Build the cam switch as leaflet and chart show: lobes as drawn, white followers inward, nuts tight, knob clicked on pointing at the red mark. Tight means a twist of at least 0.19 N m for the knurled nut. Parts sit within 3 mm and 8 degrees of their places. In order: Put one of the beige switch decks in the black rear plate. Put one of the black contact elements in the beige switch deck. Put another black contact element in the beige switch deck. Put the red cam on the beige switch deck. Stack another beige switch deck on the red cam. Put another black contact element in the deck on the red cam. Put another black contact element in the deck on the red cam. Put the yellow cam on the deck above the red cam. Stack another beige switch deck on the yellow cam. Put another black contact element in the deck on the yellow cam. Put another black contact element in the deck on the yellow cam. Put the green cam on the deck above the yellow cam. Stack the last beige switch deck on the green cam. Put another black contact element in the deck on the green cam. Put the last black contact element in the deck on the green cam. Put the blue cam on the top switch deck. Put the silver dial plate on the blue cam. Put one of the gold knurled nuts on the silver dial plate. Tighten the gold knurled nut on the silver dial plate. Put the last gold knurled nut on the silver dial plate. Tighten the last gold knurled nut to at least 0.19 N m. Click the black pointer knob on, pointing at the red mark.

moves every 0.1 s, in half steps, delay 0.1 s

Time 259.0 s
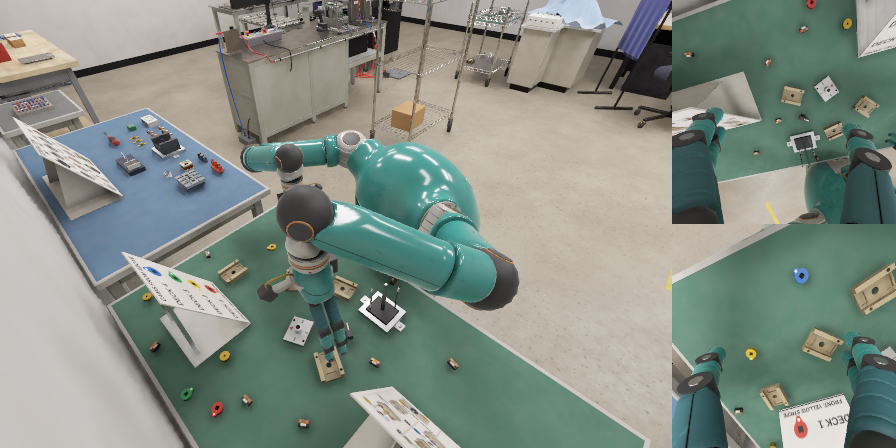C544 R469669426500600500548500412126t500425646i512574647m488574647e430644480 L491627325500600500452500588126t500575645i512426647m488426647e558603326

hold
R500494500 L500494500
R500480500e503476505 L503478500e504482502
R501462502500500503500e509454509 L504460502498500501500e506462505
R503448500e512438514 L505446504498500504500e507450507
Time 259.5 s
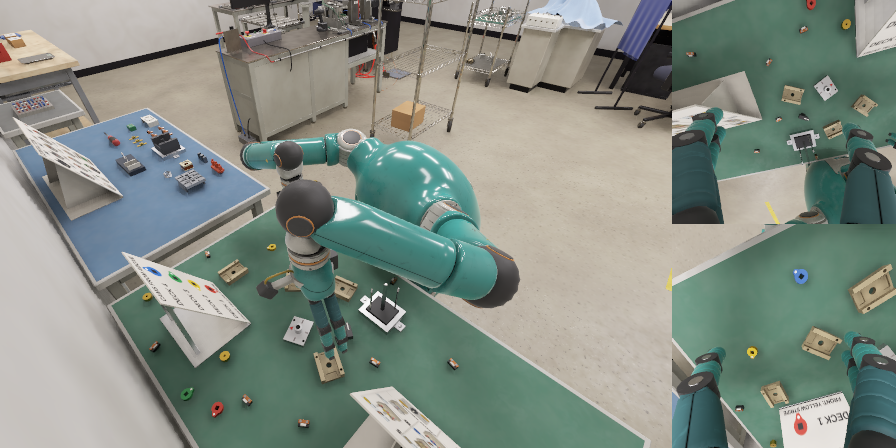C544 R469666426499600500548500412126t500425646i512574647m488574647e430642480 L492623325500600500452500588126t500575645i512426647m488426647e557602326

R503444500498500501500e514438512 L504440502e501452509
R500444500e515440514 L503442500e501450512
R500452500498500501500e516444516 L501452502500500500500e502454510
R501458502e519446516 L501456502498500501500e504456509
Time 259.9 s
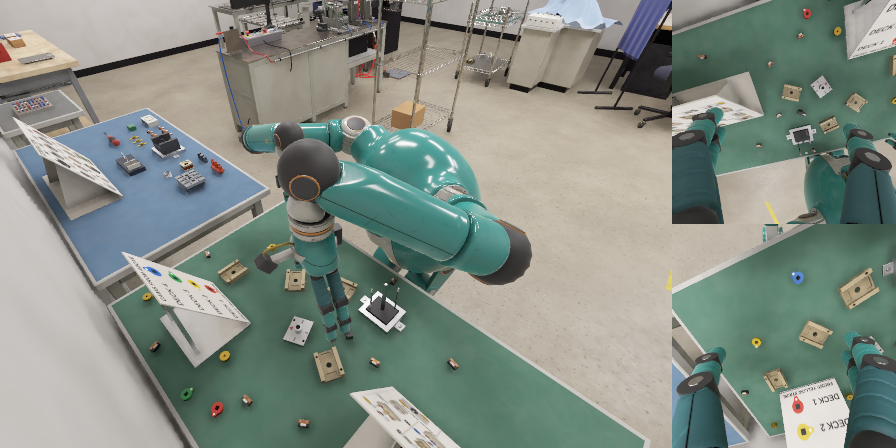C544 R469654426498600499548500412126t500425646i512574647m488574647e433628483 L493611325498600499452500588126t500575645i512426647m488426647e558591328

R503456500e521446517 L503456500e504458512
R501460502e524450517 L501462502e502460513
R500466500e525456519 L499466498e499462516
R497474500502500499500e528462519 L495474496502500499500e494468519
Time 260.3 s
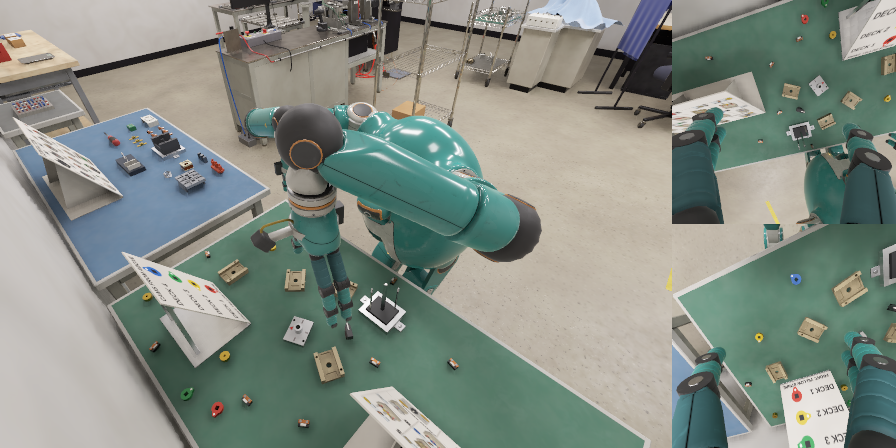C544 R470644426497600499548500412126t500425646i512574647m488574647e438617487 L493601326498600498452500588126t500575645i512426647m488426647e559581331

R496488498502500496500e532472522 L492492496502500496500e493472522
R496502498e522492514 L489510495502500496500e491486516
R497508500500500497500 L492512496
L496512498
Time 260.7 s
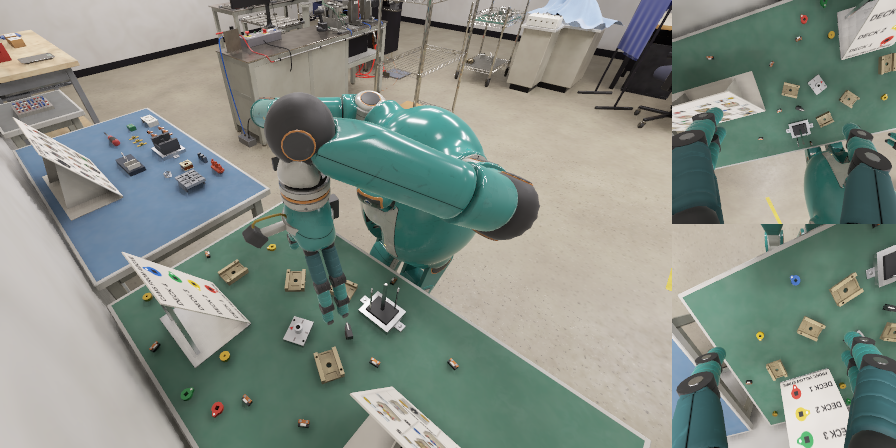C544 R469642426499600500548500412126t500425646i512574647m488574647e444610491 L492600325500600500452500588126t500575645i512426647m488426647e558575336

L500494500
hold
R503498500t500504500i500496500m500496500 L507494503
R507508493500490500500t500512500i500488500m500488500e500492497 L518500505
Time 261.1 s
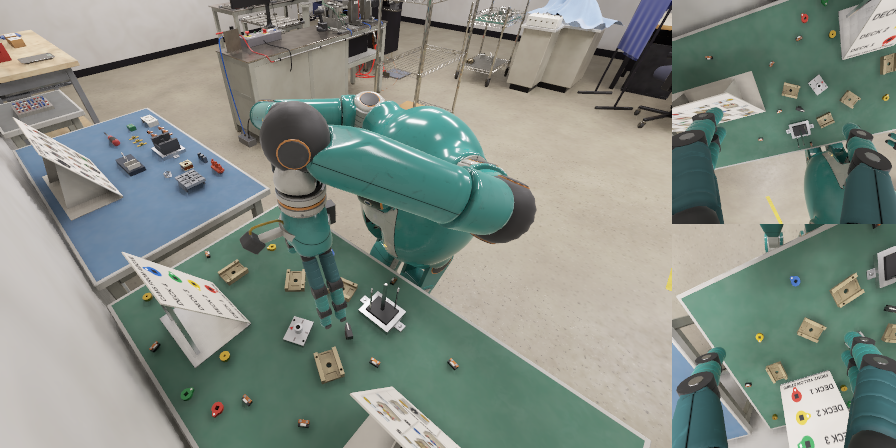C544 R469643426500600500548500412126t500425646i512574647m488574647e443612491 L491601325500600500452500588126t500575645i512426647m488426647e557576335

R515520482499478498500e501484494 L534506510e542498487
R527532472496460498500t500510499i500490499m500490499e503476491 L565514520e572502481
R536544465495444496500t500507499i500490499m500490499e507478483 L592518531e596510477
R542552459494430495500t500506500i500489500m500489500e507504471 L608522537e610518479
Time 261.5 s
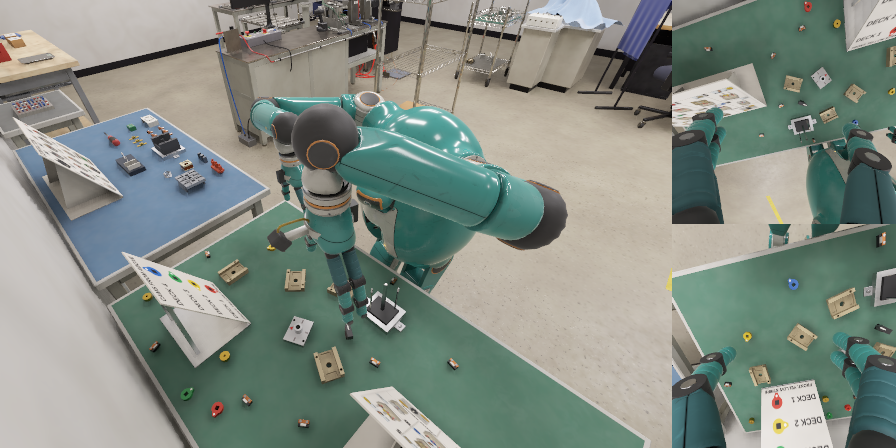C544 R473649421502600499566498425104t500439646i512560647m488560647e444609489 L501603328500600500452500588126t500575645i512426647m488426647e566576333

R541556457492422496500t500506500i500495500m500495500e506532464 L615528539e613522487
R539556461489418495500t500506500i500494500m500494500e505546465 L615530539e613526494
R535548463488418496500t500508500 L616526541e613528504
R536548465488418496500t500500501i500495500m500495500 L617528542
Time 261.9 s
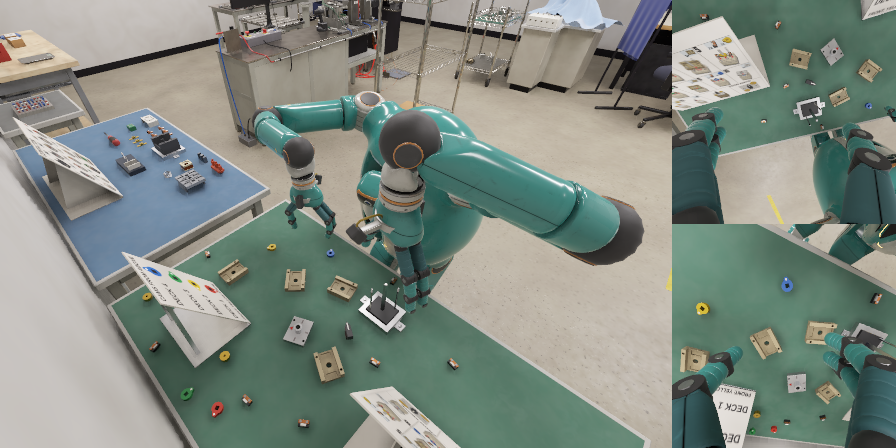C544 R482661412507600495596492474088t500446645i512551646m488551646e445614482 L526609336499600499452500588126t500575645i512426647m488426647e591581330

R535546463486418498500t500513501i500486500m500486500 L619528541
R537552462486418498500t500502500i500499500m500499500 L613528536
R537554462484418499500t500500499i500500501m500500501 L599524531
R535560463483418500500t500497499i500506500m500506500 L572516523
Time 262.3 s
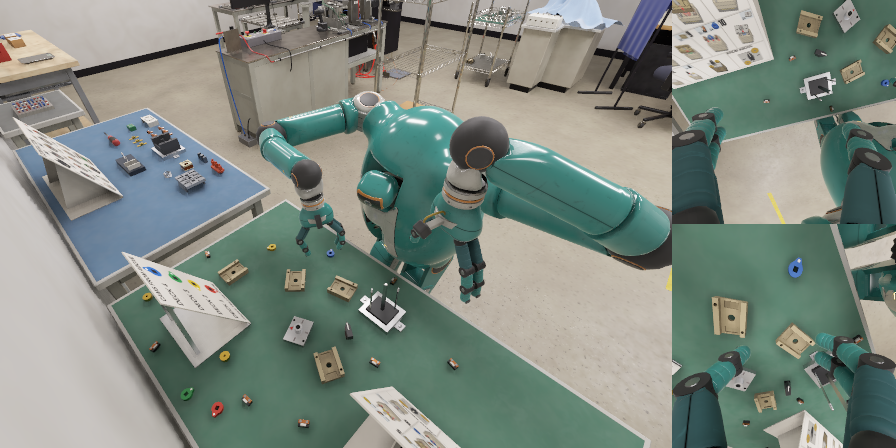C544 R490672404514599492593490535074t500453646i512544647m488544647e448623476 L550615345499600499452500588126t500575645i512426647m488426647e614589334

R532562463481420501500 L546510517
R528562466484430501500 L521504510
R524556471486444500500
R516544481490464500500
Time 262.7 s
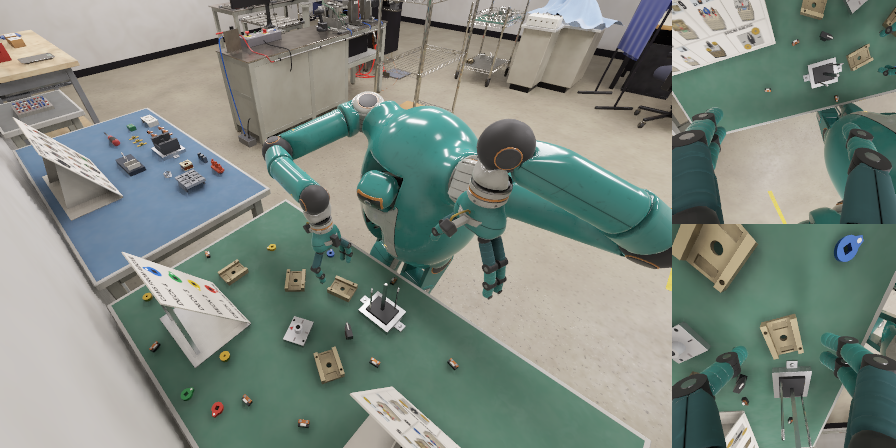C544 R497685397519598490560497580080t500451645i512548647m488548647e452632470 L558617348499600500452500588126t500575645i512426647m488426647e624593339

R509532491494478502500
R502520496
R502512499
R502506499
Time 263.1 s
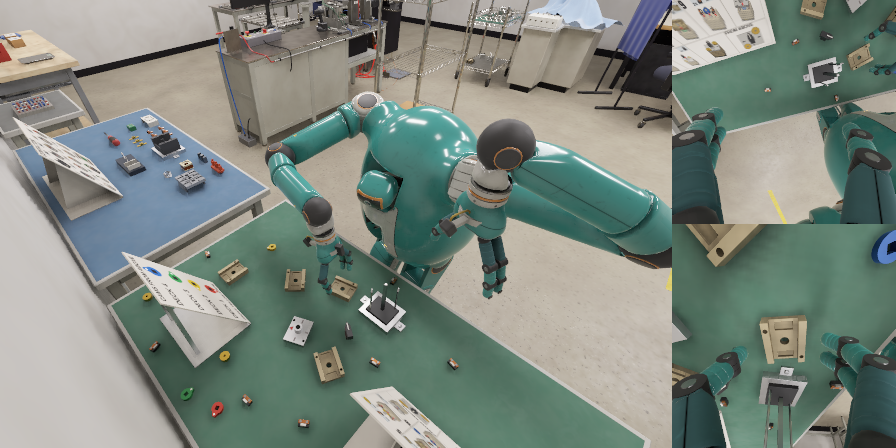C544 R499691395520597489548500588080t500451645i512548647m488548647e454637468 L558617348500600500452500588126t500575645i512426647m488426647e624593339

hold
hold
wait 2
R503516500500498500500
R503532500
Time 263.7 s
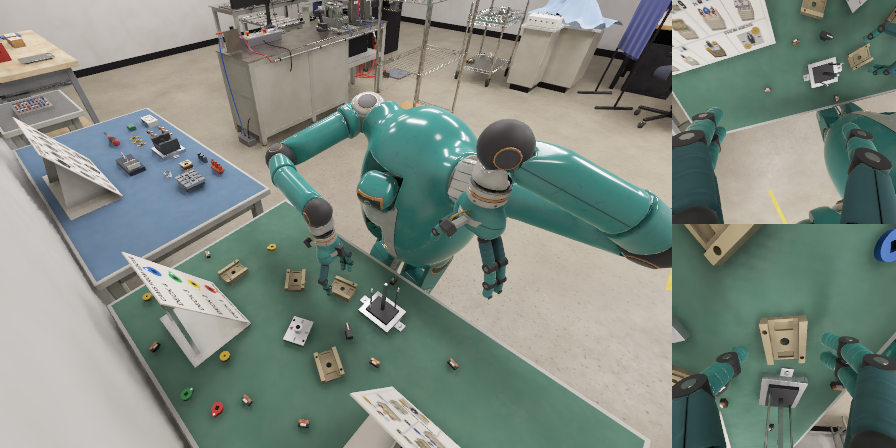C544 R499692394520597489549501587080t500451645i512548647m488548647e454637468 L558617348500600500452500588126t500575645i512426647m488426647e624593339

R502536499
R499528498500498500500
R500518500
hold
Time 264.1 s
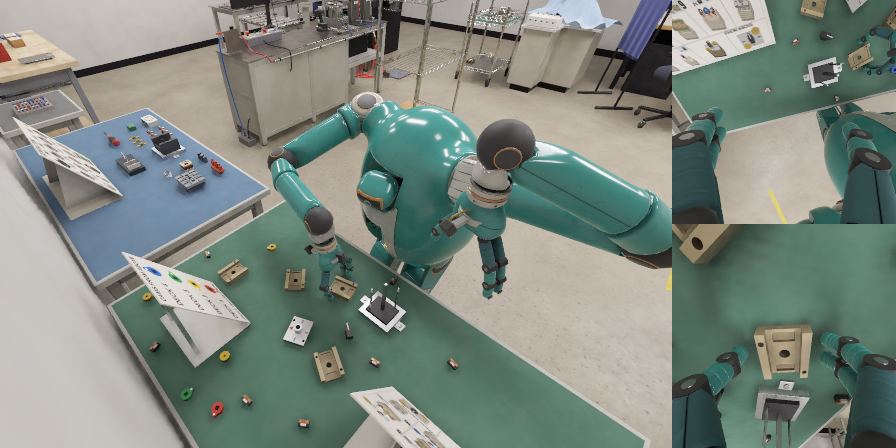C544 R499699394520597489547500588080t500451645i512548647m488548647e455641468 L558617348500600500452500588126t500575645i512426647m488426647e624593339

hold
Rt500506500i500496500m500496500
Rt500513500i500488500m500488500
Ri500488500m500488500
Rt500511500i500488500m500488500
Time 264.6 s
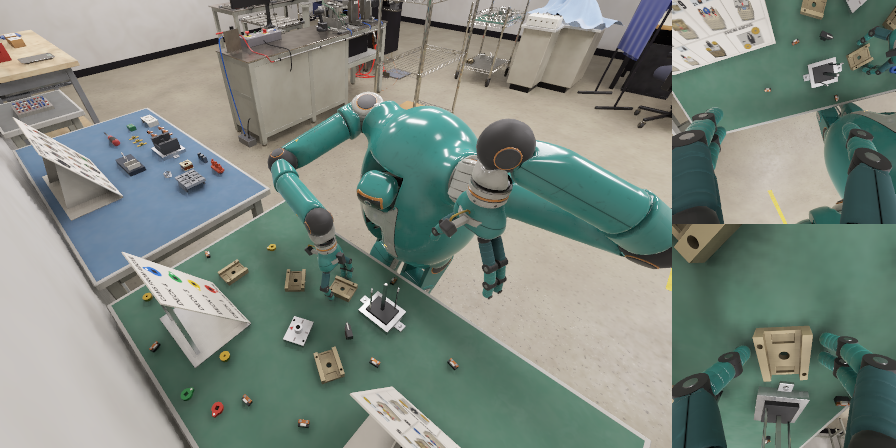C544 R499699394520597489547500588072t500456646i512545647m488544647e455641468 L558617348500600500452500588126t500575645i512426647m488426647e624593339

Rt500501500i500498500m500499500
Rt500507499i500495499m500495499
Rt500513497i500491498m500490498
Rt500517496i500488498m500487498
hold
Rt500517497i500487499m500485498
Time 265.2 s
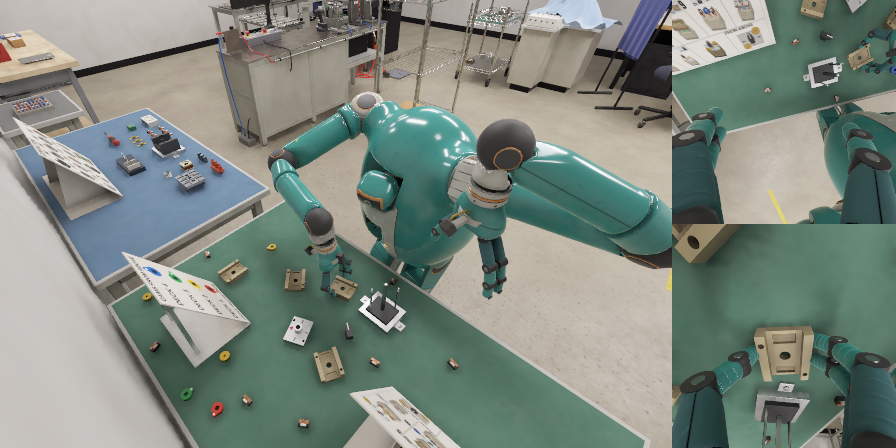C544 R499699394520597489547500588053t500466645i512536646m488535646e455641468 L558617348500600500452500588126t500575645i512426647m488426647e624593339

hold
Ri500487498
Rt500517496
R500498500
R499490498
R499476498
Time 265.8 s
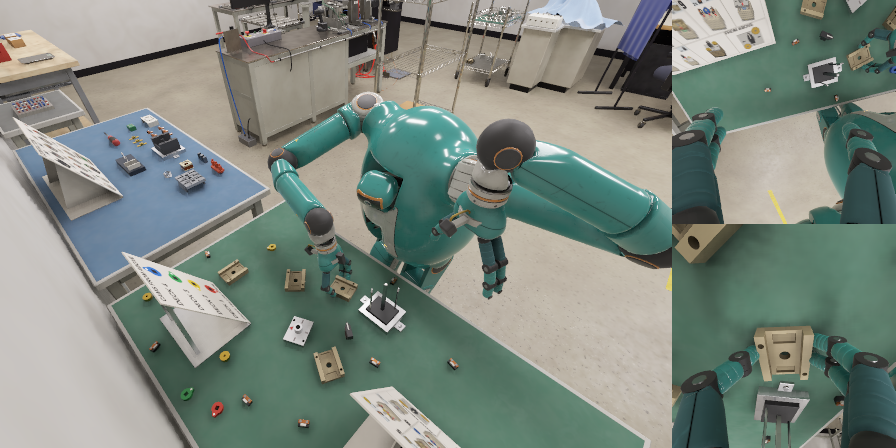C544 R499699394520597489547500588053t500466645i512535646m488535647e455641468 L558617348500600500452500588126t500575645i512426647m488426647e624593339

R502454499500502500500
R503430498500504500500
R512408489500508500500
R525394483500514500500e502436472
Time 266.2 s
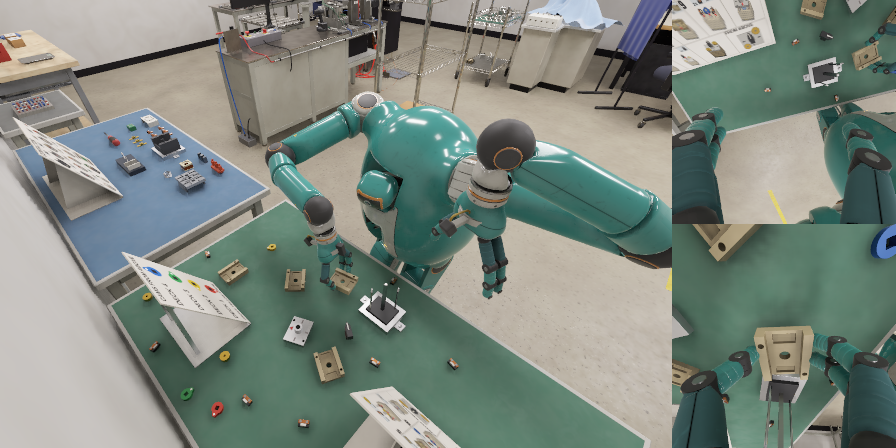C544 R500687394520597488549500587053t500466645i512535646m488535647e454636467 L558617348500600500452500588126t500575645i512426647m488426647e624593339

R547394472502516499500e516432453
R565402460502518499500
R578424448500518500500
R582442440500516500500
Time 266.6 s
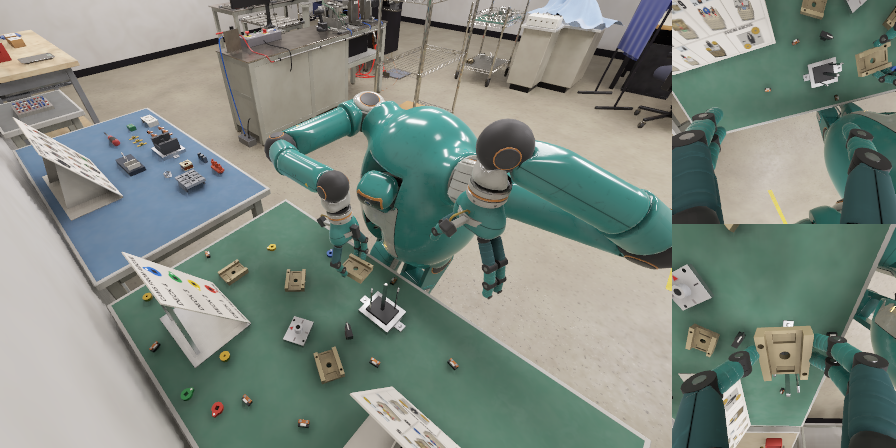C544 R511665387518597486560500580053t500466645i512535646m488535647e457623458 L558617348500600500452500588126t500575645i512426647m488426647e624593339

R577466446500514500500
R565484457499510498500
R538508474499506498500
R516522489
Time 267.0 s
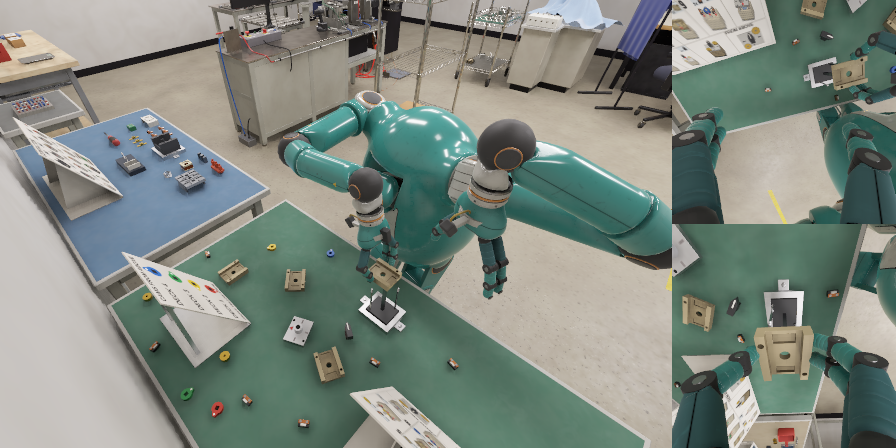C544 R526659376517597485567500575053t500466645i512535646m488535647e470616444 L558617348500600500452500588126t500575645i512426647m488426647e624593339

R505524497
R502514499 L500500500
R500506500
hold
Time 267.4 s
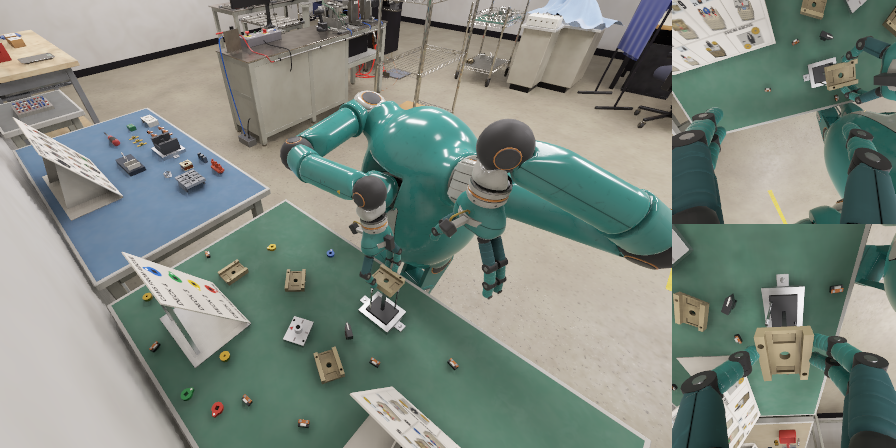C544 R527663375517597485567500574053t500466645i512535646m488535647e472618442 L558617348500600500452500588126t500575645i512426647m488426647e624594339

hold
hold
R500500500
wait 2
R500510500
R502520499499500498500
R502524499
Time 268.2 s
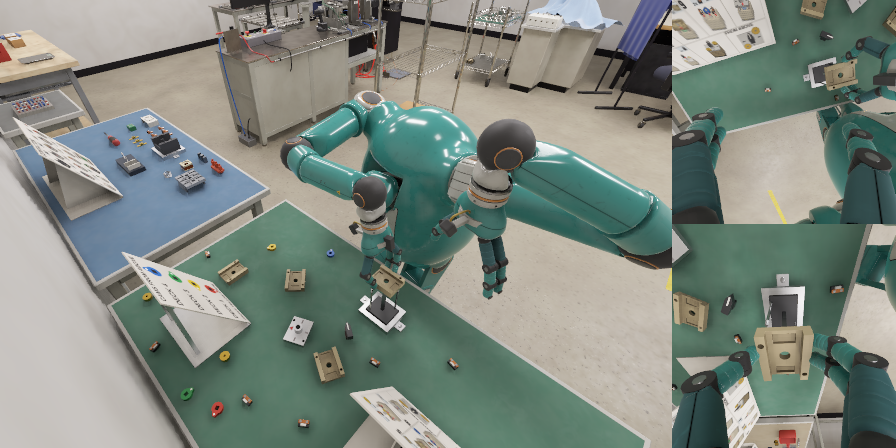C544 R527664375517597485567500574053t500466645i512535646m488535647e472619443 L558617348500600500452500588126t500575645i512426647m488426647e624594339

R502520499
R502512499
R501504502
hold
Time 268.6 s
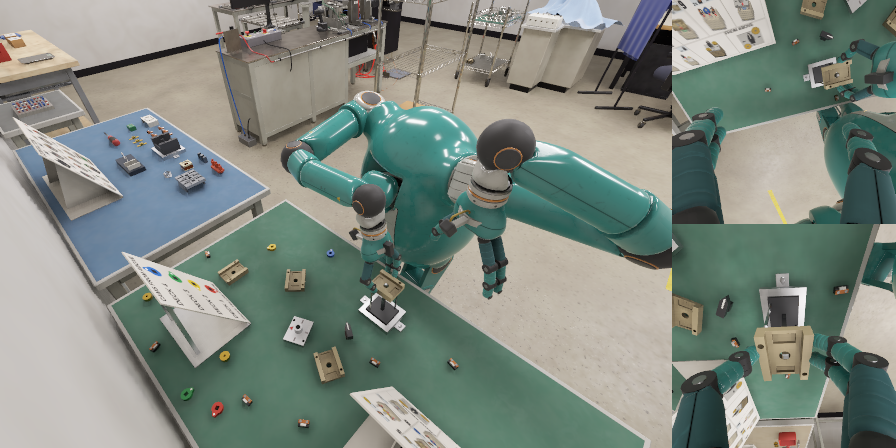C544 R527668375518597484567500574053t500466645i512535646m488535647e471622443 L558617348500600500452500588126t500575645i512426647m488426647e624594339

hold
hold
R498502501
R500506503
R500508503498500501500
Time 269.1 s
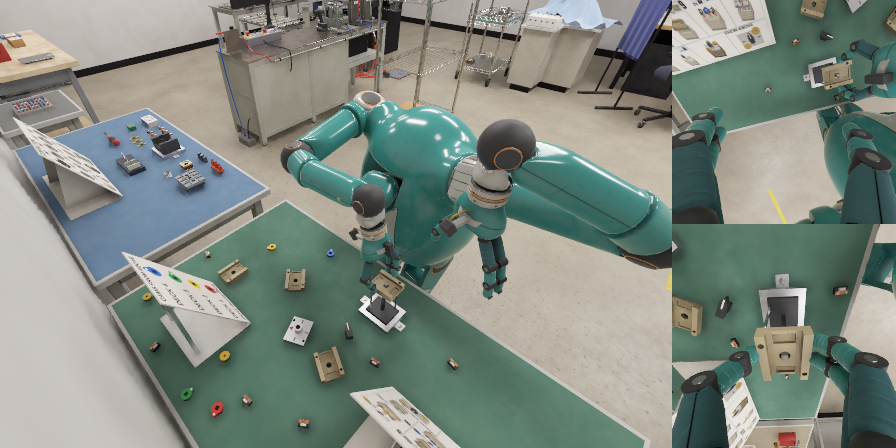C544 R527669375518597484567500574053t500466645i512535646m488535647e471622443 L558617348500600500452500588126t500575645i512426647m488426647e624594339

R500510503
R500510500
R500510500
hold
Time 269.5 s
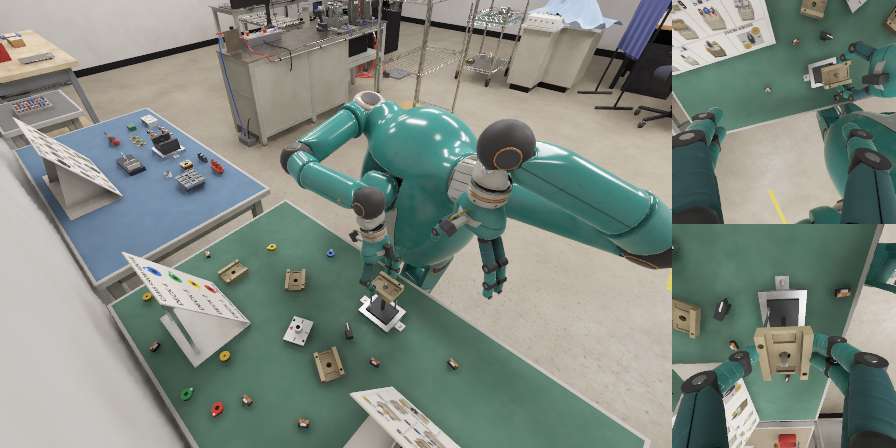C544 R527671376518597484567500574053t500465645i512535646m488535647e471623444 L558617348500600500452500588126t500575645i512426647m488426647e624594339

hold
hold
R500516500
R500534500
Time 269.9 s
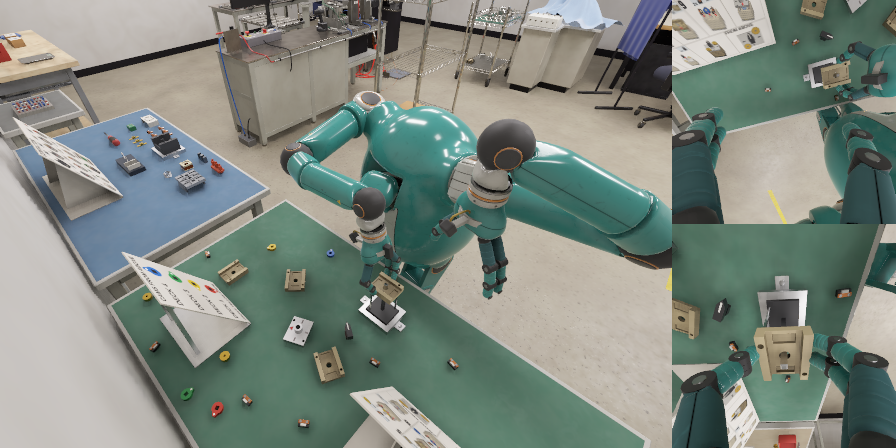C544 R527672376517597483567501574053t500465645i512535646m488535647e471623444 L558617348500600500452500588126t500575645i512426647m488426647e624594339

R500556500503500500500
R501568502
R501574502
R500566500
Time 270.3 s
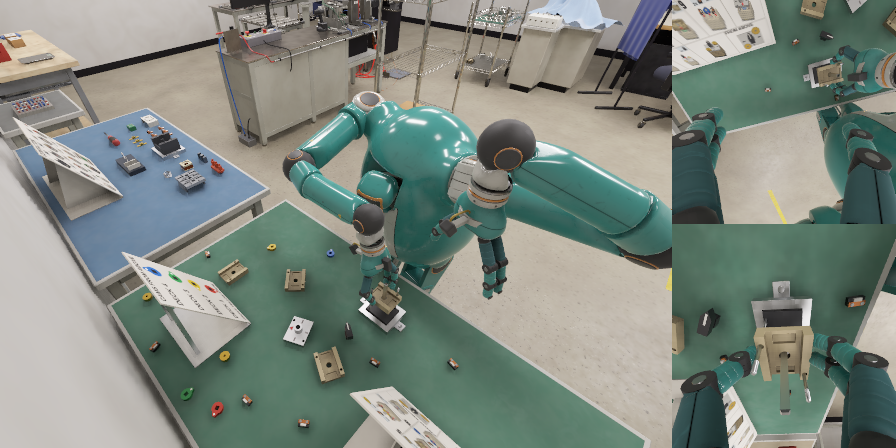C544 R527685376517597485567500574053t500465645i512535646m488535647e472629444 L558617348500600500452500588126t500575645i512426647m488426647e624594339

R500548500e502520503
R500530500t500513497i500490498m500489498e502510503
R500514500t500504500i500497500m500496500e501504502
Rt500499500i500501500m500501500
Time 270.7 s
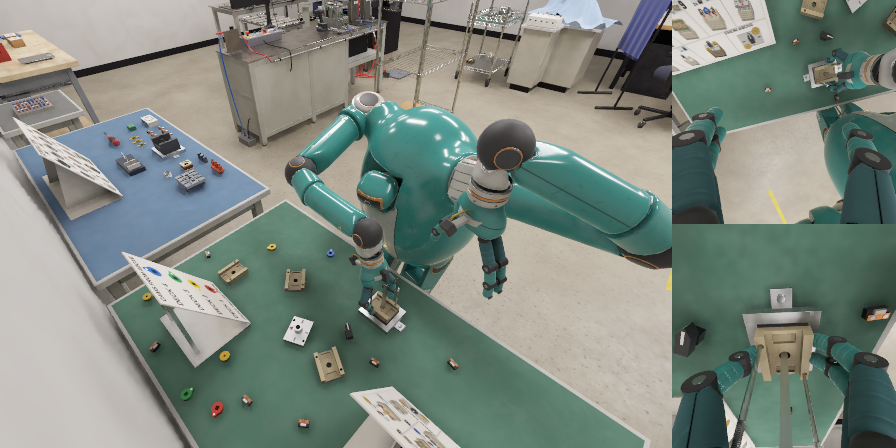C544 R527694376517597485567500574053t500465645i512535646m488535647e472635445 L558617348500600500452500588126t500575645i512426647m488426647e624594339

Rt500498500i500502500m500502500
Rt500497500i500503500m500503500
Rt500496500i500504500m500504500
Rt500492500i500508500m500508500
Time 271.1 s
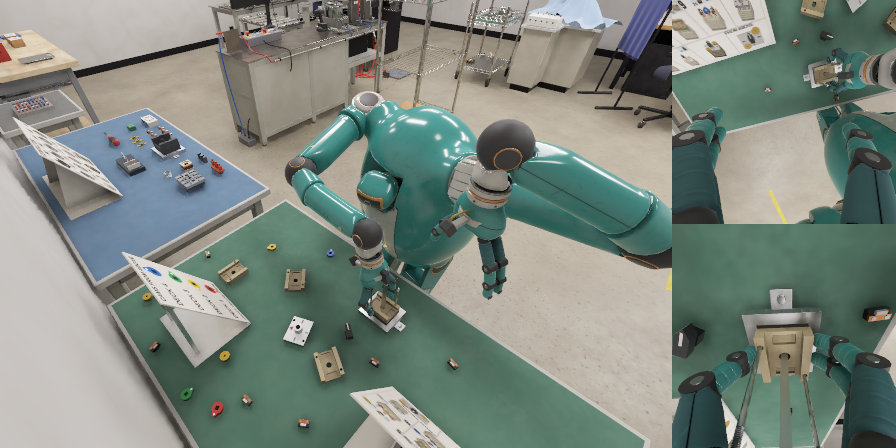C544 R527694376517597485567500574059t500462646i512538646m488537647e472635445 L558617348500600500452500588126t500575645i512426647m488426647e624593339

Ri500506500m500506500
hold
Ri500501500
hold
hold
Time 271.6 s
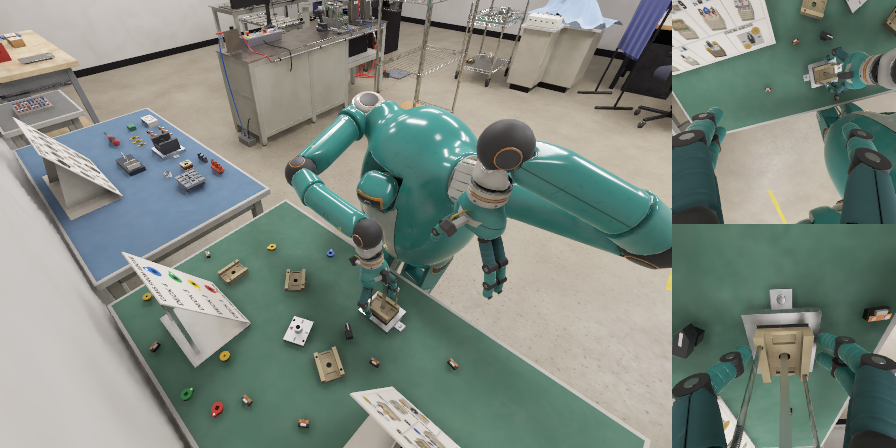C544 R527694376517597485567500574072t500455646i512544646m488544647e472635445 L558617348500600500452500588126t500575645i512426647m488426647e624593339

R500486500
R498472501
R497452500
R499436498
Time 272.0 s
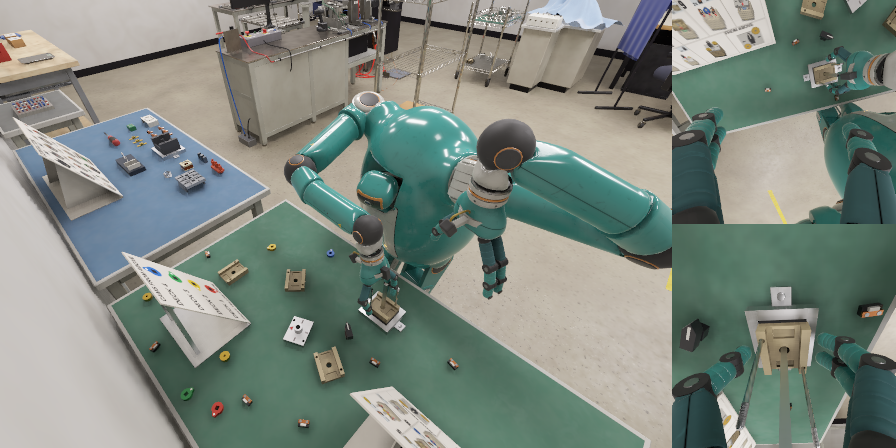C544 R527690376517597485567500574072t500455646i512544646m488544647e472633444 L558617348500600500452500588126t500575645i512426647m488426647e624593339

R498426501
R498424501
R498424501
R500428500t500504500i500496500m500496500
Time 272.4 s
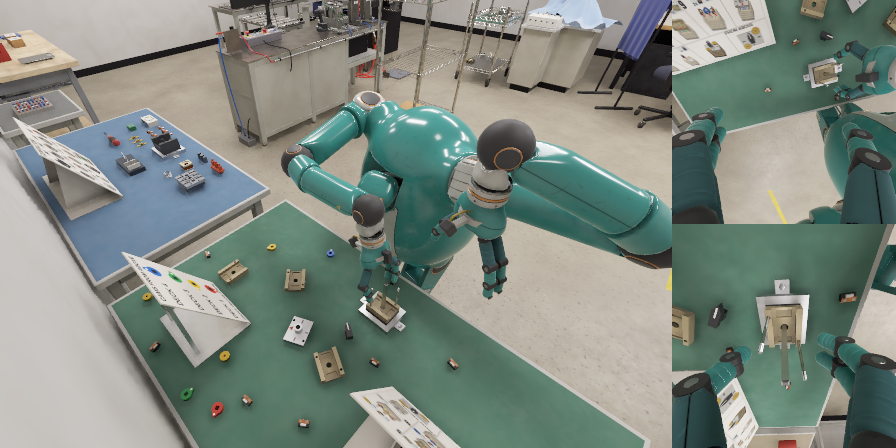C544 R527674376517597484567500574072t500455646i512544646m488544647e471625444 L558617348500600500452500588126t500575645i512426647m488426647e624593339

R502446499t500512500i500488500m500488500
R502468499t500512500i500488500m500488500
R500486500t500512500i500488500m500488500
Rt500512500i500488500m500488500
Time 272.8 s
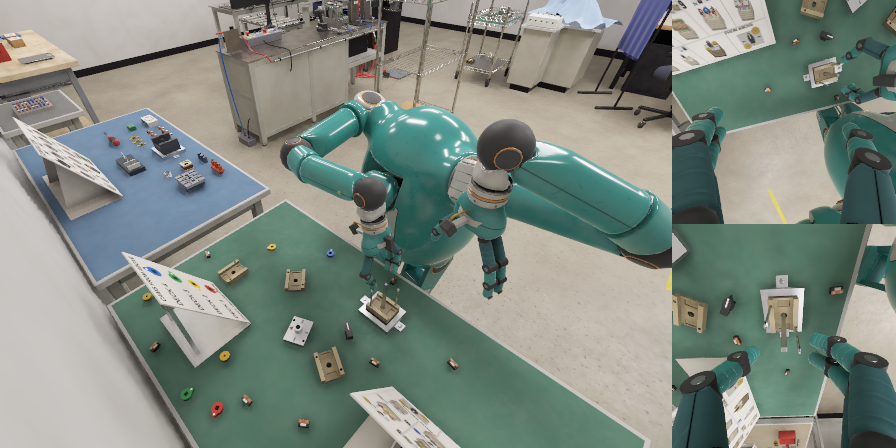C544 R527664376517597485567500574051t500465646i512534647m488534647e471619443 L558617348500600500452500588126t500575645i512426647m488426647e624593339

Rt500512500i500488500m500488500
R500500500t500512500i500488500m500488500
Rt500503499i500498499m500497499
Rt500508497i500494498m500493498
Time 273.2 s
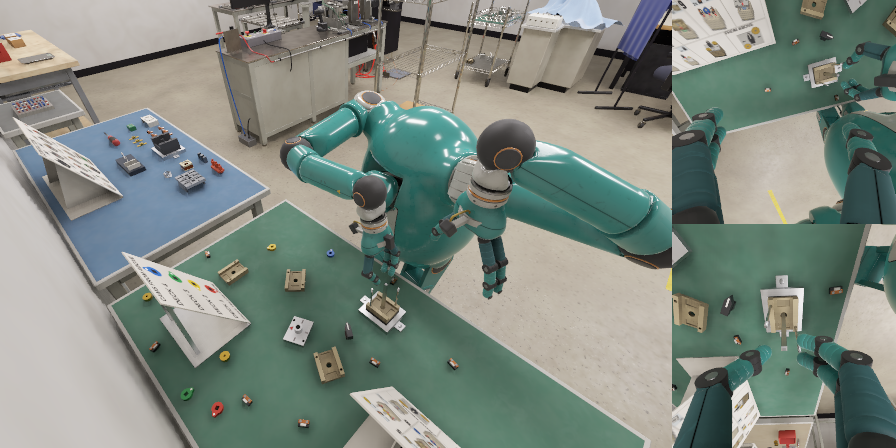C544 R527664376517597485567500574024t500479646i512521647m488520647e471619443 L558617348500600500452500588126t500575645i512426647m488426647e624593339

Rt500502500i500499500m500498500 B500500501
Rt500508498i500494499m500494499 B502499507
Rt500511497i500491498m500491498 B505497519
Rt500499500i500500501m500500501 B509495534
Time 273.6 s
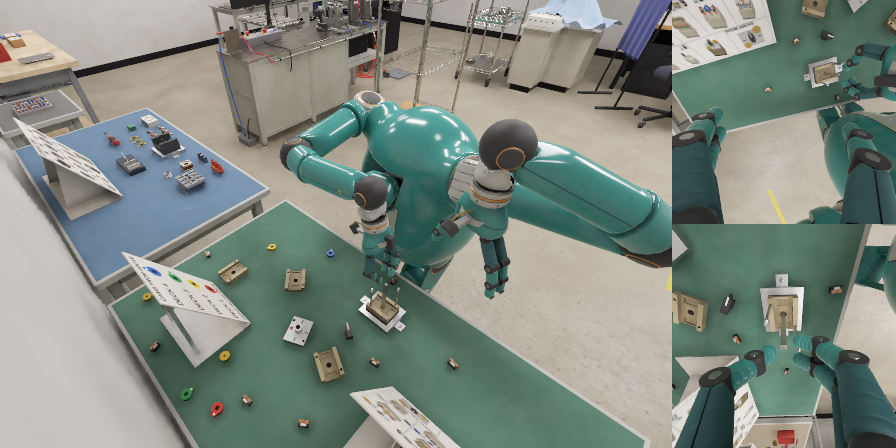C544 R528664376517597485566500575014t500485644i512517646m488516646e471619442 L560617348500600500450500587126t500575645i512426647m488426647e625593339

Rt500503500i500498500m500497500 B513493547
Rt500493503i500503502m500504502 B516491557
B519490565
B520490571
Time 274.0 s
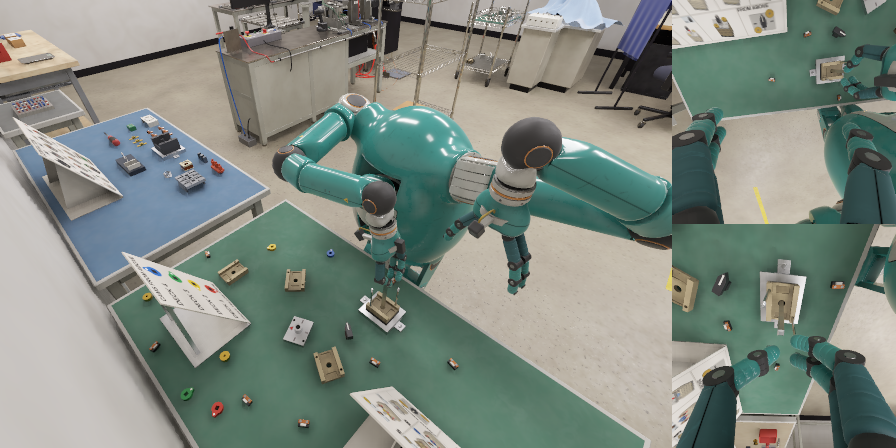C544 R533664372519597488554500584012t500486644i512515646m488514646e468619431 L569617350500600500438500579126t500575645i512426647m488426647e634593349

B521490575
Rm500501500 B521490574
B520490571
B518491566
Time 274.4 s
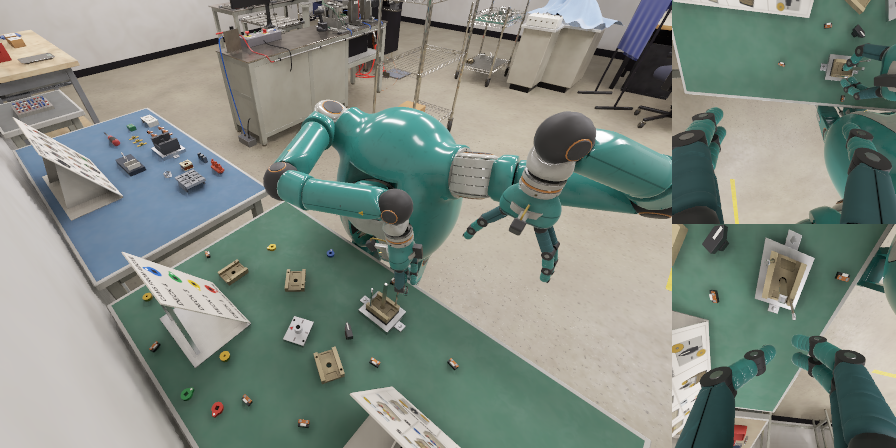C544 R543664368522597492534500594017t500482645i512516647m488516647e466619412 L582617354500600500422500563126t500575645i512426647m488426647e645593367

B516492557
B513493548
B510494536
B506497522
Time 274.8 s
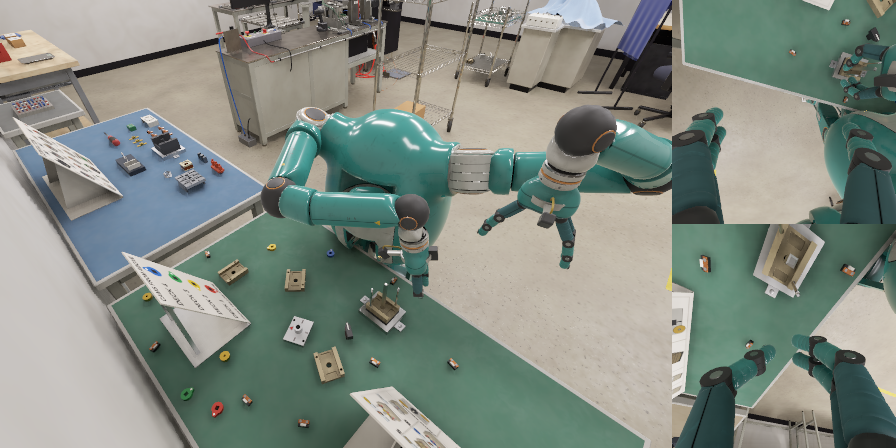C544 R550664367523597496518500598017t500482646i512516647m488517647e467619396 L591617359500600500413500549126t500575645i512426647m488426647e652593384

hold
hold
R502500500
hold
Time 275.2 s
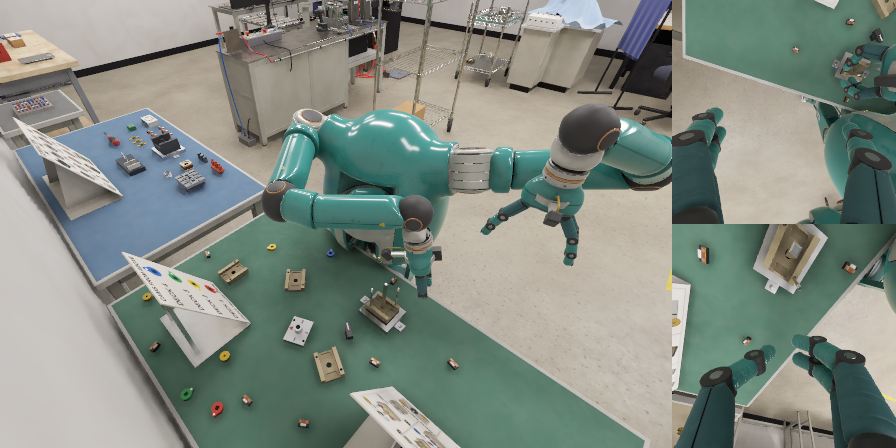C544 R551664366523597497516500599017t500482646i512516647m488517647e468619392 L593617360500600500412500547126t500575645i512426647m488426647e653593388

hold
hold
hold
R498502498
R490506490500506498500
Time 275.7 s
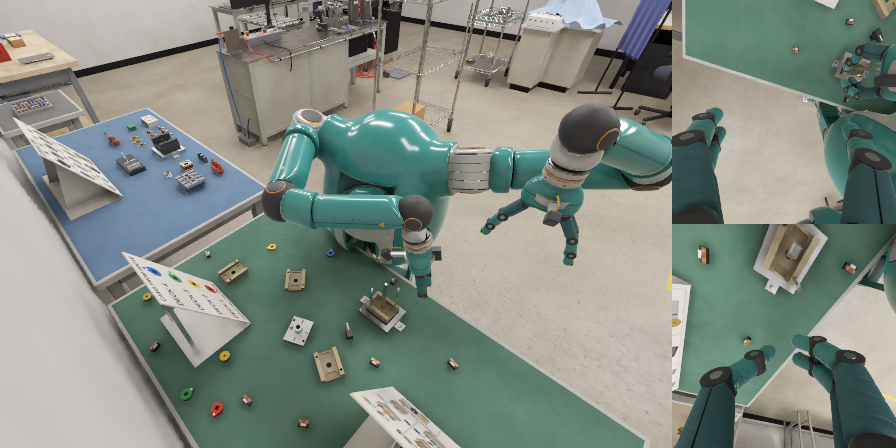C544 R551664366523597496516500599017t500482646i512516647m488517647e468619392 L593617360500600500412500547126t500575645i512426647m488426647e653593388

R477514479498514494500
R457528463498526486500
R440538448497538480500
R430546440497550472500
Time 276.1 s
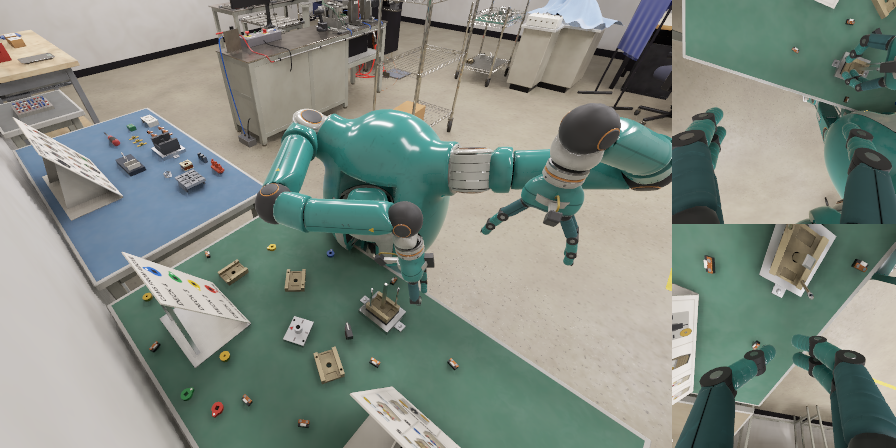C544 R546667362527596493526500596017t500482646i512516647m488517647e462622393 L593617360500600500412500547126t500575645i512426647m488426647e653593388

R428550438497558466500
R426552439501558464500
R426554441503554464500
R436558446503546466500
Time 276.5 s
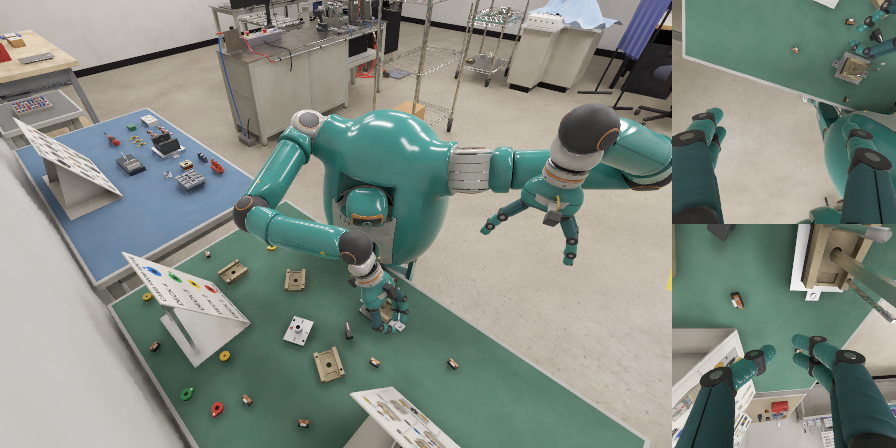C544 R531677348543588478561490579017t500482646i512516647m488517647e444637401 L592617360500600500412500547126t500575645i512426647m488426647e653593388

R452556456503534472500
R471546473503520482500
R488534488502510492500
R498524496
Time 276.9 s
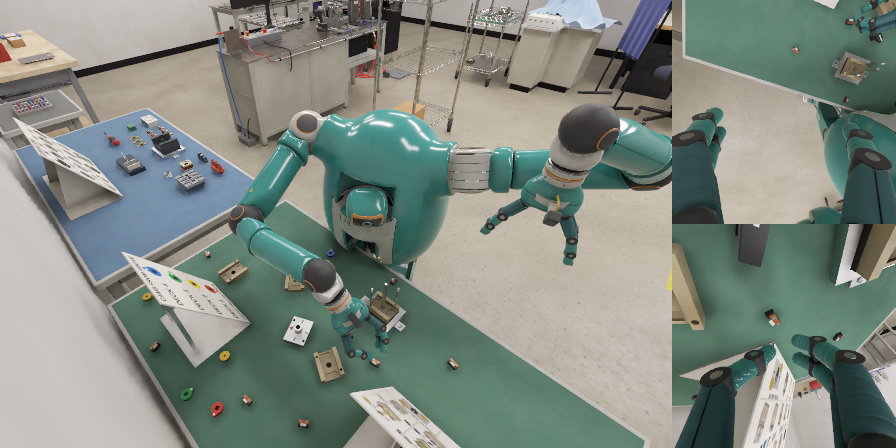C544 R521689338553579468576473560017t500482646i512516647m488517647e437650410 L592617360500600500412500547126t500575645i512426647m488426647e653593388

R502516500
R502508502500500500500
hold
hold
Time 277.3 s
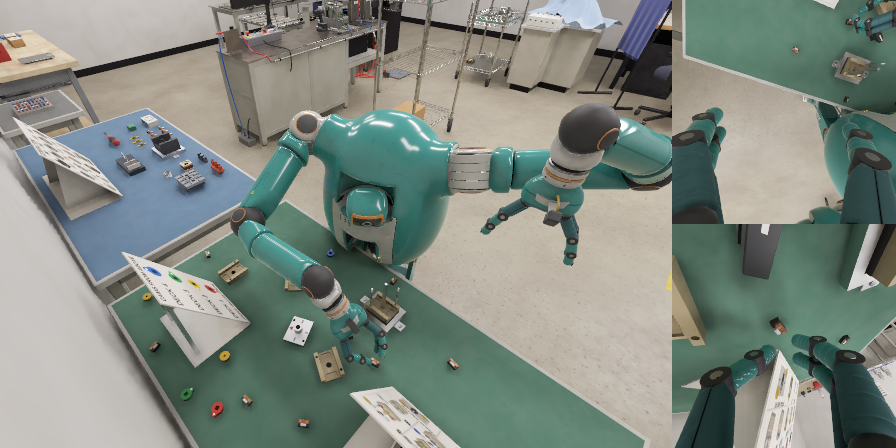C544 R521692338553578467576472558017t500482646i512516647m488517647e438652411 L593617360500600500412500547126t500575645i512426647m488426647e653593388

hold
hold
R502516498500502500500
R504530496498504500500
R502534498
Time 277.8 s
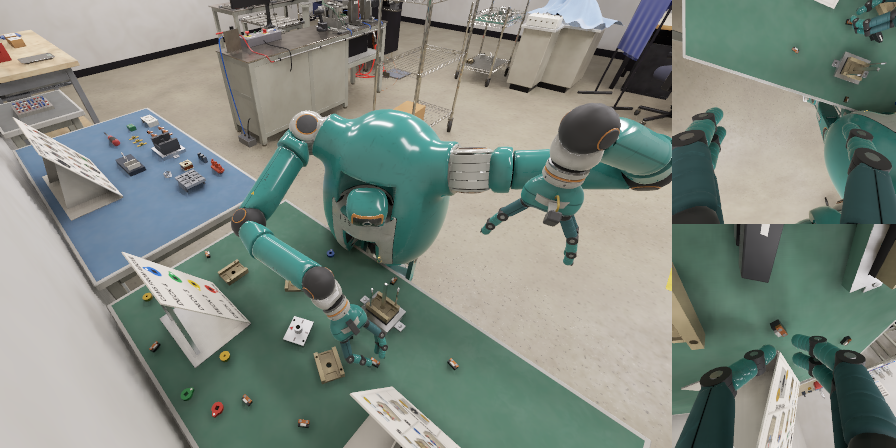C544 R521695338553578467577472558017t500482646i512516647m488517647e438653411 L593617360500600500412500547126t500575645i512426647m488426647e653593388

R500528500
R498518500
hold
hold
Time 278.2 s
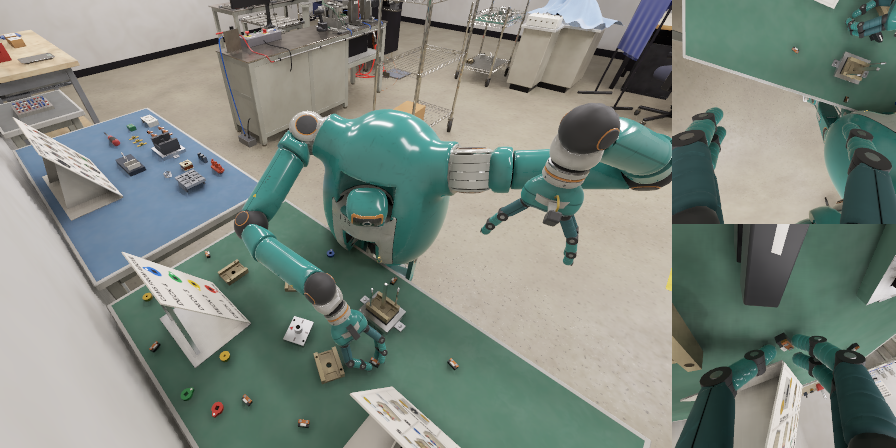C544 R521699337553578465577473557016t500483645i512516647m488517647e439656412 L593617360500600500412500547126t500575645i512426647m488426647e653593388

Rt500503500i500496500m500495500
Rt500504501i500495500m500494500
Ri500495500
R502502502t500505500i500494500m500494500
Rt500506500i500494500m500494500
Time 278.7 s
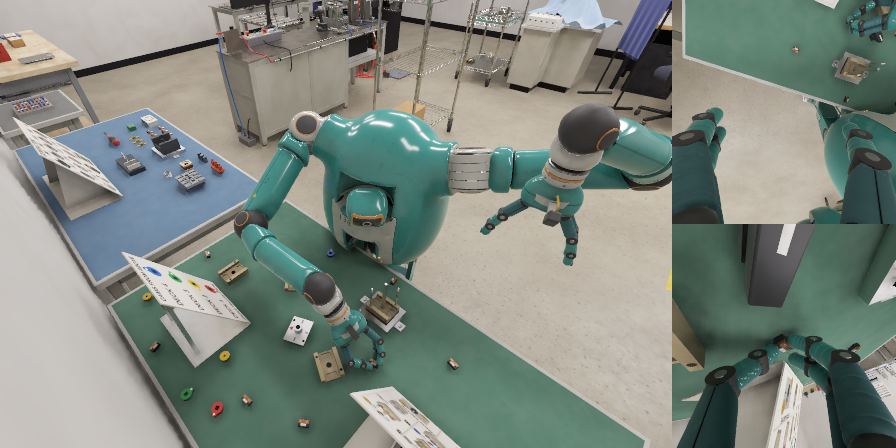C544 R521699337553578465578473557009t500486646i512512647m488511647e439656412 L592617360500600500412500547126t500575645i512426647m488426647e653593388

Rt500501500i500499500m500494500
Rt500503499i500497499m500498499
Rt500506497i500494497m500498498
Rt500507497i500492497m500498498
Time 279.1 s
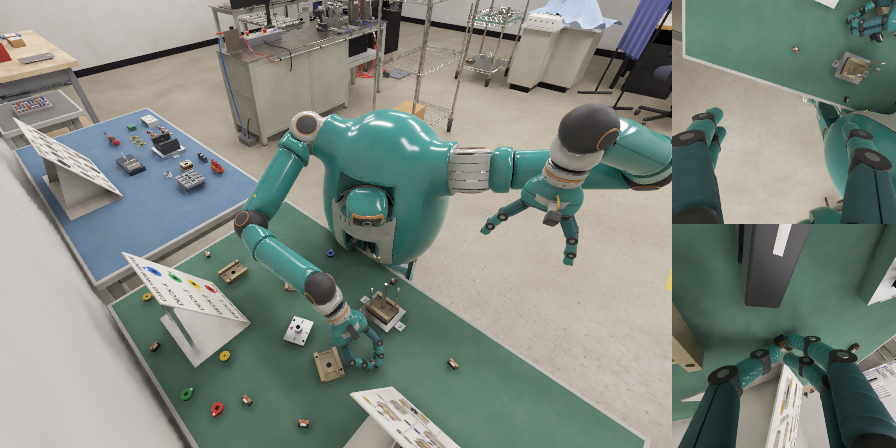C544 R521699337553578465577473557004t500488646i512511648m488506647e439656412 L592617360500600500412500547126t500575645i512426647m488426647e653593388

hold
Rm500498499
Rt500507498i500492497
Rt500505498m500499500
R500500500t500506498m500499500
R500492500
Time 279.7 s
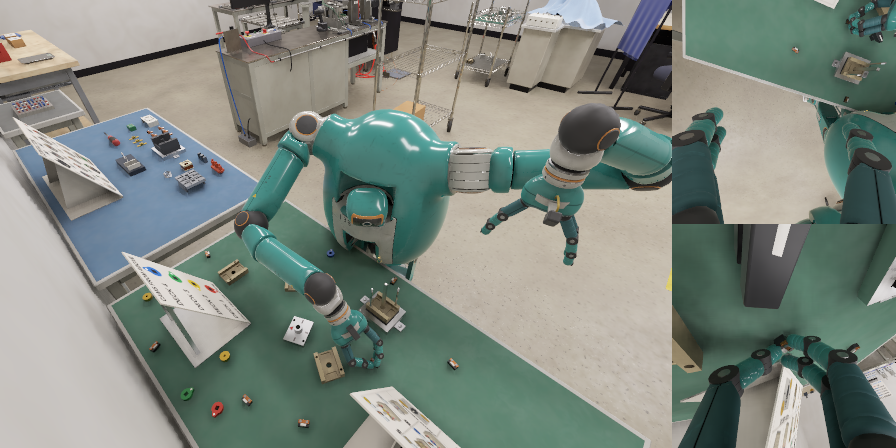C544 R521699338553578466577473557001t500489646i512511647m488503645e439656412 L593617360500600500412500547126t500575645i512426647m488426647e653593388

R500480502500498500500t500505498i500493497
R500460504500494502500t500503499i500493498m500502501
R498446512500484506500
R499430534496462512500
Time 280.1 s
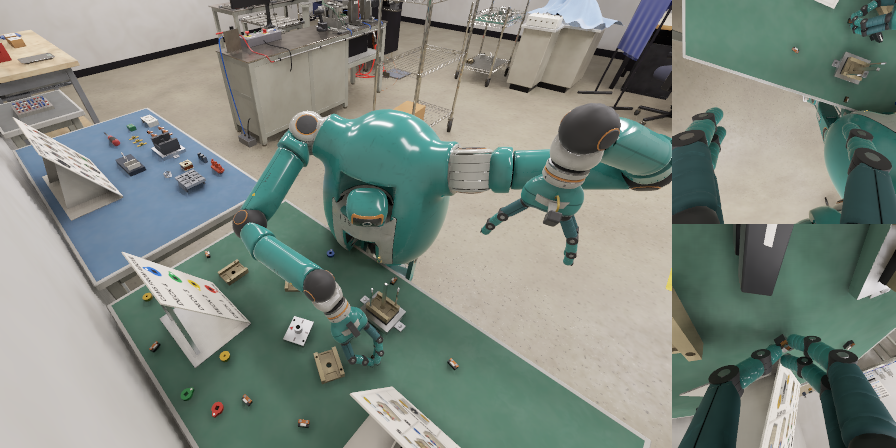C544 R521695338553578467576473559001t500489646i512511647m488503645e438654411 L593617360500600500412500547126t500575645i512426647m488426647e653593388

R504422558495438516500i500493497
R506420572495420518500
R509424578495408516500
R509426582494400508500t500505498i500493497m500499500
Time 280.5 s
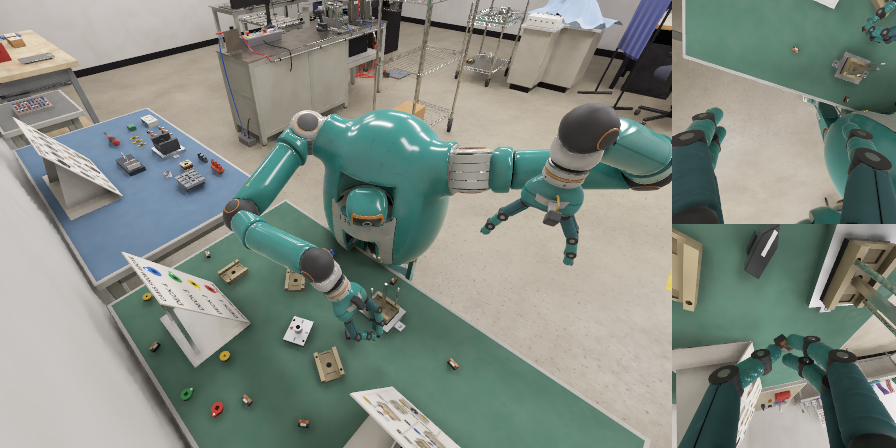C544 R521679349554583486549483586002t500489646i512511648m488505646e436642408 L592617360500600500412500547126t500575645i512426647m488426647e653593388

R509430586494402502500m500499499
R507438582496414496500t500506497i500492497
R507452576498430494500t500507497i500491497m500498499
R506476558500452494500
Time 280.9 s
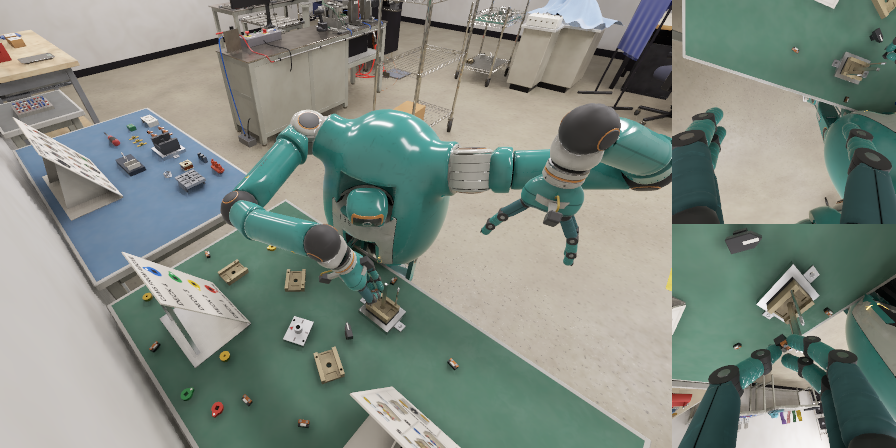C544 R523664368550585518484489598001t500489646i512511647m488504645e438634404 L593617360500600500412500547126t500575645i512426647m488426647e653593388

R503502538502472496500t500505498i500492497m500500501e502504500
R501522520502486498500t500504499
R500528506t500502499i500493497m500502501
R500524502
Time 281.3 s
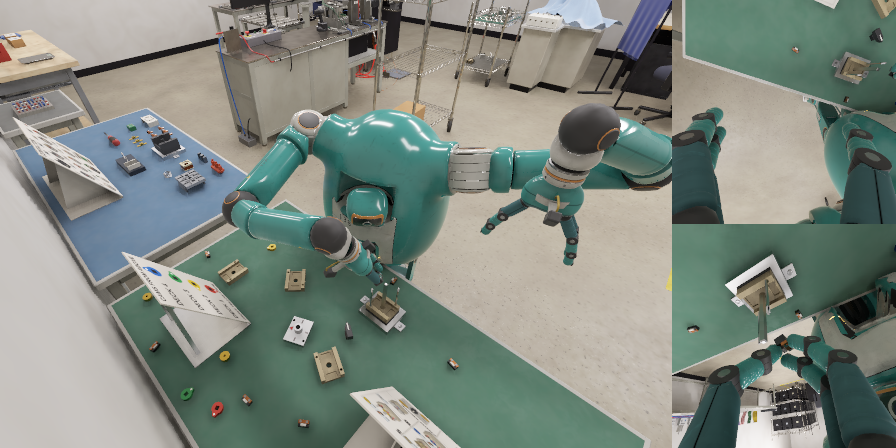C544 R523663377546583530459490591001t500489646i512511648m488503645e439634403 L593617360500600500412500547126t500575645i512426647m488426647e653593388

R500516500
R500508500
hold
hold
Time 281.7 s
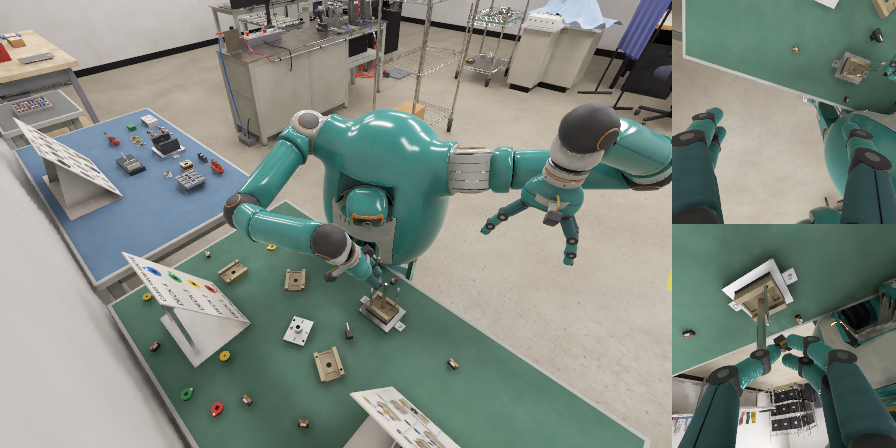C544 R523667378546583530459490591002t500488646i512511647m488505646e439637404 L593617360500600500412500547126t500575645i512426647m488426647e653593388

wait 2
R502514500
R504530500500500498500
R504544498
R504550498
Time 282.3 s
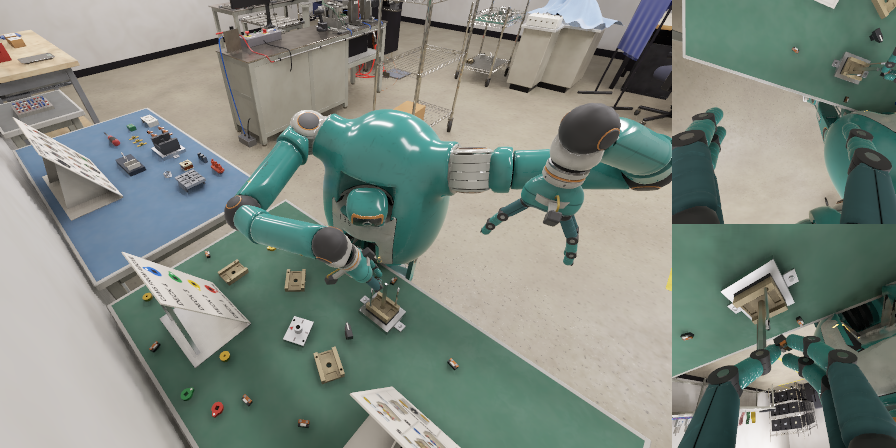C544 R524670378547583530459490591003t500488646i512511647m488505646e439639405 L593617360500600500412500547126t500575645i512426647m488426647e653593388

R504552500
R504552498500500498500
R502550498
R500548500
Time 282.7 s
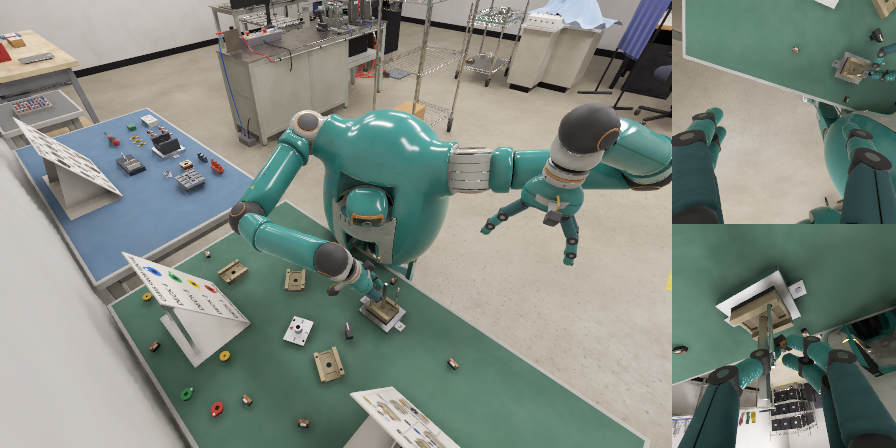C544 R525681377547583530459490591003t500488646i512511647m488505646e440645406 L593617360500600500412500547126t500575645i512426647m488426647e653593388

R500540500
R500532502
R500516500
Re496496500
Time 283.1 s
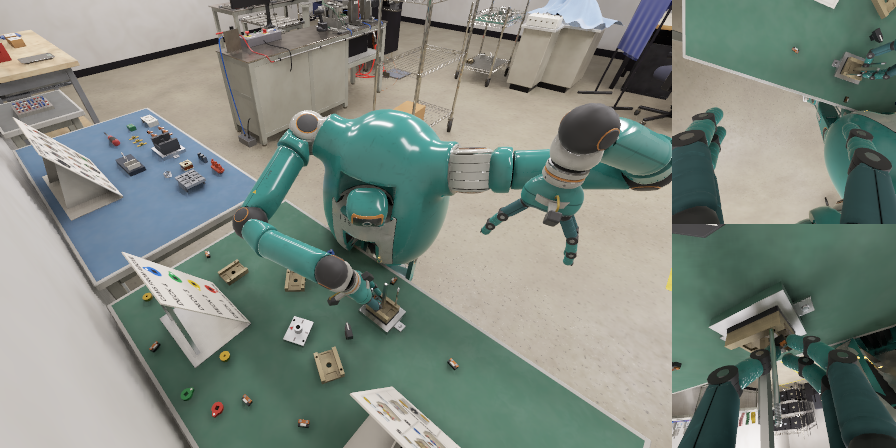C544 R525690377548582531459490591003t500488646i512511647m488505646e441650408 L593617360500600500412500547126t500575645i512426647m488426647e653593388

R500500500
hold
hold
hold
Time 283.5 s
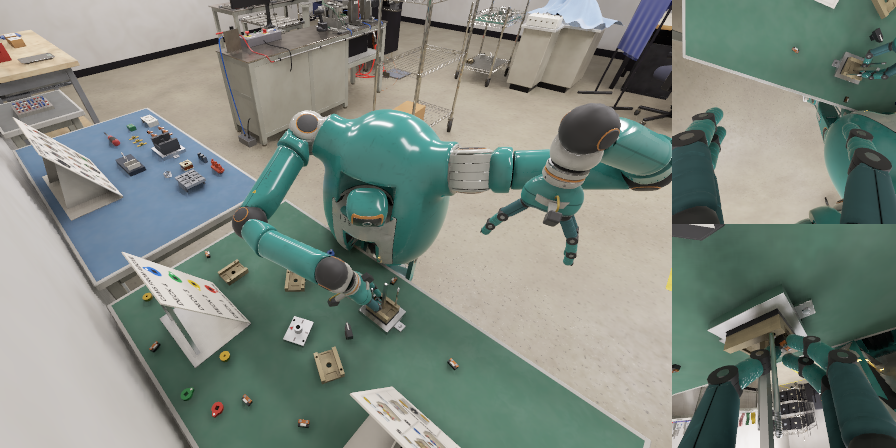C544 R525690377548583530459490591003t500488646i512511647m488505646e440649408 L593617360500600500412500547126t500575645i512426647m488426647e653593388

hold
R498502500
R498504500
R500506502502500500500
R502504504
R502502506
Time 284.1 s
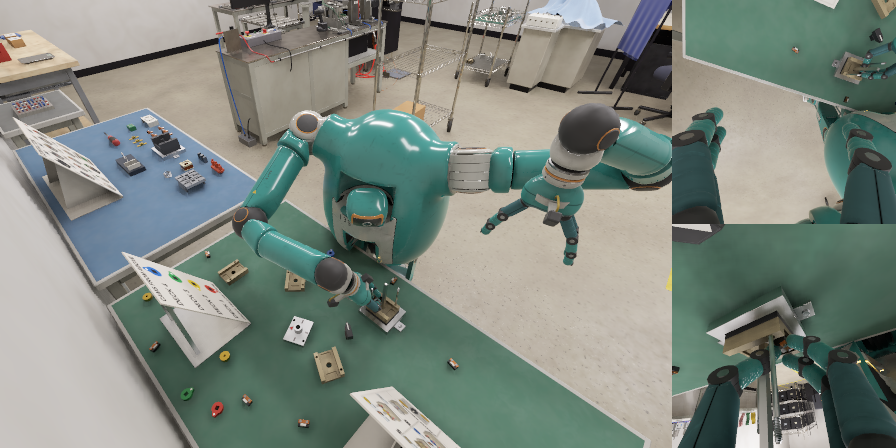C544 R525691377548582531459490591003t500488646i512511647m488505646e440650408 L593617360500600500412500547126t500575645i512426647m488426647e653593388

hold
R500502502504500498500
R500502500508500496500
R498504500510500494500
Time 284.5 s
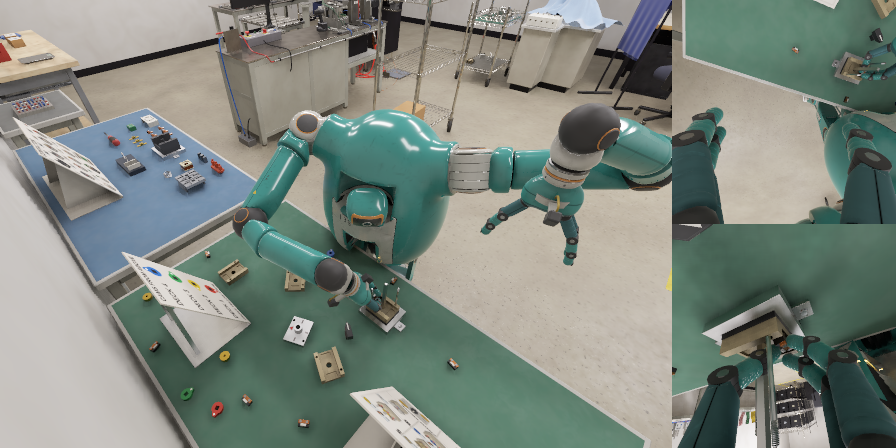C544 R525691378548581533459488590003t500488646i512510647m488505646e440650408 L593617360500600500412500547126t500575645i512426647m488426647e653593388

R498504500508500496500
R500502500t500503499i500496499
Rt500501500i500499500
Rt500499500i500501500m500501500
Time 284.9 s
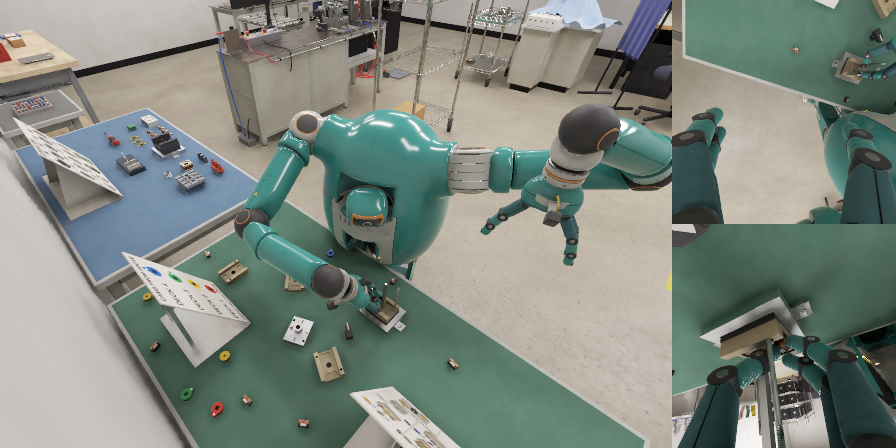C544 R525692378551578536458486590003t500488646i512510647m488505646e441652409 L592617360500600500412500547126t500575645i512426647m488426647e653593388

Rt500498500i500502500m500503500
Rt500497500i500503500m500504500
Rm500503500
Rt500498500
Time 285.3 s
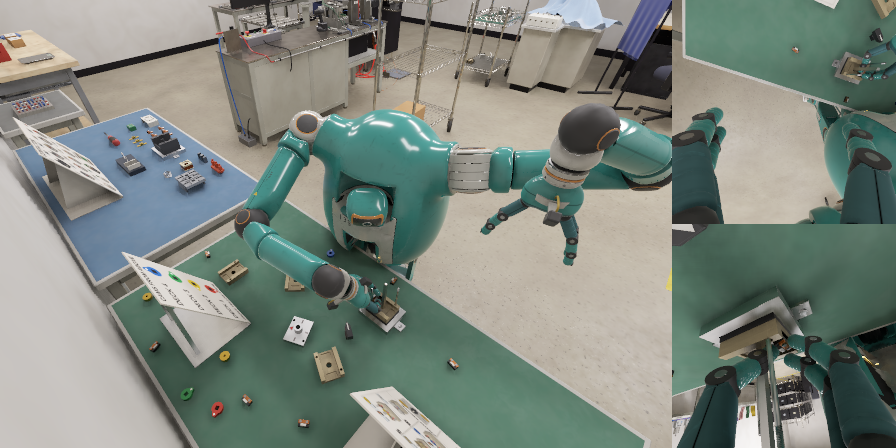C544 R525692378550579536458485590007t500486646i512513647m488507646e441652408 L592617360500600500412500547126t500575645i512426647m488426647e653593388

hold
Rt500498500
hold
hold
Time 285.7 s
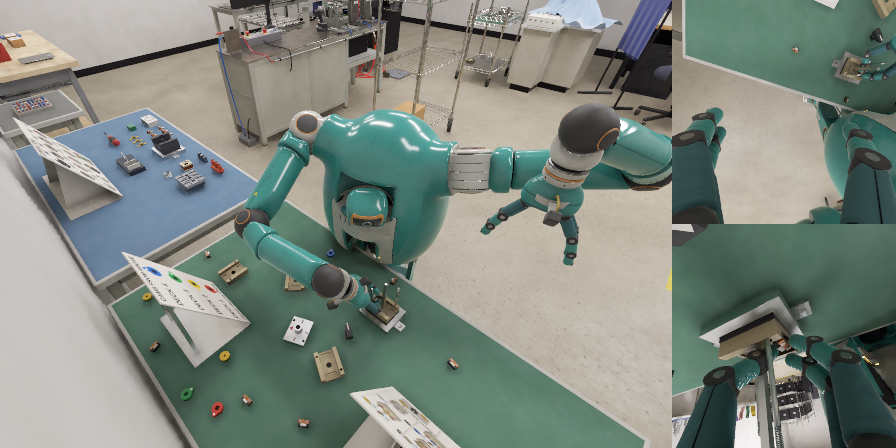C544 R525692378550579536458486590009t500485646i512514647m488508646e441652409 L593617360500600500412500547126t500575645i512426647m488426647e653593388

R500496500
R498492500
R498482502500498500500
R498476502t500501500m500503500
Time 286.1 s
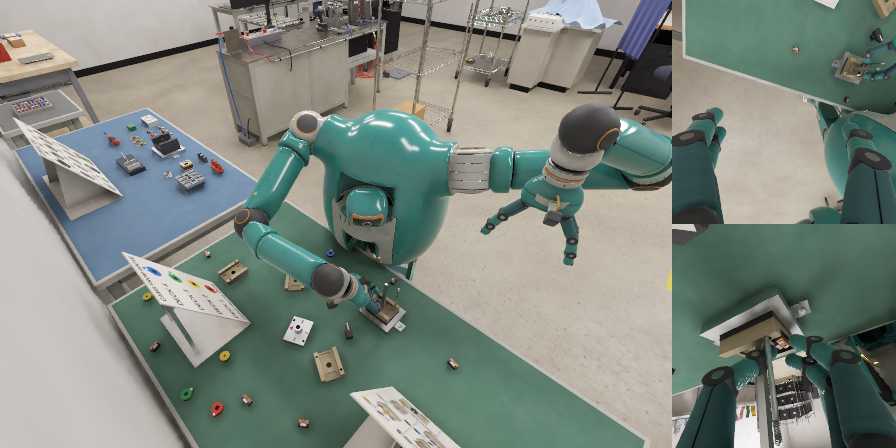C544 R524691378550579536458485590010t500484646i512514647m488508646e441651408 L593617360500600500412500547126t500575645i512426647m488426647e653593388

R500478502t500502500
R500482502m500503501
R500488502500500500500i500499499m500502501
R500494500t500501500
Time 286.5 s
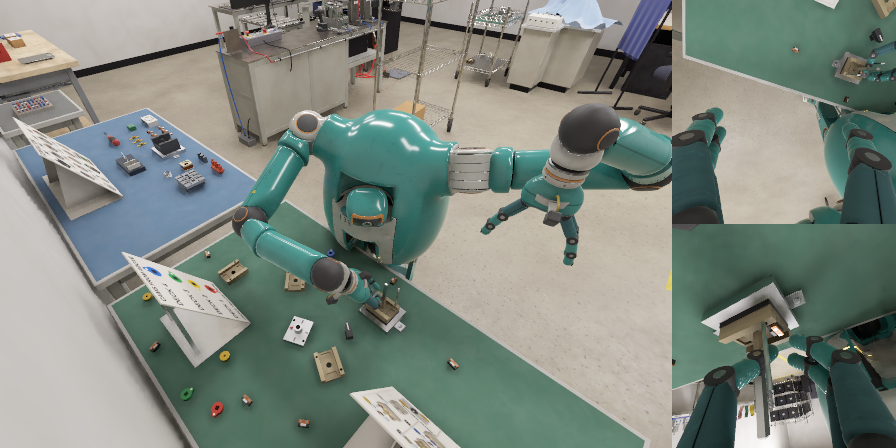C544 R524686379550579536458486589010t500485646i512514647m488511646e440649408 L593617360500600500412500547126t500575645i512426647m488426647e653593388

R500498500m500501500
hold
hold
R498484500 L496514494502494502500t500492500i500509500m500509500
R498462500 L490532488504488502500t500488500i500512500m500512500
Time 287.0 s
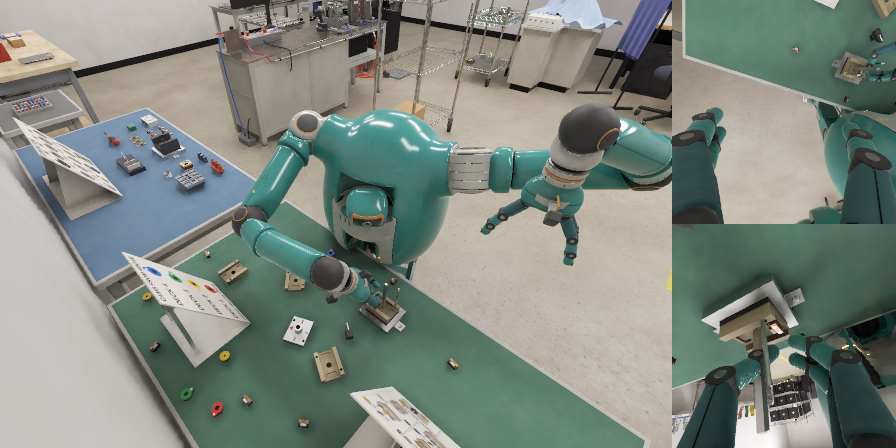C544 R524685379550579536458486589009t500486646i512512646m488512647e440649408 L592618360499600500412500547126t500575646i512426647m488426647e653593388

R498436500 L481554481510476504500t500489500i500511500m500511500
R500420500e496454486 L473572473516462507500t500491500i500511500m500511500
R500414500502504502500e495446484 L471586467520450509500t500493500i500511500m500511500
R496414500506510506500 L471592465526442507500t500494500i500511500m500511500
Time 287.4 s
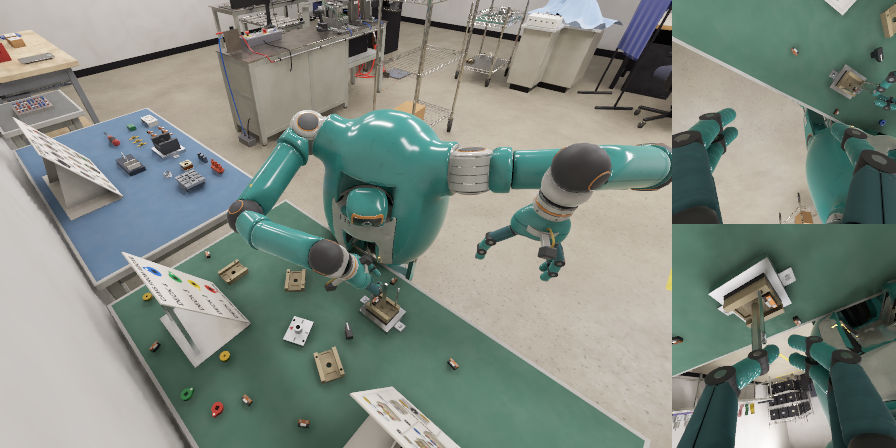C544 R524671379550579536458486590009t500486646i512512646m488513647e439642406 L588631355495599509404492526102t500561646i512442647m488442647e653593387

R476418499517530517500 L471596463530436505500t500494500i500511500m500511500
R452424498527552529500 L471594461532434503500t500494500i500511500m500511500
R438436500533566535500 L471594463534436499500t500493500i500511500m500511500
R432450506535570537500e453436524 L469594465536438497500t500492500i500511500m500511500
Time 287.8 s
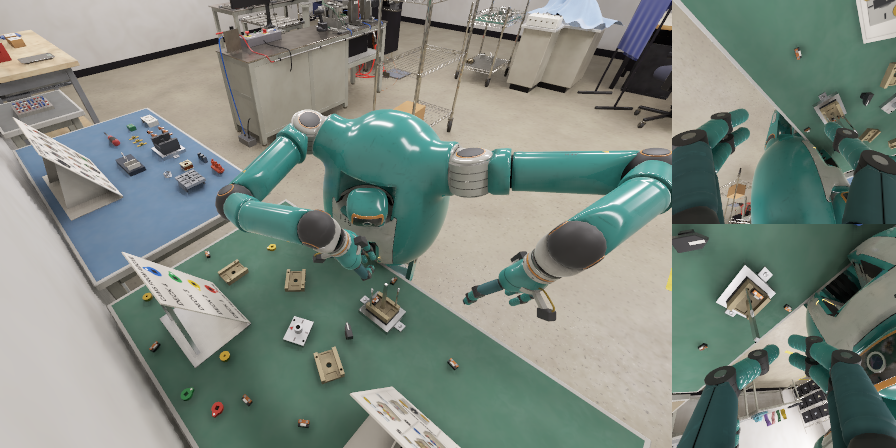C544 R517654378547582533488468594009t500486646i512512646m488513647e436630404 L581651348483595527403490477081t500554646i512455647m488455647e649593381

R433460516535574537500e449438532 L471596467536440495500t500491500i500512500m500512500
R437468526533574535500e449444538 L473596467536444491500t500491500i500512500m500512500
R441472534533576535500e449448544 L475596467536448489500t500491500i500512500m500512500
R445476538533576533500e454448546 L477592469534454489500t500491500i500513500m500513500
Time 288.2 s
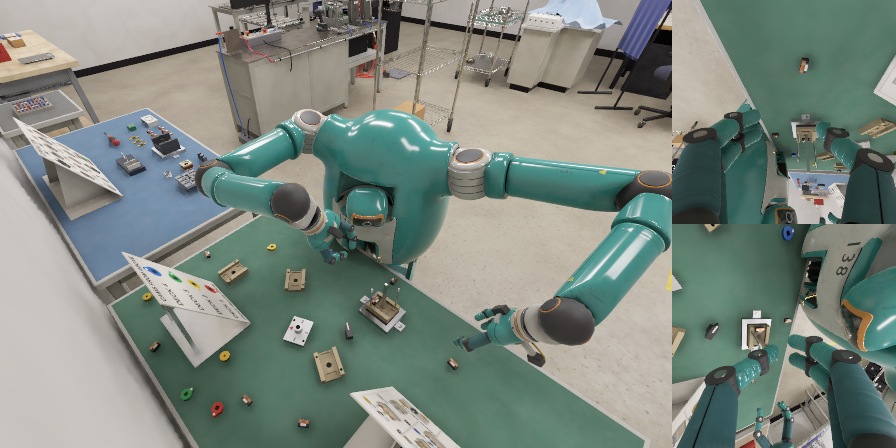C544 R503645382542586530548451573009t500486646i512512646m488513647e425617411 L575672341473586544422507437057t500543646i512468647m488468647e641596367

R447476540531576533500 L481580475528464491500t500489500i500513500m500513500e454528448
R449478540529576533500 L485568482520474491500t500488500i500506500m500506500
R449480540527578531500 L490548488512482494500t500487499i500506499m500506499
R449484540527580531500 L496536498508490496500t500486499
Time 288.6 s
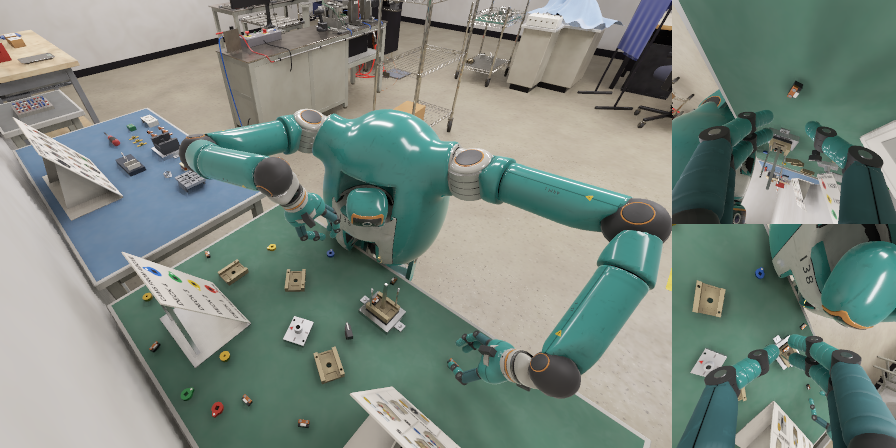C544 R491641391536589526588458523009t500486646i512512646m488513647e415605422 L571688336467578552441526423033t500530646i512481647m488481647e632602355

R453484542525578529500 L498520498t500496499i500505499m500505499
R455484542523580529500e476450563 L498510500t500488495i500512496m500512496
R455484542523582527500e480450567 L498504500t500497500i500501500m500501500
R453484542523582527500e482456567 Lt500489497i500506498m500506498
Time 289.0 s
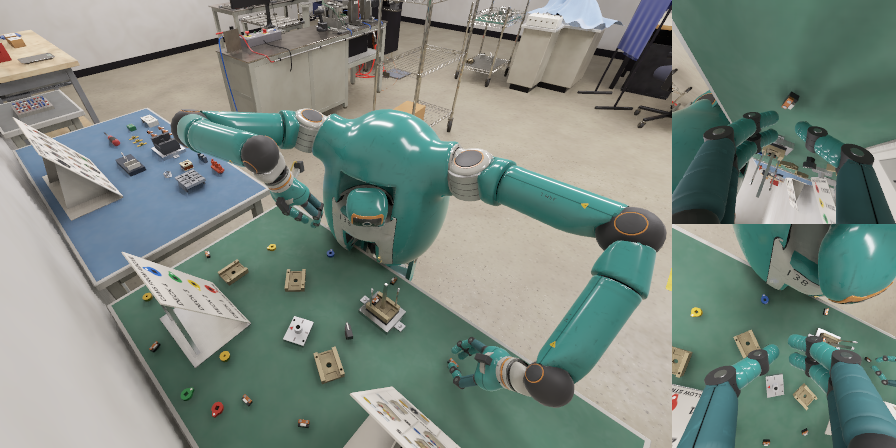C544 R480637399531593522590479461009t500486646i512512646m488513647e409595435 L570692336466578553444528423012t500518643i512489645m488489645e629605353

R455484542521582525500e486460569 Lt500503502i500494502m500494502
R457486542519582525500 Lt500501502
R459484541517584525500
R457486542517584523500 Lt500501501
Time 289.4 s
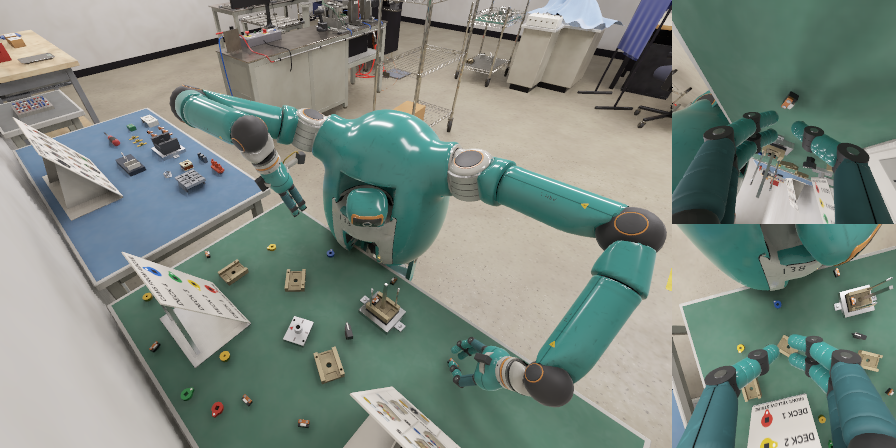C544 R471634408525595518552502414009t500486646i512512646m488513647e405586450 L570692336466578553443528422015t500517645i512485646m488485646e629605353

R455484540515584522500
R453484538515586522500
R455484540513584522500e501484572
R455484544511584520500e505488574
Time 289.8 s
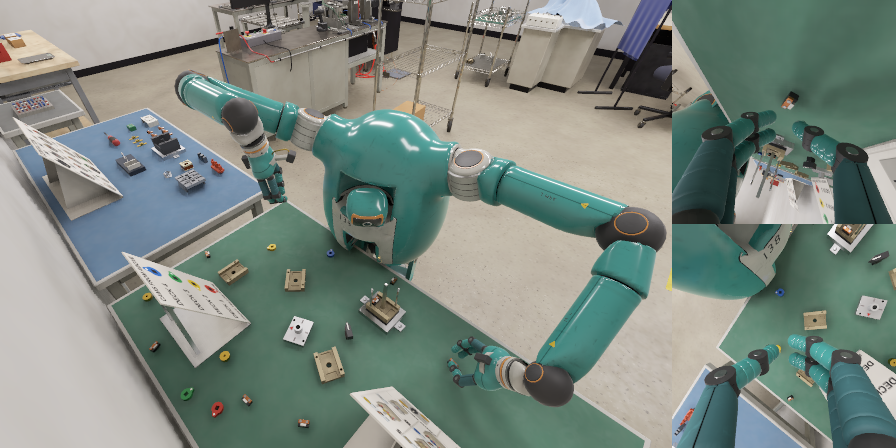C544 R461631417520597514489516402009t500486646i512512646m488513647e404582466 L570692336466578553443528422017t500518645i512484646m488484646e629605353

R454482546509586520500e503496580
R452484548509588518500
R452484546507588518500
R452484546507588516500
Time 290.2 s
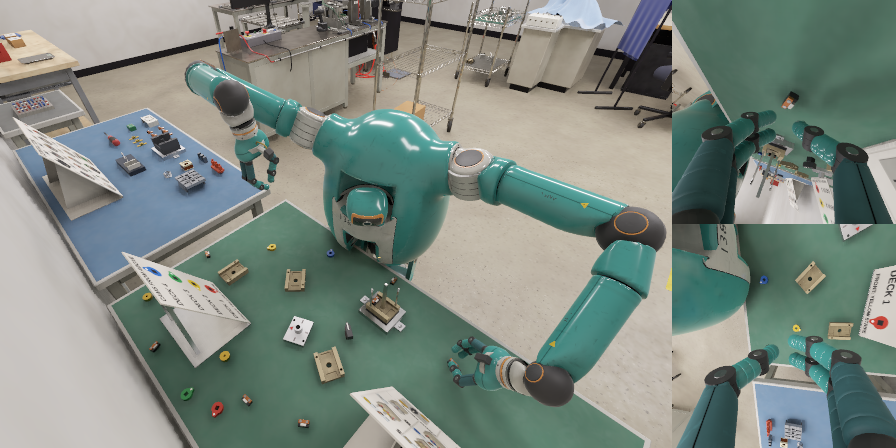C544 R450627427513599509430516430009t500486646i512512646m488513647e405581483 L570692336466578553443528422017t500518645i512484646m488484646e629605353

R450480548505586516500
R446478550502588514500
R444478552500588514500
R438478554500588512500
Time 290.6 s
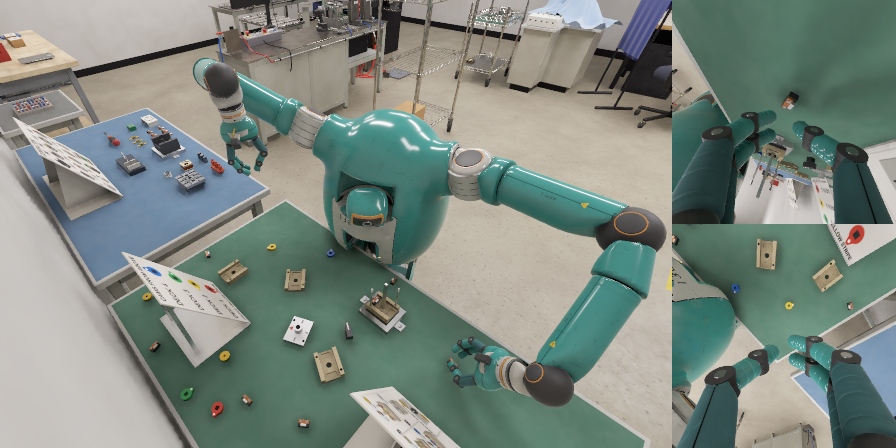C544 R439623437507600504401508488009t500486646i512512646m488513647e407585498 L570692336466578553443528422017t500518645i512484646m488484646e629605353

R438480554498580510500
R442482552498572508500
R453484542498554506500e513528538
R469488529500534506500e507518520
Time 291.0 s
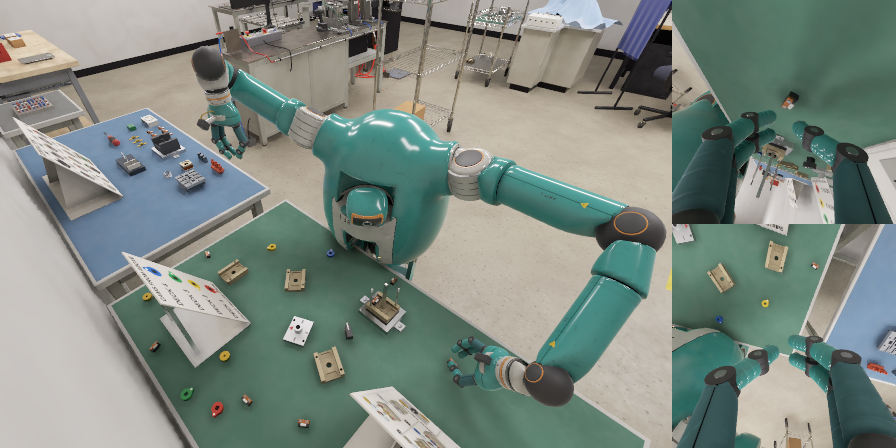C544 R426619448502600500410502544009t500486646i512512646m488513647e411592513 L570692336466578553443528422017t500518645i512484646m488484646e629605353

R484492513500516504500
hold
hold
hold
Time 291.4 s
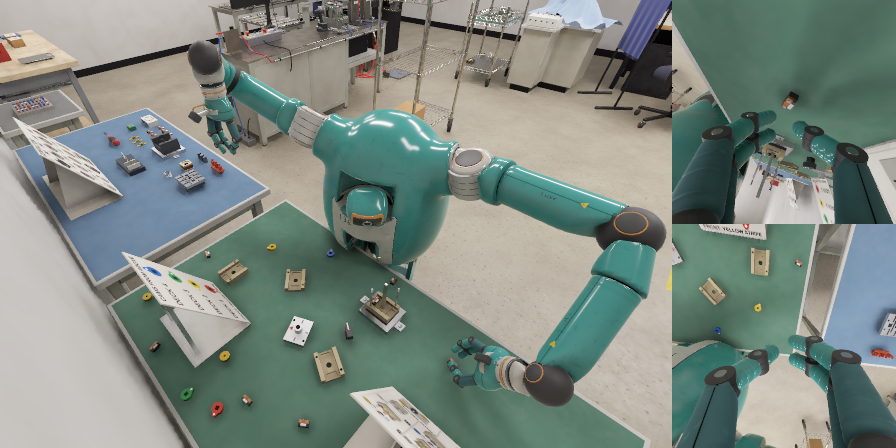C544 R423617451500600500416500554009t500486646i512512646m488513647e412594516 L570692336466578553443528422017t500518645i512484646m488484646e629605353

L502516500
L504532500500498500500
L502536502
R500500500 L500528502
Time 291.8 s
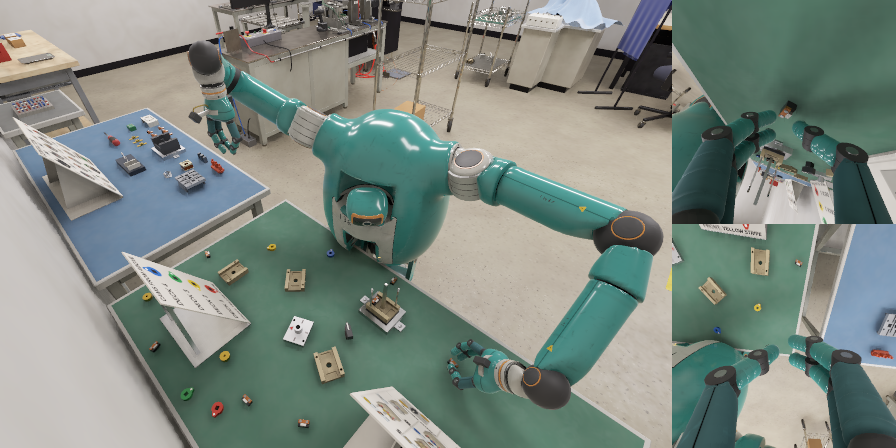C544 R423617451500600500415500553009t500486646i512512646m488513647e412594516 L571697336466578553444528422017t500518645i512484646m488484646e629607352

L500516500
L500506500
L502504502500500500500
hold
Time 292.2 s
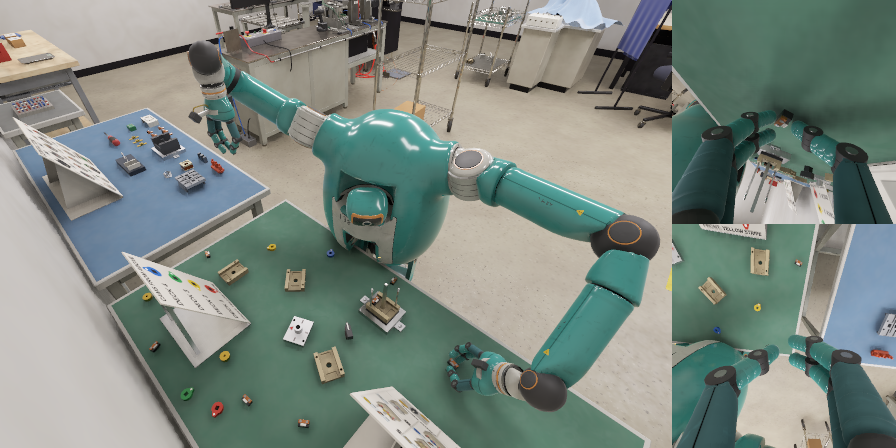C544 R423617451500600500415500553009t500486646i512512646m488513647e412594516 L570699336465578552444528422015t500516645i512484646m488484646e628608351

Lt500502501
Lt500498501i500504500m500504500
Lt500497501
Lt500496500i500505500m500505500
Lt500495500i500505500m500505500
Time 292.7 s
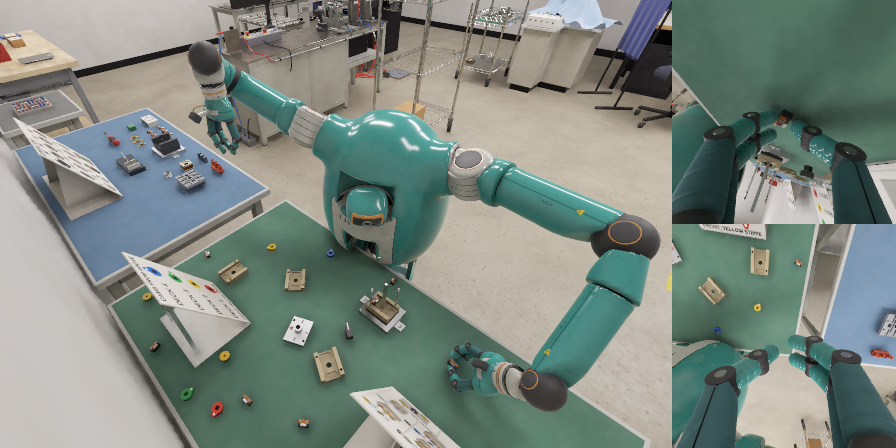C544 R423617451500600500415500553009t500486646i512512646m488513647e412594516 L570699336465578552444527422012t500515645i512486647m488486646e628608351

Lt500495500i500505500m500505500
Lt500501500i500501500m500505500
Lt500501500m500505500
Lt500498499i500502499m500501500
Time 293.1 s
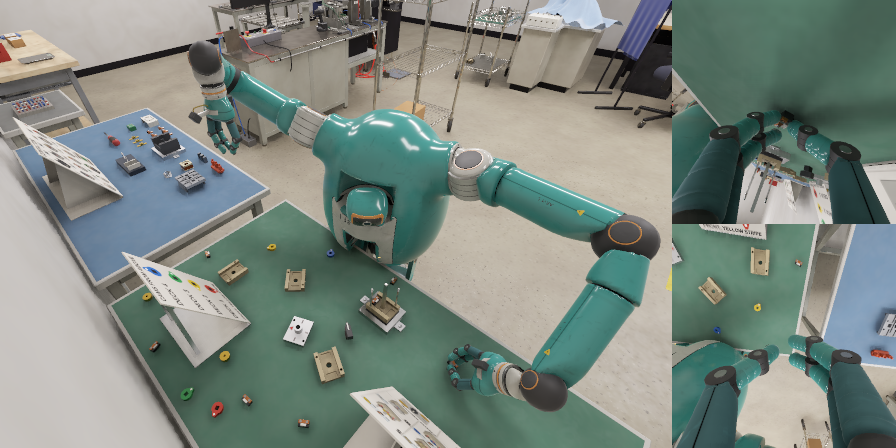C544 R423617451500600500415500553009t500486646i512512646m488513647e412594516 L570699336465578552444527422005t500512646i512489647m488491647e628608351

Lt500495499i500505499m500501499
Lt500492497i500507498m500503498
hold
L500500502
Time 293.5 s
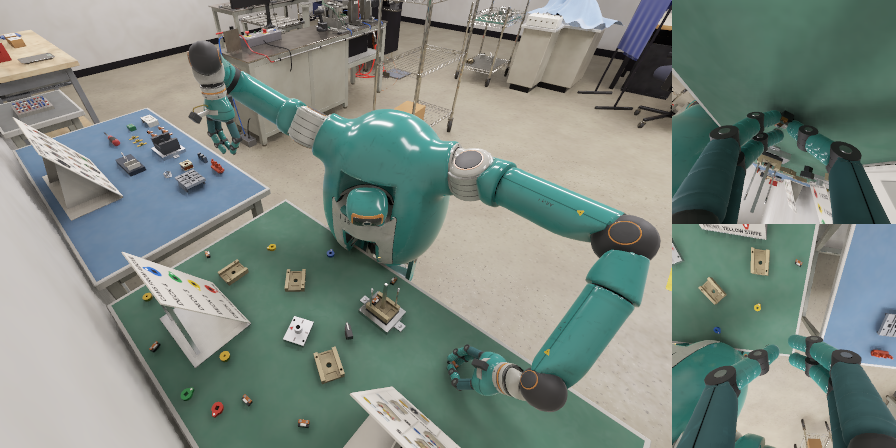C544 R423617451500600500415500553009t500486646i512512646m488513647e412594516 L570699336465578552444528422003t500511645i512489647m488493646e628608351

L500492502t500494498
L498480502500502500500t500496499i500506498
L496464500498506500500t500498500i500505498m500498501
L490454504496512502500
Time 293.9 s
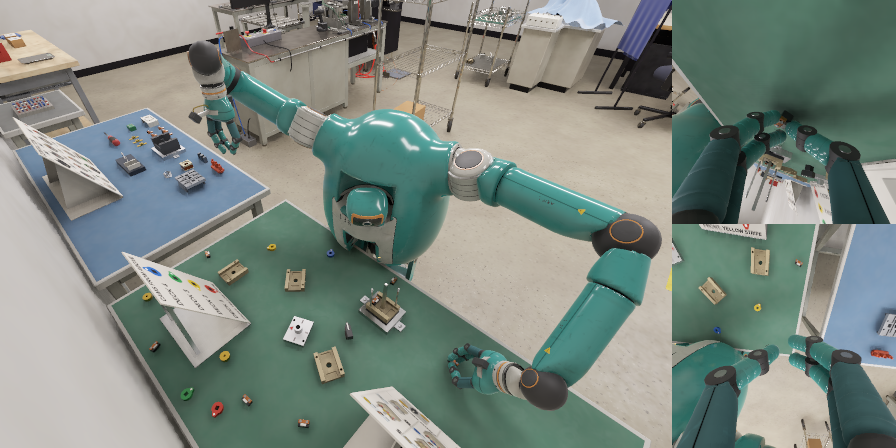C544 R423617451500600500415500553009t500486646i512512646m488513647e412594516 L570697336465578553444528422001t500510645i512488648m488496645e629607352

L471452515492526502500
L449456524486542504500
L433462530486556506500
L429468532486564506500e441486466
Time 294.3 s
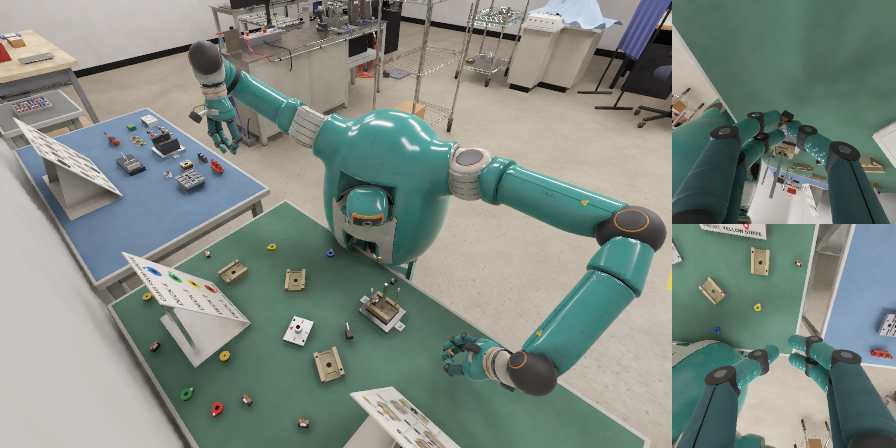C544 R423617451500600500415500553009t500486646i512512646m488513647e412594516 L564688339474580553429522433003t500511646i512489647m488494646e627603352

L427470535488570506500
L429472534492570506500
L427474539496570508500
L427476541500570508500
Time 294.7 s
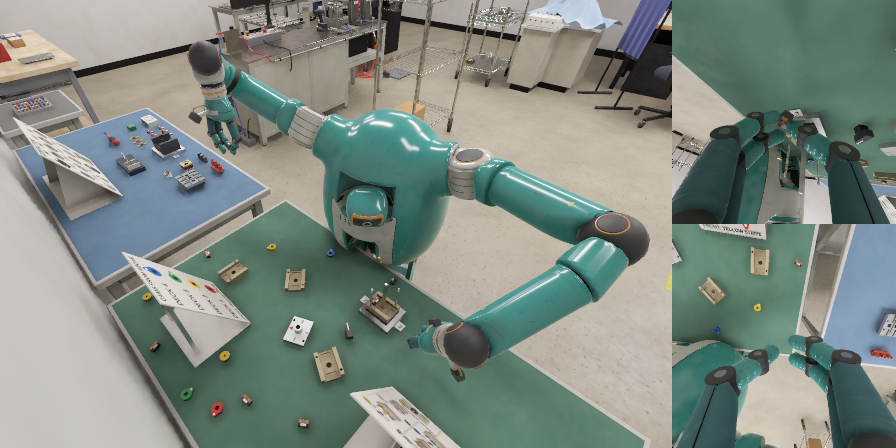C544 R423617451500600500415500553009t500486646i512512646m488513647e412594516 L549681346498585553404513475003t500511646i512489647m488494646e613601344

L427480541502566506500e399498473
L431486540504560504500e401498481
L449496540506546504500
L469506539506532504500
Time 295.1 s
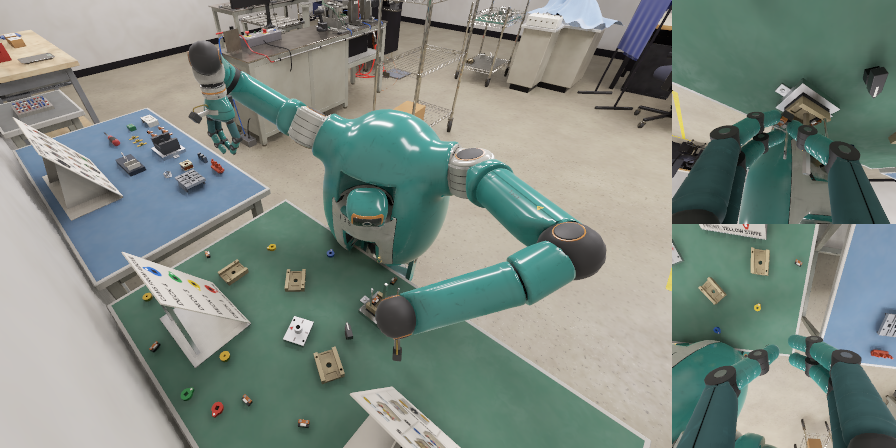C544 R423617451500600500415500553009t500486646i512512646m488513647e412594516 L535677355520584550403509523003t500511646i512489647m488494646e592601338

L495526538502516502500
L513540538
L519538531
L515528524
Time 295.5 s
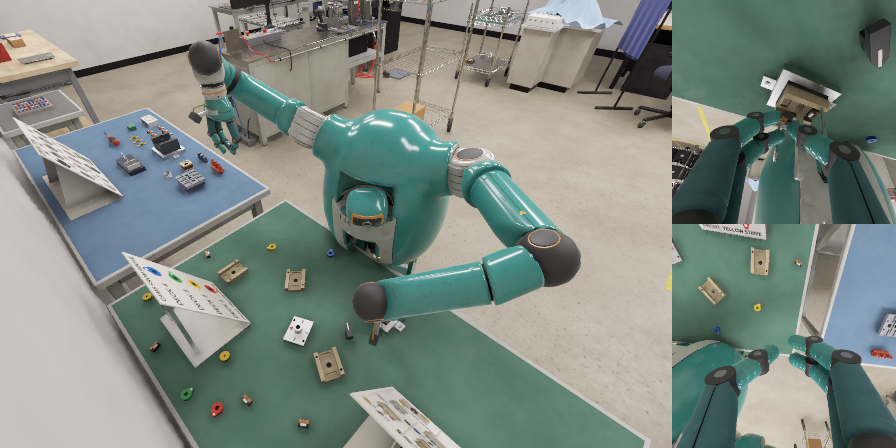C544 R423617451500600500415500553009t500486646i512512646m488513647e412594516 L532681363526584548408507538003t500511646i512489647m488494646e586604337

L509518516
L506512510502500500500
hold
L500502500500500500500
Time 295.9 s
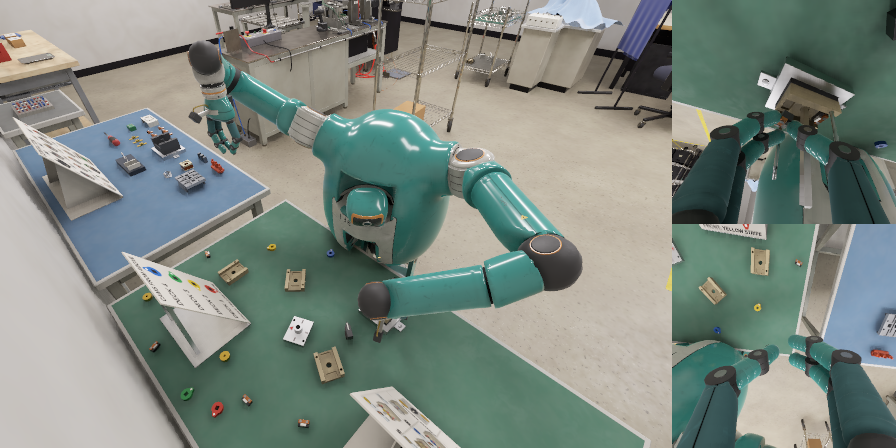C544 R423617451500600500415500553009t500486646i512512646m488513647e412594516 L534686367526583549408507538003t500511646i512489647m488494646e587606337

hold
hold
hold
L498508506500500496500
L496518510500498492500
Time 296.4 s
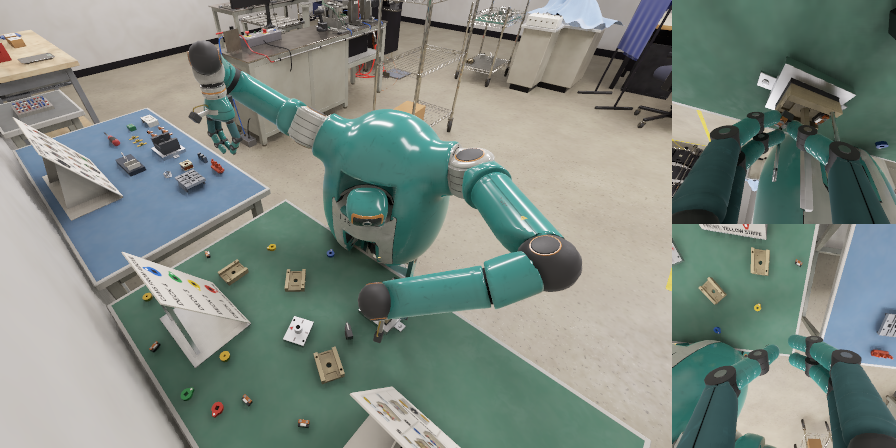C544 R423617451500600500415500553009t500486646i512512646m488513647e412594516 L534686367526583549408507538003t500511646i512489647m488494646e587606337

L498522508
L500518504500500498500
L500510502
hold
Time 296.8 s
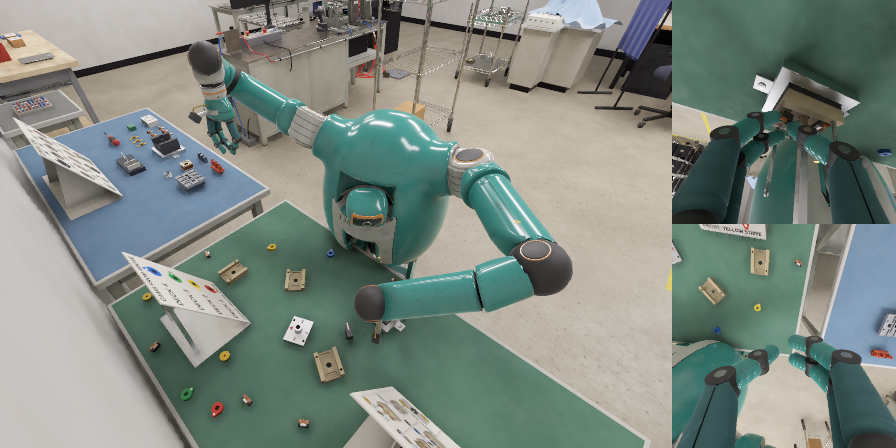C544 R423617451500600500415500553009t500486646i512512646m488513647e412594516 L534690368529582549408510538002t500511646i512489647m488494646e584609336

hold
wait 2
L500502500500500498500
L498504500500502498500
L498504502500502498500
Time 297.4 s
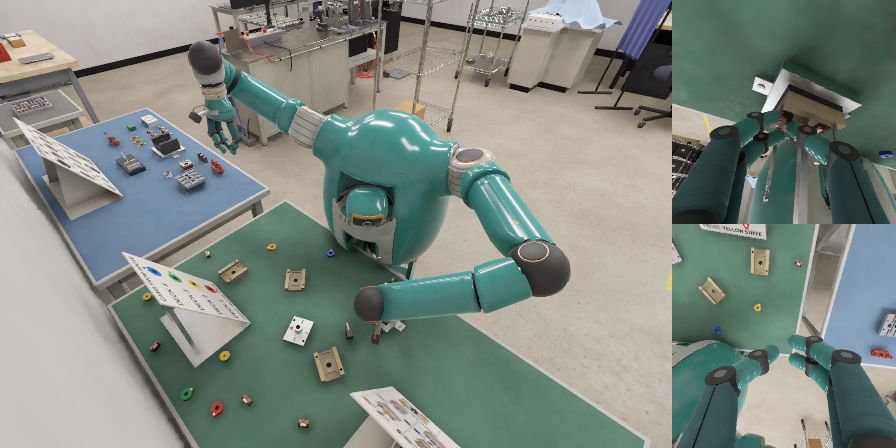C544 R423617451500600500415500553009t500486646i512512646m488513647e412594516 L534691368530582549408511538002t500511646i512488647m488494646e584609336

L498504502
L502504504
L504504504
L506502504502500498500i500506497
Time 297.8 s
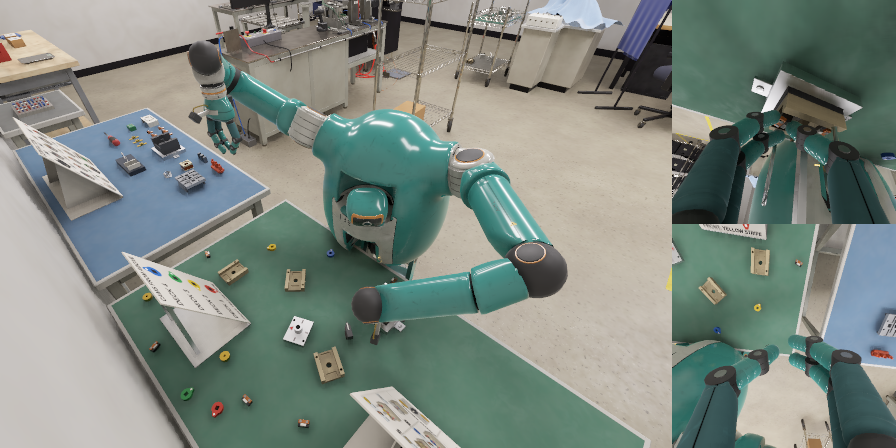C544 R423617451500600500415500553009t500486646i512512646m488513647e412594516 L534691369530582548408511538002t500510645i512488647m488494646e583610336

L504502502i500507497
L500502500504500494500t500497498i500507497m500501499
L498502500506500490500t500496498
L498502500506500492500t500497499
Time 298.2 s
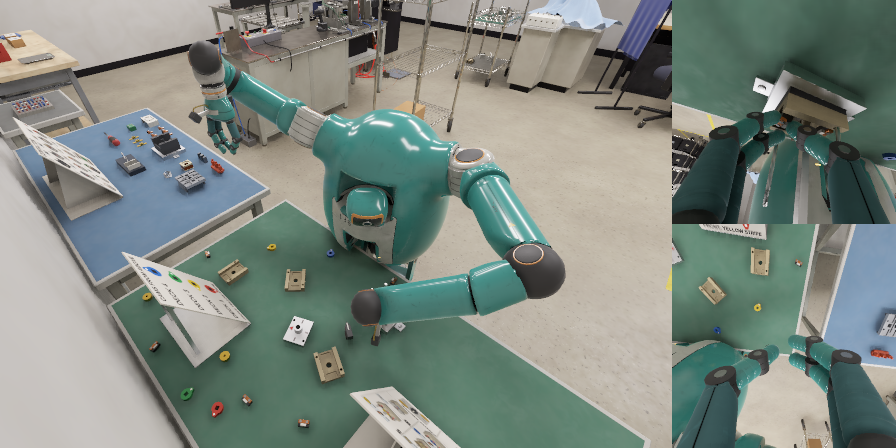C544 R423617451500600500415500553009t500486646i512512646m488513647e412594516 L534692369533580550409513538002t500511645i512489647m488495645e582611336

Li500505498
Lt500499500i500502500
Lt500501500i500499500m500499501
Lt500502500i500498500m500497501
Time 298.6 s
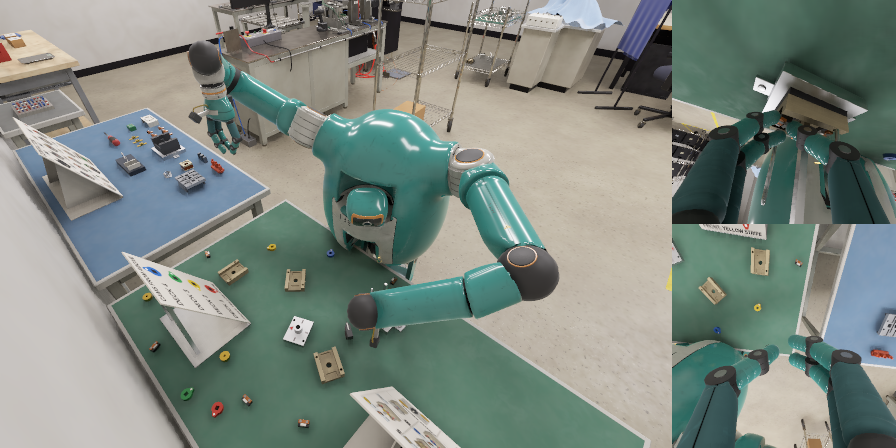C544 R423617451500600500415500553009t500486646i512512646m488513647e412594516 L534692369535578552409515539002t500511645i512488647m488495645e580612336

hold
Lt500502500
hold
Lt500503500
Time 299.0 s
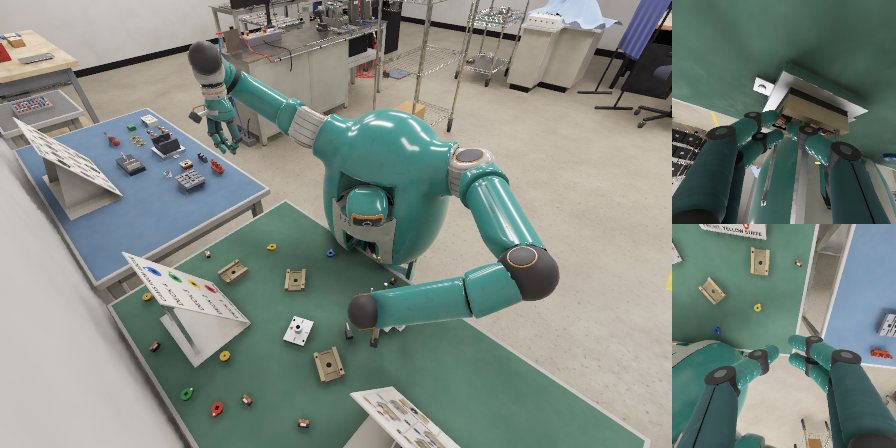C544 R423617451500600500415500553009t500486646i512512646m488513647e412594516 L534692369535578552409515539005t500511645i512486647m488493646e580612336

Li500500499
Lt500503501
Lt500504501
hold
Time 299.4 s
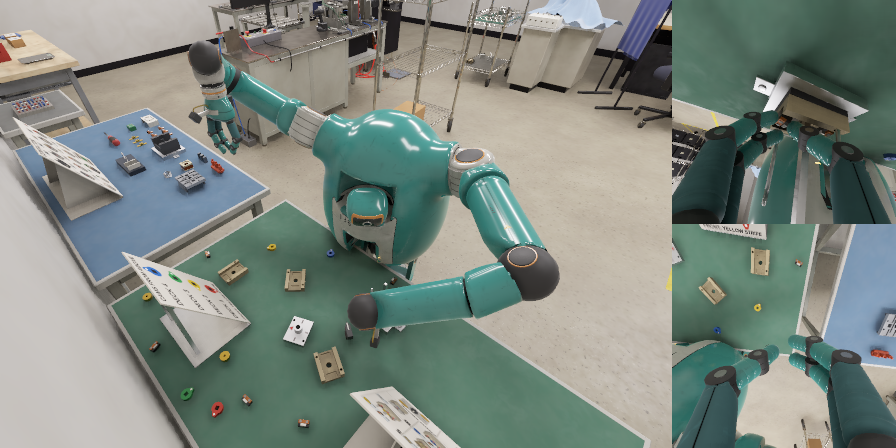C544 R423617451500600500415500553009t500486646i512512646m488513647e412594516 L534692369535578552409515539005t500512644i512486647m488492646e580612336

hold
Li500500501
Lt500504502
L498498500
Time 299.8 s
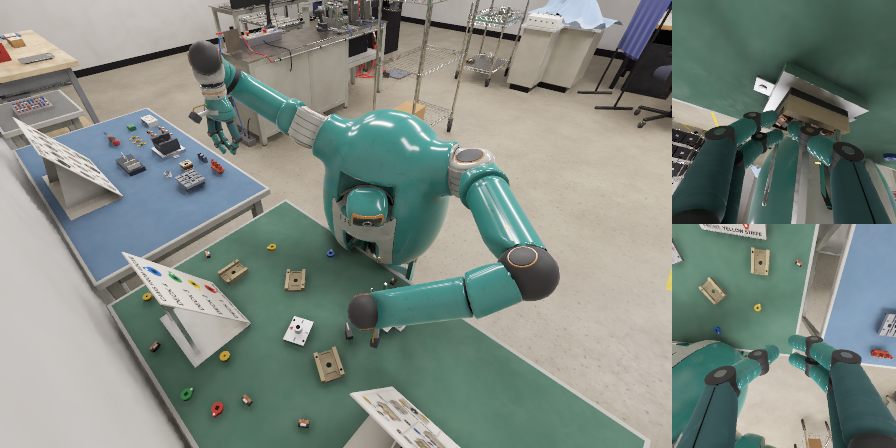C544 R423617451500600500415500553009t500486646i512512646m488513647e412594516 L534692369535578552409515539006t500512644i512486647m488492646e580612336

L498494500500502500500i500501500
L498486498e494486500
L496478494t500503501
L496478492
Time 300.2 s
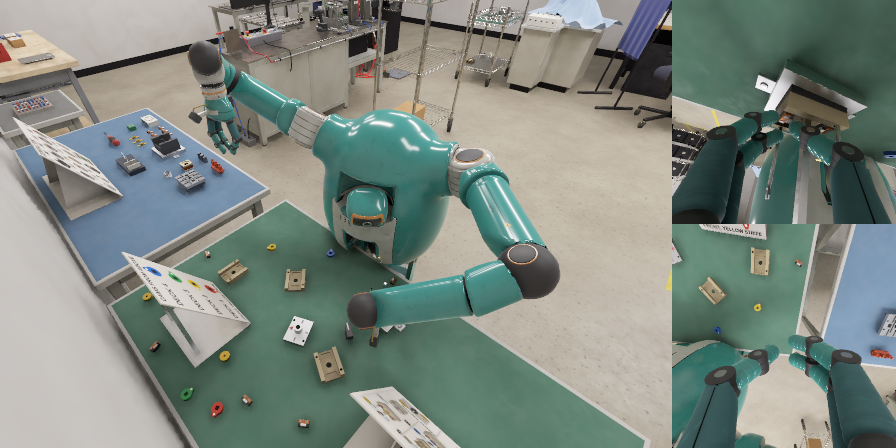C544 R423617451500600500415500553009t500486646i512512646m488513647e412594516 L534690368535578552409515539008t500514646i512486647m488492646e580610336

L498480492
L498486494
L498492496t500498500m500497500
L500498498t500498499m500496500
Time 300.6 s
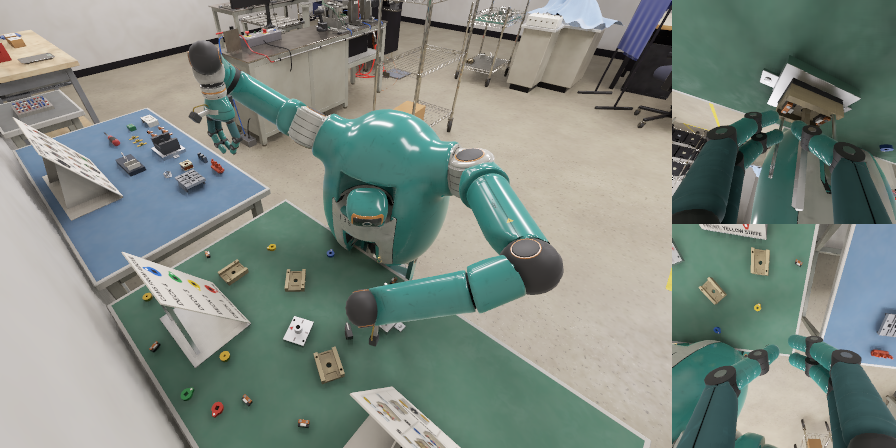C544 R423617451500600500415500553009t500486646i512512646m488513647e412594516 L534686367535578552409515539010t500516646i512486647m488492646e580608336

Lt500498499
Lm500497501
L500500500
Li500501499
L496494496
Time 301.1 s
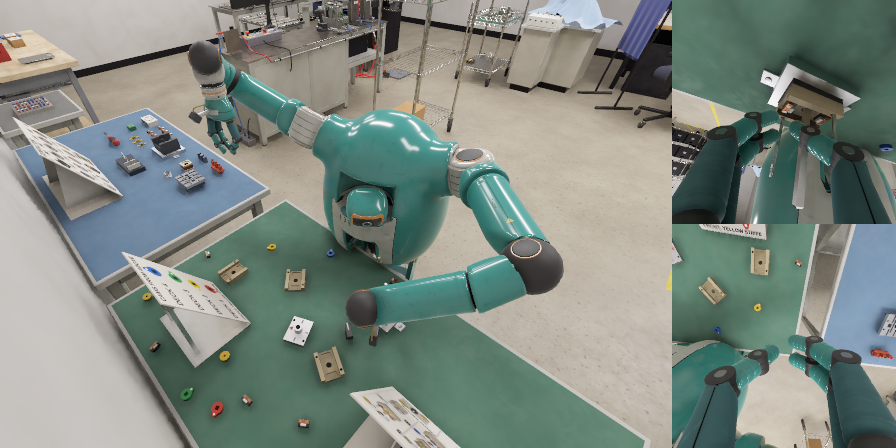C544 R423617451500600500415500553009t500486646i512512646m488513647e412594516 L534686366535578552409515539010t500514645i512486647m488488647e580608336

L492486488
L485472478
L479460469
L477462471
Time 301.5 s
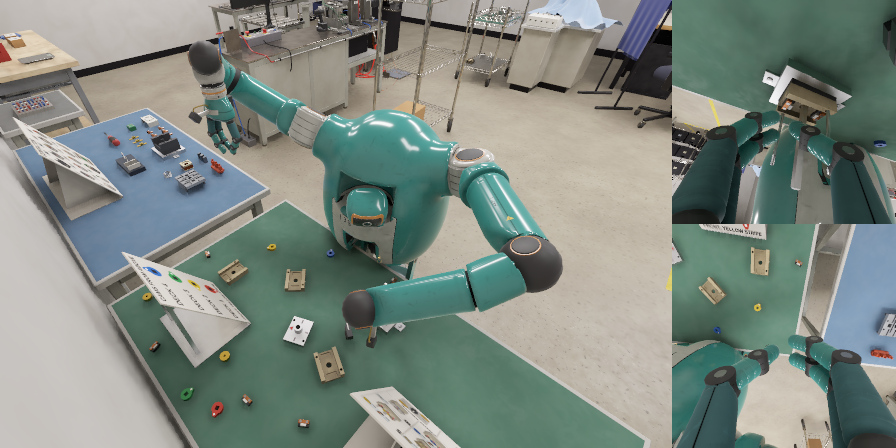C544 R423617451500600500415500553009t500486646i512512646m488513647e412594516 L531682363535578552409515539009t500514645i512487646m488488647e580607336

L481472477
L490482486
hold
hold
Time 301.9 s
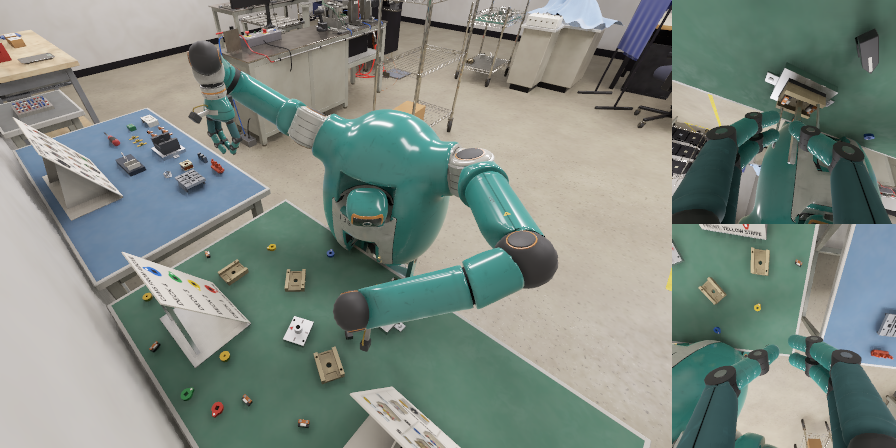C544 R423617451500600500415500553009t500486646i512512646m488513647e412594516 L528676359535578552409515539009t500514645i512487646m488488647e577604337

hold
Lt500504502i500496502m500496502
Lt500520506i500480505m500480505
Lt500541505i500462504m500461504
Lt500550500i500449500m500452500
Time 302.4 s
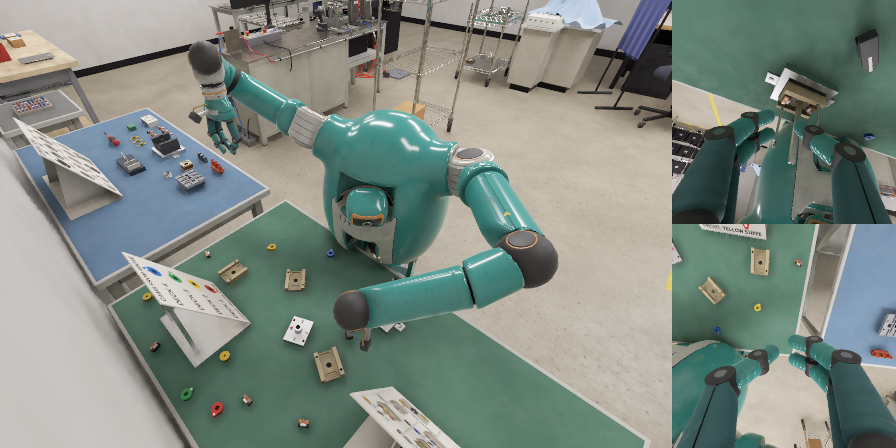C544 R423617451500600500415500553009t500486646i512512646m488513647e412594516 L528676359535578552409515539031t500525650i512477650m488477650e577604337

Lt500542495i500459496m500456495
Lt500526494i500473495
hold
Li500494498
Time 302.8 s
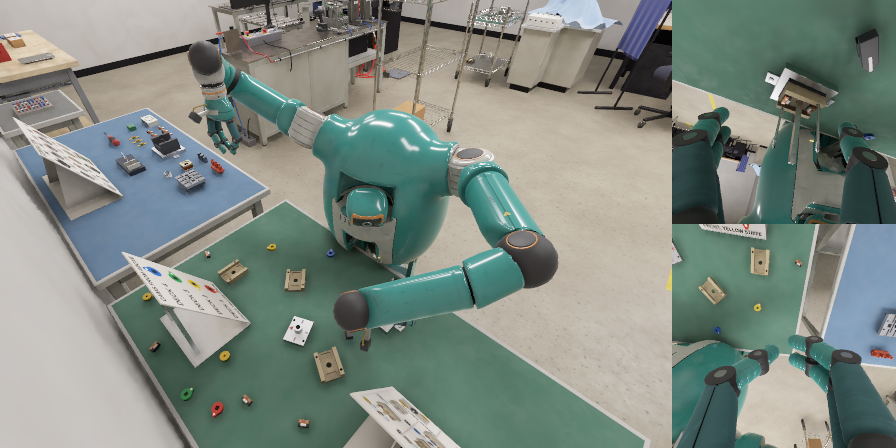C544 R423617451500600500415500553009t500486646i512512646m488513647e412594516 L528676359535578552409515539126t500574647i512430648m488429648e577604337

Lt500501499
B500500497
B500500488
B500500476
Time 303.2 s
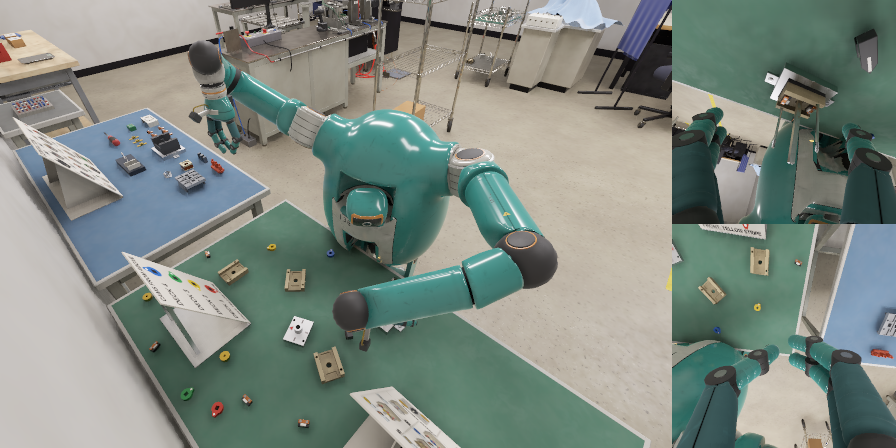C544 R423617452500600500416500554009t500486646i512512646m488513647e412594516 L528676359536578551410515540126t500575645i512426647m488427647e577604337

B500500464
B500500454
B500499444
B500499436
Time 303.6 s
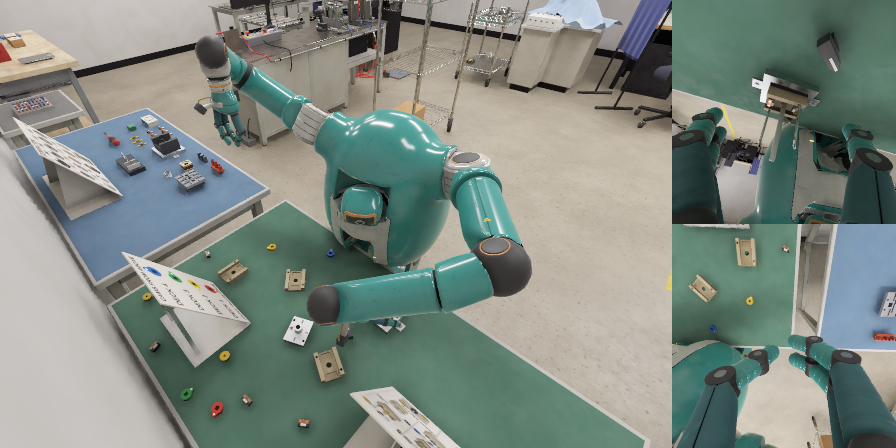C544 R424617464500600500423500563009t500486646i512512646m488513647e420594528 L517676360541578547415515550126t500575645i512426646m488426647e565604333

B501500431
B501500425
B500500423
B500499422
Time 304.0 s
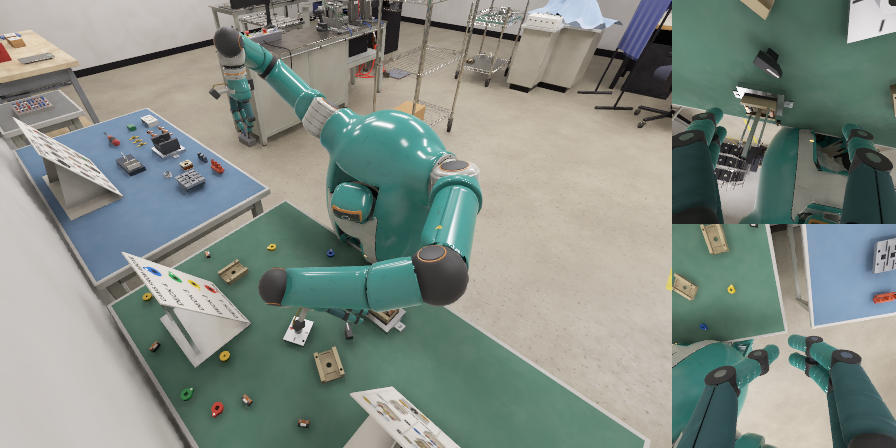C544 R429617487500600500438500578009t500486646i512512646m488513647e438594549 L498676365550578537428515567126t500575645i512426646m488426647e540604328

B500499423
B500499426
B500500430
B501500436
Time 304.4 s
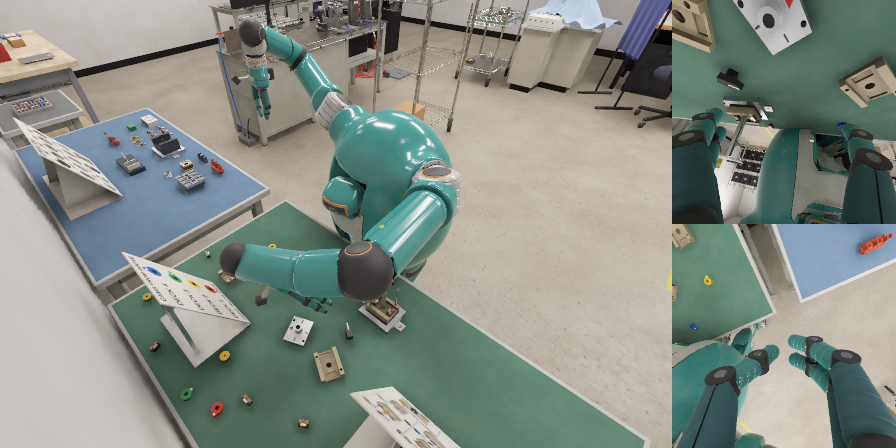C544 R440617510500600500457500590009t500486646i512512646m488513647e463594568 L479676375558578524445515582126t500575645i512426646m488426647e512604330

B501500444
B500500454
B500500464
B500500476
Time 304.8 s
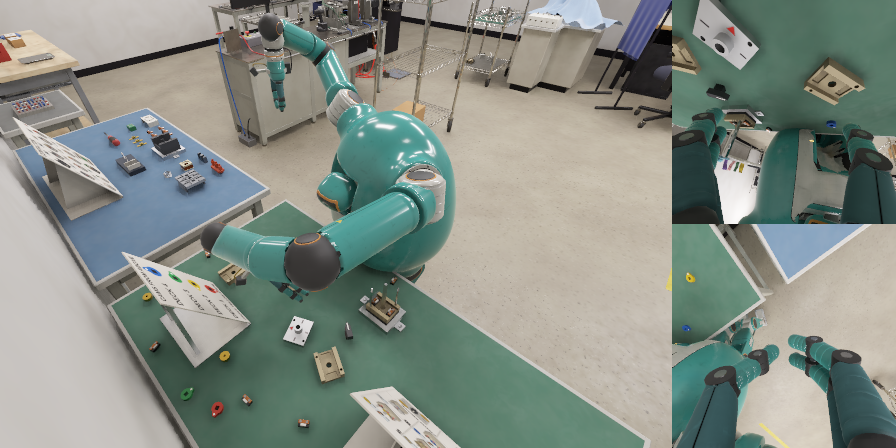C544 R450617523500600500472500596009t500486646i512512646m488513647e484594578 L468676385561578515459515590126t500575645i512426646m488426647e491604335

B500500488
hold
hold
hold
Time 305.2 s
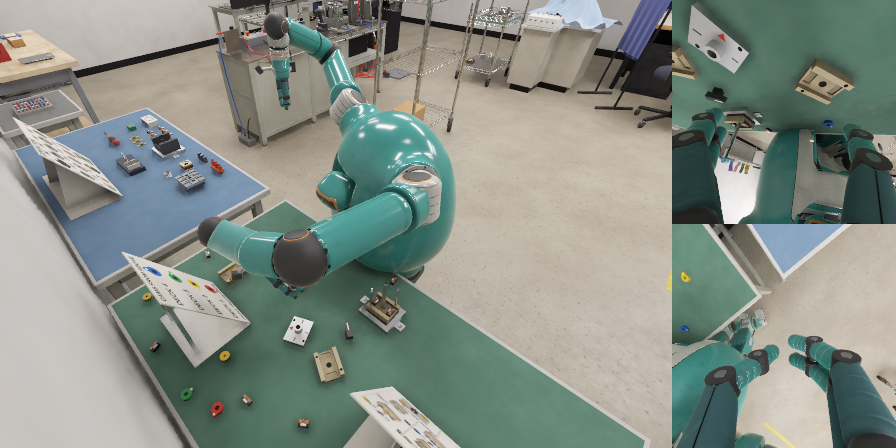C544 R453617526500600500475500597009t500486646i512512646m488513647e490594580 L466676387561578513461515591126t500575645i512426646m488426647e486604337

hold
L497500486493490501500t500494500i500505500m500505500
L493498468483480500500t500487500i500512500m500512500
L485498446470464502500t500488500i500512500m500511500
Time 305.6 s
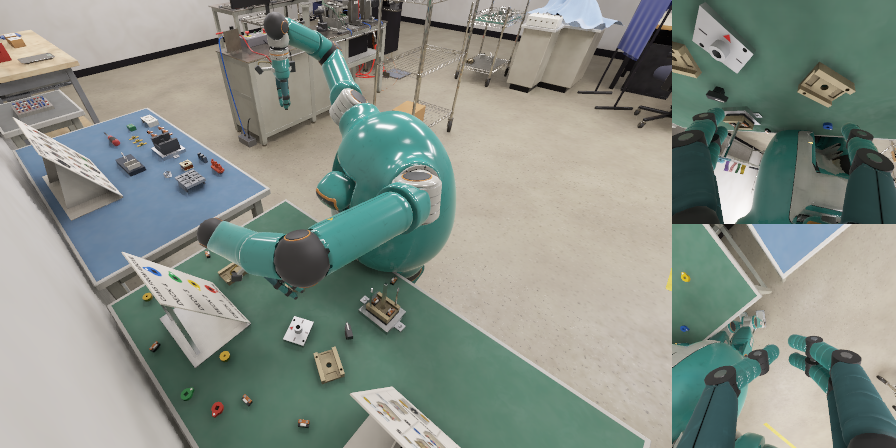C544 R452617526500600500475500597009t500486646i512512646m488513647e490594580 L465676384560579513457518588125t500572646i512429647m488430647e487604336

L480500432460448503500t500490500i500511500m500511500
L481500425455436506500t500493500i500511500m500511500
L482500424451428508500t500494500i500511500m500511500
L482502427452424506500t500495500i500511500m500511500e528470486
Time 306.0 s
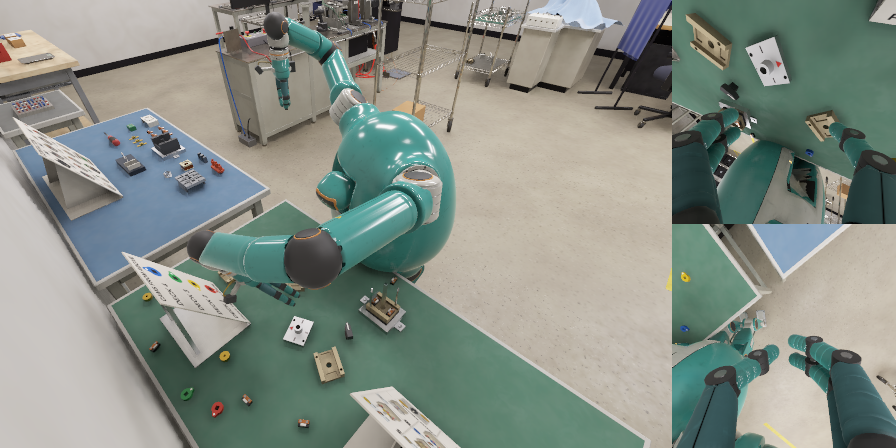C544 R452617526500600500475500597009t500486646i512512646m488513647e490594580 L461676370553584512426539555097t500559646i512444647m488445647e492599333

L484502431452424506500t500494500i500511498m500511498
L485502435455424506500t500493500i500512494m500511494
L484502437459422507500t500492499i500512488m500512488
L484502437460420509500t500491498i500512486m500512486
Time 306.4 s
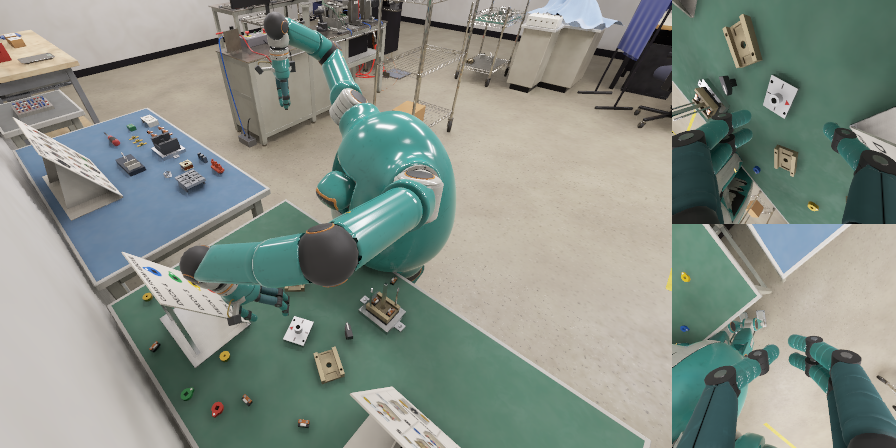C544 R452617526500600500475500597009t500486646i512512646m488513647e490594580 L458677355543590510410543491075t500552646i512459643m488459643e497594330

L484504439462418507500t500491495i500511490m500511490
L482504441466418509500t500491492i500511495m500510495e516484496
L481504442468418510500t500490488i500503498m500504498
L481504442470416510500t500489488i500505499m500505499
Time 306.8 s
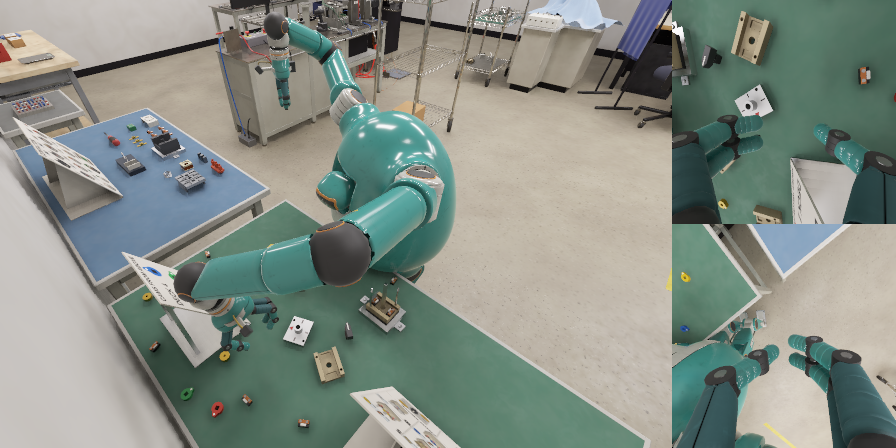C544 R453617526500600500475500597009t500486646i512512646m488513647e490594580 L454678342532595508433528431049t500539639i512473631m488473631e502591328

L478508442472414509500t500491492
L475510442475416512500t500493497
L470514442477414512500t500494499
L466516444480414511500t500505504i500501500m500502500
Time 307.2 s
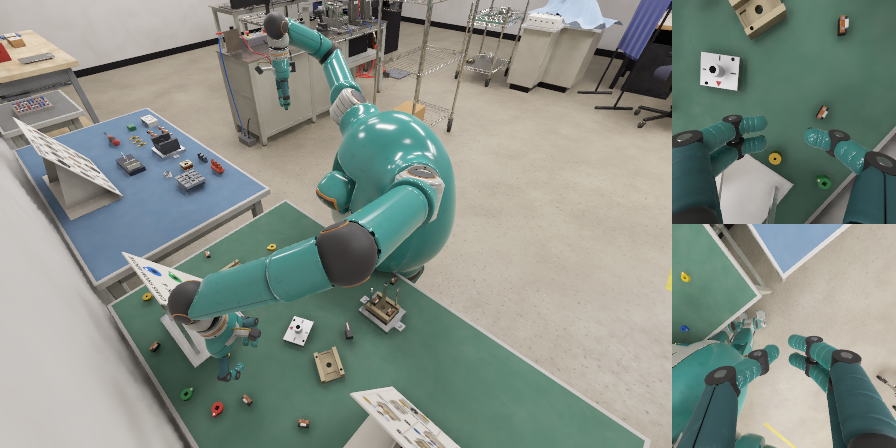C544 R452617526500600500475500597009t500486646i512512646m488513647e490594580 L448679329520598505487507401035t500528629i512476630m488476631e504590327

L461522448482414513500t500497500m500501500
L454528450486414514500e486526500
L450534451489414514500e477534503
L452542458490420513500
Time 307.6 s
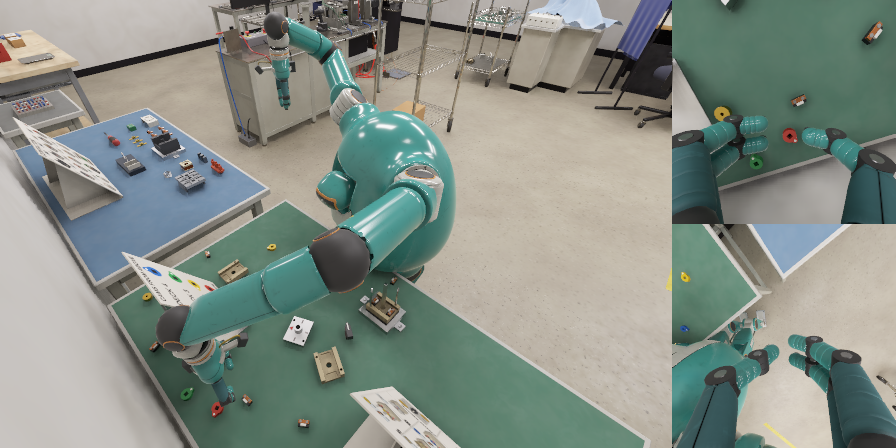C544 R453617526500600500475500597009t500486646i512512646m488513647e490594580 L439685317509600503550498413032t500526630i512477630m488477631e502594327

L459544465493432513500
L474542478496452510500
L487534490497472506500
L496524499499488501500
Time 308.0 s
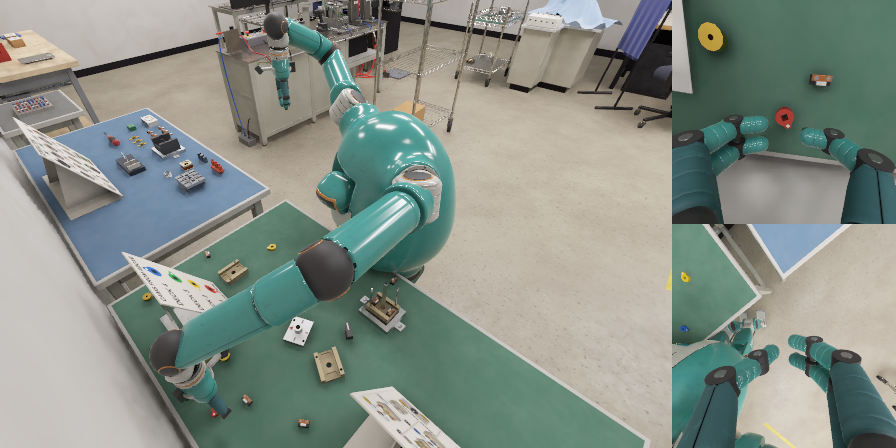C544 R452617526500600500475500597009t500486646i512512646m488513647e490594580 L432694311501600500582500443030t500525630i512477630m488477631e496602329

L499516501
hold
hold
hold
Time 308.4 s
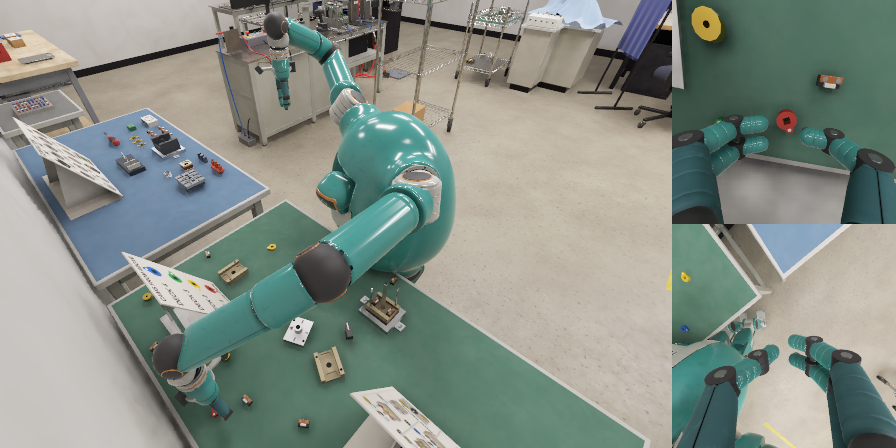C544 R453617526500600500475500597009t500486646i512512646m488513647e490594580 L431697311500600500584500446030t500525630i512477630m488477631e495604329

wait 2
L504516499500500503500
L507532499
L507534499
L501526499
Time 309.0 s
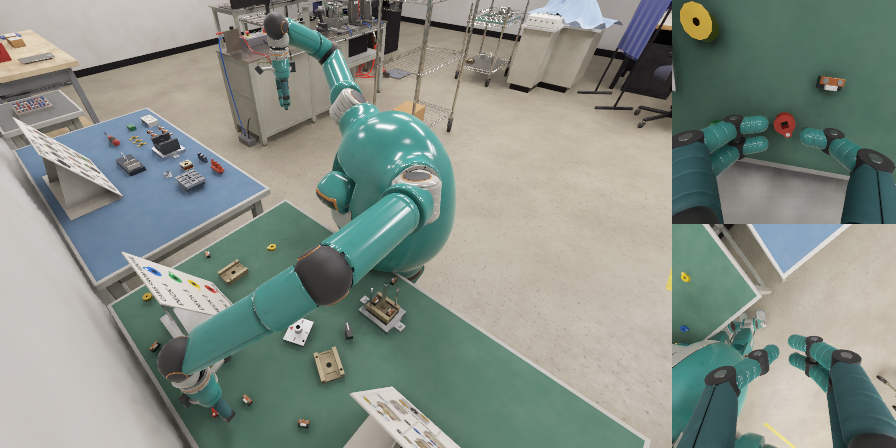C544 R453617526500600500475500597009t500486646i512512646m488513647e490594580 L432700311499600500584501446030t500525630i512477630m488477631e495605328

L499516499
L500506500
hold
Lt500497500i500504500m500504500
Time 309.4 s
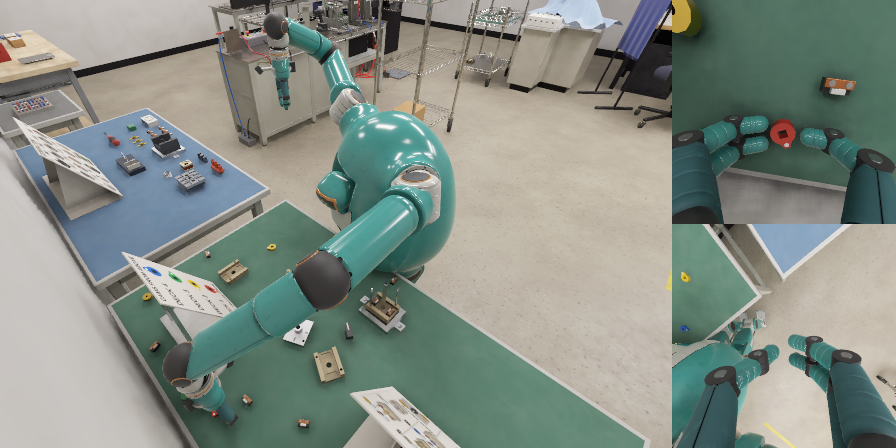C544 R452617526500600500475500597009t500486646i512512646m488513647e490594580 L432704311499600500584501446030t500525630i512477630m488477631e495607328

Lt500496500i500505500m500505500
Lt500496500m500505500
Lt500496500i500505500m500505500
Li500505500m500505500
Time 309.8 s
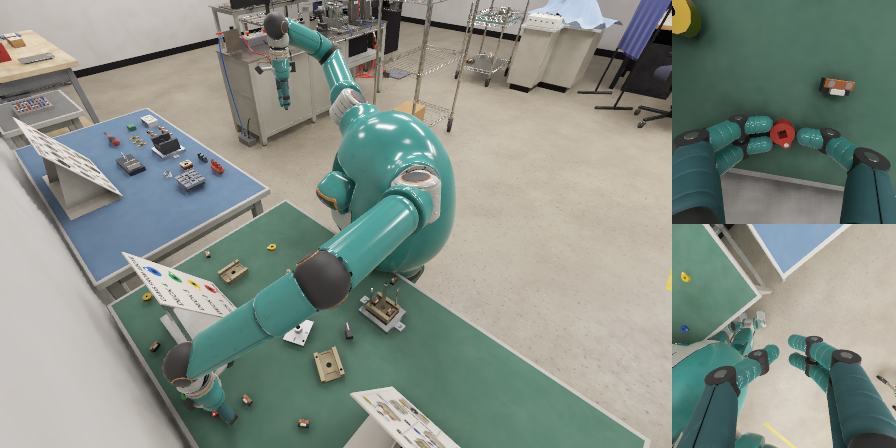C544 R453617526500600500475500597009t500486646i512512646m488513647e490594580 L432704311499600500584501446022t500521630i512481630m488482631e495607328

Lt500497500i500505500m500505500
Lt500502500i500505500m500500499
Lt500499499i500500499m500501499
Lt500497498i500501499m500502499
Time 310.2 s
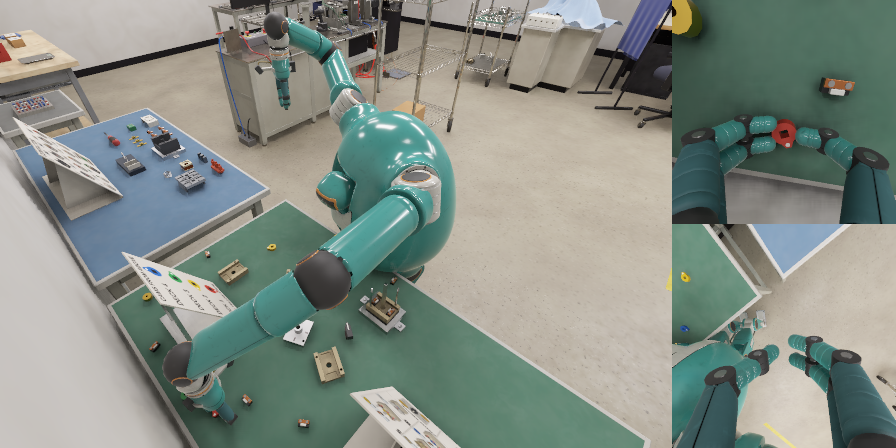C544 R453617526500600500475500597009t500486646i512512646m488513647e490594580 L432703311499600500584501446018t500521630i512485631m488484631e495607328

Lt500496498m500503499
Lm500502499
L500498500i500502499m500503499
L500490500
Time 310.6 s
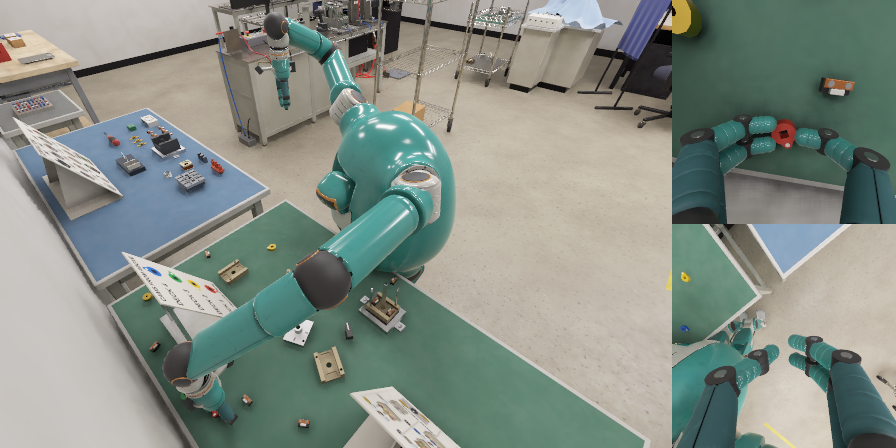C544 R453617526500600500475500597009t500486646i512512646m488513647e490594580 L432704311499600500584501446017t500519629i512485630m488485630e495607328

L501480501500502500500t500496499i500503499m500504499
L501464504500510500500
L506454511500520500500i500504499
L512452534500544500500m500505498
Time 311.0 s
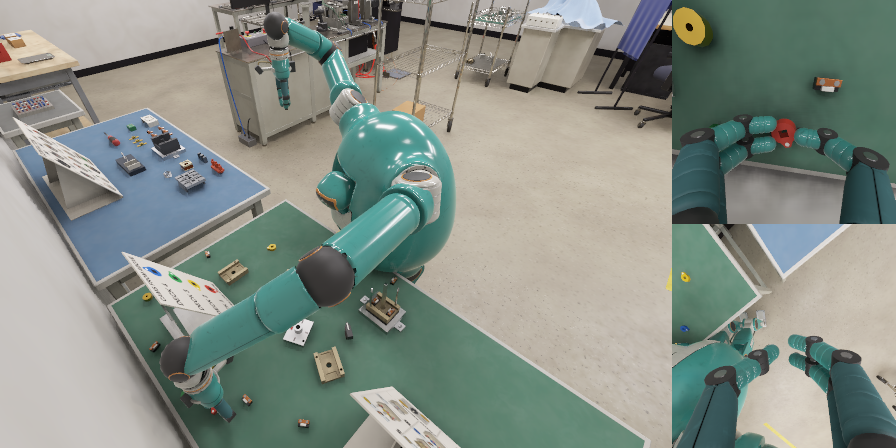C544 R453617526500600500475500597009t500486646i512512646m488513647e490594580 L433698311499600500581501442017t500519629i512485631m488485631e496604328

L520456554500566497500i500504498
L523462562499580499500t500496498m500505497
L525466563500586500500t500495498i500504498
L525470561501588499500
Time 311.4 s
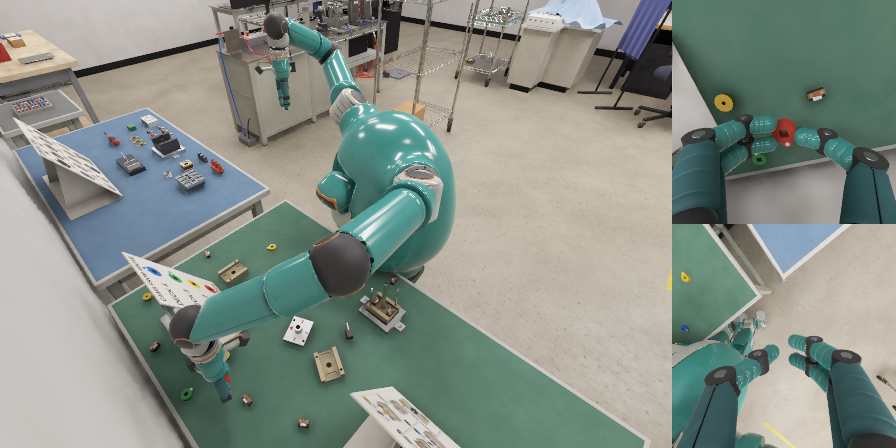C544 R453617526500600500475500597009t500486646i512512646m488513647e490594580 L437689323499600499543500409016t500519629i512485631m488485631e502595326

L525474558500588497500
L523474556500588500500e518476498
L522474555500588500500
L520476554500588500500
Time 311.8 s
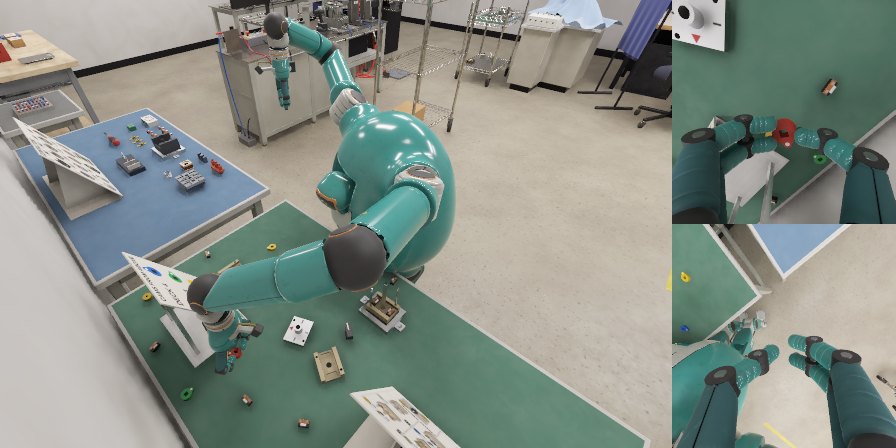C544 R452617526500600500475500597009t500486646i512512646m488513647e490594580 L442683335499600500478499403016t500519630i512485631m488485631e507590325

L520478554500588497500
L520478554500588497500
L522478552501588499500
L520480551500588500500e507488501
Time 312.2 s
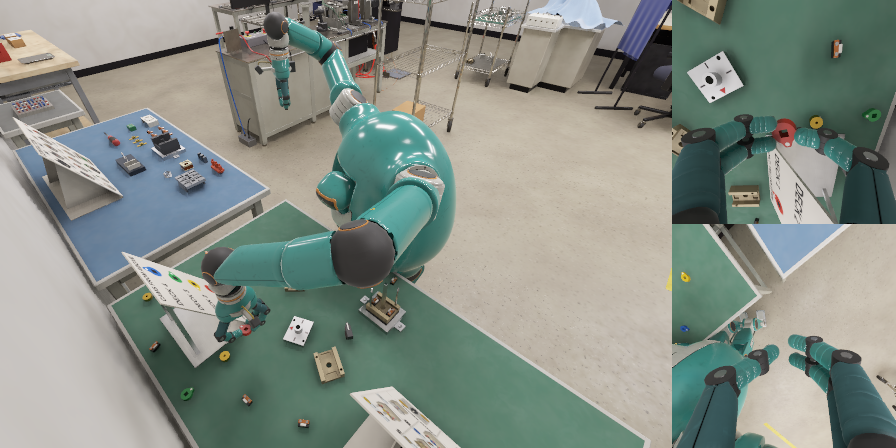C544 R452617526500600500475500597009t500486646i512512646m488513647e490594580 L446678347500600499423500437016t500519630i512485631m488485631e510587325

L520480551500590500500e503486506
L520480551501588499500
L520480551501586499500
L522484552501588499500
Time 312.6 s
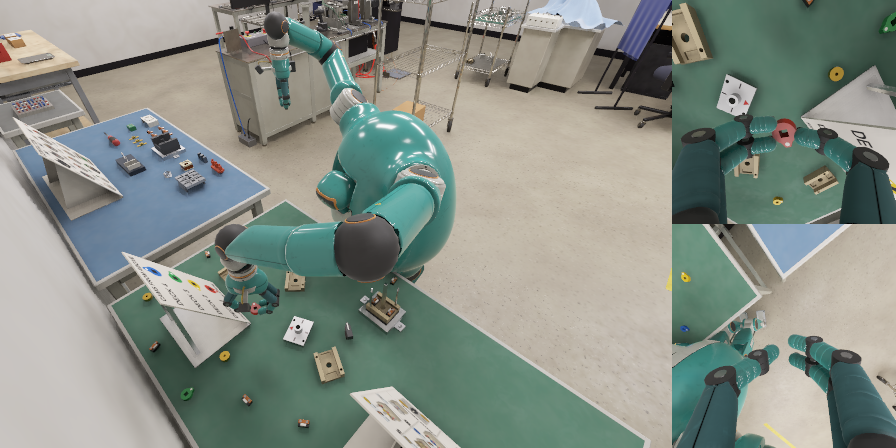C544 R453617526500600500475500597009t500486646i512512646m488513647e490594580 L451673358500600500400500498016t500519630i512485631m488485631e511585325

L520480554500588500500
L520480556500588500500e490488510
L522480558500588500500e487486513
L523478559501590499500e489488511
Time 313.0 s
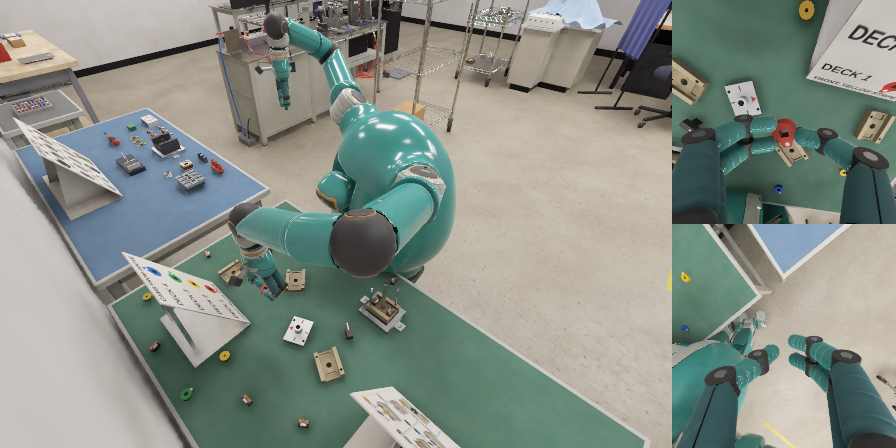C544 R453617526500600500475500597009t500486646i512512646m488513647e490594580 L455669370500600500420500560016t500519630i512485631m488485631e510584326

L525474558501588499500e489490511
L527474561500588500500e486488514
L529476565500588500500e482486519
L526472565501582499500
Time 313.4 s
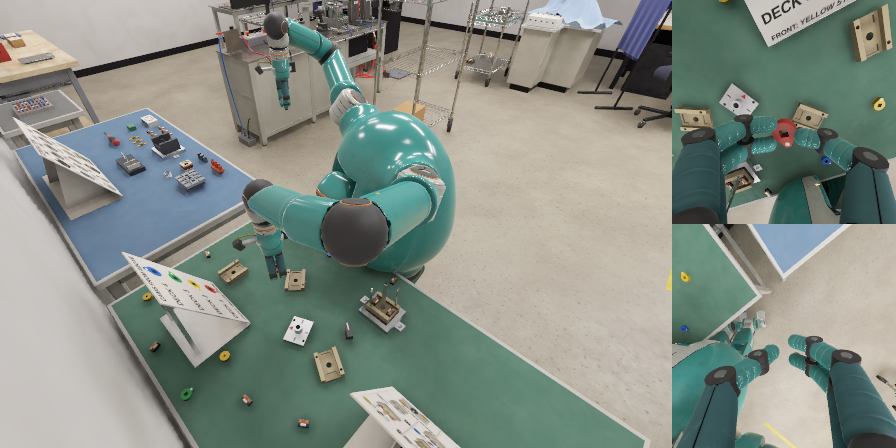C544 R453617526500600500475500597009t500486646i512512646m488513647e490594580 L461664383500600500474500597016t500519630i512485631m488485631e507581329

L523472565501574499500
L517482551501554499500
L512488534500534500500t500496498i500505497m500506496
L507494518500518500500
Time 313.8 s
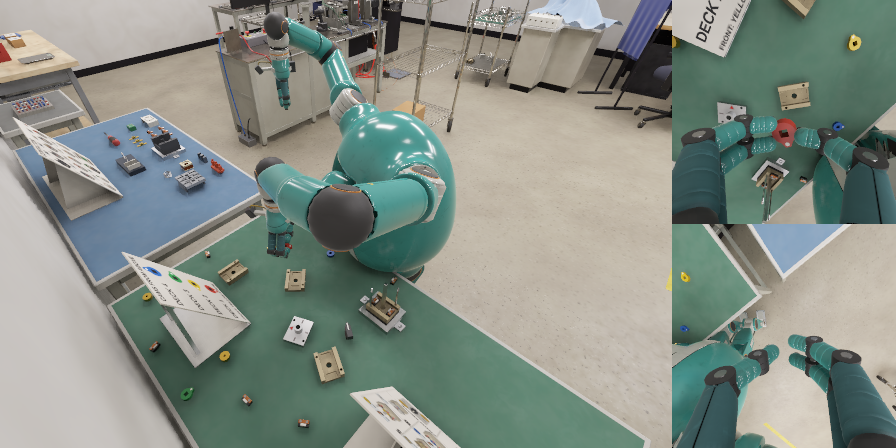C544 R452617526500600500475500597009t500486646i512512646m488513647e490594580 L465659395500600500522500598016t500519630i512485631m488485631e503579334

hold
hold
hold
B500500503
B499500511
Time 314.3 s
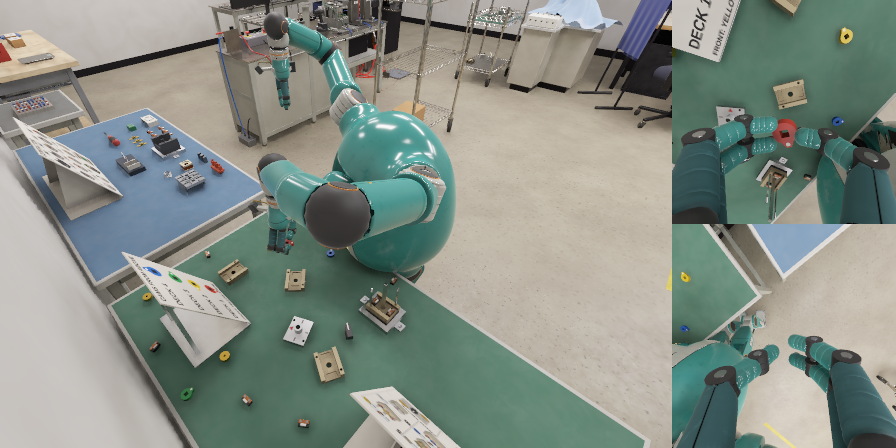C544 R452617526500600500475500597009t500486646i512512646m488513647e490594580 L466659396500600500527500596016t500519630i512486630m488486630e501578335

B498500522
B497500533
B495500544
B494499554
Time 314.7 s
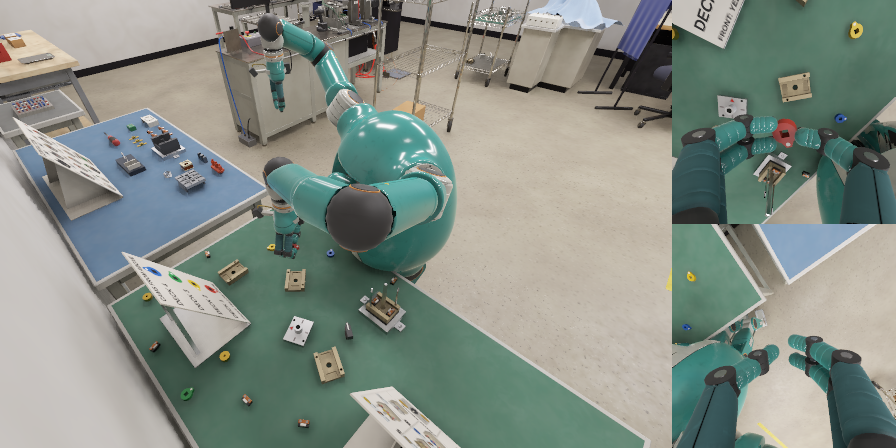C544 R448617520500600500468500595009t500486646i512512646m488513647e483594578 L471659392500600500519500598016t500519630i512486630m488486630e509578333

B494499562
B494499569
B493499574
B492499577
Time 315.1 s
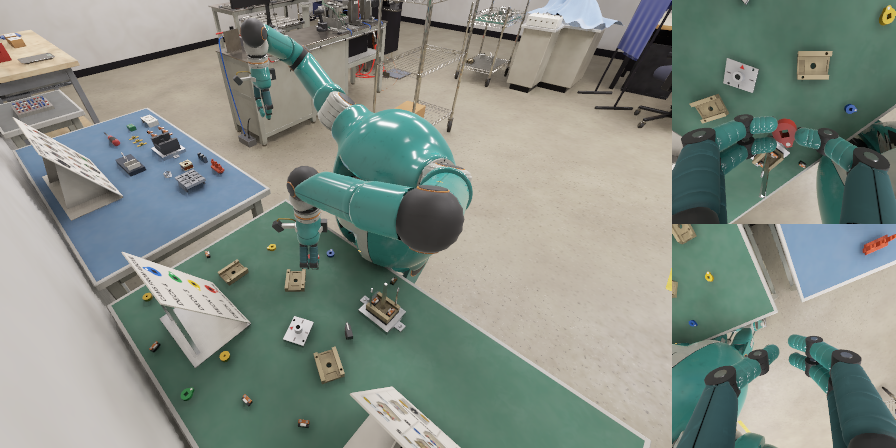C544 R438617504500600500450500587009t500486646i512512646m488513647e463594568 L486659383500600500500500600016t500519630i512486630m488486630e533578332

B492499578
B493499577
B493499575
B493499571
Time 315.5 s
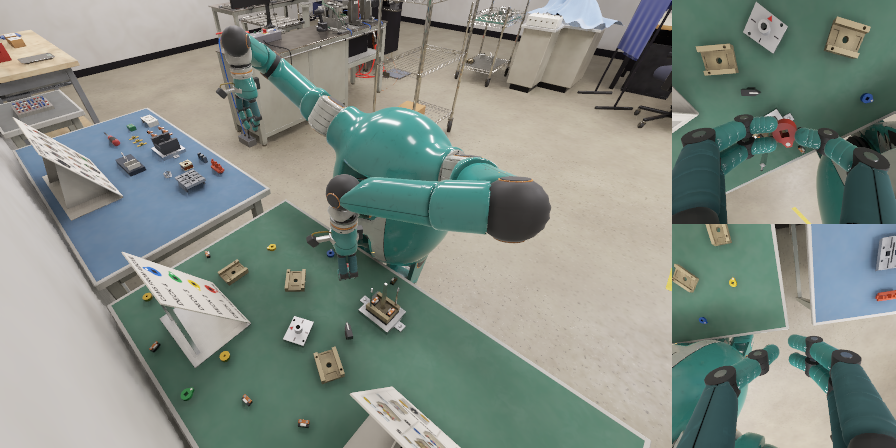C544 R432617483500600500432500573009t500486646i512512646m488513647e440594550 L506658376500600500477500597016t500519630i512486630m488486630e563578338

B494500566
B495500558
B495500549
B496499540
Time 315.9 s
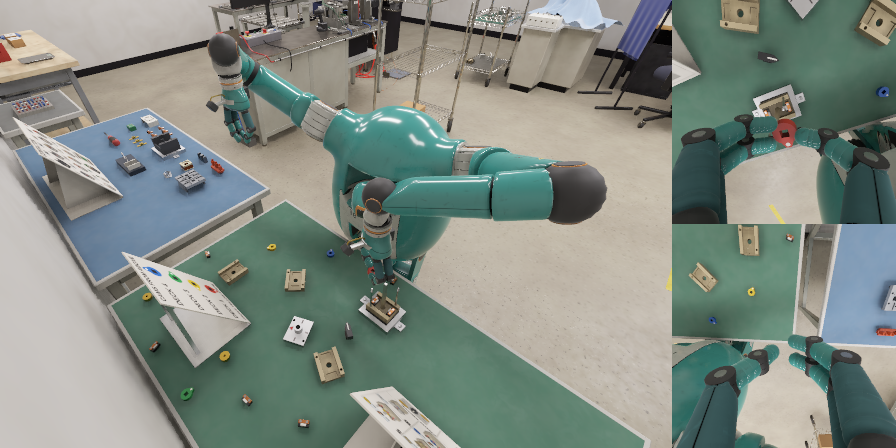C544 R430617464500600500419500559009t500486646i512512646m488513647e424594532 L523659373500600500459500591016t500519630i512486630m488486630e588578347

B497499529
B498500517
hold
hold
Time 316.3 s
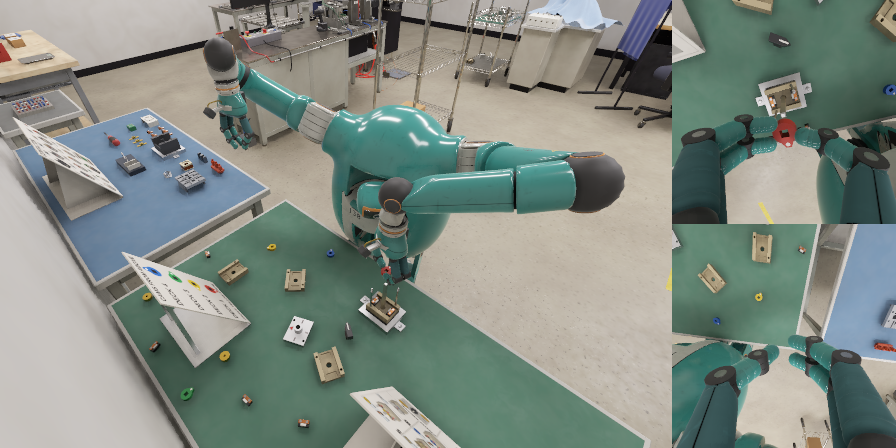C544 R430617457500600500415500552009t500486646i512512646m488513647e419594522 L529659373500600500452500588016t500519630i512486630m488486630e598578354

hold
hold
hold
hold
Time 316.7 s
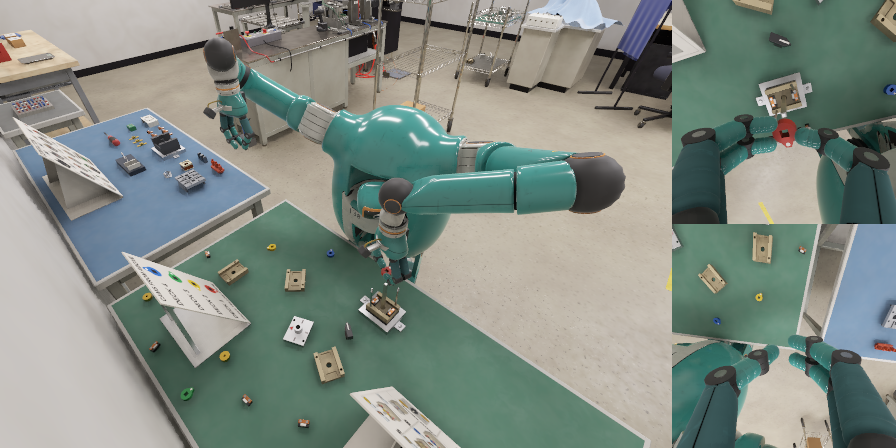C544 R430617457500600500415500553009t500486646i512512646m488513647e419594522 L529659373500600500452500588016t500519630i512486630m488486630e598578354

L502516500
L504532500
L504536500
L502532500
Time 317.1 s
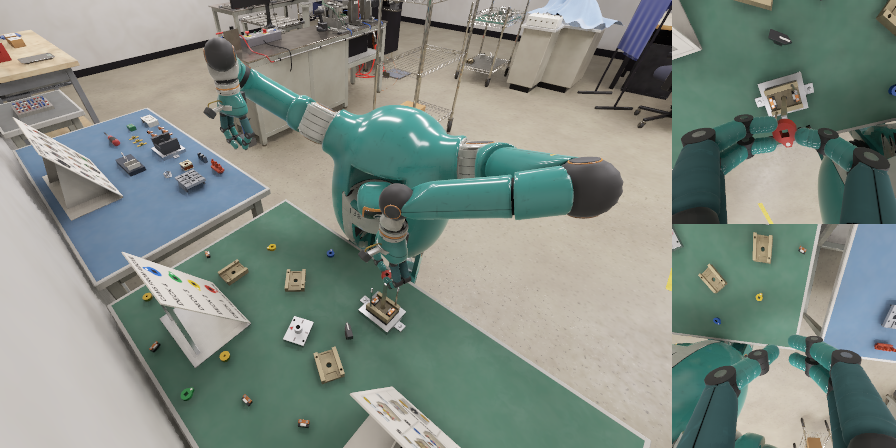C544 R430617457500600500415500552009t500486646i512512646m488513647e419594522 L530663373500600500452500588016t500519630i512486630m488486630e598580353

L500524500
L500516500
hold
hold
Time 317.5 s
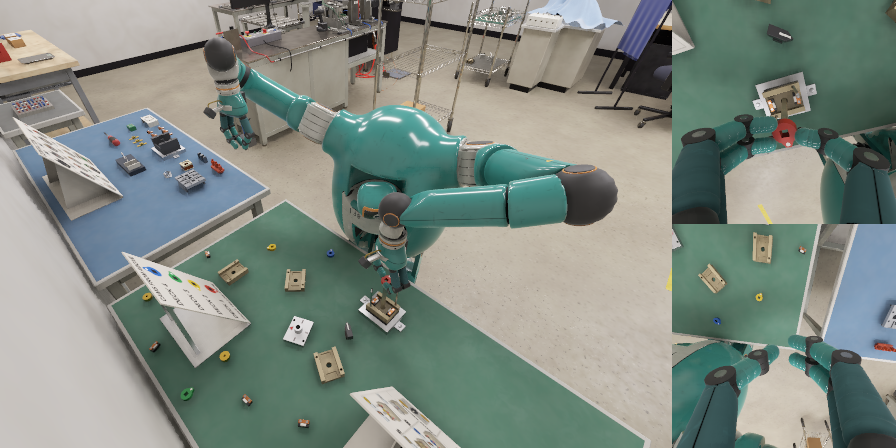C544 R430617457500600500415500552009t500486646i512512646m488513647e419594522 L530668373500600500452500588016t500519630i512486630m488486630e596583351

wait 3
L500502498500502496500
L498504498500502494500
L498506500500500494500
L500508502500500494500
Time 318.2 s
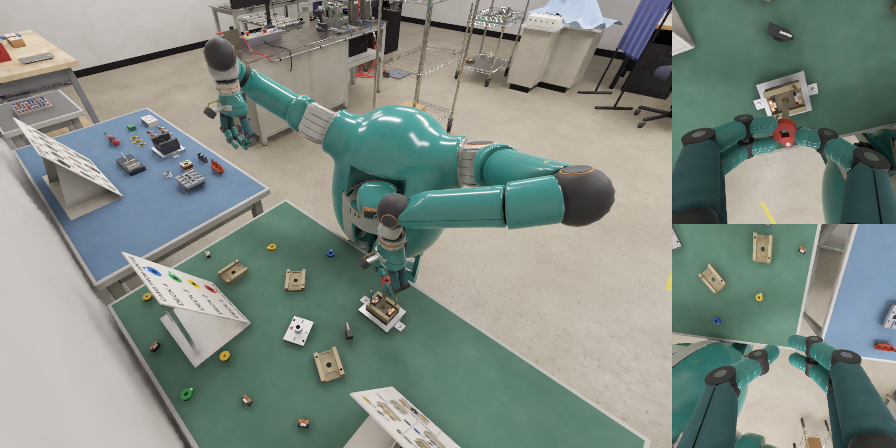C544 R430617457500600500415500552009t500486646i512512646m488513647e419594522 L530668373502600500453501588016t500519630i512486630m488486630e595583351

L500508502
L500510500
L500510498
L498510498
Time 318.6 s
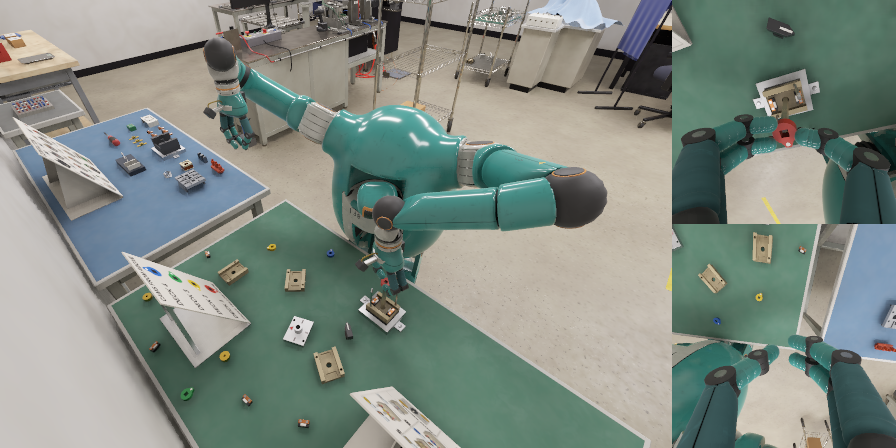C544 R430617457500600500415500552009t500486646i512512646m488513647e419594522 L530670373505600500453503588016t500519630i512486630m488486630e593584351

L498506500
hold
L500500500
hold
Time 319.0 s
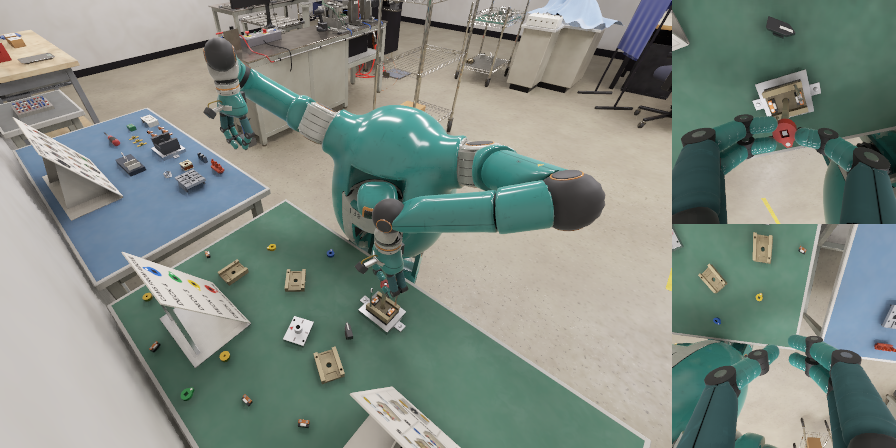C544 R430617457500600500415500552009t500486646i512512646m488513647e419594522 L530671373505600500453503588016t500519630i512486630m488486630e592584350

L500502500
L500514500
L500528500
L500548500e482520492
L500564500e478528489
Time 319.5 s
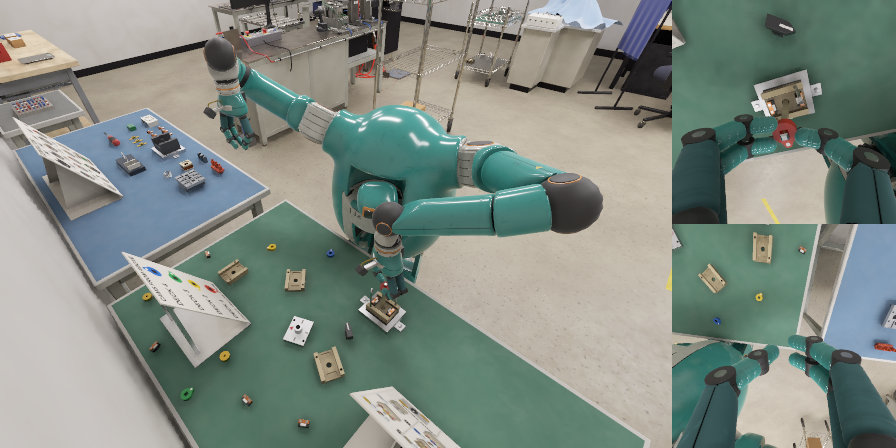C544 R430617457500600500415500552009t500486646i512512646m488513647e419594522 L530674373505600500453502588016t500519630i512486630m488486630e591586350

L502568500e480536486
L500560500e484536488
L500542500
L500524500t500496499i500503499m500504497
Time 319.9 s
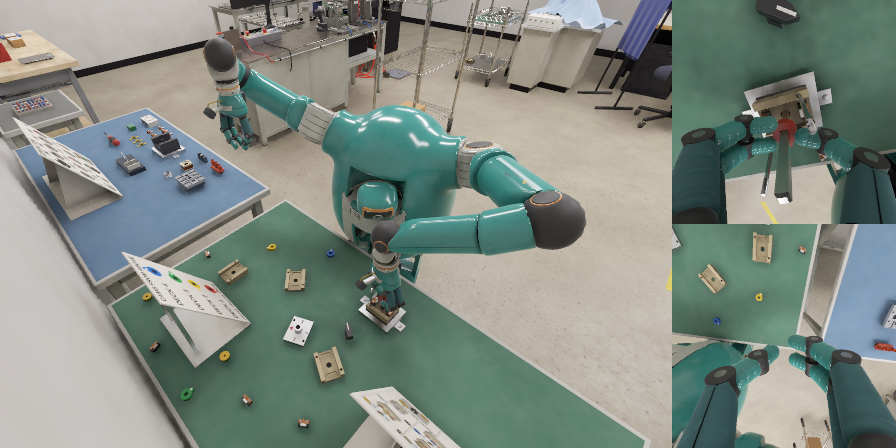C544 R430617457500600500415500552009t500486646i512512646m488513647e419595522 L530688373505600500453502588016t500519630i512486630m488486630e587593347

L500512500t500499500i500501500m500502499
L500504500t500501500i500499500m500499500
Lt500502500i500498500m500498500
Lt500504500i500496500m500496500
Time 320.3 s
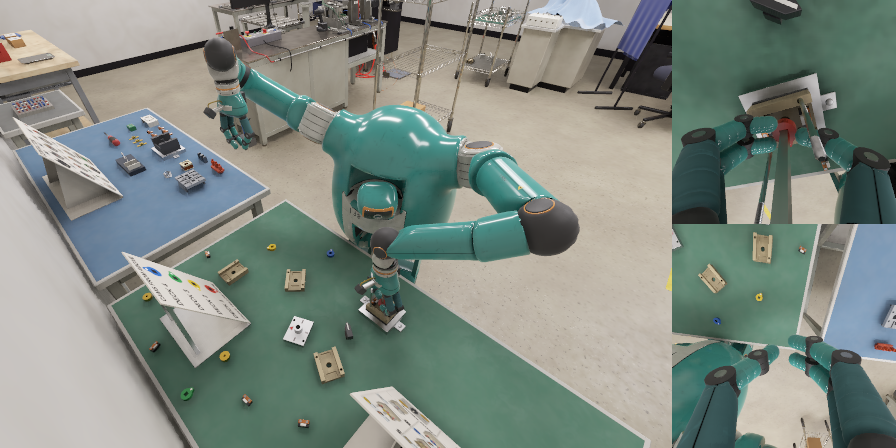C544 R430617457500600500415500552009t500486646i512512646m488513647e419594522 L530691373505600500453503588017t500520630i512485631m488485630e586595346

Lm500497500
Lt500500499i500496500m500497500
Lm500498500
Lt500498500
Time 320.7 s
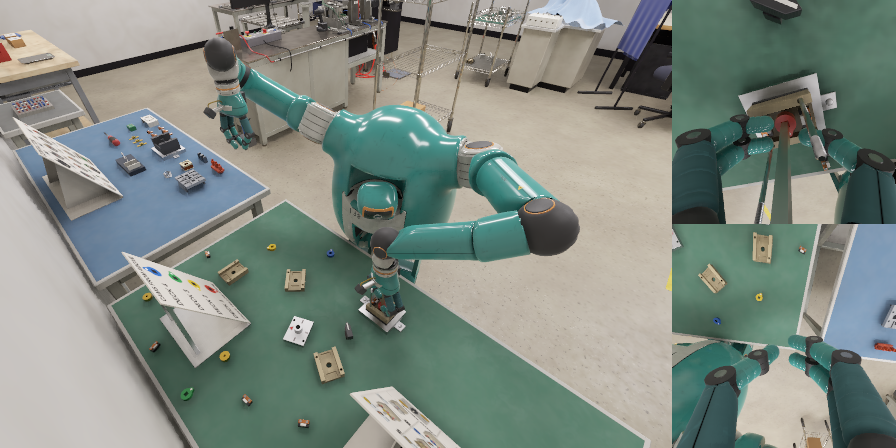C544 R430617457500600500415500552009t500486646i512512646m488513647e419594522 L530691373505600500453503588024t500523630i512482631m488482630e586595346

hold
hold
L500486500
L498468498
L498446498
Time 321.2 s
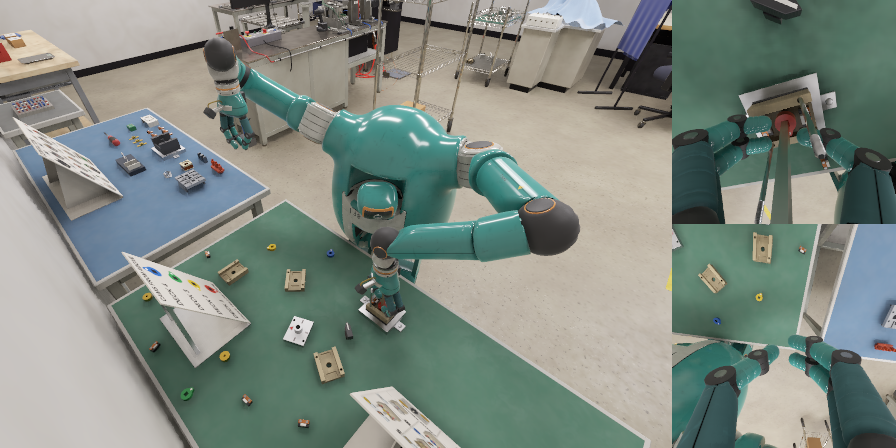C544 R430617457500600500415500552009t500486646i512512646m488513647e419594522 L530690373505600500453502588024t500521630i512480631m488481630e586595347

L498430500
L500420500
L500420500e522452519
L500436500
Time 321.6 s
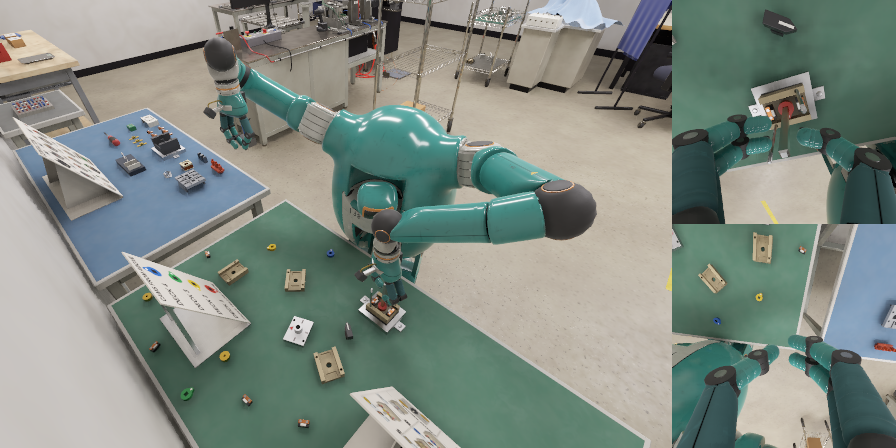C544 R430617457500600500415500552009t500486646i512512646m488513647e419594522 L530676373505600500453503588024t500521630i512480631m488481630e591587349

L498458500
L498480500
hold
hold
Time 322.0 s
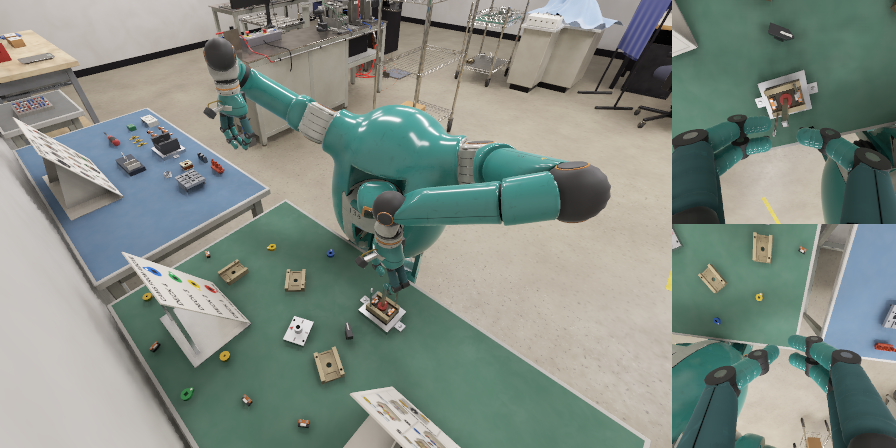C544 R430617457500600500415500552009t500486646i512512646m488513647e419594522 L529666373505600500453502588024t500521630i512480631m488481630e593581352

L500500500
Lm500499501
Lt500506506i500494506m500493506
L500500500t500520514i500477515m500477515
Lt500541517i500458517m500459517
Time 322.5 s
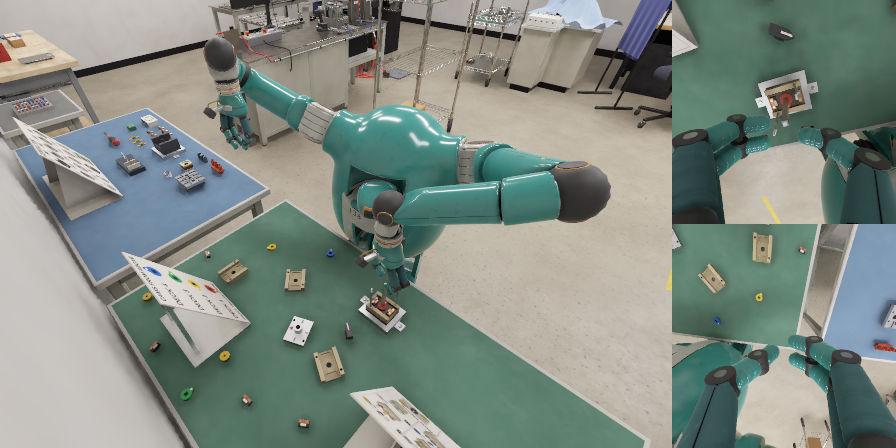C544 R430617457500600500415500552009t500486646i512512646m488513647e419594522 L529666373505600500453503588030t500524633i512477634m488477634e593581352

Lt500545510i500454509m500454509
Lt500530502
Lt500517498i500485498m500484498
Lt500507498
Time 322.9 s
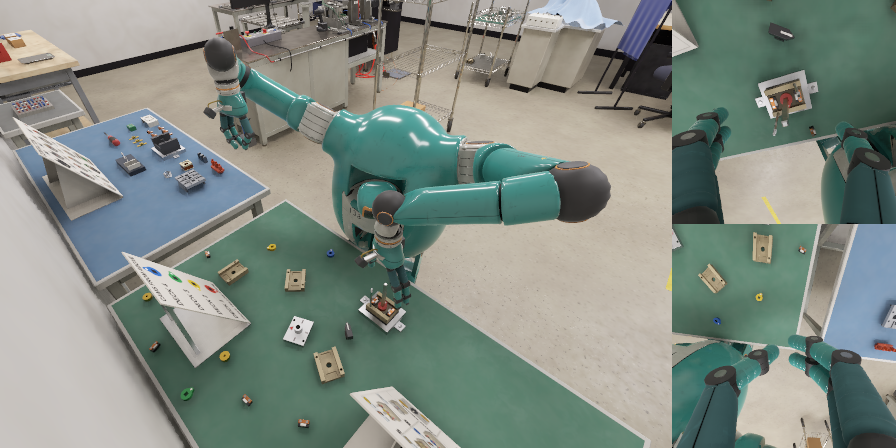C544 R430617457500600500415500552009t500486646i512512646m488513647e419594522 L529666373505600500453503588124t500570647i512429647m488429647e593581352

hold
L498500498500498500500t500496500i500504500m500504500
L490504490500492500500t500488500i500512500m500512500
L479510478500484500500
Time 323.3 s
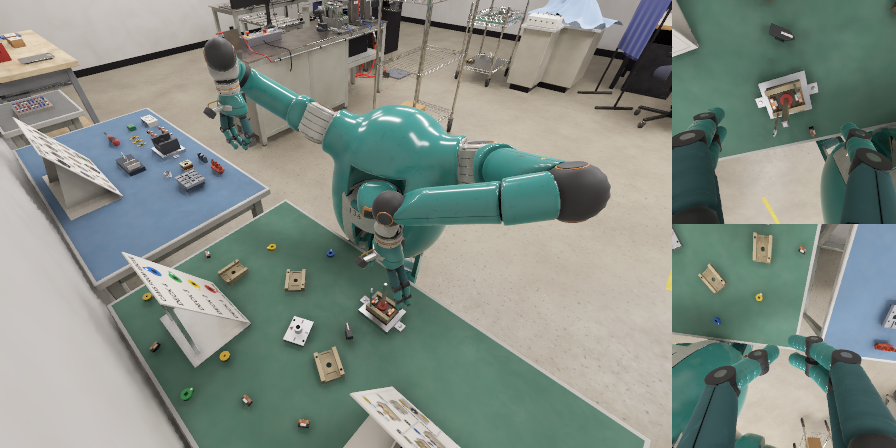C544 R430617457500600500415500552009t500486646i512512646m488513647e419594522 L529666372505600500452503588126t500572646i512429647m488429647e593581352

L463520461500466502500t500490499i500510499m500510499
L449528445498450502500t500493499i500510499m500510499
L438534435498434502500t500494500i500511500m500511500e450518493
L434534434496422502500t500495500i500505500m500510500
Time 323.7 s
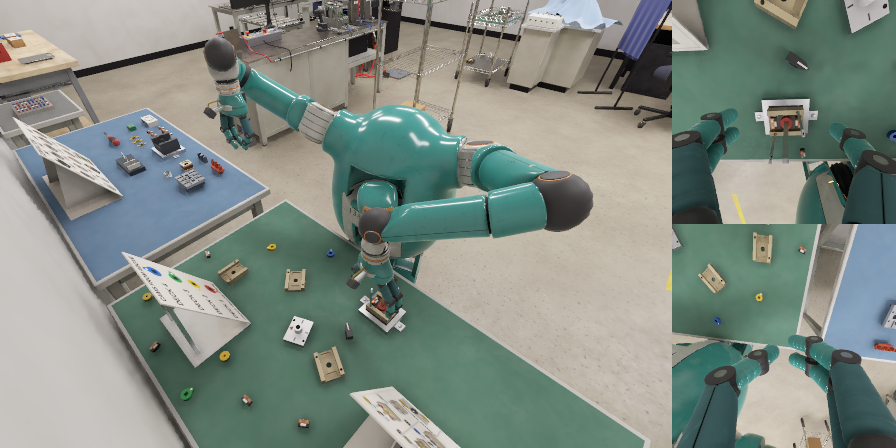C544 R430617457500600500415500552009t500486646i512512646m488513647e419594522 L520671363504600501429502570098t500559646i512444646m488443646e588585350

L434534434496418502500t500494500i500505500m500506500
L434534436496418504500t500493500i500504500m500504500
L434540434496418504500t500502500i500503500
L434544434498420504500t500498500i500506500m500506500
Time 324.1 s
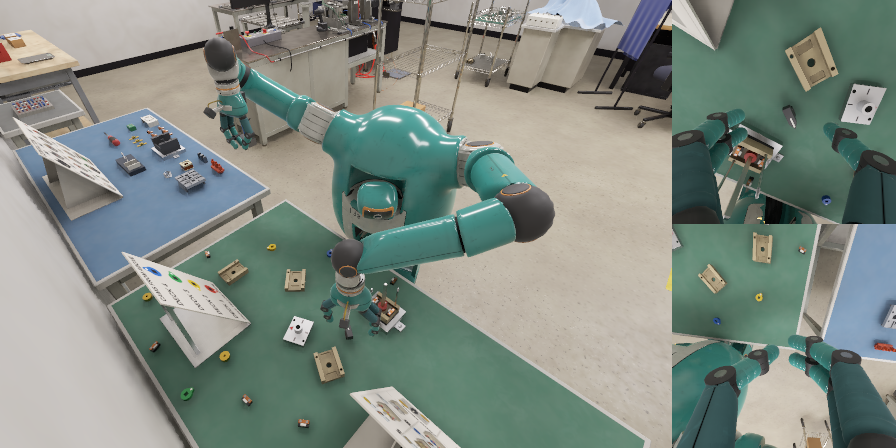C544 R430617457500600500415500552009t500486646i512512646m488513647e419594522 L506678349502600501401502516084t500552646i512450647m488451646e575590349

L443546441498434504500t500497500i500502500m500501500
L453544453498450502500t500498500m500501500
L471538473498468502500t500497500i500499500m500498500
L488528488498484502500
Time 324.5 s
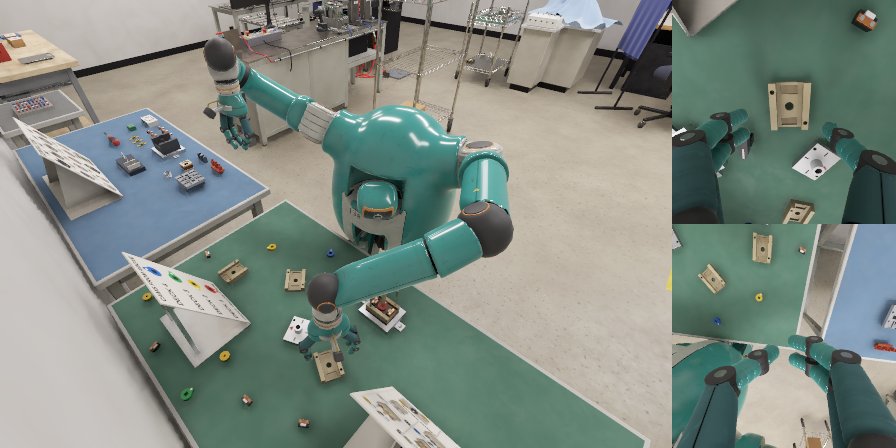C544 R430617457500600500415500552009t500486646i512512646m488513647e419594522 L495688337501600501404501471081t500551646i512453647m488454647e563600350

L496520496498494502500e492504502
L500514498
L500508500
hold
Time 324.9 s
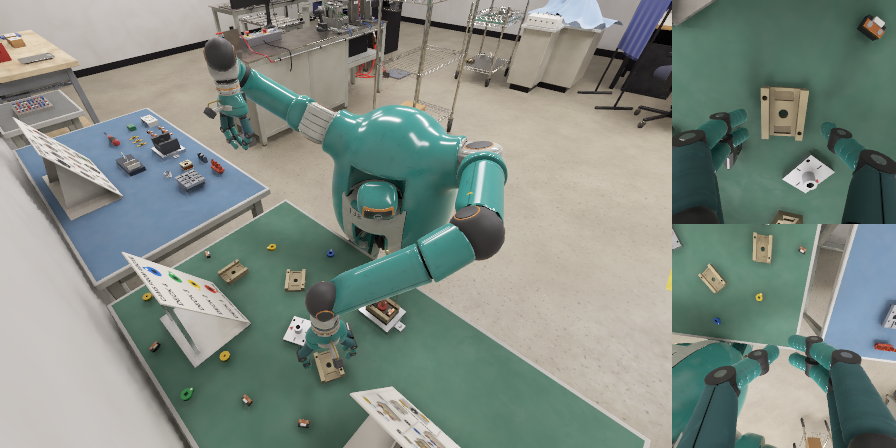C544 R430617457500600500415500552009t500486646i512512646m488513647e419594522 L494692336500600500406500467080t500550646i512453647m488452647e561602350

hold
hold
hold
L500516498
L502532496500502498500
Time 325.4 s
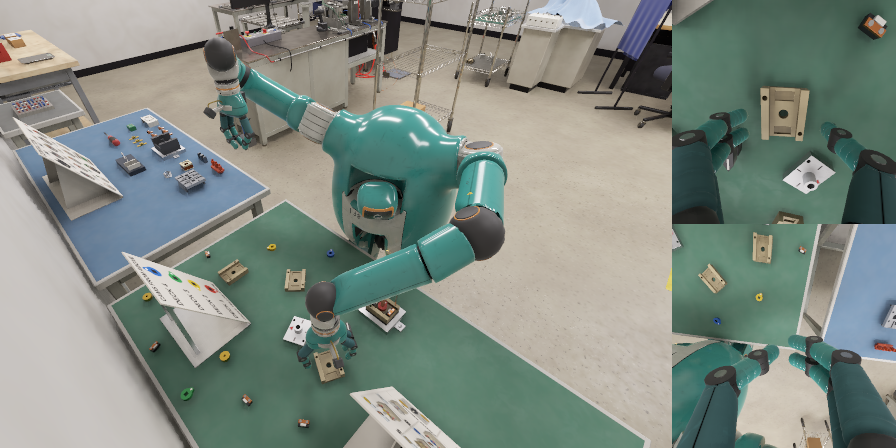C544 R430617457500600500415500552009t500486646i512512646m488513647e419594522 L494692336499600500406500467080t500549646i512453647m488452647e561602350

L502538498
L500528500
L500516502
hold
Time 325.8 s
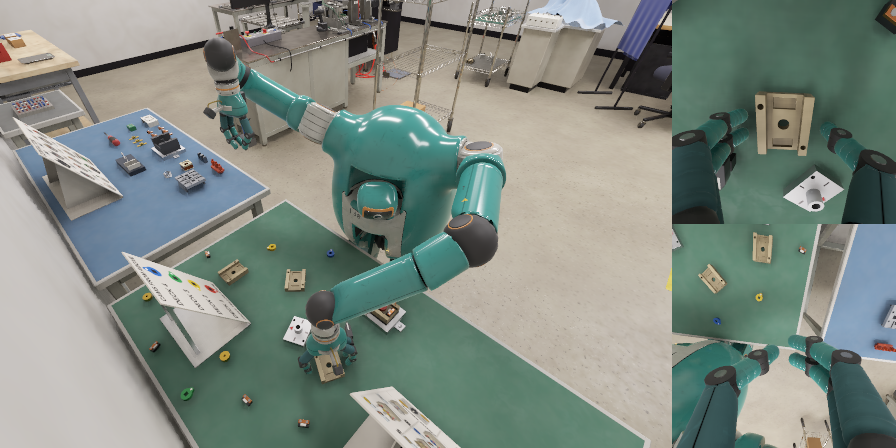C544 R430617457500600500415500552009t500486646i512512646m488513647e419594522 L494699336500600500405501468080t500549646i512453647m488452647e559607350

hold
Lt500496500i500504500m500504500
Lt500488500i500512500m500512500
Li500512500m500512500
Lt500491500i500512500m500512500
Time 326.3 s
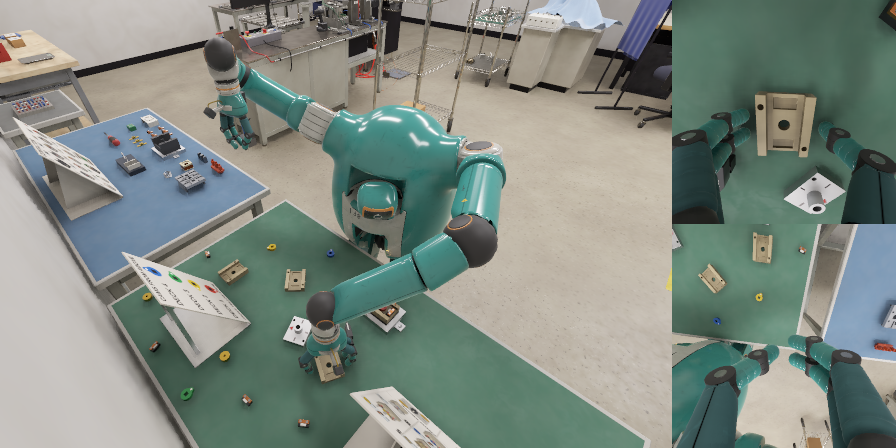C544 R430617457500600500415500552009t500486646i512512646m488513647e419594522 L494700336500600500405500468072t500545646i512456647m488456647e559607350

Li500505500m500505500
Lt500495500i500505500m500505500
Lt500494499
Lt500488498i500508499m500508499
Lt500482496i500512498m500512498
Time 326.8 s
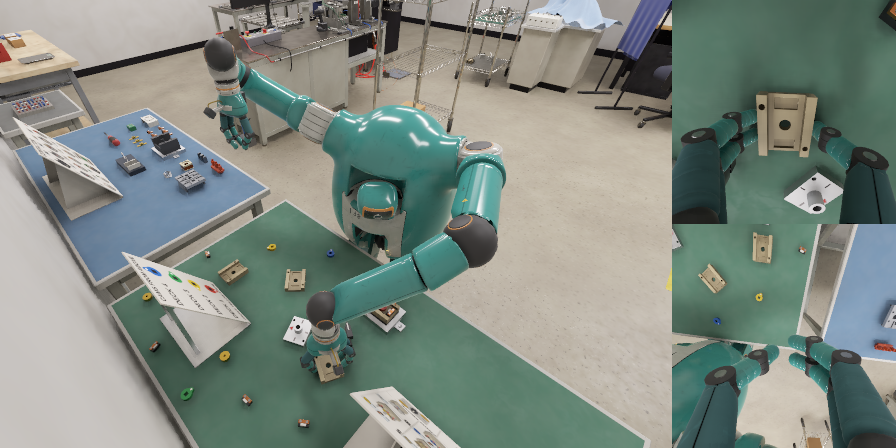C544 R430617457500600500415500552009t500486646i512512646m488513647e419594522 L494700336500600500405500468054t500537646i512465647m488466647e559607350

Lt500483496i500513497
Lt500482496i500515497m500515497
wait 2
L500490500
L500478500
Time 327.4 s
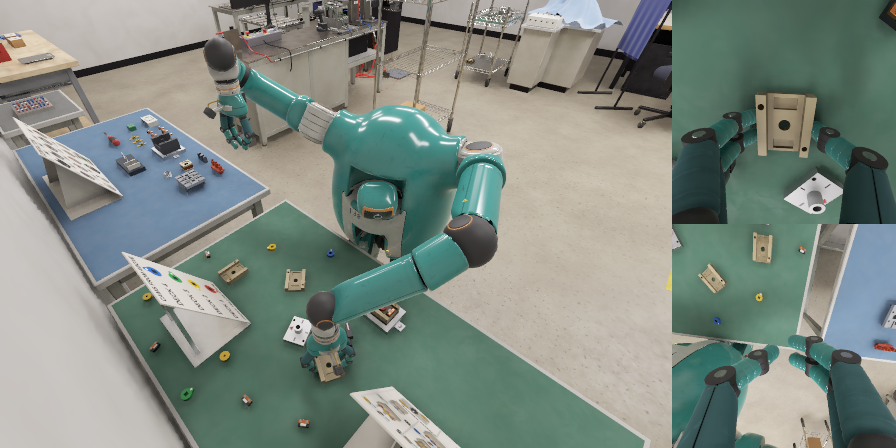C544 R430617457500600500415500552009t500486646i512512646m488513647e419594522 L494700336501600500405501468052t500536645i512466647m488466647e559607350

L504458502500498500500
L510442508500494500500
L529426527500486500500
L547422549500480500500
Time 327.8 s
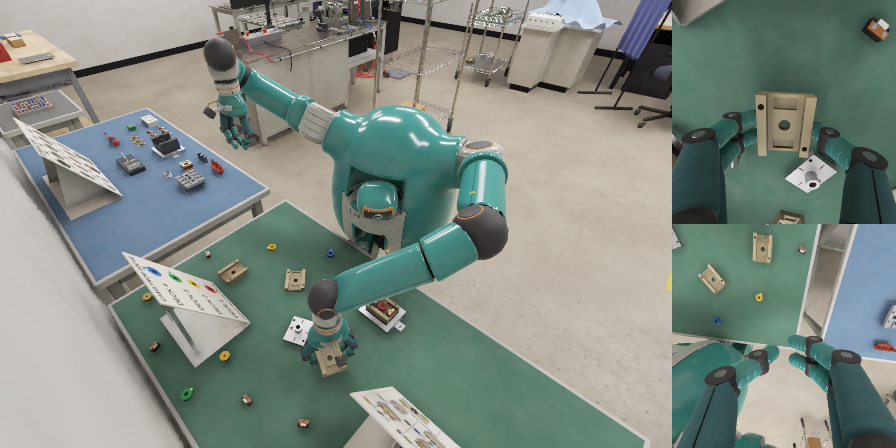C544 R430617457500600500415500552009t500486646i512512646m488513647e419594522 L496689337500600500406500465052t500536645i512466647m488466647e562601350

L560424565500476500500
L566430570502472500500e564422512
L570436572502470498500
L572442572502468498500
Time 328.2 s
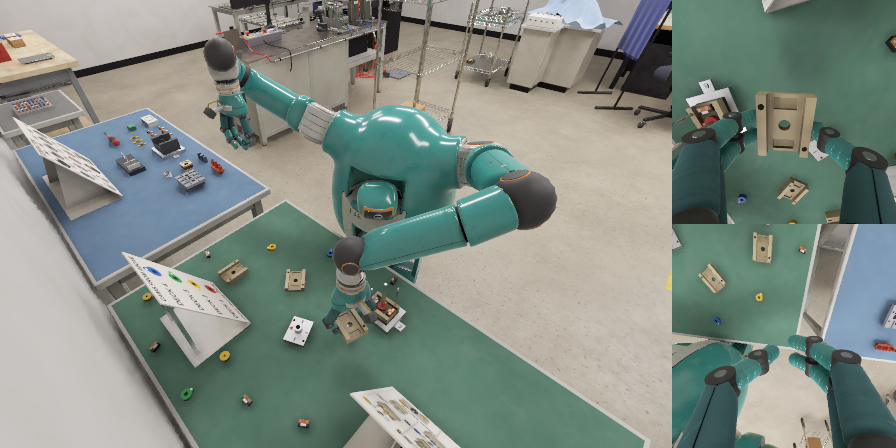C544 R430617457500600500415500552009t500486646i512512646m488513647e419594522 L509673351500600500415500447052t500536645i512466647m488466647e575585351

L574446576502470498500
L574452578502474498500
L566464568502480498500
L551480553502484498500e542472519
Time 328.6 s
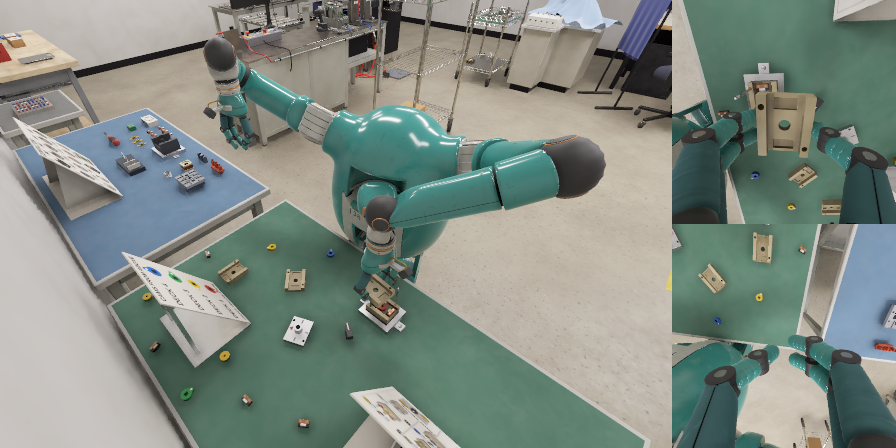C544 R430617457500600500415500552009t500486646i512512646m488513647e419595522 L524662368500600500427500431052t500536645i512466647m488466647e589573356

L531500531502490500500e518486512
L514516516
L504520506502498498500
L500512502
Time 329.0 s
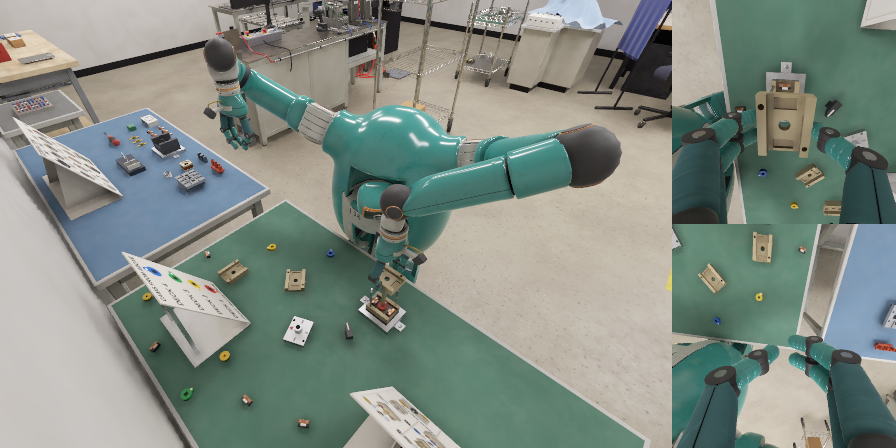C544 R430617457500600500415500552009t500486646i512512646m488513647e419595522 L530663374500600501432501427052t500536645i512466647m488466647e595569358

L498506500
hold
L500500500
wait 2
L498508498
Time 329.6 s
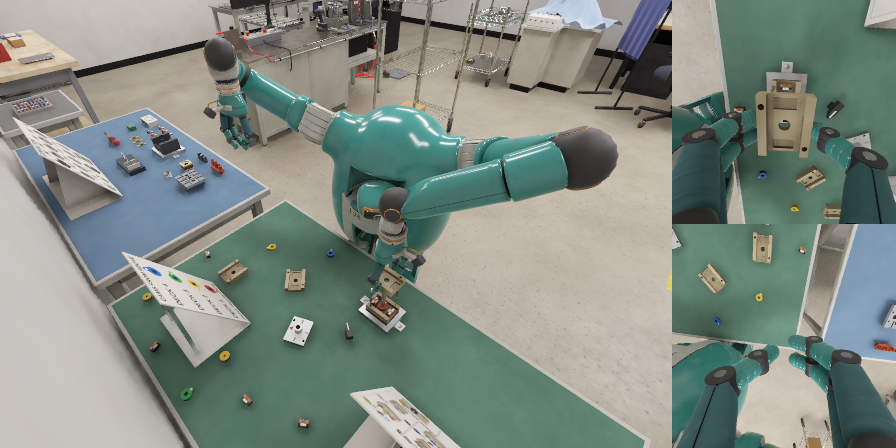C544 R430617457500600500415500552009t500486646i512512646m488513647e419595522 L530664374501600501432501427052t500536645i512466647m488466647e593570358

L498516496
L498522498
L498522500
L500514500
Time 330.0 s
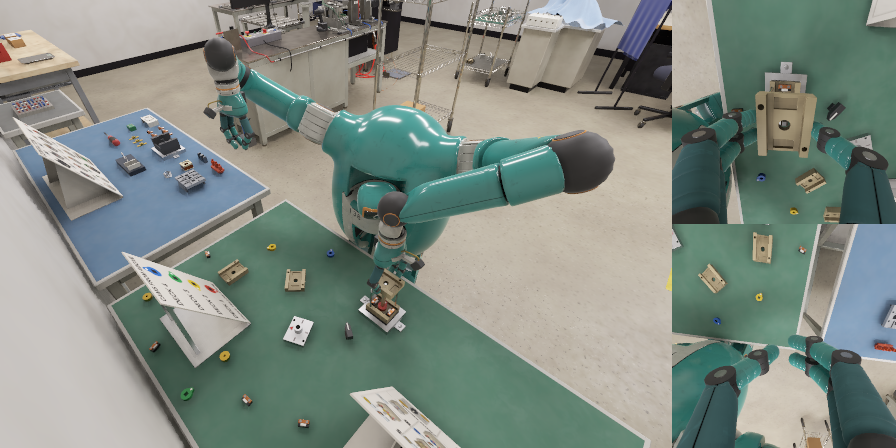C544 R430617457500600500415500552009t500486646i512512646m488513647e419595522 L530667373501600501432501427052t500536645i512466647m488466647e592571357

L500504500
hold
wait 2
L500502500
L502504500500498498500
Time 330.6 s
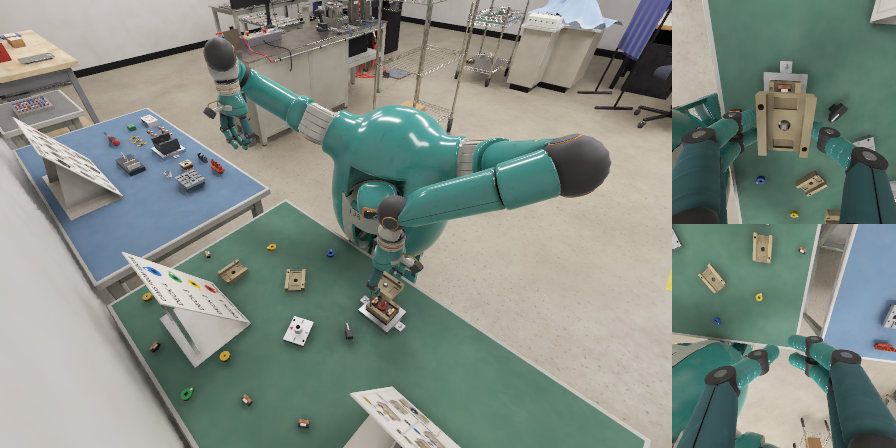C544 R430617457500600500415500552009t500486646i512512646m488513647e419595522 L530669374501600501432501427052t500536645i512466647m488466647e591572356

L502508500
L500510500500500500500
L500510500
L500508500
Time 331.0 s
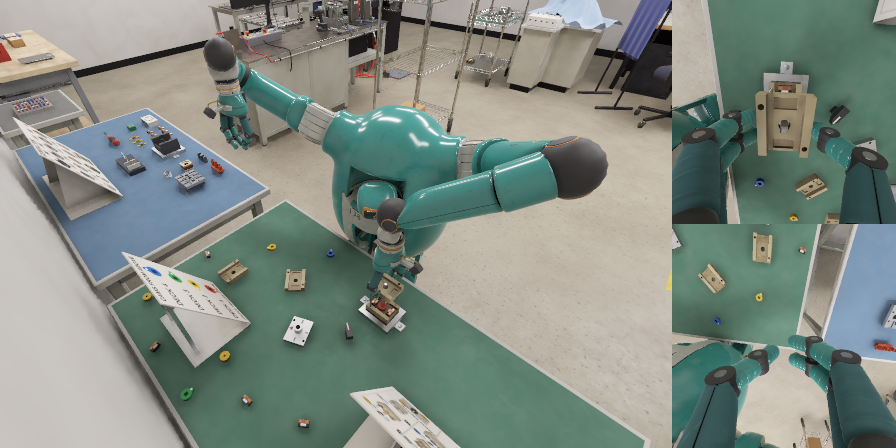C544 R430617457500600500415500552009t500486646i512512646m488513647e419595522 L530671373501600501432502426052t500536645i512466647m488466647e590573356

hold
hold
hold
L500514500
L502528500
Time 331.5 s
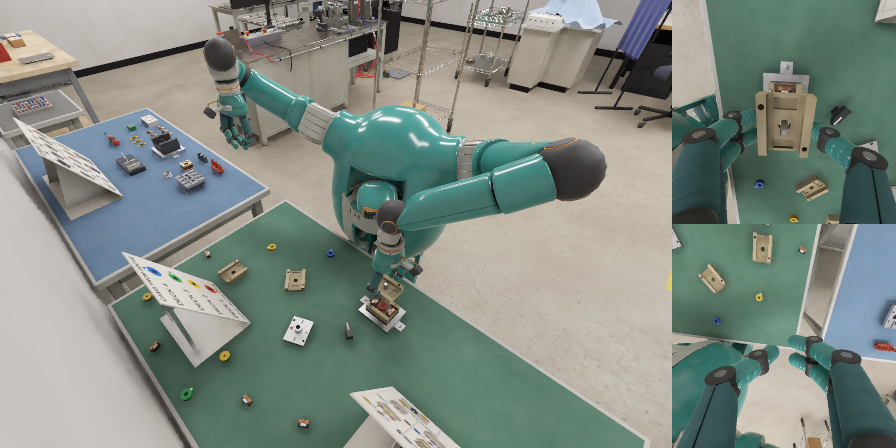C544 R430617457500600500415500552009t500486646i512512646m488513647e419595522 L530672373501600501432502426052t500536645i512466647m488466647e590573356

L502546500
L500558500
L500562500e472530487
L500552500e476526491
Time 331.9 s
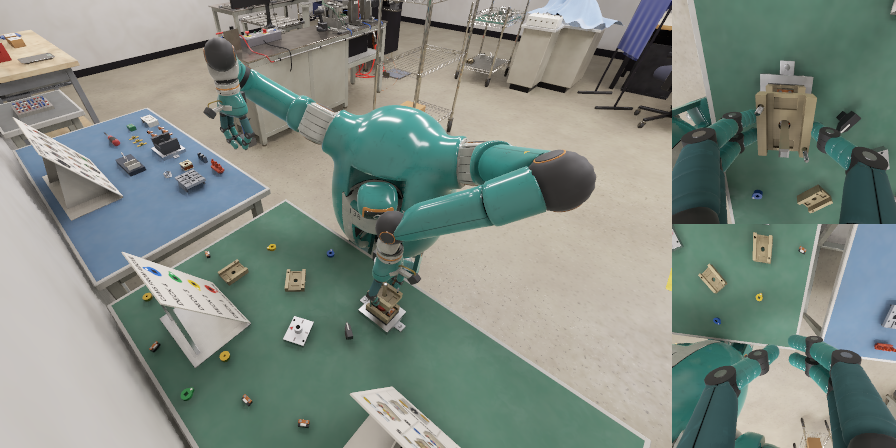C544 R430617457500600500415500552009t500486646i512512646m488513647e419595522 L530681373501600501432502426052t500536645i512466647m488466647e586578353

L500536500e484520492
L500524500t500487498i500511498m500511498e490514494
Lt500496499i500504499m500504499e496504498
Lt500501500i500499500m500499500
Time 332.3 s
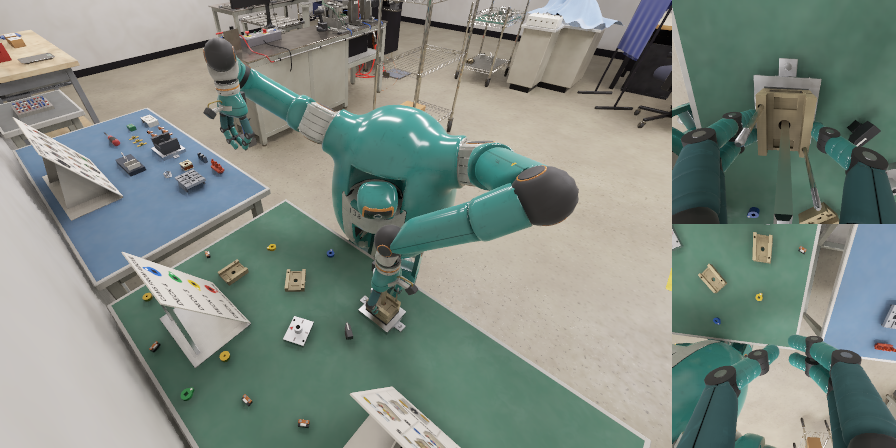C544 R430617457500600500415500552009t500486646i512512646m488513647e419594522 L530690374501600501432502426052t500536645i512466647m488466647e582583351

L500502502t500502500i500498500m500498500
Lt500503500i500497500m500497500
Lt500504500i500496500m500496500
Lt500508500i500492500m500492500
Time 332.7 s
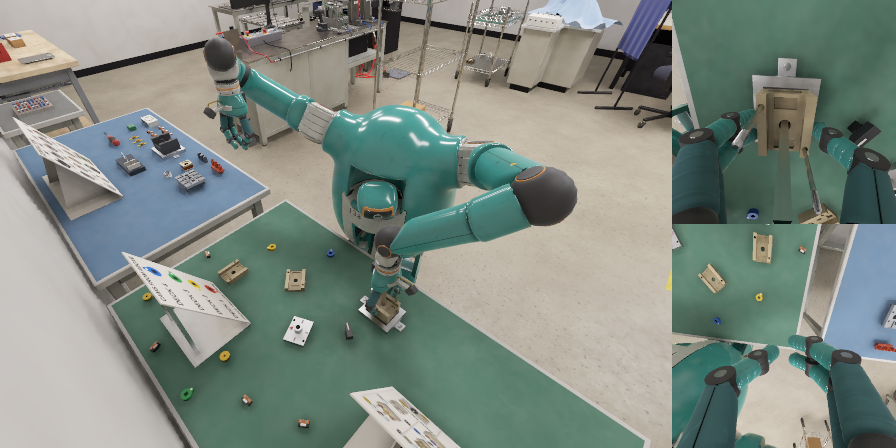C544 R430617457500600500415500552009t500486646i512512646m488513647e419594522 L530690374501600501432502426058t500539645i512463647m488464647e582583351

Lt500506500
hold
Lt500501500
hold
hold
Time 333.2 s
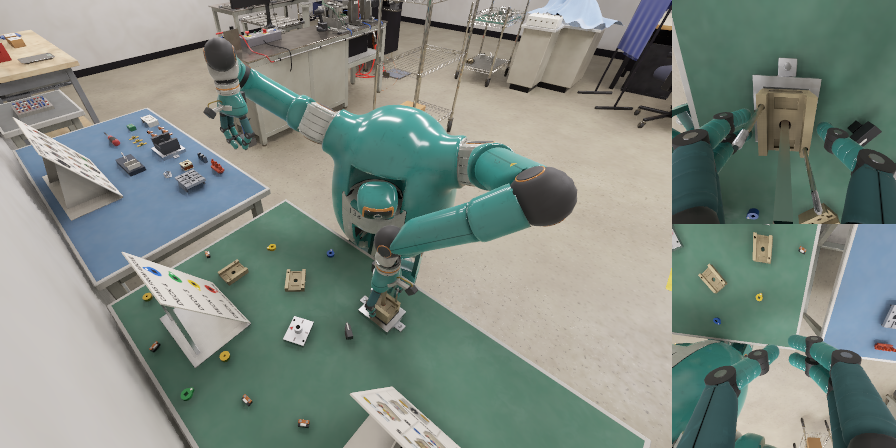C544 R430617457500600500415500552009t500486646i512512646m488513647e419594522 L530690374501600501432502426072t500545646i512456647m488456647e582583351

L500486500
L500468500
L500444500
L500426500
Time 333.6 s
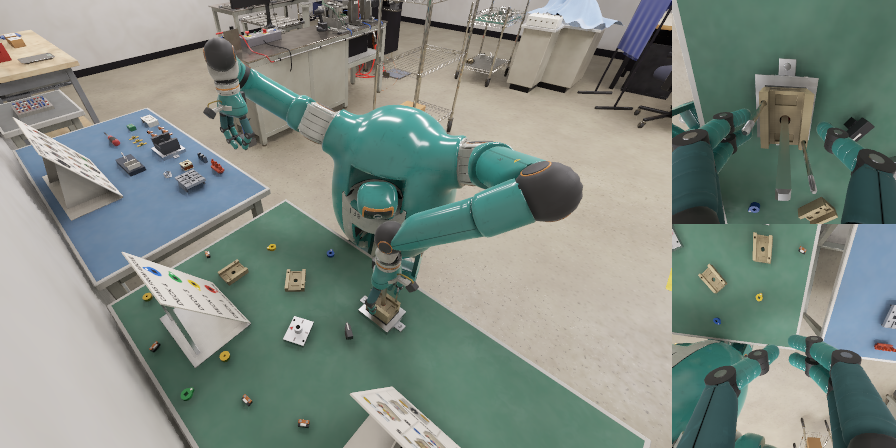C544 R430617457500600500415500552009t500486646i512512646m488513647e419594522 L530685374501600501432502426072t500545646i512456647m488456647e583581352

L498418500
L498422500t500496500i500504500m500504500e531458523
L498438500t500488500i500512500m500512500
L500458500t500488500i500512500m500512500
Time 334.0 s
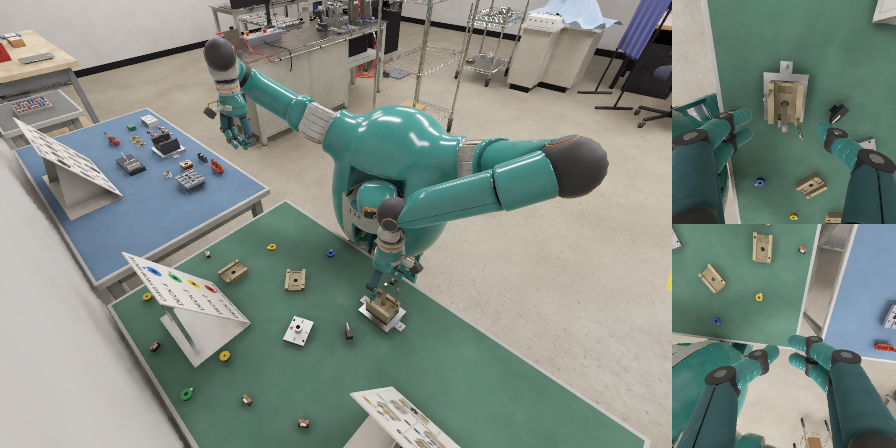C544 R430617457500600500415500552009t500486646i512512646m488513647e419594522 L529668374501600501432501426068t500544646i512458647m488458647e590572356

L500480500t500488500i500512500m500512500
L500494500t500488500i500512500m500512500
Lt500488500i500512500m500512500
Lt500488500i500512500m500512500
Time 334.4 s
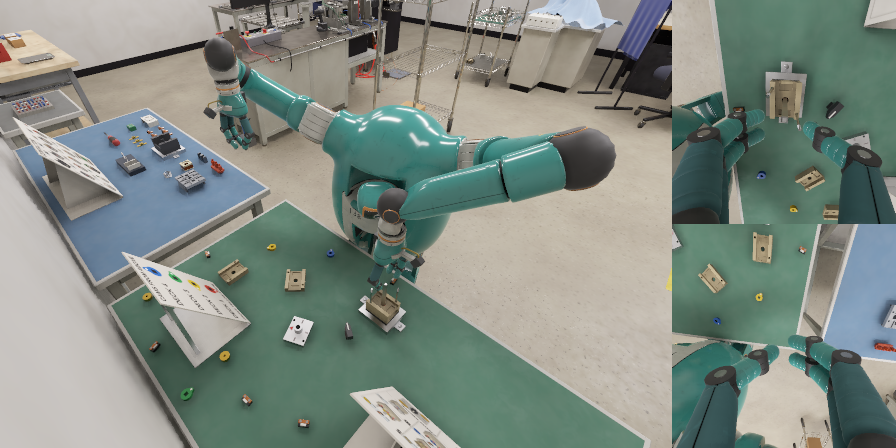C544 R430617457500600500415500552009t500486646i512512646m488513647e419594522 L530665374501600501432502426038t500528646i512473647m488473647e593570358

Lt500497499i500503499m500503499
Lt500491497i500507498m500507498
Lt500498500i500502500m500502500 B500500499
Lt500492498i500506499m500506499 B500498492
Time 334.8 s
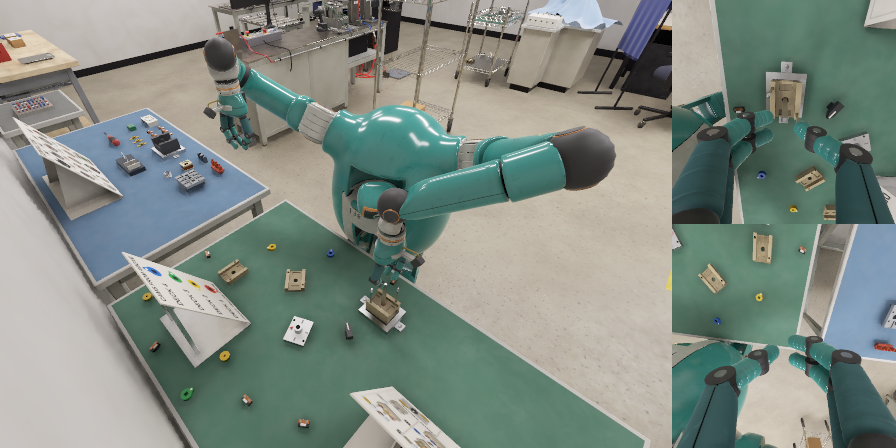C544 R430617457500600500415500552009t500486646i512512646m488513647e419594522 L530665374501600501432502426019t500518644i512482646m488482646e593570358

Lt500500501i500501501m500501501 B500495480
Lt500498500i500502500m500502500 B499491465
Lt500493498i500506498m500506498 B499488452
Lt500502501i500499500m500499500 B499486441
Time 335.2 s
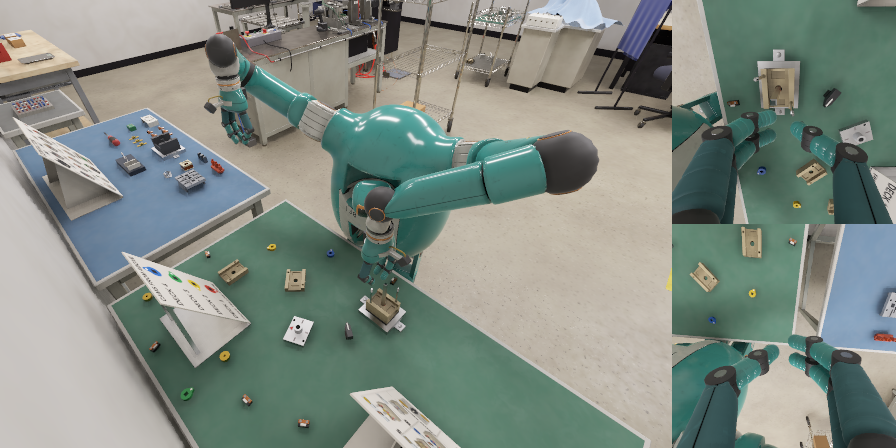C544 R428617466500600500419500559009t500486646i512512646m488513647e421594530 L521665376501600501427502432014t500515644i512484646m488484646e585570356

Li500498501m500498501 B498484433
B498483428
B498482426
B498483428
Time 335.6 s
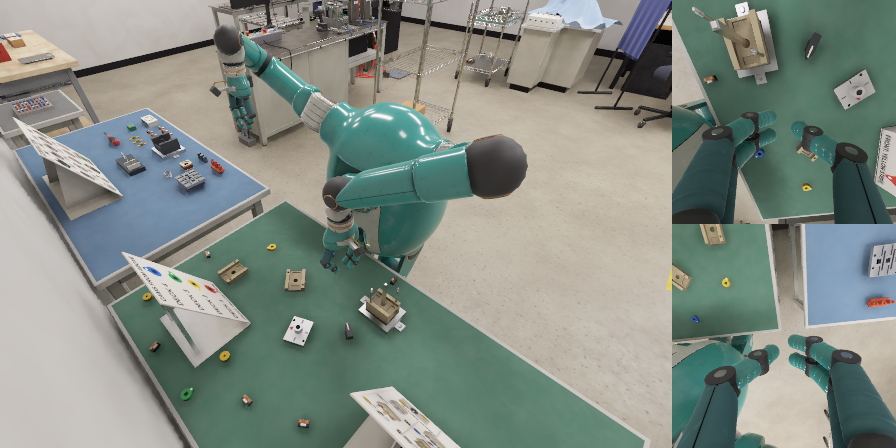C544 R426617493500600500433500574009t500486646i512512646m488513647e432594555 L499665385502600501415502448016t500517645i512484647m488484647e559570353

B498484434
L501500497 B498485440
B499488451
B499491463
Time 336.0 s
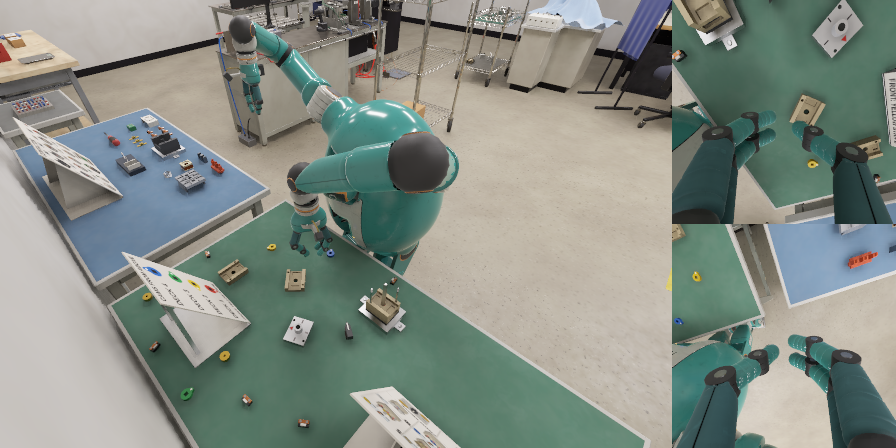C544 R430617518500600500448500586009t500486646i512512646m488513647e448594579 L480665399502600500406502466016t500517645i512484647m488484647e532570355

B500495477
hold
hold
hold
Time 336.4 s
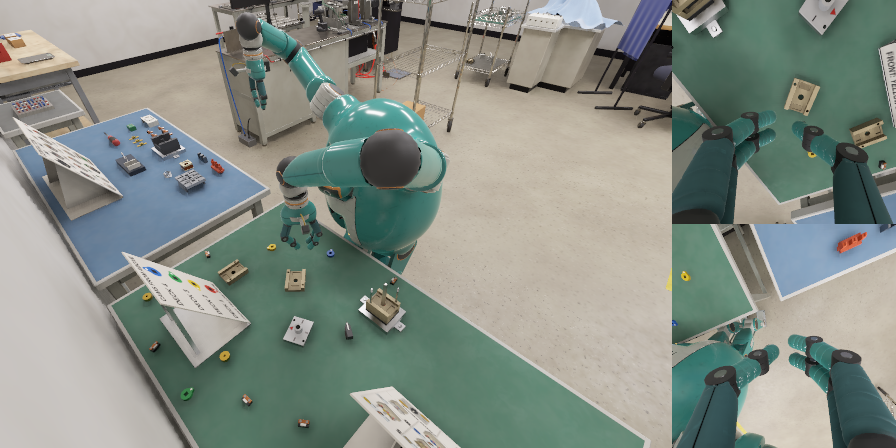C544 R432617526500600500453500588009t500486646i512512646m488513647e455594587 L475665403502600500404502471016t500517645i512484647m488484647e522570357

hold
hold
L496502486501496502500
L489506467502492503500
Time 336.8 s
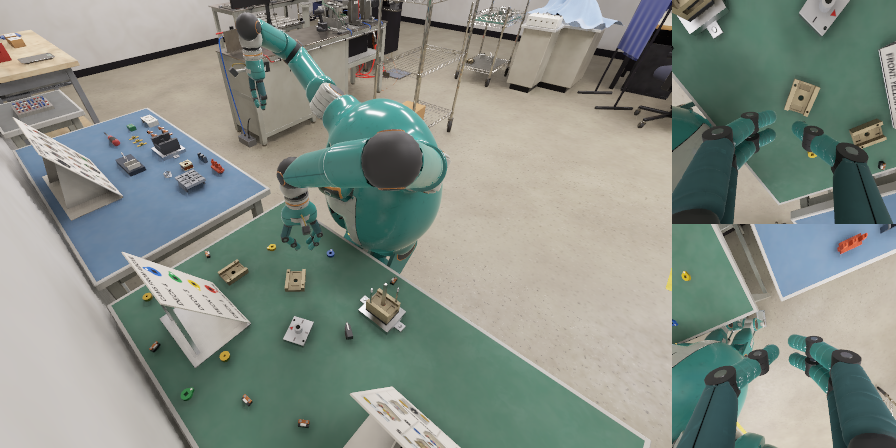C544 R432617525500600500453500588009t500486646i512512646m488513647e455594587 L475665403501600500404501471016t500517645i512484647m488484647e522570357

L481512443506486506500
L476518423509480511500
L474522405513472513500
L472524395517466516500
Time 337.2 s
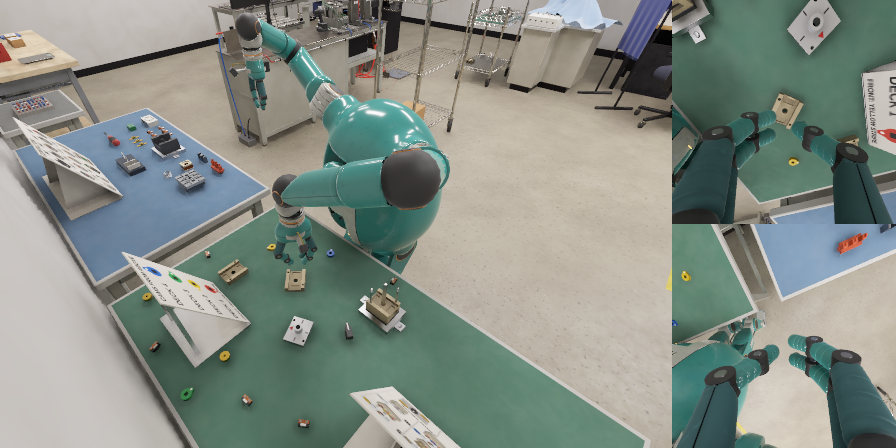C544 R432617525500600500453500588009t500486646i512512646m488513647e455594587 L471668389495600506409498459016t500517645i512484647m488484647e529575351

L470524391518464514500
L467524391518462514500e545538474
L467524393521460515500e538536478
L467522393524462516500e528542480
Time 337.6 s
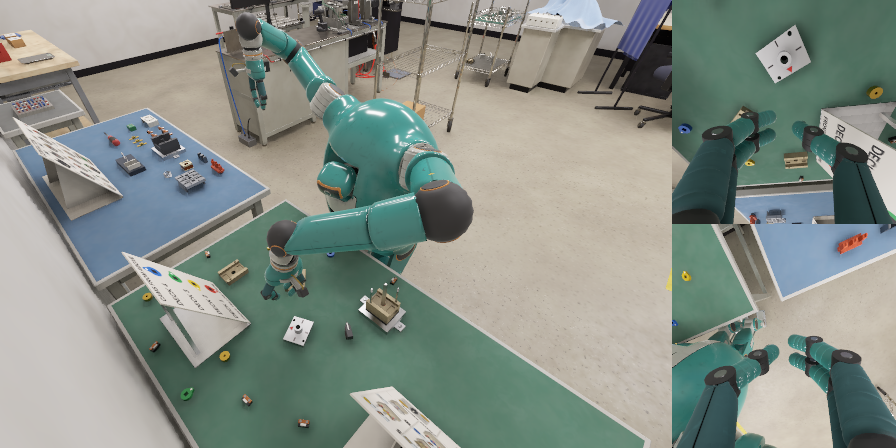C544 R432617525500600500453500588009t500486646i512512646m488513647e455594587 L464673366481597517424497435016t500517645i512484647m488484647e541584344

L468526395526462512500
L469526397526462512500
L469528397528464511500
L467524398527466509500
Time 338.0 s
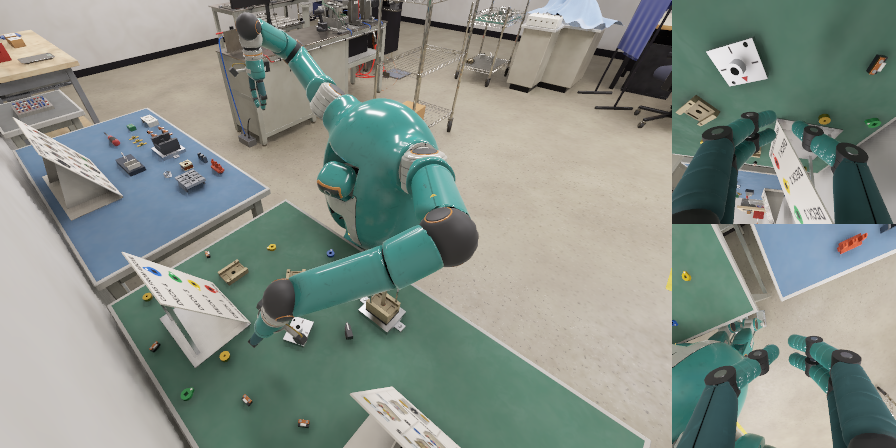C544 R432617525500600500453500588009t500486646i512512646m488513647e455594587 L457678343467590528446506416016t500517645i512484647m488484647e544594340

L467526401528468506500
L468532402528470506500
L471536415522476505500
L477538429517482504500
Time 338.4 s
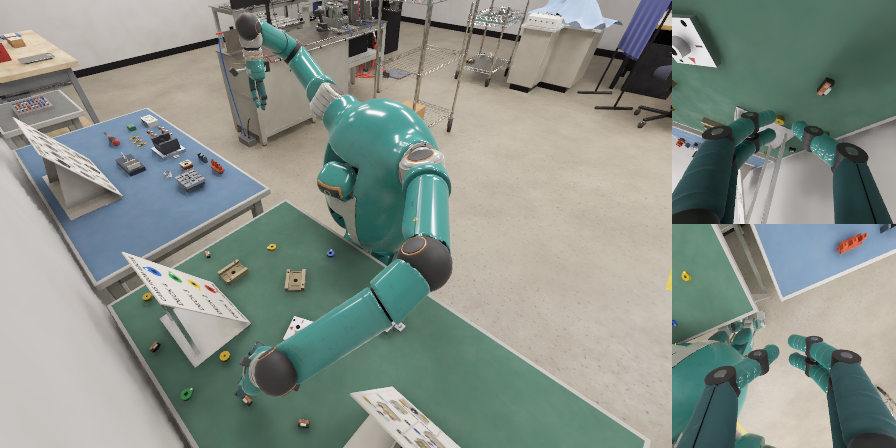C544 R432617525500600500453500588009t500486646i512512646m488513647e455594587 L450684322455581537465523409016t500517645i512484647m488484647e537609338

L485532457509488504500
L492528479504492502500
L497520492
L501514497
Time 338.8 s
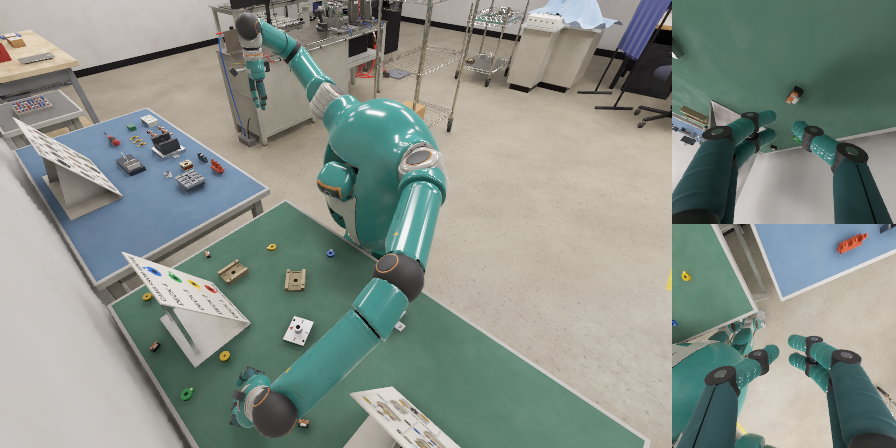C544 R432617525500600500453500588009t500486646i512512646m488513647e455594587 L447691314451578539471528408017t500517645i512484647m488484647e528621340

hold
hold
hold
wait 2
L502516496
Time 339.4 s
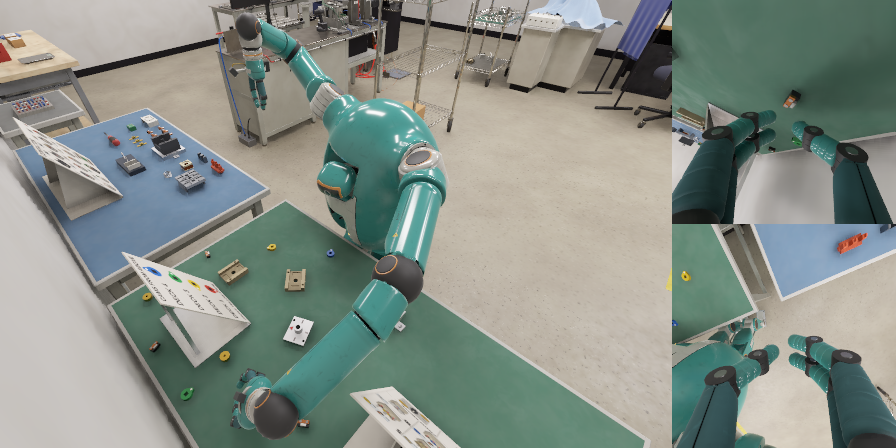C544 R432617525500600500453500588009t500486646i512512646m488513647e455594587 L447692314451578539472528408017t500517645i512484647m488484647e528622340

L506530494500498500500
L505534497
L503524498
L500516500
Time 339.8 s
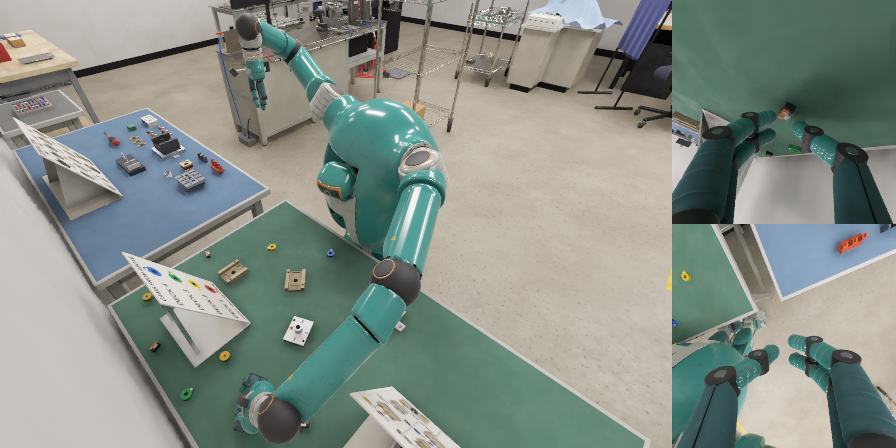C544 R432617525500600500453500588009t500486646i512512646m488513647e455594587 L448697314450578539472528408017t500517645i512484647m488484647e527625340

hold
hold
Lt500496500i500504500m500504500
Li500505500m500505500
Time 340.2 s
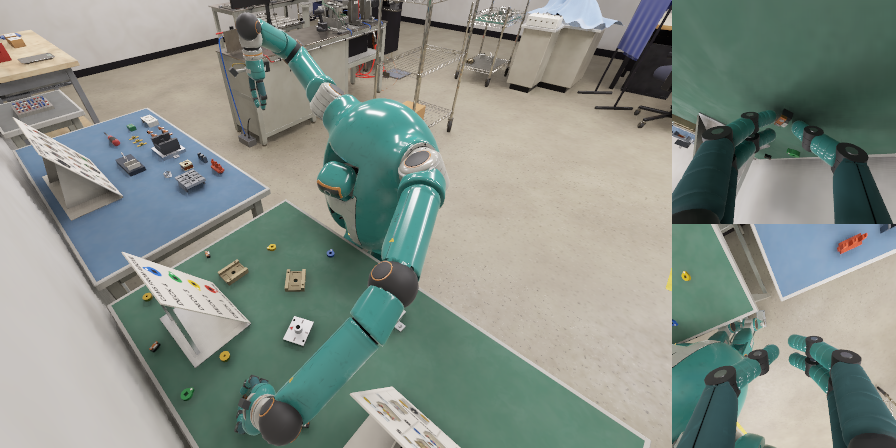C544 R432617525500600500453500588009t500486646i512512646m488513647e455594587 L448699314450578538472528408016t500517645i512484647m488484647e526627341

Lt500495500i500505500m500505500
Lt500495500i500505500m500505500
Lt500495500i500505500m500505500
Lt500501500i500501500m500505500
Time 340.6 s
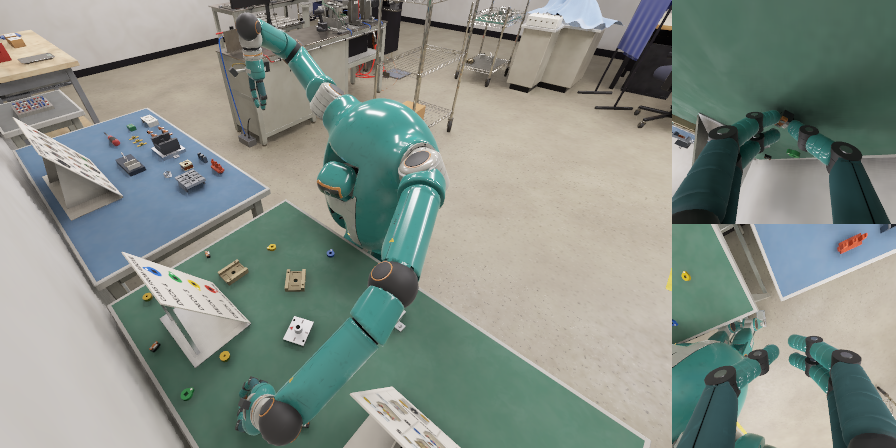C544 R432617525500600500453500588009t500486646i512512646m488513647e455594587 L448699314450578538472528408006t500512646i512488647m488489647e526627341

Lm500505500
Lt500496498i500505498m500501499
Lt500491497i500506498m500503498
Lt500491497i500507498
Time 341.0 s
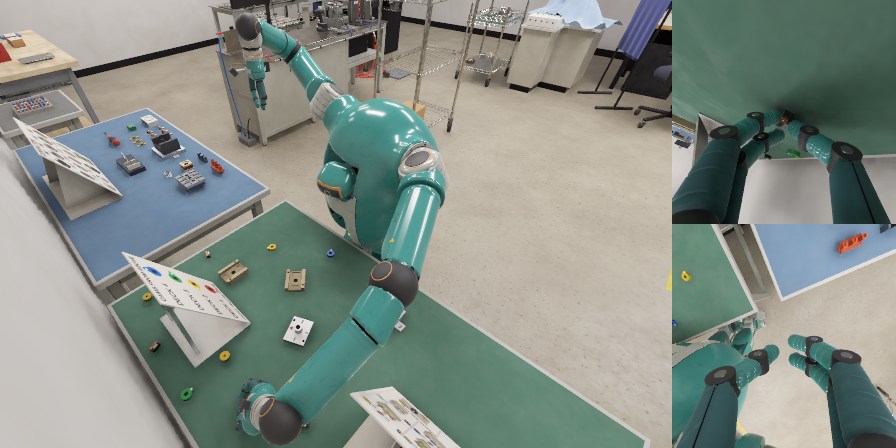C544 R432617525500600500453500588009t500486646i512512646m488513647e455594587 L448699314450578538472528408003t500512645i512489647m488494646e526627341

hold
L500498500t500495498i500509496
L500490500
L500478500
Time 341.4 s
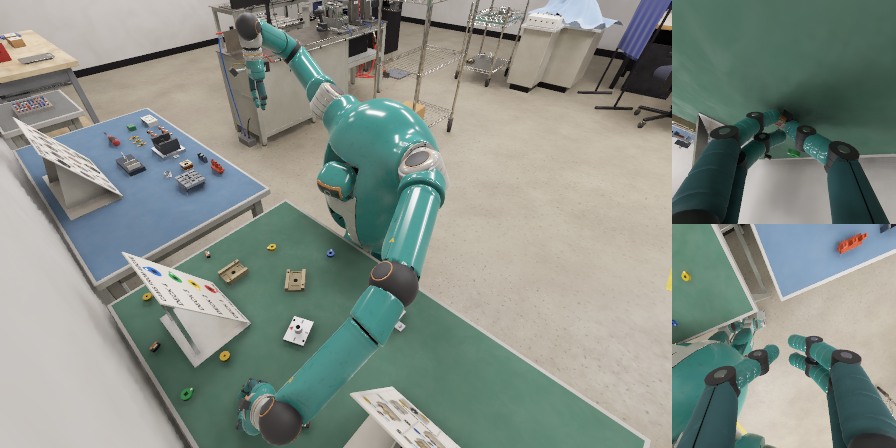C544 R432617525500600500453500588009t500486646i512512646m488513647e455594587 L448699314450578538473528408001t500510645i512488648m488496645e526627341

L501456502499504498500
L505434504496512498500
L520412509490524499500
L541404517486536500500e536420490
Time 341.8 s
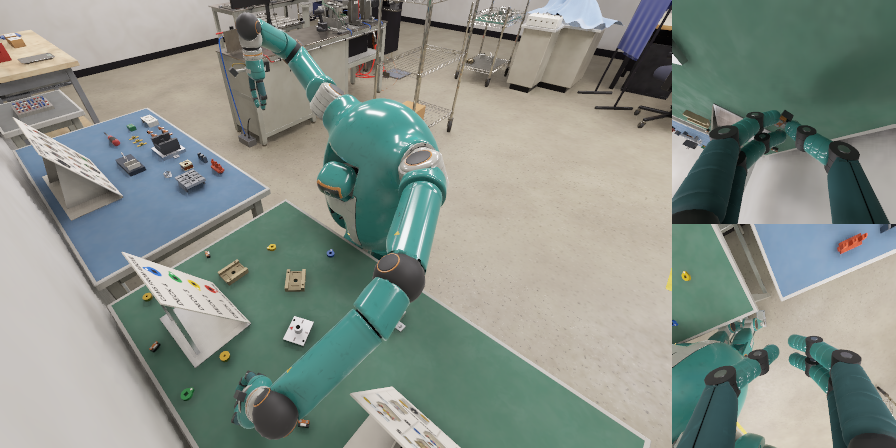C544 R432617525500600500453500588009t500486646i512512646m488513647e455594587 L449688314453579539467526409001t500510645i512488647m488496645e528621340

L567414529485548498500
L586440543485554498500
L597462550486558500500
L604480553487564498500
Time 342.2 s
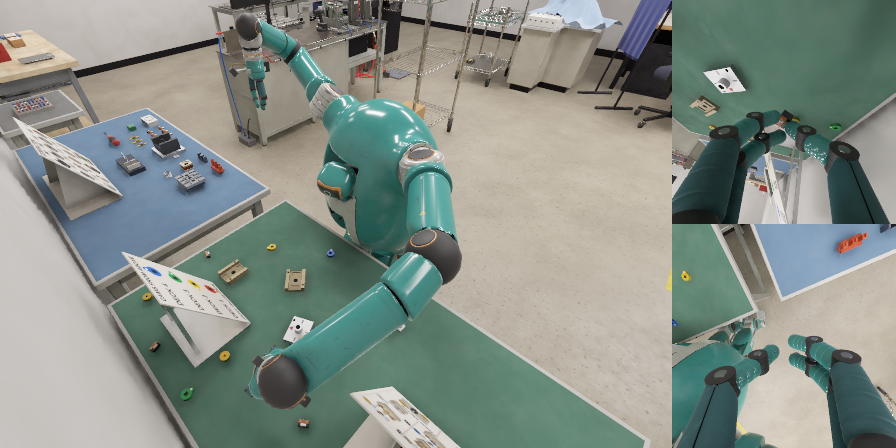C544 R432617525500600500453500588009t500486646i512512646m488513647e455594587 L465671322468584543437516424001t500510645i512488647m488496645e540605338

L606492554490566499500
L608496556493568500500
L609496557498568501500
L607496558501568502500
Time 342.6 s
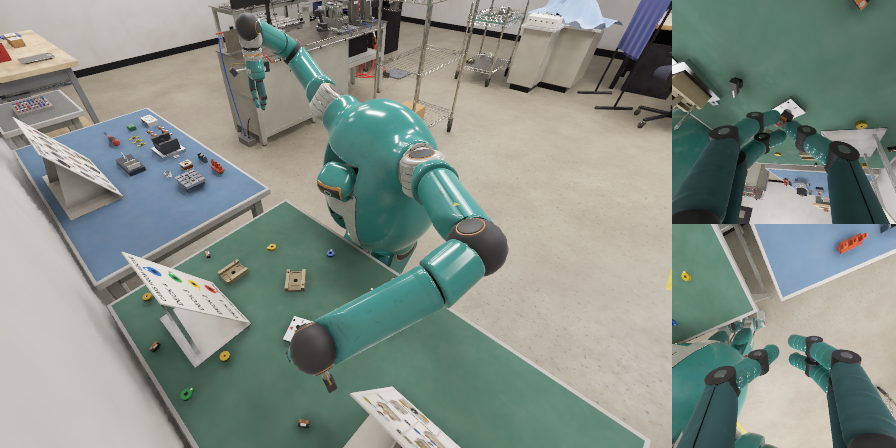C544 R432617525500600500453500588009t500486646i512512646m488513647e455594587 L488669334491588547408511462001t500510645i512488647m488496645e556599338

L607498558504566500500e560486512
L607502558506562499500e555490513
L608504560509558499500e562492516
L605506559510552501500
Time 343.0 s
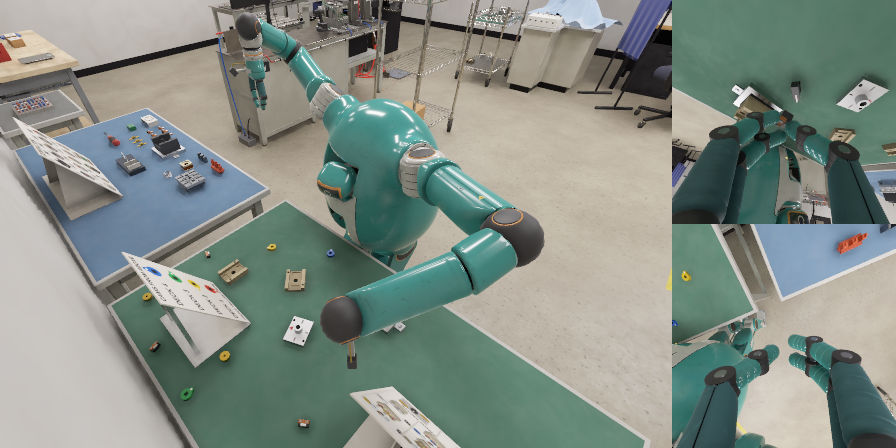C544 R432617525500600500453500588009t500486646i512512646m488513647e455594587 L512669347513587548401510508001t500510645i512488647m488496645e570596341

L590510555510542501500
L574520551509532499500
L552534546506518499500
L533542541
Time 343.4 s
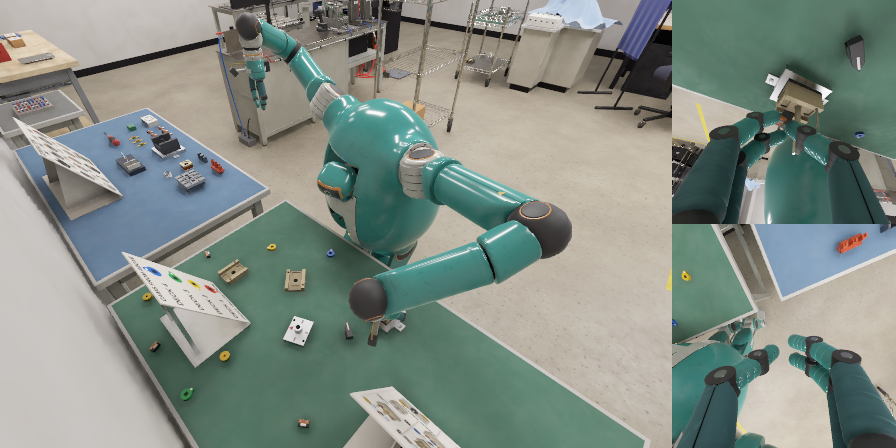C544 R432617525500600500453500588009t500486646i512512646m488513647e455594587 L531673359526584548407508537001t500510645i512488647m488496645e582596345

L520538532500502500500
L512528523
L507518515
L505512508
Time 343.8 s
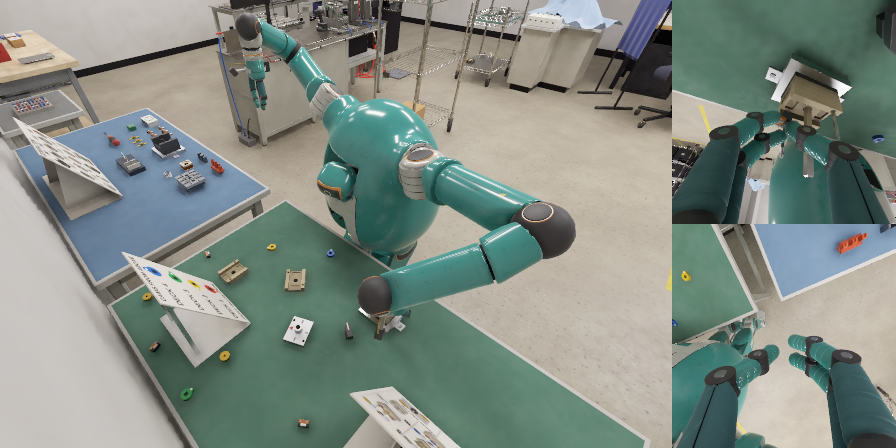C544 R432617525500600500453500588009t500486646i512512646m488513647e455594587 L535680365527584547408508538001t500510645i512488647m488496645e585596346

hold
L501502502
L500500500
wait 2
L495510508501500497500
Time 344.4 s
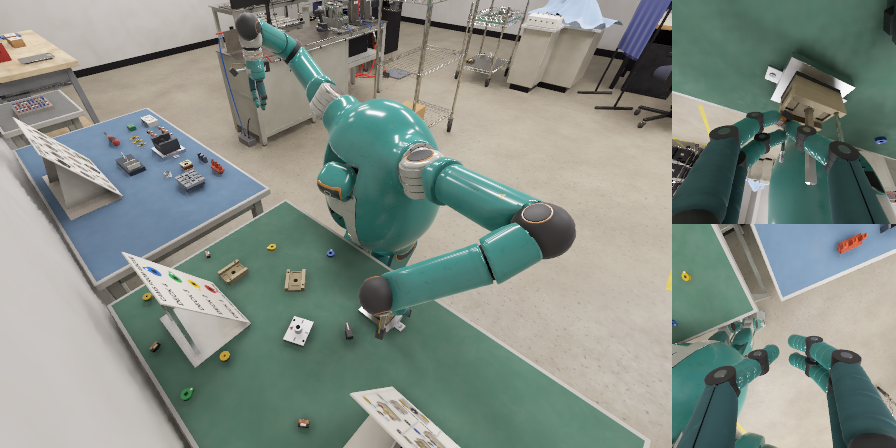C544 R432617525500600500453500588009t500486646i512512646m488513647e455594587 L535681366527584547408508538001t500510645i512488647m488496645e585597346

L491520515500500493500
L492524514
L495520508
L499512506
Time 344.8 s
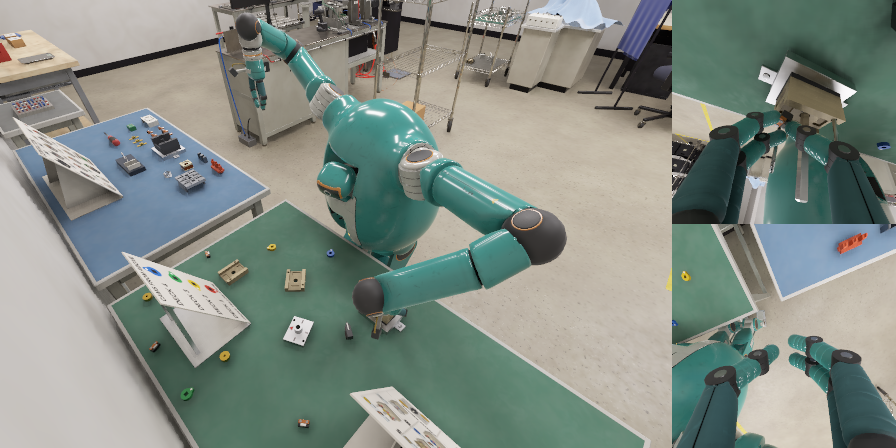C544 R432617525500600500453500588009t500486646i512512646m488513647e455594587 L534685368530583548408511538001t500510645i512488647m488496645e581598344

hold
L500502500
hold
L500500500
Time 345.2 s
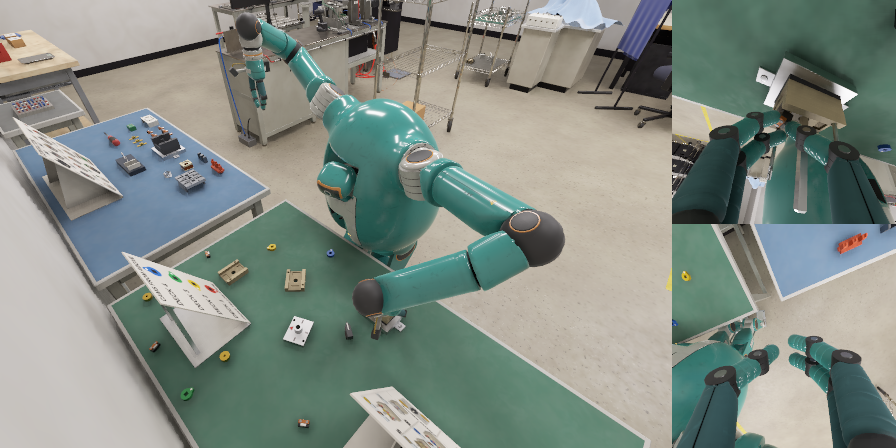C544 R432617525500600500453500588009t500486646i512512646m488513647e455594587 L534686369530583548408511538001t500510645i512488647m488496645e580598343

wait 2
L499500498497500499500
L498502497
L496504498
L498504501
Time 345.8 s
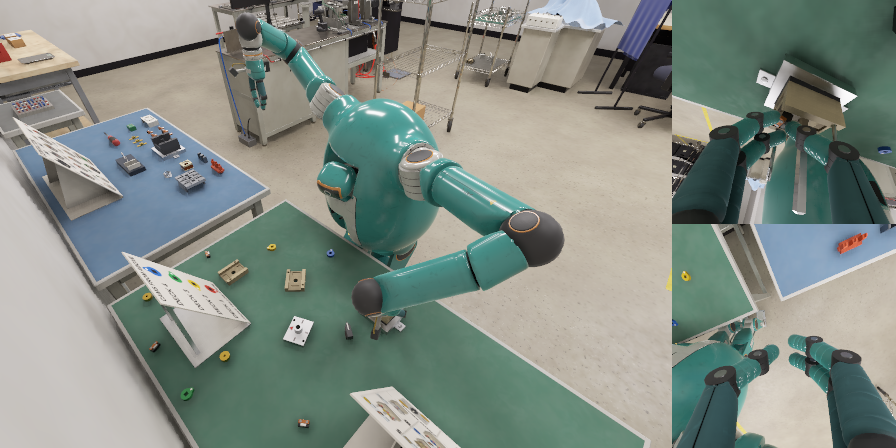C544 R432617525500600500453500588009t500486646i512512646m488513647e455594587 L534686368530583547408512538001t500510645i512488647m488496645e580598343

L501504502
L506502501
L506502501501500497500
L504500500502500496500
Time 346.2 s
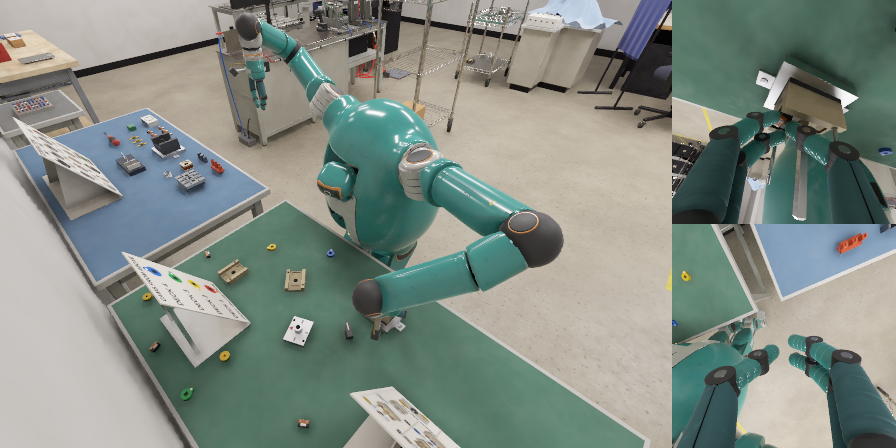C544 R432617525500600500453500588009t500486646i512512646m488513647e455594587 L534687368530583547408512538001t500510645i512488647m488496645e580599343

L499502498505500492500t500496499i500510496
L496504498505500490500
L497504499505500492500
Lt500496499i500507498
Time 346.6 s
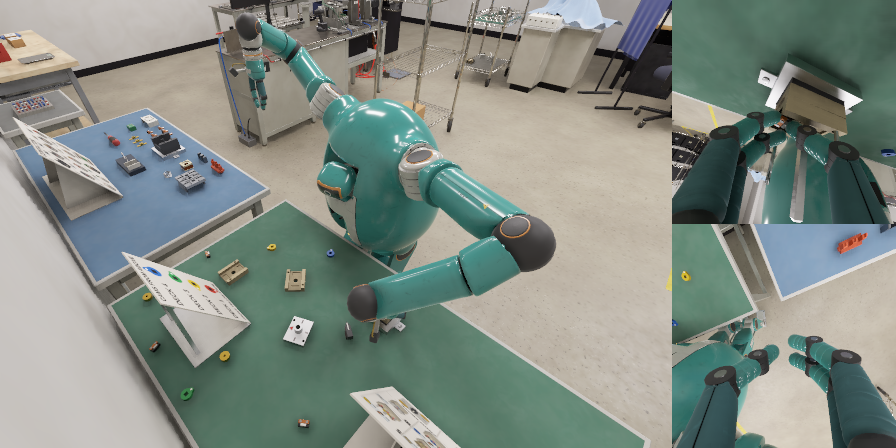C544 R432617525500600500453500588009t500486646i512512646m488513647e455594587 L534688368535580549409516539001t500510645i512489647m488496645e576600342

Lt500499499i500502499
Lt500501500i500499500m500499500
Lt500502500i500498500m500497500
Lt500503500i500498500
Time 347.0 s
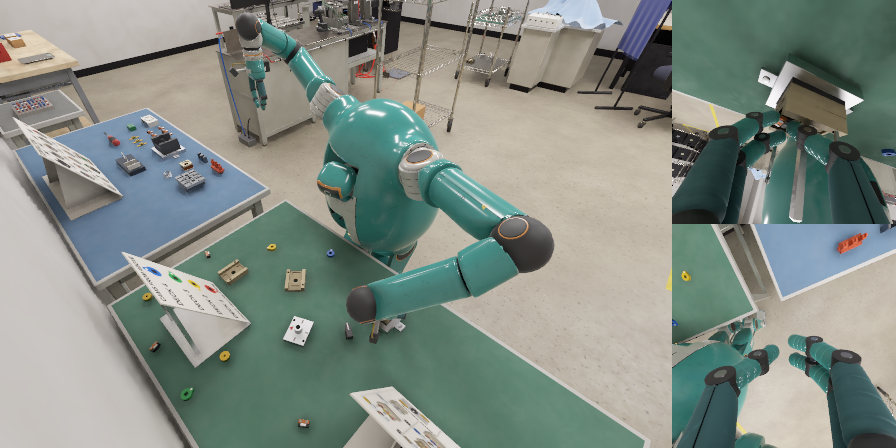C544 R432617525500600500453500588009t500486646i512512646m488513647e455594587 L534688368535579550409516539002t500511645i512487648m488495645e576600341

Lm500497500
hold
Lt500503500
hold
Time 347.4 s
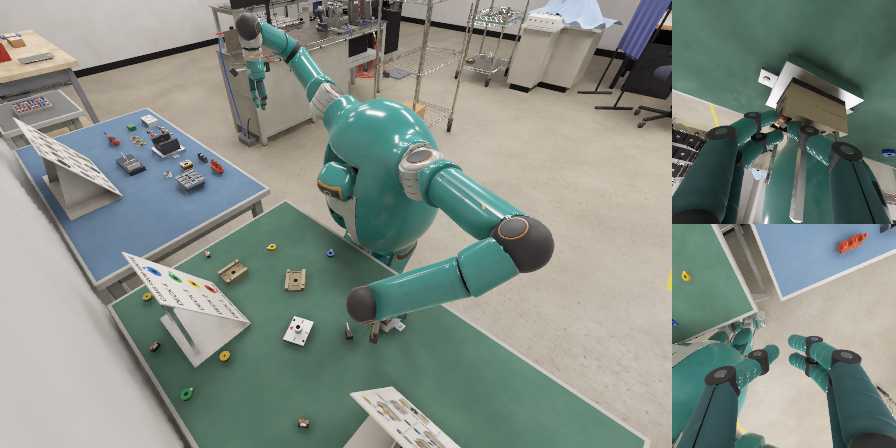C544 R432617525500600500453500588009t500486646i512512646m488513647e455594587 L534688368535579550409516539006t500512645i512486648m488492645e576600341

L500500500t500503501
hold
hold
L499496498
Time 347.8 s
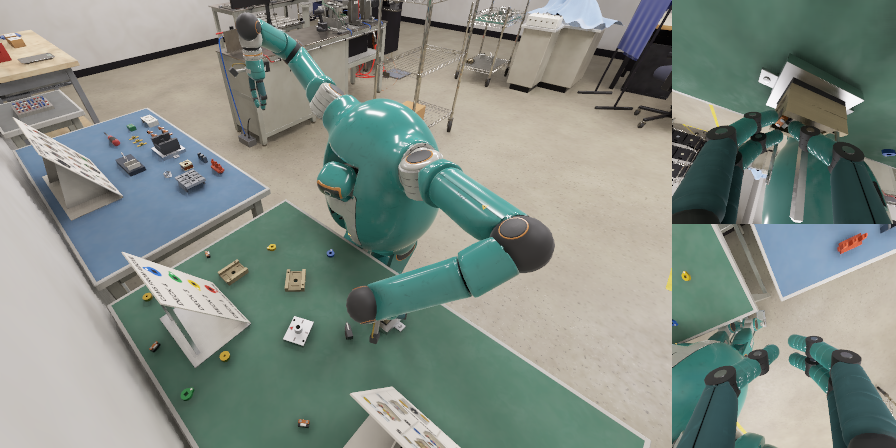C544 R432617525500600500453500588009t500486646i512512646m488513647e455594587 L534688368535579550409516538007t500513645i512486648m488492645e576600341

L498492497t500503501
L499484494t500502501
L497478492
L496478490t500500501m500499500
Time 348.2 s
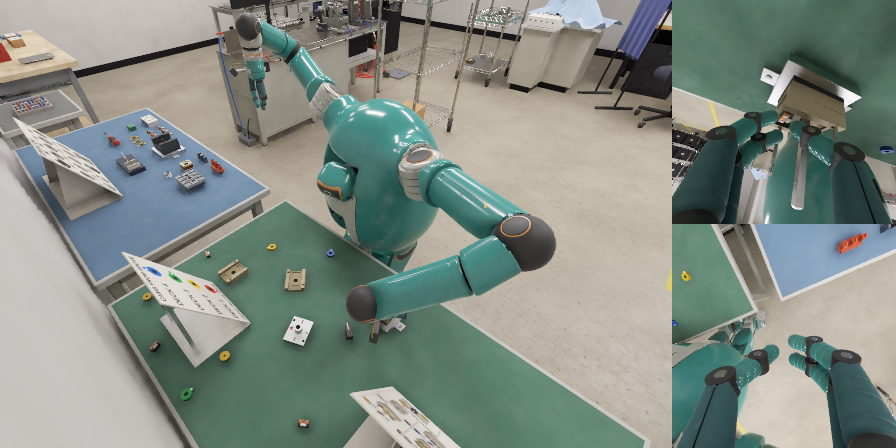C544 R432617525500600500453500588009t500486646i512512646m488513647e455594587 L534685367535579550409516538009t500515646i512486648m488492645e577600342

L496482490t500498500i500501500m500497501
L499488494i500501499m500496501
L498494497t500499499
Li500501499
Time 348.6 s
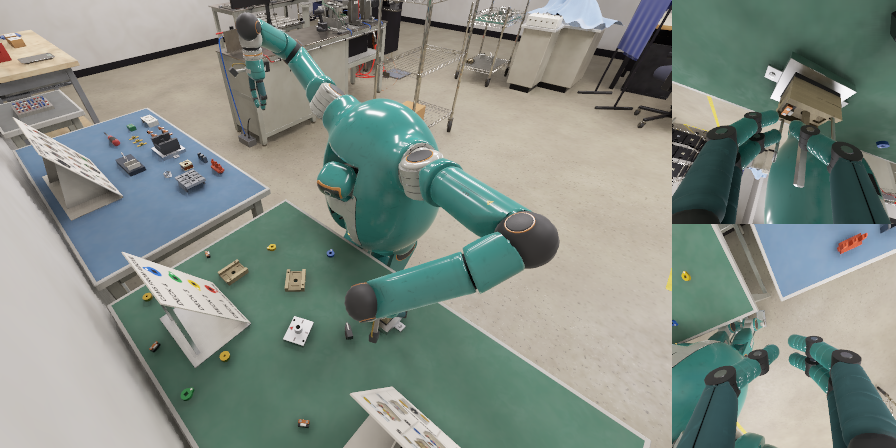C544 R432617525500600500453500588009t500486646i512512646m488513647e455594587 L533682366535579550409516538009t500514646i512486647m488489646e578599342

Lm500498501
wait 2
R495508489499496498500t500496500i500504500m500504500 L492488491
R489520474497490499500 L485476479
R478534453493480497500 L476462468e487488498
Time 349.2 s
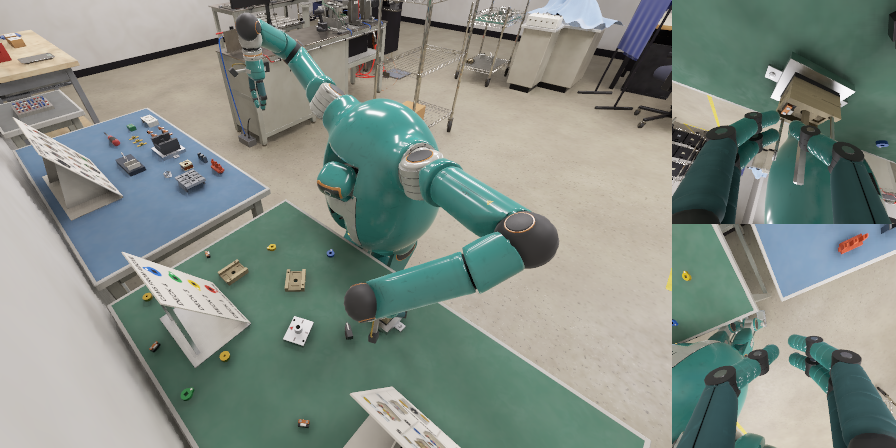C544 R432618524500600499452501588011t500486646i512513646m488513647e455594587 L533681365535579550409516539010t500514645i512487646m488487647e577598342

R471546434491470496500 L474450466498500501500
R464556419486460497500 L481434474492500505500
R462560413483452496500 L494424487486500511500
R459562410480448498500 L503412498479500515500
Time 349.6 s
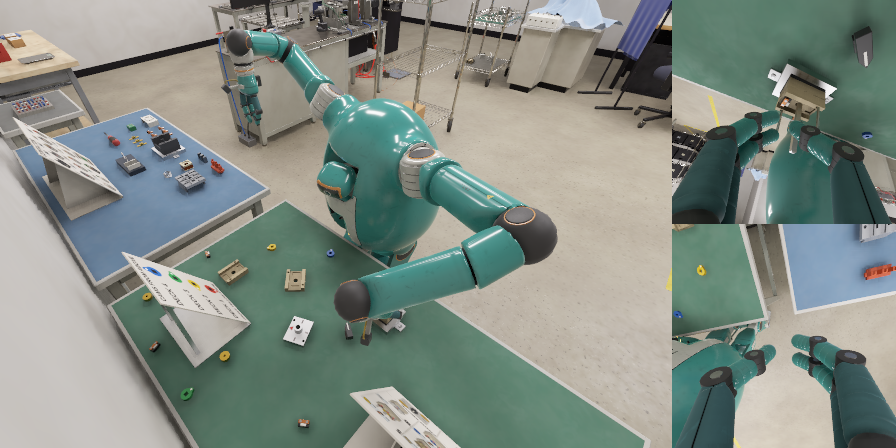C544 R426627511504600494435507576017t500482646i512516646m488516647e448591582 L528670358534581548409516538010t500514645i512487646m488487647e577596343

R457564409478444499500 L508406502474500519500
R456564410477442500500 L510404505472500520500
R456564407473438502500 L514404508470500521500
R457562409471438506500 L517404513470500521500
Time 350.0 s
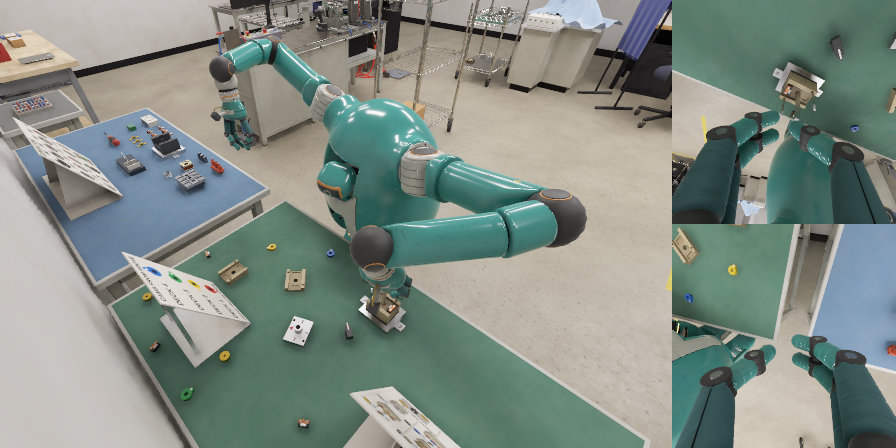C544 R417641491511598482411517541017t500482646i512516646m488516647e437588571 L529650358521593531407510536010t500514645i512487646m488487647e590592350

R459562408470438509500e448510443 L519402516470500521500e544512525
R460562409469440510500e450514439 L518404517472500520500
R459562408468440513500e448528436 L513408513477500516500
R457564409466442514500e450540435 L510428508486500511500
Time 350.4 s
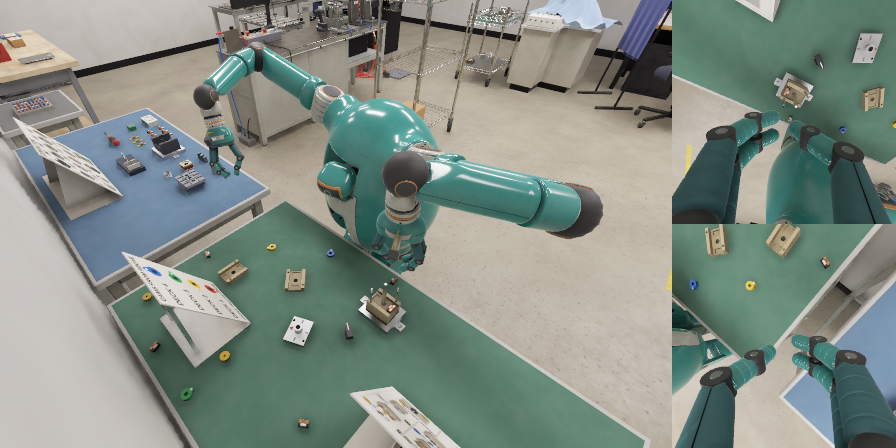C544 R409654471518593469402517494017t500482646i512516646m488516647e425590558 L532629361506599509406503534010t500514645i512487646m488487647e600594356

R457568409467442516500e452552433 L506452506492502505500
R457566409467446518500e457560430 L502474503495502503500
R457570409467450518500e460570428
R457566409468456517500
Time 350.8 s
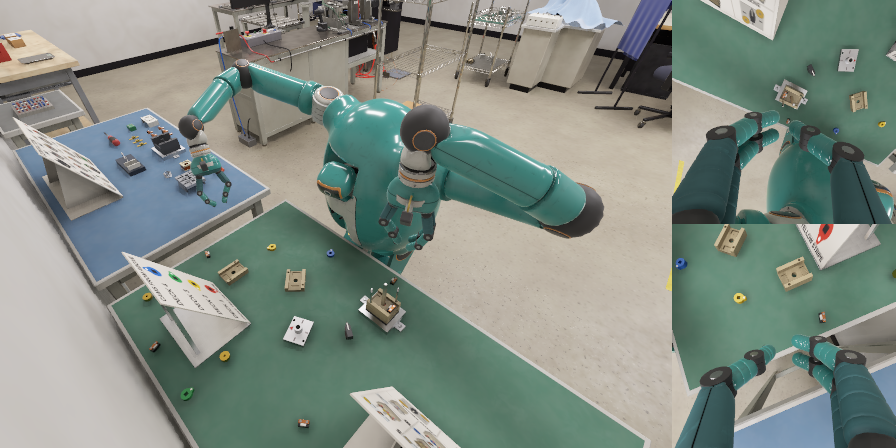C544 R400669451525587457413501451017t500482646i512516646m488516647e415601543 L534618362500600500406500535010t500514645i512487646m488487647e600594356

R464570412473460517500
R471564426476470515500
R477558444480478513500
R484548467486486508500
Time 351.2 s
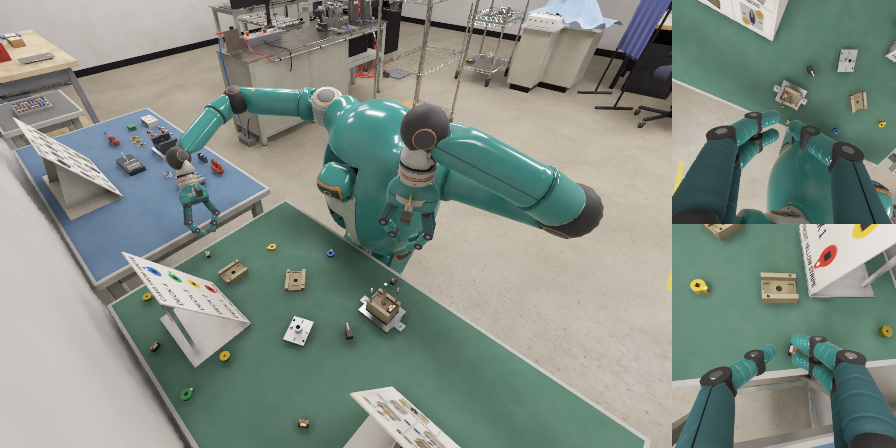C544 R393683433530580448432480430017t500482646i512516646m488516647e409617527 L534618362500600500406500535010t500514645i512487646m488487647e600594356

R492536484493492504500
R497522495497496502500
R499514498
hold
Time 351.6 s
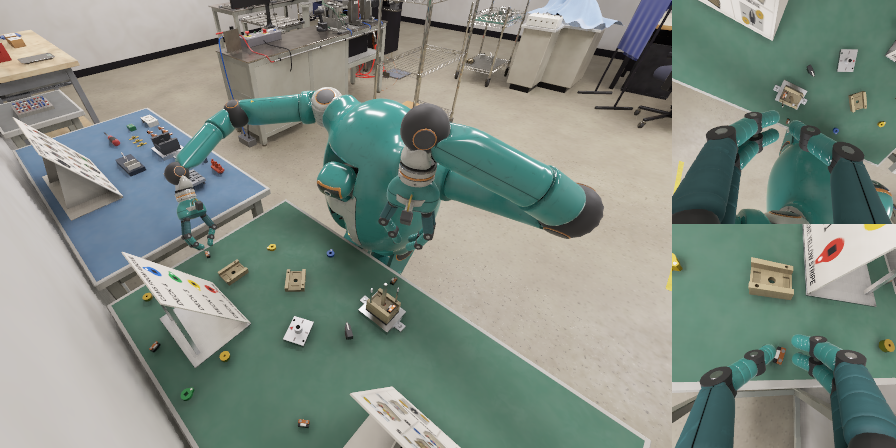C544 R391691428531578445438473426017t500482646i512516646m488516647e409625522 L534618362500600500406500535010t500514645i512487646m488487647e600594356

R500502500
hold
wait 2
R501516502501500502500
R501532502e501510494
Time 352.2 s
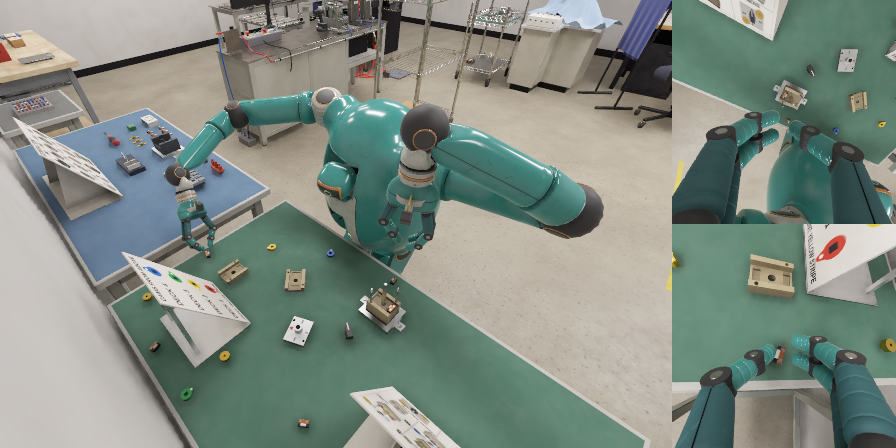C544 R391692428531578445438472426017t500482646i512516646m488516647e409626522 L534618362500600500406500535010t500514645i512487646m488487647e600594356

R501536502e500512493
R498526501
R498516501
R499504498
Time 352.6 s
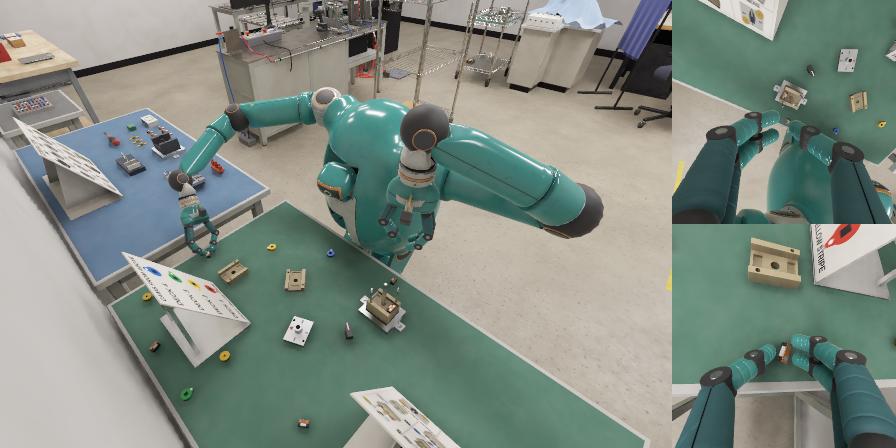C544 R391699428531578446439472426017t500482646i512516646m488516647e409628521 L534618362500600500406500535010t500514645i512487646m488487647e600594356

hold
hold
Rt500504500i500496500m500496500
Rt500505500m500495500
Ri500495500m500495500
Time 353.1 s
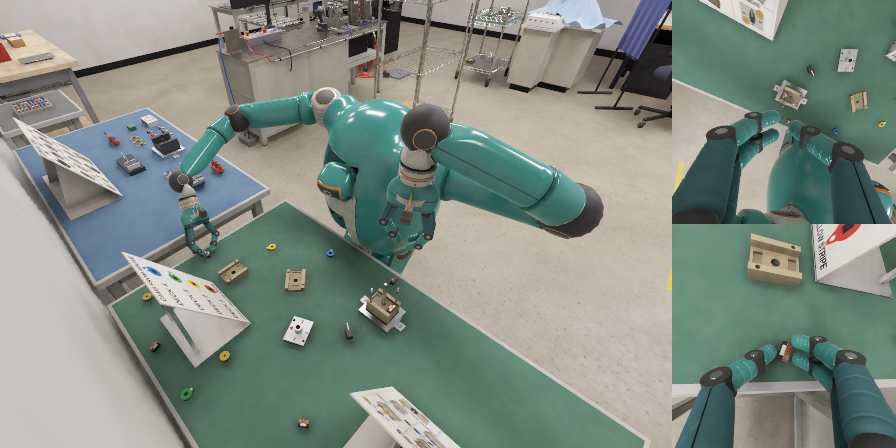C544 R391699428531578445439472426016t500483645i512516646m488516647e409629521 L534618362500600500406500535010t500514645i512487646m488487647e600594356

Rt500505500i500495500m500495500
Rt500505500i500495500m500495500
Rt500499500i500495500m500499500
Ri500495500m500500499
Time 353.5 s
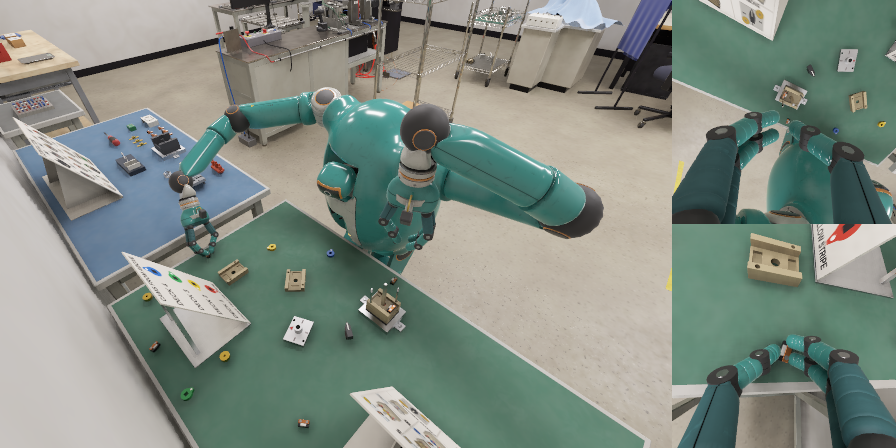C544 R391699428531578445439472426006t500488646i512510647m488512647e409629521 L534618362500600500406500535010t500514645i512487646m488487647e600594356

Rt500502499i500499500m500497499
Rt500507498i500499499m500495498
Rt500510497i500497498m500493498
Rt500508497
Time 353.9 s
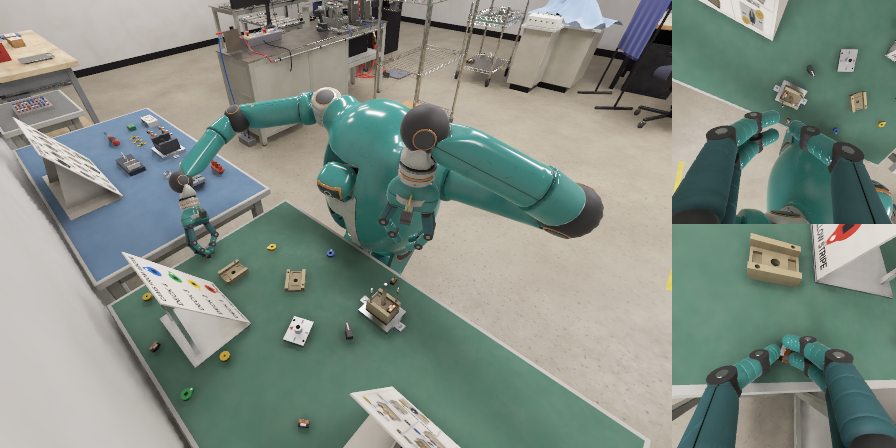C544 R391699428531578445439472426004t500488645i512507646m488512647e409629521 L534618362500600500406500535010t500514645i512487646m488487647e600594356

R500498500t500506498i500498499m500492497
R500490500
R500480500m500491497
R499462498
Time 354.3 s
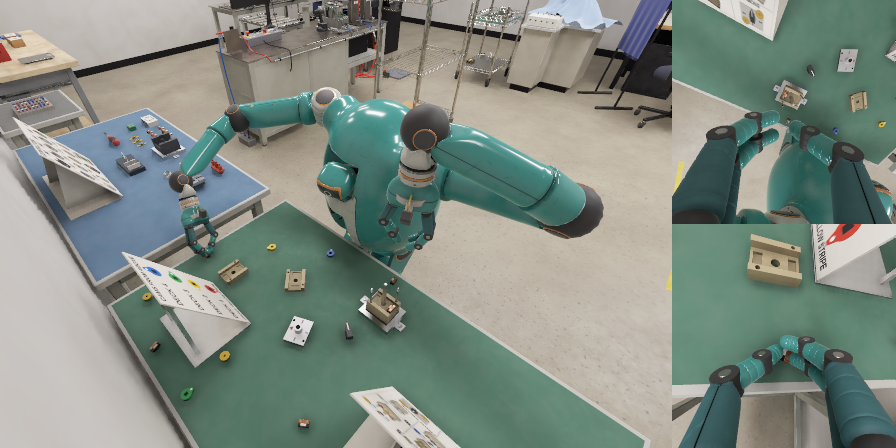C544 R391698428531578445439472426001t500491645i512504645m488512648e409628521 L534618362500600500406500535010t500514645i512487646m488487647e600594356

R499450498
R502452499
R503464501
R503480501
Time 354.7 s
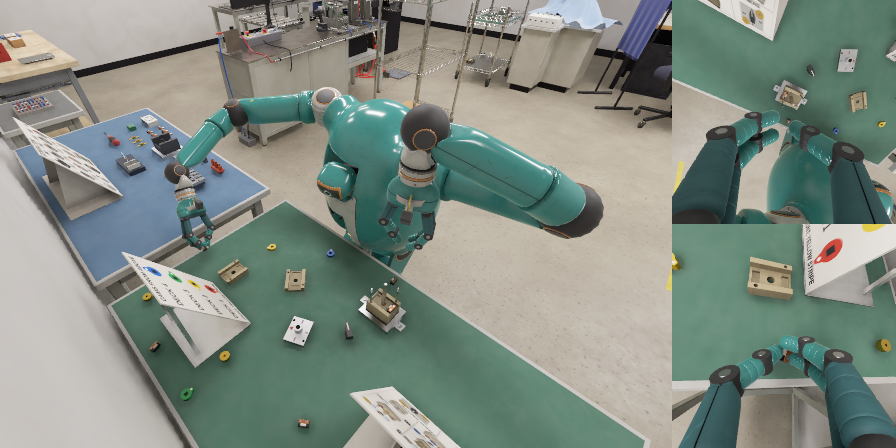C544 R391689428530578445439472426001t500490645i512504645m488512648e409624522 L534618362500600500406500535010t500514645i512487646m488487647e600594356

hold
hold
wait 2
R499500498
hold
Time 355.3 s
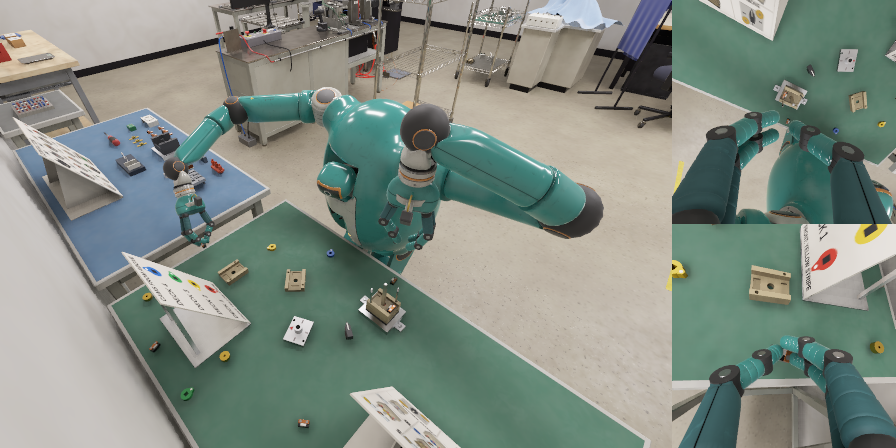C544 R391686428530578445439472426001t500490645i512504645m488512648e409622523 L534618362500600500406500535010t500514645i512487646m488487647e600594356

hold
hold
B499500503
B497501511
B494501522
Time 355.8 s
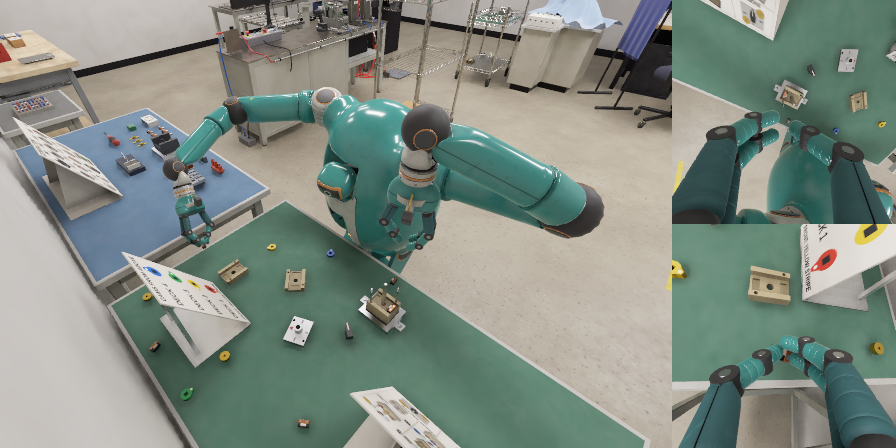C544 R391687427531578446439472426001t500490645i512504645m488512648e409622522 L534618362500600500406500534010t500514645i512487646m488487647e600594356

B490501533
B486501544
B483501553
B481501562
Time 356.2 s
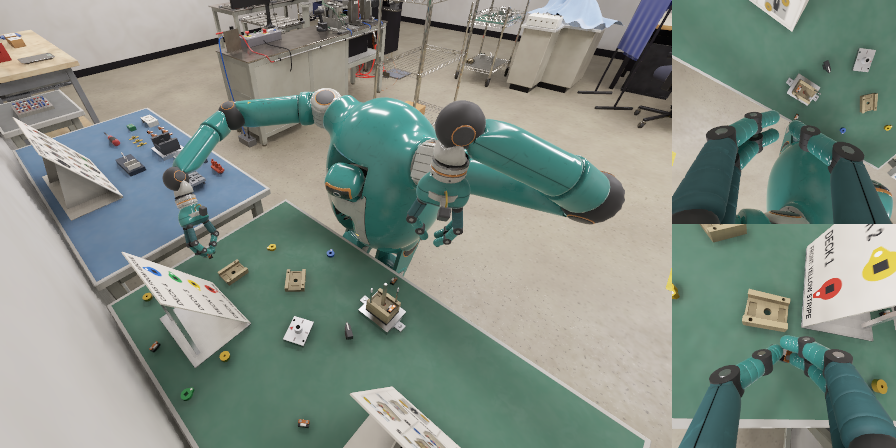C544 R401687415537578449448472419001t500490645i512504645m488512648e408622513 L551618366500600500403500524010t500514645i512487646m488487647e614594365

B479501568
Rt500504498m500490496 B478502574
B477502577
B476501579
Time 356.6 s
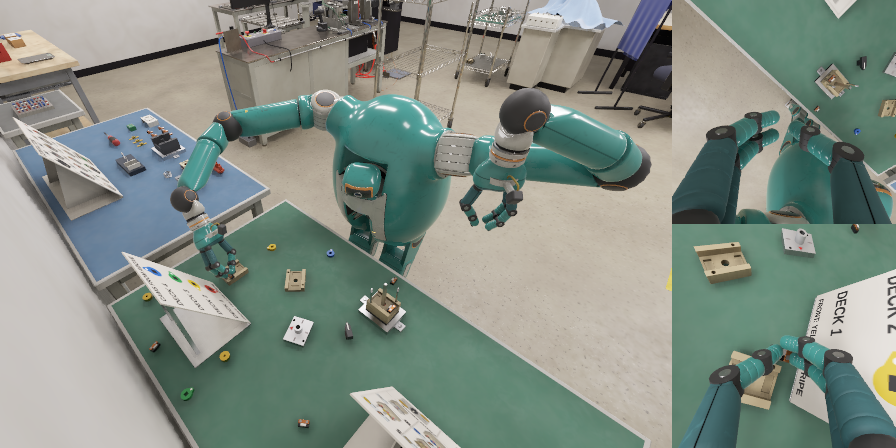C544 R423687394547578458466472410001t500490645i512504645m488512648e410622493 L580618378500600500400500503010t500514645i512487646m488487647e641594389

B476501579
B477501576
B478501573
B479501568
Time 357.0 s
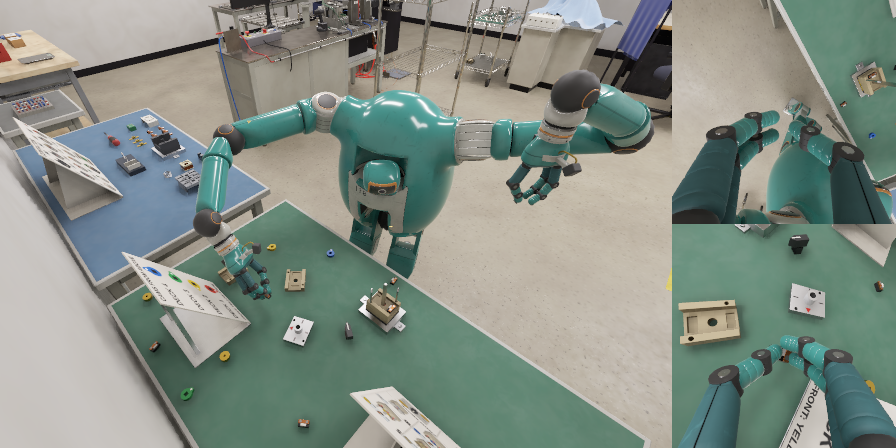C544 R453686378555578470488472405001t500490645i512504645m488511647e416622470 L609618398500600500402500479010t500514645i512487646m488487647e666594424

B482501561
B485501552
B487501542
B490501532
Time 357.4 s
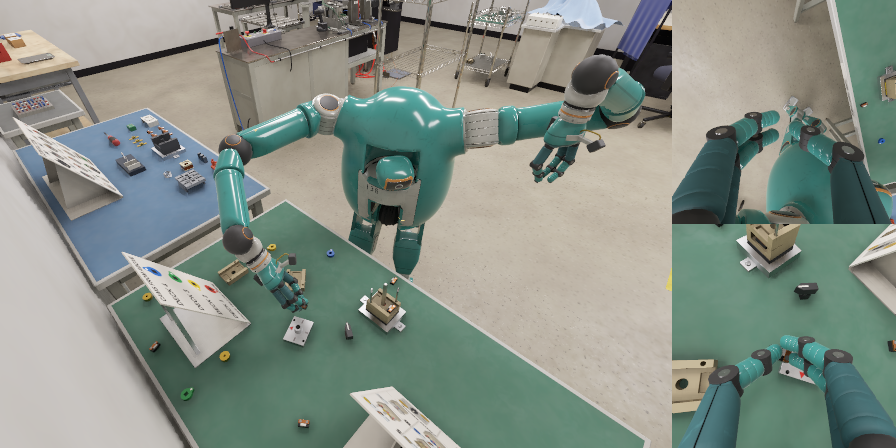C544 R477686371559578480505472404001t500490645i512504645m488511647e425622454 L627618418500600500407500462010t500514645i512487646m488487647e679594455

B494501521
B497501510
hold
hold
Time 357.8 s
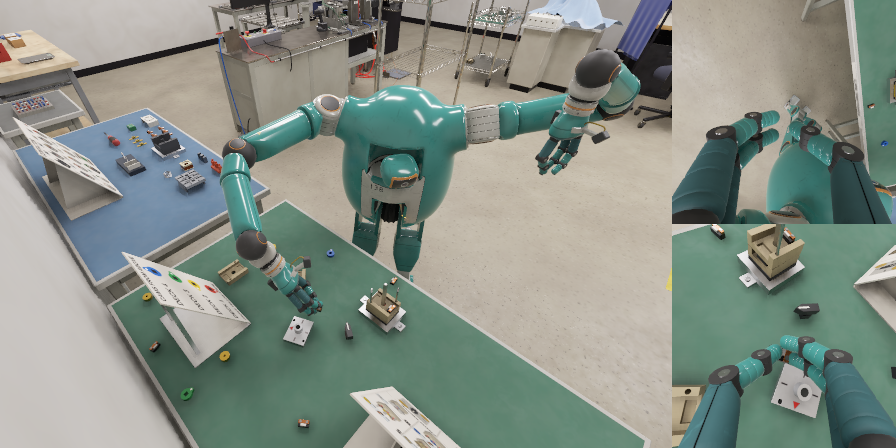C544 R485686369560578483510472404001t500490645i512504645m488511647e429622448 L632618424500600500409500458010t500514645i512487646m488487647e682594467

hold
hold
R507496504493492504500
R515494506483482510500
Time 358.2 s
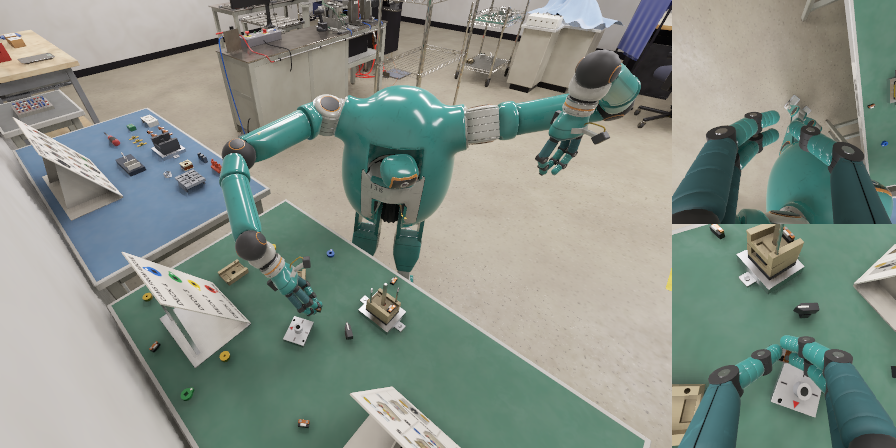C544 R484686369560578483510472405001t500490645i512504645m488511647e429622448 L632618424500600500409500458010t500514645i512487646m488487647e682594467

R524490510471468518500
R533488516461454524500
R537488519456444530500
R535488519453438534500e500474502
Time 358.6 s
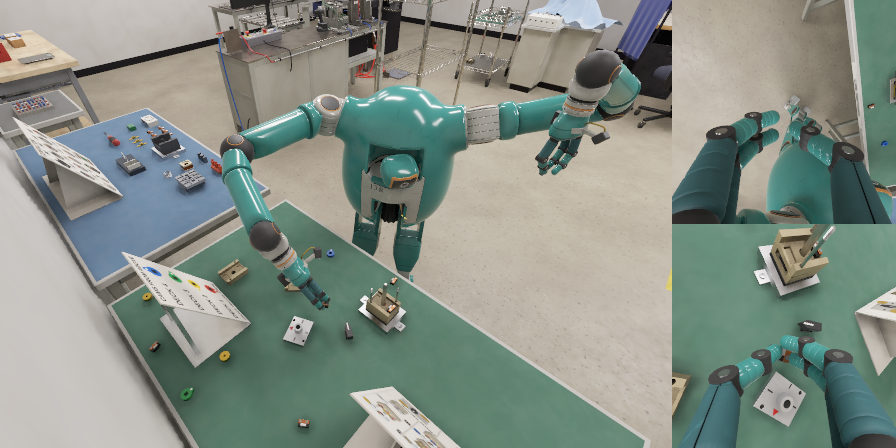C544 R490684372554582480540454421001t500490645i512504645m488511647e428620449 L632618424500600500409500458010t500514645i512487646m488487647e682594467

R533488516452434536500e503472497
R531490516456432539500e505474495
R532492514460432540500e509478490
R530490511462434540500e511476488
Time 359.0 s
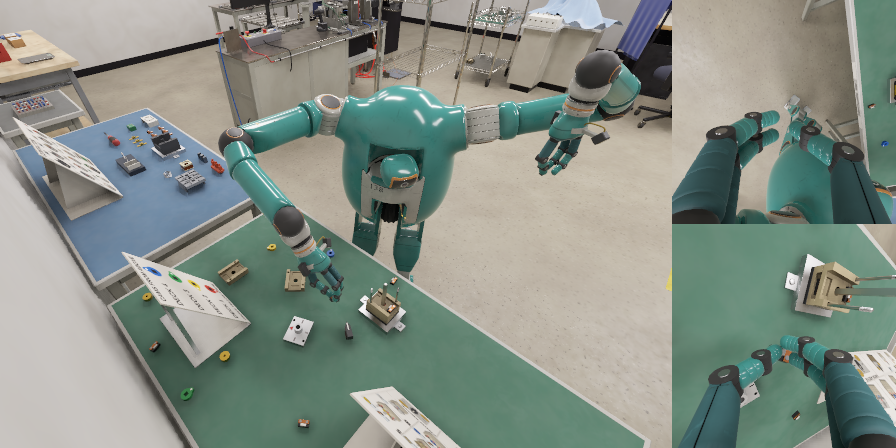C544 R497682375541587474582452469001t500490645i512504645m488511647e429615449 L632618424500600500409500458010t500514645i512487646m488487647e682594467

R532492514463432541500e516476485
R530488513465430543500
R530488511469430544500
R530492513473430545500
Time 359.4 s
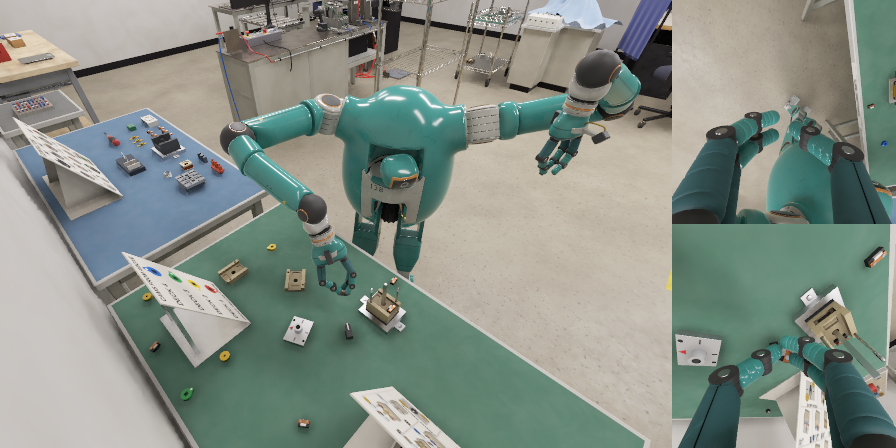C544 R503680378529590467594479527001t500490645i512504645m488511647e432609446 L632618424500600500409500458010t500514645i512487646m488487647e682594467

R528492513476428548500
R526490512478430548500e533466475
R528490513480428549500e537464474
R528490513484428550500e541466475
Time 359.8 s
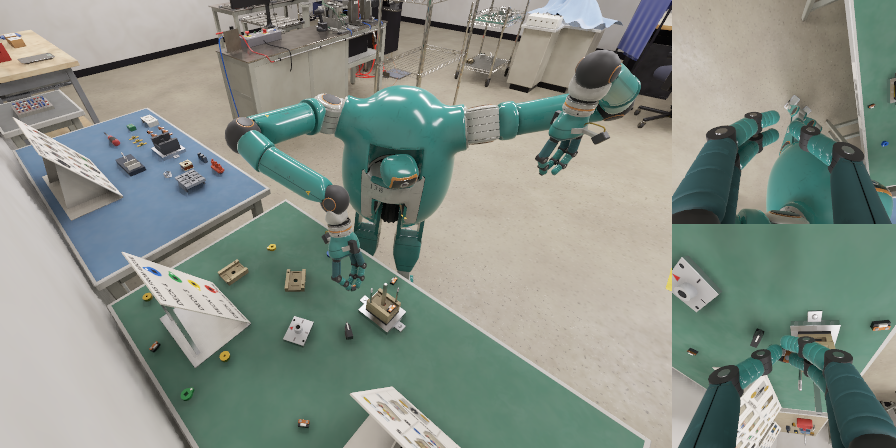C544 R509678380515591462567518572001t500490645i512504645m488511647e438604441 L632618424500600500409500458010t500514645i512487646m488487647e682594467

R528488513488430551500e545466476
R528490513490430551500e551466475
R530490513494430552500e555466476
R530488513496428552500e559464477
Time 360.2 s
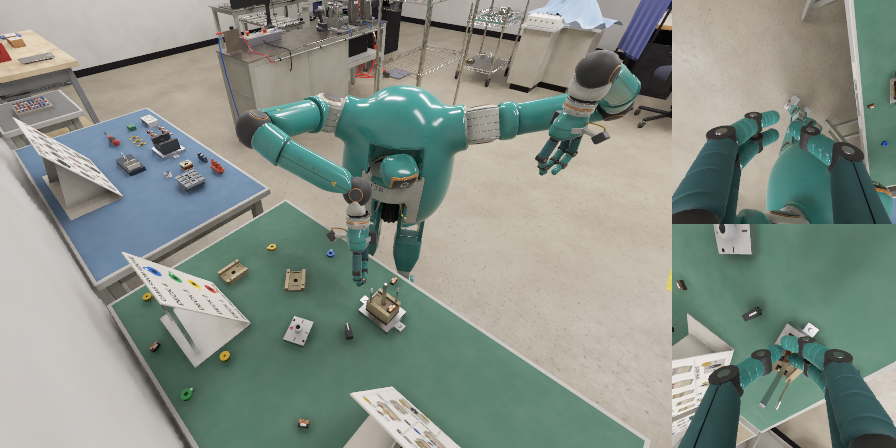C544 R514676383502591458509541591001t500490645i512504645m488511647e448596436 L632618424500600500409500458010t500514645i512487646m488487647e682594467

R532488514498430553500e563462478
R533492516501430554500e569466480
R536488515505430555500
R536488513507432555500
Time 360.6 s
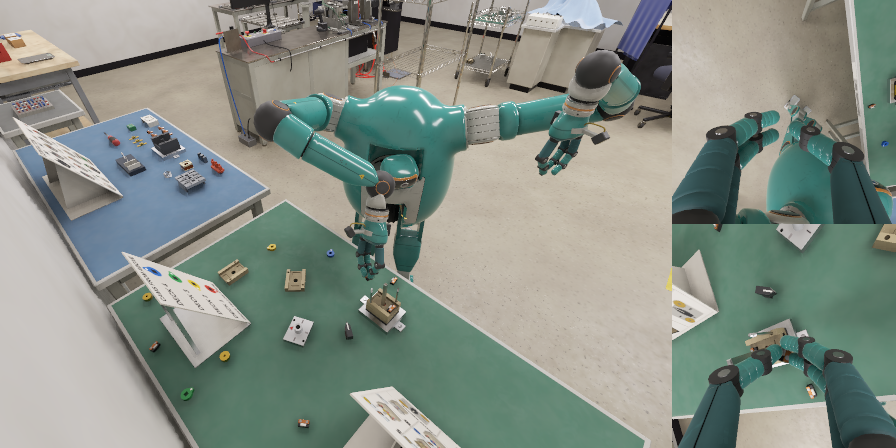C544 R521673386489589455447533578001t500490645i512504645m488511647e462589431 L632618424500600500409500458010t500514645i512487646m488487647e682594467

R538494513510438554500
R536496511509444547500
R528504505510456537500
R514514495507470524500
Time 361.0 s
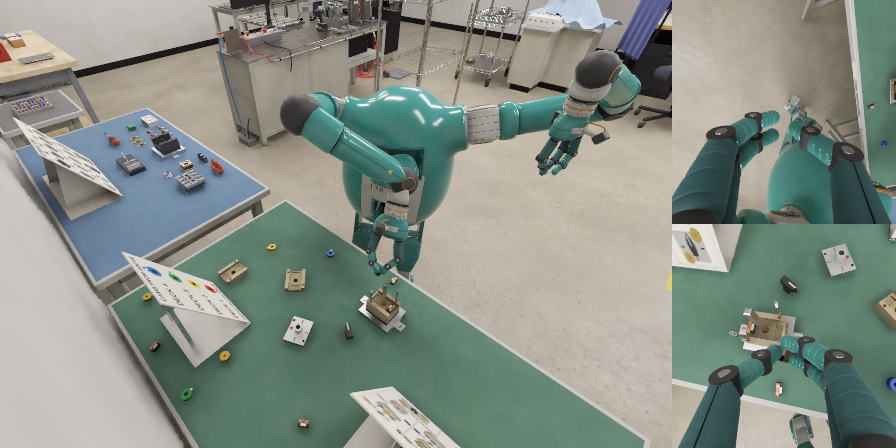C544 R529672389477585453411501546001t500490645i512504645m488511647e478584429 L632618424500600500409500458010t500514645i512487646m488487647e682594467

R496526481503484513500
R482536471
R480536473
R483528477
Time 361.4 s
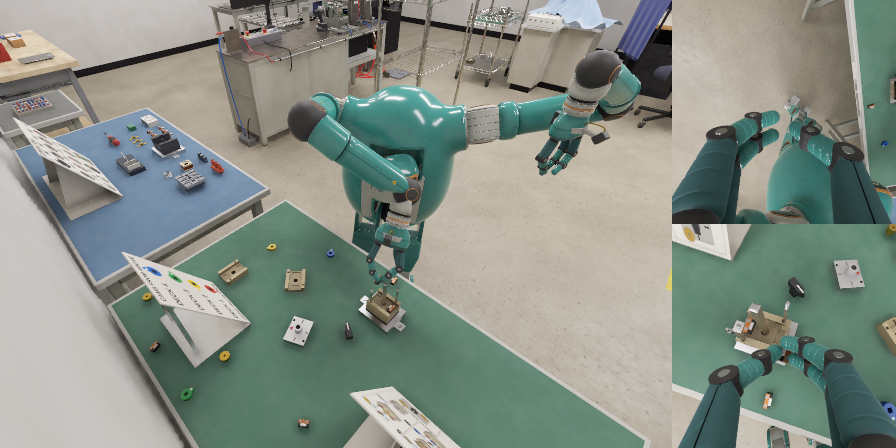C544 R527678384474584452407492537001t500490645i512504645m488511647e482587427 L632618424500600500409500458010t500514645i512487646m488487647e682594467

R489518485
R496510491
hold
hold
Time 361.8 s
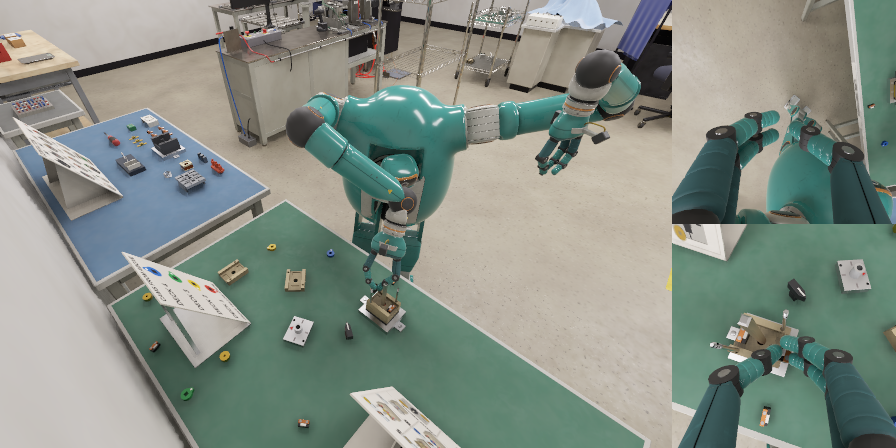C544 R525682381474584452407493537001t500490645i512504645m488511647e481590426 L632618424500600500409500458010t500514645i512487646m488487647e682594467

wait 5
R498500500
hold
hold
hold
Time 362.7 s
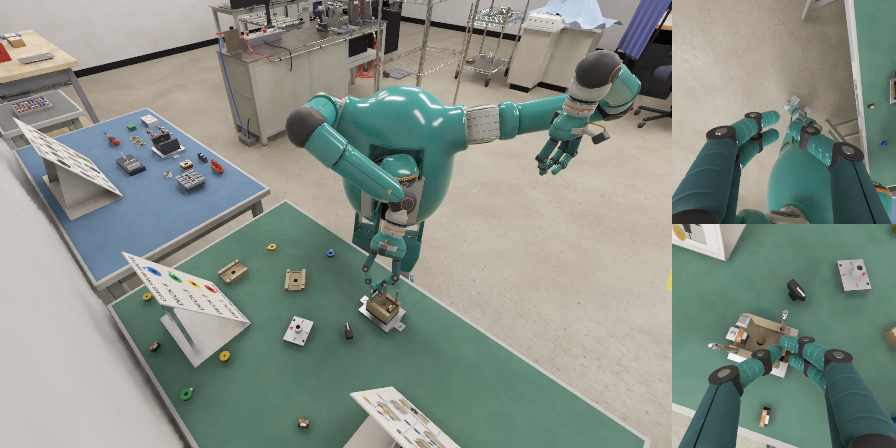C544 R525682381474584452407493537001t500490645i512504645m488511647e481590426 L632618424500600500409500458010t500514645i512487646m488487647e682594467

R502508492501502502500
R504516483503502503500
R506520485503502503500
R504518491
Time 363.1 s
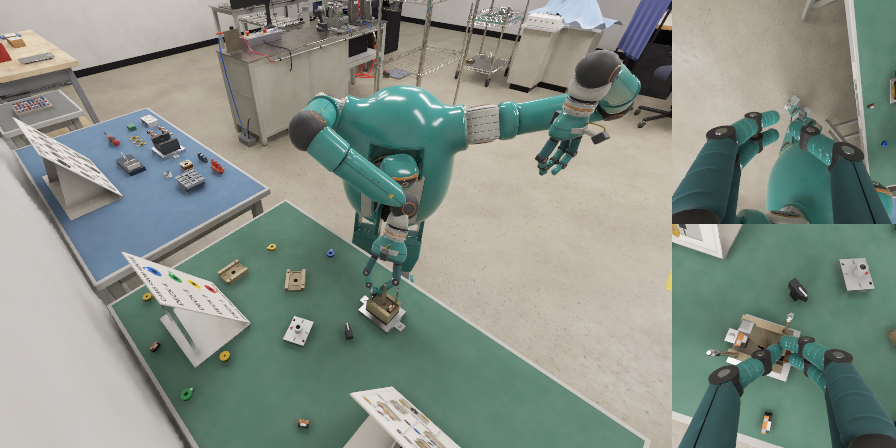C544 R526684379472584454408491538001t500490645i512504645m488511647e482592425 L632618424500600500409500458010t500514645i512487646m488487647e682594467

R501512496
hold
hold
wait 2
R502500500502500499500
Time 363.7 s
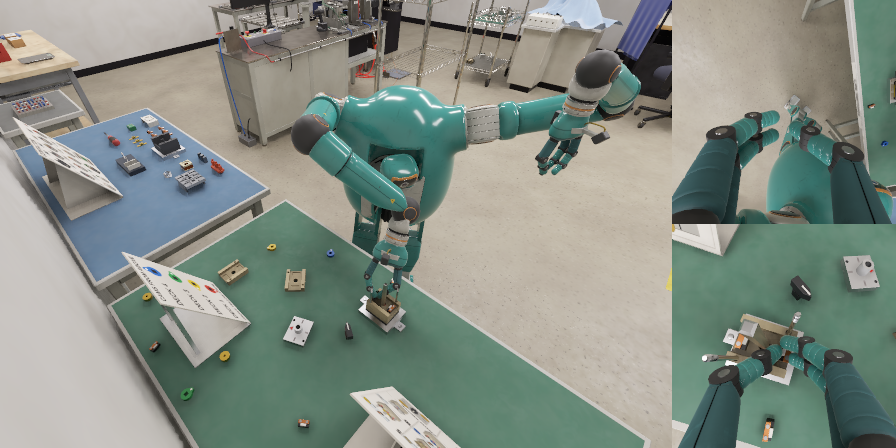C544 R526686379472584454408490538001t500490645i512504645m488511647e484594424 L632618424500600500409500458010t500514645i512487646m488487647e682594467

R504502499505502497500
R502504499505502497500
R500506500
R498504500
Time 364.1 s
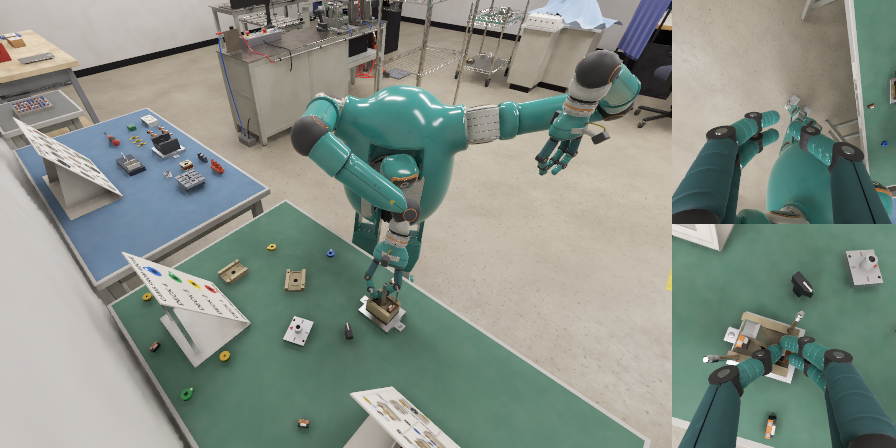C544 R526687379473586456408491539001t500490645i512504645m488511647e484595424 L632618424500600500409500458010t500514645i512487646m488487647e682594467

R496502499
R496500499500500502500
R496500499497500503500
R500502500494500507500e520494501
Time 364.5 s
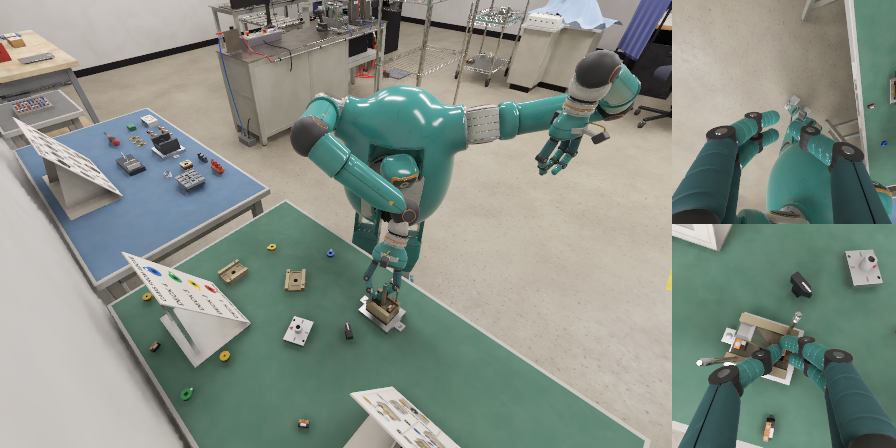C544 R526687378472585456408490539001t500490645i512504645m488511647e483595424 L632618424500600500409500458010t500514645i512487646m488487647e682594467

R501502502493500511500
hold
R501502502t500504499m500493497
Rt500501500m500497499
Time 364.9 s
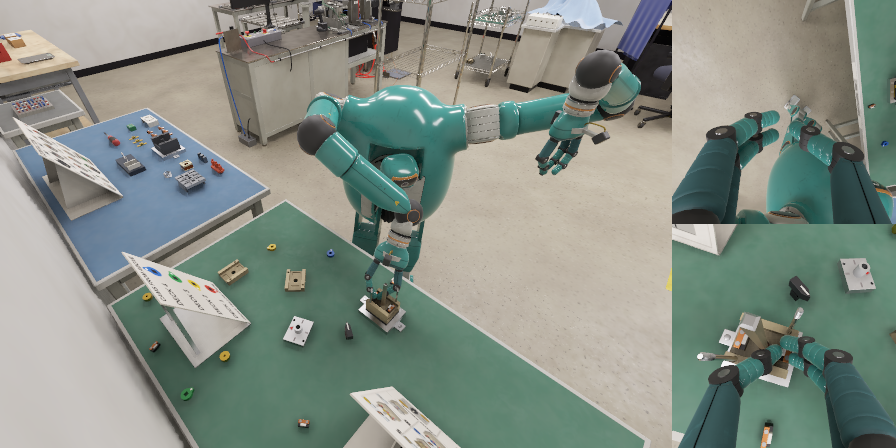C544 R526687379468582453409487539001t500490645i512504645m488511647e487595424 L632618424500600500409500458010t500514645i512487646m488487647e682594467

Rt500499500i500501500m500501500
Rt500498500i500503500m500502500
Rt500498499m500503500
hold
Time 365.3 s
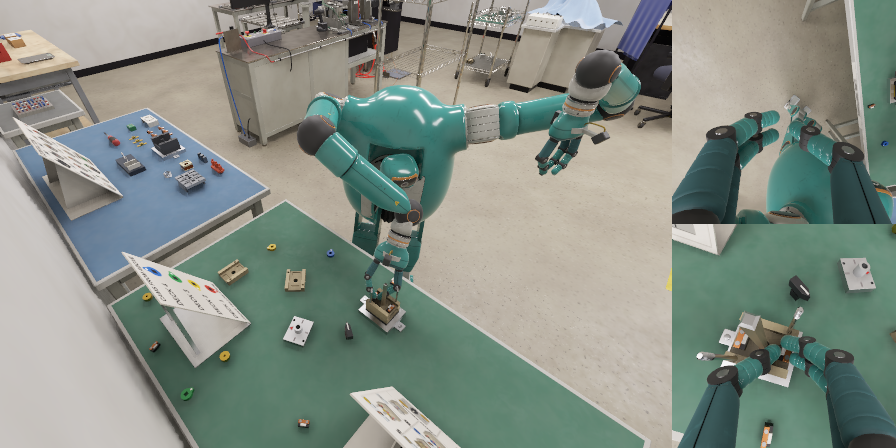C544 R526687379468582453409487539005t500488646i512505645m488513647e487595424 L632618424500600500409500458010t500514645i512487646m488487647e682594467

hold
Rt500499500i500501500
hold
hold
R500496500t500499501m500499500
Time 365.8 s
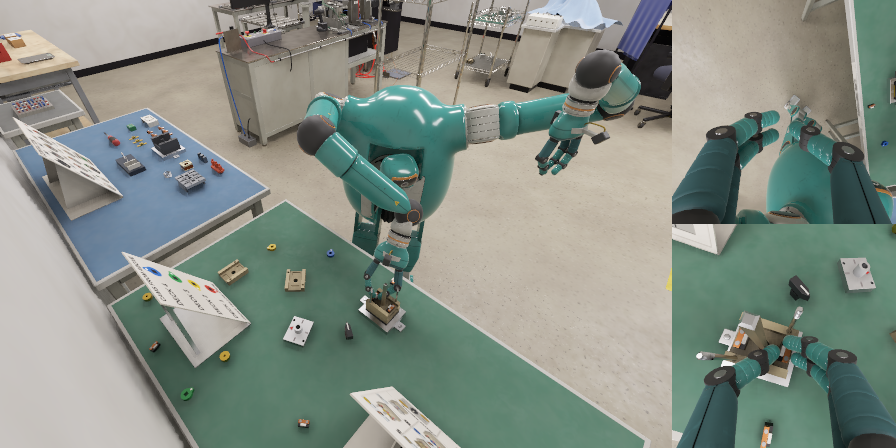C544 R526687379468582453409487539007t500487645i512507645m488515647e487595424 L632618424500600500409500458010t500514645i512487646m488487647e682594467

R500492500
R501484504500498500500t500499501
R502478507
R504478509i500502501
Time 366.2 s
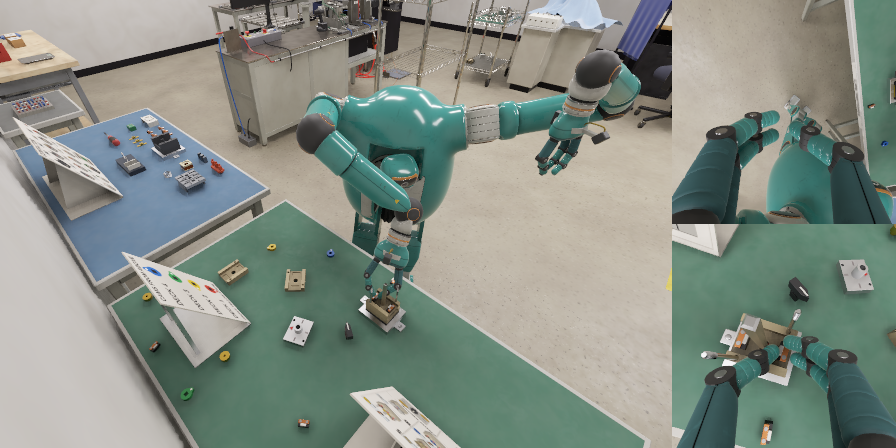C544 R526686379468582453409487539008t500486646i512507645m488514647e487593424 L632618424500600500409500458010t500514645i512487646m488487647e682594467

R504484509i500504501
R503490505m500499499
Ri500503501
R500498500i500502501
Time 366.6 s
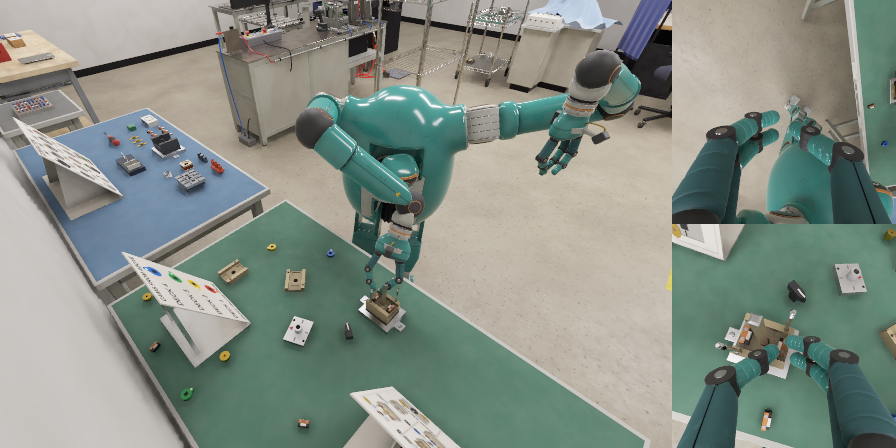C544 R527682381468582453409487538009t500486646i512510646m488514647e486591425 L632618424500600500409500458010t500514645i512487646m488487647e682594467

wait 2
Ri500501500
R501498502
R504492507
R509484513
R517472523
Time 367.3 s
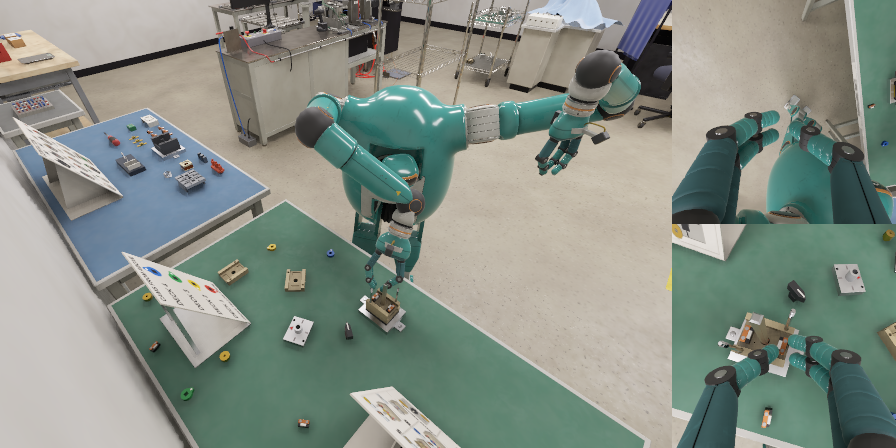C544 R527681381468582453409487538010t500486646i512513647m488513646e487590426 L632618424500600500409500458010t500514645i512487646m488487647e682594467

R523462532
R527466533
R527480531
R524492528
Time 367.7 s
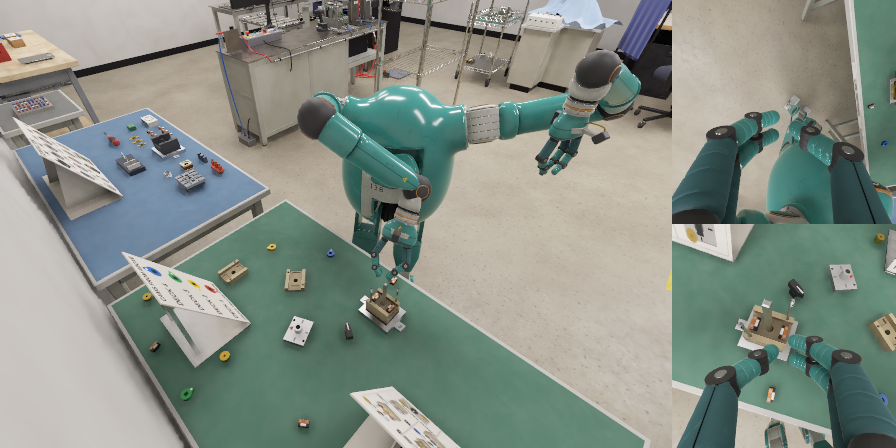C544 R532674387468582453409487539010t500486646i512513647m488513646e489585427 L632618424500600500409500458010t500514645i512487646m488487647e682594467

R519496523
R511500513
R503500503
hold
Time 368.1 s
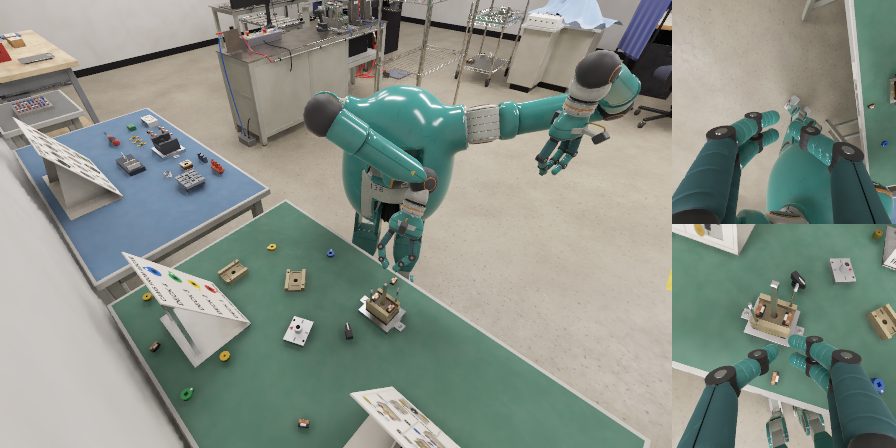C544 R536673392468582453409487538010t500486646i512513647m488513646e492584428 L632618424500600500409500458010t500514645i512487646m488487647e682594467

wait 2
Rt500497501i500503501m500503501
Rt500483505i500518505m500517505
Rt500464505i500537505m500536505
Rt500448500i500552500m500552500
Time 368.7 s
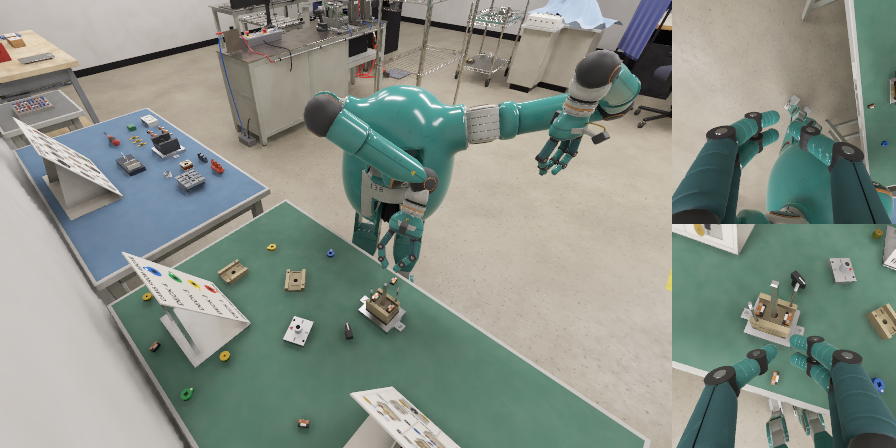C544 R536673392468582453409487538019t500481648i512517648m488517648e492584428 L632618424500600500409500458010t500514645i512487646m488487647e682594467

Rt500458496i500543496m500543496
Rt500474494i500528494m500529494
Rt500488496
hold
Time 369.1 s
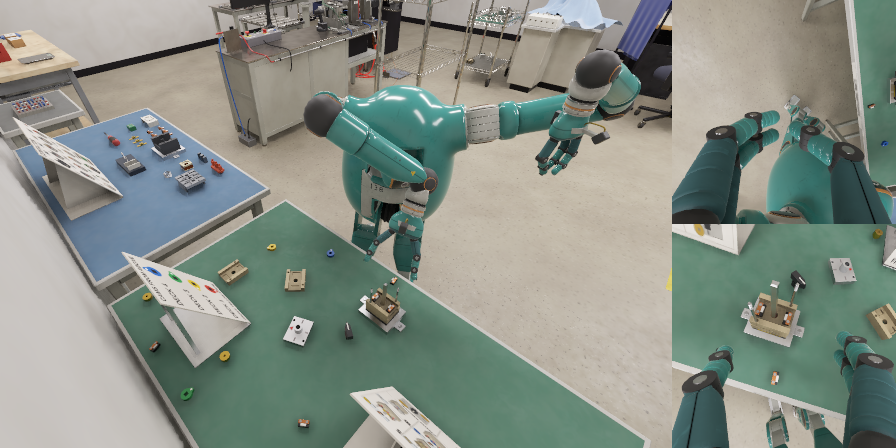C544 R536673392468582453409487538121t500430648i512569648m488568648e492584428 L632618424500600500409500458010t500514645i512487646m488487647e682594467

hold
B501502495
B503507482
B506514464
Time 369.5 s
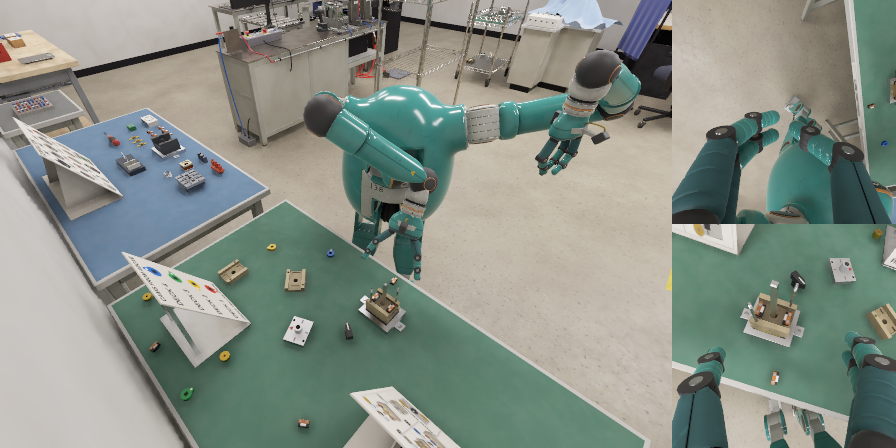C544 R535673392468582453409487539126t500425646i512573647m488574646e492584428 L631618424500600500409500458010t500514645i512487646m488487647e682594466

B509521449
B511524441
B511524440
B510522446
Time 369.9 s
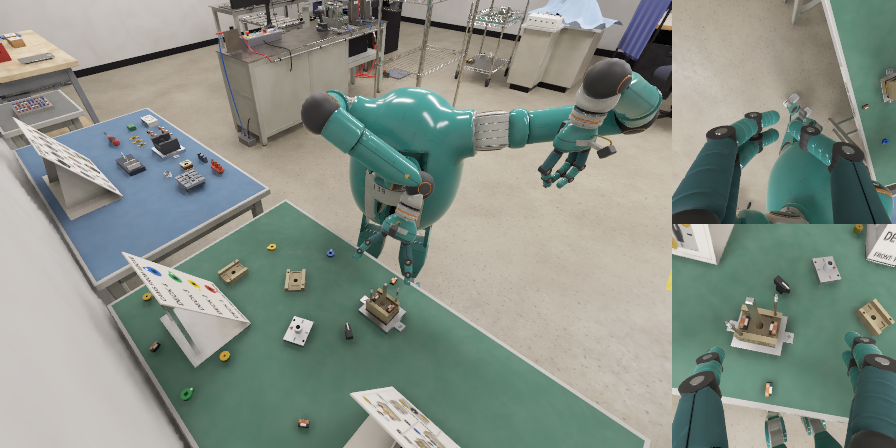C544 R528673390462582458415487551126t500425646i512573647m488574646e490584431 L628618408500600500404500471010t500514645i512487646m488487647e684594443

B507516460
B504508479
Rt500501500
hold
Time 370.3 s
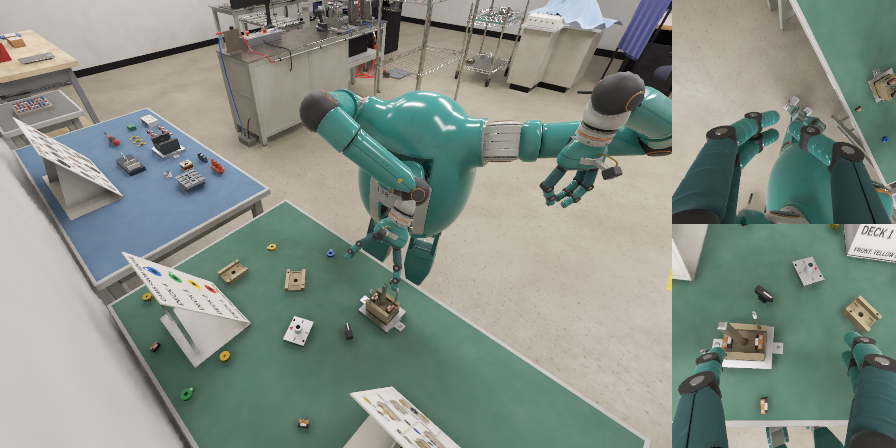C544 R522673388457582463422487561126t500424646i512573647m488574646e488584434 L623618393500600500401500483010t500514645i512487646m488487647e683594421

hold
hold
hold
hold
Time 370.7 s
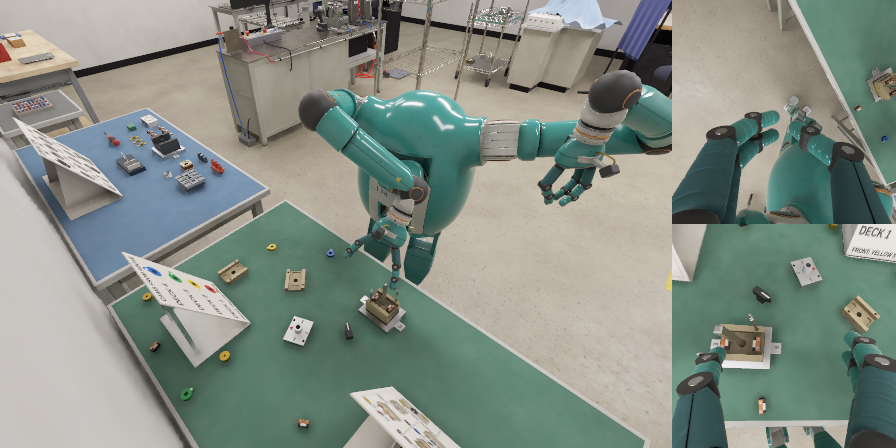C544 R521673388457582463422487561126t500425646i512573647m488574646e488584434 L622618394500600500402500483010t500514645i512487646m488487647e683594422

hold
R498500502500502500500t500501500i500499500m500499500
R486502508496508494500t500509500i500491500m500490500
R470506517492520488500t500512500i500488500m500488500
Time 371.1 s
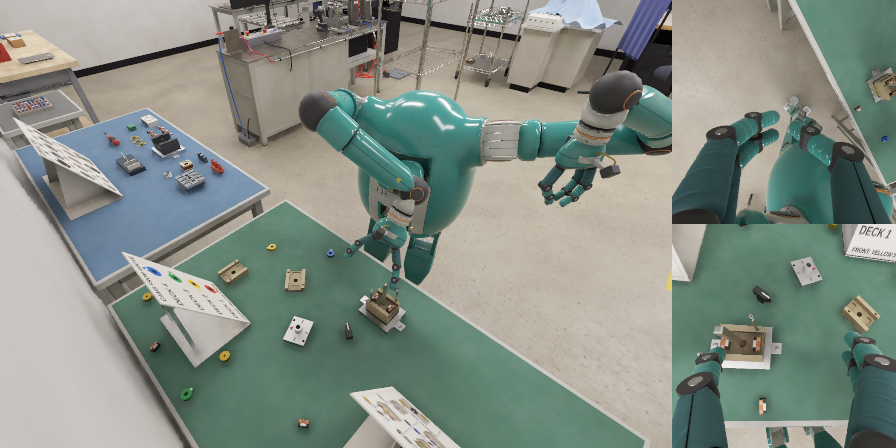C544 R521673388457582463422487561126t500425646i512573647m488574646e488584434 L622618394500600500402500483010t500514645i512487646m488487647e683594422

R447510529487538478500t500511500i500489500m500489500
R431514540483554468500t500508500i500489500m500489500
R421516546479566463500t500506500i500489500m500489500
R423516546479574463500t500506500i500489500m500489500
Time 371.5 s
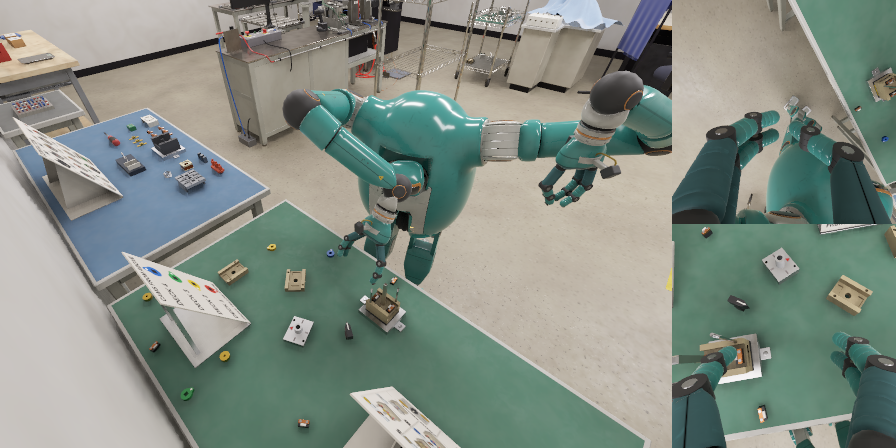C544 R511675394461586466440505580104t500439646i512559647m488560647e476585438 L623618394500600500402500483010t500514645i512487646m488487647e683594422

R427516544479578463500t500506500i500489500m500489500
R433514542481580463500t500507499i500489495m500489495e420514558
R435512540483582464500t500508499i500488491m500488491
R435508538485580466500t500508500i500487485m500487485
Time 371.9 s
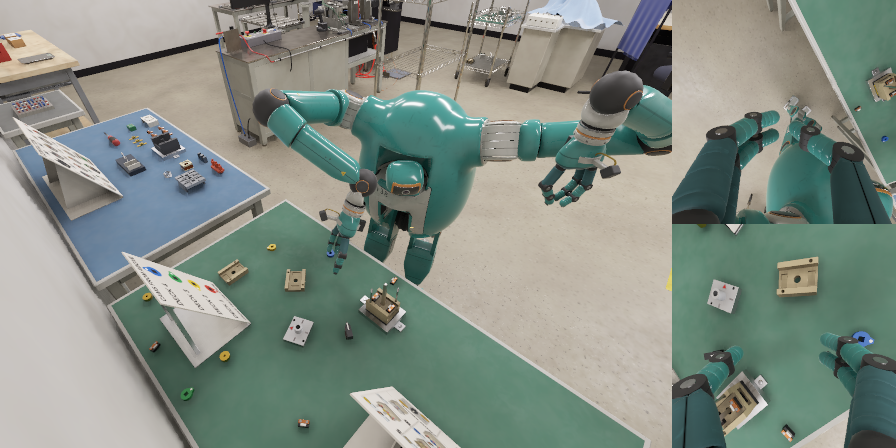C544 R495678404469591473498528596082t500446646i512545646m488545646e456588450 L622618394500600500402500483010t500514645i512487646m488487647e683594422

R437508538487580468500t500509497i500488488m500488488
R437510538489584470500t500509493i500489493m500489493
R439512538491586472500t500509490i500491498m500491498
R437514536491586472500t500512487i500495499m500495499e458512571
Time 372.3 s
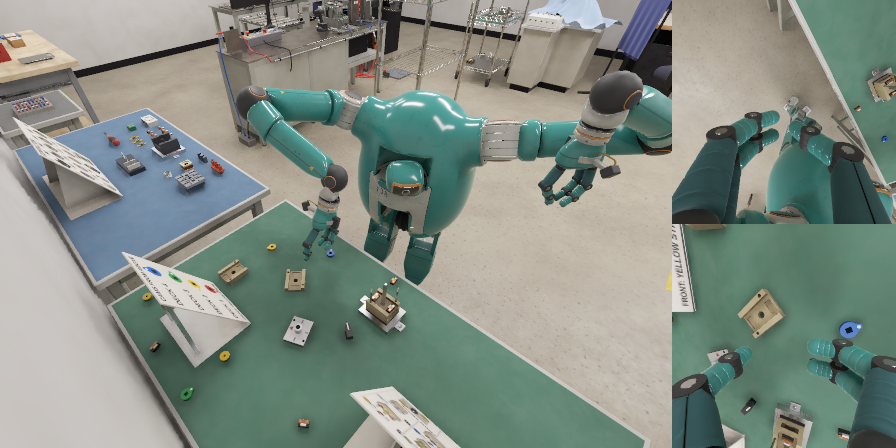C544 R482680412477595480559530575055t500457643i512529631m488529631e441592464 L622618394500600500401500483010t500514645i512487646m488487647e683594422

R435512536493586474500t500511490i500497499m500497499
R433512538495586476500t500509494
R433514538499586478500t500506498i500499500m500499500
R431514538501586480500t500496504
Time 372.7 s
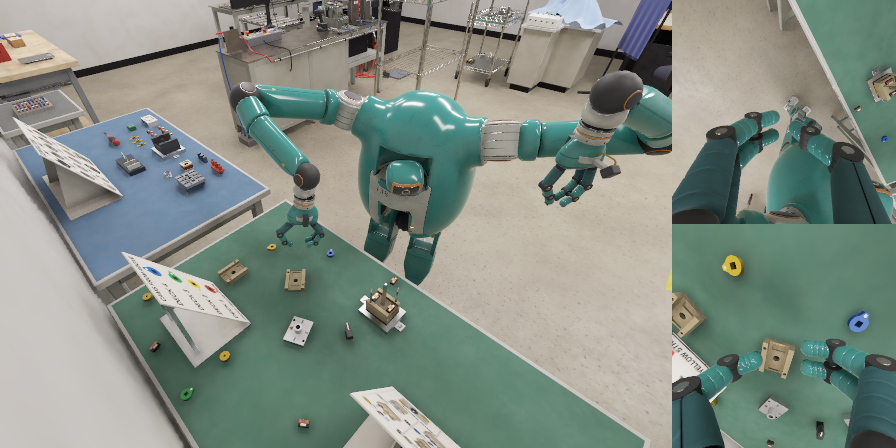C544 R468683420485598487596517521036t500471630i512524630m488524630e433595480 L622618394500600500402500483010t500514645i512487646m488487647e683594422

R427516542501588482500t500503500
R425522544504586484500e486506560
R429530542506576486500e491506546
R435536538506566488500
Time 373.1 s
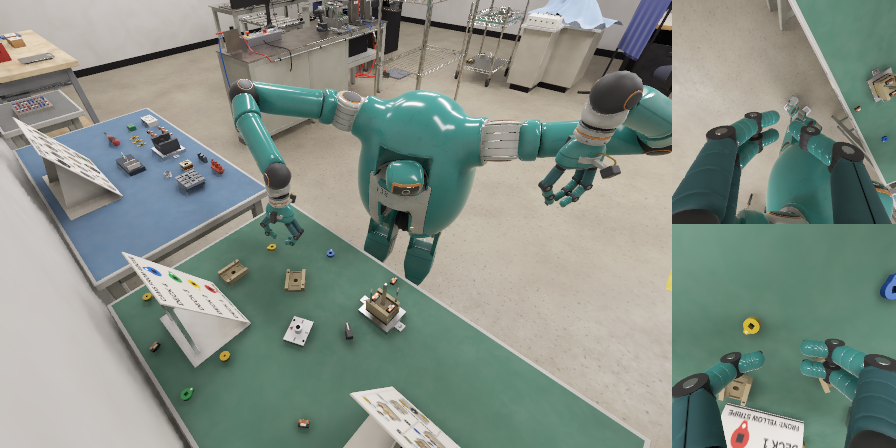C544 R452687429494600495590503457033t500473630i512523631m488524631e428598494 L622618394500600500401500483010t500514645i512487646m488487647e683594422

R455534525504546494500
R476530515504526498500
R492522504502512500500
R500514500
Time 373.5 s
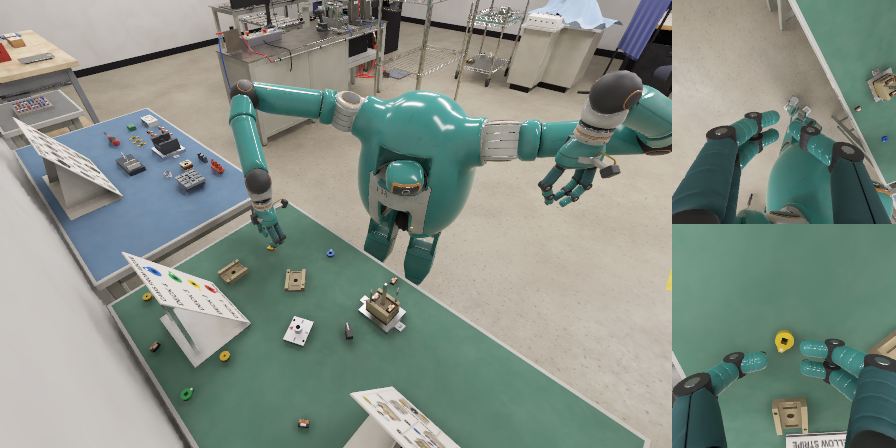C544 R442694435500600500569500428031t500475629i512523631m488524631e427600499 L622618394500600500402500483010t500514645i512487646m488487647e683594422

R500508500
R500502500
hold
hold
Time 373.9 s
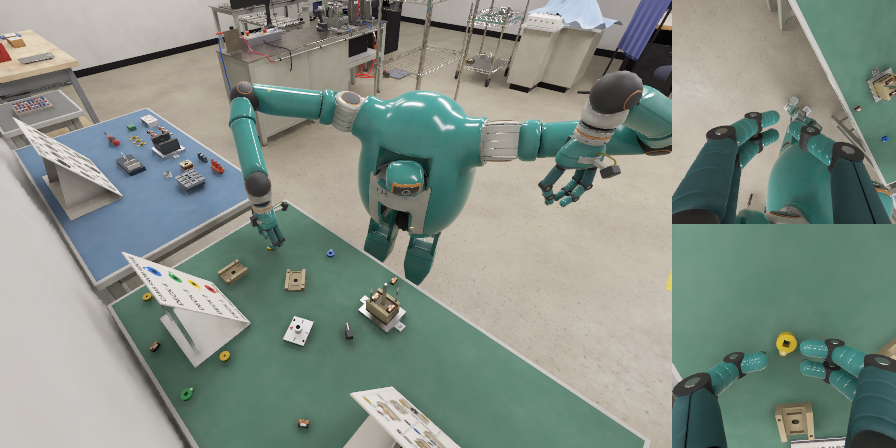C544 R442696435499600500568501427031t500475629i512523631m488524631e427601498 L622618394500600500402500483010t500514645i512487646m488487647e683594422

hold
R502516500498502498500
R504532500
R504536500
R500528500
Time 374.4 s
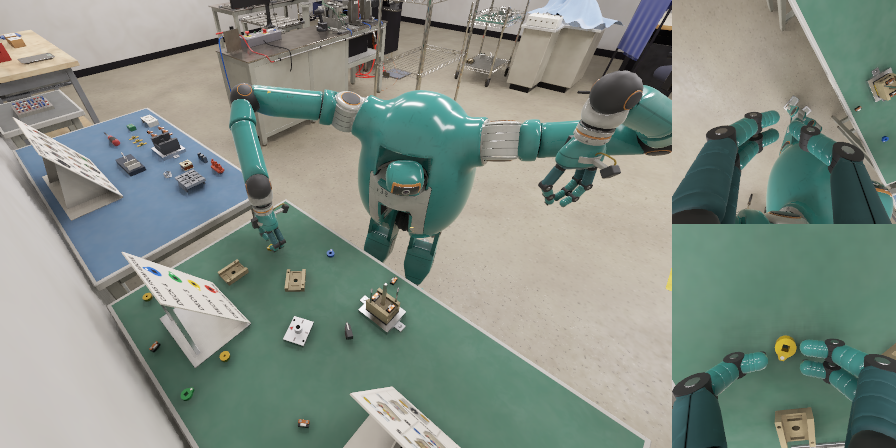C544 R443700435500600500567500426031t500475629i512523631m488524631e427603498 L622618394500600500401500483010t500514645i512487646m488487647e683594422

R498516500
hold
hold
Rt500503500i500496500m500496500
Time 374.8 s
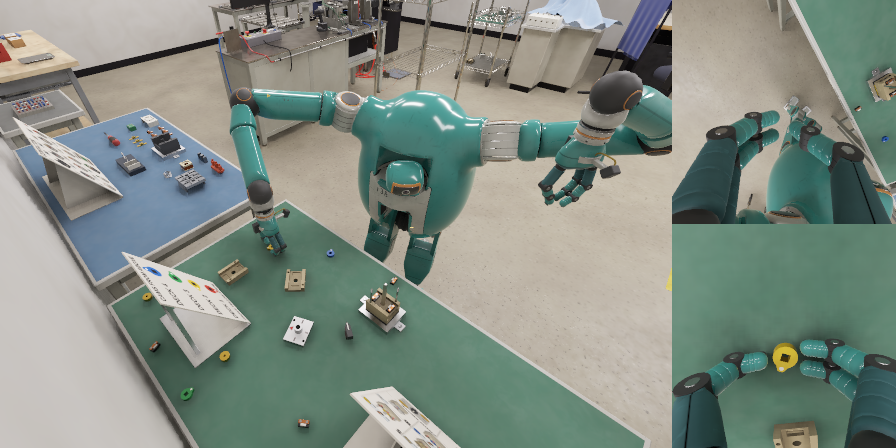C544 R443704435500600500567500426031t500475629i512523631m488524631e427605496 L622618394500600500401500483010t500514645i512487646m488487647e683594422

Rt500504500i500495500m500495500
Rt500504500i500495500m500495500
Rt500503500i500495500m500495500
Rt500503500i500495500m500495500
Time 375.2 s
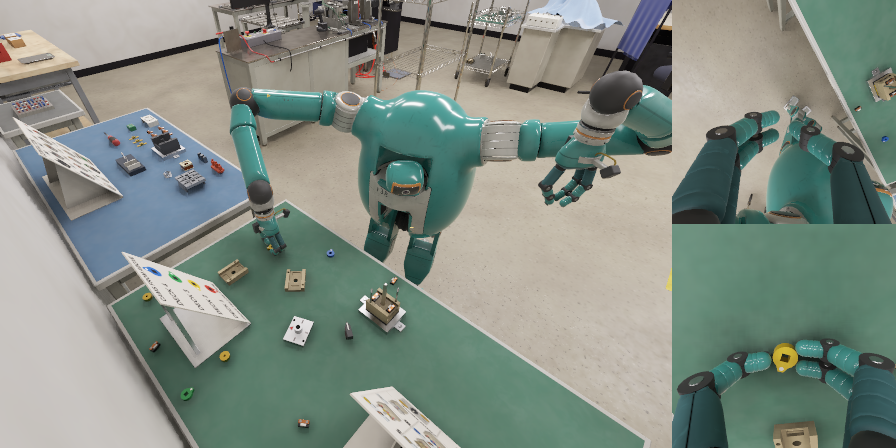C544 R443704435500600500567500426023t500479629i512519631m488519631e427605497 L622618394500600500401500483010t500514645i512487646m488487647e683594422

Rt500503500i500495500m500495500
Rt500501500i500495500m500495500
Rt500500499i500499499m500499499
R500500500t500502498i500498498m500498498
Rt500505497i500498498m500498498
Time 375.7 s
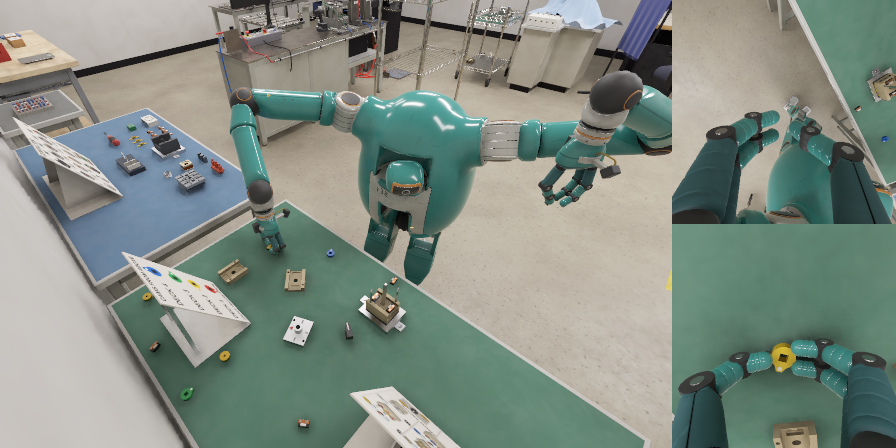C544 R443704435500600499567499426018t500480630i512515631m488515631e427605497 L622618394500600500402500483010t500514645i512487646m488487647e683594422

Ri500497498m500497498
Rt500506498i500496498m500496498
hold
Rm500495498
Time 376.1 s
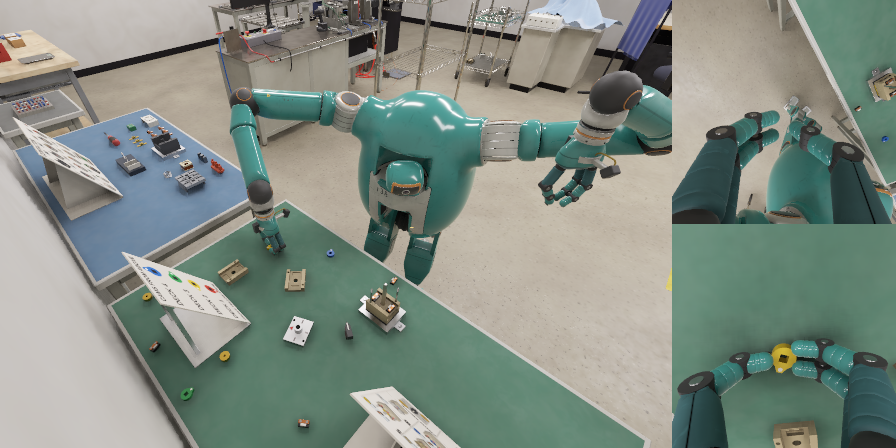C544 R443704435500600500567500426017t500481629i512515630m488515630e427605497 L622618394500600500401500483010t500514645i512487646m488487647e683594422

Ri500495498
R500498500
R500490500
R502480500
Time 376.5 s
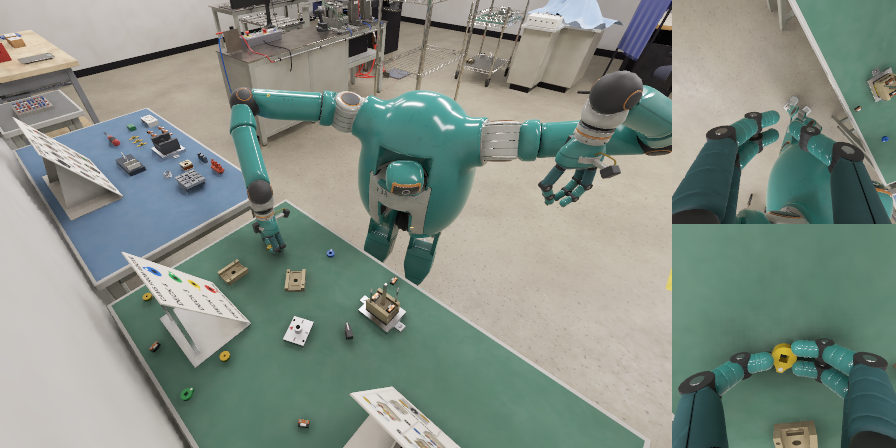C544 R443703435500600500567500426017t500481629i512515631m488515631e427605497 L622618394500600500402500483010t500514645i512487646m488487647e683594422

R504468498500498500500
R508456494500494500500
R531452477500482500500e508476484
R559452458500468500500
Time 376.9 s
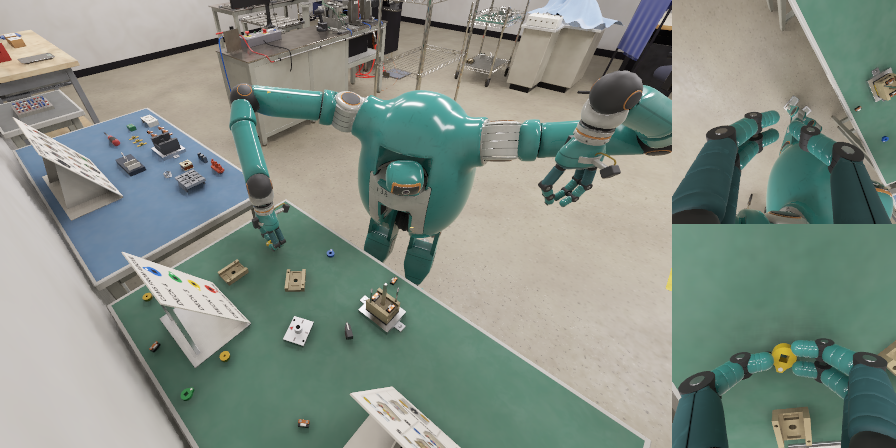C544 R444697435500600499569499428017t500481629i512515631m488515631e427602498 L622618394500600500401500483010t500514645i512487646m488487647e683594422

R578452444502456500500
R590456437502448500500
R590458433500442500500e526486415
R592462433502436500500e532486411
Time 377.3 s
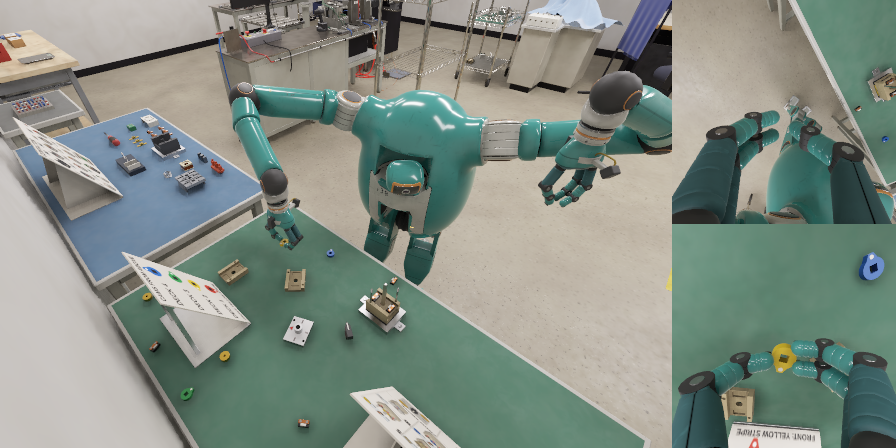C544 R459686424500600500588500452017t500481629i512515631m488515631e430598486 L622618394500600500402500483010t500514645i512487646m488487647e683594422

R592464431502434498500e539490409
R594462427500430498500e548492411
R592464429500430498500e552494417
R594466433500428500500e558498418
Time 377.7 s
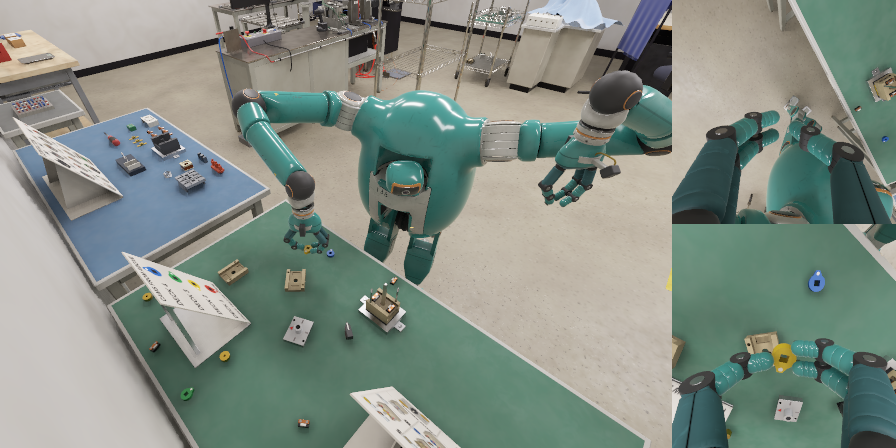C544 R479678409500600501600500500017t500481629i512515631m488515631e439596467 L622618394500600500401500483010t500514645i512487646m488487647e683594422

R592468435500430500500e562500420
R592468431500432498500e570500424
R594466431500432498500
R594462431498436498500
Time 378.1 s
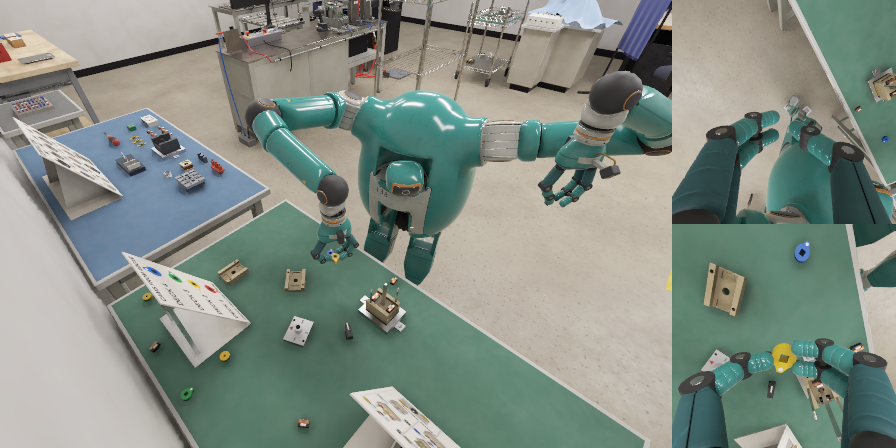C544 R500671395500600502586498550017t500481629i512515631m488515631e453596449 L622618394500600500401500483010t500514645i512487646m488487647e682594422

R594468435500440498500
R592474437500446498500e592504443
R579484446498458500500e587504456
R565492454498468500500e575510466
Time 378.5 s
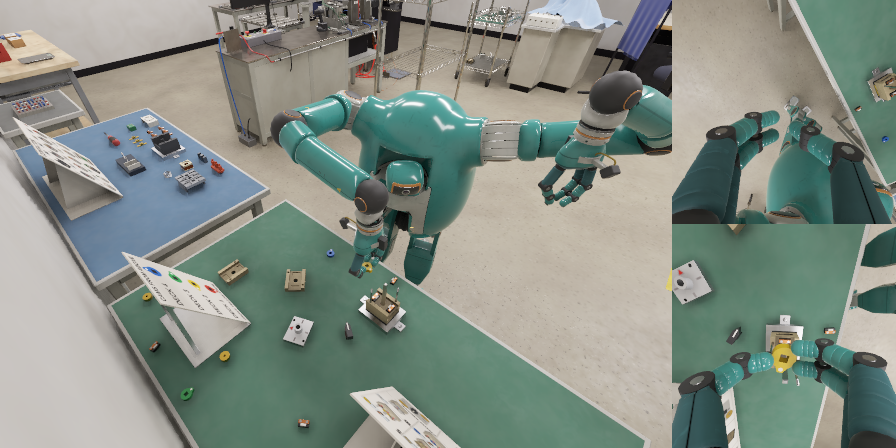C544 R520664380501600503556497583017t500481629i512515631m488515631e472597435 L622618394500600500401500483010t500514645i512487646m488487647e683594422

R541506471498480498500e547514479
R520522487500490500500t500504499
R504520496498496500500
R500514500
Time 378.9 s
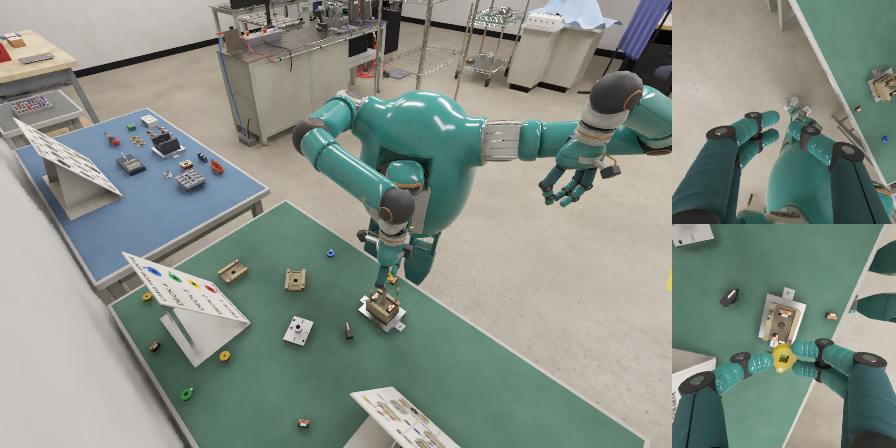C544 R530665374501600503541497591017t500481629i512515631m488515631e483600430 L623618394500600500401500483010t500514645i512487646m488487647e683594422

R498506500
hold
hold
hold
hold
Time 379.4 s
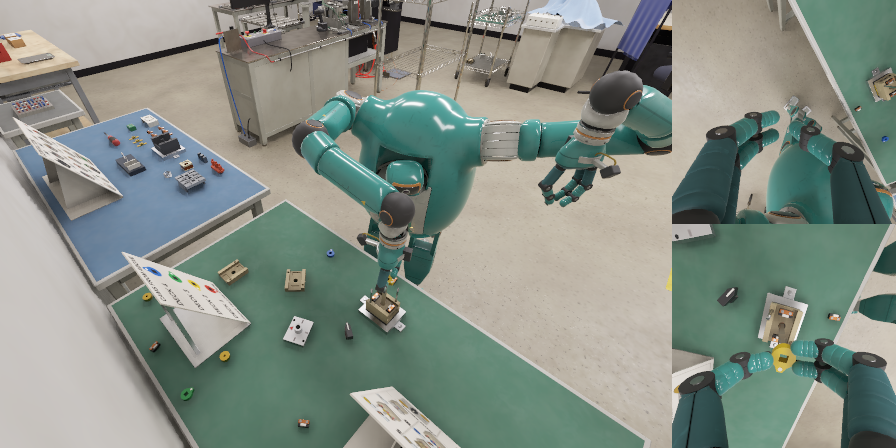C544 R530667374501600502541498591017t500481629i512515631m488515631e483601430 L622618394500600500401500483010t500514645i512487646m488487647e683594422

R498508498
R496516498498500500500
R496518498
R498514498
R500514500
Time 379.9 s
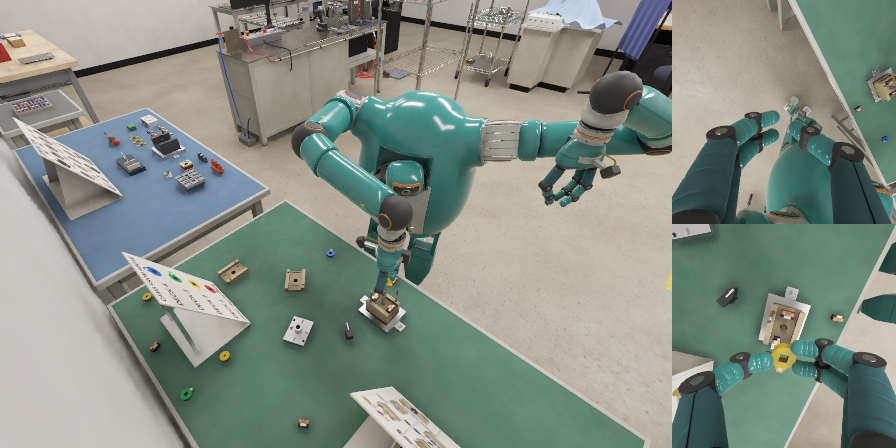C544 R530669373501600501541499591017t500481629i512515631m488515631e482602430 L622618394500600500402500483010t500514645i512487646m488487647e683594422

R502512500
R500506500
hold
R500500500
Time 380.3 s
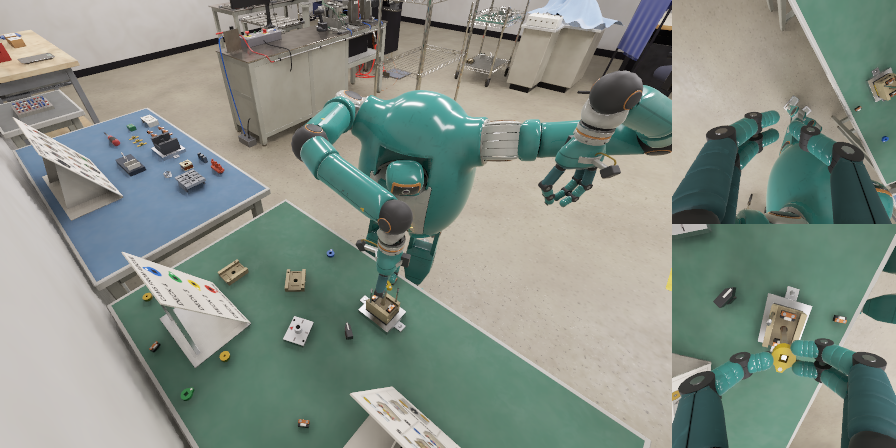C544 R530672373501600501541499591017t500481629i512515631m488515631e482603430 L622618394500600500402500483010t500514645i512487646m488487647e683594422

hold
R500502500
R500512500
R502524500
R502544498
R500558498e502526496
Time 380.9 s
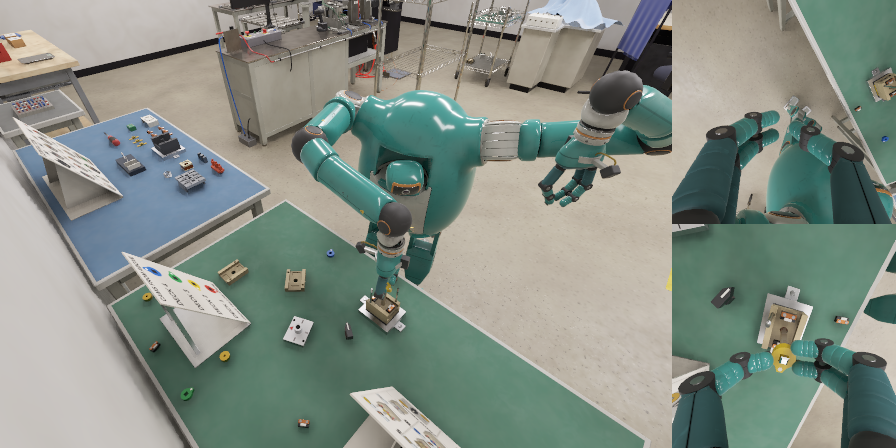C544 R530674373501600501541499591017t500481629i512515631m488515631e482605430 L622618394500600500402500483010t500514645i512487646m488487647e683594422

R500558500498500500500
R500548502
R500534502
R500522500t500503499i500497498m500496498
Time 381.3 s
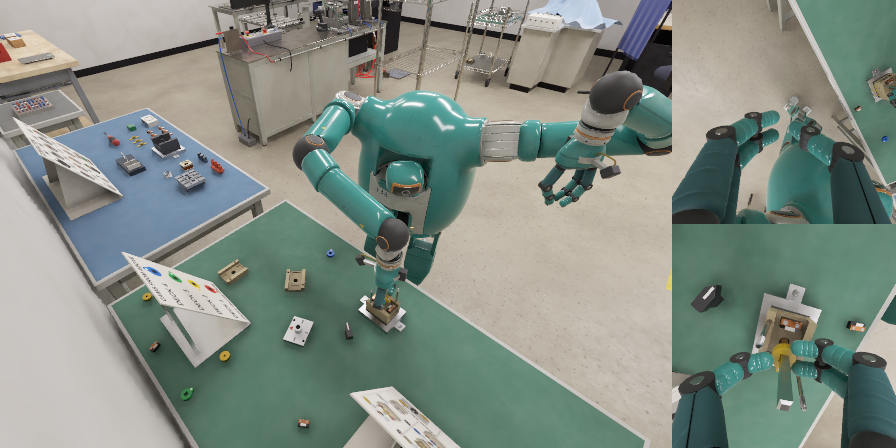C544 R530686373501600500541499591017t500481629i512515631m488515631e482611429 L622618394500600500401500483010t500514645i512487646m488487647e683594422

Rt500501499i500499499m500499499
Rt500499500i500501500m500501500
Rt500498500i500502500m500502500
Rt500497500i500504500m500504500
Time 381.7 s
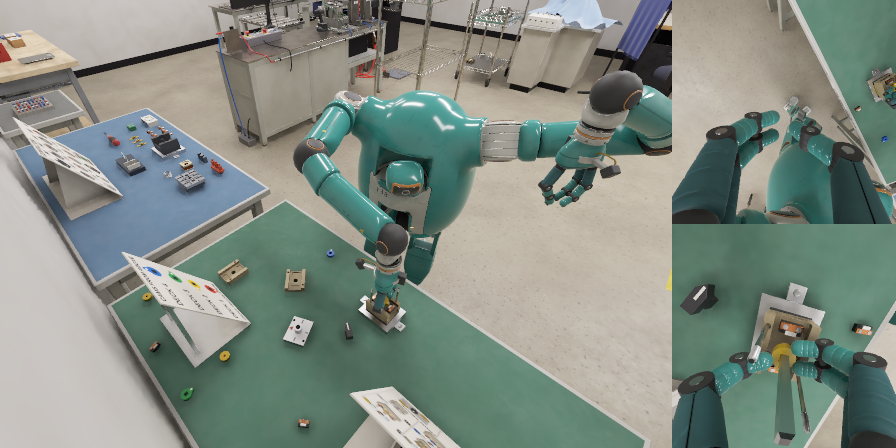C544 R530689373501600500541500591018t500480630i512515631m488516631e483613429 L622618394500600500402500483010t500514645i512487646m488487647e683594422

Rt500497500i500503500m500503500
Rt500499500i500504500m500503500
Rt500501500i500502500
hold
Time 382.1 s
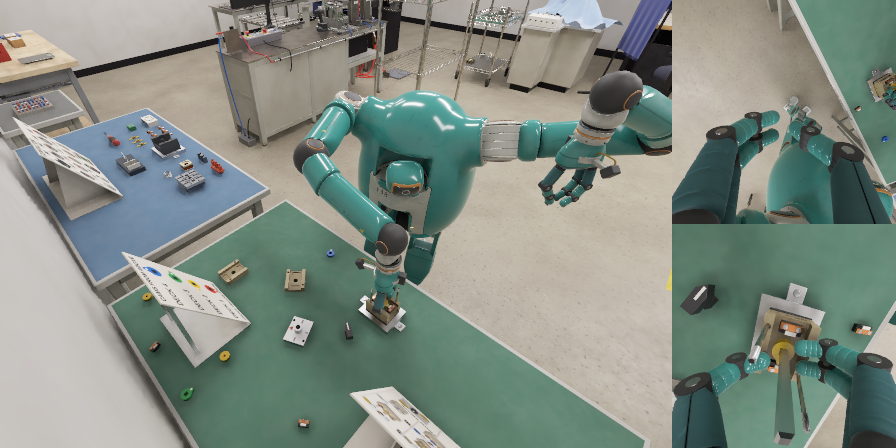C544 R530689373501600500541500591025t500478630i512519631m488519631e483612429 L622618394500600500402500483010t500514645i512487646m488487647e683594422

hold
R500488500
R498474498
R498452498
R498436500
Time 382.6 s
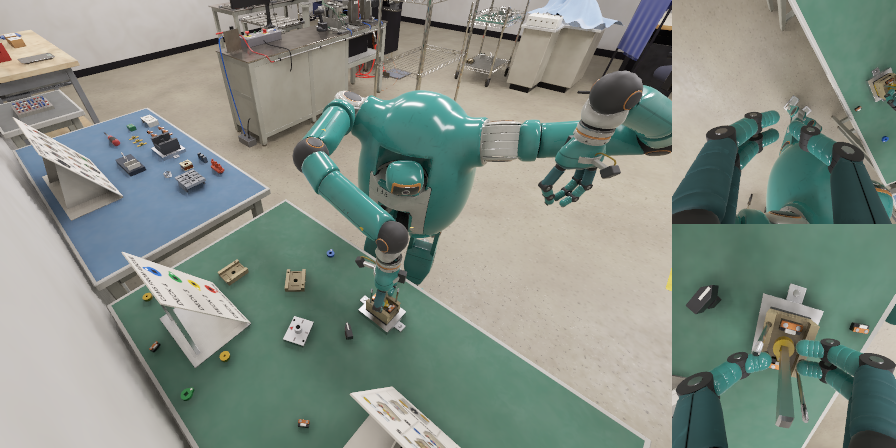C544 R530686373501600500541500591024t500479630i512520631m488520631e482611429 L622618394500600500401500483010t500514645i512487646m488487647e683594422

R500426500e500454506
R502428502e504456506
R502444500e504468504
R502464500
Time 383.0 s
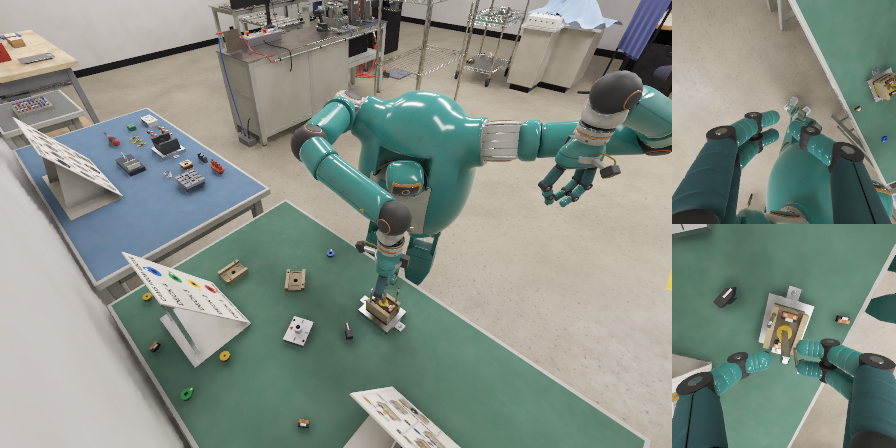C544 R530671373501600500541500591024t500479630i512520631m488520631e482602430 L622618394500600500402500483010t500514645i512487646m488487647e683594422

R500484500
R500492500
hold
hold
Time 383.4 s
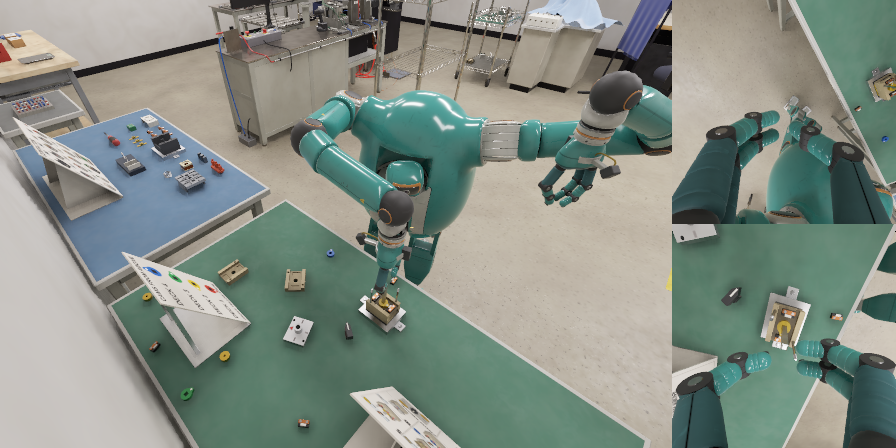C544 R530666373501600500541500591024t500479630i512520631m488520631e482600431 L622618394500600500401500483010t500514645i512487646m488487647e683594422

hold
Rt500494506i500507506m500506506
Rt500478515i500523515m500523515
Rt500463517i500542516m500542516
Rt500458510i500546509m500546509
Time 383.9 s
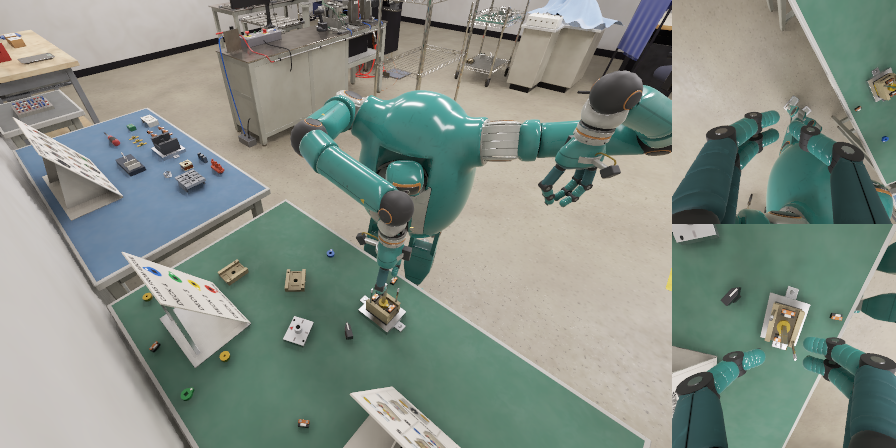C544 R530666373501600500541500591051t500466641i512534642m488534642e482600431 L622618394500600500401500483010t500514645i512487646m488487647e683594422

hold
Rt500481498i500516498m500516498
Ri500505499
hold
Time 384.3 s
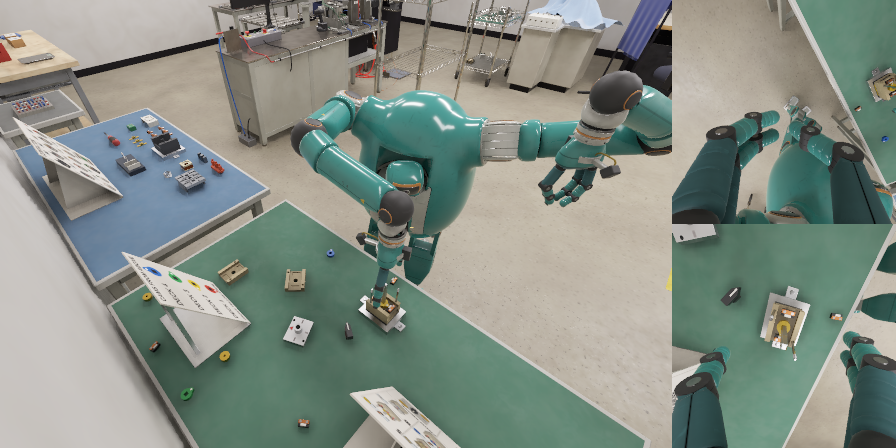C544 R530666373501600500541500591126t500428646i512573647m488573647e482600431 L622618394500600500402500483010t500514645i512487646m488487647e683594422

R498500500t500504500i500496500m500496500
R488504504500504500500t500512500i500488500m500488500
R472510513500510500500t500512500
R449516521500520500500t500510499i500490499m500490499
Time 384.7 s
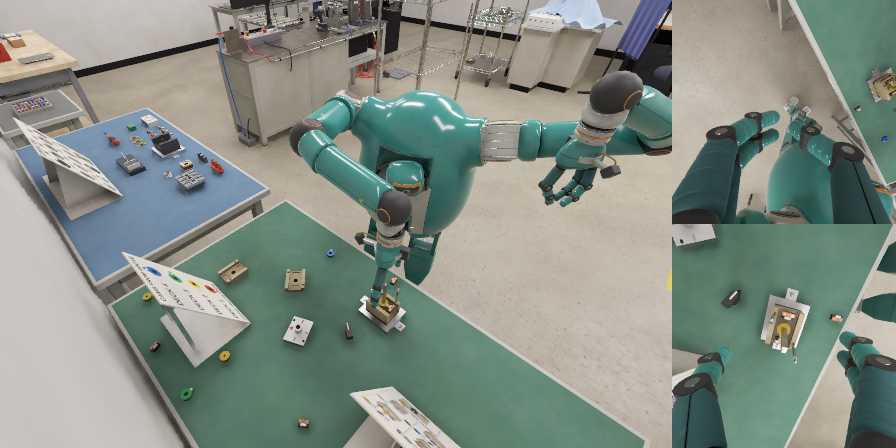C544 R528667374501600500542500591115t500434646i512566647m488566647e481600431 L623618394500600500402500483010t500514645i512487646m488487647e683594422

R427522528500530500500t500506499i500489499m500490499e435498530
R411528536500542500500t500505500i500489500m500489500e425498540
R403530543502550500500t500505500i500495500m500490500e419500546
R399530545502556500500t500506500i500494500m500494500e421500552
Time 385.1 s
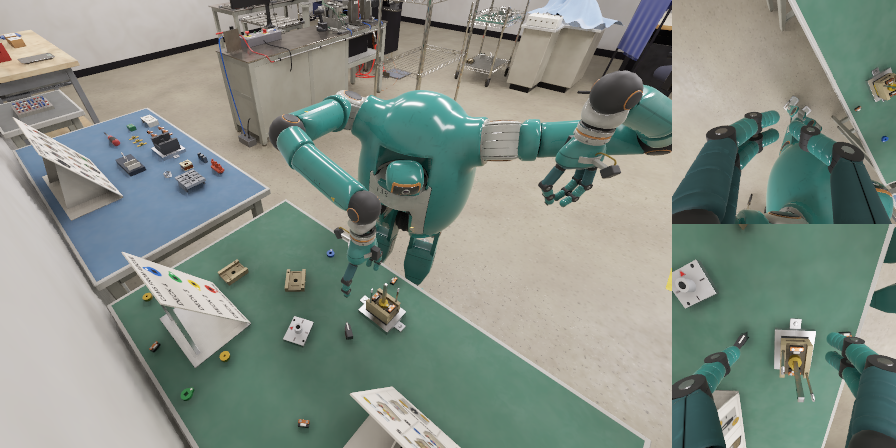C544 R512672381500600500564500577094t500442646i512553646m488553647e468600437 L622618394500600500402500483010t500514645i512487646m488487647e683594422

R399530545502558500500t500508500m500496500e426502556
R399524543500558502500t500499500e434500560
R397532545500558500500t500502500i500494500m500494500e438504560
R397536545500556500500t500502500i500499500m500499500
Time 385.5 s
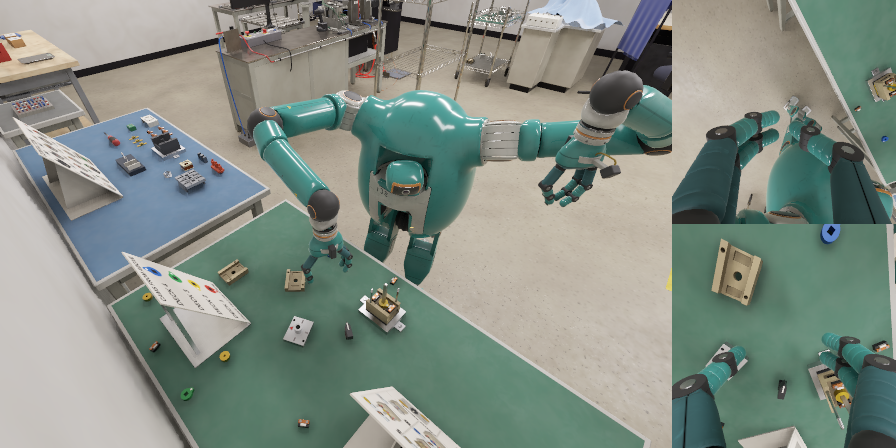C544 R490678390500600500591500542084t500447646i512549646m488548647e451600449 L622618394500600500402500483010t500514645i512487646m488487647e683594422

R399540545502552500500t500502500i500498500m500499500
R413538536502540500500t500503500i500502500m500502500
R435536530500528502500m500502500
R462534517500518502500
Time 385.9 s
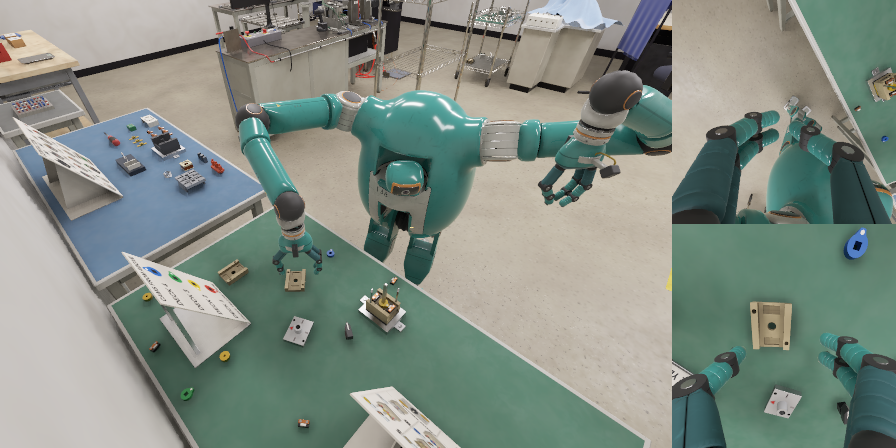C544 R470686399501600500600499509080t500450646i512547646m488547647e440603461 L622618394500600500401500483010t500514645i512487646m488487647e683594422

R484528506500510500500e496506504
R496520500500504500500e502504496
R500512500
hold
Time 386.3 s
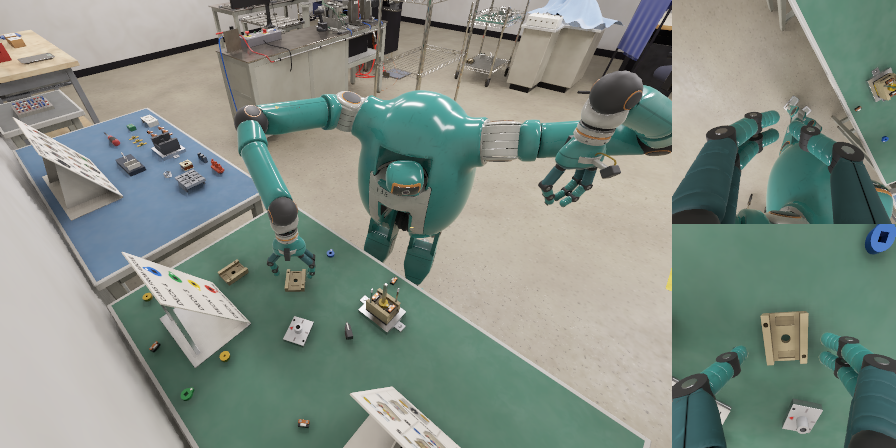C544 R466692400500600500600500502080t500451646i512548646m488548647e438605464 L622618394500600500402500483010t500514645i512487646m488487647e683594422

hold
hold
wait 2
R502516500
R504532500
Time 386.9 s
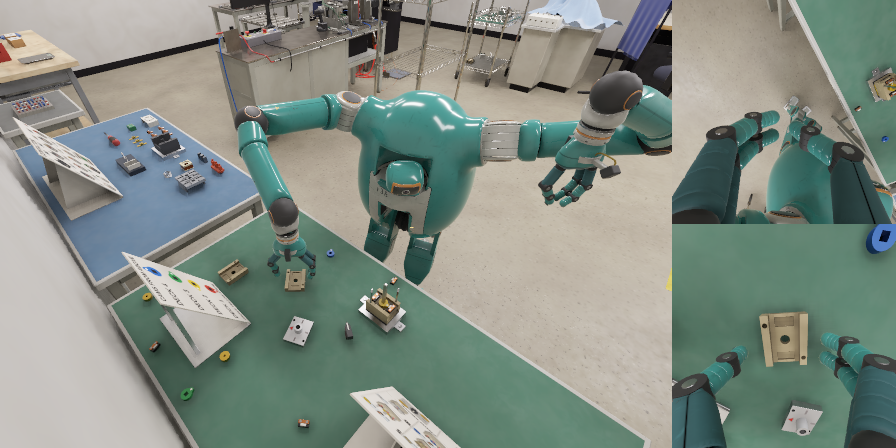C544 R466692400500600500600500502080t500451646i512548646m488548647e438606464 L622618394500600500401500483010t500514645i512487646m488487647e683594422

R502538500
R500530500
R500516500
hold
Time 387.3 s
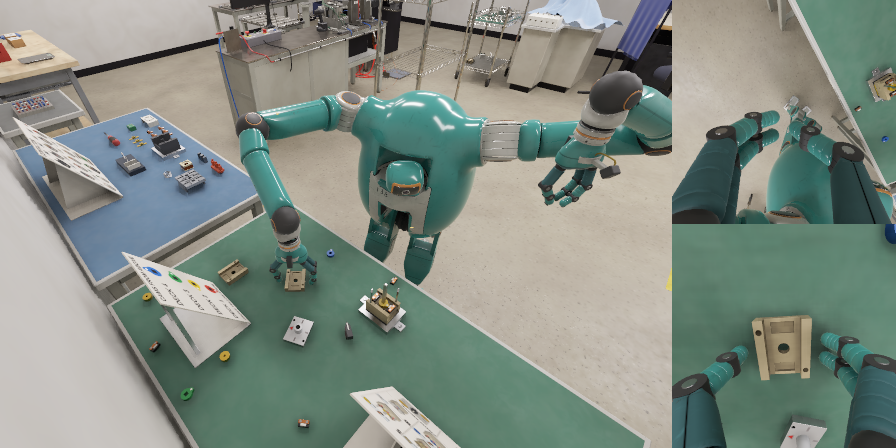C544 R467699400500600500600500502080t500451646i512548646m488548647e439610462 L622618394500600500401500483010t500514645i512487646m488487647e683594422

hold
Rt500504500i500495500m500496500
Rt500512500i500488500m500488500
Ri500488500m500488500
Rt500509500i500488500m500488500
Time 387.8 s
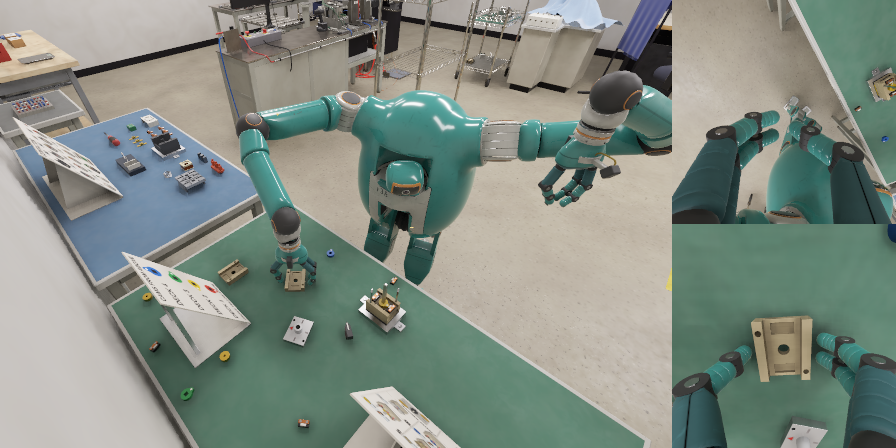C544 R467700400500600500600500502067t500458646i512541646m488541647e439610462 L622618394500600500401500483010t500514645i512487646m488487647e683594422

Ri500495500m500495500
Rt500505500i500495500m500495500
Rt500504499i500498500m500498500
Rt500510498i500493499m500493499
Rt500516496i500489498m500488498
Rt500517496i500487497m500487497
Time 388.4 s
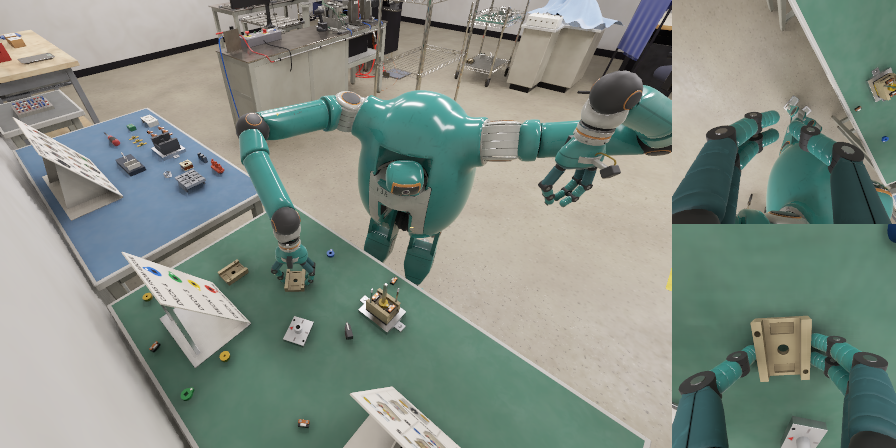C544 R467700400500600500600500502055t500463646i512535647m488535647e439610462 L622618394500600500402500483010t500514645i512487646m488487647e683594422

Rt500517496i500486497m500485497
hold
Ri500486498
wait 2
R502490500
R502478500500498500500
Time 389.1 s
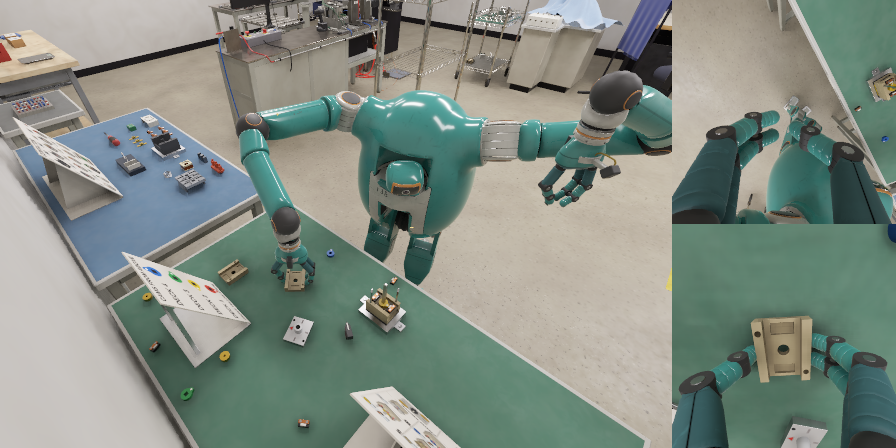C544 R467700400500600500600500502053t500464645i512534646m488534647e439610462 L622618394500600500401500483010t500514645i512487646m488487647e683594422

R504464498
R514452494500494500500
R540440483500486500500e518466484
R565436472500478500500e529466465
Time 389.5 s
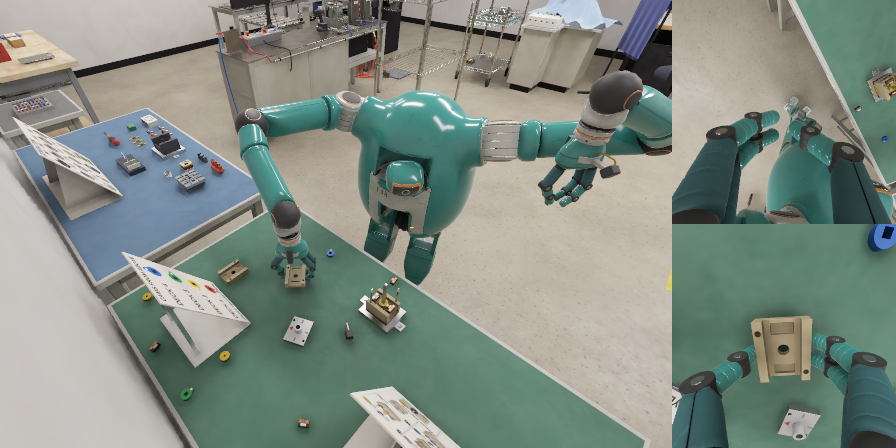C544 R468692400500600500600500505053t500464645i512534647m488534647e439606463 L622618394500600500401500483010t500514645i512487646m488487647e683594422

R585436462500470500500e543470451
R595444457502464500500e550478443
R599442451500460500500e558480440
R601450453500458498500e564486440
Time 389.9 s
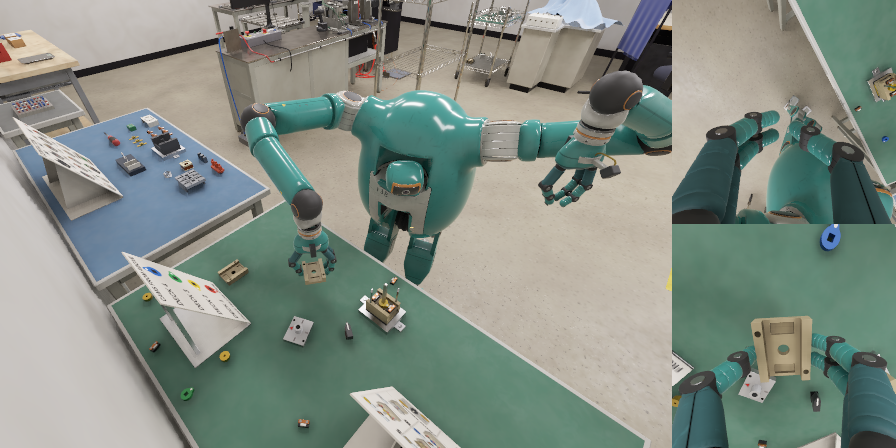C544 R485679392500600500597500526053t500464645i512534647m488534647e447600453 L622618394500600500401500483010t500514645i512487646m488487647e683594422

R601448453500458498500
R603446455500460500500
R605448455500462500500
R603450457498464498500e587486454
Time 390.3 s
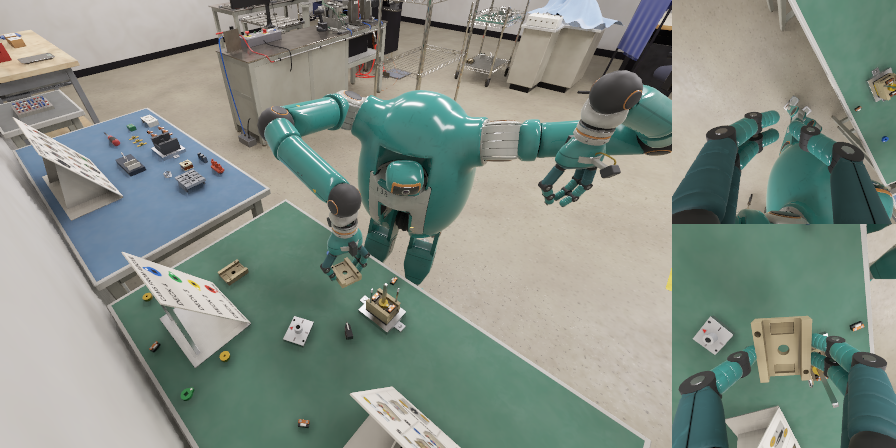C544 R507668382500600501584499554053t500464645i512534647m488534647e462597441 L622618394500600500402500483010t500514645i512487646m488487647e683594422

R589464462498472498500e581490462
R573480470498480500500e571498470
R545504481500488500500e545510479
R522516489500494500500e522512489
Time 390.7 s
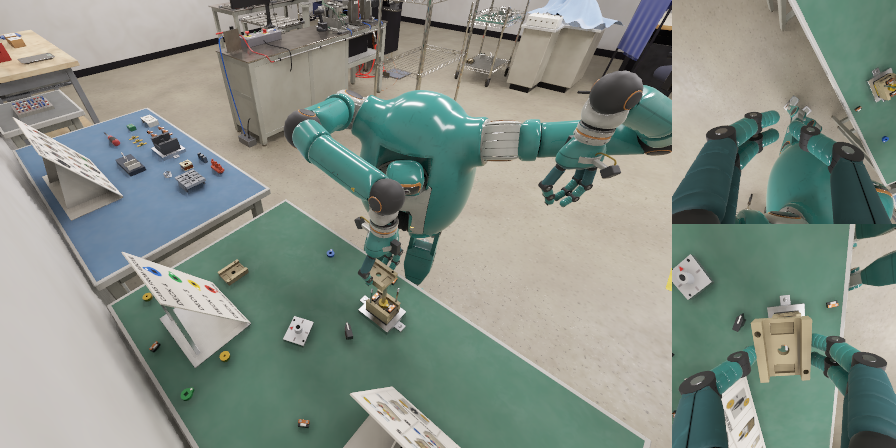C544 R527660374501600501570499571053t500464645i512534647m488534647e480596432 L623618394500600500402500483010t500514645i512487646m488487647e683594422

R506522496e506512494
R500514498
hold
hold
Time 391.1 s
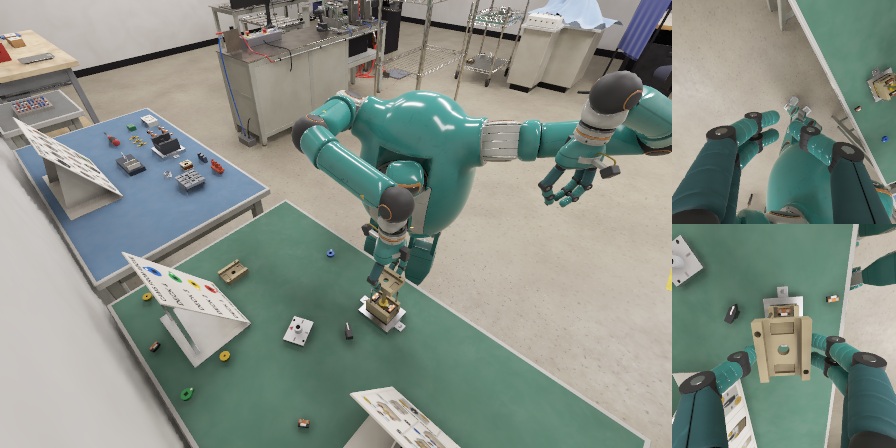C544 R530663373501600501568499573053t500464645i512534647m488534647e483598431 L622618394500600500401500483010t500514645i512487646m488487647e683594422

hold
R500500500
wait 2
R502510502500498500500
R504522502502498500500
R504526502
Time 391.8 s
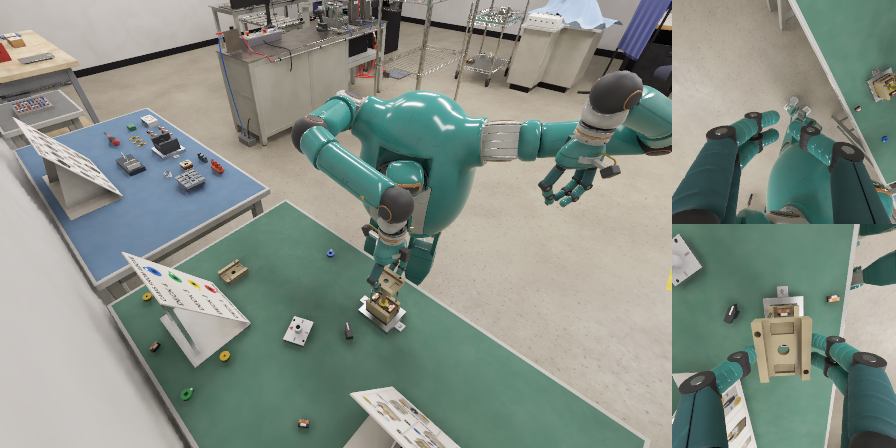C544 R530664373501600501568499573053t500464645i512534647m488534647e483598431 L622618394500600500402500483010t500514645i512487646m488487647e683594422

R502522500
R500514500
hold
hold
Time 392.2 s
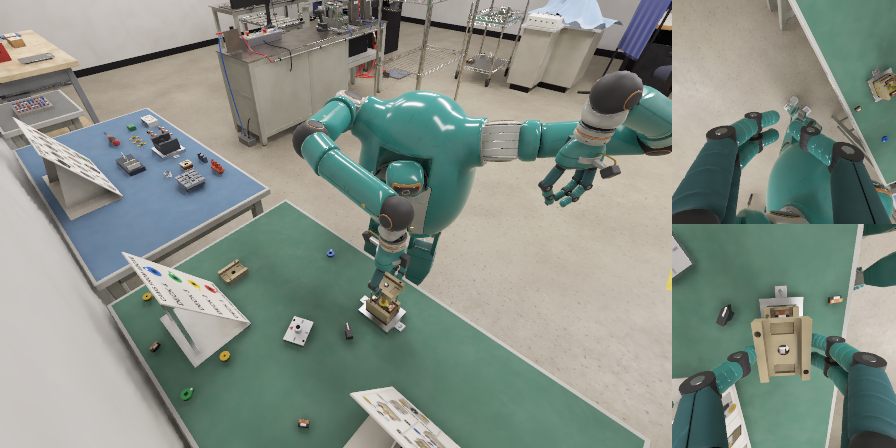C544 R530669373501600502568498573053t500464645i512534647m488534647e483601430 L622618394500600500402500483010t500514645i512487646m488487647e683594422

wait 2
R498504498500500502500
R498508498
R500510500500502502500
R500510502
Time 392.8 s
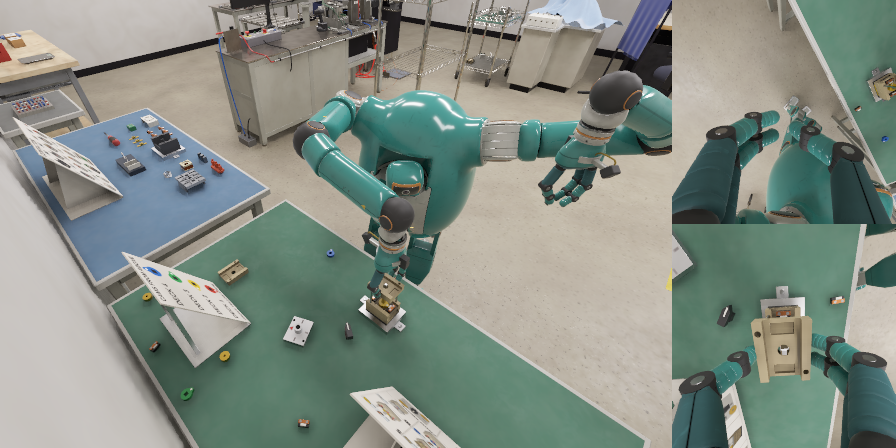C544 R530670373500600502568499573053t500464645i512534647m488534647e484602430 L622618394500600500402500483010t500514645i512487646m488487647e683594422

R500510502
R500508500
hold
hold
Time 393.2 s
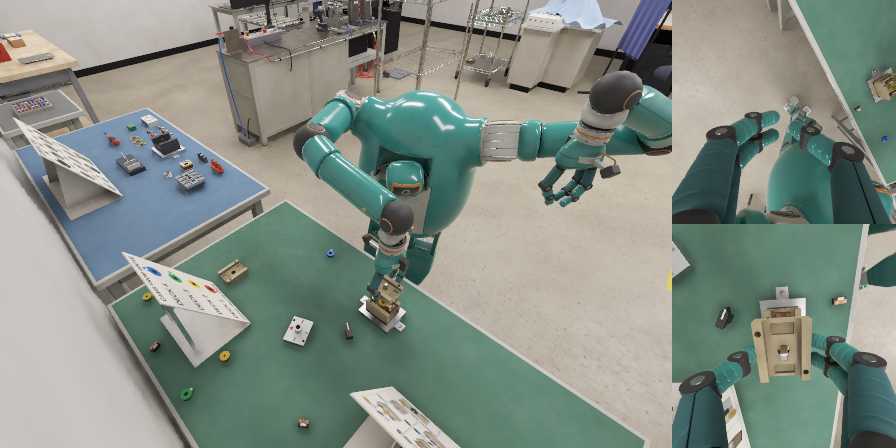C544 R530672373499600502568499573053t500464645i512534647m488534647e484603430 L622618394500600500401500483010t500514645i512487646m488487647e683594422

R500500500
hold
R500502500
R500514500
R500530498502500498500
R500546500
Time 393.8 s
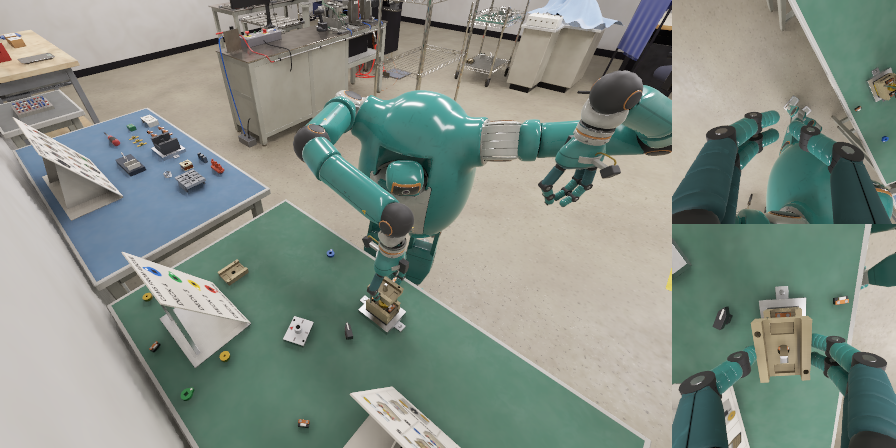C544 R530674373500600502569499573053t500464645i512534647m488534647e484603429 L622618394500600500402500483010t500514645i512487646m488487647e683594422

R500554500e502524496
R500546500e502518498
R500530500t500513498i500489498m500489498
R500512500t500504500i500496500m500496500
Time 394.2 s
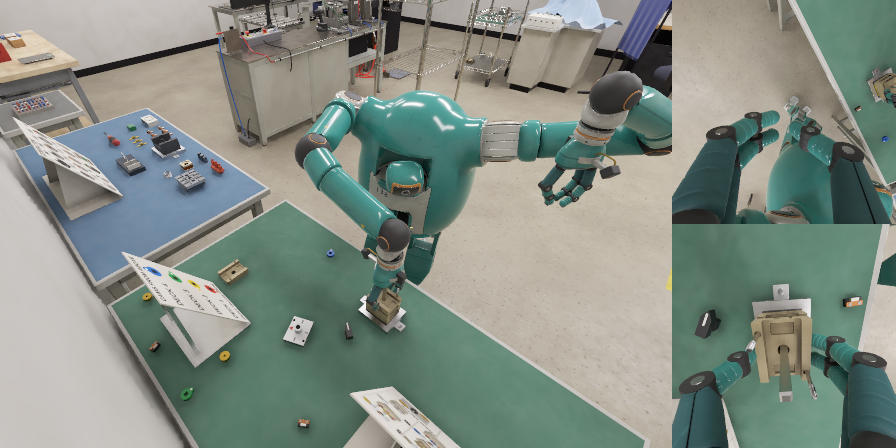C544 R530684373500600502568498573053t500464645i512534647m488534647e484609428 L622618394500600500401500483010t500514645i512487646m488487647e683594422

Rt500499500i500501500m500501500
Rt500498500i500502500m500502500
R500502500t500497500i500503500m500503500
Rt500496500i500504500m500504500
Rt500493500i500508500m500508500
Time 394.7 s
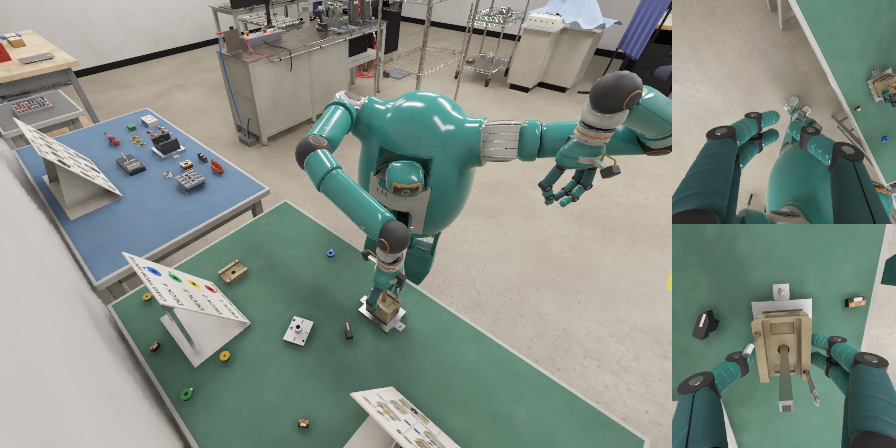C544 R530685373500600502568498573058t500462645i512536647m488536647e484610428 L622618394500600500402500483010t500514645i512487646m488487647e683594422

hold
hold
hold
hold
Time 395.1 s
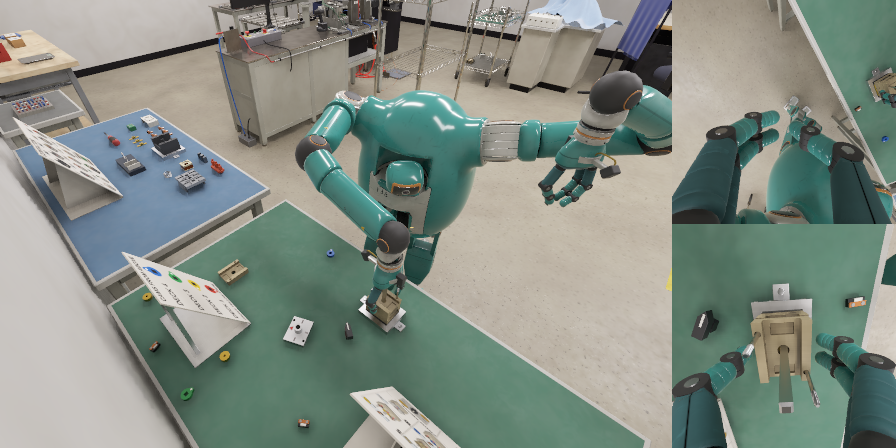C544 R530685373500600502568498573072t500455645i512544647m488544647e484610428 L622618394500600500401500483010t500514645i512487646m488487647e683594422

hold
R498488500
R498474502
R498454500
R500440500
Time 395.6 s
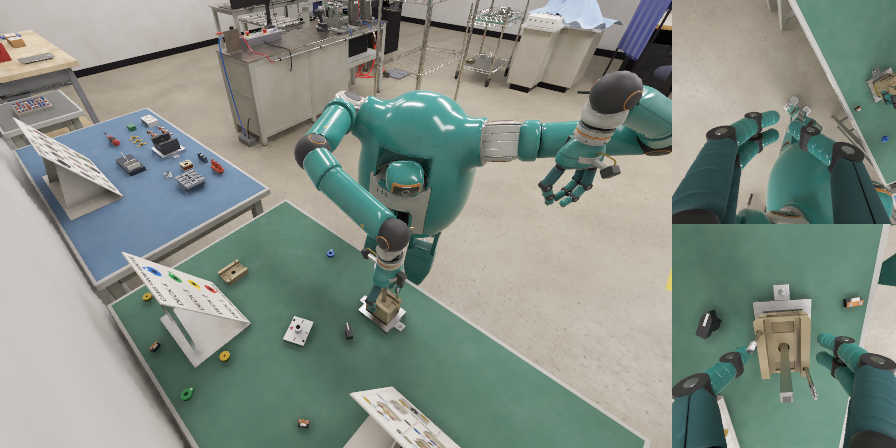C544 R530683373500600502568498573072t500455645i512544647m488544647e484608429 L622618394500600500401500483010t500514645i512487646m488487647e683594422

R500432500
R500436502t500504500i500496500m500496500e500460508
R502450502t500512500i500488500m500488500
R500466500t500512500m500488500
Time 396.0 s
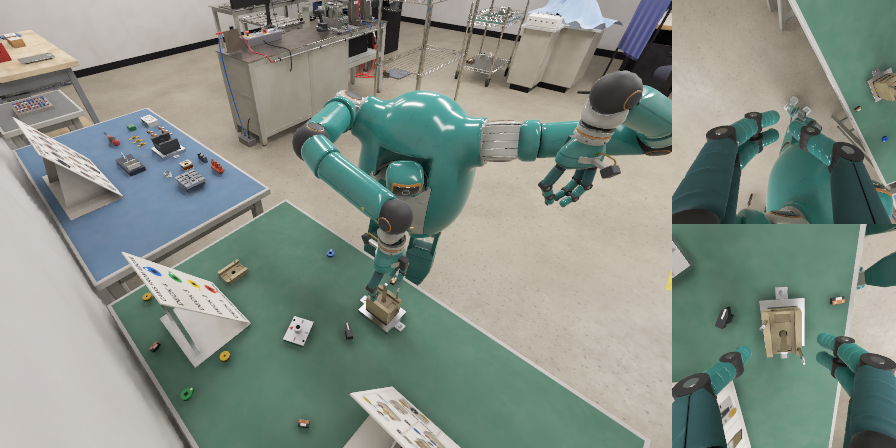C544 R530669373501600502568498573071t500455645i512543647m488544647e483601430 L622618394500600500402500483010t500514645i512487646m488487647e683594422

Rt500512500i500488500m500488500
R500494498t500512500i500488500m500488500
Rt500512500i500488500m500488500
Rt500512500i500487500m500487500
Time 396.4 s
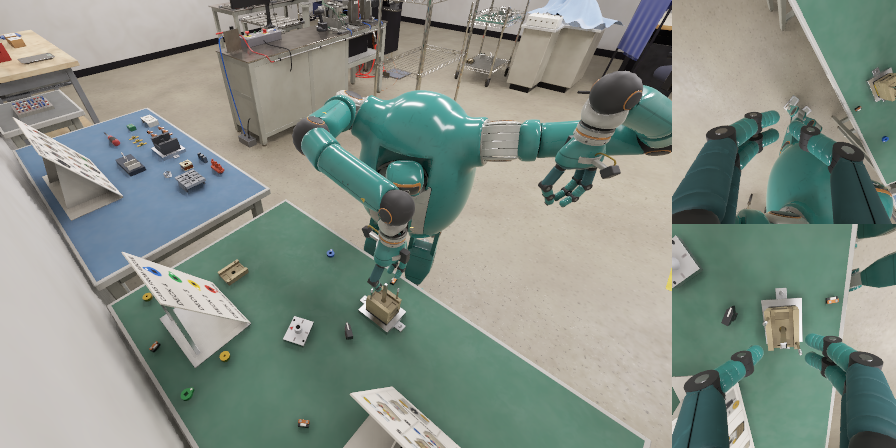C544 R530665373500600502569498573042t500470646i512529647m488529647e484599430 L622618394500600500401500483010t500514645i512487646m488487647e683594422

Rt500503499i500497499m500497499
Rt500508497i500493498m500493498
Rt500502499i500498499m500498499 B500500501
Rt500508498i500493498m500493498 B504500508
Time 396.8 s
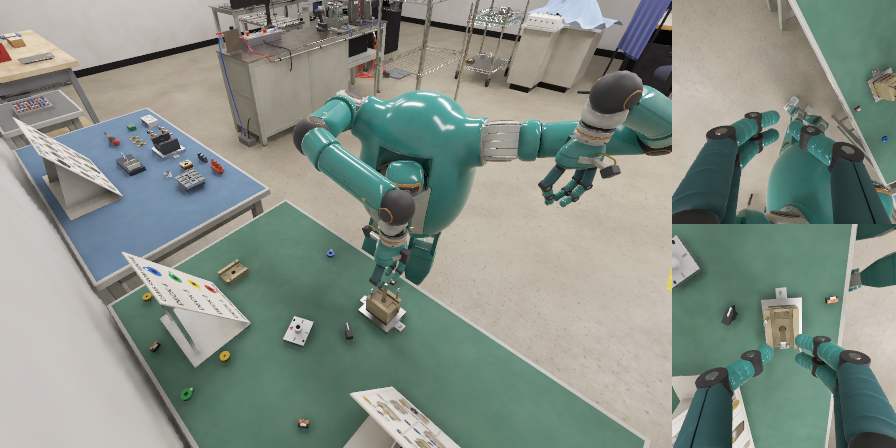C544 R530665373500600502568498573022t500480645i512520646m488519646e484599430 L622618394500600500401500483010t500514645i512487646m488487647e683594422

Rt500511496i500491497m500491497 B511500521
Rt500498501i500501501m500501501 B520499536
Rt500501500i500498500m500499500 B527499549
Rt500493503i500505502m500505502 B532500559
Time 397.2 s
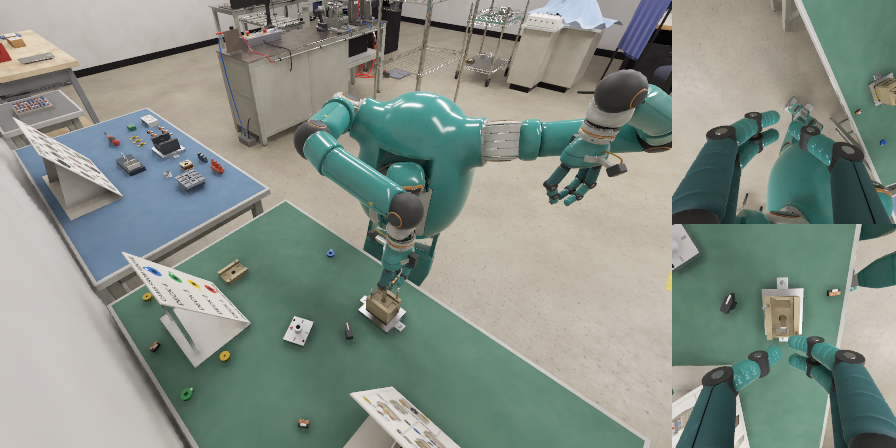C544 R535664368500600502564498577006t500489642i512512644m488512644e485599422 L626618395500600500403500477010t500514645i512487646m488487647e684594425

Rt500501500i500499500m500499500 B536501567
Rt500506498i500496499m500496499 B538501571
Rt500509497i500494498m500494498 B539501572
Rt500496502i500503501m500503501 B538501571
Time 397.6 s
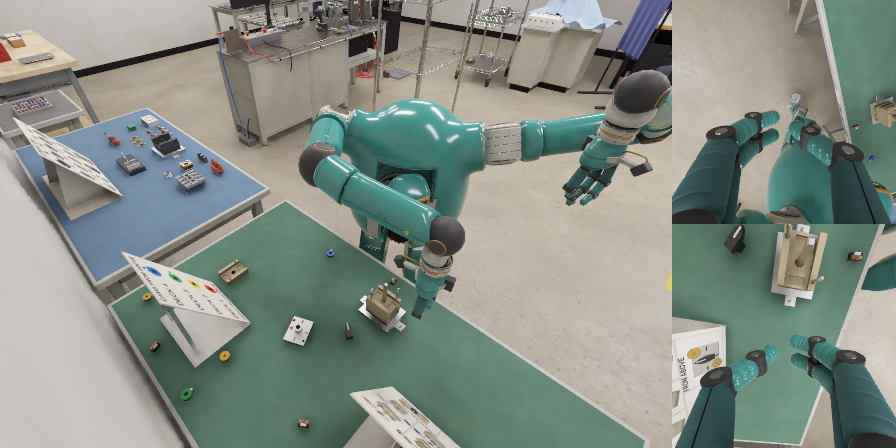C544 R551665351500600502548498588010t500487643i512514645m488514645e492599395 L635618394500600500409500459010t500514645i512487646m488487647e687594437

Ri500505502m500505502 B535500565
B530500557
B524500546
B517500532
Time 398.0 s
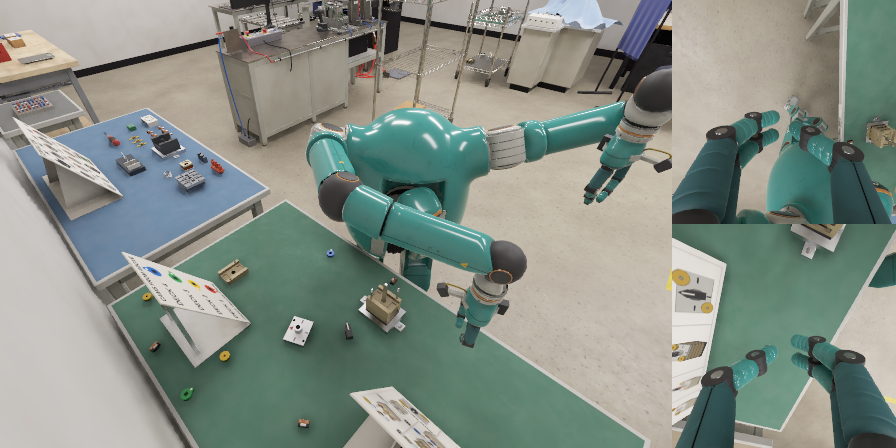C544 R571665337499600503530498595015t500484645i512515646m488516646e504599369 L645618396500600500419500442010t500514645i512487646m488487647e687594448

B509500517
hold
hold
hold
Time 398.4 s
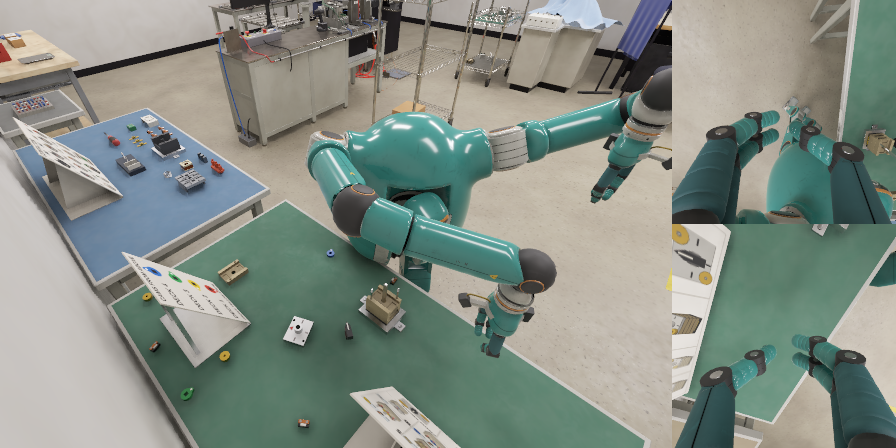C544 R578665334499600502524498597016t500483645i512516646m488516646e510599361 L648618398500600500423500436010t500514645i512487646m488487647e687594452

hold
hold
hold
hold
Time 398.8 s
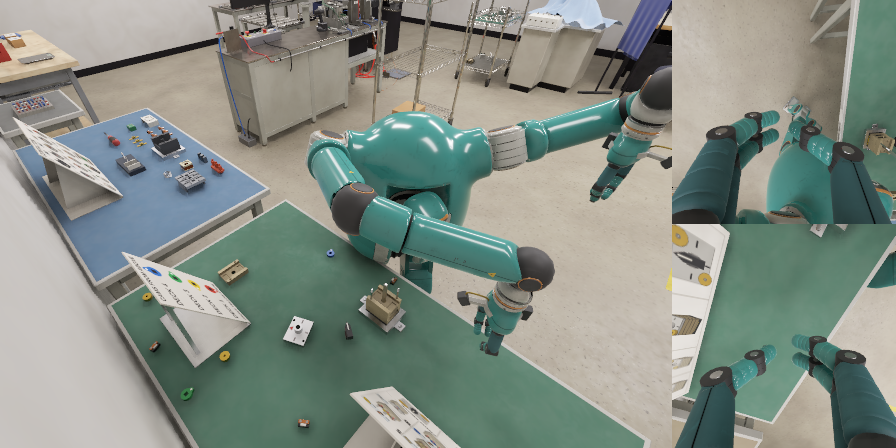C544 R578665335499600502524498597016t500483645i512516646m488516646e509599362 L648618398500600500423500437010t500514645i512487646m488487647e687594452

hold
R484502501
R466506500500502496500
R441510501499504493500
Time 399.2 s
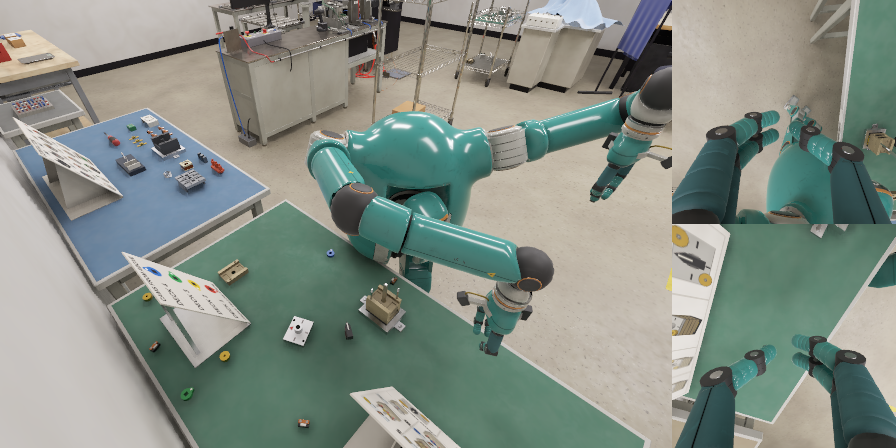C544 R577665335499600502524498597016t500483645i512516646m488516646e508599361 L648618398500600500423500437010t500514645i512487646m488487647e687594452

R422514502498506490500
R407516505499506486500e380498500
R401518509499508484500e373502510
R397518507499508484500e372510520
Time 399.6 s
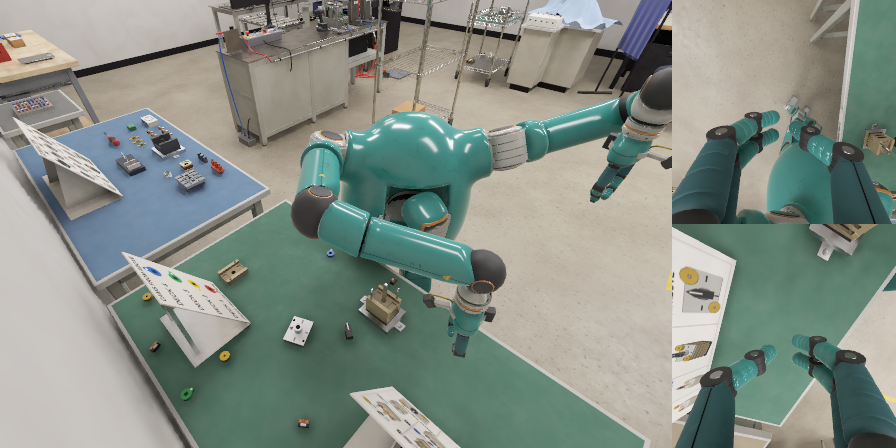C544 R561668335507600501527497596016t500483645i512516646m488516646e487599360 L648618398500600500423500437010t500514645i512487646m488487647e687594452

R398522505500508482500e374516529
R399520503501508480500e377516539
R397520502501508480500e384520549
R400516497499508481500e393520557
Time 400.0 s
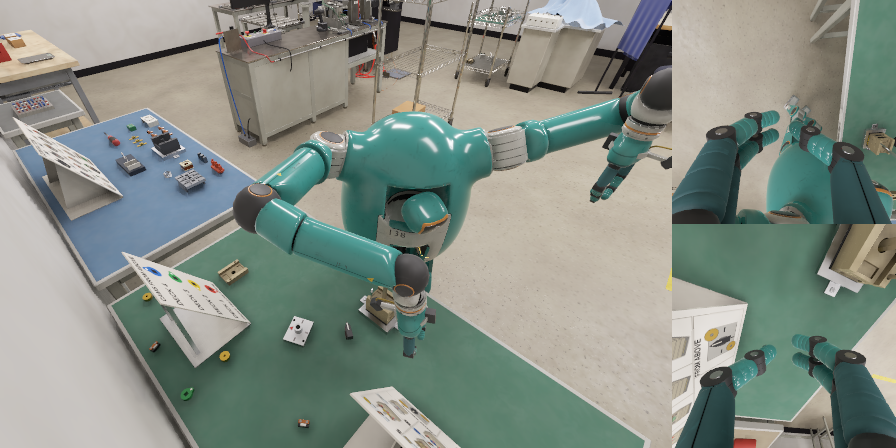C544 R539672336521598500533493594016t500483645i512516646m488516646e460601366 L648618398500600500423500437010t500514645i512487646m488487647e687594452

R401518491500510479500e404520562
R402522484501510480500
R403520478501510480500
R407522467501508480500
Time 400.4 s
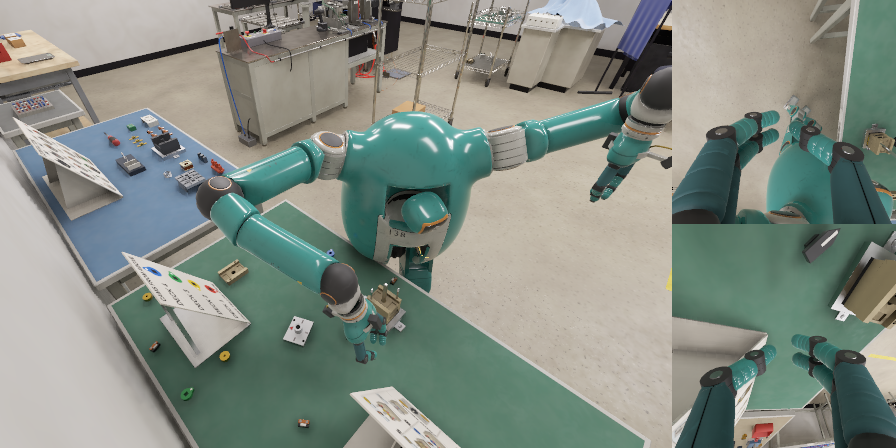C544 R518676334535594497538488592016t500483645i512516646m488516646e438606379 L648618398500600500423500437010t500514645i512487646m488487647e687594452

R411520455502508479500
R418518441502508479500
R418518428501508480500e494532503
R423520423500508482500e508534489
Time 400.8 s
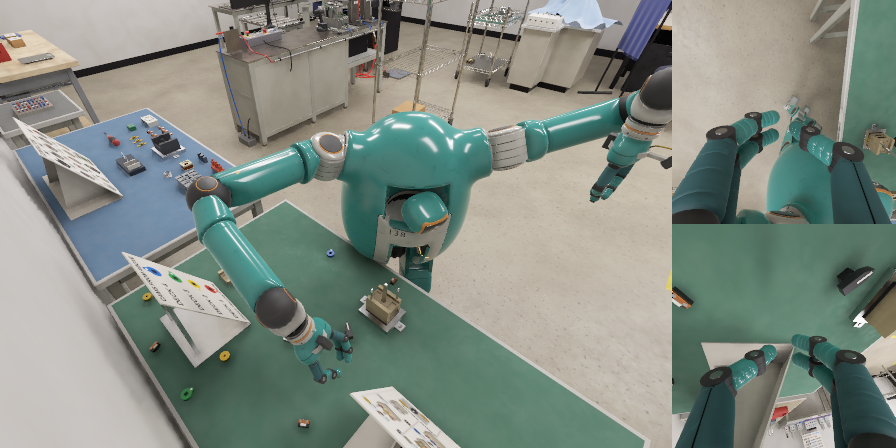C544 R499680324549587496541480589016t500483645i512516646m488516646e429613387 L648618398500600500423500437010t500514645i512487646m488487647e687594452

R427526423500508482500e519544476
R439530432501506485500e529546470
R453538444501504489500
R470534462499504493500
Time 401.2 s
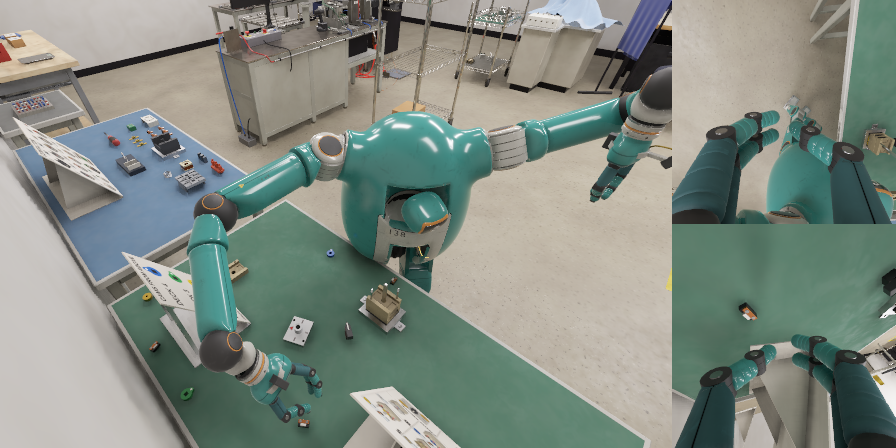C544 R484685308560580495543474586016t500483645i512516646m488516646e433622383 L648618398500600500423500437010t500514645i512487646m488487647e687594452

R486528484
R492522494500502500500
R497514496
hold
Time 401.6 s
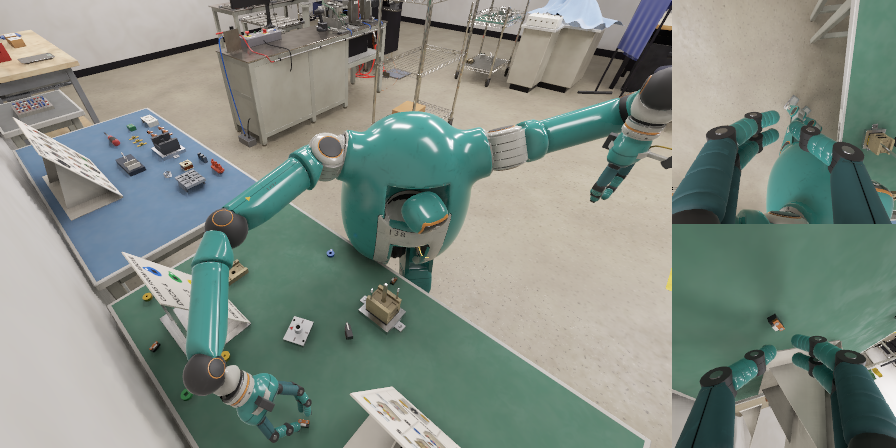C544 R480691303563578494543472586016t500483645i512516646m488516646e438628379 L648618398500600500423500437010t500514645i512487646m488487647e687594452

R500502500
hold
hold
hold
R504516500
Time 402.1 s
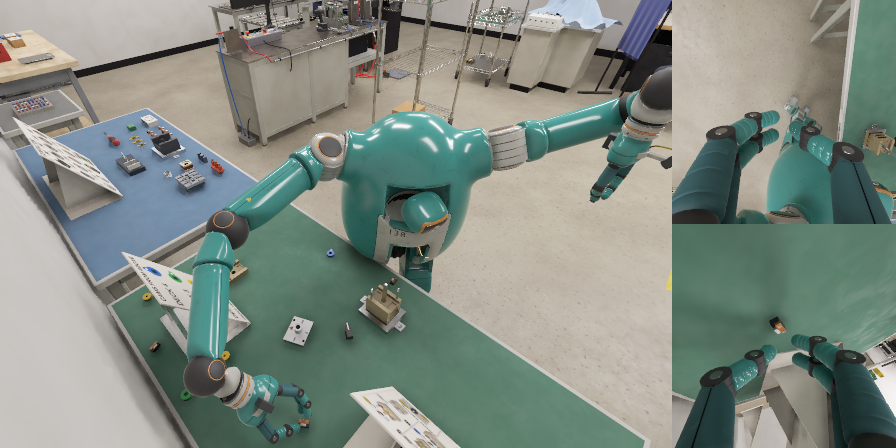C544 R480692303563578494543472586016t500483645i512516646m488516646e438628379 L648618398500600500423500437010t500514645i512487646m488487647e687594452

R506532501
R505536503
R500528500
R500516500
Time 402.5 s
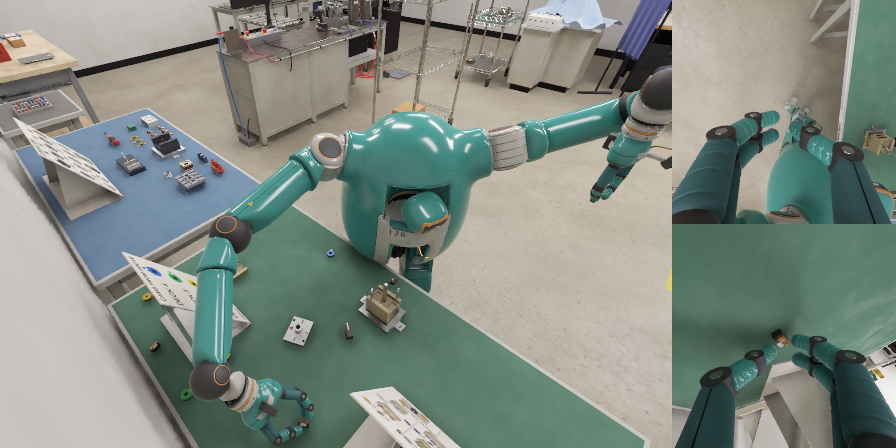C544 R480698303563578494543472586016t500483645i512516646m488516646e439631379 L648618398500600500423500437010t500514645i512487646m488487647e687594452

hold
hold
Rt500503500i500496500m500496500
Rt500504500
Ri500495500m500495500
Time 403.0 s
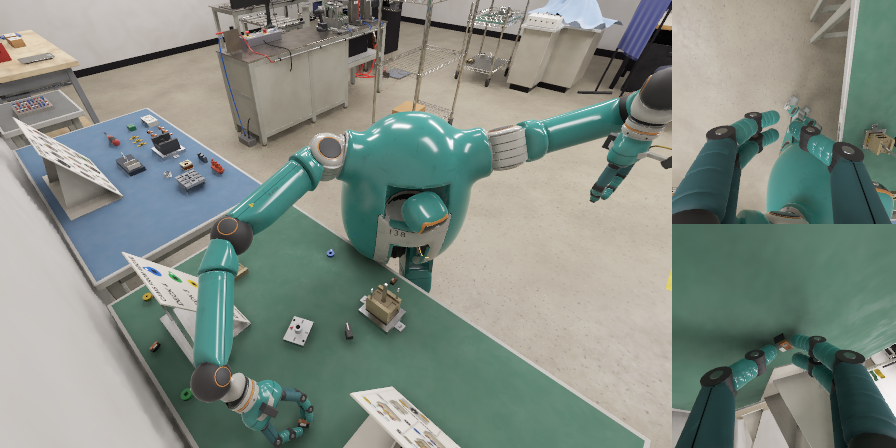C544 R480699303563578493544472586014t500484645i512515646m488515646e439632378 L648618398500600500423500437010t500514645i512487646m488487647e687594452

Rt500504500i500495500m500495500
R500502500t500504500i500495500m500495500
Rt500499500i500500499m500495500
Ri500500499m500495500
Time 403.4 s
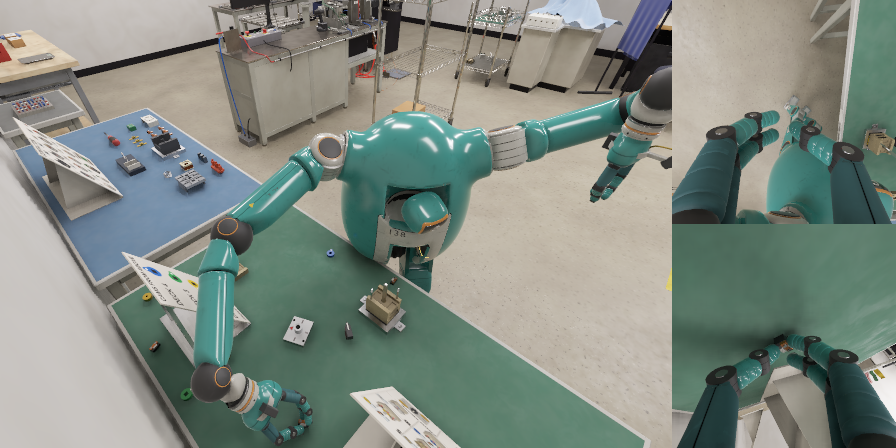C544 R480699303563578494543472586006t500488645i512511647m488509647e440633378 L648618398500600500423500437010t500514645i512487646m488487647e687594452

Rt500501500i500498499m500500499
Rt500504499i500495499m500499499
Rt500507498i500493498m500497498
Rm500497499
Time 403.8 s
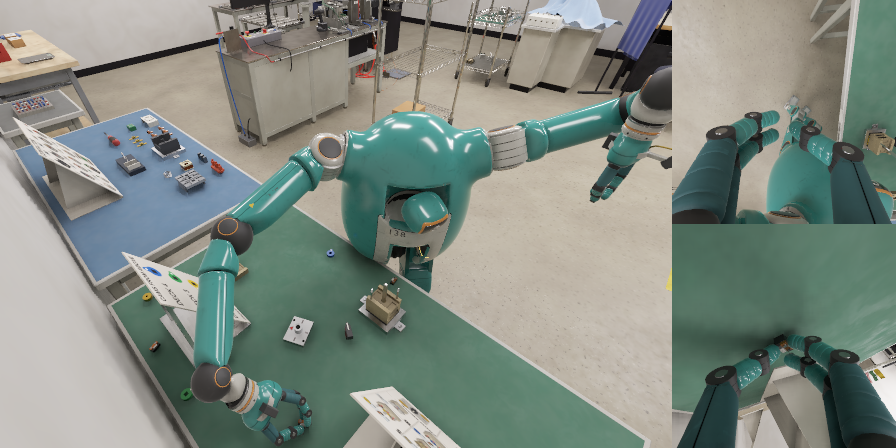C544 R480699303563578494543472586004t500488645i512511647m488507646e440633378 L648618398500600500423500437010t500514645i512487646m488487647e687594452

R500498500t500505498i500494498m500498499
R500490500t500503499i500495498m500501500
R501480498t500501500i500496499m500502501
R504466502497498501500e489474503
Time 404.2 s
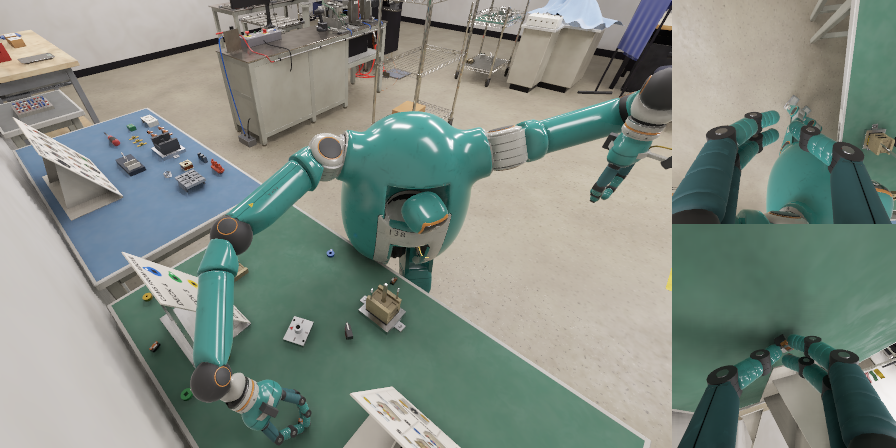C544 R480698303563578494543472586002t500489645i512511647m488505645e439632378 L648618398500600500423500437010t500514645i512487646m488487647e687594452

R508454511497494501500t500502499
R521446534496488503500
R535448559495482504500
R547450579493474505500
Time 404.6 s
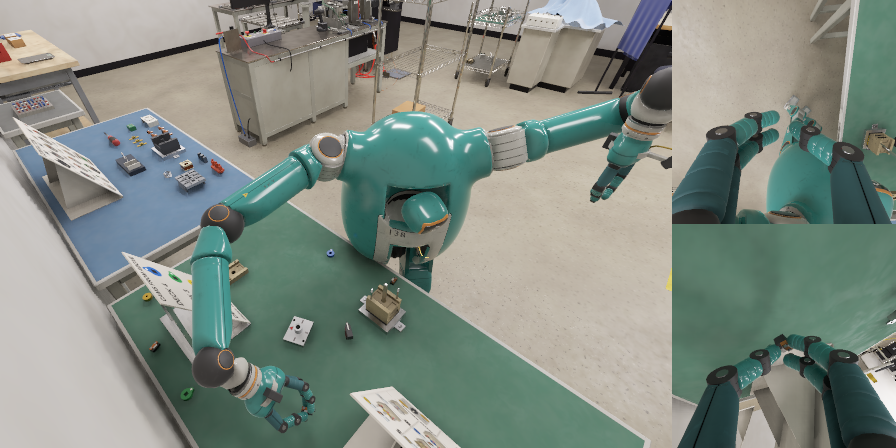C544 R484688308562579496538475589003t500488645i512511647m488506646e435626381 L648618398500600500423500437010t500514645i512487646m488487647e687594452

R555452592493468505500e464454538
R558452596491464504500t500503499i500495498e474456532
R558454596491460504500t500504499m500499500e482462526
R556454595489458503500t500505498i500494498m500499499e486468522
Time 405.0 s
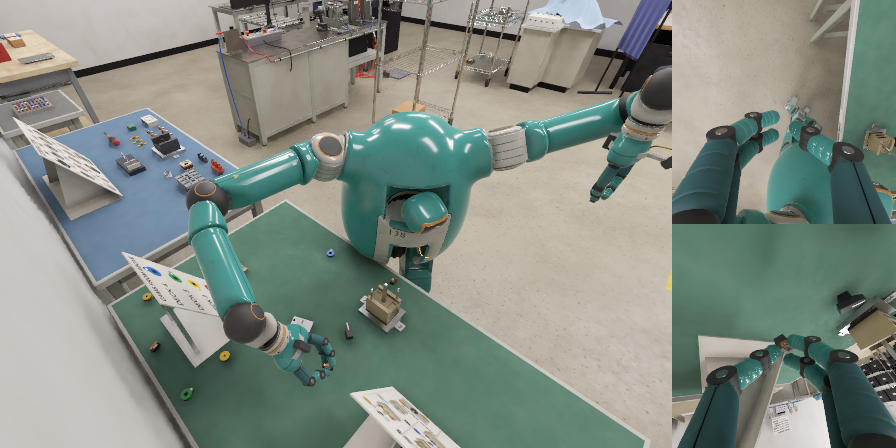C544 R495678328558581505517482597003t500488645i512511647m488506646e427616389 L648618398500600500423500437010t500514645i512487646m488487647e687594452

R556458600492458503500m500498499e489474517
R556452600493458501500t500505498i500493498e493474514
R560452597493458501500e499476506
R560454600494460499500i500492497e502480501
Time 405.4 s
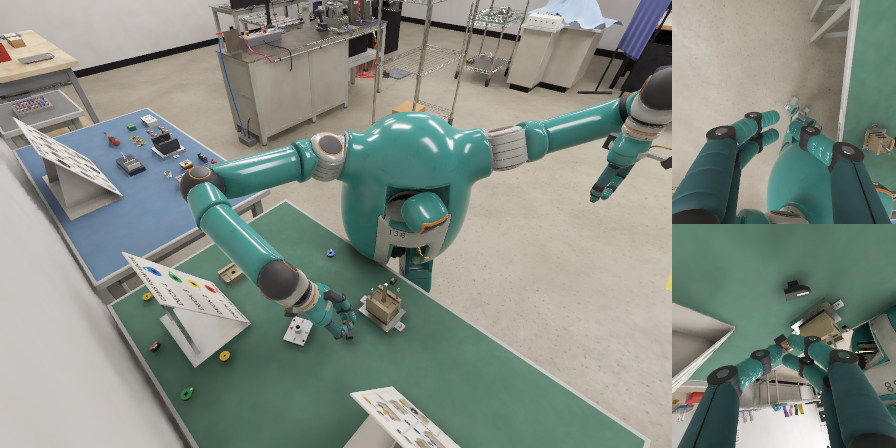C544 R507668350553583516487490599002t500489645i512511647m488505645e425610394 L648618398500600500423500437010t500514645i512487646m488487647e687594452

R560460600495462497500e505484496
R556466595496468498500e509484491
R550476585496474498500
R537498563499482497500
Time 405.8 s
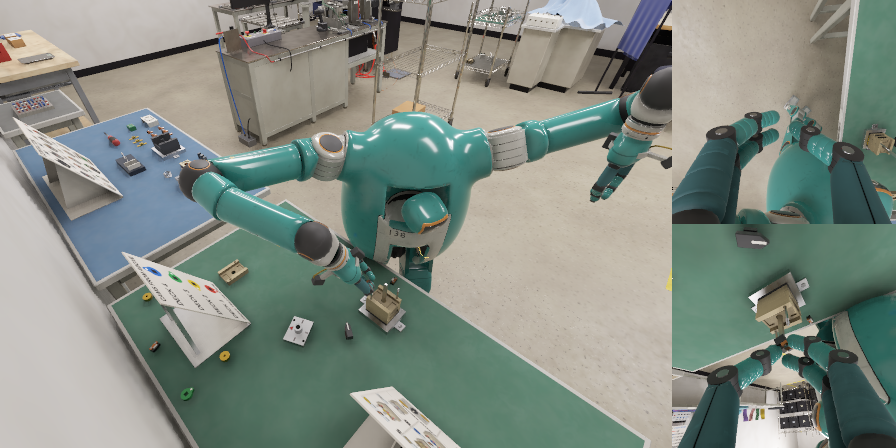C544 R519660371548584525462494592002t500489645i512511647m488504645e426605393 L648618398500600500423500437010t500514645i512487646m488487647e687594452

R522516539499488497500t500504499i500493497
R509526518t500502500i500494498m500501501
R503532504i500495498m500502501
R500526500
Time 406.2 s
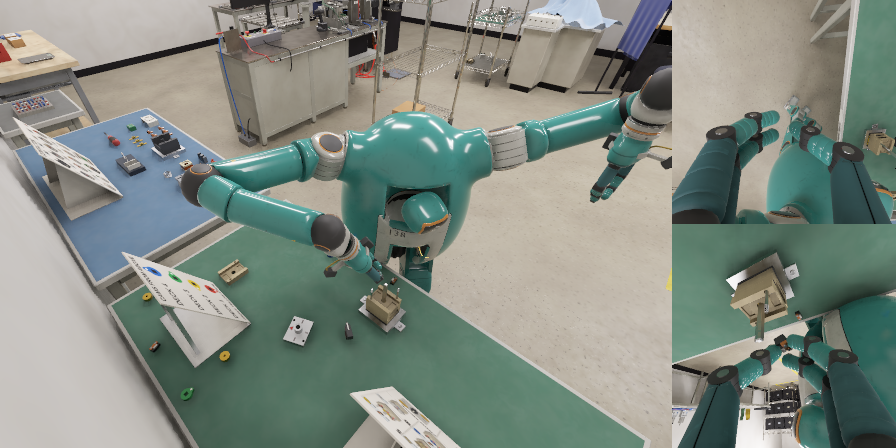C544 R523664378547584528455496589003t500488646i512511647m488505645e427607391 L648618398500600500423500437010t500514645i512487646m488487647e687594452

R498516499
R500508500
hold
hold
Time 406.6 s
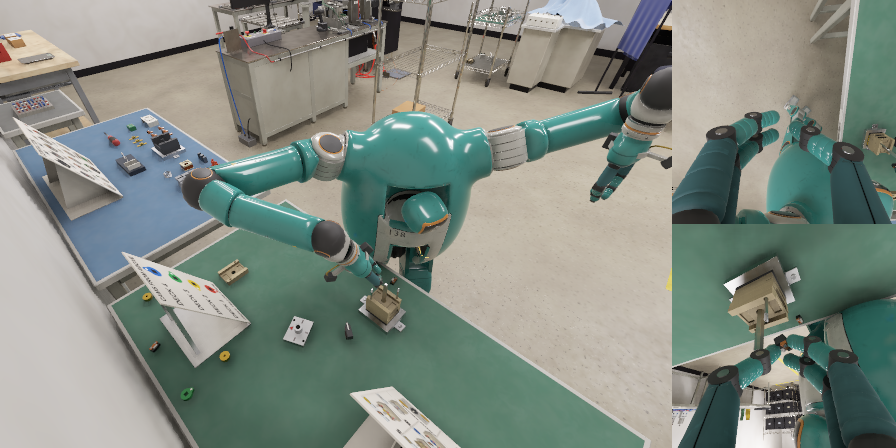C544 R523667378547583528455495589003t500488646i512511647m488506646e427609391 L648618398500600500423500437010t500514645i512487646m488487647e687594452

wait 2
R500512496502500501500
R502524492504500500500
R505536491507502499500
R506542489
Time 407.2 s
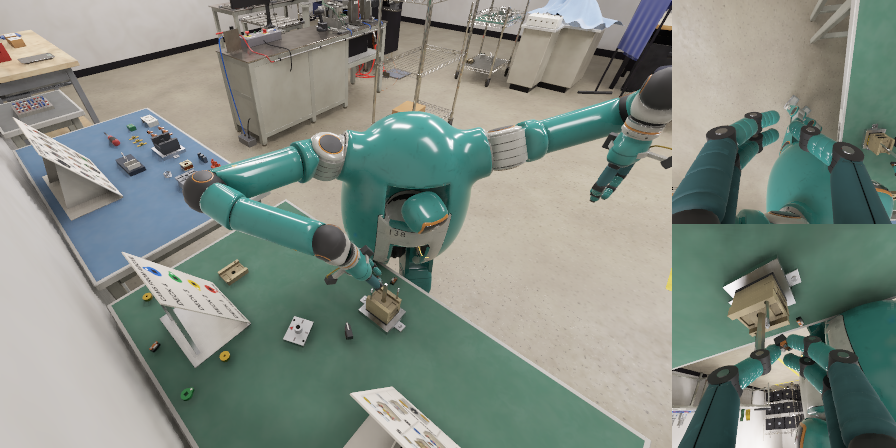C544 R523669378547583529455494589003t500488646i512511647m488506646e428611390 L648618398500600500423500437010t500514645i512487646m488487647e687594452

R505544491504502500500e509520487
R503544495
R501534498503500499500
R500522500
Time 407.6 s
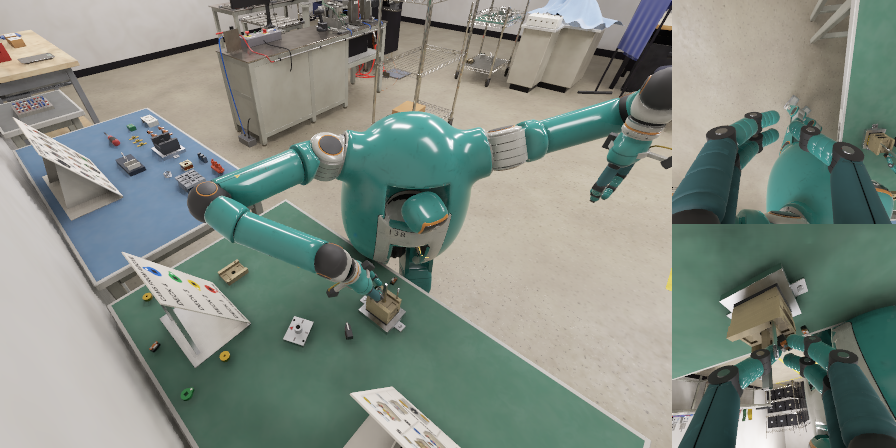C544 R524679376548582532456491589003t500489646i512511647m488506646e429616387 L648618398500600500423500437010t500514645i512487646m488487647e687594452

R498512499
hold
R500500500
hold
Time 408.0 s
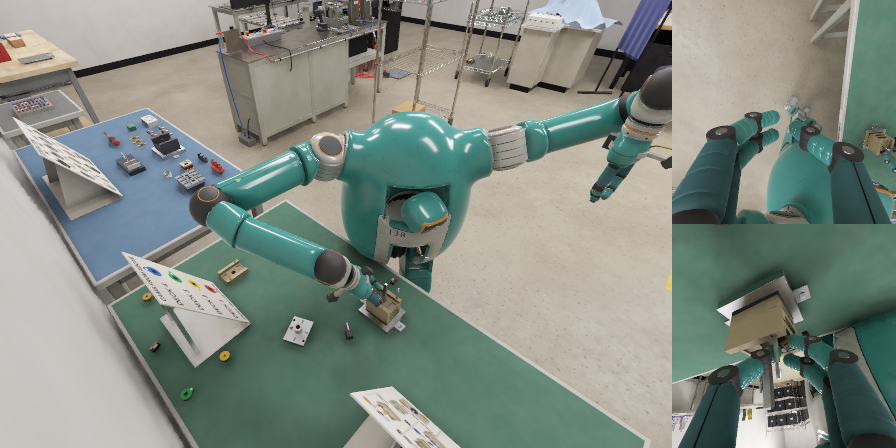C544 R524682376548581533456490589003t500489646i512511647m488506646e430618387 L648618398500600500423500437010t500514645i512487646m488487647e687594452

hold
R502500501499500502500
R504502502499498502500
R504504502499498502500
R502504501
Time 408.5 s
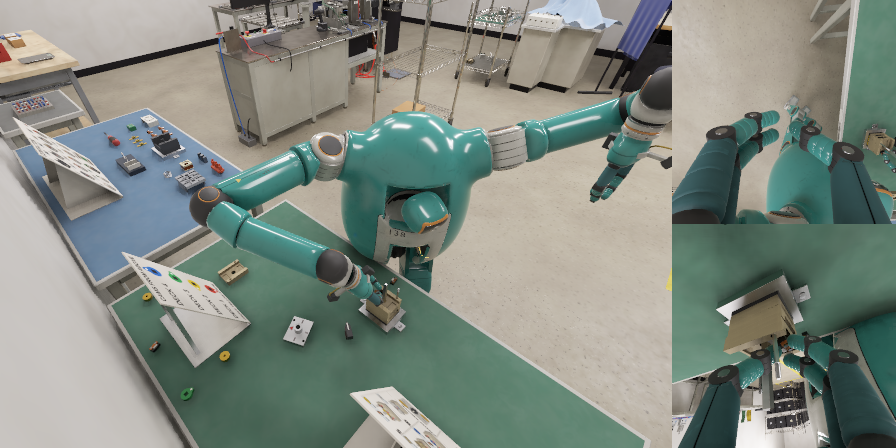C544 R525682376547582533456490589003t500489646i512511647m488506646e430618386 L648618398500600500423500437010t500514645i512487646m488487647e687594452

R501504503
R503502504
R503502504501500498500
R501500503504500497500
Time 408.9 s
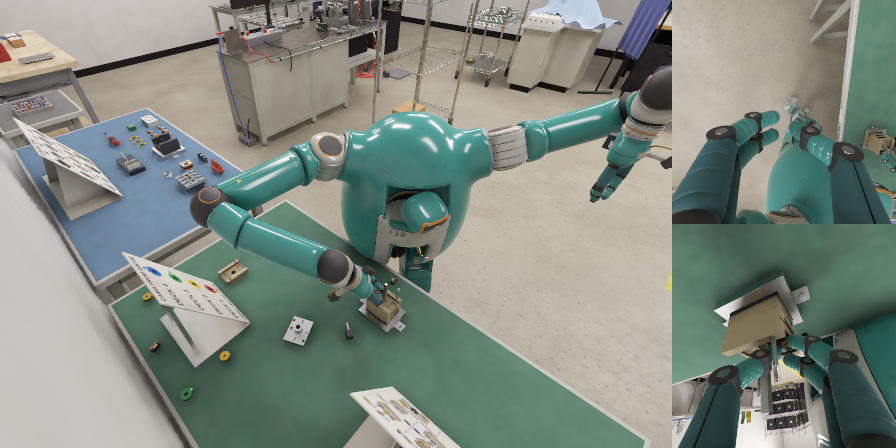C544 R525683377547582532456490589003t500489646i512511647m488506646e430618386 L648618398500600500423500437010t500514645i512487646m488487647e687594452

R500502500507500495500
R501502498510500494500
R501502498508500497500
R500502500t500502499i500496499
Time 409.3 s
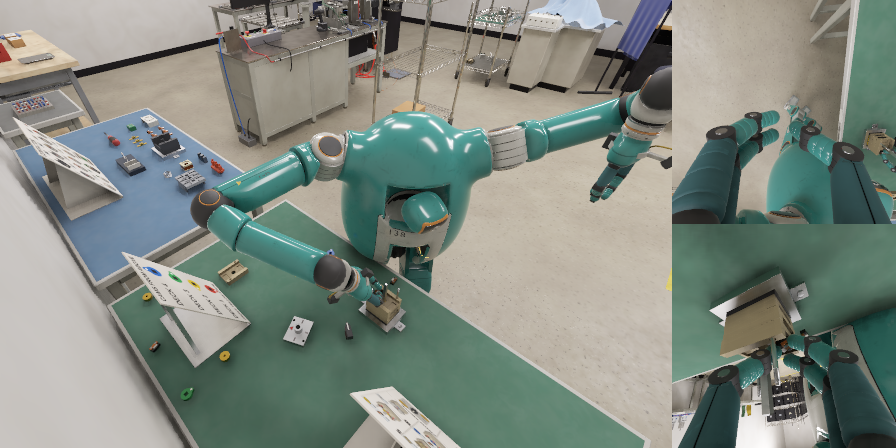C544 R525683377550579537455487589003t500489646i512511647m488506646e430620386 L648618398500600500423500437010t500514645i512487646m488487647e687594452

Rt500501500i500499500
Rt500499500i500501500m500501500
Rt500498500i500502500m500503500
Rt500497500i500502499m500503500
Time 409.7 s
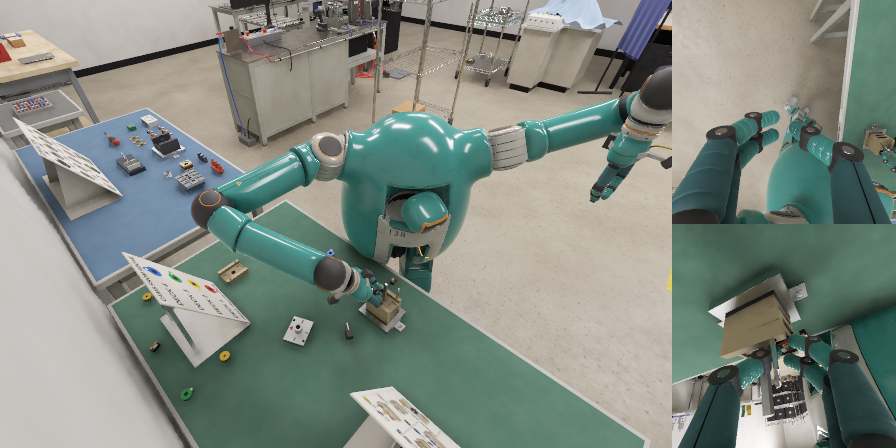C544 R525683377549578537455486588004t500489646i512513648m488507646e430620386 L648618398500600500423500437010t500514645i512487646m488487647e687594452

hold
Rt500497500
Ri500501500
Rt500497501i500500501
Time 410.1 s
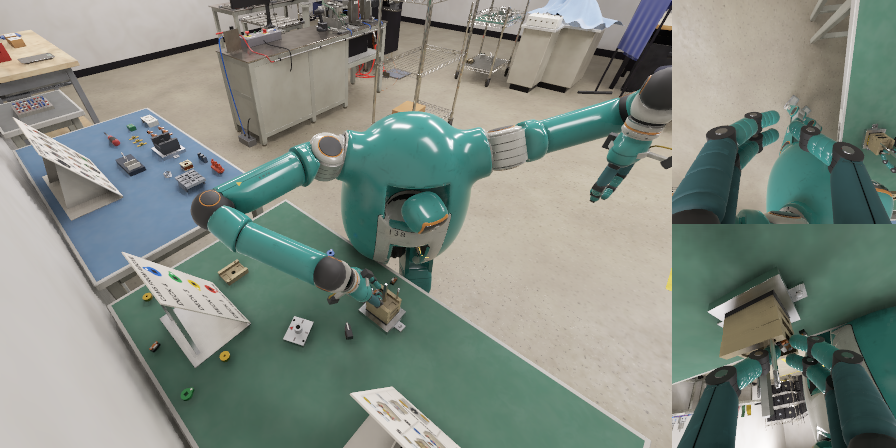C544 R525683377549579537455486588007t500488645i512514647m488509646e430620386 L648618398500600500423500437010t500514645i512487646m488487647e687594452

Rt500496501
Ri500499500
hold
Rt500496501
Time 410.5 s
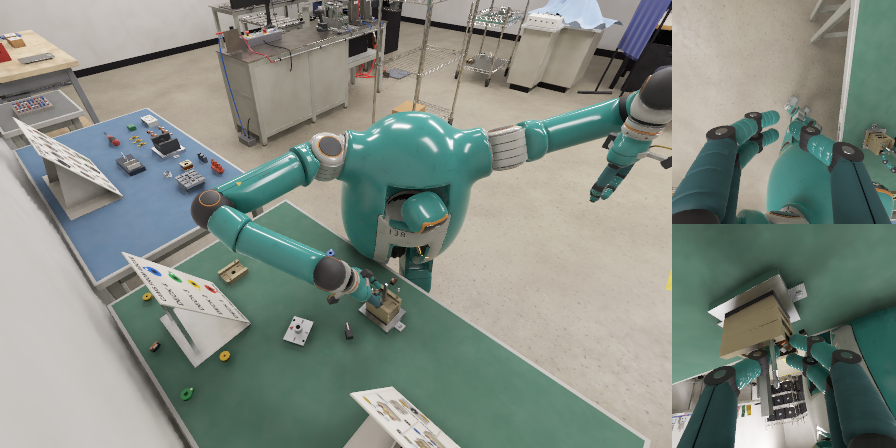C544 R525683377549579537455486588008t500487645i512514647m488509646e430620386 L648618398500600500423500437010t500514645i512487646m488487647e687594452

Rt500496502
R500496500501500498500
R500492500t500496502
R500484500501500498500
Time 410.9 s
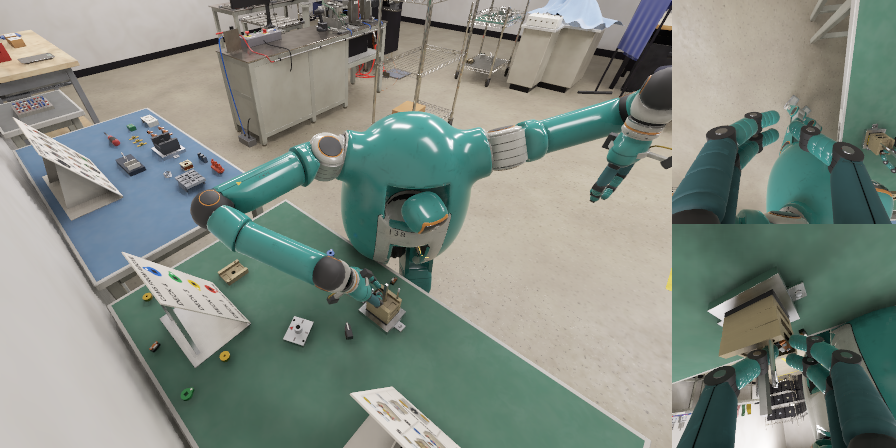C544 R524682377550578538455486588009t500485646i512514647m488509646e430620386 L648618398500600500423500437010t500514645i512487646m488487647e687594452

R499476502
R499476502
R499480502
R500488500t500498500
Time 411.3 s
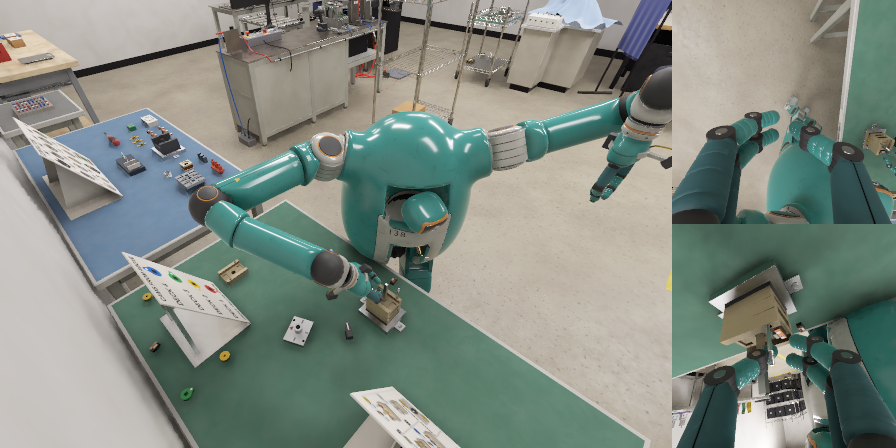C544 R524678377550578538455486588010t500484646i512514647m488509646e429618387 L648618398500600500423500437010t500514645i512487646m488487647e687594452

R500494500t500499500
hold
hold
hold
Rt500500499 E491503
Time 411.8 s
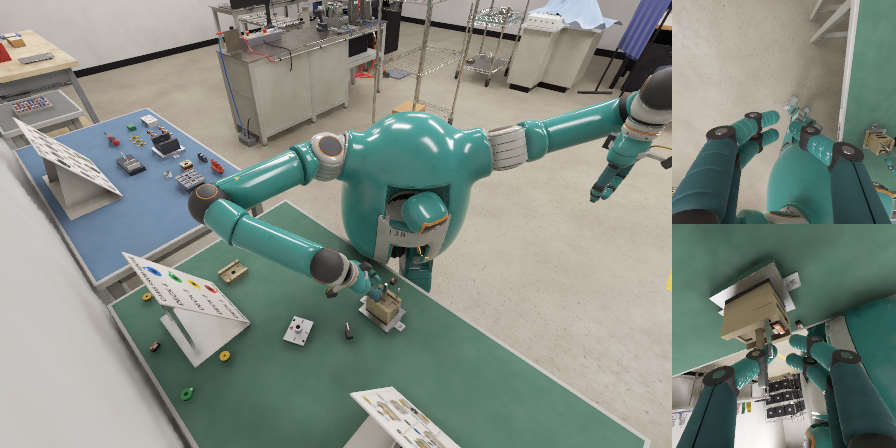C544 R524677378550578538455486588011t500484646i512514647m488509646e429617388 L648618398500600500423500437010t500514645i512487646m488487647e687594452

E468510
Rt500501500 E439519
Rt500501500 E418525
E418525
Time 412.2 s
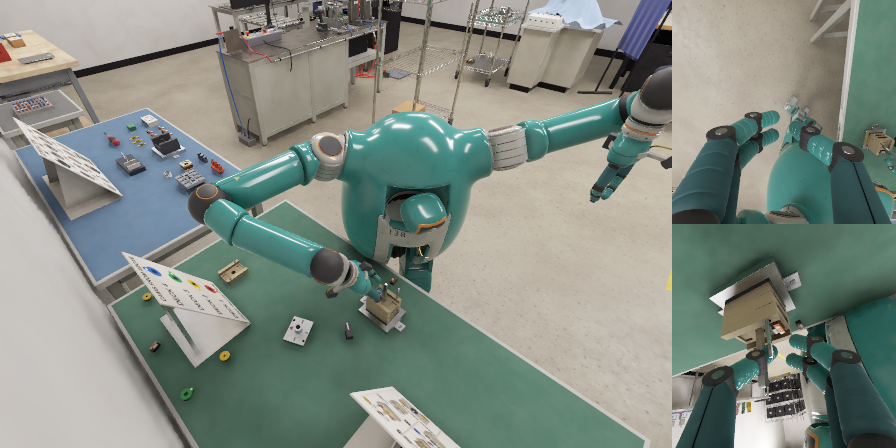C544 R524677378550578538455486588010t500485646i512514647m488509646e429617388 L648618398500600500423500437010t500514645i512487646m488487647e687594452

Rt500501500m500502500 E439519
Rm500503501
Rt500501500i500499500
hold
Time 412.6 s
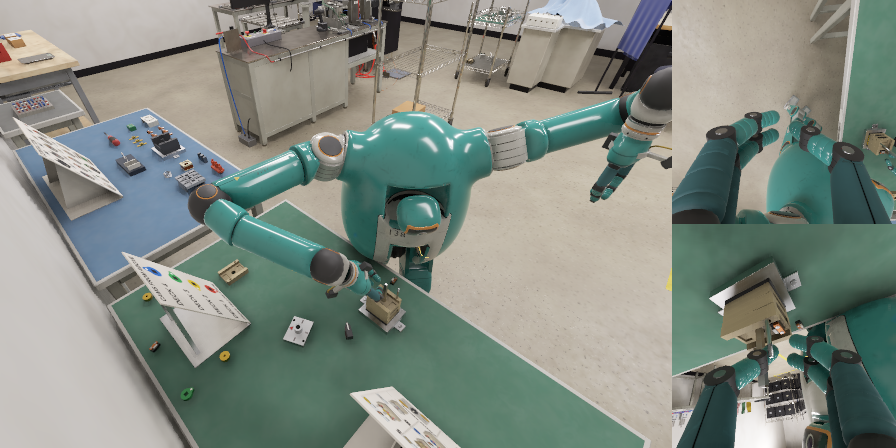C544 R524677378550578538455486588010t500486646i512514647m488511646e429617388 L648618398500600500423500437010t500514645i512487646m488487647e687594452

Rm500501500
Rm500501500
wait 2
R500488500
R502470500e500478502
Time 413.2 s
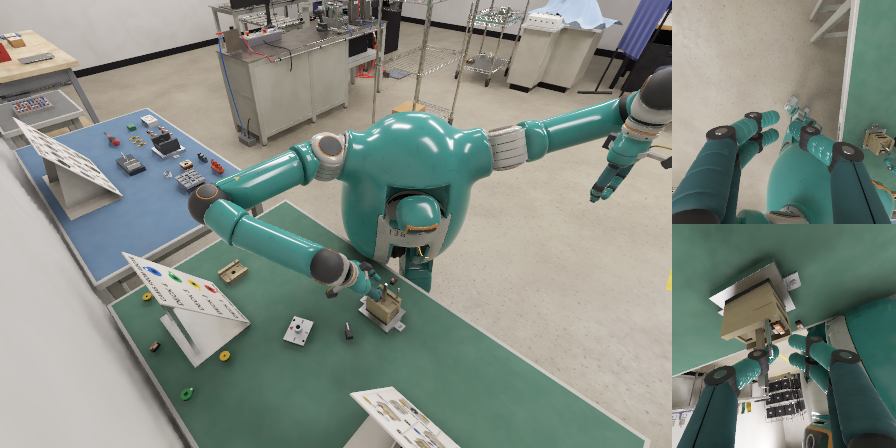C544 R524677378550578538455486588010t500486646i512513647m488513647e429617388 L648618398500600500423500437010t500514645i512487646m488487647e687594452

R500446502e498466504
R498428504t500499500i500501500m500502500e495462510
R498432504t500496500i500504500m500504500e495468510
R498446500
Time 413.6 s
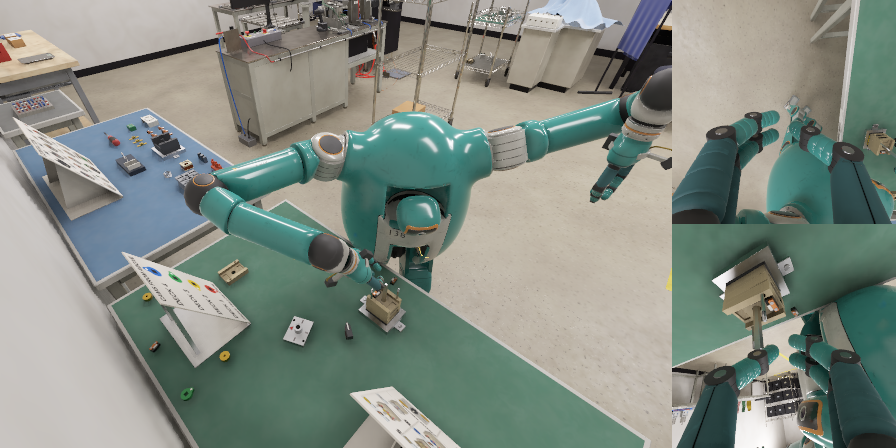C544 R524664378550578537455486588011t500486646i512513647m488513647e428611389 L648618398500600500423500437010t500514645i512487646m488487647e687594452

R498472498
Rt500499500
hold
hold
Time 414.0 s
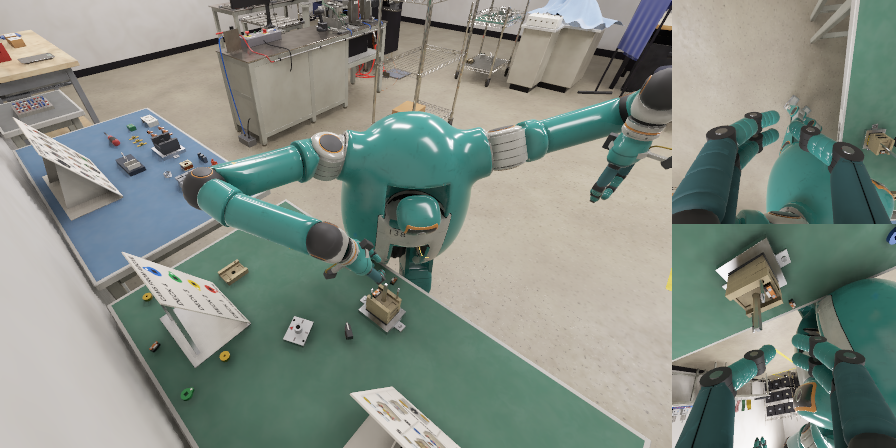C544 R524659378550578538455486588017t500482646i512517647m488516647e428608390 L648618398500600500423500437010t500514645i512487646m488487647e687594452

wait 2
B500500506
B500501521
B501501540
B501502554
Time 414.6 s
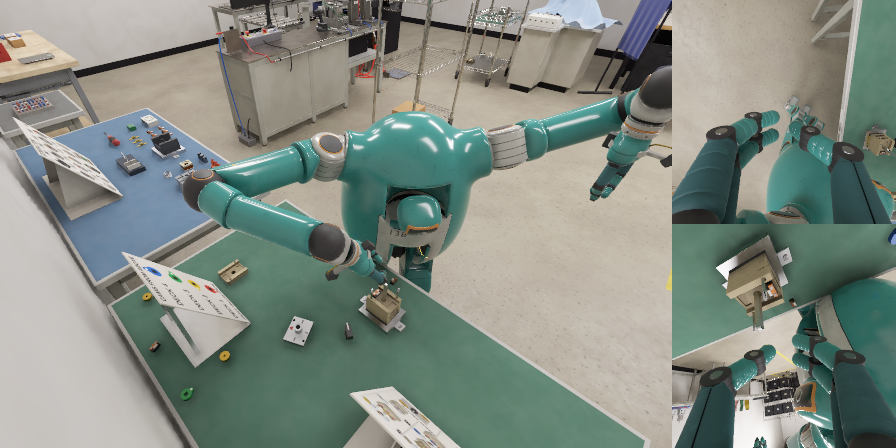C544 R525659377550578539453486587017t500482646i512517647m488516647e429608387 L649618401500600500424500435010t500514645i512487646m488487647e687594455

R502500500 B501502561
B501502560
B501501552
B501501538
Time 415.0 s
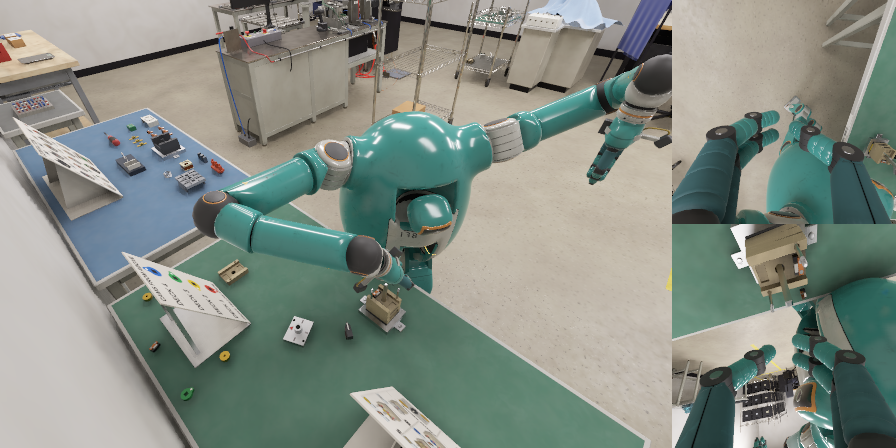C544 R539659374542578547439486578017t500482646i512517647m488516647e442608366 L657618418500600500437500423010t500514645i512487646m488487647e684594478

B501501519
hold
hold
hold
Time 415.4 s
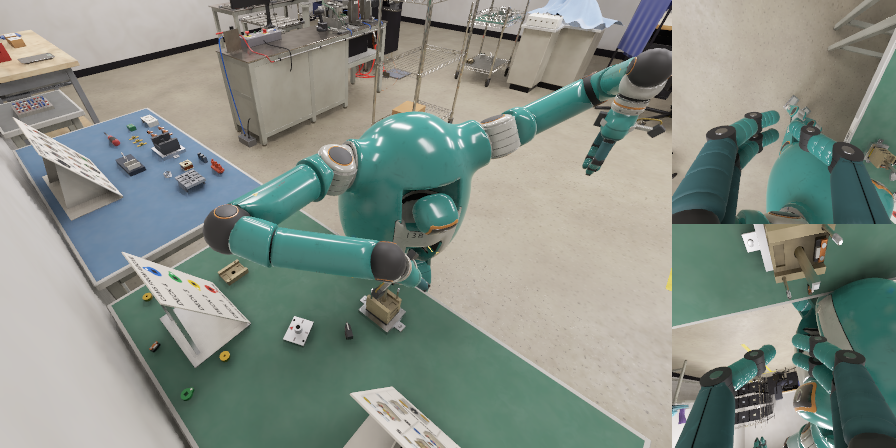C544 R545659373538578550433486573017t500482646i512517647m488516647e449608358 L659618425500600500442500418010t500514645i512487646m488487647e682594488

hold
hold
hold
R489500488501506504500
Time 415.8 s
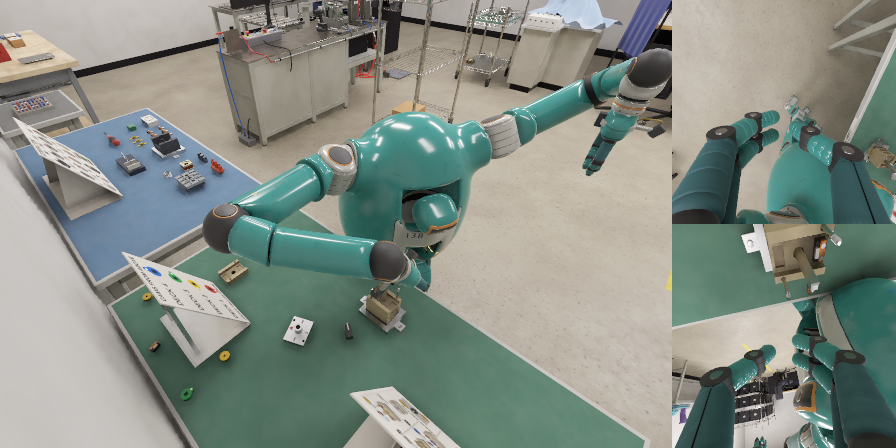C544 R544659373539578550434486573017t500482646i512517647m488516647e449608359 L659618425500600500442500418010t500514645i512487646m488487647e682594487

R476498472503516510500
R456496449505530515500
R438496428507544522500
R426494415512558527500
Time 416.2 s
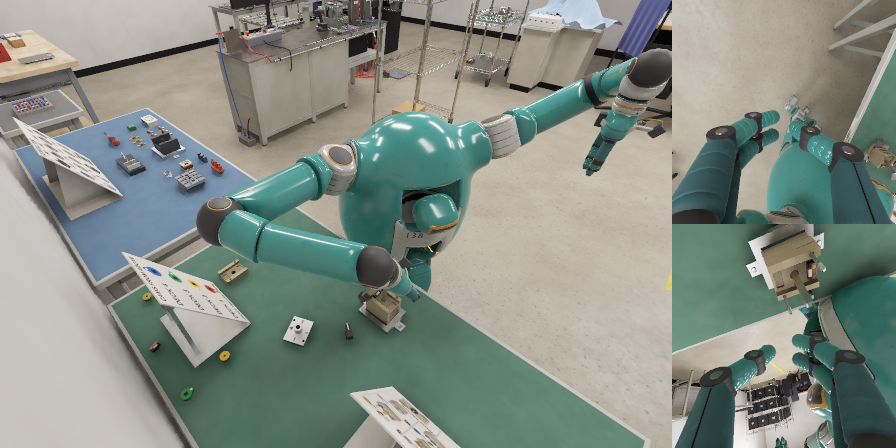C544 R538658364540580546448479583017t500482646i512517647m488516647e445606362 L659618425500600500442500418010t500514645i512487646m488487647e682594487

R420494407514570532500e467472539
R420494407514578532500e472472537
R422492407515584531500e475478534
R425494412516584527500e483486526
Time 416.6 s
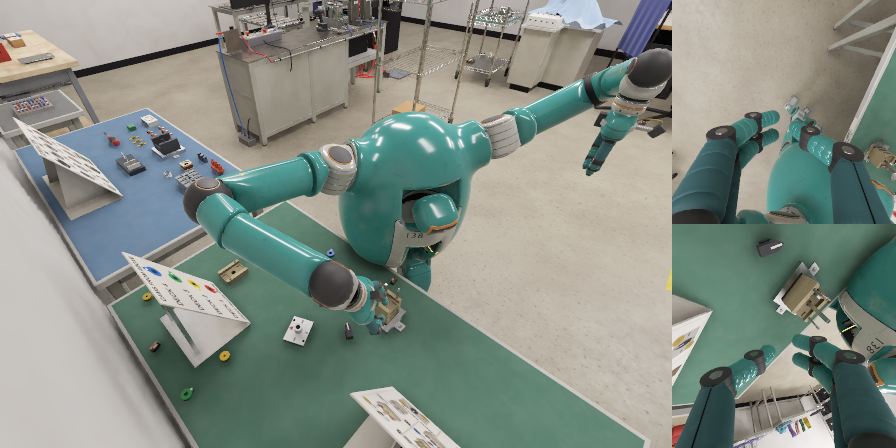C544 R521657344542585532504463593017t500482646i512517647m488516647e438601370 L659618425500600500442500418010t500514645i512487646m488487647e682594487

R425492412515586522500e486488523
R425492417517588519500e486492521
R425494419517590517500e490492516
R432494421517590512500e494494511
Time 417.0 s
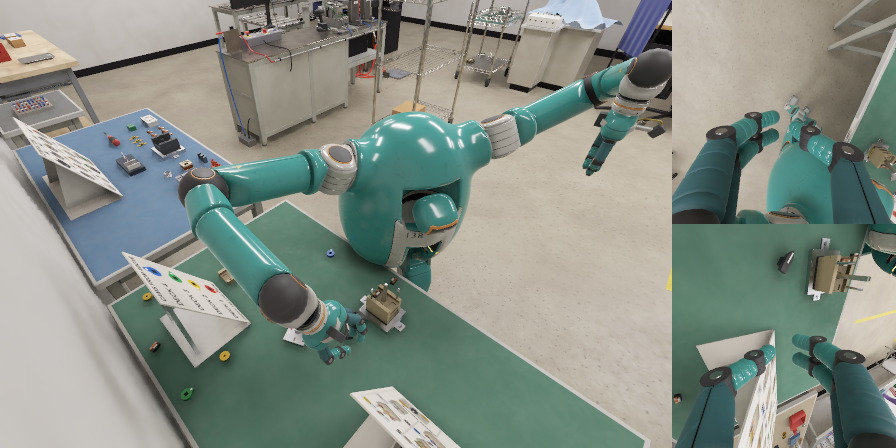C544 R505656325544589515564458564017t500482646i512517647m488516647e434599375 L659618425500600500442500418010t500514645i512487646m488487647e682594487

R439494421516588508500e498494506
R443498421518590504500
R450504419517590500500
R458506409517590495500
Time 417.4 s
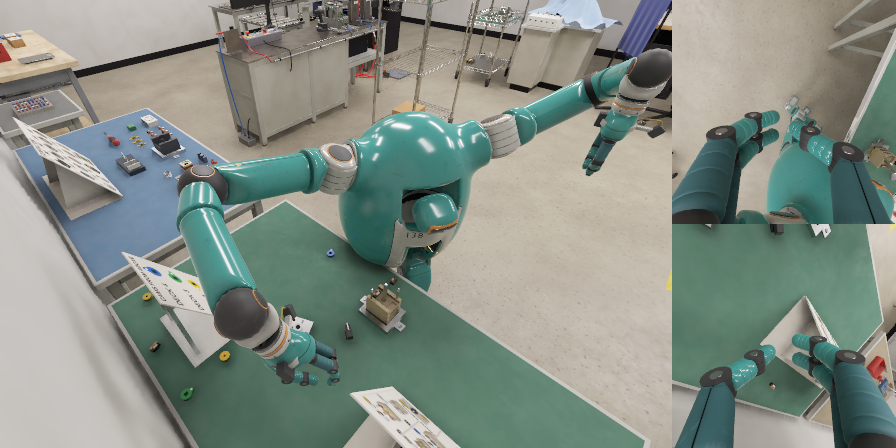C544 R491655307543590498590457504017t500482646i512517647m488516647e434598376 L659618425500600500442500418010t500514645i512487646m488487647e682594487

R466512403517590493500
R482520399517590489500
R498526397516590484500
R513534396515588482500e546520448
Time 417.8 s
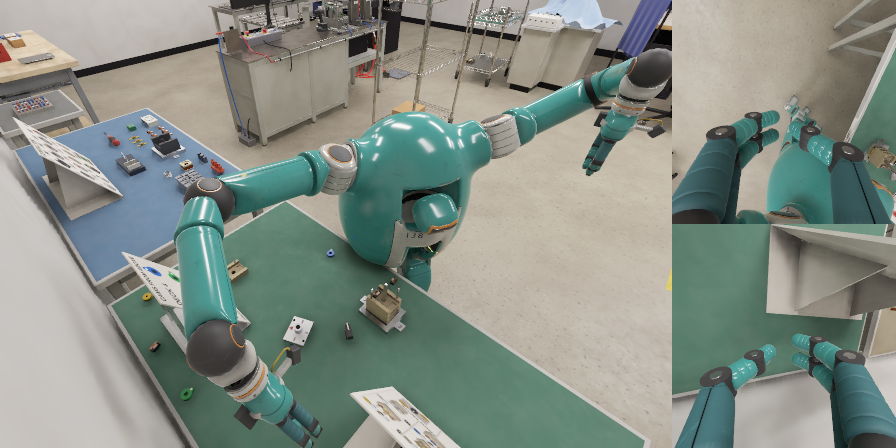C544 R486658285542589481569455443017t500482646i512517647m488516647e438601370 L659618425500600500442500418010t500514645i512487646m488487647e682594487

R527542399514588477500e553520446
R546552406514586473500e556526448
R558562412512586470500e561532452
R569572424511580470500
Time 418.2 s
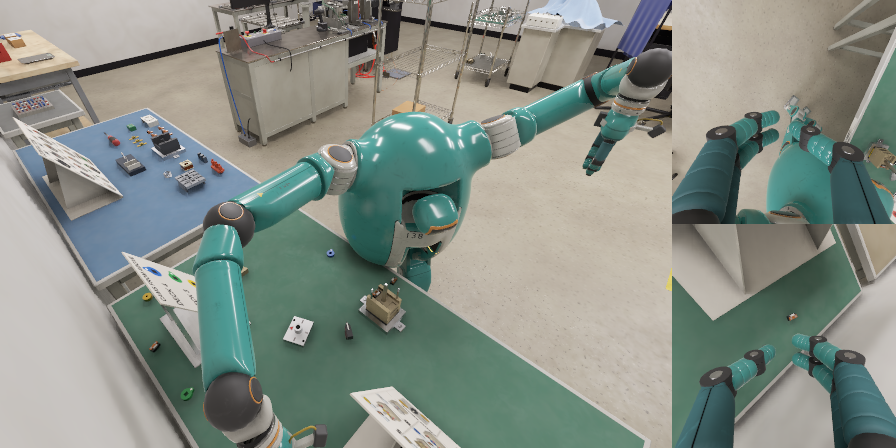C544 R492668264540585464510457410017t500482646i512517647m488516647e450606358 L659618425500600500442500418010t500514645i512487646m488487647e682594487

R573574437509572469500
R567578449508560471500
R556570460504548476500
R536556476502532484500
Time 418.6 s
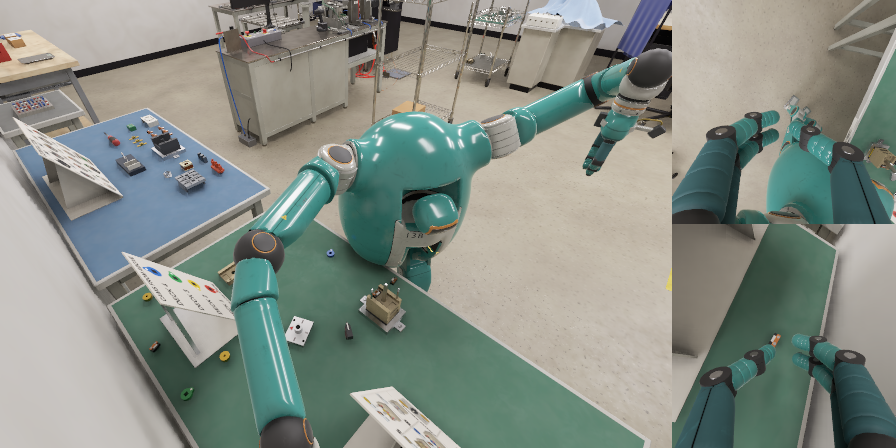C544 R506683251536580452458468415017t500482646i512517647m488516647e464615349 L659618425500600500442500418010t500514645i512487646m488487647e682594487

R518542490501518490500
R506528496500508494500
R504518499
R502510501
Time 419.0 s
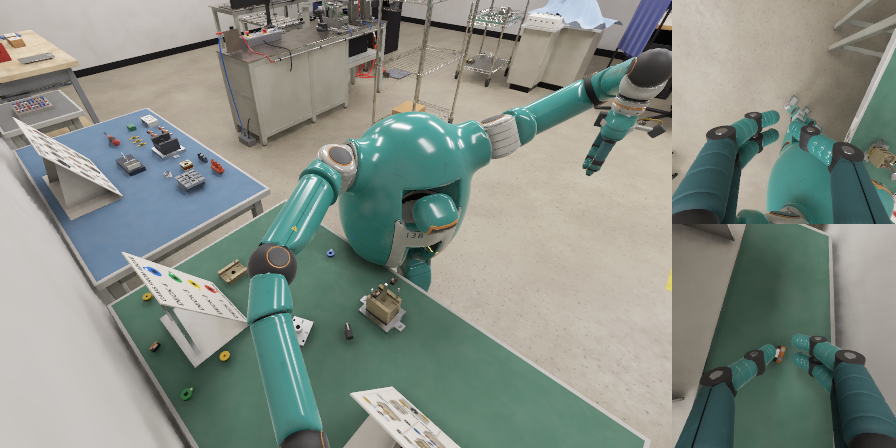C544 R510691248536578448445472421017t500482646i512517647m488516647e470622347 L659618425500600500442500418010t500514645i512487646m488487647e682594487

R502504501
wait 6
R500502500
hold
hold
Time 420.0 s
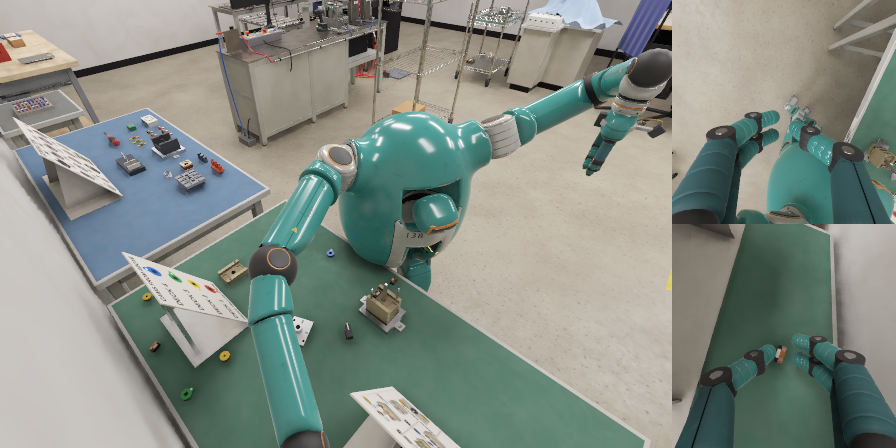C544 R510692248536578448445472421017t500482646i512517647m488516647e470623347 L659618425500600500442500418010t500514645i512487646m488487647e682594487

hold
R502514501
R502530501499500502500
R502534501
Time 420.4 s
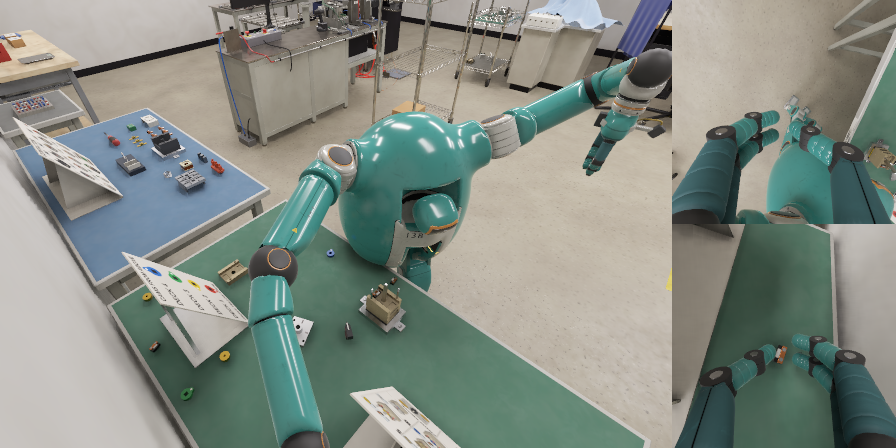C544 R510693248536578448445472421017t500482646i512517647m488516647e470623347 L659618425500600500442500418010t500514645i512487646m488487647e682594487

R498524499
R500512500
R500504500
hold
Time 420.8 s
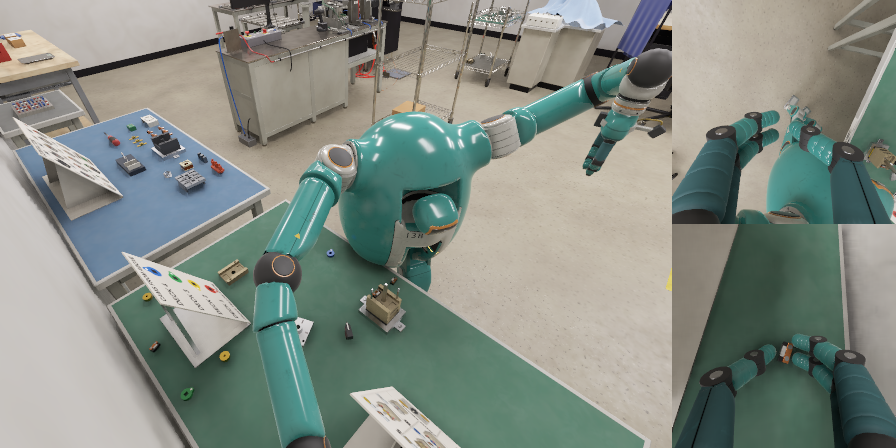C544 R510699248535578448446471421017t500482645i512517647m488516647e471627347 L659618425500600500442500418010t500514645i512487646m488487647e682594487

Rt500505500i500494499m500495500
hold
Rt500505500i500494500m500495500
Rt500505500i500495500m500495500
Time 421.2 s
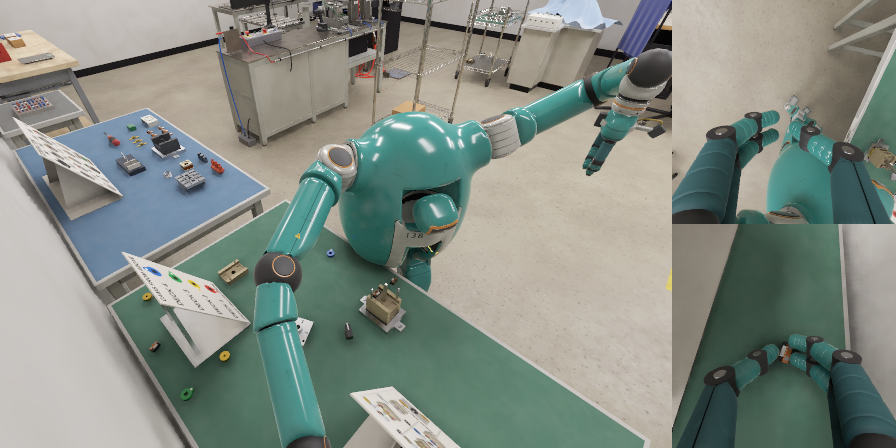C544 R510699248535578448446471421009t500486645i512512646m488513647e472627347 L659618425500600500442500418010t500514645i512487646m488487647e682594487

Rt500505500i500495500m500494500
Rt500499500i500494500m500499500
Rt500502499i500499500m500497499
Rt500505498i500498499m500495498
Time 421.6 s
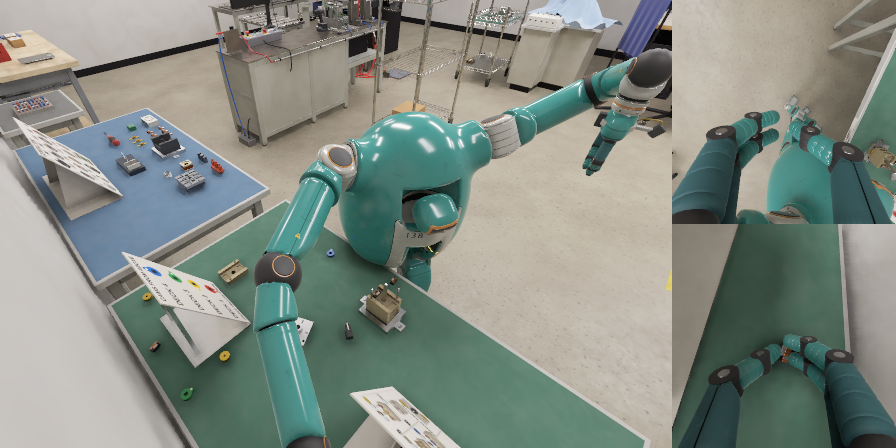C544 R510699248535578448446471421005t500487646i512507647m488512648e472627347 L659618425500600500442500418010t500514645i512487646m488487647e682594487

Rt500509497i500497498m500493497
hold
Rm500492497
R500496500m500491496
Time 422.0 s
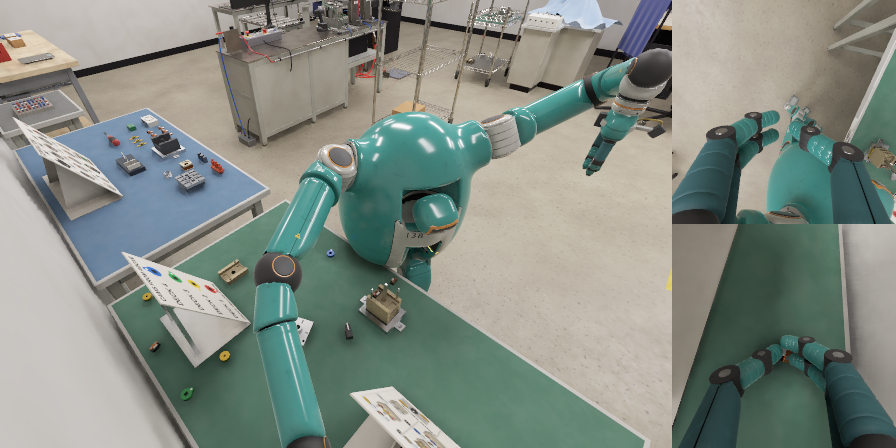C544 R510699248535578448446471421001t500490645i512504645m488512648e472627347 L659618425500600500442500418010t500514645i512487646m488487647e682594487

R500486500e501482498
R497470501502500501500
R495456502501498503500
R479452518502490505500
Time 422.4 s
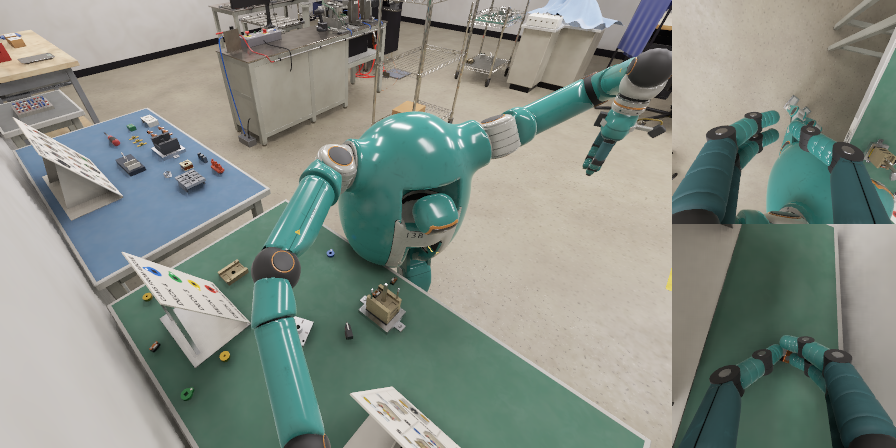C544 R510694249535578448446472421000t500491645i512504645m488512647e471624346 L659618425500600500442500418010t500514645i512487646m488487647e682594487

R455452539506482508500
R431452558507476511500
R419458573508468513500
R420462584509462516500
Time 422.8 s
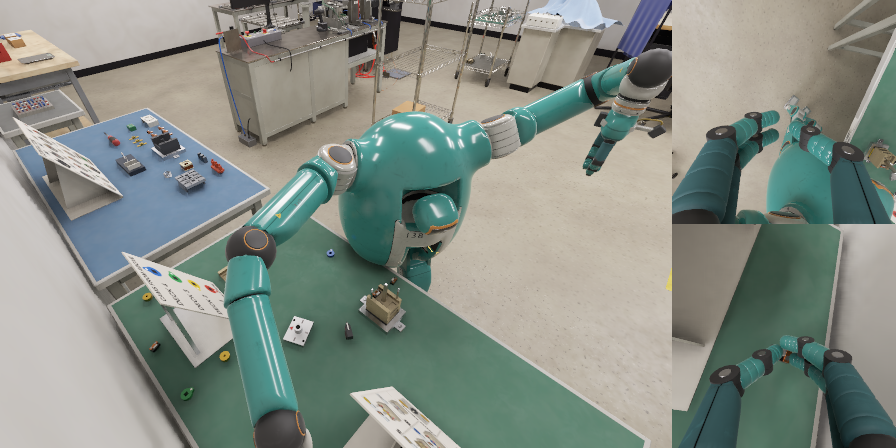C544 R499684258536582456460471413000t500491645i512504645m488512647e460615351 L659618425500600500442500418010t500514645i512487646m488487647e682594487

R429466594511458517500e433458553
R443466603512456515500e439460553
R457466610512454513500e445464555
R477470615512450513500e454468552
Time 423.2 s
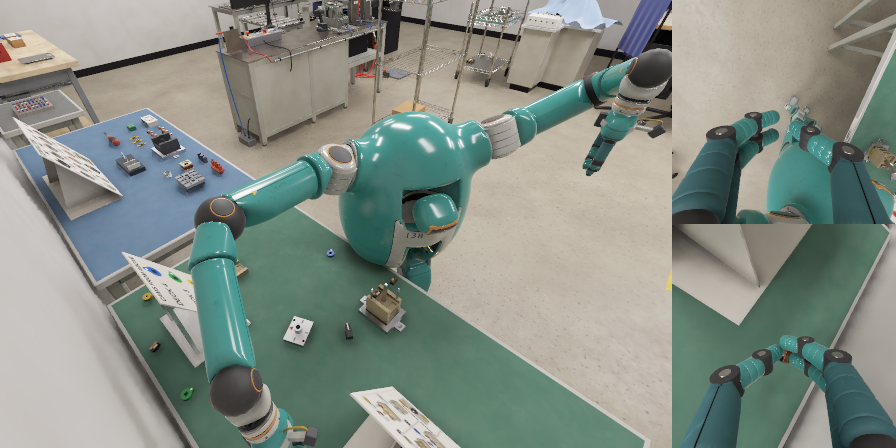C544 R484677279537589473491474404000t500491645i512504645m488512647e444606363 L659618425500600500442500418010t500514645i512487646m488487647e682594487

R497474618513448511500e465470547
R519478617514446509500
R535480612515446505500
R550480606514446503500
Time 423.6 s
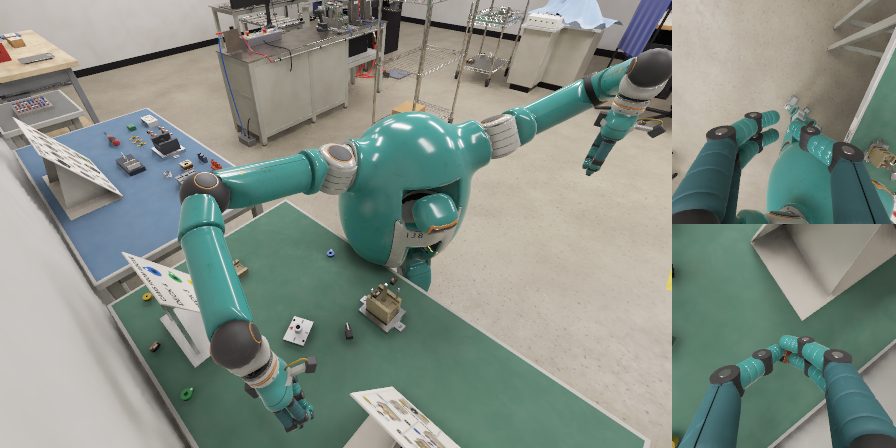C544 R485671305536593495530483406000t500491645i512504645m488512647e435600373 L659618425500600500442500418010t500514645i512487646m488487647e682594487

R562480602515446501500
R570482597514448496500
R578488593515450495500
R587492592515452495500
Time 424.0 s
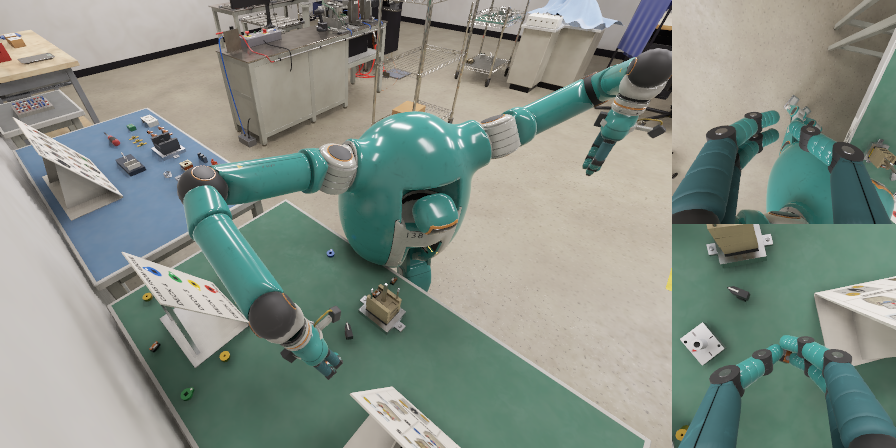C544 R498668327534593517563491423000t500491645i512504645m488512647e434598376 L659618425500600500442500418010t500514645i512487646m488487647e682594487

R592492589513454492500e529498466
R595494586512456489500e535498461
R594496584512462489500e538504458
R585502578512468491500e538510458
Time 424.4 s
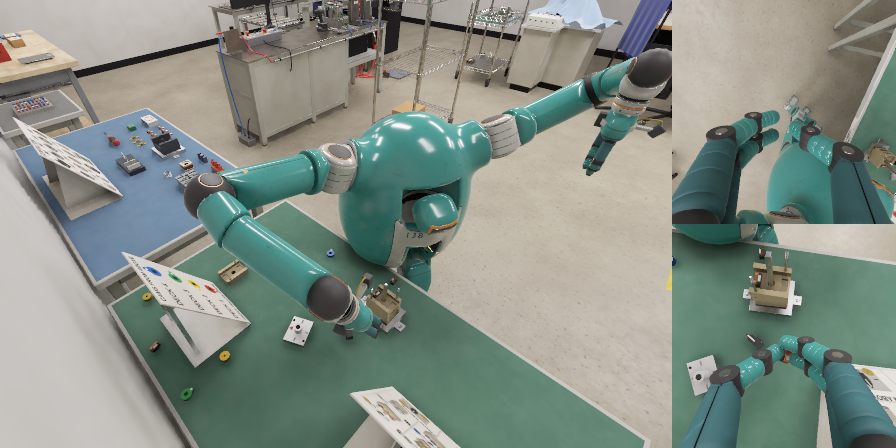C544 R517666347530588536585493448000t500491645i512504645m488512647e440598369 L659618425500600500442500418010t500514645i512487646m488487647e682594487

R572510572510474491500e537512462
R555522560507482492500
R537536547
R525542536501498498500
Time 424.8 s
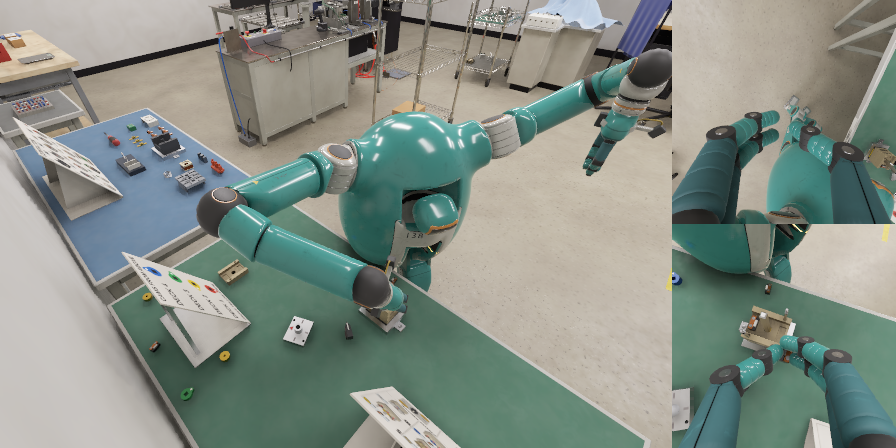C544 R531669361527585546592491462000t500491645i512504645m488512647e447600361 L659618425500600500442500418010t500514645i512487646m488487647e682594487

R518534527
R511524517
R507516511
R502510507
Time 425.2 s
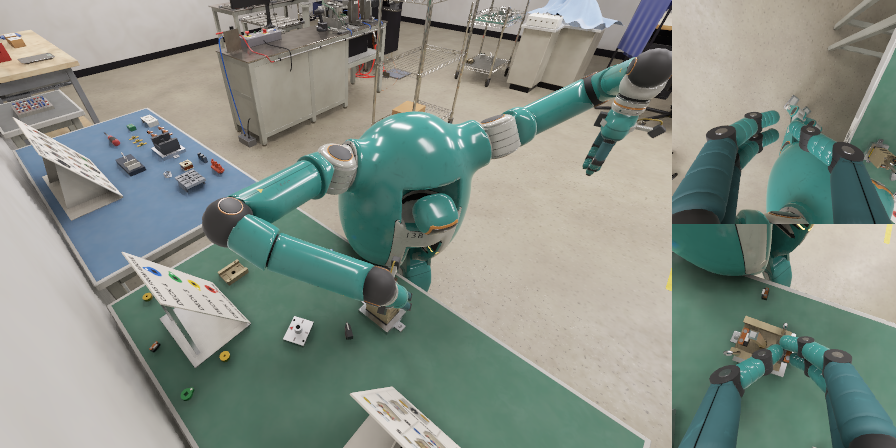C544 R535676367527584546592490463000t500491645i512504645m488512647e450604358 L659618425500600500442500418010t500514645i512487646m488487647e682594487

R501504503
hold
hold
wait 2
R493508502501504498500
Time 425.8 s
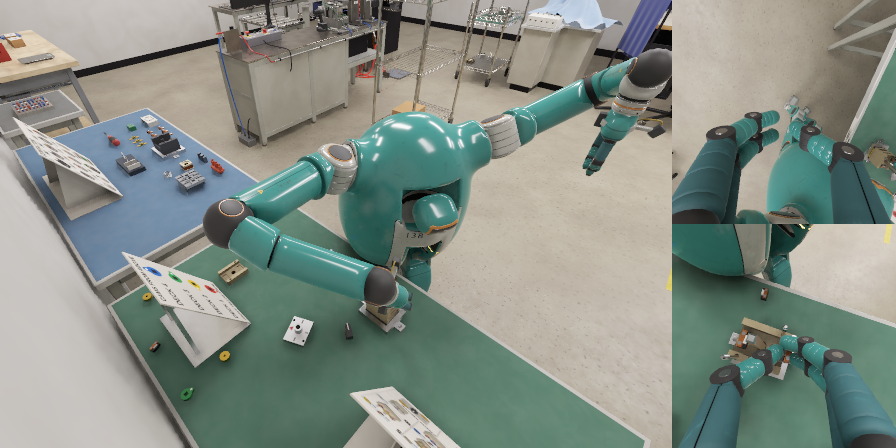C544 R535677367528584546592490462000t500491645i512504645m488512647e450604358 L659618425500600500442500418010t500514645i512487646m488487647e682594487

R489516502502506494500
R490522503
R495520502501502498500
R499512502
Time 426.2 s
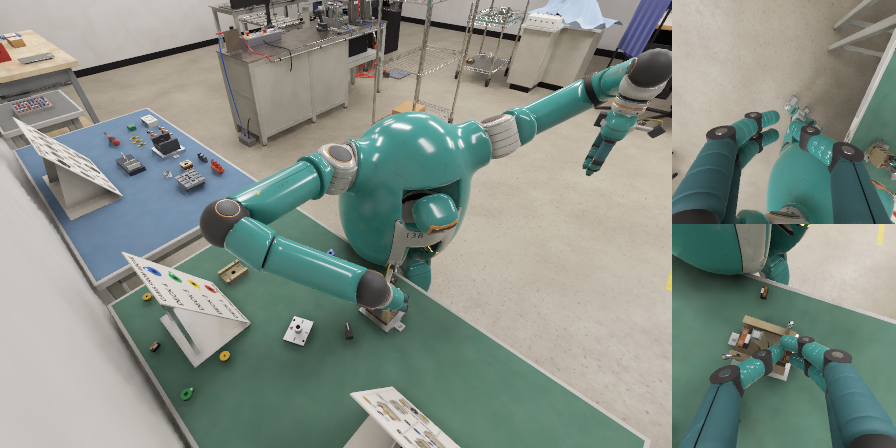C544 R534680368531583546591488460000t500491645i512504645m488512647e448606360 L659618425500600500442500418010t500514645i512487646m488487647e682594487

R500504500
hold
hold
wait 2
R500502500503498499500
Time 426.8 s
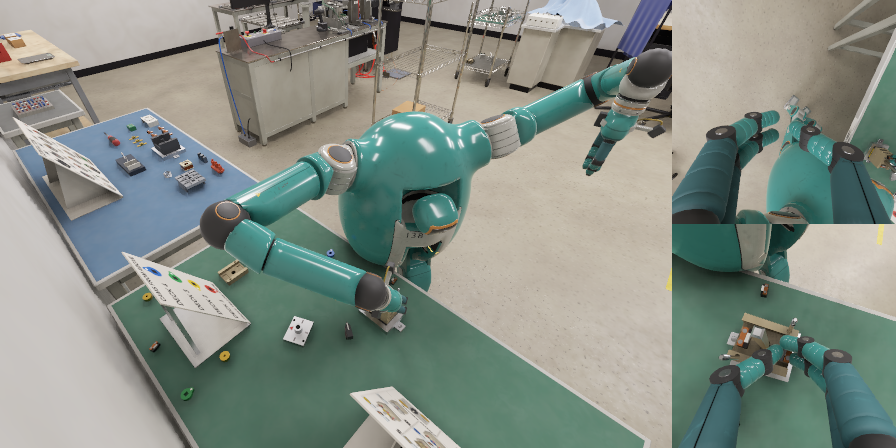C544 R533681368531583546591488459000t500491645i512504645m488512647e448607360 L659618425500600500442500418010t500514645i512487646m488487647e682594487

R498506499
R500506500
R502504501
R503502503t500505498m500490496
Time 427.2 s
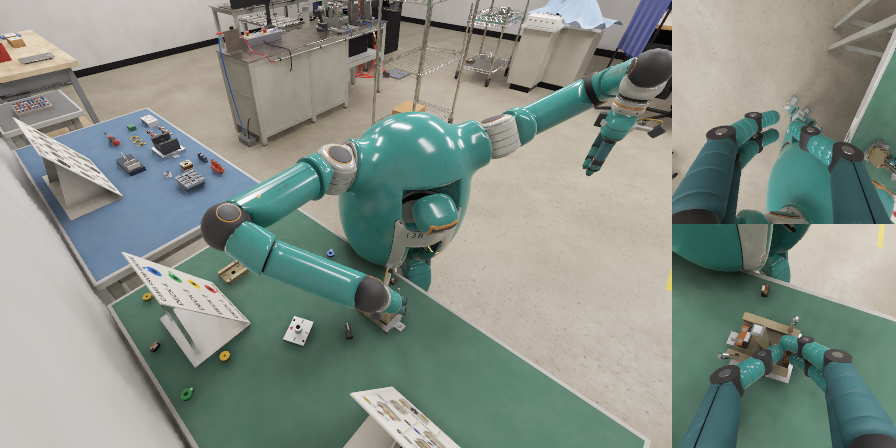C544 R533682368531582547591488460000t500491645i512504645m488512647e448607359 L659618425500600500442500418010t500514645i512487646m488487647e682594487

R503502503
R504502501501500496500
R501502498505500493500
R497502497506500489500
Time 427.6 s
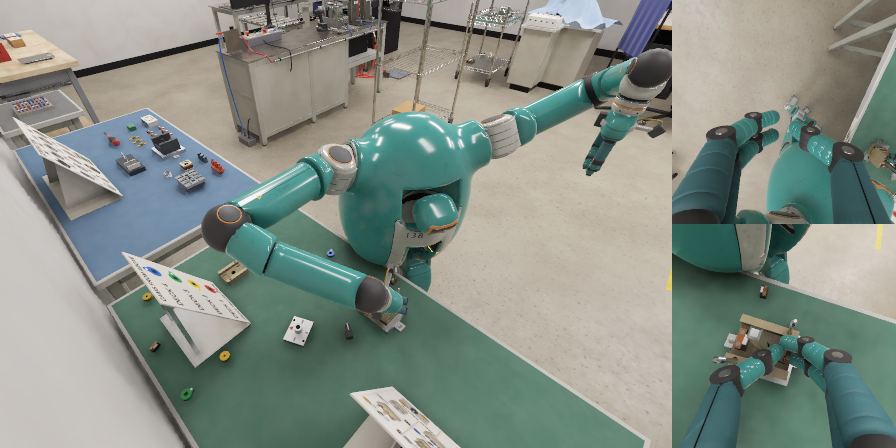C544 R534683368533581548591487460000t500490645i512504645m488512647e448608359 L659618425500600500442500418010t500514645i512487646m488487647e682594487

hold
Rt500504499m500492498
Rt500501500m500497499
Rt500499500i500501500m500501500
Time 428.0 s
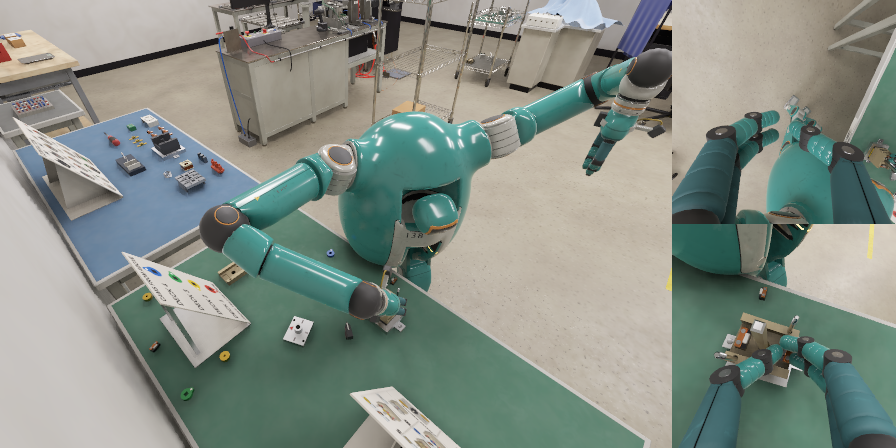C544 R534683368536579550590484460001t500490646i512504645m488512648e447609360 L659618425500600500442500418010t500514645i512487646m488487647e682594487

Rt500498499i500503500m500502499
Rt500497499i500504500m500503499
hold
Rt500498500m500502500
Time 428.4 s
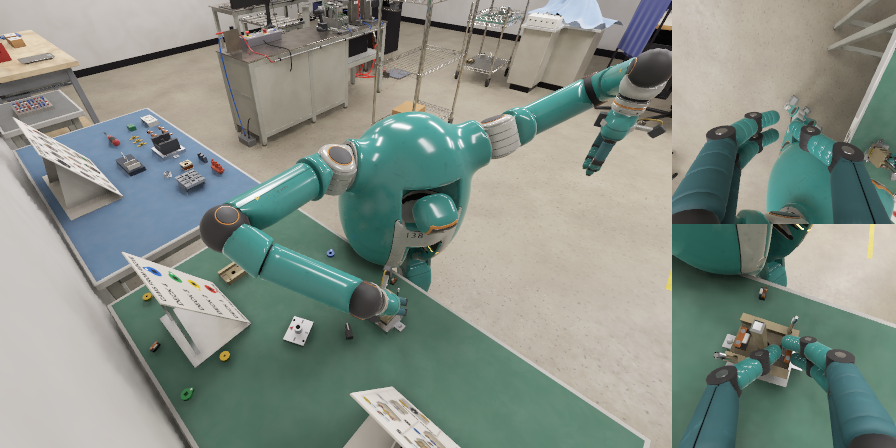C544 R534683368536579550590484460006t500488645i512506645m488515647e447609360 L659618425500600500442500418010t500514645i512487646m488487647e682594487

Rm500499500
Rt500498501
hold
hold
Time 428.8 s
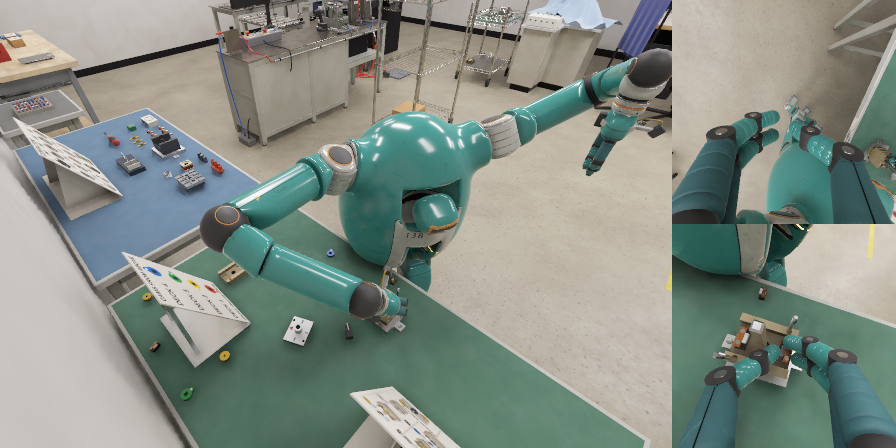C544 R534683368536579550590484460007t500487645i512508645m488515647e447609360 L659618425500600500442500418010t500514645i512487646m488487647e682594487

hold
R500498500t500498501
R499492497
R498484495
R496478492
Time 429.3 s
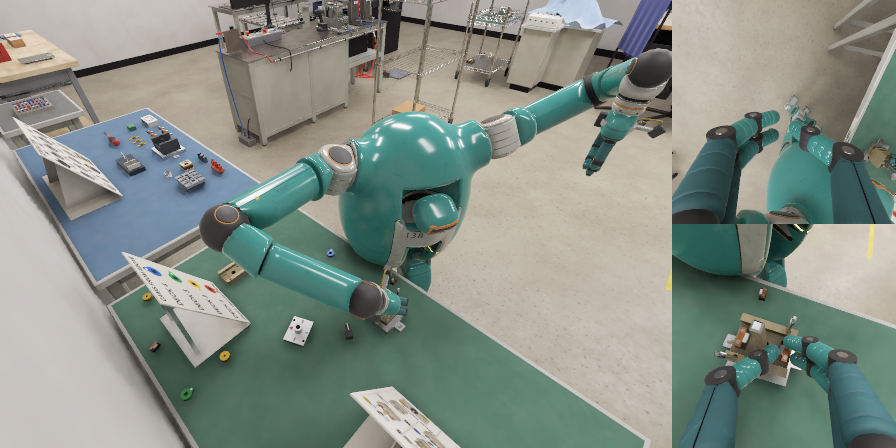C544 R534682368536579550590484460008t500486646i512508645m488514647e447609360 L659618425500600500442500418010t500514645i512487646m488487647e682594487

R495478490
R497482490i500503501e499486504
R498488495t500501499i500504501m500499500
R499494497i500504501
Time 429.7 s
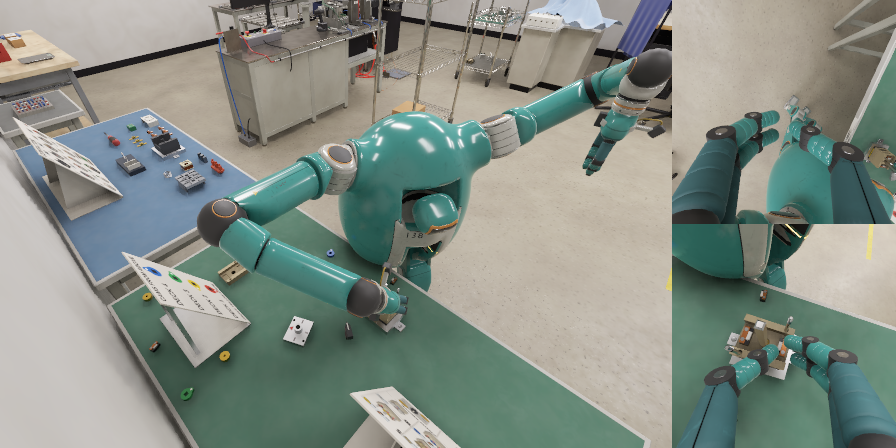C544 R533678366536579549590484460009t500485646i512509645m488514647e446607361 L659618425500600500442500418010t500514645i512487646m488487647e682594487

Rt500501500i500503501
hold
hold
R496490494
R492480487
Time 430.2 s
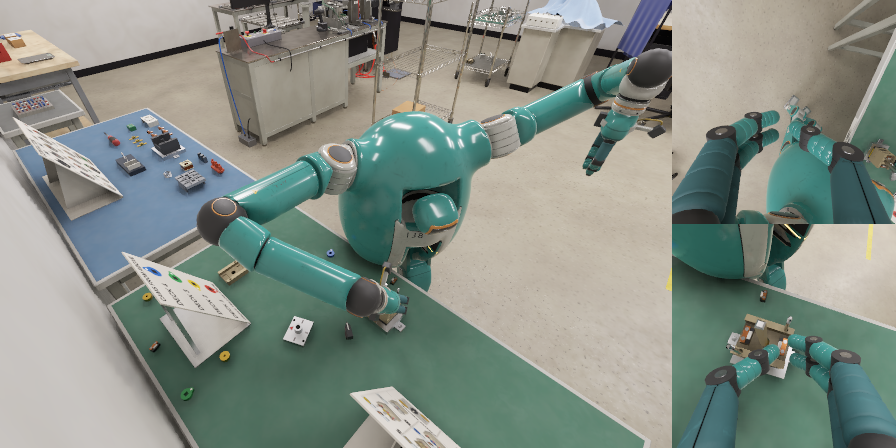C544 R533677366536579550590484460009t500486646i512512646m488513647e446606361 L659618425500600500442500418010t500514645i512487646m488487647e682594487

R485468478
R476462471
R472468465
R474482465
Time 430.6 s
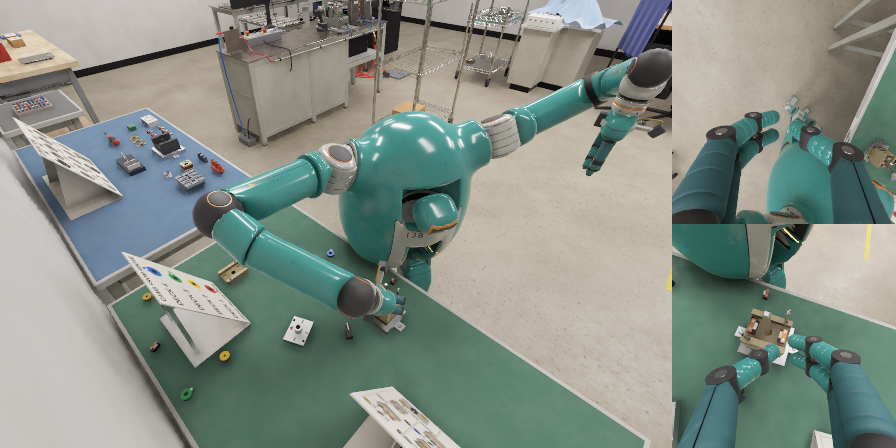C544 R529670360536579549590484460009t500486646i512512646m488513647e444604364 L659618425500600500442500418010t500514645i512487646m488487647e682594487

R476492471
R479498480
R487500489
hold
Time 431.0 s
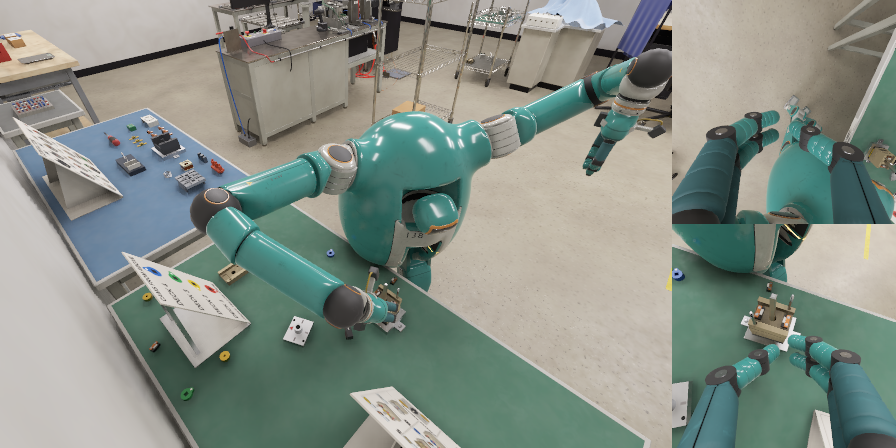C544 R524668355536579550590484460009t500486646i512512646m488513647e442603365 L659618425500600500442500418010t500514645i512487646m488487647e682594487

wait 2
Lt500503501i500497501m500497501
Lt500517506i500483505m500482505
Lt500537506i500464505m500461505
Lt500548501i500448500m500449500
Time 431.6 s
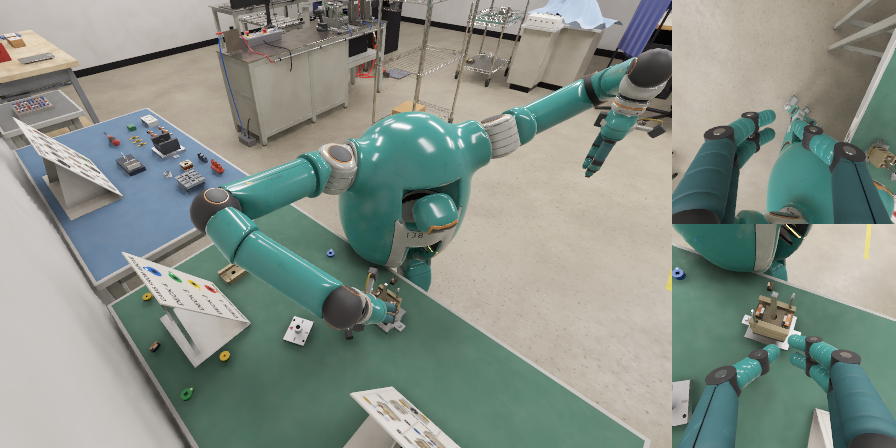C544 R524668354536579550590484460009t500486646i512512646m488513647e442603365 L659618425500600500442500418028t500523649i512478650m488478650e682594487

Lt500542495i500457496m500457495
Lt500526494i500471494m500473494
Lt500514496m500487496
hold
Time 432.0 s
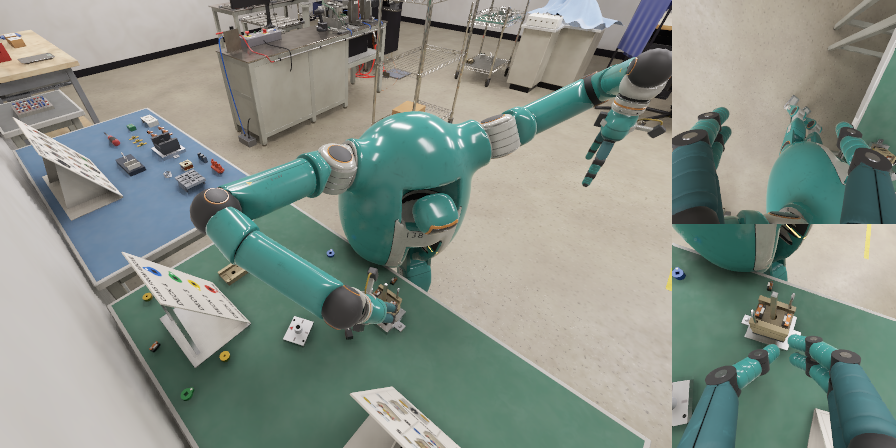C544 R524668354536579550590484460009t500486646i512512646m488513647e442603365 L659618425500600500442500418124t500570647i512430648m488429648e682594487

hold
Li500499500
R495494502
R483482505497500503500
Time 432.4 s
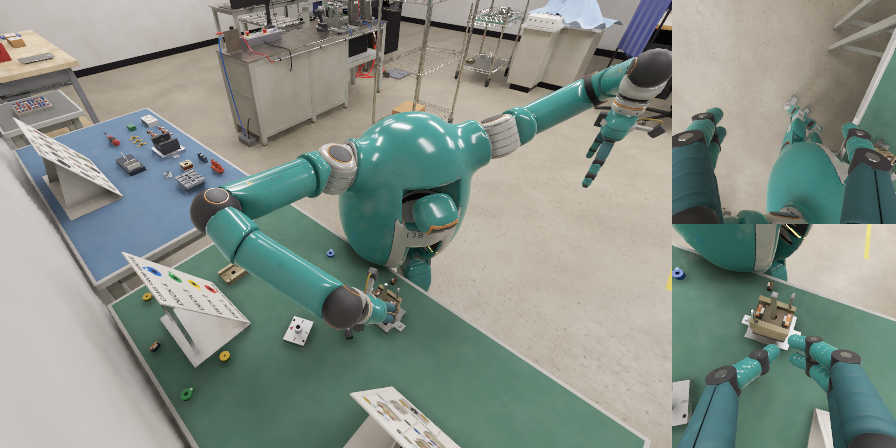C544 R524668354536579550590484460009t500486646i512512646m488513647e442603365 L659618425500600500442500418126t500575646i512426646m488426647e682594487

R466462512492500506500
R447440518486500510500
R433424523480500516500
R425416527474500519500
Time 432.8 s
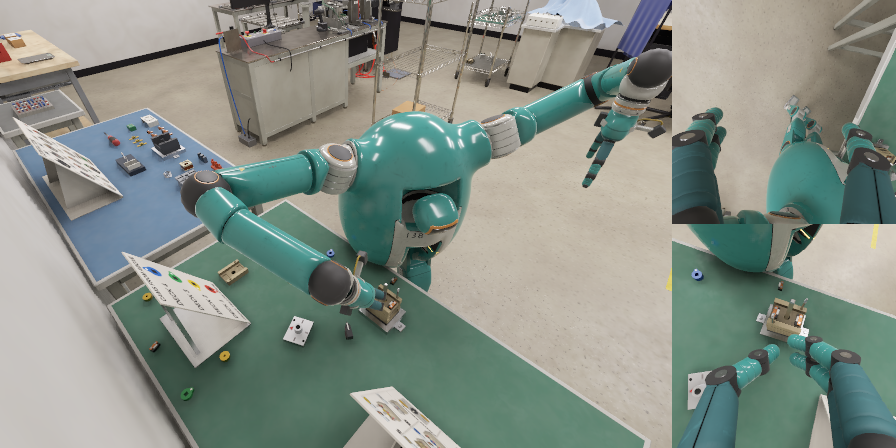C544 R515659357532585543591486461009t500486646i512512646m488513647e437598372 L659618425500600500442500418126t500575646i512426647m488426647e682594487

R420412529471498522500
R418412529471498524500
R419410527471500524500
R417408526471500524500
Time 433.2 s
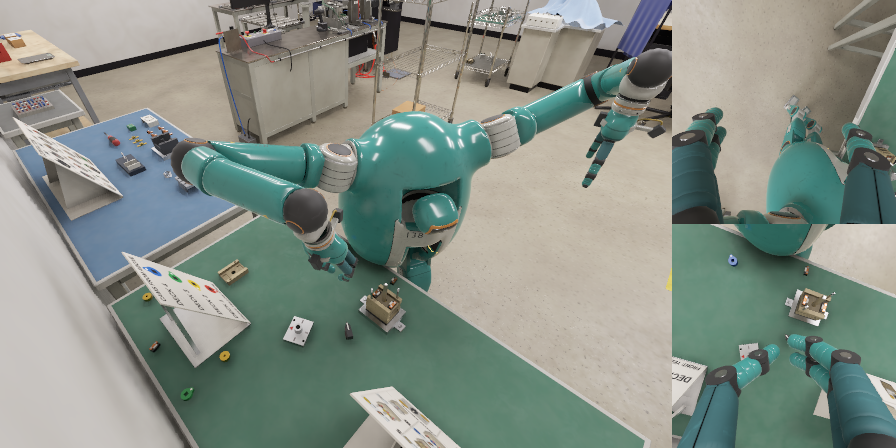C544 R497640362517596523593492463009t500486646i512512646m488513647e428591391 L659618425500600500442500418126t500575646i512426647m488426647e682594487

R417412524475500523500
R423418520479500518500
R440432515485500514500e489510530
R457454513490500509500
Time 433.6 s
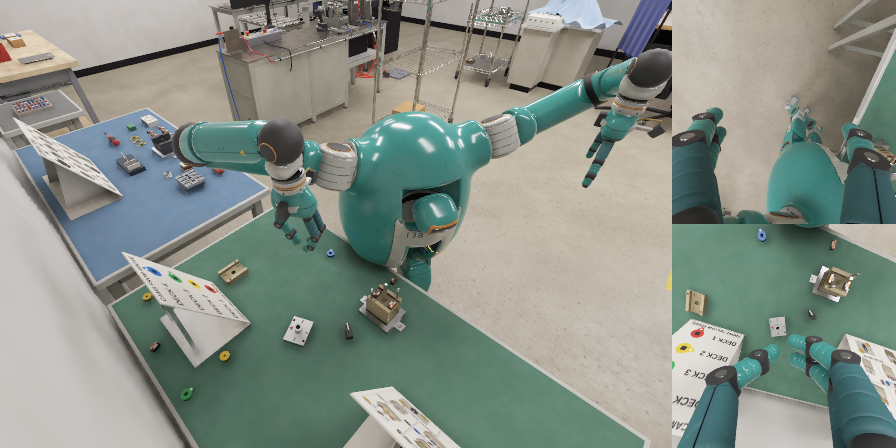C544 R480622367504600503593498464009t500486646i512512646m488513647e423590406 L659618425500600500442500418126t500575646i512426647m488426647e682594487

R476474509495498507500
hold
hold
hold
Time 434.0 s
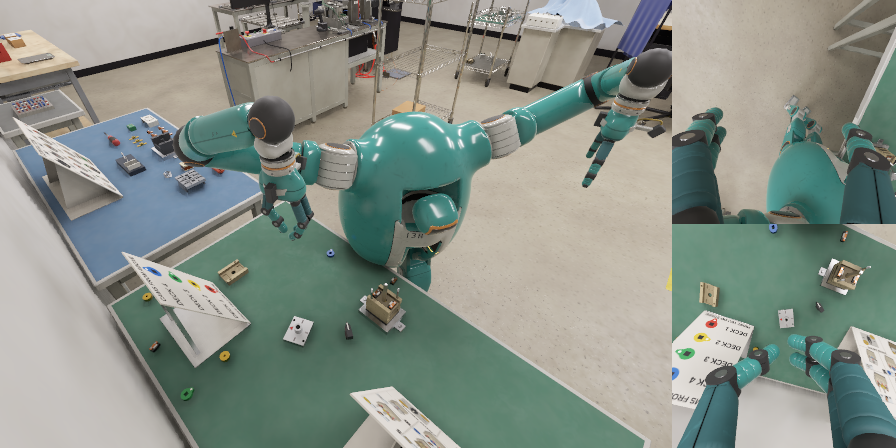C544 R475617368500600500593500464009t500486646i512512646m488513647e422592408 L659618425500600500442500418126t500575646i512426647m488426647e682594487

hold
hold
B500500498
B500499494
B500499487
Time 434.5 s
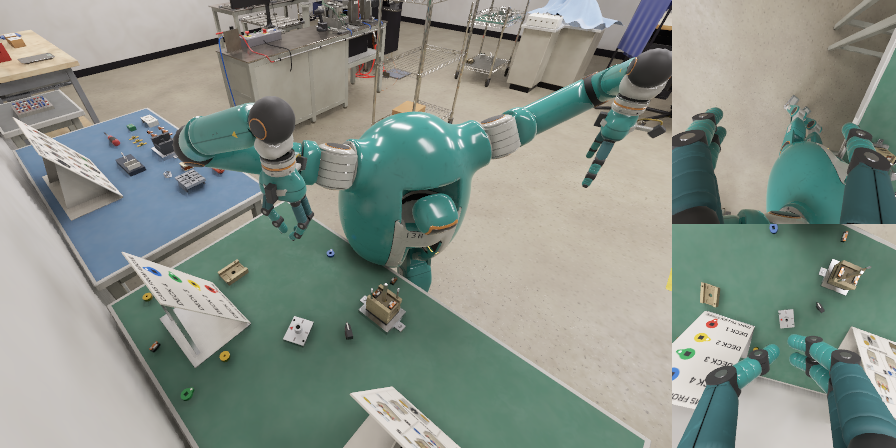C544 R475617368499600500593501464009t500486646i512512646m488513647e422591408 L659618425500600500442500418126t500575646i512426647m488426647e682594487

R498500499 B501498480
B501497473
B501496467
B501496461
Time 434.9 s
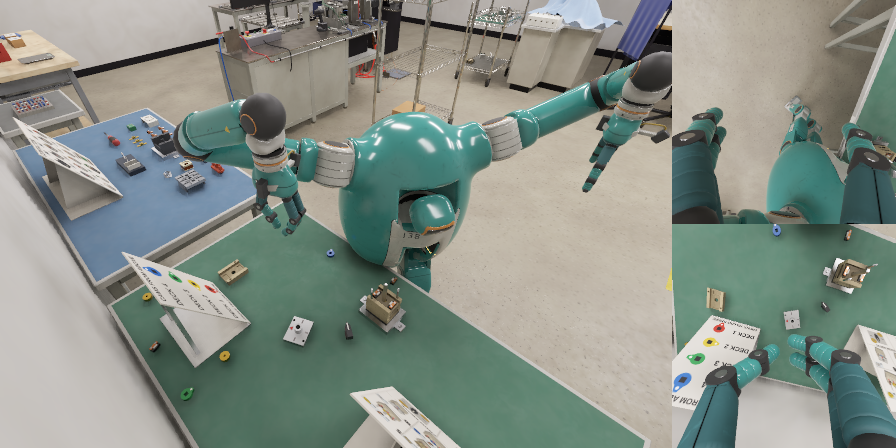C544 R470617372499600500591501459009t500486646i512512646m488513647e419591415 L657618418500600500438500422126t500575646i512426647m488426647e683594479

B501496454
B501495449
B501494444
B501494438
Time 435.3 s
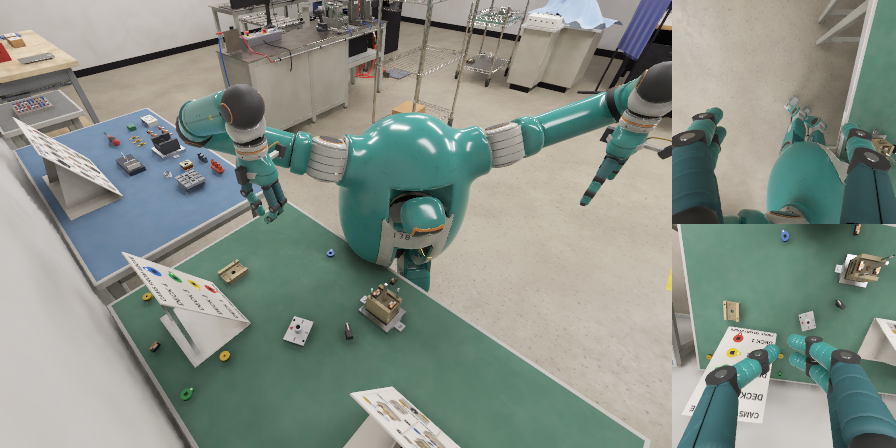C544 R459617383500600500585501447009t500486646i512512646m488513647e414591432 L650618404500600500428500431126t500575646i512426647m488426647e685594460

B501493433
B502493429
B502492427
B502492423
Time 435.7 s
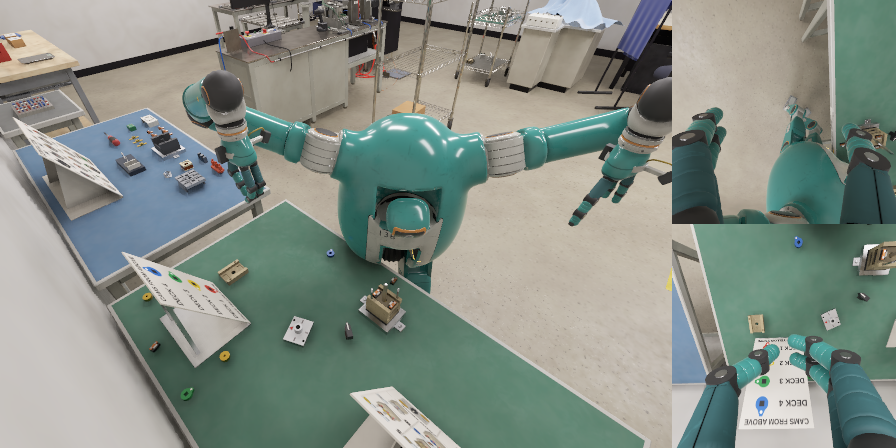C544 R446617401500600500573500432009t500486646i512512646m488513647e412591459 L637618384500600500415500447126t500575646i512426647m488426647e682594432

B501492420
B501492417
B502491417
B502491417
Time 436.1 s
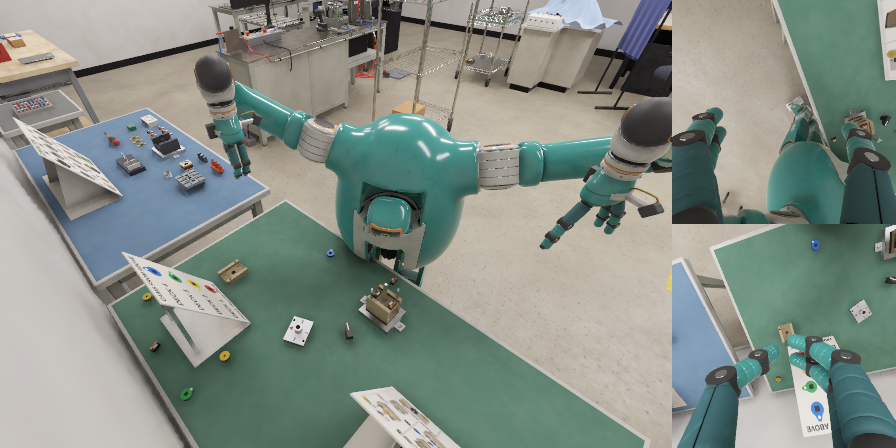C544 R435617426500600500554500416009t500486646i512512646m488513647e416591490 L617618364500600500405500468126t500575646i512426647m488426647e672594400

B502491415
B502492415
B501492416
B501491417
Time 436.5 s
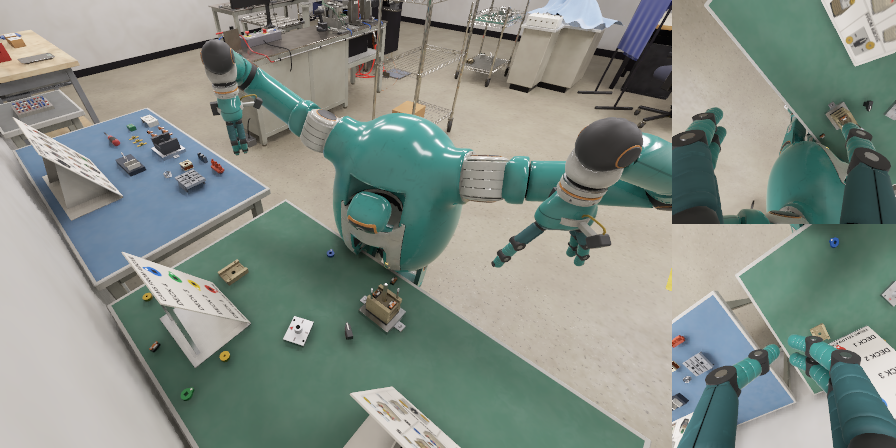C544 R430617455500600500531500405009t500486646i512512646m488513647e428591521 L590618348500600500400500493126t500575646i512426647m488426647e653594370

B502491419
B502492421
B501493424
B501493428
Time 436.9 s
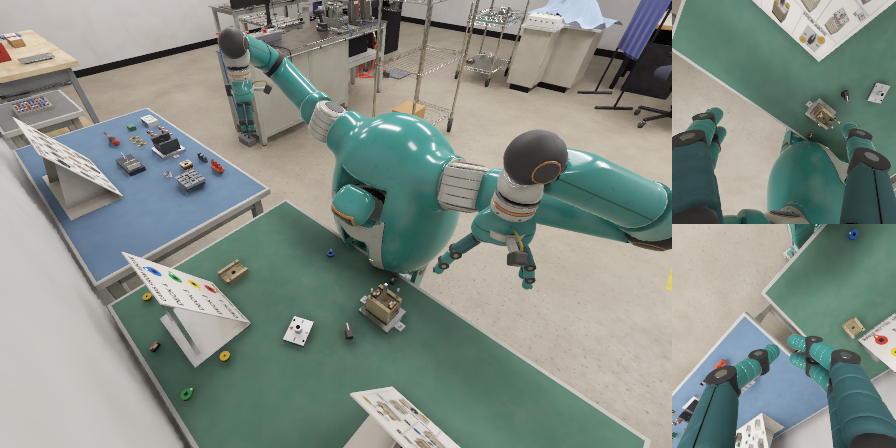C544 R433617483500600500507500400009t500486646i512512646m488513647e447591548 L562618340500600500402500518126t500575646i512426647m488426647e628594346

B502493431
B502493436
B501494440
B501494446
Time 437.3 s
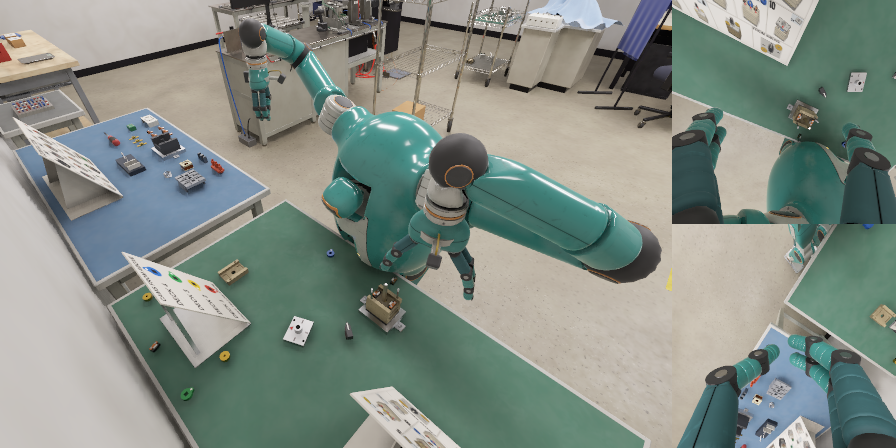C544 R440617505500600500486500401009t500486646i512512646m488513647e467591566 L537618339500600500407500538126t500575646i512426647m488426647e603594331

B501495452
B501496457
B501497463
B501497470
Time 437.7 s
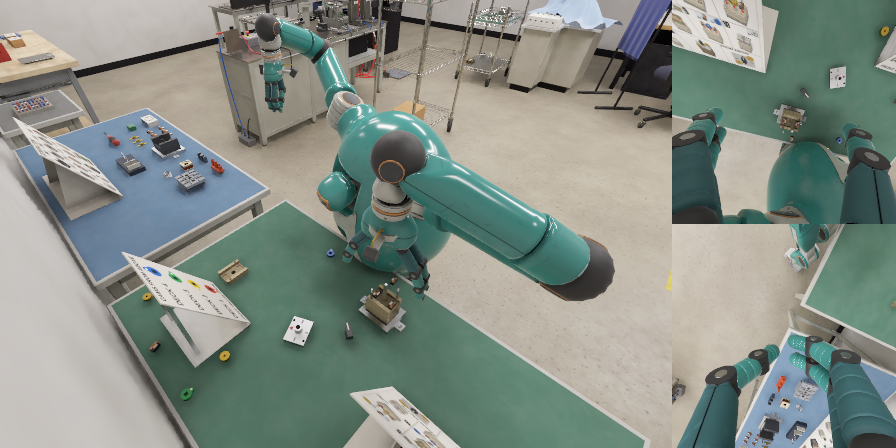C544 R449617520500600500472500404009t500486646i512512646m488513647e484591577 L519618342500600500414500551126t500575646i512426647m488426647e583594323

B501497477
B500498484
B500499490
hold
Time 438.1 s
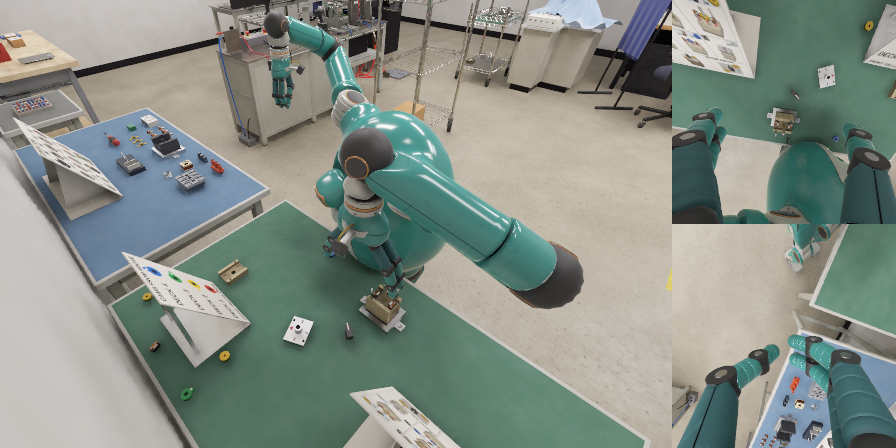C544 R453617527500600500465500406009t500486646i512512646m488513647e493591581 L511618344500600500418500558126t500575646i512426647m488426647e573594321

hold
hold
hold
L488510498500492500500t500498500i500502500m500502500
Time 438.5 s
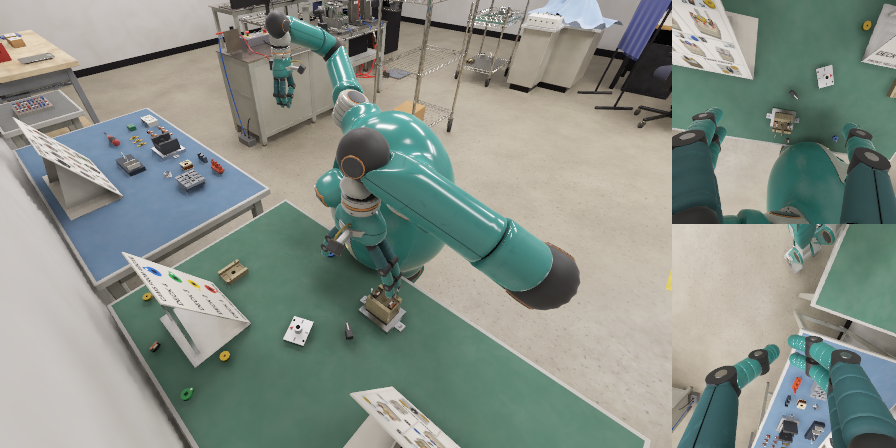C544 R454617528500600500464501407009t500486646i512512646m488513647e494591581 L510618344500600500419500558126t500575646i512426647m488426647e572594321

L473522493500480500500t500490500i500510500m500510500
L450538485500460500500t500489500i500512500m500512500
L429550478499440502500t500490500i500511500m500511500
L419558476499426502500t500492499i500511499m500511499
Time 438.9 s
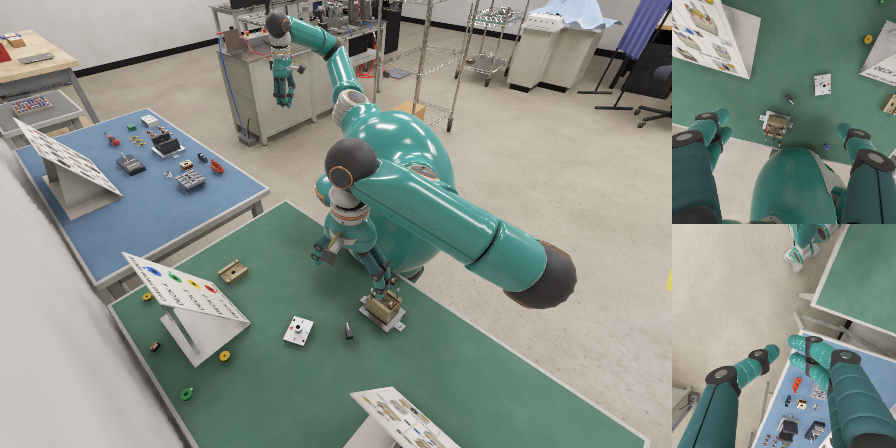C544 R454617528500600500464501407009t500486646i512512646m488513647e494591581 L504622342500600500410500544114t500566646i512435647m488435647e569593320

L417560476499416502500t500493500i500511500m500511500
L421560477499414504500t500494500i500511500m500512500
L427558479501414504500t500494500i500512499m500512498
L431554478501412504500t500493499i500512495m500512494
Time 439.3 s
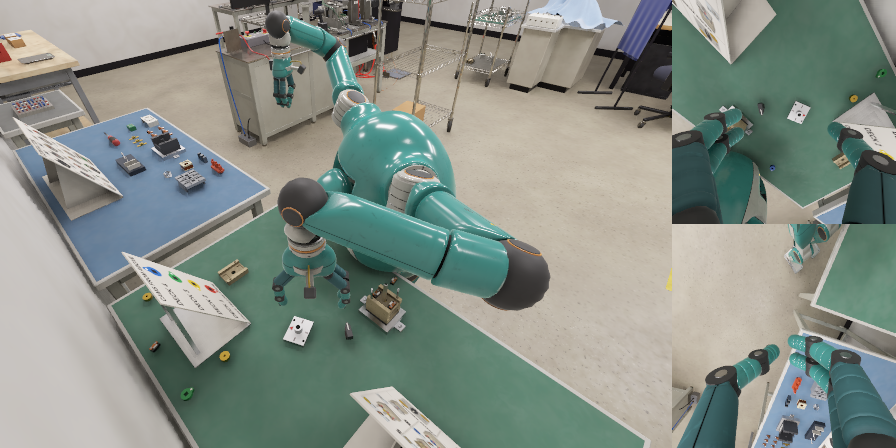C544 R454617528500600501464501407009t500486646i512512646m488513647e494591581 L487635337499600500401499487092t500558646i512448647m488448647e558590318

L435552480501412504500t500492500i500512491m500513489
L434552482501412504500t500492499i500513485m500513486e446500498
L434550482501414503500t500491496i500511488m500511489e444498498
L435548480501414503500t500491492i500510493m500510494e443500499
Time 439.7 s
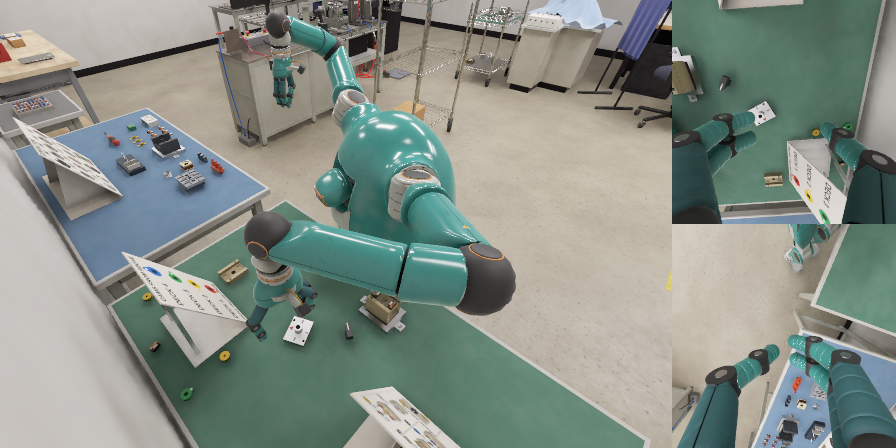C544 R454617528500600500464501407009t500486646i512512646m488513647e494591581 L472647333498600499429498429067t500549646i512464638m488466636e547590316

L439550481501414503500t500490489i500508498m500502498
L438548483501414504500t500488488m500505500
L438548483502414505500t500489491
L438550483502412505500t500492495
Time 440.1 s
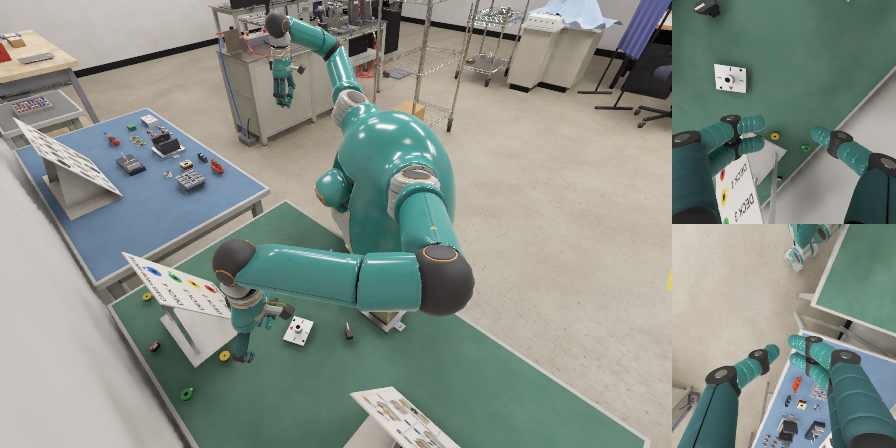C544 R454617528500600501464501407009t500486646i512512646m488513647e494591581 L459657328497600499486498401044t500535634i512475631m488473630e534591316

L436552482502412505500t500494498
L431554480503414503500t500506504i500501500
L424558476503414503500t500497500e424522518
L417564476502414505500e418528524
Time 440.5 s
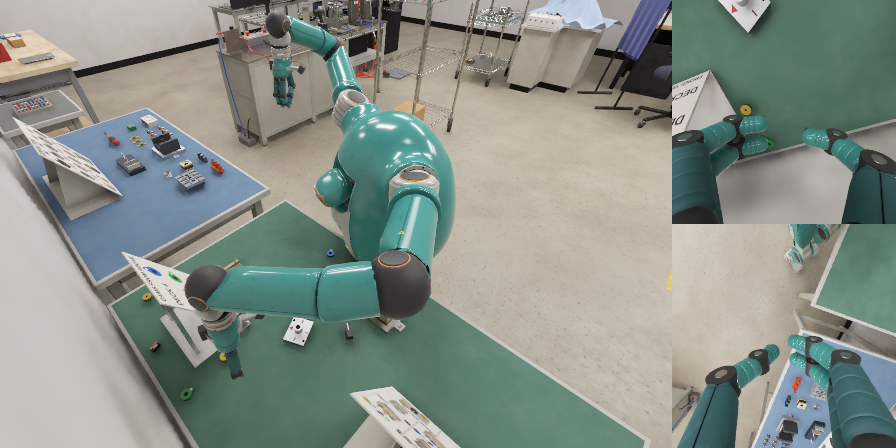C544 R454617528500600500464501407009t500486646i512512646m488513647e494591581 L444669324495600499549501413034t500528630i512476631m488476631e520596317

L415564475502418505500e416538528
L420564481503432503500e419546533
L426560487503448503500i500499500
L432552494501470504500
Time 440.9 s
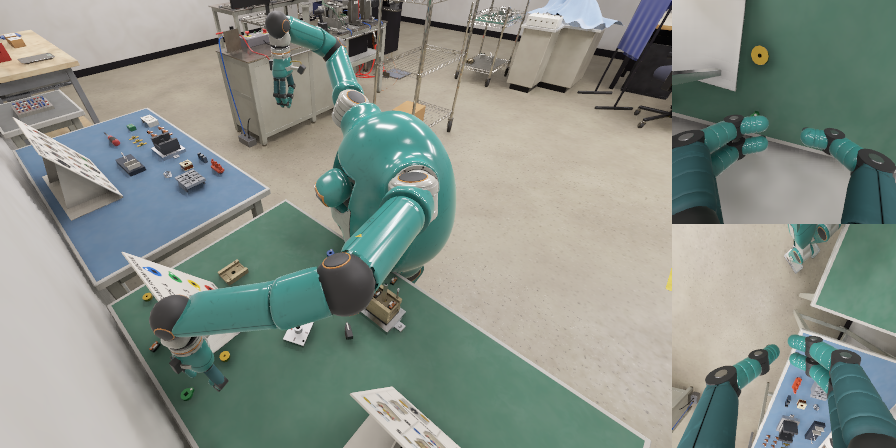C544 R454617528500600501464501407009t500486646i512512646m488513647e494591581 L427683319495600498589504455031t500525629i512477631m488477631e501604324

L441548499
L456538500
L469526498
L482516498
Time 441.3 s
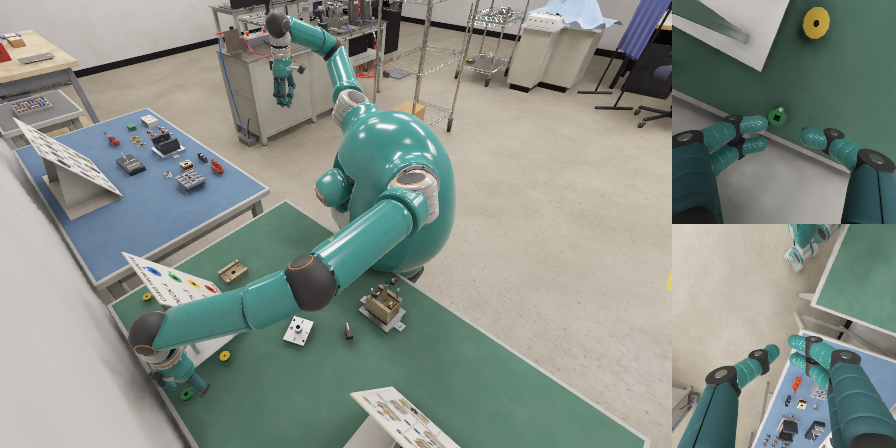C544 R454617528500600501464501407009t500486646i512512646m488513647e494591581 L414693318494600498595505468031t500524629i512476631m488477631e488614332

L489510501
hold
L497502501
hold
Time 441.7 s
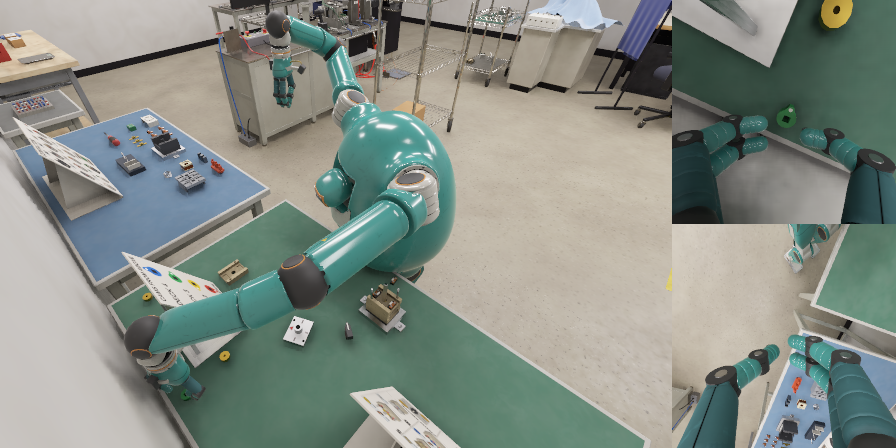C544 R454617528500600500464501407009t500486646i512512646m488513647e494591581 L411696318493600498594506468031t500524629i512476631m488477631e485617335

L500500500
hold
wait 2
L502516501
L506532500
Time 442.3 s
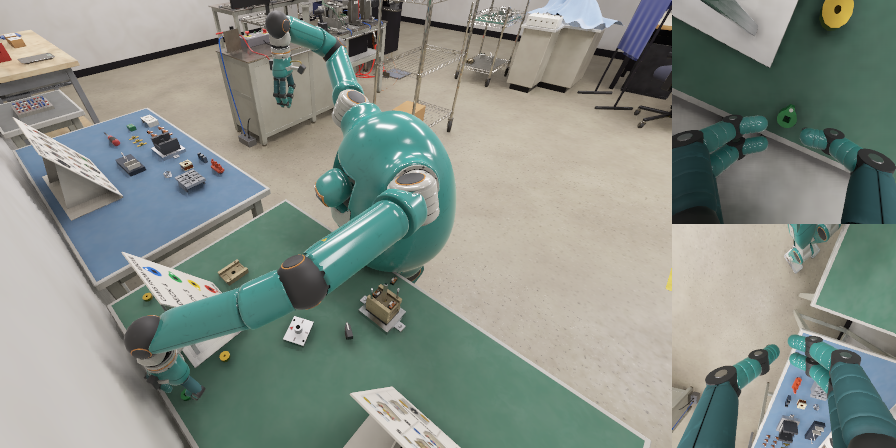C544 R454617528500600500464501407009t500486646i512512646m488513647e494591581 L411696318493600498594506468031t500524629i512476631m488477631e485617335

L506538500498498499500
L503530499
L500518500500500500500
hold
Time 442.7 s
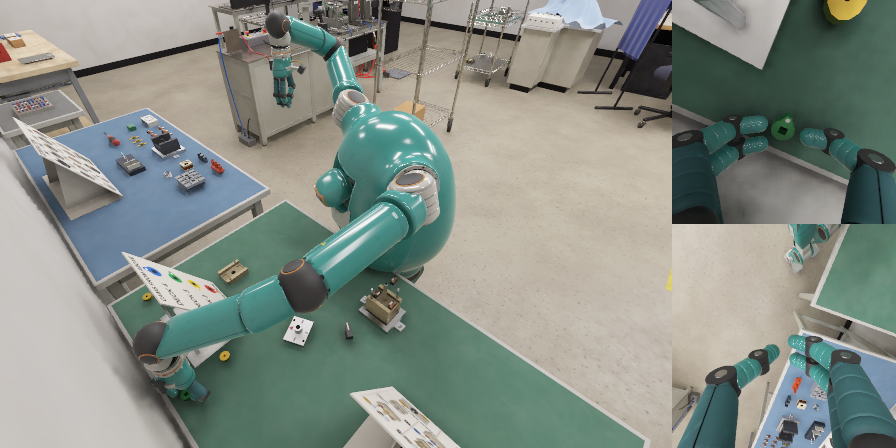C544 R454617528500600500464501407009t500486646i512512646m488513647e494591581 L412703318494600497595505468031t500524629i512476631m488477631e485621335

hold
Lt500496500i500504500m500504500
L500502500i500505500m500505500
Lt500496500i500505500m500505500
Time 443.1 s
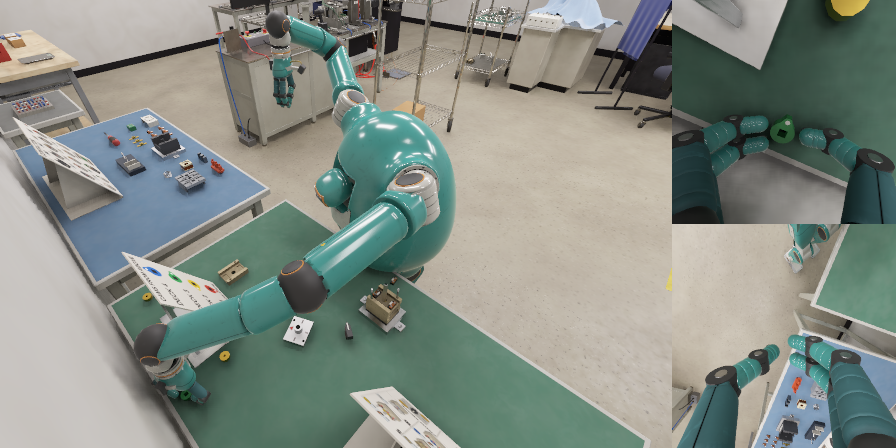C544 R454617528500600500464501407009t500486646i512512646m488513647e494591581 L412703318493600497595505468028t500523629i512478631m488478631e485621335

Lt500497500i500505500m500505500
Li500505500m500505500
Lt500497500i500505500m500505500
Lt500497500i500505500m500505500
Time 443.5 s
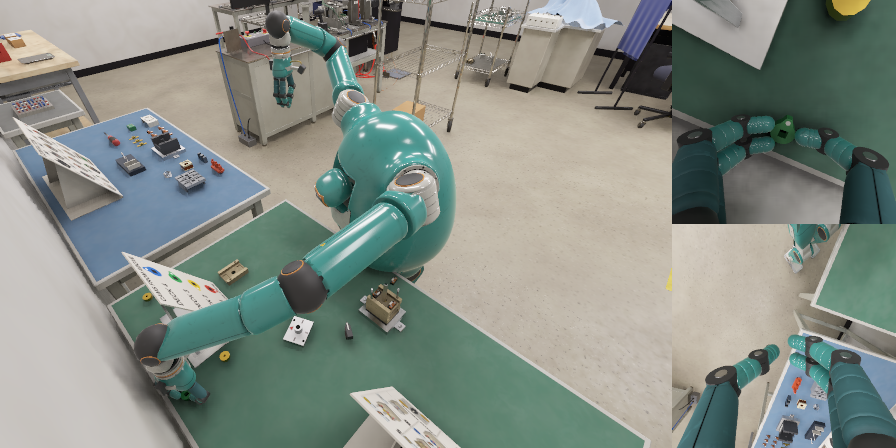C544 R454617528500600500464501407009t500486646i512512646m488513647e494591581 L412703318493600497595505468018t500519629i512484631m488484631e485621335

Lt500501500i500501500m500501500
Lt500499499i500501499m500502499
Lt500497498i500503498m500503498
Lt500495497m500504497
Li500503498
Lt500494498i500505498m500505498
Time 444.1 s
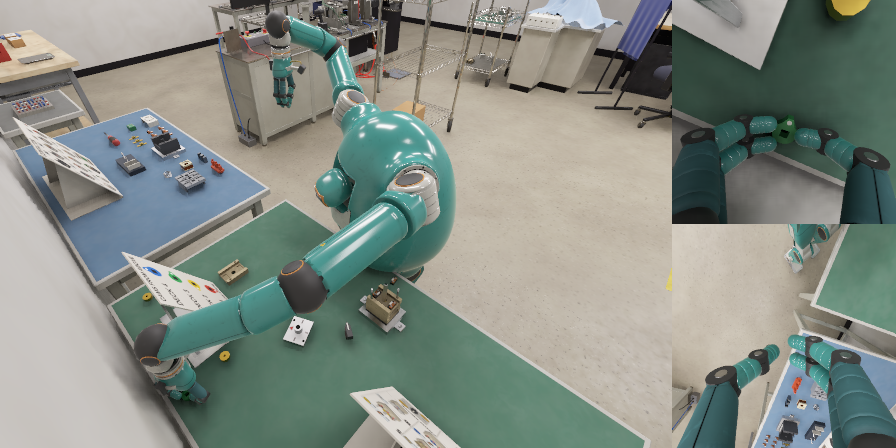C544 R454617528500600500464501407009t500486646i512512646m488513647e494591581 L412703318493600497595505468017t500519629i512485631m488485631e485621335

hold
hold
L500490500t500495498
L502478501
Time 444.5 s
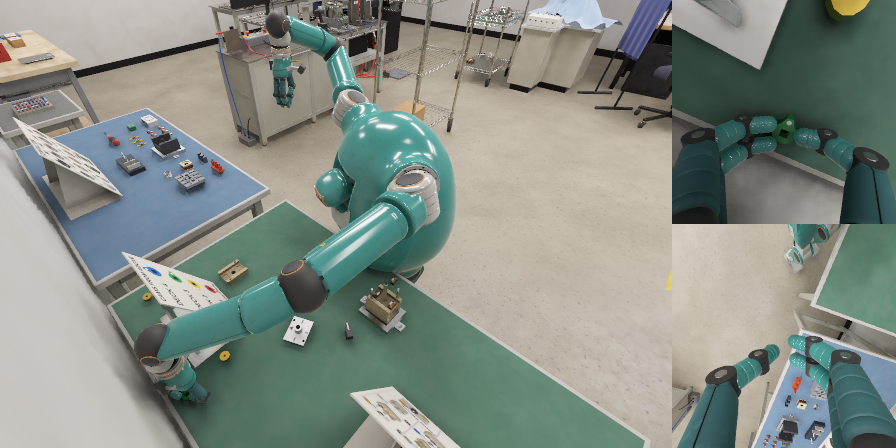C544 R454617528500600500464501407009t500486646i512512646m488513647e494591581 L412703318493600497595505468016t500519629i512485631m488485631e485621335

L506462500
L515454501
L534448501
L552446501
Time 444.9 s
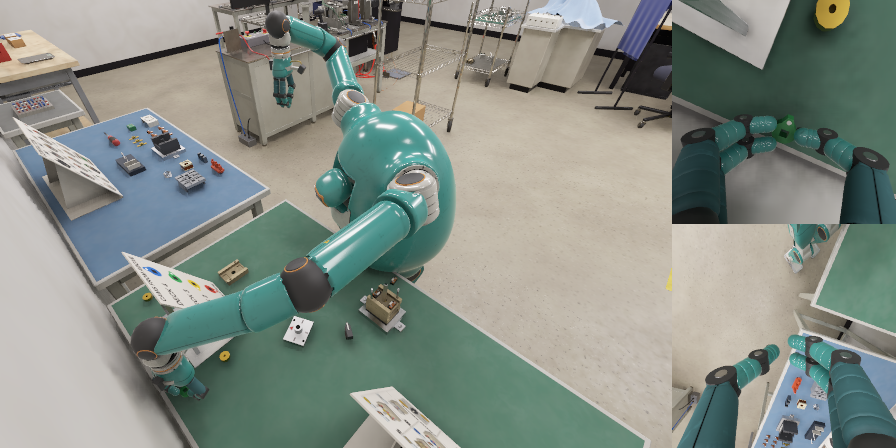C544 R454617528500600500464501407009t500486646i512512646m488513647e494591581 L414696318493600497595505468016t500519629i512485631m488485631e488616332

L554450502500506500500
L547458504501514498500
L549466513499536497500
L552470522497558497500
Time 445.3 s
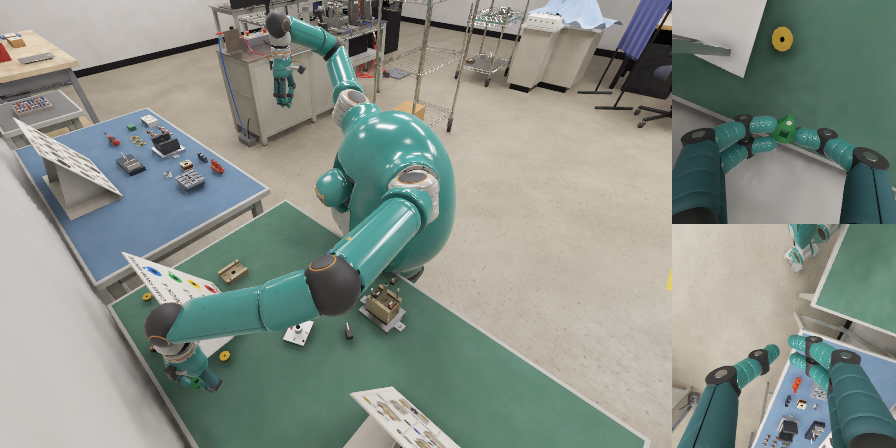C544 R454617528500600500464501407009t500486646i512512646m488513647e494591581 L424686318493600497593505464016t500519629i512485631m488485631e500606324

L557476532495574496500
L558482541495584496500
L553486544496588494500e540478488
L545488541494588494500
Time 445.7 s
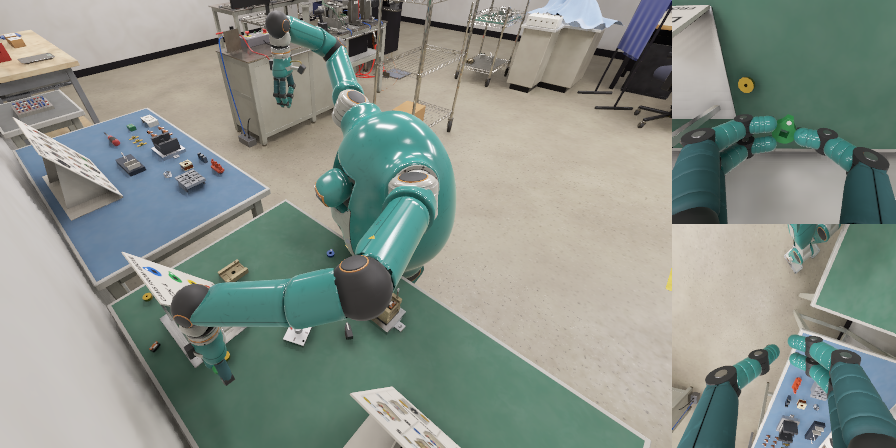C544 R454617528500600500464501407009t500486646i512512646m488513647e494591581 L436680325493600497562502422016t500519629i512485631m488485631e511600319

L538488543494588494500
L534488548496588494500
L529486550495588496500
L525488551495588496500
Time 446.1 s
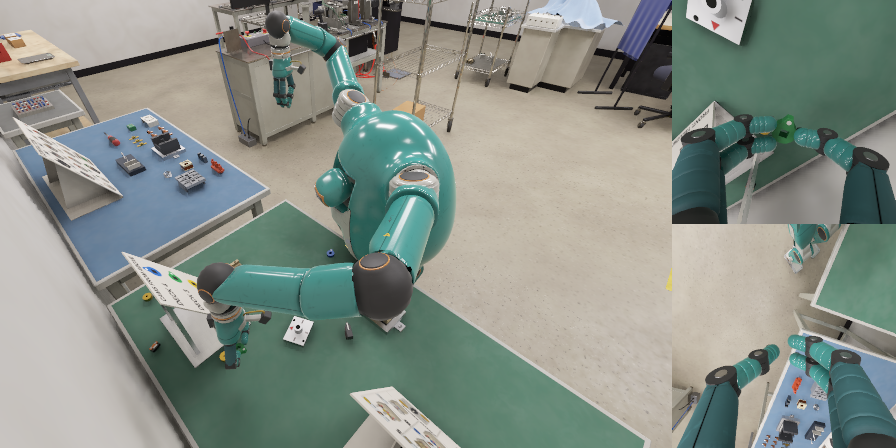C544 R454617528500600500464501407009t500486646i512512646m488513647e494591581 L445678335495600496501496400016t500519629i512485631m488485631e517597318

L521488550496588494500e499490502
L518486551496588494500e494488504
L517486550496588494500e492492506
L513486549496588494500e489494507
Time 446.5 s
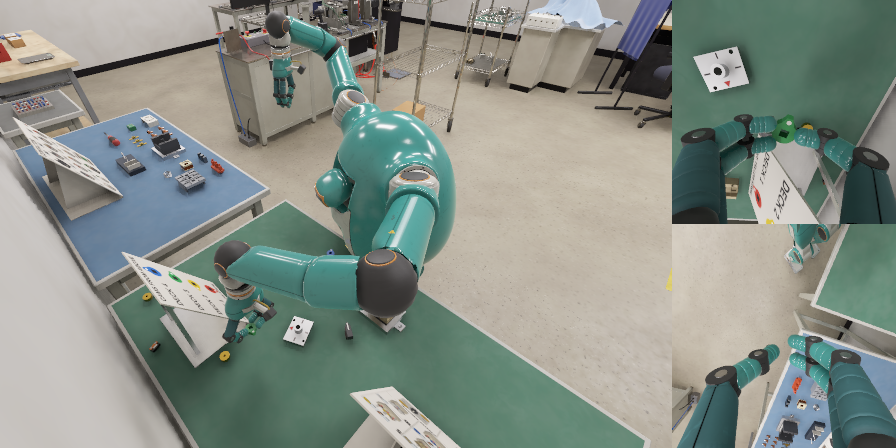C544 R454617528501600501464501407009t500486646i512512646m488513647e494592581 L450675346495600495439493421016t500519629i512485631m488485631e518595318

L512488551496588494500e485494507
L510490552496588494500e480494508
L508488551498588495500e480496510
L506486549498588495500e479494512
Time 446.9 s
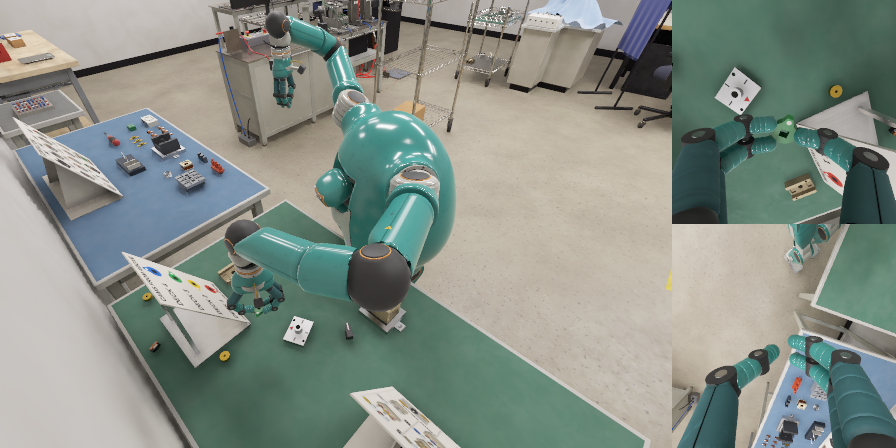C544 R454617528501600501464501407009t500486646i512512646m488513647e494592581 L453672357496600495403495476016t500519629i512485631m488485631e515594320

L506486549496588494500
L506490551496588492500
L506486551498588493500
L507486553498588495500
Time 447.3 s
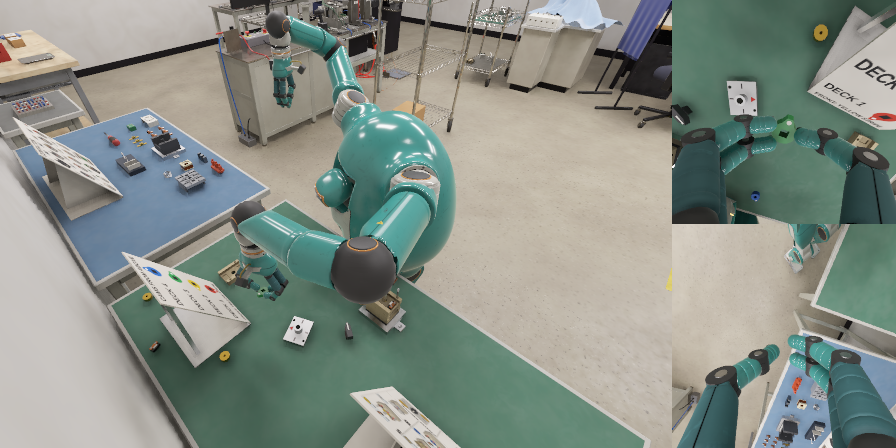C544 R454617528500600501464501407009t500486646i512512646m488513647e494591581 L454669368497600494408499540016t500519629i512485631m488485631e509593322

L509486554498588495500e470492519
L507486553498588495500e469488523
L506486555498588495500
L508486558498588493500
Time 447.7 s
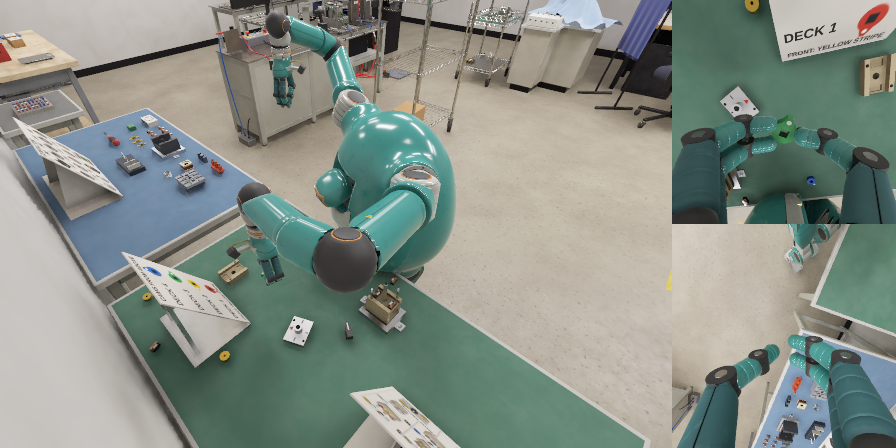C544 R454617528500600501464501407009t500486646i512512646m488513647e494591581 L455666379497600494453504588016t500519629i512485631m488485631e503592326

L507488560496590492500
L505488559498590495500
L506484563498588495500e460492535
L507482566498586493500e458490543
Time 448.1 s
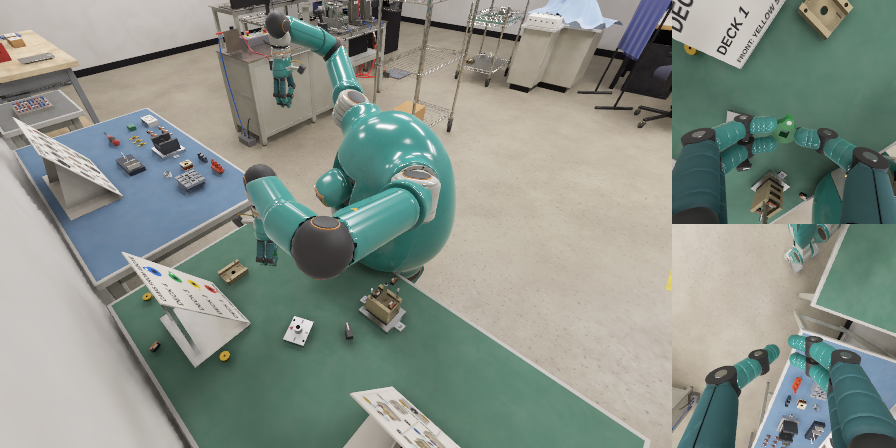C544 R454617528500600501464501407009t500486646i512512646m488513647e494591581 L456663392497600494518507598016t500519629i512485631m488485631e495591332

L506482568498582493500m500506496e457492544
L507484566500574494500
L505488553499554496500
L505490535499534497500
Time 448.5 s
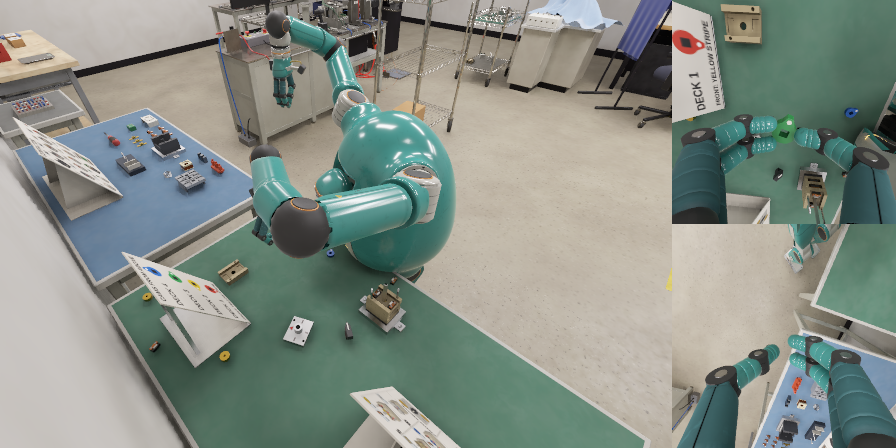C544 R454617528500600501464501407009t500486646i512512646m488513647e494591581 L458659406498600494571506570016t500519629i512485631m488485631e486590341

L502496518501516498500
L501500504500506500500
hold
hold
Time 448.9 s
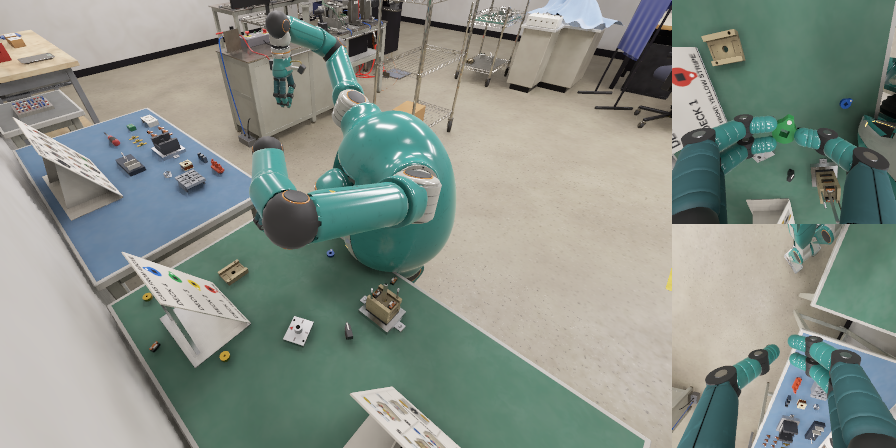C544 R454617528500600500464501407009t500486646i512512646m488513647e494591581 L458658411498600493582505557016t500519629i512485631m488485631e482590345

B500500501
B497503508
B491508520
B484513535
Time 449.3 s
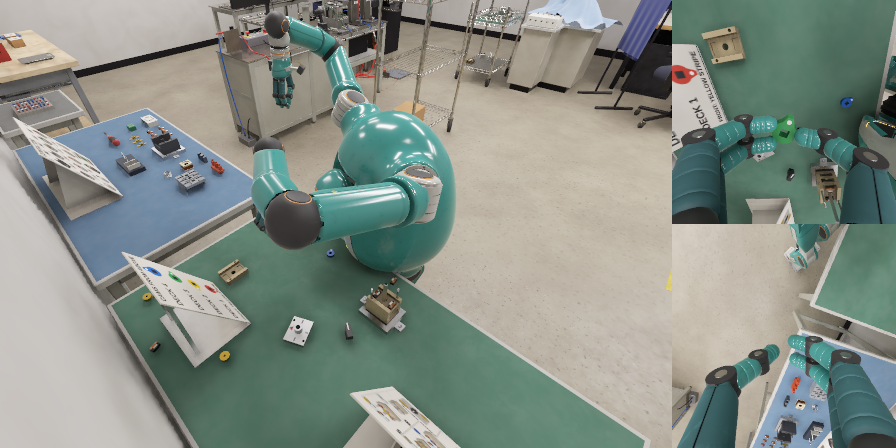C544 R453617526501600500466500406009t500486646i512512646m488513647e493591581 L460658410499600493581505559016t500519629i512485631m488485631e484590344

B478518548
B473522559
B470524566
B468525572
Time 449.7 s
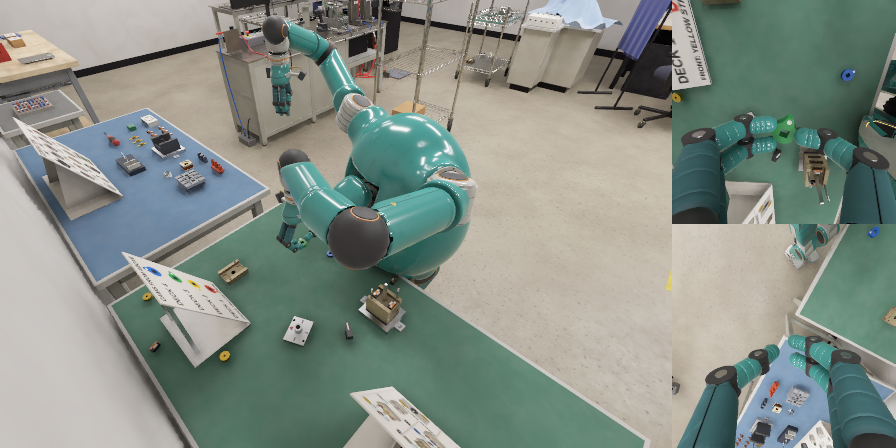C544 R455617509500600501480501402009t500486646i512512646m488513647e487591570 L479658394499600493571505570016t500519629i512485631m488485631e509590335

B467526574
B468525572
B470523566
B474521558
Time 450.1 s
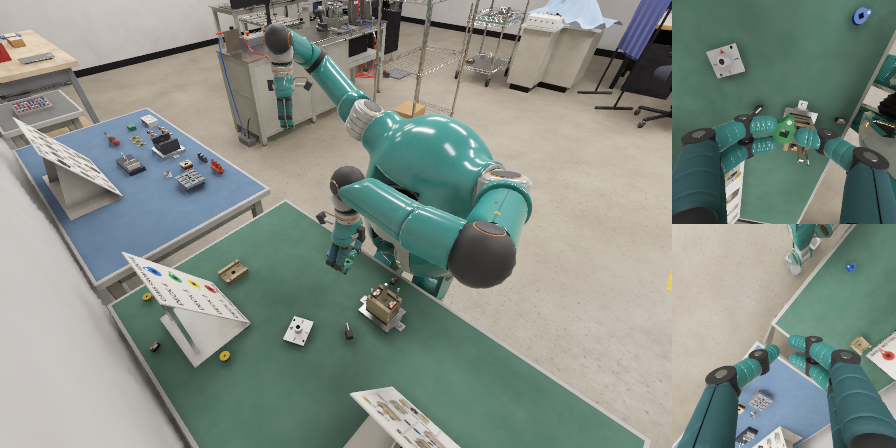C544 R461617485500600501502501400009t500486646i512512646m488513647e479591552 L510658378501600493554505584016t500519629i512485631m488485631e552590327

B479517547
B485512534
B492507520
L496500501
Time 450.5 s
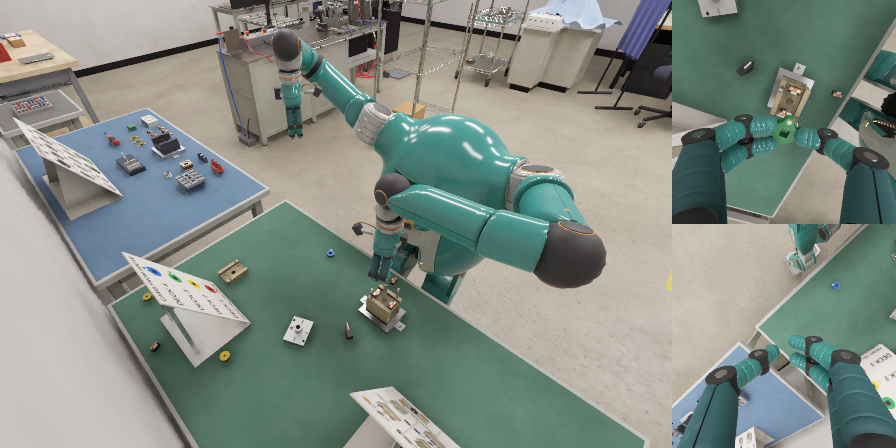C544 R468617472500600501515501401009t500486646i512512646m488513647e476591539 L529658373501600493543505590016t500519629i512485631m488485631e581590327

hold
hold
hold
hold
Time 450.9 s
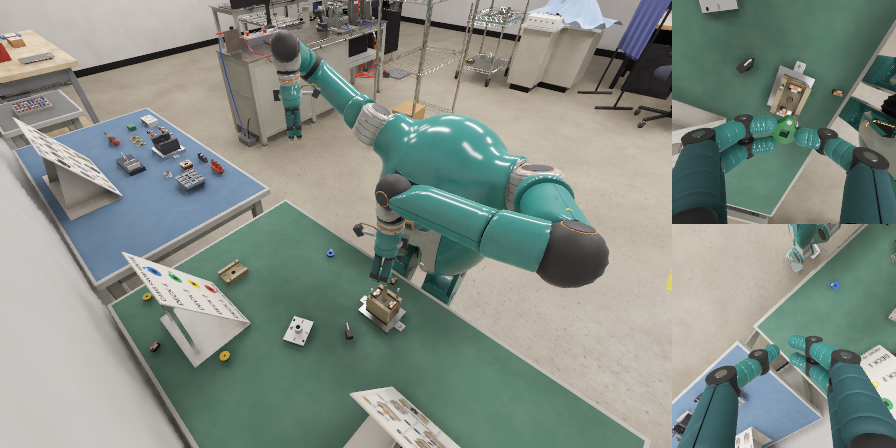C544 R467617471500600501515501401009t500486646i512512646m488513647e475591538 L529658372502600493542505590016t500519629i512485631m488485631e583590327

hold
hold
hold
L502516499
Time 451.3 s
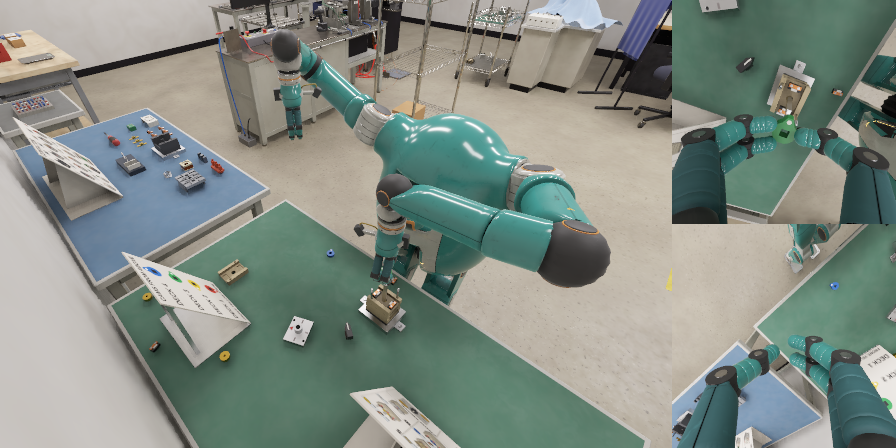C544 R467617471500600501515501401009t500486646i512512646m488513647e476591538 L529658372502600493542505590016t500519629i512485631m488485631e583590327

L504530499
L503536500500498500500
L498532501
L497524500
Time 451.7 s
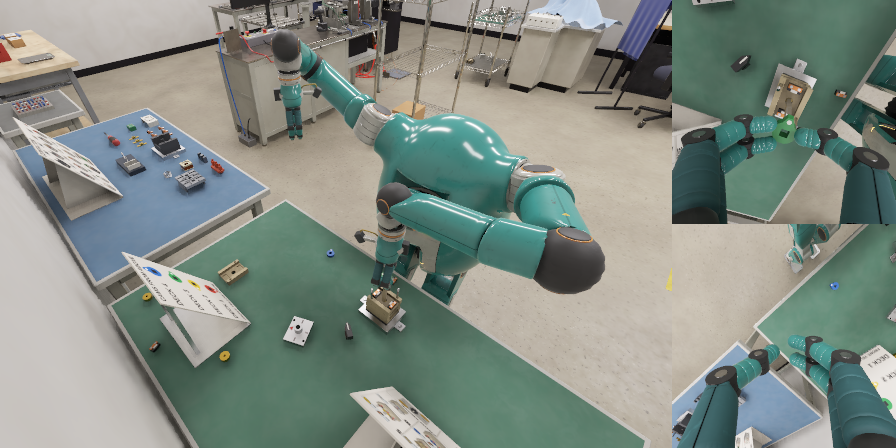C544 R467617471500600501515501401009t500486646i512512646m488513647e476591538 L530664372502600493542505591016t500519629i512485631m488485631e583593326

L500516500
L500508500
hold
hold
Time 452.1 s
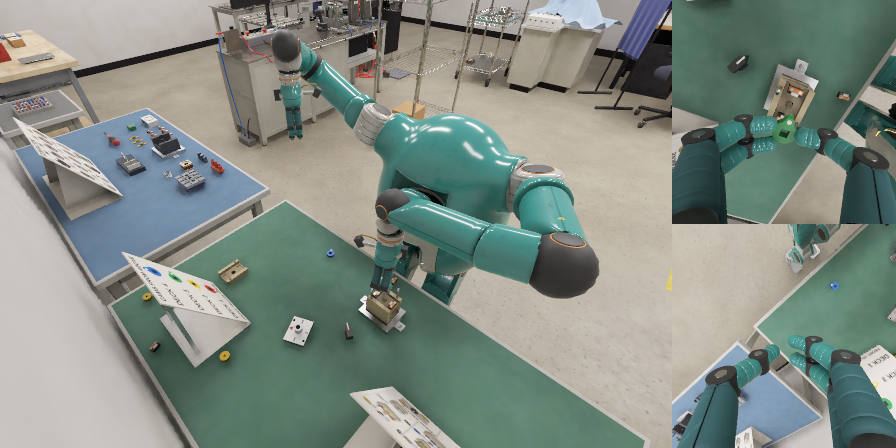C544 R467617471500600501515501401009t500486646i512512646m488513647e476591538 L530667372502600493541505591016t500519629i512485631m488485631e582595326

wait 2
L501504502501500502500
L503510503503500503500t500496499i500506497m500505497
L503514503
L501514502
L500512500
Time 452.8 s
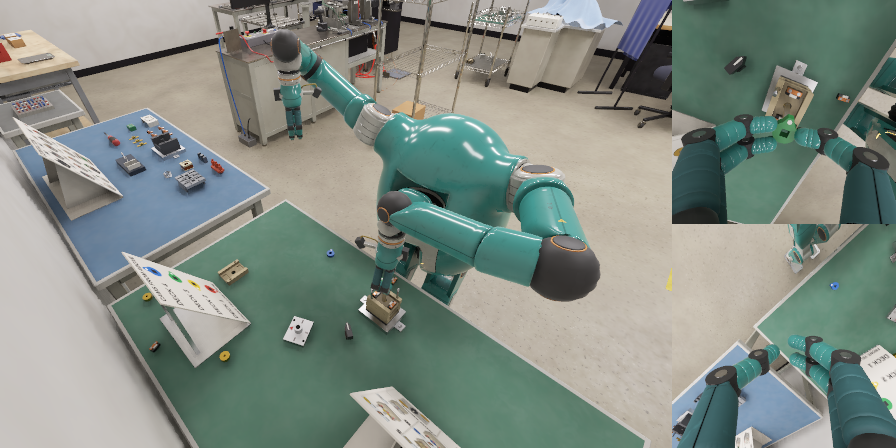C544 R467617471500600501515501401009t500486646i512512646m488513647e476591538 L530669373501600494541505591016t500519630i512485631m488486631e582596325

L500510500
L500506500
hold
hold
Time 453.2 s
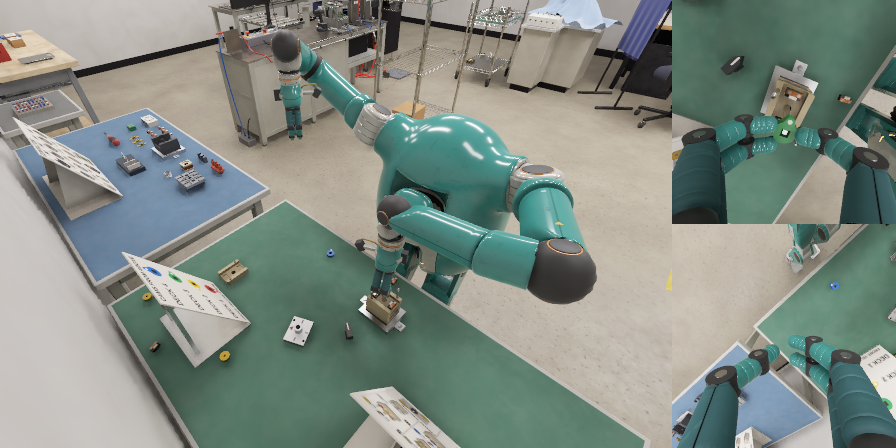C544 R467617471500600501515501401009t500486646i512512646m488513647e476591538 L530671373501600494541505591016t500519630i512486631m488486630e582597325

L502514499
L503530500
L503546500
L500554500
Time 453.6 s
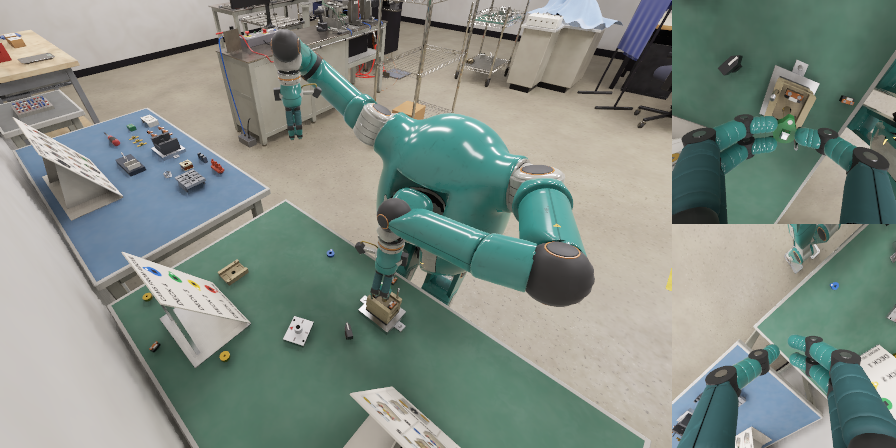C544 R467617471500600501515501401009t500486646i512512646m488513647e476591538 L530674373501600494541505591016t500519630i512486631m488486630e581599325

L500546500e490522501
L500528500t500496498i500504498m500503499
L500512500t500499499i500501499m500501499
Lt500501500i500499500m500499500
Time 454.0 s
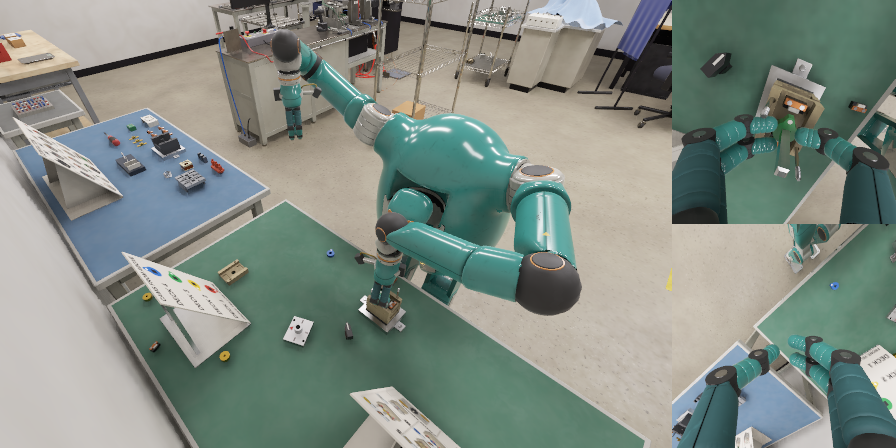C544 R467617471500600501515501401009t500486646i512512646m488513647e476591538 L530683373501600494541505591016t500519630i512486631m488486630e579604325

Lt500503500i500498500m500497500
Lt500504500i500496500m500496500
Lt500502500i500495500m500495500
hold
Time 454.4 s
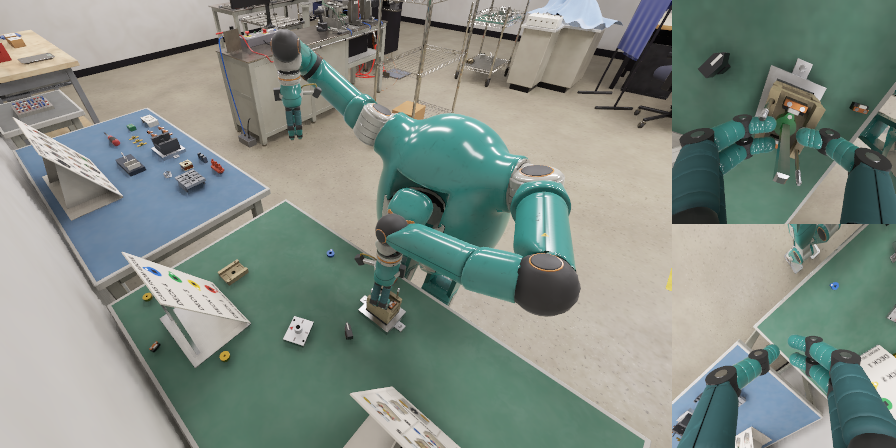C544 R467617471500600501515501401009t500486646i512512646m488513647e476591538 L530684373501600494541505591021t500522630i512484631m488484630e579605325

Lt500499500
hold
hold
hold
R492510491500498500500t500492500i500508500m500507500 L499484498
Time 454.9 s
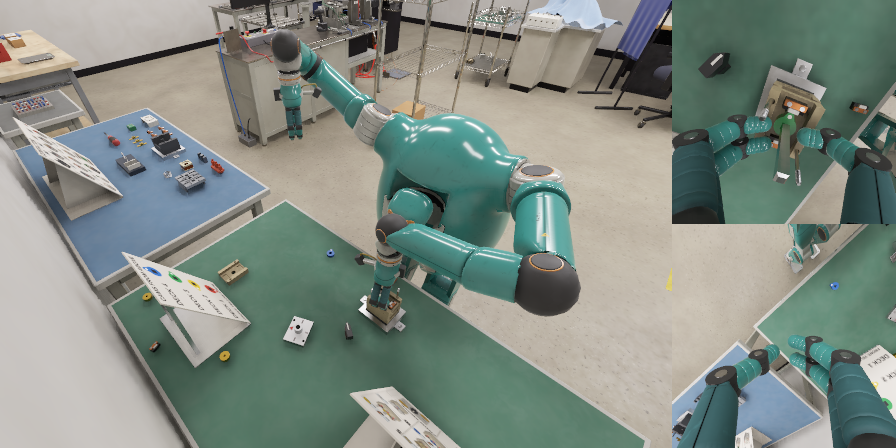C544 R467617471500600501515501401009t500486646i512512646m488513647e476591538 L530684373501600494541505591024t500522630i512480631m488480630e579605325

R480524477500496500500t500483500i500517500m500516500 L499464498
R466544461500492500500t500476500i500524500m500523500 L500442500
R454560444500486500500t500474500i500527500m500527500 L503426503
R448572434500482500500t500479500i500522500m500522500 L510426499
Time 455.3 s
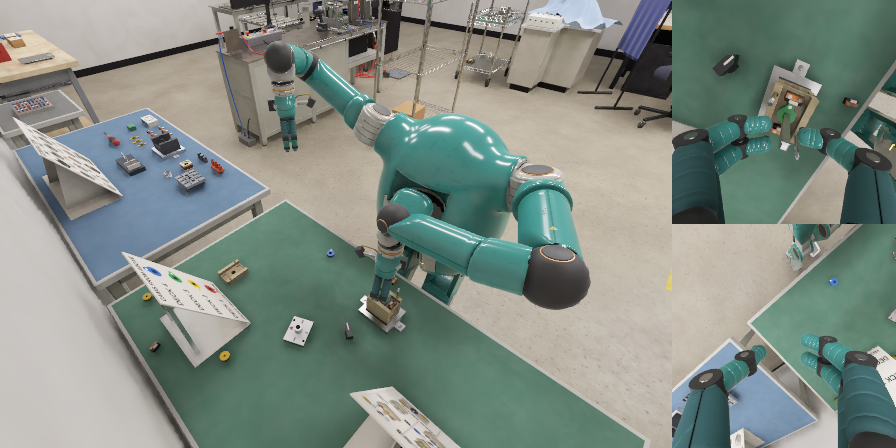C544 R462624465500600501520501402046t500468646i512530647m488530647e473591535 L530675373500600494541505591024t500521630i512480631m488480630e581600325

R442578428498480501500t500487499 L522436492
R439580424498478501500 L547438478
R437580419498474501500 L572434467e594458486
R439580421498474501500 L588436461502500499500e617464488
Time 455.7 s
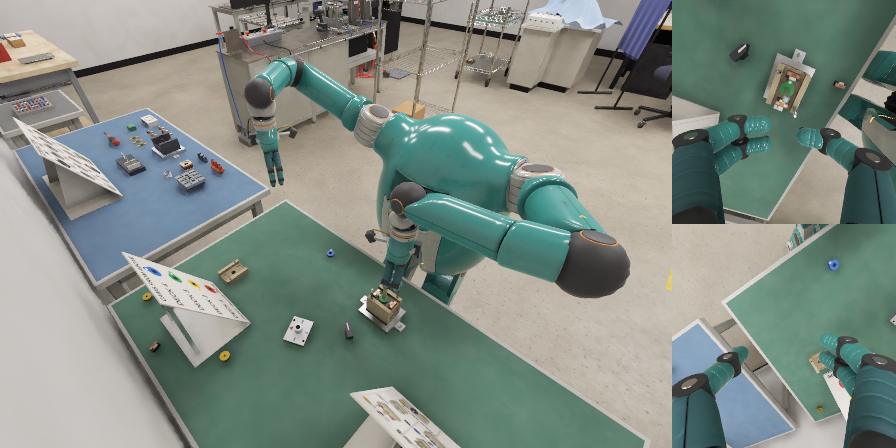C544 R450640449501600501535501406079t500451645i512547647m488548647e463590524 L537660370500600494541505591024t500521630i512480631m488480630e589592324

R436582423498474501500 L596438458503500500500e635472496
R436580423497474503500 L598440457e641480507
R439580421497472503500 L598440457502500499500e641486518
R442580421498474501500e466532416 L599442456503500497500e641494531
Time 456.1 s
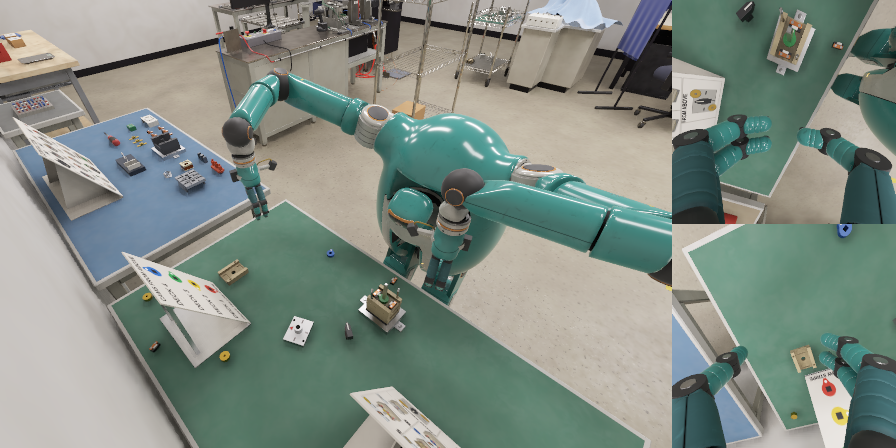C544 R436658433501600501552500415080t500451645i512548647m488548647e453595507 L558646361499600495541504591024t500521630i512480631m488480630e618585323

R443582425498476501500e470534414 L600444453503500497500
R443580425497476503500 L600442453
R445584431498478501500 L599444456503500497500
R450576437498482501500 L601440451
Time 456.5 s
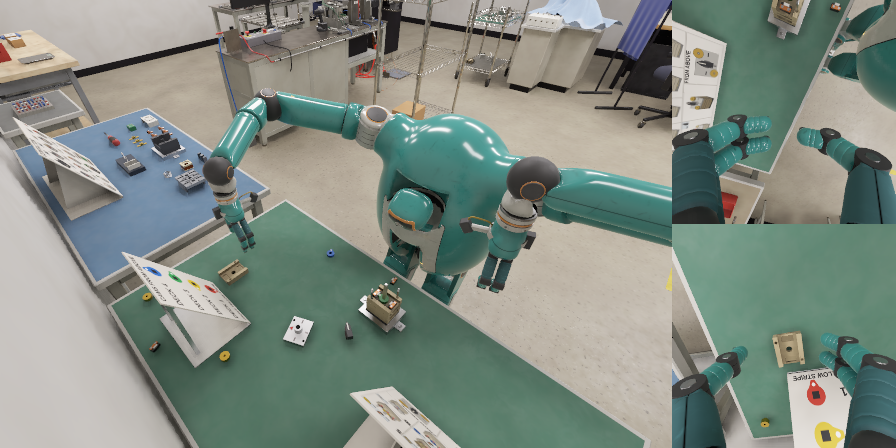C544 R424676416501600500567500426080t500451645i512548647m488548647e446603489 L580634352500600497541503591024t500521630i512480631m488480630e648586333

R464572449500486503500 L600442450502500499500
R478558469500490503500 L597442455502500499500
R488542486 L585446463503500497500
R495526497498498501500 L563462474
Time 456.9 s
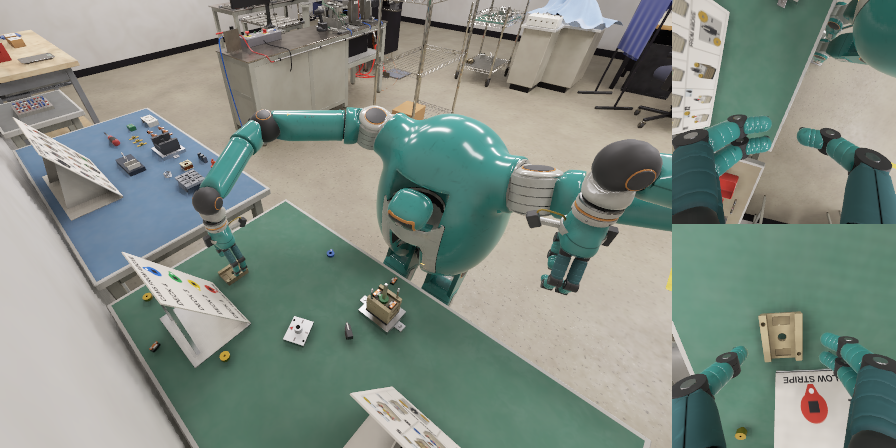C544 R417690407501600501574500432080t500451645i512548647m488548647e445613475 L601621342499600499541501591024t500521630i512480631m488480630e669590348

R497516500 L540478481
R500506500 L519490489
R500502500
hold
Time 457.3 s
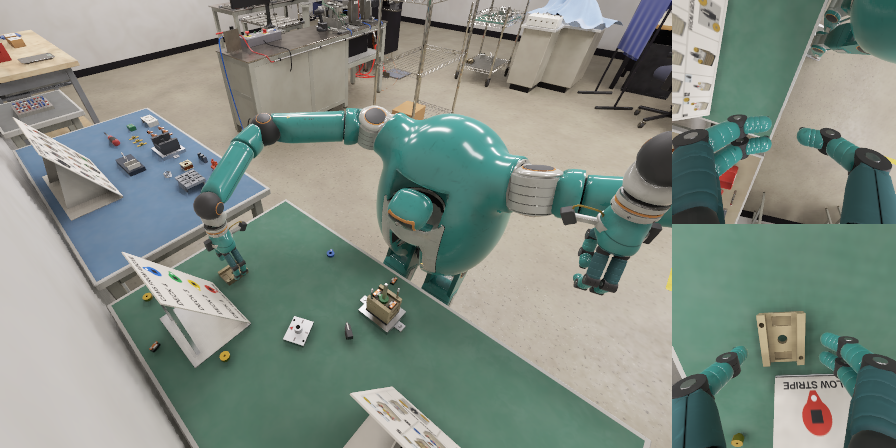C544 R417693407500600500574500433080t500451645i512548647m488548647e445615474 L608617339500600500541500591024t500521630i512480631m488480630e674592353

hold
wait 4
R500498500
hold
hold
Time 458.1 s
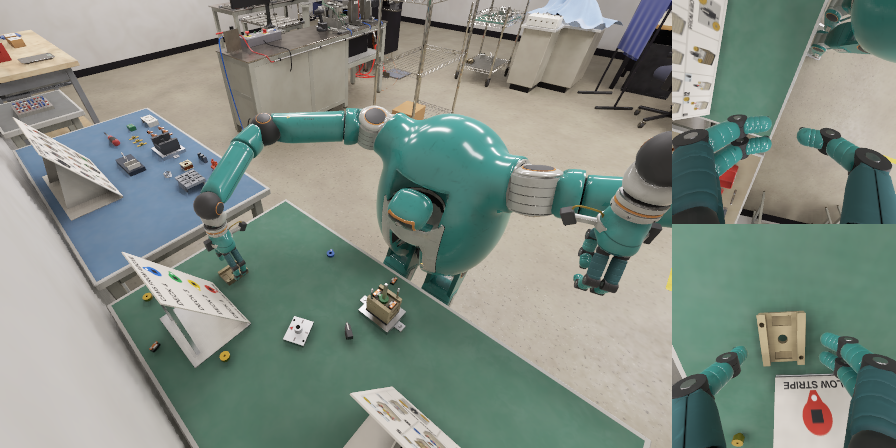C544 R417693407500600500574500433080t500451645i512548647m488548647e445615474 L608617339500600499541500591024t500521630i512480631m488480630e674592353

hold
R500516503
R498530507
R497534505
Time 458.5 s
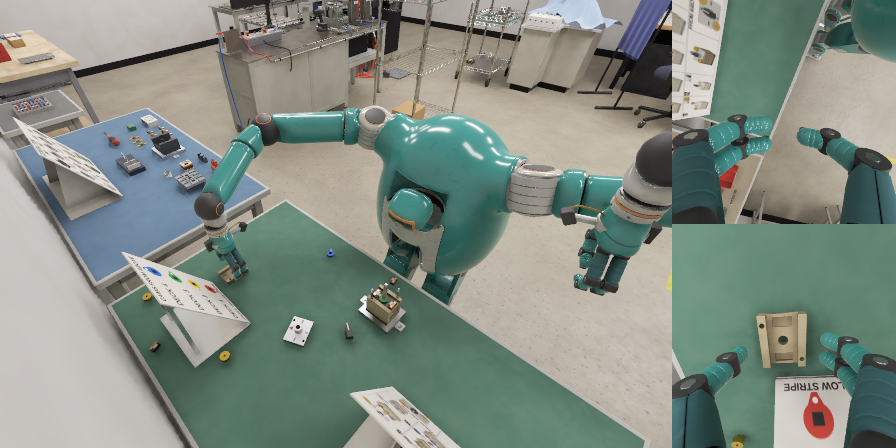C544 R417695408500600500574500433080t500451645i512548647m488548647e445616474 L608617339500600499541500591024t500521630i512480631m488480630e674592353

R498526501
R500518500e502502496
hold
hold
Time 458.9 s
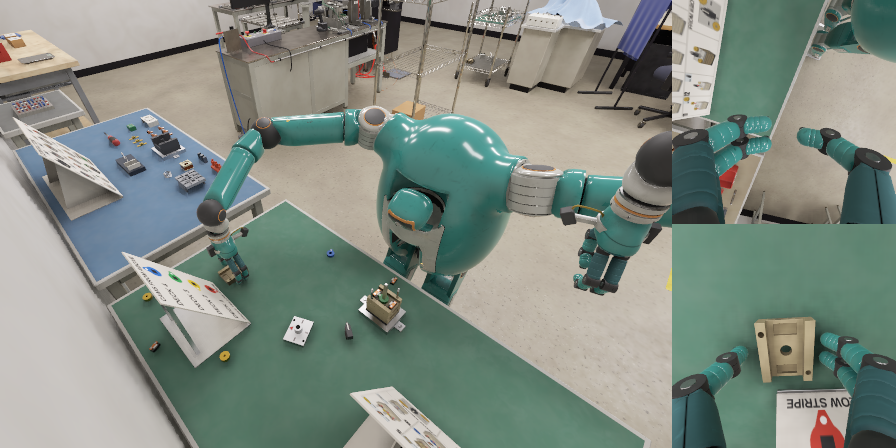C544 R416699408500600500574500433080t500451645i512548647m488548647e445618473 L608617339500600499541500591024t500521630i512480631m488480630e674592353

Rt500506500i500496500m500497500
Rt500514500i500488500m500489500
hold
Rt500511500i500488500m500489500
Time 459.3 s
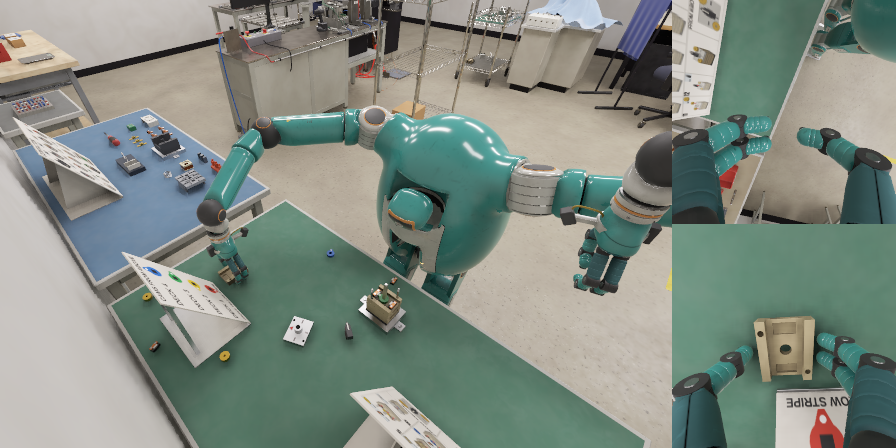C544 R417700408500600500574500433066t500459645i512541647m488542647e445618473 L608617339500600500541500591024t500521630i512480631m488480630e674592353

Rt500501500i500498500m500499500
Rt500506499i500495499m500495499
Rt500513497i500491498m500491498
Rt500517497i500487498m500488498
hold
Rt500517496i500486498m500487498
Ri500485498m500486498
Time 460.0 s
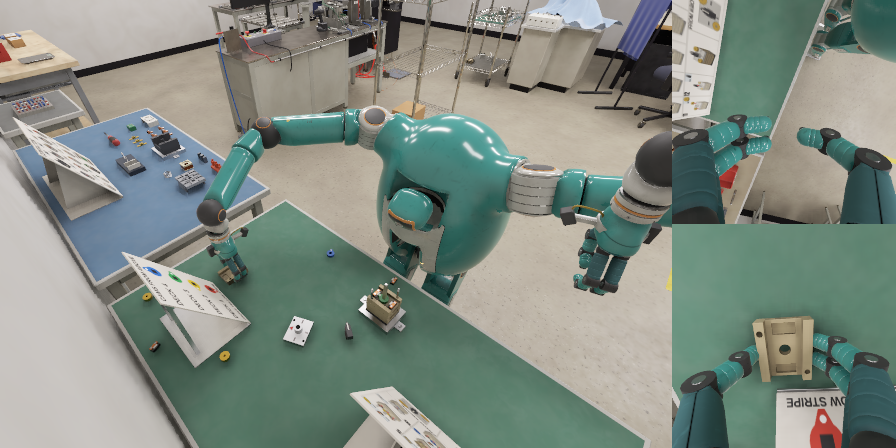C544 R417699408500600500574500433053t500466645i512536646m488536646e445618473 L608617339500600499541500591024t500521630i512480631m488480630e674592353

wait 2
R500490500
R499478498
R500460497
R502450499
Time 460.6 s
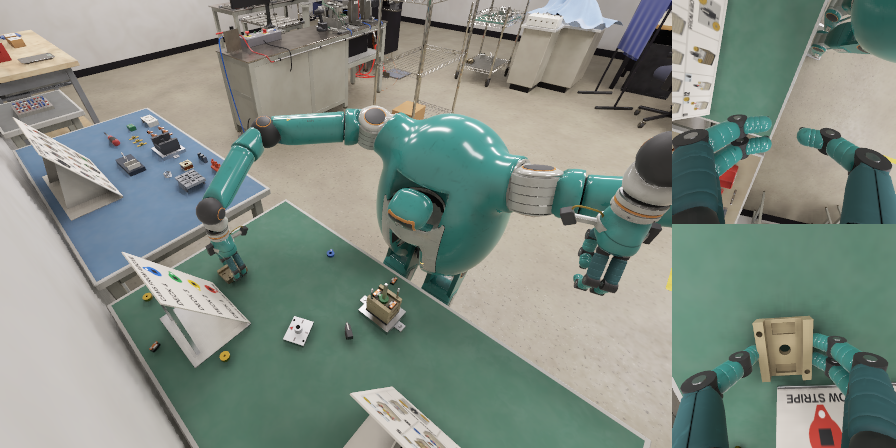C544 R416697408500600500574500433053t500466645i512535647m488536647e445617474 L608617339500600500541500591024t500521630i512480631m488480630e674592353

R500450500
R498462501
R499478498
hold
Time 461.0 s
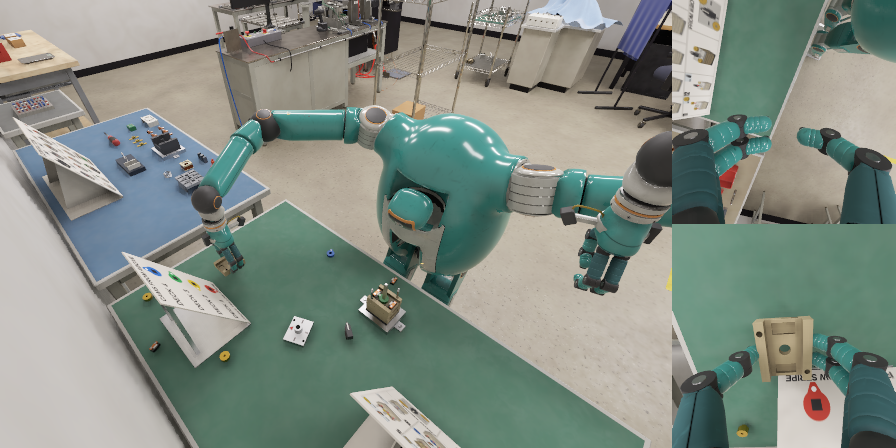C544 R416688408500600500574500433053t500466645i512535647m488536647e445613475 L608617339500600499541500591024t500521630i512480631m488480630e674592353

hold
hold
hold
B497499506
B492498516
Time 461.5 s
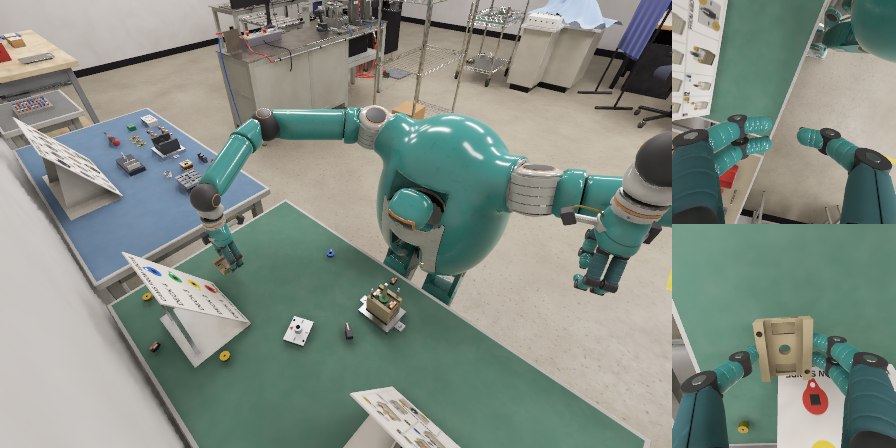C544 R416687408500600500574500433053t500466645i512535647m488536647e445612475 L608617339500600500541500591024t500521630i512480631m488480630e674592353

B487496527
L504498505 B481494538
B476492548
B472490557
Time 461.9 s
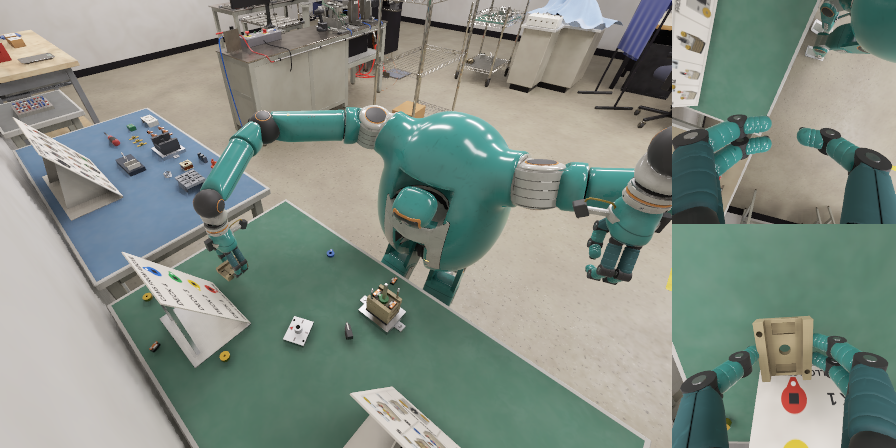C544 R422687401500600500579500438053t500466645i512535647m488536647e445612470 L618617347500600500534500594024t500521630i512480631m488480630e683592365

B469489564
B466488570
B463487574
B462486576
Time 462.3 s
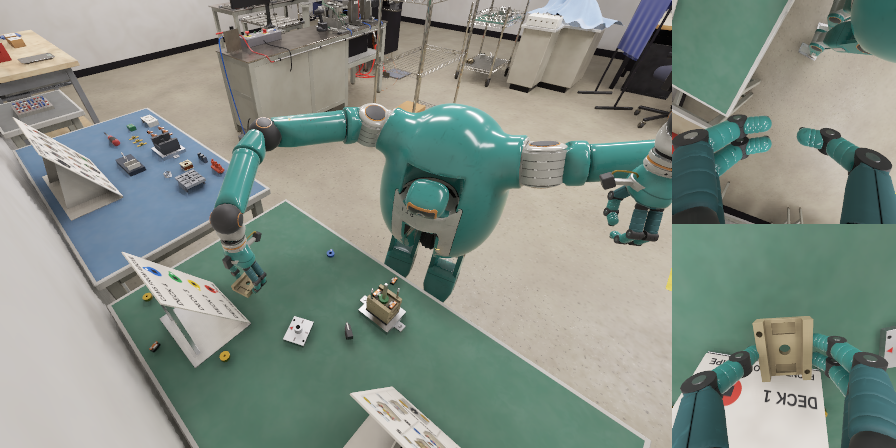C544 R438687386500600500589500455053t500466645i512535647m488536647e448612459 L641617370500600500516500599024t500521630i512480631m488480630e701592401

B461485579
R499500503498500501500 B462486578
L498500499500500500500 B463486577
B466487572
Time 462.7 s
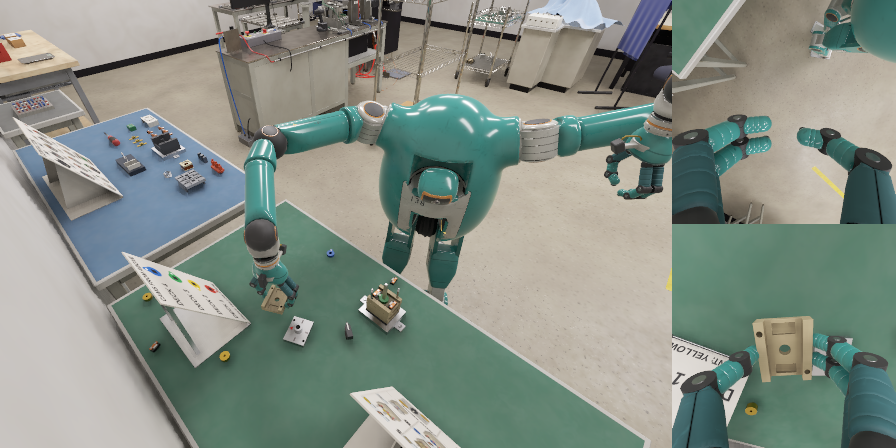C544 R461687373500600500597500477053t500466645i512535647m488536647e454612446 L662617405500600500493500600024t500521630i512480631m488480630e713592448

B468488567
B471490559
B474492551
B479494542
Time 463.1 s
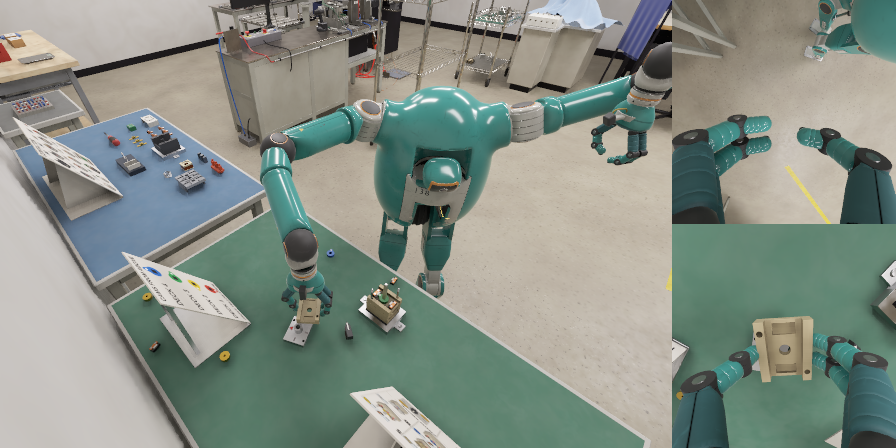C544 R483687366500600500600500497053t500466645i512535647m488536647e461612436 L674617438500600500473501596024t500521630i512480631m488480630e715592491

R500500498 B485495532
B490497521
B496498509
hold
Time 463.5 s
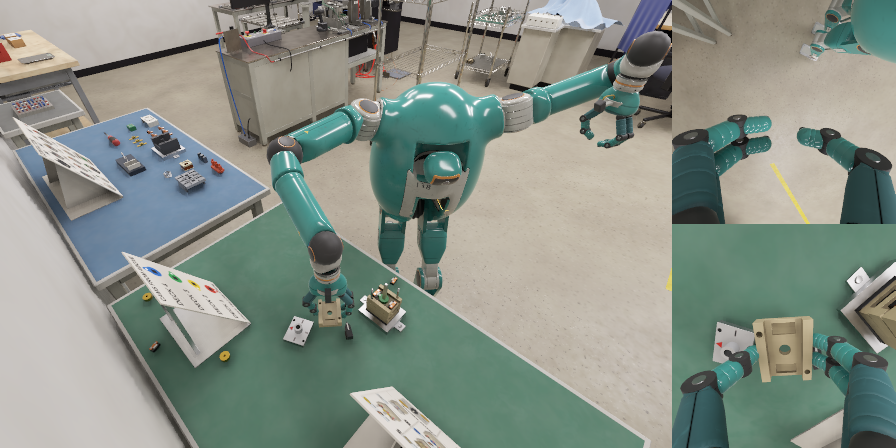C544 R494687364500600499600500507053t500466645i512535647m488536647e465612431 L677617455500600499463501593024t500521630i512480631m488480630e712592512

hold
hold
hold
hold
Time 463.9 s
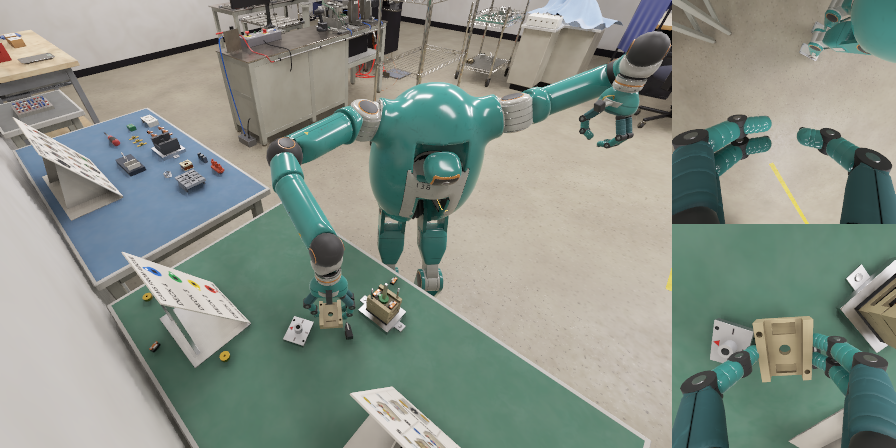C544 R494687364500600500600500507053t500466645i512535647m488536647e465612431 L677617455500600500463500593024t500521630i512480631m488480630e712592512

hold
hold
R502484500500496500500
R506464503500488500500
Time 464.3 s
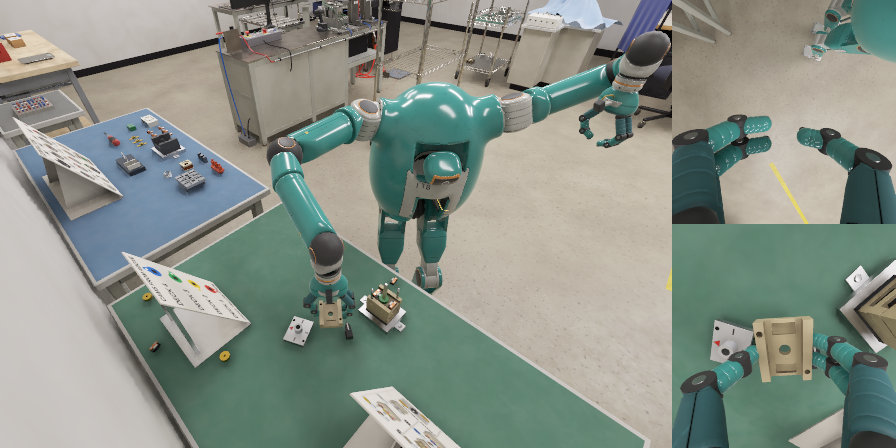C544 R494687364500600499600500507053t500466645i512535647m488536647e465612431 L677617455500600500463500593024t500521630i512480631m488480630e712592512

R518438504500478500500
R535422509500466500500
R563418514500452500500
R587424520502444500500
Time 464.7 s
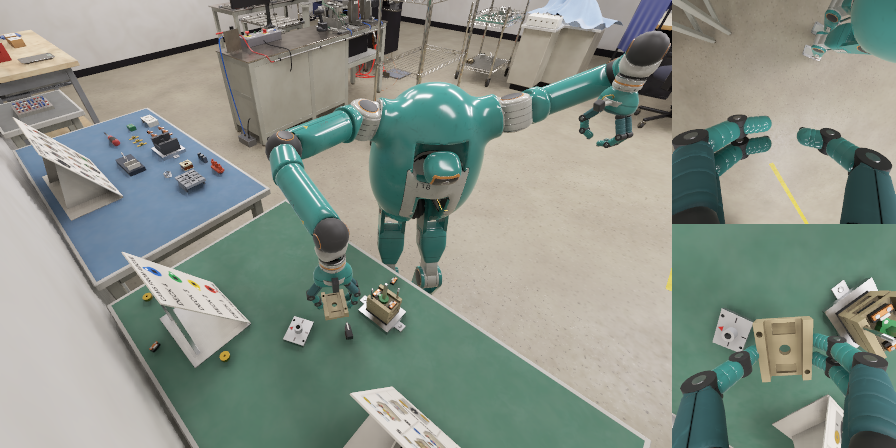C544 R498675365500600499597500523053t500466645i512535647m488536647e465607432 L677617455500600500463500593024t500521630i512480631m488480630e712592512

R600436523502442502500e534468479
R600448523500446502500e538470477
R590468522500458500500
R572486521502470500500
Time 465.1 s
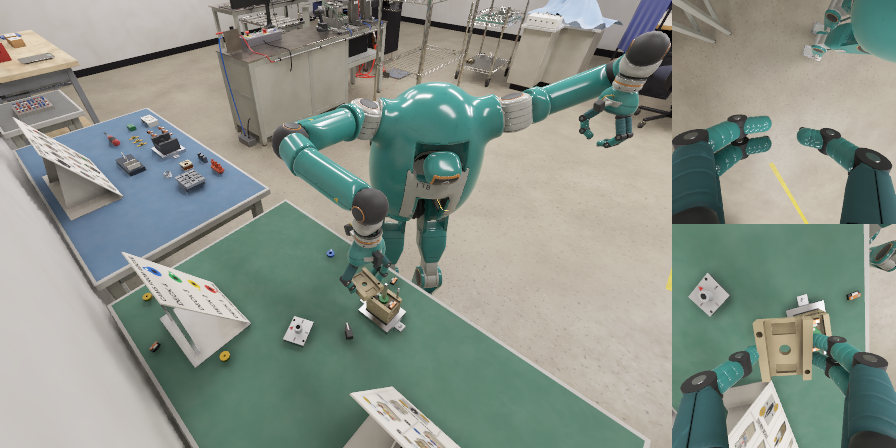C544 R518661370499600499580501561053t500466645i512535647m488536647e472601428 L677617455500600500463500593024t500521630i512480631m488480630e712592512

R545508512502482500500
R522520504500490498500
R508522503
R504514500
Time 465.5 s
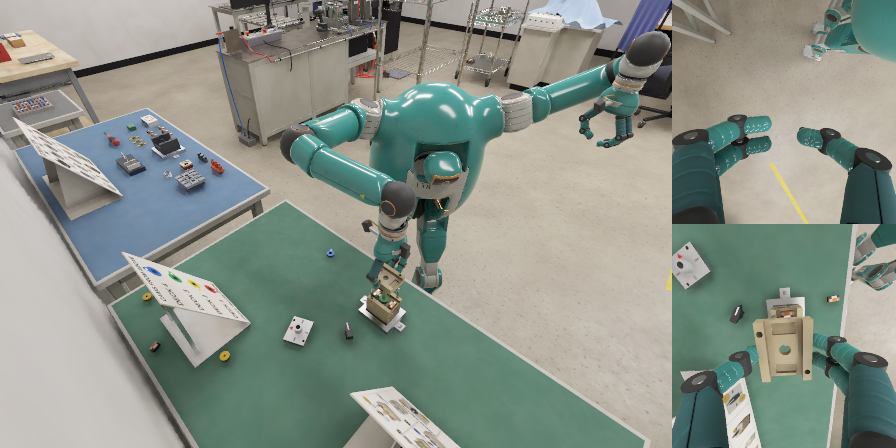C544 R529661373499600500569501573053t500466645i512535647m488536647e476602425 L677617455500600500463500593024t500521630i512480631m488480630e712592512

hold
R500502500
hold
hold
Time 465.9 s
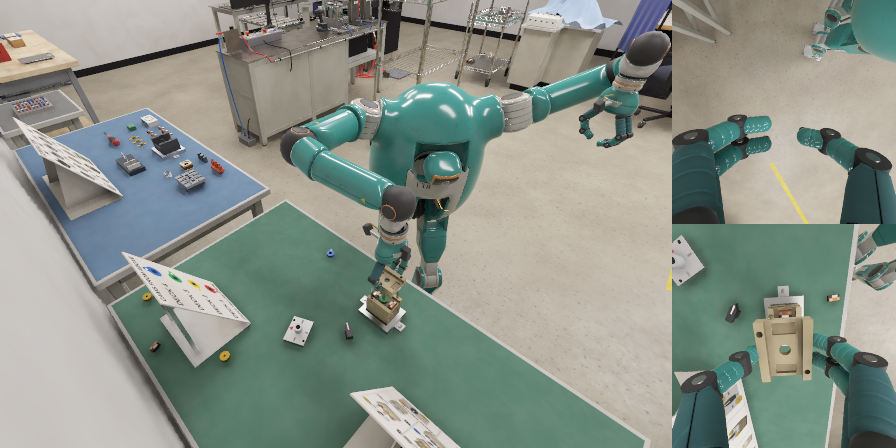C544 R530663373500600500569500573053t500466645i512535647m488536647e476603425 L677617455500600500463500593024t500521630i512480631m488480630e712592512

hold
R500512502502500502500
R500524504502502502500
R500528502
R500524500
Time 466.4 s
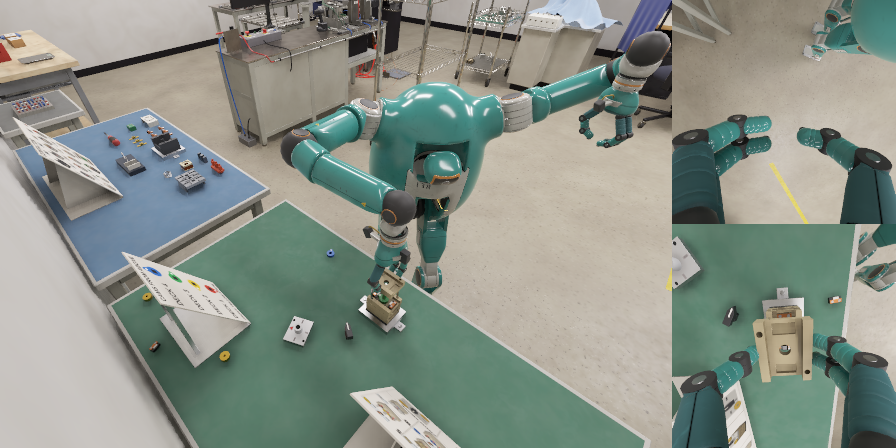C544 R530666373499600501569500572053t500466645i512535647m488536647e476604424 L677617455500600500463500593024t500521630i512480631m488480630e712592512

R502516502
hold
hold
hold
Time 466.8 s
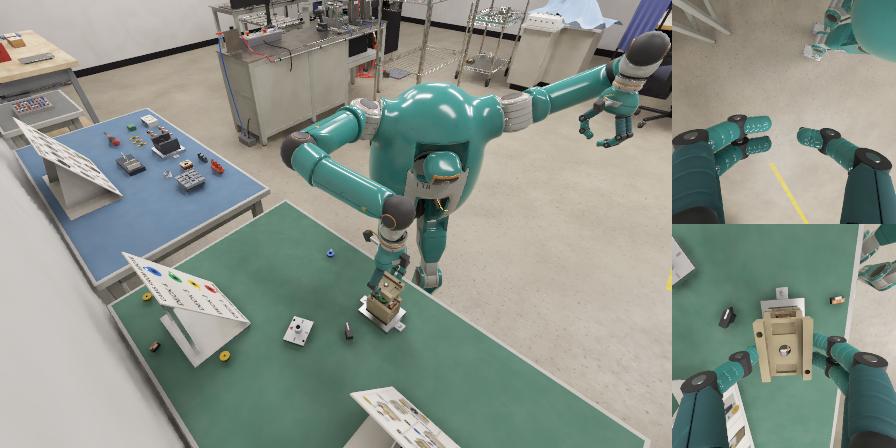C544 R530669374499600501569500572053t500466645i512535647m488536647e476605424 L677617455500600500463500593024t500521630i512480631m488480630e712592512

hold
R500502498
R500504496502498500500
R500508498
R500508500500500500500
R502508500
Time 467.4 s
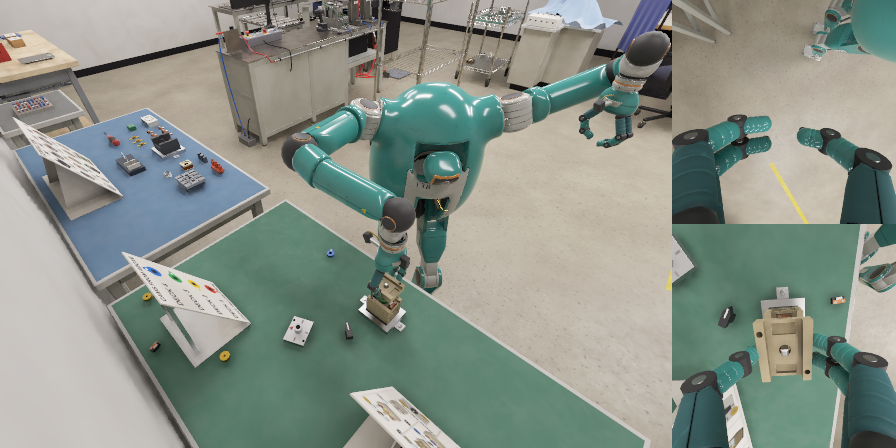C544 R530670373499600501569500573053t500466645i512535647m488536647e477606424 L677617455500600500463500593024t500521630i512480631m488480630e712592512

R500508500
hold
hold
hold
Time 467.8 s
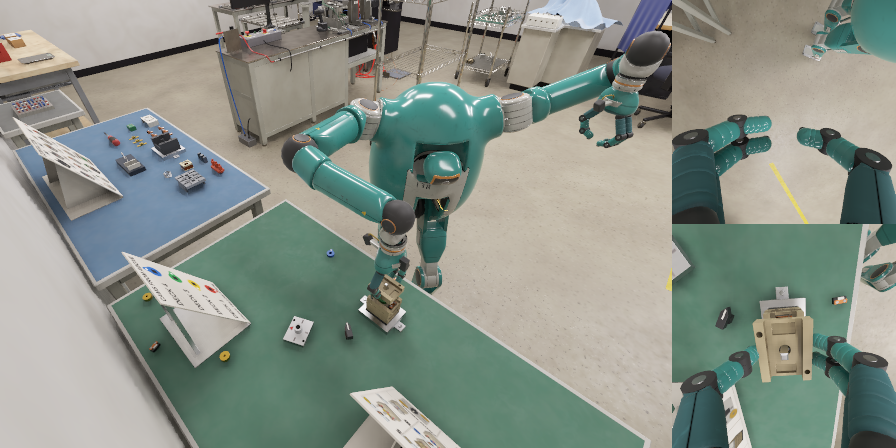C544 R530672373499600501569500572053t500466645i512535647m488536647e477607424 L677617455500600500463500593024t500521630i512480631m488480630e712592512

R502510500
R502522500
R500534500e500510498
R500538500e500510498
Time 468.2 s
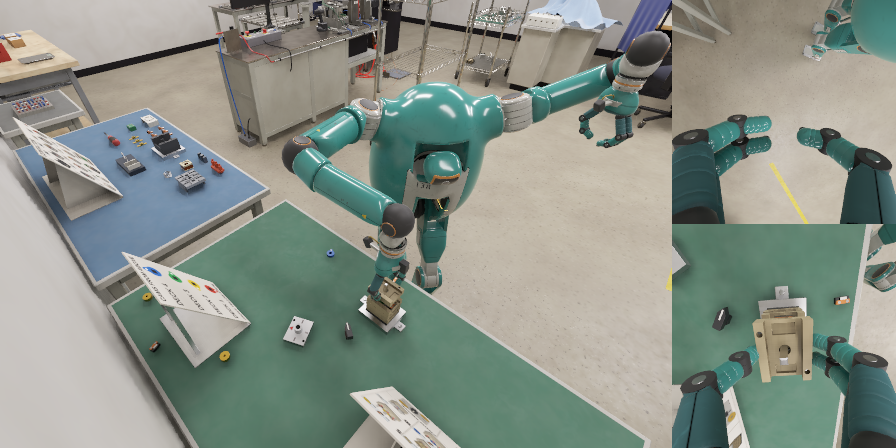C544 R530675373499600501569500572053t500466645i512535647m488536647e477608424 L677617455500600500463500593024t500521630i512480631m488480630e712592512

R500530500
R500520502t500513497i500489498m500490499
R500510500t500504500i500496500m500497500
Rt500499500i500501500m500501500
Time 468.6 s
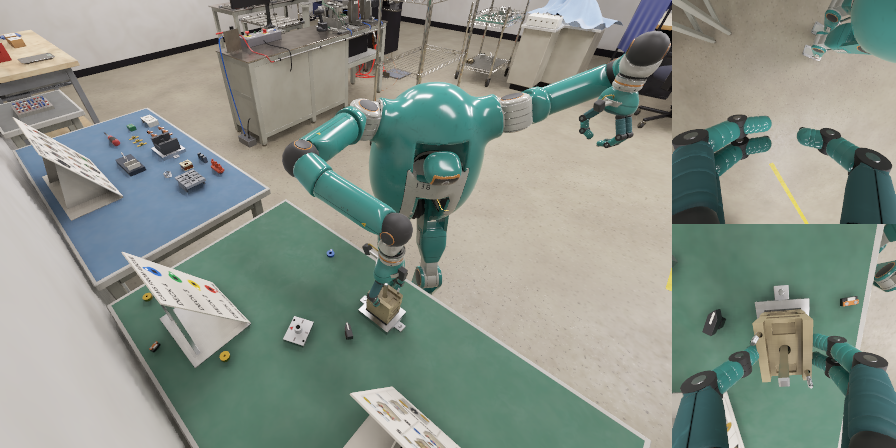C544 R530681373499600501569500572053t500466645i512535647m488536647e477610423 L677617455500600500463500593024t500521630i512480631m488480630e712592512

Rt500498500i500502500m500502500
Rt500497500i500503500m500503500
Rt500496500i500504500m500504500
Rt500491500i500507500m500507500
Rt500493500i500505500m500505500
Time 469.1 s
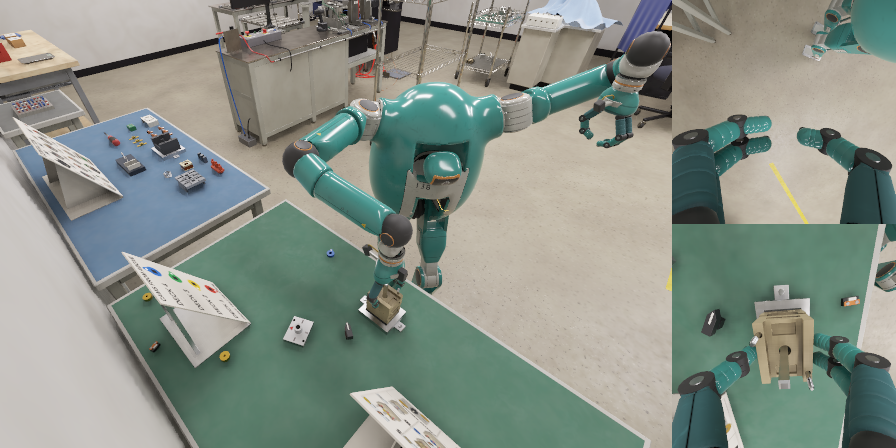C544 R530681373499600501569500572060t500462645i512539647m488539647e477610423 L677617455500600500463500593024t500521630i512480631m488480630e712592512

hold
hold
hold
hold
R500484500
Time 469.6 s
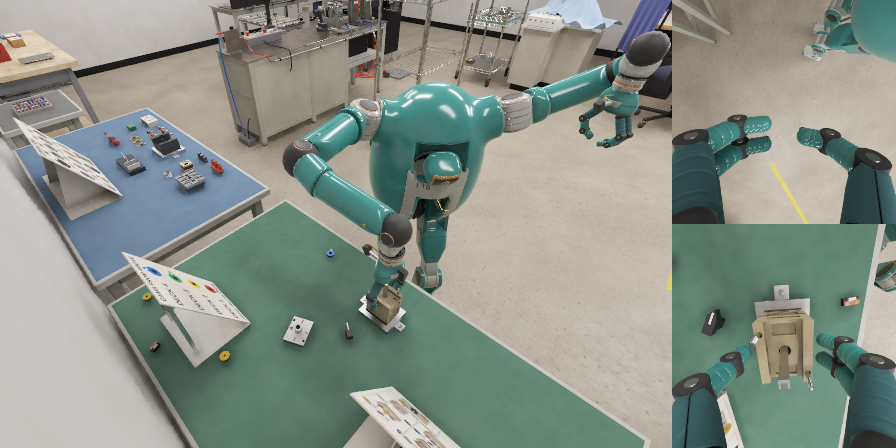C544 R530681373499600501569500572071t500455645i512543647m488544647e477610423 L677617455500600500463500593024t500521630i512480631m488480630e712592512

R500464500
R500438500
R502422500500502500500
R502432504498508500500
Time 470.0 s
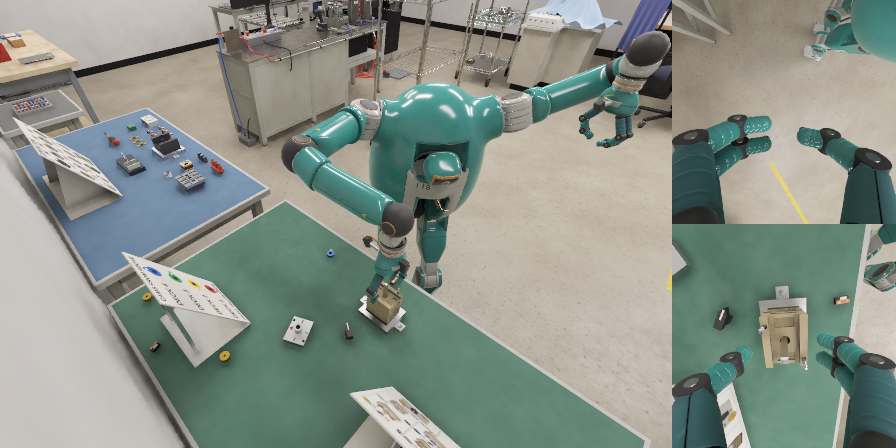C544 R530671373499600501569500572071t500455645i512543647m488544647e476607424 L677617455500600500463500593024t500521630i512480631m488480630e712592512

R503454510494516503500t500504500i500496500m500496500
R510488527489532507500t500512500i500488500m500488500e493476509
R516512542483550509500t500512500m500488500
R520528548477566508500t500512500i500488500m500488500
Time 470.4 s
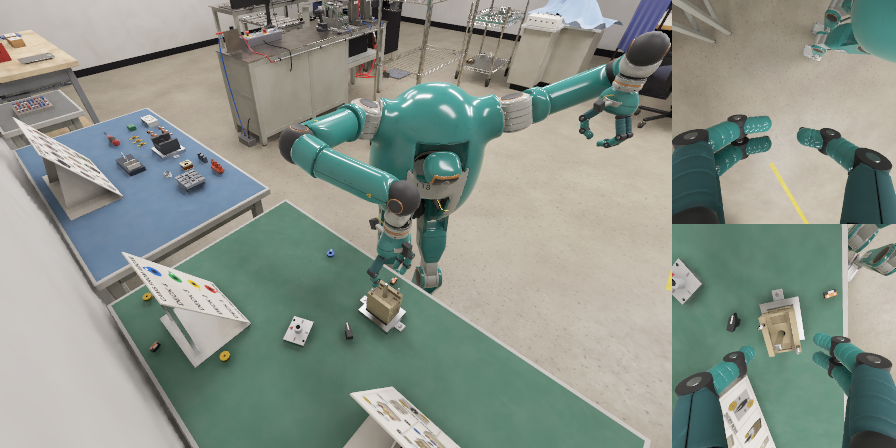C544 R531664377495600495581507558058t500462646i512537647m488537647e475601425 L677617455500600500463500593024t500521630i512480631m488480630e712592512

R520534550471574505500t500512500i500488500m500488500
R520536548468578503500t500512500i500487500m500488500
R518538544466580501500t500512500i500488500m500488500
R516538542462580497500t500504499i500496499m500497499
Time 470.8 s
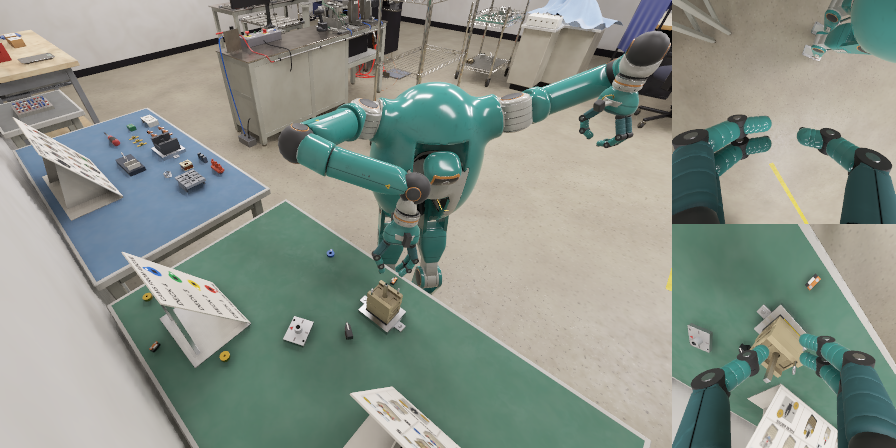C544 R535671387484596478598517505030t500476646i512523647m488523647e475601426 L677617455500600500463500593024t500521630i512480631m488480630e712592512

R516538544459580492500t500501500i500498500m500498500
R516540544455578490500t500503499i500497499m500497499
R516546546451578486500t500510497i500492498m500492498
R516548542451570484500t500502500i500498500m500497500
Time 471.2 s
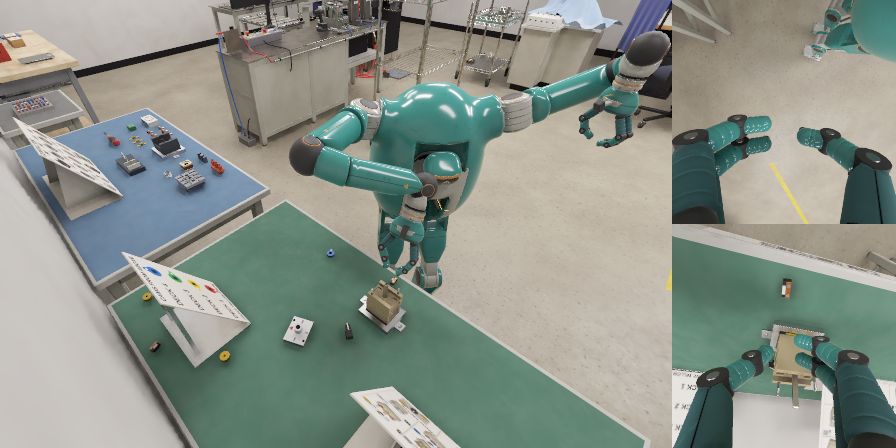C544 R538680396472588461584503446020t500481645i512518646m488519646e482607421 L677617455500600500463500593024t500521630i512480631m488480630e712592512

R515550537455562482500t500503499i500497499m500497499e561544473
R512544527467546485500t500507498i500494498m500494498e558516477
R507534515479528490500t500498502i500501501m500501501e548500484
R502526504488514495500t500496502e529502491
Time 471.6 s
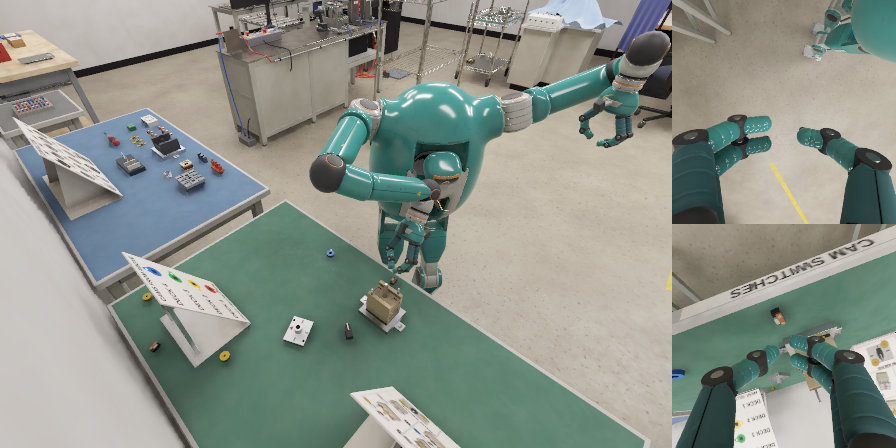C544 R541689403464579450556476421007t500488643i512512645m488513645e494615415 L677617455500600500463500593024t500521630i512480631m488480630e712592512

R502516500e514502497
R502510500
Ri500501500
Ri500501500
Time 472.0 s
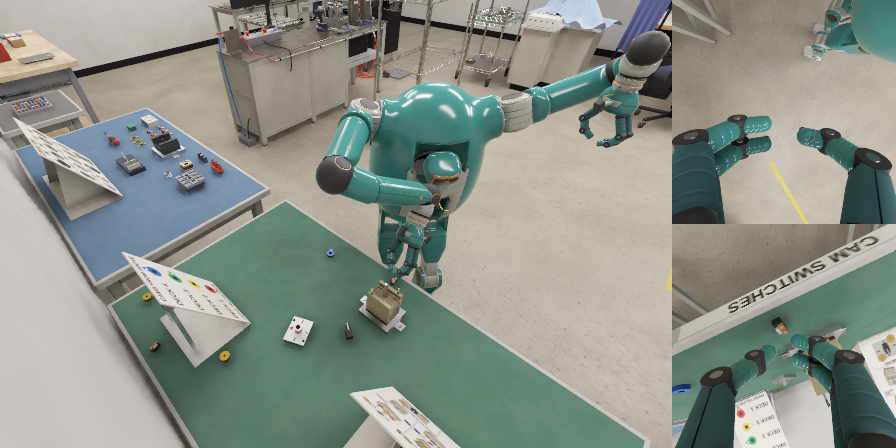C544 R541692403463577449552472420016t500483645i512516647m488516647e498616414 L677617455500600500463500593024t500521630i512480631m488480630e712592512

hold
hold
R498514496
R499530492
R501536494
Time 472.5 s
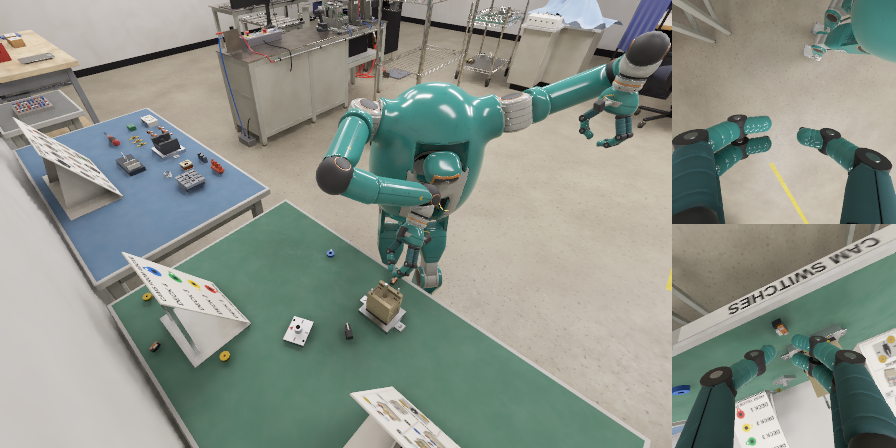C544 R541694403463577449552472420017t500483645i512516647m488516647e498617414 L677617455500600500463500593024t500521630i512480631m488480630e712592512

R502530498
R502516500
R502506500500500498500
Rt500504501i500495500m500495500
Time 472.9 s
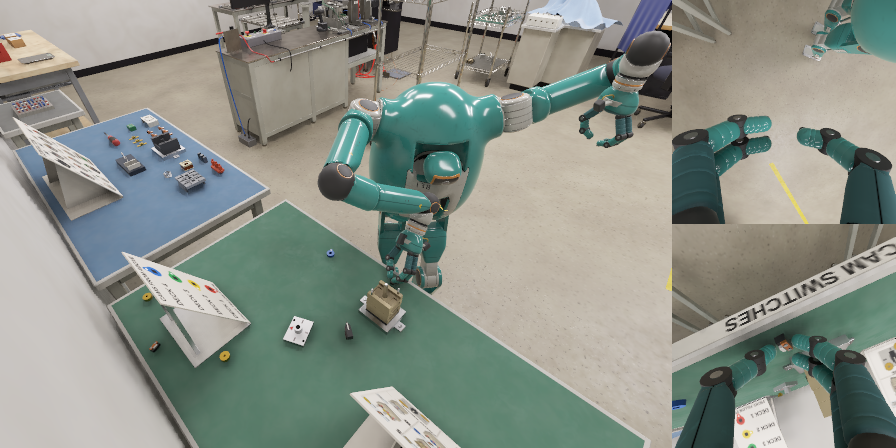C544 R541699402462577449552472419016t500483645i512516647m488516647e499621414 L677617455500600500463501593024t500521630i512480631m488480630e712592512

hold
R502506498t500504501i500495500m500495500
R502506496500500498500t500505500i500494500m500495500
Rt500506500i500494500m500495500
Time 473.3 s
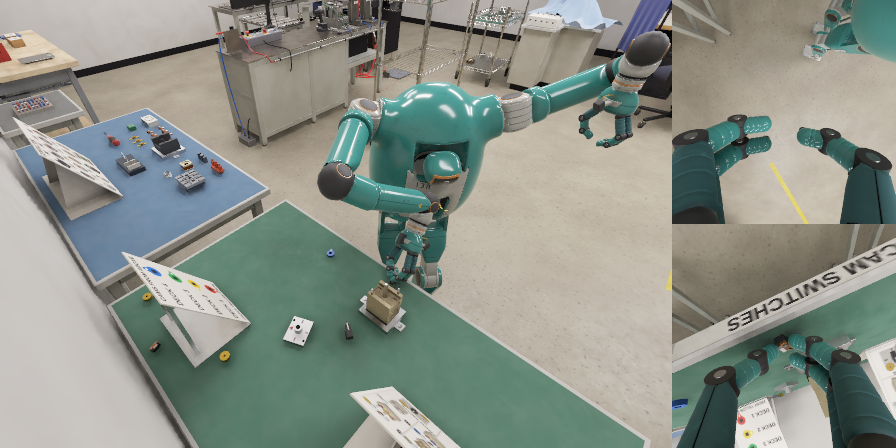C544 R541699402462577449552473419010t500486646i512512647m488512647e499621414 L677617456500600500463500593024t500521630i512480631m488480630e712592512

Rt500502500i500499500m500495500
Rt500502499i500497499m500497500
Rt500505498i500495498m500498499
Rt500509497i500492497m500497498
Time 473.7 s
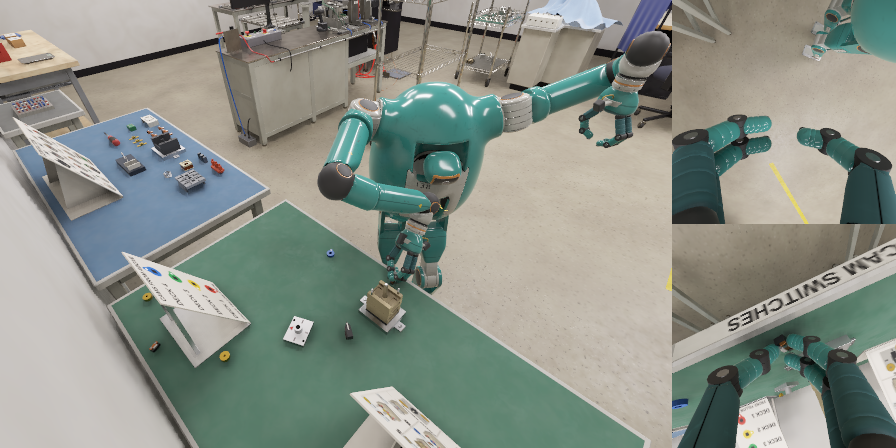C544 R541699402462578450552473419005t500487646i512511648m488507647e499621414 L677617456500600500463500593024t500521630i512480631m488480630e712592512

hold
hold
R500496498t500507497
R500484496
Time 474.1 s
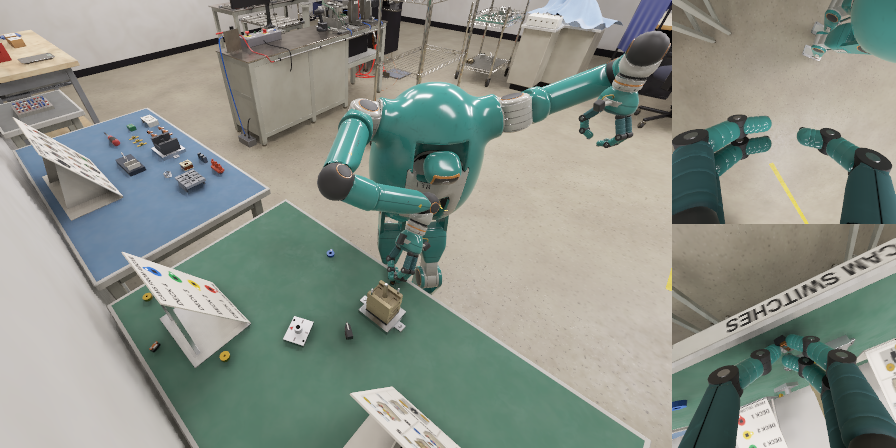C544 R541699402463578449552472419002t500489646i512510647m488504645e498621414 L677617455500600500463500593024t500521630i512480631m488480630e712592512

R499464494t500505498
R497446490502502500500t500503499i500494498m500501501
R495430471506506503500m500502501
R492420451510510503500e487436509
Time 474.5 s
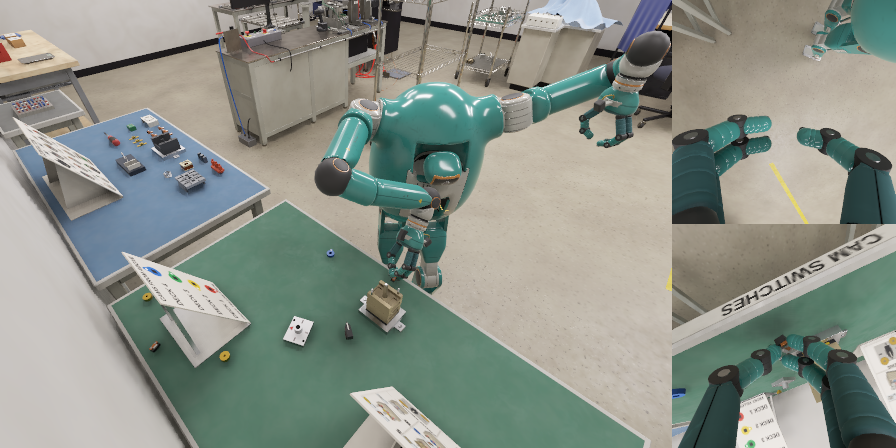C544 R541692401463578450552472419002t500489646i512511648m488504645e496616414 L677617455500600500463500593024t500521630i512480631m488480630e712592512

R490420435512512503500e489436511
R489422425514512505500
R487422423514512505500
R485424422514512503500
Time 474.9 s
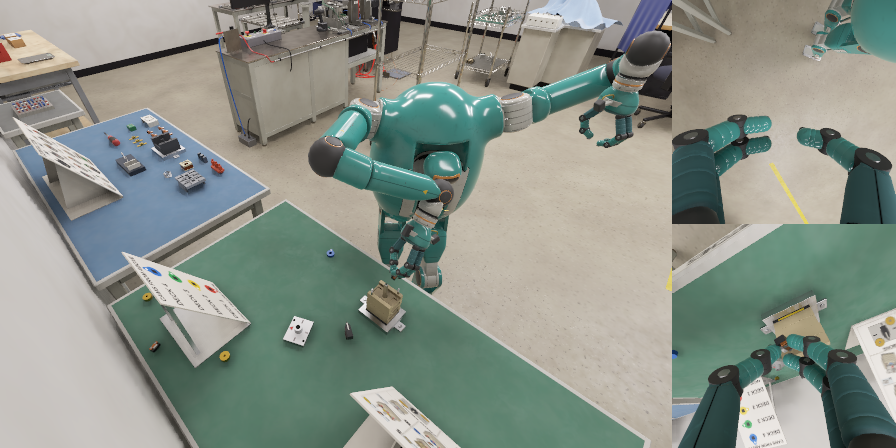C544 R539675388457581460545481413003t500489646i512511648m488506646e494603416 L677617455500600500463500593024t500521630i512480631m488480630e712592512

R484436428512510503500
R488452437508506503500
R494480453504504502500
R499504470502502502500
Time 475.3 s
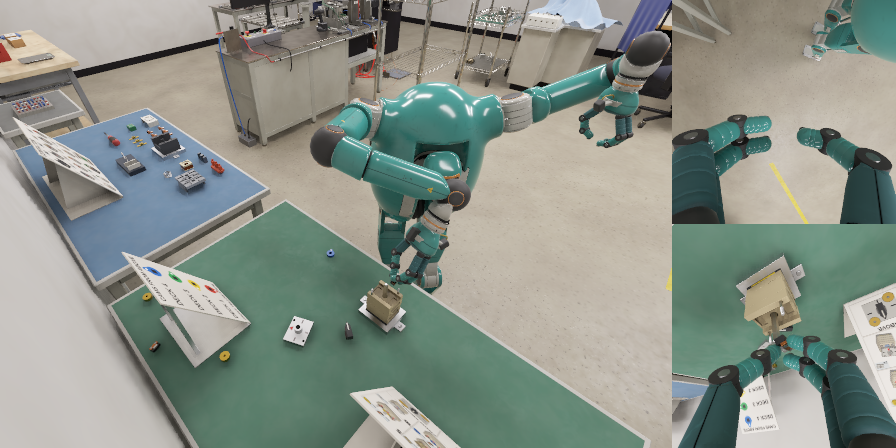C544 R536661373452583471539490409003t500489646i512511648m488506646e496597417 L677617455500600500463500593024t500521630i512480631m488480630e712592512

R499524486
R500528496
R500524500
R500516500
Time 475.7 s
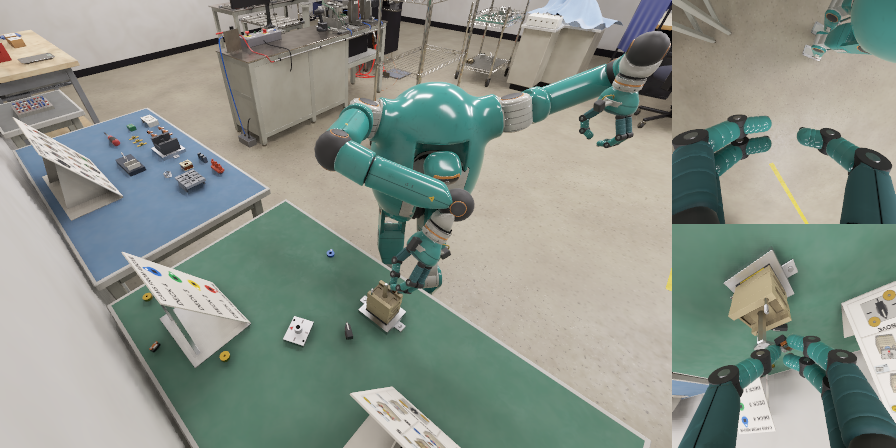C544 R536664369451583472538491408003t500489646i512511648m488506646e498600416 L677617455500600500463500593024t500521630i512480631m488480630e712592512

hold
hold
hold
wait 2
R502512504498500500500
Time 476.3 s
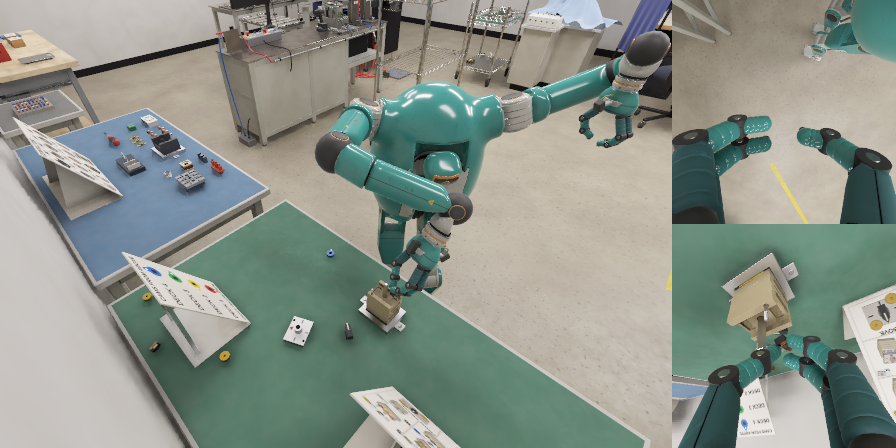C544 R536666369451583472538491408003t500489646i512511648m488506646e498601416 L677617455500600500463500593024t500521630i512480631m488480630e712592512

R501526508496498502500
R501538508494496501500e502512496
R501542506494496501500
R500536504
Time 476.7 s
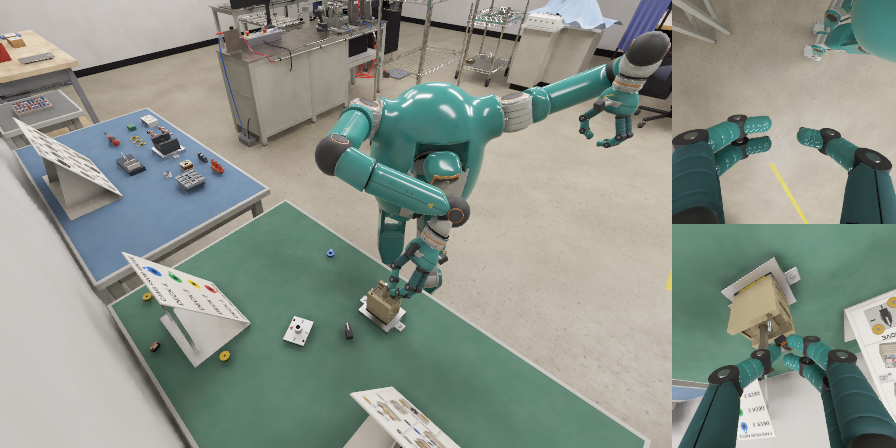C544 R536671370451581469540489409003t500489646i512511648m488506646e498603415 L677617455500600500463500593024t500521630i512480631m488480630e712592512

R500526502
R502514500
hold
R500500500
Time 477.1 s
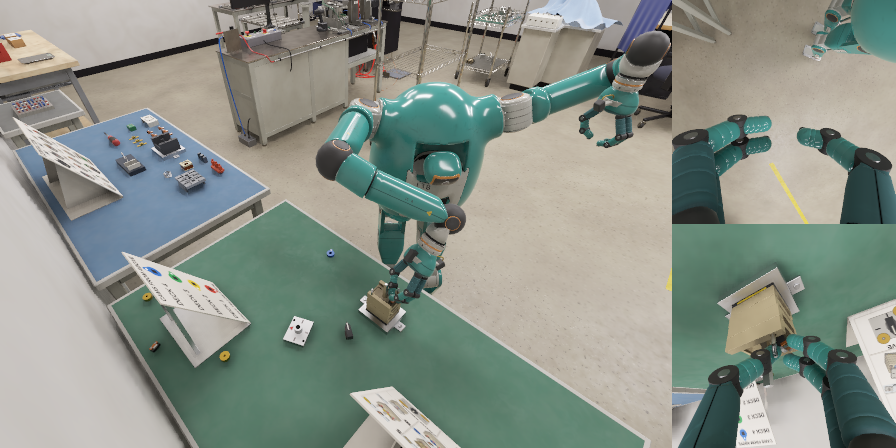C544 R536677370451581467541488409003t500489646i512511648m488506646e498606415 L677617455500600500463500593024t500521630i512480631m488480630e712592512

hold
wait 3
R498502498502500502500
R498504498
R498506500
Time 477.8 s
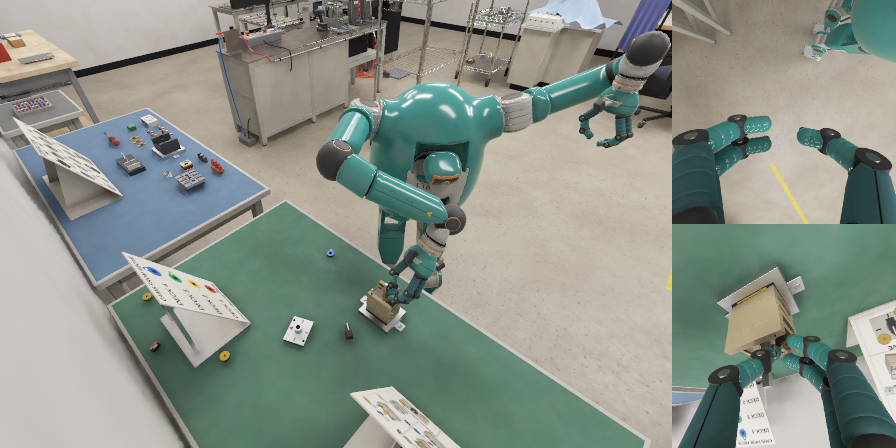C544 R536677370450581468541489409003t500489646i512511648m488506646e499606415 L677617455500600500463500593024t500521630i512480631m488480630e712592512

R498504498
R499502494
R499500494498500500500
R500500496496500502500
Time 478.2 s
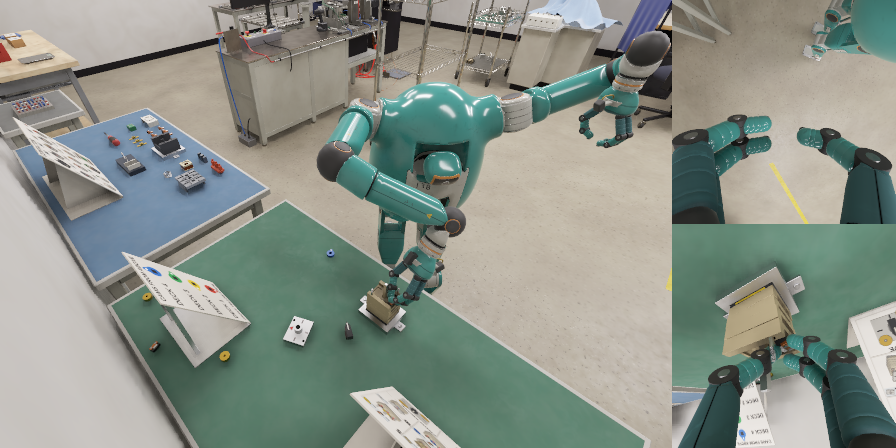C544 R536678369450581468541489409003t500489646i512511648m488506646e499607414 L677617455500600500463500593024t500521630i512480631m488480630e712592512

R500502500491500505500
R502504502489500505500
R502502502
R502502502498500502500t500502499i500495498
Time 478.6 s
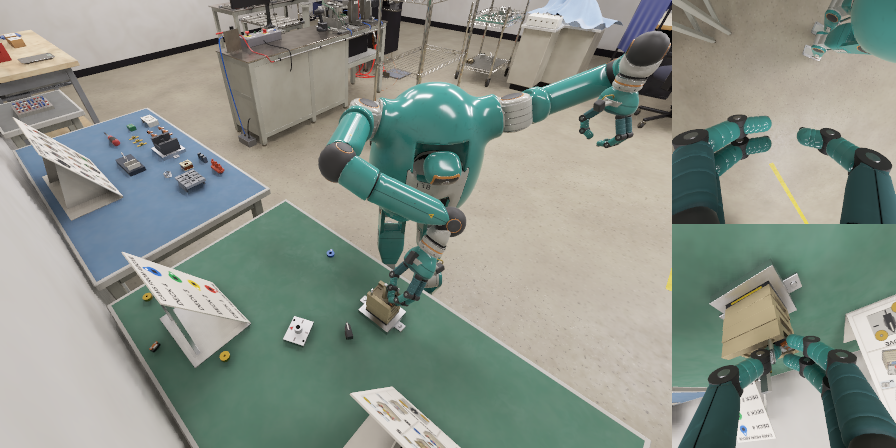C544 R536678369448577463541485410003t500488646i512511648m488506646e500607414 L677617455500600500463500593024t500521630i512480631m488480630e712592512

R500500500t500501500i500498499
Rt500499500i500501500m500501500
Rt500498500i500502500m500503500
Rt500497500i500503500m500504500
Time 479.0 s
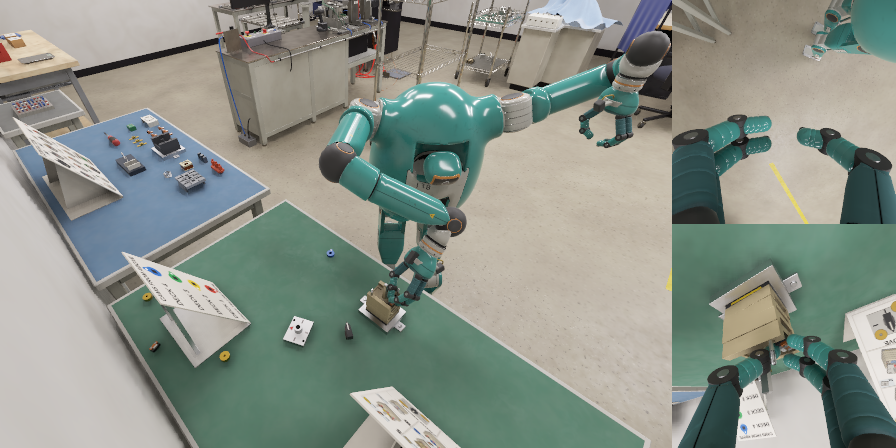C544 R536678369448577463541484410005t500487646i512512648m488506646e500607414 L677617455500600500463500593024t500521630i512480631m488480630e712592512

Ri500503500
Rm500503500
Rt500499500
hold
Rm500501500
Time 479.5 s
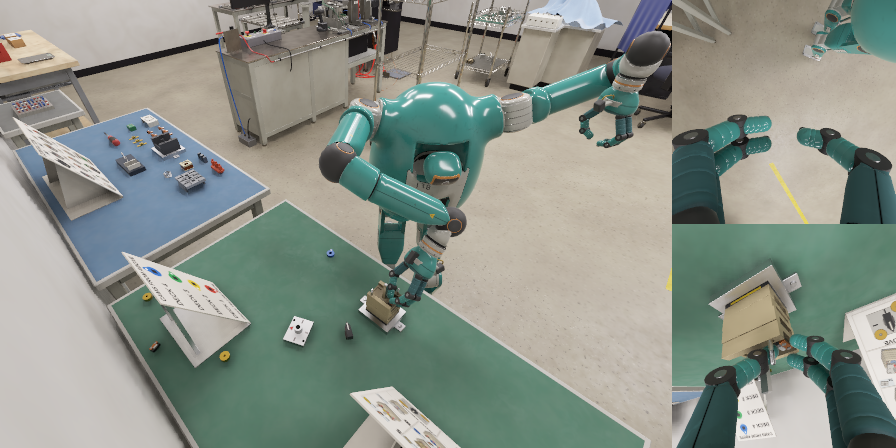C544 R536678369448577463541484410010t500485646i512515648m488511646e500607414 L677617455500600500463500593024t500521630i512480631m488480630e712592512

Rt500499500
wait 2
R500496500
R500492498
R502484498
R502478496
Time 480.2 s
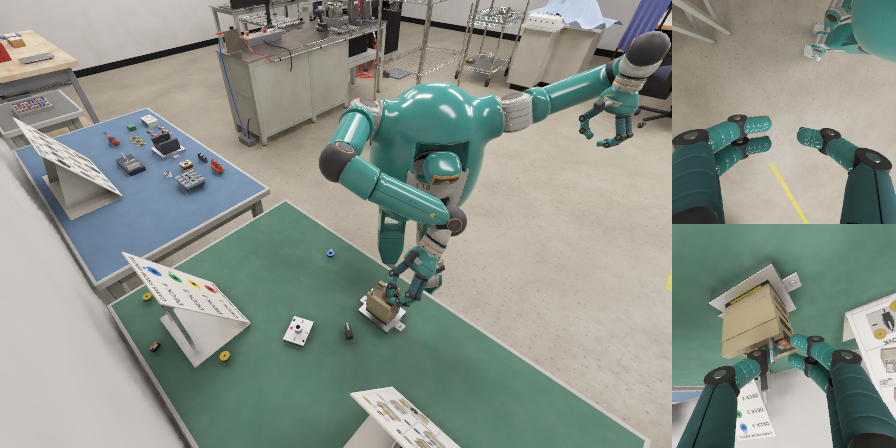C544 R536677369448577463541485410011t500485646i512515648m488511646e500607414 L677617455500600500463500593024t500521630i512480631m488480630e712592512

R502476496t500501500i500499499m500501500
R502480498
R502486500i500498499m500501501
R500492500
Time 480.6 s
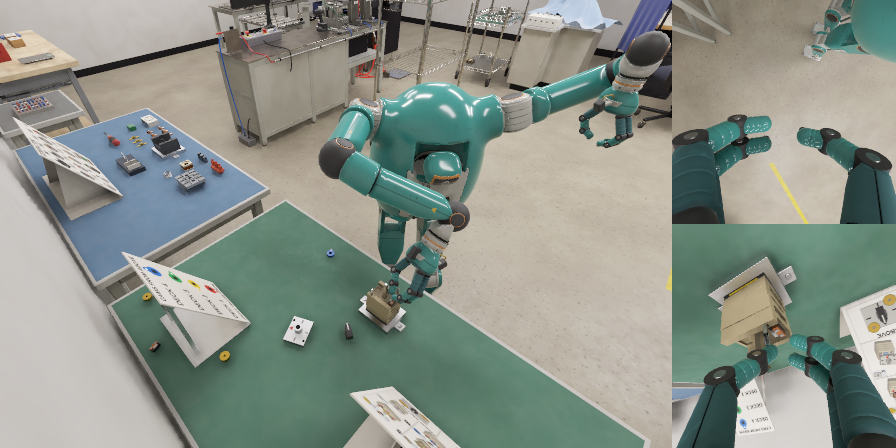C544 R536673369448577463541484410011t500485646i512514647m488512646e500604414 L677617455500600500463500593024t500521630i512480631m488480630e712592512

hold
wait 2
Lt500502502i500498502m500498503
Lt500513511i500487511m500487511
Lt500529517i500467517m500467517
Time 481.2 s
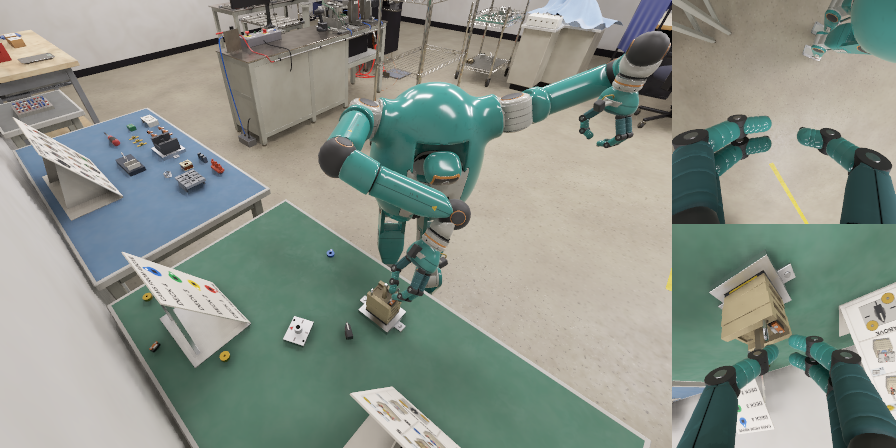C544 R536672369448577463541484410010t500486646i512513647m488513647e500604415 L677617455500600500463500593025t500522630i512480631m488480631e712592512

Lt500542514i500458514m500459514
Lt500540505i500464505m500464506
Lm500479500
Lt500512498i500487498m500487498
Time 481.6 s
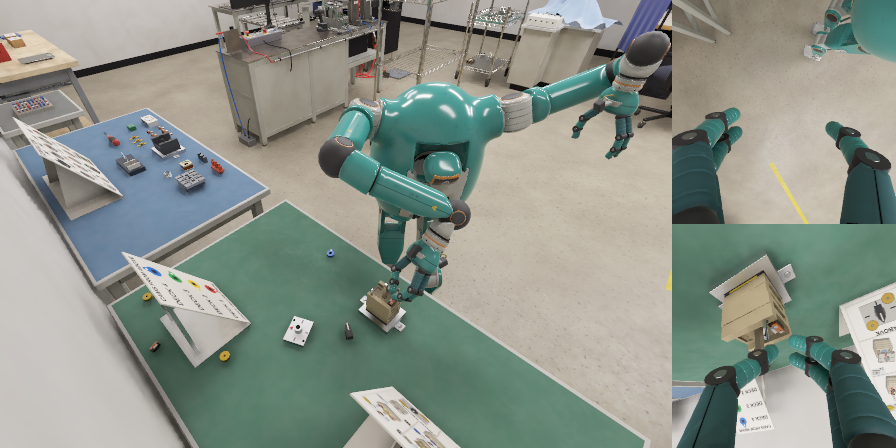C544 R536672369448577463541484410010t500486646i512513647m488513647e500604415 L677617455500600500463500593107t500563648i512439649m488439649e712592512

hold
hold
R500484500
R500466500
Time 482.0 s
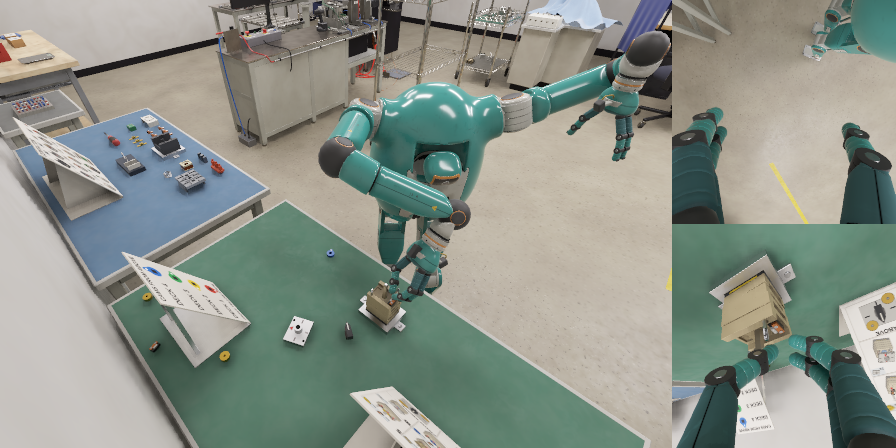C544 R536672369448577463541484410010t500486646i512513647m488513647e500604414 L677617455500600500463500593126t500575646i512426647m488427647e712592512

R500452500500500498500e495468508
R497446506502500496500e489464511
R482442526505500494500e466462519
R465442549507500491500
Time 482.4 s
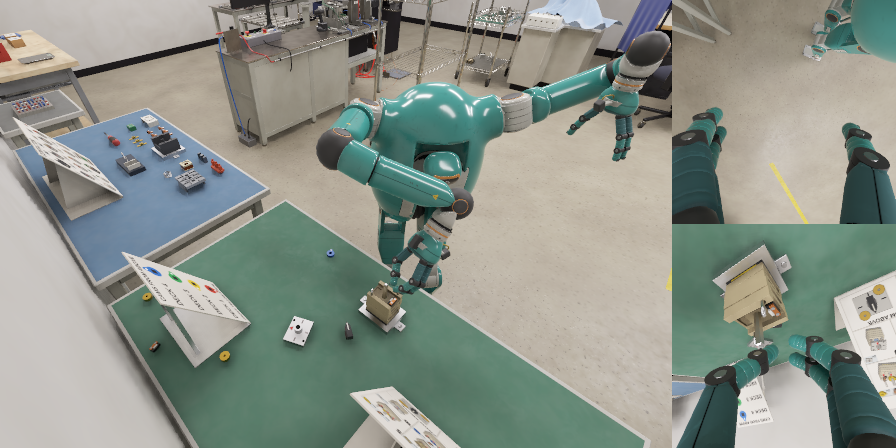C544 R536663369449578463541484410010t500486646i512513647m488513647e498598416 L677617455500600500463500593126t500575646i512426647m488426647e712592512

R451442570509502487500
R442444583512502483500
R438448591514500481500
R435448593516500479500
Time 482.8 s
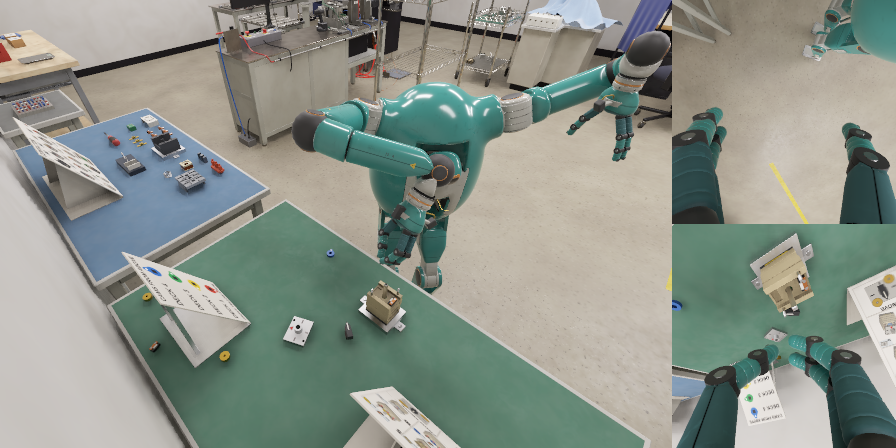C544 R527650383457584468540486409010t500486646i512513647m488513647e482590425 L677617455500600500463500593126t500575646i512426647m488426647e712592512

R433452592518502480500e407474592
R433454592518502480500
R435452593518500478500
R433450592518500478500
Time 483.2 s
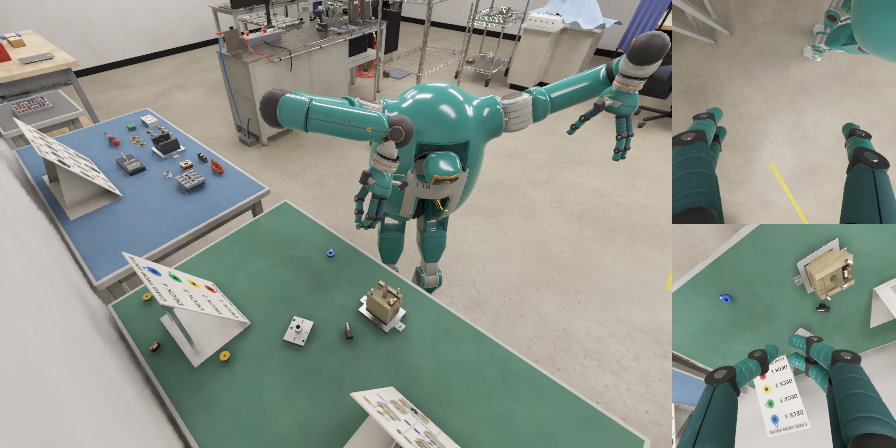C544 R513640403470593478538490408010t500486646i512513647m488513647e461585444 L677617455500600500463500593126t500575646i512426647m488426647e712592512

R433450592516500477500
R436452591516500479500
R436450591516502481500
R438450587516500481500
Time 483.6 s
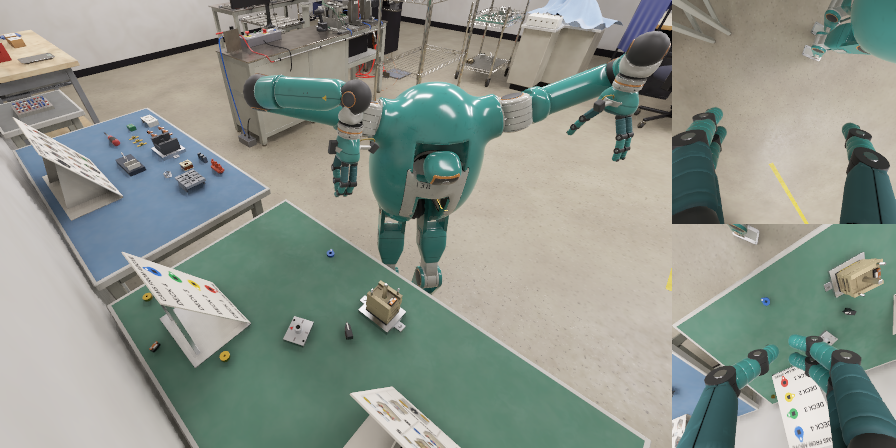C544 R499629423486598489537495407010t500486646i512513647m488513647e446586471 L677617455500600500463500593126t500575646i512426647m488426647e712592512

R442454581514500483500
R449460574511500487500
R463470555509500493500
R475482536506500497500
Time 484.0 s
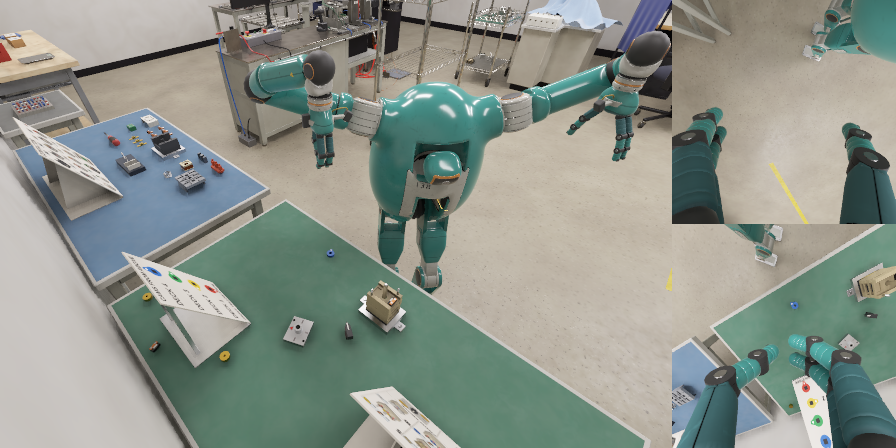C544 R487620441498600498536498407010t500486646i512513647m488513647e442591493 L677617455500600500463500593126t500575646i512426647m488426647e712592512

R486492517e497512512
hold
hold
hold
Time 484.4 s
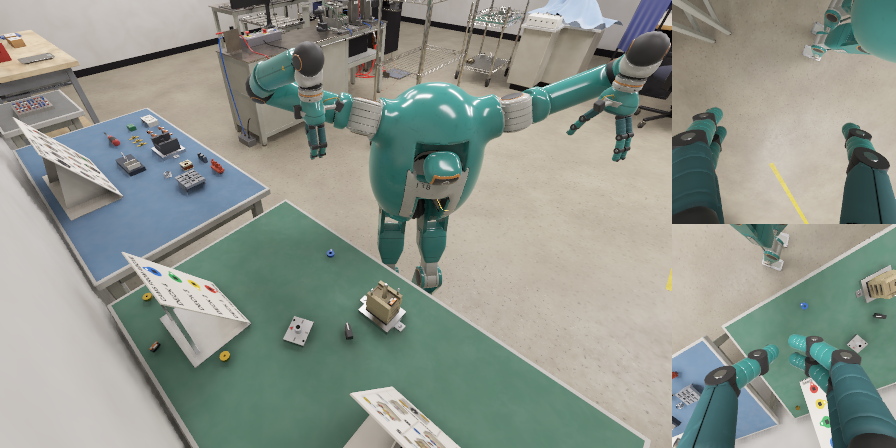C544 R483617446500600500537500407010t500486646i512513647m488513647e441593497 L677617455500600500463500593126t500575646i512426647m488426647e712592512

hold
R500500500 B501500497
B503500491
B505500483
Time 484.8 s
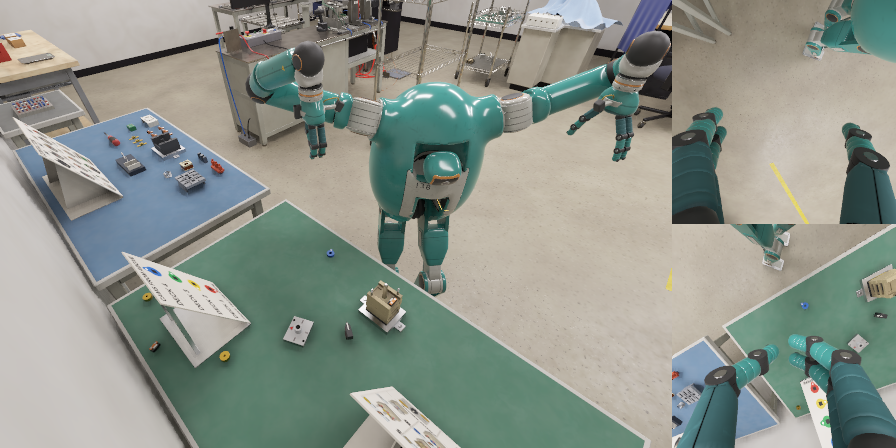C544 R483617446500600500536500407010t500486646i512513647m488513647e441593497 L676617455500600500463501593126t500575646i512426647m488426647e712592512

B507500476
B508500470
B510500465
B512500458
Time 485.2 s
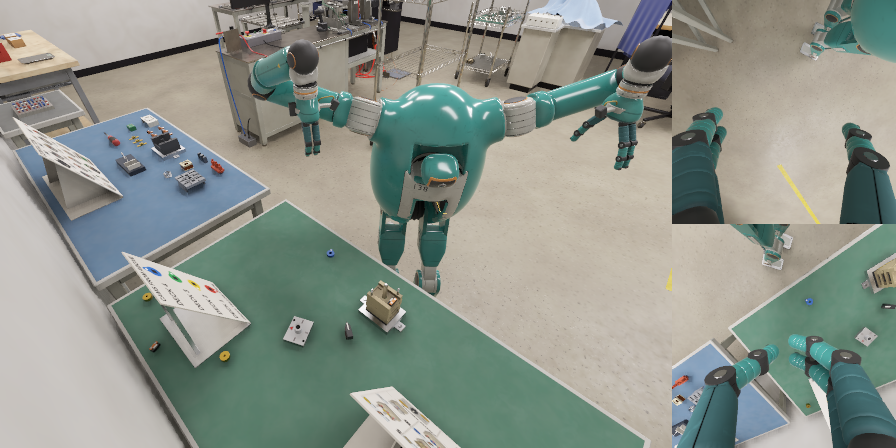C544 R479617450500600500529500404010t500486646i512513647m488513647e441593504 L673617444500600500471500596126t500575646i512426647m488426647e713592500

B514500452
B515499446
B516499442
B518499437
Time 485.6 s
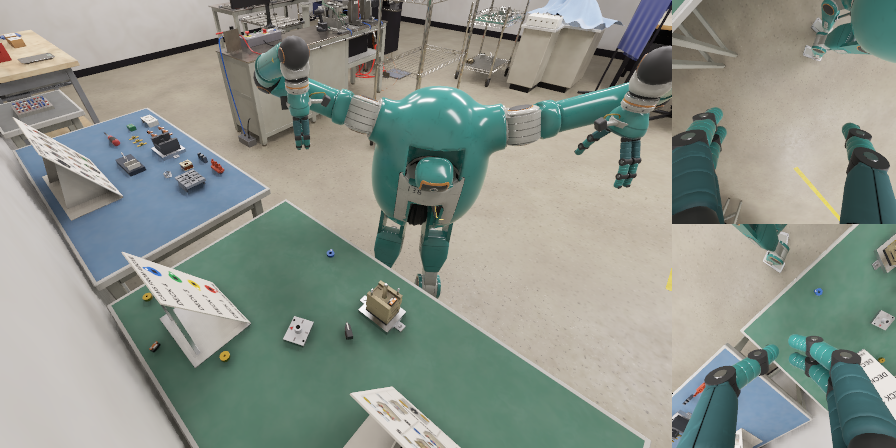C544 R473617459500600500514500401010t500486646i512513647m488513647e443593517 L663617424500600500485500599126t500575646i512426647m488426647e711592475

B519499433
B520499428
B521499425
B522499422
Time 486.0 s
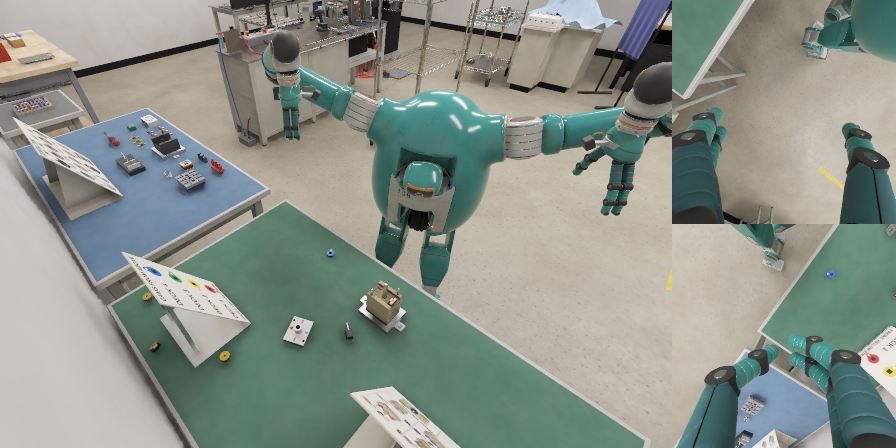C544 R466617474500600500493500400010t500486646i512513647m488513647e449593536 L645617399500600500506500600126t500575646i512426647m488426647e703592440

B523499419
B523499417
B523498415
B524498415
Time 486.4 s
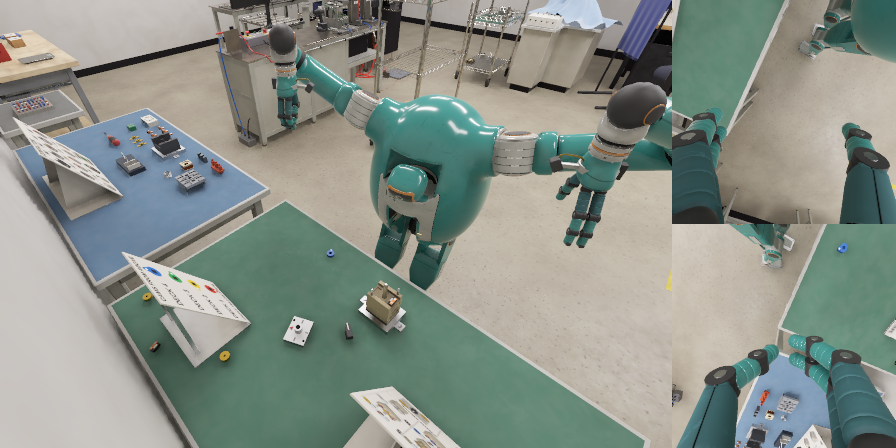C544 R462617492500600500469500405010t500486646i512513647m488513647e460593556 L618617376500600500530500595126t500575646i512426647m488426647e684592402

B524499415
B524499416
B523499416
B523498417
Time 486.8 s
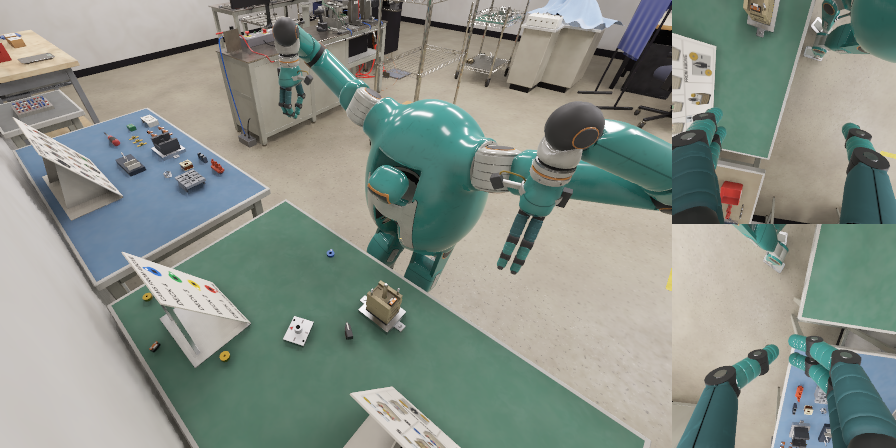C544 R463617511500600500446500416010t500486646i512513647m488513647e477593573 L584617360500600500553500585126t500575646i512426647m488426647e655592368

B523498419
B522499422
B521499424
B520499428
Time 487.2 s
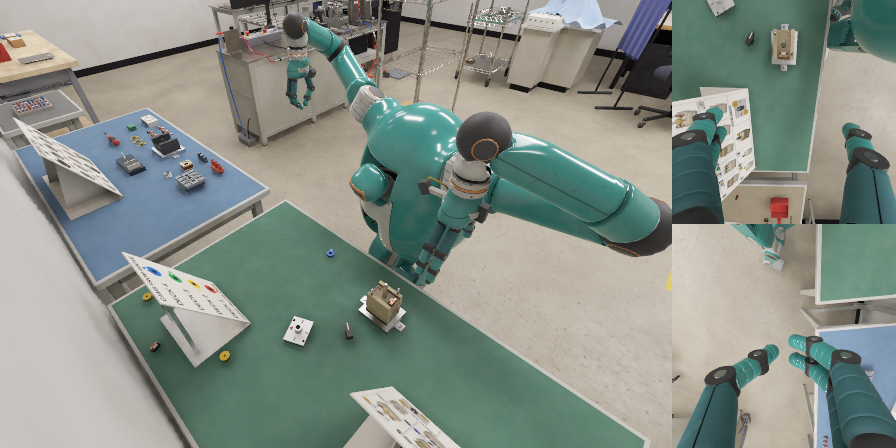C544 R468617528500600500427500432010t500486646i512513647m488513647e497593586 L548617353500600500572500569126t500575646i512426647m488426647e619592343

B519499432
B518500436
B517500441
B515499446
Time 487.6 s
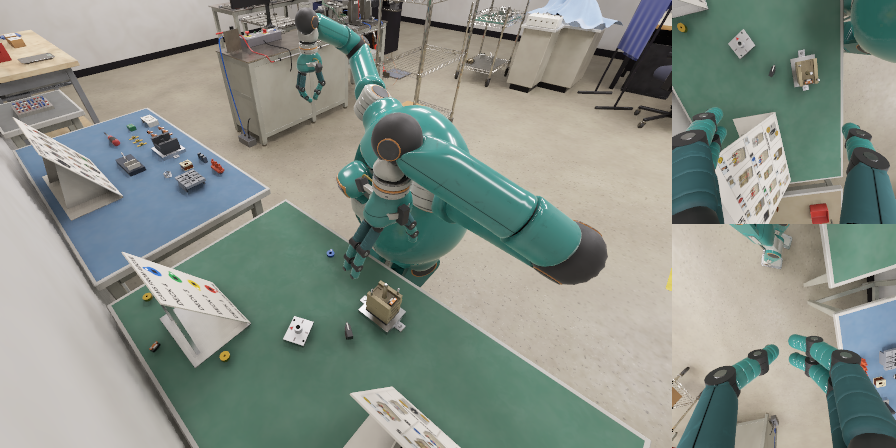C544 R475617542500600500415500448010t500486646i512513647m488513647e516593592 L519617353500600500585500553126t500575646i512426647m488426647e585592330

B514499452
B512500457
B510500463
B508500470
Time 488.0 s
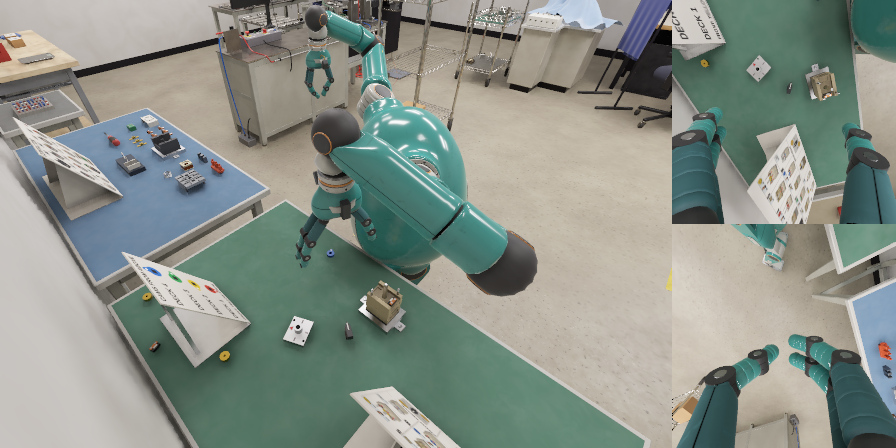C544 R482617550500600500408500460010t500486646i512513647m488513647e530593594 L498617357500600500591500541126t500575646i512426647m488426647e559592324

B507500476
B505500483
B503500490
hold
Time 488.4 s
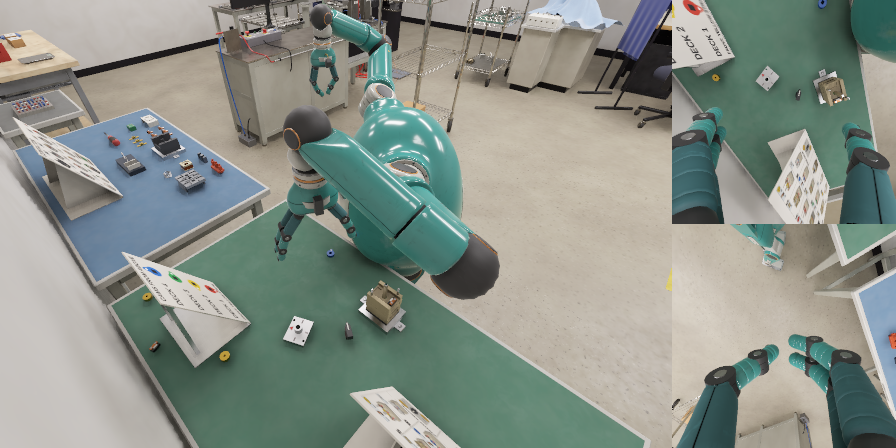C544 R485617554500600500406500466010t500486646i512513647m488513647e538593594 L489617360500600500594500535126t500575646i512426647m488426647e546592323

hold
hold
hold
hold
L490508493500488502500t500495500i500505500m500505500
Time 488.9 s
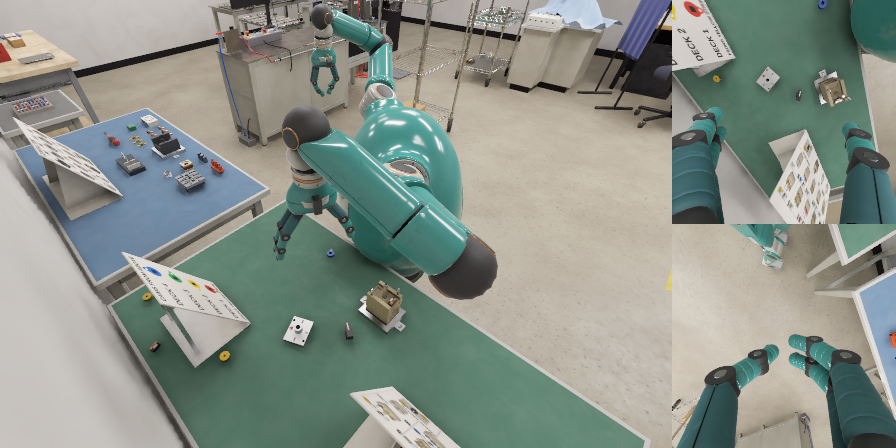C544 R486617554500600500406500466010t500486646i512513647m488513647e538593594 L489617360500600500594500534126t500575646i512426647m488426647e545592323

L479518487502474504500t500488500i500512500m500512500
L465530480506456506500i500511500
L455538475508438508500t500491499i500510499m500510499
L450542471509424511500t500493499i500511499m500510499
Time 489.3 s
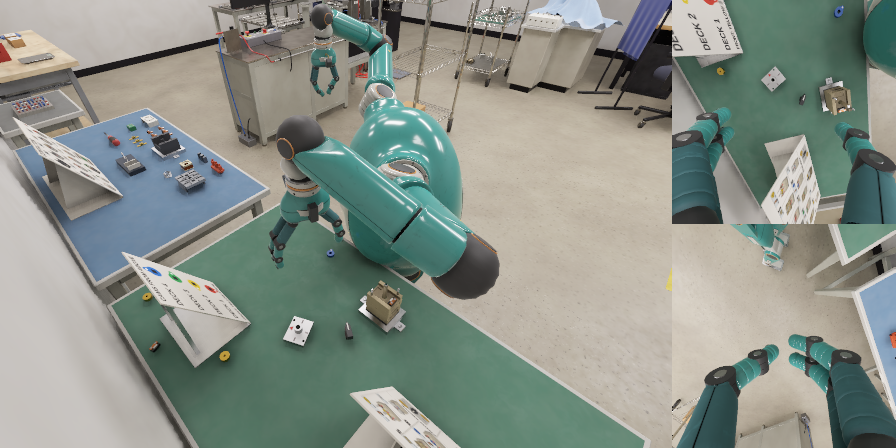C544 R486617554500600500406500466010t500486646i512513647m488513647e538593594 L485621358497600501586502551111t500565646i512436647m488437647e546592323

L450544469511418511500t500494500i500511500m500511500
L454544471513416511500t500494500i500512500m500512500
L458544473515416511500t500494500i500513500m500512500e514504501
L459540476519416509500t500493500i500512500m500512500
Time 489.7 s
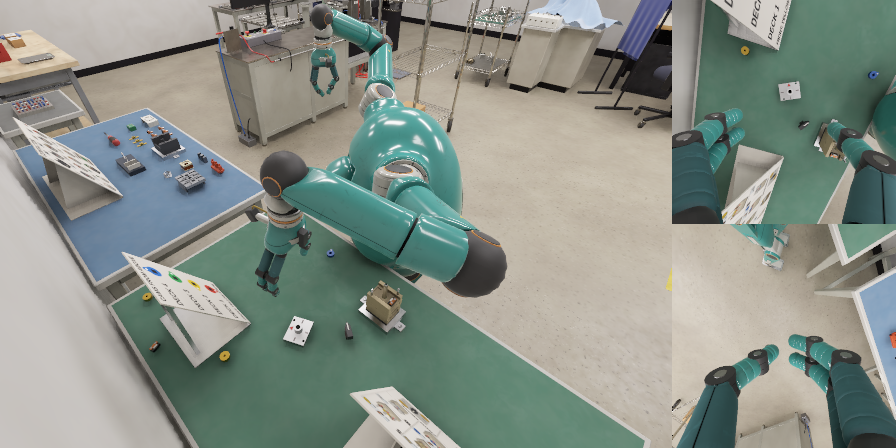C544 R486617554500600500406500466010t500486646i512513647m488513647e538593594 L474630351488599505542500591091t500557646i512449647m488449647e549591324

L459536476521414509500t500492500i500512500m500512500
L461536476524416507500t500491500i500512500m500512500
L463536476526418506500t500491500i500512500m500512500
L463536476526416504500t500491500i500512500m500512500
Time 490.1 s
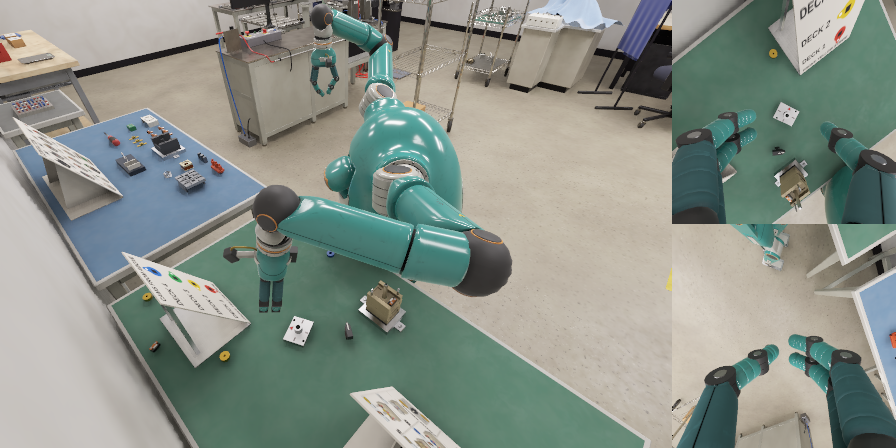C544 R486617554500600500406500466010t500486646i512513647m488513647e538593594 L465639346478597510481486597067t500548646i512463647m488463647e551591324

L461536476528416504500t500491500i500512500m500512500e498502500
L461536476532420504500t500489500i500505500m500505500e496504498
L463534476534420502500t500488500i500505500m500505500e494502498
L463532476536420502500t500488500e492500498
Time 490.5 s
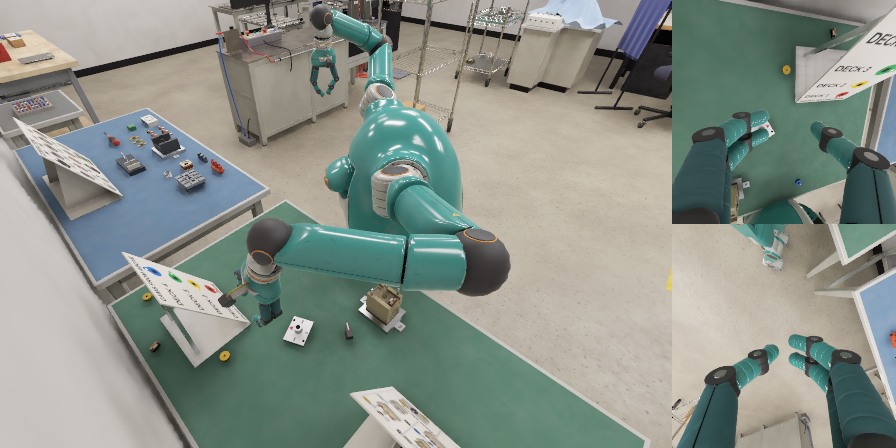C544 R486618554500600500406501466010t500486646i512513647m488513647e538593594 L457647341468594514430467563043t500537646i512476647m488476647e549591324

L463534478536422500500t500497500i500501500m500502500
L461534478538422498500t500496499i500505499m500505499
L461536478542424499500t500496500i500501500m500501500
L461536478544424499500t500496499m500501499
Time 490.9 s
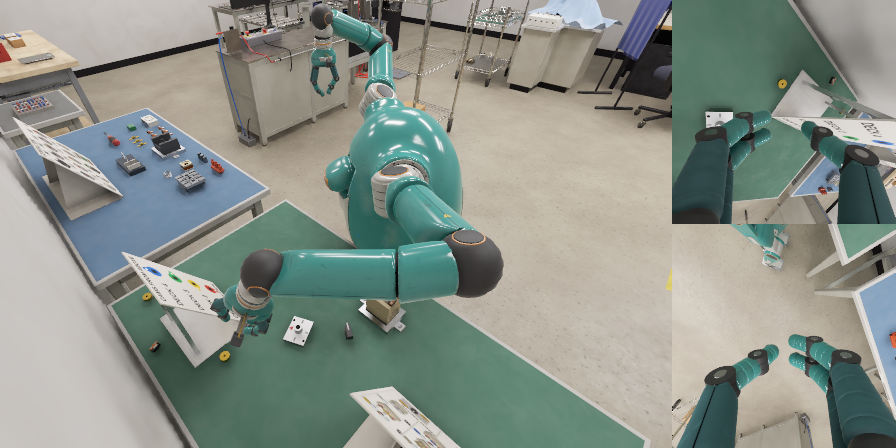C544 R486617554500600500406500466010t500486646i512513647m488513647e538593594 L448654336459589518409458503032t500528646i512479646m488479647e546591323

L463536478544426497500t500494498i500503499m500503499
L461536478546426495500t500499500i500500501m500499500
L459538478548428495500t500497500i500502500m500502500
L459538478550430495500t500495499i500504499m500503499
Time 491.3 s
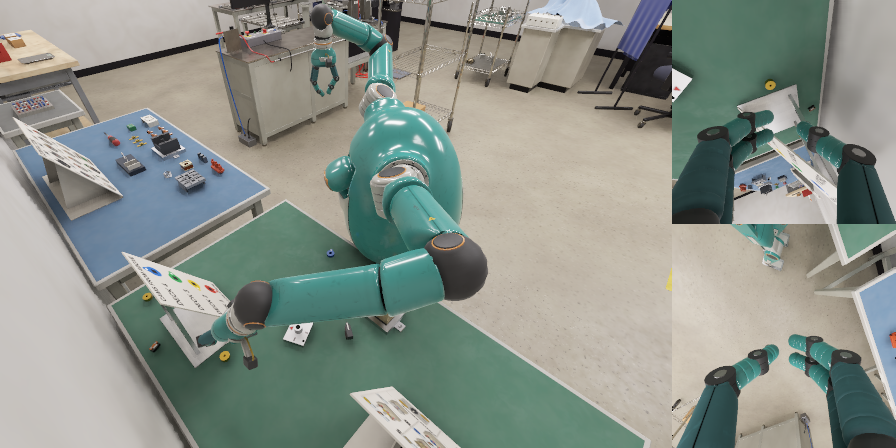C544 R486617554500600500406500466010t500486646i512513647m488513647e538593594 L440662331450584522425470441024t500522644i512481646m488481646e541592322

L459538476553432493500t500500501i500498500m500498501
L455540475555432493500m500497501
L451544475557434491500
L447550475557436491500t500501500
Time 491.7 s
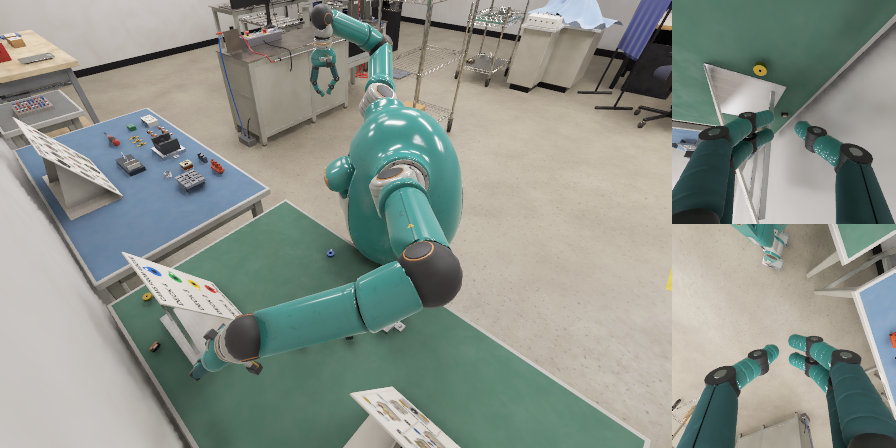C544 R486617554500600500406500466010t500486646i512513647m488513647e538593594 L430670326441577525466504406023t500521645i512481646m488481646e532595321

L443552477557440491500
L445550485549450493500
L446546493538460494500e440534504
L446544503522478495500e439534508
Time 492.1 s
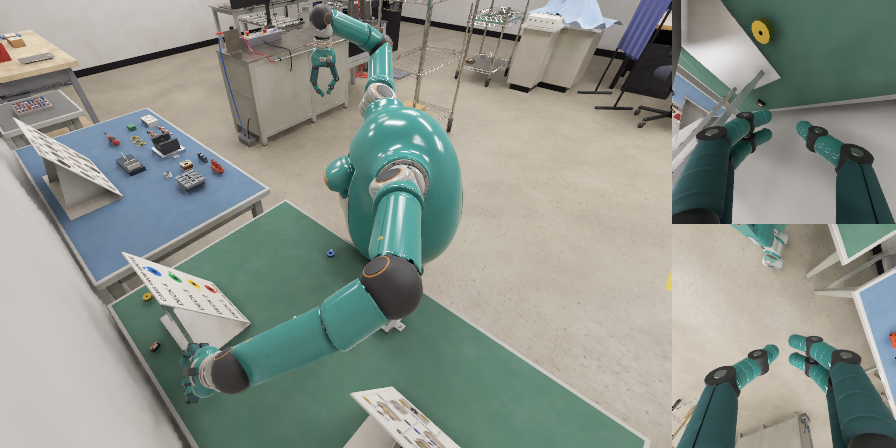C544 R486617554500600500406500466010t500486646i512513647m488513647e538593594 L418681321434570528508544411026t500522645i512479647m488479647e519602321

L445538511e441534511
L455534511500498500500e455532509
L468522506e469520508
L482514505
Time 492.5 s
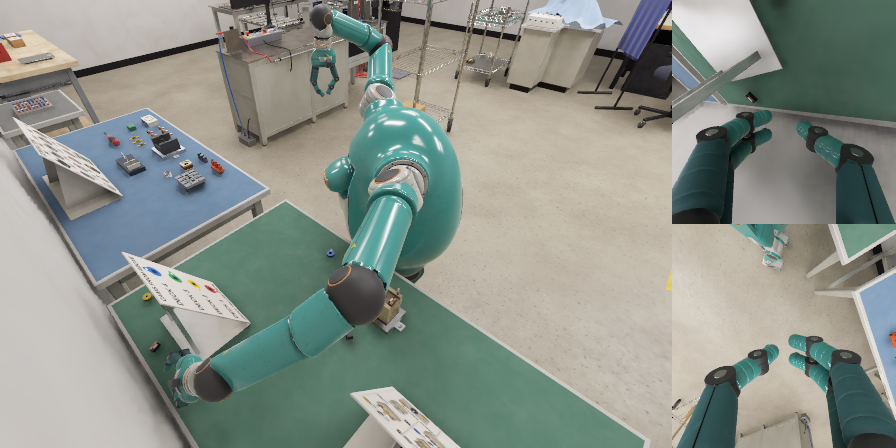C544 R485617554500600500406500466010t500486646i512513647m488513647e538593594 L407689322433568529518553417026t500522645i512479647m488479647e507610322

L490510503
L494502502
hold
hold
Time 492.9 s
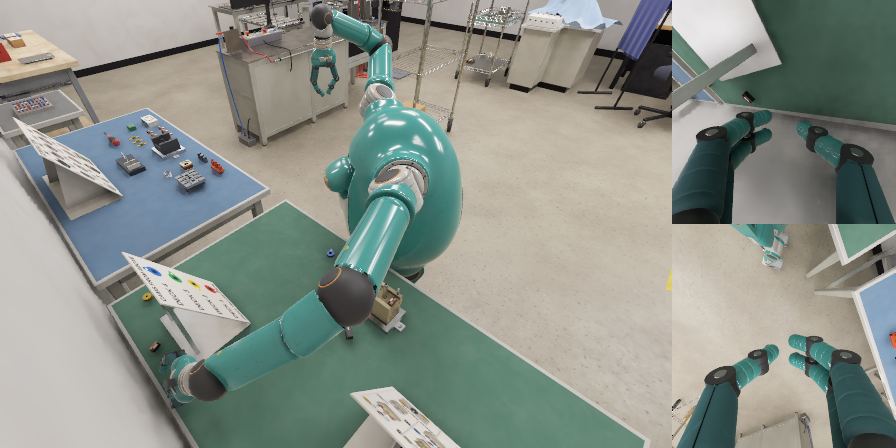C544 R486617554500600500406500466010t500486646i512513647m488513647e538593594 L404691323433568528518552417026t500522645i512479647m488479647e504611323

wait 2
L496502506502500500500
L491504510
L485506513502500500500
L481506517502500498500
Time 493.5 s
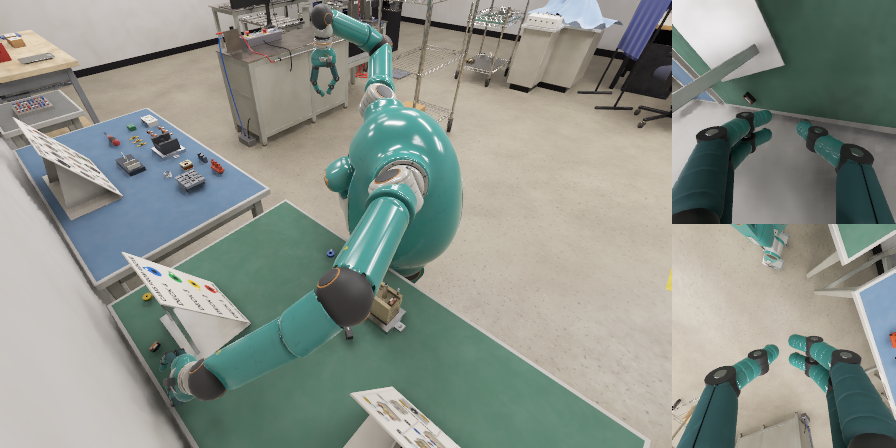C544 R486617554500600500406500466010t500486646i512513647m488513647e538593594 L403692324433568529518553417026t500522645i512479647m488479647e503612324

L479506521504502498500
L479506521502504500500
L479508521500504500500
L479504521500506500500
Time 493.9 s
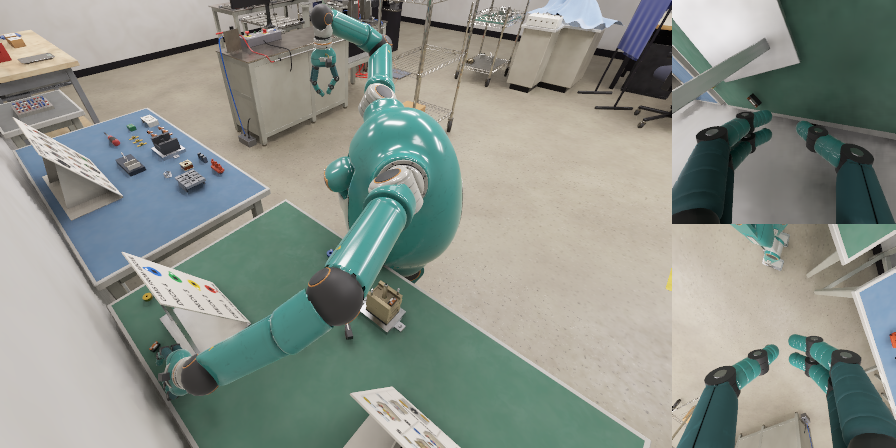C544 R486617554500600500406500466010t500486646i512513647m488513647e538593594 L399693328433568531517554418026t500522645i512479647m488479647e499614325

L481504521500508500500
L481504521500510500500
L479504523498512500500
L479502523498514502500
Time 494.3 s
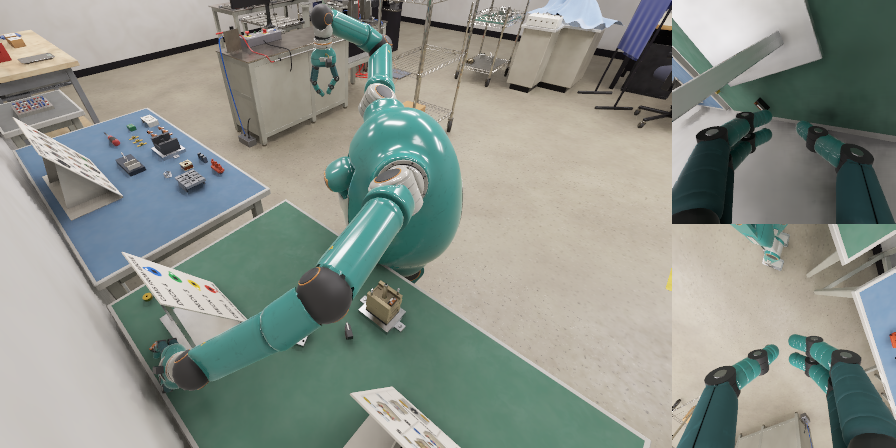C544 R486617554500600500406500466010t500486646i512513647m488513647e538593594 L394694333435568535513555417026t500522645i512479647m488479647e495616328

L481502523498516502500
L483504523498516502500
L485504521496518504500
L487504519496518504500
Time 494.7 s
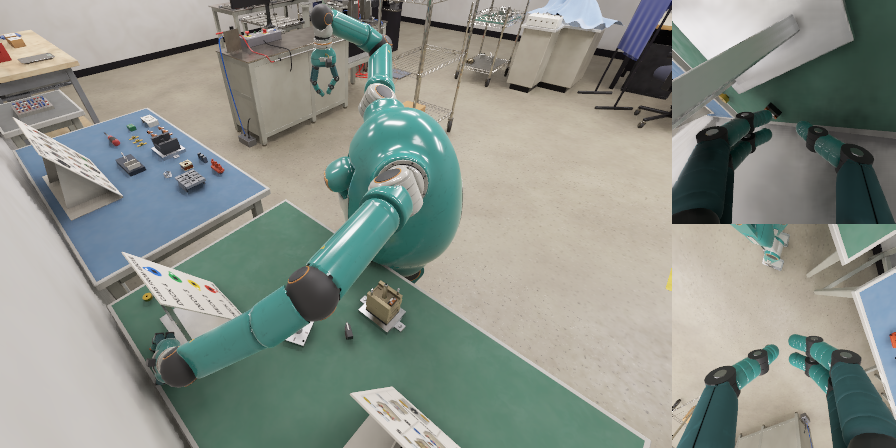C544 R486617554500600500406500466010t500486646i512513647m488513647e538593594 L390695338439568541502553415026t500522645i512479647m488479647e489620331

L487502517494516504500
L489502513494514504500
L489504511496510504500
L492506508496506504500
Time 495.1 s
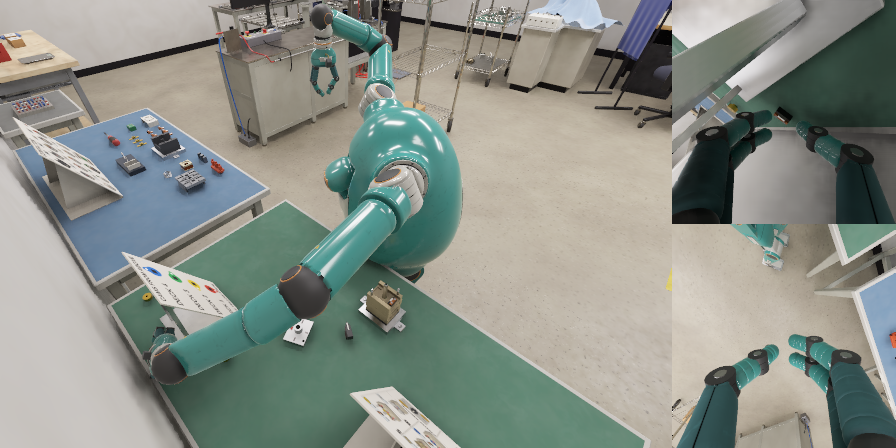C544 R486617554500600500406500466010t500486646i512513647m488513647e538593594 L387695342442568545490549414026t500522645i512479647m488479647e486622333

L494504506496504504500
L496500504
hold
hold
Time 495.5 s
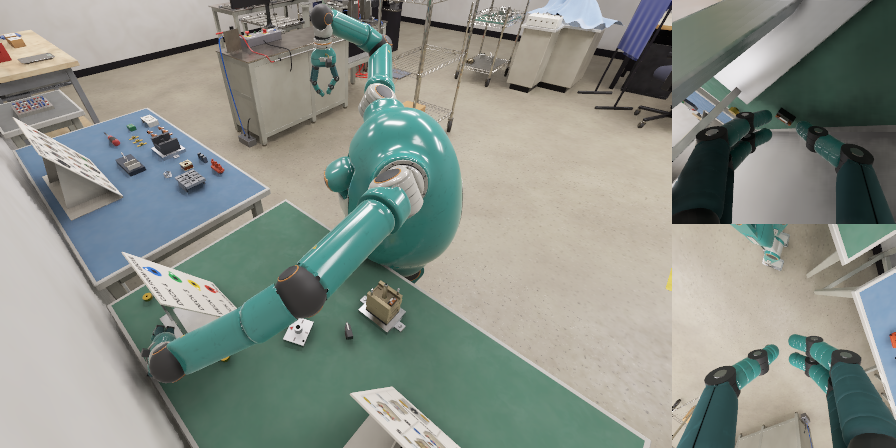C544 R486617554500600500406500466010t500486646i512513647m488513647e538593594 L386696343442568546486547413026t500522645i512479647m488479647e484624334

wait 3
L496502502496502502500
L490504503494506504500
L488506505492508506500
L490508507490508507500
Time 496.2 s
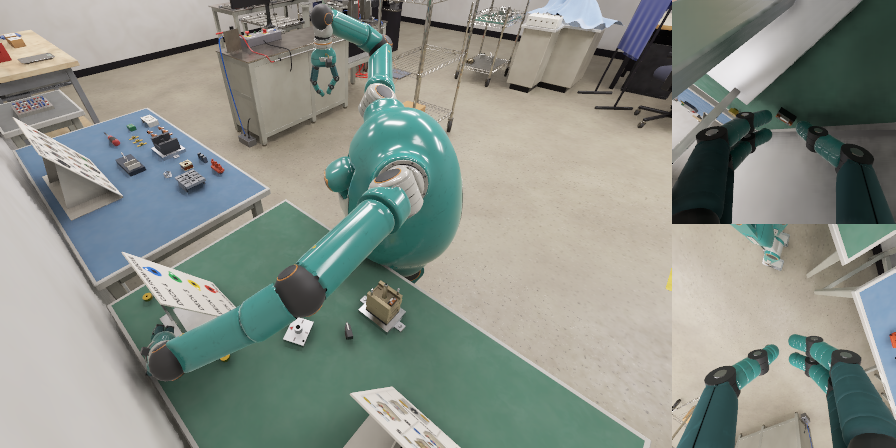C544 R486617554500600500406500466010t500486646i512513647m488513647e538593594 L385696343442568545484545412026t500522645i512479647m488479647e483624335

L490506507489508509500
L490504505489508509500
L492504504490506507500
L492506506490506507500
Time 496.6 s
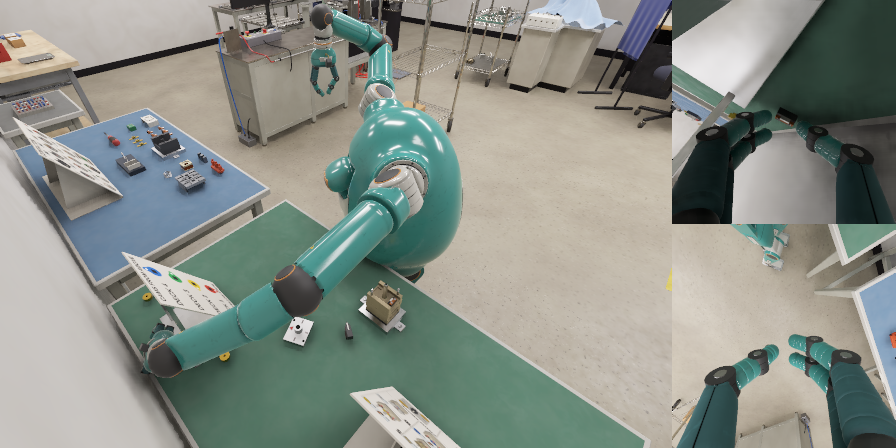C544 R486617554500600500406500466010t500486646i512513647m488513647e538593594 L383698345441568543476537410026t500522645i512479647m488479647e482625336

L492506506490506507500
L494504506490506507500
L496504506492504506500
L496504504494502504500
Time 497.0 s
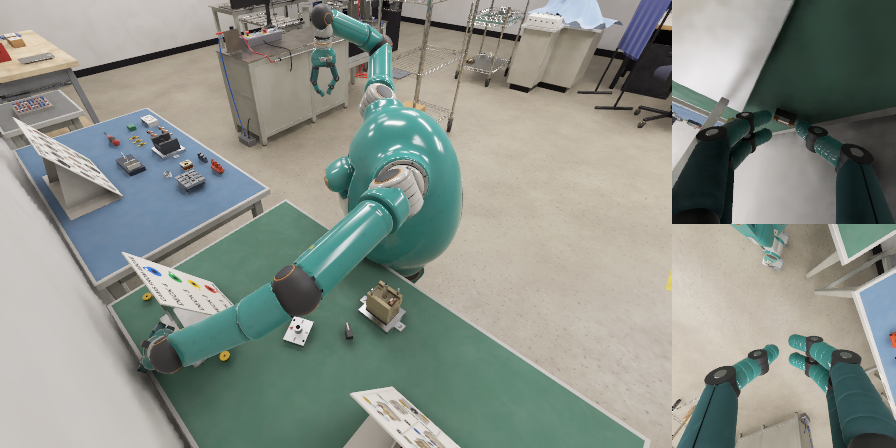C544 R486617554500600500406500466010t500486646i512513647m488513647e538593594 L381699346439568541470528409025t500522645i512479647m488479647e482626336

hold
L498502502500502500500
L500502502500502500500t500502501
hold
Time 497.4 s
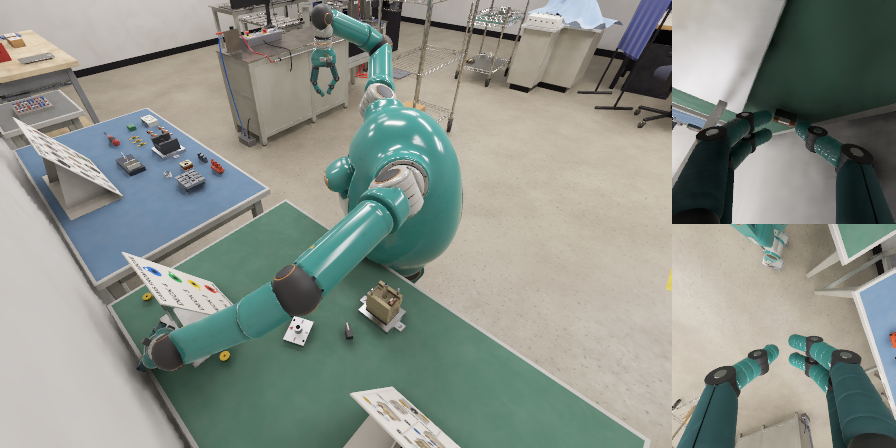C544 R486617554500600500406500466010t500486646i512513647m488513647e538593594 L381699346439568539469525408025t500521645i512479647m488479647e482626336

L500502500
Lt500502501
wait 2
Lt500496501i500505500m500505500
Lt500496500
Lt500495500i500505500m500505500
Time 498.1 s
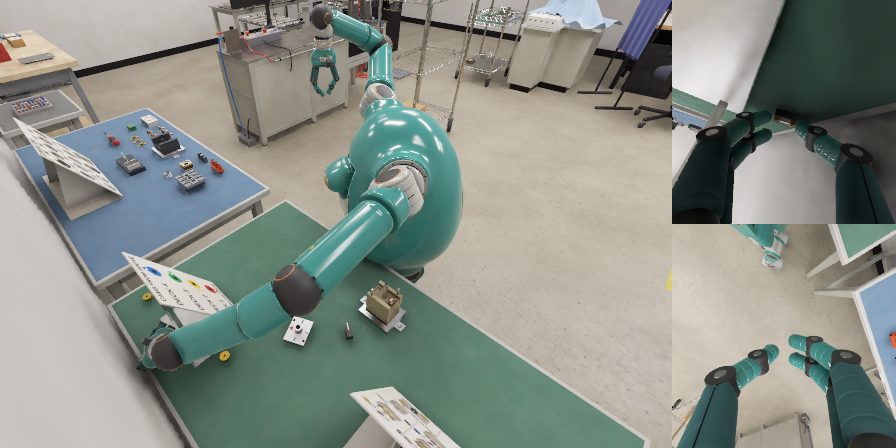C544 R486617554500600500406500466010t500486646i512513647m488513647e538593594 L381699346438568539468524408024t500521646i512480647m488480647e482626336

Lt500499500i500501500m500505500
Lm500505500
Lm500505500
Lm500505500
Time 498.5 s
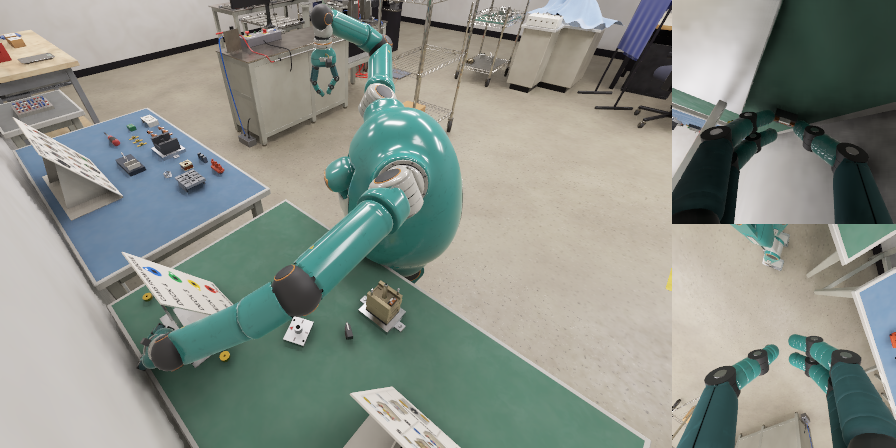C544 R486617554500600500406500466010t500486646i512513647m488513647e538593594 L381699346438568539468524408018t500519646i512481647m488486647e482626336

Lm500505500
Lm500506500
Lm500506500
L500500502t500495499i500504499m500502499
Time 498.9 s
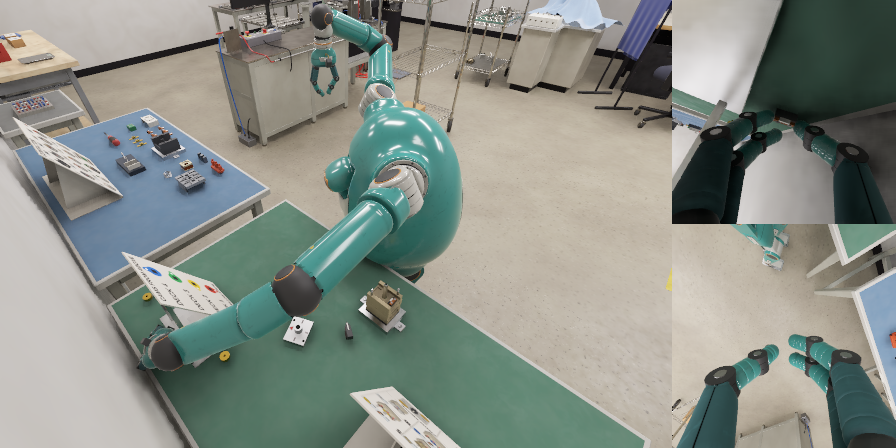C544 R486617554500600500406500466010t500486646i512513647m488513647e538593594 L381699346438568539468524408015t500519646i512481647m488492647e482626336

L502498502502498498500t500492497i500506498m500502498
L504496498508496496500t500491497i500507498m500502498
L506492494510494495500t500494498m500501499
L508494494513494491500t500497499i500506498m500499500
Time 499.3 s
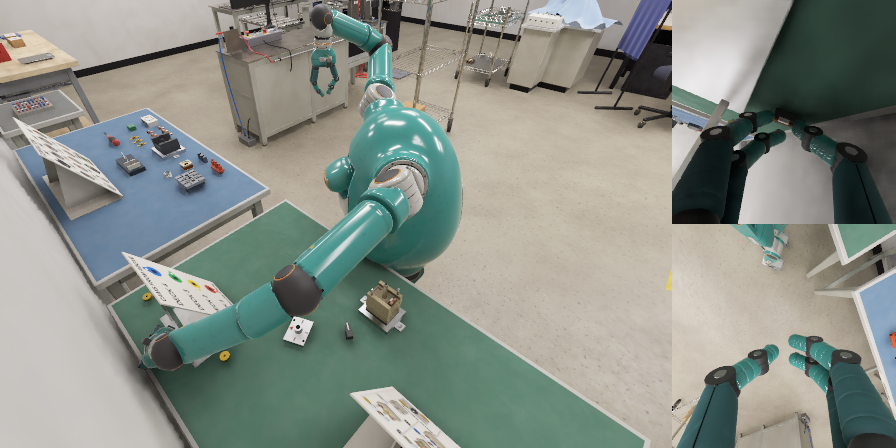C544 R486617554500600500406500466010t500486646i512513647m488513647e538593594 L381699346439568540470527409011t500517645i512481647m488496645e482625336

L508494494513494491500
L506498494510494493500
L504498496506496496500
L502500498502498498500
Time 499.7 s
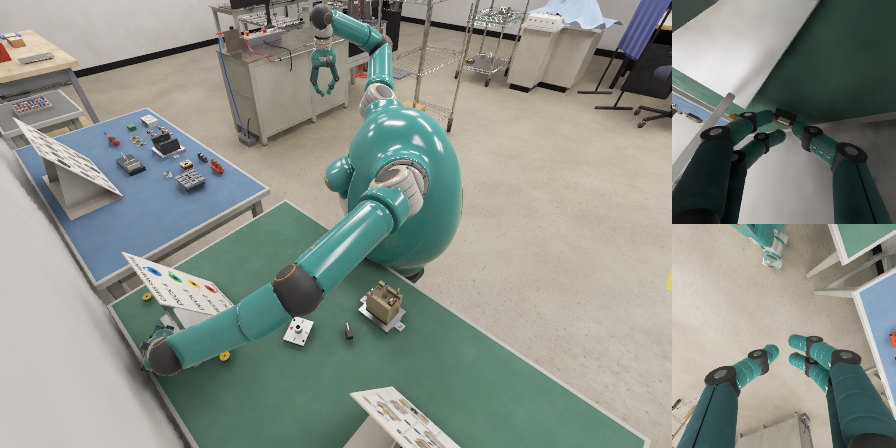C544 R486617554500600500406500466010t500486646i512513647m488513647e538593594 L383698345441568543476536410011t500517645i512482647m488495645e482625336

hold
hold
L506496496506494494500
L513494491513490491500
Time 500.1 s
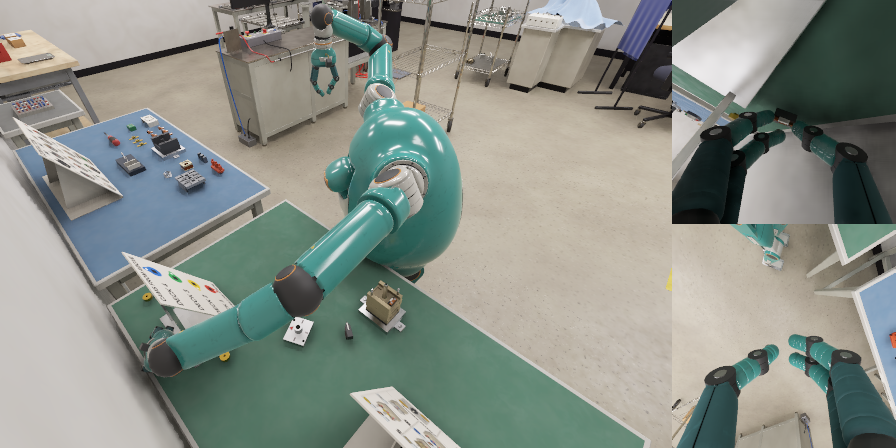C544 R486617554500600500406500466010t500486646i512513647m488513647e538593594 L383698345441568544477537410012t500517645i512482647m488495645e483625336

L517492487515488489500
L521492485515486489500
L521492479513480491500
L522494471510474493500
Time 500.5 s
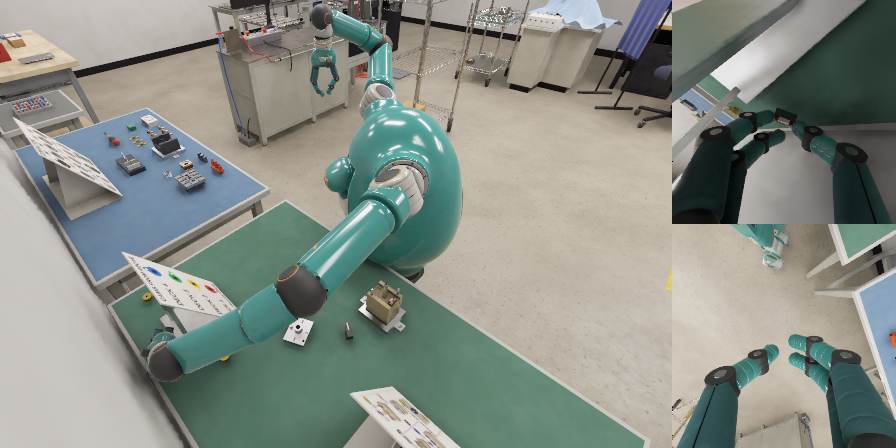C544 R486617554500600500406500466010t500486646i512513647m488513647e538593594 L386696342442568545488548413012t500517645i512482647m488495645e485623334

L526494469508474494500
L528494466506474496500
L530494464504476496500
L532494462502478498500
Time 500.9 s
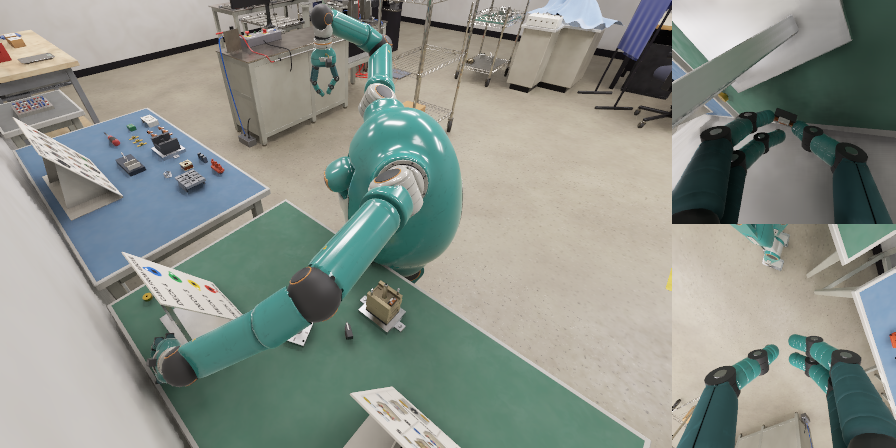C544 R486617554500600500406500466010t500486646i512513647m488513647e538593594 L392694336437568538507553416012t500517645i512482647m488495645e492618329

L534492462500484500500
L538492460500490500500
L538490462498494500500
L538492466496500502500
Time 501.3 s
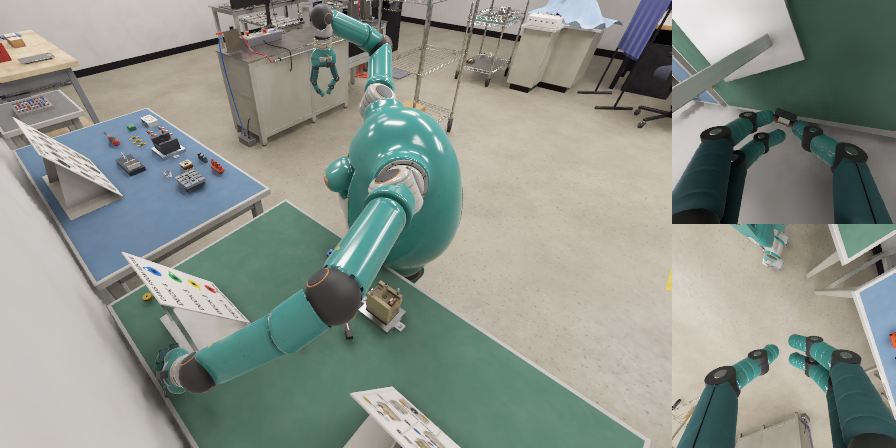C544 R486617554500600500406500466010t500486646i512513647m488513647e538593594 L399693327433568530518554418012t500517645i512482647m488495645e500614325

L546494471492506504500
L555496477490510503500
L571498488488512505500
L578500501488512505500
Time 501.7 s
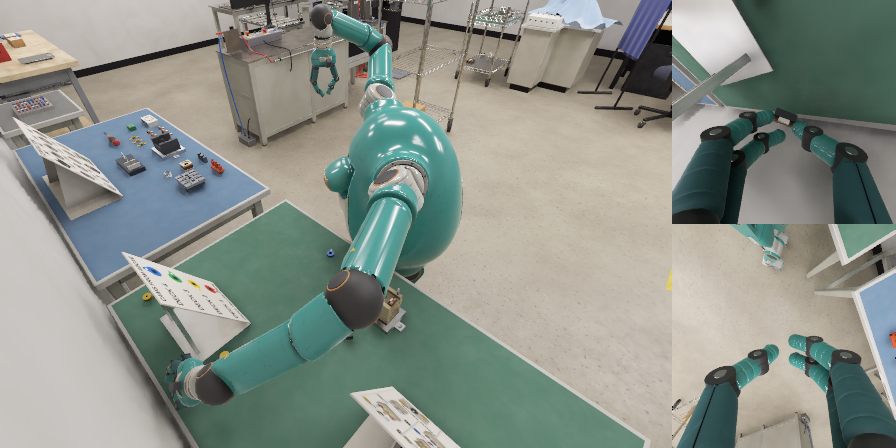C544 R486617554500600500406500466010t500486646i512513647m488513647e538593594 L409691321433568528515550414012t500517645i512482647m488495645e509611322

L584502509488512505500
L583506515488512503500
L585510521490512503500
L585510525490512503500
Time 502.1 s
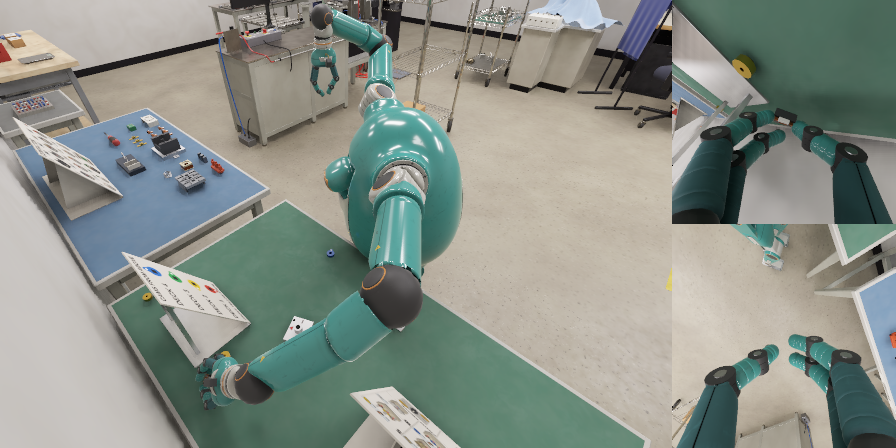C544 R486617554500600500406500466010t500486646i512513647m488513647e538593594 L427692322432569527505541409012t500517645i512482647m488495645e523605320

L583512525488512505500
L577512525488512505500
L565512524490512503500
L549510523492510504500
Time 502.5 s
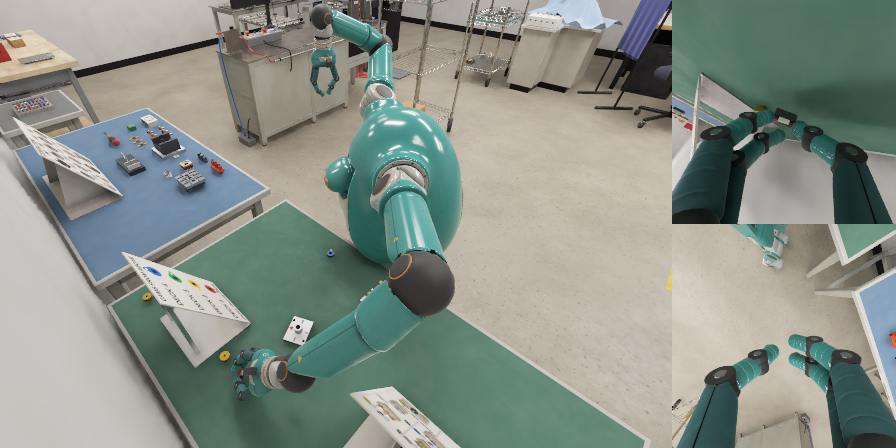C544 R486617554500600500406500466010t500486646i512513647m488513647e538593594 L445694328433569527496533406012t500517645i512482647m488495645e532598320

L533512518494508502500
L521514511496506502500
L512514507498504502500
L504514502
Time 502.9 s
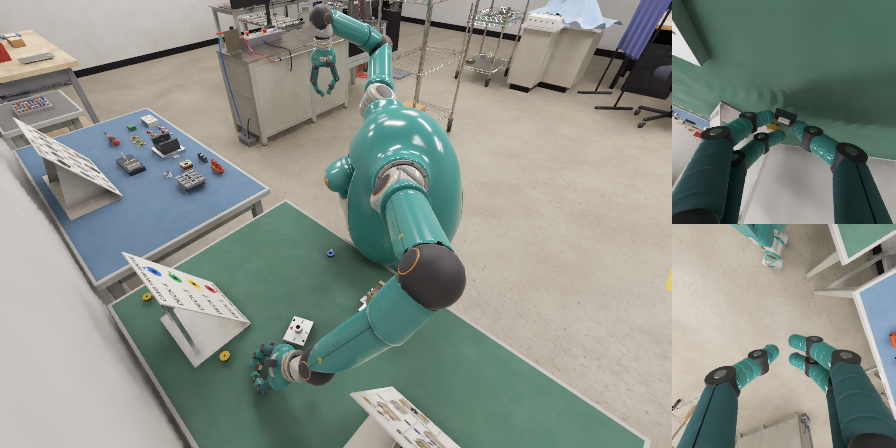C544 R486617554500600500406500466010t500486646i512513647m488513647e538593594 L453697332433569527490529405012t500517645i512482647m488495645e535596321

L500510502
L500508500
hold
L502502500
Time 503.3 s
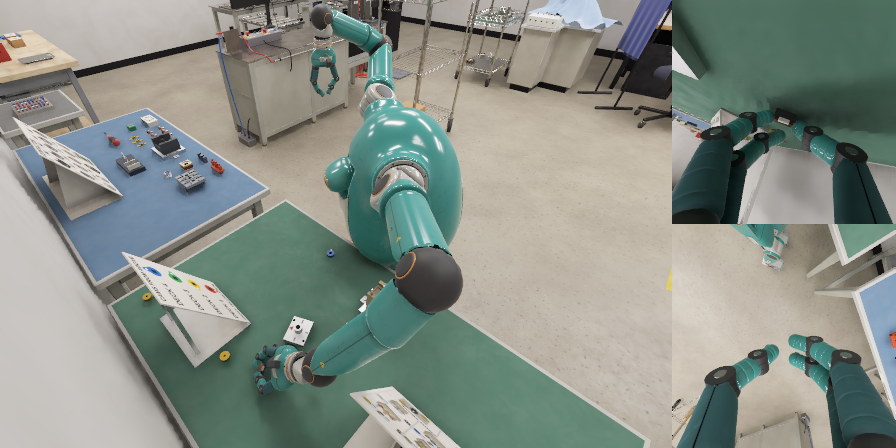C544 R486617554500600500406500466010t500486646i512513647m488513647e538593594 L453699332433569528489528405012t500517645i512482647m488495645e534597321

hold
hold
hold
Lt500499500i500503499
Lt500501500i500501500
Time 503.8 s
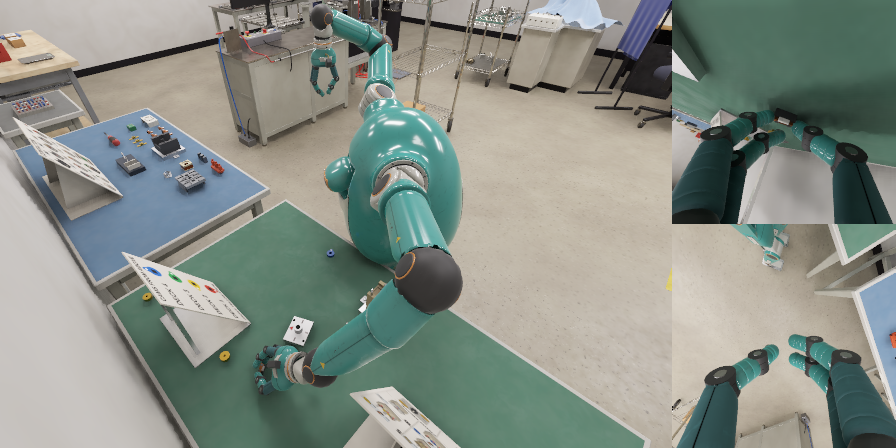C544 R486617554500600500406500466010t500486646i512513647m488513647e538593594 L453699332433568528489528405012t500517645i512482647m488495645e534597321

Lt500502500i500499500m500498500
Lt500503500i500497500m500497500
Lt500504500i500496500m500495500
Lt500507500i500494499m500489500
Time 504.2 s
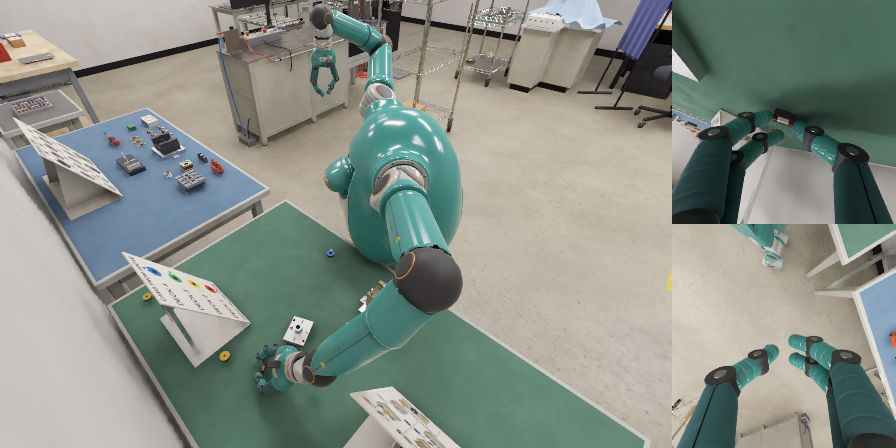C544 R486617554500600500406500466010t500486646i512513647m488513647e538593594 L453699332433568528489528405015t500518645i512479647m488493645e534597321

Lt500509501i500497500m500487501
Lt500509501i500501500m500489501
Lt500509501m500493501
Lt500509502
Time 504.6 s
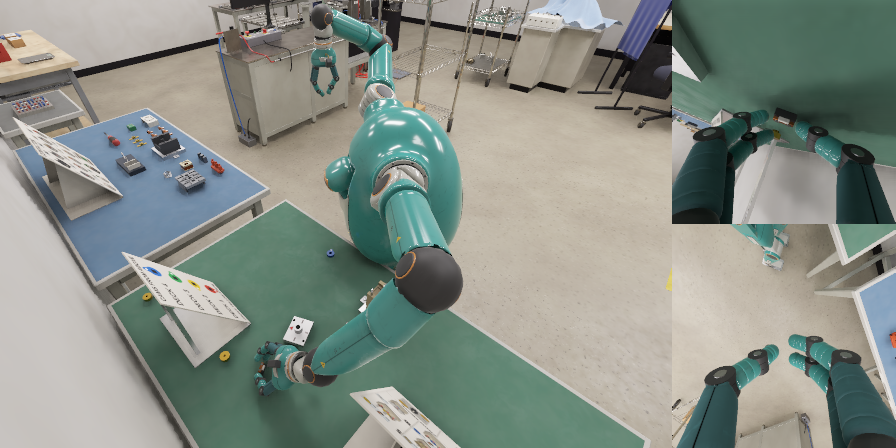C544 R486617554500600500406500466010t500486646i512513647m488513647e538593594 L453699332433568528489528405026t500522644i512476647m488481646e534597321

hold
Lt500509502
hold
Lt500509502
hold
L498494496
L498476496t500509502
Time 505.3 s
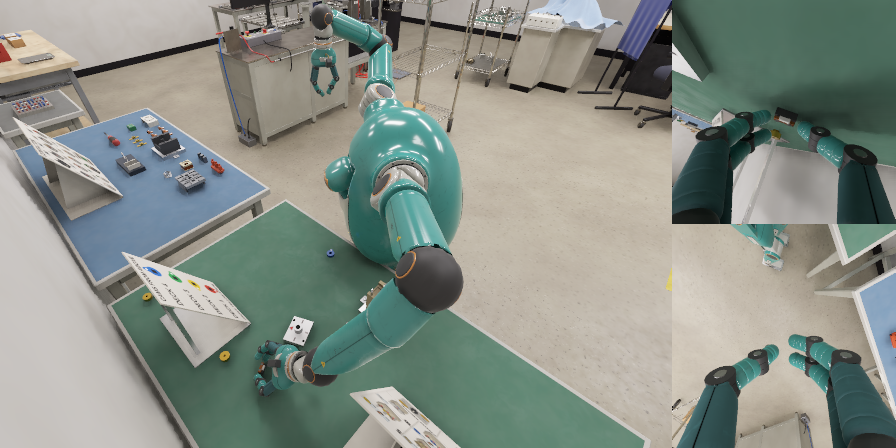C544 R486617554500600500406500466010t500486646i512513647m488513647e538593594 L453699333433568528489528405029t500524645i512478647m488479646e534597321

L498466500500492496500t500506502
L500470504503476488500t500495500
L500478506505454478500t500489499i500506499m500504500
L498484506506428468500t500486498
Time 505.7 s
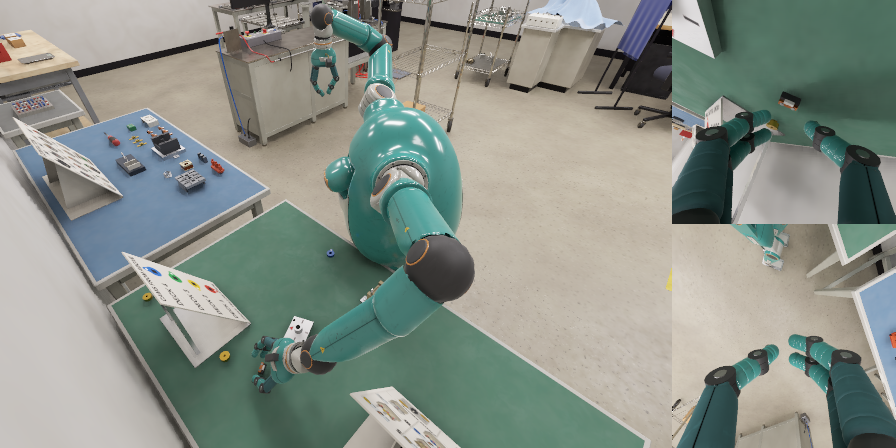C544 R486617554500600500406500466010t500486646i512513647m488513647e538593594 L453693332434573520504530405034t500529647i512478647m488479646e537592322

L500488508506414468500t500492499i500505500m500504500e504502498
L500488508503408476500t500498499i500501500m500501500
L502494504501408482500t500496498i500503499m500503499
L500494506497404490500t500498500i500501500m500501500
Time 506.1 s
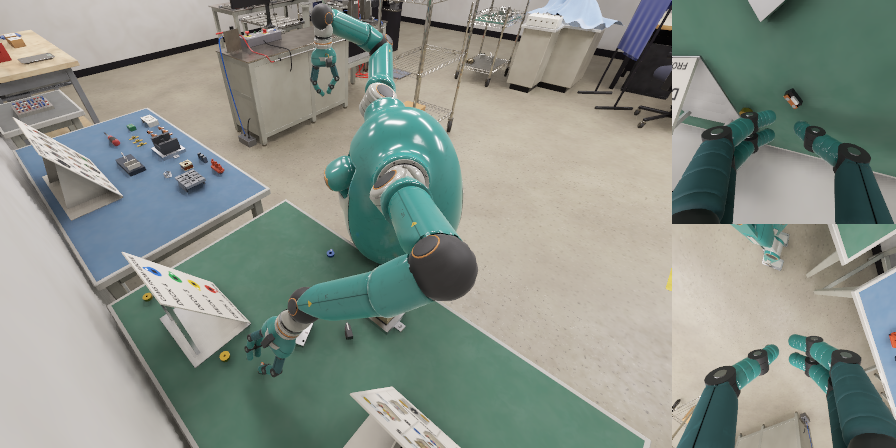C544 R486617554500600500406500466010t500486646i512513647m488513647e538592594 L453690333449585485565527428020t500520645i512483647m488482646e538592322

L500492506492398496500t500497500i500502500m500502500
L500494508486400503500t500496499i500504499m500503499
L502498506482412507500t500500501i500499500m500500501
L500502504484434507500e415544511
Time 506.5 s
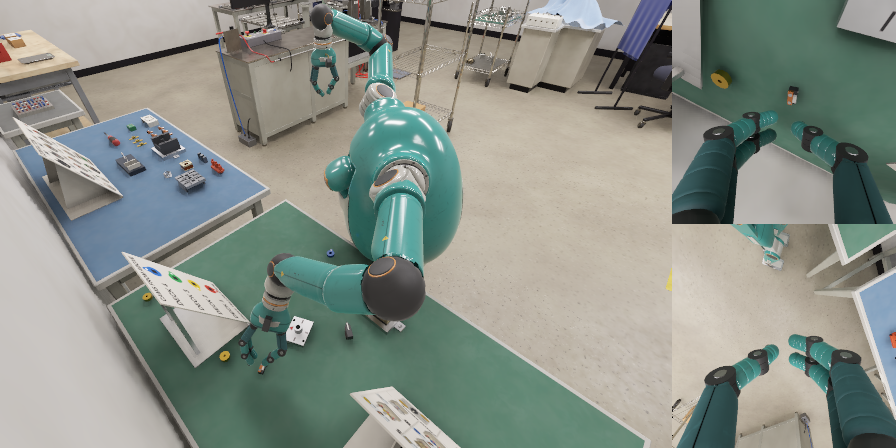C544 R486617554500600500406500466010t500486646i512513647m488513647e538593594 L454689334473583451596524487013t500515644i512486646m488485646e522602320

L500508502490456507500
L500512502494478504500t500501500
L500512500
L500510498
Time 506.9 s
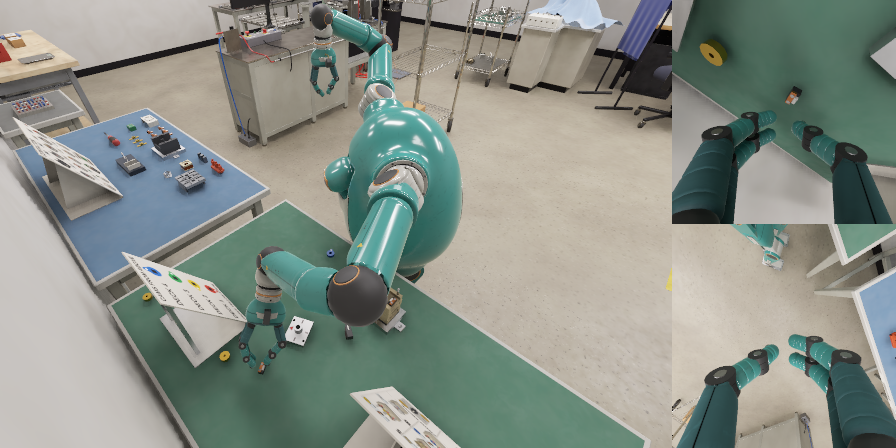C544 R486617554500600500406500466010t500486646i512513647m488513647e538593594 L454690334485578439595528512016t500517646i512484646m488484647e509609322

hold
hold
hold
hold
L502518502500496502500
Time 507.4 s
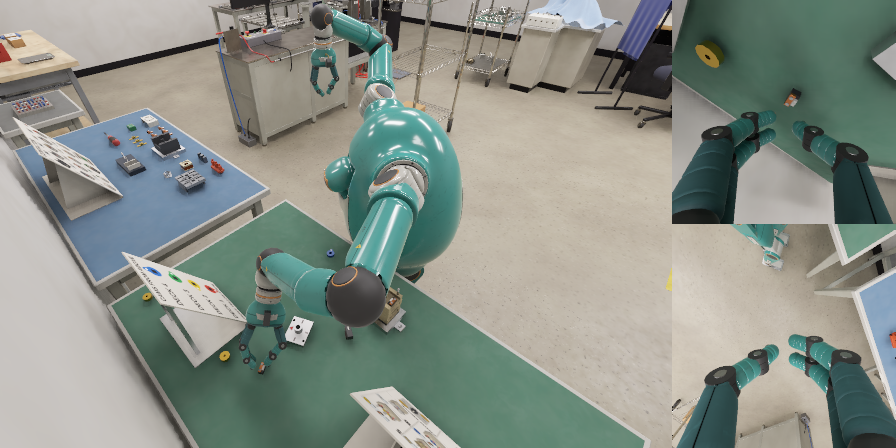C544 R486617554500600500406500466010t500486646i512513647m488513647e538593594 L454691334485578439595527512017t500518645i512484646m488484647e508610322

L502536504498492502500
L502540504
L502534502
L500518500
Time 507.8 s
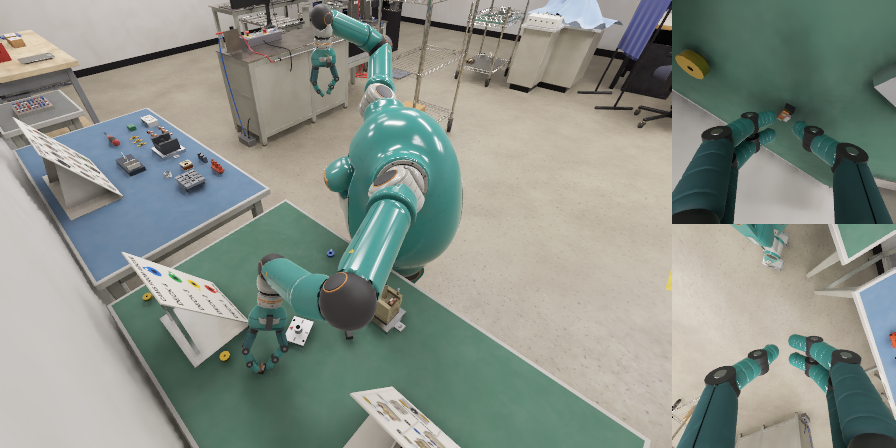C544 R485617554500600500406500466010t500486646i512513647m488513647e538593594 L455698334487577438595528515017t500518645i512484646m488484647e505614323

L500506500
hold
hold
Lt500497501i500503501m500505500
Li500504501m500506500
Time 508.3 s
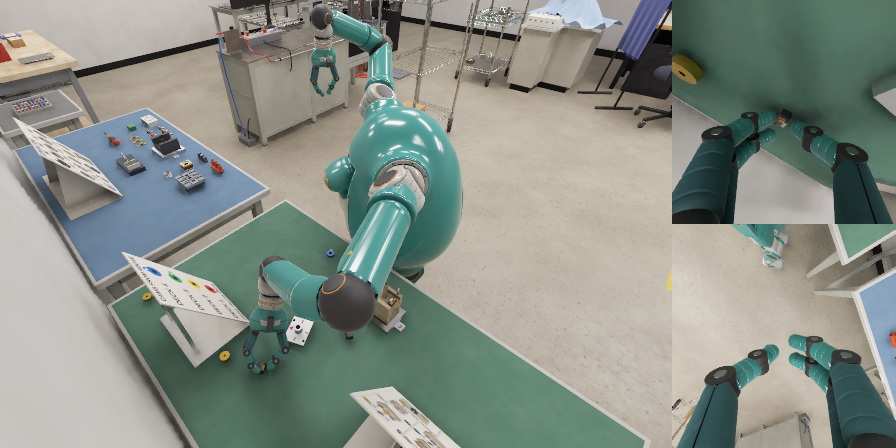C544 R486617554500600500406500466010t500486646i512513647m488513647e538593594 L455699334487577438595528515016t500517645i512484646m488484647e505615323

Lt500496500i500505500m500506499
Lt500495500i500506499m500506499
Lt500495500i500506500m500506500
Lt500501500i500501500
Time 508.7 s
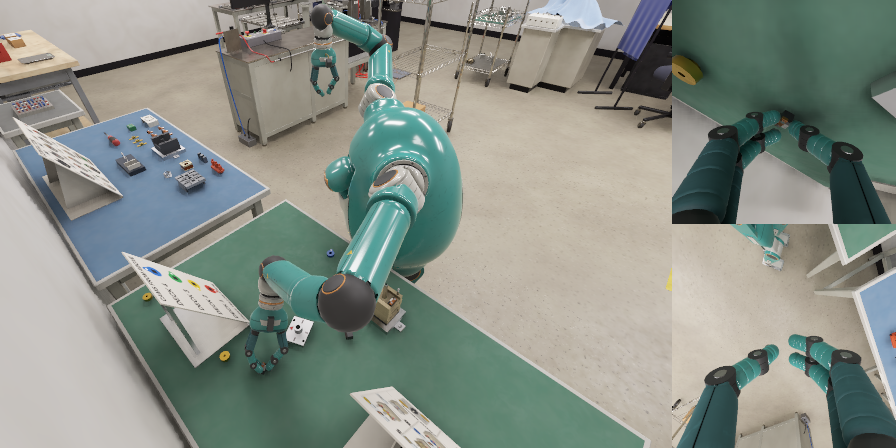C544 R486617554500600500406500466010t500486646i512513647m488513647e538593594 L455699334487577438595528515006t500513645i512488647m488491646e505615323

Lt500499500i500502499m500500499
Lt500496498i500504498m500501499
Lt500492497i500506497m500503498
hold
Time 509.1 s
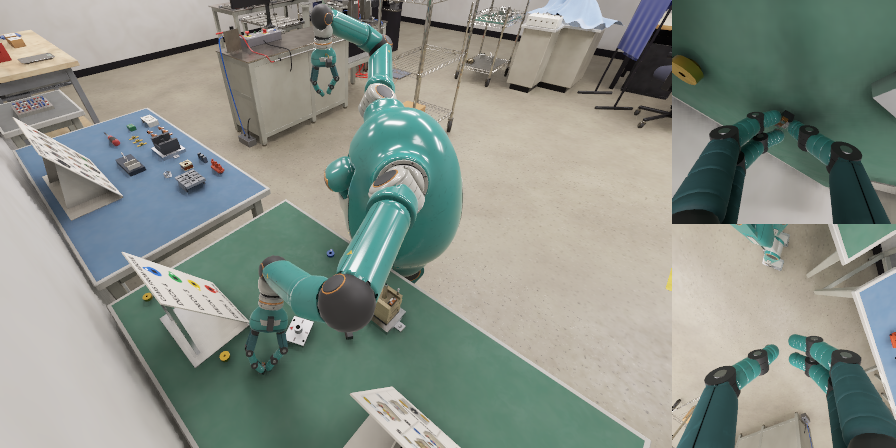C544 R486617554500600500406500466010t500486646i512513647m488513647e538593594 L455699334487577438595528515004t500512645i512489647m488493646e505615323

Lt500495498m500502499
L500498500t500496499
L500490500t500499500i500504499m500498501
L498480500
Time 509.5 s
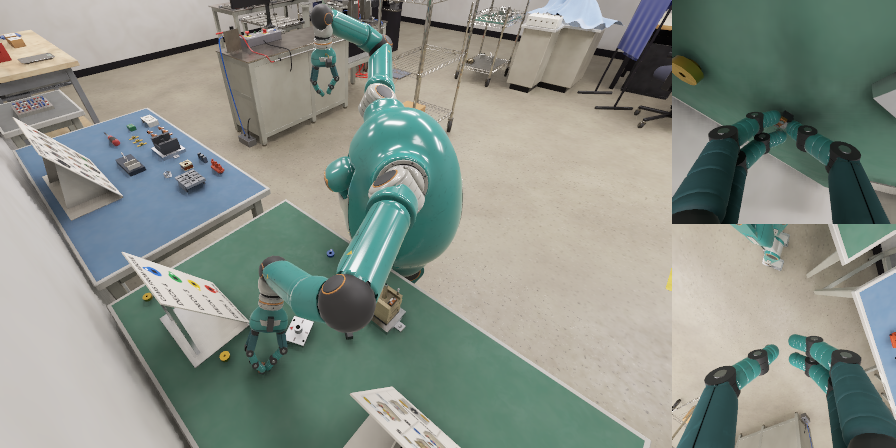C544 R486617554500600500406500466010t500486646i512513647m488513647e538593594 L455699334487577438595528515001t500511645i512488647m488496645e505615323

L498466506t500498499
L499452516500504498500
L495446546502508496500
L491446576502510494500
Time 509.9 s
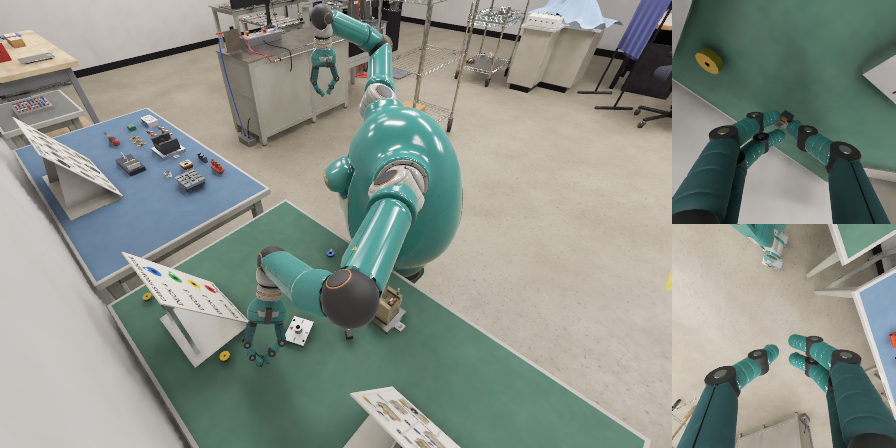C544 R486617554500600500406500466010t500486646i512513647m488513647e538593594 L454691337486578439595527514003t500511645i512488647m488494646e506612323

L490448600500516492500e440500526
L489450612500518492500t500497499i500505498e426502538
L487454617501520490500t500496499i500506498m500501500e415506549
L485458619501522490500t500496498m500501499e408490565
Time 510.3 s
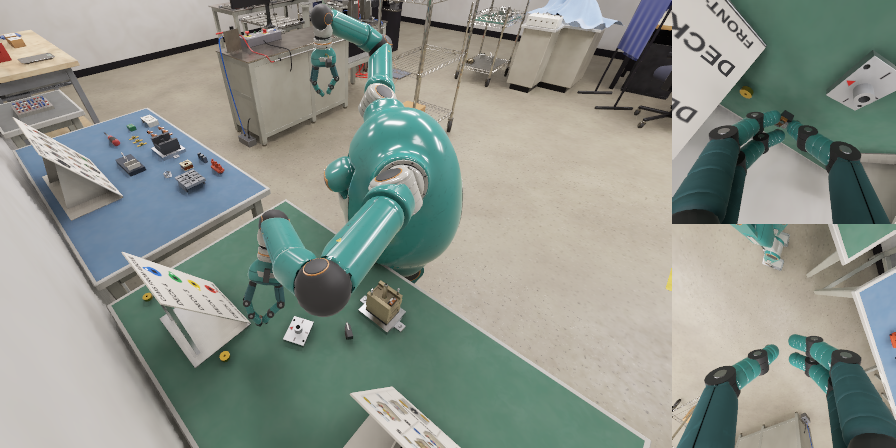C544 R486617554500600500406500466010t500486646i512513647m488513647e538593594 L452679359483579441597522502003t500511645i512488647m488494646e495611328

L485460619501522490500t500495498i500507498m500502499e407458579
L487456619501522490500t500496498m500501499e412432593
L487458617501524490500t500497499i500506498e426418602
L487458615501524490500t500498500i500505498m500499501e439414609
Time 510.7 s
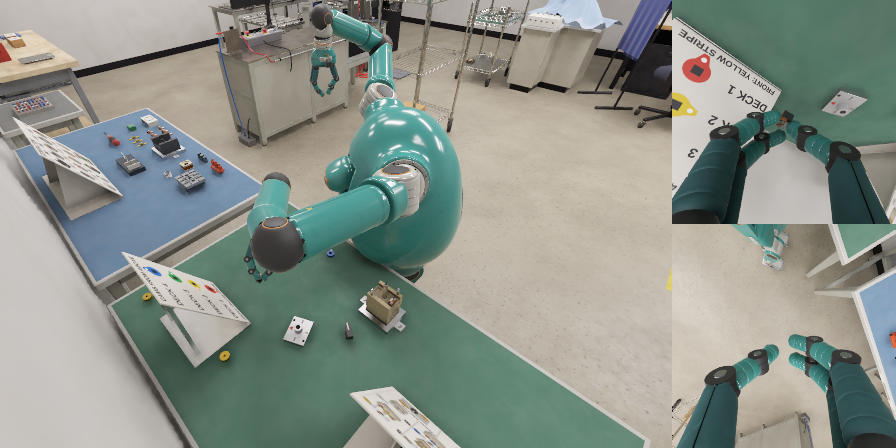C544 R486617554500600500406501466010t500486646i512513647m488513647e538593594 L448670385479581445598515485001t500511645i512489647m488496645e475603344

L485454617501522490500t500499500m500498501e455414614
L487454615500520492500t500498499e466436608
L487454609500516494500i500504498e474460597
L490460598500514494500e483468587
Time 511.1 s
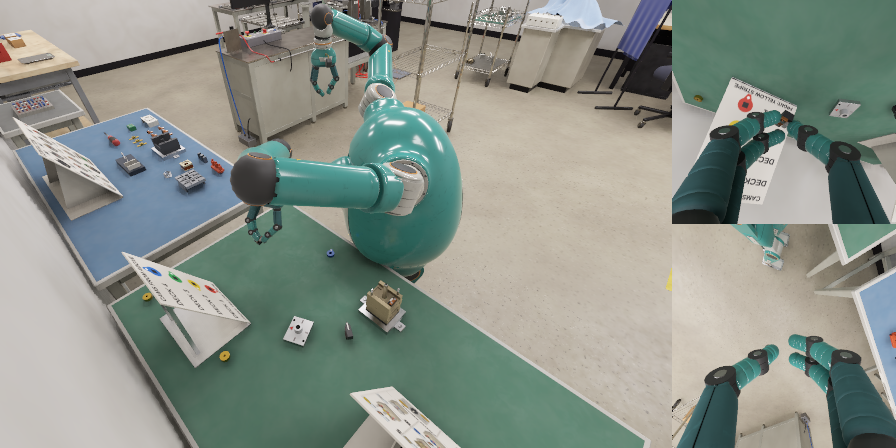C544 R486617554500600500406500466010t500486646i512513647m488513647e538593594 L445660410475582448595509469003t500512646i512489647m488494646e464586368

L492470574500510496500e498462568
L493482548502506498500e501474546
L497492522
L500500506
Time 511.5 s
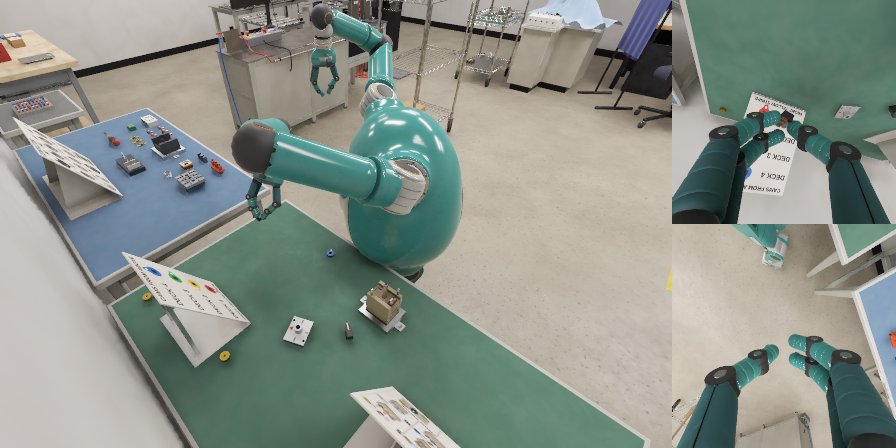C544 R486617554500600500406500466010t500486646i512513647m488513647e538593594 L444655425474583450593507464003t500512645i512489647m488494646e463580384

hold
hold
hold
B495503500
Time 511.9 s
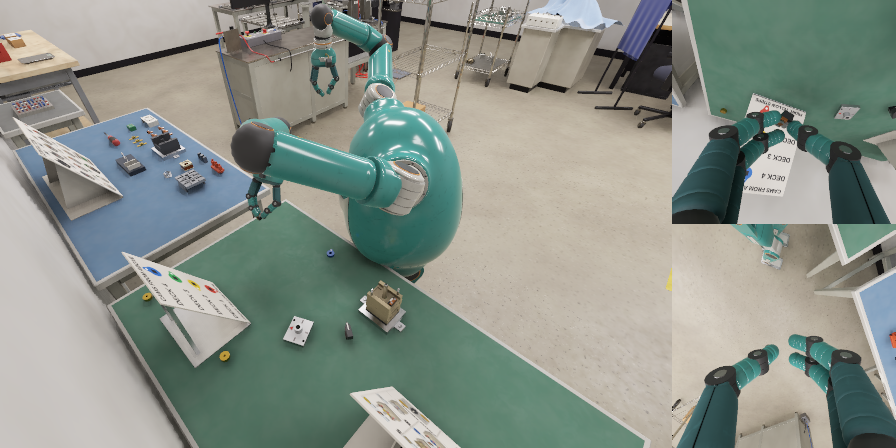C544 R486617554500600500406500466010t500486646i512513647m488513647e538593594 L444655425474583450593507464003t500512645i512489647m488494646e462580384

B487507501
B478512501
B469518501
B461522501
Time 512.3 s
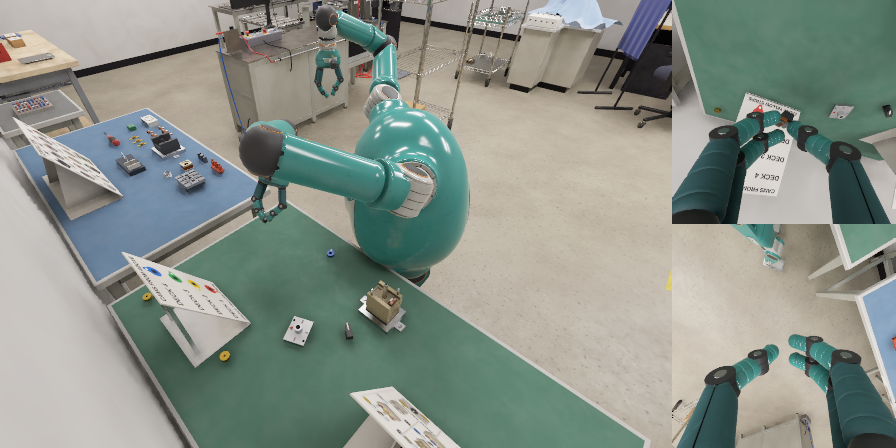C544 R492618550501600500406501466010t500486646i512513647m488513647e543593592 L450655421475583450593507464003t500512645i512489647m488494646e467580381

B454526501
B449529501
B445531502
B442532502
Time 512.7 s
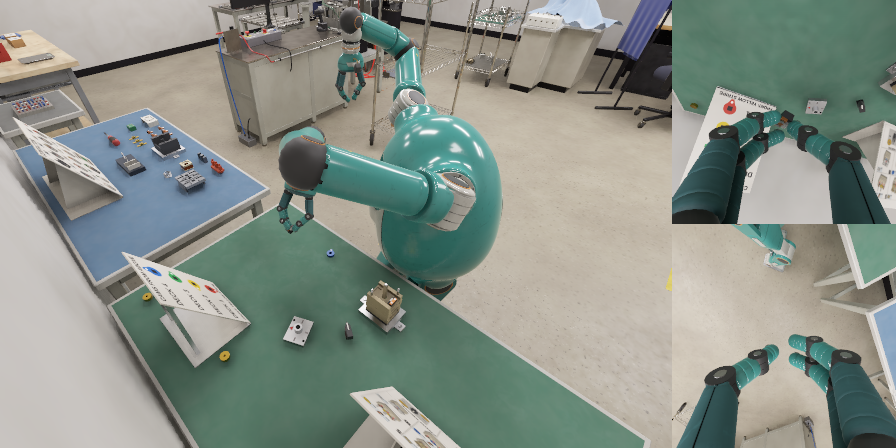C544 R512617539501600500406501466010t500486646i512513647m488513647e562593581 L471655410475583450593507464003t500512645i512489647m488494646e487580371

B441533502
B441533501
B443532501
B447530502
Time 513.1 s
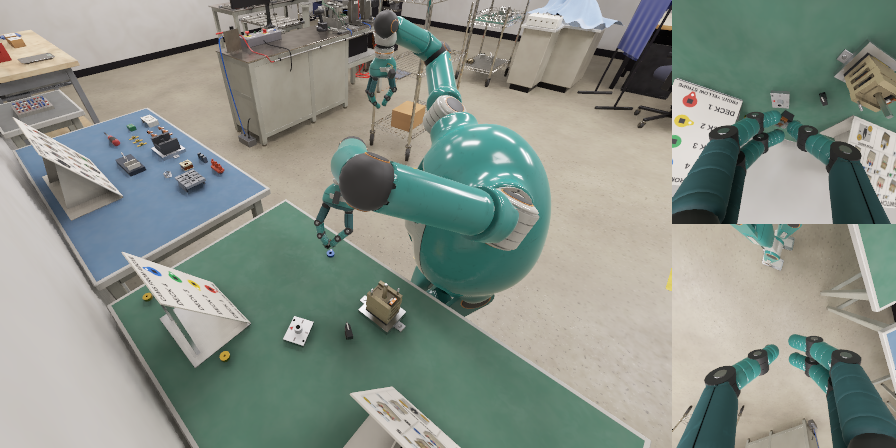C544 R538617525500600500406500465010t500486646i512513647m488513647e587593568 L497655395475583450593507465003t500512645i512489647m488494646e513580357

B452527502
B458524501
B465520501
B472516501
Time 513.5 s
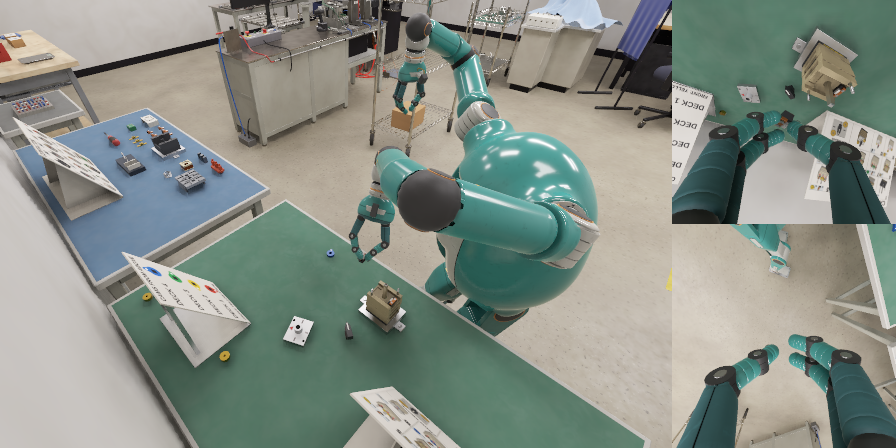C544 R558617513500600500406500465010t500486646i512513647m488513647e608593556 L518655384475583450593507465003t500512645i512489647m488494646e535580345

B481510500
B491505500
hold
hold
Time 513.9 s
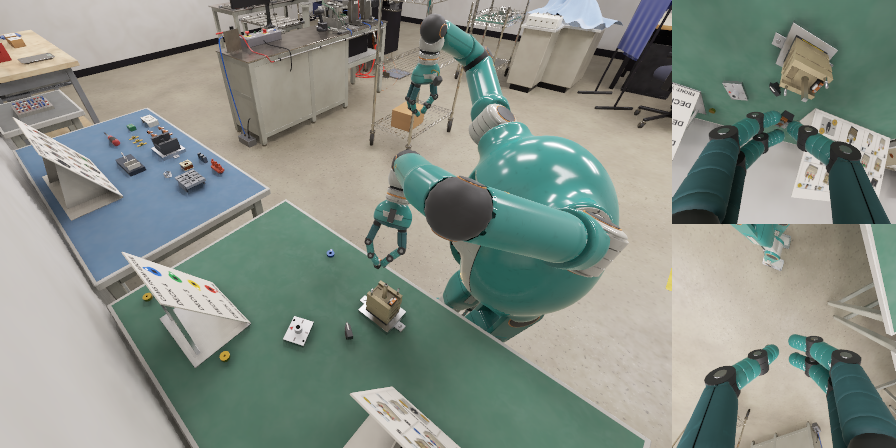C544 R566617510500600500406500465010t500486646i512513647m488513647e617593552 L526655380475583450593507465003t500512645i512489647m488494646e544580340

hold
hold
hold
hold
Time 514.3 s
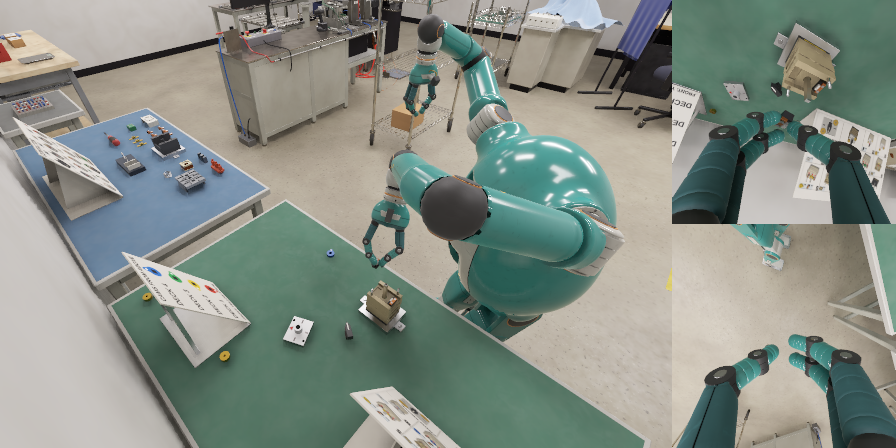C544 R565617510500600500406500465010t500486646i512513647m488513647e616593552 L525655381475583450593507465003t500512645i512489647m488494646e544580340

hold
L507512513
L516524525
L522536530498500500500
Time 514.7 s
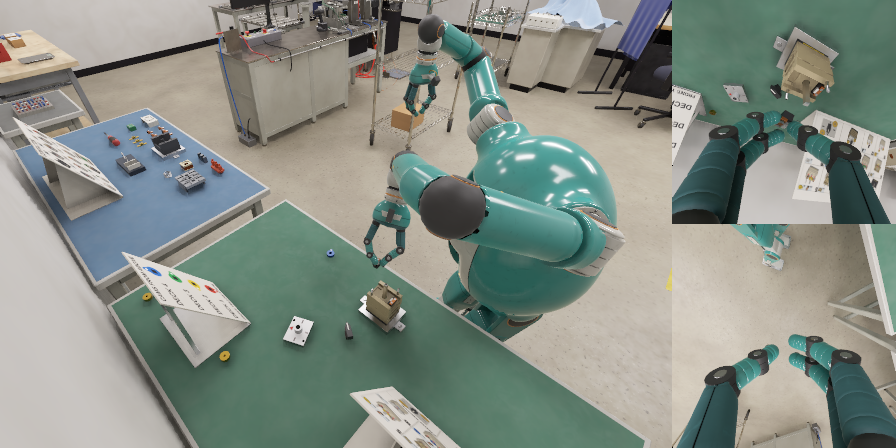C544 R565617510500600500406500465010t500486646i512513647m488513647e616593552 L526656382475583450593507465003t500512645i512489647m488494646e544580341

L520546526
L504552502
L488548479
L482540471
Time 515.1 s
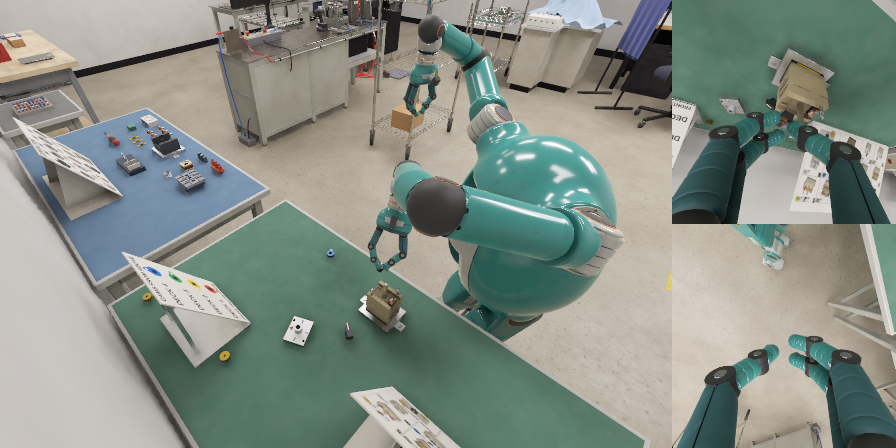C544 R565617510500600500406500465010t500486646i512513647m488513647e616593552 L528666385475582449593506465003t500512645i512489647m488494646e540585348

L484530473
L487520481
L493512489
L496506496
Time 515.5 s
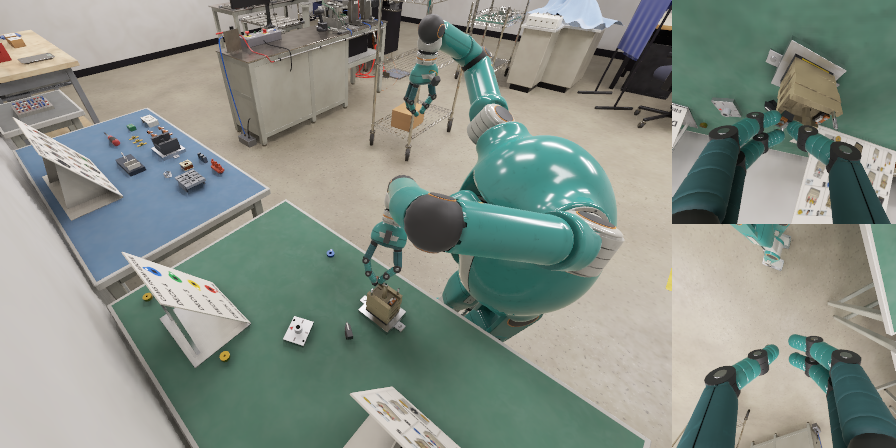C544 R565617510500600500406500465010t500486646i512513647m488513647e616593552 L525672380475583449593506465003t500512645i512489647m488494646e539590343

hold
hold
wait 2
L504508494500502502500
L509514491502504504500
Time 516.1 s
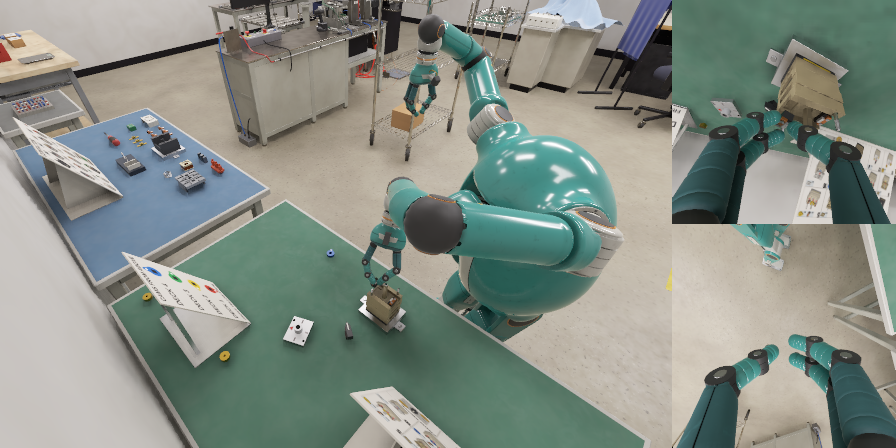C544 R565617510500600500406500465010t500486646i512513647m488513647e616593552 L525673380475583449593507465003t500512645i512489647m488494646e539590343

L509518493502504504500
L506520496502504504500
hold
L500504500
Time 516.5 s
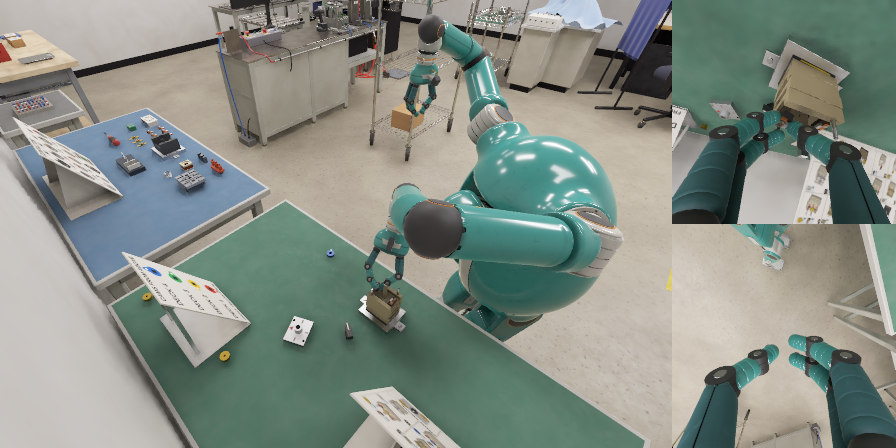C544 R565617510500600500406500465010t500486646i512513647m488513647e616593552 L526676378471582451592510463003t500512645i512489647m488494646e539592342

hold
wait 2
L500504498
L500506498500498502500
L500506498
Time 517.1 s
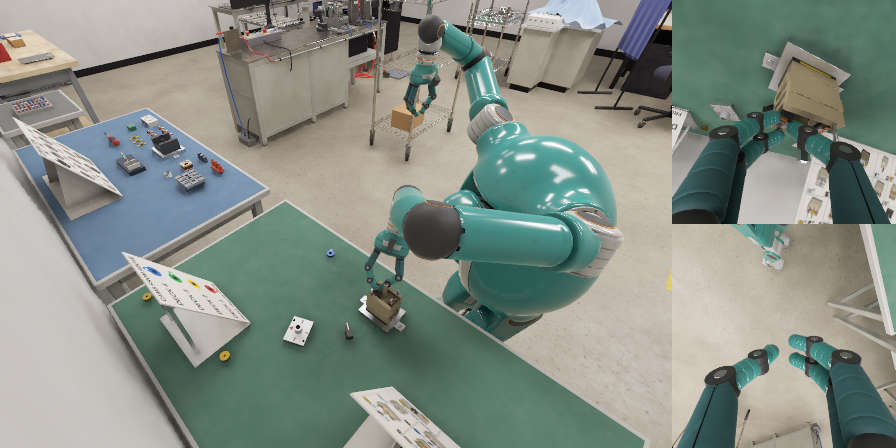C544 R565617510500600500406500465010t500486646i512513647m488513647e616593552 L526677378471582451592510462003t500511645i512489647m488494646e539592342

L500504498498500502500
L498504496
L496502496
L496502496
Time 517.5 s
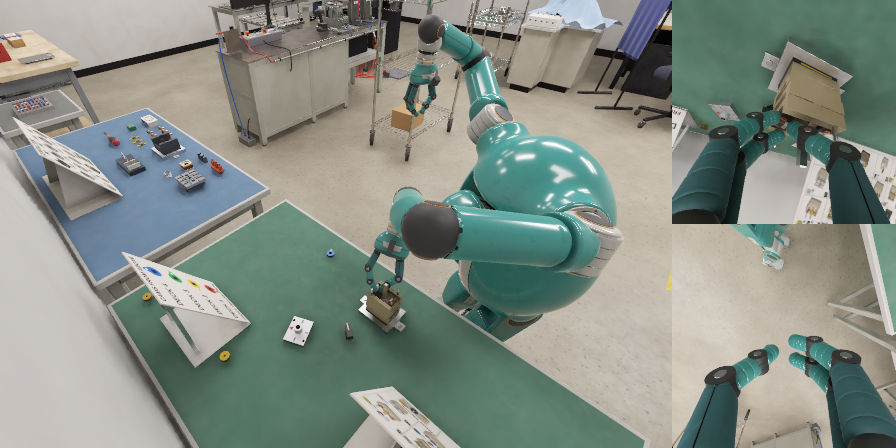C544 R565617510500600500406500465010t500486646i512513647m488513647e616593552 L526678378470581450592511463003t500511645i512488647m488494646e538593342

L496502498498500504500i500506498m500501500
L500502500495500508500t500497499m500501499e499496518
L502502502495500510500i500507497m500502499
L502502500495500508500t500496499
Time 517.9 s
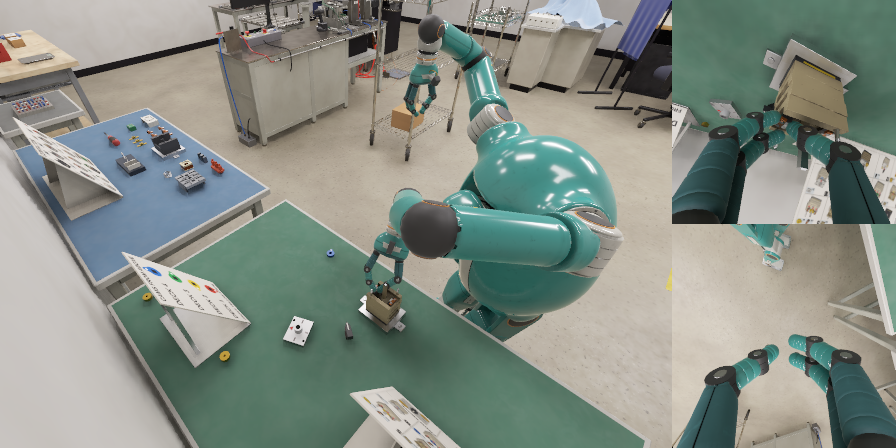C544 R565617510500600500406500465010t500486646i512513647m488513647e616593552 L525678378468580449592513463002t500511645i512489647m488494646e538593344

Lt500498499i500505498
Lt500499500i500501500m500499500
Lt500501500i500499500
Lt500503500i500498500m500497500
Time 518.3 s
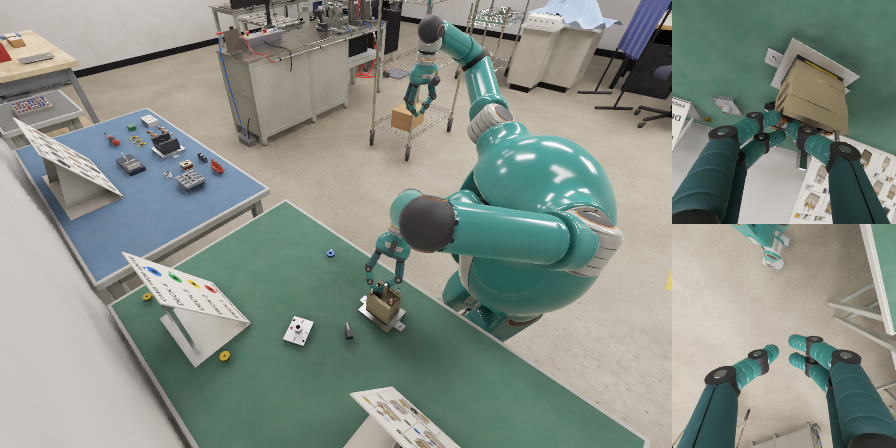C544 R565617510500600500406500465010t500486646i512513647m488513647e616593552 L526678378466577447591515463002t500511645i512488647m488496645e538593346

Li500498500m500497500
hold
Lt500503501
hold
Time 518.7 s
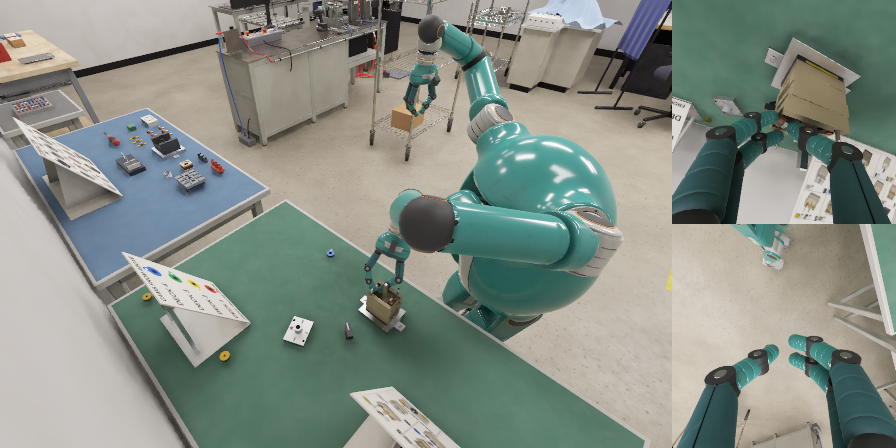C544 R565617510500600500406500465010t500486646i512513647m488513647e616593552 L525678378465577447591515463005t500512644i512486647m488493645e538593346

Lt500504501
hold
Lt500504501
Lt500504501
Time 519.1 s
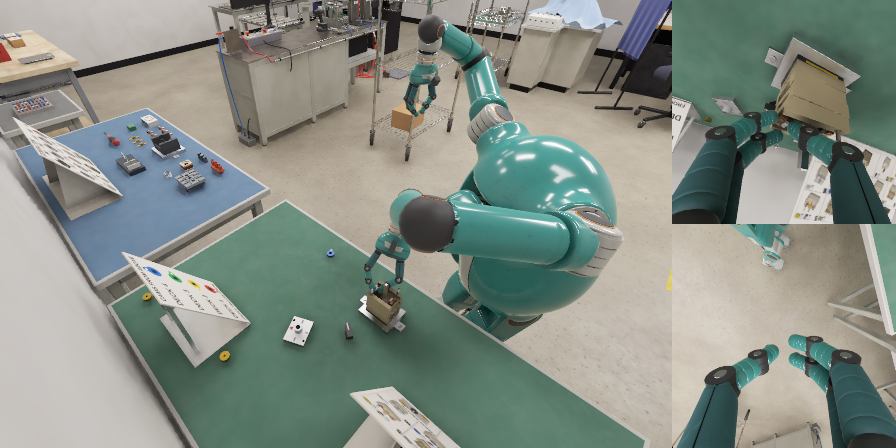C544 R565617510500600500406500465010t500486646i512513647m488513647e616593552 L525678378465577447591515463006t500512644i512486647m488492645e538593346

Lt500504501
L502498500t500504501
L502494502500502500500
L504484506
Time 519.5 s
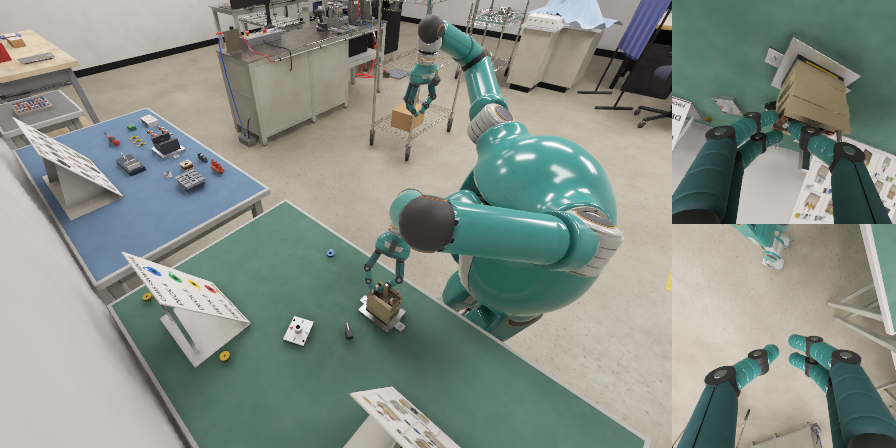C544 R565617510500600500406500465010t500486646i512513647m488513647e616593552 L525678378466577447592515463008t500514644i512486647m488492645e538593346

L503476508t500503501
L503478508
L504482506t500502501
L502488504t500498501m500497501
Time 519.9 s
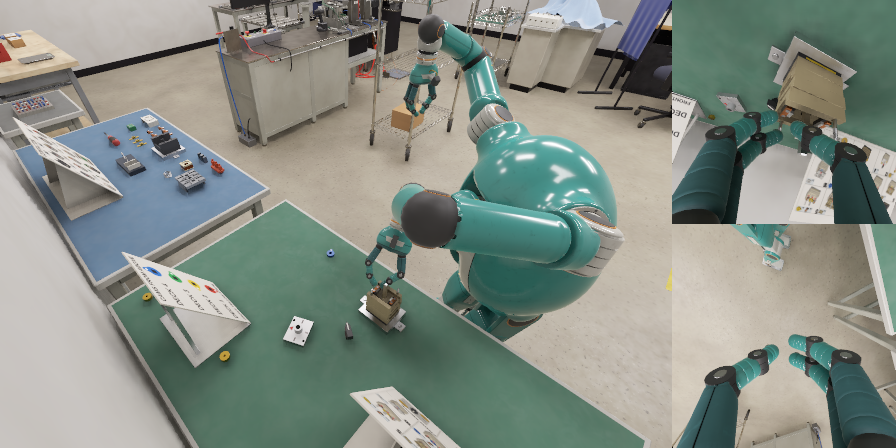C544 R565617510500600500406500465010t500486646i512513647m488513647e616593552 L526674379465577447591515462010t500516645i512486647m488492645e539590347

L500494502t500497500i500501500m500496501
Lm500495501
hold
hold
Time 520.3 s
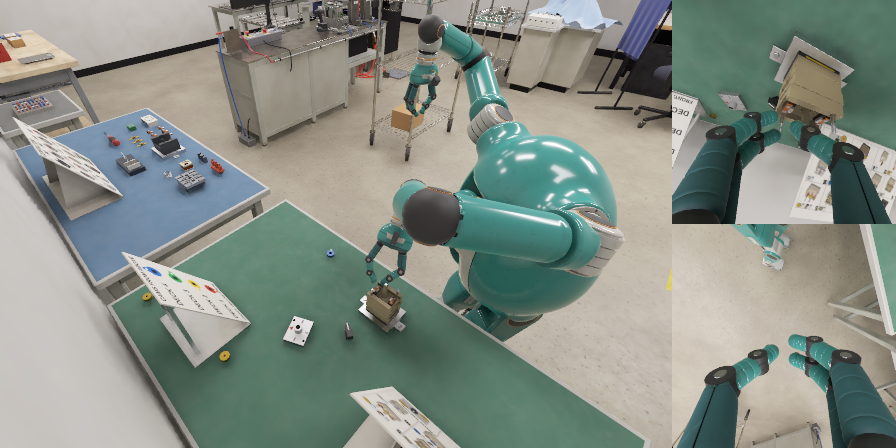C544 R565617510500600500406500465010t500486646i512513647m488513647e616593552 L526673380465577447591515462010t500515646i512486647m488489646e539589347

L505490508
L511480517
L518466527t500501500
L522458532
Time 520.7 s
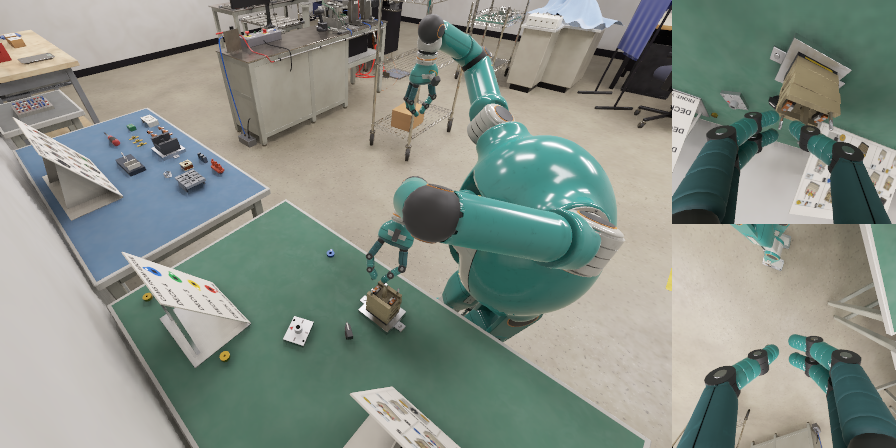C544 R565617510500600500406500465010t500486646i512513647m488513647e616593552 L527670382465577447591515462010t500514646i512486647m488487646e539588348

L520462528
L516474521
L509488511
hold
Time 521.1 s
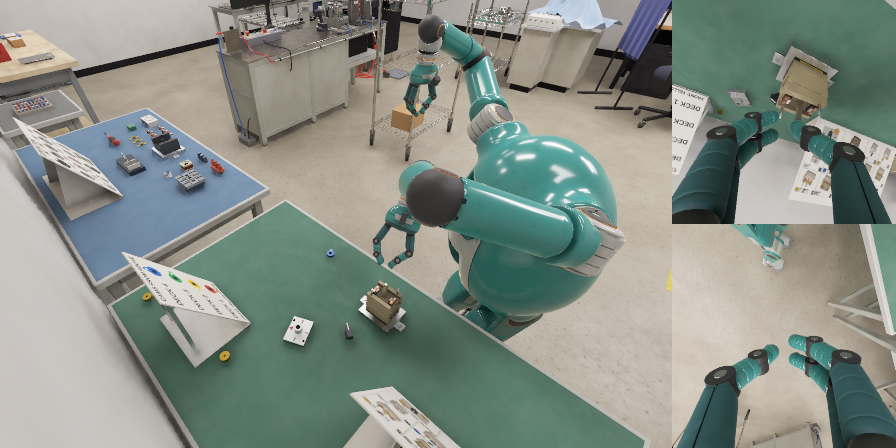C544 R565617510500600500406500465010t500486646i512513647m488513647e616593552 L532663388465577447591515462011t500515646i512486647m488487646e540584353

L500500500
hold
Lm500499501
Lt500508503i500491502m500491503
Lt500528506i500472505m500472506
Lt500547503i500452502m500457503
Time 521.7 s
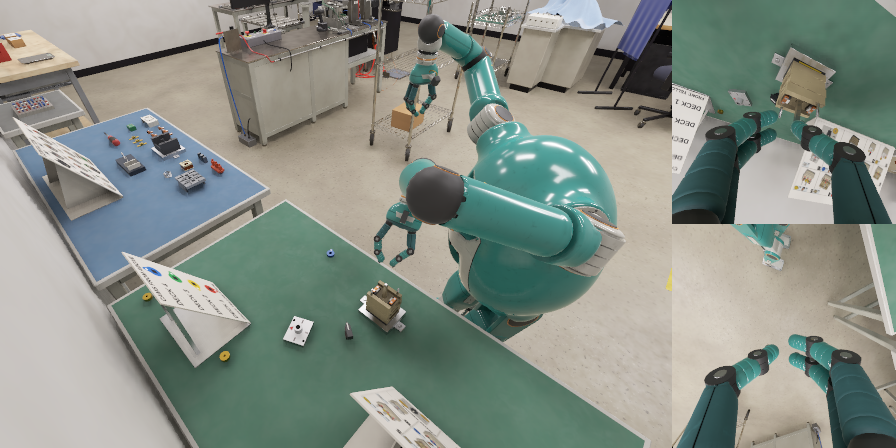C544 R565617510500600500406500465010t500486646i512513647m488513647e616593552 L532662388465577447591515462020t500519647i512482648m488482648e540584353

Lt500547498i500450497m500450497
Lt500536494i500464495m500463495
Lm500479495
Li500493498
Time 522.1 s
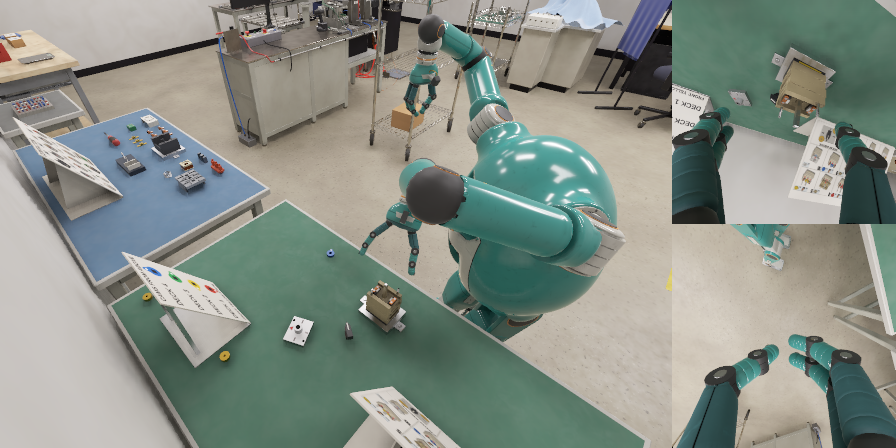C544 R565617510500600500406500465010t500486646i512513647m488513647e616593552 L532662388465577447591515462124t500571647i512430648m488430648e540584353

hold
L498502500500502498500t500496499i500504499m500504499
L493506508499508492500t500488500i500512500m500512500
L485512517495518486500m500512500
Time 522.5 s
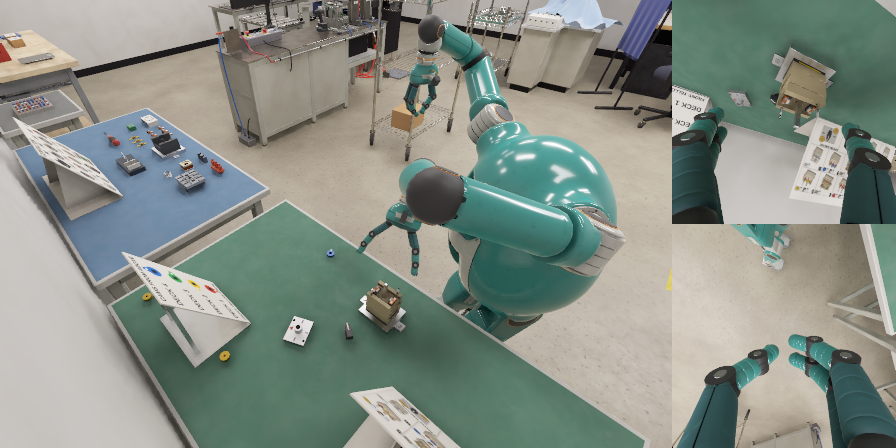C544 R565617510500600500406500465010t500486646i512513647m488513647e616593552 L532663388465578448591514461126t500573646i512429647m488429647e540584353

L474518526492536473500t500490500i500510500m500511500
L465522533491552461500t500493499i500510499m500511499e494518506
L461526537489564455500t500494500i500510500m500511500e492520503
L461526539490570453500t500494500i500511500m500512500
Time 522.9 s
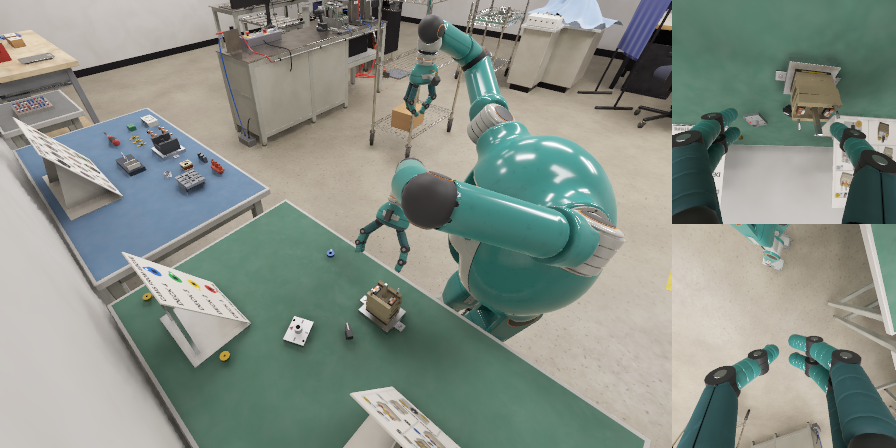C544 R565617510500600500406500465010t500486646i512513647m488513647e616593552 L526667394469582453576491435098t500560646i512444647m488445647e539587354

L461522537490574451500t500493500i500512499m500512497
L463518535491576455500t500492500i500511496m500512493
L467520534493580457500t500492500i500512490m500513487
L469522534495580460500t500492499i500513485m500512487
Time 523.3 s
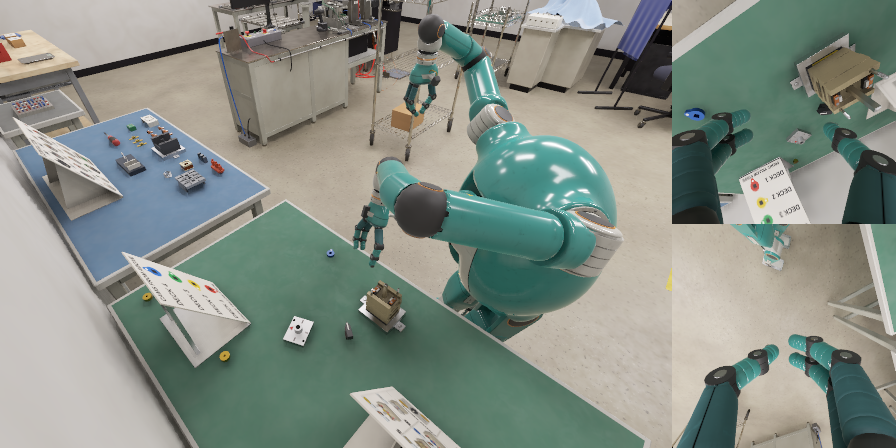C544 R565617510500600500406500465010t500486646i512513647m488513647e616593552 L518672402476589462523468408075t500552646i512458644m488460642e537593355

L468522532495582462500t500491495i500511488m500511491e496522504
L468520532497582464500t500491492i500510493m500510496e496522506
L468520532499582466500t500490489i500508498m500502499e494526506
L468524530500584468500t500488488m500504499e494532506
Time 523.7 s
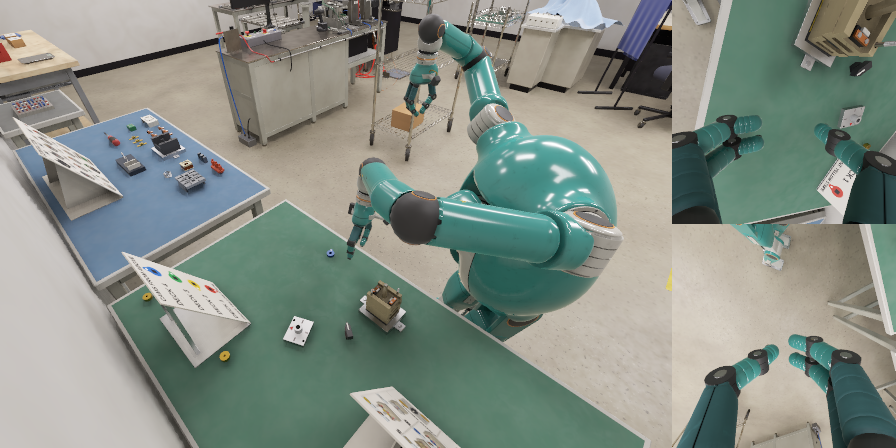C544 R565617510500600500406500465010t500486646i512513647m488513647e617593552 L511676410483595472458468415050t500540640i512472631m488474631e536598356

L466524529502586472500t500490492e496532506
L466524531504586474500t500492496e495532512
L467528536506586474500t500494499e495536516
L465528535508588479500t500506503i500501499e496538520
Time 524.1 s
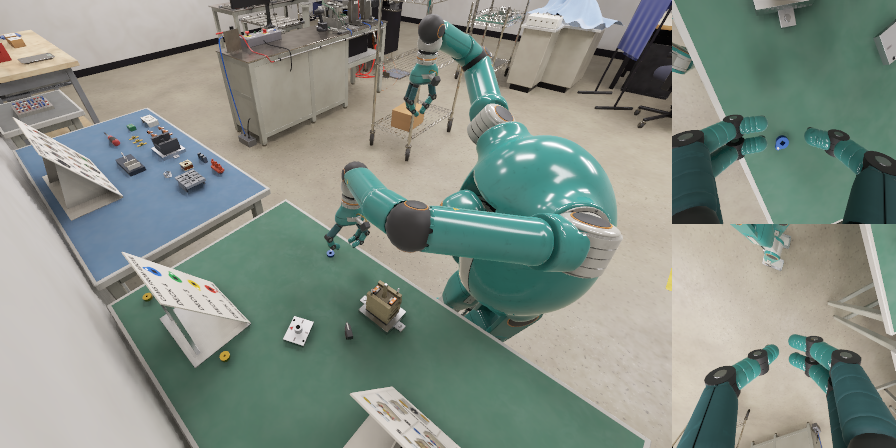C544 R565617510500600500406500465010t500486646i512513647m488513647e616593552 L504682417490598483411484457034t500528630i512477631m488476630e534605358

L463528535509588483500t500498500i500500499e500540524
L461534535509586483500t500497499i500499500e500544530
L464538531509578487500i500499501e501544534
L470536528509566491500e504540530
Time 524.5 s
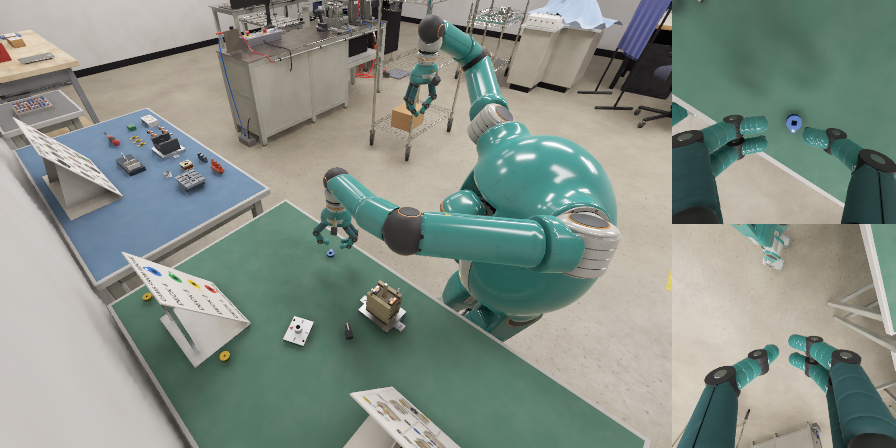C544 R565617510500600500406501465010t500486646i512513647m488513647e616593552 L496689424498600494402499518033t500526630i512476630m488476630e534614364

L479526518508548497500e504528522
L489528509506530498500e503522512
L496520504502514500500
L500514500500504500500
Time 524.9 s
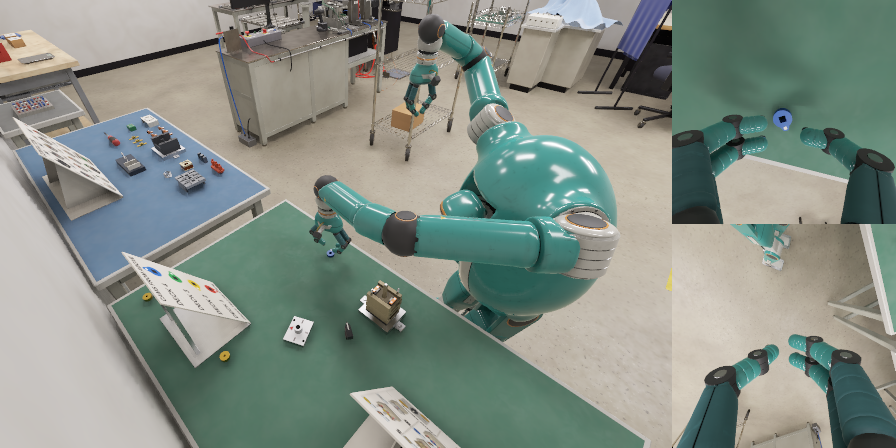C544 R565617510500600500406500465010t500486646i512513647m488513647e616593552 L492695428500600500412500548031t500525630i512476631m488476630e535621369

L500508500
hold
hold
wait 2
L502516498
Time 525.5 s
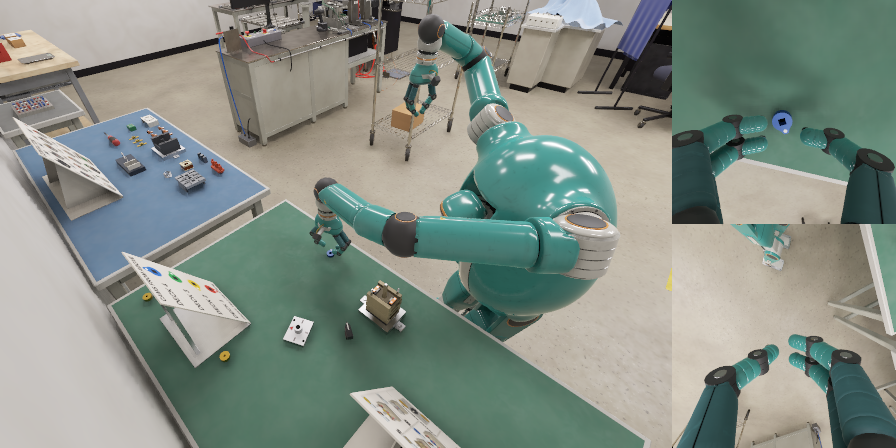C544 R565617510500600500406500465010t500486646i512513647m488513647e616593552 L492697428500600500412500548031t500525630i512476631m488476630e535622369

L504532498502498500500
L502534498
L500524498500500500500
L500514500
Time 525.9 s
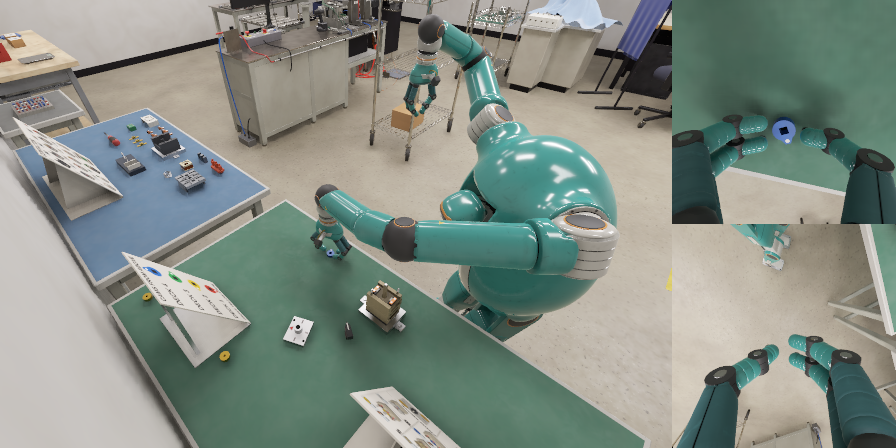C544 R565617510500600500406500465010t500486646i512513647m488513647e616593552 L492702428500600500412500547031t500525630i512476631m488476630e535626369

L500506500
hold
Lt500497500i500505500m500504501
Lt500496500
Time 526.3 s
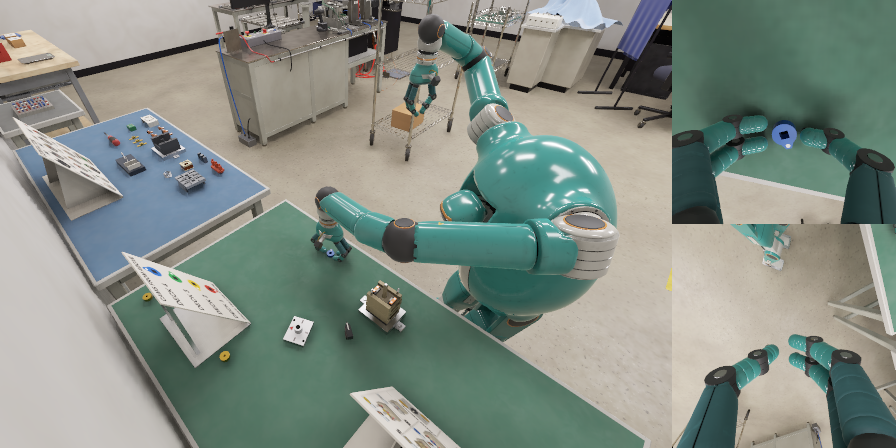C544 R565617510500600500406500465010t500486646i512513647m488513647e616593552 L492704428500600500412500548031t500525630i512476631m488476630e535627369

Li500506500m500505500
Lt500497500i500506500m500505500
Lt500497500i500506500m500506500
Lt500497500i500506500m500505500
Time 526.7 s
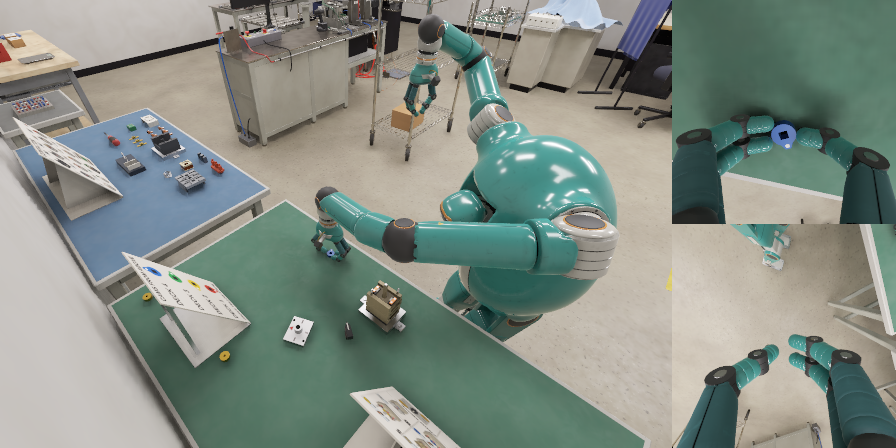C544 R565617510500600500406500465010t500486646i512513647m488513647e616593552 L492704428500600500412500548021t500521630i512483631m488482631e535627369

Lt500496500i500506500m500503500
Lt500500499i500501499m500501499
Lt500498498i500502498m500503498
Lt500497497i500503497m500504498
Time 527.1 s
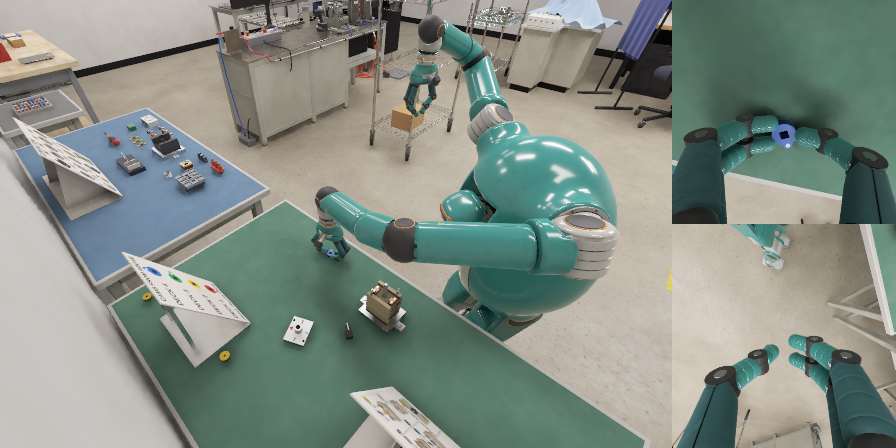C544 R565617510500600500406500465010t500486646i512513647m488513647e616593552 L492703428500600500412500548018t500520630i512486632m488484631e535627369

hold
Lt500496498
Li500503499
hold
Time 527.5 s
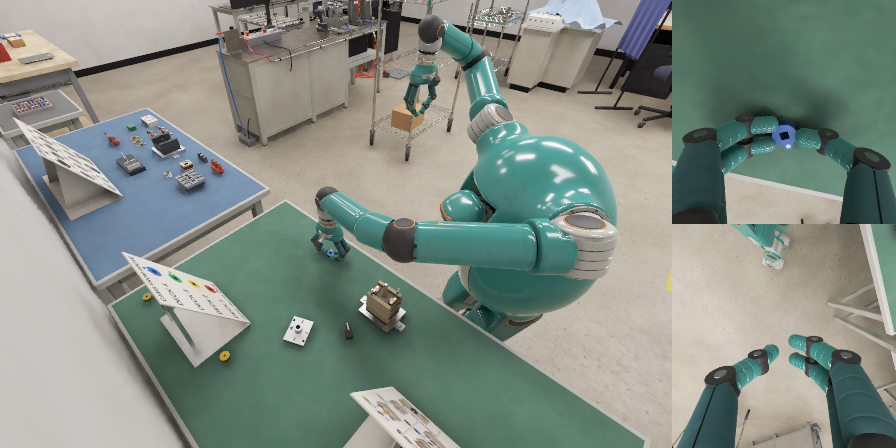C544 R565617510500600500406500465010t500486646i512513647m488513647e616593552 L492704428500600500412500548017t500519629i512486631m488485631e535627369

Lt500496499
L500498500
L500490502
L500478502
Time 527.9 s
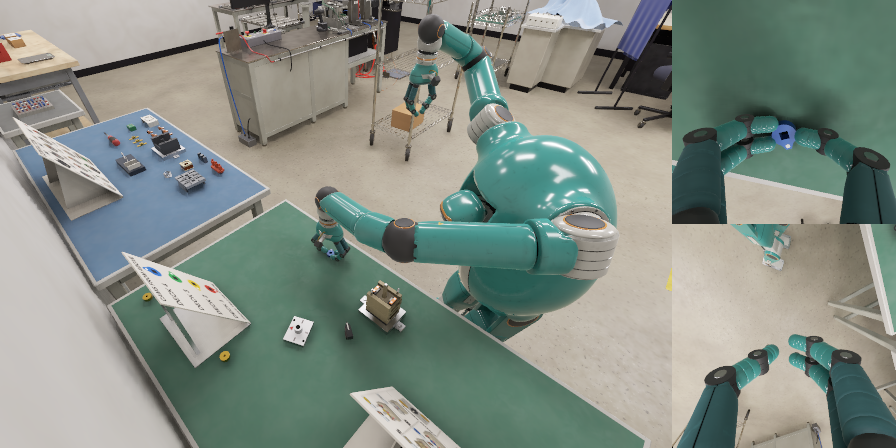C544 R565617510500600500406500465010t500486646i512513647m488513647e616593552 L492703428500600500412500548017t500519629i512486631m488484631e535627369

L502464498500494500500i500504498m500505498
L507454488500482500500
L522446470500460500500e490456447
L536442451500438500500e492448423
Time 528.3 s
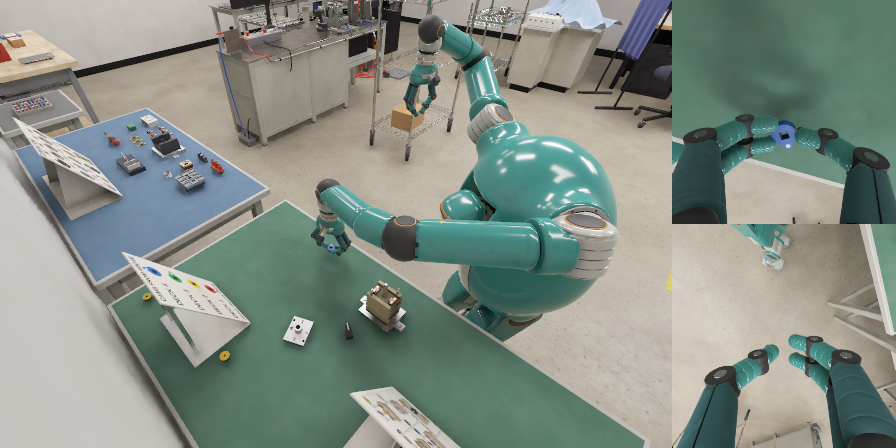C544 R565617510500600500406500465010t500486646i512513647m488513647e616593552 L493695426500600500408500539016t500519629i512486631m488485631e535623366

L541446437500422500500t500495498i500505498e499450412
L541454433502414500500m500506497e505456414
L543462437502412498500e510462421
L542466443500412498500i500505497e513466431
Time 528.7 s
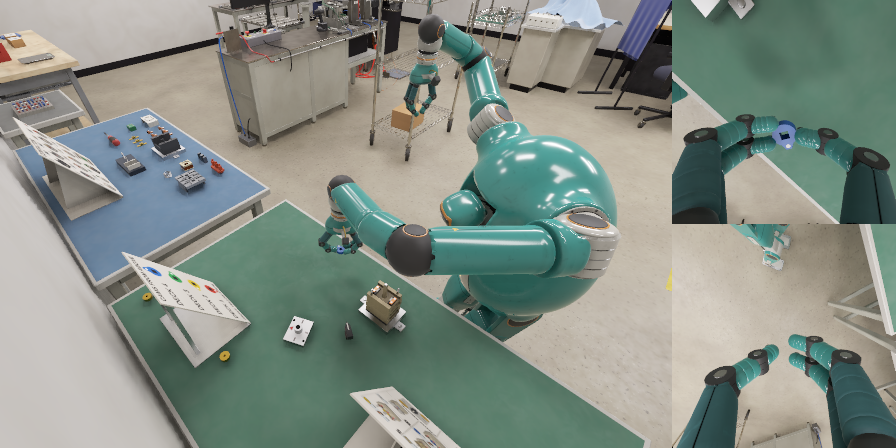C544 R565617510500600500406500465010t500486646i512513647m488513647e616593552 L502684413498600501402498482016t500519629i512487631m488485631e534612348

L542464445500412498500e515466437
L540464445500412498500e519466439
L538464445500412500500e523464440
L540464445502412500500e527464440
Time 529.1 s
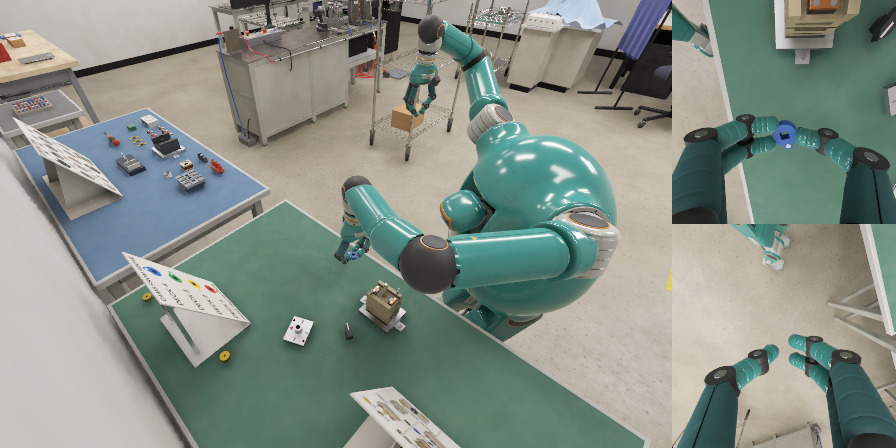C544 R565617510500600500406500465010t500486646i512513647m488513647e616593552 L511676401498600500433499425016t500519629i512487631m488485631e538604334

L542464443502412498500e531466440
L541462441502412498500e537466441
L541464437502414498500e543466439
R500500500 L543466433502416500500
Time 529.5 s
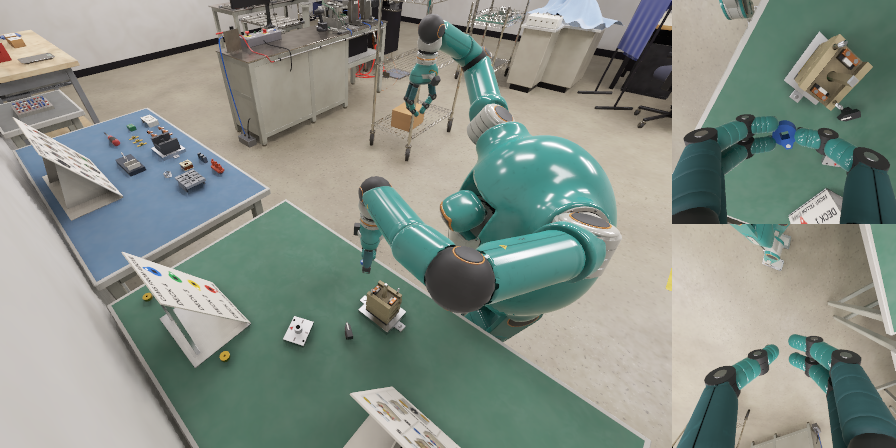C544 R565617510500600500406500465010t500486646i512513647m488513647e616593552 L520668389497600501493501400016t500519629i512487631m488485631e545596321

L543474435500426498500
L540484443500442498500
L527502462500462500500
L513516483500480500500
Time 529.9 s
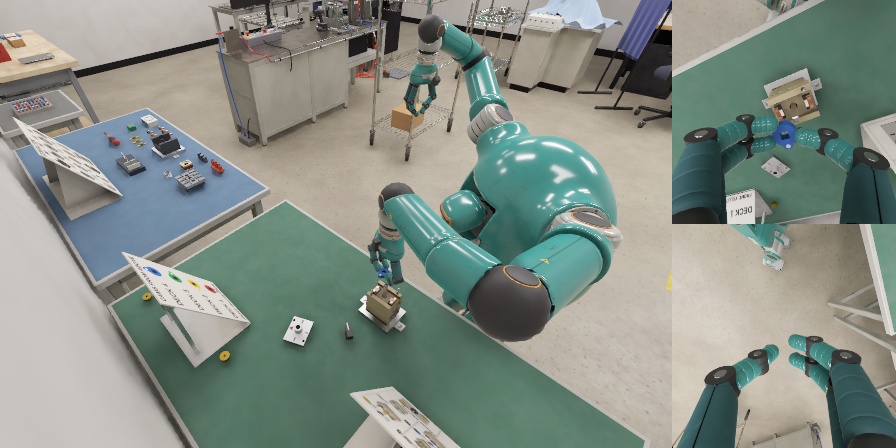C544 R565617510500600500406500465010t500486646i512513647m488513647e616593552 L529663376497600501541502409016t500519629i512487631m488485631e555591307

L504520494500492498500
L500516498
hold
L500504500
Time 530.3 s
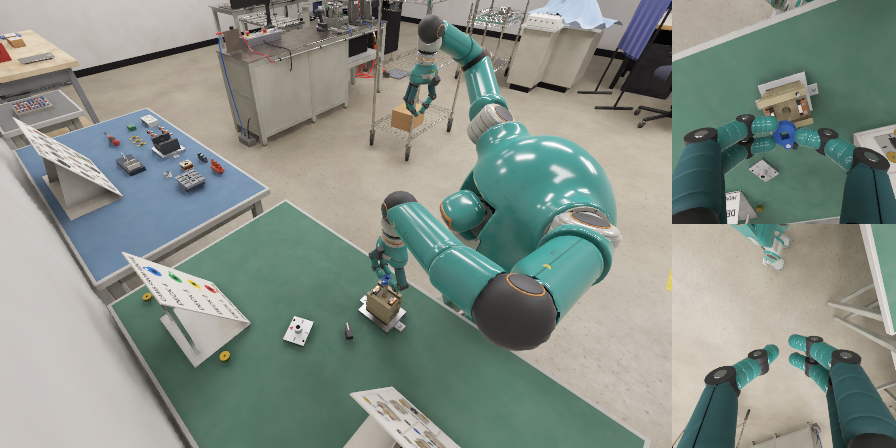C544 R565617510500600500406500465010t500486646i512513647m488513647e616593552 L530667374498600501547502412016t500519629i512487631m488485631e557593305

hold
hold
hold
L500506496
L500514494500500498500
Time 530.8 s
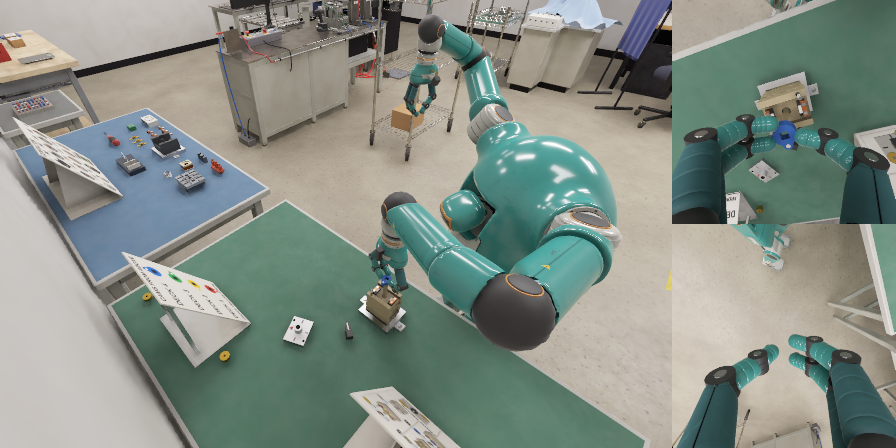C544 R565617510500600500406500465010t500486646i512513647m488513647e616593552 L530667374498600501546502411016t500519629i512487631m488485631e557593305

L500516496
L500514498
L500512500
L500512500
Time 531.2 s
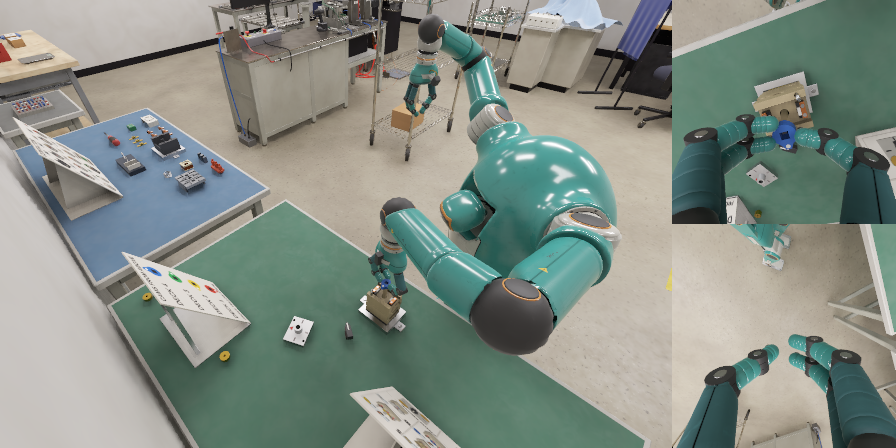C544 R565617510500600500406500465010t500486646i512513647m488513647e616593552 L530670373498600501546501411016t500519629i512487631m488485631e556594305

hold
L500502498
hold
hold
L500518498
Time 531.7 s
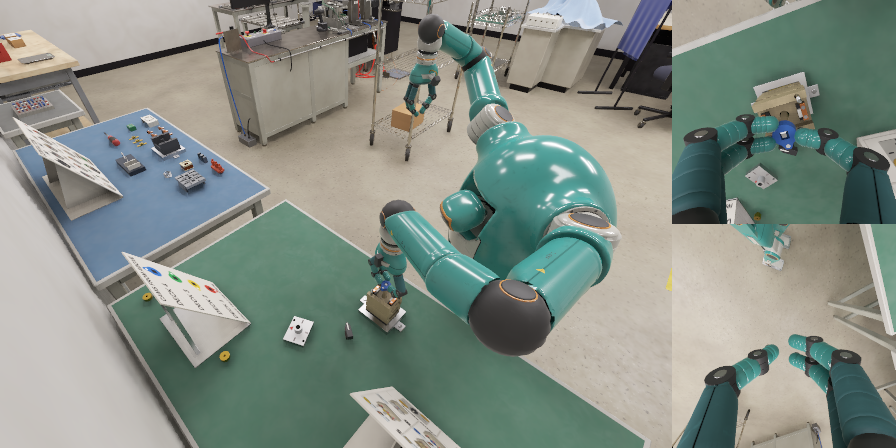C544 R565617510500600500406500465010t500486646i512513647m488513647e616593552 L530672373498600501546501411016t500519629i512487631m488485631e556595305

L500538498e494512504
L500542500
L498532500t500497499i500504498m500505498
L500520500t500499499i500501499m500502499
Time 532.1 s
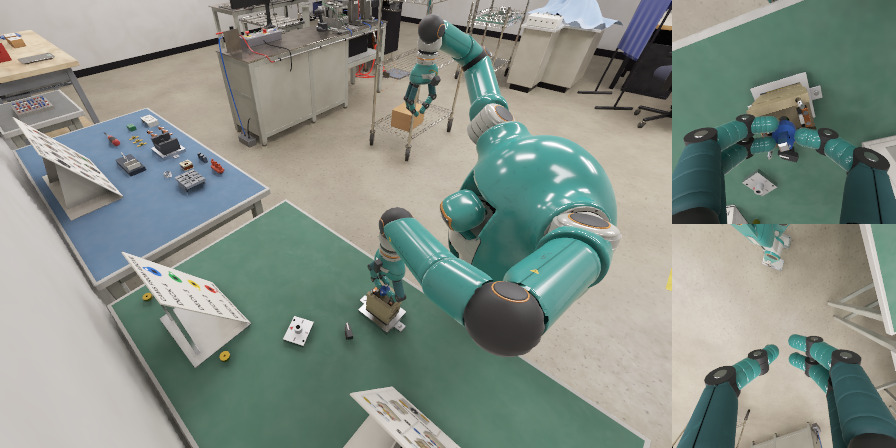C544 R565617510500600500406500465010t500486646i512513647m488513647e617593552 L530678373498600501546501411016t500519629i512487631m488485631e555597305

Lt500501500i500499500m500499500
Lt500502500i500498500m500498500
Lt500503500i500496500m500496500
Lt500503500
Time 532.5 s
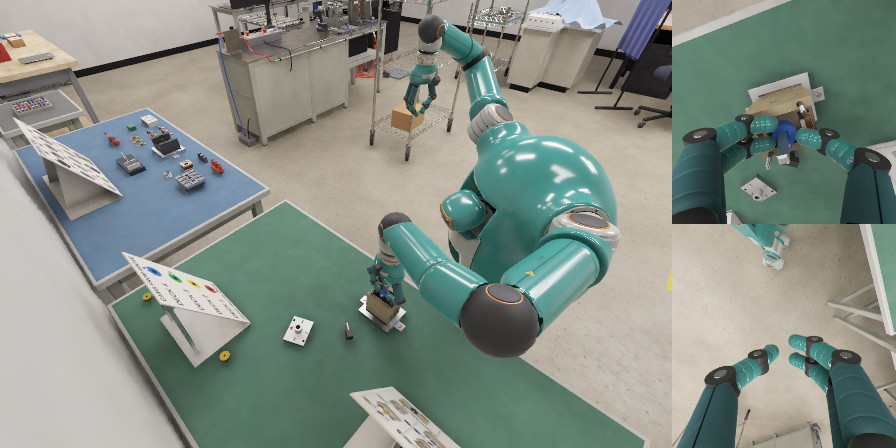C544 R565617510500600500406500465010t500486646i512513647m488513647e616593552 L530680373498600501546501411019t500521630i512486631m488484631e554599306

Lt500501500i500495500m500497500
Lt500499500
hold
hold
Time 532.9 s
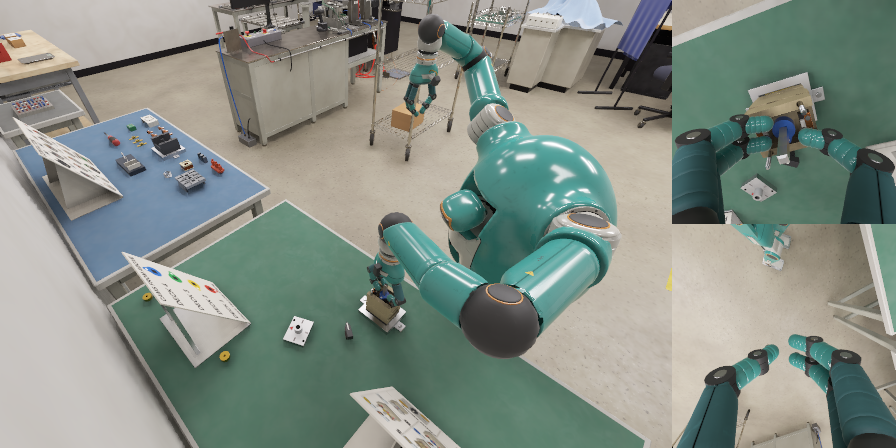C544 R565617510500600500406500465010t500486646i512513647m488513647e616593552 L530680373498600501546501411025t500523630i512481631m488480631e554599306

hold
L498488500m500500499
L498474500
L500456498
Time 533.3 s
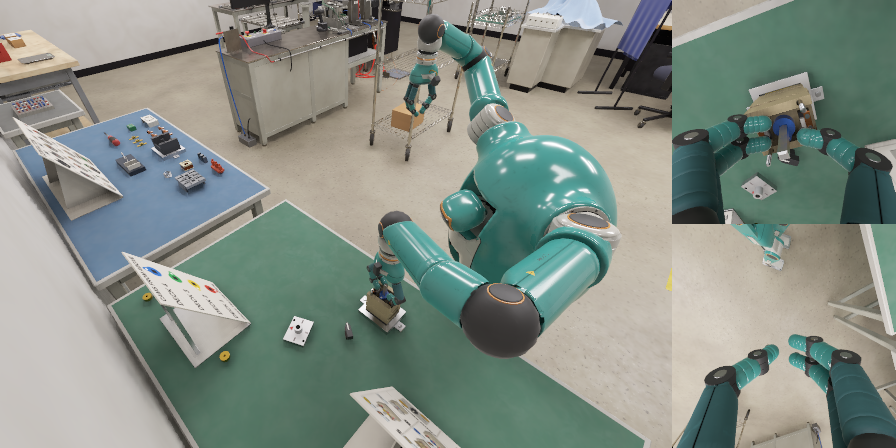C544 R565617510500600500406500465010t500486646i512513647m488513647e616593552 L530678373498600501546501411024t500522630i512480631m488480631e554598306

L502446498
L500450500
L500464502
L500482502
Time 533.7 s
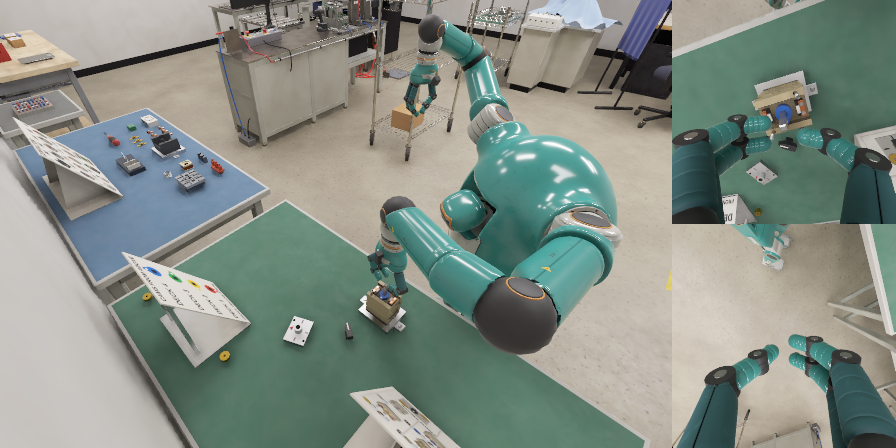C544 R565617510500600500406500465010t500486646i512513647m488513647e617593552 L530668373498600501546501411024t500522630i512480631m488480630e557594305

hold
L500500500
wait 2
Lt500506506i500494505m500494506
Lt500522516i500477515m500477516
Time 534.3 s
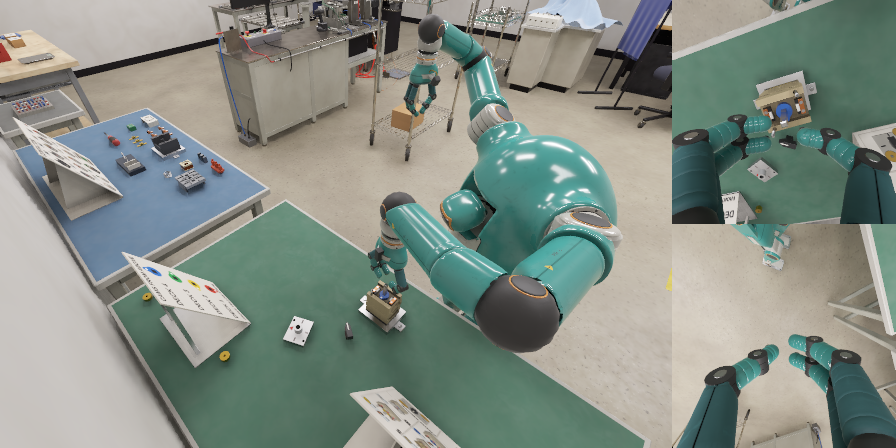C544 R565617510500600500406500465010t500486646i512513647m488513647e616593552 L530667373498600501546501411025t500522630i512480631m488480631e557593305

Lt500539517i500459516m500458517
Lt500541510i500454509m500454509
Lt500529502
Lt500518498i500484498m500484498
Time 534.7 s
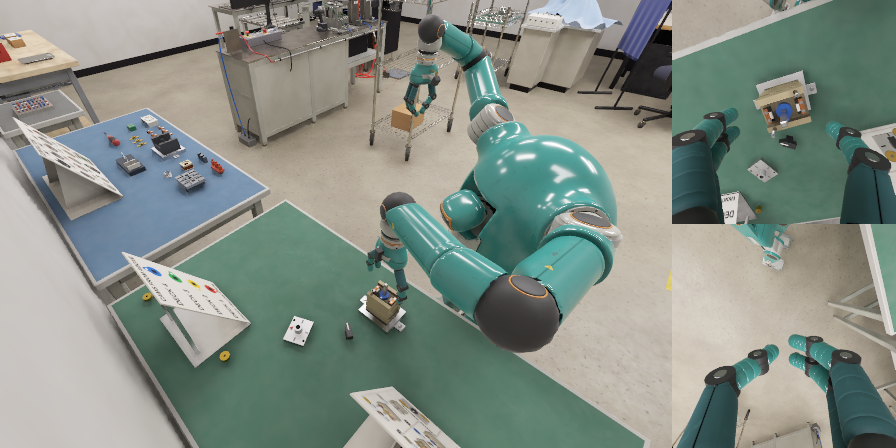C544 R565617510500600500406500465010t500486646i512513647m488513647e616593552 L530667373498600501546501411110t500563648i512435648m488435649e557593305

Lt500509498
hold
L498500500t500497499i500504500m500504500
L486502495502494500500t500488500i500512500m500512500
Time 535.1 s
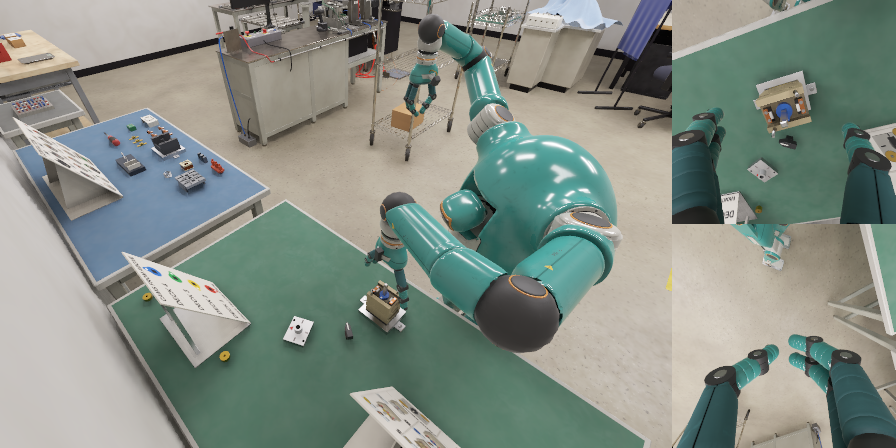C544 R565617510500600500406500465010t500486646i512513647m488513647e616593552 L530667373498600501546501411126t500575646i512427647m488426647e557593305

L469508492502488500500i500512500
L445514486500478498500t500490499i500511499m500510499
L425520480500466498500t500493499i500511499m500510499e483510515
L408526475500452500500t500494500i500511500m500511500
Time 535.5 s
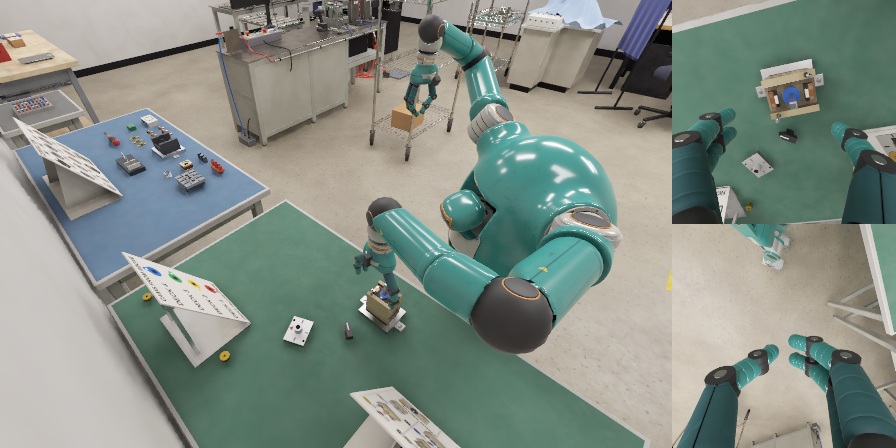C544 R565617510500600500406500465010t500486646i512513647m488513647e617593552 L521669371499600501557501418104t500561646i512441647m488440647e556594305

L394526472500442500500t500495500i500512500m500512500
L388530469500436500500t500494500i500513500m500512500
L390532472500436500500t500492500i500512500m500512500
L394532474498438502500t500492500i500512500m500512500e464528547
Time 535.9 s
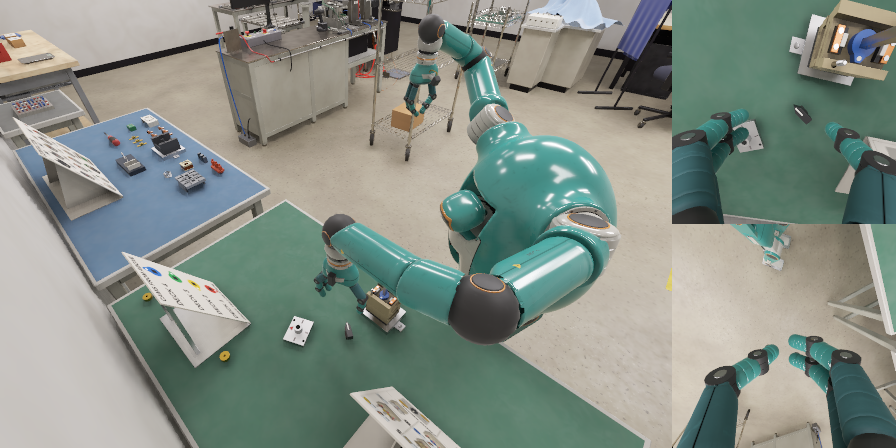C544 R565617510500600500406500465010t500486646i512513647m488513647e616593552 L499675365500600501587500450082t500554646i512456646m488454647e550599310

L398534474498442502500t500491500i500512500m500512500e464528553
L411536477500452502500t500491500i500512500m500512500
L429540483500464502500t500491500i500511500m500512500
L457534489500478502500t500491500i500505500m500505500
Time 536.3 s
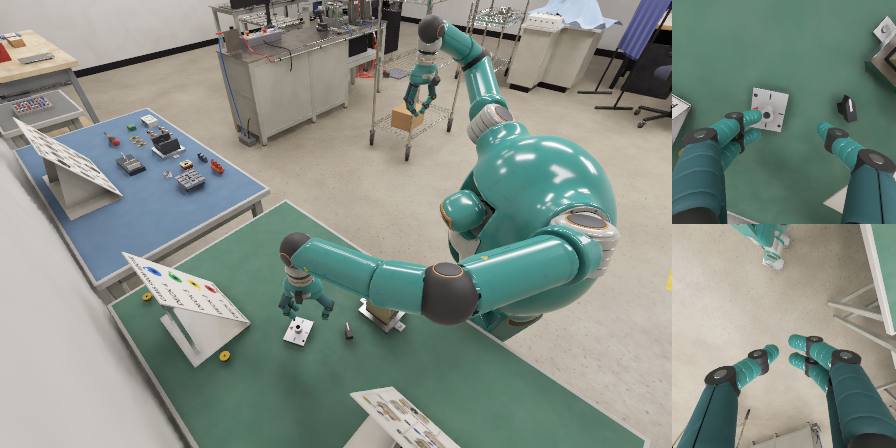C544 R565617510500600500406500465010t500486646i512513647m488513647e616593552 L479683359500600501599500487058t500544646i512470647m488468647e542607321

L480530494500488502500t500488500i500504500m500505500
L494522498t500488500m500503500
L498514502t500499500m500502500
Lt500497499i500504499m500505499
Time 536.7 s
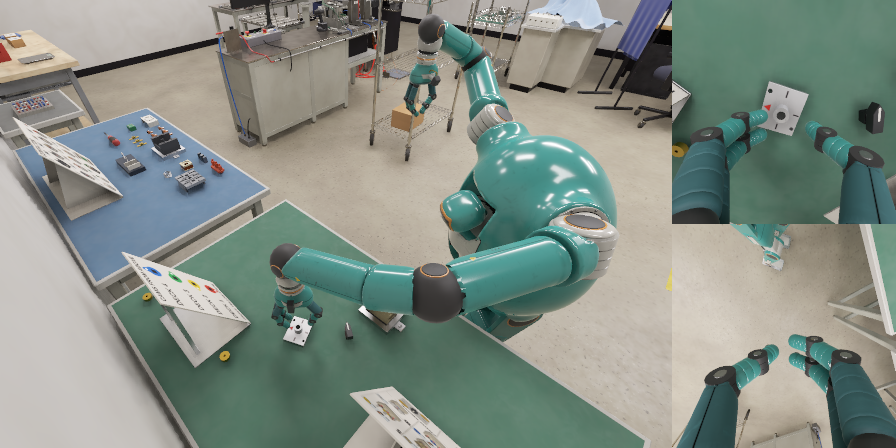C544 R565617510500600500406500465010t500486646i512513647m488513647e616593552 L474688358500600501600500495039t500531646i512475646m488474647e540612326

Lt500499500i500501500m500501500
L500500500t500494499i500502499m500503499
Lt500492498i500504499m500504499
Lt500499500i500499500m500499500
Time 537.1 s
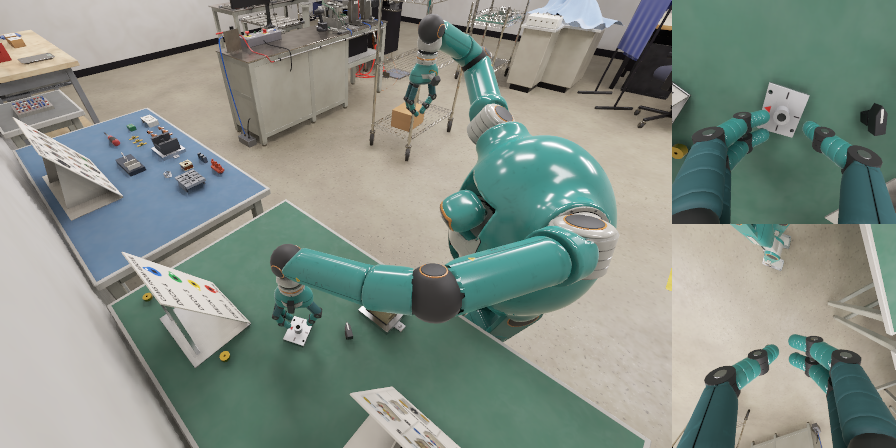C544 R565617510500600500406500465010t500486646i512513647m488513647e616593552 L474689358499600501600501495034t500528645i512477646m488476646e540613326

Lt500498500i500501500m500501500
Lt500501501i500497501m500497501
hold
L500504500
L500516502
L500530502498500498500
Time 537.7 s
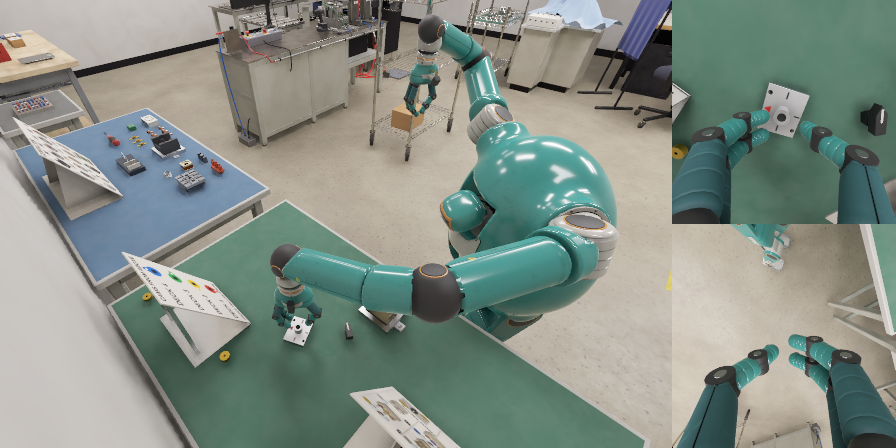C544 R565617510500600500406500465010t500486646i512513647m488513647e616593552 L474689358499600501600501495033t500526645i512476646m488476647e540613326

L500534502
L498528502
L500516500
hold
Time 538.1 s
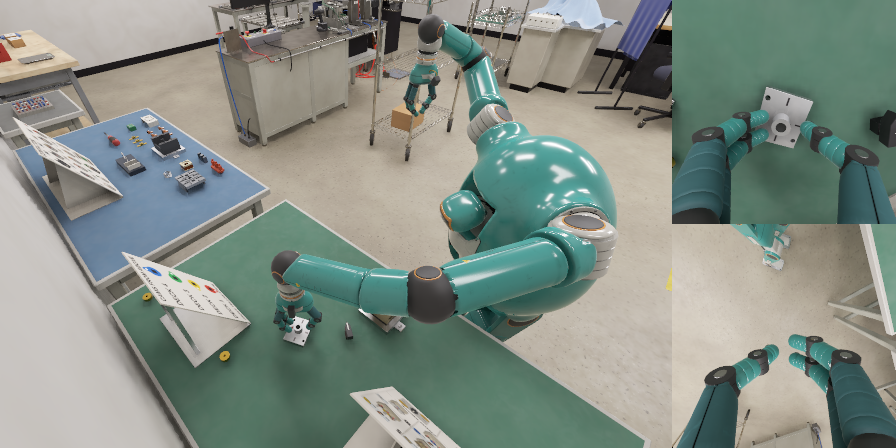C544 R565617510500600500406500465010t500486646i512513647m488513647e616593552 L474695359501600500600499495034t500526645i512476646m488475647e539617328

hold
Lt500497500i500504500m500504500
Lt500496500m500505500
Lt500496500i500505500m500505500
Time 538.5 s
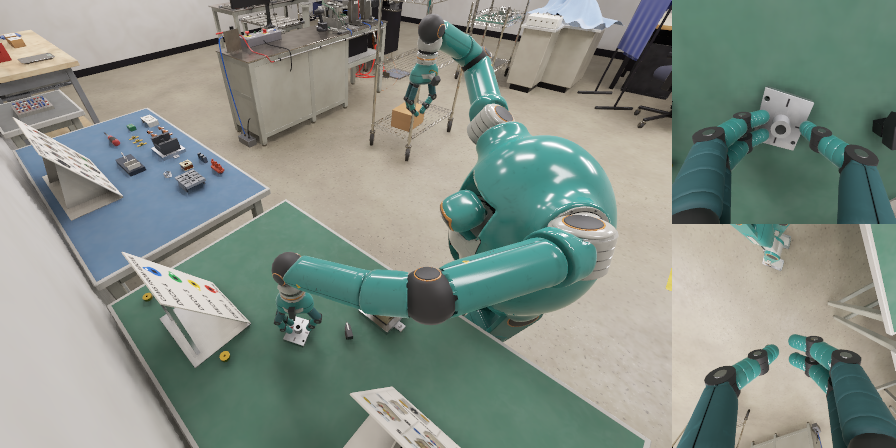C544 R565617510500600500406500465010t500486646i512513647m488513647e616593552 L474696359500600500600500495031t500525645i512477646m488477647e539617328

Lt500496500i500505500m500505500
Lt500496500i500505500m500505500
Lt500496500i500505500m500505500
Lt500496500i500505500m500501500
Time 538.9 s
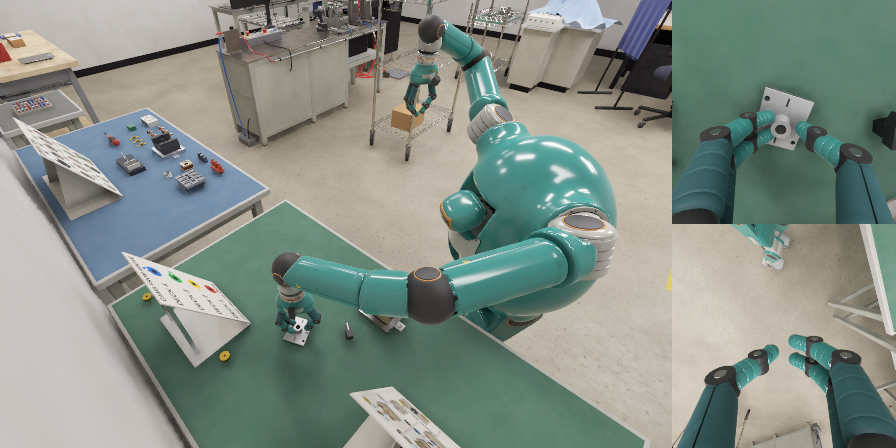C544 R565617510500600500406500465010t500486646i512513647m488513647e616593552 L474696359500600500600500495020t500520645i512483646m488482647e539617328

Lt500496500i500505500
Lt500496500i500505500
Lt500496501i500499500m500499500
Lt500498499i500503499m500503499
Lt500493497i500507497m500508498
L498500500t500490495i500511496m500511497
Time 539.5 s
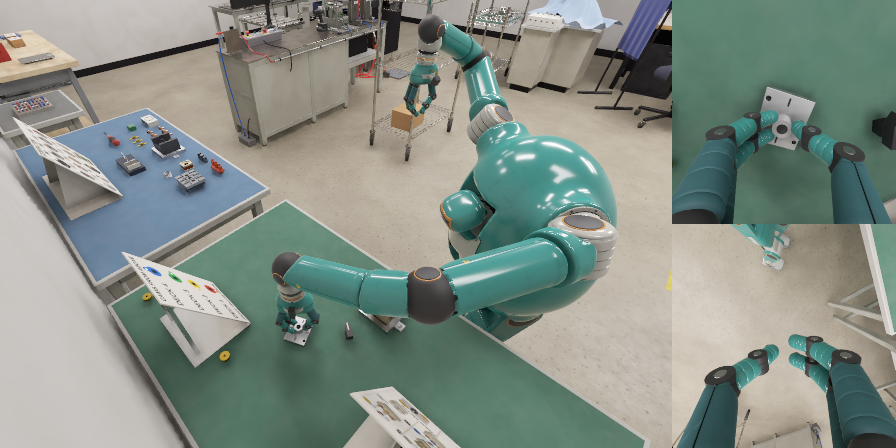C544 R565617510500600500406500465010t500486646i512513647m488513647e616593552 L474696359500600500600500495014t500516646i512486647m488483647e539617328

Lt500491496i500509496m500507497
Lt500490496i500509497m500507498
hold
hold
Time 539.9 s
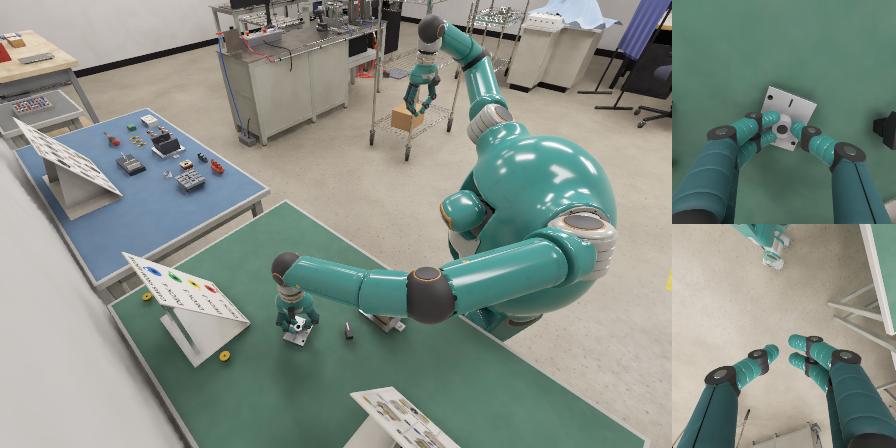C544 R565617510500600500406500465010t500486646i512513647m488513647e616593552 L474696359500600500600500495011t500515645i512488646m488486646e539617328

L500490500
L500480502
L502466502500498500500
L508456503500492500500e505466490
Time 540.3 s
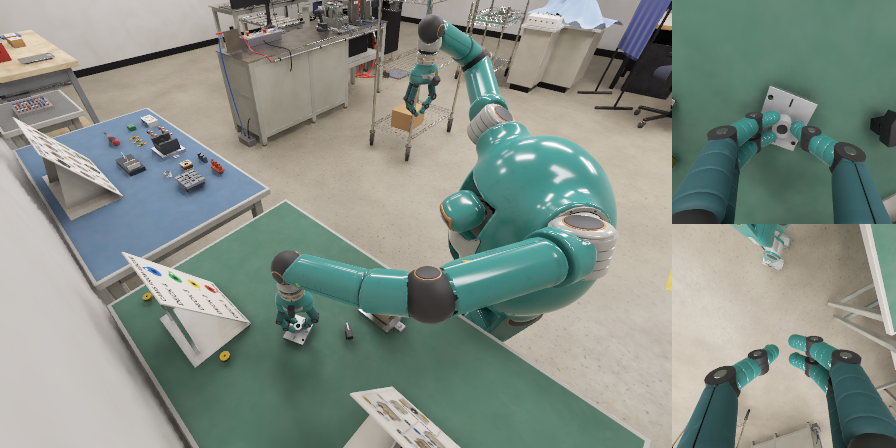C544 R565617510500600500406500465010t500486646i512513647m488513647e616593552 L474694359500600500600500495011t500515645i512488647m488486646e539616328

L529442510500482500500t500489495i500510496m500508497e514450475
L553434518500468500500t500487494i500511495m500509496e523442462
L575434522500454500500t500485493i500512494m500510495e532438454
L591436523500444500500e538438453
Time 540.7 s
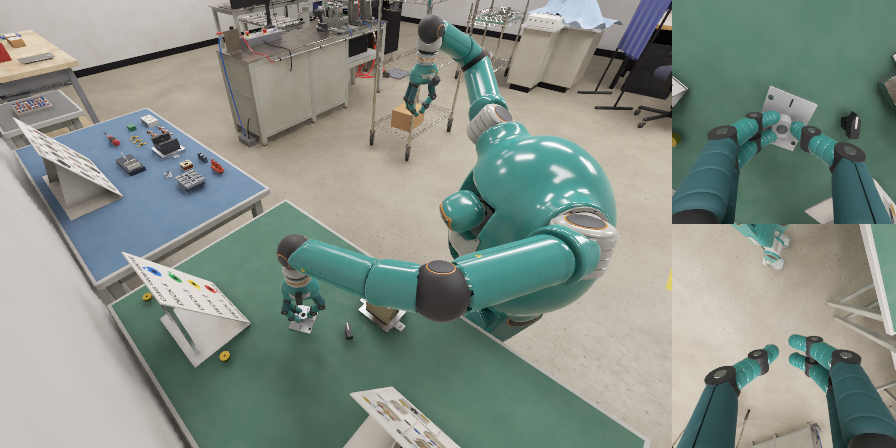C544 R565617510500600500406500465010t500486646i512513647m488513647e616593552 L480682361500600500600500509010t500514645i512488646m488486646e542606323

L597438523500438498500i500512495m500510496e539440459
L596440525502434498500e539444465
L596442525500434498500e536448471
L597442523500436498500e536450477
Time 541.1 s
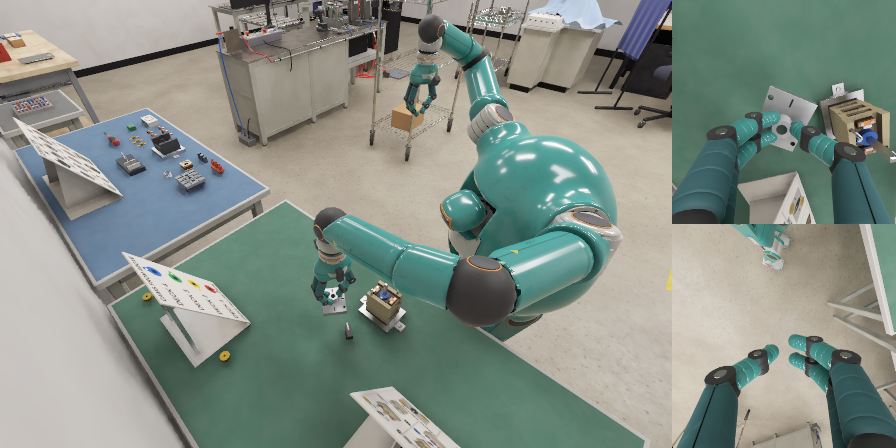C544 R565617510500600500406500465010t500486646i512513647m488513647e616593552 L500669366499600500586501551010t500514644i512488646m488486646e550593313

L597444523500440498500e538452479
L594450525502444498500e535456487
L582468524502458498500
L563486519500472498500
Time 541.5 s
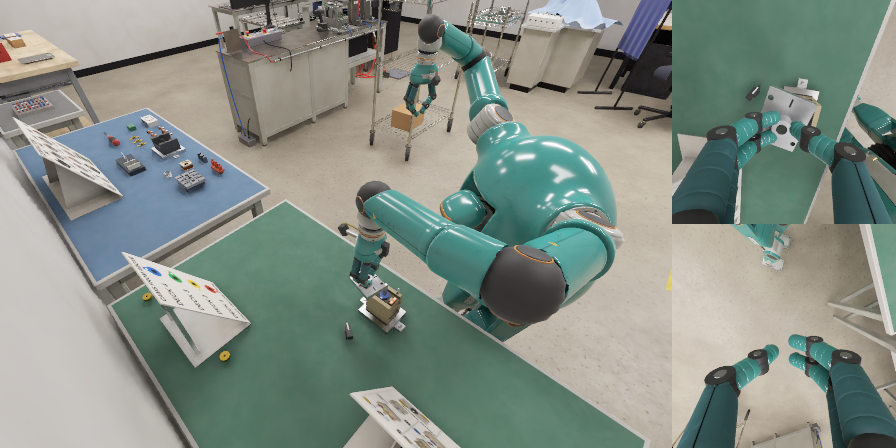C544 R565617510500600500406500465010t500486646i512513647m488513647e616593552 L521657372499600500556500583010t500514644i512488646m488486646e558583309

L535504511500484498500
L514516505500492498500
L504518500
L500512500
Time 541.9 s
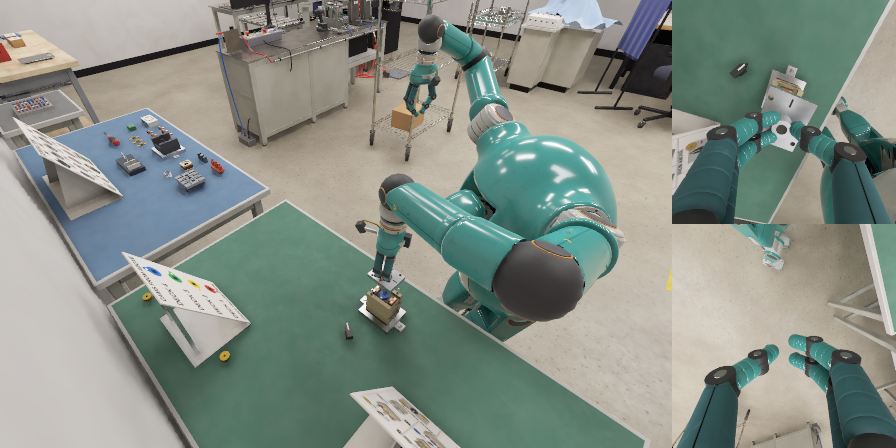C544 R565617510500600500406500465010t500486646i512513647m488513647e616593552 L530657374500600500543500590010t500514644i512488646m488486646e560581308

L500506500
hold
hold
hold
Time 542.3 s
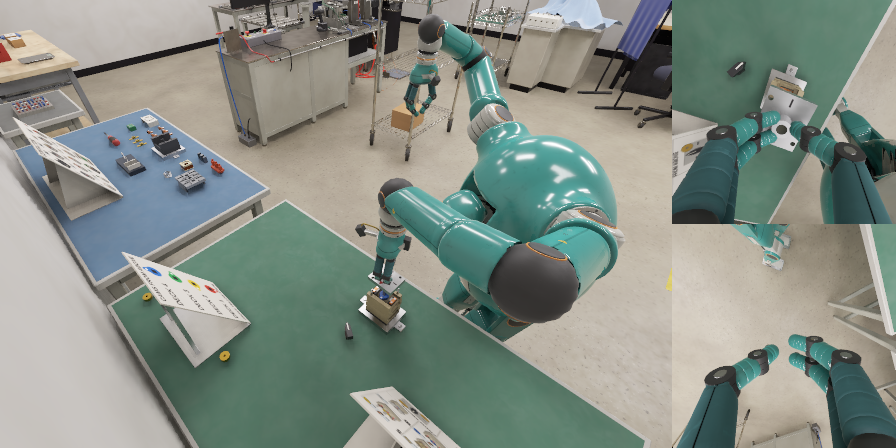C544 R565617510500600500406500465010t500486646i512513647m488513647e616593552 L530659374500600500543500590010t500514644i512488646m488486646e560582308

hold
L500506498496494502500
L502514498494492504500
L504520498496494504500
L504524500
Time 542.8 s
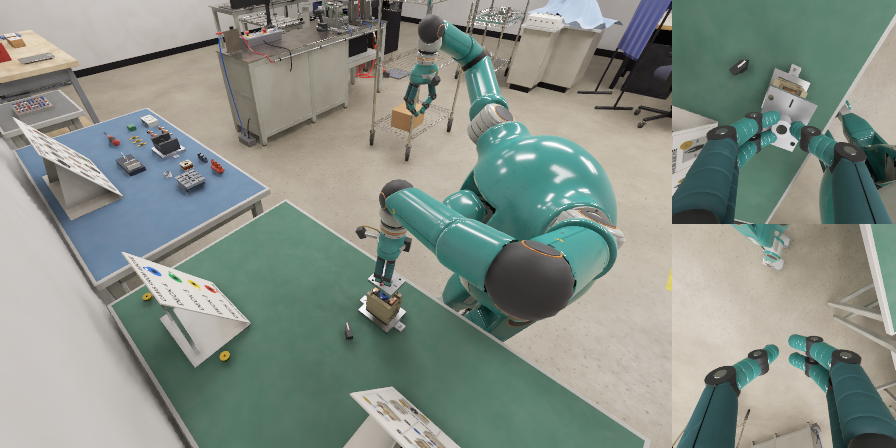C544 R565617510500600500406500465010t500486646i512513647m488513647e616593552 L530661374499600497540503592010t500514644i512488646m488486646e559582309

L500522500
L498518500
L498510500
hold
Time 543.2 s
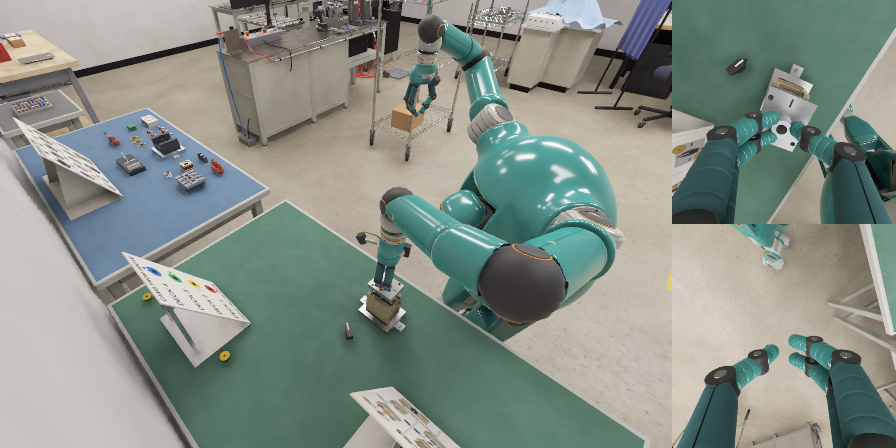C544 R565617510500600500406500465010t500486646i512513647m488513647e616593552 L530666374499600497539503592010t500514644i512488646m488486646e557584309

hold
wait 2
L500500500498498500500
L500502500
L500506500
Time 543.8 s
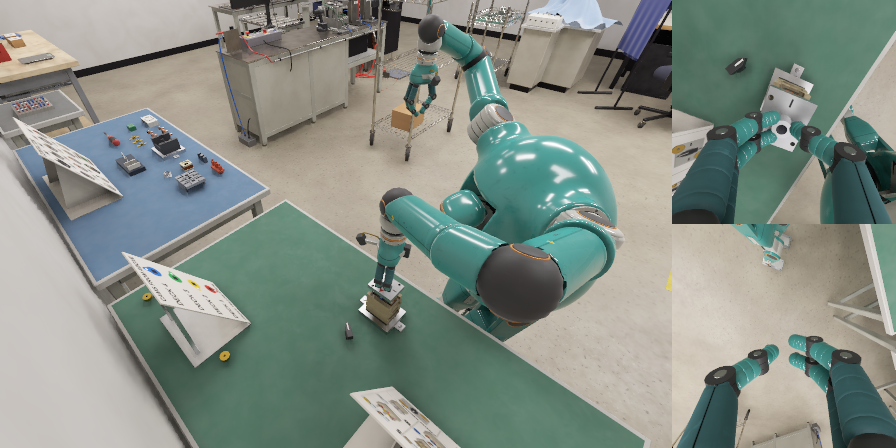C544 R565617510500600500406500465010t500486646i512513647m488513647e616593552 L530666374499600496538504592010t500514644i512488646m488486646e557584310

L500510500
L500510500
L500506500
L500502500
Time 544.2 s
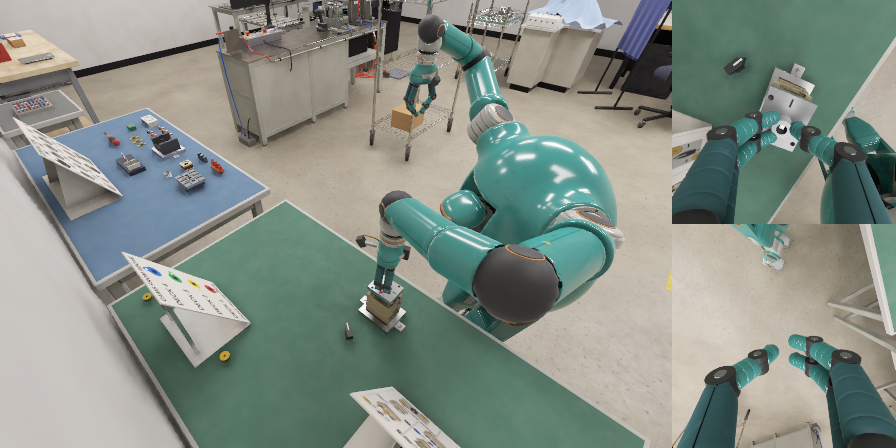C544 R565617510500600500406500465010t500486646i512513647m488513647e616593552 L530668374499600496538504592010t500514644i512488646m488486646e556585310

hold
L500500500
hold
L500502500
L500508500
L500518500
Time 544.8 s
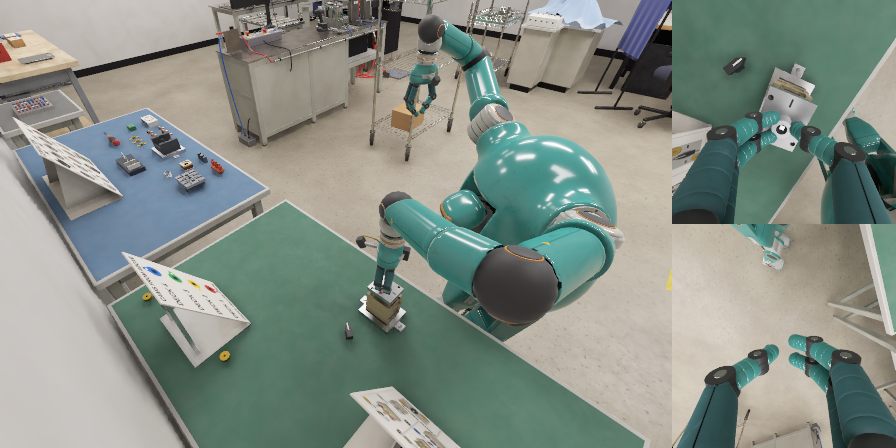C544 R565617510500600500406500465010t500486646i512513647m488513647e616593552 L530669374499600496538504592010t500514644i512488646m488486646e556585310

L500520500500502498500
L500518500t500490495i500510496m500507497e493502508
L500510502t500496499i500503499m500503499e496498506
Lt500501500i500499500m500499500
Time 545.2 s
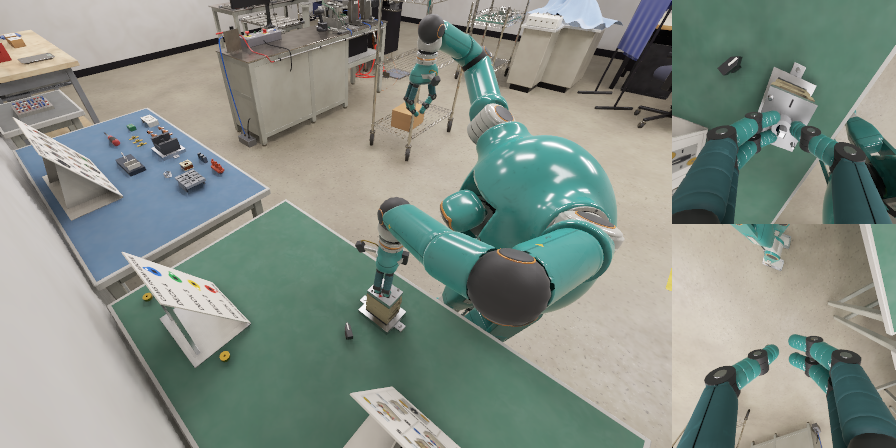C544 R565617510500600500406500465010t500486646i512513647m488513647e616593552 L530673374500600496539503592010t500514644i512488646m488486646e555587311

Lt500503500i500497500m500497500
Lt500505500i500496500m500496500
Lt500505500i500495500m500495500
Lt500507501i500491501m500492501
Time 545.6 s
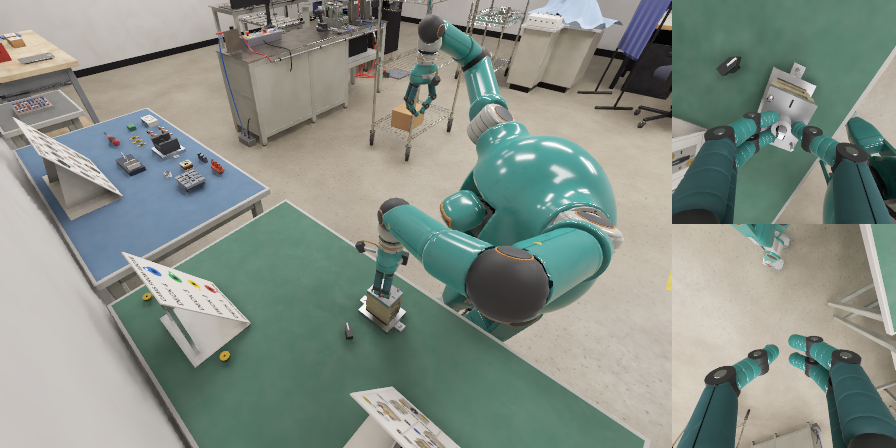C544 R565617510500600500406500465010t500486646i512513647m488513647e616593552 L530673374499600496539504592014t500516644i512486646m488484646e555586311

hold
Lt500504501i500495500m500497501
Li500498500
hold
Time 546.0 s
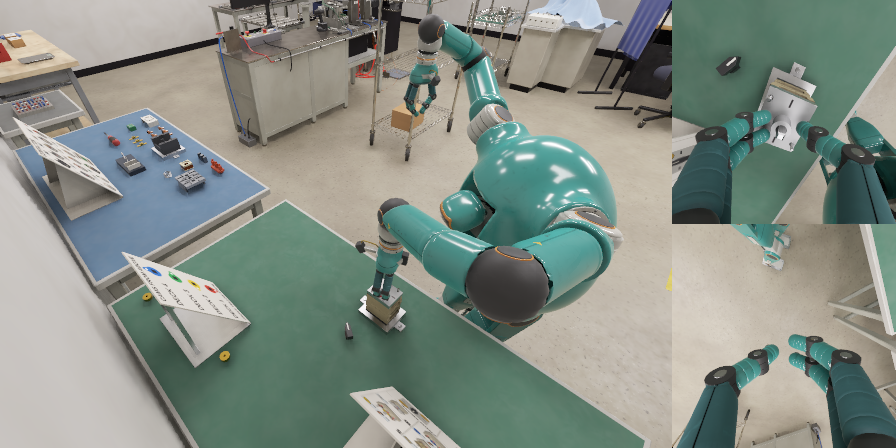C544 R565617510500600500406500465010t500486646i512513647m488513647e616593552 L530673374499600496539503592029t500523645i512477647m488477647e555586311

hold
L498484498t500501500
L498466496
L500450494
L509442489
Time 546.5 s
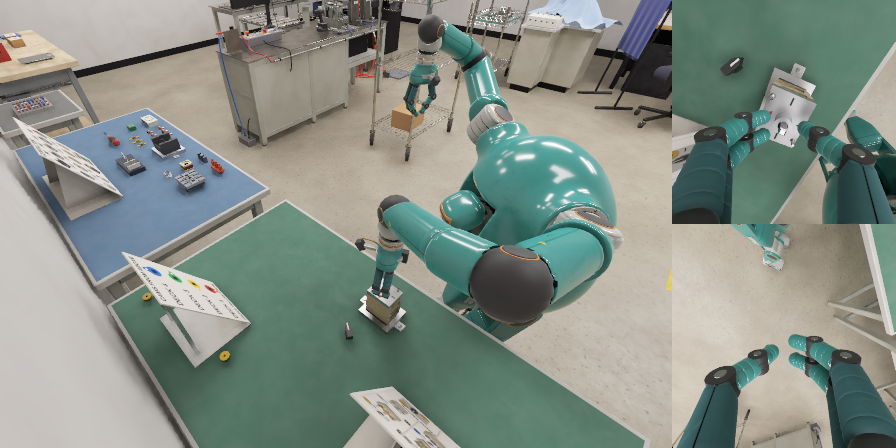C544 R565617510500600500406500465010t500486646i512513647m488513647e616593552 L530669374499600497539503592029t500524645i512477647m488477647e556585310

L524434470
L540430449
L553428430
L562432419502500500500
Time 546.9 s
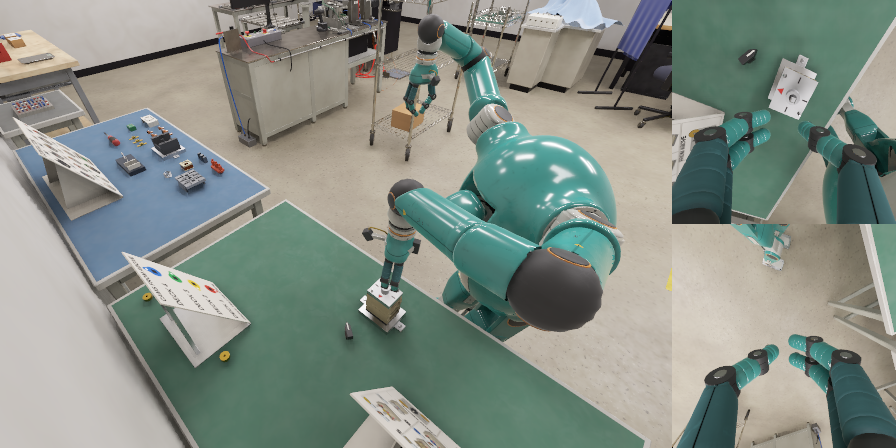C544 R565617510500600500406500465010t500486646i512513647m488513647e616593552 L535655367499600497539503592030t500524645i512477647m488477647e566580303

L567434415
L565434415
L563434413500500498500
L563436413
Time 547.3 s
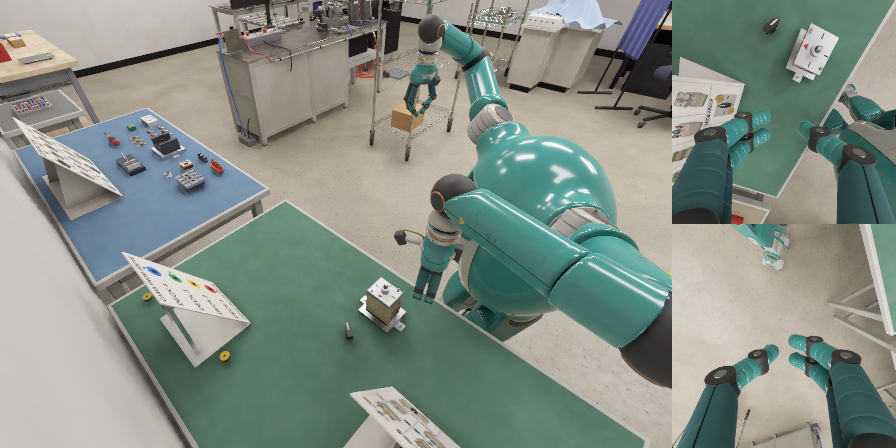C544 R565617510500600500406500465010t500486646i512513647m488513647e616593552 L549641349498600498539503592030t500524645i512477647m488477647e590581288

L565436411500500496500
L563438415502500498500
L556442422
L549448430
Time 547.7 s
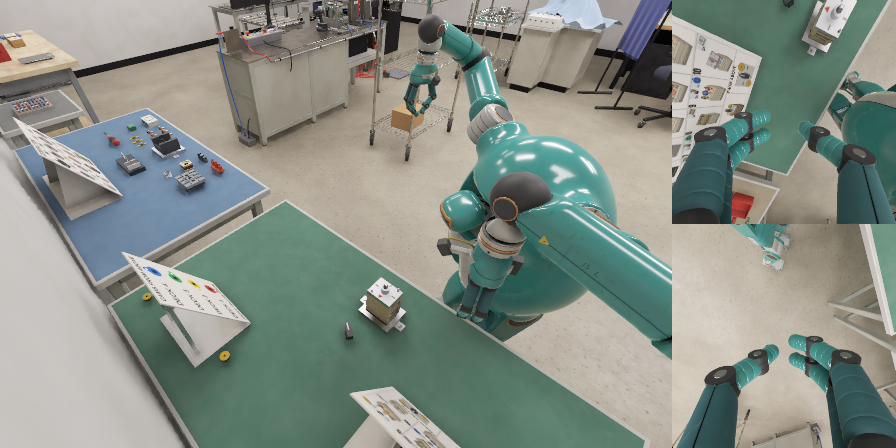C544 R565617510500600500406500465010t500486646i512513647m488513647e616593552 L562627331499600500539501592030t500524645i512477647m488477647e614589280

L538460447
L527472466
L513484483
hold
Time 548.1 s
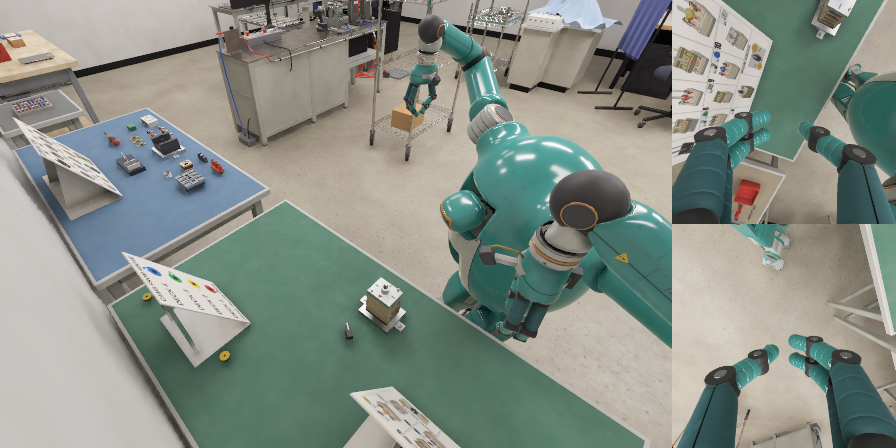C544 R565617510500600500406500465010t500486646i512513647m488513647e616593552 L571618319499600500539500592030t500524645i512477647m488477647e624595279

hold
hold
hold
hold
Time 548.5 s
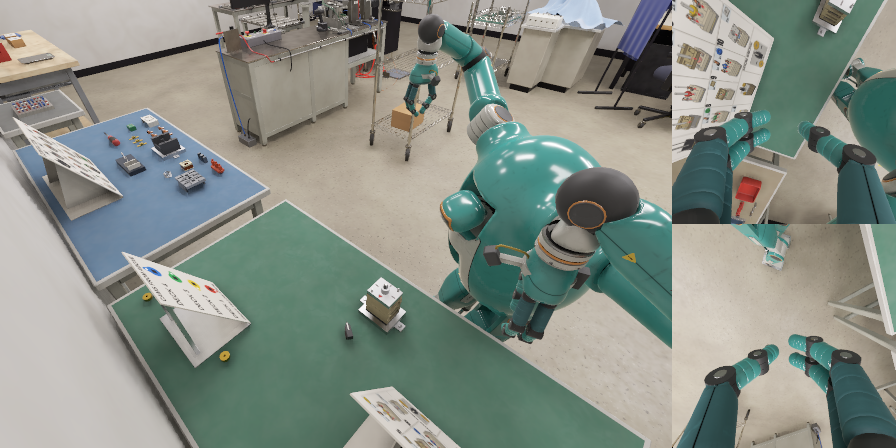C544 R565617510500600500406500465010t500486646i512513647m488513647e616593552 L572617319499600500539501592030t500524645i512477647m488477647e624595279

B501498504
B502495511
B504491519
B506487527
B508484534
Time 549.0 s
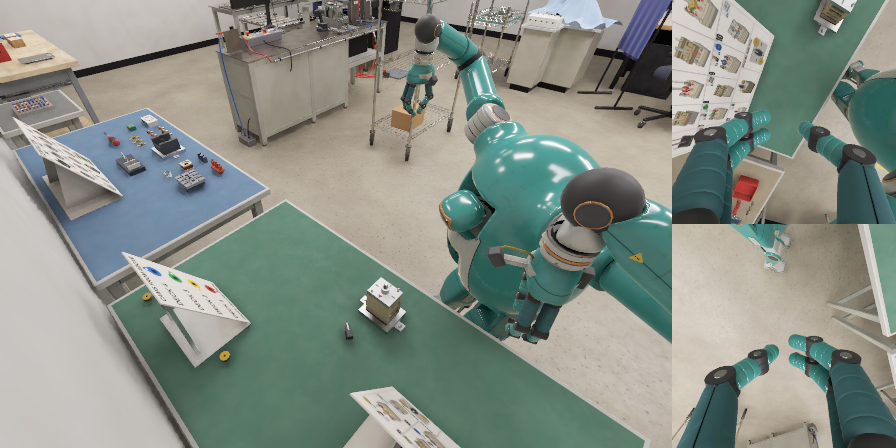C544 R561617510500600500407500462010t500486646i512513647m488513647e611593553 L574617319499600500536501593030t500524645i512477647m488477647e627595281

B509481541
L498500500 B510478548
B512476555
B513473561
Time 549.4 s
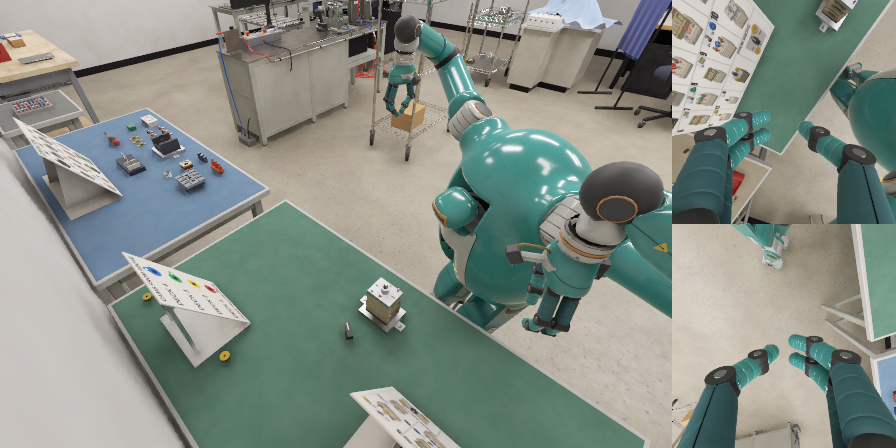C544 R546617510500600500413500451010t500486646i512513647m488513647e591593559 L582617322499600500525501597030t500524645i512477647m488477647e639595291

B515470565
B516468570
B517467574
B518465578
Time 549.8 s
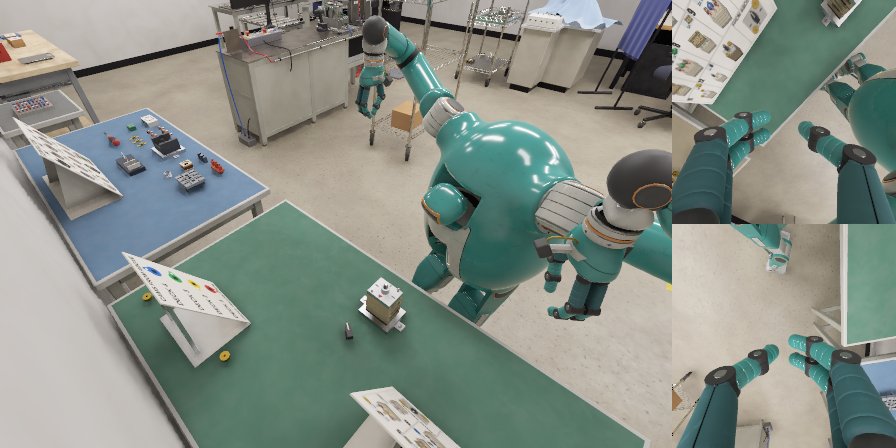C544 R522617507500600500424500435010t500486646i512513647m488513647e556593563 L593617329499600499506501600030t500524645i512477647m488477647e656595309

B518464581
B519464582
B519463584
B520462584
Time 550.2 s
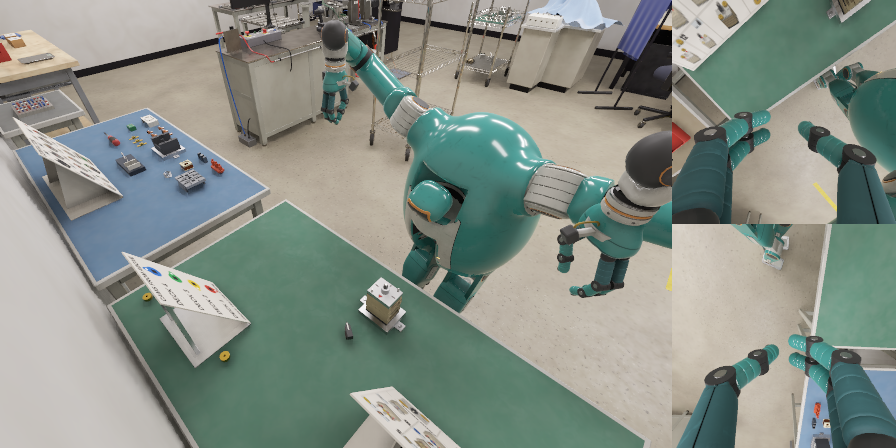C544 R494617496500600500442500419010t500486646i512513647m488513647e513593559 L606617340499600499481501598030t500524645i512477647m488477647e671595336

L499500499501500499500 B519463583
B519463582
B519464581
B518465579
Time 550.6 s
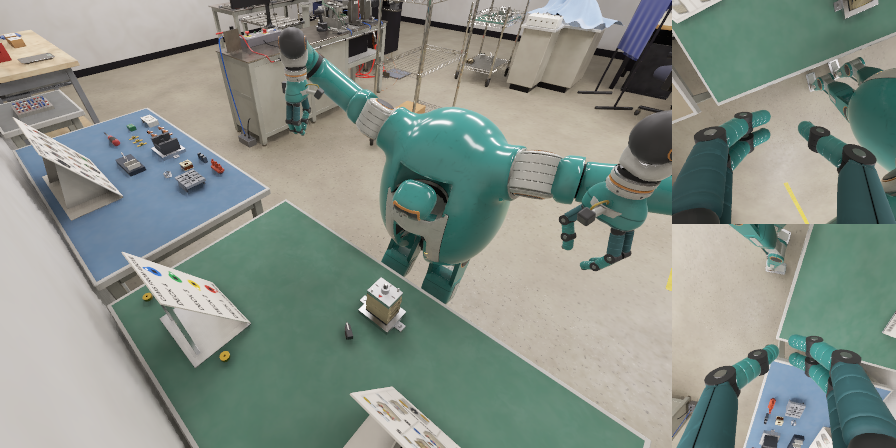C544 R468617477500600500464500407010t500486646i512513647m488513647e472593543 L615617355500600500458500591030t500524645i512477647m488477647e680595367

B517467575
B516468571
B515470565
B513472561
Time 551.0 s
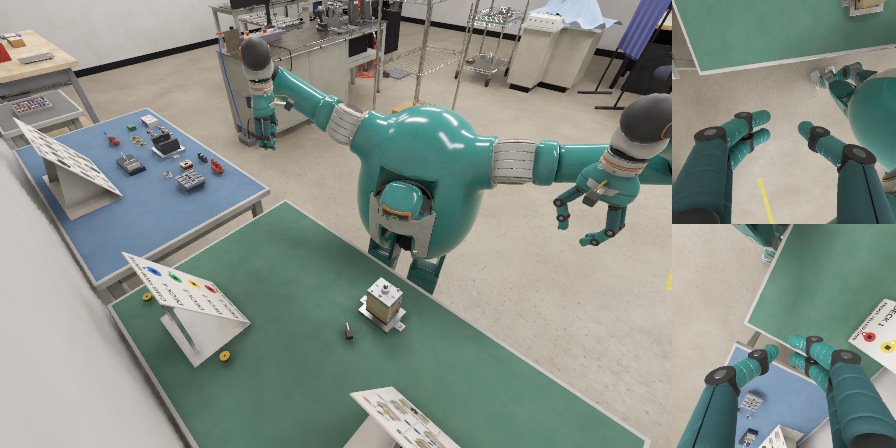C544 R449617455500600500486501401010t500486646i512513647m488513647e438593520 L620617369500600499438500579030t500524645i512477647m488477647e680595396

B512475555
B510478549
B509481542
B507485535
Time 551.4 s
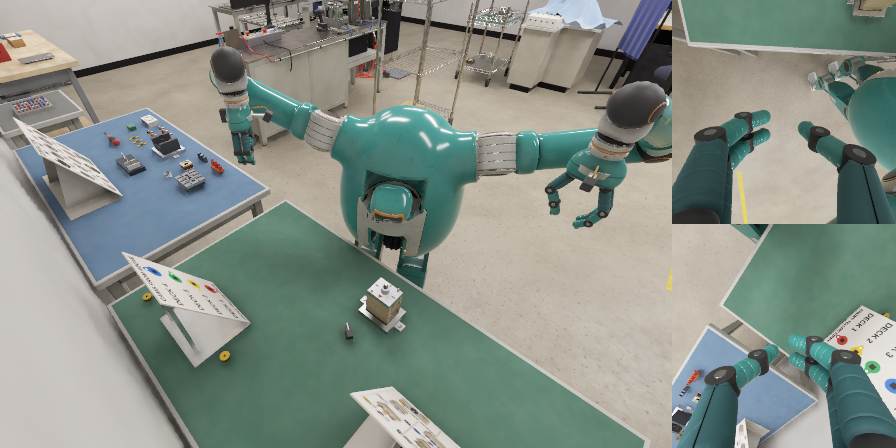C544 R439617437500600500503500400010t500486646i512513647m488513647e416593499 L622617381500600499426500567030t500524645i512477647m488477647e677595418

B506488528
B504491520
B503494512
hold
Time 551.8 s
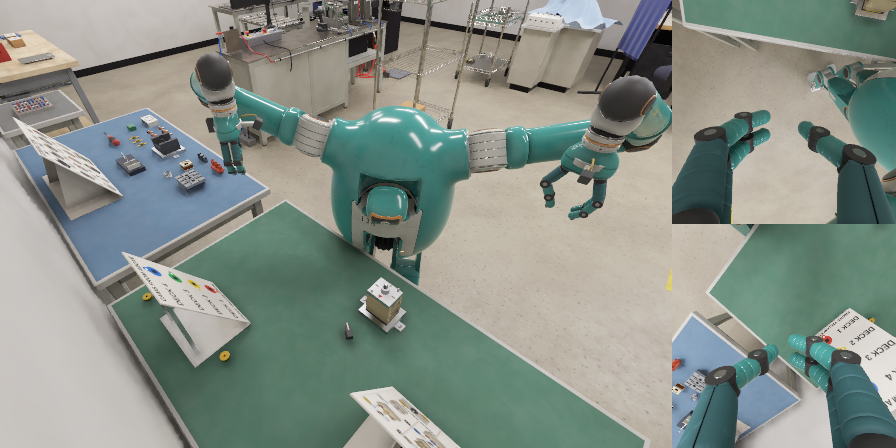C544 R435617426500600500511501401010t500486646i512513647m488513647e407593486 L622617387500600500420500560030t500524645i512477647m488477647e674595428

hold
hold
hold
hold
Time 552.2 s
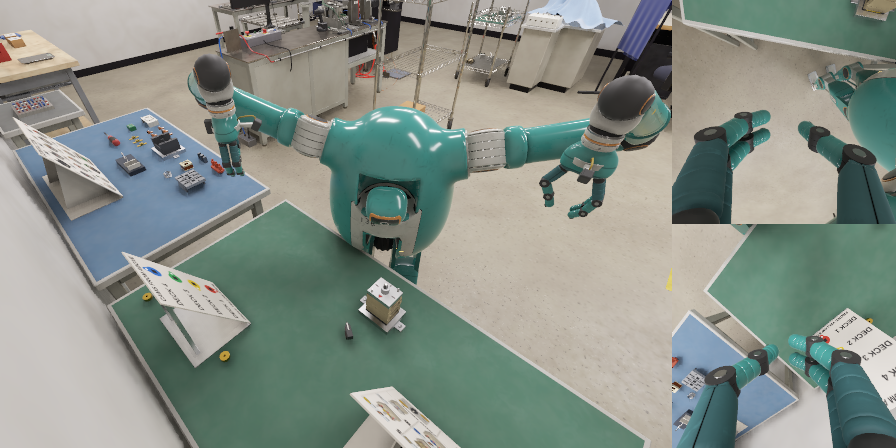C544 R435617425500600500512500401010t500486646i512513647m488513647e406593485 L623617387500600500420500560030t500524645i512477647m488477647e673595429

R496502499m500501500
R487510496t500492500i500509500m500509500
R474522492t500488500i500513500m500513500
R451540484500498500500
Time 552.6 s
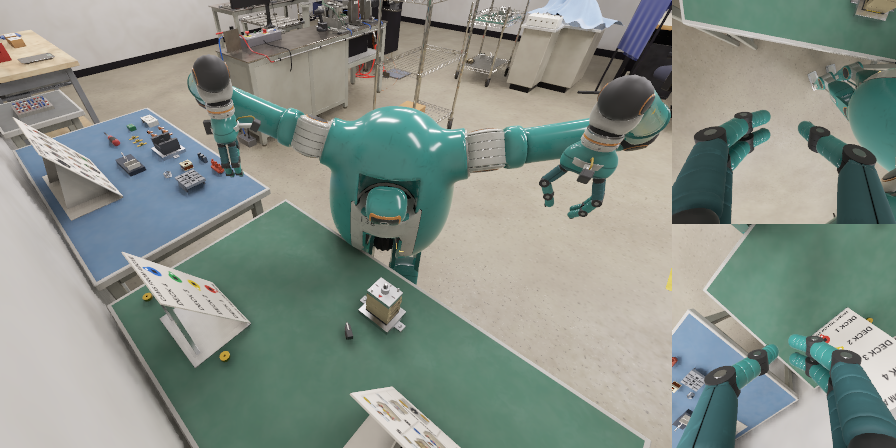C544 R434618425500600500512500401013t500484646i512514647m488514647e407593486 L623617387500600500420500560030t500524645i512477647m488477647e673595429

R431556477500496500500
R417568473500496500500
R410574470500494500500
R404576471498494502500
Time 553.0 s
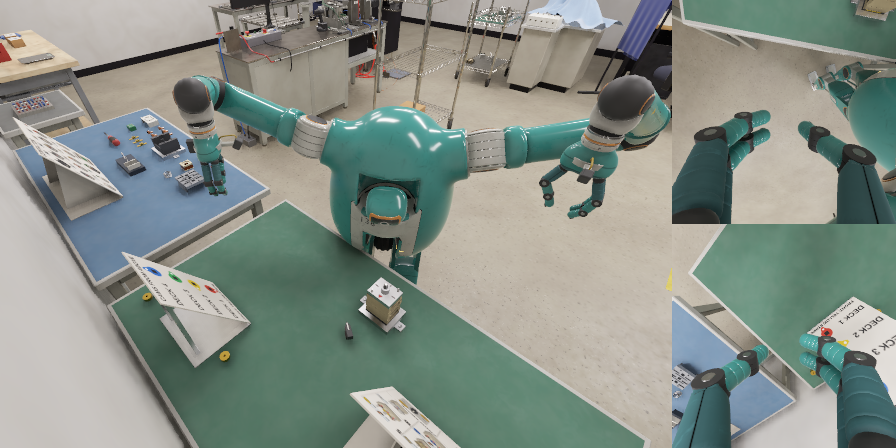C544 R420629420501600501514501401034t500474646i512525647m488525647e407594490 L623617387500600500420500560030t500524645i512477647m488477647e673595429

R404574471498494502500
R404576471498494502500
R404578471498494502500
R406576471498494502500
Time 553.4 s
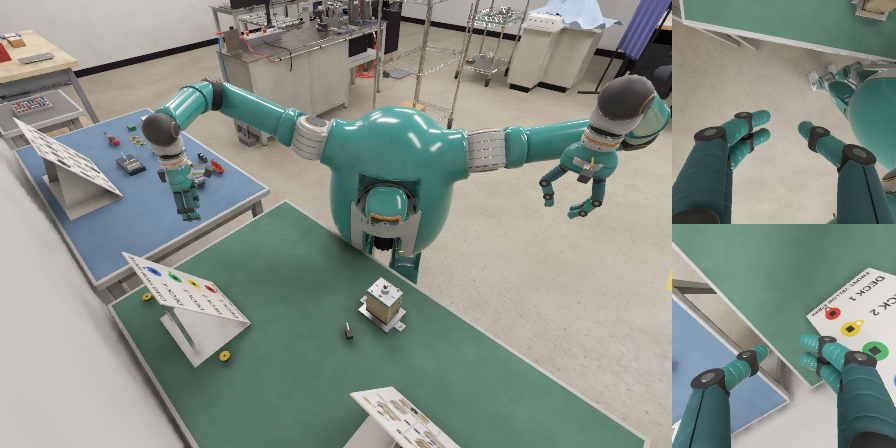C544 R400646414501600501519501402035t500474646i512526647m488526647e407594487 L623617387500600500420500560030t500524645i512477647m488477647e673595429

R404574469498494502500
R403572467498494500500
R405574465500494500500
R410576458500494502500
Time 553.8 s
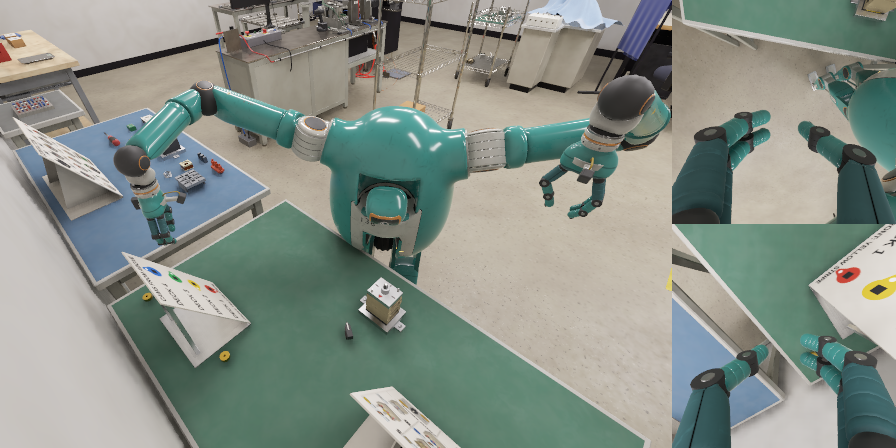C544 R379662407501600500523500403035t500474646i512526647m488526647e404594477 L623617387500600500420500560030t500524645i512477647m488477647e673595429

R419576450498494502500
R436568442498494502500e494522402
R455558434498496502500
R474550429498496502500
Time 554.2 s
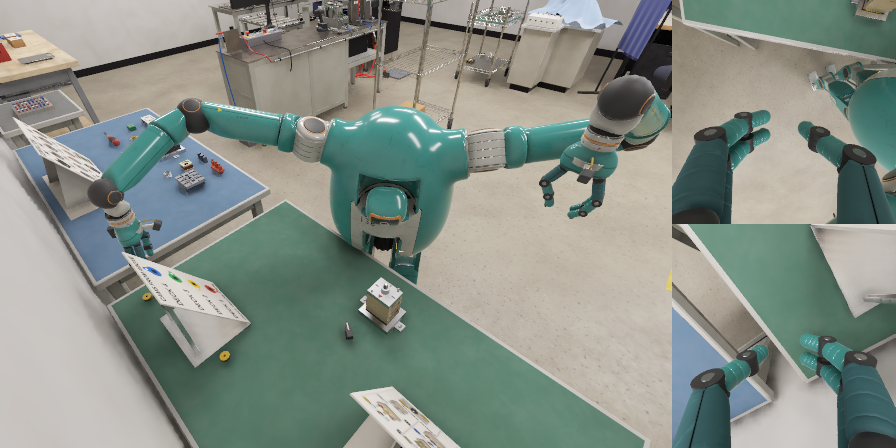C544 R362678398501600501527501404035t500474646i512526647m488526647e401599457 L622617387500600500420500560030t500524645i512477647m488477647e673595429

R490552439
R498546460498498502500
R499538482
R499524494
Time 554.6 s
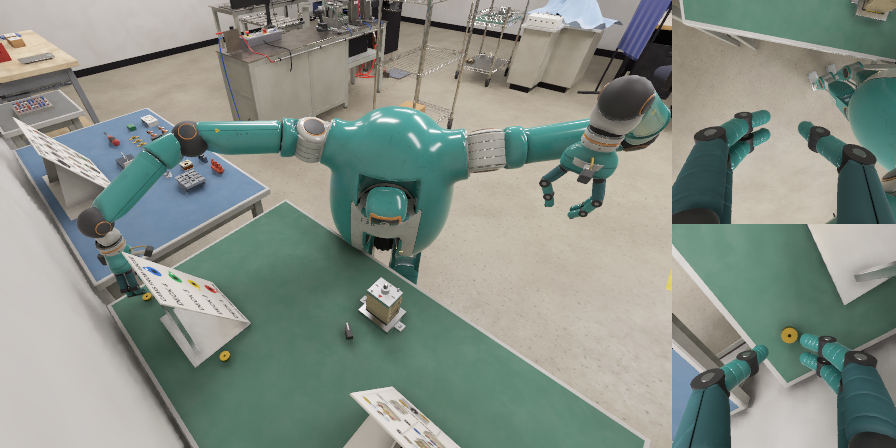C544 R359688385500600501529501404035t500474646i512526647m488526647e402606441 L623617387500600500420500560030t500524645i512477647m488477647e673595429

R500514498
R500508500
hold
hold
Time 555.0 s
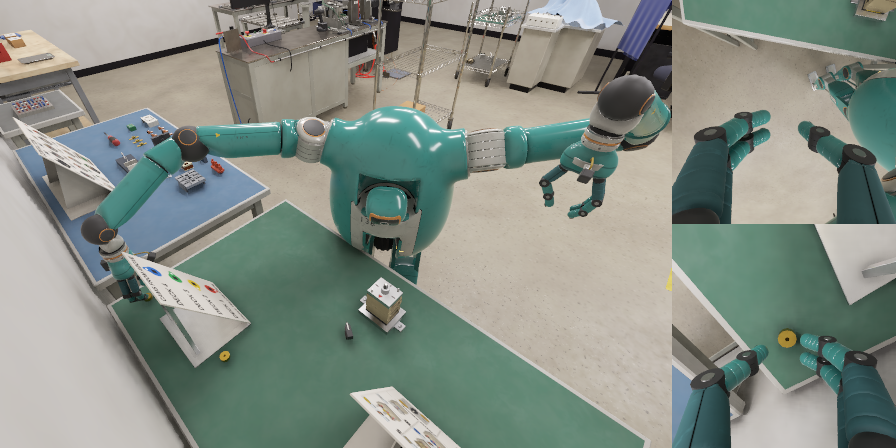C544 R359692385500600500529500404035t500474646i512526647m488526647e402608439 L623617387500600500420500560030t500524645i512477647m488477647e673595429

hold
hold
R504514499
R508528499500500498500
R506534499
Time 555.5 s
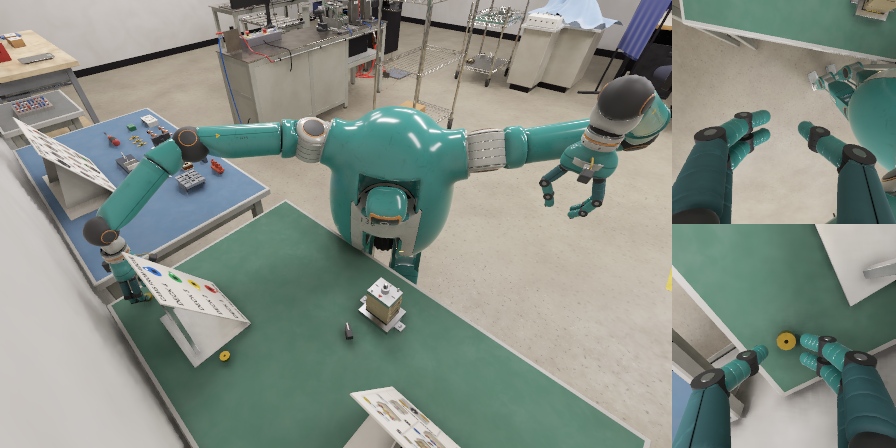C544 R359694385500600500529500404035t500474646i512526647m488526647e402609439 L623617387500600500420500560030t500524645i512477647m488477647e673595429

R502528500
R500518500
hold
hold
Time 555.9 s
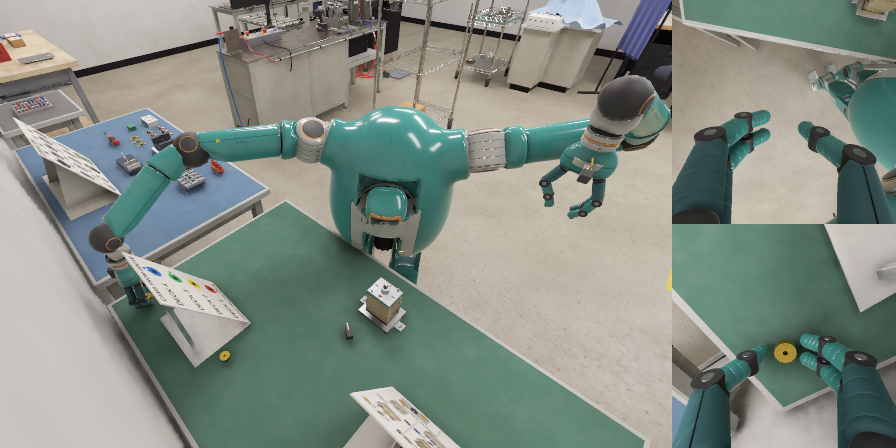C544 R360699384501600500529500404035t500474646i512526647m488526647e402612438 L622617387500600500420500560030t500524645i512477647m488477647e673595429

Rt500505500i500495500m500495500
Rt500506500m500494500
Rt500506500i500495500m500494500
Rt500506500i500494500m500494500
Rt500506500i500495500m500494500
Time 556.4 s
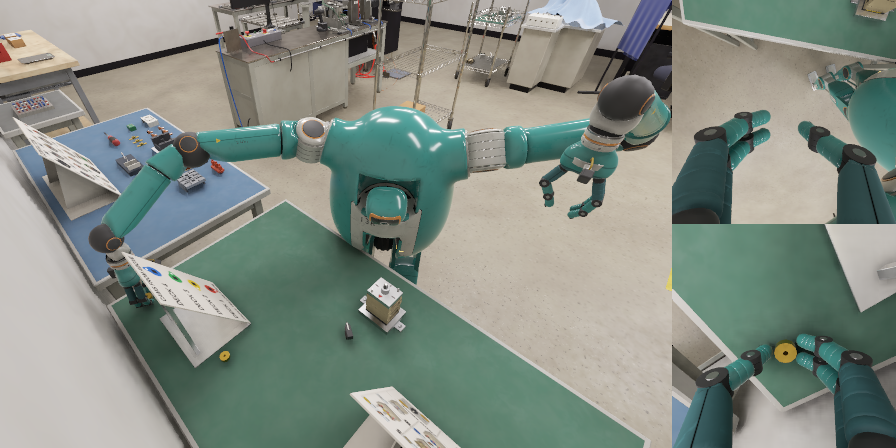C544 R360699384501600500529500404025t500479646i512521647m488521647e402612438 L623617387500600500420500560030t500524645i512477647m488477647e673595429

Rt500506500i500494500m500494500
Rt500501500i500494500m500499500
Rt500504498i500498499m500496498
Rt500509496i500495497m500493497
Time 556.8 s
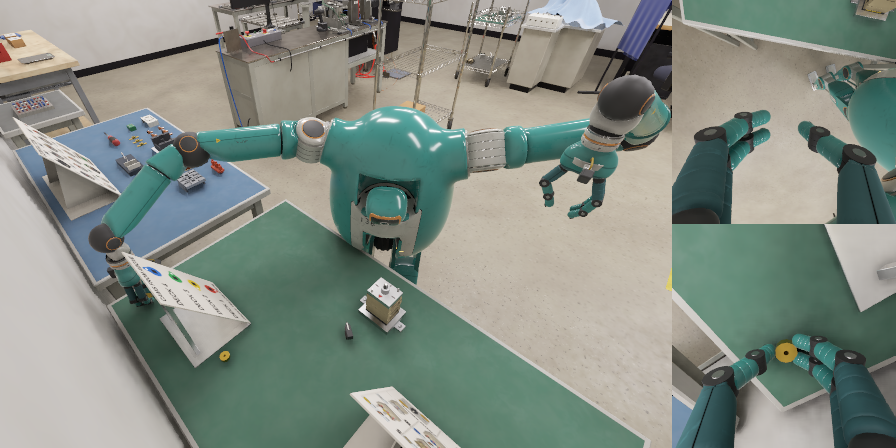C544 R360699384501600500529500404018t500482647i512517647m488517648e402612438 L623617387500600500420500560030t500524645i512477647m488477647e673595429

Rt500511496i500494497m500492497
hold
Rm500492497
hold
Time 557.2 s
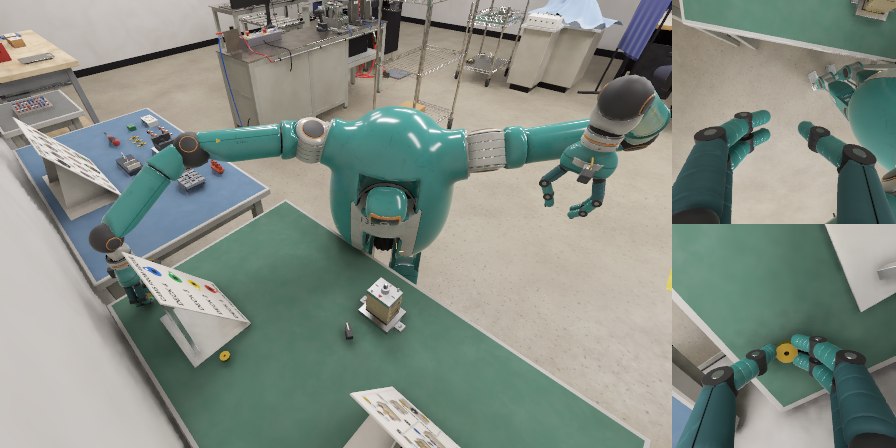C544 R360699385501600500529500404015t500484646i512516646m488517647e402612438 L623617387500600500420500560030t500524645i512477647m488477647e673595429

Rm500491497
hold
R500498500t500510496i500494498
R500490500
R500478502
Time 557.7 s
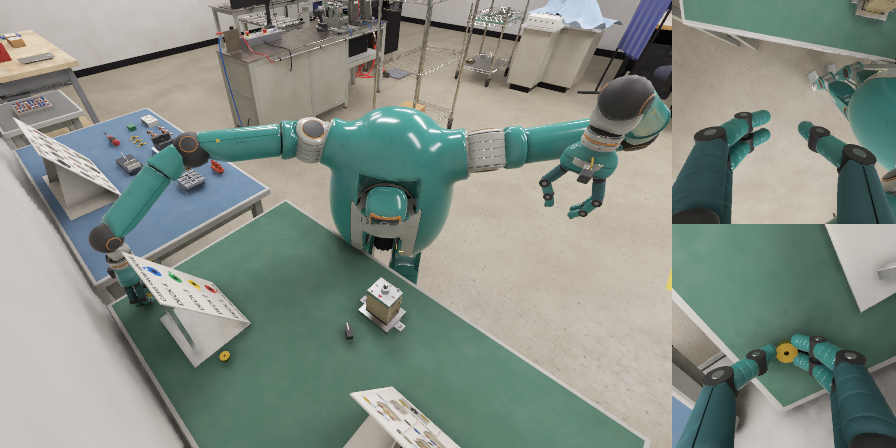C544 R360699384501600500529500404015t500484646i512516646m488517647e402612438 L623617387500600500420500560030t500524645i512477647m488477647e673595429

R502458502i500493498
R505440507t500511496m500490497
R514422526
R526410546
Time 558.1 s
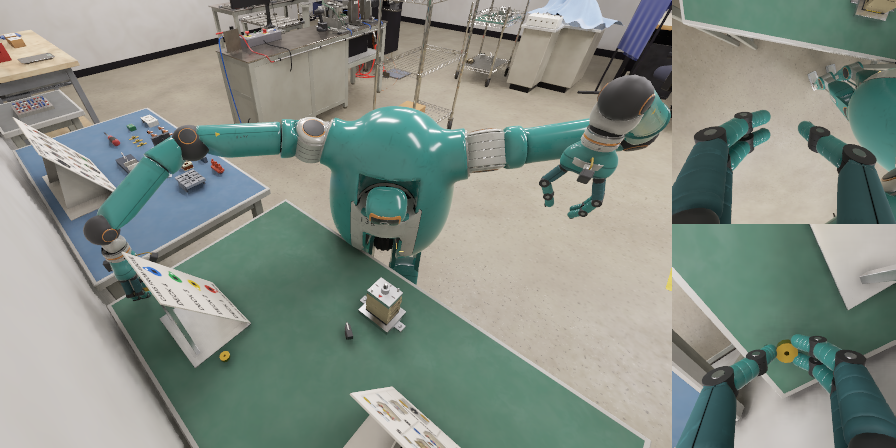C544 R360691385500600500529500404015t500484645i512516646m488517647e402607442 L622617387500600500420500560030t500524645i512477647m488477647e673595429

R538408561500498500500t500512495i500492497m500489496
R551414563
R565428548
R578444532
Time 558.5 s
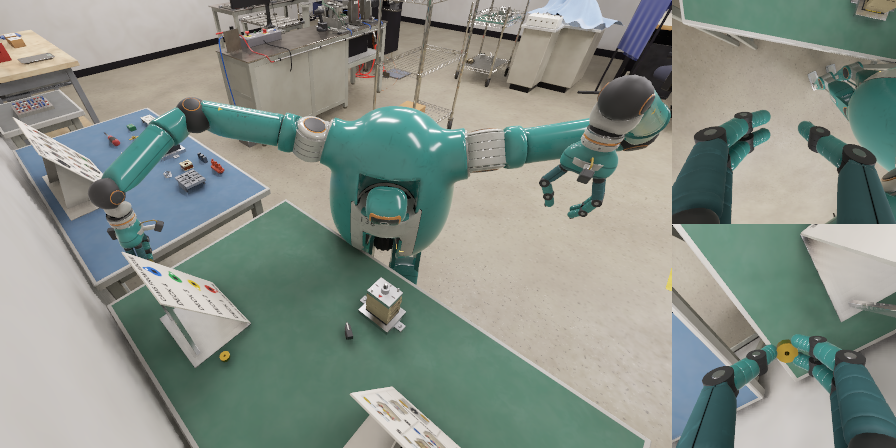C544 R368672397500600500530500405015t500485645i512516646m488517647e402597462 L623617387500600500420500560030t500524645i512477647m488477647e673595429

R595458513
R609468497
R617478485500498498500
R622486478
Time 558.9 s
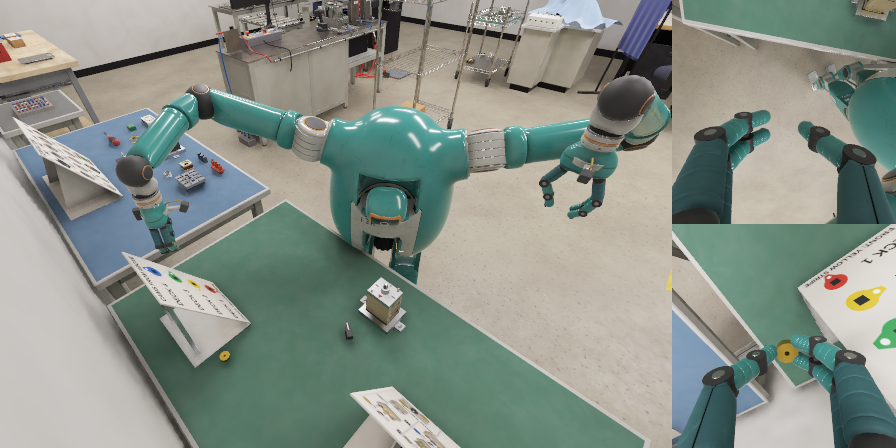C544 R388662401499600500530500405014t500485645i512516646m488517647e403594474 L623617387500600500420500560030t500524645i512477647m488477647e673595429

R621492474
R621494470
R619496471502498498500
R619498475e503486445
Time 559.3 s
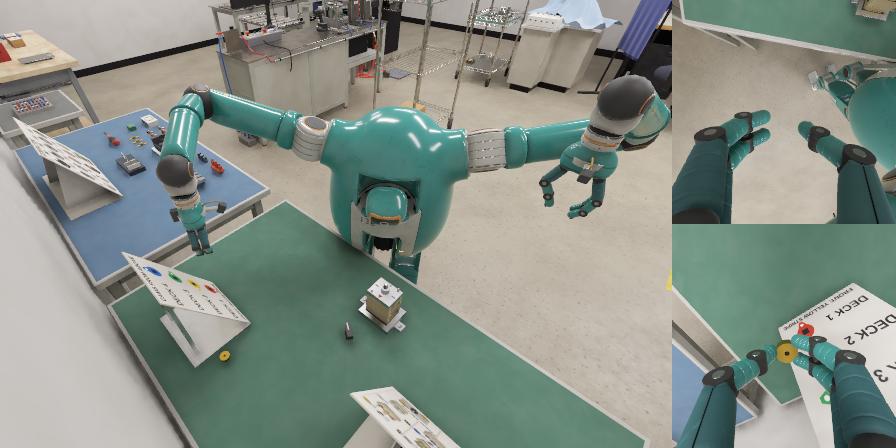C544 R414659396500600499531499405014t500485645i512516646m488517647e403593470 L623617387500600500420500560030t500524645i512477647m488477647e673595429

R623500474e503482433
R625498472
R623500474500498498500
R617496475
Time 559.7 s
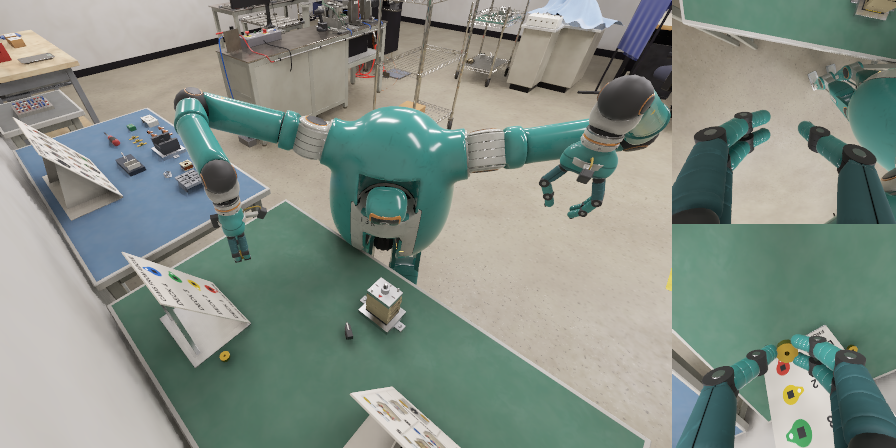C544 R440659390500600500532500405014t500485645i512516646m488517647e404590455 L623617387500600500420500560030t500524645i512477647m488477647e673595429

R617498475
R619498475e542478396
R617498475e554476396
R617496473500498498500
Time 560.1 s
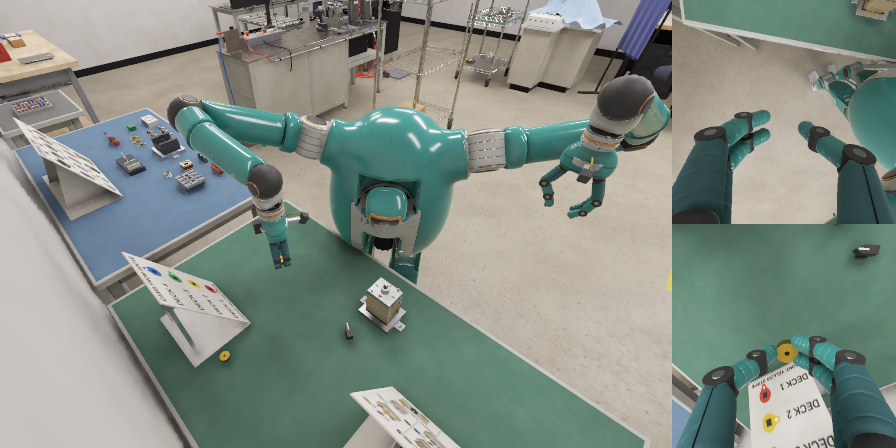C544 R466659385500600500533500405014t500485645i512516646m488517647e410586433 L622617387500600500420500560030t500524645i512477647m488477647e673595429

R617498473
R617494473
R619494473e589484415
R619496473e597486422
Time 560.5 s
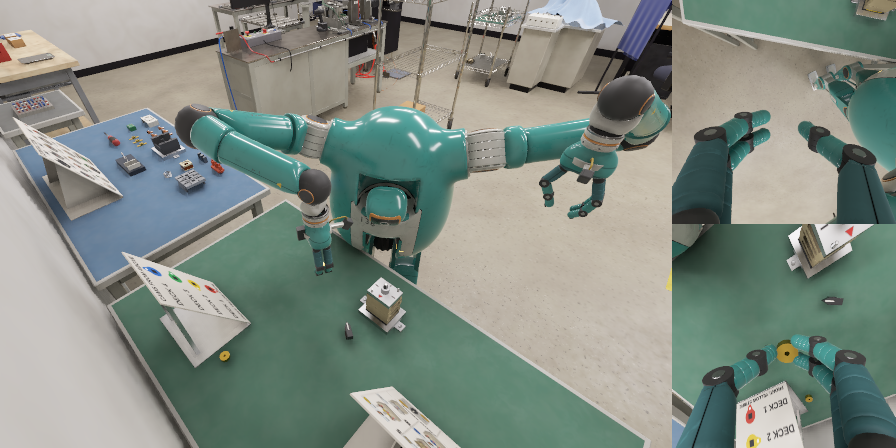C544 R492658379500600500533500406014t500485645i512516646m488517647e426583411 L622617387500600500420500560030t500524645i512477647m488477647e673595429

R614504475e594494432
R598514480498498498500e584504444
R571522486498498498500
R541532493
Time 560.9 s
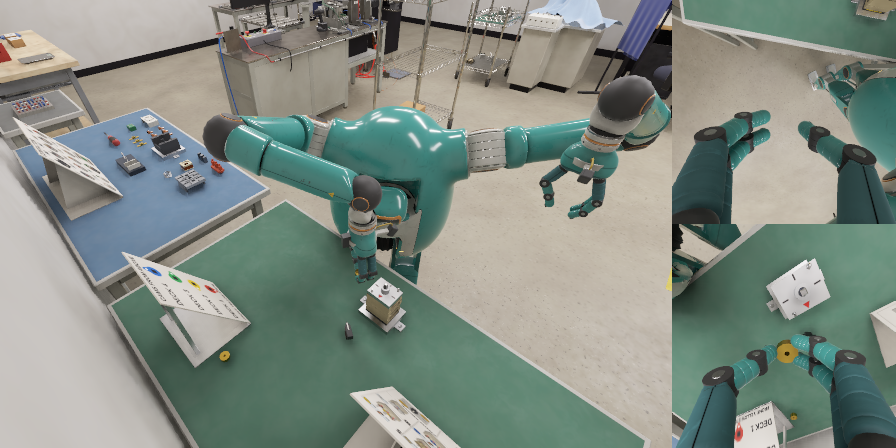C544 R516659374500600499534499406014t500485645i512516646m488517647e446581397 L623617387500600500420500560030t500524645i512477647m488477647e673595429

R518534497
R504532499
R500524500
R500516500
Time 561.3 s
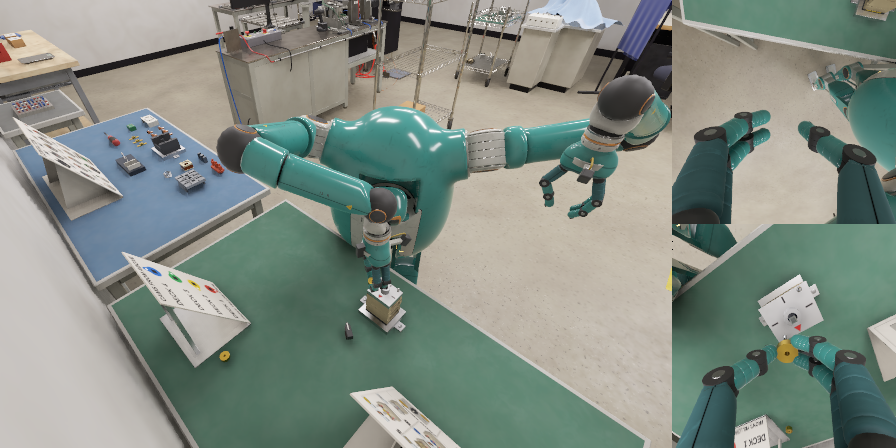C544 R521666374501600499534499406014t500485645i512516646m488517647e452585392 L623617387500600500420500560030t500524645i512477647m488477647e673595429

hold
hold
hold
hold
hold
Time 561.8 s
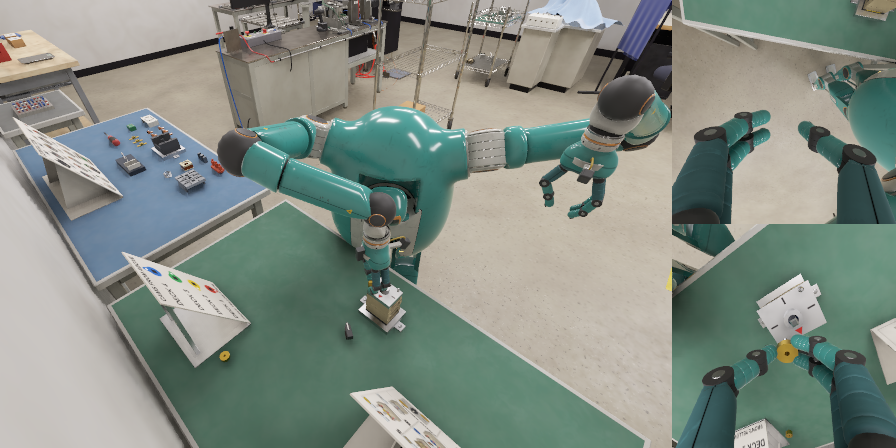C544 R522668374501600499534499406014t500485645i512516646m488517647e452586392 L623617387500600500420500560030t500524645i512477647m488477647e673595429

R498508500500500502500
R498514500
R500512500502500502500t500511496i500493498m500488496
hold
hold
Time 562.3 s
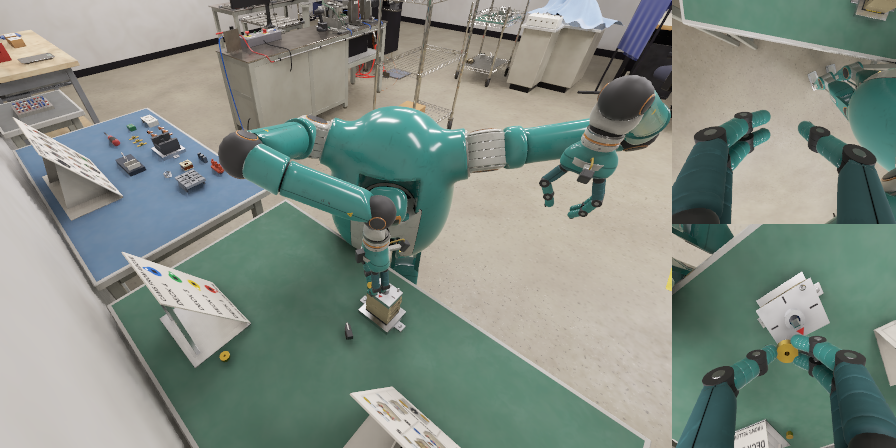C544 R521670374500600500534500406014t500485645i512516646m488517647e453588391 L623617387500600500420500560030t500524645i512477647m488477647e673595429

hold
R500502502
R502506502500498500500
R502508500
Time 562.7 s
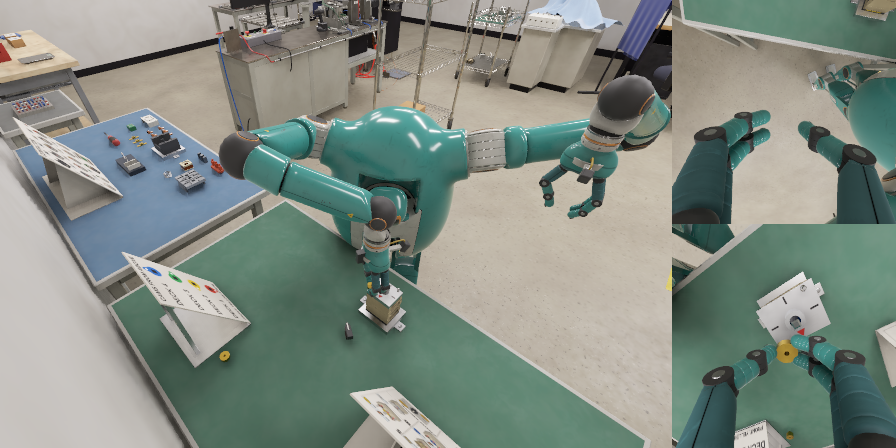C544 R521670374500600500534500406014t500485645i512515646m488516647e453588391 L623617387500600500420500560030t500524645i512477647m488477647e673595429

R500508498
R500508500
R500508500
R498508500
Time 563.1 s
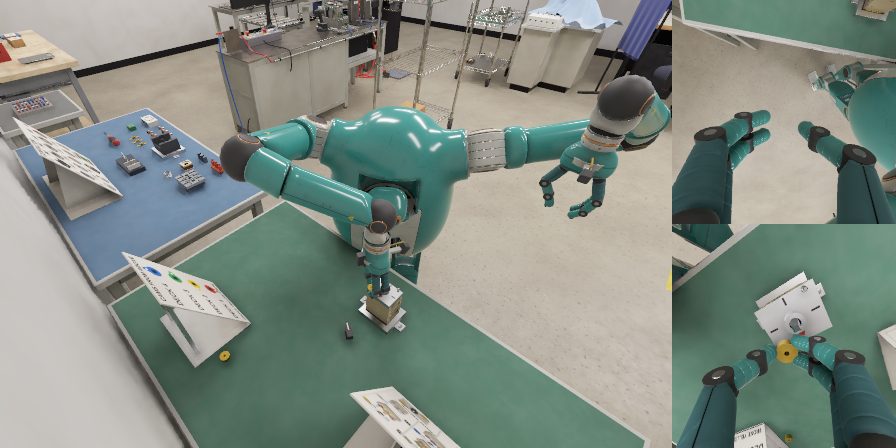C544 R522672374500600500535500406014t500485645i512515646m488516647e453589390 L623617387500600500420500560030t500524645i512477647m488477647e673595429

R498508500
hold
R500506500
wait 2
R500500500
hold
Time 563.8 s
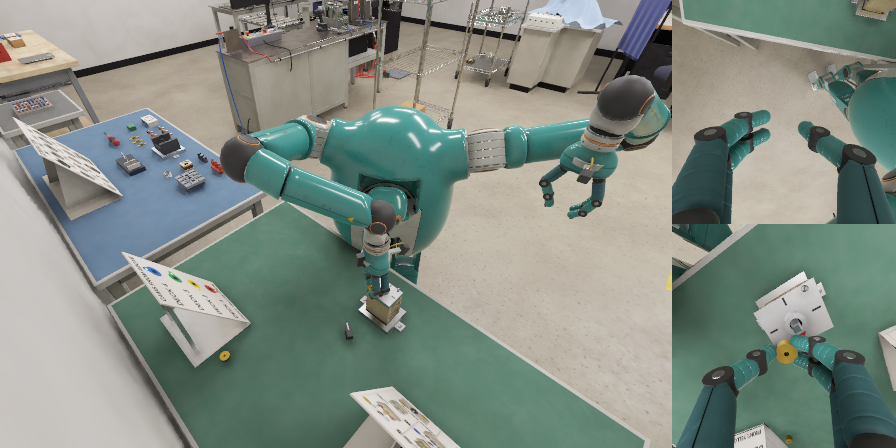C544 R521672374500600500535500406014t500484646i512515646m488516647e453589390 L622617387500600500420500560030t500524645i512477647m488477647e673595429

hold
hold
R500500500
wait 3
R502504500500534500500t500515493i500491497m500486494
R502506500500570500500t500525487i500483493m500478490
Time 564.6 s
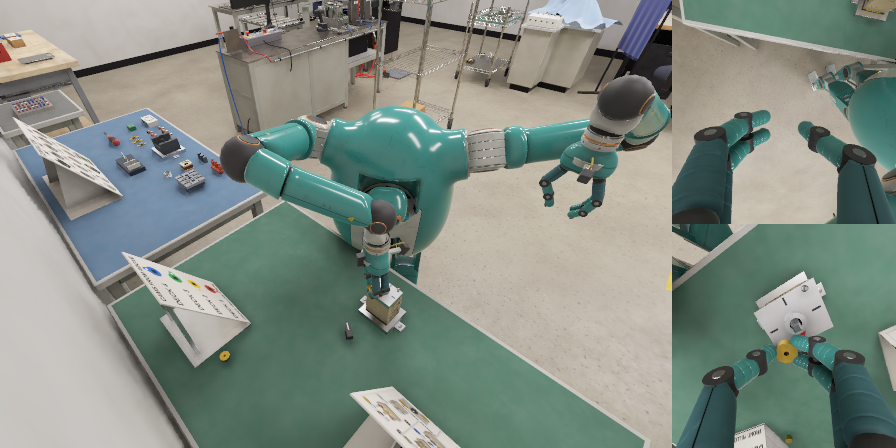C544 R521672374500600500532500405014t500484646i512515646m488516647e453589390 L623617387500600500420500560030t500524645i512477647m488477647e673595429

R502504500500596500500t500532481i500478490m500472486
R504504499500610500500t500532481i500478490e513480504
R504504499500616500500
R504504499500612500500i500478490
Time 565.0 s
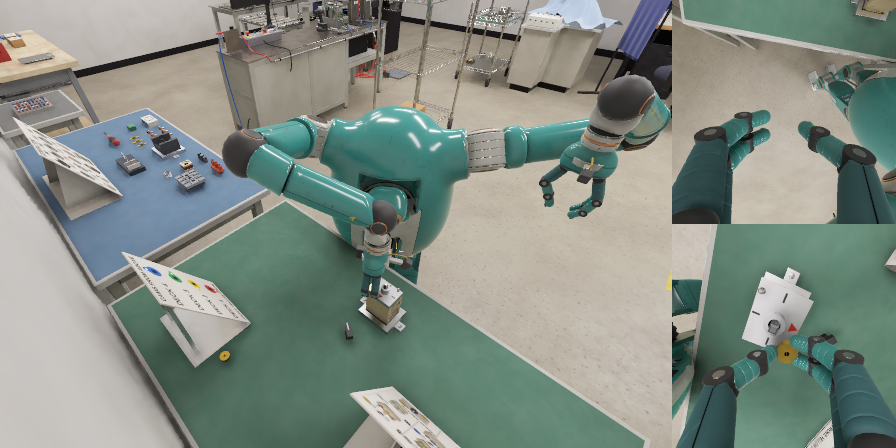C544 R522673373500600500461500408012t500486645i512514646m488515646e455587390 L623617387500600500420500560030t500524645i512477647m488477647e673595429

R502504500500578498500e509484503
R502502500500540498500t500524488i500483493m500478491
R500500500t500508497i500494498m500492498
R500500500500494500500t500499500i500501500m500501500
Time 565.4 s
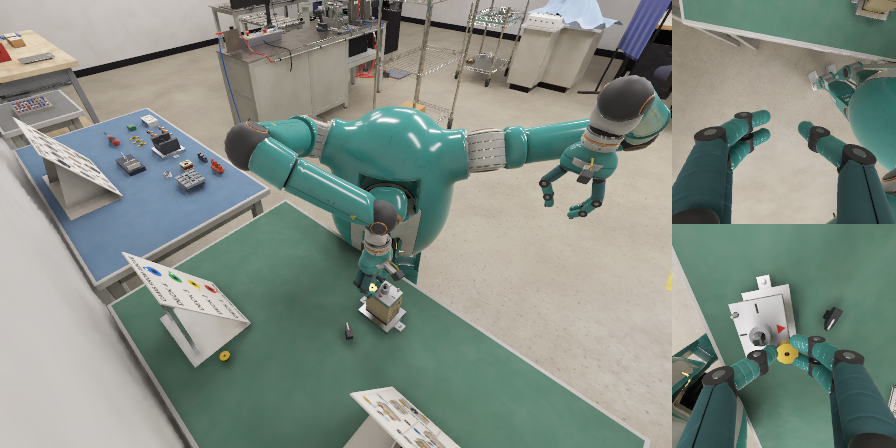C544 R522673373500600500422500437012t500486645i512514646m488516646e457583391 L622617387500600500420500560030t500524645i512477647m488477647e673595429

R498500502500450500500t500498500i500502500m500502500
R498500502502408500500t500497500i500503500m500503500
R498500500502386500500t500497500i500503500m500504500e489522494
R500500500500382500500t500497500
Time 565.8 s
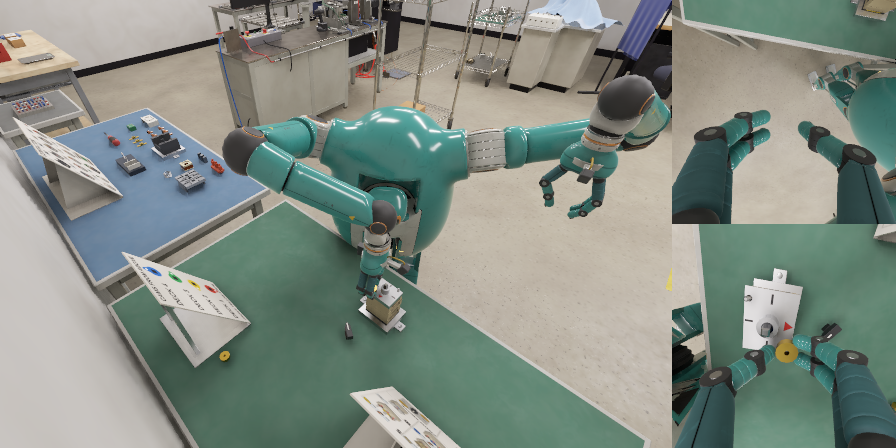C544 R522673374500600500458501409020t500482645i512518646m488519647e455585391 L622617387500600500420500560030t500524645i512477647m488477647e673595429

R500500500498382500500
R498500498500388500500t500498500i500501500e491518497
R498500498500424500500t500498500i500501500
R498500500500464500500t500504500i500496500m500495500
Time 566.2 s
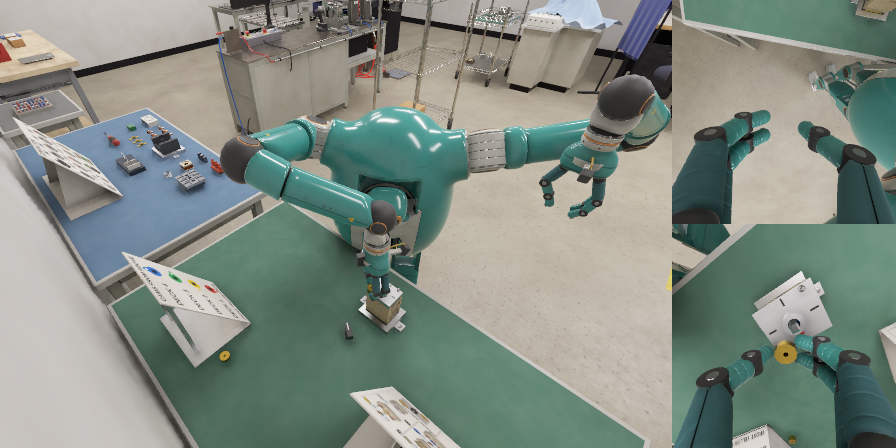C544 R522672373500600500539500408024t500479645i512520646m488521647e453590390 L623617387500600499420500560030t500524645i512477647m488477647e673595429

R500502500500488500500i500495500m500489500
Rt500502500i500499500m500498500
R500500500t500509496i500493497m500493497
Rt500522489i500484493m500485492
Rt500532482i500476489m500475488
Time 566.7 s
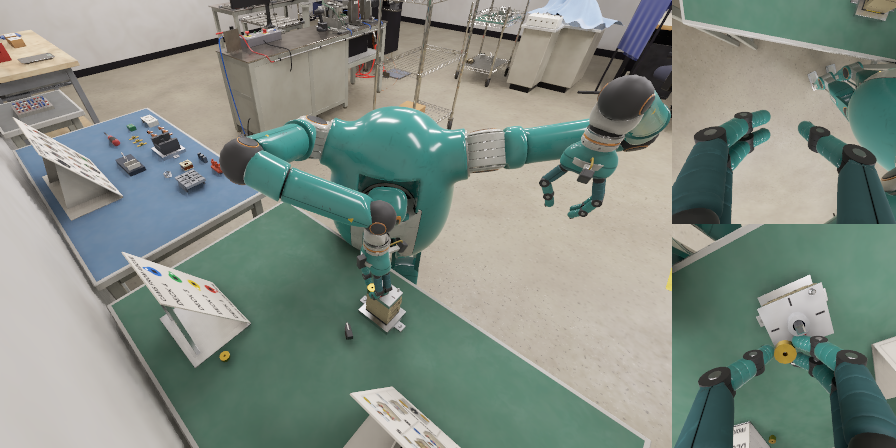C544 R521673373500600500547500412018t500482645i512517646m488517647e452590390 L623617387500600500420500560030t500524645i512477647m488477647e673595429

R500500500500508500500t500529485i500479491m500478490
R502500500500548500500t500523489i500484494m500482492
R502500500500592500500t500520490i500489495
R500502500500612500500i500491496m500479491e511478504
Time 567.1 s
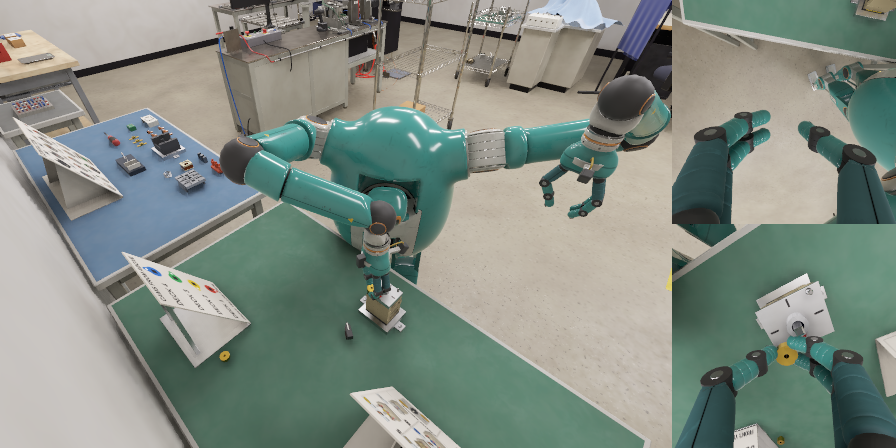C544 R522673374500600500533500406011t500486644i512511644m488517646e453590390 L623617387500600500420500560030t500524645i512477647m488477647e673595429

R500502500500618500500t500521490i500490496m500478491
R500500500502618500500t500524487i500487494m500476489
R500502500502612500500t500527485i500484493m500473488e511480504
R498502500500578500500t500528484m500472487
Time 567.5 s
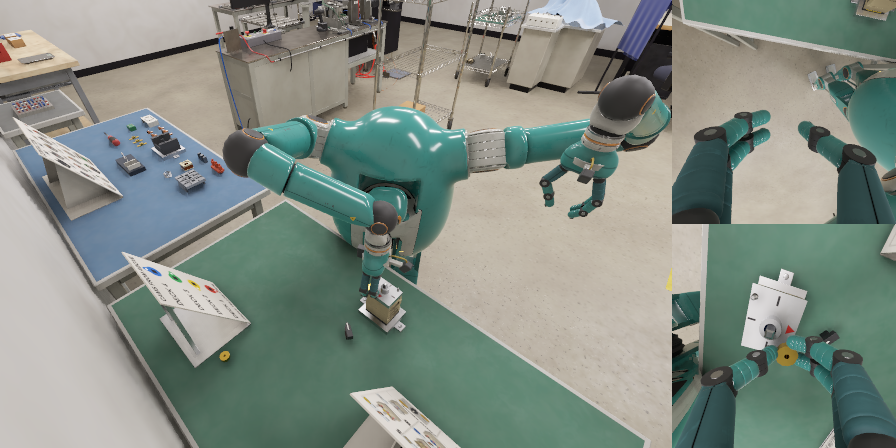C544 R522673373500600500451500413012t500486644i512511644m488518646e455586390 L623617387500600500420500560030t500524645i512477647m488477647e673595429

R498500500500538500500t500522489i500488495m500478491
R498500500500512500500t500507497i500497499m500492498
R498498500500496500500t500499500i500502500m500501500
R498498502500452500500t500498500i500503500m500502500
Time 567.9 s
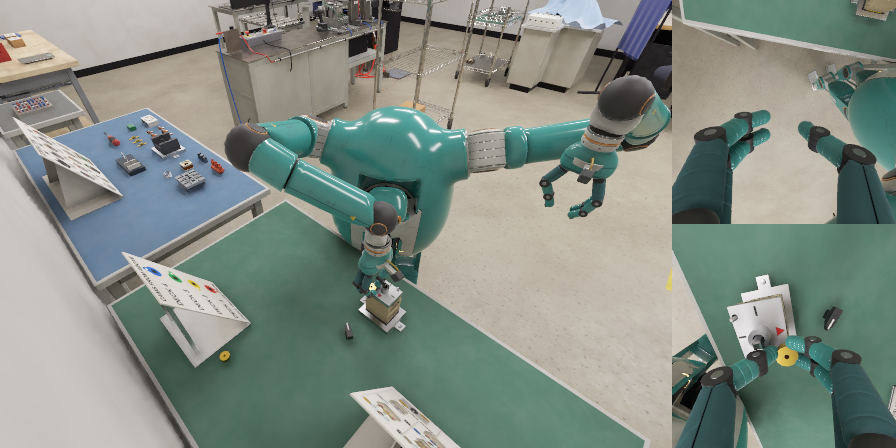C544 R522673373500600500422500437011t500486644i512510644m488518646e456583391 L623617387500600500420500560030t500524645i512477647m488477647e673595429

R498500502500406500500t500497500i500504500m500503500
R498500500500386500500e487520496
R496500501500382500500
R498500500500382500500
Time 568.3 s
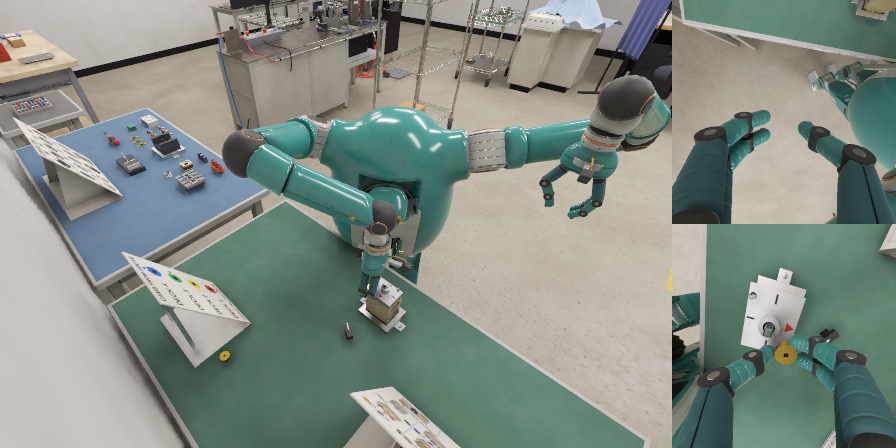C544 R522673373500600500469500405019t500482644i512515645m488521647e454587390 L623617387500600500420500560030t500524645i512477647m488477647e673595429

R498502500500390500500t500500499e491518497
R500502500500424500500
R500500500500462500500t500497501i500504502m500496500
Rm500492500
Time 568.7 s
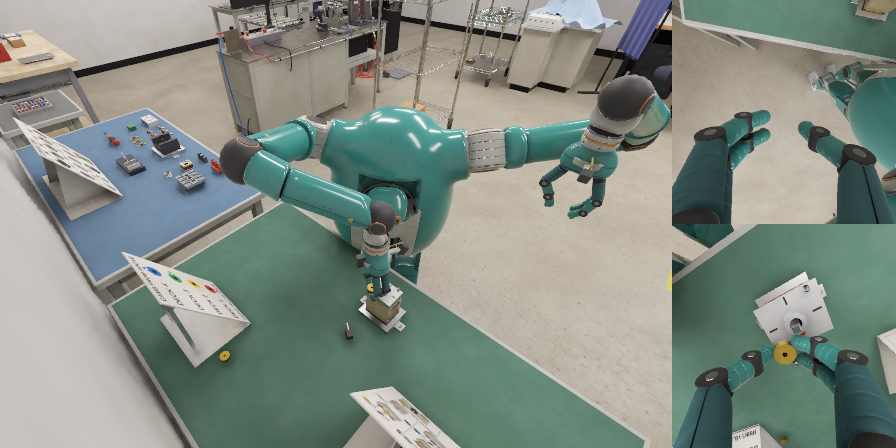C544 R521673373500600500542500409021t500481644i512516645m488521647e452590390 L623617387500600500420500560030t500524645i512477647m488477647e673595429

Rt500509498i500494499m500490497
Rt500524490i500481493m500482493
Rt500532483i500474488m500477488
Rt500524488i500483493m500482491
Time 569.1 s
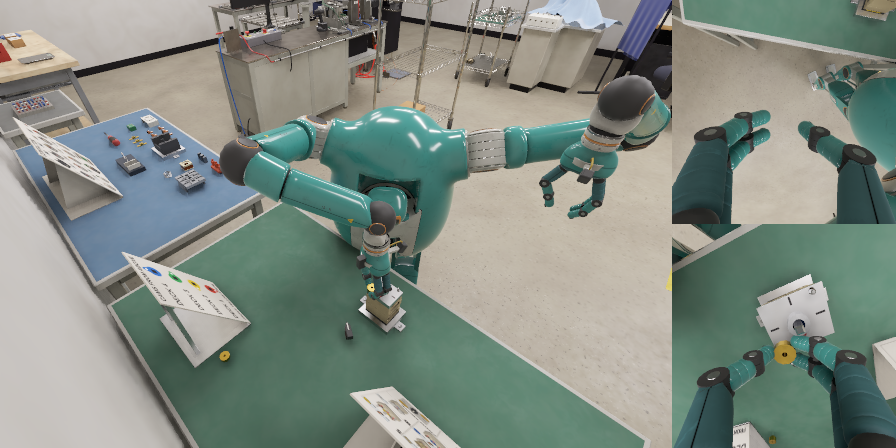C544 R521673373500600500547500412014t500483644i512514645m488515646e452591390 L623617387500600500420500560030t500524645i512477647m488477647e673595429

R502498500500508500500t500520491i500485494m500483493
R502500500500548500500
R502500500500592500500e509484503
R504500499500612500500
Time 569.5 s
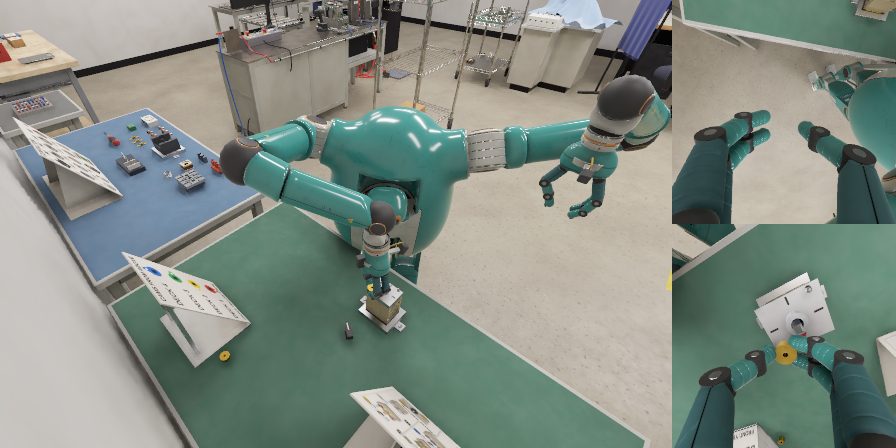C544 R521673373500600500533500406013t500484644i512513645m488515645e453590390 L622617387500600500420500560030t500524645i512477647m488477647e673595429

R504500499500616500500t500522489i500484493m500482492e513476504
R502498500500618500500t500525487i500482492m500479491
R502500500500612500500t500528484i500479490m500477489
R502500500500576500500t500529484i500478490m500476489
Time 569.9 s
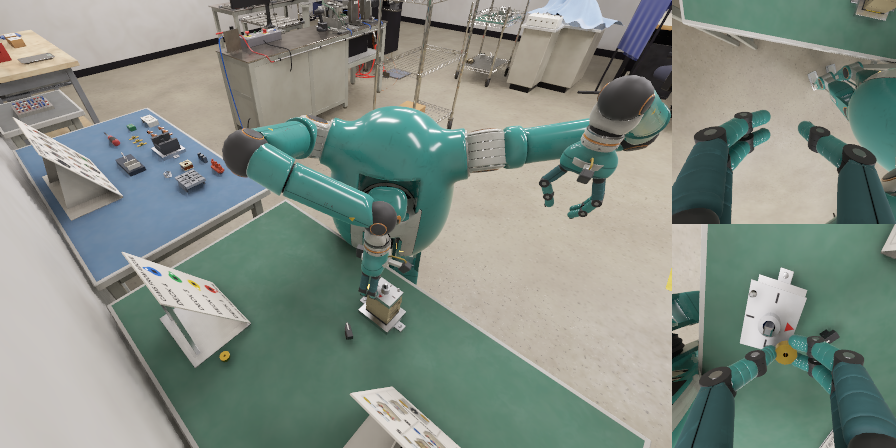C544 R522673373500600500451500413013t500484644i512513645m488515646e455586391 L623617387500600500420500560030t500524645i512477647m488477647e673595429

R500498500500538500500t500522489i500483493m500481492
R500498500500514500500t500508497i500494498m500493498
R500496500500496500500t500499500i500501500m500501500
R500496500500450500500t500498500i500502500m500502500e496502501
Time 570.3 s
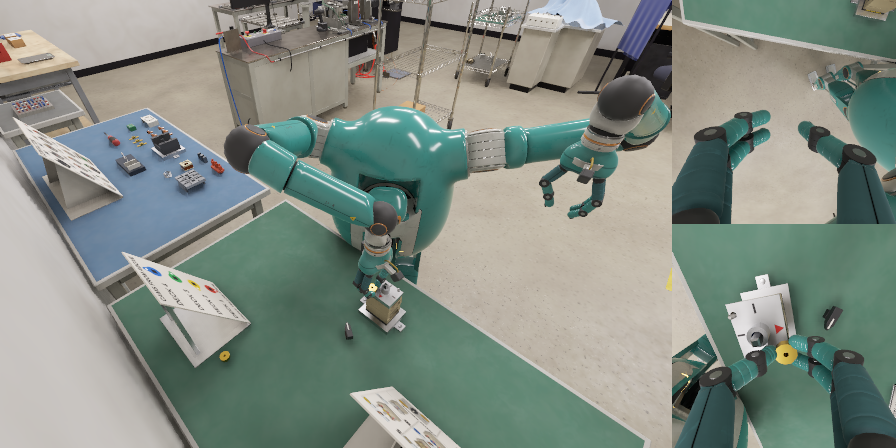C544 R522673373500600500422500437013t500485644i512513645m488515646e456584391 L623617387500600500420500560030t500524645i512477647m488477647e673595429

R500498502500406500500t500497500i500503500m500503500
R498500502500386500500
R498502500502382500500m500500499e487522496
R498500500502382500500i500500499
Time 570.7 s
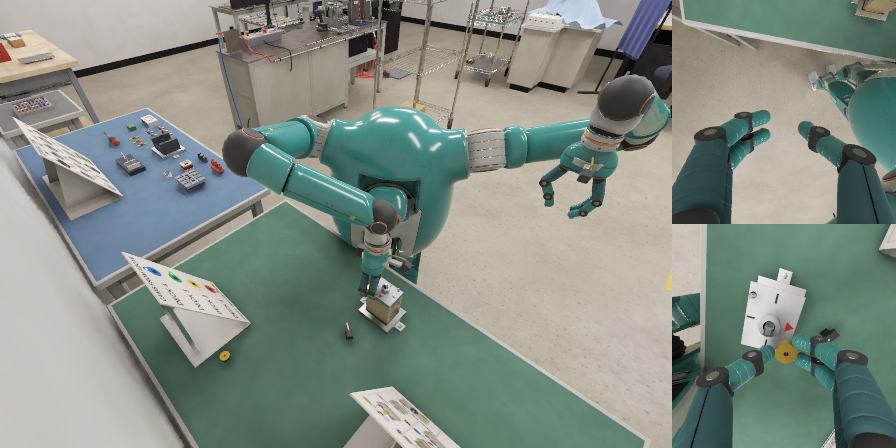C544 R522673373500600500469500405020t500481644i512517646m488519646e454587390 L623617387500600500420500560030t500524645i512477647m488477647e673595429

R498500500500390500500i500501500m500501500
R498502500500424500500i500502500
R498500498500462500500t500501501i500499501m500498501
Rt500508501i500498501m500491501
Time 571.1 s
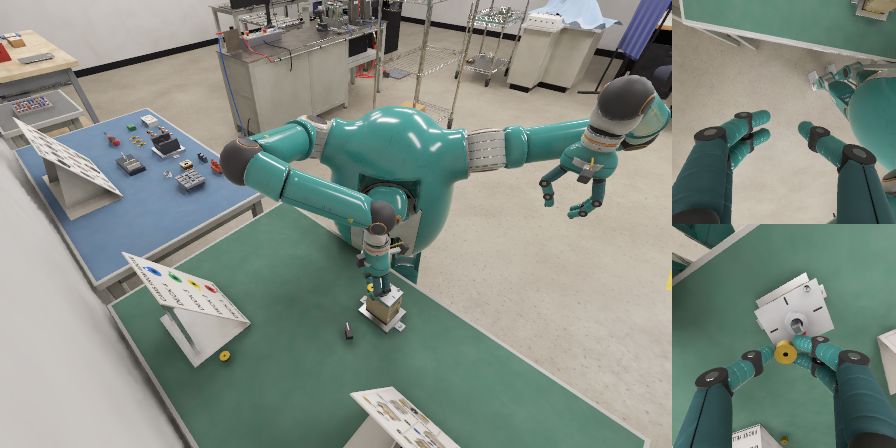C544 R522673373500600500542500409021t500480644i512518645m488519646e452591390 L623617387500600500420500560030t500524645i512477647m488477647e673595429

R500500500t500504501i500498501m500497500
Rt500510496i500492497m500493497
Rt500522488i500482492m500484492
Rt500530481i500476488m500476488
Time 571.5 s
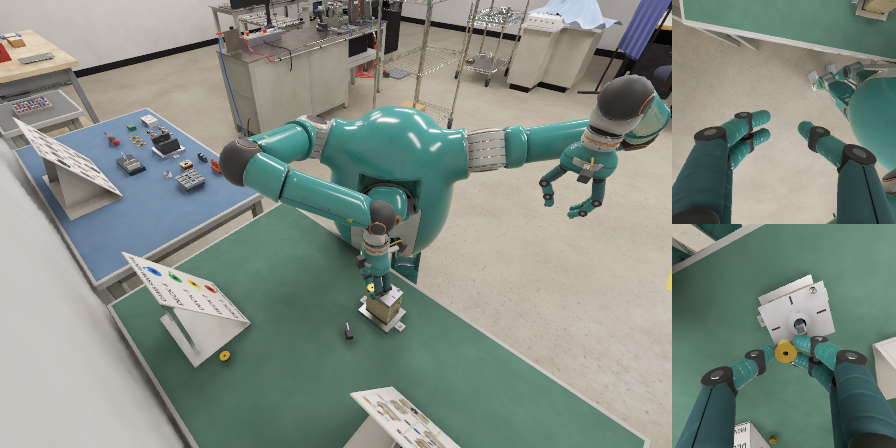C544 R521673373500600500547500412017t500483646i512517647m488516647e452591390 L622617387500600500420500560030t500524645i512477647m488477647e673595429

Rt500528483m500478489
Rt500529483i500476489m500475488
Rt500524488i500480492m500479491
Rt500520491i500483494m500482493
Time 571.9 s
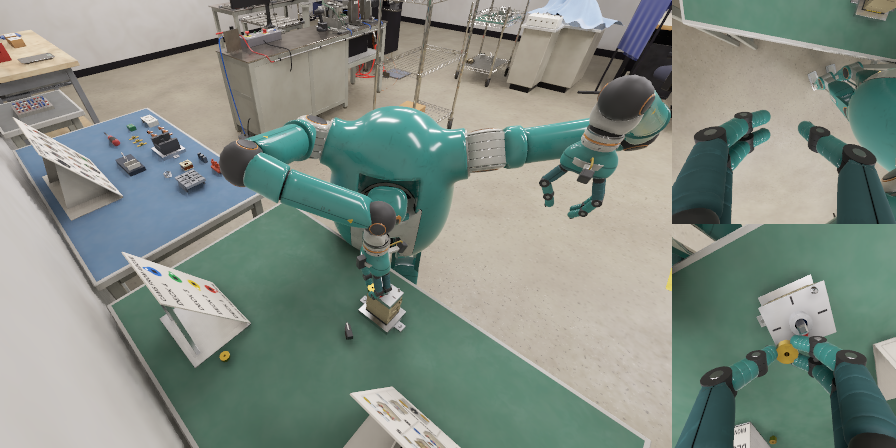C544 R521673373500600500547500412012t500486644i512515645m488515646e452592390 L623617387500600500420500560030t500524645i512477647m488477647e673595429

hold
R500498500500508500500
R502498500500548500500e506484501
R502500500500590500500
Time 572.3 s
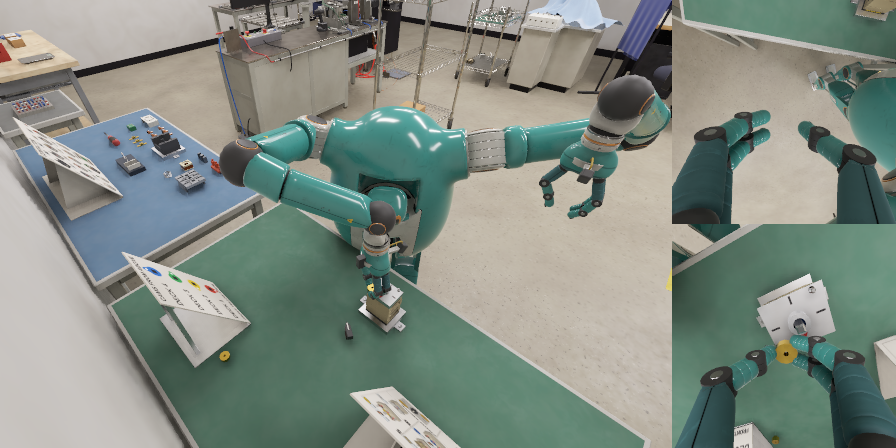C544 R521673373500600500541500409013t500484644i512514646m488515646e452591390 L622617387500600500420500560030t500524645i512477647m488477647e673595429

R502500500500612500500
R502498498500616500500t500523488i500483493m500482492e513476506
R502498498500616500500t500526486i500480491m500479491
R502500498500612500500t500529483i500478489m500477489
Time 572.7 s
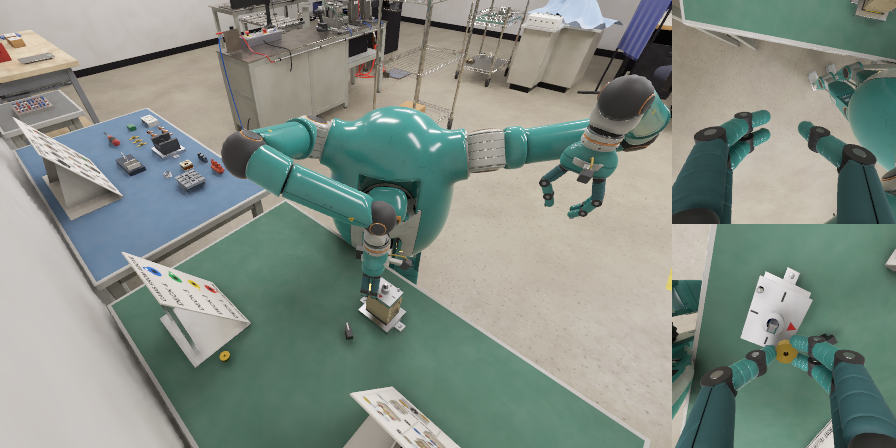C544 R522673373500600500461500408013t500484644i512514646m488515646e454587390 L622617387500600500420500560030t500524645i512477647m488477647e673595429

R502500500500576500500t500530482i500477489m500476488
R502498500500536500500t500523488i500482492m500482492
R500498500500514500500t500508497i500494498m500493498
R500496500500496500500t500499500i500501500m500501500
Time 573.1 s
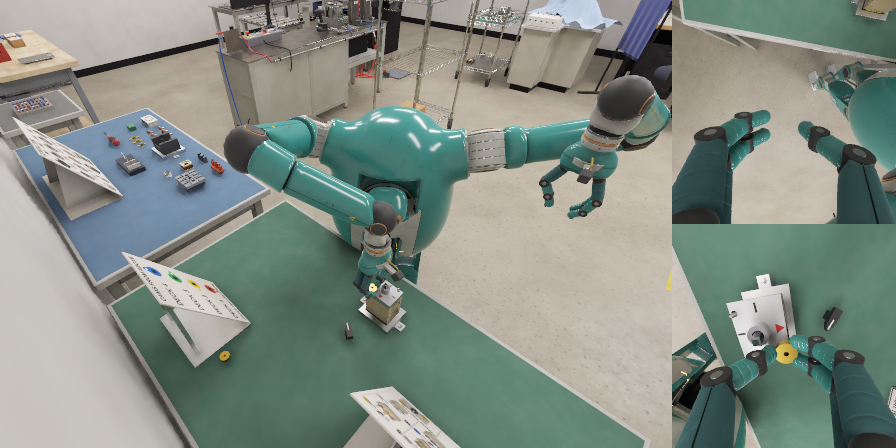C544 R522673373500600500423500436013t500485644i512514645m488515646e456584391 L622617387500600500420500560030t500524645i512477647m488477647e673595429

R500496500500454500500t500498500i500502500m500502500
R500498500500412500500t500497500i500503500m500503500e493512497
R498500500500392500500t500497500m500502500
R498500502500386500500i500502500m500502500
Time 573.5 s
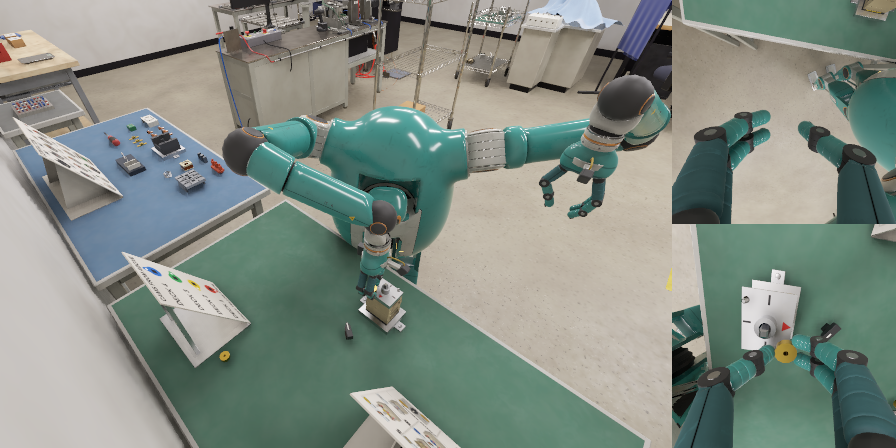C544 R522672373500600500456500410020t500481645i512517646m488518646e455586391 L622617387500600500420500560030t500524645i512477647m488477647e673595429

R498500502500386500500e489520496
R498500500500394500500t500499500i500502500
R498502500500430500500i500502500m500501500
R500500500500468500500t500503501i500497501m500496500
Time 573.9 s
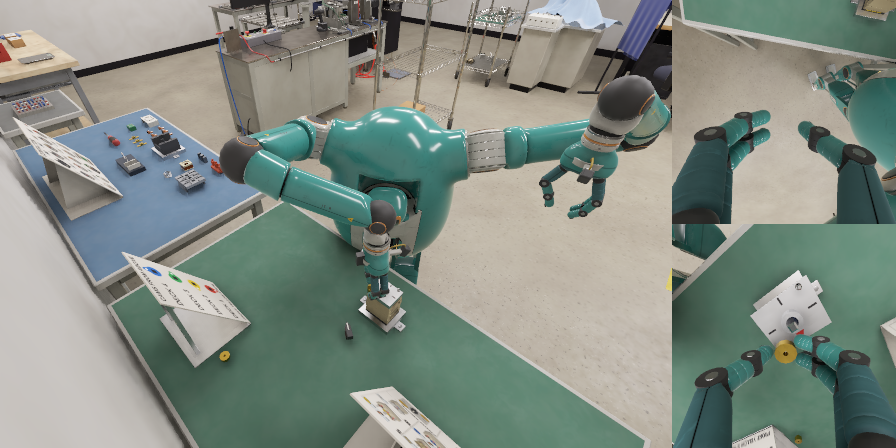C544 R522672373500600500533500406023t500479645i512519646m488520646e453590390 L623617387500600500420500560030t500524645i512477647m488477647e673595429

R500500500500488500500t500509501i500491501
Ri500494500m500495500
Rt500499500i500494500m500501500
Rt500512494i500490496m500490496
Rt500524487i500481491m500480492
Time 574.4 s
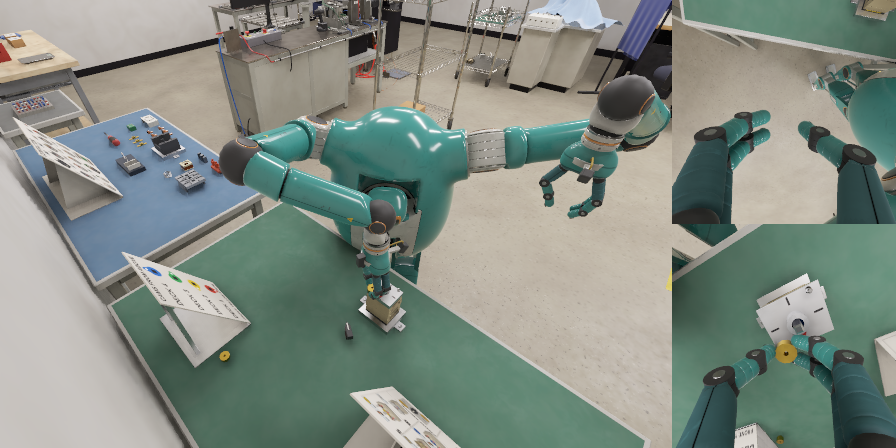C544 R522672374500600500541500409017t500483647i512516647m488518647e452591390 L623617387500600500420500560030t500524645i512477647m488477647e673595429

R500500500500508500500t500529484i500478489m500478490
R500500500500546500500t500524488i500483492m500482493e507488503
R500502500500588500500m500481493
R500502500500608500500t500523488i500487494m500478491
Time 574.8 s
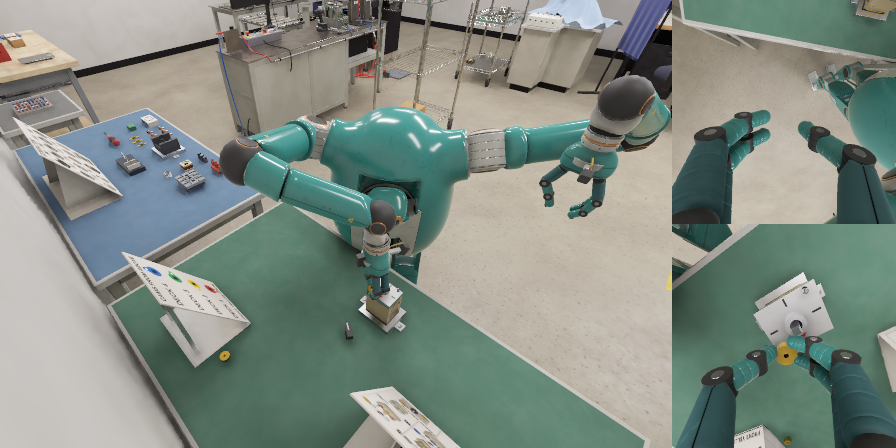C544 R522673373501600500528500404011t500485644i512510645m488517646e453590390 L623617387500600500420500560030t500524645i512477647m488477647e673595429

R500502500500612500500t500526486i500485493m500475489e513480504
R500500500502612500500t500529483i500483491m500473487
R500500500502608500500t500530482i500481491m500471486
R500500500500574500500i500482491
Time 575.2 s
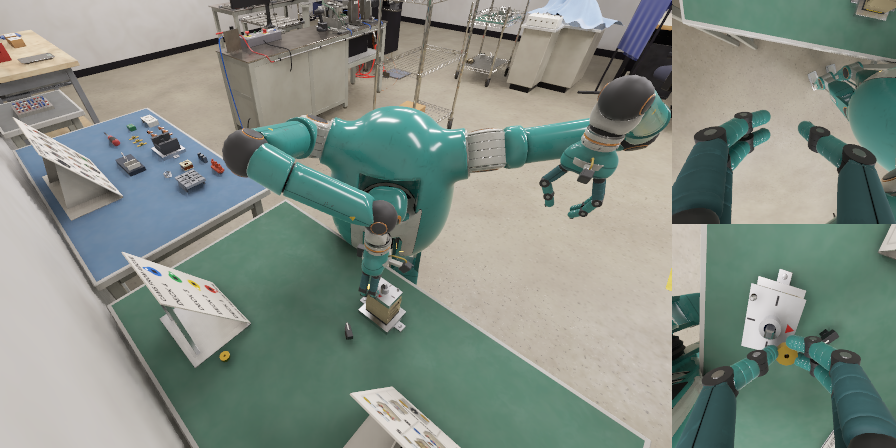C544 R522673373500600500450500414011t500486644i512510645m488518646e455586391 L623617387500600500420500560030t500524645i512477647m488477647e673595429

R500500500500536500500t500523488i500488495m500478491
R500498502t500508497i500497499m500492498e504490501
R500498502500496500500t500499500i500502500m500501500
R500498502500454500500t500498500i500503500m500502500
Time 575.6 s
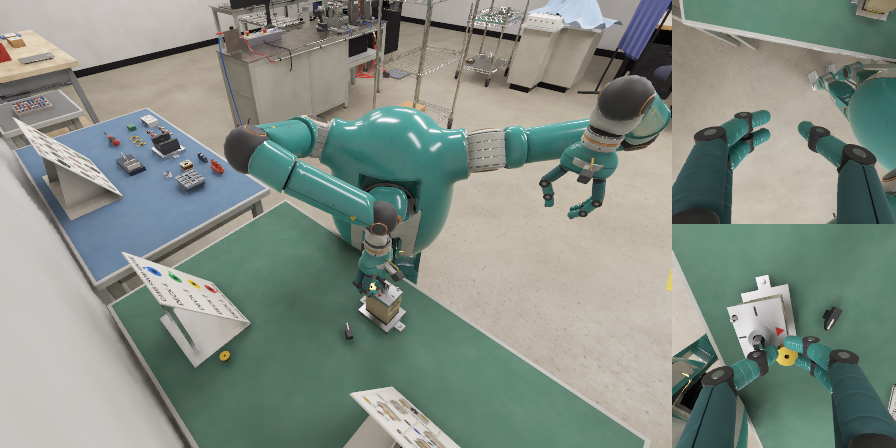C544 R522673373500600500423500437010t500486644i512508644m488518646e456584391 L622617387500600500420500560030t500524645i512477647m488477647e673595429

R498498502500410500500t500497500i500504500m500502500
R496500503500390500500t500496500i500504500m500503500e488520498
R496500501500388500500
R498500500500388500500m500501500
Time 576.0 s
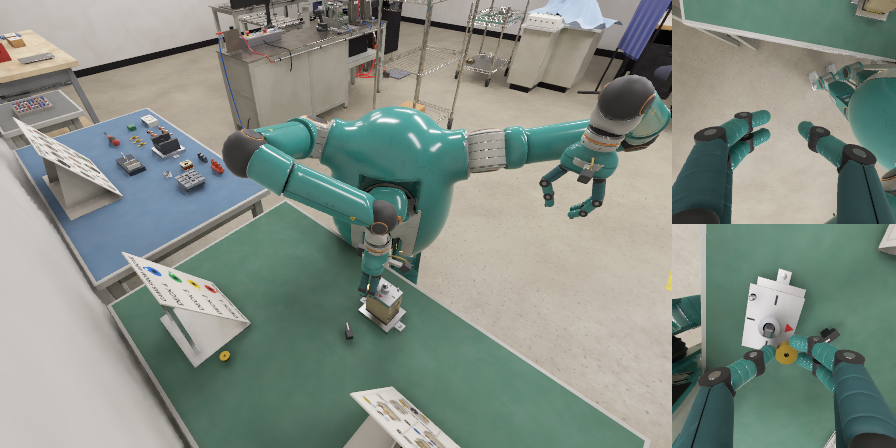C544 R522672373500600500466500406019t500482645i512514645m488521647e455587390 L623617387500600500420500560030t500524645i512477647m488477647e673595429

R498502500500394500500i500500499m500499500e491518495
R498500498500428500500
R500498498500466500500t500502501i500499502m500495500
Rt500508501i500500502m500489500
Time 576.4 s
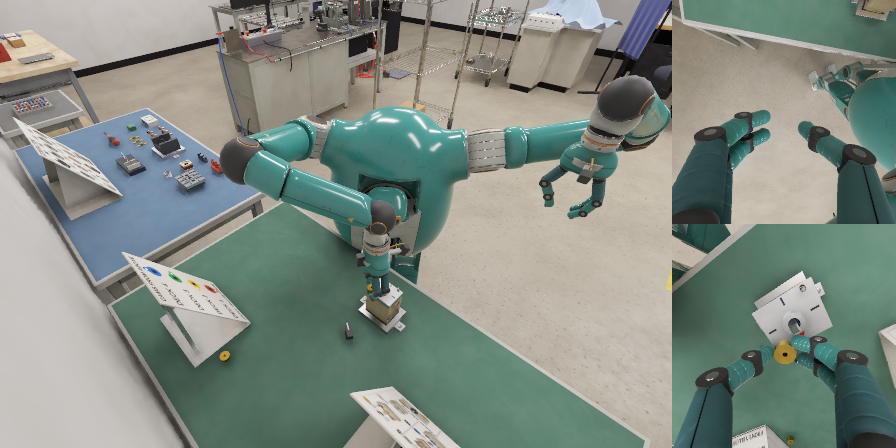C544 R522673373500600500536500407021t500480645i512515644m488522647e452590390 L622617387500600500420500560030t500524645i512477647m488477647e673595429

R500500500500506500500t500504501i500499502m500494500
R500502500500546500500t500498500i500496501m500494500
R502504500500586500500t500500499i500498500m500497499
R502504500500606500500t500516494i500492497m500489496e511480502
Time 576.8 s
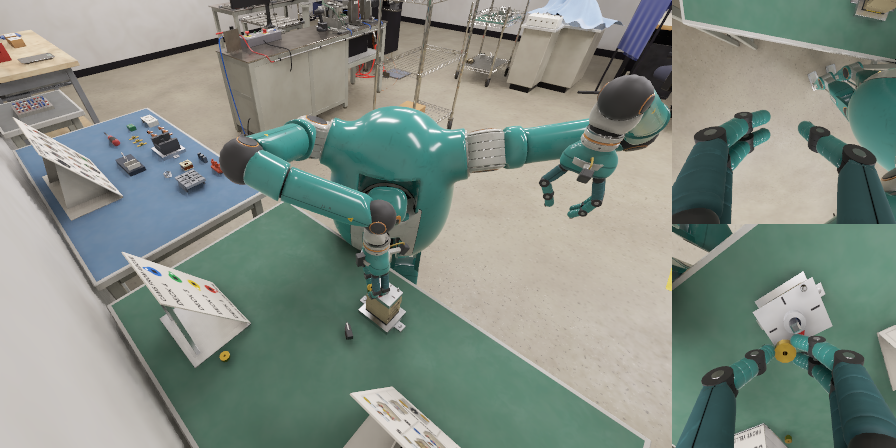C544 R521672373500600500528500404017t500482646i512515647m488516648e453590390 L622617387500600500420500560030t500524645i512477647m488477647e673595429

R502502502500612500500t500528488i500485493m500481492
R502502502500614500500t500531484i500482491m500477489
R500502500500608500500t500531483i500480490m500474488e511480506
R500500498500572500500t500532481i500478489m500472486
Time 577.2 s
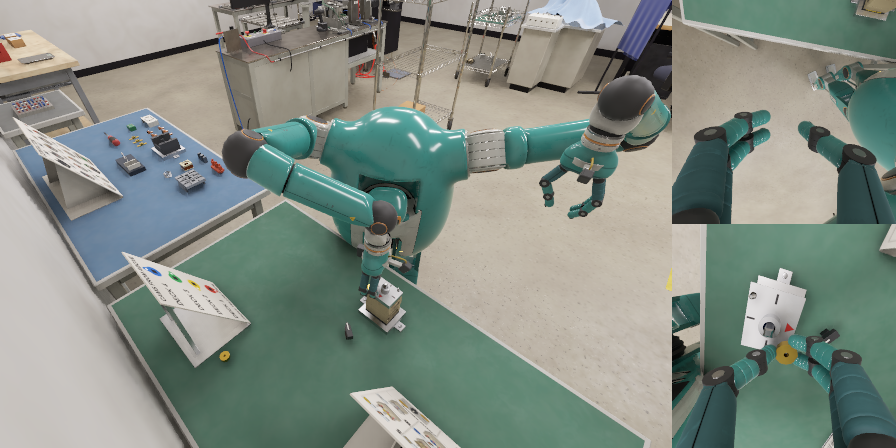C544 R522673373500600500449500414013t500484645i512513646m488516647e455586390 L623617387500600500420500560030t500524645i512477647m488477647e673595429

R500500500500534500500t500524488i500484493m500478491
R500500500500512500500t500509497i500494498m500492498
R498498500500496500500t500499500i500501500m500501500
R498498500500454500500t500498500i500502500m500502500
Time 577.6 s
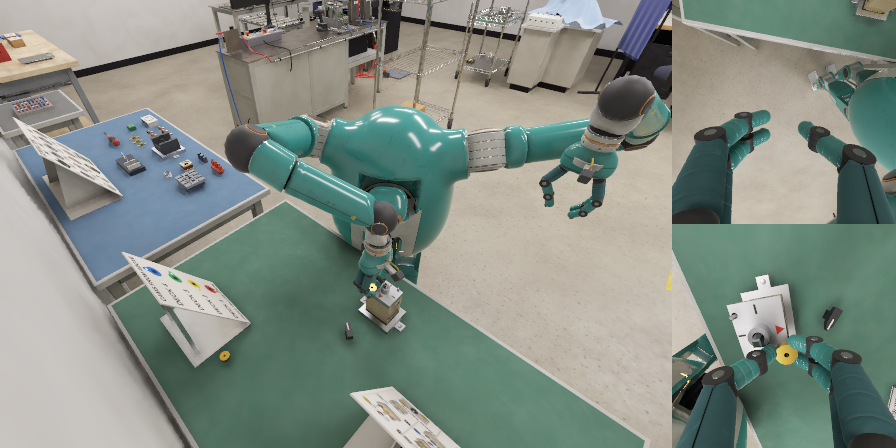C544 R522673373500600500423500437013t500484645i512513646m488516647e456584391 L623617387500600500420500560030t500524645i512477647m488477647e673595429

R498500502500412500500t500497500i500503500m500503500
R498500502502392500500t500497500i500504500m500504500e487518496
R500498500500386500500t500495500i500506500m500505499
R500500500500386500500t500497500i500506500m500503499
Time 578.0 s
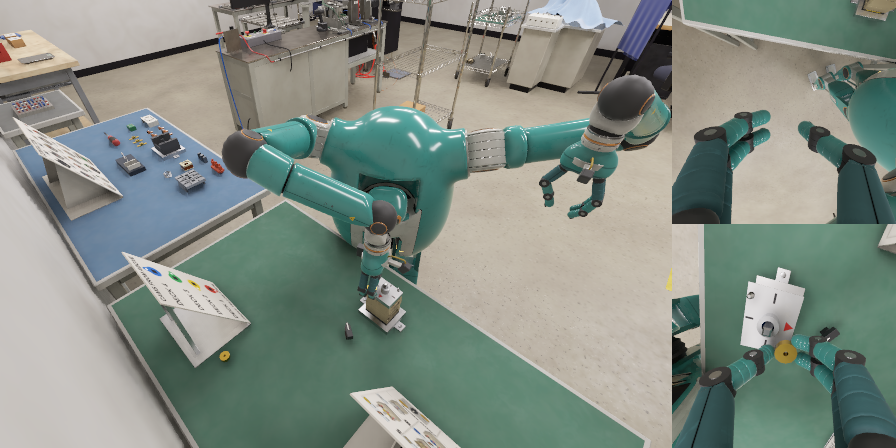C544 R522673373500600500466500406021t500481646i512517647m488520648e454587390 L622617387500600500420500560030t500524645i512477647m488477647e673595429

R498500500500394500500i500504500m500501499e489516498
R498500498500430500500i500501500
R500500498500466500500t500505500i500495500m500495500
Rt500506500i500489500m500488500
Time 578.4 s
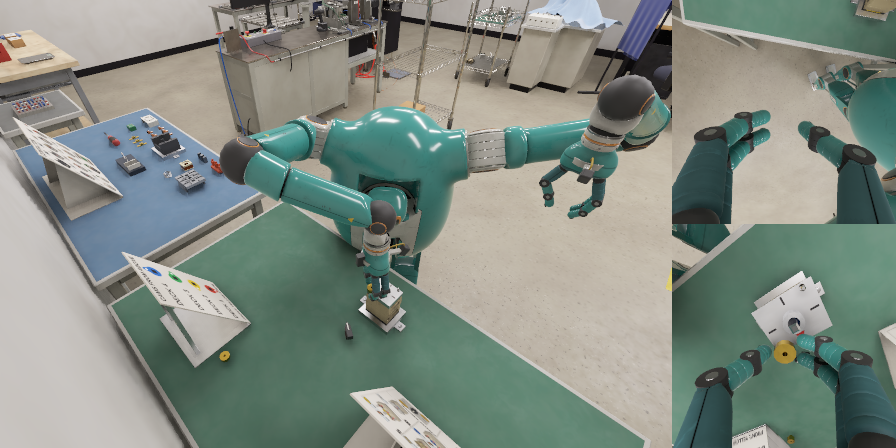C544 R521673373500600500536500407027t500478646i512522647m488522647e452590390 L622617387500600500420500560030t500524645i512477647m488477647e673595429

Rt500506500m500489500
R500500500500500500500t500501500i500495500m500494500
Rt500508497i500496498m500495498
Rt500521490i500487494m500485493
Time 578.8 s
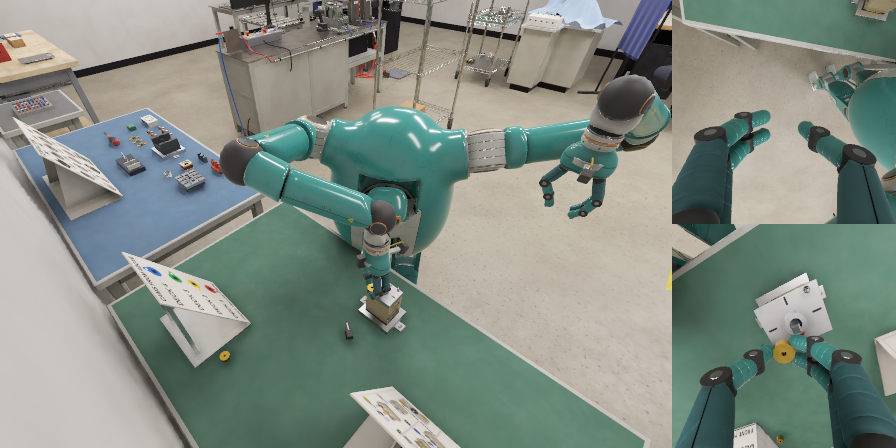C544 R522673373500600500541500409017t500480647i512514647m488515648e452591390 L623617387500600500420500560030t500524645i512477647m488477647e673595429

Rt500532483i500479489m500477488
Rt500533481i500477488m500474487
Rt500529485i500480491m500477489
R500498500500508500500
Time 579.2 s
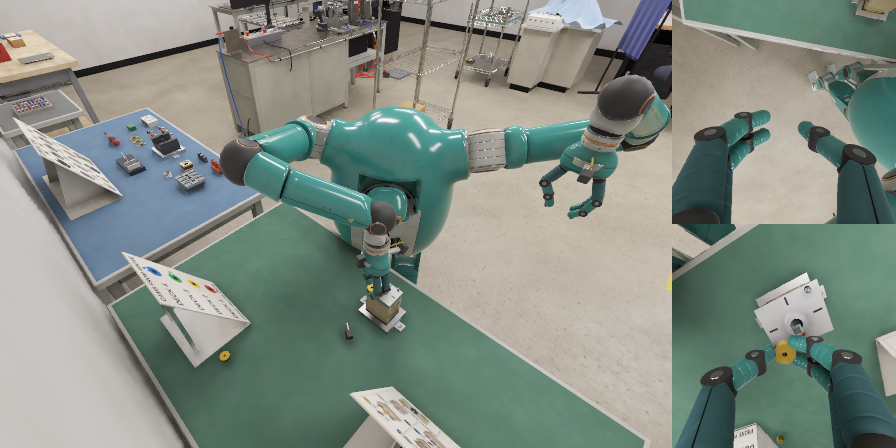C544 R521673373500600500541500409013t500483645i512512646m488515647e452591390 L623617387500600500420500560030t500524645i512477647m488477647e673595429

R500500500500546500500m500476489
R500500500502586500500t500529484m500476488
R502500500502606500500e509480505
R502500500500612500500t500530484i500479490m500475488
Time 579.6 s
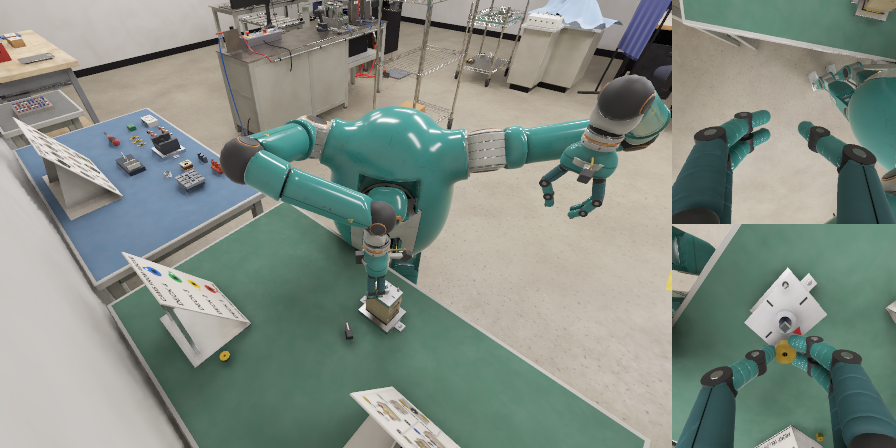C544 R522673373500600501499501400013t500484645i512512646m488515647e453590390 L623617387500600500420500560030t500524645i512477647m488477647e673595429

R502500500500612500500t500531482i500478489m500473487
R502500500500606500500t500532481i500477488m500473486e511480504
R502500500500572500500
R502498500500536500500t500525487i500482492m500479490
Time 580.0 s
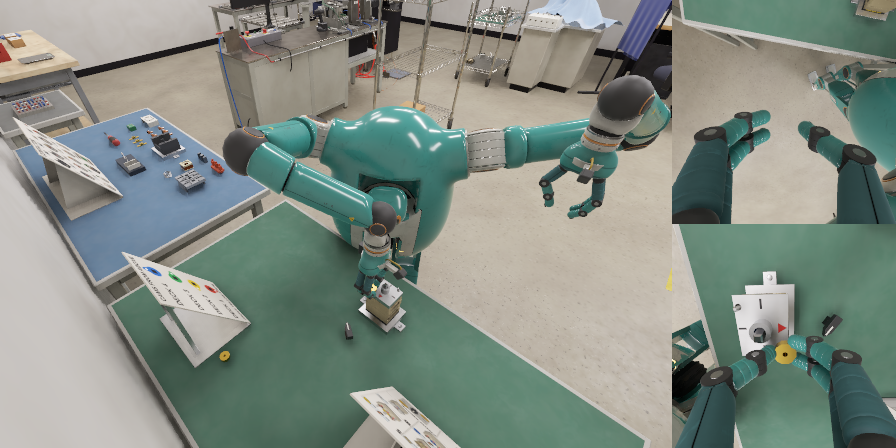C544 R522673373500600500429500430012t500484645i512512646m488515647e455585391 L622617387500600500420500560030t500524645i512477647m488477647e673595429

R502498502500512498500t500509497i500494498m500492498
R502498500500496498500t500499500i500501500m500501500
R500498500500454500500t500498500i500502500m500502500
R500498502500412500500t500497500i500503500m500502500
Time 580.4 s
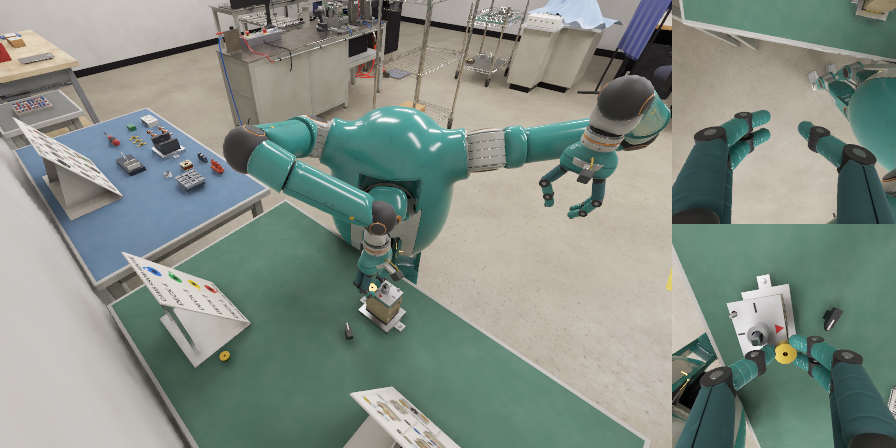C544 R522673373501600500427500432016t500482645i512514646m488517647e455584391 L622617387500600500420500560030t500524645i512477647m488477647e673595429

R498500502500392500500t500496500i500503500m500503500e491516495
R496500503500388500500t500495500i500505500m500504500
R498500500500388500500t500497500i500505500m500504499
R498498500500394500500t500499500m500502499
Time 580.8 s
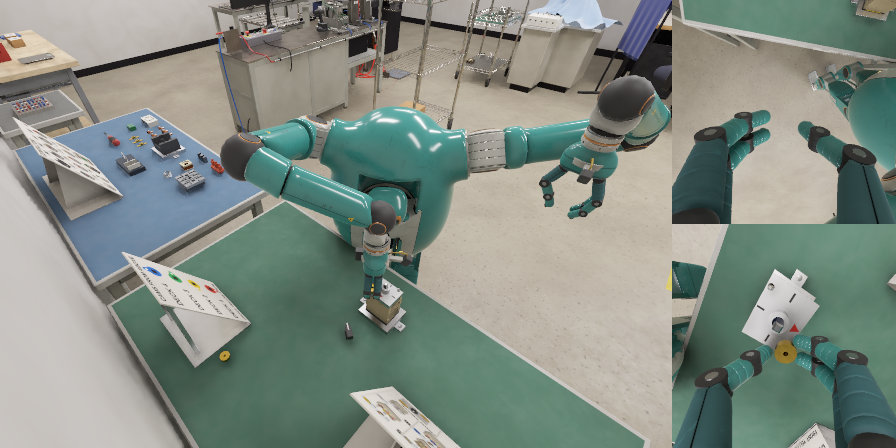C544 R522673374501600500497500400025t500478645i512519646m488520647e453588390 L623617387500600500420500560030t500524645i512477647m488477647e673595429

R498502500500428500500e496508499
R500502500500466500500t500504500i500496500m500496500
R500500500500488500500t500511500i500489500m500489500
Rt500508498i500494499m500494499
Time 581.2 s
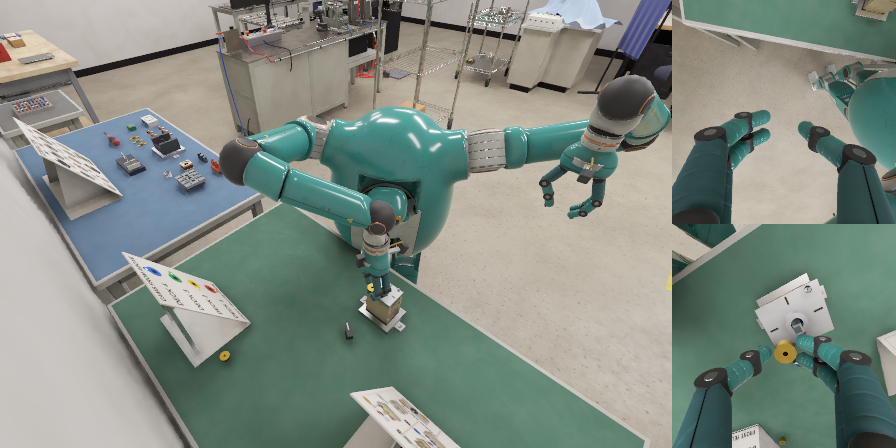C544 R522673374500600500541500409024t500479645i512519647m488520646e452591390 L623617387500600500420500560030t500524645i512477647m488477647e673595429

Rt500501500i500498500m500498500
Rt500509496i500493497m500493497
Rt500522490i500483493m500483493
Rt500532482i500475488m500474488
Rt500532481i500476488
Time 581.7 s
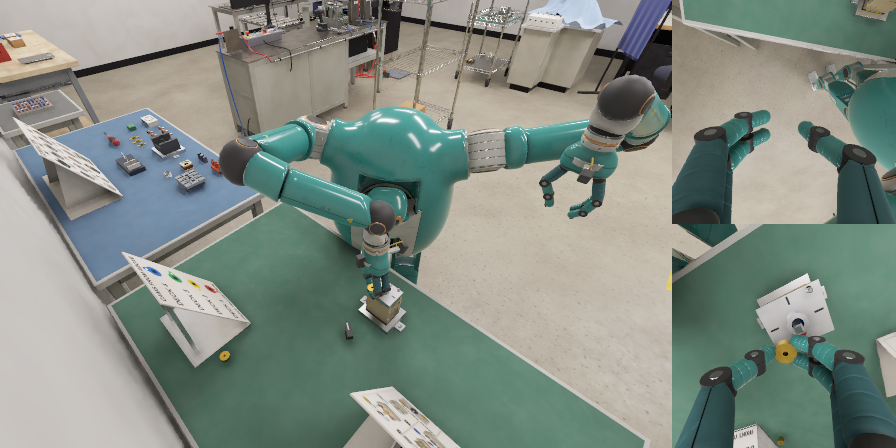C544 R521673374500600500541500409014t500484645i512514646m488516646e452591390 L623617387500600500420500560030t500524645i512477647m488477647e673595429

R500498498500508500500m500475488
R502500498500546500500
R502500498500588500500t500530482
R502500500500608500500e511480504
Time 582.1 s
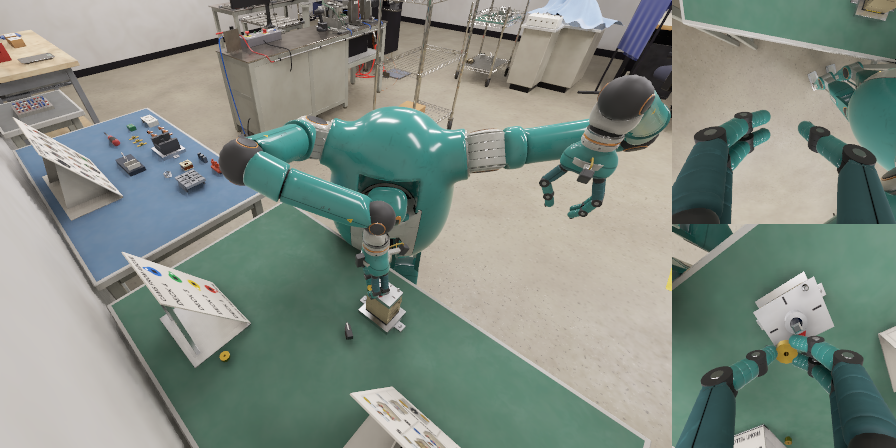C544 R521673373500600500528500404012t500485644i512513646m488515646e452590390 L623617387500600500420500560030t500524645i512477647m488477647e673595429

R502500500500610500500
R502500498500612500500
R502502498500606500500e512482502
R502500500500572500500
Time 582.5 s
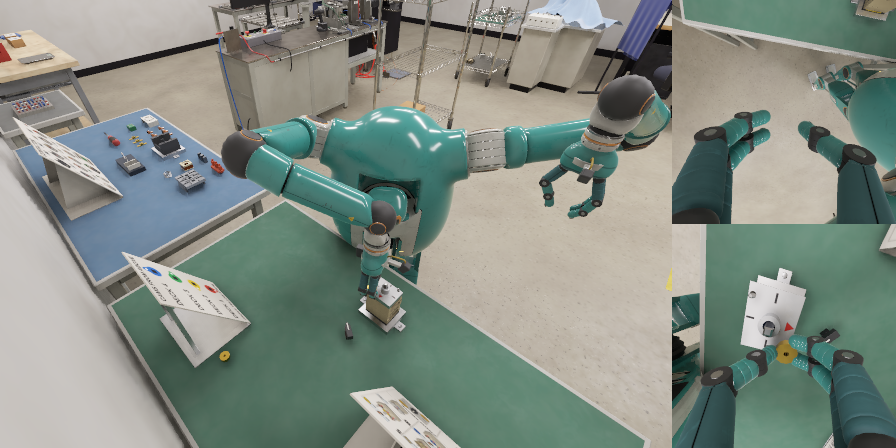C544 R522673373500600500449500414012t500485644i512513646m488515646e454587391 L623617387500600500420500560030t500524645i512477647m488477647e673595429

R502500500500536500500t500524488i500482492m500481492
R500500500502512500500t500508497i500494498m500493498
R500498500502496500500t500499500i500501500m500501500
R500498500500454500500t500498500i500502500m500502500
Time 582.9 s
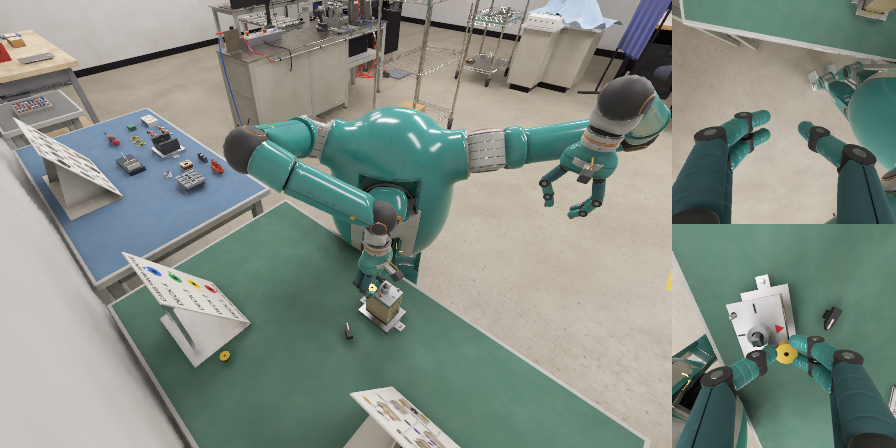C544 R522673373500600500423500437013t500485644i512514646m488515646e456585391 L622617387500600500420500560030t500524645i512477647m488477647e673595429

R500500502500412500500t500497500i500503500m500503500e491514497
R498500502500392500500t500497500m500503500
R498498500500386500500i500502500
R498500500500388500500e489518498
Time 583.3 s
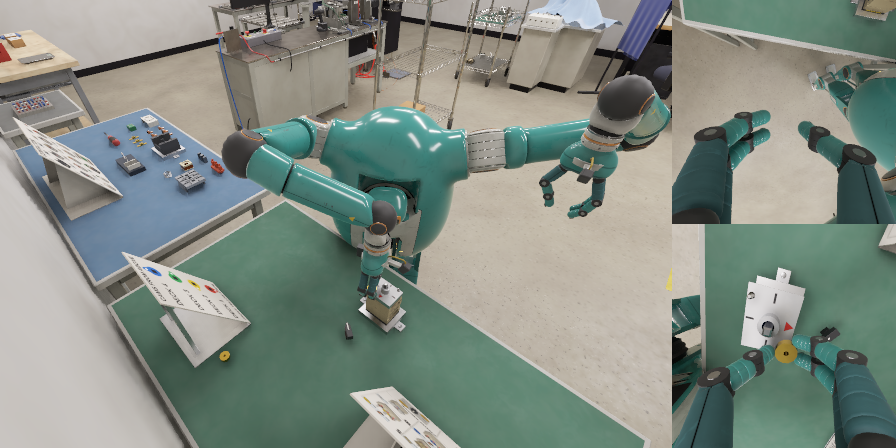C544 R522673373500600500466500406020t500481645i512517646m488519646e454587390 L622617387500600500420500560030t500524645i512477647m488477647e673595429

R498500500500394500500t500500499
R498500500500428500500t500499500i500502500m500501500
R500500500500466500500t500503501i500497500m500496500
R500500500500490500500t500508501i500496500
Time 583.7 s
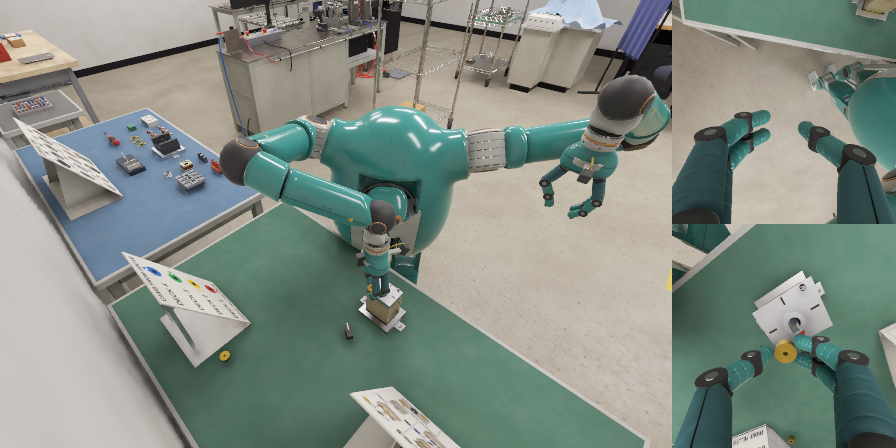C544 R521673373500600500537500407023t500480644i512519646m488520646e452591390 L623617387500600500420500560030t500524645i512477647m488477647e673595429

Rm500495500
Rt500499500i500496500m500499500
R502500498500500500500t500507497i500496499m500494498
Rt500520490i500486494m500484493
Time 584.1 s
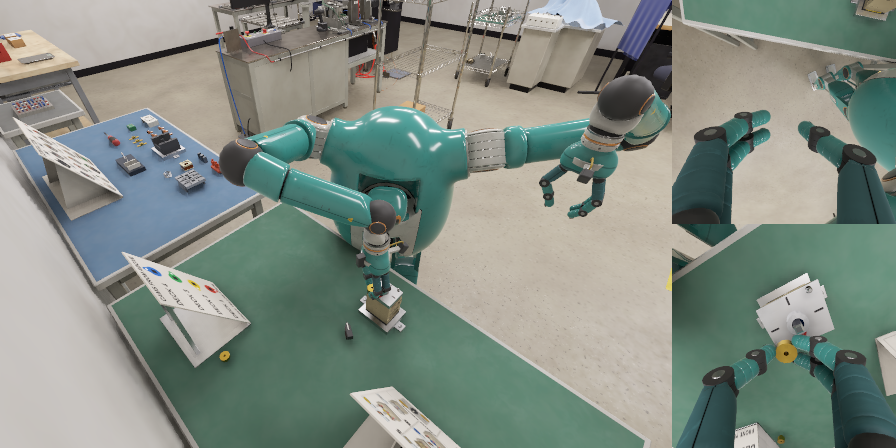C544 R521672374500600500541500409018t500483646i512516647m488518647e452591390 L623617387500600500420500560030t500524645i512477647m488477647e673595429

Rt500532482i500478489m500476489
Rt500534480i500477488m500475488
R500500498500508500500t500532481i500478490m500474488
R500500498500546500500i500483492m500472487
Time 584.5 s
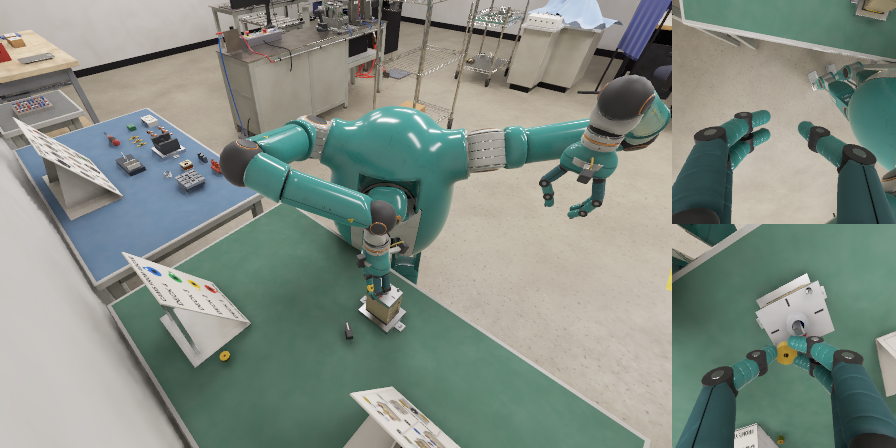C544 R522673373500600500541500409011t500486644i512510644m488517646e452591390 L623617387500600500420500560030t500524645i512477647m488477647e673595429

R500502500500586500500i500485493e507482503
R500502500500608500500
R500502500500610500500
R500502500500612500500e509480505
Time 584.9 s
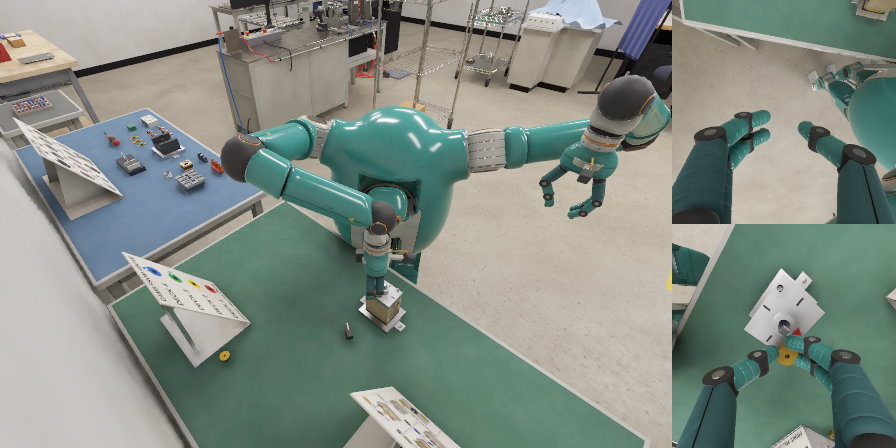C544 R522673373500600500488500401010t500487644i512509644m488518646e454589390 L623617387500600500420500560030t500524645i512477647m488477647e673595429

R498500502502606500500
R498502502502572500500m500470486
R500502500500536500500t500523488i500489495m500477490
R500500500t500508497i500496499m500492498
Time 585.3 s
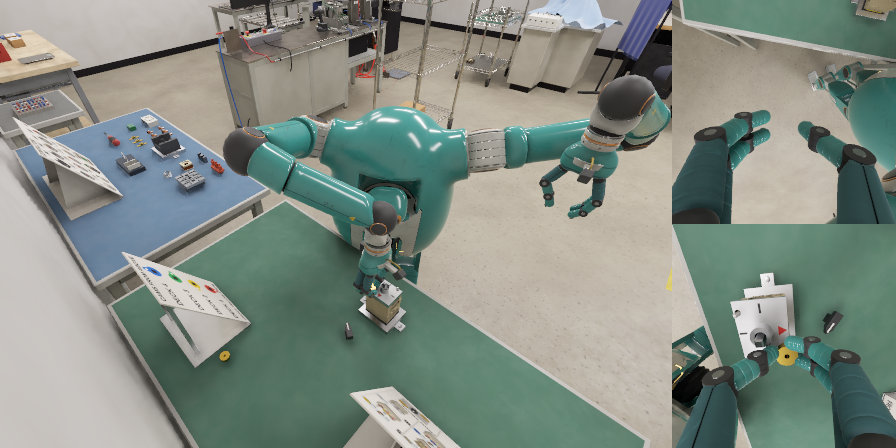C544 R522673373500600500426500432010t500486644i512509644m488518646e455585391 L623617387500600500420500560030t500524645i512477647m488477647e673595429

R498498500500496500500t500499500i500501500m500501500
R498498502500454498500t500498500i500502500m500502500e494504501
R498500502500412498500t500498500i500503500m500503500
R498500502500392500500t500498500i500503500m500503500
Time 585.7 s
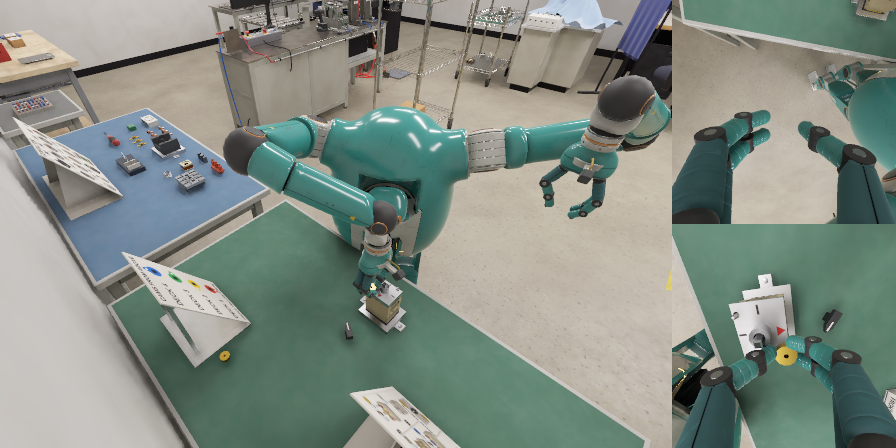C544 R522673373500600500432500427015t500484645i512511644m488520647e455585391 L623617387500600500420500560030t500524645i512477647m488477647e673595429

R498500500500386500500i500502500m500503500e491520495
R498500500500386500500t500499499i500501499m500501500
R498500500500394500500m500499500
R498500500500430500500i500499499m500499500
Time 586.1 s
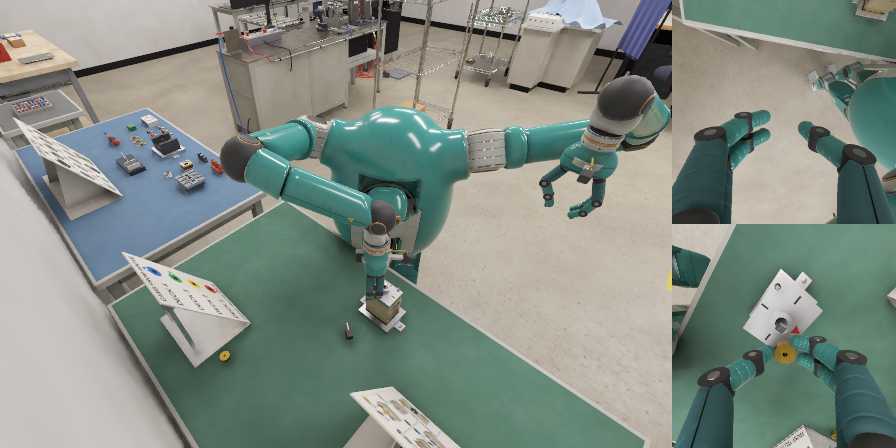C544 R522673373501600500508500400021t500481645i512515645m488523647e453590390 L623617387500600500420500560030t500524645i512477647m488477647e673595429

R498500498500466500500t500498501i500505502m500496500
R500500500500488500500t500497501m500489500
Rt500507498i500497500m500492498
Rt500519493i500486496m500487495
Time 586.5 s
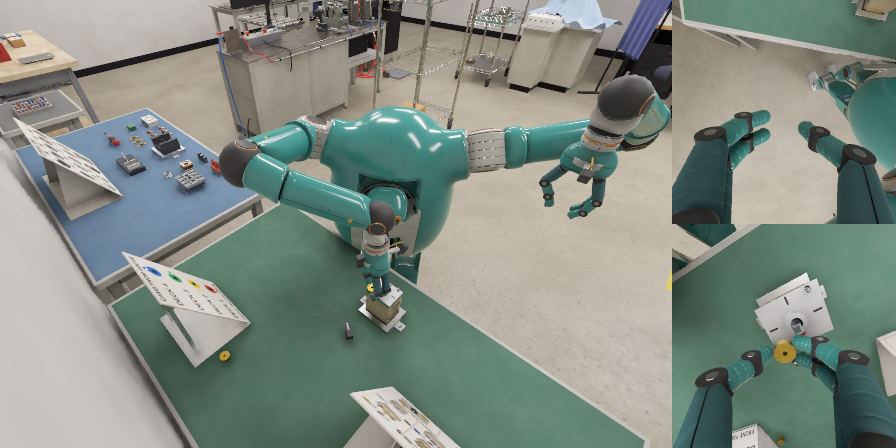C544 R521673373500600500541500409022t500479645i512518646m488518647e452592390 L623617387500600500420500560030t500524645i512477647m488477647e673595429

Rt500528486i500478491m500481490
Rt500520490i500486494m500484492
Rt500521491i500486495m500482493
Rt500520491
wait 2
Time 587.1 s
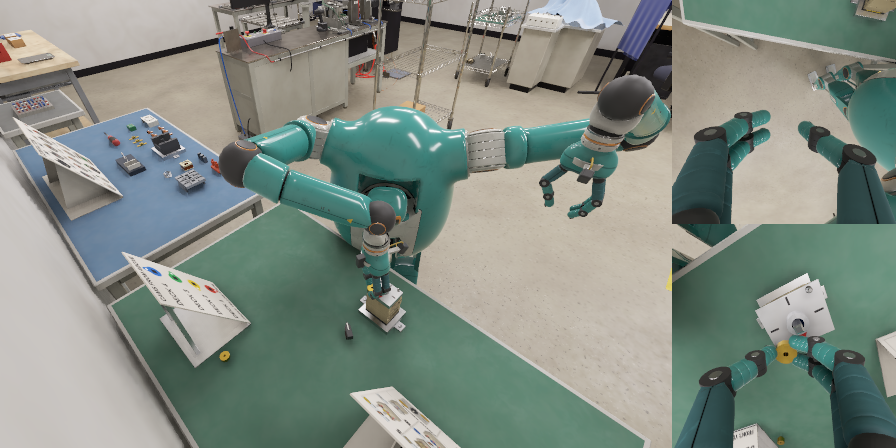C544 R521673374500600500541500409013t500484644i512513645m488515646e452592390 L622617387500600500420500560030t500524645i512477647m488477647e673595429

R502500500500546502500e508486501
R502502500500592502500
R502502500500610500500
R502500498500612500500t500524488i500483493m500480491e511480504
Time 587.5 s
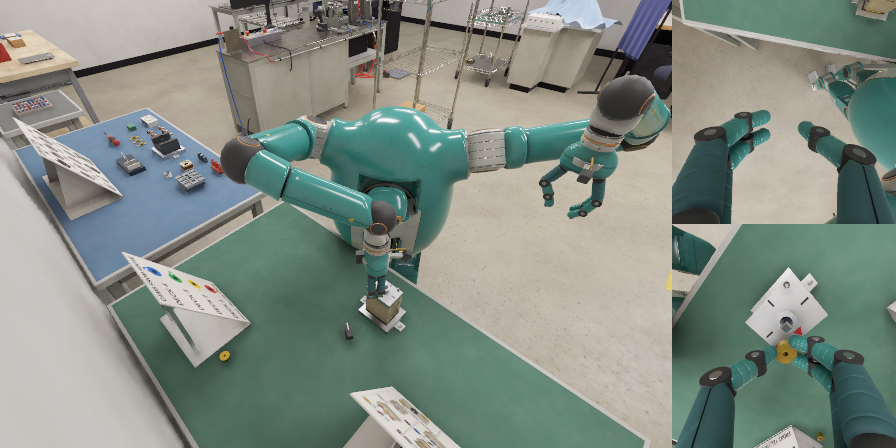C544 R522673373500600500499500400013t500484644i512513645m488515646e453590390 L623617387500600500420500560030t500524645i512477647m488477647e673595429

R502502498500612500500t500526486i500481491m500478489
R502502500500606500500t500529484i500478490m500475488
R502502500500574500500
R500500500500536500500t500522489i500483493m500481492
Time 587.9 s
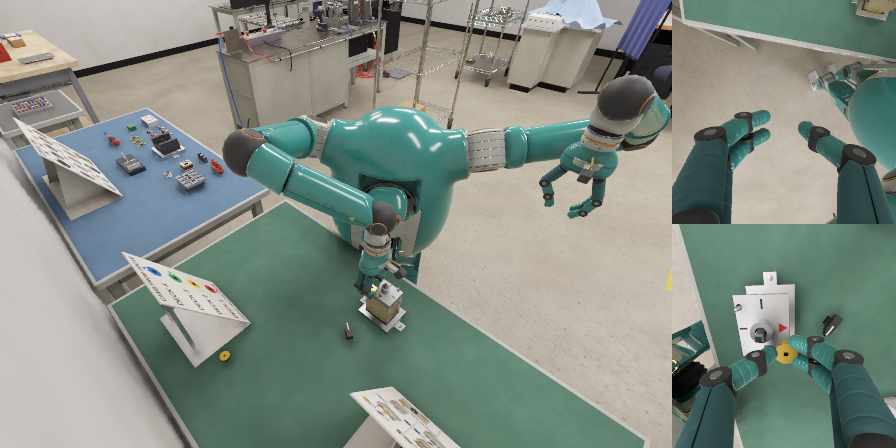C544 R522673373500600500429500430012t500485644i512513645m488515646e455586391 L623617387500600500420500560030t500524645i512477647m488477647e673595429

Rt500508497i500494498m500493498
R500500500500494500500t500499500i500501500m500501500
R500500502500454500500t500498500i500502500m500502500e500502498
R500500502500412500500t500497500i500503500m500503500
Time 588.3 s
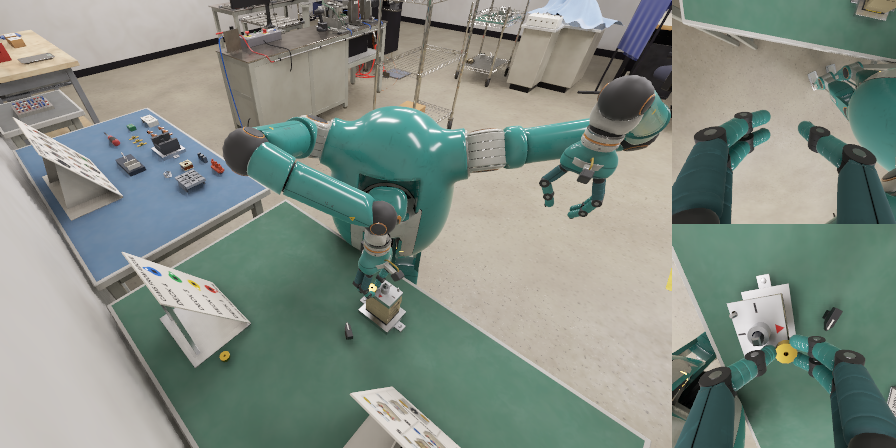C544 R522673373500600500427500432016t500483644i512515645m488517647e455585391 L623617387500600500420500560030t500524645i512477647m488477647e673595429

R498500500500392500500
R498498498500388500500t500498500e491518497
R498500500500386502500m500500499
R500500500500394500500
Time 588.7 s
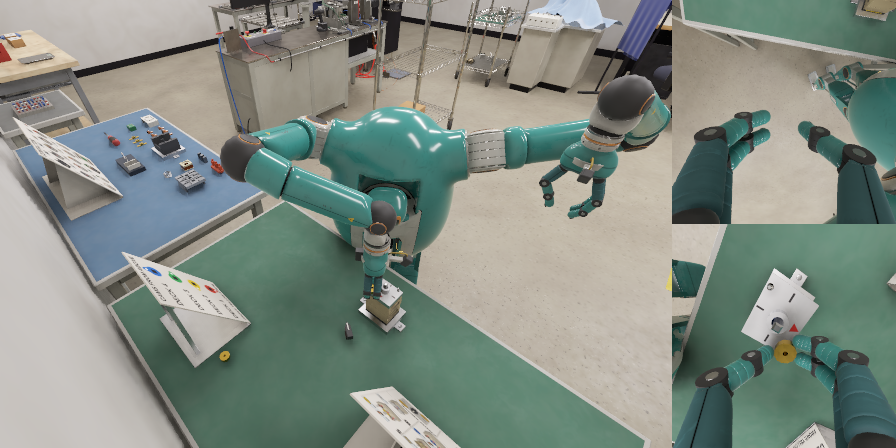C544 R522673373500600500497500400021t500480644i512517646m488519647e453589390 L623617387500600500420500560030t500524645i512477647m488477647e673595429

R500502500500428500500i500501500m500501500
R498500498500466500500t500501501i500498501m500497501
R500500500500488500500t500508501m500491501
R500500500t500497501i500497501m500496500
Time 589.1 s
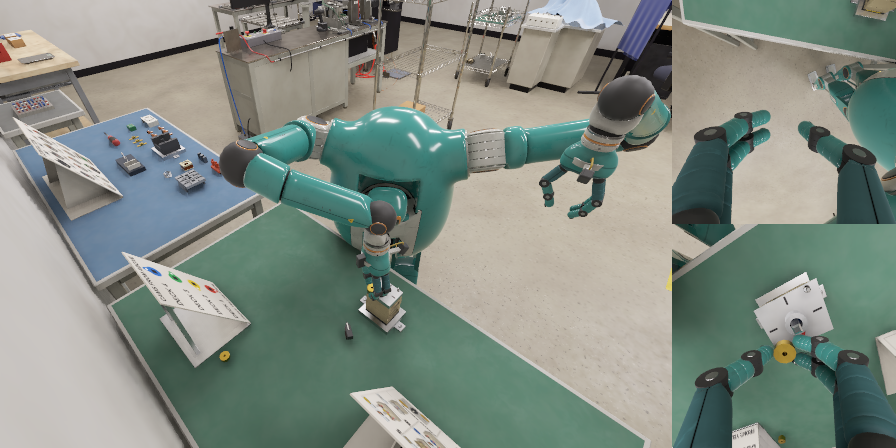C544 R521673373500600500541500409020t500480645i512517646m488518647e452592389 L623617387500600500420500560030t500524645i512477647m488477647e673595429

Ri500496500m500499499
R500500500500508500500i500495500m500500499
R500502500500546500500t500508498i500496498m500493498e506488501
R500502502500588500500t500522492i500487494m500483494
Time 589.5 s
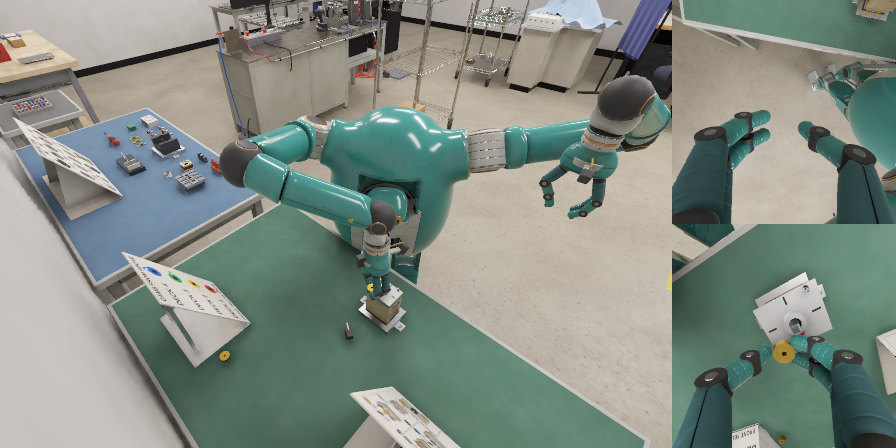C544 R522673373500600500535500406021t500478645i512514647m488517647e452592389 L623617387500600500420500560030t500524645i512477647m488477647e673595429

R502502502502608500500t500532484i500479489m500475489
R502500500500612500500t500532482i500477488m500473487e511480504
R502500500500612500500i500477488
R502500500500606500500t500530483m500473487
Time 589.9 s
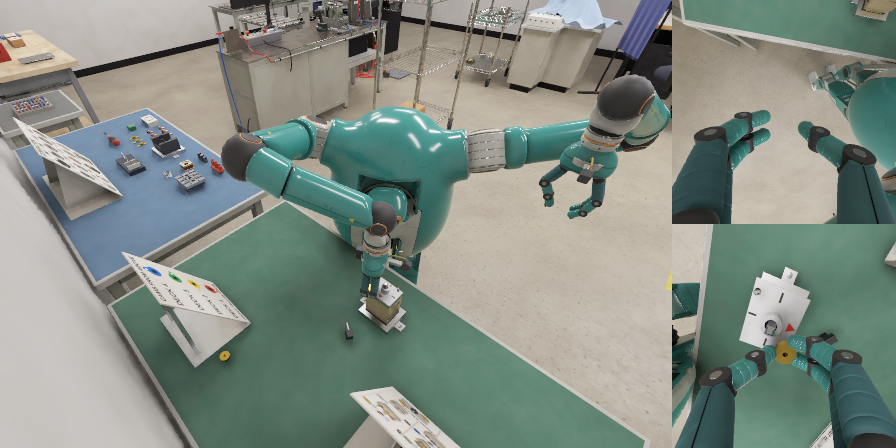C544 R522673373500600500458500409012t500484644i512512645m488514646e454588390 L622617387500600500420500560030t500524645i512477647m488477647e673595429

R502500500500572500500
R502500500500536500500t500523489i500482492m500479491e507488503
R502498500t500508497i500494498m500493498
R502498500500496500500t500499500i500501500m500501500
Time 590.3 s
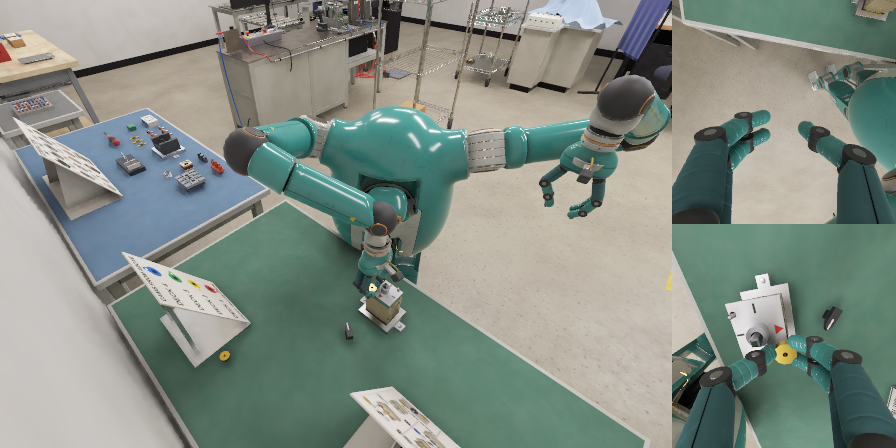C544 R522673373500600500423500437012t500484644i512512645m488515646e456585391 L622617387500600500420500560030t500524645i512477647m488477647e673595429

R500498500500454500500t500498500i500502500m500502500
R500498500500412498500t500497500i500503500m500503500
R498498502500392500500t500497500i500503500
R498500502500388500500i500502499m500502499e491516497
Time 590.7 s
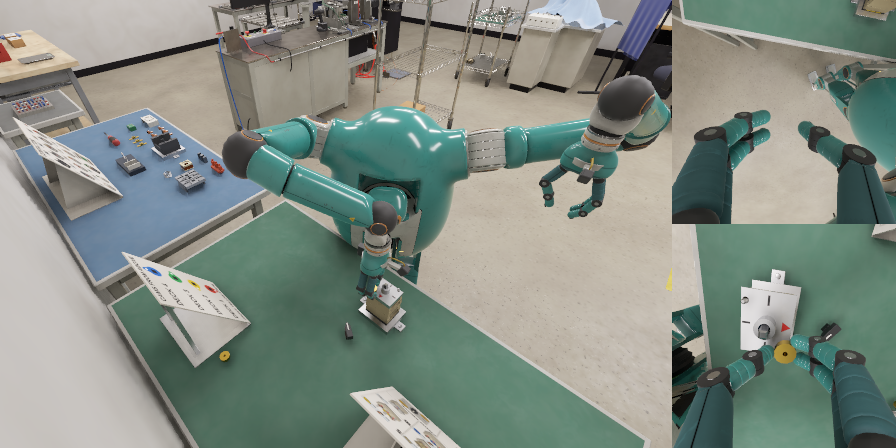C544 R522673373500600500457500410019t500481645i512516646m488518647e455587390 L623617387500600500420500560030t500524645i512477647m488477647e673595429

R498500500500388500500
R498500500500394500500t500501500i500502500m500502500
R498500500500426500500t500499500i500503501m500502500
R498500500500466500500t500502500i500499501m500497500
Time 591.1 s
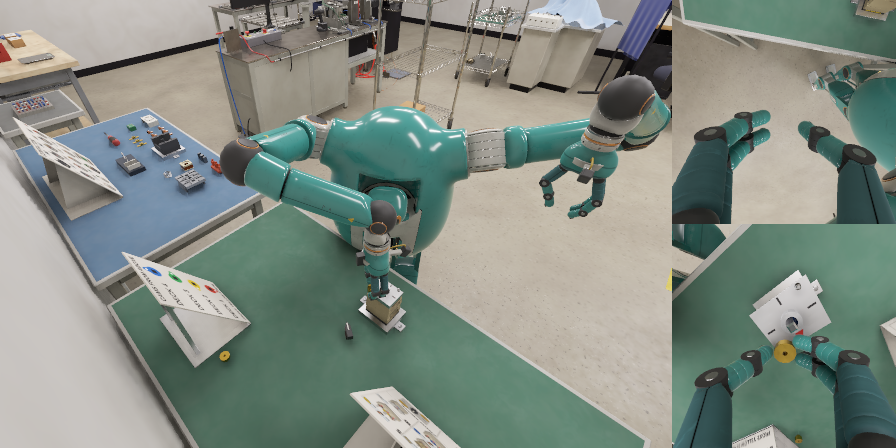C544 R522673373500600500533500406022t500480645i512518645m488520646e452591390 L623617387500600500420500560030t500524645i512477647m488477647e673595429

Rt500509501i500497501m500490500
hold
Rt500498500i500495500m500499500
Rt500507496i500495498m500495497
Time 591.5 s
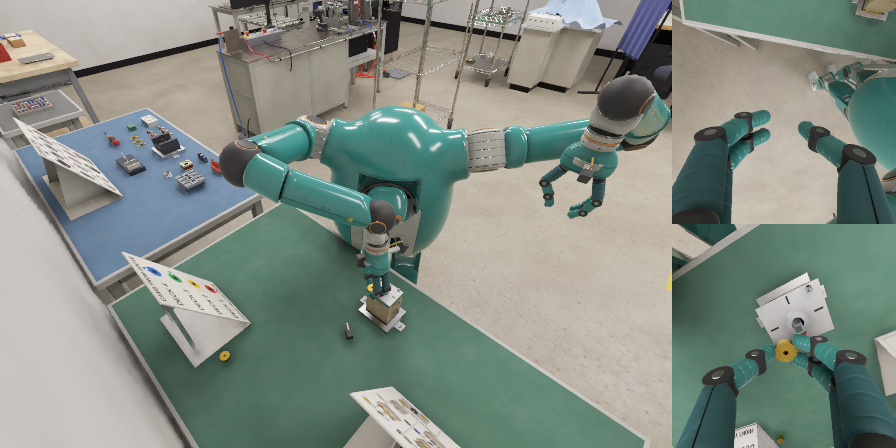C544 R521672374500600500541500409017t500483647i512517647m488516648e452592390 L623617387500600500420500560030t500524645i512477647m488477647e673595429

Rt500520490i500486494m500485493
Rt500530484i500479490m500477490
Rt500525488i500483493m500482492
R500500498500508500500
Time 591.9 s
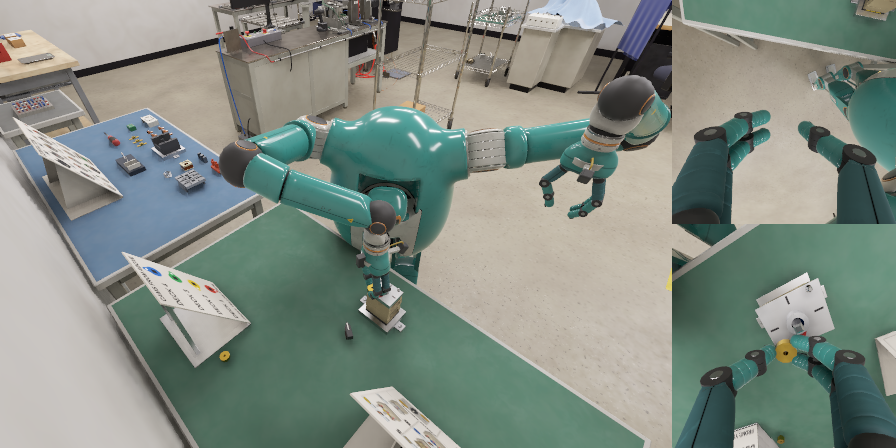C544 R521673374500600500541500409014t500484645i512515646m488515646e452592390 L623617387500600500420500560030t500524645i512477647m488477647e673595429

R502500498500546500500t500523489e508488501
R502502500500586500500
R504502499500606500500t500525487i500482492m500481492
R504502499502612500500t500526486i500480491m500480491e512480502
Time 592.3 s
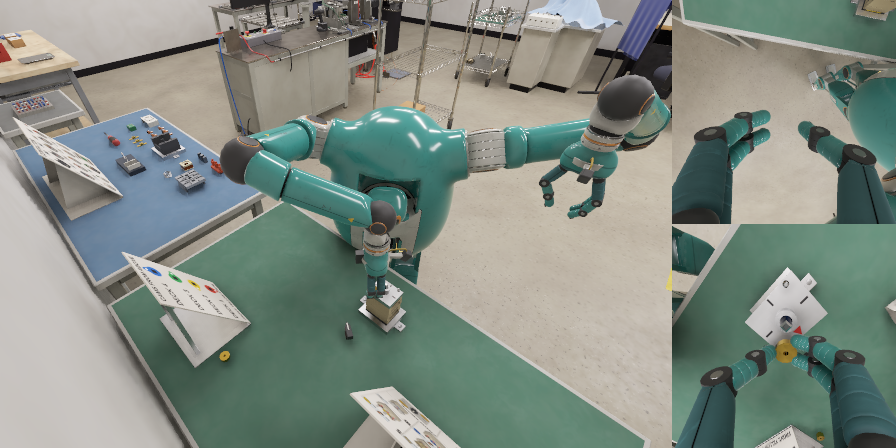C544 R522673373500600500499500400014t500484645i512515646m488515646e453590390 L623617387500600500420500560030t500524645i512477647m488477647e673595429

R502502500500612500500t500529484i500478490m500477490
R502500500500606500500t500531482i500477489m500475488
R502500500500572500500
R500500500500536500500t500524488i500482492m500480492
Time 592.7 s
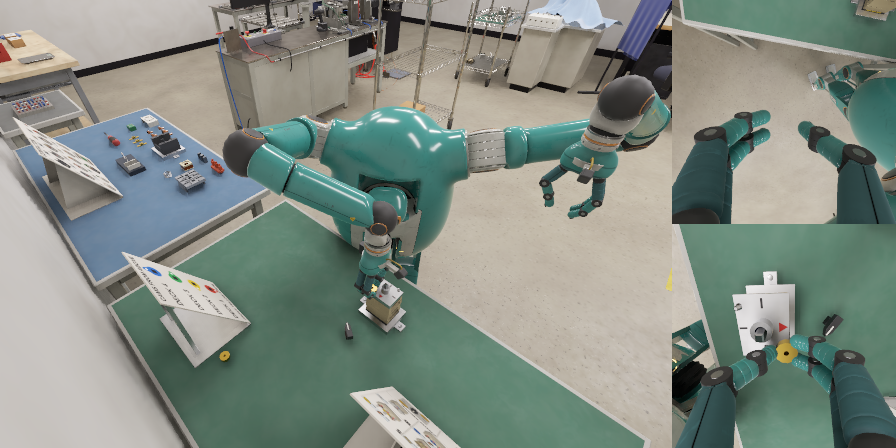C544 R522673373500600500429500430013t500485644i512515646m488515646e455586390 L623617387500600500420500560030t500524645i512477647m488477647e673595429

R500498500t500508497i500494498m500493498
R500498500500496500500t500499500i500501500m500501500
R500498500500454500500t500498500i500502500m500502500
R498498500500412500500t500497500i500503500m500503500e492512499
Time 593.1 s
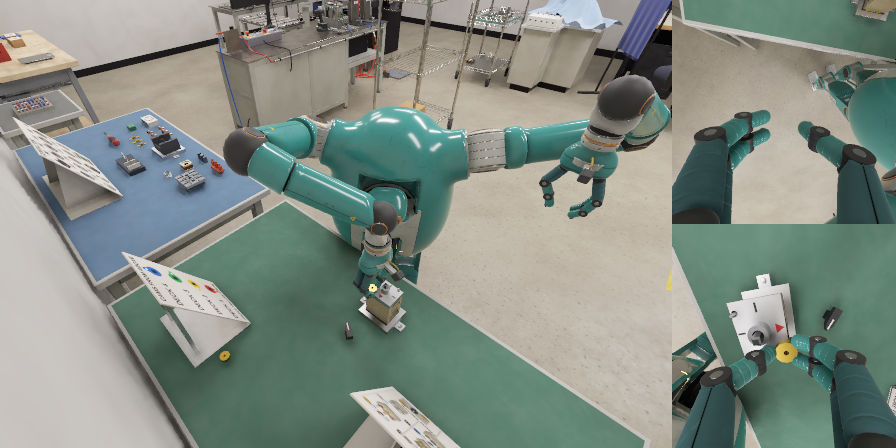C544 R522673373500600500427500432016t500483645i512516646m488516646e455585391 L623617387500600500420500560030t500524645i512477647m488477647e673595429

R498500500500392500500t500497500m500503500
R500500500500388500500i500502500
R500502500502386500500e491520495
R498500498500394500500t500499500i500501500m500501500
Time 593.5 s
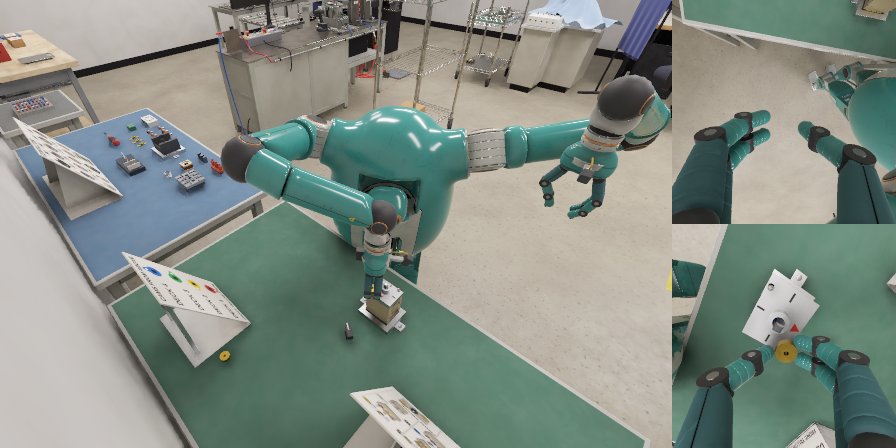C544 R522673373500600500497500400022t500480645i512519646m488519646e453589390 L623617387500600500420500560030t500524645i512477647m488477647e673595429

R498500500500428500500t500498500i500502500m500501500
R500500500500466500500t500503500i500497500m500496500
R500500500t500509500i500491500
Rm500495500
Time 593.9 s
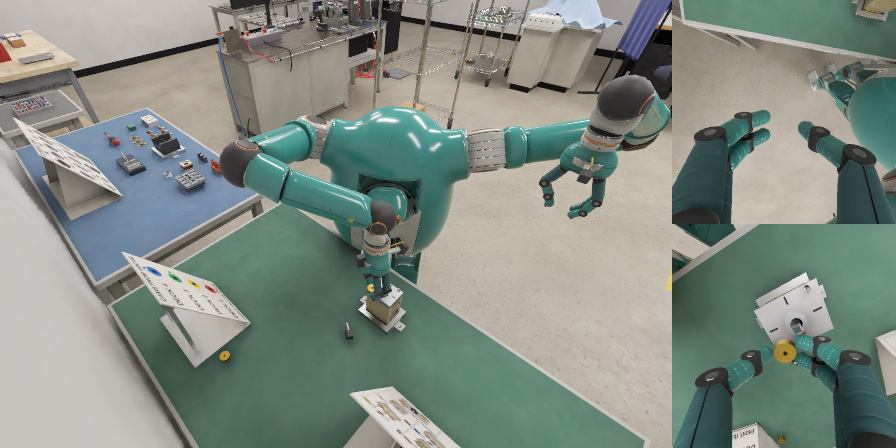C544 R522673373500600500541500409021t500480645i512519646m488519646e452592389 L622617387500600500420500560030t500524645i512477647m488477647e673595429

Rt500498500i500496500m500498500
Rt500506497i500496498m500494498
Rt500520491i500486494m500484494
Rt500531483i500478489m500477489
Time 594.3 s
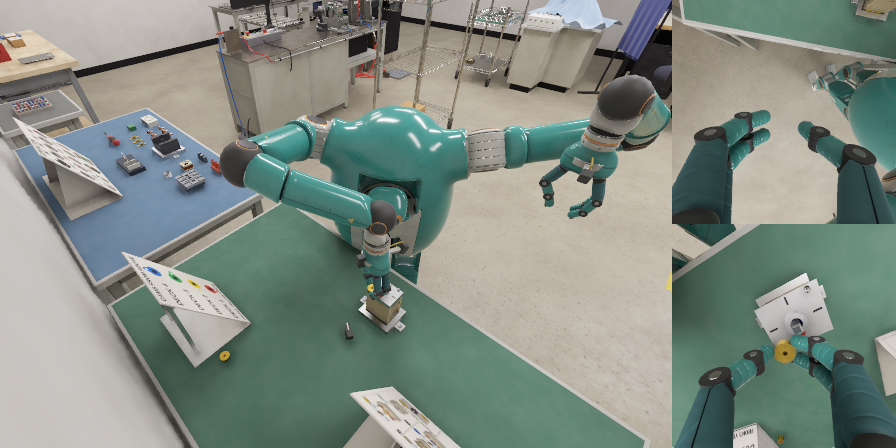C544 R522673373500600500541500409017t500482645i512515646m488517647e452592390 L623617387500600500420500560030t500524645i512477647m488477647e673595429

R500500500t500533481i500476488m500475488
Rm500473487
hold
Ri500483492m500471486
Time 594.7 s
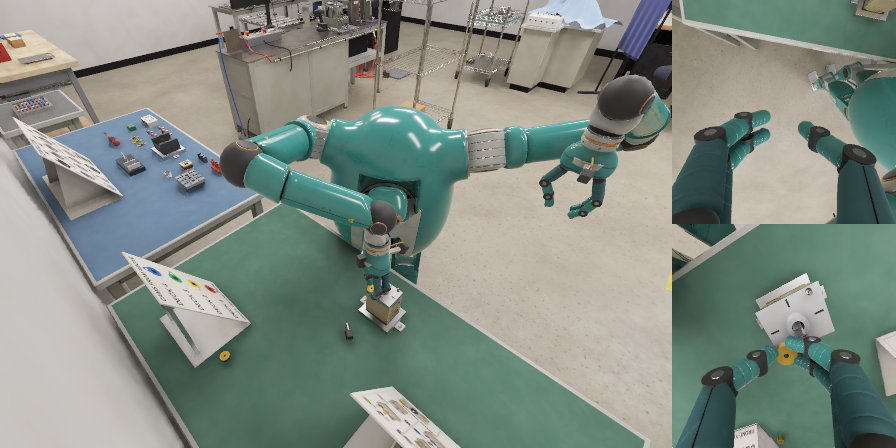C544 R522673373500600500541500409010t500486644i512509644m488517646e452592389 L623617387500600500420500560030t500524645i512477647m488477647e673595429

Ri500484492
hold
R500500500500506500500t500528484i500486493m500475488
R500500500500544500500t500524488i500489496m500478491
R500500500502586500500t500521490i500492497m500480492e507484503
R500502500502608500500t500519491i500493497m500481492
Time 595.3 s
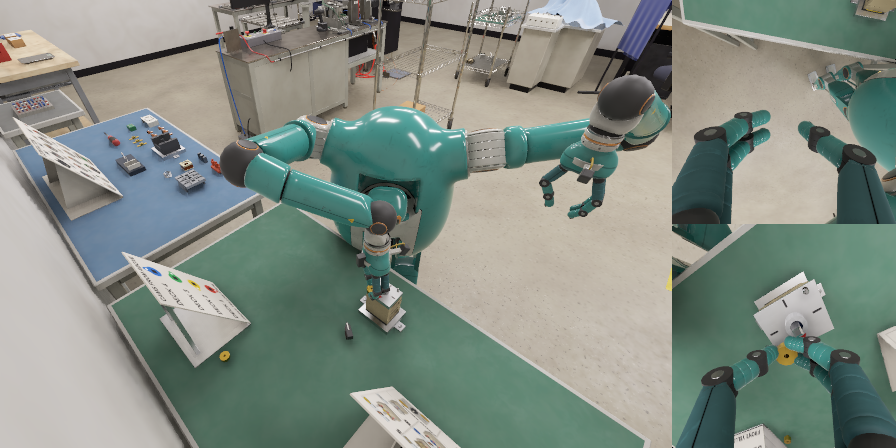C544 R522673373500600500528500404010t500486644i512509644m488518646e452591389 L623617387500600500420500560030t500524645i512477647m488477647e673595429

R500502500500610500500t500517492i500494497m500482493
R500502500500612500500t500515493i500495498m500483493e509480505
R500502502502606500500t500514494i500495498
R498502502500572500500i500496499m500481493
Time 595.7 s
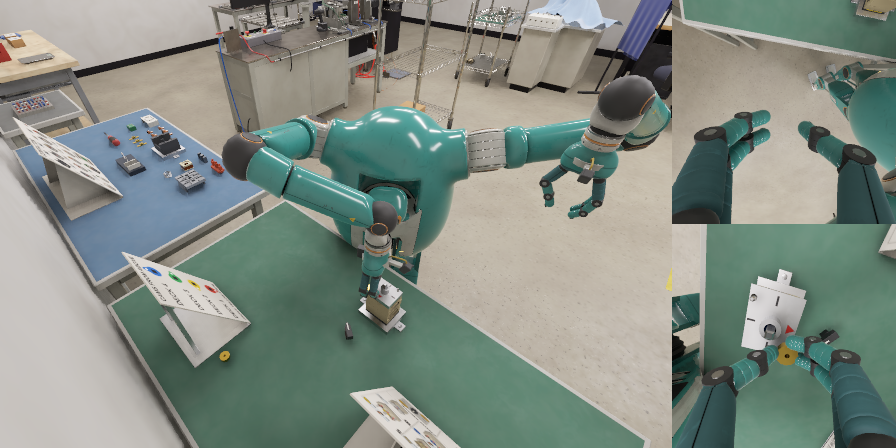C544 R522673373500600500449500414011t500486644i512510645m488518647e455587390 L623617387500600500420500560030t500524645i512477647m488477647e673595429

R498502500500536500500t500511496i500497499m500486495
R498500502500512500500t500504499i500499500m500495499
R498500502500496500500t500499500i500501500m500501500
R498500502500454500500t500498499i500502500m500502500
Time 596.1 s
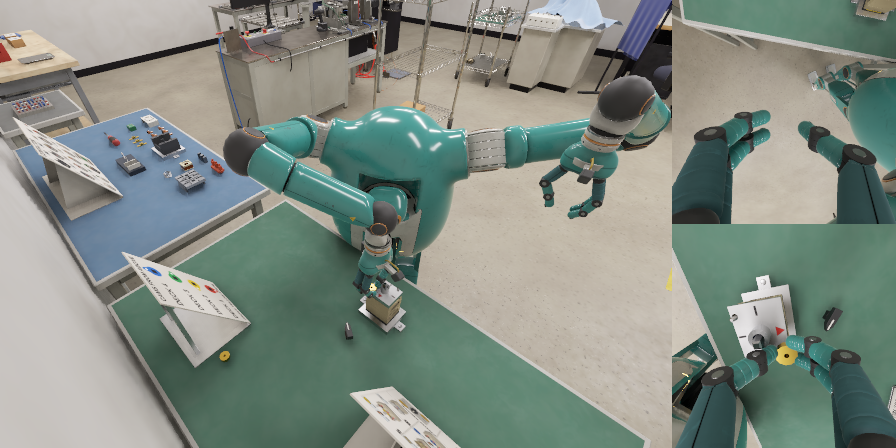C544 R522673373500600500423500436012t500485645i512510645m488518647e455586391 L623617387500600500420500560030t500524645i512477647m488477647e673595429

R498500502502412500500t500497500i500503500m500503500e491514497
R496500503502390500500t500497500i500504500m500504500
R496500501500388500500t500498500m500503500
R498500500500388500500m500501500e489518496
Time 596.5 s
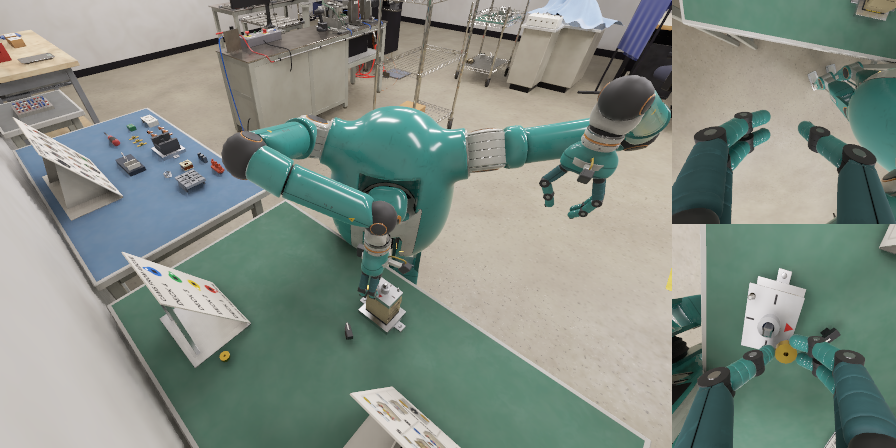C544 R522673373500600501467501406020t500481645i512515646m488521647e454588390 L623617387500600500420500560030t500524645i512477647m488477647e673595429

R498500500500394500500i500500499m500499500
R498500500500428500500
R500500498500466500500t500503501i500503501m500495500
R500500500500488500500m500494500
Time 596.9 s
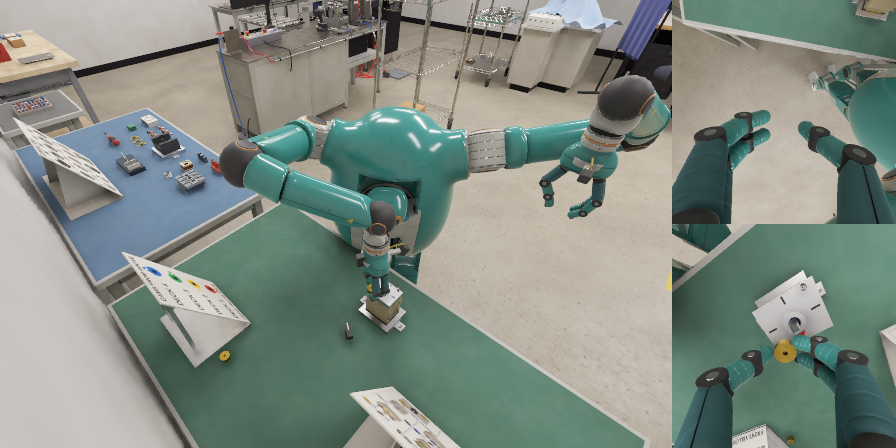C544 R521673373500600501537501407022t500480645i512516645m488522647e452592389 L623617387500600500420500560030t500524645i512477647m488477647e673595429

Rt500504501m500494500
Rt500501500m500499500
Rt500508497i500494499m500495498
Rt500516492i500488496m500489495
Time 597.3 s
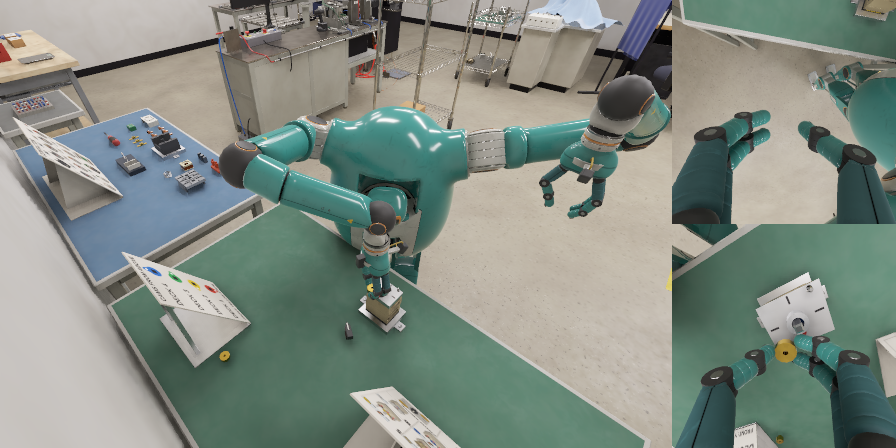C544 R521673373500600501542501409019t500482646i512519646m488517647e452592389 L623617387500600500420500560030t500524645i512477647m488477647e673595429

R502500498500508500500t500520490i500485494m500485493
R502500498500546500500t500517491i500488495m500486494e505488503
R502500500500588500500t500514494i500490497m500488496
R502500500500608500500t500517492i500489496m500487495
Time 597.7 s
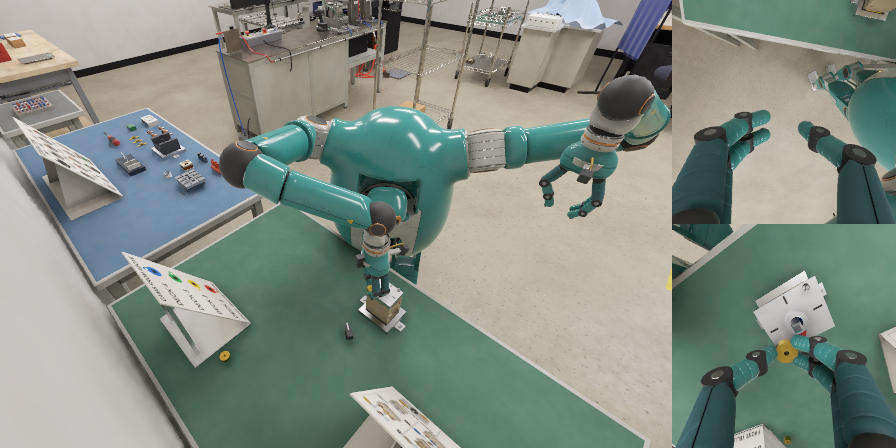C544 R521673373500600501529501404013t500485644i512515645m488515646e452592390 L622617387500600500420500560030t500524645i512477647m488477647e673595429

R502500500500610500500t500518492i500488496m500486495e509480503
R502500500500614500500t500520491i500486495m500484494
R502500500500606500500t500522489i500484494m500482493
R502500500500572500500t500523489m500481493
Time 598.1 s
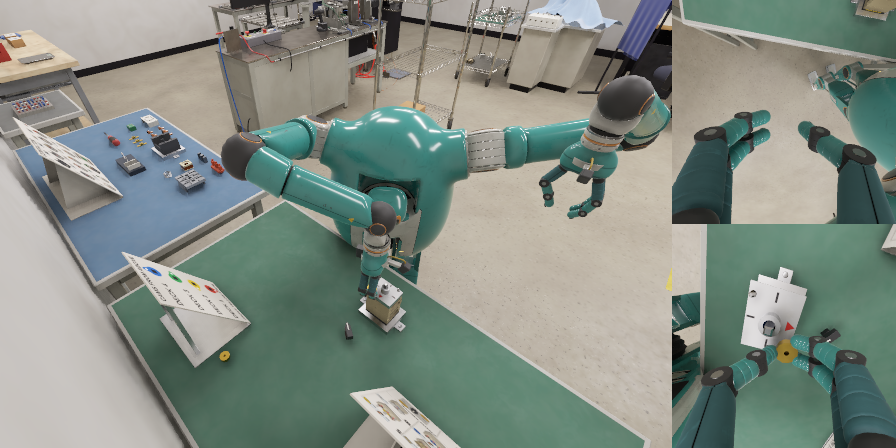C544 R522673373500600501449501414013t500485644i512515645m488516646e454588390 L622617387500600500420500560030t500524645i512477647m488477647e673595429

R500500500500536500500t500517492i500488495m500486495
R500498500500512500500t500506498i500496499m500495499
R500498500500496500500t500499500i500501500m500501500
R498498500500454500500t500498500i500502500m500502500e498502500
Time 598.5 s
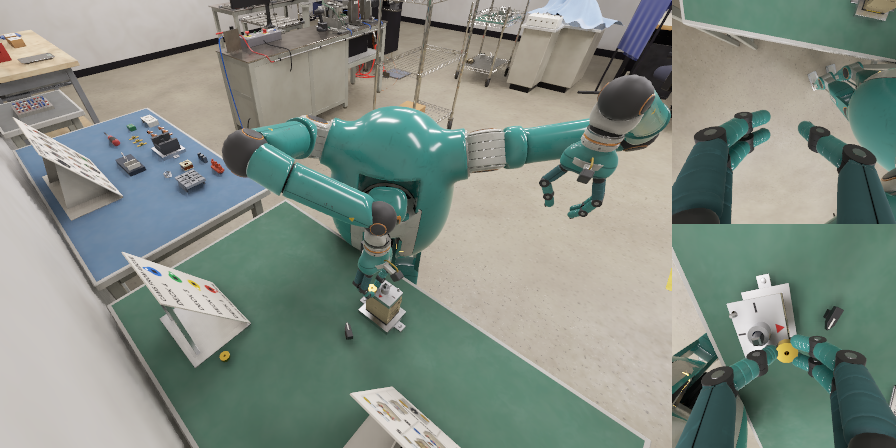C544 R522673373500600500423500437013t500485645i512515646m488516646e455586391 L623617387500600500420500560030t500524645i512477647m488477647e673595429

R498498500500412500500t500497500i500503500m500503500
R498498500500392500500i500503500
R500500500500386500500t500498499m500502499e491520495
R500502500500386500500m500501499
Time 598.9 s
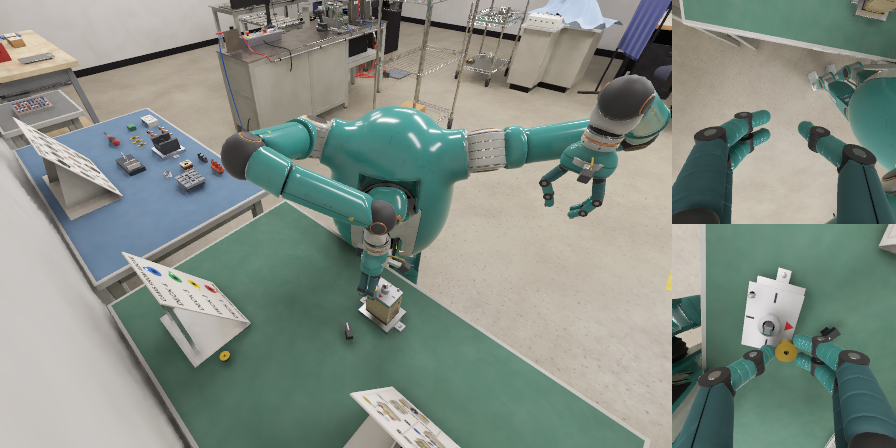C544 R522673373500600500466500406021t500481645i512519646m488519647e453589390 L623617387500600500420500560030t500524645i512477647m488477647e673595429

R498502500500394500500t500498500m500501500
R498500500500430500500
R498500500500466500500t500502501i500497501m500498501
Rt500503501m500496501
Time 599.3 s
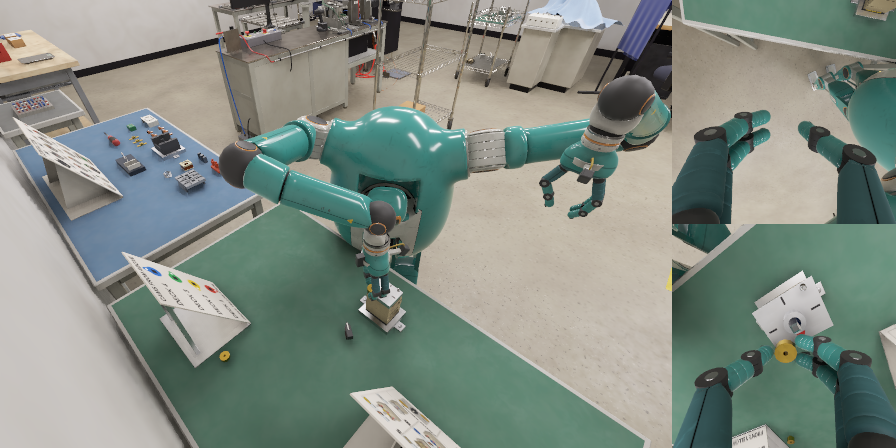C544 R521673373500600500536500407023t500480645i512520646m488520646e452592389 L623617387500600500420500560030t500524645i512477647m488477647e673595429

Ri500496500m500496500
Rt500499500i500499500m500499500
Rt500511496i500492497m500492497
Rt500521490i500484493m500484493
R500500500500508500500t500527486i500479491m500480491e504492501
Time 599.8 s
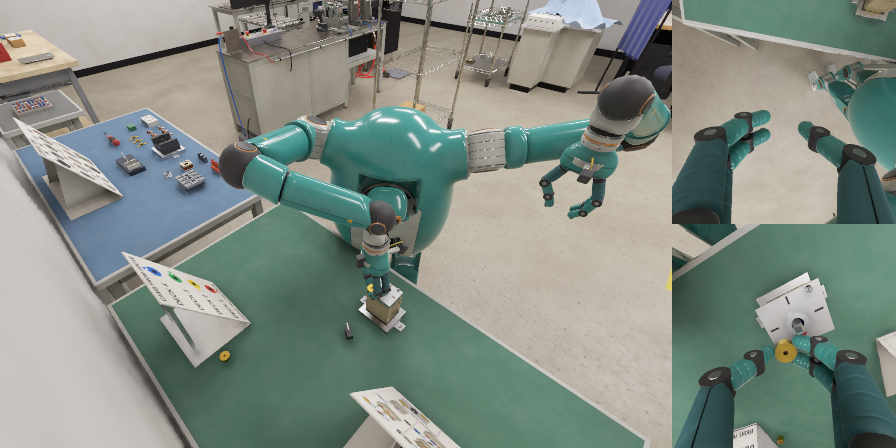C544 R521673373500600500541500409017t500483645i512516646m488516646e451593389 L623617387500600500420500560030t500524645i512477647m488477647e673595429

R502500500500546500500t500524487i500481492e507486503
R502500500500586500500t500525487i500480492m500480492
R502500500500606500500i500481492
R502500500500612500500e511480502
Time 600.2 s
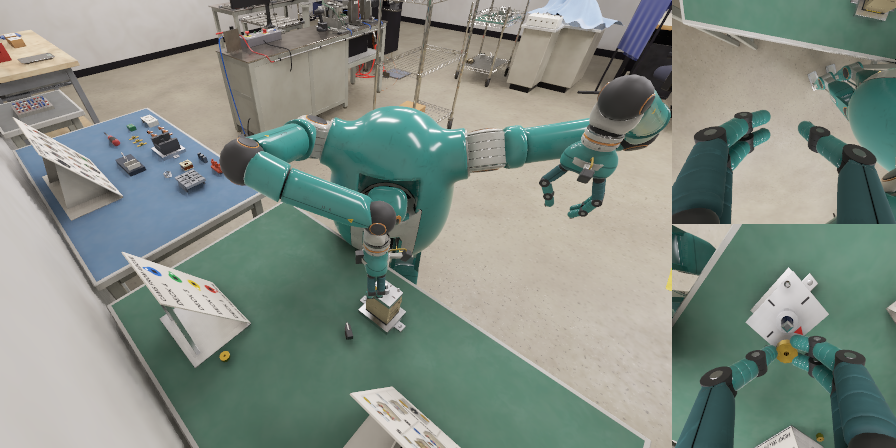C544 R522673374500600500500500400013t500485644i512515645m488515646e452591390 L623617387500600500420500560030t500524645i512477647m488477647e673595429

R502500498500614500500t500524488
R502500498500606500500
R502500498500572500500
R500500500500536500500t500518492i500486495m500486495
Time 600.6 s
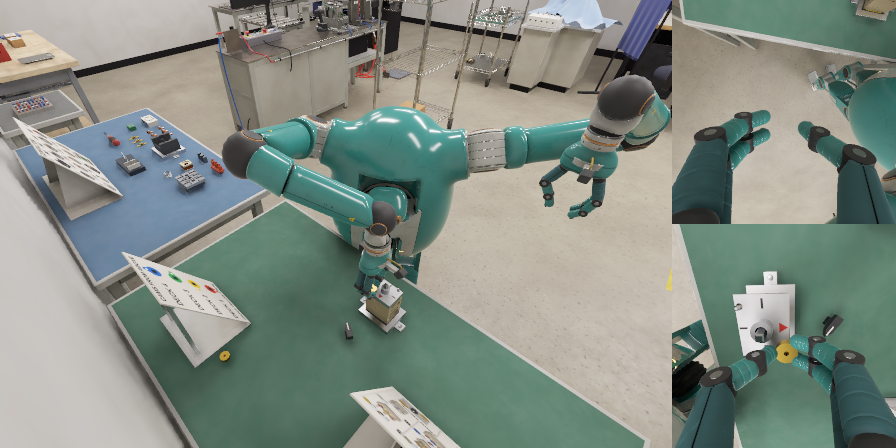C544 R522673373500600500429500429013t500485644i512514645m488515646e454587390 L623617387500600500420500560030t500524645i512477647m488477647e673595429

Rt500506498i500495499m500495499
R500498500500496500500t500499500i500501500m500501500
R500498500500454500500t500498500i500502500m500502500e496502501
R500498500500412500500t500497499i500503499m500503499
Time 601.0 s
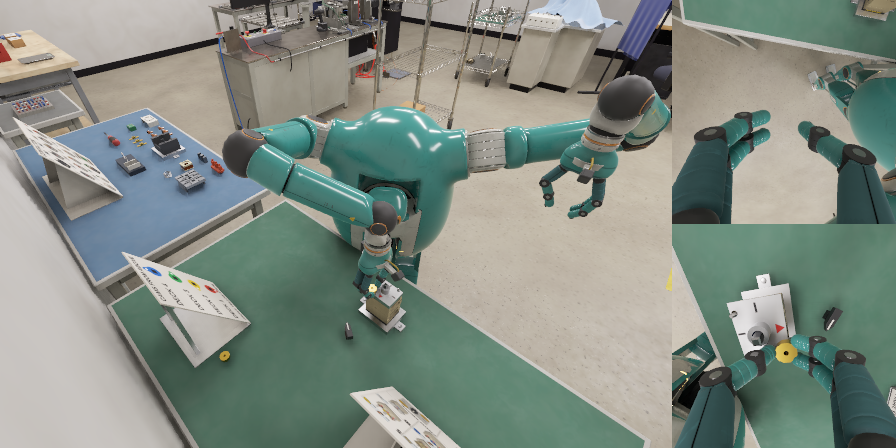C544 R522673373500600500427500432017t500483645i512516646m488517646e455586390 L623617387500600500420500560030t500524645i512477647m488477647e673595429

R498500502500392500500
R498500500502388500500t500499500e489518496
R498500500502388500500i500501500m500501500
R498500500500394500500
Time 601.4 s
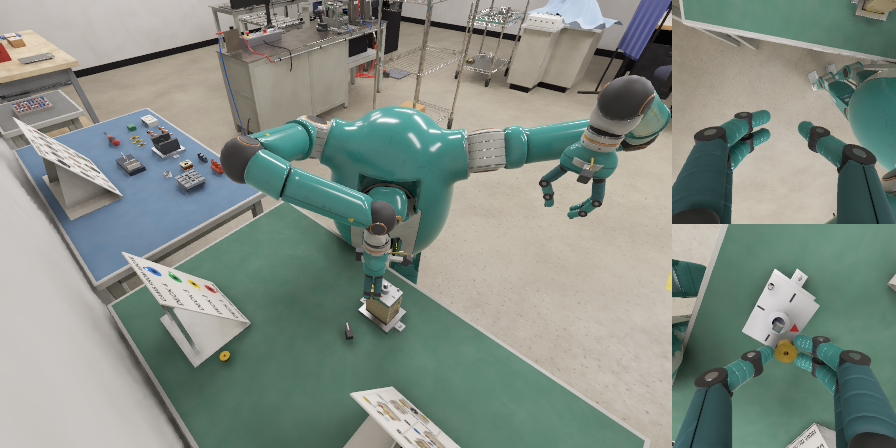C544 R522673373500600501498501400021t500481644i512518645m488519645e453590390 L622617387500600500420500560030t500524645i512477647m488477647e673595429

R500500500500428500500t500498501i500502501m500502501
R500500500500466500500t500501501i500499501m500498501
R500500500t500503501i500498501m500497501
R500500500500498500500i500496500m500496500
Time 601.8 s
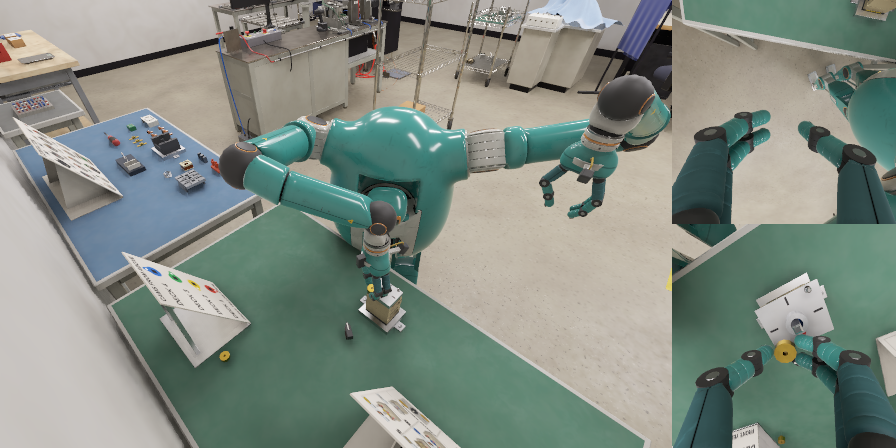C544 R522673373500600500541500409022t500480645i512519646m488519646e452593389 L623617387500600500420500560030t500524645i512477647m488477647e673595429

Rt500501500i500496500m500495500
Rt500511495i500492497m500491497
Rt500523489i500485494m500483493
Rt500528485i500481491m500479490
Rt500525487i500483493m500480491
hold
Rt500522490i500486495m500482493
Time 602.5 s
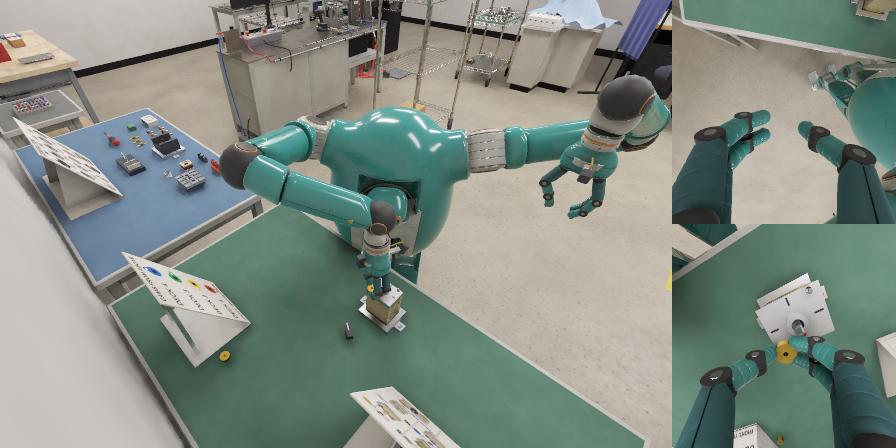C544 R522673373500600500541500409014t500484644i512514645m488516646e452593389 L623617387500600500420500560030t500524645i512477647m488477647e673595429

Rt500516494i500491497m500486495
R500500500500508500500
R500500498500546500500e505486503
R500502498500586500500t500515494i500491497m500487495
R500502500500608500500i500492497m500488495
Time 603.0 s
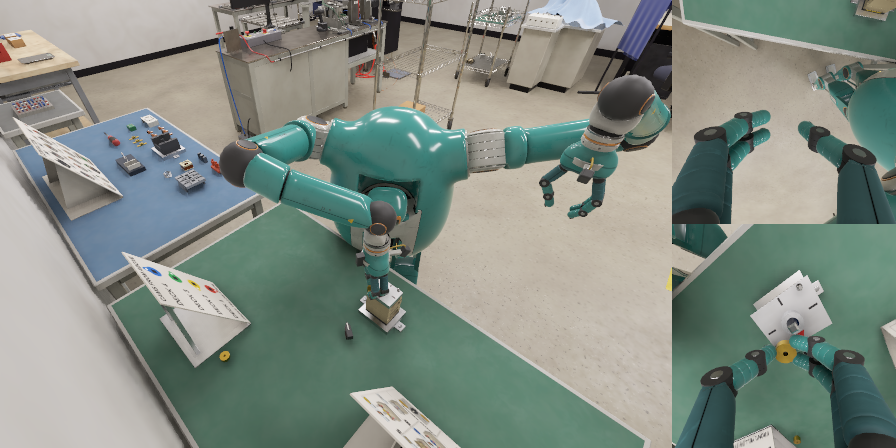C544 R522673373500600500519500402014t500484645i512514646m488516646e452592389 L623617387500600500420500560030t500524645i512477647m488477647e673595429

R500502500500612500500m500487495
R500502500500612500500t500516493i500490497m500486495e511478504
R500502500500606500500t500518492i500489496m500484494
R500500500500572500500
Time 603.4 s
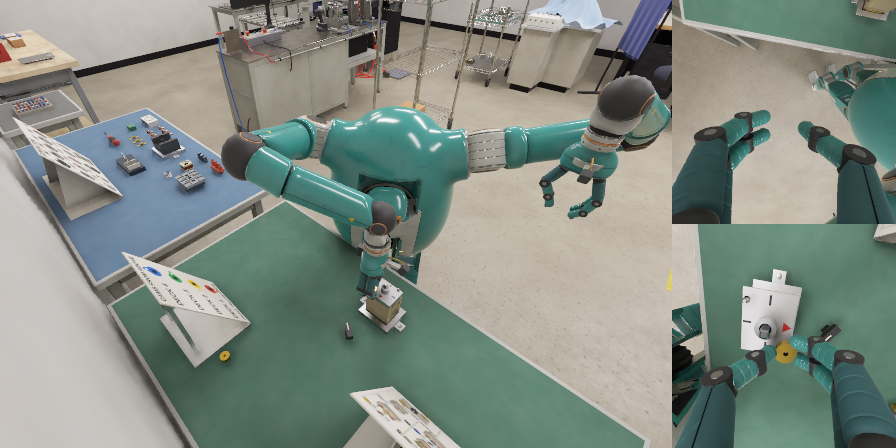C544 R522673373500600500441500419014t500484645i512514646m488517646e454588390 L623617387500600500420500560030t500524645i512477647m488477647e673595429

R500500500500536500500t500514494i500491496m500488495
R498500500500512500500t500505498i500497499m500496499
R498498502500496500500t500499500i500501500m500501500
R498498502500454500500t500498500i500502500m500502500
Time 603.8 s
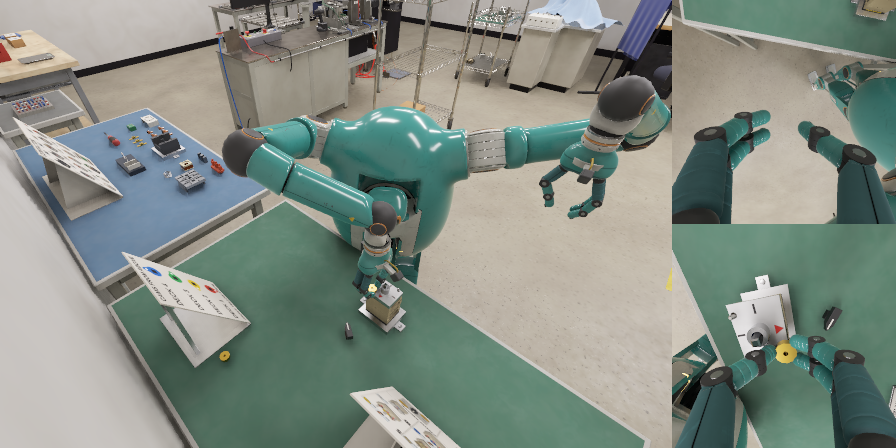C544 R522673373500600500423500436016t500483645i512514646m488517647e455586391 L623617387500600500420500560030t500524645i512477647m488477647e673595429

R498500502500410500500t500497500i500503500m500503500e493512497
R498500500500390500500t500497500i500503500m500504500
R498498500500388500500m500502500
R500498500500388500500t500498500i500503500m500501500
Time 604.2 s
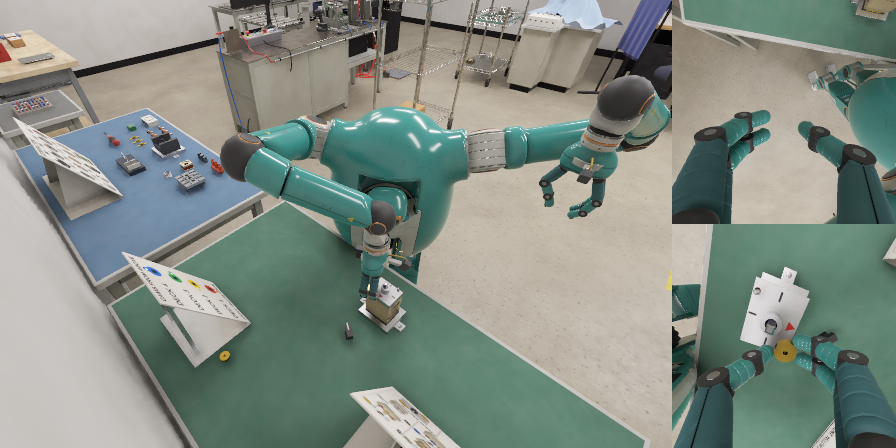C544 R521673373500600500477500403023t500480645i512518646m488521647e453589390 L622617387500600500420500560030t500524645i512477647m488477647e673595429

R500500500500396500500e496514499
R500502500500430500500t500499500
R500500500500466500500t500504500i500497500m500496500
R500502500500488500500m500495500
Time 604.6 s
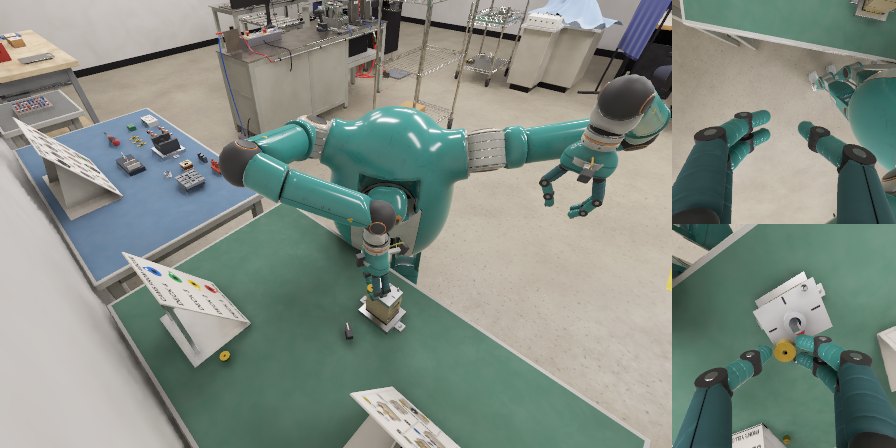C544 R521673373500600500539500408025t500478645i512520646m488521647e452592390 L623617387500600500420500560030t500524645i512477647m488477647e673595429

Rt500505500i500496500m500495500
Rt500504500i500496500m500496500
R500500500500508500500t500505498i500497499m500496498
R500502500500546500500t500515493i500490496m500488495
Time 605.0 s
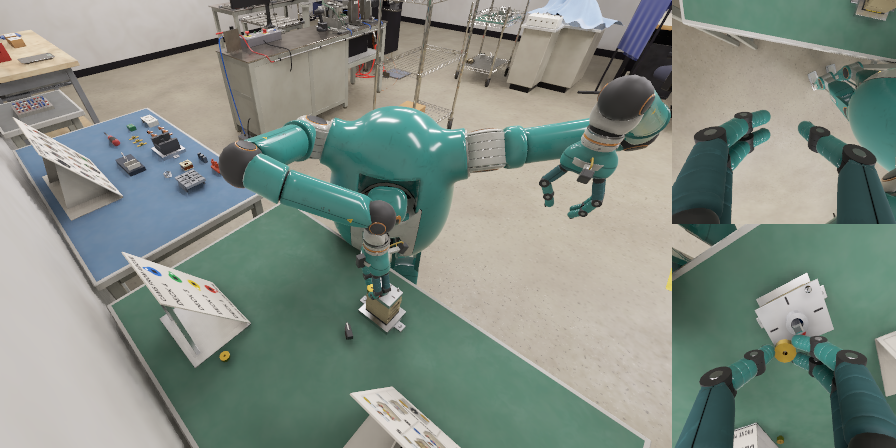C544 R521673373500600500541500409017t500482646i512516646m488517647e452592390 L623617387500600500420500560030t500524645i512477647m488477647e673595429

R502502500500586500500t500524488i500484493m500481492
R502500500500606500500t500519491i500488495m500485494e511480502
R502500498500612500500t500517492m500486495
R504500497500612500500t500519491i500487495m500484494
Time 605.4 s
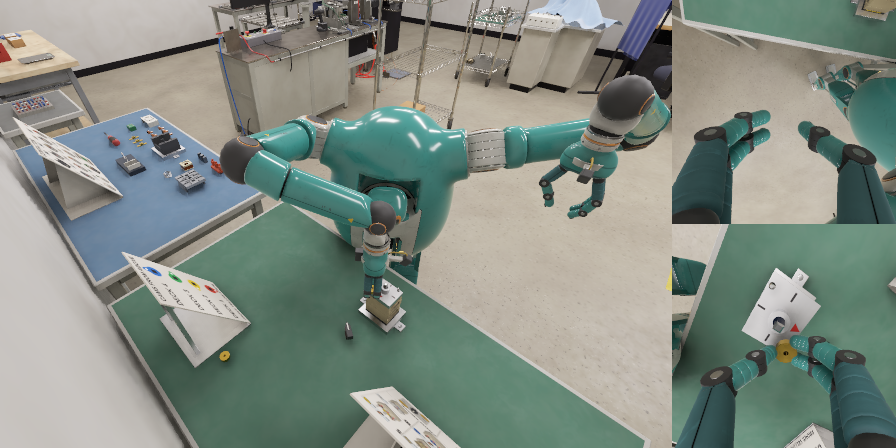C544 R522673373500600500479500402013t500484644i512514645m488515646e453590390 L622617387500600500420500560030t500524645i512477647m488477647e673595429

R504500497500606500500t500522489i500485494m500483493e513480504
R502500500500574500500m500482493
R502500500500536500500t500517493i500488496m500486495
R500498500500512500500t500506498i500496499m500495499
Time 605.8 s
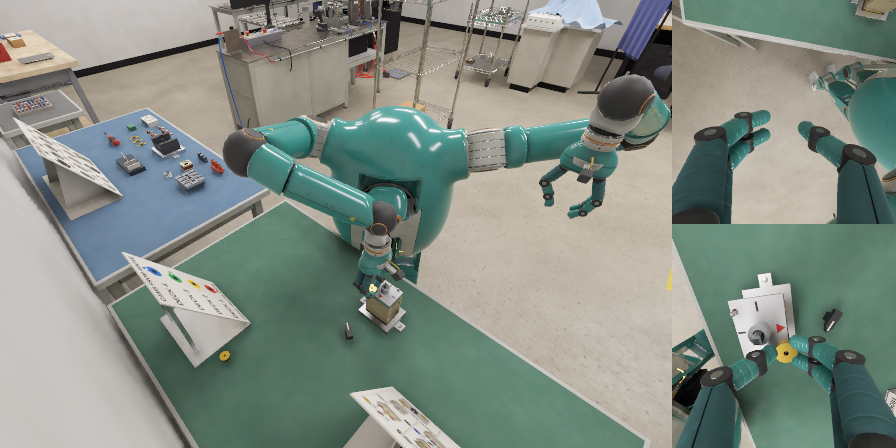C544 R522673373500600500425500434013t500485644i512514645m488515646e455586391 L623617387500600500420500560030t500524645i512477647m488477647e673595429

R500496500500496500500t500499500i500501500m500501500
R500498500500454500500t500498500i500502500m500502500
R500500500500412500500t500497499i500503499m500503499
R498500500500392500500e489518496
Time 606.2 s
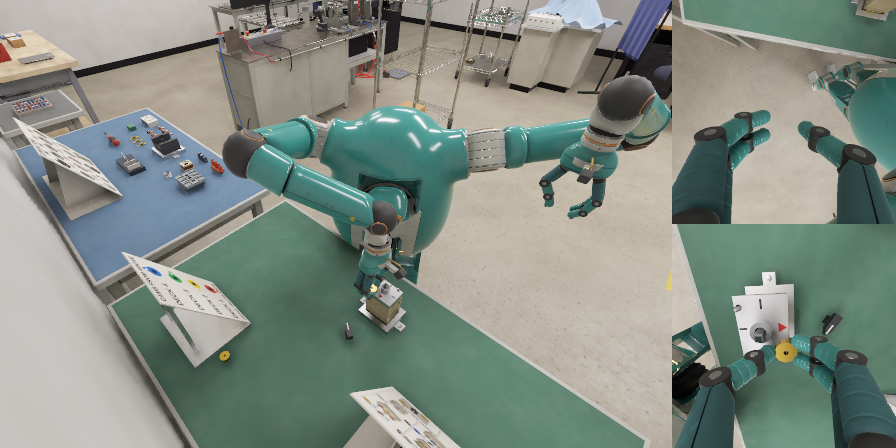C544 R522673373500600500439500421018t500482645i512517646m488518647e455587390 L623617387500600500420500560030t500524645i512477647m488477647e673595429

R498500502500388500500t500498500
R498502500500388500500m500501500
R498500498500394500500e492514499
R498500500500428500500i500501501m500501501
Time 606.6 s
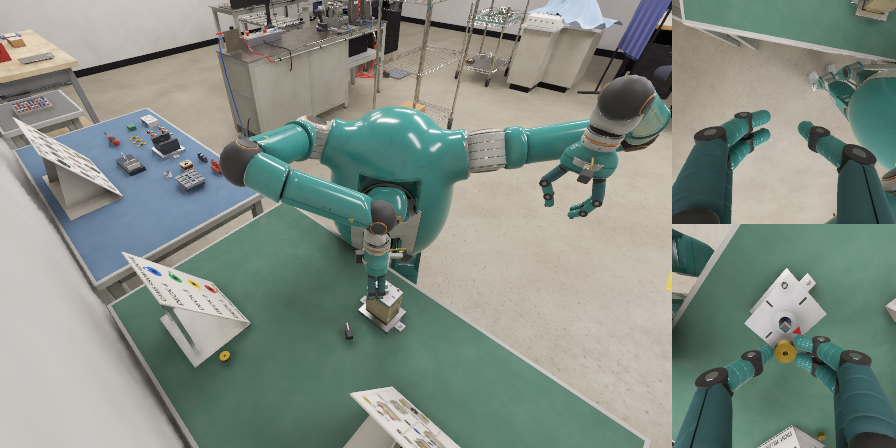C544 R522673373500600500517500402022t500480645i512518645m488519646e452591389 L623617387500600500420500560030t500524645i512477647m488477647e673595429

R500500500500466500500t500502501i500500502m500498501
R500502500500488500500t500503501i500499502m500496501
Rt500504501i500497501m500495500
Rt500499500i500495500m500496500
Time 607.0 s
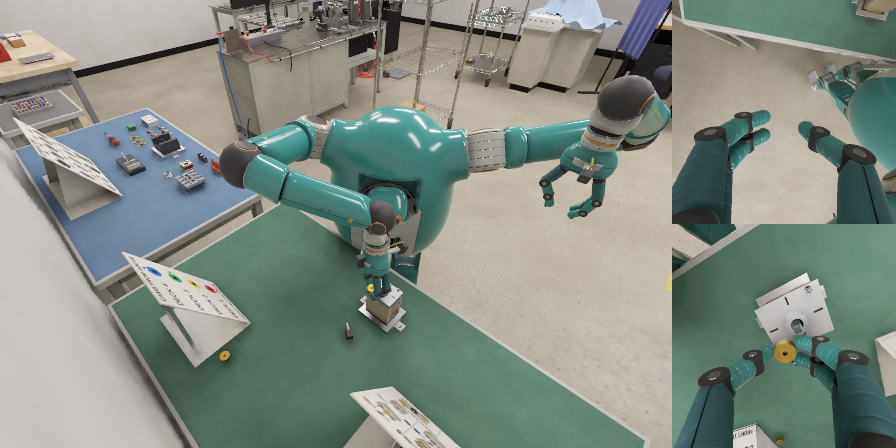C544 R521673373500600500542500409020t500481646i512518647m488518647e452592389 L623617387500600500420500560030t500524645i512477647m488477647e673595429

Rt500511496i500492497m500492497
Rt500521490i500486494m500484493
R500500500500508500500t500525488i500485493m500482492
R500500500500546500500t500520491i500488495m500485494
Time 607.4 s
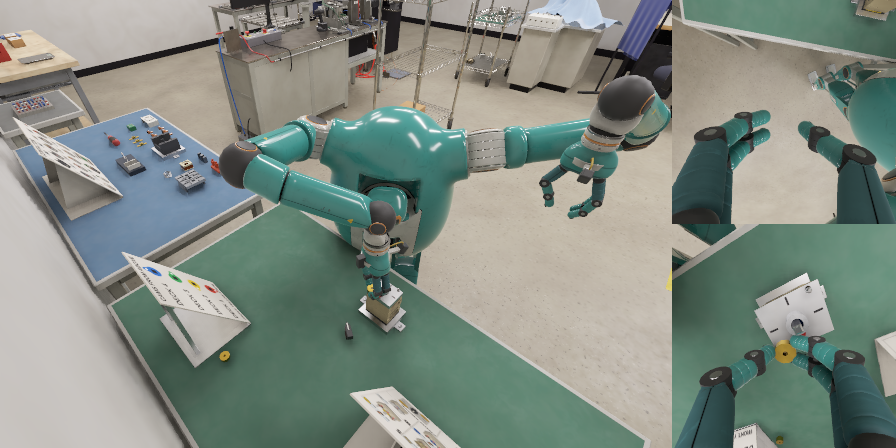C544 R522673373500600500541500409015t500483645i512514646m488516646e452592389 L623617387500600500420500560030t500524645i512477647m488477647e673595429

R500500500500588500500t500515494i500491497m500487495
R502500500500608500500e511480502
R500500500502612500500t500516494m500486495
R500500500502612500500t500518492i500489496m500485494
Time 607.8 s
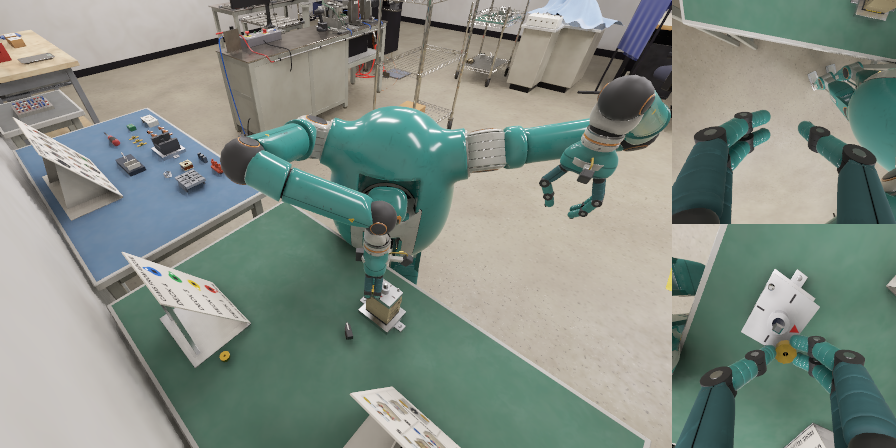C544 R522673373500600500479500402015t500483645i512514646m488516646e453590390 L623617387500600500420500560030t500524645i512477647m488477647e673595429

R500500500500606500500t500515494i500492497m500487495e511480504
R500500500500572500500t500516493i500490496m500486494
R500500500500536500500t500511496i500494498m500491497
R500500500500512500500t500504499i500498499m500497499
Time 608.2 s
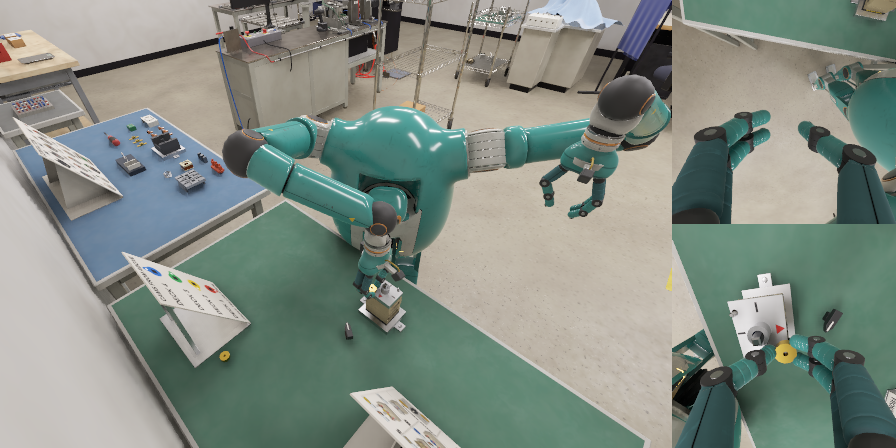C544 R522673373500600500424500434015t500484645i512514646m488516646e455587390 L623617387500600500420500560030t500524645i512477647m488477647e673595429

R500498502500496500500t500499500i500501500m500501500
R500498502500454500500t500498500i500502500m500502500
R498498502500410500500t500497500i500503500m500503500
R498500502500392500500t500497500i500503500m500503500e491516497
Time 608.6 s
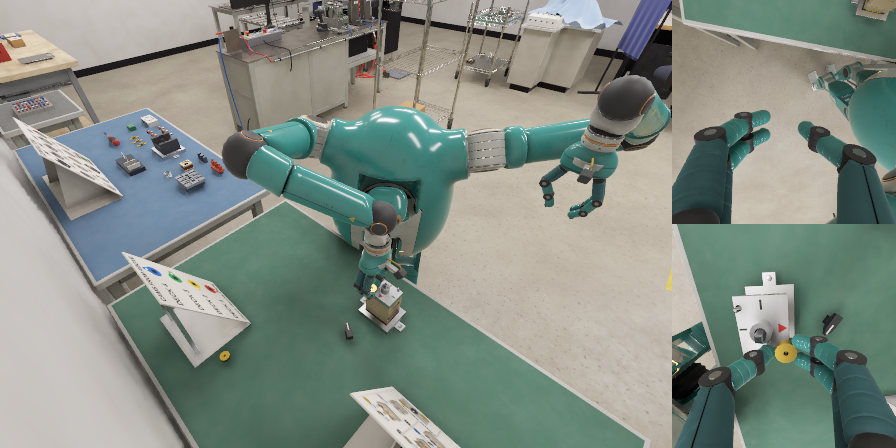C544 R522673373500600500440500420020t500481645i512517646m488518647e454587390 L623617387500600500420500560030t500524645i512477647m488477647e673595429

R498500500500390500500
R498500500500388500500i500502500
R498500498500392500500t500499500i500502500e491516497
R498500498500428500500t500499500
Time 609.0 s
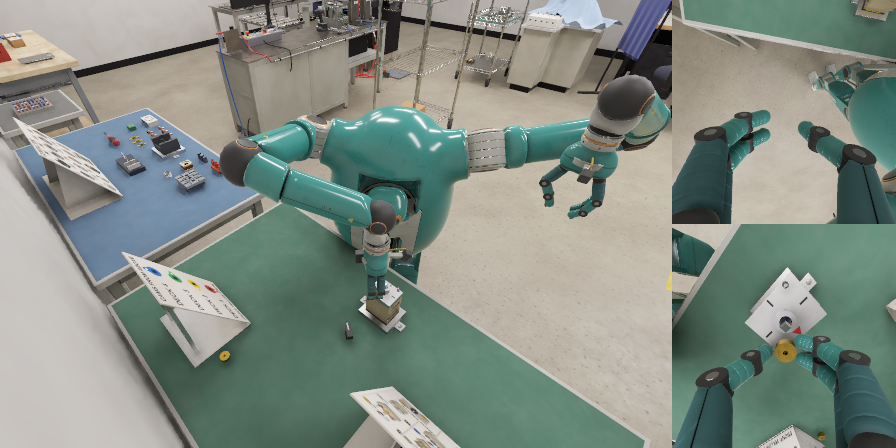C544 R521673374500600500518500402025t500479646i512520646m488521647e452591390 L623617387500600500420500560030t500524645i512477647m488477647e673595429

R500498498500466500500t500505500i500497501m500495500
hold
R500500500500498500500t500505500i500495500m500494500
Rt500503499i500498499m500498499
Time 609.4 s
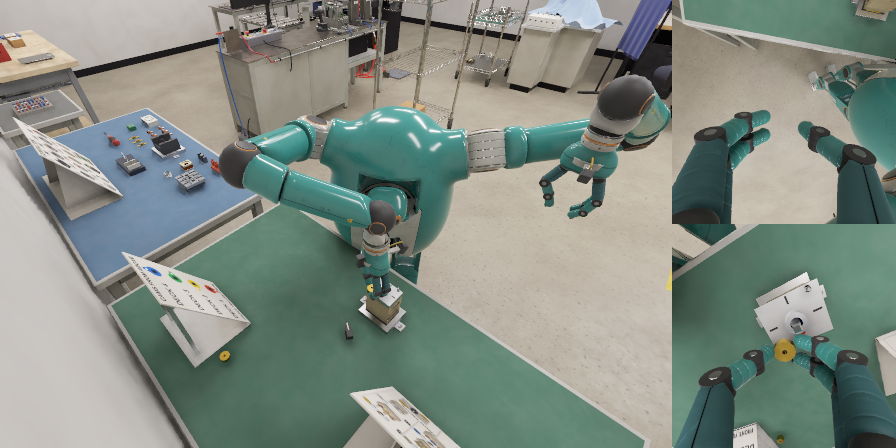C544 R521672373500600500541500409019t500482646i512518647m488517647e452592389 L623617387500600500420500560030t500524645i512477647m488477647e673595429

Rt500510496i500493497m500493497
Rt500517492i500489495m500488495
Rt500519491i500487495m500487495
R502500500t500513494i500492497m500491496
Rt500514494i500491497m500490496
hold
Rt500515493i500490496m500489496
R502500500500508500500
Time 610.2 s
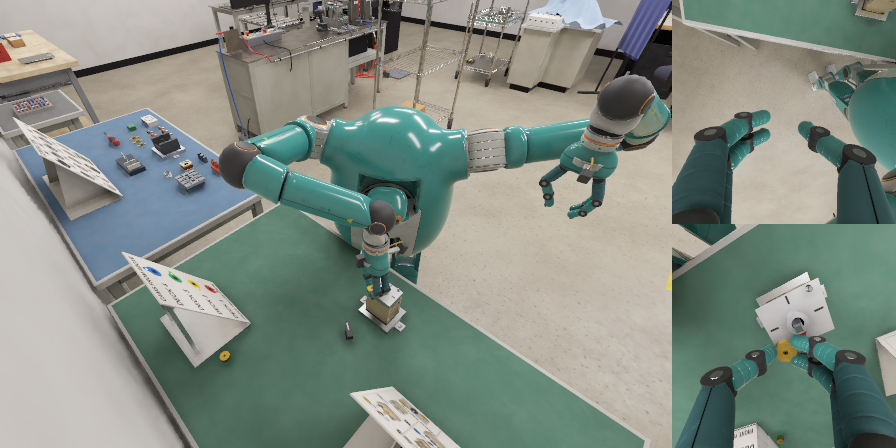C544 R521673373500600500541500409014t500484645i512515645m488515646e452593389 L622617387500600500420500560030t500524645i512477647m488477647e673595429

R502500500500546500500
R502502500500586500500t500516493i500489496m500488496
R502502500500606500500t500519491i500487495m500486494e511480502
R502500500500612500500t500517493i500489496m500488496
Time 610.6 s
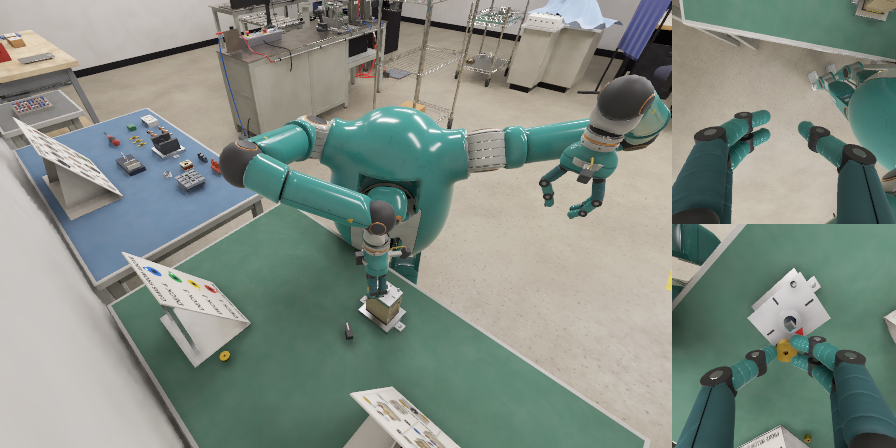C544 R521673373500600500510500400013t500484644i512515645m488515646e452592390 L622617387500600500420500560030t500524645i512477647m488477647e673595429

R502500500500614500500t500519491i500487495m500486494
R502502498500606500500t500521490i500485494m500484494e511482502
R502500498500572500500t500522489i500484493m500483493
R500500500500536500500t500516492i500488495m500487495
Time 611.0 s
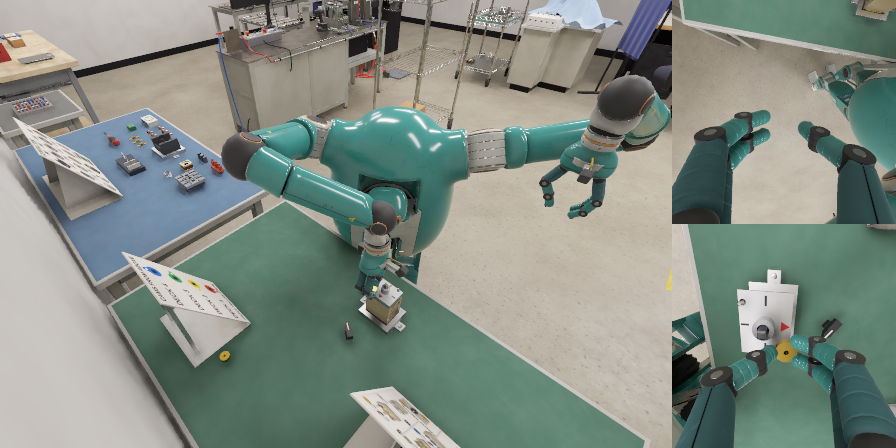C544 R522673373500600500434500425013t500485644i512514645m488515646e454587390 L623617387500600500420500560030t500524645i512477647m488477647e673595429

Rt500506498i500496499m500496499
R500498500500496500500t500499500i500501500m500501500
R500498500500454500500t500498500i500502500m500502500
R500500500500412500500t500497500i500503500m500503500
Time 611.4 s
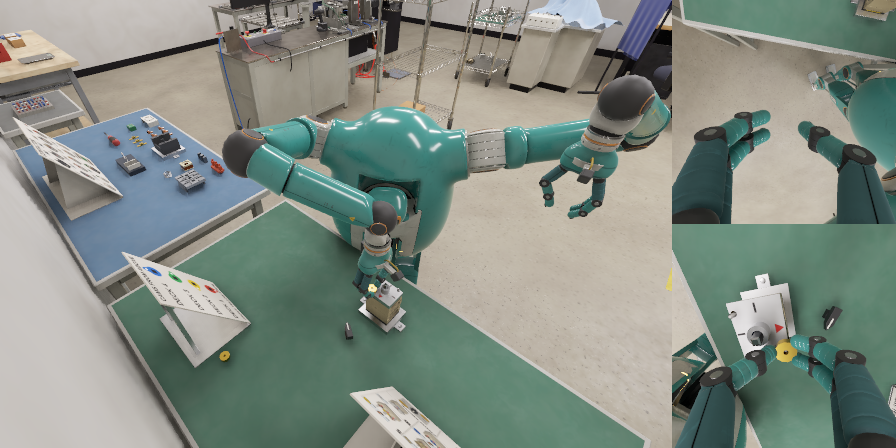C544 R522673373500600500424500435015t500484645i512515646m488516646e455586390 L623617387500600500420500560030t500524645i512477647m488477647e673595429

R498500500500392500500e489518498
R498500500500388500500i500502500m500502500
R498500500500388500500i500501500
R498500500502394500500t500499500e493514497
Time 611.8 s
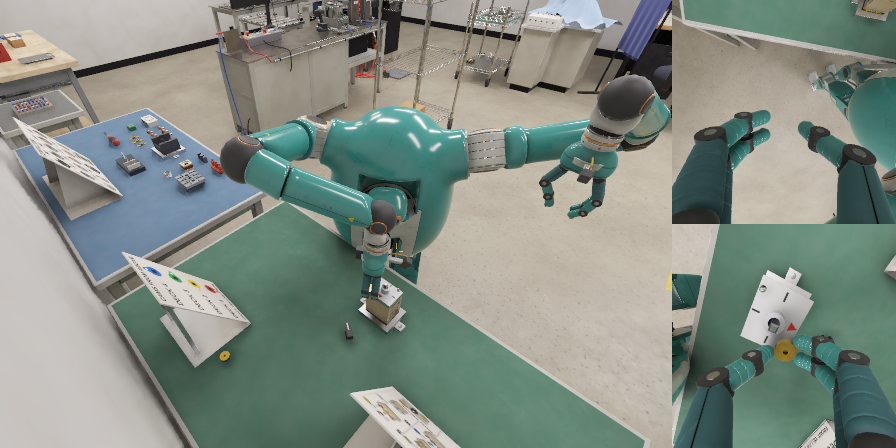C544 R522673373500600500486499401021t500480645i512518646m488519646e453590390 L623617387500600500420500560030t500524645i512477647m488477647e673595429

R498500498500428500500t500498500i500501500m500501500
R500500498500464500500t500503501i500498501m500497501
Ri500497501
Rm500496500
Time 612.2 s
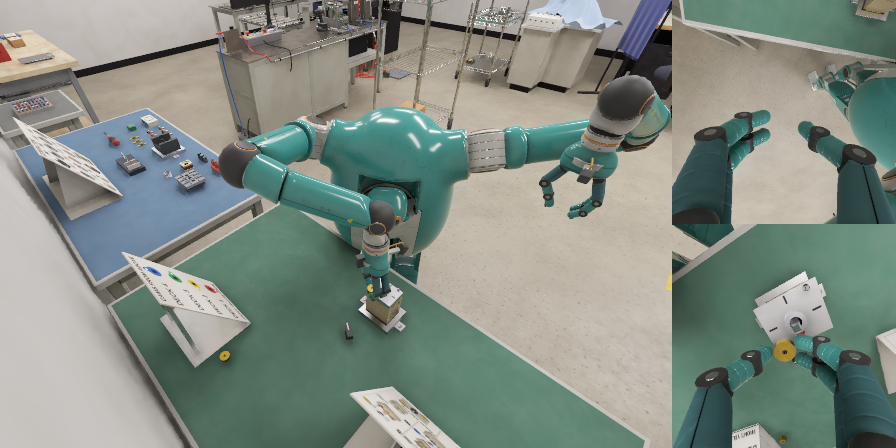C544 R521673373500600500540500409023t500480645i512519646m488520646e451592389 L623617387500600500420500560030t500524645i512477647m488477647e673595429

Rt500501499i500500499m500499499
R502500500t500507497i500496498m500495498
Rt500515493i500491496m500490496
Rt500522490i500485494m500484494
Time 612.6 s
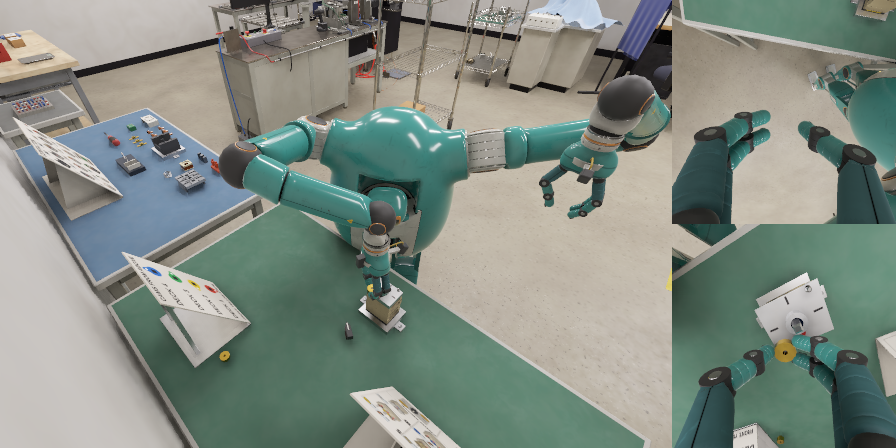C544 R521673373500600500541500409017t500482645i512516646m488517646e452593389 L622617387500600500420500560030t500524645i512477647m488477647e673595429

Rt500527486i500481492m500479491
Rt500527486i500481492
Rt500522489i500485494m500483493
Rt500518492i500488496m500485495
Ri500489496
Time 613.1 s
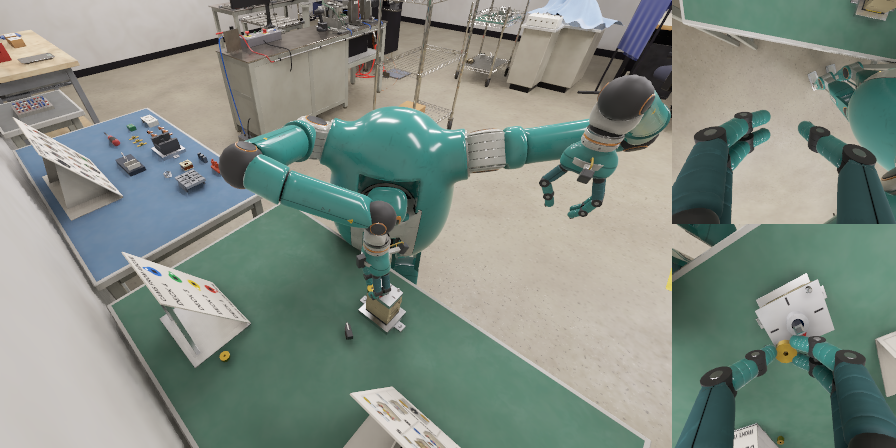C544 R522673373500600500541500409014t500484645i512514645m488516646e452593389 L623617387500600500420500560030t500524645i512477647m488477647e673595429

Rt500517493m500486495
R500500498500506500500
R500500498500544500500t500516493i500489496
R500502500500586500500t500517492
R502502500500608500500t500519491i500488495m500484493e511482502
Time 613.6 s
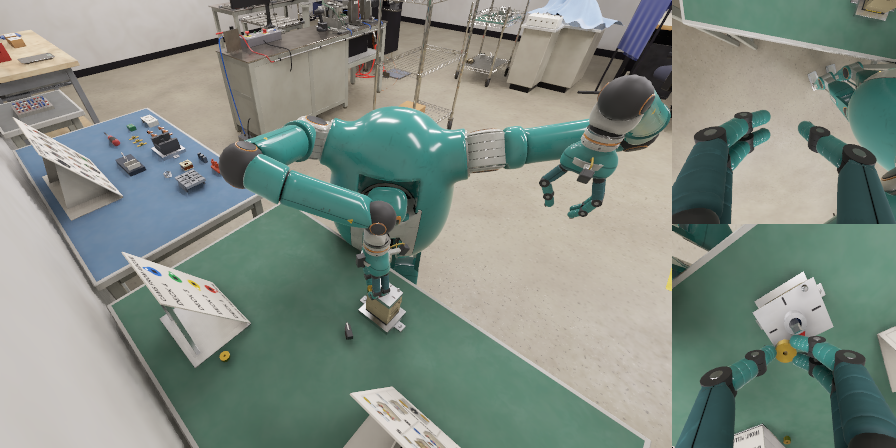C544 R522673373500600500529500404015t500483645i512514645m488516646e452592389 L623617387500600500420500560030t500524645i512477647m488477647e673595429

R502500500500612502500t500517493i500490496m500486495
R502500500500614500500t500519492i500488496m500484494
R502502500500606500500t500521490i500487495m500483493e509482505
R500502500500572500500i500486494m500482492
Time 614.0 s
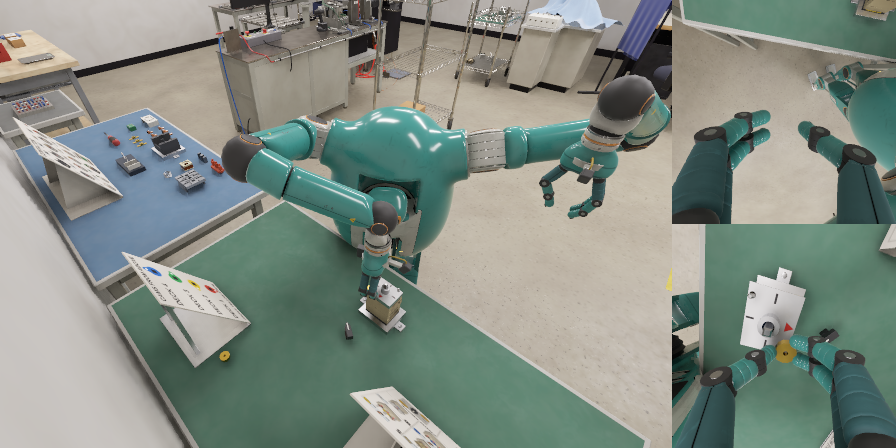C544 R522673373500600500450500414014t500484645i512514645m488516646e454589390 L623617387500600500420500560030t500524645i512477647m488477647e673595429

R500502500500534500500t500516493i500489496m500486495
R500500500500512500500t500506498i500496499m500495499
R500498500500496500500t500499500i500501500m500501500
R500500502500454500500t500498500i500502500m500502500
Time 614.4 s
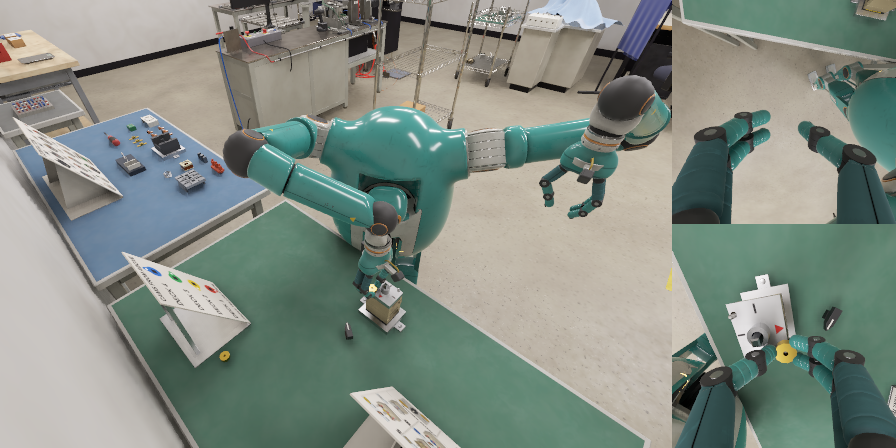C544 R522673373500600500423500436015t500484645i512514645m488517646e455586390 L623617387500600500420500560030t500524645i512477647m488477647e673595429

R498500502502412500500t500497500i500503500m500503500
R498500502502392500500i500503500m500503500e489516498
R498498500500388500500t500498500
R498500500500386500500i500502500
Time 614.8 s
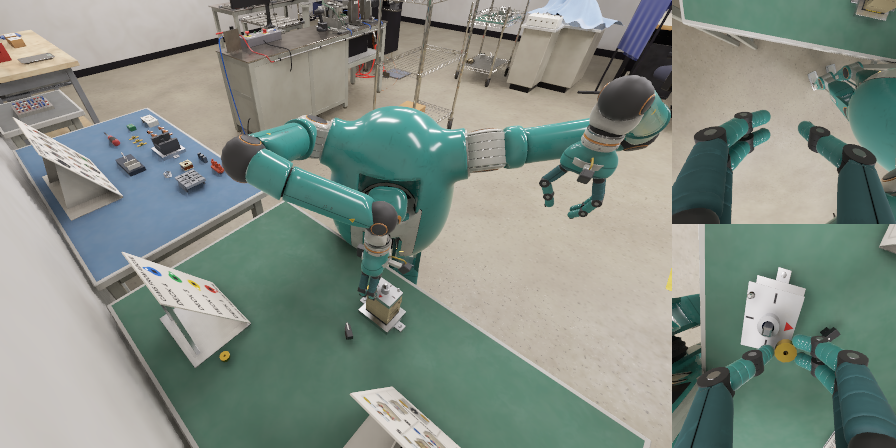C544 R522673373500600500466500406021t500480645i512518646m488520647e454589390 L623617387500600500420500560030t500524645i512477647m488477647e673595429

R498500498500394500500t500498500i500502500
R498500498500430500500e494508499
R500500500500466500500t500504500i500497501m500495500
R500500500500488500500
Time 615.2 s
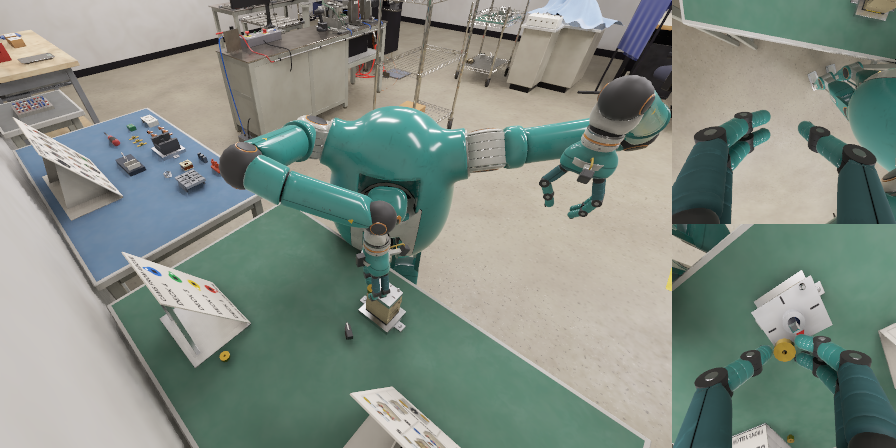C544 R521673373500600500536500407025t500478645i512520646m488521647e452593389 L622617387500600500420500560030t500524645i512477647m488477647e673595429

R500500500m500495500
Rt500501500i500499500m500499500
Rt500507497i500495498m500495498
Rt500515494i500489496m500489496
Rt500510496i500493497m500493497
Rt500511496i500493497m500492497
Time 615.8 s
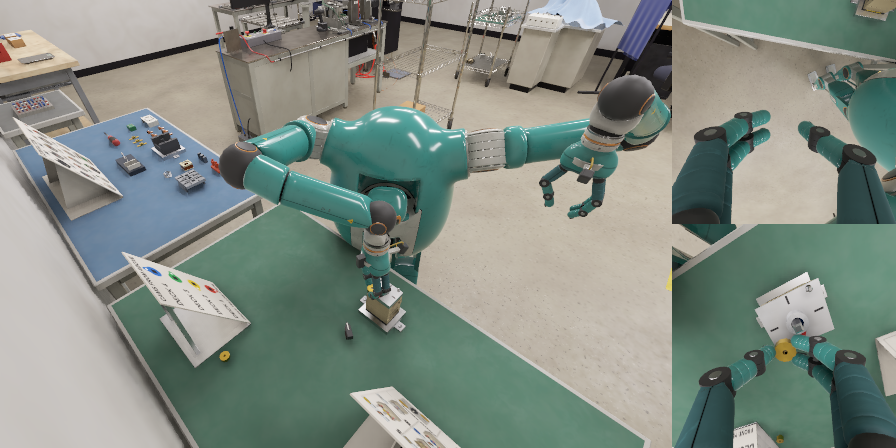C544 R521673373500600500541500409014t500483645i512515646m488515646e452593389 L623617387500600500420500560030t500524645i512477647m488477647e673595429

Rt500513494i500491496m500490496
Rt500515494i500490496m500489496
Rt500516493i500489496m500488495
R500500500500508500500t500517493i500488496m500487495
R502500500500546500500t500518492
R502500500500586498500i500487495m500486495
R502500500500608498500e507480503
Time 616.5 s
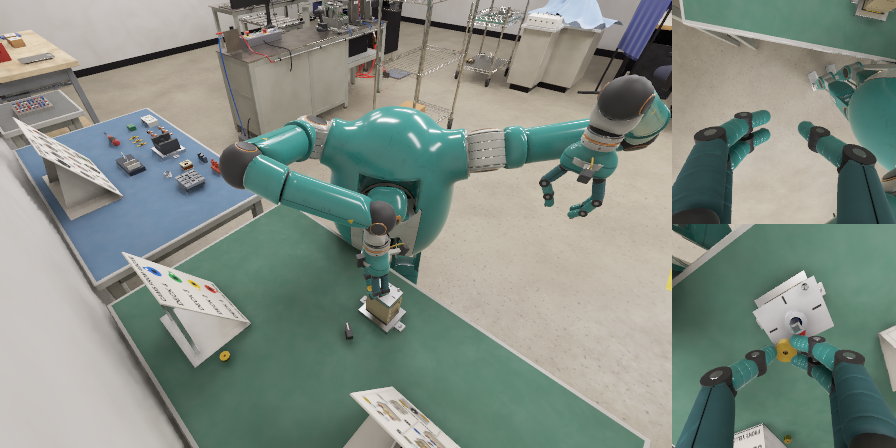C544 R521673373500600500528500404013t500484645i512514646m488515646e452592389 L622617387500600500420500560030t500524645i512477647m488477647e673595429

R502500500500612500500
R502500500500612500500
R502500498500606500500t500519491i500486494m500485494e511480504
R500500500500574500500
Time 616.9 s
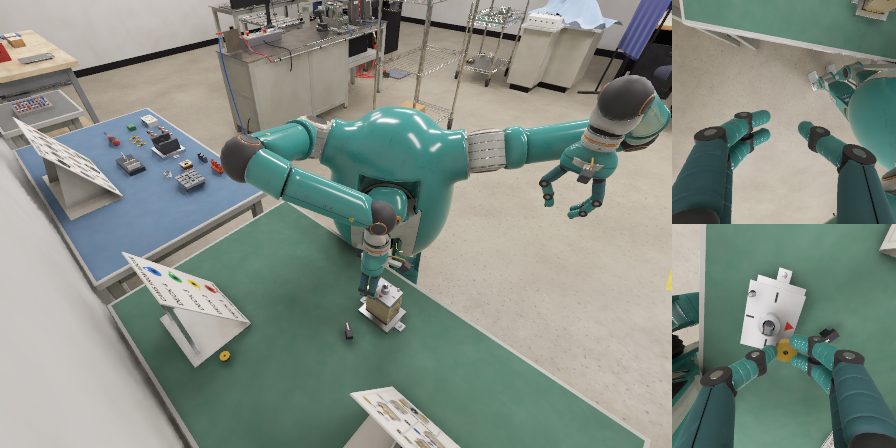C544 R522673373500600500450500413013t500484644i512514646m488515646e453589390 L623617387500600500420500560030t500524645i512477647m488477647e673595429

R500500500500536500500t500515494i500489496m500488496
R500498500500514500500t500505498i500496499m500496499
R500498500500496500500t500499500i500501500m500501500
R500498502500454500500t500498500i500502500m500502500
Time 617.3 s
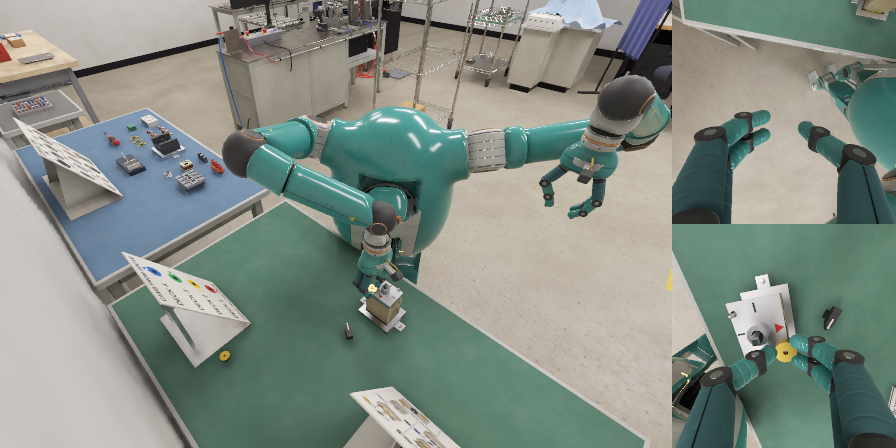C544 R522673373500600500422500437014t500484645i512515646m488515646e455586390 L623617387500600500420500560030t500524645i512477647m488477647e673595429

R500498502500410500500t500497500i500503500m500503500
R500500500500392500500t500497500i500503500m500503500e491518497
R500500500500388500500
R498500500500388500500t500499500
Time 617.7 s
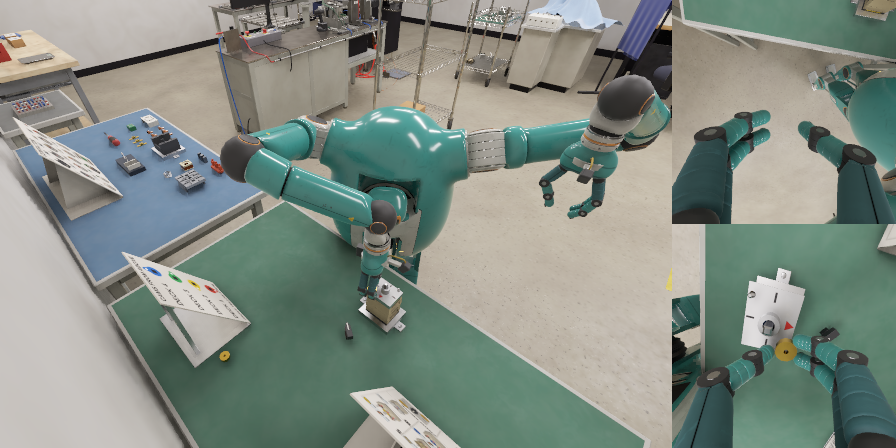C544 R522673373500600500466500406021t500480645i512518646m488518647e453589390 L622617387500600500420500560030t500524645i512477647m488477647e673595429

R496500501500394500500t500499500i500502500m500502500e491516497
R498500500500428500500
R500500500500466500500t500503500i500496500m500496500
hold
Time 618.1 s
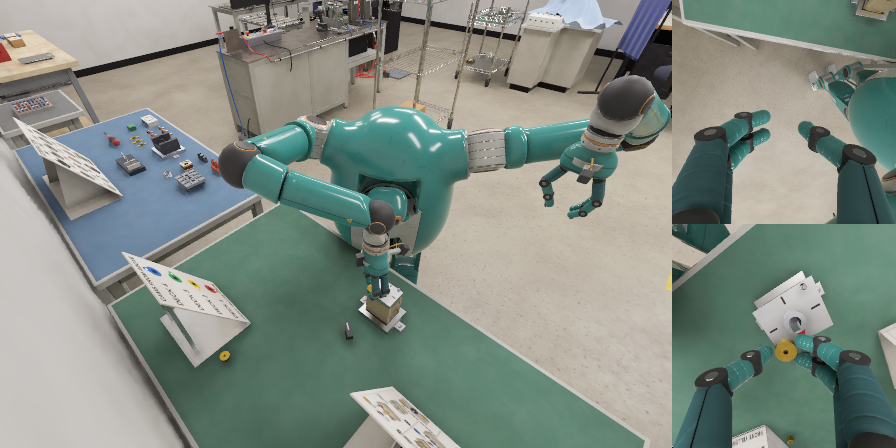C544 R521673373501600500537500407024t500479645i512520646m488520647e451593389 L622617387500600500420500560030t500524645i512477647m488477647e673595429

Rt500504500m500495500
Rt500501501i500496500m500499500
Rt500511496i500492497m500491497
Rt500522489i500483493m500482492
Rt500527485i500479490m500478490
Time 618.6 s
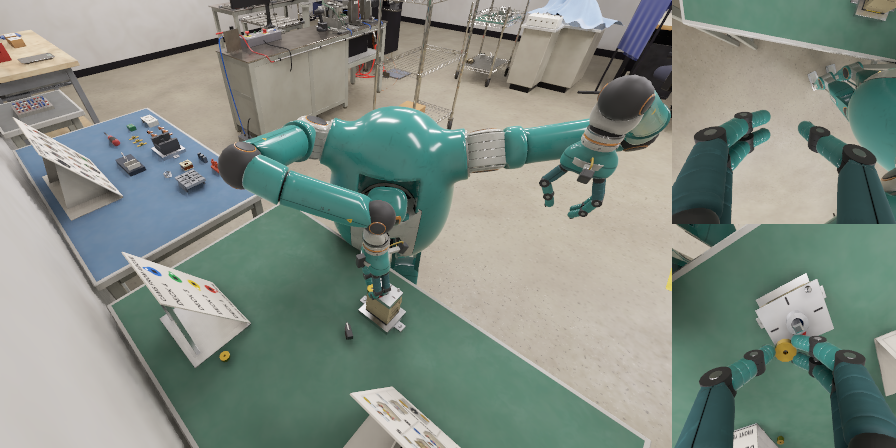C544 R521673373501600500541500409016t500483645i512516646m488516647e451593389 L623617387500600500420500560030t500524645i512477647m488477647e673595429

Rt500524488i500482492m500480491
Ri500482492m500479491
Ri500483493
hold
R500498498500506500500
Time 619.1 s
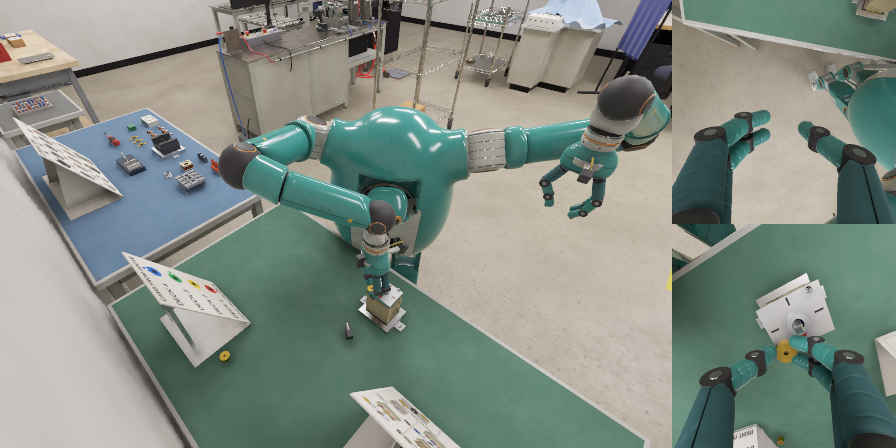C544 R522673373501600500541500409014t500484644i512514645m488516646e451593389 L623617387500600500420500560030t500524645i512477647m488477647e673595429

R500500498500546502500
R502502500502588502500t500521491i500486495m500482493
R502502500502608500500t500516494i500490497m500486495e511480502
R500500500500612500500
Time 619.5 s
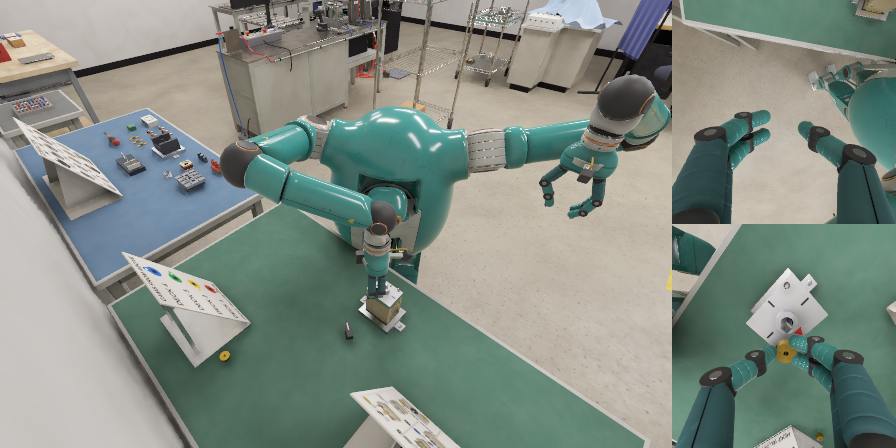C544 R522673373500600500499500400014t500484644i512513645m488516646e452592389 L623617387500600500420500560030t500524645i512477647m488477647e673595429

R500502500500612500500t500518492i500489496m500484494
R500502500500606500500t500520491i500487495m500483493
R498502500502574500500t500521490i500486494m500481492
R498502502502536500500t500516493i500490496m500486495
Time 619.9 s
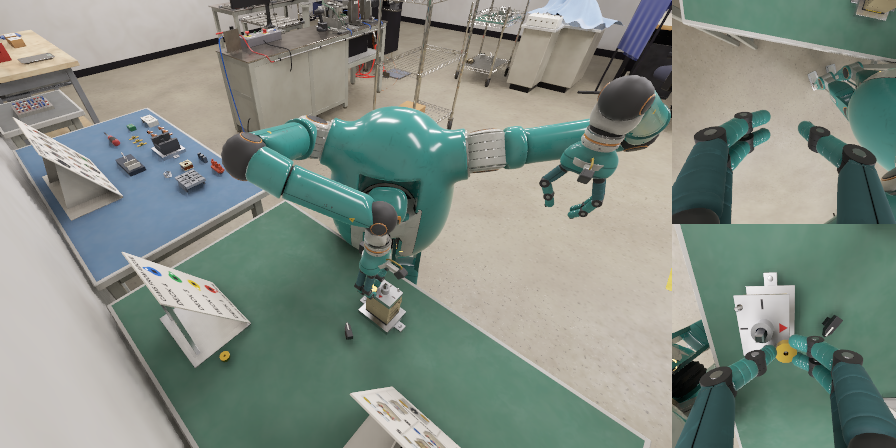C544 R522673373500600500429500429014t500484645i512513646m488516646e454588390 L623617387500600500420500560030t500524645i512477647m488477647e673595429

R498500502500514500500t500505498i500497499m500495499
R498500502500496500500t500499500i500501500m500501500e504494501
R500500500500454500500t500498500i500503500m500502500e500502500
R500500500500412500500t500497500i500504500m500503500
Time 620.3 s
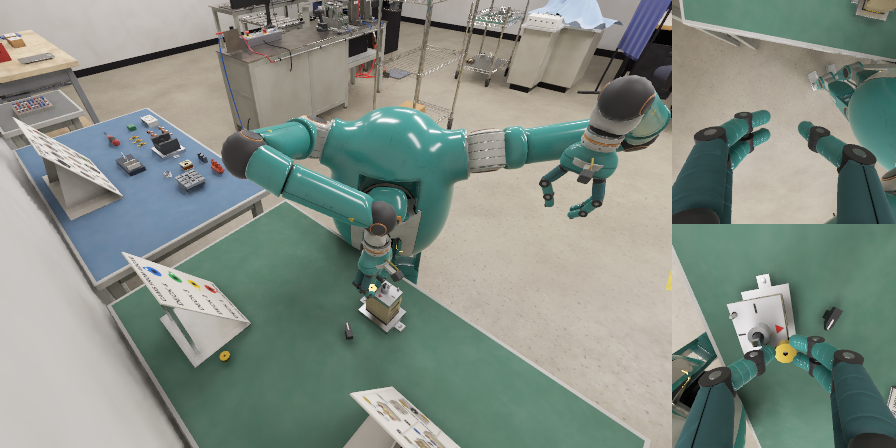C544 R522673373500600500426500432017t500482645i512514646m488517647e454587390 L623617387500600500420500560030t500524645i512477647m488477647e673595429

R498500502500390500500t500497500i500504500m500503500
R498500500500388500500e491516497
R498500500500386500500i500504500m500502500
R498498500500394500500t500499500
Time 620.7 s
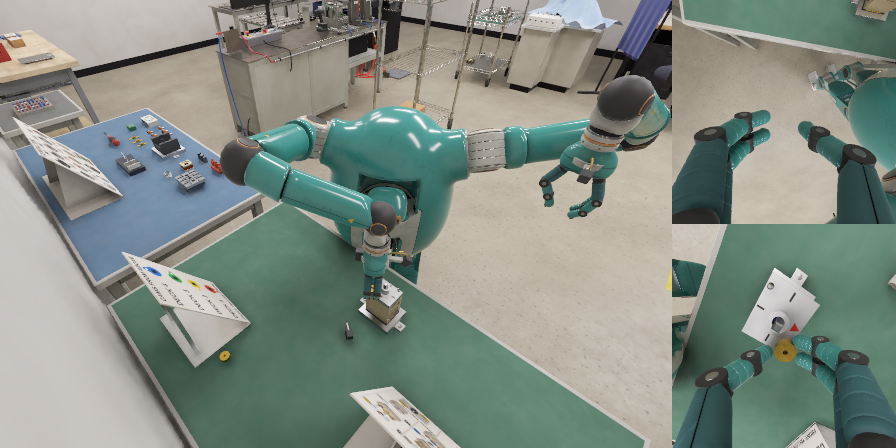C544 R521673373500600500497500400024t500479645i512518646m488520647e453591390 L622617387500600500420500560030t500524645i512477647m488477647e673595429

R498500500500428500500
R500500500500466500500t500504501i500497501m500495500
hold
R500500500500498500500t500505500i500496500m500494500
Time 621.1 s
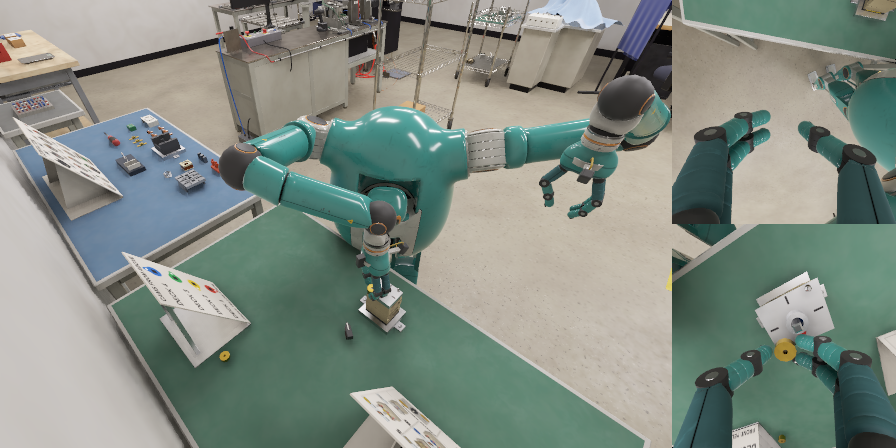C544 R521673373500600500541501409023t500480646i512520647m488519647e451593389 L622617387500600500420500560030t500524645i512477647m488477647e673595429

Rt500502500i500499500m500499500
Rt500508497i500495498m500494498
Rt500511496i500493498m500492497
Rt500509496i500494498
Rt500510496i500494498m500492497
Rt500511495i500493497m500491496
Rt500512495
Ri500492497m500490496
R502498500500508500500t500513494i500491497
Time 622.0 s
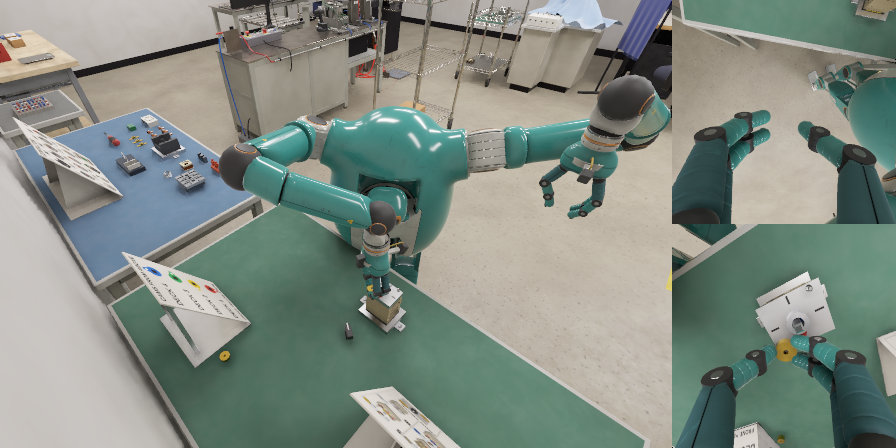C544 R521673373500600500541500409014t500484645i512515646m488515646e451594389 L623617387500600500420500560030t500524645i512477647m488477647e673595429

R502500500500546500500t500514494m500489496e504488501
R502500500500586500500
R502500500498606500500i500491497
R502500500498612500500e509480505
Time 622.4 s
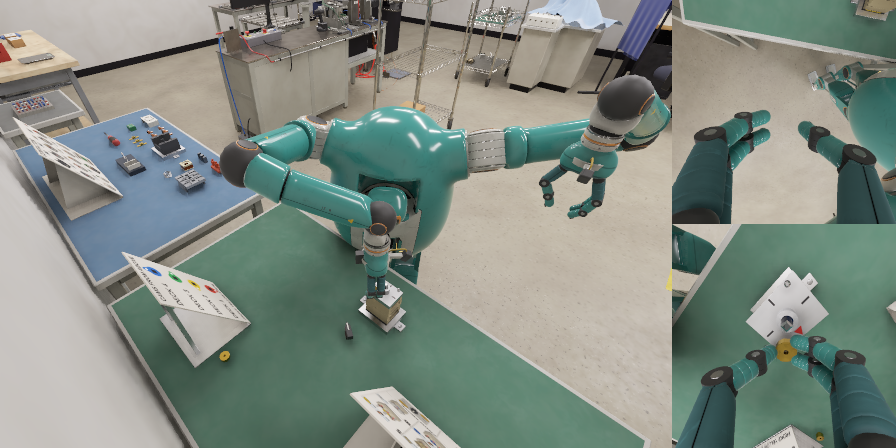C544 R521673373500600500499500400014t500484645i512515646m488515646e452592389 L623617387500600500420500560030t500524645i512477647m488477647e673595429

R502502498500612500500
R502502498500606500500t500515494i500490497m500488496
R500502498500574500500t500517492i500489496m500486495e506486501
R500500500500536500500t500514494i500492497m500489496
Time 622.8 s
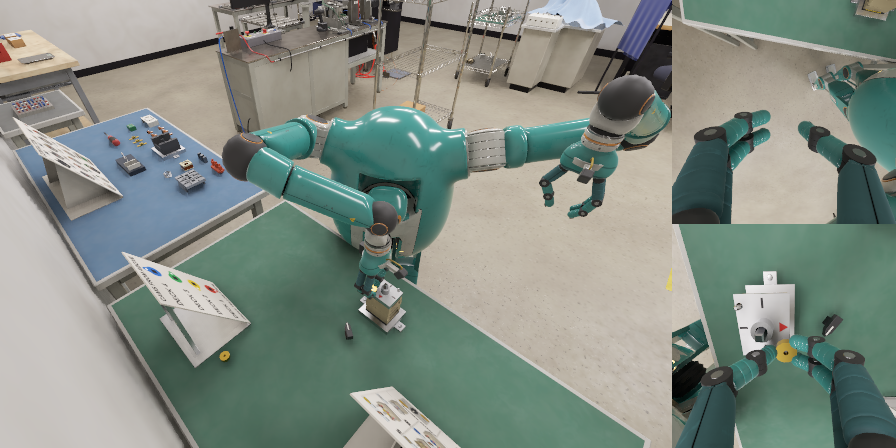C544 R522673373500600500429500429013t500484645i512514645m488515646e454588390 L623617387500600500420500560030t500524645i512477647m488477647e673595429

R500500500500514500500t500505498i500497499m500496499
R500500500500492500500t500499500i500501500m500501500
Rt500498500i500503500m500502500
Rt500497500i500504500m500503500
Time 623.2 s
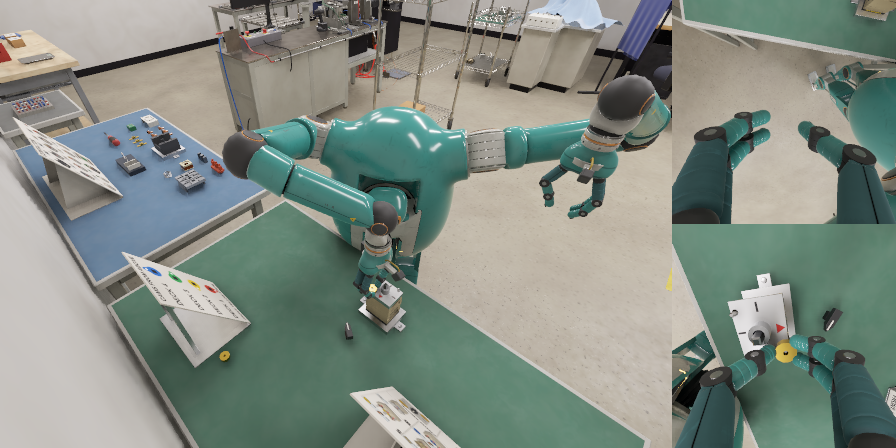C544 R522673373500600500426500433016t500483645i512515646m488517646e455587390 L623617387500600500420500560030t500524645i512477647m488477647e673595429

Rt500497500i500504500m500503500
hold
Rt500498500i500502500
Rt500498500i500502500m500501500
Ri500502501m500501500
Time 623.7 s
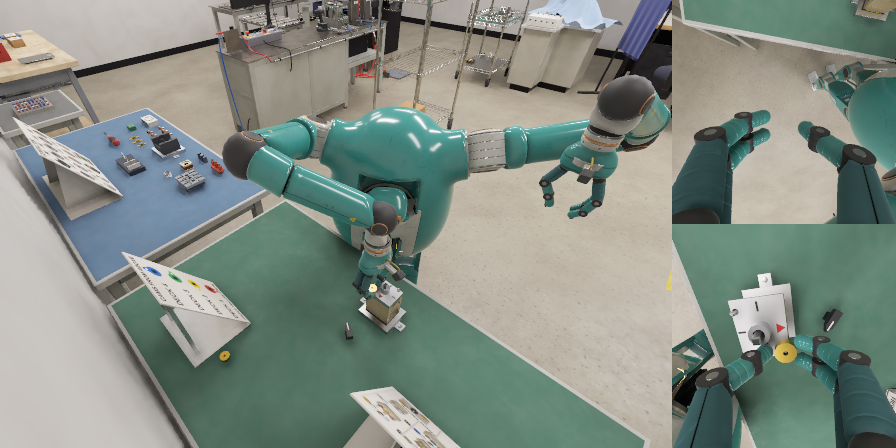C544 R522673373500600500426500433024t500479645i512519646m488520646e455587390 L623617387500600500420500560030t500524645i512477647m488477647e673595429

R500498500500500498500m500501500
Rm500501500
R500500500500482500500
R500502500500448500500
R500500500500424500500
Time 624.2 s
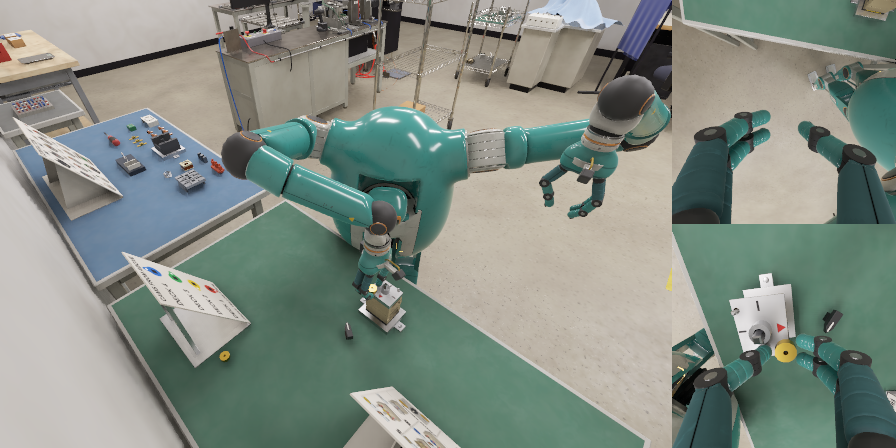C544 R522673373500600500430500429026t500478645i512521647m488521646e454588390 L623617387500600500420500560030t500524645i512477647m488477647e673595429

R500500500500416500500
R500500500500416500500e496510499
R498498500500416500500
R498498500500416500500
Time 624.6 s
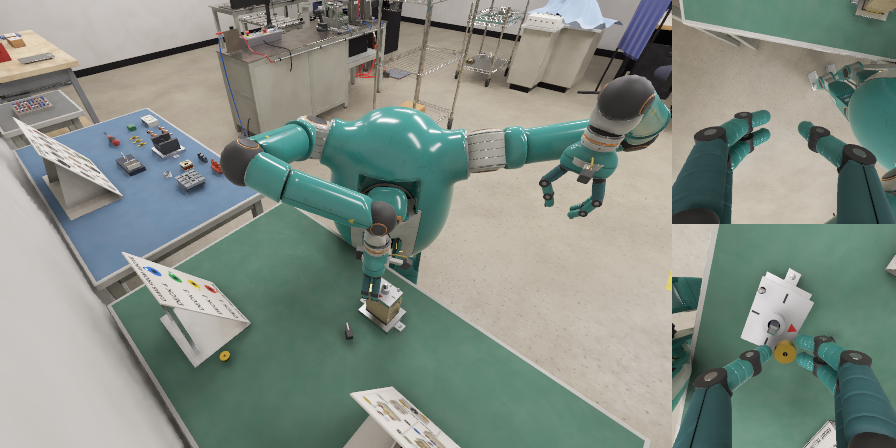C544 R522673373500600500482500402026t500478645i512521647m488521646e453591389 L622617387500600500420500560030t500524645i512477647m488477647e673595429

R498502500500418500500
R500500498500436500500t500504500i500495500m500495500
R500500500500468500500e500498500
Rt500504500i500495500m500495500
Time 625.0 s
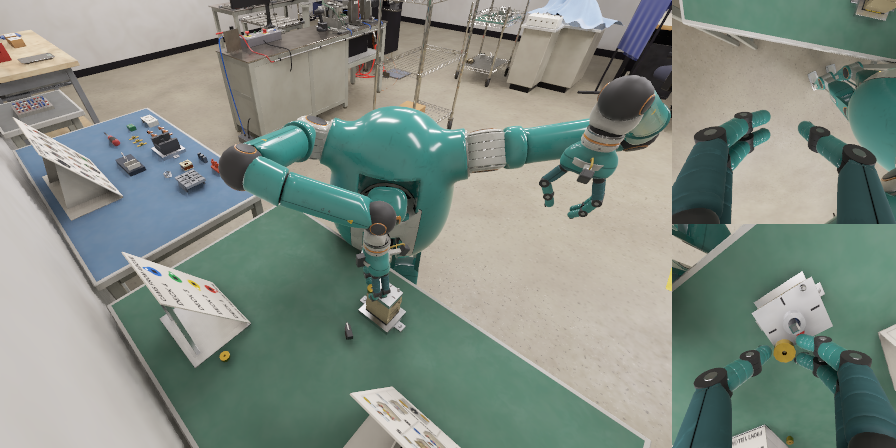C544 R522673373500600500538500407025t500478645i512520647m488521646e451594389 L622617387500600500420500560030t500524645i512477647m488477647e673595429

Rt500499500i500495500m500495500
Rt500501500i500498500m500499500
R500500498t500513495i500491496m500491496
Rt500526488i500483492m500482492
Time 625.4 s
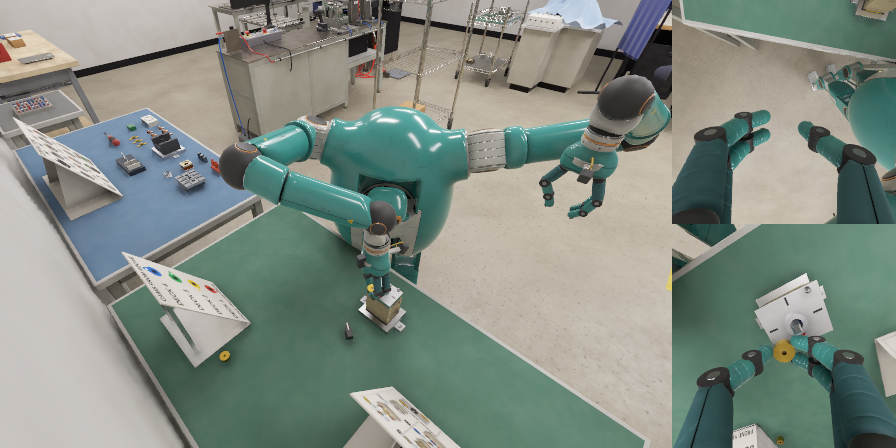C544 R522673373500600500541500409019t500480646i512515647m488516647e452593389 L623617387500600500420500560030t500524645i512477647m488477647e673595429

Rt500533481i500476488m500475488
hold
Rt500531482m500474487
Rt500521488i500488494m500475488
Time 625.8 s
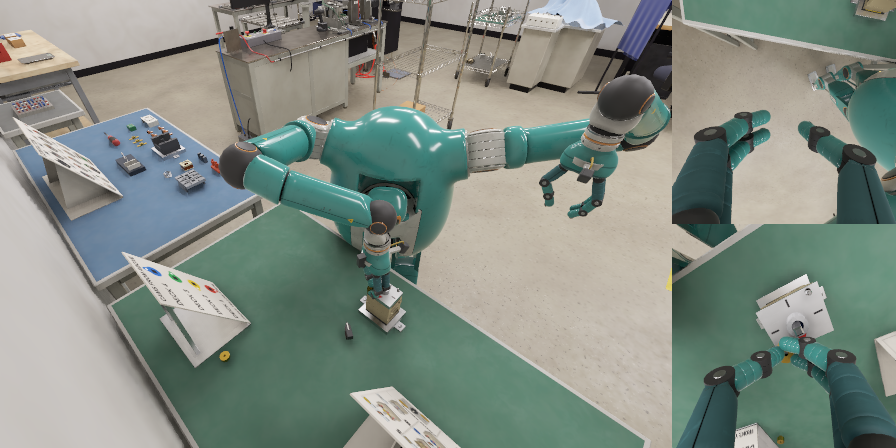C544 R522672374500600500541500409000t500492640i512504642m488515646e452593389 L623617387500600499420500560030t500524645i512477647m488477647e673595429

Rt500519490i500488494m500476489
Rt500518490i500489494m500477489
R497506496498506500500t500517491i500490494m500478490
R498508498498520500500t500516492i500492495m500479491
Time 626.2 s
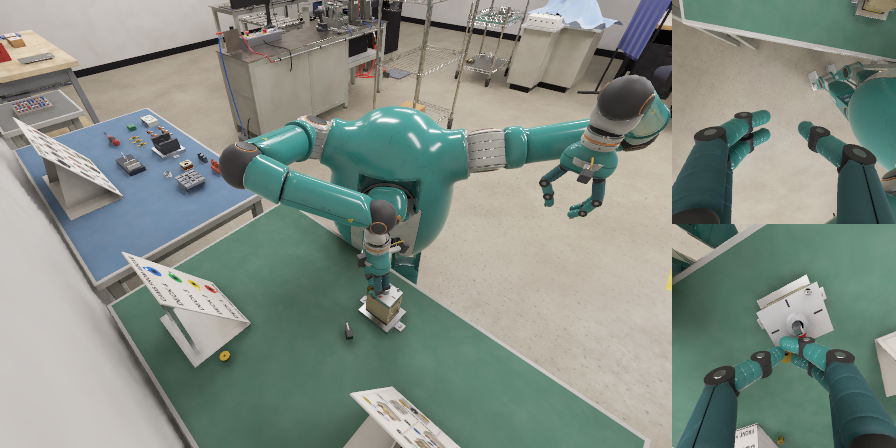C544 R522672374501600501541500409000t500492641i512503643m488515646e452593389 L623617387500600500420500560030t500524645i512477647m488477647e673595429

R498508498498530502500t500515493m500480492
R498510498498532502500i500493496
R498510498498528500500t500514493
R495510497498520500500m500480491
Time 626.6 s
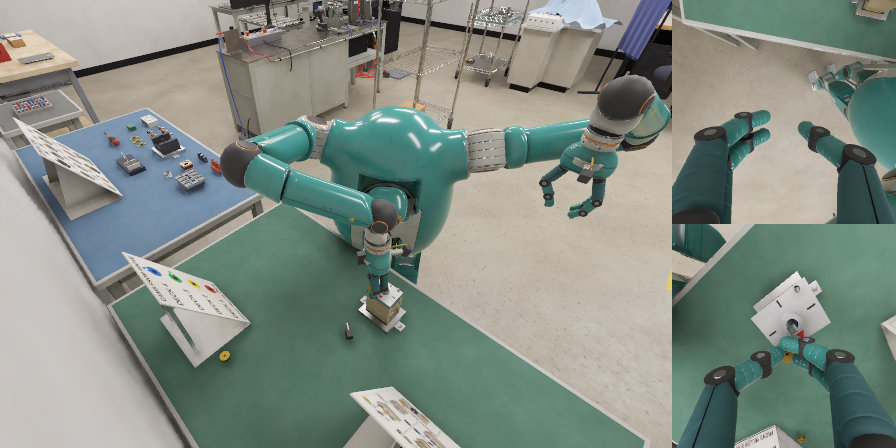C544 R522672374500600500522500402001t500492641i512503643m488517647e452592389 L623617387500600500420500560030t500524645i512477647m488477647e673595429

R495510497500514500500t500513494i500494496
R496510499500514502500
R496510499500514502500m500480492
R496510499498512500500
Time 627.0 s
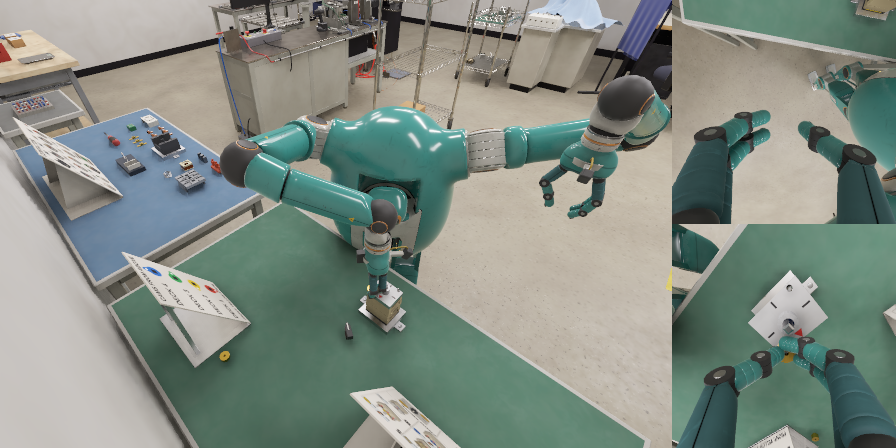C544 R522672374500600500512500401001t500492641i512503643m488518647e452592389 L623617387500600500420500560030t500524645i512477647m488477647e673595429

R496510499498512500500
R496510499500512502500
R496510499500512502500
R496510499500514500500t500514494i500494497m500477491
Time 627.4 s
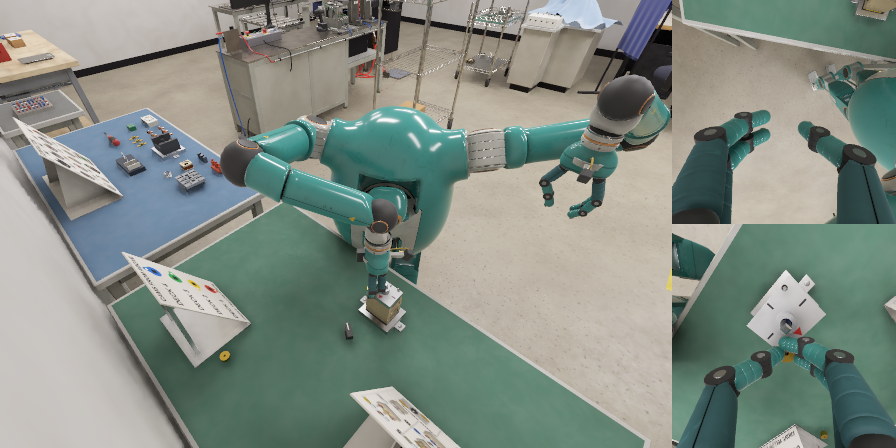C544 R522672373500600500505500400001t500492641i512502642m488518647e452592389 L623617387500600500420500560030t500524645i512477647m488477647e673595429

R496510499500514500500
R496510499500512500500
R496510499500516502500
R496510499500526502500
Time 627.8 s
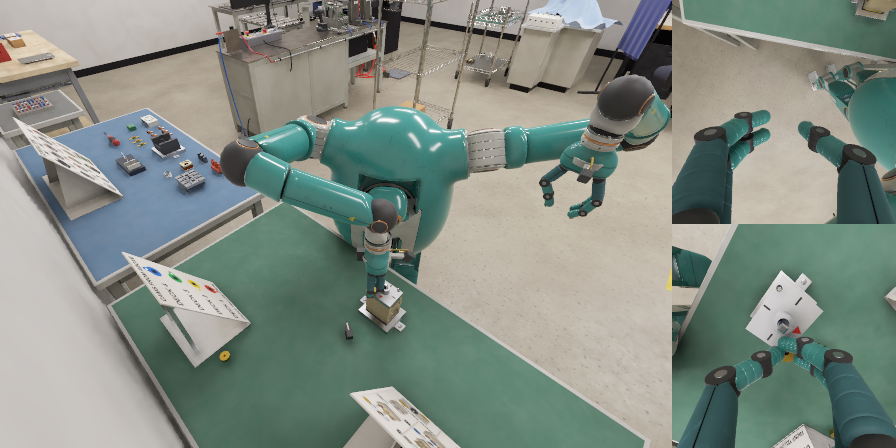C544 R522672373500600500496500400001t500492641i512502643m488518647e452591389 L623617387500600500420500560030t500524645i512477647m488477647e673595429

R496510499500528500500t500512495i500496497m500478492
R496510499500520500500m500479492e502496502
R496510499500516500500t500511496i500497498
R496510501498514502500m500480493
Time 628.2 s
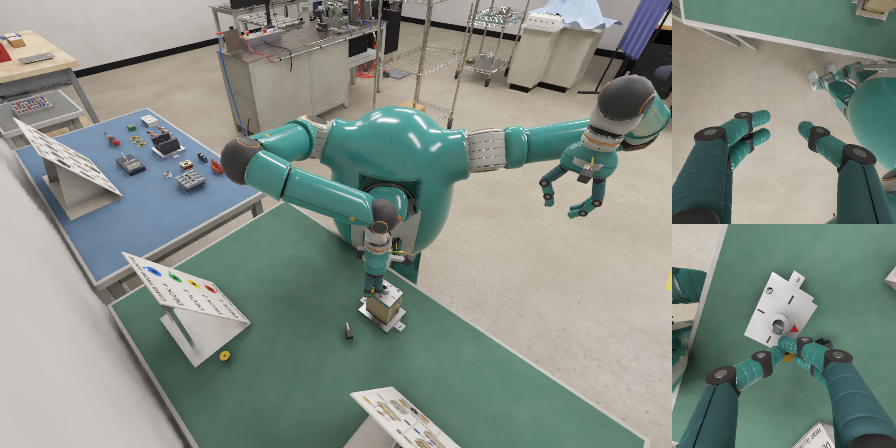C544 R522672373500600500481500402001t500492641i512502643m488519647e453590390 L623617387500600500420500560030t500524645i512477647m488477647e673595429

R496510501498514502500t500510496i500498498
R496512499500512500500t500509496m500481493
R496512499500512500500t500507497i500499499m500481494
R496510499500514500500i500500499m500482494
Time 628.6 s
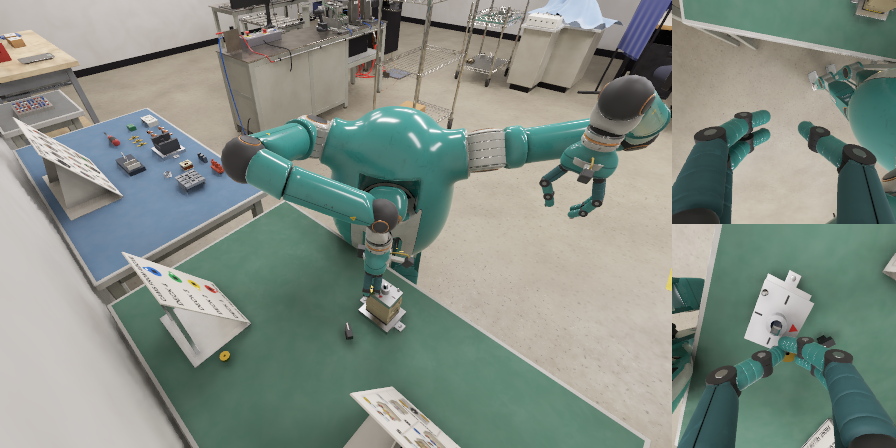C544 R523672373500600500473500404001t500493641i512502643m488519648e453590390 L623617387500600500420500560030t500524645i512477647m488477647e673595429

R496510499500514502500t500506498
R496510499500512502500
R496510499498512500500m500482494
R500500500500500500500
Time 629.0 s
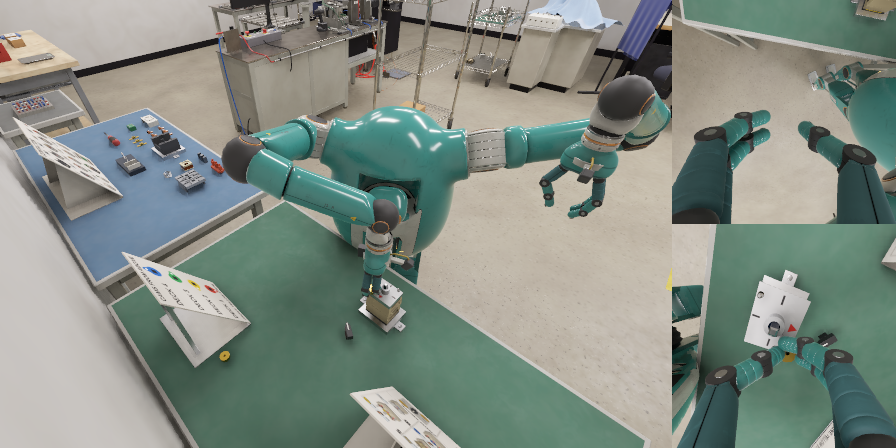C544 R523672373500600500466500406001t500492641i512502643m488520648e454590390 L623617387500600500420500560030t500524645i512477647m488477647e673595429

hold
hold
R498502500t500508497i500499500
hold
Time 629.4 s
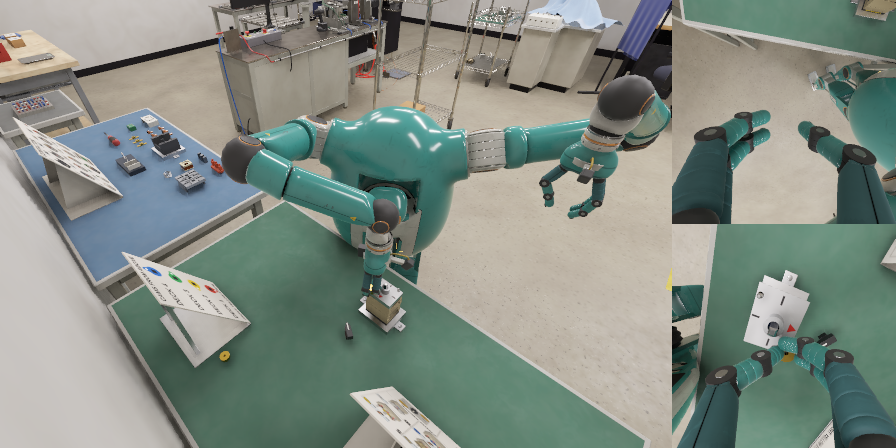C544 R523671373500600500467500406002t500492642i512502642m488519648e454589390 L623617387500600500420500560030t500524645i512477647m488477647e673595429

Rm500485495
Rt500504498i500500499m500493498
Rt500499500i500501500m500501500
Rt500498500i500502500m500502500
Rt500496500i500504500m500503500
Rt500495500i500505500m500503499
Rt500489502i500515502m500505499
Rt500486503i500520504m500502499
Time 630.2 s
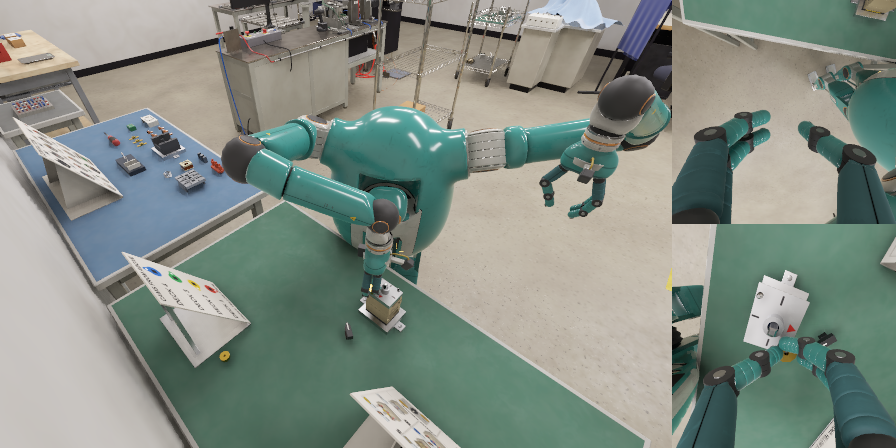C544 R523671373500600500467500406006t500490642i512503642m488522648e454589390 L623617387500600500420500560030t500524645i512477647m488477647e673595429

Rt500485504i500522505m500499500
Rt500495502
Ri500503501m500498500
R502500500i500497500
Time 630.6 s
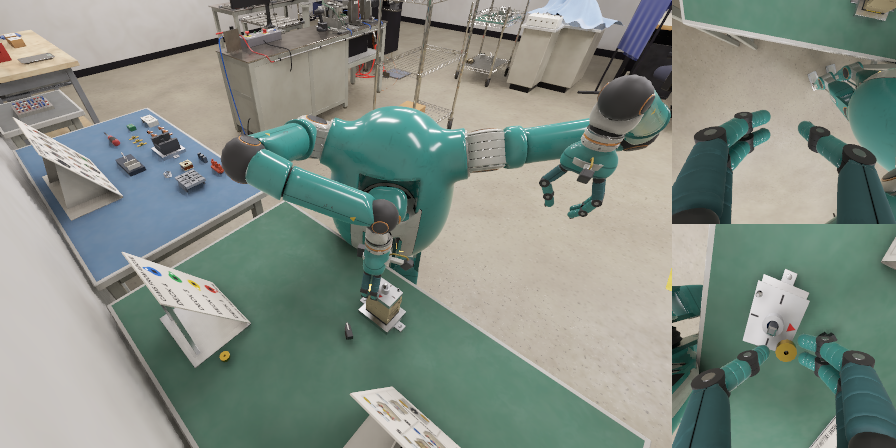C544 R522672373500600500467500406032t500475645i512525646m488523647e454590390 L622617387500600500420500560030t500524645i512477647m488477647e673595429

hold
Rt500501500
hold
hold
R498502500500490500500
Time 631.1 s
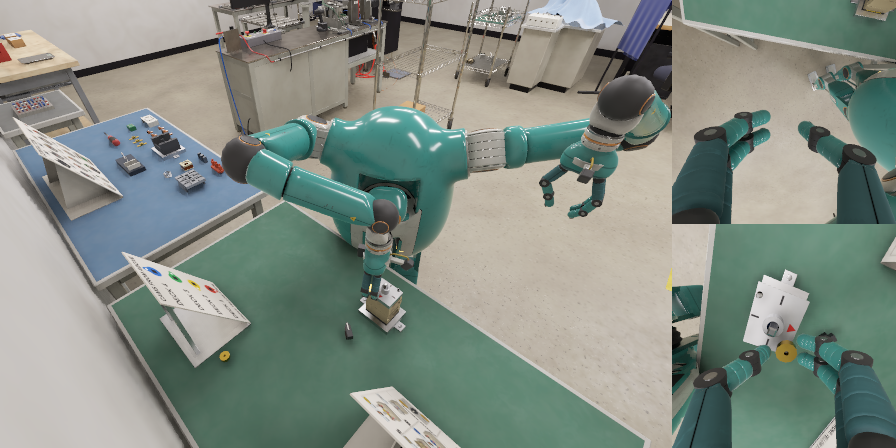C544 R523672373500600500467500406028t500477645i512522646m488522647e454590390 L623617387500600500420500560030t500524645i512477647m488477647e673595429

R494504503500474500500
R494506503500466500500
R496506501500464500500
R500506500500476500500
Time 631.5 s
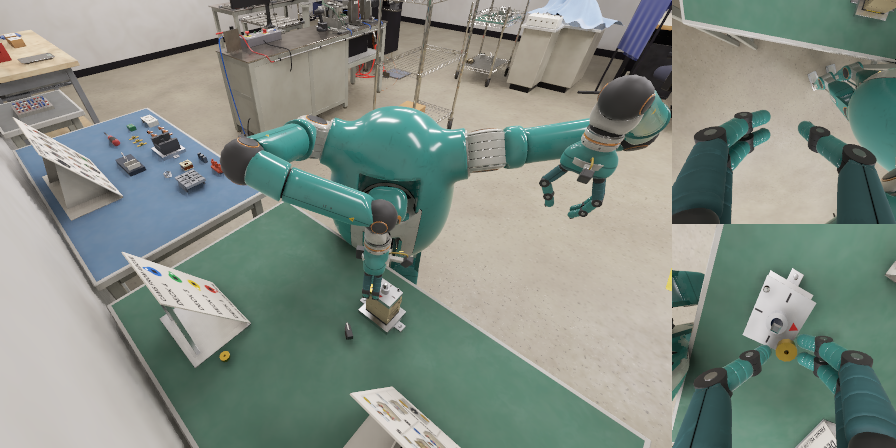C544 R522672374500600500482500402028t500477645i512522646m488522647e453591390 L623617387500600500420500560030t500524645i512477647m488477647e673595429

R500502500500490500500
R500500500
hold
Rt500501500i500499500m500497499
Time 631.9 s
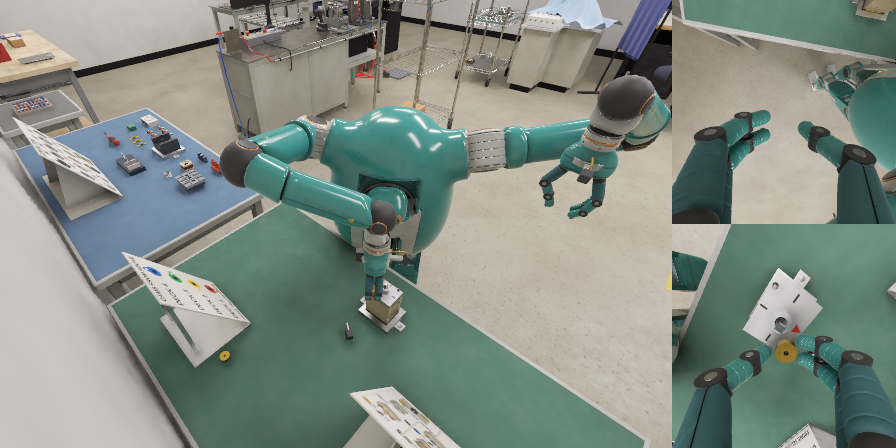C544 R522673374500600500493500400027t500478645i512522646m488522647e452592389 L623617387500600500420500560030t500524645i512477647m488477647e673595429

Rt500505500i500495500m500494499
Rm500494500
Rt500505500i500495500m500495500
Rt500505500i500495500m500501500
Rt500502499i500499500m500497499
Rt500514494i500490496m500487495
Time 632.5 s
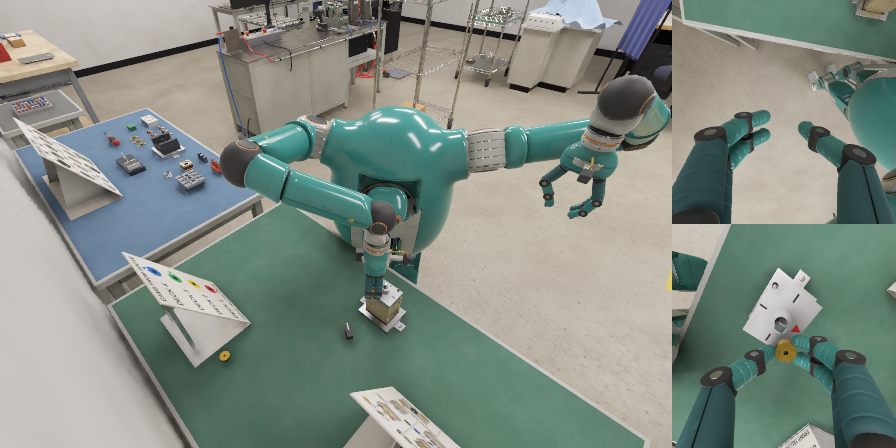C544 R522673374500600500493500400015t500484645i512515646m488517646e452592389 L623617387500600500420500560030t500524645i512477647m488477647e673595429

Rt500521490i500484493m500481493
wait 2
R500500500500508500500t500522489i500484493m500481492
R500502500500516498500t500524487i500482492m500479491
R500502500500520498500t500526486i500481492m500477490
R500500500500522500500t500521490i500485494m500481493
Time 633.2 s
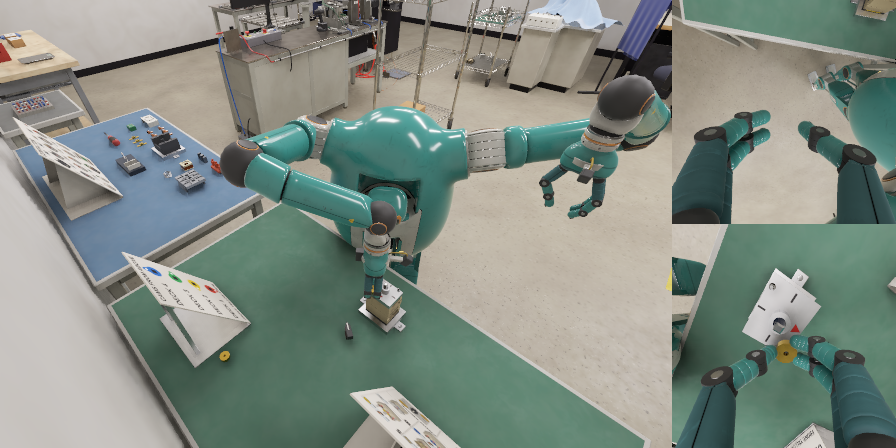C544 R522673374500600500487500401014t500485645i512514646m488517646e452592390 L623617387500600500420500560030t500524645i512477647m488477647e673595429

R500500498502522500500t500518492i500487495m500483494
R500500498502520500500i500488495
R500500500500520500500t500519491i500487495m500482493e504490501
R500500500500522500500t500522489i500486494m500480492
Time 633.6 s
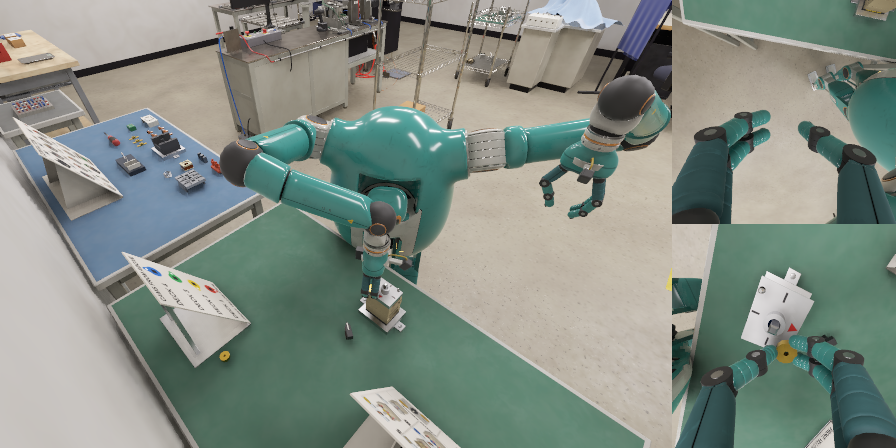C544 R522673373501600500472500404013t500485645i512513645m488516646e452592390 L623617387500600500420500560030t500524645i512477647m488477647e673595429

R500500500500522500500t500524488i500484493m500478491
R500500500500522500500t500525487i500484493m500477490
R500500500500522500500t500524487
R500500500500520500500m500478490
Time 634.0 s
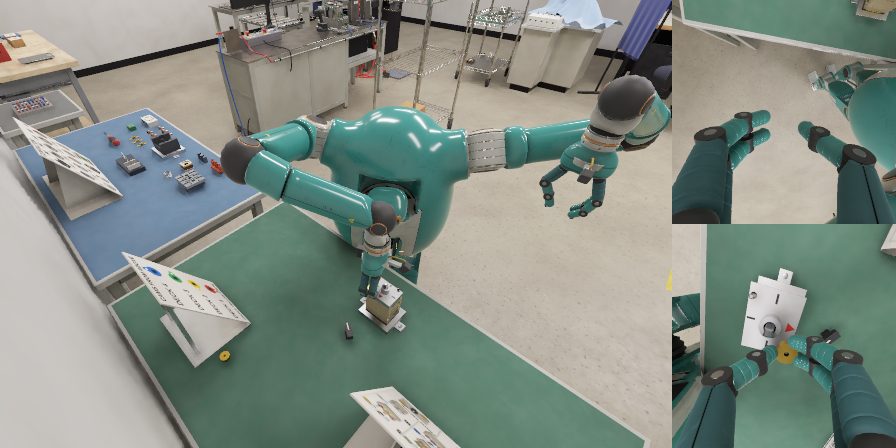C544 R522673373500600500457500410012t500485644i512512645m488516646e453590390 L623617387500600500420500560030t500524645i512477647m488477647e673595429

R500500500500516500500t500523488i500486494
R498500500500510500500
R498500500500508500500
R498500500500508500500
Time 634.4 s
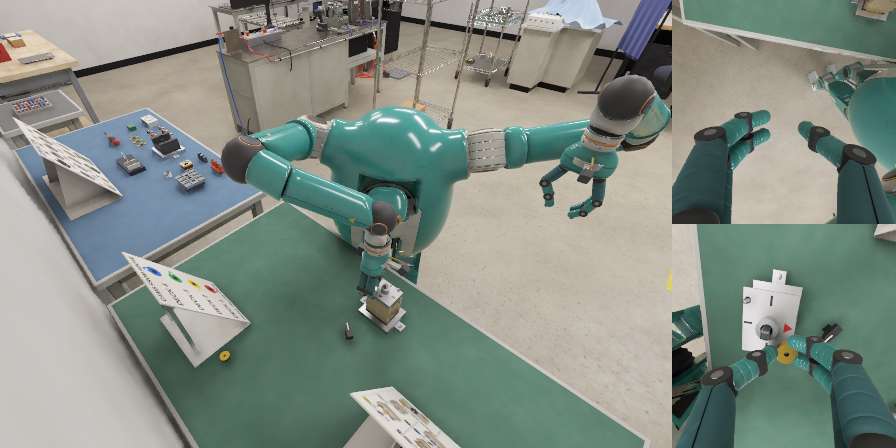C544 R522673373500600500447500415012t500485644i512512645m488516646e453590390 L623617387500600500420500560030t500524645i512477647m488477647e673595429

R498500500500510500500
R498500500500510500500
R498500500500508500500
R498500500500508500500
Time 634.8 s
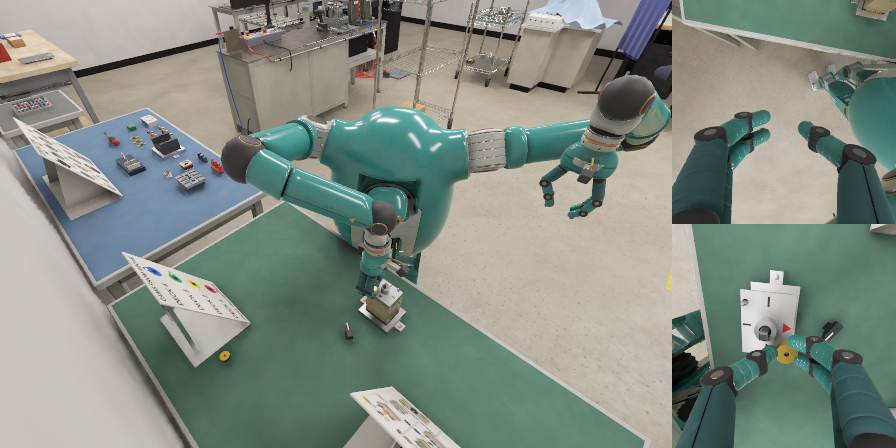C544 R522673373500600500443500418012t500485644i512512645m488516646e453589390 L623617387500600500420500560030t500524645i512477647m488477647e673595429

R498500500500510500500
R498500500500510500500
R498500500500508500500
R498500500502508500500
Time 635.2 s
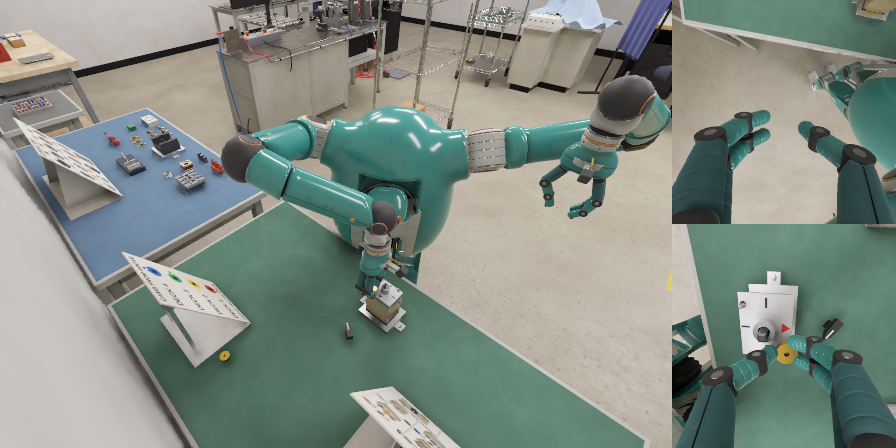C544 R522673373500600499438500421012t500485644i512512645m488517646e454589390 L623617387500600500420500560030t500524645i512477647m488477647e673595429

R498500500502508500500
R500500500500498500500
hold
hold
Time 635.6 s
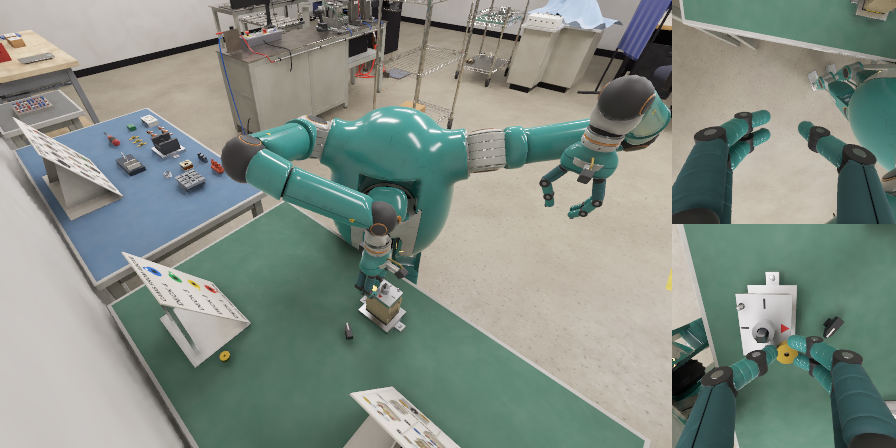C544 R522673373500600500437500422012t500485644i512512645m488516646e454589390 L623617387500600500420500560030t500524645i512477647m488477647e673595429

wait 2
Rt500515493i500491496m500485494
Rt500504499i500498499m500496499
Rt500499500i500501500m500501500
Rt500498500i500502500m500502500
Rt500497500i500503500m500503500
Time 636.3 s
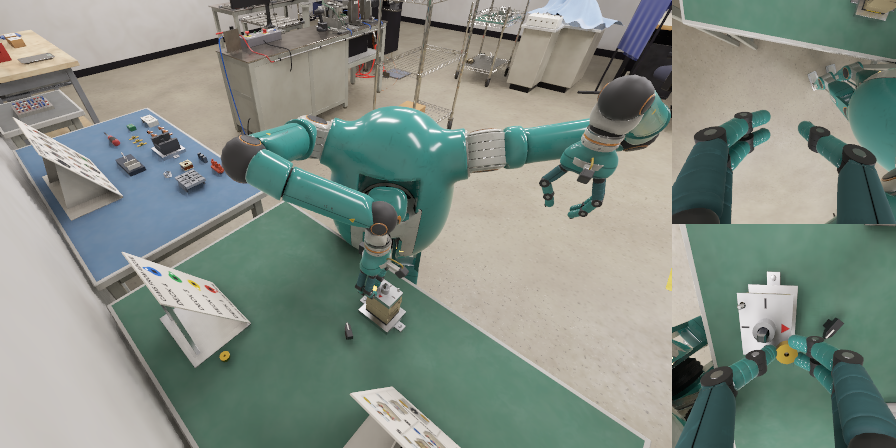C544 R522673373500600500438500422015t500484645i512513645m488518647e454589390 L623617387500600500420500560030t500524645i512477647m488477647e673595429

Rt500497500i500503500m500503500
Ri500503500
Rm500501500
Ri500502500
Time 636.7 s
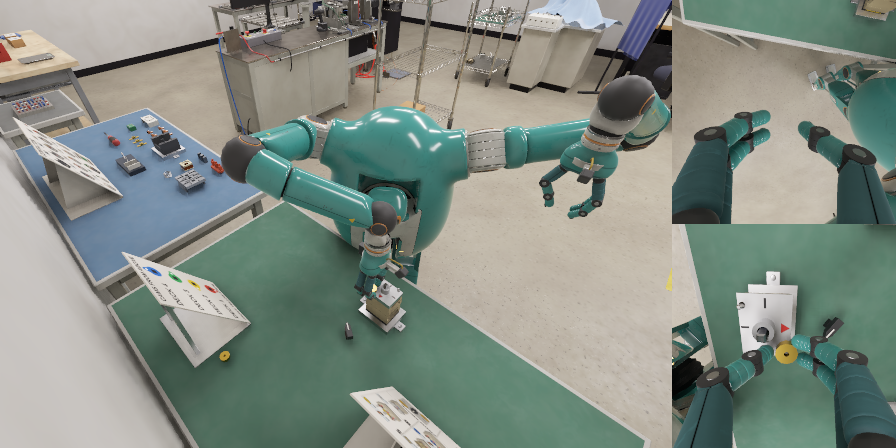C544 R522673373500600500438500422022t500480645i512517645m488521647e454589390 L623617387500600500420500560030t500524645i512477647m488477647e673595429

Ri500501500
Ri500499500
Rt500499500i500502501
Rt500498500i500503501
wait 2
R500486500
R500468500i500501500
R498454500
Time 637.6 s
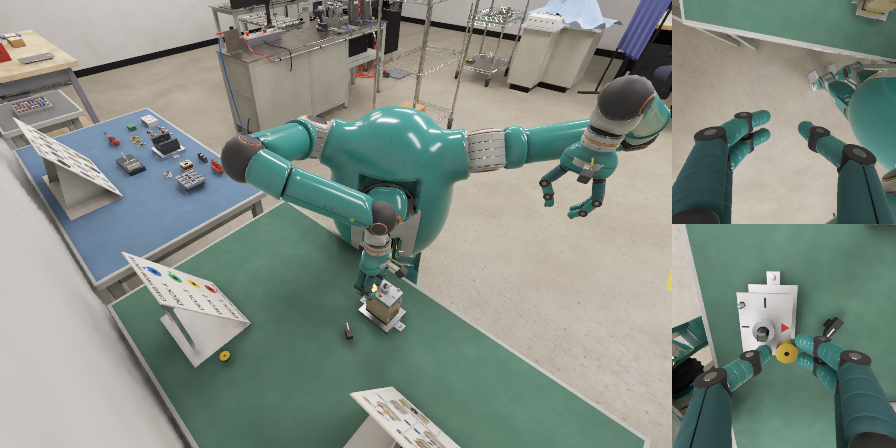C544 R522672373500600500437500422026t500478645i512520646m488521647e453589390 L623617387500600500420500560030t500524645i512477647m488477647e673595429

R494452499t500497500i500503500m500503500
R477462494500502502500i500503500
R455478483503502506500m500502500
R429498473504502510500
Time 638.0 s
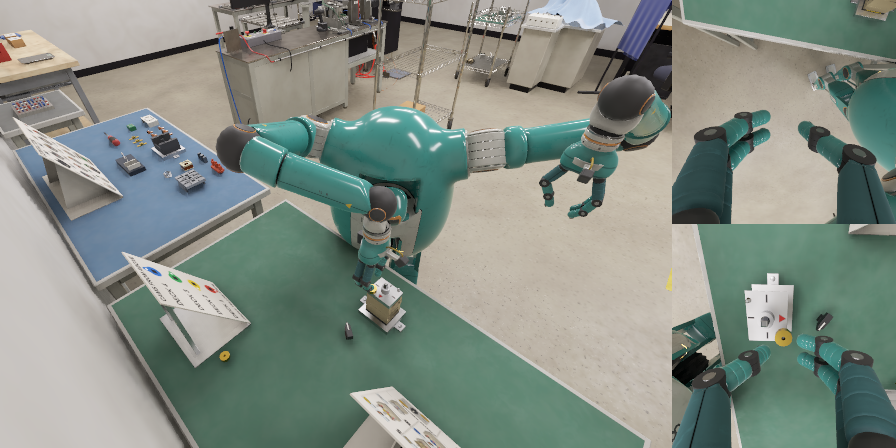C544 R520663373500600500437500422030t500476645i512523646m488523647e451584393 L623617387500600500420500560030t500524645i512477647m488477647e673595429

R409512464504502512500e458506519
R398522460506504513500e458510519
R394524460507504515500
R392528461507504517500
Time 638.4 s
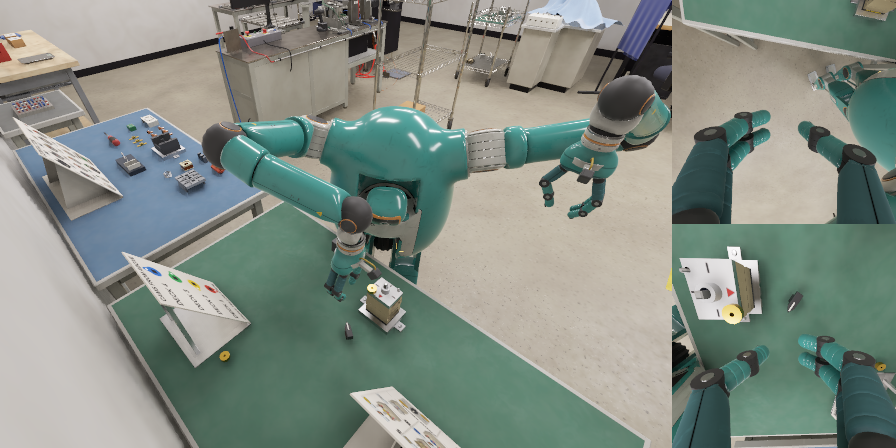C544 R502664366492600503436498423032t500475645i512524646m488524647e442586397 L622617387500600500420500560030t500524645i512477647m488477647e673595429

R396528460507504517500
R396528458507504517500
R396528458507506519500
R394530460507506519500e493518497
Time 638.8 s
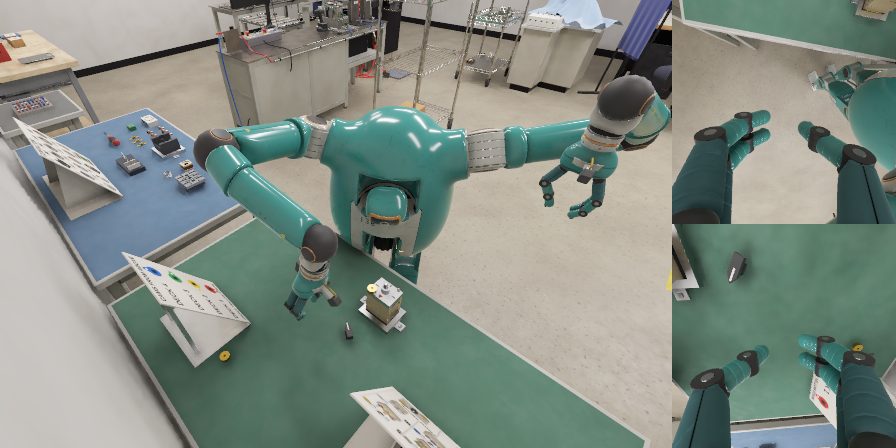C544 R479670357481598509434494425032t500475645i512524646m488524647e436591398 L623617387500600500420500560030t500524645i512477647m488477647e673595429

R396530460505504517500e497518494
R396530460505504517500e497524494
R392532461505504517500e500530490
R395534462505504515500e502532489
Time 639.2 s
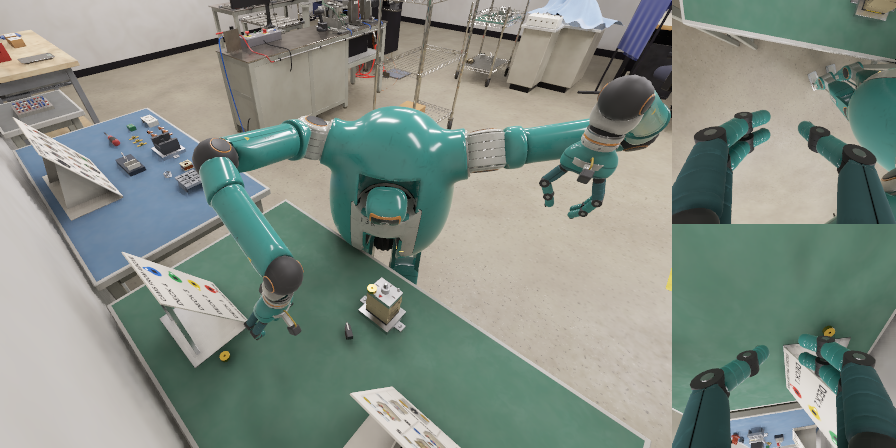C544 R455677348469594515432489428032t500475645i512524646m488524647e435596398 L623617387500600500420500560030t500524645i512477647m488477647e673595429

R401534463505502515500
R417534473502502512500
R437540486502502510500
R463538496
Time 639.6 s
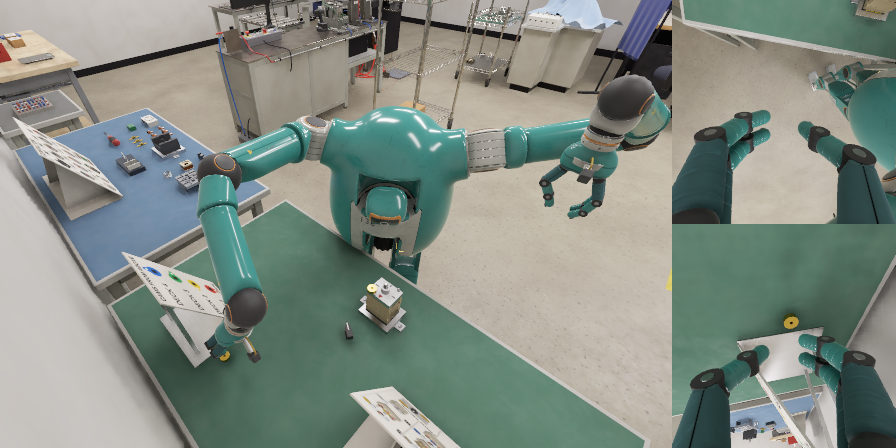C544 R434684341460589519431485429032t500475645i512524646m488524647e436603395 L623617387500600500420500560030t500524645i512477647m488477647e673595429

R482530503
R493520505
R497514505
hold
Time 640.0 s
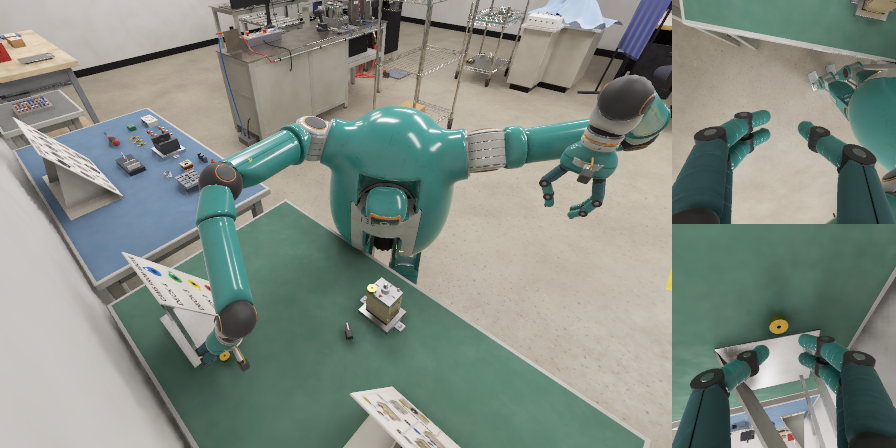C544 R428691341458588520432483429032t500475645i512524646m488524647e435608395 L623617387500600500420500560030t500524645i512477647m488477647e673595429

hold
R500500500
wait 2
R500518498
R501534496
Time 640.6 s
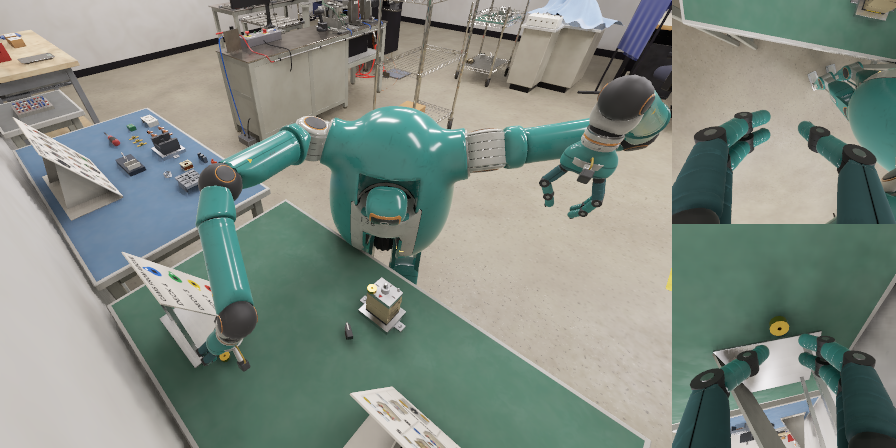C544 R428692341458588520432483429032t500475645i512524646m488524647e435608395 L623617387500600500420500560030t500524645i512477647m488477647e673595429

R502538498
R502528498
R500516500500500502500
hold
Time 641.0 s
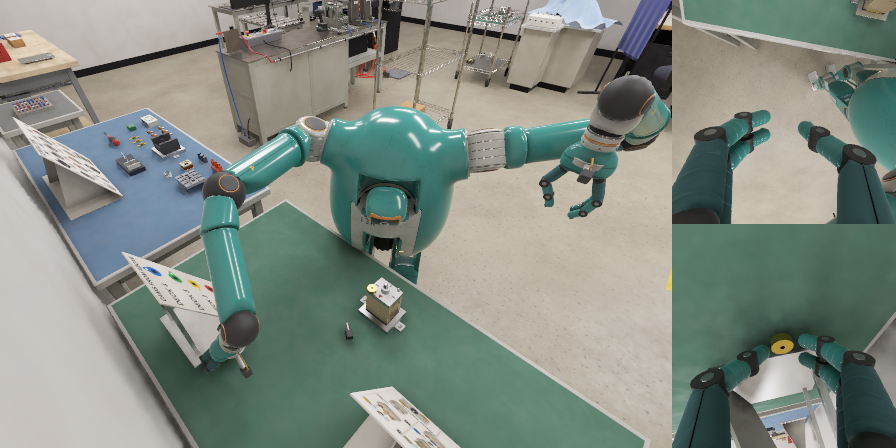C544 R428699341458588520432483429032t500475645i512524646m488524647e436613394 L623617387500600500420500560030t500524645i512477647m488477647e673595429

Rt500500501
hold
Rt500507501i500492500m500491500
Rt500504500i500497500m500497500
Rt500505499i500497499m500496499
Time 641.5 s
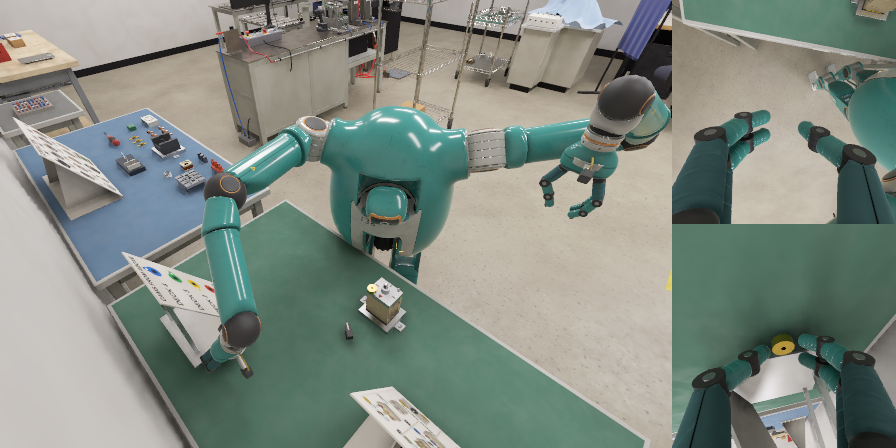C544 R429699341457588520432483429029t500476646i512523647m488522647e437613393 L623617387500600500420500560030t500524645i512477647m488477647e673595429

Rt500509497i500494498m500494498
Rt500510497i500493498m500492498
Rt500506498i500494499m500495499
Rt500501499i500496499m500499500
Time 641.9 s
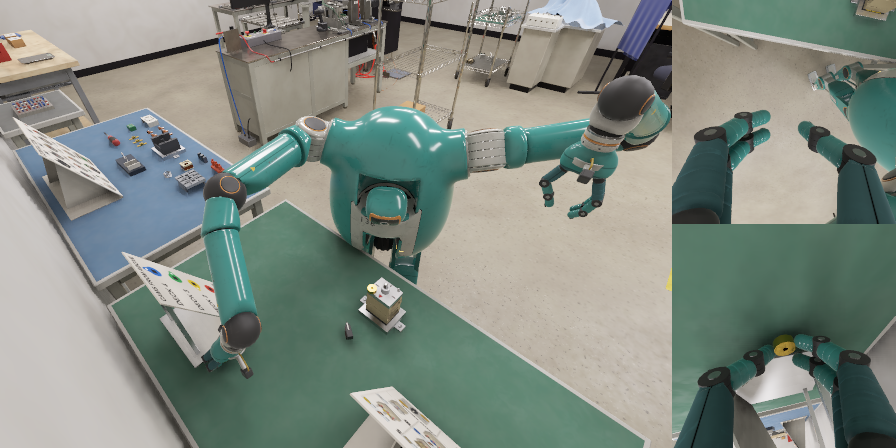C544 R428699341457588520432483429017t500483645i512519646m488515645e437614393 L622617387500600500420500560030t500524645i512477647m488477647e673595429

Rt500501500i500495499m500502501
Ri500494499m500501501
Rt500503500
Ri500495499
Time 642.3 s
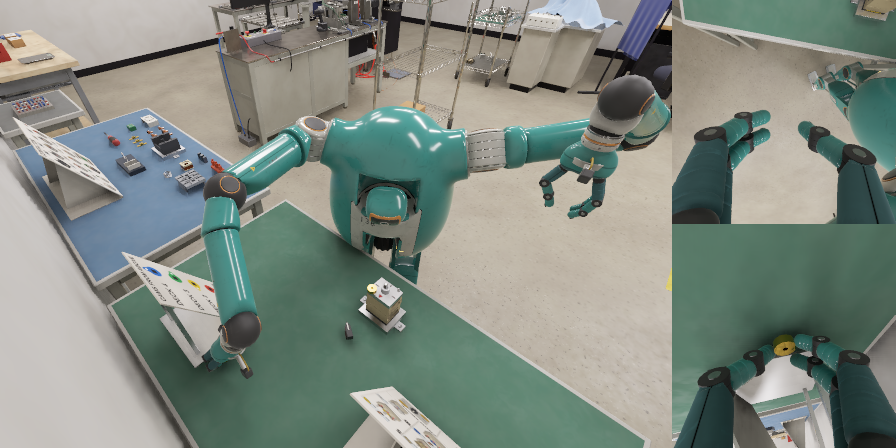C544 R428699341457588520432483429018t500482645i512519646m488514646e437614393 L623617387500600500420500560030t500524645i512477647m488477647e673595429

R504498497t500504499m500499500
R507496495
R518494489t500504499i500494499
R531494481e526498484
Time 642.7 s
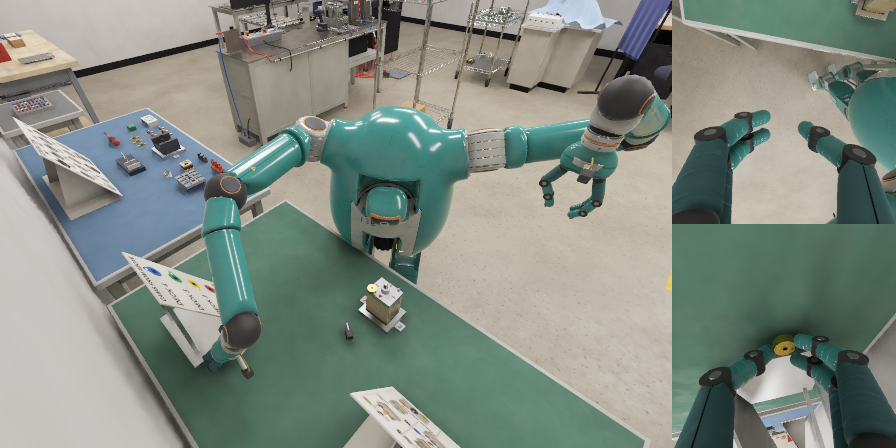C544 R429699340457588520432483429017t500482645i512519647m488514646e437614393 L623617387500600500420500560030t500524645i512477647m488477647e673595429

R539496477e535500480
R541500477
R532502483
R519510491
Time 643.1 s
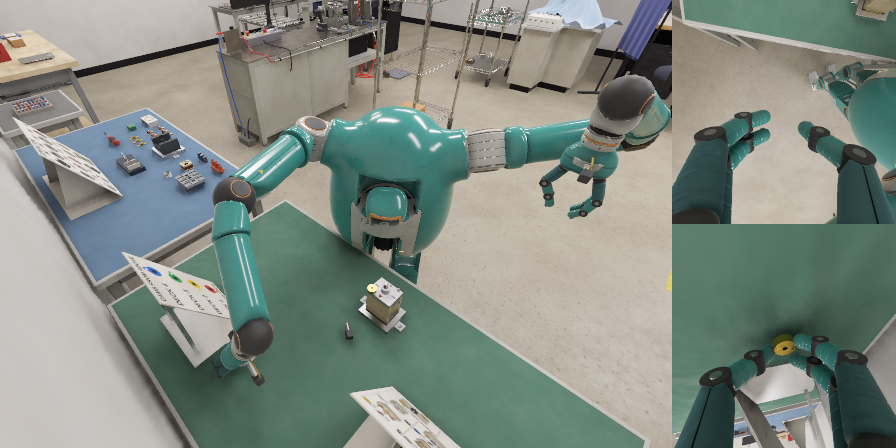C544 R437698336457588520432483429017t500482645i512519647m488514646e444614389 L623617387500600499420500560030t500524645i512477647m488477647e673595429

R506508497
hold
Rt500502499i500497499
R500502500t500499500i500499500
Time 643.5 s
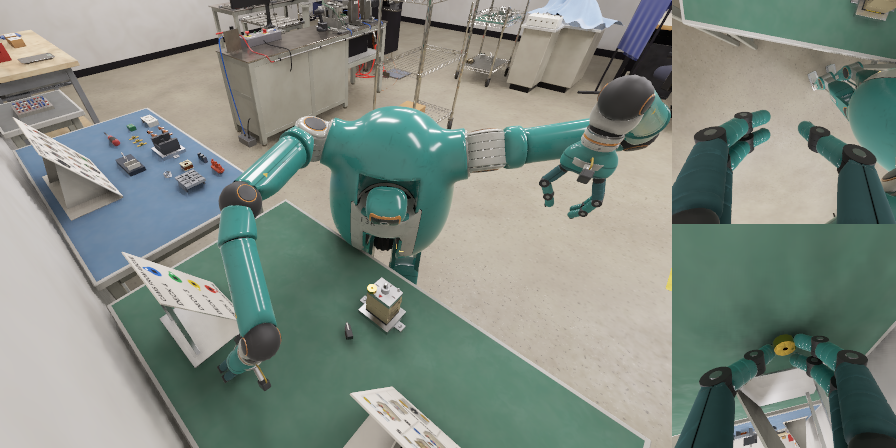C544 R439699334457588520432483429017t500482645i512519647m488514646e446616388 L623617387500600500420500560030t500524645i512477647m488477647e673595429

Rt500498500i500502500m500502500
Rt500497500i500503500m500503500
Rt500496500i500504500m500505500
Rt500491500i500507499m500510500
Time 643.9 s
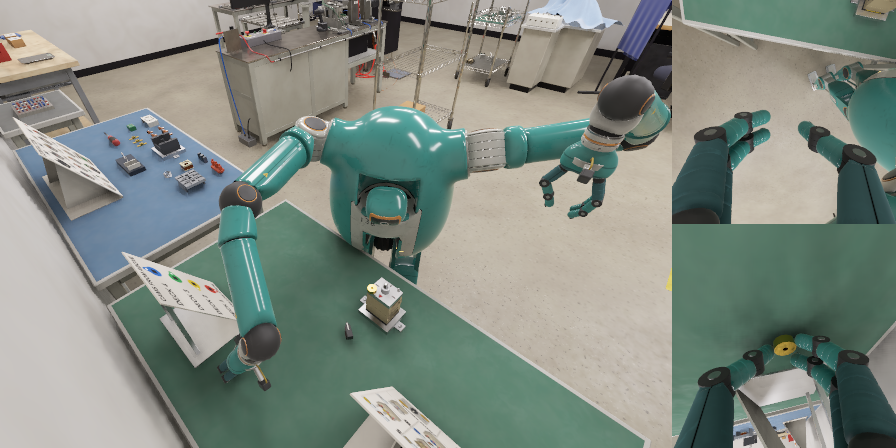C544 R439699334457588520432483429020t500481645i512520647m488515646e446616388 L623617387500600500420500560030t500524645i512477647m488477647e673595429

Rt500490500i500505499
Rt500490501i500503500
Rt500492501m500503501
hold
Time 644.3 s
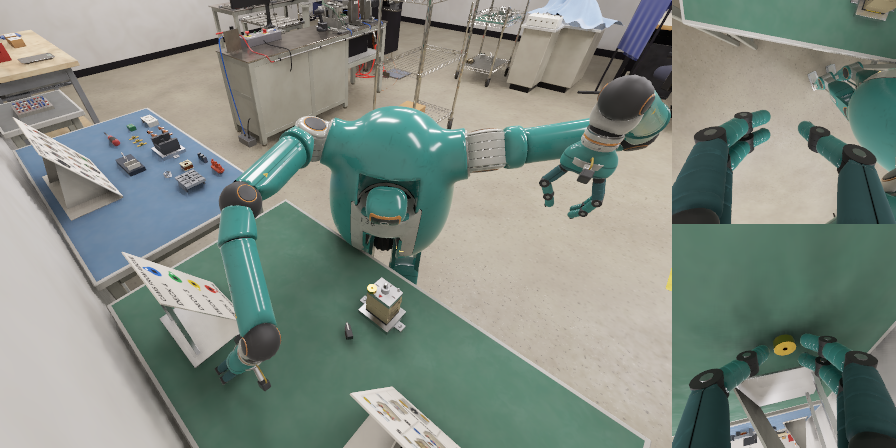C544 R439699334457588520432483429033t500475644i512526647m488524646e446616388 L623617387500600500420500560030t500524645i512477647m488477647e673595429

Ri500499500
Rt500494502
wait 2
R500498502497498492500
R500492500493498485500
R498488500491498479500
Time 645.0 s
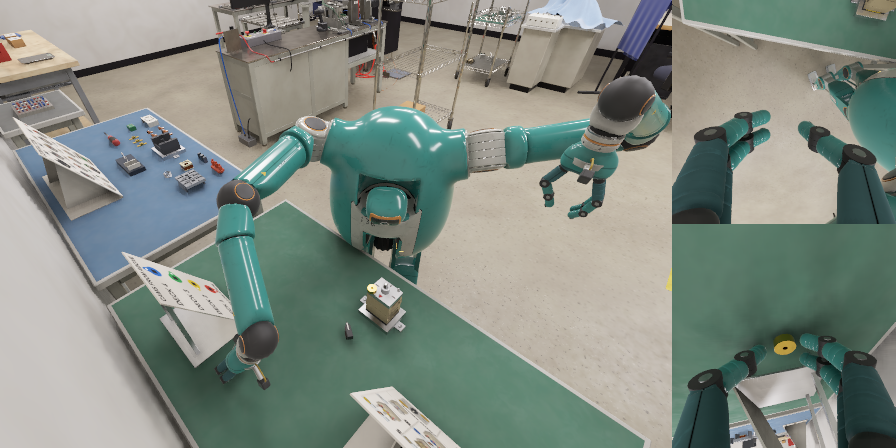C544 R439698334460590519432484429038t500470646i512526647m488525647e445615389 L623617387500600500420500560030t500524645i512477647m488477647e673595429

R498486500490498475500t500502500
R498488500490496473500t500505499
R498492500487496472500
R496492501487498472500
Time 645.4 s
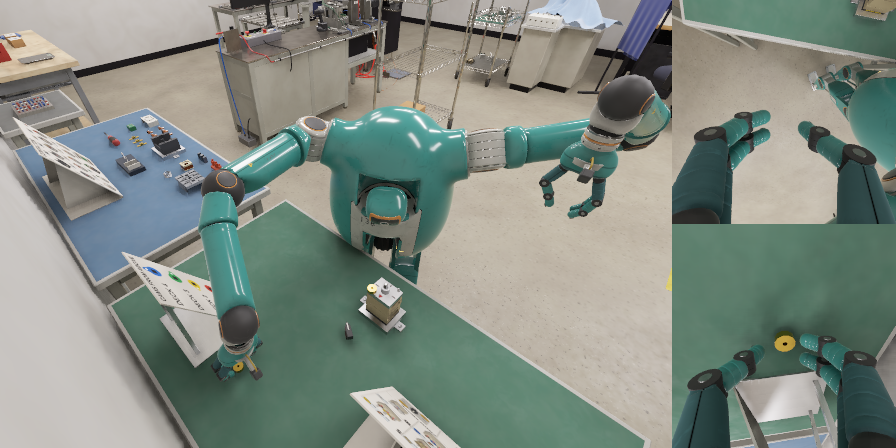C544 R439696334477597511431492428037t500471646i512526647m488525647e436612394 L623617387500600500420500560030t500524645i512477647m488477647e673595429

R498490498488498474500
R498492498490496477500t500501500
R498494500491496481500
R498496500494498487500
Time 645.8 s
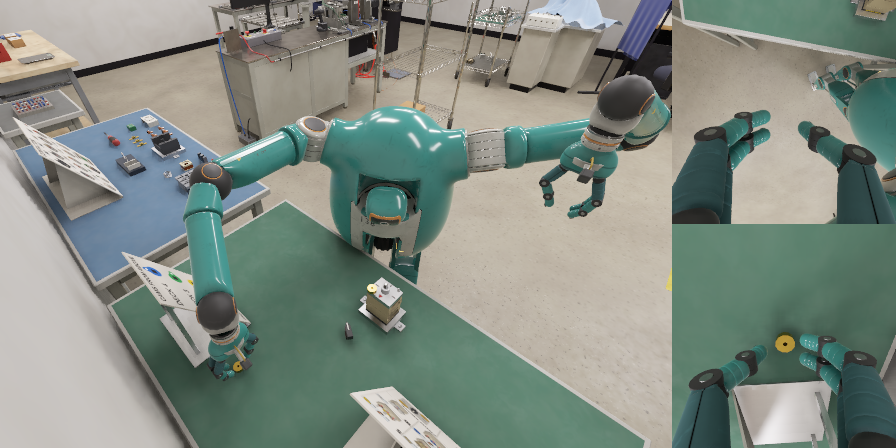C544 R439694334495600502432498427035t500473646i512526647m488525647e427611401 L623617387500600500420500560030t500524645i512477647m488477647e673595429

R500498500497500492500
R500500500
hold
hold
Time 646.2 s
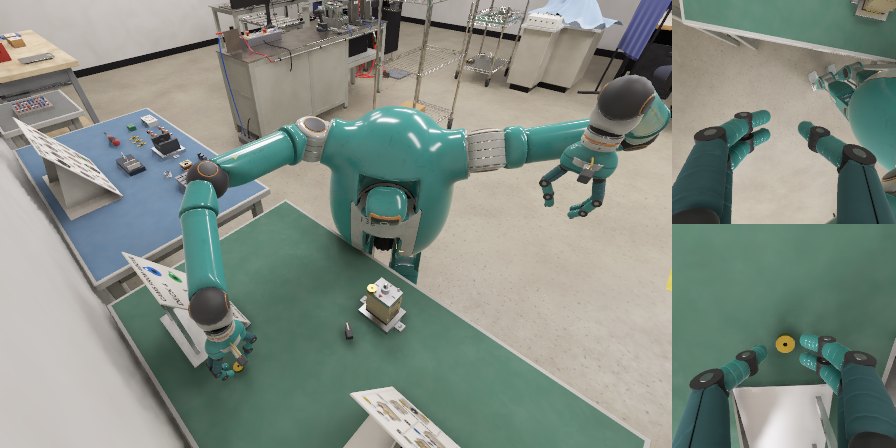C544 R439694334500600500432500427035t500473646i512526647m488525647e424612403 L623617387500600500420500560030t500524645i512477647m488477647e673595429

R500512500500500498500e504500497
R502524500e505508495
R502528502e503514495
R500524502e501512496
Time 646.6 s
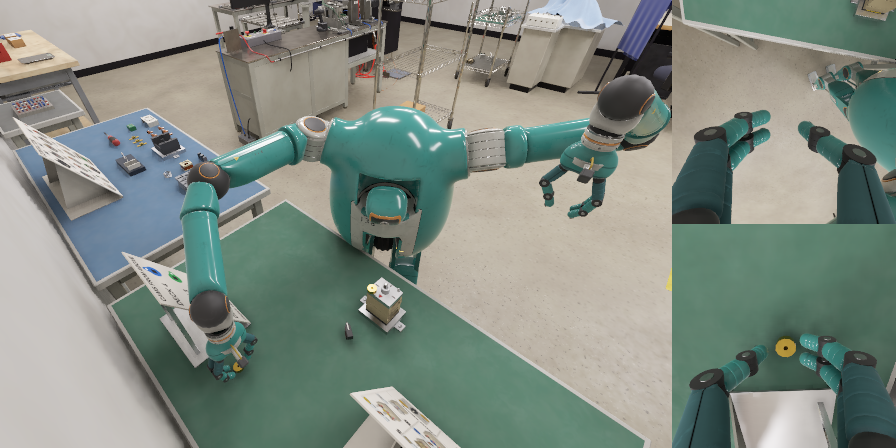C544 R440697334501600500432500427035t500473646i512526647m488525647e425612403 L623617387500600500420500560030t500524645i512477647m488477647e673595429

R498514500
R500504500
hold
Rt500504500i500495500m500495500
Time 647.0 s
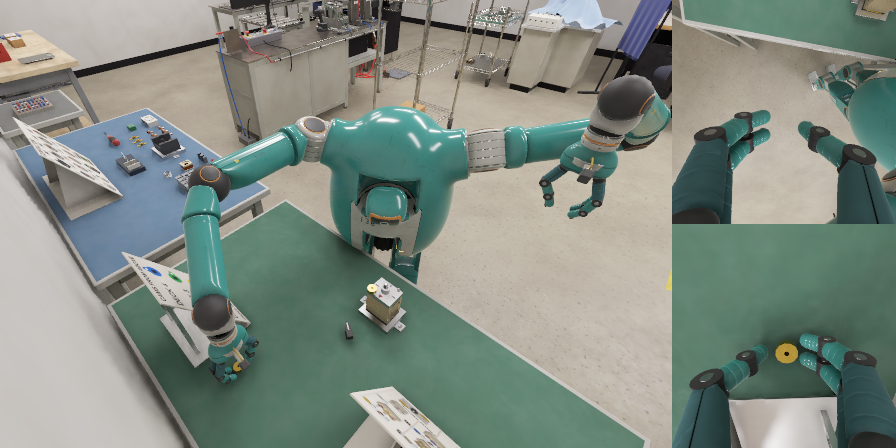C544 R440699334501600500432500427035t500473646i512526647m488525647e425614402 L623617387500600500420500560030t500524645i512477647m488477647e673595429

Rt500505500i500494500m500494500
Rt500505500i500494500m500494500
Rt500505500i500494500m500494500
Rt500505500i500494500m500494500
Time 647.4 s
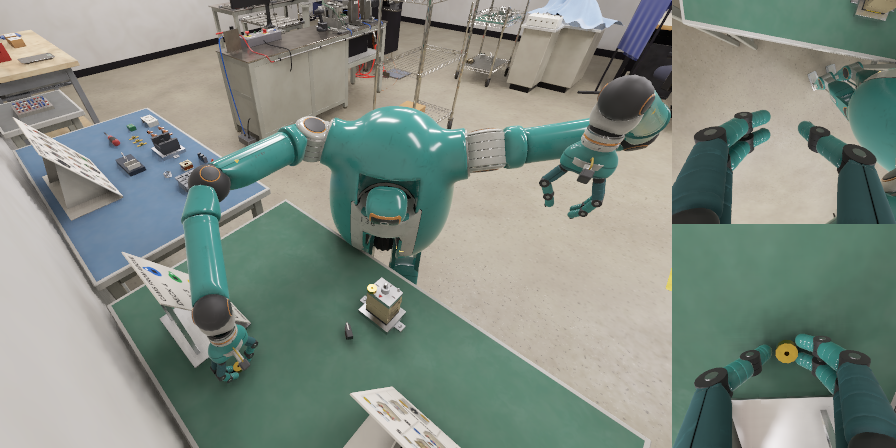C544 R440699334501600500432500427025t500478646i512520647m488520647e425614402 L623617387500600500420500560030t500524645i512477647m488477647e673595429

Rt500505500i500494500m500494500
Rt500501500i500494500m500499500
Rt500501499i500498499m500497499
Rt500506498i500496498m500494498
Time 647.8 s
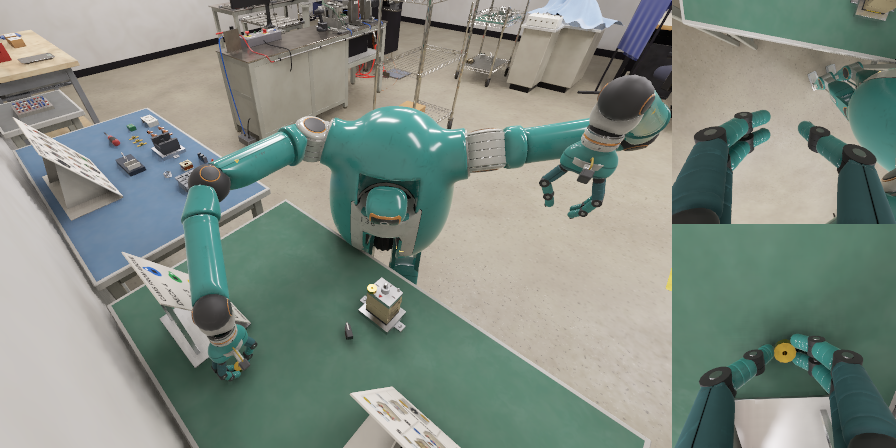C544 R439699334501600500432500427018t500481646i512515648m488517648e425614402 L623617387500600500420500560030t500524645i512477647m488477647e673595429

Rt500511496i500494497m500491497
hold
hold
R500490500t500509497
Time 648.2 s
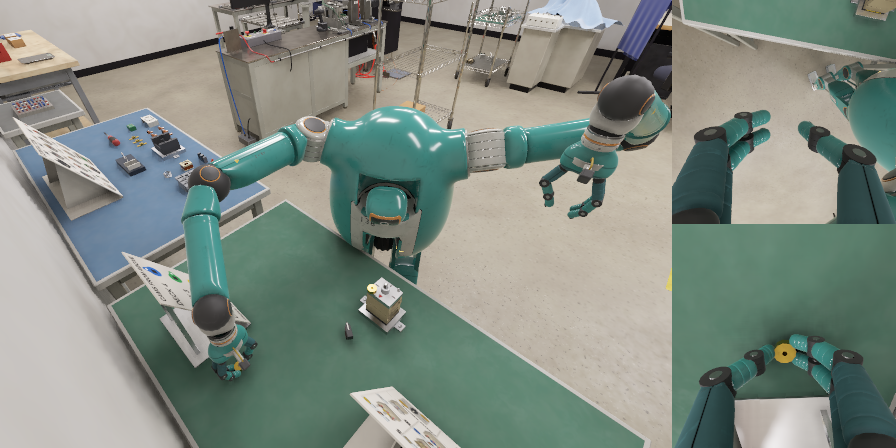C544 R439699334501600500432500427016t500482645i512514646m488516647e425614402 L623617387500600500420500560030t500524645i512477647m488477647e673595429

R500480500
R502466500500498500500
R511458502502496500500
R534452511502488500500
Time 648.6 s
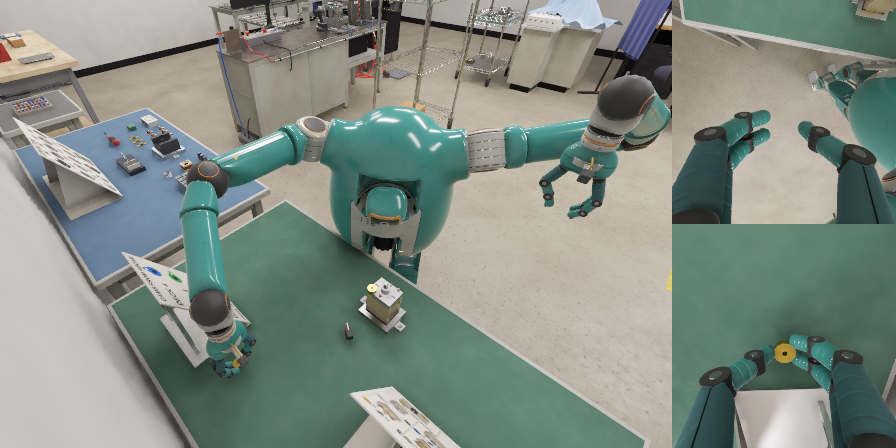C544 R440694334501600500433500426016t500482645i512514646m488516647e424612403 L622617387500600500420500560030t500524645i512477647m488477647e673595429

R558452521500478500500
R582452529500466500500
R595456537502460500500e508462501
R600462543502456500500
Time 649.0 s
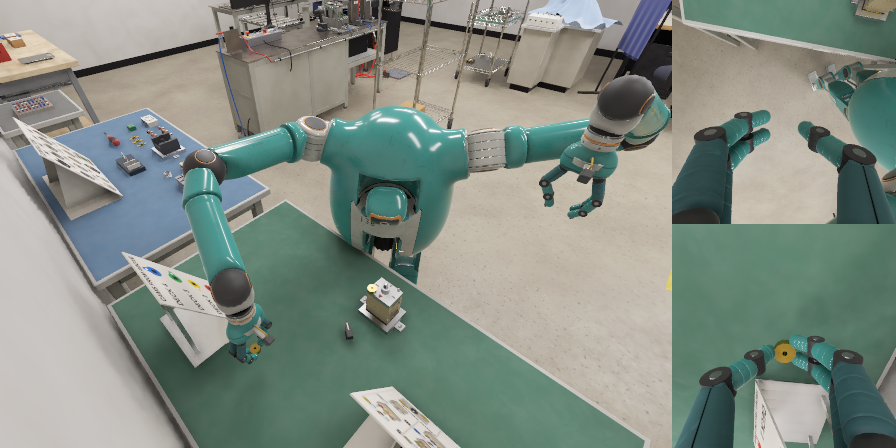C544 R454684339501600500448500414016t500482645i512514646m488516647e424605404 L622617387500600500420500560030t500524645i512477647m488477647e673595429

R602466544500452500500m500491497
R604468544500448500500t500510496i500493497m500490496
R606466540502446500500t500511496
R610466539502446500500i500493498e540476473
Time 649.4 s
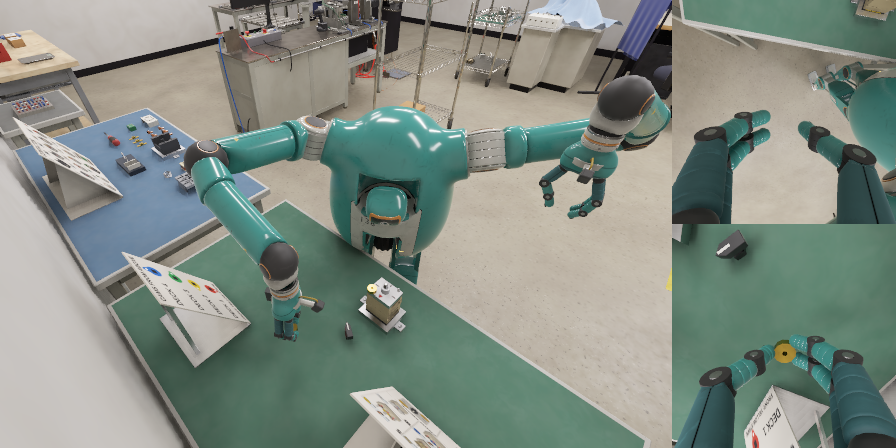C544 R476676349500600500483500401015t500482645i512514646m488516647e427599403 L622617387500600500420500560030t500524645i512477647m488477647e673595429

R610466539502446498500e546476470
R610464541502444498500e550480470
R606466542502446500500e554482469
R606464540500448500500e562482470
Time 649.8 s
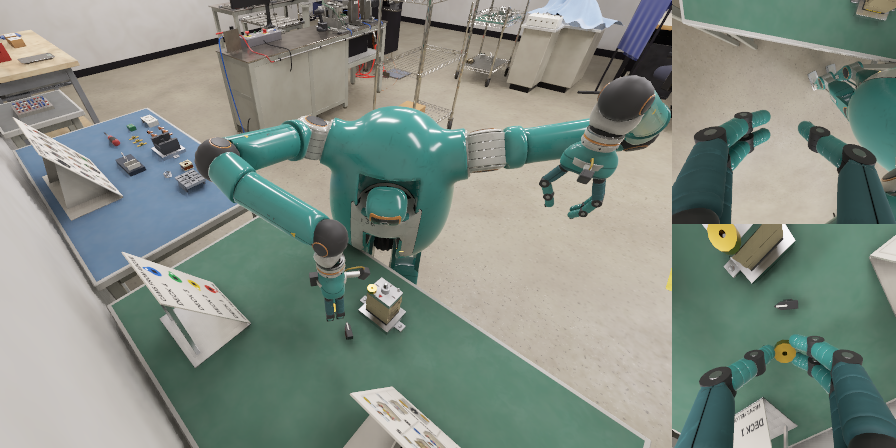C544 R500669358500600501524501403015t500482645i512514647m488515647e436594397 L623617387500600500420500560030t500524645i512477647m488477647e673595429

R607466537500450498500e566484469
R608468539502452498500e572484470
R608476543502456500500
R596480539500464498500
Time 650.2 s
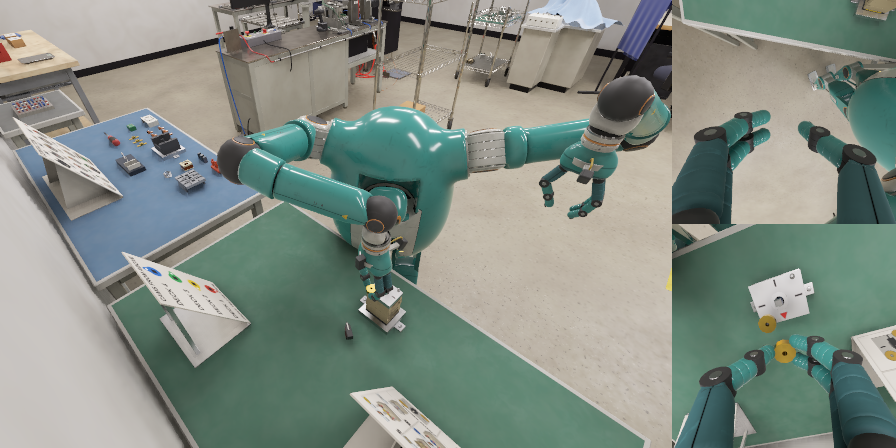C544 R523662367500600501558501418015t500482645i512514647m488515647e451590390 L622617387500600500420500560030t500524645i512477647m488477647e673595429

R583490535500472498500
R554510524502482500500
R528524512502490500500
R509532505500494498500
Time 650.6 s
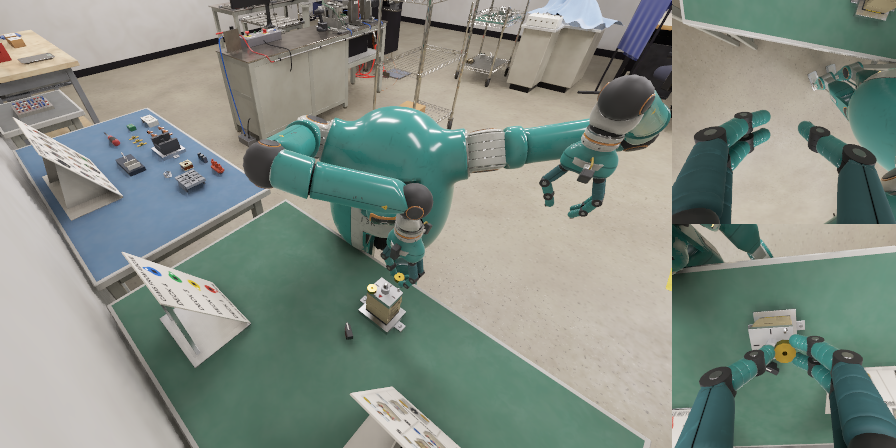C544 R538662373500600502572502430015t500482645i512514647m488515647e465590386 L623617387500600500420500560030t500524645i512477647m488477647e673595429

R502530502
R500524502
R500514500
hold
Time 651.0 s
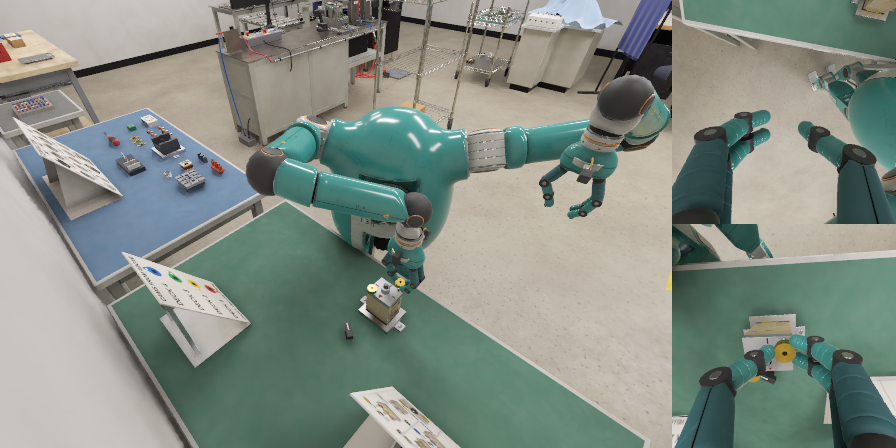C544 R539667374500600501573501432015t500482645i512514647m488515647e466594385 L622617387500600500420500560030t500524645i512477647m488477647e673595429

R498502500
hold
hold
hold
R498506500498500500500
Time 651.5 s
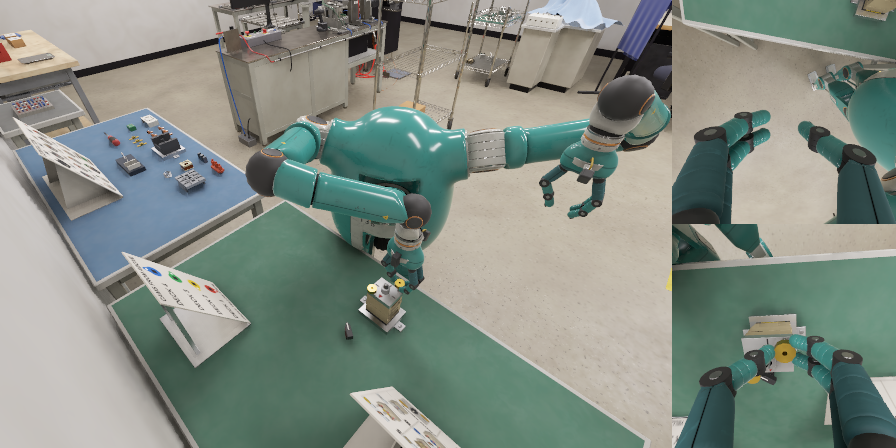C544 R538668374500600501573501432015t500482645i512514647m488515647e466594385 L623617387500600500420500560030t500524645i512477647m488477647e673595429

R498512502
R498510502498502500500
Re504494501
hold
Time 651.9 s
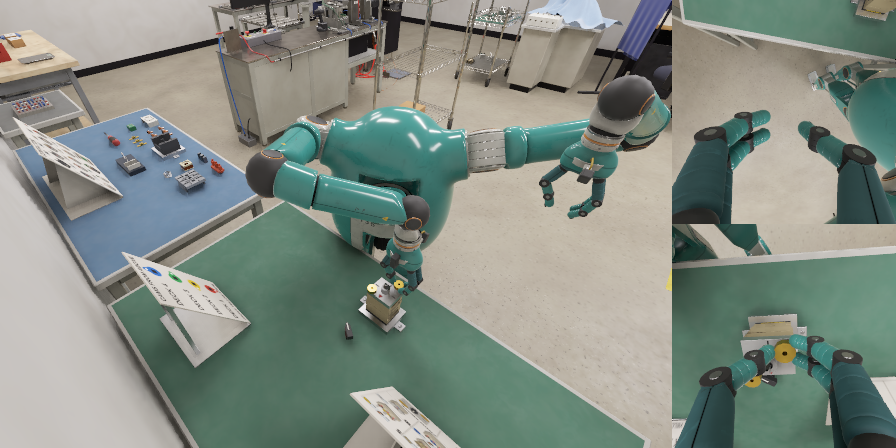C544 R538670374500600500573500431015t500482645i512514647m488515647e466595385 L623617387500600500420500560030t500524645i512477647m488477647e673595429

hold
hold
R500502498
R502502498
R502504500
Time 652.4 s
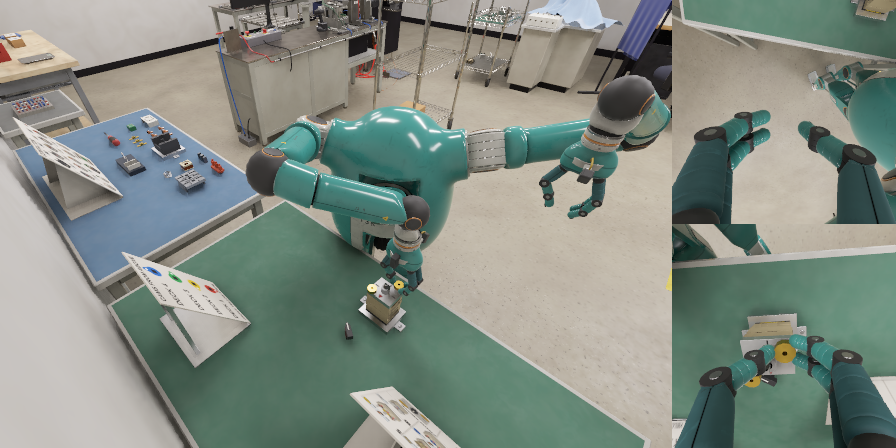C544 R538670374500600500573500431015t500482645i512514647m488515647e466594385 L623617387500600500420500560030t500524645i512477647m488477647e673595429

R500506500
R500508500
R500508500
R500506500i500493498
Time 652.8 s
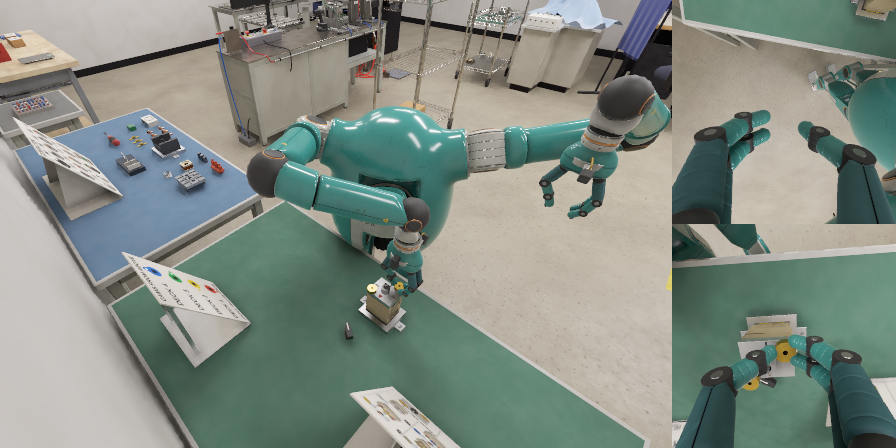C544 R538671374500600500573500431012t500485645i512513646m488514646e466595385 L623617387500600500420500560030t500524645i512477647m488477647e673595429

R500506500t500510496i500493497
R500504500500498500500
Ri500492497m500491497
hold
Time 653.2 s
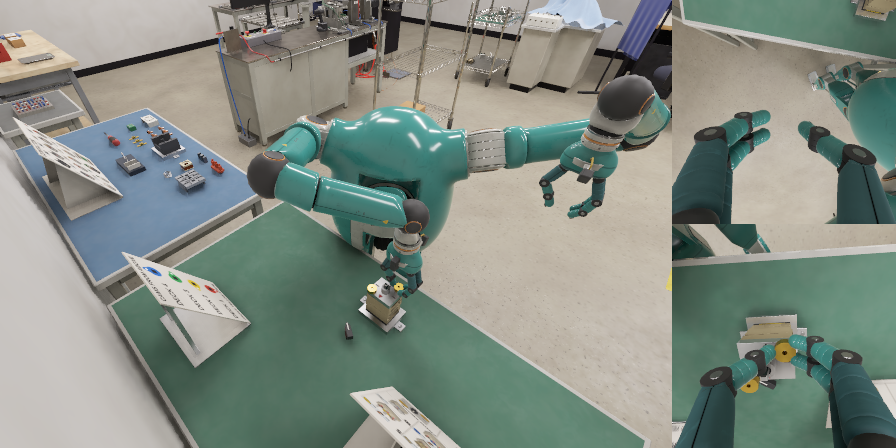C544 R538672374500600500573500432014t500483645i512513646m488514646e467595384 L622617387500600500420500560030t500524645i512477647m488477647e673595429

hold
R500502500500530500500t500513495
R500504500500564500500i500491497
R500504500500590502500e509484503
R500504500502604502500
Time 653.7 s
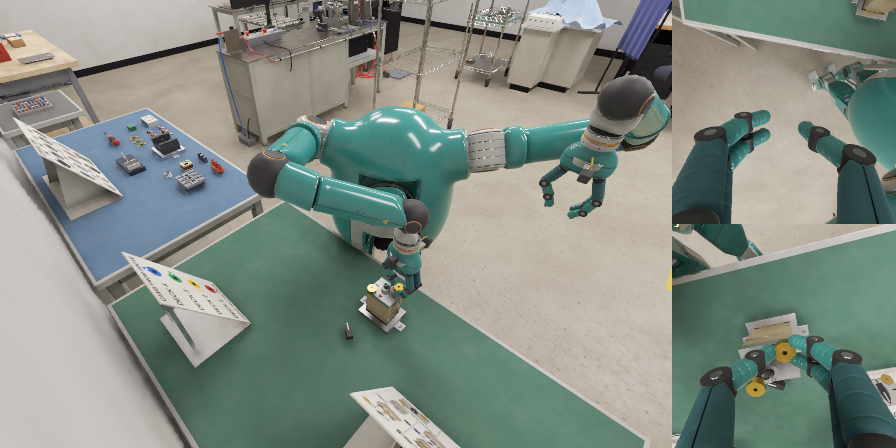C544 R538672374500600500556500417014t500483645i512513646m488514646e467595384 L623617387500600500420500560030t500524645i512477647m488477647e673595429

R500504500500610500500
R500504500500606500500e507480505
R500504500500574500500
R500504500500538500500t500510496i500494498m500493498
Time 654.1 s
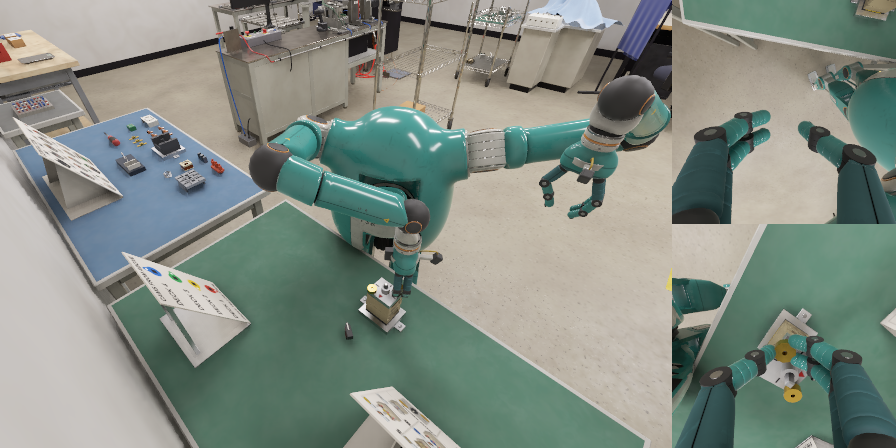C544 R539672374500600500482500402013t500483645i512513646m488514646e468590385 L622617387500600500420500560030t500524645i512477647m488477647e673595429

R500502502t500503499i500498499m500498499
R500502502502496500500t500499500i500501500m500501500
R500502502502454500500t500498500i500502500m500502500
R498502502500412500500t500497500i500503500m500503500e495516497
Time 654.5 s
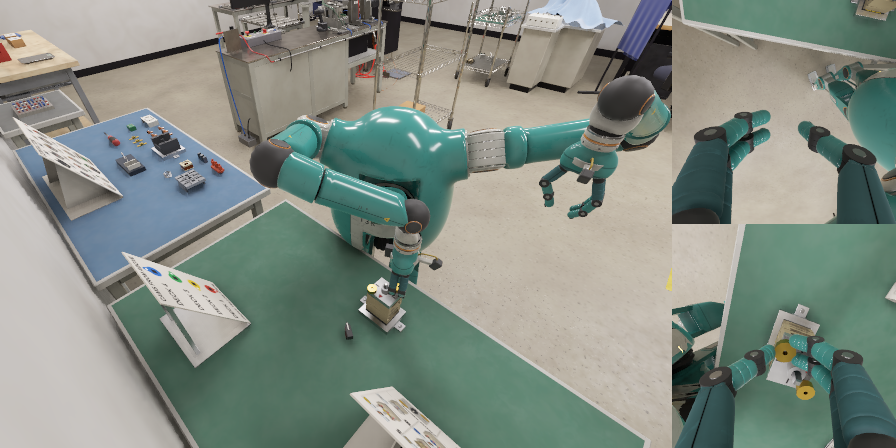C544 R539672374500600500468500405015t500482645i512514646m488515646e469590386 L622617387500600500420500560030t500524645i512477647m488477647e673595429

R498500500500390500500t500496500i500504500m500504500
R500498500500386500500t500496500m500503500
R498502500500388500500t500499500e493518495
R498500498500396500500i500502500m500502500
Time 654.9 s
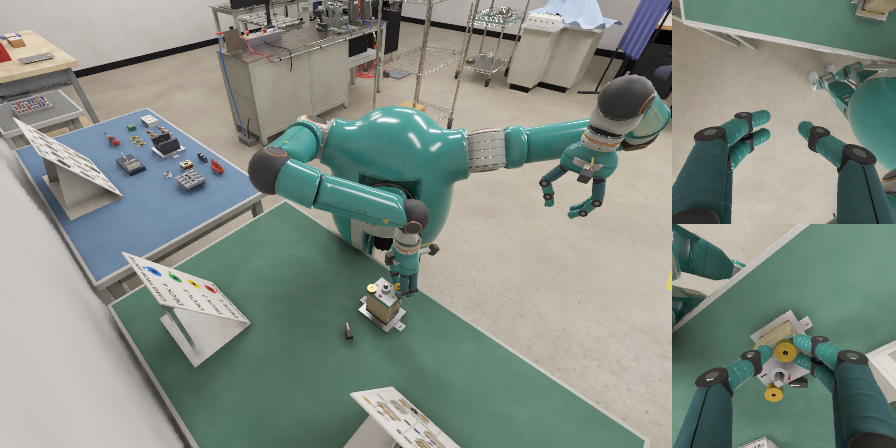C544 R538672374500600500540500408024t500478645i512518647m488519646e467594385 L623617387500600500420500560030t500524645i512477647m488477647e673595429

R498500498500428500500i500502500
R500500500500464500500t500504500i500496500m500496500
Rt500505500
Rt500505500i500495500
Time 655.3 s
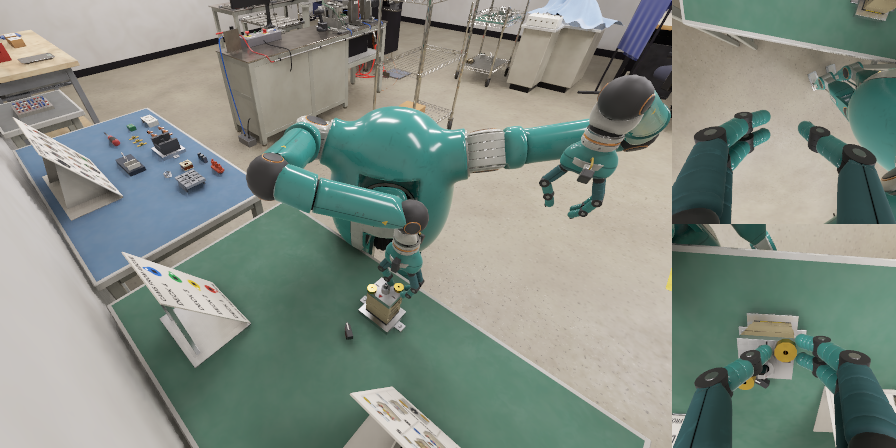C544 R538672374500600500581500442024t500479645i512520647m488520646e466596384 L622617387500600500420500560030t500524645i512477647m488477647e673595429

Rt500501500i500499500m500499500
Rt500510496i500492497m500492497
Rt500520490i500484493m500485494
R500500500500508500500t500524488i500480491m500482492
R500500500500546500500t500522489i500482492
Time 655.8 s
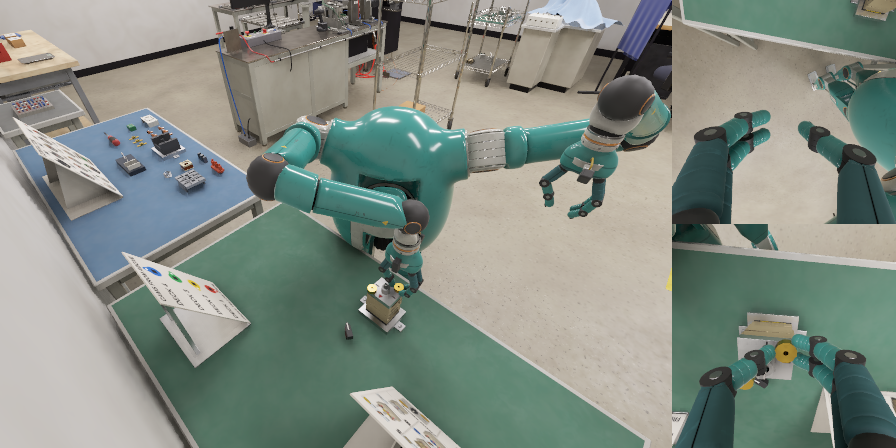C544 R538673374500600500582500442015t500483645i512516646m488516646e466596384 L623617387500600500420500560030t500524645i512477647m488477647e673595429

R502502500500586500500t500523488i500481492m500482492e507484503
R502502502500606500500
R502500502500612500500t500524488i500481492m500482493
R502500500500614500500m500481492e509480505
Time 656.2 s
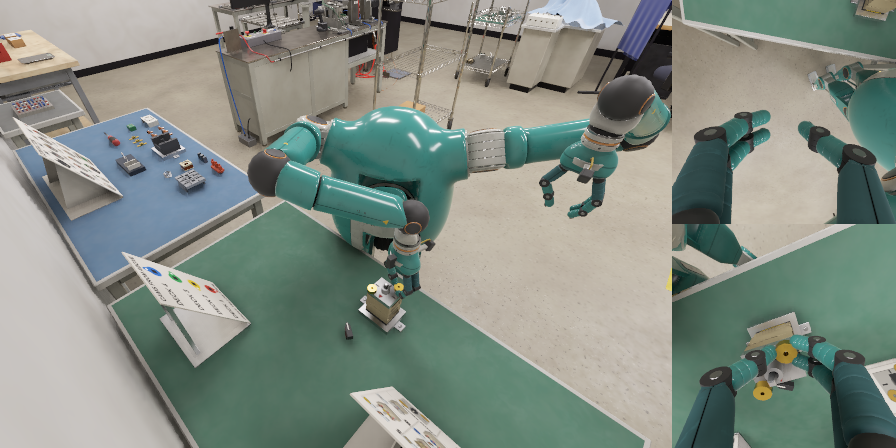C544 R538673374500600500542500409013t500484644i512514646m488515645e467594385 L623617387500600500420500560030t500524645i512477647m488477647e673595429

R500502500500606500500
R500502500500572500500
R500500500500536500500t500518492i500486495m500486495
Rt500506498i500495499m500495499
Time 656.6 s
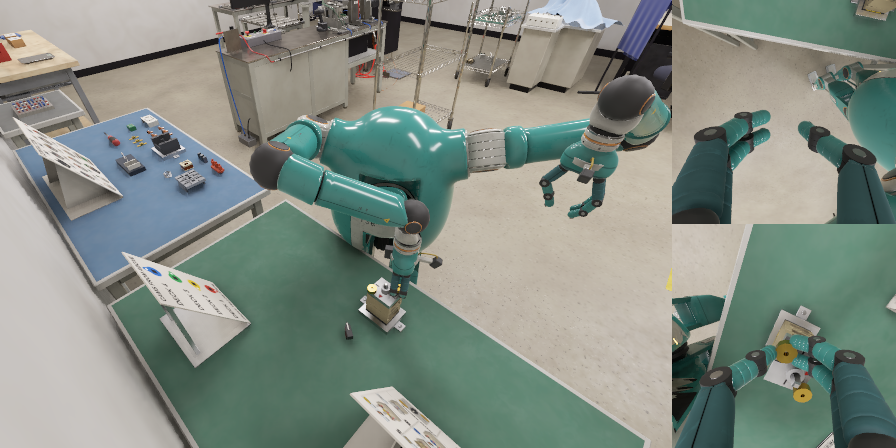C544 R539673374500600500471500404013t500485644i512514646m488515645e469590385 L623617387500600500420500560030t500524645i512477647m488477647e673595429

R500498500500496500500t500499500i500501500m500501500
R500498500500454500500t500498500i500502500m500502500e498504498
R498500500500410500500t500497500i500503500m500503500
R498500500500392500500
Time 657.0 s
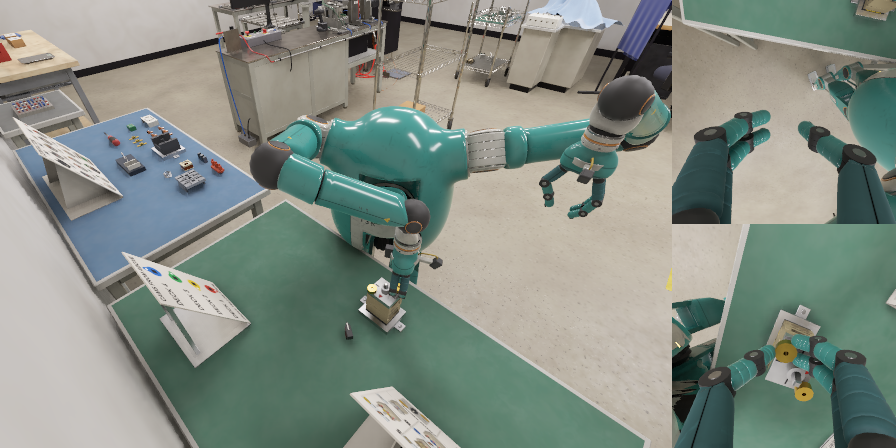C544 R539673374500600500479500402017t500482645i512517646m488517646e469590385 L623617387500600500420500560030t500524645i512477647m488477647e673595429

R500500500500388500500e495518497
R500500500500388502500i500500499
R498500498500394502500i500501500
R498502500502428500500t500499500i500502500m500502500
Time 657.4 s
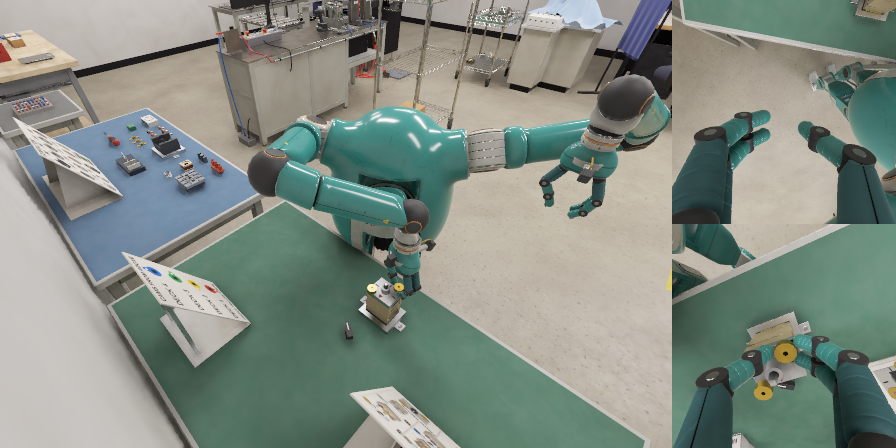C544 R538672374500600500558500418021t500480645i512518646m488519646e467594385 L623617387500600500420500560030t500524645i512477647m488477647e673595429

R500500500500466500500t500502501i500497501m500501501
R500498500500490500500t500503501
R500498500500498500500i500496500m500501500
R500500500t500505498i500496498m500495498
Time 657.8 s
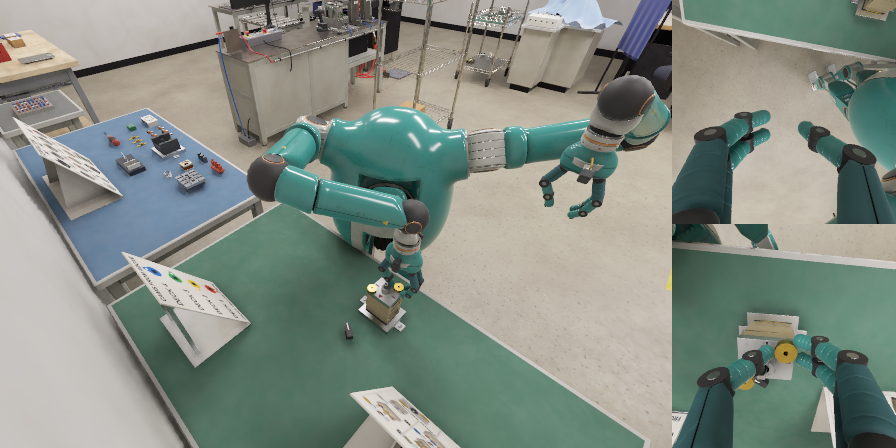C544 R538672374500600500582500443021t500481645i512517647m488520647e466597384 L622617387500600500420500560030t500524645i512477647m488477647e673595429

Rt500515493i500488495m500487495
Rm500488496
R500500500500508500500m500490497
R500500500500546500500t500516493i500487495m500488496e505488503
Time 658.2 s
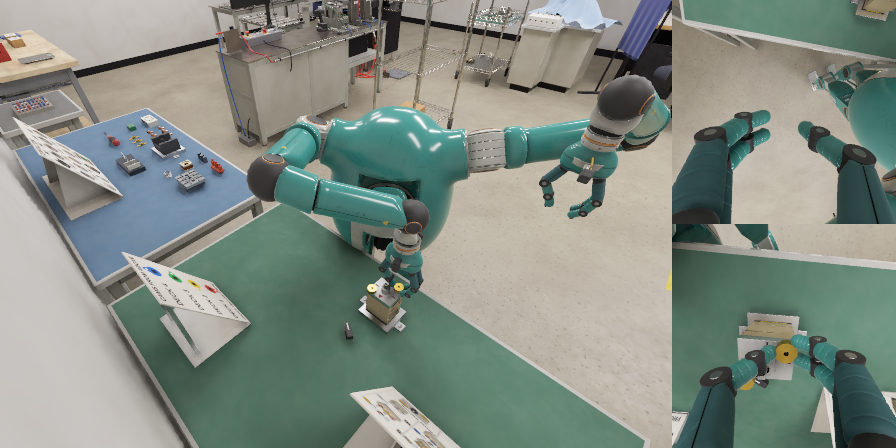C544 R538673374500600500582500442015t500484644i512515646m488517645e466597384 L623617387500600500420500560030t500524645i512477647m488477647e673595429

R500502500500586500500t500519491i500485494m500485495
R502502500500606500500
R502502500500612500500e509480503
R500500500500612500500t500521490i500484494m500483494
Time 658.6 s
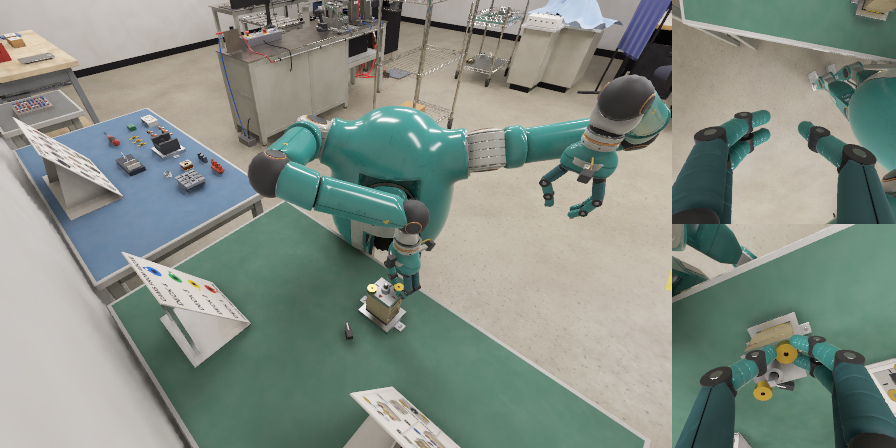C544 R538673374500600500541500409014t500484644i512514646m488517645e467594385 L623617387500600500420500560030t500524645i512477647m488477647e673595429

R500500500500606500500t500524488i500482492m500481492
R500500500500574500500t500526486i500480491m500479491
R500500500500538500500t500520491i500485494m500484494
Rt500507497i500495498m500495498
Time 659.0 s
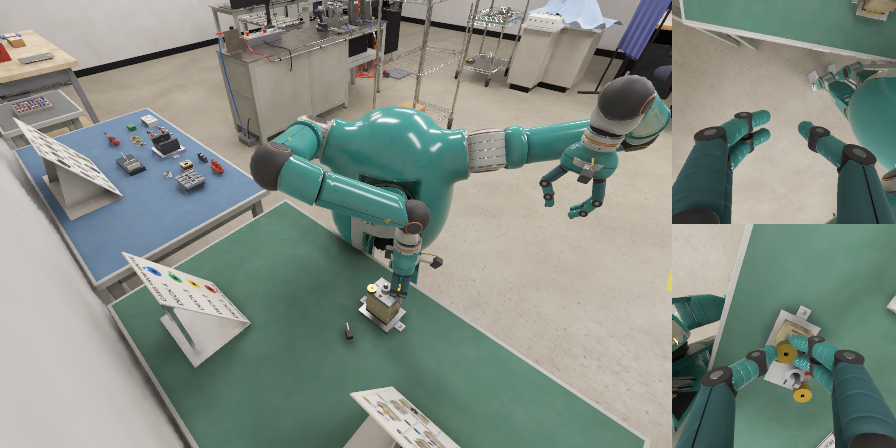C544 R539673374500600500471500404013t500485644i512514646m488516645e469591385 L623617387500600500420500560030t500524645i512477647m488477647e673595429

R498498498500494500500t500499500i500501500m500501500
R498498500500454500500t500498500i500502500m500502500e496502501
R498500500500412500500t500497500i500503500m500503500
R498500500500392500500
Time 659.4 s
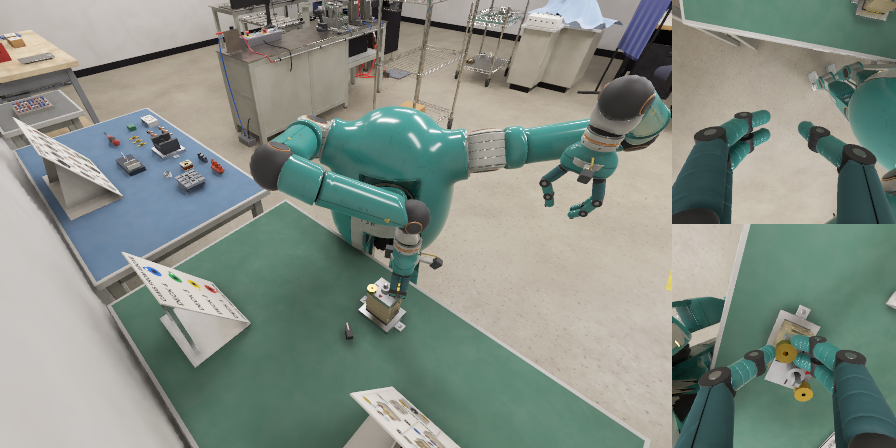C544 R539673374500600500479500402018t500482645i512516646m488518646e468591385 L623617387500600500420500560030t500524645i512477647m488477647e673595429

R498500500500388500500m500501500e491518495
R498500498500388500500
R498500498500396500500t500499500i500502500
R500500500500430500500t500498500i500503500m500501500
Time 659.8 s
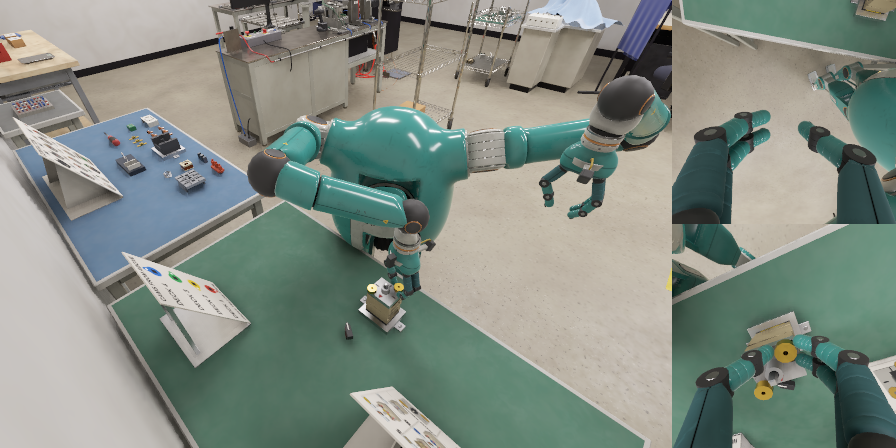C544 R538673374500600500558500418021t500481645i512518646m488520646e467595384 L622617387500600500420500560030t500524645i512477647m488477647e673595429

R500500500500466500500t500502501i500497501m500498501
R500500500500488500500t500503501m500497501
R500500500
Rt500504500i500499500m500495500
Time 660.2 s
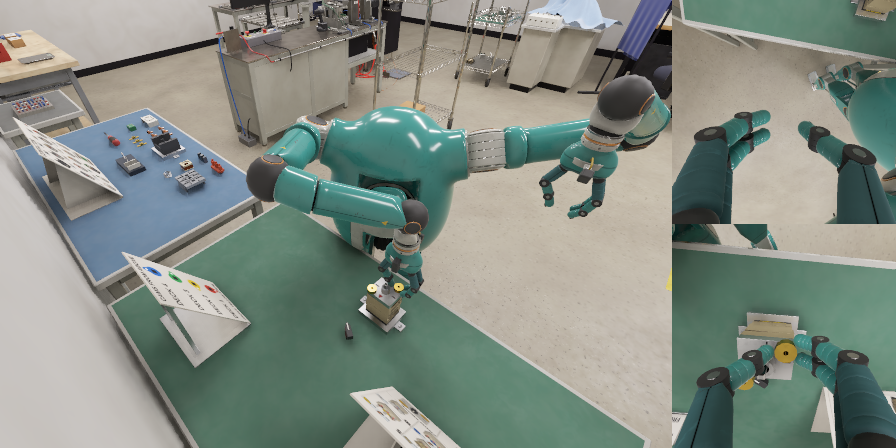C544 R538673374500600500582500442020t500481645i512518647m488519646e466597384 L623617387500600500420500560030t500524645i512477647m488477647e673595429

Rt500505498i500495498m500496499
Rt500513495i500489496m500491497
Rt500516492i500486494m500489495
Rt500515493i500487495
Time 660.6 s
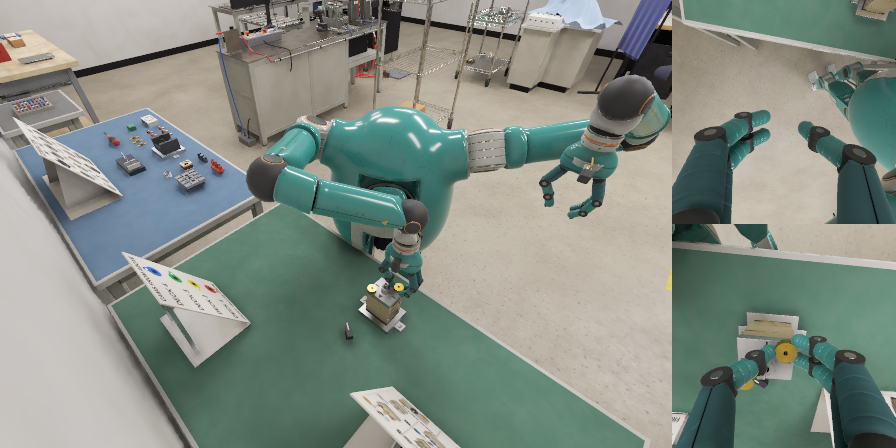C544 R538673374500600500582500442015t500484645i512516646m488516646e466597384 L623617387500600500420500560030t500524645i512477647m488477647e673595429

Rt500515494m500489496
hold
Rt500515494i500487496
R500498500500508500500m500489496
R502500500500546502500e507488503
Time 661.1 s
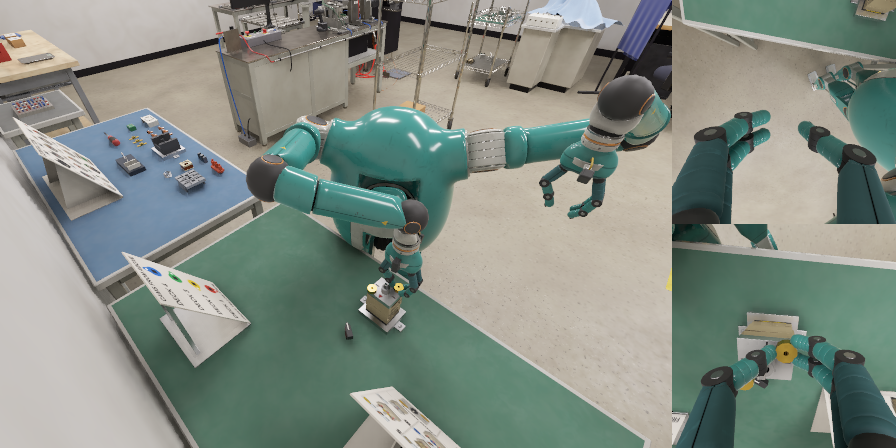C544 R538673374500600500581500442014t500484645i512515646m488515646e466597384 L623617387500600500420500560030t500524645i512477647m488477647e673595429

R502502502502586502500
R502502502500606500500e509480503
R502502502500612500500
R502502500500612500500
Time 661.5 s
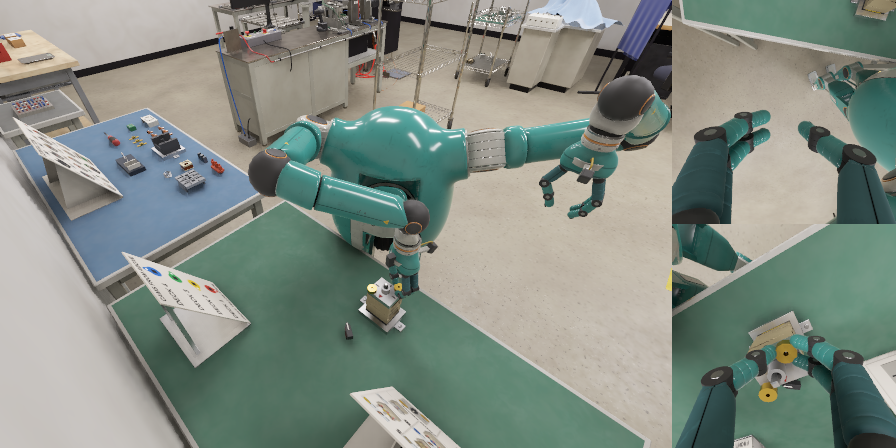C544 R538673374500600500532500405014t500484645i512515646m488515646e467594385 L622617387500600500420500560030t500524645i512477647m488477647e673595429

R502502500500606500500e507480507
R500502500500572500500
R500502500500536500500t500511496i500491497m500492498
R500500500t500504499i500497499m500497499
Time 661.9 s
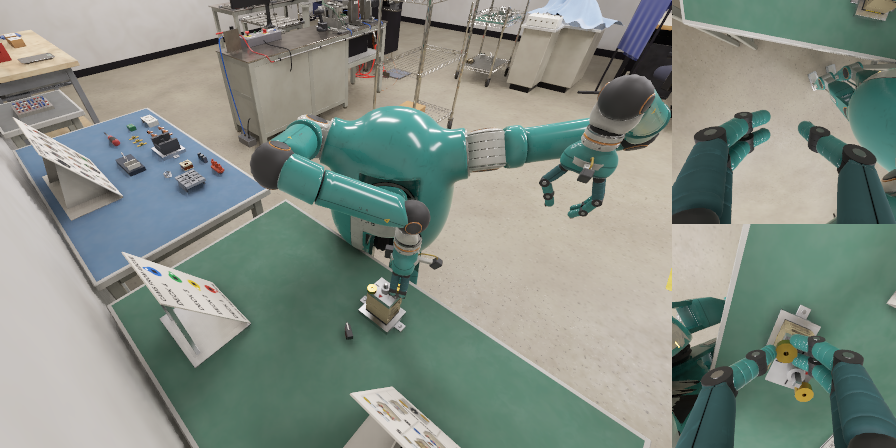C544 R539673374500600500469500405014t500484645i512515647m488515646e469590386 L623617387500600500420500560030t500524645i512477647m488477647e673595429

R500498500500494500500t500499500i500501500m500501500
R498500500500454500500t500498500i500502500m500502500
R498500500500412500500t500497500i500503500m500503500
R498500500500392500500t500496500i500503500m500504500e493516495
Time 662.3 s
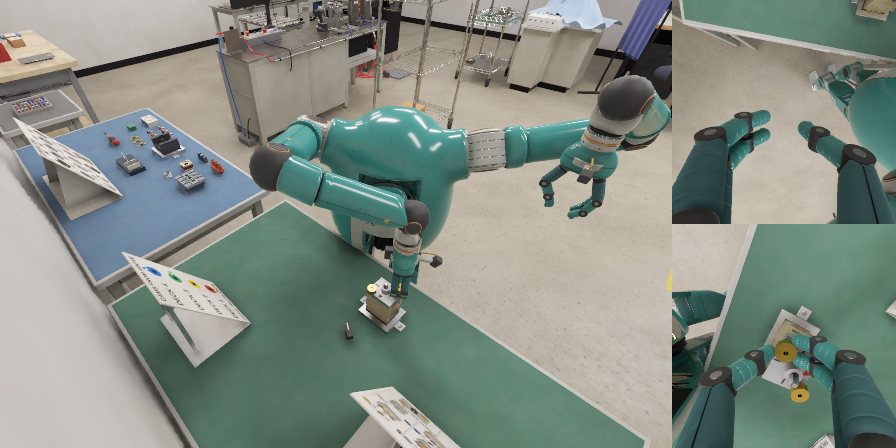C544 R538673374500600500489500401018t500482645i512517647m488517646e468591385 L623617387500600500420500560030t500524645i512477647m488477647e673595429

R498500500500388500500
R500498498500386500500
R500498498500394500500i500502500
R500500500500428500500e500506498
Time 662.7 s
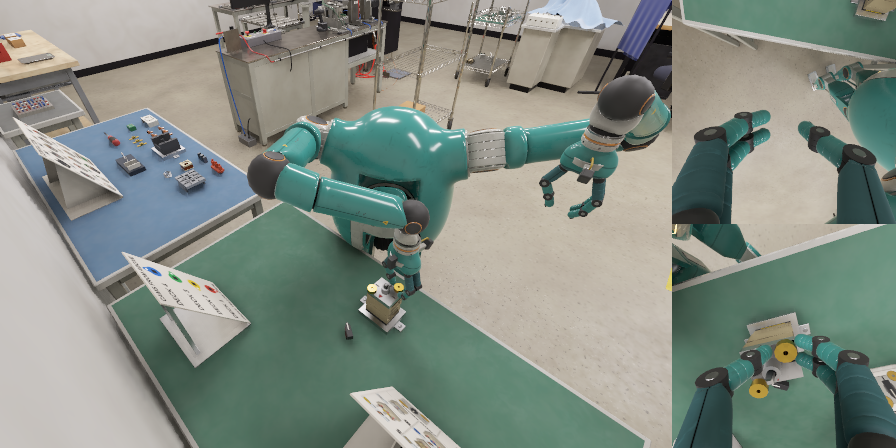C544 R538672374500600500566500424025t500479645i512520647m488521646e467595384 L623617387500600500420500560030t500524645i512477647m488477647e673595429

R500502500500466500500t500504500i500495500m500496500
R500500500500488500500t500505500
Rt500505500i500494499m500496500
Rt500501500i500499499m500499500
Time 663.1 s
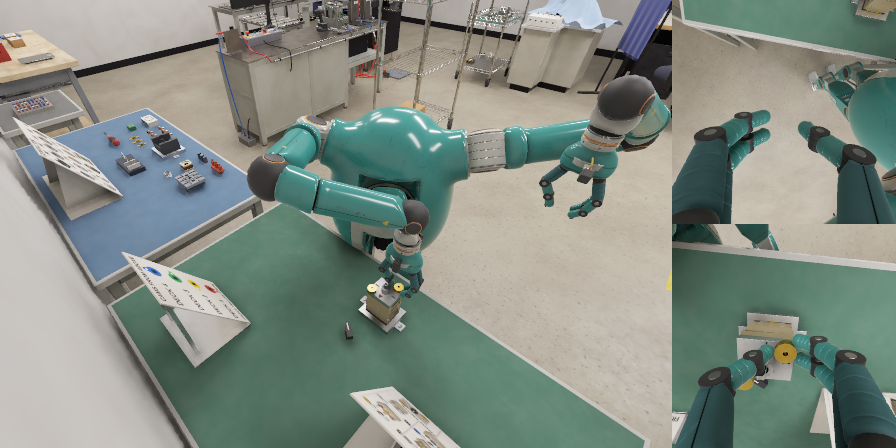C544 R538673374500600500582500443019t500481646i512517647m488518646e466596384 L623617387500600500420500560030t500524645i512477647m488477647e673595429

Rt500510496i500492497m500494498
Rt500519491i500485494m500486495
R500500500500508500500t500523488i500481492m500482493
R500500500500546500500t500522489
R500500500500588500500i500483493
R500502500500608502500m500482493e507482505
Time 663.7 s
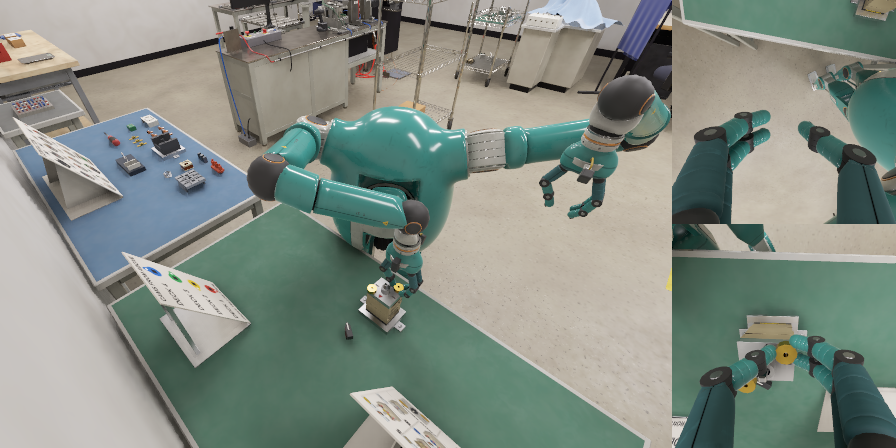C544 R538673374500600500573500432014t500484644i512513646m488516646e466596384 L623617387500600500420500560030t500524645i512477647m488477647e673595429

R500502502500612500500t500522490
R498502502500612500500
R498502502502606500500e507480505
R498500500502572500500
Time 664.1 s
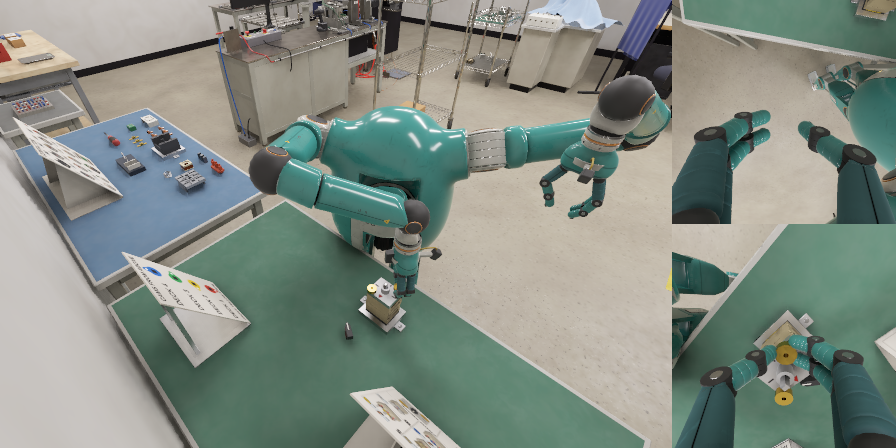C544 R539673374500600500501500400014t500484644i512513646m488517646e468593385 L623617387500600500420500560030t500524645i512477647m488477647e673595429

R498502500500536500500t500516493i500488496m500486495
R498500500t500506498i500496499m500495499
R498498500500496502500t500499500i500501500m500501500
R496500501500454500500t500498500i500502500m500502500
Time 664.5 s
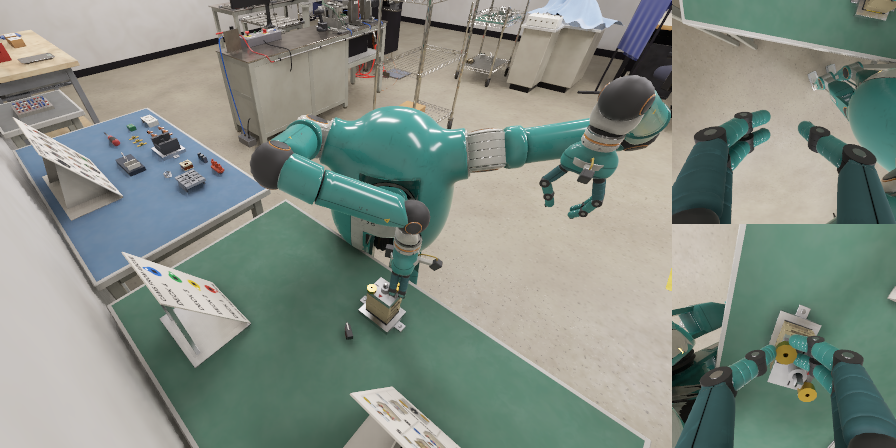C544 R539673374501600500466500406015t500484645i512514646m488517646e469590386 L623617387500600500420500560030t500524645i512477647m488477647e673595429

R496500501500410500500t500498499i500503499m500503499
R498500500500392500500t500498499m500503499
R500502500502388500500i500501499m500502500e495516495
R500502500500388500500t500499500i500502500
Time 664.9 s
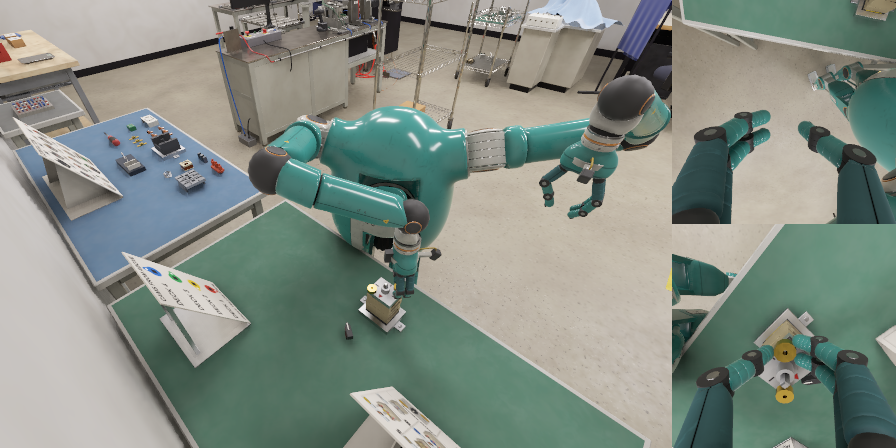C544 R538673374500600500519500402021t500481644i512517646m488519646e467594385 L622617387500600500420500560030t500524645i512477647m488477647e673595429

R500500500500394500500t500499501i500503501m500501501
R500498498500428500500t500499501
R500500498500466500500t500502501i500498501m500497500
Rt500504500i500496500m500495500
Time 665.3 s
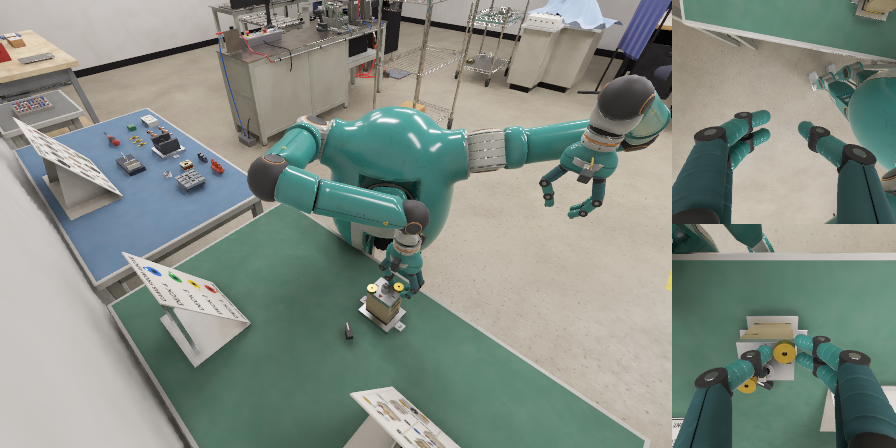C544 R538673374500600501579500439024t500479645i512520646m488521646e466597384 L623617387500600500420500560030t500524645i512477647m488477647e673595429

R500500500500498500500t500504500i500495500
Rt500502500i500496500m500495500
Rt500505498i500497499m500497499
Rt500516494i500489496m500490496
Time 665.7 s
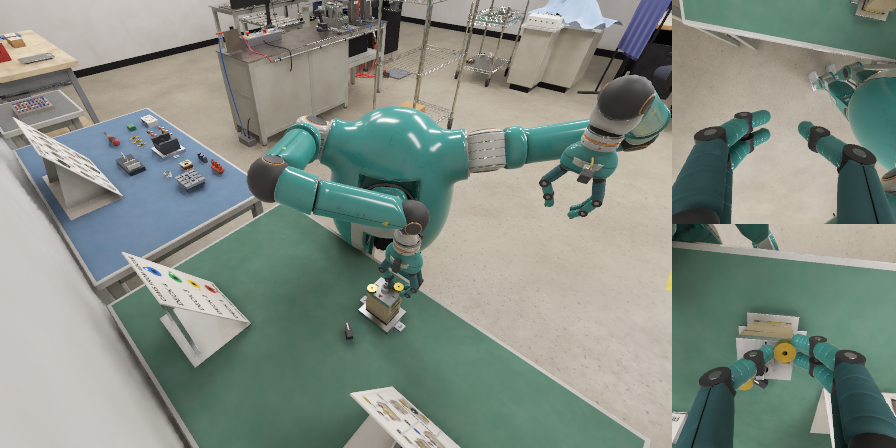C544 R538673374500600500582500443017t500481646i512516647m488516647e466597384 L623617387500600500420500560030t500524645i512477647m488477647e673595429

R500500500500508500500t500522489i500484493m500485493
R500500500500546500500t500520490m500487494
R502502500500586500500t500520491i500484494m500486495e507482503
R502502500500606500500t500519492i500485494
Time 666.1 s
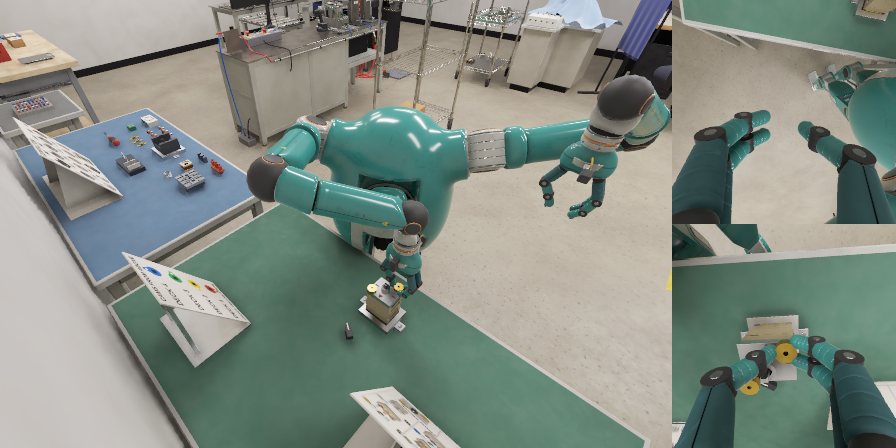C544 R538673374500600501567500425013t500484644i512514646m488514645e466597384 L622617387500600500420500560030t500524645i512477647m488477647e673595429

R502500500500612500500t500520491i500484494m500486495
R502500500500612500500i500484493m500485494e509480505
R502500500500606500500
R502500500500574500500t500519491i500485494m500487495
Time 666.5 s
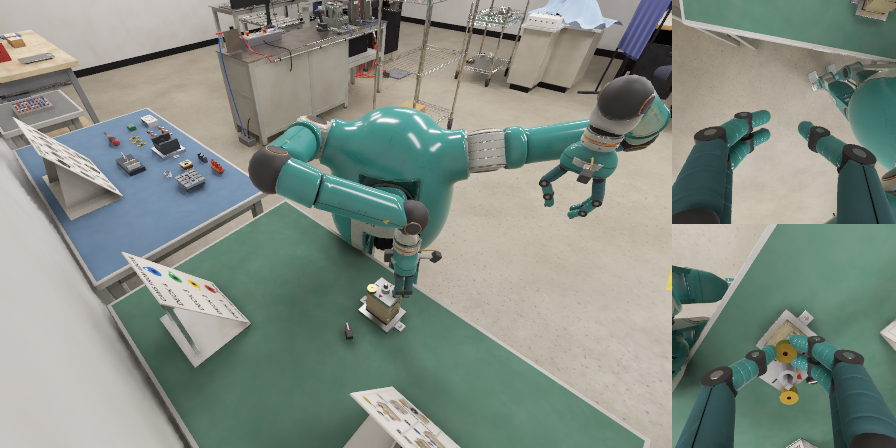C544 R538673374500600500491500400013t500484645i512514646m488514646e468592385 L622617387500600500420500560030t500524645i512477647m488477647e673595429

R502500500500536500500t500514494i500489496m500490496
R500500500500512500500t500505498i500496499m500496499
R500498500500496500500t500499500i500501500m500501500
R500498500500454500500t500498500i500502500m500502500
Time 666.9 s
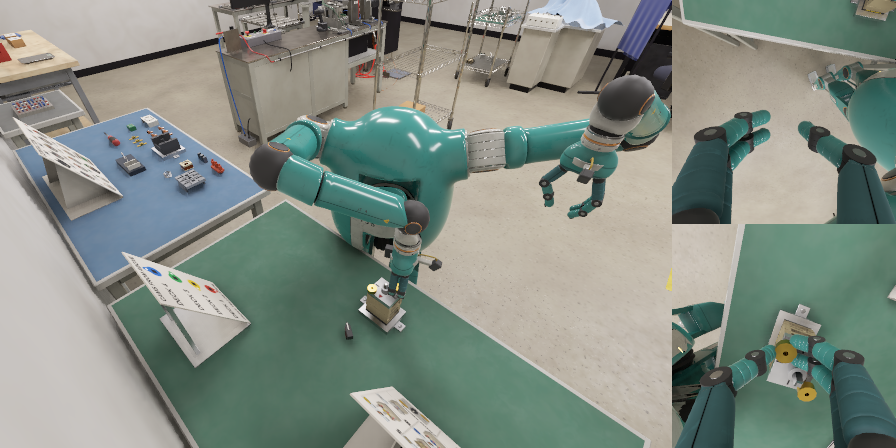C544 R539673374500600500467500406014t500483645i512515646m488515646e468591385 L622617387500600500420500560030t500524645i512477647m488477647e673595429

R498500500500412500500t500497500i500503500m500503500e495514497
R498500500500392500500t500497500i500503500m500503500
R498500500500386500500
R498500500500386500500e495518497
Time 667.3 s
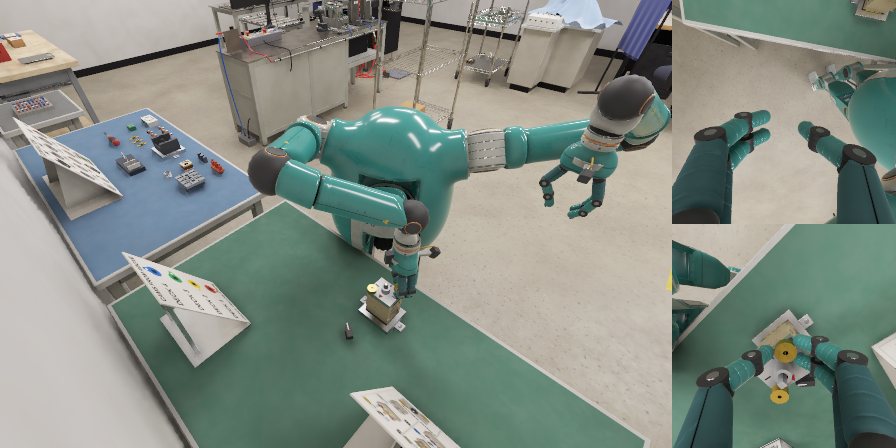C544 R538673374500600500529500404022t500480645i512519646m488518646e467593385 L623617387500600500420500560030t500524645i512477647m488477647e673595429

R498500498500394502500i500502500m500502500
R500500498500428502500t500499500
R500502500500466500500t500503500i500496500m500497500
R500500500500488500500t500504500
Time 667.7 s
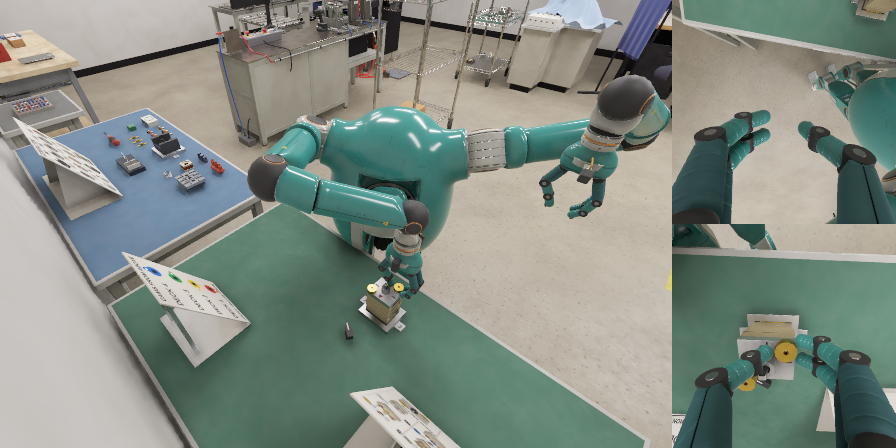C544 R538673374499600500580501441024t500479645i512520647m488520646e466597384 L623617387500600500420500560030t500524645i512477647m488477647e673595429

Ri500495500
Ri500499500m500499500
Rt500511496i500491497m500491498
Rt500523489i500481492m500482493
Rt500528485i500476489m500478490
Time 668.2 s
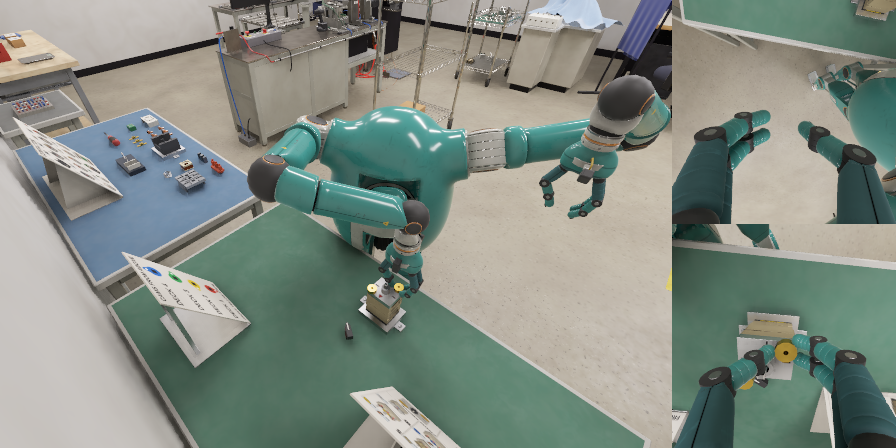C544 R538673374499600500582501443017t500483645i512517647m488517646e466597384 L623617387500600500420500560030t500524645i512477647m488477647e673595429

Rt500525486i500478490m500480491
Rt500524488i500479491m500481492
Rt500523489m500483493
hold
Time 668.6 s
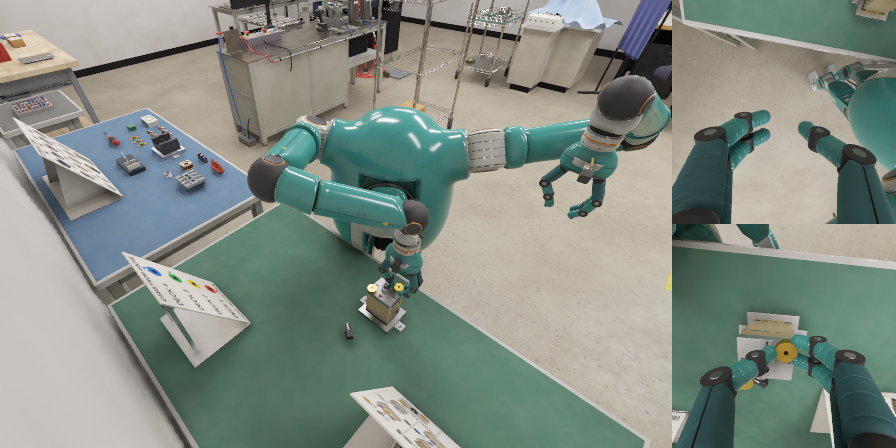C544 R538673374499600500582501443014t500484644i512516646m488515646e466597384 L623617387500600500420500560030t500524645i512477647m488477647e673595429

R500498500500508500500t500522489i500480491
R502498502500546498500m500484493
R503500504500588498500t500522490i500480492e503482504
R502500502500608500500m500484494
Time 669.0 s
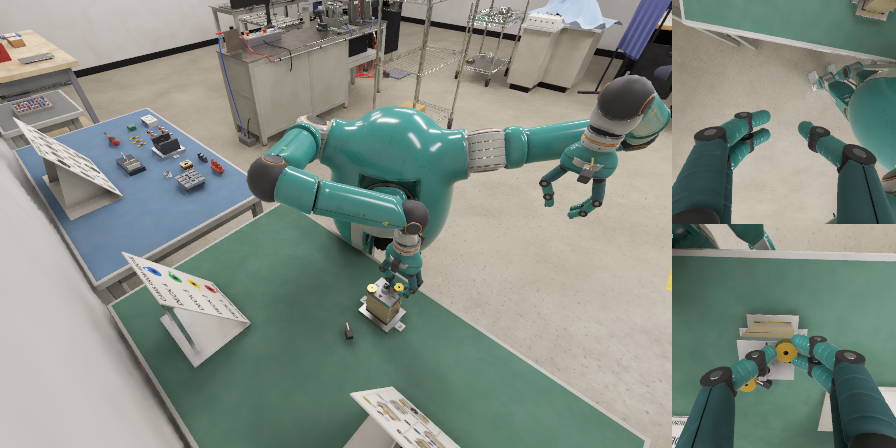C544 R538673374500600500573500432014t500484644i512516646m488515646e466597384 L623617387500600500420500560030t500524645i512477647m488477647e673595429

R502500502500612500500
R502500502500612500500e509480505
R502500500500606500500
R502500500500572500500t500520490i500481492m500485493
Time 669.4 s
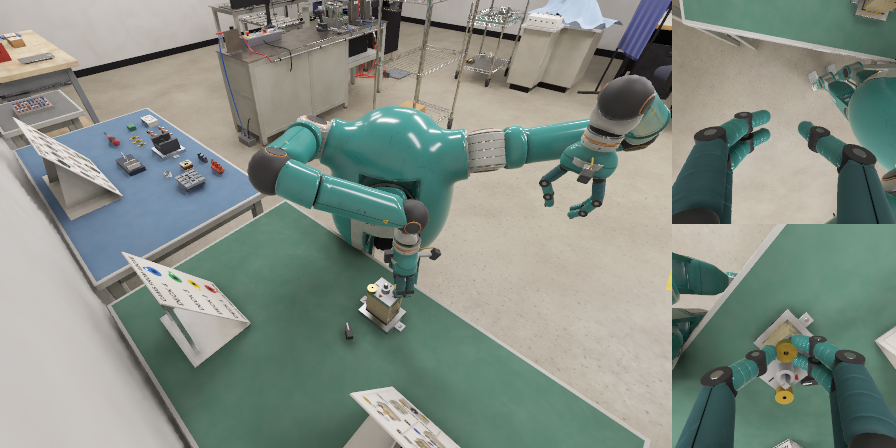C544 R538673374500600500500500400014t500484645i512516646m488515646e468592385 L622617387500600500420500560030t500524645i512477647m488477647e673595429

R500500500500536500500t500515494i500486495m500489496
R500498500t500505498i500495499m500496499
R500496500500496500500t500499500i500501500m500501500
R500498500500454500500t500498500i500502500m500502500
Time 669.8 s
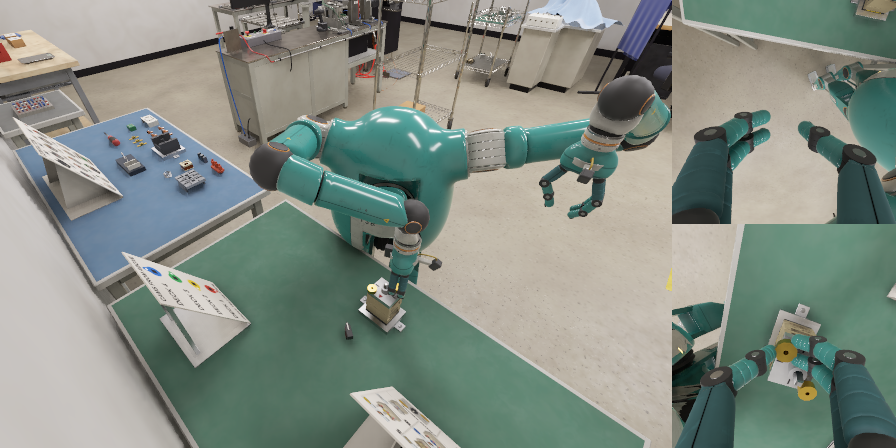C544 R539673374500600500466500406015t500484645i512516647m488515646e468591385 L623617387500600500420500560030t500524645i512477647m488477647e673595429

R500498500500412500500t500497500i500503500m500503500e493512497
R498500500500392500500t500497500i500503500m500503500
R498500500500388500500t500498500m500503500
R500500500500388500500e493518497
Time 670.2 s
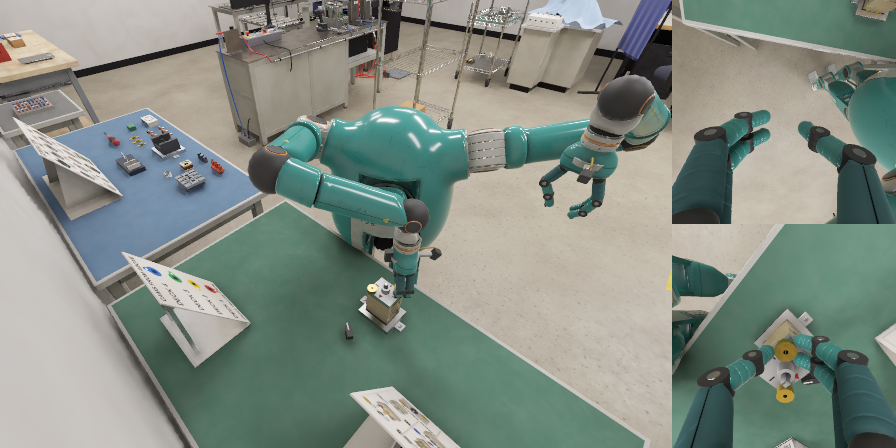C544 R538672374500600500519500402022t500480645i512520647m488518646e467593385 L622617387500600500420500560030t500524645i512477647m488477647e673595429

R500500500500394500500
R500500498500428500500t500499500m500501500
R498502498500466500500t500503500i500494499m500496500
R500500500500488500500t500504500
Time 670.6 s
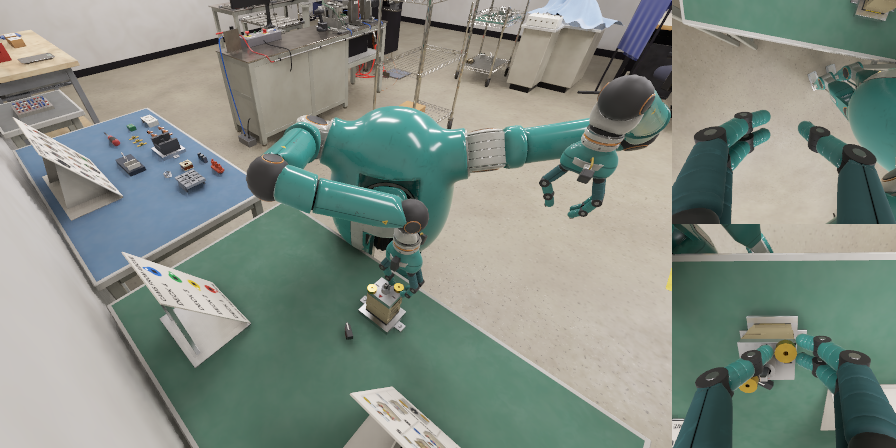C544 R538672374501600500579500438024t500479645i512521647m488520646e466597384 L623617387500600500420500560030t500524645i512477647m488477647e673595429

Ri500494499m500495500
Rt500499500i500499500m500499500
R500500500t500511496i500492497m500491497
Rt500523489i500483493m500482492
R500500500500508500500t500528485i500479490m500478490
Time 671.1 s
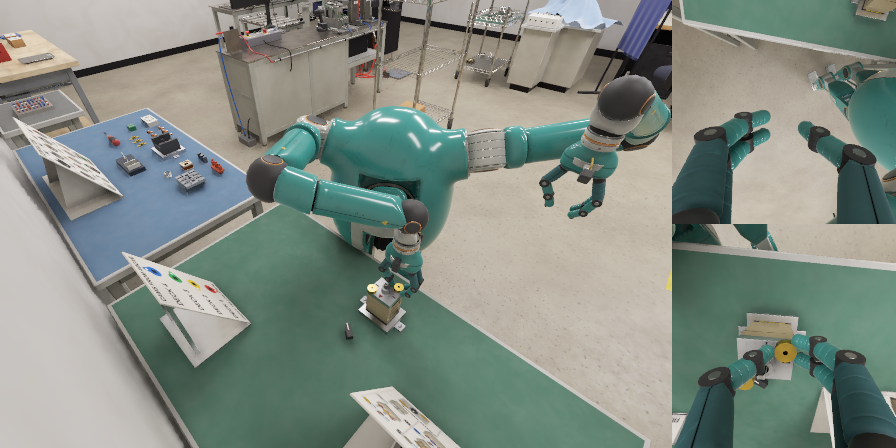C544 R538672374501600500582500442017t500482645i512516646m488517647e466597384 L623617387500600500420500560030t500524645i512477647m488477647e673595429

R500500502500546500500t500525486i500481491
R502502502500586500500t500524487i500481492m500479491e509482503
R502500502500606500500t500523488
R502500500500612500500
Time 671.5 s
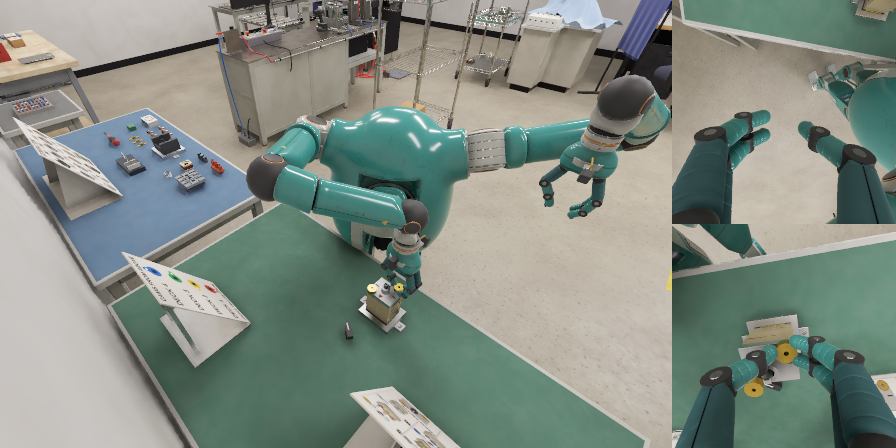C544 R538673374501600500559500419013t500485644i512514645m488516646e466596384 L622617387500600500420500560030t500524645i512477647m488477647e673595429

R502500500500614500500e509480505
R502500500500606500500
R500500500500572500500
R500500500502536500500t500518492i500486494m500485494
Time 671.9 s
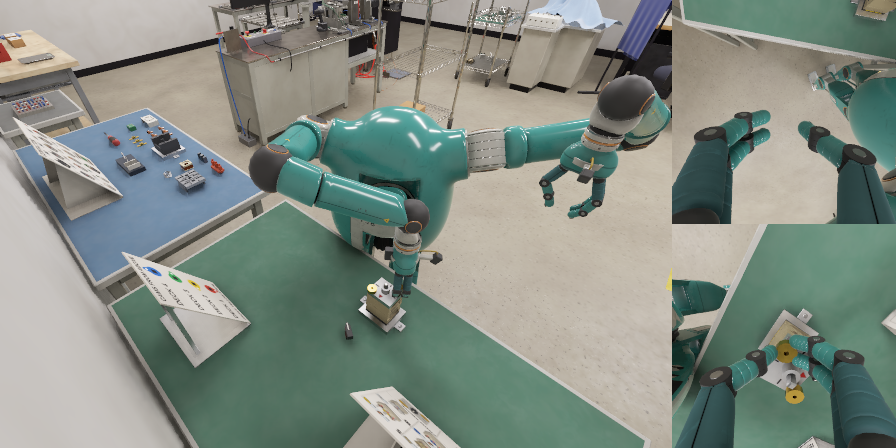C544 R539673374500600499482499402013t500485644i512514645m488516646e468591385 L623617387500600500420500560030t500524645i512477647m488477647e673595429

R500500500502512500500t500506498i500495499m500495499
R498498500500496500500t500499500i500501500m500501500
R498498502500454500500t500498500i500502500m500502500
R496500503500412500500t500497500i500503500m500503500e493512497
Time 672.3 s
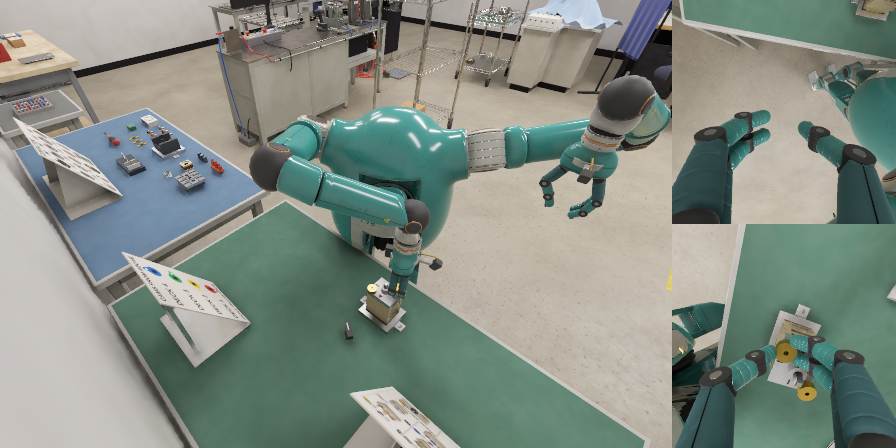C544 R539673374500600500467500405015t500483644i512515646m488517646e468591385 L623617387500600500420500560030t500524645i512477647m488477647e673595429

R496500501500392500500
R498500500500388500500t500499499i500500499
R500500498500386500500t500501500e495518497
R500500498500394500500
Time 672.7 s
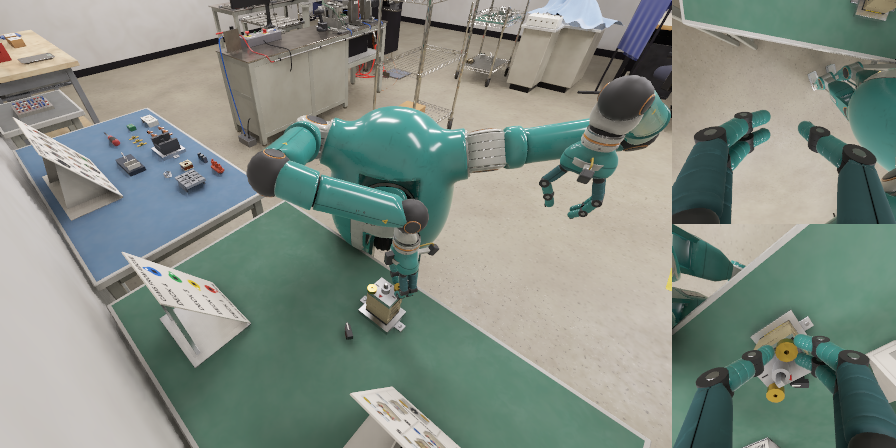C544 R538672374500600500539500408021t500481644i512518646m488519646e466595385 L622617387500600500420500560030t500524645i512477647m488477647e673595429

R500500498500428500500t500501500
R498500500500464500500t500498501i500498501m500496500
Ri500502501
R500500500500506500500m500496500
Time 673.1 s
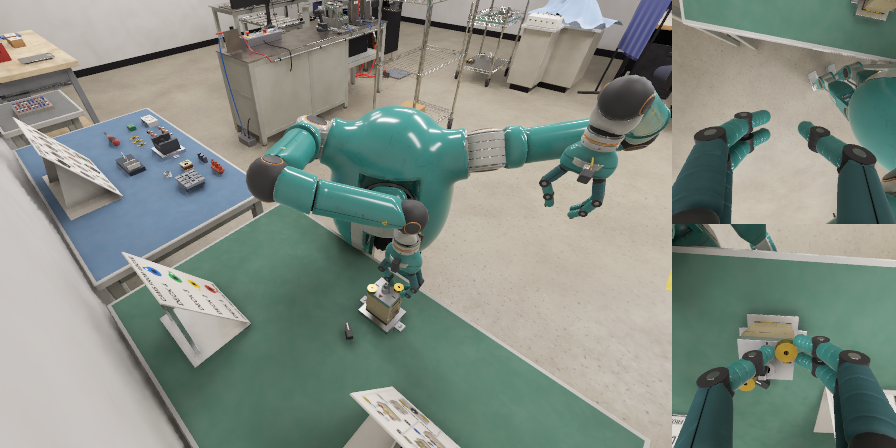C544 R538672374500600500581500442020t500481644i512518646m488519646e466597384 L623617387500600500420500560030t500524645i512477647m488477647e673595429

R502502500500546500500t500505499i500496499m500496499
R502504502500588500500t500518493i500485495m500487495e508484501
R500502502500608500500t500529485i500477490m500478490
R500500502500612500500t500529483i500478490m500475488
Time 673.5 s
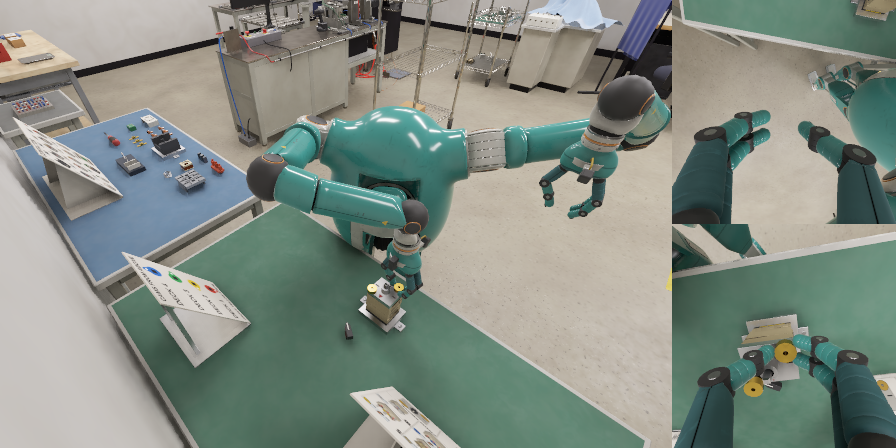C544 R538673374501600500559500419016t500483645i512516646m488517646e466596384 L622617387500600500420500560030t500524645i512477647m488477647e673595429

R502498500500612500500t500528484i500478490m500475488e509478505
R502498500500606500500t500526486i500479491m500476489
R502498500500572500500
R502500500500536500500t500520491i500484494m500482493
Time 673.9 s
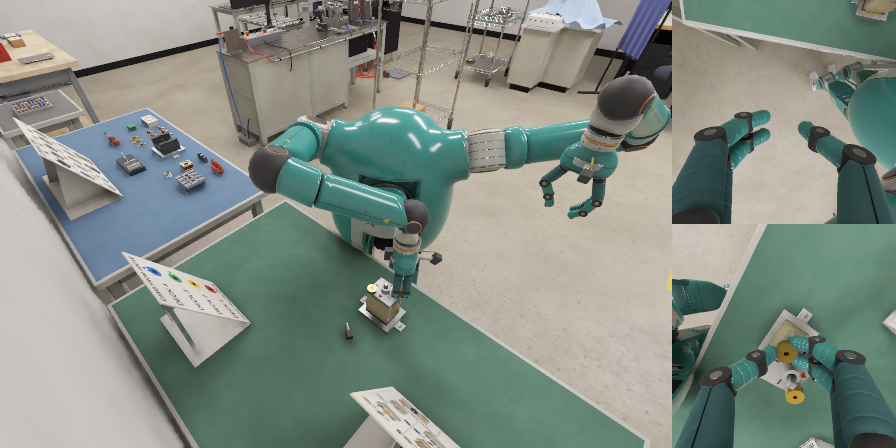C544 R539673374500600500481500402012t500485643i512514645m488515646e468592385 L623617387500600500420500560030t500524645i512477647m488477647e673595429

R500498500t500507497i500494498m500494498
R500496500500496500500t500499500i500501500m500501500
R500498500502454500500t500498500i500502500m500502500
R498498500502412500500t500498500i500503500m500503500e492514499
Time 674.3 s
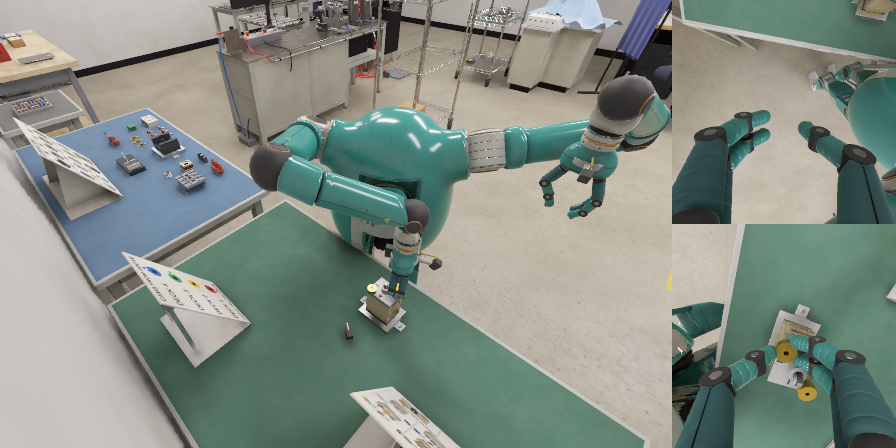C544 R539673374500600499467499405015t500484644i512515646m488516646e468591385 L623617387500600500420500560030t500524645i512477647m488477647e673595429

R496498501500392500500t500499499
R498500500500388500500
R498504498500386500500e493520495
R498500498500394500500t500501500
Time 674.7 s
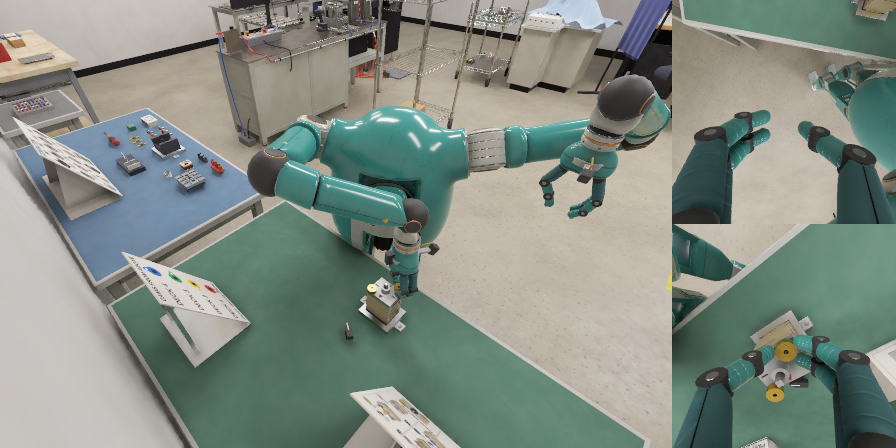C544 R538672374500600500539500408020t500482643i512518646m488519646e467595385 L623617387500600500420500560030t500524645i512477647m488477647e673595429

R498500498500428500500
R500500500500466500500t500496502i500498501m500497500
R500500500500488500500t500495502i500502501m500496500
hold
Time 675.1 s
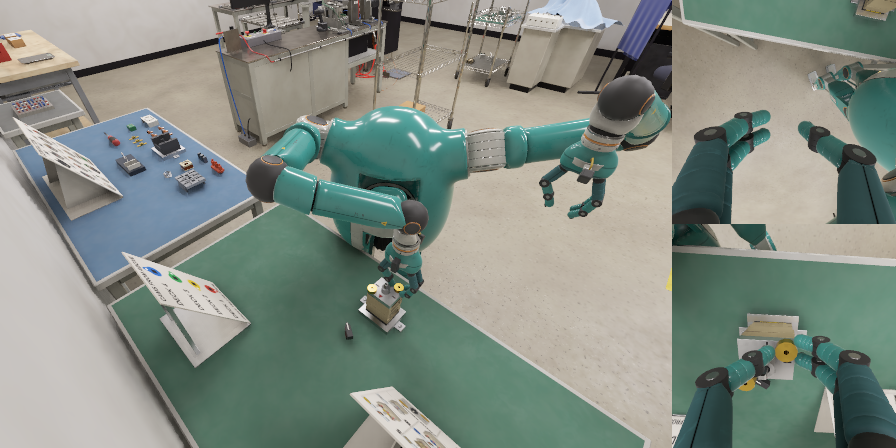C544 R538673374500600500581500441020t500481644i512519646m488519646e466597384 L623617387500600500420500560030t500524645i512477647m488477647e673595429

R500500500t500505499i500496499m500497499
Rt500519493i500485495m500488495
Rt500502500i500497500m500498500
Rt500500501i500498499m500499500
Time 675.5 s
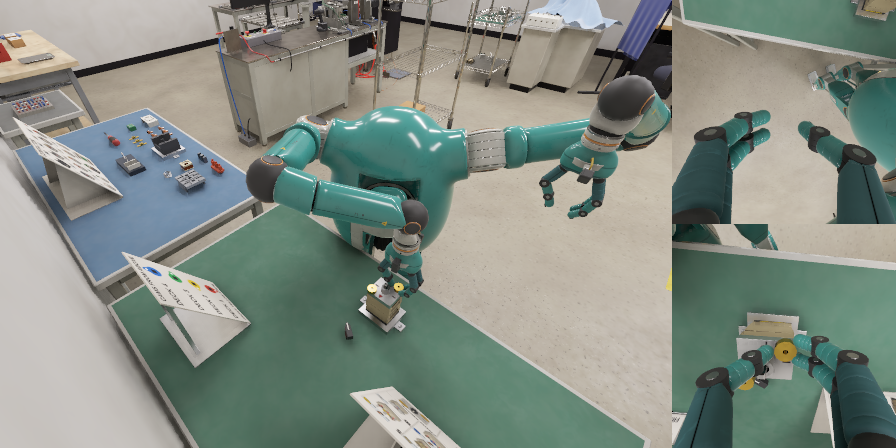C544 R538673374500600500582500443016t500483644i512517646m488515645e466598384 L623617387500600500420500560030t500524645i512477647m488477647e673595429

R500500500500508500500t500513495i500488496m500489496
R500502502500546500500t500526487i500479491m500480491
R502502502500588500500t500529483i500476489m500477489e509482503
R502502502500608500500t500528485i500477490m500478490
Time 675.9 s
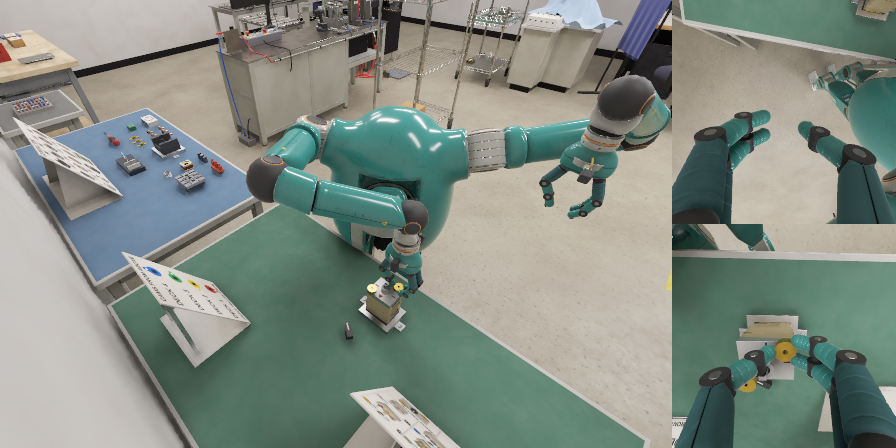C544 R538673374500600500573500432014t500484644i512515646m488514645e466597384 L623617387500600500420500560030t500524645i512477647m488477647e673595429

R504502501500610500500t500526486i500479491m500479491
R504500499500612500500t500525487
R504502499500606500500i500480491m500480491e513480504
R502500500500574500500t500524488i500481492
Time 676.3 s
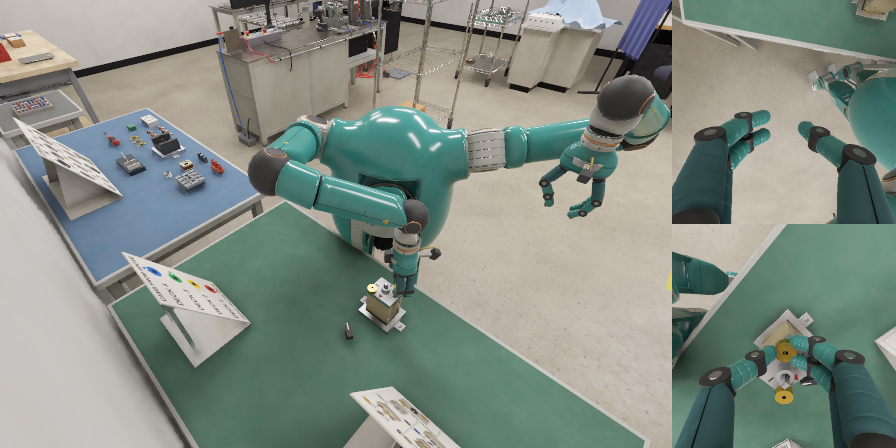C544 R538673374500600500501500400013t500484644i512514645m488513645e467593385 L622617387500600500420500560030t500524645i512477647m488477647e673595429

R502500500500536500500t500519491i500485494m500485494
Rt500506497i500495498m500495498
R502498500500496500500t500499500i500501500m500501500
R500498500500454500500t500498500i500502500m500502500
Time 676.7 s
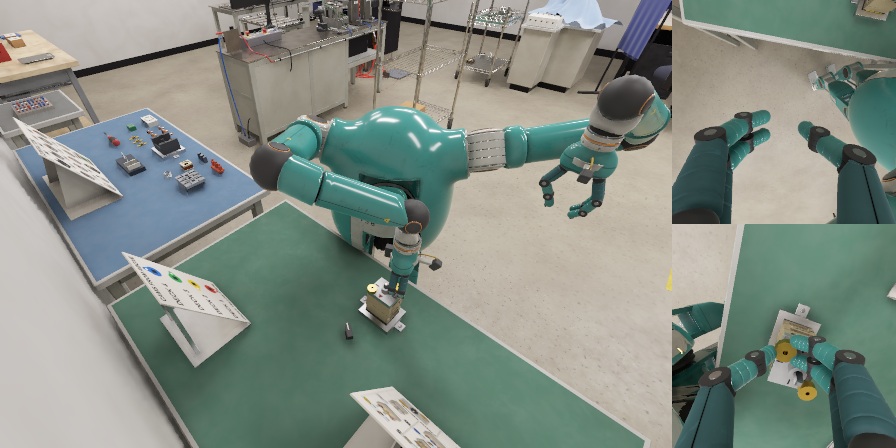C544 R539673374500600500466500406014t500484644i512515646m488514645e469591385 L622617387500600500420500560030t500524645i512477647m488477647e673595429

R500498500500410500500t500497500i500503500m500503500
R498500500500390500500t500498500e493518495
R500500500500388500500
R498502500500390502500
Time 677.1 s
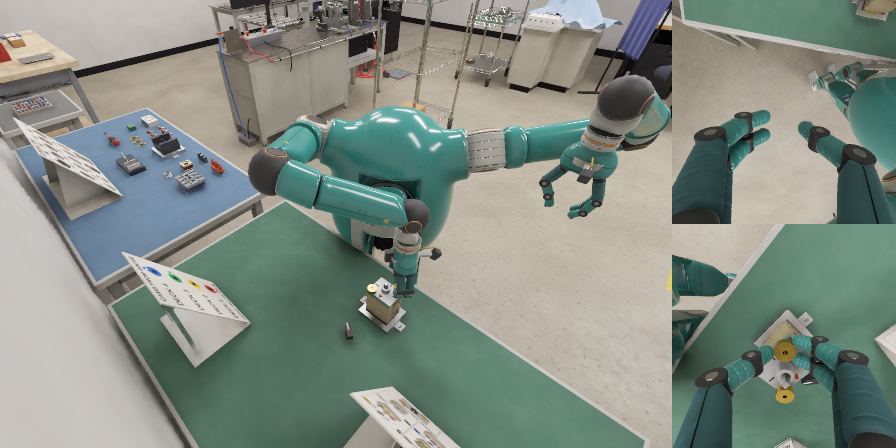C544 R538672374500600500520500402021t500480644i512518646m488517646e467594385 L622617387500600500420500560030t500524645i512477647m488477647e673595429

R498500500500396500500t500501500
R498500500500428500500e496508499
R498502500500464500500t500501501i500497501m500502501
Rt500502501
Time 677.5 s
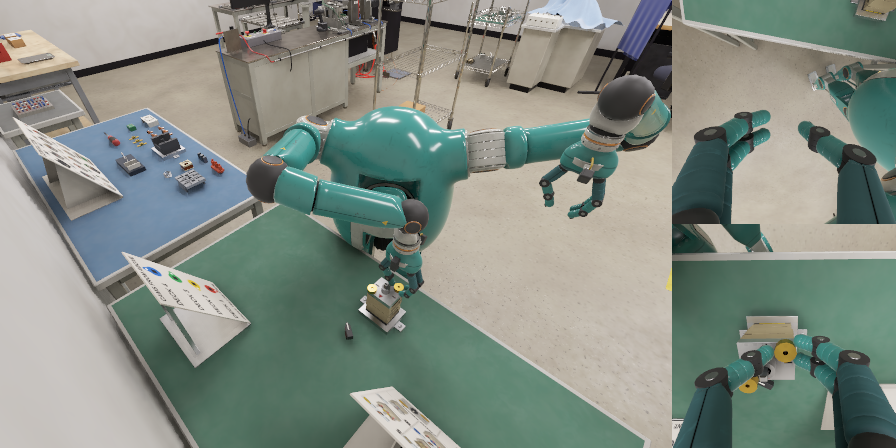C544 R538673374500600500579500438021t500481644i512519646m488518646e466597384 L622617387500600500420500560030t500524645i512477647m488477647e673595429

R500500500500506500500i500496501
R500500500500546500500t500504501i500501500
R502502500500588500500t500505498i500495498m500496499e507486503
R502502500500608500500t500513494i500488495m500488496
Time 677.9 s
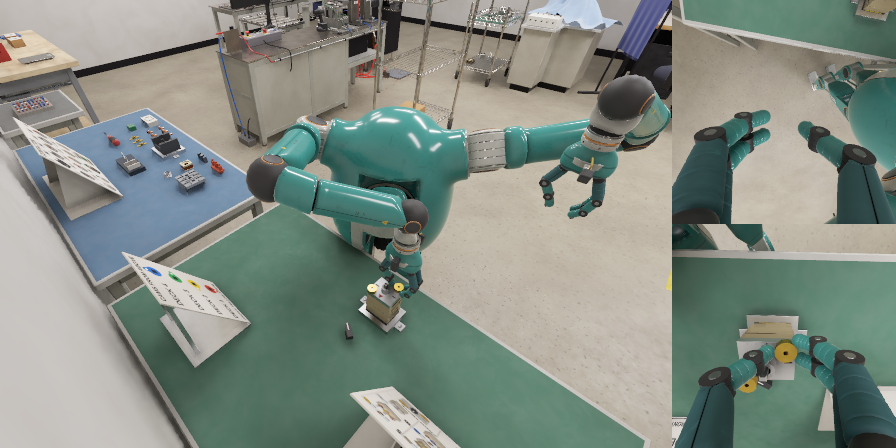C544 R538673374500600500573500431019t500482646i512517647m488519647e466597384 L623617387500600500420500560030t500524645i512477647m488477647e673595429

R502500500500610500500t500521489i500481492m500482493
R502500500500612500500t500522488i500480491m500482492e509480505
R502498500500606500500t500523488i500480491m500482492
R502498500500572500500t500522489i500481492m500483493
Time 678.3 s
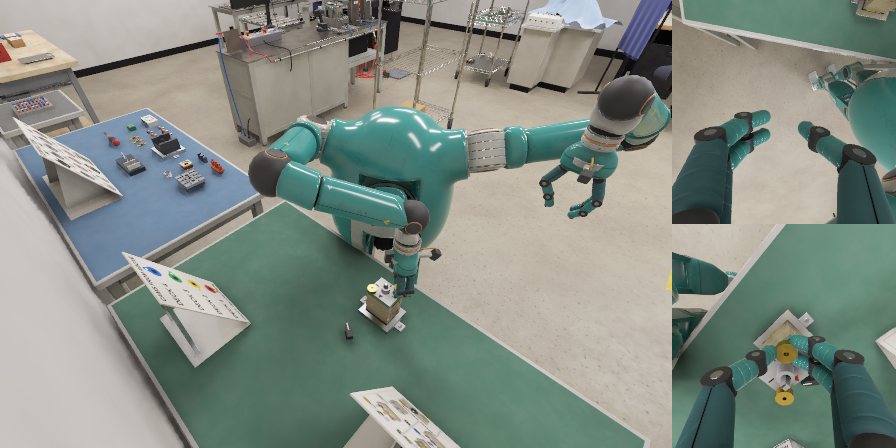C544 R539673374500600500500500400013t500485644i512514646m488515645e468593385 L623617387500600500420500560030t500524645i512477647m488477647e673595429

R500498500500534500500t500517492i500485494m500487495
R500496500500514500500t500506498i500495499m500496499
R500496500500496500500t500499500i500501500m500501500
R500496502500454500500t500498500i500502500m500502500
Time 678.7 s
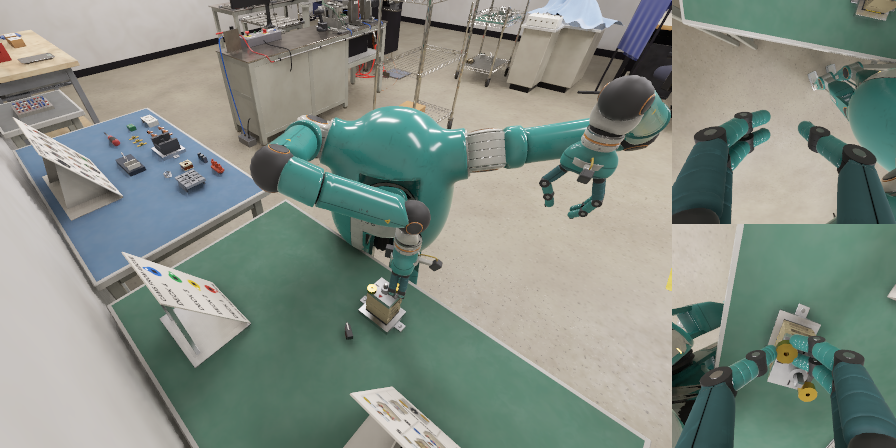C544 R539673374500600500465500406013t500485644i512515646m488516646e469592385 L623617387500600500420500560030t500524645i512477647m488477647e673595429

R498498502500410500500t500497499i500503499m500503499e493510497
R498500500502392500500
R500500500502388500500m500501500
R498500498500388500500e493516497
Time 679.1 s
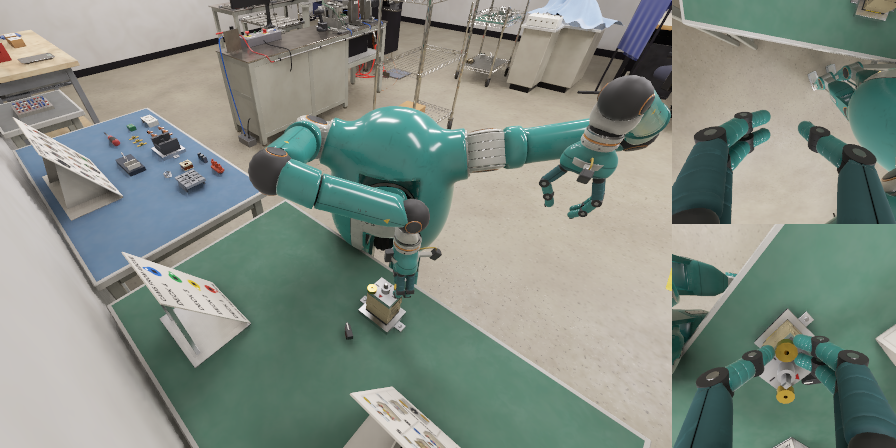C544 R538673374500600500519500402020t500481644i512518646m488519645e467594385 L622617387500600500420500560030t500524645i512477647m488477647e673595429

R498502498500394500500t500499501i500502501
R498500500500428500500
R500500500500466500500t500501502i500498501m500498501
Rt500503501i500496500m500497501
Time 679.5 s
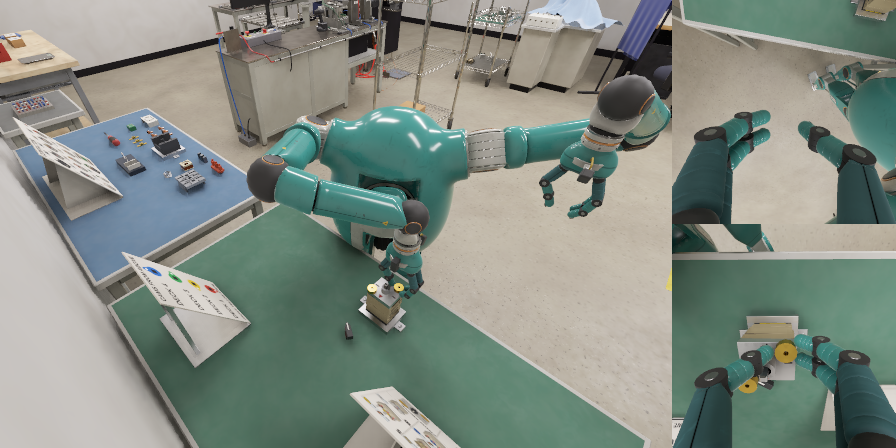C544 R538673374500600500579500438022t500480644i512519646m488519646e466597384 L623617387500600500420500560030t500524645i512477647m488477647e673595429

Rt500504501i500495500m500496501
Rt500501500i500499500m500499500
Rt500512495i500491497m500492497
Rt500523489i500483493m500483493
R500500500500508500500t500524488i500481492m500482492
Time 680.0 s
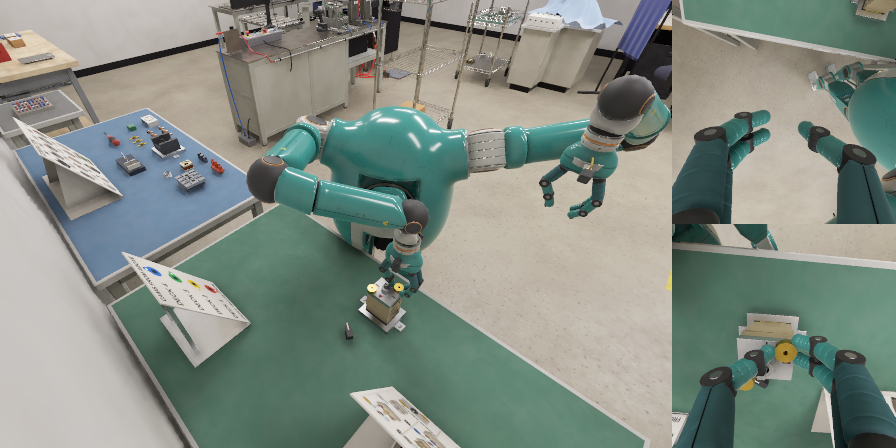C544 R538673374500600500582500442016t500483645i512516647m488516646e466598384 L623617387500600500420500560030t500524645i512477647m488477647e673595429

R500500500500546500500m500482492
R500500500500586500500t500522490m500483493e505484503
R500500500500606500500t500521490i500483493
R500500500500612500500i500484493
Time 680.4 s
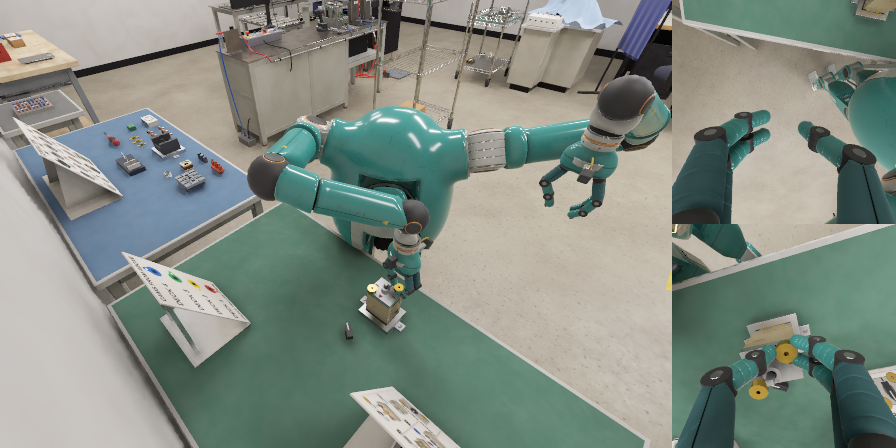C544 R538673374500600500550500413014t500484645i512515646m488516646e466596384 L623617387500600500420500560030t500524645i512477647m488477647e673595429

R502500500500614500500e509480505
R502500500500606500500
R500500500500572500500
R500500500500536500500t500515494i500488496m500488496
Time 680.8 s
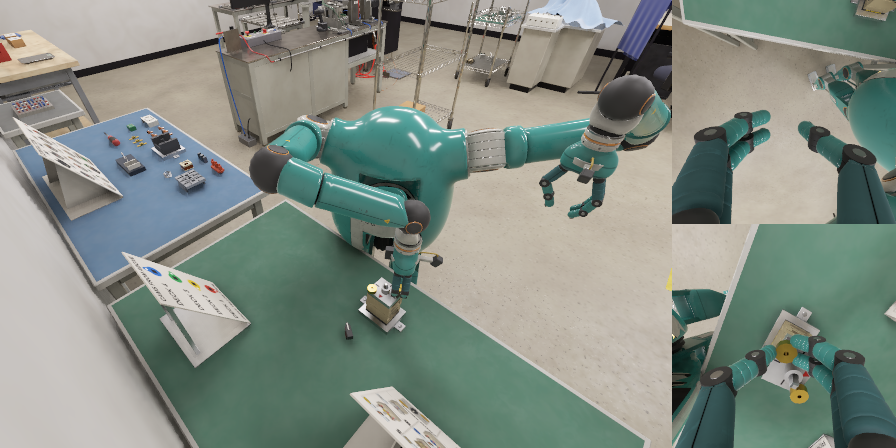C544 R539673374500600500475500403014t500484645i512515646m488516646e468592385 L623617387500600500420500560030t500524645i512477647m488477647e673595429

R500500502500514500500t500505498i500496499m500496499
R498498502500496500500t500499500i500501500m500501500
R498498502500454500500t500498500i500502500m500502500
R498500500500412500500t500497500i500503500m500503500e495512497
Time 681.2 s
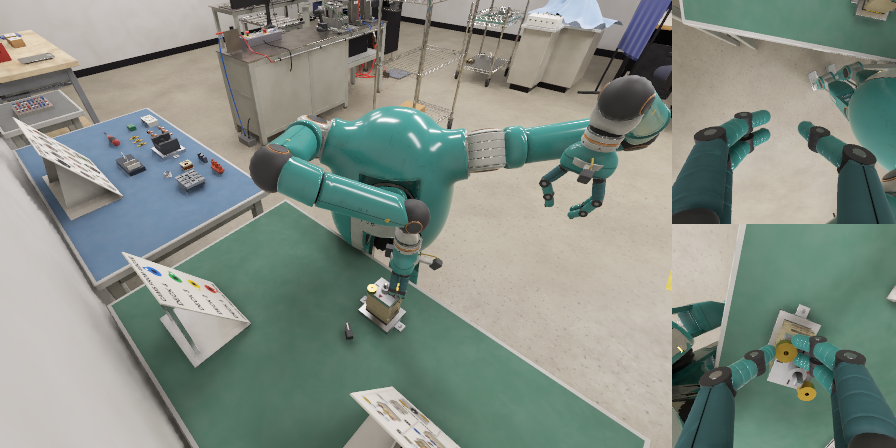C544 R539673374500600500471500404018t500482645i512517647m488517647e468592385 L623617387500600500420500560030t500524645i512477647m488477647e673595429

R498500500500390500500t500497500m500503500
R500498498500388500500t500498500
R500500498500388500500t500499500i500502500
R500502498500394500500t500499500m500501500e495514497
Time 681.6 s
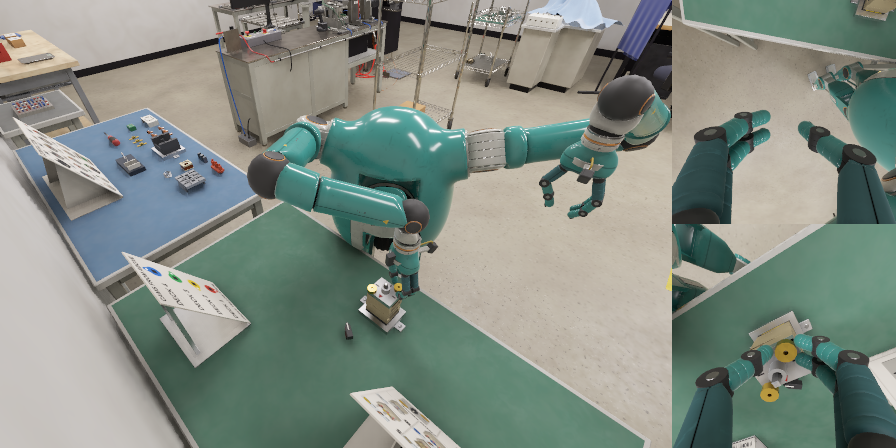C544 R538672374500600500549500413023t500479645i512519647m488520647e467595384 L623617387500600500420500560030t500524645i512477647m488477647e673595429

R498502500500430500500t500498500i500502500
R498498500500466500500t500503500i500495500m500496500
R500498500500488500500t500504500m500495500
Rm500495500
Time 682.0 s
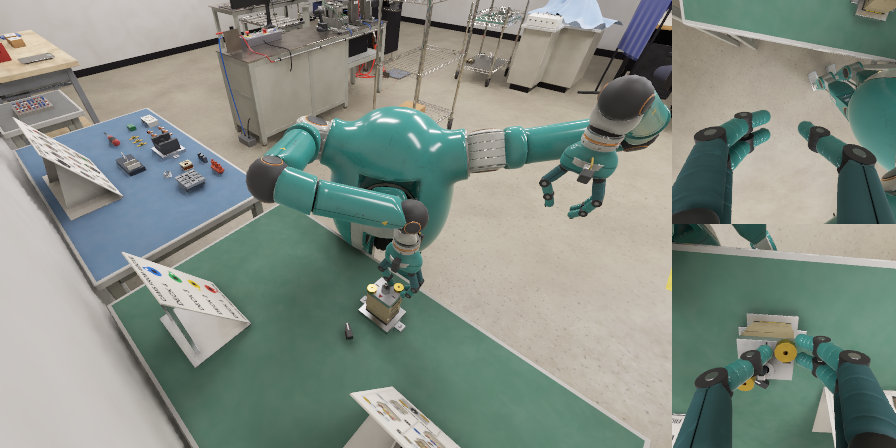C544 R538673374500600500582500442022t500480645i512519647m488519647e466598384 L623617387500600500420500560030t500524645i512477647m488477647e673595429

Rt500504500i500497500m500496500
Rt500509496i500493497m500493497
Rt500518492i500486494m500486494
Rt500521489i500483492m500483492
R500500500t500519491i500485494m500485494
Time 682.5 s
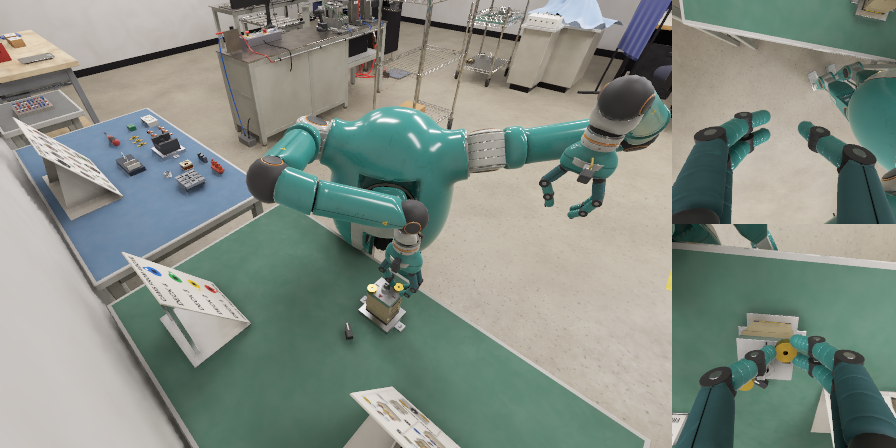C544 R538673374500600500582500442014t500484644i512514646m488515646e466598384 L623617387500600500420500560030t500524645i512477647m488477647e673595429

Rt500517493i500487495m500487495
Rt500516494m500488496
Rt500516493
R500500500500508500500
R500500500500546502500
R500502502500586502500t500515494i500488496
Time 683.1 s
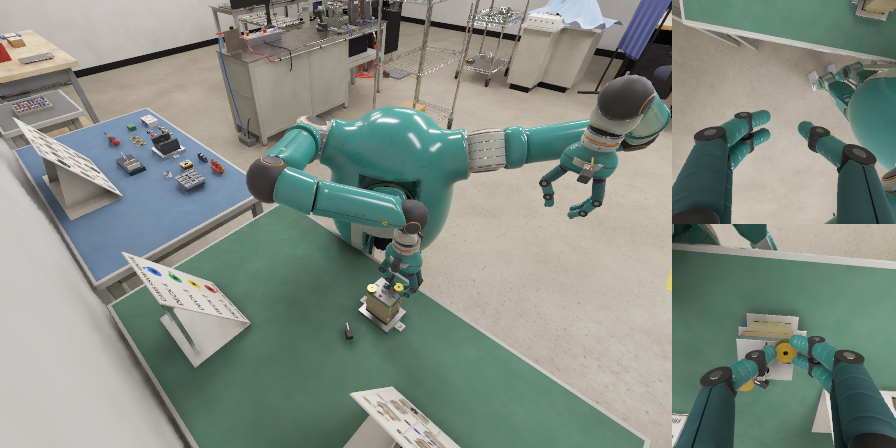C544 R538673374500600500580500440014t500484644i512514646m488515646e466598384 L623617387500600500420500560030t500524645i512477647m488477647e673595429

R502502502500604500500e507482503
R502502502500610500500
R502502500500612500500t500517492i500486495m500486495
R500502500500606500500t500519491i500485494m500485494e507482505
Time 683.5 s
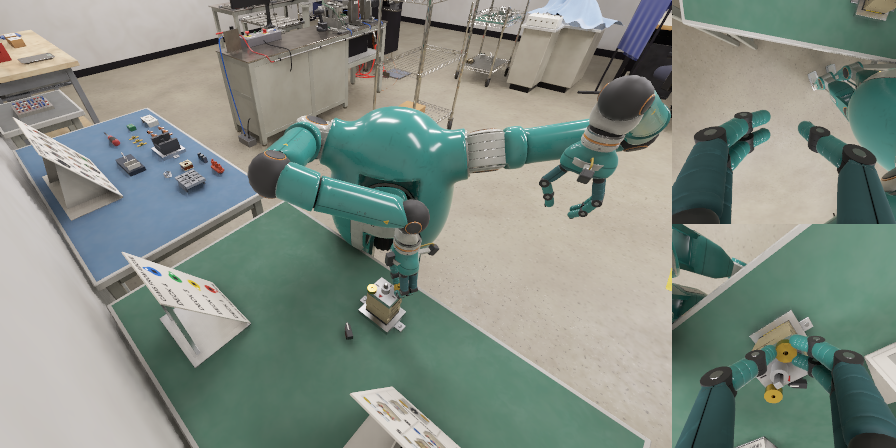C544 R538673374500600500521500402013t500484645i512514646m488515646e467594384 L622617387500600500420500560030t500524645i512477647m488477647e673595429

R500502500500572500500
R500500500500536500500t500515494i500488496m500489496
Rt500505498i500496499m500496499
R500500502500496500500t500499500i500501500m500501500
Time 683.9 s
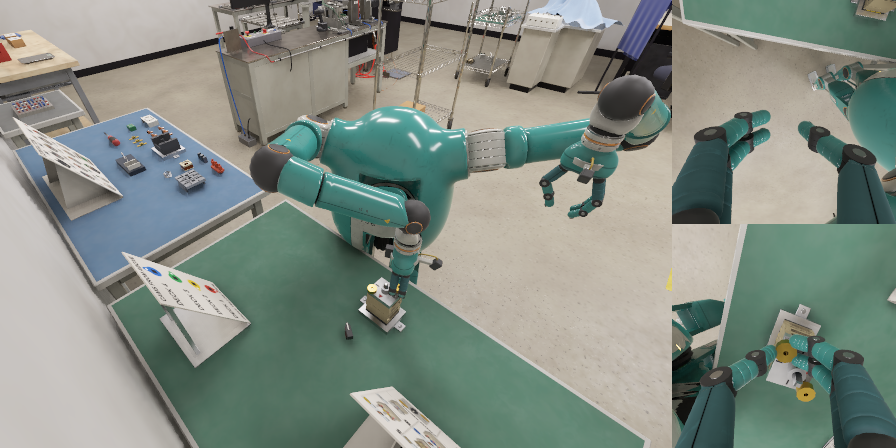C544 R539673374500600500467500406013t500484644i512514646m488515646e468592385 L623617387500600500420500560030t500524645i512477647m488477647e673595429

R500498502500454500500t500498500i500502500m500502500
R498500500502412500500t500497500i500503500m500503500
R498500500502392500500t500497500i500502500m500503500e493516497
R500498500500388500500
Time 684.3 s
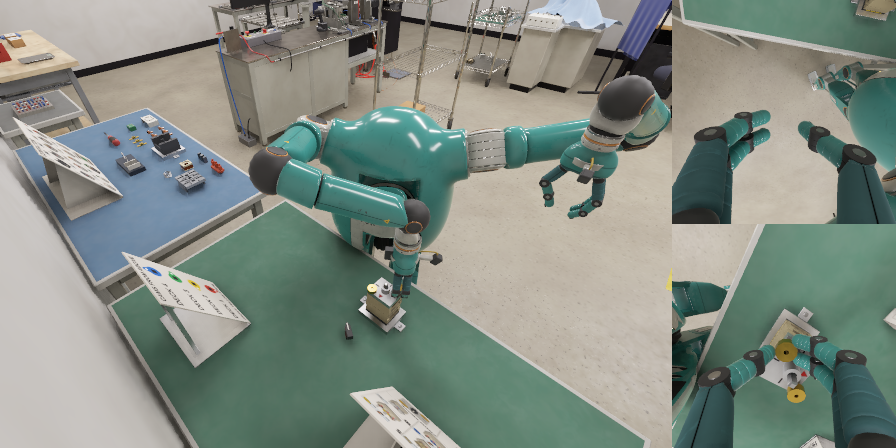C544 R538673374500600501498501400019t500482645i512517647m488518646e467594385 L623617387500600500420500560030t500524645i512477647m488477647e673595429

R500498500500388500500i500501499
R500500500500394500500i500502500
R498500498500428500500i500502500
R500500498500466500500t500502500i500497500m500496500
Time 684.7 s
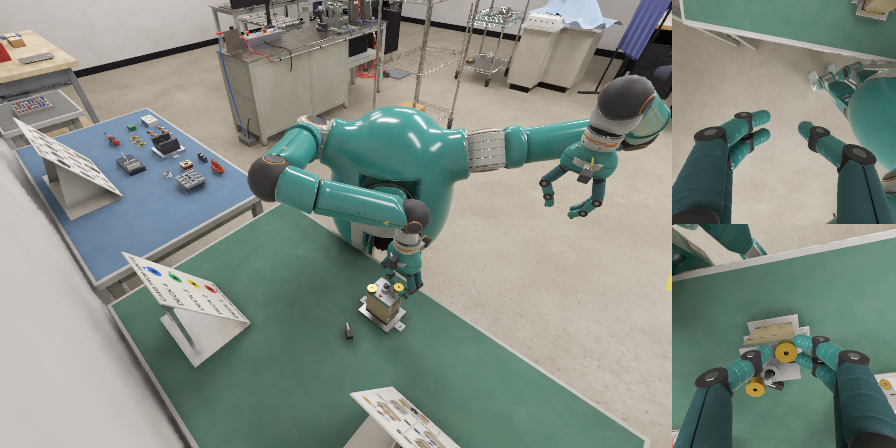C544 R538673374500600500572501430023t500480645i512519646m488520646e466598384 L623617387500600500420500560030t500524645i512477647m488477647e673595429

R500500498500488500500t500503501i500496500e500494500
Rt500503501i500496500m500496500
Rt500499500i500501500m500499500
Rt500511495i500491497m500491497
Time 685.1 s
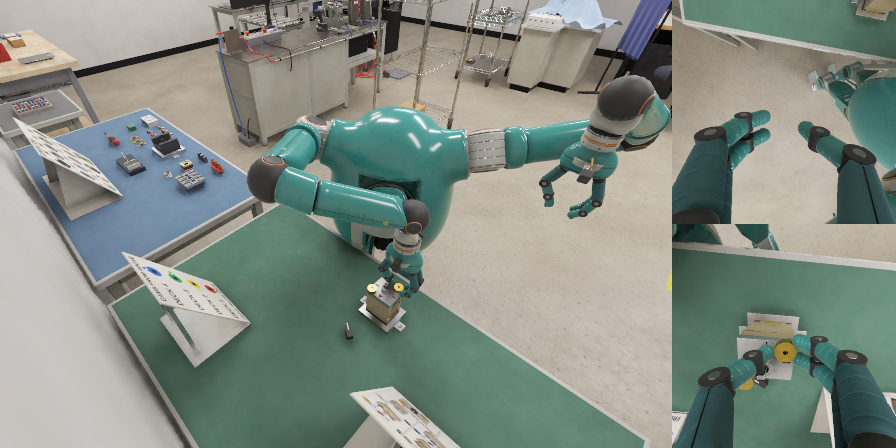C544 R538673374500600500582501443019t500481646i512517646m488517647e466598384 L623617387500600500420500560030t500524645i512477647m488477647e673595429

Rt500523488i500482492m500483492
R500502500500508500500t500528485i500478490m500478490
R500502502500546500500
R500502502500586500500t500527486i500479491m500478491
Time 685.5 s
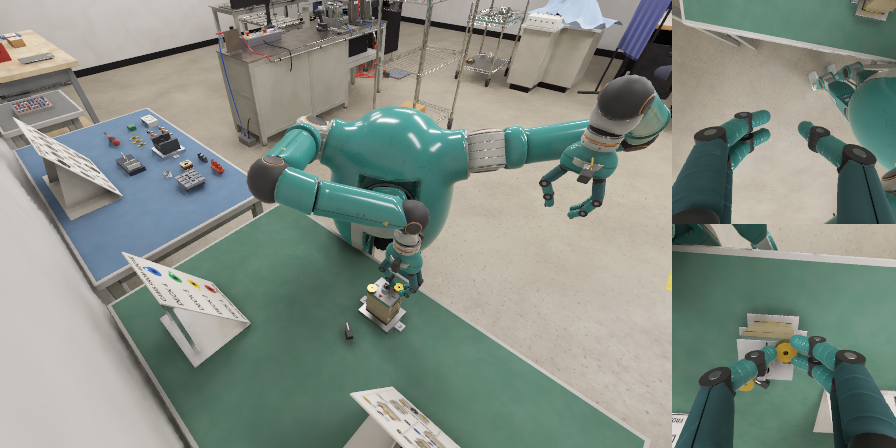C544 R538673374500600500578501438013t500484644i512514645m488515645e466598384 L623617387500600500420500560030t500524645i512477647m488477647e673595429

R502502502500608500500m500478490e505484503
R502502500500612500500t500527486
R502502500500612500500t500526486
R502502500500608500500e507480505
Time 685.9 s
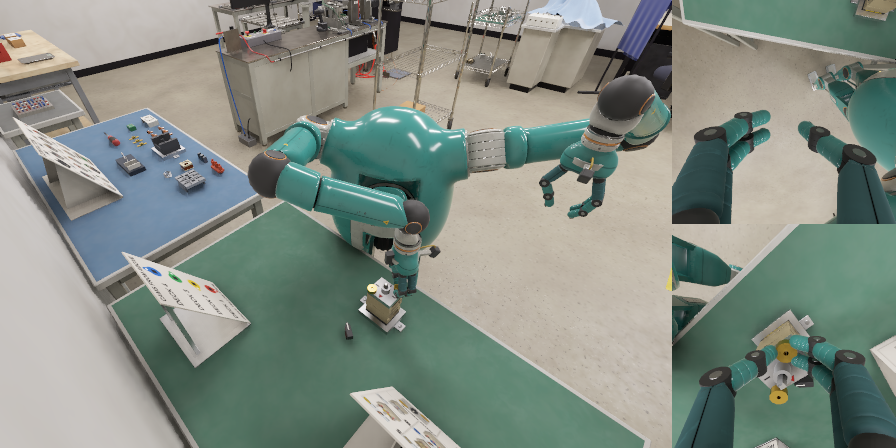C544 R538673374500600500511500401013t500485644i512514645m488515645e467595384 L623617387500600500420500560030t500524645i512477647m488477647e673595429

R500502500500572500500
R500500498500536500500t500520491i500485494m500483494
Rt500507497i500495498m500494498
R500500500500496500500t500499500i500501500m500501500
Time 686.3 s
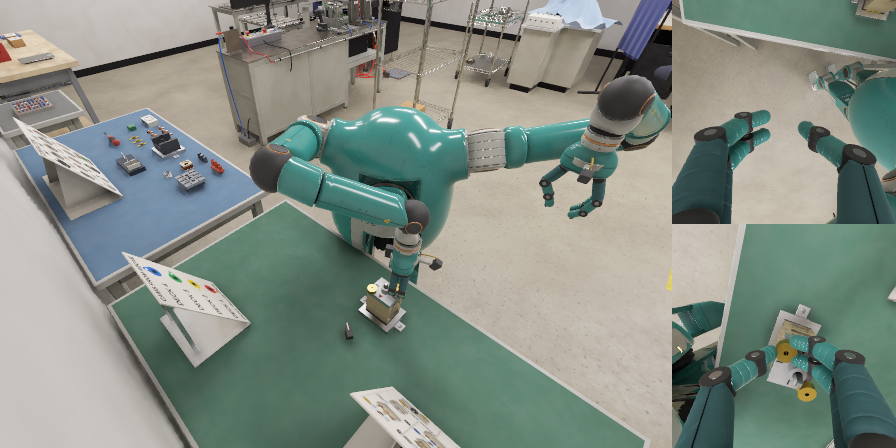C544 R539673374500600500466500406013t500484644i512514645m488515646e468592385 L623617387500600500420500560030t500524645i512477647m488477647e673595429

R500500500500454500500t500498500i500502500m500502500
R498500502500412500500t500498500i500502500m500503500
R498500500500392500500e493516497
R500498500500388500500i500501500
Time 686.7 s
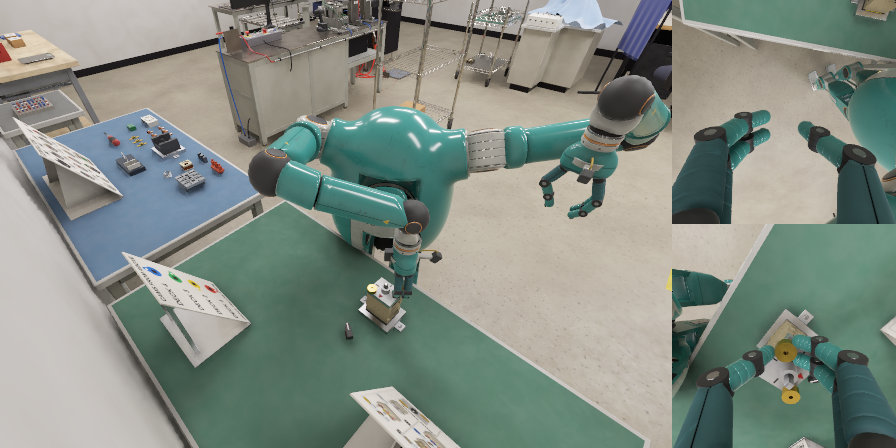C544 R538673374500600500509500400019t500481644i512517646m488518646e467594385 L622617387500600500420500560030t500524645i512477647m488477647e673595429

R500500500500388500500
R500500500500392500500
R498500500500428502500t500501500
R500500500500466500500t500501502i500498501m500502501
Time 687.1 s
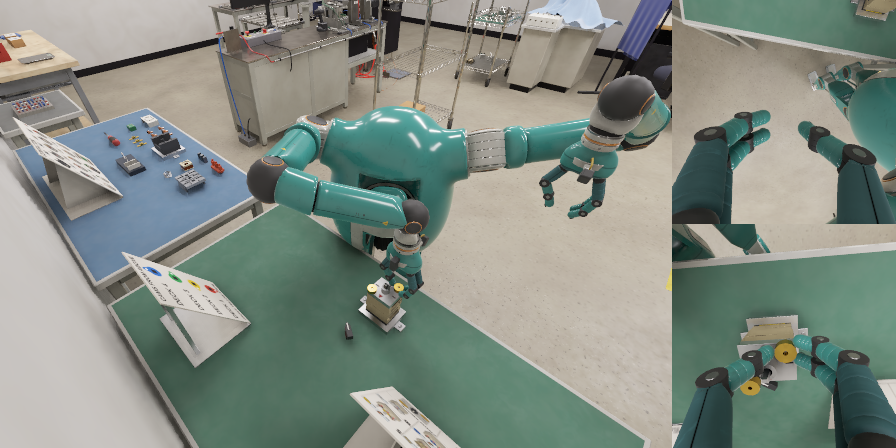C544 R538673374500600500577500436020t500481644i512518646m488519646e466598384 L623617387500600500420500560030t500524645i512477647m488477647e673595429

R500500500500488500500t500502502i500497501
R500500500500504500500t500498501e502492500
R500502500500546500500t500505498i500497499m500495499e504486501
R500504500500588500500t500516493i500490496m500487496
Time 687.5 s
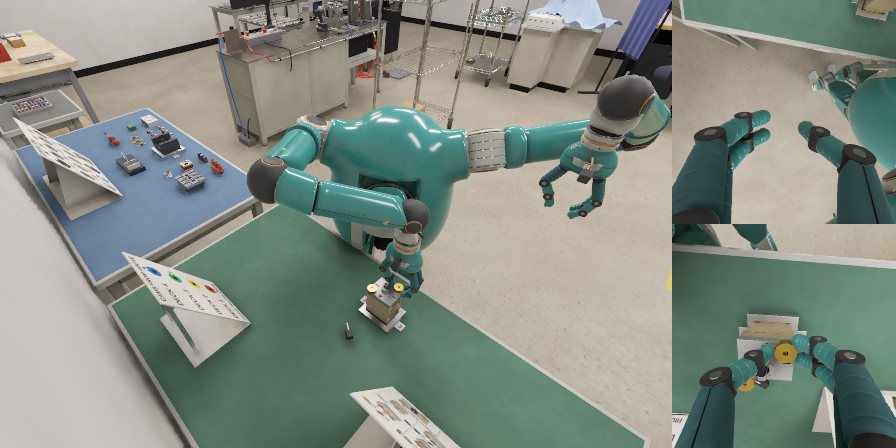C544 R538673374500600500578500438020t500481646i512516647m488520647e466598384 L622617387500600500420500560030t500524645i512477647m488477647e673595429

R500500500500608500500t500518492i500488495m500485495
R500500500500612500500t500518491i500487494m500486494e507482503
R502500498500612500500t500518491i500485494m500485494
R502500500500606500500t500519490i500484493m500484493
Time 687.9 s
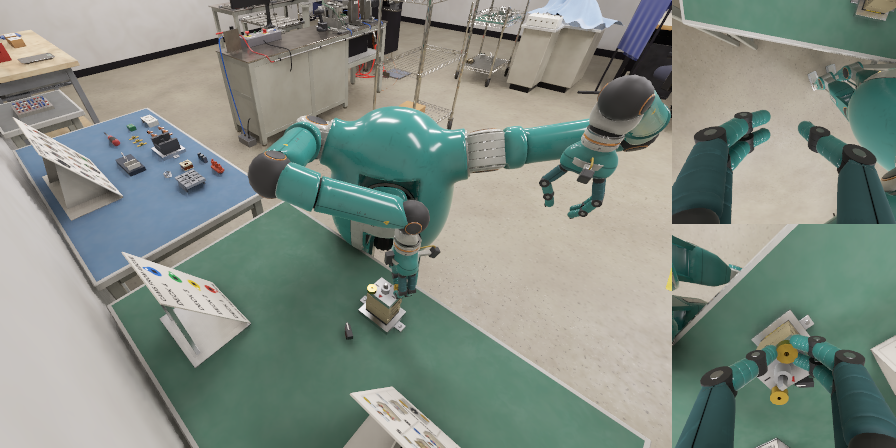C544 R538673374500600500511500401013t500485644i512514646m488516646e467595384 L623617387500600500420500560030t500524645i512477647m488477647e673595429

R500498500500574500500t500522489i500483492m500483493
R500498500500536500500t500516492i500487494m500487495
Rt500506498i500495499m500495499
R498496500500496500500t500499500i500501500m500501500
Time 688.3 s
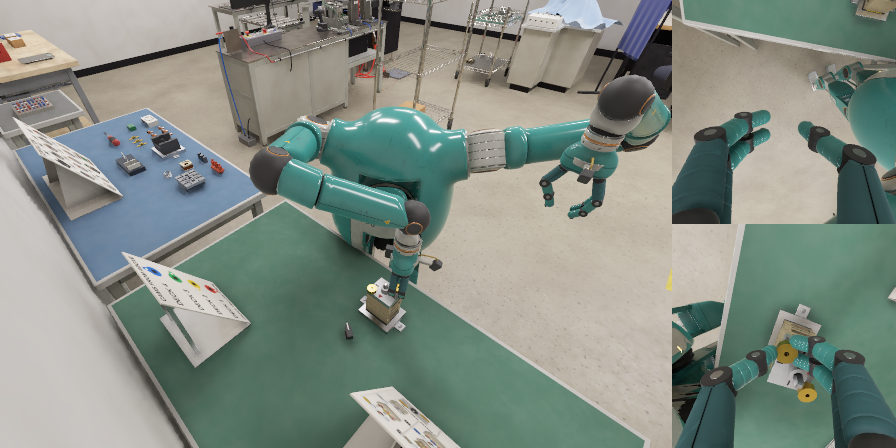C544 R539673374500600500466500406013t500485644i512514645m488516646e468593385 L623617387500600500420500560030t500524645i512477647m488477647e673595429

R498496500500454500500t500498500i500502500m500502500e496500503
R498498500500412500500t500497500i500503500m500503500
R500500500500392500500
R498502498502388500500e493520495
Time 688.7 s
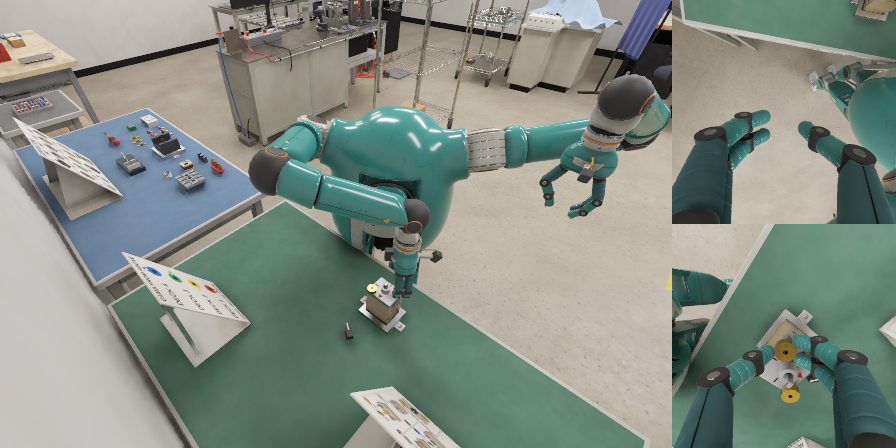C544 R538673374500600500509500400020t500481645i512517646m488519646e467593385 L623617387500600500420500560030t500524645i512477647m488477647e673595429

R500500498502386500500
R500500500500394500500t500499500i500502500
R500502500500430500500
R500500500500466500500t500498501i500497501m500497501
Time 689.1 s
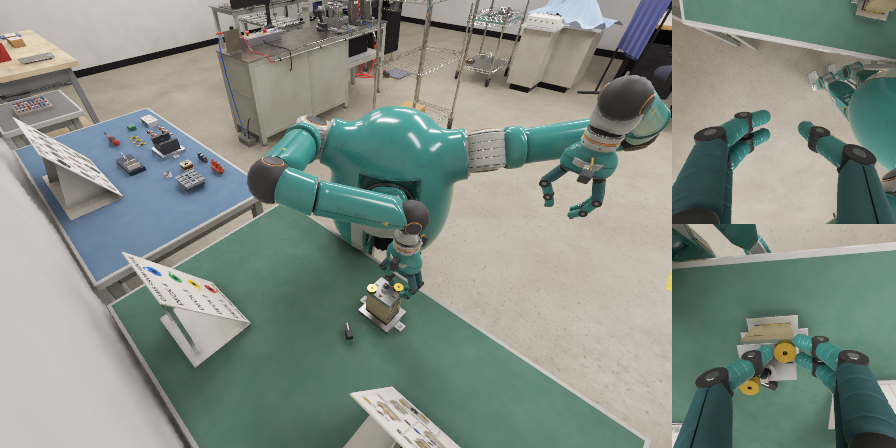C544 R538673374500600500576500435022t500480645i512519646m488520646e466598384 L623617387500600500420500560030t500524645i512477647m488477647e673595429

R500500500500488500500m500496501
Ri500496500m500496500
Rt500504499i500497499m500497499
Rt500515495i500490496m500490496
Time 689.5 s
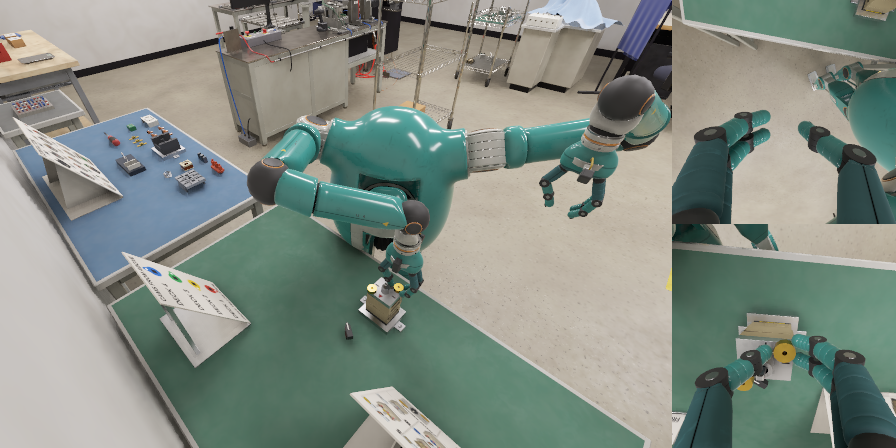C544 R538673374500600500582500443021t500478646i512516647m488516647e466599384 L623617387500600500420500560030t500524645i512477647m488477647e673595429

Rt500525489i500482492m500482492
Rt500525488i500480491m500480491
Rt500524488
Rt500523489i500483493m500481492
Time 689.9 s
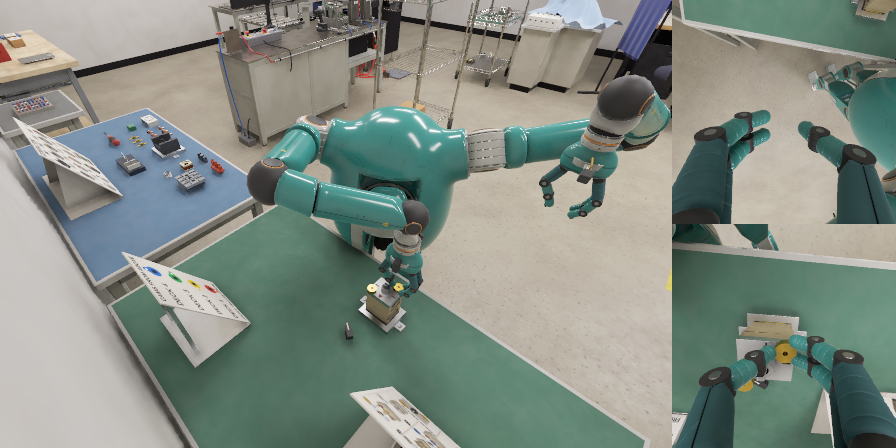C544 R538673374500600500582500442013t500483644i512513645m488514646e466599384 L622617387500600500420500560030t500524645i512477647m488477647e673595429

Rt500522489m500482492
hold
R500500500500508500500
R500500500500546500500e504486501
R500500500500586500500
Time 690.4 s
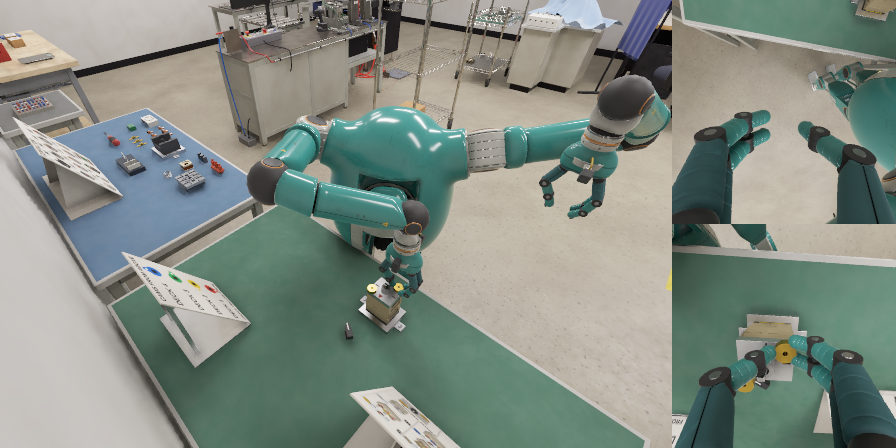C544 R538673374500600500578500437013t500483644i512513645m488514646e466599384 L622617387500600500420500560030t500524645i512477647m488477647e673595429

R500500502500606500500
R500500500500610500500
R500500500500612500500e509478505
R502500500500608500500
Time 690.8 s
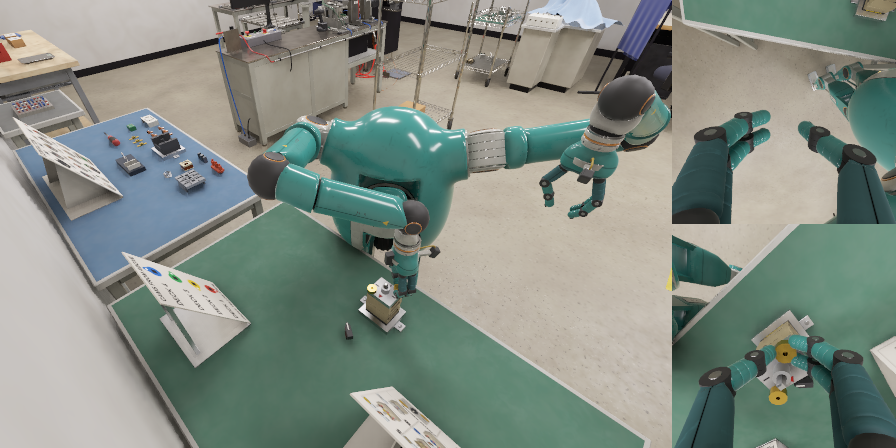C544 R538673374500600500512500401013t500484644i512513646m488514646e467596384 L623617387500600500420500560030t500524645i512477647m488477647e673595429

R500500500500574500500
R500500500500534500500t500516493i500488495m500486495
R500500500500512500500t500506498i500496499m500495499
R500498502500496500500t500499500i500501500m500501500
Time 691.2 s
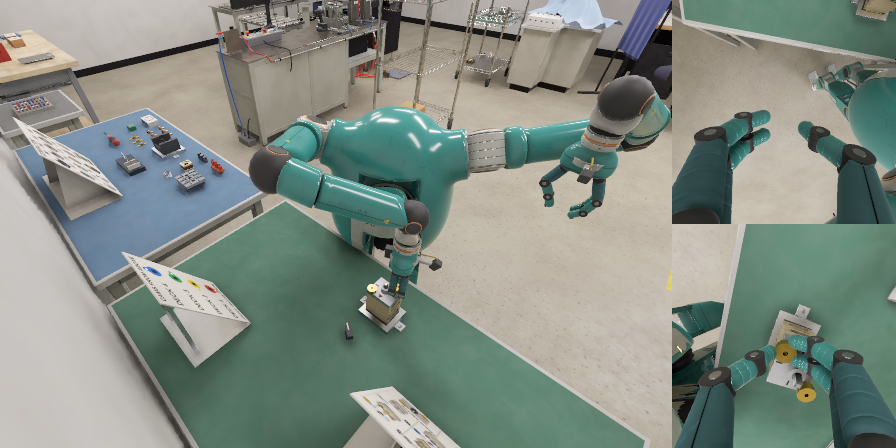C544 R539673374500600500466500406013t500483644i512513646m488514646e468592385 L623617387500600500420500560030t500524645i512477647m488477647e673595429

R498498502500454500500t500498500i500502500m500502500
R498500500500412500500t500497500i500503500m500503500
R500500500500392500500e495516497
R500500500500388500500
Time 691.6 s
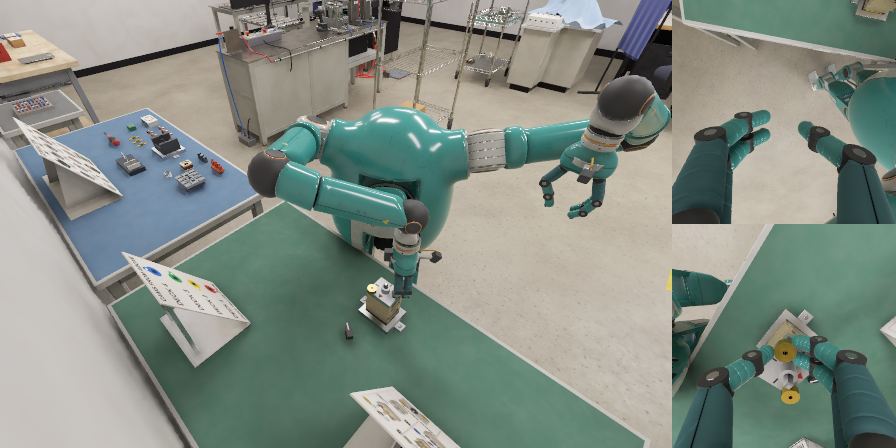C544 R538673374500600500509500400020t500480645i512517646m488518646e467594384 L622617387500600500420500560030t500524645i512477647m488477647e673595429

R500498500500388500500m500501499
R500500498500394500500t500501499e497514496
R500500498500428502500t500501500i500503500m500502500
R500500500500466500500t500502501i500497500m500497501
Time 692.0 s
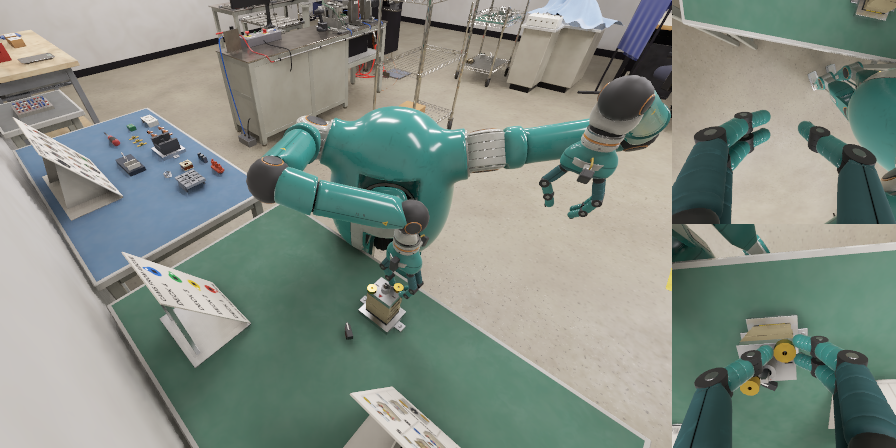C544 R538673374500600500576500436021t500480644i512517646m488519646e466598384 L622617387500600500420500560030t500524645i512477647m488477647e673595429

R500498500500488500500m500497501
R500500500t500497501m500496501
Rt500505498i500497499m500496499
Rt500518492i500488495m500488494
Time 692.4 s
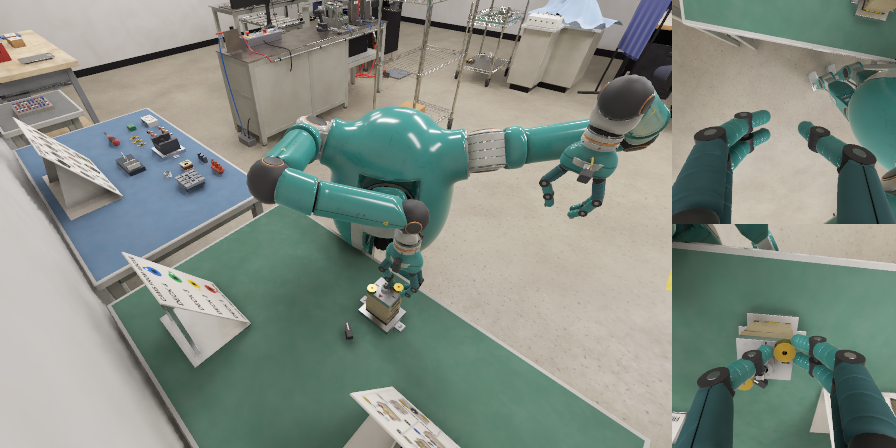C544 R538673374500600500582500443020t500479646i512516646m488517647e466598384 L623617387500600500420500560030t500524645i512477647m488477647e673595429

Rt500529486i500480491m500479490
R500500500500508500500t500528485i500479490m500479490
R500500500500546500500t500526487i500481492
R500500500500588500500t500519491i500486494m500484493
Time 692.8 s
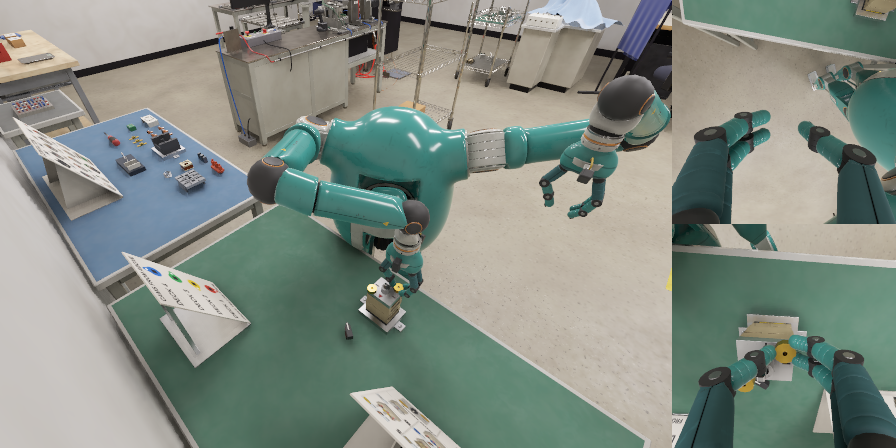C544 R538673374500600500578500437014t500484644i512513645m488515646e466598384 L623617387500600500420500560030t500524645i512477647m488477647e673595429

R500500502500606500500t500518492i500488495m500484494e505482505
R500500502500612500500
R500500502500614500500t500520491i500486494m500482493
R502500502500606500500t500523489i500484493m500480491e509482503
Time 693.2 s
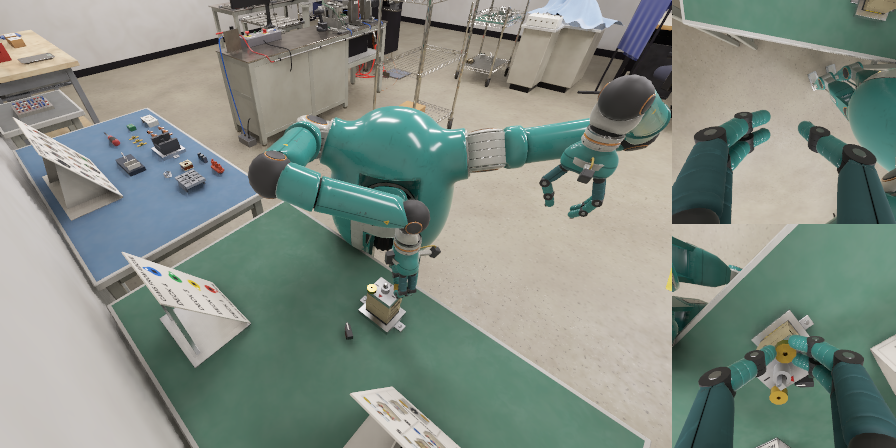C544 R539673374500600500510500401014t500484644i512513645m488516646e467595384 L623617387500600500420500560030t500524645i512477647m488477647e673595429

R502500502500572500500t500525487i500482492m500478490
R500500502500534500500t500519491i500486494m500483493
R500498502500512500500t500506497i500495498m500494498
R500498500500496500500t500499500i500501500m500501500
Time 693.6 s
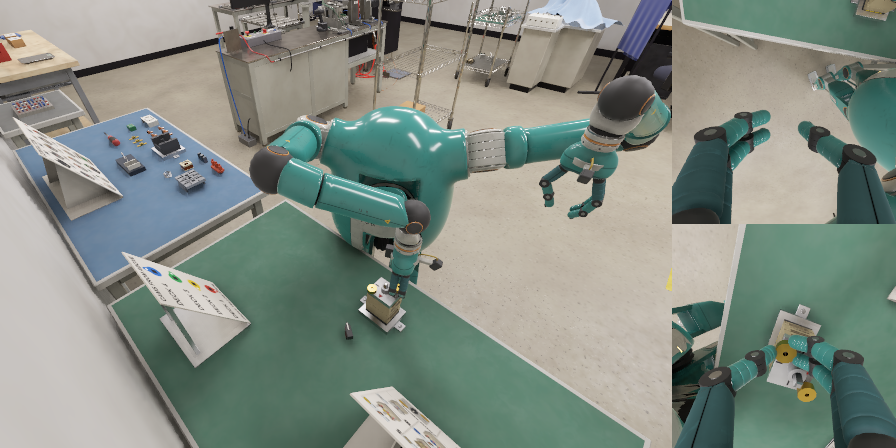C544 R539673374500600500466500406014t500484644i512513645m488516646e468592385 L623617387500600500420500560030t500524645i512477647m488477647e673595429

R498498500502454500500t500498500i500502500m500502500
R498498500502410500500t500497500i500503500m500503500
R498500500500392500500e493514497
R498500500500390500500
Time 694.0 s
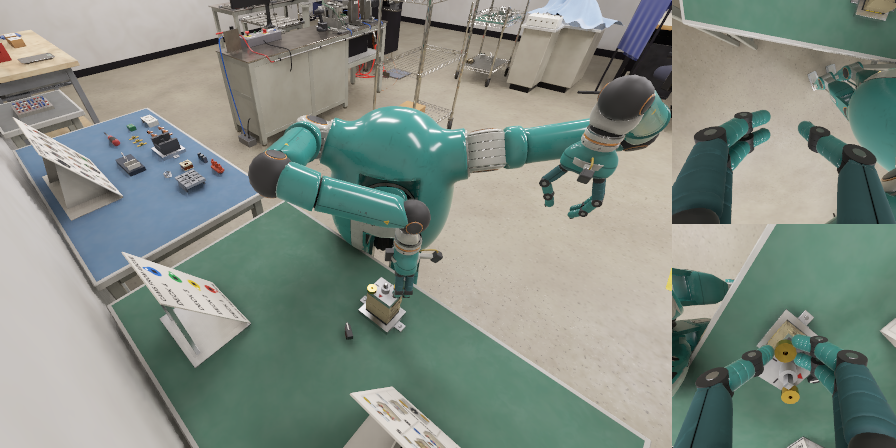C544 R539673374500600500510500400020t500480644i512517646m488519646e467595384 L623617387500600500420500560030t500524645i512477647m488477647e673595429

R498500500500388500500t500501500
R498500498500394500500t500500501i500503500m500501500e493514497
R500500498500428500500t500499501
R500500498500466500500t500501501i500498501m500496500
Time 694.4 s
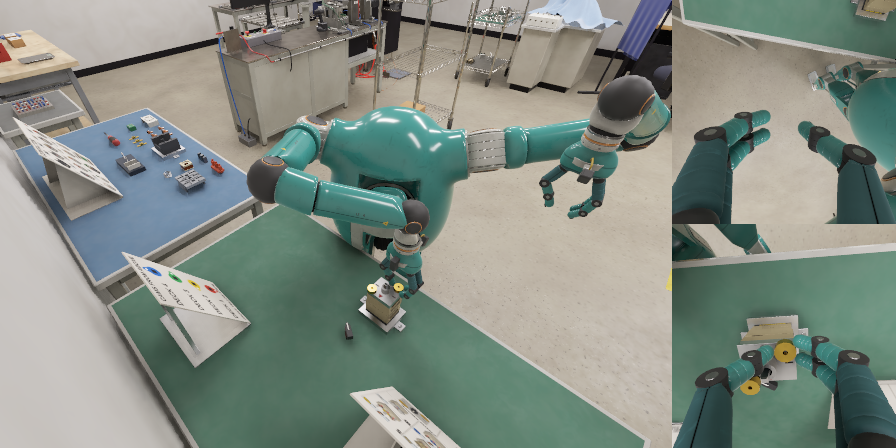C544 R538673374500600500577500436022t500480645i512518646m488520646e466598384 L623617387500600500420500560030t500524645i512477647m488477647e673595429

R500500500t500504500
R500500500500498500500t500504500m500496500
Rt500501500i500501500m500501500
Rt500512495i500492497m500492497
Rt500523489i500483493m500483493
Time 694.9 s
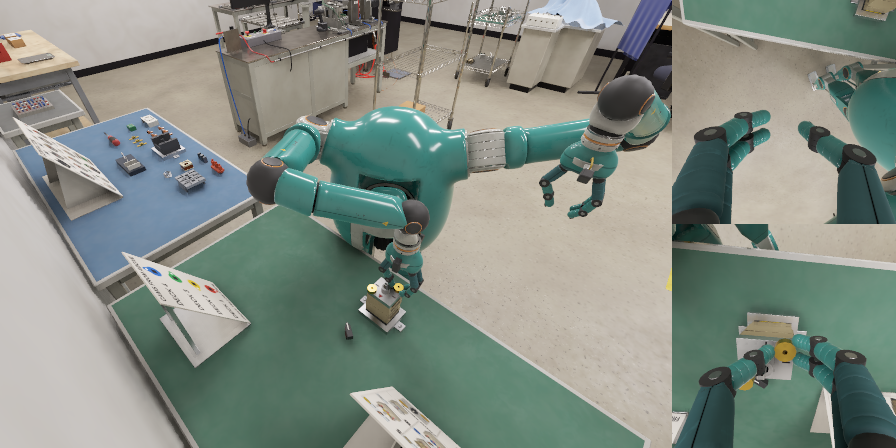C544 R538673374500600500582500443018t500482646i512517647m488517646e466598384 L622617387500600500420500560030t500524645i512477647m488477647e673595429

R500500500500508500500t500527485i500479490m500479491
R502500500500546500500t500525487i500481492m500482492
R502500500500588500500i500481492m500481492
R504500499500608500500m500482493e509480505
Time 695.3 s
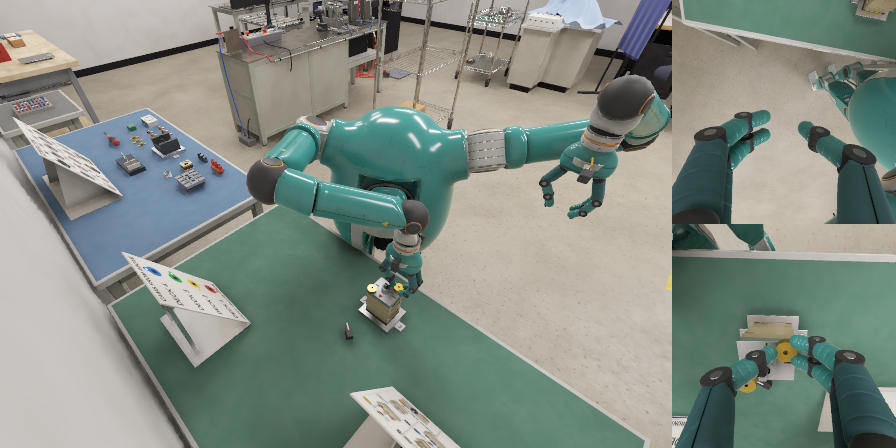C544 R538673374500600500573500432013t500485644i512514645m488514645e466598384 L622617387500600500420500560030t500524645i512477647m488477647e673595429

R504500499500610500500t500524488
R502500500500612500500i500482493
R502500502500606500500t500523489i500483493m500483493
R502500502500572500500e507484503
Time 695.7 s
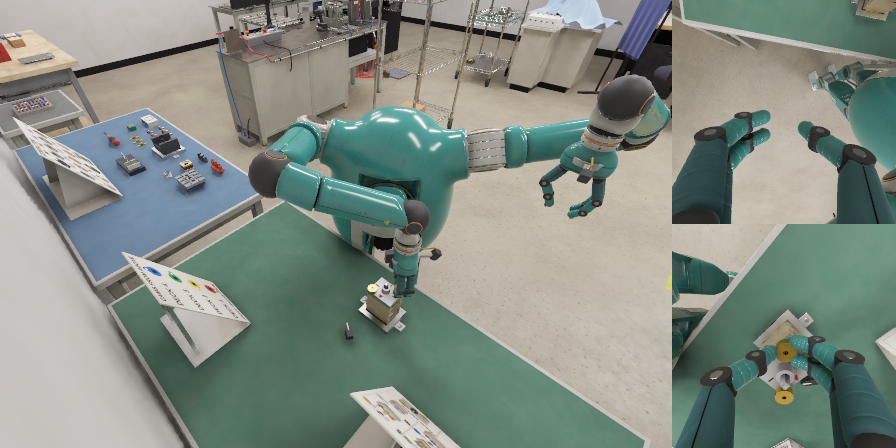C544 R539673374500600500500500400013t500485644i512514645m488514646e467595385 L623617387500600500420500560030t500524645i512477647m488477647e673595429

R502500500500534500500t500517493i500487495m500487495
R500498500500512500500t500506498i500495499m500495499
R500498500500496500500t500499500i500501500m500501500
R500498500500454500500t500498500i500502500m500502500
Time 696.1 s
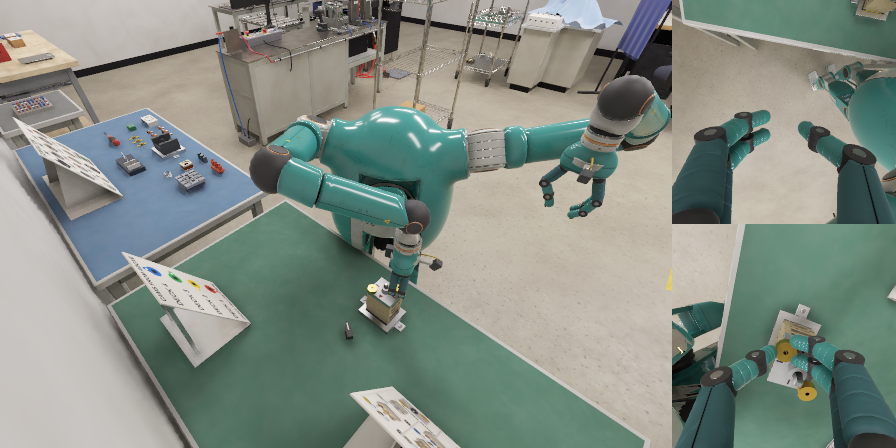C544 R539673374500600500466500406014t500484645i512515646m488515646e468592385 L622617387500600500420500560030t500524645i512477647m488477647e673595429

R498500500500412500500t500497499i500503499m500503499
R498500500500392500500
R498500500500388500500m500502500e493514497
R500500500500386500500i500501500m500501500
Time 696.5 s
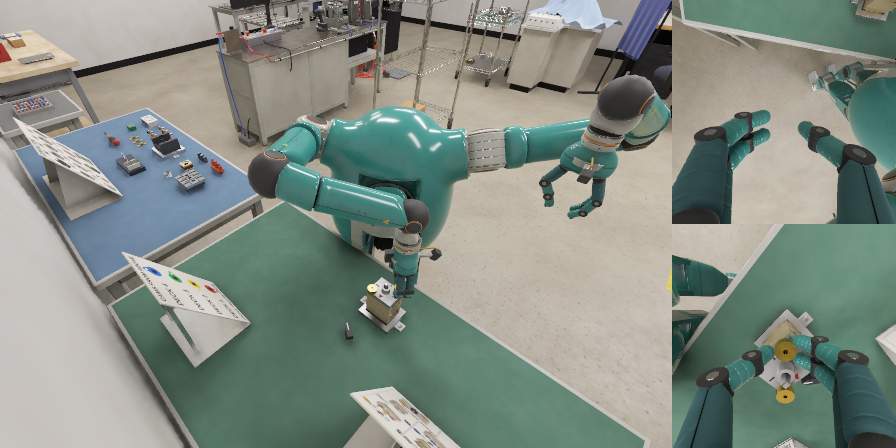C544 R538673374500600500519500402020t500481644i512518646m488518646e467596384 L622617387500600500420500560030t500524645i512477647m488477647e673595429

R498500498500394500500
R498502498500428500500t500499501i500502501m500502501
R498502498500466500500t500501502i500498501m500498501
R500500500t500502501i500497501m500497501
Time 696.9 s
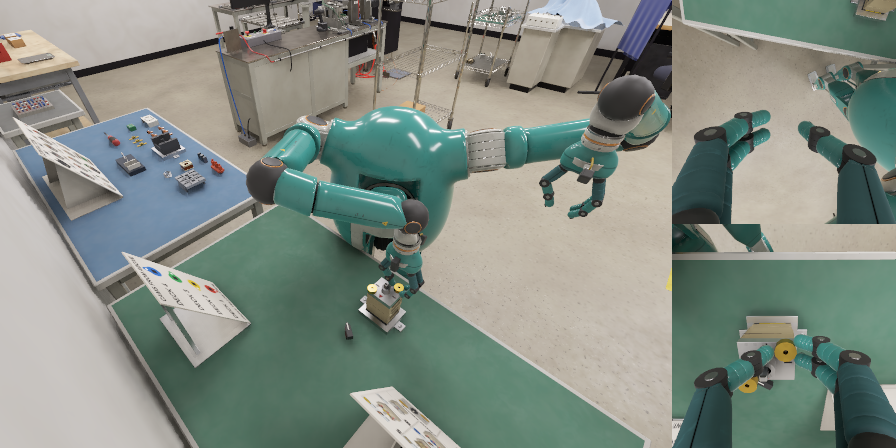C544 R538673374500600500579500438022t500480644i512519646m488519646e465599384 L623617387500600500420500560030t500524645i512477647m488477647e673595429

Rt500504500i500496500m500496500
Ri500498499
Rt500514494i500490496m500490496
Rt500524488i500482492m500481492
Rt500527486i500479491m500479491
Rm500479491
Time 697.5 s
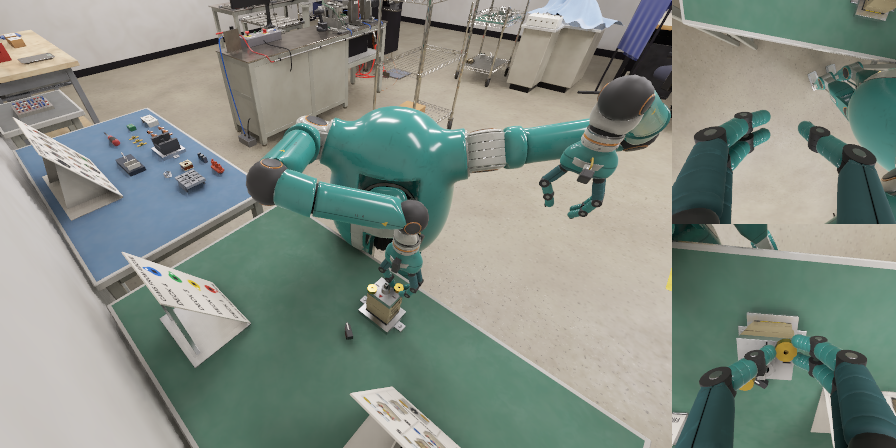C544 R538673374500600500582500442015t500484644i512516646m488516646e465599384 L622617387500600500420500560030t500524645i512477647m488477647e673595429

hold
Rm500480491
Rt500525487
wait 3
R502498500
hold
hold
R502500502500544500500e506488501
R502500502500590502500
R502500502500610502500t500524488i500482493m500481492
R502500500500612500500e505482503
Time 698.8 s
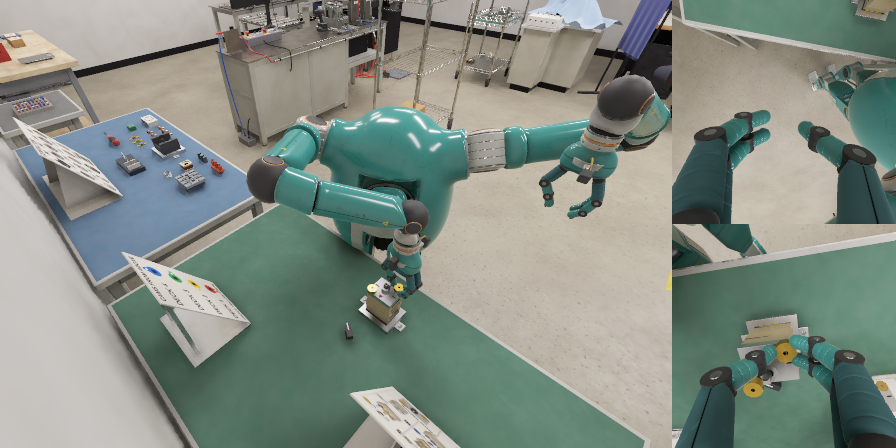C544 R538673374500600500559500420013t500485644i512514645m488515646e466597384 L622617387500600500420500560030t500524645i512477647m488477647e673595429

R502500500500612498500t500523489i500485494
R500500500500606500500t500522489
R500500500502574500500m500482492
R500500500500536500500t500516493i500489496m500486495
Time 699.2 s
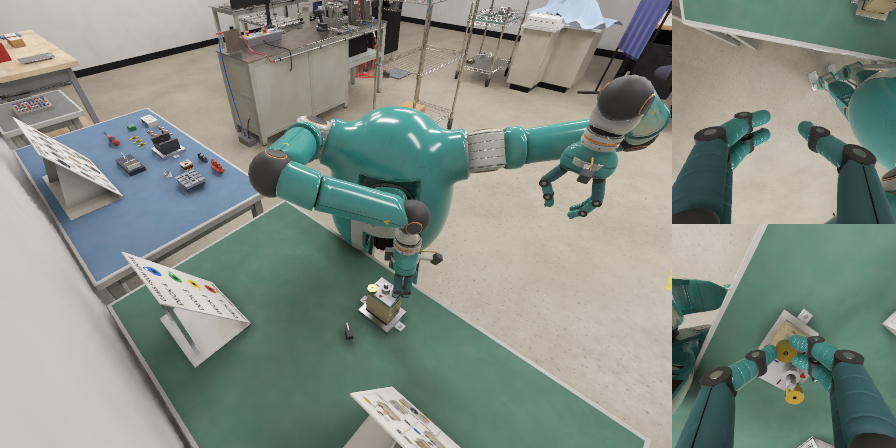C544 R539673374500600500482500402013t500485644i512514646m488515646e468594384 L622617387500600500420500560030t500524645i512477647m488477647e673595429

R500498500500512500500t500506498i500496499m500495499e503490504
R500496500500496500500t500499500i500501500m500501500
R498498500500454500500t500498500i500502500m500502500
R498498500500412500500t500497499i500503499m500503499
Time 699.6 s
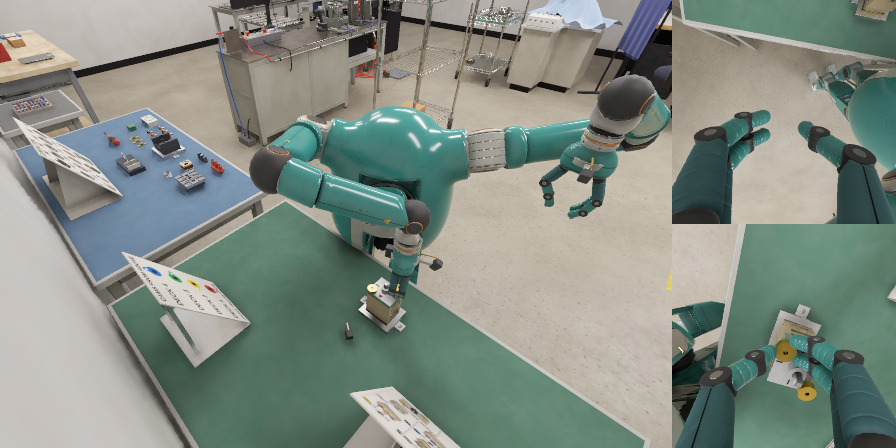C544 R539673374500600500468500405016t500483645i512515646m488517647e468592385 L623617387500600500420500560030t500524645i512477647m488477647e673595429

R498498500500392500500
R498500500500388500500e495514497
R498500500500386500500i500501500m500501500
R498500498500394500500t500499501i500503501m500502501
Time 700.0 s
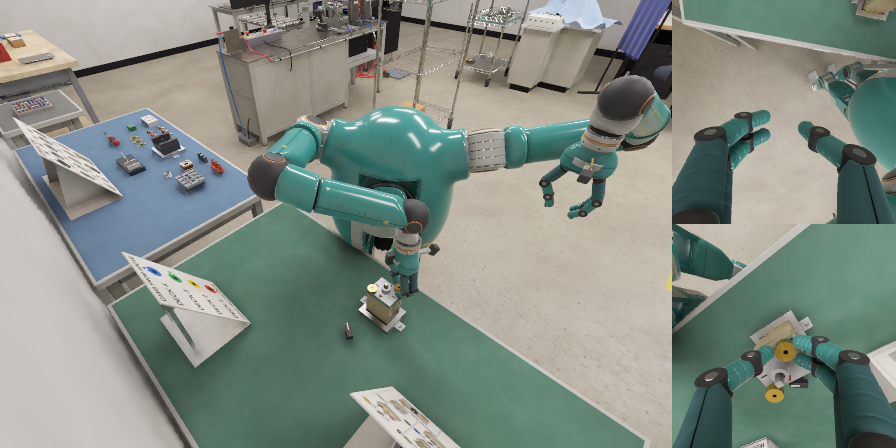C544 R538672374500600500540500408021t500480644i512518645m488519646e467596384 L622617387500600500420500560030t500524645i512477647m488477647e673595429

R500502498500428500500t500498501
R500502498500466500500t500501502i500498501m500497501
R500500500500488500500t500503501m500495500
Rt500504500i500496500m500495500
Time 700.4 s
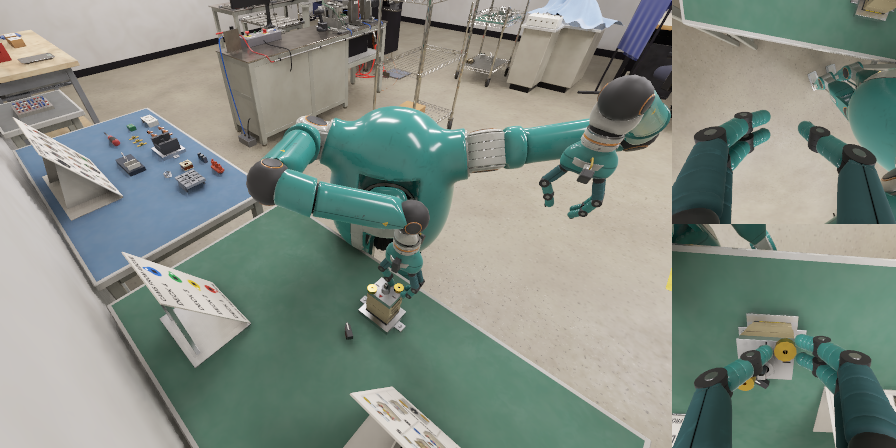C544 R538673374500600500581500442024t500479645i512520646m488520647e466599384 L622617387500600500420500560030t500524645i512477647m488477647e673595429

Rt500501500i500499500m500499500
Rt500508497i500494498m500494498
Rt500518493i500487495m500487495
R500500500500508500500t500525488i500481492m500481492
R502500502500546500500t500522489e504488501
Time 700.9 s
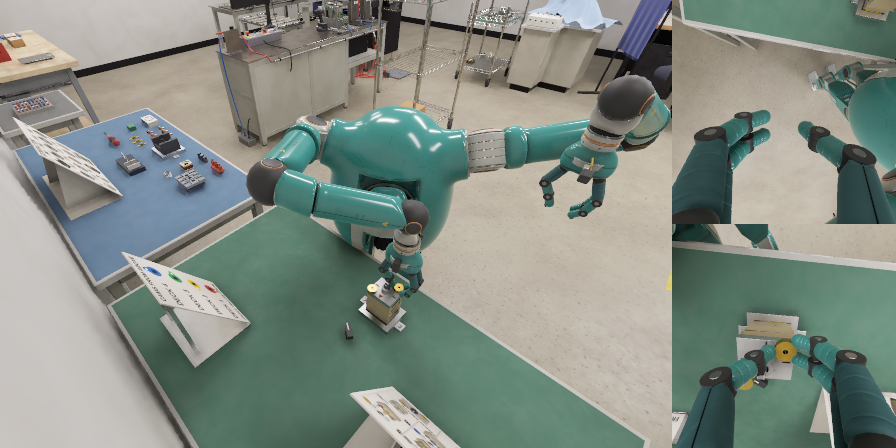C544 R538673374500600500582500443015t500484645i512516646m488515646e466599384 L623617387500600500420500560030t500524645i512477647m488477647e673595429

R502502502500588500500
R502500502500606500500t500520491i500484494m500484494
R502500502500610500500t500519491i500485494m500485494e507482505
R502500500500612500500t500518492i500485495
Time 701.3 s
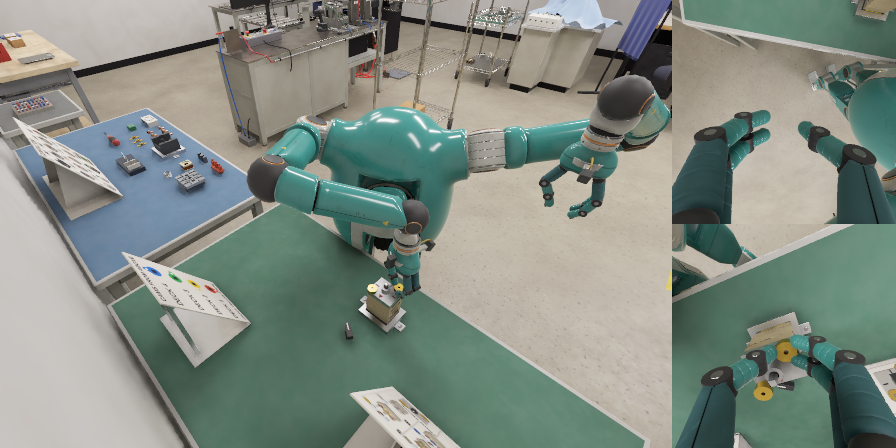C544 R538673374500600500541500409013t500485645i512515646m488514646e466597384 L622617387500600500420500560030t500524645i512477647m488477647e673595429

R502500500500606500500i500486495
R502500500502574500500t500517492
R500500500502536500500t500513494i500489496m500489496
R500498500500512500500t500505499i500496499m500496499
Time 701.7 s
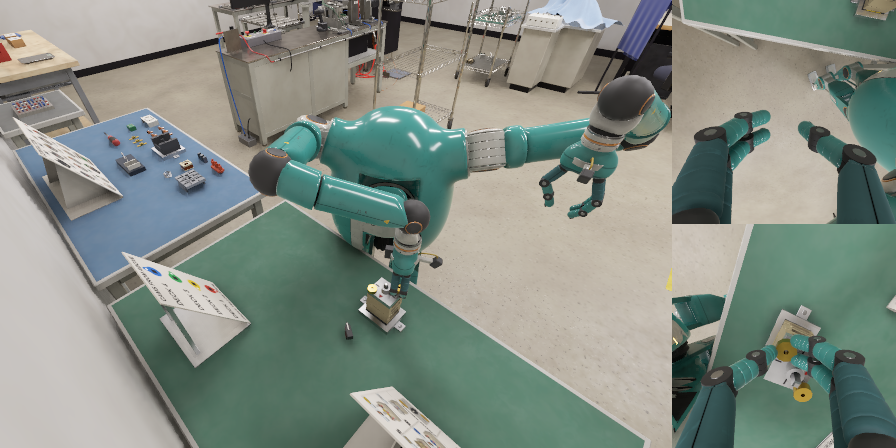C544 R539673374500600500472500404013t500485645i512515646m488515646e468594385 L623617387500600500420500560030t500524645i512477647m488477647e673595429

R500498500500496500500t500499500i500501500m500501500
R500498500500454500500t500498500i500502500m500502500e500500500
R500500500500412500500t500497500i500503500m500503500
R498500500500392500500t500497500i500503500m500503500
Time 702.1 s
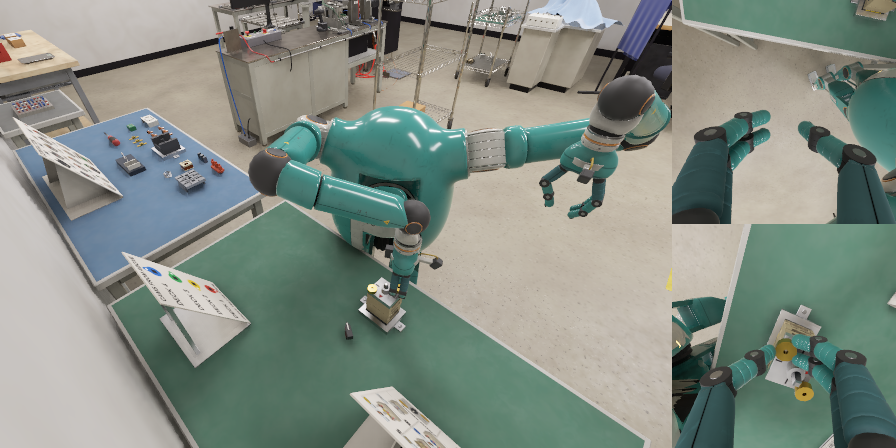C544 R539673374500600501480501402017t500482645i512517646m488516647e468594385 L623617387500600500420500560030t500524645i512477647m488477647e673595429

R498500500500388500500m500503500
R498500498500386500500e495512497
R500500498500394500500t500499500i500501500m500502500
R500500500500430500500t500498500i500501500
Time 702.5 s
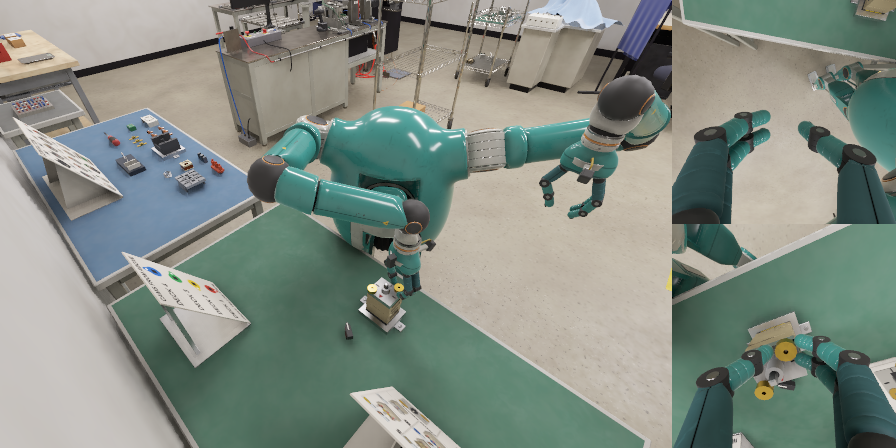C544 R538673374500600500558501419023t500480645i512520647m488520647e466597384 L623617387500600500420500560030t500524645i512477647m488477647e673595429

R500500500500466500500t500504500i500496500m500496500
R500500500500488500500i500495500m500495500
Ri500495500m500495500
Rt500503499i500498499m500498499
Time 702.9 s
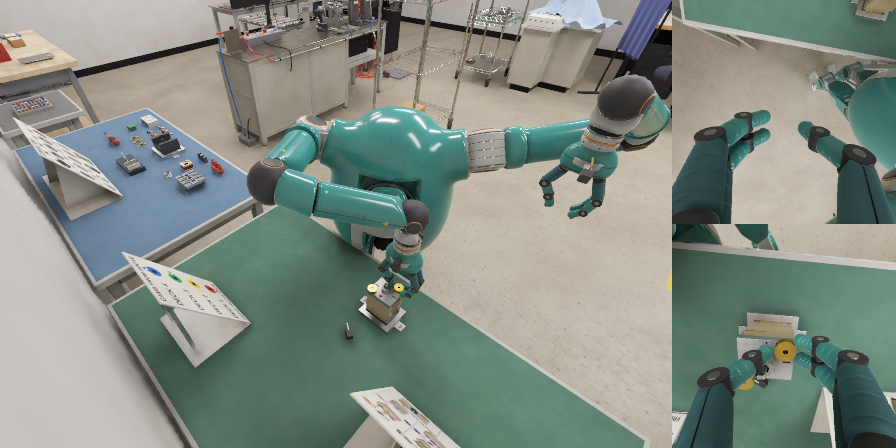C544 R538673374500600500582500443020t500481645i512518647m488518647e466599384 L623617387500600500420500560030t500524645i512477647m488477647e673595429

Rt500513494i500491496m500491496
Rt500522489i500484493m500484493
R500500500500508500500t500524488i500482492m500482492
R502500502500546500500t500525487i500481492m500481492
R502500502500586500500t500526486i500480491m500480491e505484503
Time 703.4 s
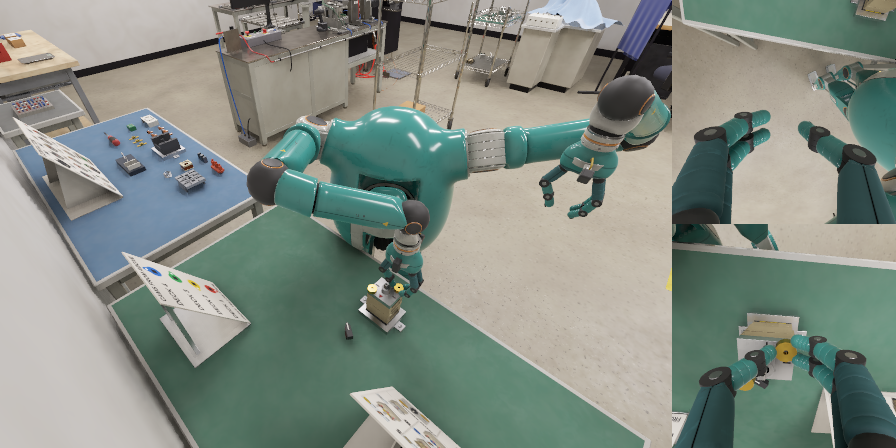C544 R538673374500600500581500441015t500484644i512515646m488516646e466599384 L622617387500600500420500560030t500524645i512477647m488477647e673595429

R500500502500606500500i500481492m500479491
R500500502500612500500i500483493
R500500500500612500500
R500500500500606500500e509480505
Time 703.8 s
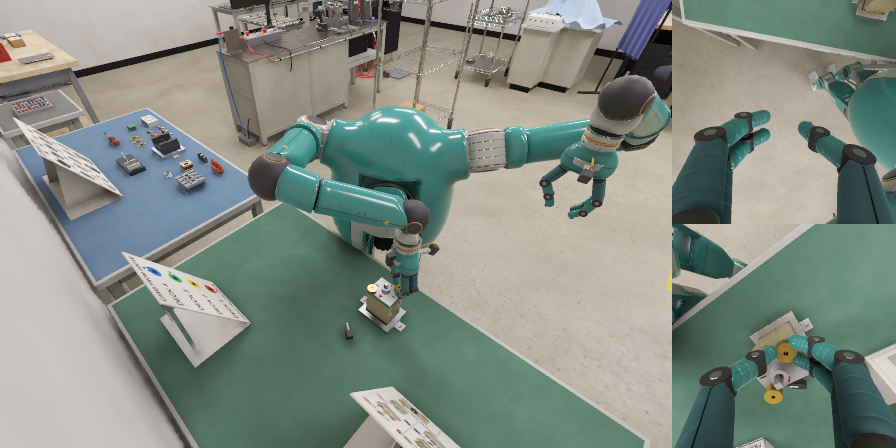C544 R539673374500600500522500402013t500485644i512514645m488516646e467596384 L623617387500600500420500560030t500524645i512477647m488477647e673595429

R500500500500574500500t500524488
R500500500500536500500t500519492i500487495m500484494
R500498500500512500500t500506497i500496498m500494498
R500498500500496500500t500499500i500501500m500501500
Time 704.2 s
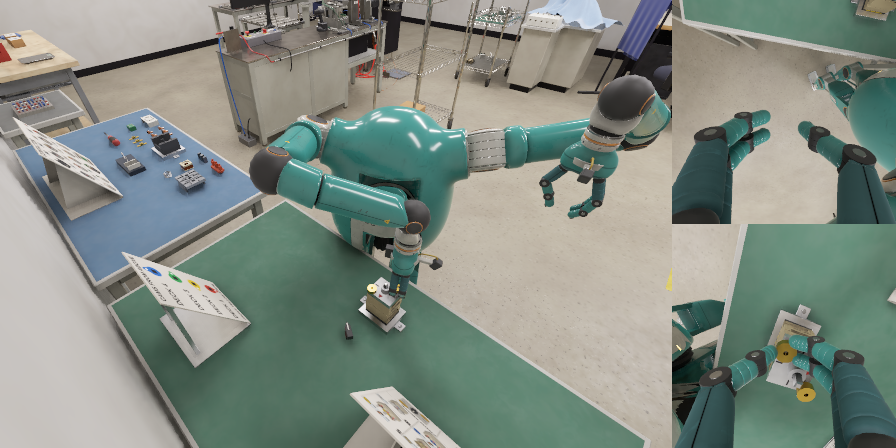C544 R539673374500600500467500405013t500484644i512514645m488516646e468593385 L623617387500600500420500560030t500524645i512477647m488477647e673595429

R500498502502454500500t500498500i500502500m500502500
R498498502502412500500t500498500i500503500m500503500
R498498500500390500500e493514497
R498500500500386500500
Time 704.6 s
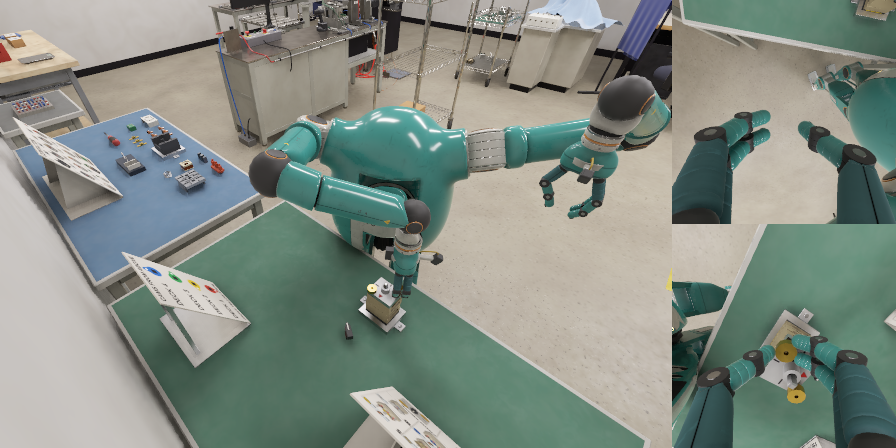C544 R539673374500600501498501400019t500481644i512517646m488519646e467595384 L623617387500600500420500560030t500524645i512477647m488477647e673595429

R498500500500388500500t500499500i500502500
R500500498500394500500t500498500i500503500m500501500
R500500498500430500500t500498501i500503501e498506498
R500502498500466500500t500502501i500497501m500497500
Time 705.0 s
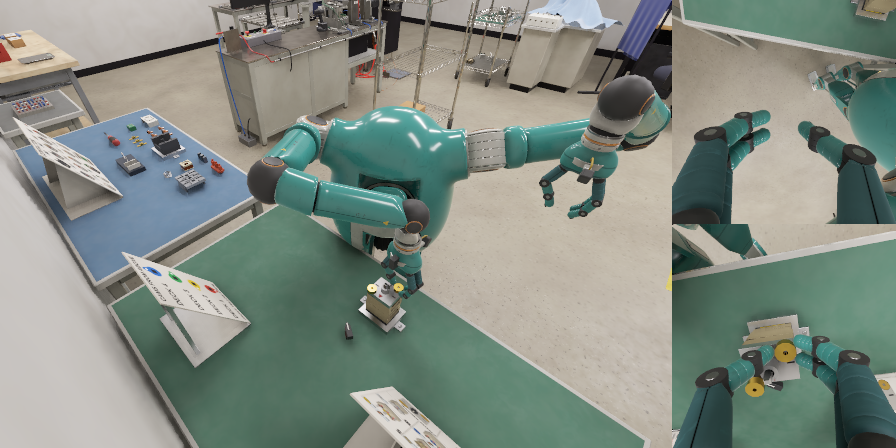C544 R538672374500600500572500431022t500480644i512519646m488520646e466599384 L623617387500600500420500560030t500524645i512477647m488477647e673595429

R500500498500488500500i500497501
Rt500504500i500495500m500496500
Rt500499500i500496500m500496500
Rt500503499i500498499m500499500
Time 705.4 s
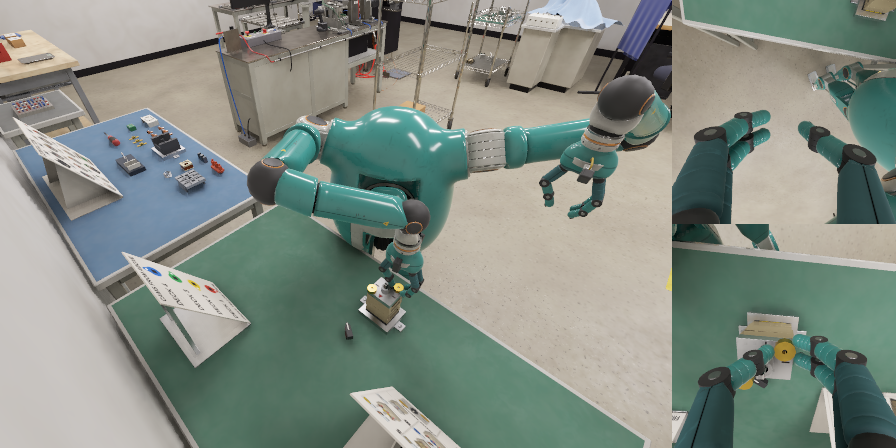C544 R538672374500600500582501443019t500481646i512517647m488518646e466599384 L623617387500600500420500560030t500524645i512477647m488477647e673595429

Rt500513495i500491496m500492497
Rt500520491i500486494m500488495
Rt500516493i500490496m500490496
Rt500516493i500488496m500489496
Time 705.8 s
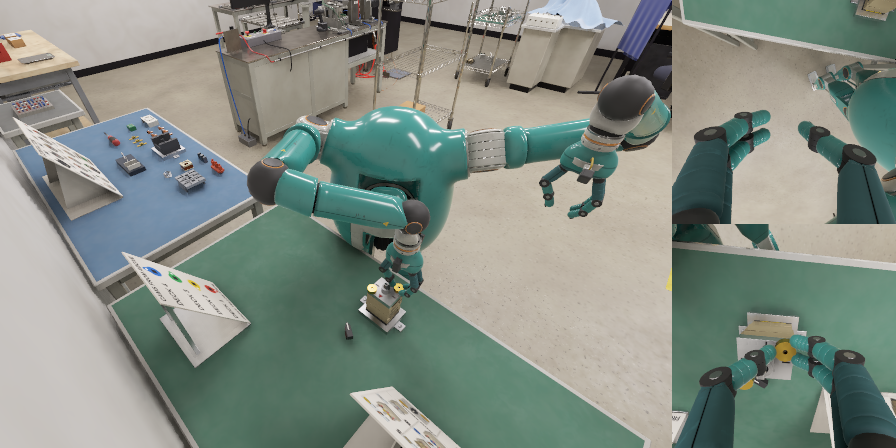C544 R538673374500600500582501443014t500484645i512514646m488515646e466599384 L623617387500600500420500560030t500524645i512477647m488477647e673595429

hold
Rt500517493
hold
hold
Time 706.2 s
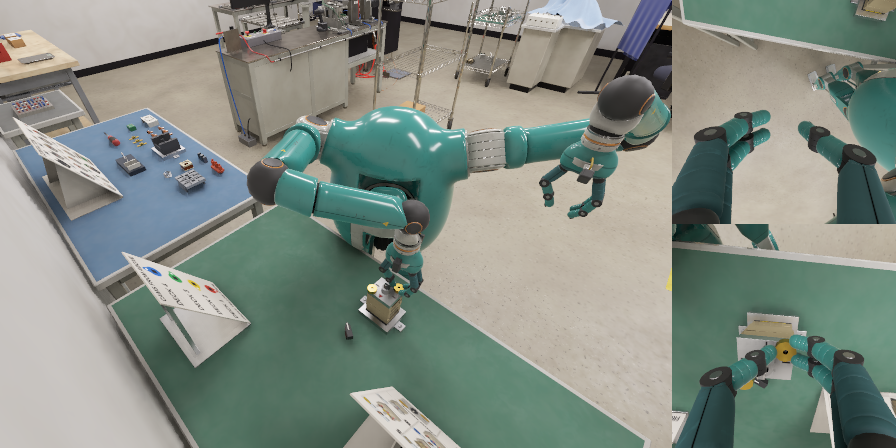C544 R538673374500600500582500443013t500484644i512514646m488515645e466599384 L623617387500600500420500560030t500524645i512477647m488477647e673595429

Rt500515493
hold
hold
Rt500514494i500490496m500490496
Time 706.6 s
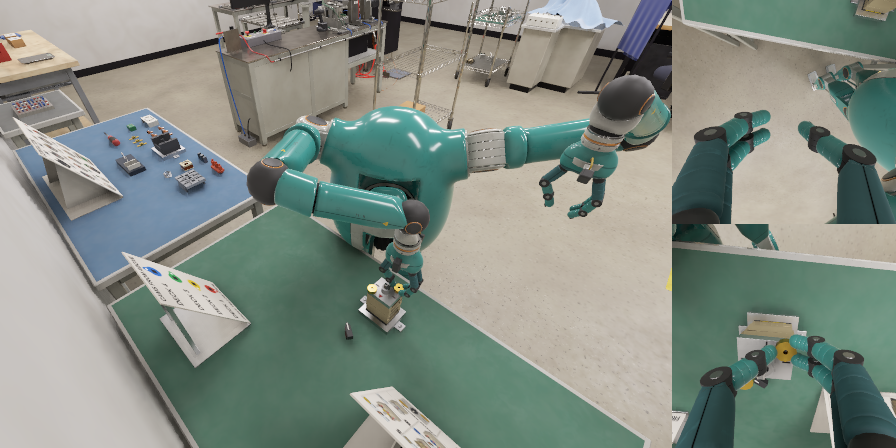C544 R538673374500600500582500443013t500484645i512514646m488515645e466599384 L622617387500600500420500560030t500524645i512477647m488477647e673595429

hold
hold
hold
hold
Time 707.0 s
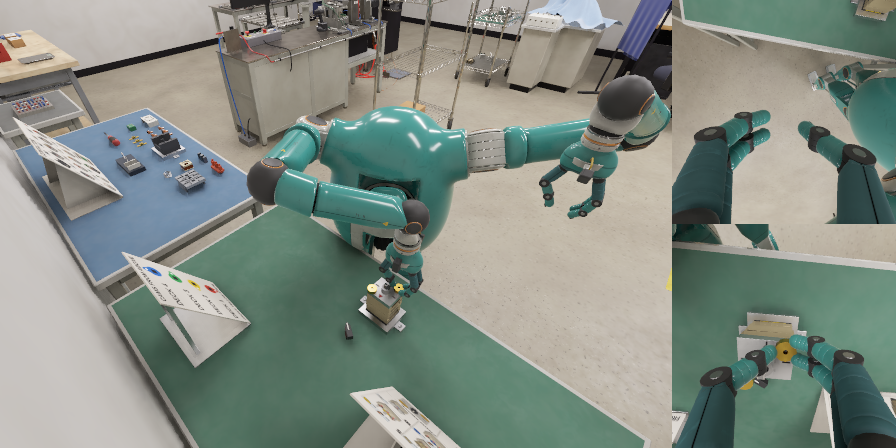C544 R538673374500600500582500443013t500484645i512514646m488515645e466599384 L622617387500600500420500560030t500524645i512477647m488477647e673595429

hold
Rt500516493i500488495m500489496
Rt500518492i500487495m500487495
R502500502500514500500t500515494i500489496m500490496
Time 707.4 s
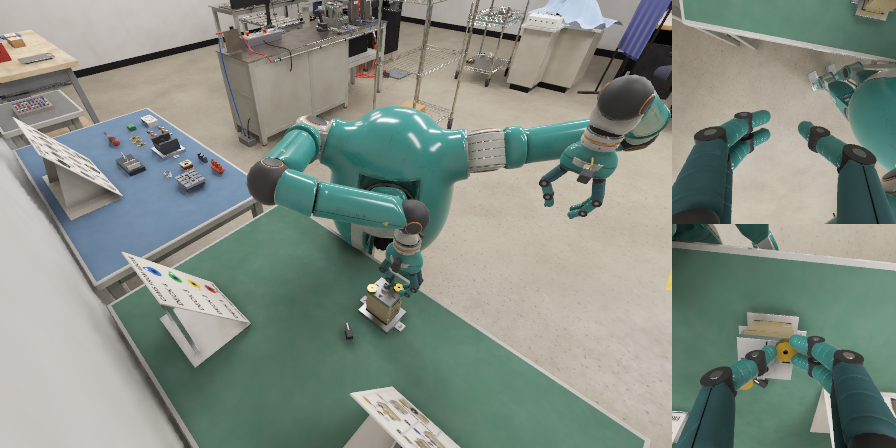C544 R538673374500600500582500443013t500484645i512514646m488515645e466599384 L622617387500600500420500560030t500524645i512477647m488477647e673595429

R502502502500554500500t500514494i500490496
R502502502500592500500t500516493i500488495m500488496
R502502502500610500500t500518492i500487495m500487495e507482503
R502502502500612500500t500520491i500486494m500486494
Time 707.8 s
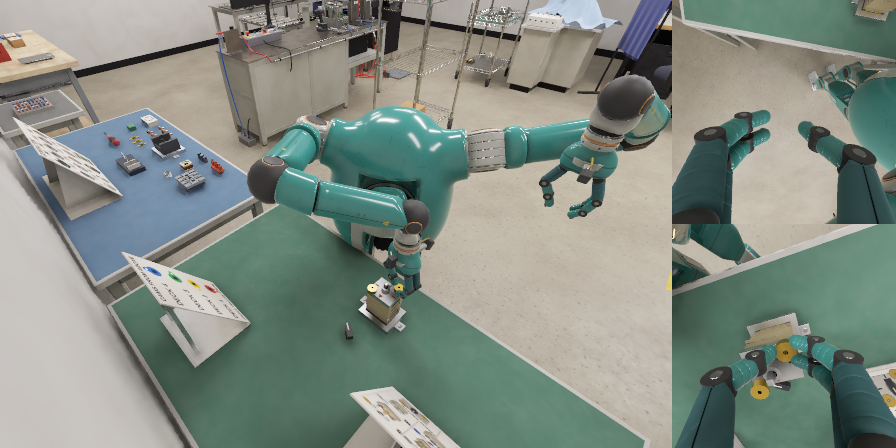C544 R538673374500600500547500412013t500484645i512514646m488515645e466598384 L622617387500600500420500560030t500524645i512477647m488477647e673595429

R502502502500612500500
R500500500500600500500t500519491e507482503
R500500500500566500500
R500502500500532500500t500512495i500490497m500490497
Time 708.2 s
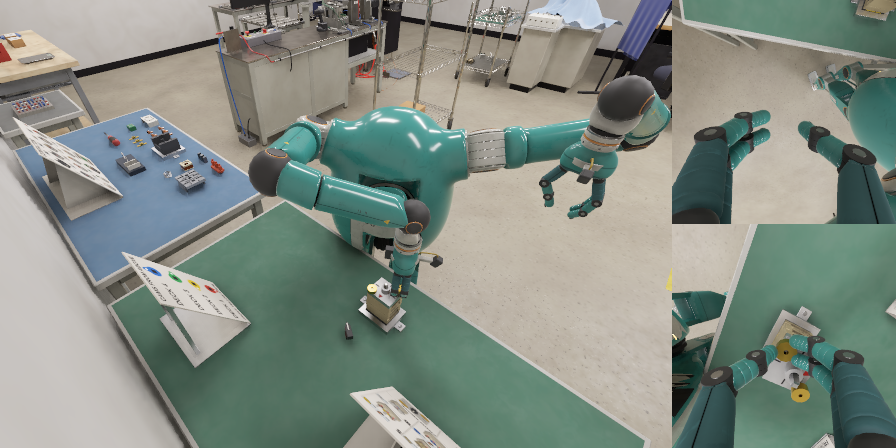C544 R539673374500600500473500404013t500485645i512514646m488515645e468594385 L622617387500600500420500560030t500524645i512477647m488477647e673595429

R500500500t500503499i500498499m500498499
R500498500500488500500t500499500i500501500m500501500
R500500500500444500500t500498500i500502500m500502500
R498500500500406500500t500497500i500503500m500503500
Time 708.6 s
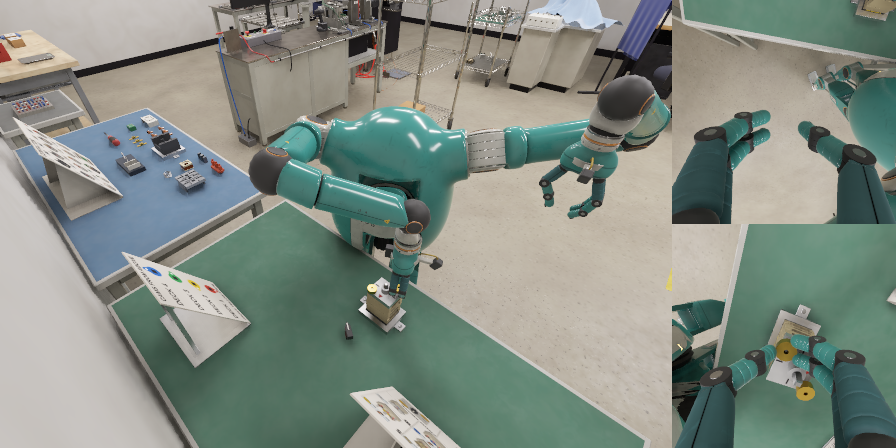C544 R539672374500600500474500403016t500483645i512516646m488517646e468593385 L623617387500600500420500560030t500524645i512477647m488477647e673595429

R498500500500390500500t500497500m500503500e493516497
R498500500500388500500
R498500498500388500500m500500499
R498500498500400500500t500499500i500502500m500501500e496512499
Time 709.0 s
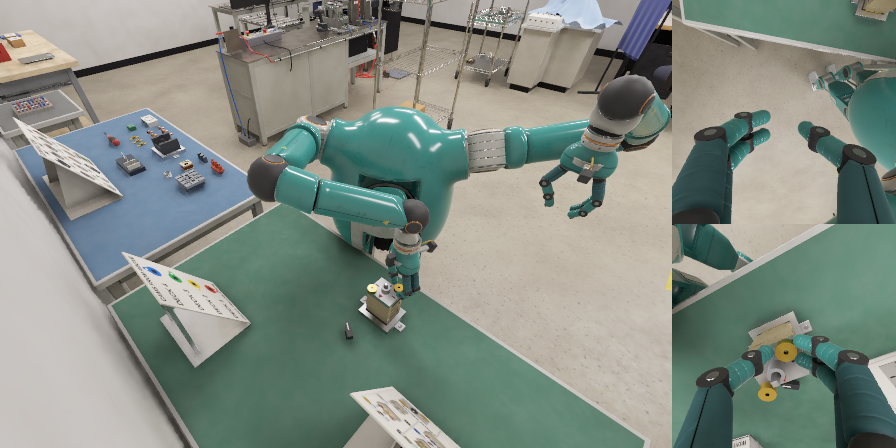C544 R538673374500600500552500415022t500480645i512518646m488520646e466597384 L623617387500600500420500560030t500524645i512477647m488477647e673595429

R500500498500436500500t500498500i500503500
R500500500500470500500t500504500i500496500m500498501
Rt500504500i500496500m500497501
hold
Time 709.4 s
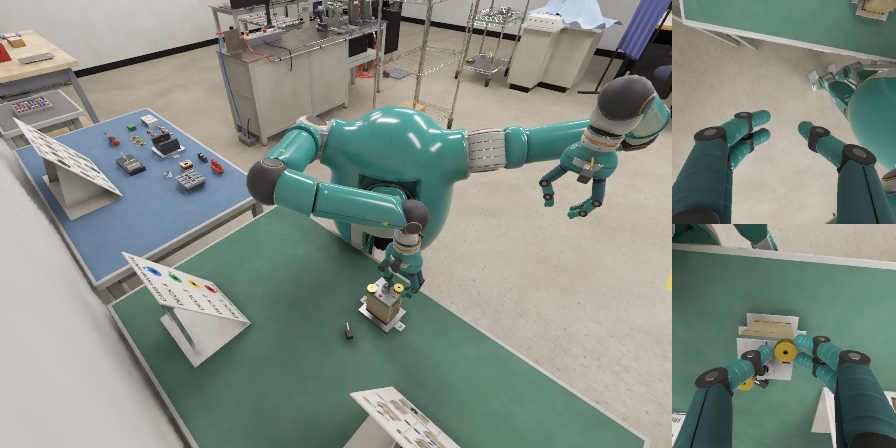C544 R538673374500600500582500443021t500481645i512518646m488519646e466599384 L623617387500600500420500560030t500524645i512477647m488477647e673595429

Rt500499500i500500501m500496500
Rt500508497i500494498m500494498
Rt500520491i500484494m500485494
Rt500526487i500480491m500482492
Rt500519491i500485494m500486494
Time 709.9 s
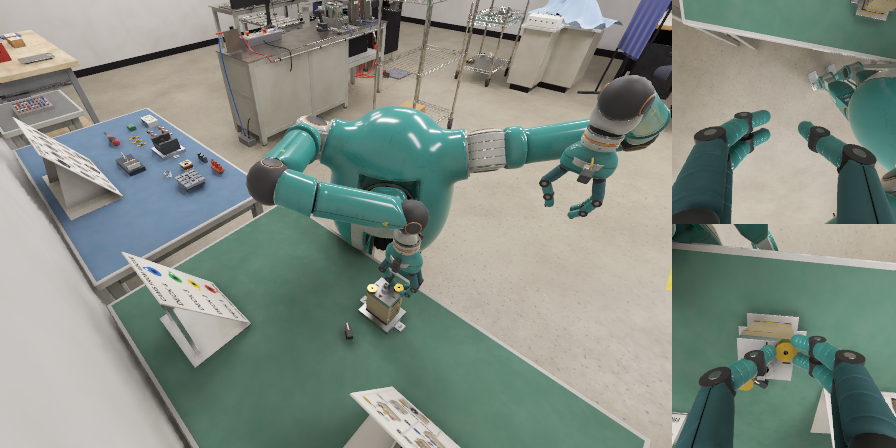C544 R538673374500600500582500442015t500483644i512515646m488516646e466599384 L623617387500600500420500560030t500524645i512477647m488477647e673595429

R500498500500514500500t500519491m500485494
R500500500500554500500
R500500500500592500500
R502500502500608502500e509480503
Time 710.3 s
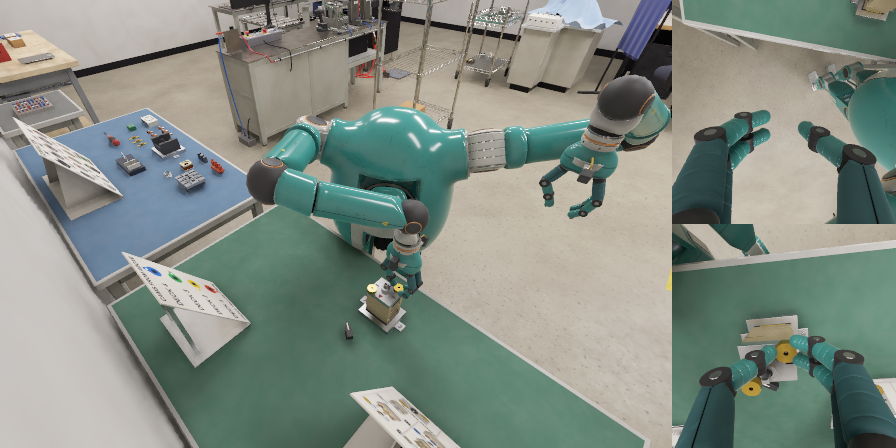C544 R538673374500600500564500423014t500484644i512514646m488517646e466599384 L623617387500600500420500560030t500524645i512477647m488477647e673595429

R502502502500614502500t500520491i500486494m500482493
R500502500500614500500t500523489i500484493m500480492
R500500500500600500500t500523488i500484493m500478491
R498500502500566500500t500523489m500479491e505486503
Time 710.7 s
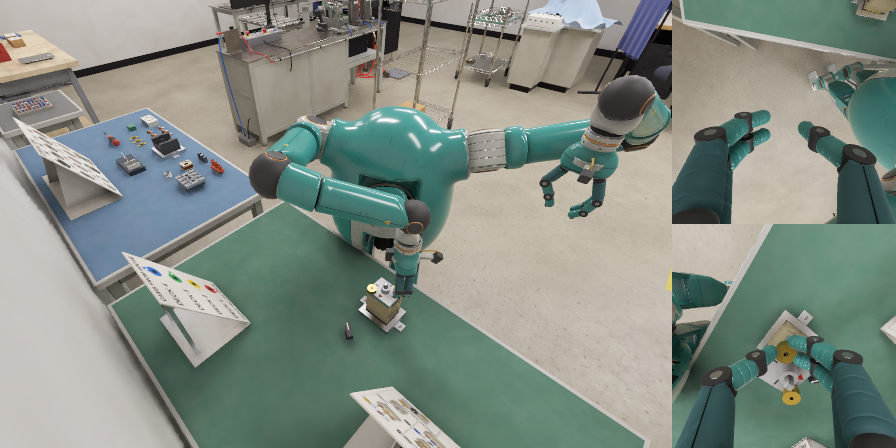C544 R539673374500600500487500401013t500485644i512512645m488517646e467595384 L623617387500600500420500560030t500524645i512477647m488477647e673595429

R498500502500530500500t500515494i500490496m500486495
R498498500500510500500t500503499i500498499m500497499
R500498500502498500500t500498500i500501500m500501500
R498498500502482500500t500497500i500503500m500502500
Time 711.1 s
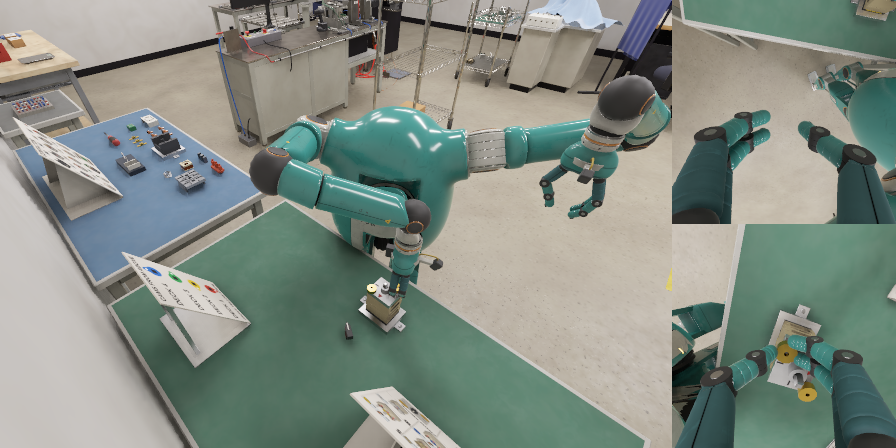C544 R539673374500600500466500406014t500484644i512513645m488518646e468593385 L623617387500600500420500560030t500524645i512477647m488477647e673595429

R498500500500468500500t500497500i500504500m500503500
R498500500498462500500
R500500502500462500500m500501500
R500500502500462500500
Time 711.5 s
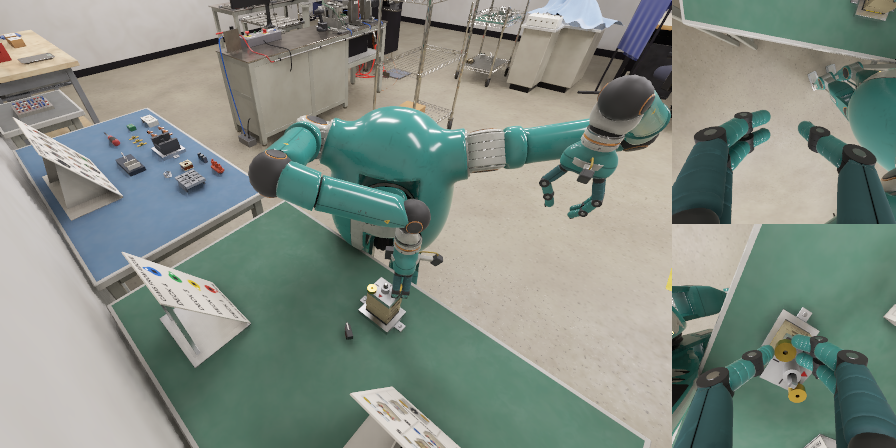C544 R539673374500600500488500401021t500481645i512517646m488521647e467594384 L623617387500600500420500560030t500524645i512477647m488477647e673595429

R500500500500454500500t500499500i500503500
R498500500500426500500e496506499
R498500498500402500500
R498500498500390500500t500498501i500502501
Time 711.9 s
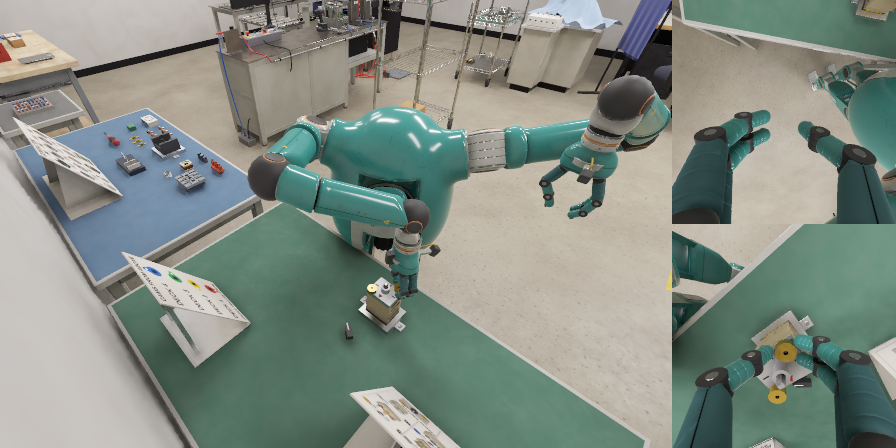C544 R539673374500600500534500406023t500480645i512519646m488521647e467596384 L623617387500600500420500560030t500524645i512477647m488477647e673595429

R498500498500400500500
R500500500500436500500
R500500500500472500500t500504500i500496500m500495500e502498502
Rt500505500i500495500
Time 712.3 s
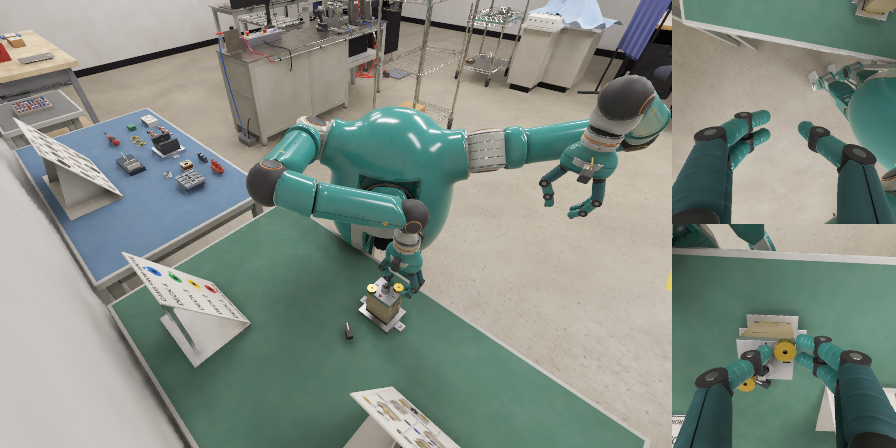C544 R538673374500600500581500441025t500478645i512521647m488521647e465600383 L622617387500600500420500560030t500524645i512477647m488477647e673595429

Rt500505500i500495500m500495500
Rt500501500i500499500m500499500
Rt500510496i500494498m500494498
Rt500519491i500487494m500486494
R502500500500514500500t500524488i500483492m500483492
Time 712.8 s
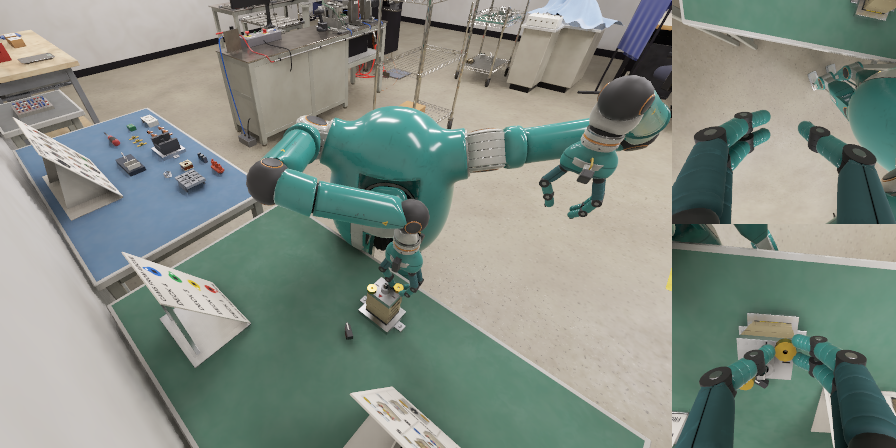C544 R538673374500600500582500442017t500482645i512516646m488516646e466599384 L622617387500600500420500560030t500524645i512477647m488477647e673595429

R502500500500554500500m500483493
R502500500500592500500t500525488i500482493m500481492
R502500500500608500500t500526487m500478491e507482503
R500500500500612500500t500522489i500488495m500478491
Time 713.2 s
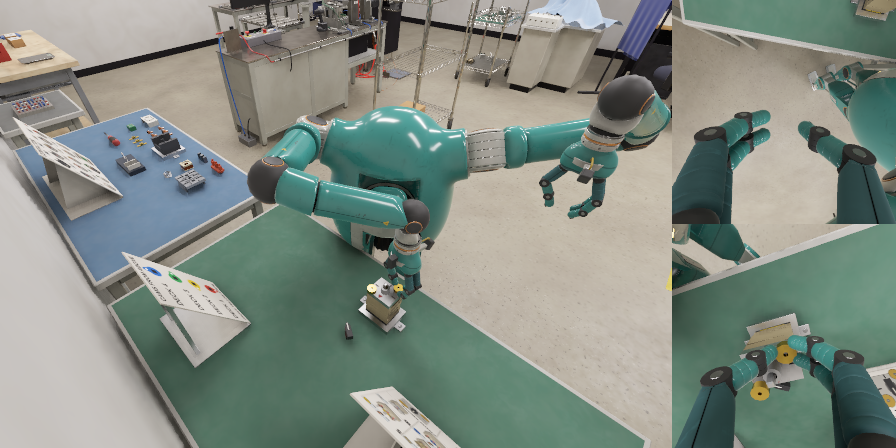C544 R539673374500600500547500412013t500485644i512512644m488517646e466598384 L623617387500600500420500560030t500524645i512477647m488477647e673595429

R500500500500614500500
R500500498500602500500i500488495e507482503
R500498500500566500500
R500500500500496500500t500514494i500493497m500485495
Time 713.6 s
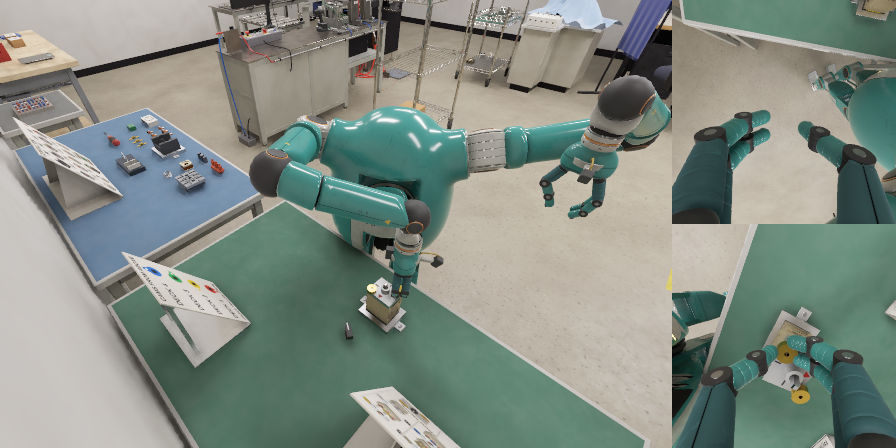C544 R539673374500600500474500404012t500485644i512512645m488517646e468594384 L623617387500600500420500560030t500524645i512477647m488477647e673595429

Rt500503499i500498499m500496499
Rt500499500i500501500m500501500
Rt500498500i500502500m500502500
Rt500497500i500503500m500504500
hold
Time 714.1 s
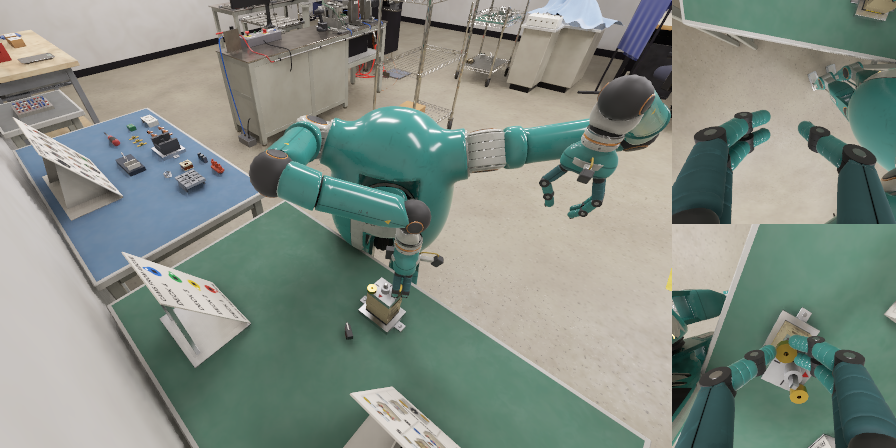C544 R539673374500600500481500402017t500483645i512514645m488519647e468594384 L623617387500600500420500560030t500524645i512477647m488477647e673595429

Ri500502500
R498500500m500500499
R496498501m500499500
R496498501500474500500t500499500i500502500
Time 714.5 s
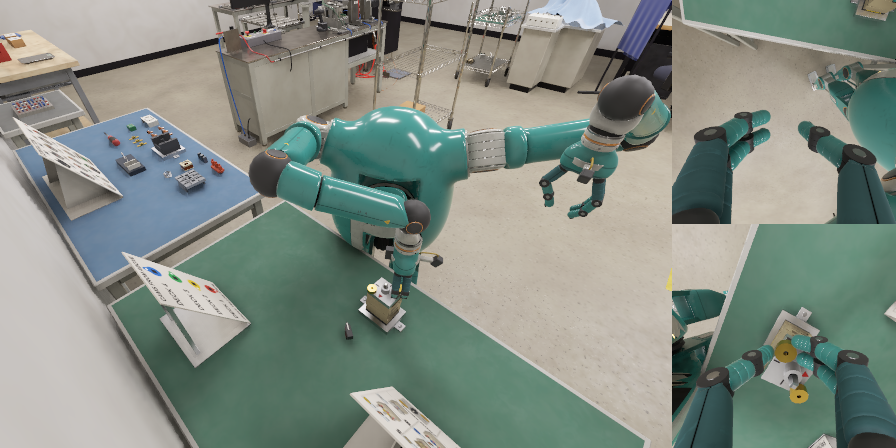C544 R539673374500600500481500402021t500481645i512516645m488521646e468594384 L623617387500600500420500560030t500524645i512477647m488477647e673595429

R496500501500436500500
R498502500502416500500
R498500498500410500500
R500500498500410500500e498508498
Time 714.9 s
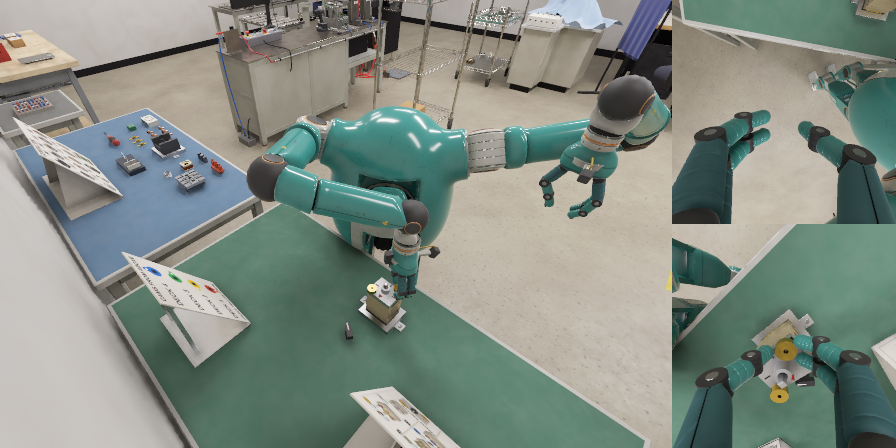C544 R538673374500600500527500404023t500480645i512519645m488521647e466597384 L623617387500600500420500560030t500524645i512477647m488477647e673595429

R500500500500410500500
R500500500500436500500
R500502500500472500500t500500501i500501501m500498500
Rt500503500i500498501m500495500
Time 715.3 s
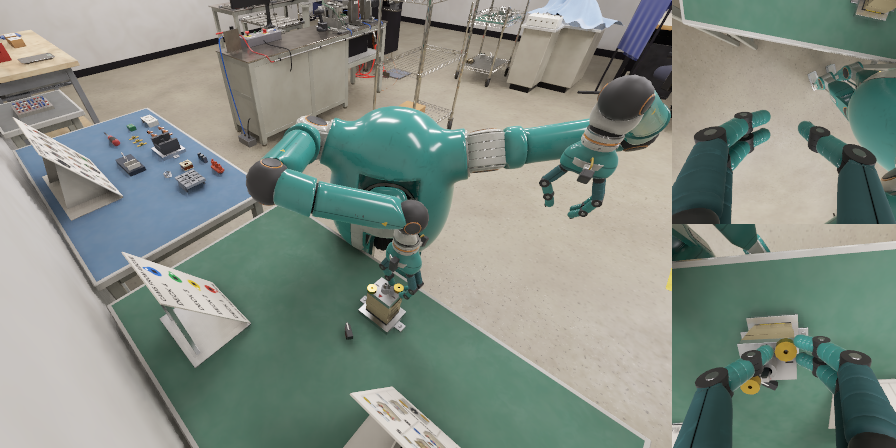C544 R538673374500600500573500432023t500480645i512519645m488521647e465599384 L623617387500600500420500560030t500524645i512477647m488477647e673595429

Rt500504500i500498501
Rt500505500i500496501m500495500
Rt500499500i500496500m500499500
Rt500502499i500499499m500498499
Rt500515494i500490496m500488495
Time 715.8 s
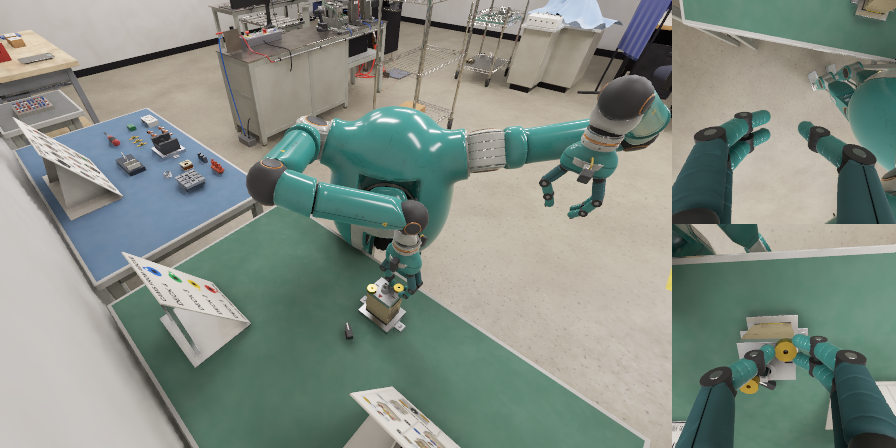C544 R538673374500600500574500432018t500481646i512516647m488517647e465599384 L623617387500600500420500560030t500524645i512477647m488477647e673595429

Rt500526487i500482492m500480491
Rt500531482i500476489m500475488
Rt500529483i500478489m500476489
R502498500500508500500i500478490m500477490
R502498500500516500500t500528485
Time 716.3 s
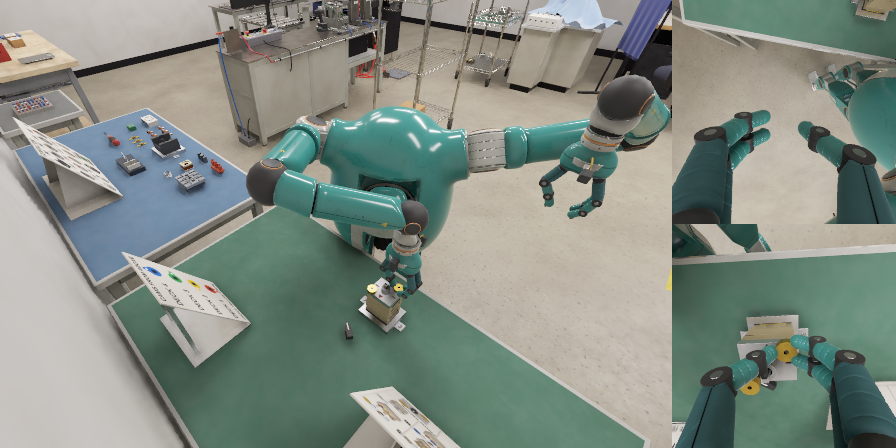C544 R538673374500600500573500432013t500485644i512515646m488514646e465599384 L622617387500600500420500560030t500524645i512477647m488477647e673595429

R502498500500520500500
R502498502500522500500
R502498502500524500500
R500498500500524500500t500526486i500480491m500478491
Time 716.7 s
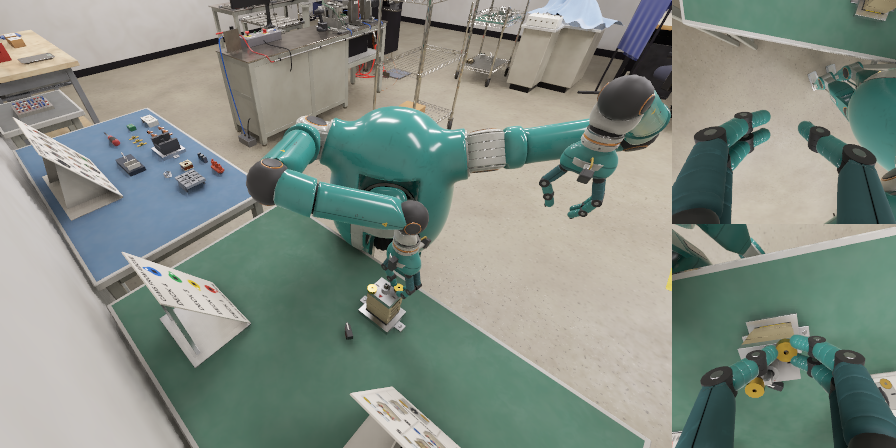C544 R538673374500600500563500422012t500485644i512514645m488514646e466599384 L622617387500600500420500560030t500524645i512477647m488477647e673595429

R500498500500524500500
R500498500500524502500m500478490
R500498500500520502500t500525487i500482492m500478490
R500500500500514500500t500524487i500483492
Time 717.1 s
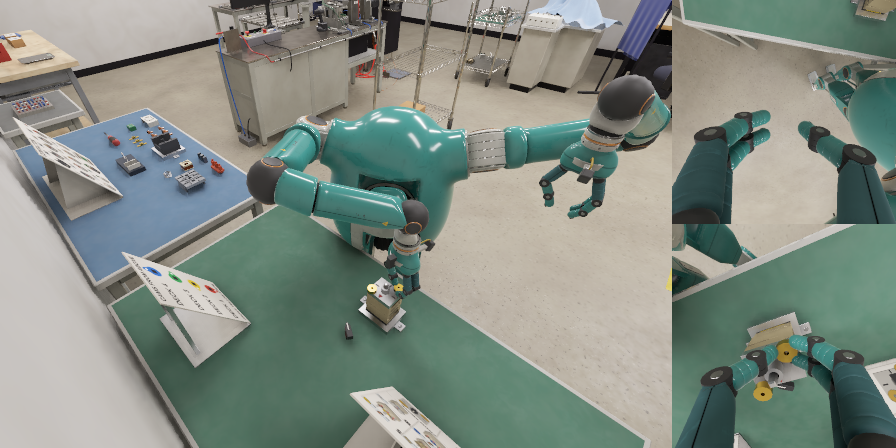C544 R538673374500600500549500413012t500485644i512513645m488515646e466598384 L623617387500600500420500560030t500524645i512477647m488477647e673595429

R500500500500510500500m500479490
R500500500500508500500
R500500500500508500500
R500498500500508500500e500492502
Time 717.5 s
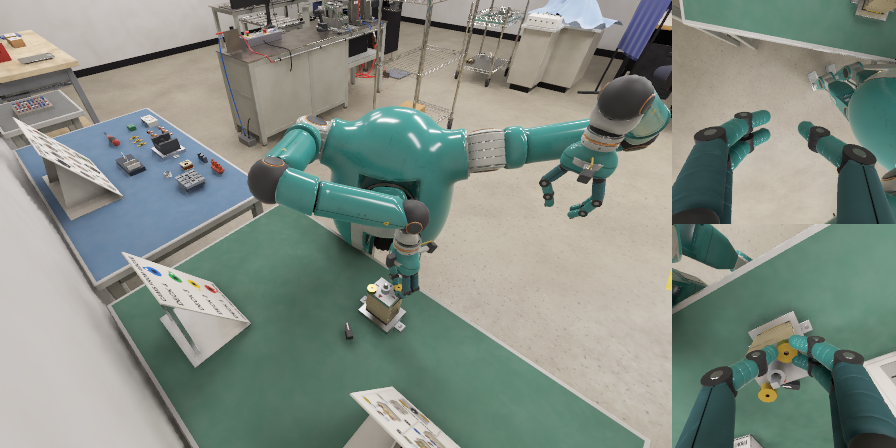C544 R538673374499600500542500409012t500485644i512513645m488515646e466598384 L623617387500600500420500560030t500524645i512477647m488477647e673595429

R500498500500510500500e500492502
R500500500502510500500e500496502
R500500500502508500500m500477489
R500500500500508500500
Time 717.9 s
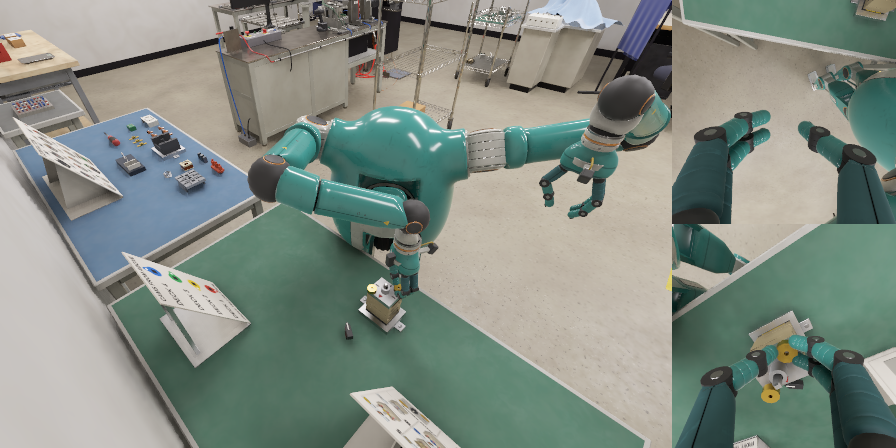C544 R538673374500600500537500407012t500485644i512513645m488516646e467597384 L623617387500600500420500560030t500524645i512477647m488477647e673595429

R500500500500510500500
R498500498500510500500
R498500498500510500500
R500500500500510500500
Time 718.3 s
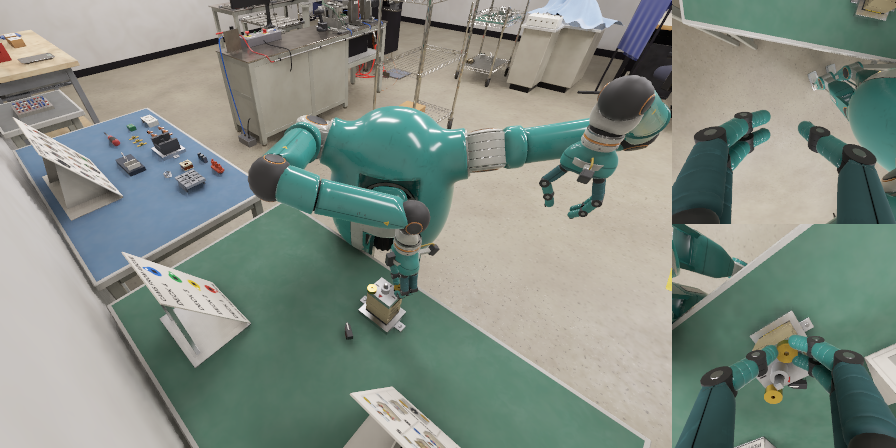C544 R538673374500600500532500405012t500485644i512513645m488516646e467597384 L623617387500600500420500560030t500524645i512477647m488477647e673595429

R500500500500510500500
R500500498500510500500
R500500498500510500500
R500500498500510500500
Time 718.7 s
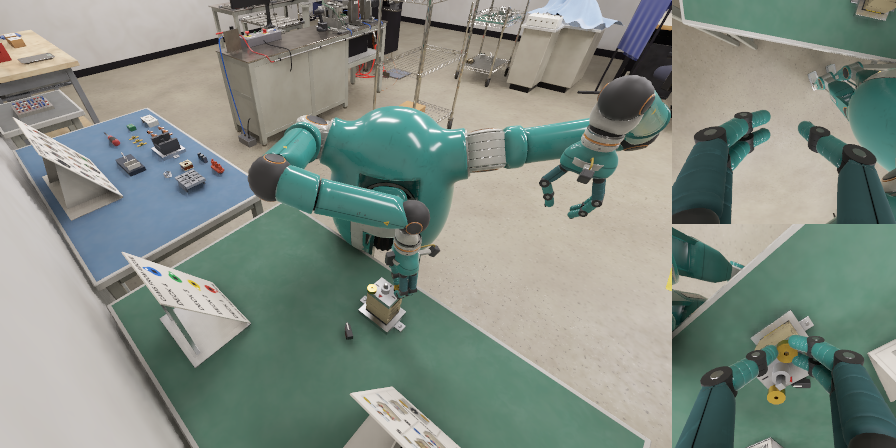C544 R539673374500600500526500403012t500485644i512513645m488516646e467597384 L623617387500600500420500560030t500524645i512477647m488477647e673595429

R500500498500510500500
R500500498500510500500
R500500498500510500500
R500500498500508500500
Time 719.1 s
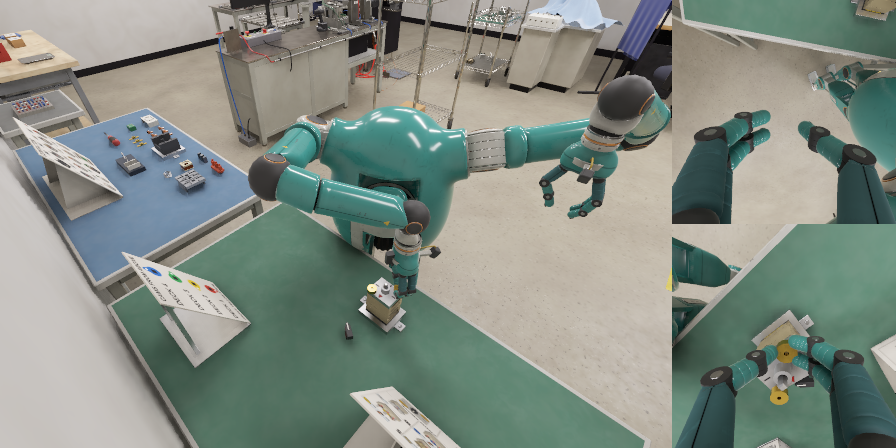C544 R539673374500600500520500402012t500485644i512513645m488516646e467596384 L623617387500600500420500560030t500524645i512477647m488477647e673595429

R500498498500510500500
R500500500500500500500
hold
hold
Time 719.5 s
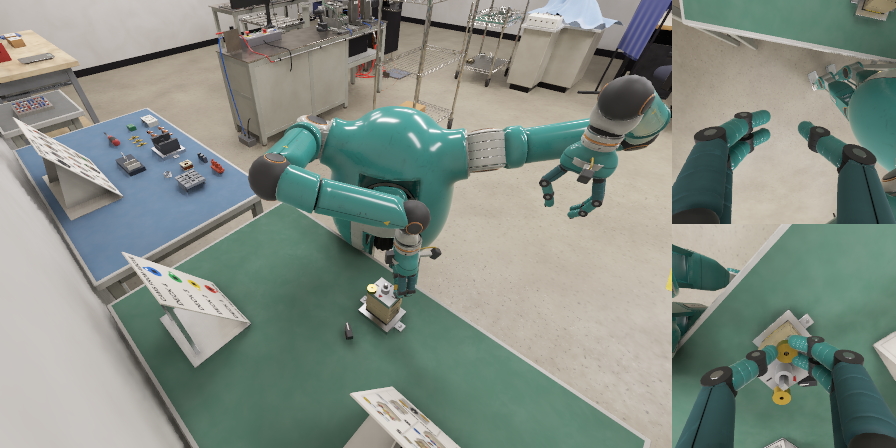C544 R539673374500600500517500401012t500485644i512513645m488516646e467596384 L623617387500600500420500560030t500524645i512477647m488477647e673595429

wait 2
Rt500520491i500487495m500482492
Rt500507498i500496499m500493498
R500498498t500499500i500501500m500501500
Rt500498500i500502500m500502500
Rt500497500i500503500m500503500
Ri500503500
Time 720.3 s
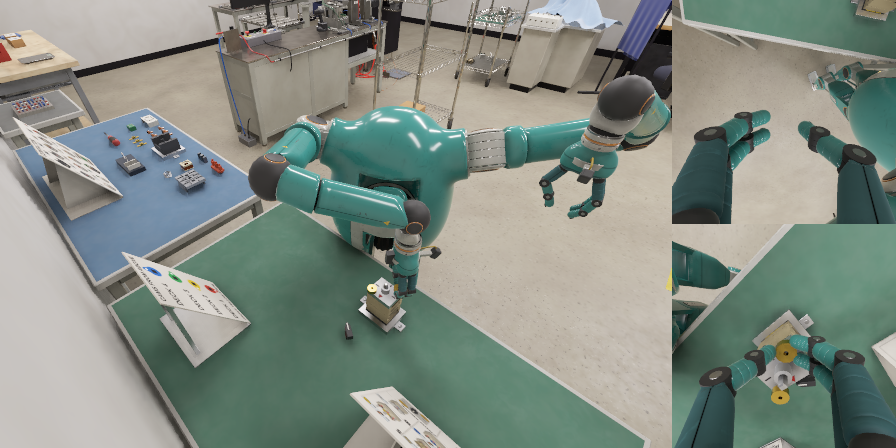C544 R539673374500600500518500402017t500482645i512515646m488518647e467596384 L623617387500600500420500560030t500524645i512477647m488477647e673595429

Rm500502500
Rt500499499
hold
Rt500500499
Ri500501500m500501500
Rt500499501i500502500
Rt500498502i500503501m500501500
hold
Rt500498501
Ri500501500
Ri500501500
hold
R500502500
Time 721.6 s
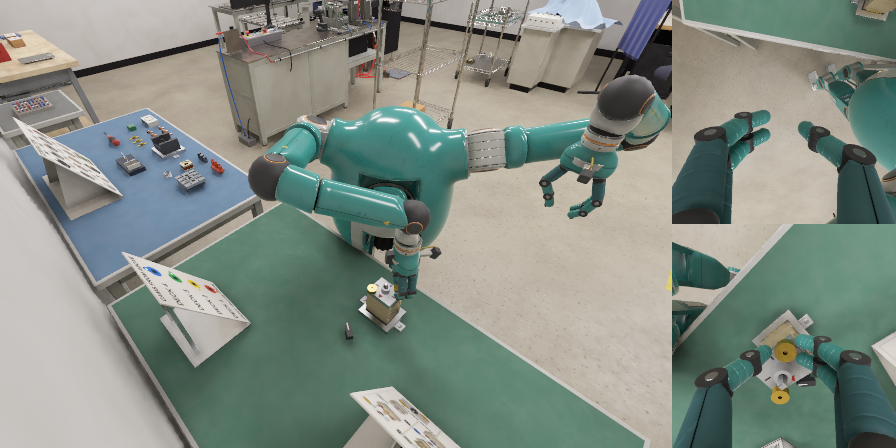C544 R539673374500600500517500402026t500478646i512521647m488521647e467596384 L623617387500600500420500560030t500524645i512477647m488477647e673595429

hold
hold
hold
R498482502
R498464500
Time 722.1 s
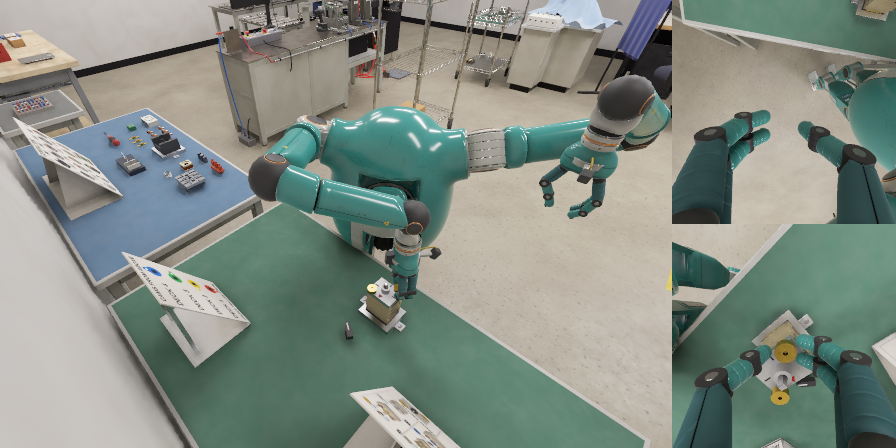C544 R539673374500600500517500402027t500478646i512521647m488521647e467597384 L623617387500600500420500560030t500524645i512477647m488477647e673595429

R498450498500504500500
R491446495500510500500t500498500i500502500m500502500
R467456481500528500500
R440470467500548500500
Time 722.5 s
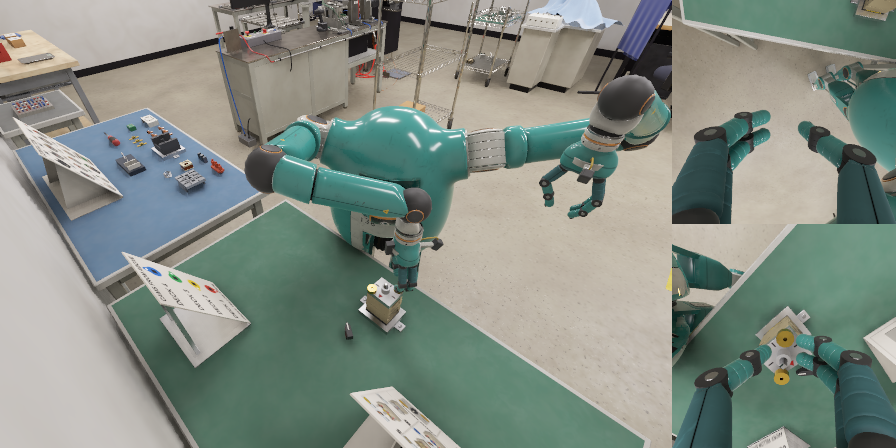C544 R538664374500600500514500401027t500477646i512521647m488521647e465592386 L623617387500600500420500560030t500524645i512477647m488477647e673595429

R418486459500568500500e439482524
R411500454500580500500e437488526
R416518455500586500500e445502521
R424538458500588500500e454512516
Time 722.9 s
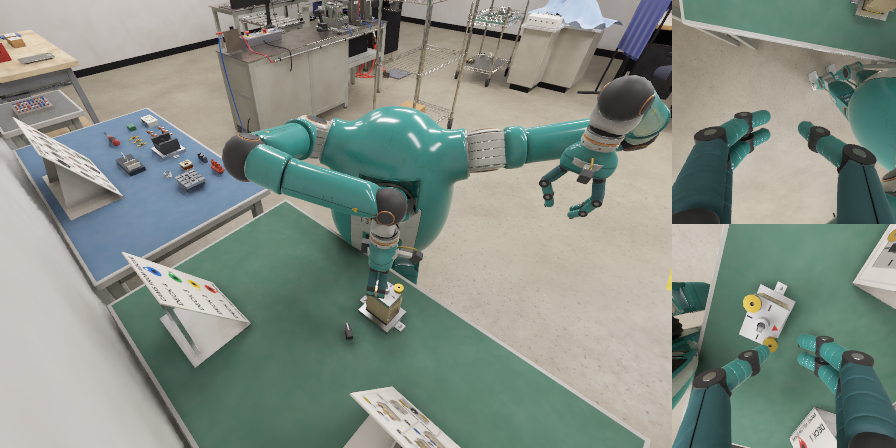C544 R522660365500600500468500405030t500476646i512523647m488523647e453588391 L622617387500600500420500560030t500524645i512477647m488477647e673595429

R440564465500588500500e468524505
R455582473500586500500e482532499
R473590484500574500500
R484588490498562500500
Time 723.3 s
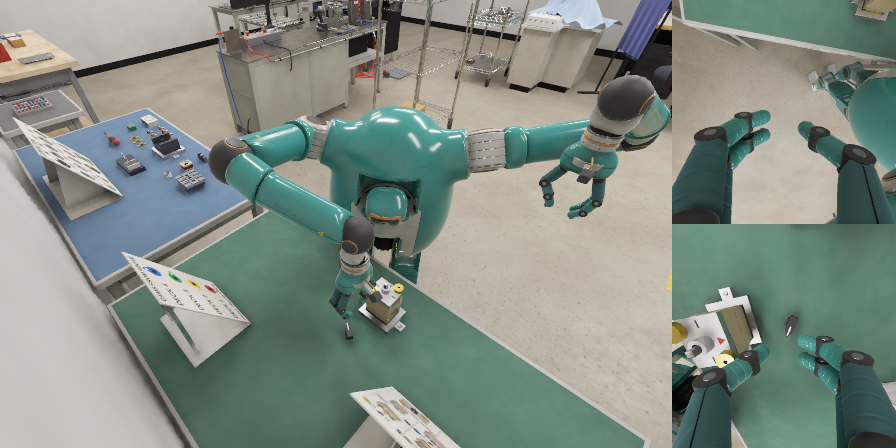C544 R508672357500600501417501445030t500476646i512523647m488523647e445593392 L622617387500600500420500560030t500524645i512477647m488477647e673595429

R493572497498542500500
R498546498500522500500
R498528500500510500500
R500516500
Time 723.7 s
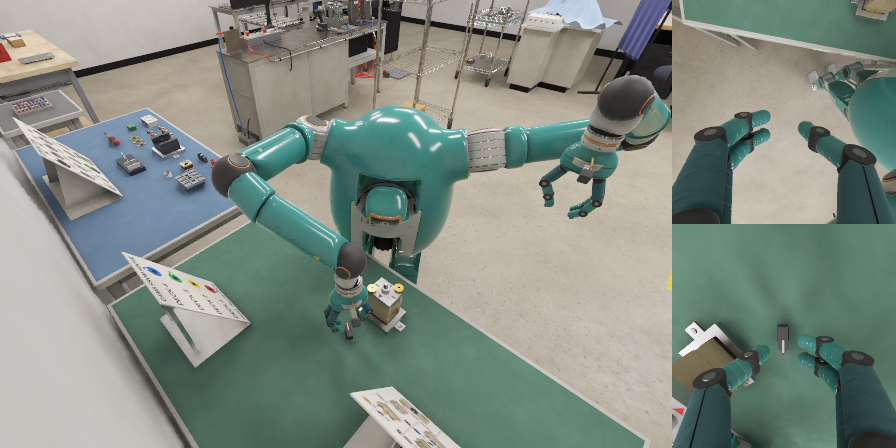C544 R506688356500600500403500475030t500476646i512523647m488523647e446601390 L623617387500600500420500560030t500524645i512477647m488477647e673595429

R500506500
hold
hold
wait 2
R502516498
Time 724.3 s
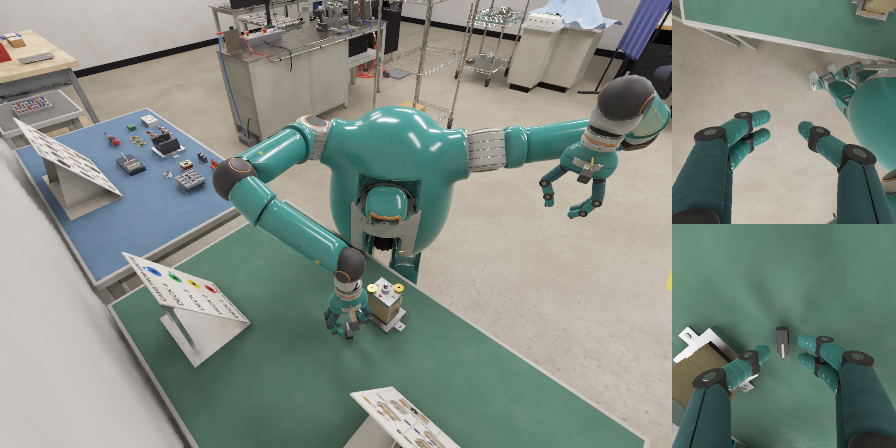C544 R506690356500600500403500476030t500476646i512523647m488523647e446602390 L623617387500600500420500560030t500524645i512477647m488477647e673595429

R503532495
R504536497
R502528500
R500516500
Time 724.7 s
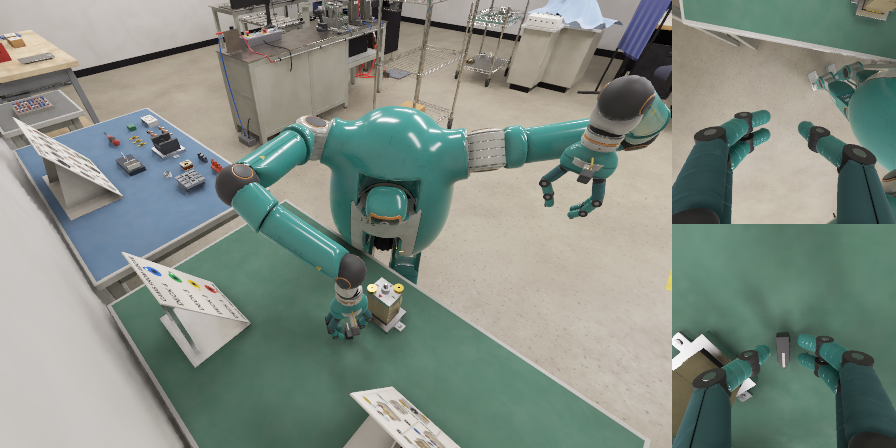C544 R507695356500600500403500476030t500476646i512523647m488523647e447605388 L623617387500600500420500560030t500524645i512477647m488477647e673595429

hold
hold
Rt500505500i500496500m500496500
Rt500506500i500495500m500495500
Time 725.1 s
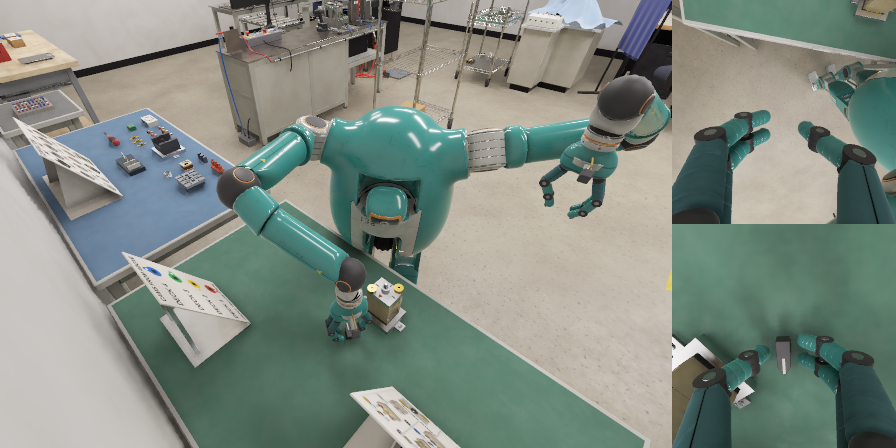C544 R507697356500600500403500476030t500476646i512523647m488523647e447607388 L623617387500600500420500560030t500524645i512477647m488477647e673595429

Ri500495500m500495500
Rt500506500i500495500m500495500
Rt500506500i500495500m500495500
Rt500506500i500495500m500495500
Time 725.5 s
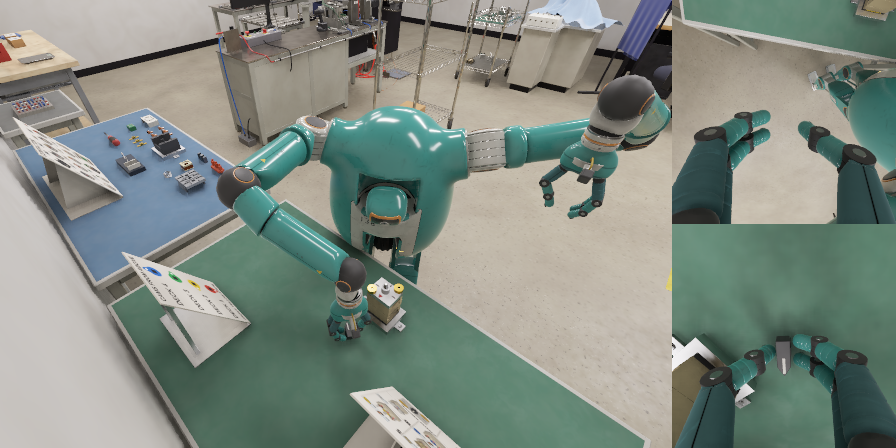C544 R507697356500600500403500476017t500483646i512517647m488517647e447607388 L623617387500600500420500560030t500524645i512477647m488477647e673595429

Rt500506500i500495500m500495500
Rt500502499i500499499m500499499
Rt500510495i500493497m500493497
Rt500518491i500486494m500486494
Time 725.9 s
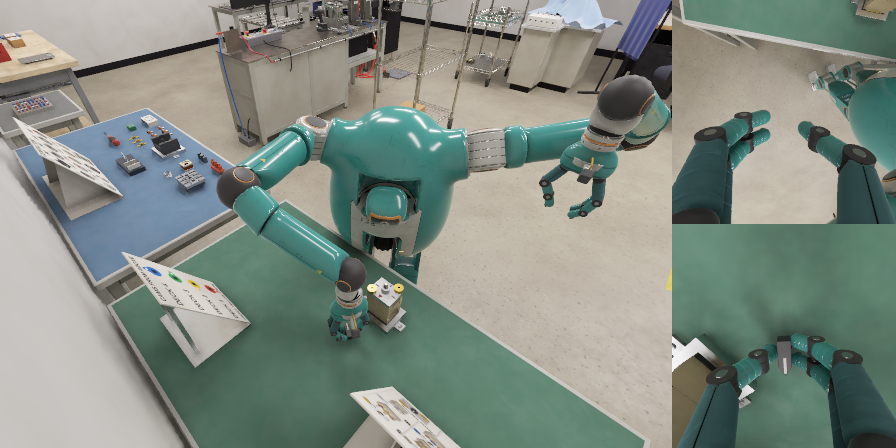C544 R507697356500600500403500476012t500486646i512515647m488515647e447607388 L623617387500600500420500560030t500524645i512477647m488477647e673595429

Rt500523487i500482492m500482492
Rt500522488m500482492
Ri500482492m500482492
Rt500521489
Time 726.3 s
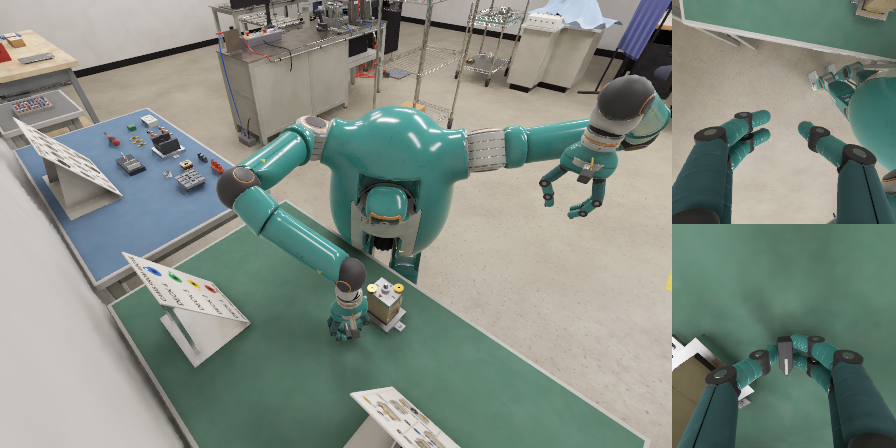C544 R507697356500600500403500476009t500488645i512514646m488514646e447607388 L623617387500600500420500560030t500524645i512477647m488477647e673595429

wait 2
R500492500e504488499
R500480500
R500462498500492500500
R500448500500478500500
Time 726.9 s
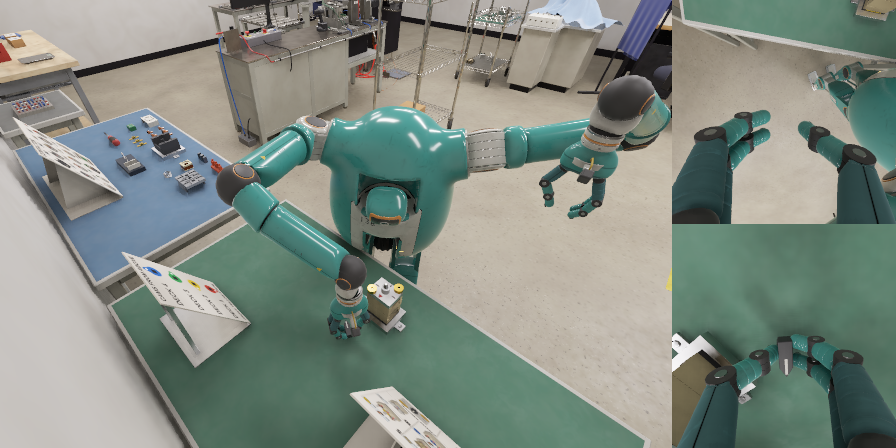C544 R507694356500600500403500476009t500488645i512514646m488514646e447604388 L623617387500600500420500560030t500524645i512477647m488477647e673595429

R502436502500454500500
R507430505500434500500
R513430508498422500500
R518436511498418500500e501468508
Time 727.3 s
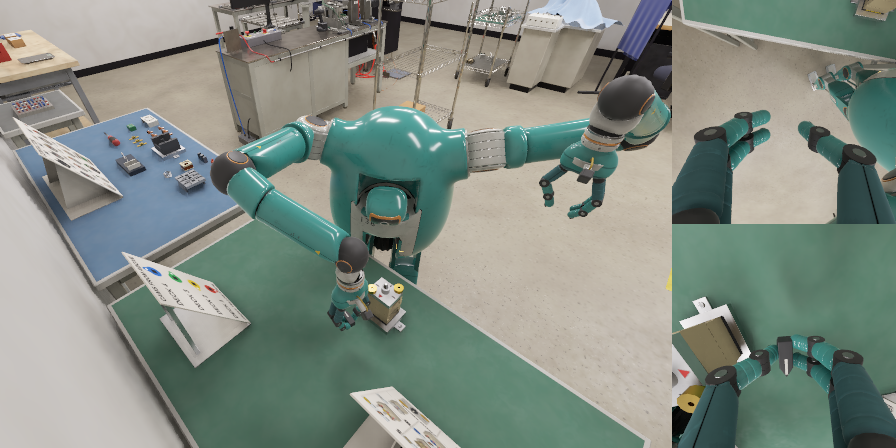C544 R508680356501600500419500441009t500488645i512514646m488514646e445598391 L623617387500600500420500560030t500524645i512477647m488477647e673595429

R521442515500416500500e503472506
R523448519500418500500e505480503
R530454522500418500500e508486501
R536456523500416500500e514486498
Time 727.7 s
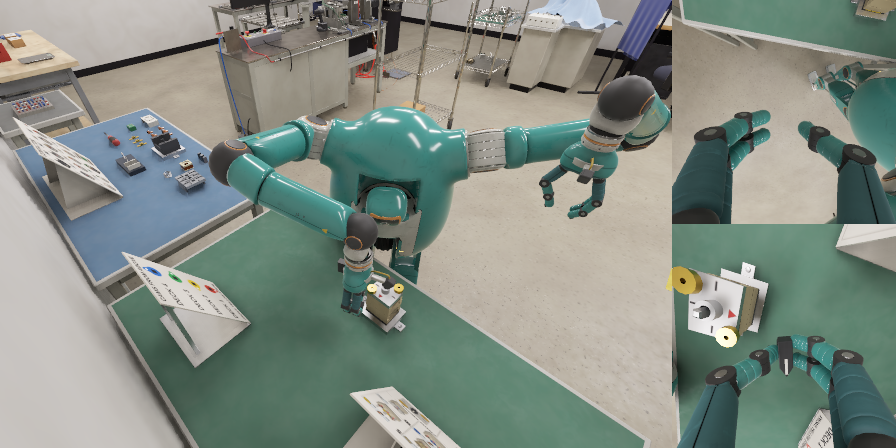C544 R512668360501600499468499405009t500488645i512514646m488514646e446593392 L623617387500600500420500560030t500524645i512477647m488477647e673595429

R541462528500416500500e519490495
R544466531500418500500e521492495
R547468537498420500500e523490494
R547474539500422500500e527494492
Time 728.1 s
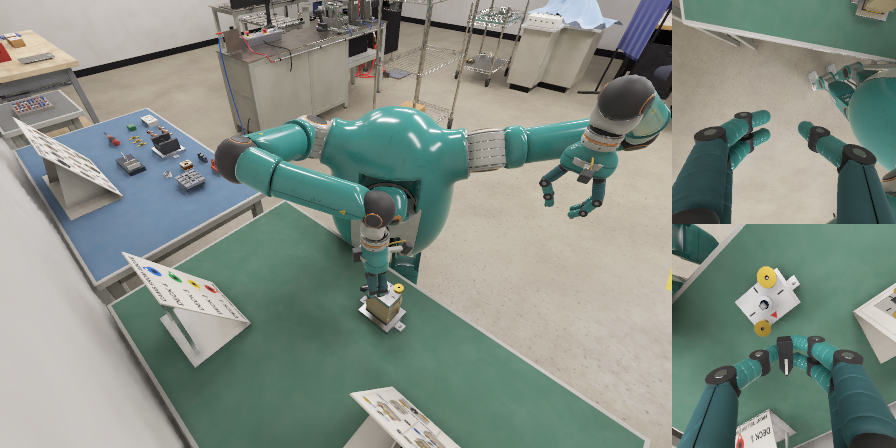C544 R521659366502600499529499404009t500488645i512514646m488514646e450590391 L623617387500600500420500560030t500524645i512477647m488477647e673595429

R544486535500434500500e527500490
R539496530500448498500e525502490
R523512519500468500500
R511522508500482500500
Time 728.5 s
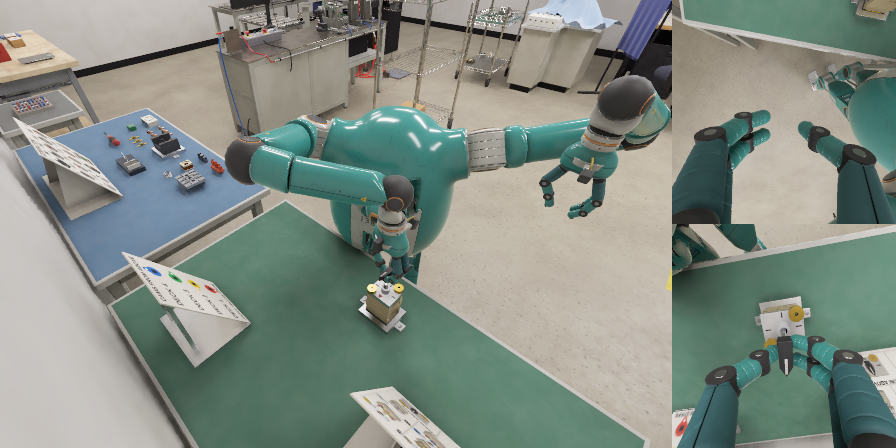C544 R530657373502600499568498427009t500488645i512514646m488514646e455590389 L623617387500600500420500560030t500524645i512477647m488477647e673595429

R504520501
R500514500
hold
R500502500500500500500
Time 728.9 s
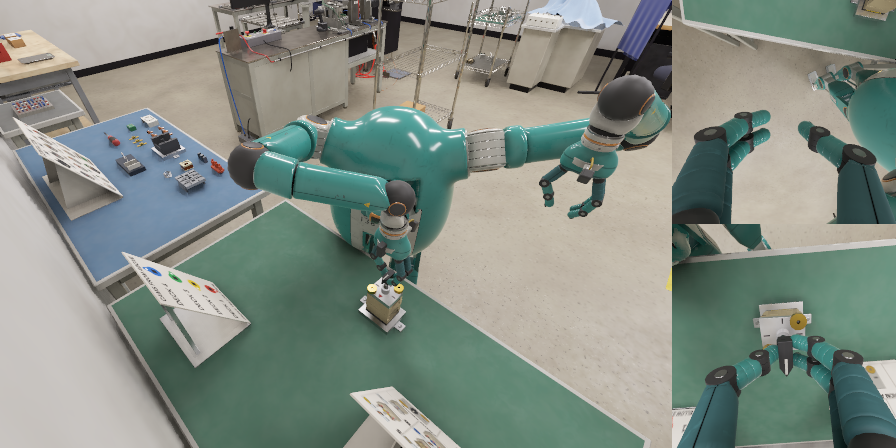C544 R531661374502600499572498430009t500488645i512514646m488514646e457592388 L623617387500600500420500560030t500524645i512477647m488477647e673595429

hold
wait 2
R498502502497498496500
R496504503493498495500t500520490i500481492m500481492
R496508503493498495500
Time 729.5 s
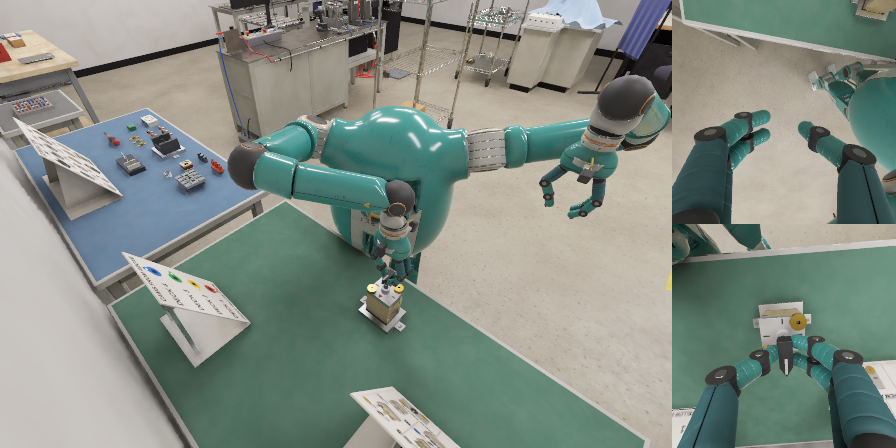C544 R531661374503600499572497431009t500488645i512514646m488514646e456592388 L623617387500600500420500560030t500524645i512477647m488477647e673595429

R498512502
R498516500
R498518498
R500516500
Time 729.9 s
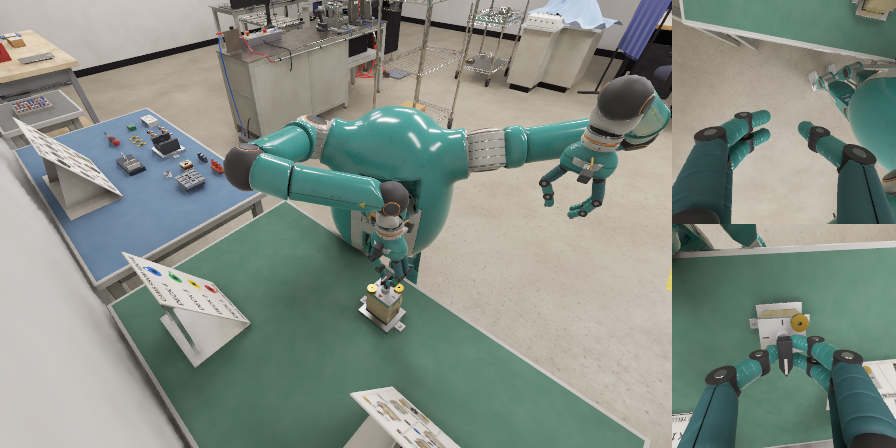C544 R530664374505600496573493432009t500488645i512514646m488514646e454594388 L623617387500600500420500560030t500524645i512477647m488477647e673595429

R502510500
R502504500
hold
hold
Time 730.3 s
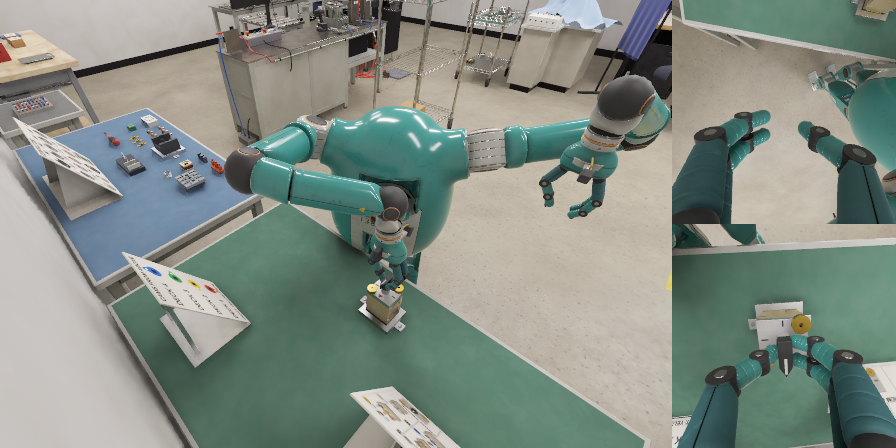C544 R530666374505600496573493431009t500488645i512514646m488514646e454595388 L623617387500600500420500560030t500524645i512477647m488477647e673595429

R500502502500500498500
R500504500
R500504500500500498500
hold
hold
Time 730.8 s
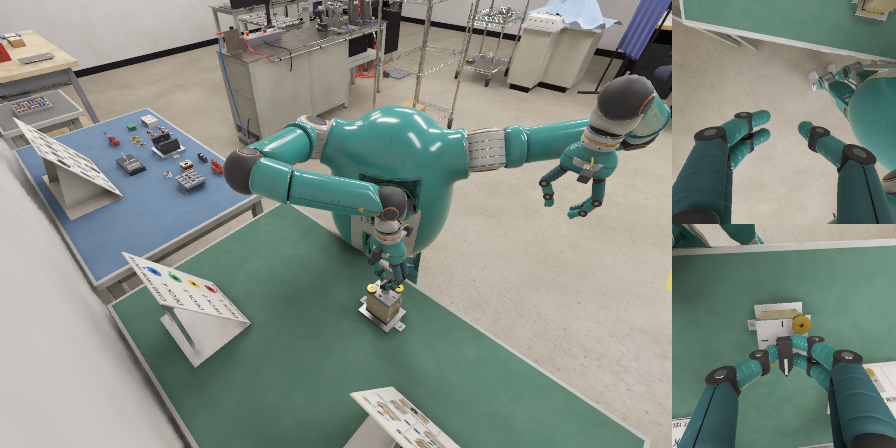C544 R530666374506600495572492432009t500488645i512514646m488514646e454595388 L622617387500600500420500560030t500524645i512477647m488477647e673595429

hold
R500500502500502502500t500515493i500486494m500486494
Rt500505498i500495498m500495498
Rt500499500i500501500m500501500
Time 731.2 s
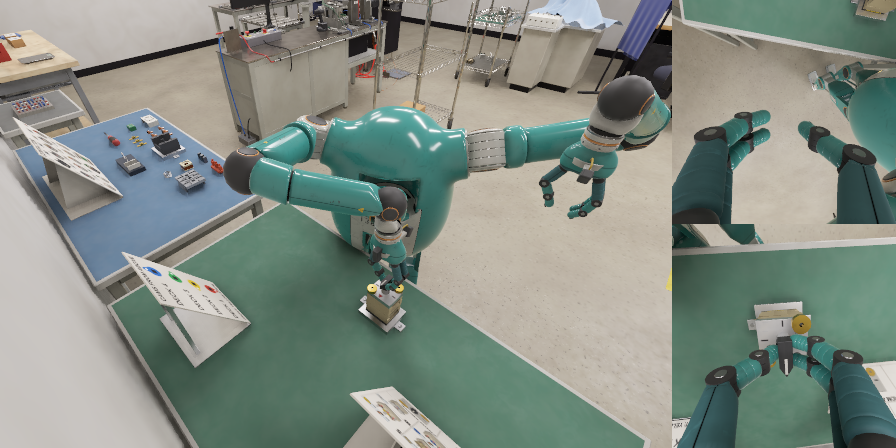C544 R530666374506600495572493431009t500488645i512514646m488514646e454595388 L622617387500600500420500560030t500524645i512477647m488477647e673595429

Rt500498500i500502500m500502500
Rt500497500i500503500m500503500
Rt500496500i500504500m500503500
Rt500491500i500507500m500507500
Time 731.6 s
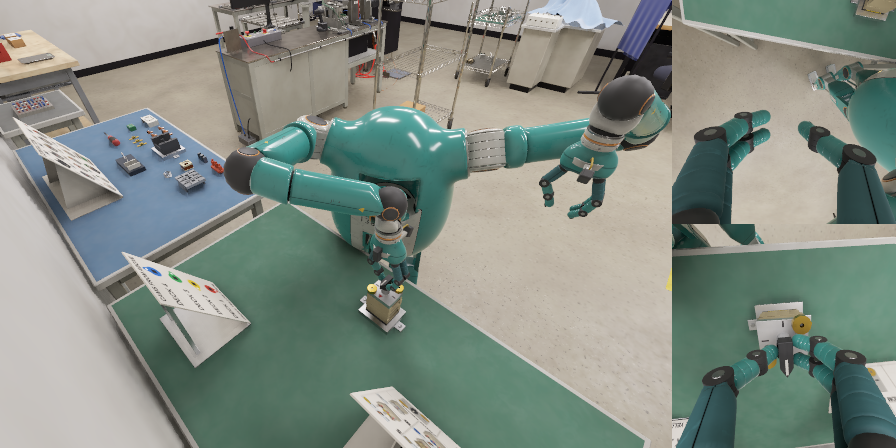C544 R530666374506600495572493431015t500485645i512517647m488517647e454595388 L622617387500600500420500560030t500524645i512477647m488477647e673595429

Ri500505500m500506500
Rm500504500
hold
hold
hold
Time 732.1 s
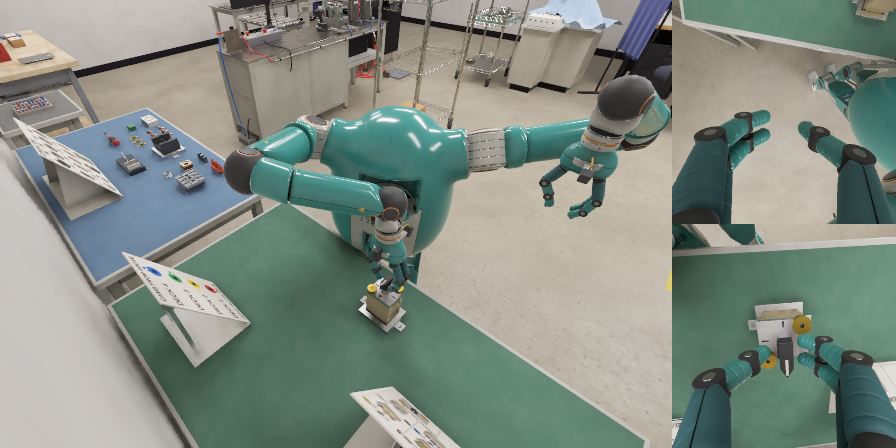C544 R530666374506600495572493431029t500476645i512522647m488523647e454595388 L623617387500600500420500560030t500524645i512477647m488477647e673595429

R500486498
R502472498
R502466500
R500470502
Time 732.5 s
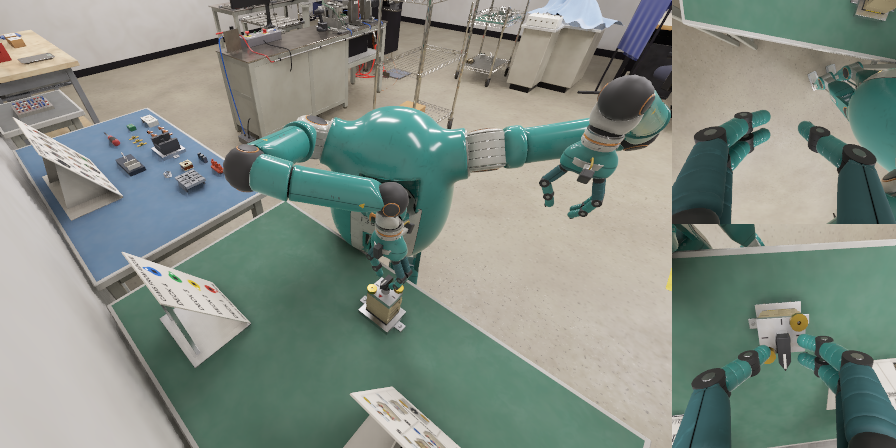C544 R530663374506600495572493431029t500476645i512522647m488523647e454594388 L623617387500600500420500560030t500524645i512477647m488477647e673595429

R498482500
hold
hold
hold
R495488505
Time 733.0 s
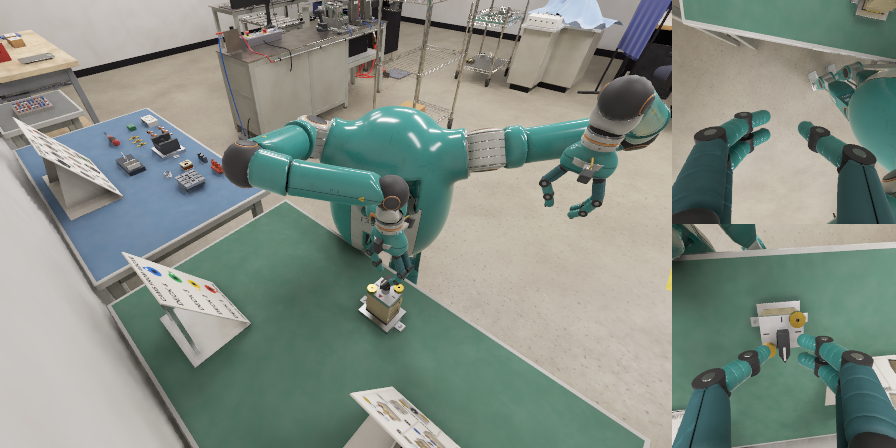C544 R530659374506600495572493431029t500476645i512522647m488523647e454592389 L623617387500600500420500560030t500524645i512477647m488477647e673595429

R485474508
R462460518
R438454530e442470540
R420452541502500502500e425470553
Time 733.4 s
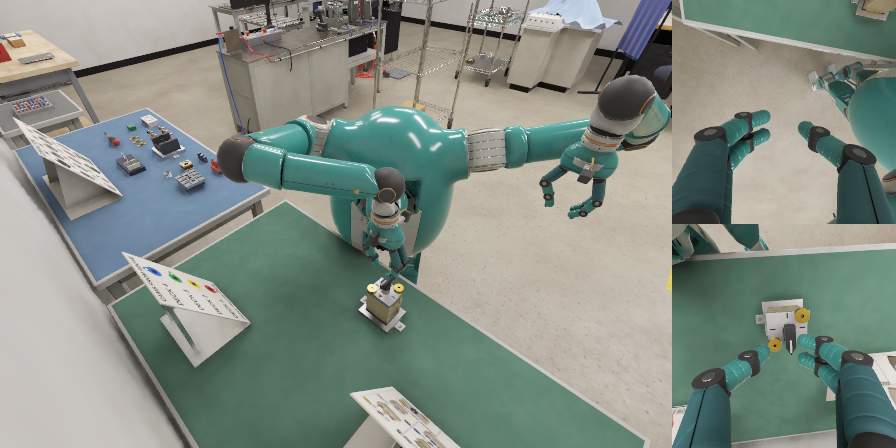C544 R526654376506600495572493431029t500476645i512523647m488523647e449589392 L623617387500600500420500560030t500524645i512477647m488477647e673595429

R410454547e417476564
R405458552502500502500
R403460554503500504500
R399464555
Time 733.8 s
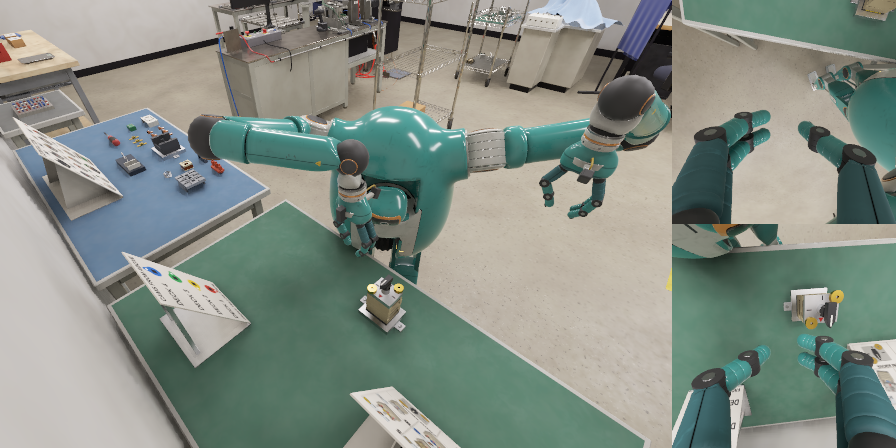C544 R507644386505600496572493431029t500476645i512523647m488523647e432584406 L623617387500600500420500560030t500524645i512477647m488477647e673595429

R399464553503500504500
R399464553
R401464553505500503500
R401464553e455502623
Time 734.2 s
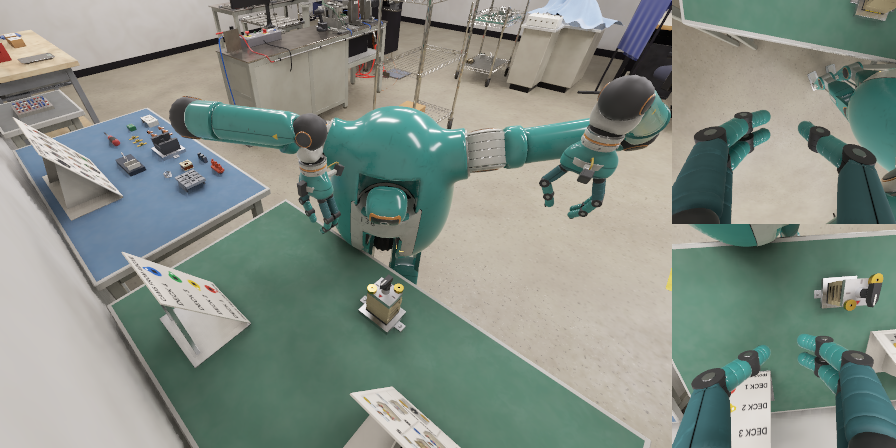C544 R486636397504600496572495431029t500476645i512523647m488523647e415583427 L623617387500600500420500560030t500524645i512477647m488477647e673595429

R401464553
R401462553503500504500
R401464553
R401464553503500504500
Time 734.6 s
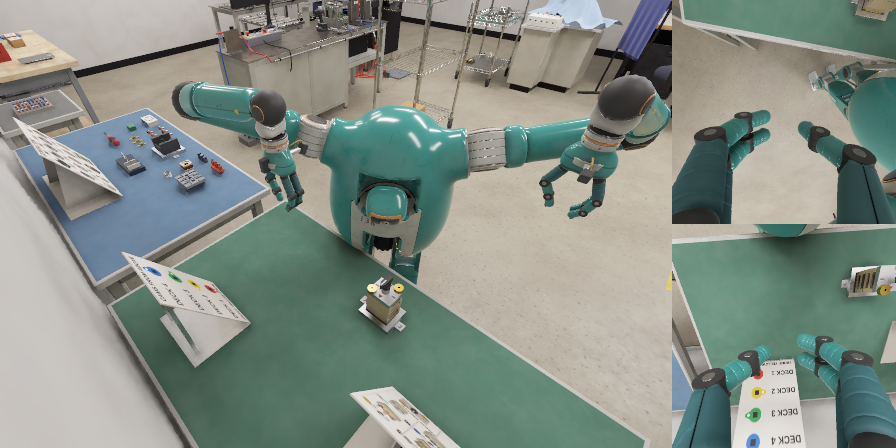C544 R464628409502600498572497431029t500476645i512523647m488523647e406585456 L623617387500600500420500560030t500524645i512477647m488477647e673595429

R401464554
R411466549503500504500
R422470543
R442478530e507516541
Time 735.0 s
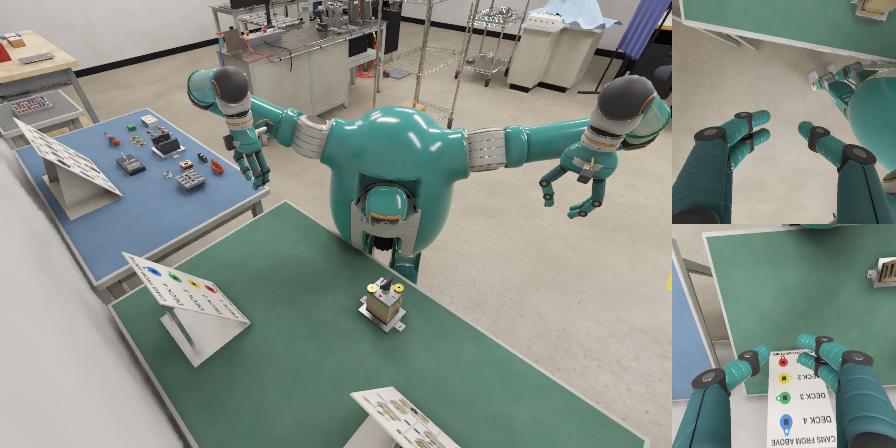C544 R443621420501600499572499431029t500476645i512523647m488523647e406589480 L623617387500600500420500560030t500524645i512477647m488477647e673595429

R462486518
R483494507
hold
R500500500
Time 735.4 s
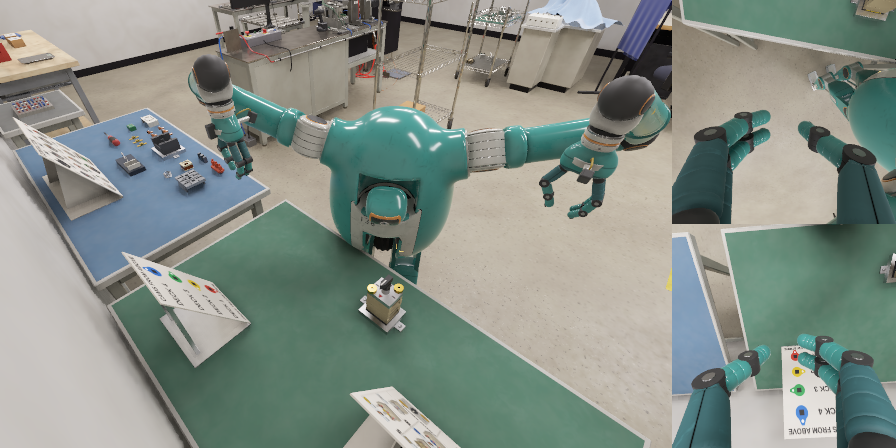C544 R434617425500600499572499431029t500476645i512523647m488523647e407592486 L622617387500600500420500560030t500524645i512477647m488477647e673595429

hold
hold
hold
hold
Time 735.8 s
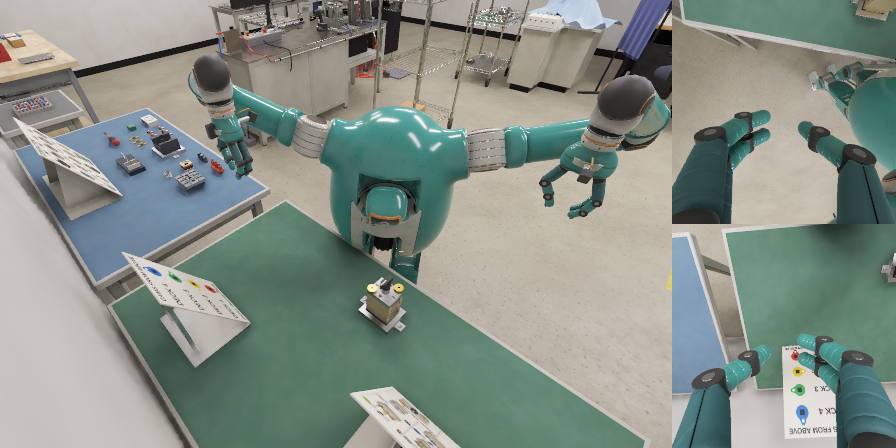C544 R434617425500600500572500431029t500476645i512523647m488523647e407592486 L623617387500600500420500560030t500524645i512477647m488477647e673595429

hold
hold
hold
hold
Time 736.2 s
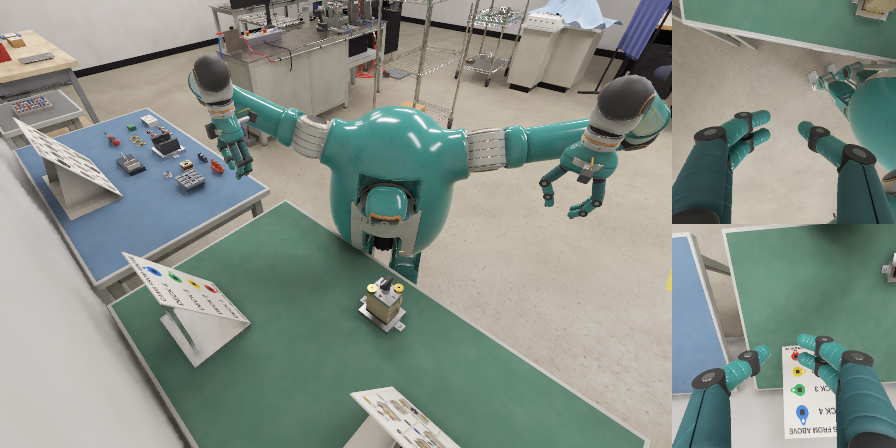C544 R434617425500600500572500431029t500476645i512523647m488523647e407592486 L623617387500600500420500560030t500524645i512477647m488477647e673595429

done
